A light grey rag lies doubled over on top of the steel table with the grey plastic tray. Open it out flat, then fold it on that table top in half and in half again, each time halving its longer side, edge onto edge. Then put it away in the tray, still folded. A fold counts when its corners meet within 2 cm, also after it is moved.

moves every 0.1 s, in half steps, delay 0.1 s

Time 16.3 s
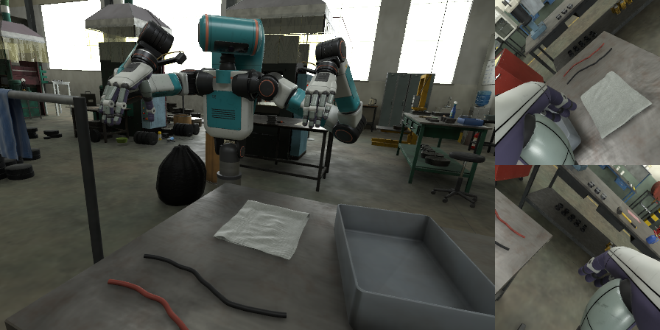C516 R427523414500600500459500409093t515490622i521603619m504605623r487605619l472601598e389507497 L542521439500600500540500591093t515510622i521397619m504395623r487394619l472398598e593532501

hold
R508496502500498500500t500504500i500497501m500496500r500496500l500498501 L498496498t500496500i500503501m500504500r500504500l500502501
R522488501500494500500t500507500i500494502m500493500r500493500l500495503 L497488493500502500500t500493500i500506502m500507500r500507500l500505503
R541478499500488500500t500510500i500491503m500490500r500490500l500493504 L497480487t500490500i500509503m500510500r500510500l500507504
R557472500500484500500t500510500i500490503m500489500r500490500l500493503 L496474481500502500500t500490500i500510503m500511500r500510500l500507503
R569466501500480500500t500511500i500490502m500489500r500490500l501493503 L493468476500504500500t500489500i500510502m500511500r500510500l501507503
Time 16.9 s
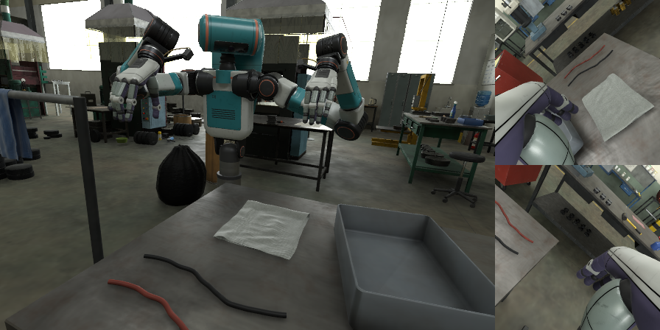C516 R436519414500600500467500406079t515500622i521594622m504594623r488595620l472594602e394505494 L541518436500600500542500591079t515500622i521406622m504406623r488405620l472406602e594526498

R578462499500476500500t500511500i500489501m500489500r500490500l501493503 L492464474500506500500t500489500i500511501m500511500r500511500l501507503
R582460500500476500500t500510500i500489501m500489500r500489500l500494502 L492462472t500490500i500511501m500511500r500511500l500506502
R582458500500476500500t500507500i500489500m500489500r500489500l500493502e540456486 L492460470498504502500t500493500i500511500m500511500r500511500l500507502
R582458500500476500500t500506500i500490500m500489500r500489500l500492502e532434493 L490462471498506502500t500494500i500510500m500511500r500511500l500508502
R582458500498476500500t500505500i500492500m500489500r500489500l500493502e529424498 L490462471500506500500t500495500i500508500m500511500r500511500l500507502
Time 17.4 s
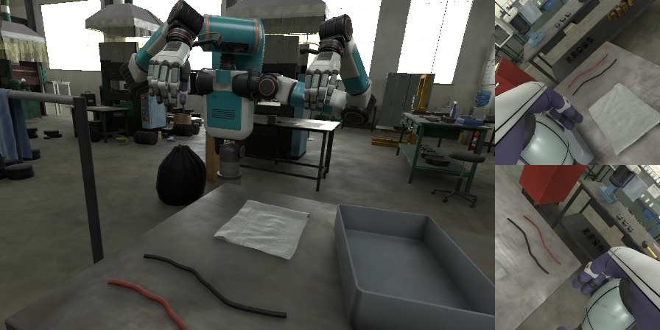C516 R458508414499600500490500401047t515514622i521577623m504577623r488578620l472583606e405493490 L538507428500600500546500589047t515486622i521423623m504423623r488423620l472417606e596510494

R578462501498478498500t500506500i500491500m500490500r500489500l500493502 L492464474500504500500t500494500i500509500m500510500r500511500l500507502
R567466501500480498500t500507500i500491500m500490500r500489500l500492501e536438502 L493468476t500493500i500509500m500510500r500511500l500508501e503472497
R553474500500484500500t500507500i500493500m500494500r500494500l501491501e527438506 L494474480500502500500t500492500i500507500m500506500r500506500l501509501e499462494
R537478500500490500500t500508500i500493499m500494500r500494500l501490500e521458507 L497478487500504500500t500492500i500507500m500505500r500505500l501510500e500462502
R522486503498492500500t500509500i500494499m500496500l500490500e513474505 L497488495t500491500l500505500e502478502
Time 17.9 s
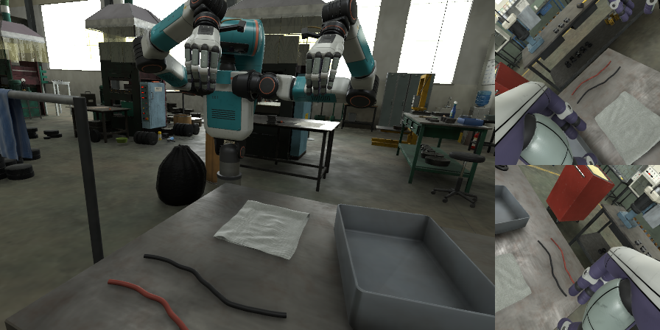C516 R475499414500600500507500400024t515524622i521564623m504563623r488564620l473570608e414477490 L537499421500600500549500587024t515475622i521436623m504437623r488436620l473430608e596496492

Rt500511500l500493500 Lt500495500
R498500498500500498500t500506498i500497499m500497499l500498500 Lt500494500l500503500
R498498500t502518492i499489497m500494497l500498500 Lt500496498i500502499m500501499l500504500
Rt500502500i500501500m500499500l500499500 L500498502t501489497i500506499m500503499
Rt500505499i500503501m500499500 Lt500499500i500499500m499500500
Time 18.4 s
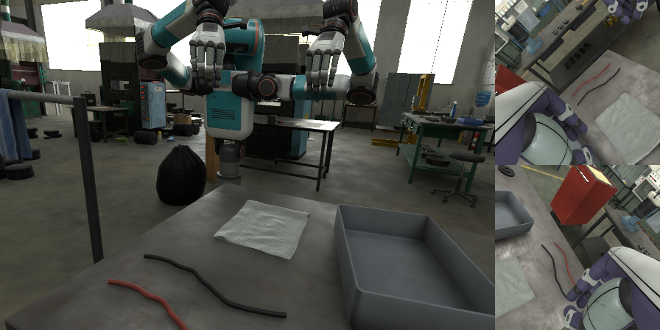C516 R476499414500600500509500400000t516541619i521555621m504557621r488561620l472563608e415476491 L536499421500600500550500587010t516465621i521441622m504439622r488438620l472436608e596496492

Rt501513495i500497499m500496499 L500500500m500499500
R498506500t499496502i500504501m500502501e501512496 L500506500
R500516500t499492503i500504501m500503501e502530492 L500514500i500499500e498518498
R500526500t499490504i500503501m500504501e504544491 L500524500e499528496
R500532500e503552488 L500532500e497538495
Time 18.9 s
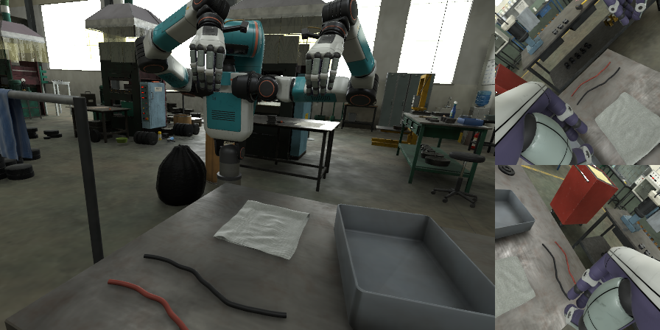C516 R476503413500600500508500400008t515537621i521561623m504559623r488561620l472562608e415482489 L536502421500600500550500587013t515466622i521438622m504438622r488438620l472436608e596499491

R500538500i500499500e503560488 L498540500e497550493
R500548500e501566486 L498546500e496560491
R500554500e499570487 L500552500e496566489
R500554500e499566487 L500554502e496566489
R500550502502500500500e499560487 L500550502e494562489
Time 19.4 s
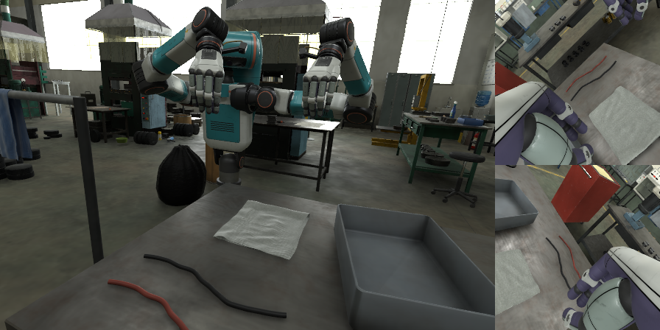C516 R476517412500600500508500400010t515535622i521560622m504560623r488561620l472562608e414501485 L536517420500600500550500587013t515467622i521438622m504438622r488438620l472436608e594516489

R503542507e501556488 L503542505e494560489
R501540504e498554489 L502540502e494556489
R496542499e496554489 L496542499e494550489
R495546497e496558489 L497546497502500498500e493554486
R498538500e498552489 L498538500e493548486
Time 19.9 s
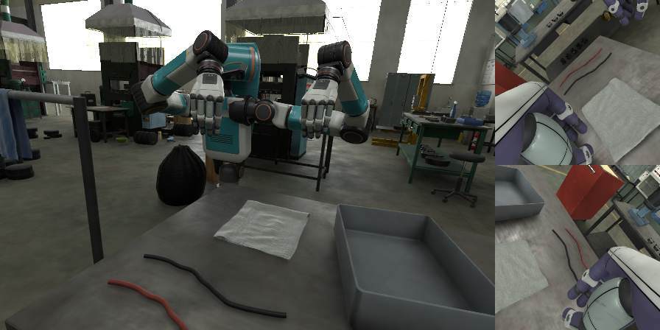C516 R476530413500600501508501400010t515535622i521560622m504560623r488561620l472562608e414517482 L536529420500600501550499587013t515467622i521438622m504438622r488438620l472436608e593533486

R502536502e498548489 L500536502500500500500e494548490
R502536502e498546489 L502536502e494552490
R502538498e501546488 L502536500e494552489
R502538500e501550488 L502538500e494554489
R502538502e499552487 L502540502e492554488
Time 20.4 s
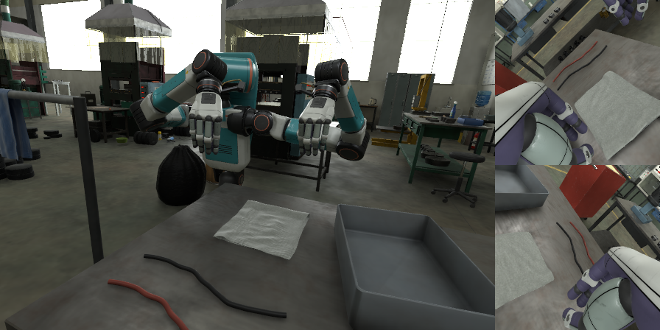C516 R476540413500600501508501400010t515535622i521560622m504560623r488561620l472562608e413530479 L536540421500600501550499587013t515467622i521438622m504438622r488438620l472436608e591547483

R502540500e499554487 L500540502e492556488
R500540500e501552488 L500540502e493554486
R500536502e499550487 L500536500e492550488
R500534502e501548488 L500534500e492548488
R500534502e501548488 L500536502e492548488
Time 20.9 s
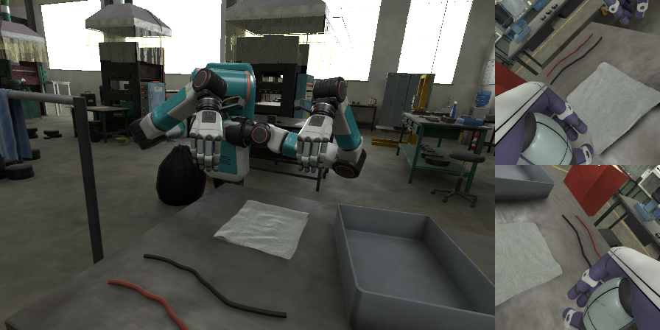C516 R476551413500600501508501400010t515535622i521560622m504560623r488561620l472562608e413545476 L536551421500600501550499587013t515467622i521438622m504438622r488438620l472436608e589562479

R502534502e501548488 L500536502e492548488
R502534502e501548486 L500534502e492548488
R502530502e503548486 L502528502e495544487
R500524502e505544485 L502524502500500500500e494538489
R502514502498500502500e507532489 L500514502e496526491
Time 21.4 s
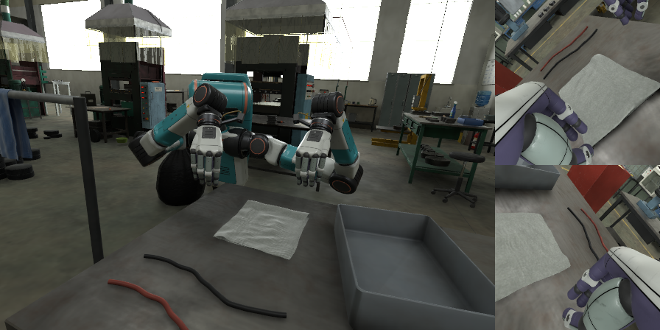C516 R476560413500600501508501400010t515535622i521560622m504560623r488561620l472562608e414558472 L536560421500600501549499587013t515467622i521438622m504438622r488438620l472436608e587575476

Re507518495 L501504504
L501500504498500500500
R500500502
hold
hold
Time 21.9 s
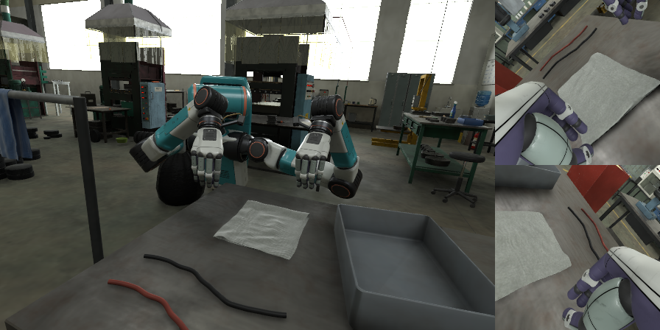C516 R476560414500600500508500400010t515535622i521560622m504560623r488561620l472562608e415560471 L536561421500600500550500587013t515467622i521438622m504438622r488438620l472436608e587577475

L500500500
E500490
E501471
E501454
E501454
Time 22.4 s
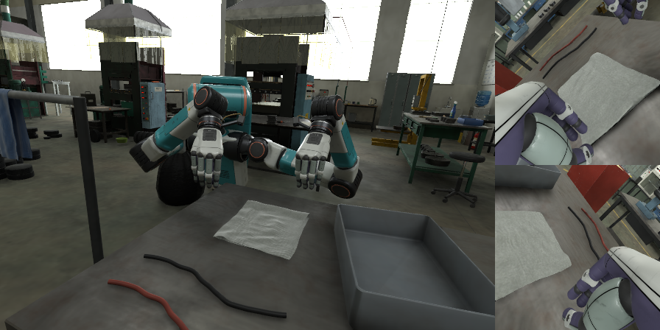C516 R476561413500600500508500400010t515535622i521560622m504560623r488561620l472562608e415560471 L536561421500600500550500587013t515467622i521438622m504438622r488438620l472436608e587577475

hold
R500500500
hold
hold
hold
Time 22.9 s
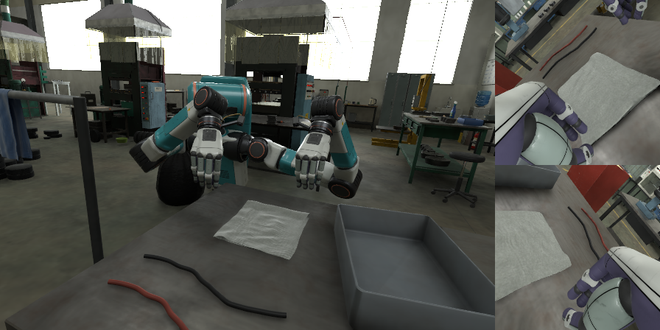C516 R476561413500600500508500400010t515535622i521560622m504560623r488561620l472562608e415560471 L536561421500600500550500587013t515467622i521438622m504438622r488438620l472436608e586577475

hold
hold
L501498504
R502500502 Le511492515
R502500500 L502500500e516482522
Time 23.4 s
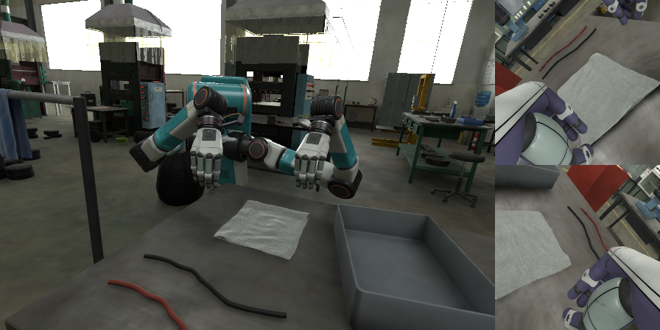C516 R476561414500600500508500400010t515535622i521560622m504560623r488561620l472562608e415560471 L536561421500600500550500587013t515467622i521438622m504438622r488438620l472436608e587576476

Le516480522
R502498502 Le511484517
Le509484514
L498498500500500500500e509482514
L500500500e508486512
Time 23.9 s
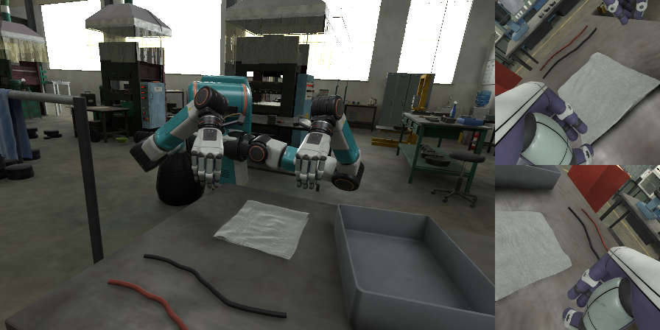C516 R476561414500600500508500400010t515535622i521560622m504560623r488561620l472562608e415560471 L537561422500600500549500587013t515467622i521438622m504438622r488438620l472436608e591571481

Le508488512
hold
Le506490510
hold
Le508488512
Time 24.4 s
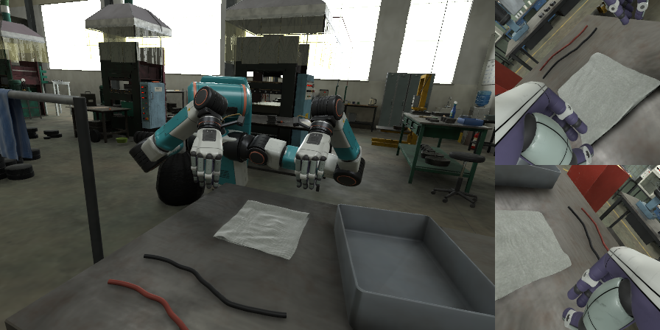C516 R476561414500600500508500400010t515535622i521560622m504560623r488561620l472562608e415560471 L536561421500600500549500587013t515467622i521438622m504438622r488438620l472436608e592568483

hold
Le506488510
hold
Re500502500 Le504488511
hold
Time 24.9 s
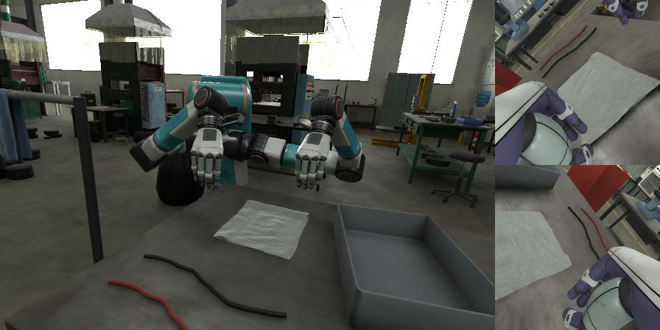C516 R476561414500600500508500400010t515535622i521560622m504560623r488561620l472562608e415560471 L537561421500600500549500587013t515467622i521438622m504438622r488438620l472436608e593565486

Re500502500 L498500500e504488509
Le504486511
Le505488513
Re500500498 Le505486513
hold
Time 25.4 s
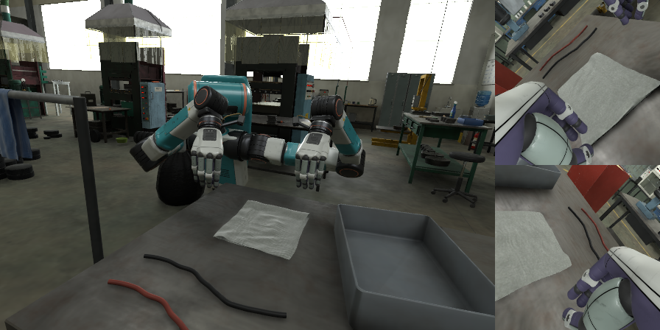C516 R477561414500600500508500400010t515535622i521560622m504560623r488561620l472562608e415560471 L536561421500600500549500587013t515467622i521438622m504438622r488438620l472436608e595561489

Le502488511
L502496502
Le502490509
L500500500
hold
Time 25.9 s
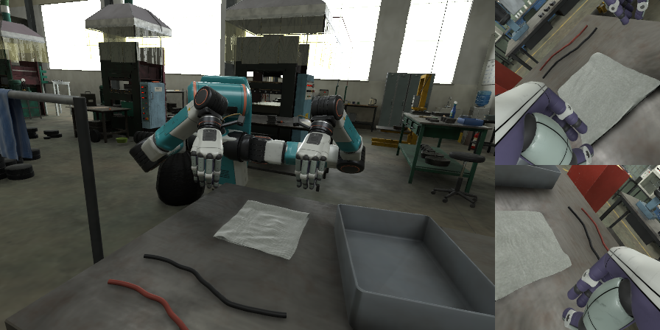C516 R476561414500600500508500400010t515535622i521560622m504560623r488561620l472562608e415560471 L536561421500600500549500587013t515467622i521438622m504438622r488438620l472436608e595559491

hold
R506500493500498500500 L493500484
R514500485500496500500e506486499 L486498464500498500500
R525500473500494500500e515472499 L477500439500494500500
R532498466500494500500e522464501 L472500424500494500500
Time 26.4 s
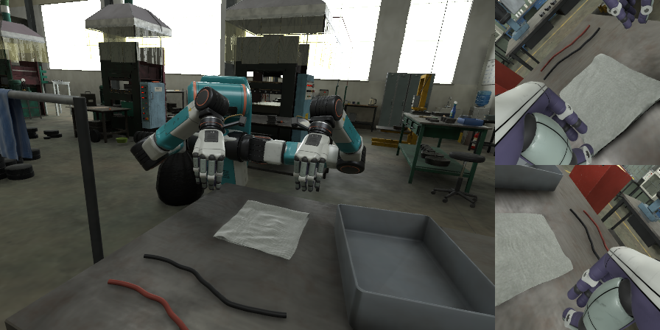C516 R479561410500600500511500401010t515535622i521560622m504560623r488561620l472562608e417557471 L533561413500600500547500588013t515467622i521438622m504438622r488438620l472436608e592558483

R539498462500492500500e526454504 L469498413500494502500
R538500457500492498500e530454505 L462500405500492500500e457478429
R532500458498492498500e536462504 L464500408500492500500e458464443
R531498464498492500500e539470507 L466494414498494500500
R523498472498494500500e532474505 L474498435498496500500
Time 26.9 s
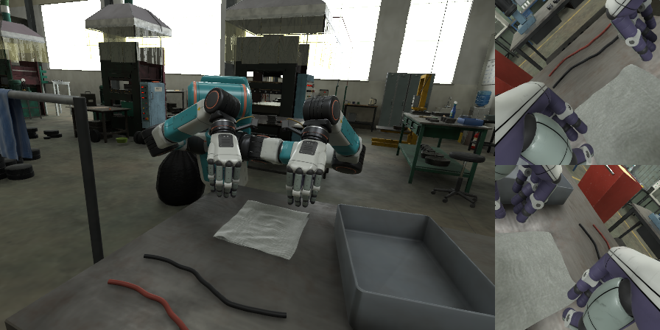C516 R490561399500600501519501402010t515535622i521560622m504560623r488561620l472562608e427545472 L524560389499600501542499591013t515467622i521438622m504438622r488438620l472436608e581551465

R516500483e520482504 L483502457498496500500
R508498492 L492498482
L498496498
hold
L502500500
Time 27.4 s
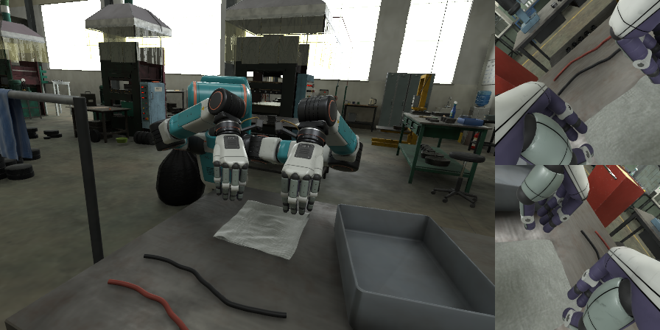C516 R492561396500600500520500402010t515535622i521560622m504560623r488561620l472562608e430543473 L522561383500600500540500591013t515467622i521438622m504438622r488438620l472436608e578550462

R502498502500498500500
hold
L502498502
R500500502 L501496504
hold
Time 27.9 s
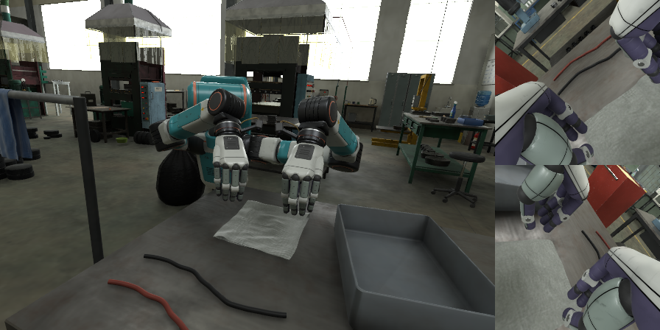C516 R492561396500600500521500402010t515535622i521560622m504560623r488561620l472562608e430543473 L522561383500600500541500591013t515467622i521438622m504438622r488438620l472436608e578550462

hold
R500500498 L502500500
R502498500500500500500
R499502496 L499504496
R493514486e498498500 L493514484500504500500e497494495
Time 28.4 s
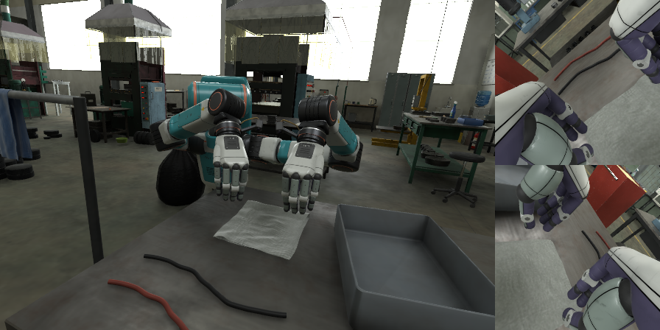C516 R492561396500600500521500402010t515535622i521560622m504560623r488561620l472562608e431543473 L522561383500600500540500591013t515467622i521438622m504438622r488438620l472436608e578550462

R489528475498498500500e494496501 L488528473500506500500e491492494
R483536465498496500500e493496503 L481536465500508500500
R482540463498496500500e500502500 L480542463500510500500
R482540463e504506499 L482542461500508500500e486496480
R488534471498498500500e506504501 L486534470500506500500
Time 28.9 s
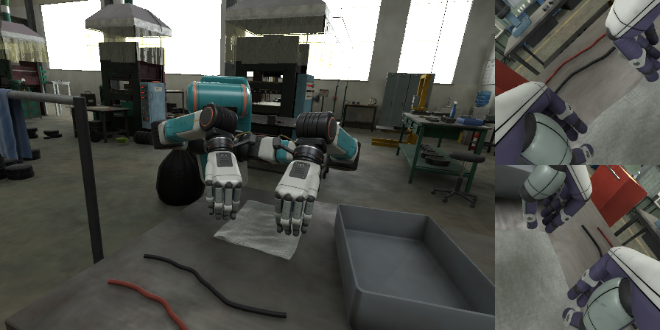C516 R488572386500600499523499403010t515535622i521560622m504560623r488561620l472562608e431543473 L518571373500600501547499588013t515467622i521438622m504438622r488438620l472436608e574549458

R494524482e502502502 L491524484498504500500
R497520493498498500500e494504501 L495520493498502500500
R498520498e490506500 L499520496
R498516500e494506499 L500516500
R500518500e494508499 L500520502e507498504
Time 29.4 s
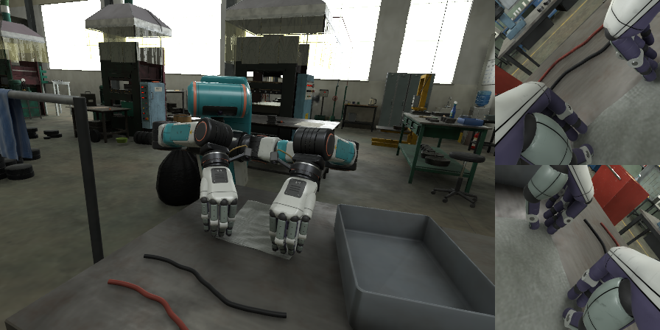C516 R487578384501600498524498403010t515535622i521560622m504560623r488561620l472562608e430544473 L516577370500600500549500587013t515467622i521438622m504438622r488438620l472436608e573549457

R500514500 L500514500
L502508500t500498500i500498501m500499501r500501500l500501500
Rt500497501 L502508500502500500500t501493498i500501500m500500501r500503500l500503500
Lt501487496i500504499m500502500r500503500l500503500
Rt500496502m500501501 Lt501488496i499506499r500503500l500503500
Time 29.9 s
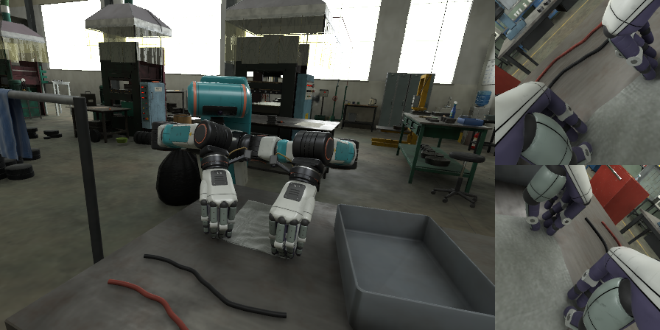C516 R487578384501600498524498403008t514537621i521560622m504559622r488561620l472562608e430544473 L516578370500600500549500587005t516460620i521440622m504440622r488441620l472439608e574549457

Rt501496502 L502508498t500496499i500502500
R500510498 L500504498t500502501i500499500r500502500l500502500
R500506498t502495502 L498500500t499503502i500499500r500503500l500503500
Rm500502501 Lt499503502
R500506500t502495502 L500500500t499503501i500499500m500499501
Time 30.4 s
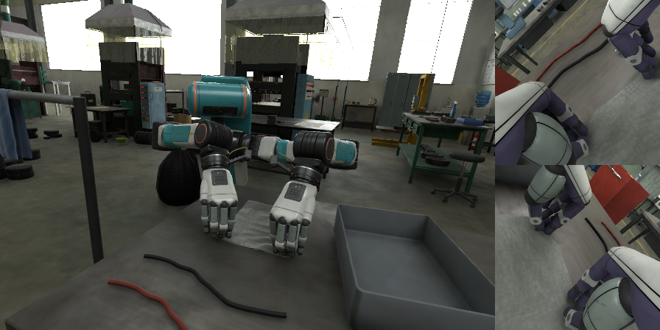C516 R487578384501600498524498403008t515536622i521560622m504560623r488561620l472562608e430544473 L516578370500600500549500587001t516458620i521441622m504442621r488444620l472443608e573549457

Rt501495502
Lt500502500
Rt500496501m499500500r500498500l500498500
Rt500502501i500496499m500495500r500494500l500495500 Lt501496499i500502500m500500501
Rt500504500i500495499r500494500l500494499 Lt501490496i500505499m500502500
Rm500494500r500494499l500494499 Lt502485494i500508498m500503499
Rt500504500m500494500r500494499 Li500507498m500504499r500501500l500501500
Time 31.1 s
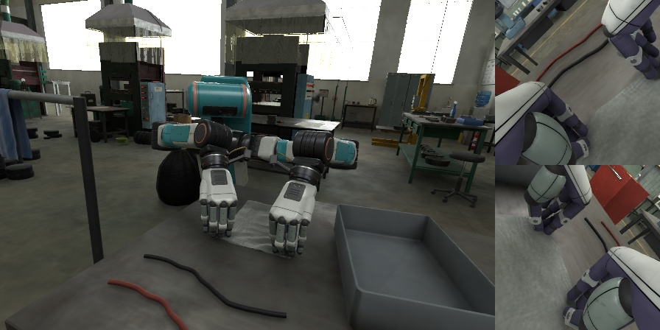C516 R486578384501600498524498403002t515539622i521556621m504556623r488555620l472557607e430544473 L516578370500600500549500587000t516455619i521443622m504444622r488445620l472443608e573548457

Ri500496499m500494500r500494500l500499500 Lt501490496r500502500l500502500
Rt499503501m500494500 Li499508497m500503499
Rt499504500i500496499r500497500 Lt501490496m500503499r500502500l501502500
Rt499505500i500496499l500499500
Rt500506499i500496499
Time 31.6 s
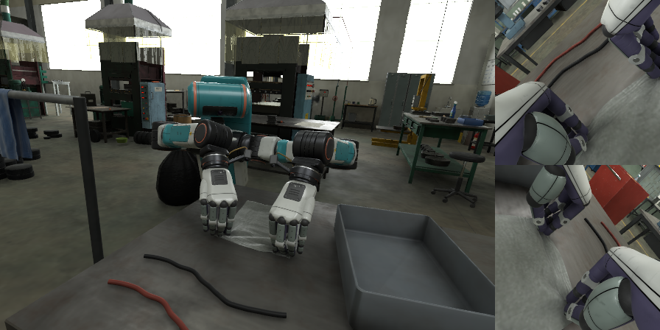C516 R487578384501600498524497403000t515542623i521553621m504550624r487548620l472555607e430544473 L516578370500600500549500587000t515452619i521443621m504446622r488447620l472445607e573548457

Ri500496499l500497499
Rt500504498i500499500m501497498l500496499
Rt501511495i499495498m501495497
Rt501517492i499492497m501493496
R500508500t502520490i499489496m501492496 L502502500
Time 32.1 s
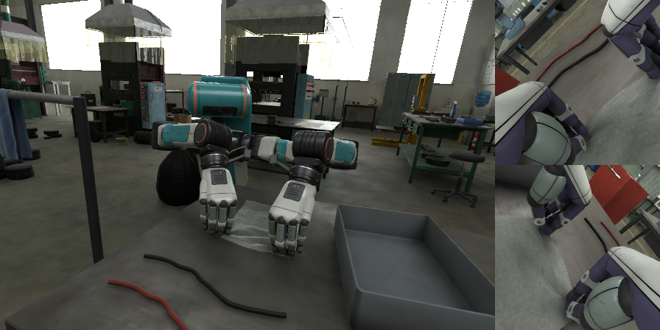C516 R486578384501600498524498403000t516544622i521554621m504549624r487548619l472551606e430544473 L516578370500600500549500587000t515452619i521443621m504446622r488448620l473446607e573548457

R502508500 L504502499
hold
hold
hold
R502496500 L500490502
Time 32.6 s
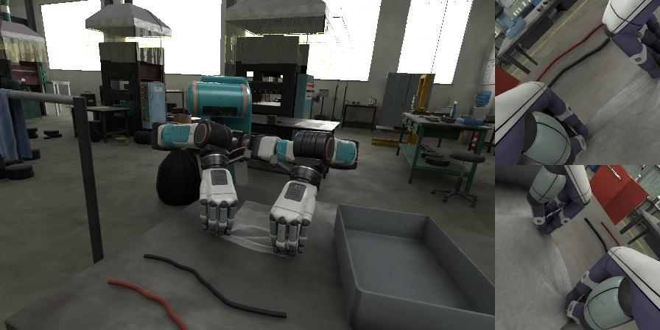C516 R487578384501600498524497403000t516545622i521553621m505548623r487548619l472550606e430544473 L516578370500600500549500587000t515452619i521443621m504446622r488448620l473446607e573549457

R503486505 L501480504
R506476518t502518491 L506472518
R513470532 L511470533
R519470541 L515470540t500507503i500494501m500499501r500502500l500501500
R514482528 L512482527t500504504i500497501m500502502r500505500l500504499
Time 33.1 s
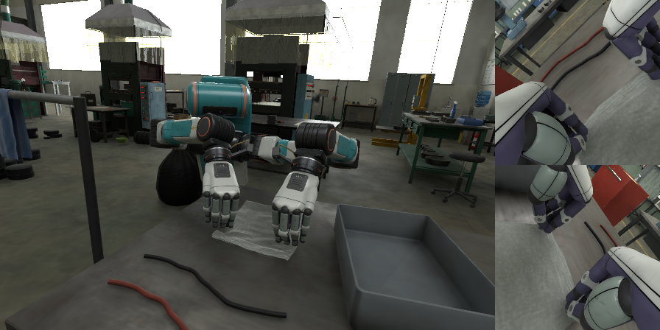C516 R489573388501600498524498403000t516545622i521553621m505548623r487548619l472550606e427540474 L518573375500600500549500587000t515451619i521442621m504446622r488448620l473446607e577548461

L504494511t500504503m500503501r500500499l499500500
R500500500t500504498i500497499m499501499r500503500l500501500 Ll500499500
Rm499502499r500504500l501503501 Li500502500
Rt500506497 Li500504499r500499500
Rt501508496i499495498m500500499 Li500504499l500499500
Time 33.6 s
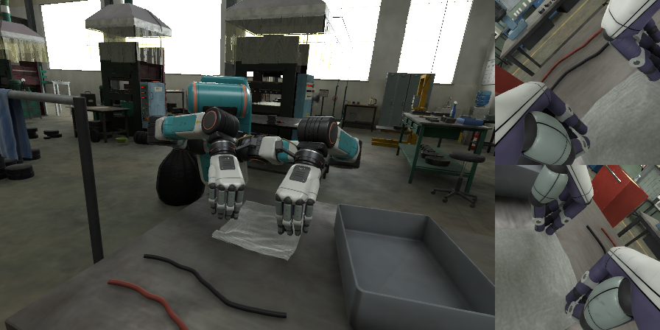C516 R490571391501600498524498403000t515544622i522553621m504550622r487551619l472552607e427540474 L519571378500600501549500587000t515456622i521440622m504448623r488448619l472447607e577548461

Rt500504499i499497499m500501500 Li500503499
Rt500504499m501500500 Li500498501
Ri500497499 Lt500505500i500501500m500496500r500495500l500496501
R496500491t500501499i500499500m500501501r500502500l499502500 L496502491t500508500i500498501m500491501r500493500l500493501
R488502479t500495500i500504501m499506501r500506500l500505501e514496501 L491506477t500510500i500496501m500490500r500490500l500493501
R486506472t499490500i500507502m500507500r500510501l500509501e520494502 L488510471l500493500
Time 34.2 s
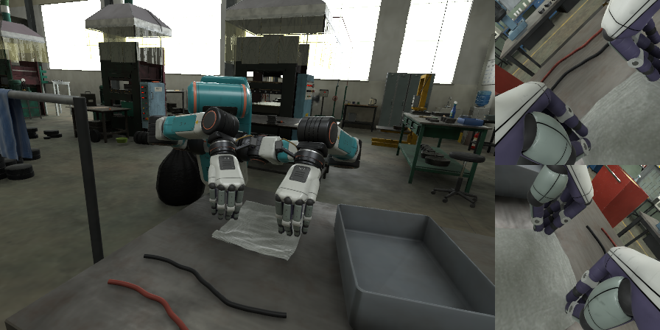C516 R490572389501600498524498403000t515544622i521555621m504551623r487553619l472554607e428539474 L519572376500600501549500587004t515462622i521442622m504442624r488443619l472441608e576548460

R486506472t500490500i500507501m500509500r500508500l501506500 L486510470
R490508481t500493500l500505500 L490510479498500500500l500496500
R494514490t500497500i500501500l500503500 L496514489
R498516498 L500516498
R502516500 L502516502
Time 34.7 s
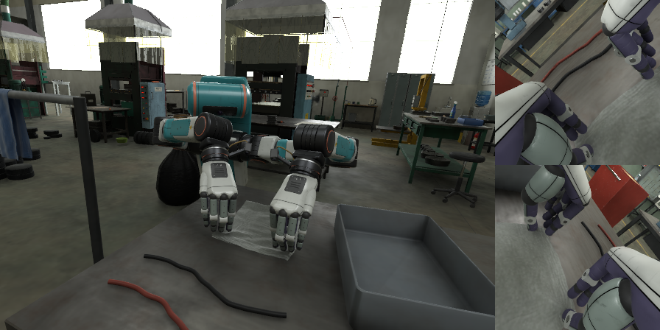C516 R487575384501600498525498403013t515533622i521561623m504561623r487562619l473563608e431541474 L517575370500600500549500587014t515467622i521438623m504437623r488437619l472434608e573547457

R500516500 L500518500
R498516502 L498516500
R498510502 L498510502
hold
hold
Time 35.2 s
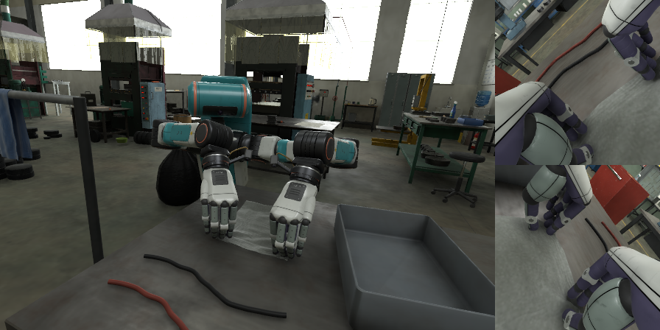C516 R487578384501600498524498403012t515534622i521561622m504561623r487562619l473564608e430543473 L516578370500600499549500587013t515467622i521438623m504439622r488437619l472434608e573548457

Rm500501500
Rt500501501i500502501m500499500r500499500l500498500 L502506500t500499500i500501500m500499501l500506500
Rt500504500i500499500m500495500r500496500l500494500 Lt500495500i500504499m500503501r500504500l500511499
Ri500497499r500495500 Li500505499m500504500l500511499
Rt500504500m500495500r500495500l500494499 Lt500496500i500503499m500504500r500504500
Rt500503500m500495500r500495500l500494499 Lt500496500i500499500m500504500r500504500l501504499
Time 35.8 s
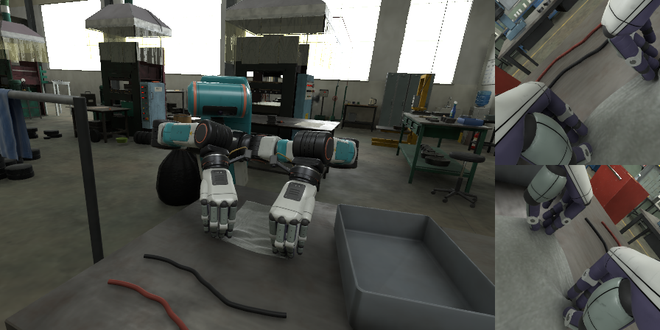C516 R487578384501600498524498403006t515538622i521560622m504557623r487558619l472559608e430543473 L516578370500600499549500587005t515463622i521442622m504443622r488441619l472445607e573548457

R500504500t500503500i500501500m500495500r500495500 Lt500496500i500501500r500504500l501505499
Rt500503500i500502501m500495500r500495500l500499500 Lt500495500i500498501m500504501r500504500
Rt500504500m500494500r500495500 Lt500495500m500504501r500504500
Rm500496499r500495500l500497499 L502508498t500495500i500501500m500505500r500505500
Rt500505500i500498500m500499499l500496499 Lt500494499i500504499m500499499r500505500
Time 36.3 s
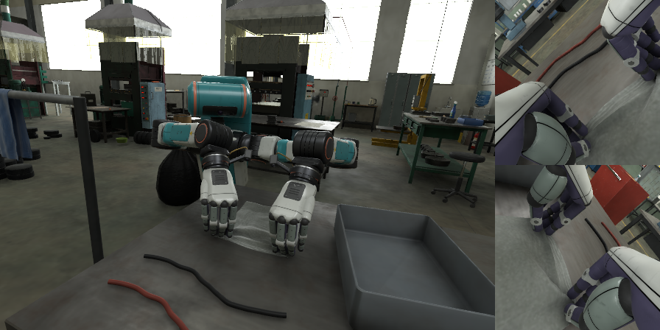C516 R487578384501600497524497403000t515541622i521561622m504552624r487550620l472554607e430543473 L516578370500600499549501587001t515460623i521441622m504447624r487447619l473450606e573548457

Ri500495499 Lt500498499r500505500
Rt499505500 Li500504499
Rt499502499i500495499
Rt499501499i500495499
Ri500495499 Li500504499
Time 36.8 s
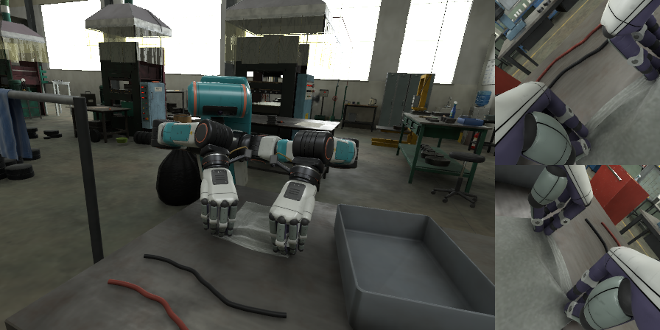C516 R487578384501600498524497403000t516543623i522557622m504554624r487547619l472550606e430543473 L516578370500600500549500587000t515459623i521444621m504445623r487453619l473450606e573548457

Ri500495498 Li500504499m500499501
Rt499501499i499495498 Li500504499
Ri499496499 Li500505498
Ri499504501
Rt500501500 Li500504499
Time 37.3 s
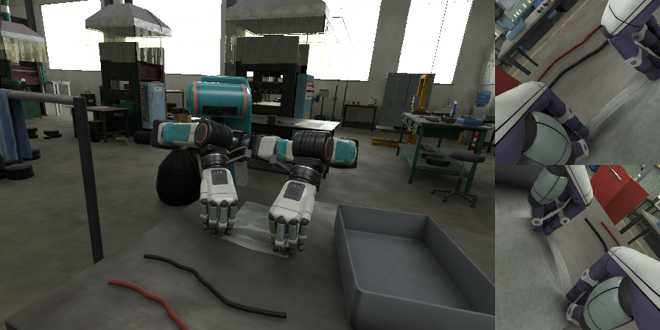C516 R487578384501600498524497403000t515541622i521555621m504553624r487547619l472550606e430543473 L516578370500600500550500587000t515460623i521446621m504445623r487453619l473451606e573548457

Ri500499500 Lt501493497i499501500m500501499r500498500l500498501
Ri500496499 Lt502487495i499505499m500503499
Lt503480491i499509497m500505498
Ri500495499
hold
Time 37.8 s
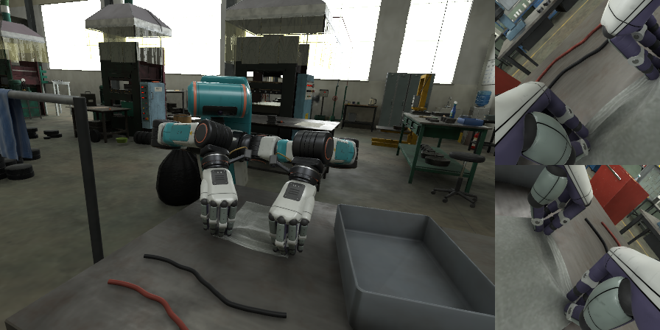C516 R487578384501600498524497403000t515542623i521556621m504553624r487547619l472550606e430543473 L516578370500600500549500587000t515458622i521445621m504446622r487451619l473449606e573548457

hold
Ri500495498
hold
Ri500496499
Rt500503499i499508502r500505500l500502501
Rt500510496i499504501m500496498l500504501
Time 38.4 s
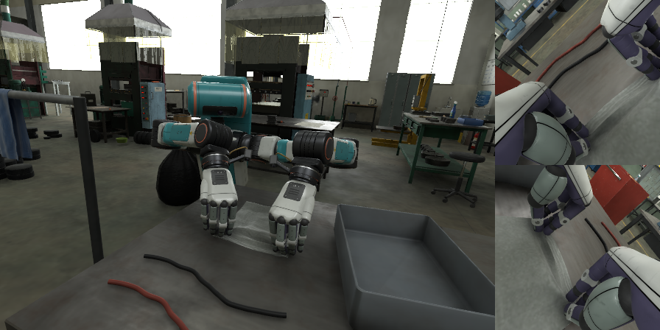C516 R487578384501600498524497403000t516542623i522556622m504553624r487548620l472551606e430543473 L516578370500600500549500587000t515458622i521445621m504446622r487451619l473449606e573548457

Rt501518492i499497499m501492497r500502500l500501500
Rt502520491i499492498m501491497
Rt501518492
hold
hold
R500496500r500499500 L504498501
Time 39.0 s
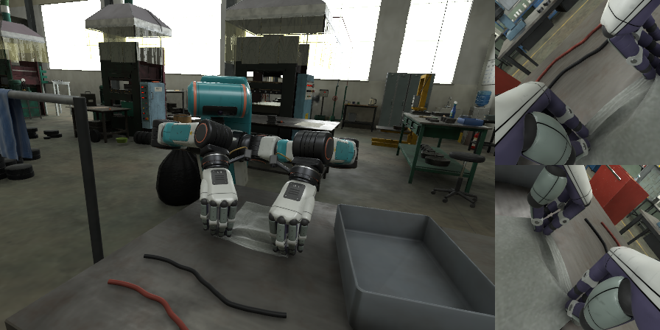C516 R487578384501600497524497403000t516546622i520559622m504552624r487550620l472552606e430543473 L516578370500600500549500587000t515458622i521445621m504446622r487451619l473449606e573548457

R501484504 L505486503
R509476516 L509476516
R513470532i500492498 L511470533m501505498
R519468541 L516468545
R522470546 L520470548
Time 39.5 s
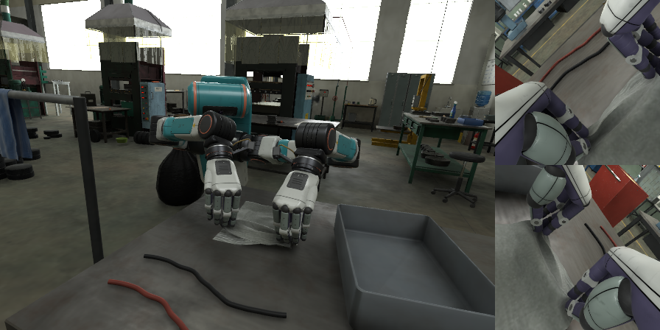C516 R490572390501600498524498403000t516546622i521559622m504553624r487550620l472552606e427538474 L519572376500600500549500587000t515458622i521445621m504447622r487451619l473449606e577548461

R520474539 L515474540
R514482528 L510482529
R505490513 L505492513
hold
L500498500
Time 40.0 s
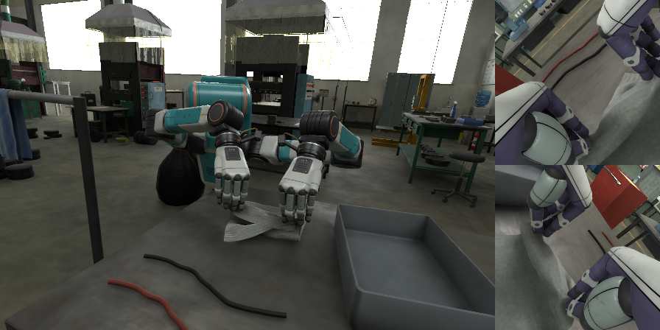C516 R493568396501600498524498403000t516546622i521559622m504553624r487550620l472552606e425535475 L522568383500600500549500587000t515458622i521445621m505447623r487451619l473449606e580549465

hold
hold
hold
hold
L498502500
hold
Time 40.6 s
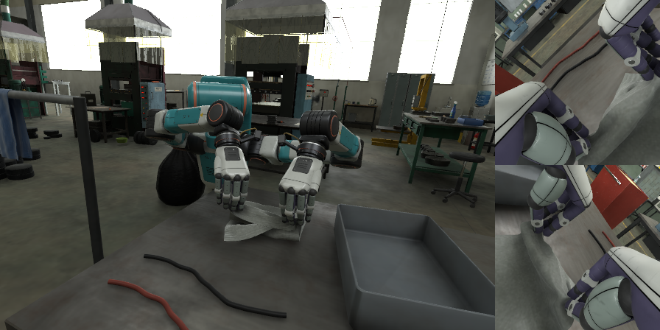C516 R493568396501600498524498403000t516546622i521559622m504553624r487550620l472552606e425535475 L521569383500600500549500587000t515458622i521445621m505447623r487451619l473449606e580549465

hold
hold
R498500500
R495504495e499496504 L495502495
R489510483 L493508484
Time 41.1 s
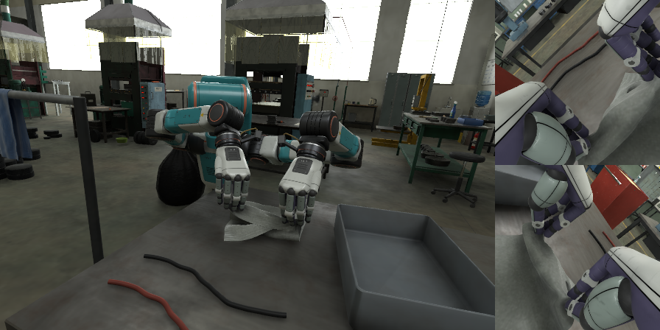C516 R493568396501600498524498403000t516546622i521559622m504553624r487550620l472552606e425535475 L521569382500600500549500587000t515458622i521445621m505447623r487451619l473449606e580549464

R484516470 L489518469
R481524459 L483524457
R479526456 L482524455
R484524463 L487524460e477500474
R489520475 L490522473
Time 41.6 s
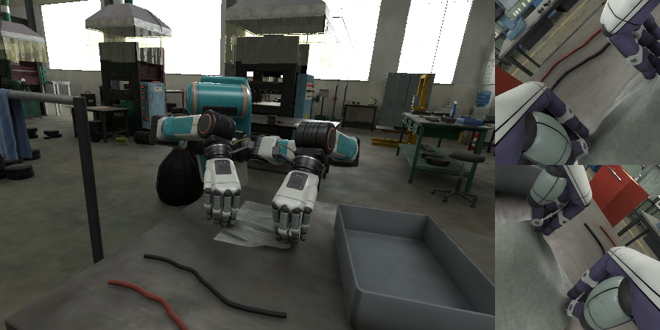C516 R487574385501600498524498403000t516546622i521559622m504553624r487550620l472552606e430541474 L517575371500600501549499587000t515458622i521445621m505447623r487451619l473449606e574547458

R495518487 L495520487
R497514495 L499512496
L500504500
hold
hold
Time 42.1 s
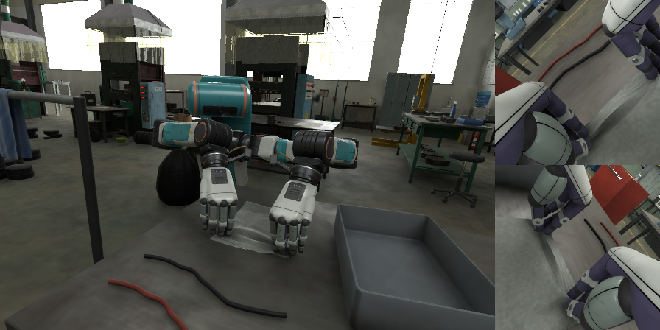C516 R487577383501600498524498403000t516546622i521559622m504553624r487550620l472552606e431543473 L516578369500600500549500587000t515458622i521445621m505447622r487451619l473449606e573548457

hold
Lm500504498
Lt502488494i499504498m500500499r500496501l499496501
Lt501502498i500496501m499493500r500490501l499493501
R500498500 Lt500512500i500490502m500488501r500487500l500485501
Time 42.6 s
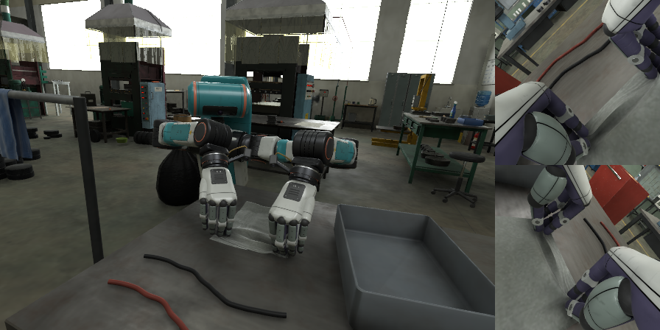C516 R486577384501600498524498403000t516546622i521559622m504553624r487550620l472552606e431543474 L516578369500600500549500587000t515458621i521444621m504445622r487446620l472445607e573548457

L502500500t500515501i500489502m500488501r500488499l500490501
R502498500 Lt500511501i500493501m500490500l501494500
Lr500496500l500495500
Lt500501500m500496500
Ll500498500
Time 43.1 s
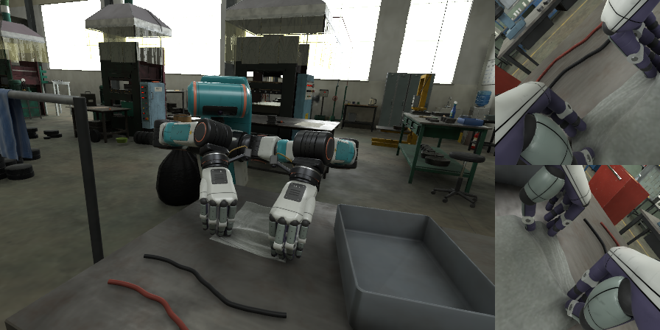C516 R487577383501600498524498403000t516546622i521559622m504553624r487550620l472552606e431543473 L516578369500600500549500587023t515471622i521434623m504431622r487434619l472432608e573548457

L500498502m500499501l500499500
R500498502 L498496502m499500501l500499500
R499490504498502500500 L498490502m499501501
R501482506496500499500 L500482500m500502500l500499500
R504474511496500499500 L502472502m500503500
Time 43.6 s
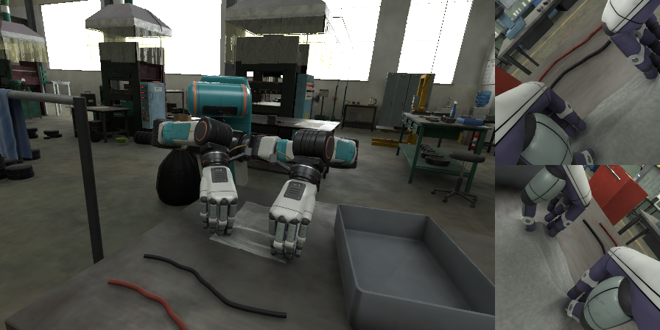C516 R487576384501600497524496403000t516546622i521559622m504553624r487550620l472552606e430542473 L516576369500600500549500587023t515471622i521434623m503432623r487434620l472430608e572547457

R506468518496500499500 L503466507
R515462534494500499500 L507468514500498500500m500501500
R521458550494500499500 L512470521500494500500
R527454562494500499500e465458517 L516468528500492500500
R531452571492500498500e471450518 L517464533500492500500
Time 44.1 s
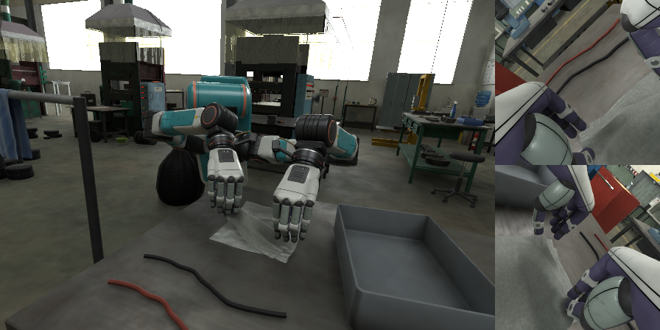C516 R492565394502600491524491403000t516546622i521559622m504553624r487550620l472552606e422533476 L519568374500600500546500589022t515471622i521434623m504434623r487434620l472430608e575546459

R532456575494500499500 L517466533500492500500
R530466576494500499500e483450523 L514470530500494500500
R533490579e486450526 L511478523500496500500
R531516579498500500500e492464519 L507484516500496500500
R530538568 L503492507
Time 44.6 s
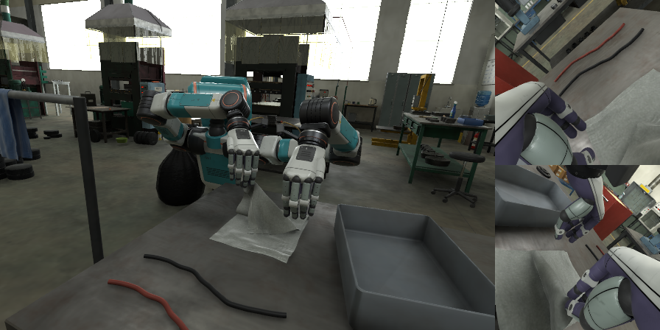C516 R501560416503599486524485404000t516546622i521559622m504552624r487550620l472552606e418521481 L522561381500600500541500591022t515471622i521434623m504434623r487434620l472430608e578546463

R526544557
R521538544
R516526530 L502498502
R509512516 L502498502
hold
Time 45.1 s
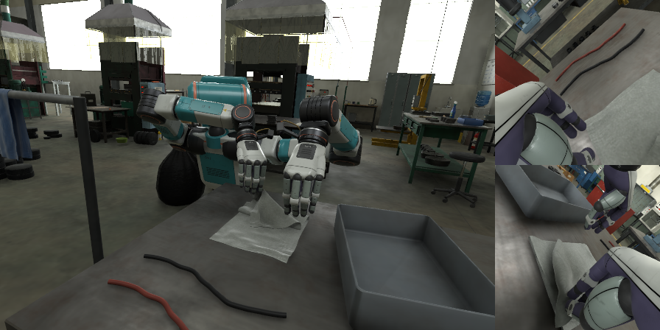C516 R505569426503599486524485404000t516546622i521559622m504552624r487550620l472552606e418521481 L523560381500600500540500591022t515471622i521434623m504434623r487434620l472430608e578546463

hold
R500498502
hold
hold
R502498500
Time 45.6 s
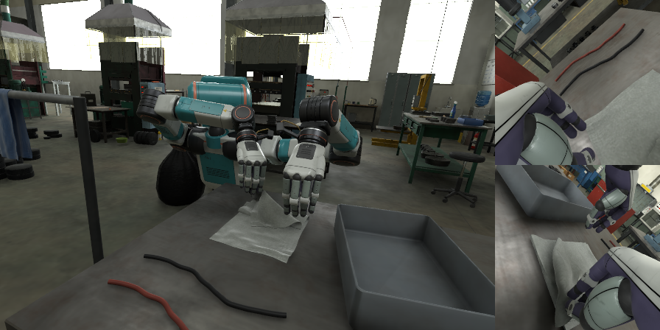C516 R505569426503599486524486404000t516546622i521559622m504552624r487550620l472552606e418521481 L522560381500600500541500591022t515471622i521434623m504434623r487434620l472430608e578546463

L504500499
R502500500 L504500499
hold
hold
L498498502
hold
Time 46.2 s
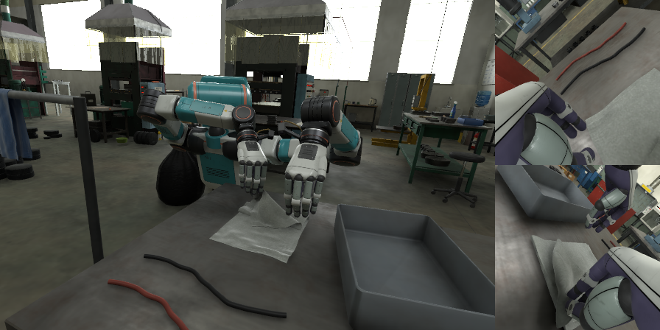C516 R506569426503599486524486404000t516546622i521559622m504552624r487550620l472552606e418521481 L523561381500600500540500591022t515471622i521434623m504434623r487434620l472430608e578546463

Re494520490
Re494536482
Rt501516492r500501500l501499500
R500498500t500507496i500497499m500498497r500506500l500505501
R500492500t499492499i500503500m499511500r500511500l500510501
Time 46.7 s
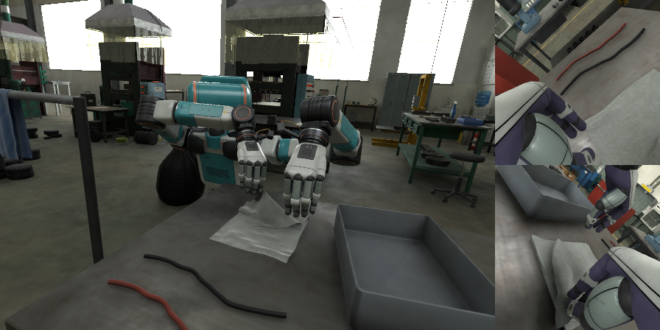C516 R506569426503599486524486404000t517546622i521559622m504552624r487550620l472552606e417526479 L523560381500600500540500591022t515471622i521434623m504434623r487434620l472430608e578546463

R498484498t498484500i500507501m500513499r500512500l500515501e500484508
R497472493t498483501i500508501m500512499r501507500e502468517 L498498498
R493450486t499489501i500504500m500505499r500507500l500507500e502464519 L498498498
R486444470t500496501i500501500e502480511 L495502493500502500500
R474468441500498498500e497506497 L491510486500504500500
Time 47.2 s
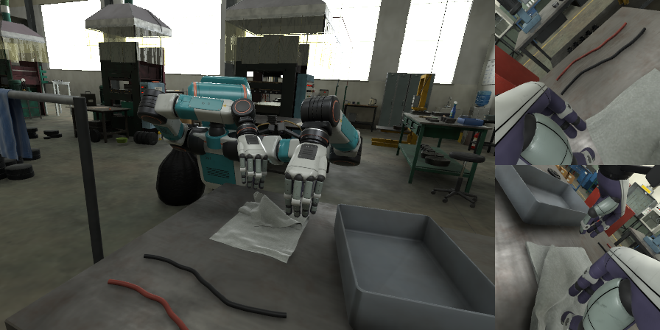C516 R505561423503599486524485404022t515529622i521566623m504566623r488565620l472568608e419519482 L523560380500600500540500591022t515471622i521434623m504434623r487434620l472430608e578545463

R463496418e495526487 L486516478500506500500
R457512408502498500500e500536482 L485516476500506500500
R459520409502496502500e509542479 L486514478500508500500
R464528414502496500500e517544477 L488520479500506500500
R467532421504498501500e522544483 L488524479500506500500
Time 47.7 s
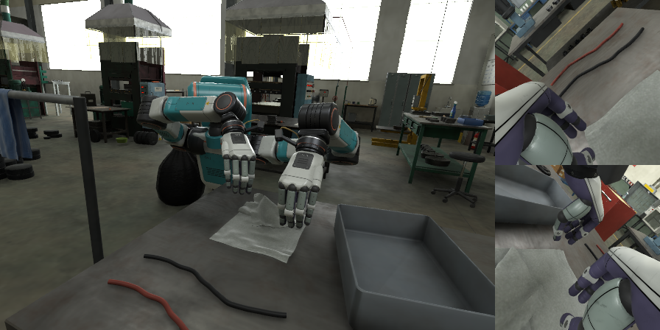C516 R494562400503599488527488404022t515528622i521566623m504566623r487567620l472568608e420530477 L519565374500600500546500589022t515471622i521434623m504434623r487434620l472430608e574545459

R472538432506498501500e532542485 L492530482
R478544444508498502500 L491534484498502500500
R482542455507500504500 L491532486498502500500
R487534468505502503500 L492528490500502500500
R491528484503502503500 L497524495
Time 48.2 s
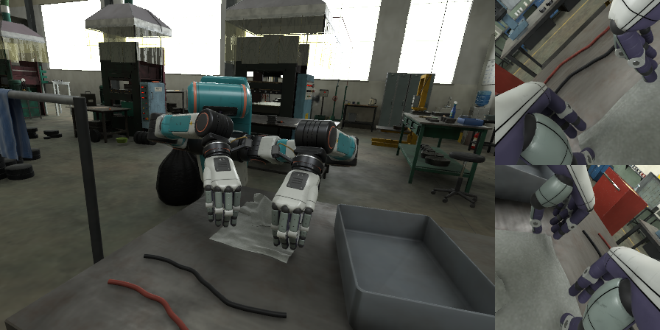C516 R487573384502600496528495404022t515528622i521566623m504566623r487567620l472568608e431540474 L517574369500600500549500587022t515471622i521434623m504434623r487434620l472430608e572546456

R495522495 L498522498
R498520500500500500500 L500520502
R500516500 L500518502
R502508500502500500500 L502512500
L502512500
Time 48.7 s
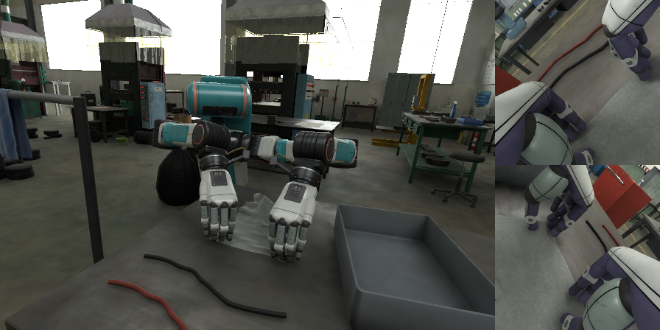C516 R487578382501600497528497404022t515529622i521566623m504566623r487567620l472568608e432543473 L516578369500600499549501587022t515472622i521434623m504435623r487434620l472430608e572547456

R502506500500500500500 Lt500499500
R500506500t501499500 Lm501499500
L502512500
R502506498t500502500i500497500m500498500r500497500l501496500 Lt501498501i500504500m500501501r500503500l501497500
Rt500503500i500494499m500495500r500494500l501494500 Lt501496500i500506499m500503500r500506500l501500500
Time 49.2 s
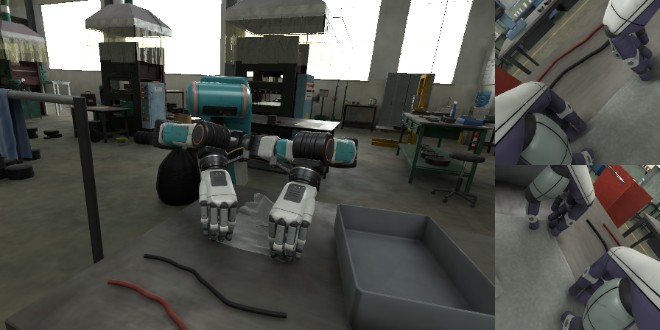C516 R486578383501600498528497404021t515530621i521566623m504566623r487566620l472568608e432543473 L516579369500600500549500587021t514471622i521434623m504435622r487434620l472430608e572547457

Li500506499m500504500
Rt500503501i500496499m500495500r500494500l500496500 L502512498t501495500i500504499m500504500r500506500
Rm500495500r500494500l500497500 L500512498500502500500m500504501r500506500
Rt500502501m500495500r500494500l500497500 Lt500496500m500503501r500506500
Rt500503500i500501500m500495500r500494500l500497500 Lt500495500i500499500m500504500r500506500l500495500
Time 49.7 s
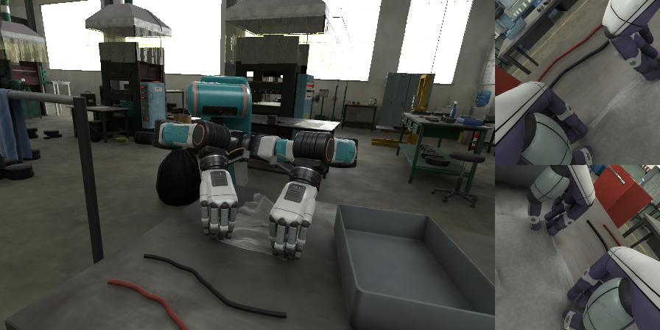C516 R487578383501600497528497404008t515535622i521559622m504558623r487557620l473561608e431543473 L516578369500600499550500587011t515468622i521441622m504441623r487443620l473430608e572547456

Rt500504500m500495500r500494500l500497500 Lm500505500r500506500
Rt500504500m500495500r500494500l500496500 Lt500495500r500506500
Rt500503500i500506501m500495500r500495500l500496499 Lt500495500i500494501m500504500
Rt500503501m500495500l500496499 Lt500495500m500504500
Rt500503501m500495500 Lt500495500m500504500
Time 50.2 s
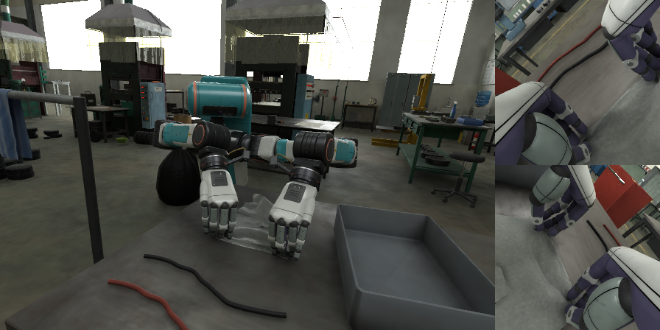C516 R487578383501600497528497404001t515541622i521563622m504551623r487548620l473555607e431543473 L516578369500600500550500587005t515463622i521437622m504448623r487452620l472425608e572547456

Rt500504500l500501500 Lt501495500m500505500
Rt500505500i500501500 Lt501494500i500499500
Rt500506499 Lt501493499m500502499
Rt501506497i500498500m501496498r500504500l500498500 Lt501496498m500502499r500497500
R498508498t501512494i500493499m501494497r500503500 Lt502489495i500504499m500504498
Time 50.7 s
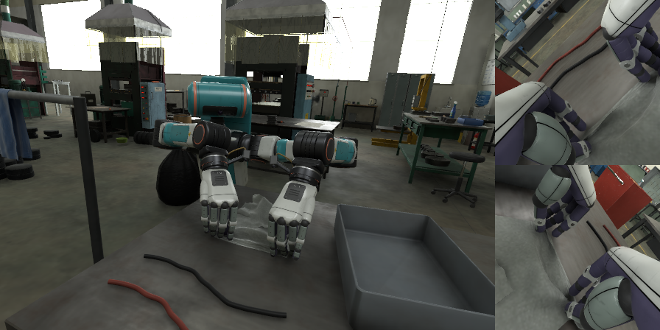C516 R487578383501600497528497404000t515545623i521566623m503550624r487547620l472555607e431543473 L516578369500600499550501587003t514460623i521434623m504450624r487452620l472425608e572547456

Rt502517491i500490498m501492496 Lt502484492i500508498m500507497
Lt503480491i499509498m500507497l500501500
Rt500510494
hold
Ll500502500
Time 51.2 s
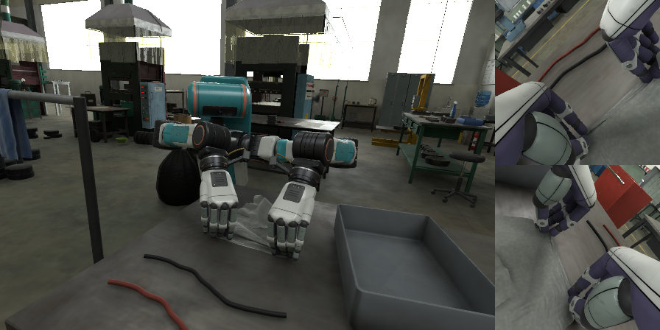C516 R487579382501600497528497404000t517552618i521562622m504546622r487550620l472553607e432543473 L516578369500600499550501587000t516455621i520441621m503452623r487449620l472426608e573547457

Lm502506497l500503500
R498504500 L506512499502498498500
R496504499 L504512499l501503500
Ll501503500
R496502499 L502510498
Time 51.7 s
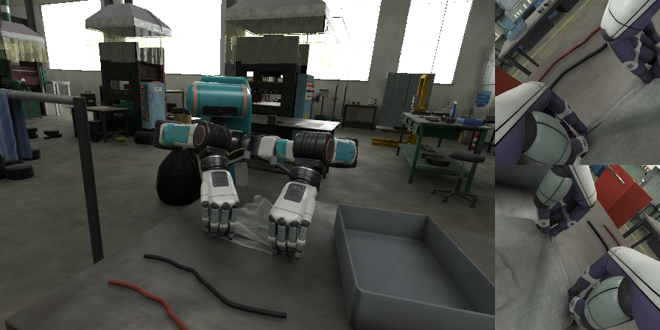C516 R487579383501600497528497404000t517552618i521562622m504545622r487550620l472553607e432543473 L516578369500600499550501587000t517454620i520440622m504452623r487449620l473430608e572547457

R498492502 L504500501l500501500
R503480507 L505488505l500501500
R511472517496502499500 L509476516500498502500
R515466526494502499500t501509496e473470508 L512466527498496502500l500501500
R517464535492504498500e469460509 L516462538496494501500t500491495l500501500
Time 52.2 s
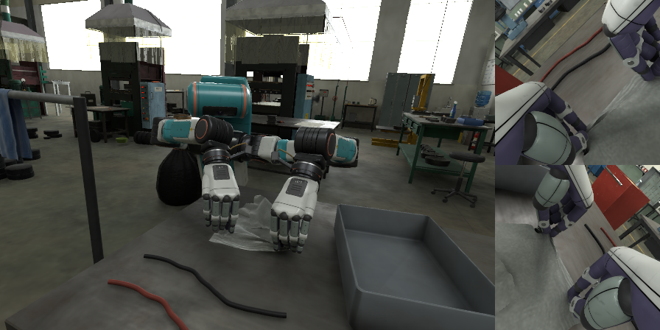C516 R488573386501600495527495404000t517552618i521562622m504544622r487550620l472553607e428539474 L518574372500600499548501588000t517448618i520438622m505455621r487449620l472432608e574547459

R518464539492504498500 L515462540495494503500l500501500
R515470534494504499500 L513468534l500501500
R508484518m500502499r500501500l500501500 L506482520500498500500
R503496505 Lm500499499r500499500
Rt500506497i499495499
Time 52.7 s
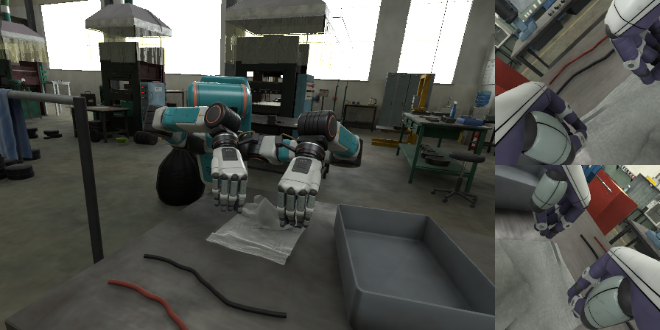C516 R492567392502600491524490403000t517553618i522562622m504546621r487551620l472553607e424533476 L520568379499600497545504589000t517448618i520438622m505455621r487449620l472433608e579548463

R500500500t499500500i499498500m500502501l500499500 Lm500499499
R494504490t499495501i500499500m500505502r500503500l500503501 L496504491t499499499i500504499m500496500r500497500
R490512479t498485502i500501500m500512502r500507500l499508501 L491510477502502498500t498511502i501500500m500492501r500490501
R486516470t498478503i500502500m500515502r500510500l500512501 L487516468505504497500t498521504i501497501m499481504r500485501l500499500
R485516468t498481503m500511501r500511500l501507500 L487516466505504497500t498520504i500496501m499485502r500491499
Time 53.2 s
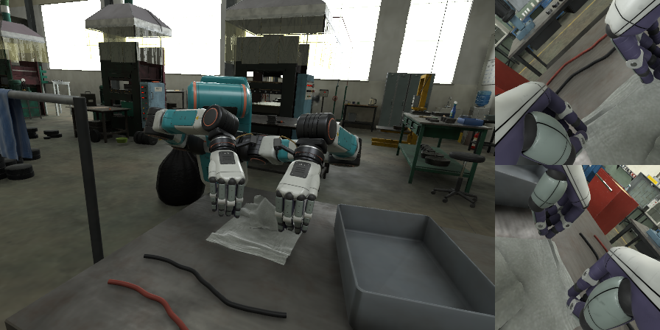C516 R489569388502600491524491403005t515541621i521564623m504557623r487558620l472561608e426535475 L518570374500600499547501588001t516457619i521438622m504445622r487439621l472433608e575546460

R487518468i500501500m500508500l502502500 L489516469i500497501m500490501r500496499
R492520473502500500500l500504500 L492518473502502498500r500499499
R494516482 L496516483
R496516491 L498518491
R497516495 L498518498
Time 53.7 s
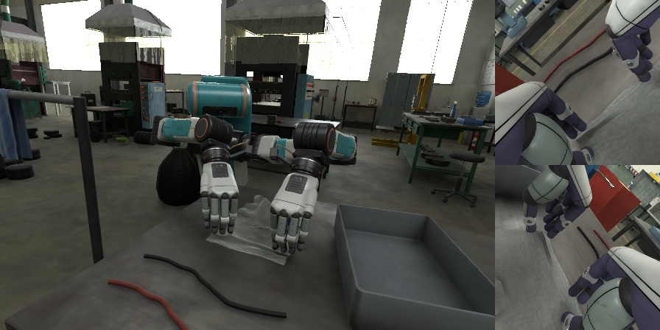C516 R487575381502600492524492403020t515530622i521565623m504565623r487565620l472567608e430541474 L516575368501600501548499588020t515470622i521434623m504435623r487434619l472432608e571545456

R498518498502500500500 L497518497
R497518497 L497518497
R497516497 L497516497
R496508499 L498508500
R498506500502500502500 L498506500502500498500
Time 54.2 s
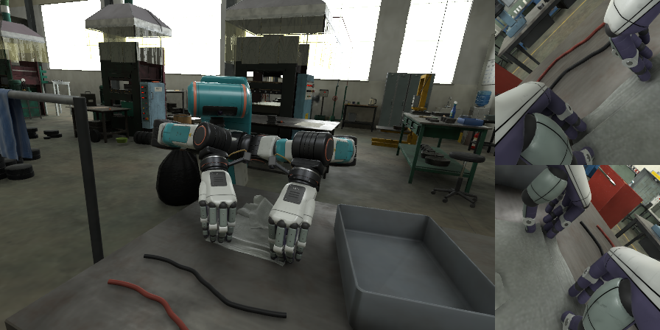C516 R486578381502600493524493403019t515531622i521565623m504565623r487565620l472568608e430543473 L516578367501600500548499588019t515470622i521435623m504436623r487434619l472432608e571546455

R489506504503500503500 L491506504
R479506510504500501500 L481506512
R473504512506500501500t499496501 L472506516m499497501
R470504514506500501500e465488502 L469506518
R470504516506500501500t499495502 L471506518
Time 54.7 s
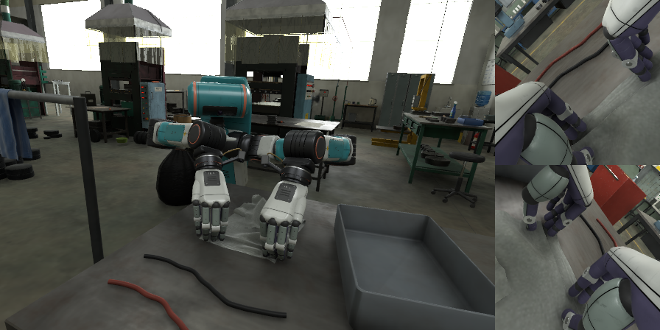C516 R481579383500600497524497403017t516533621i521565623m504565623r487565620l472568608e425541473 L510578370501600501548499588019t515470622i521435623m504436622r487434619l472432608e570545455

R469504518506500501500t499494502 L469506518i500501499m500497501
R472504514506500501500 L470506516
R475506513506500501500t498495501 L476506515
R486506509 L486506509i500499500m501497501
Lt501497499i500498500m501499500r500503500l500503500
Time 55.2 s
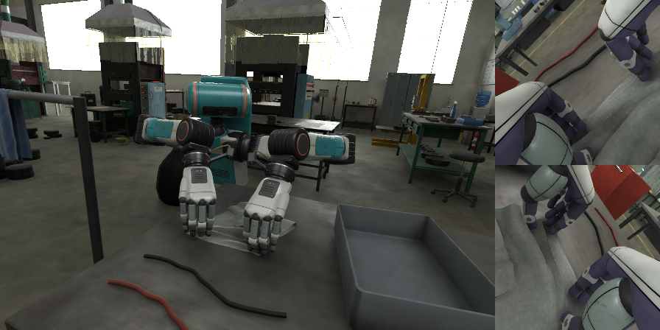C516 R474578387499600501524501403020t515529622i521565623m504565623r487565620l472568608e417540474 L504578373501600501548499588019t515470622i521436622m504436622r487434619l472432608e569544454

R498506502502500500500 Lt501491498i500501500m500501500r500504500l500504500
Lt502486495i500505499m500503499
R500506500m499501501 Lt501485495i500507499
Rt500498501 L500506500t501491497m500503500r500501500l500502500
Rm500502501 L500504502t500498500r500502500
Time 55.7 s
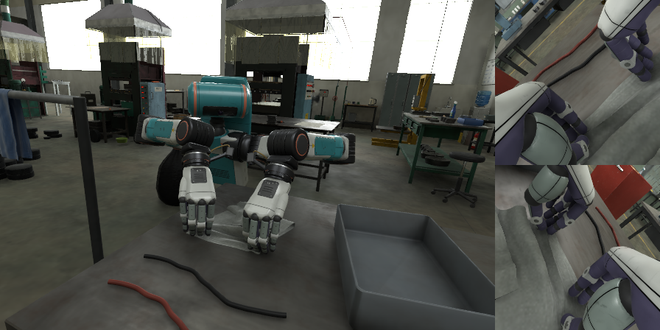C516 R475578387499600501524502403021t514528622i521565623m504564623r487565620l472568608e417540474 L504579374501600501548499588000t517454617i521441621m504440621r487438619l472437608e569544455

Rt501499501 Lt499504502i500499500m500500501l500502500
Rt501500500m500503501 L500504500t499505502r500503500l500502500
Lt499506502i500498501
Rt500504500i500497500m500498501r500496500l500505500 L502504502t500501501i500500501m500499501
Rt500506499i500495499m500495500r500494500l500503500 Lt501493498i500503500m500500501
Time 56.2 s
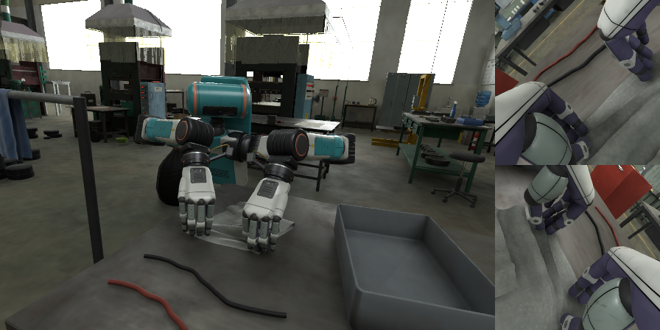C516 R474578387499600501524502403020t515529622i521564623m504564623r487564620l472569608e417540474 L504579374501600501548499588003t516459619i521441622m504441621r487442619l472439608e569544455

Rt500506499m500495500r500494500 Lt501489496i500505499m500502500r500501500l501501500
Rt500506500i500497500m500495500r500494500 L500504500t501490496i499506498m500504500r500502500l501503500
Rm500496500r500494500 Lt501492497i499507498m500504500r500503500l500504500
Rt500503500m500496500r500494500 Lr500503500
Rt500504500i500498499m500496500r500494500l500504500
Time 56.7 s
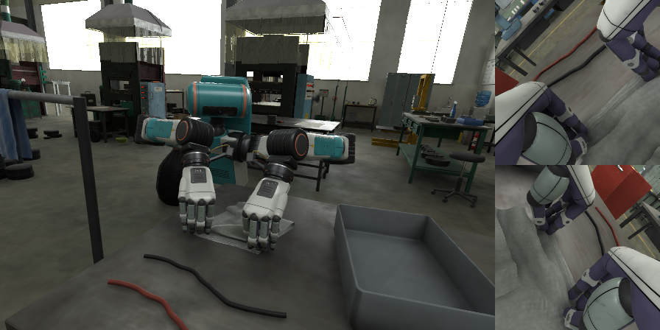C516 R474578387499600501524502403006t515537622i521560622m504556623r487554620l472571608e417540474 L503579374501600501548498588000t516453618i520442622m504445621r487445619l472443608e569544454

Rt500504500i500496499m500496500r500494499 Lt501491497i500508498m500502500r500502500l500502500
Rt500504500i500499500m500496500r500495499
Rt500504500i500502501m500495500 Lm500503499
R498506500t500504500i500501500m500495500l501501500 Lt501490496i500508498m500504499r500502500l500501500
Rt500505500i500497500m500499500 Ll500501500
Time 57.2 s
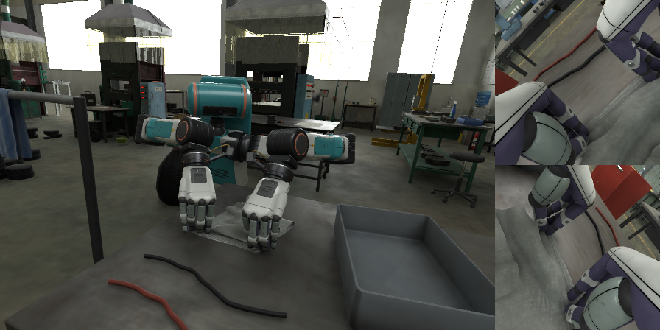C516 R475578387499600501524501403000t515541623i521559622m504551624r487548619l472575608e417540474 L503579374501600501548499588000t516453619i521444621m504445622r487447619l472445607e569544454

Rt500506499i500498499m500500499 Li499508497l500502500
Rt500502499i500501500 Lt502489495i499508497m500505498r500501500
Ri500499500
Ri500495499 L504506501m500504499
hold
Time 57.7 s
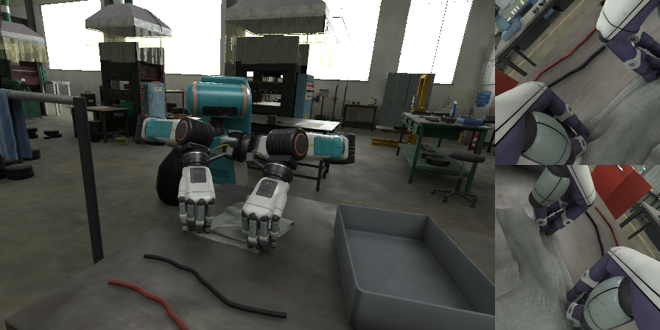C516 R474578387499600501524501403000t516543622i521556622m504553623r487548619l472575608e417540474 L503579374501600501548499588000t516453619i521444621m504446622r487449619l472447607e569544454

Ri500495499m500499500
R500506500i500495499
hold
Ri500498500
Rt500507497i499496499m500497499
Rt501514494i499493497m501495498
R498506502t502519491i499490496m501494497l500499500 L502506500
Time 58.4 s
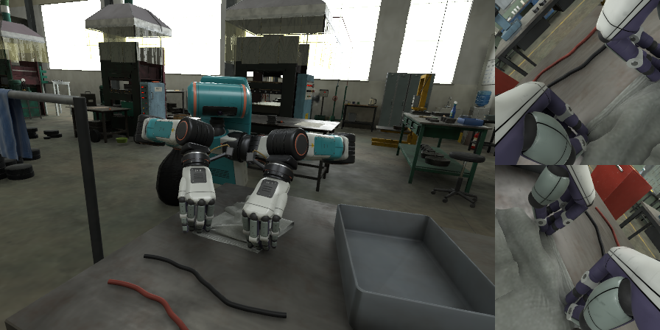C516 R475578387499600501524501403000t515543622i521552620m504552623r487548619l472575608e417540474 L503579374501600501548499588000t516453619i521443621m504447622r487449619l472447607e569544454

hold
hold
Rl501498500
Rl501497500
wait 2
R500496502l500498500 L502496500
R501486504 L503484503e503504503
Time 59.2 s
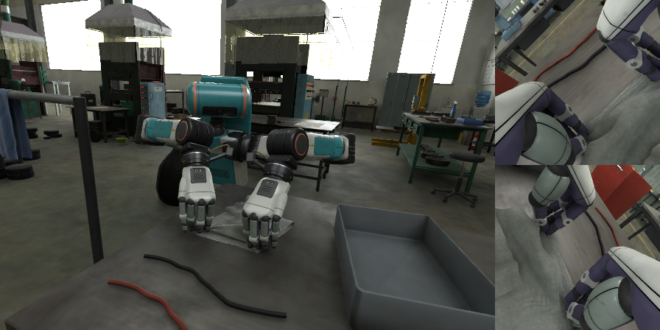C516 R474578387499600501524502403000t516544622i522552620m504552623r487547619l472571608e417540474 L503578374501600501548498588000t516453619i521443621m504447622r487449619l472447607e569544454

R504474511498502500500l500498500 L504474511498498502500t501490495
R508464520496502499500 L505466522
R510460527494502499500l501498500 L508458528498498502500
R513458532494502499500 L509458533498496502500
R512464529494502499500 L508464528496496501500
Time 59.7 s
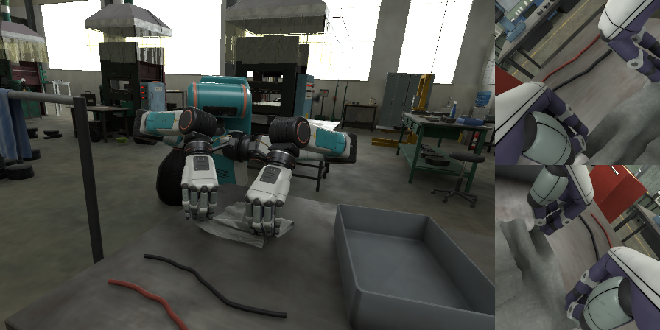C516 R476570392500600498523498403000t516544622i522552620m504552623r487547619l472568608e414534476 L505570378500600500546500589000t515451619i521443621m504448622r487449619l472447607e573543458

R508474520l500499500 L505472522498498502500
R504488509 L502486511
hold
Rl500499500
R500498502
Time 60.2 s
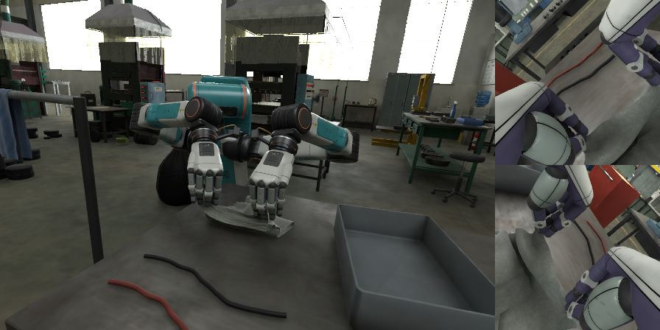C516 R478566395500600496522496403000t516544622i522552620m504552623r487547619l472567608e413532477 L506565382499600498545502589000t515451619i521443621m504448622r487449619l472447607e574543459

hold
R498500500 L500500500
R494500499 L498500500
R492500498
L498498500
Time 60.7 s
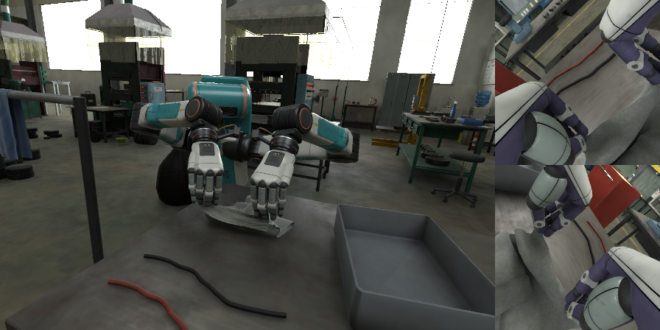C516 R477565395500600496522496403000t516544622i522552620m504552623r487547619l472567608e412532477 L506565382499600498545502589000t515451619i521443621m504448622r487449619l472447607e574543459

hold
L500500502
L502500502
hold
hold
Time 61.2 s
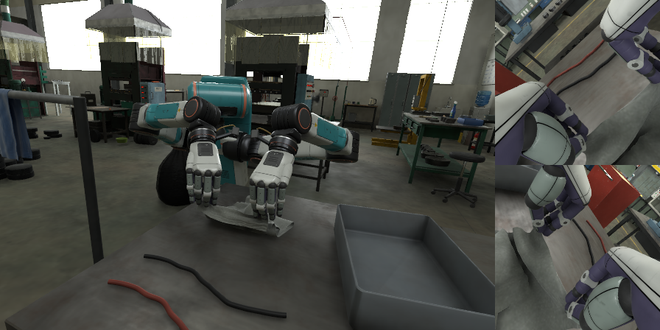C516 R477566395500600496522496403000t516544622i522552620m504552623r487547619l472567608e412532477 L506566382499600498545502589000t515451619i521443621m504448622r487449619l472447607e574543459

R502482509498500500500e494486509 L502482509498498502500
R502462517497500497500e491476510 L504462517496498501500
R504438528495502497500e488468516 L506440528496498501500
R506424536495502495500e489458520 L506424536495496503500
R509416543495500495500e488452526 L510416545493496503500
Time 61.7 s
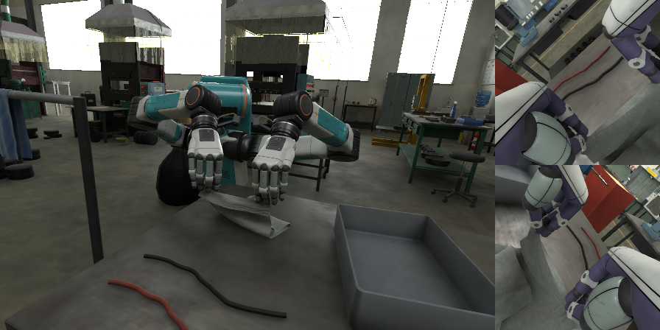C516 R478553400503600493521492402000t516544622i522552620m504552623r487547619l472567608e410524481 L507553387497600495543506590000t515451619i521443621m504448622r487449619l472447607e575541462

R509416549495500493500e488442534 L513416550493496503500
R514418556494500490500e483442539 L516418555493498503500
R517422561494500488500e481460530 L519424562495498503500
R518428566495500487500e478472526 L521428568495498503500
R521436570495498487500 L523434571493500503500
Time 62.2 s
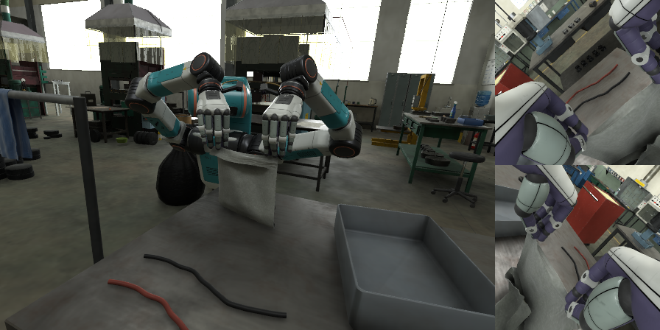C516 R483532416513598487520485403000t516544622i522552620m504552623r487547619l472567608e405512489 L512531403495599488540513591000t515451619i521443621m504448622r487449619l472447607e579538467

R522436575495498487500 L524438573493500503500
R524436575495498485500 L526436576493500503500
R524440575495496485500 L526438576495500503500
R522440575495496487500e485472531 L526440574495500503500
R524442577495496487500e488468534 L526442576496500501500e503488513
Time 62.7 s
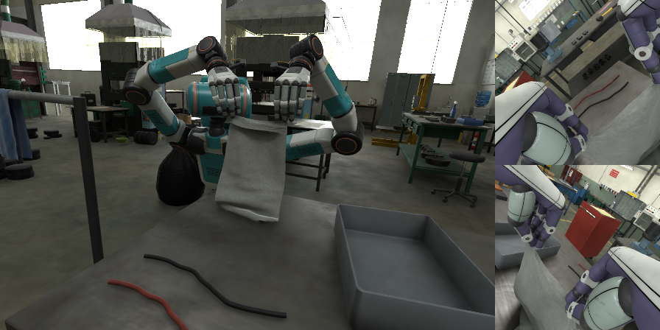C516 R489514436526595483520477405000t516544622i522552620m504552623r487547619l472567608e400504498 L519514424492598481540520589000t515451619i521443621m504448622r487449619l472447607e582536473

R525444580495496487500e492470533 L527444578496500501500e500484510
R524450575497496487500e495474532 L525448578495500503500
R521462560498498491500e499480524 L521462562496500501500t500505503i500496501m500501501r500503500l501503499
R511482531 L510482529i500498501r500499500l501499500
Lr500499500
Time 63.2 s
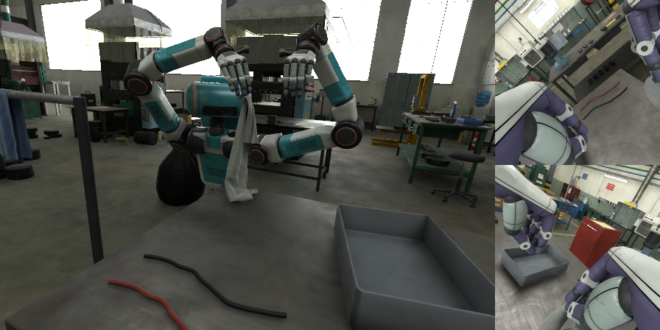C516 R495503454535591480519472406000t516544622i522552620m504552623r487547619l472567608e399498505 L525503441490597477539525588000t516454621i521440622m504448623r487450619l473449606e582532476

Li500501500
Li500503499
Li500504499
hold
Li500498501
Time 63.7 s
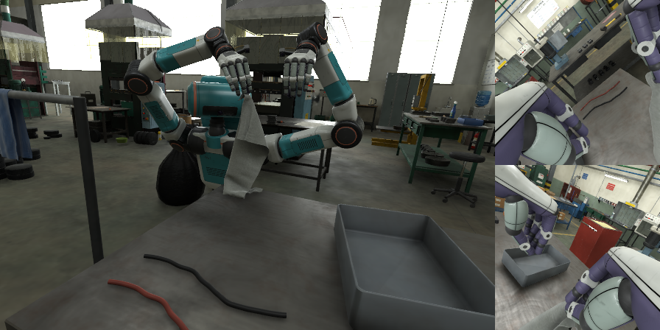C516 R495503453535592480519472406000t516544622i522552620m504552623r487547619l472567608e399498505 L525503440491597477539524589000t516456621i521444621m504449623r487449619l473446607e582532476

Li500499500
Li500502499
Lt499502500i500502499l500497501
Li500497501l500495501
hold
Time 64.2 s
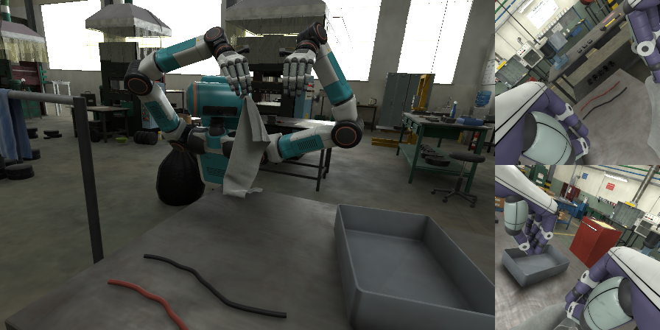C516 R495503453535592480519472406000t516544622i522552620m504552623r487547619l472567608e398498505 L524503440491597477540524589000t515458622i521443621m504449623r487449619l473443607e582532475

Lt500501500
R502498502 L502498502i500501500
Lt500501500i500504499
Li500505499
Li500504499
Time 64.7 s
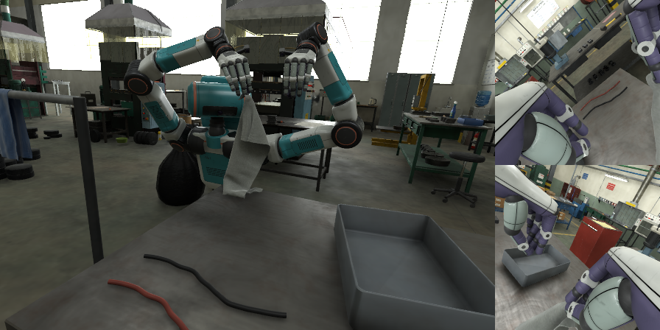C516 R495503453535592480520472406000t516544622i522552620m504552623r487547619l472567608e399498505 L525503440491597477539524589000t515459622i521444621m504449623r487449619l473441608e582532476

Lt500501500i500503499
Lt500499500i499500500m500501500l500501500
Lt501492497i500503499m500503499
Lt502485494i500506498m501504498l500502500
Lt502484492i500508497m501505497
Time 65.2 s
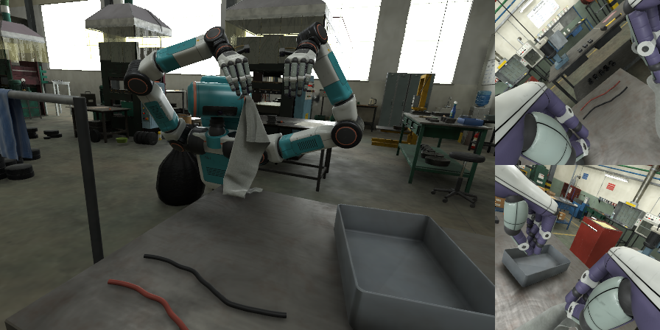C516 R495503453535592480520472406000t516544622i522552620m504552623r487547619l472567608e399498505 L525503440491597477539524589000t515456621i521446621m504450622r487449619l473443608e582532476

Lt501494498i499503499m500501499
Lt501500500i499501500m499500500
Lt500501500i500501500m500500501
Lm500501500
Lt500498500
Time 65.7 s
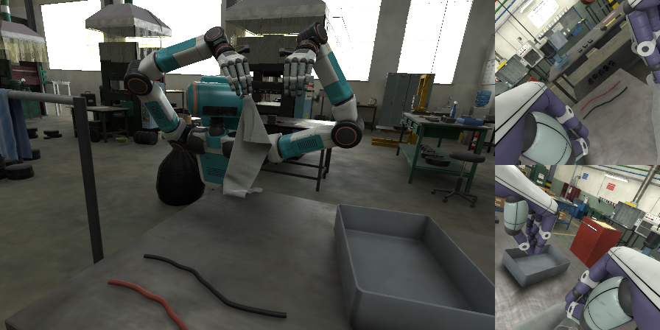C516 R495503453535592480520472406000t516544622i522552620m504552623r487547619l472567608e399498505 L525503440491597477539524589000t515457621i521446621m504450623r487449619l473444607e582532475

R500498502
L500498502
R498500500 Lt500497499i499502499
R498500500
hold
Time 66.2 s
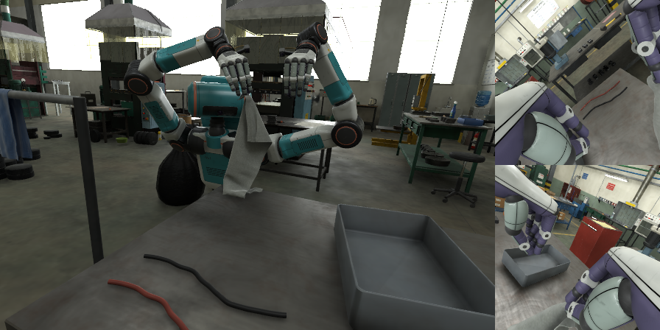C516 R495503453535592480519472406000t516544622i522552620m504552623r487547619l472567608e399498505 L525503440491597478539524589000t515456621i521445621m504450623r487449619l473444607e582532476

hold
hold
hold
hold
hold
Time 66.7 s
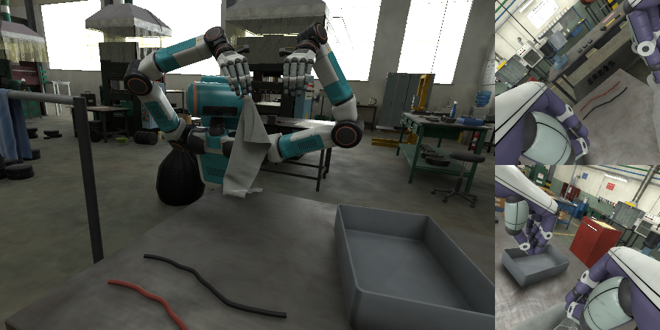C516 R495503453535592480519472406000t516544622i522552620m504552623r487547619l472567608e398498505 L524503440491597477540524589000t515456621i521445621m504450623r487449619l473444607e582532476

hold
hold
hold
hold
hold
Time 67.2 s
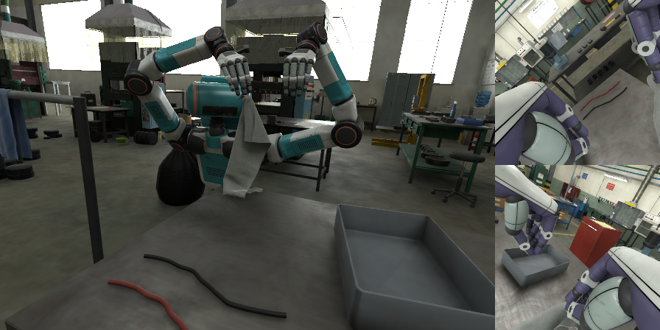C516 R495503453535592480519472406000t516544622i522552620m504552623r487547619l472567608e398498505 L524503440491597477540524589000t515456621i521445621m504450623r487449619l473444607e582532475

hold
R502500502
hold
R502498502
L500500500
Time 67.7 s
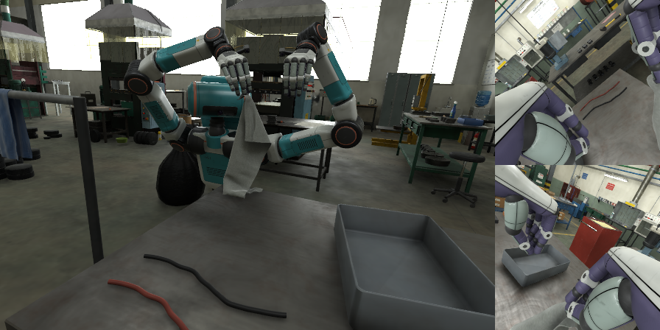C516 R495503453535592480519472406000t516544622i522552620m504552623r487547619l472567608e398498505 L525503440491597477540524589000t515456621i521445621m504450623r487449619l473444607e582532476

hold
hold
hold
hold
hold
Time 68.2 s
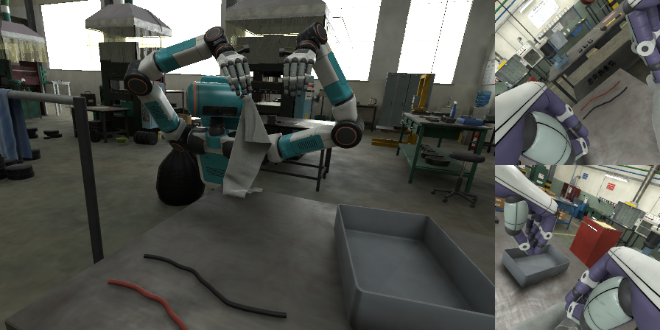C516 R495503453535592480520472406000t516544622i522552620m504552623r487547619l472567608e399498505 L525503440491597477539524589000t515456621i521445621m504450623r487449619l473444607e582532476

hold
hold
hold
hold
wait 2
R501506488500498500500 L506504491500502500500t500499499i500502500m500499500r500499500l500499500
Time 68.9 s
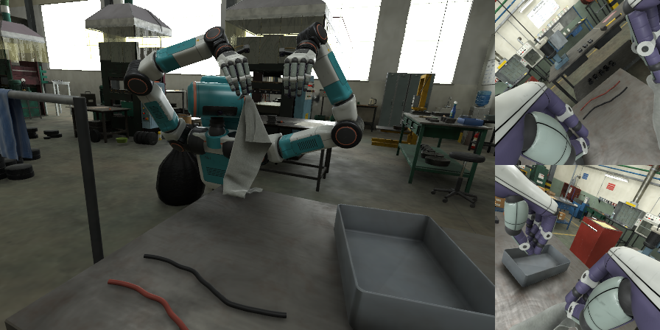C516 R495503453535592480520472406000t516544622i522552620m504552623r487547619l472567608e399498505 L525503440491597477539524589000t515456621i521445621m504450623r487449619l473444607e582532476

R502516472 L513510478500504500500t500505500i500497501m500493500r500493500l500495501
R507528452500496500500 L521518462502506500500t500512501i500490502m500487501r500487500l500493500
R509532441500492502500 L525520452502508498500t500515501i500488502m500485501l500491500
R509536434500492502500 L528524449502508498500m500490500r500492500
R509538432500492500500 L528526449502508498500r500495500l500495500
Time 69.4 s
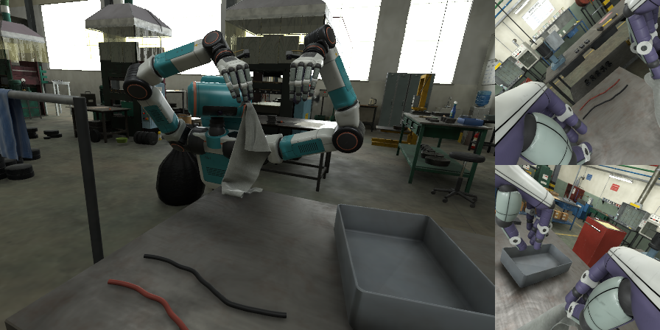C516 R497510441535592482524473407000t516544621i522552620m504552623r487547619l472567608e401505496 L529507431490597479544523587018t515469622i521435623m504436624r487436619l473435608e584538475

R511540435500490502500e516532467 L528530449502508498500l500495500
R512542437499490504500e519528471 L528532449502508500500l499496500
R510544437499492504500e521518478 L524536448502510498500l499497500
R508544436499492504500e523508487 L520538449503510497500
R510544439499490506500e529506488 L519540451502510498500l500499500
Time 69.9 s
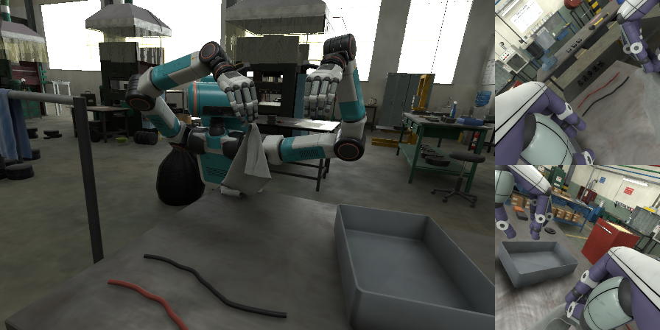C516 R500522423534593485533474409000t516544621i522552620m504552623r487547619l472567608e407511489 L537517417490598483552520583024t515472622i521433623m504433623r487433620l472429608e586544475

R512544439499490506500e534510487 L519544451502510498500
R513544441499490506500e536524477 L521542453503510497500
R510540447499490506500e535534473 L520538457503510497500
R511532459497492505500 L515530469502506498500
R508522473497496503500 L511520480502504498500
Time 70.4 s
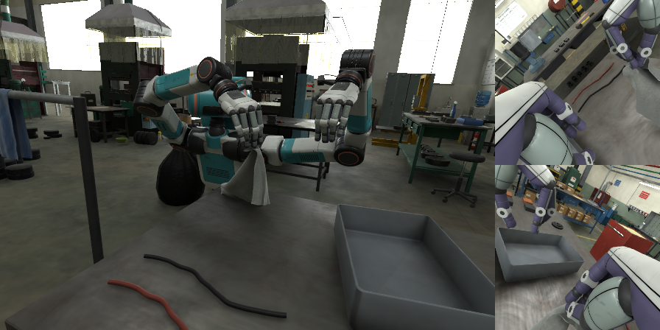C516 R503534407530595488544475413000t516544621i522552620m504552623r487547619l472567608e416518483 L542528403491599488560516578024t515472622i521433623m504433623r487432620l472428608e586547473

R503508488 L506508491
hold
hold
hold
hold
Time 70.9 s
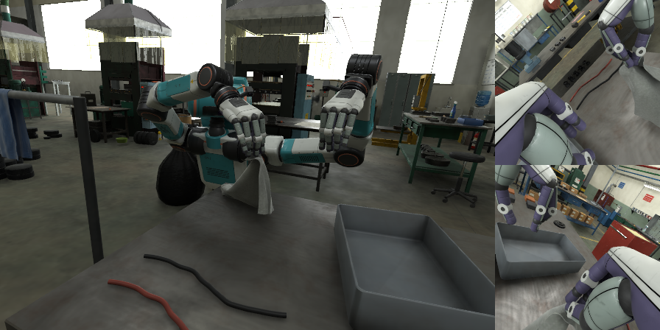C516 R503536404529595488545475414000t516544621i522552620m504552623r487547619l472567608e418519482 L544530402491599488561515578024t515472622i521433623m504433623r487432620l472428608e586547473

hold
R502498502 L497498503
R505496505 L497496505
hold
hold
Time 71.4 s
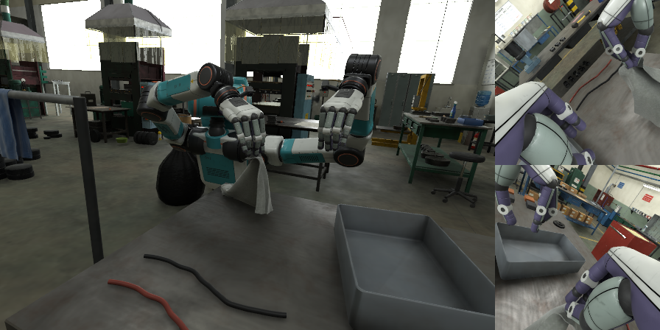C516 R504536405529595487545475414000t516544621i522552620m504552623r487547619l472567608e418519483 L543530402491599488561515578024t515472622i521433623m504433623r487432620l472428608e585547473

hold
hold
hold
hold
hold
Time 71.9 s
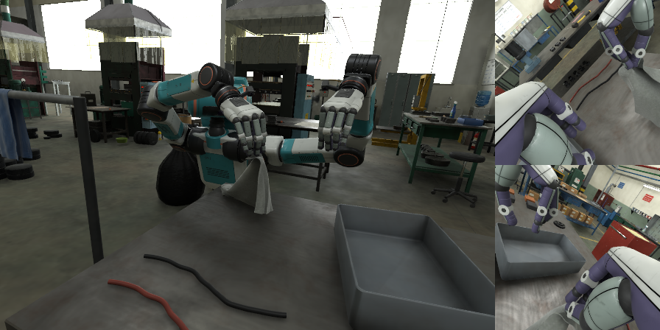C516 R504536405529595487545475414000t516544621i522552620m504552623r487547619l472567608e418519483 L543530402491599488561515578024t515472622i521433623m504433623r487432620l472428608e586547473

R491514502 L489506502500498500500
R483530502 L479514501502496498500
R475542501500502500500 L470522504502496498500
R473548502502504500500 L466524505502494498500
R469550501502504502500 L466526505502494498500
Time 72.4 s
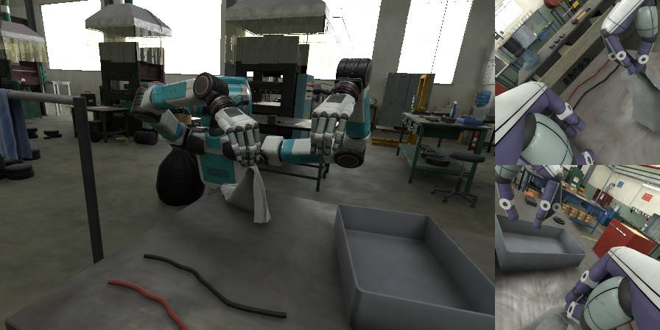C516 R499545405529595488543476413000t516544621i522552620m504552623r487547619l472567608e411521482 L537535402493599490558513580024t515472622i521433623m504433623r487432620l472428608e586549473

R463548500502504502500e464506504 L464526504503494497500
R461548501502504502500 L464528506505492497500
R461544501502506502500 L464526506504492499500
R459542501503506503500 L466526505502494498500
R458540503503506505500 L466526507502494498500
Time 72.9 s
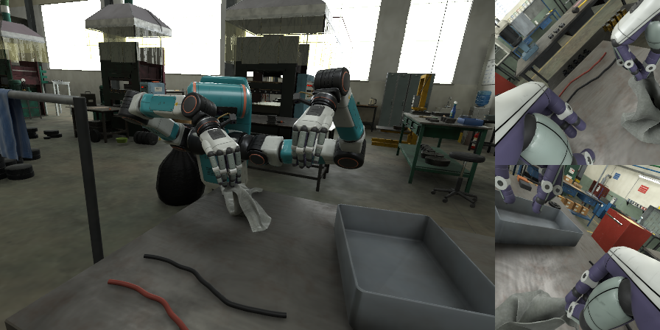C516 R488558404526596488540478411000t516544621i522552620m504552623r487547619l472567608e401524483 L527543403496600493553508584024t515472622i521433623m504433623r487432620l472428608e586549473

R458540505501506504500 L463526508504492499500
R456540502503508505500 L461528508505492497500
R455536500503508507500e477498509 L460532505505492497500
R459530501503508507500e479498510 L462530506504492499500
R458528503503508507500e482498508 L461528510504492499500
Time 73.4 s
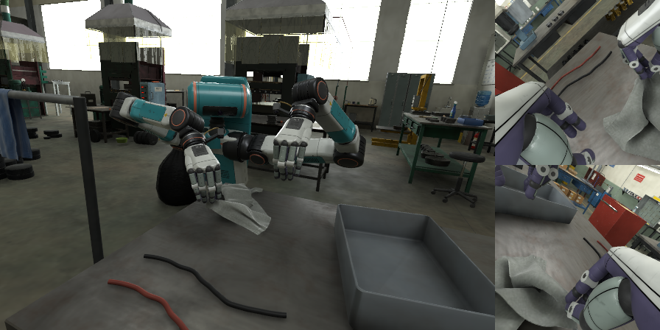C516 R476569405520597488534482408000t516544621i522552620m504552623r487547619l472567608e393525485 L517551406498600497546504589024t515472622i521433623m504433623r487432620l472428608e584548471

R458530503502508509500 L461532508505492497500
R465522502503508507500 L468526507503492497500
R475518502503506505500 L475520509502492498500
R485510501 L487512505e497506493
R496502501500500502500
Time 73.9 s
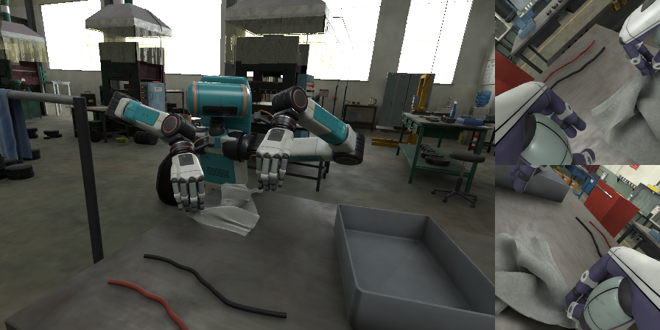C516 R467575405514598489529485406000t516544621i522552620m504552623r487547619l472567608e390525487 L509558407500600500540500592024t515472622i521433623m504433623r487432620l472428608e582546468

hold
hold
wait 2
R502498500
L500500500
hold
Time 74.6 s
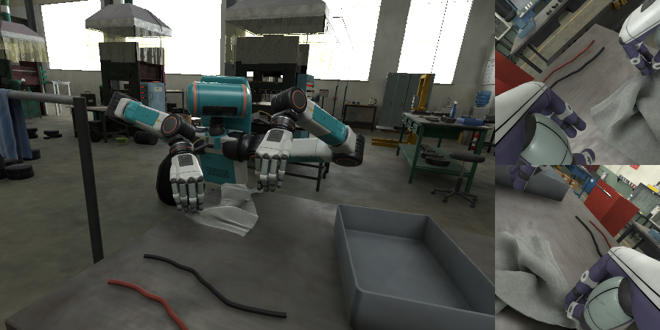C516 R467575405514598489530485406000t516544621i522552620m504552623r487547619l472567608e390525487 L509558407500600500540500592024t515472622i521433623m504433623r487432620l472428608e582547468

hold
hold
L490510490500502500500
L476522478502506500500
L464532467502508500500
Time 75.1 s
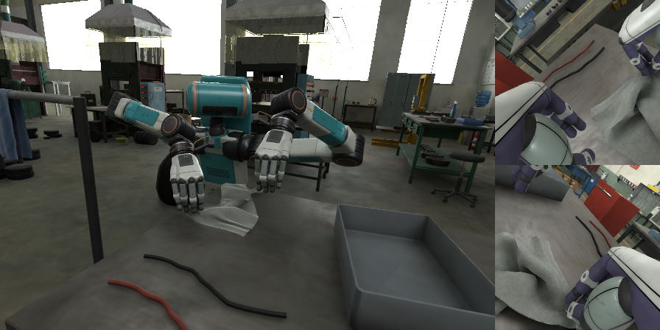C516 R467575405514598489530485406000t516544621i522552620m504552623r487547619l472567608e390525487 L507560405500600500542500591024t515472622i521433623m504433623r487432620l472428608e581546467

L457538462500508500500
L458540460500508500500
R502500500 L465538465500508500500
L477530476500506500500
L487524487
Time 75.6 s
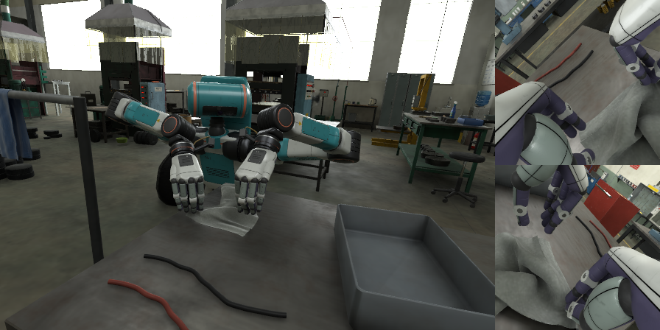C516 R468575405514598489530485406000t516544621i522552620m504552623r487547619l472567608e390525487 L497570395501600501549498587024t515472622i521433623m504433623r487432620l472428608e575543460

L493520494
L496518499
L496520499
L496522499
L498520500
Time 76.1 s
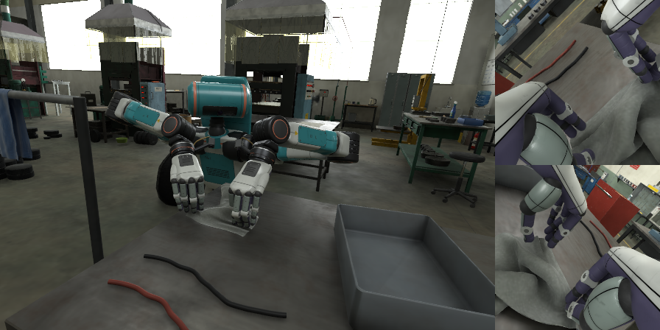C516 R468575405514598489530485406000t516544621i522552620m504552623r487547619l472567608e390525487 L495576394501600501549499587024t515472622i521433623m504433623r487432620l472428608e574544459

L498518498
hold
L500508500
Li500500499
Lt501499500m501497501
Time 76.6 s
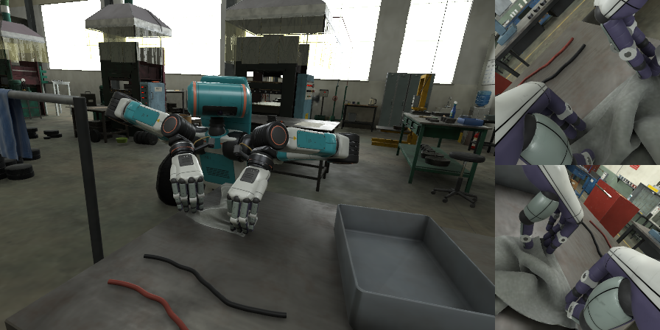C516 R468575405514598489530485406000t516544621i522552620m504552623r487547619l472567608e390525487 L495578393500600501549499587023t515472622i521433623m504434622r487432620l472428608e575544459

L502508500
Lt500499500i500502500m500500501r500503500l501498500
L500508500t500496500m500504500r500505500l501501500
Lr500505500
Lt500496500i500503500m500504500r500505500
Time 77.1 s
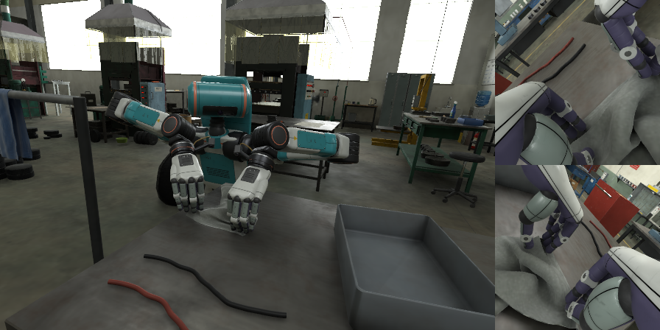C516 R467575405514598489530485406000t516544621i522552620m504552623r487547619l472567608e390525487 L495579393500600501549499587018t515469622i521435623m504437622r487436620l472428608e574544459

Lt500497501i500503500m500503501r500505500
Lt500497501i500504500m500503501r500505500
Lt500497500i500504499m500503500r500506500l500496500
Lt500496500i500504499m500504500r500506500
Lm500504500r500506500
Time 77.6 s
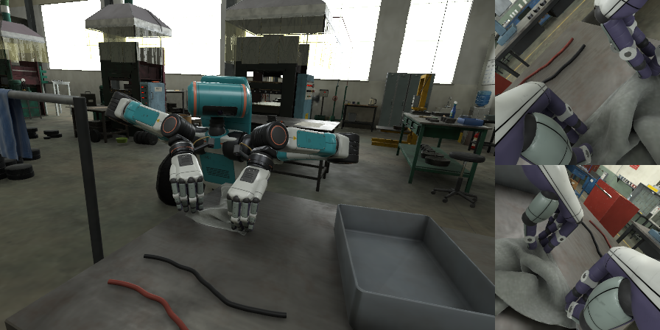C516 R467575405514598489530485406000t516544621i522552620m504552623r487547619l472567608e390525487 L494578393500600501549499587008t515464622i521440622m504442622r487444620l472427608e574544459

Lt500497500i500499500m500504500r500506500
Lt500496500m500504500r500505500
L504508501500500498500t500496500m500504500
Lt500496500m500504500
Lt500496500i500498501m500504500
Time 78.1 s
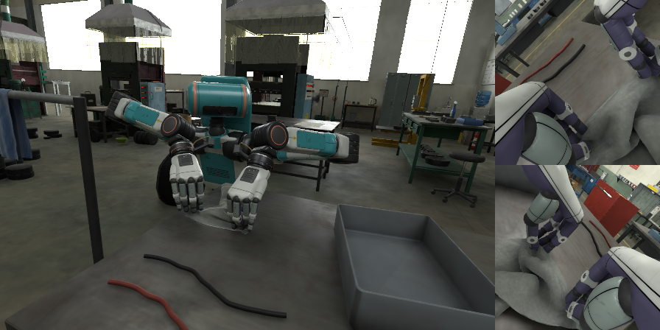C516 R467575405514598489530485406000t516544621i522552620m504552623r487547619l472567608e390525487 L495578393501600501549499587002t515461622i521439622m504448623r487452620l472426608e574544459

Lt500499500i500496501m500500499r500496500l500499500
Lt501491497i500502500m500502499
Lt501485493i500507498m500505498
Lt502482492i500510498m500506498l501501500
hold
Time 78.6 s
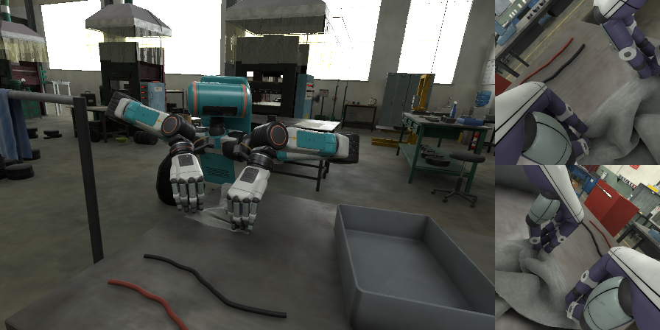C516 R467575406514598489530485406000t516544621i522552620m504552623r487547619l472567608e390525487 L494578393501600501550499587000t516456621i521441622m504449623r487448620l472425608e574544459

L502508500t501485493
L504508501t501485493m501506497r500501500l500502500
Li499507498
Ll500502500
Lm501506498l500502500
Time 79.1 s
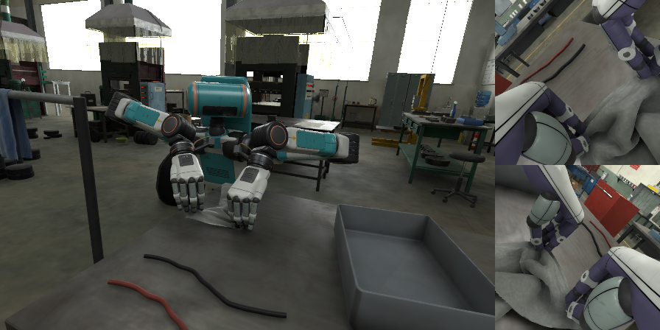C516 R468575405514598489530485406000t516544621i522552620m504552623r487547619l472567608e390525487 L495579393501600500549499587000t517455621i521440622m504450623r487449620l472427608e574544459

Ll500502500
L502506502l500502500
R498496502 L502498502l501503500
R500492502 L503486503
R505484505500502500500 L505474503500498502500
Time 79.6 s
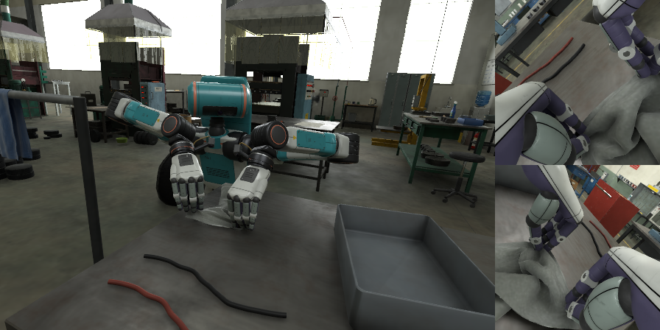C516 R467574405514598489530485406000t516544621i522552620m504552623r487547619l472567608e390525487 L495577393501600501549498587000t517454621i521440622m504450623r487449620l473431608e574544459

R508476508500504500500 L508464508497498503500l500501500e505502505
R514466511500506500500e514472509 L514454511493496503500e510504510
R516458512500506500500 L516450512493494503500l500501500
R516460512500506500500 L514452511493494503500l500501500
R510472509 L510466509495496503500
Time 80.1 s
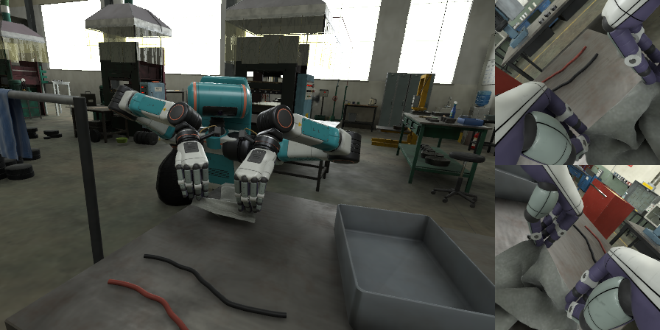C516 R471565408513598488525485404000t516544621i522552620m504552623r487547619l472567608e393519489 L498565396498600496545504589000t517454621i521440622m504450623r487449620l472433608e577544462

R505486503500502500500 L505484505l500501500
hold
hold
hold
hold
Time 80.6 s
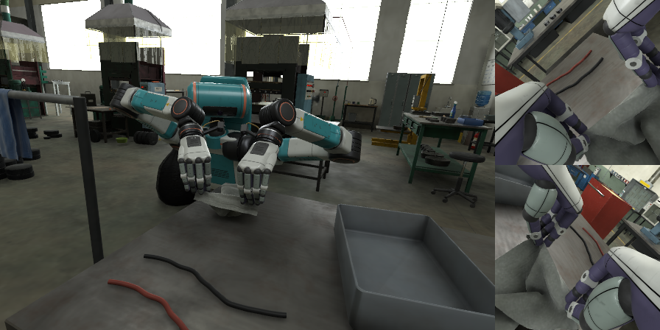C516 R472564408513598488524485404000t516544621i522552620m504552623r487547619l472567608e394518489 L499564396498600495545505589000t517454621i521440622m504450623r487449620l472433608e577544463

R504480509500502502500 L504480509
R509462516 L507462516498498502500
R515440526501502504500 L511440525496496501500
R519422533501504506500e526454522 L515424532496496501500
R524416540e526450529 L519414541496496501500
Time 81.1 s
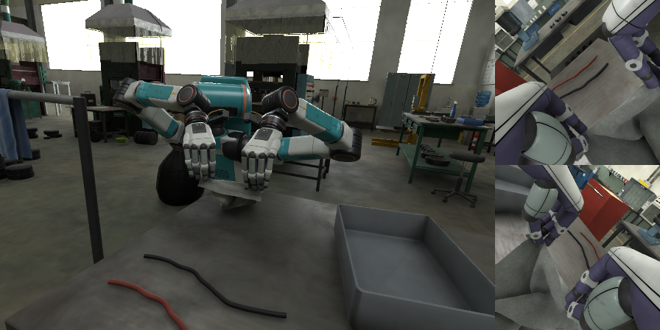C516 R475551413510599488522486403000t516544621i522552620m504552623r487547619l472567608e397511493 L501551401497600492543508590000t517454621i521440622m504450623r487449620l472433608e578541465

R528414547500504500500 L524414548496496501500
R528418549499502496500 L527418551495498503500
R533420555498500491500 L531420554495498503500
R533424561496498489500e502466535 L535424561493498503500e509494514
R533428563493498486500 L535428563493500503500
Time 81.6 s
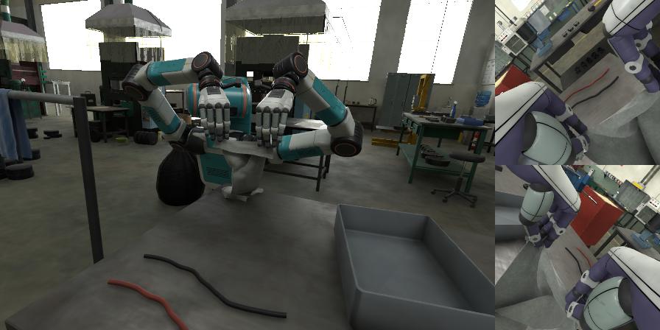C516 R483528428515598486520483404000t516544621i522552620m504552623r487547619l472567608e401500501 L509528416494599487540515590000t517454621i521440622m504450623r487449620l472433608e580537469

R534428565493498484500 L537430564493500503500
R534430565494496482500e490490516 L537428564493500503500
R534432565494496482500e491492512 L538430566493500503500
R532436567495496485500e497484522 L536436568493500503500
R533440571495496487500 L535442572493500503500
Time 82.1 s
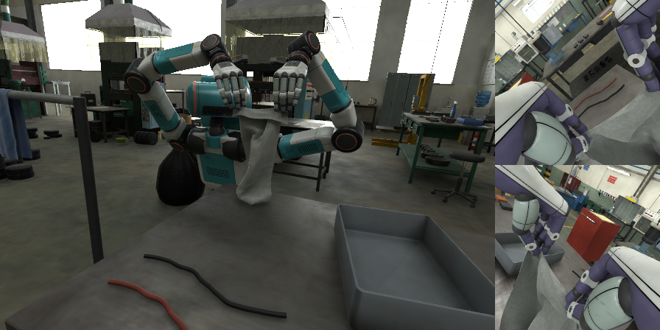C516 R493509446531593481520474405000t516544621i522552620m504552623r487547619l472567608e399495508 L520509434491597480539522589000t517454621i521440622m504450623r487449620l472433608e582534474

R533448573495496487500e501490515 L533446573495500503500
R530456575494498488500e501490513 L530454575496500501500
R528464574496498491500e505482524 L530462575496500501500e510480535
R529468578495496493500e506482526 L530466576496500501500e515482544
R526472576495498495500e510492510 L528470576496500501500e513484544
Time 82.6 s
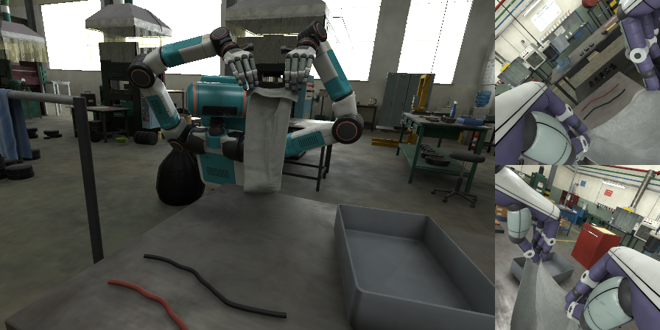C516 R502497467540588477519467408000t516544621i522552620m504552623r487547619l472567608e400491515 L528497455489596474539528588000t517454621i521440622m504450623r487449620l472433608e584528483

R518480555497500495500 L518480555e512488538
R514486536499498496500 L514488538500500502500e509492531
R507492522 L508492520e506496520
L503496505
R498500498
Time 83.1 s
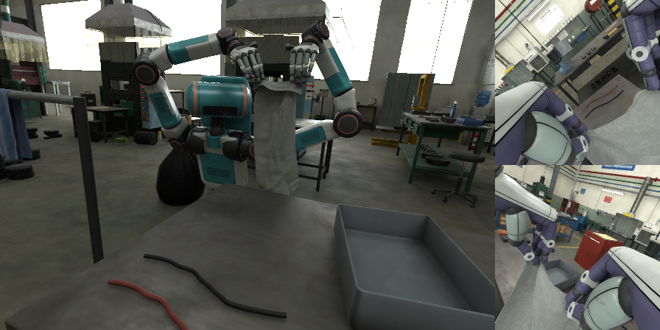C516 R505494476543587476519465408000t516544621i522552620m504552623r487547619l472567608e401489516 L532494464488596473539529587000t517454621i521440622m504450623r487449620l472433608e587526489

hold
hold
L498500502
hold
hold
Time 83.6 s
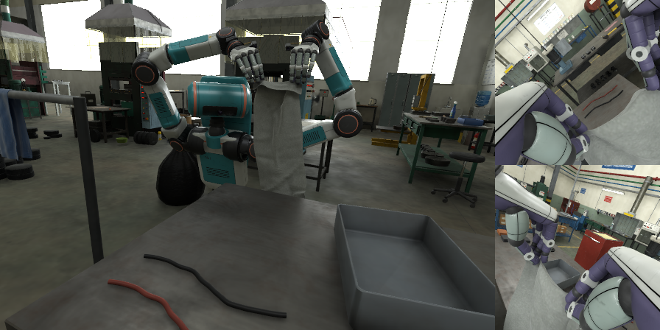C516 R505494476543587476519465408000t516544621i522552620m504552623r487547619l472567608e401489516 L531494464488596473539529587000t517454621i521440622m504450623r487449620l472433608e587526489

hold
hold
hold
hold
hold
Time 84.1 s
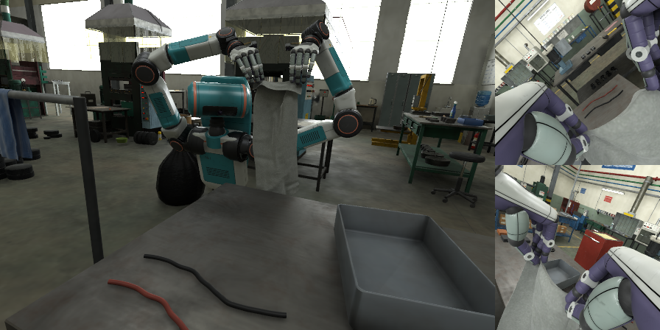C516 R505494476543587476519465408000t516544621i522552620m504552623r487547619l472567608e401489516 L531494464488596473539529587000t517454621i521440622m504450623r487449620l472433608e587526489

hold
hold
hold
hold
hold
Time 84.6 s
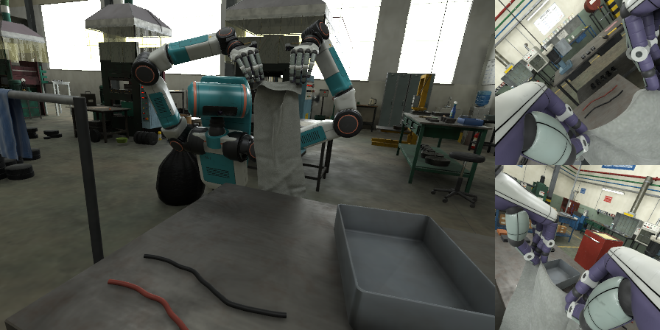C516 R505494476543587476519465408000t516544621i522552620m504552623r487547619l472567608e401489516 L531494464488596473539529587000t517454621i521440622m504450623r487449620l472433608e587526489

hold
hold
hold
hold
hold
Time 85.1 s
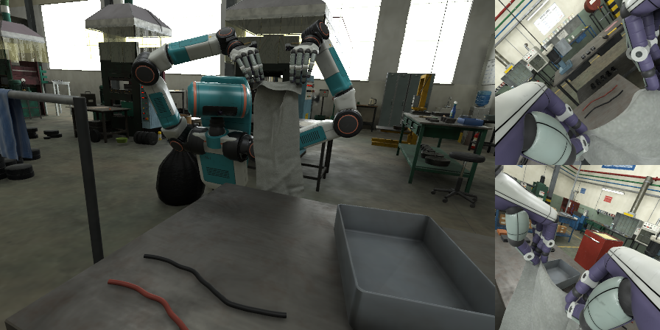C516 R505494476543587476519465408000t516544621i522552620m504552623r487547619l472567608e401489516 L531494464488596473539529587000t517454621i521440622m504450623r487449620l472433608e587526489

hold
hold
hold
hold
hold
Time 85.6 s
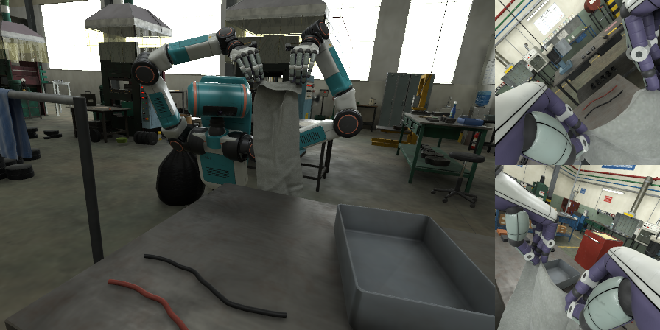C516 R505494476543587476519465408000t516544621i522552620m504552623r487547619l472567608e401489516 L531494464488596473539529587000t517454621i521440622m504450623r487449620l472433608e586526489

hold
L502498502
hold
hold
R494514490 L494514490
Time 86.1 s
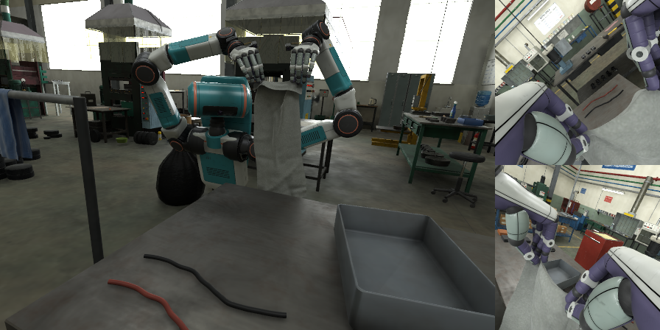C516 R505494476543587476519465408000t516544621i522552620m504552623r487547619l472567608e401489516 L532494464488596473539529587000t517454621i521440622m504450623r487449620l472433608e587526490

R490534479 L488534479e509524496
R485554466 L485554466
R484568462 L484568462
R481576457 L481576457
R480578454 L480578454
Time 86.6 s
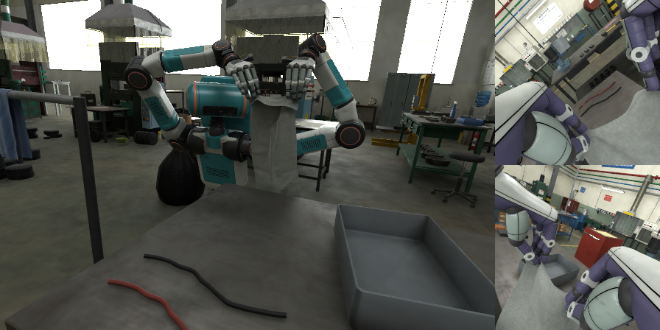C516 R501510466543587476519465408000t516544621i522552620m504552623r487547619l472567608e395496510 L527510454488596473539529587000t517454621i521440622m504450623r487449620l472433608e590538485

R478578452500500502500 L478578452
R477576450e475532476 L477576450498500500500
R474572443498502502500 L476572445498500502500
R473568440495502503500 L473568440498500502500
R471564438495502503500 L471564436496500501500
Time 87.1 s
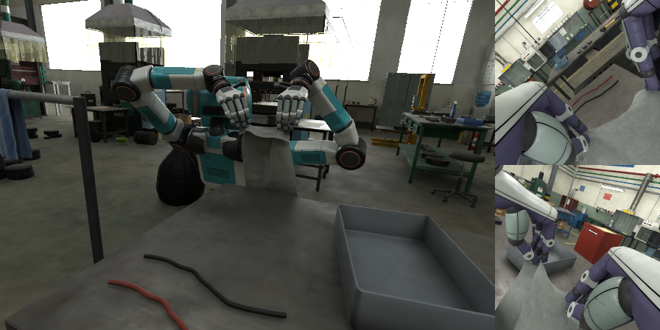C516 R494531451541587474519464409000t516544621i522552620m504552623r487547619l472567608e388506502 L520531439488595472539530587000t517454621i521440622m504450623r487449620l472433608e590554480

R469560436493502503500 L470560434496500501500
R470554432493502505500e486534478 L468556431495500503500
R469552427492504506500e490530481 L469552429495500503500
R467550427490504506500e493536478 L469548427493500503500
R467548427491504504500e486540478 L468548425493500503500
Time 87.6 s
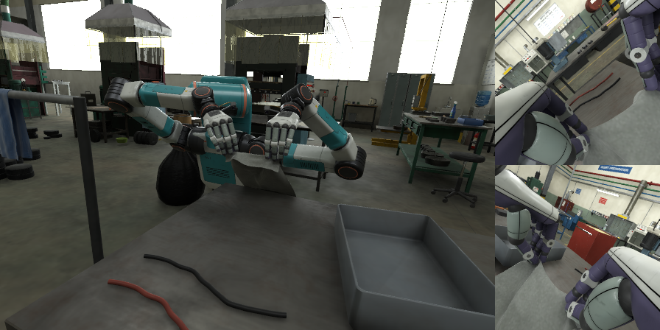C516 R486547431537587467518458411000t516544621i522552620m504552623r487547619l472567608e384516495 L512547419486594468538535586000t517454621i521440622m504450623r487449620l472433608e590560478

R467548427491504504500e491542477 L467548427493500505500
R467548429490504506500e495540478 L467546427493498505500
R467548429492504506500e497540479 L468548425493498503500
R467548427493504505500e499540479 L468548425493500503500
R470546425490504506500e503540478 L470544425493500505500
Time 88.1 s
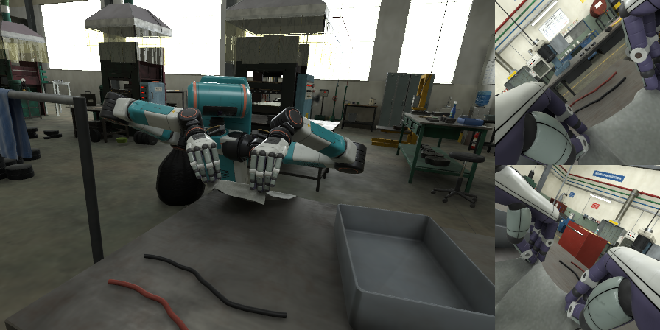C516 R476560410531586459517453414000t516544621i522552620m504552623r487547619l472567608e383528489 L502561398484592463537540584000t517454621i521440622m504450623r487449620l472433608e588554475

R469540427490504508500e509536477 L470538424493500503500
R470534434492506508500e511528480 L469532429493500503500
R471528436492506508500 L470526434
R473524438492508508500 L471520436495500503500
R473520440491508510500e522514484 L469518436493498503500
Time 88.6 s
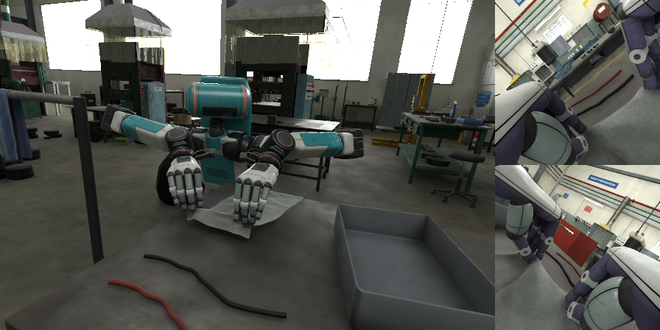C516 R467570391522585451517447417000t516544621i522552620m504552623r487547619l472567608e386536484 L494570379482590460537544582000t517454621i521440622m504450623r487449620l472433608e579540466

R473520438493508511500 L470518434495498503500
R475518439493508511500 L471516436495500503500
R477518448494506507500 L476512445
R479512456495504505500 L482510455
R481508465e516508491 L486506462
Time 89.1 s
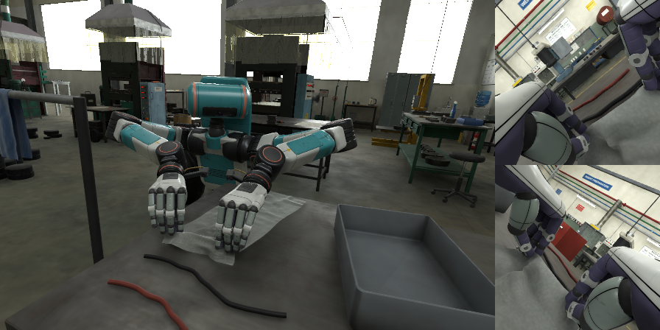C516 R460575375512583446517445419000t516544621i522552620m504552623r487547619l472567608e392541479 L487576363481588457536547581000t517454621i521440622m504450623r487449620l472433608e567533456

R485506474 L491504469
R492502488 L493500484
hold
R500498500
hold
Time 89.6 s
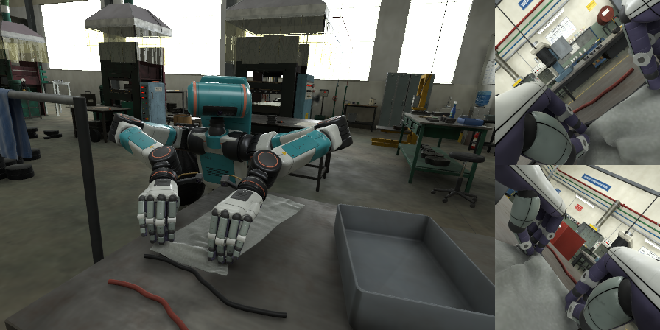C516 R458576371511583445517444419000t516544621i522552620m504552623r487547619l472567608e394542479 L485576358481588457536547581000t517454621i521440622m504450623r487449620l472433608e563532454

L502498500498500500500
hold
R502494502 L500492502498500502500
R502490502 L499478506493500505500
R502488502 L498466510488500506500
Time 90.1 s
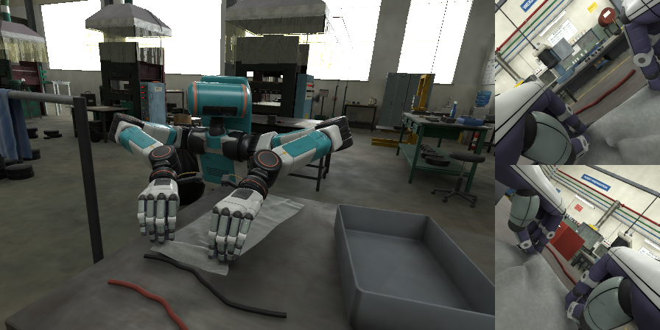C516 R458576371511583445517444419000t516544621i522552620m504552623r487547619l472567608e394541479 L485574359480586454535550579000t517454621i521440622m504450623r487449620l472433608e564533454

R502486502 L497458512484500507500
R500490502 L499470512487500505500
R500496502 L503494513491500504500
R500502502 L505514513
R502506502 L507526514
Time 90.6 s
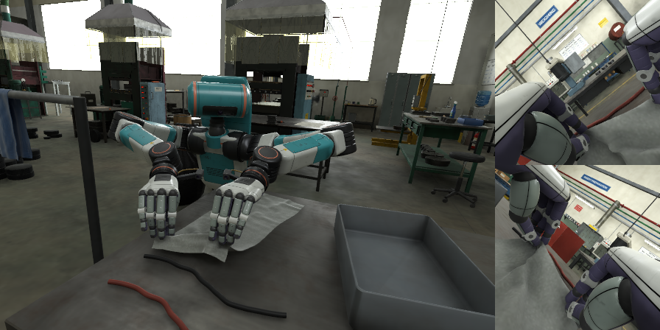C516 R458574371511583445517444419000t516544621i522552620m504552623r487547619l472567608e394540479 L485570361476580446533559574000t517454621i521440622m504450623r487449620l472433608e569538457

R502508500 L508528512502500498500
R500506500 L506524508507500497500
R500504500 L502516502509500498500
R498502500 L498508498507500497500
R498502500 L498506489507500495500
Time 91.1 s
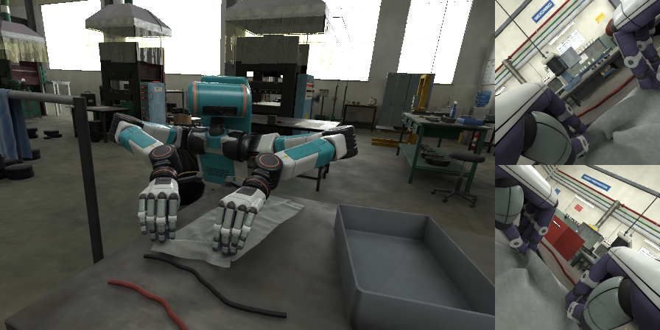C516 R458576371511583445517444419000t516544621i522552620m504552623r487547619l472567608e394542479 L486576363478584450534555576000t517454621i521440622m504450623r487449620l472433608e570538457

R500502500 L498504483507500495500
R500502500 L495500487
L497500495502500500500
hold
L502496500
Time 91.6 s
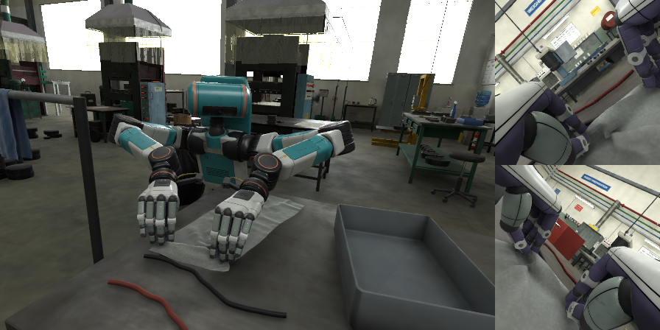C516 R458577371511583445517444419000t516544621i522552620m504552623r487547619l472567608e394542478 L486577360479586453535551579000t517454621i521440622m504450623r487449620l472433608e567536455

hold
L498500500
hold
L498498502
R498498502
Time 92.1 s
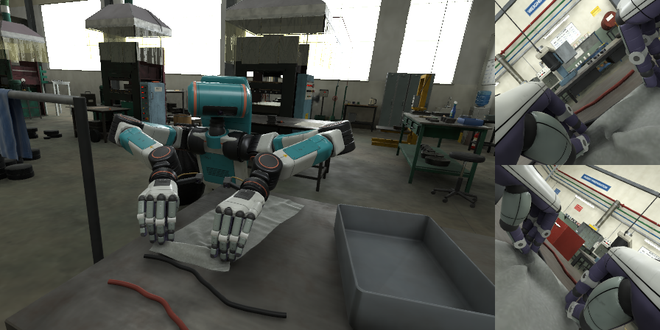C516 R458577371511583445517444419000t516544621i522552620m504552623r487547619l472567608e394542478 L486577360479586453535551578000t517454621i521440622m504450623r487449620l472433608e566535455

hold
hold
R504498501 L504498501
hold
hold
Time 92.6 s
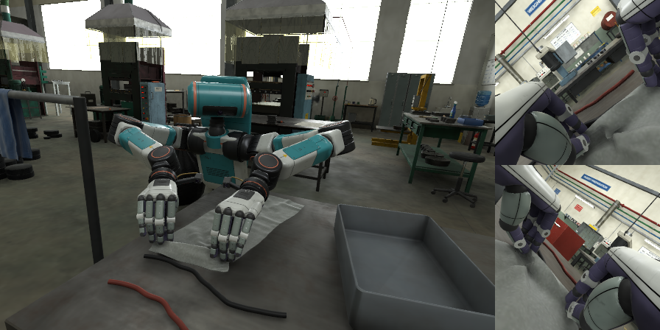C516 R458576371511583445517444419000t516544621i522552620m504552623r487547619l472567608e394542478 L486577360479586453535551578000t517454621i521440622m504450623r487449620l472433608e566535455

hold
R500498500t502516492 L500498500
Rt501509495i499497499m500499499r500505501 L498498500t499493496i500504499m500500498r500496500
R498498500t500494499i500507502m500509501r499517503l500502500 L498498498t498507500i500497500m500488501r500488500l500498500
R498498500t499485500i499514502m500510499r500516501l500503500 L498498498t498517501i500493500m500487500r500487500l500497500
Rt499483501i500513502m500512499r501513499 L498498498t498520502i500493501m501484500
R500496500i499508501m500509500r501507498 L498496498t499513501m500491499r500493500
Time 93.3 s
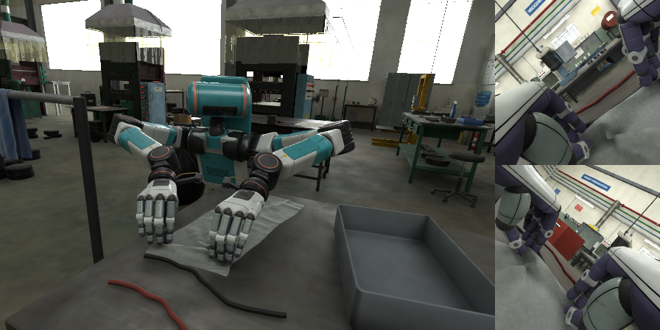C516 R457576370511583445517444419016t515532621i521564623m504562622r487564620l472569608e394542479 L485577359479586453535551579017t515468621i521434623m504437623r487436620l472431608e566535454

R500492500t500495501 L498492500t500505501e498502498
R500488498 L498488498m500499500
R502470498 L502472498
R503454503502502500500e513460507 L503454503502502498500
R511454517508508502500 L509454512507506495500
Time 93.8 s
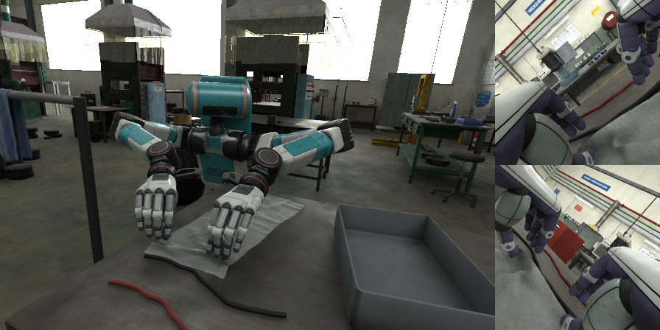C516 R458570370511583446516445418025t515527622i521567623m504568623r488568619l472569608e395537479 L485570359479586454535551579026t515473622i521432623m504432623r487432620l472431608e565532455

R520464529516516504500 L519466523512510492500
R526476539522520503500 L526476530516514491500
R529486545526522502500e531484497 L527484535521516490500
R528490547528524502500e529506490 L527488537521516488500
R531492546527524500500e536510486 L528492537522518486500
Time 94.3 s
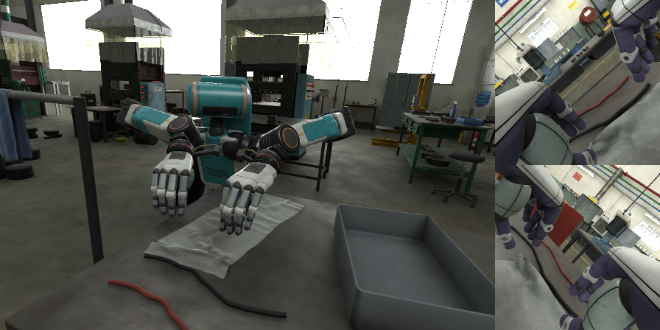C516 R464565381500593464501464407025t515527622i521567623m504568623r488568619l472569608e403530479 L492565368482594471549534580025t515473622i521432623m504432623r487432620l472431608e568526462

R533488546527524500500e541504491 L530490540520518486500
R532492550527524498500 L531490542520518486500
R538496560528522496500 L538496552520516484500
R547496572526520496500 L543496565520516484500
R550502577521514497500e533472508 L544502567518512486500
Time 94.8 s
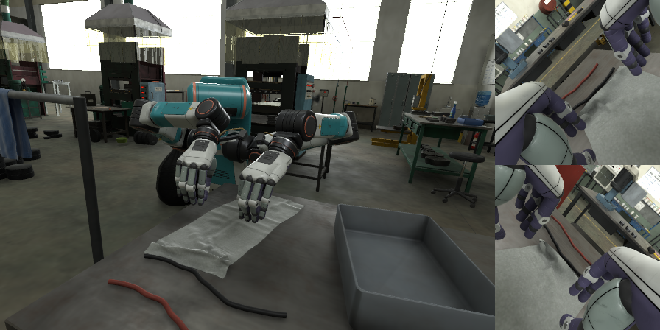C516 R475563398498599489479489403025t515527622i521567623m504568623r488568619l472569608e415528478 L503563382493599491565511575025t515473622i521432623m504432623r487432620l472431608e574530466

R548506570519510498500e527478508 L542508561515508489500
R535504553513506497500e520486504 L532508550510506490500
R525506534509504498500e512498501 L521508534508504492500
R512500519e506498501 L511500517
R503500507502500498500
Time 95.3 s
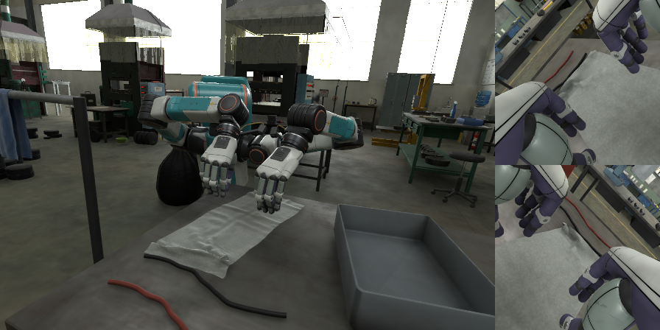C516 R484565412500600499473499404025t515527622i521567623m504568623r488568619l472569608e419525479 L511565394500600500569500572025t515473622i521432623m504432623r487432620l472431608e580535471

R496500499
L498500500
L498500500i500499500r500499500l500499500
R495498505 L489502487500496500500t500501500
R488498509 L476506472500492500500l500499500
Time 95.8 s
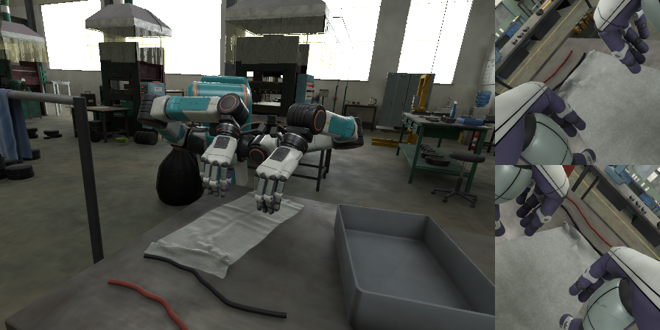C516 R483565412500600500474500404025t515527622i521567623m504568623r488568619l472569608e418525479 L510565392500600500568500573026t515473622i521432623m504432623r487431620l472430608e579533470

R483496513 L463512455500488500500
R481496518 L456516443498484500500
R478496517 L451518438498484500500
R476496517 L452516440500484502500
R483496513 L462514452500488502500
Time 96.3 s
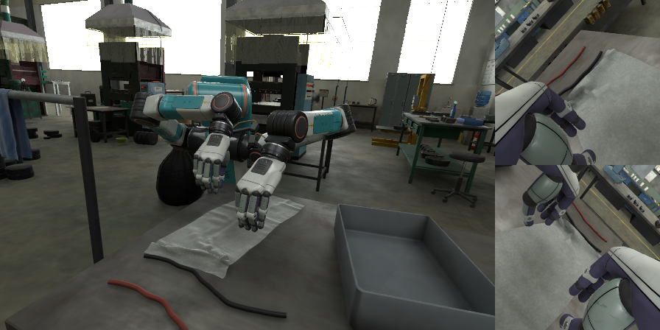C516 R477564416501600500474500404025t515527622i521567623m504568623r488568619l472569608e411524481 L497570377500600501558499582027t515474622i521431623m504432623r487431620l472430608e564523459

R490496508 L475514468498492500500
R497498505 L486516480
R497498503 L491518488
L494520490
L495520493500498500500
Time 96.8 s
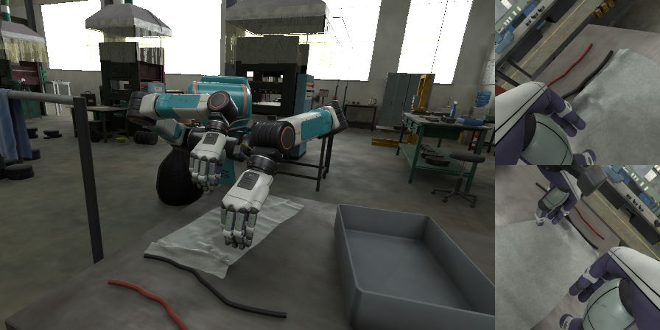C516 R476564417500600500474500404025t515527622i521567623m504568623r488568619l472569608e409523481 L493575371501600500555499584027t515474622i521431623m504432623r487431620l472430608e557522455

L495520493
L495518493500500500500
L497510497
hold
L506504512m500499501
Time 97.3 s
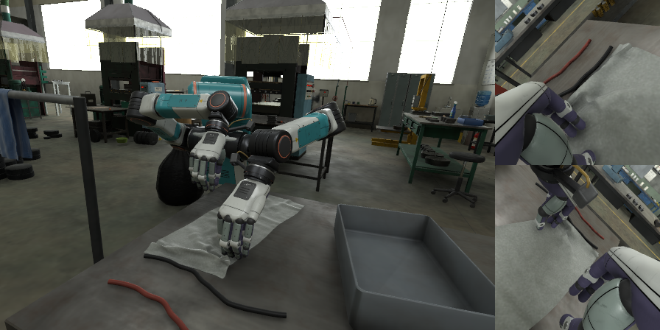C516 R476564417500600500474500404025t515527622i521567623m504568623r488568619l472569608e409523481 L492578370501600501554499584027t515474622i521431623m504433623r487431620l472430608e556523453

L509504523
L512504527m500498501
L514506530m500498500
L514506530
R500500500 L514506528
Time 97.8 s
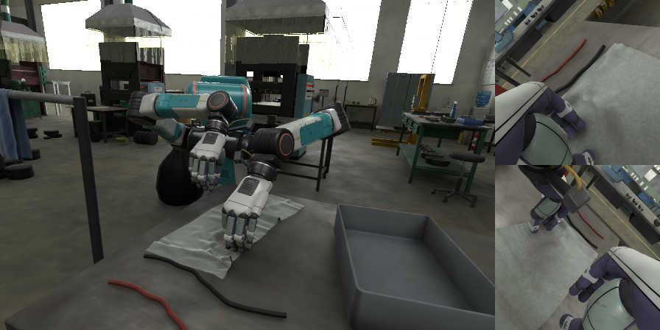C516 R475564417500600500473500404025t515527622i521567623m504568623r488568619l472569608e409523481 L494578376500600500555500584026t515473622i521431623m504431623r487431620l472430608e562523458

R500500500 L514504528t500501500
L513504523
L509504514m500501500
R502500500
Lt500502500
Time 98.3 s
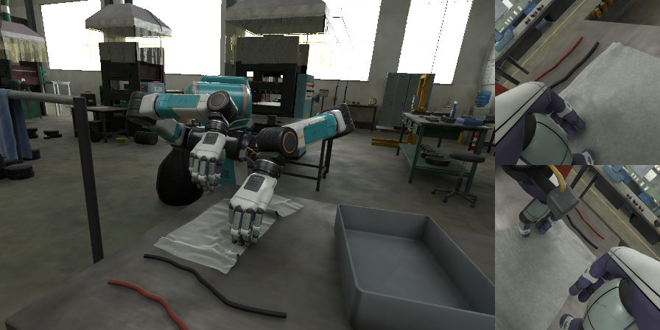C516 R476564417500600500474500404025t515527622i521567623m504568623r488568619l472569608e409523481 L497578380500600500554500584026t515473622i521431623m504431623r487431620l472430608e566524461

hold
R498498500 L500504502
hold
L498504500502502500500
L493504494502506500500t501501500
L490504490500508498500m500499501
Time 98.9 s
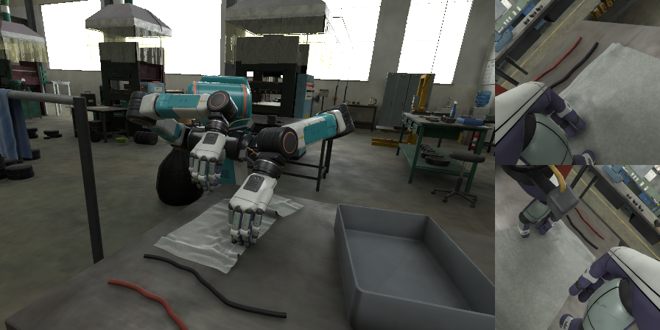C516 R475564417500600500474500404025t515527622i521567623m504568623r488568619l472569608e409523481 L496579380500600501556499583027t515474622i521432623m504433622r487431620l472430608e565524460

L491504488500508498500
L492504488500508500500
R500500500 L491504488500508500500t500499500m500497501
R498500500 L490504490502506500500
R498500500 Lt499499501m500496502
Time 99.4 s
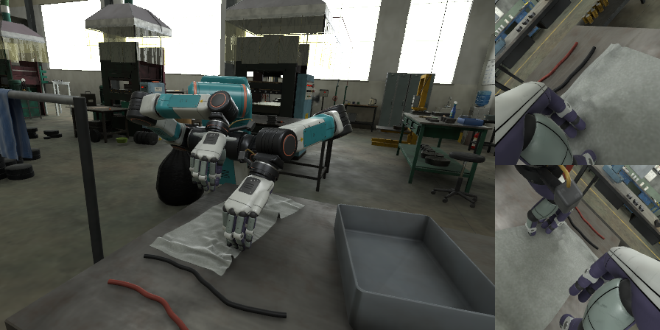C516 R476564417500600500474500404025t515527622i521567623m504568623r488568619l472569608e409523481 L494578376501600501562499579026t516474622i521432623m504434622r487431620l472430608e562525457

L500496500m499495502
L503480503500500500500
L509464506
L519454515498498502500m500501499
L538458531m501502499
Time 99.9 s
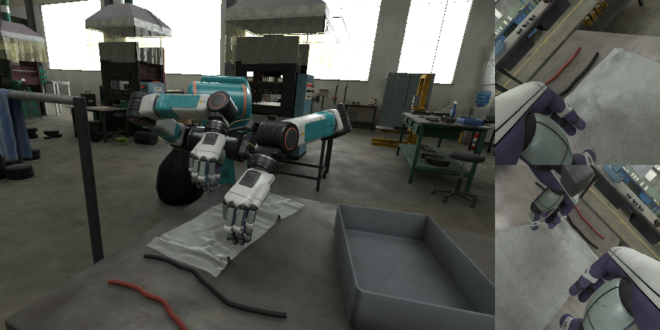C516 R475564417500600500474500404025t515527622i521567623m504568623r488568619l472569608e409524481 L495572377500600500561500579028t515474623i521432623m503429624r487431620l472430608e563523459

L555468547500500500500m501502499
L564474560
L567476566
L564484572
L554496578
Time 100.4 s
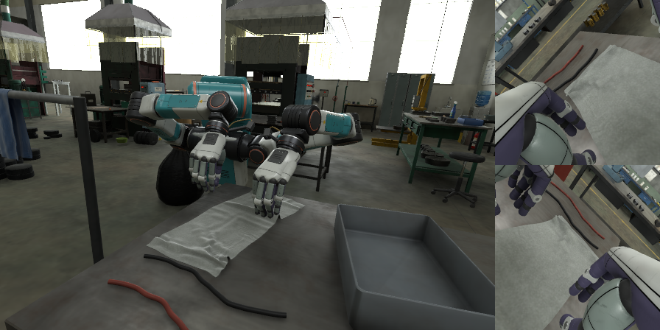C516 R475564417500600500473500404025t515527622i521567623m504568623r488568619l472569608e409524481 L512565394500600499561501579027t515474623i521432623m504431623r487431620l472430608e581535472

L545506582
R500500500 L539514583502502498500
R500500500 L534518577
R500498500 L529516570
L524516555
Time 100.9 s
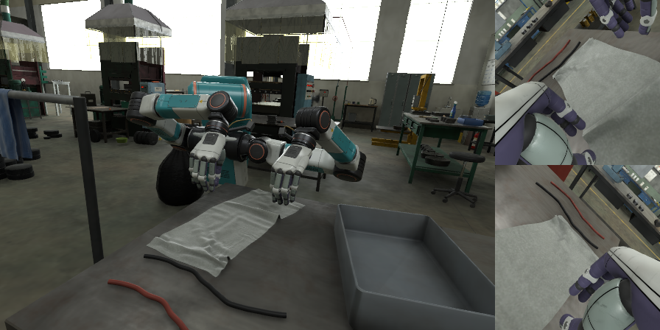C516 R476564417500600500474500404025t515527622i521567623m504568623r488568619l472569608e409524481 L522568415499600499562501579027t515474623i521432623m504431623r487431620l472430608e588569476

L516518537
L507520522
L503520513
L502522511
L502522509e498520508
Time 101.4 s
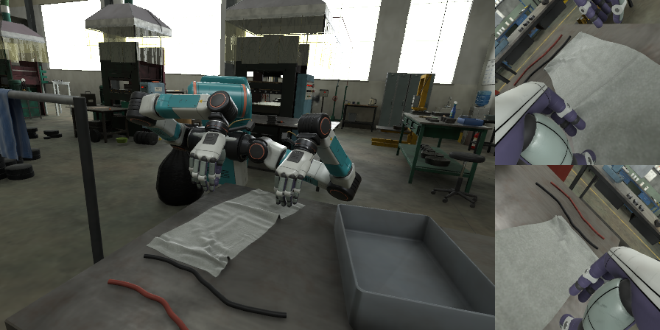C516 R476564417500600500474500404025t515527622i521567623m504568623r488568619l472569608e409524481 L525574421500600500562500578027t515474623i521432623m504431623r487431620l472430608e586582477

L502522509500500498500
L502522509
L503516507
L502506502502500500500
Lt500501500
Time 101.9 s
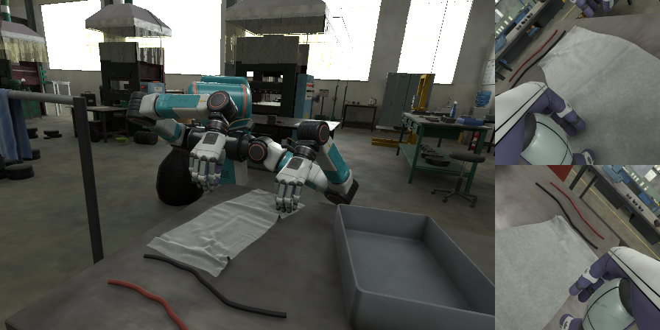C516 R475564417500600500474500404025t515527622i521567623m504568623r488568619l472569608e409524481 L525578423501600500562499579026t515472622i521432623m504431623r487431620l472430608e586587479

hold
hold
L501504506500496500500t501502500
L501504513500492500500
L500504516500490500500
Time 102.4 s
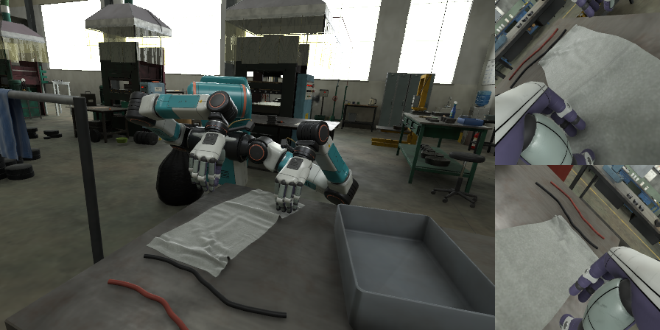C516 R476564417500600500474500404025t515527622i521567623m504568623r488568619l472569608e409524481 L526578424501600500559499580026t515473622i521432623m504432623r487431620l472430608e586587479

L500504516500490500500m499500500
L499504514502490500500
L499504514502490500500
L500504516500490498500
L502504517502490498500e506498510
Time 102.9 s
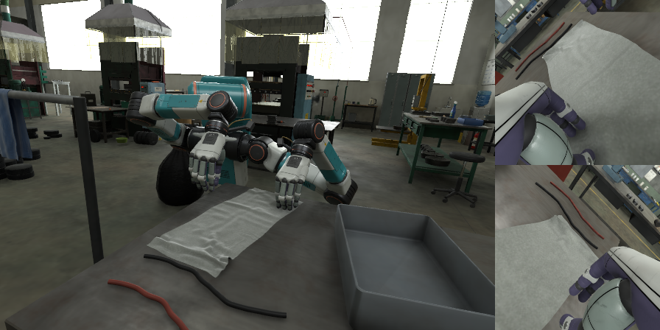C516 R475564417500600500474500404025t515527622i521567623m504568623r488568619l472569608e409524481 L526579428501600500551500586026t515473622i521432623m503432622r487431620l472430608e586589480

L503504515502490500500m501499501e508496512
R504500501 L503504515500490500500t500502501e506500512
L502504511e503500507
L501502504
R500498500 L500490500
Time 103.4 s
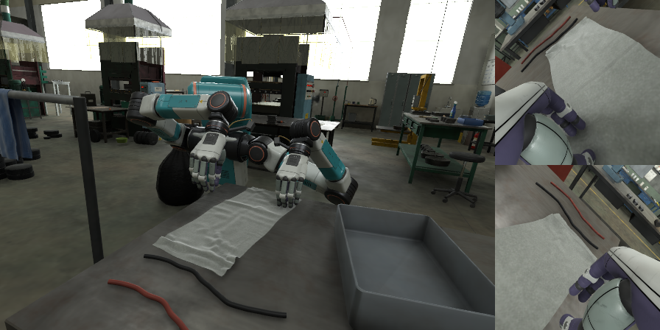C516 R476564417500600500474500404025t515527622i521567623m504568623r488568619l472569608e409524481 L526578431501600500546500589027t515474622i521431623m504431623r487431620l472430608e587588482

L498474500
R500498502 L497460495t500500499
Re501490504 L493456486500502502500t500499500
L485462466500506502500t500499500
L475470449498508500500
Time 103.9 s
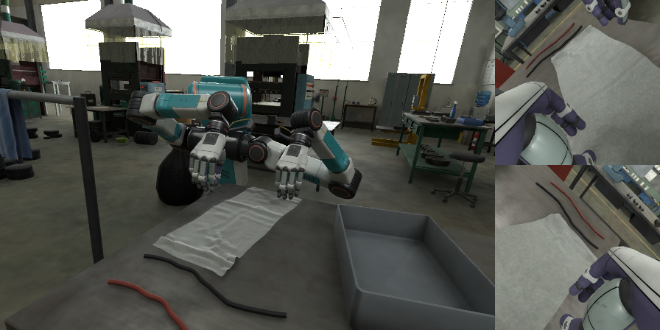C516 R476564417500600500474500404025t515527622i521567623m504568623r488568619l472569608e409522482 L524569426500600500548499588028t515474622i521431623m504431623r487431620l472430608e589575479

L470476442498508500500
L472478442500508502500
L479484456500506502500
L486490470498504500500
L493494486
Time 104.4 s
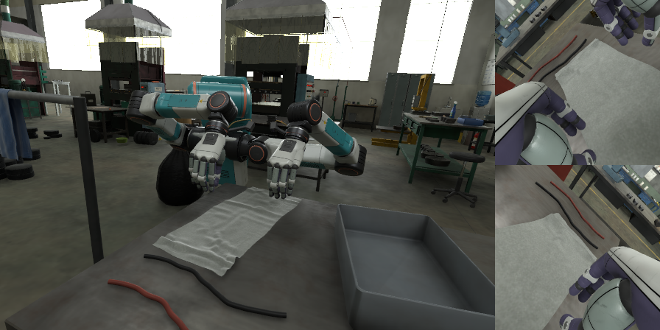C516 R475564417500600500473500404025t515527622i521567623m504568623r488568619l472569608e409523482 L518564413501600500553499585027t515474622i521431623m504431623r487431620l472430608e589555476

L497498495500502502500
L502500500500500502500
hold
hold
hold
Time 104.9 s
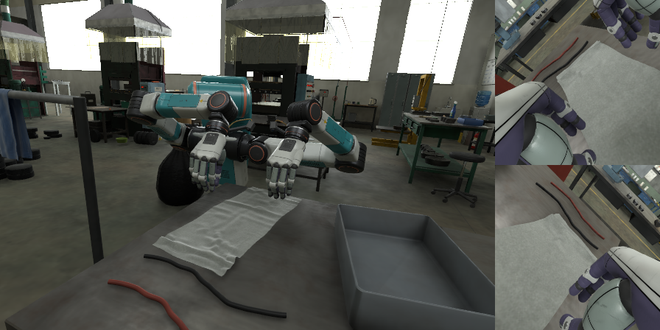C516 R476564417500600500474500404025t515527622i521567623m504568623r488568619l472569608e409523482 L518564413500600500553500585027t515474622i521431623m504431623r487431620l472430608e589555476

hold
R498498502 L498498502
Re498502502 Le501488504
hold
Le502484509
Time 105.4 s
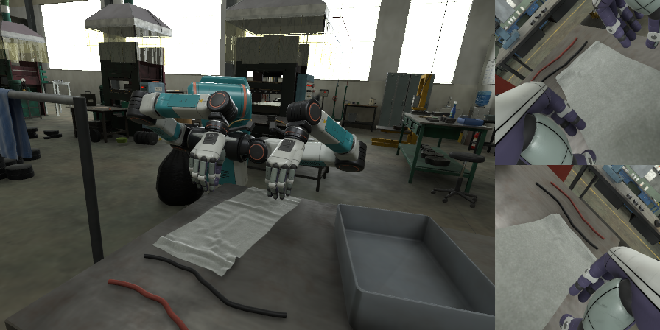C516 R475564417500600500474500404025t515527622i521567623m504568623r488568619l472569608e409523481 L517564413500600500554500584027t515474622i521431623m504431623r487431620l472430608e589554477

Le504480511
R500500502 Le502478511
Le504472517
Le505462524
hold
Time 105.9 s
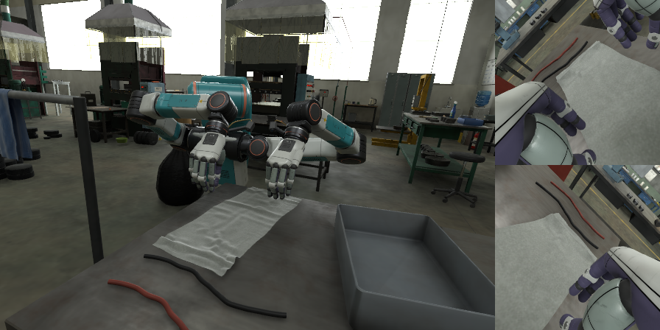C516 R475564417500600500474500404025t515527622i521567623m504568623r488568619l472569608e409523482 L517564413500600500554500584027t515474622i521431623m504431623r487431620l472430608e590546482

hold
hold
hold
R502500500 L500500498500502500500
R505508497 L493508486500506500500
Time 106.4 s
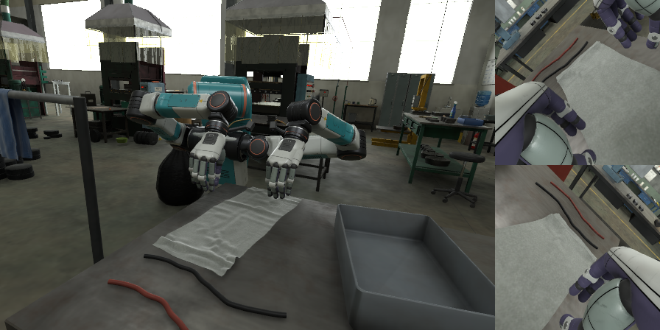C516 R476564417500600500474500404025t515527622i521567623m504568623r488568619l472569608e409523482 L517564412500600500554500584027t515474622i521431623m504431623r487431620l472430608e590545482

R510518494500498500500 L481518473500510500500
R514528491 L472528459500514500500
R519536488500496502500 L465534447500516500500
R515536487 L466534449500516500500
R510528490500498500500 L474530461498514502500
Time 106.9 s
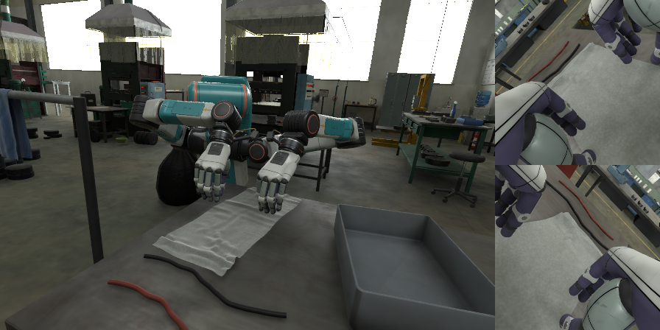C516 R480572414499600500476500403025t515527622i521567623m504568623r488568619l472569608e413527479 L510572401501600501564499576027t515474622i521431623m504431623r487431620l472430608e583533477

R505524495 L485524476498508502500
R502522498 L492524488500502500500
R500522502500500498500 L497522495
R500520502 L498520498
R502512500 L500512498
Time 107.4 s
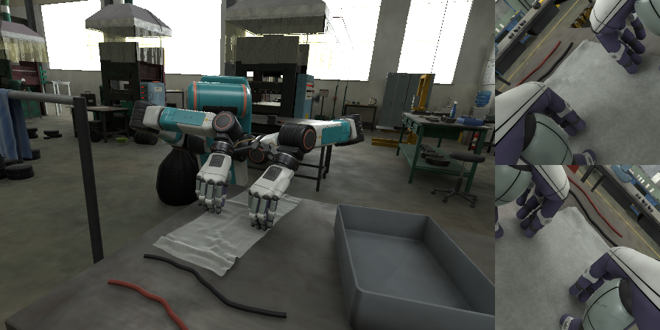C516 R480578413501600500476500403025t515527622i521567623m504567623r488568619l472569608e412531477 L507578397500600500567500574027t515474622i521431623m504432623r487431620l472430608e581532473

R502504502502500500500 L502508500
R502504500 L502508500
Lm499500500
Rt501503500i500497500m500498500r500499500l501497500 Lt500498500i500504500m499502500r500503500l500503500
Rt500506500i500494499m500495500r500496500l501494500 Lt500495500i500507499m500505500r500506500l500506500
Ri500493499 Li500507499m500505500r500506500
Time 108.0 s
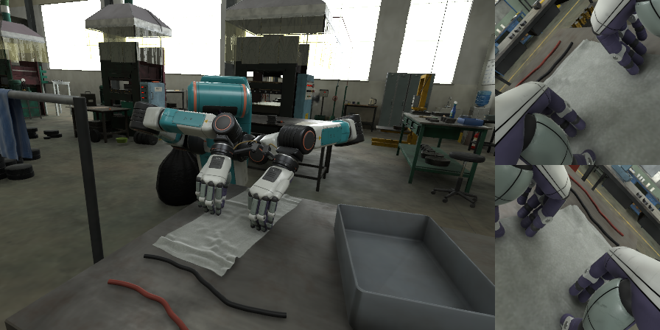C516 R480578413500600501476501403022t515529622i521566623m504566623r488567619l472568608e413531477 L507578397501600500567500574025t515473622i521434623m504433623r487433620l472431608e581532473

Rt500505500m500495500r500496500l500495500 Lt500495500i500505499m500505500r500506500l501505500
Rt500504500m500495500r500496500l500495500 L502508500t500496500m500505500r500506500l501505500
Rt500504500i500498500r500496500l500495500 Lt500496500m500505500r500506500l500505500
Rt500503500i500497499m500496500r500496500l500495500 Lt500496500m500505500r500506500l500505500
Rt500504500i500496499m500496500r500496500l500494499 Lt500496500m500505500r500506500l500505499
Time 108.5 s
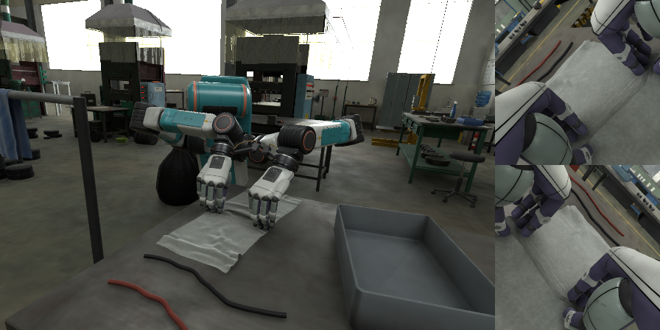C516 R481578413500600501476501403007t515537622i521559622m504559623r488561619l473559608e413531477 L508578397501600500567500574010t515466622i521440622m504441623r487443620l472440608e581532473

Rt500504500m500496500r500496500l500495499 Lt500497500m500505500r500506499l500505499
Rt500504500i500502500m500496500r500496500 Lt500497500i500496501m500505500r500506499
Rt500504500m500496500r500496500 Lt500497500m500504500r500505500l500501500
Rt500504500i500503501m500495500r500495500l500501500 Lt500497500m500504500
Rt500504500i500503501m500495500r500495500 Lt500497500m500504500
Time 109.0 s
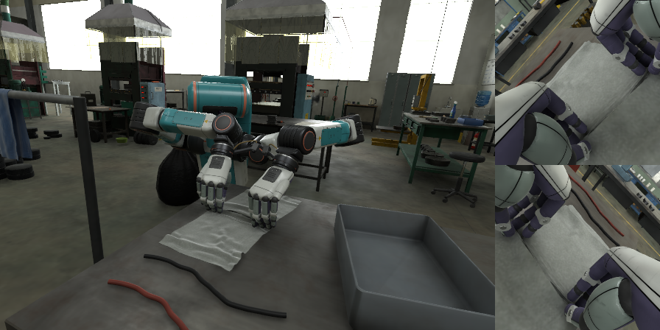C516 R480578414501600501476501403000t515542622i521558621m504553623r488554619l472553607e413531477 L507578397500600500567500574003t515461621i521436623m504449623r487452620l472445607e581532473

Rt500505500i500501501m500498500r500495500 L502508500t500496500m500504500
Ri500499500m500500499r500496500l500503501 L504508501t501495500m500499500l500501500
R500506502t500501499i500496499l500506501 Lt501496500m500499499
Ri500496499 Lt501493497i500505499m500504498r500498500l500503500
Rt500500499 Lt502487494i500509498m500507498
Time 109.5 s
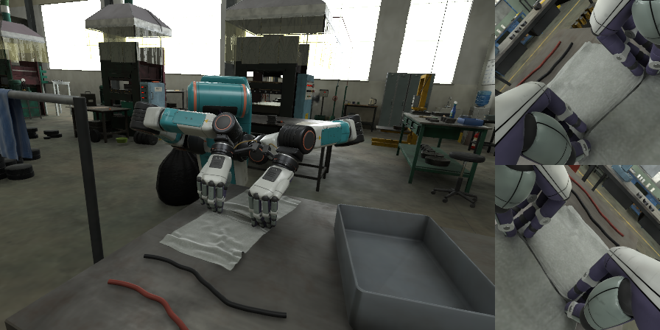C516 R481578414500600501477501403000t515543622i521559622m504554623r488548619l472559608e413531477 L508578397500600500567500574001t515459622i521436623m504448623r487452620l472446607e581532473

Ri501500500 Lt502483491i500511497m501509497
Rt499500500i500501500 Lt502484492i500508498
hold
hold
Ri500504501r500501500l500499500
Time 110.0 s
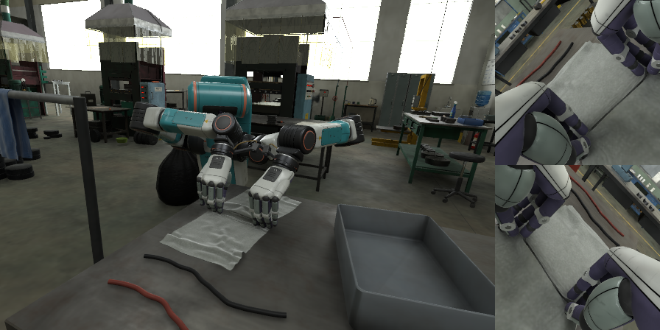C516 R481578413500600501477501403000t515543622i521559622m504553623r488548619l472560608e413531477 L508578397500600500567500574000t517457621i521441622m504450624r487451620l472448607e581532473

Rt501506497i500502500m500498499r500506500l500497500
Rt501513494i500497499m500496498 Lt501484493
Rt502517492i500493498m500495498r500504500
Rl500499500
Li499507498l500501500
R498504502l500499500 Lm500508496
hold
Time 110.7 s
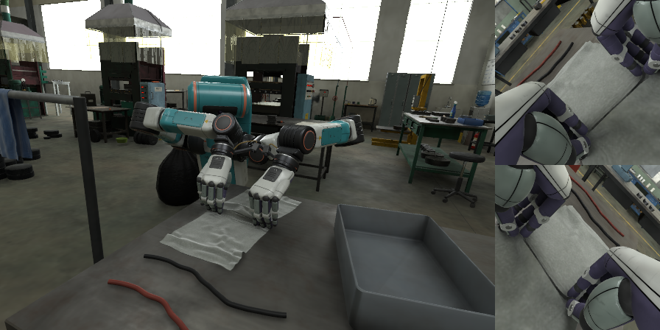C516 R481578413500600501477501403000t516546621i521561622m504553623r488553619l472557607e413531477 L508578397500600500567500574000t516457621i521441622m504450624r487451620l472449606e581532473

Rl501499500
hold
Rl500499500 L502508498m502507497
hold
R498502502 L502506500
R500492502l500499500 L502498500
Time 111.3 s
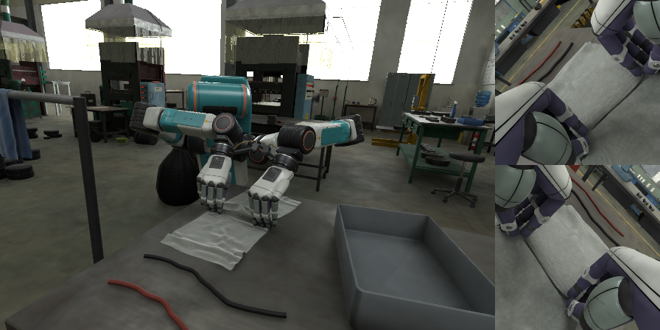C516 R480578413500600501477501403000t516546621i521561622m504553623r488553619l472555607e413531477 L507578397500600500567500574000t517457621i520441622m504451623r487451620l472449606e581532473

R500478502 L502484502
R502462500 L500464502i500507498r500501500
R498452500e506476510 L496452501
R500456500e508478508 L496454501
R500464498e506482508 L498464502
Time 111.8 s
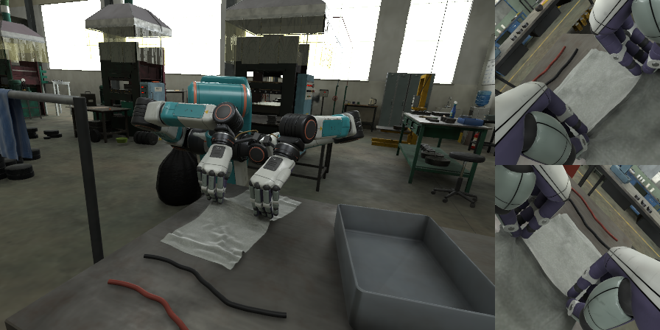C516 R481569413500600501476501403000t516547620i521561622m504553623r488553619l472554607e414527479 L507569397501600500567499574000t517453620i521440622m504454622r487451620l472449606e579528474

R502482500 L500480500
Lm500504498
hold
R502498500 L502500502
hold
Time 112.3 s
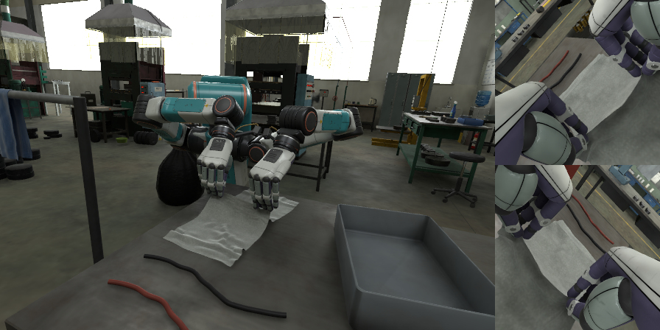C516 R481567413500600501476501403000t516547620i521561622m504553623r488553619l472554607e415525479 L507567397501600500567499574000t517451619i521441622m504455622r487452620l472449606e579527474

hold
L500500500
R500500500
Lm500499499r500497500l500497501
hold
hold
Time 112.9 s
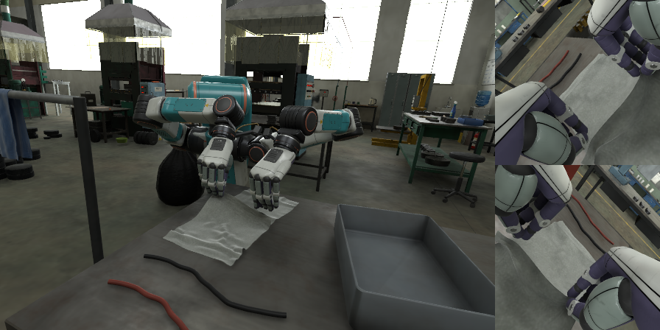C516 R481567413500600501476501403000t516547620i521561622m504553623r488553619l472554607e415525479 L507567397501600500567499574000t517451619i521441622m504454621r487450620l472448607e579527474

Lt500496497i500504499m500496500r500496500l500496501
Lt499511501i500496500m500486502r500487501l500490501
R500500500 L500502500t498523503i500490501m499482503r500485501l501488501
L502500500t498523503i500489501m499481502r500484500l501490500
Li500493501m500488500r501493499l501494500
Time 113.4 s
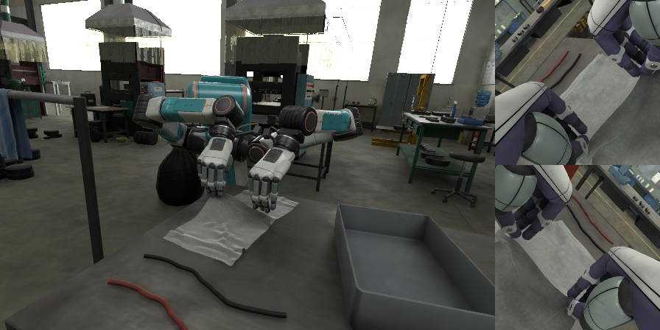C516 R481567413500600501476501403000t516547620i521561622m504553623r488553619l472554607e415525479 L507567397501600500567499574013t515465621i521434623m503438623r487435621l472436608e579527474

Lm501494499r500496499l500495500
Ll500495500
hold
hold
hold
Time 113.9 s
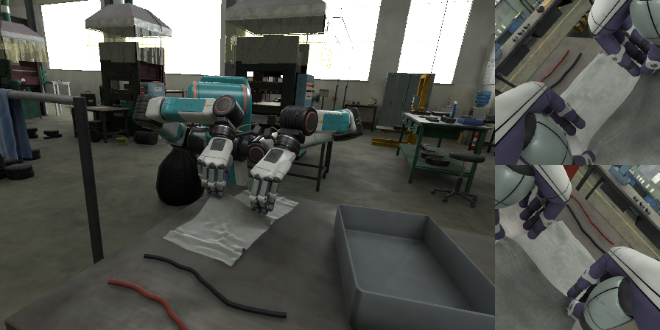C516 R481567413500600501477501403000t516547620i521561622m504553623r488553619l472554607e415525479 L507567397501600500567499574030t514475622i521430623m504430623r487429620l473428608e579527474

L498500502
L498502502
L500508502500498500500
L500518500
L500526498500496500500
L500530498500494500500
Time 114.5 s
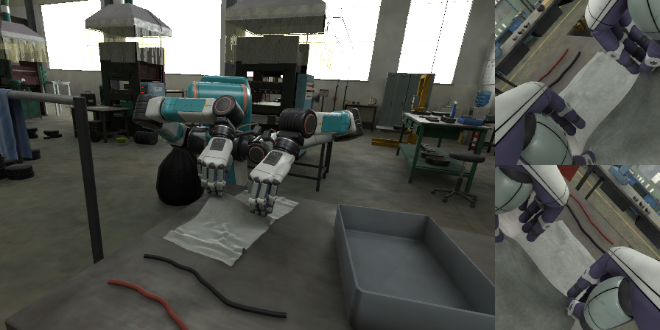C516 R481567413500600501476501403000t516547620i521561622m504553623r488553619l472554607e415525479 L507570397501600501566499575030t514475622i521430623m504430623r487429620l473428608e579528474

L500528500500494500500
L500526500500494500500
L500516500
L502506502
R502498502
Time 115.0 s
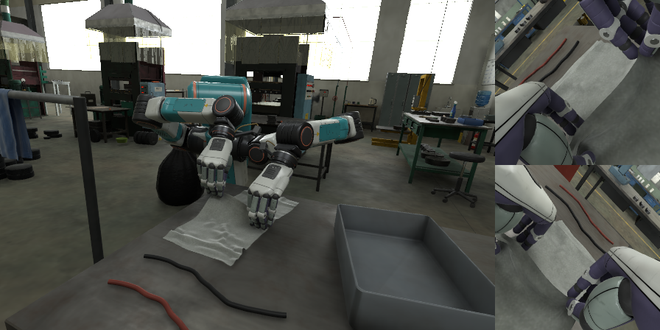C516 R481567413500600501477501403000t516547620i521561622m504553623r488553619l472554607e415525479 L507577397501600501563499578030t514475622i521430623m504430623r487429620l473428608e580530474

hold
hold
L498498500
hold
Lt501497500i500506499m500502500r500504500
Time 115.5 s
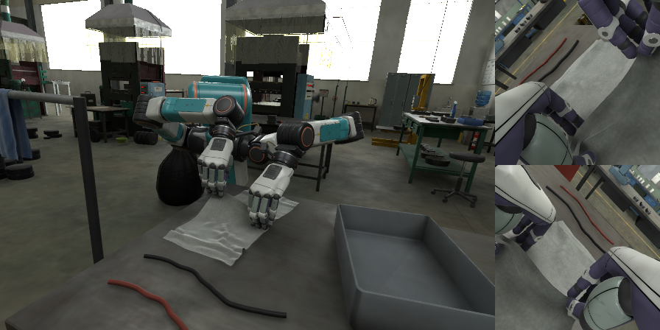C516 R481567413500600501476501403000t516547620i521561622m504553623r488553619l472554607e415525479 L507577397501600501563499578030t514475622i521430623m504430623r487429620l473428608e580530473

Lt501495500i500508499m500504500r500506500l500502500
Lm500504500r500506500
Lt500496500i500503500m500504500r500506500
Lt500497500i500502500m500504500r500506500l500502500
Lt500497500i500502499m500504500r500506500l500503500
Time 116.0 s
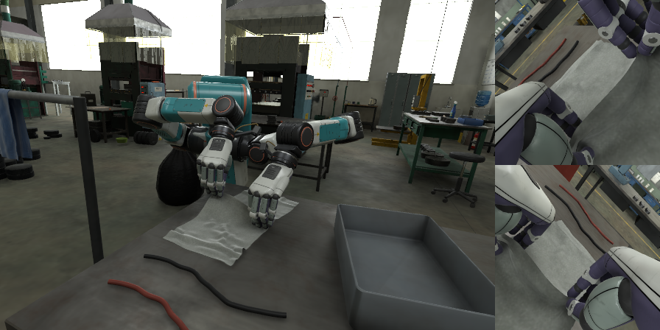C516 R481567413500600501476501403000t516547620i521561622m504553623r488553619l472554607e415525479 L507577397501600501563499578018t515469622i521438623m504435623r487437620l473430608e580530473

Lt500497500i500503499m500504500r500506500
Lt500496500m500504500r500506500
Li500499500m500504500r500506500l500503500
Lt500496500i500498501m500504500r500506500l500506500
Lm500504500r500506500l500507500
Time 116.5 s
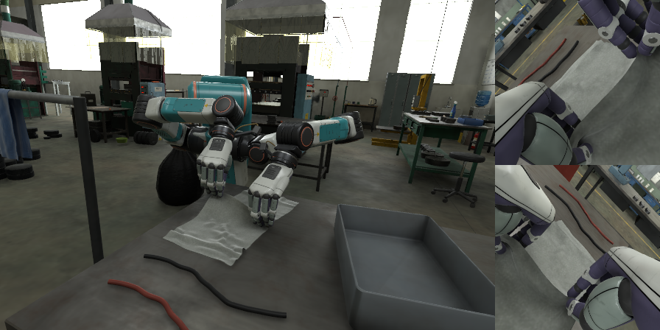C516 R481567413500600501476501403000t516547620i521561622m504553623r488553619l472554607e415525479 L507577397501600501563499578009t515465622i521440622m504441623r487447620l472434608e580530473

Lt500496500i500501500m500504500l500507500
L502498502t499496500i500503499m500504500l500507499
Lm500504500l500506499
L502500500t500496500m500505500
Lt500496500i500499501m500505500
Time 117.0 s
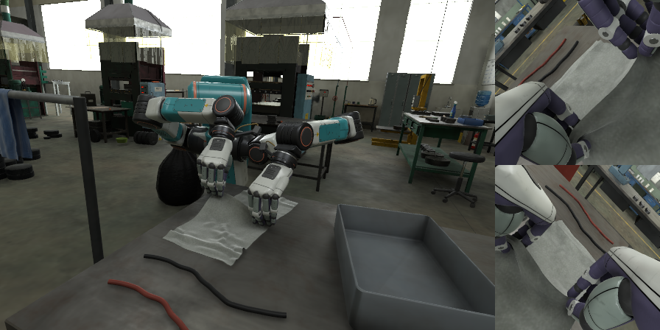C516 R481567413500600501476501403000t516547620i521561622m504553623r488553619l472554607e415525479 L507577397501600501563499578001t515460622i521441622m504447623r487452620l472445607e580530473

Lt500495500i500498501m500505500
Lt500494499i500499500
Lt500493499i500502500
Ll500499500
Lt500497499i500501500l500496501
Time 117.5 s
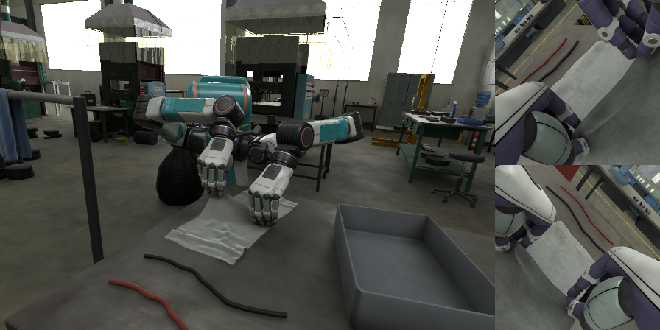C516 R481567413500600501477501403000t516547620i521561622m504553623r488553619l472554607e415525479 L507577397501600501563499578000t515457623i521441622m504448625r487452620l472446607e580530473

Lt499498499i500502500l500495501
Li500504499
Li500505499
hold
Li500504499
Li500505499
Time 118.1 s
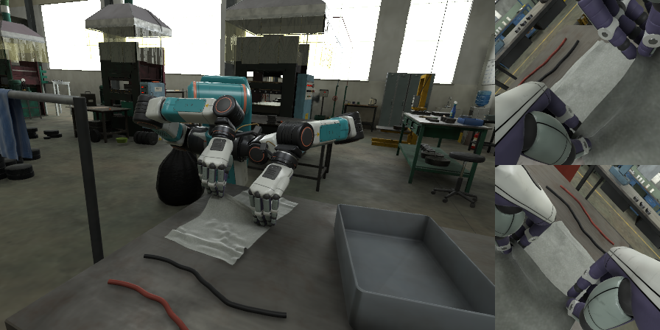C516 R481567413500600501477501403000t516547620i521561622m504553623r488553619l472554607e415525479 L507577397501600501563499578000t516459623i521444621m504449625r487452620l472441608e580530473

hold
Li500505498
hold
L500498502i500504499
R499498504 Li499495501
L500500500
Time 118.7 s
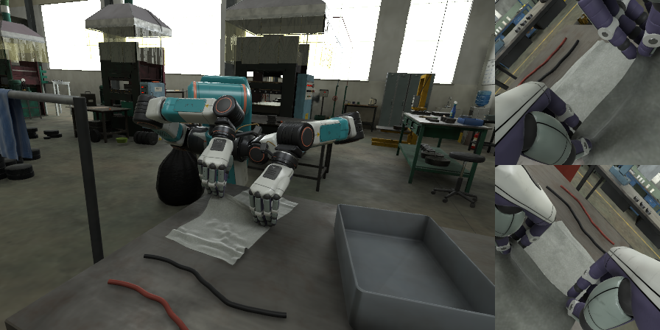C516 R481567414500600501477501403000t516547620i521561622m504553623r488553619l472554607e415525479 L508577397501600501563499578000t516459624i522445621m504449625r487452620l472441608e580530474

L498500500i499500500
Li500504499
hold
Li500504499
Li500504498
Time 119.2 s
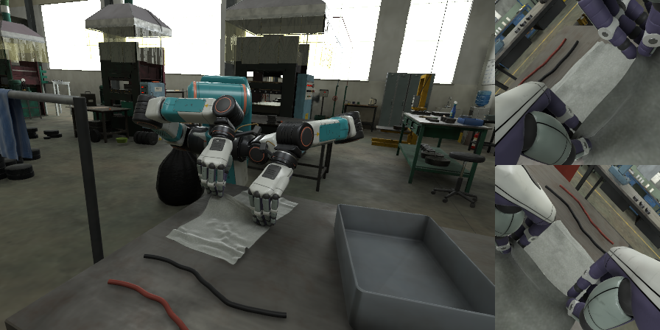C516 R481567413500600501476501403000t516547620i521561622m504553623r488553619l472554607e415525479 L507577397501600501563499578000t516459624i521444621m504449625r487452620l472441608e580530473

hold
Li500502499
Li500495501
hold
Li500496501
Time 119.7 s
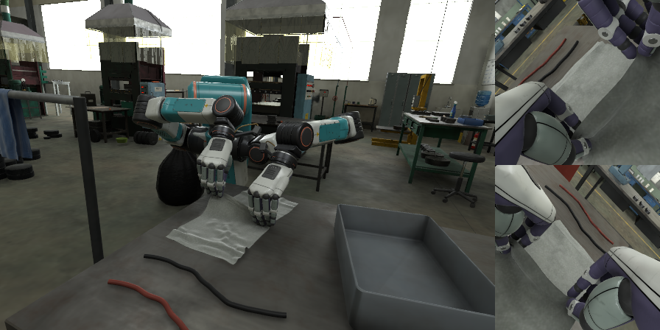C516 R481567413500600501476501403000t516547620i521561622m504553623r488553619l472554607e415525479 L507577397501600501563499578000t516459623i521442621m504449625r487452620l472441608e580530473

Li500497501
hold
Li500500501
Li500502500
hold
Li500503499
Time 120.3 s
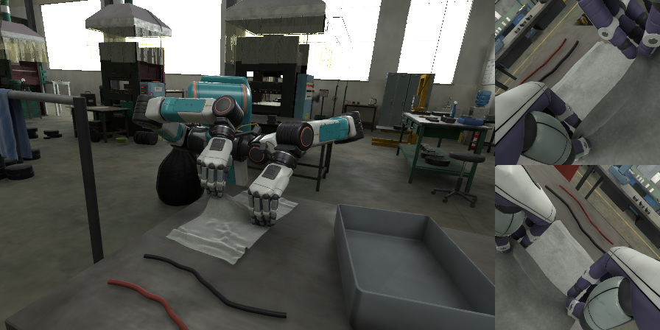C516 R481567413500600501476501403000t516547620i521561622m504553623r488553619l472554607e415525479 L507577396501600501563499578000t516459623i521440622m504449625r487452620l472441608e580530473

L503498503i500505499
Li500502499
Li500499500
Li500501500
R500498500 Li500505499
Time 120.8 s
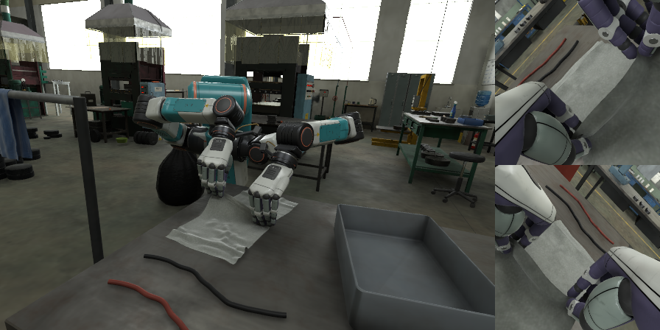C516 R481567413500600501476501403000t516547620i521561622m504553623r488553619l472554607e415525479 L507577397501600501563499578000t516459623i521442622m504449625r487452620l472441608e580530473

hold
Li500505498
Li500505498
R500496502 L500490502i500504499
R500490502 L498474502i499495501
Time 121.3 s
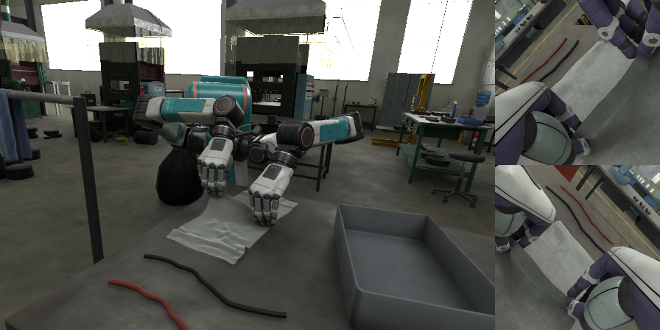C516 R481567413500600501477501403000t516547620i521561622m504553623r488553619l472554607e415525479 L507577397501600501563499578000t516459624i522445621m504449625r487452620l472441608e580530473

R500482502 L498460502
R500480502 L498452502i499500500
R500482500 L500450502i500504499
R500484500 L500456502
R500486500 L500468500i500504499
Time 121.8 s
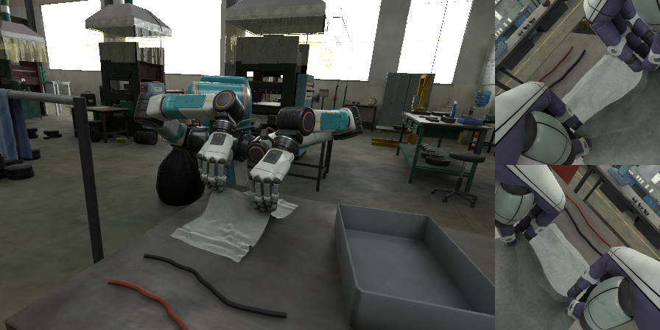C516 R481562413500600501476501403000t516547620i521561622m504553623r488553619l472554607e416524480 L507565397501600501563499578000t516459623i521444621m504449625r487452620l472441608e578525474

L500484500i500505498
L500496502
Li500503499
Li500495501
hold
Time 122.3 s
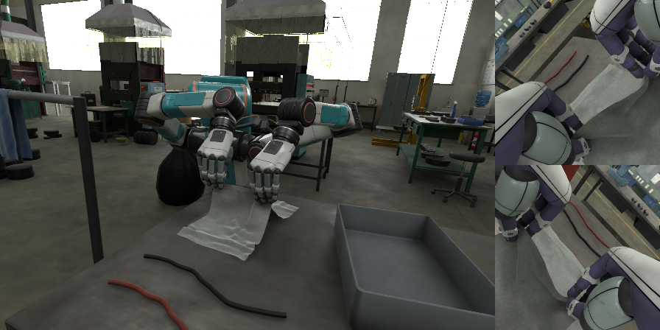C516 R481561413500600501476501403000t516547620i521561622m504553623r488553619l472554607e416523480 L507562397501600501563499578000t516459624i521445621m504449625r487452620l472441608e578524474

hold
R503498503
hold
R500500500 Li500499500
R498500502
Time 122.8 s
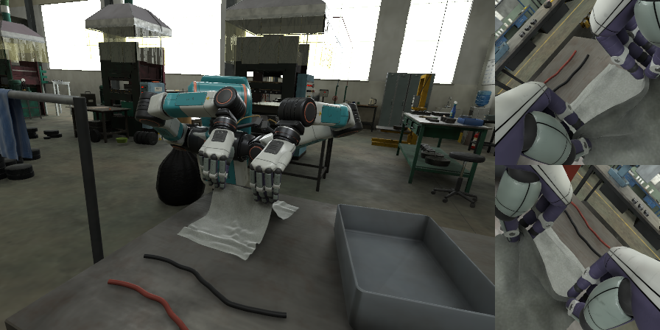C516 R482561413500600501477501403000t516547620i521561622m504553623r488553619l472554607e417523480 L507562397501600501563499578000t516459623i521440622m504449625r487452620l472441608e578524475

Li500498501
Lt500491496m501505497r500497500l500502500
Lt501484492i499502499m501507496
Lt502479490i499507498m501509496r500498500l501502500
R502498500 L503498503
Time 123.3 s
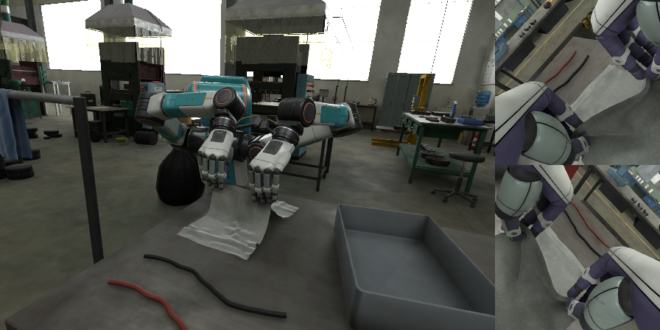C516 R481561413500600501476501403000t516547620i521561622m504553623r488553619l472554607e416523480 L507562397501600501563499578000t517455621i521439622m504449624r487449620l472443608e577524474

Ll500501500
hold
Ll500501500
L500498500
R498484498496498501500 L498486498498500502500l500501500
R496464491493498503500 L495472495495500503500
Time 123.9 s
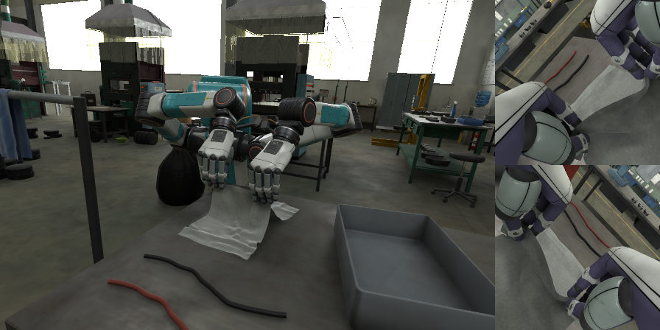C516 R481561413500600501477501403000t516547620i521561622m504553623r488553619l472554607e416523480 L507562397500600501563499578000t517453621i521438622m504449625r487449620l472444607e578524475

R491444484491496502500 L490454490492502506500
R487430475487494501500 L487442483490502508500l500501500
R481426467485494503500e508466518 L483438476490500508500
R480426463485494503500e515458524 L480436471490498508500
R477432456487494503500e514474518 L478438462488496509500l501501500
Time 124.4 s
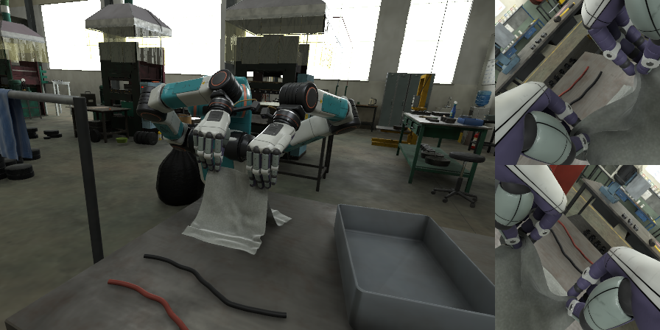C516 R478544406498599490481490402000t516547620i521561622m504553623r488554619l472554607e419515485 L503548391494600493563510577000t517453621i521438622m504449625r487449620l472446607e573519473

R475438449487494501500e515492505 L477442456488494509500
R471444448487494501500e516500500 L475446455490494508500
R470448450487494501500e519502498 L475448457490494506500
R476458460489494502500 L480458463493494505500
R484470472491496502500 L485470474495496505500
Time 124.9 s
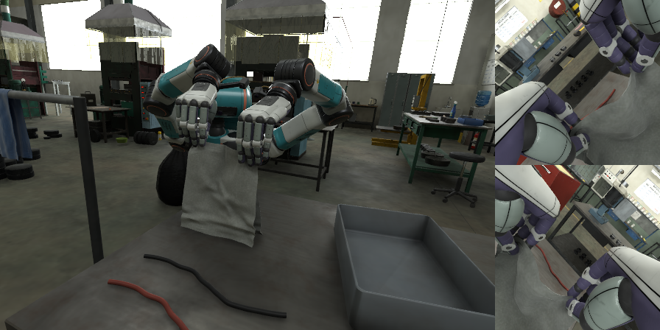C516 R470528391497598479487479403000t516547620i521561622m504553623r488554619l472554607e424515485 L496533379488598483558521579000t517453621i521438622m504449625r487449620l473446607e563511469

R491484486 L492484488
hold
hold
L500498502
hold
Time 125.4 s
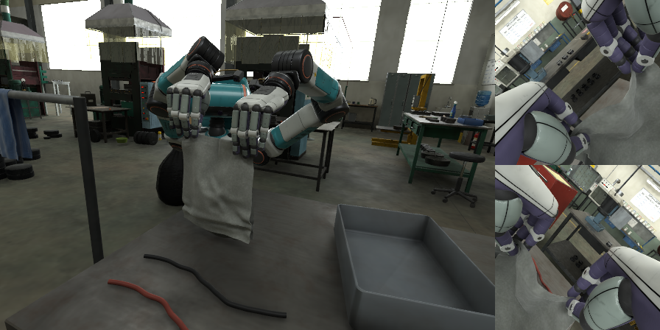C516 R468525389497597476489476404000t516547620i521561622m504553623r488554619l472554607e425515485 L495530376486597481556523579000t517453621i521438622m504449625r487449620l473447607e562511468

hold
hold
hold
hold
hold
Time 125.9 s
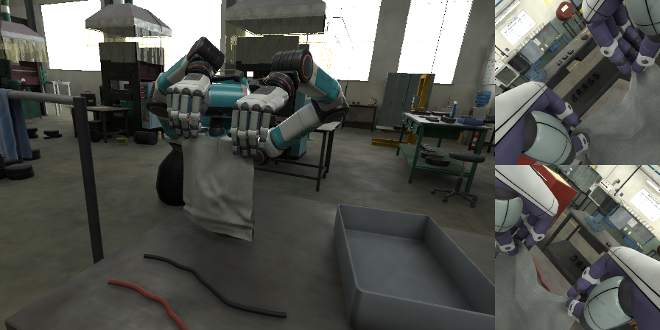C516 R468525389497597476489476404000t516547620i521561622m504553623r488554619l472554607e425515485 L495530376486597481556523579000t517453621i521438622m504449625r487449620l473447607e562511468

hold
hold
hold
hold
hold
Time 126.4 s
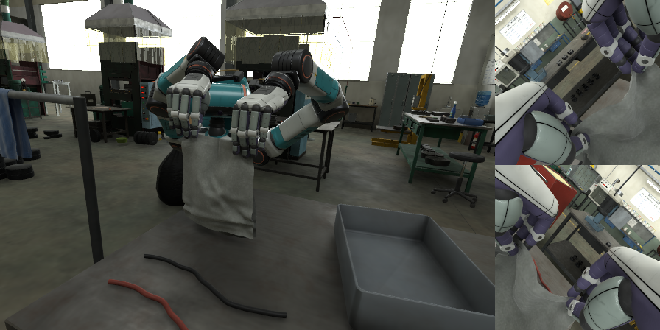C516 R468525389497597476489476404000t516547620i521561622m504553623r488554619l472554607e425515485 L495530376486597481556523579000t517453621i521438622m504449625r487449620l473447607e562511468

hold
hold
R502498502 L502498502
hold
hold
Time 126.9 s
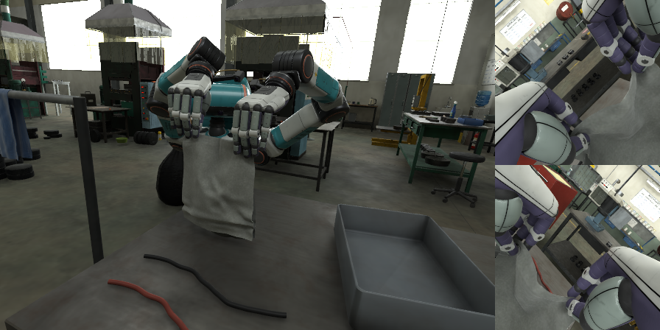C516 R469525389497597476489476404000t516547620i521561622m504553623r488554619l472554607e425515485 L495530377486597481556524579000t517453621i521438622m504449625r487449620l473447607e562511468

hold
hold
hold
hold
R500498500
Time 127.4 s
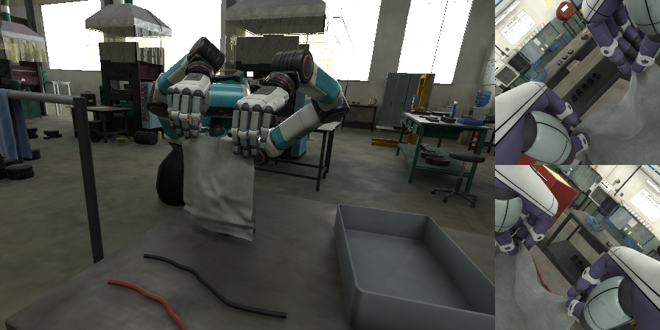C516 R469525389497597476489476404000t516547620i521561622m504553623r488554619l472554607e425515485 L495530376486597481556523579000t517453621i521438622m504449625r487449620l473447607e562511468

hold
hold
hold
hold
hold
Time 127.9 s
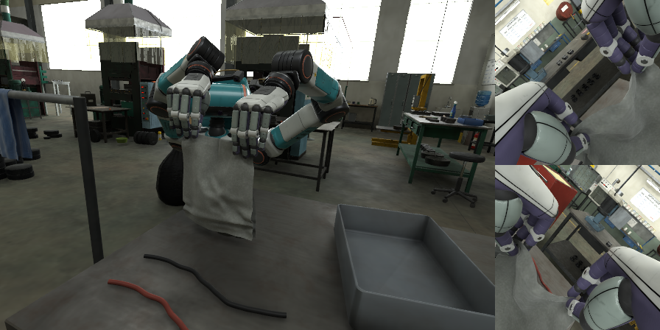C516 R468525388497597476489476404000t516547620i521561622m504553623r488554619l472554607e425515485 L495530376486597481556524579000t517453621i521438622m504449625r487449620l473447607e562511468

hold
hold
hold
R507510514 L505510513
R514522530498500500500 L512522527498500502500
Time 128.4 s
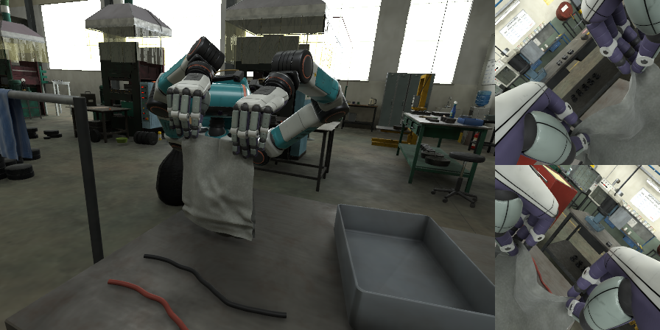C516 R469525389497597476489476404000t516547620i521561622m504553623r488554619l472554607e424515485 L495530377486597481556523579000t517453621i521438622m504449625r487449620l473447607e563511469

R518534545 L521532542
R522544556498500500500 L523542550498500502500
R525550561496500501500e456488513 L524550555496500501500e559538538
R527552562496500501500e466488513 L526552557495500503500
R529554564494500501500e477492509 L527550560495500505500
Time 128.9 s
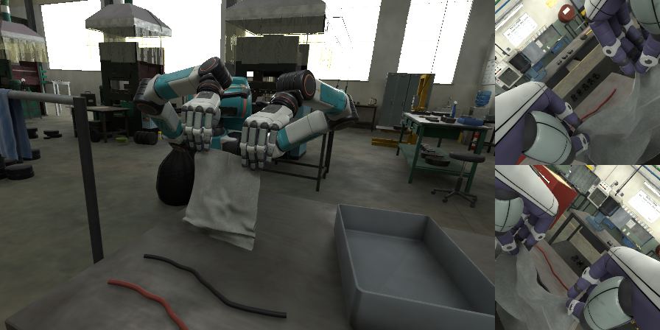C516 R474537402497596473488473405000t516547620i521561622m504553623r488554619l472554607e411512488 L501542389485596477556527578000t517453621i521438622m504449625r487449620l473447607e579522478

R527558562494500501500e482496506 L526554557497500503500
R522548548496500501500e489498504 L519546543498500502500
R517532535498498502500e496500501 L515530532498500502500
R512528527498498502500 L514526528498500502500e516604483
R512530527496500499500 L509526525498500502500e500648457
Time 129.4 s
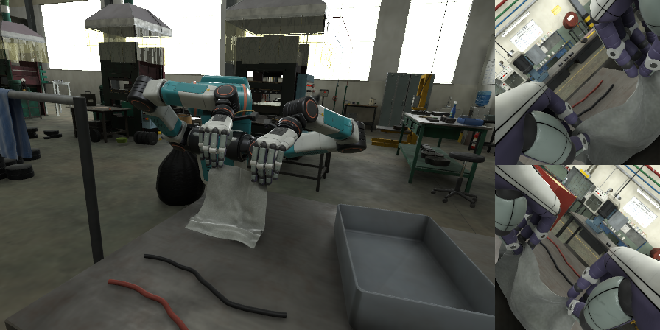C516 R480550416496595468489467406000t516547620i521561622m504553623r488554619l472554607e409512489 L506554401481595473555533577000t517453621i521438622m504449625r487449620l473447607e589549480

R517534535496500499500 L509530531498502502500e476678445
R518544545496500501500 L519542543495500503500e464678469
R521550554493500503500 L526548549495498503500e466648498
R523546554 L526544549498498502500
R521544550498500500500e516520483 L524540547498500500500
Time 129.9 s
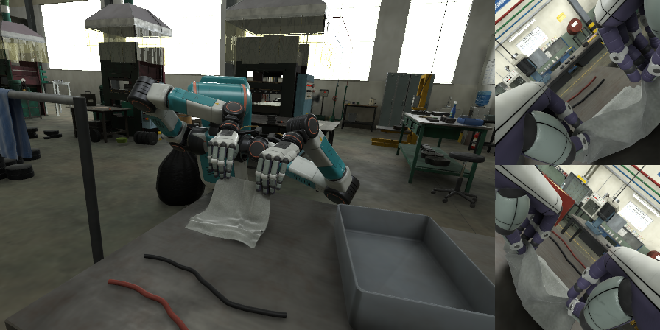C516 R485562427496593463490462408000t516547620i521561622m504553623r488554619l472554607e411512488 L510564412478592469553538575000t517453621i521438622m504449625r487449620l473447607e581592474

R522540548498500500500e516530477 L525536545e488564534
R522538548 L523532544e495550538
R522536548 L520530546
R520534546 L519528543
R516528538 L517522535
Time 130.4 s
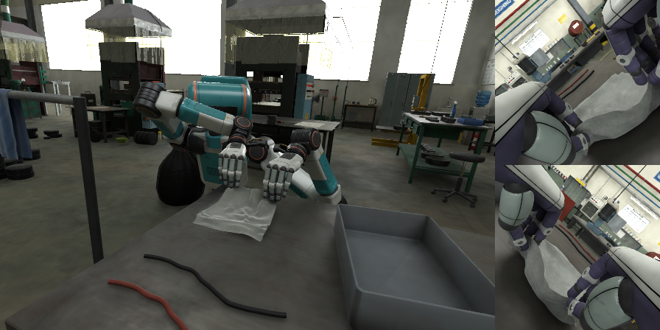C516 R491573440496592461489461408000t516547620i521561622m504553623r488554619l472554607e417517484 L516573424478592468553539575000t517453621i521438622m504449625r487449620l473447607e577608483

R512518527 L513516525
R505508513 L505508513
hold
hold
hold
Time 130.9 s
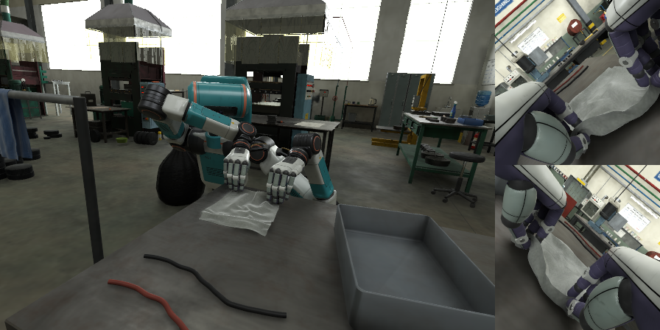C516 R493576445496592462489461408000t516547620i521561622m504553623r488554619l472554607e419518483 L518576429478592468554539575000t517453621i521438622m504449625r487449620l473447607e576612486

R502498500t501512494l500501500 L500498502t500485493i500506499m500509496
R502496502t500502498i499498500m500502499r500505501l500506501 L502496502t499496497i500502500m500500498r500494500l499494501
Rt499487501i499505501m500511500r500507500l500512501 L502496502t498512500i500496500m500489499r500486500l499487501
R502496502t498479502i500508501m500515501r500511500l500514501 L502496502t498522501i500493500m501482498r500485500l500485501
R500494502506500499500t499479502i500508500m500514500l501507500 L501492504505500497500t497523502m501483499r501490499l501492500
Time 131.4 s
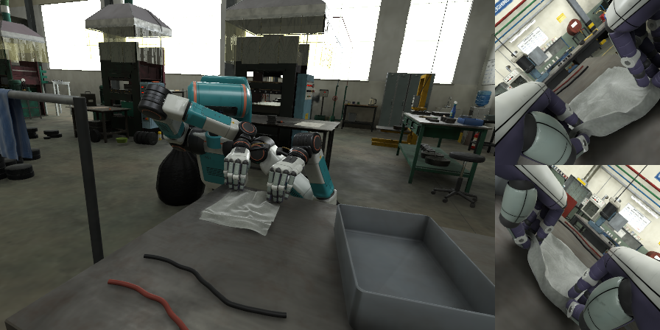C516 R494576445496592462489461408012t516537621i521565623m504563623r488561620l472566608e419517483 L518576429478592468554538575010t516462621i521434623m504439624r487437620l472435608e576611485

R500492502513500499500t499488501i500504500m500507500r500509500l501505500 L503490507510500492500t499513501m501491499r500493500l501495500
R498490502519500498500t500496500l500504500 L505486507517500487500t500504500m500497500r500496500l500496500
R500486502525500498500e485498503 L506484508522500486500
R500488502525500498500e490488508 L504486509520500486500
R500492502521500497500e493484511 L506490512517500487500
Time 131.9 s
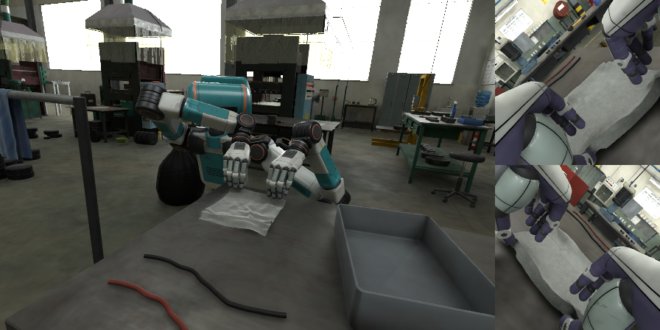C516 R494573446497598480489480403029t515526622i521569623m504570623r487570620l472572608e416517484 L520573431489598483557520580029t515475622i521430623m504430623r487430620l472428608e583596481

R501500506519500498500e497492505 L505502513515500489500l500499500
R504510509515500497500 L507512516512500491500
R508516512513500497500 L509518516512500492500e508492510
R506516512513502499500 L506518518512500492500e515488516
R506516512513500499500 L506518518510500494500e513488517
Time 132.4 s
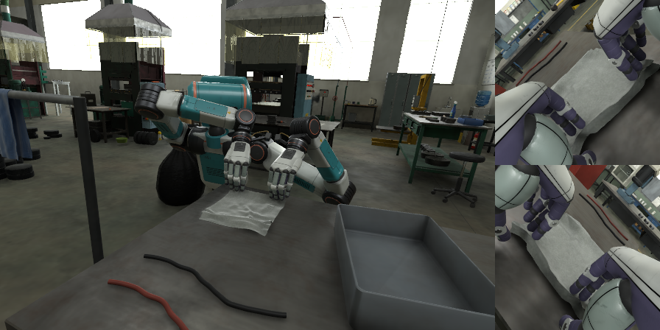C516 R495576449499600495488495401029t515526622i521569623m504570623r487570620l472572608e416518483 L522576436497600496558505581029t515475622i521430623m504430623r487430620l472428608e586590482

R504514511511500498500 L507514514508500494500e511492515
R503508507506500499500 L502508509e508492510
R502500502 L499500504e505490505
R500484500e503478513 L500484500
R497468495e502460525 L499468496
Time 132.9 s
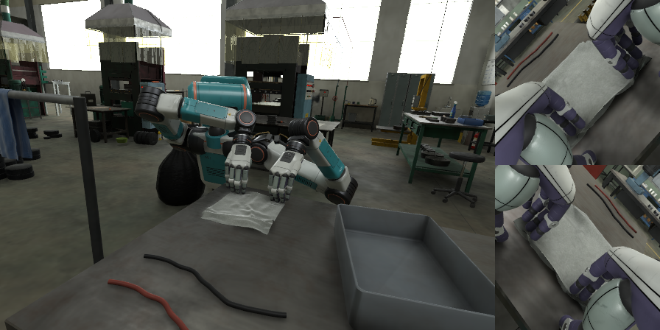C516 R496577451500600500488500401029t515526622i521569623m504570623r487570620l472572608e416517483 L523577438500600500558500581029t515475622i521430623m504430623r487430620l472428608e588587484

R491458486e495468521 L493458486
R484458470 L486460470
R475466447 L477468446
R466478431 L469476427
R464482424 L468482423500500500500
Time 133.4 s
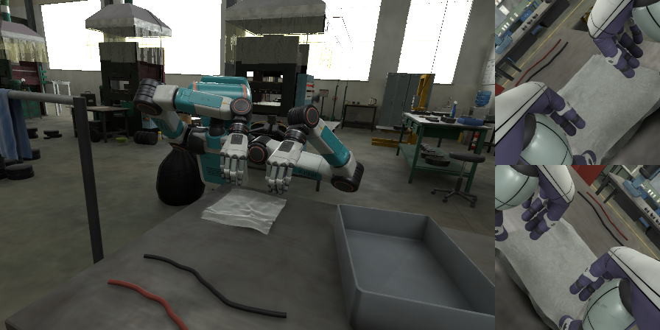C516 R490568439500600500488500401029t515526622i521569623m504570623r487570620l472572608e412515486 L518568426500600500558500581029t515475622i521430623m504430623r487430620l472428608e590568478

R466482431e487510495 L471484430
R477486450 L479486448
R485488468 L485490466
R492496482 L492496482
R495498495 L495498495
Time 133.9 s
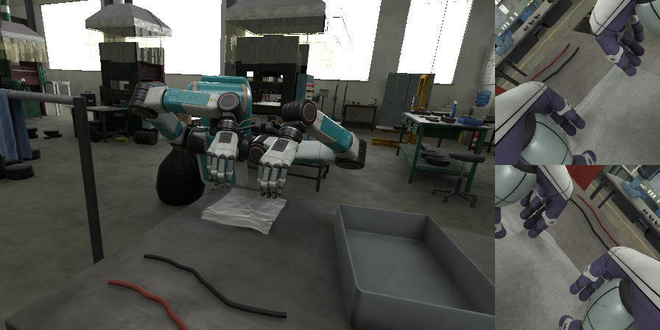C516 R484565427500600500488500401029t515526622i521569623m504570623r487570620l472572608e411517484 L513565414501600500558499581029t515475622i521430623m504430623r487430620l472428608e588551476

R498498502 L498498500
hold
R502500502 L502500502
R511502515500502500500 L508502518500498500500
R522506532500504500500 L515506534500494500500
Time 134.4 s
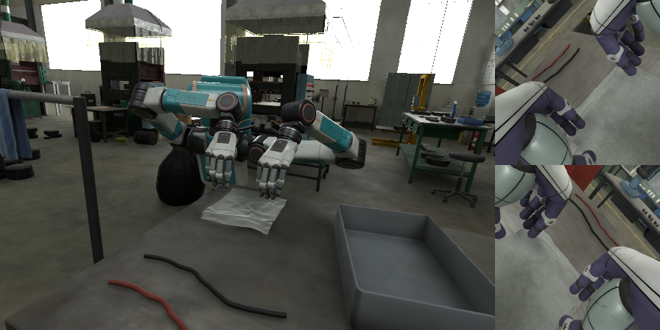C516 R485565428500600500487500401029t515526622i521569623m504570623r487570620l472572608e411517484 L513565415500600500558500582029t515475622i521430623m504430623r487430620l472428608e588553476

R532512550500506500500 L523512552500492500500
R537518562502508500500e529484507 L528516566500492500500
R539518564502510500500 L530516568502492498500
R534516559502510500500 L527518563502490498500
R525518545502508502500 L516518549
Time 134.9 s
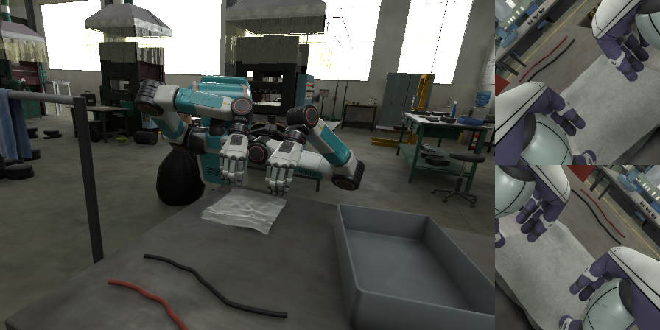C516 R494569443503600500482501402029t515526622i521569623m504570623r487570620l472572608e416514486 L520569431497600501552500585029t515475622i521430623m504430623r487430620l472428608e589576479

R518520529503508507500 L509520535500494492500
R510522521 L502522525
R505524513 L498524518
R506524512 L499524514
R506522510 L501520515
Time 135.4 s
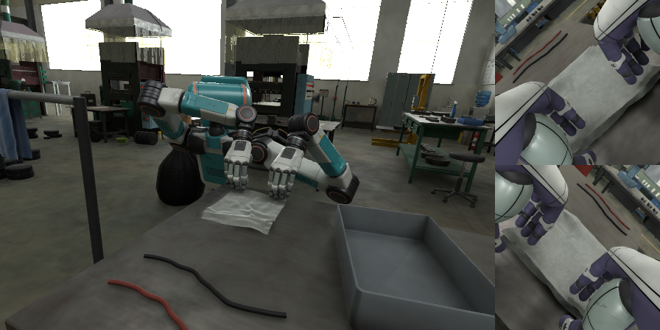C516 R496576449504600500481500402029t515526622i521569623m504570623r487570620l472572608e417515485 L522576437497600502552500585029t515475622i521430623m504430623r487430620l472428608e587587482

R505514505 L500512508
L497504503
R501500504 L497500505
R504500511 L498500510
R503500513 L497498512
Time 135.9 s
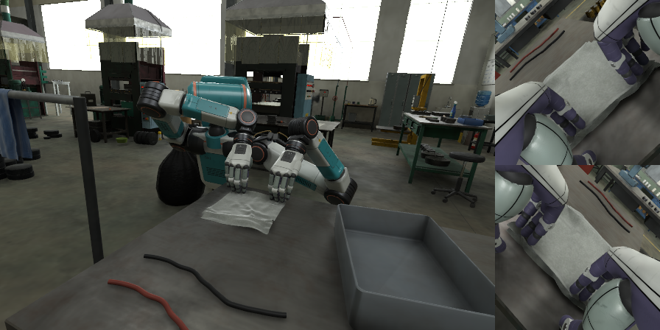C516 R496577451504600500481501402029t515526622i521569623m504570623r487570620l472572608e418515485 L522578439497600502552500585029t515475622i521430623m504430623r487430620l472428608e587590483

R503500513 L497498512
R504500511502506509500 L498500510
R504500511e525488508 L498500510e511476505
R506498510 L500498510e511474505
L497498503
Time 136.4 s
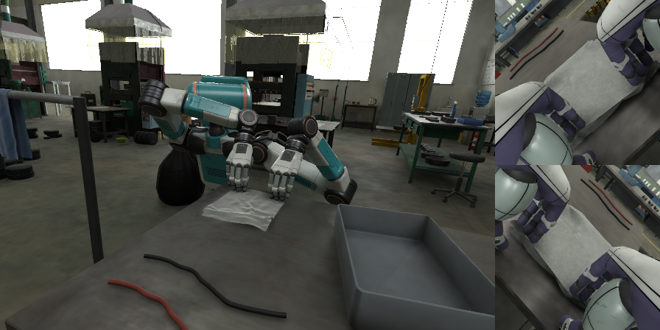C516 R497577455503600500481500402029t515526622i521569623m504570623r487570620l472572608e419514486 L523577442497600502552500586029t515475622i521430623m504430623r487430620l472428608e588589484

L494500499498494491500
hold
hold
L498500502
R501498496 L498498500
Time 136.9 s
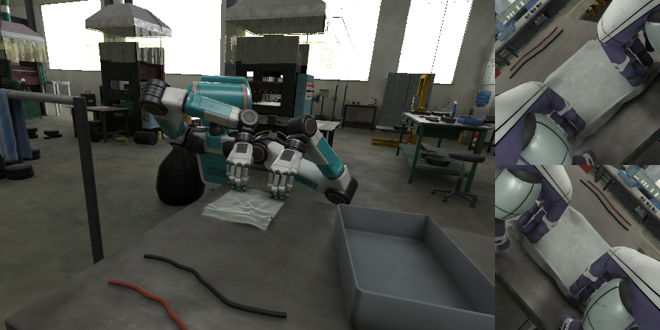C516 R497578455503600499481500402029t515526622i521569623m504570623r487570620l472572608e419514486 L522577441498600503551499586029t515475622i521430623m504430623r487430620l472428608e588588484

R499492494503506507500 L498492500495494495500
R500488492501506506500 L498490498493494496500
R498490489499508506500 L499492494491492496500
R495496485497510505500 L498498491488492497500
R495502487497508505500 L496504491488492497500
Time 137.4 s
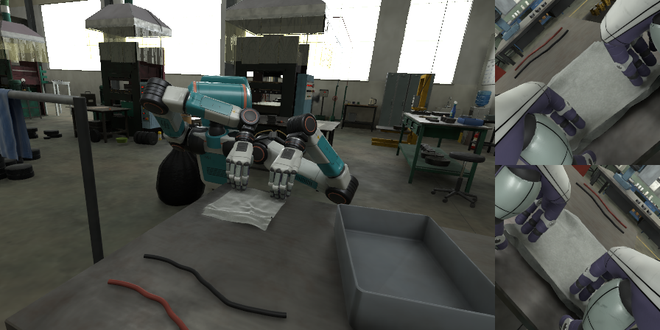C516 R496576452501600495479495402029t515526622i521569623m504570623r487570620l472572608e420512486 L522576439496600500548502588029t515475622i521430623m504430623r487430620l472428608e588588483

R496506489499508506500 L497510495488494497500
R499508494 L498514500
R499510494503506503500 L498516502
R501506496
L500506502
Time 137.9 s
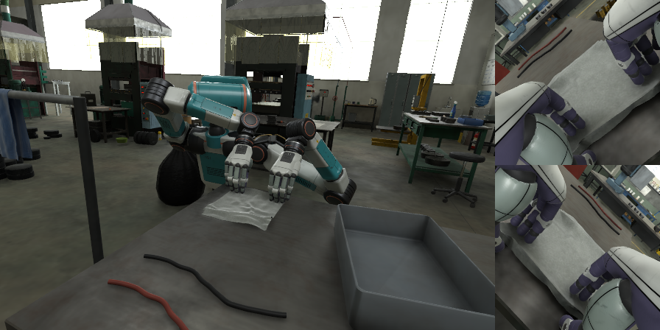C516 R495578451500600491478491403029t515526621i521569623m504570623r487570620l472572608e421513486 L521578438495600498547504588029t515474622i521430623m504430623r487430620l472428608e587591484

hold
hold
Rt500501501i500497500m500497500r500497500l500501500 Lt499499500i500501500m500502500r500503500l500499500
Rt500504501i500494500m500494500r500494500l500498500 Lt499496500i500504500m500505500r500506500l500502500
Ri500493500r500494500l500498500 Lm500505500
Rt501504500i500493499m500494500r500494500l500498500 Lt500496500i500504500m500505500r500506500l500503500
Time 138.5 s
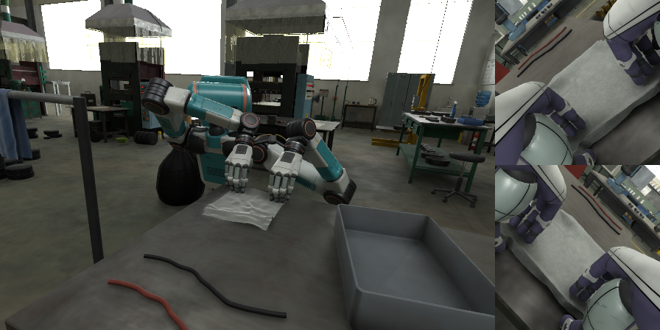C516 R496578452500600492478492403024t514526622i521565623m504566623r487566620l472571608e421513486 L522578438495600498547504588024t515472622i521433623m504433623r487434620l472429608e587591484

Rt501505500i500495499m500494500r500494500l500497500 Lt500497500i500504500m500505500r500506500l500503500
Ri500496499m500494500r500494500 Lt500497500i500504500m500505500r500506500l500503500
Rt500504500i500497499m500494499r500494500 Lt500497500i500505499m500504500r500506500l500503500
Rt500504500i501500500m500494500r500494500l500497500 Lt500496500i500505499m500504500r500506500l500504500
Rt500504500i500502501m500495500r500494500l500495500 Lt500496500m500504500r500506500l500506500
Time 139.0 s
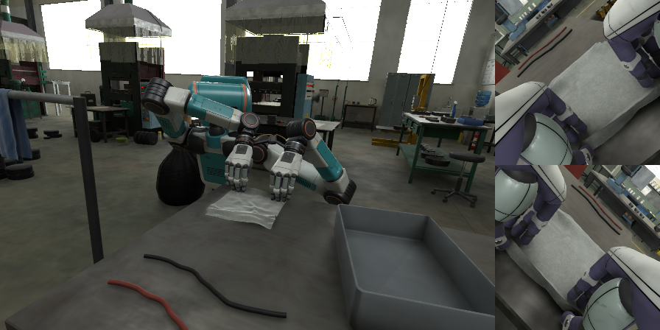C516 R496578451500600492478492403011t515531622i521558622m504556623r487556620l472568608e421513486 L522578438495600498547504588012t515468622i521439622m504441622r487443620l472433608e587591484

Rt500504500m500495500r500494500l500493500 Lt500496500i500501500m500504500r500506500l500507500
Rt500504500m500495500r500494500l500493500 L498504502491498496500t500496500m500504500r500506500l500507500
Rt500504501i500497500m500495500l500493499 Lt500496500m500504500l500507499
Rt501504501i500496499l500493499 L498506500t499496500i500504499m500504500l500506499
R497504493t501505500i500495499 L496506499t499496500m500504500
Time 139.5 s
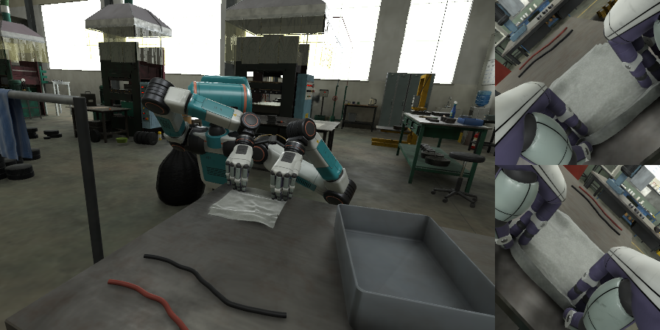C516 R496578452500600491478491403003t515536622i521558622m504549623r487548620l472557607e421513486 L522578439495600497547505588002t516462622i521441622m504447622r487452620l472444607e587591485

Rt500506499l501498500 Lt500495500i500504499m500504500
Rt500506499i500497499l501498500 Lt500494500i500503499m500504500l501502500
Rt500506499i500496499l500496499 Lt500493499i500503499l500504499
Rt500503499 Lt500497499i500503499
Rt500501499i500498499 Li500501500
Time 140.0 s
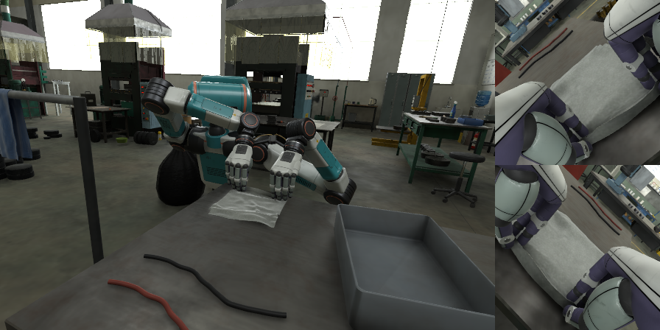C516 R496578452500600491478491403000t516539623i521555621m503549624r487547620l472551606e421513486 L522578438495600497547505588000t515462623i521445621m504450624r487452620l472449606e587591484

Ri500496499 Li500496501
Li500498501
Ri500496499 Li500502500
R501504496i500499500m501498499 Li500505499
Rt500510497i500496499m501496499 Li500505499
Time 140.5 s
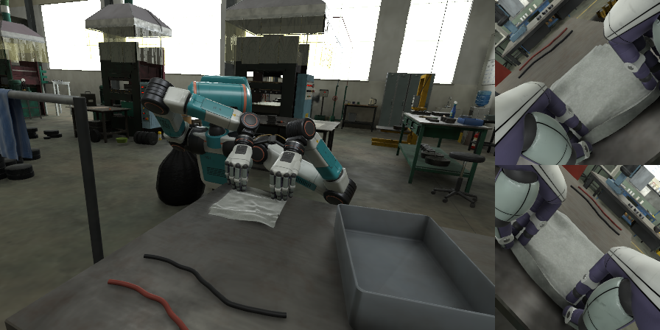C516 R496578451500600491478491403000t516538622i521553620m504549623r487547620l472550606e421513486 L522578438495600497547505588000t515462623i521445621m504451623r487452620l472450606e587591484

Rt501516493i499493497m501494497 Li500505499
Rt502520491i499490496m501493496 Li500505498
Li500502500
Lt500489496i499504499m501503499
Rt501519492m500493497 L498508502t501483493i499507497m501505497
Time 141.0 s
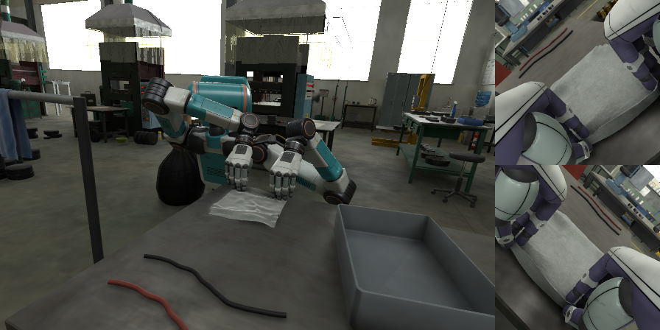C516 R495578451500600491478491403000t516539622i522553620m505549623r487547620l472550606e421513486 L521578438495600497547505588000t515462623i521447620m504451623r487452620l472450606e587591484

L500506502t502478490i499510496m501507496
Lm500506497
Lm500507497
hold
Lt502480491
hold
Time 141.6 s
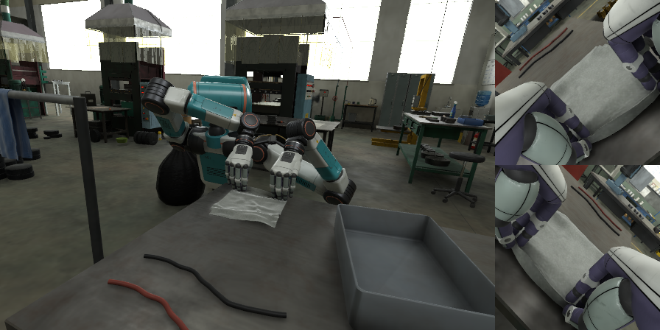C516 R496578451500600491479491403000t516539622i522553620m504548623r487547620l472550606e421513486 L522578438495600497547505588000t516461622i522448620m503451623r487452620l472450606e587591484

hold
L498506502
R499500496 L498504502
R499492496 L498494502
R500480498 L499482504
R500468498505506503500 L499470504
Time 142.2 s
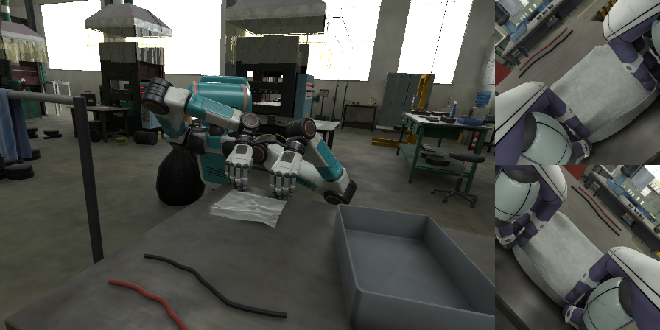C516 R496577451500600491479491403000t516539622i522553620m504549624r487547620l472550606e421512487 L522577438495600497547505588000t516460622i522448620m503451623r487452620l472450606e588589484

R500458500 L499462506
R502450502506504501500e503480515 L498452508
R502446502504502501500e504468526 L498450510491498496500
R502456502503502503500e508466528 L500458508
R502468500e510476521 L501472506
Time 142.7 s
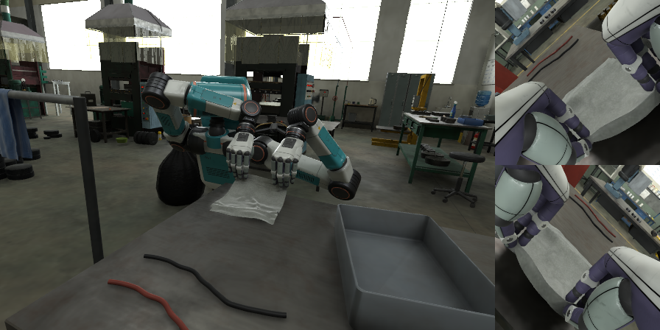C516 R496566452499599490480490403000t516539622i522553620m504549624r487547620l472550606e421505492 L522565440495600496547506588000t516460622i522448620m503451623r487452620l472450606e589578480

R502482498e506490508 L499486504
Re506498501 L499496504
hold
hold
hold
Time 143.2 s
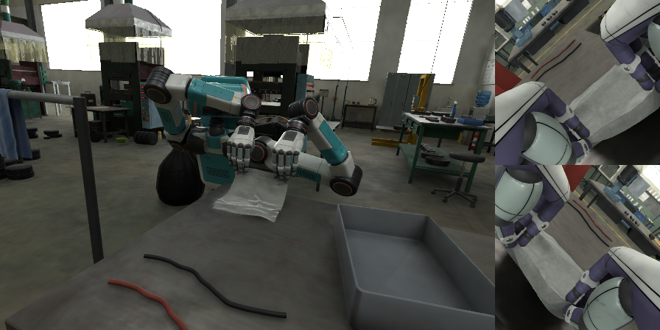C516 R496563453499599490480490402000t516539622i522553620m504549624r487547620l472550606e421503494 L522563440495600496547506588000t516460622i522448620m503451623r487452620l472450606e589577480

R502480500506502501500 L501482504
R503460505506500501500 L502462509
R504438509506498499500e503468531 L503442513492500498500
R504426509504498499500e503460542 L503430515494502499500
R507416514504496499500e501470533 L506422518
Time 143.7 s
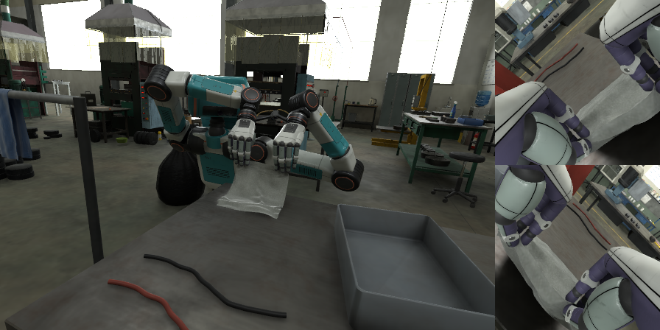C516 R497554454498600490483490402000t516539622i522553620m504549624r487547620l472550606e421498500 L523553442495600495547506588000t516460622i522448620m503451623r487452620l472450606e590566479

R509418516504494499500e502470535 L508422520494502499500
R511424523502494498500e508464545 L510426527494504499500
R515430534e512470540 L514430536
R517440543500498500500e516474538 L517440543494500501500
R520452548e520470550 L520452548494500501500
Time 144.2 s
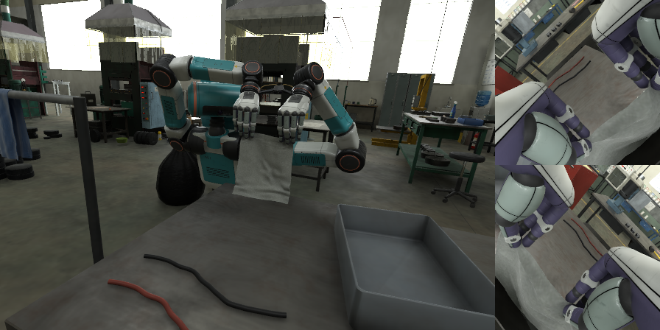C516 R500533461499600491488490401000t516539622i522553620m504549624r487547620l472550606e423489511 L526533449496600493549508587000t516460622i522448620m503451623r487452620l472450606e590551481

R521460552498500500500e520478537 L521460550496500501500
R521468550e516494512 L520468550496500501500
R514488530500502500500e511502498 L513488532
R506506510 L506506512
R502514502 L502512502e503508505
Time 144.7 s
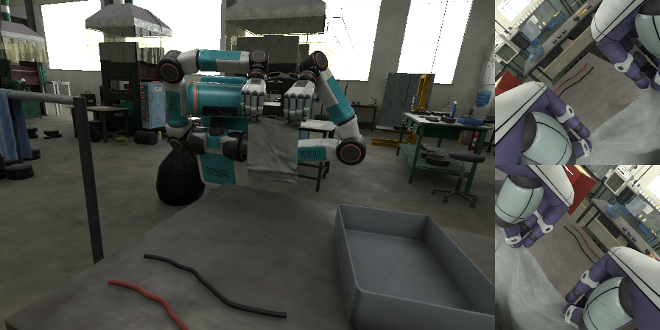C516 R505525472499599489488489401000t516539622i522553620m504549624r487547620l472550606e426486515 L531526460494599490549512586000t516460622i522448620m503451623r487452620l472450606e591550482

R500514502 L500512502500500498500e505508507
R501512504 L501512504e503508505
R500512502 L502514502e503510503
R501512504 L501512504500500500500e502508500
R500512502502500500500e501498504 L497510503e503504507
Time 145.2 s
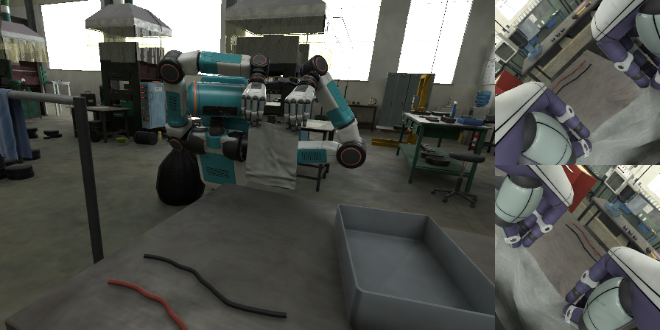C516 R506529473499599489488489401000t516539622i522553620m504549624r487547620l472550606e426487515 L531530461495599490549511586000t516460622i522448620m503451623r487452620l472450606e592553483

R500512500 L496508501500500498500e509496523
R500510502 L500510502e516500537
R500510502 L502514500500498500500e514504536
R502510500 L504512501e513506534
R502510502 L502510502
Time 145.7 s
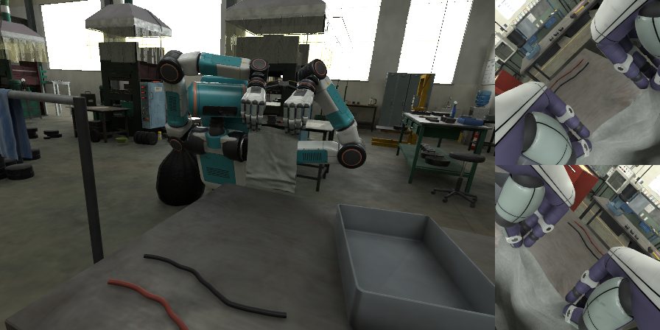C516 R506533473499599490488490401000t516539622i522553620m504549624r487547620l472550606e426487515 L531533461495599491549511586000t516460622i522448620m503451623r487452620l472450606e595553491

R500510502 L500510502500500498500
L502506502
hold
hold
hold
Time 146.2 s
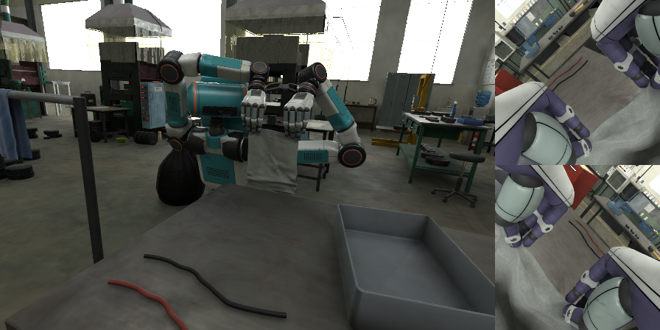C516 R506534473499599490488490401000t516539622i522553620m504549624r487547620l472550606e426487514 L531535461495600491550510586000t516460622i522448620m503451623r487452620l472450606e596554494

hold
hold
hold
hold
R502500500
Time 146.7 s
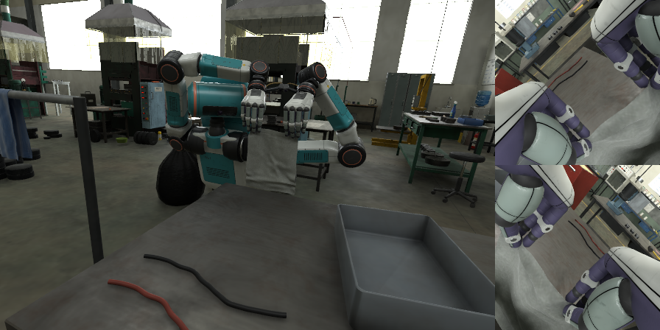C516 R505534473499599490488490401000t516539622i522553620m504549624r487547620l472550606e426487515 L531535461495600491550510586000t516460622i522448620m503451623r487452620l472450606e596554494

hold
hold
hold
hold
hold
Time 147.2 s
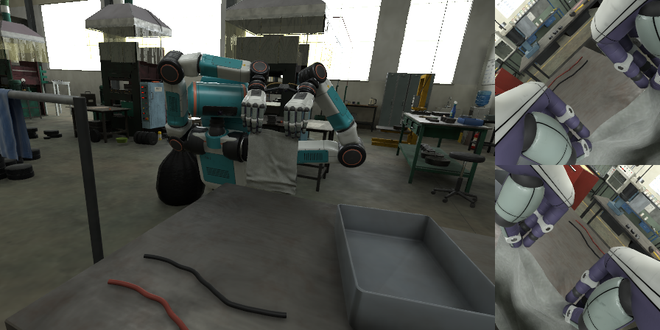C516 R506534473499599490489490401000t516539622i522553620m504549624r487547620l472550606e427487514 L531534461495600491549510586000t516460622i522448620m503451623r487452620l472450606e596554494

hold
hold
hold
hold
hold
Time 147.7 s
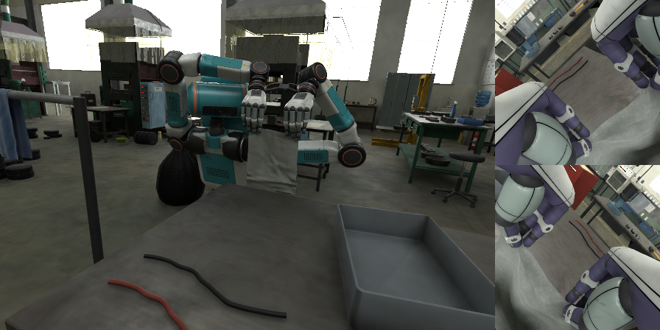C516 R506534473499599490489490401000t516539622i522553620m504549624r487547620l472550606e426487514 L531534461495600491549510586000t516460622i522448620m503451623r487452620l472450606e596554494

hold
hold
hold
hold
hold
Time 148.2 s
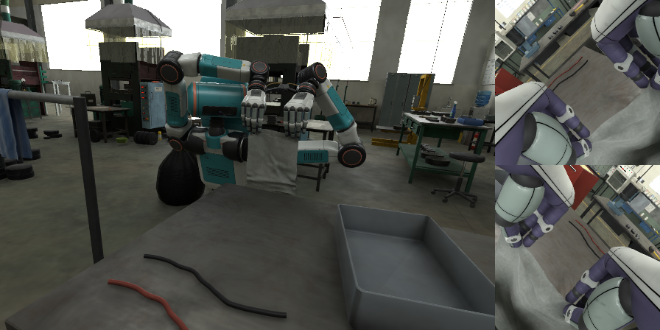C516 R506534473499599490489490401000t516539622i522553620m504549624r487547620l472550606e427487514 L531535461495600491549510587000t516460622i522448620m503451623r487452620l472450606e596554495

hold
hold
hold
hold
hold
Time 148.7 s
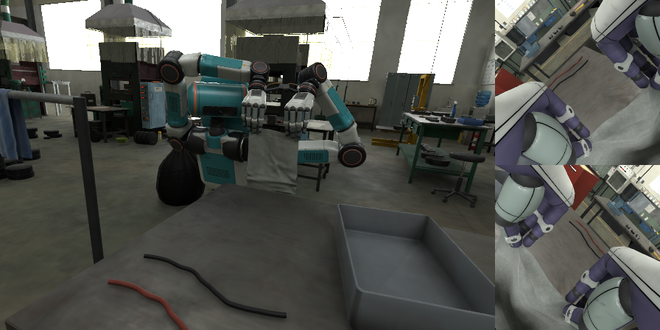C516 R506534473499599490489490401000t516539622i522553620m504549624r487547620l472550606e427487514 L531534461495600491549510587000t516460622i522448620m503451623r487452620l472450606e596554495

hold
hold
hold
hold
hold
hold
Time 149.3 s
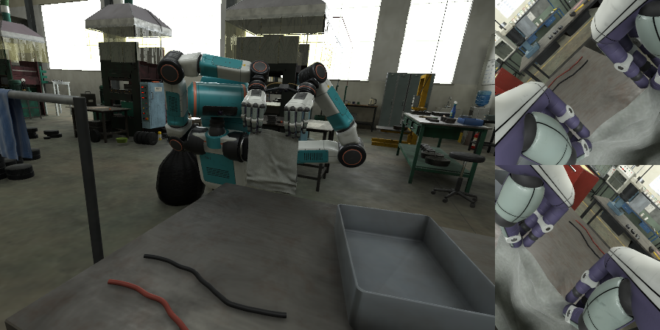C516 R506534473499599490489490401000t516539622i522553620m504549624r487547620l472550606e427487514 L531534461495600491549510586000t516460622i522448620m503451623r487452620l472450606e596554494

hold
hold
hold
hold
hold
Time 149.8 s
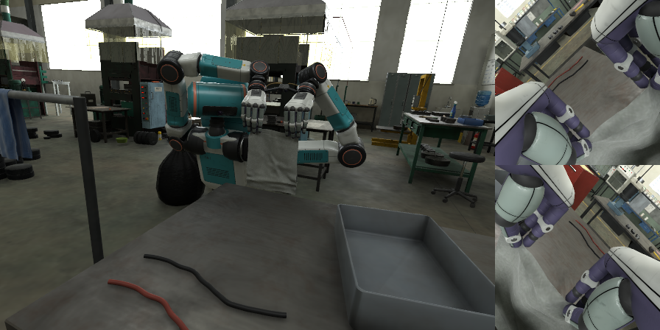C516 R506534473499599490489490401000t516539622i522553620m504549624r487547620l472550606e426487515 L531535461495600491549510586000t516460622i522448620m503451623r487452620l472450606e596554494

hold
hold
hold
hold
hold
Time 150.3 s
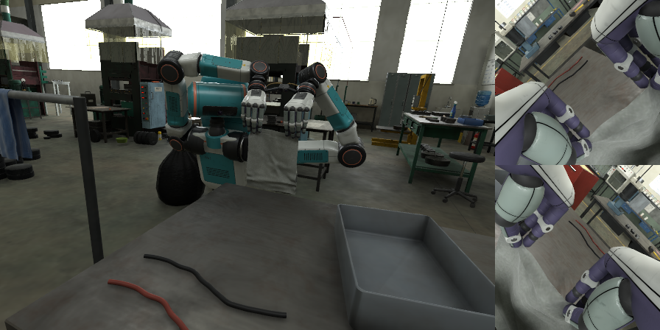C516 R506534473499599490489490401000t516539622i522553620m504549624r487547620l472550606e426487515 L531534461495600491549510586000t516460622i522448620m503451623r487452620l472450606e596554494

hold
hold
hold
hold
Re499512479
Re496528454
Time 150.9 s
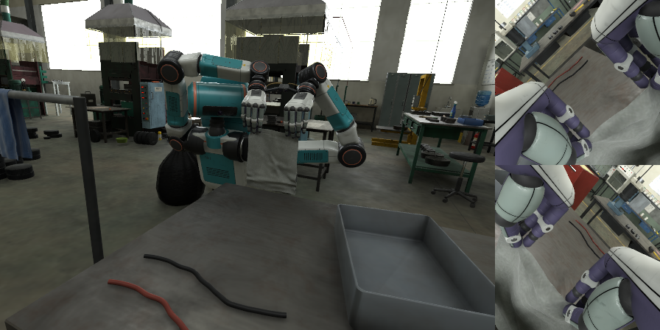C516 R506534473499599490489490401000t516539622i522553620m504549624r487547620l472550606e426488513 L531534461495600491549510586000t516460622i522448620m503451623r487452620l472450606e596554494

Re499538442
Re503542443
Re506544446
R497502495e507542452 L497502495
R492508482504500501500e497532467 L490508481502500498500e500496500
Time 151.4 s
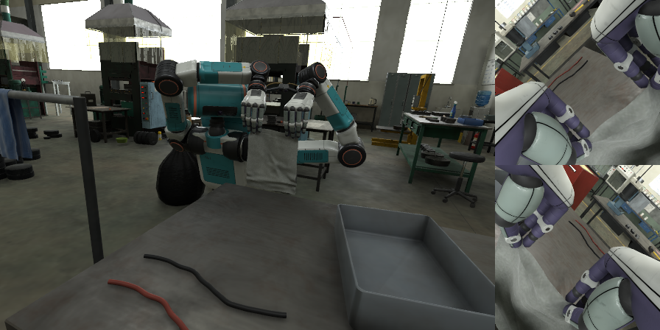C516 R505534473499599490488490401000t516539622i522553620m504549624r487547620l472550606e426499498 L531535461495600491549510586000t516460622i522448620m503451623r487452620l472450606e596554494

R483516465506500501500 L483516465e499490504
R476524445506502501500 L475522447505500497500e500486500
R472528434506502499500 L471528436505498495500e495476493
R470530434508502500500 L470530434505498495500e492486473
R471528438508502502500 L471528438503500497500e486492462
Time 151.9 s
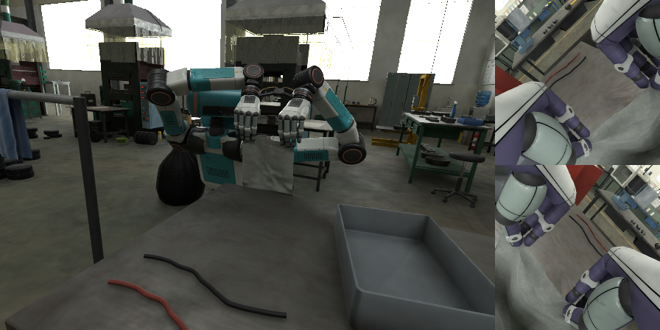C516 R499541458500600496489496401000t516539622i522553620m504549624r487547620l472550606e420507491 L524541446498600497550503587000t516460622i522448620m503451623r487452620l472450606e594550491

R474528441508502502500 L474530441503498497500e489476483
R474532441510502500500 L472532440505498495500e493446511
R471538438513502499500 L467538439508500492500e486430507
R468548431515504499500 L466546435509500490500e477426493
R469558427518504500500 L465556428510498490500
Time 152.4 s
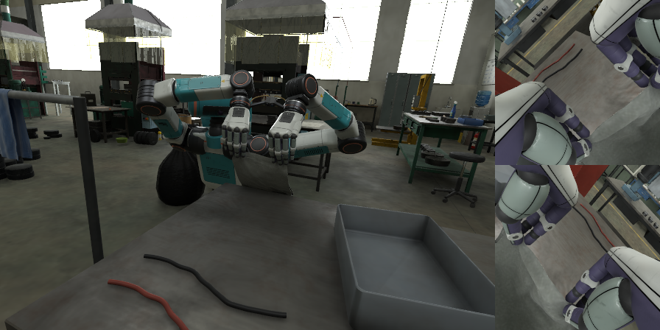C516 R491552441502600505490505401000t516539622i522553620m504549624r487547620l472550606e413517484 L517552429502600507550493586000t516460622i522448620m503451623r487452620l472450606e590536489

R471560430520504502500 L466558431510498490500
R470558432522504503500 L468558433511498488500e451438456
R472554432522504501500 L468554435511498486500e442442448
R474548435522504501500 L469548436509498488500
R475540437522504503500 L471540438507498487500
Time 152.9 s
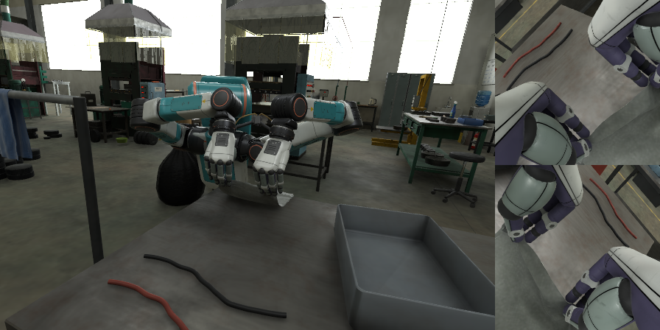C516 R483567422504598521491522403000t516539622i522553620m504549624r487547620l472550606e412531477 L509567410510597523549475583000t516460622i522448620m503451623r487452620l472450606e576520476

R477534437522504503500 L471534440507498487500
R475530439522504503500 L471532440507498487500
R476524443520504502500 L474528445505498489500
R482518455516504502500 L477520456502500492500
R485512466512504501500 L481514467499500494500
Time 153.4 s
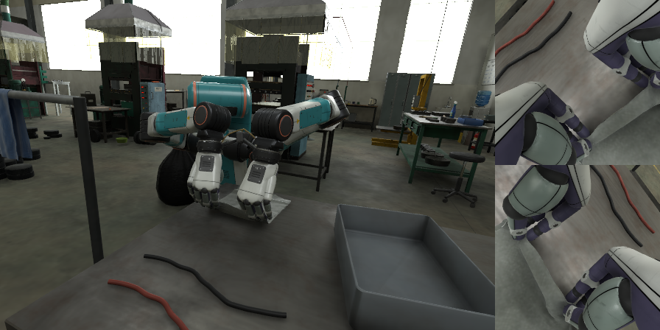C516 R477576407504593536490536407000t516539622i522553620m504549624r487547620l472550606e423539474 L502576395518592535546461580000t516460622i522448620m503451623r487452620l472450606e557514460

R486510472512504501500 L486510472499500496500
R490506479510502500500 L490508479499500496500
R496502491 L496504491
hold
L499496504492502498500
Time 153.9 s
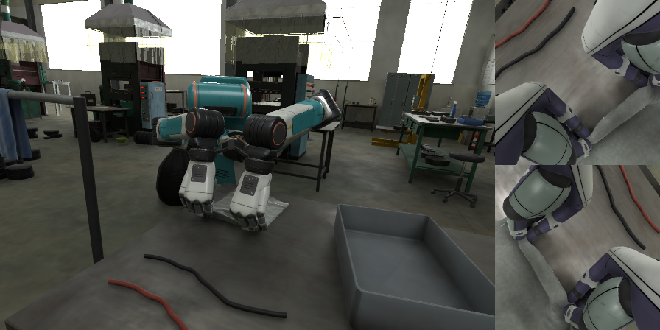C516 R474577402504592539490540409000t516539622i522553620m504549624r487547620l472550606e430540474 L500577390519590538545457578000t516460622i522448620m503451623r487452620l472450606e551515456

L500498502
hold
R500496502504502501500t501517493i499492497m500495497r500502500l500501500 Lt501483492i499507497m501504497r500499500l501499500
Rt500506496i499501500m499506499r499510501l498508502 L499496504t500494496i500498500m501495499r500495500l499492502
R499494504t499492499i499513502m500514500r499516501l499517502 Lt499509499i499487502m501487500r499481500l499482502
Rt499485500i499517502m500520500r500517500l500518501 L499494504t499516500i499483502m501484500r499479500l500480501
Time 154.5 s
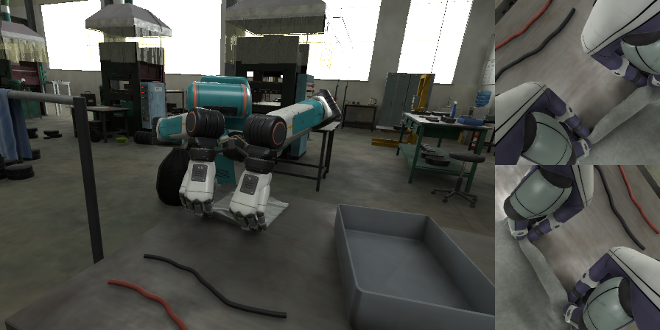C516 R475577402504592539490539408000t516540621i522554621m503552623r487554620l471555607e430540474 L500577390519591538545458579000t516459621i522445621m504447623r487449620l471445607e551515456

R499494504504502499500t499484502i500515502r501513499l503510500 Lt499517502i499486502r501485499l501487500
Ri500507501m500509499r501509499l502507500 Lt500509501m500490500r501493499l502494500
R500498502502502500500t500497500i500504500m500506499l501505500 L500500502492502500500l501497500
R502498502 L502498500492500500500i500497500
R502492502500502500500 L503494503492500500500
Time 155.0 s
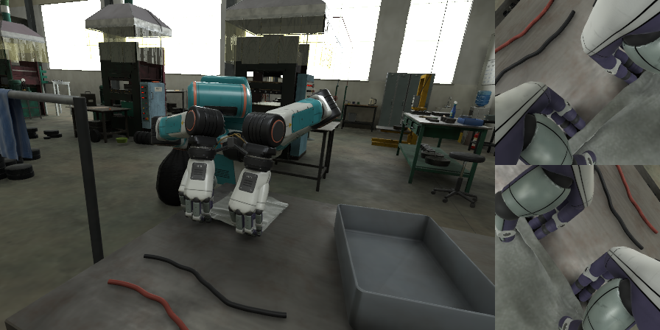C516 R474577402504593538490538408030t515525622i521569623m504571622r488571620l473572608e429540474 L499577391519591536545459579029t515475622i521431623m504431623r487429619l473427608e552515456

R502488502498502502500 L502490502489502502500i500497500
R501480504494502501500m500499501e489482504 L501482504487502505500i500500501
R501474506490502500500i500499500 L503476507484500507500i500501500
R498472508487502501500 L503476507482500508500
R498476508485502501500m500499500 L503478507480502508500
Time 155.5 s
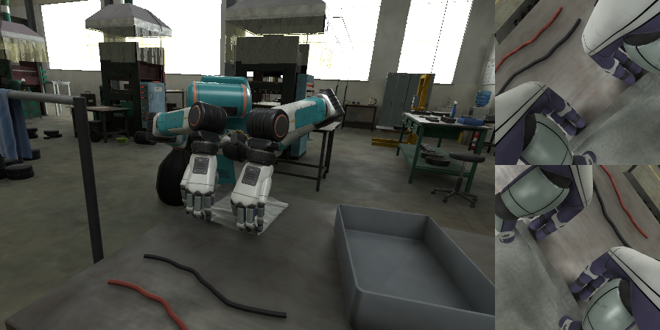C516 R475573403503595530489530405032t515525622i521571623m504572623r488571620l473573608e424536475 L500573391516595529546467583031t515475622i521429623m504429623r487429619l473427608e557514461

R500478510484500498500 L508482510479502510500
R500482516482500498500 L513486515478502514500
R499484520478500499500 L516490518476504515500
R499486522476500497500 L516492518476504517500
R501490523480500496500 L513494517476502515500
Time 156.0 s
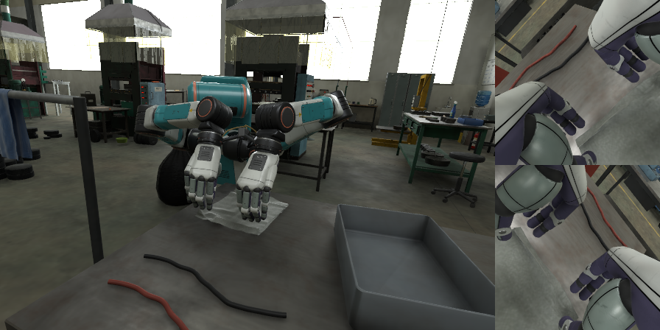C516 R475569406498600510488509401031t515525622i521571623m504571623r488571620l473573608e412531477 L502569393508599511548487587031t515475622i521429623m504429623r487429619l473427608e569517469

R504494517486500497500e477484509 L509494514483502513500
R504496511492500498500e486488507 L504494509490502508500e523514517
Le508502508
L500498502498500500500
hold
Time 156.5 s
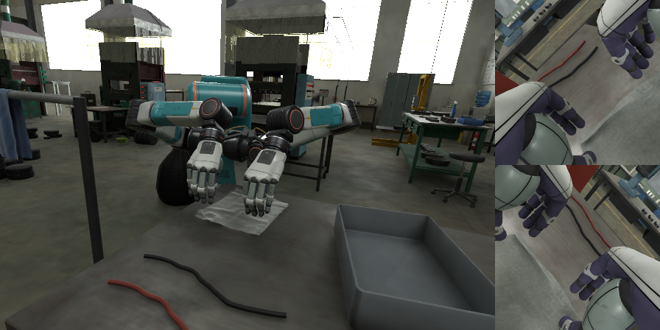C516 R475568408500600500488500401031t515525622i521571623m504571623r488571620l473573608e409529478 L503568395500600500549500587031t515475622i521429623m504429623r487429619l473427608e575522473

hold
R501504506500506500500 L502502502500498500500
R500510508500510500500 L505508503500496500500
R498514508500514500500 L505516503500494500500
R496516507500516500500 L501516504500494500500
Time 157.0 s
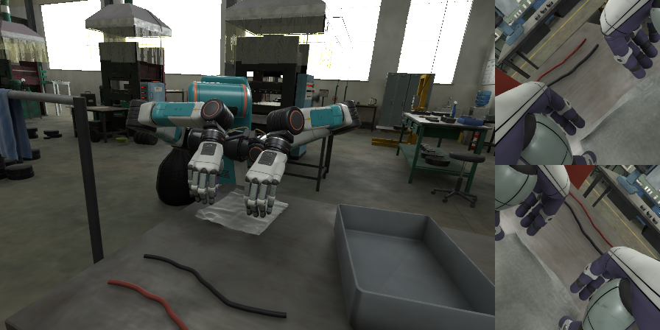C516 R476570409500600500483500401031t515525622i521571623m504571623r488571620l473573608e409530478 L505570396500600500547500588031t515475622i521429623m504429623r487429619l473427608e576522474

R498514510500516502500 L501514504500494500500
R500518508500516502500 L501516504498494498500
R503522505502512502500 L502518502498494498500
R502522500 L500520502
R502524498 L500522500
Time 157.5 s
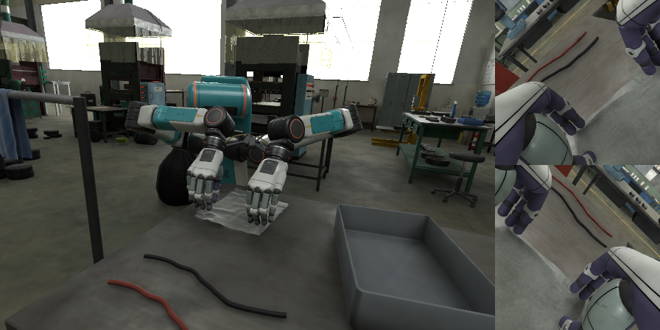C516 R475575411502600499473499404031t515525622i521571623m504571623r488571620l473573608e408532478 L505575396498600501545500590031t515475622i521429623m504429623r487429619l473427608e577525473

R502522498 L498520500
R502514498
R500502500t500501500i500501500m500499500r500499500l500501500
R500488500t501506499i500499500m500498500r500495500l500497500 L500488502
R502474500t501511497i500496499m500497499l500495500 L499474504
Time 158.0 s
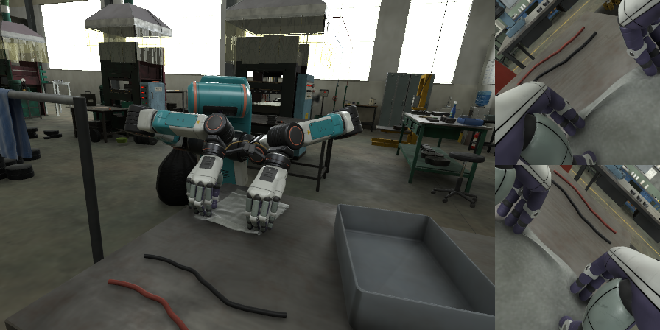C516 R475578411502600499473499404030t515525622i521571623m504570623r488571620l473573608e408533477 L505578396498600501544500590031t515475622i521429623m504429623r487429619l473427608e577525473

R506462508t501512497i500494499m500496499r500496500l500495500 L502462511497500495500
R511458517503502505500t499494501i500501500m500502500r500503500l500503500e519472508 L506456518497504495500
R521464534503496505500i500503501e517472508 L514462536497510495500
R532472550503492505500e510474510 L521472552497516495500
R536478557503490503500e509470512 L524478557497518497500
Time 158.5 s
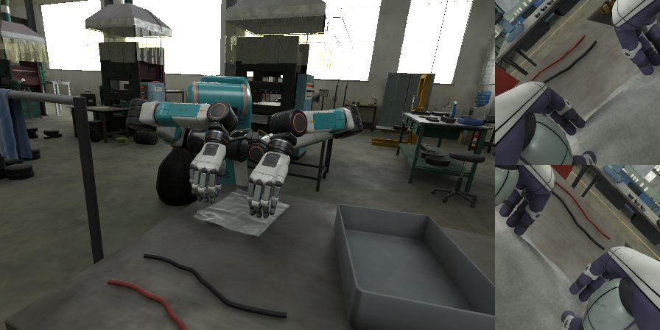C516 R478569416501600499476499403029t515526621i521570623m504570623r488570620l472573608e410527479 L507569402499600501550500587031t515475622i521429623m504429623r487429619l473427608e582529478

R531482552502490500500e508460518 L523482554500518500500
R523484542500492500500e504466517 L519484543500516498500
R516490528500494500500 L512490529500512498500
R508496512 L505496513
L503498505
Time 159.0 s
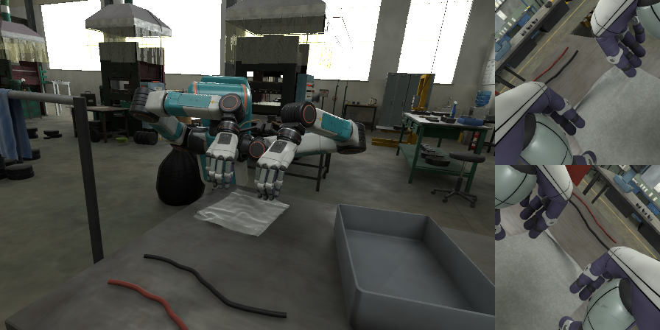C516 R485565427500600500483500401031t515524621i521571623m504571623r488571620l472573608e411520483 L512565413500600500562500579031t515475622i521429623m504429623r487429619l473427608e588542481

hold
R500498500
R500500498 L500500498
R493502486502502500500 L493502486500496500500
R484508472502504500500 L484508472502492500500
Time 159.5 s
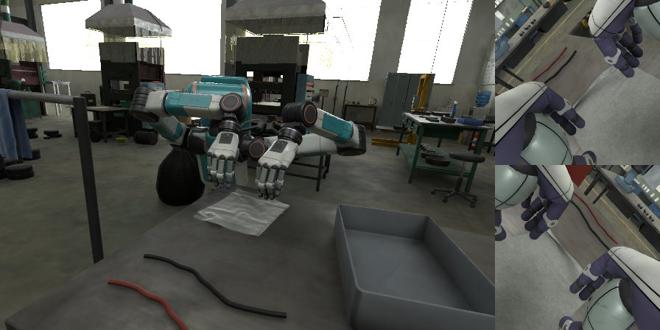C516 R485565427500600500483500401031t515524621i521571623m504571623r488571620l472573608e412521482 L512565412500600500561500579031t515475622i521429623m504429623r487429619l473427608e588539481

R474514451502508498500 L475514455502488498500
R469518438502510498500 L470516442502484498500
R466518433502510498500e507520489 L467518437502484498500
R469518436504510501500 L466516443500482498500
R480516452 L473514457499486496500
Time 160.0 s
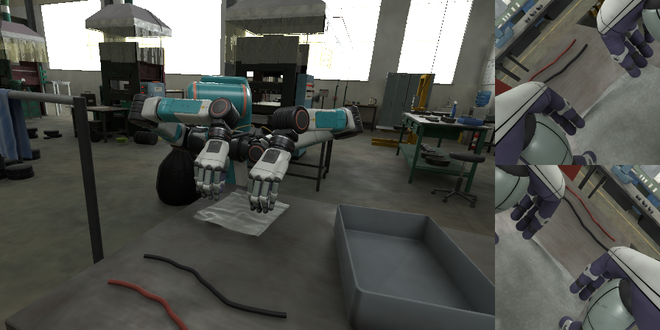C516 R477569411503600502477502403031t515524621i521571623m504571623r488571620l472573608e411527479 L505570398500600504552496585031t515475622i521429623m504429623r487429619l473427608e575522473

R490518471505508505500 L480516473497488493500
R498518483 L487516485
R502520492 L491518494
R503520497506508510500 L495520497
R503520497 L496520499
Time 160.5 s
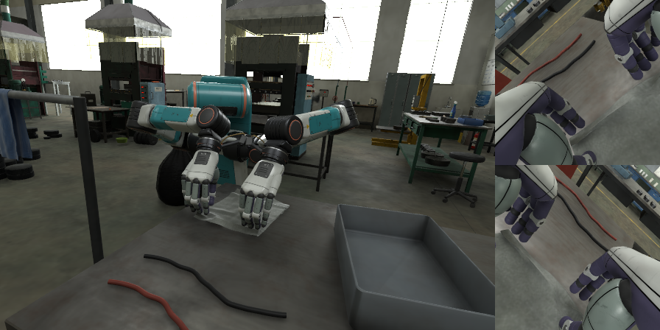C516 R474575405505600502476504403031t515524621i521571623m504571623r488571620l472573608e410531477 L501575392498600506549495587031t515475622i521429623m504429623r487429619l473427608e572522469

R503520497506506510500 L496518499496494489500
R505518497 L494518499
R504512499
hold
hold
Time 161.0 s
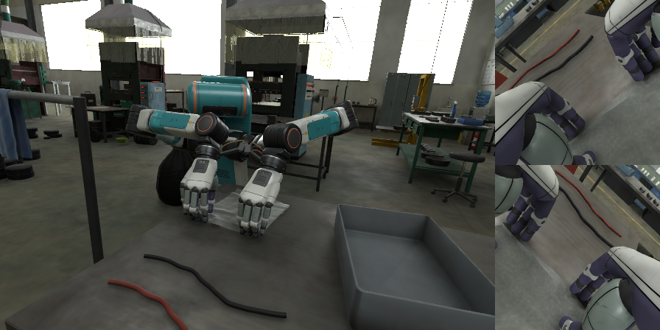C516 R473578404506600503476504403031t515524621i521571623m504570622r488571620l472573608e410533477 L501578391498600506549496587029t515475622i521429623m504432622r487429619l473427608e571522467

Rt500503500i500497500m500498500r500495500l500499500 Lt500496500i500502500m500500501r500503500l500501500
Rt500505501i500495500m500496501r500494500l500497500 Lt500495500i500504500m500502501r500504500l500503500
Ri500495500r500494500 L499506504t500495500r500504500
Rt500504500i500495499m500496500r500494500l500496500 L499506504t500495500i500504500m500502501r500504500l500504500
R507506504508508510500t500505500i500495500m500495500r500494500l500496500 Lt500496500i500504500m500502501r500504500l500504500
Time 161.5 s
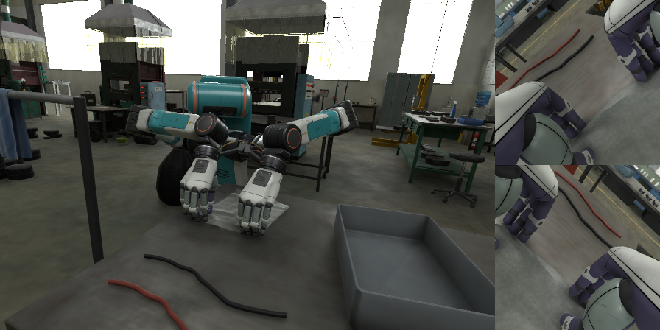C516 R473578404506600502476503403021t515529622i521565623m504567623r488563620l472570608e410533477 L501578391498600506549496587020t515470622i521433623m504436622r487434619l473430608e571522468

Rt500505500m500495500r500494500l500496500 Lt500496500i500504500m500502501r500504500l500504500
Rt500505500m500496500r500494500l500495500 L497506503t500496500i500505499m500502501r500504500l500505500
Rt500505499i500497499m500495500r500494500l500495500 L497506503t500496500i500505499m500502501r500504500l500506500
Rt500505500i500496499m500495500r500494500l500494500 Lt500496500m500502501r500504500l500506500
Rt500504500i500498500m500495500r500494500l500494500 L497506503t500496500i500501500m500502501r500504500l500506500
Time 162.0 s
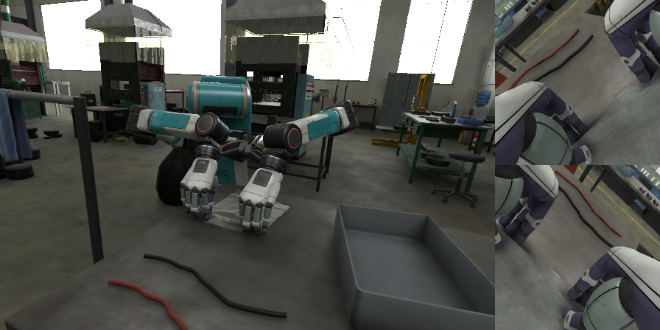C516 R473578404506600503476504403008t515536622i521559622m504559623r488553620l472562608e410533477 L501578391498600506549495587008t515464622i521440622m504442622r487440619l472439608e571522467

Rt500504500i500501500m500495500r500494499l500494499 Lt500496500m500502501r500504500l500506499
Rt500505500i500501500m500495500l500494499 Lt500496500m500502501r500504500l500506499
Rt500505500i500498500m500495500 Lt500495500i500501500m500503501r500504500
Rt500506500i500499500m500494500l500499500 Lt500494500i500503499m500503501r500504500l500501500
Rt500506499m500494499 Lt500499499i500504499m500504500r500505500
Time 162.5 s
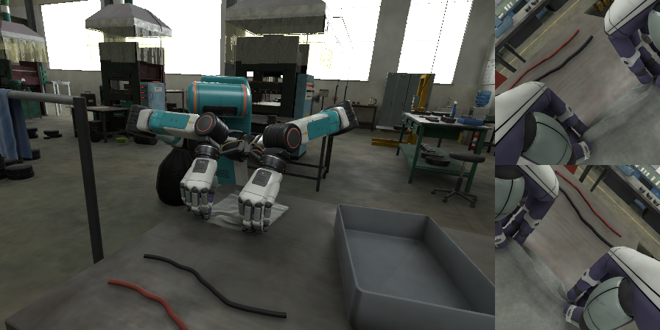C516 R473578404506600503476504403000t515541623i521558622m504554624r487548619l472554607e410533477 L501578391498600506549495587002t515461623i521442622m504446623r487447619l472446607e571522467

Rt500506499i500498499m500494499l501500500 Lm500505500r500505500l500503499
Rt499502499i500496499m501496499l501497499 Li500498501m499500500r500504500l500504499
Ri500498500m501498499l500496499 L501508504
R506508501i500502501l500499500 Li501500500m500498500
R508506502t499502499i500501500l500502501 Li500504499
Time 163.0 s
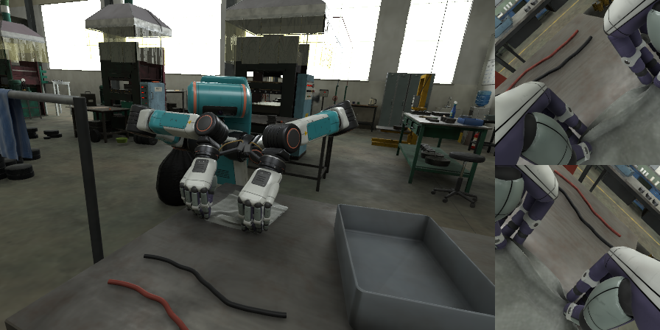C516 R473578404506600502476504403000t516541623i521557622m504552624r487548619l472552606e410533477 L500578391498600507549495587002t515463622i521442622m504448622r487452619l472450606e571522467

Ri500497499l500499500 L502506502t500499500
Ri500497499l500497499
Ri500502501 Li500503499m500498501
R506506501
hold
R504506501i500498499 Li500501500
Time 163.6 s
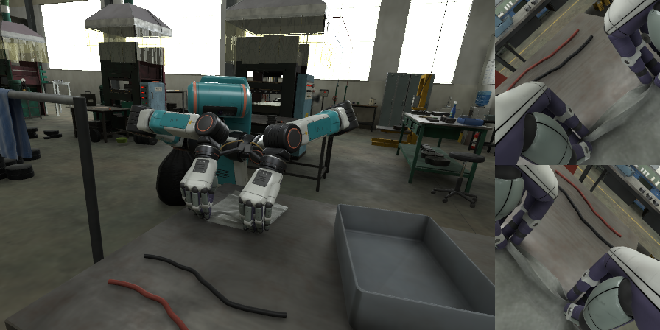C516 R473578404506600503476504403000t516541623i521558622m504552624r487548619l472550606e410533477 L501578391498600507549495587001t515463622i521446621m504448622r487452619l472450606e571522467

Ri500496499 Li500495501
Ri500498499 Li500497501
Ri500503501 Li500501500
Ri500503501 Li500505499
hold
Ri500499500 Li500505499
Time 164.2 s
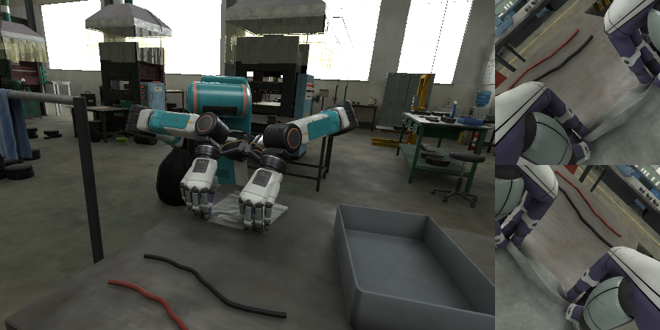C516 R473578404506600503476504403000t516541623i521559622m504552624r487548619l472550606e410533477 L501578391498600507549495587001t515463622i521446621m504448622r487452619l472450606e571522467

Ri500496499 Li500505499
Rt499502499i500495499 Li500502500
R506506501 Lt500491497i499504499m500501500
R504506501i500497499 Lt501484494i499507497m500503499
R504506501t499501499i500496498 Lt502480491i499509496m500504498
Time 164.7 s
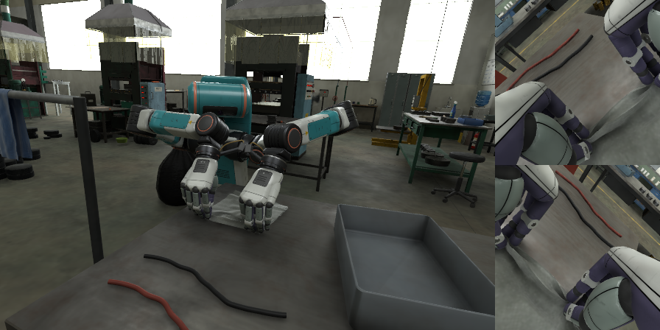C516 R474578404506600503476504403000t516541623i521555621m504552624r487548619l472550606e410533477 L501578391498600507549495587000t515462622i521448620m504448622r487452619l472450606e571522467

Ri500496499
Ri500505501
Rt499501500
Ri500502500
Ri500496499
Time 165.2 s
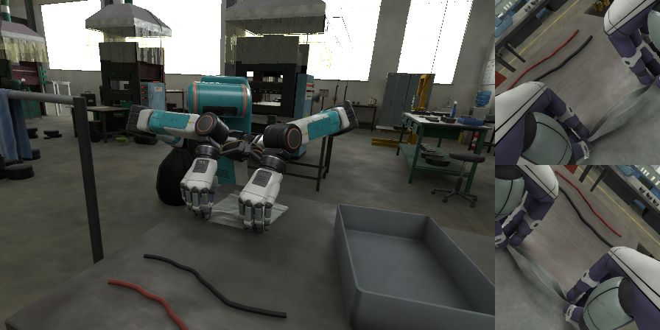C516 R473578404506600503476504403000t516540623i521558622m504551623r487548619l472550606e410533477 L501578391498600507549495587000t515461622i522447620m504448622r487452619l472450606e571522467

Ri500498499 L502506502
Ri500503501
Ri500501500 Lt502481492
Ri500503500
Ri500501500
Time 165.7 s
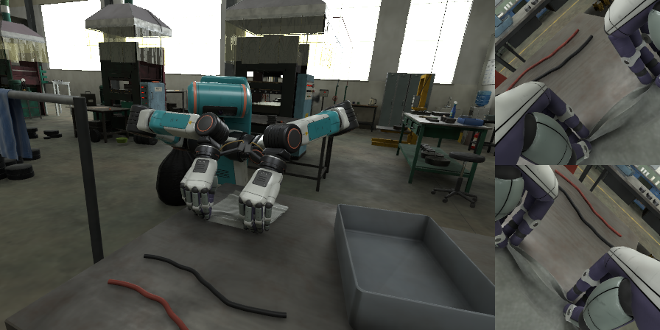C516 R473578404506600503476504403000t516540623i521558621m504551623r487548619l472550606e410533477 L501578391498600507549495587000t515461622i522447620m504448622r487452619l472450606e571522467

Ri500503501
R504506501i500503501
Ri499500500 L497506503
R506506501i500498499 L499506504
hold
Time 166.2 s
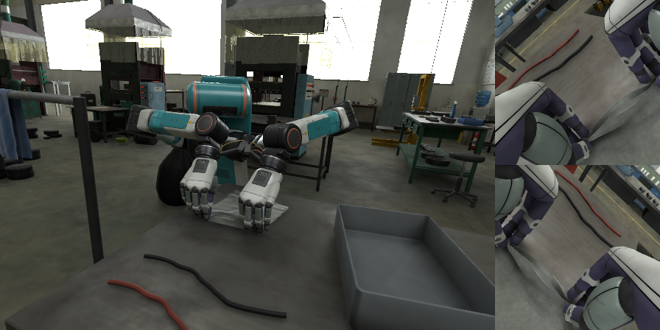C516 R473578404506600503476504403000t516540623i521560622m504551624r487548619l472550606e410533477 L501578391498600507549495587000t515461622i522447620m504448622r487452619l472450606e571522467

Ri500500501
Ri500502501
hold
Ri500499499
R504506501i500496499 L498506502
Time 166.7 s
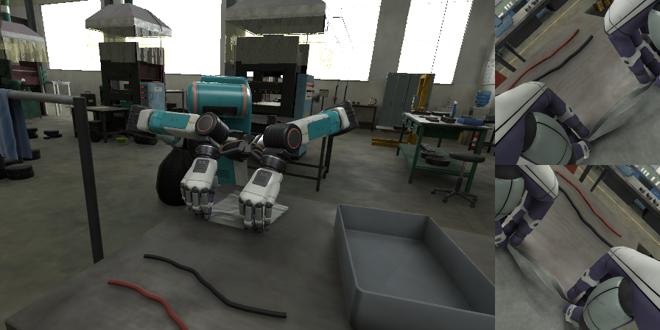C516 R473578404506600503476504403001t516540623i521560622m504551624r487548619l472550606e410533477 L501578391498600507549495587000t515461622i522447620m504448622r487452619l472450606e571522467

Ri500499500
Ri500502500
Ri500501500
Ri500497499
R506500501i500499500 L499500504
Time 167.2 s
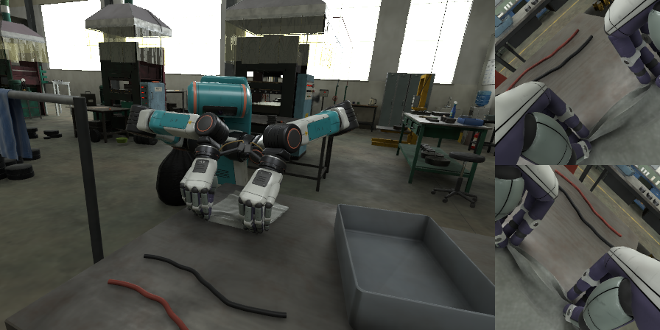C516 R473578404506600503476504403000t516540623i521558622m504551623r487548619l472550606e410533477 L501578391498600507549495587000t515461622i522447620m504448622r487452619l472450606e571522467

R507488504i500501500e534480504 L501490506
R510474510508506510500 L504474511496494489500
R514460518510506509500i500498499 L504458519497496487500
R516458520510504509500i500496499 L503456521499496485500
R516464518510504509500i500498499 L504460519499496485500
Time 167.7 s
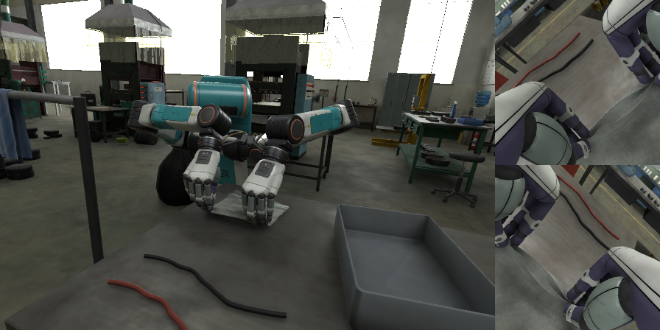C516 R475571406506600505477507403000t516540623i521557621m504551624r487548619l472550606e411529478 L502571394499600510550492586000t515461622i522447620m504448622r487452619l472450606e572520470

R515476516510504509500i500503501 L503472515
R512490509 L500486508
R507498504 L499496504
R507500504i500499499 L499498504
Ri500496499
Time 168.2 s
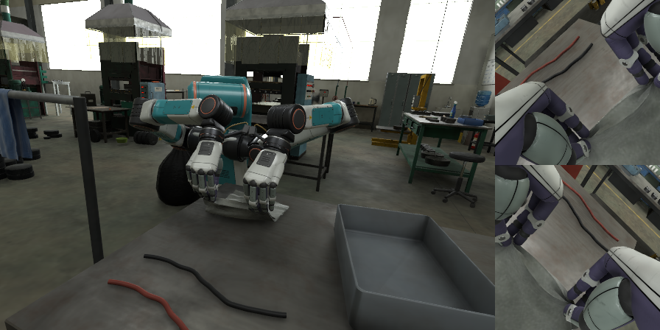C516 R476568408507599508478509403000t516540623i521559622m504551624r487548619l472550606e412528478 L503568395500599511550491586000t515461622i522447620m504448622r487452619l472450606e572520471

Ri500499500
Ri500502500
R512490511504506511500i500502500 L502488511494494490500
R517478522499504512500i500498499 L507476522490496491500
R525466534495500513500i500499500 L516464537487496493500
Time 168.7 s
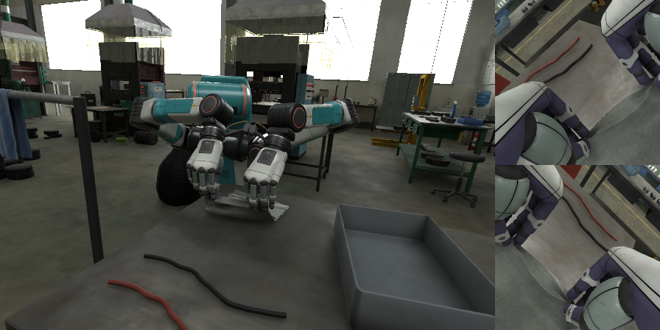C516 R477566410506600506478507403000t516540623i521558622m504551624r487548619l472550606e412526479 L504566397499600509551493586000t515461622i522447620m504448622r487452619l472450606e574521473

R532456548491498512500i500502500 L526456549485496495500
R538466560487500511500e520456521 L532464559482496498500
R539482564483500513500i500499500e516458522 L537482564481498502500
R534498557485502511500i500496499e517470516 L532498557483498504500e552624516
R523508542490502506500i500495499e514482509 L517506541485500501500e525638479
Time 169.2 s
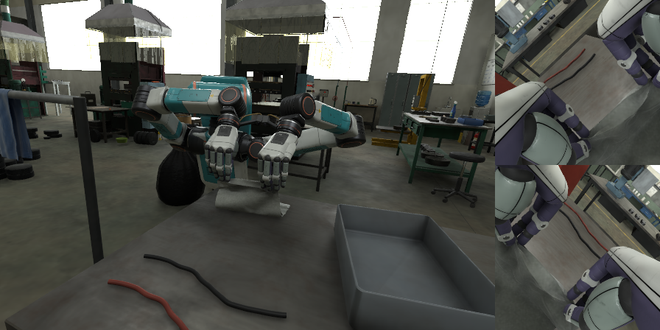C516 R486559424499600492481492402000t516540623i521558622m504551624r487548619l472550606e414517484 L512559411494600494551508586000t515461622i522447620m504447622r487452619l472450606e589542482

R516514530491502504500i500496499 L507514530490502500500e494654447
R512512527491504504500i500497499 L512514529491498502500e480646454
R517514533491502504500i500496498 L519516533489498504500e472630471
R520526537487502505500i500496499 L523528536487498503500e468628489
R519534535485502505500i500506501 L521536535487498505500
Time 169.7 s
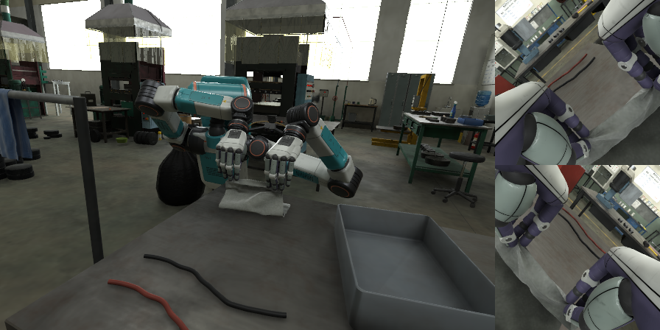C516 R491564433496598480480480404000t515539623i521553620m504551624r487548619l472550606e417514485 L516564419489598483551520584000t515460622i522447620m504447622r487452619l472450606e583583472

R518532531487502505500 L520534531486500507500
R511524523491502504500i500503501 L513524523491500504500e481568518
R506512512i500496499 L508512512496500501500e496524516
hold
Ri500495498
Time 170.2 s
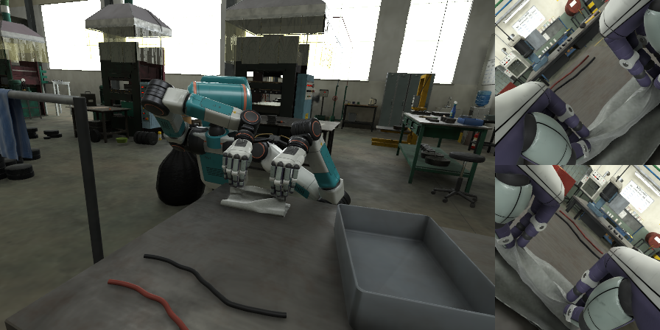C516 R493569437494596473479472406000t515540623i521554621m504551624r487548619l472550606e421514485 L519569424486596476550528582000t515460622i522447620m504447622r487452619l472450606e579598475

Ri500495498
Ri500497499
Ri500507502
R502498502
Ri499503501
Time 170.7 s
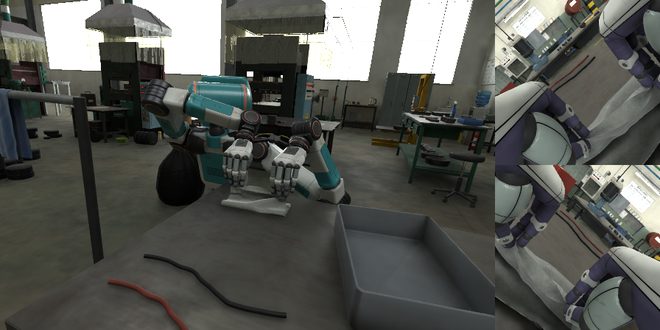C516 R494569438494596473480473406000t515540623i522557622m504551624r487548619l472550606e421514485 L520569424486596476550528582000t515460622i522447620m504447622r487452619l472450606e579598476

Ri499502500 L498500500
R498498500498500500500
R500502502498496500500 L503502507500498500500
R505508507498492500500i500502501 L509508514498496502500
R508514512498490500500 L514514522498496502500e502524525
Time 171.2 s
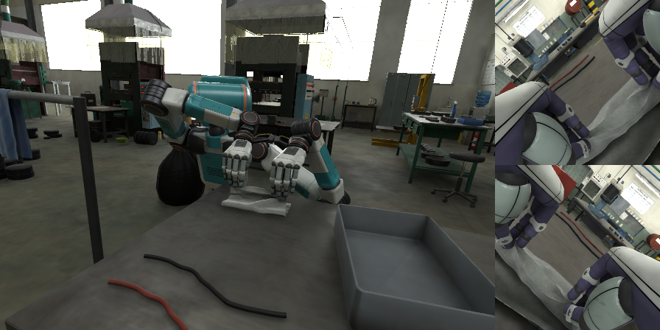C516 R494570438495596472482472406001t515540623i521559622m504551624r487548619l472550606e420514485 L520570425486596475549529583000t515460622i522447620m504447622r487452619l472450606e578601476

R509518514498492502500 L515518526e510520537
R508520512498494502500i500498499 L513520525498498500500e512518540
R506520510i500496499 L510520521e507520534
R505516507i500499500 L505516513
Ri500502500
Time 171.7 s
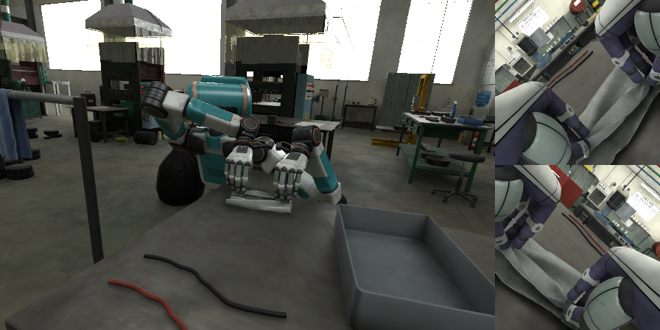C516 R496576440496595471487470405000t515540623i521558622m504551624r487548619l472550606e421516484 L523576430486595474547530583000t515460622i522447620m504447622r487452619l472450606e579606485

Ri500501500
Ri500498499
Ri500499500
R500500500i500502500
Rt500498499i501500500m500507499r500508501l500506502 Lt502483492
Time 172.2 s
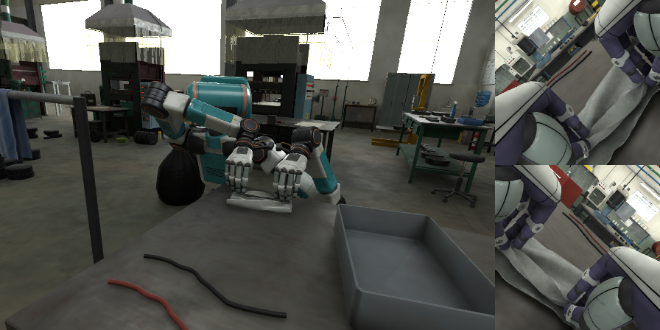C516 R495576441496595471487470405000t515540623i521559622m504551624r487548619l472550606e421516484 L523576431486595474547530583000t515460622i522447620m504447622r487452619l472450606e579606485

R500498500t500494499i500502501m500513500r500512501l500512502 Lt502490495i499504498m500499499r500495501l499495501
R500496502t500490499i500505501m500514499r500513501l500513501 L500498502t501504499i499492502m500490501r500488501l498487502
Rt500489500i500509501m500511500r500510500l501510501 Lt500514501i499485503m500485501r499478501l500483502
R502496502t500490500i500509501m500508500r500511500l500511500 L502496502t500516501i500484502m500486500r500485500l502487501
R500494502504500499500i500506500m500504500r500508499l500508500 L500494502504498499500t500511501i500490501m500492500r501493499l502491500
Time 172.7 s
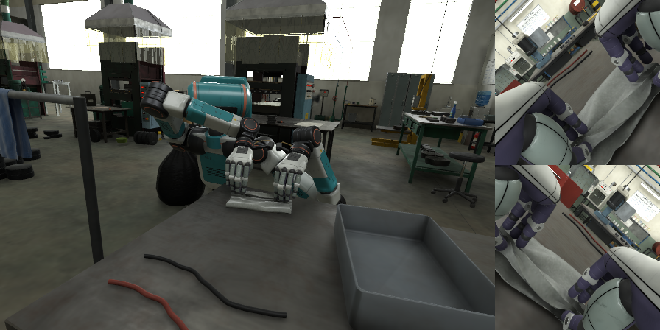C516 R496575441496595471487470405025t515528622i521567623m504568623r487565620l472567608e421516484 L523575431486595474547530583022t515471622i521433623m504433623r487433621l471433608e579606485

R497492503509502498500t500497500r500506499l500505500 L500492502507494495500i500497500r501496499l501494500
R497488503513504497500l500503500 L502488500512490492500t500501500e528446494
R501486506517504498500r500501500 L507484504516488493500e537428500
R499490506517502498500l500501500 L503488503516490493500
R497498505516502500500 L500496502514492493500
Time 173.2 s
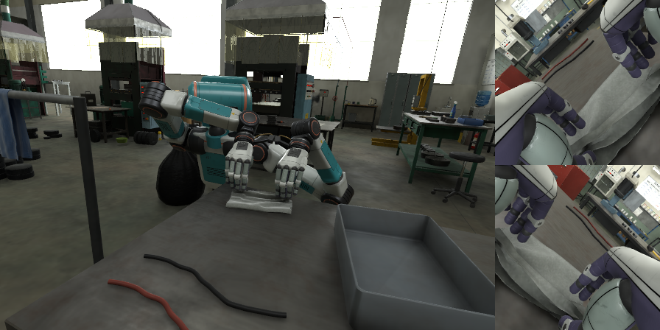C516 R495573442499599483485483403030t515525622i521570623m504570623r487571619l472572608e418517484 L525573432492599485542517589030t515475622i521430623m504430623r488429620l472428608e586592484

R501506506514504501500 L501506506512494492500
R504512509512504501500 L502512511510496492500
R506516510512502501500 L504516511510498492500
R506516510512502503500 L504516511510496490500
R508516510512504503500 L505514513510496492500
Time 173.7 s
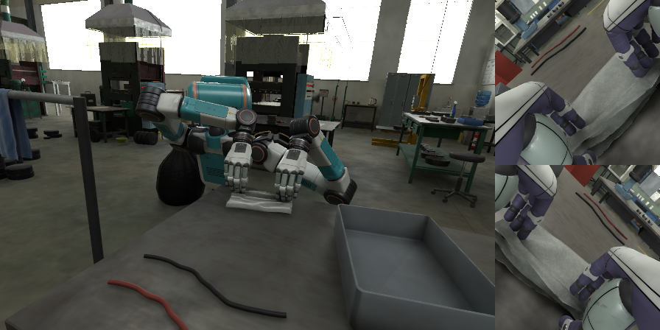C516 R496576445501600495485495401030t515525622i521570623m504570623r487571619l472572608e417520482 L526576434496600496542505591030t515475622i521430623m504430623r488429620l472428608e587590483

R508514510512504503500 L504512511508496492500e509482506
R505510505 L503508507e510478509
R502502500 L499500504e511480507
R502488500e517484508 L497486503
R499474496e516466518 L497474497
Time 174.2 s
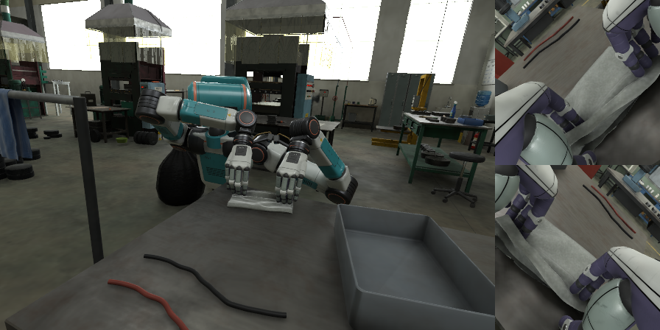C516 R497577446503600499485500401030t515525622i521570623m504570623r487571619l472572608e417520482 L526577436498600500542501591030t515475622i521430623m504430623r488429620l472428608e589587485

R496464491e517460522 L495462493
R494462482e514470518 L491460484
R485470460e507490506 L482468463
R476480443e502502498 L475478447
R473486438 L472484444
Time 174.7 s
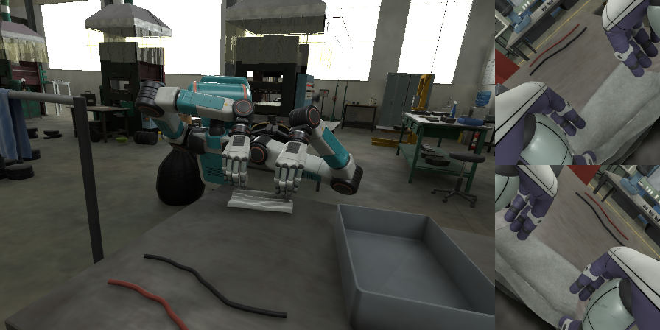C516 R493568438503600499485500401030t515525622i521570623m504570623r487571619l472572608e415516485 L523569428498600501542500591030t515475622i521430623m504430623r488429620l472428608e590572480

R476488443 L473486447
R480492454 L479488458
R487494468 L485492474
R493498484 L492494488
hold
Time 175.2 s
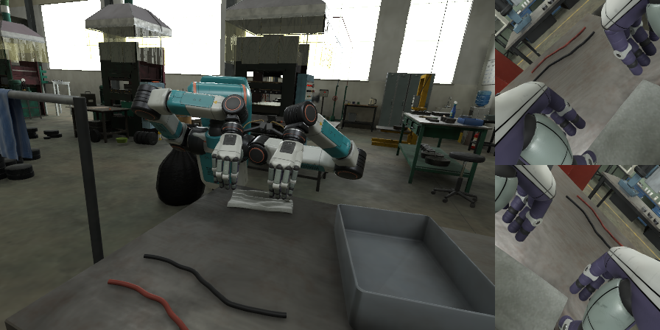C516 R488566427503600499486499401030t515525622i521570623m504570623r487571619l472572608e413518484 L518566418498600502541499591030t515475622i521430623m504430623r488429620l472428608e589560477

hold
hold
R506508501503502507500t500503500i500497500m500497500r500497500l500499500 L505504507497494495500t500496500i500505500m500504500r500504500l500501500
R511514505503498507500t500505500i500495500m500496500r500495500l500496500 L509510512497488495500t500495500i500506500m500505500r500505500l500504500
R517518506503496507500m500495500r500495500l500493500 L513512515497486495500t500495500i500507499m500505500r500505500l500507500
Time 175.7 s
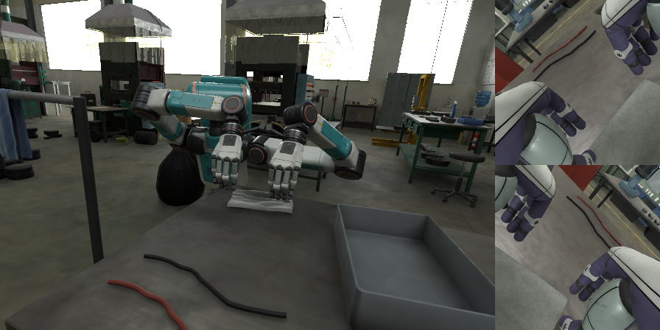C516 R489567428503600499488499401025t515527622i521567623m504567623r487568619l472571608e413519483 L520568418498600501538500592023t515472622i521434623m504433623r488432620l472429608e590563478

R517516508503494507500t500504500i500495500m500495500r500495500l500497500 L513514517497486495500t500496500m500505500r500505500l500503500
R515518507503494507500t500504500m500496500l500497500 L513516515497484495500t500499500i500501500m500501500l500503500
R515518505501494506500t500503499m500499500l500498500 L511516513497484493500t500495498i500503499m500501499l500503500
R513520505501496506500t501509497i500495499m500498499r500499500 L510516510497486493500t500499500i500499500m500501500
R511522505501498506500t500501500i500499500m500499500e521500497 L506520510499488494500t500498500i500499500m500501500l500501500
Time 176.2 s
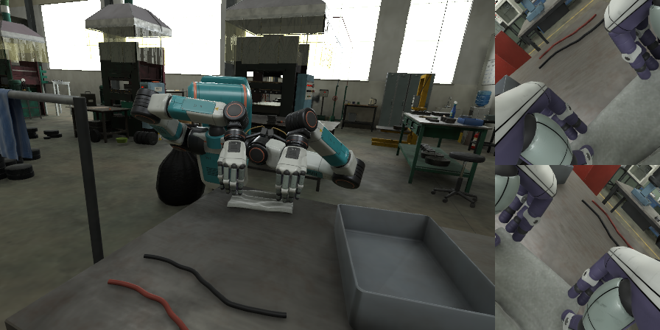C516 R493572429503600500497500400012t516534621i521561623m504562622r487563619l472565608e413522481 L523572422497600500529501596013t515467621i521439622m504437622r488437620l472436608e590572480

R509522504t500503500i500498500m500499500e520494501 L505522507t501493498i500502500m500502500
R507522506t499496502i500502501m500500501e521498499 L501522504500494492500t501486495i500507499m500504499
R505522503t499498501e517504496 L500522502t499502501i500499500m500500501
R506520501 L500520502i500497501m500499501
L500512502t499508503
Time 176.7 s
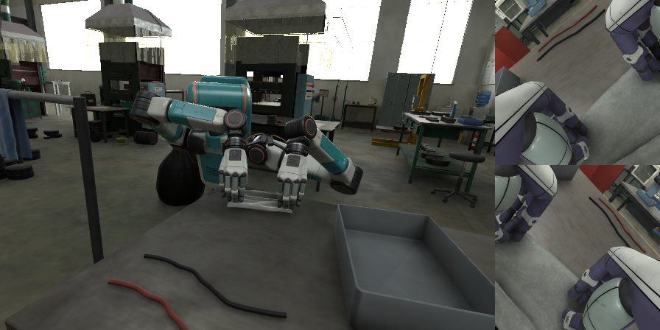C516 R494578429504600500499500400013t515534622i521562623m504562623r487563619l472565608e413523480 L524578423497600500528501596009t515464621i521439622m504439623r488437620l472436608e590577482

R503504503500504508500 Lm500498500
Rm500501500
Lt500502501m500497501
R504504501t500499500 Lt500503501
R504504501500498508500m500501500 L500504502500498492500i500498500m500497501
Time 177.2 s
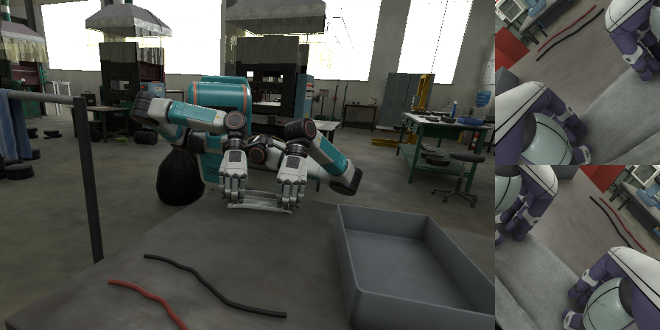C516 R493578430503600500499500400013t515534622i521562623m504562623r487563619l472565608e413523481 L524578423497600500528501596011t515465622i521439622m504439622r488437620l472436608e590578482

R504504501500494508500 L498504502500504492500m500497501
R504502501501492506500 L500504500501508494500t501504501m500496501
R504502501501492504500m500502501 L500504500501510496500
R502504500499490504500 L500504502500510498500
R502504500500490502500 L500504502500508498500t500505501i500498500m499496502
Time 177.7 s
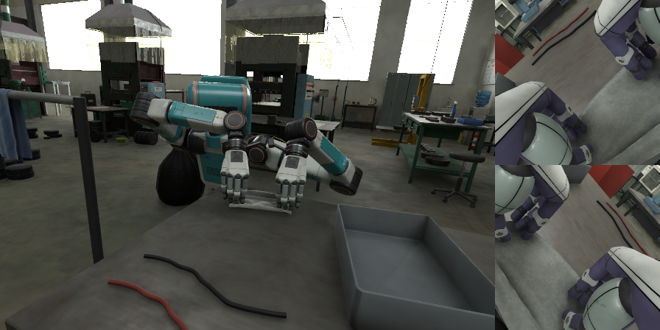C516 R494578429500600500508500400013t515533622i521562623m504562622r487563619l472565608e413524480 L524578423500600500535500594011t516465622i521438623m504439622r488437620l472436608e590578482

Rt500499501 L498504500500506500500
Lt499505501
hold
Lt499505502
Li501498500m500495502
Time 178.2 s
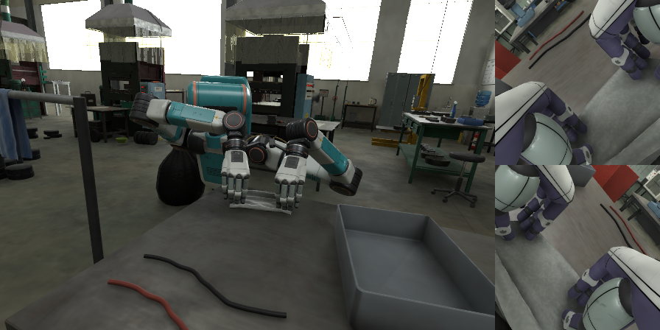C516 R494578429500600500510500401013t515533622i521562623m504562623r487563619l472565608e412524480 L524578423500600499538500593013t515466622i521438623m504439622r488437620l472436608e590578482

Rm500502501
hold
R498504502t501496500i500502500m500504501r500502500l500502500 L500506502t499509501i500496501m500493502r500497500l500497500
R497504503t501491500i500506500m499509501r500506500l500505500 Lt500513500i500491501m500488501r500494500l500494500
R499504506t500486500i500509500m499513500r500509500l500508500 L501506504502500498500t500518500i500487500m500483501r500491500l500491500
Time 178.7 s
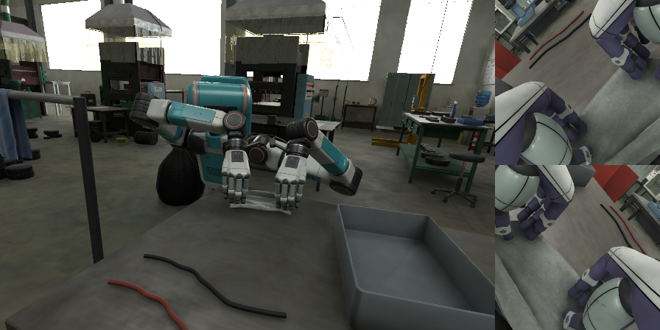C516 R494578430500600500510500401017t516532622i521564623m504564623r487565619l472567608e412524480 L524578423500600499538501593018t515468622i521434623m504436623r488434620l472433608e590578482

R501504506t500482500i500511500m499517500r500510500l501509499 L503504507t500522500i500485499m500479500r500490500l500490499
R501504506t500481499i500514499m500520500r500510500l500510499 L503504507t500523499i499483498m500478499r500489500l500490499
R499504506502500500500t500483499i500513499m500517499r500508500l500508499 L503506507t500518499i499486498m500482499l500493499
R500502508t499486499i500510499 L505504507i499492498m500491499
R500502508t499501500i500496500m501496500r500499500l500499500 L505502507t500497500i500507500m500505500r500502500l500502500
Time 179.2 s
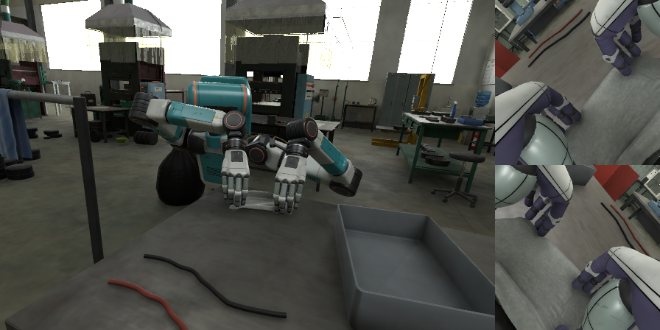C516 R494578432500600501510501400059t516510620i521580622m503588622r487579619l472580607e412524480 L524578425501600500537499593068t516494621i520413622m504409622r488421620l472420607e590579482

R501502506t500513500i500489500m501489500r500494500l500494501 L505502507502500500500t500485500i500514501m500512500
R499502506502500500500t501521498i500486499m500487500 L503502507t500479499i500516501m500512500r500503500
R498502508t501517498m500492500r500496500 L503502507
R498502508 L503502507t500489498i500507499m500505500r500503500l500502501
R500500508t500503500i500497500m500498500r500497500l500498500 L503502507t500493499i500506499m500505500r500505500l500504501
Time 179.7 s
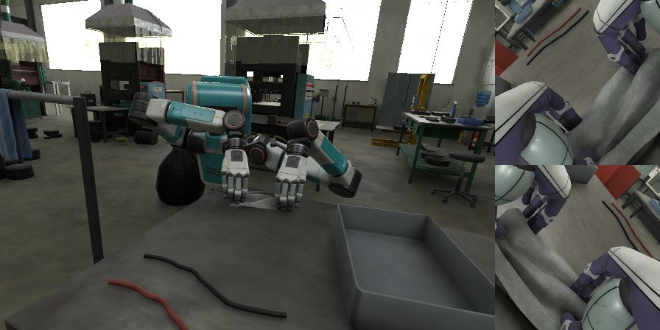C516 R494578434500600502510502400026t516530619i521567621m504575622r487573619l472574608e411524481 L525578426501600502538498593031t516473620i520431622m504423622r488425620l472423607e590580482

Rt500499501i500497501m500496500r500495500l500495500 Lt500499500i500504500m500505500r500506500l501506501
Rt499497502i500498501r500494500l500494500 Li500503500m500505500r500507500l501507500
Rt499496502r500494500l500494500 L502500500500500498500t500503501r500507500l500507500
Rm500497500r500495500l500495500 Lt499504502l500505500
Rm500498501r500496500 Lt499505502i500500501m500501501r500503500l500503500
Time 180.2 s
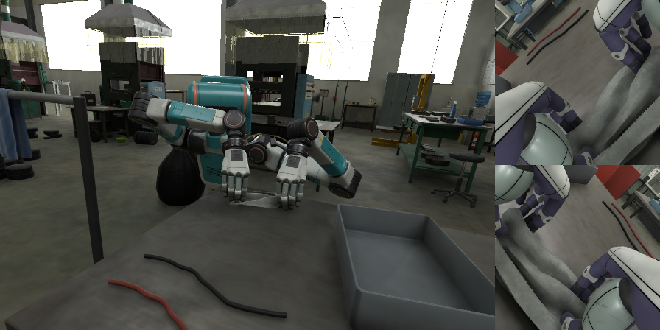C516 R494578434500600502510502401025t516527621i521564622m504571622r487564619l472566608e411524481 L526579427501600502537498593025t516472620i520435622m504430622r488435620l472433608e590580483

Rt500497501l501498500 Lr500502500l500502500
Rt500498500m500499500r500498500l501498500 L498502502m500502500r500502500l500502500
Ri500499501m500498500 Lt500501501i500502500m500503500r500503500l500503500
Lr500503500
Rt499498501l500499500 L500502500l500502500
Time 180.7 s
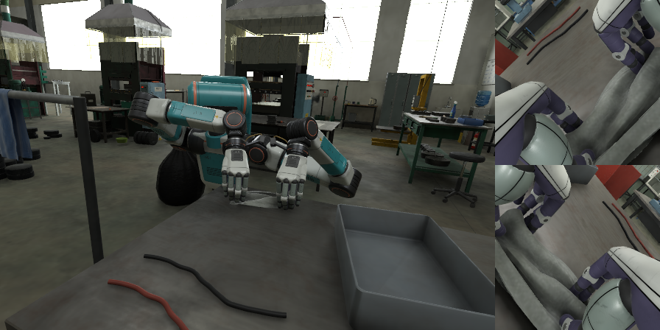C516 R494578434500600502510502401025t516526621i521563623m504569623r487561619l473563608e411524481 L525578427501600502537498593024t515473621i520436623m504433623r488439620l472437608e590580482

Rt499499501r500499500l500499500 Li501502500m500502500r500502500l500502500
Rm500499500l500499500 Ll500502500
Ri500499500m500498500r500498500l500498500
Rt499500500 Li500501500m500501500r500501500l500501500
Lt500500501l500501500
Rm500498500r500499500l500499500 Lr500501500
Li500501500m500501500r500501500l500501500
Ri499503500m500504499r501503500l500507500 Li500502500r500502500l500501500
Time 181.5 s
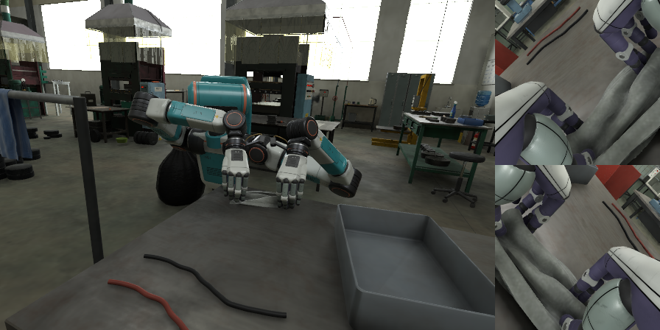C516 R494578434500600502510502401022t515526621i521561623m504566623r487559619l473560608e411524481 L525578427502600502537498593021t515473622i521438623m504435623r488442620l472440608e590580482

Ri499506501m500508502r501505500 Lm500501500l500501500
Rm500508502r501508502l500507500 Lt500499500m500501500l500501500
R500502500i500506501m500508502r501508502l500507500 Lt500499500i500501500m500501500r500501500l500501500
Ri500506500m500507501r500508501l501507500 L500504500i500501500m500501500l500501500
Ri500506500m500507501r500508501l501507499 L500502500m500501500
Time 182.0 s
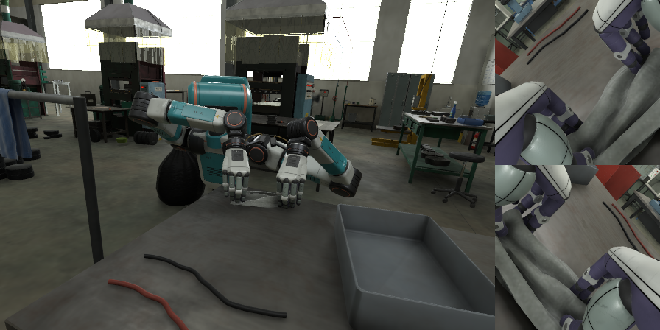C516 R494578434500600502510502401031t515526621i520569624m504575624r489569621l473572608e411524481 L526578427502600502537498593018t515472622i521440622m504437623r488444620l472442608e590580483

R498504500i500506500m500507500r500508501l501506499 Li500501500r500501500
Rt500501500i500506500m500507500r500508501l502505499 L498504498m500501500l500501500
Ri500506500m500507500r500508500l502505499 Lt500499500i500501500
Ri500506500m500508501r499508500l501505499
Ri500506500m500508501r499507500l500505499 L502502502i500501500
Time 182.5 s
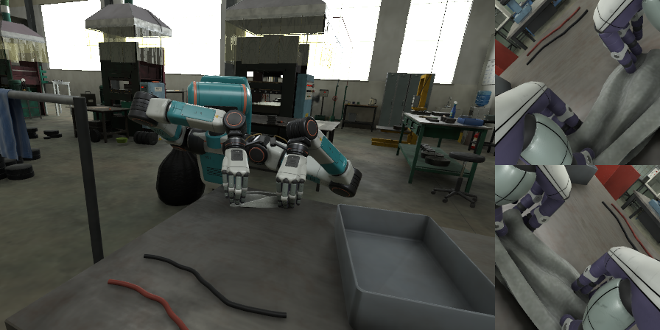C516 R494578434500600501510501401039t515527621i520577624m504584624r489582622l475581606e411524481 L525578427502600502537498593017t515472622i521440622m504438623r488445620l472443608e590579482

Ri500507499m500507500r499507500l499505499
Ri500506499m500506499r500506499l499505499 Lm500501500r500501500
Ri500506499m500506499r500505499l499505499 Li500498500m500498500r500499500l500499500
R500504498i501506499m500506499r500505499l499505499 Li499497500m500497499r501497500l500496500
Ri501508499m500506499r500506499l499504498 Li499495501m500495501l500495501
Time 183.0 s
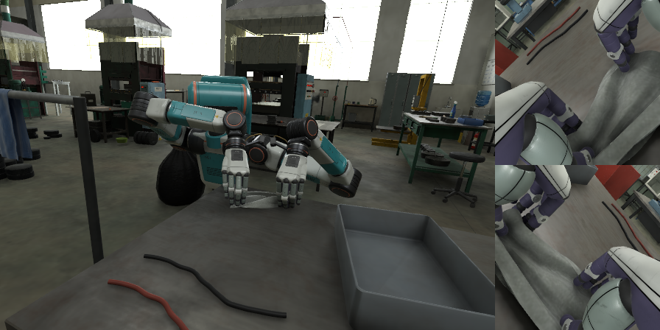C516 R494578434500600501510501401048t515526621i520586623m504593623r488591621l473589604e411524481 L525578427502600502537498593018t515471621i521439622m504436622r488444620l472441608e590580482

Ri501507499r500505499l499504498 Li499494501m500492502r501492502l499493501
Ri500506499r500505499l499504498 Li500494501m500492502r501492502l500493500
Ri500506498l499504498 Li500494500m500493501r500492502l500494500
Rl499504498 L500504500i500494500m500492501r500492501l501494500
Ri500503499l501500500 Li500494500m501492501r500493501l501495500
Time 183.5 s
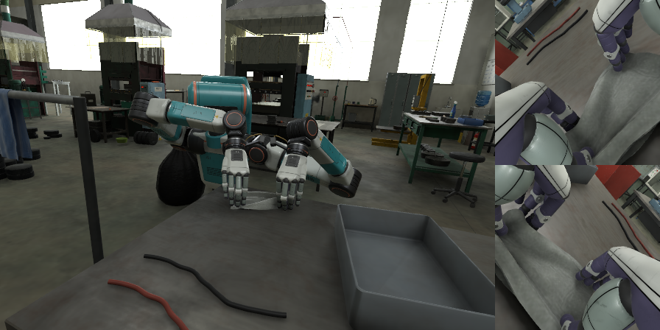C516 R494578434500600502510502400055t515527621i521596621m504598622r488598620l472595602e411524481 L525578427501600502538498593026t515470621i520430624m504428624r489432622l472431608e590580482

R500502500l501498501 Li500494500m501492501r500493501l501495500
Li500494500m501492501r500493500l501495499
Ri500498501l500500501 Li500492500m500492501l501495499
Ri500497501l500501500 L500504500i500492500m499492501r499495500l502495499
Ri500499500l499502499 Li500492499m497492500r499494500l502495499
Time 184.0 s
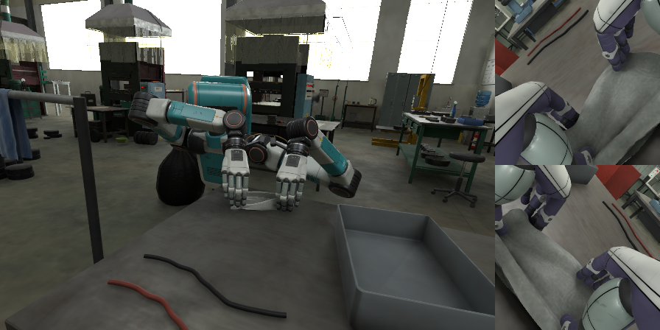C516 R494578434500600502510502401054t515527621i521595622m504598622r488598620l473594602e411524481 L525578427501600501537498593036t515471621i520419624m505421625r489423623l474423607e590580482

Ri500502500l499503499 Li500494499m497492500r500494500l501495499
Li500494499m497492500r500494499l500495499
Ri500500501 Li500494499m499492500r500495499l500495499
Ri500501500 Li500494499m501492500r500495499l500495499
Li501494499m503492500r500493499l499495499
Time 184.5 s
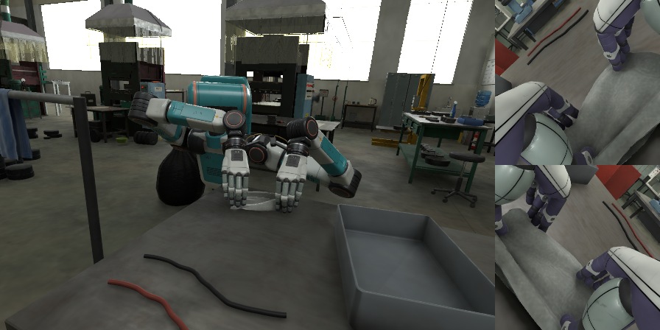C516 R494578434500600502510502401055t515527621i521596621m504598622r488598620l472597601e411524481 L525578427501600501537498593046t515471621i520409622m502411624r488413622l475416605e590580482

Ri500501500 Li501494499m503492500r499493499l499495499
Lm504493499r499494499l499496499
Rt498482502 Lr499494499l499496498
Rt497480502 Lm500497498r500495499l499496498
Rt497480501 Lm498500499l499496498
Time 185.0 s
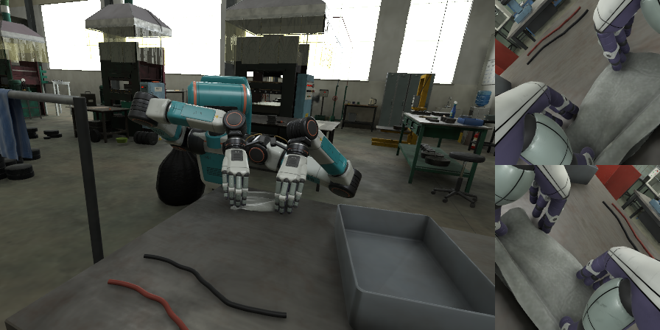C516 R494578434500600502510502401065t514517623i521597621m504598623r488598620l472597601e411524481 L525578427501600502537498593053t515471621i521403621m507401623r487403620l473409603e590580482

Rt497481500 Lm497501500l499496498
Rt497483499 Ll499496498
Rt496485499 Ll500501500
Rt496488498
R500502502t496490498
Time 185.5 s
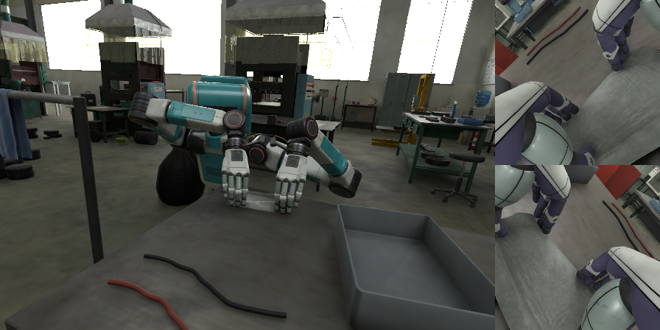C516 R494578434500600502510502401086t512496623i521597621m504597623r488598620l472597601e412524480 L526578427501600502537498593051t517469621i521403621m504402623r488402620l472406602e590580483

Lt498501501l501502501
Ll501502501
R498500500
hold
Ll500499500
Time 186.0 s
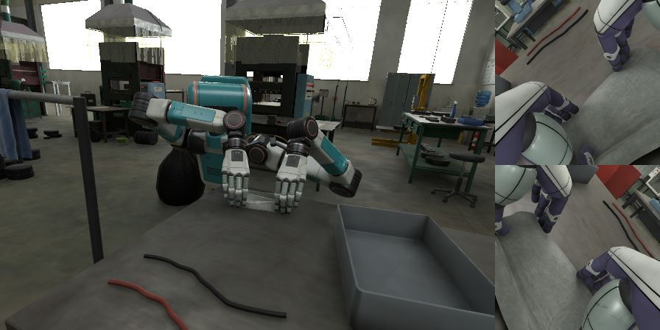C516 R494578434500600502510502401092t510490621i521597621m504597623r488598620l472597601e411524480 L525578427502600502537498593052t515470622i521403621m504402623r488402620l473409603e590579482

hold
R500492500 L502496500l499498499
R502480500 L502484500l499496498
R499466496 L501468496l499497499
R496454491498498500500e501476513 L500452490498500502500l500501500
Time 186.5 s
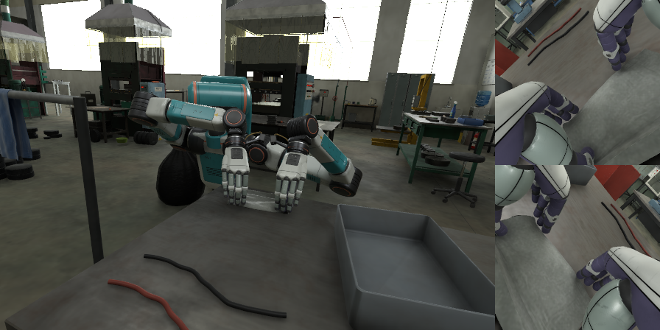C516 R494574433500600502510502401093t509489621i521597621m504597623r488598620l472597601e411523481 L525575426501600502537498593052t515470622i521403621m504402623r488402620l472405601e590576481

R492452488e499478512 L500452484l500501501
R496466491498500502500 L501466488498500502500
R499486496
L500496500l500498499
hold
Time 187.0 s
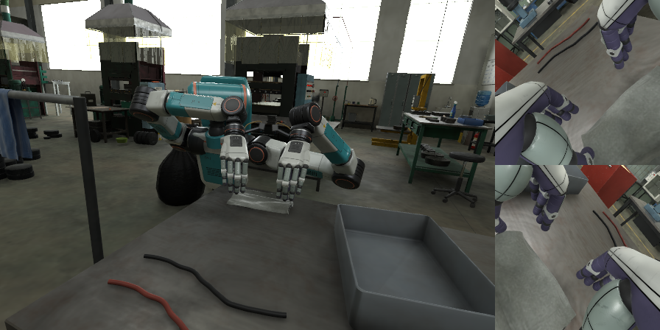C516 R493567431500600500510500401093t509489621i521597621m504597623r488598620l472597601e411519483 L525567423500600500538500593052t515470622i521403621m504402623r488402620l472405602e590570479

R500498502
hold
hold
R490494506 L500496502500494500500t500520500i500502501m500502500r500501500l500502501
R481490512 L497494503500486500500t500517500i500505501m500505500r500505500l500504502
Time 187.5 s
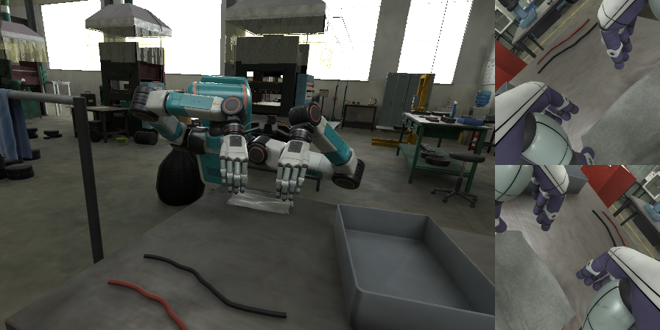C516 R492567432500600500510500401093t509489621i521597621m504597623r488598620l472597601e410519483 L525567424500600500536500593056t515475622i521404621m504403623r488402620l472404602e590570479

R469484520 L493492505500478500500t500509500i500508502m500508500r500508500l500507503
R459480526 L492492506500472500500t500498500i500510502m500510500r500510500l500508503
R454478531 L492490506500466500500i500510501m500511500r500510500l500509503
R452476532 L492488506500464500500i500510500m500511500r500510500l500510503
R450474530e453484528 L492488506500464500500t500511500i500509500m500511500r500511500l501510502
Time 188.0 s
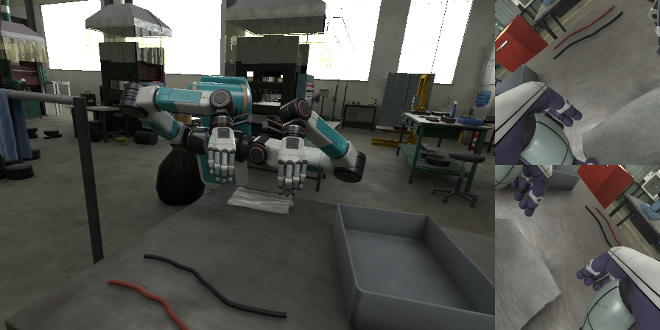C516 R481562439500600500510500401093t509489621i521597621m504597623r488598620l472597601e398517488 L523565425500600501508499600049t515482622i521418623m504417623r488417620l472417606e590561478

R450474530 L492488508500464500500i500508500r500511500l501505501
R452476530 L492490508500464500500i500504500m500505500r500505500l500504501
R454478531500502500500 L492490506500464500500i500504500m500504500r500504500l500503501
R458480530500504500500 L495492505500464500500t500494499i500505499m500502499
R463480528500504500500 L495494505500464500500t500497500i500502500m500502500
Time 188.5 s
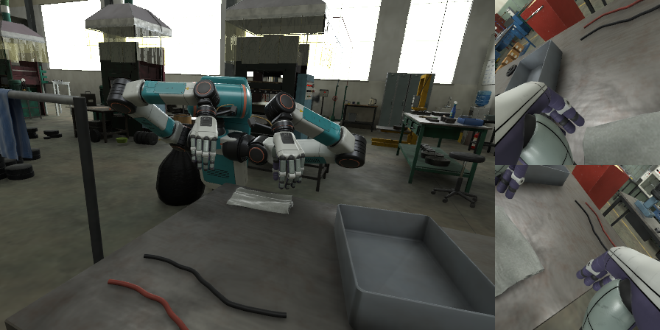C516 R468555447500600500509500400093t509489621i521597621m504597623r488598620l472597601e386514496 L521562427500600500473500596049t515492622i521428623m504427623r488427620l472425608e587547476

R467484527500506500500 L495496505500466500500t500495500
R469486528500508500500e477486528 L495498505500466500500t500494500
R471484528502508500500 L495500505500464500500t500491500e480442499
R471484528502508500500 L495498505500464500500t500494500e478432507
R471486526500508500500 L495496505500464500500t500494500e475428513
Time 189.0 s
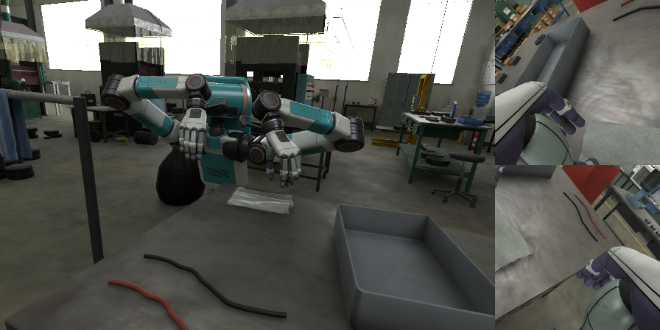C516 R459551454500600500502500400093t509489621i521597621m504597623r488598620l472597601e379511503 L520562428500600500442500581038t515482622i521428623m504428623r488428620l473425608e582531475

R471484528500508502500 L497496505500464500500t500495499i500503500m500501500e470424516
R470484526500508500500 L497498505500464500500t500497500i500501500m500500499e465424519
R470486526500508500500 L493500505500464500500m500499500e459424519
R469484528500508500500 L493498505500464500500i500499500m500499500e452424520
R471484528500508500500 L495498503500466500500e448426521
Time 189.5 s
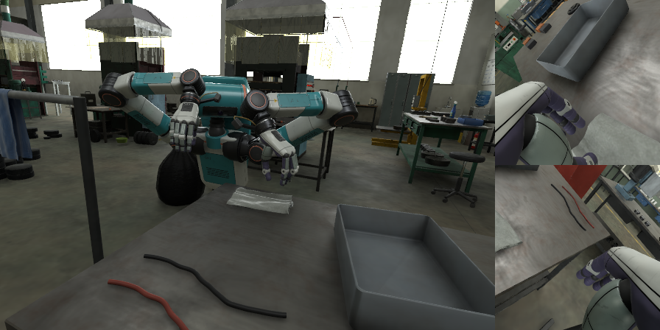C516 R451547462500600499494499400093t509489621i521597621m504597623r488598620l472597601e373510511 L519562429500600500417499556034t515478622i521429623m504428623r488428620l473425608e571510480

R473486527502508500500 L497498505500468500500e451440518
R477488521502506500500 L497498505500470500500
R482490516 L499498504500476500500
R489492512500502502500 L500498502500484500500
R496496507
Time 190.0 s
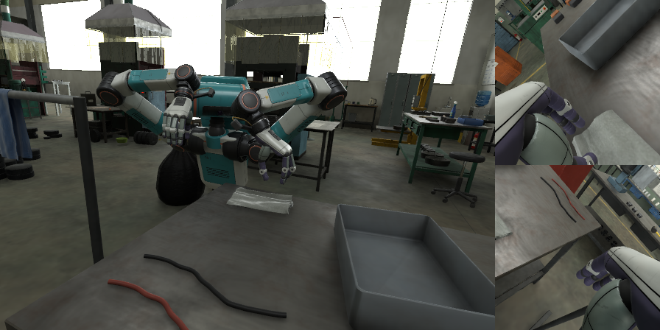C516 R445544467500600500489500401093t509489621i521597621m504597623r488598620l472597601e369509516 L518561430500600500406500534034t515477622i521428623m504428623r488428620l473425608e562501482

R500498502500502500500
hold
hold
L505514497
L510528494
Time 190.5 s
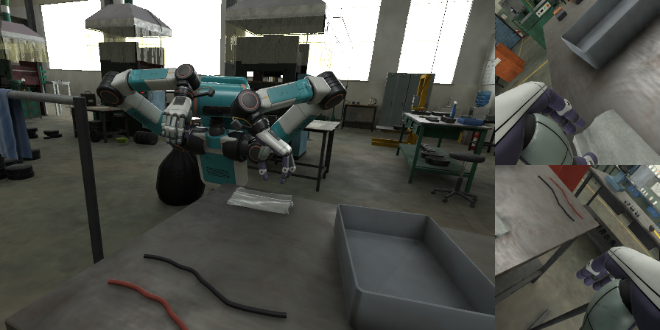C516 R444544467500600500488500401093t509489621i521597621m504597623r488598620l472597601e369509517 L518563430500600500406500533034t515477622i521428623m504428623r488428620l473425608e563501482

L514540493
L514546493
L510540494
L507530497
L502524498
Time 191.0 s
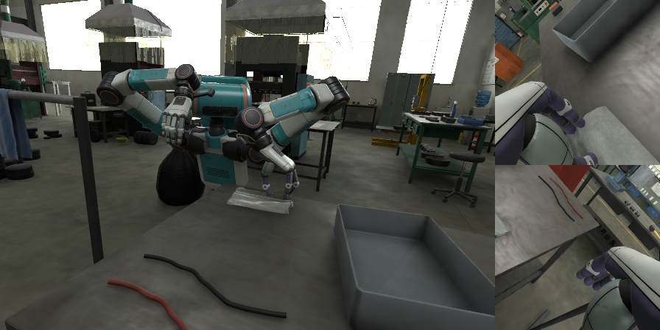C516 R444544467500600500488500401093t509489621i521597621m504597623r488598620l472597601e369509517 L521573428500600500406500533034t515477622i521428623m504428623r488428620l473425608e565505478

L502522500
L502520500
L500516502
L500510502
hold
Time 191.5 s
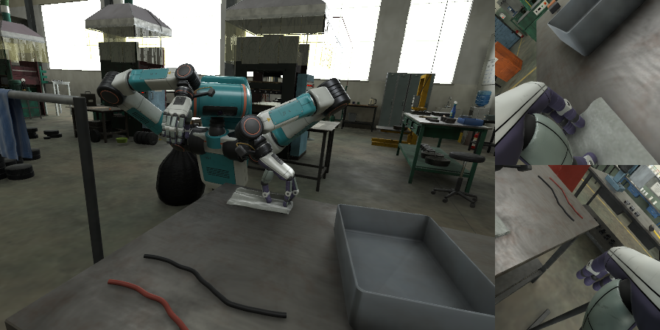C516 R444544468500600500488500401093t509489621i521597621m504597623r488598620l472597601e369509517 L521578428500600500406500533034t515477622i521428623m504427623r488428620l473425608e564506476

hold
R500500500 Lt499500500
Lt499498500i500504500m500501501r500503500l500501500
Lt500494500i500507500m500504501r500506500l500504500
Li500508500m500504500r500506500l500505500
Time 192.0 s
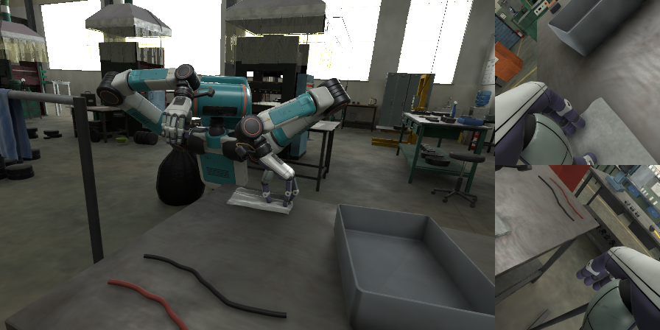C516 R444544467500600500488500401093t509489621i521597621m504597623r488598620l472597601e369509516 L521578428500600500406500533030t515476622i521431623m504429623r488431620l473427608e564506477

Lt500495500i500508499m500505500r500506500l500506500
Lt500495500i500507499m500505500r500506500l500506500
Lt500495500i500505499m500504500r500506500l500505500
Lt500495499m500504500r500506500l500505500
L500506500t500495499i500503499m500504500r500506499l500505500
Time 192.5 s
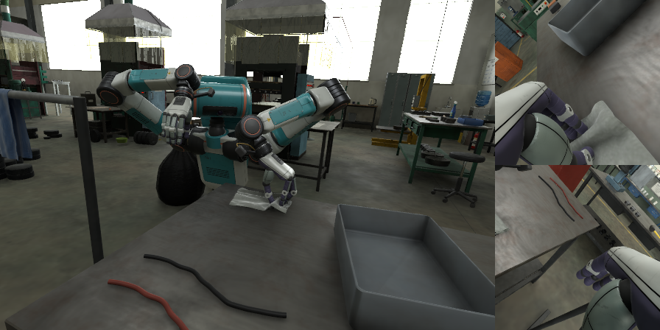C516 R444544467500600500488500401093t509489621i521597621m504597623r488598620l472597601e369509516 L521578428500600500406500533014t515469622i521441622m504437622r488440620l472436608e564506477

Lt500495500i500501500r500506499l500504500
Li500499500m500503501r500506500l500505500
Lt500495500m500503501l500505500
Lt500494500i500502500m500504501r500505500l500505499
Lt501494500i500505499m500505500r500505500l500505499
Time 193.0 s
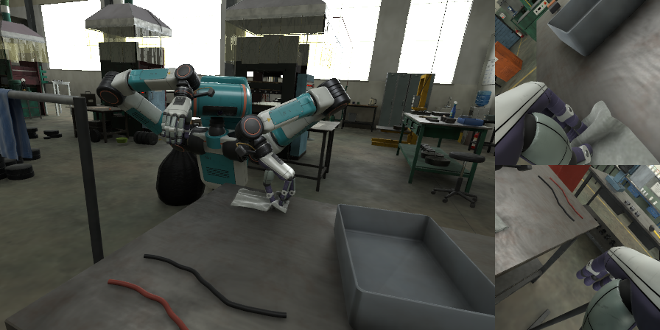C516 R444544467500600500488500401093t509489621i521597621m504597623r488598620l472597601e369509517 L521578427500600500406500533008t514465623i521441622m504442623r488449620l472444607e564506477

Lm500505500
Lt501499499i500505499m500505500l501500500
Li500505499m500505500l500499500
Li500505499m500502500
Li500505498m500499499
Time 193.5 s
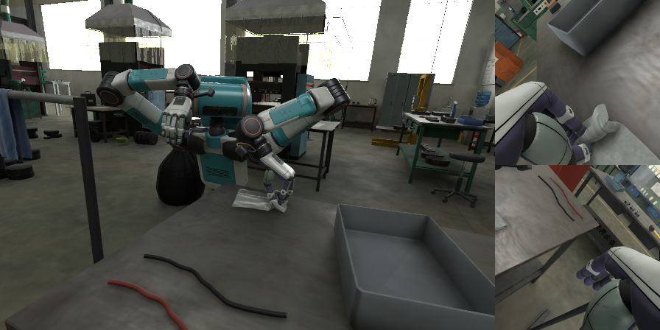C516 R444544467500600500488500401093t509489621i521597621m504597623r488598620l472597601e369509517 L521578427500600500406500533003t515465623i522447621m504448623r488452620l472446607e564506477

Lt501493498i499502499m500502499l500502500
Lt502486495i499505498m500504498l500505499
L500506502t503480492i499509497m500506498
Lt503479492i499510497
Lm501506498
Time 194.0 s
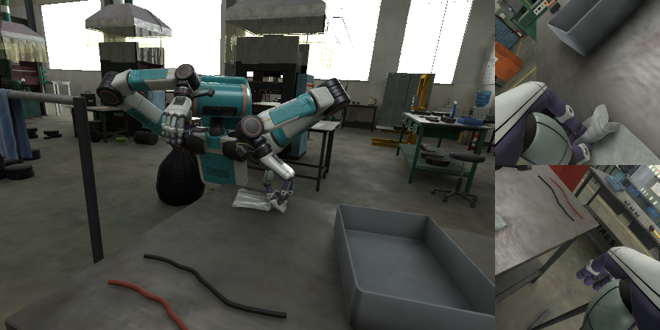C516 R444544467500600500488500401093t509489621i521597621m504597623r488598620l472597601e369509517 L521578427500600500406500533001t514464622i522447620m503448623r488452620l472450606e564506476

hold
Li499510496
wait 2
L500498500
L500488500
L500478502
L497470503498500498500m500507497
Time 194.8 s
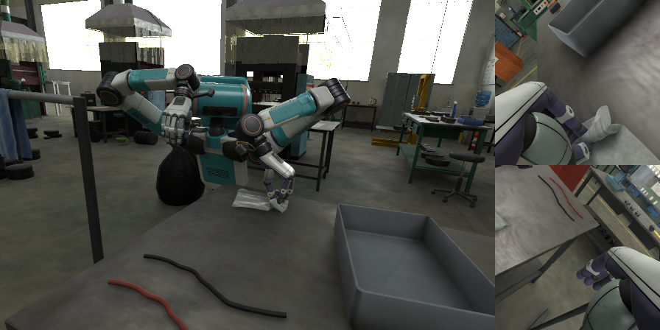C516 R444544467500600500488500401093t509489621i521597621m504597623r488598620l472597601e369509516 L521576427500600500406500533001t514463622i522447621m504447624r488452620l472451606e565505478

L497460503
L496454501499500496500
L492458500
L493468503
L498484502
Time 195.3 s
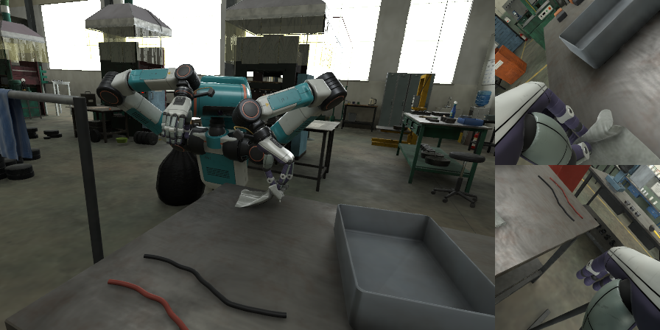C516 R444544467500600500488500401093t509489621i521597621m504597623r488598620l472597601e369509517 L520565428502600499406502533001t514463622i522447621m504447624r488452620l472451606e562501481

hold
hold
hold
hold
hold
L502484502498500498500
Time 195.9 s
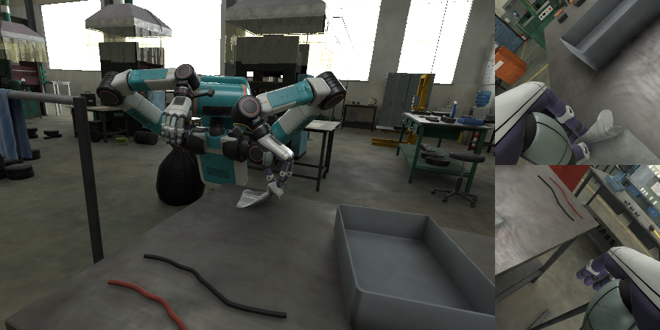C516 R444544467500600500488500401093t509489621i521597621m504597623r488598620l472597601e369509517 L520565428502600499406502533001t514463622i522447621m504447624r488452620l472451606e562501481

L500468502
L497452503499500496500
L496440501499500496500
L493432503499500496500e486484515
R502498502 L493430505499500496500
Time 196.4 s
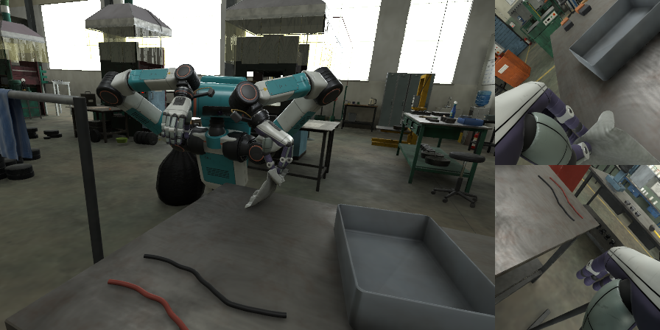C516 R444544468500600500488500401093t509489621i521597621m504597623r488598620l472597601e369509517 L519551428506600498406506533001t514463622i522447621m504447624r488452620l472451606e559496485

L493434503499500496500
L495440503497500495500
L497452503
L498468502
L500484500
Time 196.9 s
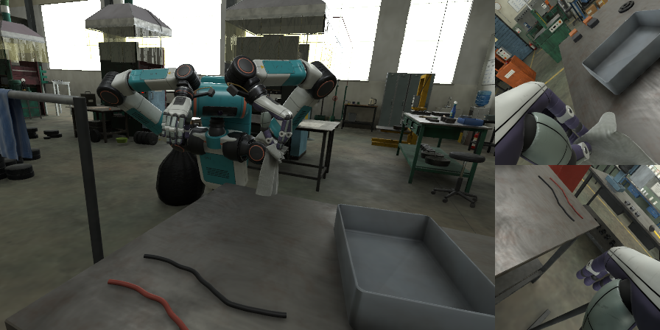C516 R444544467500600500488500401093t509489621i521597621m504597623r488598620l472597601e369509517 L518536429509600497406509533001t514463622i522447621m504447624r488452620l472451606e555492489

hold
hold
hold
hold
hold
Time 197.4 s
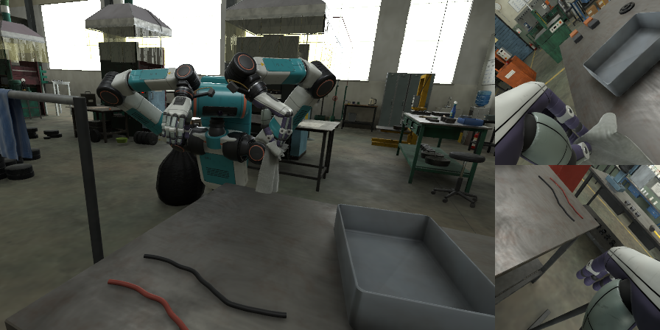C516 R444544467500600500488500401093t509489621i521597621m504597623r488598620l472597601e369509516 L518536429509600497406509533001t514463622i522447621m504447624r488452620l472451606e555492489

hold
hold
hold
hold
hold
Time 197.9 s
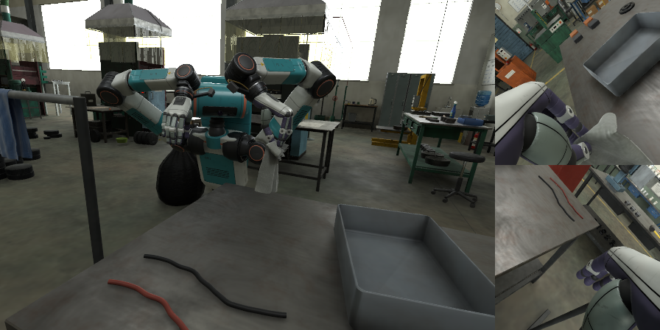C516 R444544467500600500488500401093t509489621i521597621m504597623r488598620l472597601e369509516 L518536429509600497406509533001t514463622i522447621m504447624r488452620l472451606e555492489

hold
hold
hold
hold
hold
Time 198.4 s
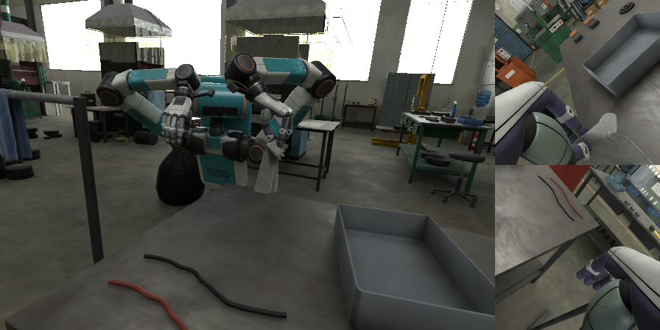C516 R444544467500600500488500401093t509489621i521597621m504597623r488598620l472597601e369509516 L518536429509600497406509533001t514463622i522447621m504447624r488452620l472451606e555492489

L500498502
hold
L498500500500500498500
L498500500
hold
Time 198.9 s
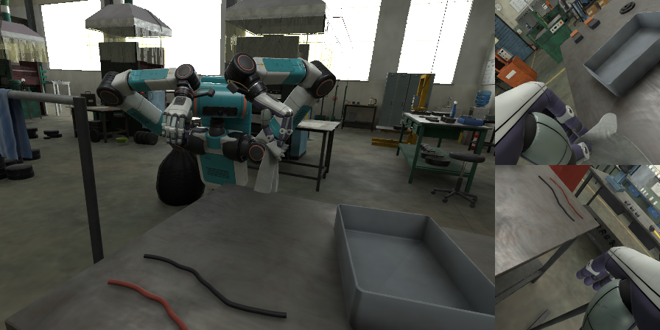C516 R444544467500600500488500401093t509489621i521597621m504597623r488598620l472597601e369509516 L518536429510599497406510533001t514463622i522447621m504447624r488452620l472451606e554492489

L500498500
hold
hold
L502498502
hold
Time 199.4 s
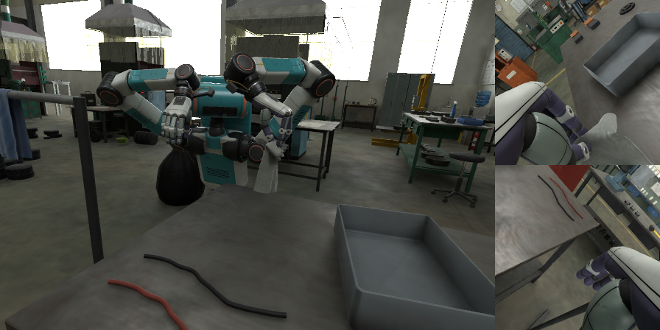C516 R444544467500600500488500401093t509489621i521597621m504597623r488598620l472597601e369509516 L518536429510599497406510533001t514463622i522447621m504447624r488452620l472451606e554492489

hold
hold
hold
hold
hold
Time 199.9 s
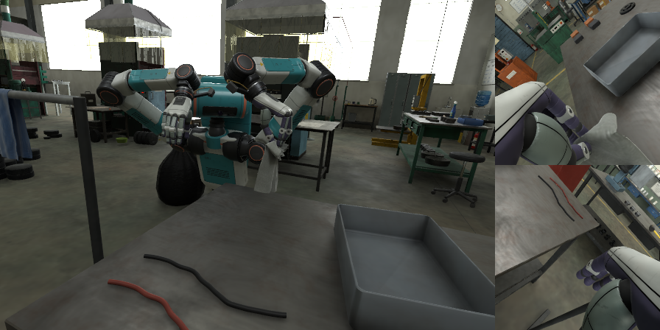C516 R444544467500600500488500401093t509489621i521597621m504597623r488598620l472597601e369509516 L518536429510599497406510533001t514463622i522447621m504447624r488452620l472451606e554492489

hold
hold
hold
hold
hold
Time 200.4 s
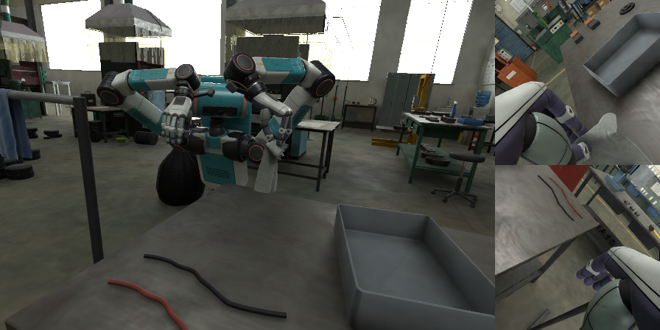C516 R444544468500600500488500401093t509489621i521597621m504597623r488598620l472597601e369509517 L517536429510599497406510533001t514463622i522447621m504447624r488452620l472451606e554492489

hold
hold
hold
hold
hold
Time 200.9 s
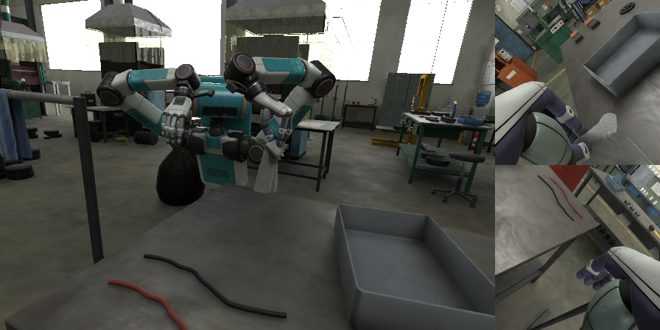C516 R444544467500600500488500401093t509489621i521597621m504597623r488598620l472597601e369509517 L518536429510599497406510533001t514463622i522447621m504447624r488452620l472451606e554492489

hold
hold
hold
hold
hold
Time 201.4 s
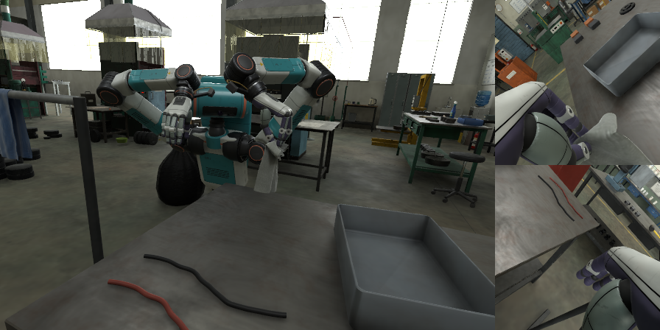C516 R444544467500600500488500401093t509489621i521597621m504597623r488598620l472597601e369509516 L518536429510599497406510533001t514463622i522447621m504447624r488452620l472451606e554492489

L508494494500506500500
L516488483498512500500
L527482473498520498500
L532478466499526496500
L535474463497530495500
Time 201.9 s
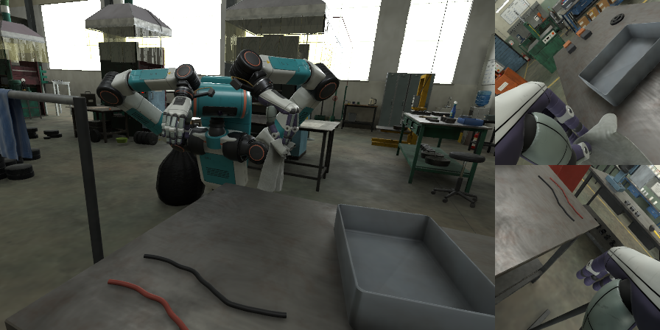C516 R444544467500600500488500401093t509489621i521597621m504597623r488598620l472597601e369509516 L523532423511599495412512546001t514463622i522447621m504447624r488452620l472451606e559495489

L536472459497532497500
L538472459497532497500
R502498502 L539474462495532495500
L538474459495532495500
L536474457497532497500
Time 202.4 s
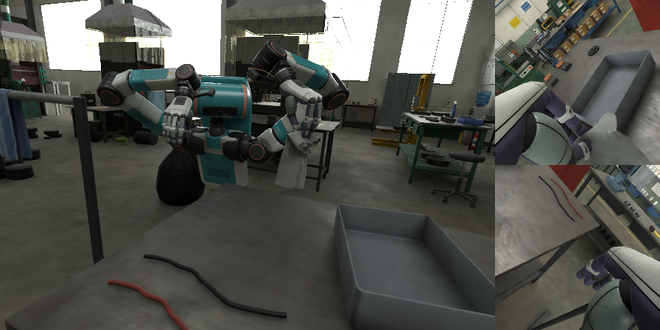C516 R445544467500600500488500401093t509489621i521597621m504597623r488598620l472597601e369509516 L534525411512599488431517571001t515463622i522447621m504447624r488452620l472451606e569503490

L536476457497532497500
L538482457495532497500
L543488456495530497500
L546492453494530499500
L546496453496532499500
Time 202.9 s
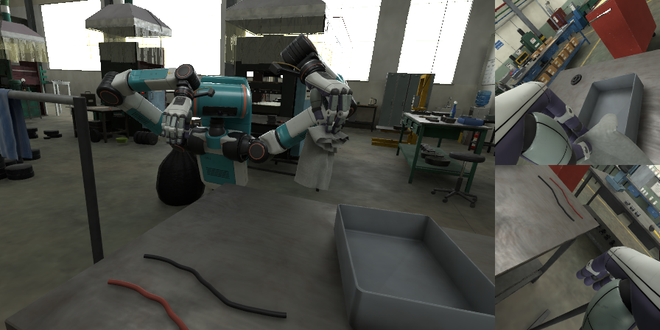C516 R444544467500600500488500401093t509489621i521597621m504597623r488598620l472597601e369509516 L545520398509598481456521587001t515463622i522447621m504447624r488452620l472451606e577513487

L548500451497532497500
L548502449494532499500
L546504449494532499500
L546504451496532499500
L546502451496532499500
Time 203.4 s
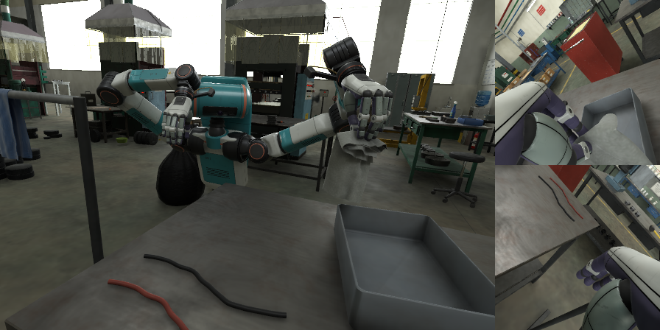C516 R445544467500600500488500401093t509489621i521597621m504597623r488598620l472597601e369509516 L558521383503597476485524596001t515463622i522446621m504447624r488452620l472451606e582523483

L548504449494530499500
L546510451494530499500
L538528459494526501500
L527548469492518500500
L517564481492510500500
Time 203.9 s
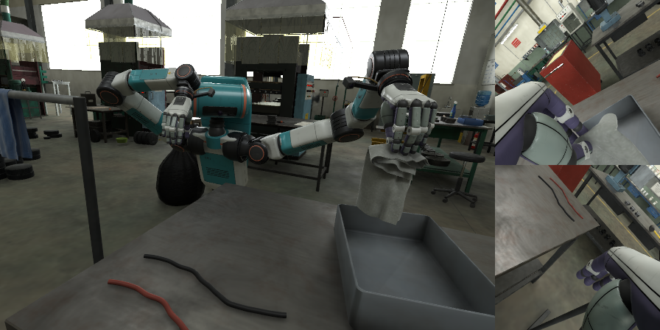C516 R445544467500600500488500401093t509489621i521597621m504597623r488598620l472597601e369509516 L569528371497596471509529595001t516463622i522446621m504448623r488452620l472451606e583531477

L504568493494504501500
R500498502 L497566495494500501500
L497568487494500501500
L499568475
L497560467
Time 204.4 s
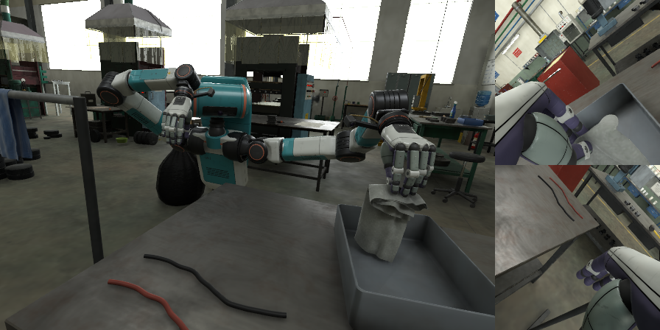C516 R444544467500600500488500401093t509489621i521597621m504597623r488598620l472597601e369509517 L569547366496594466511534593001t516462622i522446621m504448623r488452620l472451606e588548477

L496556462
L495556458
L496554456
L493550457
L493542459
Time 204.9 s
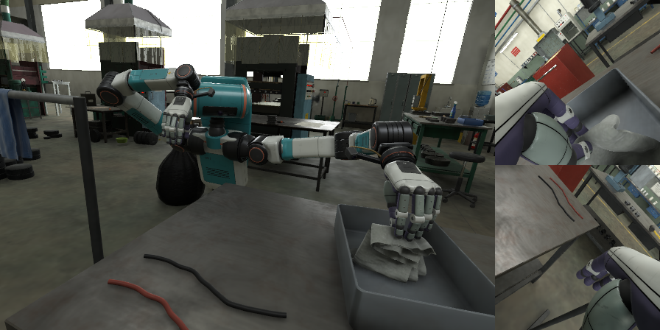C516 R444544467500600500488500401093t509489621i521597621m504597623r488598620l472597601e369509516 L567563355496594467511534594001t516462622i522446621m504448623r488452620l472451606e584543472

L494536464
L496534464
L496532464
L497526469
L498520475
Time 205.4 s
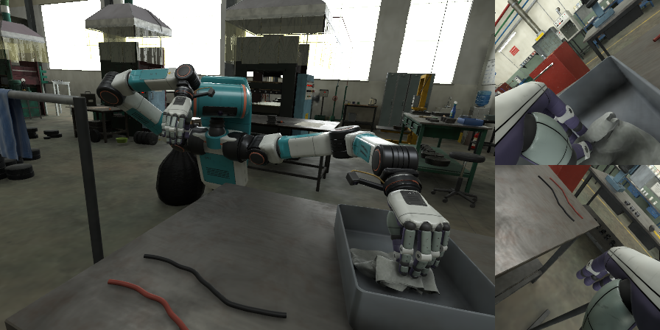C516 R444544467500600500488500401093t509489621i521597621m504597623r488598620l472597601e369509516 L566572345496594467511534593001t516462622i522446621m504448623r488452620l472451606e577540464

L499512485
hold
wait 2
Ll501501500
L500498500t501488494i499505498m501501498r499495501l499495501
Lt500501498i499493501m500490500r499487501l499486502
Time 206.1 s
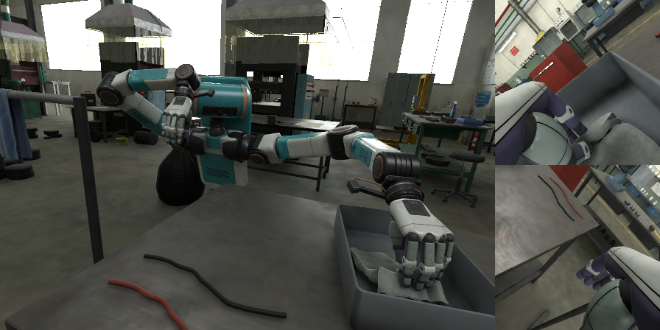C516 R444544467500600500488500401093t509489621i521597621m504597623r488598620l472597601e369509516 L566574343496594466511534593001t516462622i522446621m504447623r488452620l472451606e576540462

L500494500t499511500i500486502m500487500r499481500l501484502
L500486502t499513501i500486502m500487499r500487499l501486501
L501474504m500492499r501493499
L502454509i500497500r501495499l501495500
L501438513t500501500l500495500
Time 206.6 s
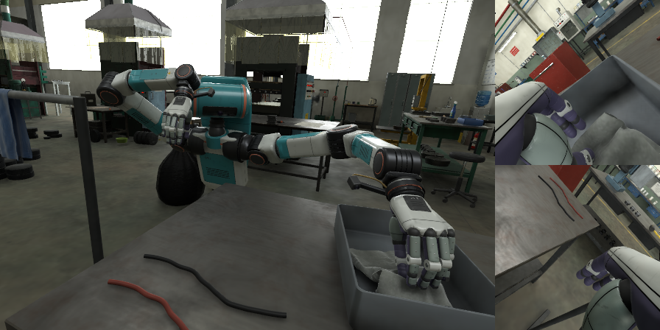C516 R444544467500600500488500401093t509489621i521597621m504597623r488598620l472597601e369509516 L566570343496594466511534593027t515474622i521431623m504432622r487433620l472432608e576538463

L501430515r500498500
L502428517
L501432523
L501436533502500498500
L504442554506500499500
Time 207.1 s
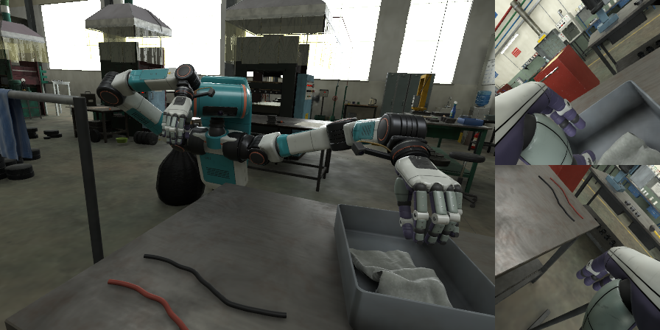C516 R444544467500600500488500401093t509489621i521597621m504597623r488598620l472597601e369509516 L567551348496594466511534593028t515474622i521431623m504431622r487430620l472427608e576532467

L508448574508500500500
L512456583510500500500
L510462580511500498500
L508472563509500498500
L506482545506500499500
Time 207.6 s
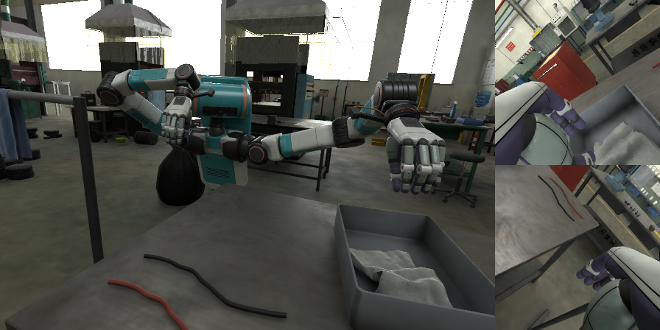C516 R444544467500600500488500401093t509489621i521597621m504597623r488598620l472597601e369509516 L569539368497596473511527596028t515474622i521431623m504431622r487431620l472427608e584535477

L503492523
hold
hold
hold
L517502506498504500500
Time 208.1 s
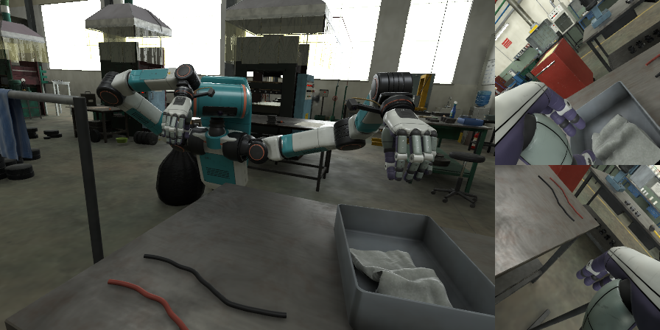C516 R444544467500600500488500401093t509489621i521597621m504597623r488598620l472597601e369509516 L569537372497597475511525596028t515474622i521431623m504431622r487431620l472427608e585535478

L538508513494508501500
L559514522491514502500
L574518527489518502500
L586520530487520503500
L591522531487522503500
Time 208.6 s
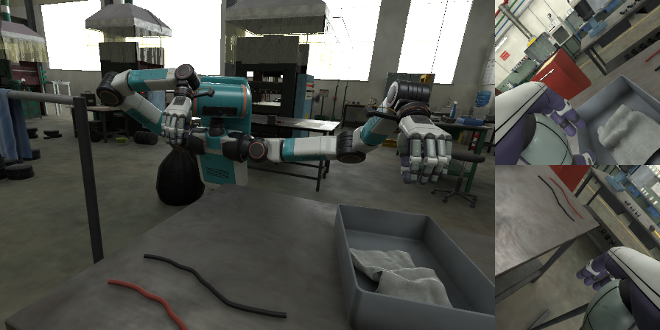C516 R444544467500600500488500401093t509489621i521597621m504597623r488598620l472597601e369509517 L584541377492595468522532592028t515474622i521431623m504431622r487431620l472427608e589554478

L592526529489524504500
L591524531489524504500
L588522530489522504500
L578520526489518504500
L559514522493514503500
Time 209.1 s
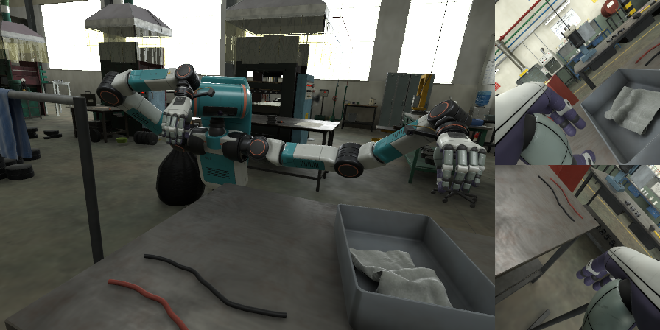C516 R445544467500600500488500401093t509489621i521597621m504597623r488598620l472597601e369509516 L608547385480590460540544580028t515474622i521431623m504431622r487431620l472427608e590554479

L540506515495508503500
L519500506496504501500
R500500502
hold
hold
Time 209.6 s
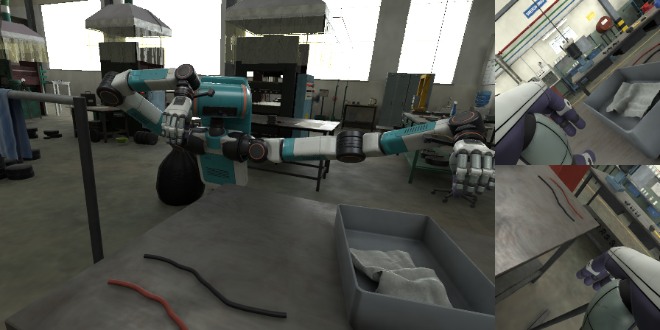C516 R444544467500600500488500401093t509489621i521597621m504597623r488598620l472597601e369509516 L615549387476588458543548576028t515474622i521431623m504431622r487431620l472427608e588546478

L486496489502496498500t500502500i500498500m500498500r500498500l500499500
L471494473505490497500
L452490456507486497500
L439486443507482495500
L431486435509478496500
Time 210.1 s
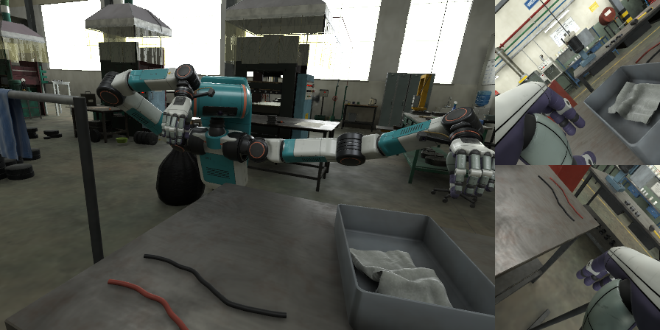C516 R444544467500600500488500401093t509489621i521597621m504597623r488598620l472597601e369509516 L607548380481590460538544582031t514476622i521429623m504429622r487429620l472427608e589548478

L425486432509476496500
L421494431511476496500
L423502431511478496500
L429512435511480498500
L434520440511480498500
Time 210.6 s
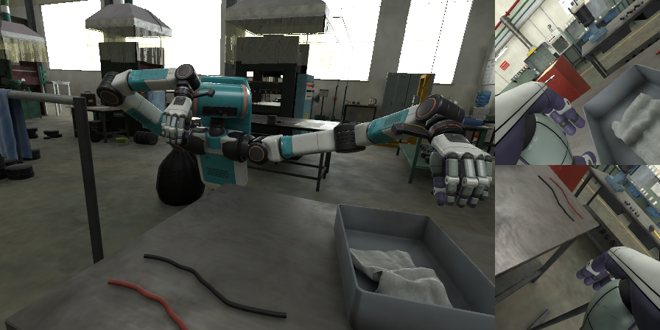C516 R444544467500600500488500401093t509489621i521597621m504597623r488598620l472597601e369509516 L587547361493594468521533592031t514476622i521429623m504429622r487429620l472427608e581534472

L437528445513482499500
L438534447513482499500
L442536450511482498500
L447534453511484498500
L457528464508488500500
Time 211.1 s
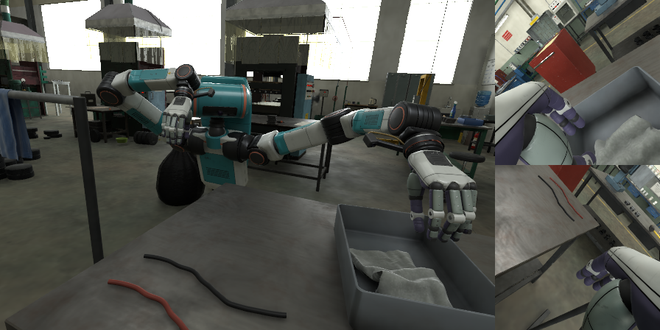C516 R444544467500600500488500401093t509489621i521597621m504597623r488598620l472597601e369509516 L570556347499598479505521598031t514476622i521429623m504429622r487429620l472427608e565526459

L469520474506492499500
L486508489
L497500497
hold
hold
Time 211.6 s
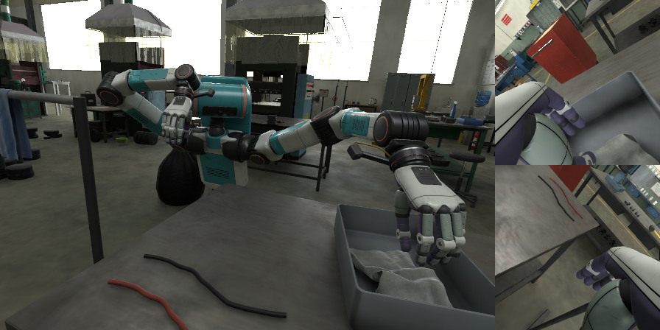C516 R444544467500600500488500401093t509489621i521597621m504597623r488598620l472597601e369509516 L565560342500599483500517599031t514476622i521429623m504429622r487429620l472427608e560526455

L500504516504500501500
L498512534510502500500
L498520555518502500500
L496528563520502501500
L496536552516502500500e526492529
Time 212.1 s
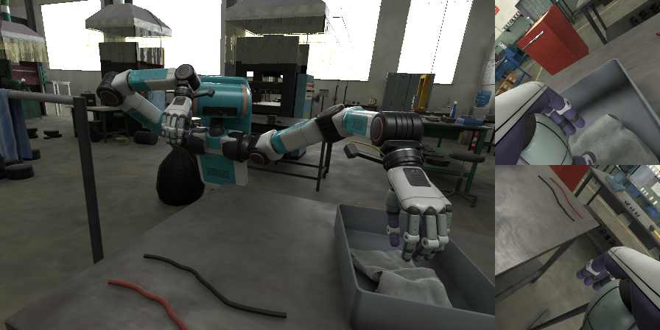C516 R444544467500600500488500401093t509489621i521597621m504597623r488598620l472597601e369509516 L564564353500600494501506600031t514476622i521429623m504429622r487429620l472427608e567524461

L498542536512502501500e518498519
L498536518
L499530504
L500526500
L500522500
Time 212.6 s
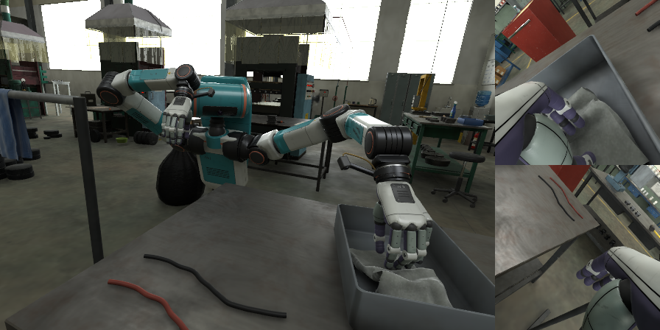C516 R444544467500600500488500401093t509489621i521597621m504597623r488598620l472597601e369509516 L564574358500600500502500600031t514476622i521429623m504429622r487429620l472427608e570526464

L500520502
L500520502
L502512500m500500501
L502508500t501500500m500499501
hold
Lm500498501
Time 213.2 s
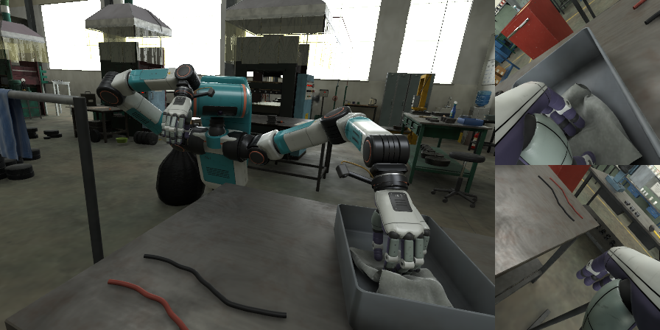C516 R444544468500600500488500401093t509489621i521597621m504597623r488598620l472597601e369509516 L564577358500600499502501600031t515476622i521429623m504430623r487429620l472427608e571527464

Lt501499500m500501500r500502500
Lt501496500i500503500m500504500r500506500l500503500
Lm500504500
Lt500496500i500503500m500504500r500506500l500503500
Lt500497500i500503500m500504500r500506500l500504500
Lt500497500i500503500m500504500r500506500l500505500
Lt500497500i500503500m500504500r500506500
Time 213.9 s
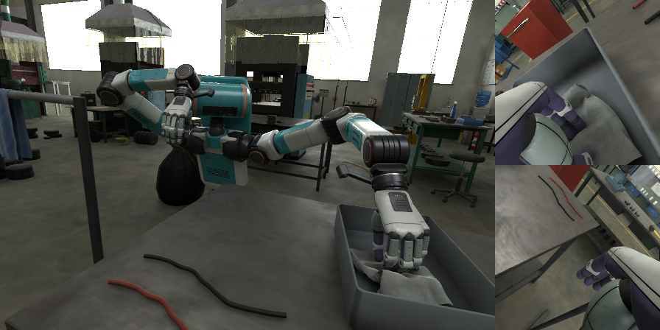C516 R444544468500600500488500401093t509489621i521597621m504597623r488598620l472597601e369509516 L564577358500600499502501600022t515472622i521433623m504436623r487438620l472432608e571527464

Lt500496500i500503500m500504500r500506500l501506500
Li500503500m500504500r500506500l501506500
Lt501496500i500503499m500504500r500506500l500506500
Lt501496500i500504499m500505500r500506500l500507499
Lt501496500r500506500l500507499
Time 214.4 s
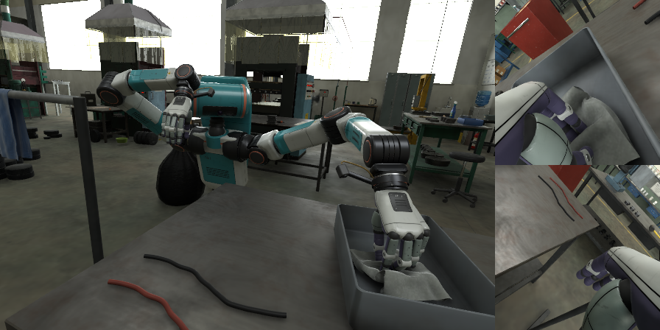C516 R444544468500600500488500401093t509489621i521597621m504597623r488598620l472597601e369509516 L564577358500600499502501600013t515468622i521439622m504441623r487447620l472441608e571527464

Lt500496500i500500501m500504500
Lt500495500m500505500l500502500
Lt500495500i500500501l500503499
Lt500495500i500502500m500505500l500504499
Lt501494500i500504499m500506500
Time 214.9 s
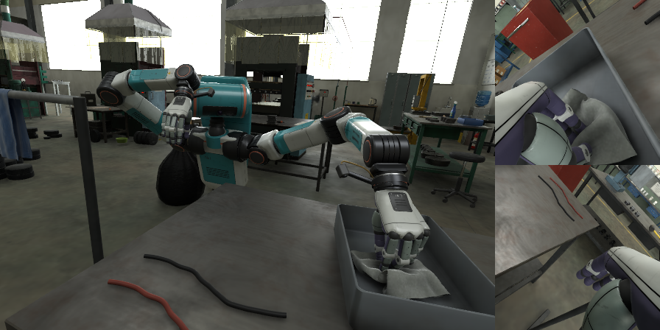C516 R444544468500600500488500401093t509489621i521597621m504597623r488598620l472597601e369509516 L564577358500600499502501600006t514464622i521440622m504446623r487452620l472448606e571527464

Lt501494500i500505499m500501500
Lt501498499
Lm501500499
Li500504499
Li500505498
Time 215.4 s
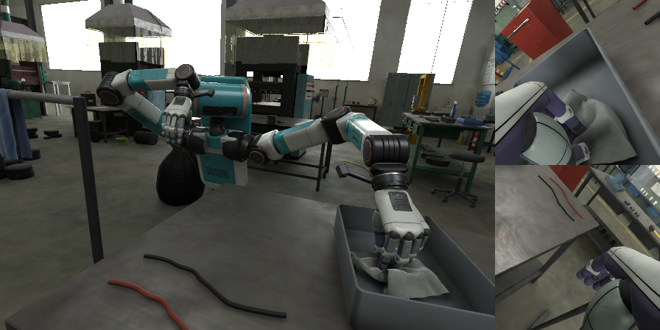C516 R444544468500600500488500401093t509489621i521597621m504597623r488598620l472597601e369509516 L564577358500600499502501600002t515464622i521445621m504447623r487452620l472450606e571527464

hold
Li500503499
Li500494502
Lt500498500
Li500497501
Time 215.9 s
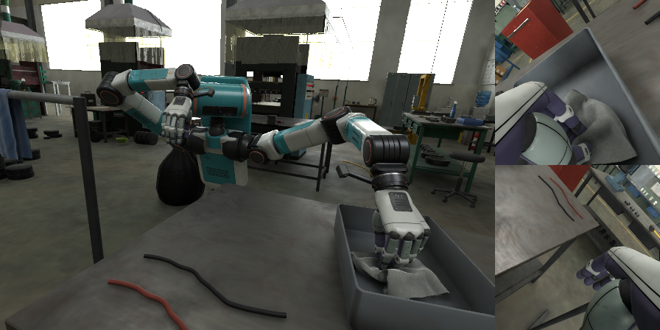C516 R444544468500600500488500401093t509489621i521597621m504597623r488598620l472597601e369509516 L564577358500600499502501600003t515464622i521442622m504447623r487452620l472450606e571527464

Li500503499
Li500505499
hold
hold
Li500504499
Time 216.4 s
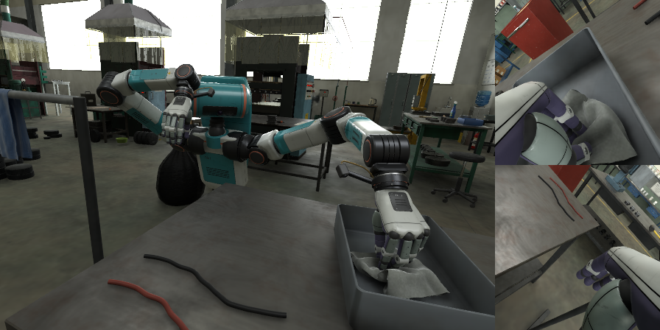C516 R444544468500600500488500401093t509489621i521597621m504597623r488598620l472597601e369509516 L564577358500600499502501600002t515464622i522446621m504447623r487452620l472450606e571527464

Li500505498
hold
hold
Li499494502
hold
hold
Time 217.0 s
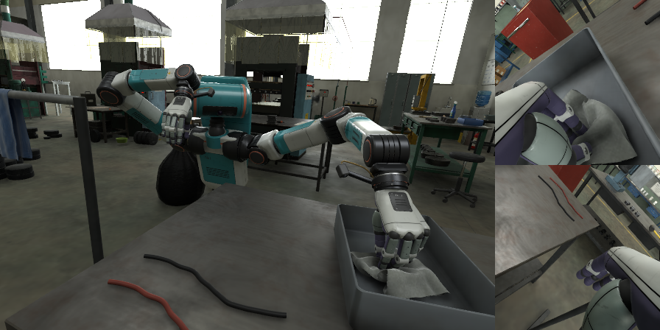C516 R444544468500600500488500401093t509489621i521597621m504597623r488598620l472597601e369509516 L564577358500600499502501600003t515463622i521442622m504447623r487452620l472450606e571527464

Li500501500
Li500504499
Li500504499
Li500504499
hold
Li500504499
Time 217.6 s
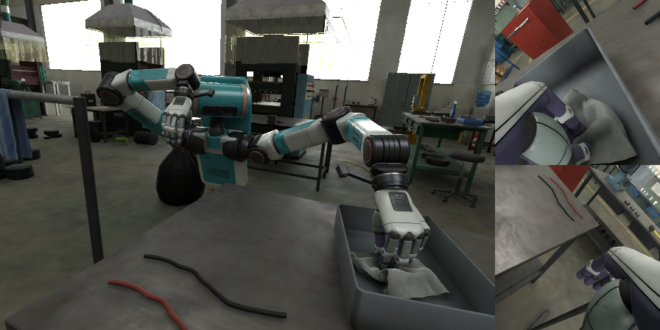C516 R444544468500600500488500401093t509489621i521597621m504597623r488598620l472597601e369509516 L564577358500600499502501600001t515464623i521446621m504447623r487452620l472450606e571527464

Li500504499
Li500504499
Li500505498
hold
Lt501491497i499503499m500503499
Lt502485494i499506498m500505498
Lt503479491i499510496m500506497
hold
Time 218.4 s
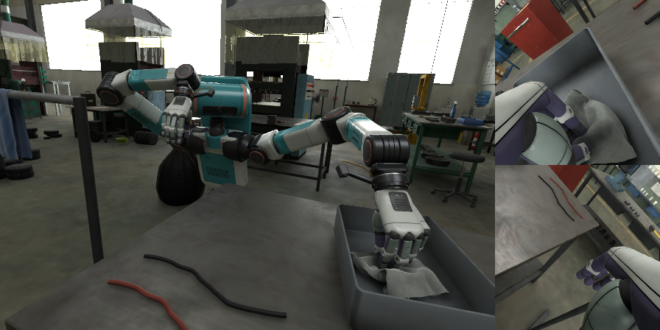C516 R444544468500600500488500401093t509489621i521597621m504597623r488598620l472597601e369509516 L564577358500600499502501600000t514463622i521448620m504448623r487452620l472450606e571527464

hold
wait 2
L502498500
L502488500
L500476498
L499464496498500500500
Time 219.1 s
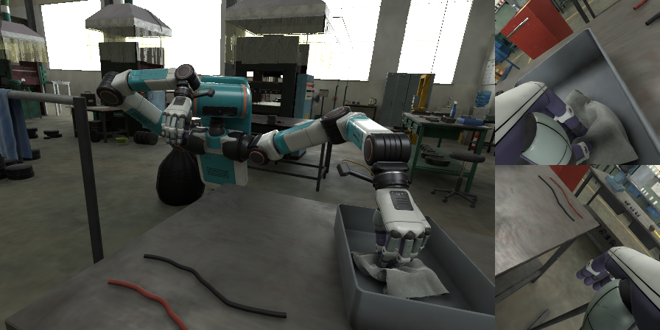C516 R444544467500600500488500401093t509489621i521597621m504597623r488598620l472597601e369509516 L564574357500600500502500600000t515462622i522447620m504447623r487452620l472450606e570526464

L500450492496500499500
L499436485494500499500
L499426485494500501500
L499422485494500501500
L500420490492500500500
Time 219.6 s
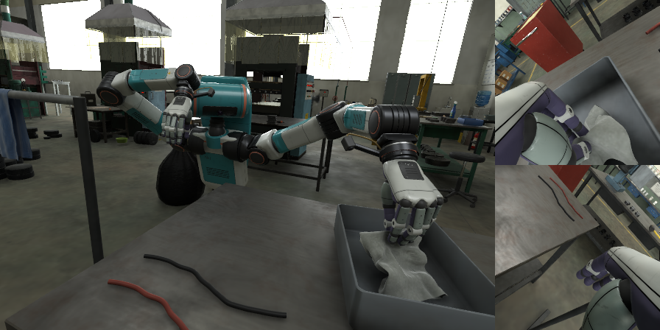C516 R444544467500600500488500401093t509489621i521597621m504597623r488598620l472597601e369509516 L564557354500600495502505600000t515462622i522447620m503447623r487452620l472450606e565522461

L499418496492500500500
L501418504494500501500
L502418511494500501500
L501422515492500498500
L497428514494500499500
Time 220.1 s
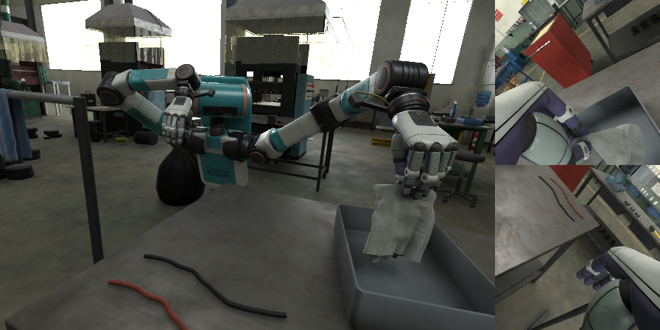C516 R444544467500600500488500401093t509489621i521597621m504597623r488598620l472597601e369509516 L564534355500599488502512599000t515462622i522447620m503447623r487452620l472450606e560516462

L497442512496500501500
L498462508496500499500
L501482506498500500500
hold
L502498500
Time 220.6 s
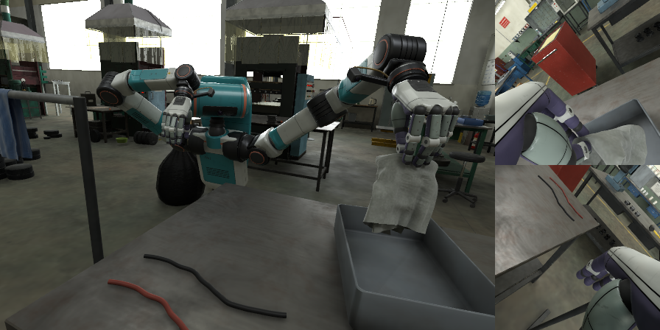C516 R444544467500600500488500401093t509489621i521597621m504597623r488598620l472597601e369509516 L564525357500599485502515599000t515462622i522447620m503447623r487452620l472450606e558513462

L504498501
hold
hold
hold
hold
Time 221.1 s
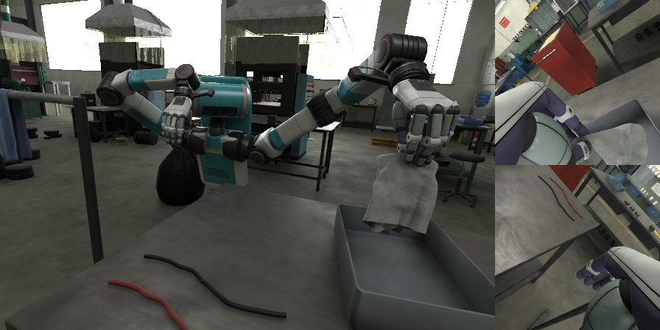C516 R444544467500600500488500401093t509489621i521597621m504597623r488598620l472597601e369509516 L564525356500599485502515599000t515462622i522447620m503447623r487452620l472450606e558513462

hold
hold
hold
hold
R502498502
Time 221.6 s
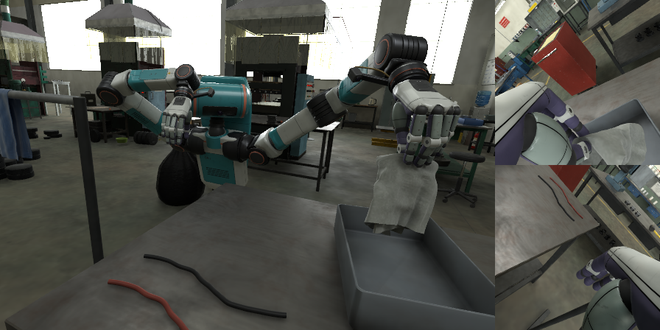C516 R444544467500600500488500401093t509489621i521597621m504597623r488598620l472597601e369509517 L564525356500599485502515599000t515462622i522447620m503447623r487452620l472450606e558513462

L500498502
R500500500
R500500500 L502500500
hold
hold
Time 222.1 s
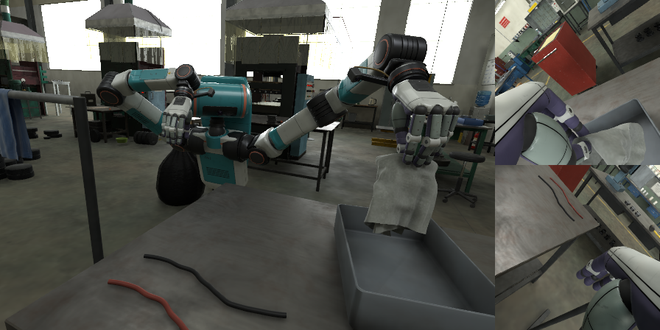C516 R444544467500600500488500401093t509489621i521597621m504597623r488598620l472597601e369509516 L564525357500599485502515599000t515462622i522447620m503447623r487452620l472450606e558513462

hold
hold
hold
L490498510500494500500e505486522
L479498522498486500500e515472540
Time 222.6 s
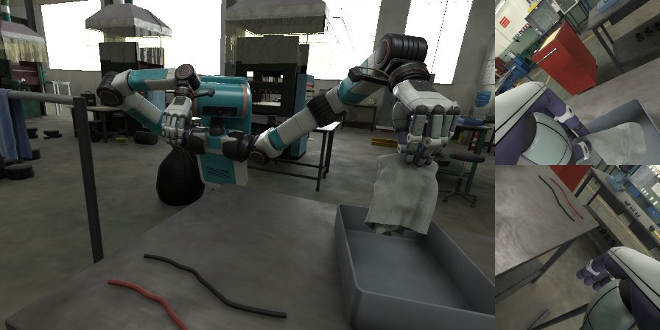C516 R445544467500600500488500401093t509489621i521597621m504597623r488598620l472597601e369509516 L563526357500599485500515599000t515462622i522447620m503447623r487452620l472450606e558512464

L469496536498478500500
R500498500 L461498545498470500500
L456498549498466500500
L455498553498466500500e501464551
L455500555498466500500e504478538
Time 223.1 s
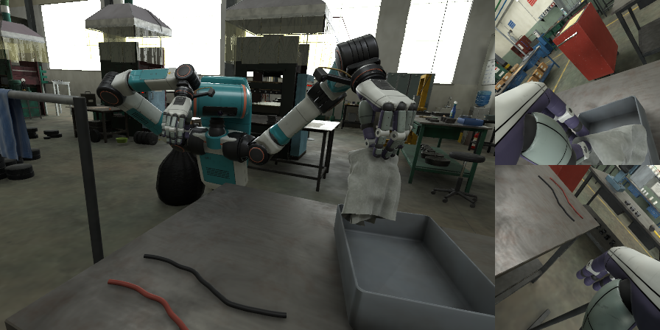C516 R444544467500600500488500401093t509489621i521597621m504597623r488598620l472597601e369509516 L553525369505598484473517595000t514462622i522447620m503447623r487452620l472450606e561501479

L453502553498464500500e500484527
L451504552498464500500e494486519
L451506552496464499500e493488513
L449512552496466499500e491492502
L449518554497466497500e489494495
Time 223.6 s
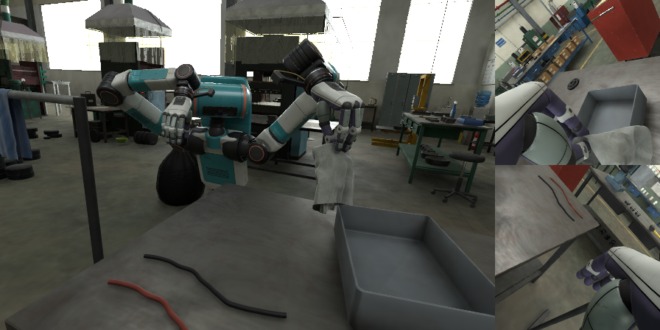C516 R444544467500600500488500401093t509489621i521597621m504597623r488598620l472597601e369509516 L540527384512598482443521579000t514461622i522447620m503447623r487452620l472450606e560498484

L446526556497464497500e485496486
L444530555497464497500e480496479
L444532555499466496500e476498472
L444532555499466496500e463492473
L442536555498466498500
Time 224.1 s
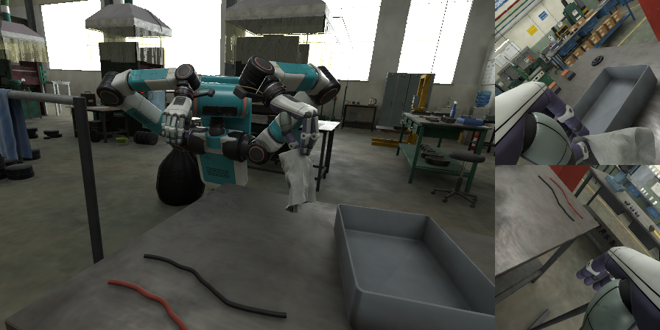C516 R444544467500600500488500401093t509489621i521597621m504597623r488598620l472597601e369509516 L525535399522596484421527555000t514461622i522447620m503447623r487452620l472450606e554496479

L441540554500468498500
L442548546504476501500e460500466
L445556537505484505500e474512459
L451562528506492510500
L451560526506498512500
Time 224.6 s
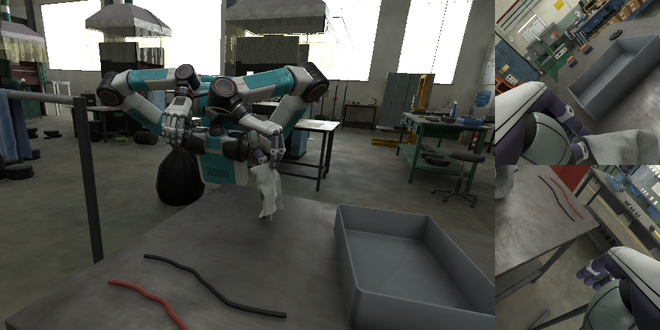C516 R445544467500600500488500401093t509489621i521597621m504597623r488598620l472597601e369509516 L510549411523597490411525539000t514461622i522447620m503447623r487452620l472450606e543495472

R498500502 L450556521507500516500
L455548518510500521500
L462532516511500525500
L470522514511500525500
L475518513511502525500
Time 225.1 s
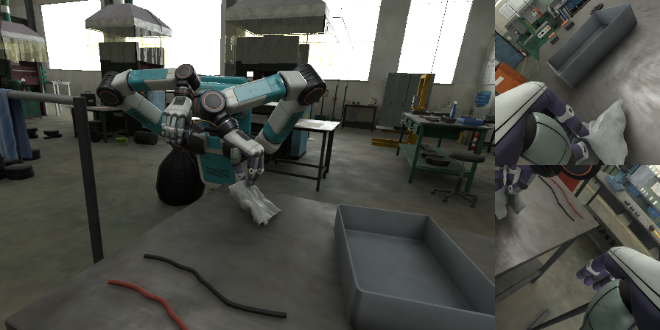C516 R444544467500600500488500401093t509489621i521597621m504597623r488598620l472597601e369509516 L497561416504600498409505540000t514461622i522447620m503447623r487452620l472450606e542498467

L475518513511500525500
L475518513511500525500
L475518513511500523500
L479518512511500523500
L482516508509500523500
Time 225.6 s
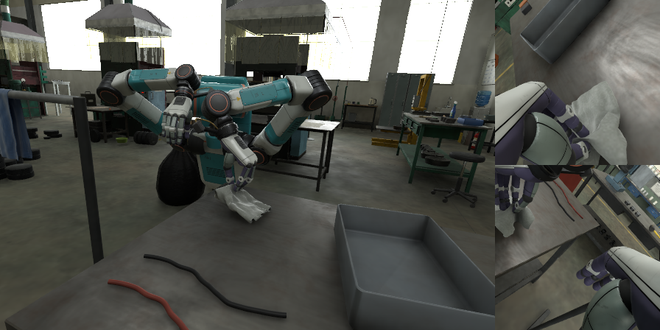C516 R444544467500600500488500401093t509489621i521597621m504597623r488598620l472597601e369509516 L489567420481598508410480540000t514461622i522447620m503447623r487452620l472450606e547502465

L490514506508500520500
L497512503508500518500e528528492
L502512500509500516500
L502512498507500516500
L504514499506500512500
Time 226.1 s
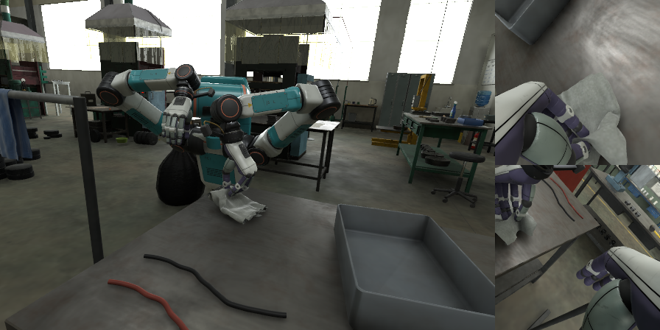C516 R444544467500600500488500401093t509489621i521597621m504597623r488598620l472597601e369509516 L487571421465592515416461537000t514461622i522448620m503447623r487452620l472450606e554509463

R500498502 L508518500503500507500
L509522496500500500500
R500500498 L512522494499500496500
L507512497
L502504500498500498500
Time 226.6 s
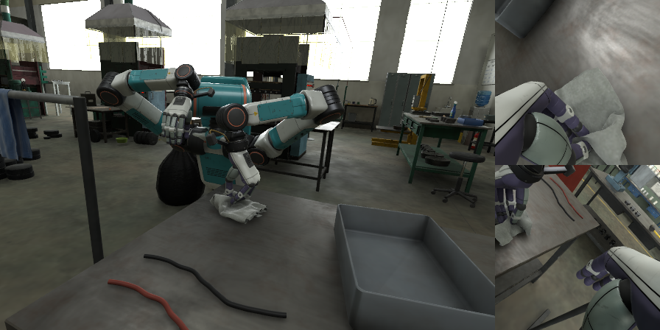C516 R444544467500600500488500401093t509489621i521597621m504597623r488598620l472597601e369509516 L489576420464592516416460537000t514461622i522448620m503447623r487452620l472450606e556512462

hold
hold
hold
Rt506504501i500498500m500497500l500499501 L500498502t503482492i499509497
Rt506507501i500495501m500494500r500497499l500496502 L500496502t503489495i499503499m501501498r500495500l499495501
R500500500t504510501i500492502m500491501r500493499l501493503 L500492500t502502499i499493502m501492500r500488501l498488502
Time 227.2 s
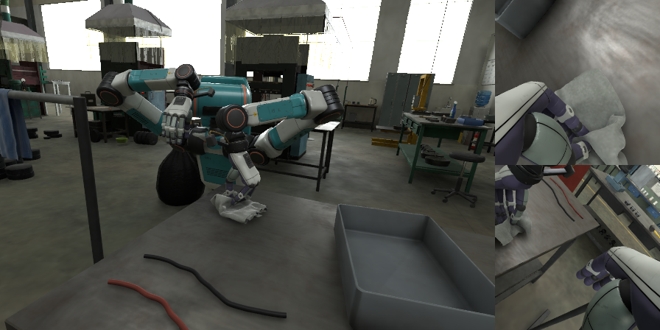C516 R444544467500600500488500401089t512492622i521595621m504596623r488598620l472596601e369509516 L489576420465592516416461537000t514461622i522447620m503447623r487452620l472450606e556511462

R500500498t501511500i500491501m500490500r500490500l501492503 L502486498498502498500t501511500i499485502m500486500r500483500l500483502
R503502495t500511500i500490501m500489500r500490500l500491503 L504472499496506491500t501513501i500485502m500487500l501486501
R508504494t500511500i500490500m500489500r500489500l500491503 L507458497493508486500i500491501
R510506490t500510500i500490500m500489500r500489500l500491502 L511452496491512484500r500495499l501495500
R513506487t500509500i500490500m500489500r500489500l500491502 L515456497491516484500t500501500
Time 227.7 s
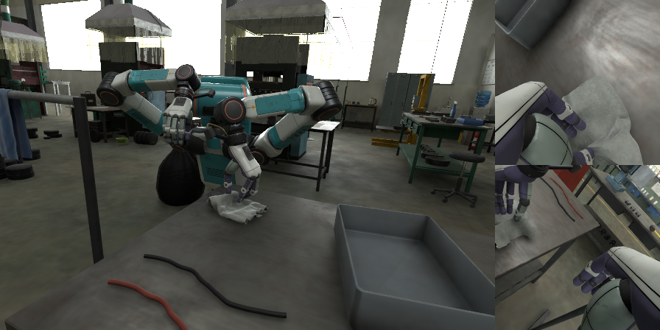C516 R445545466500600500488500401056t515508622i521581623m504579623r488583619l472582606e370509514 L491568419473595514415469543026t515473622i521432623m504432623r487434620l472431608e553507465

R516508483t500508500i500489500m500489500r500489500l500490501 L515470497493524486500l500497500
R519510480500498500500t500508500m500495500r500489500l500491501 L517484496492530488500e519506506
R519510478t500509500i500495500m500496500r500495500l501493500 L521492497492532490500i500501500
R519510478t500508500i500497500r500497500 L521496499494534492500
R521510478l500499500 L519494498494534492500
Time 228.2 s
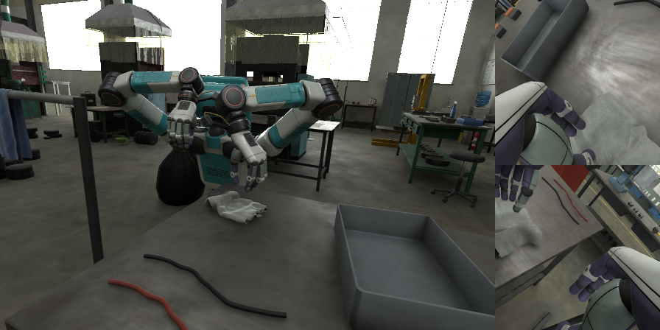C516 R450548460500600500489500401031t515522622i521568623m504567623r488568620l472569608e374510509 L497563418487599511427483566026t515473622i521432623m504431623r487431619l472428608e558508468

R521510478t500505500 L521494499491534494500
R519510478t500503499i500499500m500499500e518498486 L521494499491534494500
R519510478500498500500t501508497i500495499m500497499e518498486 L521494499491534494500
R521508480t500501500i500499500m500499500 L520494501491534494500
R521510478t500505499i500498499m500499499 L519494498491534496500
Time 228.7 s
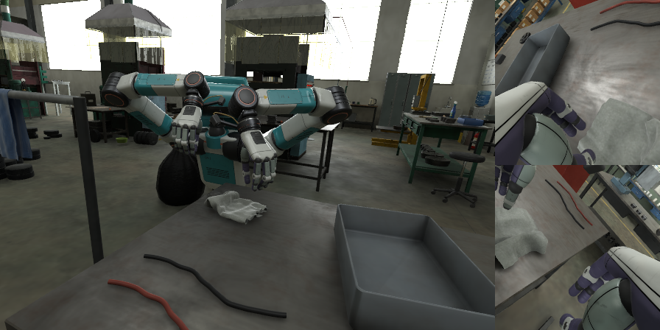C516 R456551454500600500490500400019t515530621i521564623m504565623r488567619l472569608e380510504 L503561417497600506452493587026t515473622i521432623m504431623r487431619l472428608e569514472

R520512476t501509498i500496499m500498499 L517496498492534498500
R522510476498498500500t500499501i500502501m500501501 L516496500492534498500
R524510477m500502501 L513498499494536499500
R526510477 L513500499498536500500
R527510473 L513502499500534500500
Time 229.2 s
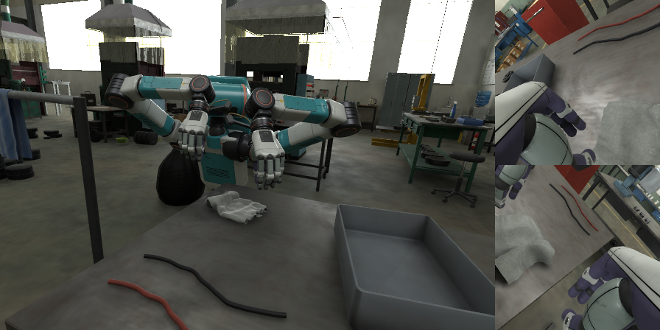C516 R462554447500600500491500400020t515530622i521566623m504566623r488567619l472569608e386511498 L507561416500600500484500599026t515473622i521432623m504431623r487431619l472428608e580527475

R529510474500498500500 L513500499500534500500
R530510476 L510500500500536500500
R529508474 L510500500500536500500
R529508474e530500486 L511500498500536500500
R526510475500498500500 L509502498500536500500
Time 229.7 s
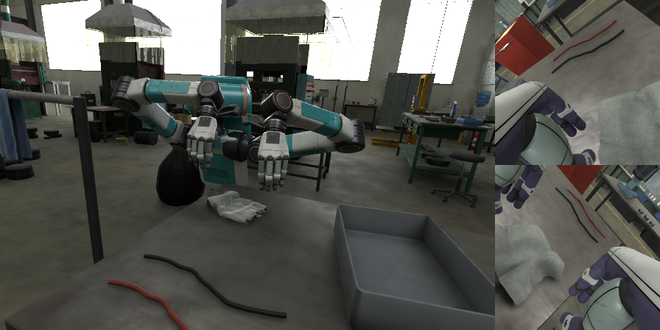C516 R470557440500600500492500400022t515529622i521566623m504566623r488567619l472569608e395512492 L510561416500600500518500598026t515473622i521432623m504431623r487431619l472428608e586541476

R528510476 L510502500500534500500
R529508474 L510500500500534500500
R526508475498498500500 L508500500500534500500
R521508478 L508500500500530500500
R516506485 L506500499500522500500
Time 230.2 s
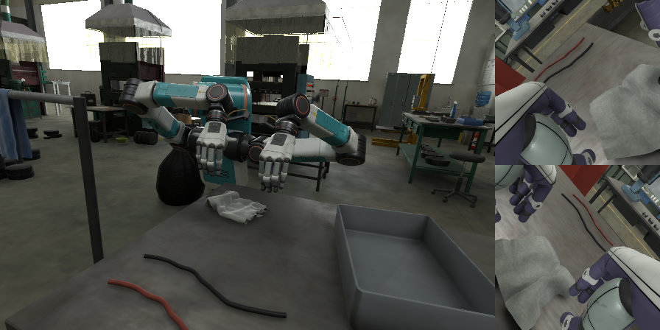C516 R478559432500600500493500400022t515529622i521566623m504566623r488567619l472569608e403515488 L513562416500600500549500587026t515473622i521432623m504431623r487431619l472428608e588550476

R512504491 L504500501500516500500
hold
L500498500
hold
R502498502
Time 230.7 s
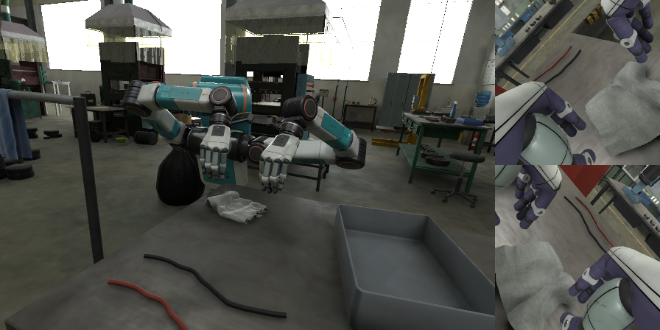C516 R480560430500600500493500400022t515529622i521566623m504566623r488567619l472569608e404515487 L513562415500600500558500582026t515473622i521432623m504431623r487431619l472428608e588551476

L500500500500500500500
hold
R502504502t500504500i500496499m500496500r500496500l500497500 L497504503500502500500t500497500i500505500m500504500r500503500
R505514507500504500500t500504499i500495499m500499499r500495500l500495500 L493512505500506500500t500495500m500505500r500504500l500504500
R508522508500506500500t501509497i500493499m500498499 L489520504500508500500m500505500r500504500l500507500
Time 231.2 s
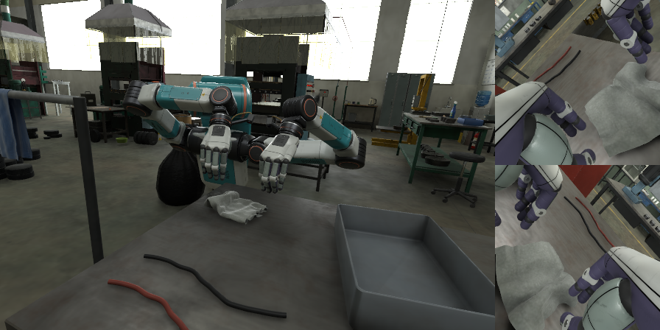C516 R480561431500600500493500400018t515531622i521564623m504564623r488565620l472567608e405516487 L513562416500600500559500581022t515472622i521435623m504434623r487433619l472428608e588552476

R510524509500506500500t500502500i500499500m500498500 L487522505500508500500t500499500i500502500m500501500r500503500
R510524510500506500500t500504499m500498500 L486522507500510500500t501494498i500505499m500502499r500502500
R509526512500506500500t501509497i500497499m500496499e513498499 L487522505500510500500t500498500i500501500m500501500
R510526510500506500500t499497501i500501500m500501500 L487522505500508500500t500495499i500503500m500502500
R508524508500506500500t499495502m500500501 L487522505500508500500t499502501i500498500m500500501
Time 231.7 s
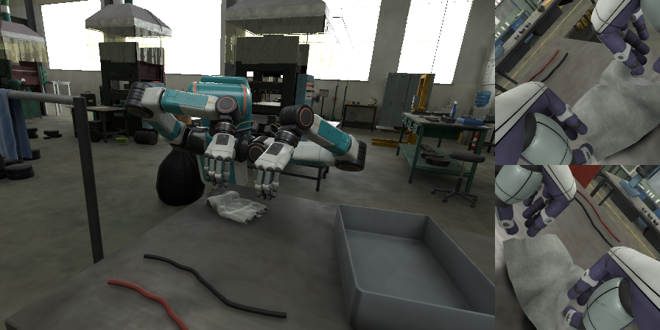C516 R483569433500600500487500401004t516540619i521559622m504561622r488562619l472564608e408516485 L509569417500600500566500575012t516466621i521439622m504437623r487437619l472435608e588554476

R506524508500506500500 L489522504500508502500
R505522507 L493522503t500502501
R503520505 L498522502500502500500m500500499
R502520500 L498520502
R500520500 L500520502
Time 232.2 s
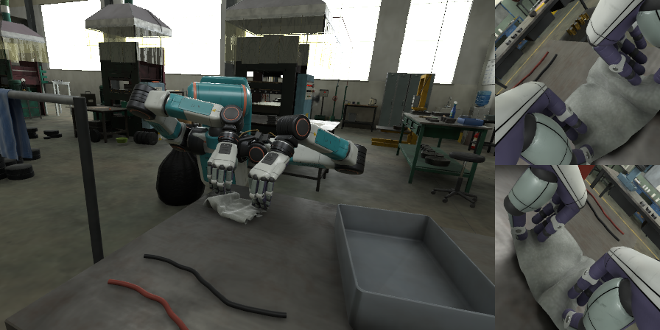C516 R484575435500600500484500401013t515534622i521562622m504562623r488562619l472564608e409519484 L507575417500600500569500572014t515467622i521438623m504438623r487437619l472435608e589558476

R500520502 L500520500
R500514502 L500514500
R500506500
Lm500499501
Li500499500m500499502
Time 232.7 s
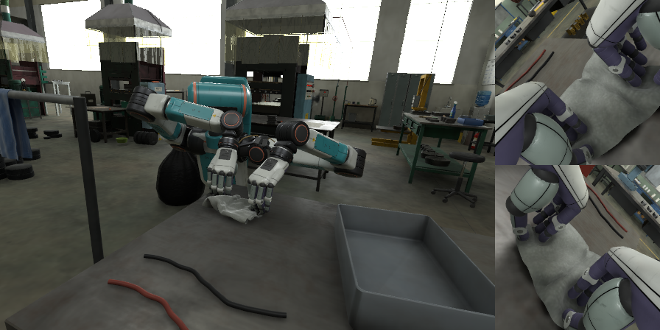C516 R484578434500600499484499401012t515534622i521561622m504561623r488562619l472564608e409520483 L507578417499600499569501572013t515467622i521438623m504439622r487437619l472435608e589560476

hold
Rt500501500i500503501r500499500l500498500 Lt500499500i500501500m500498502l500502500
Rt500504500i500499500m500496500r500496500l500495500 Lt500496500i500504499m500502501r500503500l500506500
Rt500505500i500498500m500495500r500495500l500494500 Lt500495500i500505499m500504500r500504500l500507500
Ri500497499m500495500r500495500l501494499 Lt500495500m500504500r500504500l501507499
Rt500504500i500496499m500495500r500495500l501494499 Lt500495500i501500500m500504501r500504500l501506499
Rt500504500i500499500m500495500r500495500 Lt500495500i500502500r500504500
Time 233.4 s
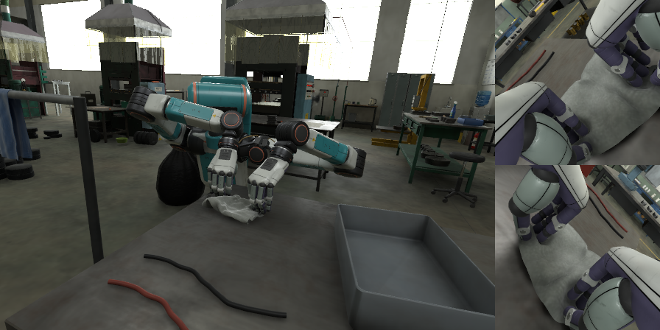C516 R484578434500600499484499401004t515538622i521559622m504556623r488557620l472556607e409520483 L507578417499600499569501572004t515462622i521443622m504444622r487441619l472443607e589560476

Rt500504500i500501500m500495500r500495500l500499500 Lt500495500i500504499m500503501r500504500
R500506500t500505500m500495500r500495500l500498500 Lt500494500i500505499m500499501r500504500
Rt500505500i500498500m500495500r500495500l500496499 Lt500493499i500504499r500504500
Rt500506499i500496499m500499499 Lt500497499i500505499r500504500
Rt500501499i500496499 Lm500499500r500505500
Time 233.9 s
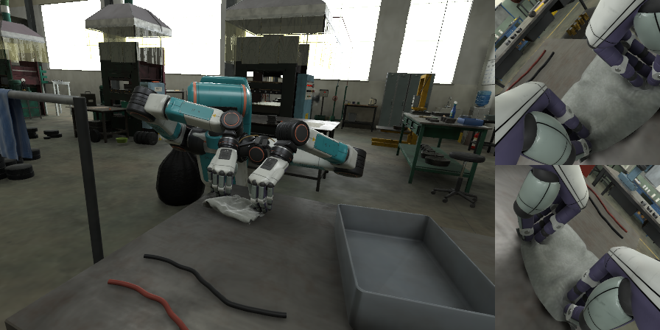C516 R484578434500600499484499401000t515541623i521558622m504551624r488549620l472551606e409520483 L507578417500600499569501572000t515460624i521446621m504446623r487447619l473446607e589560476

Ri500496499 Lr500504500
Lt500493498i500502500m500501500l500502500
Ri500496499 L502508500t501486494i499505498m500502499l500504499
Ri500496499 Lt502480491i499508497m500504498
Ri500496499 Lt502478490i499510496m500505498
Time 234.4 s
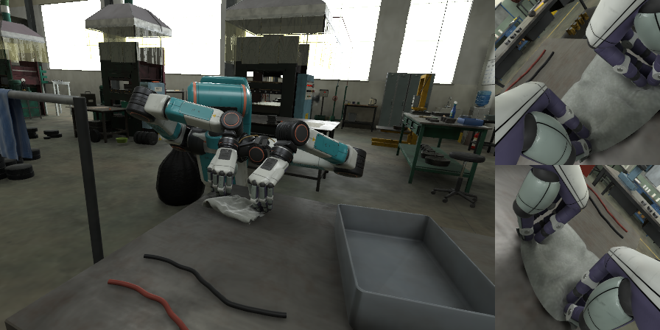C516 R484578434500600499484499401000t516540622i521553621m504552623r488548620l473550606e409520483 L507578417500600499569501572000t515459623i521446621m504446622r487452619l473449606e589560476

Ri500496498
Rt500502499i500499500
Rt501509497i500496499m500498499
Rt501515493i499493497m500496498
Rt502519492i499491497m501495498
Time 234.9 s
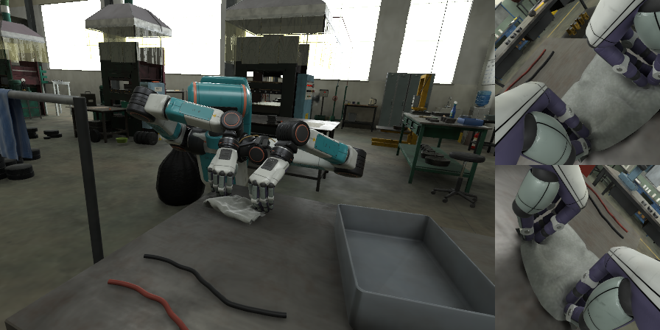C516 R485578435500600499484499401000t516541622i521552620m504552623r488548620l473550606e409520483 L507578418500600499569501572000t515459623i522446621m504447622r487452619l473450606e589560476

Rt502518492
hold
Ri499491497
R500506500 L500508500
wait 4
R500496500 L500498500
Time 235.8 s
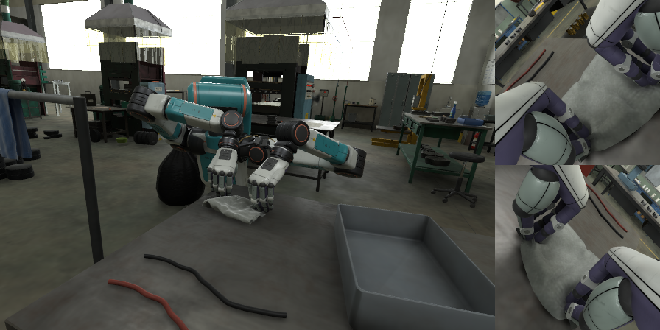C516 R484578435500600499484499401000t516543622i521551620m505552623r488548620l473550606e409520483 L507578417500600499569501572000t515459623i522446621m504447622r487452619l473450606e589560476

R500484500 L500486500
R497470497t502518492 L501472496
R493462494 L501462494
R493462494e495482511 L499462496
R495468497m500494498 L499468496
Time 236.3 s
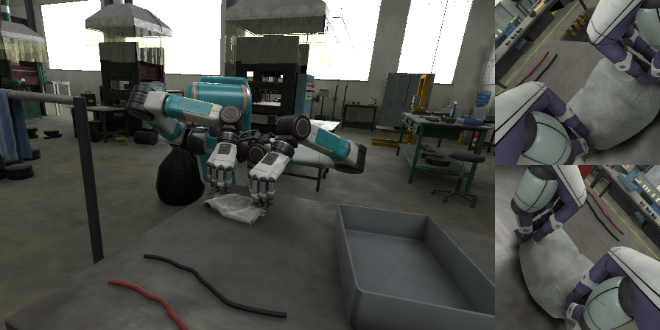C516 R483572434500600500484500401000t516543622i521551620m505552623r488548620l473550606e408517485 L507572416500600500569500572000t515458623i522446621m504448622r487452619l473450606e588553476

R497482497m500494497 L501482496
L502494498
Rm500494497
R502498500
hold
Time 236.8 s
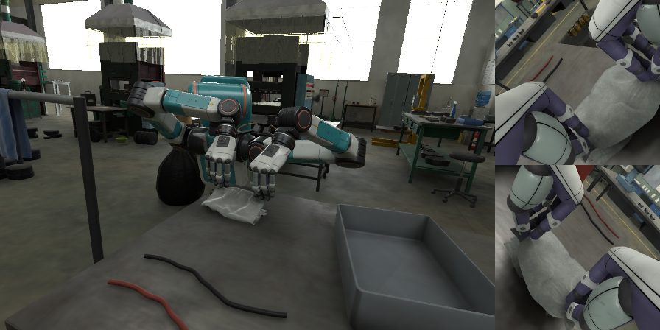C516 R483568433500600500484500401000t516543622i521551620m504552623r488548620l473550606e408516486 L507568416500600500569500572000t515458623i522446621m504448622r487452619l473450606e588551476

hold
R495484493500502500500 L497484493
R489466483500504500500 L495466485500498500500e488464491
R485454476500504500500 L494452480500496500500e485452493
R486446472500504500500 L495448478500494500500
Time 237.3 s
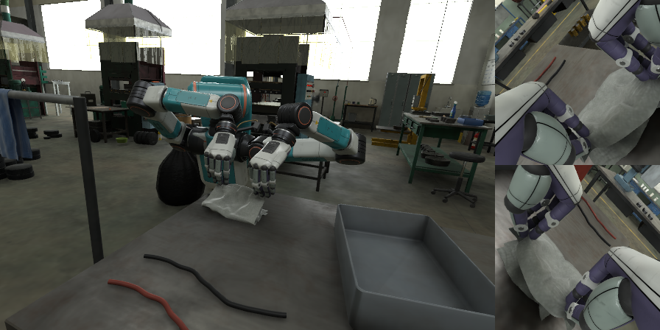C516 R481563430500600500482500402000t516543622i521551620m504552623r488548620l473550606e409515486 L507564413500600500568500573000t515458623i522446621m504448622r487452619l473450606e586544474

R488440473 L497440479498494500500
R489438477498502500500 L498436483498494502500
R494432482496500501500 L501432488497494503500
R495428485496496501500e513476515 L502428492495494503500
R494426488494494501500e513474517 L499426494495494503500
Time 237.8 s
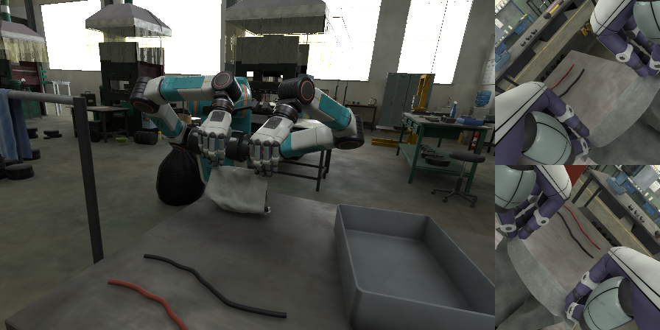C516 R479546423499600498481498402000t516543622i521551620m504552623r488548620l473550606e412510489 L507546408498600499564502577000t515458623i522446621m504448622r487452619l473450606e581530475

R494424490494494501500e513476517 L498424498495494503500
R496426491494494501500e517468524 L500424498495492503500
R500428492494494501500e521468525 L502428498497492503500
R501440496496494501500e519478517 L502440500497494503500
R501458496496496501500 L502456498
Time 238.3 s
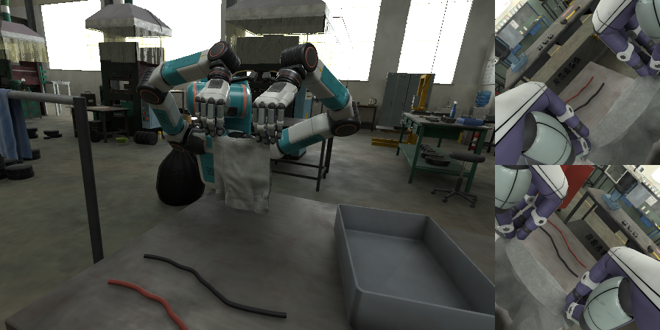C516 R478526420499600493487493401000t516543622i521551620m504552623r488548620l473550606e417503494 L506526407496600495559507581000t515458623i522446621m504448622r487452619l473450606e576519476

R500476498 L502478498498498500500
R500492500 L502494500
hold
hold
R500500500
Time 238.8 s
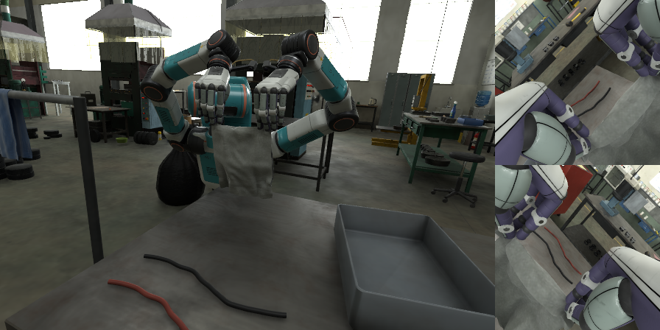C516 R478521420499600492488492401000t516543622i521551620m504552623r488548620l473550606e417502495 L506522407495600494558508581000t515458623i522446621m504448622r487452619l473450606e575518477

L502500500
R502498500
hold
hold
hold
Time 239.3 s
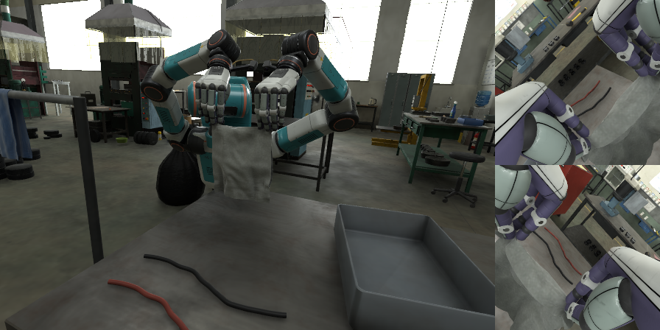C516 R478521420499600492488492401000t516543622i521551620m504552623r488548620l473550606e418502495 L507522407496600494557508581000t515458623i522446621m504448622r487452619l473450606e575518477

hold
hold
hold
hold
hold
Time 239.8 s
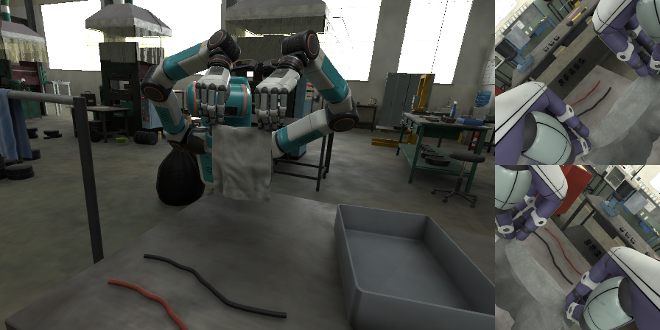C516 R478521420499600492488492401000t516543622i521551620m504552623r488548620l473550606e418502495 L507522407496600494557508581000t515458623i522446621m504448622r487452619l473450606e575518477

hold
hold
hold
hold
hold
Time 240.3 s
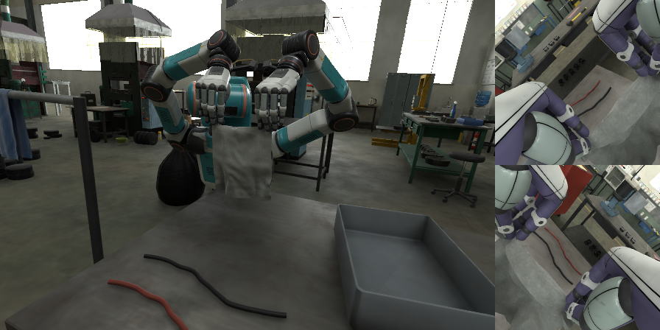C516 R478521420499600492488492401000t516543622i521551620m504552623r488548620l473550606e418502495 L507522407496600494557508581000t515458623i522446621m504448622r487452619l473450606e575518477

hold
R499498504
L500498502
L496500499
hold
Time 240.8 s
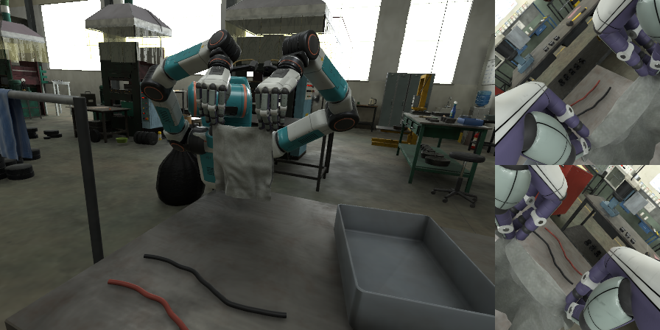C516 R478521420499600492488492401000t516543622i521551620m504552623r488548620l473550606e417502495 L507522407496600494558508581000t515458623i522446621m504448622r487452619l473450606e575518477

hold
hold
hold
hold
R503500503
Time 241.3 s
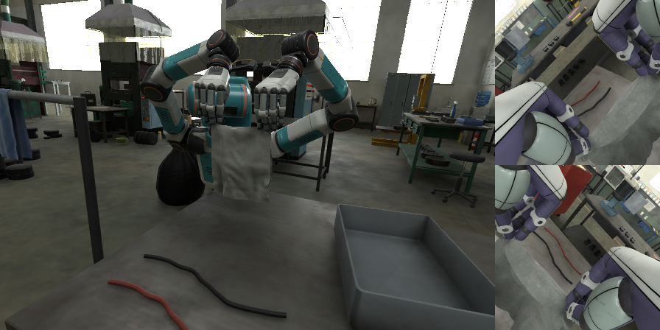C516 R478522420499600492488492401000t516543622i521551620m504552623r488548620l473550606e417502495 L506522407496600494558508581000t515458623i522446621m504448622r487452619l473450606e575518477

hold
hold
L500498500
hold
hold
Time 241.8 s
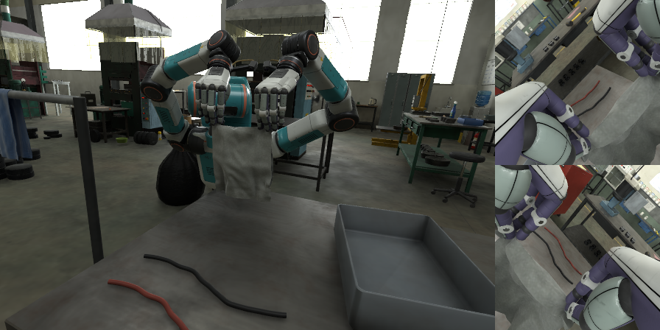C516 R478522420499600492488492401000t516543622i521551620m504552623r488548620l473550606e417502495 L507522407496600494558508581000t515458623i522446621m504448622r487452619l473450606e575518477

hold
hold
hold
R500498502
hold
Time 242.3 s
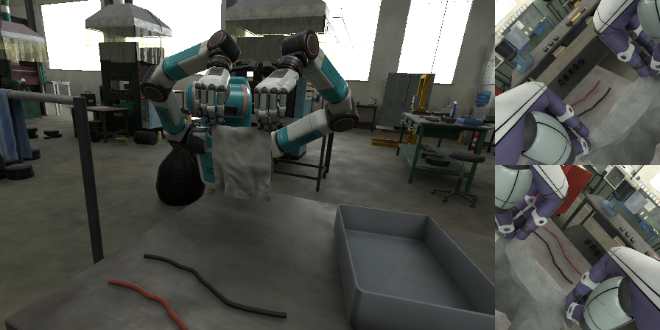C516 R478522420499600492488491401000t516543622i521551620m504552623r488548620l473550606e417502495 L506522407495600494558508581000t515458623i522446621m504448622r487452619l473450606e575518477

hold
hold
hold
hold
R508500518 L508500518
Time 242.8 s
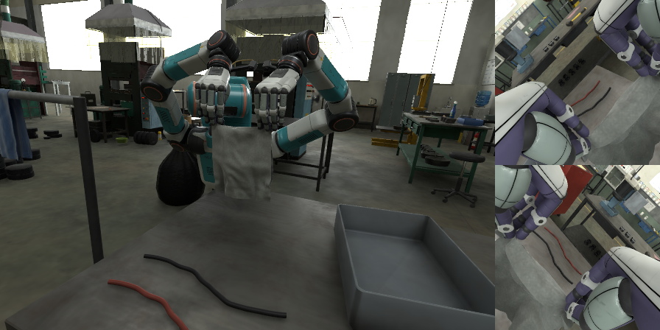C516 R478522420499600492488492401000t516543622i521551620m504552623r488548620l473550606e417502495 L507522407496600494558508581000t515458623i522446621m504448622r487452619l473450606e575518477

R518500539 L516502538
R527500560 L526502557500500502500
R533502571e494478525 L533502571
R536504578498500500500e498474528 L538504578
R536504578e502476529 L535506580498500500500
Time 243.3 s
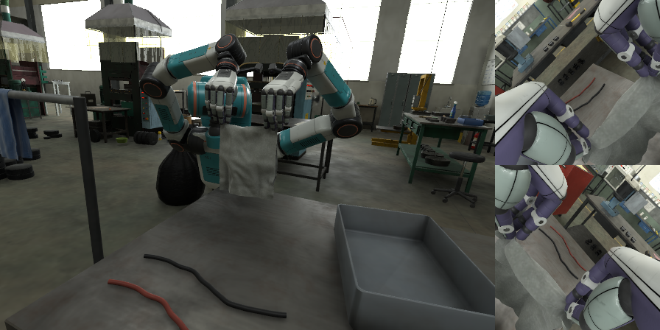C516 R484523434499600491488491401000t516543622i521551620m504552623r488548620l473550606e416497500 L513523421495600493557509581000t515458623i522446621m504448622r487452619l473450606e584528482

R530514566502500500500e507474532 L530514568500500498500
R522526548508498500500e507480524 L522524548507500497500
R502540500513500499500 L502538500510502494500
R482550455515500497500 L479550456512502491500
R470558432515500497500 L468558433515500489500
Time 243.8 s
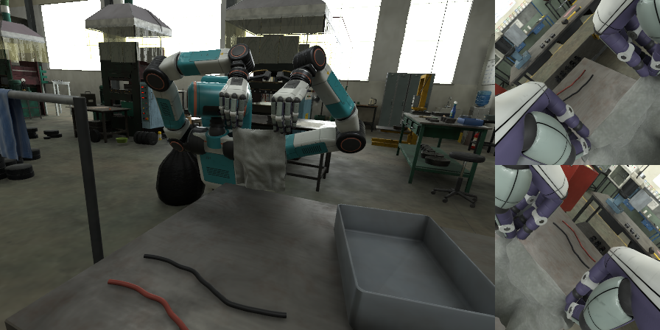C516 R489530443499600496488496401000t516543622i521551620m504552623r488548620l473550606e416497501 L518530431498600497558504581000t515458623i522446621m504448622r487452619l473450606e587536481

R470556434515500499500 L470556434512500491500
R471556436513500499500 L471556436510500494500e477478474
R472558434511500498500 L472558434508500494500
R469558436511500498500 L469558436508500494500
R473556440511500498500 L471554440508500494500
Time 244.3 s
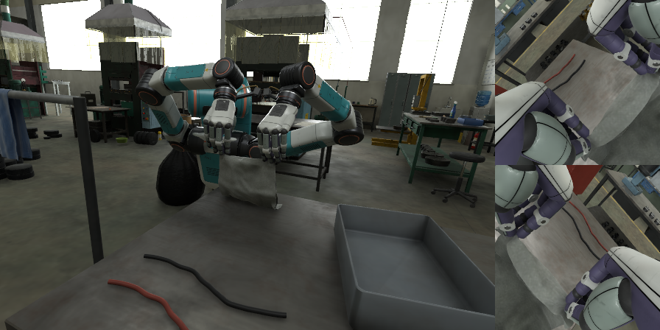C516 R481546425501600510488510401000t516543622i521551620m504552623r488548620l473550606e414510489 L510547412506599508558490581000t515458623i522446621m504448622r487452619l473450606e579527474

R476554441511500498500 L474554441510498494500
R474556441511500498500 L474556441510498494500
R472556442511500498500 L470556442508500494500
R472552444511500498500 L472552444508502494500
R475550447510500500500 L475548447507500495500
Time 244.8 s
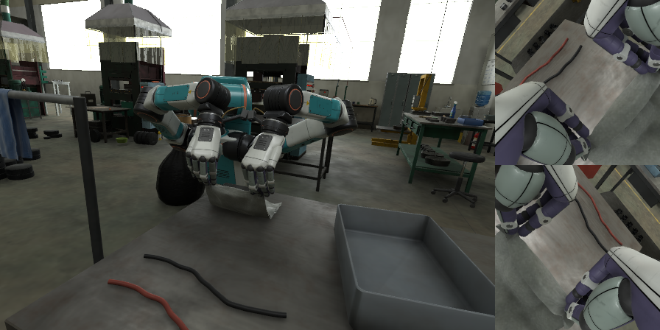C516 R474562409503598521489521403000t516543622i521551620m504552623r488548620l473550606e417524480 L502562396513598518556478580000t515458623i522446621m504448622r487452619l473450606e566520463

R479546450508500500500 L478546452507500495500
R485538460506500499500 L482538461505500495500
R485532468506502501500 L485530468
R490526473 L488524473501498496500
R493520476503500503500 L491520475
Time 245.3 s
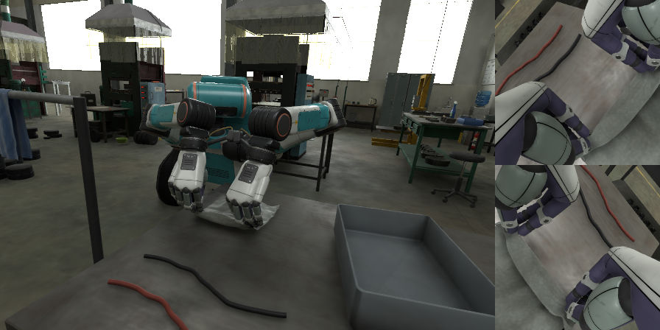C516 R468574397504596528490528405000t516543622i521551620m504552623r488548620l473550606e424534475 L497574384516596524556471577000t515458623i522446621m504448622r487452619l473450606e554521454

R495512487 L493510486
hold
hold
hold
L500496502m501502499l500501500
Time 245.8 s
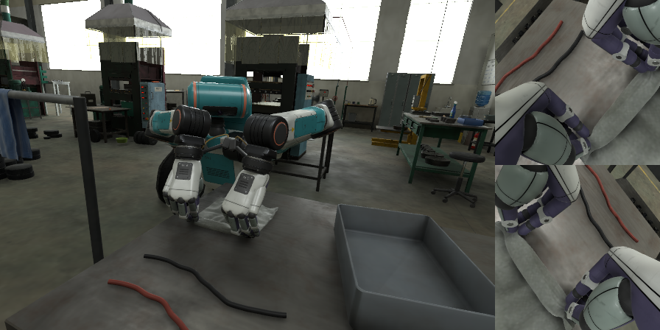C516 R467576394504596528491529405000t516543622i521551620m504552623r488548620l473550606e426536475 L496576381516595525556470578000t515458623i522446621m504448622r487452619l473450606e553521452

L500492500t502488494i499505498m500498500r500495501l499496501
L502480498494500501500t500502498i499495501m500491501r500490501l498490502
L507468497491500502500t500513499i499488502m500487501r500485501l500484502
R502498502502502502500 L513456505488500506500t500515500i499488502m500488501r500486499
R500498502502502502500 L517454516486500509500l501494500
L522468546483502513500t500505500r500495499l501497500
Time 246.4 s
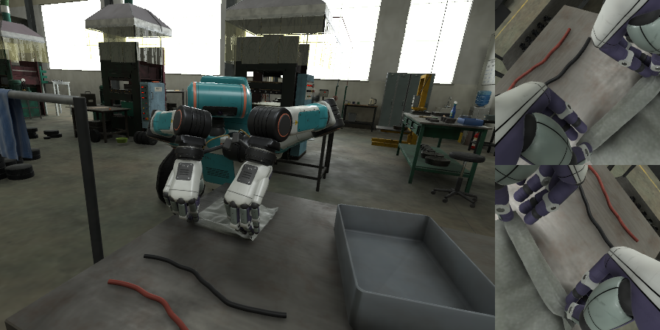C516 R467576394503596529489529405000t516543622i521551620m504552623r488548620l473550606e428536475 L498569381513598518557478579020t515470622i521434623m504434623r487435620l472435608e558520457

R500498502 L522488575483504513500l500496500
L517498590483504513500
R502498500 L507498594485504511500
L491502586490502508500
L472506578495498505500e529534519
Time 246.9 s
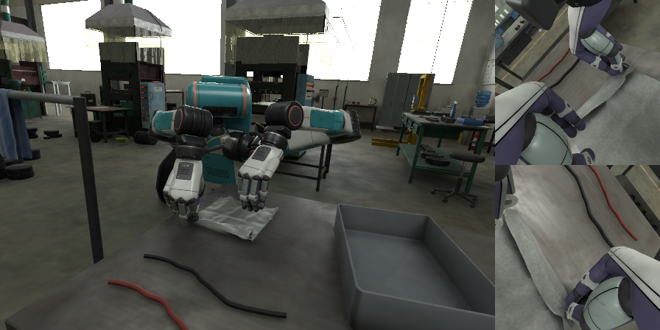C516 R467576394503596529489530405000t516543622i521551620m504552623r488548620l473550606e429536475 L501566402501600502561498579024t515472621i521433623m504433623r487432619l472431608e580533471

R498498502 L457506570498496502500
L449510560500494500500
L446518539502492500500
L448524519502492500500
L458526505502494500500
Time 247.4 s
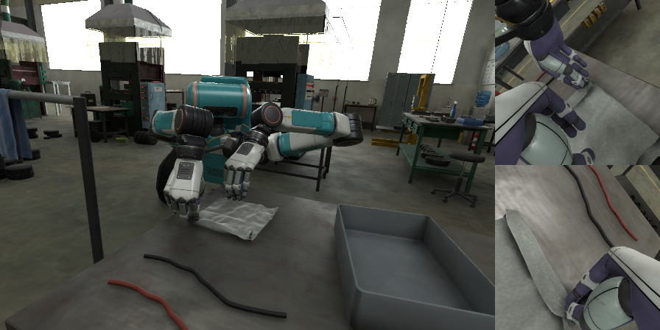C516 R467576394503596529489530405000t516543622i521551620m504552623r488548620l473550606e428536475 L488570417500600500556500583024t515472621i521433623m504433623r487432619l472430608e577527471

L469524499500496500500
L484522498
L496522501
L500520500
L500518500
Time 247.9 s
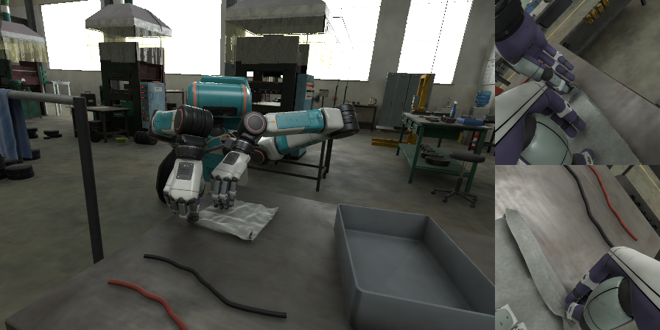C516 R467576394503596529489530405000t516543622i521551620m504552623r488548620l473550606e428536475 L483577417500600500554500584024t515472621i521433623m504433623r487432619l472430608e573525468

L500510502
L502504502
Lt500500501
hold
hold
L503504505
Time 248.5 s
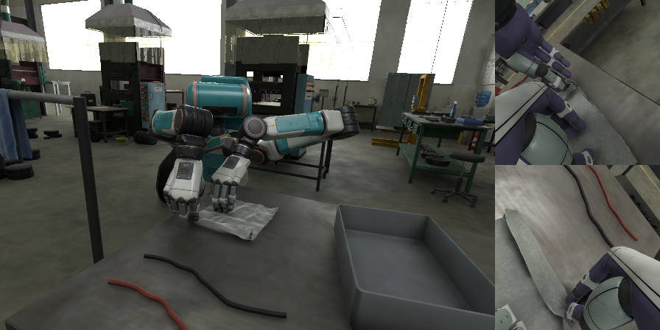C516 R467576394503596529489529405000t516543622i521551620m504552623r488548620l473550606e428536475 L482578417500600500554501584023t515472622i521433623m504433623r487432619l472430608e573525468

L506504510
L508504512m500499500
L509504512
L508504512
L508504512t501503501
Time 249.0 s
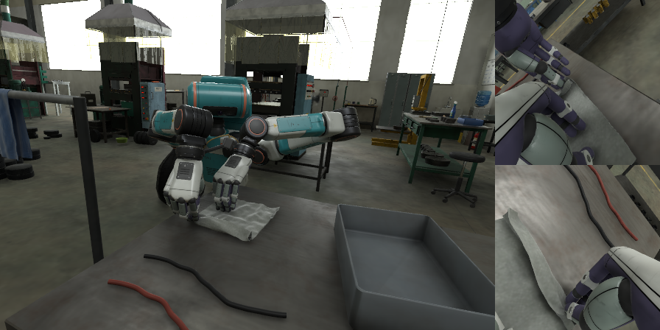C516 R467576394503596529489530405000t516543622i521551620m504552623r488548620l473550606e428536475 L484578420500600499554501584023t515470622i521433623m504432623r487432619l472430608e575527469

L508504512m500501500
L508504510t501504501
L506504508
hold
Lt500504501
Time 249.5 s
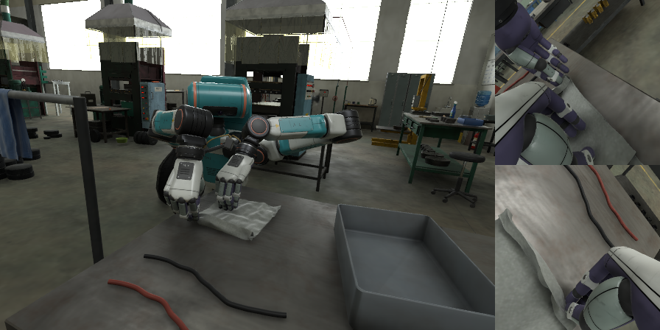C516 R467576394503596529489530405000t516543622i521551620m504551623r488548620l473550606e428536475 L485578422500600499554501584023t516471622i521433623m504432623r487432619l472430608e577529470

Lt500505501m500502500
Rt502517492
R498498498t501510495i499497499m500499499r499505501l499504501 L502502502t499505501
R498496498t500496499i500508502m500509500r499513501l500510502 L502496500
R500490500496500499500t500486500i500513502m500514500r500515500l500517502 L507484497
R502482500494500501500t500485501i500513502r500514499 L514470491500502500500
R500472502489500502500i500509501m500508500l500508500e486472507 L522456483500506500500t500498499m500499500
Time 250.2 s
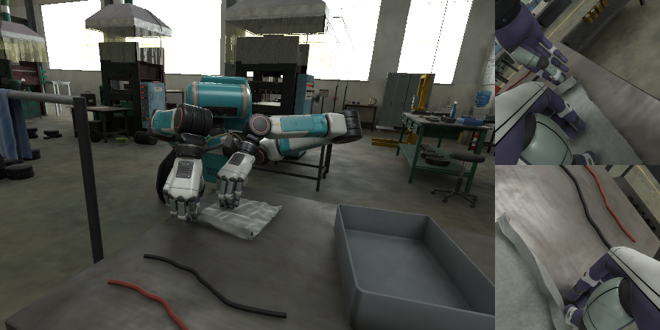C516 R467574394503596527489527404016t515532622i521563622m504564623r487563620l472565608e427535475 L487575421500600500555500584027t515475623i521433623m504434623r487432619l472430608e578529471

R502466502487500501500l501503500e477470511 L531448472500508500500t500497499
R500468508484500500500l500502500e459476509 L541458454500506500500
R501476513481500502500e449482509 L545476430500504500500
R501482515481500504500 L542488415t500499500
R504482517481500502500 L536490412
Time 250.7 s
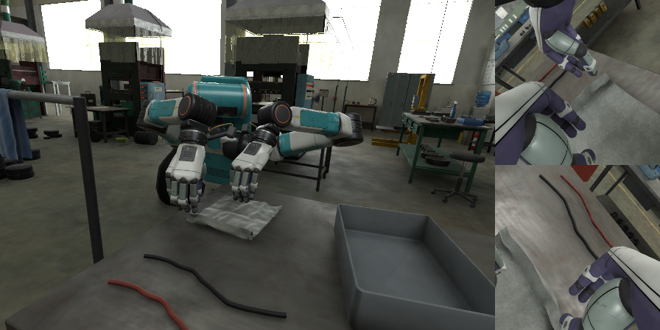C516 R468567396501599511488511401024t515528622i521567623m504567623r487567619l472569608e417528478 L498566405500600501559500581025t515473622i521433623m504433623r487432619l472430608e579531471

R505488515484500500500 L518494414e471484473
R504496509487500501500 L498496420
R505498507492500500500 L487498438
R505496507496500501500 L488498460498498500500
L496498481
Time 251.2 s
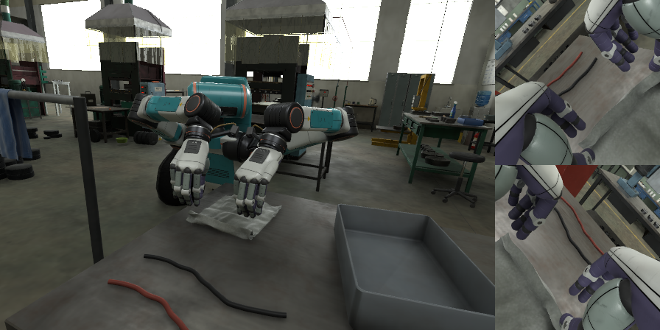C516 R469565398500600500488500401024t515528622i521567623m504567623r487567619l472569608e412525480 L498565386500600501558499581024t515472622i521433623m504433623r487432619l472430608e570525463

R502500500 L499498494
hold
hold
L500500502
hold
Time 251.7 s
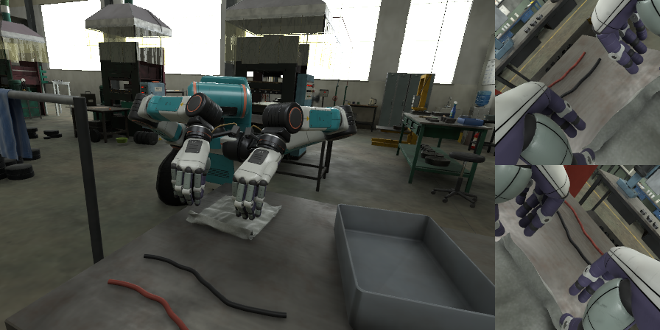C516 R469565398500600500488500401024t515528622i521567623m504567623r487567619l472569608e412525480 L498565385500600500558500581024t515472622i521433623m504433623r487432619l472430608e569525463

hold
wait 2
R500510500 L498512498
R500524498500502500500e494522492 L495524495
R501534496e492532488 L494532490500502500500
R500534498 L496534491
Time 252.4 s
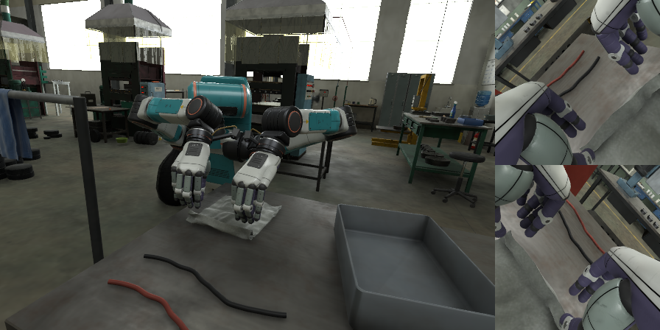C516 R469569397500600500488500401024t515528622i521567623m504567623r487567619l472569608e411529478 L497569384500600500558500581024t515472622i521433623m504433623r487432619l472430608e569526462

R500528500 L497530495500502500500
R502524500498498500500 L498524500
R500522500 L500522500
R500518500500496500500e492518492 L502518500
R502510500 L502510500
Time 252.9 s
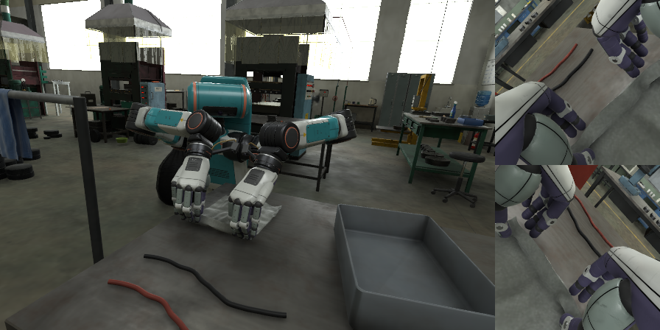C516 R469576397500600499489499401024t515528622i521567623m504567623r487567619l472569608e409533477 L497577383500600500559500581024t515472622i521433623m504433623r487432619l472430608e569528461

hold
hold
hold
R498498502 L498498502
hold
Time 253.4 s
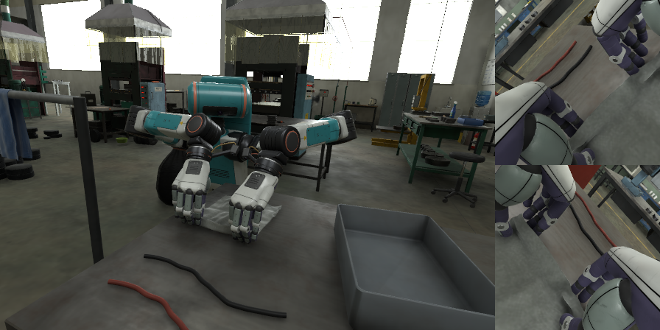C516 R469577397500600500490500401024t515528622i521567623m504567623r487567619l472569608e409534477 L497578382500600500559500581024t515472622i521433623m504433623r487432619l472430608e569528461

hold
L498498502
hold
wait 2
Rt500503500i500499500m500498500r500498500l500505500 Lt500498500i500502500m500502500r500501500l500496500
Rt500506500i500496500m500495500r500495500l500501500 Lt500495500i500506500m500505500r500504500l500499500
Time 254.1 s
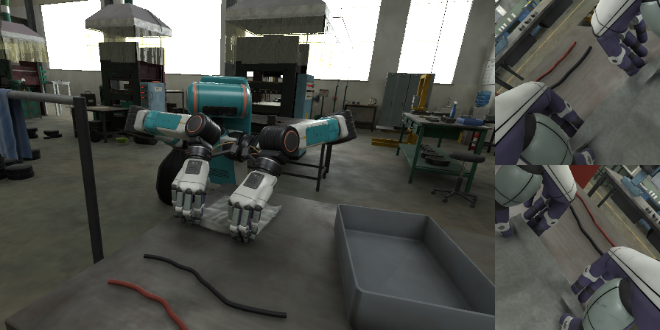C516 R469577397500600500490500401024t515528622i521567623m504567623r487567619l472569608e409534477 L496578383500600500559500581024t515472622i521433623m504433623r487432619l472430608e568528460

Rm500495500r500495500 Lm500505500
Rt500505500i500495500m500495500r500495500 Lt500495500i500506499m500505500r500504500
Rt500505500i500495499m500495500r500495500 Lt500496500i500504499m500505500r500504500
Rm500495500r500495500 Lt500496500i500504499m500505500r500504500
Rt500504500m500494500r500495500l500505500 Lt500496500i500501500m500505500r500504500l500496500
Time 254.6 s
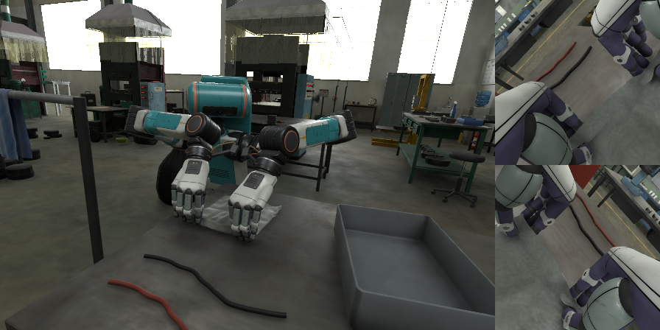C516 R469577397500600500490500401009t515536622i521560622m504559623r487559620l472570608e409534477 L496578383500600500559500581009t515465622i521441622m504441623r487438619l472429608e568528460

Rt500504500m500494500r500495500 Lt500496500i500499500m500505500r500504500
Rt500504500m500494500r500494500 Lt500496500m500505500r500504500
Rt499505500m500494500r500494500 Lt500496500i500502500m500506500r500504500
Rt499505499m500494499r501494500 Lt500496500i500504499m500506500r500504500
Rt500506499i500502500m500495499 Lt500495500i501504499r500505500
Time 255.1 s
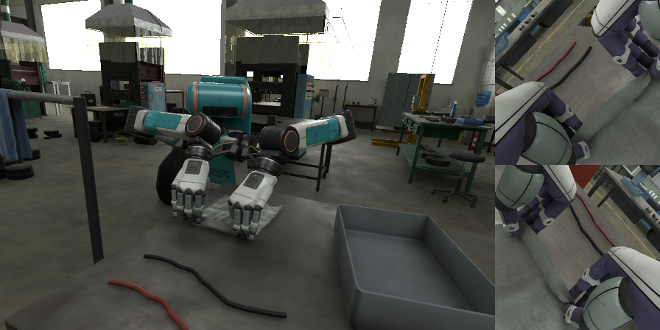C516 R469577397500600500490500401000t515540623i521559622m504552624r487550620l472575608e409534477 L496578383500600500559500581000t515460622i521442622m504448624r487445619l472426608e568528460

Rt500507499i500505501 Lt500494499i500504499m500504499r500505500
Lt500493499r500505500
Ri500503501r500501500 Lt500498498i500503499r500504500
Rt500509495i500497499m501494497r500502500 Lt499498499i500504499l501499500
Rt501516492i500492498m502492496
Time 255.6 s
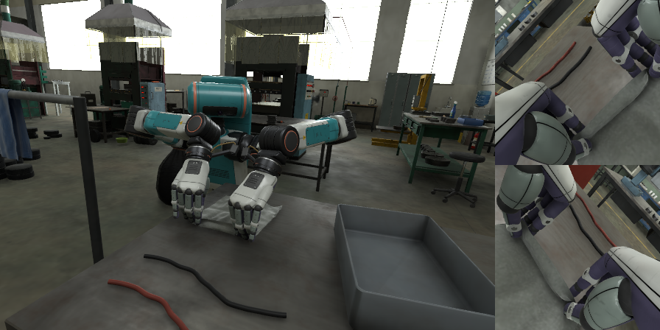C516 R469577397500600500490500401001t516542623i521564623m503552625r488548620l472575608e409534477 L496578383500600500559500581000t516460623i521445621m503449624r487452619l472426608e568528460

Rt502520490i499490498m502490496
Li500504499
Li500504499
Rm500490495 Li500505499
Ri500493498
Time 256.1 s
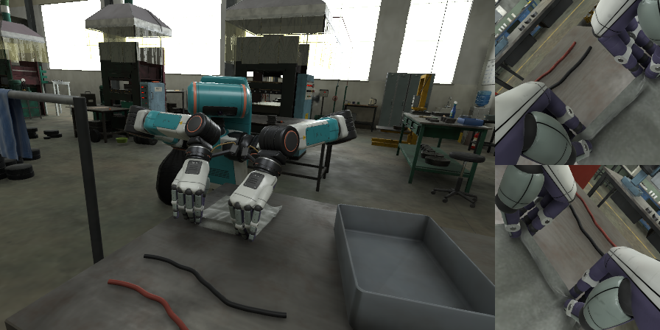C516 R469577397500600500490500401000t518546622i520561622m504552625r488549620l472575608e409534477 L496578382500600500559500581000t515461623i521447621m503450624r487452619l472425608e568528460

Lt500492497i499503499m501504498
Lt501484494i499506498m501506497
R500500500 L500498500t502478490i499509496m501508496l500501500
R498500500 L498498500t502478490i499510496
Lt502478490
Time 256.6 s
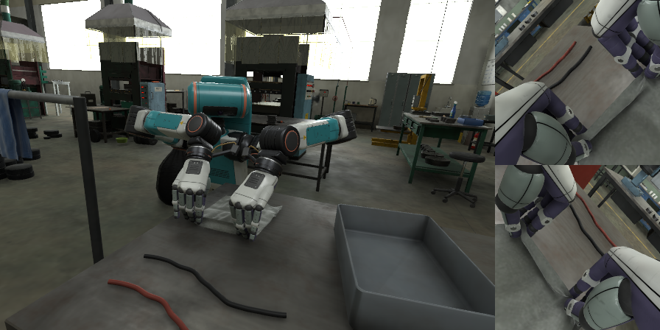C516 R469577397500600500490500401000t518546621i521561622m503550624r488549620l472575608e409534477 L497578383500600500559500581000t515460623i521447621m503450624r487452619l472426608e568528461

Ll501502500
R500500502 Ll501503500
hold
R502498502 Ll500502500
R502498500 Ll500502500
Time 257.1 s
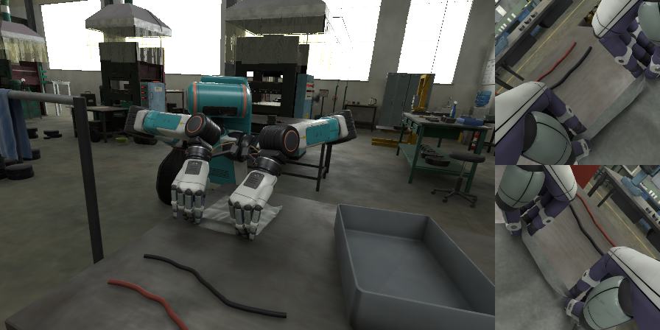C516 R469578397500600500490500401000t518546621i521561622m503550624r488549620l472575608e409534477 L496577383500600500559500581000t515460623i521446621m503450624r487453619l473429608e568528461

Ll500502500
Ll500502500
hold
Ll500502500
L502500500
hold
Ll501501500
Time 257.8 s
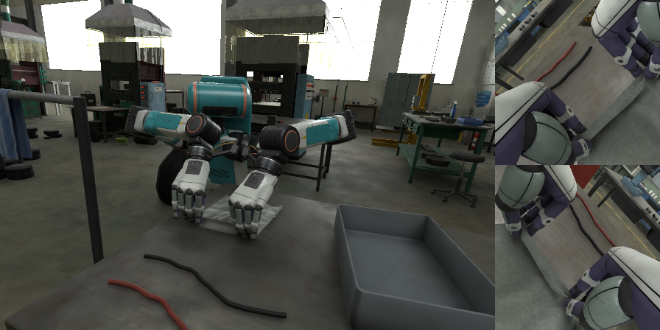C516 R469578397500600500490500401000t518546621i521561622m503550624r488549620l472575608e409534477 L497578382500600500559500581000t515460623i521446621m503450624r487453619l472432608e569528461

hold
hold
R500500500 Ll500501500
hold
R500490500 L502490500
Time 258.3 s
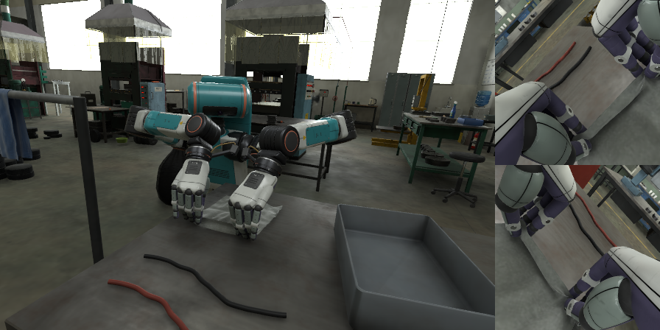C516 R469578397500600500490500401000t518546621i521561622m503550624r488549620l472575608e409534477 L497578383500600500559500581000t515460623i521446621m503450624r487453619l472433608e569528461

R500478502 L500478502
R501466504 L501466504
R503456507 L505456507498500502500
R502440509496502501500 L506440512
R503424513 L508424518498498502500
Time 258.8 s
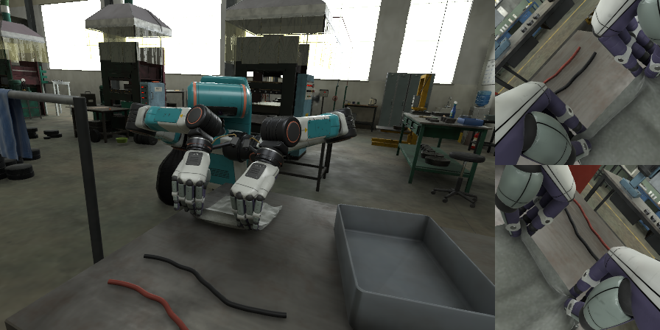C516 R469569398500600499490499401000t518546621i521561622m503550624r488549620l472575608e410530478 L497569383499600499559501581000t515460623i521446621m503450624r487453619l472434608e569526463

R503412513496500501500e514456518 L508412518495498503500
R505408507494500501500e518456519 L508408512495498503500
R502410498492502500500e523464516 L504410501495500503500
R496414489492502500500e530470513 L498414491493500505500
R491420477489500502500e533476509 L494420480492500506500
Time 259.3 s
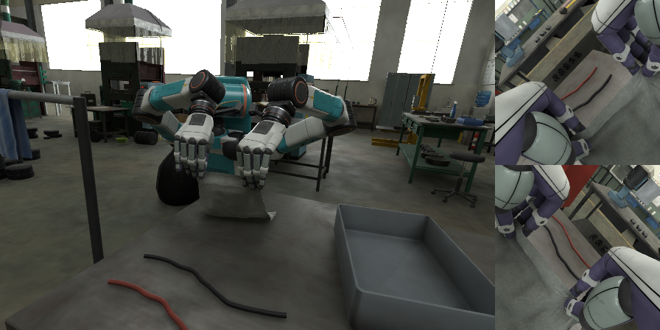C516 R470545399499600493488493401000t518546621i521561622m503550624r488549620l472575608e416519482 L499545386496600495558507581000t515460623i521446621m503450624r487453619l472434608e568519466

R489424469489500502500e539482511 L491422469490500508500
R487426466487500501500 L490426465490500506500
R488430464487500501500 L490430465490500506500
R488442471489500502500 L490442471490500506500
R492456480491500502500 L492458480493500505500
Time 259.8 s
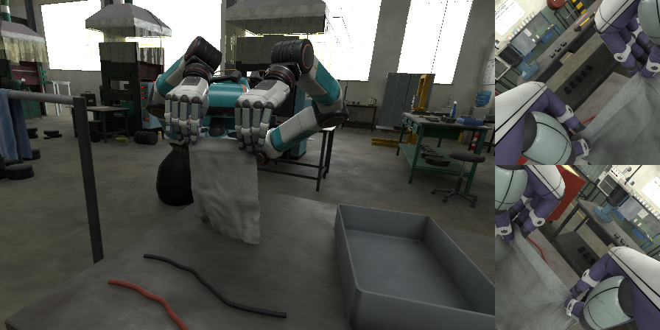C516 R467525389498599483489483402000t518546621i521561622m503550624r488549620l472575608e430516484 L496525377490599486557517580000t515460623i521446621m503450624r487453619l472434608e558512463

R494472488 L494474488
L499490496
hold
R500498500
L502496502
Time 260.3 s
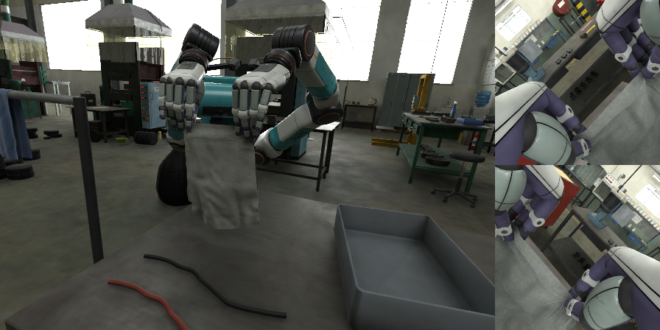C516 R466520387497598481489480403000t518546621i521561622m503550624r488549620l472575608e436516485 L495520374489598484557519580000t515460623i521446621m503450624r487453619l472434608e556511463

hold
R496500499 L496500499
hold
hold
hold
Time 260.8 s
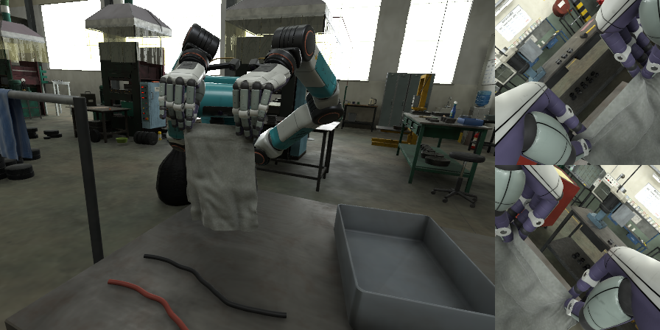C516 R466520387497598480489480403000t518546621i521561622m503550624r488549620l472575608e436516485 L495520374489598484557520580000t515460623i521446621m503450624r487453619l472434608e556511462

hold
hold
hold
hold
hold
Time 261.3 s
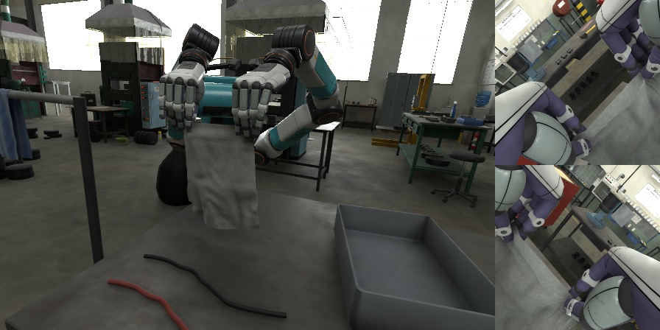C516 R466520387497598480489480403000t518546621i521561622m503550624r488549620l472575608e436516485 L494520374489598484557520580000t515460623i521446621m503450624r487453619l472434608e556511462

hold
hold
hold
hold
hold
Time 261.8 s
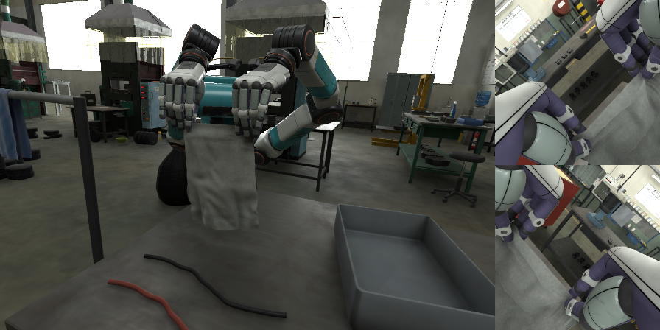C516 R466520387497598480489480403000t518546621i521561622m503550624r488549620l472575608e436516485 L495520374489598484557520580000t515460623i521446621m503450624r487453619l472434608e556511462

hold
hold
R502500500
R504500501
hold
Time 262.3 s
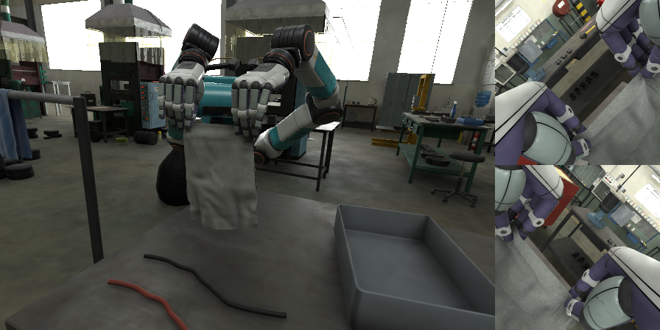C516 R466520387497598480489480403000t518546621i521561622m503550624r488549620l472575608e436516485 L495520374488598484557520580000t515460623i521446621m503450624r487453619l472434608e556511462

hold
hold
hold
R498498502 L498498502
hold
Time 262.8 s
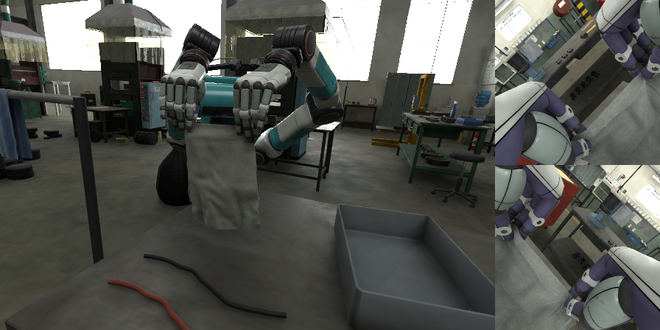C516 R466520387497598480489480403000t518546621i521561622m503550624r488549620l472575608e436516485 L495520374489598484557520580000t515460623i521446621m503450624r487453619l472434608e556511462

hold
hold
hold
hold
hold
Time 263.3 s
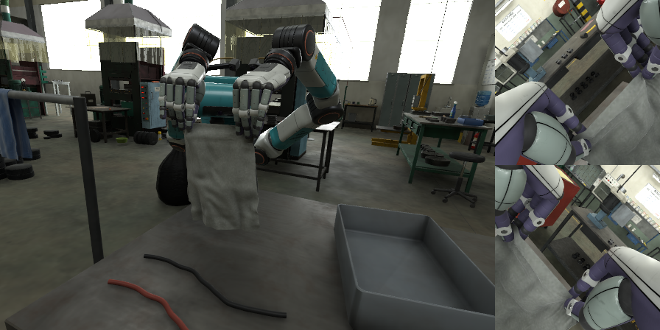C516 R466520387497598480489480403000t518546621i521561622m503550624r488549620l472575608e436516485 L495520374489598484557520580000t515460623i521446621m503450624r487453619l472434608e556511462

R504510511 L506512512
R509526523498500500500 L511528523498500502500
R513542534 L515542534
R519556543498500500500e423494505 L521554544498500502500
R521564552496500501500 L523562550498500502500
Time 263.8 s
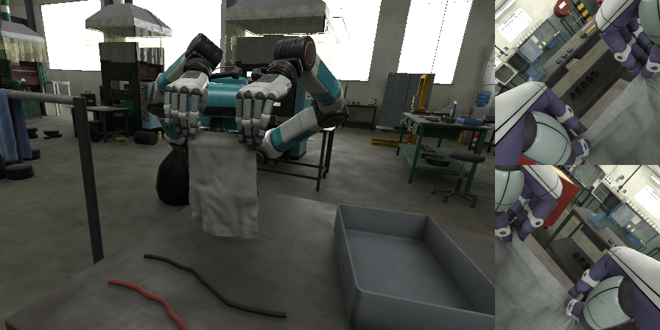C516 R468528392497598479489479403000t518546621i521561622m503550624r488549620l472575608e419515485 L497528380488598483557521580000t515460623i521446621m503450624r487453619l472434608e567517467

R524566557496500501500 L524566555497500503500
R526566557496500499500 L524566555497500503500
R524568555496500501500 L524568555497500503500
R520568556496500501500e476500505 L523566554495500503500
R524564557494500501500 L524564555495500503500
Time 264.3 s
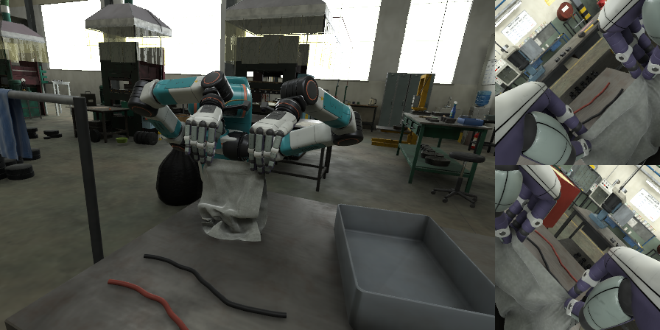C516 R475547407497596474489473404000t518546621i521561622m503550624r488549620l472575608e407515486 L504547395485597479556526579000t515460623i521446621m503450624r487453619l472434608e584539475

R524564557494500501500 L524564557495500503500
R524564557496500501500 L524564555495500503500
R523554552496500501500 L523556550497502503500
R522546548e511500498 L522546546e498610516
R521542544500498500500e513500497 L523542544500500500500e495590521
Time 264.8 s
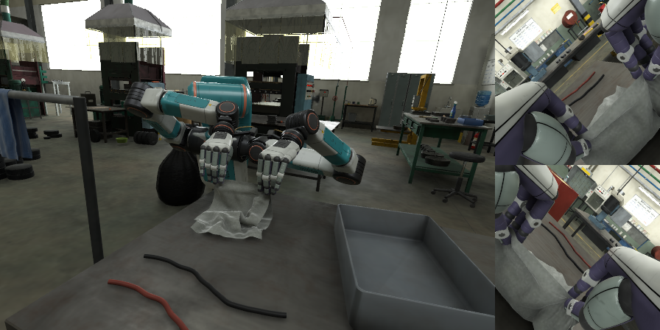C516 R481563422496595468489468406000t518546621i521561622m503550624r488549620l472575608e407516485 L510563409481595474555532577000t515460623i521446621m503450624r487453619l472434608e589575478

R519538543e513504495 L523540544
R519538543500500500500e515514489 L521538544
R519536543e513530480 L519534543
R516528537e510528482 L516528537
R510522527 L511522525
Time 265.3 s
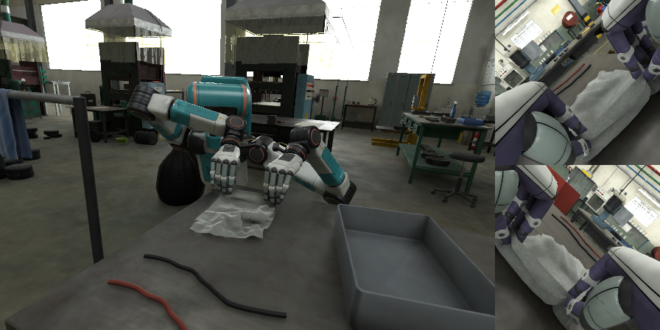C516 R487574434496595468489467406000t518546621i521561622m503550624r488549620l472575608e410521482 L515574421481595474555533577000t515460623i521446621m503450624r487453619l472434608e585596486

R509512516 L507512514
R503504505
L502500500500500500500
hold
hold
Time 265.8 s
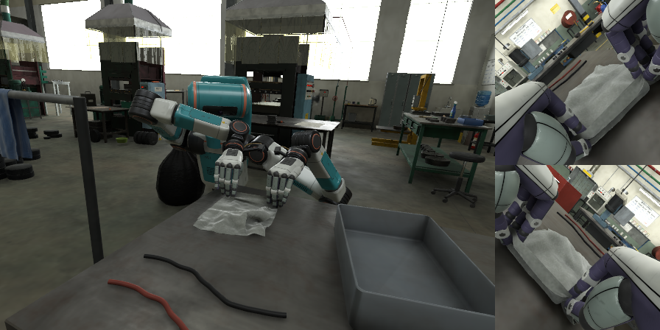C516 R488576436496595468489467406000t518546621i521561622m503550624r488549620l472575608e411522482 L517577423481595474554532577000t515459623i521446621m503450624r487453619l472434608e585599488

hold
L498498500
Rt499513493i500494498m501494496r499502500l501499500 Lt502482492i500509497m501506497r500498500
R500496502t498502497i500498499m501504499r499507501l501497500 L500496502t501493496i500501500m501497499r500493501l500499500
R500494502t497488500i500503500m501511500r499514500l500496500 L500494502t500506499i500492502m500488500r499486501
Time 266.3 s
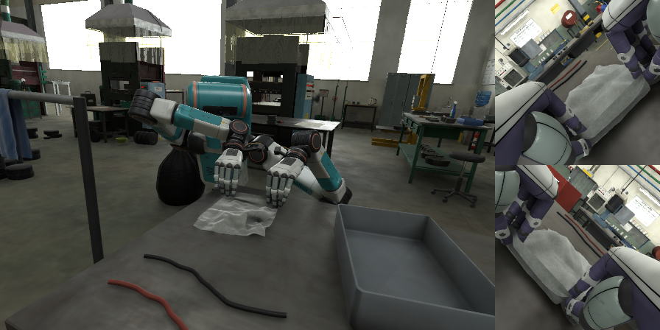C516 R488576436496595468489468406000t518547621i521562623m503551623r487552620l472574608e411522482 L517576423481595474554532577000t515459623i522446621m503450624r487450620l472433608e585598487

R500494500t497483501i500504500m501513500r500511500l500494500 L500494502t500511499i499489502m501485499r500485500l500499500
R500484498504500499500t497482502m501513500r501507499l500496500 L500484500505500497500t499513500i500489502m501488499
R499468496511500498500t499491501m500507499r501505499 L498468498510500494500t500507500i500495500r501494499
R493458486517500498500t500498500 L493458486512500491500i500499500m500498500
R485458468521500499500r500502500 L483458467515500487500
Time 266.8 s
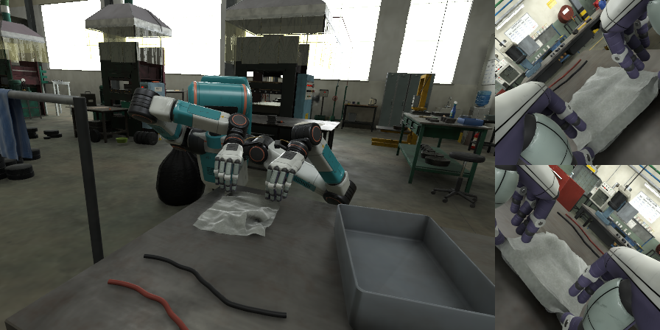C516 R488570435497597475489475404022t515529622i521566623m504566623r488565619l472568608e410521482 L517570422485597480556525579021t515471622i521434623m504434623r488434619l472433608e588586483

R474466445519500498500 L472466444517500489500
R466480425515500497500m500499500 L464480424514500491500
R461492411515500497500e492520492 L461492411510500492500
R459496409515500499500 L459496409510500492500e460356466
R462496413513500499500 L460496413510500494500e443376460
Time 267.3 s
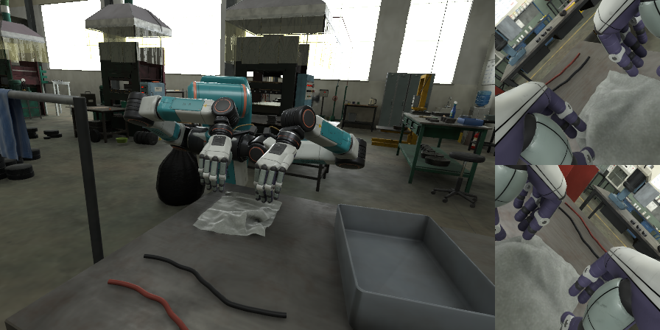C516 R478565414499600492489492401021t515530622i521566623m504565623r488566619l472568608e407525481 L507565402496600494557508582021t515471622i521435623m504434623r488434619l472433608e585544473

R465496420511500498500 L463498420508500494500e436404457
R472496434509500498500 L472498434507500495500
R482496455504500499500 L478496452505500497500
R490498473502500500500 L488498473
L496498491
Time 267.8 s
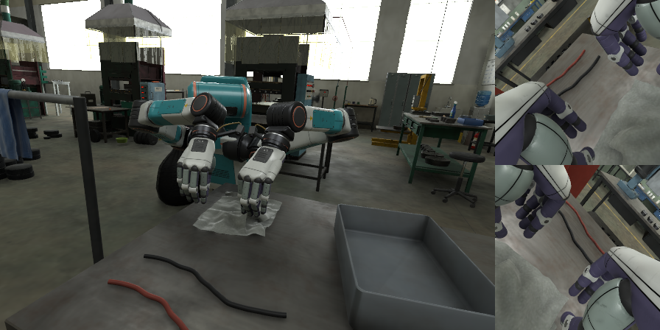C516 R471565398500600500489500401021t515530622i521566623m504565623r488566619l472568608e412530477 L500565386500600500558499582021t515471622i521435623m504434623r488434619l472433608e571526464

R500496500 L500498500
hold
R500500500 L500502500500500500500
R502500500 L502500500
hold
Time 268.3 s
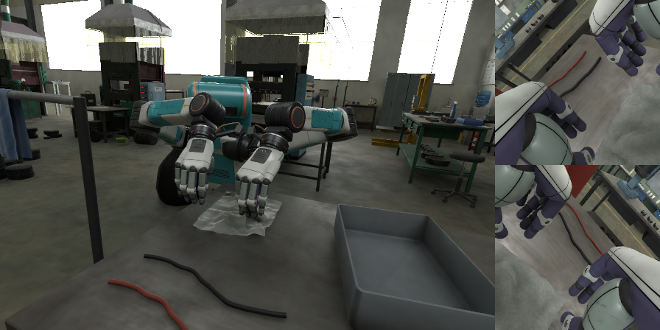C516 R471565398500600500489500401021t515530622i521566623m504565623r488566619l472568608e412530478 L500565386500600500558500582021t515471622i521435623m504434623r488434619l472433608e571526464

R502498500
hold
hold
hold
R502502498500496500500t500501500i500501500m500499500r500499500l500499500 L502504502500496500500t500499500i500502500m500502500r500501500l500501500
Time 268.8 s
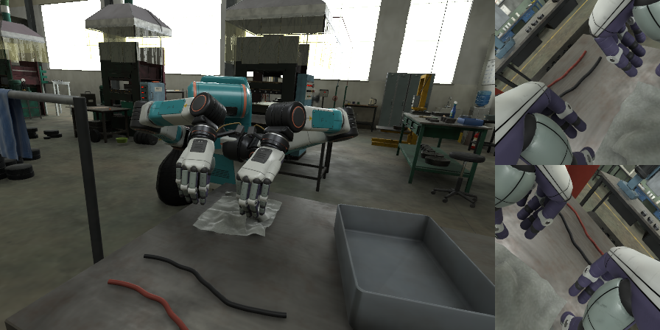C516 R472565398500600500489500401021t515530622i521566623m504565623r488566619l472568608e413530478 L500565386500600500558500582021t515471622i521435623m504434623r488434619l472433608e571526464

R505508497500490500500 L503510505500494500500t500497500m500501500r500502500
R505512495500486500500t501507499i500498500m500498500 L505512507500492500500t501491498i500506499m500503499
R506512493500484500500t500500501i500499500m500500501 L505510507500490500500t500499500i500501500m500501500
R506512491500484500500t500503499m500499500 L505510505500488500500i500499500
R508510492500484500500t499497501i500500501m500501500 L505512505500490500500
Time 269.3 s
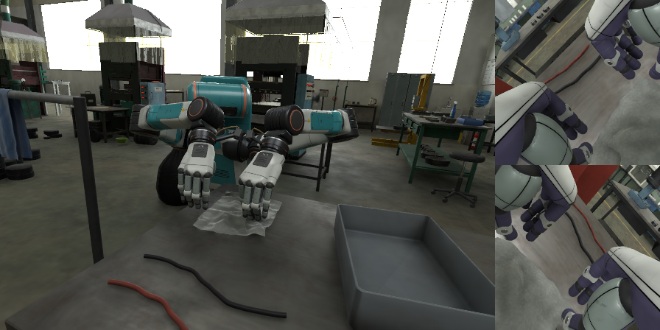C516 R473568396499600500502500400017t516533622i521565623m504564623r488565619l472567608e412533476 L501568387500600500550500586015t516467621i521438623m504436623r488436619l472433608e572527465

R508510494500484500500 L505512505500490500500
R508512494500484500500i500499500 L506512508500490500500
R508512494498486498500t500499500 L505512507500490500500
R508514494498486498500 L505514505500490500500
R503516497500490500500 L503516505
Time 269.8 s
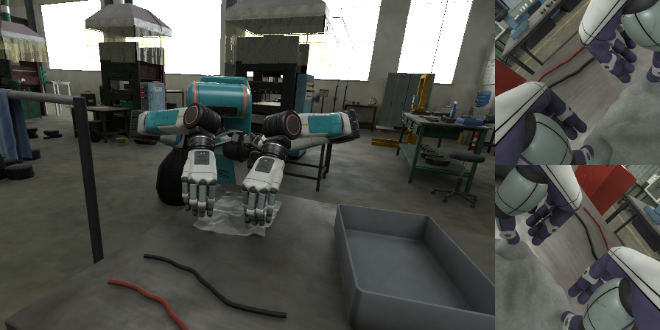C516 R475571394500600500517500401019t515531622i521564623m504565623r488565619l472567608e412538475 L502572388500600500542500591017t515468622i521437623m504436623r488436619l472433608e574528466

R500520498 L502520502500498500500
R500522500 L500522502
R500522502500500500500 L500522502
R500520502e494504501 L500522500
R500518502 L500520500
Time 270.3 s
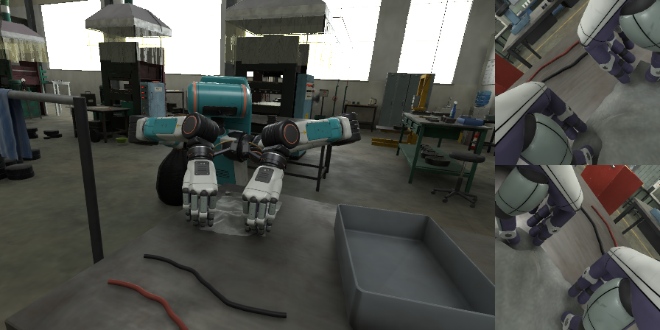C516 R475578394500600500518500402019t515531622i521564623m504565623r488565619l472567608e411540474 L503578389500600500541500591017t515468622i521437623m504436623r488436619l472433608e575530466

R500510500
Lt500501501
L502508500
Rt500499500
Rt500501500i500499500m500498500r500499500l500498500 Lt500501501i500502500m500502500r500501500l500501500
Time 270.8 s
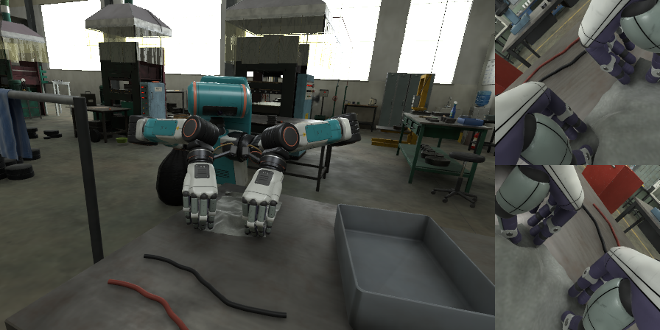C516 R475578394500600500518500402018t515531622i521564623m504565623r488565619l472567608e411541474 L502578389500600500541500591016t515468621i521437623m504436623r488436619l472433608e575531466

Rt500504500i500496499m500495500r500495500l500495500 Lt500497501i500505499m500505500r500504500l500505500
Rm500495500 L502510498t500497501i500505499m500505500
R500506500t500503500i500497499m500495500r500495500l500495500 Lt499497501i500504499m500505500r500504500l500504500
R498506498t500503500m500495500r500495500l500495500 L498510498t500498501i500501500m500505500r500504500l500504500
Ri500501501m500495500r500495500l500495500 Lt500497500m500505500r500504500l501504500
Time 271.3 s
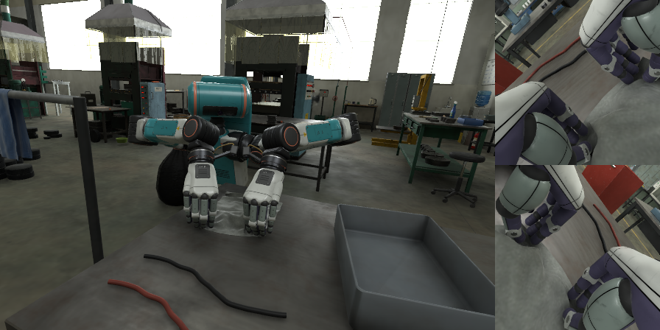C516 R475578394500600500518500402008t515536621i521560622m504557623r488558619l472560608e411541474 L503578389500600500541500591004t515462622i521442622m504443623r488441619l472439608e575530466

Rt500502501m500495500r500495500l501495499 L500510500t500497500m500505500r500504500l501505500
R500504500t500503501i500500501m500496500r500495500l501495499 Lt500497501i500502500m500505500r500504500l500505499
Ri500497499m500496500r500495500 Lt500498501i500504499m500505500r500504500l500505499
R502506498t500504500i500496499m500495500r500495500l500499500 Lt500497501i500504499m500506500r500504500
R502506498t500504500i500499500r500496500 Lt501502500i500504499r500504500l500500501
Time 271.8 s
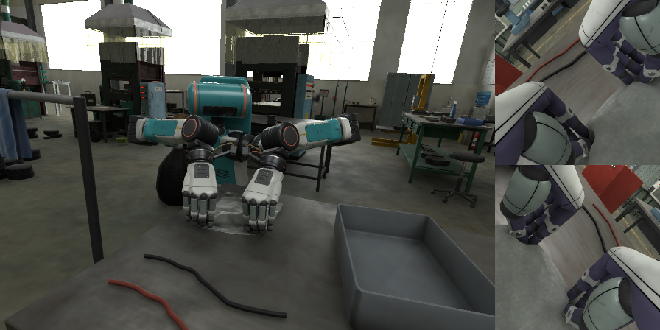C516 R475578394500600500518500402000t515540622i521558622m504550623r488550619l473554607e411541474 L502578389500600499541501591000t514458622i521445621m503448624r488447619l472447607e575531466

Rt500504500 Li500504499r500504500
Rt500505500l500497499 Li500504499r500504500l500501500
Rt500505499i500498499l500496499 Lt500501500i500504499l500504499
Rt500500499i500496499 Lt500497499i500501499m501503498
Ri500498499l500498500 Lt501490497i500504499m501504498
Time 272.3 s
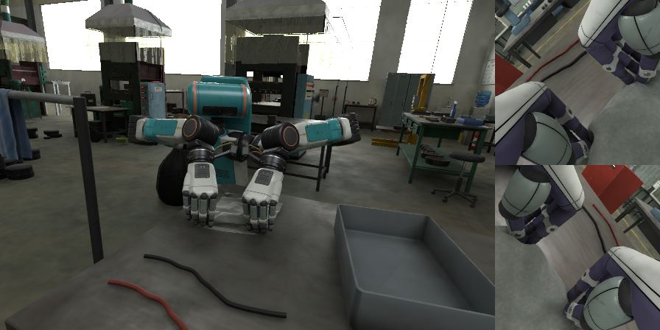C516 R475578394500600500518500402000t515542622i521557621m504550624r488548619l472551606e411541474 L502578389499600499541501591000t515460622i521449620m504452624r488453619l472449606e575531466

Ri500502501 Lt502484493i499507497m501506496
L502510500t502482492i499508497m501507496
Rt500499500 Li499508497
Ri500499500
Ri500496499
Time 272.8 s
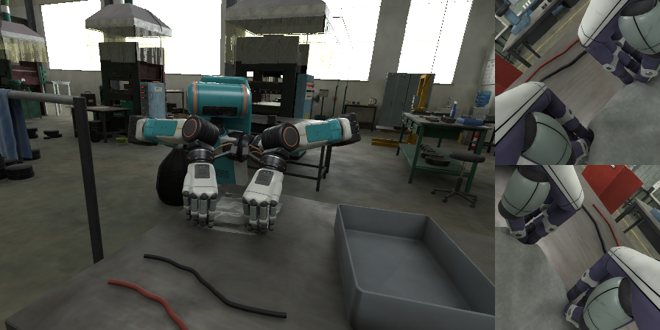C516 R475578394500600500518500402000t516541622i521559622m504549623r488548619l472550606e411541474 L502578389500600499541501591000t515458621i521449620m505452623r488453619l472450606e575531466

Ri500495499
R500506500
Ri500497499
Ri500496499
hold
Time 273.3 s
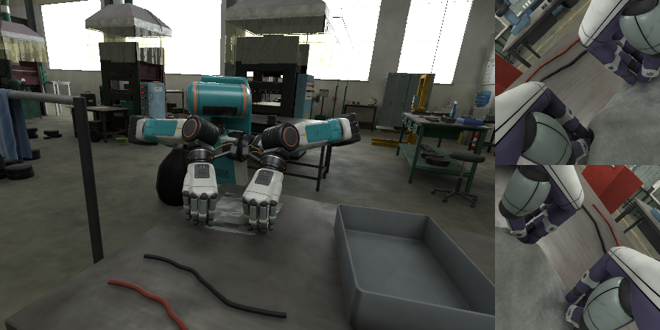C516 R475578394500600499518499402000t516541622i521554621m504548623r488548619l472550606e411541475 L502578389499600499541501591000t516458621i521449620m505452623r488453619l472450606e575531466

hold
Ri500496499
Rt500503499i500498499m500498499
Rt501510496i499494498m500496498
Rt502517493i499491497m501495498
Rt502518492m501494497
R500504500i499491497
hold
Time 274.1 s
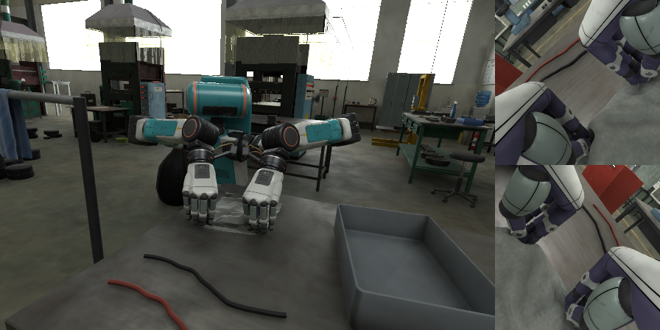C516 R475578394500600500518500402000t515542621i521551620m504547623r488548619l472550606e411541474 L502578389499600499541501591000t516458621i521449620m505452623r488453619l472450606e575531466

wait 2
R500494500 L502498500
R501484504 L503488503
R505472515500506500500 L506474512500502500500
R507464530500512500500 L509464523500504500500
R511460543500516500500 L513458532500508500500
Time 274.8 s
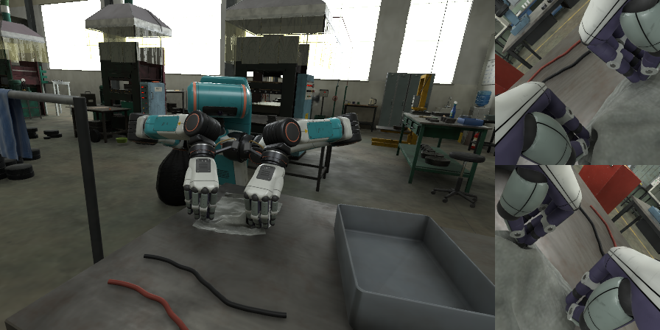C516 R476573397500600500514500401000t515543621i521551620m504546622r488548619l472550606e410537475 L504573391500600500542500591000t515457621i521449620m505453623r488453619l472450606e576531468

R512458548500520500500e500456516 L517456535500510500500
R511464541500518500500 L516462530500508500500
R507472530500512500500t502513494i499493497m501500498r500504500l500504501 L511474523m500504498r500498500l500499500
R503488515 L504488511500502498500m499501498r500496500l500496501
R501496504t502516493i499491497r500503500
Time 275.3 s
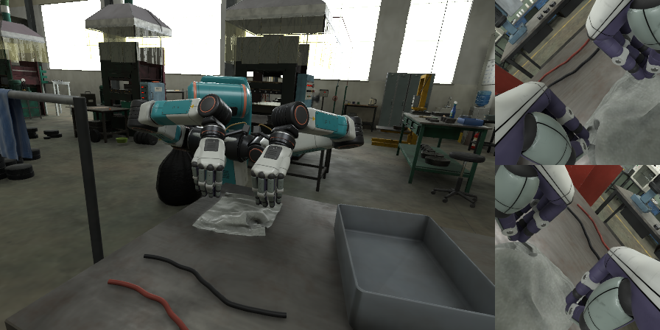C516 R479565407500600499501499400000t515543621i521551620m504548622r488551619l472553607e410529478 L507565398500600500547500588000t515457621i521449620m505452623r488451619l472449606e581534472

Rt501507497i500496499m500500499 L500498500t501492497i500504498m500500498
Rt500501500i501499500m499501501 Lt501499500i500501500m500499500
Ri501500500 Li500501499
Rt500501499i500499499 Lt500499499
hold
R498500502t500502499
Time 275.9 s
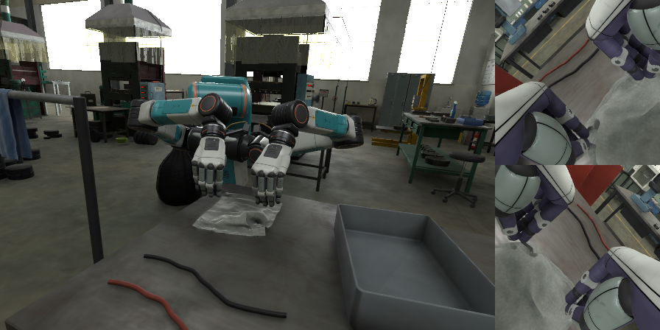C516 R479565407500600500501500400000t515542621i522553620m504550623r488552619l472554607e410529478 L507565398500600500547500588000t515458621i521448620m504450623r488449619l472446607e580533472

hold
R500498502
Rt500499501i500510503m500501500
R498500500t500501501i500509502 L498500500
R495500497500498500500t500492501i500506502m500508501r500506499l500506501 L495500497502500500500t500499500i500500499m500498500r500498500l500499500
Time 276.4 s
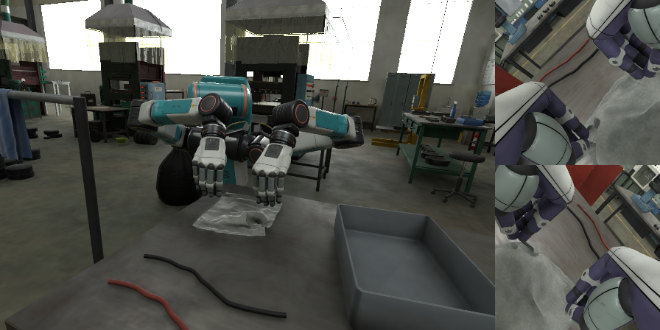C516 R479565407500600500501500400000t515542621i522558622m504550623r488552619l472554607e410529478 L507565398500600500547500588000t515458621i521448620m504450622r488449619l472446607e581533472

R492502488500494500500t499488501i500505501m500512501r500511500l499512501 L492502490502496498500t500507501i500493502m500492501r500492501l499492501
R492502482500492500500t500486500i499507501m501511500r500514500l500513501 L489502483505494497500t500514501i501484503m499480503r500485501l500485501
R492502480500490500500t500489500i499508500m501512499r500509500 L489502483505492497500t500515501i500484502m500488500r500482501
R494504482500490500500m500509500r500508500l502505500 L489502483504492499500i499490501m500489499r500489499l500491500
R494504482500490500500i500503500m500506500r500505500l501505500 L489504483504494499500l501495500
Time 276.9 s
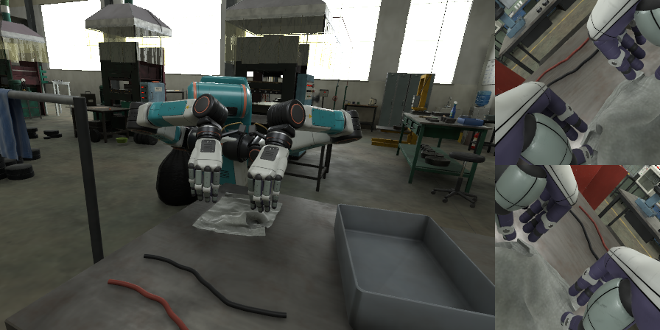C516 R476566402500600500508500400025t515527622i521568623m504566623r488566619l472567608e410532477 L505566394502600504543496590023t515472622i522432623m503434624r488432620l472432608e575527469

R494504480500488500500i500501499l500505500 L489504483505494497500
R492502480500488500500 L489502483505492497500l501498500
R490502481498490500500 L487502483502492498500
R492502482498492500500 L489502483502494498500
R495502487500494500500 L492502488502496498500
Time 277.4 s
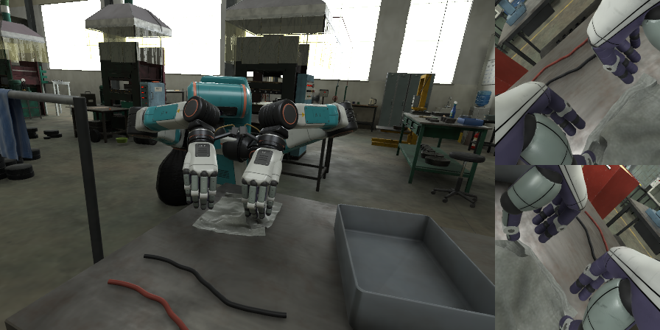C516 R474567397500600500518500402030t514525622i521570623m504570623r488570619l472573608e410535476 L502567389503600508537491593029t514475622i521430623m504430623r487430619l473428608e568522465

R499500496
hold
L500498502500500500500
R500498502
hold
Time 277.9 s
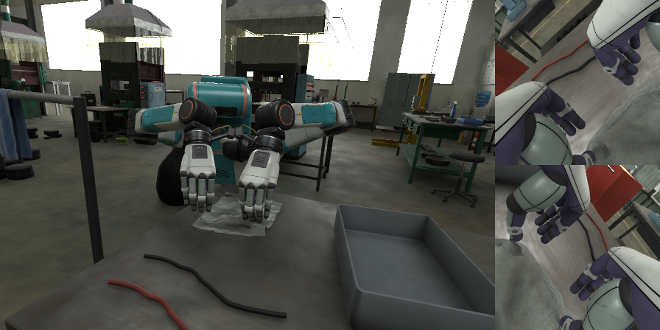C516 R474567396500600500520500402030t514525622i521570623m504570623r488570619l472573608e410536476 L501567388504600509536490593029t514475622i521430623m504430623r488430619l473428608e567521464

L500500500
R505498497 L504500499
hold
hold
L500498500
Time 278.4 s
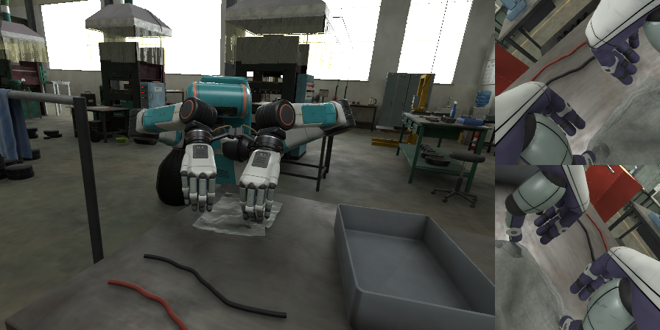C516 R474567395500600500520500402030t514525622i521570623m504570623r488570619l472573608e411536476 L501567388504600509535490593029t514475622i521430623m504430623r488430619l473428608e567521464

hold
Rt501502500i500502501m500498500r500499500l500501500 L500498502t501498500i500503500m500502500r500501500l500498500
R505498513500502500500t501503500i500498501m500497500r500497500l500498500 L505498513498504502500t501497500m500501500r500503500l500502500
R511494531500504500500t500501500i500498500m500499500l500497500 L514494530496508501500t501491498i500506499m501503499l500503500
R519490552500508500500t500501500i500496500m500499500l500498500e485476511 L526490547495514503500t500499500i500501500m500502500e521512515
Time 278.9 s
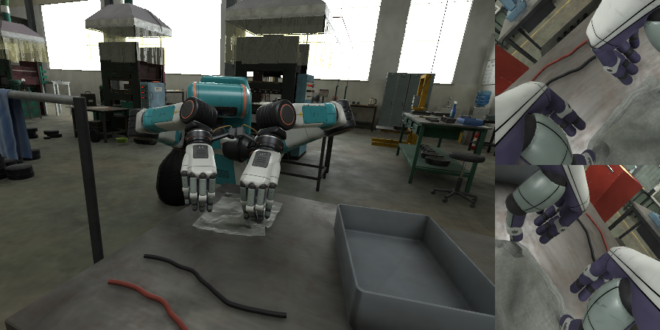C516 R475567397500600500519500402026t515527622i521570624m504568623r488568619l472572608e409535476 L502567390503600508537491592025t515472622i521433623m504431623r488432619l473428608e571523466

R524486567500510500500l500499500e487456520 L531486562493518505500i500499500e563560537
R529486578500512500500l500499500e492444525 L535488573490520506500e572596535
R536492584500514500500e499452522 L540494577493520505500e560604532
R533496588500516500500e506464518 L536494578495518503500e546606523
R534500586502516500500i500501500e511468515 L532500575498516502500
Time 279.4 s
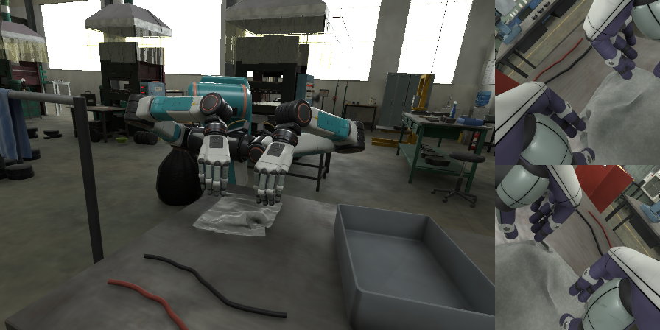C516 R483564418500600499508499400025t515528622i521567623m504567623r488567619l472569608e408523482 L512564408500600500553500585023t515472622i521433623m504433623r488433619l473430608e587547476

R532506577502516500500 L530506568500512498500
R529506572502514500500 L527508563502510498500
R520504556500512500500 L520506550502508498500
R516504537500508500500e514478511 L515504534502506498500
R510502519e512480511 L508500518
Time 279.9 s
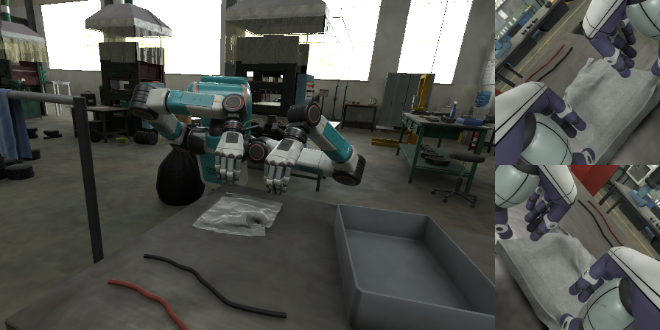C516 R490566436500600499494499400025t515528622i521568623m504567623r488567619l472569608e412516485 L518566424500600500561501579023t515472622i521433623m504433623r488433619l473430608e589569477

L503498507
L502500500
hold
R502498502 L502498502
hold
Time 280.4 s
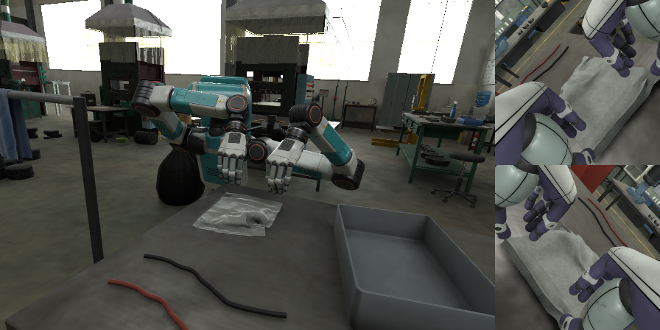C516 R491566438500600500493500400025t515528622i521568623m504567623r488567619l472569608e412515486 L519566426500600500562500578023t515472622i521433623m504433623r488433619l473430608e589570477

R500500502 L498498502
R502498502 L500498502
hold
hold
hold
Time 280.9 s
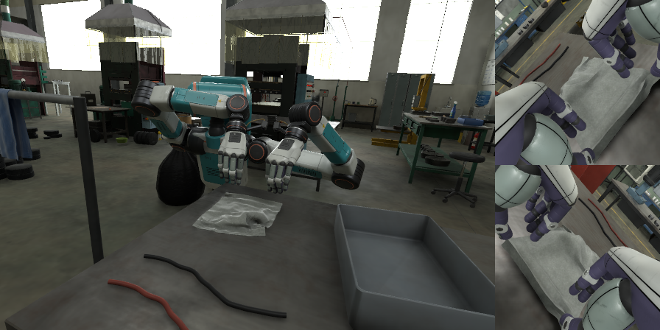C516 R491566438500600500494500400025t515528622i521568623m504567623r488567619l472569608e413515486 L519566426500600501562500579023t515472622i521433623m504433623r488433619l473430608e589570477

hold
R492512498500504500500 L496510499500496500500
R484524496500506500500 L495522497500492500500
R481530494500506500500 L495530497500490500500
R485530495500506500500 L497532497498490500500
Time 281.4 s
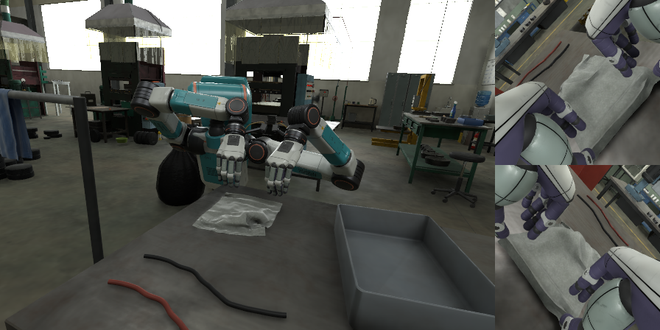C516 R489570437500600500491500400025t515528622i521568623m504567623r488567619l472569608e411517485 L518570425500600501558500581023t515472622i521433623m504433623r488433619l473430608e589572477

R490528498 L498528500
R496524499 L498522500500498500500
R500520500 L500520502
R500518500 L500518502
R500510502 L500510500
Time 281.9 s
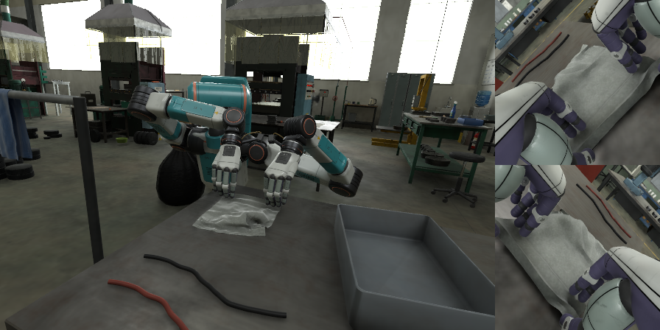C516 R487577436500600500489500401025t515528622i521568623m504567623r488567619l472569608e410520483 L518577425500600500555500583023t515472622i521433623m504433623r488433619l473430608e588579478

R500502502
hold
hold
hold
hold
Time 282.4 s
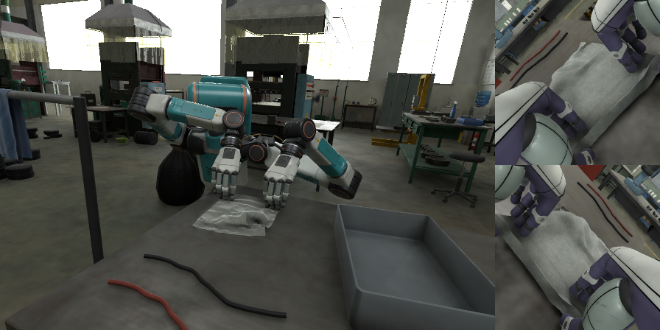C516 R487578436500600500489500401025t515528622i521568623m504567623r488567619l472569608e410520483 L518578425500600500555500583023t515472622i521433623m504433623r488433619l473430608e588579478

L500498502
R498498502 L498500502
R497498503 L498498502
hold
hold
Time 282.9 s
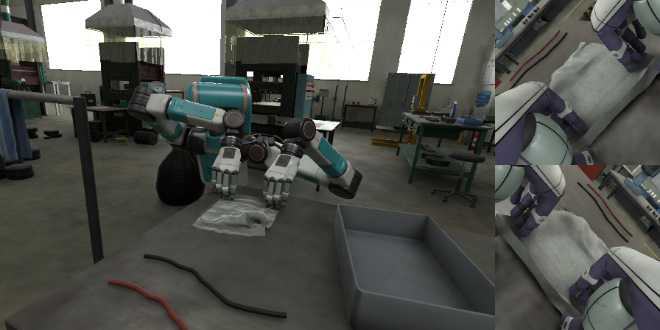C516 R487578437500600500489500401025t515528622i521568623m504567623r488567619l472569608e410520483 L517578425500600500555500583023t515472622i521433623m504433623r488433619l473430608e588579478

hold
Rt500504500i500492499m500496500r500497500l500497500 Lt500496500i500504500m500504500r500503500l500503500
Rt500505500i500491499m500495500r500496500l500496500 Lt500495500i500506499m500505500r500504500l500504500
Rt500505500m500495500r500496500l500496500 Lt500495500i500506499m500505500r500504500l500504500
Rt500505500i500495499m500495500r500495500l500494500 Lt500495500i500504499m500505500r500504500l500505500
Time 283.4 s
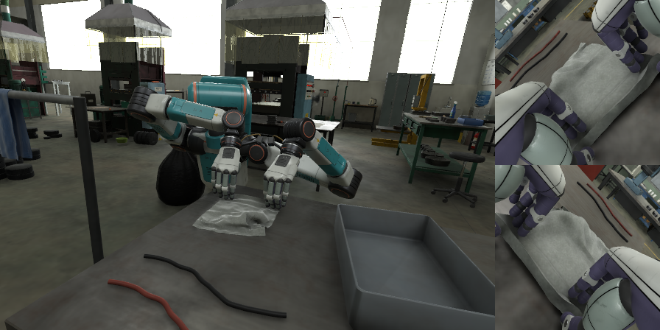C516 R487578437500600500489500401015t515531622i521560622m504563623r488564619l472566608e410520483 L517578425500600500555500583015t515468622i521438623m504437623r488436619l472433608e588579478

Rt500505500i500495499m500495500r500496500l500494500 L502500502t500496500m500505500r500504500l500505500
Rt500504500m500495500r500495500l500494500 Lt500496500m500505500r500504500l500506500
R502500500t500505500i500496499m500495500r500495500l500493499 Lt500496500m500505500r500504500l500506500
Rt500505500i500496499m500495500r500495500l500494499 Lt500495500i500499501m500505500r500504500l500506499
Rt500505500i500496499m500495500r500495500 Lt500495500m500506500r500504500l500506499
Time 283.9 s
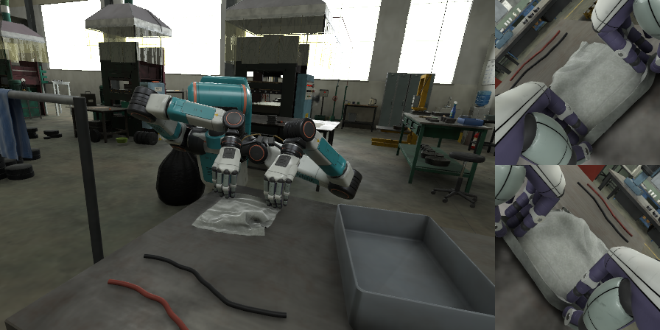C516 R487578437500600500489500401002t515538622i521554621m504556623r488557619l472556607e410520483 L518578425500600500555500583004t515462622i521440622m504445623r488442619l472442608e588579478

Rt500505500i500496499m500494500r500495500 Lt500495500i500495501m500506500r500504500
Rt500506500i500496499m500494500r500495500 Lt500495500m500506500r500504500l500501500
Rt500506499i500496499r500495500 Lt500494499r500504500l500501500
Rt500507497i500498499m500497498r500496500l501498500 Li501500500m501503499r500504500l500503499
R500500500t501515494i499494498m500495497l501496499 Lt500491496i500506499m501505497r500503500l500502500
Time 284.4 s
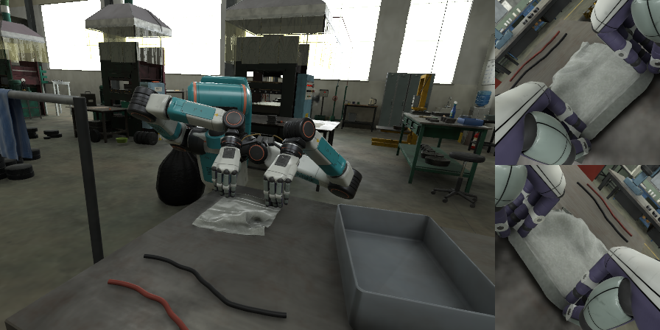C516 R487578437500600500489500401000t515539624i521552620m504551624r488549619l472554607e410520483 L517578425500600500555500583000t515458623i521435623m503449625r487448619l472447607e588579478

Rt502522490i499491496m501493496 Lt501485493i500510498m501507496
Rt502523490i499490496m501492497 Lt502481490i499511497m501509495
Lr500501500l501501500
hold
Lt501483492m502508496
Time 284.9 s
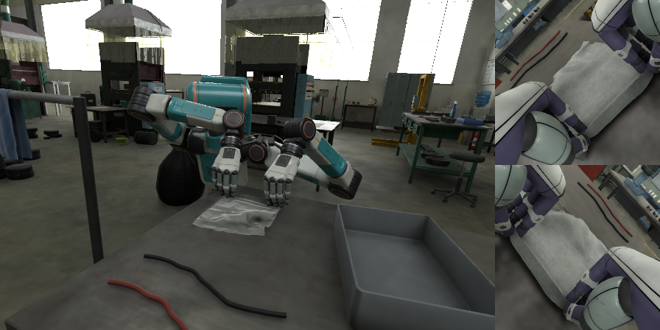C516 R487578437500600500489500401000t515541623i521553620m504550624r488547619l473550606e410520483 L518578425500600500555500583000t516454621i521440622m503450624r487451619l472449606e588579478

hold
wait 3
R498502502 L498500500
hold
hold
hold
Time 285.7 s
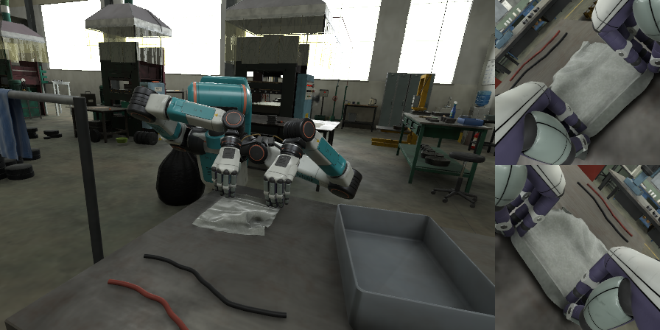C516 R487578437500600500489500401000t515541623i521553620m504550624r488547619l473550606e410520483 L517578425500600500555500583000t517454621i521440622m504449624r487451619l473449606e588579478

R500488500 L498488500
R498476498e505486507 L498476500
R495466493 L495464493
R493456486498500500500 L493456484498502502500
R489442475 L487444475
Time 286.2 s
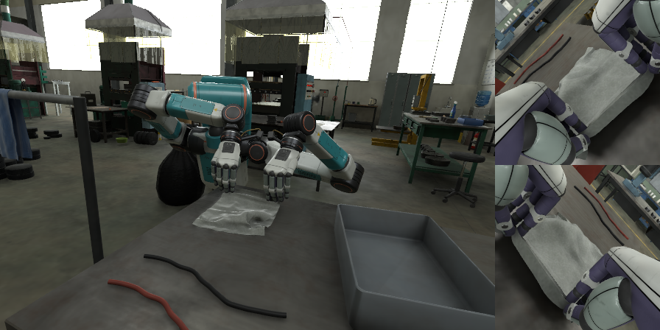C516 R486571435500600499489499401000t515541623i521553620m504550624r488547619l473550606e409517485 L516571423500600499556500583000t517454621i521440622m504449624r487451619l473449606e589570477

R487430468496500501500 L483432465497502503500
R485424466494500501500 L480426461495502503500
R484426462494500501500e505478513 L481426459495502503500
R480432454494500501500 L478430452495502505500
R478434452494500501500 L477434450493502505500
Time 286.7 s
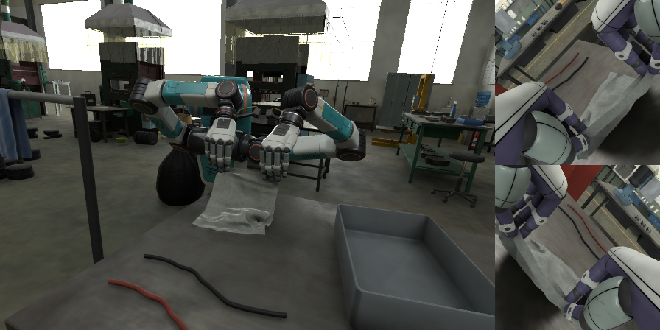C516 R482551424499600495489495401000t515541623i521553620m504550624r488547619l473550606e410512488 L511551411497600496557505582000t517454621i521440622m504449624r487451619l473449606e586539478

R477440450494500501500 L475440447493502505500e466430488
R475446447492500500500 L475446447495500505500e463442483
R476448445492500500500 L476450445493500505500
R476450445491500502500 L476450443492500506500
R478452444489500502500 L478452444492498506500
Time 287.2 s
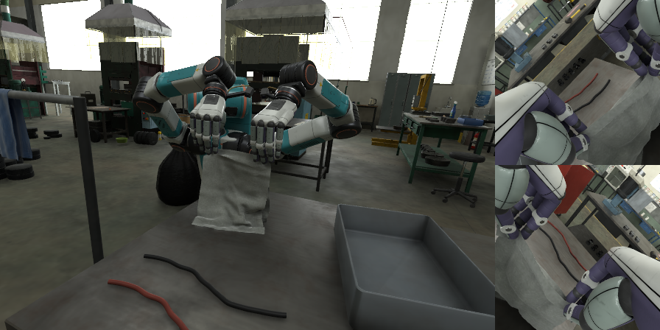C516 R475536408498599489489489401000t515541623i521553620m504550624r488547619l473550606e414512487 L504536396493599491558512581000t517454621i521440622m504449624r487451619l473449606e575522473

R476452441489500502500 L478454444493498505500
R476454445492500500500e533498497 L476452445491500504500
R477458450492500500500 L477456448493500505500
R483466459492500500500 L485466460495500505500
R488478473 L488478473495500503500
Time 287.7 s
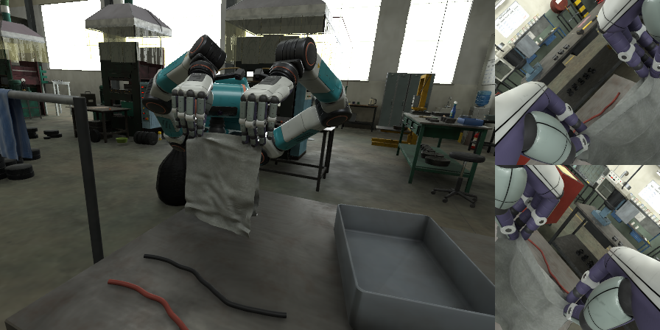C516 R469524393498598481489481402000t515541623i521553620m504550624r488547619l473550606e423513486 L498524381489598485557518580000t517454621i521440622m504449624r487451619l473449606e563513467

R495488487 L495488487
R498494498 L498494498
R500498502498502502500
hold
hold
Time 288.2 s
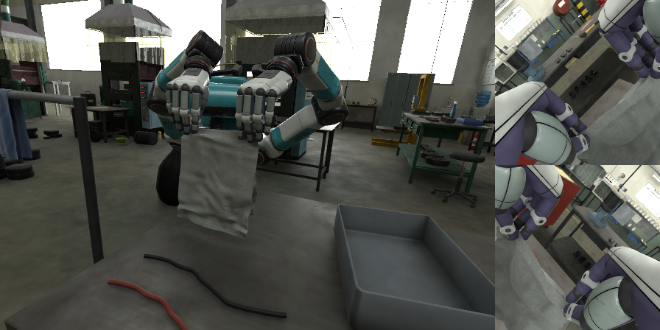C516 R468523392497598480488480403000t515541623i521553620m504550624r488547619l473550606e425513486 L496523379488598484557520580000t517454621i521440622m504449624r487451619l473449606e561512466

R500498500
L502500500
L504500501
L504500501
hold
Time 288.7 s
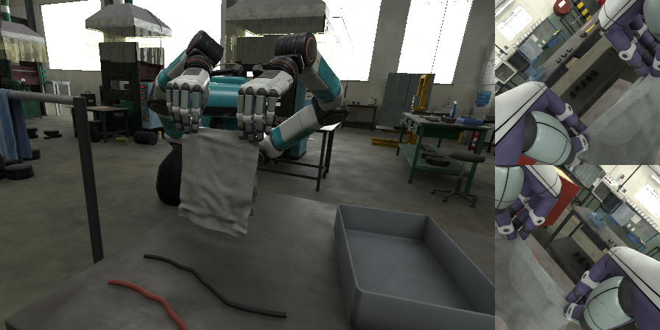C516 R468523392497598480489480403000t515541623i521553620m504550624r488547619l473550606e425513486 L497523379488598484557520580000t517454621i521440622m504449624r487451619l473449606e562512466

L500498500
L498498502
hold
hold
R500498500
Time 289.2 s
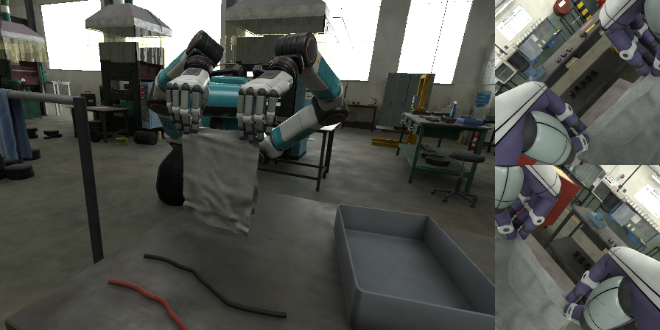C516 R468523392497598480488480403000t515541623i521553620m504550624r488547619l473550606e425513486 L497523379488598484557520580000t517454621i521440622m504449624r487451619l473449606e561512466

hold
L502498500
hold
hold
hold
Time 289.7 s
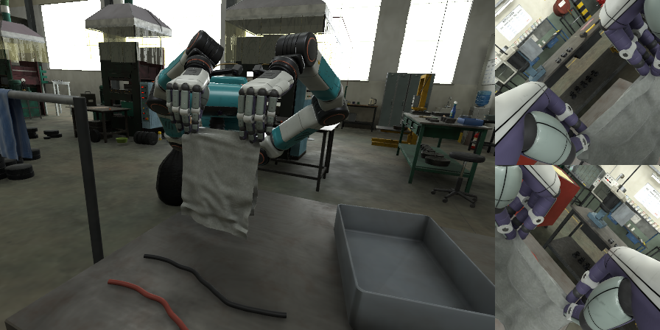C516 R468523392497598480488480403000t515541623i521553620m504550624r488547619l473550606e425513486 L497523379489598484557520580000t517454621i521440622m504449624r487451619l473449606e561512466

hold
hold
hold
hold
hold
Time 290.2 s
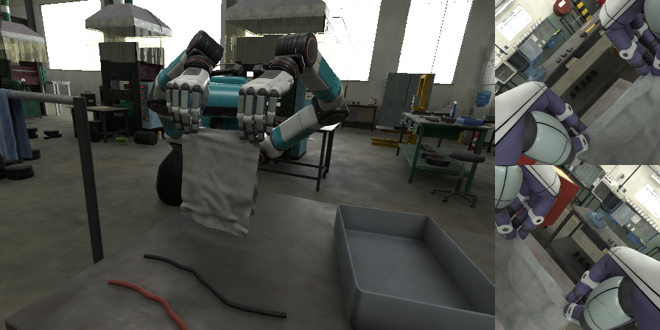C516 R468523392497598480488480403000t515541623i521553620m504550624r488547619l473550606e425513486 L497523378488598484557520580000t517454621i521440622m504449624r487451619l473449606e561512466

L500498502
hold
hold
hold
hold
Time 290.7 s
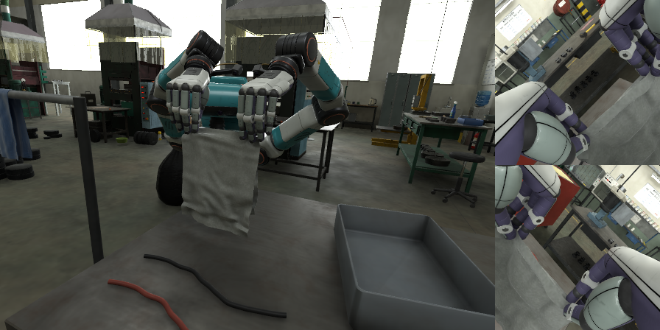C516 R468523392497598480488480403000t515541623i521553620m504550624r488547619l473550606e425513486 L497523379488598484557520580000t517454621i521440622m504449624r487451619l473449606e561512466

R500500500 L498500498
R493502486498500500500 L493502486498500502500
R485506474494500501500 L487506477495500503500
R489516483492500500500 L487518483493500505500
R498526502492500500500 L498526502492500506500
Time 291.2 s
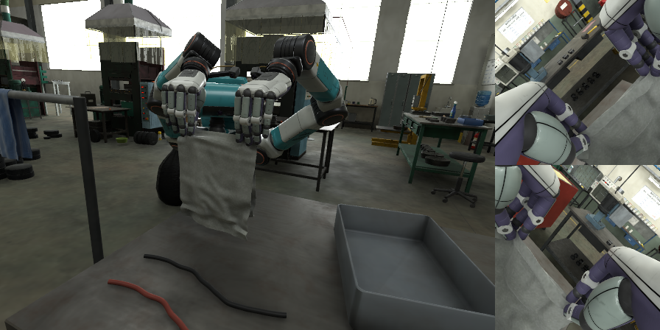C516 R465525387497597477488476404000t515541623i521553620m504550624r488547619l473550606e424515485 L495525374487597481556523579000t517454621i521440622m504449624r487451619l473449606e561513464

R515534534491500502500 L517534535493500505500
R529542562494500501500e440480519 L529542562495500505500
R527548572494500501500 L529548570495500505500
R525554569494500501500 L528554568495500503500
R528560566496500501500 L527558563497500503500
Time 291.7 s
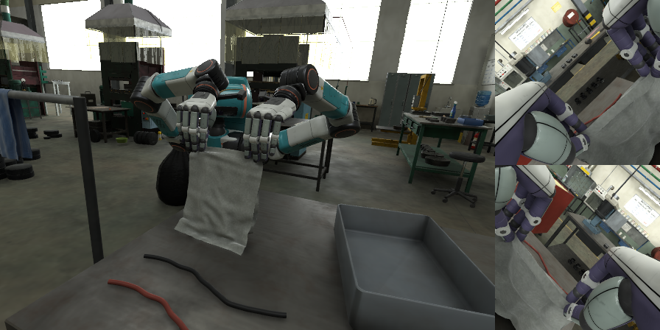C516 R472537402496595469489469406000t515541623i521553620m504550624r488547619l473550606e409512488 L502538389482595475555531578000t517454621i521440622m504449624r487451619l473449606e579528474

R529562564496500501500 L527562562497502503500
R529564562496500501500e488496506 L527564562495502503500
R527564560496500501500e497496503 L527564560496500501500
R526562557496500501500e498514491 L526562557498500502500
R526560555498498500500e499530479 L526560555498500502500e499644506
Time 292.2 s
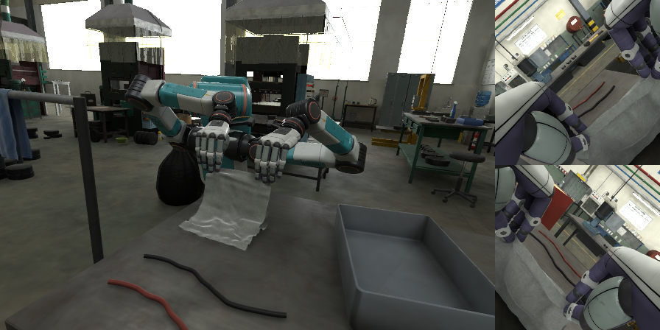C516 R479555419495593464489464408000t515541623i521553620m504550624r488547619l473550606e406512489 L508555406479593470554536576000t517454621i521440622m504449624r487451619l473449606e589564477

R523552550498498500500 L526554549e491622512
R520542548 L524544547500500500500e486598517
R519542543498500502500 L520540546
R519544541 L519544541500500500500
R519542541e518522484 L521542542
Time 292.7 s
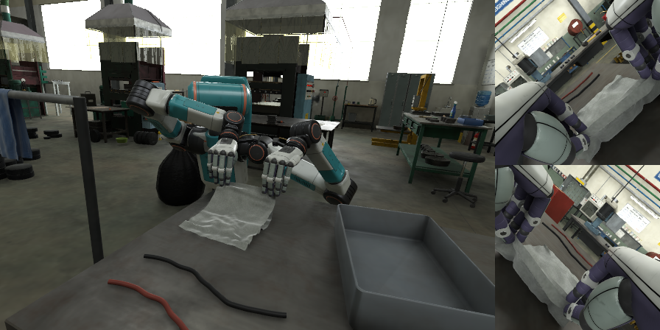C516 R485569431495592462490462408000t515541623i521553620m504550624r488547619l473550606e409516486 L514569418477592469553539575000t517454621i521440622m504449624r487451619l473449606e585594482

R519538541e514536476 L521538542500500500500
R517532535e513530480 L515532534
R512524527 L511524525500500500500
R505512515498500500500 L507512516
hold
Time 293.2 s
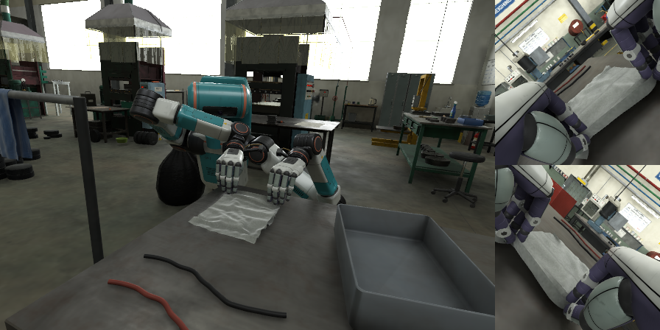C516 R488576439496592461490461409000t515541623i521553620m504550624r488547619l473550606e413521482 L518577426477592468553539575000t517454621i521440622m504449624r487451619l473449606e580608489

L498500500
hold
hold
R500496502t502521490i499490496m500493496r500501500 L500496502t500485492i500508498m500508496r500499500l500499500
R502492502t501510494i500498499m500502498r499507501l498507502 L502492502t499496497i500502500m500499499r499493501l498493501
R501482504t500493498i500511502m500514499r499515501l498515502 L501480504t498512500i500494501m500485501r500484501l498486502
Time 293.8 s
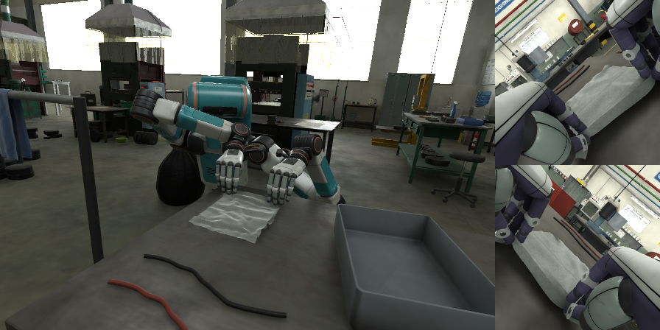C516 R488576439496592461490461409000t515541623i521553620m504550624r488548619l473550606e413521482 L518576427477592468553539575000t517454621i521440622m503449624r487451619l473449606e581607489

R501468504t500483499i500517502m500518499r500518500l500519502 L502468502t498521501i500489501m501481500r500480500l500484501
R498452498504500499500t500481500i500517502m500513499r501513500 L498454498503500497500t498522501i500490500m500485499l501485500
R493446486510500500500t500488501i500509501m500509500r501507499 L493446486508500494500t500513501i500494500m500492499r500492499
R484454463519500498500t500496500r500506499l501505500e478484514 L481452465517500489500t500505500m500497499l501495500
R475466439528500496500e478482516 L471466440522500484500
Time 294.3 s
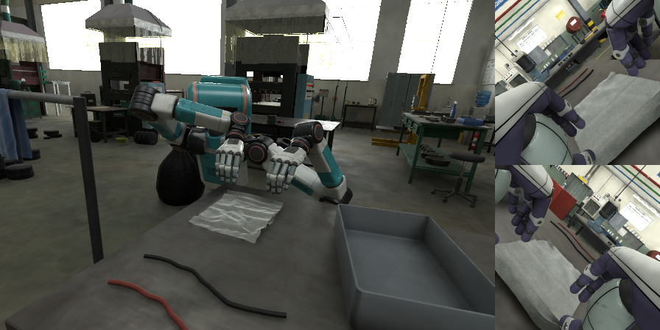C516 R488565438496594467490466406031t515524622i521571623m504569623r488568620l472570608e409517485 L517565425481594473554534577031t515476622i521429623m504430623r487429619l472428608e587587481

R465478420531500497500r500503500e483502502 L464480422525500481500
R460488413530500496500e486524489 L460488413524500483500
R460498415526500496500e496534481 L460498415522500486500
R464506422521500497500e506532481 L462506422517500489500
R474506441515500499500 L471508438510500492500
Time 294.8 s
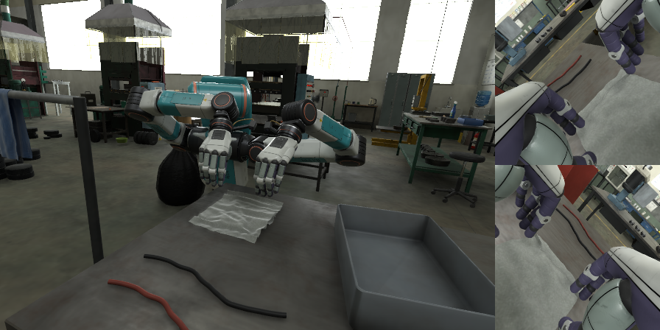C516 R478562416499600494489494401032t515524622i521571623m504571623r488572619l473573608e408523482 L508562404496600496558506582032t515476622i521428623m504429623r487428619l473427608e583537474

R485504460508500500500 L481508457505500495500
R494502480 L492504480502500498500
hold
R502498502
hold
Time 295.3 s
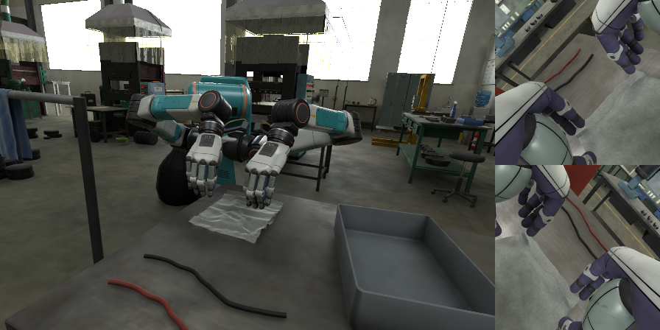C516 R475563409500600500489500401032t515524622i521571623m504571623r488572619l473573608e409525480 L504563396500600500558500582032t515476622i521428623m504429623r487428619l473427608e578530470

hold
hold
L500498502
hold
hold
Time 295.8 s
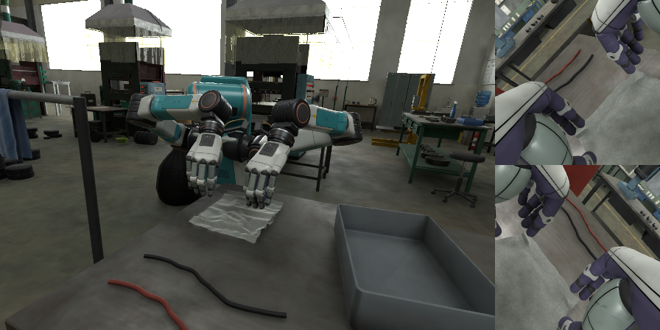C516 R475563409500600500489500401032t515524622i521571623m504571623r488572619l473573608e409525480 L504563396500600500558500582032t515476622i521428623m504429623r487428619l473427608e578531470

R502496500 L500498502
hold
hold
R497508493t500503500i500496500m500497500r500497500l500499500 L500506492t500496500i500504500m500503500r500503500l500501500
R496518483i500497500m500498500r500496500l500497500 L496516481t500495499m500501499l500503500
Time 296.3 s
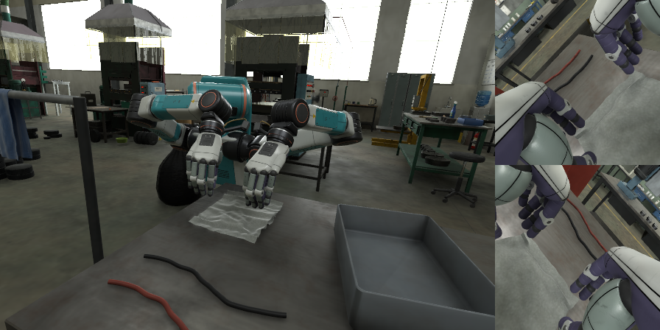C516 R475563409500600499489499401032t515524622i521571623m504571623r488572619l473573608e410525480 L504563396500600500558500582032t515476622i521429623m504429623r487429619l473427608e578530470

R491524475t501509498i500494499m500497499r500497500l500497500 L493526476t500498500m500501500r500501500l500499500
R489526475500502500500t500502500i500499500m500498500l500499500 L493526476t500498500i500503500m500501500r500501500l500501500
R489526475t500503500i500497500m500498500l500499500 L492524473500502500500t501492498i500506499m500503500l500502500
R491524475t500507498i500495499m500497499 L490524473t500500501i500500499m500501500l500502500
R491522477t500498501i500501500m500501500 L493522476t500502501i500498500
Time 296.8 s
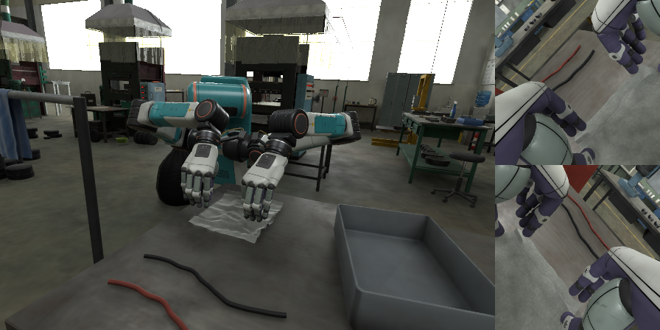C516 R473570402500600500488500401021t515530621i521566623m504567623r488568619l473570608e411531478 L502570388500600500558500581019t516469621i521436623m504433623r487431619l473430608e574529466

R494518482m500501500 L496518483
R498510491 L498510491
L498502498
R500498502
hold
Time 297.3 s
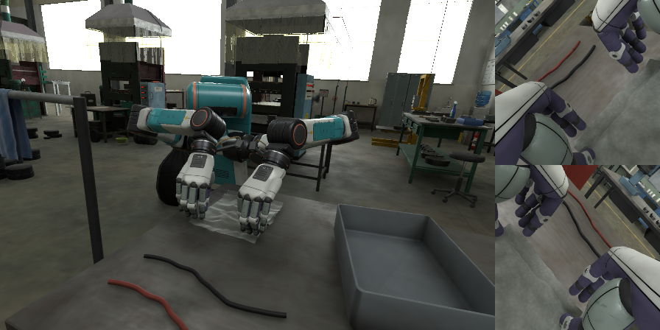C516 R472574398500600500488500401025t515528622i521567623m504567623r488568619l473570608e411533477 L501574385500600500558500581024t515472622i521433623m504432623r487432619l472430608e572529464

R500498500 L500500500
R498500500 L496500499
R496498499
R496498499
R498500500
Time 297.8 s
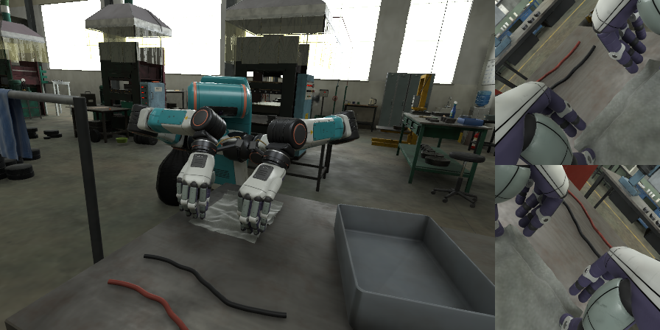C516 R471573398500600500488500401025t515528622i521567623m504567623r488568619l473570608e411533477 L501574385500600500558500581024t515472622i521433623m504432623r487432619l472430608e572529464

hold
hold
R504498501
R504502501 L502502500
R502508502e500496502 L502508500
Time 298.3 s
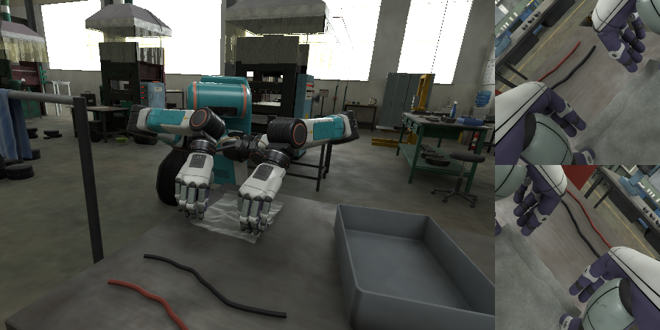C516 R471574398500600500488500401025t515528622i521567623m504567623r488568619l473570608e411533477 L501574385500600500558500581024t515472622i521433623m504432623r487432619l472430608e572529464

R500512502 L500512502e503512497
R500514500 L500516502
R502516500 L502516500
R502514502 L502512500
R500510502 L502510500
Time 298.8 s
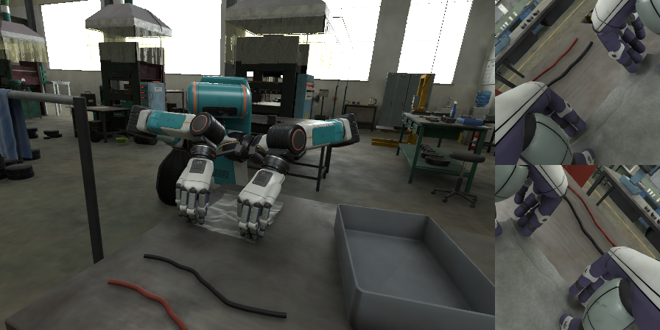C516 R471578398500600500488500401025t515528622i521567623m504567623r488568619l473570608e411534476 L501578385500600500558500581024t515472622i521433623m504432623r487432619l472430608e573531463

L500506500
hold
L498504500
Rt499499500
Rt499503500i500497500m500498500r500497500l500497500 L500504500t500497500i500504500m500502500r500503500l500502500
Rt500505500i500495500m500496500r500495500l500495500 Lt500495500i500506499m500504500r500505500l500504500
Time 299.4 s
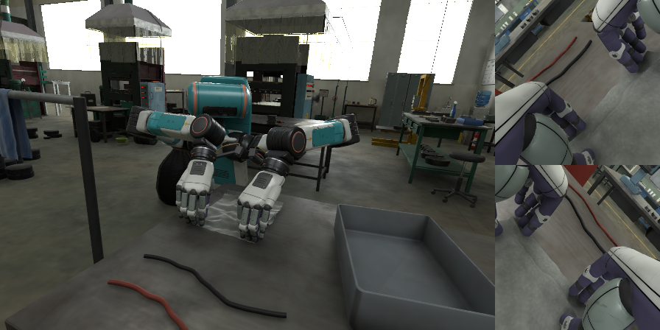C516 R471578398500600500488500401023t515528622i521567623m504567623r488567619l472569608e410534476 L501578385500600500558500581023t515472622i521433623m504433623r487432619l472430608e573531463

Ri500494499m500496500r500495500 Lt500495500i500506499m500504500
R500504498t500504500i500494499m500496500r500495500l500495500 Lt500496500i500504499m500504500r500505500l500504500
Rt500503500m500496500r500495500l500495500 Lt500496500m500504500r500505500l500506500
R500504500t500503500m500496500r500495500l500495500 Lt500496500m500504500r500505500l500506500
Rt500503500m500496500r500495500l500494500 Lm500504500r500505500l500506500
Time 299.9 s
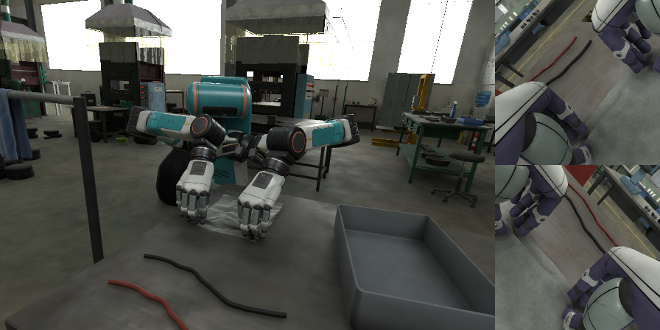C516 R471578398500600500488500401010t515535621i521559622m504560623r488559619l472561608e410534476 L501578385500600500558500581009t515464622i521440622m504439622r487441619l472438608e573531463

Rt500503500i500497499m500495500r500495500l500494499 Lt500497500i500499500m500504500r500505500l500507499
Rt500503500m500495500r500495500l500494499 Lt500497500m500504500r500505500l500506499
R500504500t500503501i500501500m500495500r500495500 Lt500497500i500495501m500504500r500505500l500504499
Rt500503501i500503501m500495500r500495500l500499500 Lt500497500i500494501m500504500r500505500
R498504500t500503501m500495500r500495500l500499500 Lt500497501m500504501r500505500
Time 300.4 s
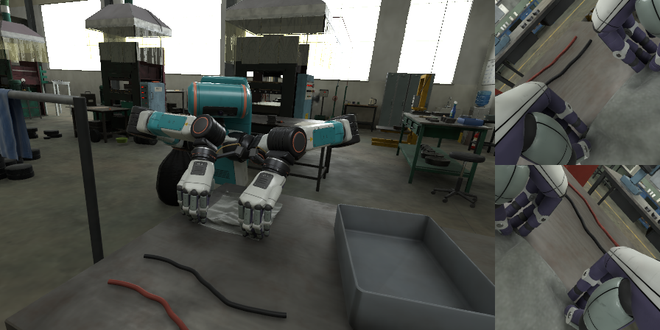C516 R472578398500600500488500401001t515540622i521559622m504553623r488551620l472554607e410534476 L501578385500600500558500581004t515460622i521436623m504446622r487448619l472446607e573531464

Rt500504500m500495500l500496499 Lt500497500m500504500l500499501
Rt500505500i500498500m500495500 L500504500t500495500m500505500
R498506498t500501500i500496499 Lt500494499m500505499
Ri500495499 Lt500498499m500502499r500498500l501501500
Rm501497498 Lt501491496i500505499m500504498r500496500
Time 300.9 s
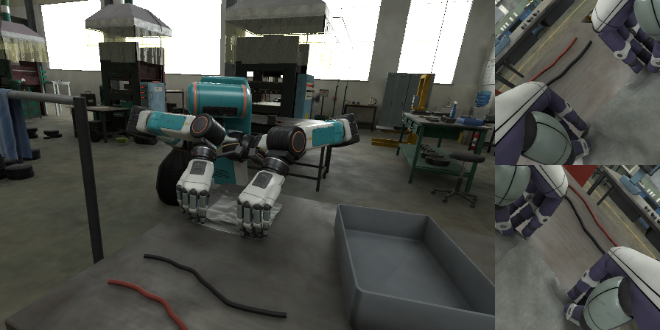C516 R471578398500600499488499401000t515540623i521557622m503550625r488548620l472550606e410534476 L501578385500600500558500581003t515459623i521433623m504448624r487451619l472445607e573531463

Ri500497499 Lt502484493i500508499m501506497
Ri500496499 Lt502480491i500510498m501508497
Lt501483492
Ri500498499
Ri500496499
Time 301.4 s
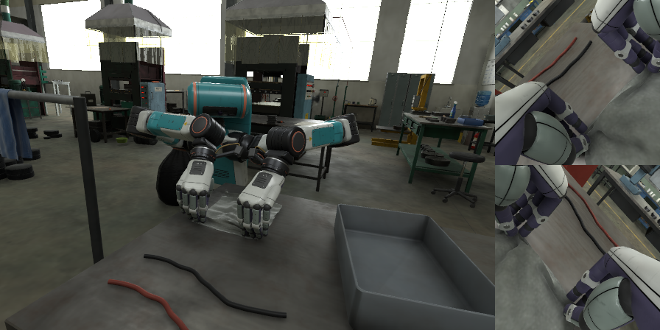C516 R471578398500600500488500401000t516540623i521555621m504551624r488548620l472550606e410534476 L501578385500600500559500581000t517454621i521439622m504449624r487448619l473446607e573531463

Rt499501499i500497499
Ri500503501
R502506500i499500500 Lm501507496
Ri500496499m500498499
Rt499500500
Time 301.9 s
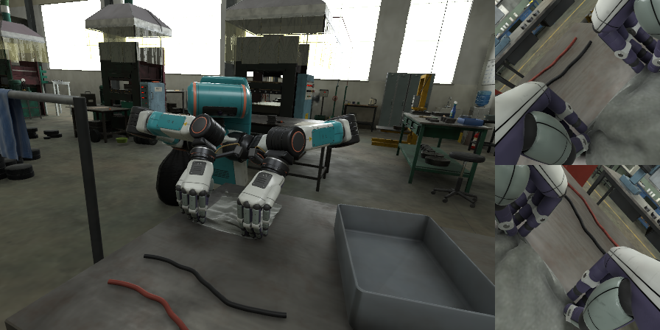C516 R471578398500600500488499401000t515540622i521556621m504550624r488548620l472550606e410534476 L501578385500600500558500581000t517454621i521439622m504448624r487448619l473446607e573531463

hold
Ri500495498
Ri500495498
L500504500
Ri499502501
Ri499506502
hold
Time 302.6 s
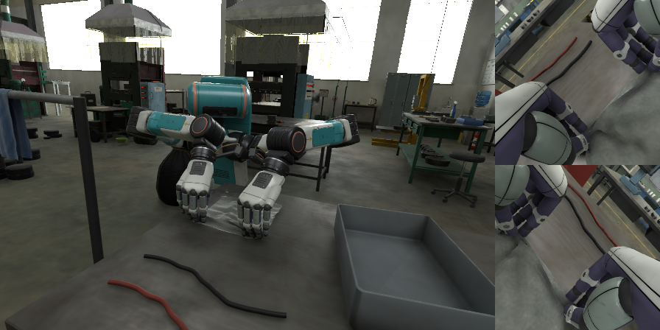C516 R471578398500600500488499401000t515540622i522556621m504550624r488548620l472550606e410534476 L501578385500600500558500581000t518453621i521439622m504448624r487448619l473446607e573531463

Ri500499500
Ri500495499
hold
Ri500495498
Ri500495498
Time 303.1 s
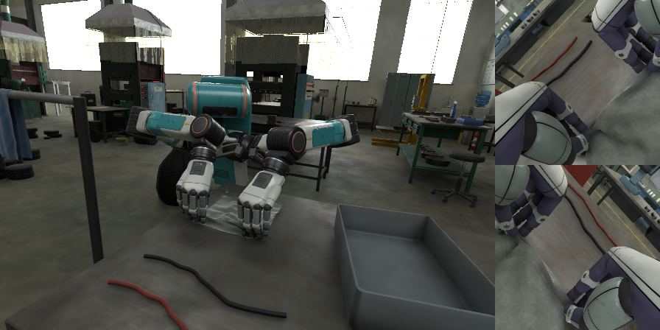C516 R471578398500600500488499401000t515540622i522555621m504550624r488548620l472550606e410534476 L501578385500600500558500581000t518453621i521439622m504448624r487448619l473446607e573531463

Ri500497499
Ri499505502 L502504500
R500506500
R498506500i499503501
Ri500497499
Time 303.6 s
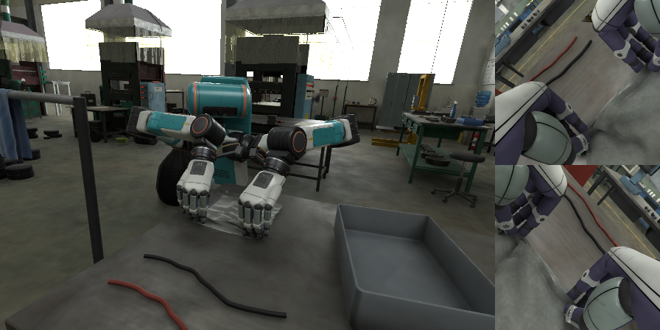C516 R471578398500600500488499401000t515540622i521559622m504550624r488548620l472550606e410534476 L501578385500600500558500581000t518453621i521439622m504448624r487448619l473446607e573531464

Ri500496499 L498504500
hold
Ri500503501
Ri500501500
R502506500i500497499 L504504501
Ri500498500
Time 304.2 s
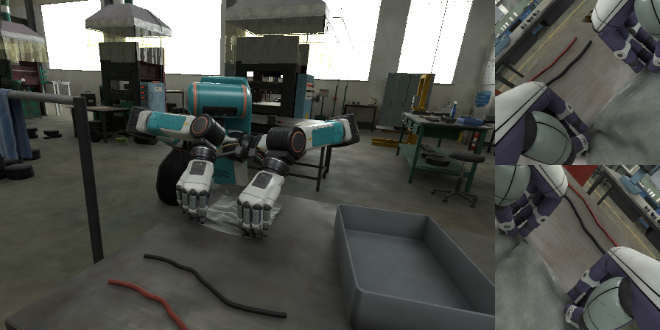C516 R471578398500600500488500401000t516540622i521557622m504550624r488548620l472550606e410534476 L501578385500600500558500581000t518453621i521439622m504448624r487448619l473446607e573531463

Ri500503501
Ri500503501
R500506500i500499500 L500504500
Ri500496499
Ri500495499
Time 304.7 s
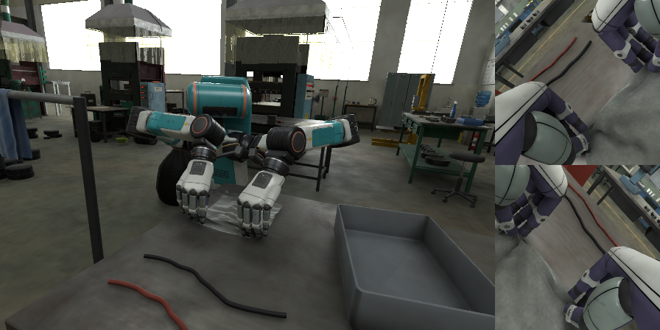C516 R471578398500600500488499401000t516540622i521558622m504550624r488548620l472550606e410535476 L501578385500600500558500581000t518453621i521439622m504448623r487448619l473446607e573531463

Ri500496499
Ri500496499
Rt502511495i500499500m500504501
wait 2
Rm500502500
hold
Rm500501499
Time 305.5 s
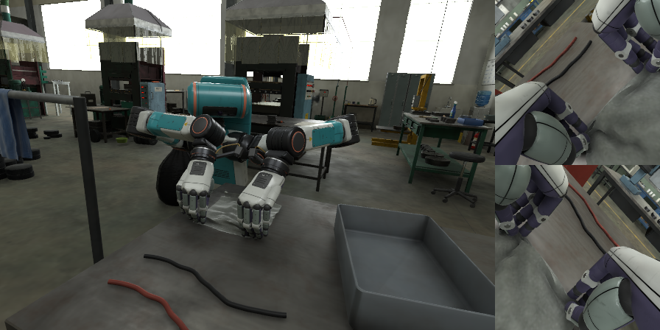C516 R471578398499600499488499401000t516543620i521557622m504552623r488548620l472550606e410535476 L501578385500600500558500581000t518453621i521439622m504448623r487448619l473446607e573531463

Rm501499499
Rm501498498
hold
Rm500497498
R500502500 L502504500
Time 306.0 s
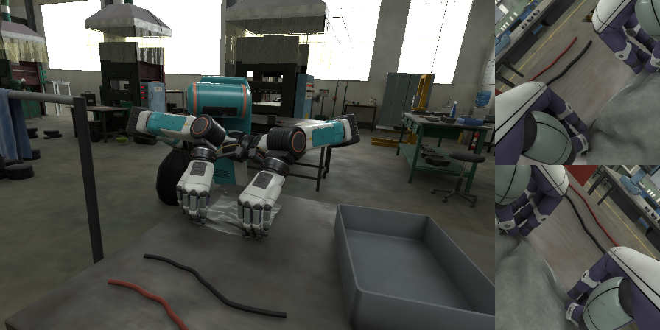C516 R472579398499600500488499401000t517543620i521557622m505553622r488548620l472550606e410535476 L501578385500600500558500581000t518453621i521439622m504448624r487448619l473446607e573531464

R498502500m500496498 L500504500
R498502500 L498504500
hold
R498498500 L500500500
R500490500 L500492500
R503482505 L503484505
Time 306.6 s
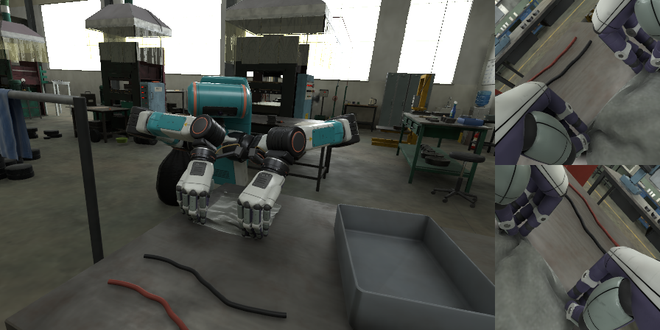C516 R471578398500600500488500401000t517543620i521557622m504553622r488548620l472550606e410534476 L501578385500600500558500581000t518453621i521439622m504448624r487448619l473446607e573531463

R507476514 L505476513
R511472523 L509472525
R518468531 L513468532
R517470533 L515472534
R514476528e503480507 L514476530
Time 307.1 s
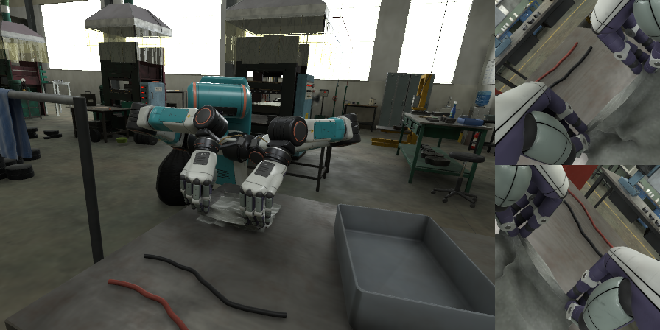C516 R474571403500600500488500401000t517543620i521557622m504553622r488548620l472550606e410530478 L503571391500600500558500581000t518453621i521439622m504448624r487448619l473446607e577532468

R508484518e503482507 L508484518
hold
L502498502
L500500502
L498500502
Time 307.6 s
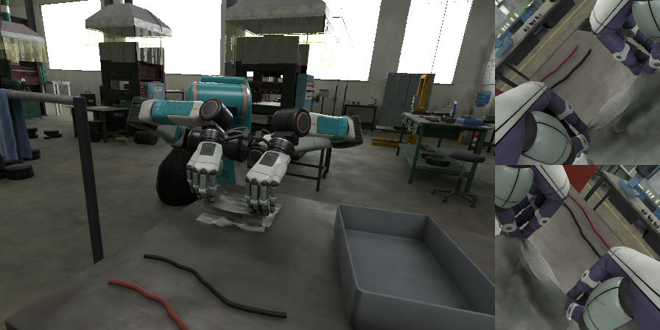C516 R475568406500600500488500401000t517543620i521557622m504553622r488548620l472550606e410527479 L505568394500600500558500581000t518453621i521439622m504448624r487448619l473446607e578533469

hold
hold
R502498502
R503498503 L498498500
hold
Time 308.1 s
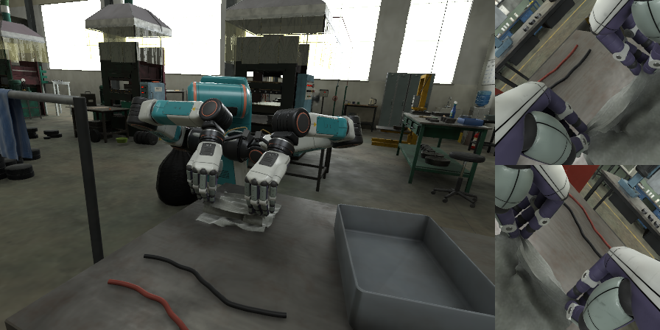C516 R476568407500600500488500401000t517543620i521557622m504553622r488548620l472550606e410527479 L504569394500600500558500581000t518453621i521439622m504448624r487448619l473446607e578533469

hold
hold
R503482507498498500500 L503484507
R505464513496494499500 L505464513498500502500
R505444522494492499500 L507444522495500503500
R508432527494490501500 L510432529495500505500
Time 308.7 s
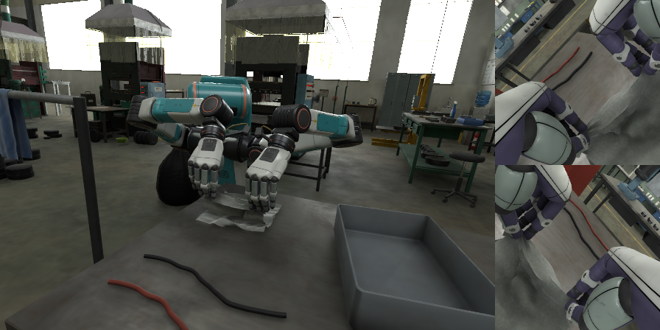C516 R477563409500600498491498400000t517543620i521557622m504553622r488548620l472550606e409524481 L505563396499600499558502581000t518453621i521439622m504448624r487448619l473446607e579532471

R511426531492488500500e494454525 L513424532493500505500
R513424534492490498500e494442536 L515424532493498503500
R512424538492490498500e497442538 L514424536495498503500
R515428540493492496500e499444541 L515428540495500505500
R519430543493494496500e499452539 L518430545495500505500
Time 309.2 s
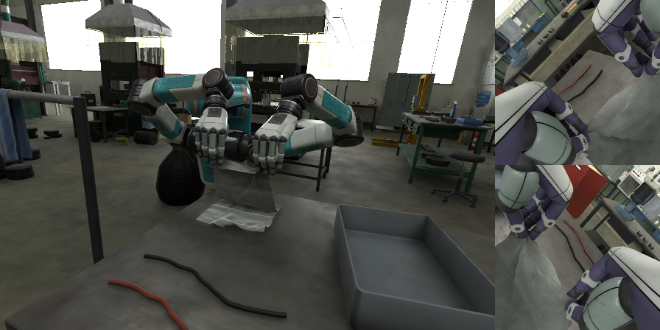C516 R480543417502600490500490400000t517543620i521557622m504553622r488548620l472550606e408510490 L509543405495600493557509581000t518453621i521439622m504448624r487448619l473446607e583532476

R521430550493494496500e501460533 L521430550495500505500
R523434554493496494500e497474524 L523432552493500503500
R523436554493498494500e499478520 L524436555493500503500
R524436557493498494500 L526438557495500505500
R526438559493500494500 L528438558495500505500
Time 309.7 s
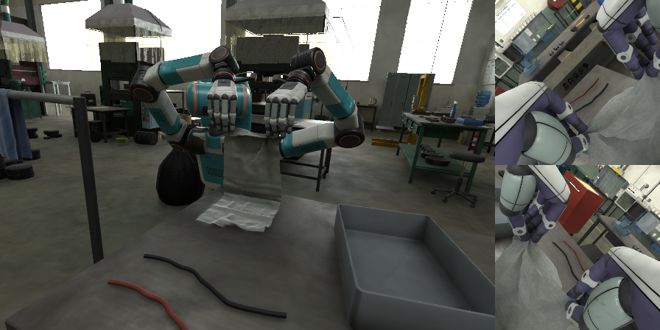C516 R486524431507598483504483402000t517543620i521557622m504553622r488548620l472550606e408501498 L515524419490599486557517581000t518453621i521438622m504448624r487448619l473446607e586533482

R526440559493500494500 L528438558495500503500
R526442559493498494500 L526440559495500503500
R525444561493498494500 L525444563495500503500
R526448565493500496500e512470538 L526448565495500503500
R526454565493500496500e513474534 L527454563495500503500
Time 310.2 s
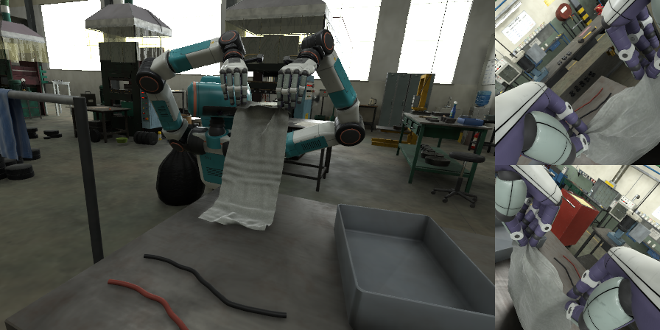C516 R493508448512596476503476403000t517544620i521557622m504553622r488548620l472550606e411493507 L522508435487597481556523580000t518453621i521438622m504448624r487448619l473446607e588531487

R524460565495498497500e511482523 L527460563497500503500
R524466565497498497500 L524466565498502502500
R522470565497500497500 L522470565498500502500
R520474564497500497500 L522472565498500502500
R521476562496500499500 L521476562498500502500e504498511
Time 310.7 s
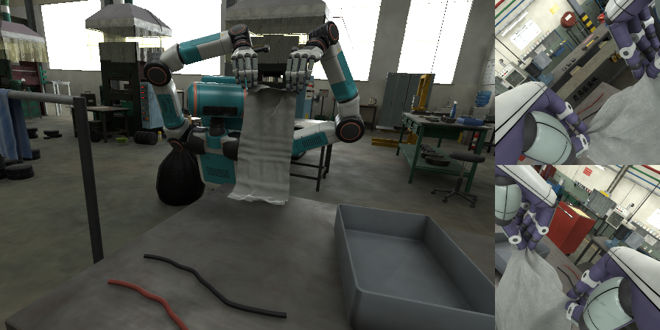C516 R500498466515595471503471404000t517544620i521557622m504553622r488548620l472550606e415488514 L529498453484596478555527579000t518453621i521438622m504448624r487448619l473446607e589530493

R517482551496500499500 L515482551498500502500
R512488536 L513488534
R506494518 L506492518
R503498507500498500500 L503496507
R502498500 L502500502
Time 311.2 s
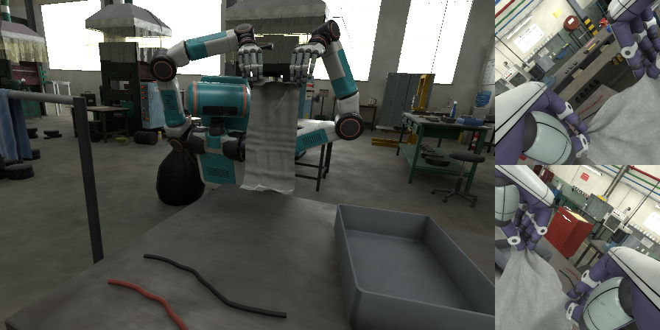C516 R504494476516594469503468405000t517544620i521557622m504553622r488548620l472550606e417485518 L533494463483596476555529578000t518453621i521438622m504448624r487448619l473446607e590529495

hold
hold
hold
hold
hold
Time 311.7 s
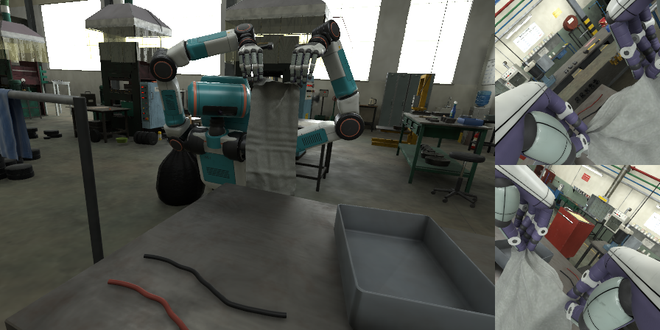C516 R504494476516594469504468405000t517544620i521557622m504553622r488548620l472550606e417485518 L533494463483596477555529578000t518453621i521438622m504448624r487448619l473446607e589529495

hold
L500498500
R500500500
hold
hold
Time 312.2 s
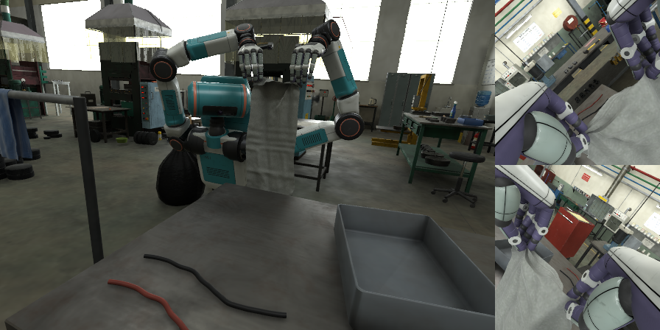C516 R504494476516594469504468405000t517544620i521557622m504553622r488548620l472550606e417485518 L533494463483596477555529578000t518453621i521438622m504448624r487448619l473446607e589529495

hold
hold
hold
hold
hold
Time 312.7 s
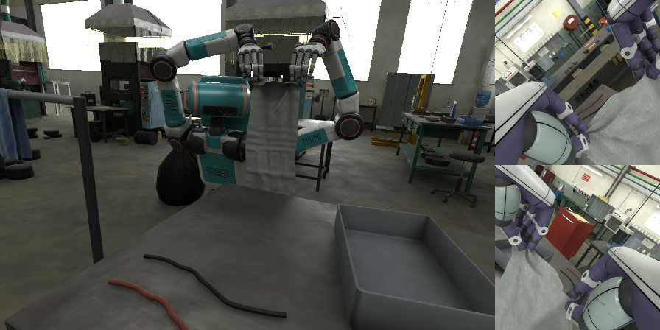C516 R504494476516594469504468405000t517544620i521557622m504553622r488548620l472550606e417485518 L533494463483596476555529578000t518453621i521438622m504448624r487448619l473446607e589529495

hold
hold
hold
hold
hold
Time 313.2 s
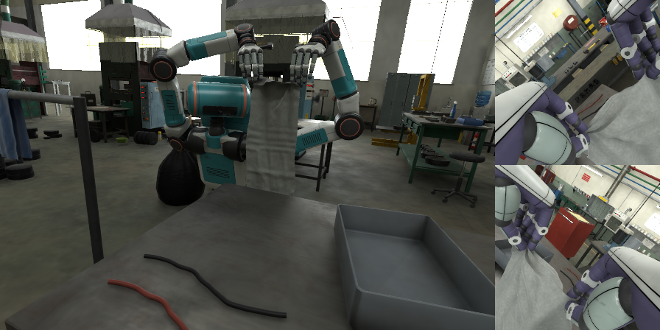C516 R504494476516594469504468405000t517544620i521557622m504553622r488548620l472550606e417485518 L533494463483596476555529578000t518453621i521438622m504448624r487448619l473446607e589529495

hold
hold
hold
hold
hold
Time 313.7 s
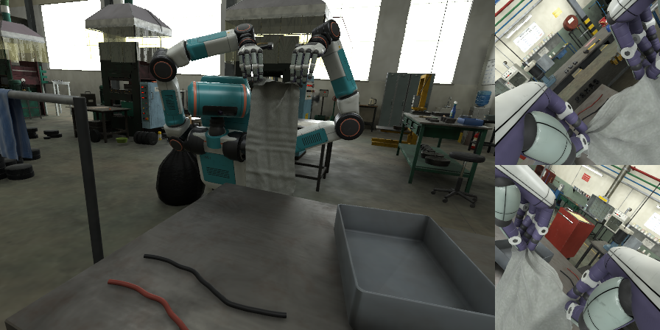C516 R504494476516594469504468405000t517544620i521557622m504553622r488548620l472550606e417485518 L533494463483596476555529578000t518453621i521438622m504448624r487448619l473446607e589529495

hold
hold
L500500502
hold
hold
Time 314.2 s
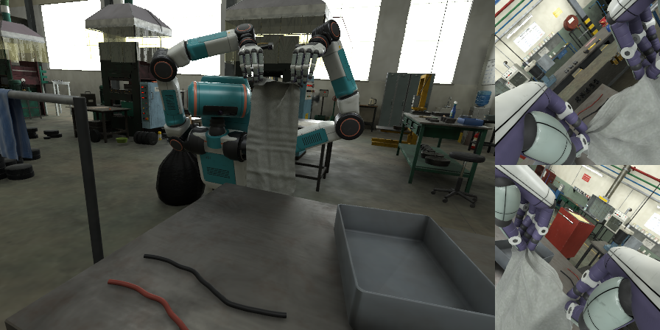C516 R504494476516594469504468405000t517544620i521557622m504553622r488548620l472550606e417485518 L533494463483596476555529578000t518453621i521438622m504448624r487448619l473446607e590529495

hold
L498498500
hold
hold
L503500503
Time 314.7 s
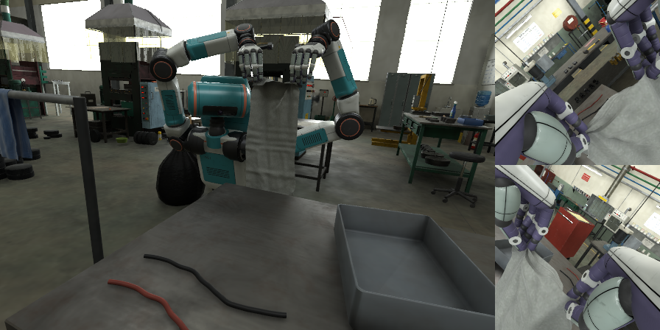C516 R504494476516594469504468405000t517544620i521557622m504553622r488548620l472550606e417485518 L532494463483596477555529578000t518453621i521438622m504448624r487448619l473446607e589529495

hold
hold
hold
hold
hold
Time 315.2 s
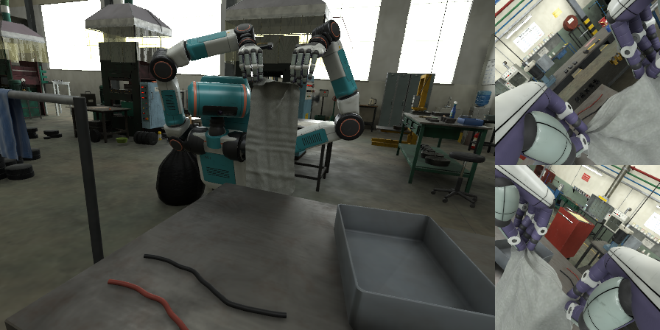C516 R504494476516594469504468405000t517544620i521557622m504553622r488548620l472550606e417485518 L533494463483596476555529578000t518453621i521438622m504448624r487448619l473446607e590529495

hold
hold
L500498502
hold
L500498502
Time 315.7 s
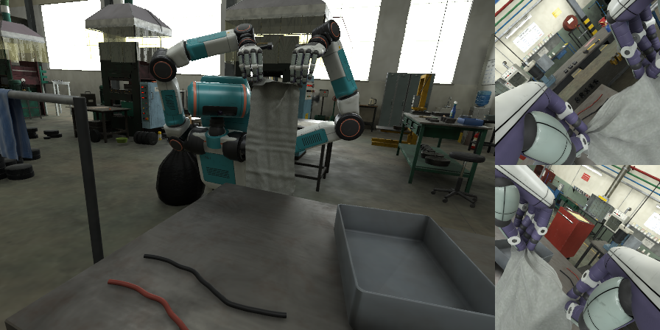C516 R504494476516594469503468405000t517544620i521557622m504553622r488548620l472550606e417485518 L533494463483596477555529578000t518453621i521438622m504448624r487448619l473446607e589529495

hold
hold
hold
hold
hold
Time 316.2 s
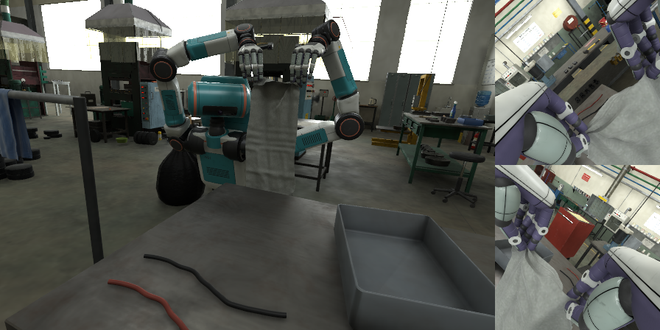C516 R504494476516594469504468405000t517544620i521557622m504553622r488548620l472550606e417485518 L533494463483596476555529578000t518453621i521438622m504448624r487448619l473446607e589529495

hold
hold
hold
hold
hold
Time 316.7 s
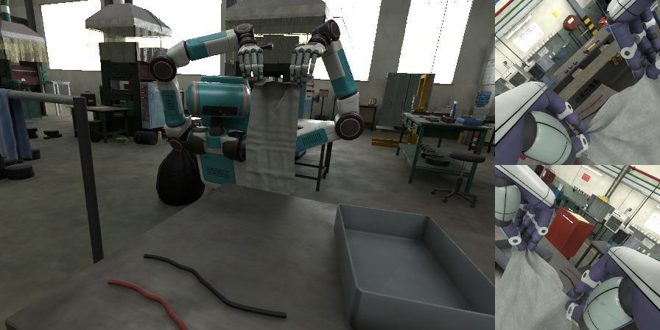C516 R504494476516594469504468405000t517544620i521557622m504553622r488548620l472550606e417485518 L533494463483596476555529578000t518453621i521438622m504448624r487448619l473446607e589529495

hold
hold
hold
hold
R497516495499502504500 L497516495
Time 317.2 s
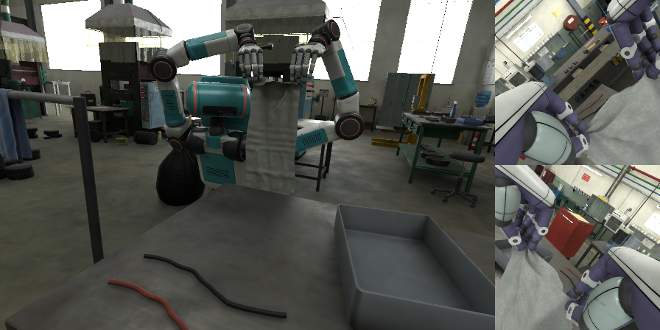C516 R504494476516594469504468405000t517544620i521557622m504553622r488548620l472550606e417485518 L533494463483596476555529578000t518453621i521438622m504448624r487448619l473446607e589529495

R492536488501504506500 L492536488
R490556479502504511500e494508490 L489556477
R487570475501504513500e495504497 L486570472
R486576470501504513500e494506492 L484576472
R485576468502504511500e494510482 L482576469
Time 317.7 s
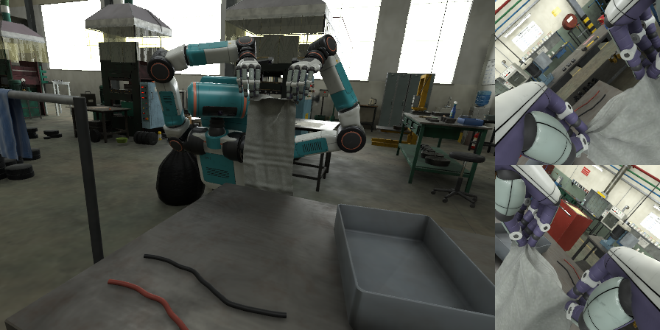C516 R501510470506595470503469405000t517544620i521557622m504553622r488548620l472550606e415487516 L529511457483596476555529578000t518453621i521438622m504448624r487448619l473446607e591543487

R480578463502504509500 L480578463
R478578460501504506500 L480580461
R477578456e481530457 L477580456
R472578451500502500500e476542445 L473576449
R471572446500502500500e473552440 L470570444
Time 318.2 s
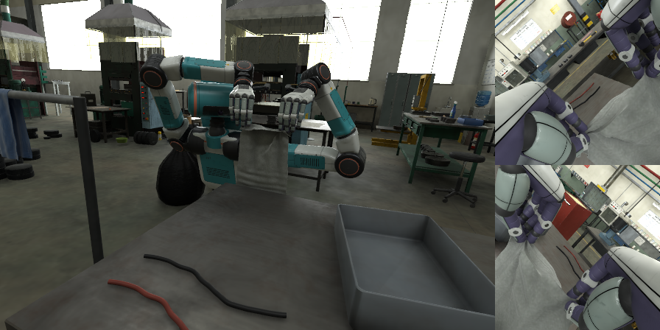C516 R494533458500595470502470405000t517544620i521557622m504553622r488548620l472550606e411494505 L523533445483596477555529578000t518453621i521438622m504448624r487448619l473446607e590563478

R470564442502502500500e475550449 L468564441500498500500
R468558435502502500500 L468558435
R467550429 L468550431500496500500
R465546427 L467546429500496498500
R466542425502500500500 L466542425500496498500
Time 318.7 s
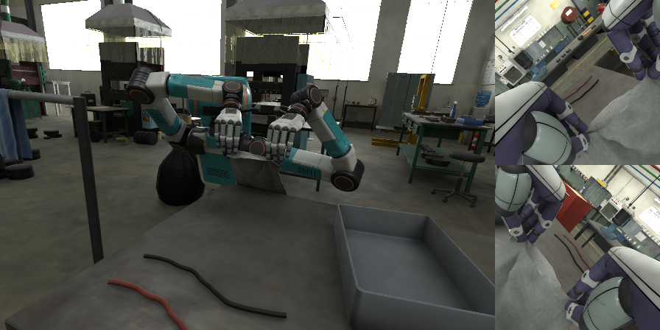C516 R485549439500596471500471404000t517543620i521557622m504553622r488548620l472550606e404507493 L514549426485596477553528580000t518453621i521438622m504448624r487448619l473446607e588569475

R464542424e481536477 L466540423500494500500
R464542422502500498500e482534480 L466540423500494500500
R464540424 L464540422500496500500
R464540424 L464540422502496500500
R464540422502500500500 L464538422502494500500e475388492
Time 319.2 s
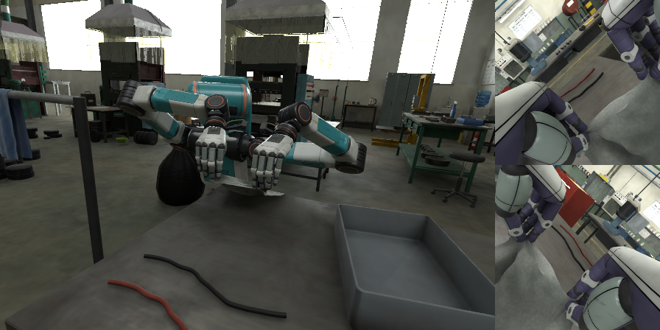C516 R475561417500596474501474404000t517543620i521557622m504553622r488548620l472550606e399518487 L504561404487597479551525583000t518453621i521438622m504448624r487448619l473446607e588549477

R464538422504500501500 L464536422502494498500e460398477
R465534427504500499500 L466532425502496498500
R468528431506500499500 L467526427502498498500
R470524434506500499500e515528481 L468520431505498497500
R472520434508500500500e517536479 L468516433507498495500
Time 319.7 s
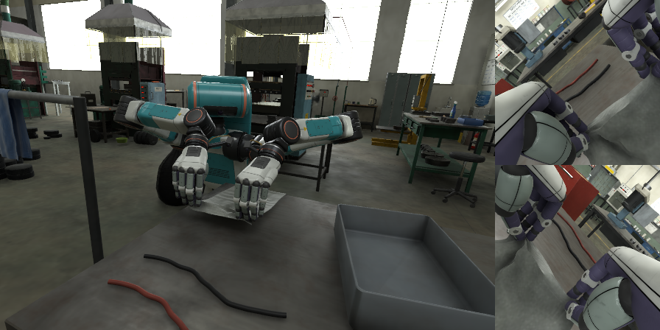C516 R466570396500598480501480402000t517543620i521557622m504553622r488548620l472550606e400528481 L495571384490598483549520585000t518453621i521438622m504448624r487448619l473446607e574526468

R471516436508500500500e520550474 L468514433507500495500e461478473
R471518436510500500500 L468514433507500495500e431480450
R472516434510500500500 L470514432510498494500
R475512439510500500500 L471512436509500496500
R479512448508500500500 L479512448507500497500
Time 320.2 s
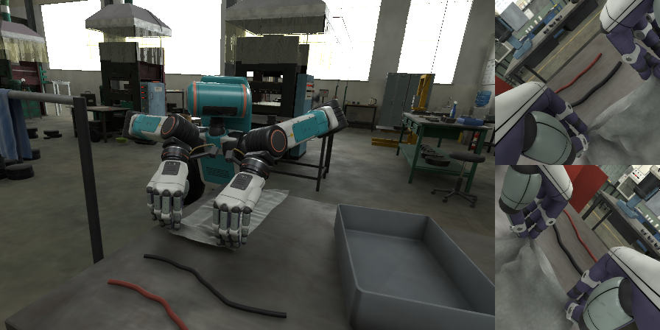C516 R458575379500600491501491400000t517543620i521557622m504553622r488548620l472550606e410540475 L487575366495600492549509586000t518453621i521438622m504448624r487448619l473446607e554522453

R485510460506500501500 L485510460505500497500
R482504469 L486504470503500497500
R485504476502502500500 L489504475502500498500
R491504488 L493502486
R497500497
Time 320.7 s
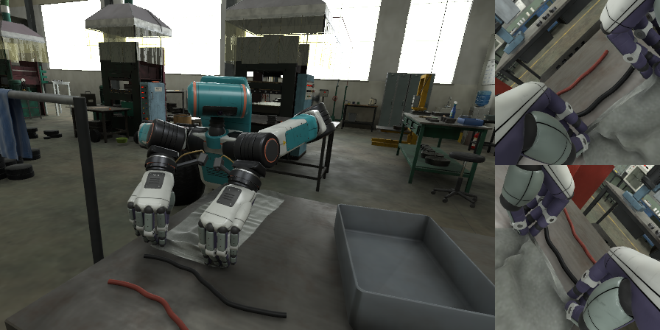C516 R454578371500600495501495400000t517543620i521557622m504553622r488548620l472550606e422544473 L484578357497600496550505587000t518453621i521439622m504448624r487448619l473446607e545524447

hold
L500498500
R500498500
hold
hold
hold
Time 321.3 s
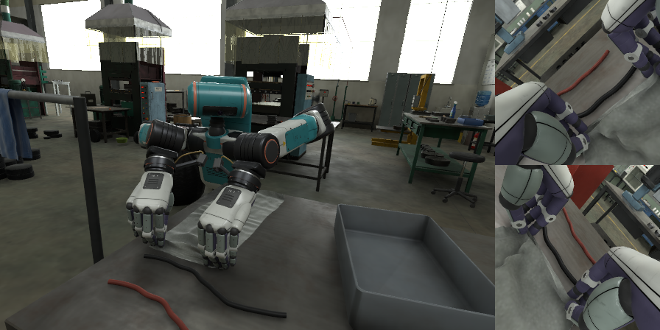C516 R454577371500600495500495400000t517543620i521557622m504553622r488548620l472550606e422544473 L484578357497600496550505587000t518453621i521439622m504448624r487448619l473446607e545524447

L502498502
hold
L502498500
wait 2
R501498504 L506498501
R501500506 L510500502
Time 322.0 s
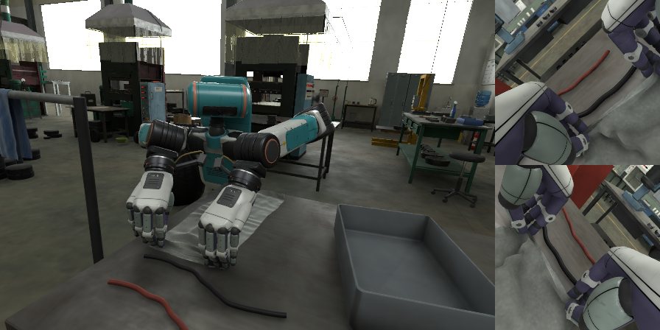C516 R454577371500600495500495400000t517543620i521557622m504553622r488548620l472550606e421544473 L484578358497600496550505587000t518453621i521439622m504448624r487448619l473446607e546524447

R501500506 L512500503
R501500506 L510500502
Rm500496498 L508498502
hold
hold
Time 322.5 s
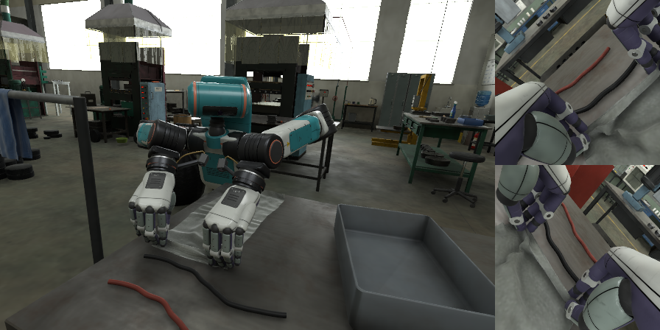C516 R455578372500600494500494400000t517544620i522558622m504552622r488548620l472550606e419544473 L486578358497600496550505587000t518453621i522438622m504448624r487448619l473446607e547525447

hold
Rt497490502i499501500m500508501r500511500l500511502 Lt499489494i499505499m500506497r500499500l500498500
Rt496484502i499505501m500514501r500513500l501511502 Lt498501498i499501500m500497499r500493501l500494501
R498496502t496479502i499510501m500518501r500515500l501512501 Lt497514501i500496501m500486501r501491500l498488501
Rt499488501m500510501r500508499l501510500 Lt497520502i500494501m500488500r501488500l500486501
Rt501497500i500504500m500503500r500508500l500509500 Lt498518502m500488499r500490500l500491500
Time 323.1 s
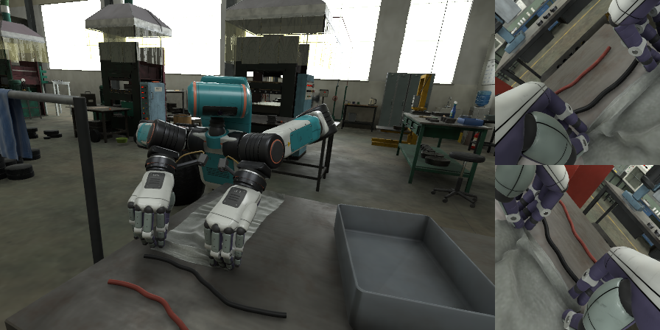C516 R454577372500600495500495400025t514527622i521565623m504568623r488562620l473562608e419544473 L486578358497600496550505587007t516460621i521436623m504440624r488440620l472437608e547525448

Rt501502500m500499500l500507500 Lt500509501m500495499l500493500
Rm500498500r500503500 Lr500497500l500498500
Rl499503500
hold
Lt500499500l500499500
L500496500
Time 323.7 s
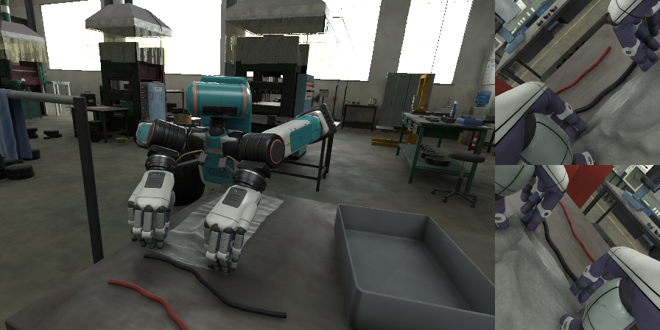C516 R454577372500600495500495400025t515527622i521567623m504567623r487568619l472572608e419544473 L486578358497600496550505587025t515473622i521432623m504433623r488432620l472430608e547525447

hold
R502494500 L500494502
R502486502 L502486502
R503476507 L503476507
R503468515502504500500 L505468515500502498500
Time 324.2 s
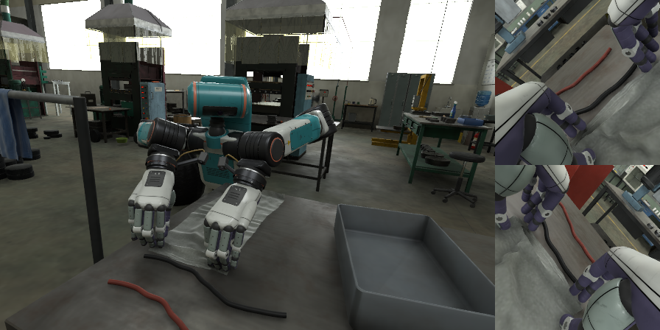C516 R455575372500600495500495400025t515527622i521567623m504567623r487568619l472572608e420542473 L487575358497600496550505587025t515472622i521432623m504433623r488432620l472429608e548524448

R507470522502508500500 L507470522502504498500
R510478527502510500500 L508478528502508498500
R507490524502508498500 L507490524502506498500
R504496511502504498500 L504496511
R496500501 L498502502
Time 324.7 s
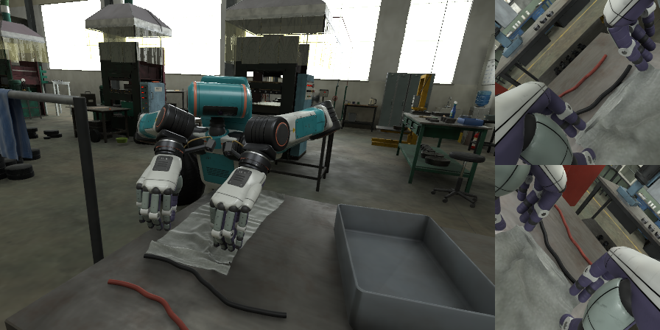C516 R457570378500600496494496400025t515527622i521567623m504567623r487568619l472572608e417538474 L489570364498600497553503585025t515472622i521432623m504433623r488432620l472428608e551522451

L498498500
hold
R501500494 L498502500
R502506482 L497508495
R503512478 L496514491
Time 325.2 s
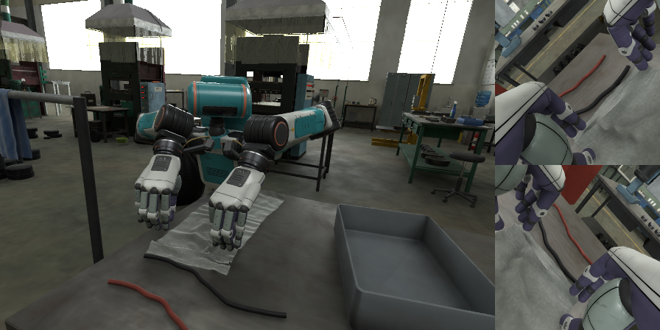C516 R456570376500600497494497400025t515527622i521567623m504567623r487568619l472572608e420539474 L488571363498600497553503585025t515472622i521432623m504433623r488432620l472428608e550522450

R504516482 L497518493
R504518491 L500518498
R504516499 L502518502
R501514504 L501516504
R501514506 L502512509
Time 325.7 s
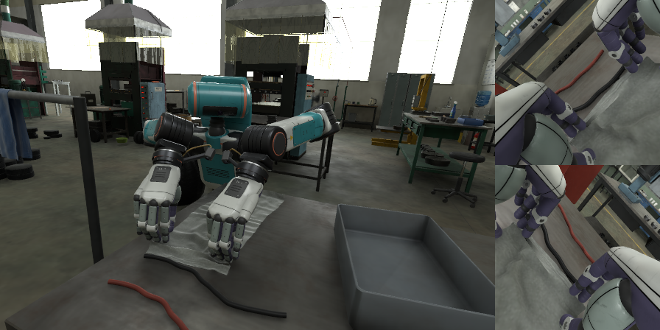C516 R457575373500600497494497400025t515527622i521567623m504567623r487568619l472572608e423542473 L487576362498600498553503585025t515472622i521432623m504433623r488432620l472428608e550524449

R503514507 L502510509
R504512509e486496499 L505510507
R503510507 L503510507
Rm500501500
R500494500 L502494500
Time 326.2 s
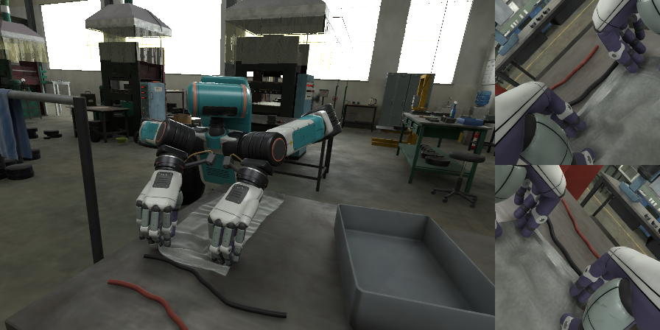C516 R457578375500600497493497400024t515528622i521567623m504567623r487568619l472572608e420542473 L488578364498600497553503584023t515471622i521432623m504433623r488432620l472428608e552524450

R502478500 L502480498t500502500
R505466505 L505464507500502500500
R508462512 L511460523
R509468523 L519466543
R512476536502502500500 L528474566502502498500
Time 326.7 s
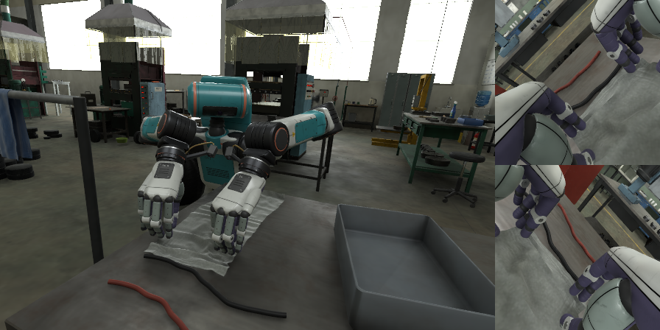C516 R459572377500600497494497400025t515528622i521567623m504568623r487568619l472572608e419539474 L490572367498600497554503584025t515473622i521432623m504432623r488432620l472428608e556522454

R515478544 L534476584502504498500
R518480549502502500500 L539478591502504498500
R518482547504502501500e477472511 L540480593504504499500t500499500e538508529
R518484547e481472512 L540484593505504497500e564532551
R518486547502502498500 L540490595505506497500
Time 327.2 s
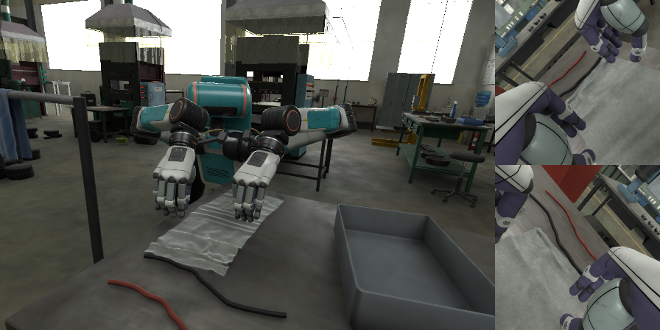C516 R463566389499600499492499400025t515528622i521567623m504568623r487568619l472572608e412532477 L500566391500600500557500583025t515473622i521432623m504432623r488432620l472428608e575526469

R518490545 L540496593509506496500
R516494545 L538500593510504492500
R515496544502502500500 L538506595512504491500
R515500544 L536510592512504491500
R515500542500502500500 L538510593512504491500
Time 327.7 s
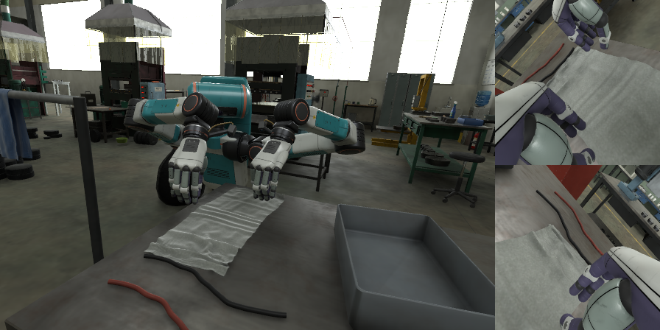C516 R468565401500600500490500400025t515528622i521567623m504568623r487568619l472572608e406528480 L511566417505600507560491580024t515472622i521432623m504433623r488432620l472428608e588546477

R513500540e488486509 L537510590512506491500
R512500538500502500500e491482510 L534508584512506491500
R509500533 L528508568512504492500
R507500524 L520506550508502494500
R505500513 L512502529505500495500
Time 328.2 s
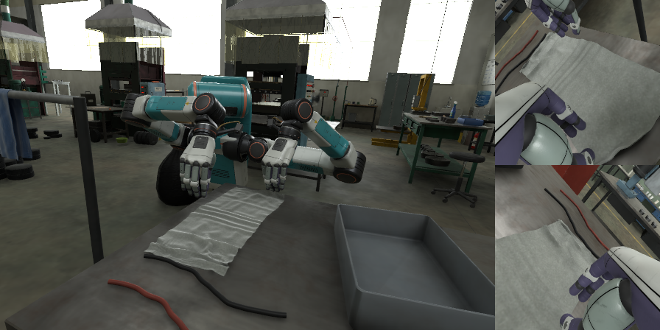C516 R471565412500600499489499401025t515528622i521567623m504568623r487568619l472572608e404525482 L519568439512598515562481576024t515472622i521432623m504432623r488432620l472428608e588567476

L505500513
hold
R500498500
hold
hold
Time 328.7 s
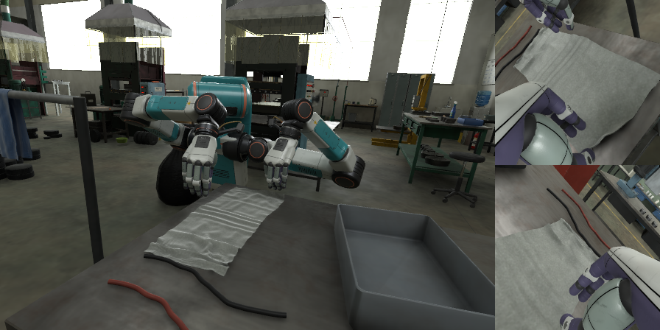C516 R471565413500600500489499401025t515528622i521567623m504568623r487568619l472572608e404525482 L520569441514598517562478576024t515472622i521432623m504432623r488432620l472428608e588568475

hold
hold
R502498502 L500498500
R500500500 L498500500
R498498500
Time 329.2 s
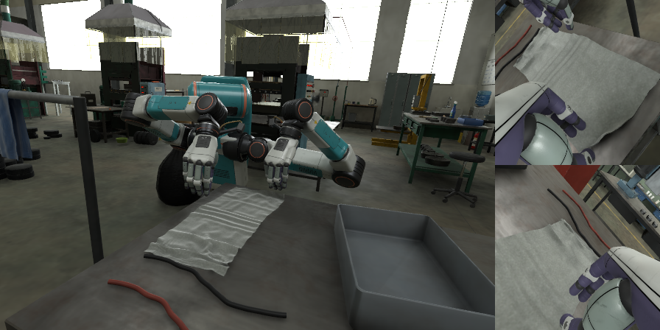C516 R472565413500600500489500401025t515528622i521567623m504568623r487568619l472572608e404525482 L521569441514598517561478576024t515472622i521432623m504432623r488432620l472428608e588567476

hold
L500500500
L505510497
R502500502 L508522494
L507528495e498540502
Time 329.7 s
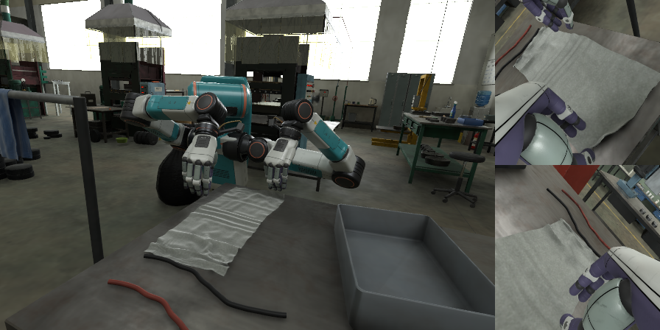C516 R472565413500600500489499401025t515528622i521567623m504568623r487568619l472572608e404525482 L521570441514598517562478576024t515472622i521432623m504432623r488432620l472428608e588571475

L506526499e497536503
L507520506e499532506
L508516510e497526505
L509510514e500522508
L511504517e500516508
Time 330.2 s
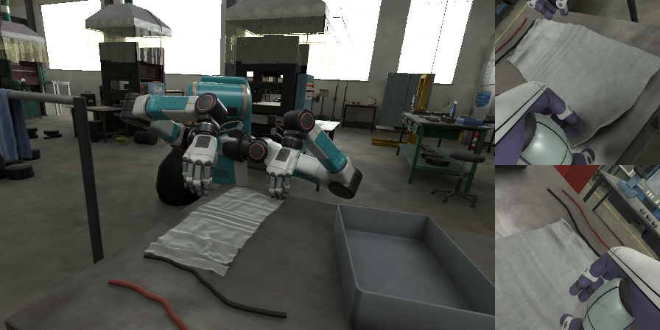C516 R472565413500600500489500401025t515528622i521567623m504568623r487568619l472572608e404525482 L523577441514598517561478576024t515472622i521432623m504432623r488432620l472428608e587580477

R502498502 L513500517e504512511
L511500515
R500500500 L508502512
R500498500 L508502510e502506509
L505502507i500500499e508502512
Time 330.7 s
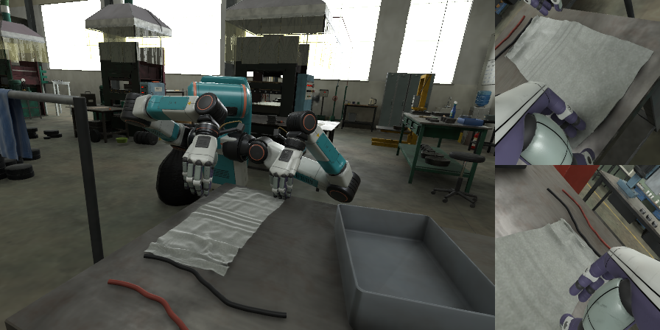C516 R472565413500600500489500401025t515528622i521567623m504568623r487568619l472572608e404525482 L526577445514598517561478576024t515472622i521432623m504433623r488432620l472428608e587583479

L502500502e506492508
L500486500e509476504
L498470498e509462498
L491464486498500502500
L481466467495498503500
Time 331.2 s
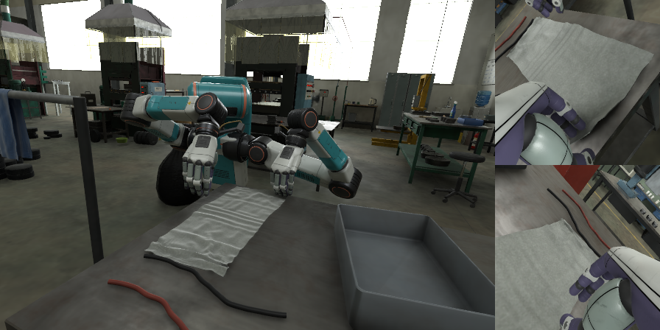C516 R472565413500600499489499401025t515528622i521567623m504568623r487568619l472572608e404525482 L526573445514598517562479576024t515472622i521432622m504433623r488432620l472428608e589575479

L472470444492496506500
L463474428490494508500
R500500500 L457478418490494508500
L456480414488494509500
L457486410488494509500
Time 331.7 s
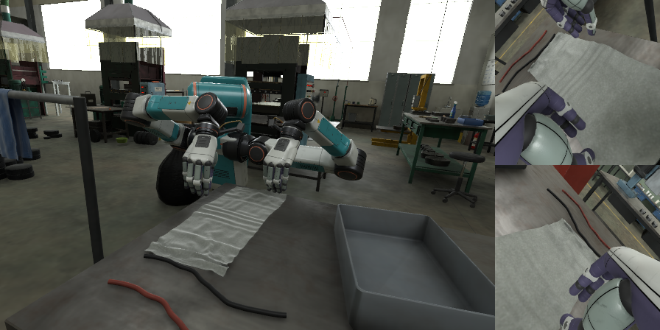C516 R472565413500600500489499401025t515528622i521567623m504568623r487568619l472572608e404525482 L516566427507599510559488580024t515472622i521432622m504433623r488432620l472428608e588554476

L456492412490496508500
L459498417490498506500
L466502425490500506500
L474502443492500506500
L482502463495500505500
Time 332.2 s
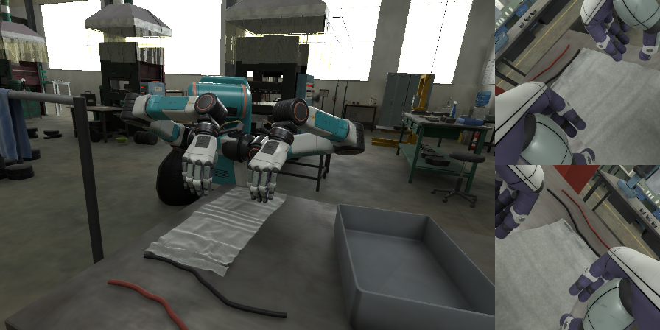C516 R472565413500600499489499401025t515528622i521567623m504568623r487568619l472572608e404525482 L505565404501600502558497581024t515472622i521432622m504433623r488432620l472428608e581536471

L492500482
hold
L500500500
hold
R500500502t500498500i500502500m500501500r500502500l501500500 L500500502t500503500i500498500m500497500r500498500l501499500
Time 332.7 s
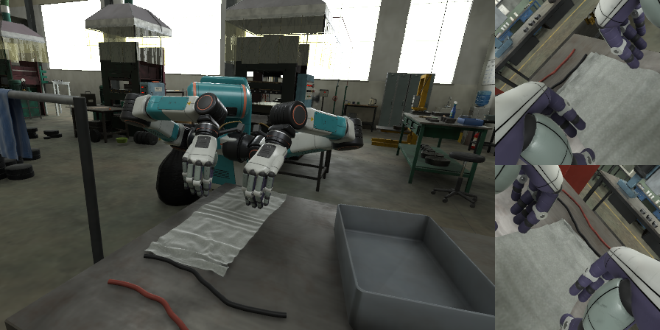C516 R472565413500600500489499401025t515528622i521567623m504568623r487568619l472572608e404525482 L504565400500600500558500582024t515472622i521432622m504433623r488432620l472428608e580535471

R498510500 L498510500
R500520500m500501500 L498520498m500498500
R502528498m500501500 L501528496
R502530498 L501530496
R504528501 L501526496
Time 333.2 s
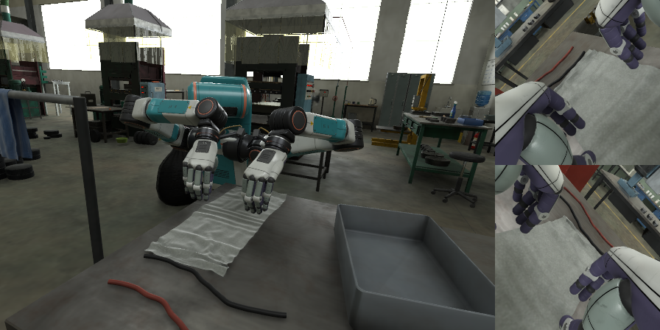C516 R472570412500600500489500401028t515526622i521569623m504569623r487570619l472572608e404528480 L503570399500600501558500581030t515475622i521430622m504430623r488430620l473428608e581537470

R504520501 L500520498
R504512501 L502512500
hold
hold
hold
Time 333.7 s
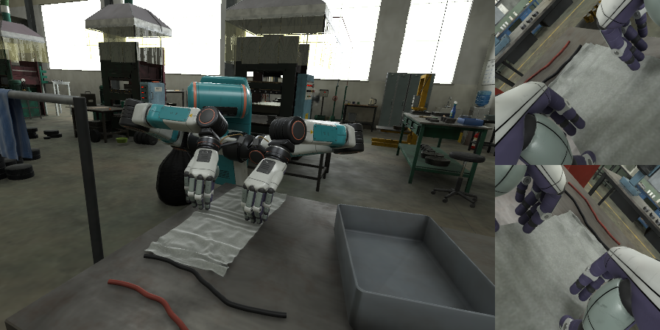C516 R473574412500600499489499401028t515526622i521569623m504570623r487570619l472572608e404529480 L504574399500600501558500581030t515475622i521430622m504430623r488430620l473428608e581538470

hold
R500506502 L502508502
R500516502 L502516502
R500522498e500504498 L500522500
R502518498 L500518500
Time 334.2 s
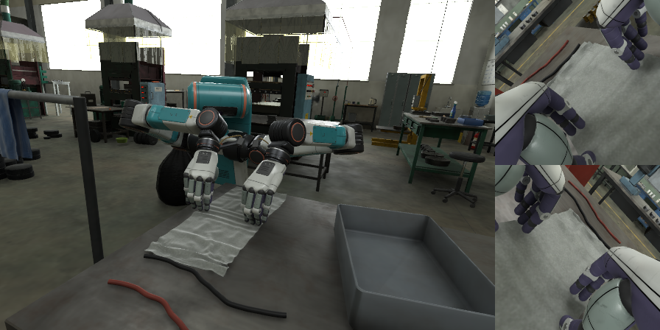C516 R472577412500600500489500401028t515526622i521569623m504570623r487570619l472572608e403530480 L504577399500600500558500581030t515475622i521430622m504430623r488430620l473428608e581540470

R502508502500500500500 L502510500
hold
R500502500t501499500
R500502500
Rt501501500i500499500m500498500r500499500l500502500 L500502502t500499500i500498500m500501500r500503500l500499500
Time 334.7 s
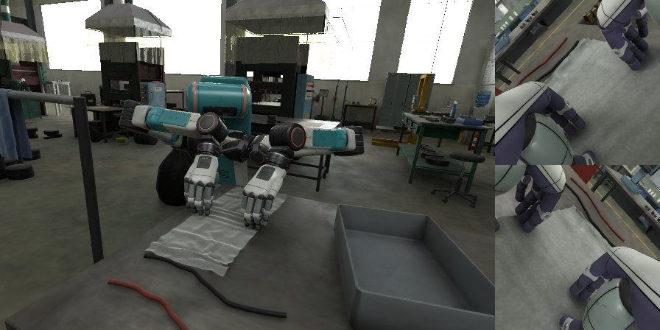C516 R473578412500600500489500401028t514526622i521569623m504570623r487570619l472572608e403530479 L504578399500600500558500581029t515475622i521430622m504430623r488430620l473428608e582540470

Rt501504500i500496500m500495500r500495500l500498500 Lt500495500i500502500m500505500r500506500l500502500
Rm500495500 L500502500i500502500r500506500
Rt500504500i500496500m500495500r500495500 Lm500505500r500506500l500503500
R498502500t500503500i500496500m500495500r500495500l500497500 Lt500496500i500502500m500505500r500506500l500503500
Rt500503500i500496499m500495500r500495500 Lr500506500l500503500
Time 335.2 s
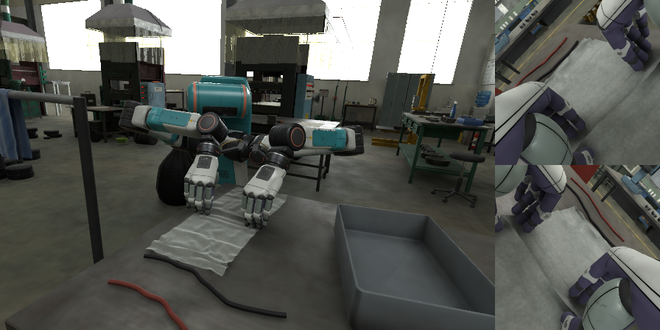C516 R473578412500600500489500401018t515531622i521565623m504563623r487564619l472570608e403530479 L504578399500600500558500581021t515470622i521432622m504436623r488437620l473430608e581540470

Rt500503500i500495499m500495500r500495500l500497500 Lt500497500m500504500r500506500l500503500
R500502500t500503500m500495500r500495500l500497500 Lt500497500i500502500m500504500r500506500l500503500
Rt500503500i500499500m500495500r500495500l500495500 Lt500497500m500504500r500506500l500505500
Rt500503500m500495500r500495500l500493500 Lt500496500m500504500r500506499l500506500
Rt500503500m500495500r500495500l500493500 Li500502500m500504500r500506499l500507500
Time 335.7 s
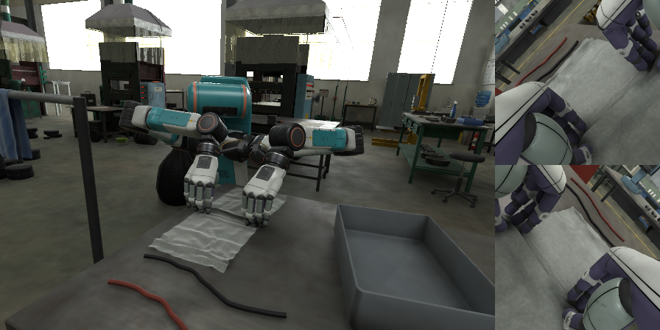C516 R473578412500600500489500401008t515535622i521560622m504556623r487556619l472564608e403530479 L504578399500600500558500581011t515465622i521435622m504443623r488447620l472436608e581540470

Rt500504500i500499500m500495500r500495500l500493499 Lt500497500m500504500l500507499
Rt500504500m500495500r500495500l500493499 Lt500497500i500502500m500504500l500507499
Rt500504501m500495500r500495500 Lt500496500i500502500m500504500
Rt500504500i501497499m500497500r500497500l501498500 Li500502500m500504500l500502500
Rt500505500i501496499l501497499 L502504500t500496500i500502500m500505500l500502500
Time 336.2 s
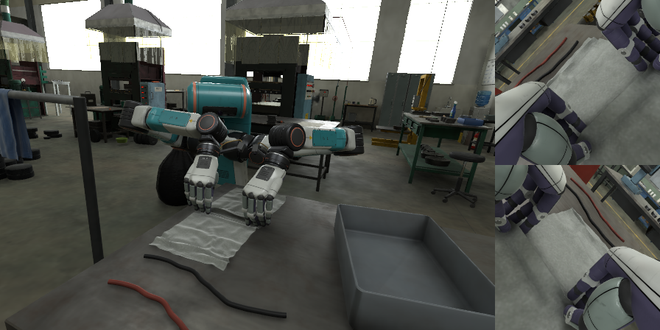C516 R473578412500600500489500401000t515539622i521559622m504550624r487548620l472554607e404530479 L504578399500600500558500582003t515461622i521437623m504448623r488452619l472446607e582540470

Rt500506499i500498499l500496499 Lt500495500i500502500l500504499
Rt500503499i500503501 L500504500i500503500m500500499
Rt500501499 Lt500497499i500504499m500500499
Lt500498499i500505499
Ri500499500 L500504500
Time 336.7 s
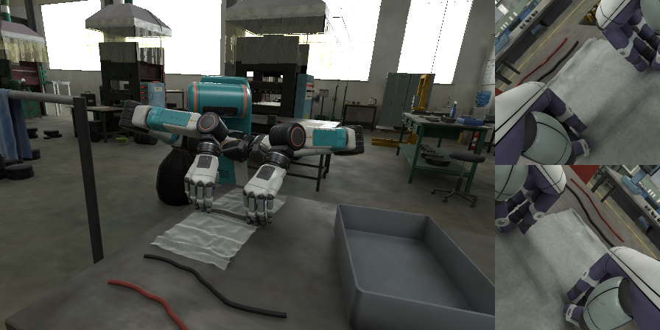C516 R473578412500600500489500401000t516540623i521559622m504549624r487548620l472550606e403530479 L504578399500600500558500581000t515460623i521441622m504448623r488452619l472450606e581540470

Ri500496499 Li500501500
Ri500495499 Li500503499
Ri500496499 L502504500i500504499
Ri500497499
Ri500495498
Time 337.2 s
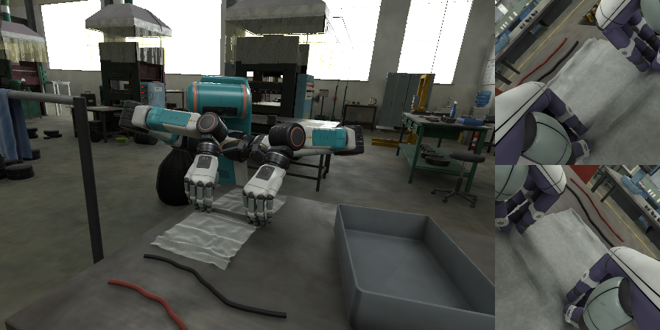C516 R473578412500600500489500401000t516539622i521555621m504549624r487548620l472550606e403530479 L503578399500600500558500581000t515460623i521445621m504448623r488452619l472450606e581540470

Ri500496499 Li500504499
Ri500499500 L502504500i500504499
Ri499505501 Li500504499
Ri499501500 Li500505498
Ri500497499
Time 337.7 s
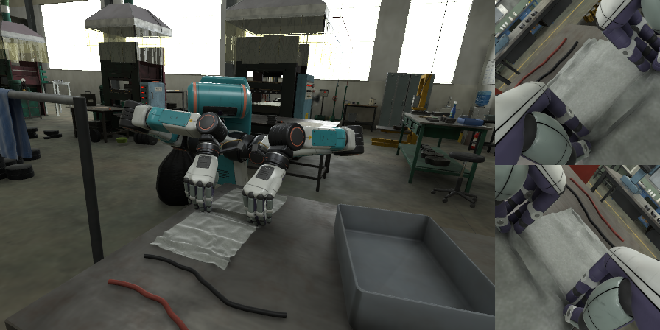C516 R473578412500600500489500401000t516539622i521557622m504549624r487548620l472550606e403530479 L503578399500600500558500581000t515461623i521447621m504448623r488452619l472450606e581540470

Ri500497499 Lt500495498i499502499
Ri500504501 Lt501488495i499505498m500504498
Lt502482492i499509497m500505497
Lt503480491i499510496m501506497
hold
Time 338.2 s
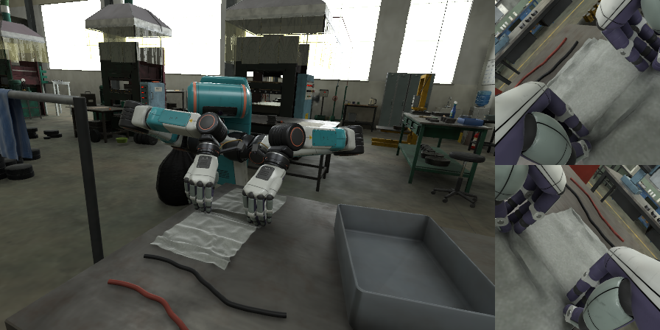C516 R473578412500600500489500401000t516539622i521558622m504549624r487548620l472550606e403530479 L503578399500600500558500581000t515460622i521446621m503449623r488452619l472450606e581540470

Rt500504499i500503501m500497499r500502500l500502501 Li499510496
Rt500511496i500499500m500496498
Rt501518493i499495499m501494497
Rt501519491i499492498m501493496l501500500
Rr500499500l501499500
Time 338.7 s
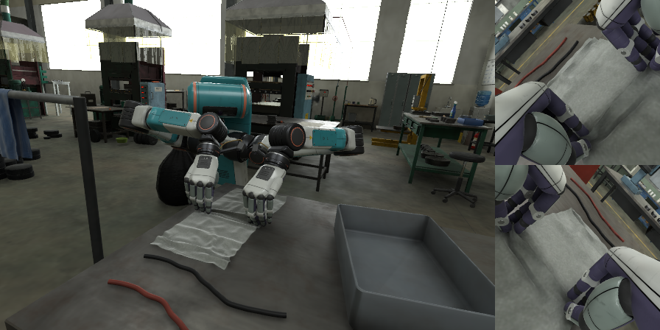C516 R473578412500600500489500401000t517544621i521559622m504549624r487549620l472552607e403530479 L503578399500600500558500581000t515460622i521446621m505449623r488452619l472450606e581540470

Ri500493498
Rl500499500
hold
L502504500
hold
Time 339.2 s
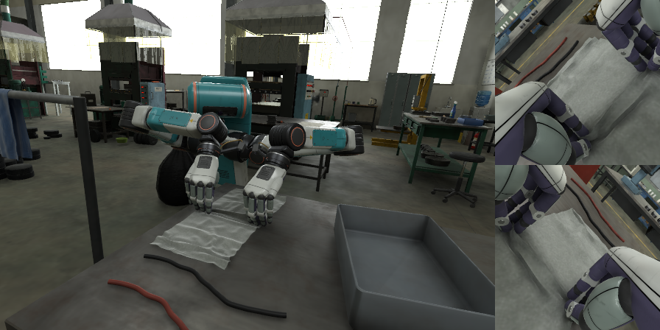C516 R473578412500600500489500401000t517544621i521559622m504548623r487548620l472551606e404530479 L504578399500600500558500582000t515459622i521446621m505449623r488452619l472450606e582540470

hold
R498490500 L498492500
R498478500 L498480500
R500464502 L500464502
R501456504 L501454504498500502500
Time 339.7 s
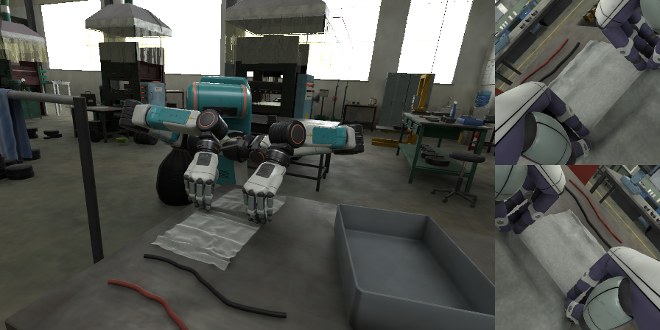C516 R473574412500600500489500401000t517544621i521559622m504548623r487548620l472550606e404529480 L503574399500600501558500581000t515459622i521446621m505449623r488452619l472450606e581538470

R503442505498500500500 L503440505
R505430505e511466513 L505430505
R506420508498500500500e515460516 L503420507498500500500e491474502
R505416507498500502500 L502416509498500502500e489474502
R505420507498500502500e518460520 L504420509
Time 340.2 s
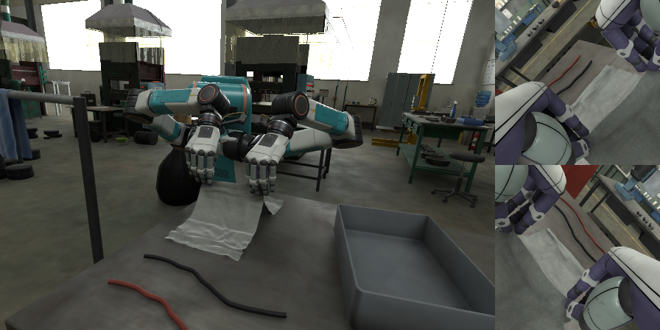C516 R473555414499600498488498401000t517544621i521559622m504548623r487548619l472550606e407520484 L504555400499600499558502581000t515459622i521446621m505449623r488452619l472450606e579532471

R508420512e520450529 L505418513498500502500
R510420519496500499500e520452529 L508420518
R510426521t500516493e517464522 L510428521498500502500
R509432523e519464525 L509432525
R512434529498500502500e521456534 L512434529
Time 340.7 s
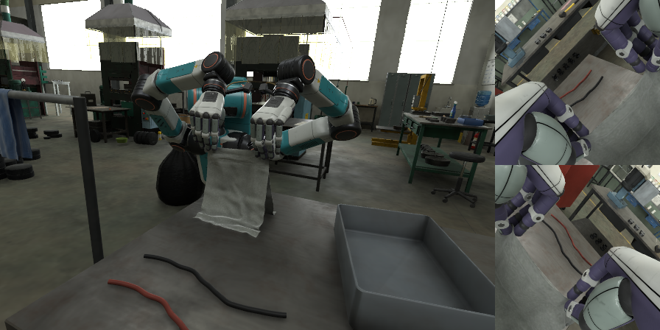C516 R476534418500600496488496401000t517545621i521559622m504548623r487548619l472550606e413508491 L506534405497600497558504581000t515459622i521446621m505449623r488452619l472450606e577524474

R514446538e515460532 L514446536498500500500
R517464543e507472524 L517464541
R518480545e502480519 L520482546
R520492546 L520492546
R518496539 L518496539
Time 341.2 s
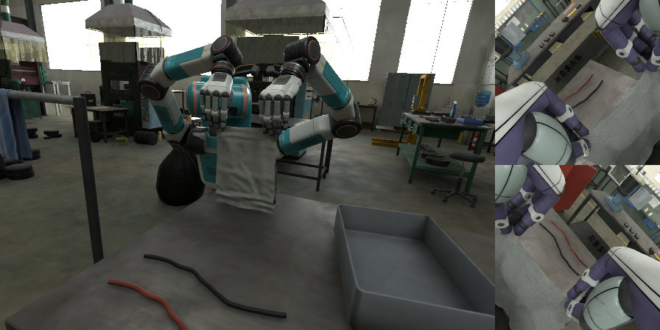C516 R481525430499600495488495401000t517545621i521560622m504549623r487548619l472550606e415500497 L511525416497600496558505581000t515459622i521446621m505449623r488452619l472450606e581525478

R514498530 L514496530
R507498516 L507498516
hold
hold
hold
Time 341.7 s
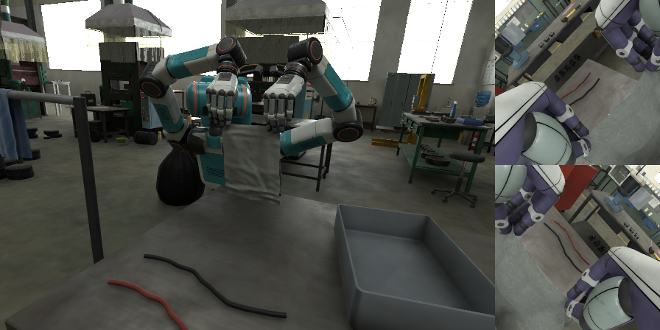C516 R482524433499600495488495401000t517545621i521560622m504549623r487548619l472550606e415499499 L513525420497600496558505581000t515459622i521446621m505449623r488452619l472450606e582527480

R502500502
hold
hold
hold
hold
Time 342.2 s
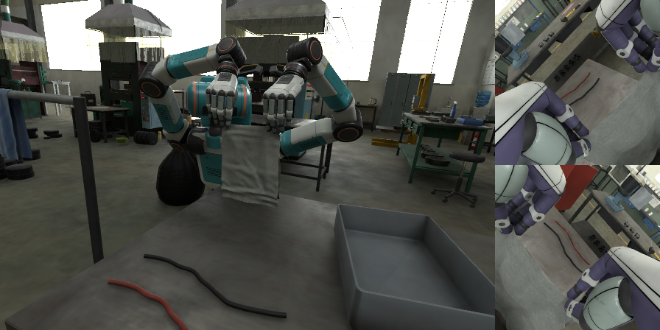C516 R483525433499600495488495401000t517545621i521560622m504549623r487548619l472550606e415499498 L513525420498600496558504581000t515459622i521446621m505449623r488452619l472450606e582527480

R502498502 L501498504500500502500
hold
R496500499
hold
hold
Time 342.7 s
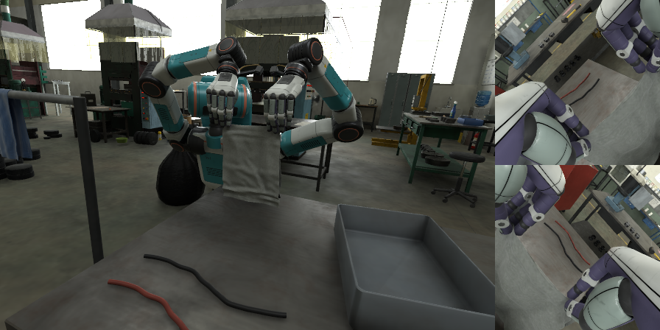C516 R482525434499600495488495401000t517545621i521560622m504549623r487548619l472550606e415499499 L513525420497600496558505581000t515459622i521446621m505449623r488452619l472450606e582527480

hold
hold
hold
hold
hold
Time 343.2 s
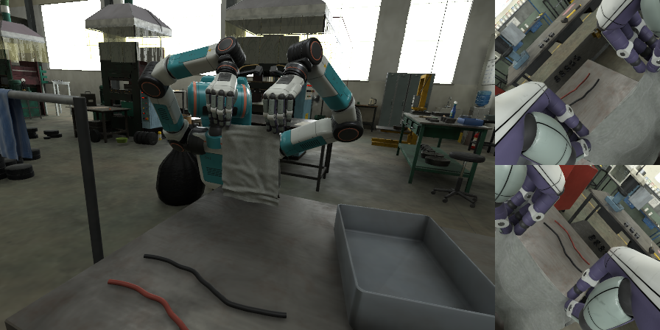C516 R482525434499600495488495401000t517545621i521560622m504549623r487548619l472550606e414499499 L513525420497600496558505581000t515459622i521446621m505449623r488452619l472450606e582527480

hold
hold
hold
hold
R503498503
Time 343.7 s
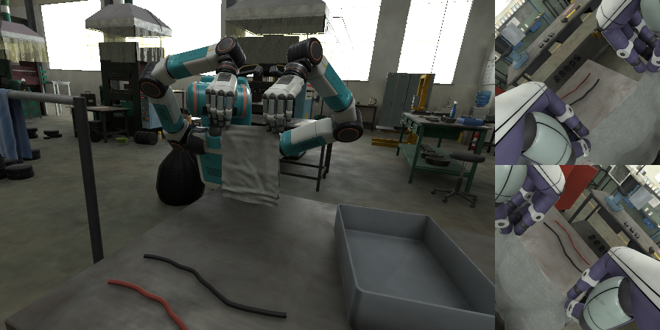C516 R482525434499600495488495401000t517545621i521560622m504549623r487548619l472550606e414499499 L513525420497600496558505581000t515459622i521446621m505449623r488452619l472450606e582527479

hold
hold
hold
hold
hold
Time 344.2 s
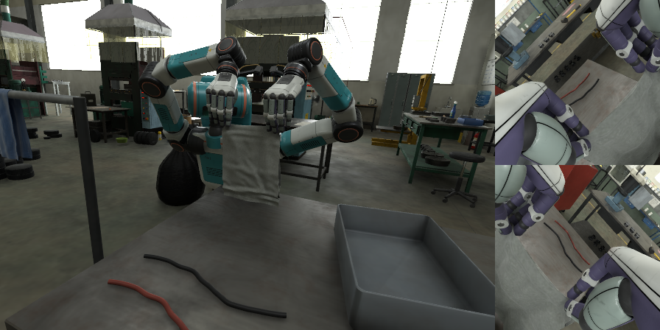C516 R483525434499600495488495401000t517545621i521560622m504549623r487548619l472550606e415499499 L513525420497600496558505581000t515459622i521446621m505448623r488452619l472450606e582527480

hold
hold
L500498500
hold
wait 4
R492504488500498500500 L492504488500500498500
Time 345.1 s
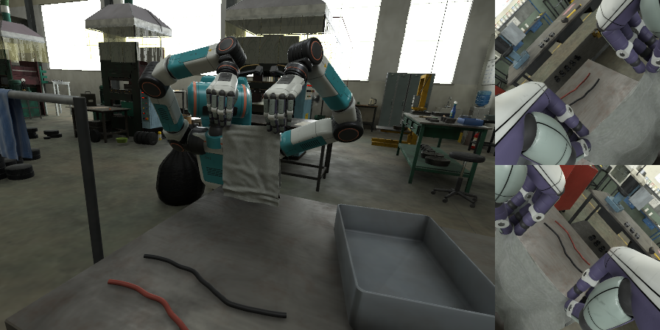C516 R483525433499600495488495401000t517545621i521560622m504549623r487548619l472550606e415499498 L513525420497600496558505581000t515459622i521446621m505449623r488452619l472450606e582527480

R486510472502496498500 L486510472502500498500
R479516458504494499500 L481518459504500499500
R479522450504494499500 L479522450503500497500
R476530443504496499500e499524477 L476528443503500497500
R471536438504498499500 L471536438503500497500
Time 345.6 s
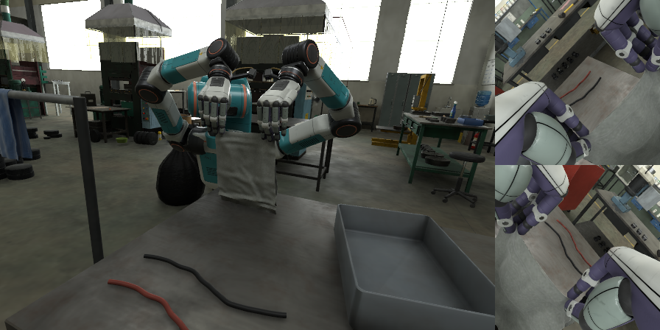C516 R477530421500600499493499400000t517545621i521560622m504549623r487548619l472550606e413505493 L508530408500600499558501581000t515459622i521446621m505449623r488452619l472450606e577522475

R473540438504498501500 L471542438502500498500
R474546441504500501500 L472546440502498498500
R474554441504500499500 L474554441502500498500
R470560442 L472560442502500498500
R472562444 L474560445
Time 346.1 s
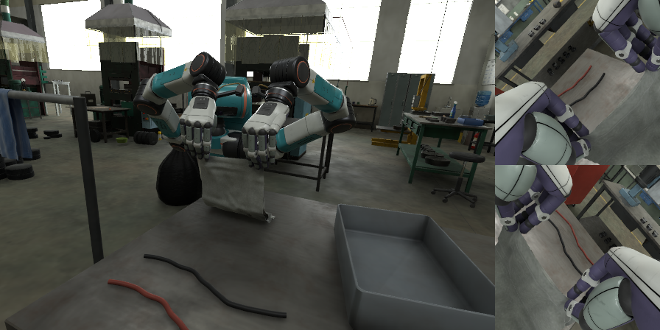C516 R470544405500600503494503400000t517545621i521560622m504549623r487548619l472550606e414516485 L500545391502600503558496582000t515459622i521446621m505449623r488452619l472450606e568519466

R475562447502502500500e505538479 L475560447500500500500
R479560448e511538480 L477560450500500500500
R480556450e511538480 L480558452500500498500
R481550457500498500500e510536482 L483552457
R484544463e512532482 L484544462
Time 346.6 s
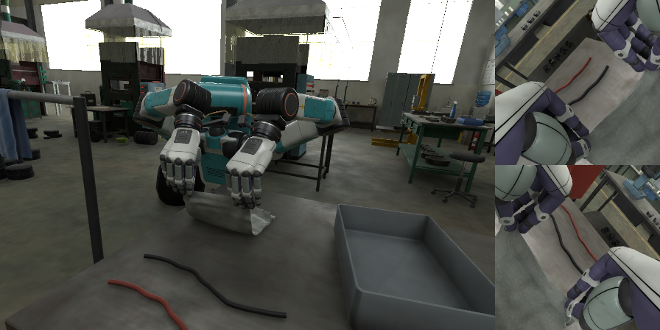C516 R463561390500600505494505400000t517545621i521560622m504549623r487548619l472550606e416527478 L494561377503600504558495581000t515459622i521446621m505449623r488452619l472450606e559521457

R485542466500500500500 L485540466
R483540465 L483540465
R484540463 L484540463
R485540466 L485538466
R488532473 L488530473500500500500
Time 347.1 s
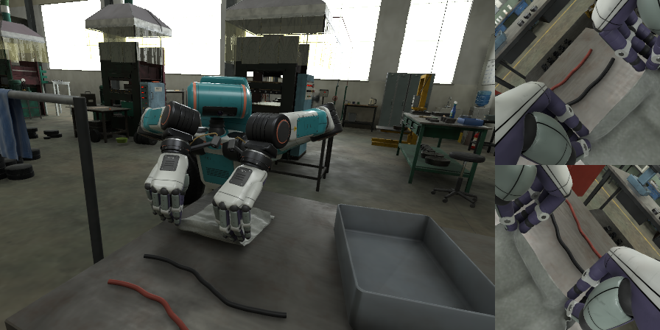C516 R459573380500600505494505400000t517545621i521560622m504549623r487548619l472550606e421537475 L489573367503600504558495581000t515459622i521446621m505449623r488452619l472450606e551524450

R490520479 L490522481
R496512489 L494512490
L500502498
hold
L502498500
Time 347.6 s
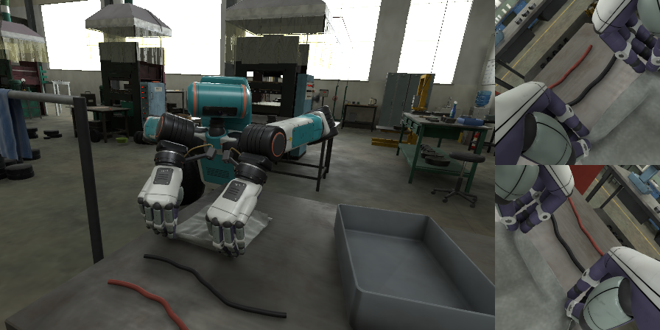C516 R458576377500600505494505400000t517545621i521560622m504549623r487548619l472550606e424540474 L488576364503600504558495581000t515459622i521446621m505449623r488452619l472450606e549526448

R500498500 L502500500
Lt502482492
R500498502 L500498502t501490495i499504499m500500499r499494501l499495501
L498496502t500504499i500493502m499490500r499488501l499487502
Lt500513500i500487502m499487500r500482501l501486502
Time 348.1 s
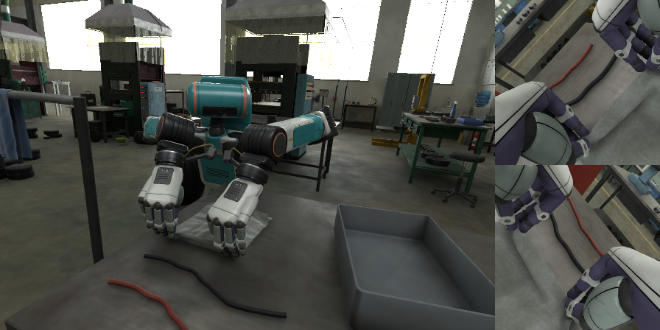C516 R458576377500600505494505400000t517545621i521560622m504549623r487548619l472550606e424540474 L488576364503600504558495581000t515459621i521445621m504445623r487446620l471445607e549526448

Lt500515501i500486502m500487500r501488500l501489501
Li500492501m500492500r501493499l501493500
Lt500504500r500496499l501495500
Ll500495500
Ll500496500
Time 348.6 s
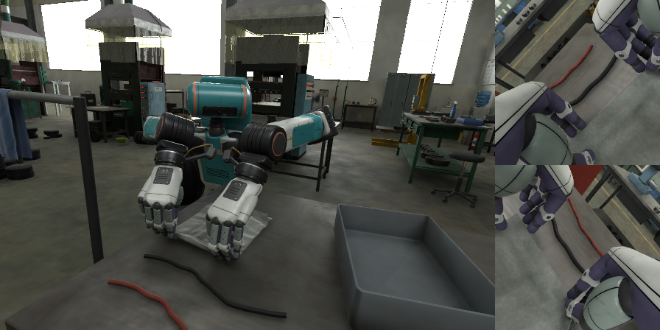C516 R458576377500600505494505400000t517545621i521560622m504549623r487548619l472550606e424540474 L488576364503600504558495581026t515473622i521432623m504432623r487432619l473431608e549526448

hold
hold
L500494500
L502488502
L503470505
L508458510
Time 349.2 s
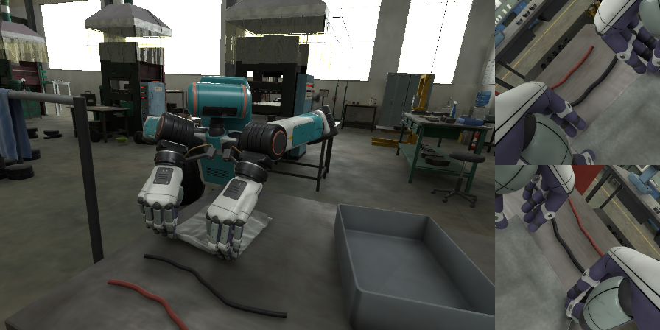C516 R458576377500600505494505400000t517545621i521560622m504549623r487548619l472550606e424540474 L488574364503600504558495581026t515473622i521432623m504432623r487432619l472429608e549525448

R502496502 L516460528502502498500
L526472549505502497500
L532482567507502495500
R500498502 L537488580510504494500
L541496583510506494500
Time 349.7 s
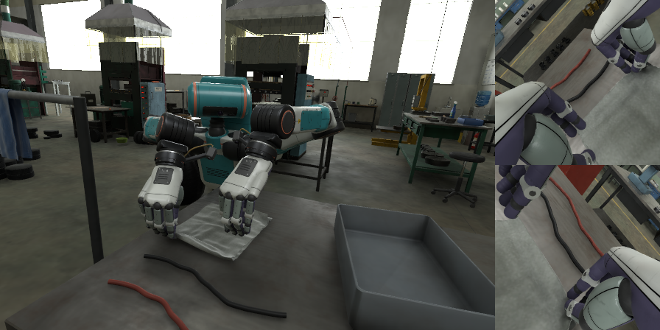C516 R458576377500600505494505400000t517545621i521560622m504549623r487548619l472550606e424540474 L495566377506600508559490580026t515473622i521432623m504432623r487432619l472429608e560522457

L543502582510506494500
L542510579510504492500
L537516572510504492500
L529520554508504494500
L521524535505502495500
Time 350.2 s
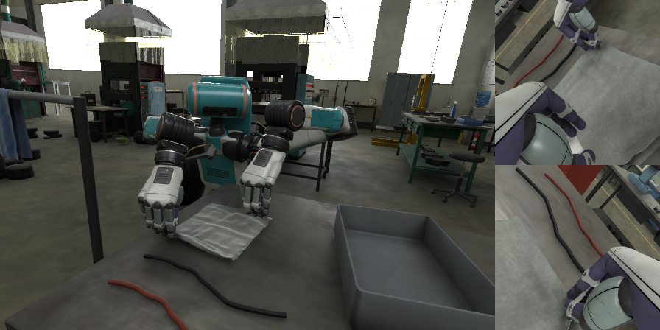C516 R458576377500600505494505400000t517545621i521560622m504549623r487548619l472550606e424540474 L506569398512598515561480576026t515473622i521432623m504432623r487432619l472429608e574528466

L512528521
L505528513
L507516514
L510504519
L511500523
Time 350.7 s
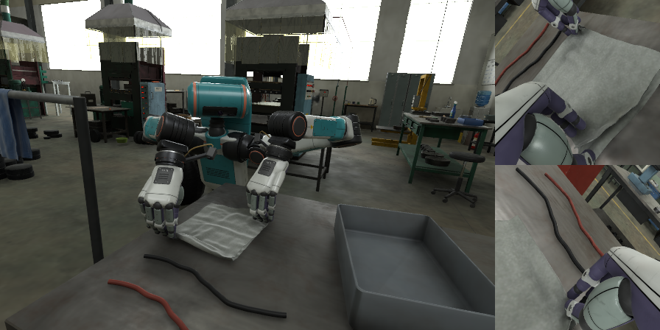C516 R458576377500600505494505400000t517545621i521560622m504549623r487548619l472550606e424540474 L509575403514598517561478576026t515473622i521432623m504432623r487432619l472429608e578533468

L512502521
L509504516
L506506512
L506508512
L508508510
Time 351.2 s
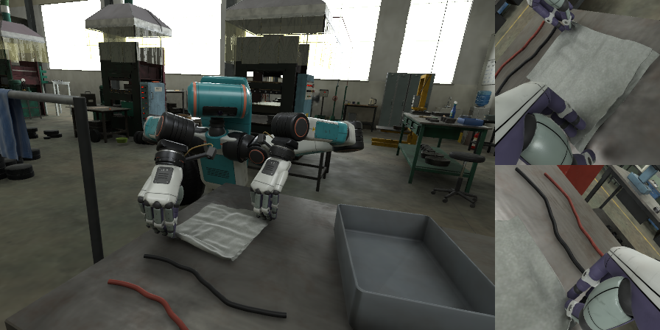C516 R458576377500600505494505400000t517545621i521560622m504549623r487548619l472550606e425540474 L511576408514598517562478576026t515473622i521432623m504432623r487432619l472429608e581538471

hold
hold
L500500502
Li500500499
R498498502 Lm500499500
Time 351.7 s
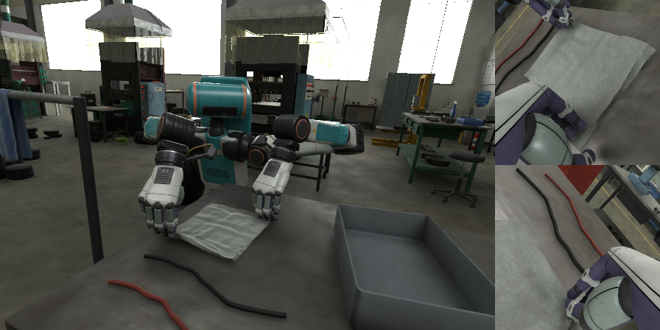C516 R458576377500600505494505400000t517545621i521560622m504549623r487548619l472550606e425540474 L512577409514598517561478576026t515473622i521432623m504432623r487432619l472429608e582539471

hold
hold
hold
L500484500
L498470498
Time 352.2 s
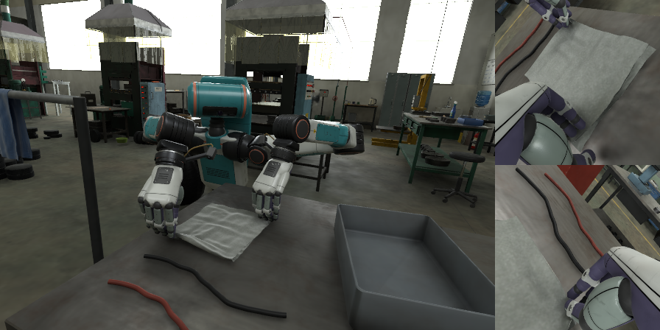C516 R458576377500600505494505400000t517545621i521560622m504549623r487548619l472550606e424540474 L512576409514598517561478576026t515473622i521432622m504432623r487432619l472429608e582538471

L492464488500500502500
L485466474497500503500i500500501e480472487
L476470452495498505500e470466479
L466474435492498506500e458460470
L460478423490496506500
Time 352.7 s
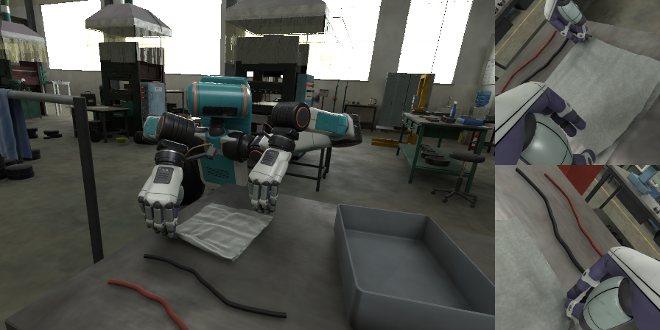C516 R458576377500600505494505400000t517545621i521560622m504549623r487548619l472550606e424540474 L506567398510598514562483577027t515473622i521432623m504432623r487432619l472429608e575529466

L459482419490496506500
L458490421490496506500
L460496425490496508500
L463502430490496508500
L465504437490496506500
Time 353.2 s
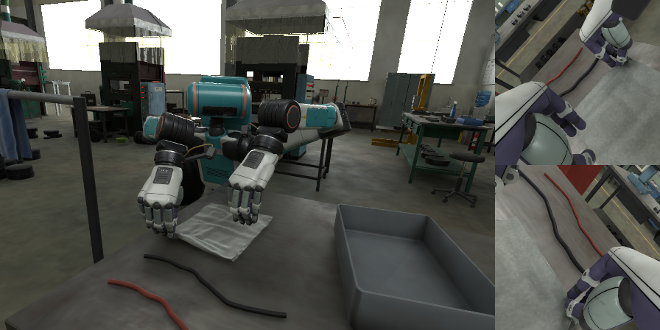C516 R458576377500600505494505400000t517545621i521560622m504549623r487548619l472550606e424540474 L495566376504600506559493580026t515473622i521432623m504432623r487432619l472429608e559523456

L474504451493496505500
L481502465495498503500
L487500483
L495500497
L500498500
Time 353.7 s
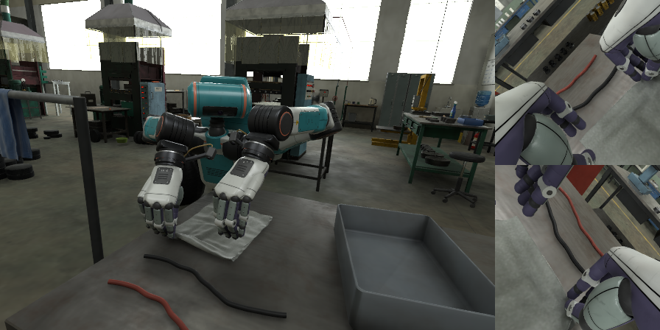C516 R458576377500600505494505400000t517545621i521560622m504549623r487548619l472550606e424540474 L490566368502600503558497581026t515473622i521432623m504432623r487432619l472429608e552523451

hold
hold
R503492505499500496500
R506484510496500491500 L503498503
R506478512495500487500
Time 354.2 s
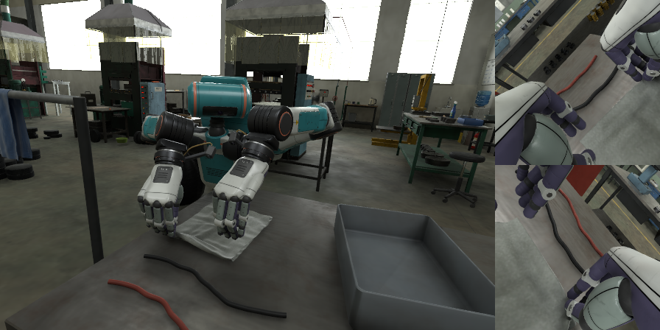C516 R458575378504600503494504400000t517545621i521560622m504549623r487548619l472550606e421539474 L490566368502600503558497581026t515473622i521432623m504432623r487432619l472429608e553523451

R503478513495502485500
R503478513497502485500
R503478513497500487500e467484509
R503480513497500487500
R502482511496500489500
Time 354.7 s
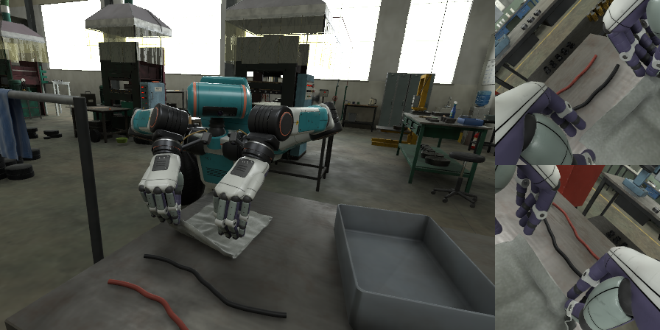C516 R460569381517599500493501400000t517545621i521560622m504549623r487548619l472550606e410535476 L490566368502600503558497581026t515473622i521432623m504432623r487432619l472429608e553523451

R501488506
hold
R500500500
R502500500
R502498500
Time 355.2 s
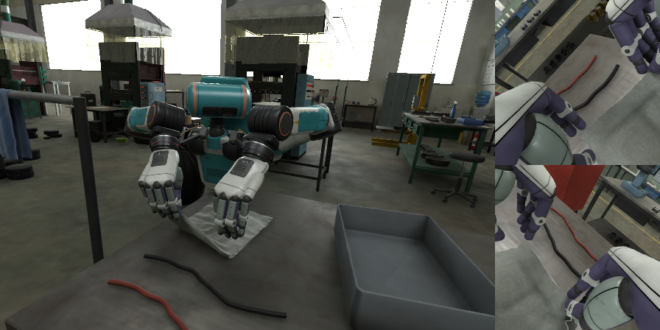C516 R460568382519598499493500400000t517545621i521560622m504549623r487548619l472550606e409535477 L490566368502600503558497581026t515473622i521432623m504432623r487432619l472429608e553523452

hold
hold
hold
L495502497504502499500
L492506492509504498500
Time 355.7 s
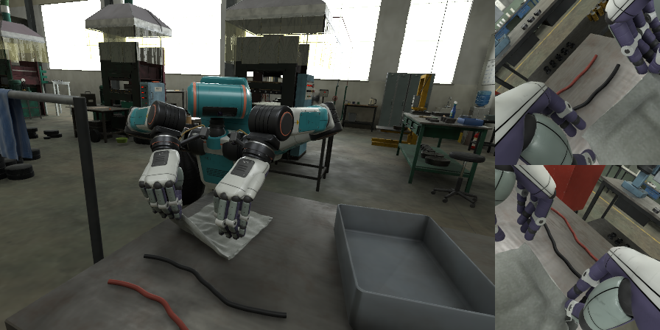C516 R460568382519598499493500400000t517545621i521560622m504549623r487548619l472550606e409535476 L490566367502600504558495581026t515473622i521432623m504432623r487432619l472429608e552523451

L488510489513506499500
L486510489515506499500
L489512487515506497500
L487512487515508497500
L488514491513506499500
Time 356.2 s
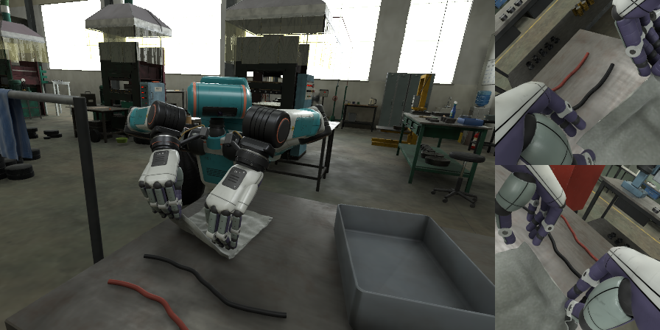C516 R460568382519598499493500400000t517545621i521560622m504549623r487548619l472550606e408535477 L487570364505598518563483576026t515473622i521432623m504432623r487432619l472429608e540526444

L491518496508504500500
L496520499
L498520502
L500520502
L500518502
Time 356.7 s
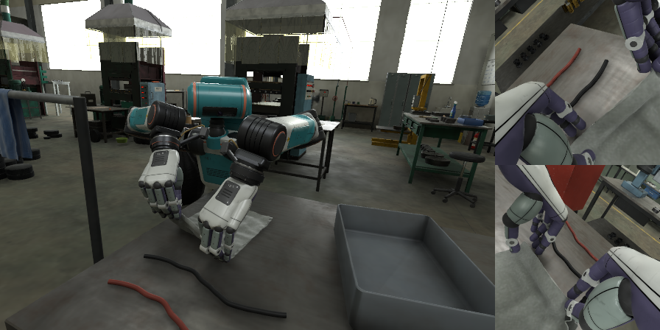C516 R460568382519598499493500400000t517545621i521560622m504549623r487548619l472550606e408535477 L486576364505598521564480574026t515473622i521432623m504432623r487432619l472429608e538529442

L500512502
hold
hold
Lt500498500i500505499m500502500r500501500l500498500
Lt500495500i500508499m500505500r500504500l500501500
Li500506499
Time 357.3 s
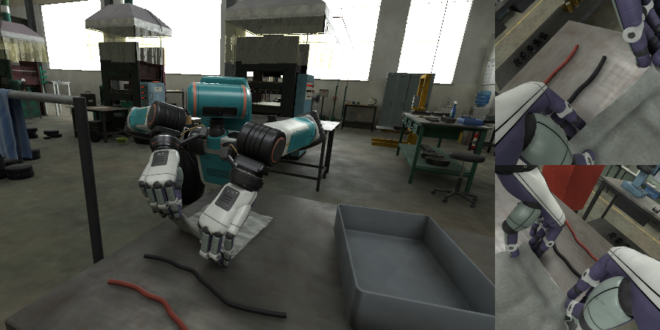C516 R460568382519598499493500400000t517545621i521560622m504549623r487548619l472550606e408535477 L485577364505598521564480574023t515472622i521435623m504433623r487432619l472428608e539529442

Lt500496500i500504500m500505500r500504500l500502500
Lt500496500i500502500m500505500r500504500l500502500
Lt500496500m500505500r500504500l500503500
Lt500496500i500502499m500505500r500504500
L498500500t500496500i500504499m500505500r500504500l500502500
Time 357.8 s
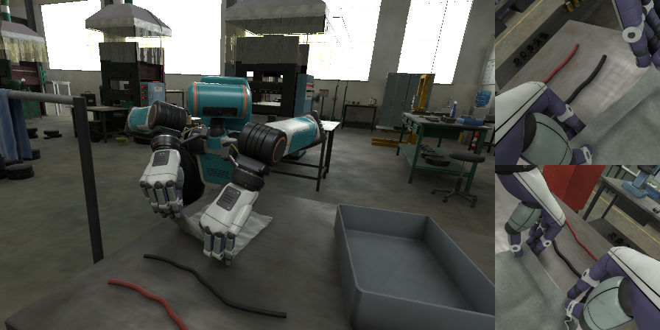C516 R460568382519598499494500400000t517545621i521560622m504549623r487548619l472550606e409535477 L486577364505598521564481574010t515466622i521440622m504441623r487439619l472432608e539529442

Lt500496500i500501500m500505500r500504500l500503500
Lt500496500i500498501m500505500r500504500l500505500
Lt500496500i500498500m500505500r500504500l500507500
L500498500t500496500i500503499m500505500r500504500l500507500
Lt500496500i500501500m500505500r500505500l500507499
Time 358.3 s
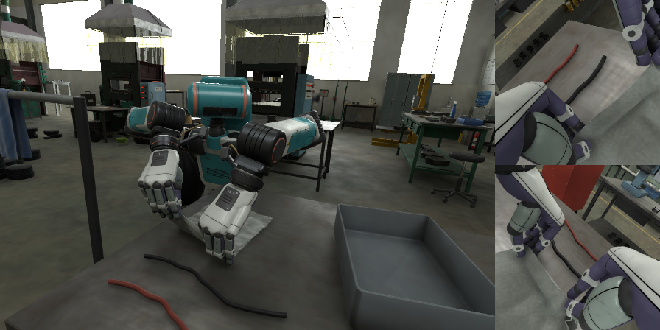C516 R460568382519598499493500400000t517545621i521560622m504549623r487548619l472550606e408535477 L485577364505598521565480574000t515460622i521441622m504448623r487445619l472439608e539529442

R504498501 L502498502t500495500i500498501r500505500l500507499
Lt500494499i500498500r500505500
Lt499493499i500502500l501502500
Li500501500l501503499
Lt499497498i500499500l500504499
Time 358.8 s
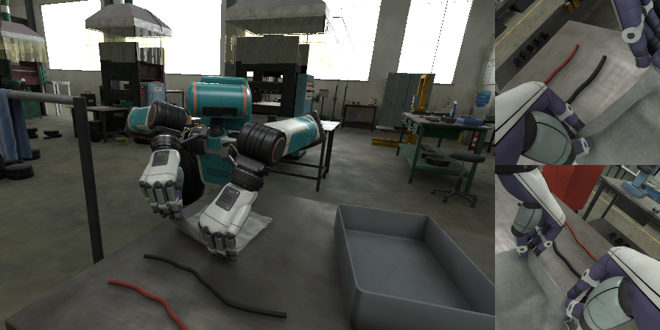C516 R460568382519598499493500400000t517545621i521560622m504549623r487548619l472550606e409535476 L486577364505598521564480574000t516458623i521441622m503449625r487452619l472446607e539529442

Lt499498498i500501499
Li500505499
Lt499498499i500501500
Li500498500
R500498502 Lt499498499i499500500
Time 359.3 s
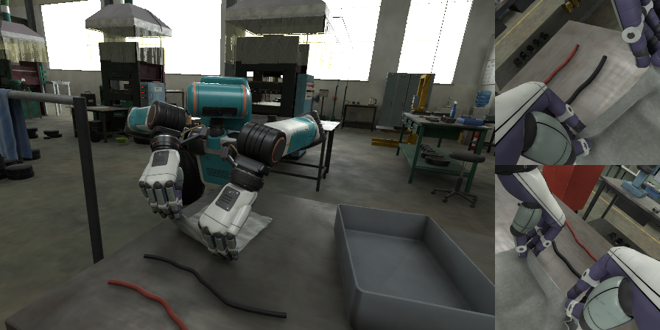C516 R460568382519598499493500400000t517545621i521560622m504549623r487548619l472550606e409535477 L485577364505598521564480574000t516459623i521442622m504450624r487452619l472450606e539529442

Li500504499
R500500500
Li500504499
R502498500 Li500505499
Lt499498499
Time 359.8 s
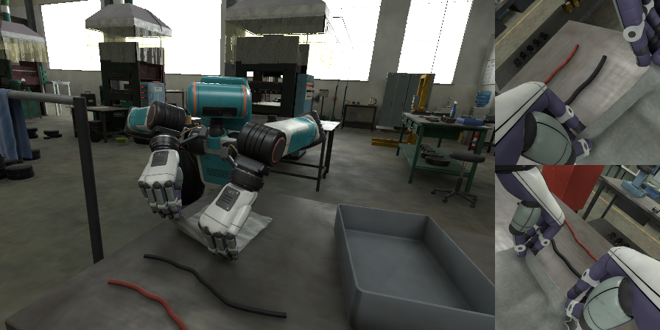C516 R460568382519598499493500400000t517545621i521560622m504549623r487548619l472550606e409535477 L486577364505598521564480574000t516460623i521445621m504450624r487452619l472450606e539529442

Li500505499
Li500505498
Li500505498
Lt500491497i499504499m501504498
Lt501485494i499507498m501506497
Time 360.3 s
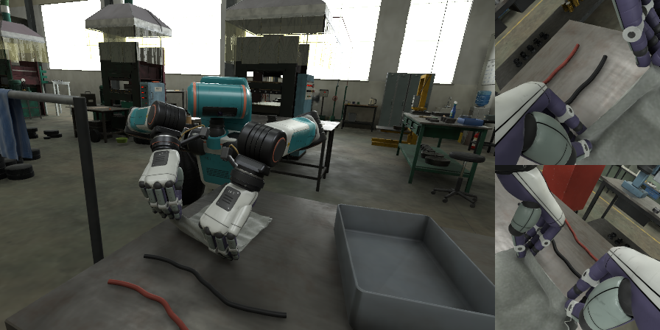C516 R460568382519598499493500400000t517545621i521560622m504549623r487548619l472550606e409535476 L486577364505598521564480574000t516461623i522447620m504451624r487452619l472450606e539529442

Lt502479490i498510496m501507496
hold
Li499510496
Lt502480491
hold
hold
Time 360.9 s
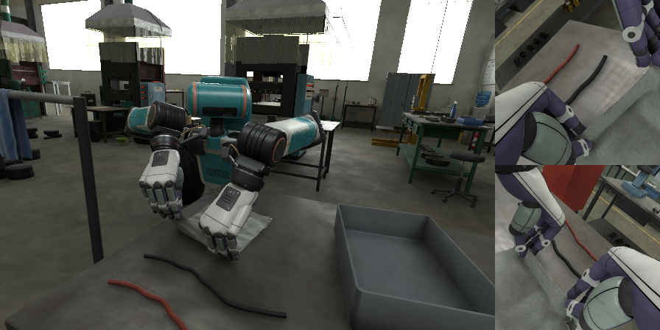C516 R460568382519598499493500400000t517545621i521560622m504549623r487548619l472550606e409535476 L486577364505598521564480574000t516459622i521447621m504451624r487452619l472450606e539529442

hold
hold
L497500503
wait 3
R502494502500500502500 L503486507496498499500
R503490503501500506500 L506474512492496500500
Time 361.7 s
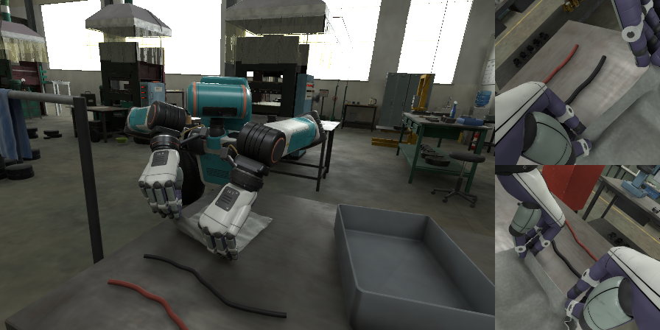C516 R460568382519598499493500400000t517545621i521560622m504549623r487548619l472550606e409534477 L485577364505598521564481574000t516459622i521447621m504451624r487452619l472450606e540528442

R506486508500500510500 L511464515485494501500
R508486510499500512500 L514460518484494500500
R508486512497500512500 L514460522485494503500
R507484514495502511500 L511464523485494505500
R509478523491502510500 L516464530482494506500
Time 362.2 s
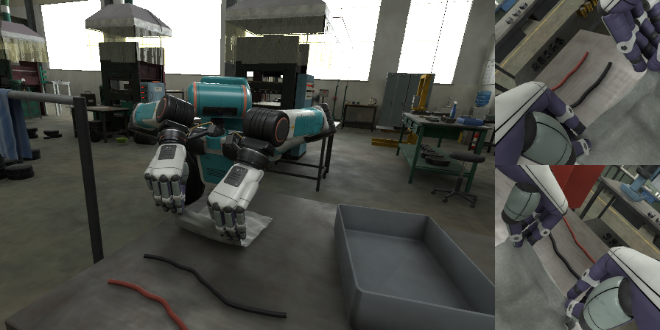C516 R461564384509600498493498400000t517545621i521560622m504549623r487548619l472550606e412530478 L489568368503600508560492580000t516459622i521447621m504451624r487452619l472450606e551523451

R513476532488504509500 L520462539481496510500
R517474535484504509500e477480513 L523466544481496512500
R521476535482504508500 L527470545480496514500
R520482539482504506500 L525476545480496514500
R521486542482504506500e483484513 L527484545480498514500
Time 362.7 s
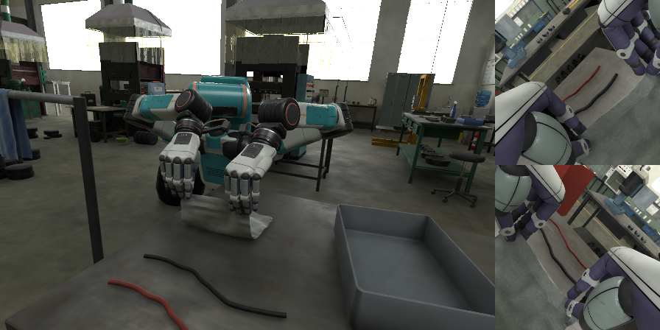C516 R465558392500599483490483402000t517545621i521560622m504549623r487548619l472550606e406523482 L494559379492599489556514582000t516459622i521447621m504451624r487452619l472450606e570526464

R521494542482502506500e484494507 L525492545481498512500
R520500539481502504500e484492509 L523500542483498513500
R519506543479502503500 L523504544483500513500
R520510546479500503500 L522510546483500513500
R521512544481500502500 L521512544483500511500
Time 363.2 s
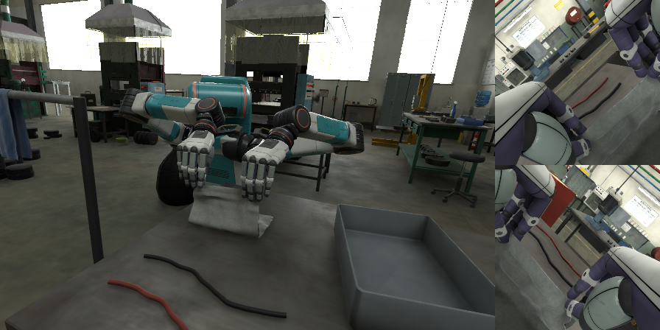C516 R471558403496593464489464407000t517545621i521560622m504549623r487548619l472550606e402521485 L500558390480593470552536578000t516459622i521447621m504451624r487452619l472450606e586547474

R517514541481500502500 L520514539483500511500
R517512533485500503500 L517510533488500509500
R513508523489500502500 L513506523490500506500
R505504513 L508504512495500503500
R501500504 L501500504
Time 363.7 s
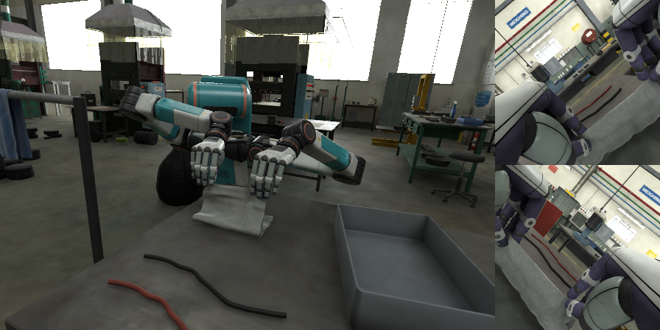C516 R475561412494587451490450414000t517546621i521560622m504549623r487548619l472550606e402520485 L504561399472587459548550572000t516459622i521447621m504451624r487452619l472450606e589570478

R500498500500500500500
R500500502
R500500502
hold
hold
L500500500
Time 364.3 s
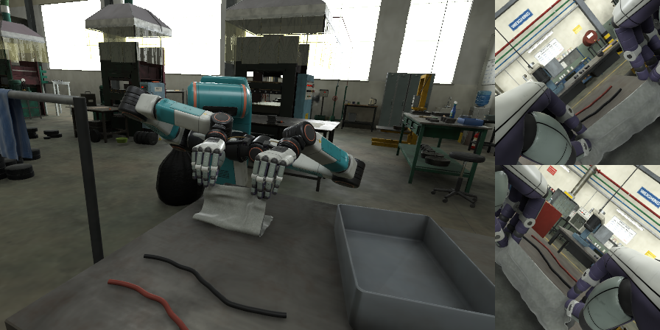C516 R475561412494587451490450414000t517546621i521560622m504549623r487548619l472550606e402520485 L504561399472587459548550572000t516459622i521447621m504451624r487452619l472450606e589569478

R498500500
L502500500
hold
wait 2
R494492488506500499500e499494504 L494492490505500497500
R489484475513498499500 L491484477510500492500
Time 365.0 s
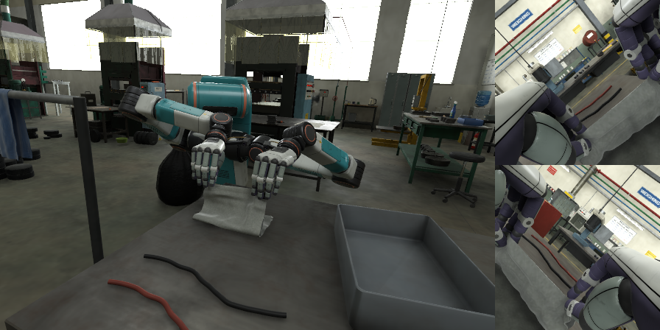C516 R475561411494587452490451413000t517546621i521560622m504549623r487548619l472550606e402520485 L504561398472587459548549573000t516459622i521447621m504451624r487452619l472450606e589567477

R485478466516498500500 L486480470515498489500
R483478459521498499500 L483480465517498489500
R482482455521496497500 L483482459519498488500
R480490452521496497500 L481488457519498488500
R479500448523498497500e520518486 L478500452519498488500
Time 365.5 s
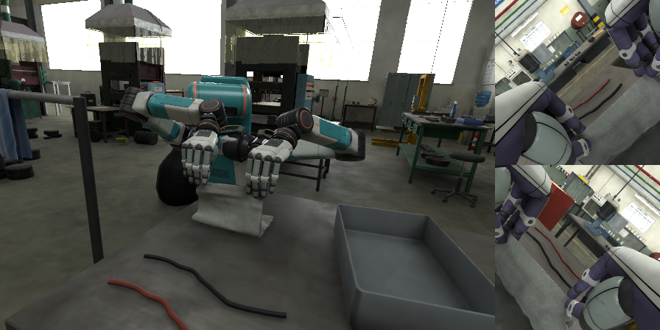C516 R470556401497595468492468406000t517546621i521560622m504549623r487548619l472550606e403522483 L501556389483595474551531580000t516459622i521447621m504451624r487452619l472450606e581536472

R477512446523500499500e531520482 L477512446519500488500
R478522444521500499500 L478522444519500488500
R476530443521500499500 L477530446517500487500
R477536450517500498500 L476536452514500491500
R480534461513500499500 L480536461510500492500
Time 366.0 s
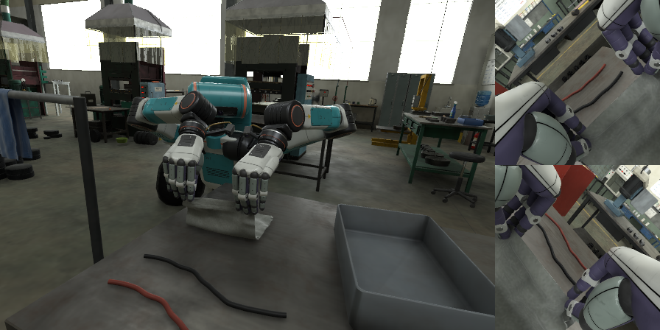C516 R464562386499600490492490401000t517546621i521560622m504549623r487548619l472550606e414531477 L495562375494600492553510584000t516459622i521447621m504451624r487452619l472450606e563522459

R484530470508500500500 L487530468507500495500
R491528477506502499500 L491526477505500497500
R497516487 L496516489
R500500498500500502500 L500500500
R506482512493500503500 L508484512495500503500
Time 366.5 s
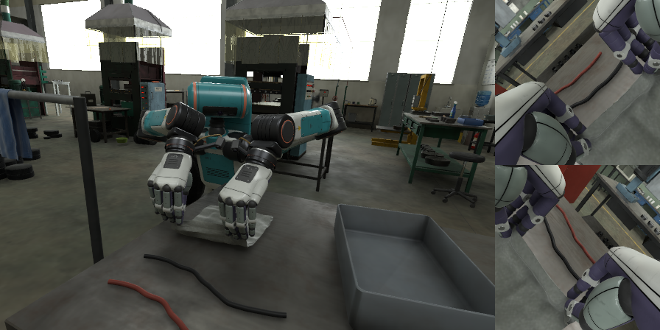C516 R462570379500600497491497400000t517546621i521560622m504549623r487548619l472550606e420536475 L492570368498600498554503584000t516459622i521447621m504451624r487452619l472450606e557522454

R509472525489500502500 L513474523490500506500
R513468534485500501500e455466518 L517466535488500508500
R513466540481500502500e454460520 L517464541486500509500e553514537
R516470545479500501500e456466521 L519470543483498511500
R518480545479500501500e463470520 L521482544483500513500
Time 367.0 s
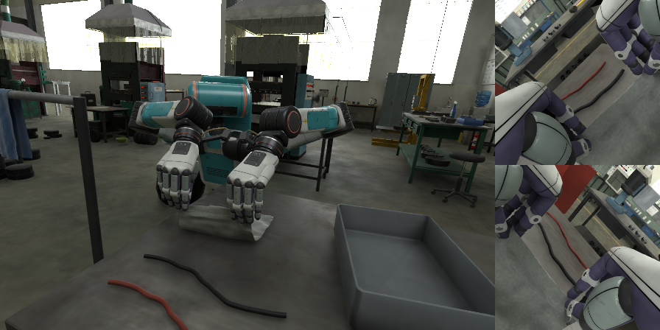C516 R465562387498599483492483402000t517546621i521560622m504549623r487548619l472550606e409528479 L495562376491599487553516583000t516459622i521447621m504451624r487452619l472450606e570525463

R518486547481500502500 L520486546483500513500
R520494550481500502500e471492512 L522492548483500511500
R516506545481500502500e472508504 L519506543483500511500
R519510541481498502500 L519512541483500511500
R521508544479500501500 L520510546483500511500
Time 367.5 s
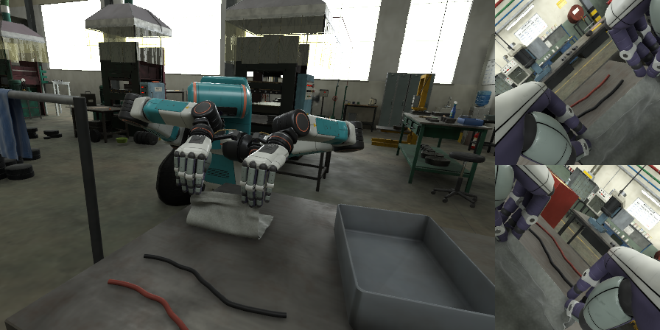C516 R469561399497593464492464407000t517546621i521560622m504549623r487548619l472550606e401525482 L500561387480593470550536579000t516459622i521447621m504451624r487452619l472450606e585545473

R518512545481500502500 L520514546486500509500
R514514536485500501500 L514514536488500508500
R510510527487500501500 L510508527490500506500
R504504517 L507502516493500503500
hold
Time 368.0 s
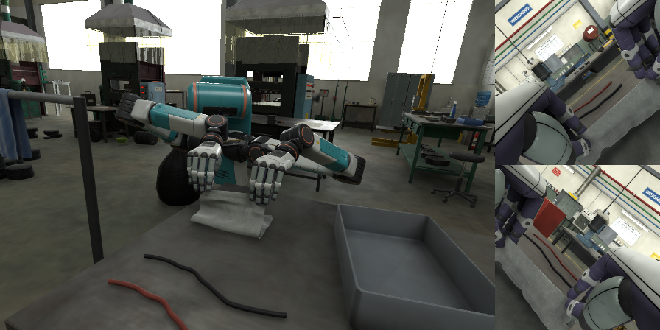C516 R474563408496587450493450414000t517546621i521560622m504549623r487548619l472550606e400525483 L504563397473587458546550574000t516459622i521447621m504451624r487452619l472450606e589570478

hold
L500500500502502500500
hold
L500500502500500500500
hold
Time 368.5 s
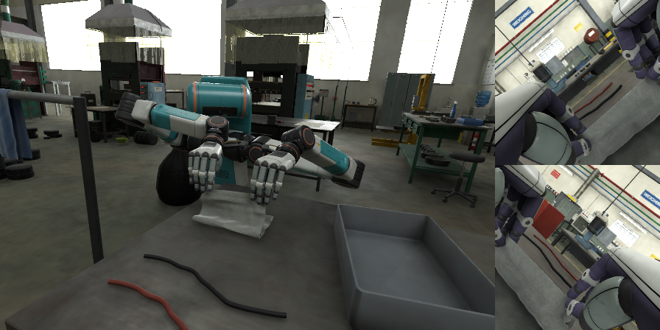C516 R474563408496587450493450414000t517546621i521560622m504549623r487548619l472550606e400525483 L504563397473587458547550573000t516459622i521447621m504451624r487452619l472450606e589570478

hold
R500500500
hold
R502500502
R505506513496500501500 L506506512495498503500
R509514525490498500500e502498500 L513516525490498506500
R512522529485498501500 L515522532490498508500
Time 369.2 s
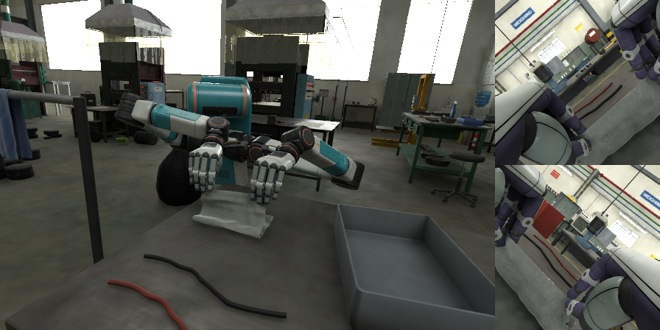C516 R474564410495586448493448415000t517546621i521560622m504549623r487548619l472550606e400525483 L505565399472585456545552572000t516459622i521447621m504451624r487452619l472450606e589579479

R512526529485498501500 L513524534488498508500
R511528525487498501500e501524488 L512526529488498506500
R508528520489500502500e498542481 L510528521491500504500
R506528518492500500500e501548480 L507526516493500505500
R507524514492500500500e498548483 L505524513493500505500
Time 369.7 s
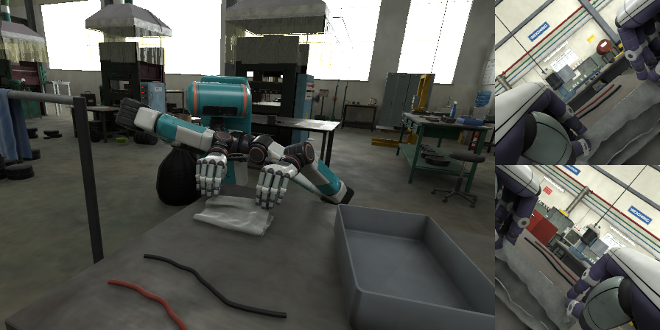C516 R477572417496579438495438422000t517546621i521560622m504549623r487548619l472550606e400533479 L508572406468579447541562567000t516459622i521447621m504451624r487452619l472450606e585600489

R504516509494500501500e498532489 L505516507e495526523
R501502504e498508498
hold
L498502500
hold
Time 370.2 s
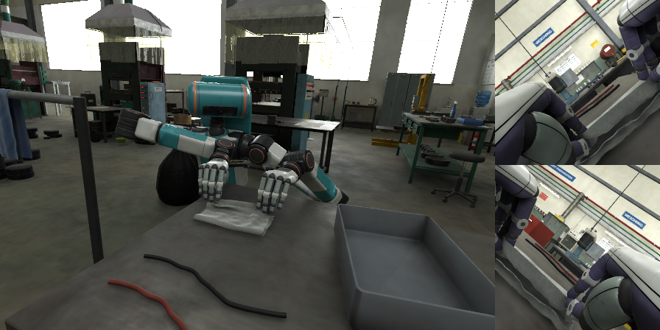C516 R478574418496576436495435424000t517546621i521560622m504549623r487548619l472550606e400537478 L509575407467577445540564566000t516459622i521447621m504451624r487452619l472450606e584604492

hold
hold
R498498502 L498498502
L498496502
hold
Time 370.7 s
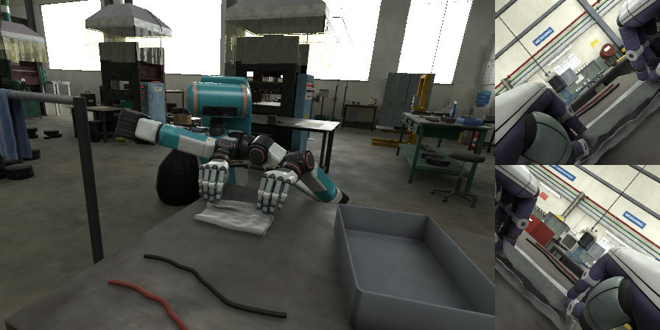C516 R478574418496576436495435424000t517546621i521560622m504549623r487548619l472550606e400537478 L509574407467577445540564565000t516459622i521447621m504451624r487452619l472450606e584603491

R500500500 L500498500500500502500
L502498502
Rt500512493i499493498m501495497r500501500l500501500 L503498503t502482492i499509497m500506497r500499500l500499500
R502498502t499502497i499498499m500503499r500507501l499506501e498510498 Lt501493496i499501500m500498499r500493501l498493502
Rt498489501i500503501m500512500r500513501l499512502e499516496 Lt500506499i500491502m500487501r500487501l500487502
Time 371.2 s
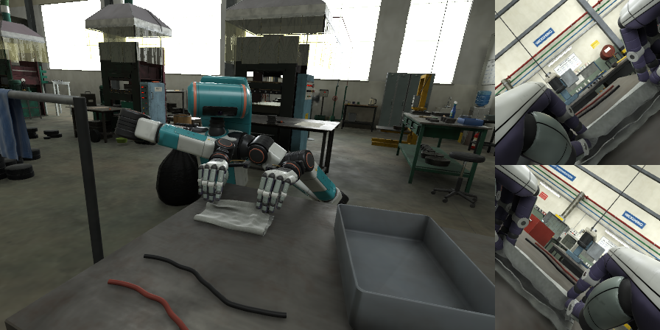C516 R478574418496576436495435424000t518546621i521560622m504549623r487549620l472551606e400538478 L509574407466576445540565565000t515459622i521447621m504451624r487452619l472450606e584604492

Rt497483502i500506501m500517500r500515500l500513501 Lt500512499i500488502m500486500r500486500l501487501
Rt497482502m501515500 Lt499513501i500488502m500488500l501491500
Rt499491501m500507500r500506499l501505500 Lt499508501i500494501m500493499r500493499l502497500
Rm500502500l500505500 Lt500502500i500498500m500497499l501498500
Rl500505500 Ll501498500
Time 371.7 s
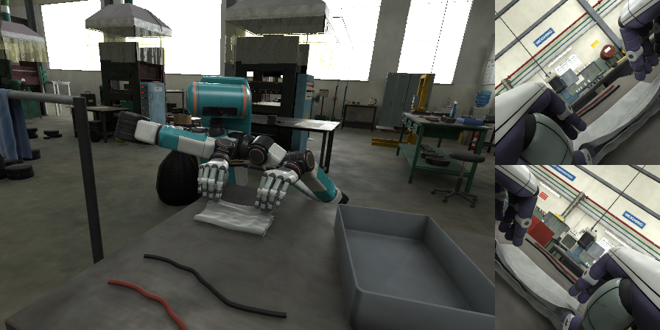C516 R478574418496576436495435424023t515528622i521566623m504566623r487566620l472566608e400539477 L509574407466576445540565565022t515471622i521433623m504434623r487435619l473435608e584604492

Rt500501500l500504500 Li500501500
Ll500498500
Ll499498500
L500498502
R503492505 L501492504
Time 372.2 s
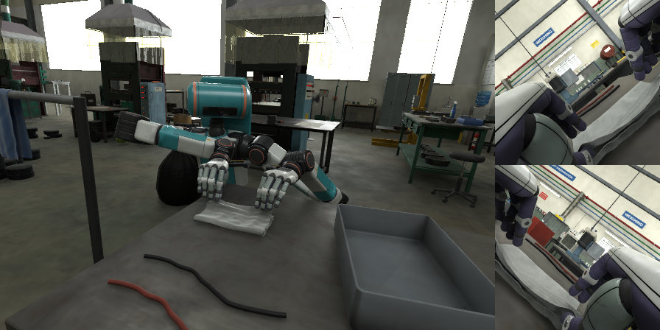C516 R478574418496576436495435424022t515529622i521566623m504566623r487566619l472570608e400539477 L509574407466576445540565565021t515471622i521434623m504434623r487434619l473432608e584604492

R506482512 L504482511
R507476516502500500500 L507476516502500498500
R506472512508500500500 L505472513507500495500
R502472502515500499500 L501470504512500492500
R497472493523500499500 L497472493519500488500
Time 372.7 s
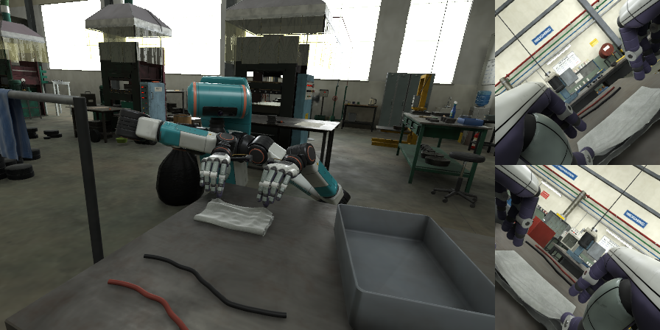C516 R479569421496579439495439421022t515529622i521566623m504566623r487566619l472570608e400536478 L510569410468579448541561568021t515471622i521434623m504434623r487434619l472432608e586597488

R496472489527500498500 L496474489524500485500
R497472487529500498500 L495474487524500483500
R494478482531500499500 L491478484526500483500
R491486475531500497500e508472510 L489486477526502483500
R489494469531500497500e509462512 L487494468526502483500
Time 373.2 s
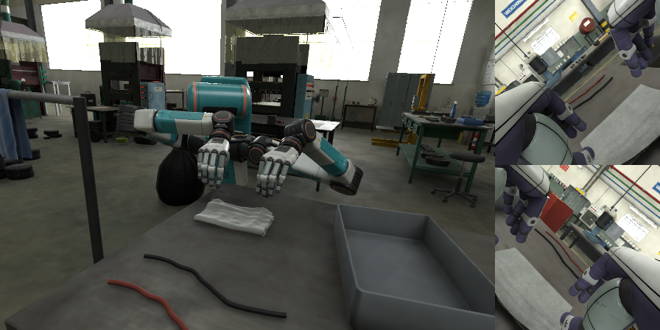C516 R478563418497593463494463407022t515529622i521566623m504566623r487566619l472570608e400531480 L509563407481593469549537579021t515471622i521434623m504434623r487434619l472432608e590567478

R487498466531502497500e517470508 L485498466526502483500
R486504462531502497500e520480504 L484502463526504483500
R486500464530502496500e525490498 L486500464526504485500
R488498471525502498500e526500494 L486500470522502486500
R491502477519500498500 L489502477515502489500
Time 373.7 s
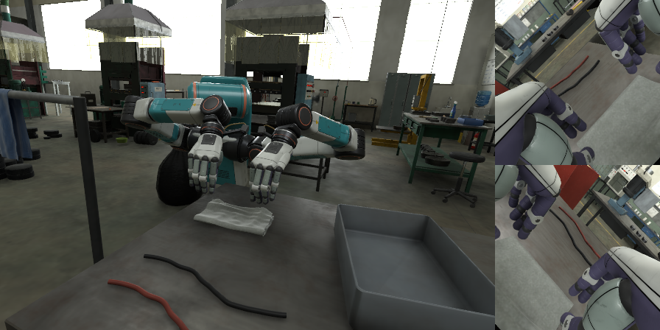C516 R475563409499600492492492401022t515529622i521566623m504566623r487566619l472570608e407527480 L505563398495600494555507583021t515471622i521434623m504434623r487434619l472432608e581536471

R493502486513500499500 L493502486510502494500
hold
hold
hold
hold
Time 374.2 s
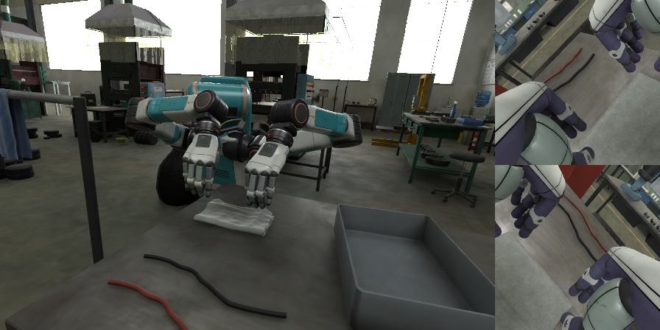C516 R473563407500600500492500400022t515529622i521566623m504566623r487566619l472570608e408528479 L504564396499600501556500583021t515471622i521434623m504434623r487434619l472432608e578532469

hold
hold
R500498502 L500498500
hold
R500502498 L502500500
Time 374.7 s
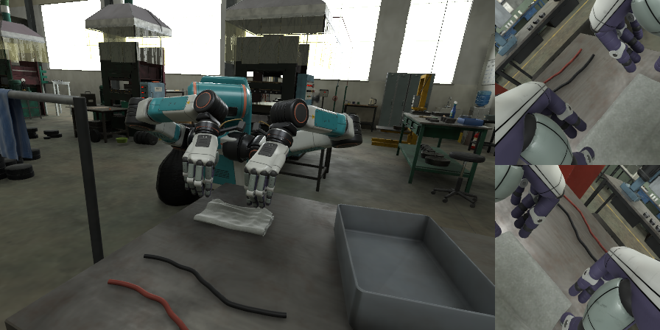C516 R473563407500600500491500400022t515529622i521566623m504566623r487566619l472570608e408528479 L504564396499600500556500583021t515471622i521434623m504434623r487434619l472432608e578532469

hold
hold
R489494512 L498500502500498498500t500501500i500499500m500499500r500499500l500499500
R474486525 L497498505t500505500i500495500m500495500r500495500l500495500
R456478539 L492498508500498500500t500507500i500493500m500494500r500494500l500493499
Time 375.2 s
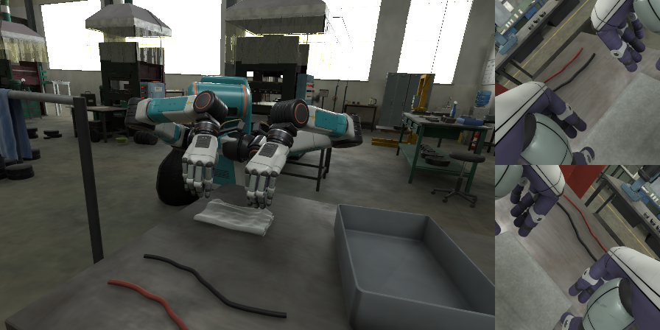C516 R472563408500600500492500400022t515529622i521566623m504566623r487566619l472570608e405527480 L504564396500600501555499584022t515471622i521434623m504433623r487433619l472431608e578532469

R446476549 L491498510500496502500i500495499m500495500
R440474556e430480535 L491500512500494500500
R441472562 L491500512498494500500i500499499
R448472568 L487502511498494500500
R458472575 L483508513500492500500
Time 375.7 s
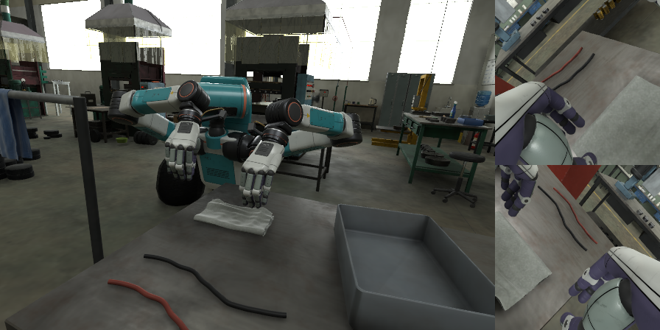C516 R456556423500600500492500400022t515529622i521566623m504566623r487566619l472570608e385523490 L501564398500600500551500586035t515477622i521428623m504427623r487427619l472425608e578531470

R469472581502502500500 L480510514500488500500
R479472583 L480512516500486500500
R482472586500502500500e468474542 L480512514500486500500
R483474584e471472545 L478514514500488500500e489488493
R484474580502502500500 L478514514500488500500
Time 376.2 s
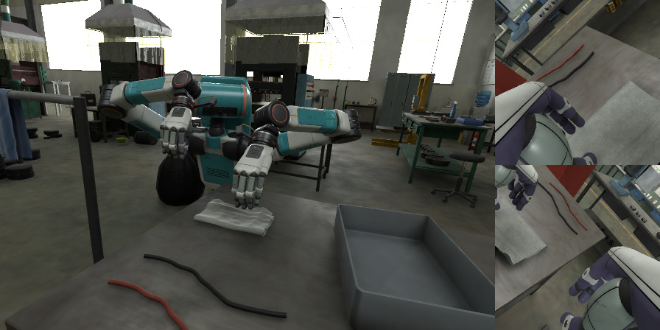C516 R449549446500600499490499401022t515529622i521566623m504566623r487566619l472570608e374517502 L496567402500600500540500592035t515478622i521428623m504427623r487427619l472425608e575527469

R486478573 L481514510500488500500
R489482557502502500500 L486508509500492500500
R493486539 L490504508500494500500
R498494520
hold
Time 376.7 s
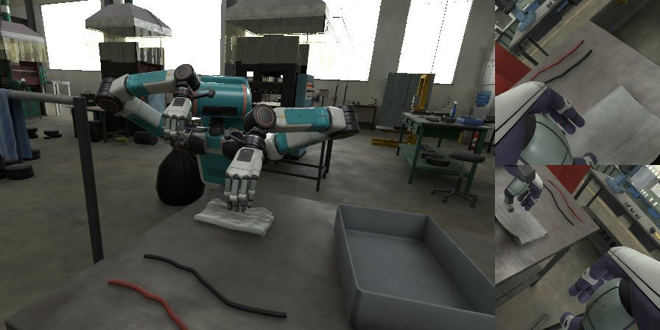C516 R446544461500600499489499401022t515529622i521566623m504566623r487566619l472570608e370514509 L492570404500600500532500595035t515478622i521428623m504427623r487427619l472425608e573524468

hold
hold
hold
hold
R502500498
hold
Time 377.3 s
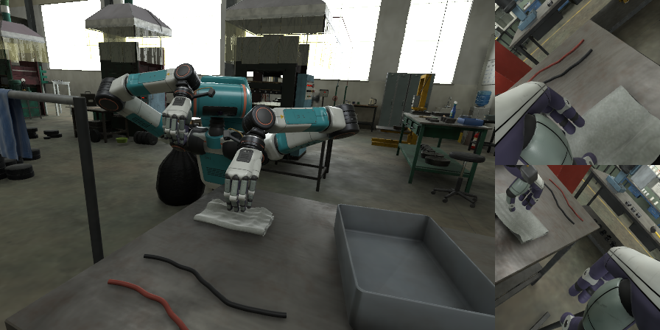C516 R446544461500600500489500401022t515529622i521566623m504566623r487566619l472570608e370514508 L491570404500600500532500595035t515478622i521428623m504427623r487427619l472425608e573524468

R500498500
hold
hold
R498500500 L496514499t500502500i500497500m500497500r500497500l500498500
L498528502
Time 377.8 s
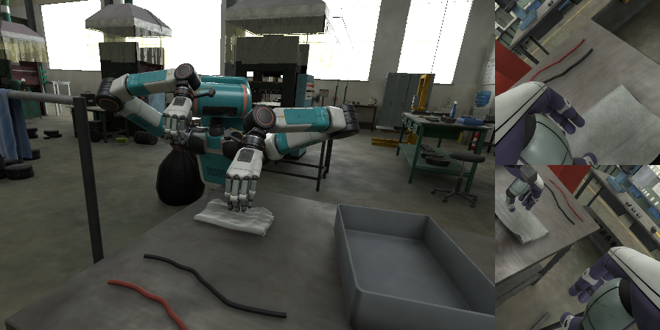C516 R446544461500600500489500401022t515529622i521566623m504566623r487566619l472570608e370514508 L492571404500600500532500595036t515478622i521427623m504427623r487427619l472424608e573525468

L500530502m500498500
L500524500
L500520502
L502516502
L504508501
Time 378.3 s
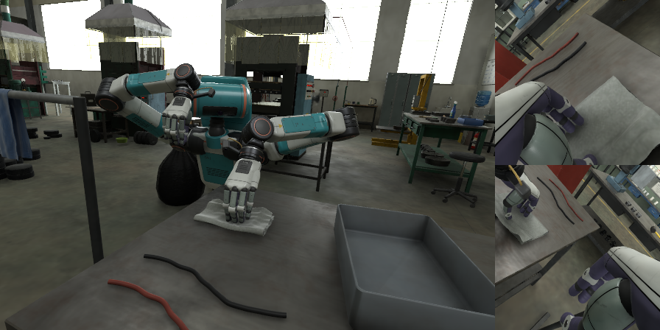C516 R446544461500600500488500401022t515529622i521566623m504566623r487566619l472570608e370514508 L491578404500600500532500595039t515479621i521425623m504425623r487424619l472423607e573527467

L502504500
Lt500501501
hold
Lt500499500m500501500r500501500l500502500
Lt500496500i500503500m500505500r500505500l500506500
Ll500504500
Lt500496500i500503500m500505500r500505500l500505500
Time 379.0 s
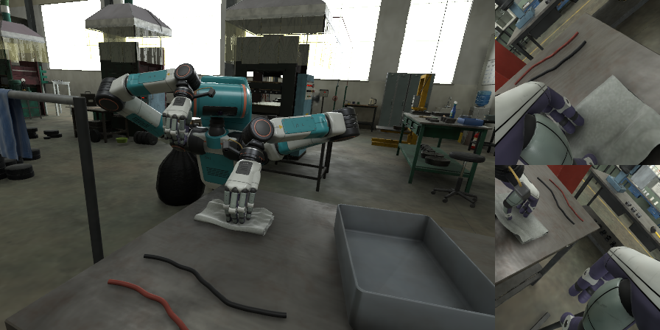C516 R446544461500600500489500401022t515529622i521566623m504566623r487566619l472570608e370514508 L491578404500600500532500595034t515477622i521427623m504428623r487428619l472428607e573527467

Lt500496500i500503500m500505500r500504500l500507500
Lr500504500l500507500
Lt500497500i500502500m500505500r500504500l501506500
Lt500497500i500502500m500505500r500504500
Lt500497500i500502500m500505500r500504500l500504500
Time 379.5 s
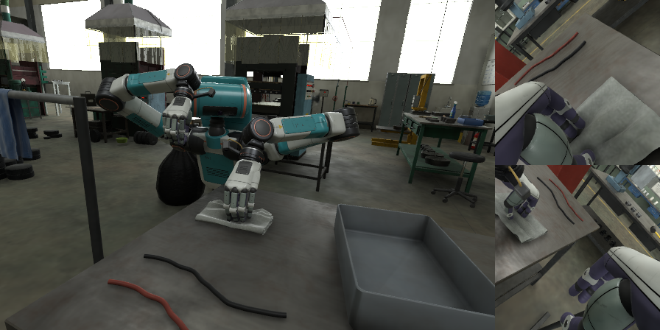C516 R446544462500600500488500401022t515529622i521566623m504566623r487566619l472570608e370514509 L491578405500600500533500595025t515473622i521431623m504435623r487435619l473436608e573527467

R500500500 L500504500t500496500i500502500m500505500r500504500
R500500498 L502504500i500502500m500505500r500504500l500503500
Lt500496500i500502500m500505500r500504500l500503500
Lt500496500i500502500m500505500r500504500
Li500502500m500505500r500504500l500503500
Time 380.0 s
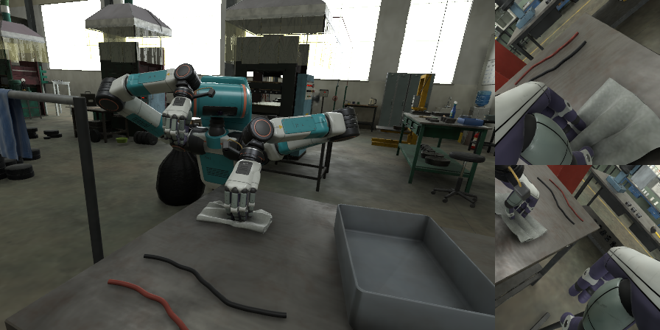C516 R446544461500600500489500401022t515529622i521566623m504566623r487566619l472570608e370515508 L491578404500600500532500595015t515468622i521434623m504442623r487441619l472441608e573527467

R500498502 Lt500496500i500502500m500505500r500505500l500503500
Lt500496500i500502500m500505500r500505500l500503500
Lt500495500i500502500m500505500r500505500l500504499
Lt500495500i500502500r500505500l500505499
Lt500499500i500502500m501501499r500505500l500505499
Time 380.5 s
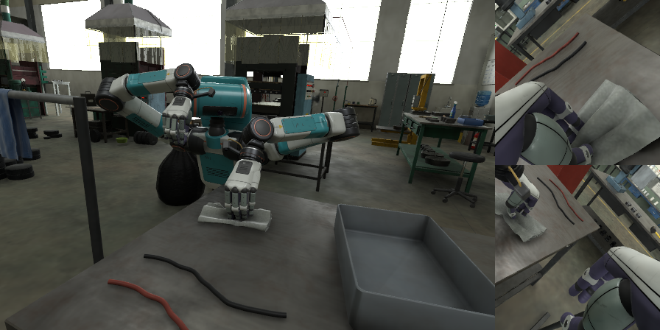C516 R446544461500600500489500401022t515529622i521566623m504566623r487566619l472570608e370514508 L491578404500600499532501595009t515466622i521437623m503446624r487449619l472447607e573527467

Li500503500
hold
Li500504499
Li500505499
hold
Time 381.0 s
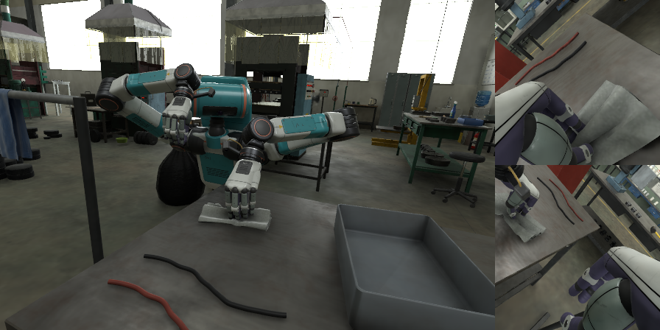C516 R446544461500600500489500401022t515529622i521566623m504566623r487566619l472570608e370514508 L491578404500600500532500595007t515466622i521441622m504446623r487452619l472450606e573527467

Li500501500
Li500503500
Li500505499
hold
Li500505499
Li500505499
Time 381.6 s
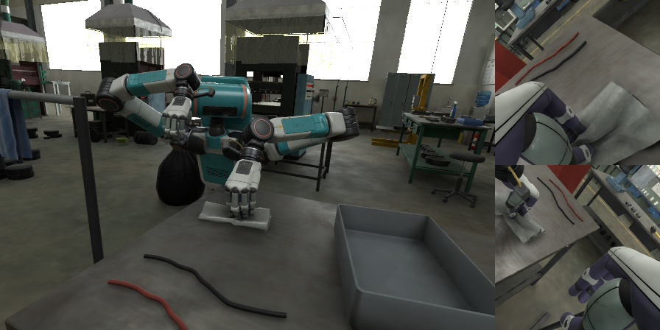C516 R446544461500600500489500401022t515529622i521566623m504566623r487566619l472570608e370514508 L491578404500600500532500595004t515466622i521446621m504446623r487452619l472450606e573527467

hold
Lt500495499i500502500
Lt501488496i499505498m500503498
Lt502481493i499508497m500505498
Lt502480492i499510496m500506497
Lm500506498
hold
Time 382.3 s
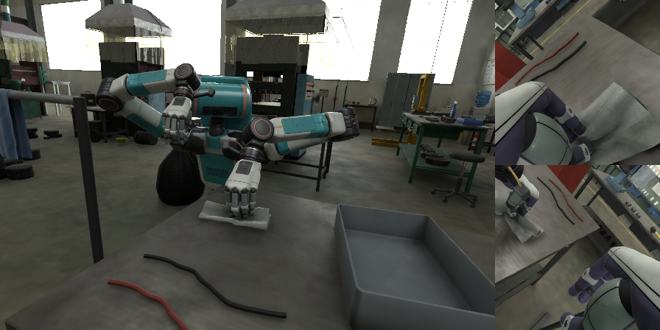C516 R446544461500600500489500401022t515529622i521566623m504566623r487566619l472570608e370514508 L491578404500600500532500595002t515464622i522446621m504447623r487452619l472450606e573527467

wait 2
L502498500
L502488500
L500480500
L500476502
L500468502
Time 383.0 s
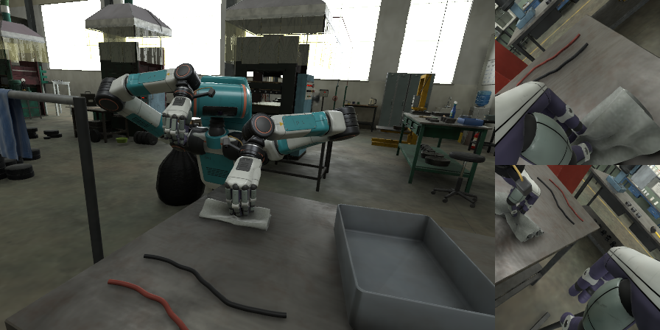C516 R446544461500600500489500401022t515529622i521566623m504566623r487566619l472570608e370514508 L492574404500600500532500595002t515464622i522447621m504447623r487452619l472450606e573526467

L500462500
L500464500
L500470500
L500482502
hold
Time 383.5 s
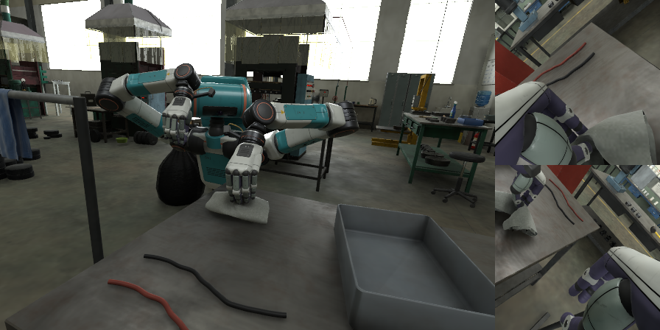C516 R446544461500600500489500401022t515529622i521566623m504566623r487566619l472570608e370514508 L492566405500600500532500595002t515464622i522447621m504447623r487452619l472450606e572522468

L500498500
hold
hold
hold
hold
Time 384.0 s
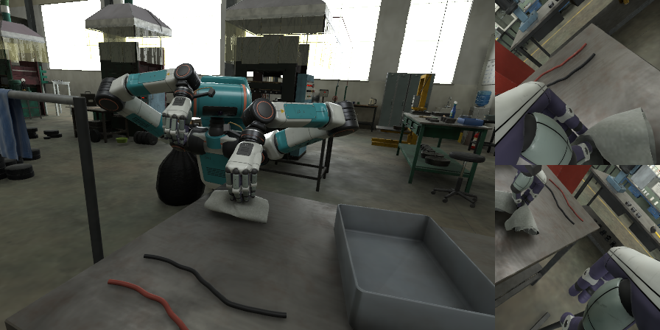C516 R446544461500600500489500401022t515529622i521566623m504566623r487566619l472570608e370514508 L492566404500600500532500595002t515464622i522447621m504447623r487452619l472450606e572522468

L500500500
hold
hold
hold
hold
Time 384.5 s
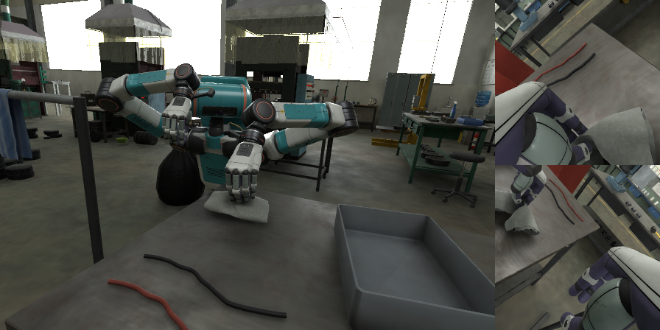C516 R446544461500600500489500401022t515529622i521566623m504566623r487566619l472570608e370514508 L492566404500600500532500595002t515464622i522447621m504447623r487452619l472450606e572522469

hold
L498500500
hold
hold
hold
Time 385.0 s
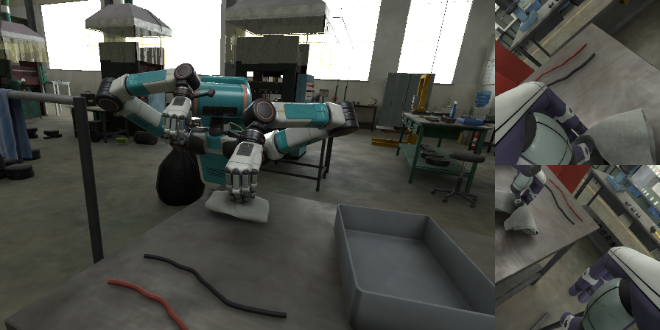C516 R445544461500600500488500401022t515529622i521566623m504566623r487566619l472570608e370515508 L491566404500600500533500595002t515464622i522447621m504447623r487452619l472450606e572522468

hold
hold
R504500501
hold
hold
L500498500
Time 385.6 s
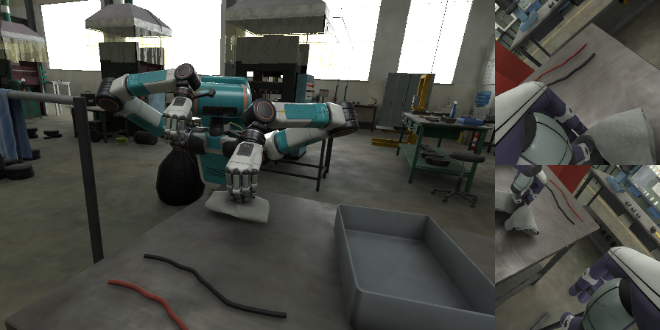C516 R446544461500600500488500401022t515529622i521566623m504566623r487566619l472570608e370514508 L492566404500600500532500595002t515464622i522447621m504447623r487452619l472450606e572523468

hold
R500498502
R500498502
hold
R500500500 L500500500
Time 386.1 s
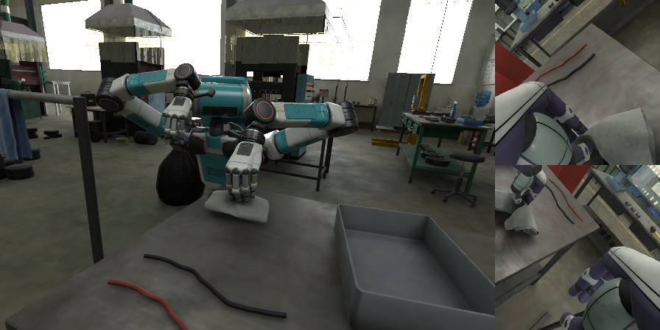C516 R446544462500600500488500401022t515529622i521566623m504566623r487566619l472570608e370514509 L491566405500600500533500595002t515464622i522447621m504447623r487452619l472450606e572522469

R500500498
L502498500
hold
hold
hold
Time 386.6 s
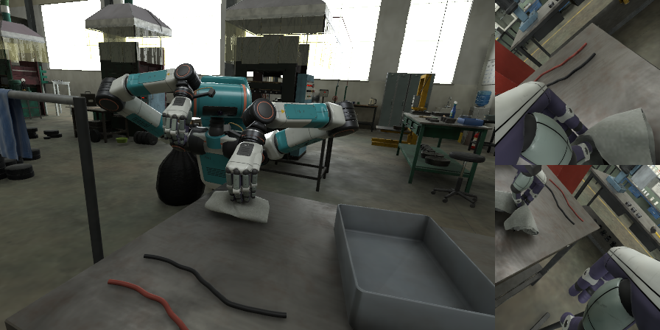C516 R446544461500600500489500401022t515529622i521566623m504566623r487566619l472570608e370515508 L492566404500600500532500595002t515464622i522447621m504447623r487452619l472450606e572523468

hold
L507488497500494502500
L518476494498488502500
L528466492496480501500
L536458488494474501500
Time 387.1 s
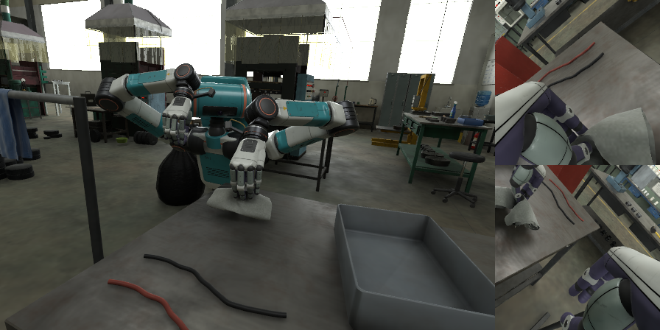C516 R446544461500600500489500401022t515529622i521566623m504566623r487566619l472570608e370514508 L495562403499600498523502597002t515464622i522447621m504447623r487452619l472450606e573522470

L540452487492472500500
L542454487494470501500
L542458485494470499500e500490508
L541462483494470499500
L544470479496470499500
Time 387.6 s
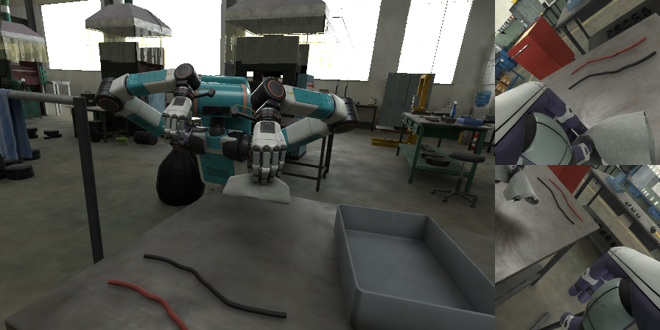C516 R446544461500600500488500401022t515529622i521566623m504566623r487566619l472570608e370514508 L507550398500600492495508600002t515463622i522447621m504447623r487452619l472450606e574519473

L548476478496468499500
L548484476496468499500
L549492474498468498500
L551496475500466498500
L551496473500466500500
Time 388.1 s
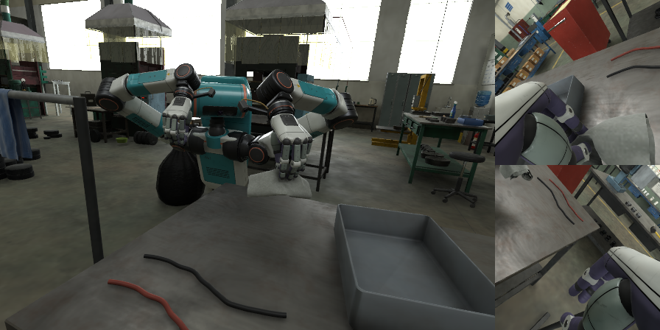C516 R446544461500600500488500401022t515529622i521566623m504566623r487566619l472570608e370514508 L521546391503599491464510593002t514463622i522447621m504447623r487452619l472450606e572516474

L551496473498468500500
L549496474498468498500
L549496474498468498500
L551494475498466500500
L551496473500466500500
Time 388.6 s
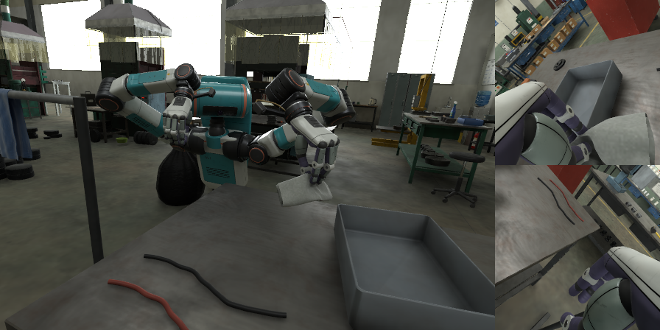C516 R446544461500600500489500401022t515529622i521566623m504566623r487566619l472570608e370514508 L536545384507599491437511577002t514463622i522447621m504446623r487452619l472450606e568513472

L548498470500468498500
L547496472498468498500
L551496473498466500500
L554500471500468500500
L554504469500470500500
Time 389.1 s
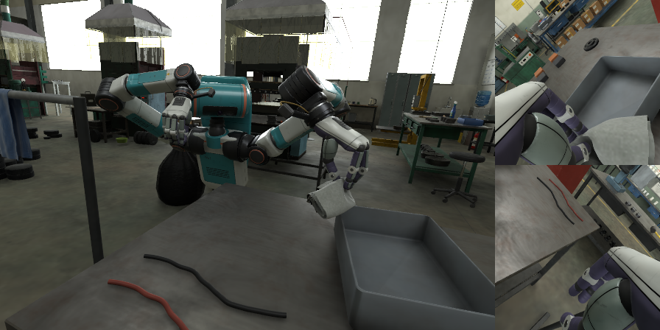C516 R445544461500600500488500401022t515529622i521566623m504566623r487566619l472570608e370514508 L550545375509599494416511553002t513463622i522447621m504446623r487452619l472450606e560511466

L554512471500474500500
L555518474500478502500
L551524473502482502500
L547528472502486502500
L545528471501488504500
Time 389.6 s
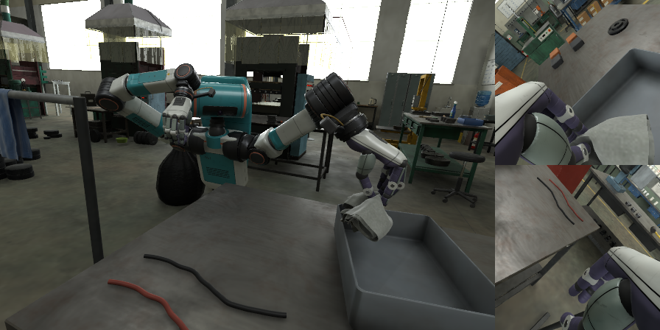C516 R446544461500600500488500401022t515529622i521566623m504566623r487566619l472570608e370514508 L564551367508600497407508535002t513463621i522447621m504446623r487452619l472450606e555516458

L545528475501490504500
L538524478499492504500
L529518482500492502500
L516510491
hold
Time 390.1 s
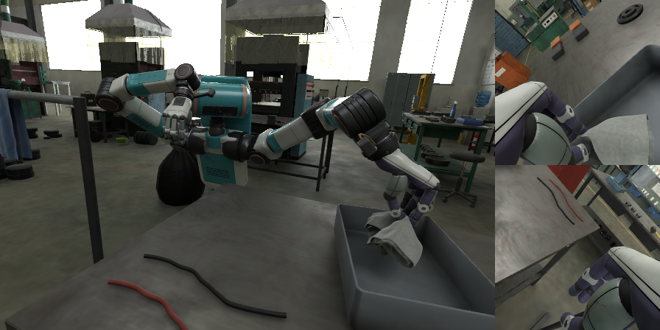C516 R446544461500600500488500401022t515529622i521566623m504566623r487566619l472570608e370514508 L573557361505600499404505528002t513463621i522447621m504446623r487452619l472450606e552521452

R502498502
hold
R500500500 L500500500
R500498500
hold
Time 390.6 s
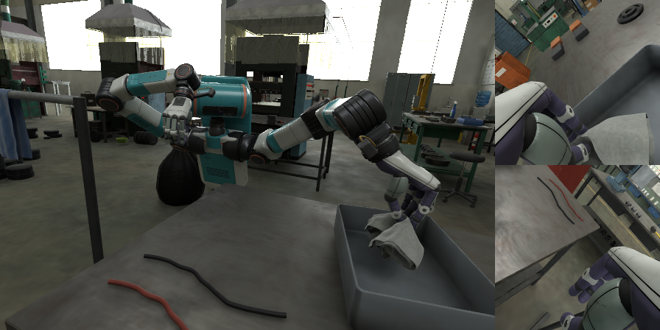C516 R446544461500600500489500401022t515529622i521566623m504566623r487566619l472570608e370514509 L573557362505600498404505528002t513463621i522447621m504446623r487452619l472450606e552521452

R500500500
hold
hold
hold
hold
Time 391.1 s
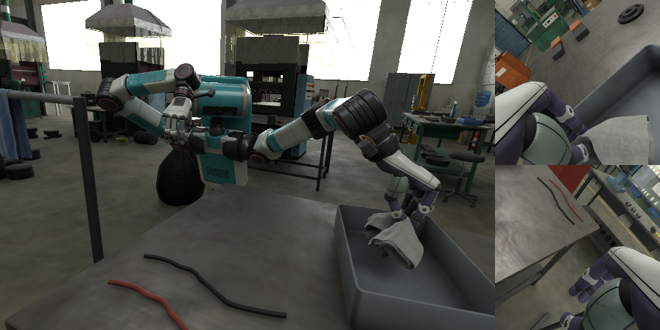C516 R446544461500600500489500401022t515529622i521566623m504566623r487566619l472570608e370514508 L573557362505600498404505528002t513463621i522447621m504446623r487452619l472450606e552521452

hold
hold
hold
hold
hold
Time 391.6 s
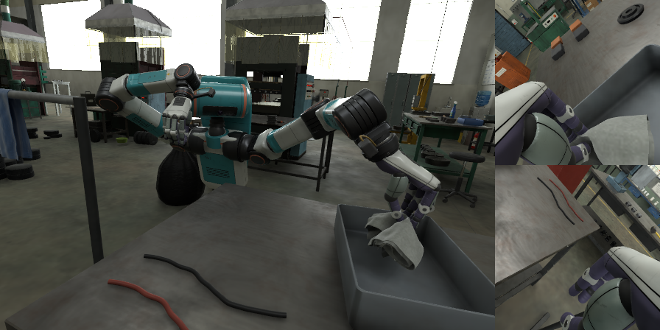C516 R446544461500600500489500401022t515529622i521566623m504566623r487566619l472570608e370514508 L573557362505600498404505528002t513463621i522447621m504446623r487452619l472450606e552521452

hold
hold
hold
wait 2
L500500502500500502500
L493514503501500504500
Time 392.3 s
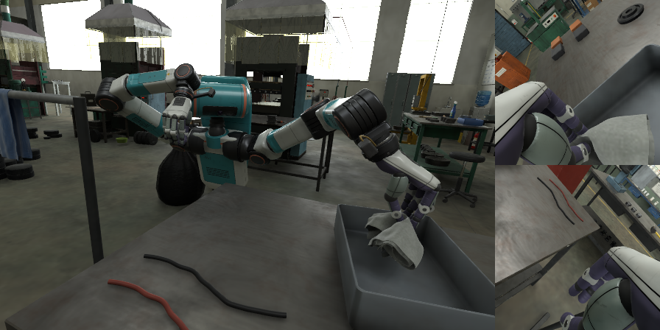C516 R446544461500600500489500401022t515529622i521566623m504566623r487566619l472570608e370514508 L573557362505600498404505528002t513463621i522447621m504446623r487452619l472450606e552521452

L489530504501500504500
L489536504501500504500
L489536504501500506500
L496532501501500504500
L502526500
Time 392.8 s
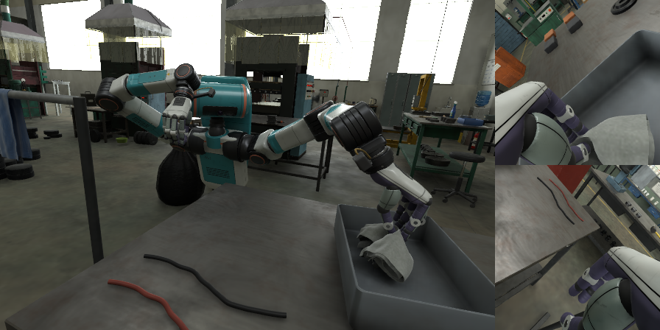C516 R446544461500600500489500401022t515529622i521566623m504566623r487566619l472570608e370514508 L570566362500600499404500528002t513463622i522447621m504446623r487452619l472450606e555524452

L504522501
L506520501
L504512499
L502504500
hold
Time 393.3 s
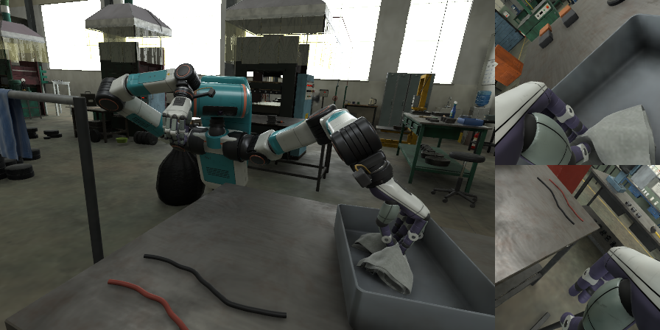C516 R446544461500600500488500401022t515529622i521566623m504566623r487566619l472570608e370514508 L571571362500600500404500528002t513463622i522447621m504446623r487452619l472450606e556525452

hold
hold
L502506498
L502512498
L504516499
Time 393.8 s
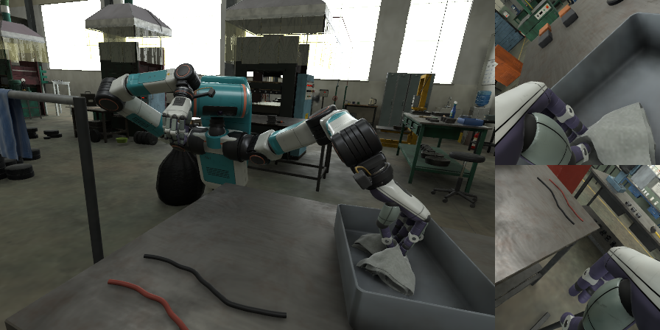C516 R446544461500600500489500401022t515529622i521566623m504566623r487566619l472570608e370514508 L572573362500600500404500528002t513463622i522447621m504446623r487452619l472450606e557526452

L504516499
L504516499
L503514497
L502508498
hold
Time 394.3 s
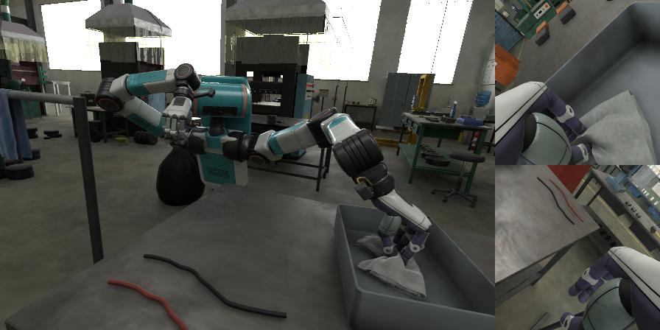C516 R446544461500600500489500401022t515529622i521566623m504566623r487566619l472570608e370514508 L573576361500600500404500528002t513463621i522447621m504446623r487452619l472450606e557528452

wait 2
Lt504485494i499508497m501504497r500498501l500498501
Lt503497498i499496501m500494499r500493501l498489502
Lt502511500i499483502m500486500r500479501l499478502
Lt501517501i499483502m500484500r500478500l501477500
Lt500519501i499483501m500486500r501485499
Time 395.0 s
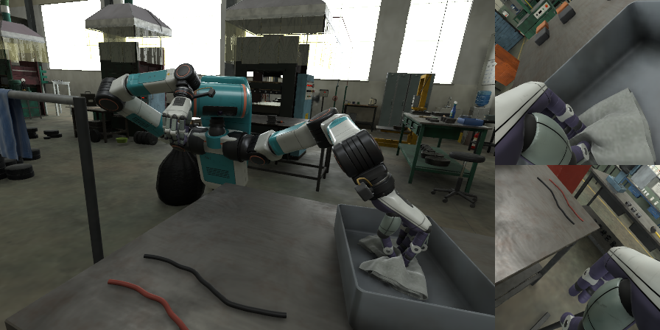C516 R446544461500600500489500401022t515529622i521566623m504566623r487566619l472570608e370514508 L573576361500600500404500528016t515467621i521436623m504436623r487438621l470434608e557528452

Lt500514500i500492500m500491499r501492499l502493499
Lt501510500m500496500r500495499
hold
Lt500504500r500499500
Lt500492499i500504500m500502499r500504500l500504500
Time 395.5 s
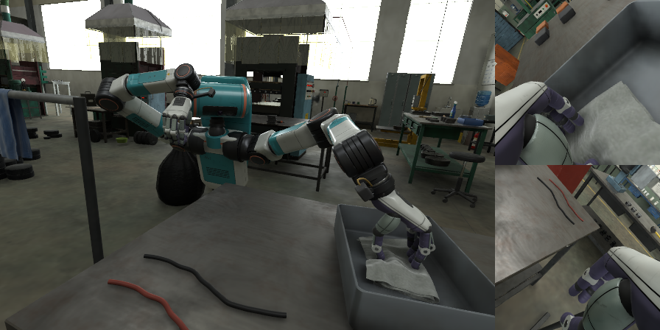C516 R446544461500600500489500401022t515529622i521566623m504566623r487566619l472570608e370514508 L573576361500600500404500528045t515486622i521425623m504425623r487425619l473423607e557528452

Lt501484498i500508500m500504499r500505500l500505500
Lt501481497i500509499m500504499
L500498500t501486497i500507499m500504499r500503500l500503500
Lt500494499i500505499m500505500r500506500l500505500
Lt500501501i500502500r500507500l500506500
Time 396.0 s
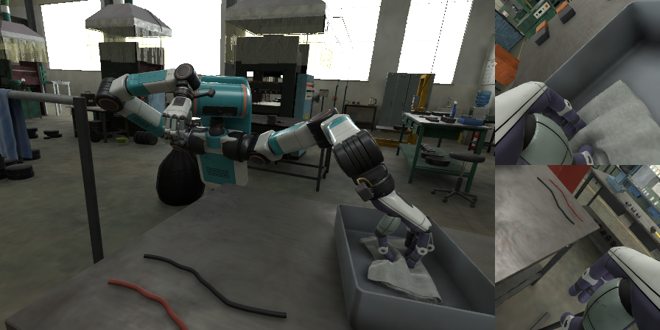C516 R446544461500600500489500401022t515529622i521566623m504566623r487566619l472570608e370514508 L573576361500600500404500528019t516467619i521435622m504430622r487430619l473429607e557528451

L500498502t499505502i500500501l500505500
Lm500502501r500504500l500504500
Lr500503500l500503500
L500498500t500502501i500501500m500502500r500503500l500503500
Lm500502500r500503500l500503500
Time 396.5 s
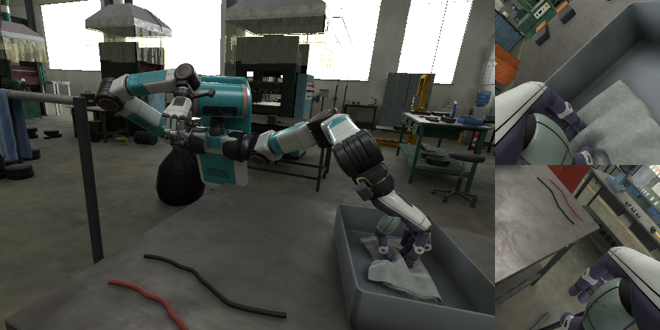C516 R446544461500600500489500401022t515529622i521566623m504566623r487566619l472570608e370514508 L573576361500600500404500528021t515471621i521436623m504435623r487439619l472437607e557528452

hold
hold
Lm500501500r500501500l500501500
hold
hold
Lr500501500
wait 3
L500492502
L500482502
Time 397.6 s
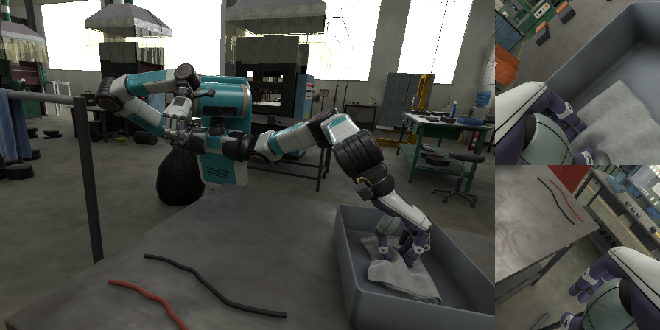C516 R446544461500600500489500401022t515529622i521566623m504566623r487566619l472570608e370514508 L573576361500600500404500528020t515472621i521436623m504437623r488442619l472440607e557527452

L500472502
L500470502t500502501i500495500m500494500r500488500l500490500
L497464503498500498500t500505501i500491500m500491500l500487500
L495454505499500496500t500508500i500490500m500490500r500486500l500487500
L492446508498500491500t500506500i500493500m500493500l501493500
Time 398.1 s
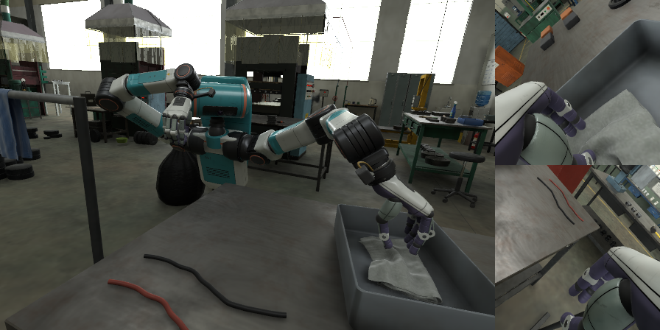C516 R446544461500600500489500401022t515529622i521566623m504566623r487566619l472570608e370514508 L572566362502600499404502528033t515477622i521428623m504428623r487430620l472427608e555524452

L488440509498500489500r500495500l501496500
L487444511498500491500l500498500
L492456508497500493500
L497472505499500496500
L497488503l500499500
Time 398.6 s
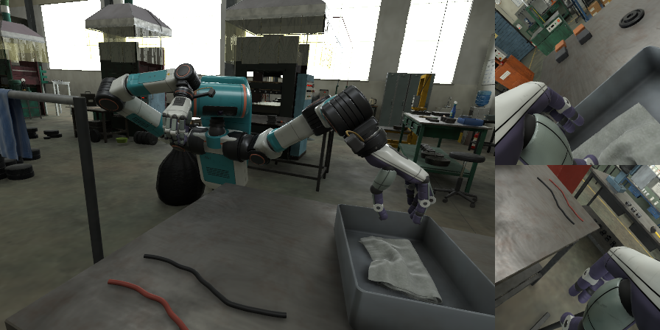C516 R446544461500600500489500401022t515529622i521566623m504566623r487566619l472570608e370514508 L570554364509600497405510528040t515480622i521425623m504425623r487425620l472423607e553518454

L500496502
hold
hold
L498500508500506500500
L496500518500512500500
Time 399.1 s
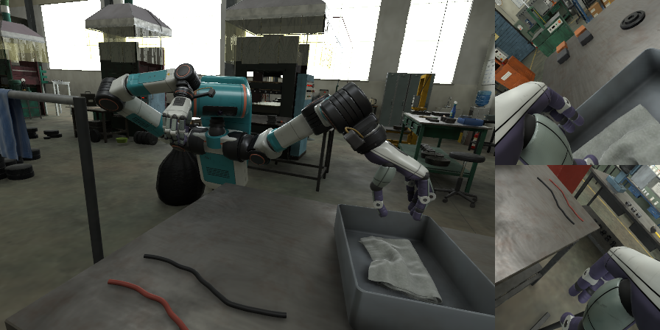C516 R446544461500600500489500401022t515529622i521566623m504566623r487566619l472570608e370514508 L569553364509600497405510530040t515480622i521425623m504425623r487425620l472423607e554518455

L495500530500520502500
L494500537502526502500
L493500541502530502500
L490500543502530502500
L490500543502530502500
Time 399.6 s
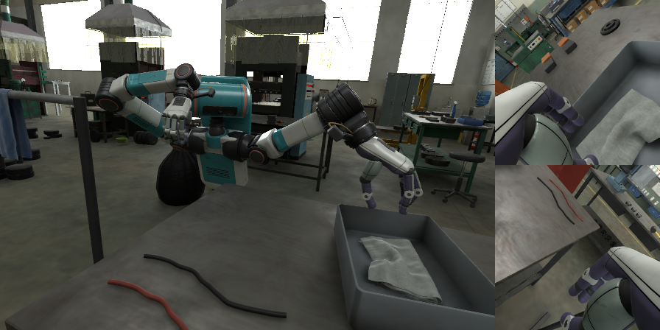C516 R446544461500600500489500401022t515529622i521566623m504566623r487566619l472570608e370514508 L567554374507600495415508552040t515480622i521425623m504425623r487425620l472423607e570520468

L490500543502532502500
L492500543502532502500
L492500543503530503500
L491500541504528501500
L492500537502526500500
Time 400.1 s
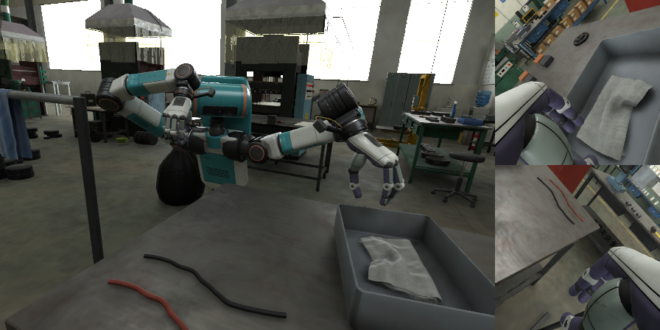C516 R446544461500600500489500401022t515529622i521566623m504566623r487566619l472570608e370515508 L565554386504600495434506575040t515480622i521425623m504425623r487425620l472423607e583531478

L493500529502520502500
L496500520502514502500
L498500510
hold
hold
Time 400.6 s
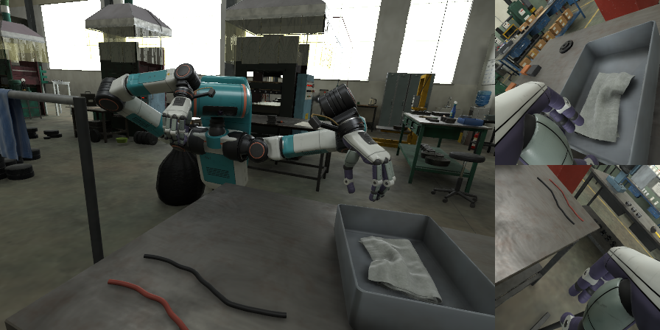C516 R446544461500600500488500401022t515529622i521566623m504566623r487566619l472570608e370514508 L563554391502600496443505582040t515480622i521425623m504425623r487425620l472423607e587538480

L500498490498496498500
L499498477497490493500
L496498464494482490500
L494498454492476488500
L494498445493474486500
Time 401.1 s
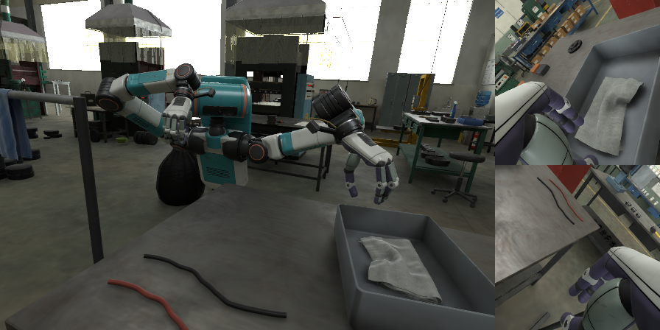C516 R446544461500600500488500401022t515529622i521566623m504566623r487566619l472570608e370514508 L563554383510599493434512574040t515480622i521425623m504425623r487425620l472423607e581527476

L492498443491472486500
L492498443491472486500
L494500443493474484500
L496502446493474484500
L497508450495476485500
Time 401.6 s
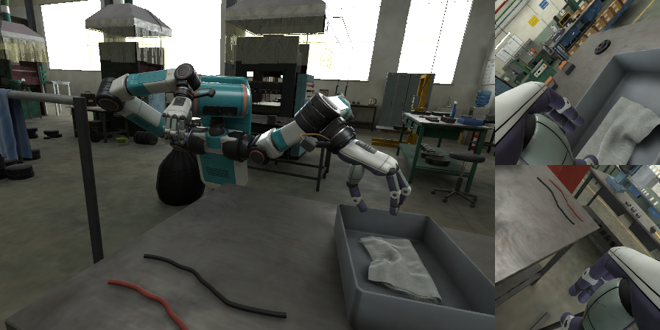C516 R446544461500600500488500401022t515529622i521566623m504566623r487566619l472570608e370514508 L562554367527596492419527553040t515480622i521425623m504425623r487425620l472423607e560516461

L498512456495478485500
L501514459495480487500
L503516462495482487500
L505518462497482485500
L505520462497480485500e440552447
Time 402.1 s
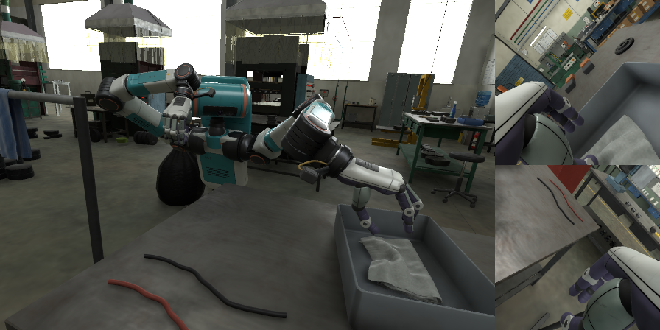C516 R446544461500600500488500401022t515529622i521566623m504566623r487566619l472570608e370514508 L563558355541591496415540535040t515480622i521425623m504425623r487425620l472423607e541521447

L503522462497482487500e440564447
L505518468498486489500e444560457
L502510480498488491500e452550469
L502504492e473528482
L501502496
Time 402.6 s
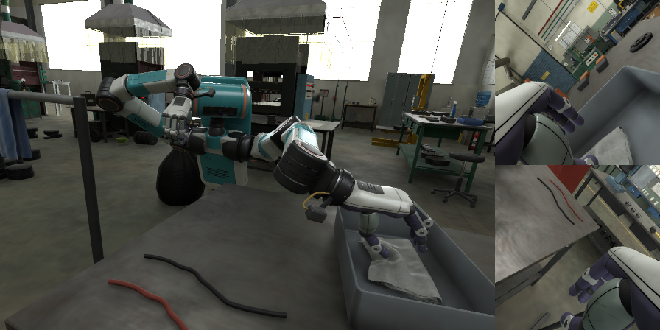C516 R446544461500600500488500401022t515529622i521566623m504566623r487566619l472570608e370515508 L564563348549587500415547524040t515480622i521425623m504425623r487425620l472423607e528535437

hold
L500498502500500498500
hold
L500498500500502500500t500498500i500501500m500501500r500502500l500502500
L502494502499506504500t500495500i500504500m500505500r500506500l500506501
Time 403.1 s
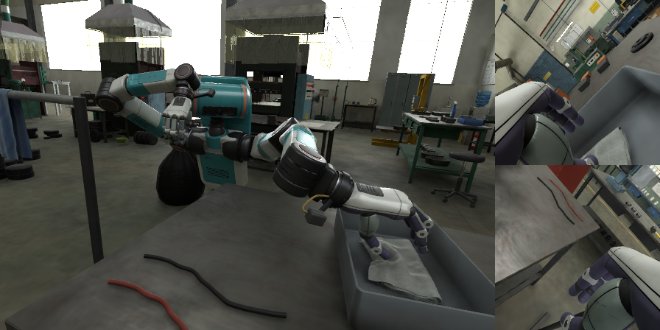C516 R446544461500600500489500401022t515529622i521566623m504566623r487566619l472570608e370515508 L564563348550587500416548524039t515480622i521425623m504425623r487425620l473423607e528535437

L501490504501512506500l500504500
L501484506502520511500t500496500i500504500m500505500r500504500l500504500
L499482506501526515500t500499500i499500500m500499500
L501480506502528517500t500494499i500503500m500501500
L500480508502530517500t499500500i500501500m500501500
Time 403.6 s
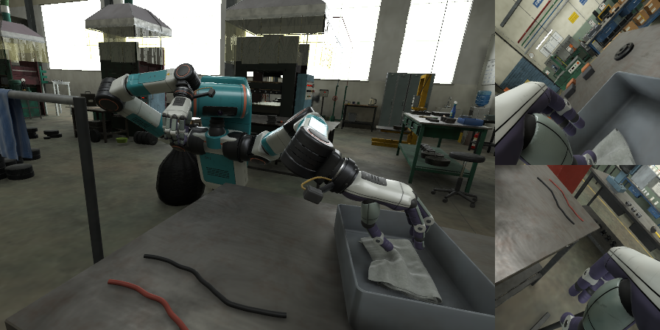C516 R446544461500600500489500401022t515529622i521566623m504566623r487566619l472570608e370515508 L563559349539592493418538542029t516474622i521429623m504429623r487431620l472429608e542526444

L498482508503530515500t500499500m500501500
L499484506505530513500t500492498i500504499m500503499
L499488504506532512500t500499500i500501500m500501500
L499492506504532511500t500494499i500503500m500502500
L499494506504532509500t500504501i500499500m500500501
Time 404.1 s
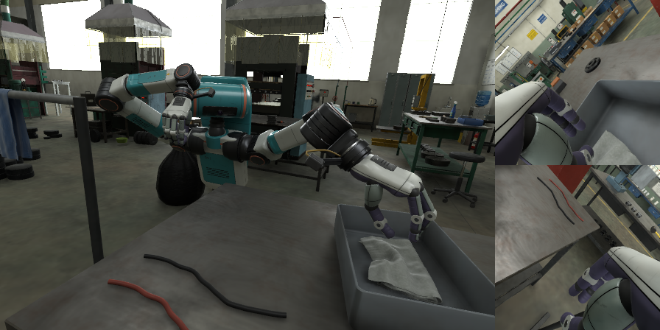C516 R446544461500600500489500401022t515529622i521566623m504566623r487566619l472570608e370515508 L562556350524596487430527566022t515469621i521433623m504432623r487431620l472429608e556524453

L497496503505532507500i500499500
L497498503505532507500
L499498504505532507500
L499496504505532507500
L497496503505532507500
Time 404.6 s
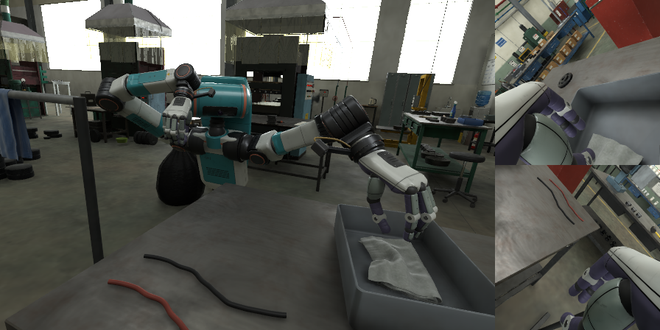C516 R446544461500600500489500401022t515529622i521566623m504566623r487566619l472570608e370515508 L561555351513598485453519586025t515472622i521432623m504432623r487431620l472429608e565527458

L499498504505532505500
L499496504507532506500
L499496504507532506500
L495498503507532506500
L497498503507532504500
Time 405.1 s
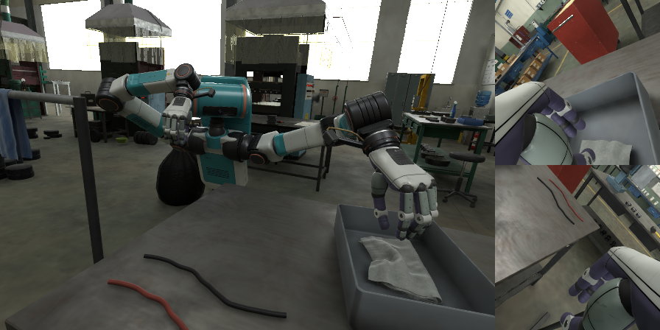C516 R446544461500600500489500401022t515529622i521566623m504566623r487566619l472570608e370515508 L560555351504599489481512597025t515472622i521432623m504432623r487431620l472429608e568530459

L498498502508532502500
L498502502508532502500
L497506503508532502500
L497514503506532501500
L498520502504532501500
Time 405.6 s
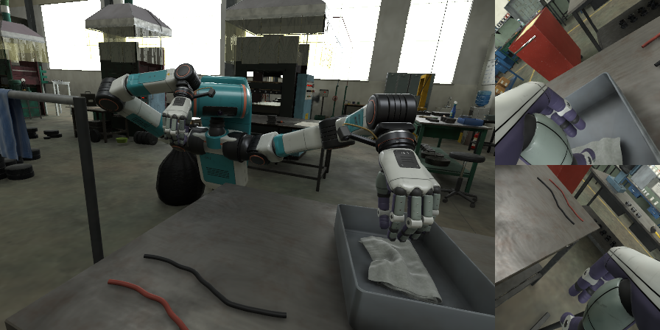C516 R446544461500600500489500401022t515529622i521566623m504566623r487566619l472570608e370515508 L559556352499600496512505599025t515472622i521432623m504432623r487431620l472429608e566532456

L500528502504532501500
L498530502504532499500
L498528502502532498500
L498526502502530498500
L500520502502522498500
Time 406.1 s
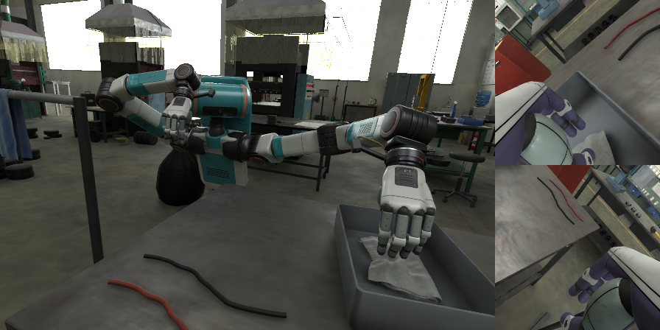C516 R446544461500600500488500401022t515529622i521566623m504566623r487566619l472570608e370515508 L559564352499600499541501591025t515472622i521432623m504432623r487431620l472429608e563537452

L498514502502514498500
L498506502500508500500
hold
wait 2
Lt500502501i500498501m500500499
Lt499509502i499489501m500508496r500504498l500501500
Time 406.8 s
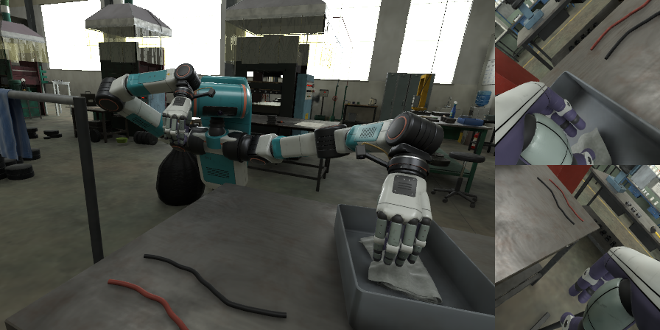C516 R446544461500600500489500401022t515529622i521566623m504566623r487566619l472570608e370515508 L558567353500600500548501588025t515473622i521432623m504432623r487431620l472429608e562538450

Lt499521502i497477499m501518487r501517491l503512498
Lt500530500i496475497m501525476r502530477l507528488
Lt501525499i496477495m502522471r503529467l508533473
Lm501511483r502519470l506524471
Lt500508499m501505492r501506486l503510480
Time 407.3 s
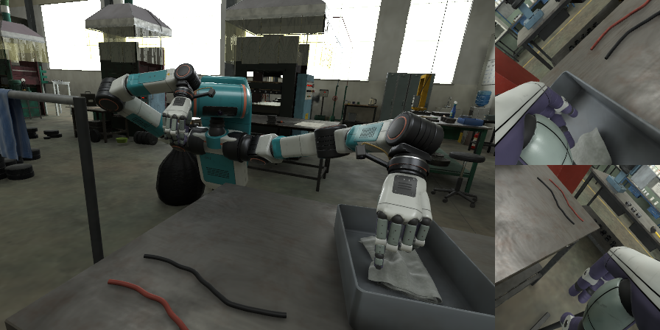C516 R446544461500600500489500401022t515529622i521566623m504566623r487566619l472570608e370515508 L558567353500600500548500588058t515504623i516401620m506460595r490464591l479462589e562538450

Lt500505499m500502494r501502495l502502488
Lr501501497l502501493
L500500500t500497499i500503501r500501496l502501495
L500502500t500493500i500506502
L500504500t500491500i499509503
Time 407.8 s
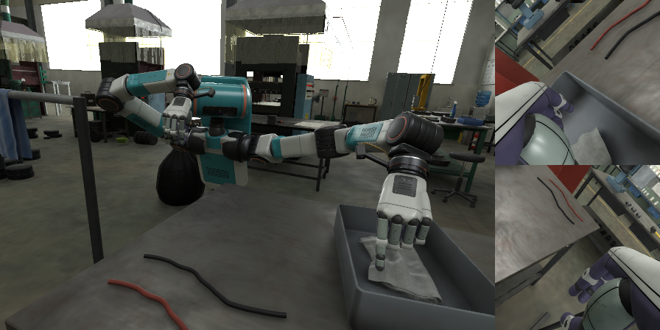C516 R446544461500600500489500401022t515529622i521566623m504566623r487566619l472570608e370515508 L558567353500600500548500588061t515508622i516399619m506463587r491469579l482468571e562538450

Lt500490500i499510502r500500499
L500504500t500489500i500510502
L500504500500502500500t500489500i500510502
L500504502t500490500i500508501
L500502502t500493500i500508501
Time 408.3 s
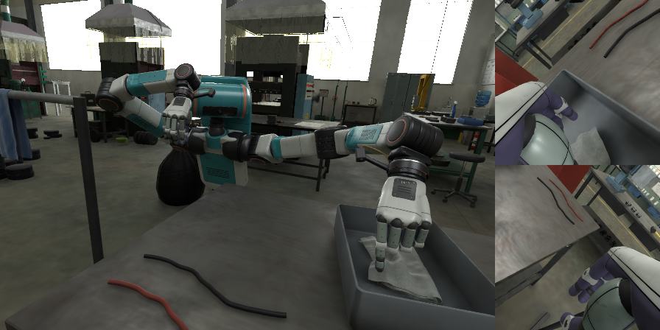C516 R446544461500600500489500401022t515529622i521566623m504566623r487566619l472570608e370515508 L558568352500600500548500587037t515491622i515414623m506463587r491469578l482468570e562538450

L500502500t500494500i500509500
L500504500t500495500i500510500
L500504500t500495500i500509500
L500502500500502500500t500494500
L500504502t500493500i500506500
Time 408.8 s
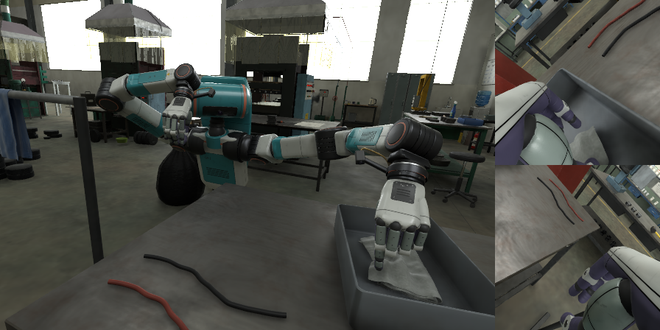C516 R446544461500600500489500401022t515529622i521566623m504566623r487566619l472570608e370515508 L558570352500600500549500587021t515482622i516428623m506463587r491469578l482468570e562539450

L500504502t500493500
L500504500t500497500
L498504500t500495500
Lt500496498i500505499m500500499
L502504502500502500500t500499500i499500500m501500500
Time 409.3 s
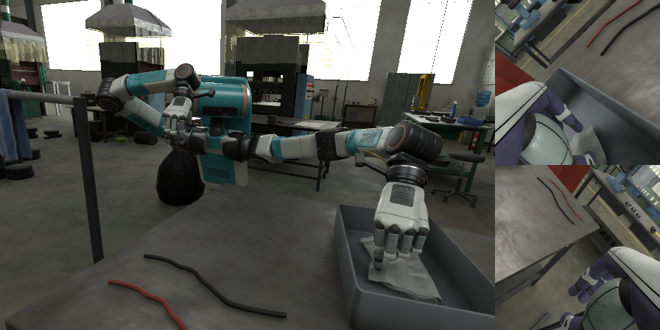C516 R446544461500600500489500401022t515529622i521566623m504566623r487566619l472570608e370515508 L558571352500600500549500587011t515474622i516433623m506463587r491469578l482468570e563539450

L500504500t500499500
L500504500
L498502502
L500500502m499500500
hold
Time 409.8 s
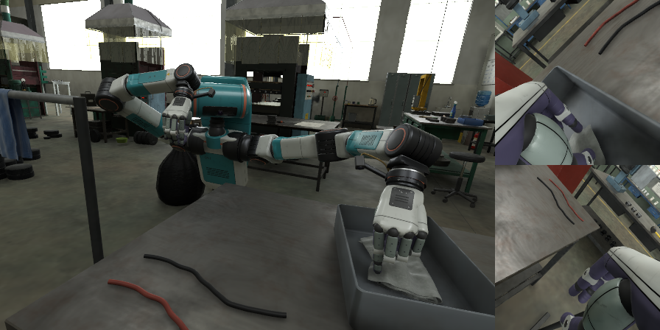C516 R446544461500600500489500401022t515529622i521566623m504566623r487566619l472570608e370515508 L558572352500600500550500587009t515472622i515432623m507463587r491469578l482468570e563540450

hold
hold
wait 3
L500508502
L498518502498500502500
L500520500
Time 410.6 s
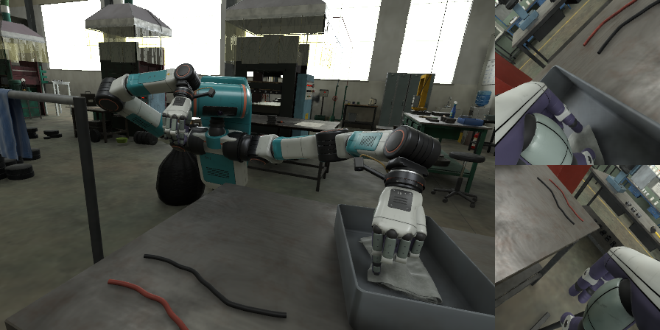C516 R446544461500600500489500401022t515529622i521566623m504566623r487566619l472570608e370515508 L557574352499600499550501587009t515472622i515433623m506463587r491469578l482468570e564541451

L502518500
L500514502
L500512502
hold
hold
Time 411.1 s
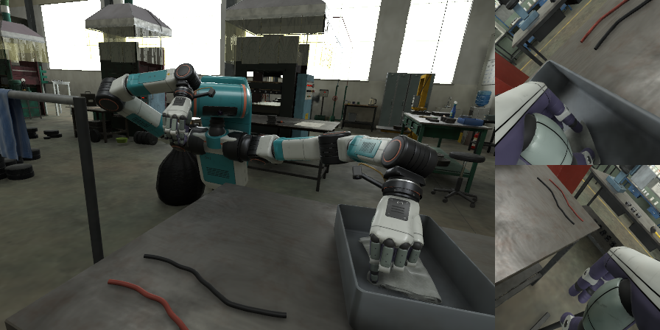C516 R446544461500600500489500401022t515529622i521566623m504566623r487566619l472570608e370515508 L557577352499600499550502587008t515472622i515433623m506463587r491469578l482468570e566542452

hold
Lt500498500i501504499
Lt500496500i501506499
Li500503500
Lt500497500i499499500
Lt500497500i500499500
Li500502500
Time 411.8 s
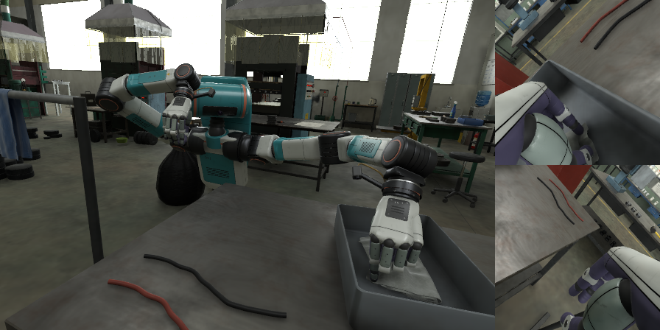C516 R446544461500600500488500401022t515529622i521566623m504566623r487566619l472570608e370515508 L557577352499600499550501587002t515467621i515436622m506463587r491469578l482468570e566542452

Lt500497501i500502500
Lt500497501i500501500
Lt500497501i500502500
Lt501496500i501504499
Lt501496500i501505499
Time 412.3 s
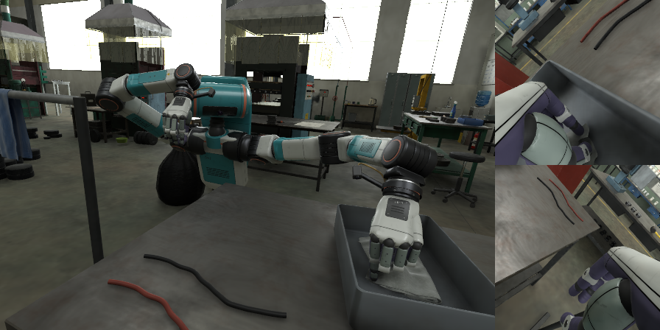C516 R446544461500600500489500401022t515529622i521566623m504566623r487566619l472570608e370515508 L557577352499600499550502587000t515463622i516439622m506463587r491469578l482468570e566542452

Lt500496500
Lt500496500i499496501
Lt500496500i499496501
Lt500496500i500501500
Lt500495500i501504499
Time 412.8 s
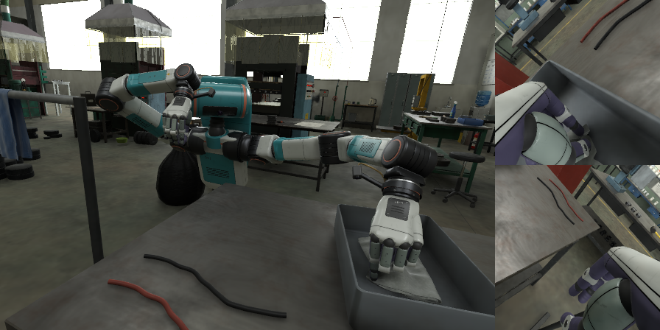C516 R446544461500600500489500401022t515529622i521566623m504566623r487566619l472570608e370515508 L557577352499600499550502587000t515459622i516439622m506463587r491469578l482468570e566542452

Li501504499
Lt500494499i500503499
Lt500493499i499495501
hold
hold
Li500502500
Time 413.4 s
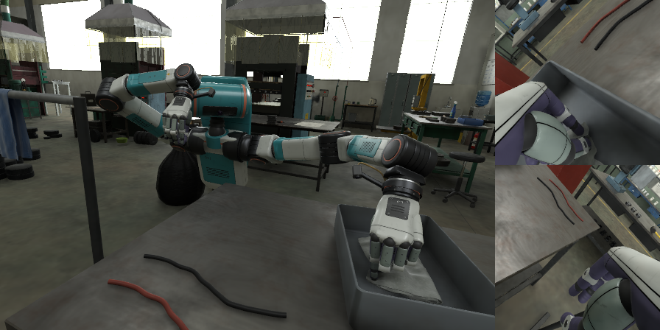C516 R446544461500600500489500401022t515529622i521566623m504566623r487566619l472570608e370515508 L557577353499600499550502587000t515458624i516437622m506462588r491469578l482468570e566542452

Li501504499
Li501504499
hold
L500508498500500500500i499496501
Li499495501
L502508500t499497498
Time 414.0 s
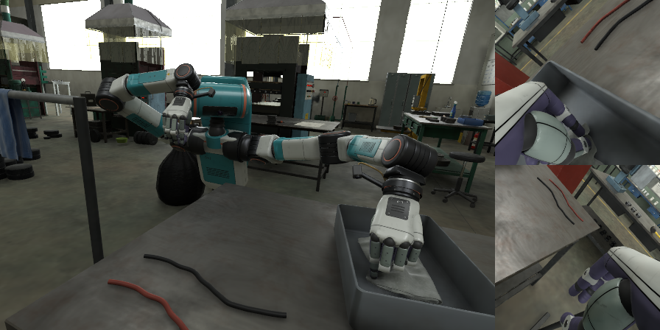C516 R446544461500600500489500401022t515529622i521566623m504566623r487566619l472570608e370515508 L557577352499600498550502587000t516457624i516438622m506462588r491469578l482468570e566542452

Li500502500
L502508500i500504499
Lt499499499i501505499
Lt499500499
Li499497501
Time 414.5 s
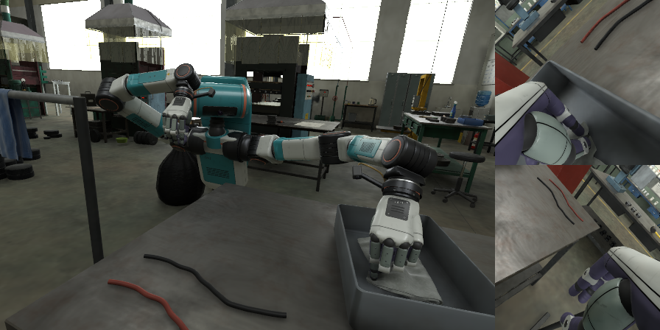C516 R446544461500600500488500401022t515529622i521566623m504566623r487566619l472570608e370515508 L557577352499600498550502587000t516458622i516440622m506463587r491469578l482468570e566542452

Lt499500500
Lt499501500
Li500503499
Li501504499
Lt499501500i500501500
Lt499502500i499496501
Li499497501
Li500501500
Lt499503501i500504499
Li500505499
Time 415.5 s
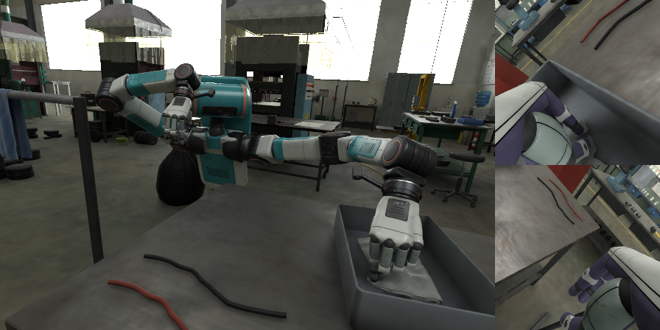C516 R446544461500600500489500401022t515529622i521566623m504566623r487566619l472570608e370515508 L557577352499600498550502587000t516458621i516438622m506463587r491469578l482468570e566542452

Li500503499
Li499498501
Li500501500
Li499497501
Li500501500
Li500503499
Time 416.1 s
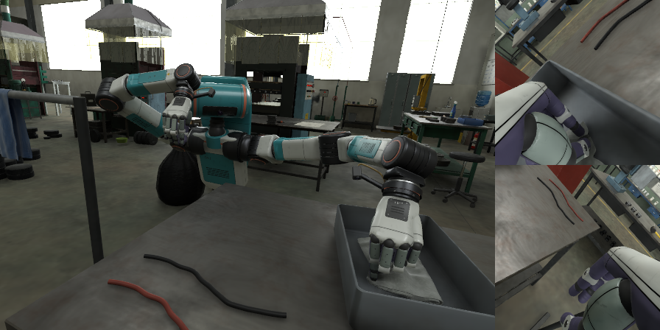C516 R446544461500600500489500401022t515529622i521566623m504566623r487566619l472570608e370515508 L557577352499600498550502587000t516459621i516440622m506463587r491469578l482468570e566542452

Li501505499
Li500503500
Li500501500
Li500503500
Li501504499
Li501505499
hold
Li500503499
Li500505499
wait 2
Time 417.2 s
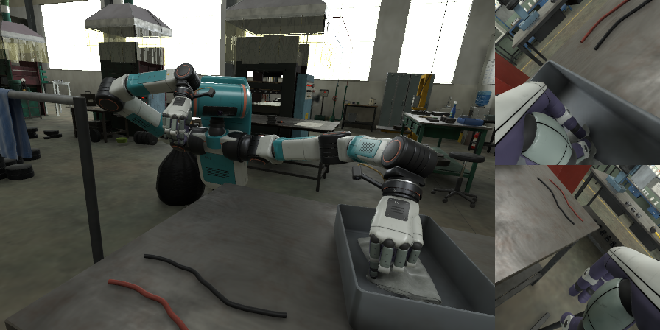C516 R446544461500600500489500401022t515529622i521566623m504566623r487566619l472570608e370515508 L557577352499600498550502587000t515460621i517445621m506464586r491469578l482468570e566542452

Lt500497499
Lt501490496i502510496m501502497r500501496l501500498
Lt502484493i503517494m501502496l502501496
L502506500t502483493i503518493m501502496r500501496
Lm500502496r500501496l502501496
Li502518493m500502496r500501496l501501496
Lm500502496r500501496l501501496
Lm500502496r500501496l501500496
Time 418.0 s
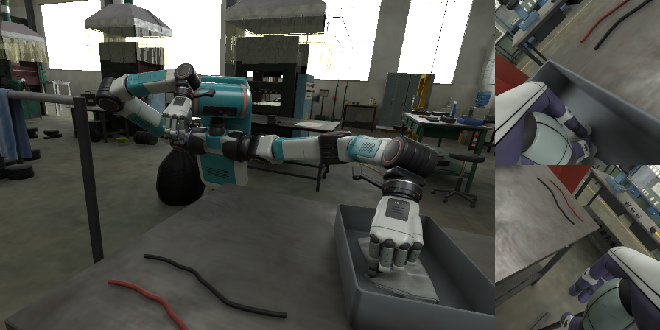C516 R446544461500600500489500401022t515529622i521566623m504566623r487566619l472570608e370515508 L557577352499600499550502587000t515460621i517445621m506466582r492471572l483470562e566542452

Lm500501496r500501496
Lm500501496r500501496l501500498
Lm501501496r500501496l500500498
L504502501m501501496r500500496
L504494501m501501496r500500496l500499499
L502486500m500501496l500499499
L502478498m500501496r500500497
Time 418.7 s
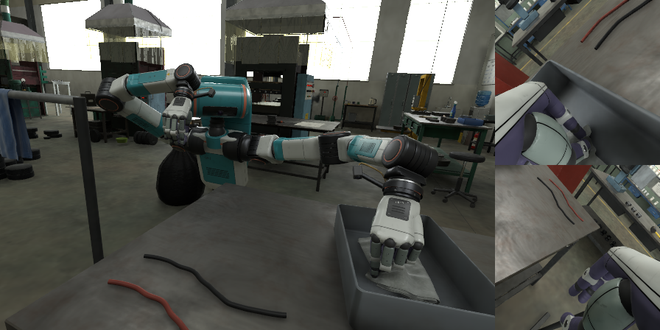C516 R446544461500600500488500401022t515529622i521566623m504566623r487566619l472570608e370515508 L558576352499600499550502587000t515460621i517445621m507467576r492472566l483469557e565542452

L503474495m500501496
L504472491m500501496
L507472489m500500496
L507472489
L506480493
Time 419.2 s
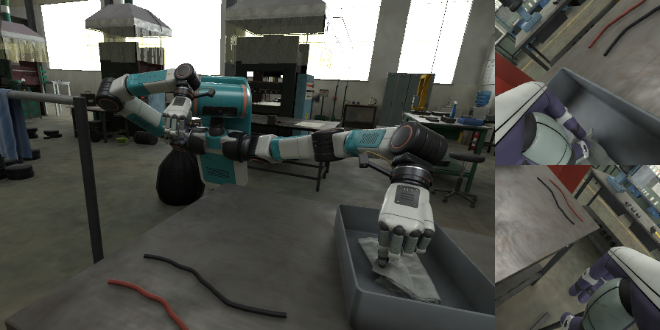C516 R446544461500600500488500401022t515529622i521566623m504566623r487566619l472570608e370515508 L559569350499600499550502587000t515460621i517445621m507467570r492472564l483469557e556539446

L503490497
hold
hold
hold
L502498500498494498500
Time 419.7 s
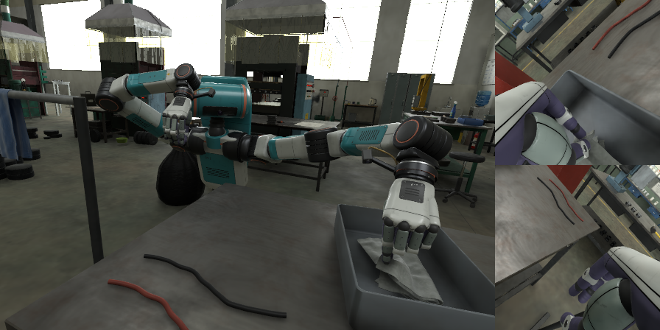C516 R446544461500600500489500401022t515529622i521566623m504566623r487566619l472570608e370515508 L559568349499600499550502587000t515460621i517445621m507467570r492472564l483469557e553539445

L504496501497488497500
L506494501495486497500
L504494501493484494500
L504494499493482494500
L506494499495482497500
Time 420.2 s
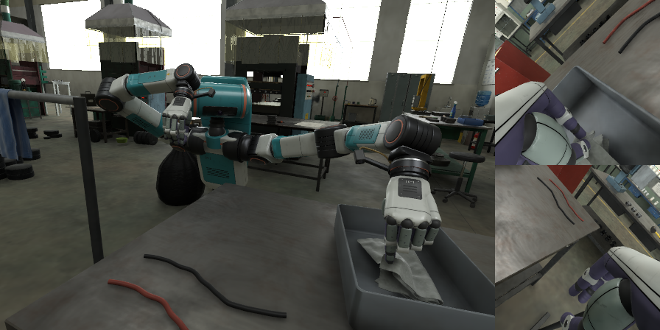C516 R446544461500600500489500401022t515529622i521566623m504566623r487566619l472570608e370515508 L561567349504600494537504593000t515460621i517445621m507467570r492472564l483469557e563537452

L506494499495484495500
L504492499495484495500
L504494501497482495500
L506494501497482493500t503483493
L506494499495484493500
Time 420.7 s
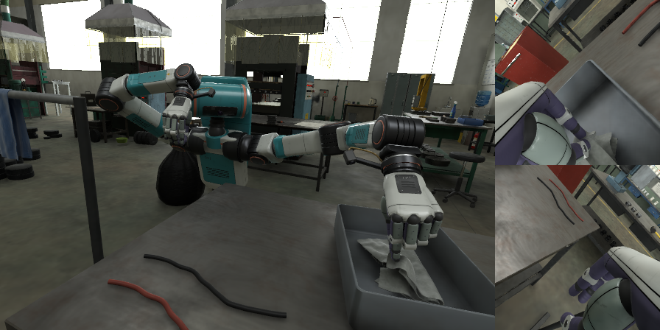C516 R446544461500600500488500401022t515529622i521566623m504566623r487566619l472570608e370515508 L562565349510599492522506597000t514460621i517445621m507467570r492472564l483469557e567535455

L504494499495484495500
L504494499497482493500
L504494499497482493500
L504494499497482493500
L504494499497484493500
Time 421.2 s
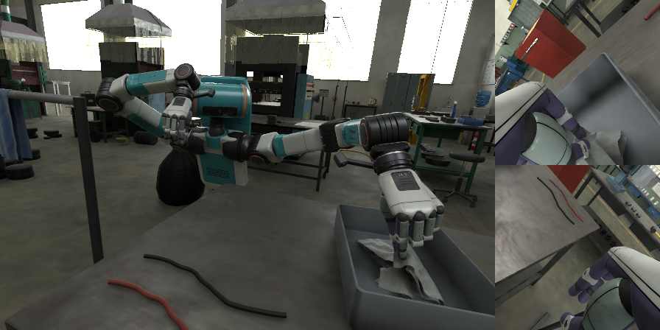C516 R446544461500600500489500401022t515529622i521566623m504566623r487566619l472570608e370515508 L564564348517598491505509599000t514460621i517446621m507467570r492472564l483469557e567533457

L504494499497486493500i503518493
L502494500497488495500
L502496500498492498500
Lt502482492
hold
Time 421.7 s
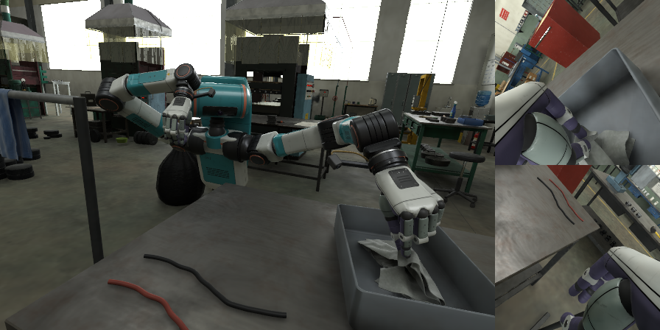C516 R446544461500600500489500401022t515529622i521566623m504566623r487566619l472570608e370515508 L565563348522597491497510599000t515460622i518446621m507467570r492472564l483469557e566531457

hold
L500502502502506502500
L497504503501512504500
L497506505501514506500
L497506505503518507500
L497506505505520507500
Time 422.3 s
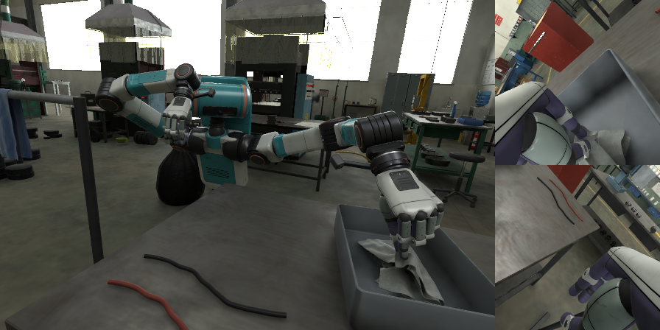C516 R446544461500600500489500401022t515529622i521566623m504566623r487566619l472570608e370515508 L564564348518598490505509599000t515460622i518446621m507467570r492472564l483469557e568533457

L497508503503518507500
L495508505503518507500
L495506505505518507500
L497508505505518507500
L497508505505518507500
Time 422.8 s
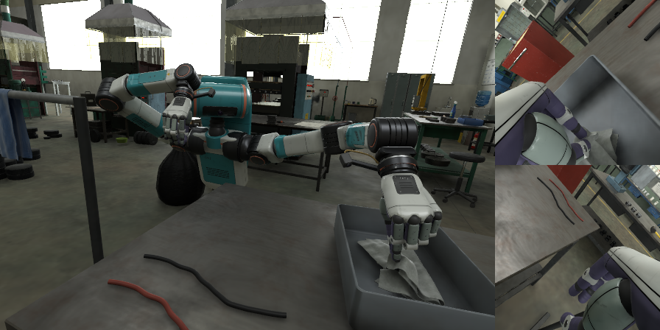C516 R446544461500600500488500401022t515529622i521566623m504566623r487566619l472570608e370515508 L563567349509599491523506597000t515460622i518446621m507467570r492472564l483469557e568536456

L497508503505518507500t502482492
L495506503505518505500
L495508505503516505500
L497510505503512503500
L499512504503510503500
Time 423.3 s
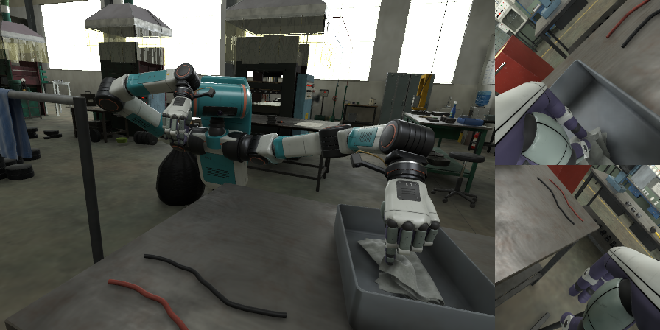C516 R446544461500600500488500401022t515529622i521566623m504566623r487566619l472570608e370515508 L561569351503600494538504592000t515460622i518446621m507467570r492472564l483469557e566538454

L497512503502508502500
L497512505502508502500
L499514506502508502500
L499516504503508503500
L499514504503506503500
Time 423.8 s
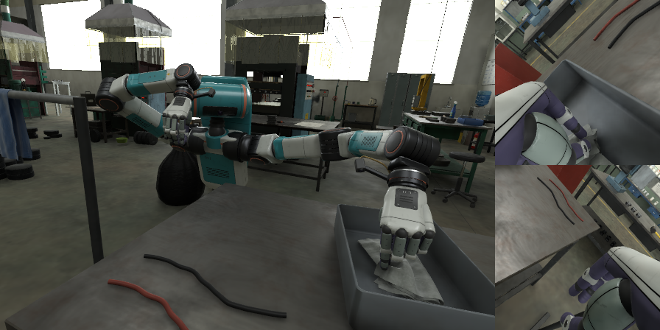C516 R446544461500600500489500401022t515529622i521566623m504566623r487566619l472570608e370515508 L561573352500600496546503589000t515460622i518446621m507467570r492472564l483469557e566541452

L497512505502506502500
L497512505502508500500
hold
L500502500
hold
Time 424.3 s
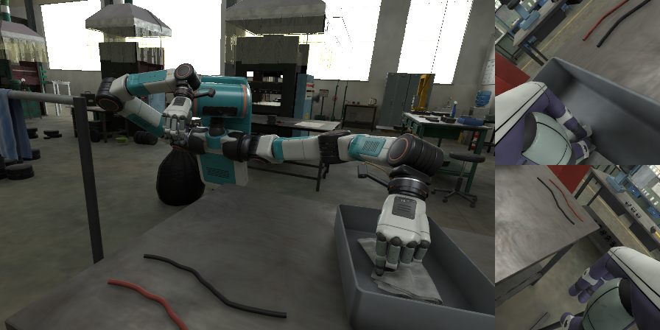C516 R446544461500600500489500401022t515529622i521566623m504566623r487566619l472570608e370515508 L560576352499600498550502586000t515460622i518446621m507467570r492472564l483469557e565542452

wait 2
Lt502489495i501511496m500500504r500499502l501500502
Lt501501499i499498500m500499511r500500503l500500508
Lt500510500i497489502m499497511r499499509l500499512
Lt500511500i497487502m499497511
Lt500510501m500497508
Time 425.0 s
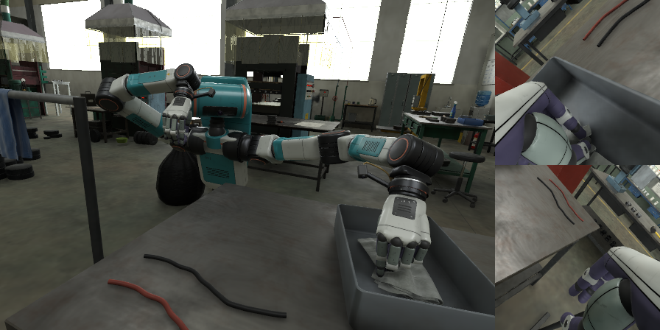C516 R446544461500600500489500401022t515529622i521566623m504566623r487566619l472570608e370515508 L560577352499600498550502587000t515465621i516440622m506465581r492471572l482469565e565542452

Lt500507501i499497500m500499505r500499503l500498504
Lr500499503l500499502
Lr500499502l500499502
Lt500499500i500499500
Lt501490498i501506499m500501498r500500498l501500500
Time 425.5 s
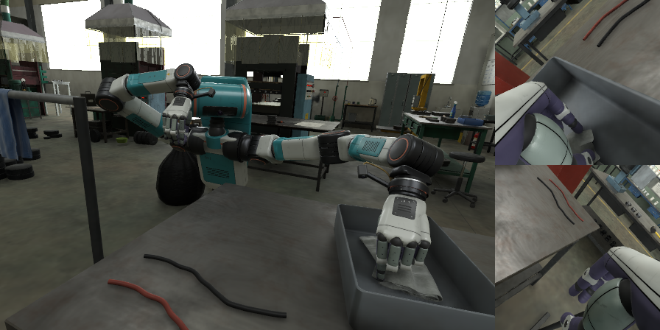C516 R446544461500600500489500401022t515529622i521566623m504566623r487566619l472570608e370515508 L560577352499600498550502587009t515473622i515434622m506464587r491469578l482468570e565542452

Lt502483495i502513497m500502496r500501496l501501496
Lt502482494i502515497m500502496r500501496l502501496
Lm500502496r500501496l502500496
Lm500502496r500501496l502500496
L500496500t500491499i501508498m500502496r500501496l501501496
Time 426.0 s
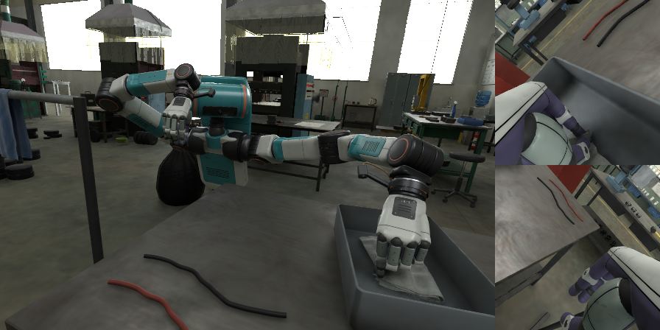C516 R446544461500600500489500401022t515529622i521566623m504566623r487566619l472570608e370515508 L560577352499600498550502587000t516460619i517444621m506467582r492470573l483468564e565542452

Lt500493500i501506499m501501496r500501496l501501496
L500498502t500495500i501504499m501501496r500501496l500501496
Lt499495500i500503499m500501496r500501496l500500498
Lt499496500i500502500m500500497r500500497l500499501
Lt499497500i500501500m500499499r500499500l500499504
Lm500499501r500499502l500499505
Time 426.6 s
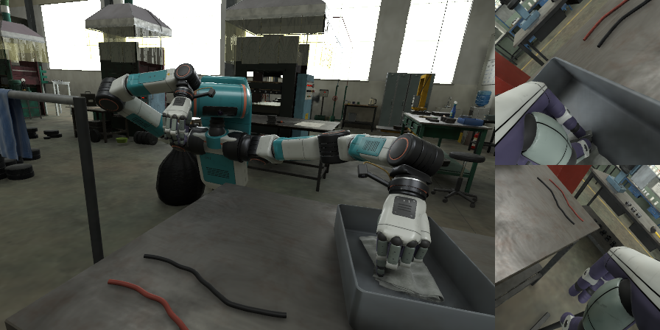C516 R446544461500600500489500401022t515529622i521566623m504566623r487566619l472570608e370515508 L560576352499600498550502587000t516460622i517444621m507467578r492471568l483469560e565542452

Lm500499503r500499503l500500505
L500496500i500501500m500500504r500499503l500500505
L500488500t500498500m500499504r500499503
L500478502m500499504l500499504
L500470502r500500501
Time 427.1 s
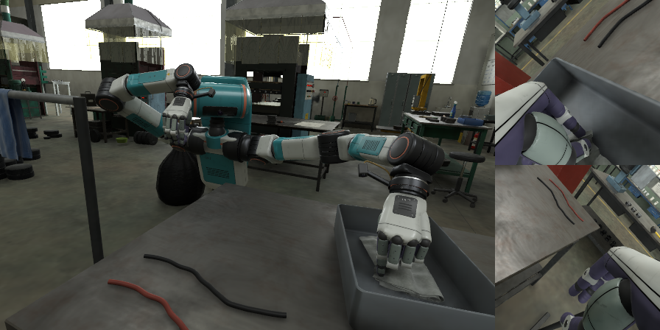C516 R446544461500600500489500401022t515529622i521566623m504566623r487566619l472570608e370515508 L560575352499600498550502587000t516460622i517443621m506465580r492470574l483469566e565541451

L502470502500496500500m500499504r500500501
L502474502500492500500
L503478505500486498500l500500502
L503482505498482498500
L505484505498480498500
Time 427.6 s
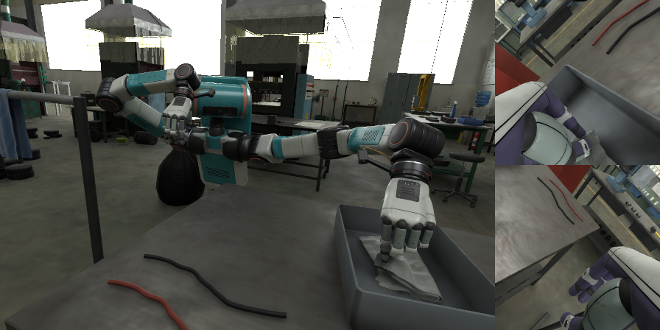C516 R446544461500600500489500401022t515529622i521566623m504566623r487566619l472570608e370515508 L561568353500600498543501590000t516460623i517443621m506465583r492469576l482469568e566537454

L505484507500478498500
L505484507500478498500m500500502r499500500
L505484507500478498500
L505486505501478496500
L505486505501478496500
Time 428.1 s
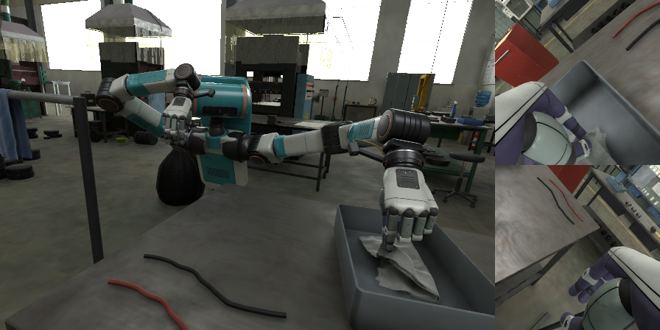C516 R446544461500600500489500401022t515529622i521566623m504566623r487566619l472570608e370515508 L562564355502600499523501597000t516460623i517443621m506464584r491469576l482469569e569535457

L505484505500478498500
L505488505500482498500
L501492504500488498500
L502494502
hold
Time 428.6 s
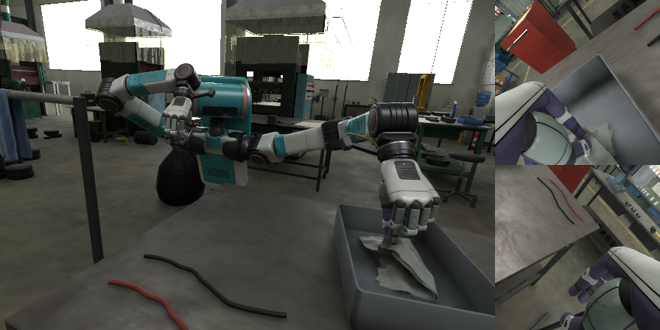C516 R446544461500600500489500401022t515529622i521566623m504566623r487566619l472570608e370515508 L563561356505600500507500600000t516460623i517443621m506464584r491469577l482469569e569532459

hold
hold
L497506497500506500500
L495512493500512502500
L496518491498516502500
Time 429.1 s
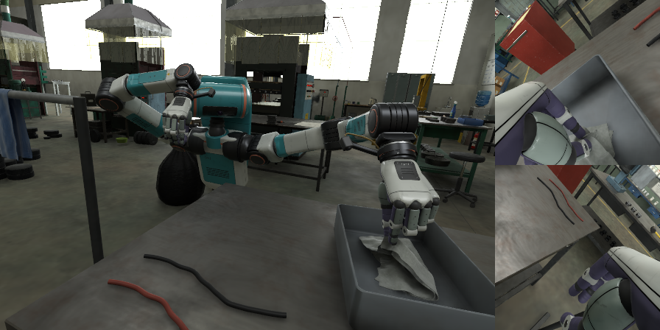C516 R446544461500600500489500401022t515529622i521566623m504566623r487566619l472570608e370515508 L563562355504600499511500599000t516460623i517443621m506464585r491469577l482469569e569533458

L496520489498518502500
L496520489499520504500
L496522489499520504500
L496520489500518502500
L498518491498516502500
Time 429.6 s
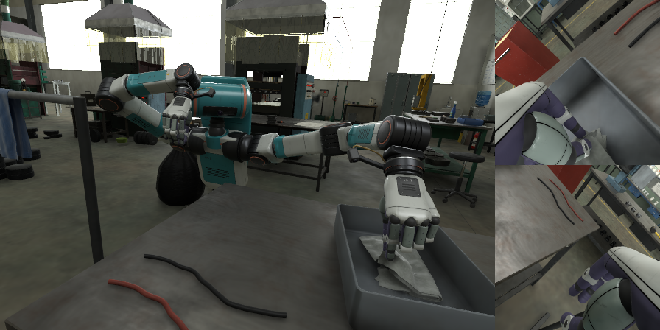C516 R446544461500600500489500401022t515529622i521566623m504566623r487566619l472570608e370515508 L562568351502600498529501596000t516460623i517443621m506464585r491469577l482469569e566537454

L498514498500512502500
L503514503500508502500
L501512504500508502500
L501512504502508502500
L501512504502508500500
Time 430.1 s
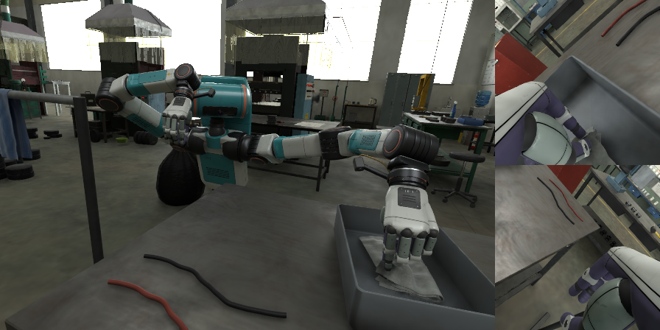C516 R446544461500600500489500401022t515529622i521566623m504566623r487566619l472570608e370515508 L562573351499600498538502592000t516460623i517443621m506464585r491469577l482469569e566539453

L501514504500508500500
L503514505500508502500
L503512505500508502500
hold
hold
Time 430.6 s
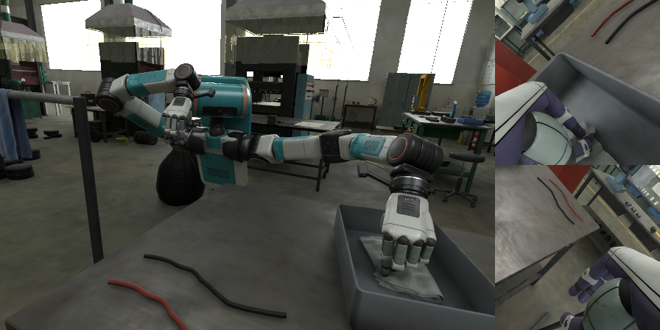C516 R446544461500600500489500401022t515529622i521566623m504566623r487566619l472570608e370515508 L562576352499600498545503590000t516460623i517443621m506464585r491469577l482469569e567541453

hold
Lt499500499i500499500l501499501
Lt499509500i499491501m500500501r500500501
Lt499519500i498482502m500500502l500499502
Lt500520500i499481502
Lt500517499
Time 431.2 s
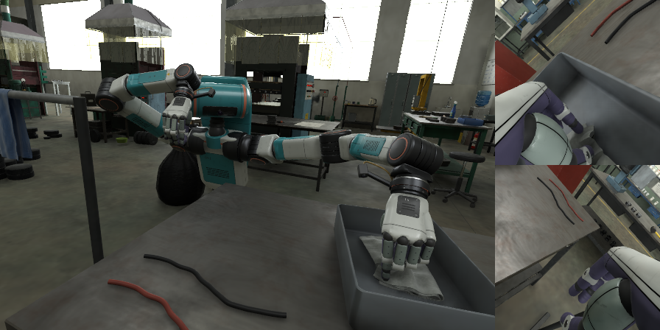C516 R446544461500600500489500401022t515529622i521566623m504566623r487566619l472570608e370515508 L562576352499600498544503590014t515475623i515427623m506464586r491469578l481468570e567541453

Lt500509499i500495500
Lt500503500
hold
Lt500499500
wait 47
L502484500
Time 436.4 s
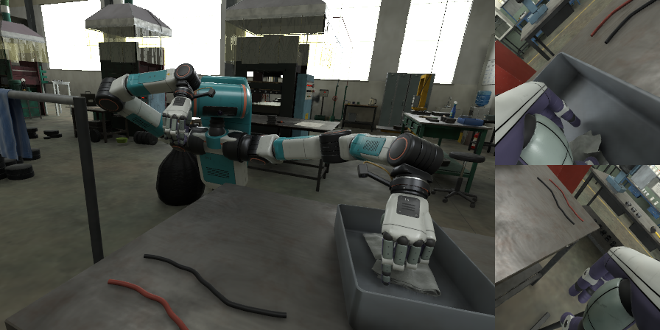C516 R446544461500600500489500401022t515529622i521566623m504566623r487566619l472570608e370515508 L562576352499600498544502590024t515482622i515423623m506464587r491469578l481468570e567541453

L502470502
L499464504
L502466502500496498500
L501474506498488498500
L504482511495482497500
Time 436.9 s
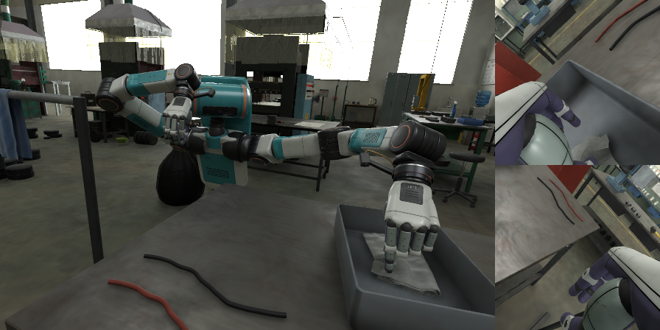C516 R446544461500600500488500401022t515529622i521566623m504566623r487566619l472570608e370515508 L562568353500600498542502591024t515482622i515423623m506464587r491469578l481468570e566538454

L507488516493478496500
L506490518493474496500
L503490515493474496500
L499492512495474497500
L501492515495474497500
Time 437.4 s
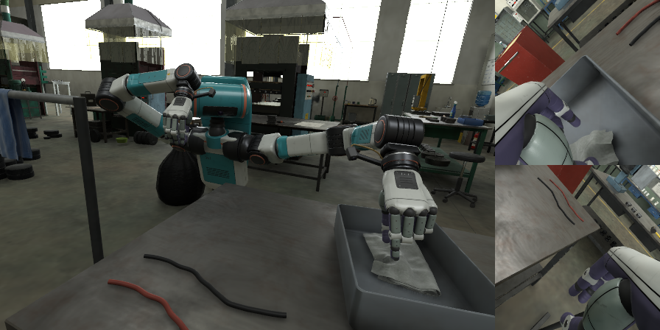C516 R446544461500600500489500401022t515529622i521566623m504566623r487566619l472570608e370515508 L564566356504600492520507598024t515482622i515423623m506464587r491469578l481468570e576538463

L503490515493474494500
L505490513493474494500
L505490513495474495500
L505492515497474495500e507506506
L505492515497474493500
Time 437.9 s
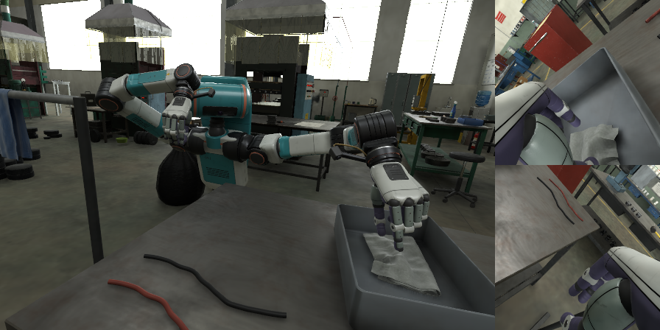C516 R446544461500600500488500401022t515529622i521566623m504566623r487566619l472570608e370515508 L565563360512599488496513599024t515482622i515423623m506464587r491469578l481468570e579539467

L506494512497478495500
L502494509497486495500
L501496504498492498500
hold
L502498502
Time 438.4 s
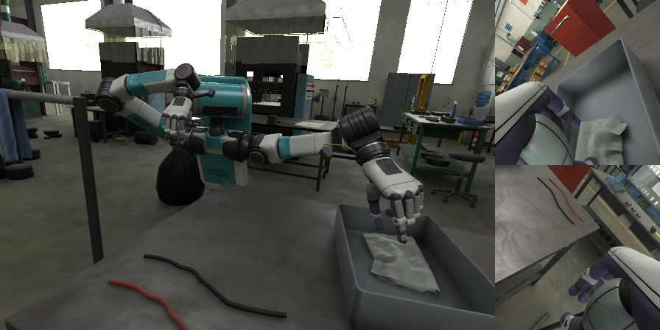C516 R446544461500600500488500401022t515529622i521566623m504566623r487566619l472570608e370515508 L566562362517598488481515597024t515482622i515423623m506464587r491469578l481468570e580539467

hold
L500500500
hold
L500496508498500498500
L499494520497500495500
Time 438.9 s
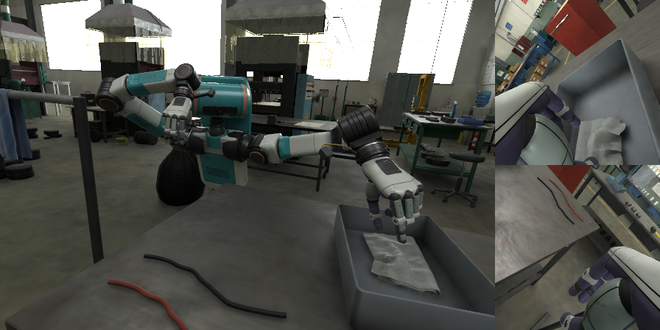C516 R446544461500600500489500401022t515529622i521566623m504566623r487566619l472570608e370515508 L566562362517598488481515597024t515482622i515423623m506464587r491469578l481468570e580540468

L496492536495500493500
L495488550494500490500
L493484556492500488500
L491484557491500488500
L493488550492500488500
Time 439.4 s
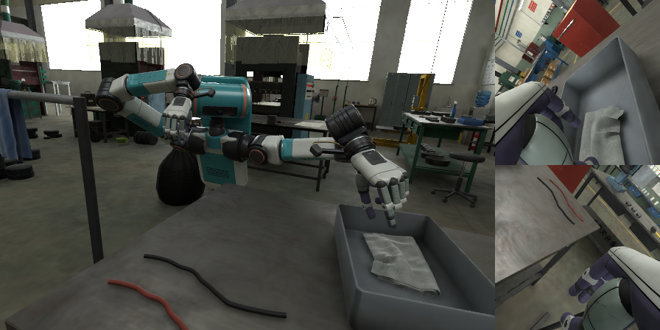C516 R446544461500600500489500401022t515529622i521566623m504566623r487566619l472570608e370515508 L565559374526595482483523596024t515482622i515423623m506464587r491469578l481468570e587551474

L495490538496500491500
L499492524497498495500
hold
L500500502
hold
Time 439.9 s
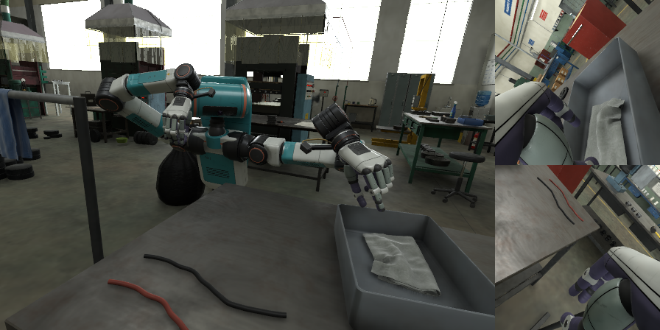C516 R446544461500600500488500401022t515529622i521566623m504566623r487566619l472570608e370515508 L564557381531592478484528594024t515482622i515423623m506464587r491469578l481468570e588556476

hold
L501500494503506503500t500498500i500499500
L501500488505512505500t500494500i500502500
L502498482506516510500t500491500i500506500
L503496478508520512500t500497500i500507500
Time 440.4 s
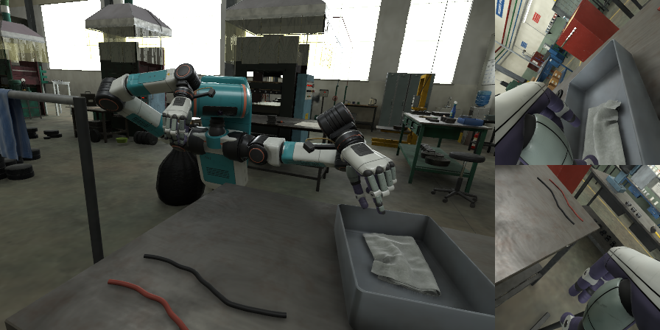C516 R446544461500600500488500401022t515529622i521566623m504566623r487566619l472570608e370515508 L564557378526594479490524597018t515477622i515425623m506464587r491469578l481468570e588554476

L501496476509522512500t500497500i500507500
L501498476510520510500t500501500i500505500
L503498476510520510500t500495499i500509499m500500499r500500498l501500499
L503498476510520510500t499500500i500501500m500499500r500499500l501500500
L501498476510518510500t500499500i500499500
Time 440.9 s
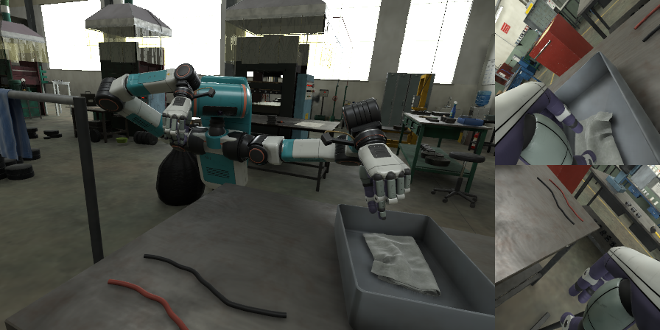C516 R446544461500600500488500401022t515529622i521566623m504566623r487566619l472570608e370515508 L564557372512598485508514599009t515474621i515435623m506464586r491469577l482468570e586547473

L501500478510518510500t500499500i500497500m500500501
L501504480508516508500t500499500
L500510482506512508500i500499500
L499518485505510505500
L500524490503508503500r500501500
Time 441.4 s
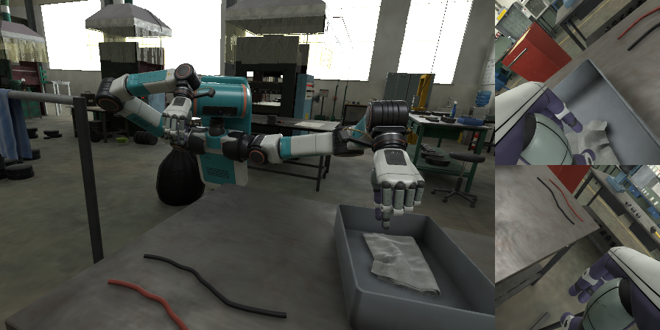C516 R446544461500600500488500401022t515529622i521566623m504566623r487566619l472570608e370515508 L564560366502600493521507598010t515473622i515432623m506464587r491468578l482468570e581540469

L502526492503504503500
L501526494503504503500
L498526491503506503500
L496528491504506501500
L496526491504504501500r500500499
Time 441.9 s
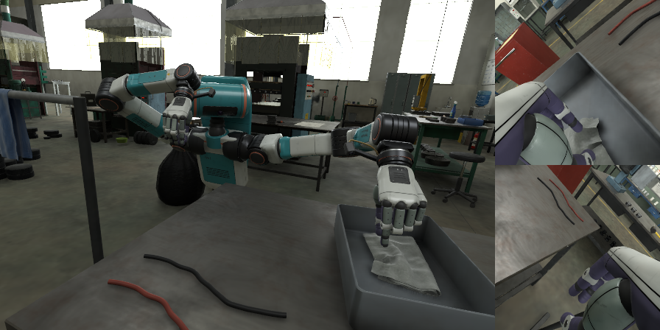C516 R446544461500600500488500401022t515529622i521566623m504566623r487566619l472570608e370515508 L564568364500600496526503597010t515473622i515432623m506464587r491469579l482468570e580541467

L497522493503502503500
L501512496502502500500
hold
hold
L502498502
L502502502
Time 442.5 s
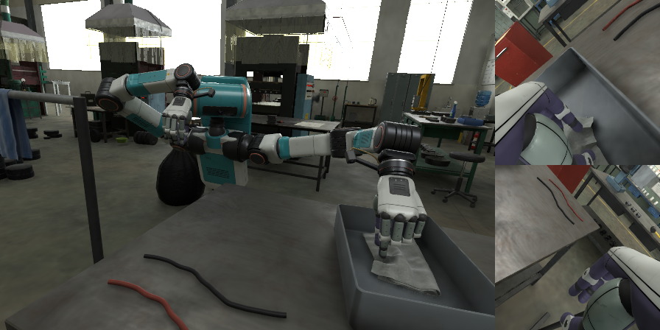C516 R446544461500600500488500401022t515529622i521566623m504566623r487566619l472570608e370515508 L564571363500600498527502596010t515473622i515432623m506464587r491469578l482468570e579541465

L501512504498500502500
L500520508
L501522506496500501500
L497520505
L499516506t500499500
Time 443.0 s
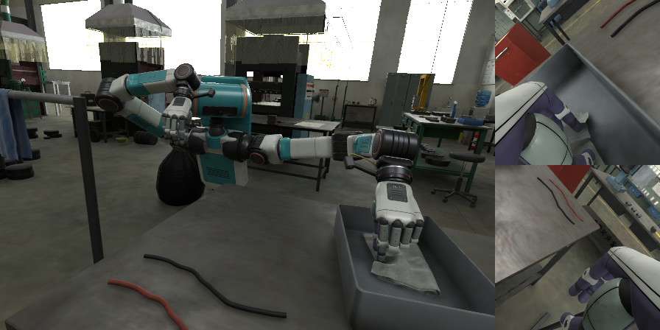C516 R446544461500600500488500401022t515529622i521566623m504566623r487566619l472570608e370515509 L563576364499600496527504596010t515473622i515432623m506464587r491469578l482468570e582545468

L500514500t501492498i501507499m500501497r500500498l501500499
L502508500t502485495i502514497m500502496r500501496l501501496
Lt502484495i502516496m500502496r500501496l502501496
L502502500m500502496r500501496l502501496
Lt500496499i500503499m500502496r500501496l502500496
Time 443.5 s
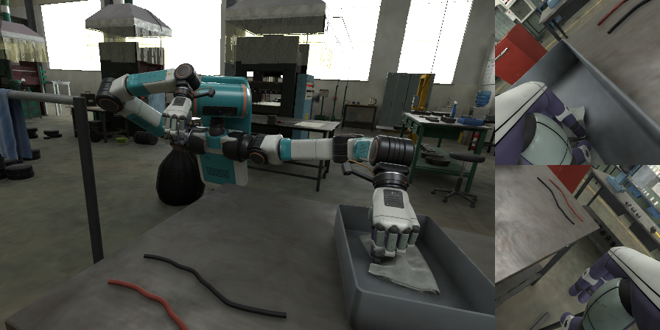C516 R446544461500600500489500401022t515529622i521566623m504566623r487566619l472570608e370515508 L563578364499600496527505596000t517460618i517444620m506466583r491470575l483469566e582546468

Lt499499500i500501500m500501496r500501496l501501496
Lt500498500i501502500m500501496r500501496l501501496
Lt500493498i501507498m500501496r500501496l500500497
Lt500492497i501509497m500501496r500501496l500500498
Lt500492497i501509497m501501496r500501496l500500498
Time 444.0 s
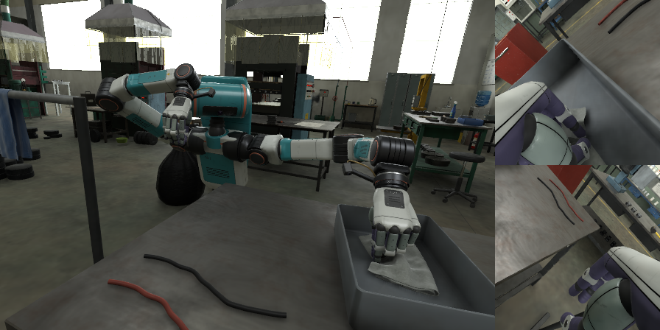C516 R446544461500600500489500401022t515529622i521566623m504566623r487566619l472570608e370515508 L564578364499600496527505596000t516460618i517444621m506468576r492471569l483470560e582546468

Lm501501496r500500496l500499498
Lm500500497r500500496
Lt501492497m500500497
Lr500500497
Lm500499498
hold
Ll501500500
L498498500
L498492500
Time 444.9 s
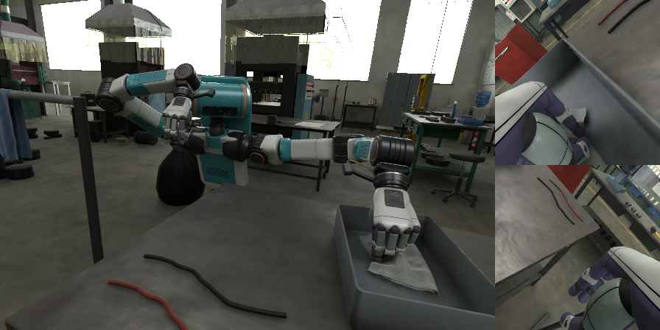C516 R446544461500600500489500401022t515529622i521566623m504566623r487566619l472570608e370515508 L564578364499600496527505596000t516459619i517444621m507467570r492472565l483469556e582546468

L500484500
L502476500
L504472499
L509468496
L513466495
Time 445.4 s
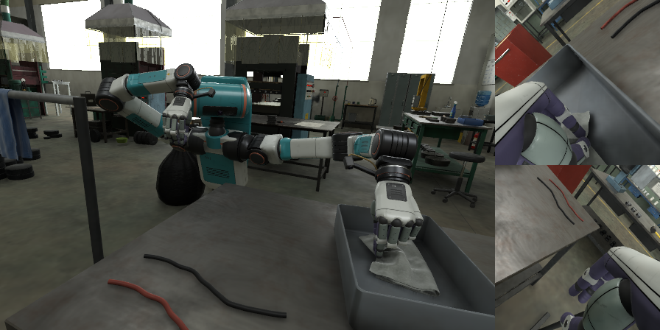C516 R446544461500600500488500401022t515529622i521566623m504566623r487566619l472570608e370515508 L564573363499600496527505596000t516459619i517444621m507467570r492472565l483469556e581543467

L511466496
L509472498
L504482499
hold
L500500500
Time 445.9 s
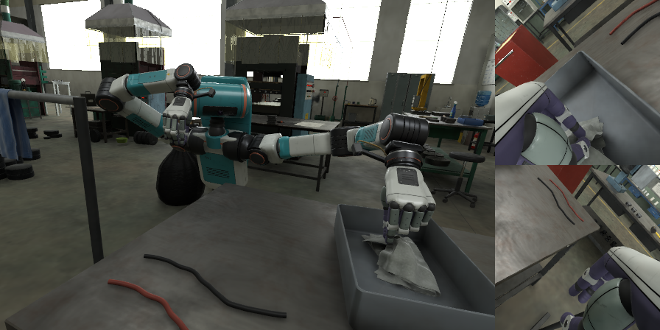C516 R446544461500600500489500401022t515529622i521566623m504566623r487566619l472570608e370515508 L567566363499600496527505596000t516459619i517444621m507467570r492472565l483469556e579540466

L498500500
hold
L498498500
L500500500
L504494501498498500500
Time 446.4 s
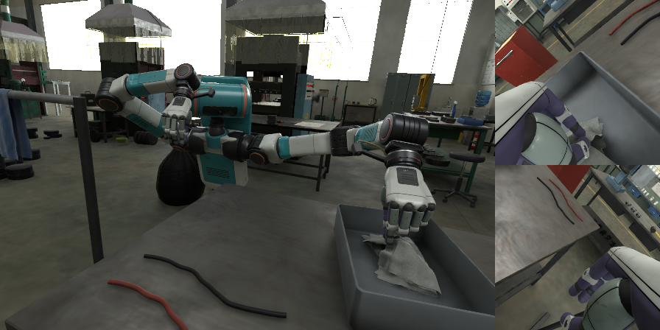C516 R446544461500600500488500401022t515529622i521566623m504566623r487566619l472570608e370515508 L566566362499600496527505596000t516459619i517444621m507467570r492472565l483469556e578539466

L512482501498496498500
L519470498499494496500
L524462495499490494500
L528460494499488494500
L533462491498486491500
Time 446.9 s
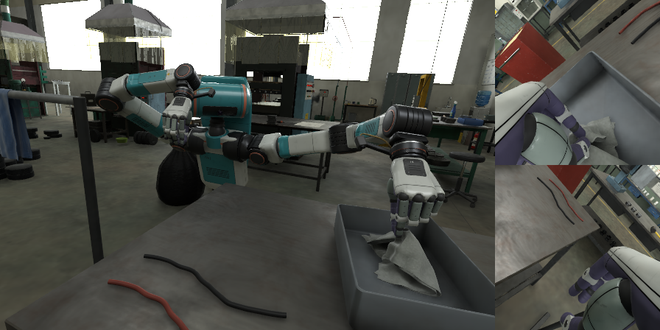C516 R446544461500600500488500401022t515529622i521566623m504566623r487566619l472570608e370515508 L571559361503600495521505598000t516459619i517444621m507467570r492472565l483469556e576535465

L533468491498486491500
L526474494499488494500
L519482496499492496500
hold
L502500500
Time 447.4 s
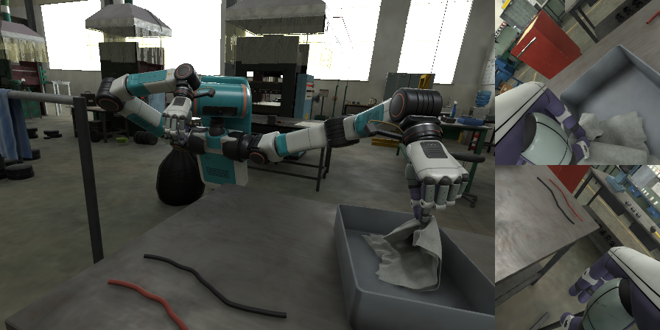C516 R446544462500600500488500401022t515529622i521566623m504566623r487566619l472570608e370515509 L578552359509599494512505599000t516459619i517444621m507467570r492472565l483469556e572531463

L502498502
hold
hold
hold
L497482505494500499500
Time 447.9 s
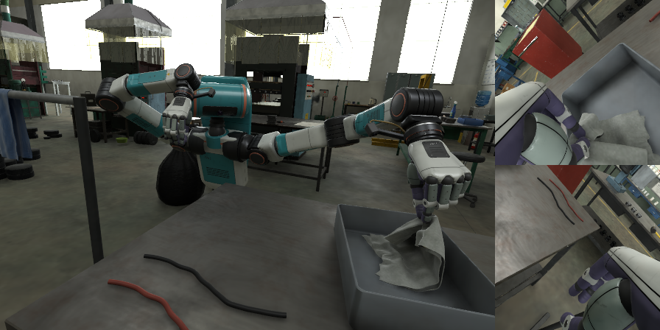C516 R446544461500600500489500401022t515529622i521566623m504566623r487566619l472570608e370515508 L578552359509599494512505599000t516459619i517444621m507467570r492472565l483469556e573531463

L492462508488502499500
L491442514482504498500
L488430518478504499500
L487426522478504499500e523510526
L486426524478504499500
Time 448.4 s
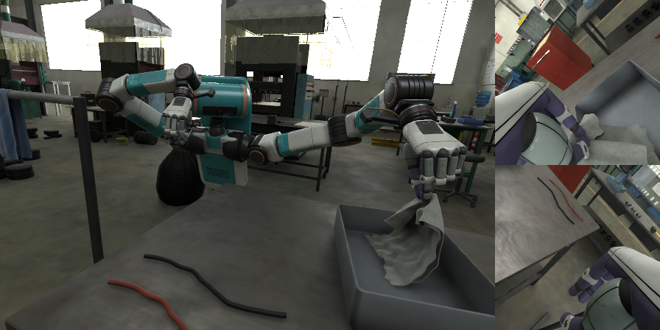C516 R446544461500600500489500401022t515529622i521566623m504566623r487566619l472570608e370515508 L576539362510597479514520597000t516459619i517444621m507467570r492472565l483469556e578532470

L480426526478504499500i502510497
L476424532480502499500
L473428537482502500500
L468432540484504500500t501488496i502513495
L466432541484504498500
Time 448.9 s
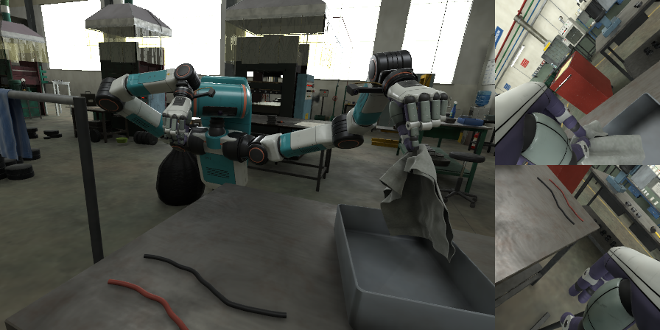C516 R446544461500600500488500401022t515529622i521566623m504566623r487566619l472570608e370515508 L570518370509591459517539591000t517459619i517444621m507467570r492472565l483469556e583533476

L464434541484506498500
L455454535492516498500
L449478527501526496500
L448492521505530495500
L449498517507530495500
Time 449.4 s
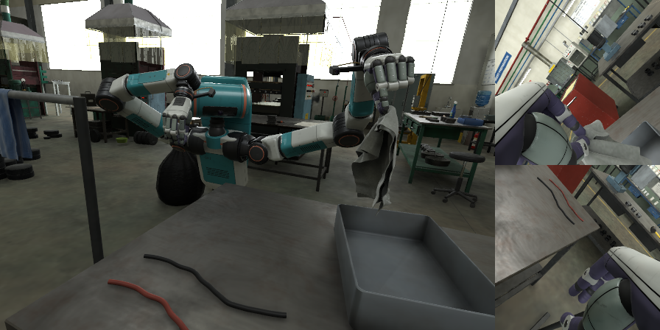C516 R446544461500600500488500401022t515529622i521566623m504566623r487566619l472570608e370515508 L557506379505587452532545584000t517457619i517442621m507467570r492472565l483469556e583531478

L449500515508530494500
L449500517506530493500
L449500517506530493500
L451500516506530493500t500490496
L449500515504530493500
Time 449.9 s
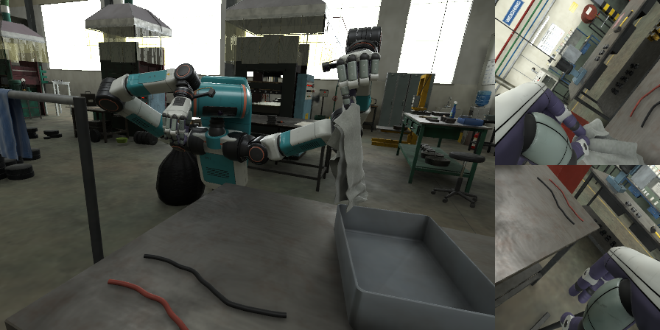C516 R446544461500600500489500401022t515529622i521566623m504566623r487566619l472570608e370515508 L543506384498590457557537573000t517457619i517442621m507467570r492472565l483469556e580526476

L449500517504530493500
L449502517504530493500
L449500517504530493500
L449500515504530491500
L450502513502530492500
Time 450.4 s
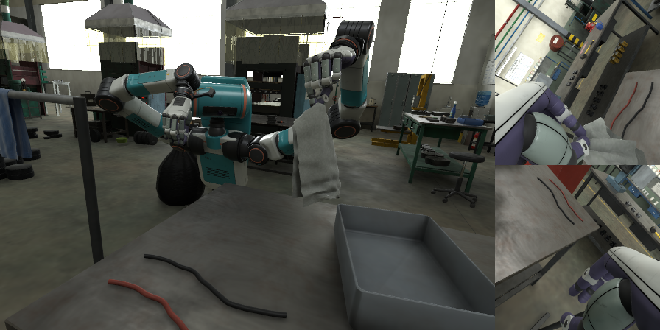C516 R446544461500600500489500401022t515529622i521566623m504566623r487566619l472570608e370515508 L528507388493592462579529555000t517457619i517443621m507467570r492472565l483469556e575522473

L452504512501530494500
L453506508501530494500
L452508503501530494500
L452508502501530494500
L455510500501528494500
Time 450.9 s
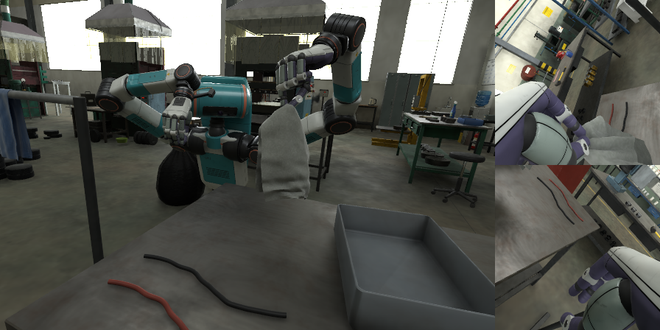C516 R446544461500600500488500401022t515529622i521566623m504566623r487566619l472570608e370515508 L514509390489593466593522530000t517457619i517443621m507467570r492472565l483469556e569518468

L457512500501528494500
L457512500501530496500
L457510500501530496500
L457510499501528494500
L457510500501528496500
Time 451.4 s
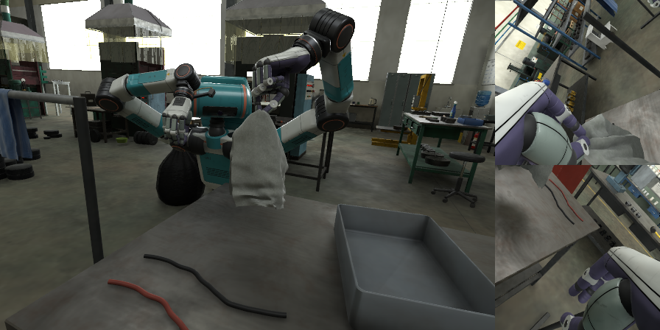C516 R446544461500600500488500401022t515529622i521566623m504566623r487566619l472570608e370515508 L502512390484594470599517502000t517457619i517443621m507467570r492472565l483469556e559516461

L457512500499528496500
L457512500499528494500
L455510500499528494500
L459508499499526496500e453504471
R502498502 L469506501498522498500e463508473
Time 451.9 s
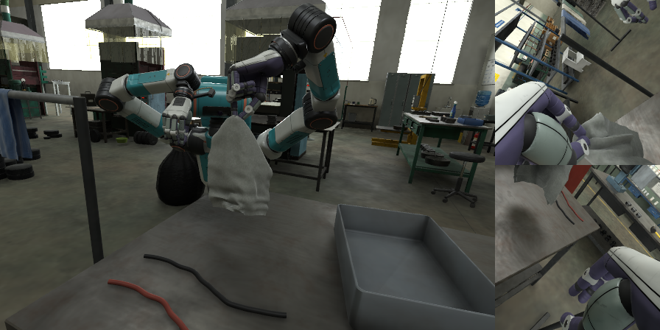C516 R445544461500600500488500401022t515529622i521566623m504566623r487566619l472570608e370515508 L489516390482595475596512475000t517457619i517443621m507467570r492472565l483469556e547515453

L480506499498514498500e475506482
L490502500
L498500502500502500500
hold
hold
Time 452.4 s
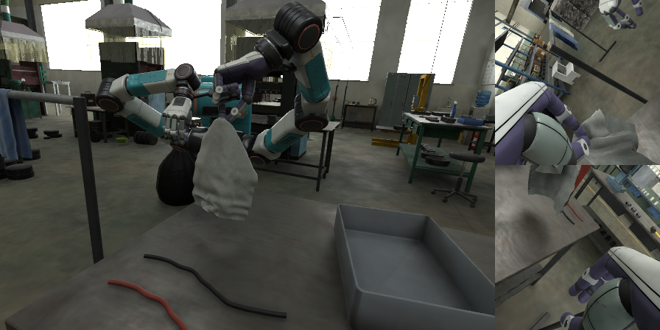C516 R446544461500600500489500401022t515529622i521566623m504566623r487566619l472570608e370515508 L485517390481595476594510466000t517457619i517443621m507467570r492472565l483469556e543516451

hold
hold
hold
hold
L500498502
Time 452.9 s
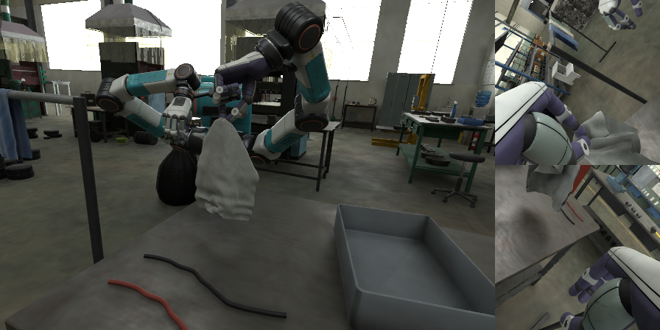C516 R446544461500600500489500401022t515529622i521566623m504566623r487566619l472570608e370515508 L485517390481595476594510466000t517457619i517443621m507467570r492472565l483469556e543516451

hold
hold
hold
hold
hold
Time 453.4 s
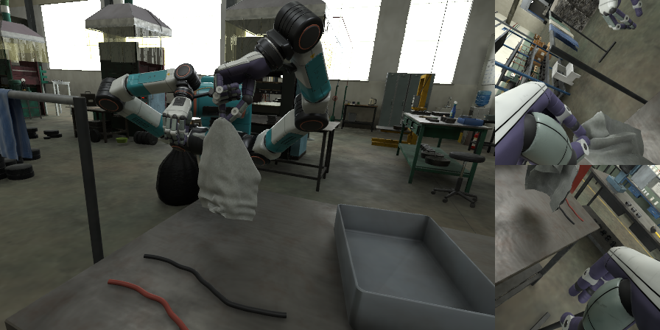C516 R446544461500600500489500401022t515529622i521566623m504566623r487566619l472570608e370515508 L485517390481595476594510466000t517457619i517443621m507467570r492472565l483469556e543516451

hold
hold
hold
hold
hold
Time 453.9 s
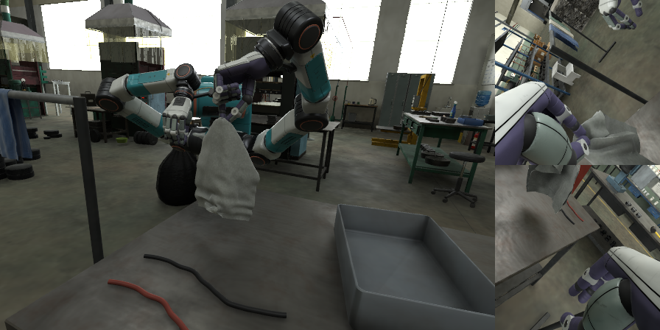C516 R446544461500600500488500401022t515529622i521566623m504566623r487566619l472570608e370515508 L485517390481595476594510466000t517457619i517443621m507467570r492472565l483469556e543516451

hold
hold
hold
hold
hold
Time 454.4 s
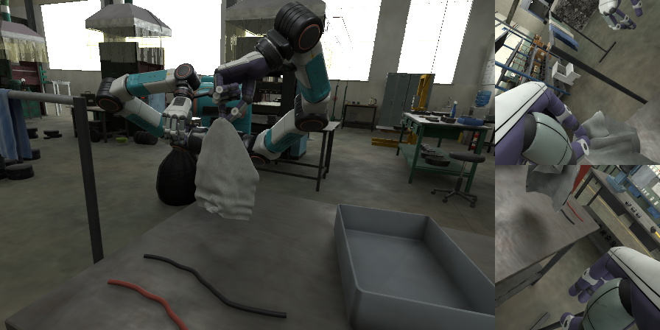C516 R446544461500600500488500401022t515529622i521566623m504566623r487566619l472570608e370515508 L485517390481595476594510466000t517457619i517443621m507467570r492472565l483469556e543516451

hold
hold
hold
hold
hold
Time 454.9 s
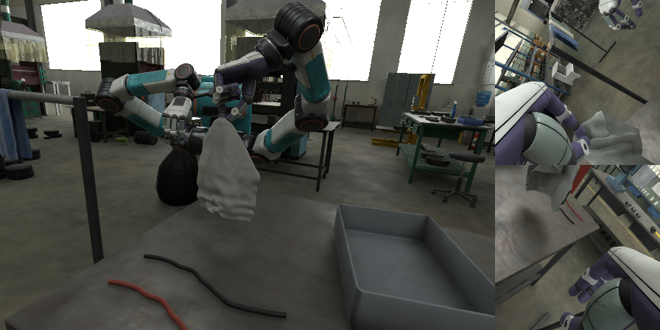C516 R446544461500600500488500401022t515529622i521566623m504566623r487566619l472570608e370515508 L485517390481595476594510466000t517457619i517443621m507467570r492472565l483469556e543516451

hold
hold
hold
L509500516500500498500
L516500537501500496500
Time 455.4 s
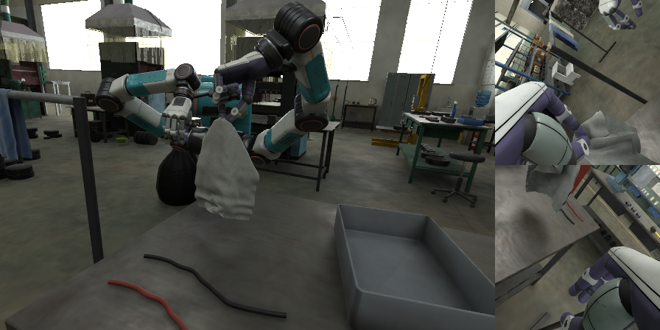C516 R446544461500600500489500401022t515529622i521566623m504566623r487566619l472570608e370515508 L485517390481595476594510466000t517457619i517443621m507467570r492472565l483469556e545516452

R502498502 L526500557499500496500
L528504568499500494500
L528504574502500492500
L532502577502502492500
R500498502 L534504577501502494500
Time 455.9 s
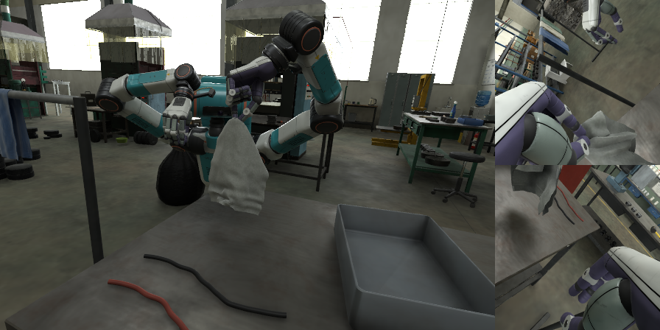C516 R446544461500600500488500401022t515529622i521566623m504566623r487566619l472570608e370515508 L493518407487596476594504467000t517457619i517443621m507467570r492472565l483469556e561519460

L533508573503500495500
L521520554506500493500
L510536527506500493500
L497548497505500495500
L486552478504500499500
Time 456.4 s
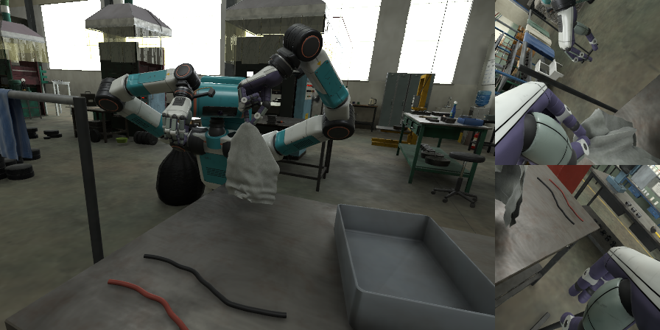C516 R445544461500600500488500401022t515529622i521566623m504566623r487566619l472570608e370515508 L498525421493597479594500466000t517457619i517443621m507467570r492472565l483469556e570525464

L479556465504502499500
L477560456502502500500
L476562453498500502500
L476562453496500501500
L476560452496502501500
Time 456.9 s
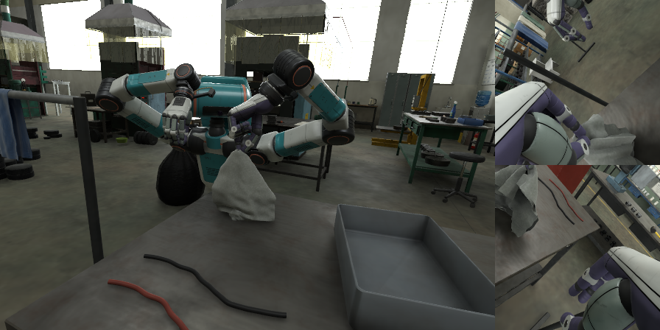C516 R446544461500600500489500401022t515529622i521566623m504566623r487566619l472570608e370515508 L492541410493598480594500466000t517457619i517443621m507467570r492472565l483469556e567528459

L476560452495502503500
L476558453495502503500
L475552455496502501500
L477546456496502501500
L479544456495502503500
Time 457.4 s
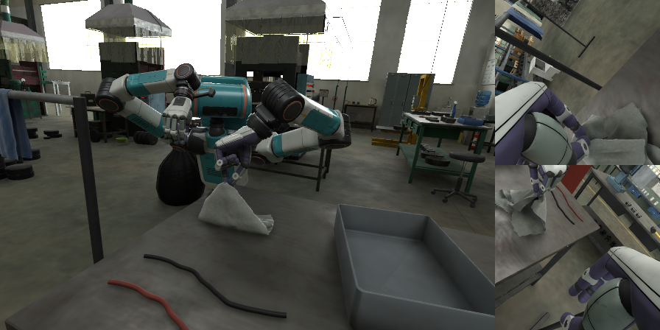C516 R446544461500600500489500401022t515529622i521566623m504566623r487566619l472570608e370515508 L486558396491597477593500464000t517457619i517443621m507467570r492472565l483469556e562531453

L481544457495502503500
L481542459496502501500
L481534465496502501500
L487524475496502501500
L494510488
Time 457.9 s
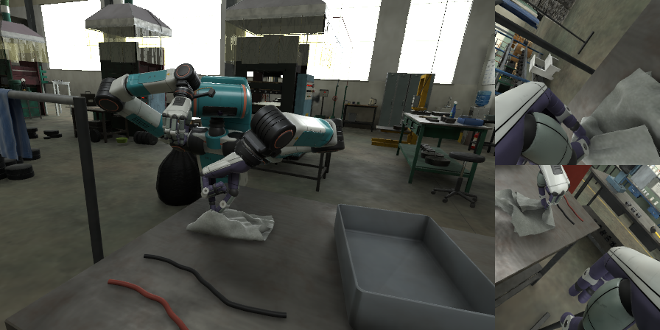C516 R446544461500600500488500401022t515529622i521566623m504566623r487566619l472570608e370515508 L480569385489596474592500462000t517457619i517443621m507467570r492472565l483469556e555534447

L498502498
hold
hold
L498502498504500499500
L497508493507500497500
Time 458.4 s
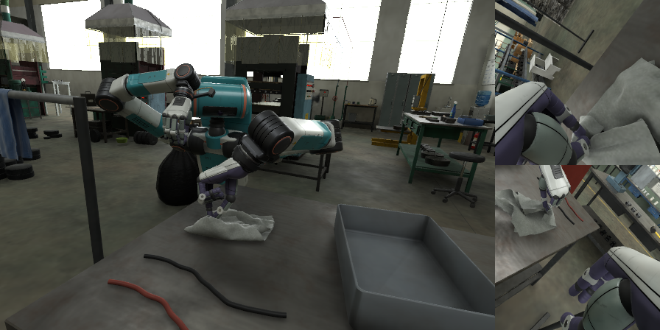C516 R446544461500600500488500401022t515529622i521566623m504566623r487566619l472570608e370515508 L480570384489596474592500462000t517457619i517443621m507467570r492472565l483469556e554534447

L496512489509500496500
L496512489509500496500
L496512489509500496500
L496512489509500496500
L496510489509500496500
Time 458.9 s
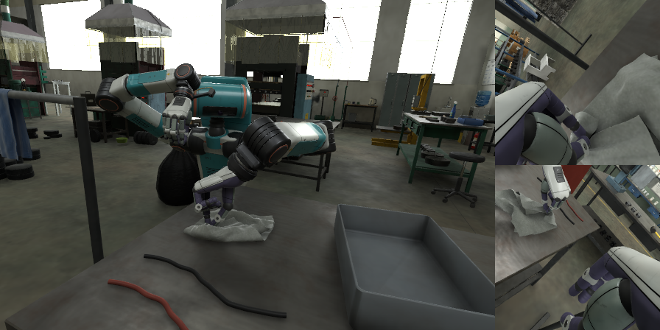C516 R446544461500600500488500401022t515529622i521566623m504566623r487566619l472570608e370515508 L479574381492598483592500461000t517457619i517443621m507467570r492472565l483469556e547535443

L498508491507500495500
L499504496
hold
hold
L500498502
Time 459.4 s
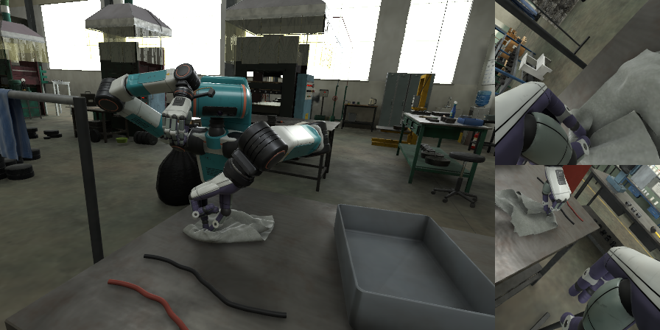C516 R446544461500600500489500401022t515529622i521566623m504566623r487566619l472570608e370515508 L479575379495599486592500462000t517457619i517443621m507467570r492472565l483469556e544535441

hold
L500500500
L498500500t500491496i500507498
L498498502t499503502i500496501m499498510r500500505l500500502
Lt499521505i499478502m498486536r498495529l501500515
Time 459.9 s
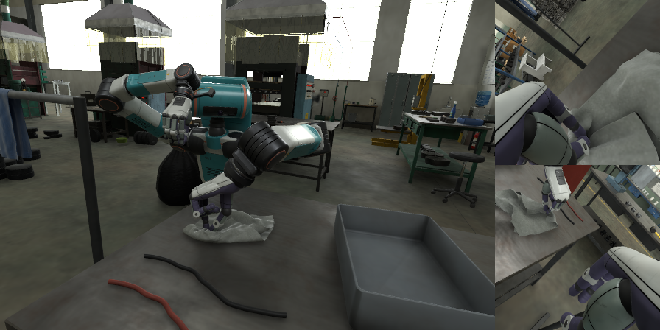C516 R445544461500600500488500401022t515529622i521566623m504566623r487566619l472570608e370515508 L478575380494599486592500461000t516457620i517442621m507467572r492472566l483469557e543535441

Lt499545505i502462500m497448551r496466553l496484540
Lt499544501i501464497m499438539r495434548l490452545
Lt500531497i503480497r498437525l490436526
Lt500515497i502490498r499456502l493446502
Li503494498m500486499l498476495
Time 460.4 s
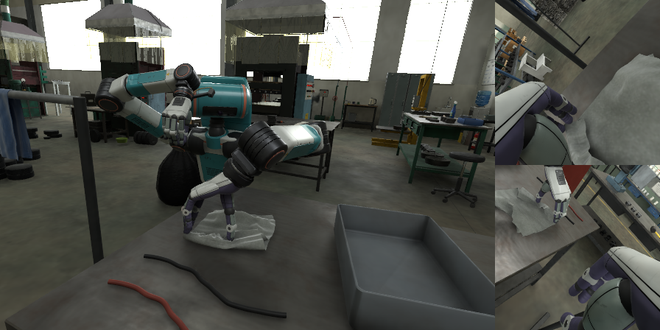C516 R445544461500600500488500401022t515529622i521566623m504566623r487566619l472570608e370515508 L478575379494599486592500461089t515507623i519401620m504404624r487404622l473409603e543535441

L503498503t501503499r500491498l499491496
Lt500501499r500496499l500496498
hold
Lt499499500i500501500m500501500l500501500
L500486498t499495500i500504501m500504500r500504500l500504502
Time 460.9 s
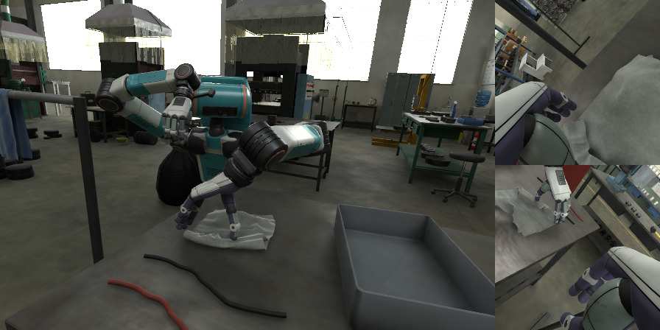C516 R446544461500600500488500401022t515529622i521566623m504566623r487566619l472570608e370515508 L478575380494599486592500461093t515510622i521397619m504395623r487394620l472400599e544535441

L500470498t500492500i500506502m500508500r500508500l500506503
L498458498t500490500i500508502m500510500r500510499l500505503
R500500500 L498452500502498500500t500489500i500507502m500511500r500510499l500504502
R506502491 L503456503504490499500t500489500i500507502m500510500r500510500l500505502
R513504478 L512468509505482497500t500489500i500508501m500510500r500510500l500507503
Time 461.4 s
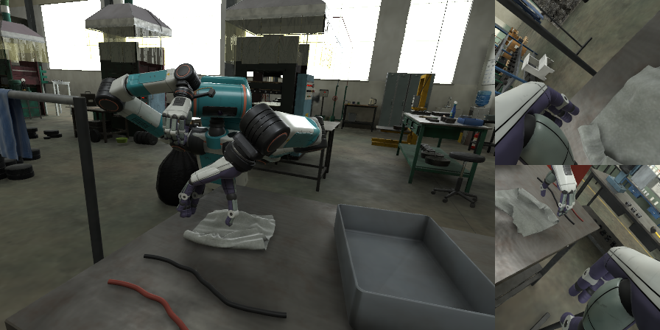C516 R446544460500600500488500401022t515529622i521566623m504566623r487566619l472570608e371515507 L478565379495599488594500465071t515495622i521407622m504410623r487409619l472408603e541531442

R519504471 L520478513507476497500t500491500i500509501m500511500r500510500l500508503
R522506468500498500500 L521484515506472499500t500493500i500510500m500511500r500511500l500508502
R520506466e523498481 L521486517506470499500t500495500i500510500m500511500r500511500l501508502
R520506466 L523486517508468500500t500495500i500511500m500505500r500511500l501509502
R522506466498498500500 L523484517508470500500t500495500i500506500m500505500r500505500l500508501
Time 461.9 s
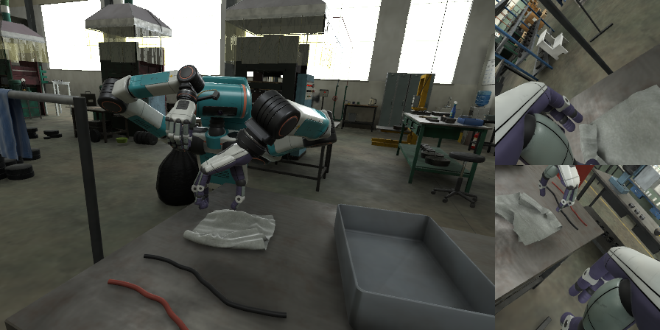C516 R452546451500600500489500401022t515529622i521566623m504566623r487566619l472570608e377515502 L484560384499600493600500491044t515483622i521423623m504426623r487426620l473421607e551528448

R522508466 L523486517508470500500t500494500i500505500m500504500r500504500l500503501
R520506466 L521488517508470500500t500493500i500504500l500503500
R522506466 L523490517506470499500t500500499i500503500r500501500l500503500e536504523
R520510468 L520492519504470501500t500501500i500499500
R520510468500498502500 L520496521502468500500t499498500i500501500
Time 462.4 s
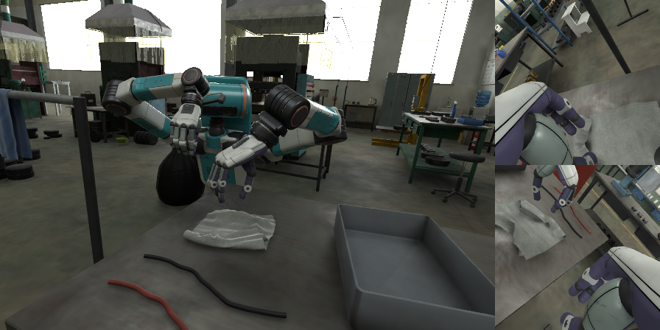C516 R457549441500600500490500400022t515529622i521566623m504566623r487566619l472570608e383517495 L490558388500600500598500521034t515478622i521429623m505429623r487429620l472428607e561528454

R521508470 L519496523502468500500t500495500i500502500m500502500
R519510470498498500500 L518500520500470500500t500499500i500499500m499500500
R516512467 L514502518500470500500t500499500i500500501
R515512469 L514500520500468500500i500501500
R519510470 L518500520500468500500
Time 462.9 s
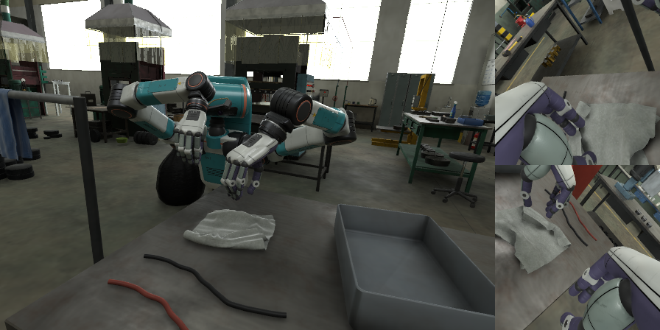C516 R463552432500600500492500400022t515529622i521566623m504566623r487566619l472570608e390519490 L495558394500600500587500550031t515475622i521429624m504430623r487429620l472428607e571529462

R520510468 L520500521500470500500
R520512468500498500500e523502489 L520500521500470500500
R521512470e525504487 L519500523500468500500
R519510471 L519500523500468500500
R517510471 L518500519502472500500
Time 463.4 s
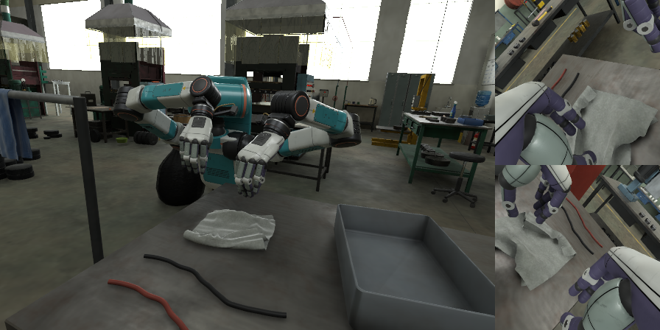C516 R468555423499600500493500400022t515529622i521566623m504566623r487566619l472570608e397521486 L501558400499600499568501573030t515475622i521430623m504430623r487429620l472428607e578532469

R514508476498498500500 L513500515502478498500
R510504484 L510500510500484498500
R506502493 L505500507500492500500
R502500498 L502498502500496500500
hold
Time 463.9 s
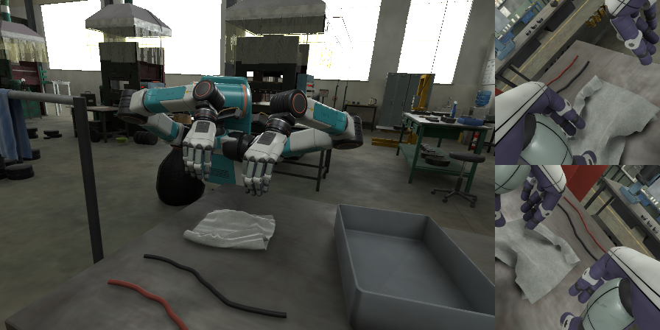C516 R471557419500600500494500400022t515529622i521566623m504566623r487566619l472570608e400522484 L503558402499600500557500582030t515475622i521430623m504430623r487429620l472428607e580533471

hold
L500500502
hold
hold
hold
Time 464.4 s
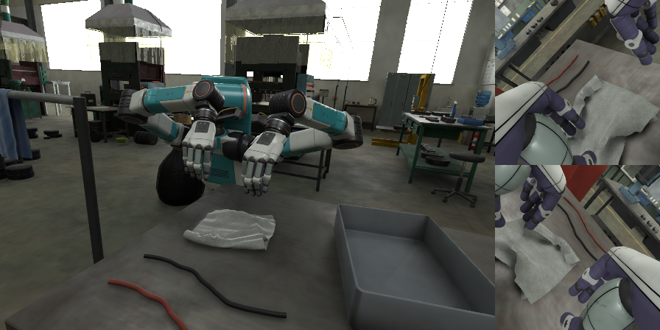C516 R470557419500600499493499400022t515529622i521566623m504566623r487566619l472570608e400522484 L503558402500600500558500582030t515475622i521430623m504430623r487429620l472428607e579533471

R500500502 L500498500
R500498502 L502498500
hold
hold
R508508494496500501500t500498500i500501500m500501500r500502500l500502500 L506506501495502503500
R515516487490500500500t500496500i500504500m500504500r500504500 L510514502490502506500
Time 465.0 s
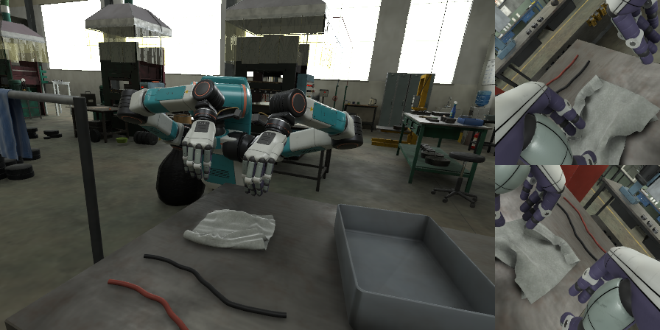C516 R470557419500600499494499400022t515529622i521566623m504566623r487567619l472570608e401523484 L503558402500600500557501582030t515475622i521430623m504430623r487429620l472428607e581535471

R522522483485498501500i500504500 L514520501488504509500
R521524480484498500500 L514522501487504511500
R523526479482498500500i500501499 L516524502488502509500
R523524479481498502500 L514524501486502509500
R523524481481498502500e518506492 L514522501485504511500
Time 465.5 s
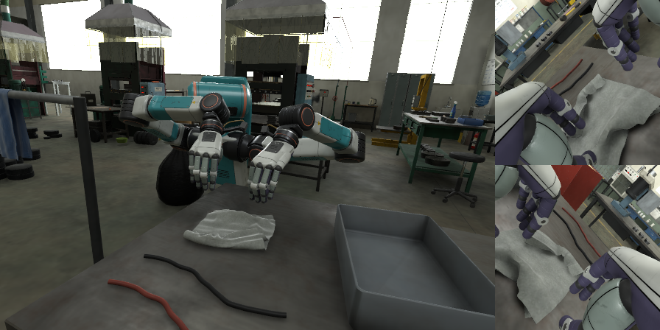C516 R476563412499599484495484401030t515525622i521570623m504570623r487570619l472572608e404526481 L507565402490599488559516579030t515475622i521430623m504430623r487429620l472428607e587552475

R523524481482498500500e518506492 L516520504487504511500
R520522482485498501500 L514518503488502509500
R514518485490500500500 L510514502490502506500
R508508492492500498500 L504508501495502503500
hold
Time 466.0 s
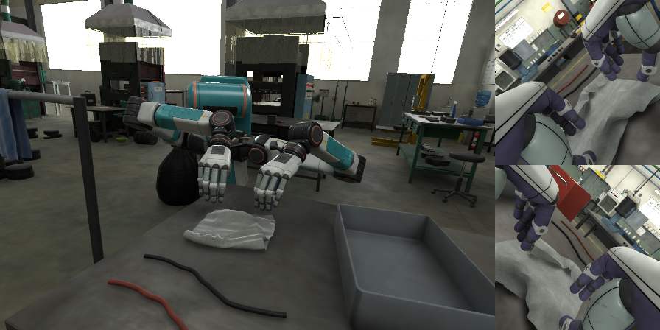C516 R482569407499596471496471404030t515525622i521570623m504570623r487570619l472572608e407528479 L510570402482596477559529575030t515475622i521430623m504430623r487429620l472428607e590567478

hold
hold
R500510502 L500510500
R500520502 L500520500
R500524500 L500524502
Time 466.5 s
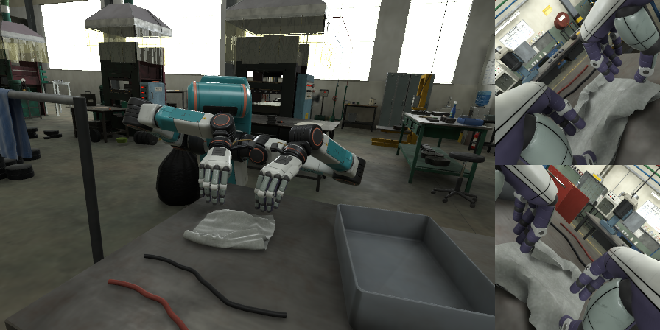C516 R482571407499595470497470405030t515525622i521570623m504570623r487570619l472572608e407529479 L510571402482596477559530575030t515475622i521430623m504430623r487429620l472428607e590569479

R500524500e500520492 L502522502
R500522502e496528489 L502522500
R500520500e494528492 L500520500
R500512500e497516495 L500510502
Re498508498
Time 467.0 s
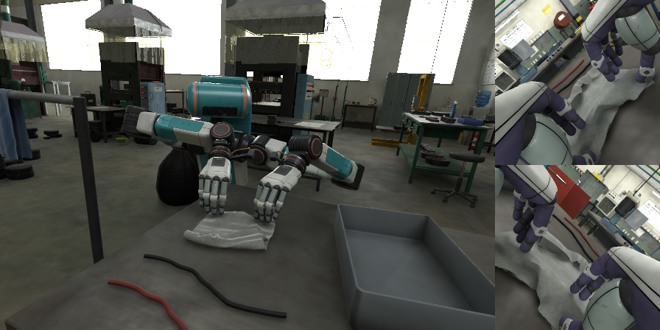C516 R482577407499595470497470405029t515526622i521570623m504570623r487570619l472572608e406535477 L510577402481595477559530575028t515474621i521430623m504430623r487429620l472428607e590572480

R500504500t500498500
L500504500t500503501
R502502500t501496501 Lt500505502
R500502502t501496501
R500502508t501495501 L508504500500498500500t500505502
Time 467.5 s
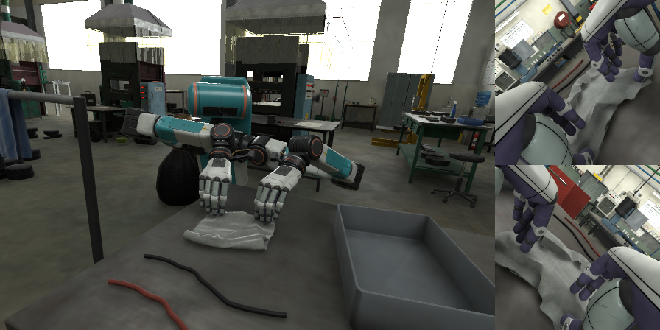C516 R482577407499595470496470405028t515527621i521570623m504570623r487570619l472572608e406535477 L510577402482595477559530575027t515473621i521430623m504430623r487429620l472428607e590572480

R503502515500502500500 L516504500500496500500t500506501
R506502520t500495502 L520504501500496500500
R508502520502502500500t500494502 L522504501500496500500t499508502
R508502520502504502500 L522504501502494500500
R510504519 L520504501t499508502
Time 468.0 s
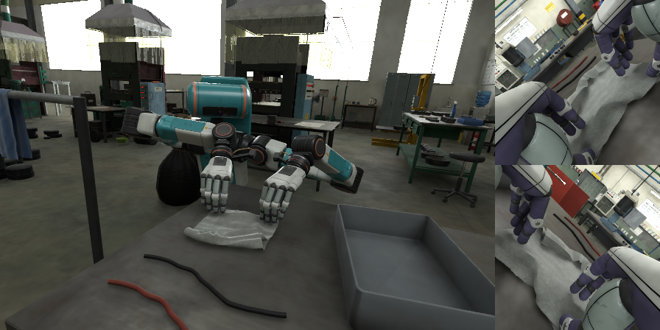C516 R483577411498595470495470405029t516526622i521570623m504570623r487570619l472572608e407534477 L514577402482595476557530577027t516473622i521430623m504430623r487429620l472428607e590577481

R506504512t499494501 L515506499500498500500
Lt499509501
Rt499493501 Lt498509501
R500504500500500500500
Lt497509502
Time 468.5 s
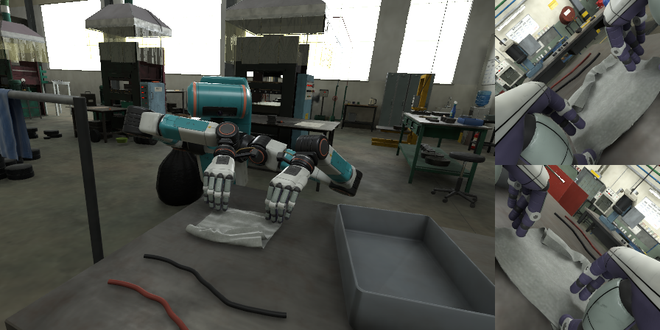C516 R484577413498595470494470405029t516526622i521570623m504570623r487570619l472572608e407534477 L516577402482595476555530578028t516474622i521430623m504430623r487429620l472428607e590579482

Rt499493501
Lt497509502
R500500502 L500502500
R500490502 L500492500t497510501
R500480500502500500500t498494501 L502482500502500498500
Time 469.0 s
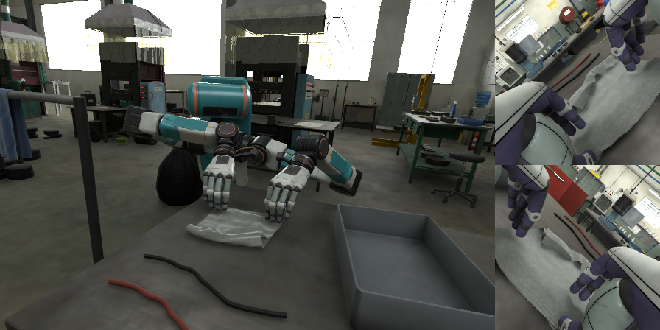C516 R483576413498595470494470405032t516523622i521570623m504570623r487570619l472572608e407534477 L516576402482596476556530578031t515476623i521430623m504430623r487429620l472428607e590578481

R500476500504502499500t498499500 L500476500505500497500t498505500
R500476502511502498500t500504499 L498476502507498495500t501496499
R498480502515500499500t501505499e505484505 L495480503510500492500t502493499
R498484502516500500500 L495484503515500489500t502493499
R495484503519502498500 L493484505515500489500
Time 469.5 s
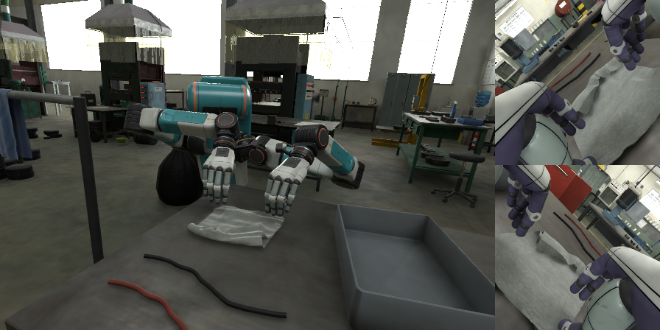C516 R483571414498598479493479402032t515523622i521570623m504570623r487570619l472572608e408531478 L516571402488598483557521580033t514478622i521430623m504430623r487429620l472428607e590565478

R496484501519502498500t500501500 L493486503515500489500
R498484502519502498500e513478507 L495486503515500489500
R497484503517502498500e515474507 L495486505514500491500
R497486503515502499500e511486505 L495488505512500492500
R498492500510502500500 L496492501508500494500
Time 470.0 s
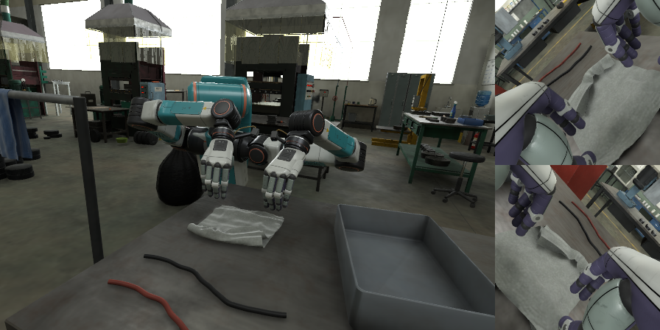C516 R482567415500600497491497400031t515525622i521570623m504570623r487570619l472572608e411527479 L515567404497600497558504582030t515475622i521430623m504430623r487429620l472428607e587550474

R500496500 L500494500
hold
L500498502500500500500
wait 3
R500500500
hold
hold
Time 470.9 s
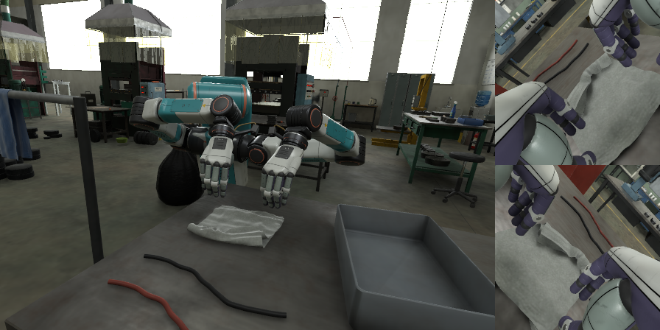C516 R482566415500600500490500400031t515525622i521570623m504570623r487570619l472572608e412527479 L514567404500600500558500582030t515475622i521430623m504430623r487429620l472428607e586549474

R504502501494498501500 L502504500495500503500
R505506503489498502500 L504506499490502506500
R506508508485498501500 L506508499490502508500
R508508510484496500500 L506508499488500509500
R506510508484496500500 L504512499485502511500
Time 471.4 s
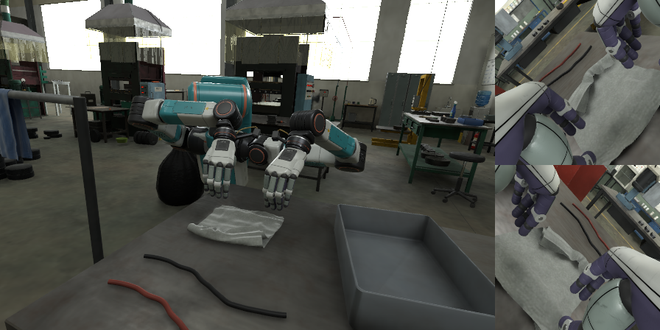C516 R484568416499599489493489401031t515525622i521570623m504570623r487570619l472572608e410527479 L516568403494599492558510581030t515475622i521430623m504430623r487429620l472428607e589557476

R505510505483498502500 L502512498485502511500
R506510508481498502500 L502510498485502511500
R506510508484496500500 L504510499486502509500
R506510508485496501500 L506514499488500508500
R507512506488498499500 L504514499492500508500
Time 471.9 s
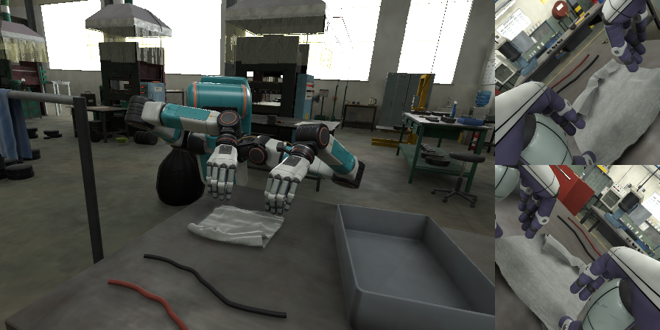C516 R486571416498596473496473404031t515525622i521570623m504570623r487570619l472572608e408527480 L516572402484596479557527578030t515475622i521430623m504430623r487429620l472428607e590573480

R503514503e500498500 L502516500495500505500e500526510
R502514500498500500500 L504520501e502516511
R502512502 L502520502
R502514502 L500518502
L500508502
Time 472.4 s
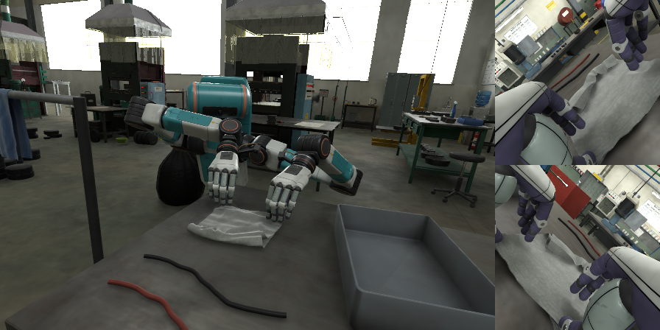C516 R486575417499595470496470405031t515525622i521570623m504570623r487570619l472572608e408528479 L517577402482595476557530577028t515474621i521430623m504430623r487429620l472428607e590579482

hold
R500500500 Lt501503501
L500504500
L500504500t501504502
R500504498
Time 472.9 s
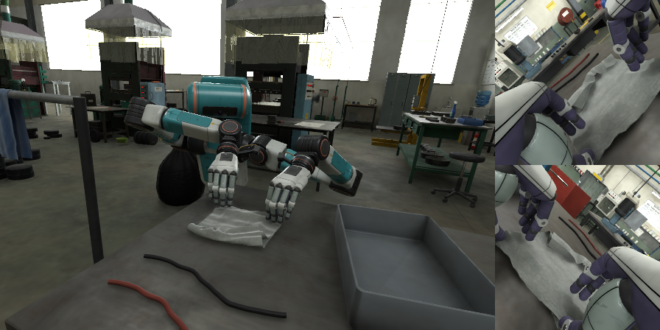C516 R486575417499595470496470405031t515525622i521570623m504570623r487570619l472572608e408528479 L517577402482595476557530577027t515472621i521430623m504430623r487429620l472428607e590579482

R500508500e497516493 Lt500505502
R500510500e494526490
R500508500e496524491 Lt500506501
Re497516495 Lt500507501
hold
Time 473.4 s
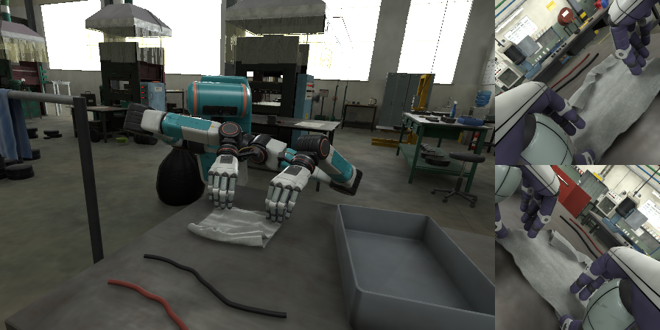C516 R486577417499595470496470405029t515526621i521570623m504570623r487570619l472572608e407533477 L517577402482595476557530577028t515473622i521430623m504430623r487429620l472428607e590578482

hold
Lt500507502
Rt500497501 Lt500507502
R496502501 Lt500508502
R493502503
R491502504t499496501 L500506500
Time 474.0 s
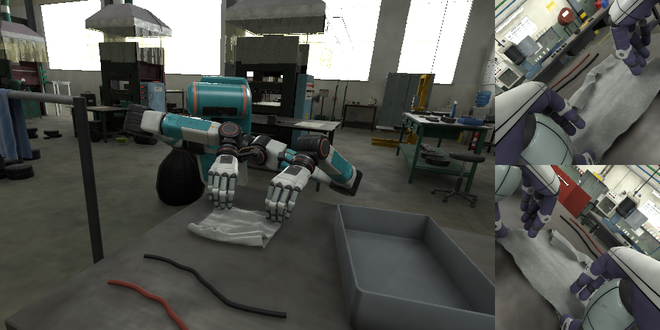C516 R486577417499595470496470405028t516527621i521570623m504570623r487570619l472572608e407533477 L517577402482595476557530577028t515473622i521430623m504430623r487429620l472428607e590579482

R493502505t499495502 Lt500509502
R493502505
R493504505
R491504504t499494501 Lt500509501
R491504504 Lt500510501
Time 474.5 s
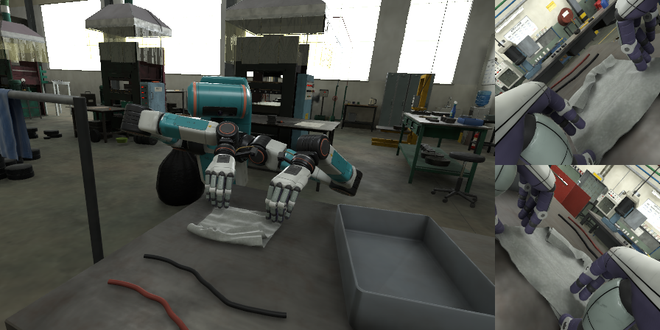C516 R484577418499595470496470405028t516527622i521570623m504570623r487570619l472572608e404533478 L517577402482595476557530577029t515474622i521430623m504430623r487429620l472428607e590579482

R495504503t498493501
hold
hold
R497504503t498493501
R494504507
R494504507t497492501
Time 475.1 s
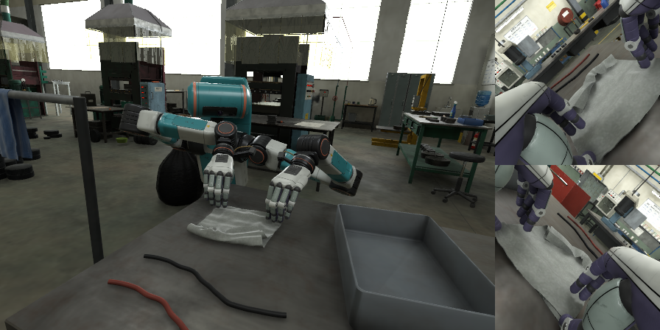C516 R483577419499595470496470405029t516526622i521570623m504570623r487570619l472572608e403533478 L517577402482595476557530577030t515475622i521430623m504430623r487429620l472428607e590579482

R495504505
Lt500508502
hold
hold
R500496502
R500488502
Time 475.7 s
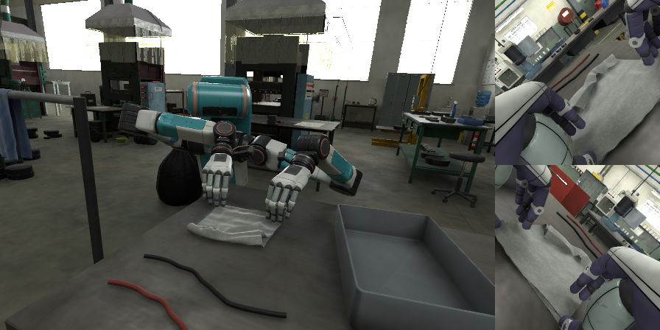C516 R482577420499595470496470405030t515525622i521570623m504570623r487570619l472572608e403532479 L517576402482595476557530577030t515475622i521430623m504430623r487429620l472428607e590579482

R498482500 Lt499508502
R497480497502500500500t501503500e499486506
R493474494508498500500t502505499e498482508
R490470491510498500500t502505499
R486472491510500500500 Lt499508501
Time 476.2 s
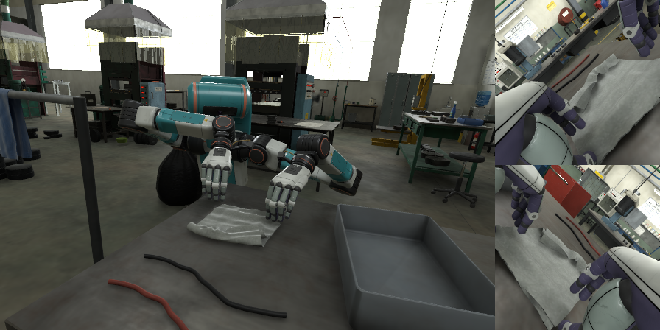C516 R481571419499597474497474403032t514523622i521570623m504570623r487570619l472572608e402529480 L517576402482595476557530577030t515475622i521430623m504430623r487429620l472428607e590578482

R488478491510502500500
R493486494506500499500t500501500
hold
L502508500t499507501
hold
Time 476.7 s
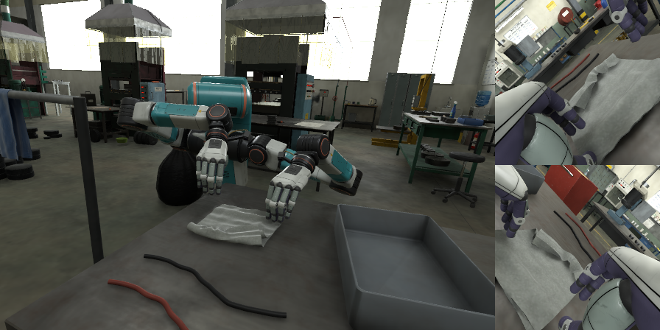C516 R479567418499598480497480402030t515525622i521570623m504570623r487570619l472572608e401528481 L517576402482595476556530577030t515475622i521430623m504430623r487429620l472428607e590578482

hold
R498500500
R500500498502500500500 L498504498
R503502495506496499500 L500500500
R508504494508492500500 L502496500t499505501
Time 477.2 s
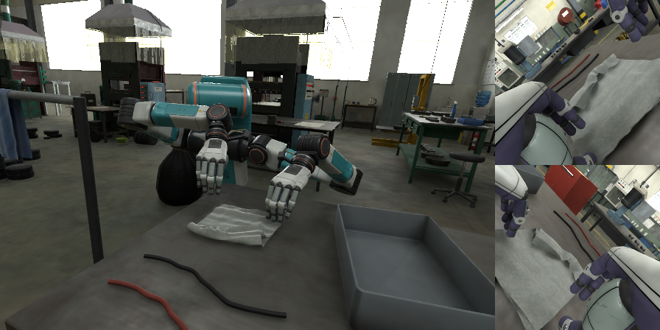C516 R479567418499598481497481402030t515525622i521570623m504570623r487570619l472572608e401529480 L517576402482596476557529577032t515477622i521430623m504430623r487429620l472428607e590578482

R508504494508492500500 L502490500t499504501
R510502494506492499500 L502486500t499502500
R510502494506492499500 L502486500t500497500
R508504494508492500500 L502486498500502500500t501495499
R506506493508490502500e506498499 L501484496500504500500t501495499
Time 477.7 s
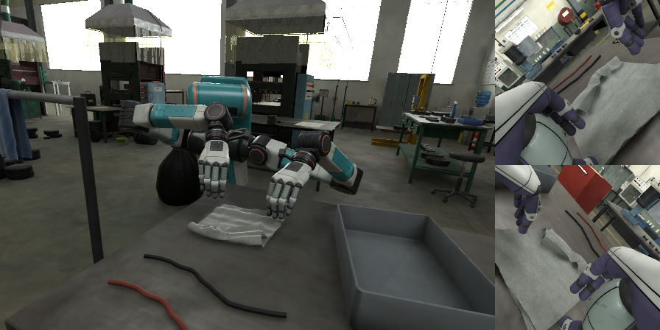C516 R481568416501599488505488401030t515525622i521570623m504570623r487570619l472572608e403531479 L517573402482596476557530577034t514480623i521430623m504430623r487429620l472428607e590576481

R505508495508492502500e505490503 L498484491498508502500
R505508497506494499500e508490502 L495482485498516502500
R505510495506494499500e504496501 L492482480498520502500t500499500
R503510495504494501500 L492480480497522503500
R506510499504492501500 L492478480497524503500
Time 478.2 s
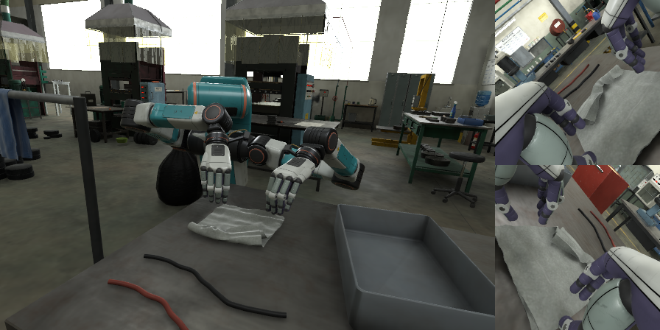C516 R482571415501600495512495401030t515525622i521570623m504570623r487570619l472572608e405530479 L516569398478595478566531568030t515475622i521430623m504430623r487429620l472428607e590568479

R505514495506492501500 L493484476497522503500
R503510495506494501500 L495484478497520503500
R506506499504496501500 L497484485497516503500
R504504499502496500500 L498490491498510502500
L499496496
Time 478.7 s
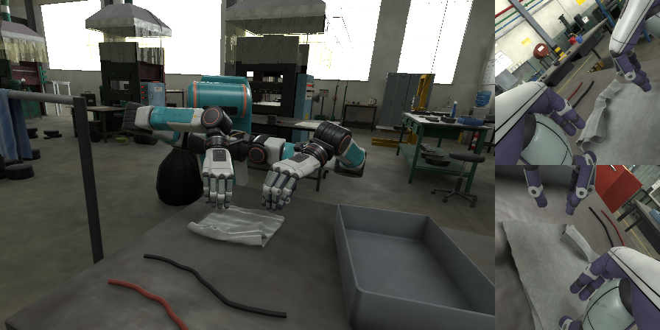C516 R484574414499600500518500402030t515525622i521570623m504570623r487570619l472572608e406532478 L514564393471594480577535554030t515475622i521430623m504430623r487429620l472428607e589558476

hold
hold
hold
R498500502 L484502500500502502500t500503500i500496500m500497500r500497500l500496500
R498504502 L467502499t500507500i500493500m500493500r500493500l500493500
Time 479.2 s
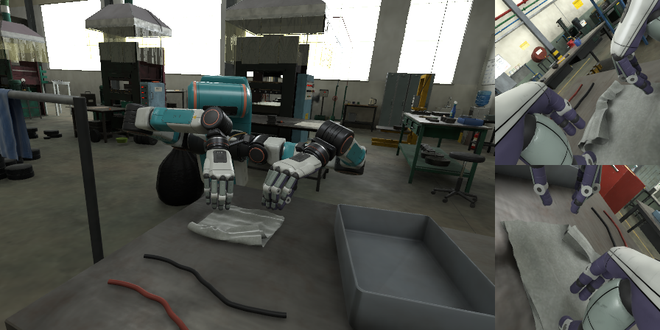C516 R484574414499600500519500402030t515525622i521570623m504570623r487570619l472572608e406532478 L513564392470593480577536552031t515476622i521430623m504429623r487429620l472427608e588557476

R500506500 L462502495500504502500t500510500i500490500m500491500r500490500l500491499
R500506500 L462504495t500511500i500489500m501490500r500489500l500490498
R502506500 L462504497498504502500t500509500i500491500m501492500r500492500l500492498
R500504502 L462502497497504503500i500495500m500495500
R500504502 L462502497497504503500
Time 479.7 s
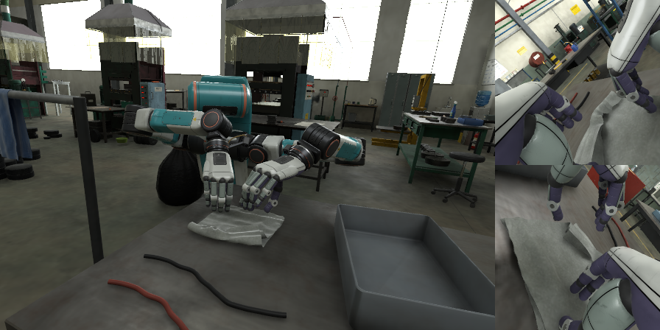C516 R484576414499600500519500402030t515525622i521570623m504570623r487570619l472572608e406533478 L502565391468593480578538549059t515489622i521415623m504416623r487415620l472414605e586548473

R500506500 L462504497500504502500
R500506500 L460504497500504502500
R500506502 L460502497497504503500
R500506502 L462502497497504503500
R500504500 L464504496500504502500
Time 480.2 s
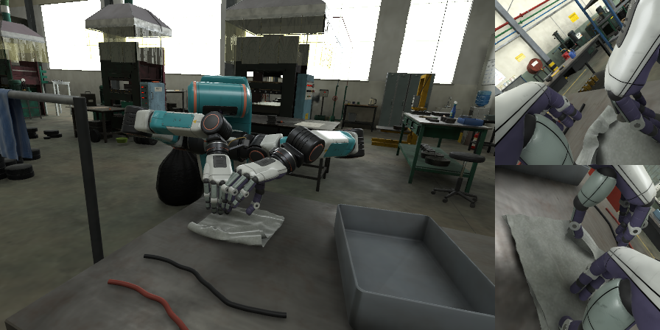C516 R483578414499600500519500402030t515525622i521570623m504570623r487570619l472572608e405534477 L490567390465592480580540546060t515490622i521415623m504415623r487415620l472413605e581541469

R500504500 L464506496500504502500
R500504500 L468508495
L475512492500502502500
Rt500504499i500501500m500499499r500497500 L482516490
Rt501509498i500498500m500497499r500496500l500497500 L486520491
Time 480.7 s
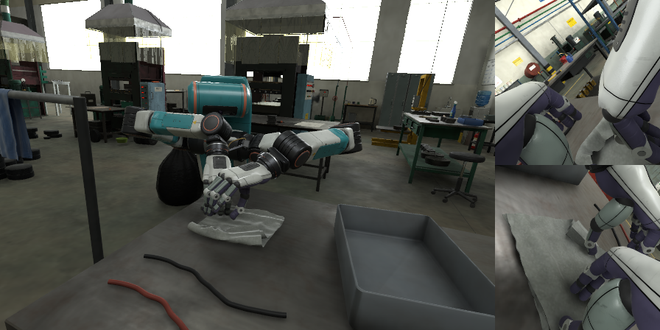C516 R484578414500600500519500402029t515526622i521570623m504570623r487570619l472572608e406534477 L482570388464591481580541544060t515490622i521415623m504415623r487415620l472413605e576537464

Rt501513496i500495499m500496499l500496500 L488518491498500500500
R500502502t501511497i500494499r500498500 L488518491
Rt500505499i500497500r500498500l500498500 L488516491
Rt500498501i500500501l500498500 L493510496
Rt500495502m500500501r500498500l500498500 L498502500
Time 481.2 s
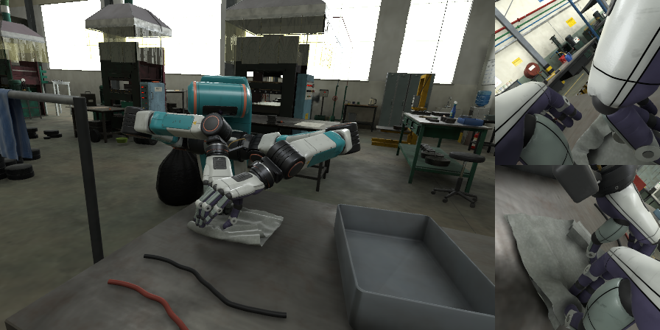C516 R483579414500600500519500402013t516537619i521565622m504566621r487565619l472567608e405534477 L479574385464591481580541543060t515490622i521415623m504415623r487415620l472413605e574537461

Rr500498500l501497500
Rt500497502i500501500m500499501r500498500
Rt499498501r500498500l500498500
Rt499498501r500498500 L498498498
Rl500499500 L494498488
Rt500498501 L490498481
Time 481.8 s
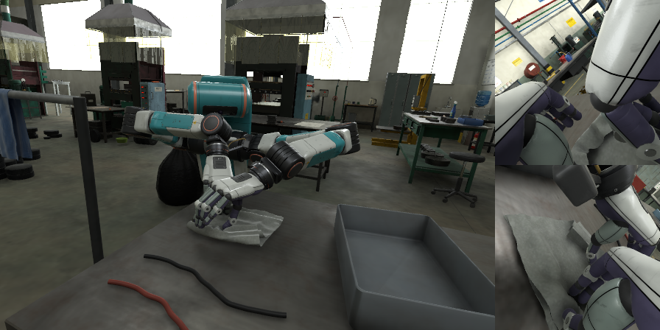C516 R483578414499600500519500402017t515533621i521567623m504565623r487562619l472564608e405534477 L479574385464591481580541543060t515490622i521415623m504415623r487415620l472413605e573536460

Ri500501500 L489498477
Rt500498501 L487498475
L490496473
L494492474
R500502500 L498490473
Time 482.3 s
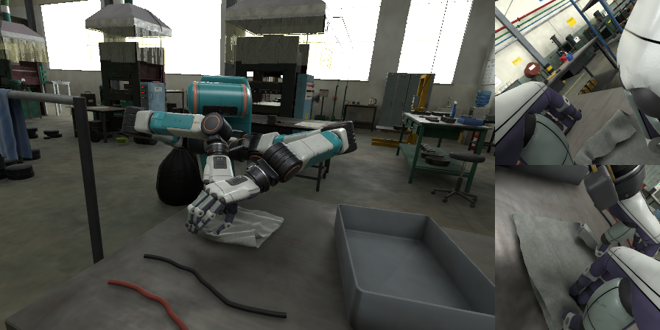C516 R484578414499600500519500402018t515533621i521568623m504565623r487562619l472563608e406534477 L477574378464591481580541543060t515490622i521415623m504415623r487415620l472413605e567536456

R498502500 L498486471
L500484471
L502486472
L505490470
L505496470
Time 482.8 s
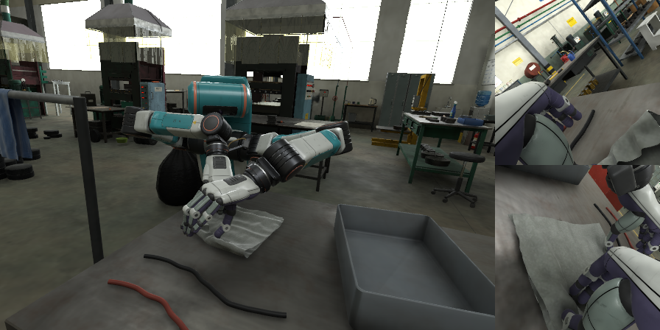C516 R483578414500600500519500402019t516533621i521568623m504565623r487562619l472563608e405534477 L476570370464591481580541543060t515490622i521415623m504415623r487415620l472413605e562536451

L503502470e484518482
L503506470
L505508470
L501502476
hold
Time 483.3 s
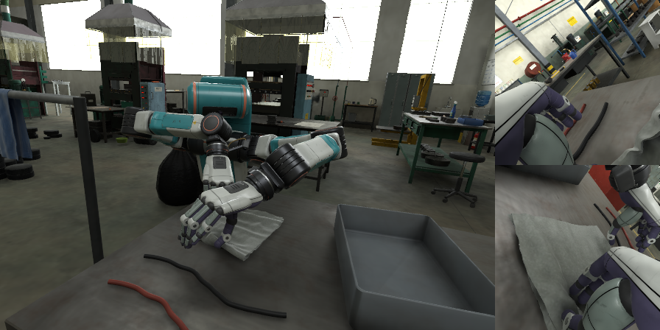C516 R483578414499600500518500402019t516533621i521568623m504565623r487562619l472563608e405535477 L477572361464591481580541543060t515490622i521415623m504415623r487415620l472413605e557539447

R500504500 L501500496
R502502500
hold
L502500500
hold
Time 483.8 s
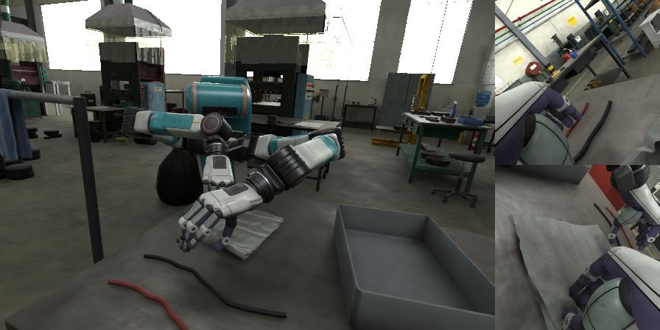C516 R483578414499600500519500402019t515532621i521568623m504565623r487562619l472563608e405535477 L477572360464591481580541543060t515490622i521415623m504415623r487415620l472413605e557539447

hold
R500504500 L500498500
hold
hold
L500498502
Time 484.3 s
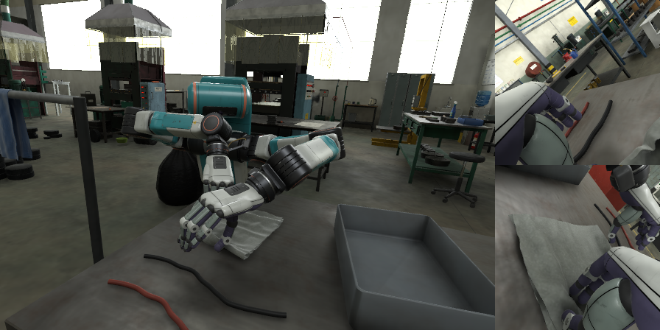C516 R483578414499600500519500402019t515532621i521568623m504565623r487562619l472563608e405535477 L477572360464591481580541543060t515490622i521415623m504415623r487415620l472413605e557539447

Re500494502 L502484509500506500500
L502470519500510500500
L504464530500516500500
L502470537500522500500
L499484541502524500500
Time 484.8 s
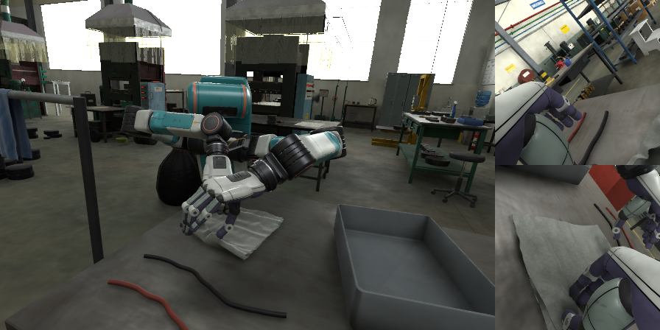C516 R483578414499600500519500402019t515532621i521568623m504565623r487562619l472563608e405534477 L478565366462591485585541533060t515490622i521415623m504415623r487415620l472413605e559538448

L497498542502524500500
L498506545500524500500
L498506545500524500500
R502502500 L498504545500526500500
L494508544500524500500
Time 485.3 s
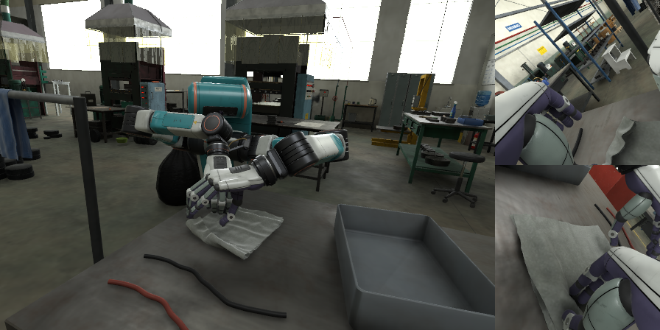C516 R484578414499600500519500402019t515532621i521568623m504565623r487562619l472563608e406534477 L477566379459591494590541512060t515490622i521415623m504415623r487415620l472413605e562541449

R498504500 L487516540502518500500
Rt500499500 L483522537502512500500
L478528532500508500500
L478528524
L477522509
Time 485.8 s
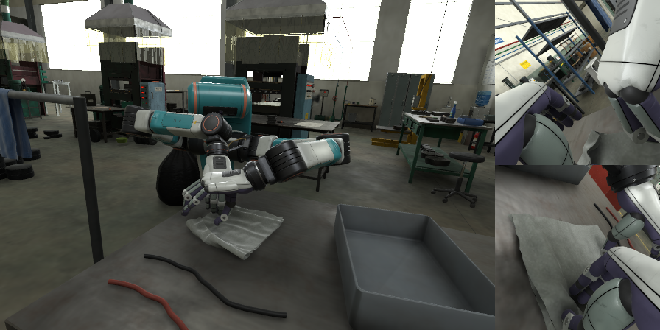C516 R483578414499600500519500402019t516532621i521568623m504565623r487562619l472563608e406534477 L472572388459591499591541503060t515490622i521415623m504415623r487415620l472413605e563543450

L478514499
L477506491
L477498484
L476496480
R500502500 L478494481
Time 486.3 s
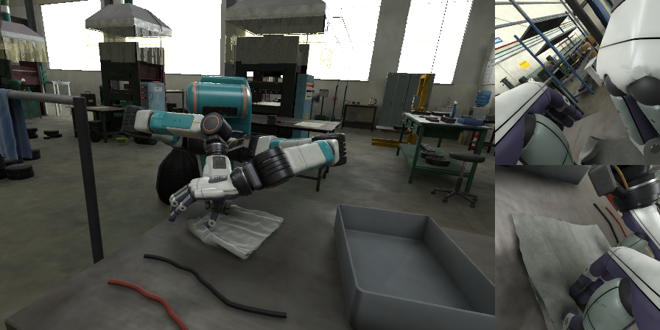C516 R483578414499600500518500402019t516532621i521568623m504565623r487562619l472563608e406534478 L465574385459591499591541503060t515490622i521415623m504415623r487415620l472413605e558543446

L480490479
R502502500 L481488477
L481492477
L481496477
L481502475
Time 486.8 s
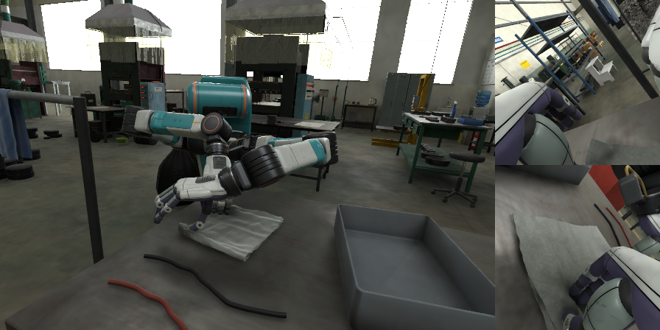C516 R484578414499600500519500402019t515532621i521568623m504565623r487562619l472563608e406534477 L460572379459591499591541503060t515490622i521415623m504415623r487415620l472413605e549542442

R500502502 L483506478
L484510480
L486508482
L492506490
hold
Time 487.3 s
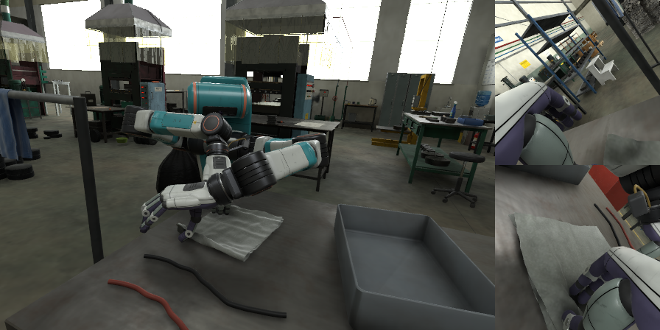C516 R483578414499600500519500402019t515532621i521568623m504565623r487562619l472563608e406534477 L456574374459591499591541503060t515490622i521415623m504415623r487415620l472413605e543543438

hold
L500498500
L500496498
L500480498500504500500
L500466500500510500500e481502494
L505466513500512500500e495506497
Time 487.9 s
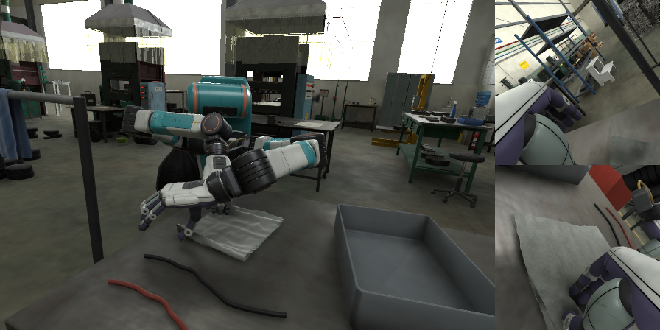C516 R483578414499600500519500402019t515532621i521568623m504565623r487562619l472563608e406534477 L456570374459591500591541499060t515490622i521415623m504415623r487415620l472413605e540543438

L513478532500508498500e521498507
L516490547500504500500
R500502502 L517500553
L512518540
R500502500 L503530521
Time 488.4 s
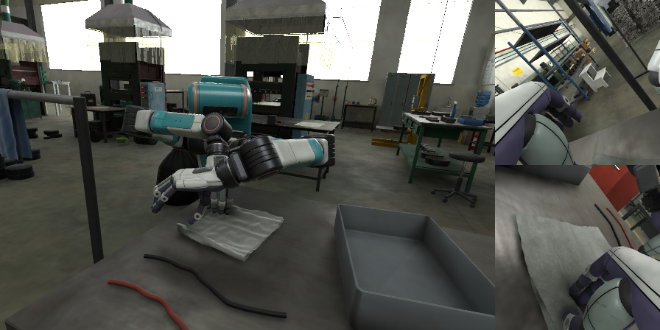C516 R484578414499600500519500402019t515532621i521568623m504565623r487562619l472563608e406534477 L460569384459591502591541496060t515490622i521415623m504415623r487415620l472413605e551543442

R500502500 L496532507
L494526499
R498502500 L490514491
L489504487
R502502500 L493502484
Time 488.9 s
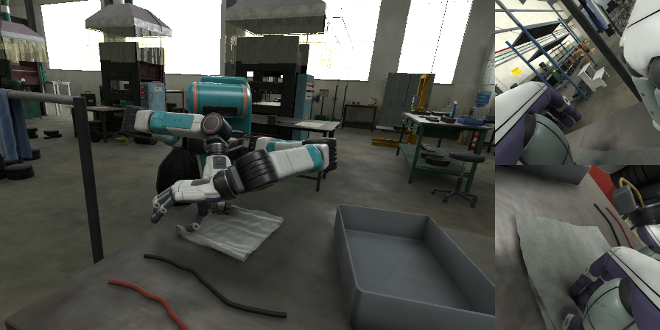C516 R483578414499600500519500402020t515532621i521568623m504565623r487562619l472563608e405534477 L458574384459591502591541496060t516490622i521415623m504415623r487415620l472413605e550546441

L493502484
L491502486
L491504486
L491504486t497500500
L493506486t496500500
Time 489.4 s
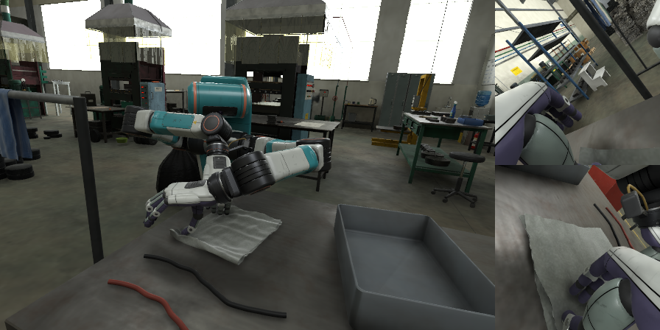C516 R484578414499600500519500402020t515532621i521568623m504566623r487562619l472563608e406534477 L456575380459591502591541496060t518490622i521415623m504415623r487415620l472413605e545546439

Lt495500500
L498504498t494501500
R502504502500500498500 Lt493501500
L497504497
R502502500 L498502498t495499500i500502500m500502500r500501500l500502500
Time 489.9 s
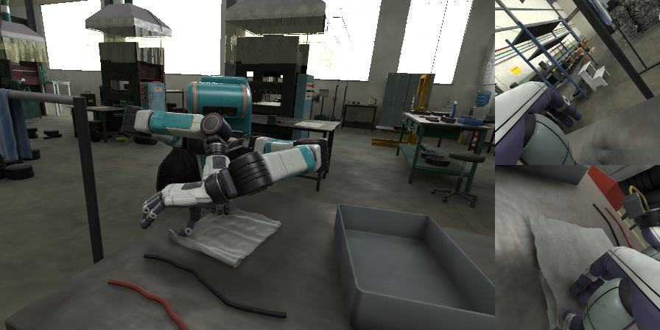C516 R483578414500600499518499402019t515533621i521568623m504567623r487562619l472563608e405534478 L455575379459591502591541496059t518490622i521415623m504415623r487415620l472413605e544546438

R502500500t500497501m500499500r500502500l500501500 L503492497t497495500i500505500m500506500r500505500l500505501
R502496502t500495501m500501500r500505500l500505500 L505478495t498492500i500508500m500509500r500508500l500507502
R502492502t500495501i500501500m500503500r500507500l500507500 L506466499500500500500t500490500i500510500m500510500r500510500
R500488502t501495501 L512466501500498498500t500492500i500511500m500510500r500511500l500506501
R497484503500502500500t500498500 L527470500499492496500t500494500i500506500m500506500r500506500l500507501
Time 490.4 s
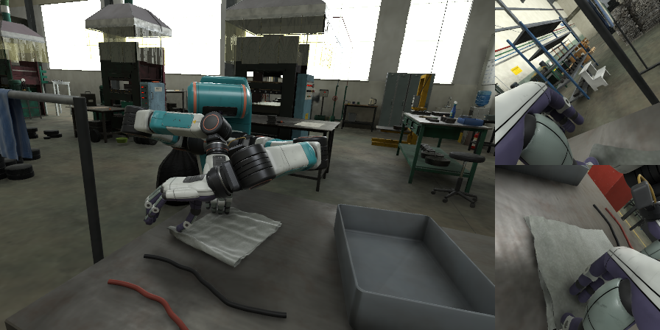C516 R484577414500600500518500402026t515527622i521568623m504568623r487568619l472570608e405534477 L457569378460592502592540497037t515480622i521427623m504427623r487426620l472422607e544543439

R495480503500504500500t500499500 L545476502499484494500t500496500i500505500m500506500r500505500
R495474505500506500500 L559476503500478492500t500495500i500504500r500504500l501507500
R493470505500508500500 L569476501500474490500
R491470504500508500500 L572476500503474488500t500500499
R491472504500506500500 L571476502503474488500t501495498i500504499m500502499
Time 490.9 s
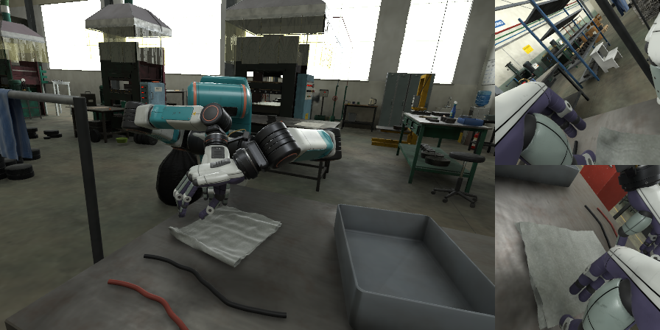C516 R482570415500600500513500401027t515527622i521569623m504569623r487569619l472570608e405530479 L474563378468595495593532517026t515474622i521433623m504433623r487433620l473431607e557538447

R491474502500506500500 L569478503503474488500t500498500i500500499m500500499
R491474502500506500500 L565482504503474488500i500499500m500499500
R488480497500506500500 L554488508503474488500
R484486490500506500500 L544494514505474489500
R482488488500504500500e497490505 L537498517505474489500
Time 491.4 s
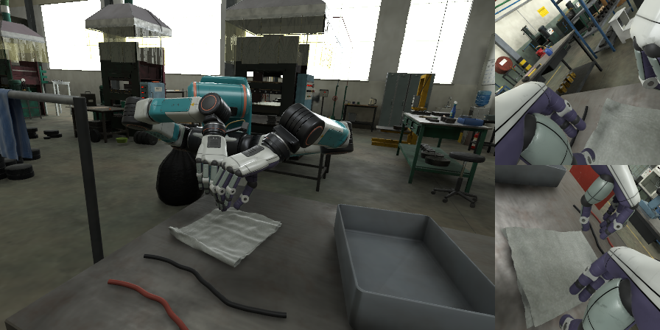C516 R478564414500600500507500400027t515527622i521569623m504569623r487569619l472570608e405528480 L491559379480598491589522541024t515472622i521433623m504433623r487433620l473431607e568535456

R481490485500504500500 L533502518507474489500
R481492485500506500500 L532502520507472489500
R481494485500506502500 L532502520507472489500
R483492486498504502500 L532502522509474490500
R483490486498504500500 L530502521509474490500
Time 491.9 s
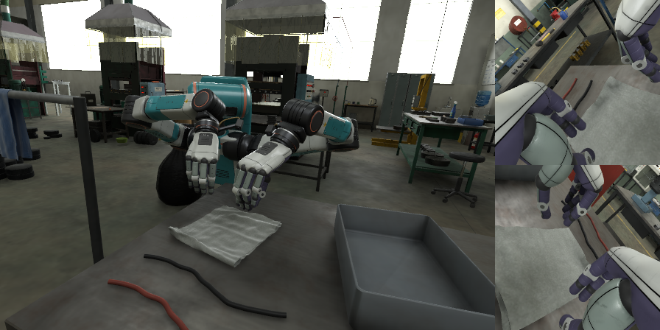C516 R473562410499600500502500400027t515527622i521569623m504569623r487569619l472570608e404526481 L501560385492600494576510564024t515472622i521433623m504433623r487433620l473431607e574534463

R481492485500504500500 L531504517508474492500
R485492486500504500500 L529504517508476492500
R488492489500504500500 L523502516506482493500
R491494494 L516500510505488495500
R497498497500502500500
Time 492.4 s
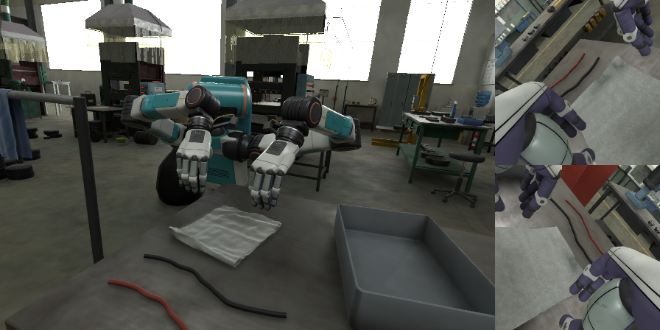C516 R469560406500600500499500400027t515527622i521569623m504569623r487569619l472570608e404527481 L508561389499600500562501578024t515472622i521433623m504433623r487433620l473431607e577535466

L502498502
L500498502500500500500
R500498502
L502498502
R500498500 L500500500
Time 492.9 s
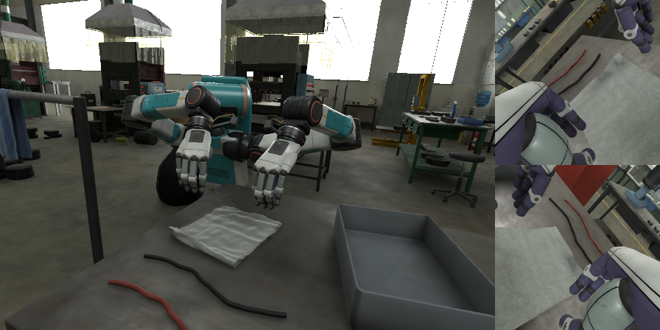C516 R469560406500600500498500400027t515527622i521569623m504569623r487569619l472570608e404527481 L509561389499600500562500579024t515472622i521433623m504433623r487433620l473431607e577534467

R499502496500504500500t500496500i500504500m500504500r500504500l500504500 L496500499
R498502491500510500500t500493500i500507500m500507500r500508500l500508499
R495506485500514500500t500493500
R497508479500520500500i500504500
R499510477500522500500
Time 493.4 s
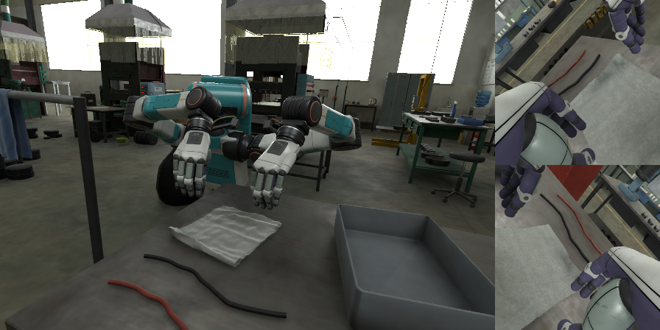C516 R468562402500600500487500401041t515520622i521575623m504575623r487577619l472578607e408527480 L508561389500600500562500579024t515472622i521433623m504433623r487433620l473431607e577534466

R499508475500522500500
R499508475500522500500 L502498500
R499510475498524502500
R497510477498524502500
R497508477500522500500
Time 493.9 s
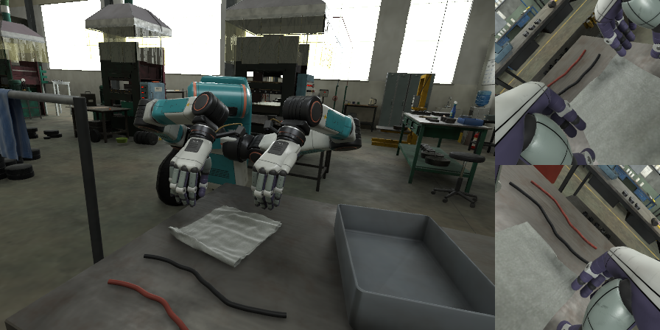C516 R468565395500600500466500406042t515519622i521576623m504576623r487577619l472578607e418529477 L508561389500600500562500579024t515472622i521433623m504433623r487433620l473431607e577534466

R495512476500520500500
R497520477500516500500e535510498 L500498502
R495526476500512500500e530516494
R497528477498508502500e522524493
R497528479498506500500e518522494
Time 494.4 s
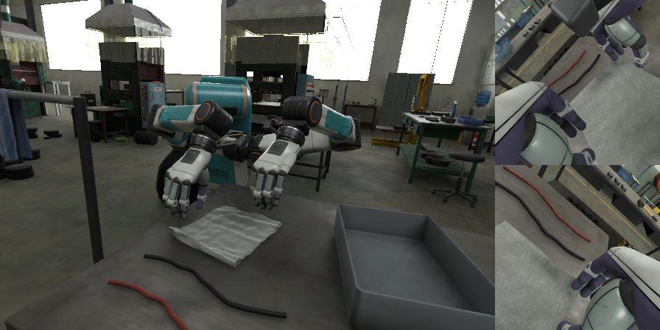C516 R467571388500600500452500412042t515519622i521576623m504576623r487577619l472578607e428534476 L508561389500600500562500579024t515472622i521433623m504433623r487433620l473431607e577535466

R496522483500504500500
R493518486 L500500502
R494514488
R492512490
R490512490e504518493
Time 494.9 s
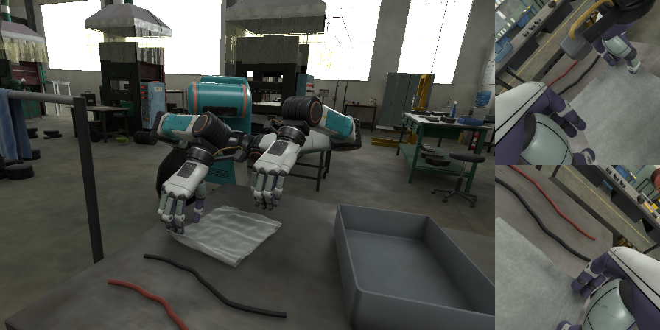C516 R465576384500600500451500413042t515519622i521576623m504576623r487577619l472578607e431538474 L508561389499600500562500579024t515472622i521433623m504433623r487433620l473431607e577535466

R492512490e501522494
R495510493e501516496
R499506496e502512498
Rm500501500e502504500
hold
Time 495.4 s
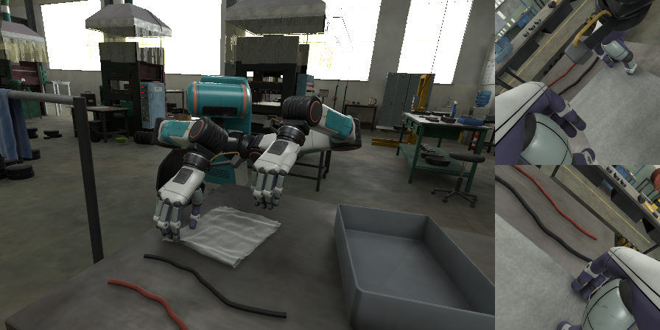C516 R464578382500600500451500413042t515519622i521576623m504575623r487577619l472578607e432541474 L508561389499600500562500579024t515472622i521433623m504433623r487433620l473431607e577534466

hold
Rm501502500
Rt501504500i500498500m500497500r500496500l500497500 Lt500503500i500497500m500497500r500497500l500498500
Rt500505500i500496500m500496500r500495500l500495501
Rr500495500l500495501
Rt500504500i500496500m500497500
Rt501504499i500499500m500500501r500496500l500496500
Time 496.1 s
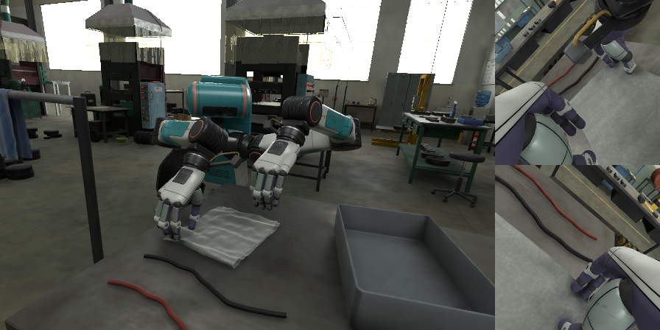C516 R464578382500600500451500413034t515523622i521572623m504572622r487572619l472573608e432541474 L508561389500600500562500579030t515475622i521430623m504430623r487430620l473429607e577535466

R500502502t501511498i500496500m500498500r500496500
Rt502517495i500492499m500496499l500497500
Rt501516496i500491499m500495499r500497500l500498500
R498502500t501508498m500495499r500497500l500496500
Rt500499501i500498500m500497500r500496500l500496500
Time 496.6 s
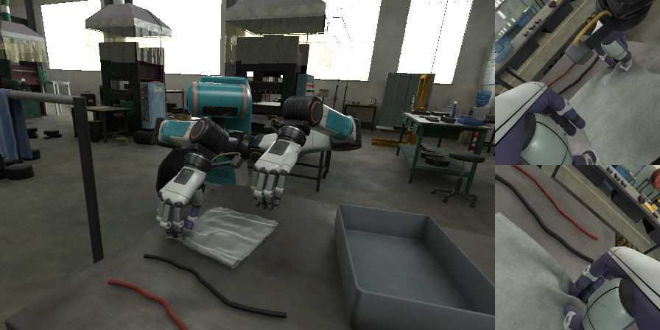C516 R464579382500600500451500413010t516540618i521563622m504567622r487567619l472569608e431541474 L509561389499600500562500579030t515475622i521430623m504430623r487430620l473429607e577534466

R498500502t499495502i500501500r500496500l500496500
Rt499494502m500500501r500497500l500497500
R500492500500498500500t499495502r500498500 L502500500
R502480500500494500500t500496502i500502501 L503500497
R505464505500486500500t500497502m500501501 L506498491500502500500
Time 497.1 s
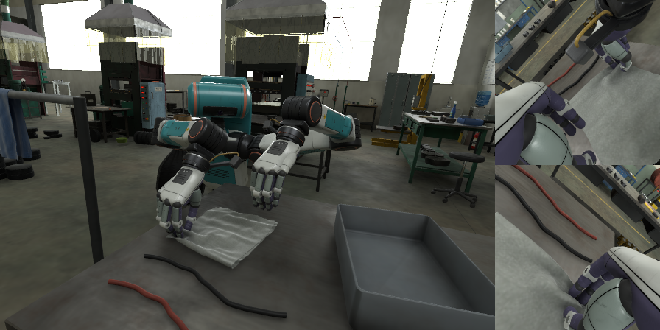C516 R464578382500600500452500412015t515534620i521564622m504565622r487562619l472563608e431541474 L508561389500600500562500578030t515475622i521430623m504430623r487430620l473429607e577534466

R508452512500480500500t500494502i500504501m500503501r500507500l500507500 L503498488500506500500
R515452524500478500500t500492500i500505500m500505500l500509500 L493500484500508500500
R518466531500482500500t500494500r500507500 L489502483
R508486518r500504500 L494500490500502500500
R503498505500498498500m500501500
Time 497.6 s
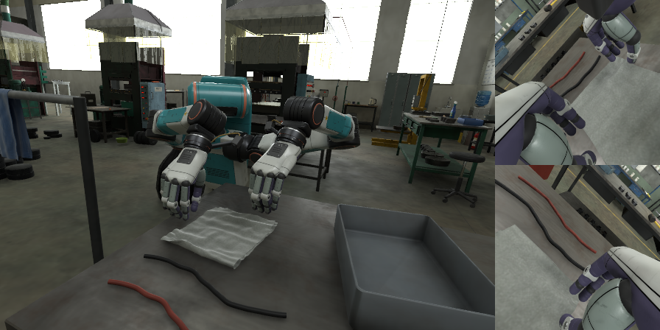C516 R466567387499600500467500406029t515526622i521570623m504569622r487569619l472572608e424535475 L507561385500600501565500576030t515475622i521430623m504430623r487430620l473429607e574533464

R504500501
hold
hold
R501502504500496500500 L495508497
R504508509500492500500 L488518491500502500500
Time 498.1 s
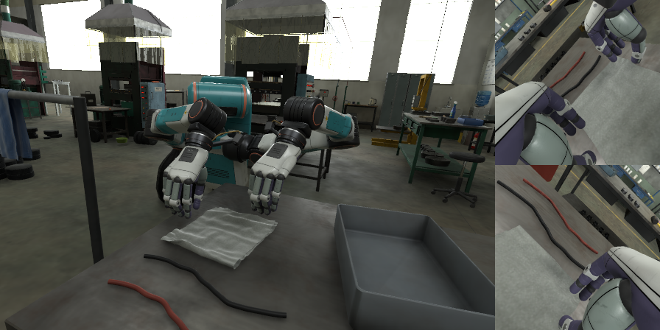C516 R467568387500600500468500405030t515525622i521570623m504570622r487571619l472572608e424536475 L507561384499600500566500576030t515475622i521430623m504430623r487430620l473429607e574533463

R509516514500488500500 L477532483
R514522520500482500500 L473544475500504500500
R514522520500480500500 L474544478498504500500
R511520515500484500500 L477538483
R508518510500490500500 L486530489
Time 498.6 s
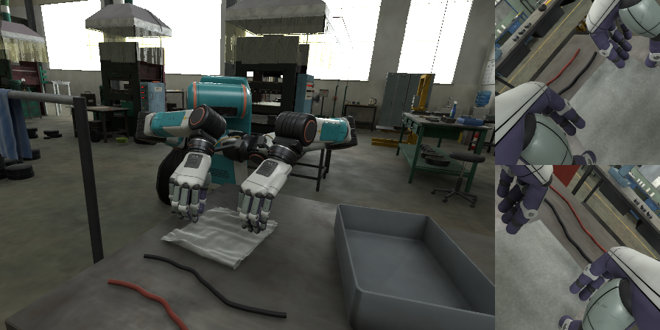C516 R470573391500600500482500402030t515525622i521570623m504570622r487571619l472572608e416538474 L501572379500600500568500574030t515475622i521430623m504430623r487430620l473429607e569532459

R505518505 L494526492500502500500
R503520505500498500500 L497522497
R500520502 L500518502
R498512500 L500512502
hold
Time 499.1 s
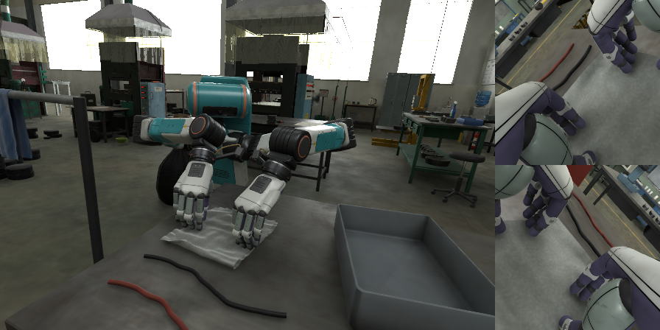C516 R471578392500600500485500401030t515525622i521570623m504570622r487571619l472572608e414541474 L499578377500600500568500573030t515475622i521430623m504430623r487430620l473429607e568534457

R502502502 L502502502
hold
hold
Rr500499500 L498502500t500499500m500501500r500502500l500502500
Rt500503500i500497500m500497500r500495500l501496500 Lt500496500i500504500m500504500r500505500l500506500
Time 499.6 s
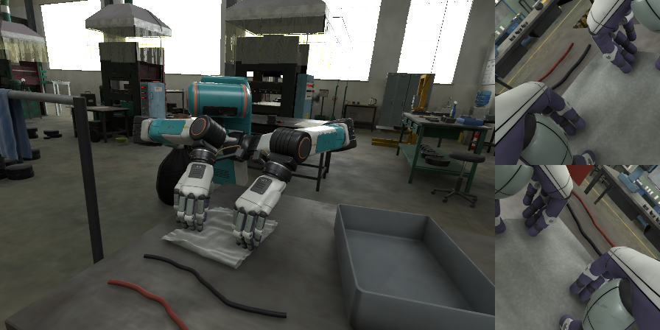C516 R471578393500600500486500401029t515526621i521570623m504570622r487571619l472572608e414541474 L500578378500600500568500573029t515475622i521430623m504430623r487430620l473429607e569534458

Ri500496500m500496500 Lt500495500m500505500r500506500
Rt500504500r500495500l500496500 Li500504500m500504500r500506500l500506500
Ri500496500m500496500r500495500 Lt500496500i500504500m500505500r500506500
Rt500503501i500496500m500496501r500495500l500497500 Lt500497500i500504499m500504500r500506500l500503500
Ri500496500m500496501r500495500l500495500 L504502501t500497500i500505499m500504500r500506500l500503500
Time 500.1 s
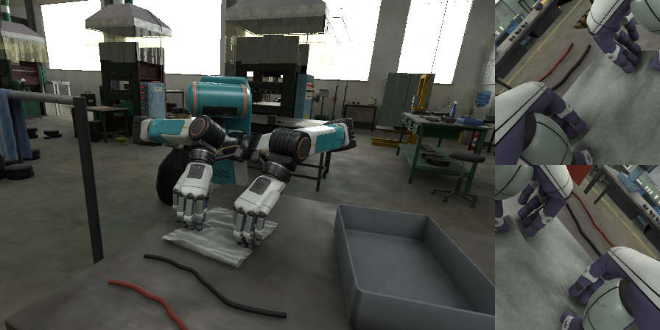C516 R471578392500600500485500401020t515530621i521565623m504565623r487563620l472568608e414541474 L499578377500600500568500573018t515469622i521436623m504437623r487439620l473437607e568534457

Rt500503500i500495499m500495500r500495500l500494500 Lt500496500m500504500r500506500
Rt499504500i500495499m500494500r500495500l500494500 L502502500i500501500m500504500r500506500l500503500
Rt500504500m500494500r500495500l500493499 L502502500t500496500m500504500r500506500
Rt500504500i500499500m500495500r500495500l500493499 Lt500496500m500504500r500506500l500502500
Rt500504500m500494500r500495500 Lt500496500i500501500m500504500r500505500l500503500
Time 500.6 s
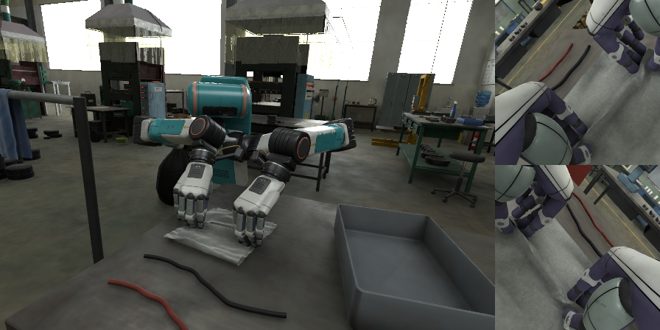C516 R471578393500600500486500401008t515535622i521558622m504557623r487555620l472558607e415541474 L499578378500600500568500573008t515464622i521439622m504443623r487448620l472441607e568534457

Rt500504500i500499500m500494500r500494500l500499500 L502502500t500496500m500504500
Rt500505500i500496499m500494500r500495500l500499500 Lt500496500m500504500l500503500
Rt500505500i500496499m500494499 Lt500496500i500501500m500505500l500504499
Rt500505500i500496499m500497499l501498500 Lt500496500m500505500l500505499
Rt500507499m500499499l501496499 Lt500495500i500501500m500501500l500504499
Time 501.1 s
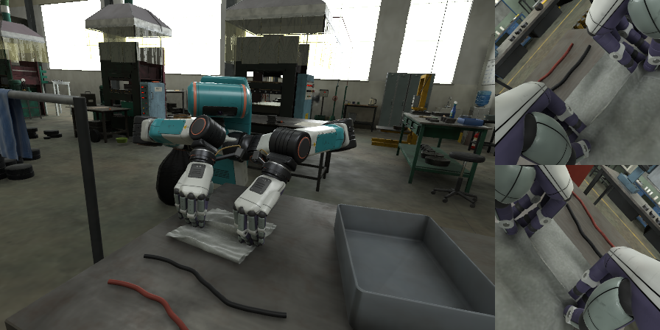C516 R471578392500600499486499401000t515539623i521556621m504551624r487548620l472554607e415541474 L499578378500600500568500573001t515460622i521440622m504447624r487452620l472447607e569534458

Rt500502499i500496499 Lt500494499i500504499
Ri500495499m500498499 Lt500493499i500505499
Lt500498499l500501500
Ri500495498 Lm500502499
Li500505499
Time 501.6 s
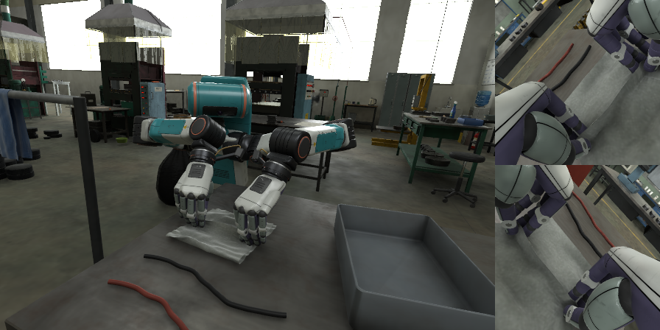C516 R471578392500600500486499401000t515539623i522554621m504552624r487548620l473550606e415541474 L500578378500600500568500573000t515459623i521443622m504446624r487452620l472450606e569534458

hold
Ri499505501 Li500505499
hold
Li500505498
Ri500502501
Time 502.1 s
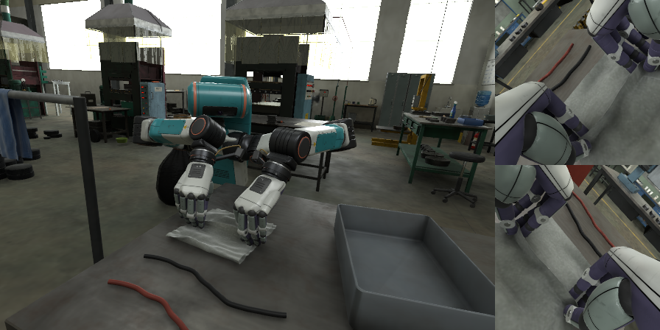C516 R471578392500600500486500401001t515539622i521559622m504552624r487548620l473550606e415541474 L499578378500600500568500573000t515460623i522446621m504446624r487452620l472450606e569534457

Rt500503499i500505501m500498499r500504500l500503501
Rt501510496i500501500m500496498l500504501 Lt500497499i499495501
Rt502517493i500495499m501494497l500503501 L502504500i499494502
R498504502t502518492i500492498m501493497l500501500
R496502499 L498504498
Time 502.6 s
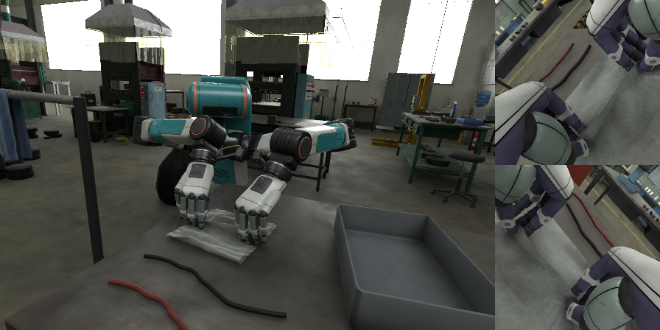C516 R472578393500600499486499401000t516544621i521560622m504552623r487552620l473554607e415541474 L500578378500600500568500573001t515459623i521440622m504446624r487452620l472450606e569534458

R496504499 Li500502499
L500504500i500504499
Li500501500
Li500499500
R500504500 L504504501
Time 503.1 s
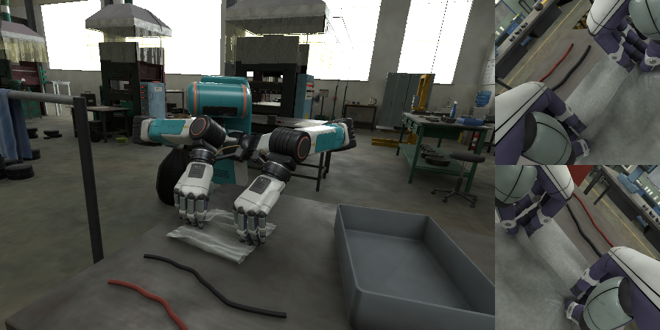C516 R471578393500600499486499401000t517544621i521560622m504552624r487552620l473554607e414541474 L499578378500600500568500573001t515459623i521441622m504447624r487452620l472450606e568534457

Li500503499
Li500505499
Li500503499
Li500499500
R498504500 L500504500i500501499
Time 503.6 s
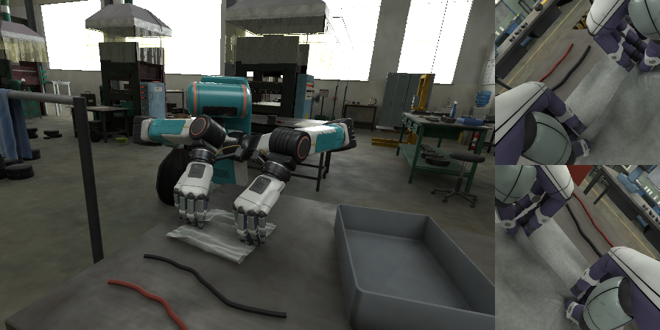C516 R471578393500600499485499401000t517544621i521560622m504552624r487552620l473554607e414541474 L499578378500600500569500573000t515459623i521443622m504446624r487452620l472450606e568534457

Li500505498
L502504500i500502499
Li500496501
Lt500498499
L502504498
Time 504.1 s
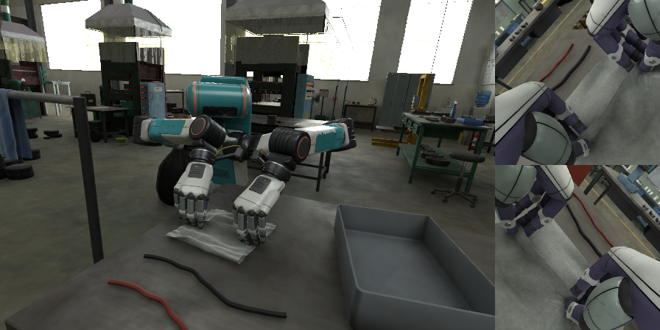C516 R471578393500600499486499401000t517544621i521560622m504551624r487552620l473554607e414541474 L499578378500600500568500573001t515459623i521441622m504446624r487452620l472450606e568534458

Li500497501
Lt501493497m500503498r500494500l500495501
Lt502486494i499503499m500505498
Lt502481491i499507498m500507497
Lt502483492
Lm501507497
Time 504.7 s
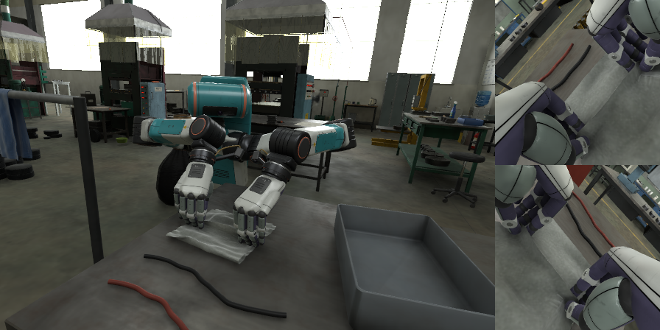C516 R471578393500600499486499401000t517544621i521560622m504551624r487552620l473554607e414541474 L499578378500600500568500573000t516455621i521440622m503446623r487447620l472446607e568534457

hold
hold
R498494500 L502494500
R500484502 L502484502
R500474500 L500474500
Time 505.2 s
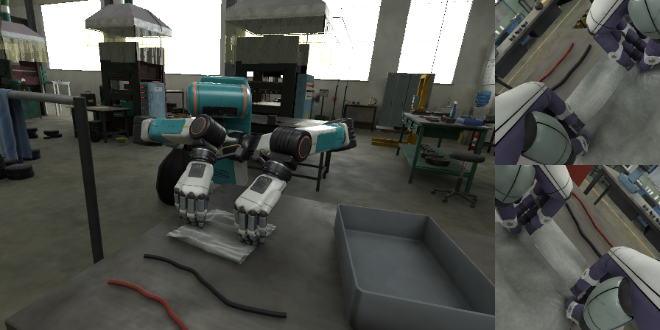C516 R472577393500600500486500401000t517544621i521560622m504552624r487552620l473554607e415540474 L500577378500600500568500573000t516454620i521440622m504446624r487446620l472446607e569533458

R498468500e507480506 L496466501
R500470500e509480504 L494468501
R500474500 L496474501
R502486500 L500486502
R502494500
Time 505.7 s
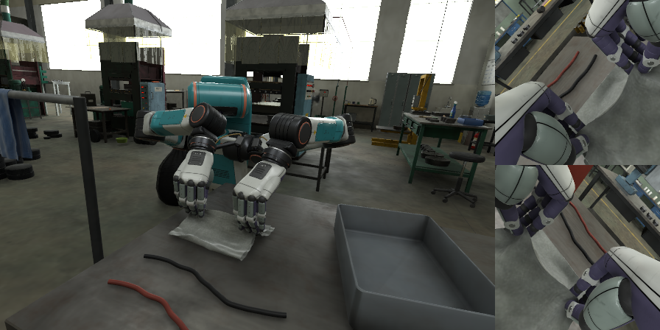C516 R471570392500600500485500401000t517544621i521560622m504552624r487552620l473554607e417536475 L499570378500600500568500573000t516454620i521440622m504446624r487446620l472446607e567531458

hold
hold
hold
hold
hold
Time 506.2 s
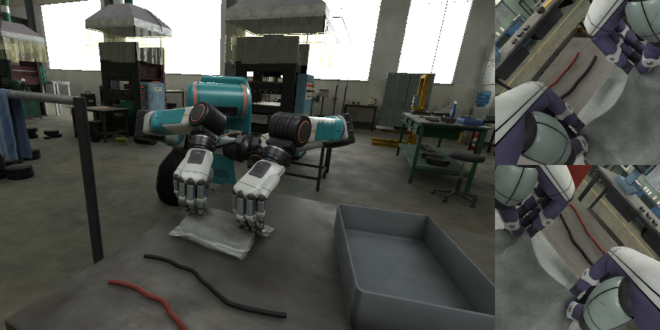C516 R471570392500600500485500401000t517544621i521560622m504552624r487552620l473554607e417536475 L499570378500600500569500573000t516454620i521440622m504446624r487446620l472446607e567531458

R506500499 L506500501
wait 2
R500498502
hold
R500498502
hold
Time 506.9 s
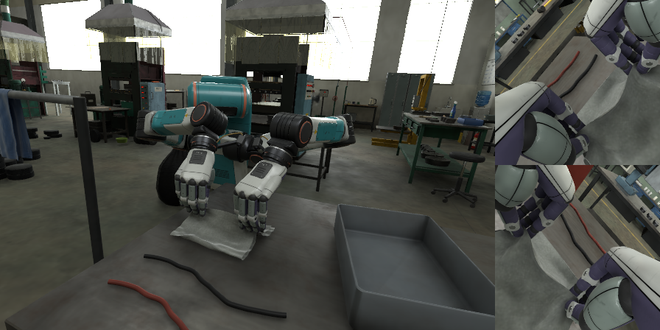C516 R472570392500600500485500401000t517545621i521560622m504552624r487552620l473554607e418536475 L499570378500600500568500573000t516454620i521440622m504446624r487446620l472446607e567531458

hold
R500484500498498500500 L502482500498498502500
R500466502494496501500 L502464500495498505500
R498446502487496501500 L500446502490500508500
R496436499483496502500 L498438500487500511500
R495444497479496501500 L497442497484498515500
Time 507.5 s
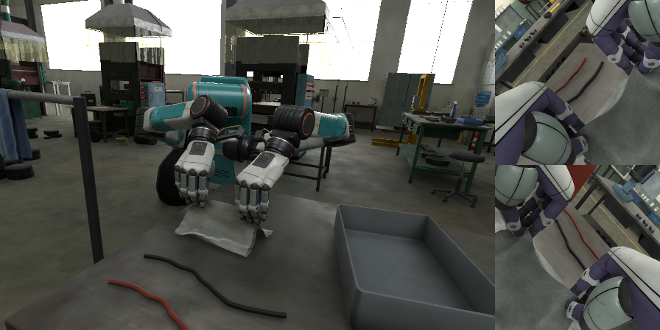C516 R472561392499600493488493401000t517545621i521560622m504552624r487552620l473554607e416532476 L499561378495600495568507573000t516454620i521440622m504446624r487446620l472446607e569530460

R495456495477498503500e478476514 L497456495484498517500
R495468495481500502500 L497470495487500513500
R498478498487500501500 L499480496490500508500
R498490500494500501500 L498486500
hold
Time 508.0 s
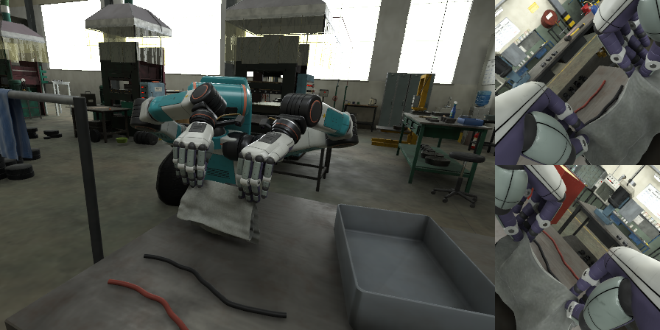C516 R470552390497597477490477403000t517545621i521560622m504552624r487552620l473554607e412528478 L498552376484597483565523572000t516454620i521439622m504446624r487446620l472446607e572531462

hold
L500500500
hold
hold
R498498502 L498500502
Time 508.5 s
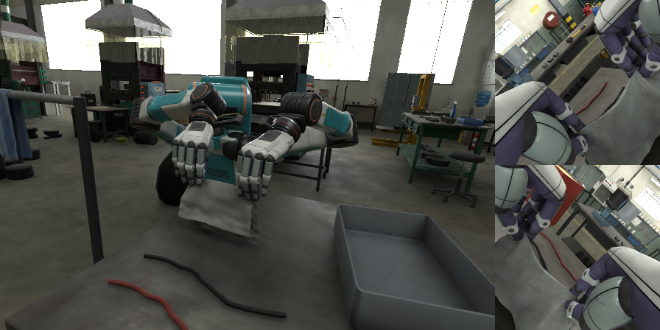C516 R470552390497597476490476403000t517545621i521560622m504552624r487552620l473554607e412528478 L498551376484597483565523572000t516454620i521439622m504446624r487446620l472446607e572531462

R496498501 L496500501
hold
hold
L502496502
hold
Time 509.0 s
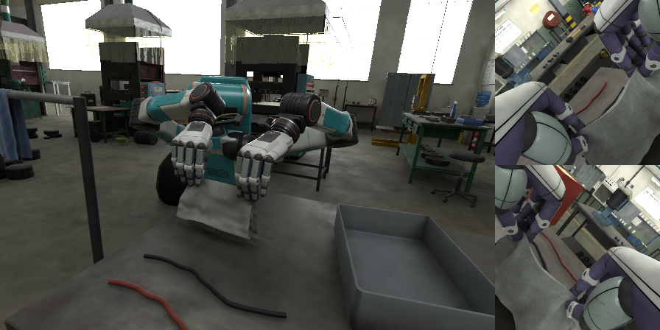C516 R470551390497597476490476403000t517545621i521560622m504552624r487552620l473554607e412528479 L498552376484597483565523572000t516454620i521439622m504446624r487446620l472446607e572531462

L496500499
R498500502
hold
hold
hold
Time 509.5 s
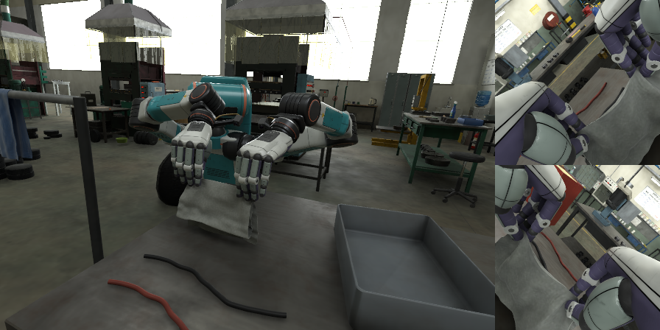C516 R470552390497597476490476403000t517545621i521560622m504552624r487552620l473554607e411528479 L497552376484597483565523572000t516454620i521439622m504446624r487446620l472446607e571531462

hold
R504498501
hold
hold
L500496502
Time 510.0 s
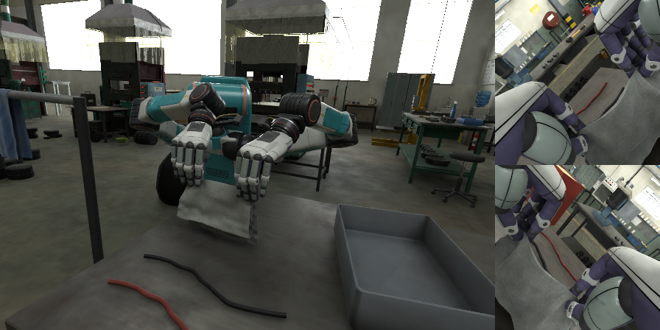C516 R470552390497597477489476403000t517545621i521560622m504552624r487552620l473554607e412528479 L497552376484597483565523572000t516454620i521439622m504446624r487446620l472446607e571531462

R500498502 L500498500
R502498502 L502500500
hold
hold
R500500500 L500498500
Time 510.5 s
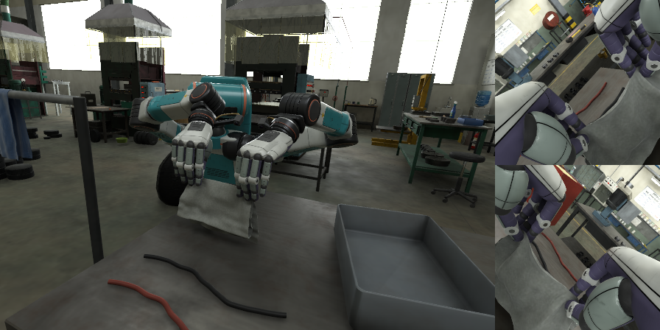C516 R470551390497597476490476403000t517545621i521560622m504552624r487552620l473554607e412528479 L498552376484597483565523572000t516454620i521439622m504446624r487446620l472446607e572531462

hold
R498498502
R498498502
hold
hold
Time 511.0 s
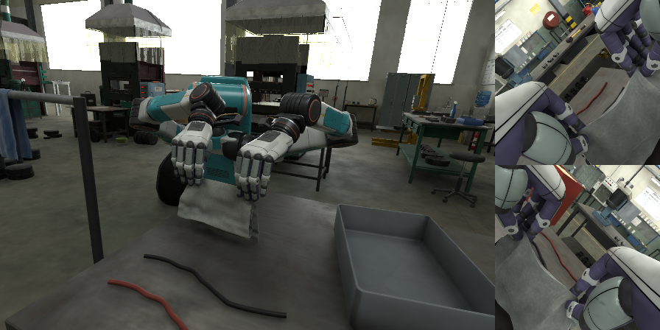C516 R470551390497597476490476403000t517545621i521560622m504552624r487552620l473554607e412528478 L498552376484597483565523572000t516454620i521439622m504446624r487446620l472446607e572531462

hold
hold
hold
hold
hold
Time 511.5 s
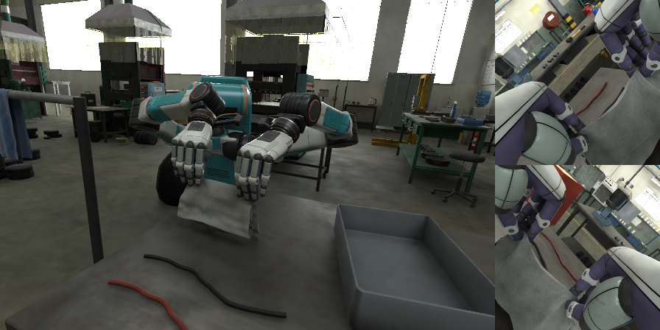C516 R470552390497597476490476403000t517545621i521560622m504552624r487552620l473554607e412528478 L498552376484597483565523572000t516454620i521439622m504446624r487446620l472446607e572531462

hold
hold
hold
R502498502
hold
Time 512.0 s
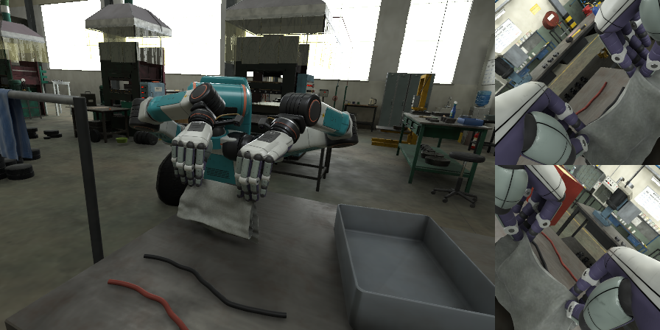C516 R470551390497597476490476403000t517545621i521560622m504552624r487552620l473554607e412528479 L498552376484597483565523572000t516454620i521439622m504446624r487446620l472446607e572531462

hold
hold
hold
hold
hold
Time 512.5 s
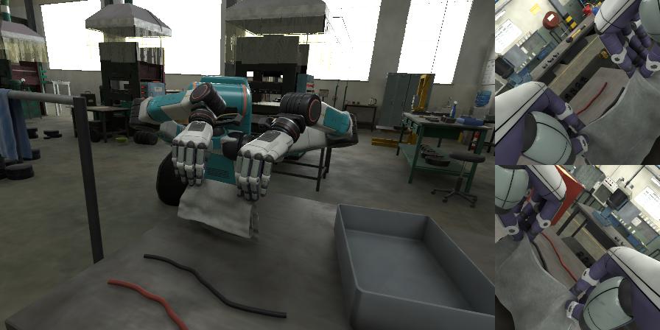C516 R470552390497597476490476403000t517545621i521560622m504552624r487552620l473554607e412528478 L498552376484597483565523572000t516454620i521439622m504446624r487446620l472446607e572531462

R498498502
R500498502 L500498500
hold
R502498500
hold
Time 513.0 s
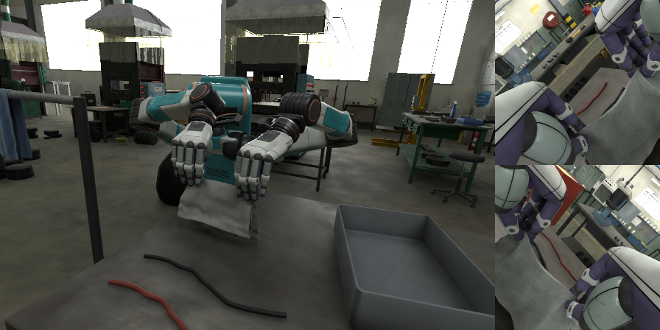C516 R470552390497597477490476403000t517545621i521560622m504552624r487552620l473554607e412528478 L497552375484597483565523572000t516454620i521439622m504446624r487446620l472446607e571531462

hold
hold
R502500500 L502500500
hold
L502498502
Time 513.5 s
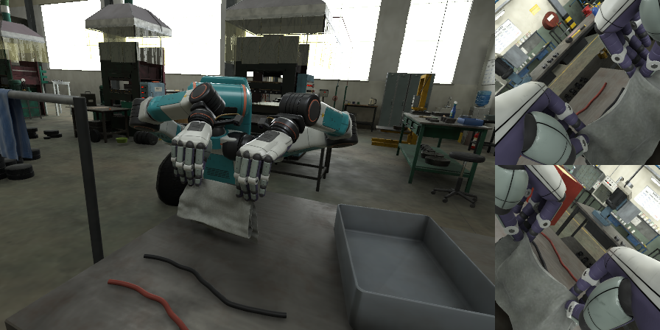C516 R470552390497597476490476403000t517545621i521560622m504552624r487552620l473554607e412528479 L497552376484597483565523572000t516454620i521439622m504446624r487446620l472446607e571531462

hold
hold
hold
L498498502
hold
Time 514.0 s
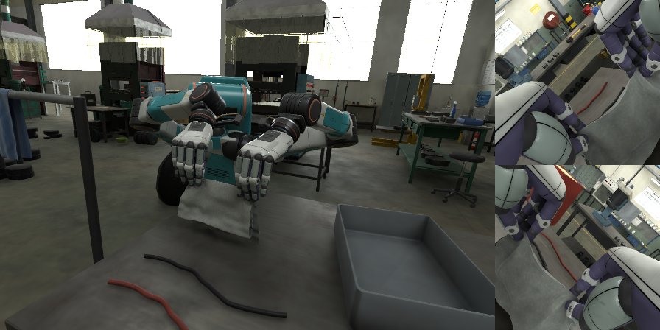C516 R470552390497597476490476403000t517545621i521560622m504552624r487552620l473554607e412528478 L498552376484597483565523572000t516454620i521439622m504446624r487446620l472446607e572531462

hold
R500498500
hold
R501500504498500500500 L503500505498500502500
R506504512492500500500 L508506512495500505500
R511512523485500501500 L514512522490500510500
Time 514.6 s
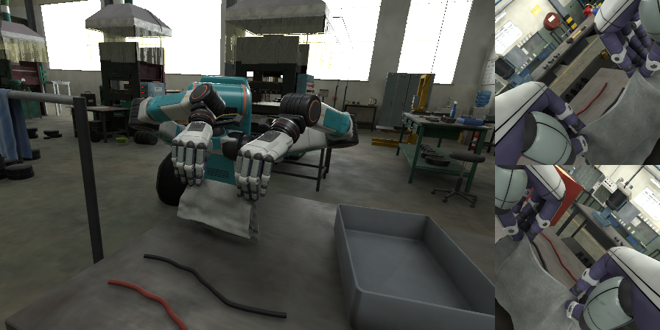C516 R470552391497596474490474404000t517545621i521560622m504552624r487552620l473554607e410528479 L498552377483597481565526572000t516454620i521439622m504446624r487446620l472446607e573533463

R517520535481500502500 L519518533484500515500
R524526548479500503500e475492509 L526524547484500515500
R528534556479500503500 L528536556487500513500
R527540560485500501500 L526542557489502512500
R526544557492500500500 L526544557492502506500
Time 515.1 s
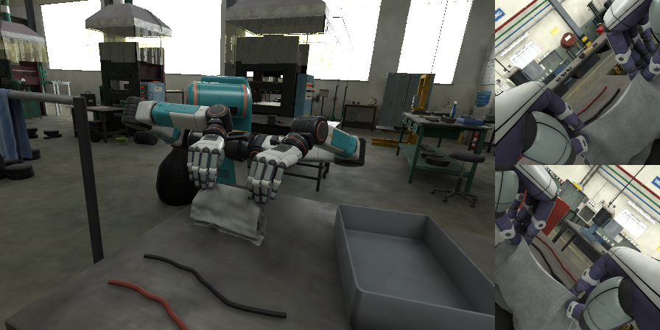C516 R477560404496590457491457410000t517545621i521560622m504552624r487552620l473554607e405528480 L505560389470590468560544567000t516454620i521439622m504446624r487446620l472446607e588556475

R526544555e509504496 L526544555
R528544556502500500500e515502495 L527544553502500498500
R527540551506500499500 L527542551505500497500
R523540542508500500500 L525538545505500495500
R521532535508500500500 L521532535506500493500
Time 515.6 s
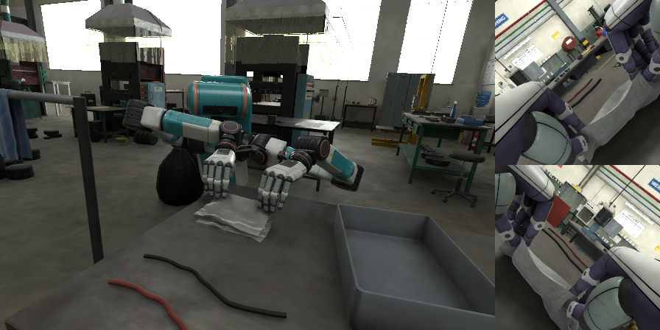C516 R484573418496591458490458410000t517545621i521560622m504552624r487552620l473554607e407530478 L512573403471590468561543567000t516454620i521439622m504446624r487446620l472446607e591578485

R516522528506500499500 L516522530505500495500
R512514519504500499500 L510514521505500497500e503512513
Re508498500
R500500502502500500500
hold
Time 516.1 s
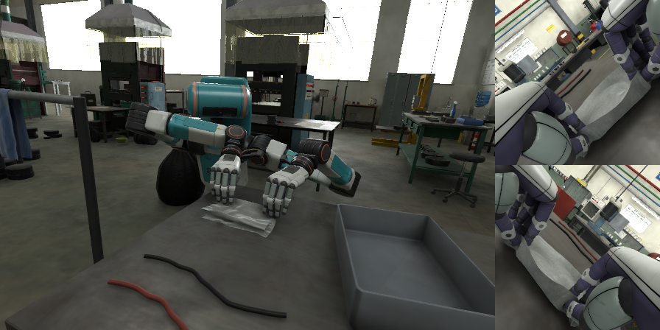C516 R487576422496592461490461408000t517545621i521560622m504552624r487552620l473554607e409531478 L514576408474592471562539568000t516454620i521439622m504446624r487446620l472446607e592582488

hold
hold
L500500502
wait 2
Rl500499500 L502498500l500499500
R500496502t500507496i499497499m500498498r500504500l499503501 L502496502t500493496i500503499m501503497r500497500l500496501
Rt499493500i499504500m500509499r500510500l498510501 Lt499508500i500496500m500493499r500493500l500489501
R502496502t498482502i500509501m500514500r500513500l500516501 L502496502500500498500t499519502i500492501m500487500r500482501l500486501
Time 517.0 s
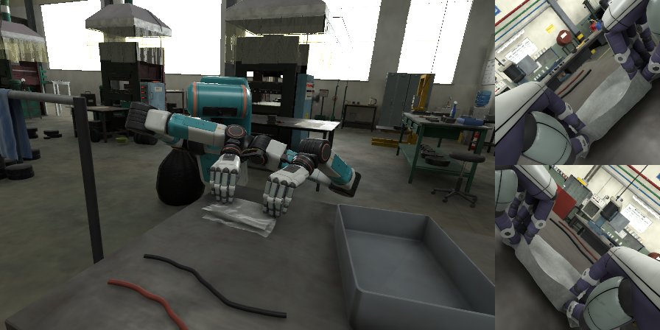C516 R486576422496592462490461408000t517545620i521561622m504552623r487554620l472556607e409531478 L514576408474592471562539568000t517454620i521439622m504445623r487445620l472443608e592582488

R502494502506500499500t498479502i500510501m500519500r500515500l501511500 L502494502505500495500t498522503i500491501m500485500r500486500l501488500
R502492502513500499500t499486501i500506500m500511499r500509500 L500492502510500492500t499515502m500490500r500492499l501492500
R500490500519500498500i500502500m500504499r500505500l501505500 L498490502515500487500t500506500i500498500
R502490500525500498500 L498488502518500484500m500499500
R502490500525500498500l500503500 L500490502518500484500
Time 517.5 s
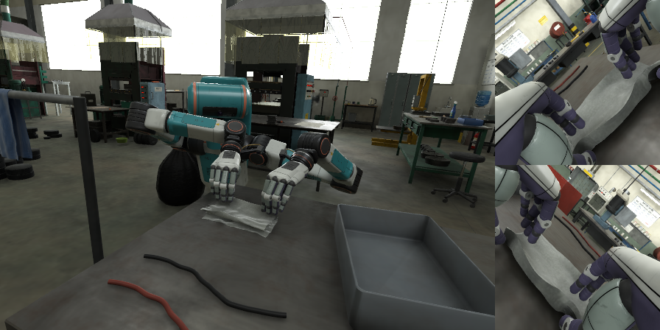C516 R487574423497596473490472404030t515525622i521570623m504570622r487570620l472571608e409531478 L514574408481596480565527571030t515475622i521430623m504429623r487430619l473428608e591573483

R502494502521500497500e505484505 L502494502516500485500
R505502507519500498500 L503502507513500487500
R506508510515500499500e507488504 L504510511511500488500
R506516510513500499500 L504516509510500490500
R506514512513500499500 L506514512510500492500
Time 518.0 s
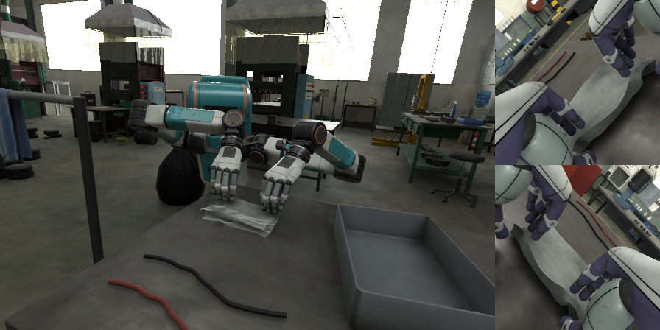C516 R488575424499600491489491401030t515525622i521570623m504570622r487571620l472573608e411529478 L516576410494600493567509574030t515475622i521430623m504429623r487430619l473428608e590565480

R506514512513500499500 L505512513508500492500
R506512510511500498500 L504512509508500494500
L503506505
L502500502502500498500m500501500
R500486500 L500486500
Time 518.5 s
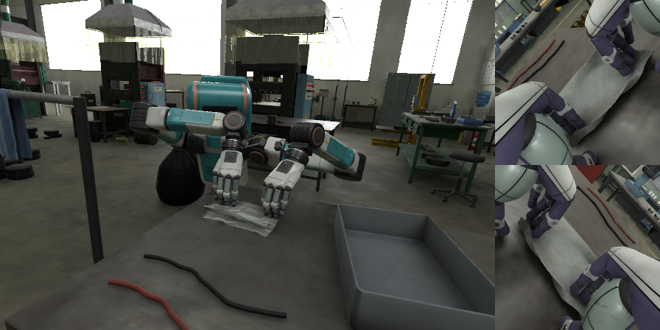C516 R489578427500600499489499401030t515525622i521570623m504570622r487571620l472573608e412531477 L517578413499600500567501574030t515475622i521430623m504429623r487430619l473428608e590564479

R497466497e504472511 L497466497
R488452489e499454520 L497452487
R476446480500498500500e490464518 L496448470
R462448469500496500500e477486511 L495450452500498500500
R453454463500494498500e472494508 L495454439
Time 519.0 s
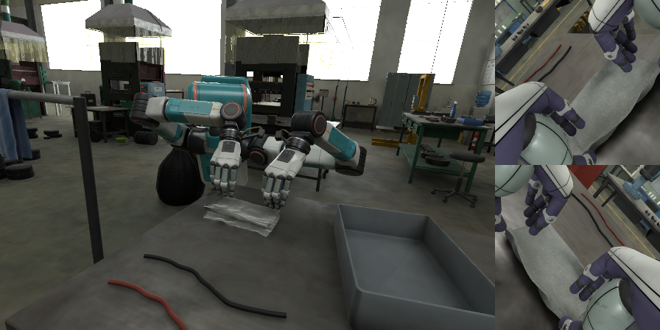C516 R485567424500600500490500400030t515525622i521570623m504570622r487571620l472573608e410523481 L516567408500600500567500574029t515475622i521430623m504430623r487430619l473428608e587553474

R458464468 L497464448500498500500
R472472479500498500500 L497472467498498500500
R486486489 L500486484
hold
hold
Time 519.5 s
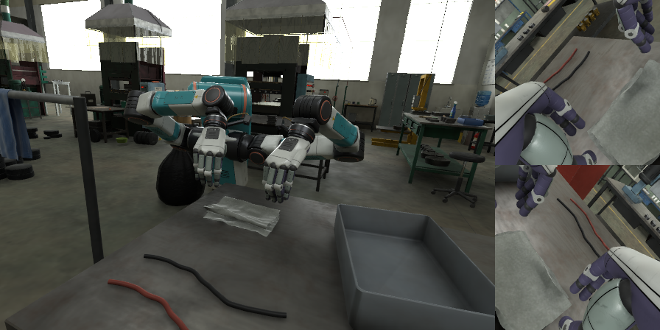C516 R477560417500600500493500400030t515525622i521570623m504570622r487571620l472573608e406523482 L516560398500600500566500575029t515475622i521430623m504430623r487430619l473428608e583544470

hold
R500510490504500501500t500498500i500502500m500503500r500502500l500502500 L487510493502500498500t500502500i500498500m500498500r500498500l500498500
R499522477508500500500i500503500r500503500l500503500 L474522486505500495500t500503500i500497500m500497500r500497500l500497500
R499532467511502498500t500498500 L465532482508500492500m500497500
R499536467511502498500 L463536481510500492500
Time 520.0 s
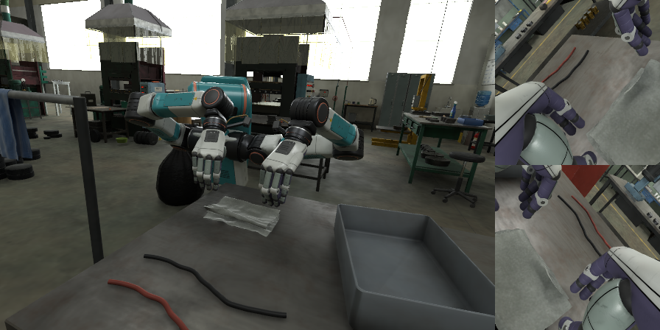C516 R477564414500600504493504400034t515523622i521572623m504572622r487573620l472575608e409526480 L512564396503600503566496575034t515477622i521428623m504428623r487428619l473426608e580540467

R499534477508502500500 L473534486507500495500
R501530488 L485530493503500497500
R502528498502500500500 L496526501
R502526502 L499526504
R502526502 L501528504
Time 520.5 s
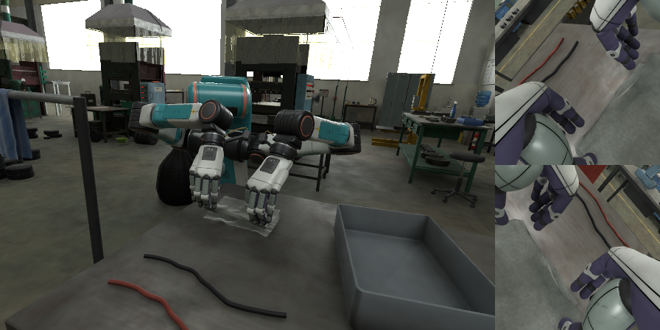C516 R477573410501599510492510401035t515523622i521573623m504573622r487574620l472575608e411532477 L507573393507599508566490575035t515478622i521427623m504427623r487427619l473425608e577539464

R501524504e494506499 L503524503
Re496498501 L502512502e504516499
R500502502 L500502502e502512498
Le500502500
hold
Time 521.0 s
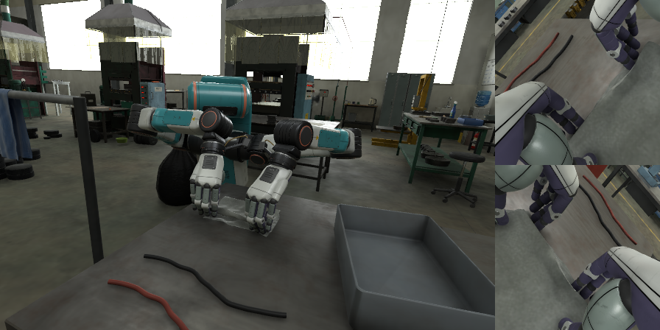C516 R477577410501599510492510401035t515523622i521573623m504573622r487574620l472575608e410533477 L507577394507599507566490575035t515478622i521427623m504427623r487427619l473425608e578541464

hold
hold
hold
Rt500504500i500496500m500497500r500495500l500497500 Lt500496500i500503500m500504500r500503500l500503500
Rt500505500i500494500m500496500r500494500l500495500 Lt500495500i500505500m500505500r500505500l500505500
Rt500505500i500494500m500496500r500494500l500495500 Lt500495500m500505500r500505500l500505500
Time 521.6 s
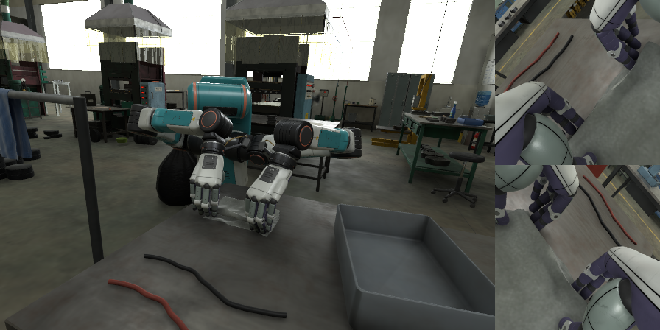C516 R477577410501599510492510401029t515525622i521570623m504570622r487570620l472572608e410533477 L507577394507599507566490575030t515475622i521430623m504430623r487430619l473428608e578541464

Rt500504500i500494500m500496500r500494500l500494500 Lt500496500i500505500m500505500r500505500l500506500
Rt500504500i500494499m500496500r500494500l500494500 Lt500496500i500505500m500505500r500505500l500506500
Ri500494499m500496500r500494500l500494500 Lt500496500i500505500m500505500r500505500l500505500
Rt500504500i500495499m500496500r500494500l500495500 Lt500496500i500506499m500505500r500505500l500504500
Rt500504500i500498500m500496500r500494500l500495500 Lt500496500i500505499m500505500r500505500l500504500
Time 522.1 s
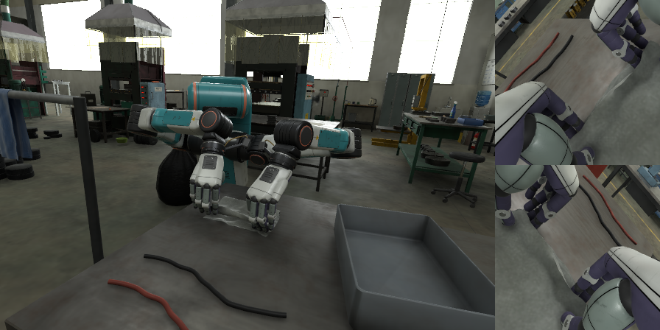C516 R477577410501599510492510401016t515531622i521561622m504564622r487560620l472563608e410533477 L507577394507599507566490575016t515469622i521438623m504438623r487438619l473436608e578541464

Rt500504500m500496500r500494500 Lt500496500m500505500r500505500l500504500
Rt500504500i500499500m500496500r500494500l501496500 Lt500496500m500506500r500505500l500504500
Rt500504500i500497499m500496500r500494500l501496500 Lt499496500m500506500r500505500l500504500
Rt500504500i500496499m500496500r500494499l500496500 Lt499496500m500506500r500505500l500504500
Rt500504500m500496500r500495499l500495499 Lt500495500m500506500r500505500l500505499
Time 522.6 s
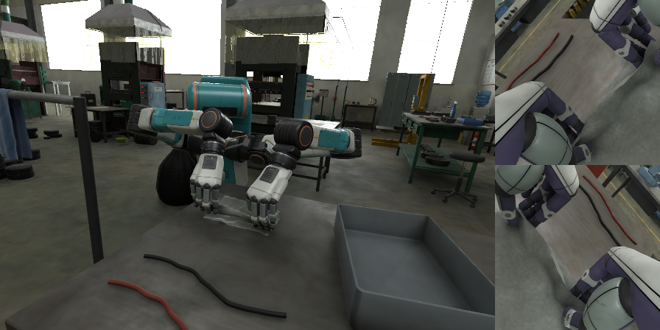C516 R477577410501599510492510401005t515537622i521557622m504558623r487551620l472557607e410533477 L507577394507599507566490575005t515463622i521441622m504447623r487446619l472442608e578541464

Rt500504500i500502500m500496500l500495499 Lt500495500i500496501m500506500r500505500l500505499
Rt500505500m500496500l500496499 Lt500494500r500505500l500504499
Rt500505500i500503501m500496500l500496499 Lt500493500l501500500
Rt500505500i500502501m500496500 Lt500492499l500501500
Rt500505500m500495500 Lt500495498i500501500m501505498r500499500
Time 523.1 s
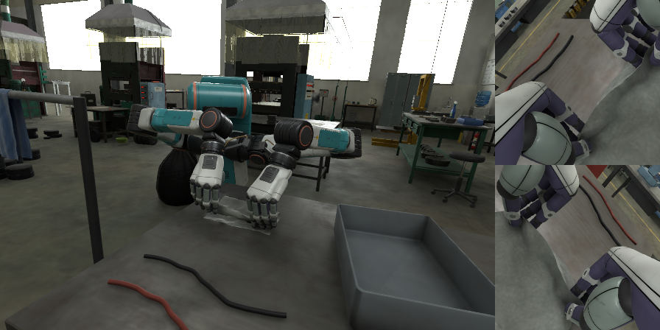C516 R477577410501599510492510401000t515542623i521560622m504553623r487548619l472550606e410533477 L507577394507599507566490575002t515460624i521437623m503448625r487452620l473447607e578541464

Rt500506500i500498500m500494500 Lt501488495i500505499m501507497r500499500l500502500
Ri500496499 Lt502482492i500509498m501509496
Rt500505498i500495499 Lt502479490i500510498m501510495l500501500
Rm501496498
Rt499504498 Lr500501500
Ri500496499 Ll500501500
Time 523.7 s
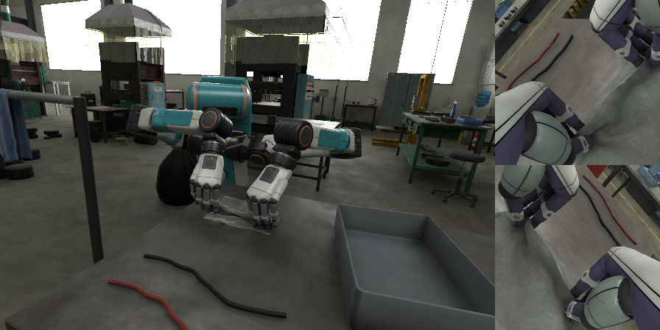C516 R477577410501599510492510401000t516542624i521557622m503551625r487548619l472550606e410533477 L507577394507599507566490575000t517456622i521441622m503449625r487451620l472449606e578541464

Rt499503498i500495499
hold
hold
Rt499503499i500495499
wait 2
Ri500495499
Ri500495498
Rt499504498i499499499
Rt500511496i499495499m501495498
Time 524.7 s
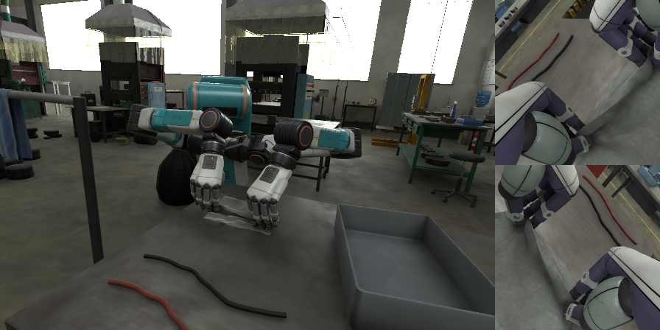C516 R477577410501599510492510401000t516540624i522554621m503550624r487548619l472550606e410533477 L507577394507599507566490575000t517456622i521441622m503449625r487452620l472450606e578541464

Rt501518492i499492497m501493497
Rt502522490i499489496m501492496
hold
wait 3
R501482504496502501500 L503482505497500503500
R503462507490502500500 L504464511494500507500
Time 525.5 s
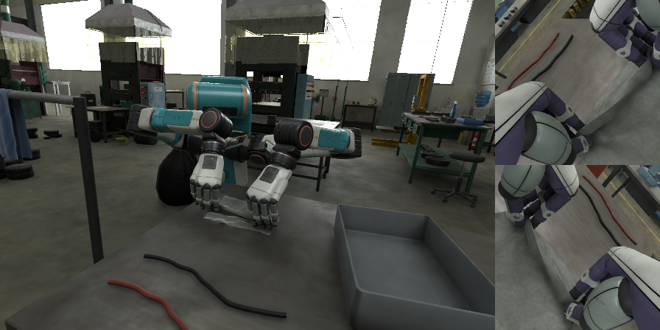C516 R477577410501600510491510401000t516541623i522554621m503549624r487548619l472550606e410532477 L507577394507600507566490575000t517456622i521441622m503449625r487452620l472450606e578541465

R504446509487502501500 L505446513490502508500
R503438507487502501500 L504438511490502508500
R502430500487500501500e505464515 L501428504492500508500
R497422493489498502500e509464516 L498420498492498506500
R493418486490498500500e511466515 L496418491492498506500
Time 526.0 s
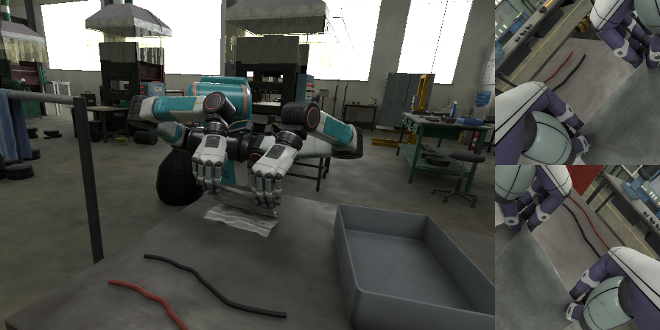C516 R478560410500600498490498400000t516541623i522554621m503549624r487548619l472550606e411523481 L508560395499600499566502575000t517456622i521441622m503449625r487452620l472450606e580539467

R492420480490498500500e514462520 L494420482492498506500
R490420473487496501500e517458522 L489420475490496508500
R485422466485496501500e516468518 L486422470488496509500
R483428459484496500500 L486428464488498509500
R482436455484498500500 L485436458488498509500
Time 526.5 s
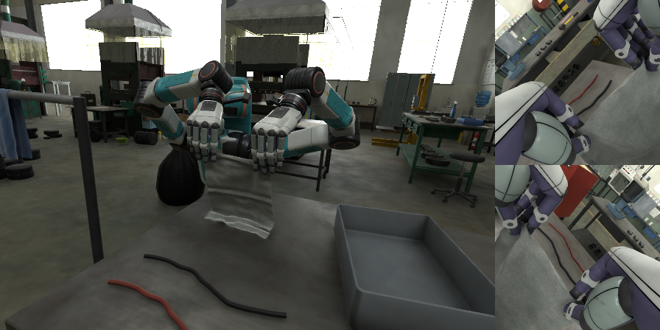C516 R475538402499599487493487401000t516541623i522554621m503549624r487548619l472550606e416514486 L505538389491599489564514576000t517455622i521440622m503449625r487452620l472450606e573529465

R479442450483498502500 L480444450487496511500
R475450447481498502500 L479452448487498511500
R476466445484498500500 L477466446487498511500
R474480443484500500500 L478478444488498509500
R480488452485500501500 L482488453488500508500
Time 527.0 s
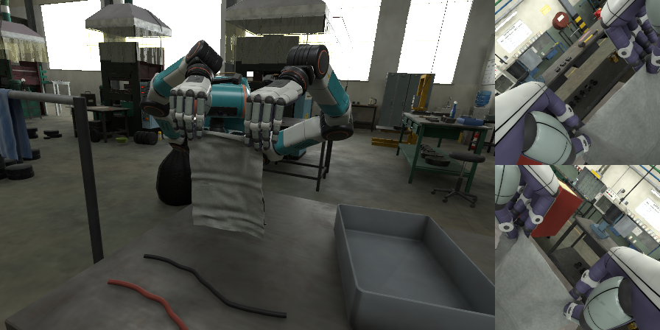C516 R468525387499596472496472404000t516541623i522554621m503549624r487548619l472550606e421516484 L499525373482596478560529575000t517455622i521440622m503449625r487452620l472450606e564523460

R485494466492500500500 L485494466490500506500
R493496484496500501500 L491496484
R499498496 L499498496
R498496502498500500500
R500498502 L500498502
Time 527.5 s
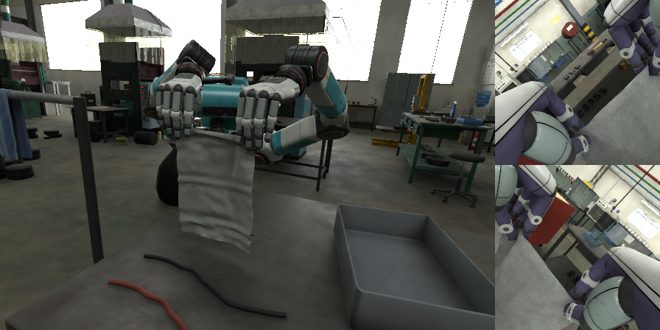C516 R466524380498594466496466406000t516541623i522554621m503549624r487548619l472550606e423518483 L496524367478594473559534573000t517455622i521440622m503449625r487452620l472450606e562523458

hold
hold
hold
hold
R502498502
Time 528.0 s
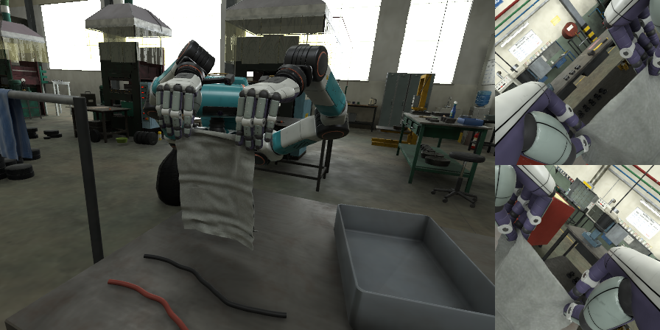C516 R466524380498594466496466406000t516541623i522554621m503549624r487548619l472550606e423518483 L496524367478594473559534573000t517455622i521440622m503449625r487452620l472450606e562523458

hold
hold
hold
hold
hold
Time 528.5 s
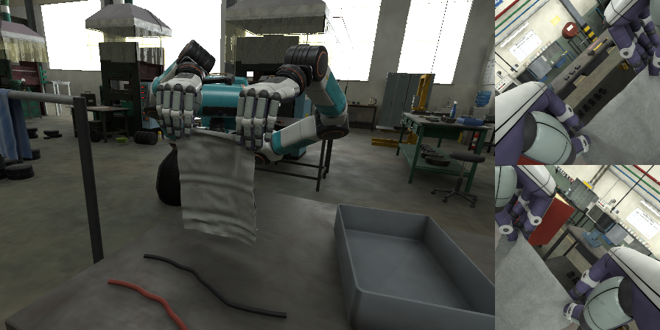C516 R466524380498594466496466406000t516541623i522554621m503549624r487548619l472550606e423518483 L496524367478594473559534573000t517455622i521440622m503449625r487452620l472450606e562523458

hold
hold
hold
hold
hold
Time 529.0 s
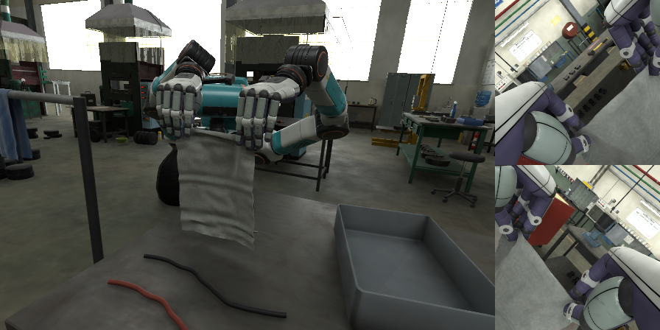C516 R466524380498594466496466406000t516541623i522554621m503549624r487548619l472550606e423518483 L496524367478594473559534573000t517455622i521440622m503449625r487452620l472450606e562523458

hold
hold
hold
hold
hold
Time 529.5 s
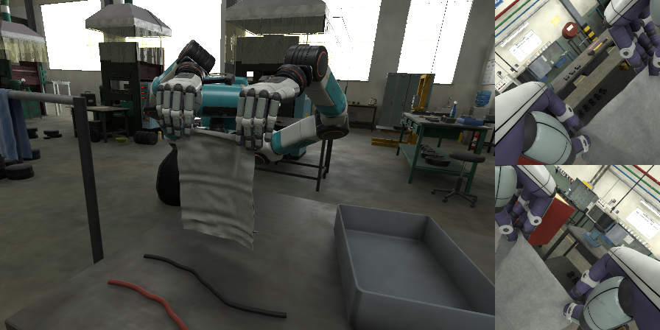C516 R466524380498594466496466406000t516541623i522554621m503549624r487548619l472550606e423518483 L496524367478594473559534573000t517455622i521440622m503449625r487452620l472450606e562523458

hold
hold
hold
hold
hold
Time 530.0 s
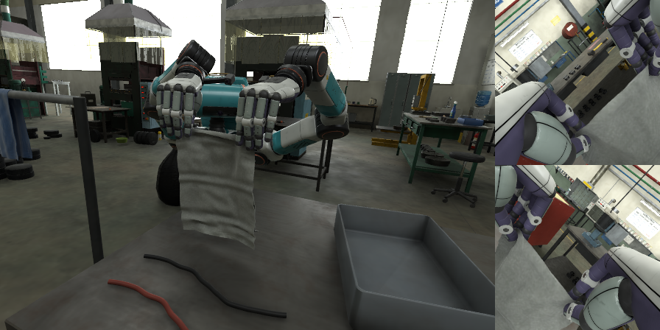C516 R466524380498594466496466406000t516541623i522554621m503549624r487548619l472550606e423518483 L496524367478594473559534573000t517455622i521440622m503449625r487452620l472450606e562523458

hold
hold
hold
R508498518504500501500 L508496518502500498500
R518496537506500499500e489480512 L516496538505500495500
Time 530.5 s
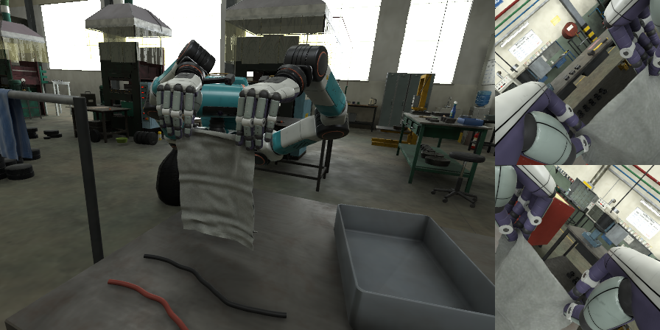C516 R466524382498594467496467406000t516541623i522554621m503549624r487548619l472550606e423517483 L497524368479594474559533573000t517455622i521440622m503449625r487452620l472450606e563523459

R528492558511500498500e488472518 L526492559510500492500e528506521
R531492573515500499500 L531492573512500491500
R534494575516500500500 L534496575512500491500
R534496575516500500500 L532496575512500491500
R533496571516500500500e502468525 L531496571512500491500
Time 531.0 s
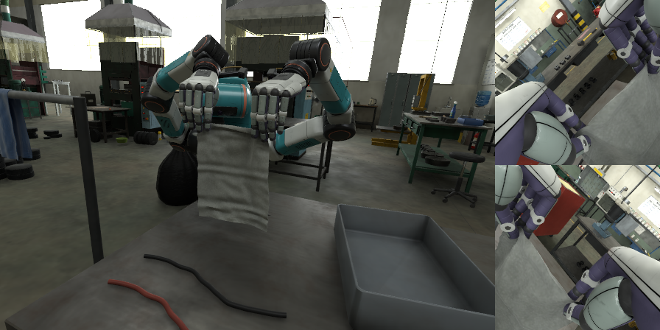C516 R475522401499598479496479402000t516541623i522554621m503549624r487548619l472550606e420510488 L505523387487598483561521576000t517455622i521440622m503449625r487452620l472450606e571525466

R528498566516500500500e506466528 L528498566513500489500
R529500564516500500500e506478520 L527500563513500489500
R529504562517500498500e506486512 L525502563514502491500
R529504562516500500500 L527504563514502491500
R526506557516500500500 L526506557513500489500
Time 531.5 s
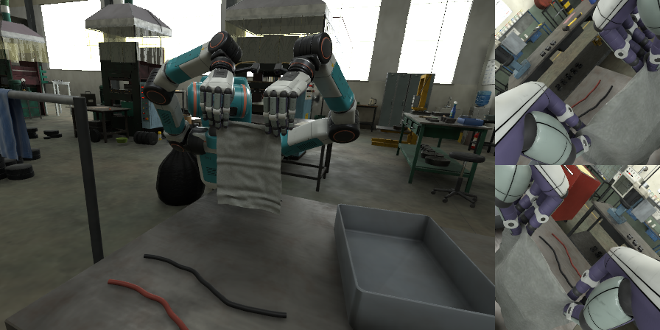C516 R483523419500600494495494400000t516541623i522554621m503549624r487548619l472550606e421504493 L513523406496600495563506578000t517455622i521440622m503449625r487452620l472450606e577527471

R512520527519500498500 L510520527515500487500
R496534491519500498500 L494536492515500487500
R485546466516500500500 L485544468512500491500
R483546457510500500500 L481544459510500494500
R480546454 L478546454
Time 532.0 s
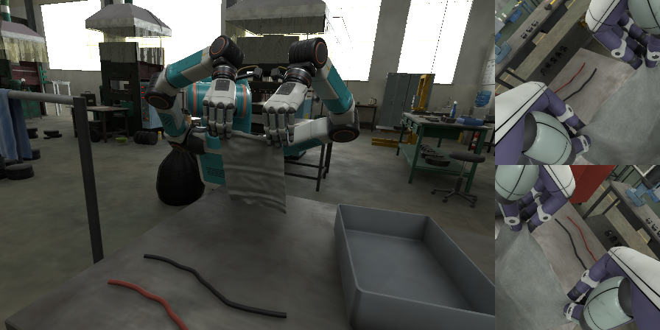C516 R482533417500600509495509401000t516541623i522554621m503549624r487548619l472550606e423510488 L512533404506600508562491578000t517455622i521440622m503449625r487452620l472450606e574525468

R477546450 L477546450
R477544450498500500500e498524483 L479544450498500502500
R477542450494500501500 L479542450495500503500
R478538452492500500500 L479538450492500506500
R478534454490500500500 L478536452490500508500
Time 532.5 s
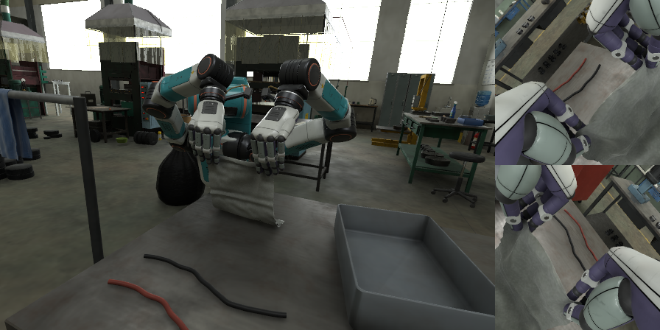C516 R476545403500600506495506400000t516541623i522554621m503549624r487548619l472550606e422518483 L506545390504600505563493578000t517455622i521440622m503449625r487452620l472450606e569526463

R482530461489500502500 L484530462490500506500e495518485
R486522472491500502500 L488522473493500505500
R493510486494500501500 L493512484
L499500496498500502500
R500498502
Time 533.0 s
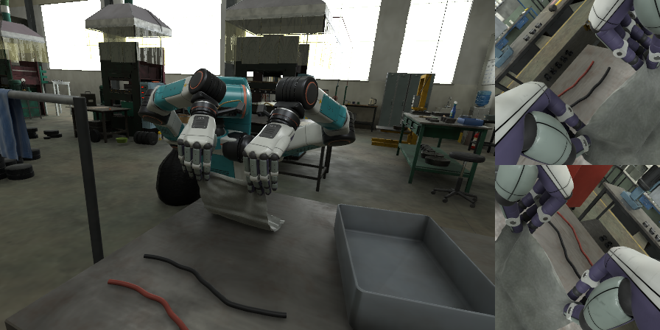C516 R473550396500600500495500400000t516541623i522554621m503549624r487548619l472550606e420521481 L503551382500600500563500578000t517455622i521440622m503449625r487452620l472450606e568529460

L500498502
R500500500
hold
R502500502 L502500502500500502500
R506506508496502499500 L507506506495502503500
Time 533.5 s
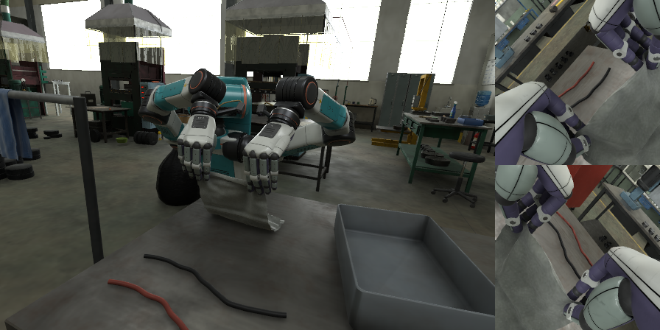C516 R473551396500600500495500400000t516541623i522554621m503549624r487548619l472550606e420521481 L503551383500600500563500578000t517455622i521440622m503449625r487452620l472450606e569529460

R511512513490504500500 L512512509492504506500
R516516520485504501500 L515518514490504508500
R521522525485506501500 L518520519490506510500
R522526528485506501500 L521524523490506510500
R523528532487506501500 L523530526490506510500
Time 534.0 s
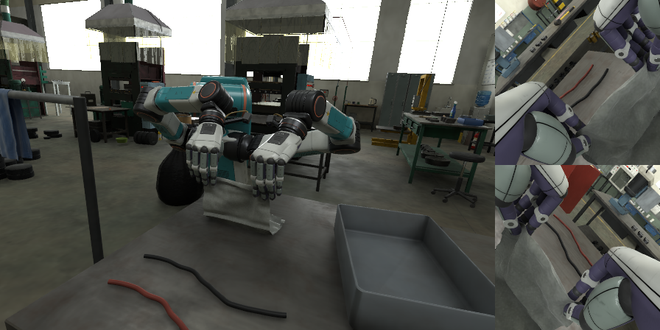C516 R478556401499599487490487401000t516541623i522554621m503549624r487548619l472550606e415519483 L507556386492599491566512574000t517455622i521440622m503449625r487452620l472450606e578539466

R523528534487504501500e491508496 L520530527492506508500
R522530532489504502500e492518490 L519530527492504508500
R518530529492504500500 L517530526492502506500
R518528529494502501500 L517528526495502505500
R513526523493502503500 L514526522497502503500
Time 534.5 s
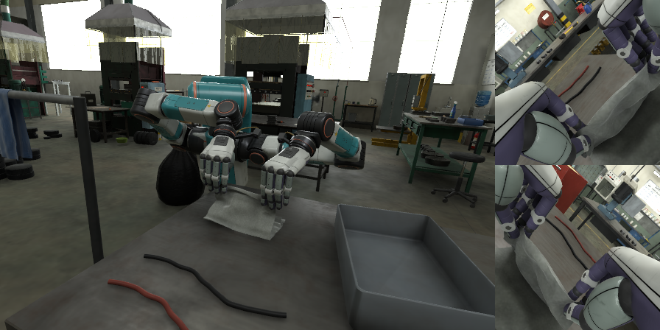C516 R483565409497597478487478403000t516541623i522554621m503549624r487548619l472550606e413521482 L512565393484597483567523570000t517455622i521440622m503449625r487452620l472450606e587554474

R510520519e497512495 L511520517497502503500
R506510512498500500500e497514493 L506510510
hold
R500498500
hold
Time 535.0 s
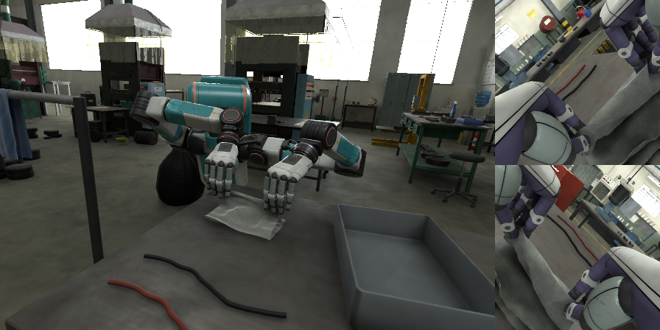C516 R485567412497597475487475404000t516541623i522554621m503549624r487548619l472550606e413523481 L514568395483597482567525569000t517455622i521440622m503449625r487452620l472450606e589559476

hold
hold
R495482493504498501500 L495482495503498497500
R489464483508498500500 L491464486506498493500
R483446476513498497500 L484446478510498490500
R482436469517496498500 L481438473513496489500
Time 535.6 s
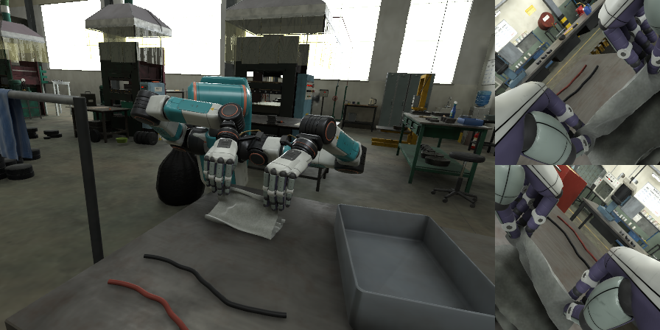C516 R483562409497598480488480403000t516541623i522554621m503549624r487548619l472550606e413522481 L512563393486598486568520571000t517455622i521440622m503449625r487452620l472450606e585550471

R478434462517496498500 L478434468513496489500
R475438457517496498500 L479436465513494489500
R474444453516494500500 L476444460511494488500
R474452451515494499500 L475454457509494490500e433440460
R474468453508494500500 L475470457506494493500
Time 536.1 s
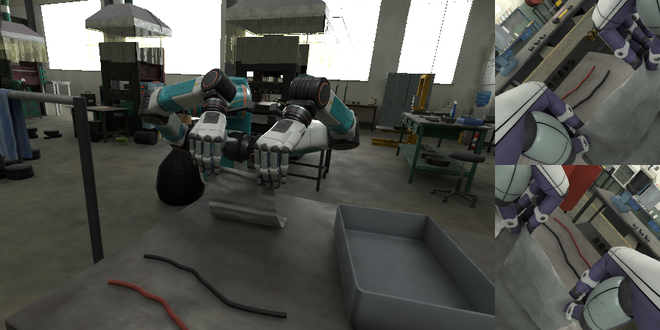C516 R477546398500600497492497400000t516541623i522554621m503549624r487548619l472550606e425522481 L507546383498600497565504576000t517455622i521440622m503449625r487452620l472450606e569528461

R475486457 L477486464
R486504480494498501500 L491504486495496503500
R501518506485498501500e442492501 L506518510490498508500
R511530533479500501500e417488506 L517528535485498513500
R521538552477500501500e420492509 L523536550482500514500
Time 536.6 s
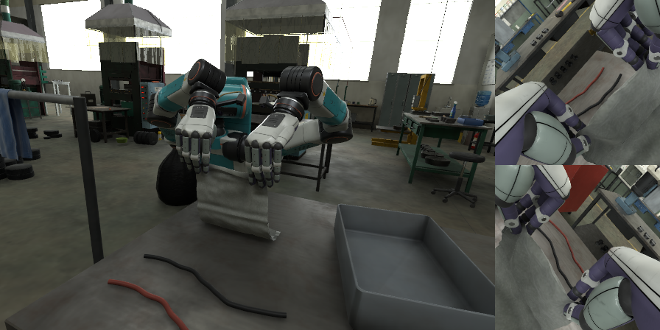C516 R474546393499600493495493400000t516541623i522554621m503549624r487548619l472550606e419522480 L504546379496600495563507578000t517455622i521440622m503449625r487452620l472450606e571530462

R523548554479500501500e438494511 L524548555482500514500
R520554556482500500500 L521554554485500513500
R522554556482500500500 L521554554487502511500
R523554554484500500500 L523554552487502511500
R525556553485500501500 L525554553487500511500
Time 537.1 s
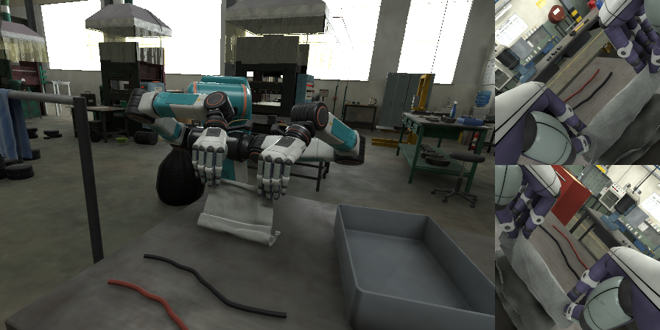C516 R480560407499596473495473404000t516541623i522554621m503549624r487548619l472550606e407522482 L510560394483596479561527575000t517455622i521440622m503449625r487452620l472450606e588556475

R524556555485500501500 L525554553490500510500
R523552552487500501500e499530485 L523550550490500508500
R522544548490500500500e501544478 L522546546493500505500e509582551
R518534537e502542480 L518536539497500503500e504558544
R512522529498500502500e503526488 L514522530
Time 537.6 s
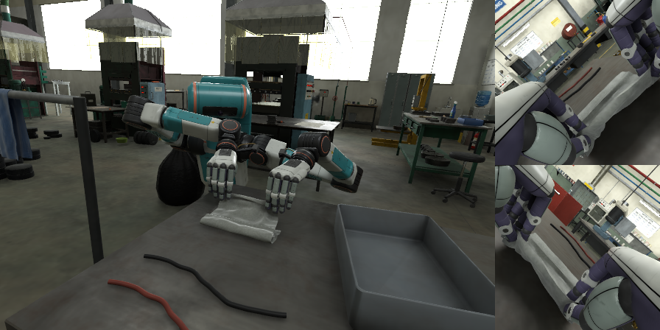C516 R486574420499592461495461408000t516541623i522554621m503549624r487548619l472550606e407530479 L516574407476592470558539572000t517455622i521440622m503449625r487452620l472450606e592582489

R507514516 L507512516
hold
R499498504 L499498504
R500498502
hold
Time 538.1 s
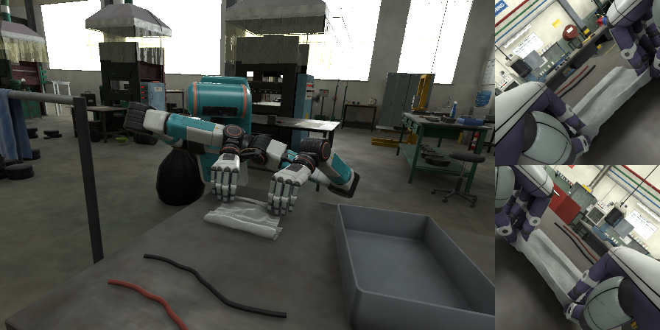C516 R487576424498592461495461408000t516541623i522554621m503549624r487548619l472550606e407531478 L517576410475592470558539572000t517455622i521440622m503449625r487452620l472450606e592584491

hold
R500498498
L502498498
hold
L500498502
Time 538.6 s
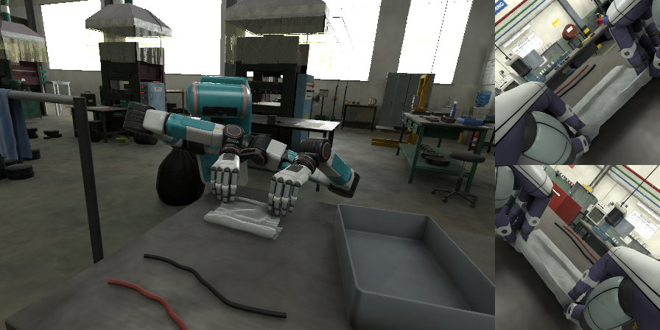C516 R487576423498592461496461408000t516541623i522554621m503549624r487548619l472550606e407531478 L518576409476592470558539572000t517455622i521440622m503449625r487452620l472450606e592584491

hold
R500500500
hold
Rt502518491i499491497m501495497r500502501l500501501 Lt500486493i499506498m501507496r500498500l500498500
R502496502t500505496i499501500m501505499r500510502l498509502 Lt499499497i499500499m500495499r500494500l499492502
Rt500489499i499512502m501515500r499518501l499519502 L502496502t498514500i500492501m501485499r499484501l499485502
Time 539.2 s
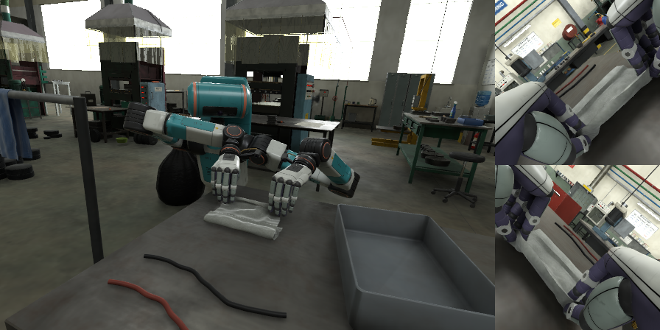C516 R487576423498592461496461408000t516542622i522555621m504550623r487551620l471552607e408531478 L517576410476592470558539572000t517455621i521440622m503448624r487450620l472447607e592584491

R502496502t499483500i499515502m500518500r500516500l501519501 L502494502t498520501i500490501m501482499r500482501l500484501
R501494504504500499500t499483500i500513501m500514499r501510499 L502494502502500498500t498519501i500491500r501488500l501490500
R501490504508500500500t500491500m500508499r501507499 L501492504505500495500t499509501m500494499r501493499l501492500
R501488504513500499500t500497500i500502500l500502500 L501486506510500492500t500503500r500496499
R503484507519500498500 L501484506513500489500
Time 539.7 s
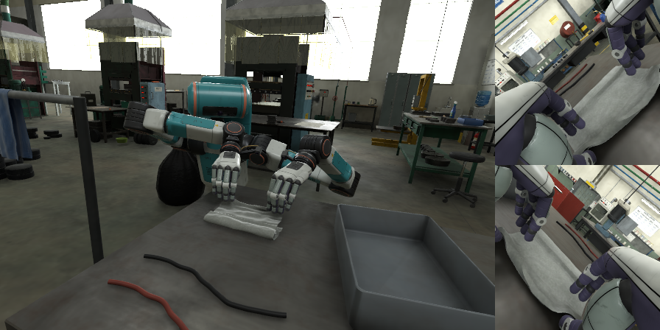C516 R488574424498594466495466406030t515525622i521570623m504570623r487570620l472571608e408531478 L518574411479594474559534573030t515475622i521430623m504430623r487431620l472429608e592581489

R503480505521500499500l500501500 L501482504516500485500
R500478498521500499500e505486505 L498478500518500486500
R497476493521498499500e510470510 L497474495517500487500
R498474491523498499500e511462515 L495474493517500487500
R497476493518500500500e514470511 L495476493515500487500
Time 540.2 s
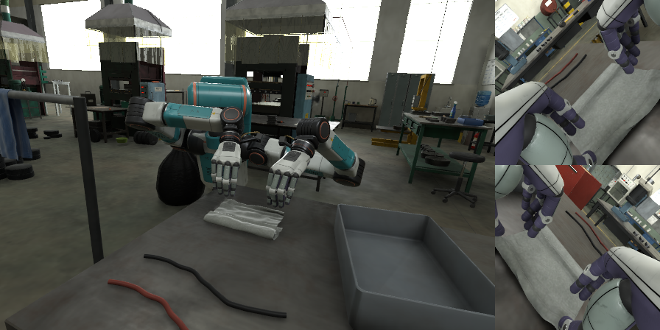C516 R488568424500599487496487401031t515525622i521570623m504570623r487570619l472572608e409525480 L518569411491599490562514577030t515475622i521430623m504430623r487430619l472428608e591566480

R497482493515500499500e510480509 L495482493513500489500
R499488496510500500500e509486506 L497488495508500494500
hold
R500498500
hold
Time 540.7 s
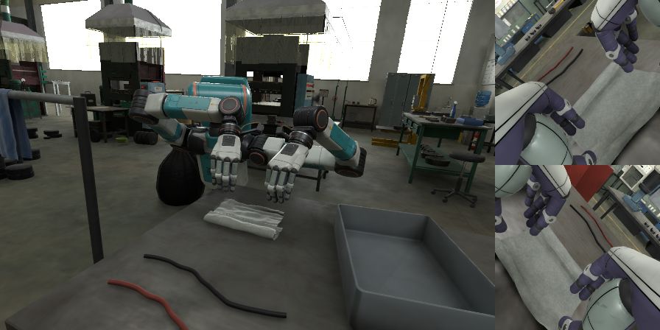C516 R487566423499600495496495400031t515525622i521570623m504570623r487570619l472572608e411522482 L518566410497600496563505578030t515475622i521430623m504430623r487430619l472428608e589559477

hold
hold
hold
R497500503 L500498502
hold
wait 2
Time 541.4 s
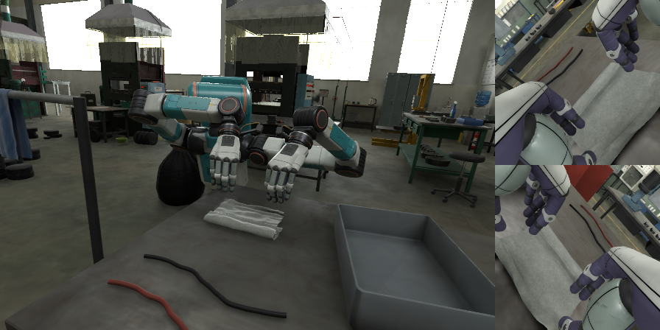C516 R487566424499600495495495400031t515525622i521570623m504570623r487570619l472572608e411522482 L517566410497600496563505578030t515475622i521430623m504430623r487430619l472428608e589559477

R501512496502500498500 L498512498502502498500
R500524492504500499500 L495526495503502497500
R497534487506500499500 L496536491505502497500
R496536489506500499500 L496536491505502497500
R497532493 L497532493503502497500
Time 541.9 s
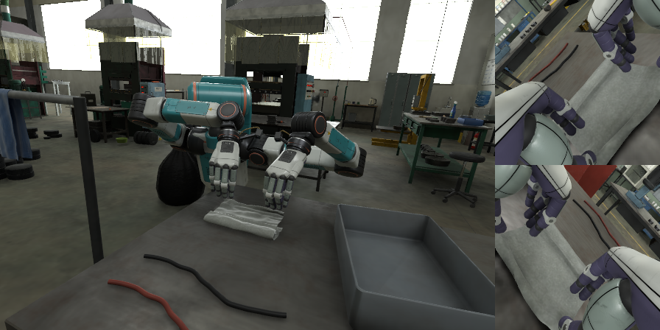C516 R487572422500600499495499400031t515525622i521570623m504570623r487570619l472572608e411527479 L517572409499600499564502577030t515475622i521430623m504430623r487430619l472428608e589559476

R499524496502500500500 L498524498
R500520500 L500520502
R502518500 L500518502
R500510500 L500510500
hold
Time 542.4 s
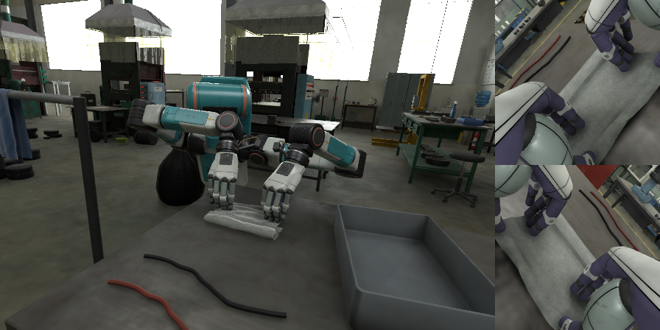C516 R487578421500600500495500400031t515525622i521570623m504570623r487570619l472572608e411529478 L516578408500600500565500576030t515475622i521430623m504430623r487430619l472428608e589561477

hold
Rt500502500i500499500m500499500r500498500l500502500 Lt500498500i500501500m500502500r500502500l501498500
Rt500505500i500495500m500496500r500495500l500498500 Lt500495500i500504500m500505500r500505500l501502500
Rr500495500
Rt500504500i500495500m500496500r500495500 Li500505500m500505500r500505500
Rt500504500i500495499m500496500r500495500l500497500 Lt500497501i500505500m500505500r500505500l500502500
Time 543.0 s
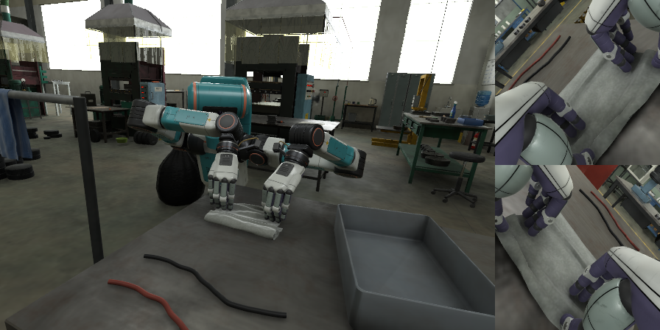C516 R487578421500600500495500400022t515529622i521566623m504567623r487566619l472570608e411529478 L516578408500600500565500576022t515471621i521433623m504434623r487434619l473429608e589561477

Rt500504500i500495499m500496500r500495500l500497500 Li500505499m500505500r500505500l500502500
Rt500504500i500496499m500496500r500495500 Lt500497500i500505499m500505500r500505500
Rt500504500i500499500m500496500r500495500l500497500 Lt501495500m500505500r500505500l500502500
Rt500504500m500496500r500495500l500494500 Li500501500m500505500r500505500
Rm500496500r500495500l500493500 Lt500496500m500505500r500505500
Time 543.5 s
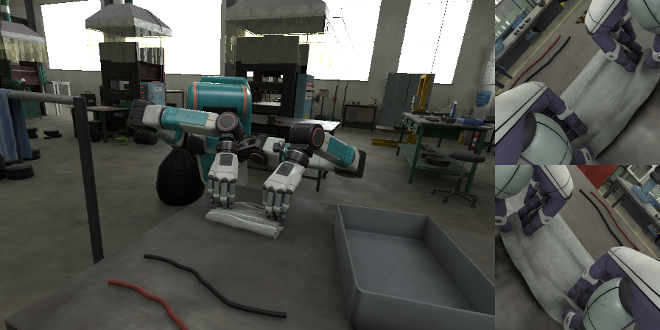C516 R487578421500600500496500400011t515535622i521561622m504561623r487558620l472566608e411529478 L516578408500600500565501576010t515466622i521440622m504441623r487442619l473432608e589561477

Rt500503500i500499500m500495500r500495500l501493500 Lt500497500m500505500r500505500
Rt500504500r500495500l501493499 Lt500496500i500501500m500505500r500505500l500503500
Rm500495500r500495500l500493499 Lt500496500m500506500r500506500l500507500
Rt500504500i500498500m500495500r500495500 Lt500495500m500501499l500507500
Rt500504500i500496499m500495500 Lt500494500i500503500l500508499
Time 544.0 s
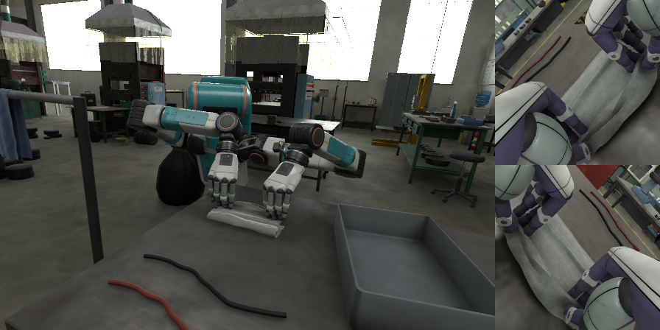C516 R487578421500600500496500400004t515539622i521560622m504555623r487550620l472555607e411529478 L516578408500600499565501576004t515463622i521441622m504447624r487450620l472438608e589561477

Rt500505500m500494500l500497499 Lt500494499i500504499l500507499
Rt500506499i500497499m500494499l500496499 Lt500494499i500504499
Rt500503499i500501500m500498499 Lt500499499i500504499
Rt500502499 Li500503499
Ri500502501
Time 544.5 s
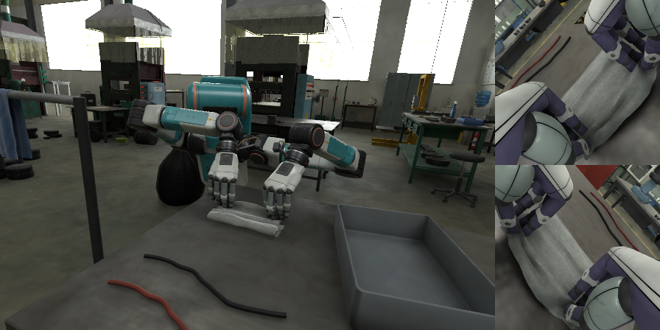C516 R487578421500600500496500400001t515540623i521558622m504553624r487547620l472550606e411529478 L516578408500600499565501576001t515460622i521443622m504444623r487452620l472446607e589561477

hold
Lt500499500i500498501m500501500
Ri500498499
Ri500496499
Ri500499500 Li500502500l500497501
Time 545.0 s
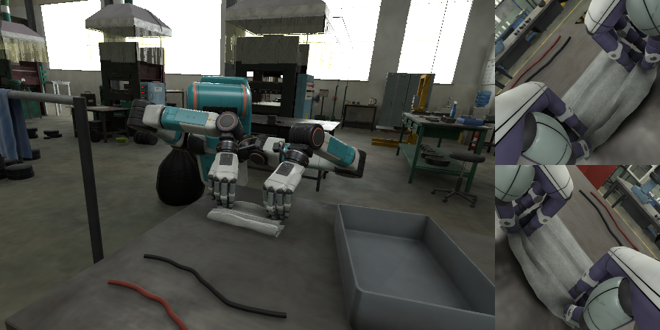C516 R487578421500600500496500400001t515540623i521559622m504553624r487547620l472549606e411529478 L516578408500600499565501576002t515460622i521441622m504445623r487452620l472446607e589561477

Ri500501500 Li500504499l500496501
Li500505499
Ri500497499
Ri500496499
Li500505499
Ri500501500
hold
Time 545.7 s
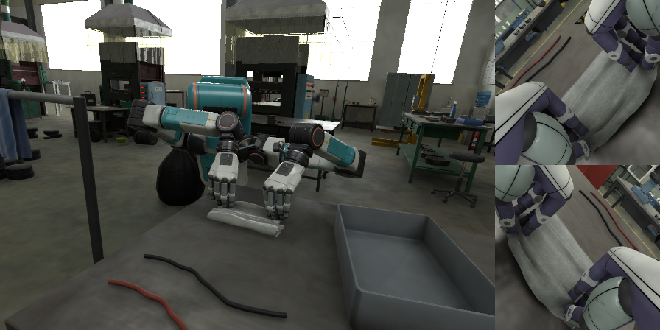C516 R487578421500600500496500400001t515540623i521558622m504553624r487547620l472549606e411529478 L516578408500600499565501576001t515460622i521445621m504445623r487452620l472442608e589561477

Li500505499
Ri500501500
Lt500498499i500501500m500502499l500501500
Lt500491497i499504499m500504499
Ri500501501 Lt501484494i499508498m500506498
Rt500503499i500506501r500503500l500502501 Lt502480491i499510496m501507497l501501500
Rt501510496i500502500m500496498r500505500l501505501 Ll501501500
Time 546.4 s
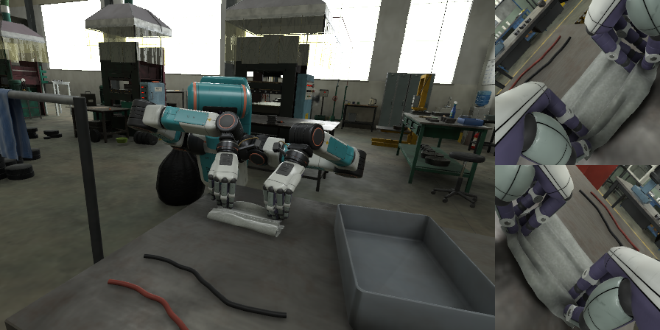C516 R487578421500600500496500400002t515540623i521562623m504553624r487548620l472550606e411529478 L516578408500600499565501576000t515460622i521445621m504445624r487452620l472443608e589561477

Rt502517493i500496499m500494497
Rt502520491i500492498m500492497 Li499511496
Rl500501500
hold
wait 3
R498496502e503490503 L502496500
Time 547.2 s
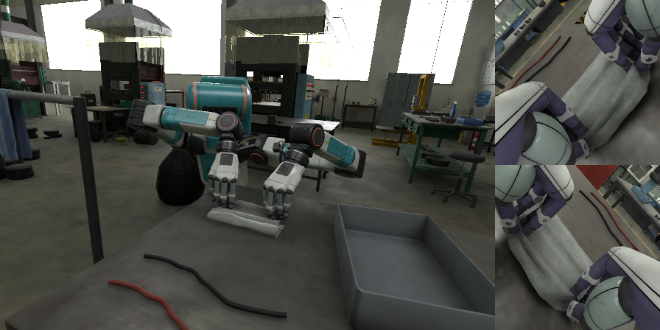C516 R487578421500600500496500400000t517545621i521561622m503553624r487552620l473554607e411529478 L516578408500600499565501576000t516459622i521445621m505445623r487452620l473444607e589561477

R498486502 L502486500
R500474500 L500474500m500507497
R500468500i499493498 L500468502
R502470500 L500468502
R502474500 L500474502
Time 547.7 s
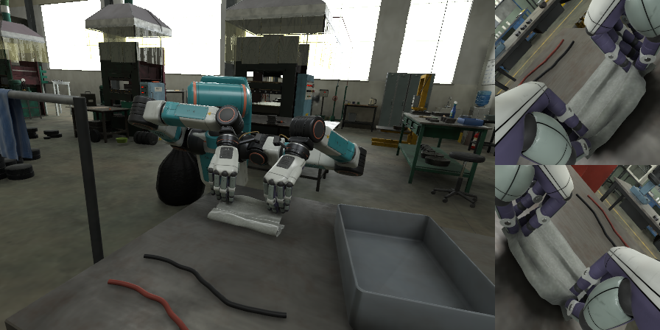C516 R487572420500600500496500400000t517546621i521561622m503552624r487552620l473554607e412526479 L516572408500600500564500576000t516459622i521445621m504445623r487452620l473444607e588557476

R502484502 L500484502
hold
L496500499
hold
hold
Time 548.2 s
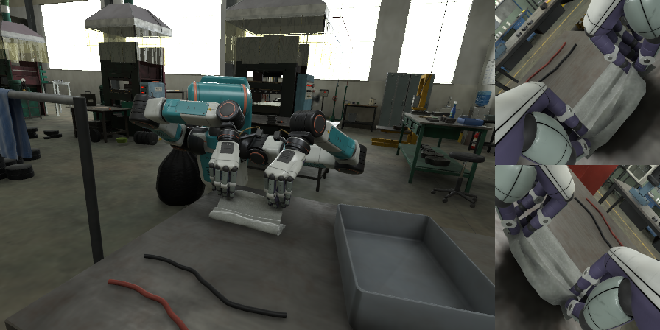C516 R487570420500600500495500400000t517546621i521561622m503552624r487552620l473554607e412525480 L516570408500600500565500576000t516459622i521445621m504445624r487452620l473444607e588556475

hold
hold
hold
R504498501 L504500501
hold
hold
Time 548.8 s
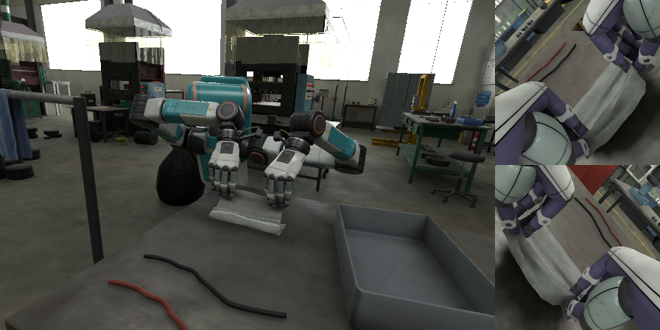C516 R487570420500600500495500400000t517546621i521561622m503552624r487552620l473554607e412525480 L516570408500600500564500576000t516459622i521445621m504445624r487452620l473444607e588557475

R500500502
hold
hold
R498500500 L500500500
R499490496 L498490498
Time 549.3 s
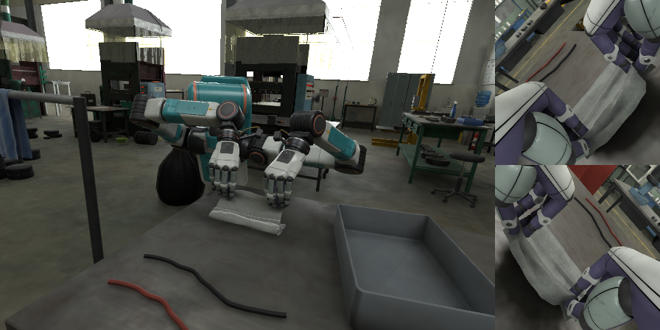C516 R487570421500600500495500400000t517546621i521561622m503552624r487552620l473554607e412525480 L516570408500600500565500576000t516459622i521445621m504445624r487452620l473444607e588557475

R496474491 L496474491500498500500
R491454484 L492456482
R487436475 L487438475500498500500
R488428473e518462519 L486426470
R485422474e523452524 L486420472500498500500e467442474
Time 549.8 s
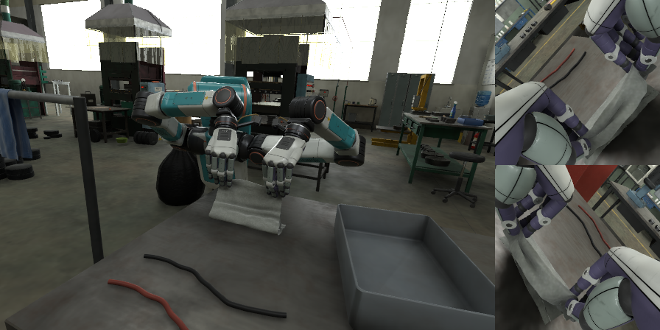C516 R485557415500600500496500400000t517546621i521561622m503552624r487552620l473554607e415520482 L514557402500600500563500577000t516459622i521445621m504445624r487452620l473444607e583545471

R489418477e524466520 L489418477
R492420482e527476514 L490422481
R497426493e529472517 L495426493
R501434506e527464525 L503434507
R507446516e521470523 L507444516
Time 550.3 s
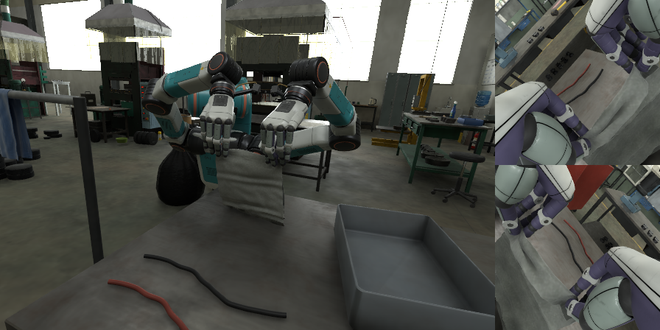C516 R483536412500600500496500400000t517546621i521561622m503552624r487552620l473554607e423511487 L512536399500600500563500578000t516459622i521445621m504445624r487452620l473444607e576531467

R508458518e515480516 L508458518
R505472513 L505474513
L503488507
hold
hold
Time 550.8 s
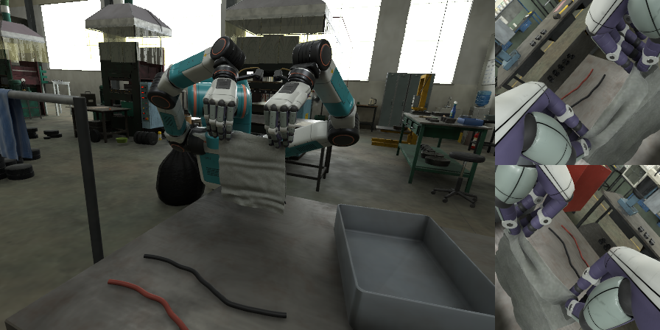C516 R484530414500600500495500400000t517546621i521561622m503552624r487552620l473554607e425508490 L513530401500600500563500578000t516459622i521445621m504445624r487452620l473444607e575529467

R502498502
hold
hold
hold
hold
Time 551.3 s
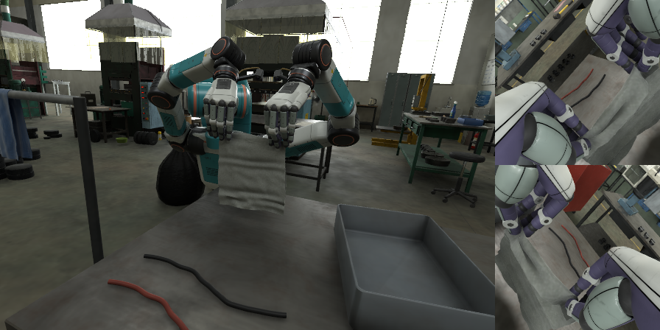C516 R484529414500600500495500400000t517546621i521561622m503552624r487552620l473554607e425508490 L513530401500600500563500578000t516459622i521445621m504445624r487452620l473444607e575529467

hold
hold
hold
hold
hold
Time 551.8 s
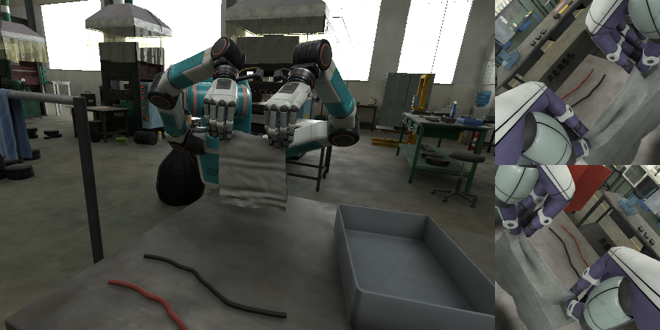C516 R484529414500600500495500400000t517546621i521561622m503552624r487552620l473554607e425508490 L513530401500600500563500578000t516459622i521445621m504445624r487452620l473444607e575529467

hold
hold
hold
hold
hold
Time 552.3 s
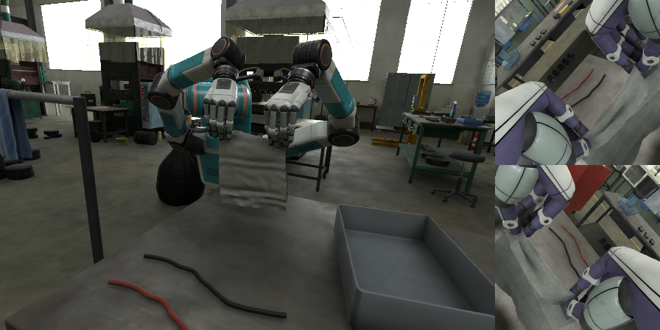C516 R484529414500600500495500400000t517546621i521561622m503552624r487552620l473554607e425508490 L513530401500600500563500578000t516459622i521445621m504445624r487452620l473444607e575529467

hold
hold
hold
hold
L500498502
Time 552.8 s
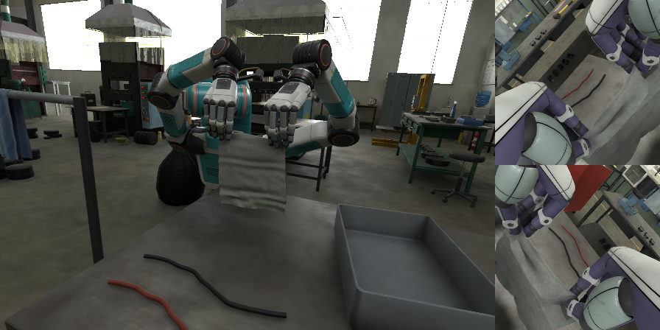C516 R484530414500600500496500400000t517546621i521561622m503552624r487552620l473554607e425508490 L513530401500600500563500578000t516459622i521445621m504445624r487452620l473444607e575529468

R500498502
hold
R496500499
hold
hold
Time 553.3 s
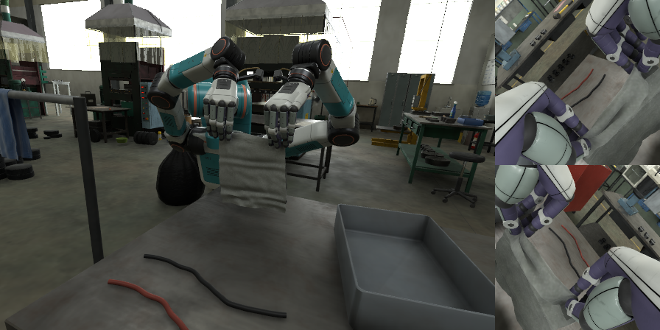C516 R484529414500600500495500400000t517546621i521561622m503552624r487552620l473554607e425508490 L513530401500600500563500578000t516459622i521445621m504445624r487452620l473444607e575529468

hold
hold
hold
L503498503
hold
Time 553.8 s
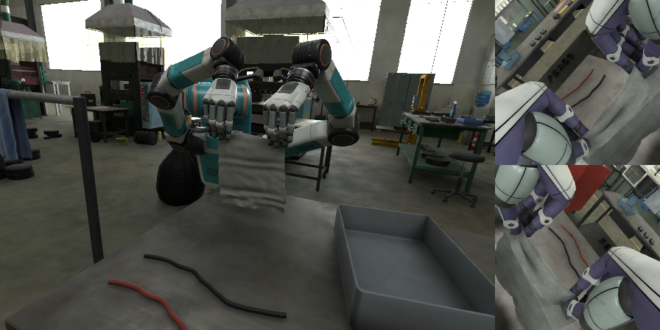C516 R484530414500600500495500400000t517546621i521561622m503552624r487552620l473554607e425508490 L513530401500600500563500578000t516459622i521445621m504445624r487452620l473444607e575529467

hold
hold
hold
hold
L500498502
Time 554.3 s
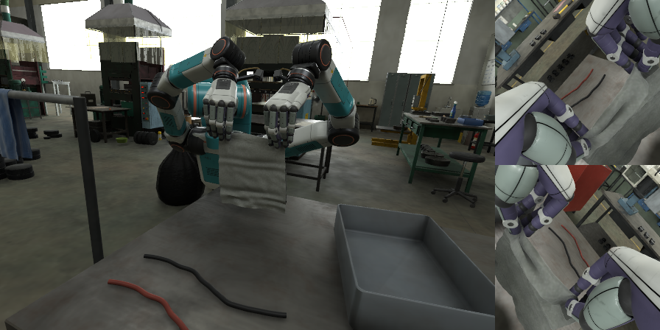C516 R484529415500600500495500400000t517546621i521561622m503552624r487552620l473554607e425508490 L513530402500600500563500578000t516459622i521445621m504445624r487452620l473444607e575529467

hold
hold
hold
hold
hold
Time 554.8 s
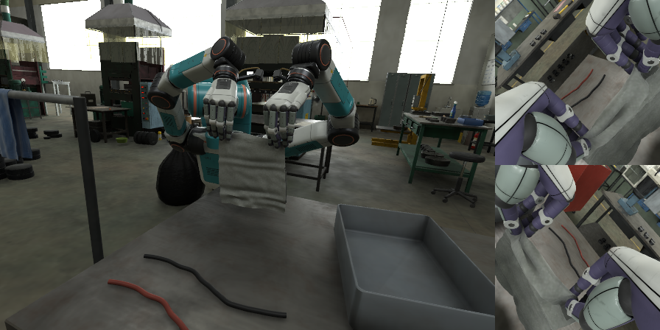C516 R484530414500600500495500400000t517546621i521561622m503552624r487552620l473554607e425508490 L513530401500600500563500578000t516459622i521445621m504445624r487452620l473444607e575529467

hold
hold
hold
R500506502 L500510502
R500514502 L500520502
R498518500 L502526500
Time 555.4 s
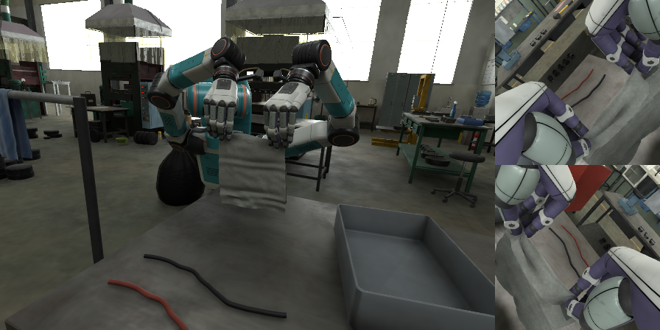C516 R484531414500600500496500400000t517546621i521561622m503552624r487552620l473554607e424508489 L513531401500600500563500578000t516459622i521445621m504445624r487452620l473444607e576530468

R498516500 L500526500
R498514500 L498520500
R498512500 L500516500
R500510498 L500512498
R500508498 L498508498
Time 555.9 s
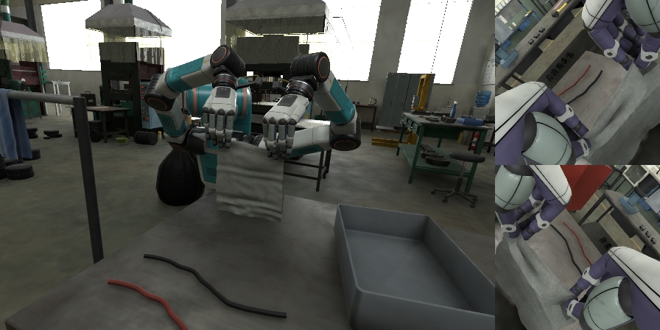C516 R484535414500600500495500400000t517546621i521561622m503552624r487552620l473554607e422510488 L513537401500600500563500578000t516459622i521445621m504445624r487452620l473444607e578533468

R498508498 L497508497
R497506497 L498508498
hold
L500500500
hold
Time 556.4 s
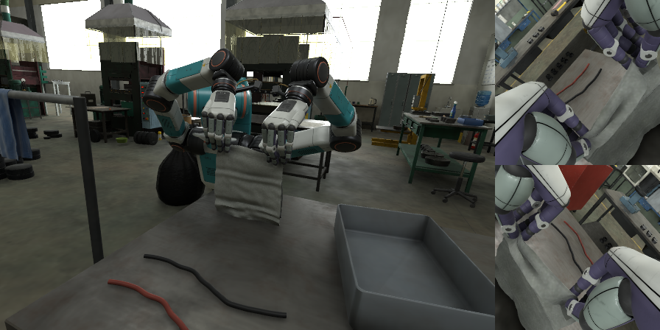C516 R484537413500600500495500400000t517546621i521561622m503552624r487552620l473554607e422511488 L513539400500600500563500578000t516459622i521445621m504445624r487452620l473444607e578534468

hold
hold
hold
hold
hold
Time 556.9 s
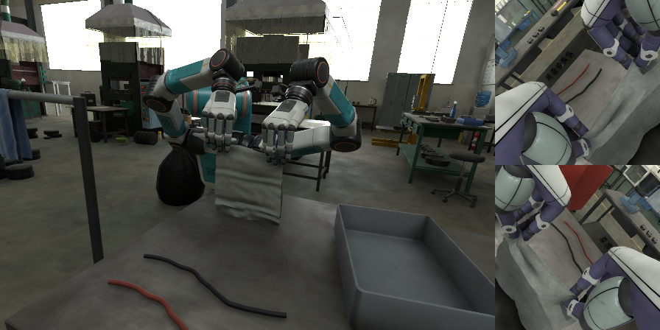C516 R484537413500600500495500400000t517546621i521561622m503552624r487552620l473554607e422511488 L512539400500600500563500578000t516459622i521445621m504445624r487452620l473444607e578534468

hold
R502498502
hold
hold
hold
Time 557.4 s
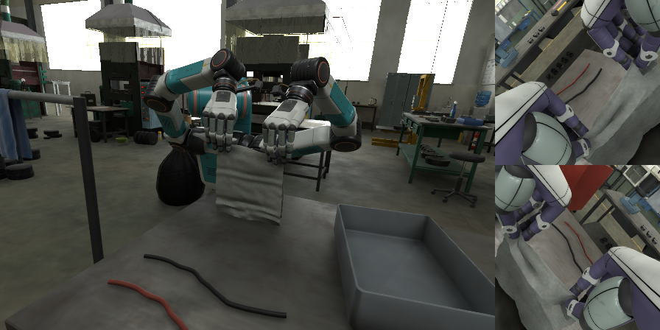C516 R484537413500600500496500400000t517546621i521561622m503552624r487552620l473554607e422511488 L513539400500600500563500578000t516459622i521445621m504445624r487452620l473444607e578534468

hold
hold
hold
hold
hold
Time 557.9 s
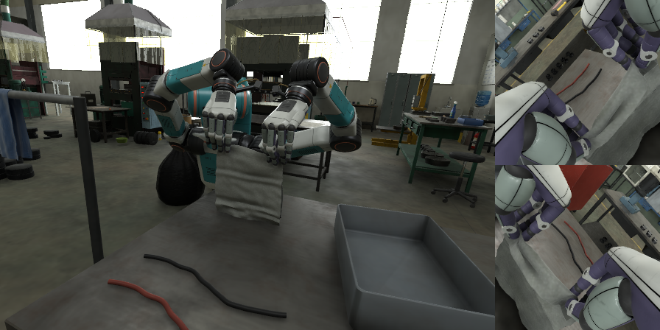C516 R484537413500600500495500400000t517546621i521561622m503552624r487552620l473554607e422511488 L513539400500600500563500578000t516459622i521445621m504445624r487452620l473444607e578534468

hold
hold
hold
R500502500 L500502500
R500506500 L500506500
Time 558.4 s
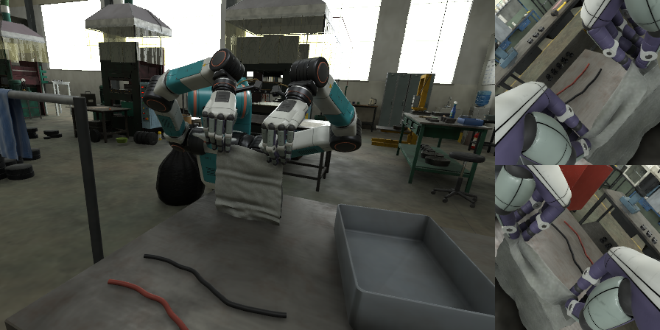C516 R484537413500600500496500400000t517546621i521561622m503552624r487552620l473554607e422511488 L513539400500600500563500578000t516459622i521445621m504445624r487452620l473444607e578534468

R500508502 L502506502
R500506502 L502504502
R498506500 L500506500
R500506500 L500508500
hold
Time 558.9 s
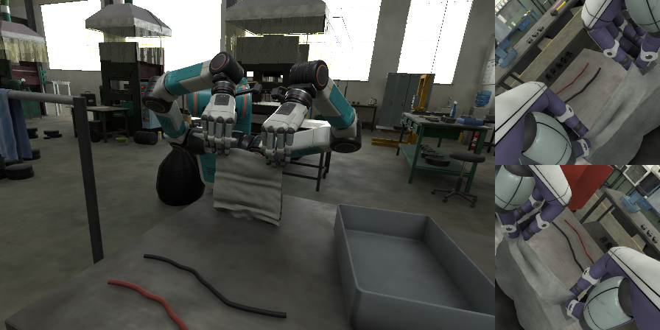C516 R483539413500600500495500400000t517546621i521561622m503552624r487552620l473554607e421511487 L512542400500600500563500578000t516459622i521445621m504445624r487452620l473444607e578535468

R500500500 L500500500
R500500500
hold
hold
hold
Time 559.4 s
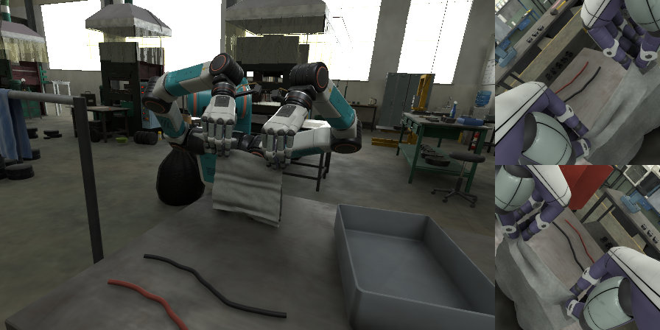C516 R484540413500600500496500400000t517546621i521561622m503552624r487552620l473554607e421512487 L513542400500600500563500578000t516459622i521445621m504445624r487452620l473444607e578535468

hold
hold
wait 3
R498502500 L498502500
R497508497 L498508498
R497510495 L497510495
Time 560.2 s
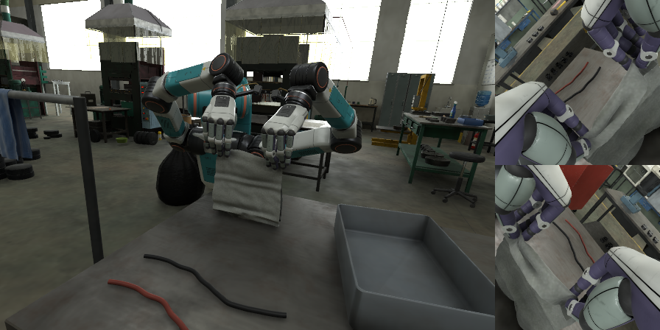C516 R483540413500600500495500400000t517546621i521561622m503552624r487552620l473554607e420512487 L512542400500600500563500578000t516459622i521445621m504445624r487452620l473444607e578536468

R497508495 L497508493
R497506493 L497506493
R495506493 L495506493
R495506493 L495506493
R495504493 L497504493
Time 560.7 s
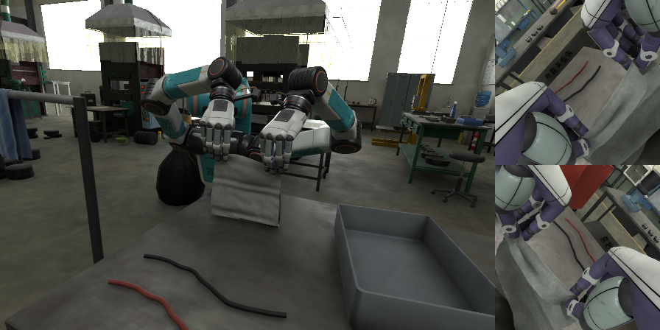C516 R482543411500600500496500400000t517546621i521561622m503552624r487552620l473554607e420514486 L511545398500600500563500578000t516459622i521445621m504445624r487452620l473444607e578535467

L499502496
hold
hold
hold
hold
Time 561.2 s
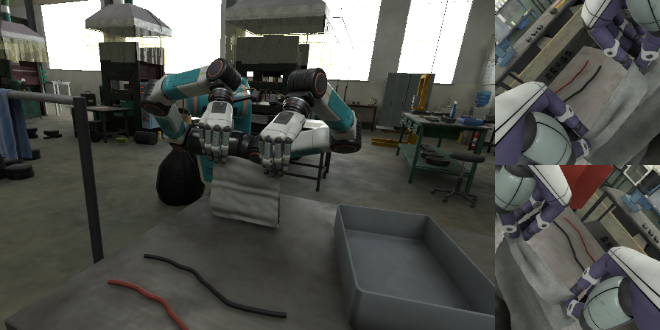C516 R482543410500600500496500400000t517546621i521561622m503552624r487552620l473554607e420514486 L511546397500600500563500578000t516459622i521445621m504445624r487452620l473444607e578535467

hold
hold
R502498502
L500498502
R496500499 L498500502
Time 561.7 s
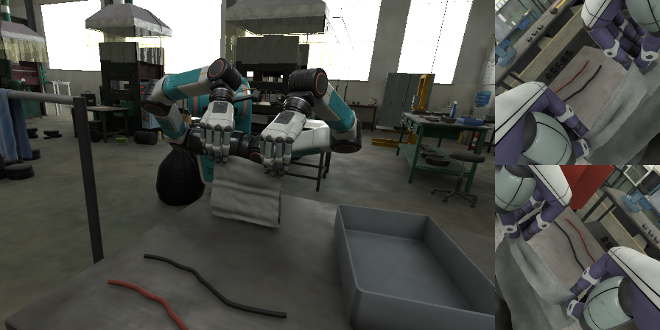C516 R482543410500600500496500400000t517546621i521561622m503552624r487552620l473554607e420514485 L511545397500600500563500578000t516459622i521445621m504445624r487452620l473444607e578535467

L498498502
hold
L500500500
hold
hold
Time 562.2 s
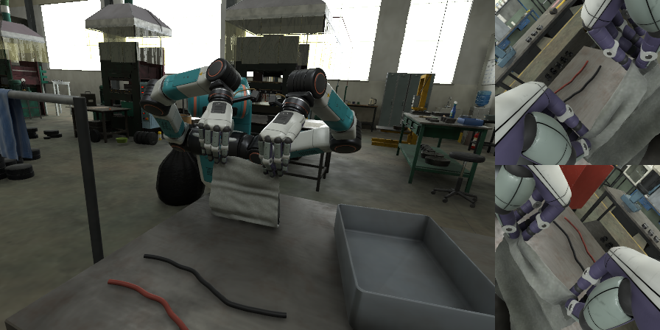C516 R482543410500600500495500400000t517546621i521561622m503552624r487552620l473554607e420514485 L511546397500600500563500578000t516459622i521445621m504445624r487452620l473444607e578535467

L502498502
hold
L502498500
hold
hold
hold
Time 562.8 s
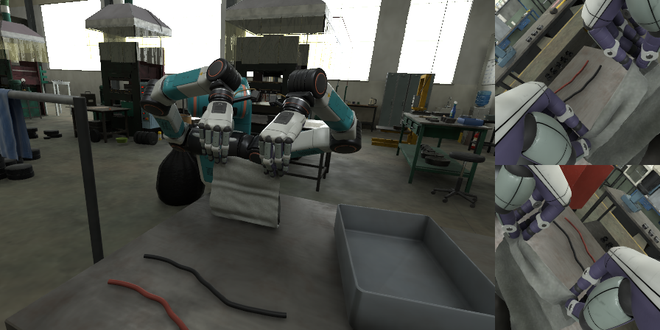C516 R482543410500600500495500400000t517546621i521561622m503552624r487552620l473554607e420514485 L511546397500600500563500578000t516459622i521445621m504445624r487452620l473444607e578535467

hold
hold
L500500500
hold
hold
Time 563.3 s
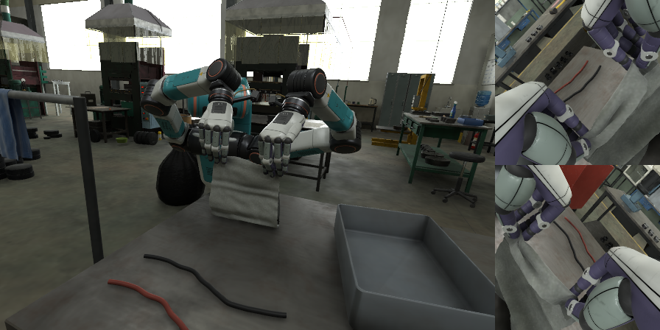C516 R482543410500600500496500400000t517546621i521561622m503552624r487552620l473554607e420514486 L511546397500600500563500578000t516459622i521445621m504445624r487452620l473444607e578535467

hold
hold
hold
R495500495e499496504 L497498495
R492500488 L494500488
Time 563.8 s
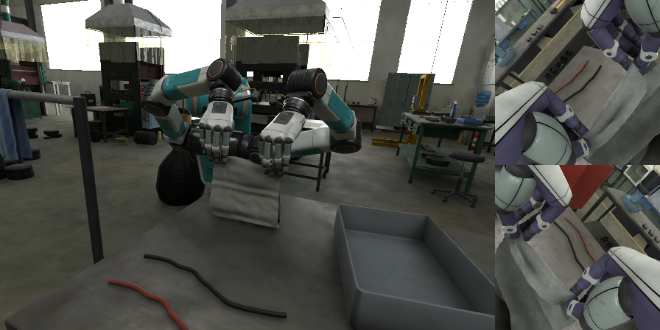C516 R482543409500600500496500400000t517546621i521561622m503552624r487552620l473554607e420514486 L511545396500600500563500578000t516459622i521445621m504445624r487452620l473444607e577535467

R491500486 L493502486
R493502486 L493502484
R493500486 L493500484
R493500486 L493500486
R493500486 L493500486
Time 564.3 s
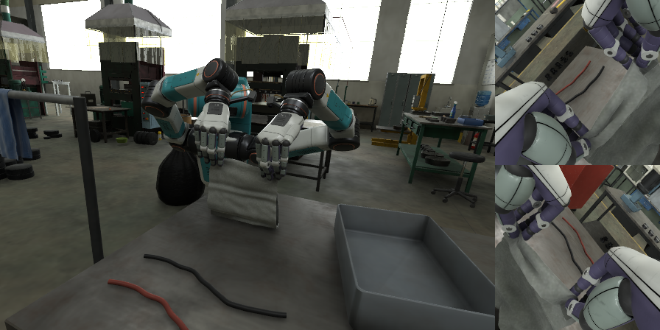C516 R480544405500600500496500400000t517546621i521561622m503552624r487552620l473554607e421515484 L509546392500600500563500578000t516459622i521445621m504445624r487452620l473444607e575533465

R495500487 L492500488
R495498493 L495500493
hold
hold
hold
R500500500
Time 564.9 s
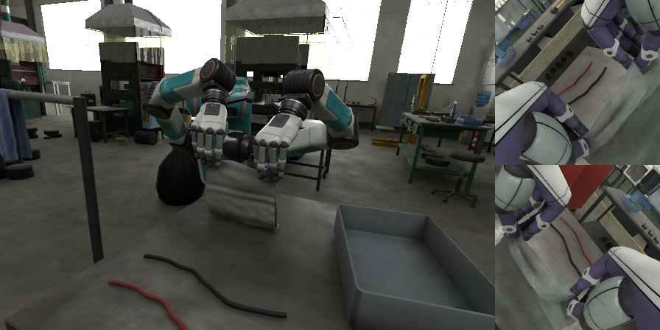C516 R479544403500600500496500400000t517546621i521561622m503552624r487552620l473554607e422516484 L508546390500600500563500578000t516459622i521445621m504445624r487452620l473444607e574532464

R498502498 L500500500
R496510491 L496508491
R493516484 L493516484
R492520482 L490520481
R492520482 L490520479e491504488
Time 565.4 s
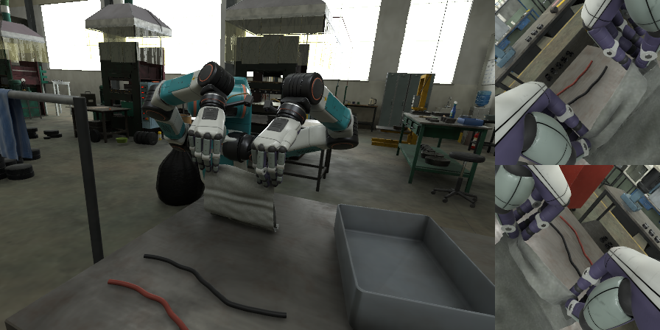C516 R478547400500600500495500400000t517546621i521561622m503552624r487552620l473554607e422519482 L507550387500600500563500578000t516459622i521445621m504445624r487452620l473444607e572532462

R492522482 L490520479e491508486
R492522482 L492522480
R490520481 L492520482
R492520482 L492518482
R490522479 L490520479
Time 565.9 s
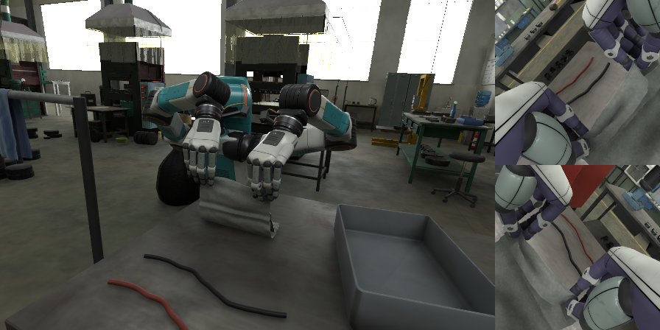C516 R476554394500600500496500400000t517546621i521561622m503552624r487552620l473554607e423523480 L505556381500600500563500578000t516459622i521445621m504445624r487452620l473444607e570533459

R488522481 L488520479
R489518483 L489518483
R493514486 L491514486
R497508493 L495508493
L500500500
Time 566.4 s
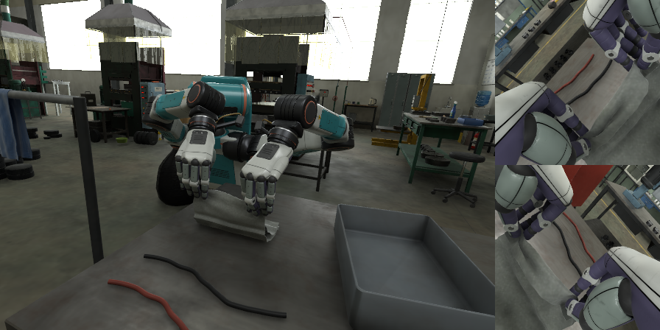C516 R473559390500600500496500400000t517546621i521561622m503552624r487552620l473554607e423527478 L502560376500600500563500578000t516459622i521445621m504445624r487452620l473444607e567533456

L502498502
R502498502 L504498501
hold
hold
L500498502
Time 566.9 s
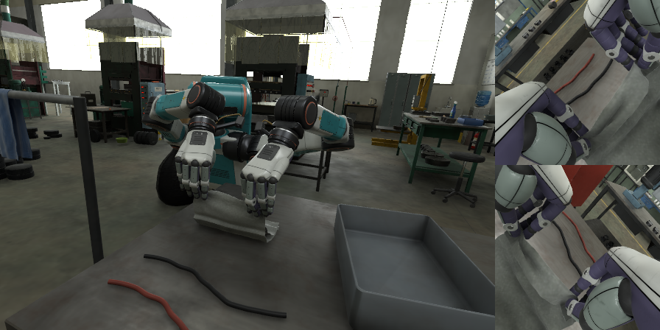C516 R473558390500600500495500400000t517546621i521561622m503552624r487552620l473554607e423527478 L502560376500600500563500578000t516459622i521445621m504445624r487452620l473444607e567533457

R502502502498500500500 L501500504
R508508512494500501500 L506506510495500503500
R511514523492500500500 L509512516492500506500
R513520525490500500500 L512518521492500506500
R513524525490500500500e467504501 L514520522492500506500
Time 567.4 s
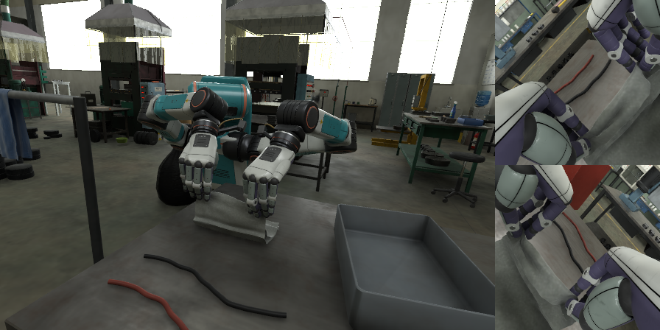C516 R475562394500600494495494400000t517546621i521561622m503552624r487552620l473554607e417525479 L503563379496600495563506578000t516459622i521445621m504445624r487452620l473444607e572537460

R515524526492500500500 L514522522495500505500
R515526524496500501500 L514524520495500503500
R513526523496500501500e484514496 L512524519497500503500
R511526523e483522494 L510522521497500503500
R507524522 L506522518
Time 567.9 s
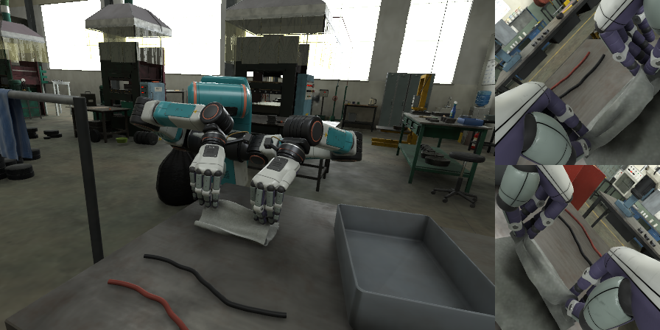C516 R479569400499599488495488401000t517546621i521561622m503552624r487552620l473554607e412529478 L507570385492599491562512577000t516459622i521445621m504445624r487452620l473444607e580546465

R508524520500500500500 L506522518
R508520518 L507518516
R507518514 L505516513
R503510507
L502500502
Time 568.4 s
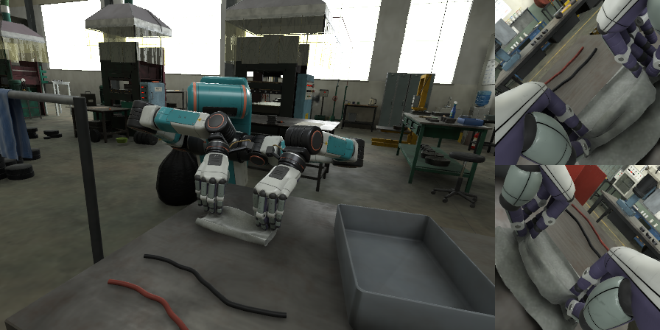C516 R481575404499599488495488401000t517546621i521561622m503552624r487552620l473554607e411530478 L508575388492599491562512577000t516459622i521445621m504445624r487452620l473444607e583550468

hold
hold
R500486500496500499500 L500486500498500502500
R500474500494500501500 L500474502495500503500
R501474504492500500500 L503476507495500505500
R504484509490500500500 L506486512492500506500
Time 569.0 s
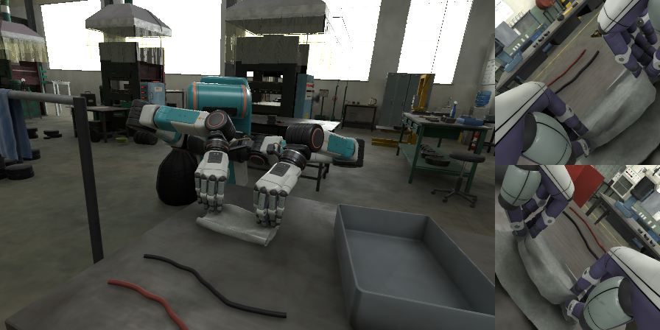C516 R480571404499599485495485401000t517546621i521561622m503552624r487552620l473554607e410528479 L508571388491599488562515577000t516459622i521445621m504445624r487452620l473444607e583550469

R505494513490500500500 L507494514492500506500
R504500517491500502500 L507498516492500506500
R504508517491500502500 L507506516493500505500
R507512514492500500500e490510498 L507512516495500505500
R506516510e494520492 L504516511
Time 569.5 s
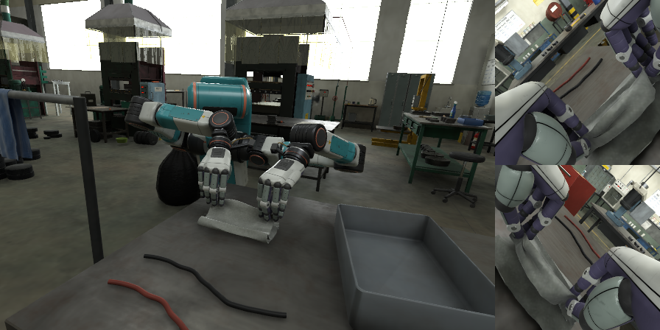C516 R482571407499597476496476403000t517547621i521562622m503552624r487552620l473554607e408528479 L510571392485597482561524576000t516459622i521445621m504445624r487452620l473444607e588557474

R503518507e494526490 L503520505500500500500
R500518500504500499500e499516494 L500518500503500497500
R497512493506500499500e501510496 L497512495505500497500
R495508493506500501500 L495508493505500497500
R495508493506500501500 L495508493503500497500
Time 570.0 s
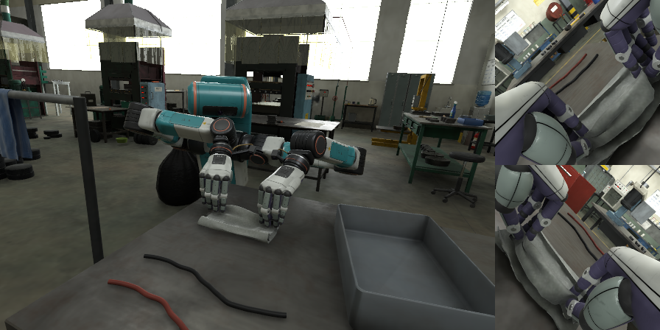C516 R482575407499598478495478403000t517547621i521562622m503552624r487552620l473554607e408532477 L510576392486598483561522576000t516459622i521445621m504445624r487452620l473444607e587556474

R499504496 L499504496
hold
hold
hold
hold
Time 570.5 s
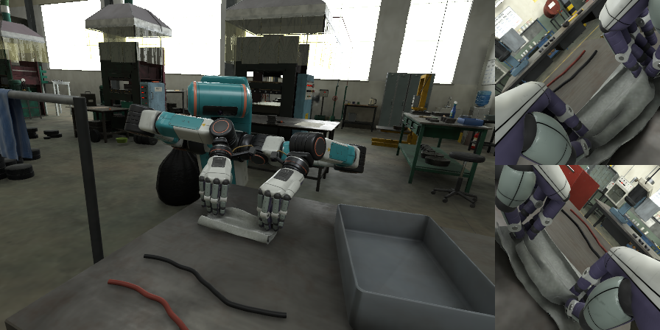C516 R482577406499598480496480402000t517547621i521561622m503552624r487552620l473554607e409533477 L510577391487598484561520576000t516459622i521445621m504445624r487452620l473444607e587556473

R496498499 L494498499
R494498499
hold
R502500500
hold
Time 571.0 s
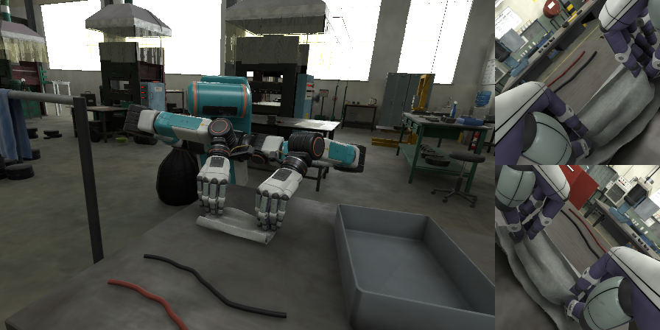C516 R481576406499598480495480402000t517547621i521561622m503552624r487552620l473554607e408533477 L509577391487598484561520576000t516459622i521445621m504445624r487452620l473444607e587555473

hold
R498492502 L500492502
R495484503 L499486504
R495486505 L500486508
R497492505 L502490511
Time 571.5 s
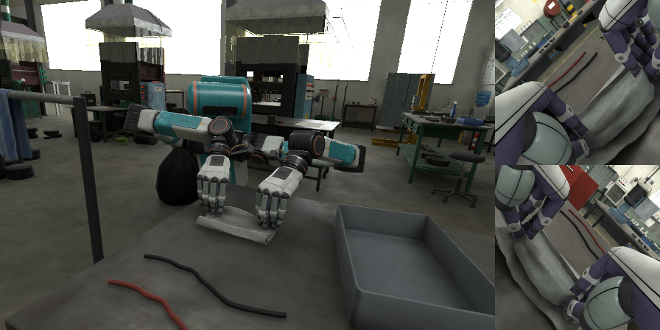C516 R481575406499598480496480402000t517547621i521562622m503552624r487552620l473554607e407532478 L509575391487598484561520576000t516459622i521445621m504445624r487452620l473444607e587555473

R499494506
L502498502
hold
L502498500
hold
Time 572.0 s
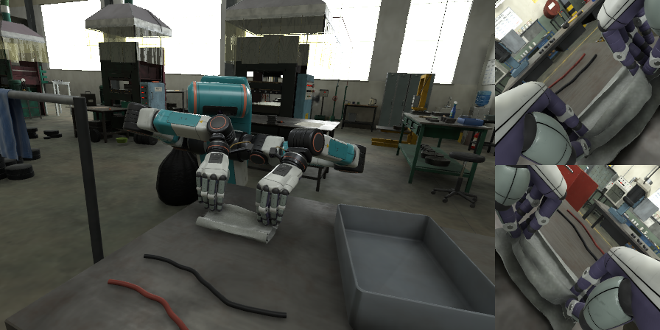C516 R480574407499598480496480402000t517547621i521562622m503552624r487552620l473554607e407532478 L509574393487598484561520576000t516459622i521445621m504445624r487452620l473444607e587556473

hold
L502500502
R501500504
hold
R500498502
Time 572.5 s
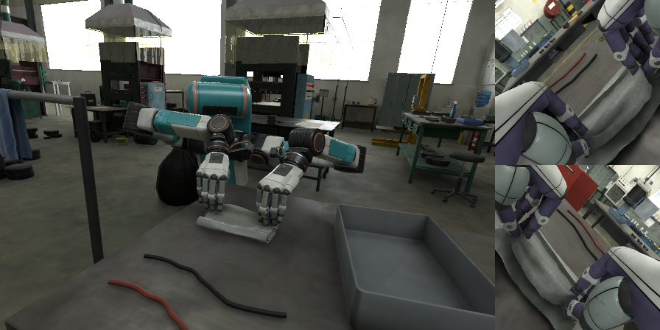C516 R481574407499598480496480402000t517547621i521562622m503552624r487552620l473554607e407532478 L510574393487598484561520576000t516459622i521445621m504445624r487452620l473444607e587556474

hold
L502498500
Rt500510495i500495499m502495497r500502500l499502500 Lt501485493i499508497m500504497r500497500l500498500
Rt499495499i500503500m501508499r500511501l498511501 Lt500500498i500497501m500494500r499488502l499492501
Rt498478502i500512501m501518500r500520500l499518501 L500498502t500517500i500483502m500486500r499477501l498483500
Rt497471502i500514500m500521499r500522500l501519500 Lt499523501i500482502m500483500r500473500l500482500
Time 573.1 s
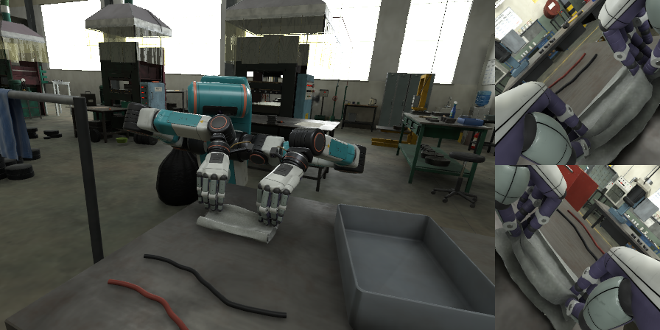C516 R480574407499598480496480402008t517540620i521566623m504561624r487563620l471565608e407532478 L510574393487598484561520576008t516462621i521439622m504439623r486440621l471435608e587556474

Ri500511500m500513499r500514499l501513499 Lt499521501i500484500m500487499r501484498l502490499
Rm500509499l501508499 L500498500t500510500m500491499r501492498l501493499
Rm500504500 Lm500495500r501498499
Rt500499500r500501500 Lt500501500i500499500
hold
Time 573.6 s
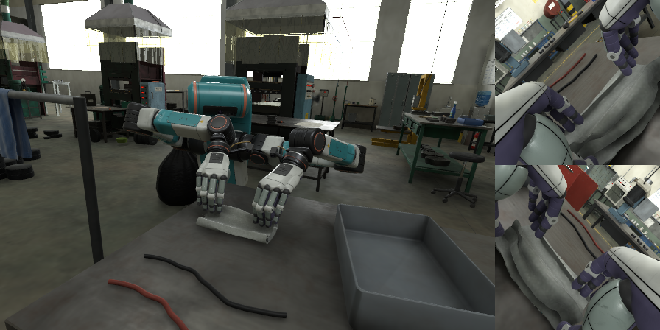C516 R480574407499598480496480402044t515518622i521577623m504577623r487578620l472579607e407532478 L510574393487598484561520576044t515482622i521423623m504423623r488423619l472421607e587556473

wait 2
R502496502 L500498502
hold
L502496502
R500496502 L502494502502500498500
R502492502502500498500 L502492502
R501482506506500499500 L503482505503500497500
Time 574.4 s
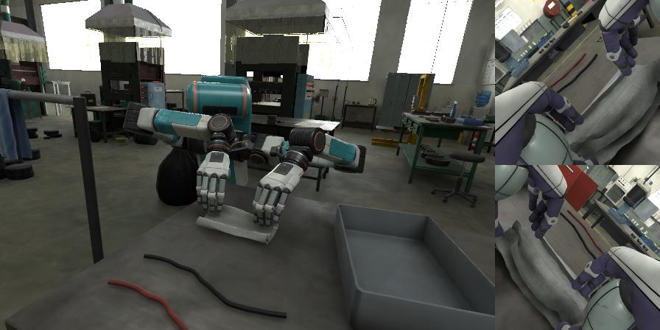C516 R481573407499598480496480402044t515518622i521577623m504577623r487578620l472579607e407531478 L510573393488598485562519576044t515482622i521423623m504423623r488423619l472421607e587555473

R500470508510500500500 L505468507508500494500
R496458507515500499500 L505458503512500491500
R489454502519500498500 L503456495515500487500
R486458497519500498500e513480507 L502460490515500487500e472454471
R488468497516500500500e512478509 L502466492512500491500
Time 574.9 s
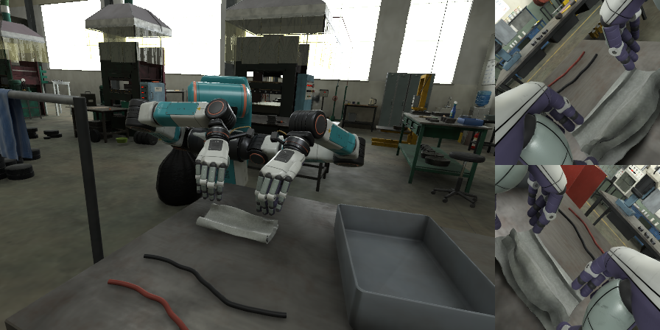C516 R479564409500600494495494400044t515518622i521577623m504577623r487578620l472579607e410527479 L511564393496600495563506578044t515482622i521423623m504423623r488423619l472421607e582545468

R494480501510500500500e511482507 L501480496508500494500
hold
R502496502 L502496502
hold
hold
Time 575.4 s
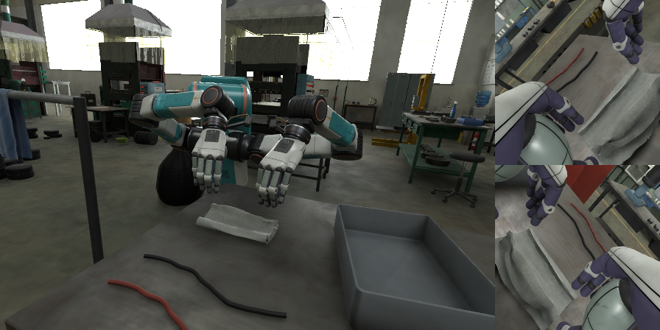C516 R479560409500600500495500400044t515518622i521577623m504577623r487578620l472579607e411525480 L512560393500600500563500578044t515482622i521423623m504423623r488423619l472421607e580542467

hold
hold
R496498499 L494498499
hold
R498498502
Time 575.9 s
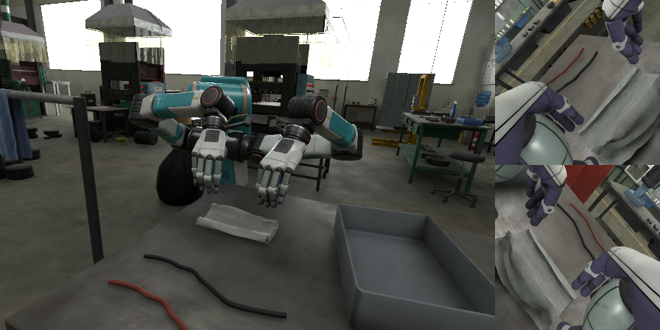C516 R478560409500600500495500400044t515518622i521577623m504577623r487578620l472579607e411525480 L511560392500600500563500578044t515482622i521423623m504423623r488423619l472421607e579542466

R502498502
hold
R500500500t500502500i500498500m500498500r500498500l500498500 Lt500498500i500502500m500502500r500501500l500502500
R500506498498502500500t500505500i500495500m500495500r500495500l500495501 L498506498500498500500t500494500i500505500m500505500r500505500l500505501
R503514497t500505500m500495500r500495500l500495501 L497514495i500505500m500505500l500505501
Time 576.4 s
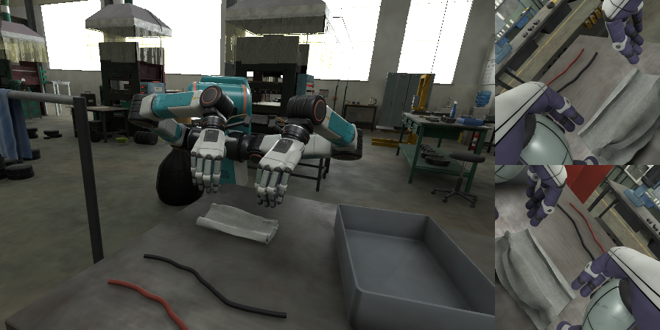C516 R478561408500600499495499400040t515520622i521575623m504575623r487575620l472577607e411525480 L511561392500600500562500578039t515480622i521425623m504425623r488424619l472423607e579542466

R503518495496504501500t500505500i500496500m500495500r500495500l500494501 L495518495500496500500t500495500i500505500m500505500r500504500l500506500
R501516496496504501500t500504500i500497500m500495500r500495500 L495518497t500496500i500505500m500505500r500504500
R501516496496504499500t500504500i500497500m500497500l500497500 L495516497500496500500t500499500i500501500m500501500r500504500
R501518494496504499500t500501500i500501500m500499500 L494518492t500493498i500504499m500502499
R503518495496504501500t500507498i500497499m500498499 L495516493500496500500t500498500i500501500m500501500
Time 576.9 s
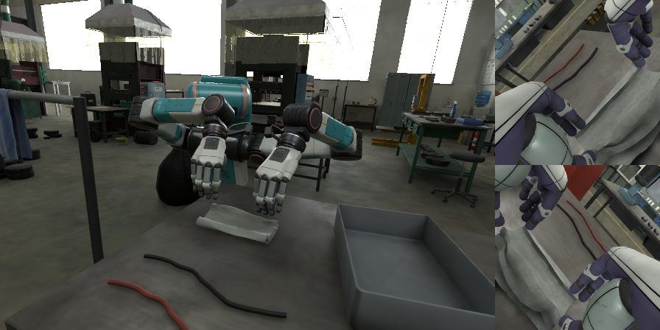C516 R478566407500600496491496401028t515526622i521570623m504568623r487569620l472570608e411527479 L509566390500600500560500580027t515473622i521432623m504431623r488431619l472429607e579543465

R503516495498504502500t500501500i500499500m500499500 L497516495t500496499i500503500m500502500
R501518496t500504499m500499500 L497518495500498500500t501491497i499506499m500503499
R500522498498502500500t501508498i500497500m500498500 L497522497500498500500t500502501i500499500m499500500l501501500
R500524500t500498500i500502500m500501500 L498524500m500499500
R500524502t500497501i500502500m500501500 L498524502
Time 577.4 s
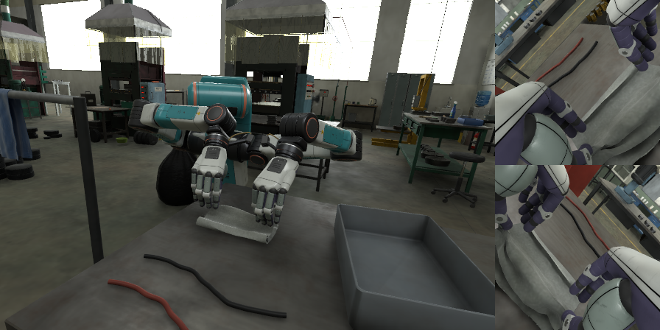C516 R479572405500600494488494401019t516533620i521568622m504567623r487569620l472570608e411530478 L509572389500600500558500581023t515471622i521433623m504433622r488431619l473430607e579544465

R500524500t499494502i500500501 L498522502
R500522500 L498520500
R500518500 L500518498
R498514498e500500500 L500516498
R498508500i500501500 L500508500
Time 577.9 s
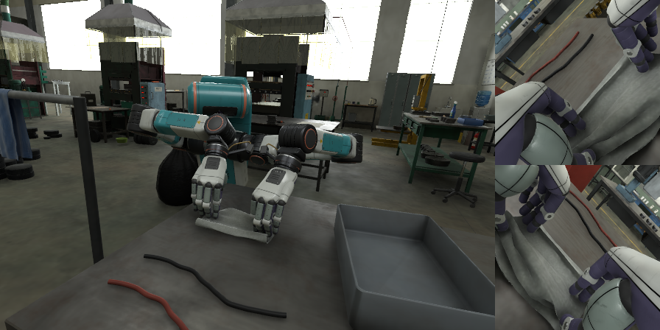C516 R478578405500600494488494401025t515527622i521568623m504568623r487569620l472570608e411532477 L509578388500600500558500581026t515473622i521432623m504432623r488431619l473430607e580545465

Ri500502500 L500502502
Ri500501500
Ri500499499
Lt500502500i500498500m500498501r500498500l500499500
L502502502t500506500i500495500m500494501r500495500l500497500
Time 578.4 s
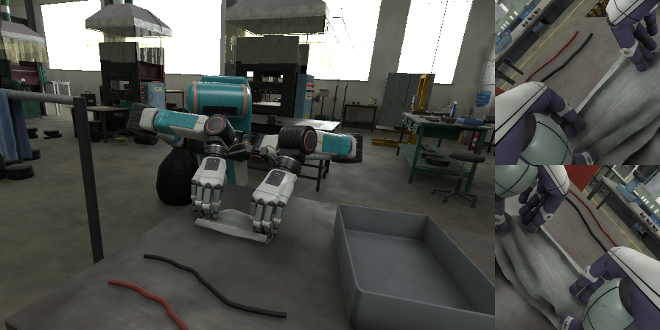C516 R478578405500600494488494401025t515528622i521568623m504568623r487569620l472570608e411532477 L508578389500600500558500581026t515473622i521432623m504432623r488431619l473430607e580545465

Rt500498500 Lt500511499i500491500m500489500r500492500l500494500
L503502505t501513500i500492500m500487500r500492500l500494500
L505500505t501512500m500488500
Rt500503500i500501500r500497500l500497500 L505500507l500495499
Rt501509498i500498500m500498500r500496500l500496500 L505500505t500498500i500503500m500502500r500502500l500499500
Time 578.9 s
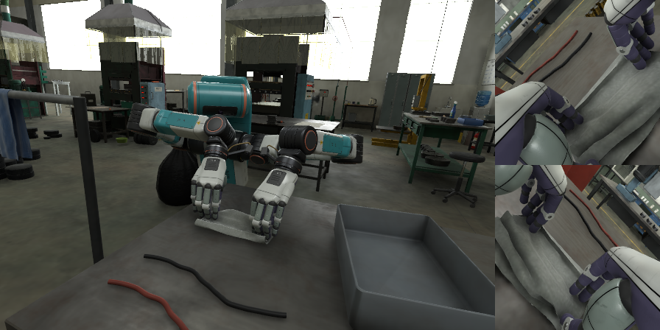C516 R478578405500600494488494401025t515528621i521568622m504568623r487568620l472570608e411532477 L509578390500600500558500581052t516487622i521422623m504418623r488422619l473423607e581546466

Rt501515496i500494499m500496499 L503500505t500487499i500508500m500507500r500506500l500503501
Rt501513496i500493499m500496499r500498500l500498500 L501500504t501480497i499511499m500509499
R500500500t500505498i500497499r500498500l500498500 L502500502m500507499r500504500l500504500
Rt500499501r500497500l500497500 Li500506499m500506499r500505500l500505500
Rt500496502i500501500m500499500 Lt499500500m500505500r500506500l500506500
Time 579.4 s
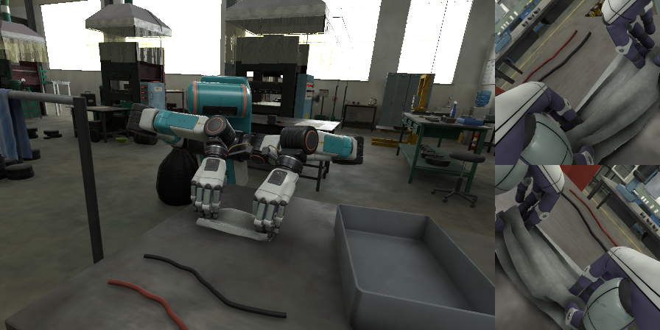C516 R478578405500600494488494401009t516540618i521563622m504564622r487563620l472565608e411532477 L510578391500600500558500581022t517468619i521433622m504428622r488429619l473427608e581547467

Rt500495502i500502501 Lt499504501i500501500r500506500l500505500
Rt500495502m500500501 Lt499505502m500502501r500505500l500504500
Ri500502501 Lt499504502i500499501l500503500
Rt499497501r500499500l500499500 Lt500503502
Rm500499500r500498500 Lm500501500r500502500l500502500
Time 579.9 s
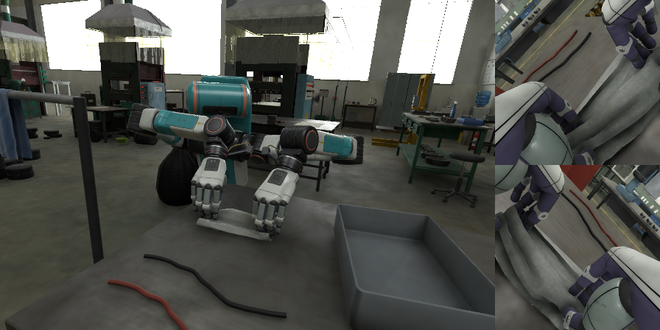C516 R478578405500600494488494401016t516535621i521566623m504564623r487561620l472563608e411532477 L510578391500600500558500581026t515473621i521434623m504431623r488436619l472434608e581547467

Ri500499500l501498500 Li500501500m500502500r500502500l500503500
Lm500503500r500502500
R500492500t500497501i500501500m500501500r500502500l500501500 L500492502i500499500m500501500r500500501l500500501
R500478500t500494501i500503500m500504500r500507500l500507500 L500478502t499502500i500496500m500498500r500495500l500495500
R500466502t500491501i500506500m500507500r500511500l500511500 L502466502t499503500i500494500m500496500r500491500l500490500
R502460502t500492500m500507500r500510500l500510500 L502458502i500495500m500496500r500491500l500491500
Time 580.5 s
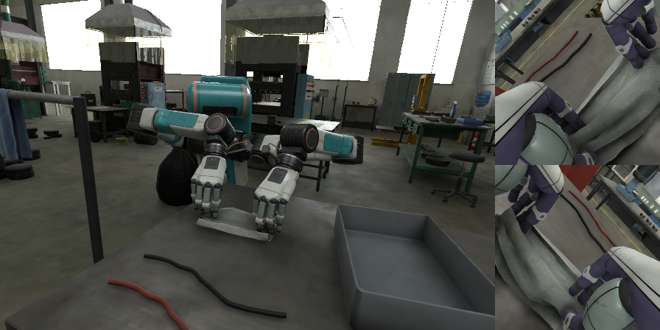C516 R478575405500600494488494401022t515530622i521568623m504566623r487564620l472566608e411531478 L510575391500600500558500581028t515475622i521432623m504431623r488435620l472433608e581546467

R501454504 L502454502
R503452507 L501452506
R503456507l500501500 L503456507
R503466507 L503466505
R502480502 L501480504
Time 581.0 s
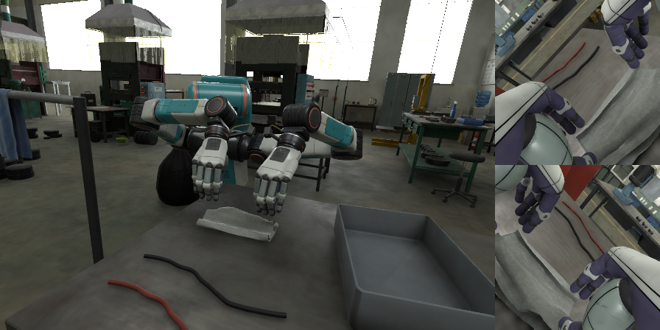C516 R479563406500600494488494401033t515524622i521572623m504572623r487572620l472574608e413526479 L510563392500600500558500581033t515477622i521428623m504428623r488428620l472426608e579541466

L500492502
hold
hold
hold
hold
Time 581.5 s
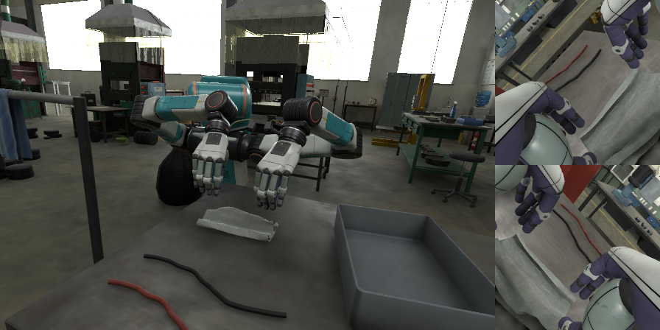C516 R479562406500600494489494401033t515523622i521572623m504572623r487573620l472574608e413526479 L511562392500600500558500581033t515477622i521428623m504428623r488428620l472426608e580541467

hold
R496500501 L498500500e500508498
Re499492504
hold
hold
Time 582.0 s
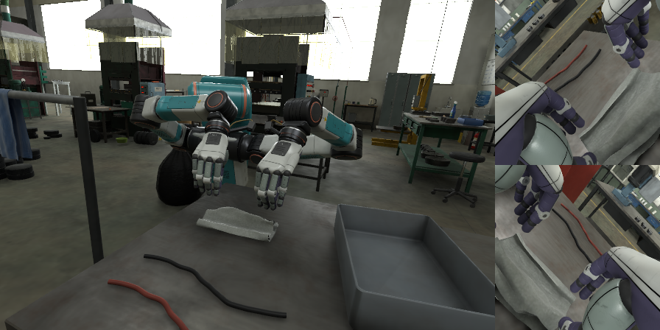C516 R479562406499600494488494401033t515523622i521572623m504572623r487573620l472574608e413525480 L511562392500600500558500581033t515477622i521428623m504428623r488428620l472426608e579542466

hold
R502504500504498499500 L501502504503500497500
R502508500511496498500 L505506507507502495500
R500510502516494500500 L505508507510506494500
R498510502519494498500 L503510507512506491500
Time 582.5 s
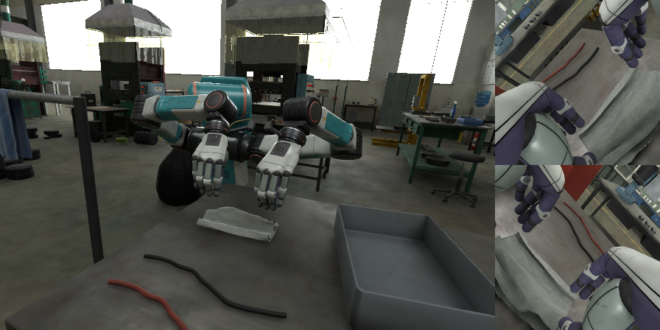C516 R479563406500600500490500400033t515523622i521572623m504572623r487573620l472574608e414527479 L511563393502600504559496580033t515477622i521428623m504428623r488428620l472426608e578541465

R497512503519494498500 L502510509513506489500
R497514503519494498500 L502510509512506491500
R500514502521494499500 L505512507512506491500
R498514502518494500500 L505512507512506491500
R498518502514494501500 L503516507510506492500
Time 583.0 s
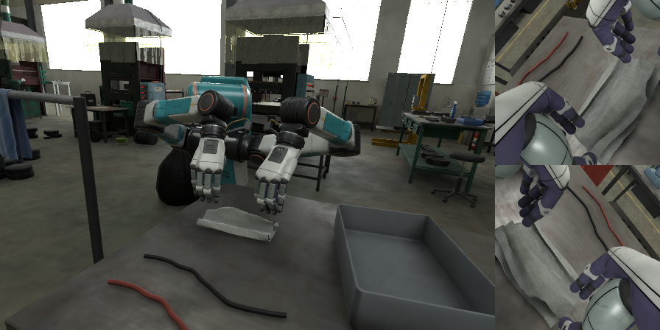C516 R478567408501598519496519402033t515523622i521572623m504572623r487573620l472574608e418531477 L513566395513598515563480575033t515477622i521428623m504428623r488428620l472426608e575538462

R500520502508496500500 L501520506505504495500
R501520504 L501520504
R501520504502500500500 L502520502
R503514505 L502516502
R503510505 L503514505
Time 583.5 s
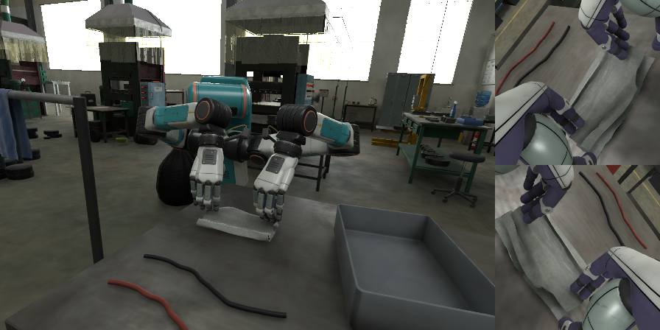C516 R478572409500597525498525403033t515523622i521572623m504572623r487573620l472574608e418534476 L513572396516597519564476573033t515477622i521428623m504428623r488428620l472426608e575539462

R503510507 L503512505
R503510507 L503512505
R503508507 L501512506
R502508509 L501510506
L499506504
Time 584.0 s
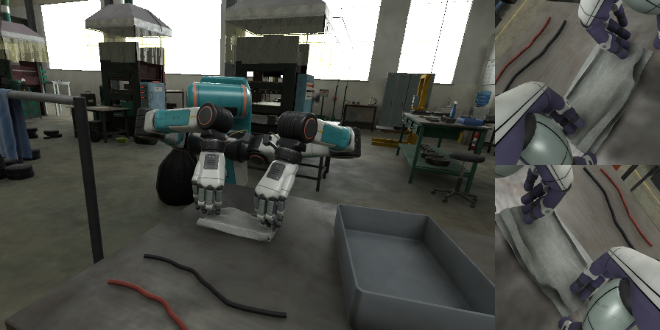C516 R479575410500597525498525403033t515523622i521572623m504572623r487573620l472574608e416535475 L513575398516597519564476573033t515477622i521428623m504428623r488428620l472426608e577541463

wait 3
Ri500501500
hold
R503500503 L502498500
hold
R502500500 L502500502
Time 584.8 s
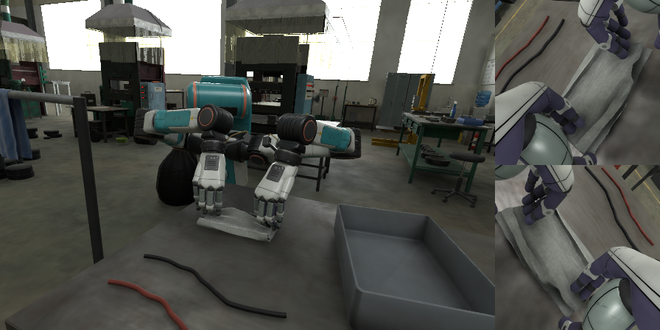C516 R480576411500597525498525403034t515523622i521572623m504572623r487573620l472574608e416535475 L514576398516597518564476573033t515477622i521428623m504428623r488428620l472426608e577541463

R500500500m500500501
hold
L500498500
R500496500 L500494500
R500484500 L500482500
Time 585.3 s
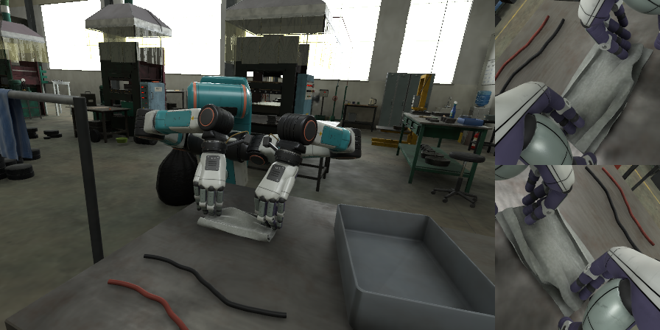C516 R480576411500597525498525403033t515523622i521572623m504572623r487573620l472574608e416535475 L514576398516597519564476573033t515477622i521428623m504428623r488428620l472426608e577541463

R500470502498500500500 L500470500
R498464502490502500500m500500499e496474507 L500464500493500505500
R497464497484502500500i500499500e487472511 L499464496488498509500
R497466497480502499500 L499466496485498513500
R495472497479504501500 L499472494484498515500
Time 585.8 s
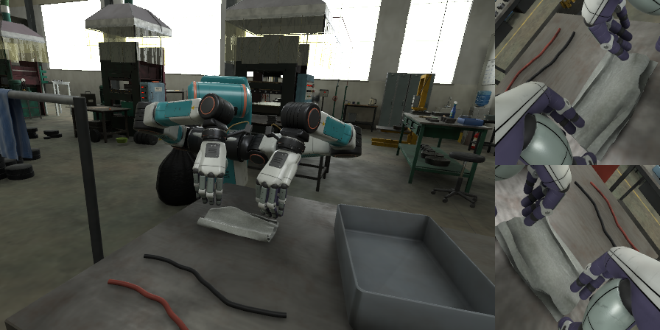C516 R479567410501599514497514401033t515523622i521572623m504572623r487573620l472574608e414530478 L513567397510599511564486575033t515477622i521428623m504428623r488428620l472426608e578541465

R497478497484504500500 L499478496487498511500
R500484498490502500500 L500484498490498506500
R498492498494500501500 L500492498495500503500
L500496500
R500498502
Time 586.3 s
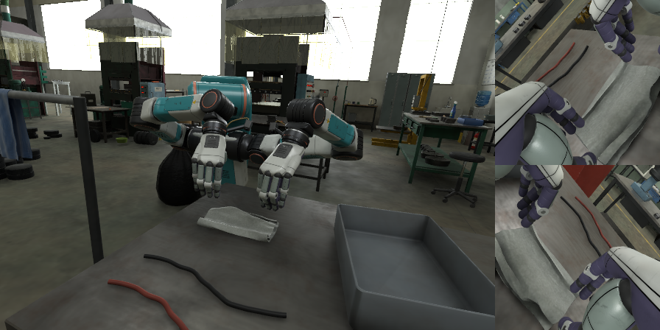C516 R479564409500600505495505400033t515523622i521572623m504572623r487573620l472574608e412527479 L513563396503600504564495576033t515477622i521428623m504428623r488428620l472426608e580543467

hold
R498500498502500500500 L498500498
R494506488506498499500 L492506488505502497500
R491514475513496499500 L486514478510504492500e471478473
R486520464518494500500 L480518469513506489500e459472464
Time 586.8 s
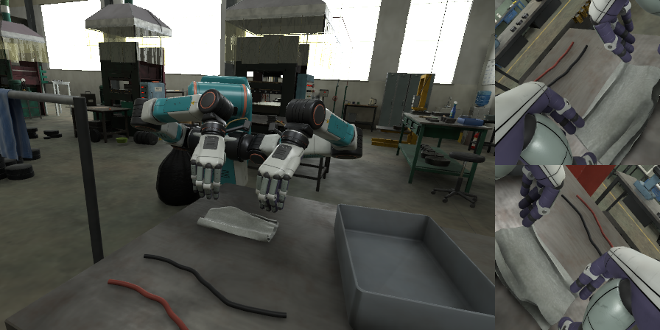C516 R477565406501600510497510401033t515523622i521572623m504572623r487573620l472574608e414530478 L511565393506600507565490575033t515477622i521428623m504428623r488428620l472426608e577540464

R486524464518494500500 L481522465513506489500e454472461
R489526475513496499500 L487526475510504490500
R495528487 L493526486
R497524493 L497522493
R499516496500500502500 L499518496
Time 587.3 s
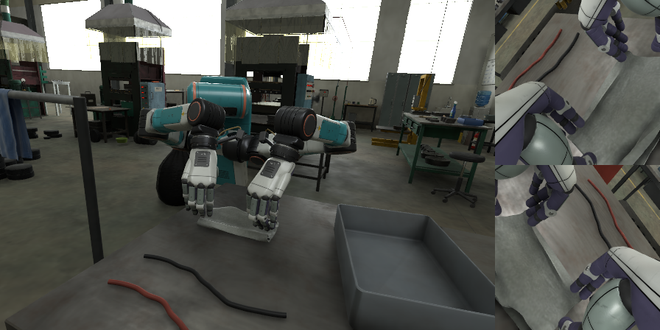C516 R475572400500598520500520402033t515523622i521572623m504572623r487573620l472574608e420536475 L509572387513598515567480572033t515477622i521428623m504428623r488428620l472426608e570536458

R497512495 L497514495
R493514494 L495514495
R493512494 L495514495
R495510495 L495512495
L498506498
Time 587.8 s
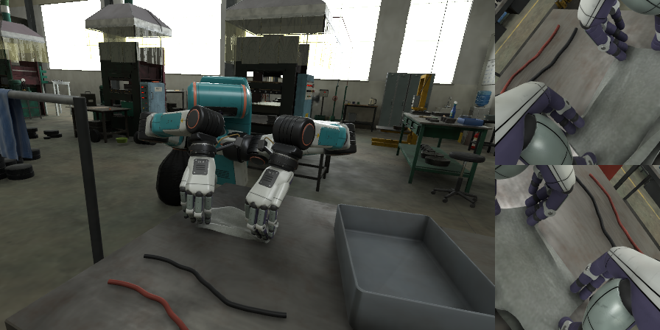C516 R474576398500598520500520402033t515523622i521572623m504572623r487573620l472574608e419538474 L508576385513598515567480572033t515477622i521428623m504428623r488428620l472426608e569537457

hold
R502498500 L500498502500500500500
hold
L502498502
hold
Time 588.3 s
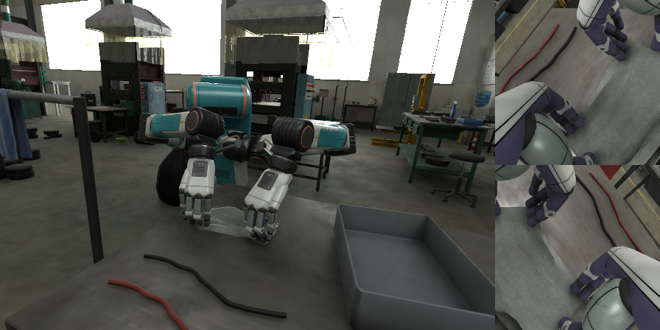C516 R474576398500598520500520402033t515523622i521572623m504572623r487573620l472574608e420538474 L507576385513598515567480572033t515477622i521428623m504428623r488428620l472426608e569537457

R500500500
R502500498 L504500499
R505498497 L506498499
hold
hold
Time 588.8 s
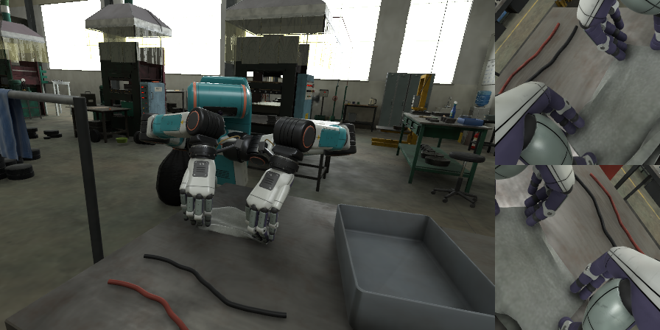C516 R474576397500598520500520402033t515523622i521572623m504572623r487573620l472574608e421538474 L509576385513598515567480572033t515477622i521428623m504428623r488428620l472426608e570537457

hold
R499484504 L498484502
R499466506498500500500e499476506 L499468504
R496456516492504500500 L501460513493500505500
R496456528485506501500 L505460522488498509500
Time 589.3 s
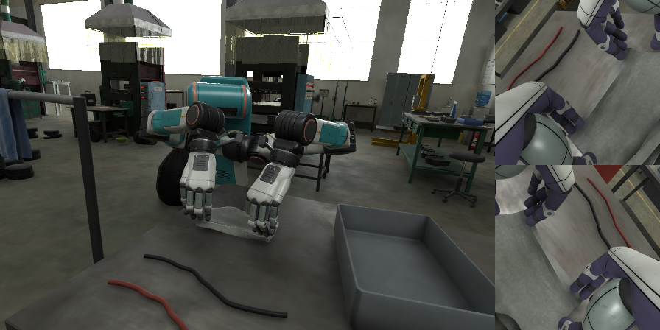C516 R474571399500599517499517401033t515523622i521572623m504572623r487573620l472574608e419534475 L508571386512598513567483572033t515477622i521428623m504428623r488428620l472426608e570536458

R494454536480506499500 L506460528487496513500
R492456537480506499500 L506462528484496515500
R493466531484506500500 L505470524487498511500
R497476522490504500500 L504480517492498508500
R499488512494502501500 L502490509
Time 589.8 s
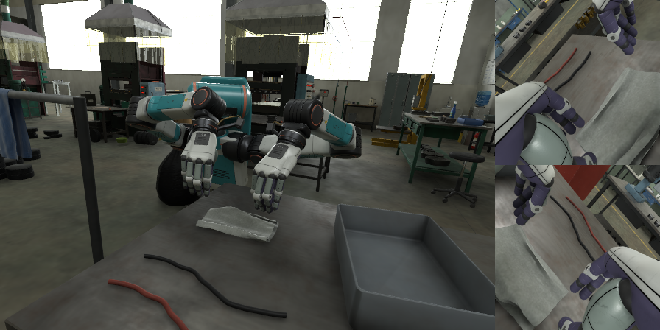C516 R473561407500600501494501400033t515523622i521572623m504572623r487573620l472574608e408526480 L509562392500600501566499575033t515477622i521428623m504428623r488428620l472426608e579541465

hold
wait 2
R500498502
hold
R498498502 L498500502
R497498503
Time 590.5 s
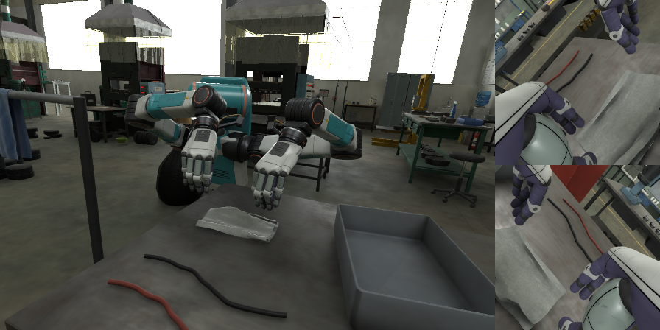C516 R472560407500600499493499400033t515523622i521572623m504572623r487573620l472574608e407526480 L510562392500600501566499576033t515477622i521428623m504428623r488428620l472426608e579541465

L498498502
hold
R500498500
hold
R497496505 L498500502498504500500
R486492515 L489502502498510500500
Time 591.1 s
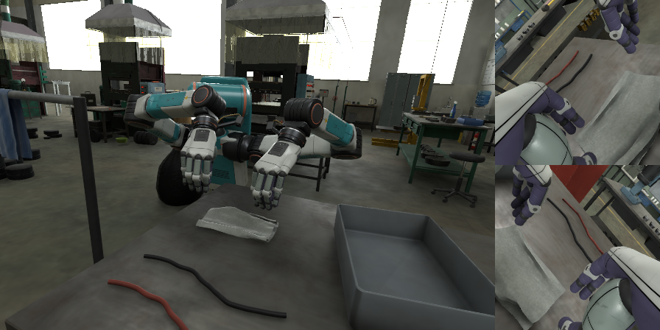C516 R472560407500600500494500400033t515523622i521572623m504572623r487573620l472574608e406526481 L509562392500600500566500575033t515477622i521428623m504428623r488428620l472426608e579541465

R475488527e468484515 L481506504500516500500
R462482541 L470510507500524500500
R453476553 L463512508500532502500
R446476557 L457516507500534500500
R443476561 L457516507500534500500e479498477
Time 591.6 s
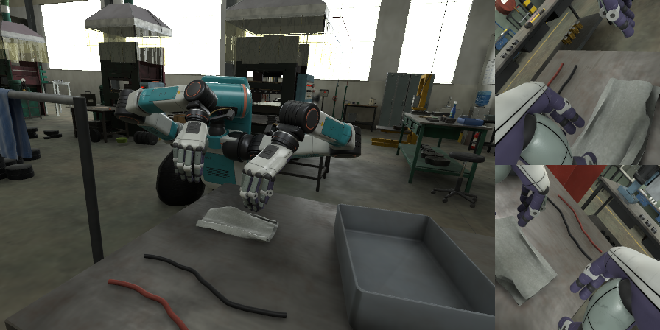C516 R463556418500600499494499400033t515523622i521572623m504572623r487573620l472574608e392522487 L502565393500600500581500559033t515477622i521428623m504428623r488428620l472426608e575539462

R444472567502502500500 L463516508500532502500
R446470574e439480550 L472518506500526500500
R451468581502504500500 L485520505500514500500
R453470580 L493520503
R457474572502504500500 L498522502
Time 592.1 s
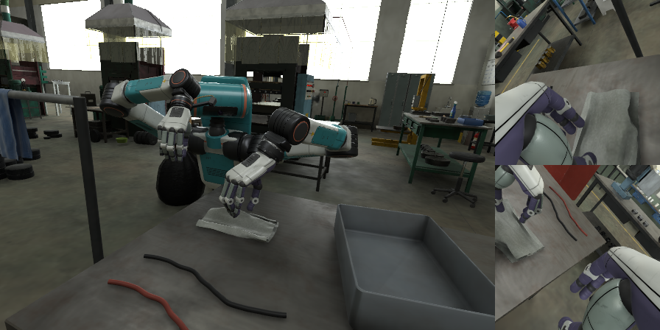C516 R448548438500600499491499400033t515523622i521572623m504572623r487573620l472574608e375517501 L494570395500600500592500539033t515477622i521428623m504428623r488428620l472426608e572540459

R463476563502506500500 L498520500
R473484547 L498518500
R485490529 L502518500
R494494517 L504522501
R500496510500500500500 L502520502
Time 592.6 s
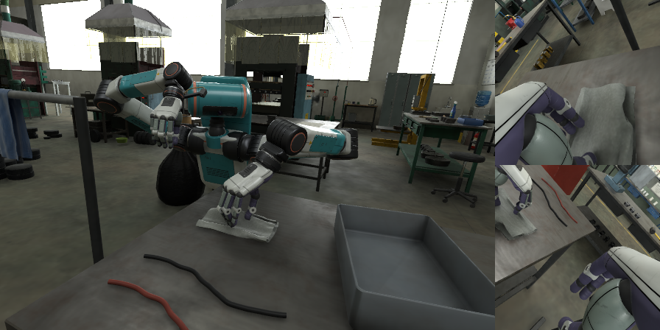C516 R440544451500600500488500401033t515523622i521572623m504572623r487573620l472574608e369516508 L494576394500600500592500539033t515477622i521428623m504428623r488428620l472426608e573542459

hold
L502500502
R500498498 L502502500t501500500
L504502501
hold
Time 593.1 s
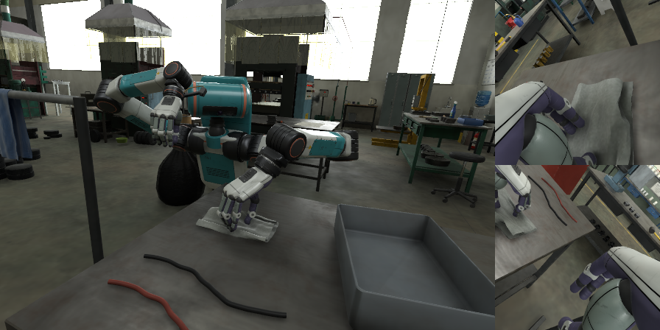C516 R440543452500600500488500401033t515523622i521572623m504572623r487573620l472574608e368516509 L493578395500600500592500539033t515477622i521428623m504428623r488427620l472426608e573542459

L505502503500494500500
L509502506500488500500m499500501
R502500500 L512500509500484500500
L512502509500482500500t500502501
L510502509500482500500
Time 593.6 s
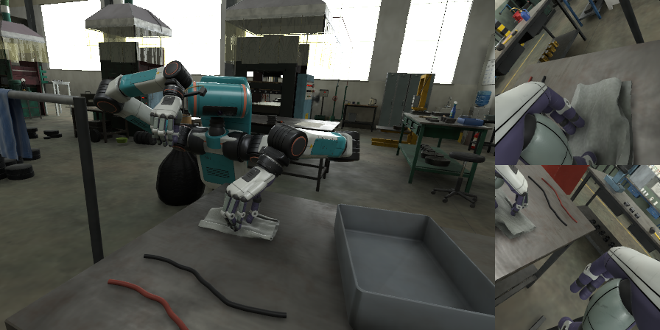C516 R440543452500600500488500401033t515523622i521572623m504572623r487573620l472574608e369516509 L496578396500600499588500548033t515476622i521428623m504428623r488427620l472426608e576544462

L512502509502482500500
L512502509502482500500
L512502509500482498500
L514502509500484498500
L514502509500482500500
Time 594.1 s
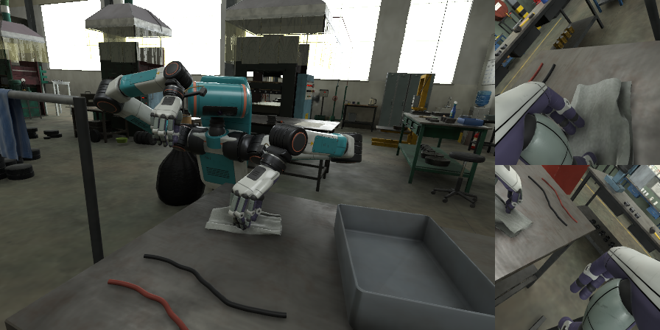C516 R440543452500600500488500401033t515523622i521572623m504572623r487573620l472574608e369516509 L499578398500600500578500562033t515477622i521428623m503428623r488427620l472426608e580546465

L512502509500482500500m501500499
L512502509500482500500
L512502509502482500500t501502500
L512502509502484500500
L511502507500486500500
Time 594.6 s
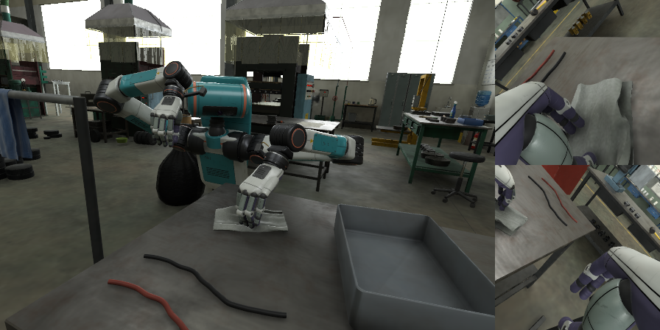C516 R440543452500600500488500401033t515523622i521572623m504572623r487573620l472574608e369516509 L502578400499600500567500574033t515477622i521428623m504428622r488427620l472426608e582548468

L509502506500490498500
L505502503500494498500
Li500498500m500499500
Lt500495499i500501500m499500500r500504500l500503500
Lt500490498i500504500m500502500r500505500l500504500
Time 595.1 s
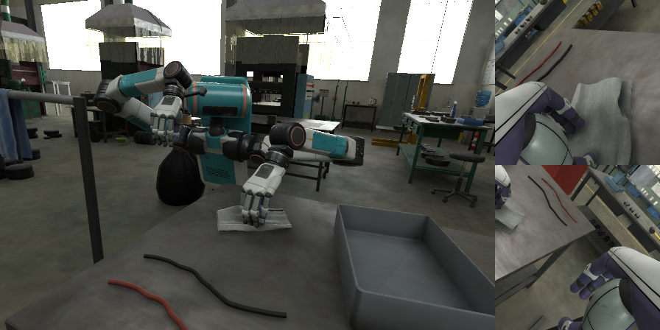C516 R440543452500600500488500401033t515523622i521572623m504572623r487573620l472574608e369516509 L503578401500600500562500579034t516477622i521427623m504428622r488428620l472426608e583548468

Lt501485496i500507499m500503499
R500498502 L500500502i500507499m500503500l500503500
Lt500495499i500504499m500503500r500503500l500503500
Lt499501501i500501500
Lt499503502r500503500l501502500
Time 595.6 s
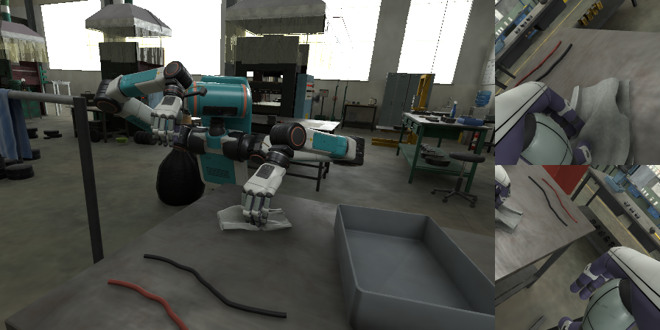C516 R440543452500600500489500401033t515523622i521572623m504572623r487573620l472574608e369516509 L504578401500600500562500579014t516463619i521435622m504432622r488434620l472432608e583548469

Lt499504502i500499501l501502500
Lm500500501r500502500l500502500
Lt500503501l500502500
L502500500m500501501r500502500l500502500
L502494500t500502501m500500501r500501500l500501500
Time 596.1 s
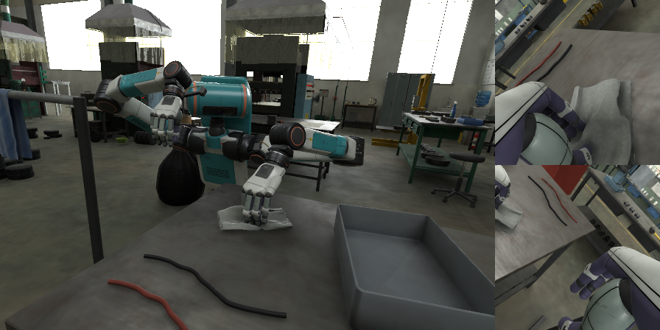C516 R440543452500600500488500401033t515523622i521572623m504572623r487573620l472574608e369516509 L503578401500600500562500579019t516468621i521434623m504433623r488437620l472435608e583548468

L500482500t500506501i500496500m500497500r500496500l500496500
L500468502500502500500t500510501i500493500m500493500r500490500l500490500
L503462503500508500500t500510500i500492500m500492500r500488500l500488499
L505464503500514500500l500492499
L507468506500518500500
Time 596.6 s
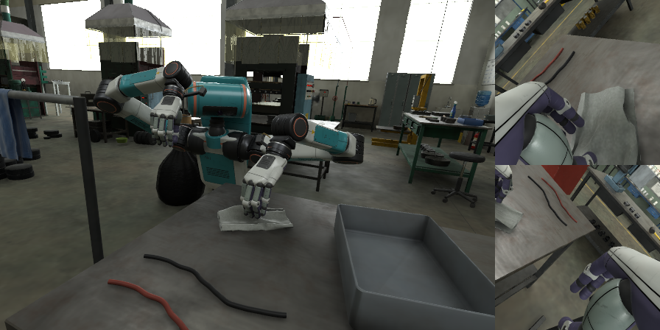C516 R440543452500600500488500401033t515523622i521572623m504572623r487573620l472574608e369516509 L504571402500600500566500575038t515479622i521426623m504425623r488425620l472424607e582546468

L509470506500522500500l500499500
L509472506500524500500l501501500
L508472508500522500500l501500500
R500500500 L509474506500522500500
R500500500 L509476504500520500500l500499500
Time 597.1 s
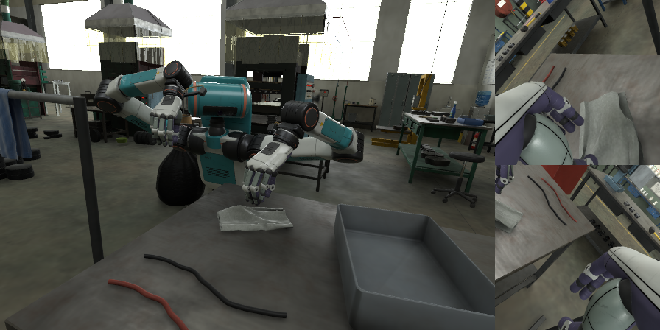C516 R440543452500600500488500401033t515523622i521572623m504572623r487573620l472574608e368516509 L506563403500600500581500559040t515480622i521425623m504425623r488424620l473423607e582544468

L507480504500514500500
L503488503500508500500
hold
hold
L498504500500504500500t500502501i500498500m500499500r500498500l500499500
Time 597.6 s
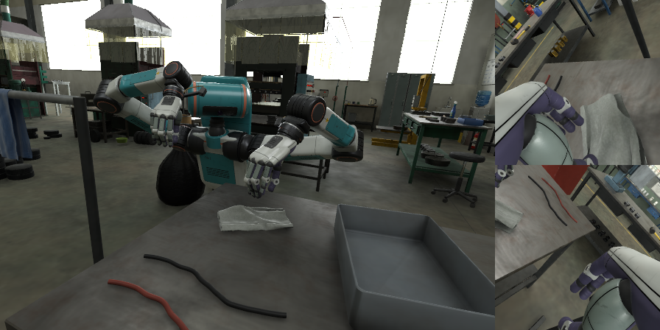C516 R440543452500600500489500401033t515523622i521572623m504572623r487573620l472574608e368516509 L507560404500600500585500553040t515480622i521425623m504425623r488424620l473422607e581544468

L496508499500510500500t500506501i500495500m500495500r500495500l499495499
L495512497500512500500t500509500i500492500m500492500r500492500l499492498e495504493
R502498500e501494504 L495512497500512500500t500510500i500490500m500490500r500490500l500491498e495508493
L496512499500512500500t500511500i500489500m500489500r500489500l500492497
L496510499500512500500t500509500i500492499m500491500r500491500l500493497
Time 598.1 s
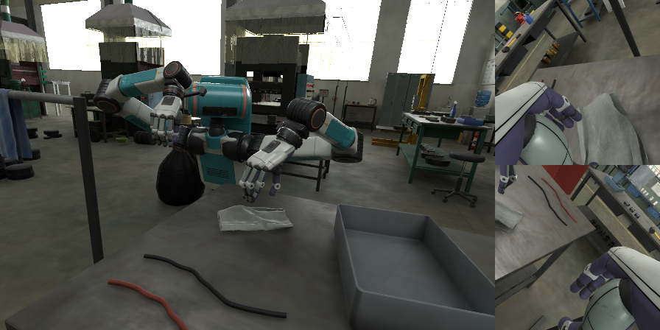C516 R440543452500600500488500401033t515523622i521572623m504572623r487573620l472574608e369516509 L506563403500600500590500543063t515492622i521413623m504413623r488412620l472412605e580545466

L495512497500512500500
L495512497500512500500
L496510499500514500500
L496512499500514500500
L495512497500512500500
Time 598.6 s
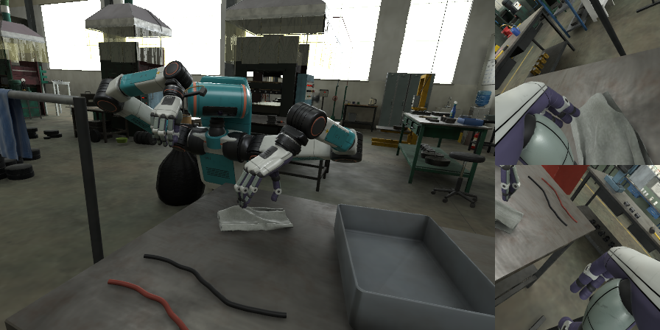C516 R440543452500600500488500401033t515523622i521572623m504572623r487573620l472574608e369516509 L505567402500600500595500531073t515497622i521409622m504408623r488407620l472408603e579544465

L495512497500512500500
L496512499500512500500
L496512499500512500500
L497510497500512500500
L497508497500510500500
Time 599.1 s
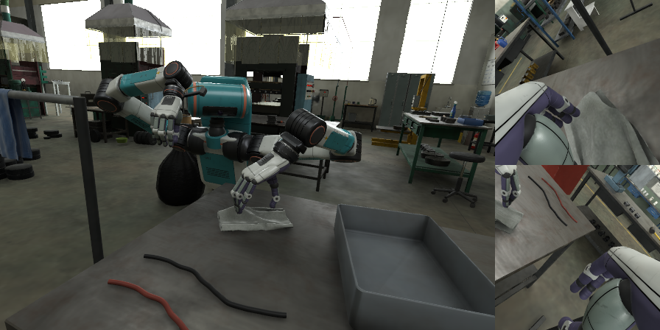C516 R440543452500600500488500401033t515523622i521572623m504572623r487573620l472574608e369516509 L503570401500600500598500520073t515497622i521409622m504408623r488407620l472408603e577544463

L498504500
hold
R502498502
hold
hold
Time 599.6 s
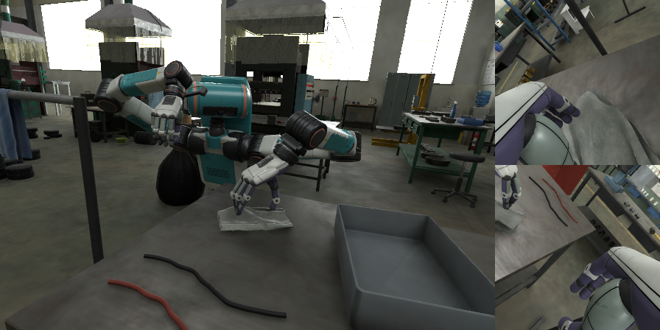C516 R440543452500600500489500401033t515523622i521572623m504572623r487573620l472574608e369516509 L503571401500600500598500518073t515497622i521409622m504408623r488407620l472408603e577544463

R498500502
L498504500
L500518502500500502500
L502524502
L502522502500500502500
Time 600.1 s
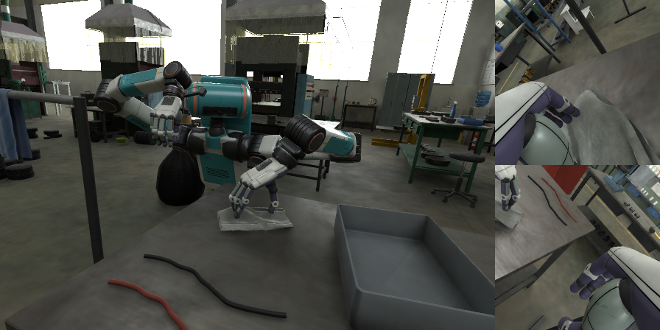C516 R440543452500600500488500401033t515523622i521572623m504572623r487573620l472574608e369516509 L503574401499600500598501518073t515497622i521409622m504408623r488407620l472408603e578545463

R500498502 L500520502
L502518502
R502498500 L504512501
hold
hold
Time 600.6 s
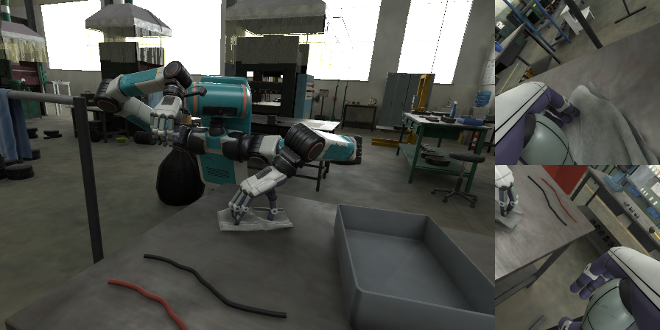C516 R440543452500600500488500401033t515523622i521572623m504572623r487573620l472574608e369516509 L503578401499600500598501518073t515497622i521409622m504408623r488407620l472408603e578546463

hold
L509502504500494500500t499504500i500496499m500497500r500497500l500497499
L517502508500488500500t499506500m500496500r500496500
L520502511500484502500
R500498502 L522502511500482502500t500504500
L522502511502482500500t501503500
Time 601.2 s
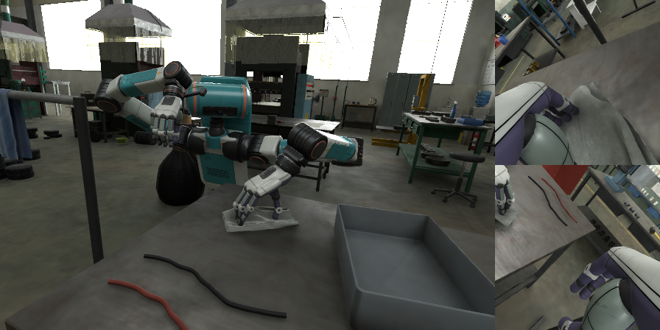C516 R440543452500600500488500401033t515523622i521572623m504572623r487573620l472574608e369516509 L506578403499600499596501527081t514501622i521405622m504404623r488404620l472405602e582550467

L524502514502482500500
L524502514500480500500
L524502514500480500500t502500500
L524502512500480502500
L524502512500480502500
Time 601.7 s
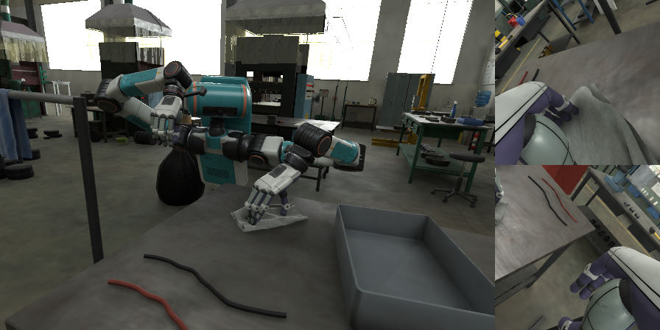C516 R440543452500600500488500401033t515523622i521572623m504572623r487573620l472574608e369516509 L513578406499600500590501544083t514503622i521405621m504404623r488403620l472405602e587556473

L524502514500482500500t502500500
L524502514500482500500
L524502512500480500500t501500500
L526502512500480500500t501499500
L526502514500480500500
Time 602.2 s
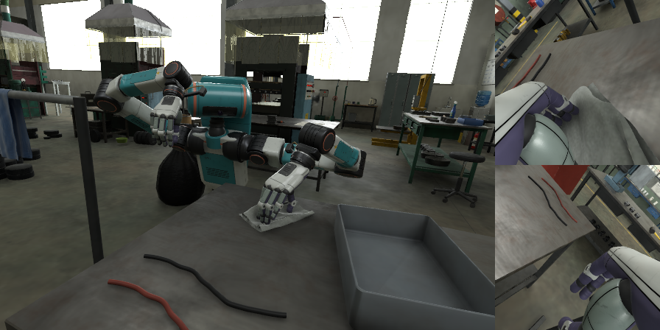C516 R440543452500600500488500401033t515523622i521572623m504572623r487573620l472574608e369516509 L519578409500600499580501560082t515502622i521405621m504404623r488403620l472405602e590563478

L527502514500480502500
L529502515500482502500
L531502515500482500500
L531502515500480500500t500501501
L533502516500480500500
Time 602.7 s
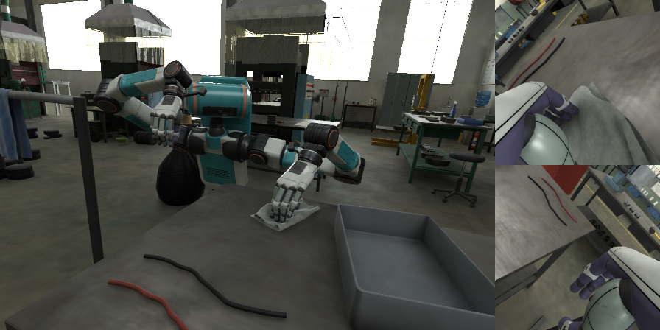C516 R440543452500600500488500401033t515523622i521572623m504572623r487573620l472574608e369516509 L527578413499600499568501573081t516501622i521405621m504404623r488403620l472405602e592570484

L533502518500480500500e508522527
L533502518500480500500t499501500
L538504521500482500500
L542502524500484502500
L541502528500488500500
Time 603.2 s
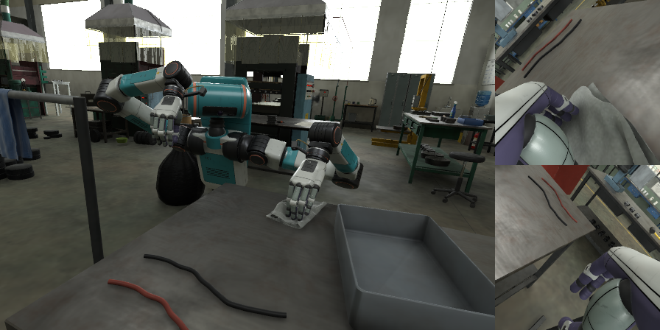C516 R440543452500600500488500401033t515523622i521572623m504572623r487573620l472574608e369516509 L536578418499600499554501584082t515501622i521405621m504404623r488403620l472405602e594577491

L539502527500492500500
L535502524
L530502523t500500499
L517502514
R500500500
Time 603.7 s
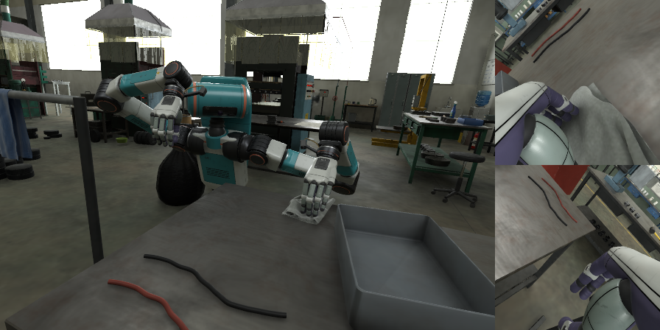C516 R440543452500600500488500401033t515523622i521572623m504572623r487573620l472574608e369516509 L545578424499600499550501587081t515501622i521405621m504404623r488403620l472405602e594583496

hold
Lt499500501
hold
R502498502 L502502502
hold
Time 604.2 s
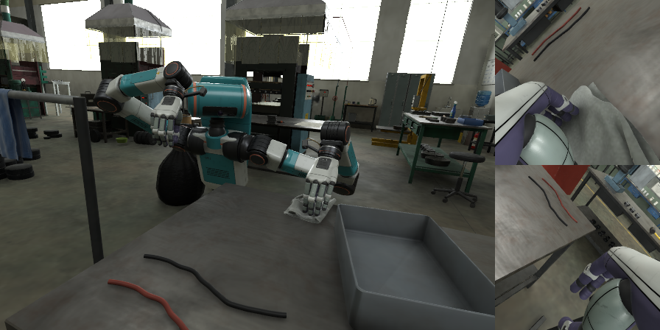C516 R440543452500600500489500401033t515523622i521572623m504572623r487573620l472574608e369516509 L546578425499600499550501587082t515501622i521405621m504404623r488403620l472405602e594583496

hold
hold
L498502500t500499500
hold
L500492500
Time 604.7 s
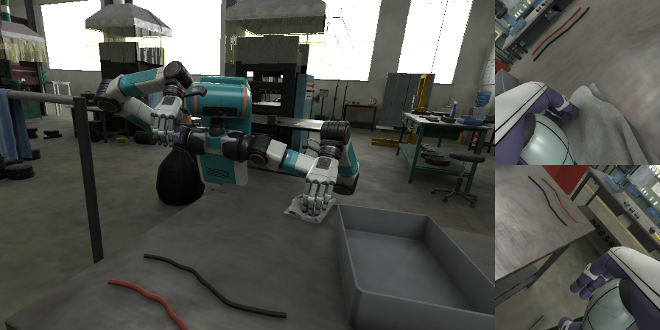C516 R440543452500600500488500401033t515523622i521572623m504572623r487573620l472574608e369516509 L545578424500600499550501587082t514502622i521405621m504404623r488403620l472405602e594583496

L502476502t501498500
L505464507496500501500t501499500
L507460514491500504500
L511466523486500509500t500501500
L515476534481500512500
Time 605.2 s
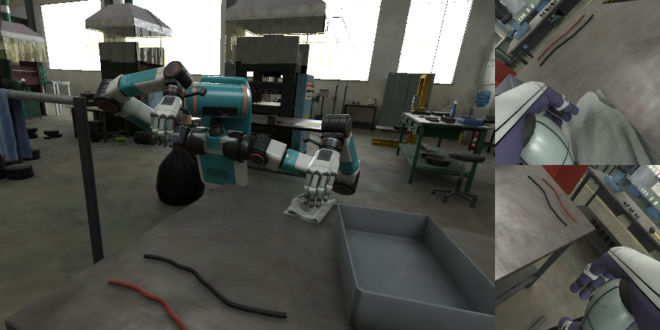C516 R440543452500600500488500401033t515523622i521572623m504572623r487573620l472574608e369516509 L546570426497600494550506587081t515500622i521405621m504404623r488403620l472405602e593584495

L515480540476502515500
R500498502 L517480541474502515500
L518484539476502515500e485556538
L516484538476500515500
L515484534481500512500
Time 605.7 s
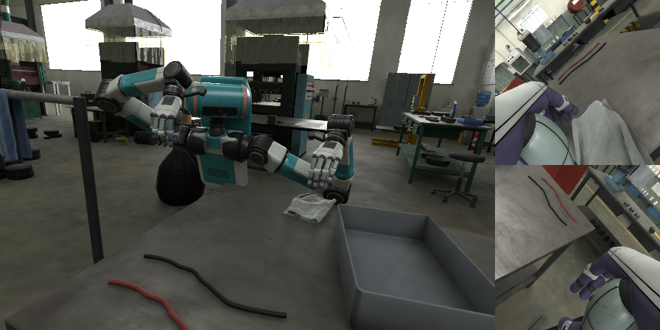C516 R440543452500600500488500401033t515523622i521572623m504572623r487573620l472574608e369516509 L550565436483594472548533581082t515501622i521405621m504404623r488403620l472405602e589600505

L511490523486502509500
L505494513
L503496507498500502500
L500498502
hold
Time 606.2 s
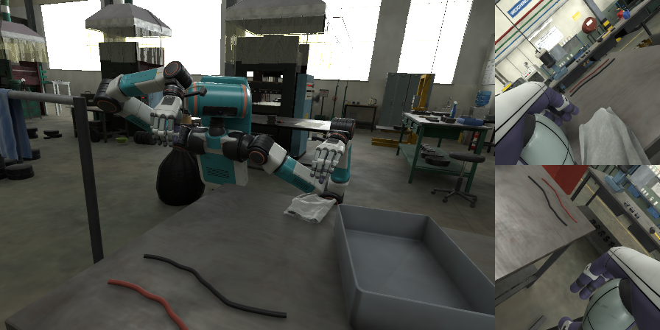C516 R440543452500600500488500401033t515523622i521572623m504572623r487573620l472574608e369516509 L552563440478590463546544577082t515501622i521405621m504404623r488403620l472405602e587604506

hold
L502506502495500503500t500497500i500503501m500503500r500502499l500503501
L505510507490500506500t500495500i500505501m500504500r500505499l500504502
L506512510488500508500t500495500m500504500r500504500l500502501
L506516510486500507500t500496500i500504501m500504500r500505500l500501500
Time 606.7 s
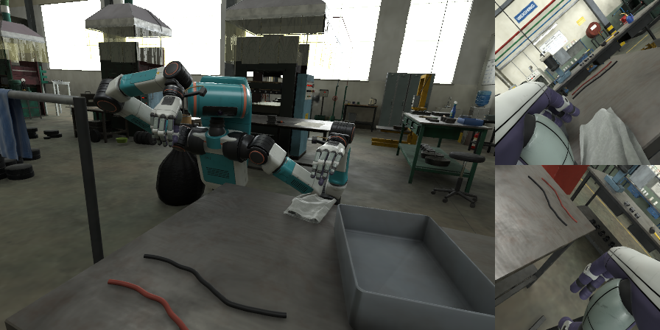C516 R440543452500600500488500401033t515523622i521572623m504572623r487573620l472574608e369516509 L553565441475587457544550575074t515497622i521409622m504407623r488407619l472408603e584610509

L506516510486500509500t500496500i500504501m500504500r500505500l500503501
L506516512486500509500m500504500l500502501
L506518512486500509500t500497500m500503500l500499500
L504520509486500507500t500497500i500502500m500501500l500501500
L503528507493502505500t500501500i500499500m500501500l501500500
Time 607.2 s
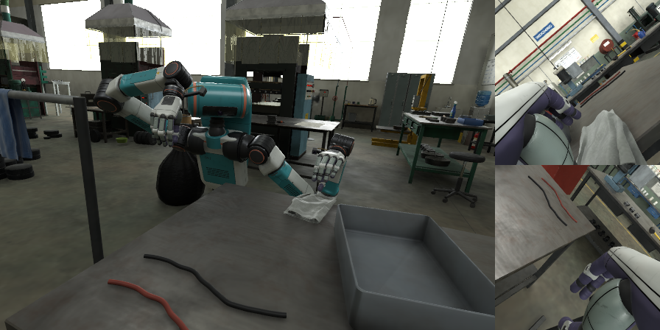C516 R440543452500600500488500401033t515523622i521572623m504572623r487573620l472574608e369516509 L554570444468578446540563567064t515492622i521413623m504412623r488412619l472410604e574623513

L502534502497502503500t500499500i500499500l500502501
L500536500t500493500i500503501m500503500
L500534500t500499500i500501500m500500499l500499500
L500532500t500502500l500501500
L500528500m500499500
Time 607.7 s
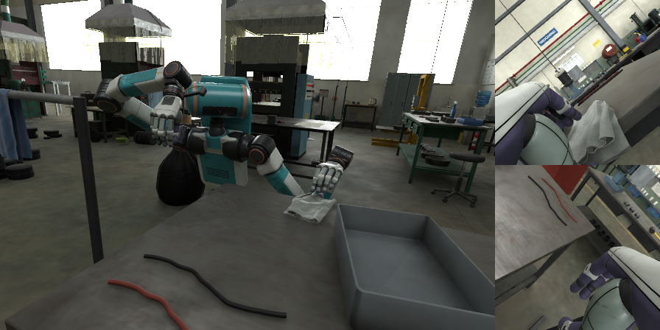C516 R440543452500600500488500401033t515523622i521572623m504572623r487573620l472574608e369516509 L554579444466576445539565566061t515490622i521414623m504413622r488412619l472411604e566630518

L500516500t500502500
Ll501501501
Ll501502501
Ll500501500
Ll500499500
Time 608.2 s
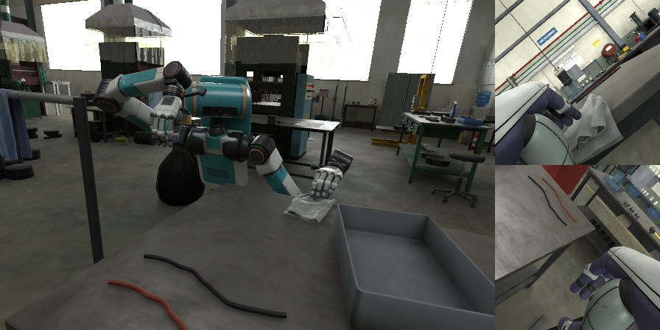C516 R440543452500600500489500401033t515523622i521572623m504572623r487573620l472574608e369516509 L554581444467576445539564566063t515492622i521414623m504413623r488412619l473414605e564631519

R500500500
R498500500 L497502497t500504500i500496499m500496500r500496500l500495498
L494504492t500506500i500494499m500494500r500494500l500495498
L491504486
L488500479
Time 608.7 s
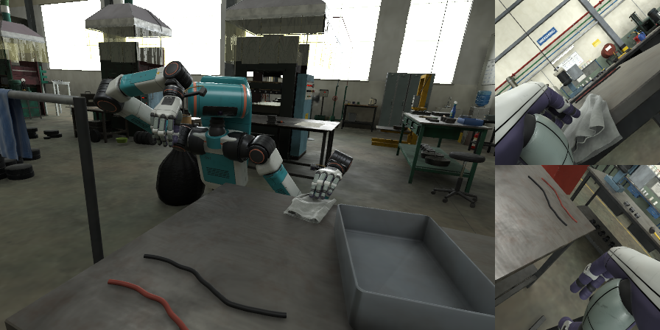C516 R440543452500600500488500401033t515523622i521572623m504572623r487573620l472574608e369516509 L553582442466577445539564566074t515497622i521408622m504408623r488407619l472408603e564632518

L487498477
L486500478
L491500486
hold
L500498500
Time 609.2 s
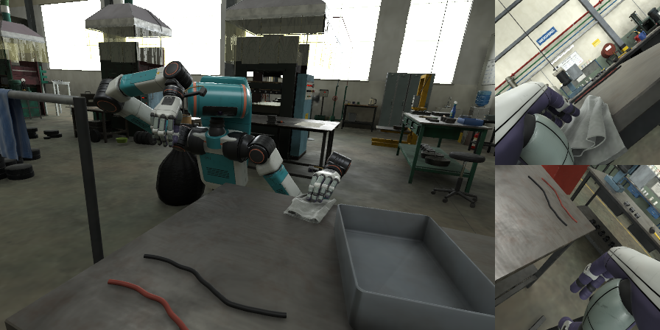C516 R440543452500600500488500401033t515523622i521572623m504572623r487573620l472574608e369516509 L550582437466577445539564566075t515498622i521408622m504407623r488406619l472407603e564631516

hold
hold
L502496502t500496500i500503501m500503500r500504500l500503501
L503494505t500493500i500507501m500507500r500508500l500506502
R500498500 L503494505t500490500i500510501m500510500r500510500l500508503
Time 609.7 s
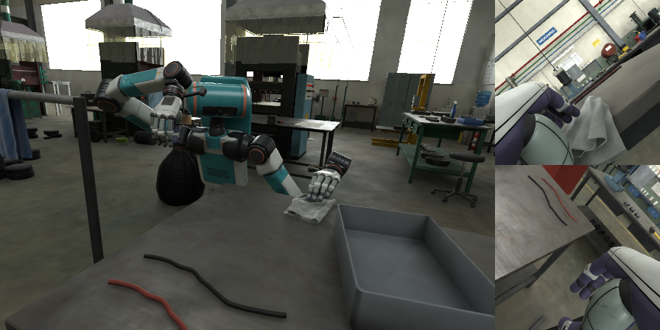C516 R440543452500600500488500401033t515523622i521572623m504572623r487573620l472574608e369516510 L550582437466576445539564565069t515494622i521411623m504410623r488410619l472410604e565631515

L503494503t500490500i500511500m500511500r500511500l500507502
L503492505i500510500m500511500r500511500l500507502
L503490505t500494500i500509500m500511500r500511500l500508502
L503490505t500495500i500509500m500511500r500511500l500509502
L503492505t500494500i500507500m500510500r500510500l500509501
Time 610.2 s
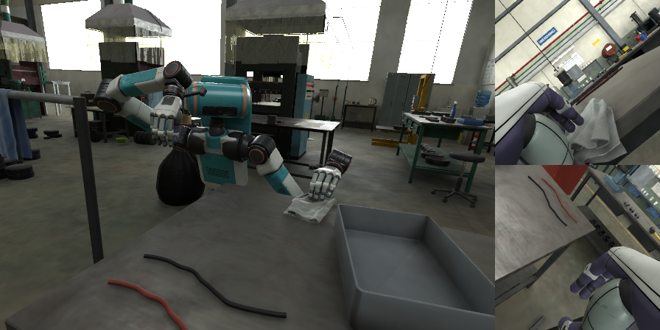C516 R440543452500600500488500401033t515523622i521572623m504572623r487573620l472574608e369516509 L551580438466576445539564566040t515483622i521427623m504428623r488428619l472423607e566630515

L503492505t500493500i500507500m500505500r500505500
L501492504t500492500i500505500m500504500r500503500l500504500
L501492504t500496500m500502500l500504500
L503492505t500495500i500502500
L503496505t500497499i500503499r500502500l501504500
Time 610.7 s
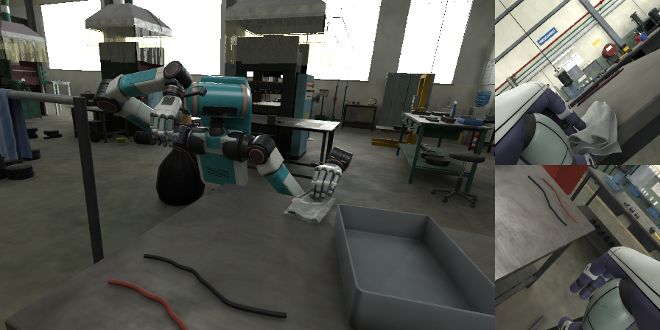C516 R440543452500600500488500401033t515523622i521572623m504572623r487573620l472574608e369516509 L551578439466576445539564566024t515474622i521434623m504435623r488434619l472432608e568629515

L503500505t500491498i500507499m500503499r500506500l501506500
L503502505t500497500i500499500m499500500r499500500l501500500
L503502505i500498500m500501500r500499500l500499500
Lt500496499i500501500m500502500r500501500l500502500
L501500504t500493498i500505499m500503499r500506500l500507500
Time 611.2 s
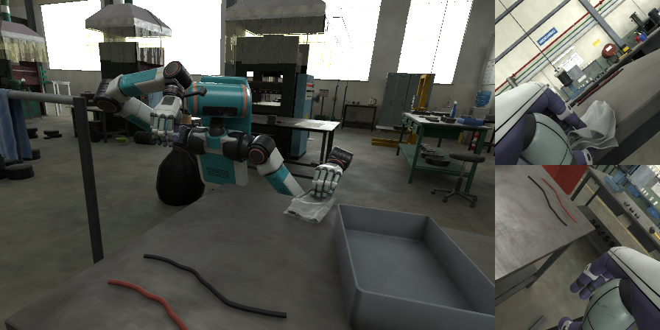C516 R440543452500600500488500401033t515523622i521572623m504572623r487573620l472574608e369516509 L552578440466576445539564566016t515469622i521437623m504437623r487436619l473435608e567629515

L503502505t500496499i500504500r500506500
L503502505i500501500m500501500r500505500
Lt500502500
Lt500502501m500501501r500502500l500502500
hold
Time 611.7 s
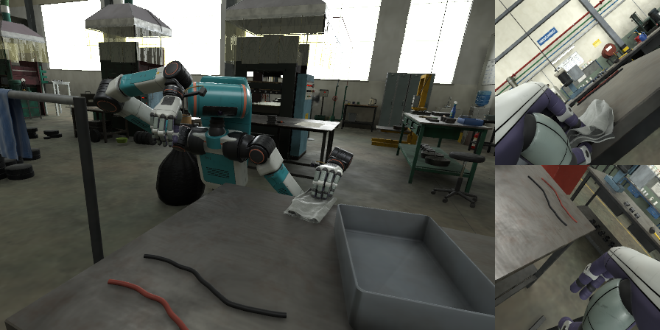C516 R440543452500600500488500401033t515523622i521572623m504572623r487573620l472574608e369516509 L553579441466576445539564566011t515466621i521440622m504439623r487444619l473442608e567629516

Lr500501500
Lt500499500i500501500m500501500r500502500l500502500
Lt500497500i500502500m500502500
Lt501492498i500505499m500503499
Lt501486495i500508498m500505498r500501500l500501500
Lt502484494i500510497m500506498r500502500l500501500
Lr500502500l500502500
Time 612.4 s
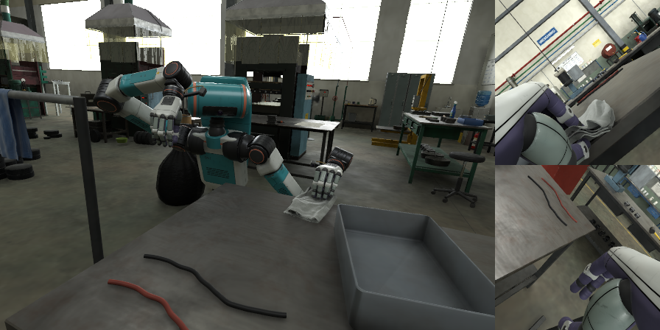C516 R440543451500600500488500401033t515523622i521572623m504572623r487573620l472574608e369516509 L552579441466577445539564566000t516459620i521444621m504444622r487447619l472445607e567629516

Lt501487495i499508497m501505499r500502500
Li499509497r500502500l500502500
L498500500
Lm500505498
hold
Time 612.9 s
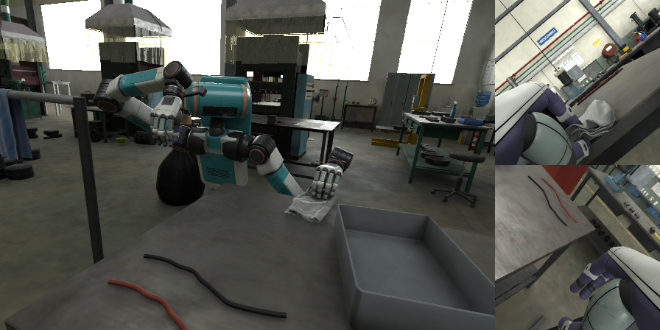C516 R440543452500600500488500401033t515523622i521572623m504572623r487573620l472574608e369516509 L553578441466576445539564566000t516458620i521443622m504444623r487449619l472447607e567629516

hold
L497482495503498497500t501487494
L492464488505498495500
L491452484507498495500
L492448482510498494500
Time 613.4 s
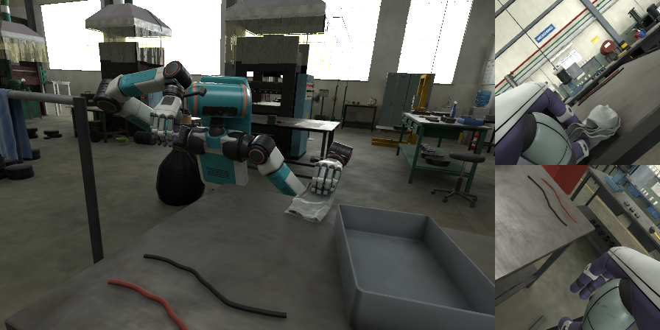C516 R440543452500600500488500401033t515523622i521572623m504572623r487573620l472574608e368516509 L551572439469579448540561568000t516458620i521443622m504445623r487449619l472447607e574622512

L490446479510498494500
L489448477510498494500
L487448475510498494500
L486448470509498496500
L486448464509496496500
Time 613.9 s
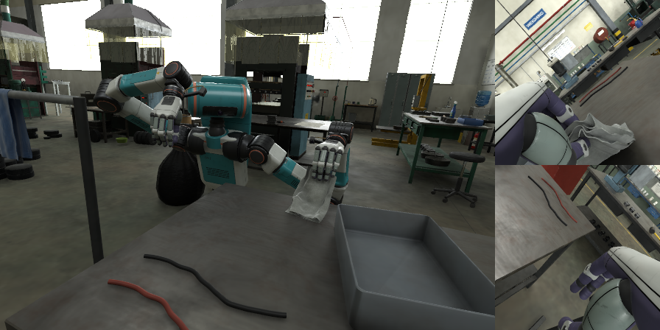C516 R440543452500600500488500401033t515523622i521572623m504572623r487573620l472574608e369516509 L548558432475586455542551575000t516458620i521443622m504445623r487449619l472447607e587603501

L487450460510496494500
R502498502 L485450460508496494500
L485452456507496495500
L488452454507496495500
L491448457507494497500
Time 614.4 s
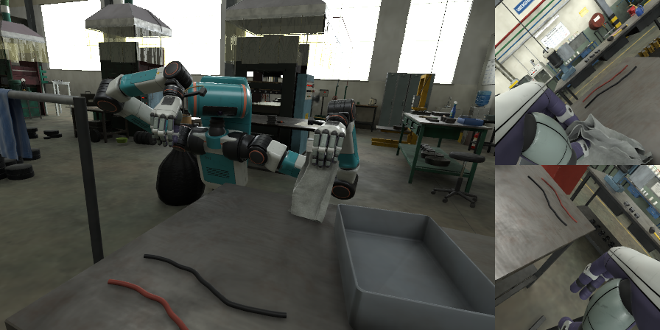C516 R440543452500600500488500401033t515523622i521572623m504572623r487573620l472574608e369516509 L544544420481591463542542580000t516458620i521443622m504445623r487449619l472447607e592580489

L493446459507494497500
L497446460505494497500
L499444461503494497500
L501442461502492498500
L502440464502492498500
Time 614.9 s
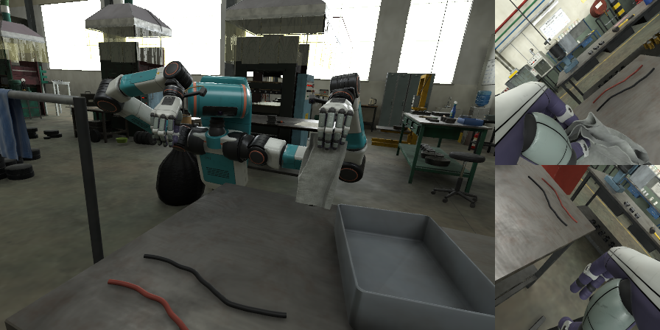C516 R440543452500600500488500401033t515523622i521572623m504572623r487573620l472574608e369516509 L544529408485593467538536585000t516458620i521443622m504445623r487449619l472447607e591560480

L504442466502492498500
L504452472502494498500
L503464478500496498500
L501480488
hold
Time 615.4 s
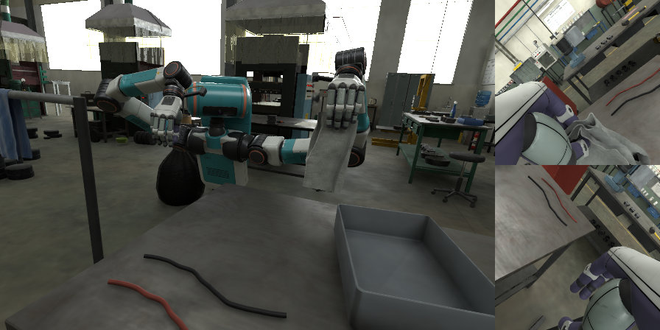C516 R440543452500600500488500401033t515523622i521572623m504572623r487573620l472574608e369516509 L544518401488594468534534588000t516458620i521443622m504445623r487449619l472447607e587547476

hold
hold
hold
hold
hold
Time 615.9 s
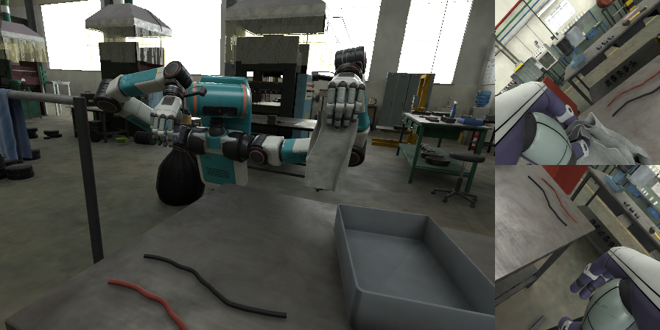C516 R440543452500600500488500401033t515523622i521572623m504572623r487573620l472574608e369516509 L544518401488594468534534587000t516458620i521443622m504445623r487449619l472447607e587547476

hold
hold
hold
hold
hold
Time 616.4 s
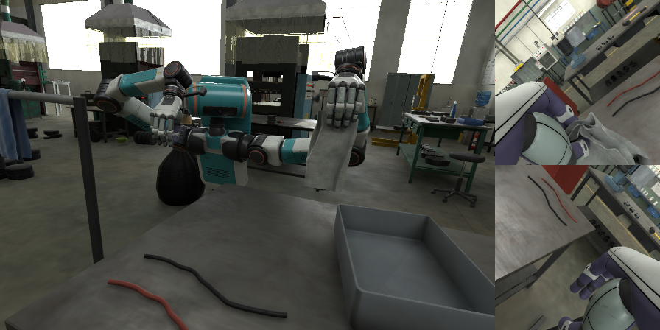C516 R440543452500600500488500401033t515523622i521572623m504572623r487573620l472574608e369516509 L544518401488594468534534587000t516458620i521443622m504445623r487449619l472447607e587547476

hold
hold
hold
hold
hold
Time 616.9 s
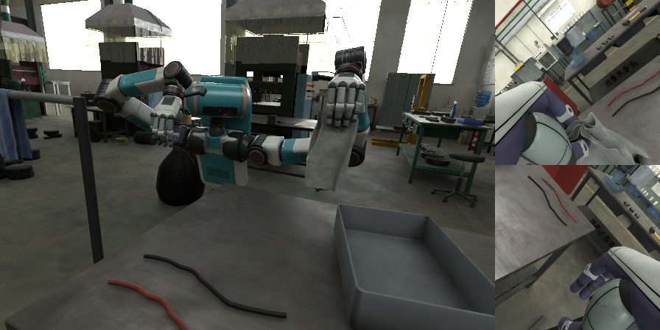C516 R440543452500600500488500401033t515523622i521572623m504572623r487573620l472574608e369516509 L544518401488594468534534587000t516458620i521443622m504445623r487449619l472447607e587547476

hold
hold
hold
hold
hold
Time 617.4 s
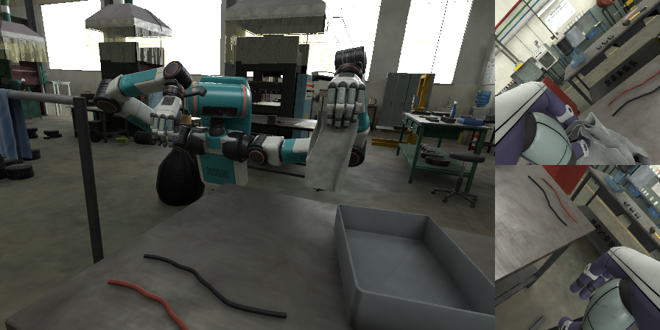C516 R440543452500600500489500401033t515523622i521572623m504572623r487573620l472574608e369516509 L545518401488594468534534588000t516458620i521443622m504445623r487449619l472447607e587547476

hold
L498500500
L498498500
hold
hold
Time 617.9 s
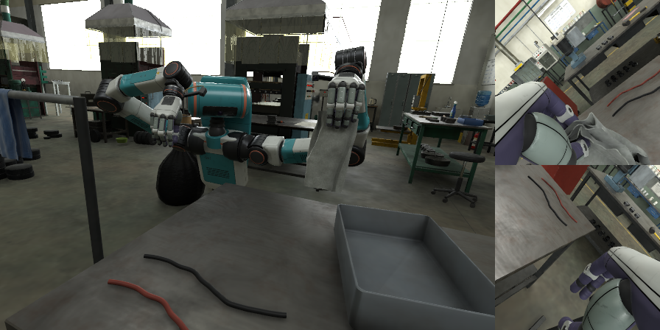C516 R440543452500600500488500401033t515523622i521572623m504572623r487573620l472574608e369516509 L544518401488594468534534587000t516458620i521443622m504445623r487449619l472447607e587547476

hold
hold
hold
hold
hold
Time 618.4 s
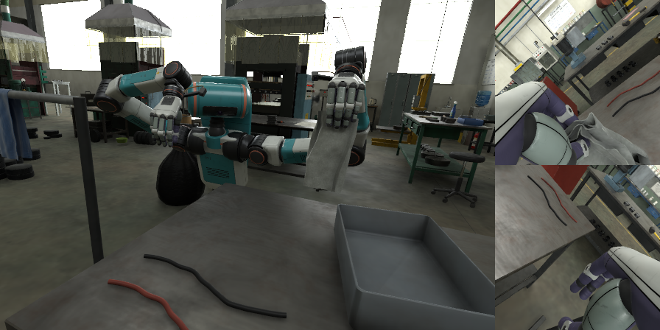C516 R440543452500600500488500401033t515523622i521572623m504572623r487573620l472574608e369516509 L544518401488594468534534587000t516458620i521443622m504445623r487449619l472447607e587547476

hold
hold
hold
hold
L503498505
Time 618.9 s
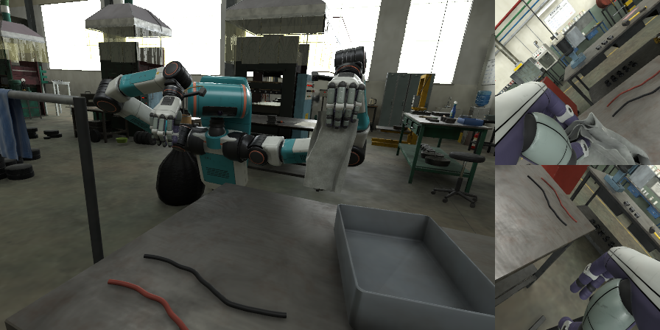C516 R439543452500600500488500401033t515523622i521572623m504572623r487573620l472574608e368516509 L544518401488594468535534587000t516458620i521443622m504445623r487449619l472447607e587547476

hold
R500500500
R500500500
hold
hold
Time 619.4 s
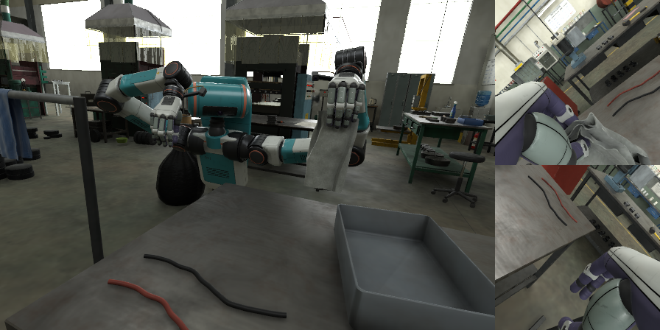C516 R440543452500600500488500401033t515523622i521572623m504572623r487573620l472574608e369516509 L545518401488594468534534587000t516458620i521443622m504445623r487449619l472447607e587547476

hold
R500498502
hold
hold
hold
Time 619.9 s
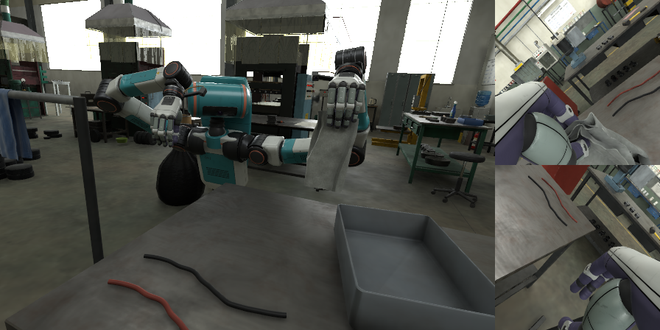C516 R440543452500600500488500401033t515523622i521572623m504572623r487573620l472574608e369516509 L545518401488594468534534587000t516458620i521443622m504445623r487449619l472447607e587547476

hold
hold
hold
hold
hold
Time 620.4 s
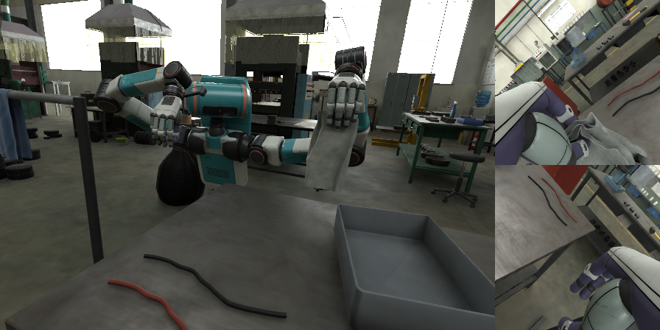C516 R440543452500600500488500401033t515523622i521572623m504572623r487573620l472574608e369516509 L545518401488594468534534587000t516458620i521443622m504445623r487449619l472447607e587547476

hold
hold
hold
hold
L506500483500498502500
L514500464498496502500
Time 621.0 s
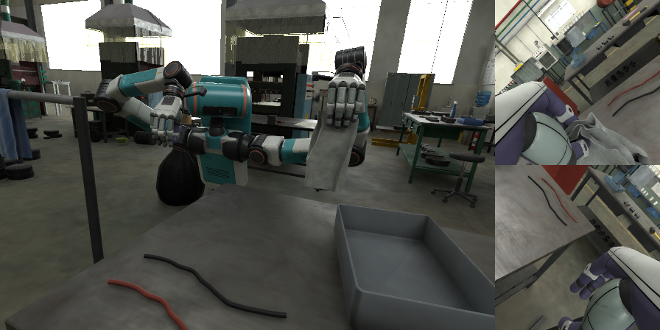C516 R440543452500600500488500401033t515523622i521572623m504572623r487573620l472574608e369516509 L545518400487594468533535588000t516458620i521443622m504445623r487449619l472447607e587547476

L518500447496496501500
L522498437496496501500
L526500432494494501500
L526498432493494503500
L524498432493494503500
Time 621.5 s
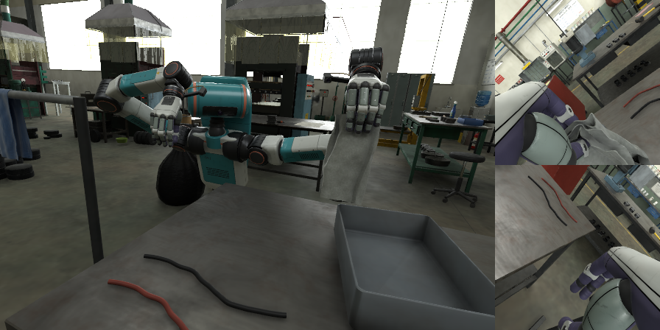C516 R440543452500600500488500401033t515523622i521572623m504572623r487573620l472574608e369516509 L551518382488592463529539588000t516458620i521443622m504445623r487449619l472447607e584543473

L524498432494494501500
L524500432494494501500
L524500432493496503500e475484474
L526500432493496503500
L524500432494494501500
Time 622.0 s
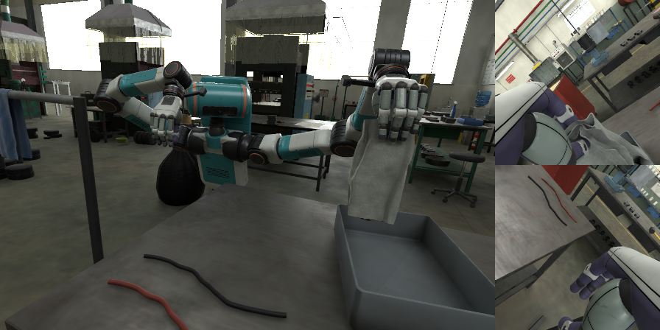C516 R440543452500600500488500401033t515523622i521572623m504572623r487573620l472574608e368516509 L558518362488590458524543587000t516458620i521443622m504445623r487449619l472447607e577536466

L524498432492494500500
L523500434491494502500
R500500500 L515510436491494502500
R498500500 L504518439489496502500
L500526445489498502500
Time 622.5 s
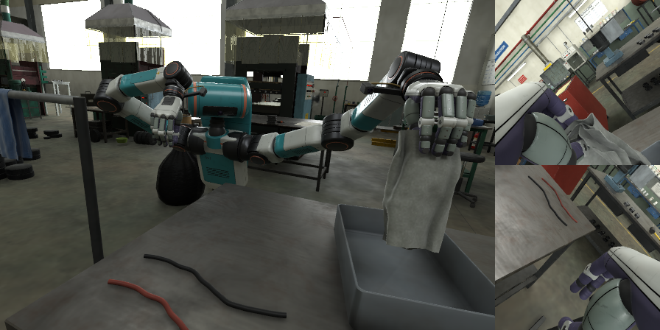C516 R440543452500600500488500401033t515523622i521572623m504572623r487573620l472574608e369516509 L563520344488587451520550584000t516458620i521443622m504445623r487449619l472447607e566532456

L498534452489500502500
L496536464491500502500
L498538475494500501500
L502538484496500501500
L502536490
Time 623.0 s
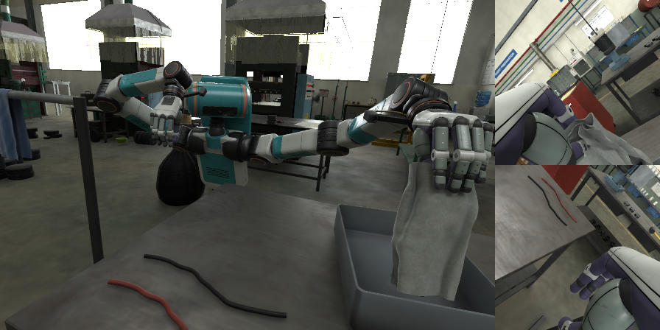C516 R440543452500600500488500401033t515523622i521572623m504572623r487573620l472574608e369516509 L562531334487583446519556581000t516458620i521443622m504445623r487449619l472447607e564537452

L499532496498500500500
L498530500
L500518500
hold
hold
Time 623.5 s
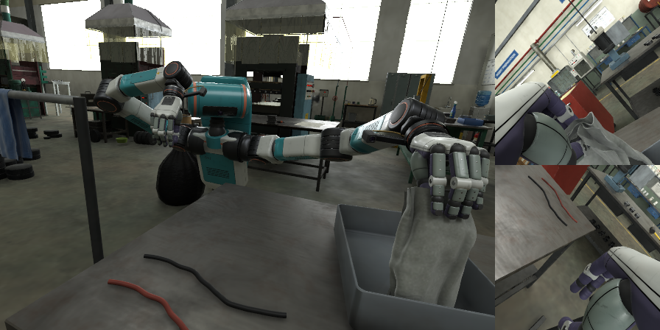C516 R440543452500600500488500401033t515523622i521572623m504572623r487573620l472574608e369516509 L562537333487583445519556580000t516458620i521443622m504445623r487449619l472447607e567540453

hold
hold
hold
hold
hold
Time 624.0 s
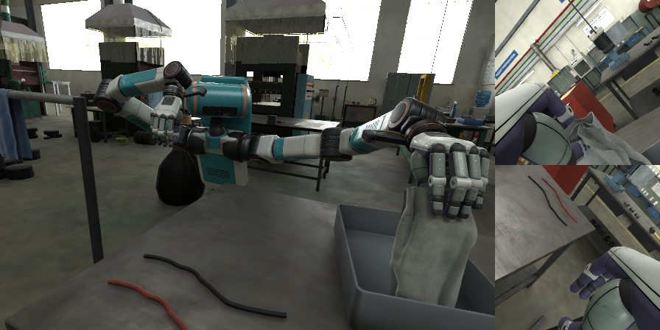C516 R440543452500600500488500401033t515523622i521572623m504572623r487573620l472574608e369516509 L562537333487583445519556580000t516458620i521443622m504445623r487449619l472447607e567540453

hold
hold
hold
L500500500
hold
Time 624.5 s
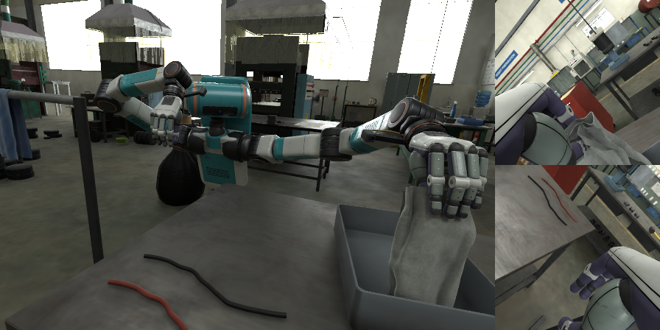C516 R440543452500600500488500401033t515523622i521572623m504572623r487573620l472574608e369516509 L562537333487583445519556580000t516458620i521443622m504445623r487449619l472447607e567540453

L502498502
hold
hold
hold
hold
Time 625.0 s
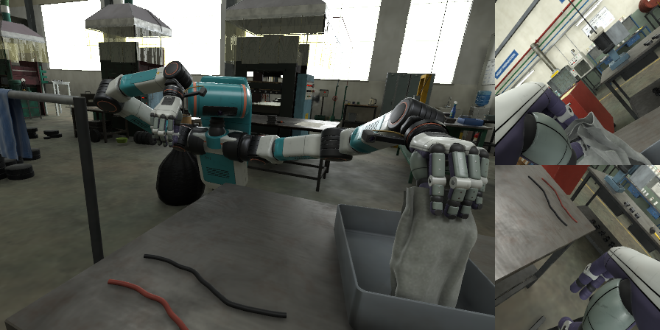C516 R440543451500600500489500401033t515523622i521572623m504572623r487573620l472574608e369516509 L562537333487583445519556580000t516458620i521443622m504445623r487449619l472447607e567540453

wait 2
L498508498
L497518495502500500500
L500522500506500499500
L501518506509500498500
L502512511509500498500
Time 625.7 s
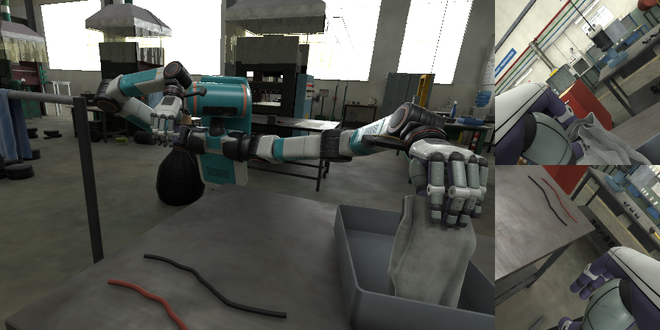C516 R440543452500600500488500401033t515523622i521572623m504572623r487573620l472574608e369516509 L562541333488584448519554582000t516458620i521443622m504445623r487449619l472447607e567541453

L503508513509500498500
L505508515509500498500
L504506517509500498500
L506506520509500498500
L504506519509500498500
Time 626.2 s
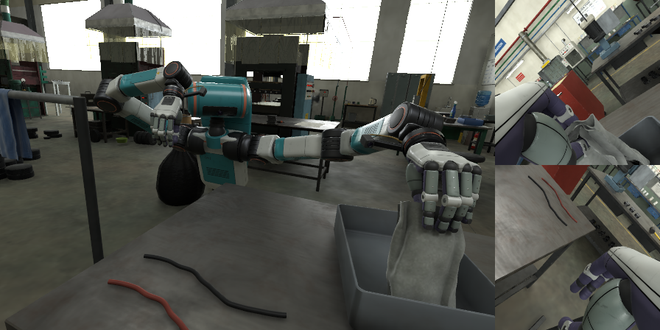C516 R440543452500600500488500401033t515523622i521572623m504572623r487573620l472574608e369516509 L563544337490589455520546586000t516458620i521443622m504445623r487449619l472447607e569541455

L504510519509500498500
L505510522509500498500
L507512524508500500500
L505512524506500499500
L503512521506500499500
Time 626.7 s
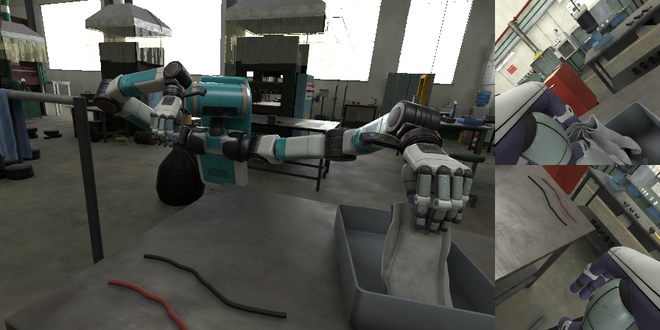C516 R440543452500600500488500401033t515523622i521572623m504572623r487573620l472574608e369516509 L565548343491592462521539590000t516458620i521443622m504445623r487449619l472447607e573542458

L504510519506500499500
L503504513
hold
hold
hold
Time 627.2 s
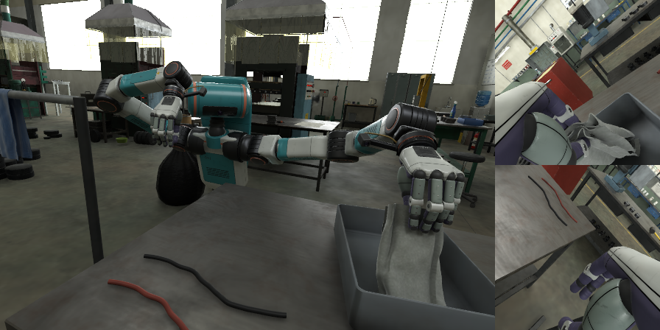C516 R440543452500600500488500401033t515523622i521572623m504572623r487573620l472574608e369516509 L565550346491593465521536591000t516458620i521443622m504445623r487449619l472447607e575543460

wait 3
L502508511502500498500
L504516519505500497500
L507518524507500497500
L506520526506500499500
L506520526506500499500
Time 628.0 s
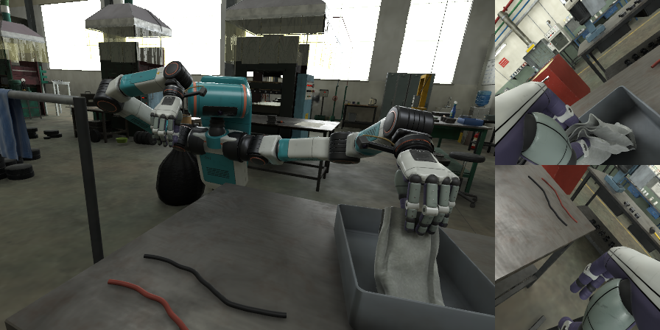C516 R440543452500600500488500401033t515523622i521572623m504572623r487573620l472574608e369516509 L566553350493595469521532592000t516458620i521443622m504445623r487449619l472447607e578546463

L506522526506500499500
L505520524506500499500
L505520524506500499500
L505522524507500497500
L505522524507500497500
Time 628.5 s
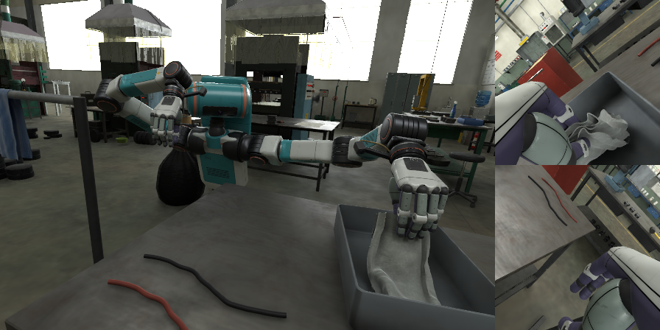C516 R440543452500600500488500401033t515523622i521572623m504572623r487573620l472574608e369516509 L568560357494596474522527594000t516458620i521443622m504445623r487449619l472447607e583550468

L505522522506500499500
L505522522506502499500
L504522519506502499500
L504520517506500499500
L504520517506500499500
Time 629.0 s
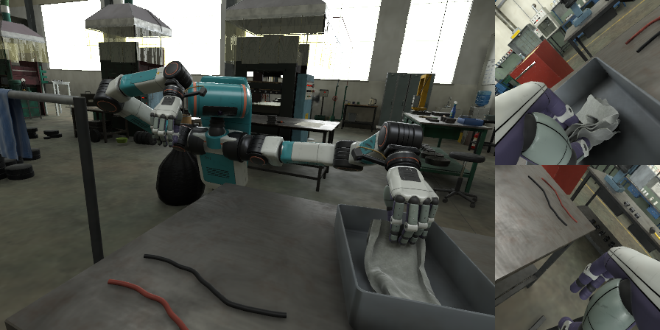C516 R440543452500600500488500401033t515523622i521572623m504572623r487573620l472574608e369516509 L569566363495598480522521595000t516458620i521443622m504445623r487449619l472447607e585554471

L503522515504500499500
L502520511504500499500
L503518507
L503520507502500498500
L501518506502500498500
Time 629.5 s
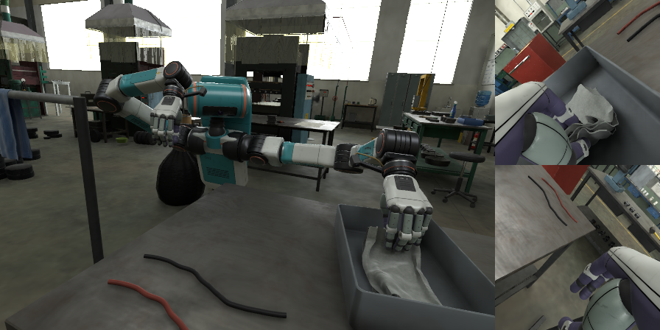C516 R440543452500600500488500401033t515523622i521572623m504572623r487573620l472574608e369516509 L570572366496599484522517596000t516458620i521443622m504445623r487449619l472447607e587556473

L501508504
hold
hold
hold
L496498499
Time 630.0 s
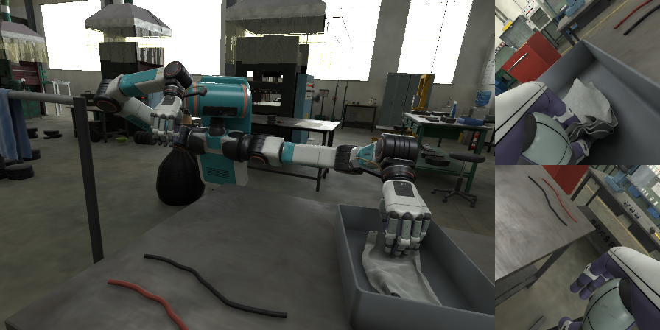C516 R440543452500600500488500401033t515523622i521572623m504572623r487573620l472574608e369516509 L570574367496599485523516596000t516458620i521443622m504445623r487449619l472447607e587557474

hold
Lt501490495i499508497m500503498r500498500l500499500
L502498502502500498500t500500499i500499500m500496500r500492501l499493501
L505498505504500499500t499512501i500490501m500488500r500484500l500486501
L503498505504500499500t499516502i500487501m500487500r500483500l500485501
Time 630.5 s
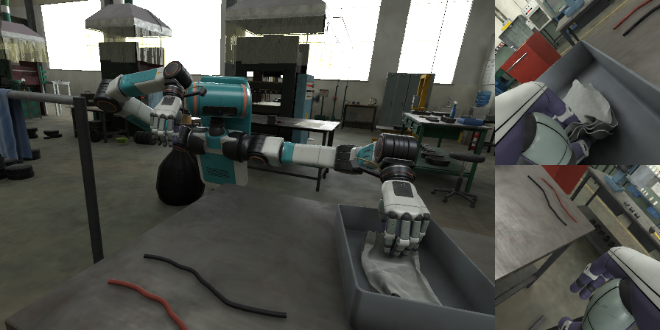C516 R440543452500600500488500401033t515523622i521572623m504572623r487573620l472574608e369516509 L570574367497599486523515596002t516459620i521442622m504442622r487444620l472443608e587556473

L501498504504500499500t499515502i500489501m500490500l501492500
L500498502504500499500t500508501l501495500
L502500502504498499500l500496500
L501500504504498499500
L501498504504500499500
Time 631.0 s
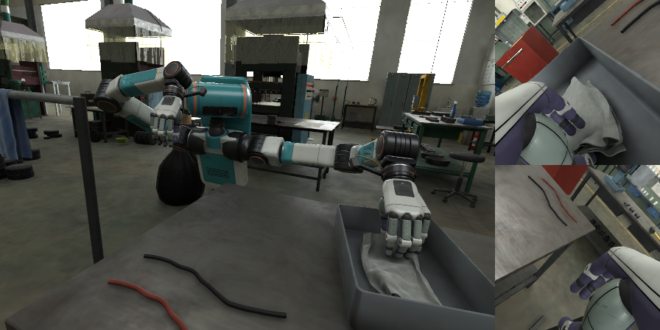C516 R440543452500600500488500401033t515523622i521572623m504572623r487573620l472574608e369516509 L570574368498599490522510597030t515475622i521430623m504430623r487430620l472429608e586555472

L501498504504500499500
L501498504504500499500t500499500
L499496504504500499500
L500494502504500499500
L502488502504500499500
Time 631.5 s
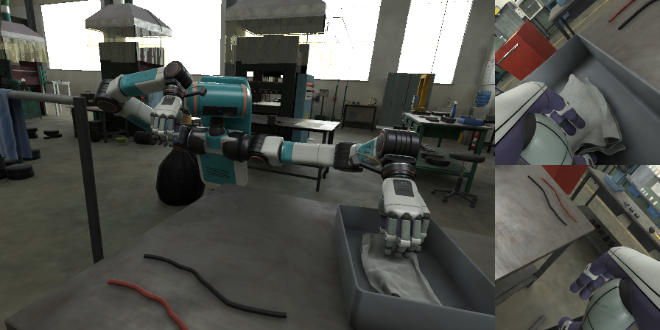C516 R440543452500600500488500401033t515523622i521572623m504572623r487573620l472574608e369516509 L570574369499600494522506597030t515475622i521430623m504430623r487430620l472428608e585554471

L503478505504500499500
L501472504506500499500
L499468504506500499500e489488485
L499466504
L500464502502500498500
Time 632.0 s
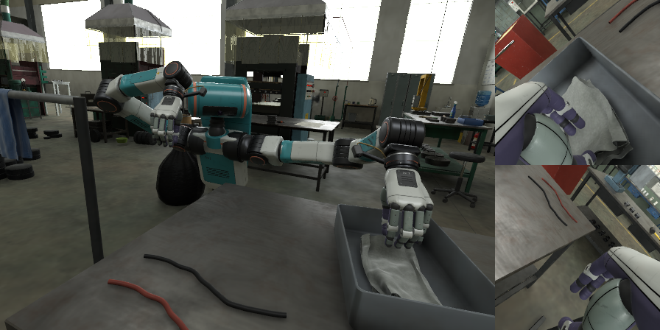C516 R440543452500600500488500401033t515523622i521572623m504572623r487573620l472574608e369516509 L571567370499600499522501597030t515475622i521430623m504430623r487430620l472428608e583550468

L500454502
L501452504
L501458504
L502470502
L500486500
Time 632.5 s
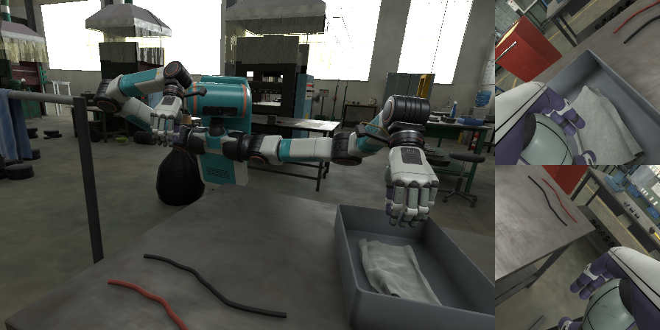C516 R440543452500600500488500401033t515523622i521572623m504572623r487573620l472574608e369516509 L571556370500600500522500597030t515475622i521430623m504430623r487430620l472428608e580545466

hold
hold
L493500486500496500500
L485502468500492500500
L476504453500488500500
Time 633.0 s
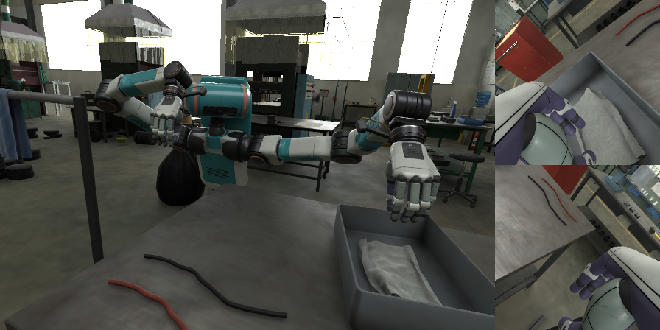C516 R440543452500600500488500401033t515523622i521572623m504572623r487573620l472574608e369516509 L570555368500600500520500598030t515475622i521430623m504430623r487430620l472428608e577543463

L473506447500484500500
L472508442500482500500
L474510443500482500500
L479516448500484498500
L481520457500486498500
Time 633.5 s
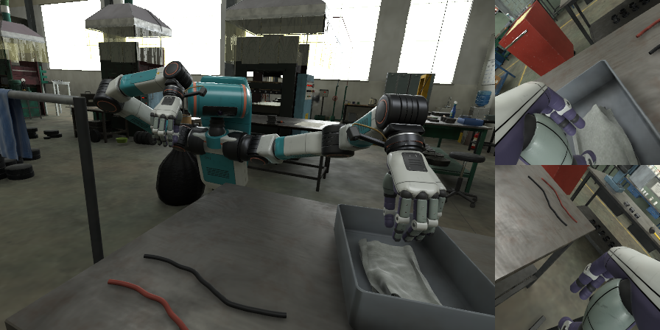C516 R440543452500600500488500401033t515523622i521572623m504572623r487573620l472574608e369516509 L563558353500600501505499600030t515475622i521430623m504430623r487430620l472428608e563537452

L486526464500488500500
L493530470500490500500
L495530476502492500500
L496526483502494500500
L498514491
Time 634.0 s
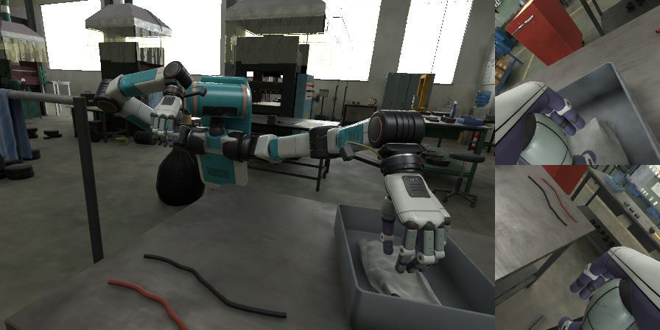C516 R440543452500600500488500401033t515523622i521572623m504572623r487573620l472574608e369516509 L560566344500600503495497600030t515475622i521430623m504430623r487430620l472428608e554538445

L500502498500498500500
hold
hold
Ll500499500
Lt514496501i501490500m500495502r500499500
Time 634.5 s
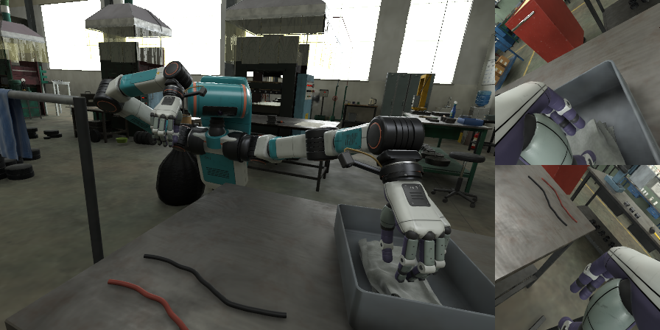C516 R440543452500600500488500401033t515523622i521572623m504572623r487573620l472574608e369516509 L560567343500600503494497600030t515475622i521430623m504430623r487430620l472428608e553539445

Lt539476494i502463494m500477503r499486501l499497500
Lt549457479i504446483m500446494r498466498l495481496
Lt535443463i504449475m500436480r496444484l491468488
Lt502442457i503469479m501448472r497449476l490461477
Lt489461470l493470477
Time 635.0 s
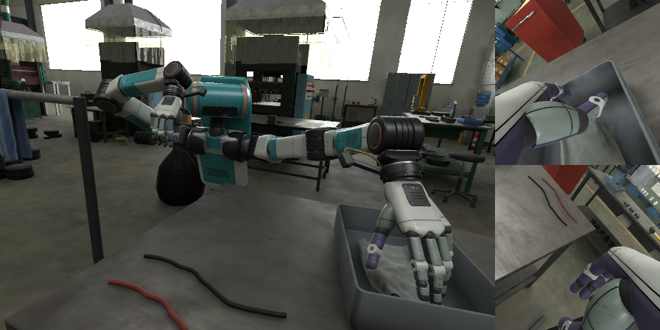C516 R440543452500600500488500401033t515523622i521572623m504572623r487573620l472574608e369516509 L560567343500600503494497600035t570415588i526367601m504361608r484374608l463395596e553539445

Lt489482486i501495495m500493493l498487488
Lt494499500i497507507m500503503r499495495l500498497
Lt497513510i492534522m499533521r500512509l500504504
Lt490528513i492565525m500584514r503563520l503531518
Lt480539508i496573513m502597486r506592500l512567510
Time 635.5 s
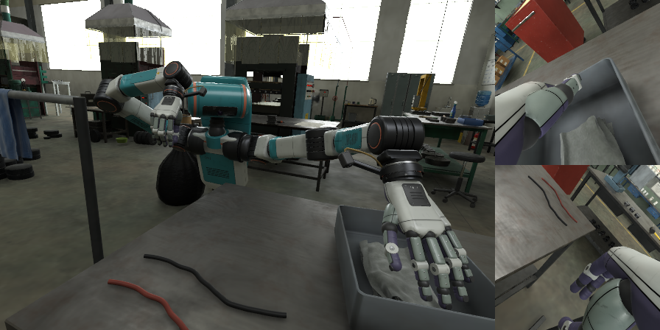C516 R440543452500600500488500401033t515523622i521572623m504572623r487573620l472574608e369516509 L560567343500600503494497600000t553410585i519398619m504392622r483384611l461391592e553539445

Lt469544496i499550501m502569471r507583472l517574487
Lt476532494m502527476l512551472
Lt487516495i500505499m501506491r501516477l509519479
Lt494505496i500502499m501504493r502505489l505504492
L500500502t497502498i500503499m500503493l502502494
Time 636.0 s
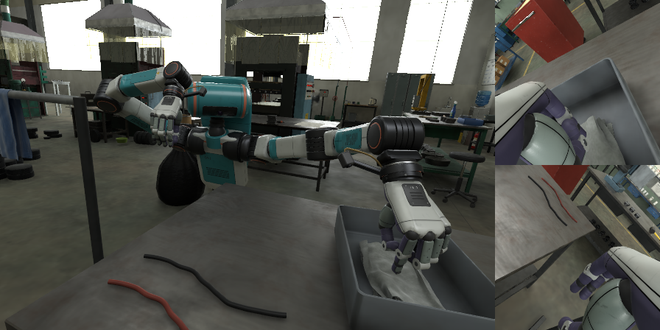C516 R440543452500600500488500401033t515523622i521572623m504572623r487573620l472574608e369516509 L559567343500600503494497600000t523453581i517447620m506462592r491468581l479466576e553539445

L496502499496504499500i500504499m500502495l500502497
L493504496492510498500l501501498
L487506495490512500500l501500498
L485506495489512502500
L489506495489512502500
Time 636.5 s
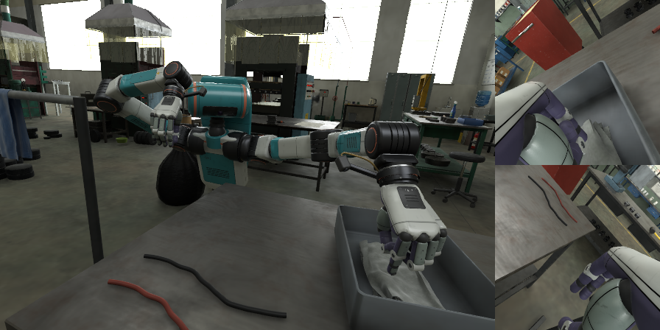C516 R440543452500600500488500401033t515523622i521572623m504572623r487573620l472574608e369516509 L557569342500600496502504600000t522455580i518450619m506463588r491469578l480468571e558541447

L489508495490514500500
L491508496490512500500
L489506495489512502500
L491506496489512502500
L491508496489512502500
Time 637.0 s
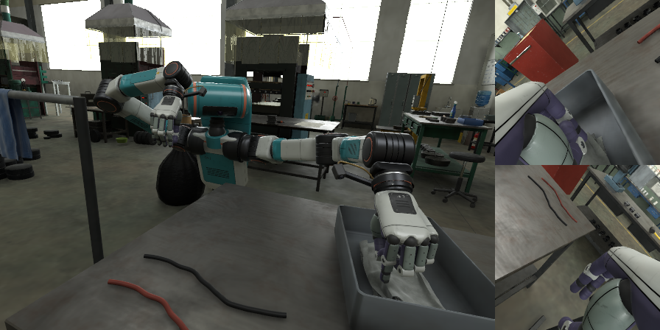C516 R440543452500600500488500401033t515523622i521572623m504572623r487573620l472574608e369516509 L554571340499599486514514598000t522455580i518450619m506463588r491469578l480468571e563544449

L493508496491512502500
L493508496491510502500
L498510498
L506512499500502502500
L508512500
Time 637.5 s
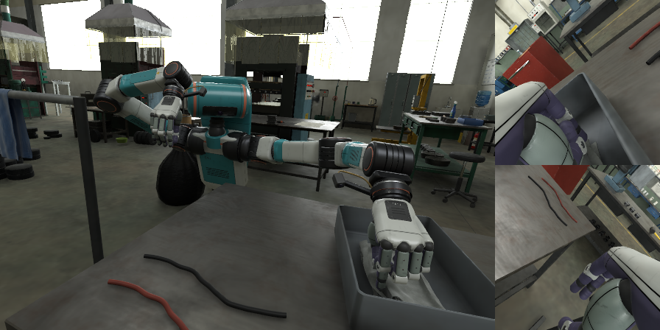C516 R440543452500600500488500401033t515523622i521572623m504572623r487573620l472574608e369516509 L553574338496598481521519596000t522455580i518450619m506463588r491469578l480468571e565546450

R500498502 L508510500
L509510498
L509508498
L506506499
L504506501
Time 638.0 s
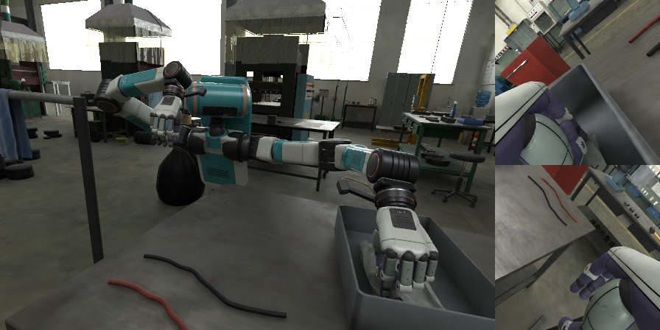C516 R440543452500600500488500401033t515523622i521572623m504572623r487573620l472574608e369516509 L555577338496598481521520596000t522455580i518450619m506463588r491469578l480468571e565548450

L502506500
L502504500
L498502502
hold
L500500500
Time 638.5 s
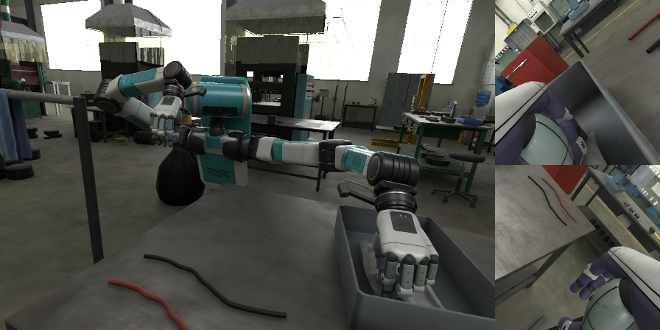C516 R440543452500600500488500401033t515523622i521572623m504572623r487573620l472574608e368516509 L555578338496598481521520596000t522455580i518450619m506463588r491469578l480468571e565548450

hold
hold
L498500502
L493500503
L493500505
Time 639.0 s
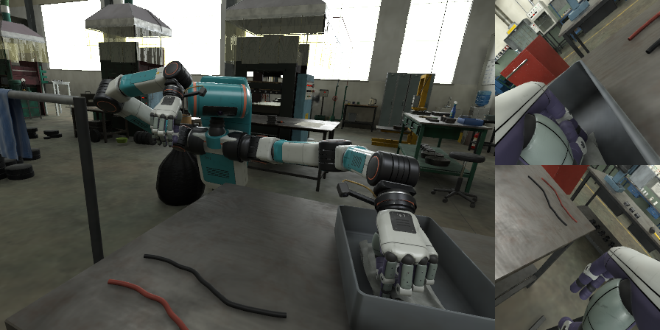C516 R440543452500600500488500401033t515523622i521572623m504572623r487573620l472574608e368516509 L554578338496598481521520596000t522455580i518451619m506463588r491469578l480468571e566548450

L493500505
L493500503
L491500502
L491500504
L493500505
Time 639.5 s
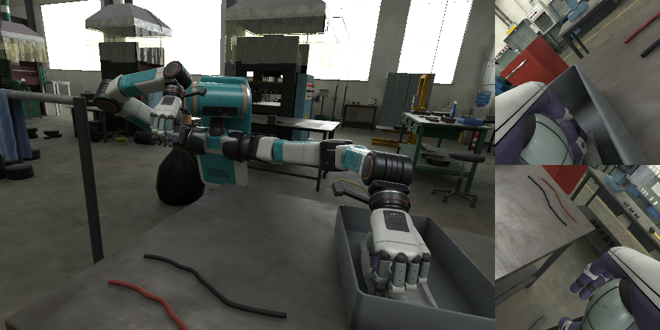C516 R440543452500600500488500401033t515523622i521572623m504572623r487573620l472574608e368516509 L552578339496598481521520596000t522455580i518450619m506463588r491469578l480468571e567548451

hold
hold
hold
L500494500e500506498
L500486500
L504480501500502500500
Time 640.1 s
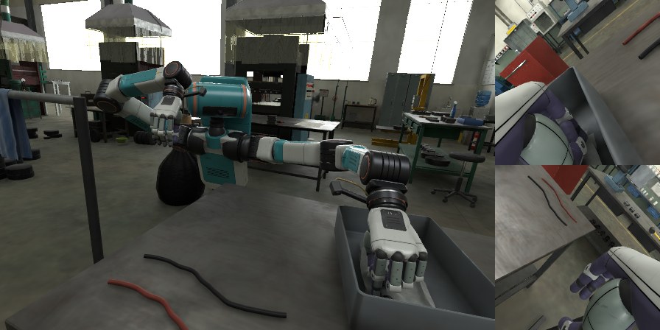C516 R440544452500600500488500401033t515523622i521572623m504572623r487573620l472574608e368516509 L552578339496598481521519596000t522455580i518450619m506463588r491469578l480468571e566548451

L509472504498504500500
R502498502 L515472505498504500500
L516472504500504500500
L516470504500506500500
L514472503500506500500
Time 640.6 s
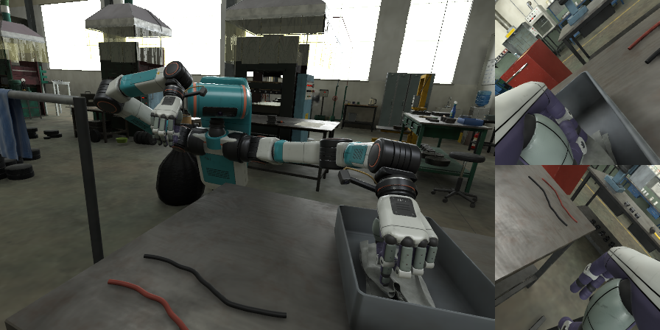C516 R440543452500600500488500401033t515523622i521572623m504572623r487573620l472574608e369516509 L555570340495598481524520595000t522455580i518450619m506463588r491469578l480468571e565546451

L510484502
R500500500
L504498501
hold
hold
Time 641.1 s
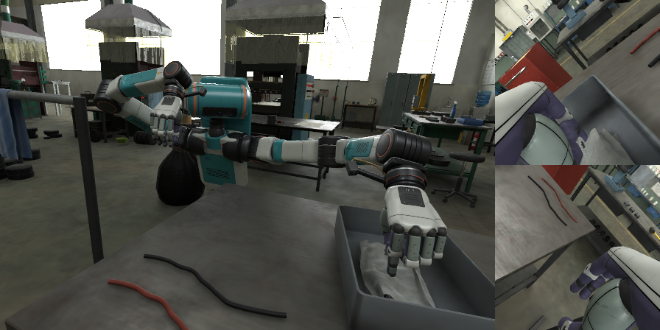C516 R440543452500600500488500401033t515523622i521572623m504572623r487573620l472574608e369516509 L557568340495598481526520594000t522455580i518450619m506463588r491469578l480468571e564545450

L489508495498502502500
L476516490493504503500
L468520487491506502500
L470520489491506502500
L479518491
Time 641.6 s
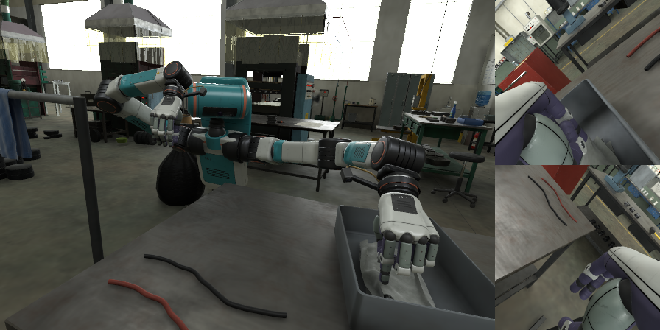C516 R440543452500600500488500401033t515523622i521572623m504572623r487573620l472574608e369516509 L552571337493597476529525592000t522455580i518450619m506463588r491469578l480468571e565548450

L493518494498502502500
L498516498
L504514501
L506512499
L506510499
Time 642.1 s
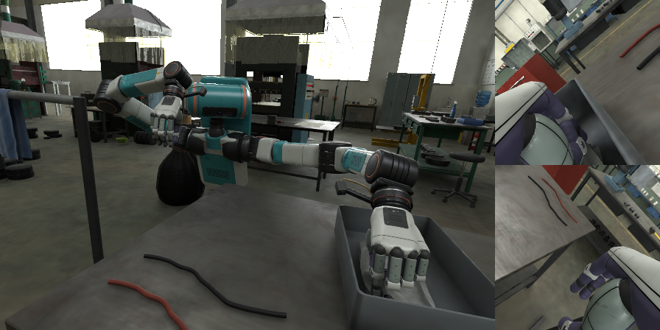C516 R440543452500600500488500401033t515523622i521572623m504572623r487573620l472574608e369516509 L550576336492596475530527592000t522455580i518450619m506463588r491469578l480468571e565550450

L502508500
L502506500
L502506500
L500504502
hold
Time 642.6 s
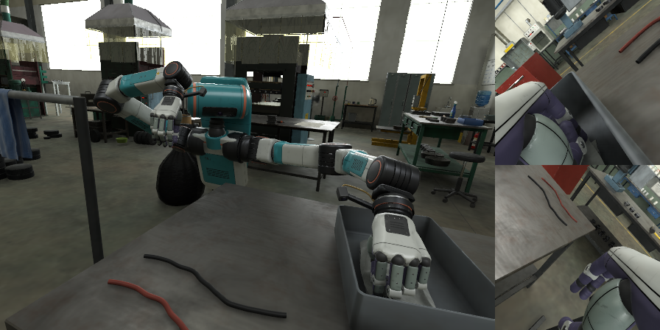C516 R440543452500600500488500401033t515523622i521572623m504572623r487573620l472574608e369516509 L551578336491596475530527591000t522455580i518450619m506463588r491469578l480468571e565551450

R500500500 L500502500
R500500498 L504502501
hold
hold
L500502500e500492502
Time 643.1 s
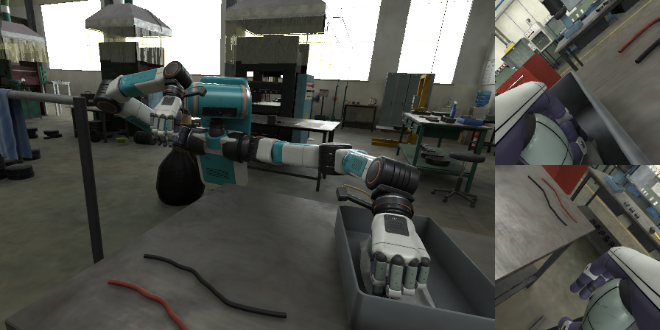C516 R440543452500600500488500401033t515523622i521572623m504572623r487573620l472574608e369516509 L551579336491596475530527591000t522455580i518451619m506463588r491469578l480468571e566551450

R502498502 L496504501i500499500e501492504
L495504503e503494503
L496504501e502494502
L494504501
L491502502
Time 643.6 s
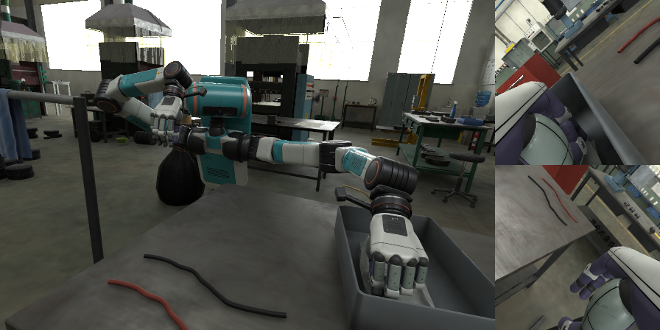C516 R440543452500600500488500401033t515523622i521572623m504572623r487573620l472574608e369516509 L550579336491596475530527592000t522455580i518450619m506463588r491469578l480468571e566549450

L493502503i500500501
L493502503
Li500501500
hold
L500504500
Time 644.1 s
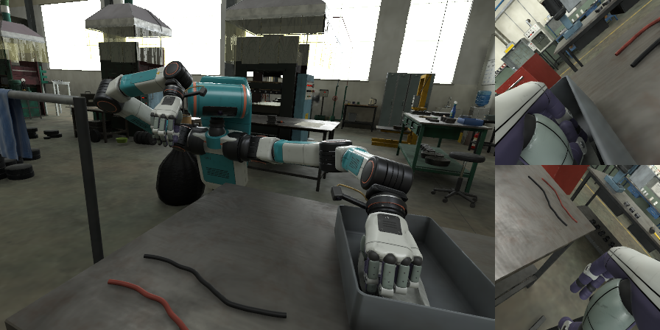C516 R440543452500600500488500401033t515523622i521572623m504572623r487573620l472574608e369516509 L548579337491596474530527591000t522455580i518451619m506463588r491469578l480468571e566548451

hold
L500502500
L500496500
L500490502i500499500
L502484502
L505480503
L513476507
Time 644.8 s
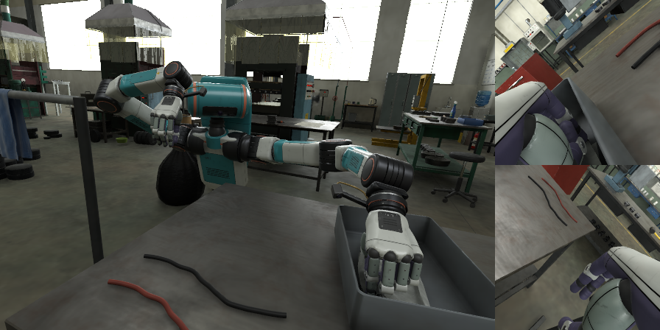C516 R440543452500600500488500401033t515523622i521572623m504572623r487573620l472574608e369516509 L549576337492596475530527592000t522455580i518450619m506463588r491469578l480468571e566547451

L521474509
L524472510
L523472509
L523474509
L521478509
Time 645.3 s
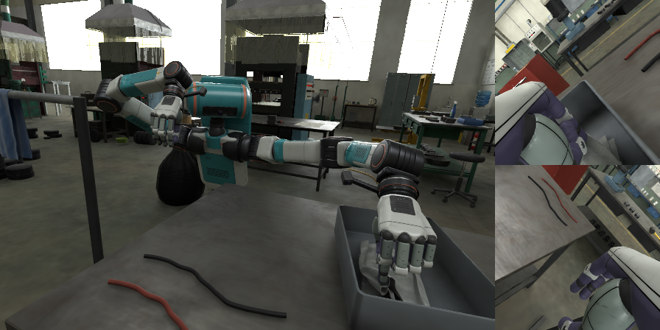C516 R440543452500600500488500401033t515523622i521572623m504572623r487573620l472574608e369516509 L554569339491596475530527592000t522455580i518450619m506463588r491469578l480468571e567545452

hold
L502496502
hold
hold
L502496500500494500500
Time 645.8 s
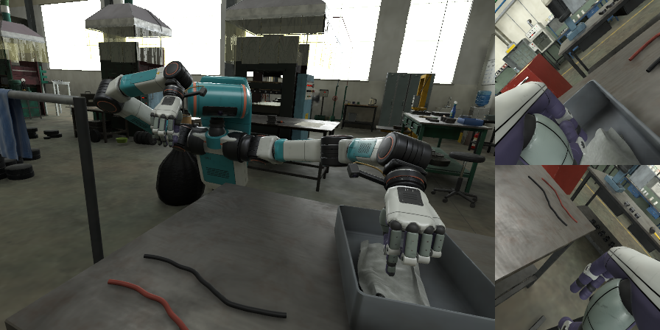C516 R440543452500600500488500401033t515523622i521572623m504572623r487573620l472574608e369516509 L556567340491596475530527592000t522455580i518450619m506463588r491469578l480468571e567545453

L504492501500486500500
L503488503500478500500
L503486503500474500500
L503484503498472500500
L503484503500470498500
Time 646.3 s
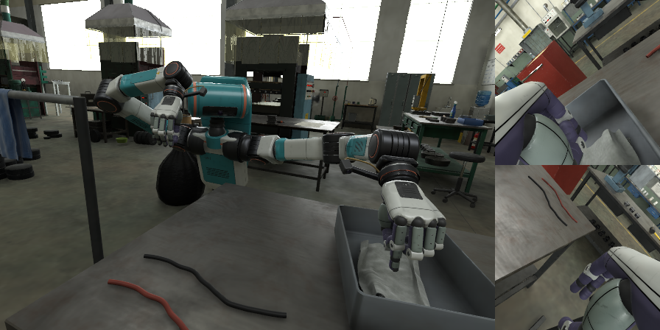C516 R440543452500600500488500401033t515523622i521572623m504572623r487573620l472574608e369516509 L557564340497596473511527596000t522455580i518450619m506463588r491469578l480468571e570543455

L503484503500470500500
L502484502500470500500
L504486501500470500500
L504488501500470500500
L502492498500470500500
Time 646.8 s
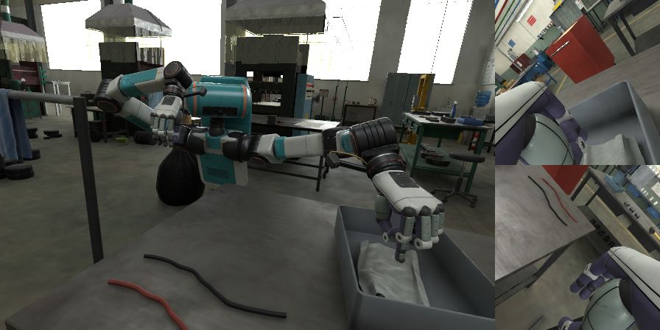C516 R440543452500600500488500401033t515523622i521572623m504572623r487573620l472574608e369516509 L559561340505596474482527595000t522455580i518450619m506463588r491469578l480468571e568538455

L501494496500470500500
L501498496502470500500
L503500497502470500500e475494482
L503500497500470498500
L501500496500470500500
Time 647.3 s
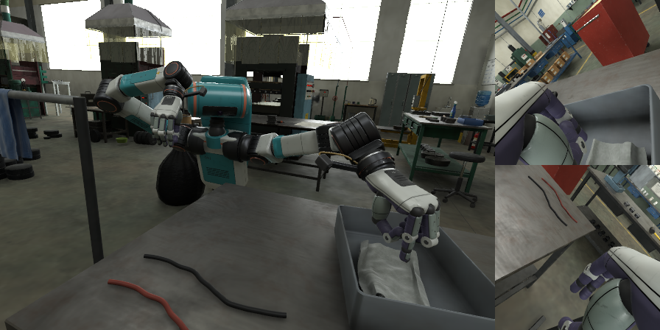C516 R440543452500600500488500401033t515523622i521572623m504572623r487573620l472574608e369516509 L560560339512597477456526586000t522455580i518450619m506463588r491469578l480468571e562535451

L501498496500470500500
L503498495500470500500
L501500494502470500500
L501498496502470500500
L503498497500470498500
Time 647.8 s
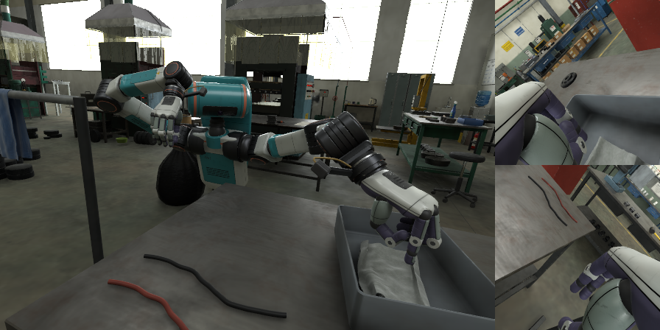C516 R440543452500600500488500401033t515523622i521572623m504572623r487573620l472574608e369516509 L560560338517597482433525570000t522455580i518450619m506463588r491469578l480468571e550533445

L503498495500470498500
R500498502 L503498495500470500500
L501498494500472500500
L499498494500476500500
L497498497500482500500e395540468
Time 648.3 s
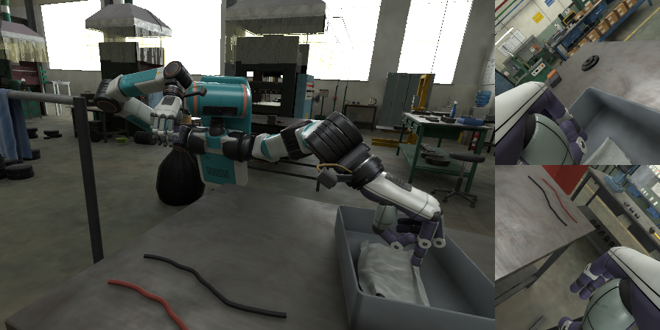C516 R440543452500600500488500401033t515523622i521572623m504572623r487573620l472574608e369516509 L561560336521597487416525549000t522455580i518450619m506463588r491469578l480468571e530537436

L497500503
L501500504500496500500
L507496506498496500500
hold
L502500500
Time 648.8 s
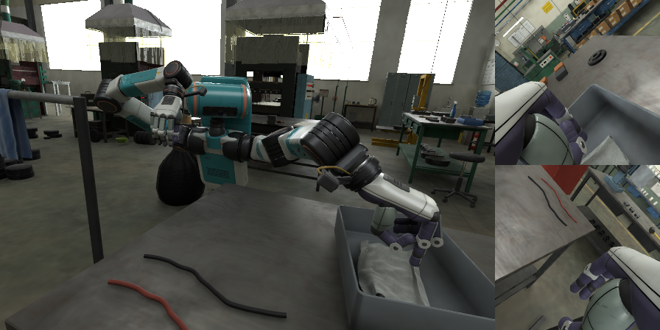C516 R440543452500600500488500401033t515523622i521572623m504572623r487573620l472574608e369516509 L561560337522597488414525544000t522455580i518450619m506463588r491469578l480468571e522540434

Le496502499
hold
hold
L503494503500506500500e554474514
L508492510500512500500
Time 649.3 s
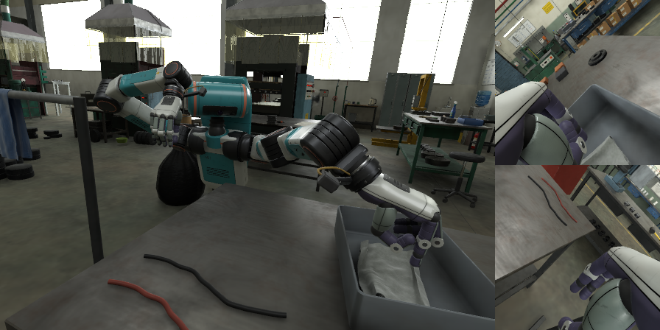C516 R439544451500600500488500401033t515523622i521572623m504572623r487573620l472574608e368516509 L561560337522597488415525546000t522455580i518450619m506463588r491469578l480468571e526538435

L514490522500520502500
L512490521502528502500
R500500500 L513488523502532502500
L515486526500534502500
L517486526500534502500
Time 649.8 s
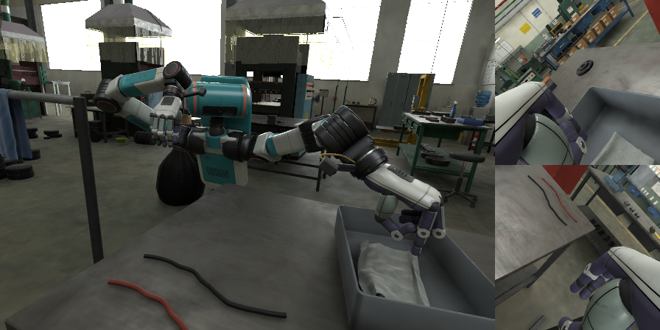C516 R440543452500600500488500401033t515523622i521572623m504572623r487573620l472574608e369516509 L564557343517597483429524566000t522455580i518450619m506463588r491469578l480468571e554531448

R500500500 L515488524502534502500
L515486524502534502500
L517484524502534500500
L517488524502534500500
L517492526502534502500
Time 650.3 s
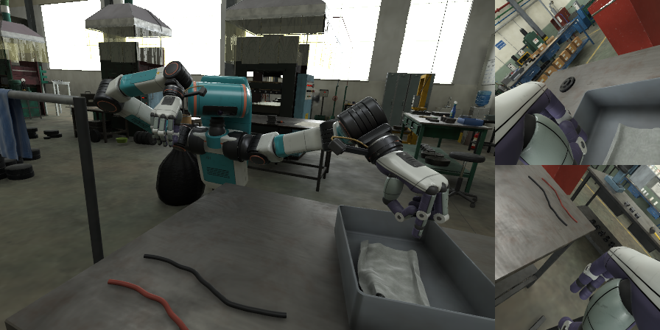C516 R440543452500600500489500401033t515523622i521572623m504572623r487573620l472574608e369516509 L569554349511597480455523586000t522455580i518450619m506463588r491469578l480468571e570534458

L518492531500534502500
L517494533500534500500
L517498533500534500500
L521502535500532500500
L523502536500532500500
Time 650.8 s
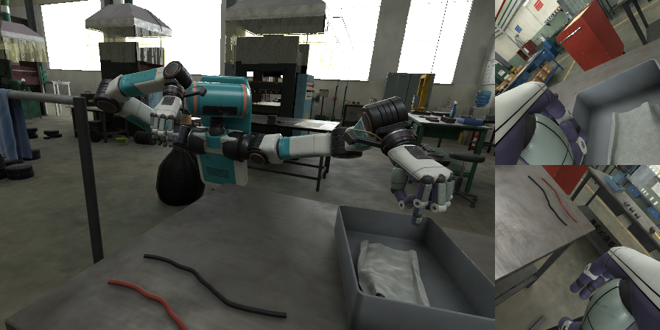C516 R440543452500600500488500401033t515523622i521572623m504572623r487573620l472574608e368516509 L574553358503597477485523596000t522455580i518450619m506463588r491469578l480468571e581543468

R502498500 L521500535502534500500
L521500535502534500500
R500500500 L521502535500534500500
L521502535500534500500
L521502535502534500500
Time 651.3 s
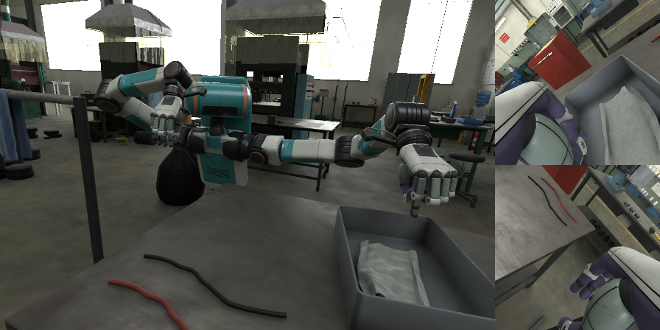C516 R440543452500600500488500401033t515523622i521572623m504572623r487573620l472574608e369516509 L579554368496597478517523596000t522455580i518450619m506463588r491469578l480468571e586551473

L521502535502534500500
L521500535500532500500
L519500533500532500500
L518500531500530500500
L513500523500522500500
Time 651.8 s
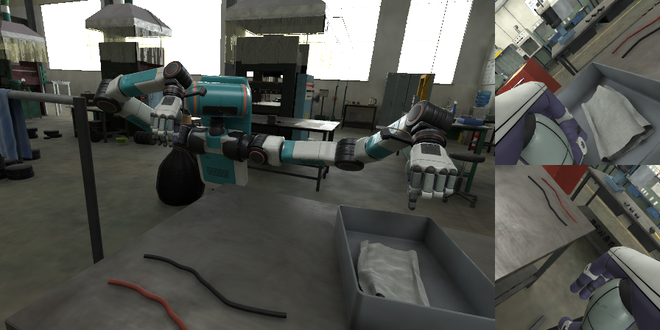C516 R440543452500600500488500401033t515523622i521572623m504572623r487573620l472574608e369516509 L584555377489597480545523586000t522455580i518450619m506463588r491469578l480468571e587552475

L509500516500514500500
hold
hold
hold
L489496504505498497500
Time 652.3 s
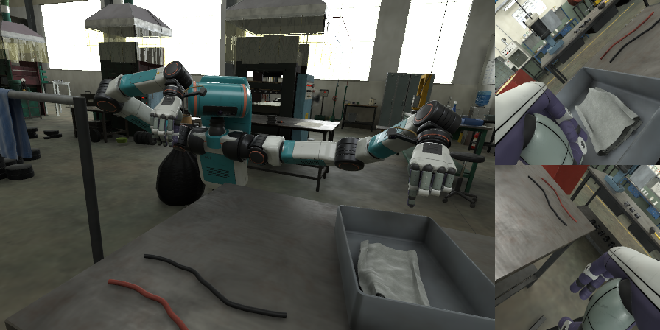C516 R440543452500600500488500401033t515523622i521572623m504572623r487573620l472574608e369516509 L585555379488597481551523583000t522455580i518450619m506463588r491469578l480468571e587552475

L478494507509492496500
L465488510513486495500
L456486513516484493500
L452484512518484494500
L454486512518484494500
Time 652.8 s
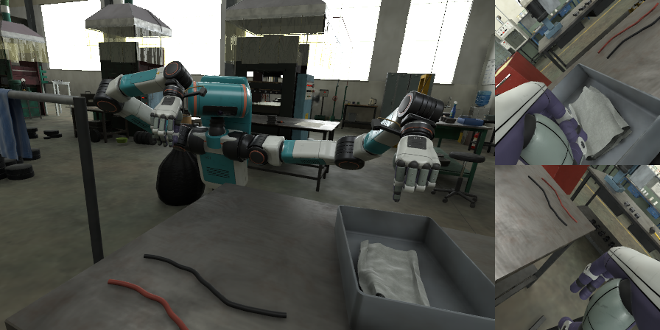C516 R440543452500600500488500401033t515523622i521572623m504572623r487573620l472574608e369516509 L576552382495600493541509591000t522455580i518450619m506463588r491469578l480468571e587550474

L463490510513486495500
L476492507509490496500
L489496504
hold
L500500502
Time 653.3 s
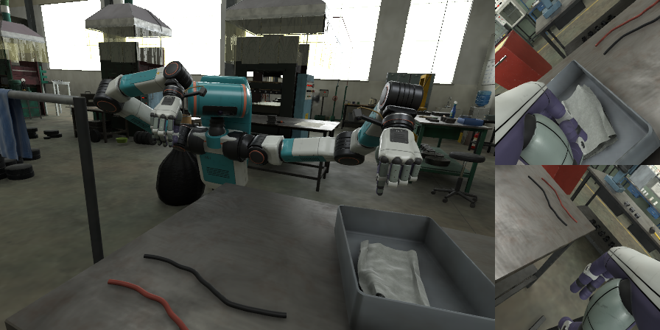C516 R440543452500600500488500401033t515523622i521572623m504572623r487573620l472574608e369516509 L570551384498600500534501594000t522455580i518450619m506463588r491469578l480468571e586547473

hold
L500498500502500500500
L499504496504496499500
L496508491509492498500
L495512487513488497500
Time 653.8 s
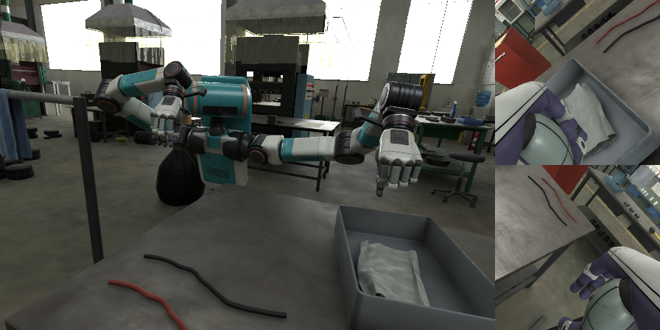C516 R440543452500600500488500401033t515523622i521572623m504572623r487573620l472574608e369516509 L569552383499600504531497595000t522455580i518450619m506463588r491469578l480468571e585545472

L494516482517484498500e479478477
L492520480519484498500
L492522480519484496500
L494520482517482498500
L494522482517484498500
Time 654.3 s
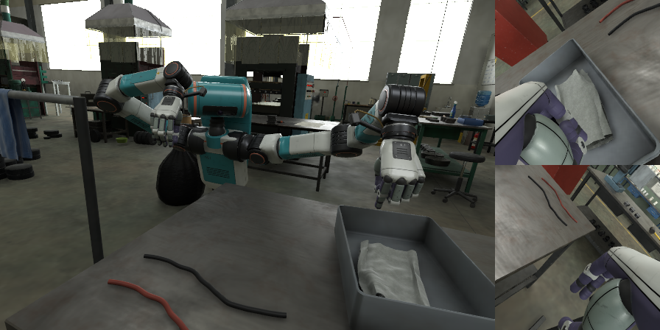C516 R440543452500600500488500401033t515523622i521572623m504572623r487573620l472574608e369516509 L567557378499598521515479597000t522455580i518450619m506463588r491469578l480468571e577538465

L495532487513490499500
L494540492506494499500
L497544497502496500500
L498544500
R500498502 L498540502
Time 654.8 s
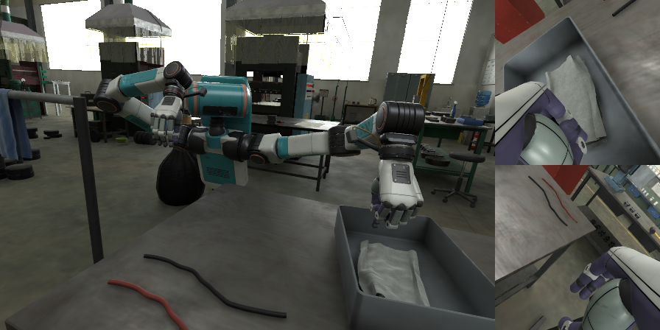C516 R440543452500600500489500401033t515523622i521572623m504572623r487573620l472574608e369516509 L567568376498596527509473596000t522455580i518450619m506463588r491469578l480468571e577540463

L494534499
L494524499
L496516501
L497510503
L495506503
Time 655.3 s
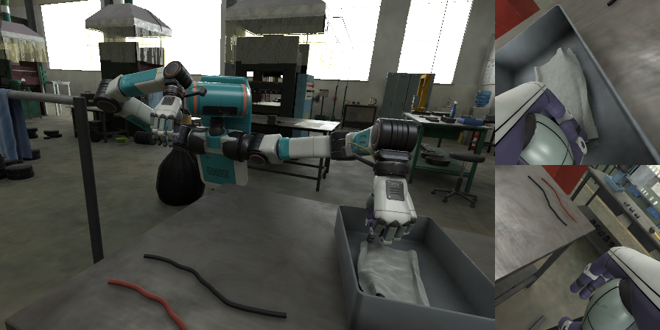C516 R440543452500600500488500401033t515523622i521572623m504572623r487573620l472574608e369516509 L565575376498596527510473596000t522455580i518450619m506463588r491469578l480468571e578543464

L495504503
L497504503
L498504502
L496504501
L496504501
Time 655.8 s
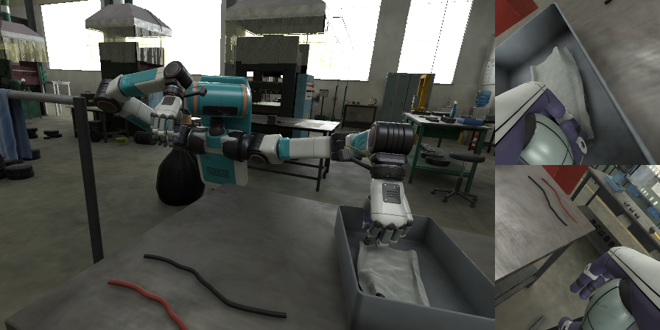C516 R440543452500600500488500401033t515523622i521572623m504572623r487573620l472574608e369516509 L564577376498596527510473596000t522455580i518450619m506463588r491469578l480468571e579544465

L498504502
L497504503
R500498502 L497504503
hold
hold
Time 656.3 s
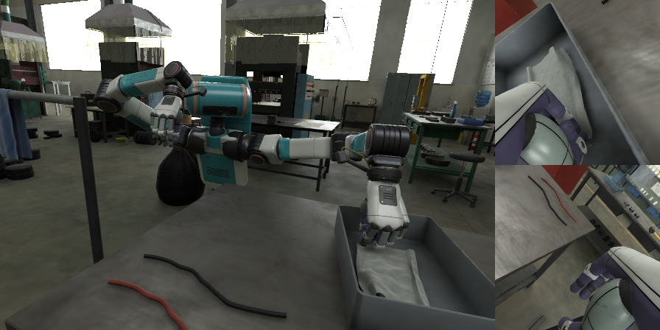C516 R440543452500600500488500401033t515523622i521572623m504572623r487573620l472574608e368516509 L563578376498596527510473596000t522455580i518451619m506463588r491469578l480468571e579544465

hold
L502494502
L502488502
L500484500
L498482500
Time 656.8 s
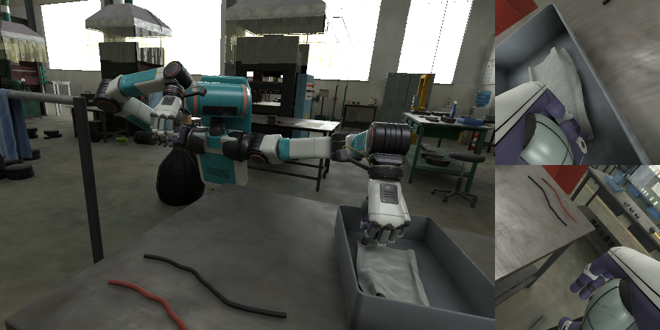C516 R440543452500600500488500401033t515523622i521572623m504572623r487573620l472574608e369516509 L563576376498596527510473596000t522455580i518450619m506463588r491469578l480468571e579544465

L502478498496502499500
L509476496492504500500
L515474495489506502500
L518474494487508501500
L516474493485508501500
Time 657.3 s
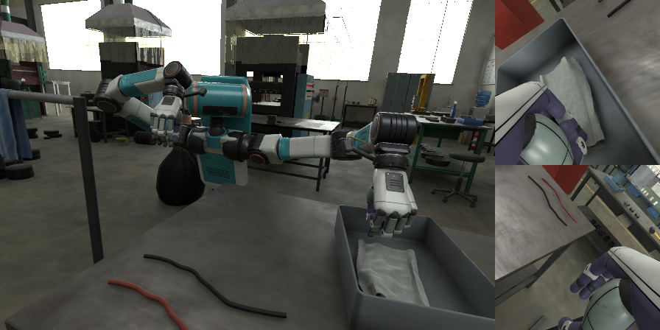C516 R440543452500600500488500401033t515523622i521572623m504572623r487573620l472574608e368516509 L566569375499598520514481597000t522455580i518450619m506463588r491469578l480468571e579543466

L516474493485508501500
L515476495488506499500
L513480497490504500500
L507488497
hold
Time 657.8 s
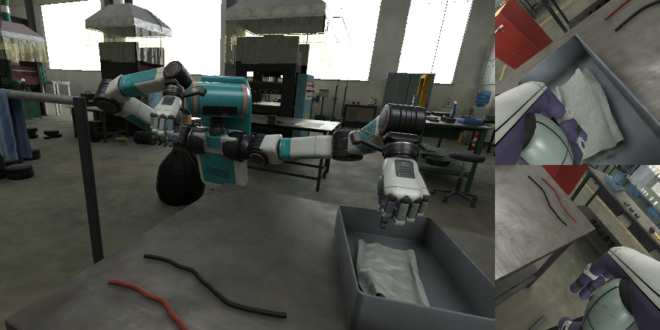C516 R440543452500600500488500401033t515523622i521572623m504572623r487573620l472574608e368516509 L569564373499600510519491598000t522455580i518450619m506463588r491469578l480468571e581543467

hold
hold
L495500485494502501500
L491502465487502501500
L489504448483502502500
L486506435477502503500
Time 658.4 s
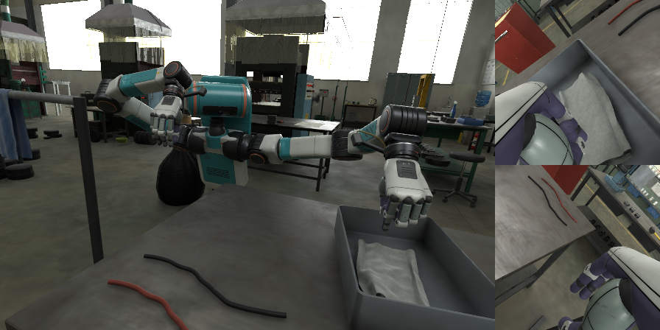C516 R440543452500600500488500401033t515523622i521572623m504572623r487573620l472574608e368516509 L568565367498600504520497598000t522455580i518450619m506463588r491469578l480468571e579542465

L485506431475502502500
L485506431475500502500
L486510435477500503500
L486516444481502502500
R502498502 L489524459487500501500
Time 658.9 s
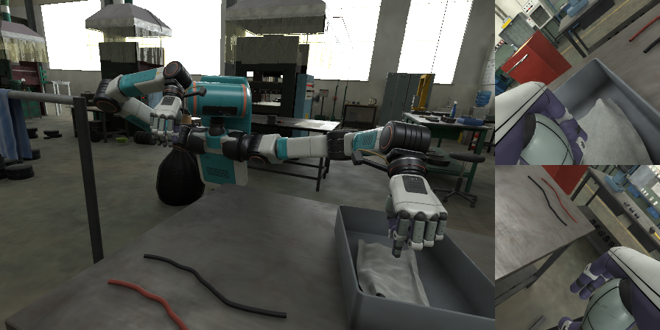C516 R440543452500600500489500401033t515523622i521572623m504572623r487573620l472574608e369516509 L564567348496598483521518596000t522455580i518450619m506463588r491469578l480468571e572542458

L491532469
L492530480498500502500
L494522488
L497514495
L498512500
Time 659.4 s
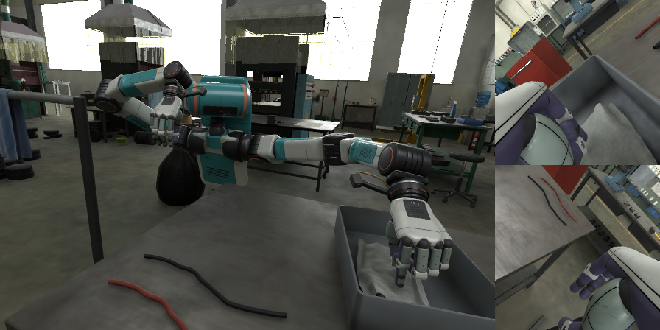C516 R440543452500600500488500401033t515523622i521572623m504572623r487573620l472574608e369516509 L562575341495598479521522595000t522455580i518450619m506463588r491469578l480468571e569544454

L500512502
L502512502
L508508502
L508504502500498500500
L508500502500496500500
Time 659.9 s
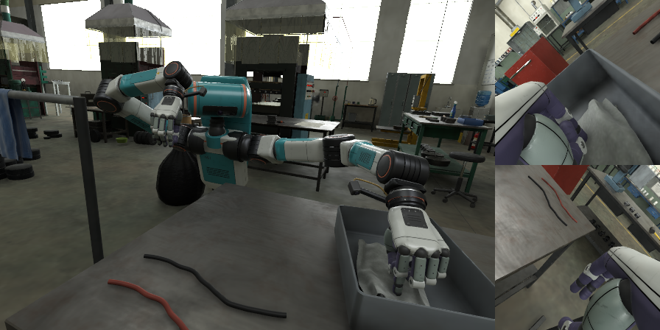C516 R440543452500600500488500401033t515523622i521572623m504572623r487573620l472574608e369516509 L562578341495598479521522595000t522455580i518450619m506463588r491469578l480468571e570545455

L508498500500496500500
R500498502 L508498500500494500500
L506500499
L508500502500496500500
L510498500500494500500
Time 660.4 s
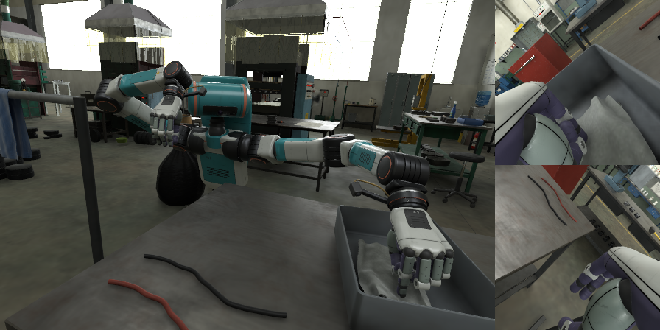C516 R440543452500600500488500401033t515523622i521572623m504572623r487573620l472574608e369516509 L564578341496598479517522596000t522455580i518450619m506463588r491469578l480468571e570545455

L510498500
L506498499500496500500
L506500499500494500500e502510498
L506500499e502508502
L506500499500496500500
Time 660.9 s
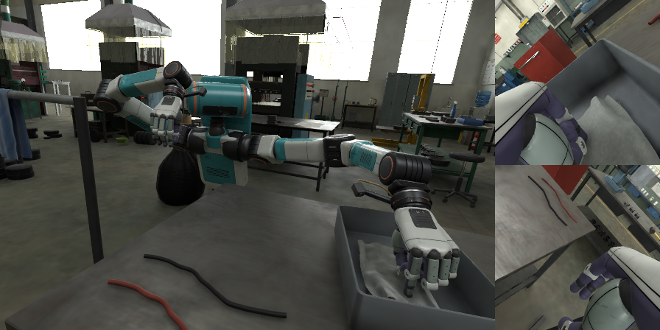C516 R440543452500600500488500401033t515523622i521572623m504572623r487573620l472574608e368516509 L566578341497598479512522597000t522455580i518450619m506463588r491469578l480468571e571546455

L506496501500496500500
R500500500 L504492501
L502484500500498500500
L498478500
L496478499500502500500
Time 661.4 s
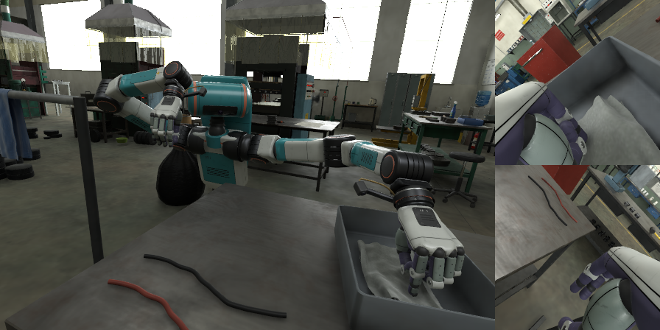C516 R440543452500600500488500401033t515523622i521572623m504572623r487573620l472574608e368516509 L568576341497598479510522597000t522455580i518450619m506463588r491469578l480468571e570544455

L490478500500508500500
L484478498500514500500
L480476498498516500500
L480478498500514500500
L482480498500512500500
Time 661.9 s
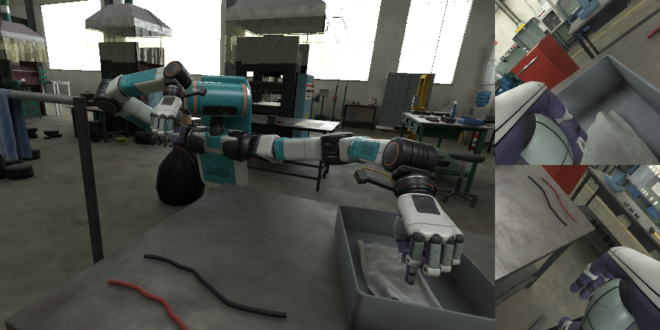C516 R440543452500600500488500401033t515523622i521572623m504572623r487573620l472574608e368516509 L564570340495598478520522596000t522455580i518450619m506463588r491469578l480468571e566542452

L482482498500512500500
L490490500
L498496502500502500500
hold
hold
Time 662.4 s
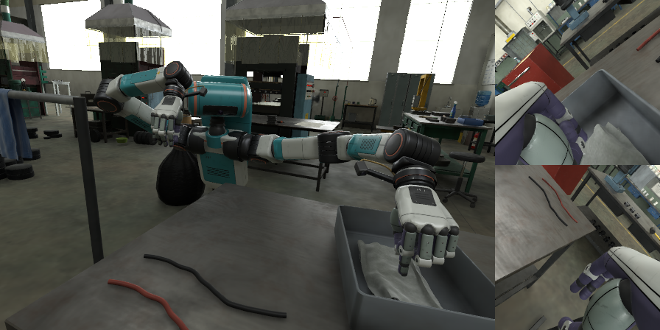C516 R440543452500600500489500401033t515523622i521572623m504572623r487573620l472574608e369516509 L561567340494598479526522594000t522455580i518450619m506463588r491469578l480468571e564542451

L498498500
hold
L495502497498500500500
L485510493496502501500
L480516489493504503500
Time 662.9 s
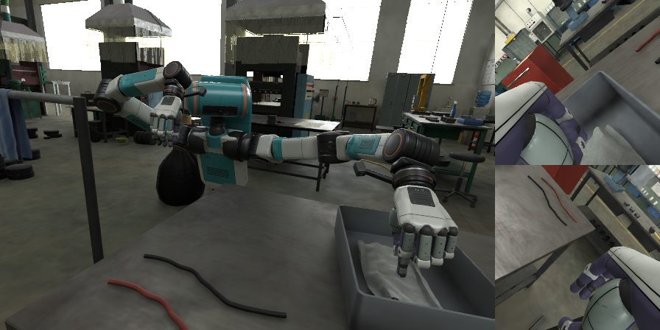C516 R440543452500600500488500401033t515523622i521572623m504572623r487573620l472574608e368516509 L560568339494597478527523594000t522455580i518450619m506463588r491469578l480468571e564542450

L474516486493504503500
L472516488493504503500
L472516488493504503500
L485516493496504501500
L495516497
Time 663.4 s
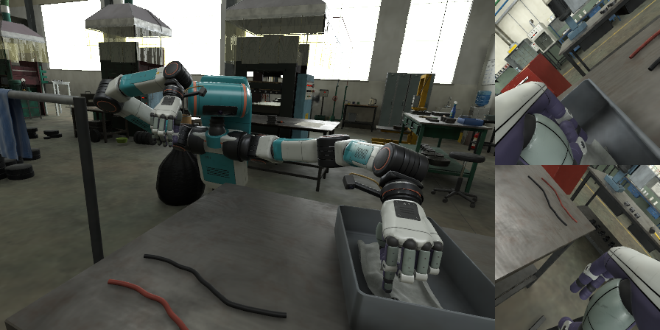C516 R440543452500600500488500401033t515523622i521572623m504572623r487573620l472574608e368516509 L553573335491596473530529591000t522455580i518450619m506463588r491469578l480468571e564545449

L500514498
L504512499
L504510501
L504510501
L502508500
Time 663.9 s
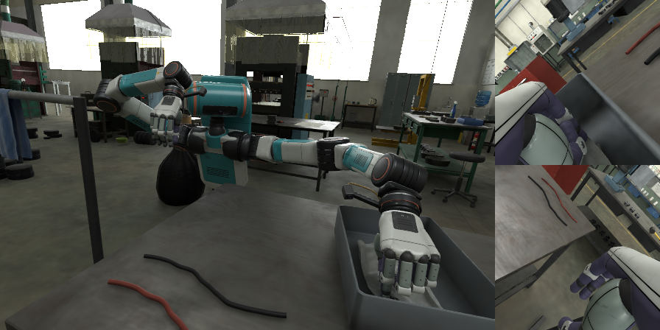C516 R440543452500600500488500401033t515523622i521572623m504572623r487573620l472574608e368516509 L553577334491596473530529591000t522455580i518450619m506463588r491469578l480468571e564547449

L502504502
L500506502
L502506500
L502504500
L502502500
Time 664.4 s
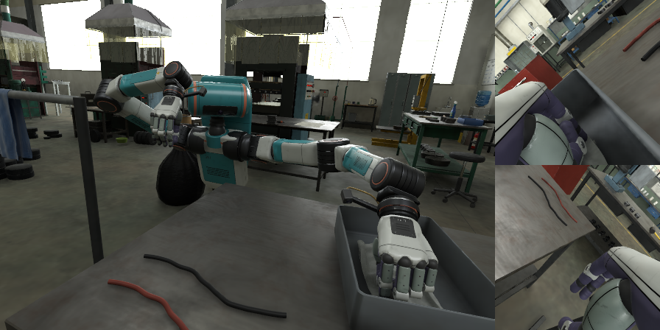C516 R440543452500600500488500401033t515523622i521572623m504572623r487573620l472574608e369516509 L553578334491596472530529591000t522455580i518450619m506463588r491469578l480468571e564547449

hold
hold
L498502500
L496502501
L493502503
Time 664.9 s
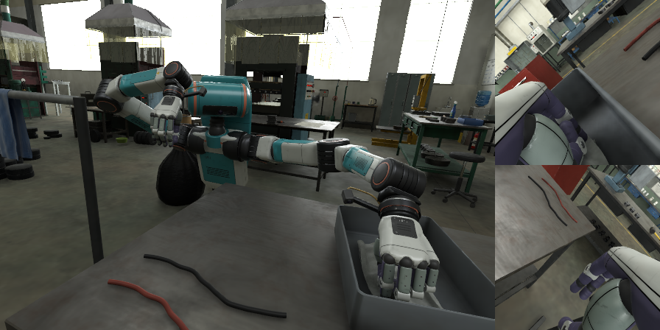C516 R440543452500600500488500401033t515523622i521572623m504572623r487573620l472574608e368516509 L553579334491596472530529591000t522455580i518450619m506463588r491469578l480468571e564547449

L491502502
L491502504
L489502504
L491502504
L489500504
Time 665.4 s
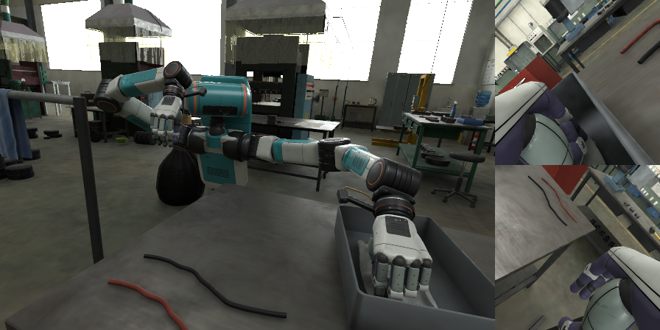C516 R440543452500600500488500401033t515523622i521572623m504572623r487573620l472574608e368516509 L550578335491596472530529591000t522455580i518450619m506463588r491469578l480468571e565547450

L491500502
L493496503
L496490501
L500484502
L503480503
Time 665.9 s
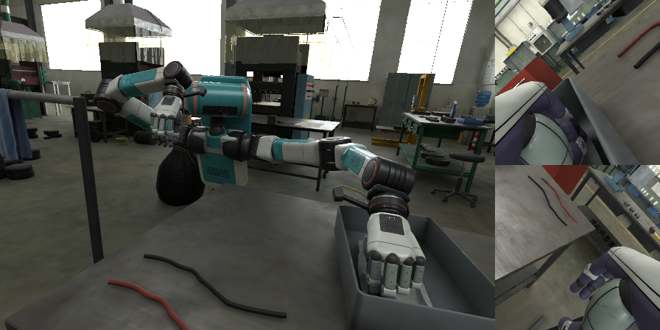C516 R440543452500600500488500401033t515523622i521572623m504572623r487573620l472574608e368516509 L549577335491596473530529591000t522455580i518450619m506463588r491469578l480468571e565546451

L509478504
L519476508
L526474512502500500500
L528474512502500498500
L524474512502500498500
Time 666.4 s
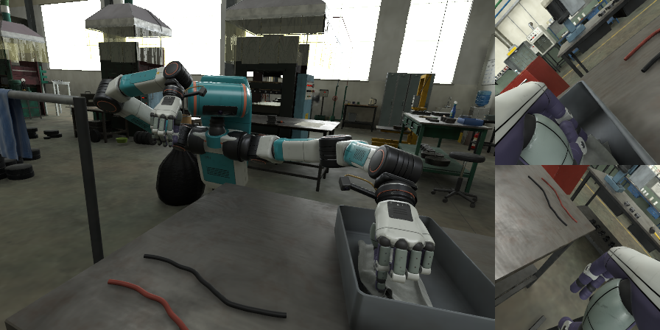C516 R440543452500600500488500401033t515523622i521572623m504572623r487573620l472574608e368516509 L553571337491596473530528591000t522455580i518450619m506463588r491469578l480468571e566544452

L524478512
L517484508502500500500
L507492504
hold
hold
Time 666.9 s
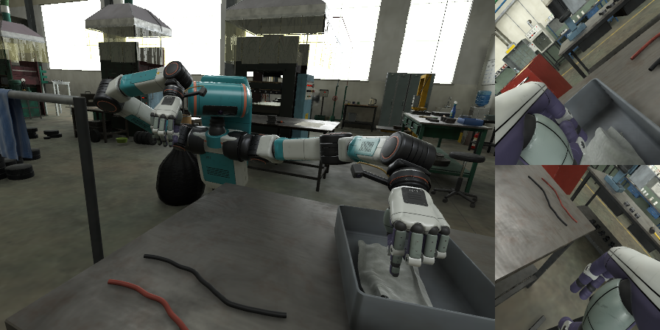C516 R440543452500600500488500401033t515523622i521572623m504572623r487573620l472574608e368516509 L557567339491596475531527591000t522455580i518450619m506463588r491469578l480468571e566543452

hold
L502498502
L502500502
L504502511505496497500
L509502523509490496500
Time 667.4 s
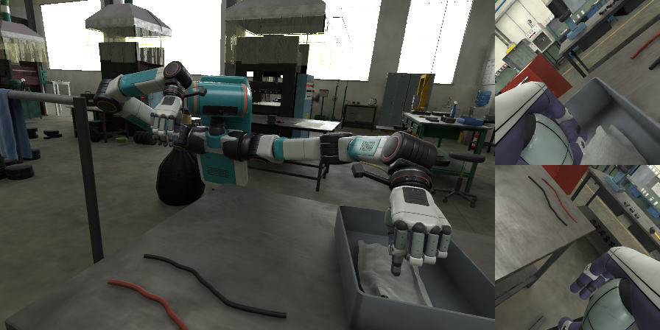C516 R440543452500600500488500401033t515523622i521572623m504572623r487573620l472574608e368516509 L558567340492597475530526592000t522455580i518450619m506463588r491469578l480468571e567543453

L517502535513488497500
L524506540517486496500
L525508543517486496500
L524510540515488495500
L522520532511492496500
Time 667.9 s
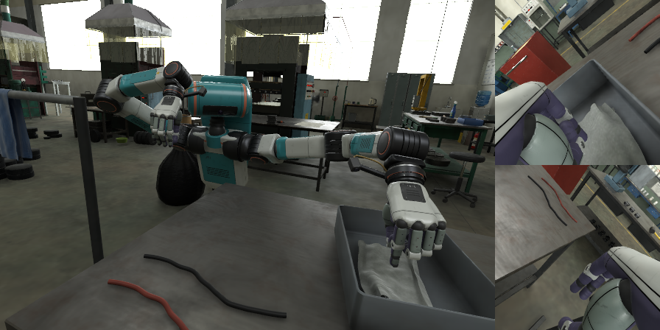C516 R440543452500600500488500401033t515523622i521572623m504572623r487573620l472574608e368516509 L564569350498599488519512597000t522455580i518450619m506463588r491469578l480468571e573542459

L514530520506496499500
L506526508
L502516502
L497510503
L500512502
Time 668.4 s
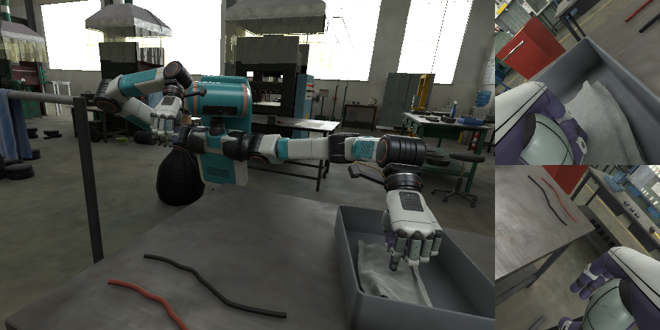C516 R440543452500600500488500401033t515523622i521572623m504572623r487573620l472574608e368516509 L566575354499600492517508598000t522455580i518450619m506463588r491469578l480468571e576544461

L505512503
L506508510
L507502514
L509500516
L508500518
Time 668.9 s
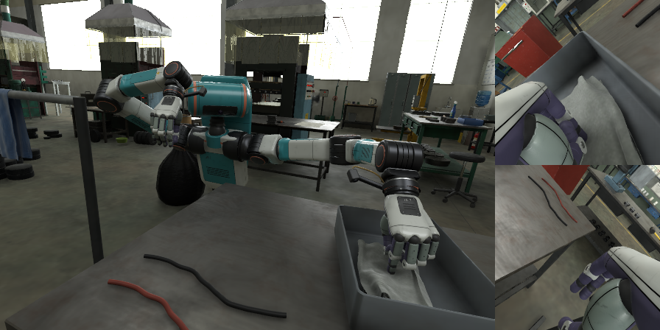C516 R440543452500600500488500401033t515523622i521572623m504572623r487573620l472574608e369516509 L567578356499600492517508598000t522455580i518450619m506463588r491469578l480468571e579547464

L508498520
L508498518
L509500516i500501500
L507496516
L507492516
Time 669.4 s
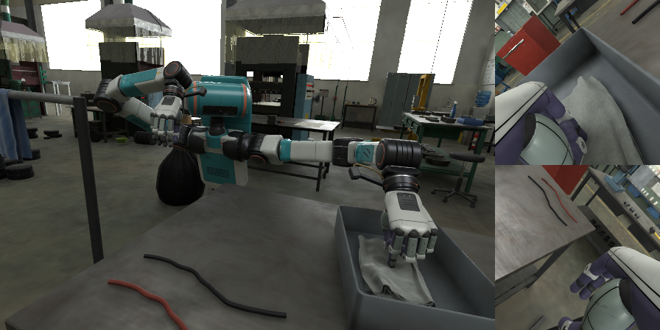C516 R440543452500600500488500401033t515523622i521572623m504572623r487573620l472574608e368516509 L570578361499600492517508598000t522455580i518450619m506463588r491469578l480468571e583549468

L504486509
L502480502
L495474493500498500500
L489470483498494500500
L481464475498490500500
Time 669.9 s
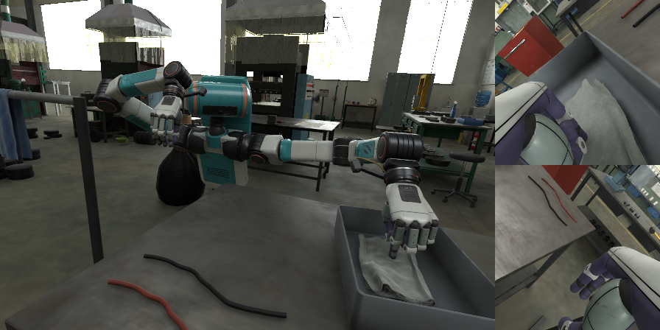C516 R440543452500600500488500401033t515523622i521572623m504572623r487573620l472574608e368516509 L570573361499600492516508598000t522455580i518450619m506463588r491469578l480468571e581547467

L480462471498490500500
L482464471498490500500
L485470476498492500500
R502498502 L492482488
L497496497500498500500
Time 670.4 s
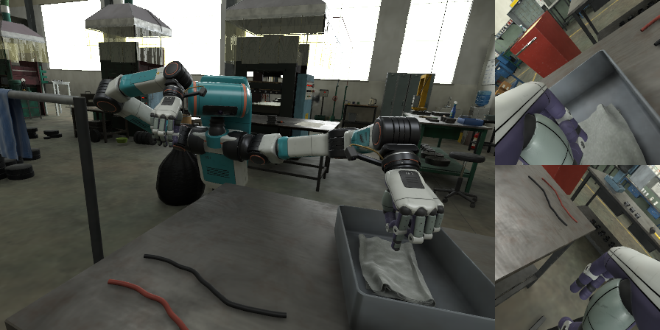C516 R440543452500600500489500401033t515523622i521572623m504572623r487573620l472574608e369516509 L565564354500600490507510599000t522455580i518450619m506463588r491469578l480468571e575540461

L498500500
L496498499
R500498502
Li500499500
Lt499500506i499492502m500499502r500500501
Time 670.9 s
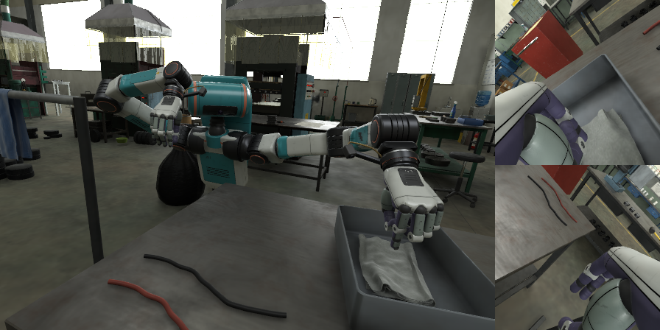C516 R440543452500600500488500401033t515523622i521572623m504572623r487573620l472574608e368516509 L564564353500600490507509599000t522455580i518450619m506463588r491469578l480468571e574539461

Lt497509526i498474504m499490517r499496514l500499505
L503498503t495534540i500463503m498463533r497479534l497490522
Lt494551533i503458498m498444530r496445540l492462533
Lt497543516i505471496m499452516r497432524l491439522
Lt499525502i504484496m500472503r499450506l495445505
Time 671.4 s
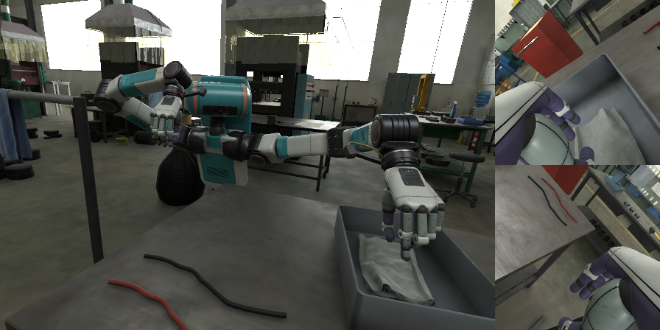C516 R440543451500600500488500401033t515523622i521572623m504572623r487573620l472574608e368516509 L565564353500600491506509599066t516493622i518406622m504419623r487432620l476444601e574539461

Lt500510499m500484499
L500500500r500493499l501488495
L502500500t499499500i500502501m500501500r500500499l500499500
L502498500500494500500t499495500i500505502m500508500r500506500l500504502e500510498
L502498498500488502500t500491500i500508502m500512500r500509500l500507504e500506500
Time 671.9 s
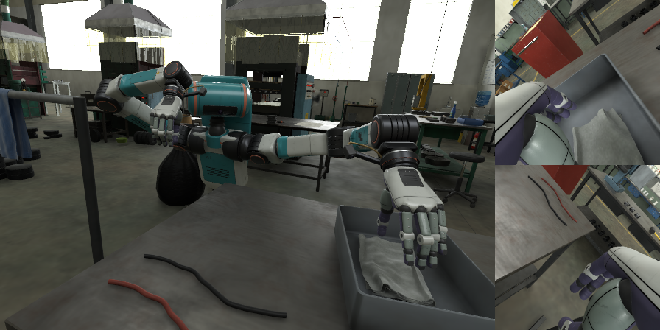C516 R440543452500600500488500401033t515523622i521572623m504572623r487573620l472574608e369516509 L565564354500600490506510599093t515508622i521398619m504399623r487397620l472401600e574540461

L501498494500480502500t500490500i500509503m500510500r500510500l501508503
L499494494498474500500t500490500i500509502m500504500r500509500l500503501
L497496493498472500500t500496500m500503500r500503500l500502501
L498498491500472500500t500497500i500502501m500501500r500503500l500499500
L498496491500470500500t500501500i500502501
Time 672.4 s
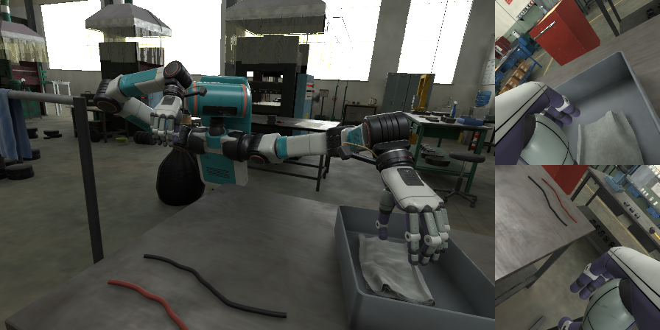C516 R440543452500600500488500401033t515523622i521572623m504572623r487573620l472574608e369516509 L565564352501599490483510598071t515496622i521410623m504410623r487409620l472409603e572538459

L498496491500470500500t500494500i500505501m500502500l500502501
L500498492500472500500t500499500i500501500m500501500l500502501
L500498492500472500500t500496500i500502500m500501500
L500496492500470500500t500501500i500498500m500499500
L500496492500470500500
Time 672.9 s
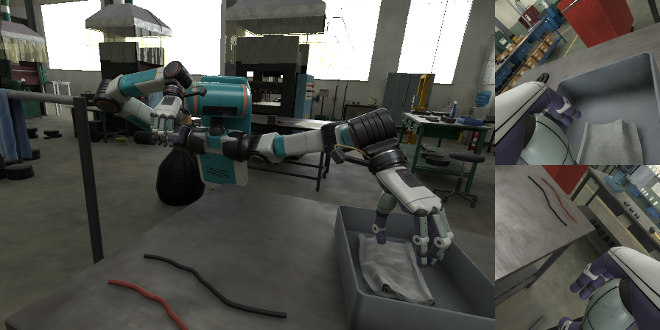C516 R440543452500600500488500401033t515523622i521572623m504572623r487573620l472574608e369516509 L565563349504600491456510589065t515492622i521413623m504412623r487411620l472410604e566534455

L498498491497474503500
L498500489497476505500
L500500490496476507500
L498500489494476509500
L497500487493478511500
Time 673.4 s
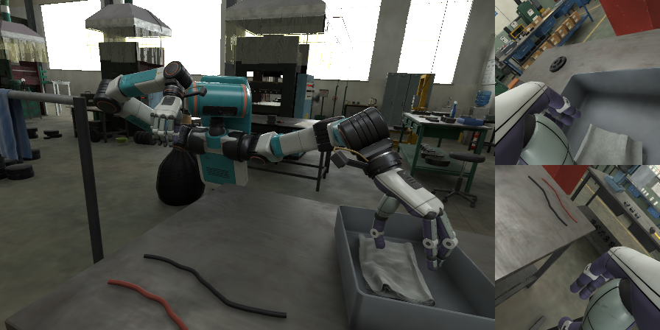C516 R440543452500600500489500401033t515523622i521572623m504572623r487573620l472574608e369516509 L565563346501599489435509575067t515494622i521411623m504411623r487411620l472410604e560532451

L495502487493478511500
L495500487492478508500
L496500489492478508500
L496500489492478508500
L498500489492476508500
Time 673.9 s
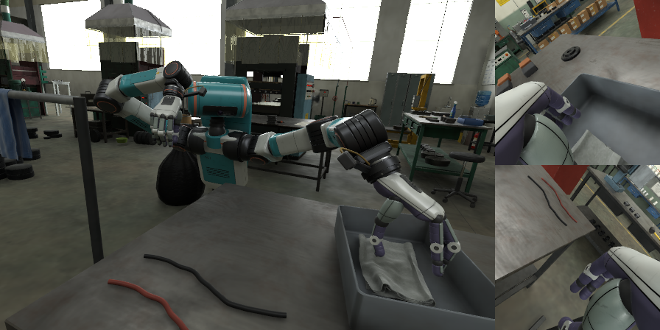C516 R440543452500600500488500401033t515523622i521572623m504572623r487573620l472574608e368516509 L563564342495598481419507559067t515494622i521411623m504411623r487411620l472410604e554532447

L498502489492478506500
L500502490491480504500
L499508494493482503500
L497512495497486503500
L497518497500490502500
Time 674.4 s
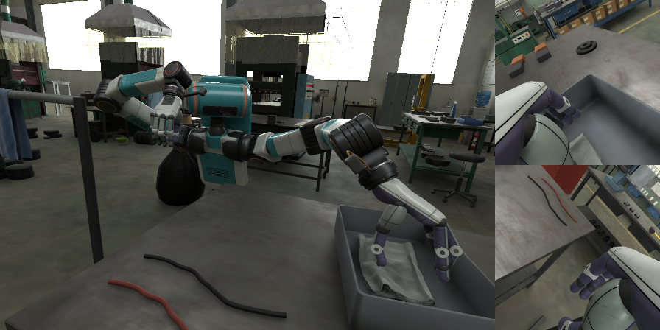C516 R440543452500600500488500401033t515523622i521572623m504572623r487573620l472574608e369516509 L563565339494596474409506541067t515494622i521411623m504411623r487411620l472410604e549533444

L496522499500490500500
L496522499500490500500
L496520499500492500500
L498510500
hold
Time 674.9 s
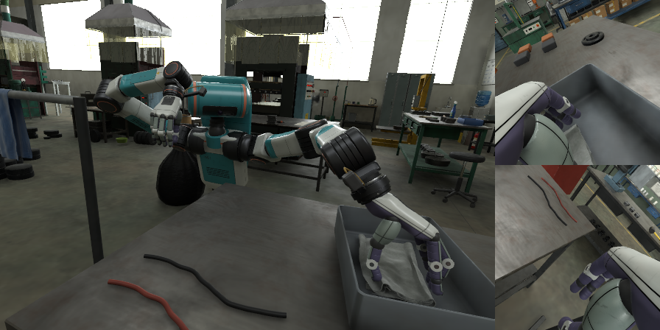C516 R440543452500600500488500401033t515523622i521572623m504572623r487573620l472574608e369516509 L561571338496596473406505534067t515494622i521411623m504411623r487411620l472410604e546535442

hold
L504498501
hold
hold
L500506502t500502500i500498500m500499500r500498500l500499499
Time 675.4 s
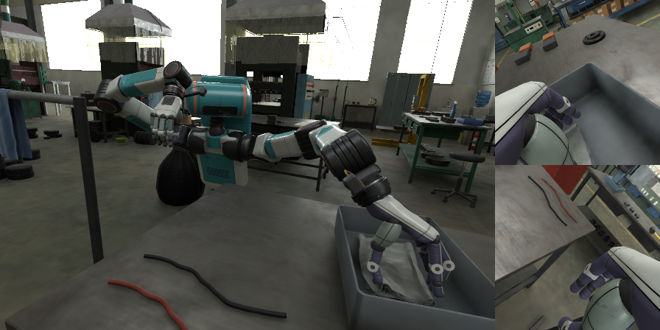C516 R440543452500600500488500401033t515523622i521572623m504572623r487573620l472574608e369516509 L562571338496596473406505533067t515494622i521411623m504411623r487411620l472410604e546535442

L498514502498500498500
L500516500m500499500
L500514500
L502512502
L502510502
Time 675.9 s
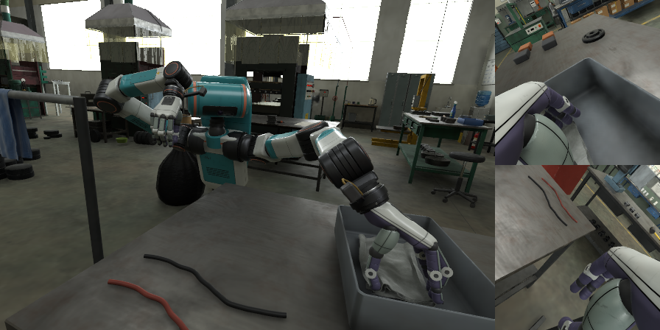C516 R440543452500600500488500401033t515523622i521572623m504572623r487573620l472574608e369516509 L562575338497596472406507533071t515495622i521409623m504410623r487409620l472409604e548536443

L500506500
L500506500
L500506500
L500508500
hold
Lm500499500
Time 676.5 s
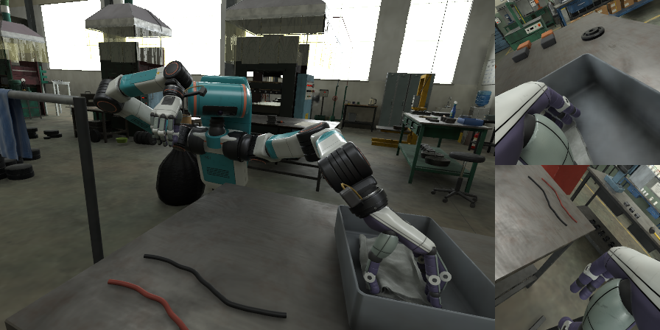C516 R440543452500600500488500401033t515523622i521572623m504572623r487573620l472574608e369516509 L562576338497596472406506533070t515495622i521409623m504410623r487409620l472409604e548537443

Lt499501500
hold
L500500500500500500500
hold
hold
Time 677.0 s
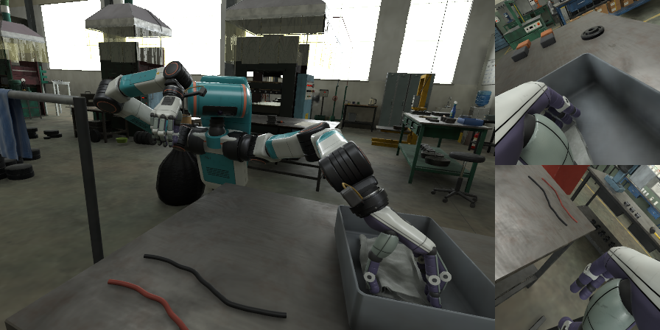C516 R440543452500600500489500401033t515523622i521572623m504572623r487573620l472574608e369516509 L562576338496596472406506533071t515496622i521409623m504409623r487409620l472409604e549537443

L500500500m501500499
L498500500
L500500500500500500500
hold
Lm499500501
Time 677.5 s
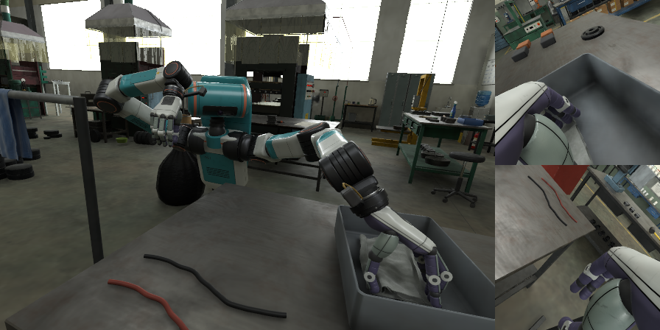C516 R440543452500600500488500401033t515523622i521572623m504572623r487573620l472574608e368516509 L562576338496596473406506533071t515495622i521409623m505409622r487409620l472409604e548537443

hold
L503500503t500502500i500499500m499499501r500499500l500498499
L504504501t500507499i500495499m500494500r500495500l500496498
L500508500500500498500t500508499m500493500l500496498
Lt499507499
Lt499505500m500499500
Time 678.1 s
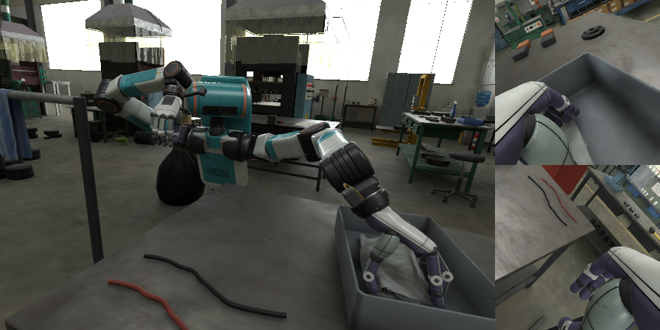C516 R440543452500600500488500401033t515523622i521572623m504572623r487573620l472574608e369516509 L562577338496596473406506533081t516501621i521405622m504403623r487404620l472405602e548537443

Lt498504500
Ll500501500
Lt497502501m500501500
Lt497501501l501501501
L500506500t497500501
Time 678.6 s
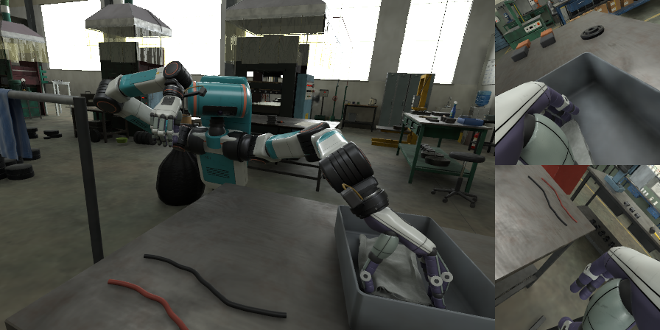C516 R440543452500600500488500401033t515523622i521572623m504572623r487573620l472574608e368516509 L562577338496596473406505534084t516504622i521405621m504404623r487404620l472406602e548537443

Lt499495501i500502501r500501500l500495498
Lt499488501i500506501m500503500r500505500l499497499
Lt499498500i500499500m501500500r500499500l499500500
Lt499496500i500502500m500501500r500501500l500504502
Lt499488500i500507501m500505500r500503500l501506503
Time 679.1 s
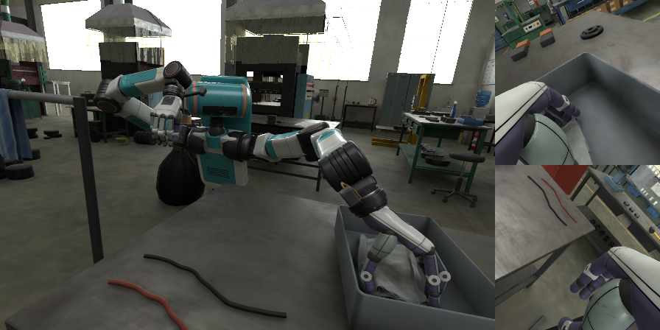C516 R440543452500600500488500401033t515523622i521572623m504572623r487573620l472574608e369516509 L561577338496596473406505534080t516501622i521407622m504405623r487405620l472404601e548537443

Lt499486500m500506500r500508499l501508503
Lt499490500r500508499l500507503
Lm500503500r500507500l500506502
L502504498t498499500i500501500m500503500r500505500l500504501
L502498498t498500500l500503501
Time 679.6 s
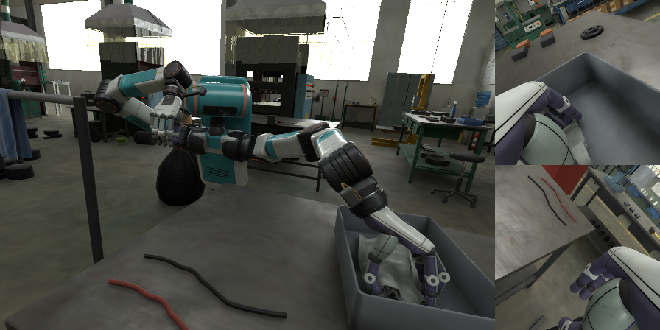C516 R440543452500600500488500401033t515523622i521572623m504572623r487573620l472574608e369516509 L562577338496596473406505534063t517492622i521415623m504411623r487415619l472414605e548537443

L502492498i500501500m500502500r500503500l500503501
L502486500t499499500i500501500m500502500r500503500l500503501
L502482502i500501500m500502500r500503500
L503478503i500501500l500502500
L509476504i500497500m500499500r500493500l500496499
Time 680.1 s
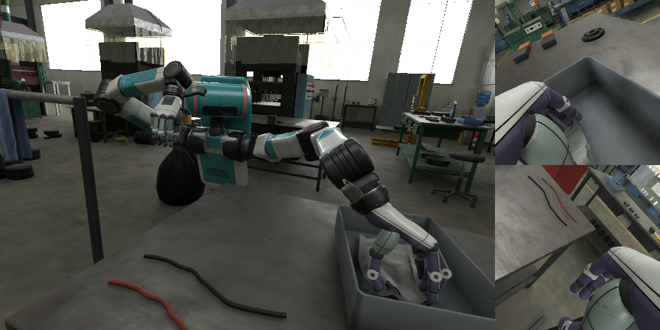C516 R440543452500600500488500401033t515523622i521572623m504572623r487573620l472574608e369516509 L562574338497596473406506533060t516491622i521417623m504414623r487420619l472419607e548536443

L513474507t499504500i500493500m500495500r500489500l500491497
L512476509t499507500i500491499m500492500r500487500l500489497
L507486506t500509500i500491498m500491500r500490500l500491497
Ll500494497
hold
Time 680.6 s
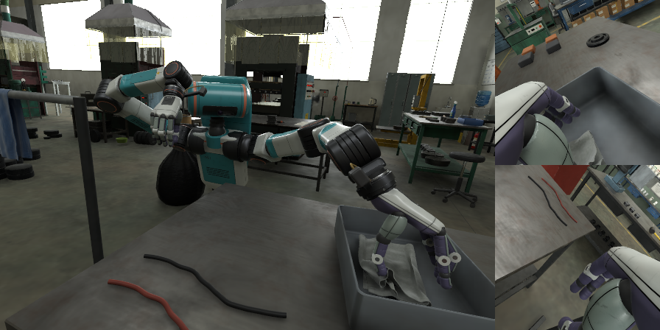C516 R440543452500600500488500401033t515523622i521572623m504572623r487573620l472574608e369516509 L565569340497596473406506533078t515499622i521406622m504406623r487405620l472407603e549534444

hold
hold
hold
L495498503
L492498506
L492498508
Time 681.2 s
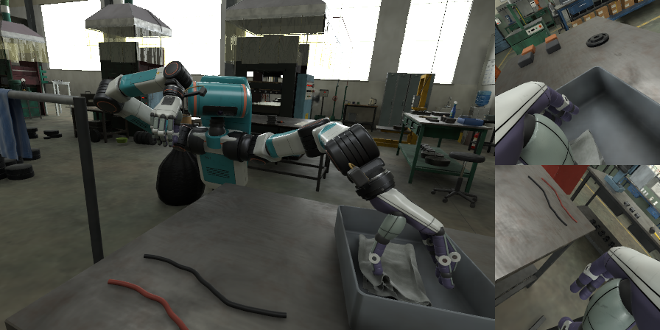C516 R440543452500600500488500401033t515523622i521572623m504572623r487573620l472574608e369516509 L564569340497596473406506534081t515501622i521404621m504404623r487404619l472405602e549533444

L492500508
hold
hold
hold
L503482505t500504500i500497499m500496500r500496500l500497499
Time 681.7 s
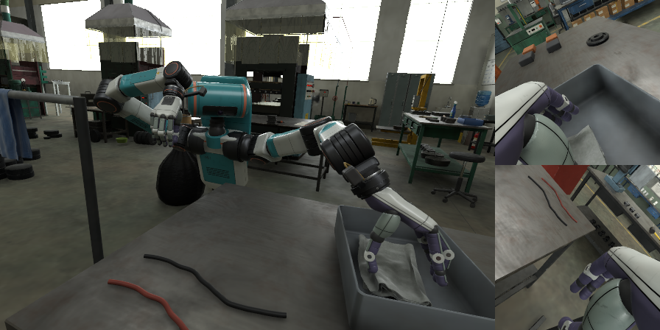C516 R440543452500600500488500401033t515523622i521572623m504572623r487573620l472574608e369516509 L563569341497596473406506533081t515501622i521404621m504404623r487404619l472405602e550533445

L506466512t500507500i500494498m500493500r500494500l500495497
L509454516500502500500t500508500i500493498m500492500r501495501l500494497
L511456517502506498500
L507464516504512499500r500497500
L506474518505520497500t500501500r500497499
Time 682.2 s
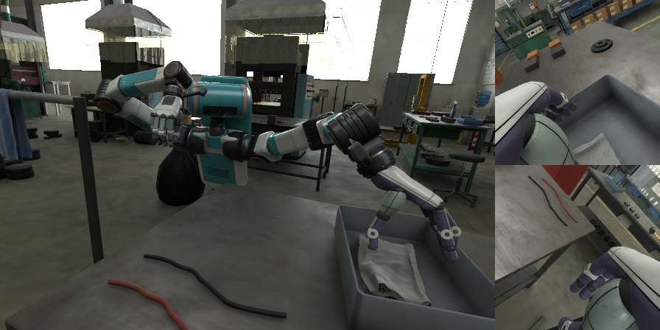C516 R440543452500600500488500401033t515523622i521572623m504572623r487573620l472574608e369516509 L565559345496597475408506538093t515509622i521397619m504395623r488397620l472399598e553529448

L508484520507526495500
L508490518508530494500
L508494518508532494500
L510494521508530494500
L512492521508530494500
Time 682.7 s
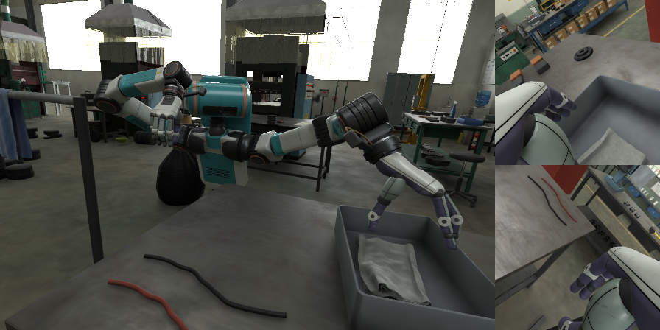C516 R440543452500600500488500401033t515523622i521572623m504572623r487573620l472574608e368516509 L567556350496598483422508563093t515510622i521397619m504395623r488395619l472398598e563529455

L510492521506530493500
L508494520506530493500
L508494520506530491500
L508492520504530491500
L508492520504530491500
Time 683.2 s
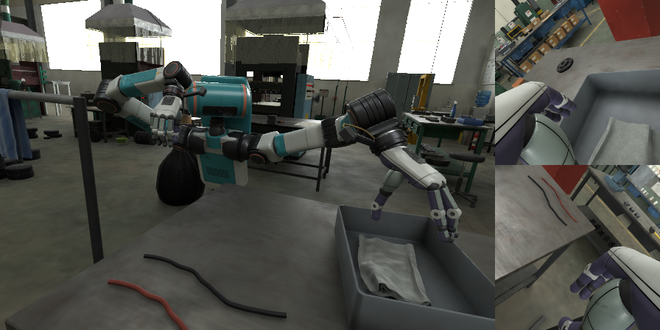C516 R440543452500600500488500401033t515523622i521572623m504572623r487573620l472574608e368516509 L569554356500599489445510583093t515510622i521397619m504395623r488395619l472398598e570531461

L508496520504532493500
L507496522505532495500
L506498526507530497500
R500498502 L504500530508530500500
L501500531510532502500
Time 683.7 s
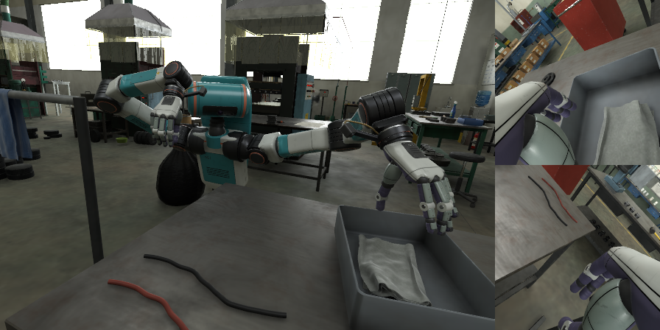C516 R440543452500600500488500401033t515523622i521572623m504572623r487573620l472574608e369516509 L571554363502600494473506596093t515510622i521397619m504395623r488395619l472398598e577536466

L501502531510532502500
L499502531512530501500
L497502530512530501500
L497502530510530500500
L500502527510526500500
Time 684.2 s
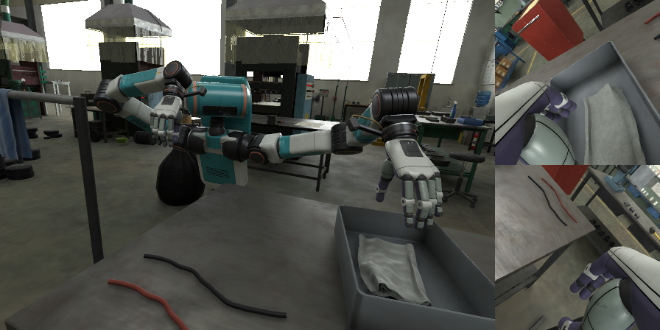C516 R440543452500600500488500401033t515523622i521572623m504572623r487573620l472574608e369516509 L571555371500600504503496600093t515510622i521397619m504395623r488395619l472398598e580538468

L501502521508520500500
L499500514504514499500
L500500508502506500500
hold
L500498500
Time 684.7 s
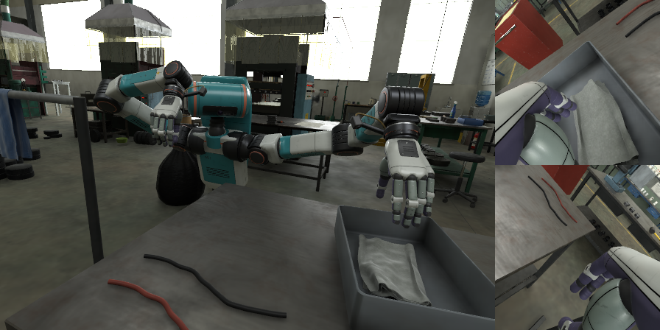C516 R440543452500600500488500401033t515523622i521572623m504572623r487573620l472574608e369516509 L571555375501600508514492599093t515510622i521397619m504395623r488395619l472398598e580539469

hold
L502498500
L511492505500506500500
R502498502 L524482510498512500500
L536472512498518500500
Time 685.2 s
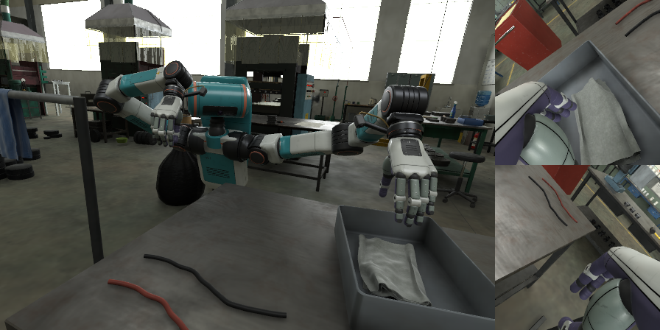C516 R440543452500600500489500401033t515523622i521572623m504572623r487573620l472574608e369516509 L574553376501600507518493598093t515510622i521397619m504395623r488395619l472398598e581538469

L542468514498522502500
L546466515498524502500
L545466516498524500500
L536472512498518500500
L526482510498512500500
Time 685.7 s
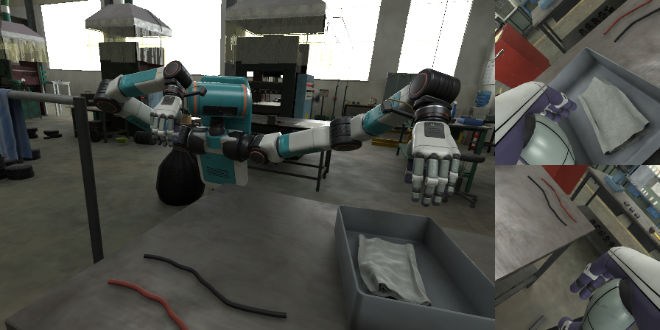C516 R440543452500600500488500401033t515523622i521572623m504572623r487573620l472574608e369516509 L585545379502600505538495592093t515510622i521397619m504395623r488395619l472398598e577533467

L515492505
L507496504
hold
hold
L500500500
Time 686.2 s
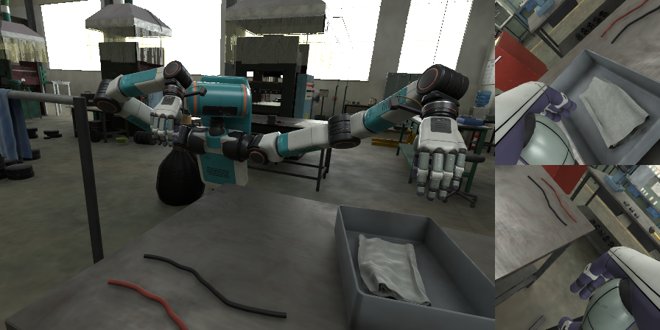C516 R440543452500600500488500401033t515523622i521572623m504572623r487573620l472574608e369516509 L587544380502600504541495591093t515510622i521397619m504395623r488395619l472398598e576532466

hold
hold
L502498502
hold
hold
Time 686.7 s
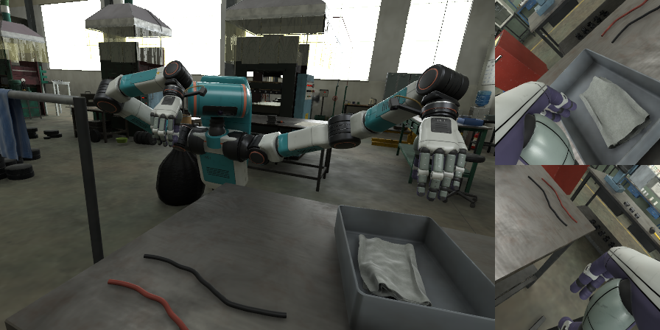C516 R440543452500600500488500401033t515523622i521572623m504572623r487573620l472574608e369516509 L588544380502600504540495591093t515510622i521397619m504395623r488395619l472398598e576532466

hold
L498498500
hold
hold
hold
hold
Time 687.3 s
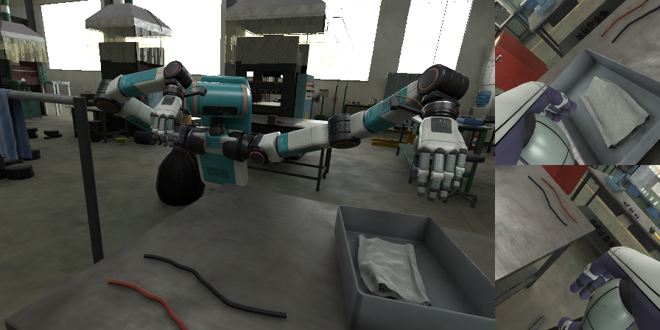C516 R440543452500600500488500401033t515523622i521572623m504572623r487573620l472574608e369516509 L587544380502600504540495591093t515510622i521397619m504395623r488395619l472398598e576532466

hold
hold
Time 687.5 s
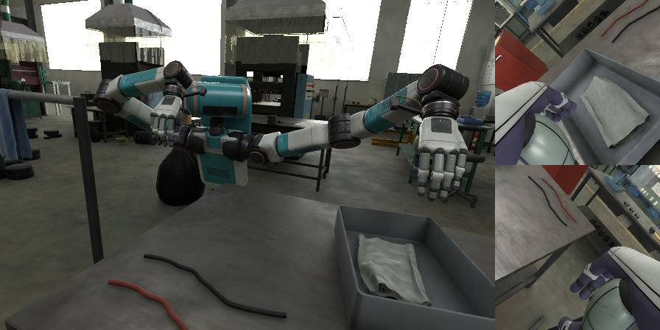C516 R440543452500600500488500401033t515523622i521572623m504572623r487573620l472574608e369516509 L587544380502600504540495591093t515510622i521397619m504395623r488395619l472398598e576532466

hold
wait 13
R498500502
done
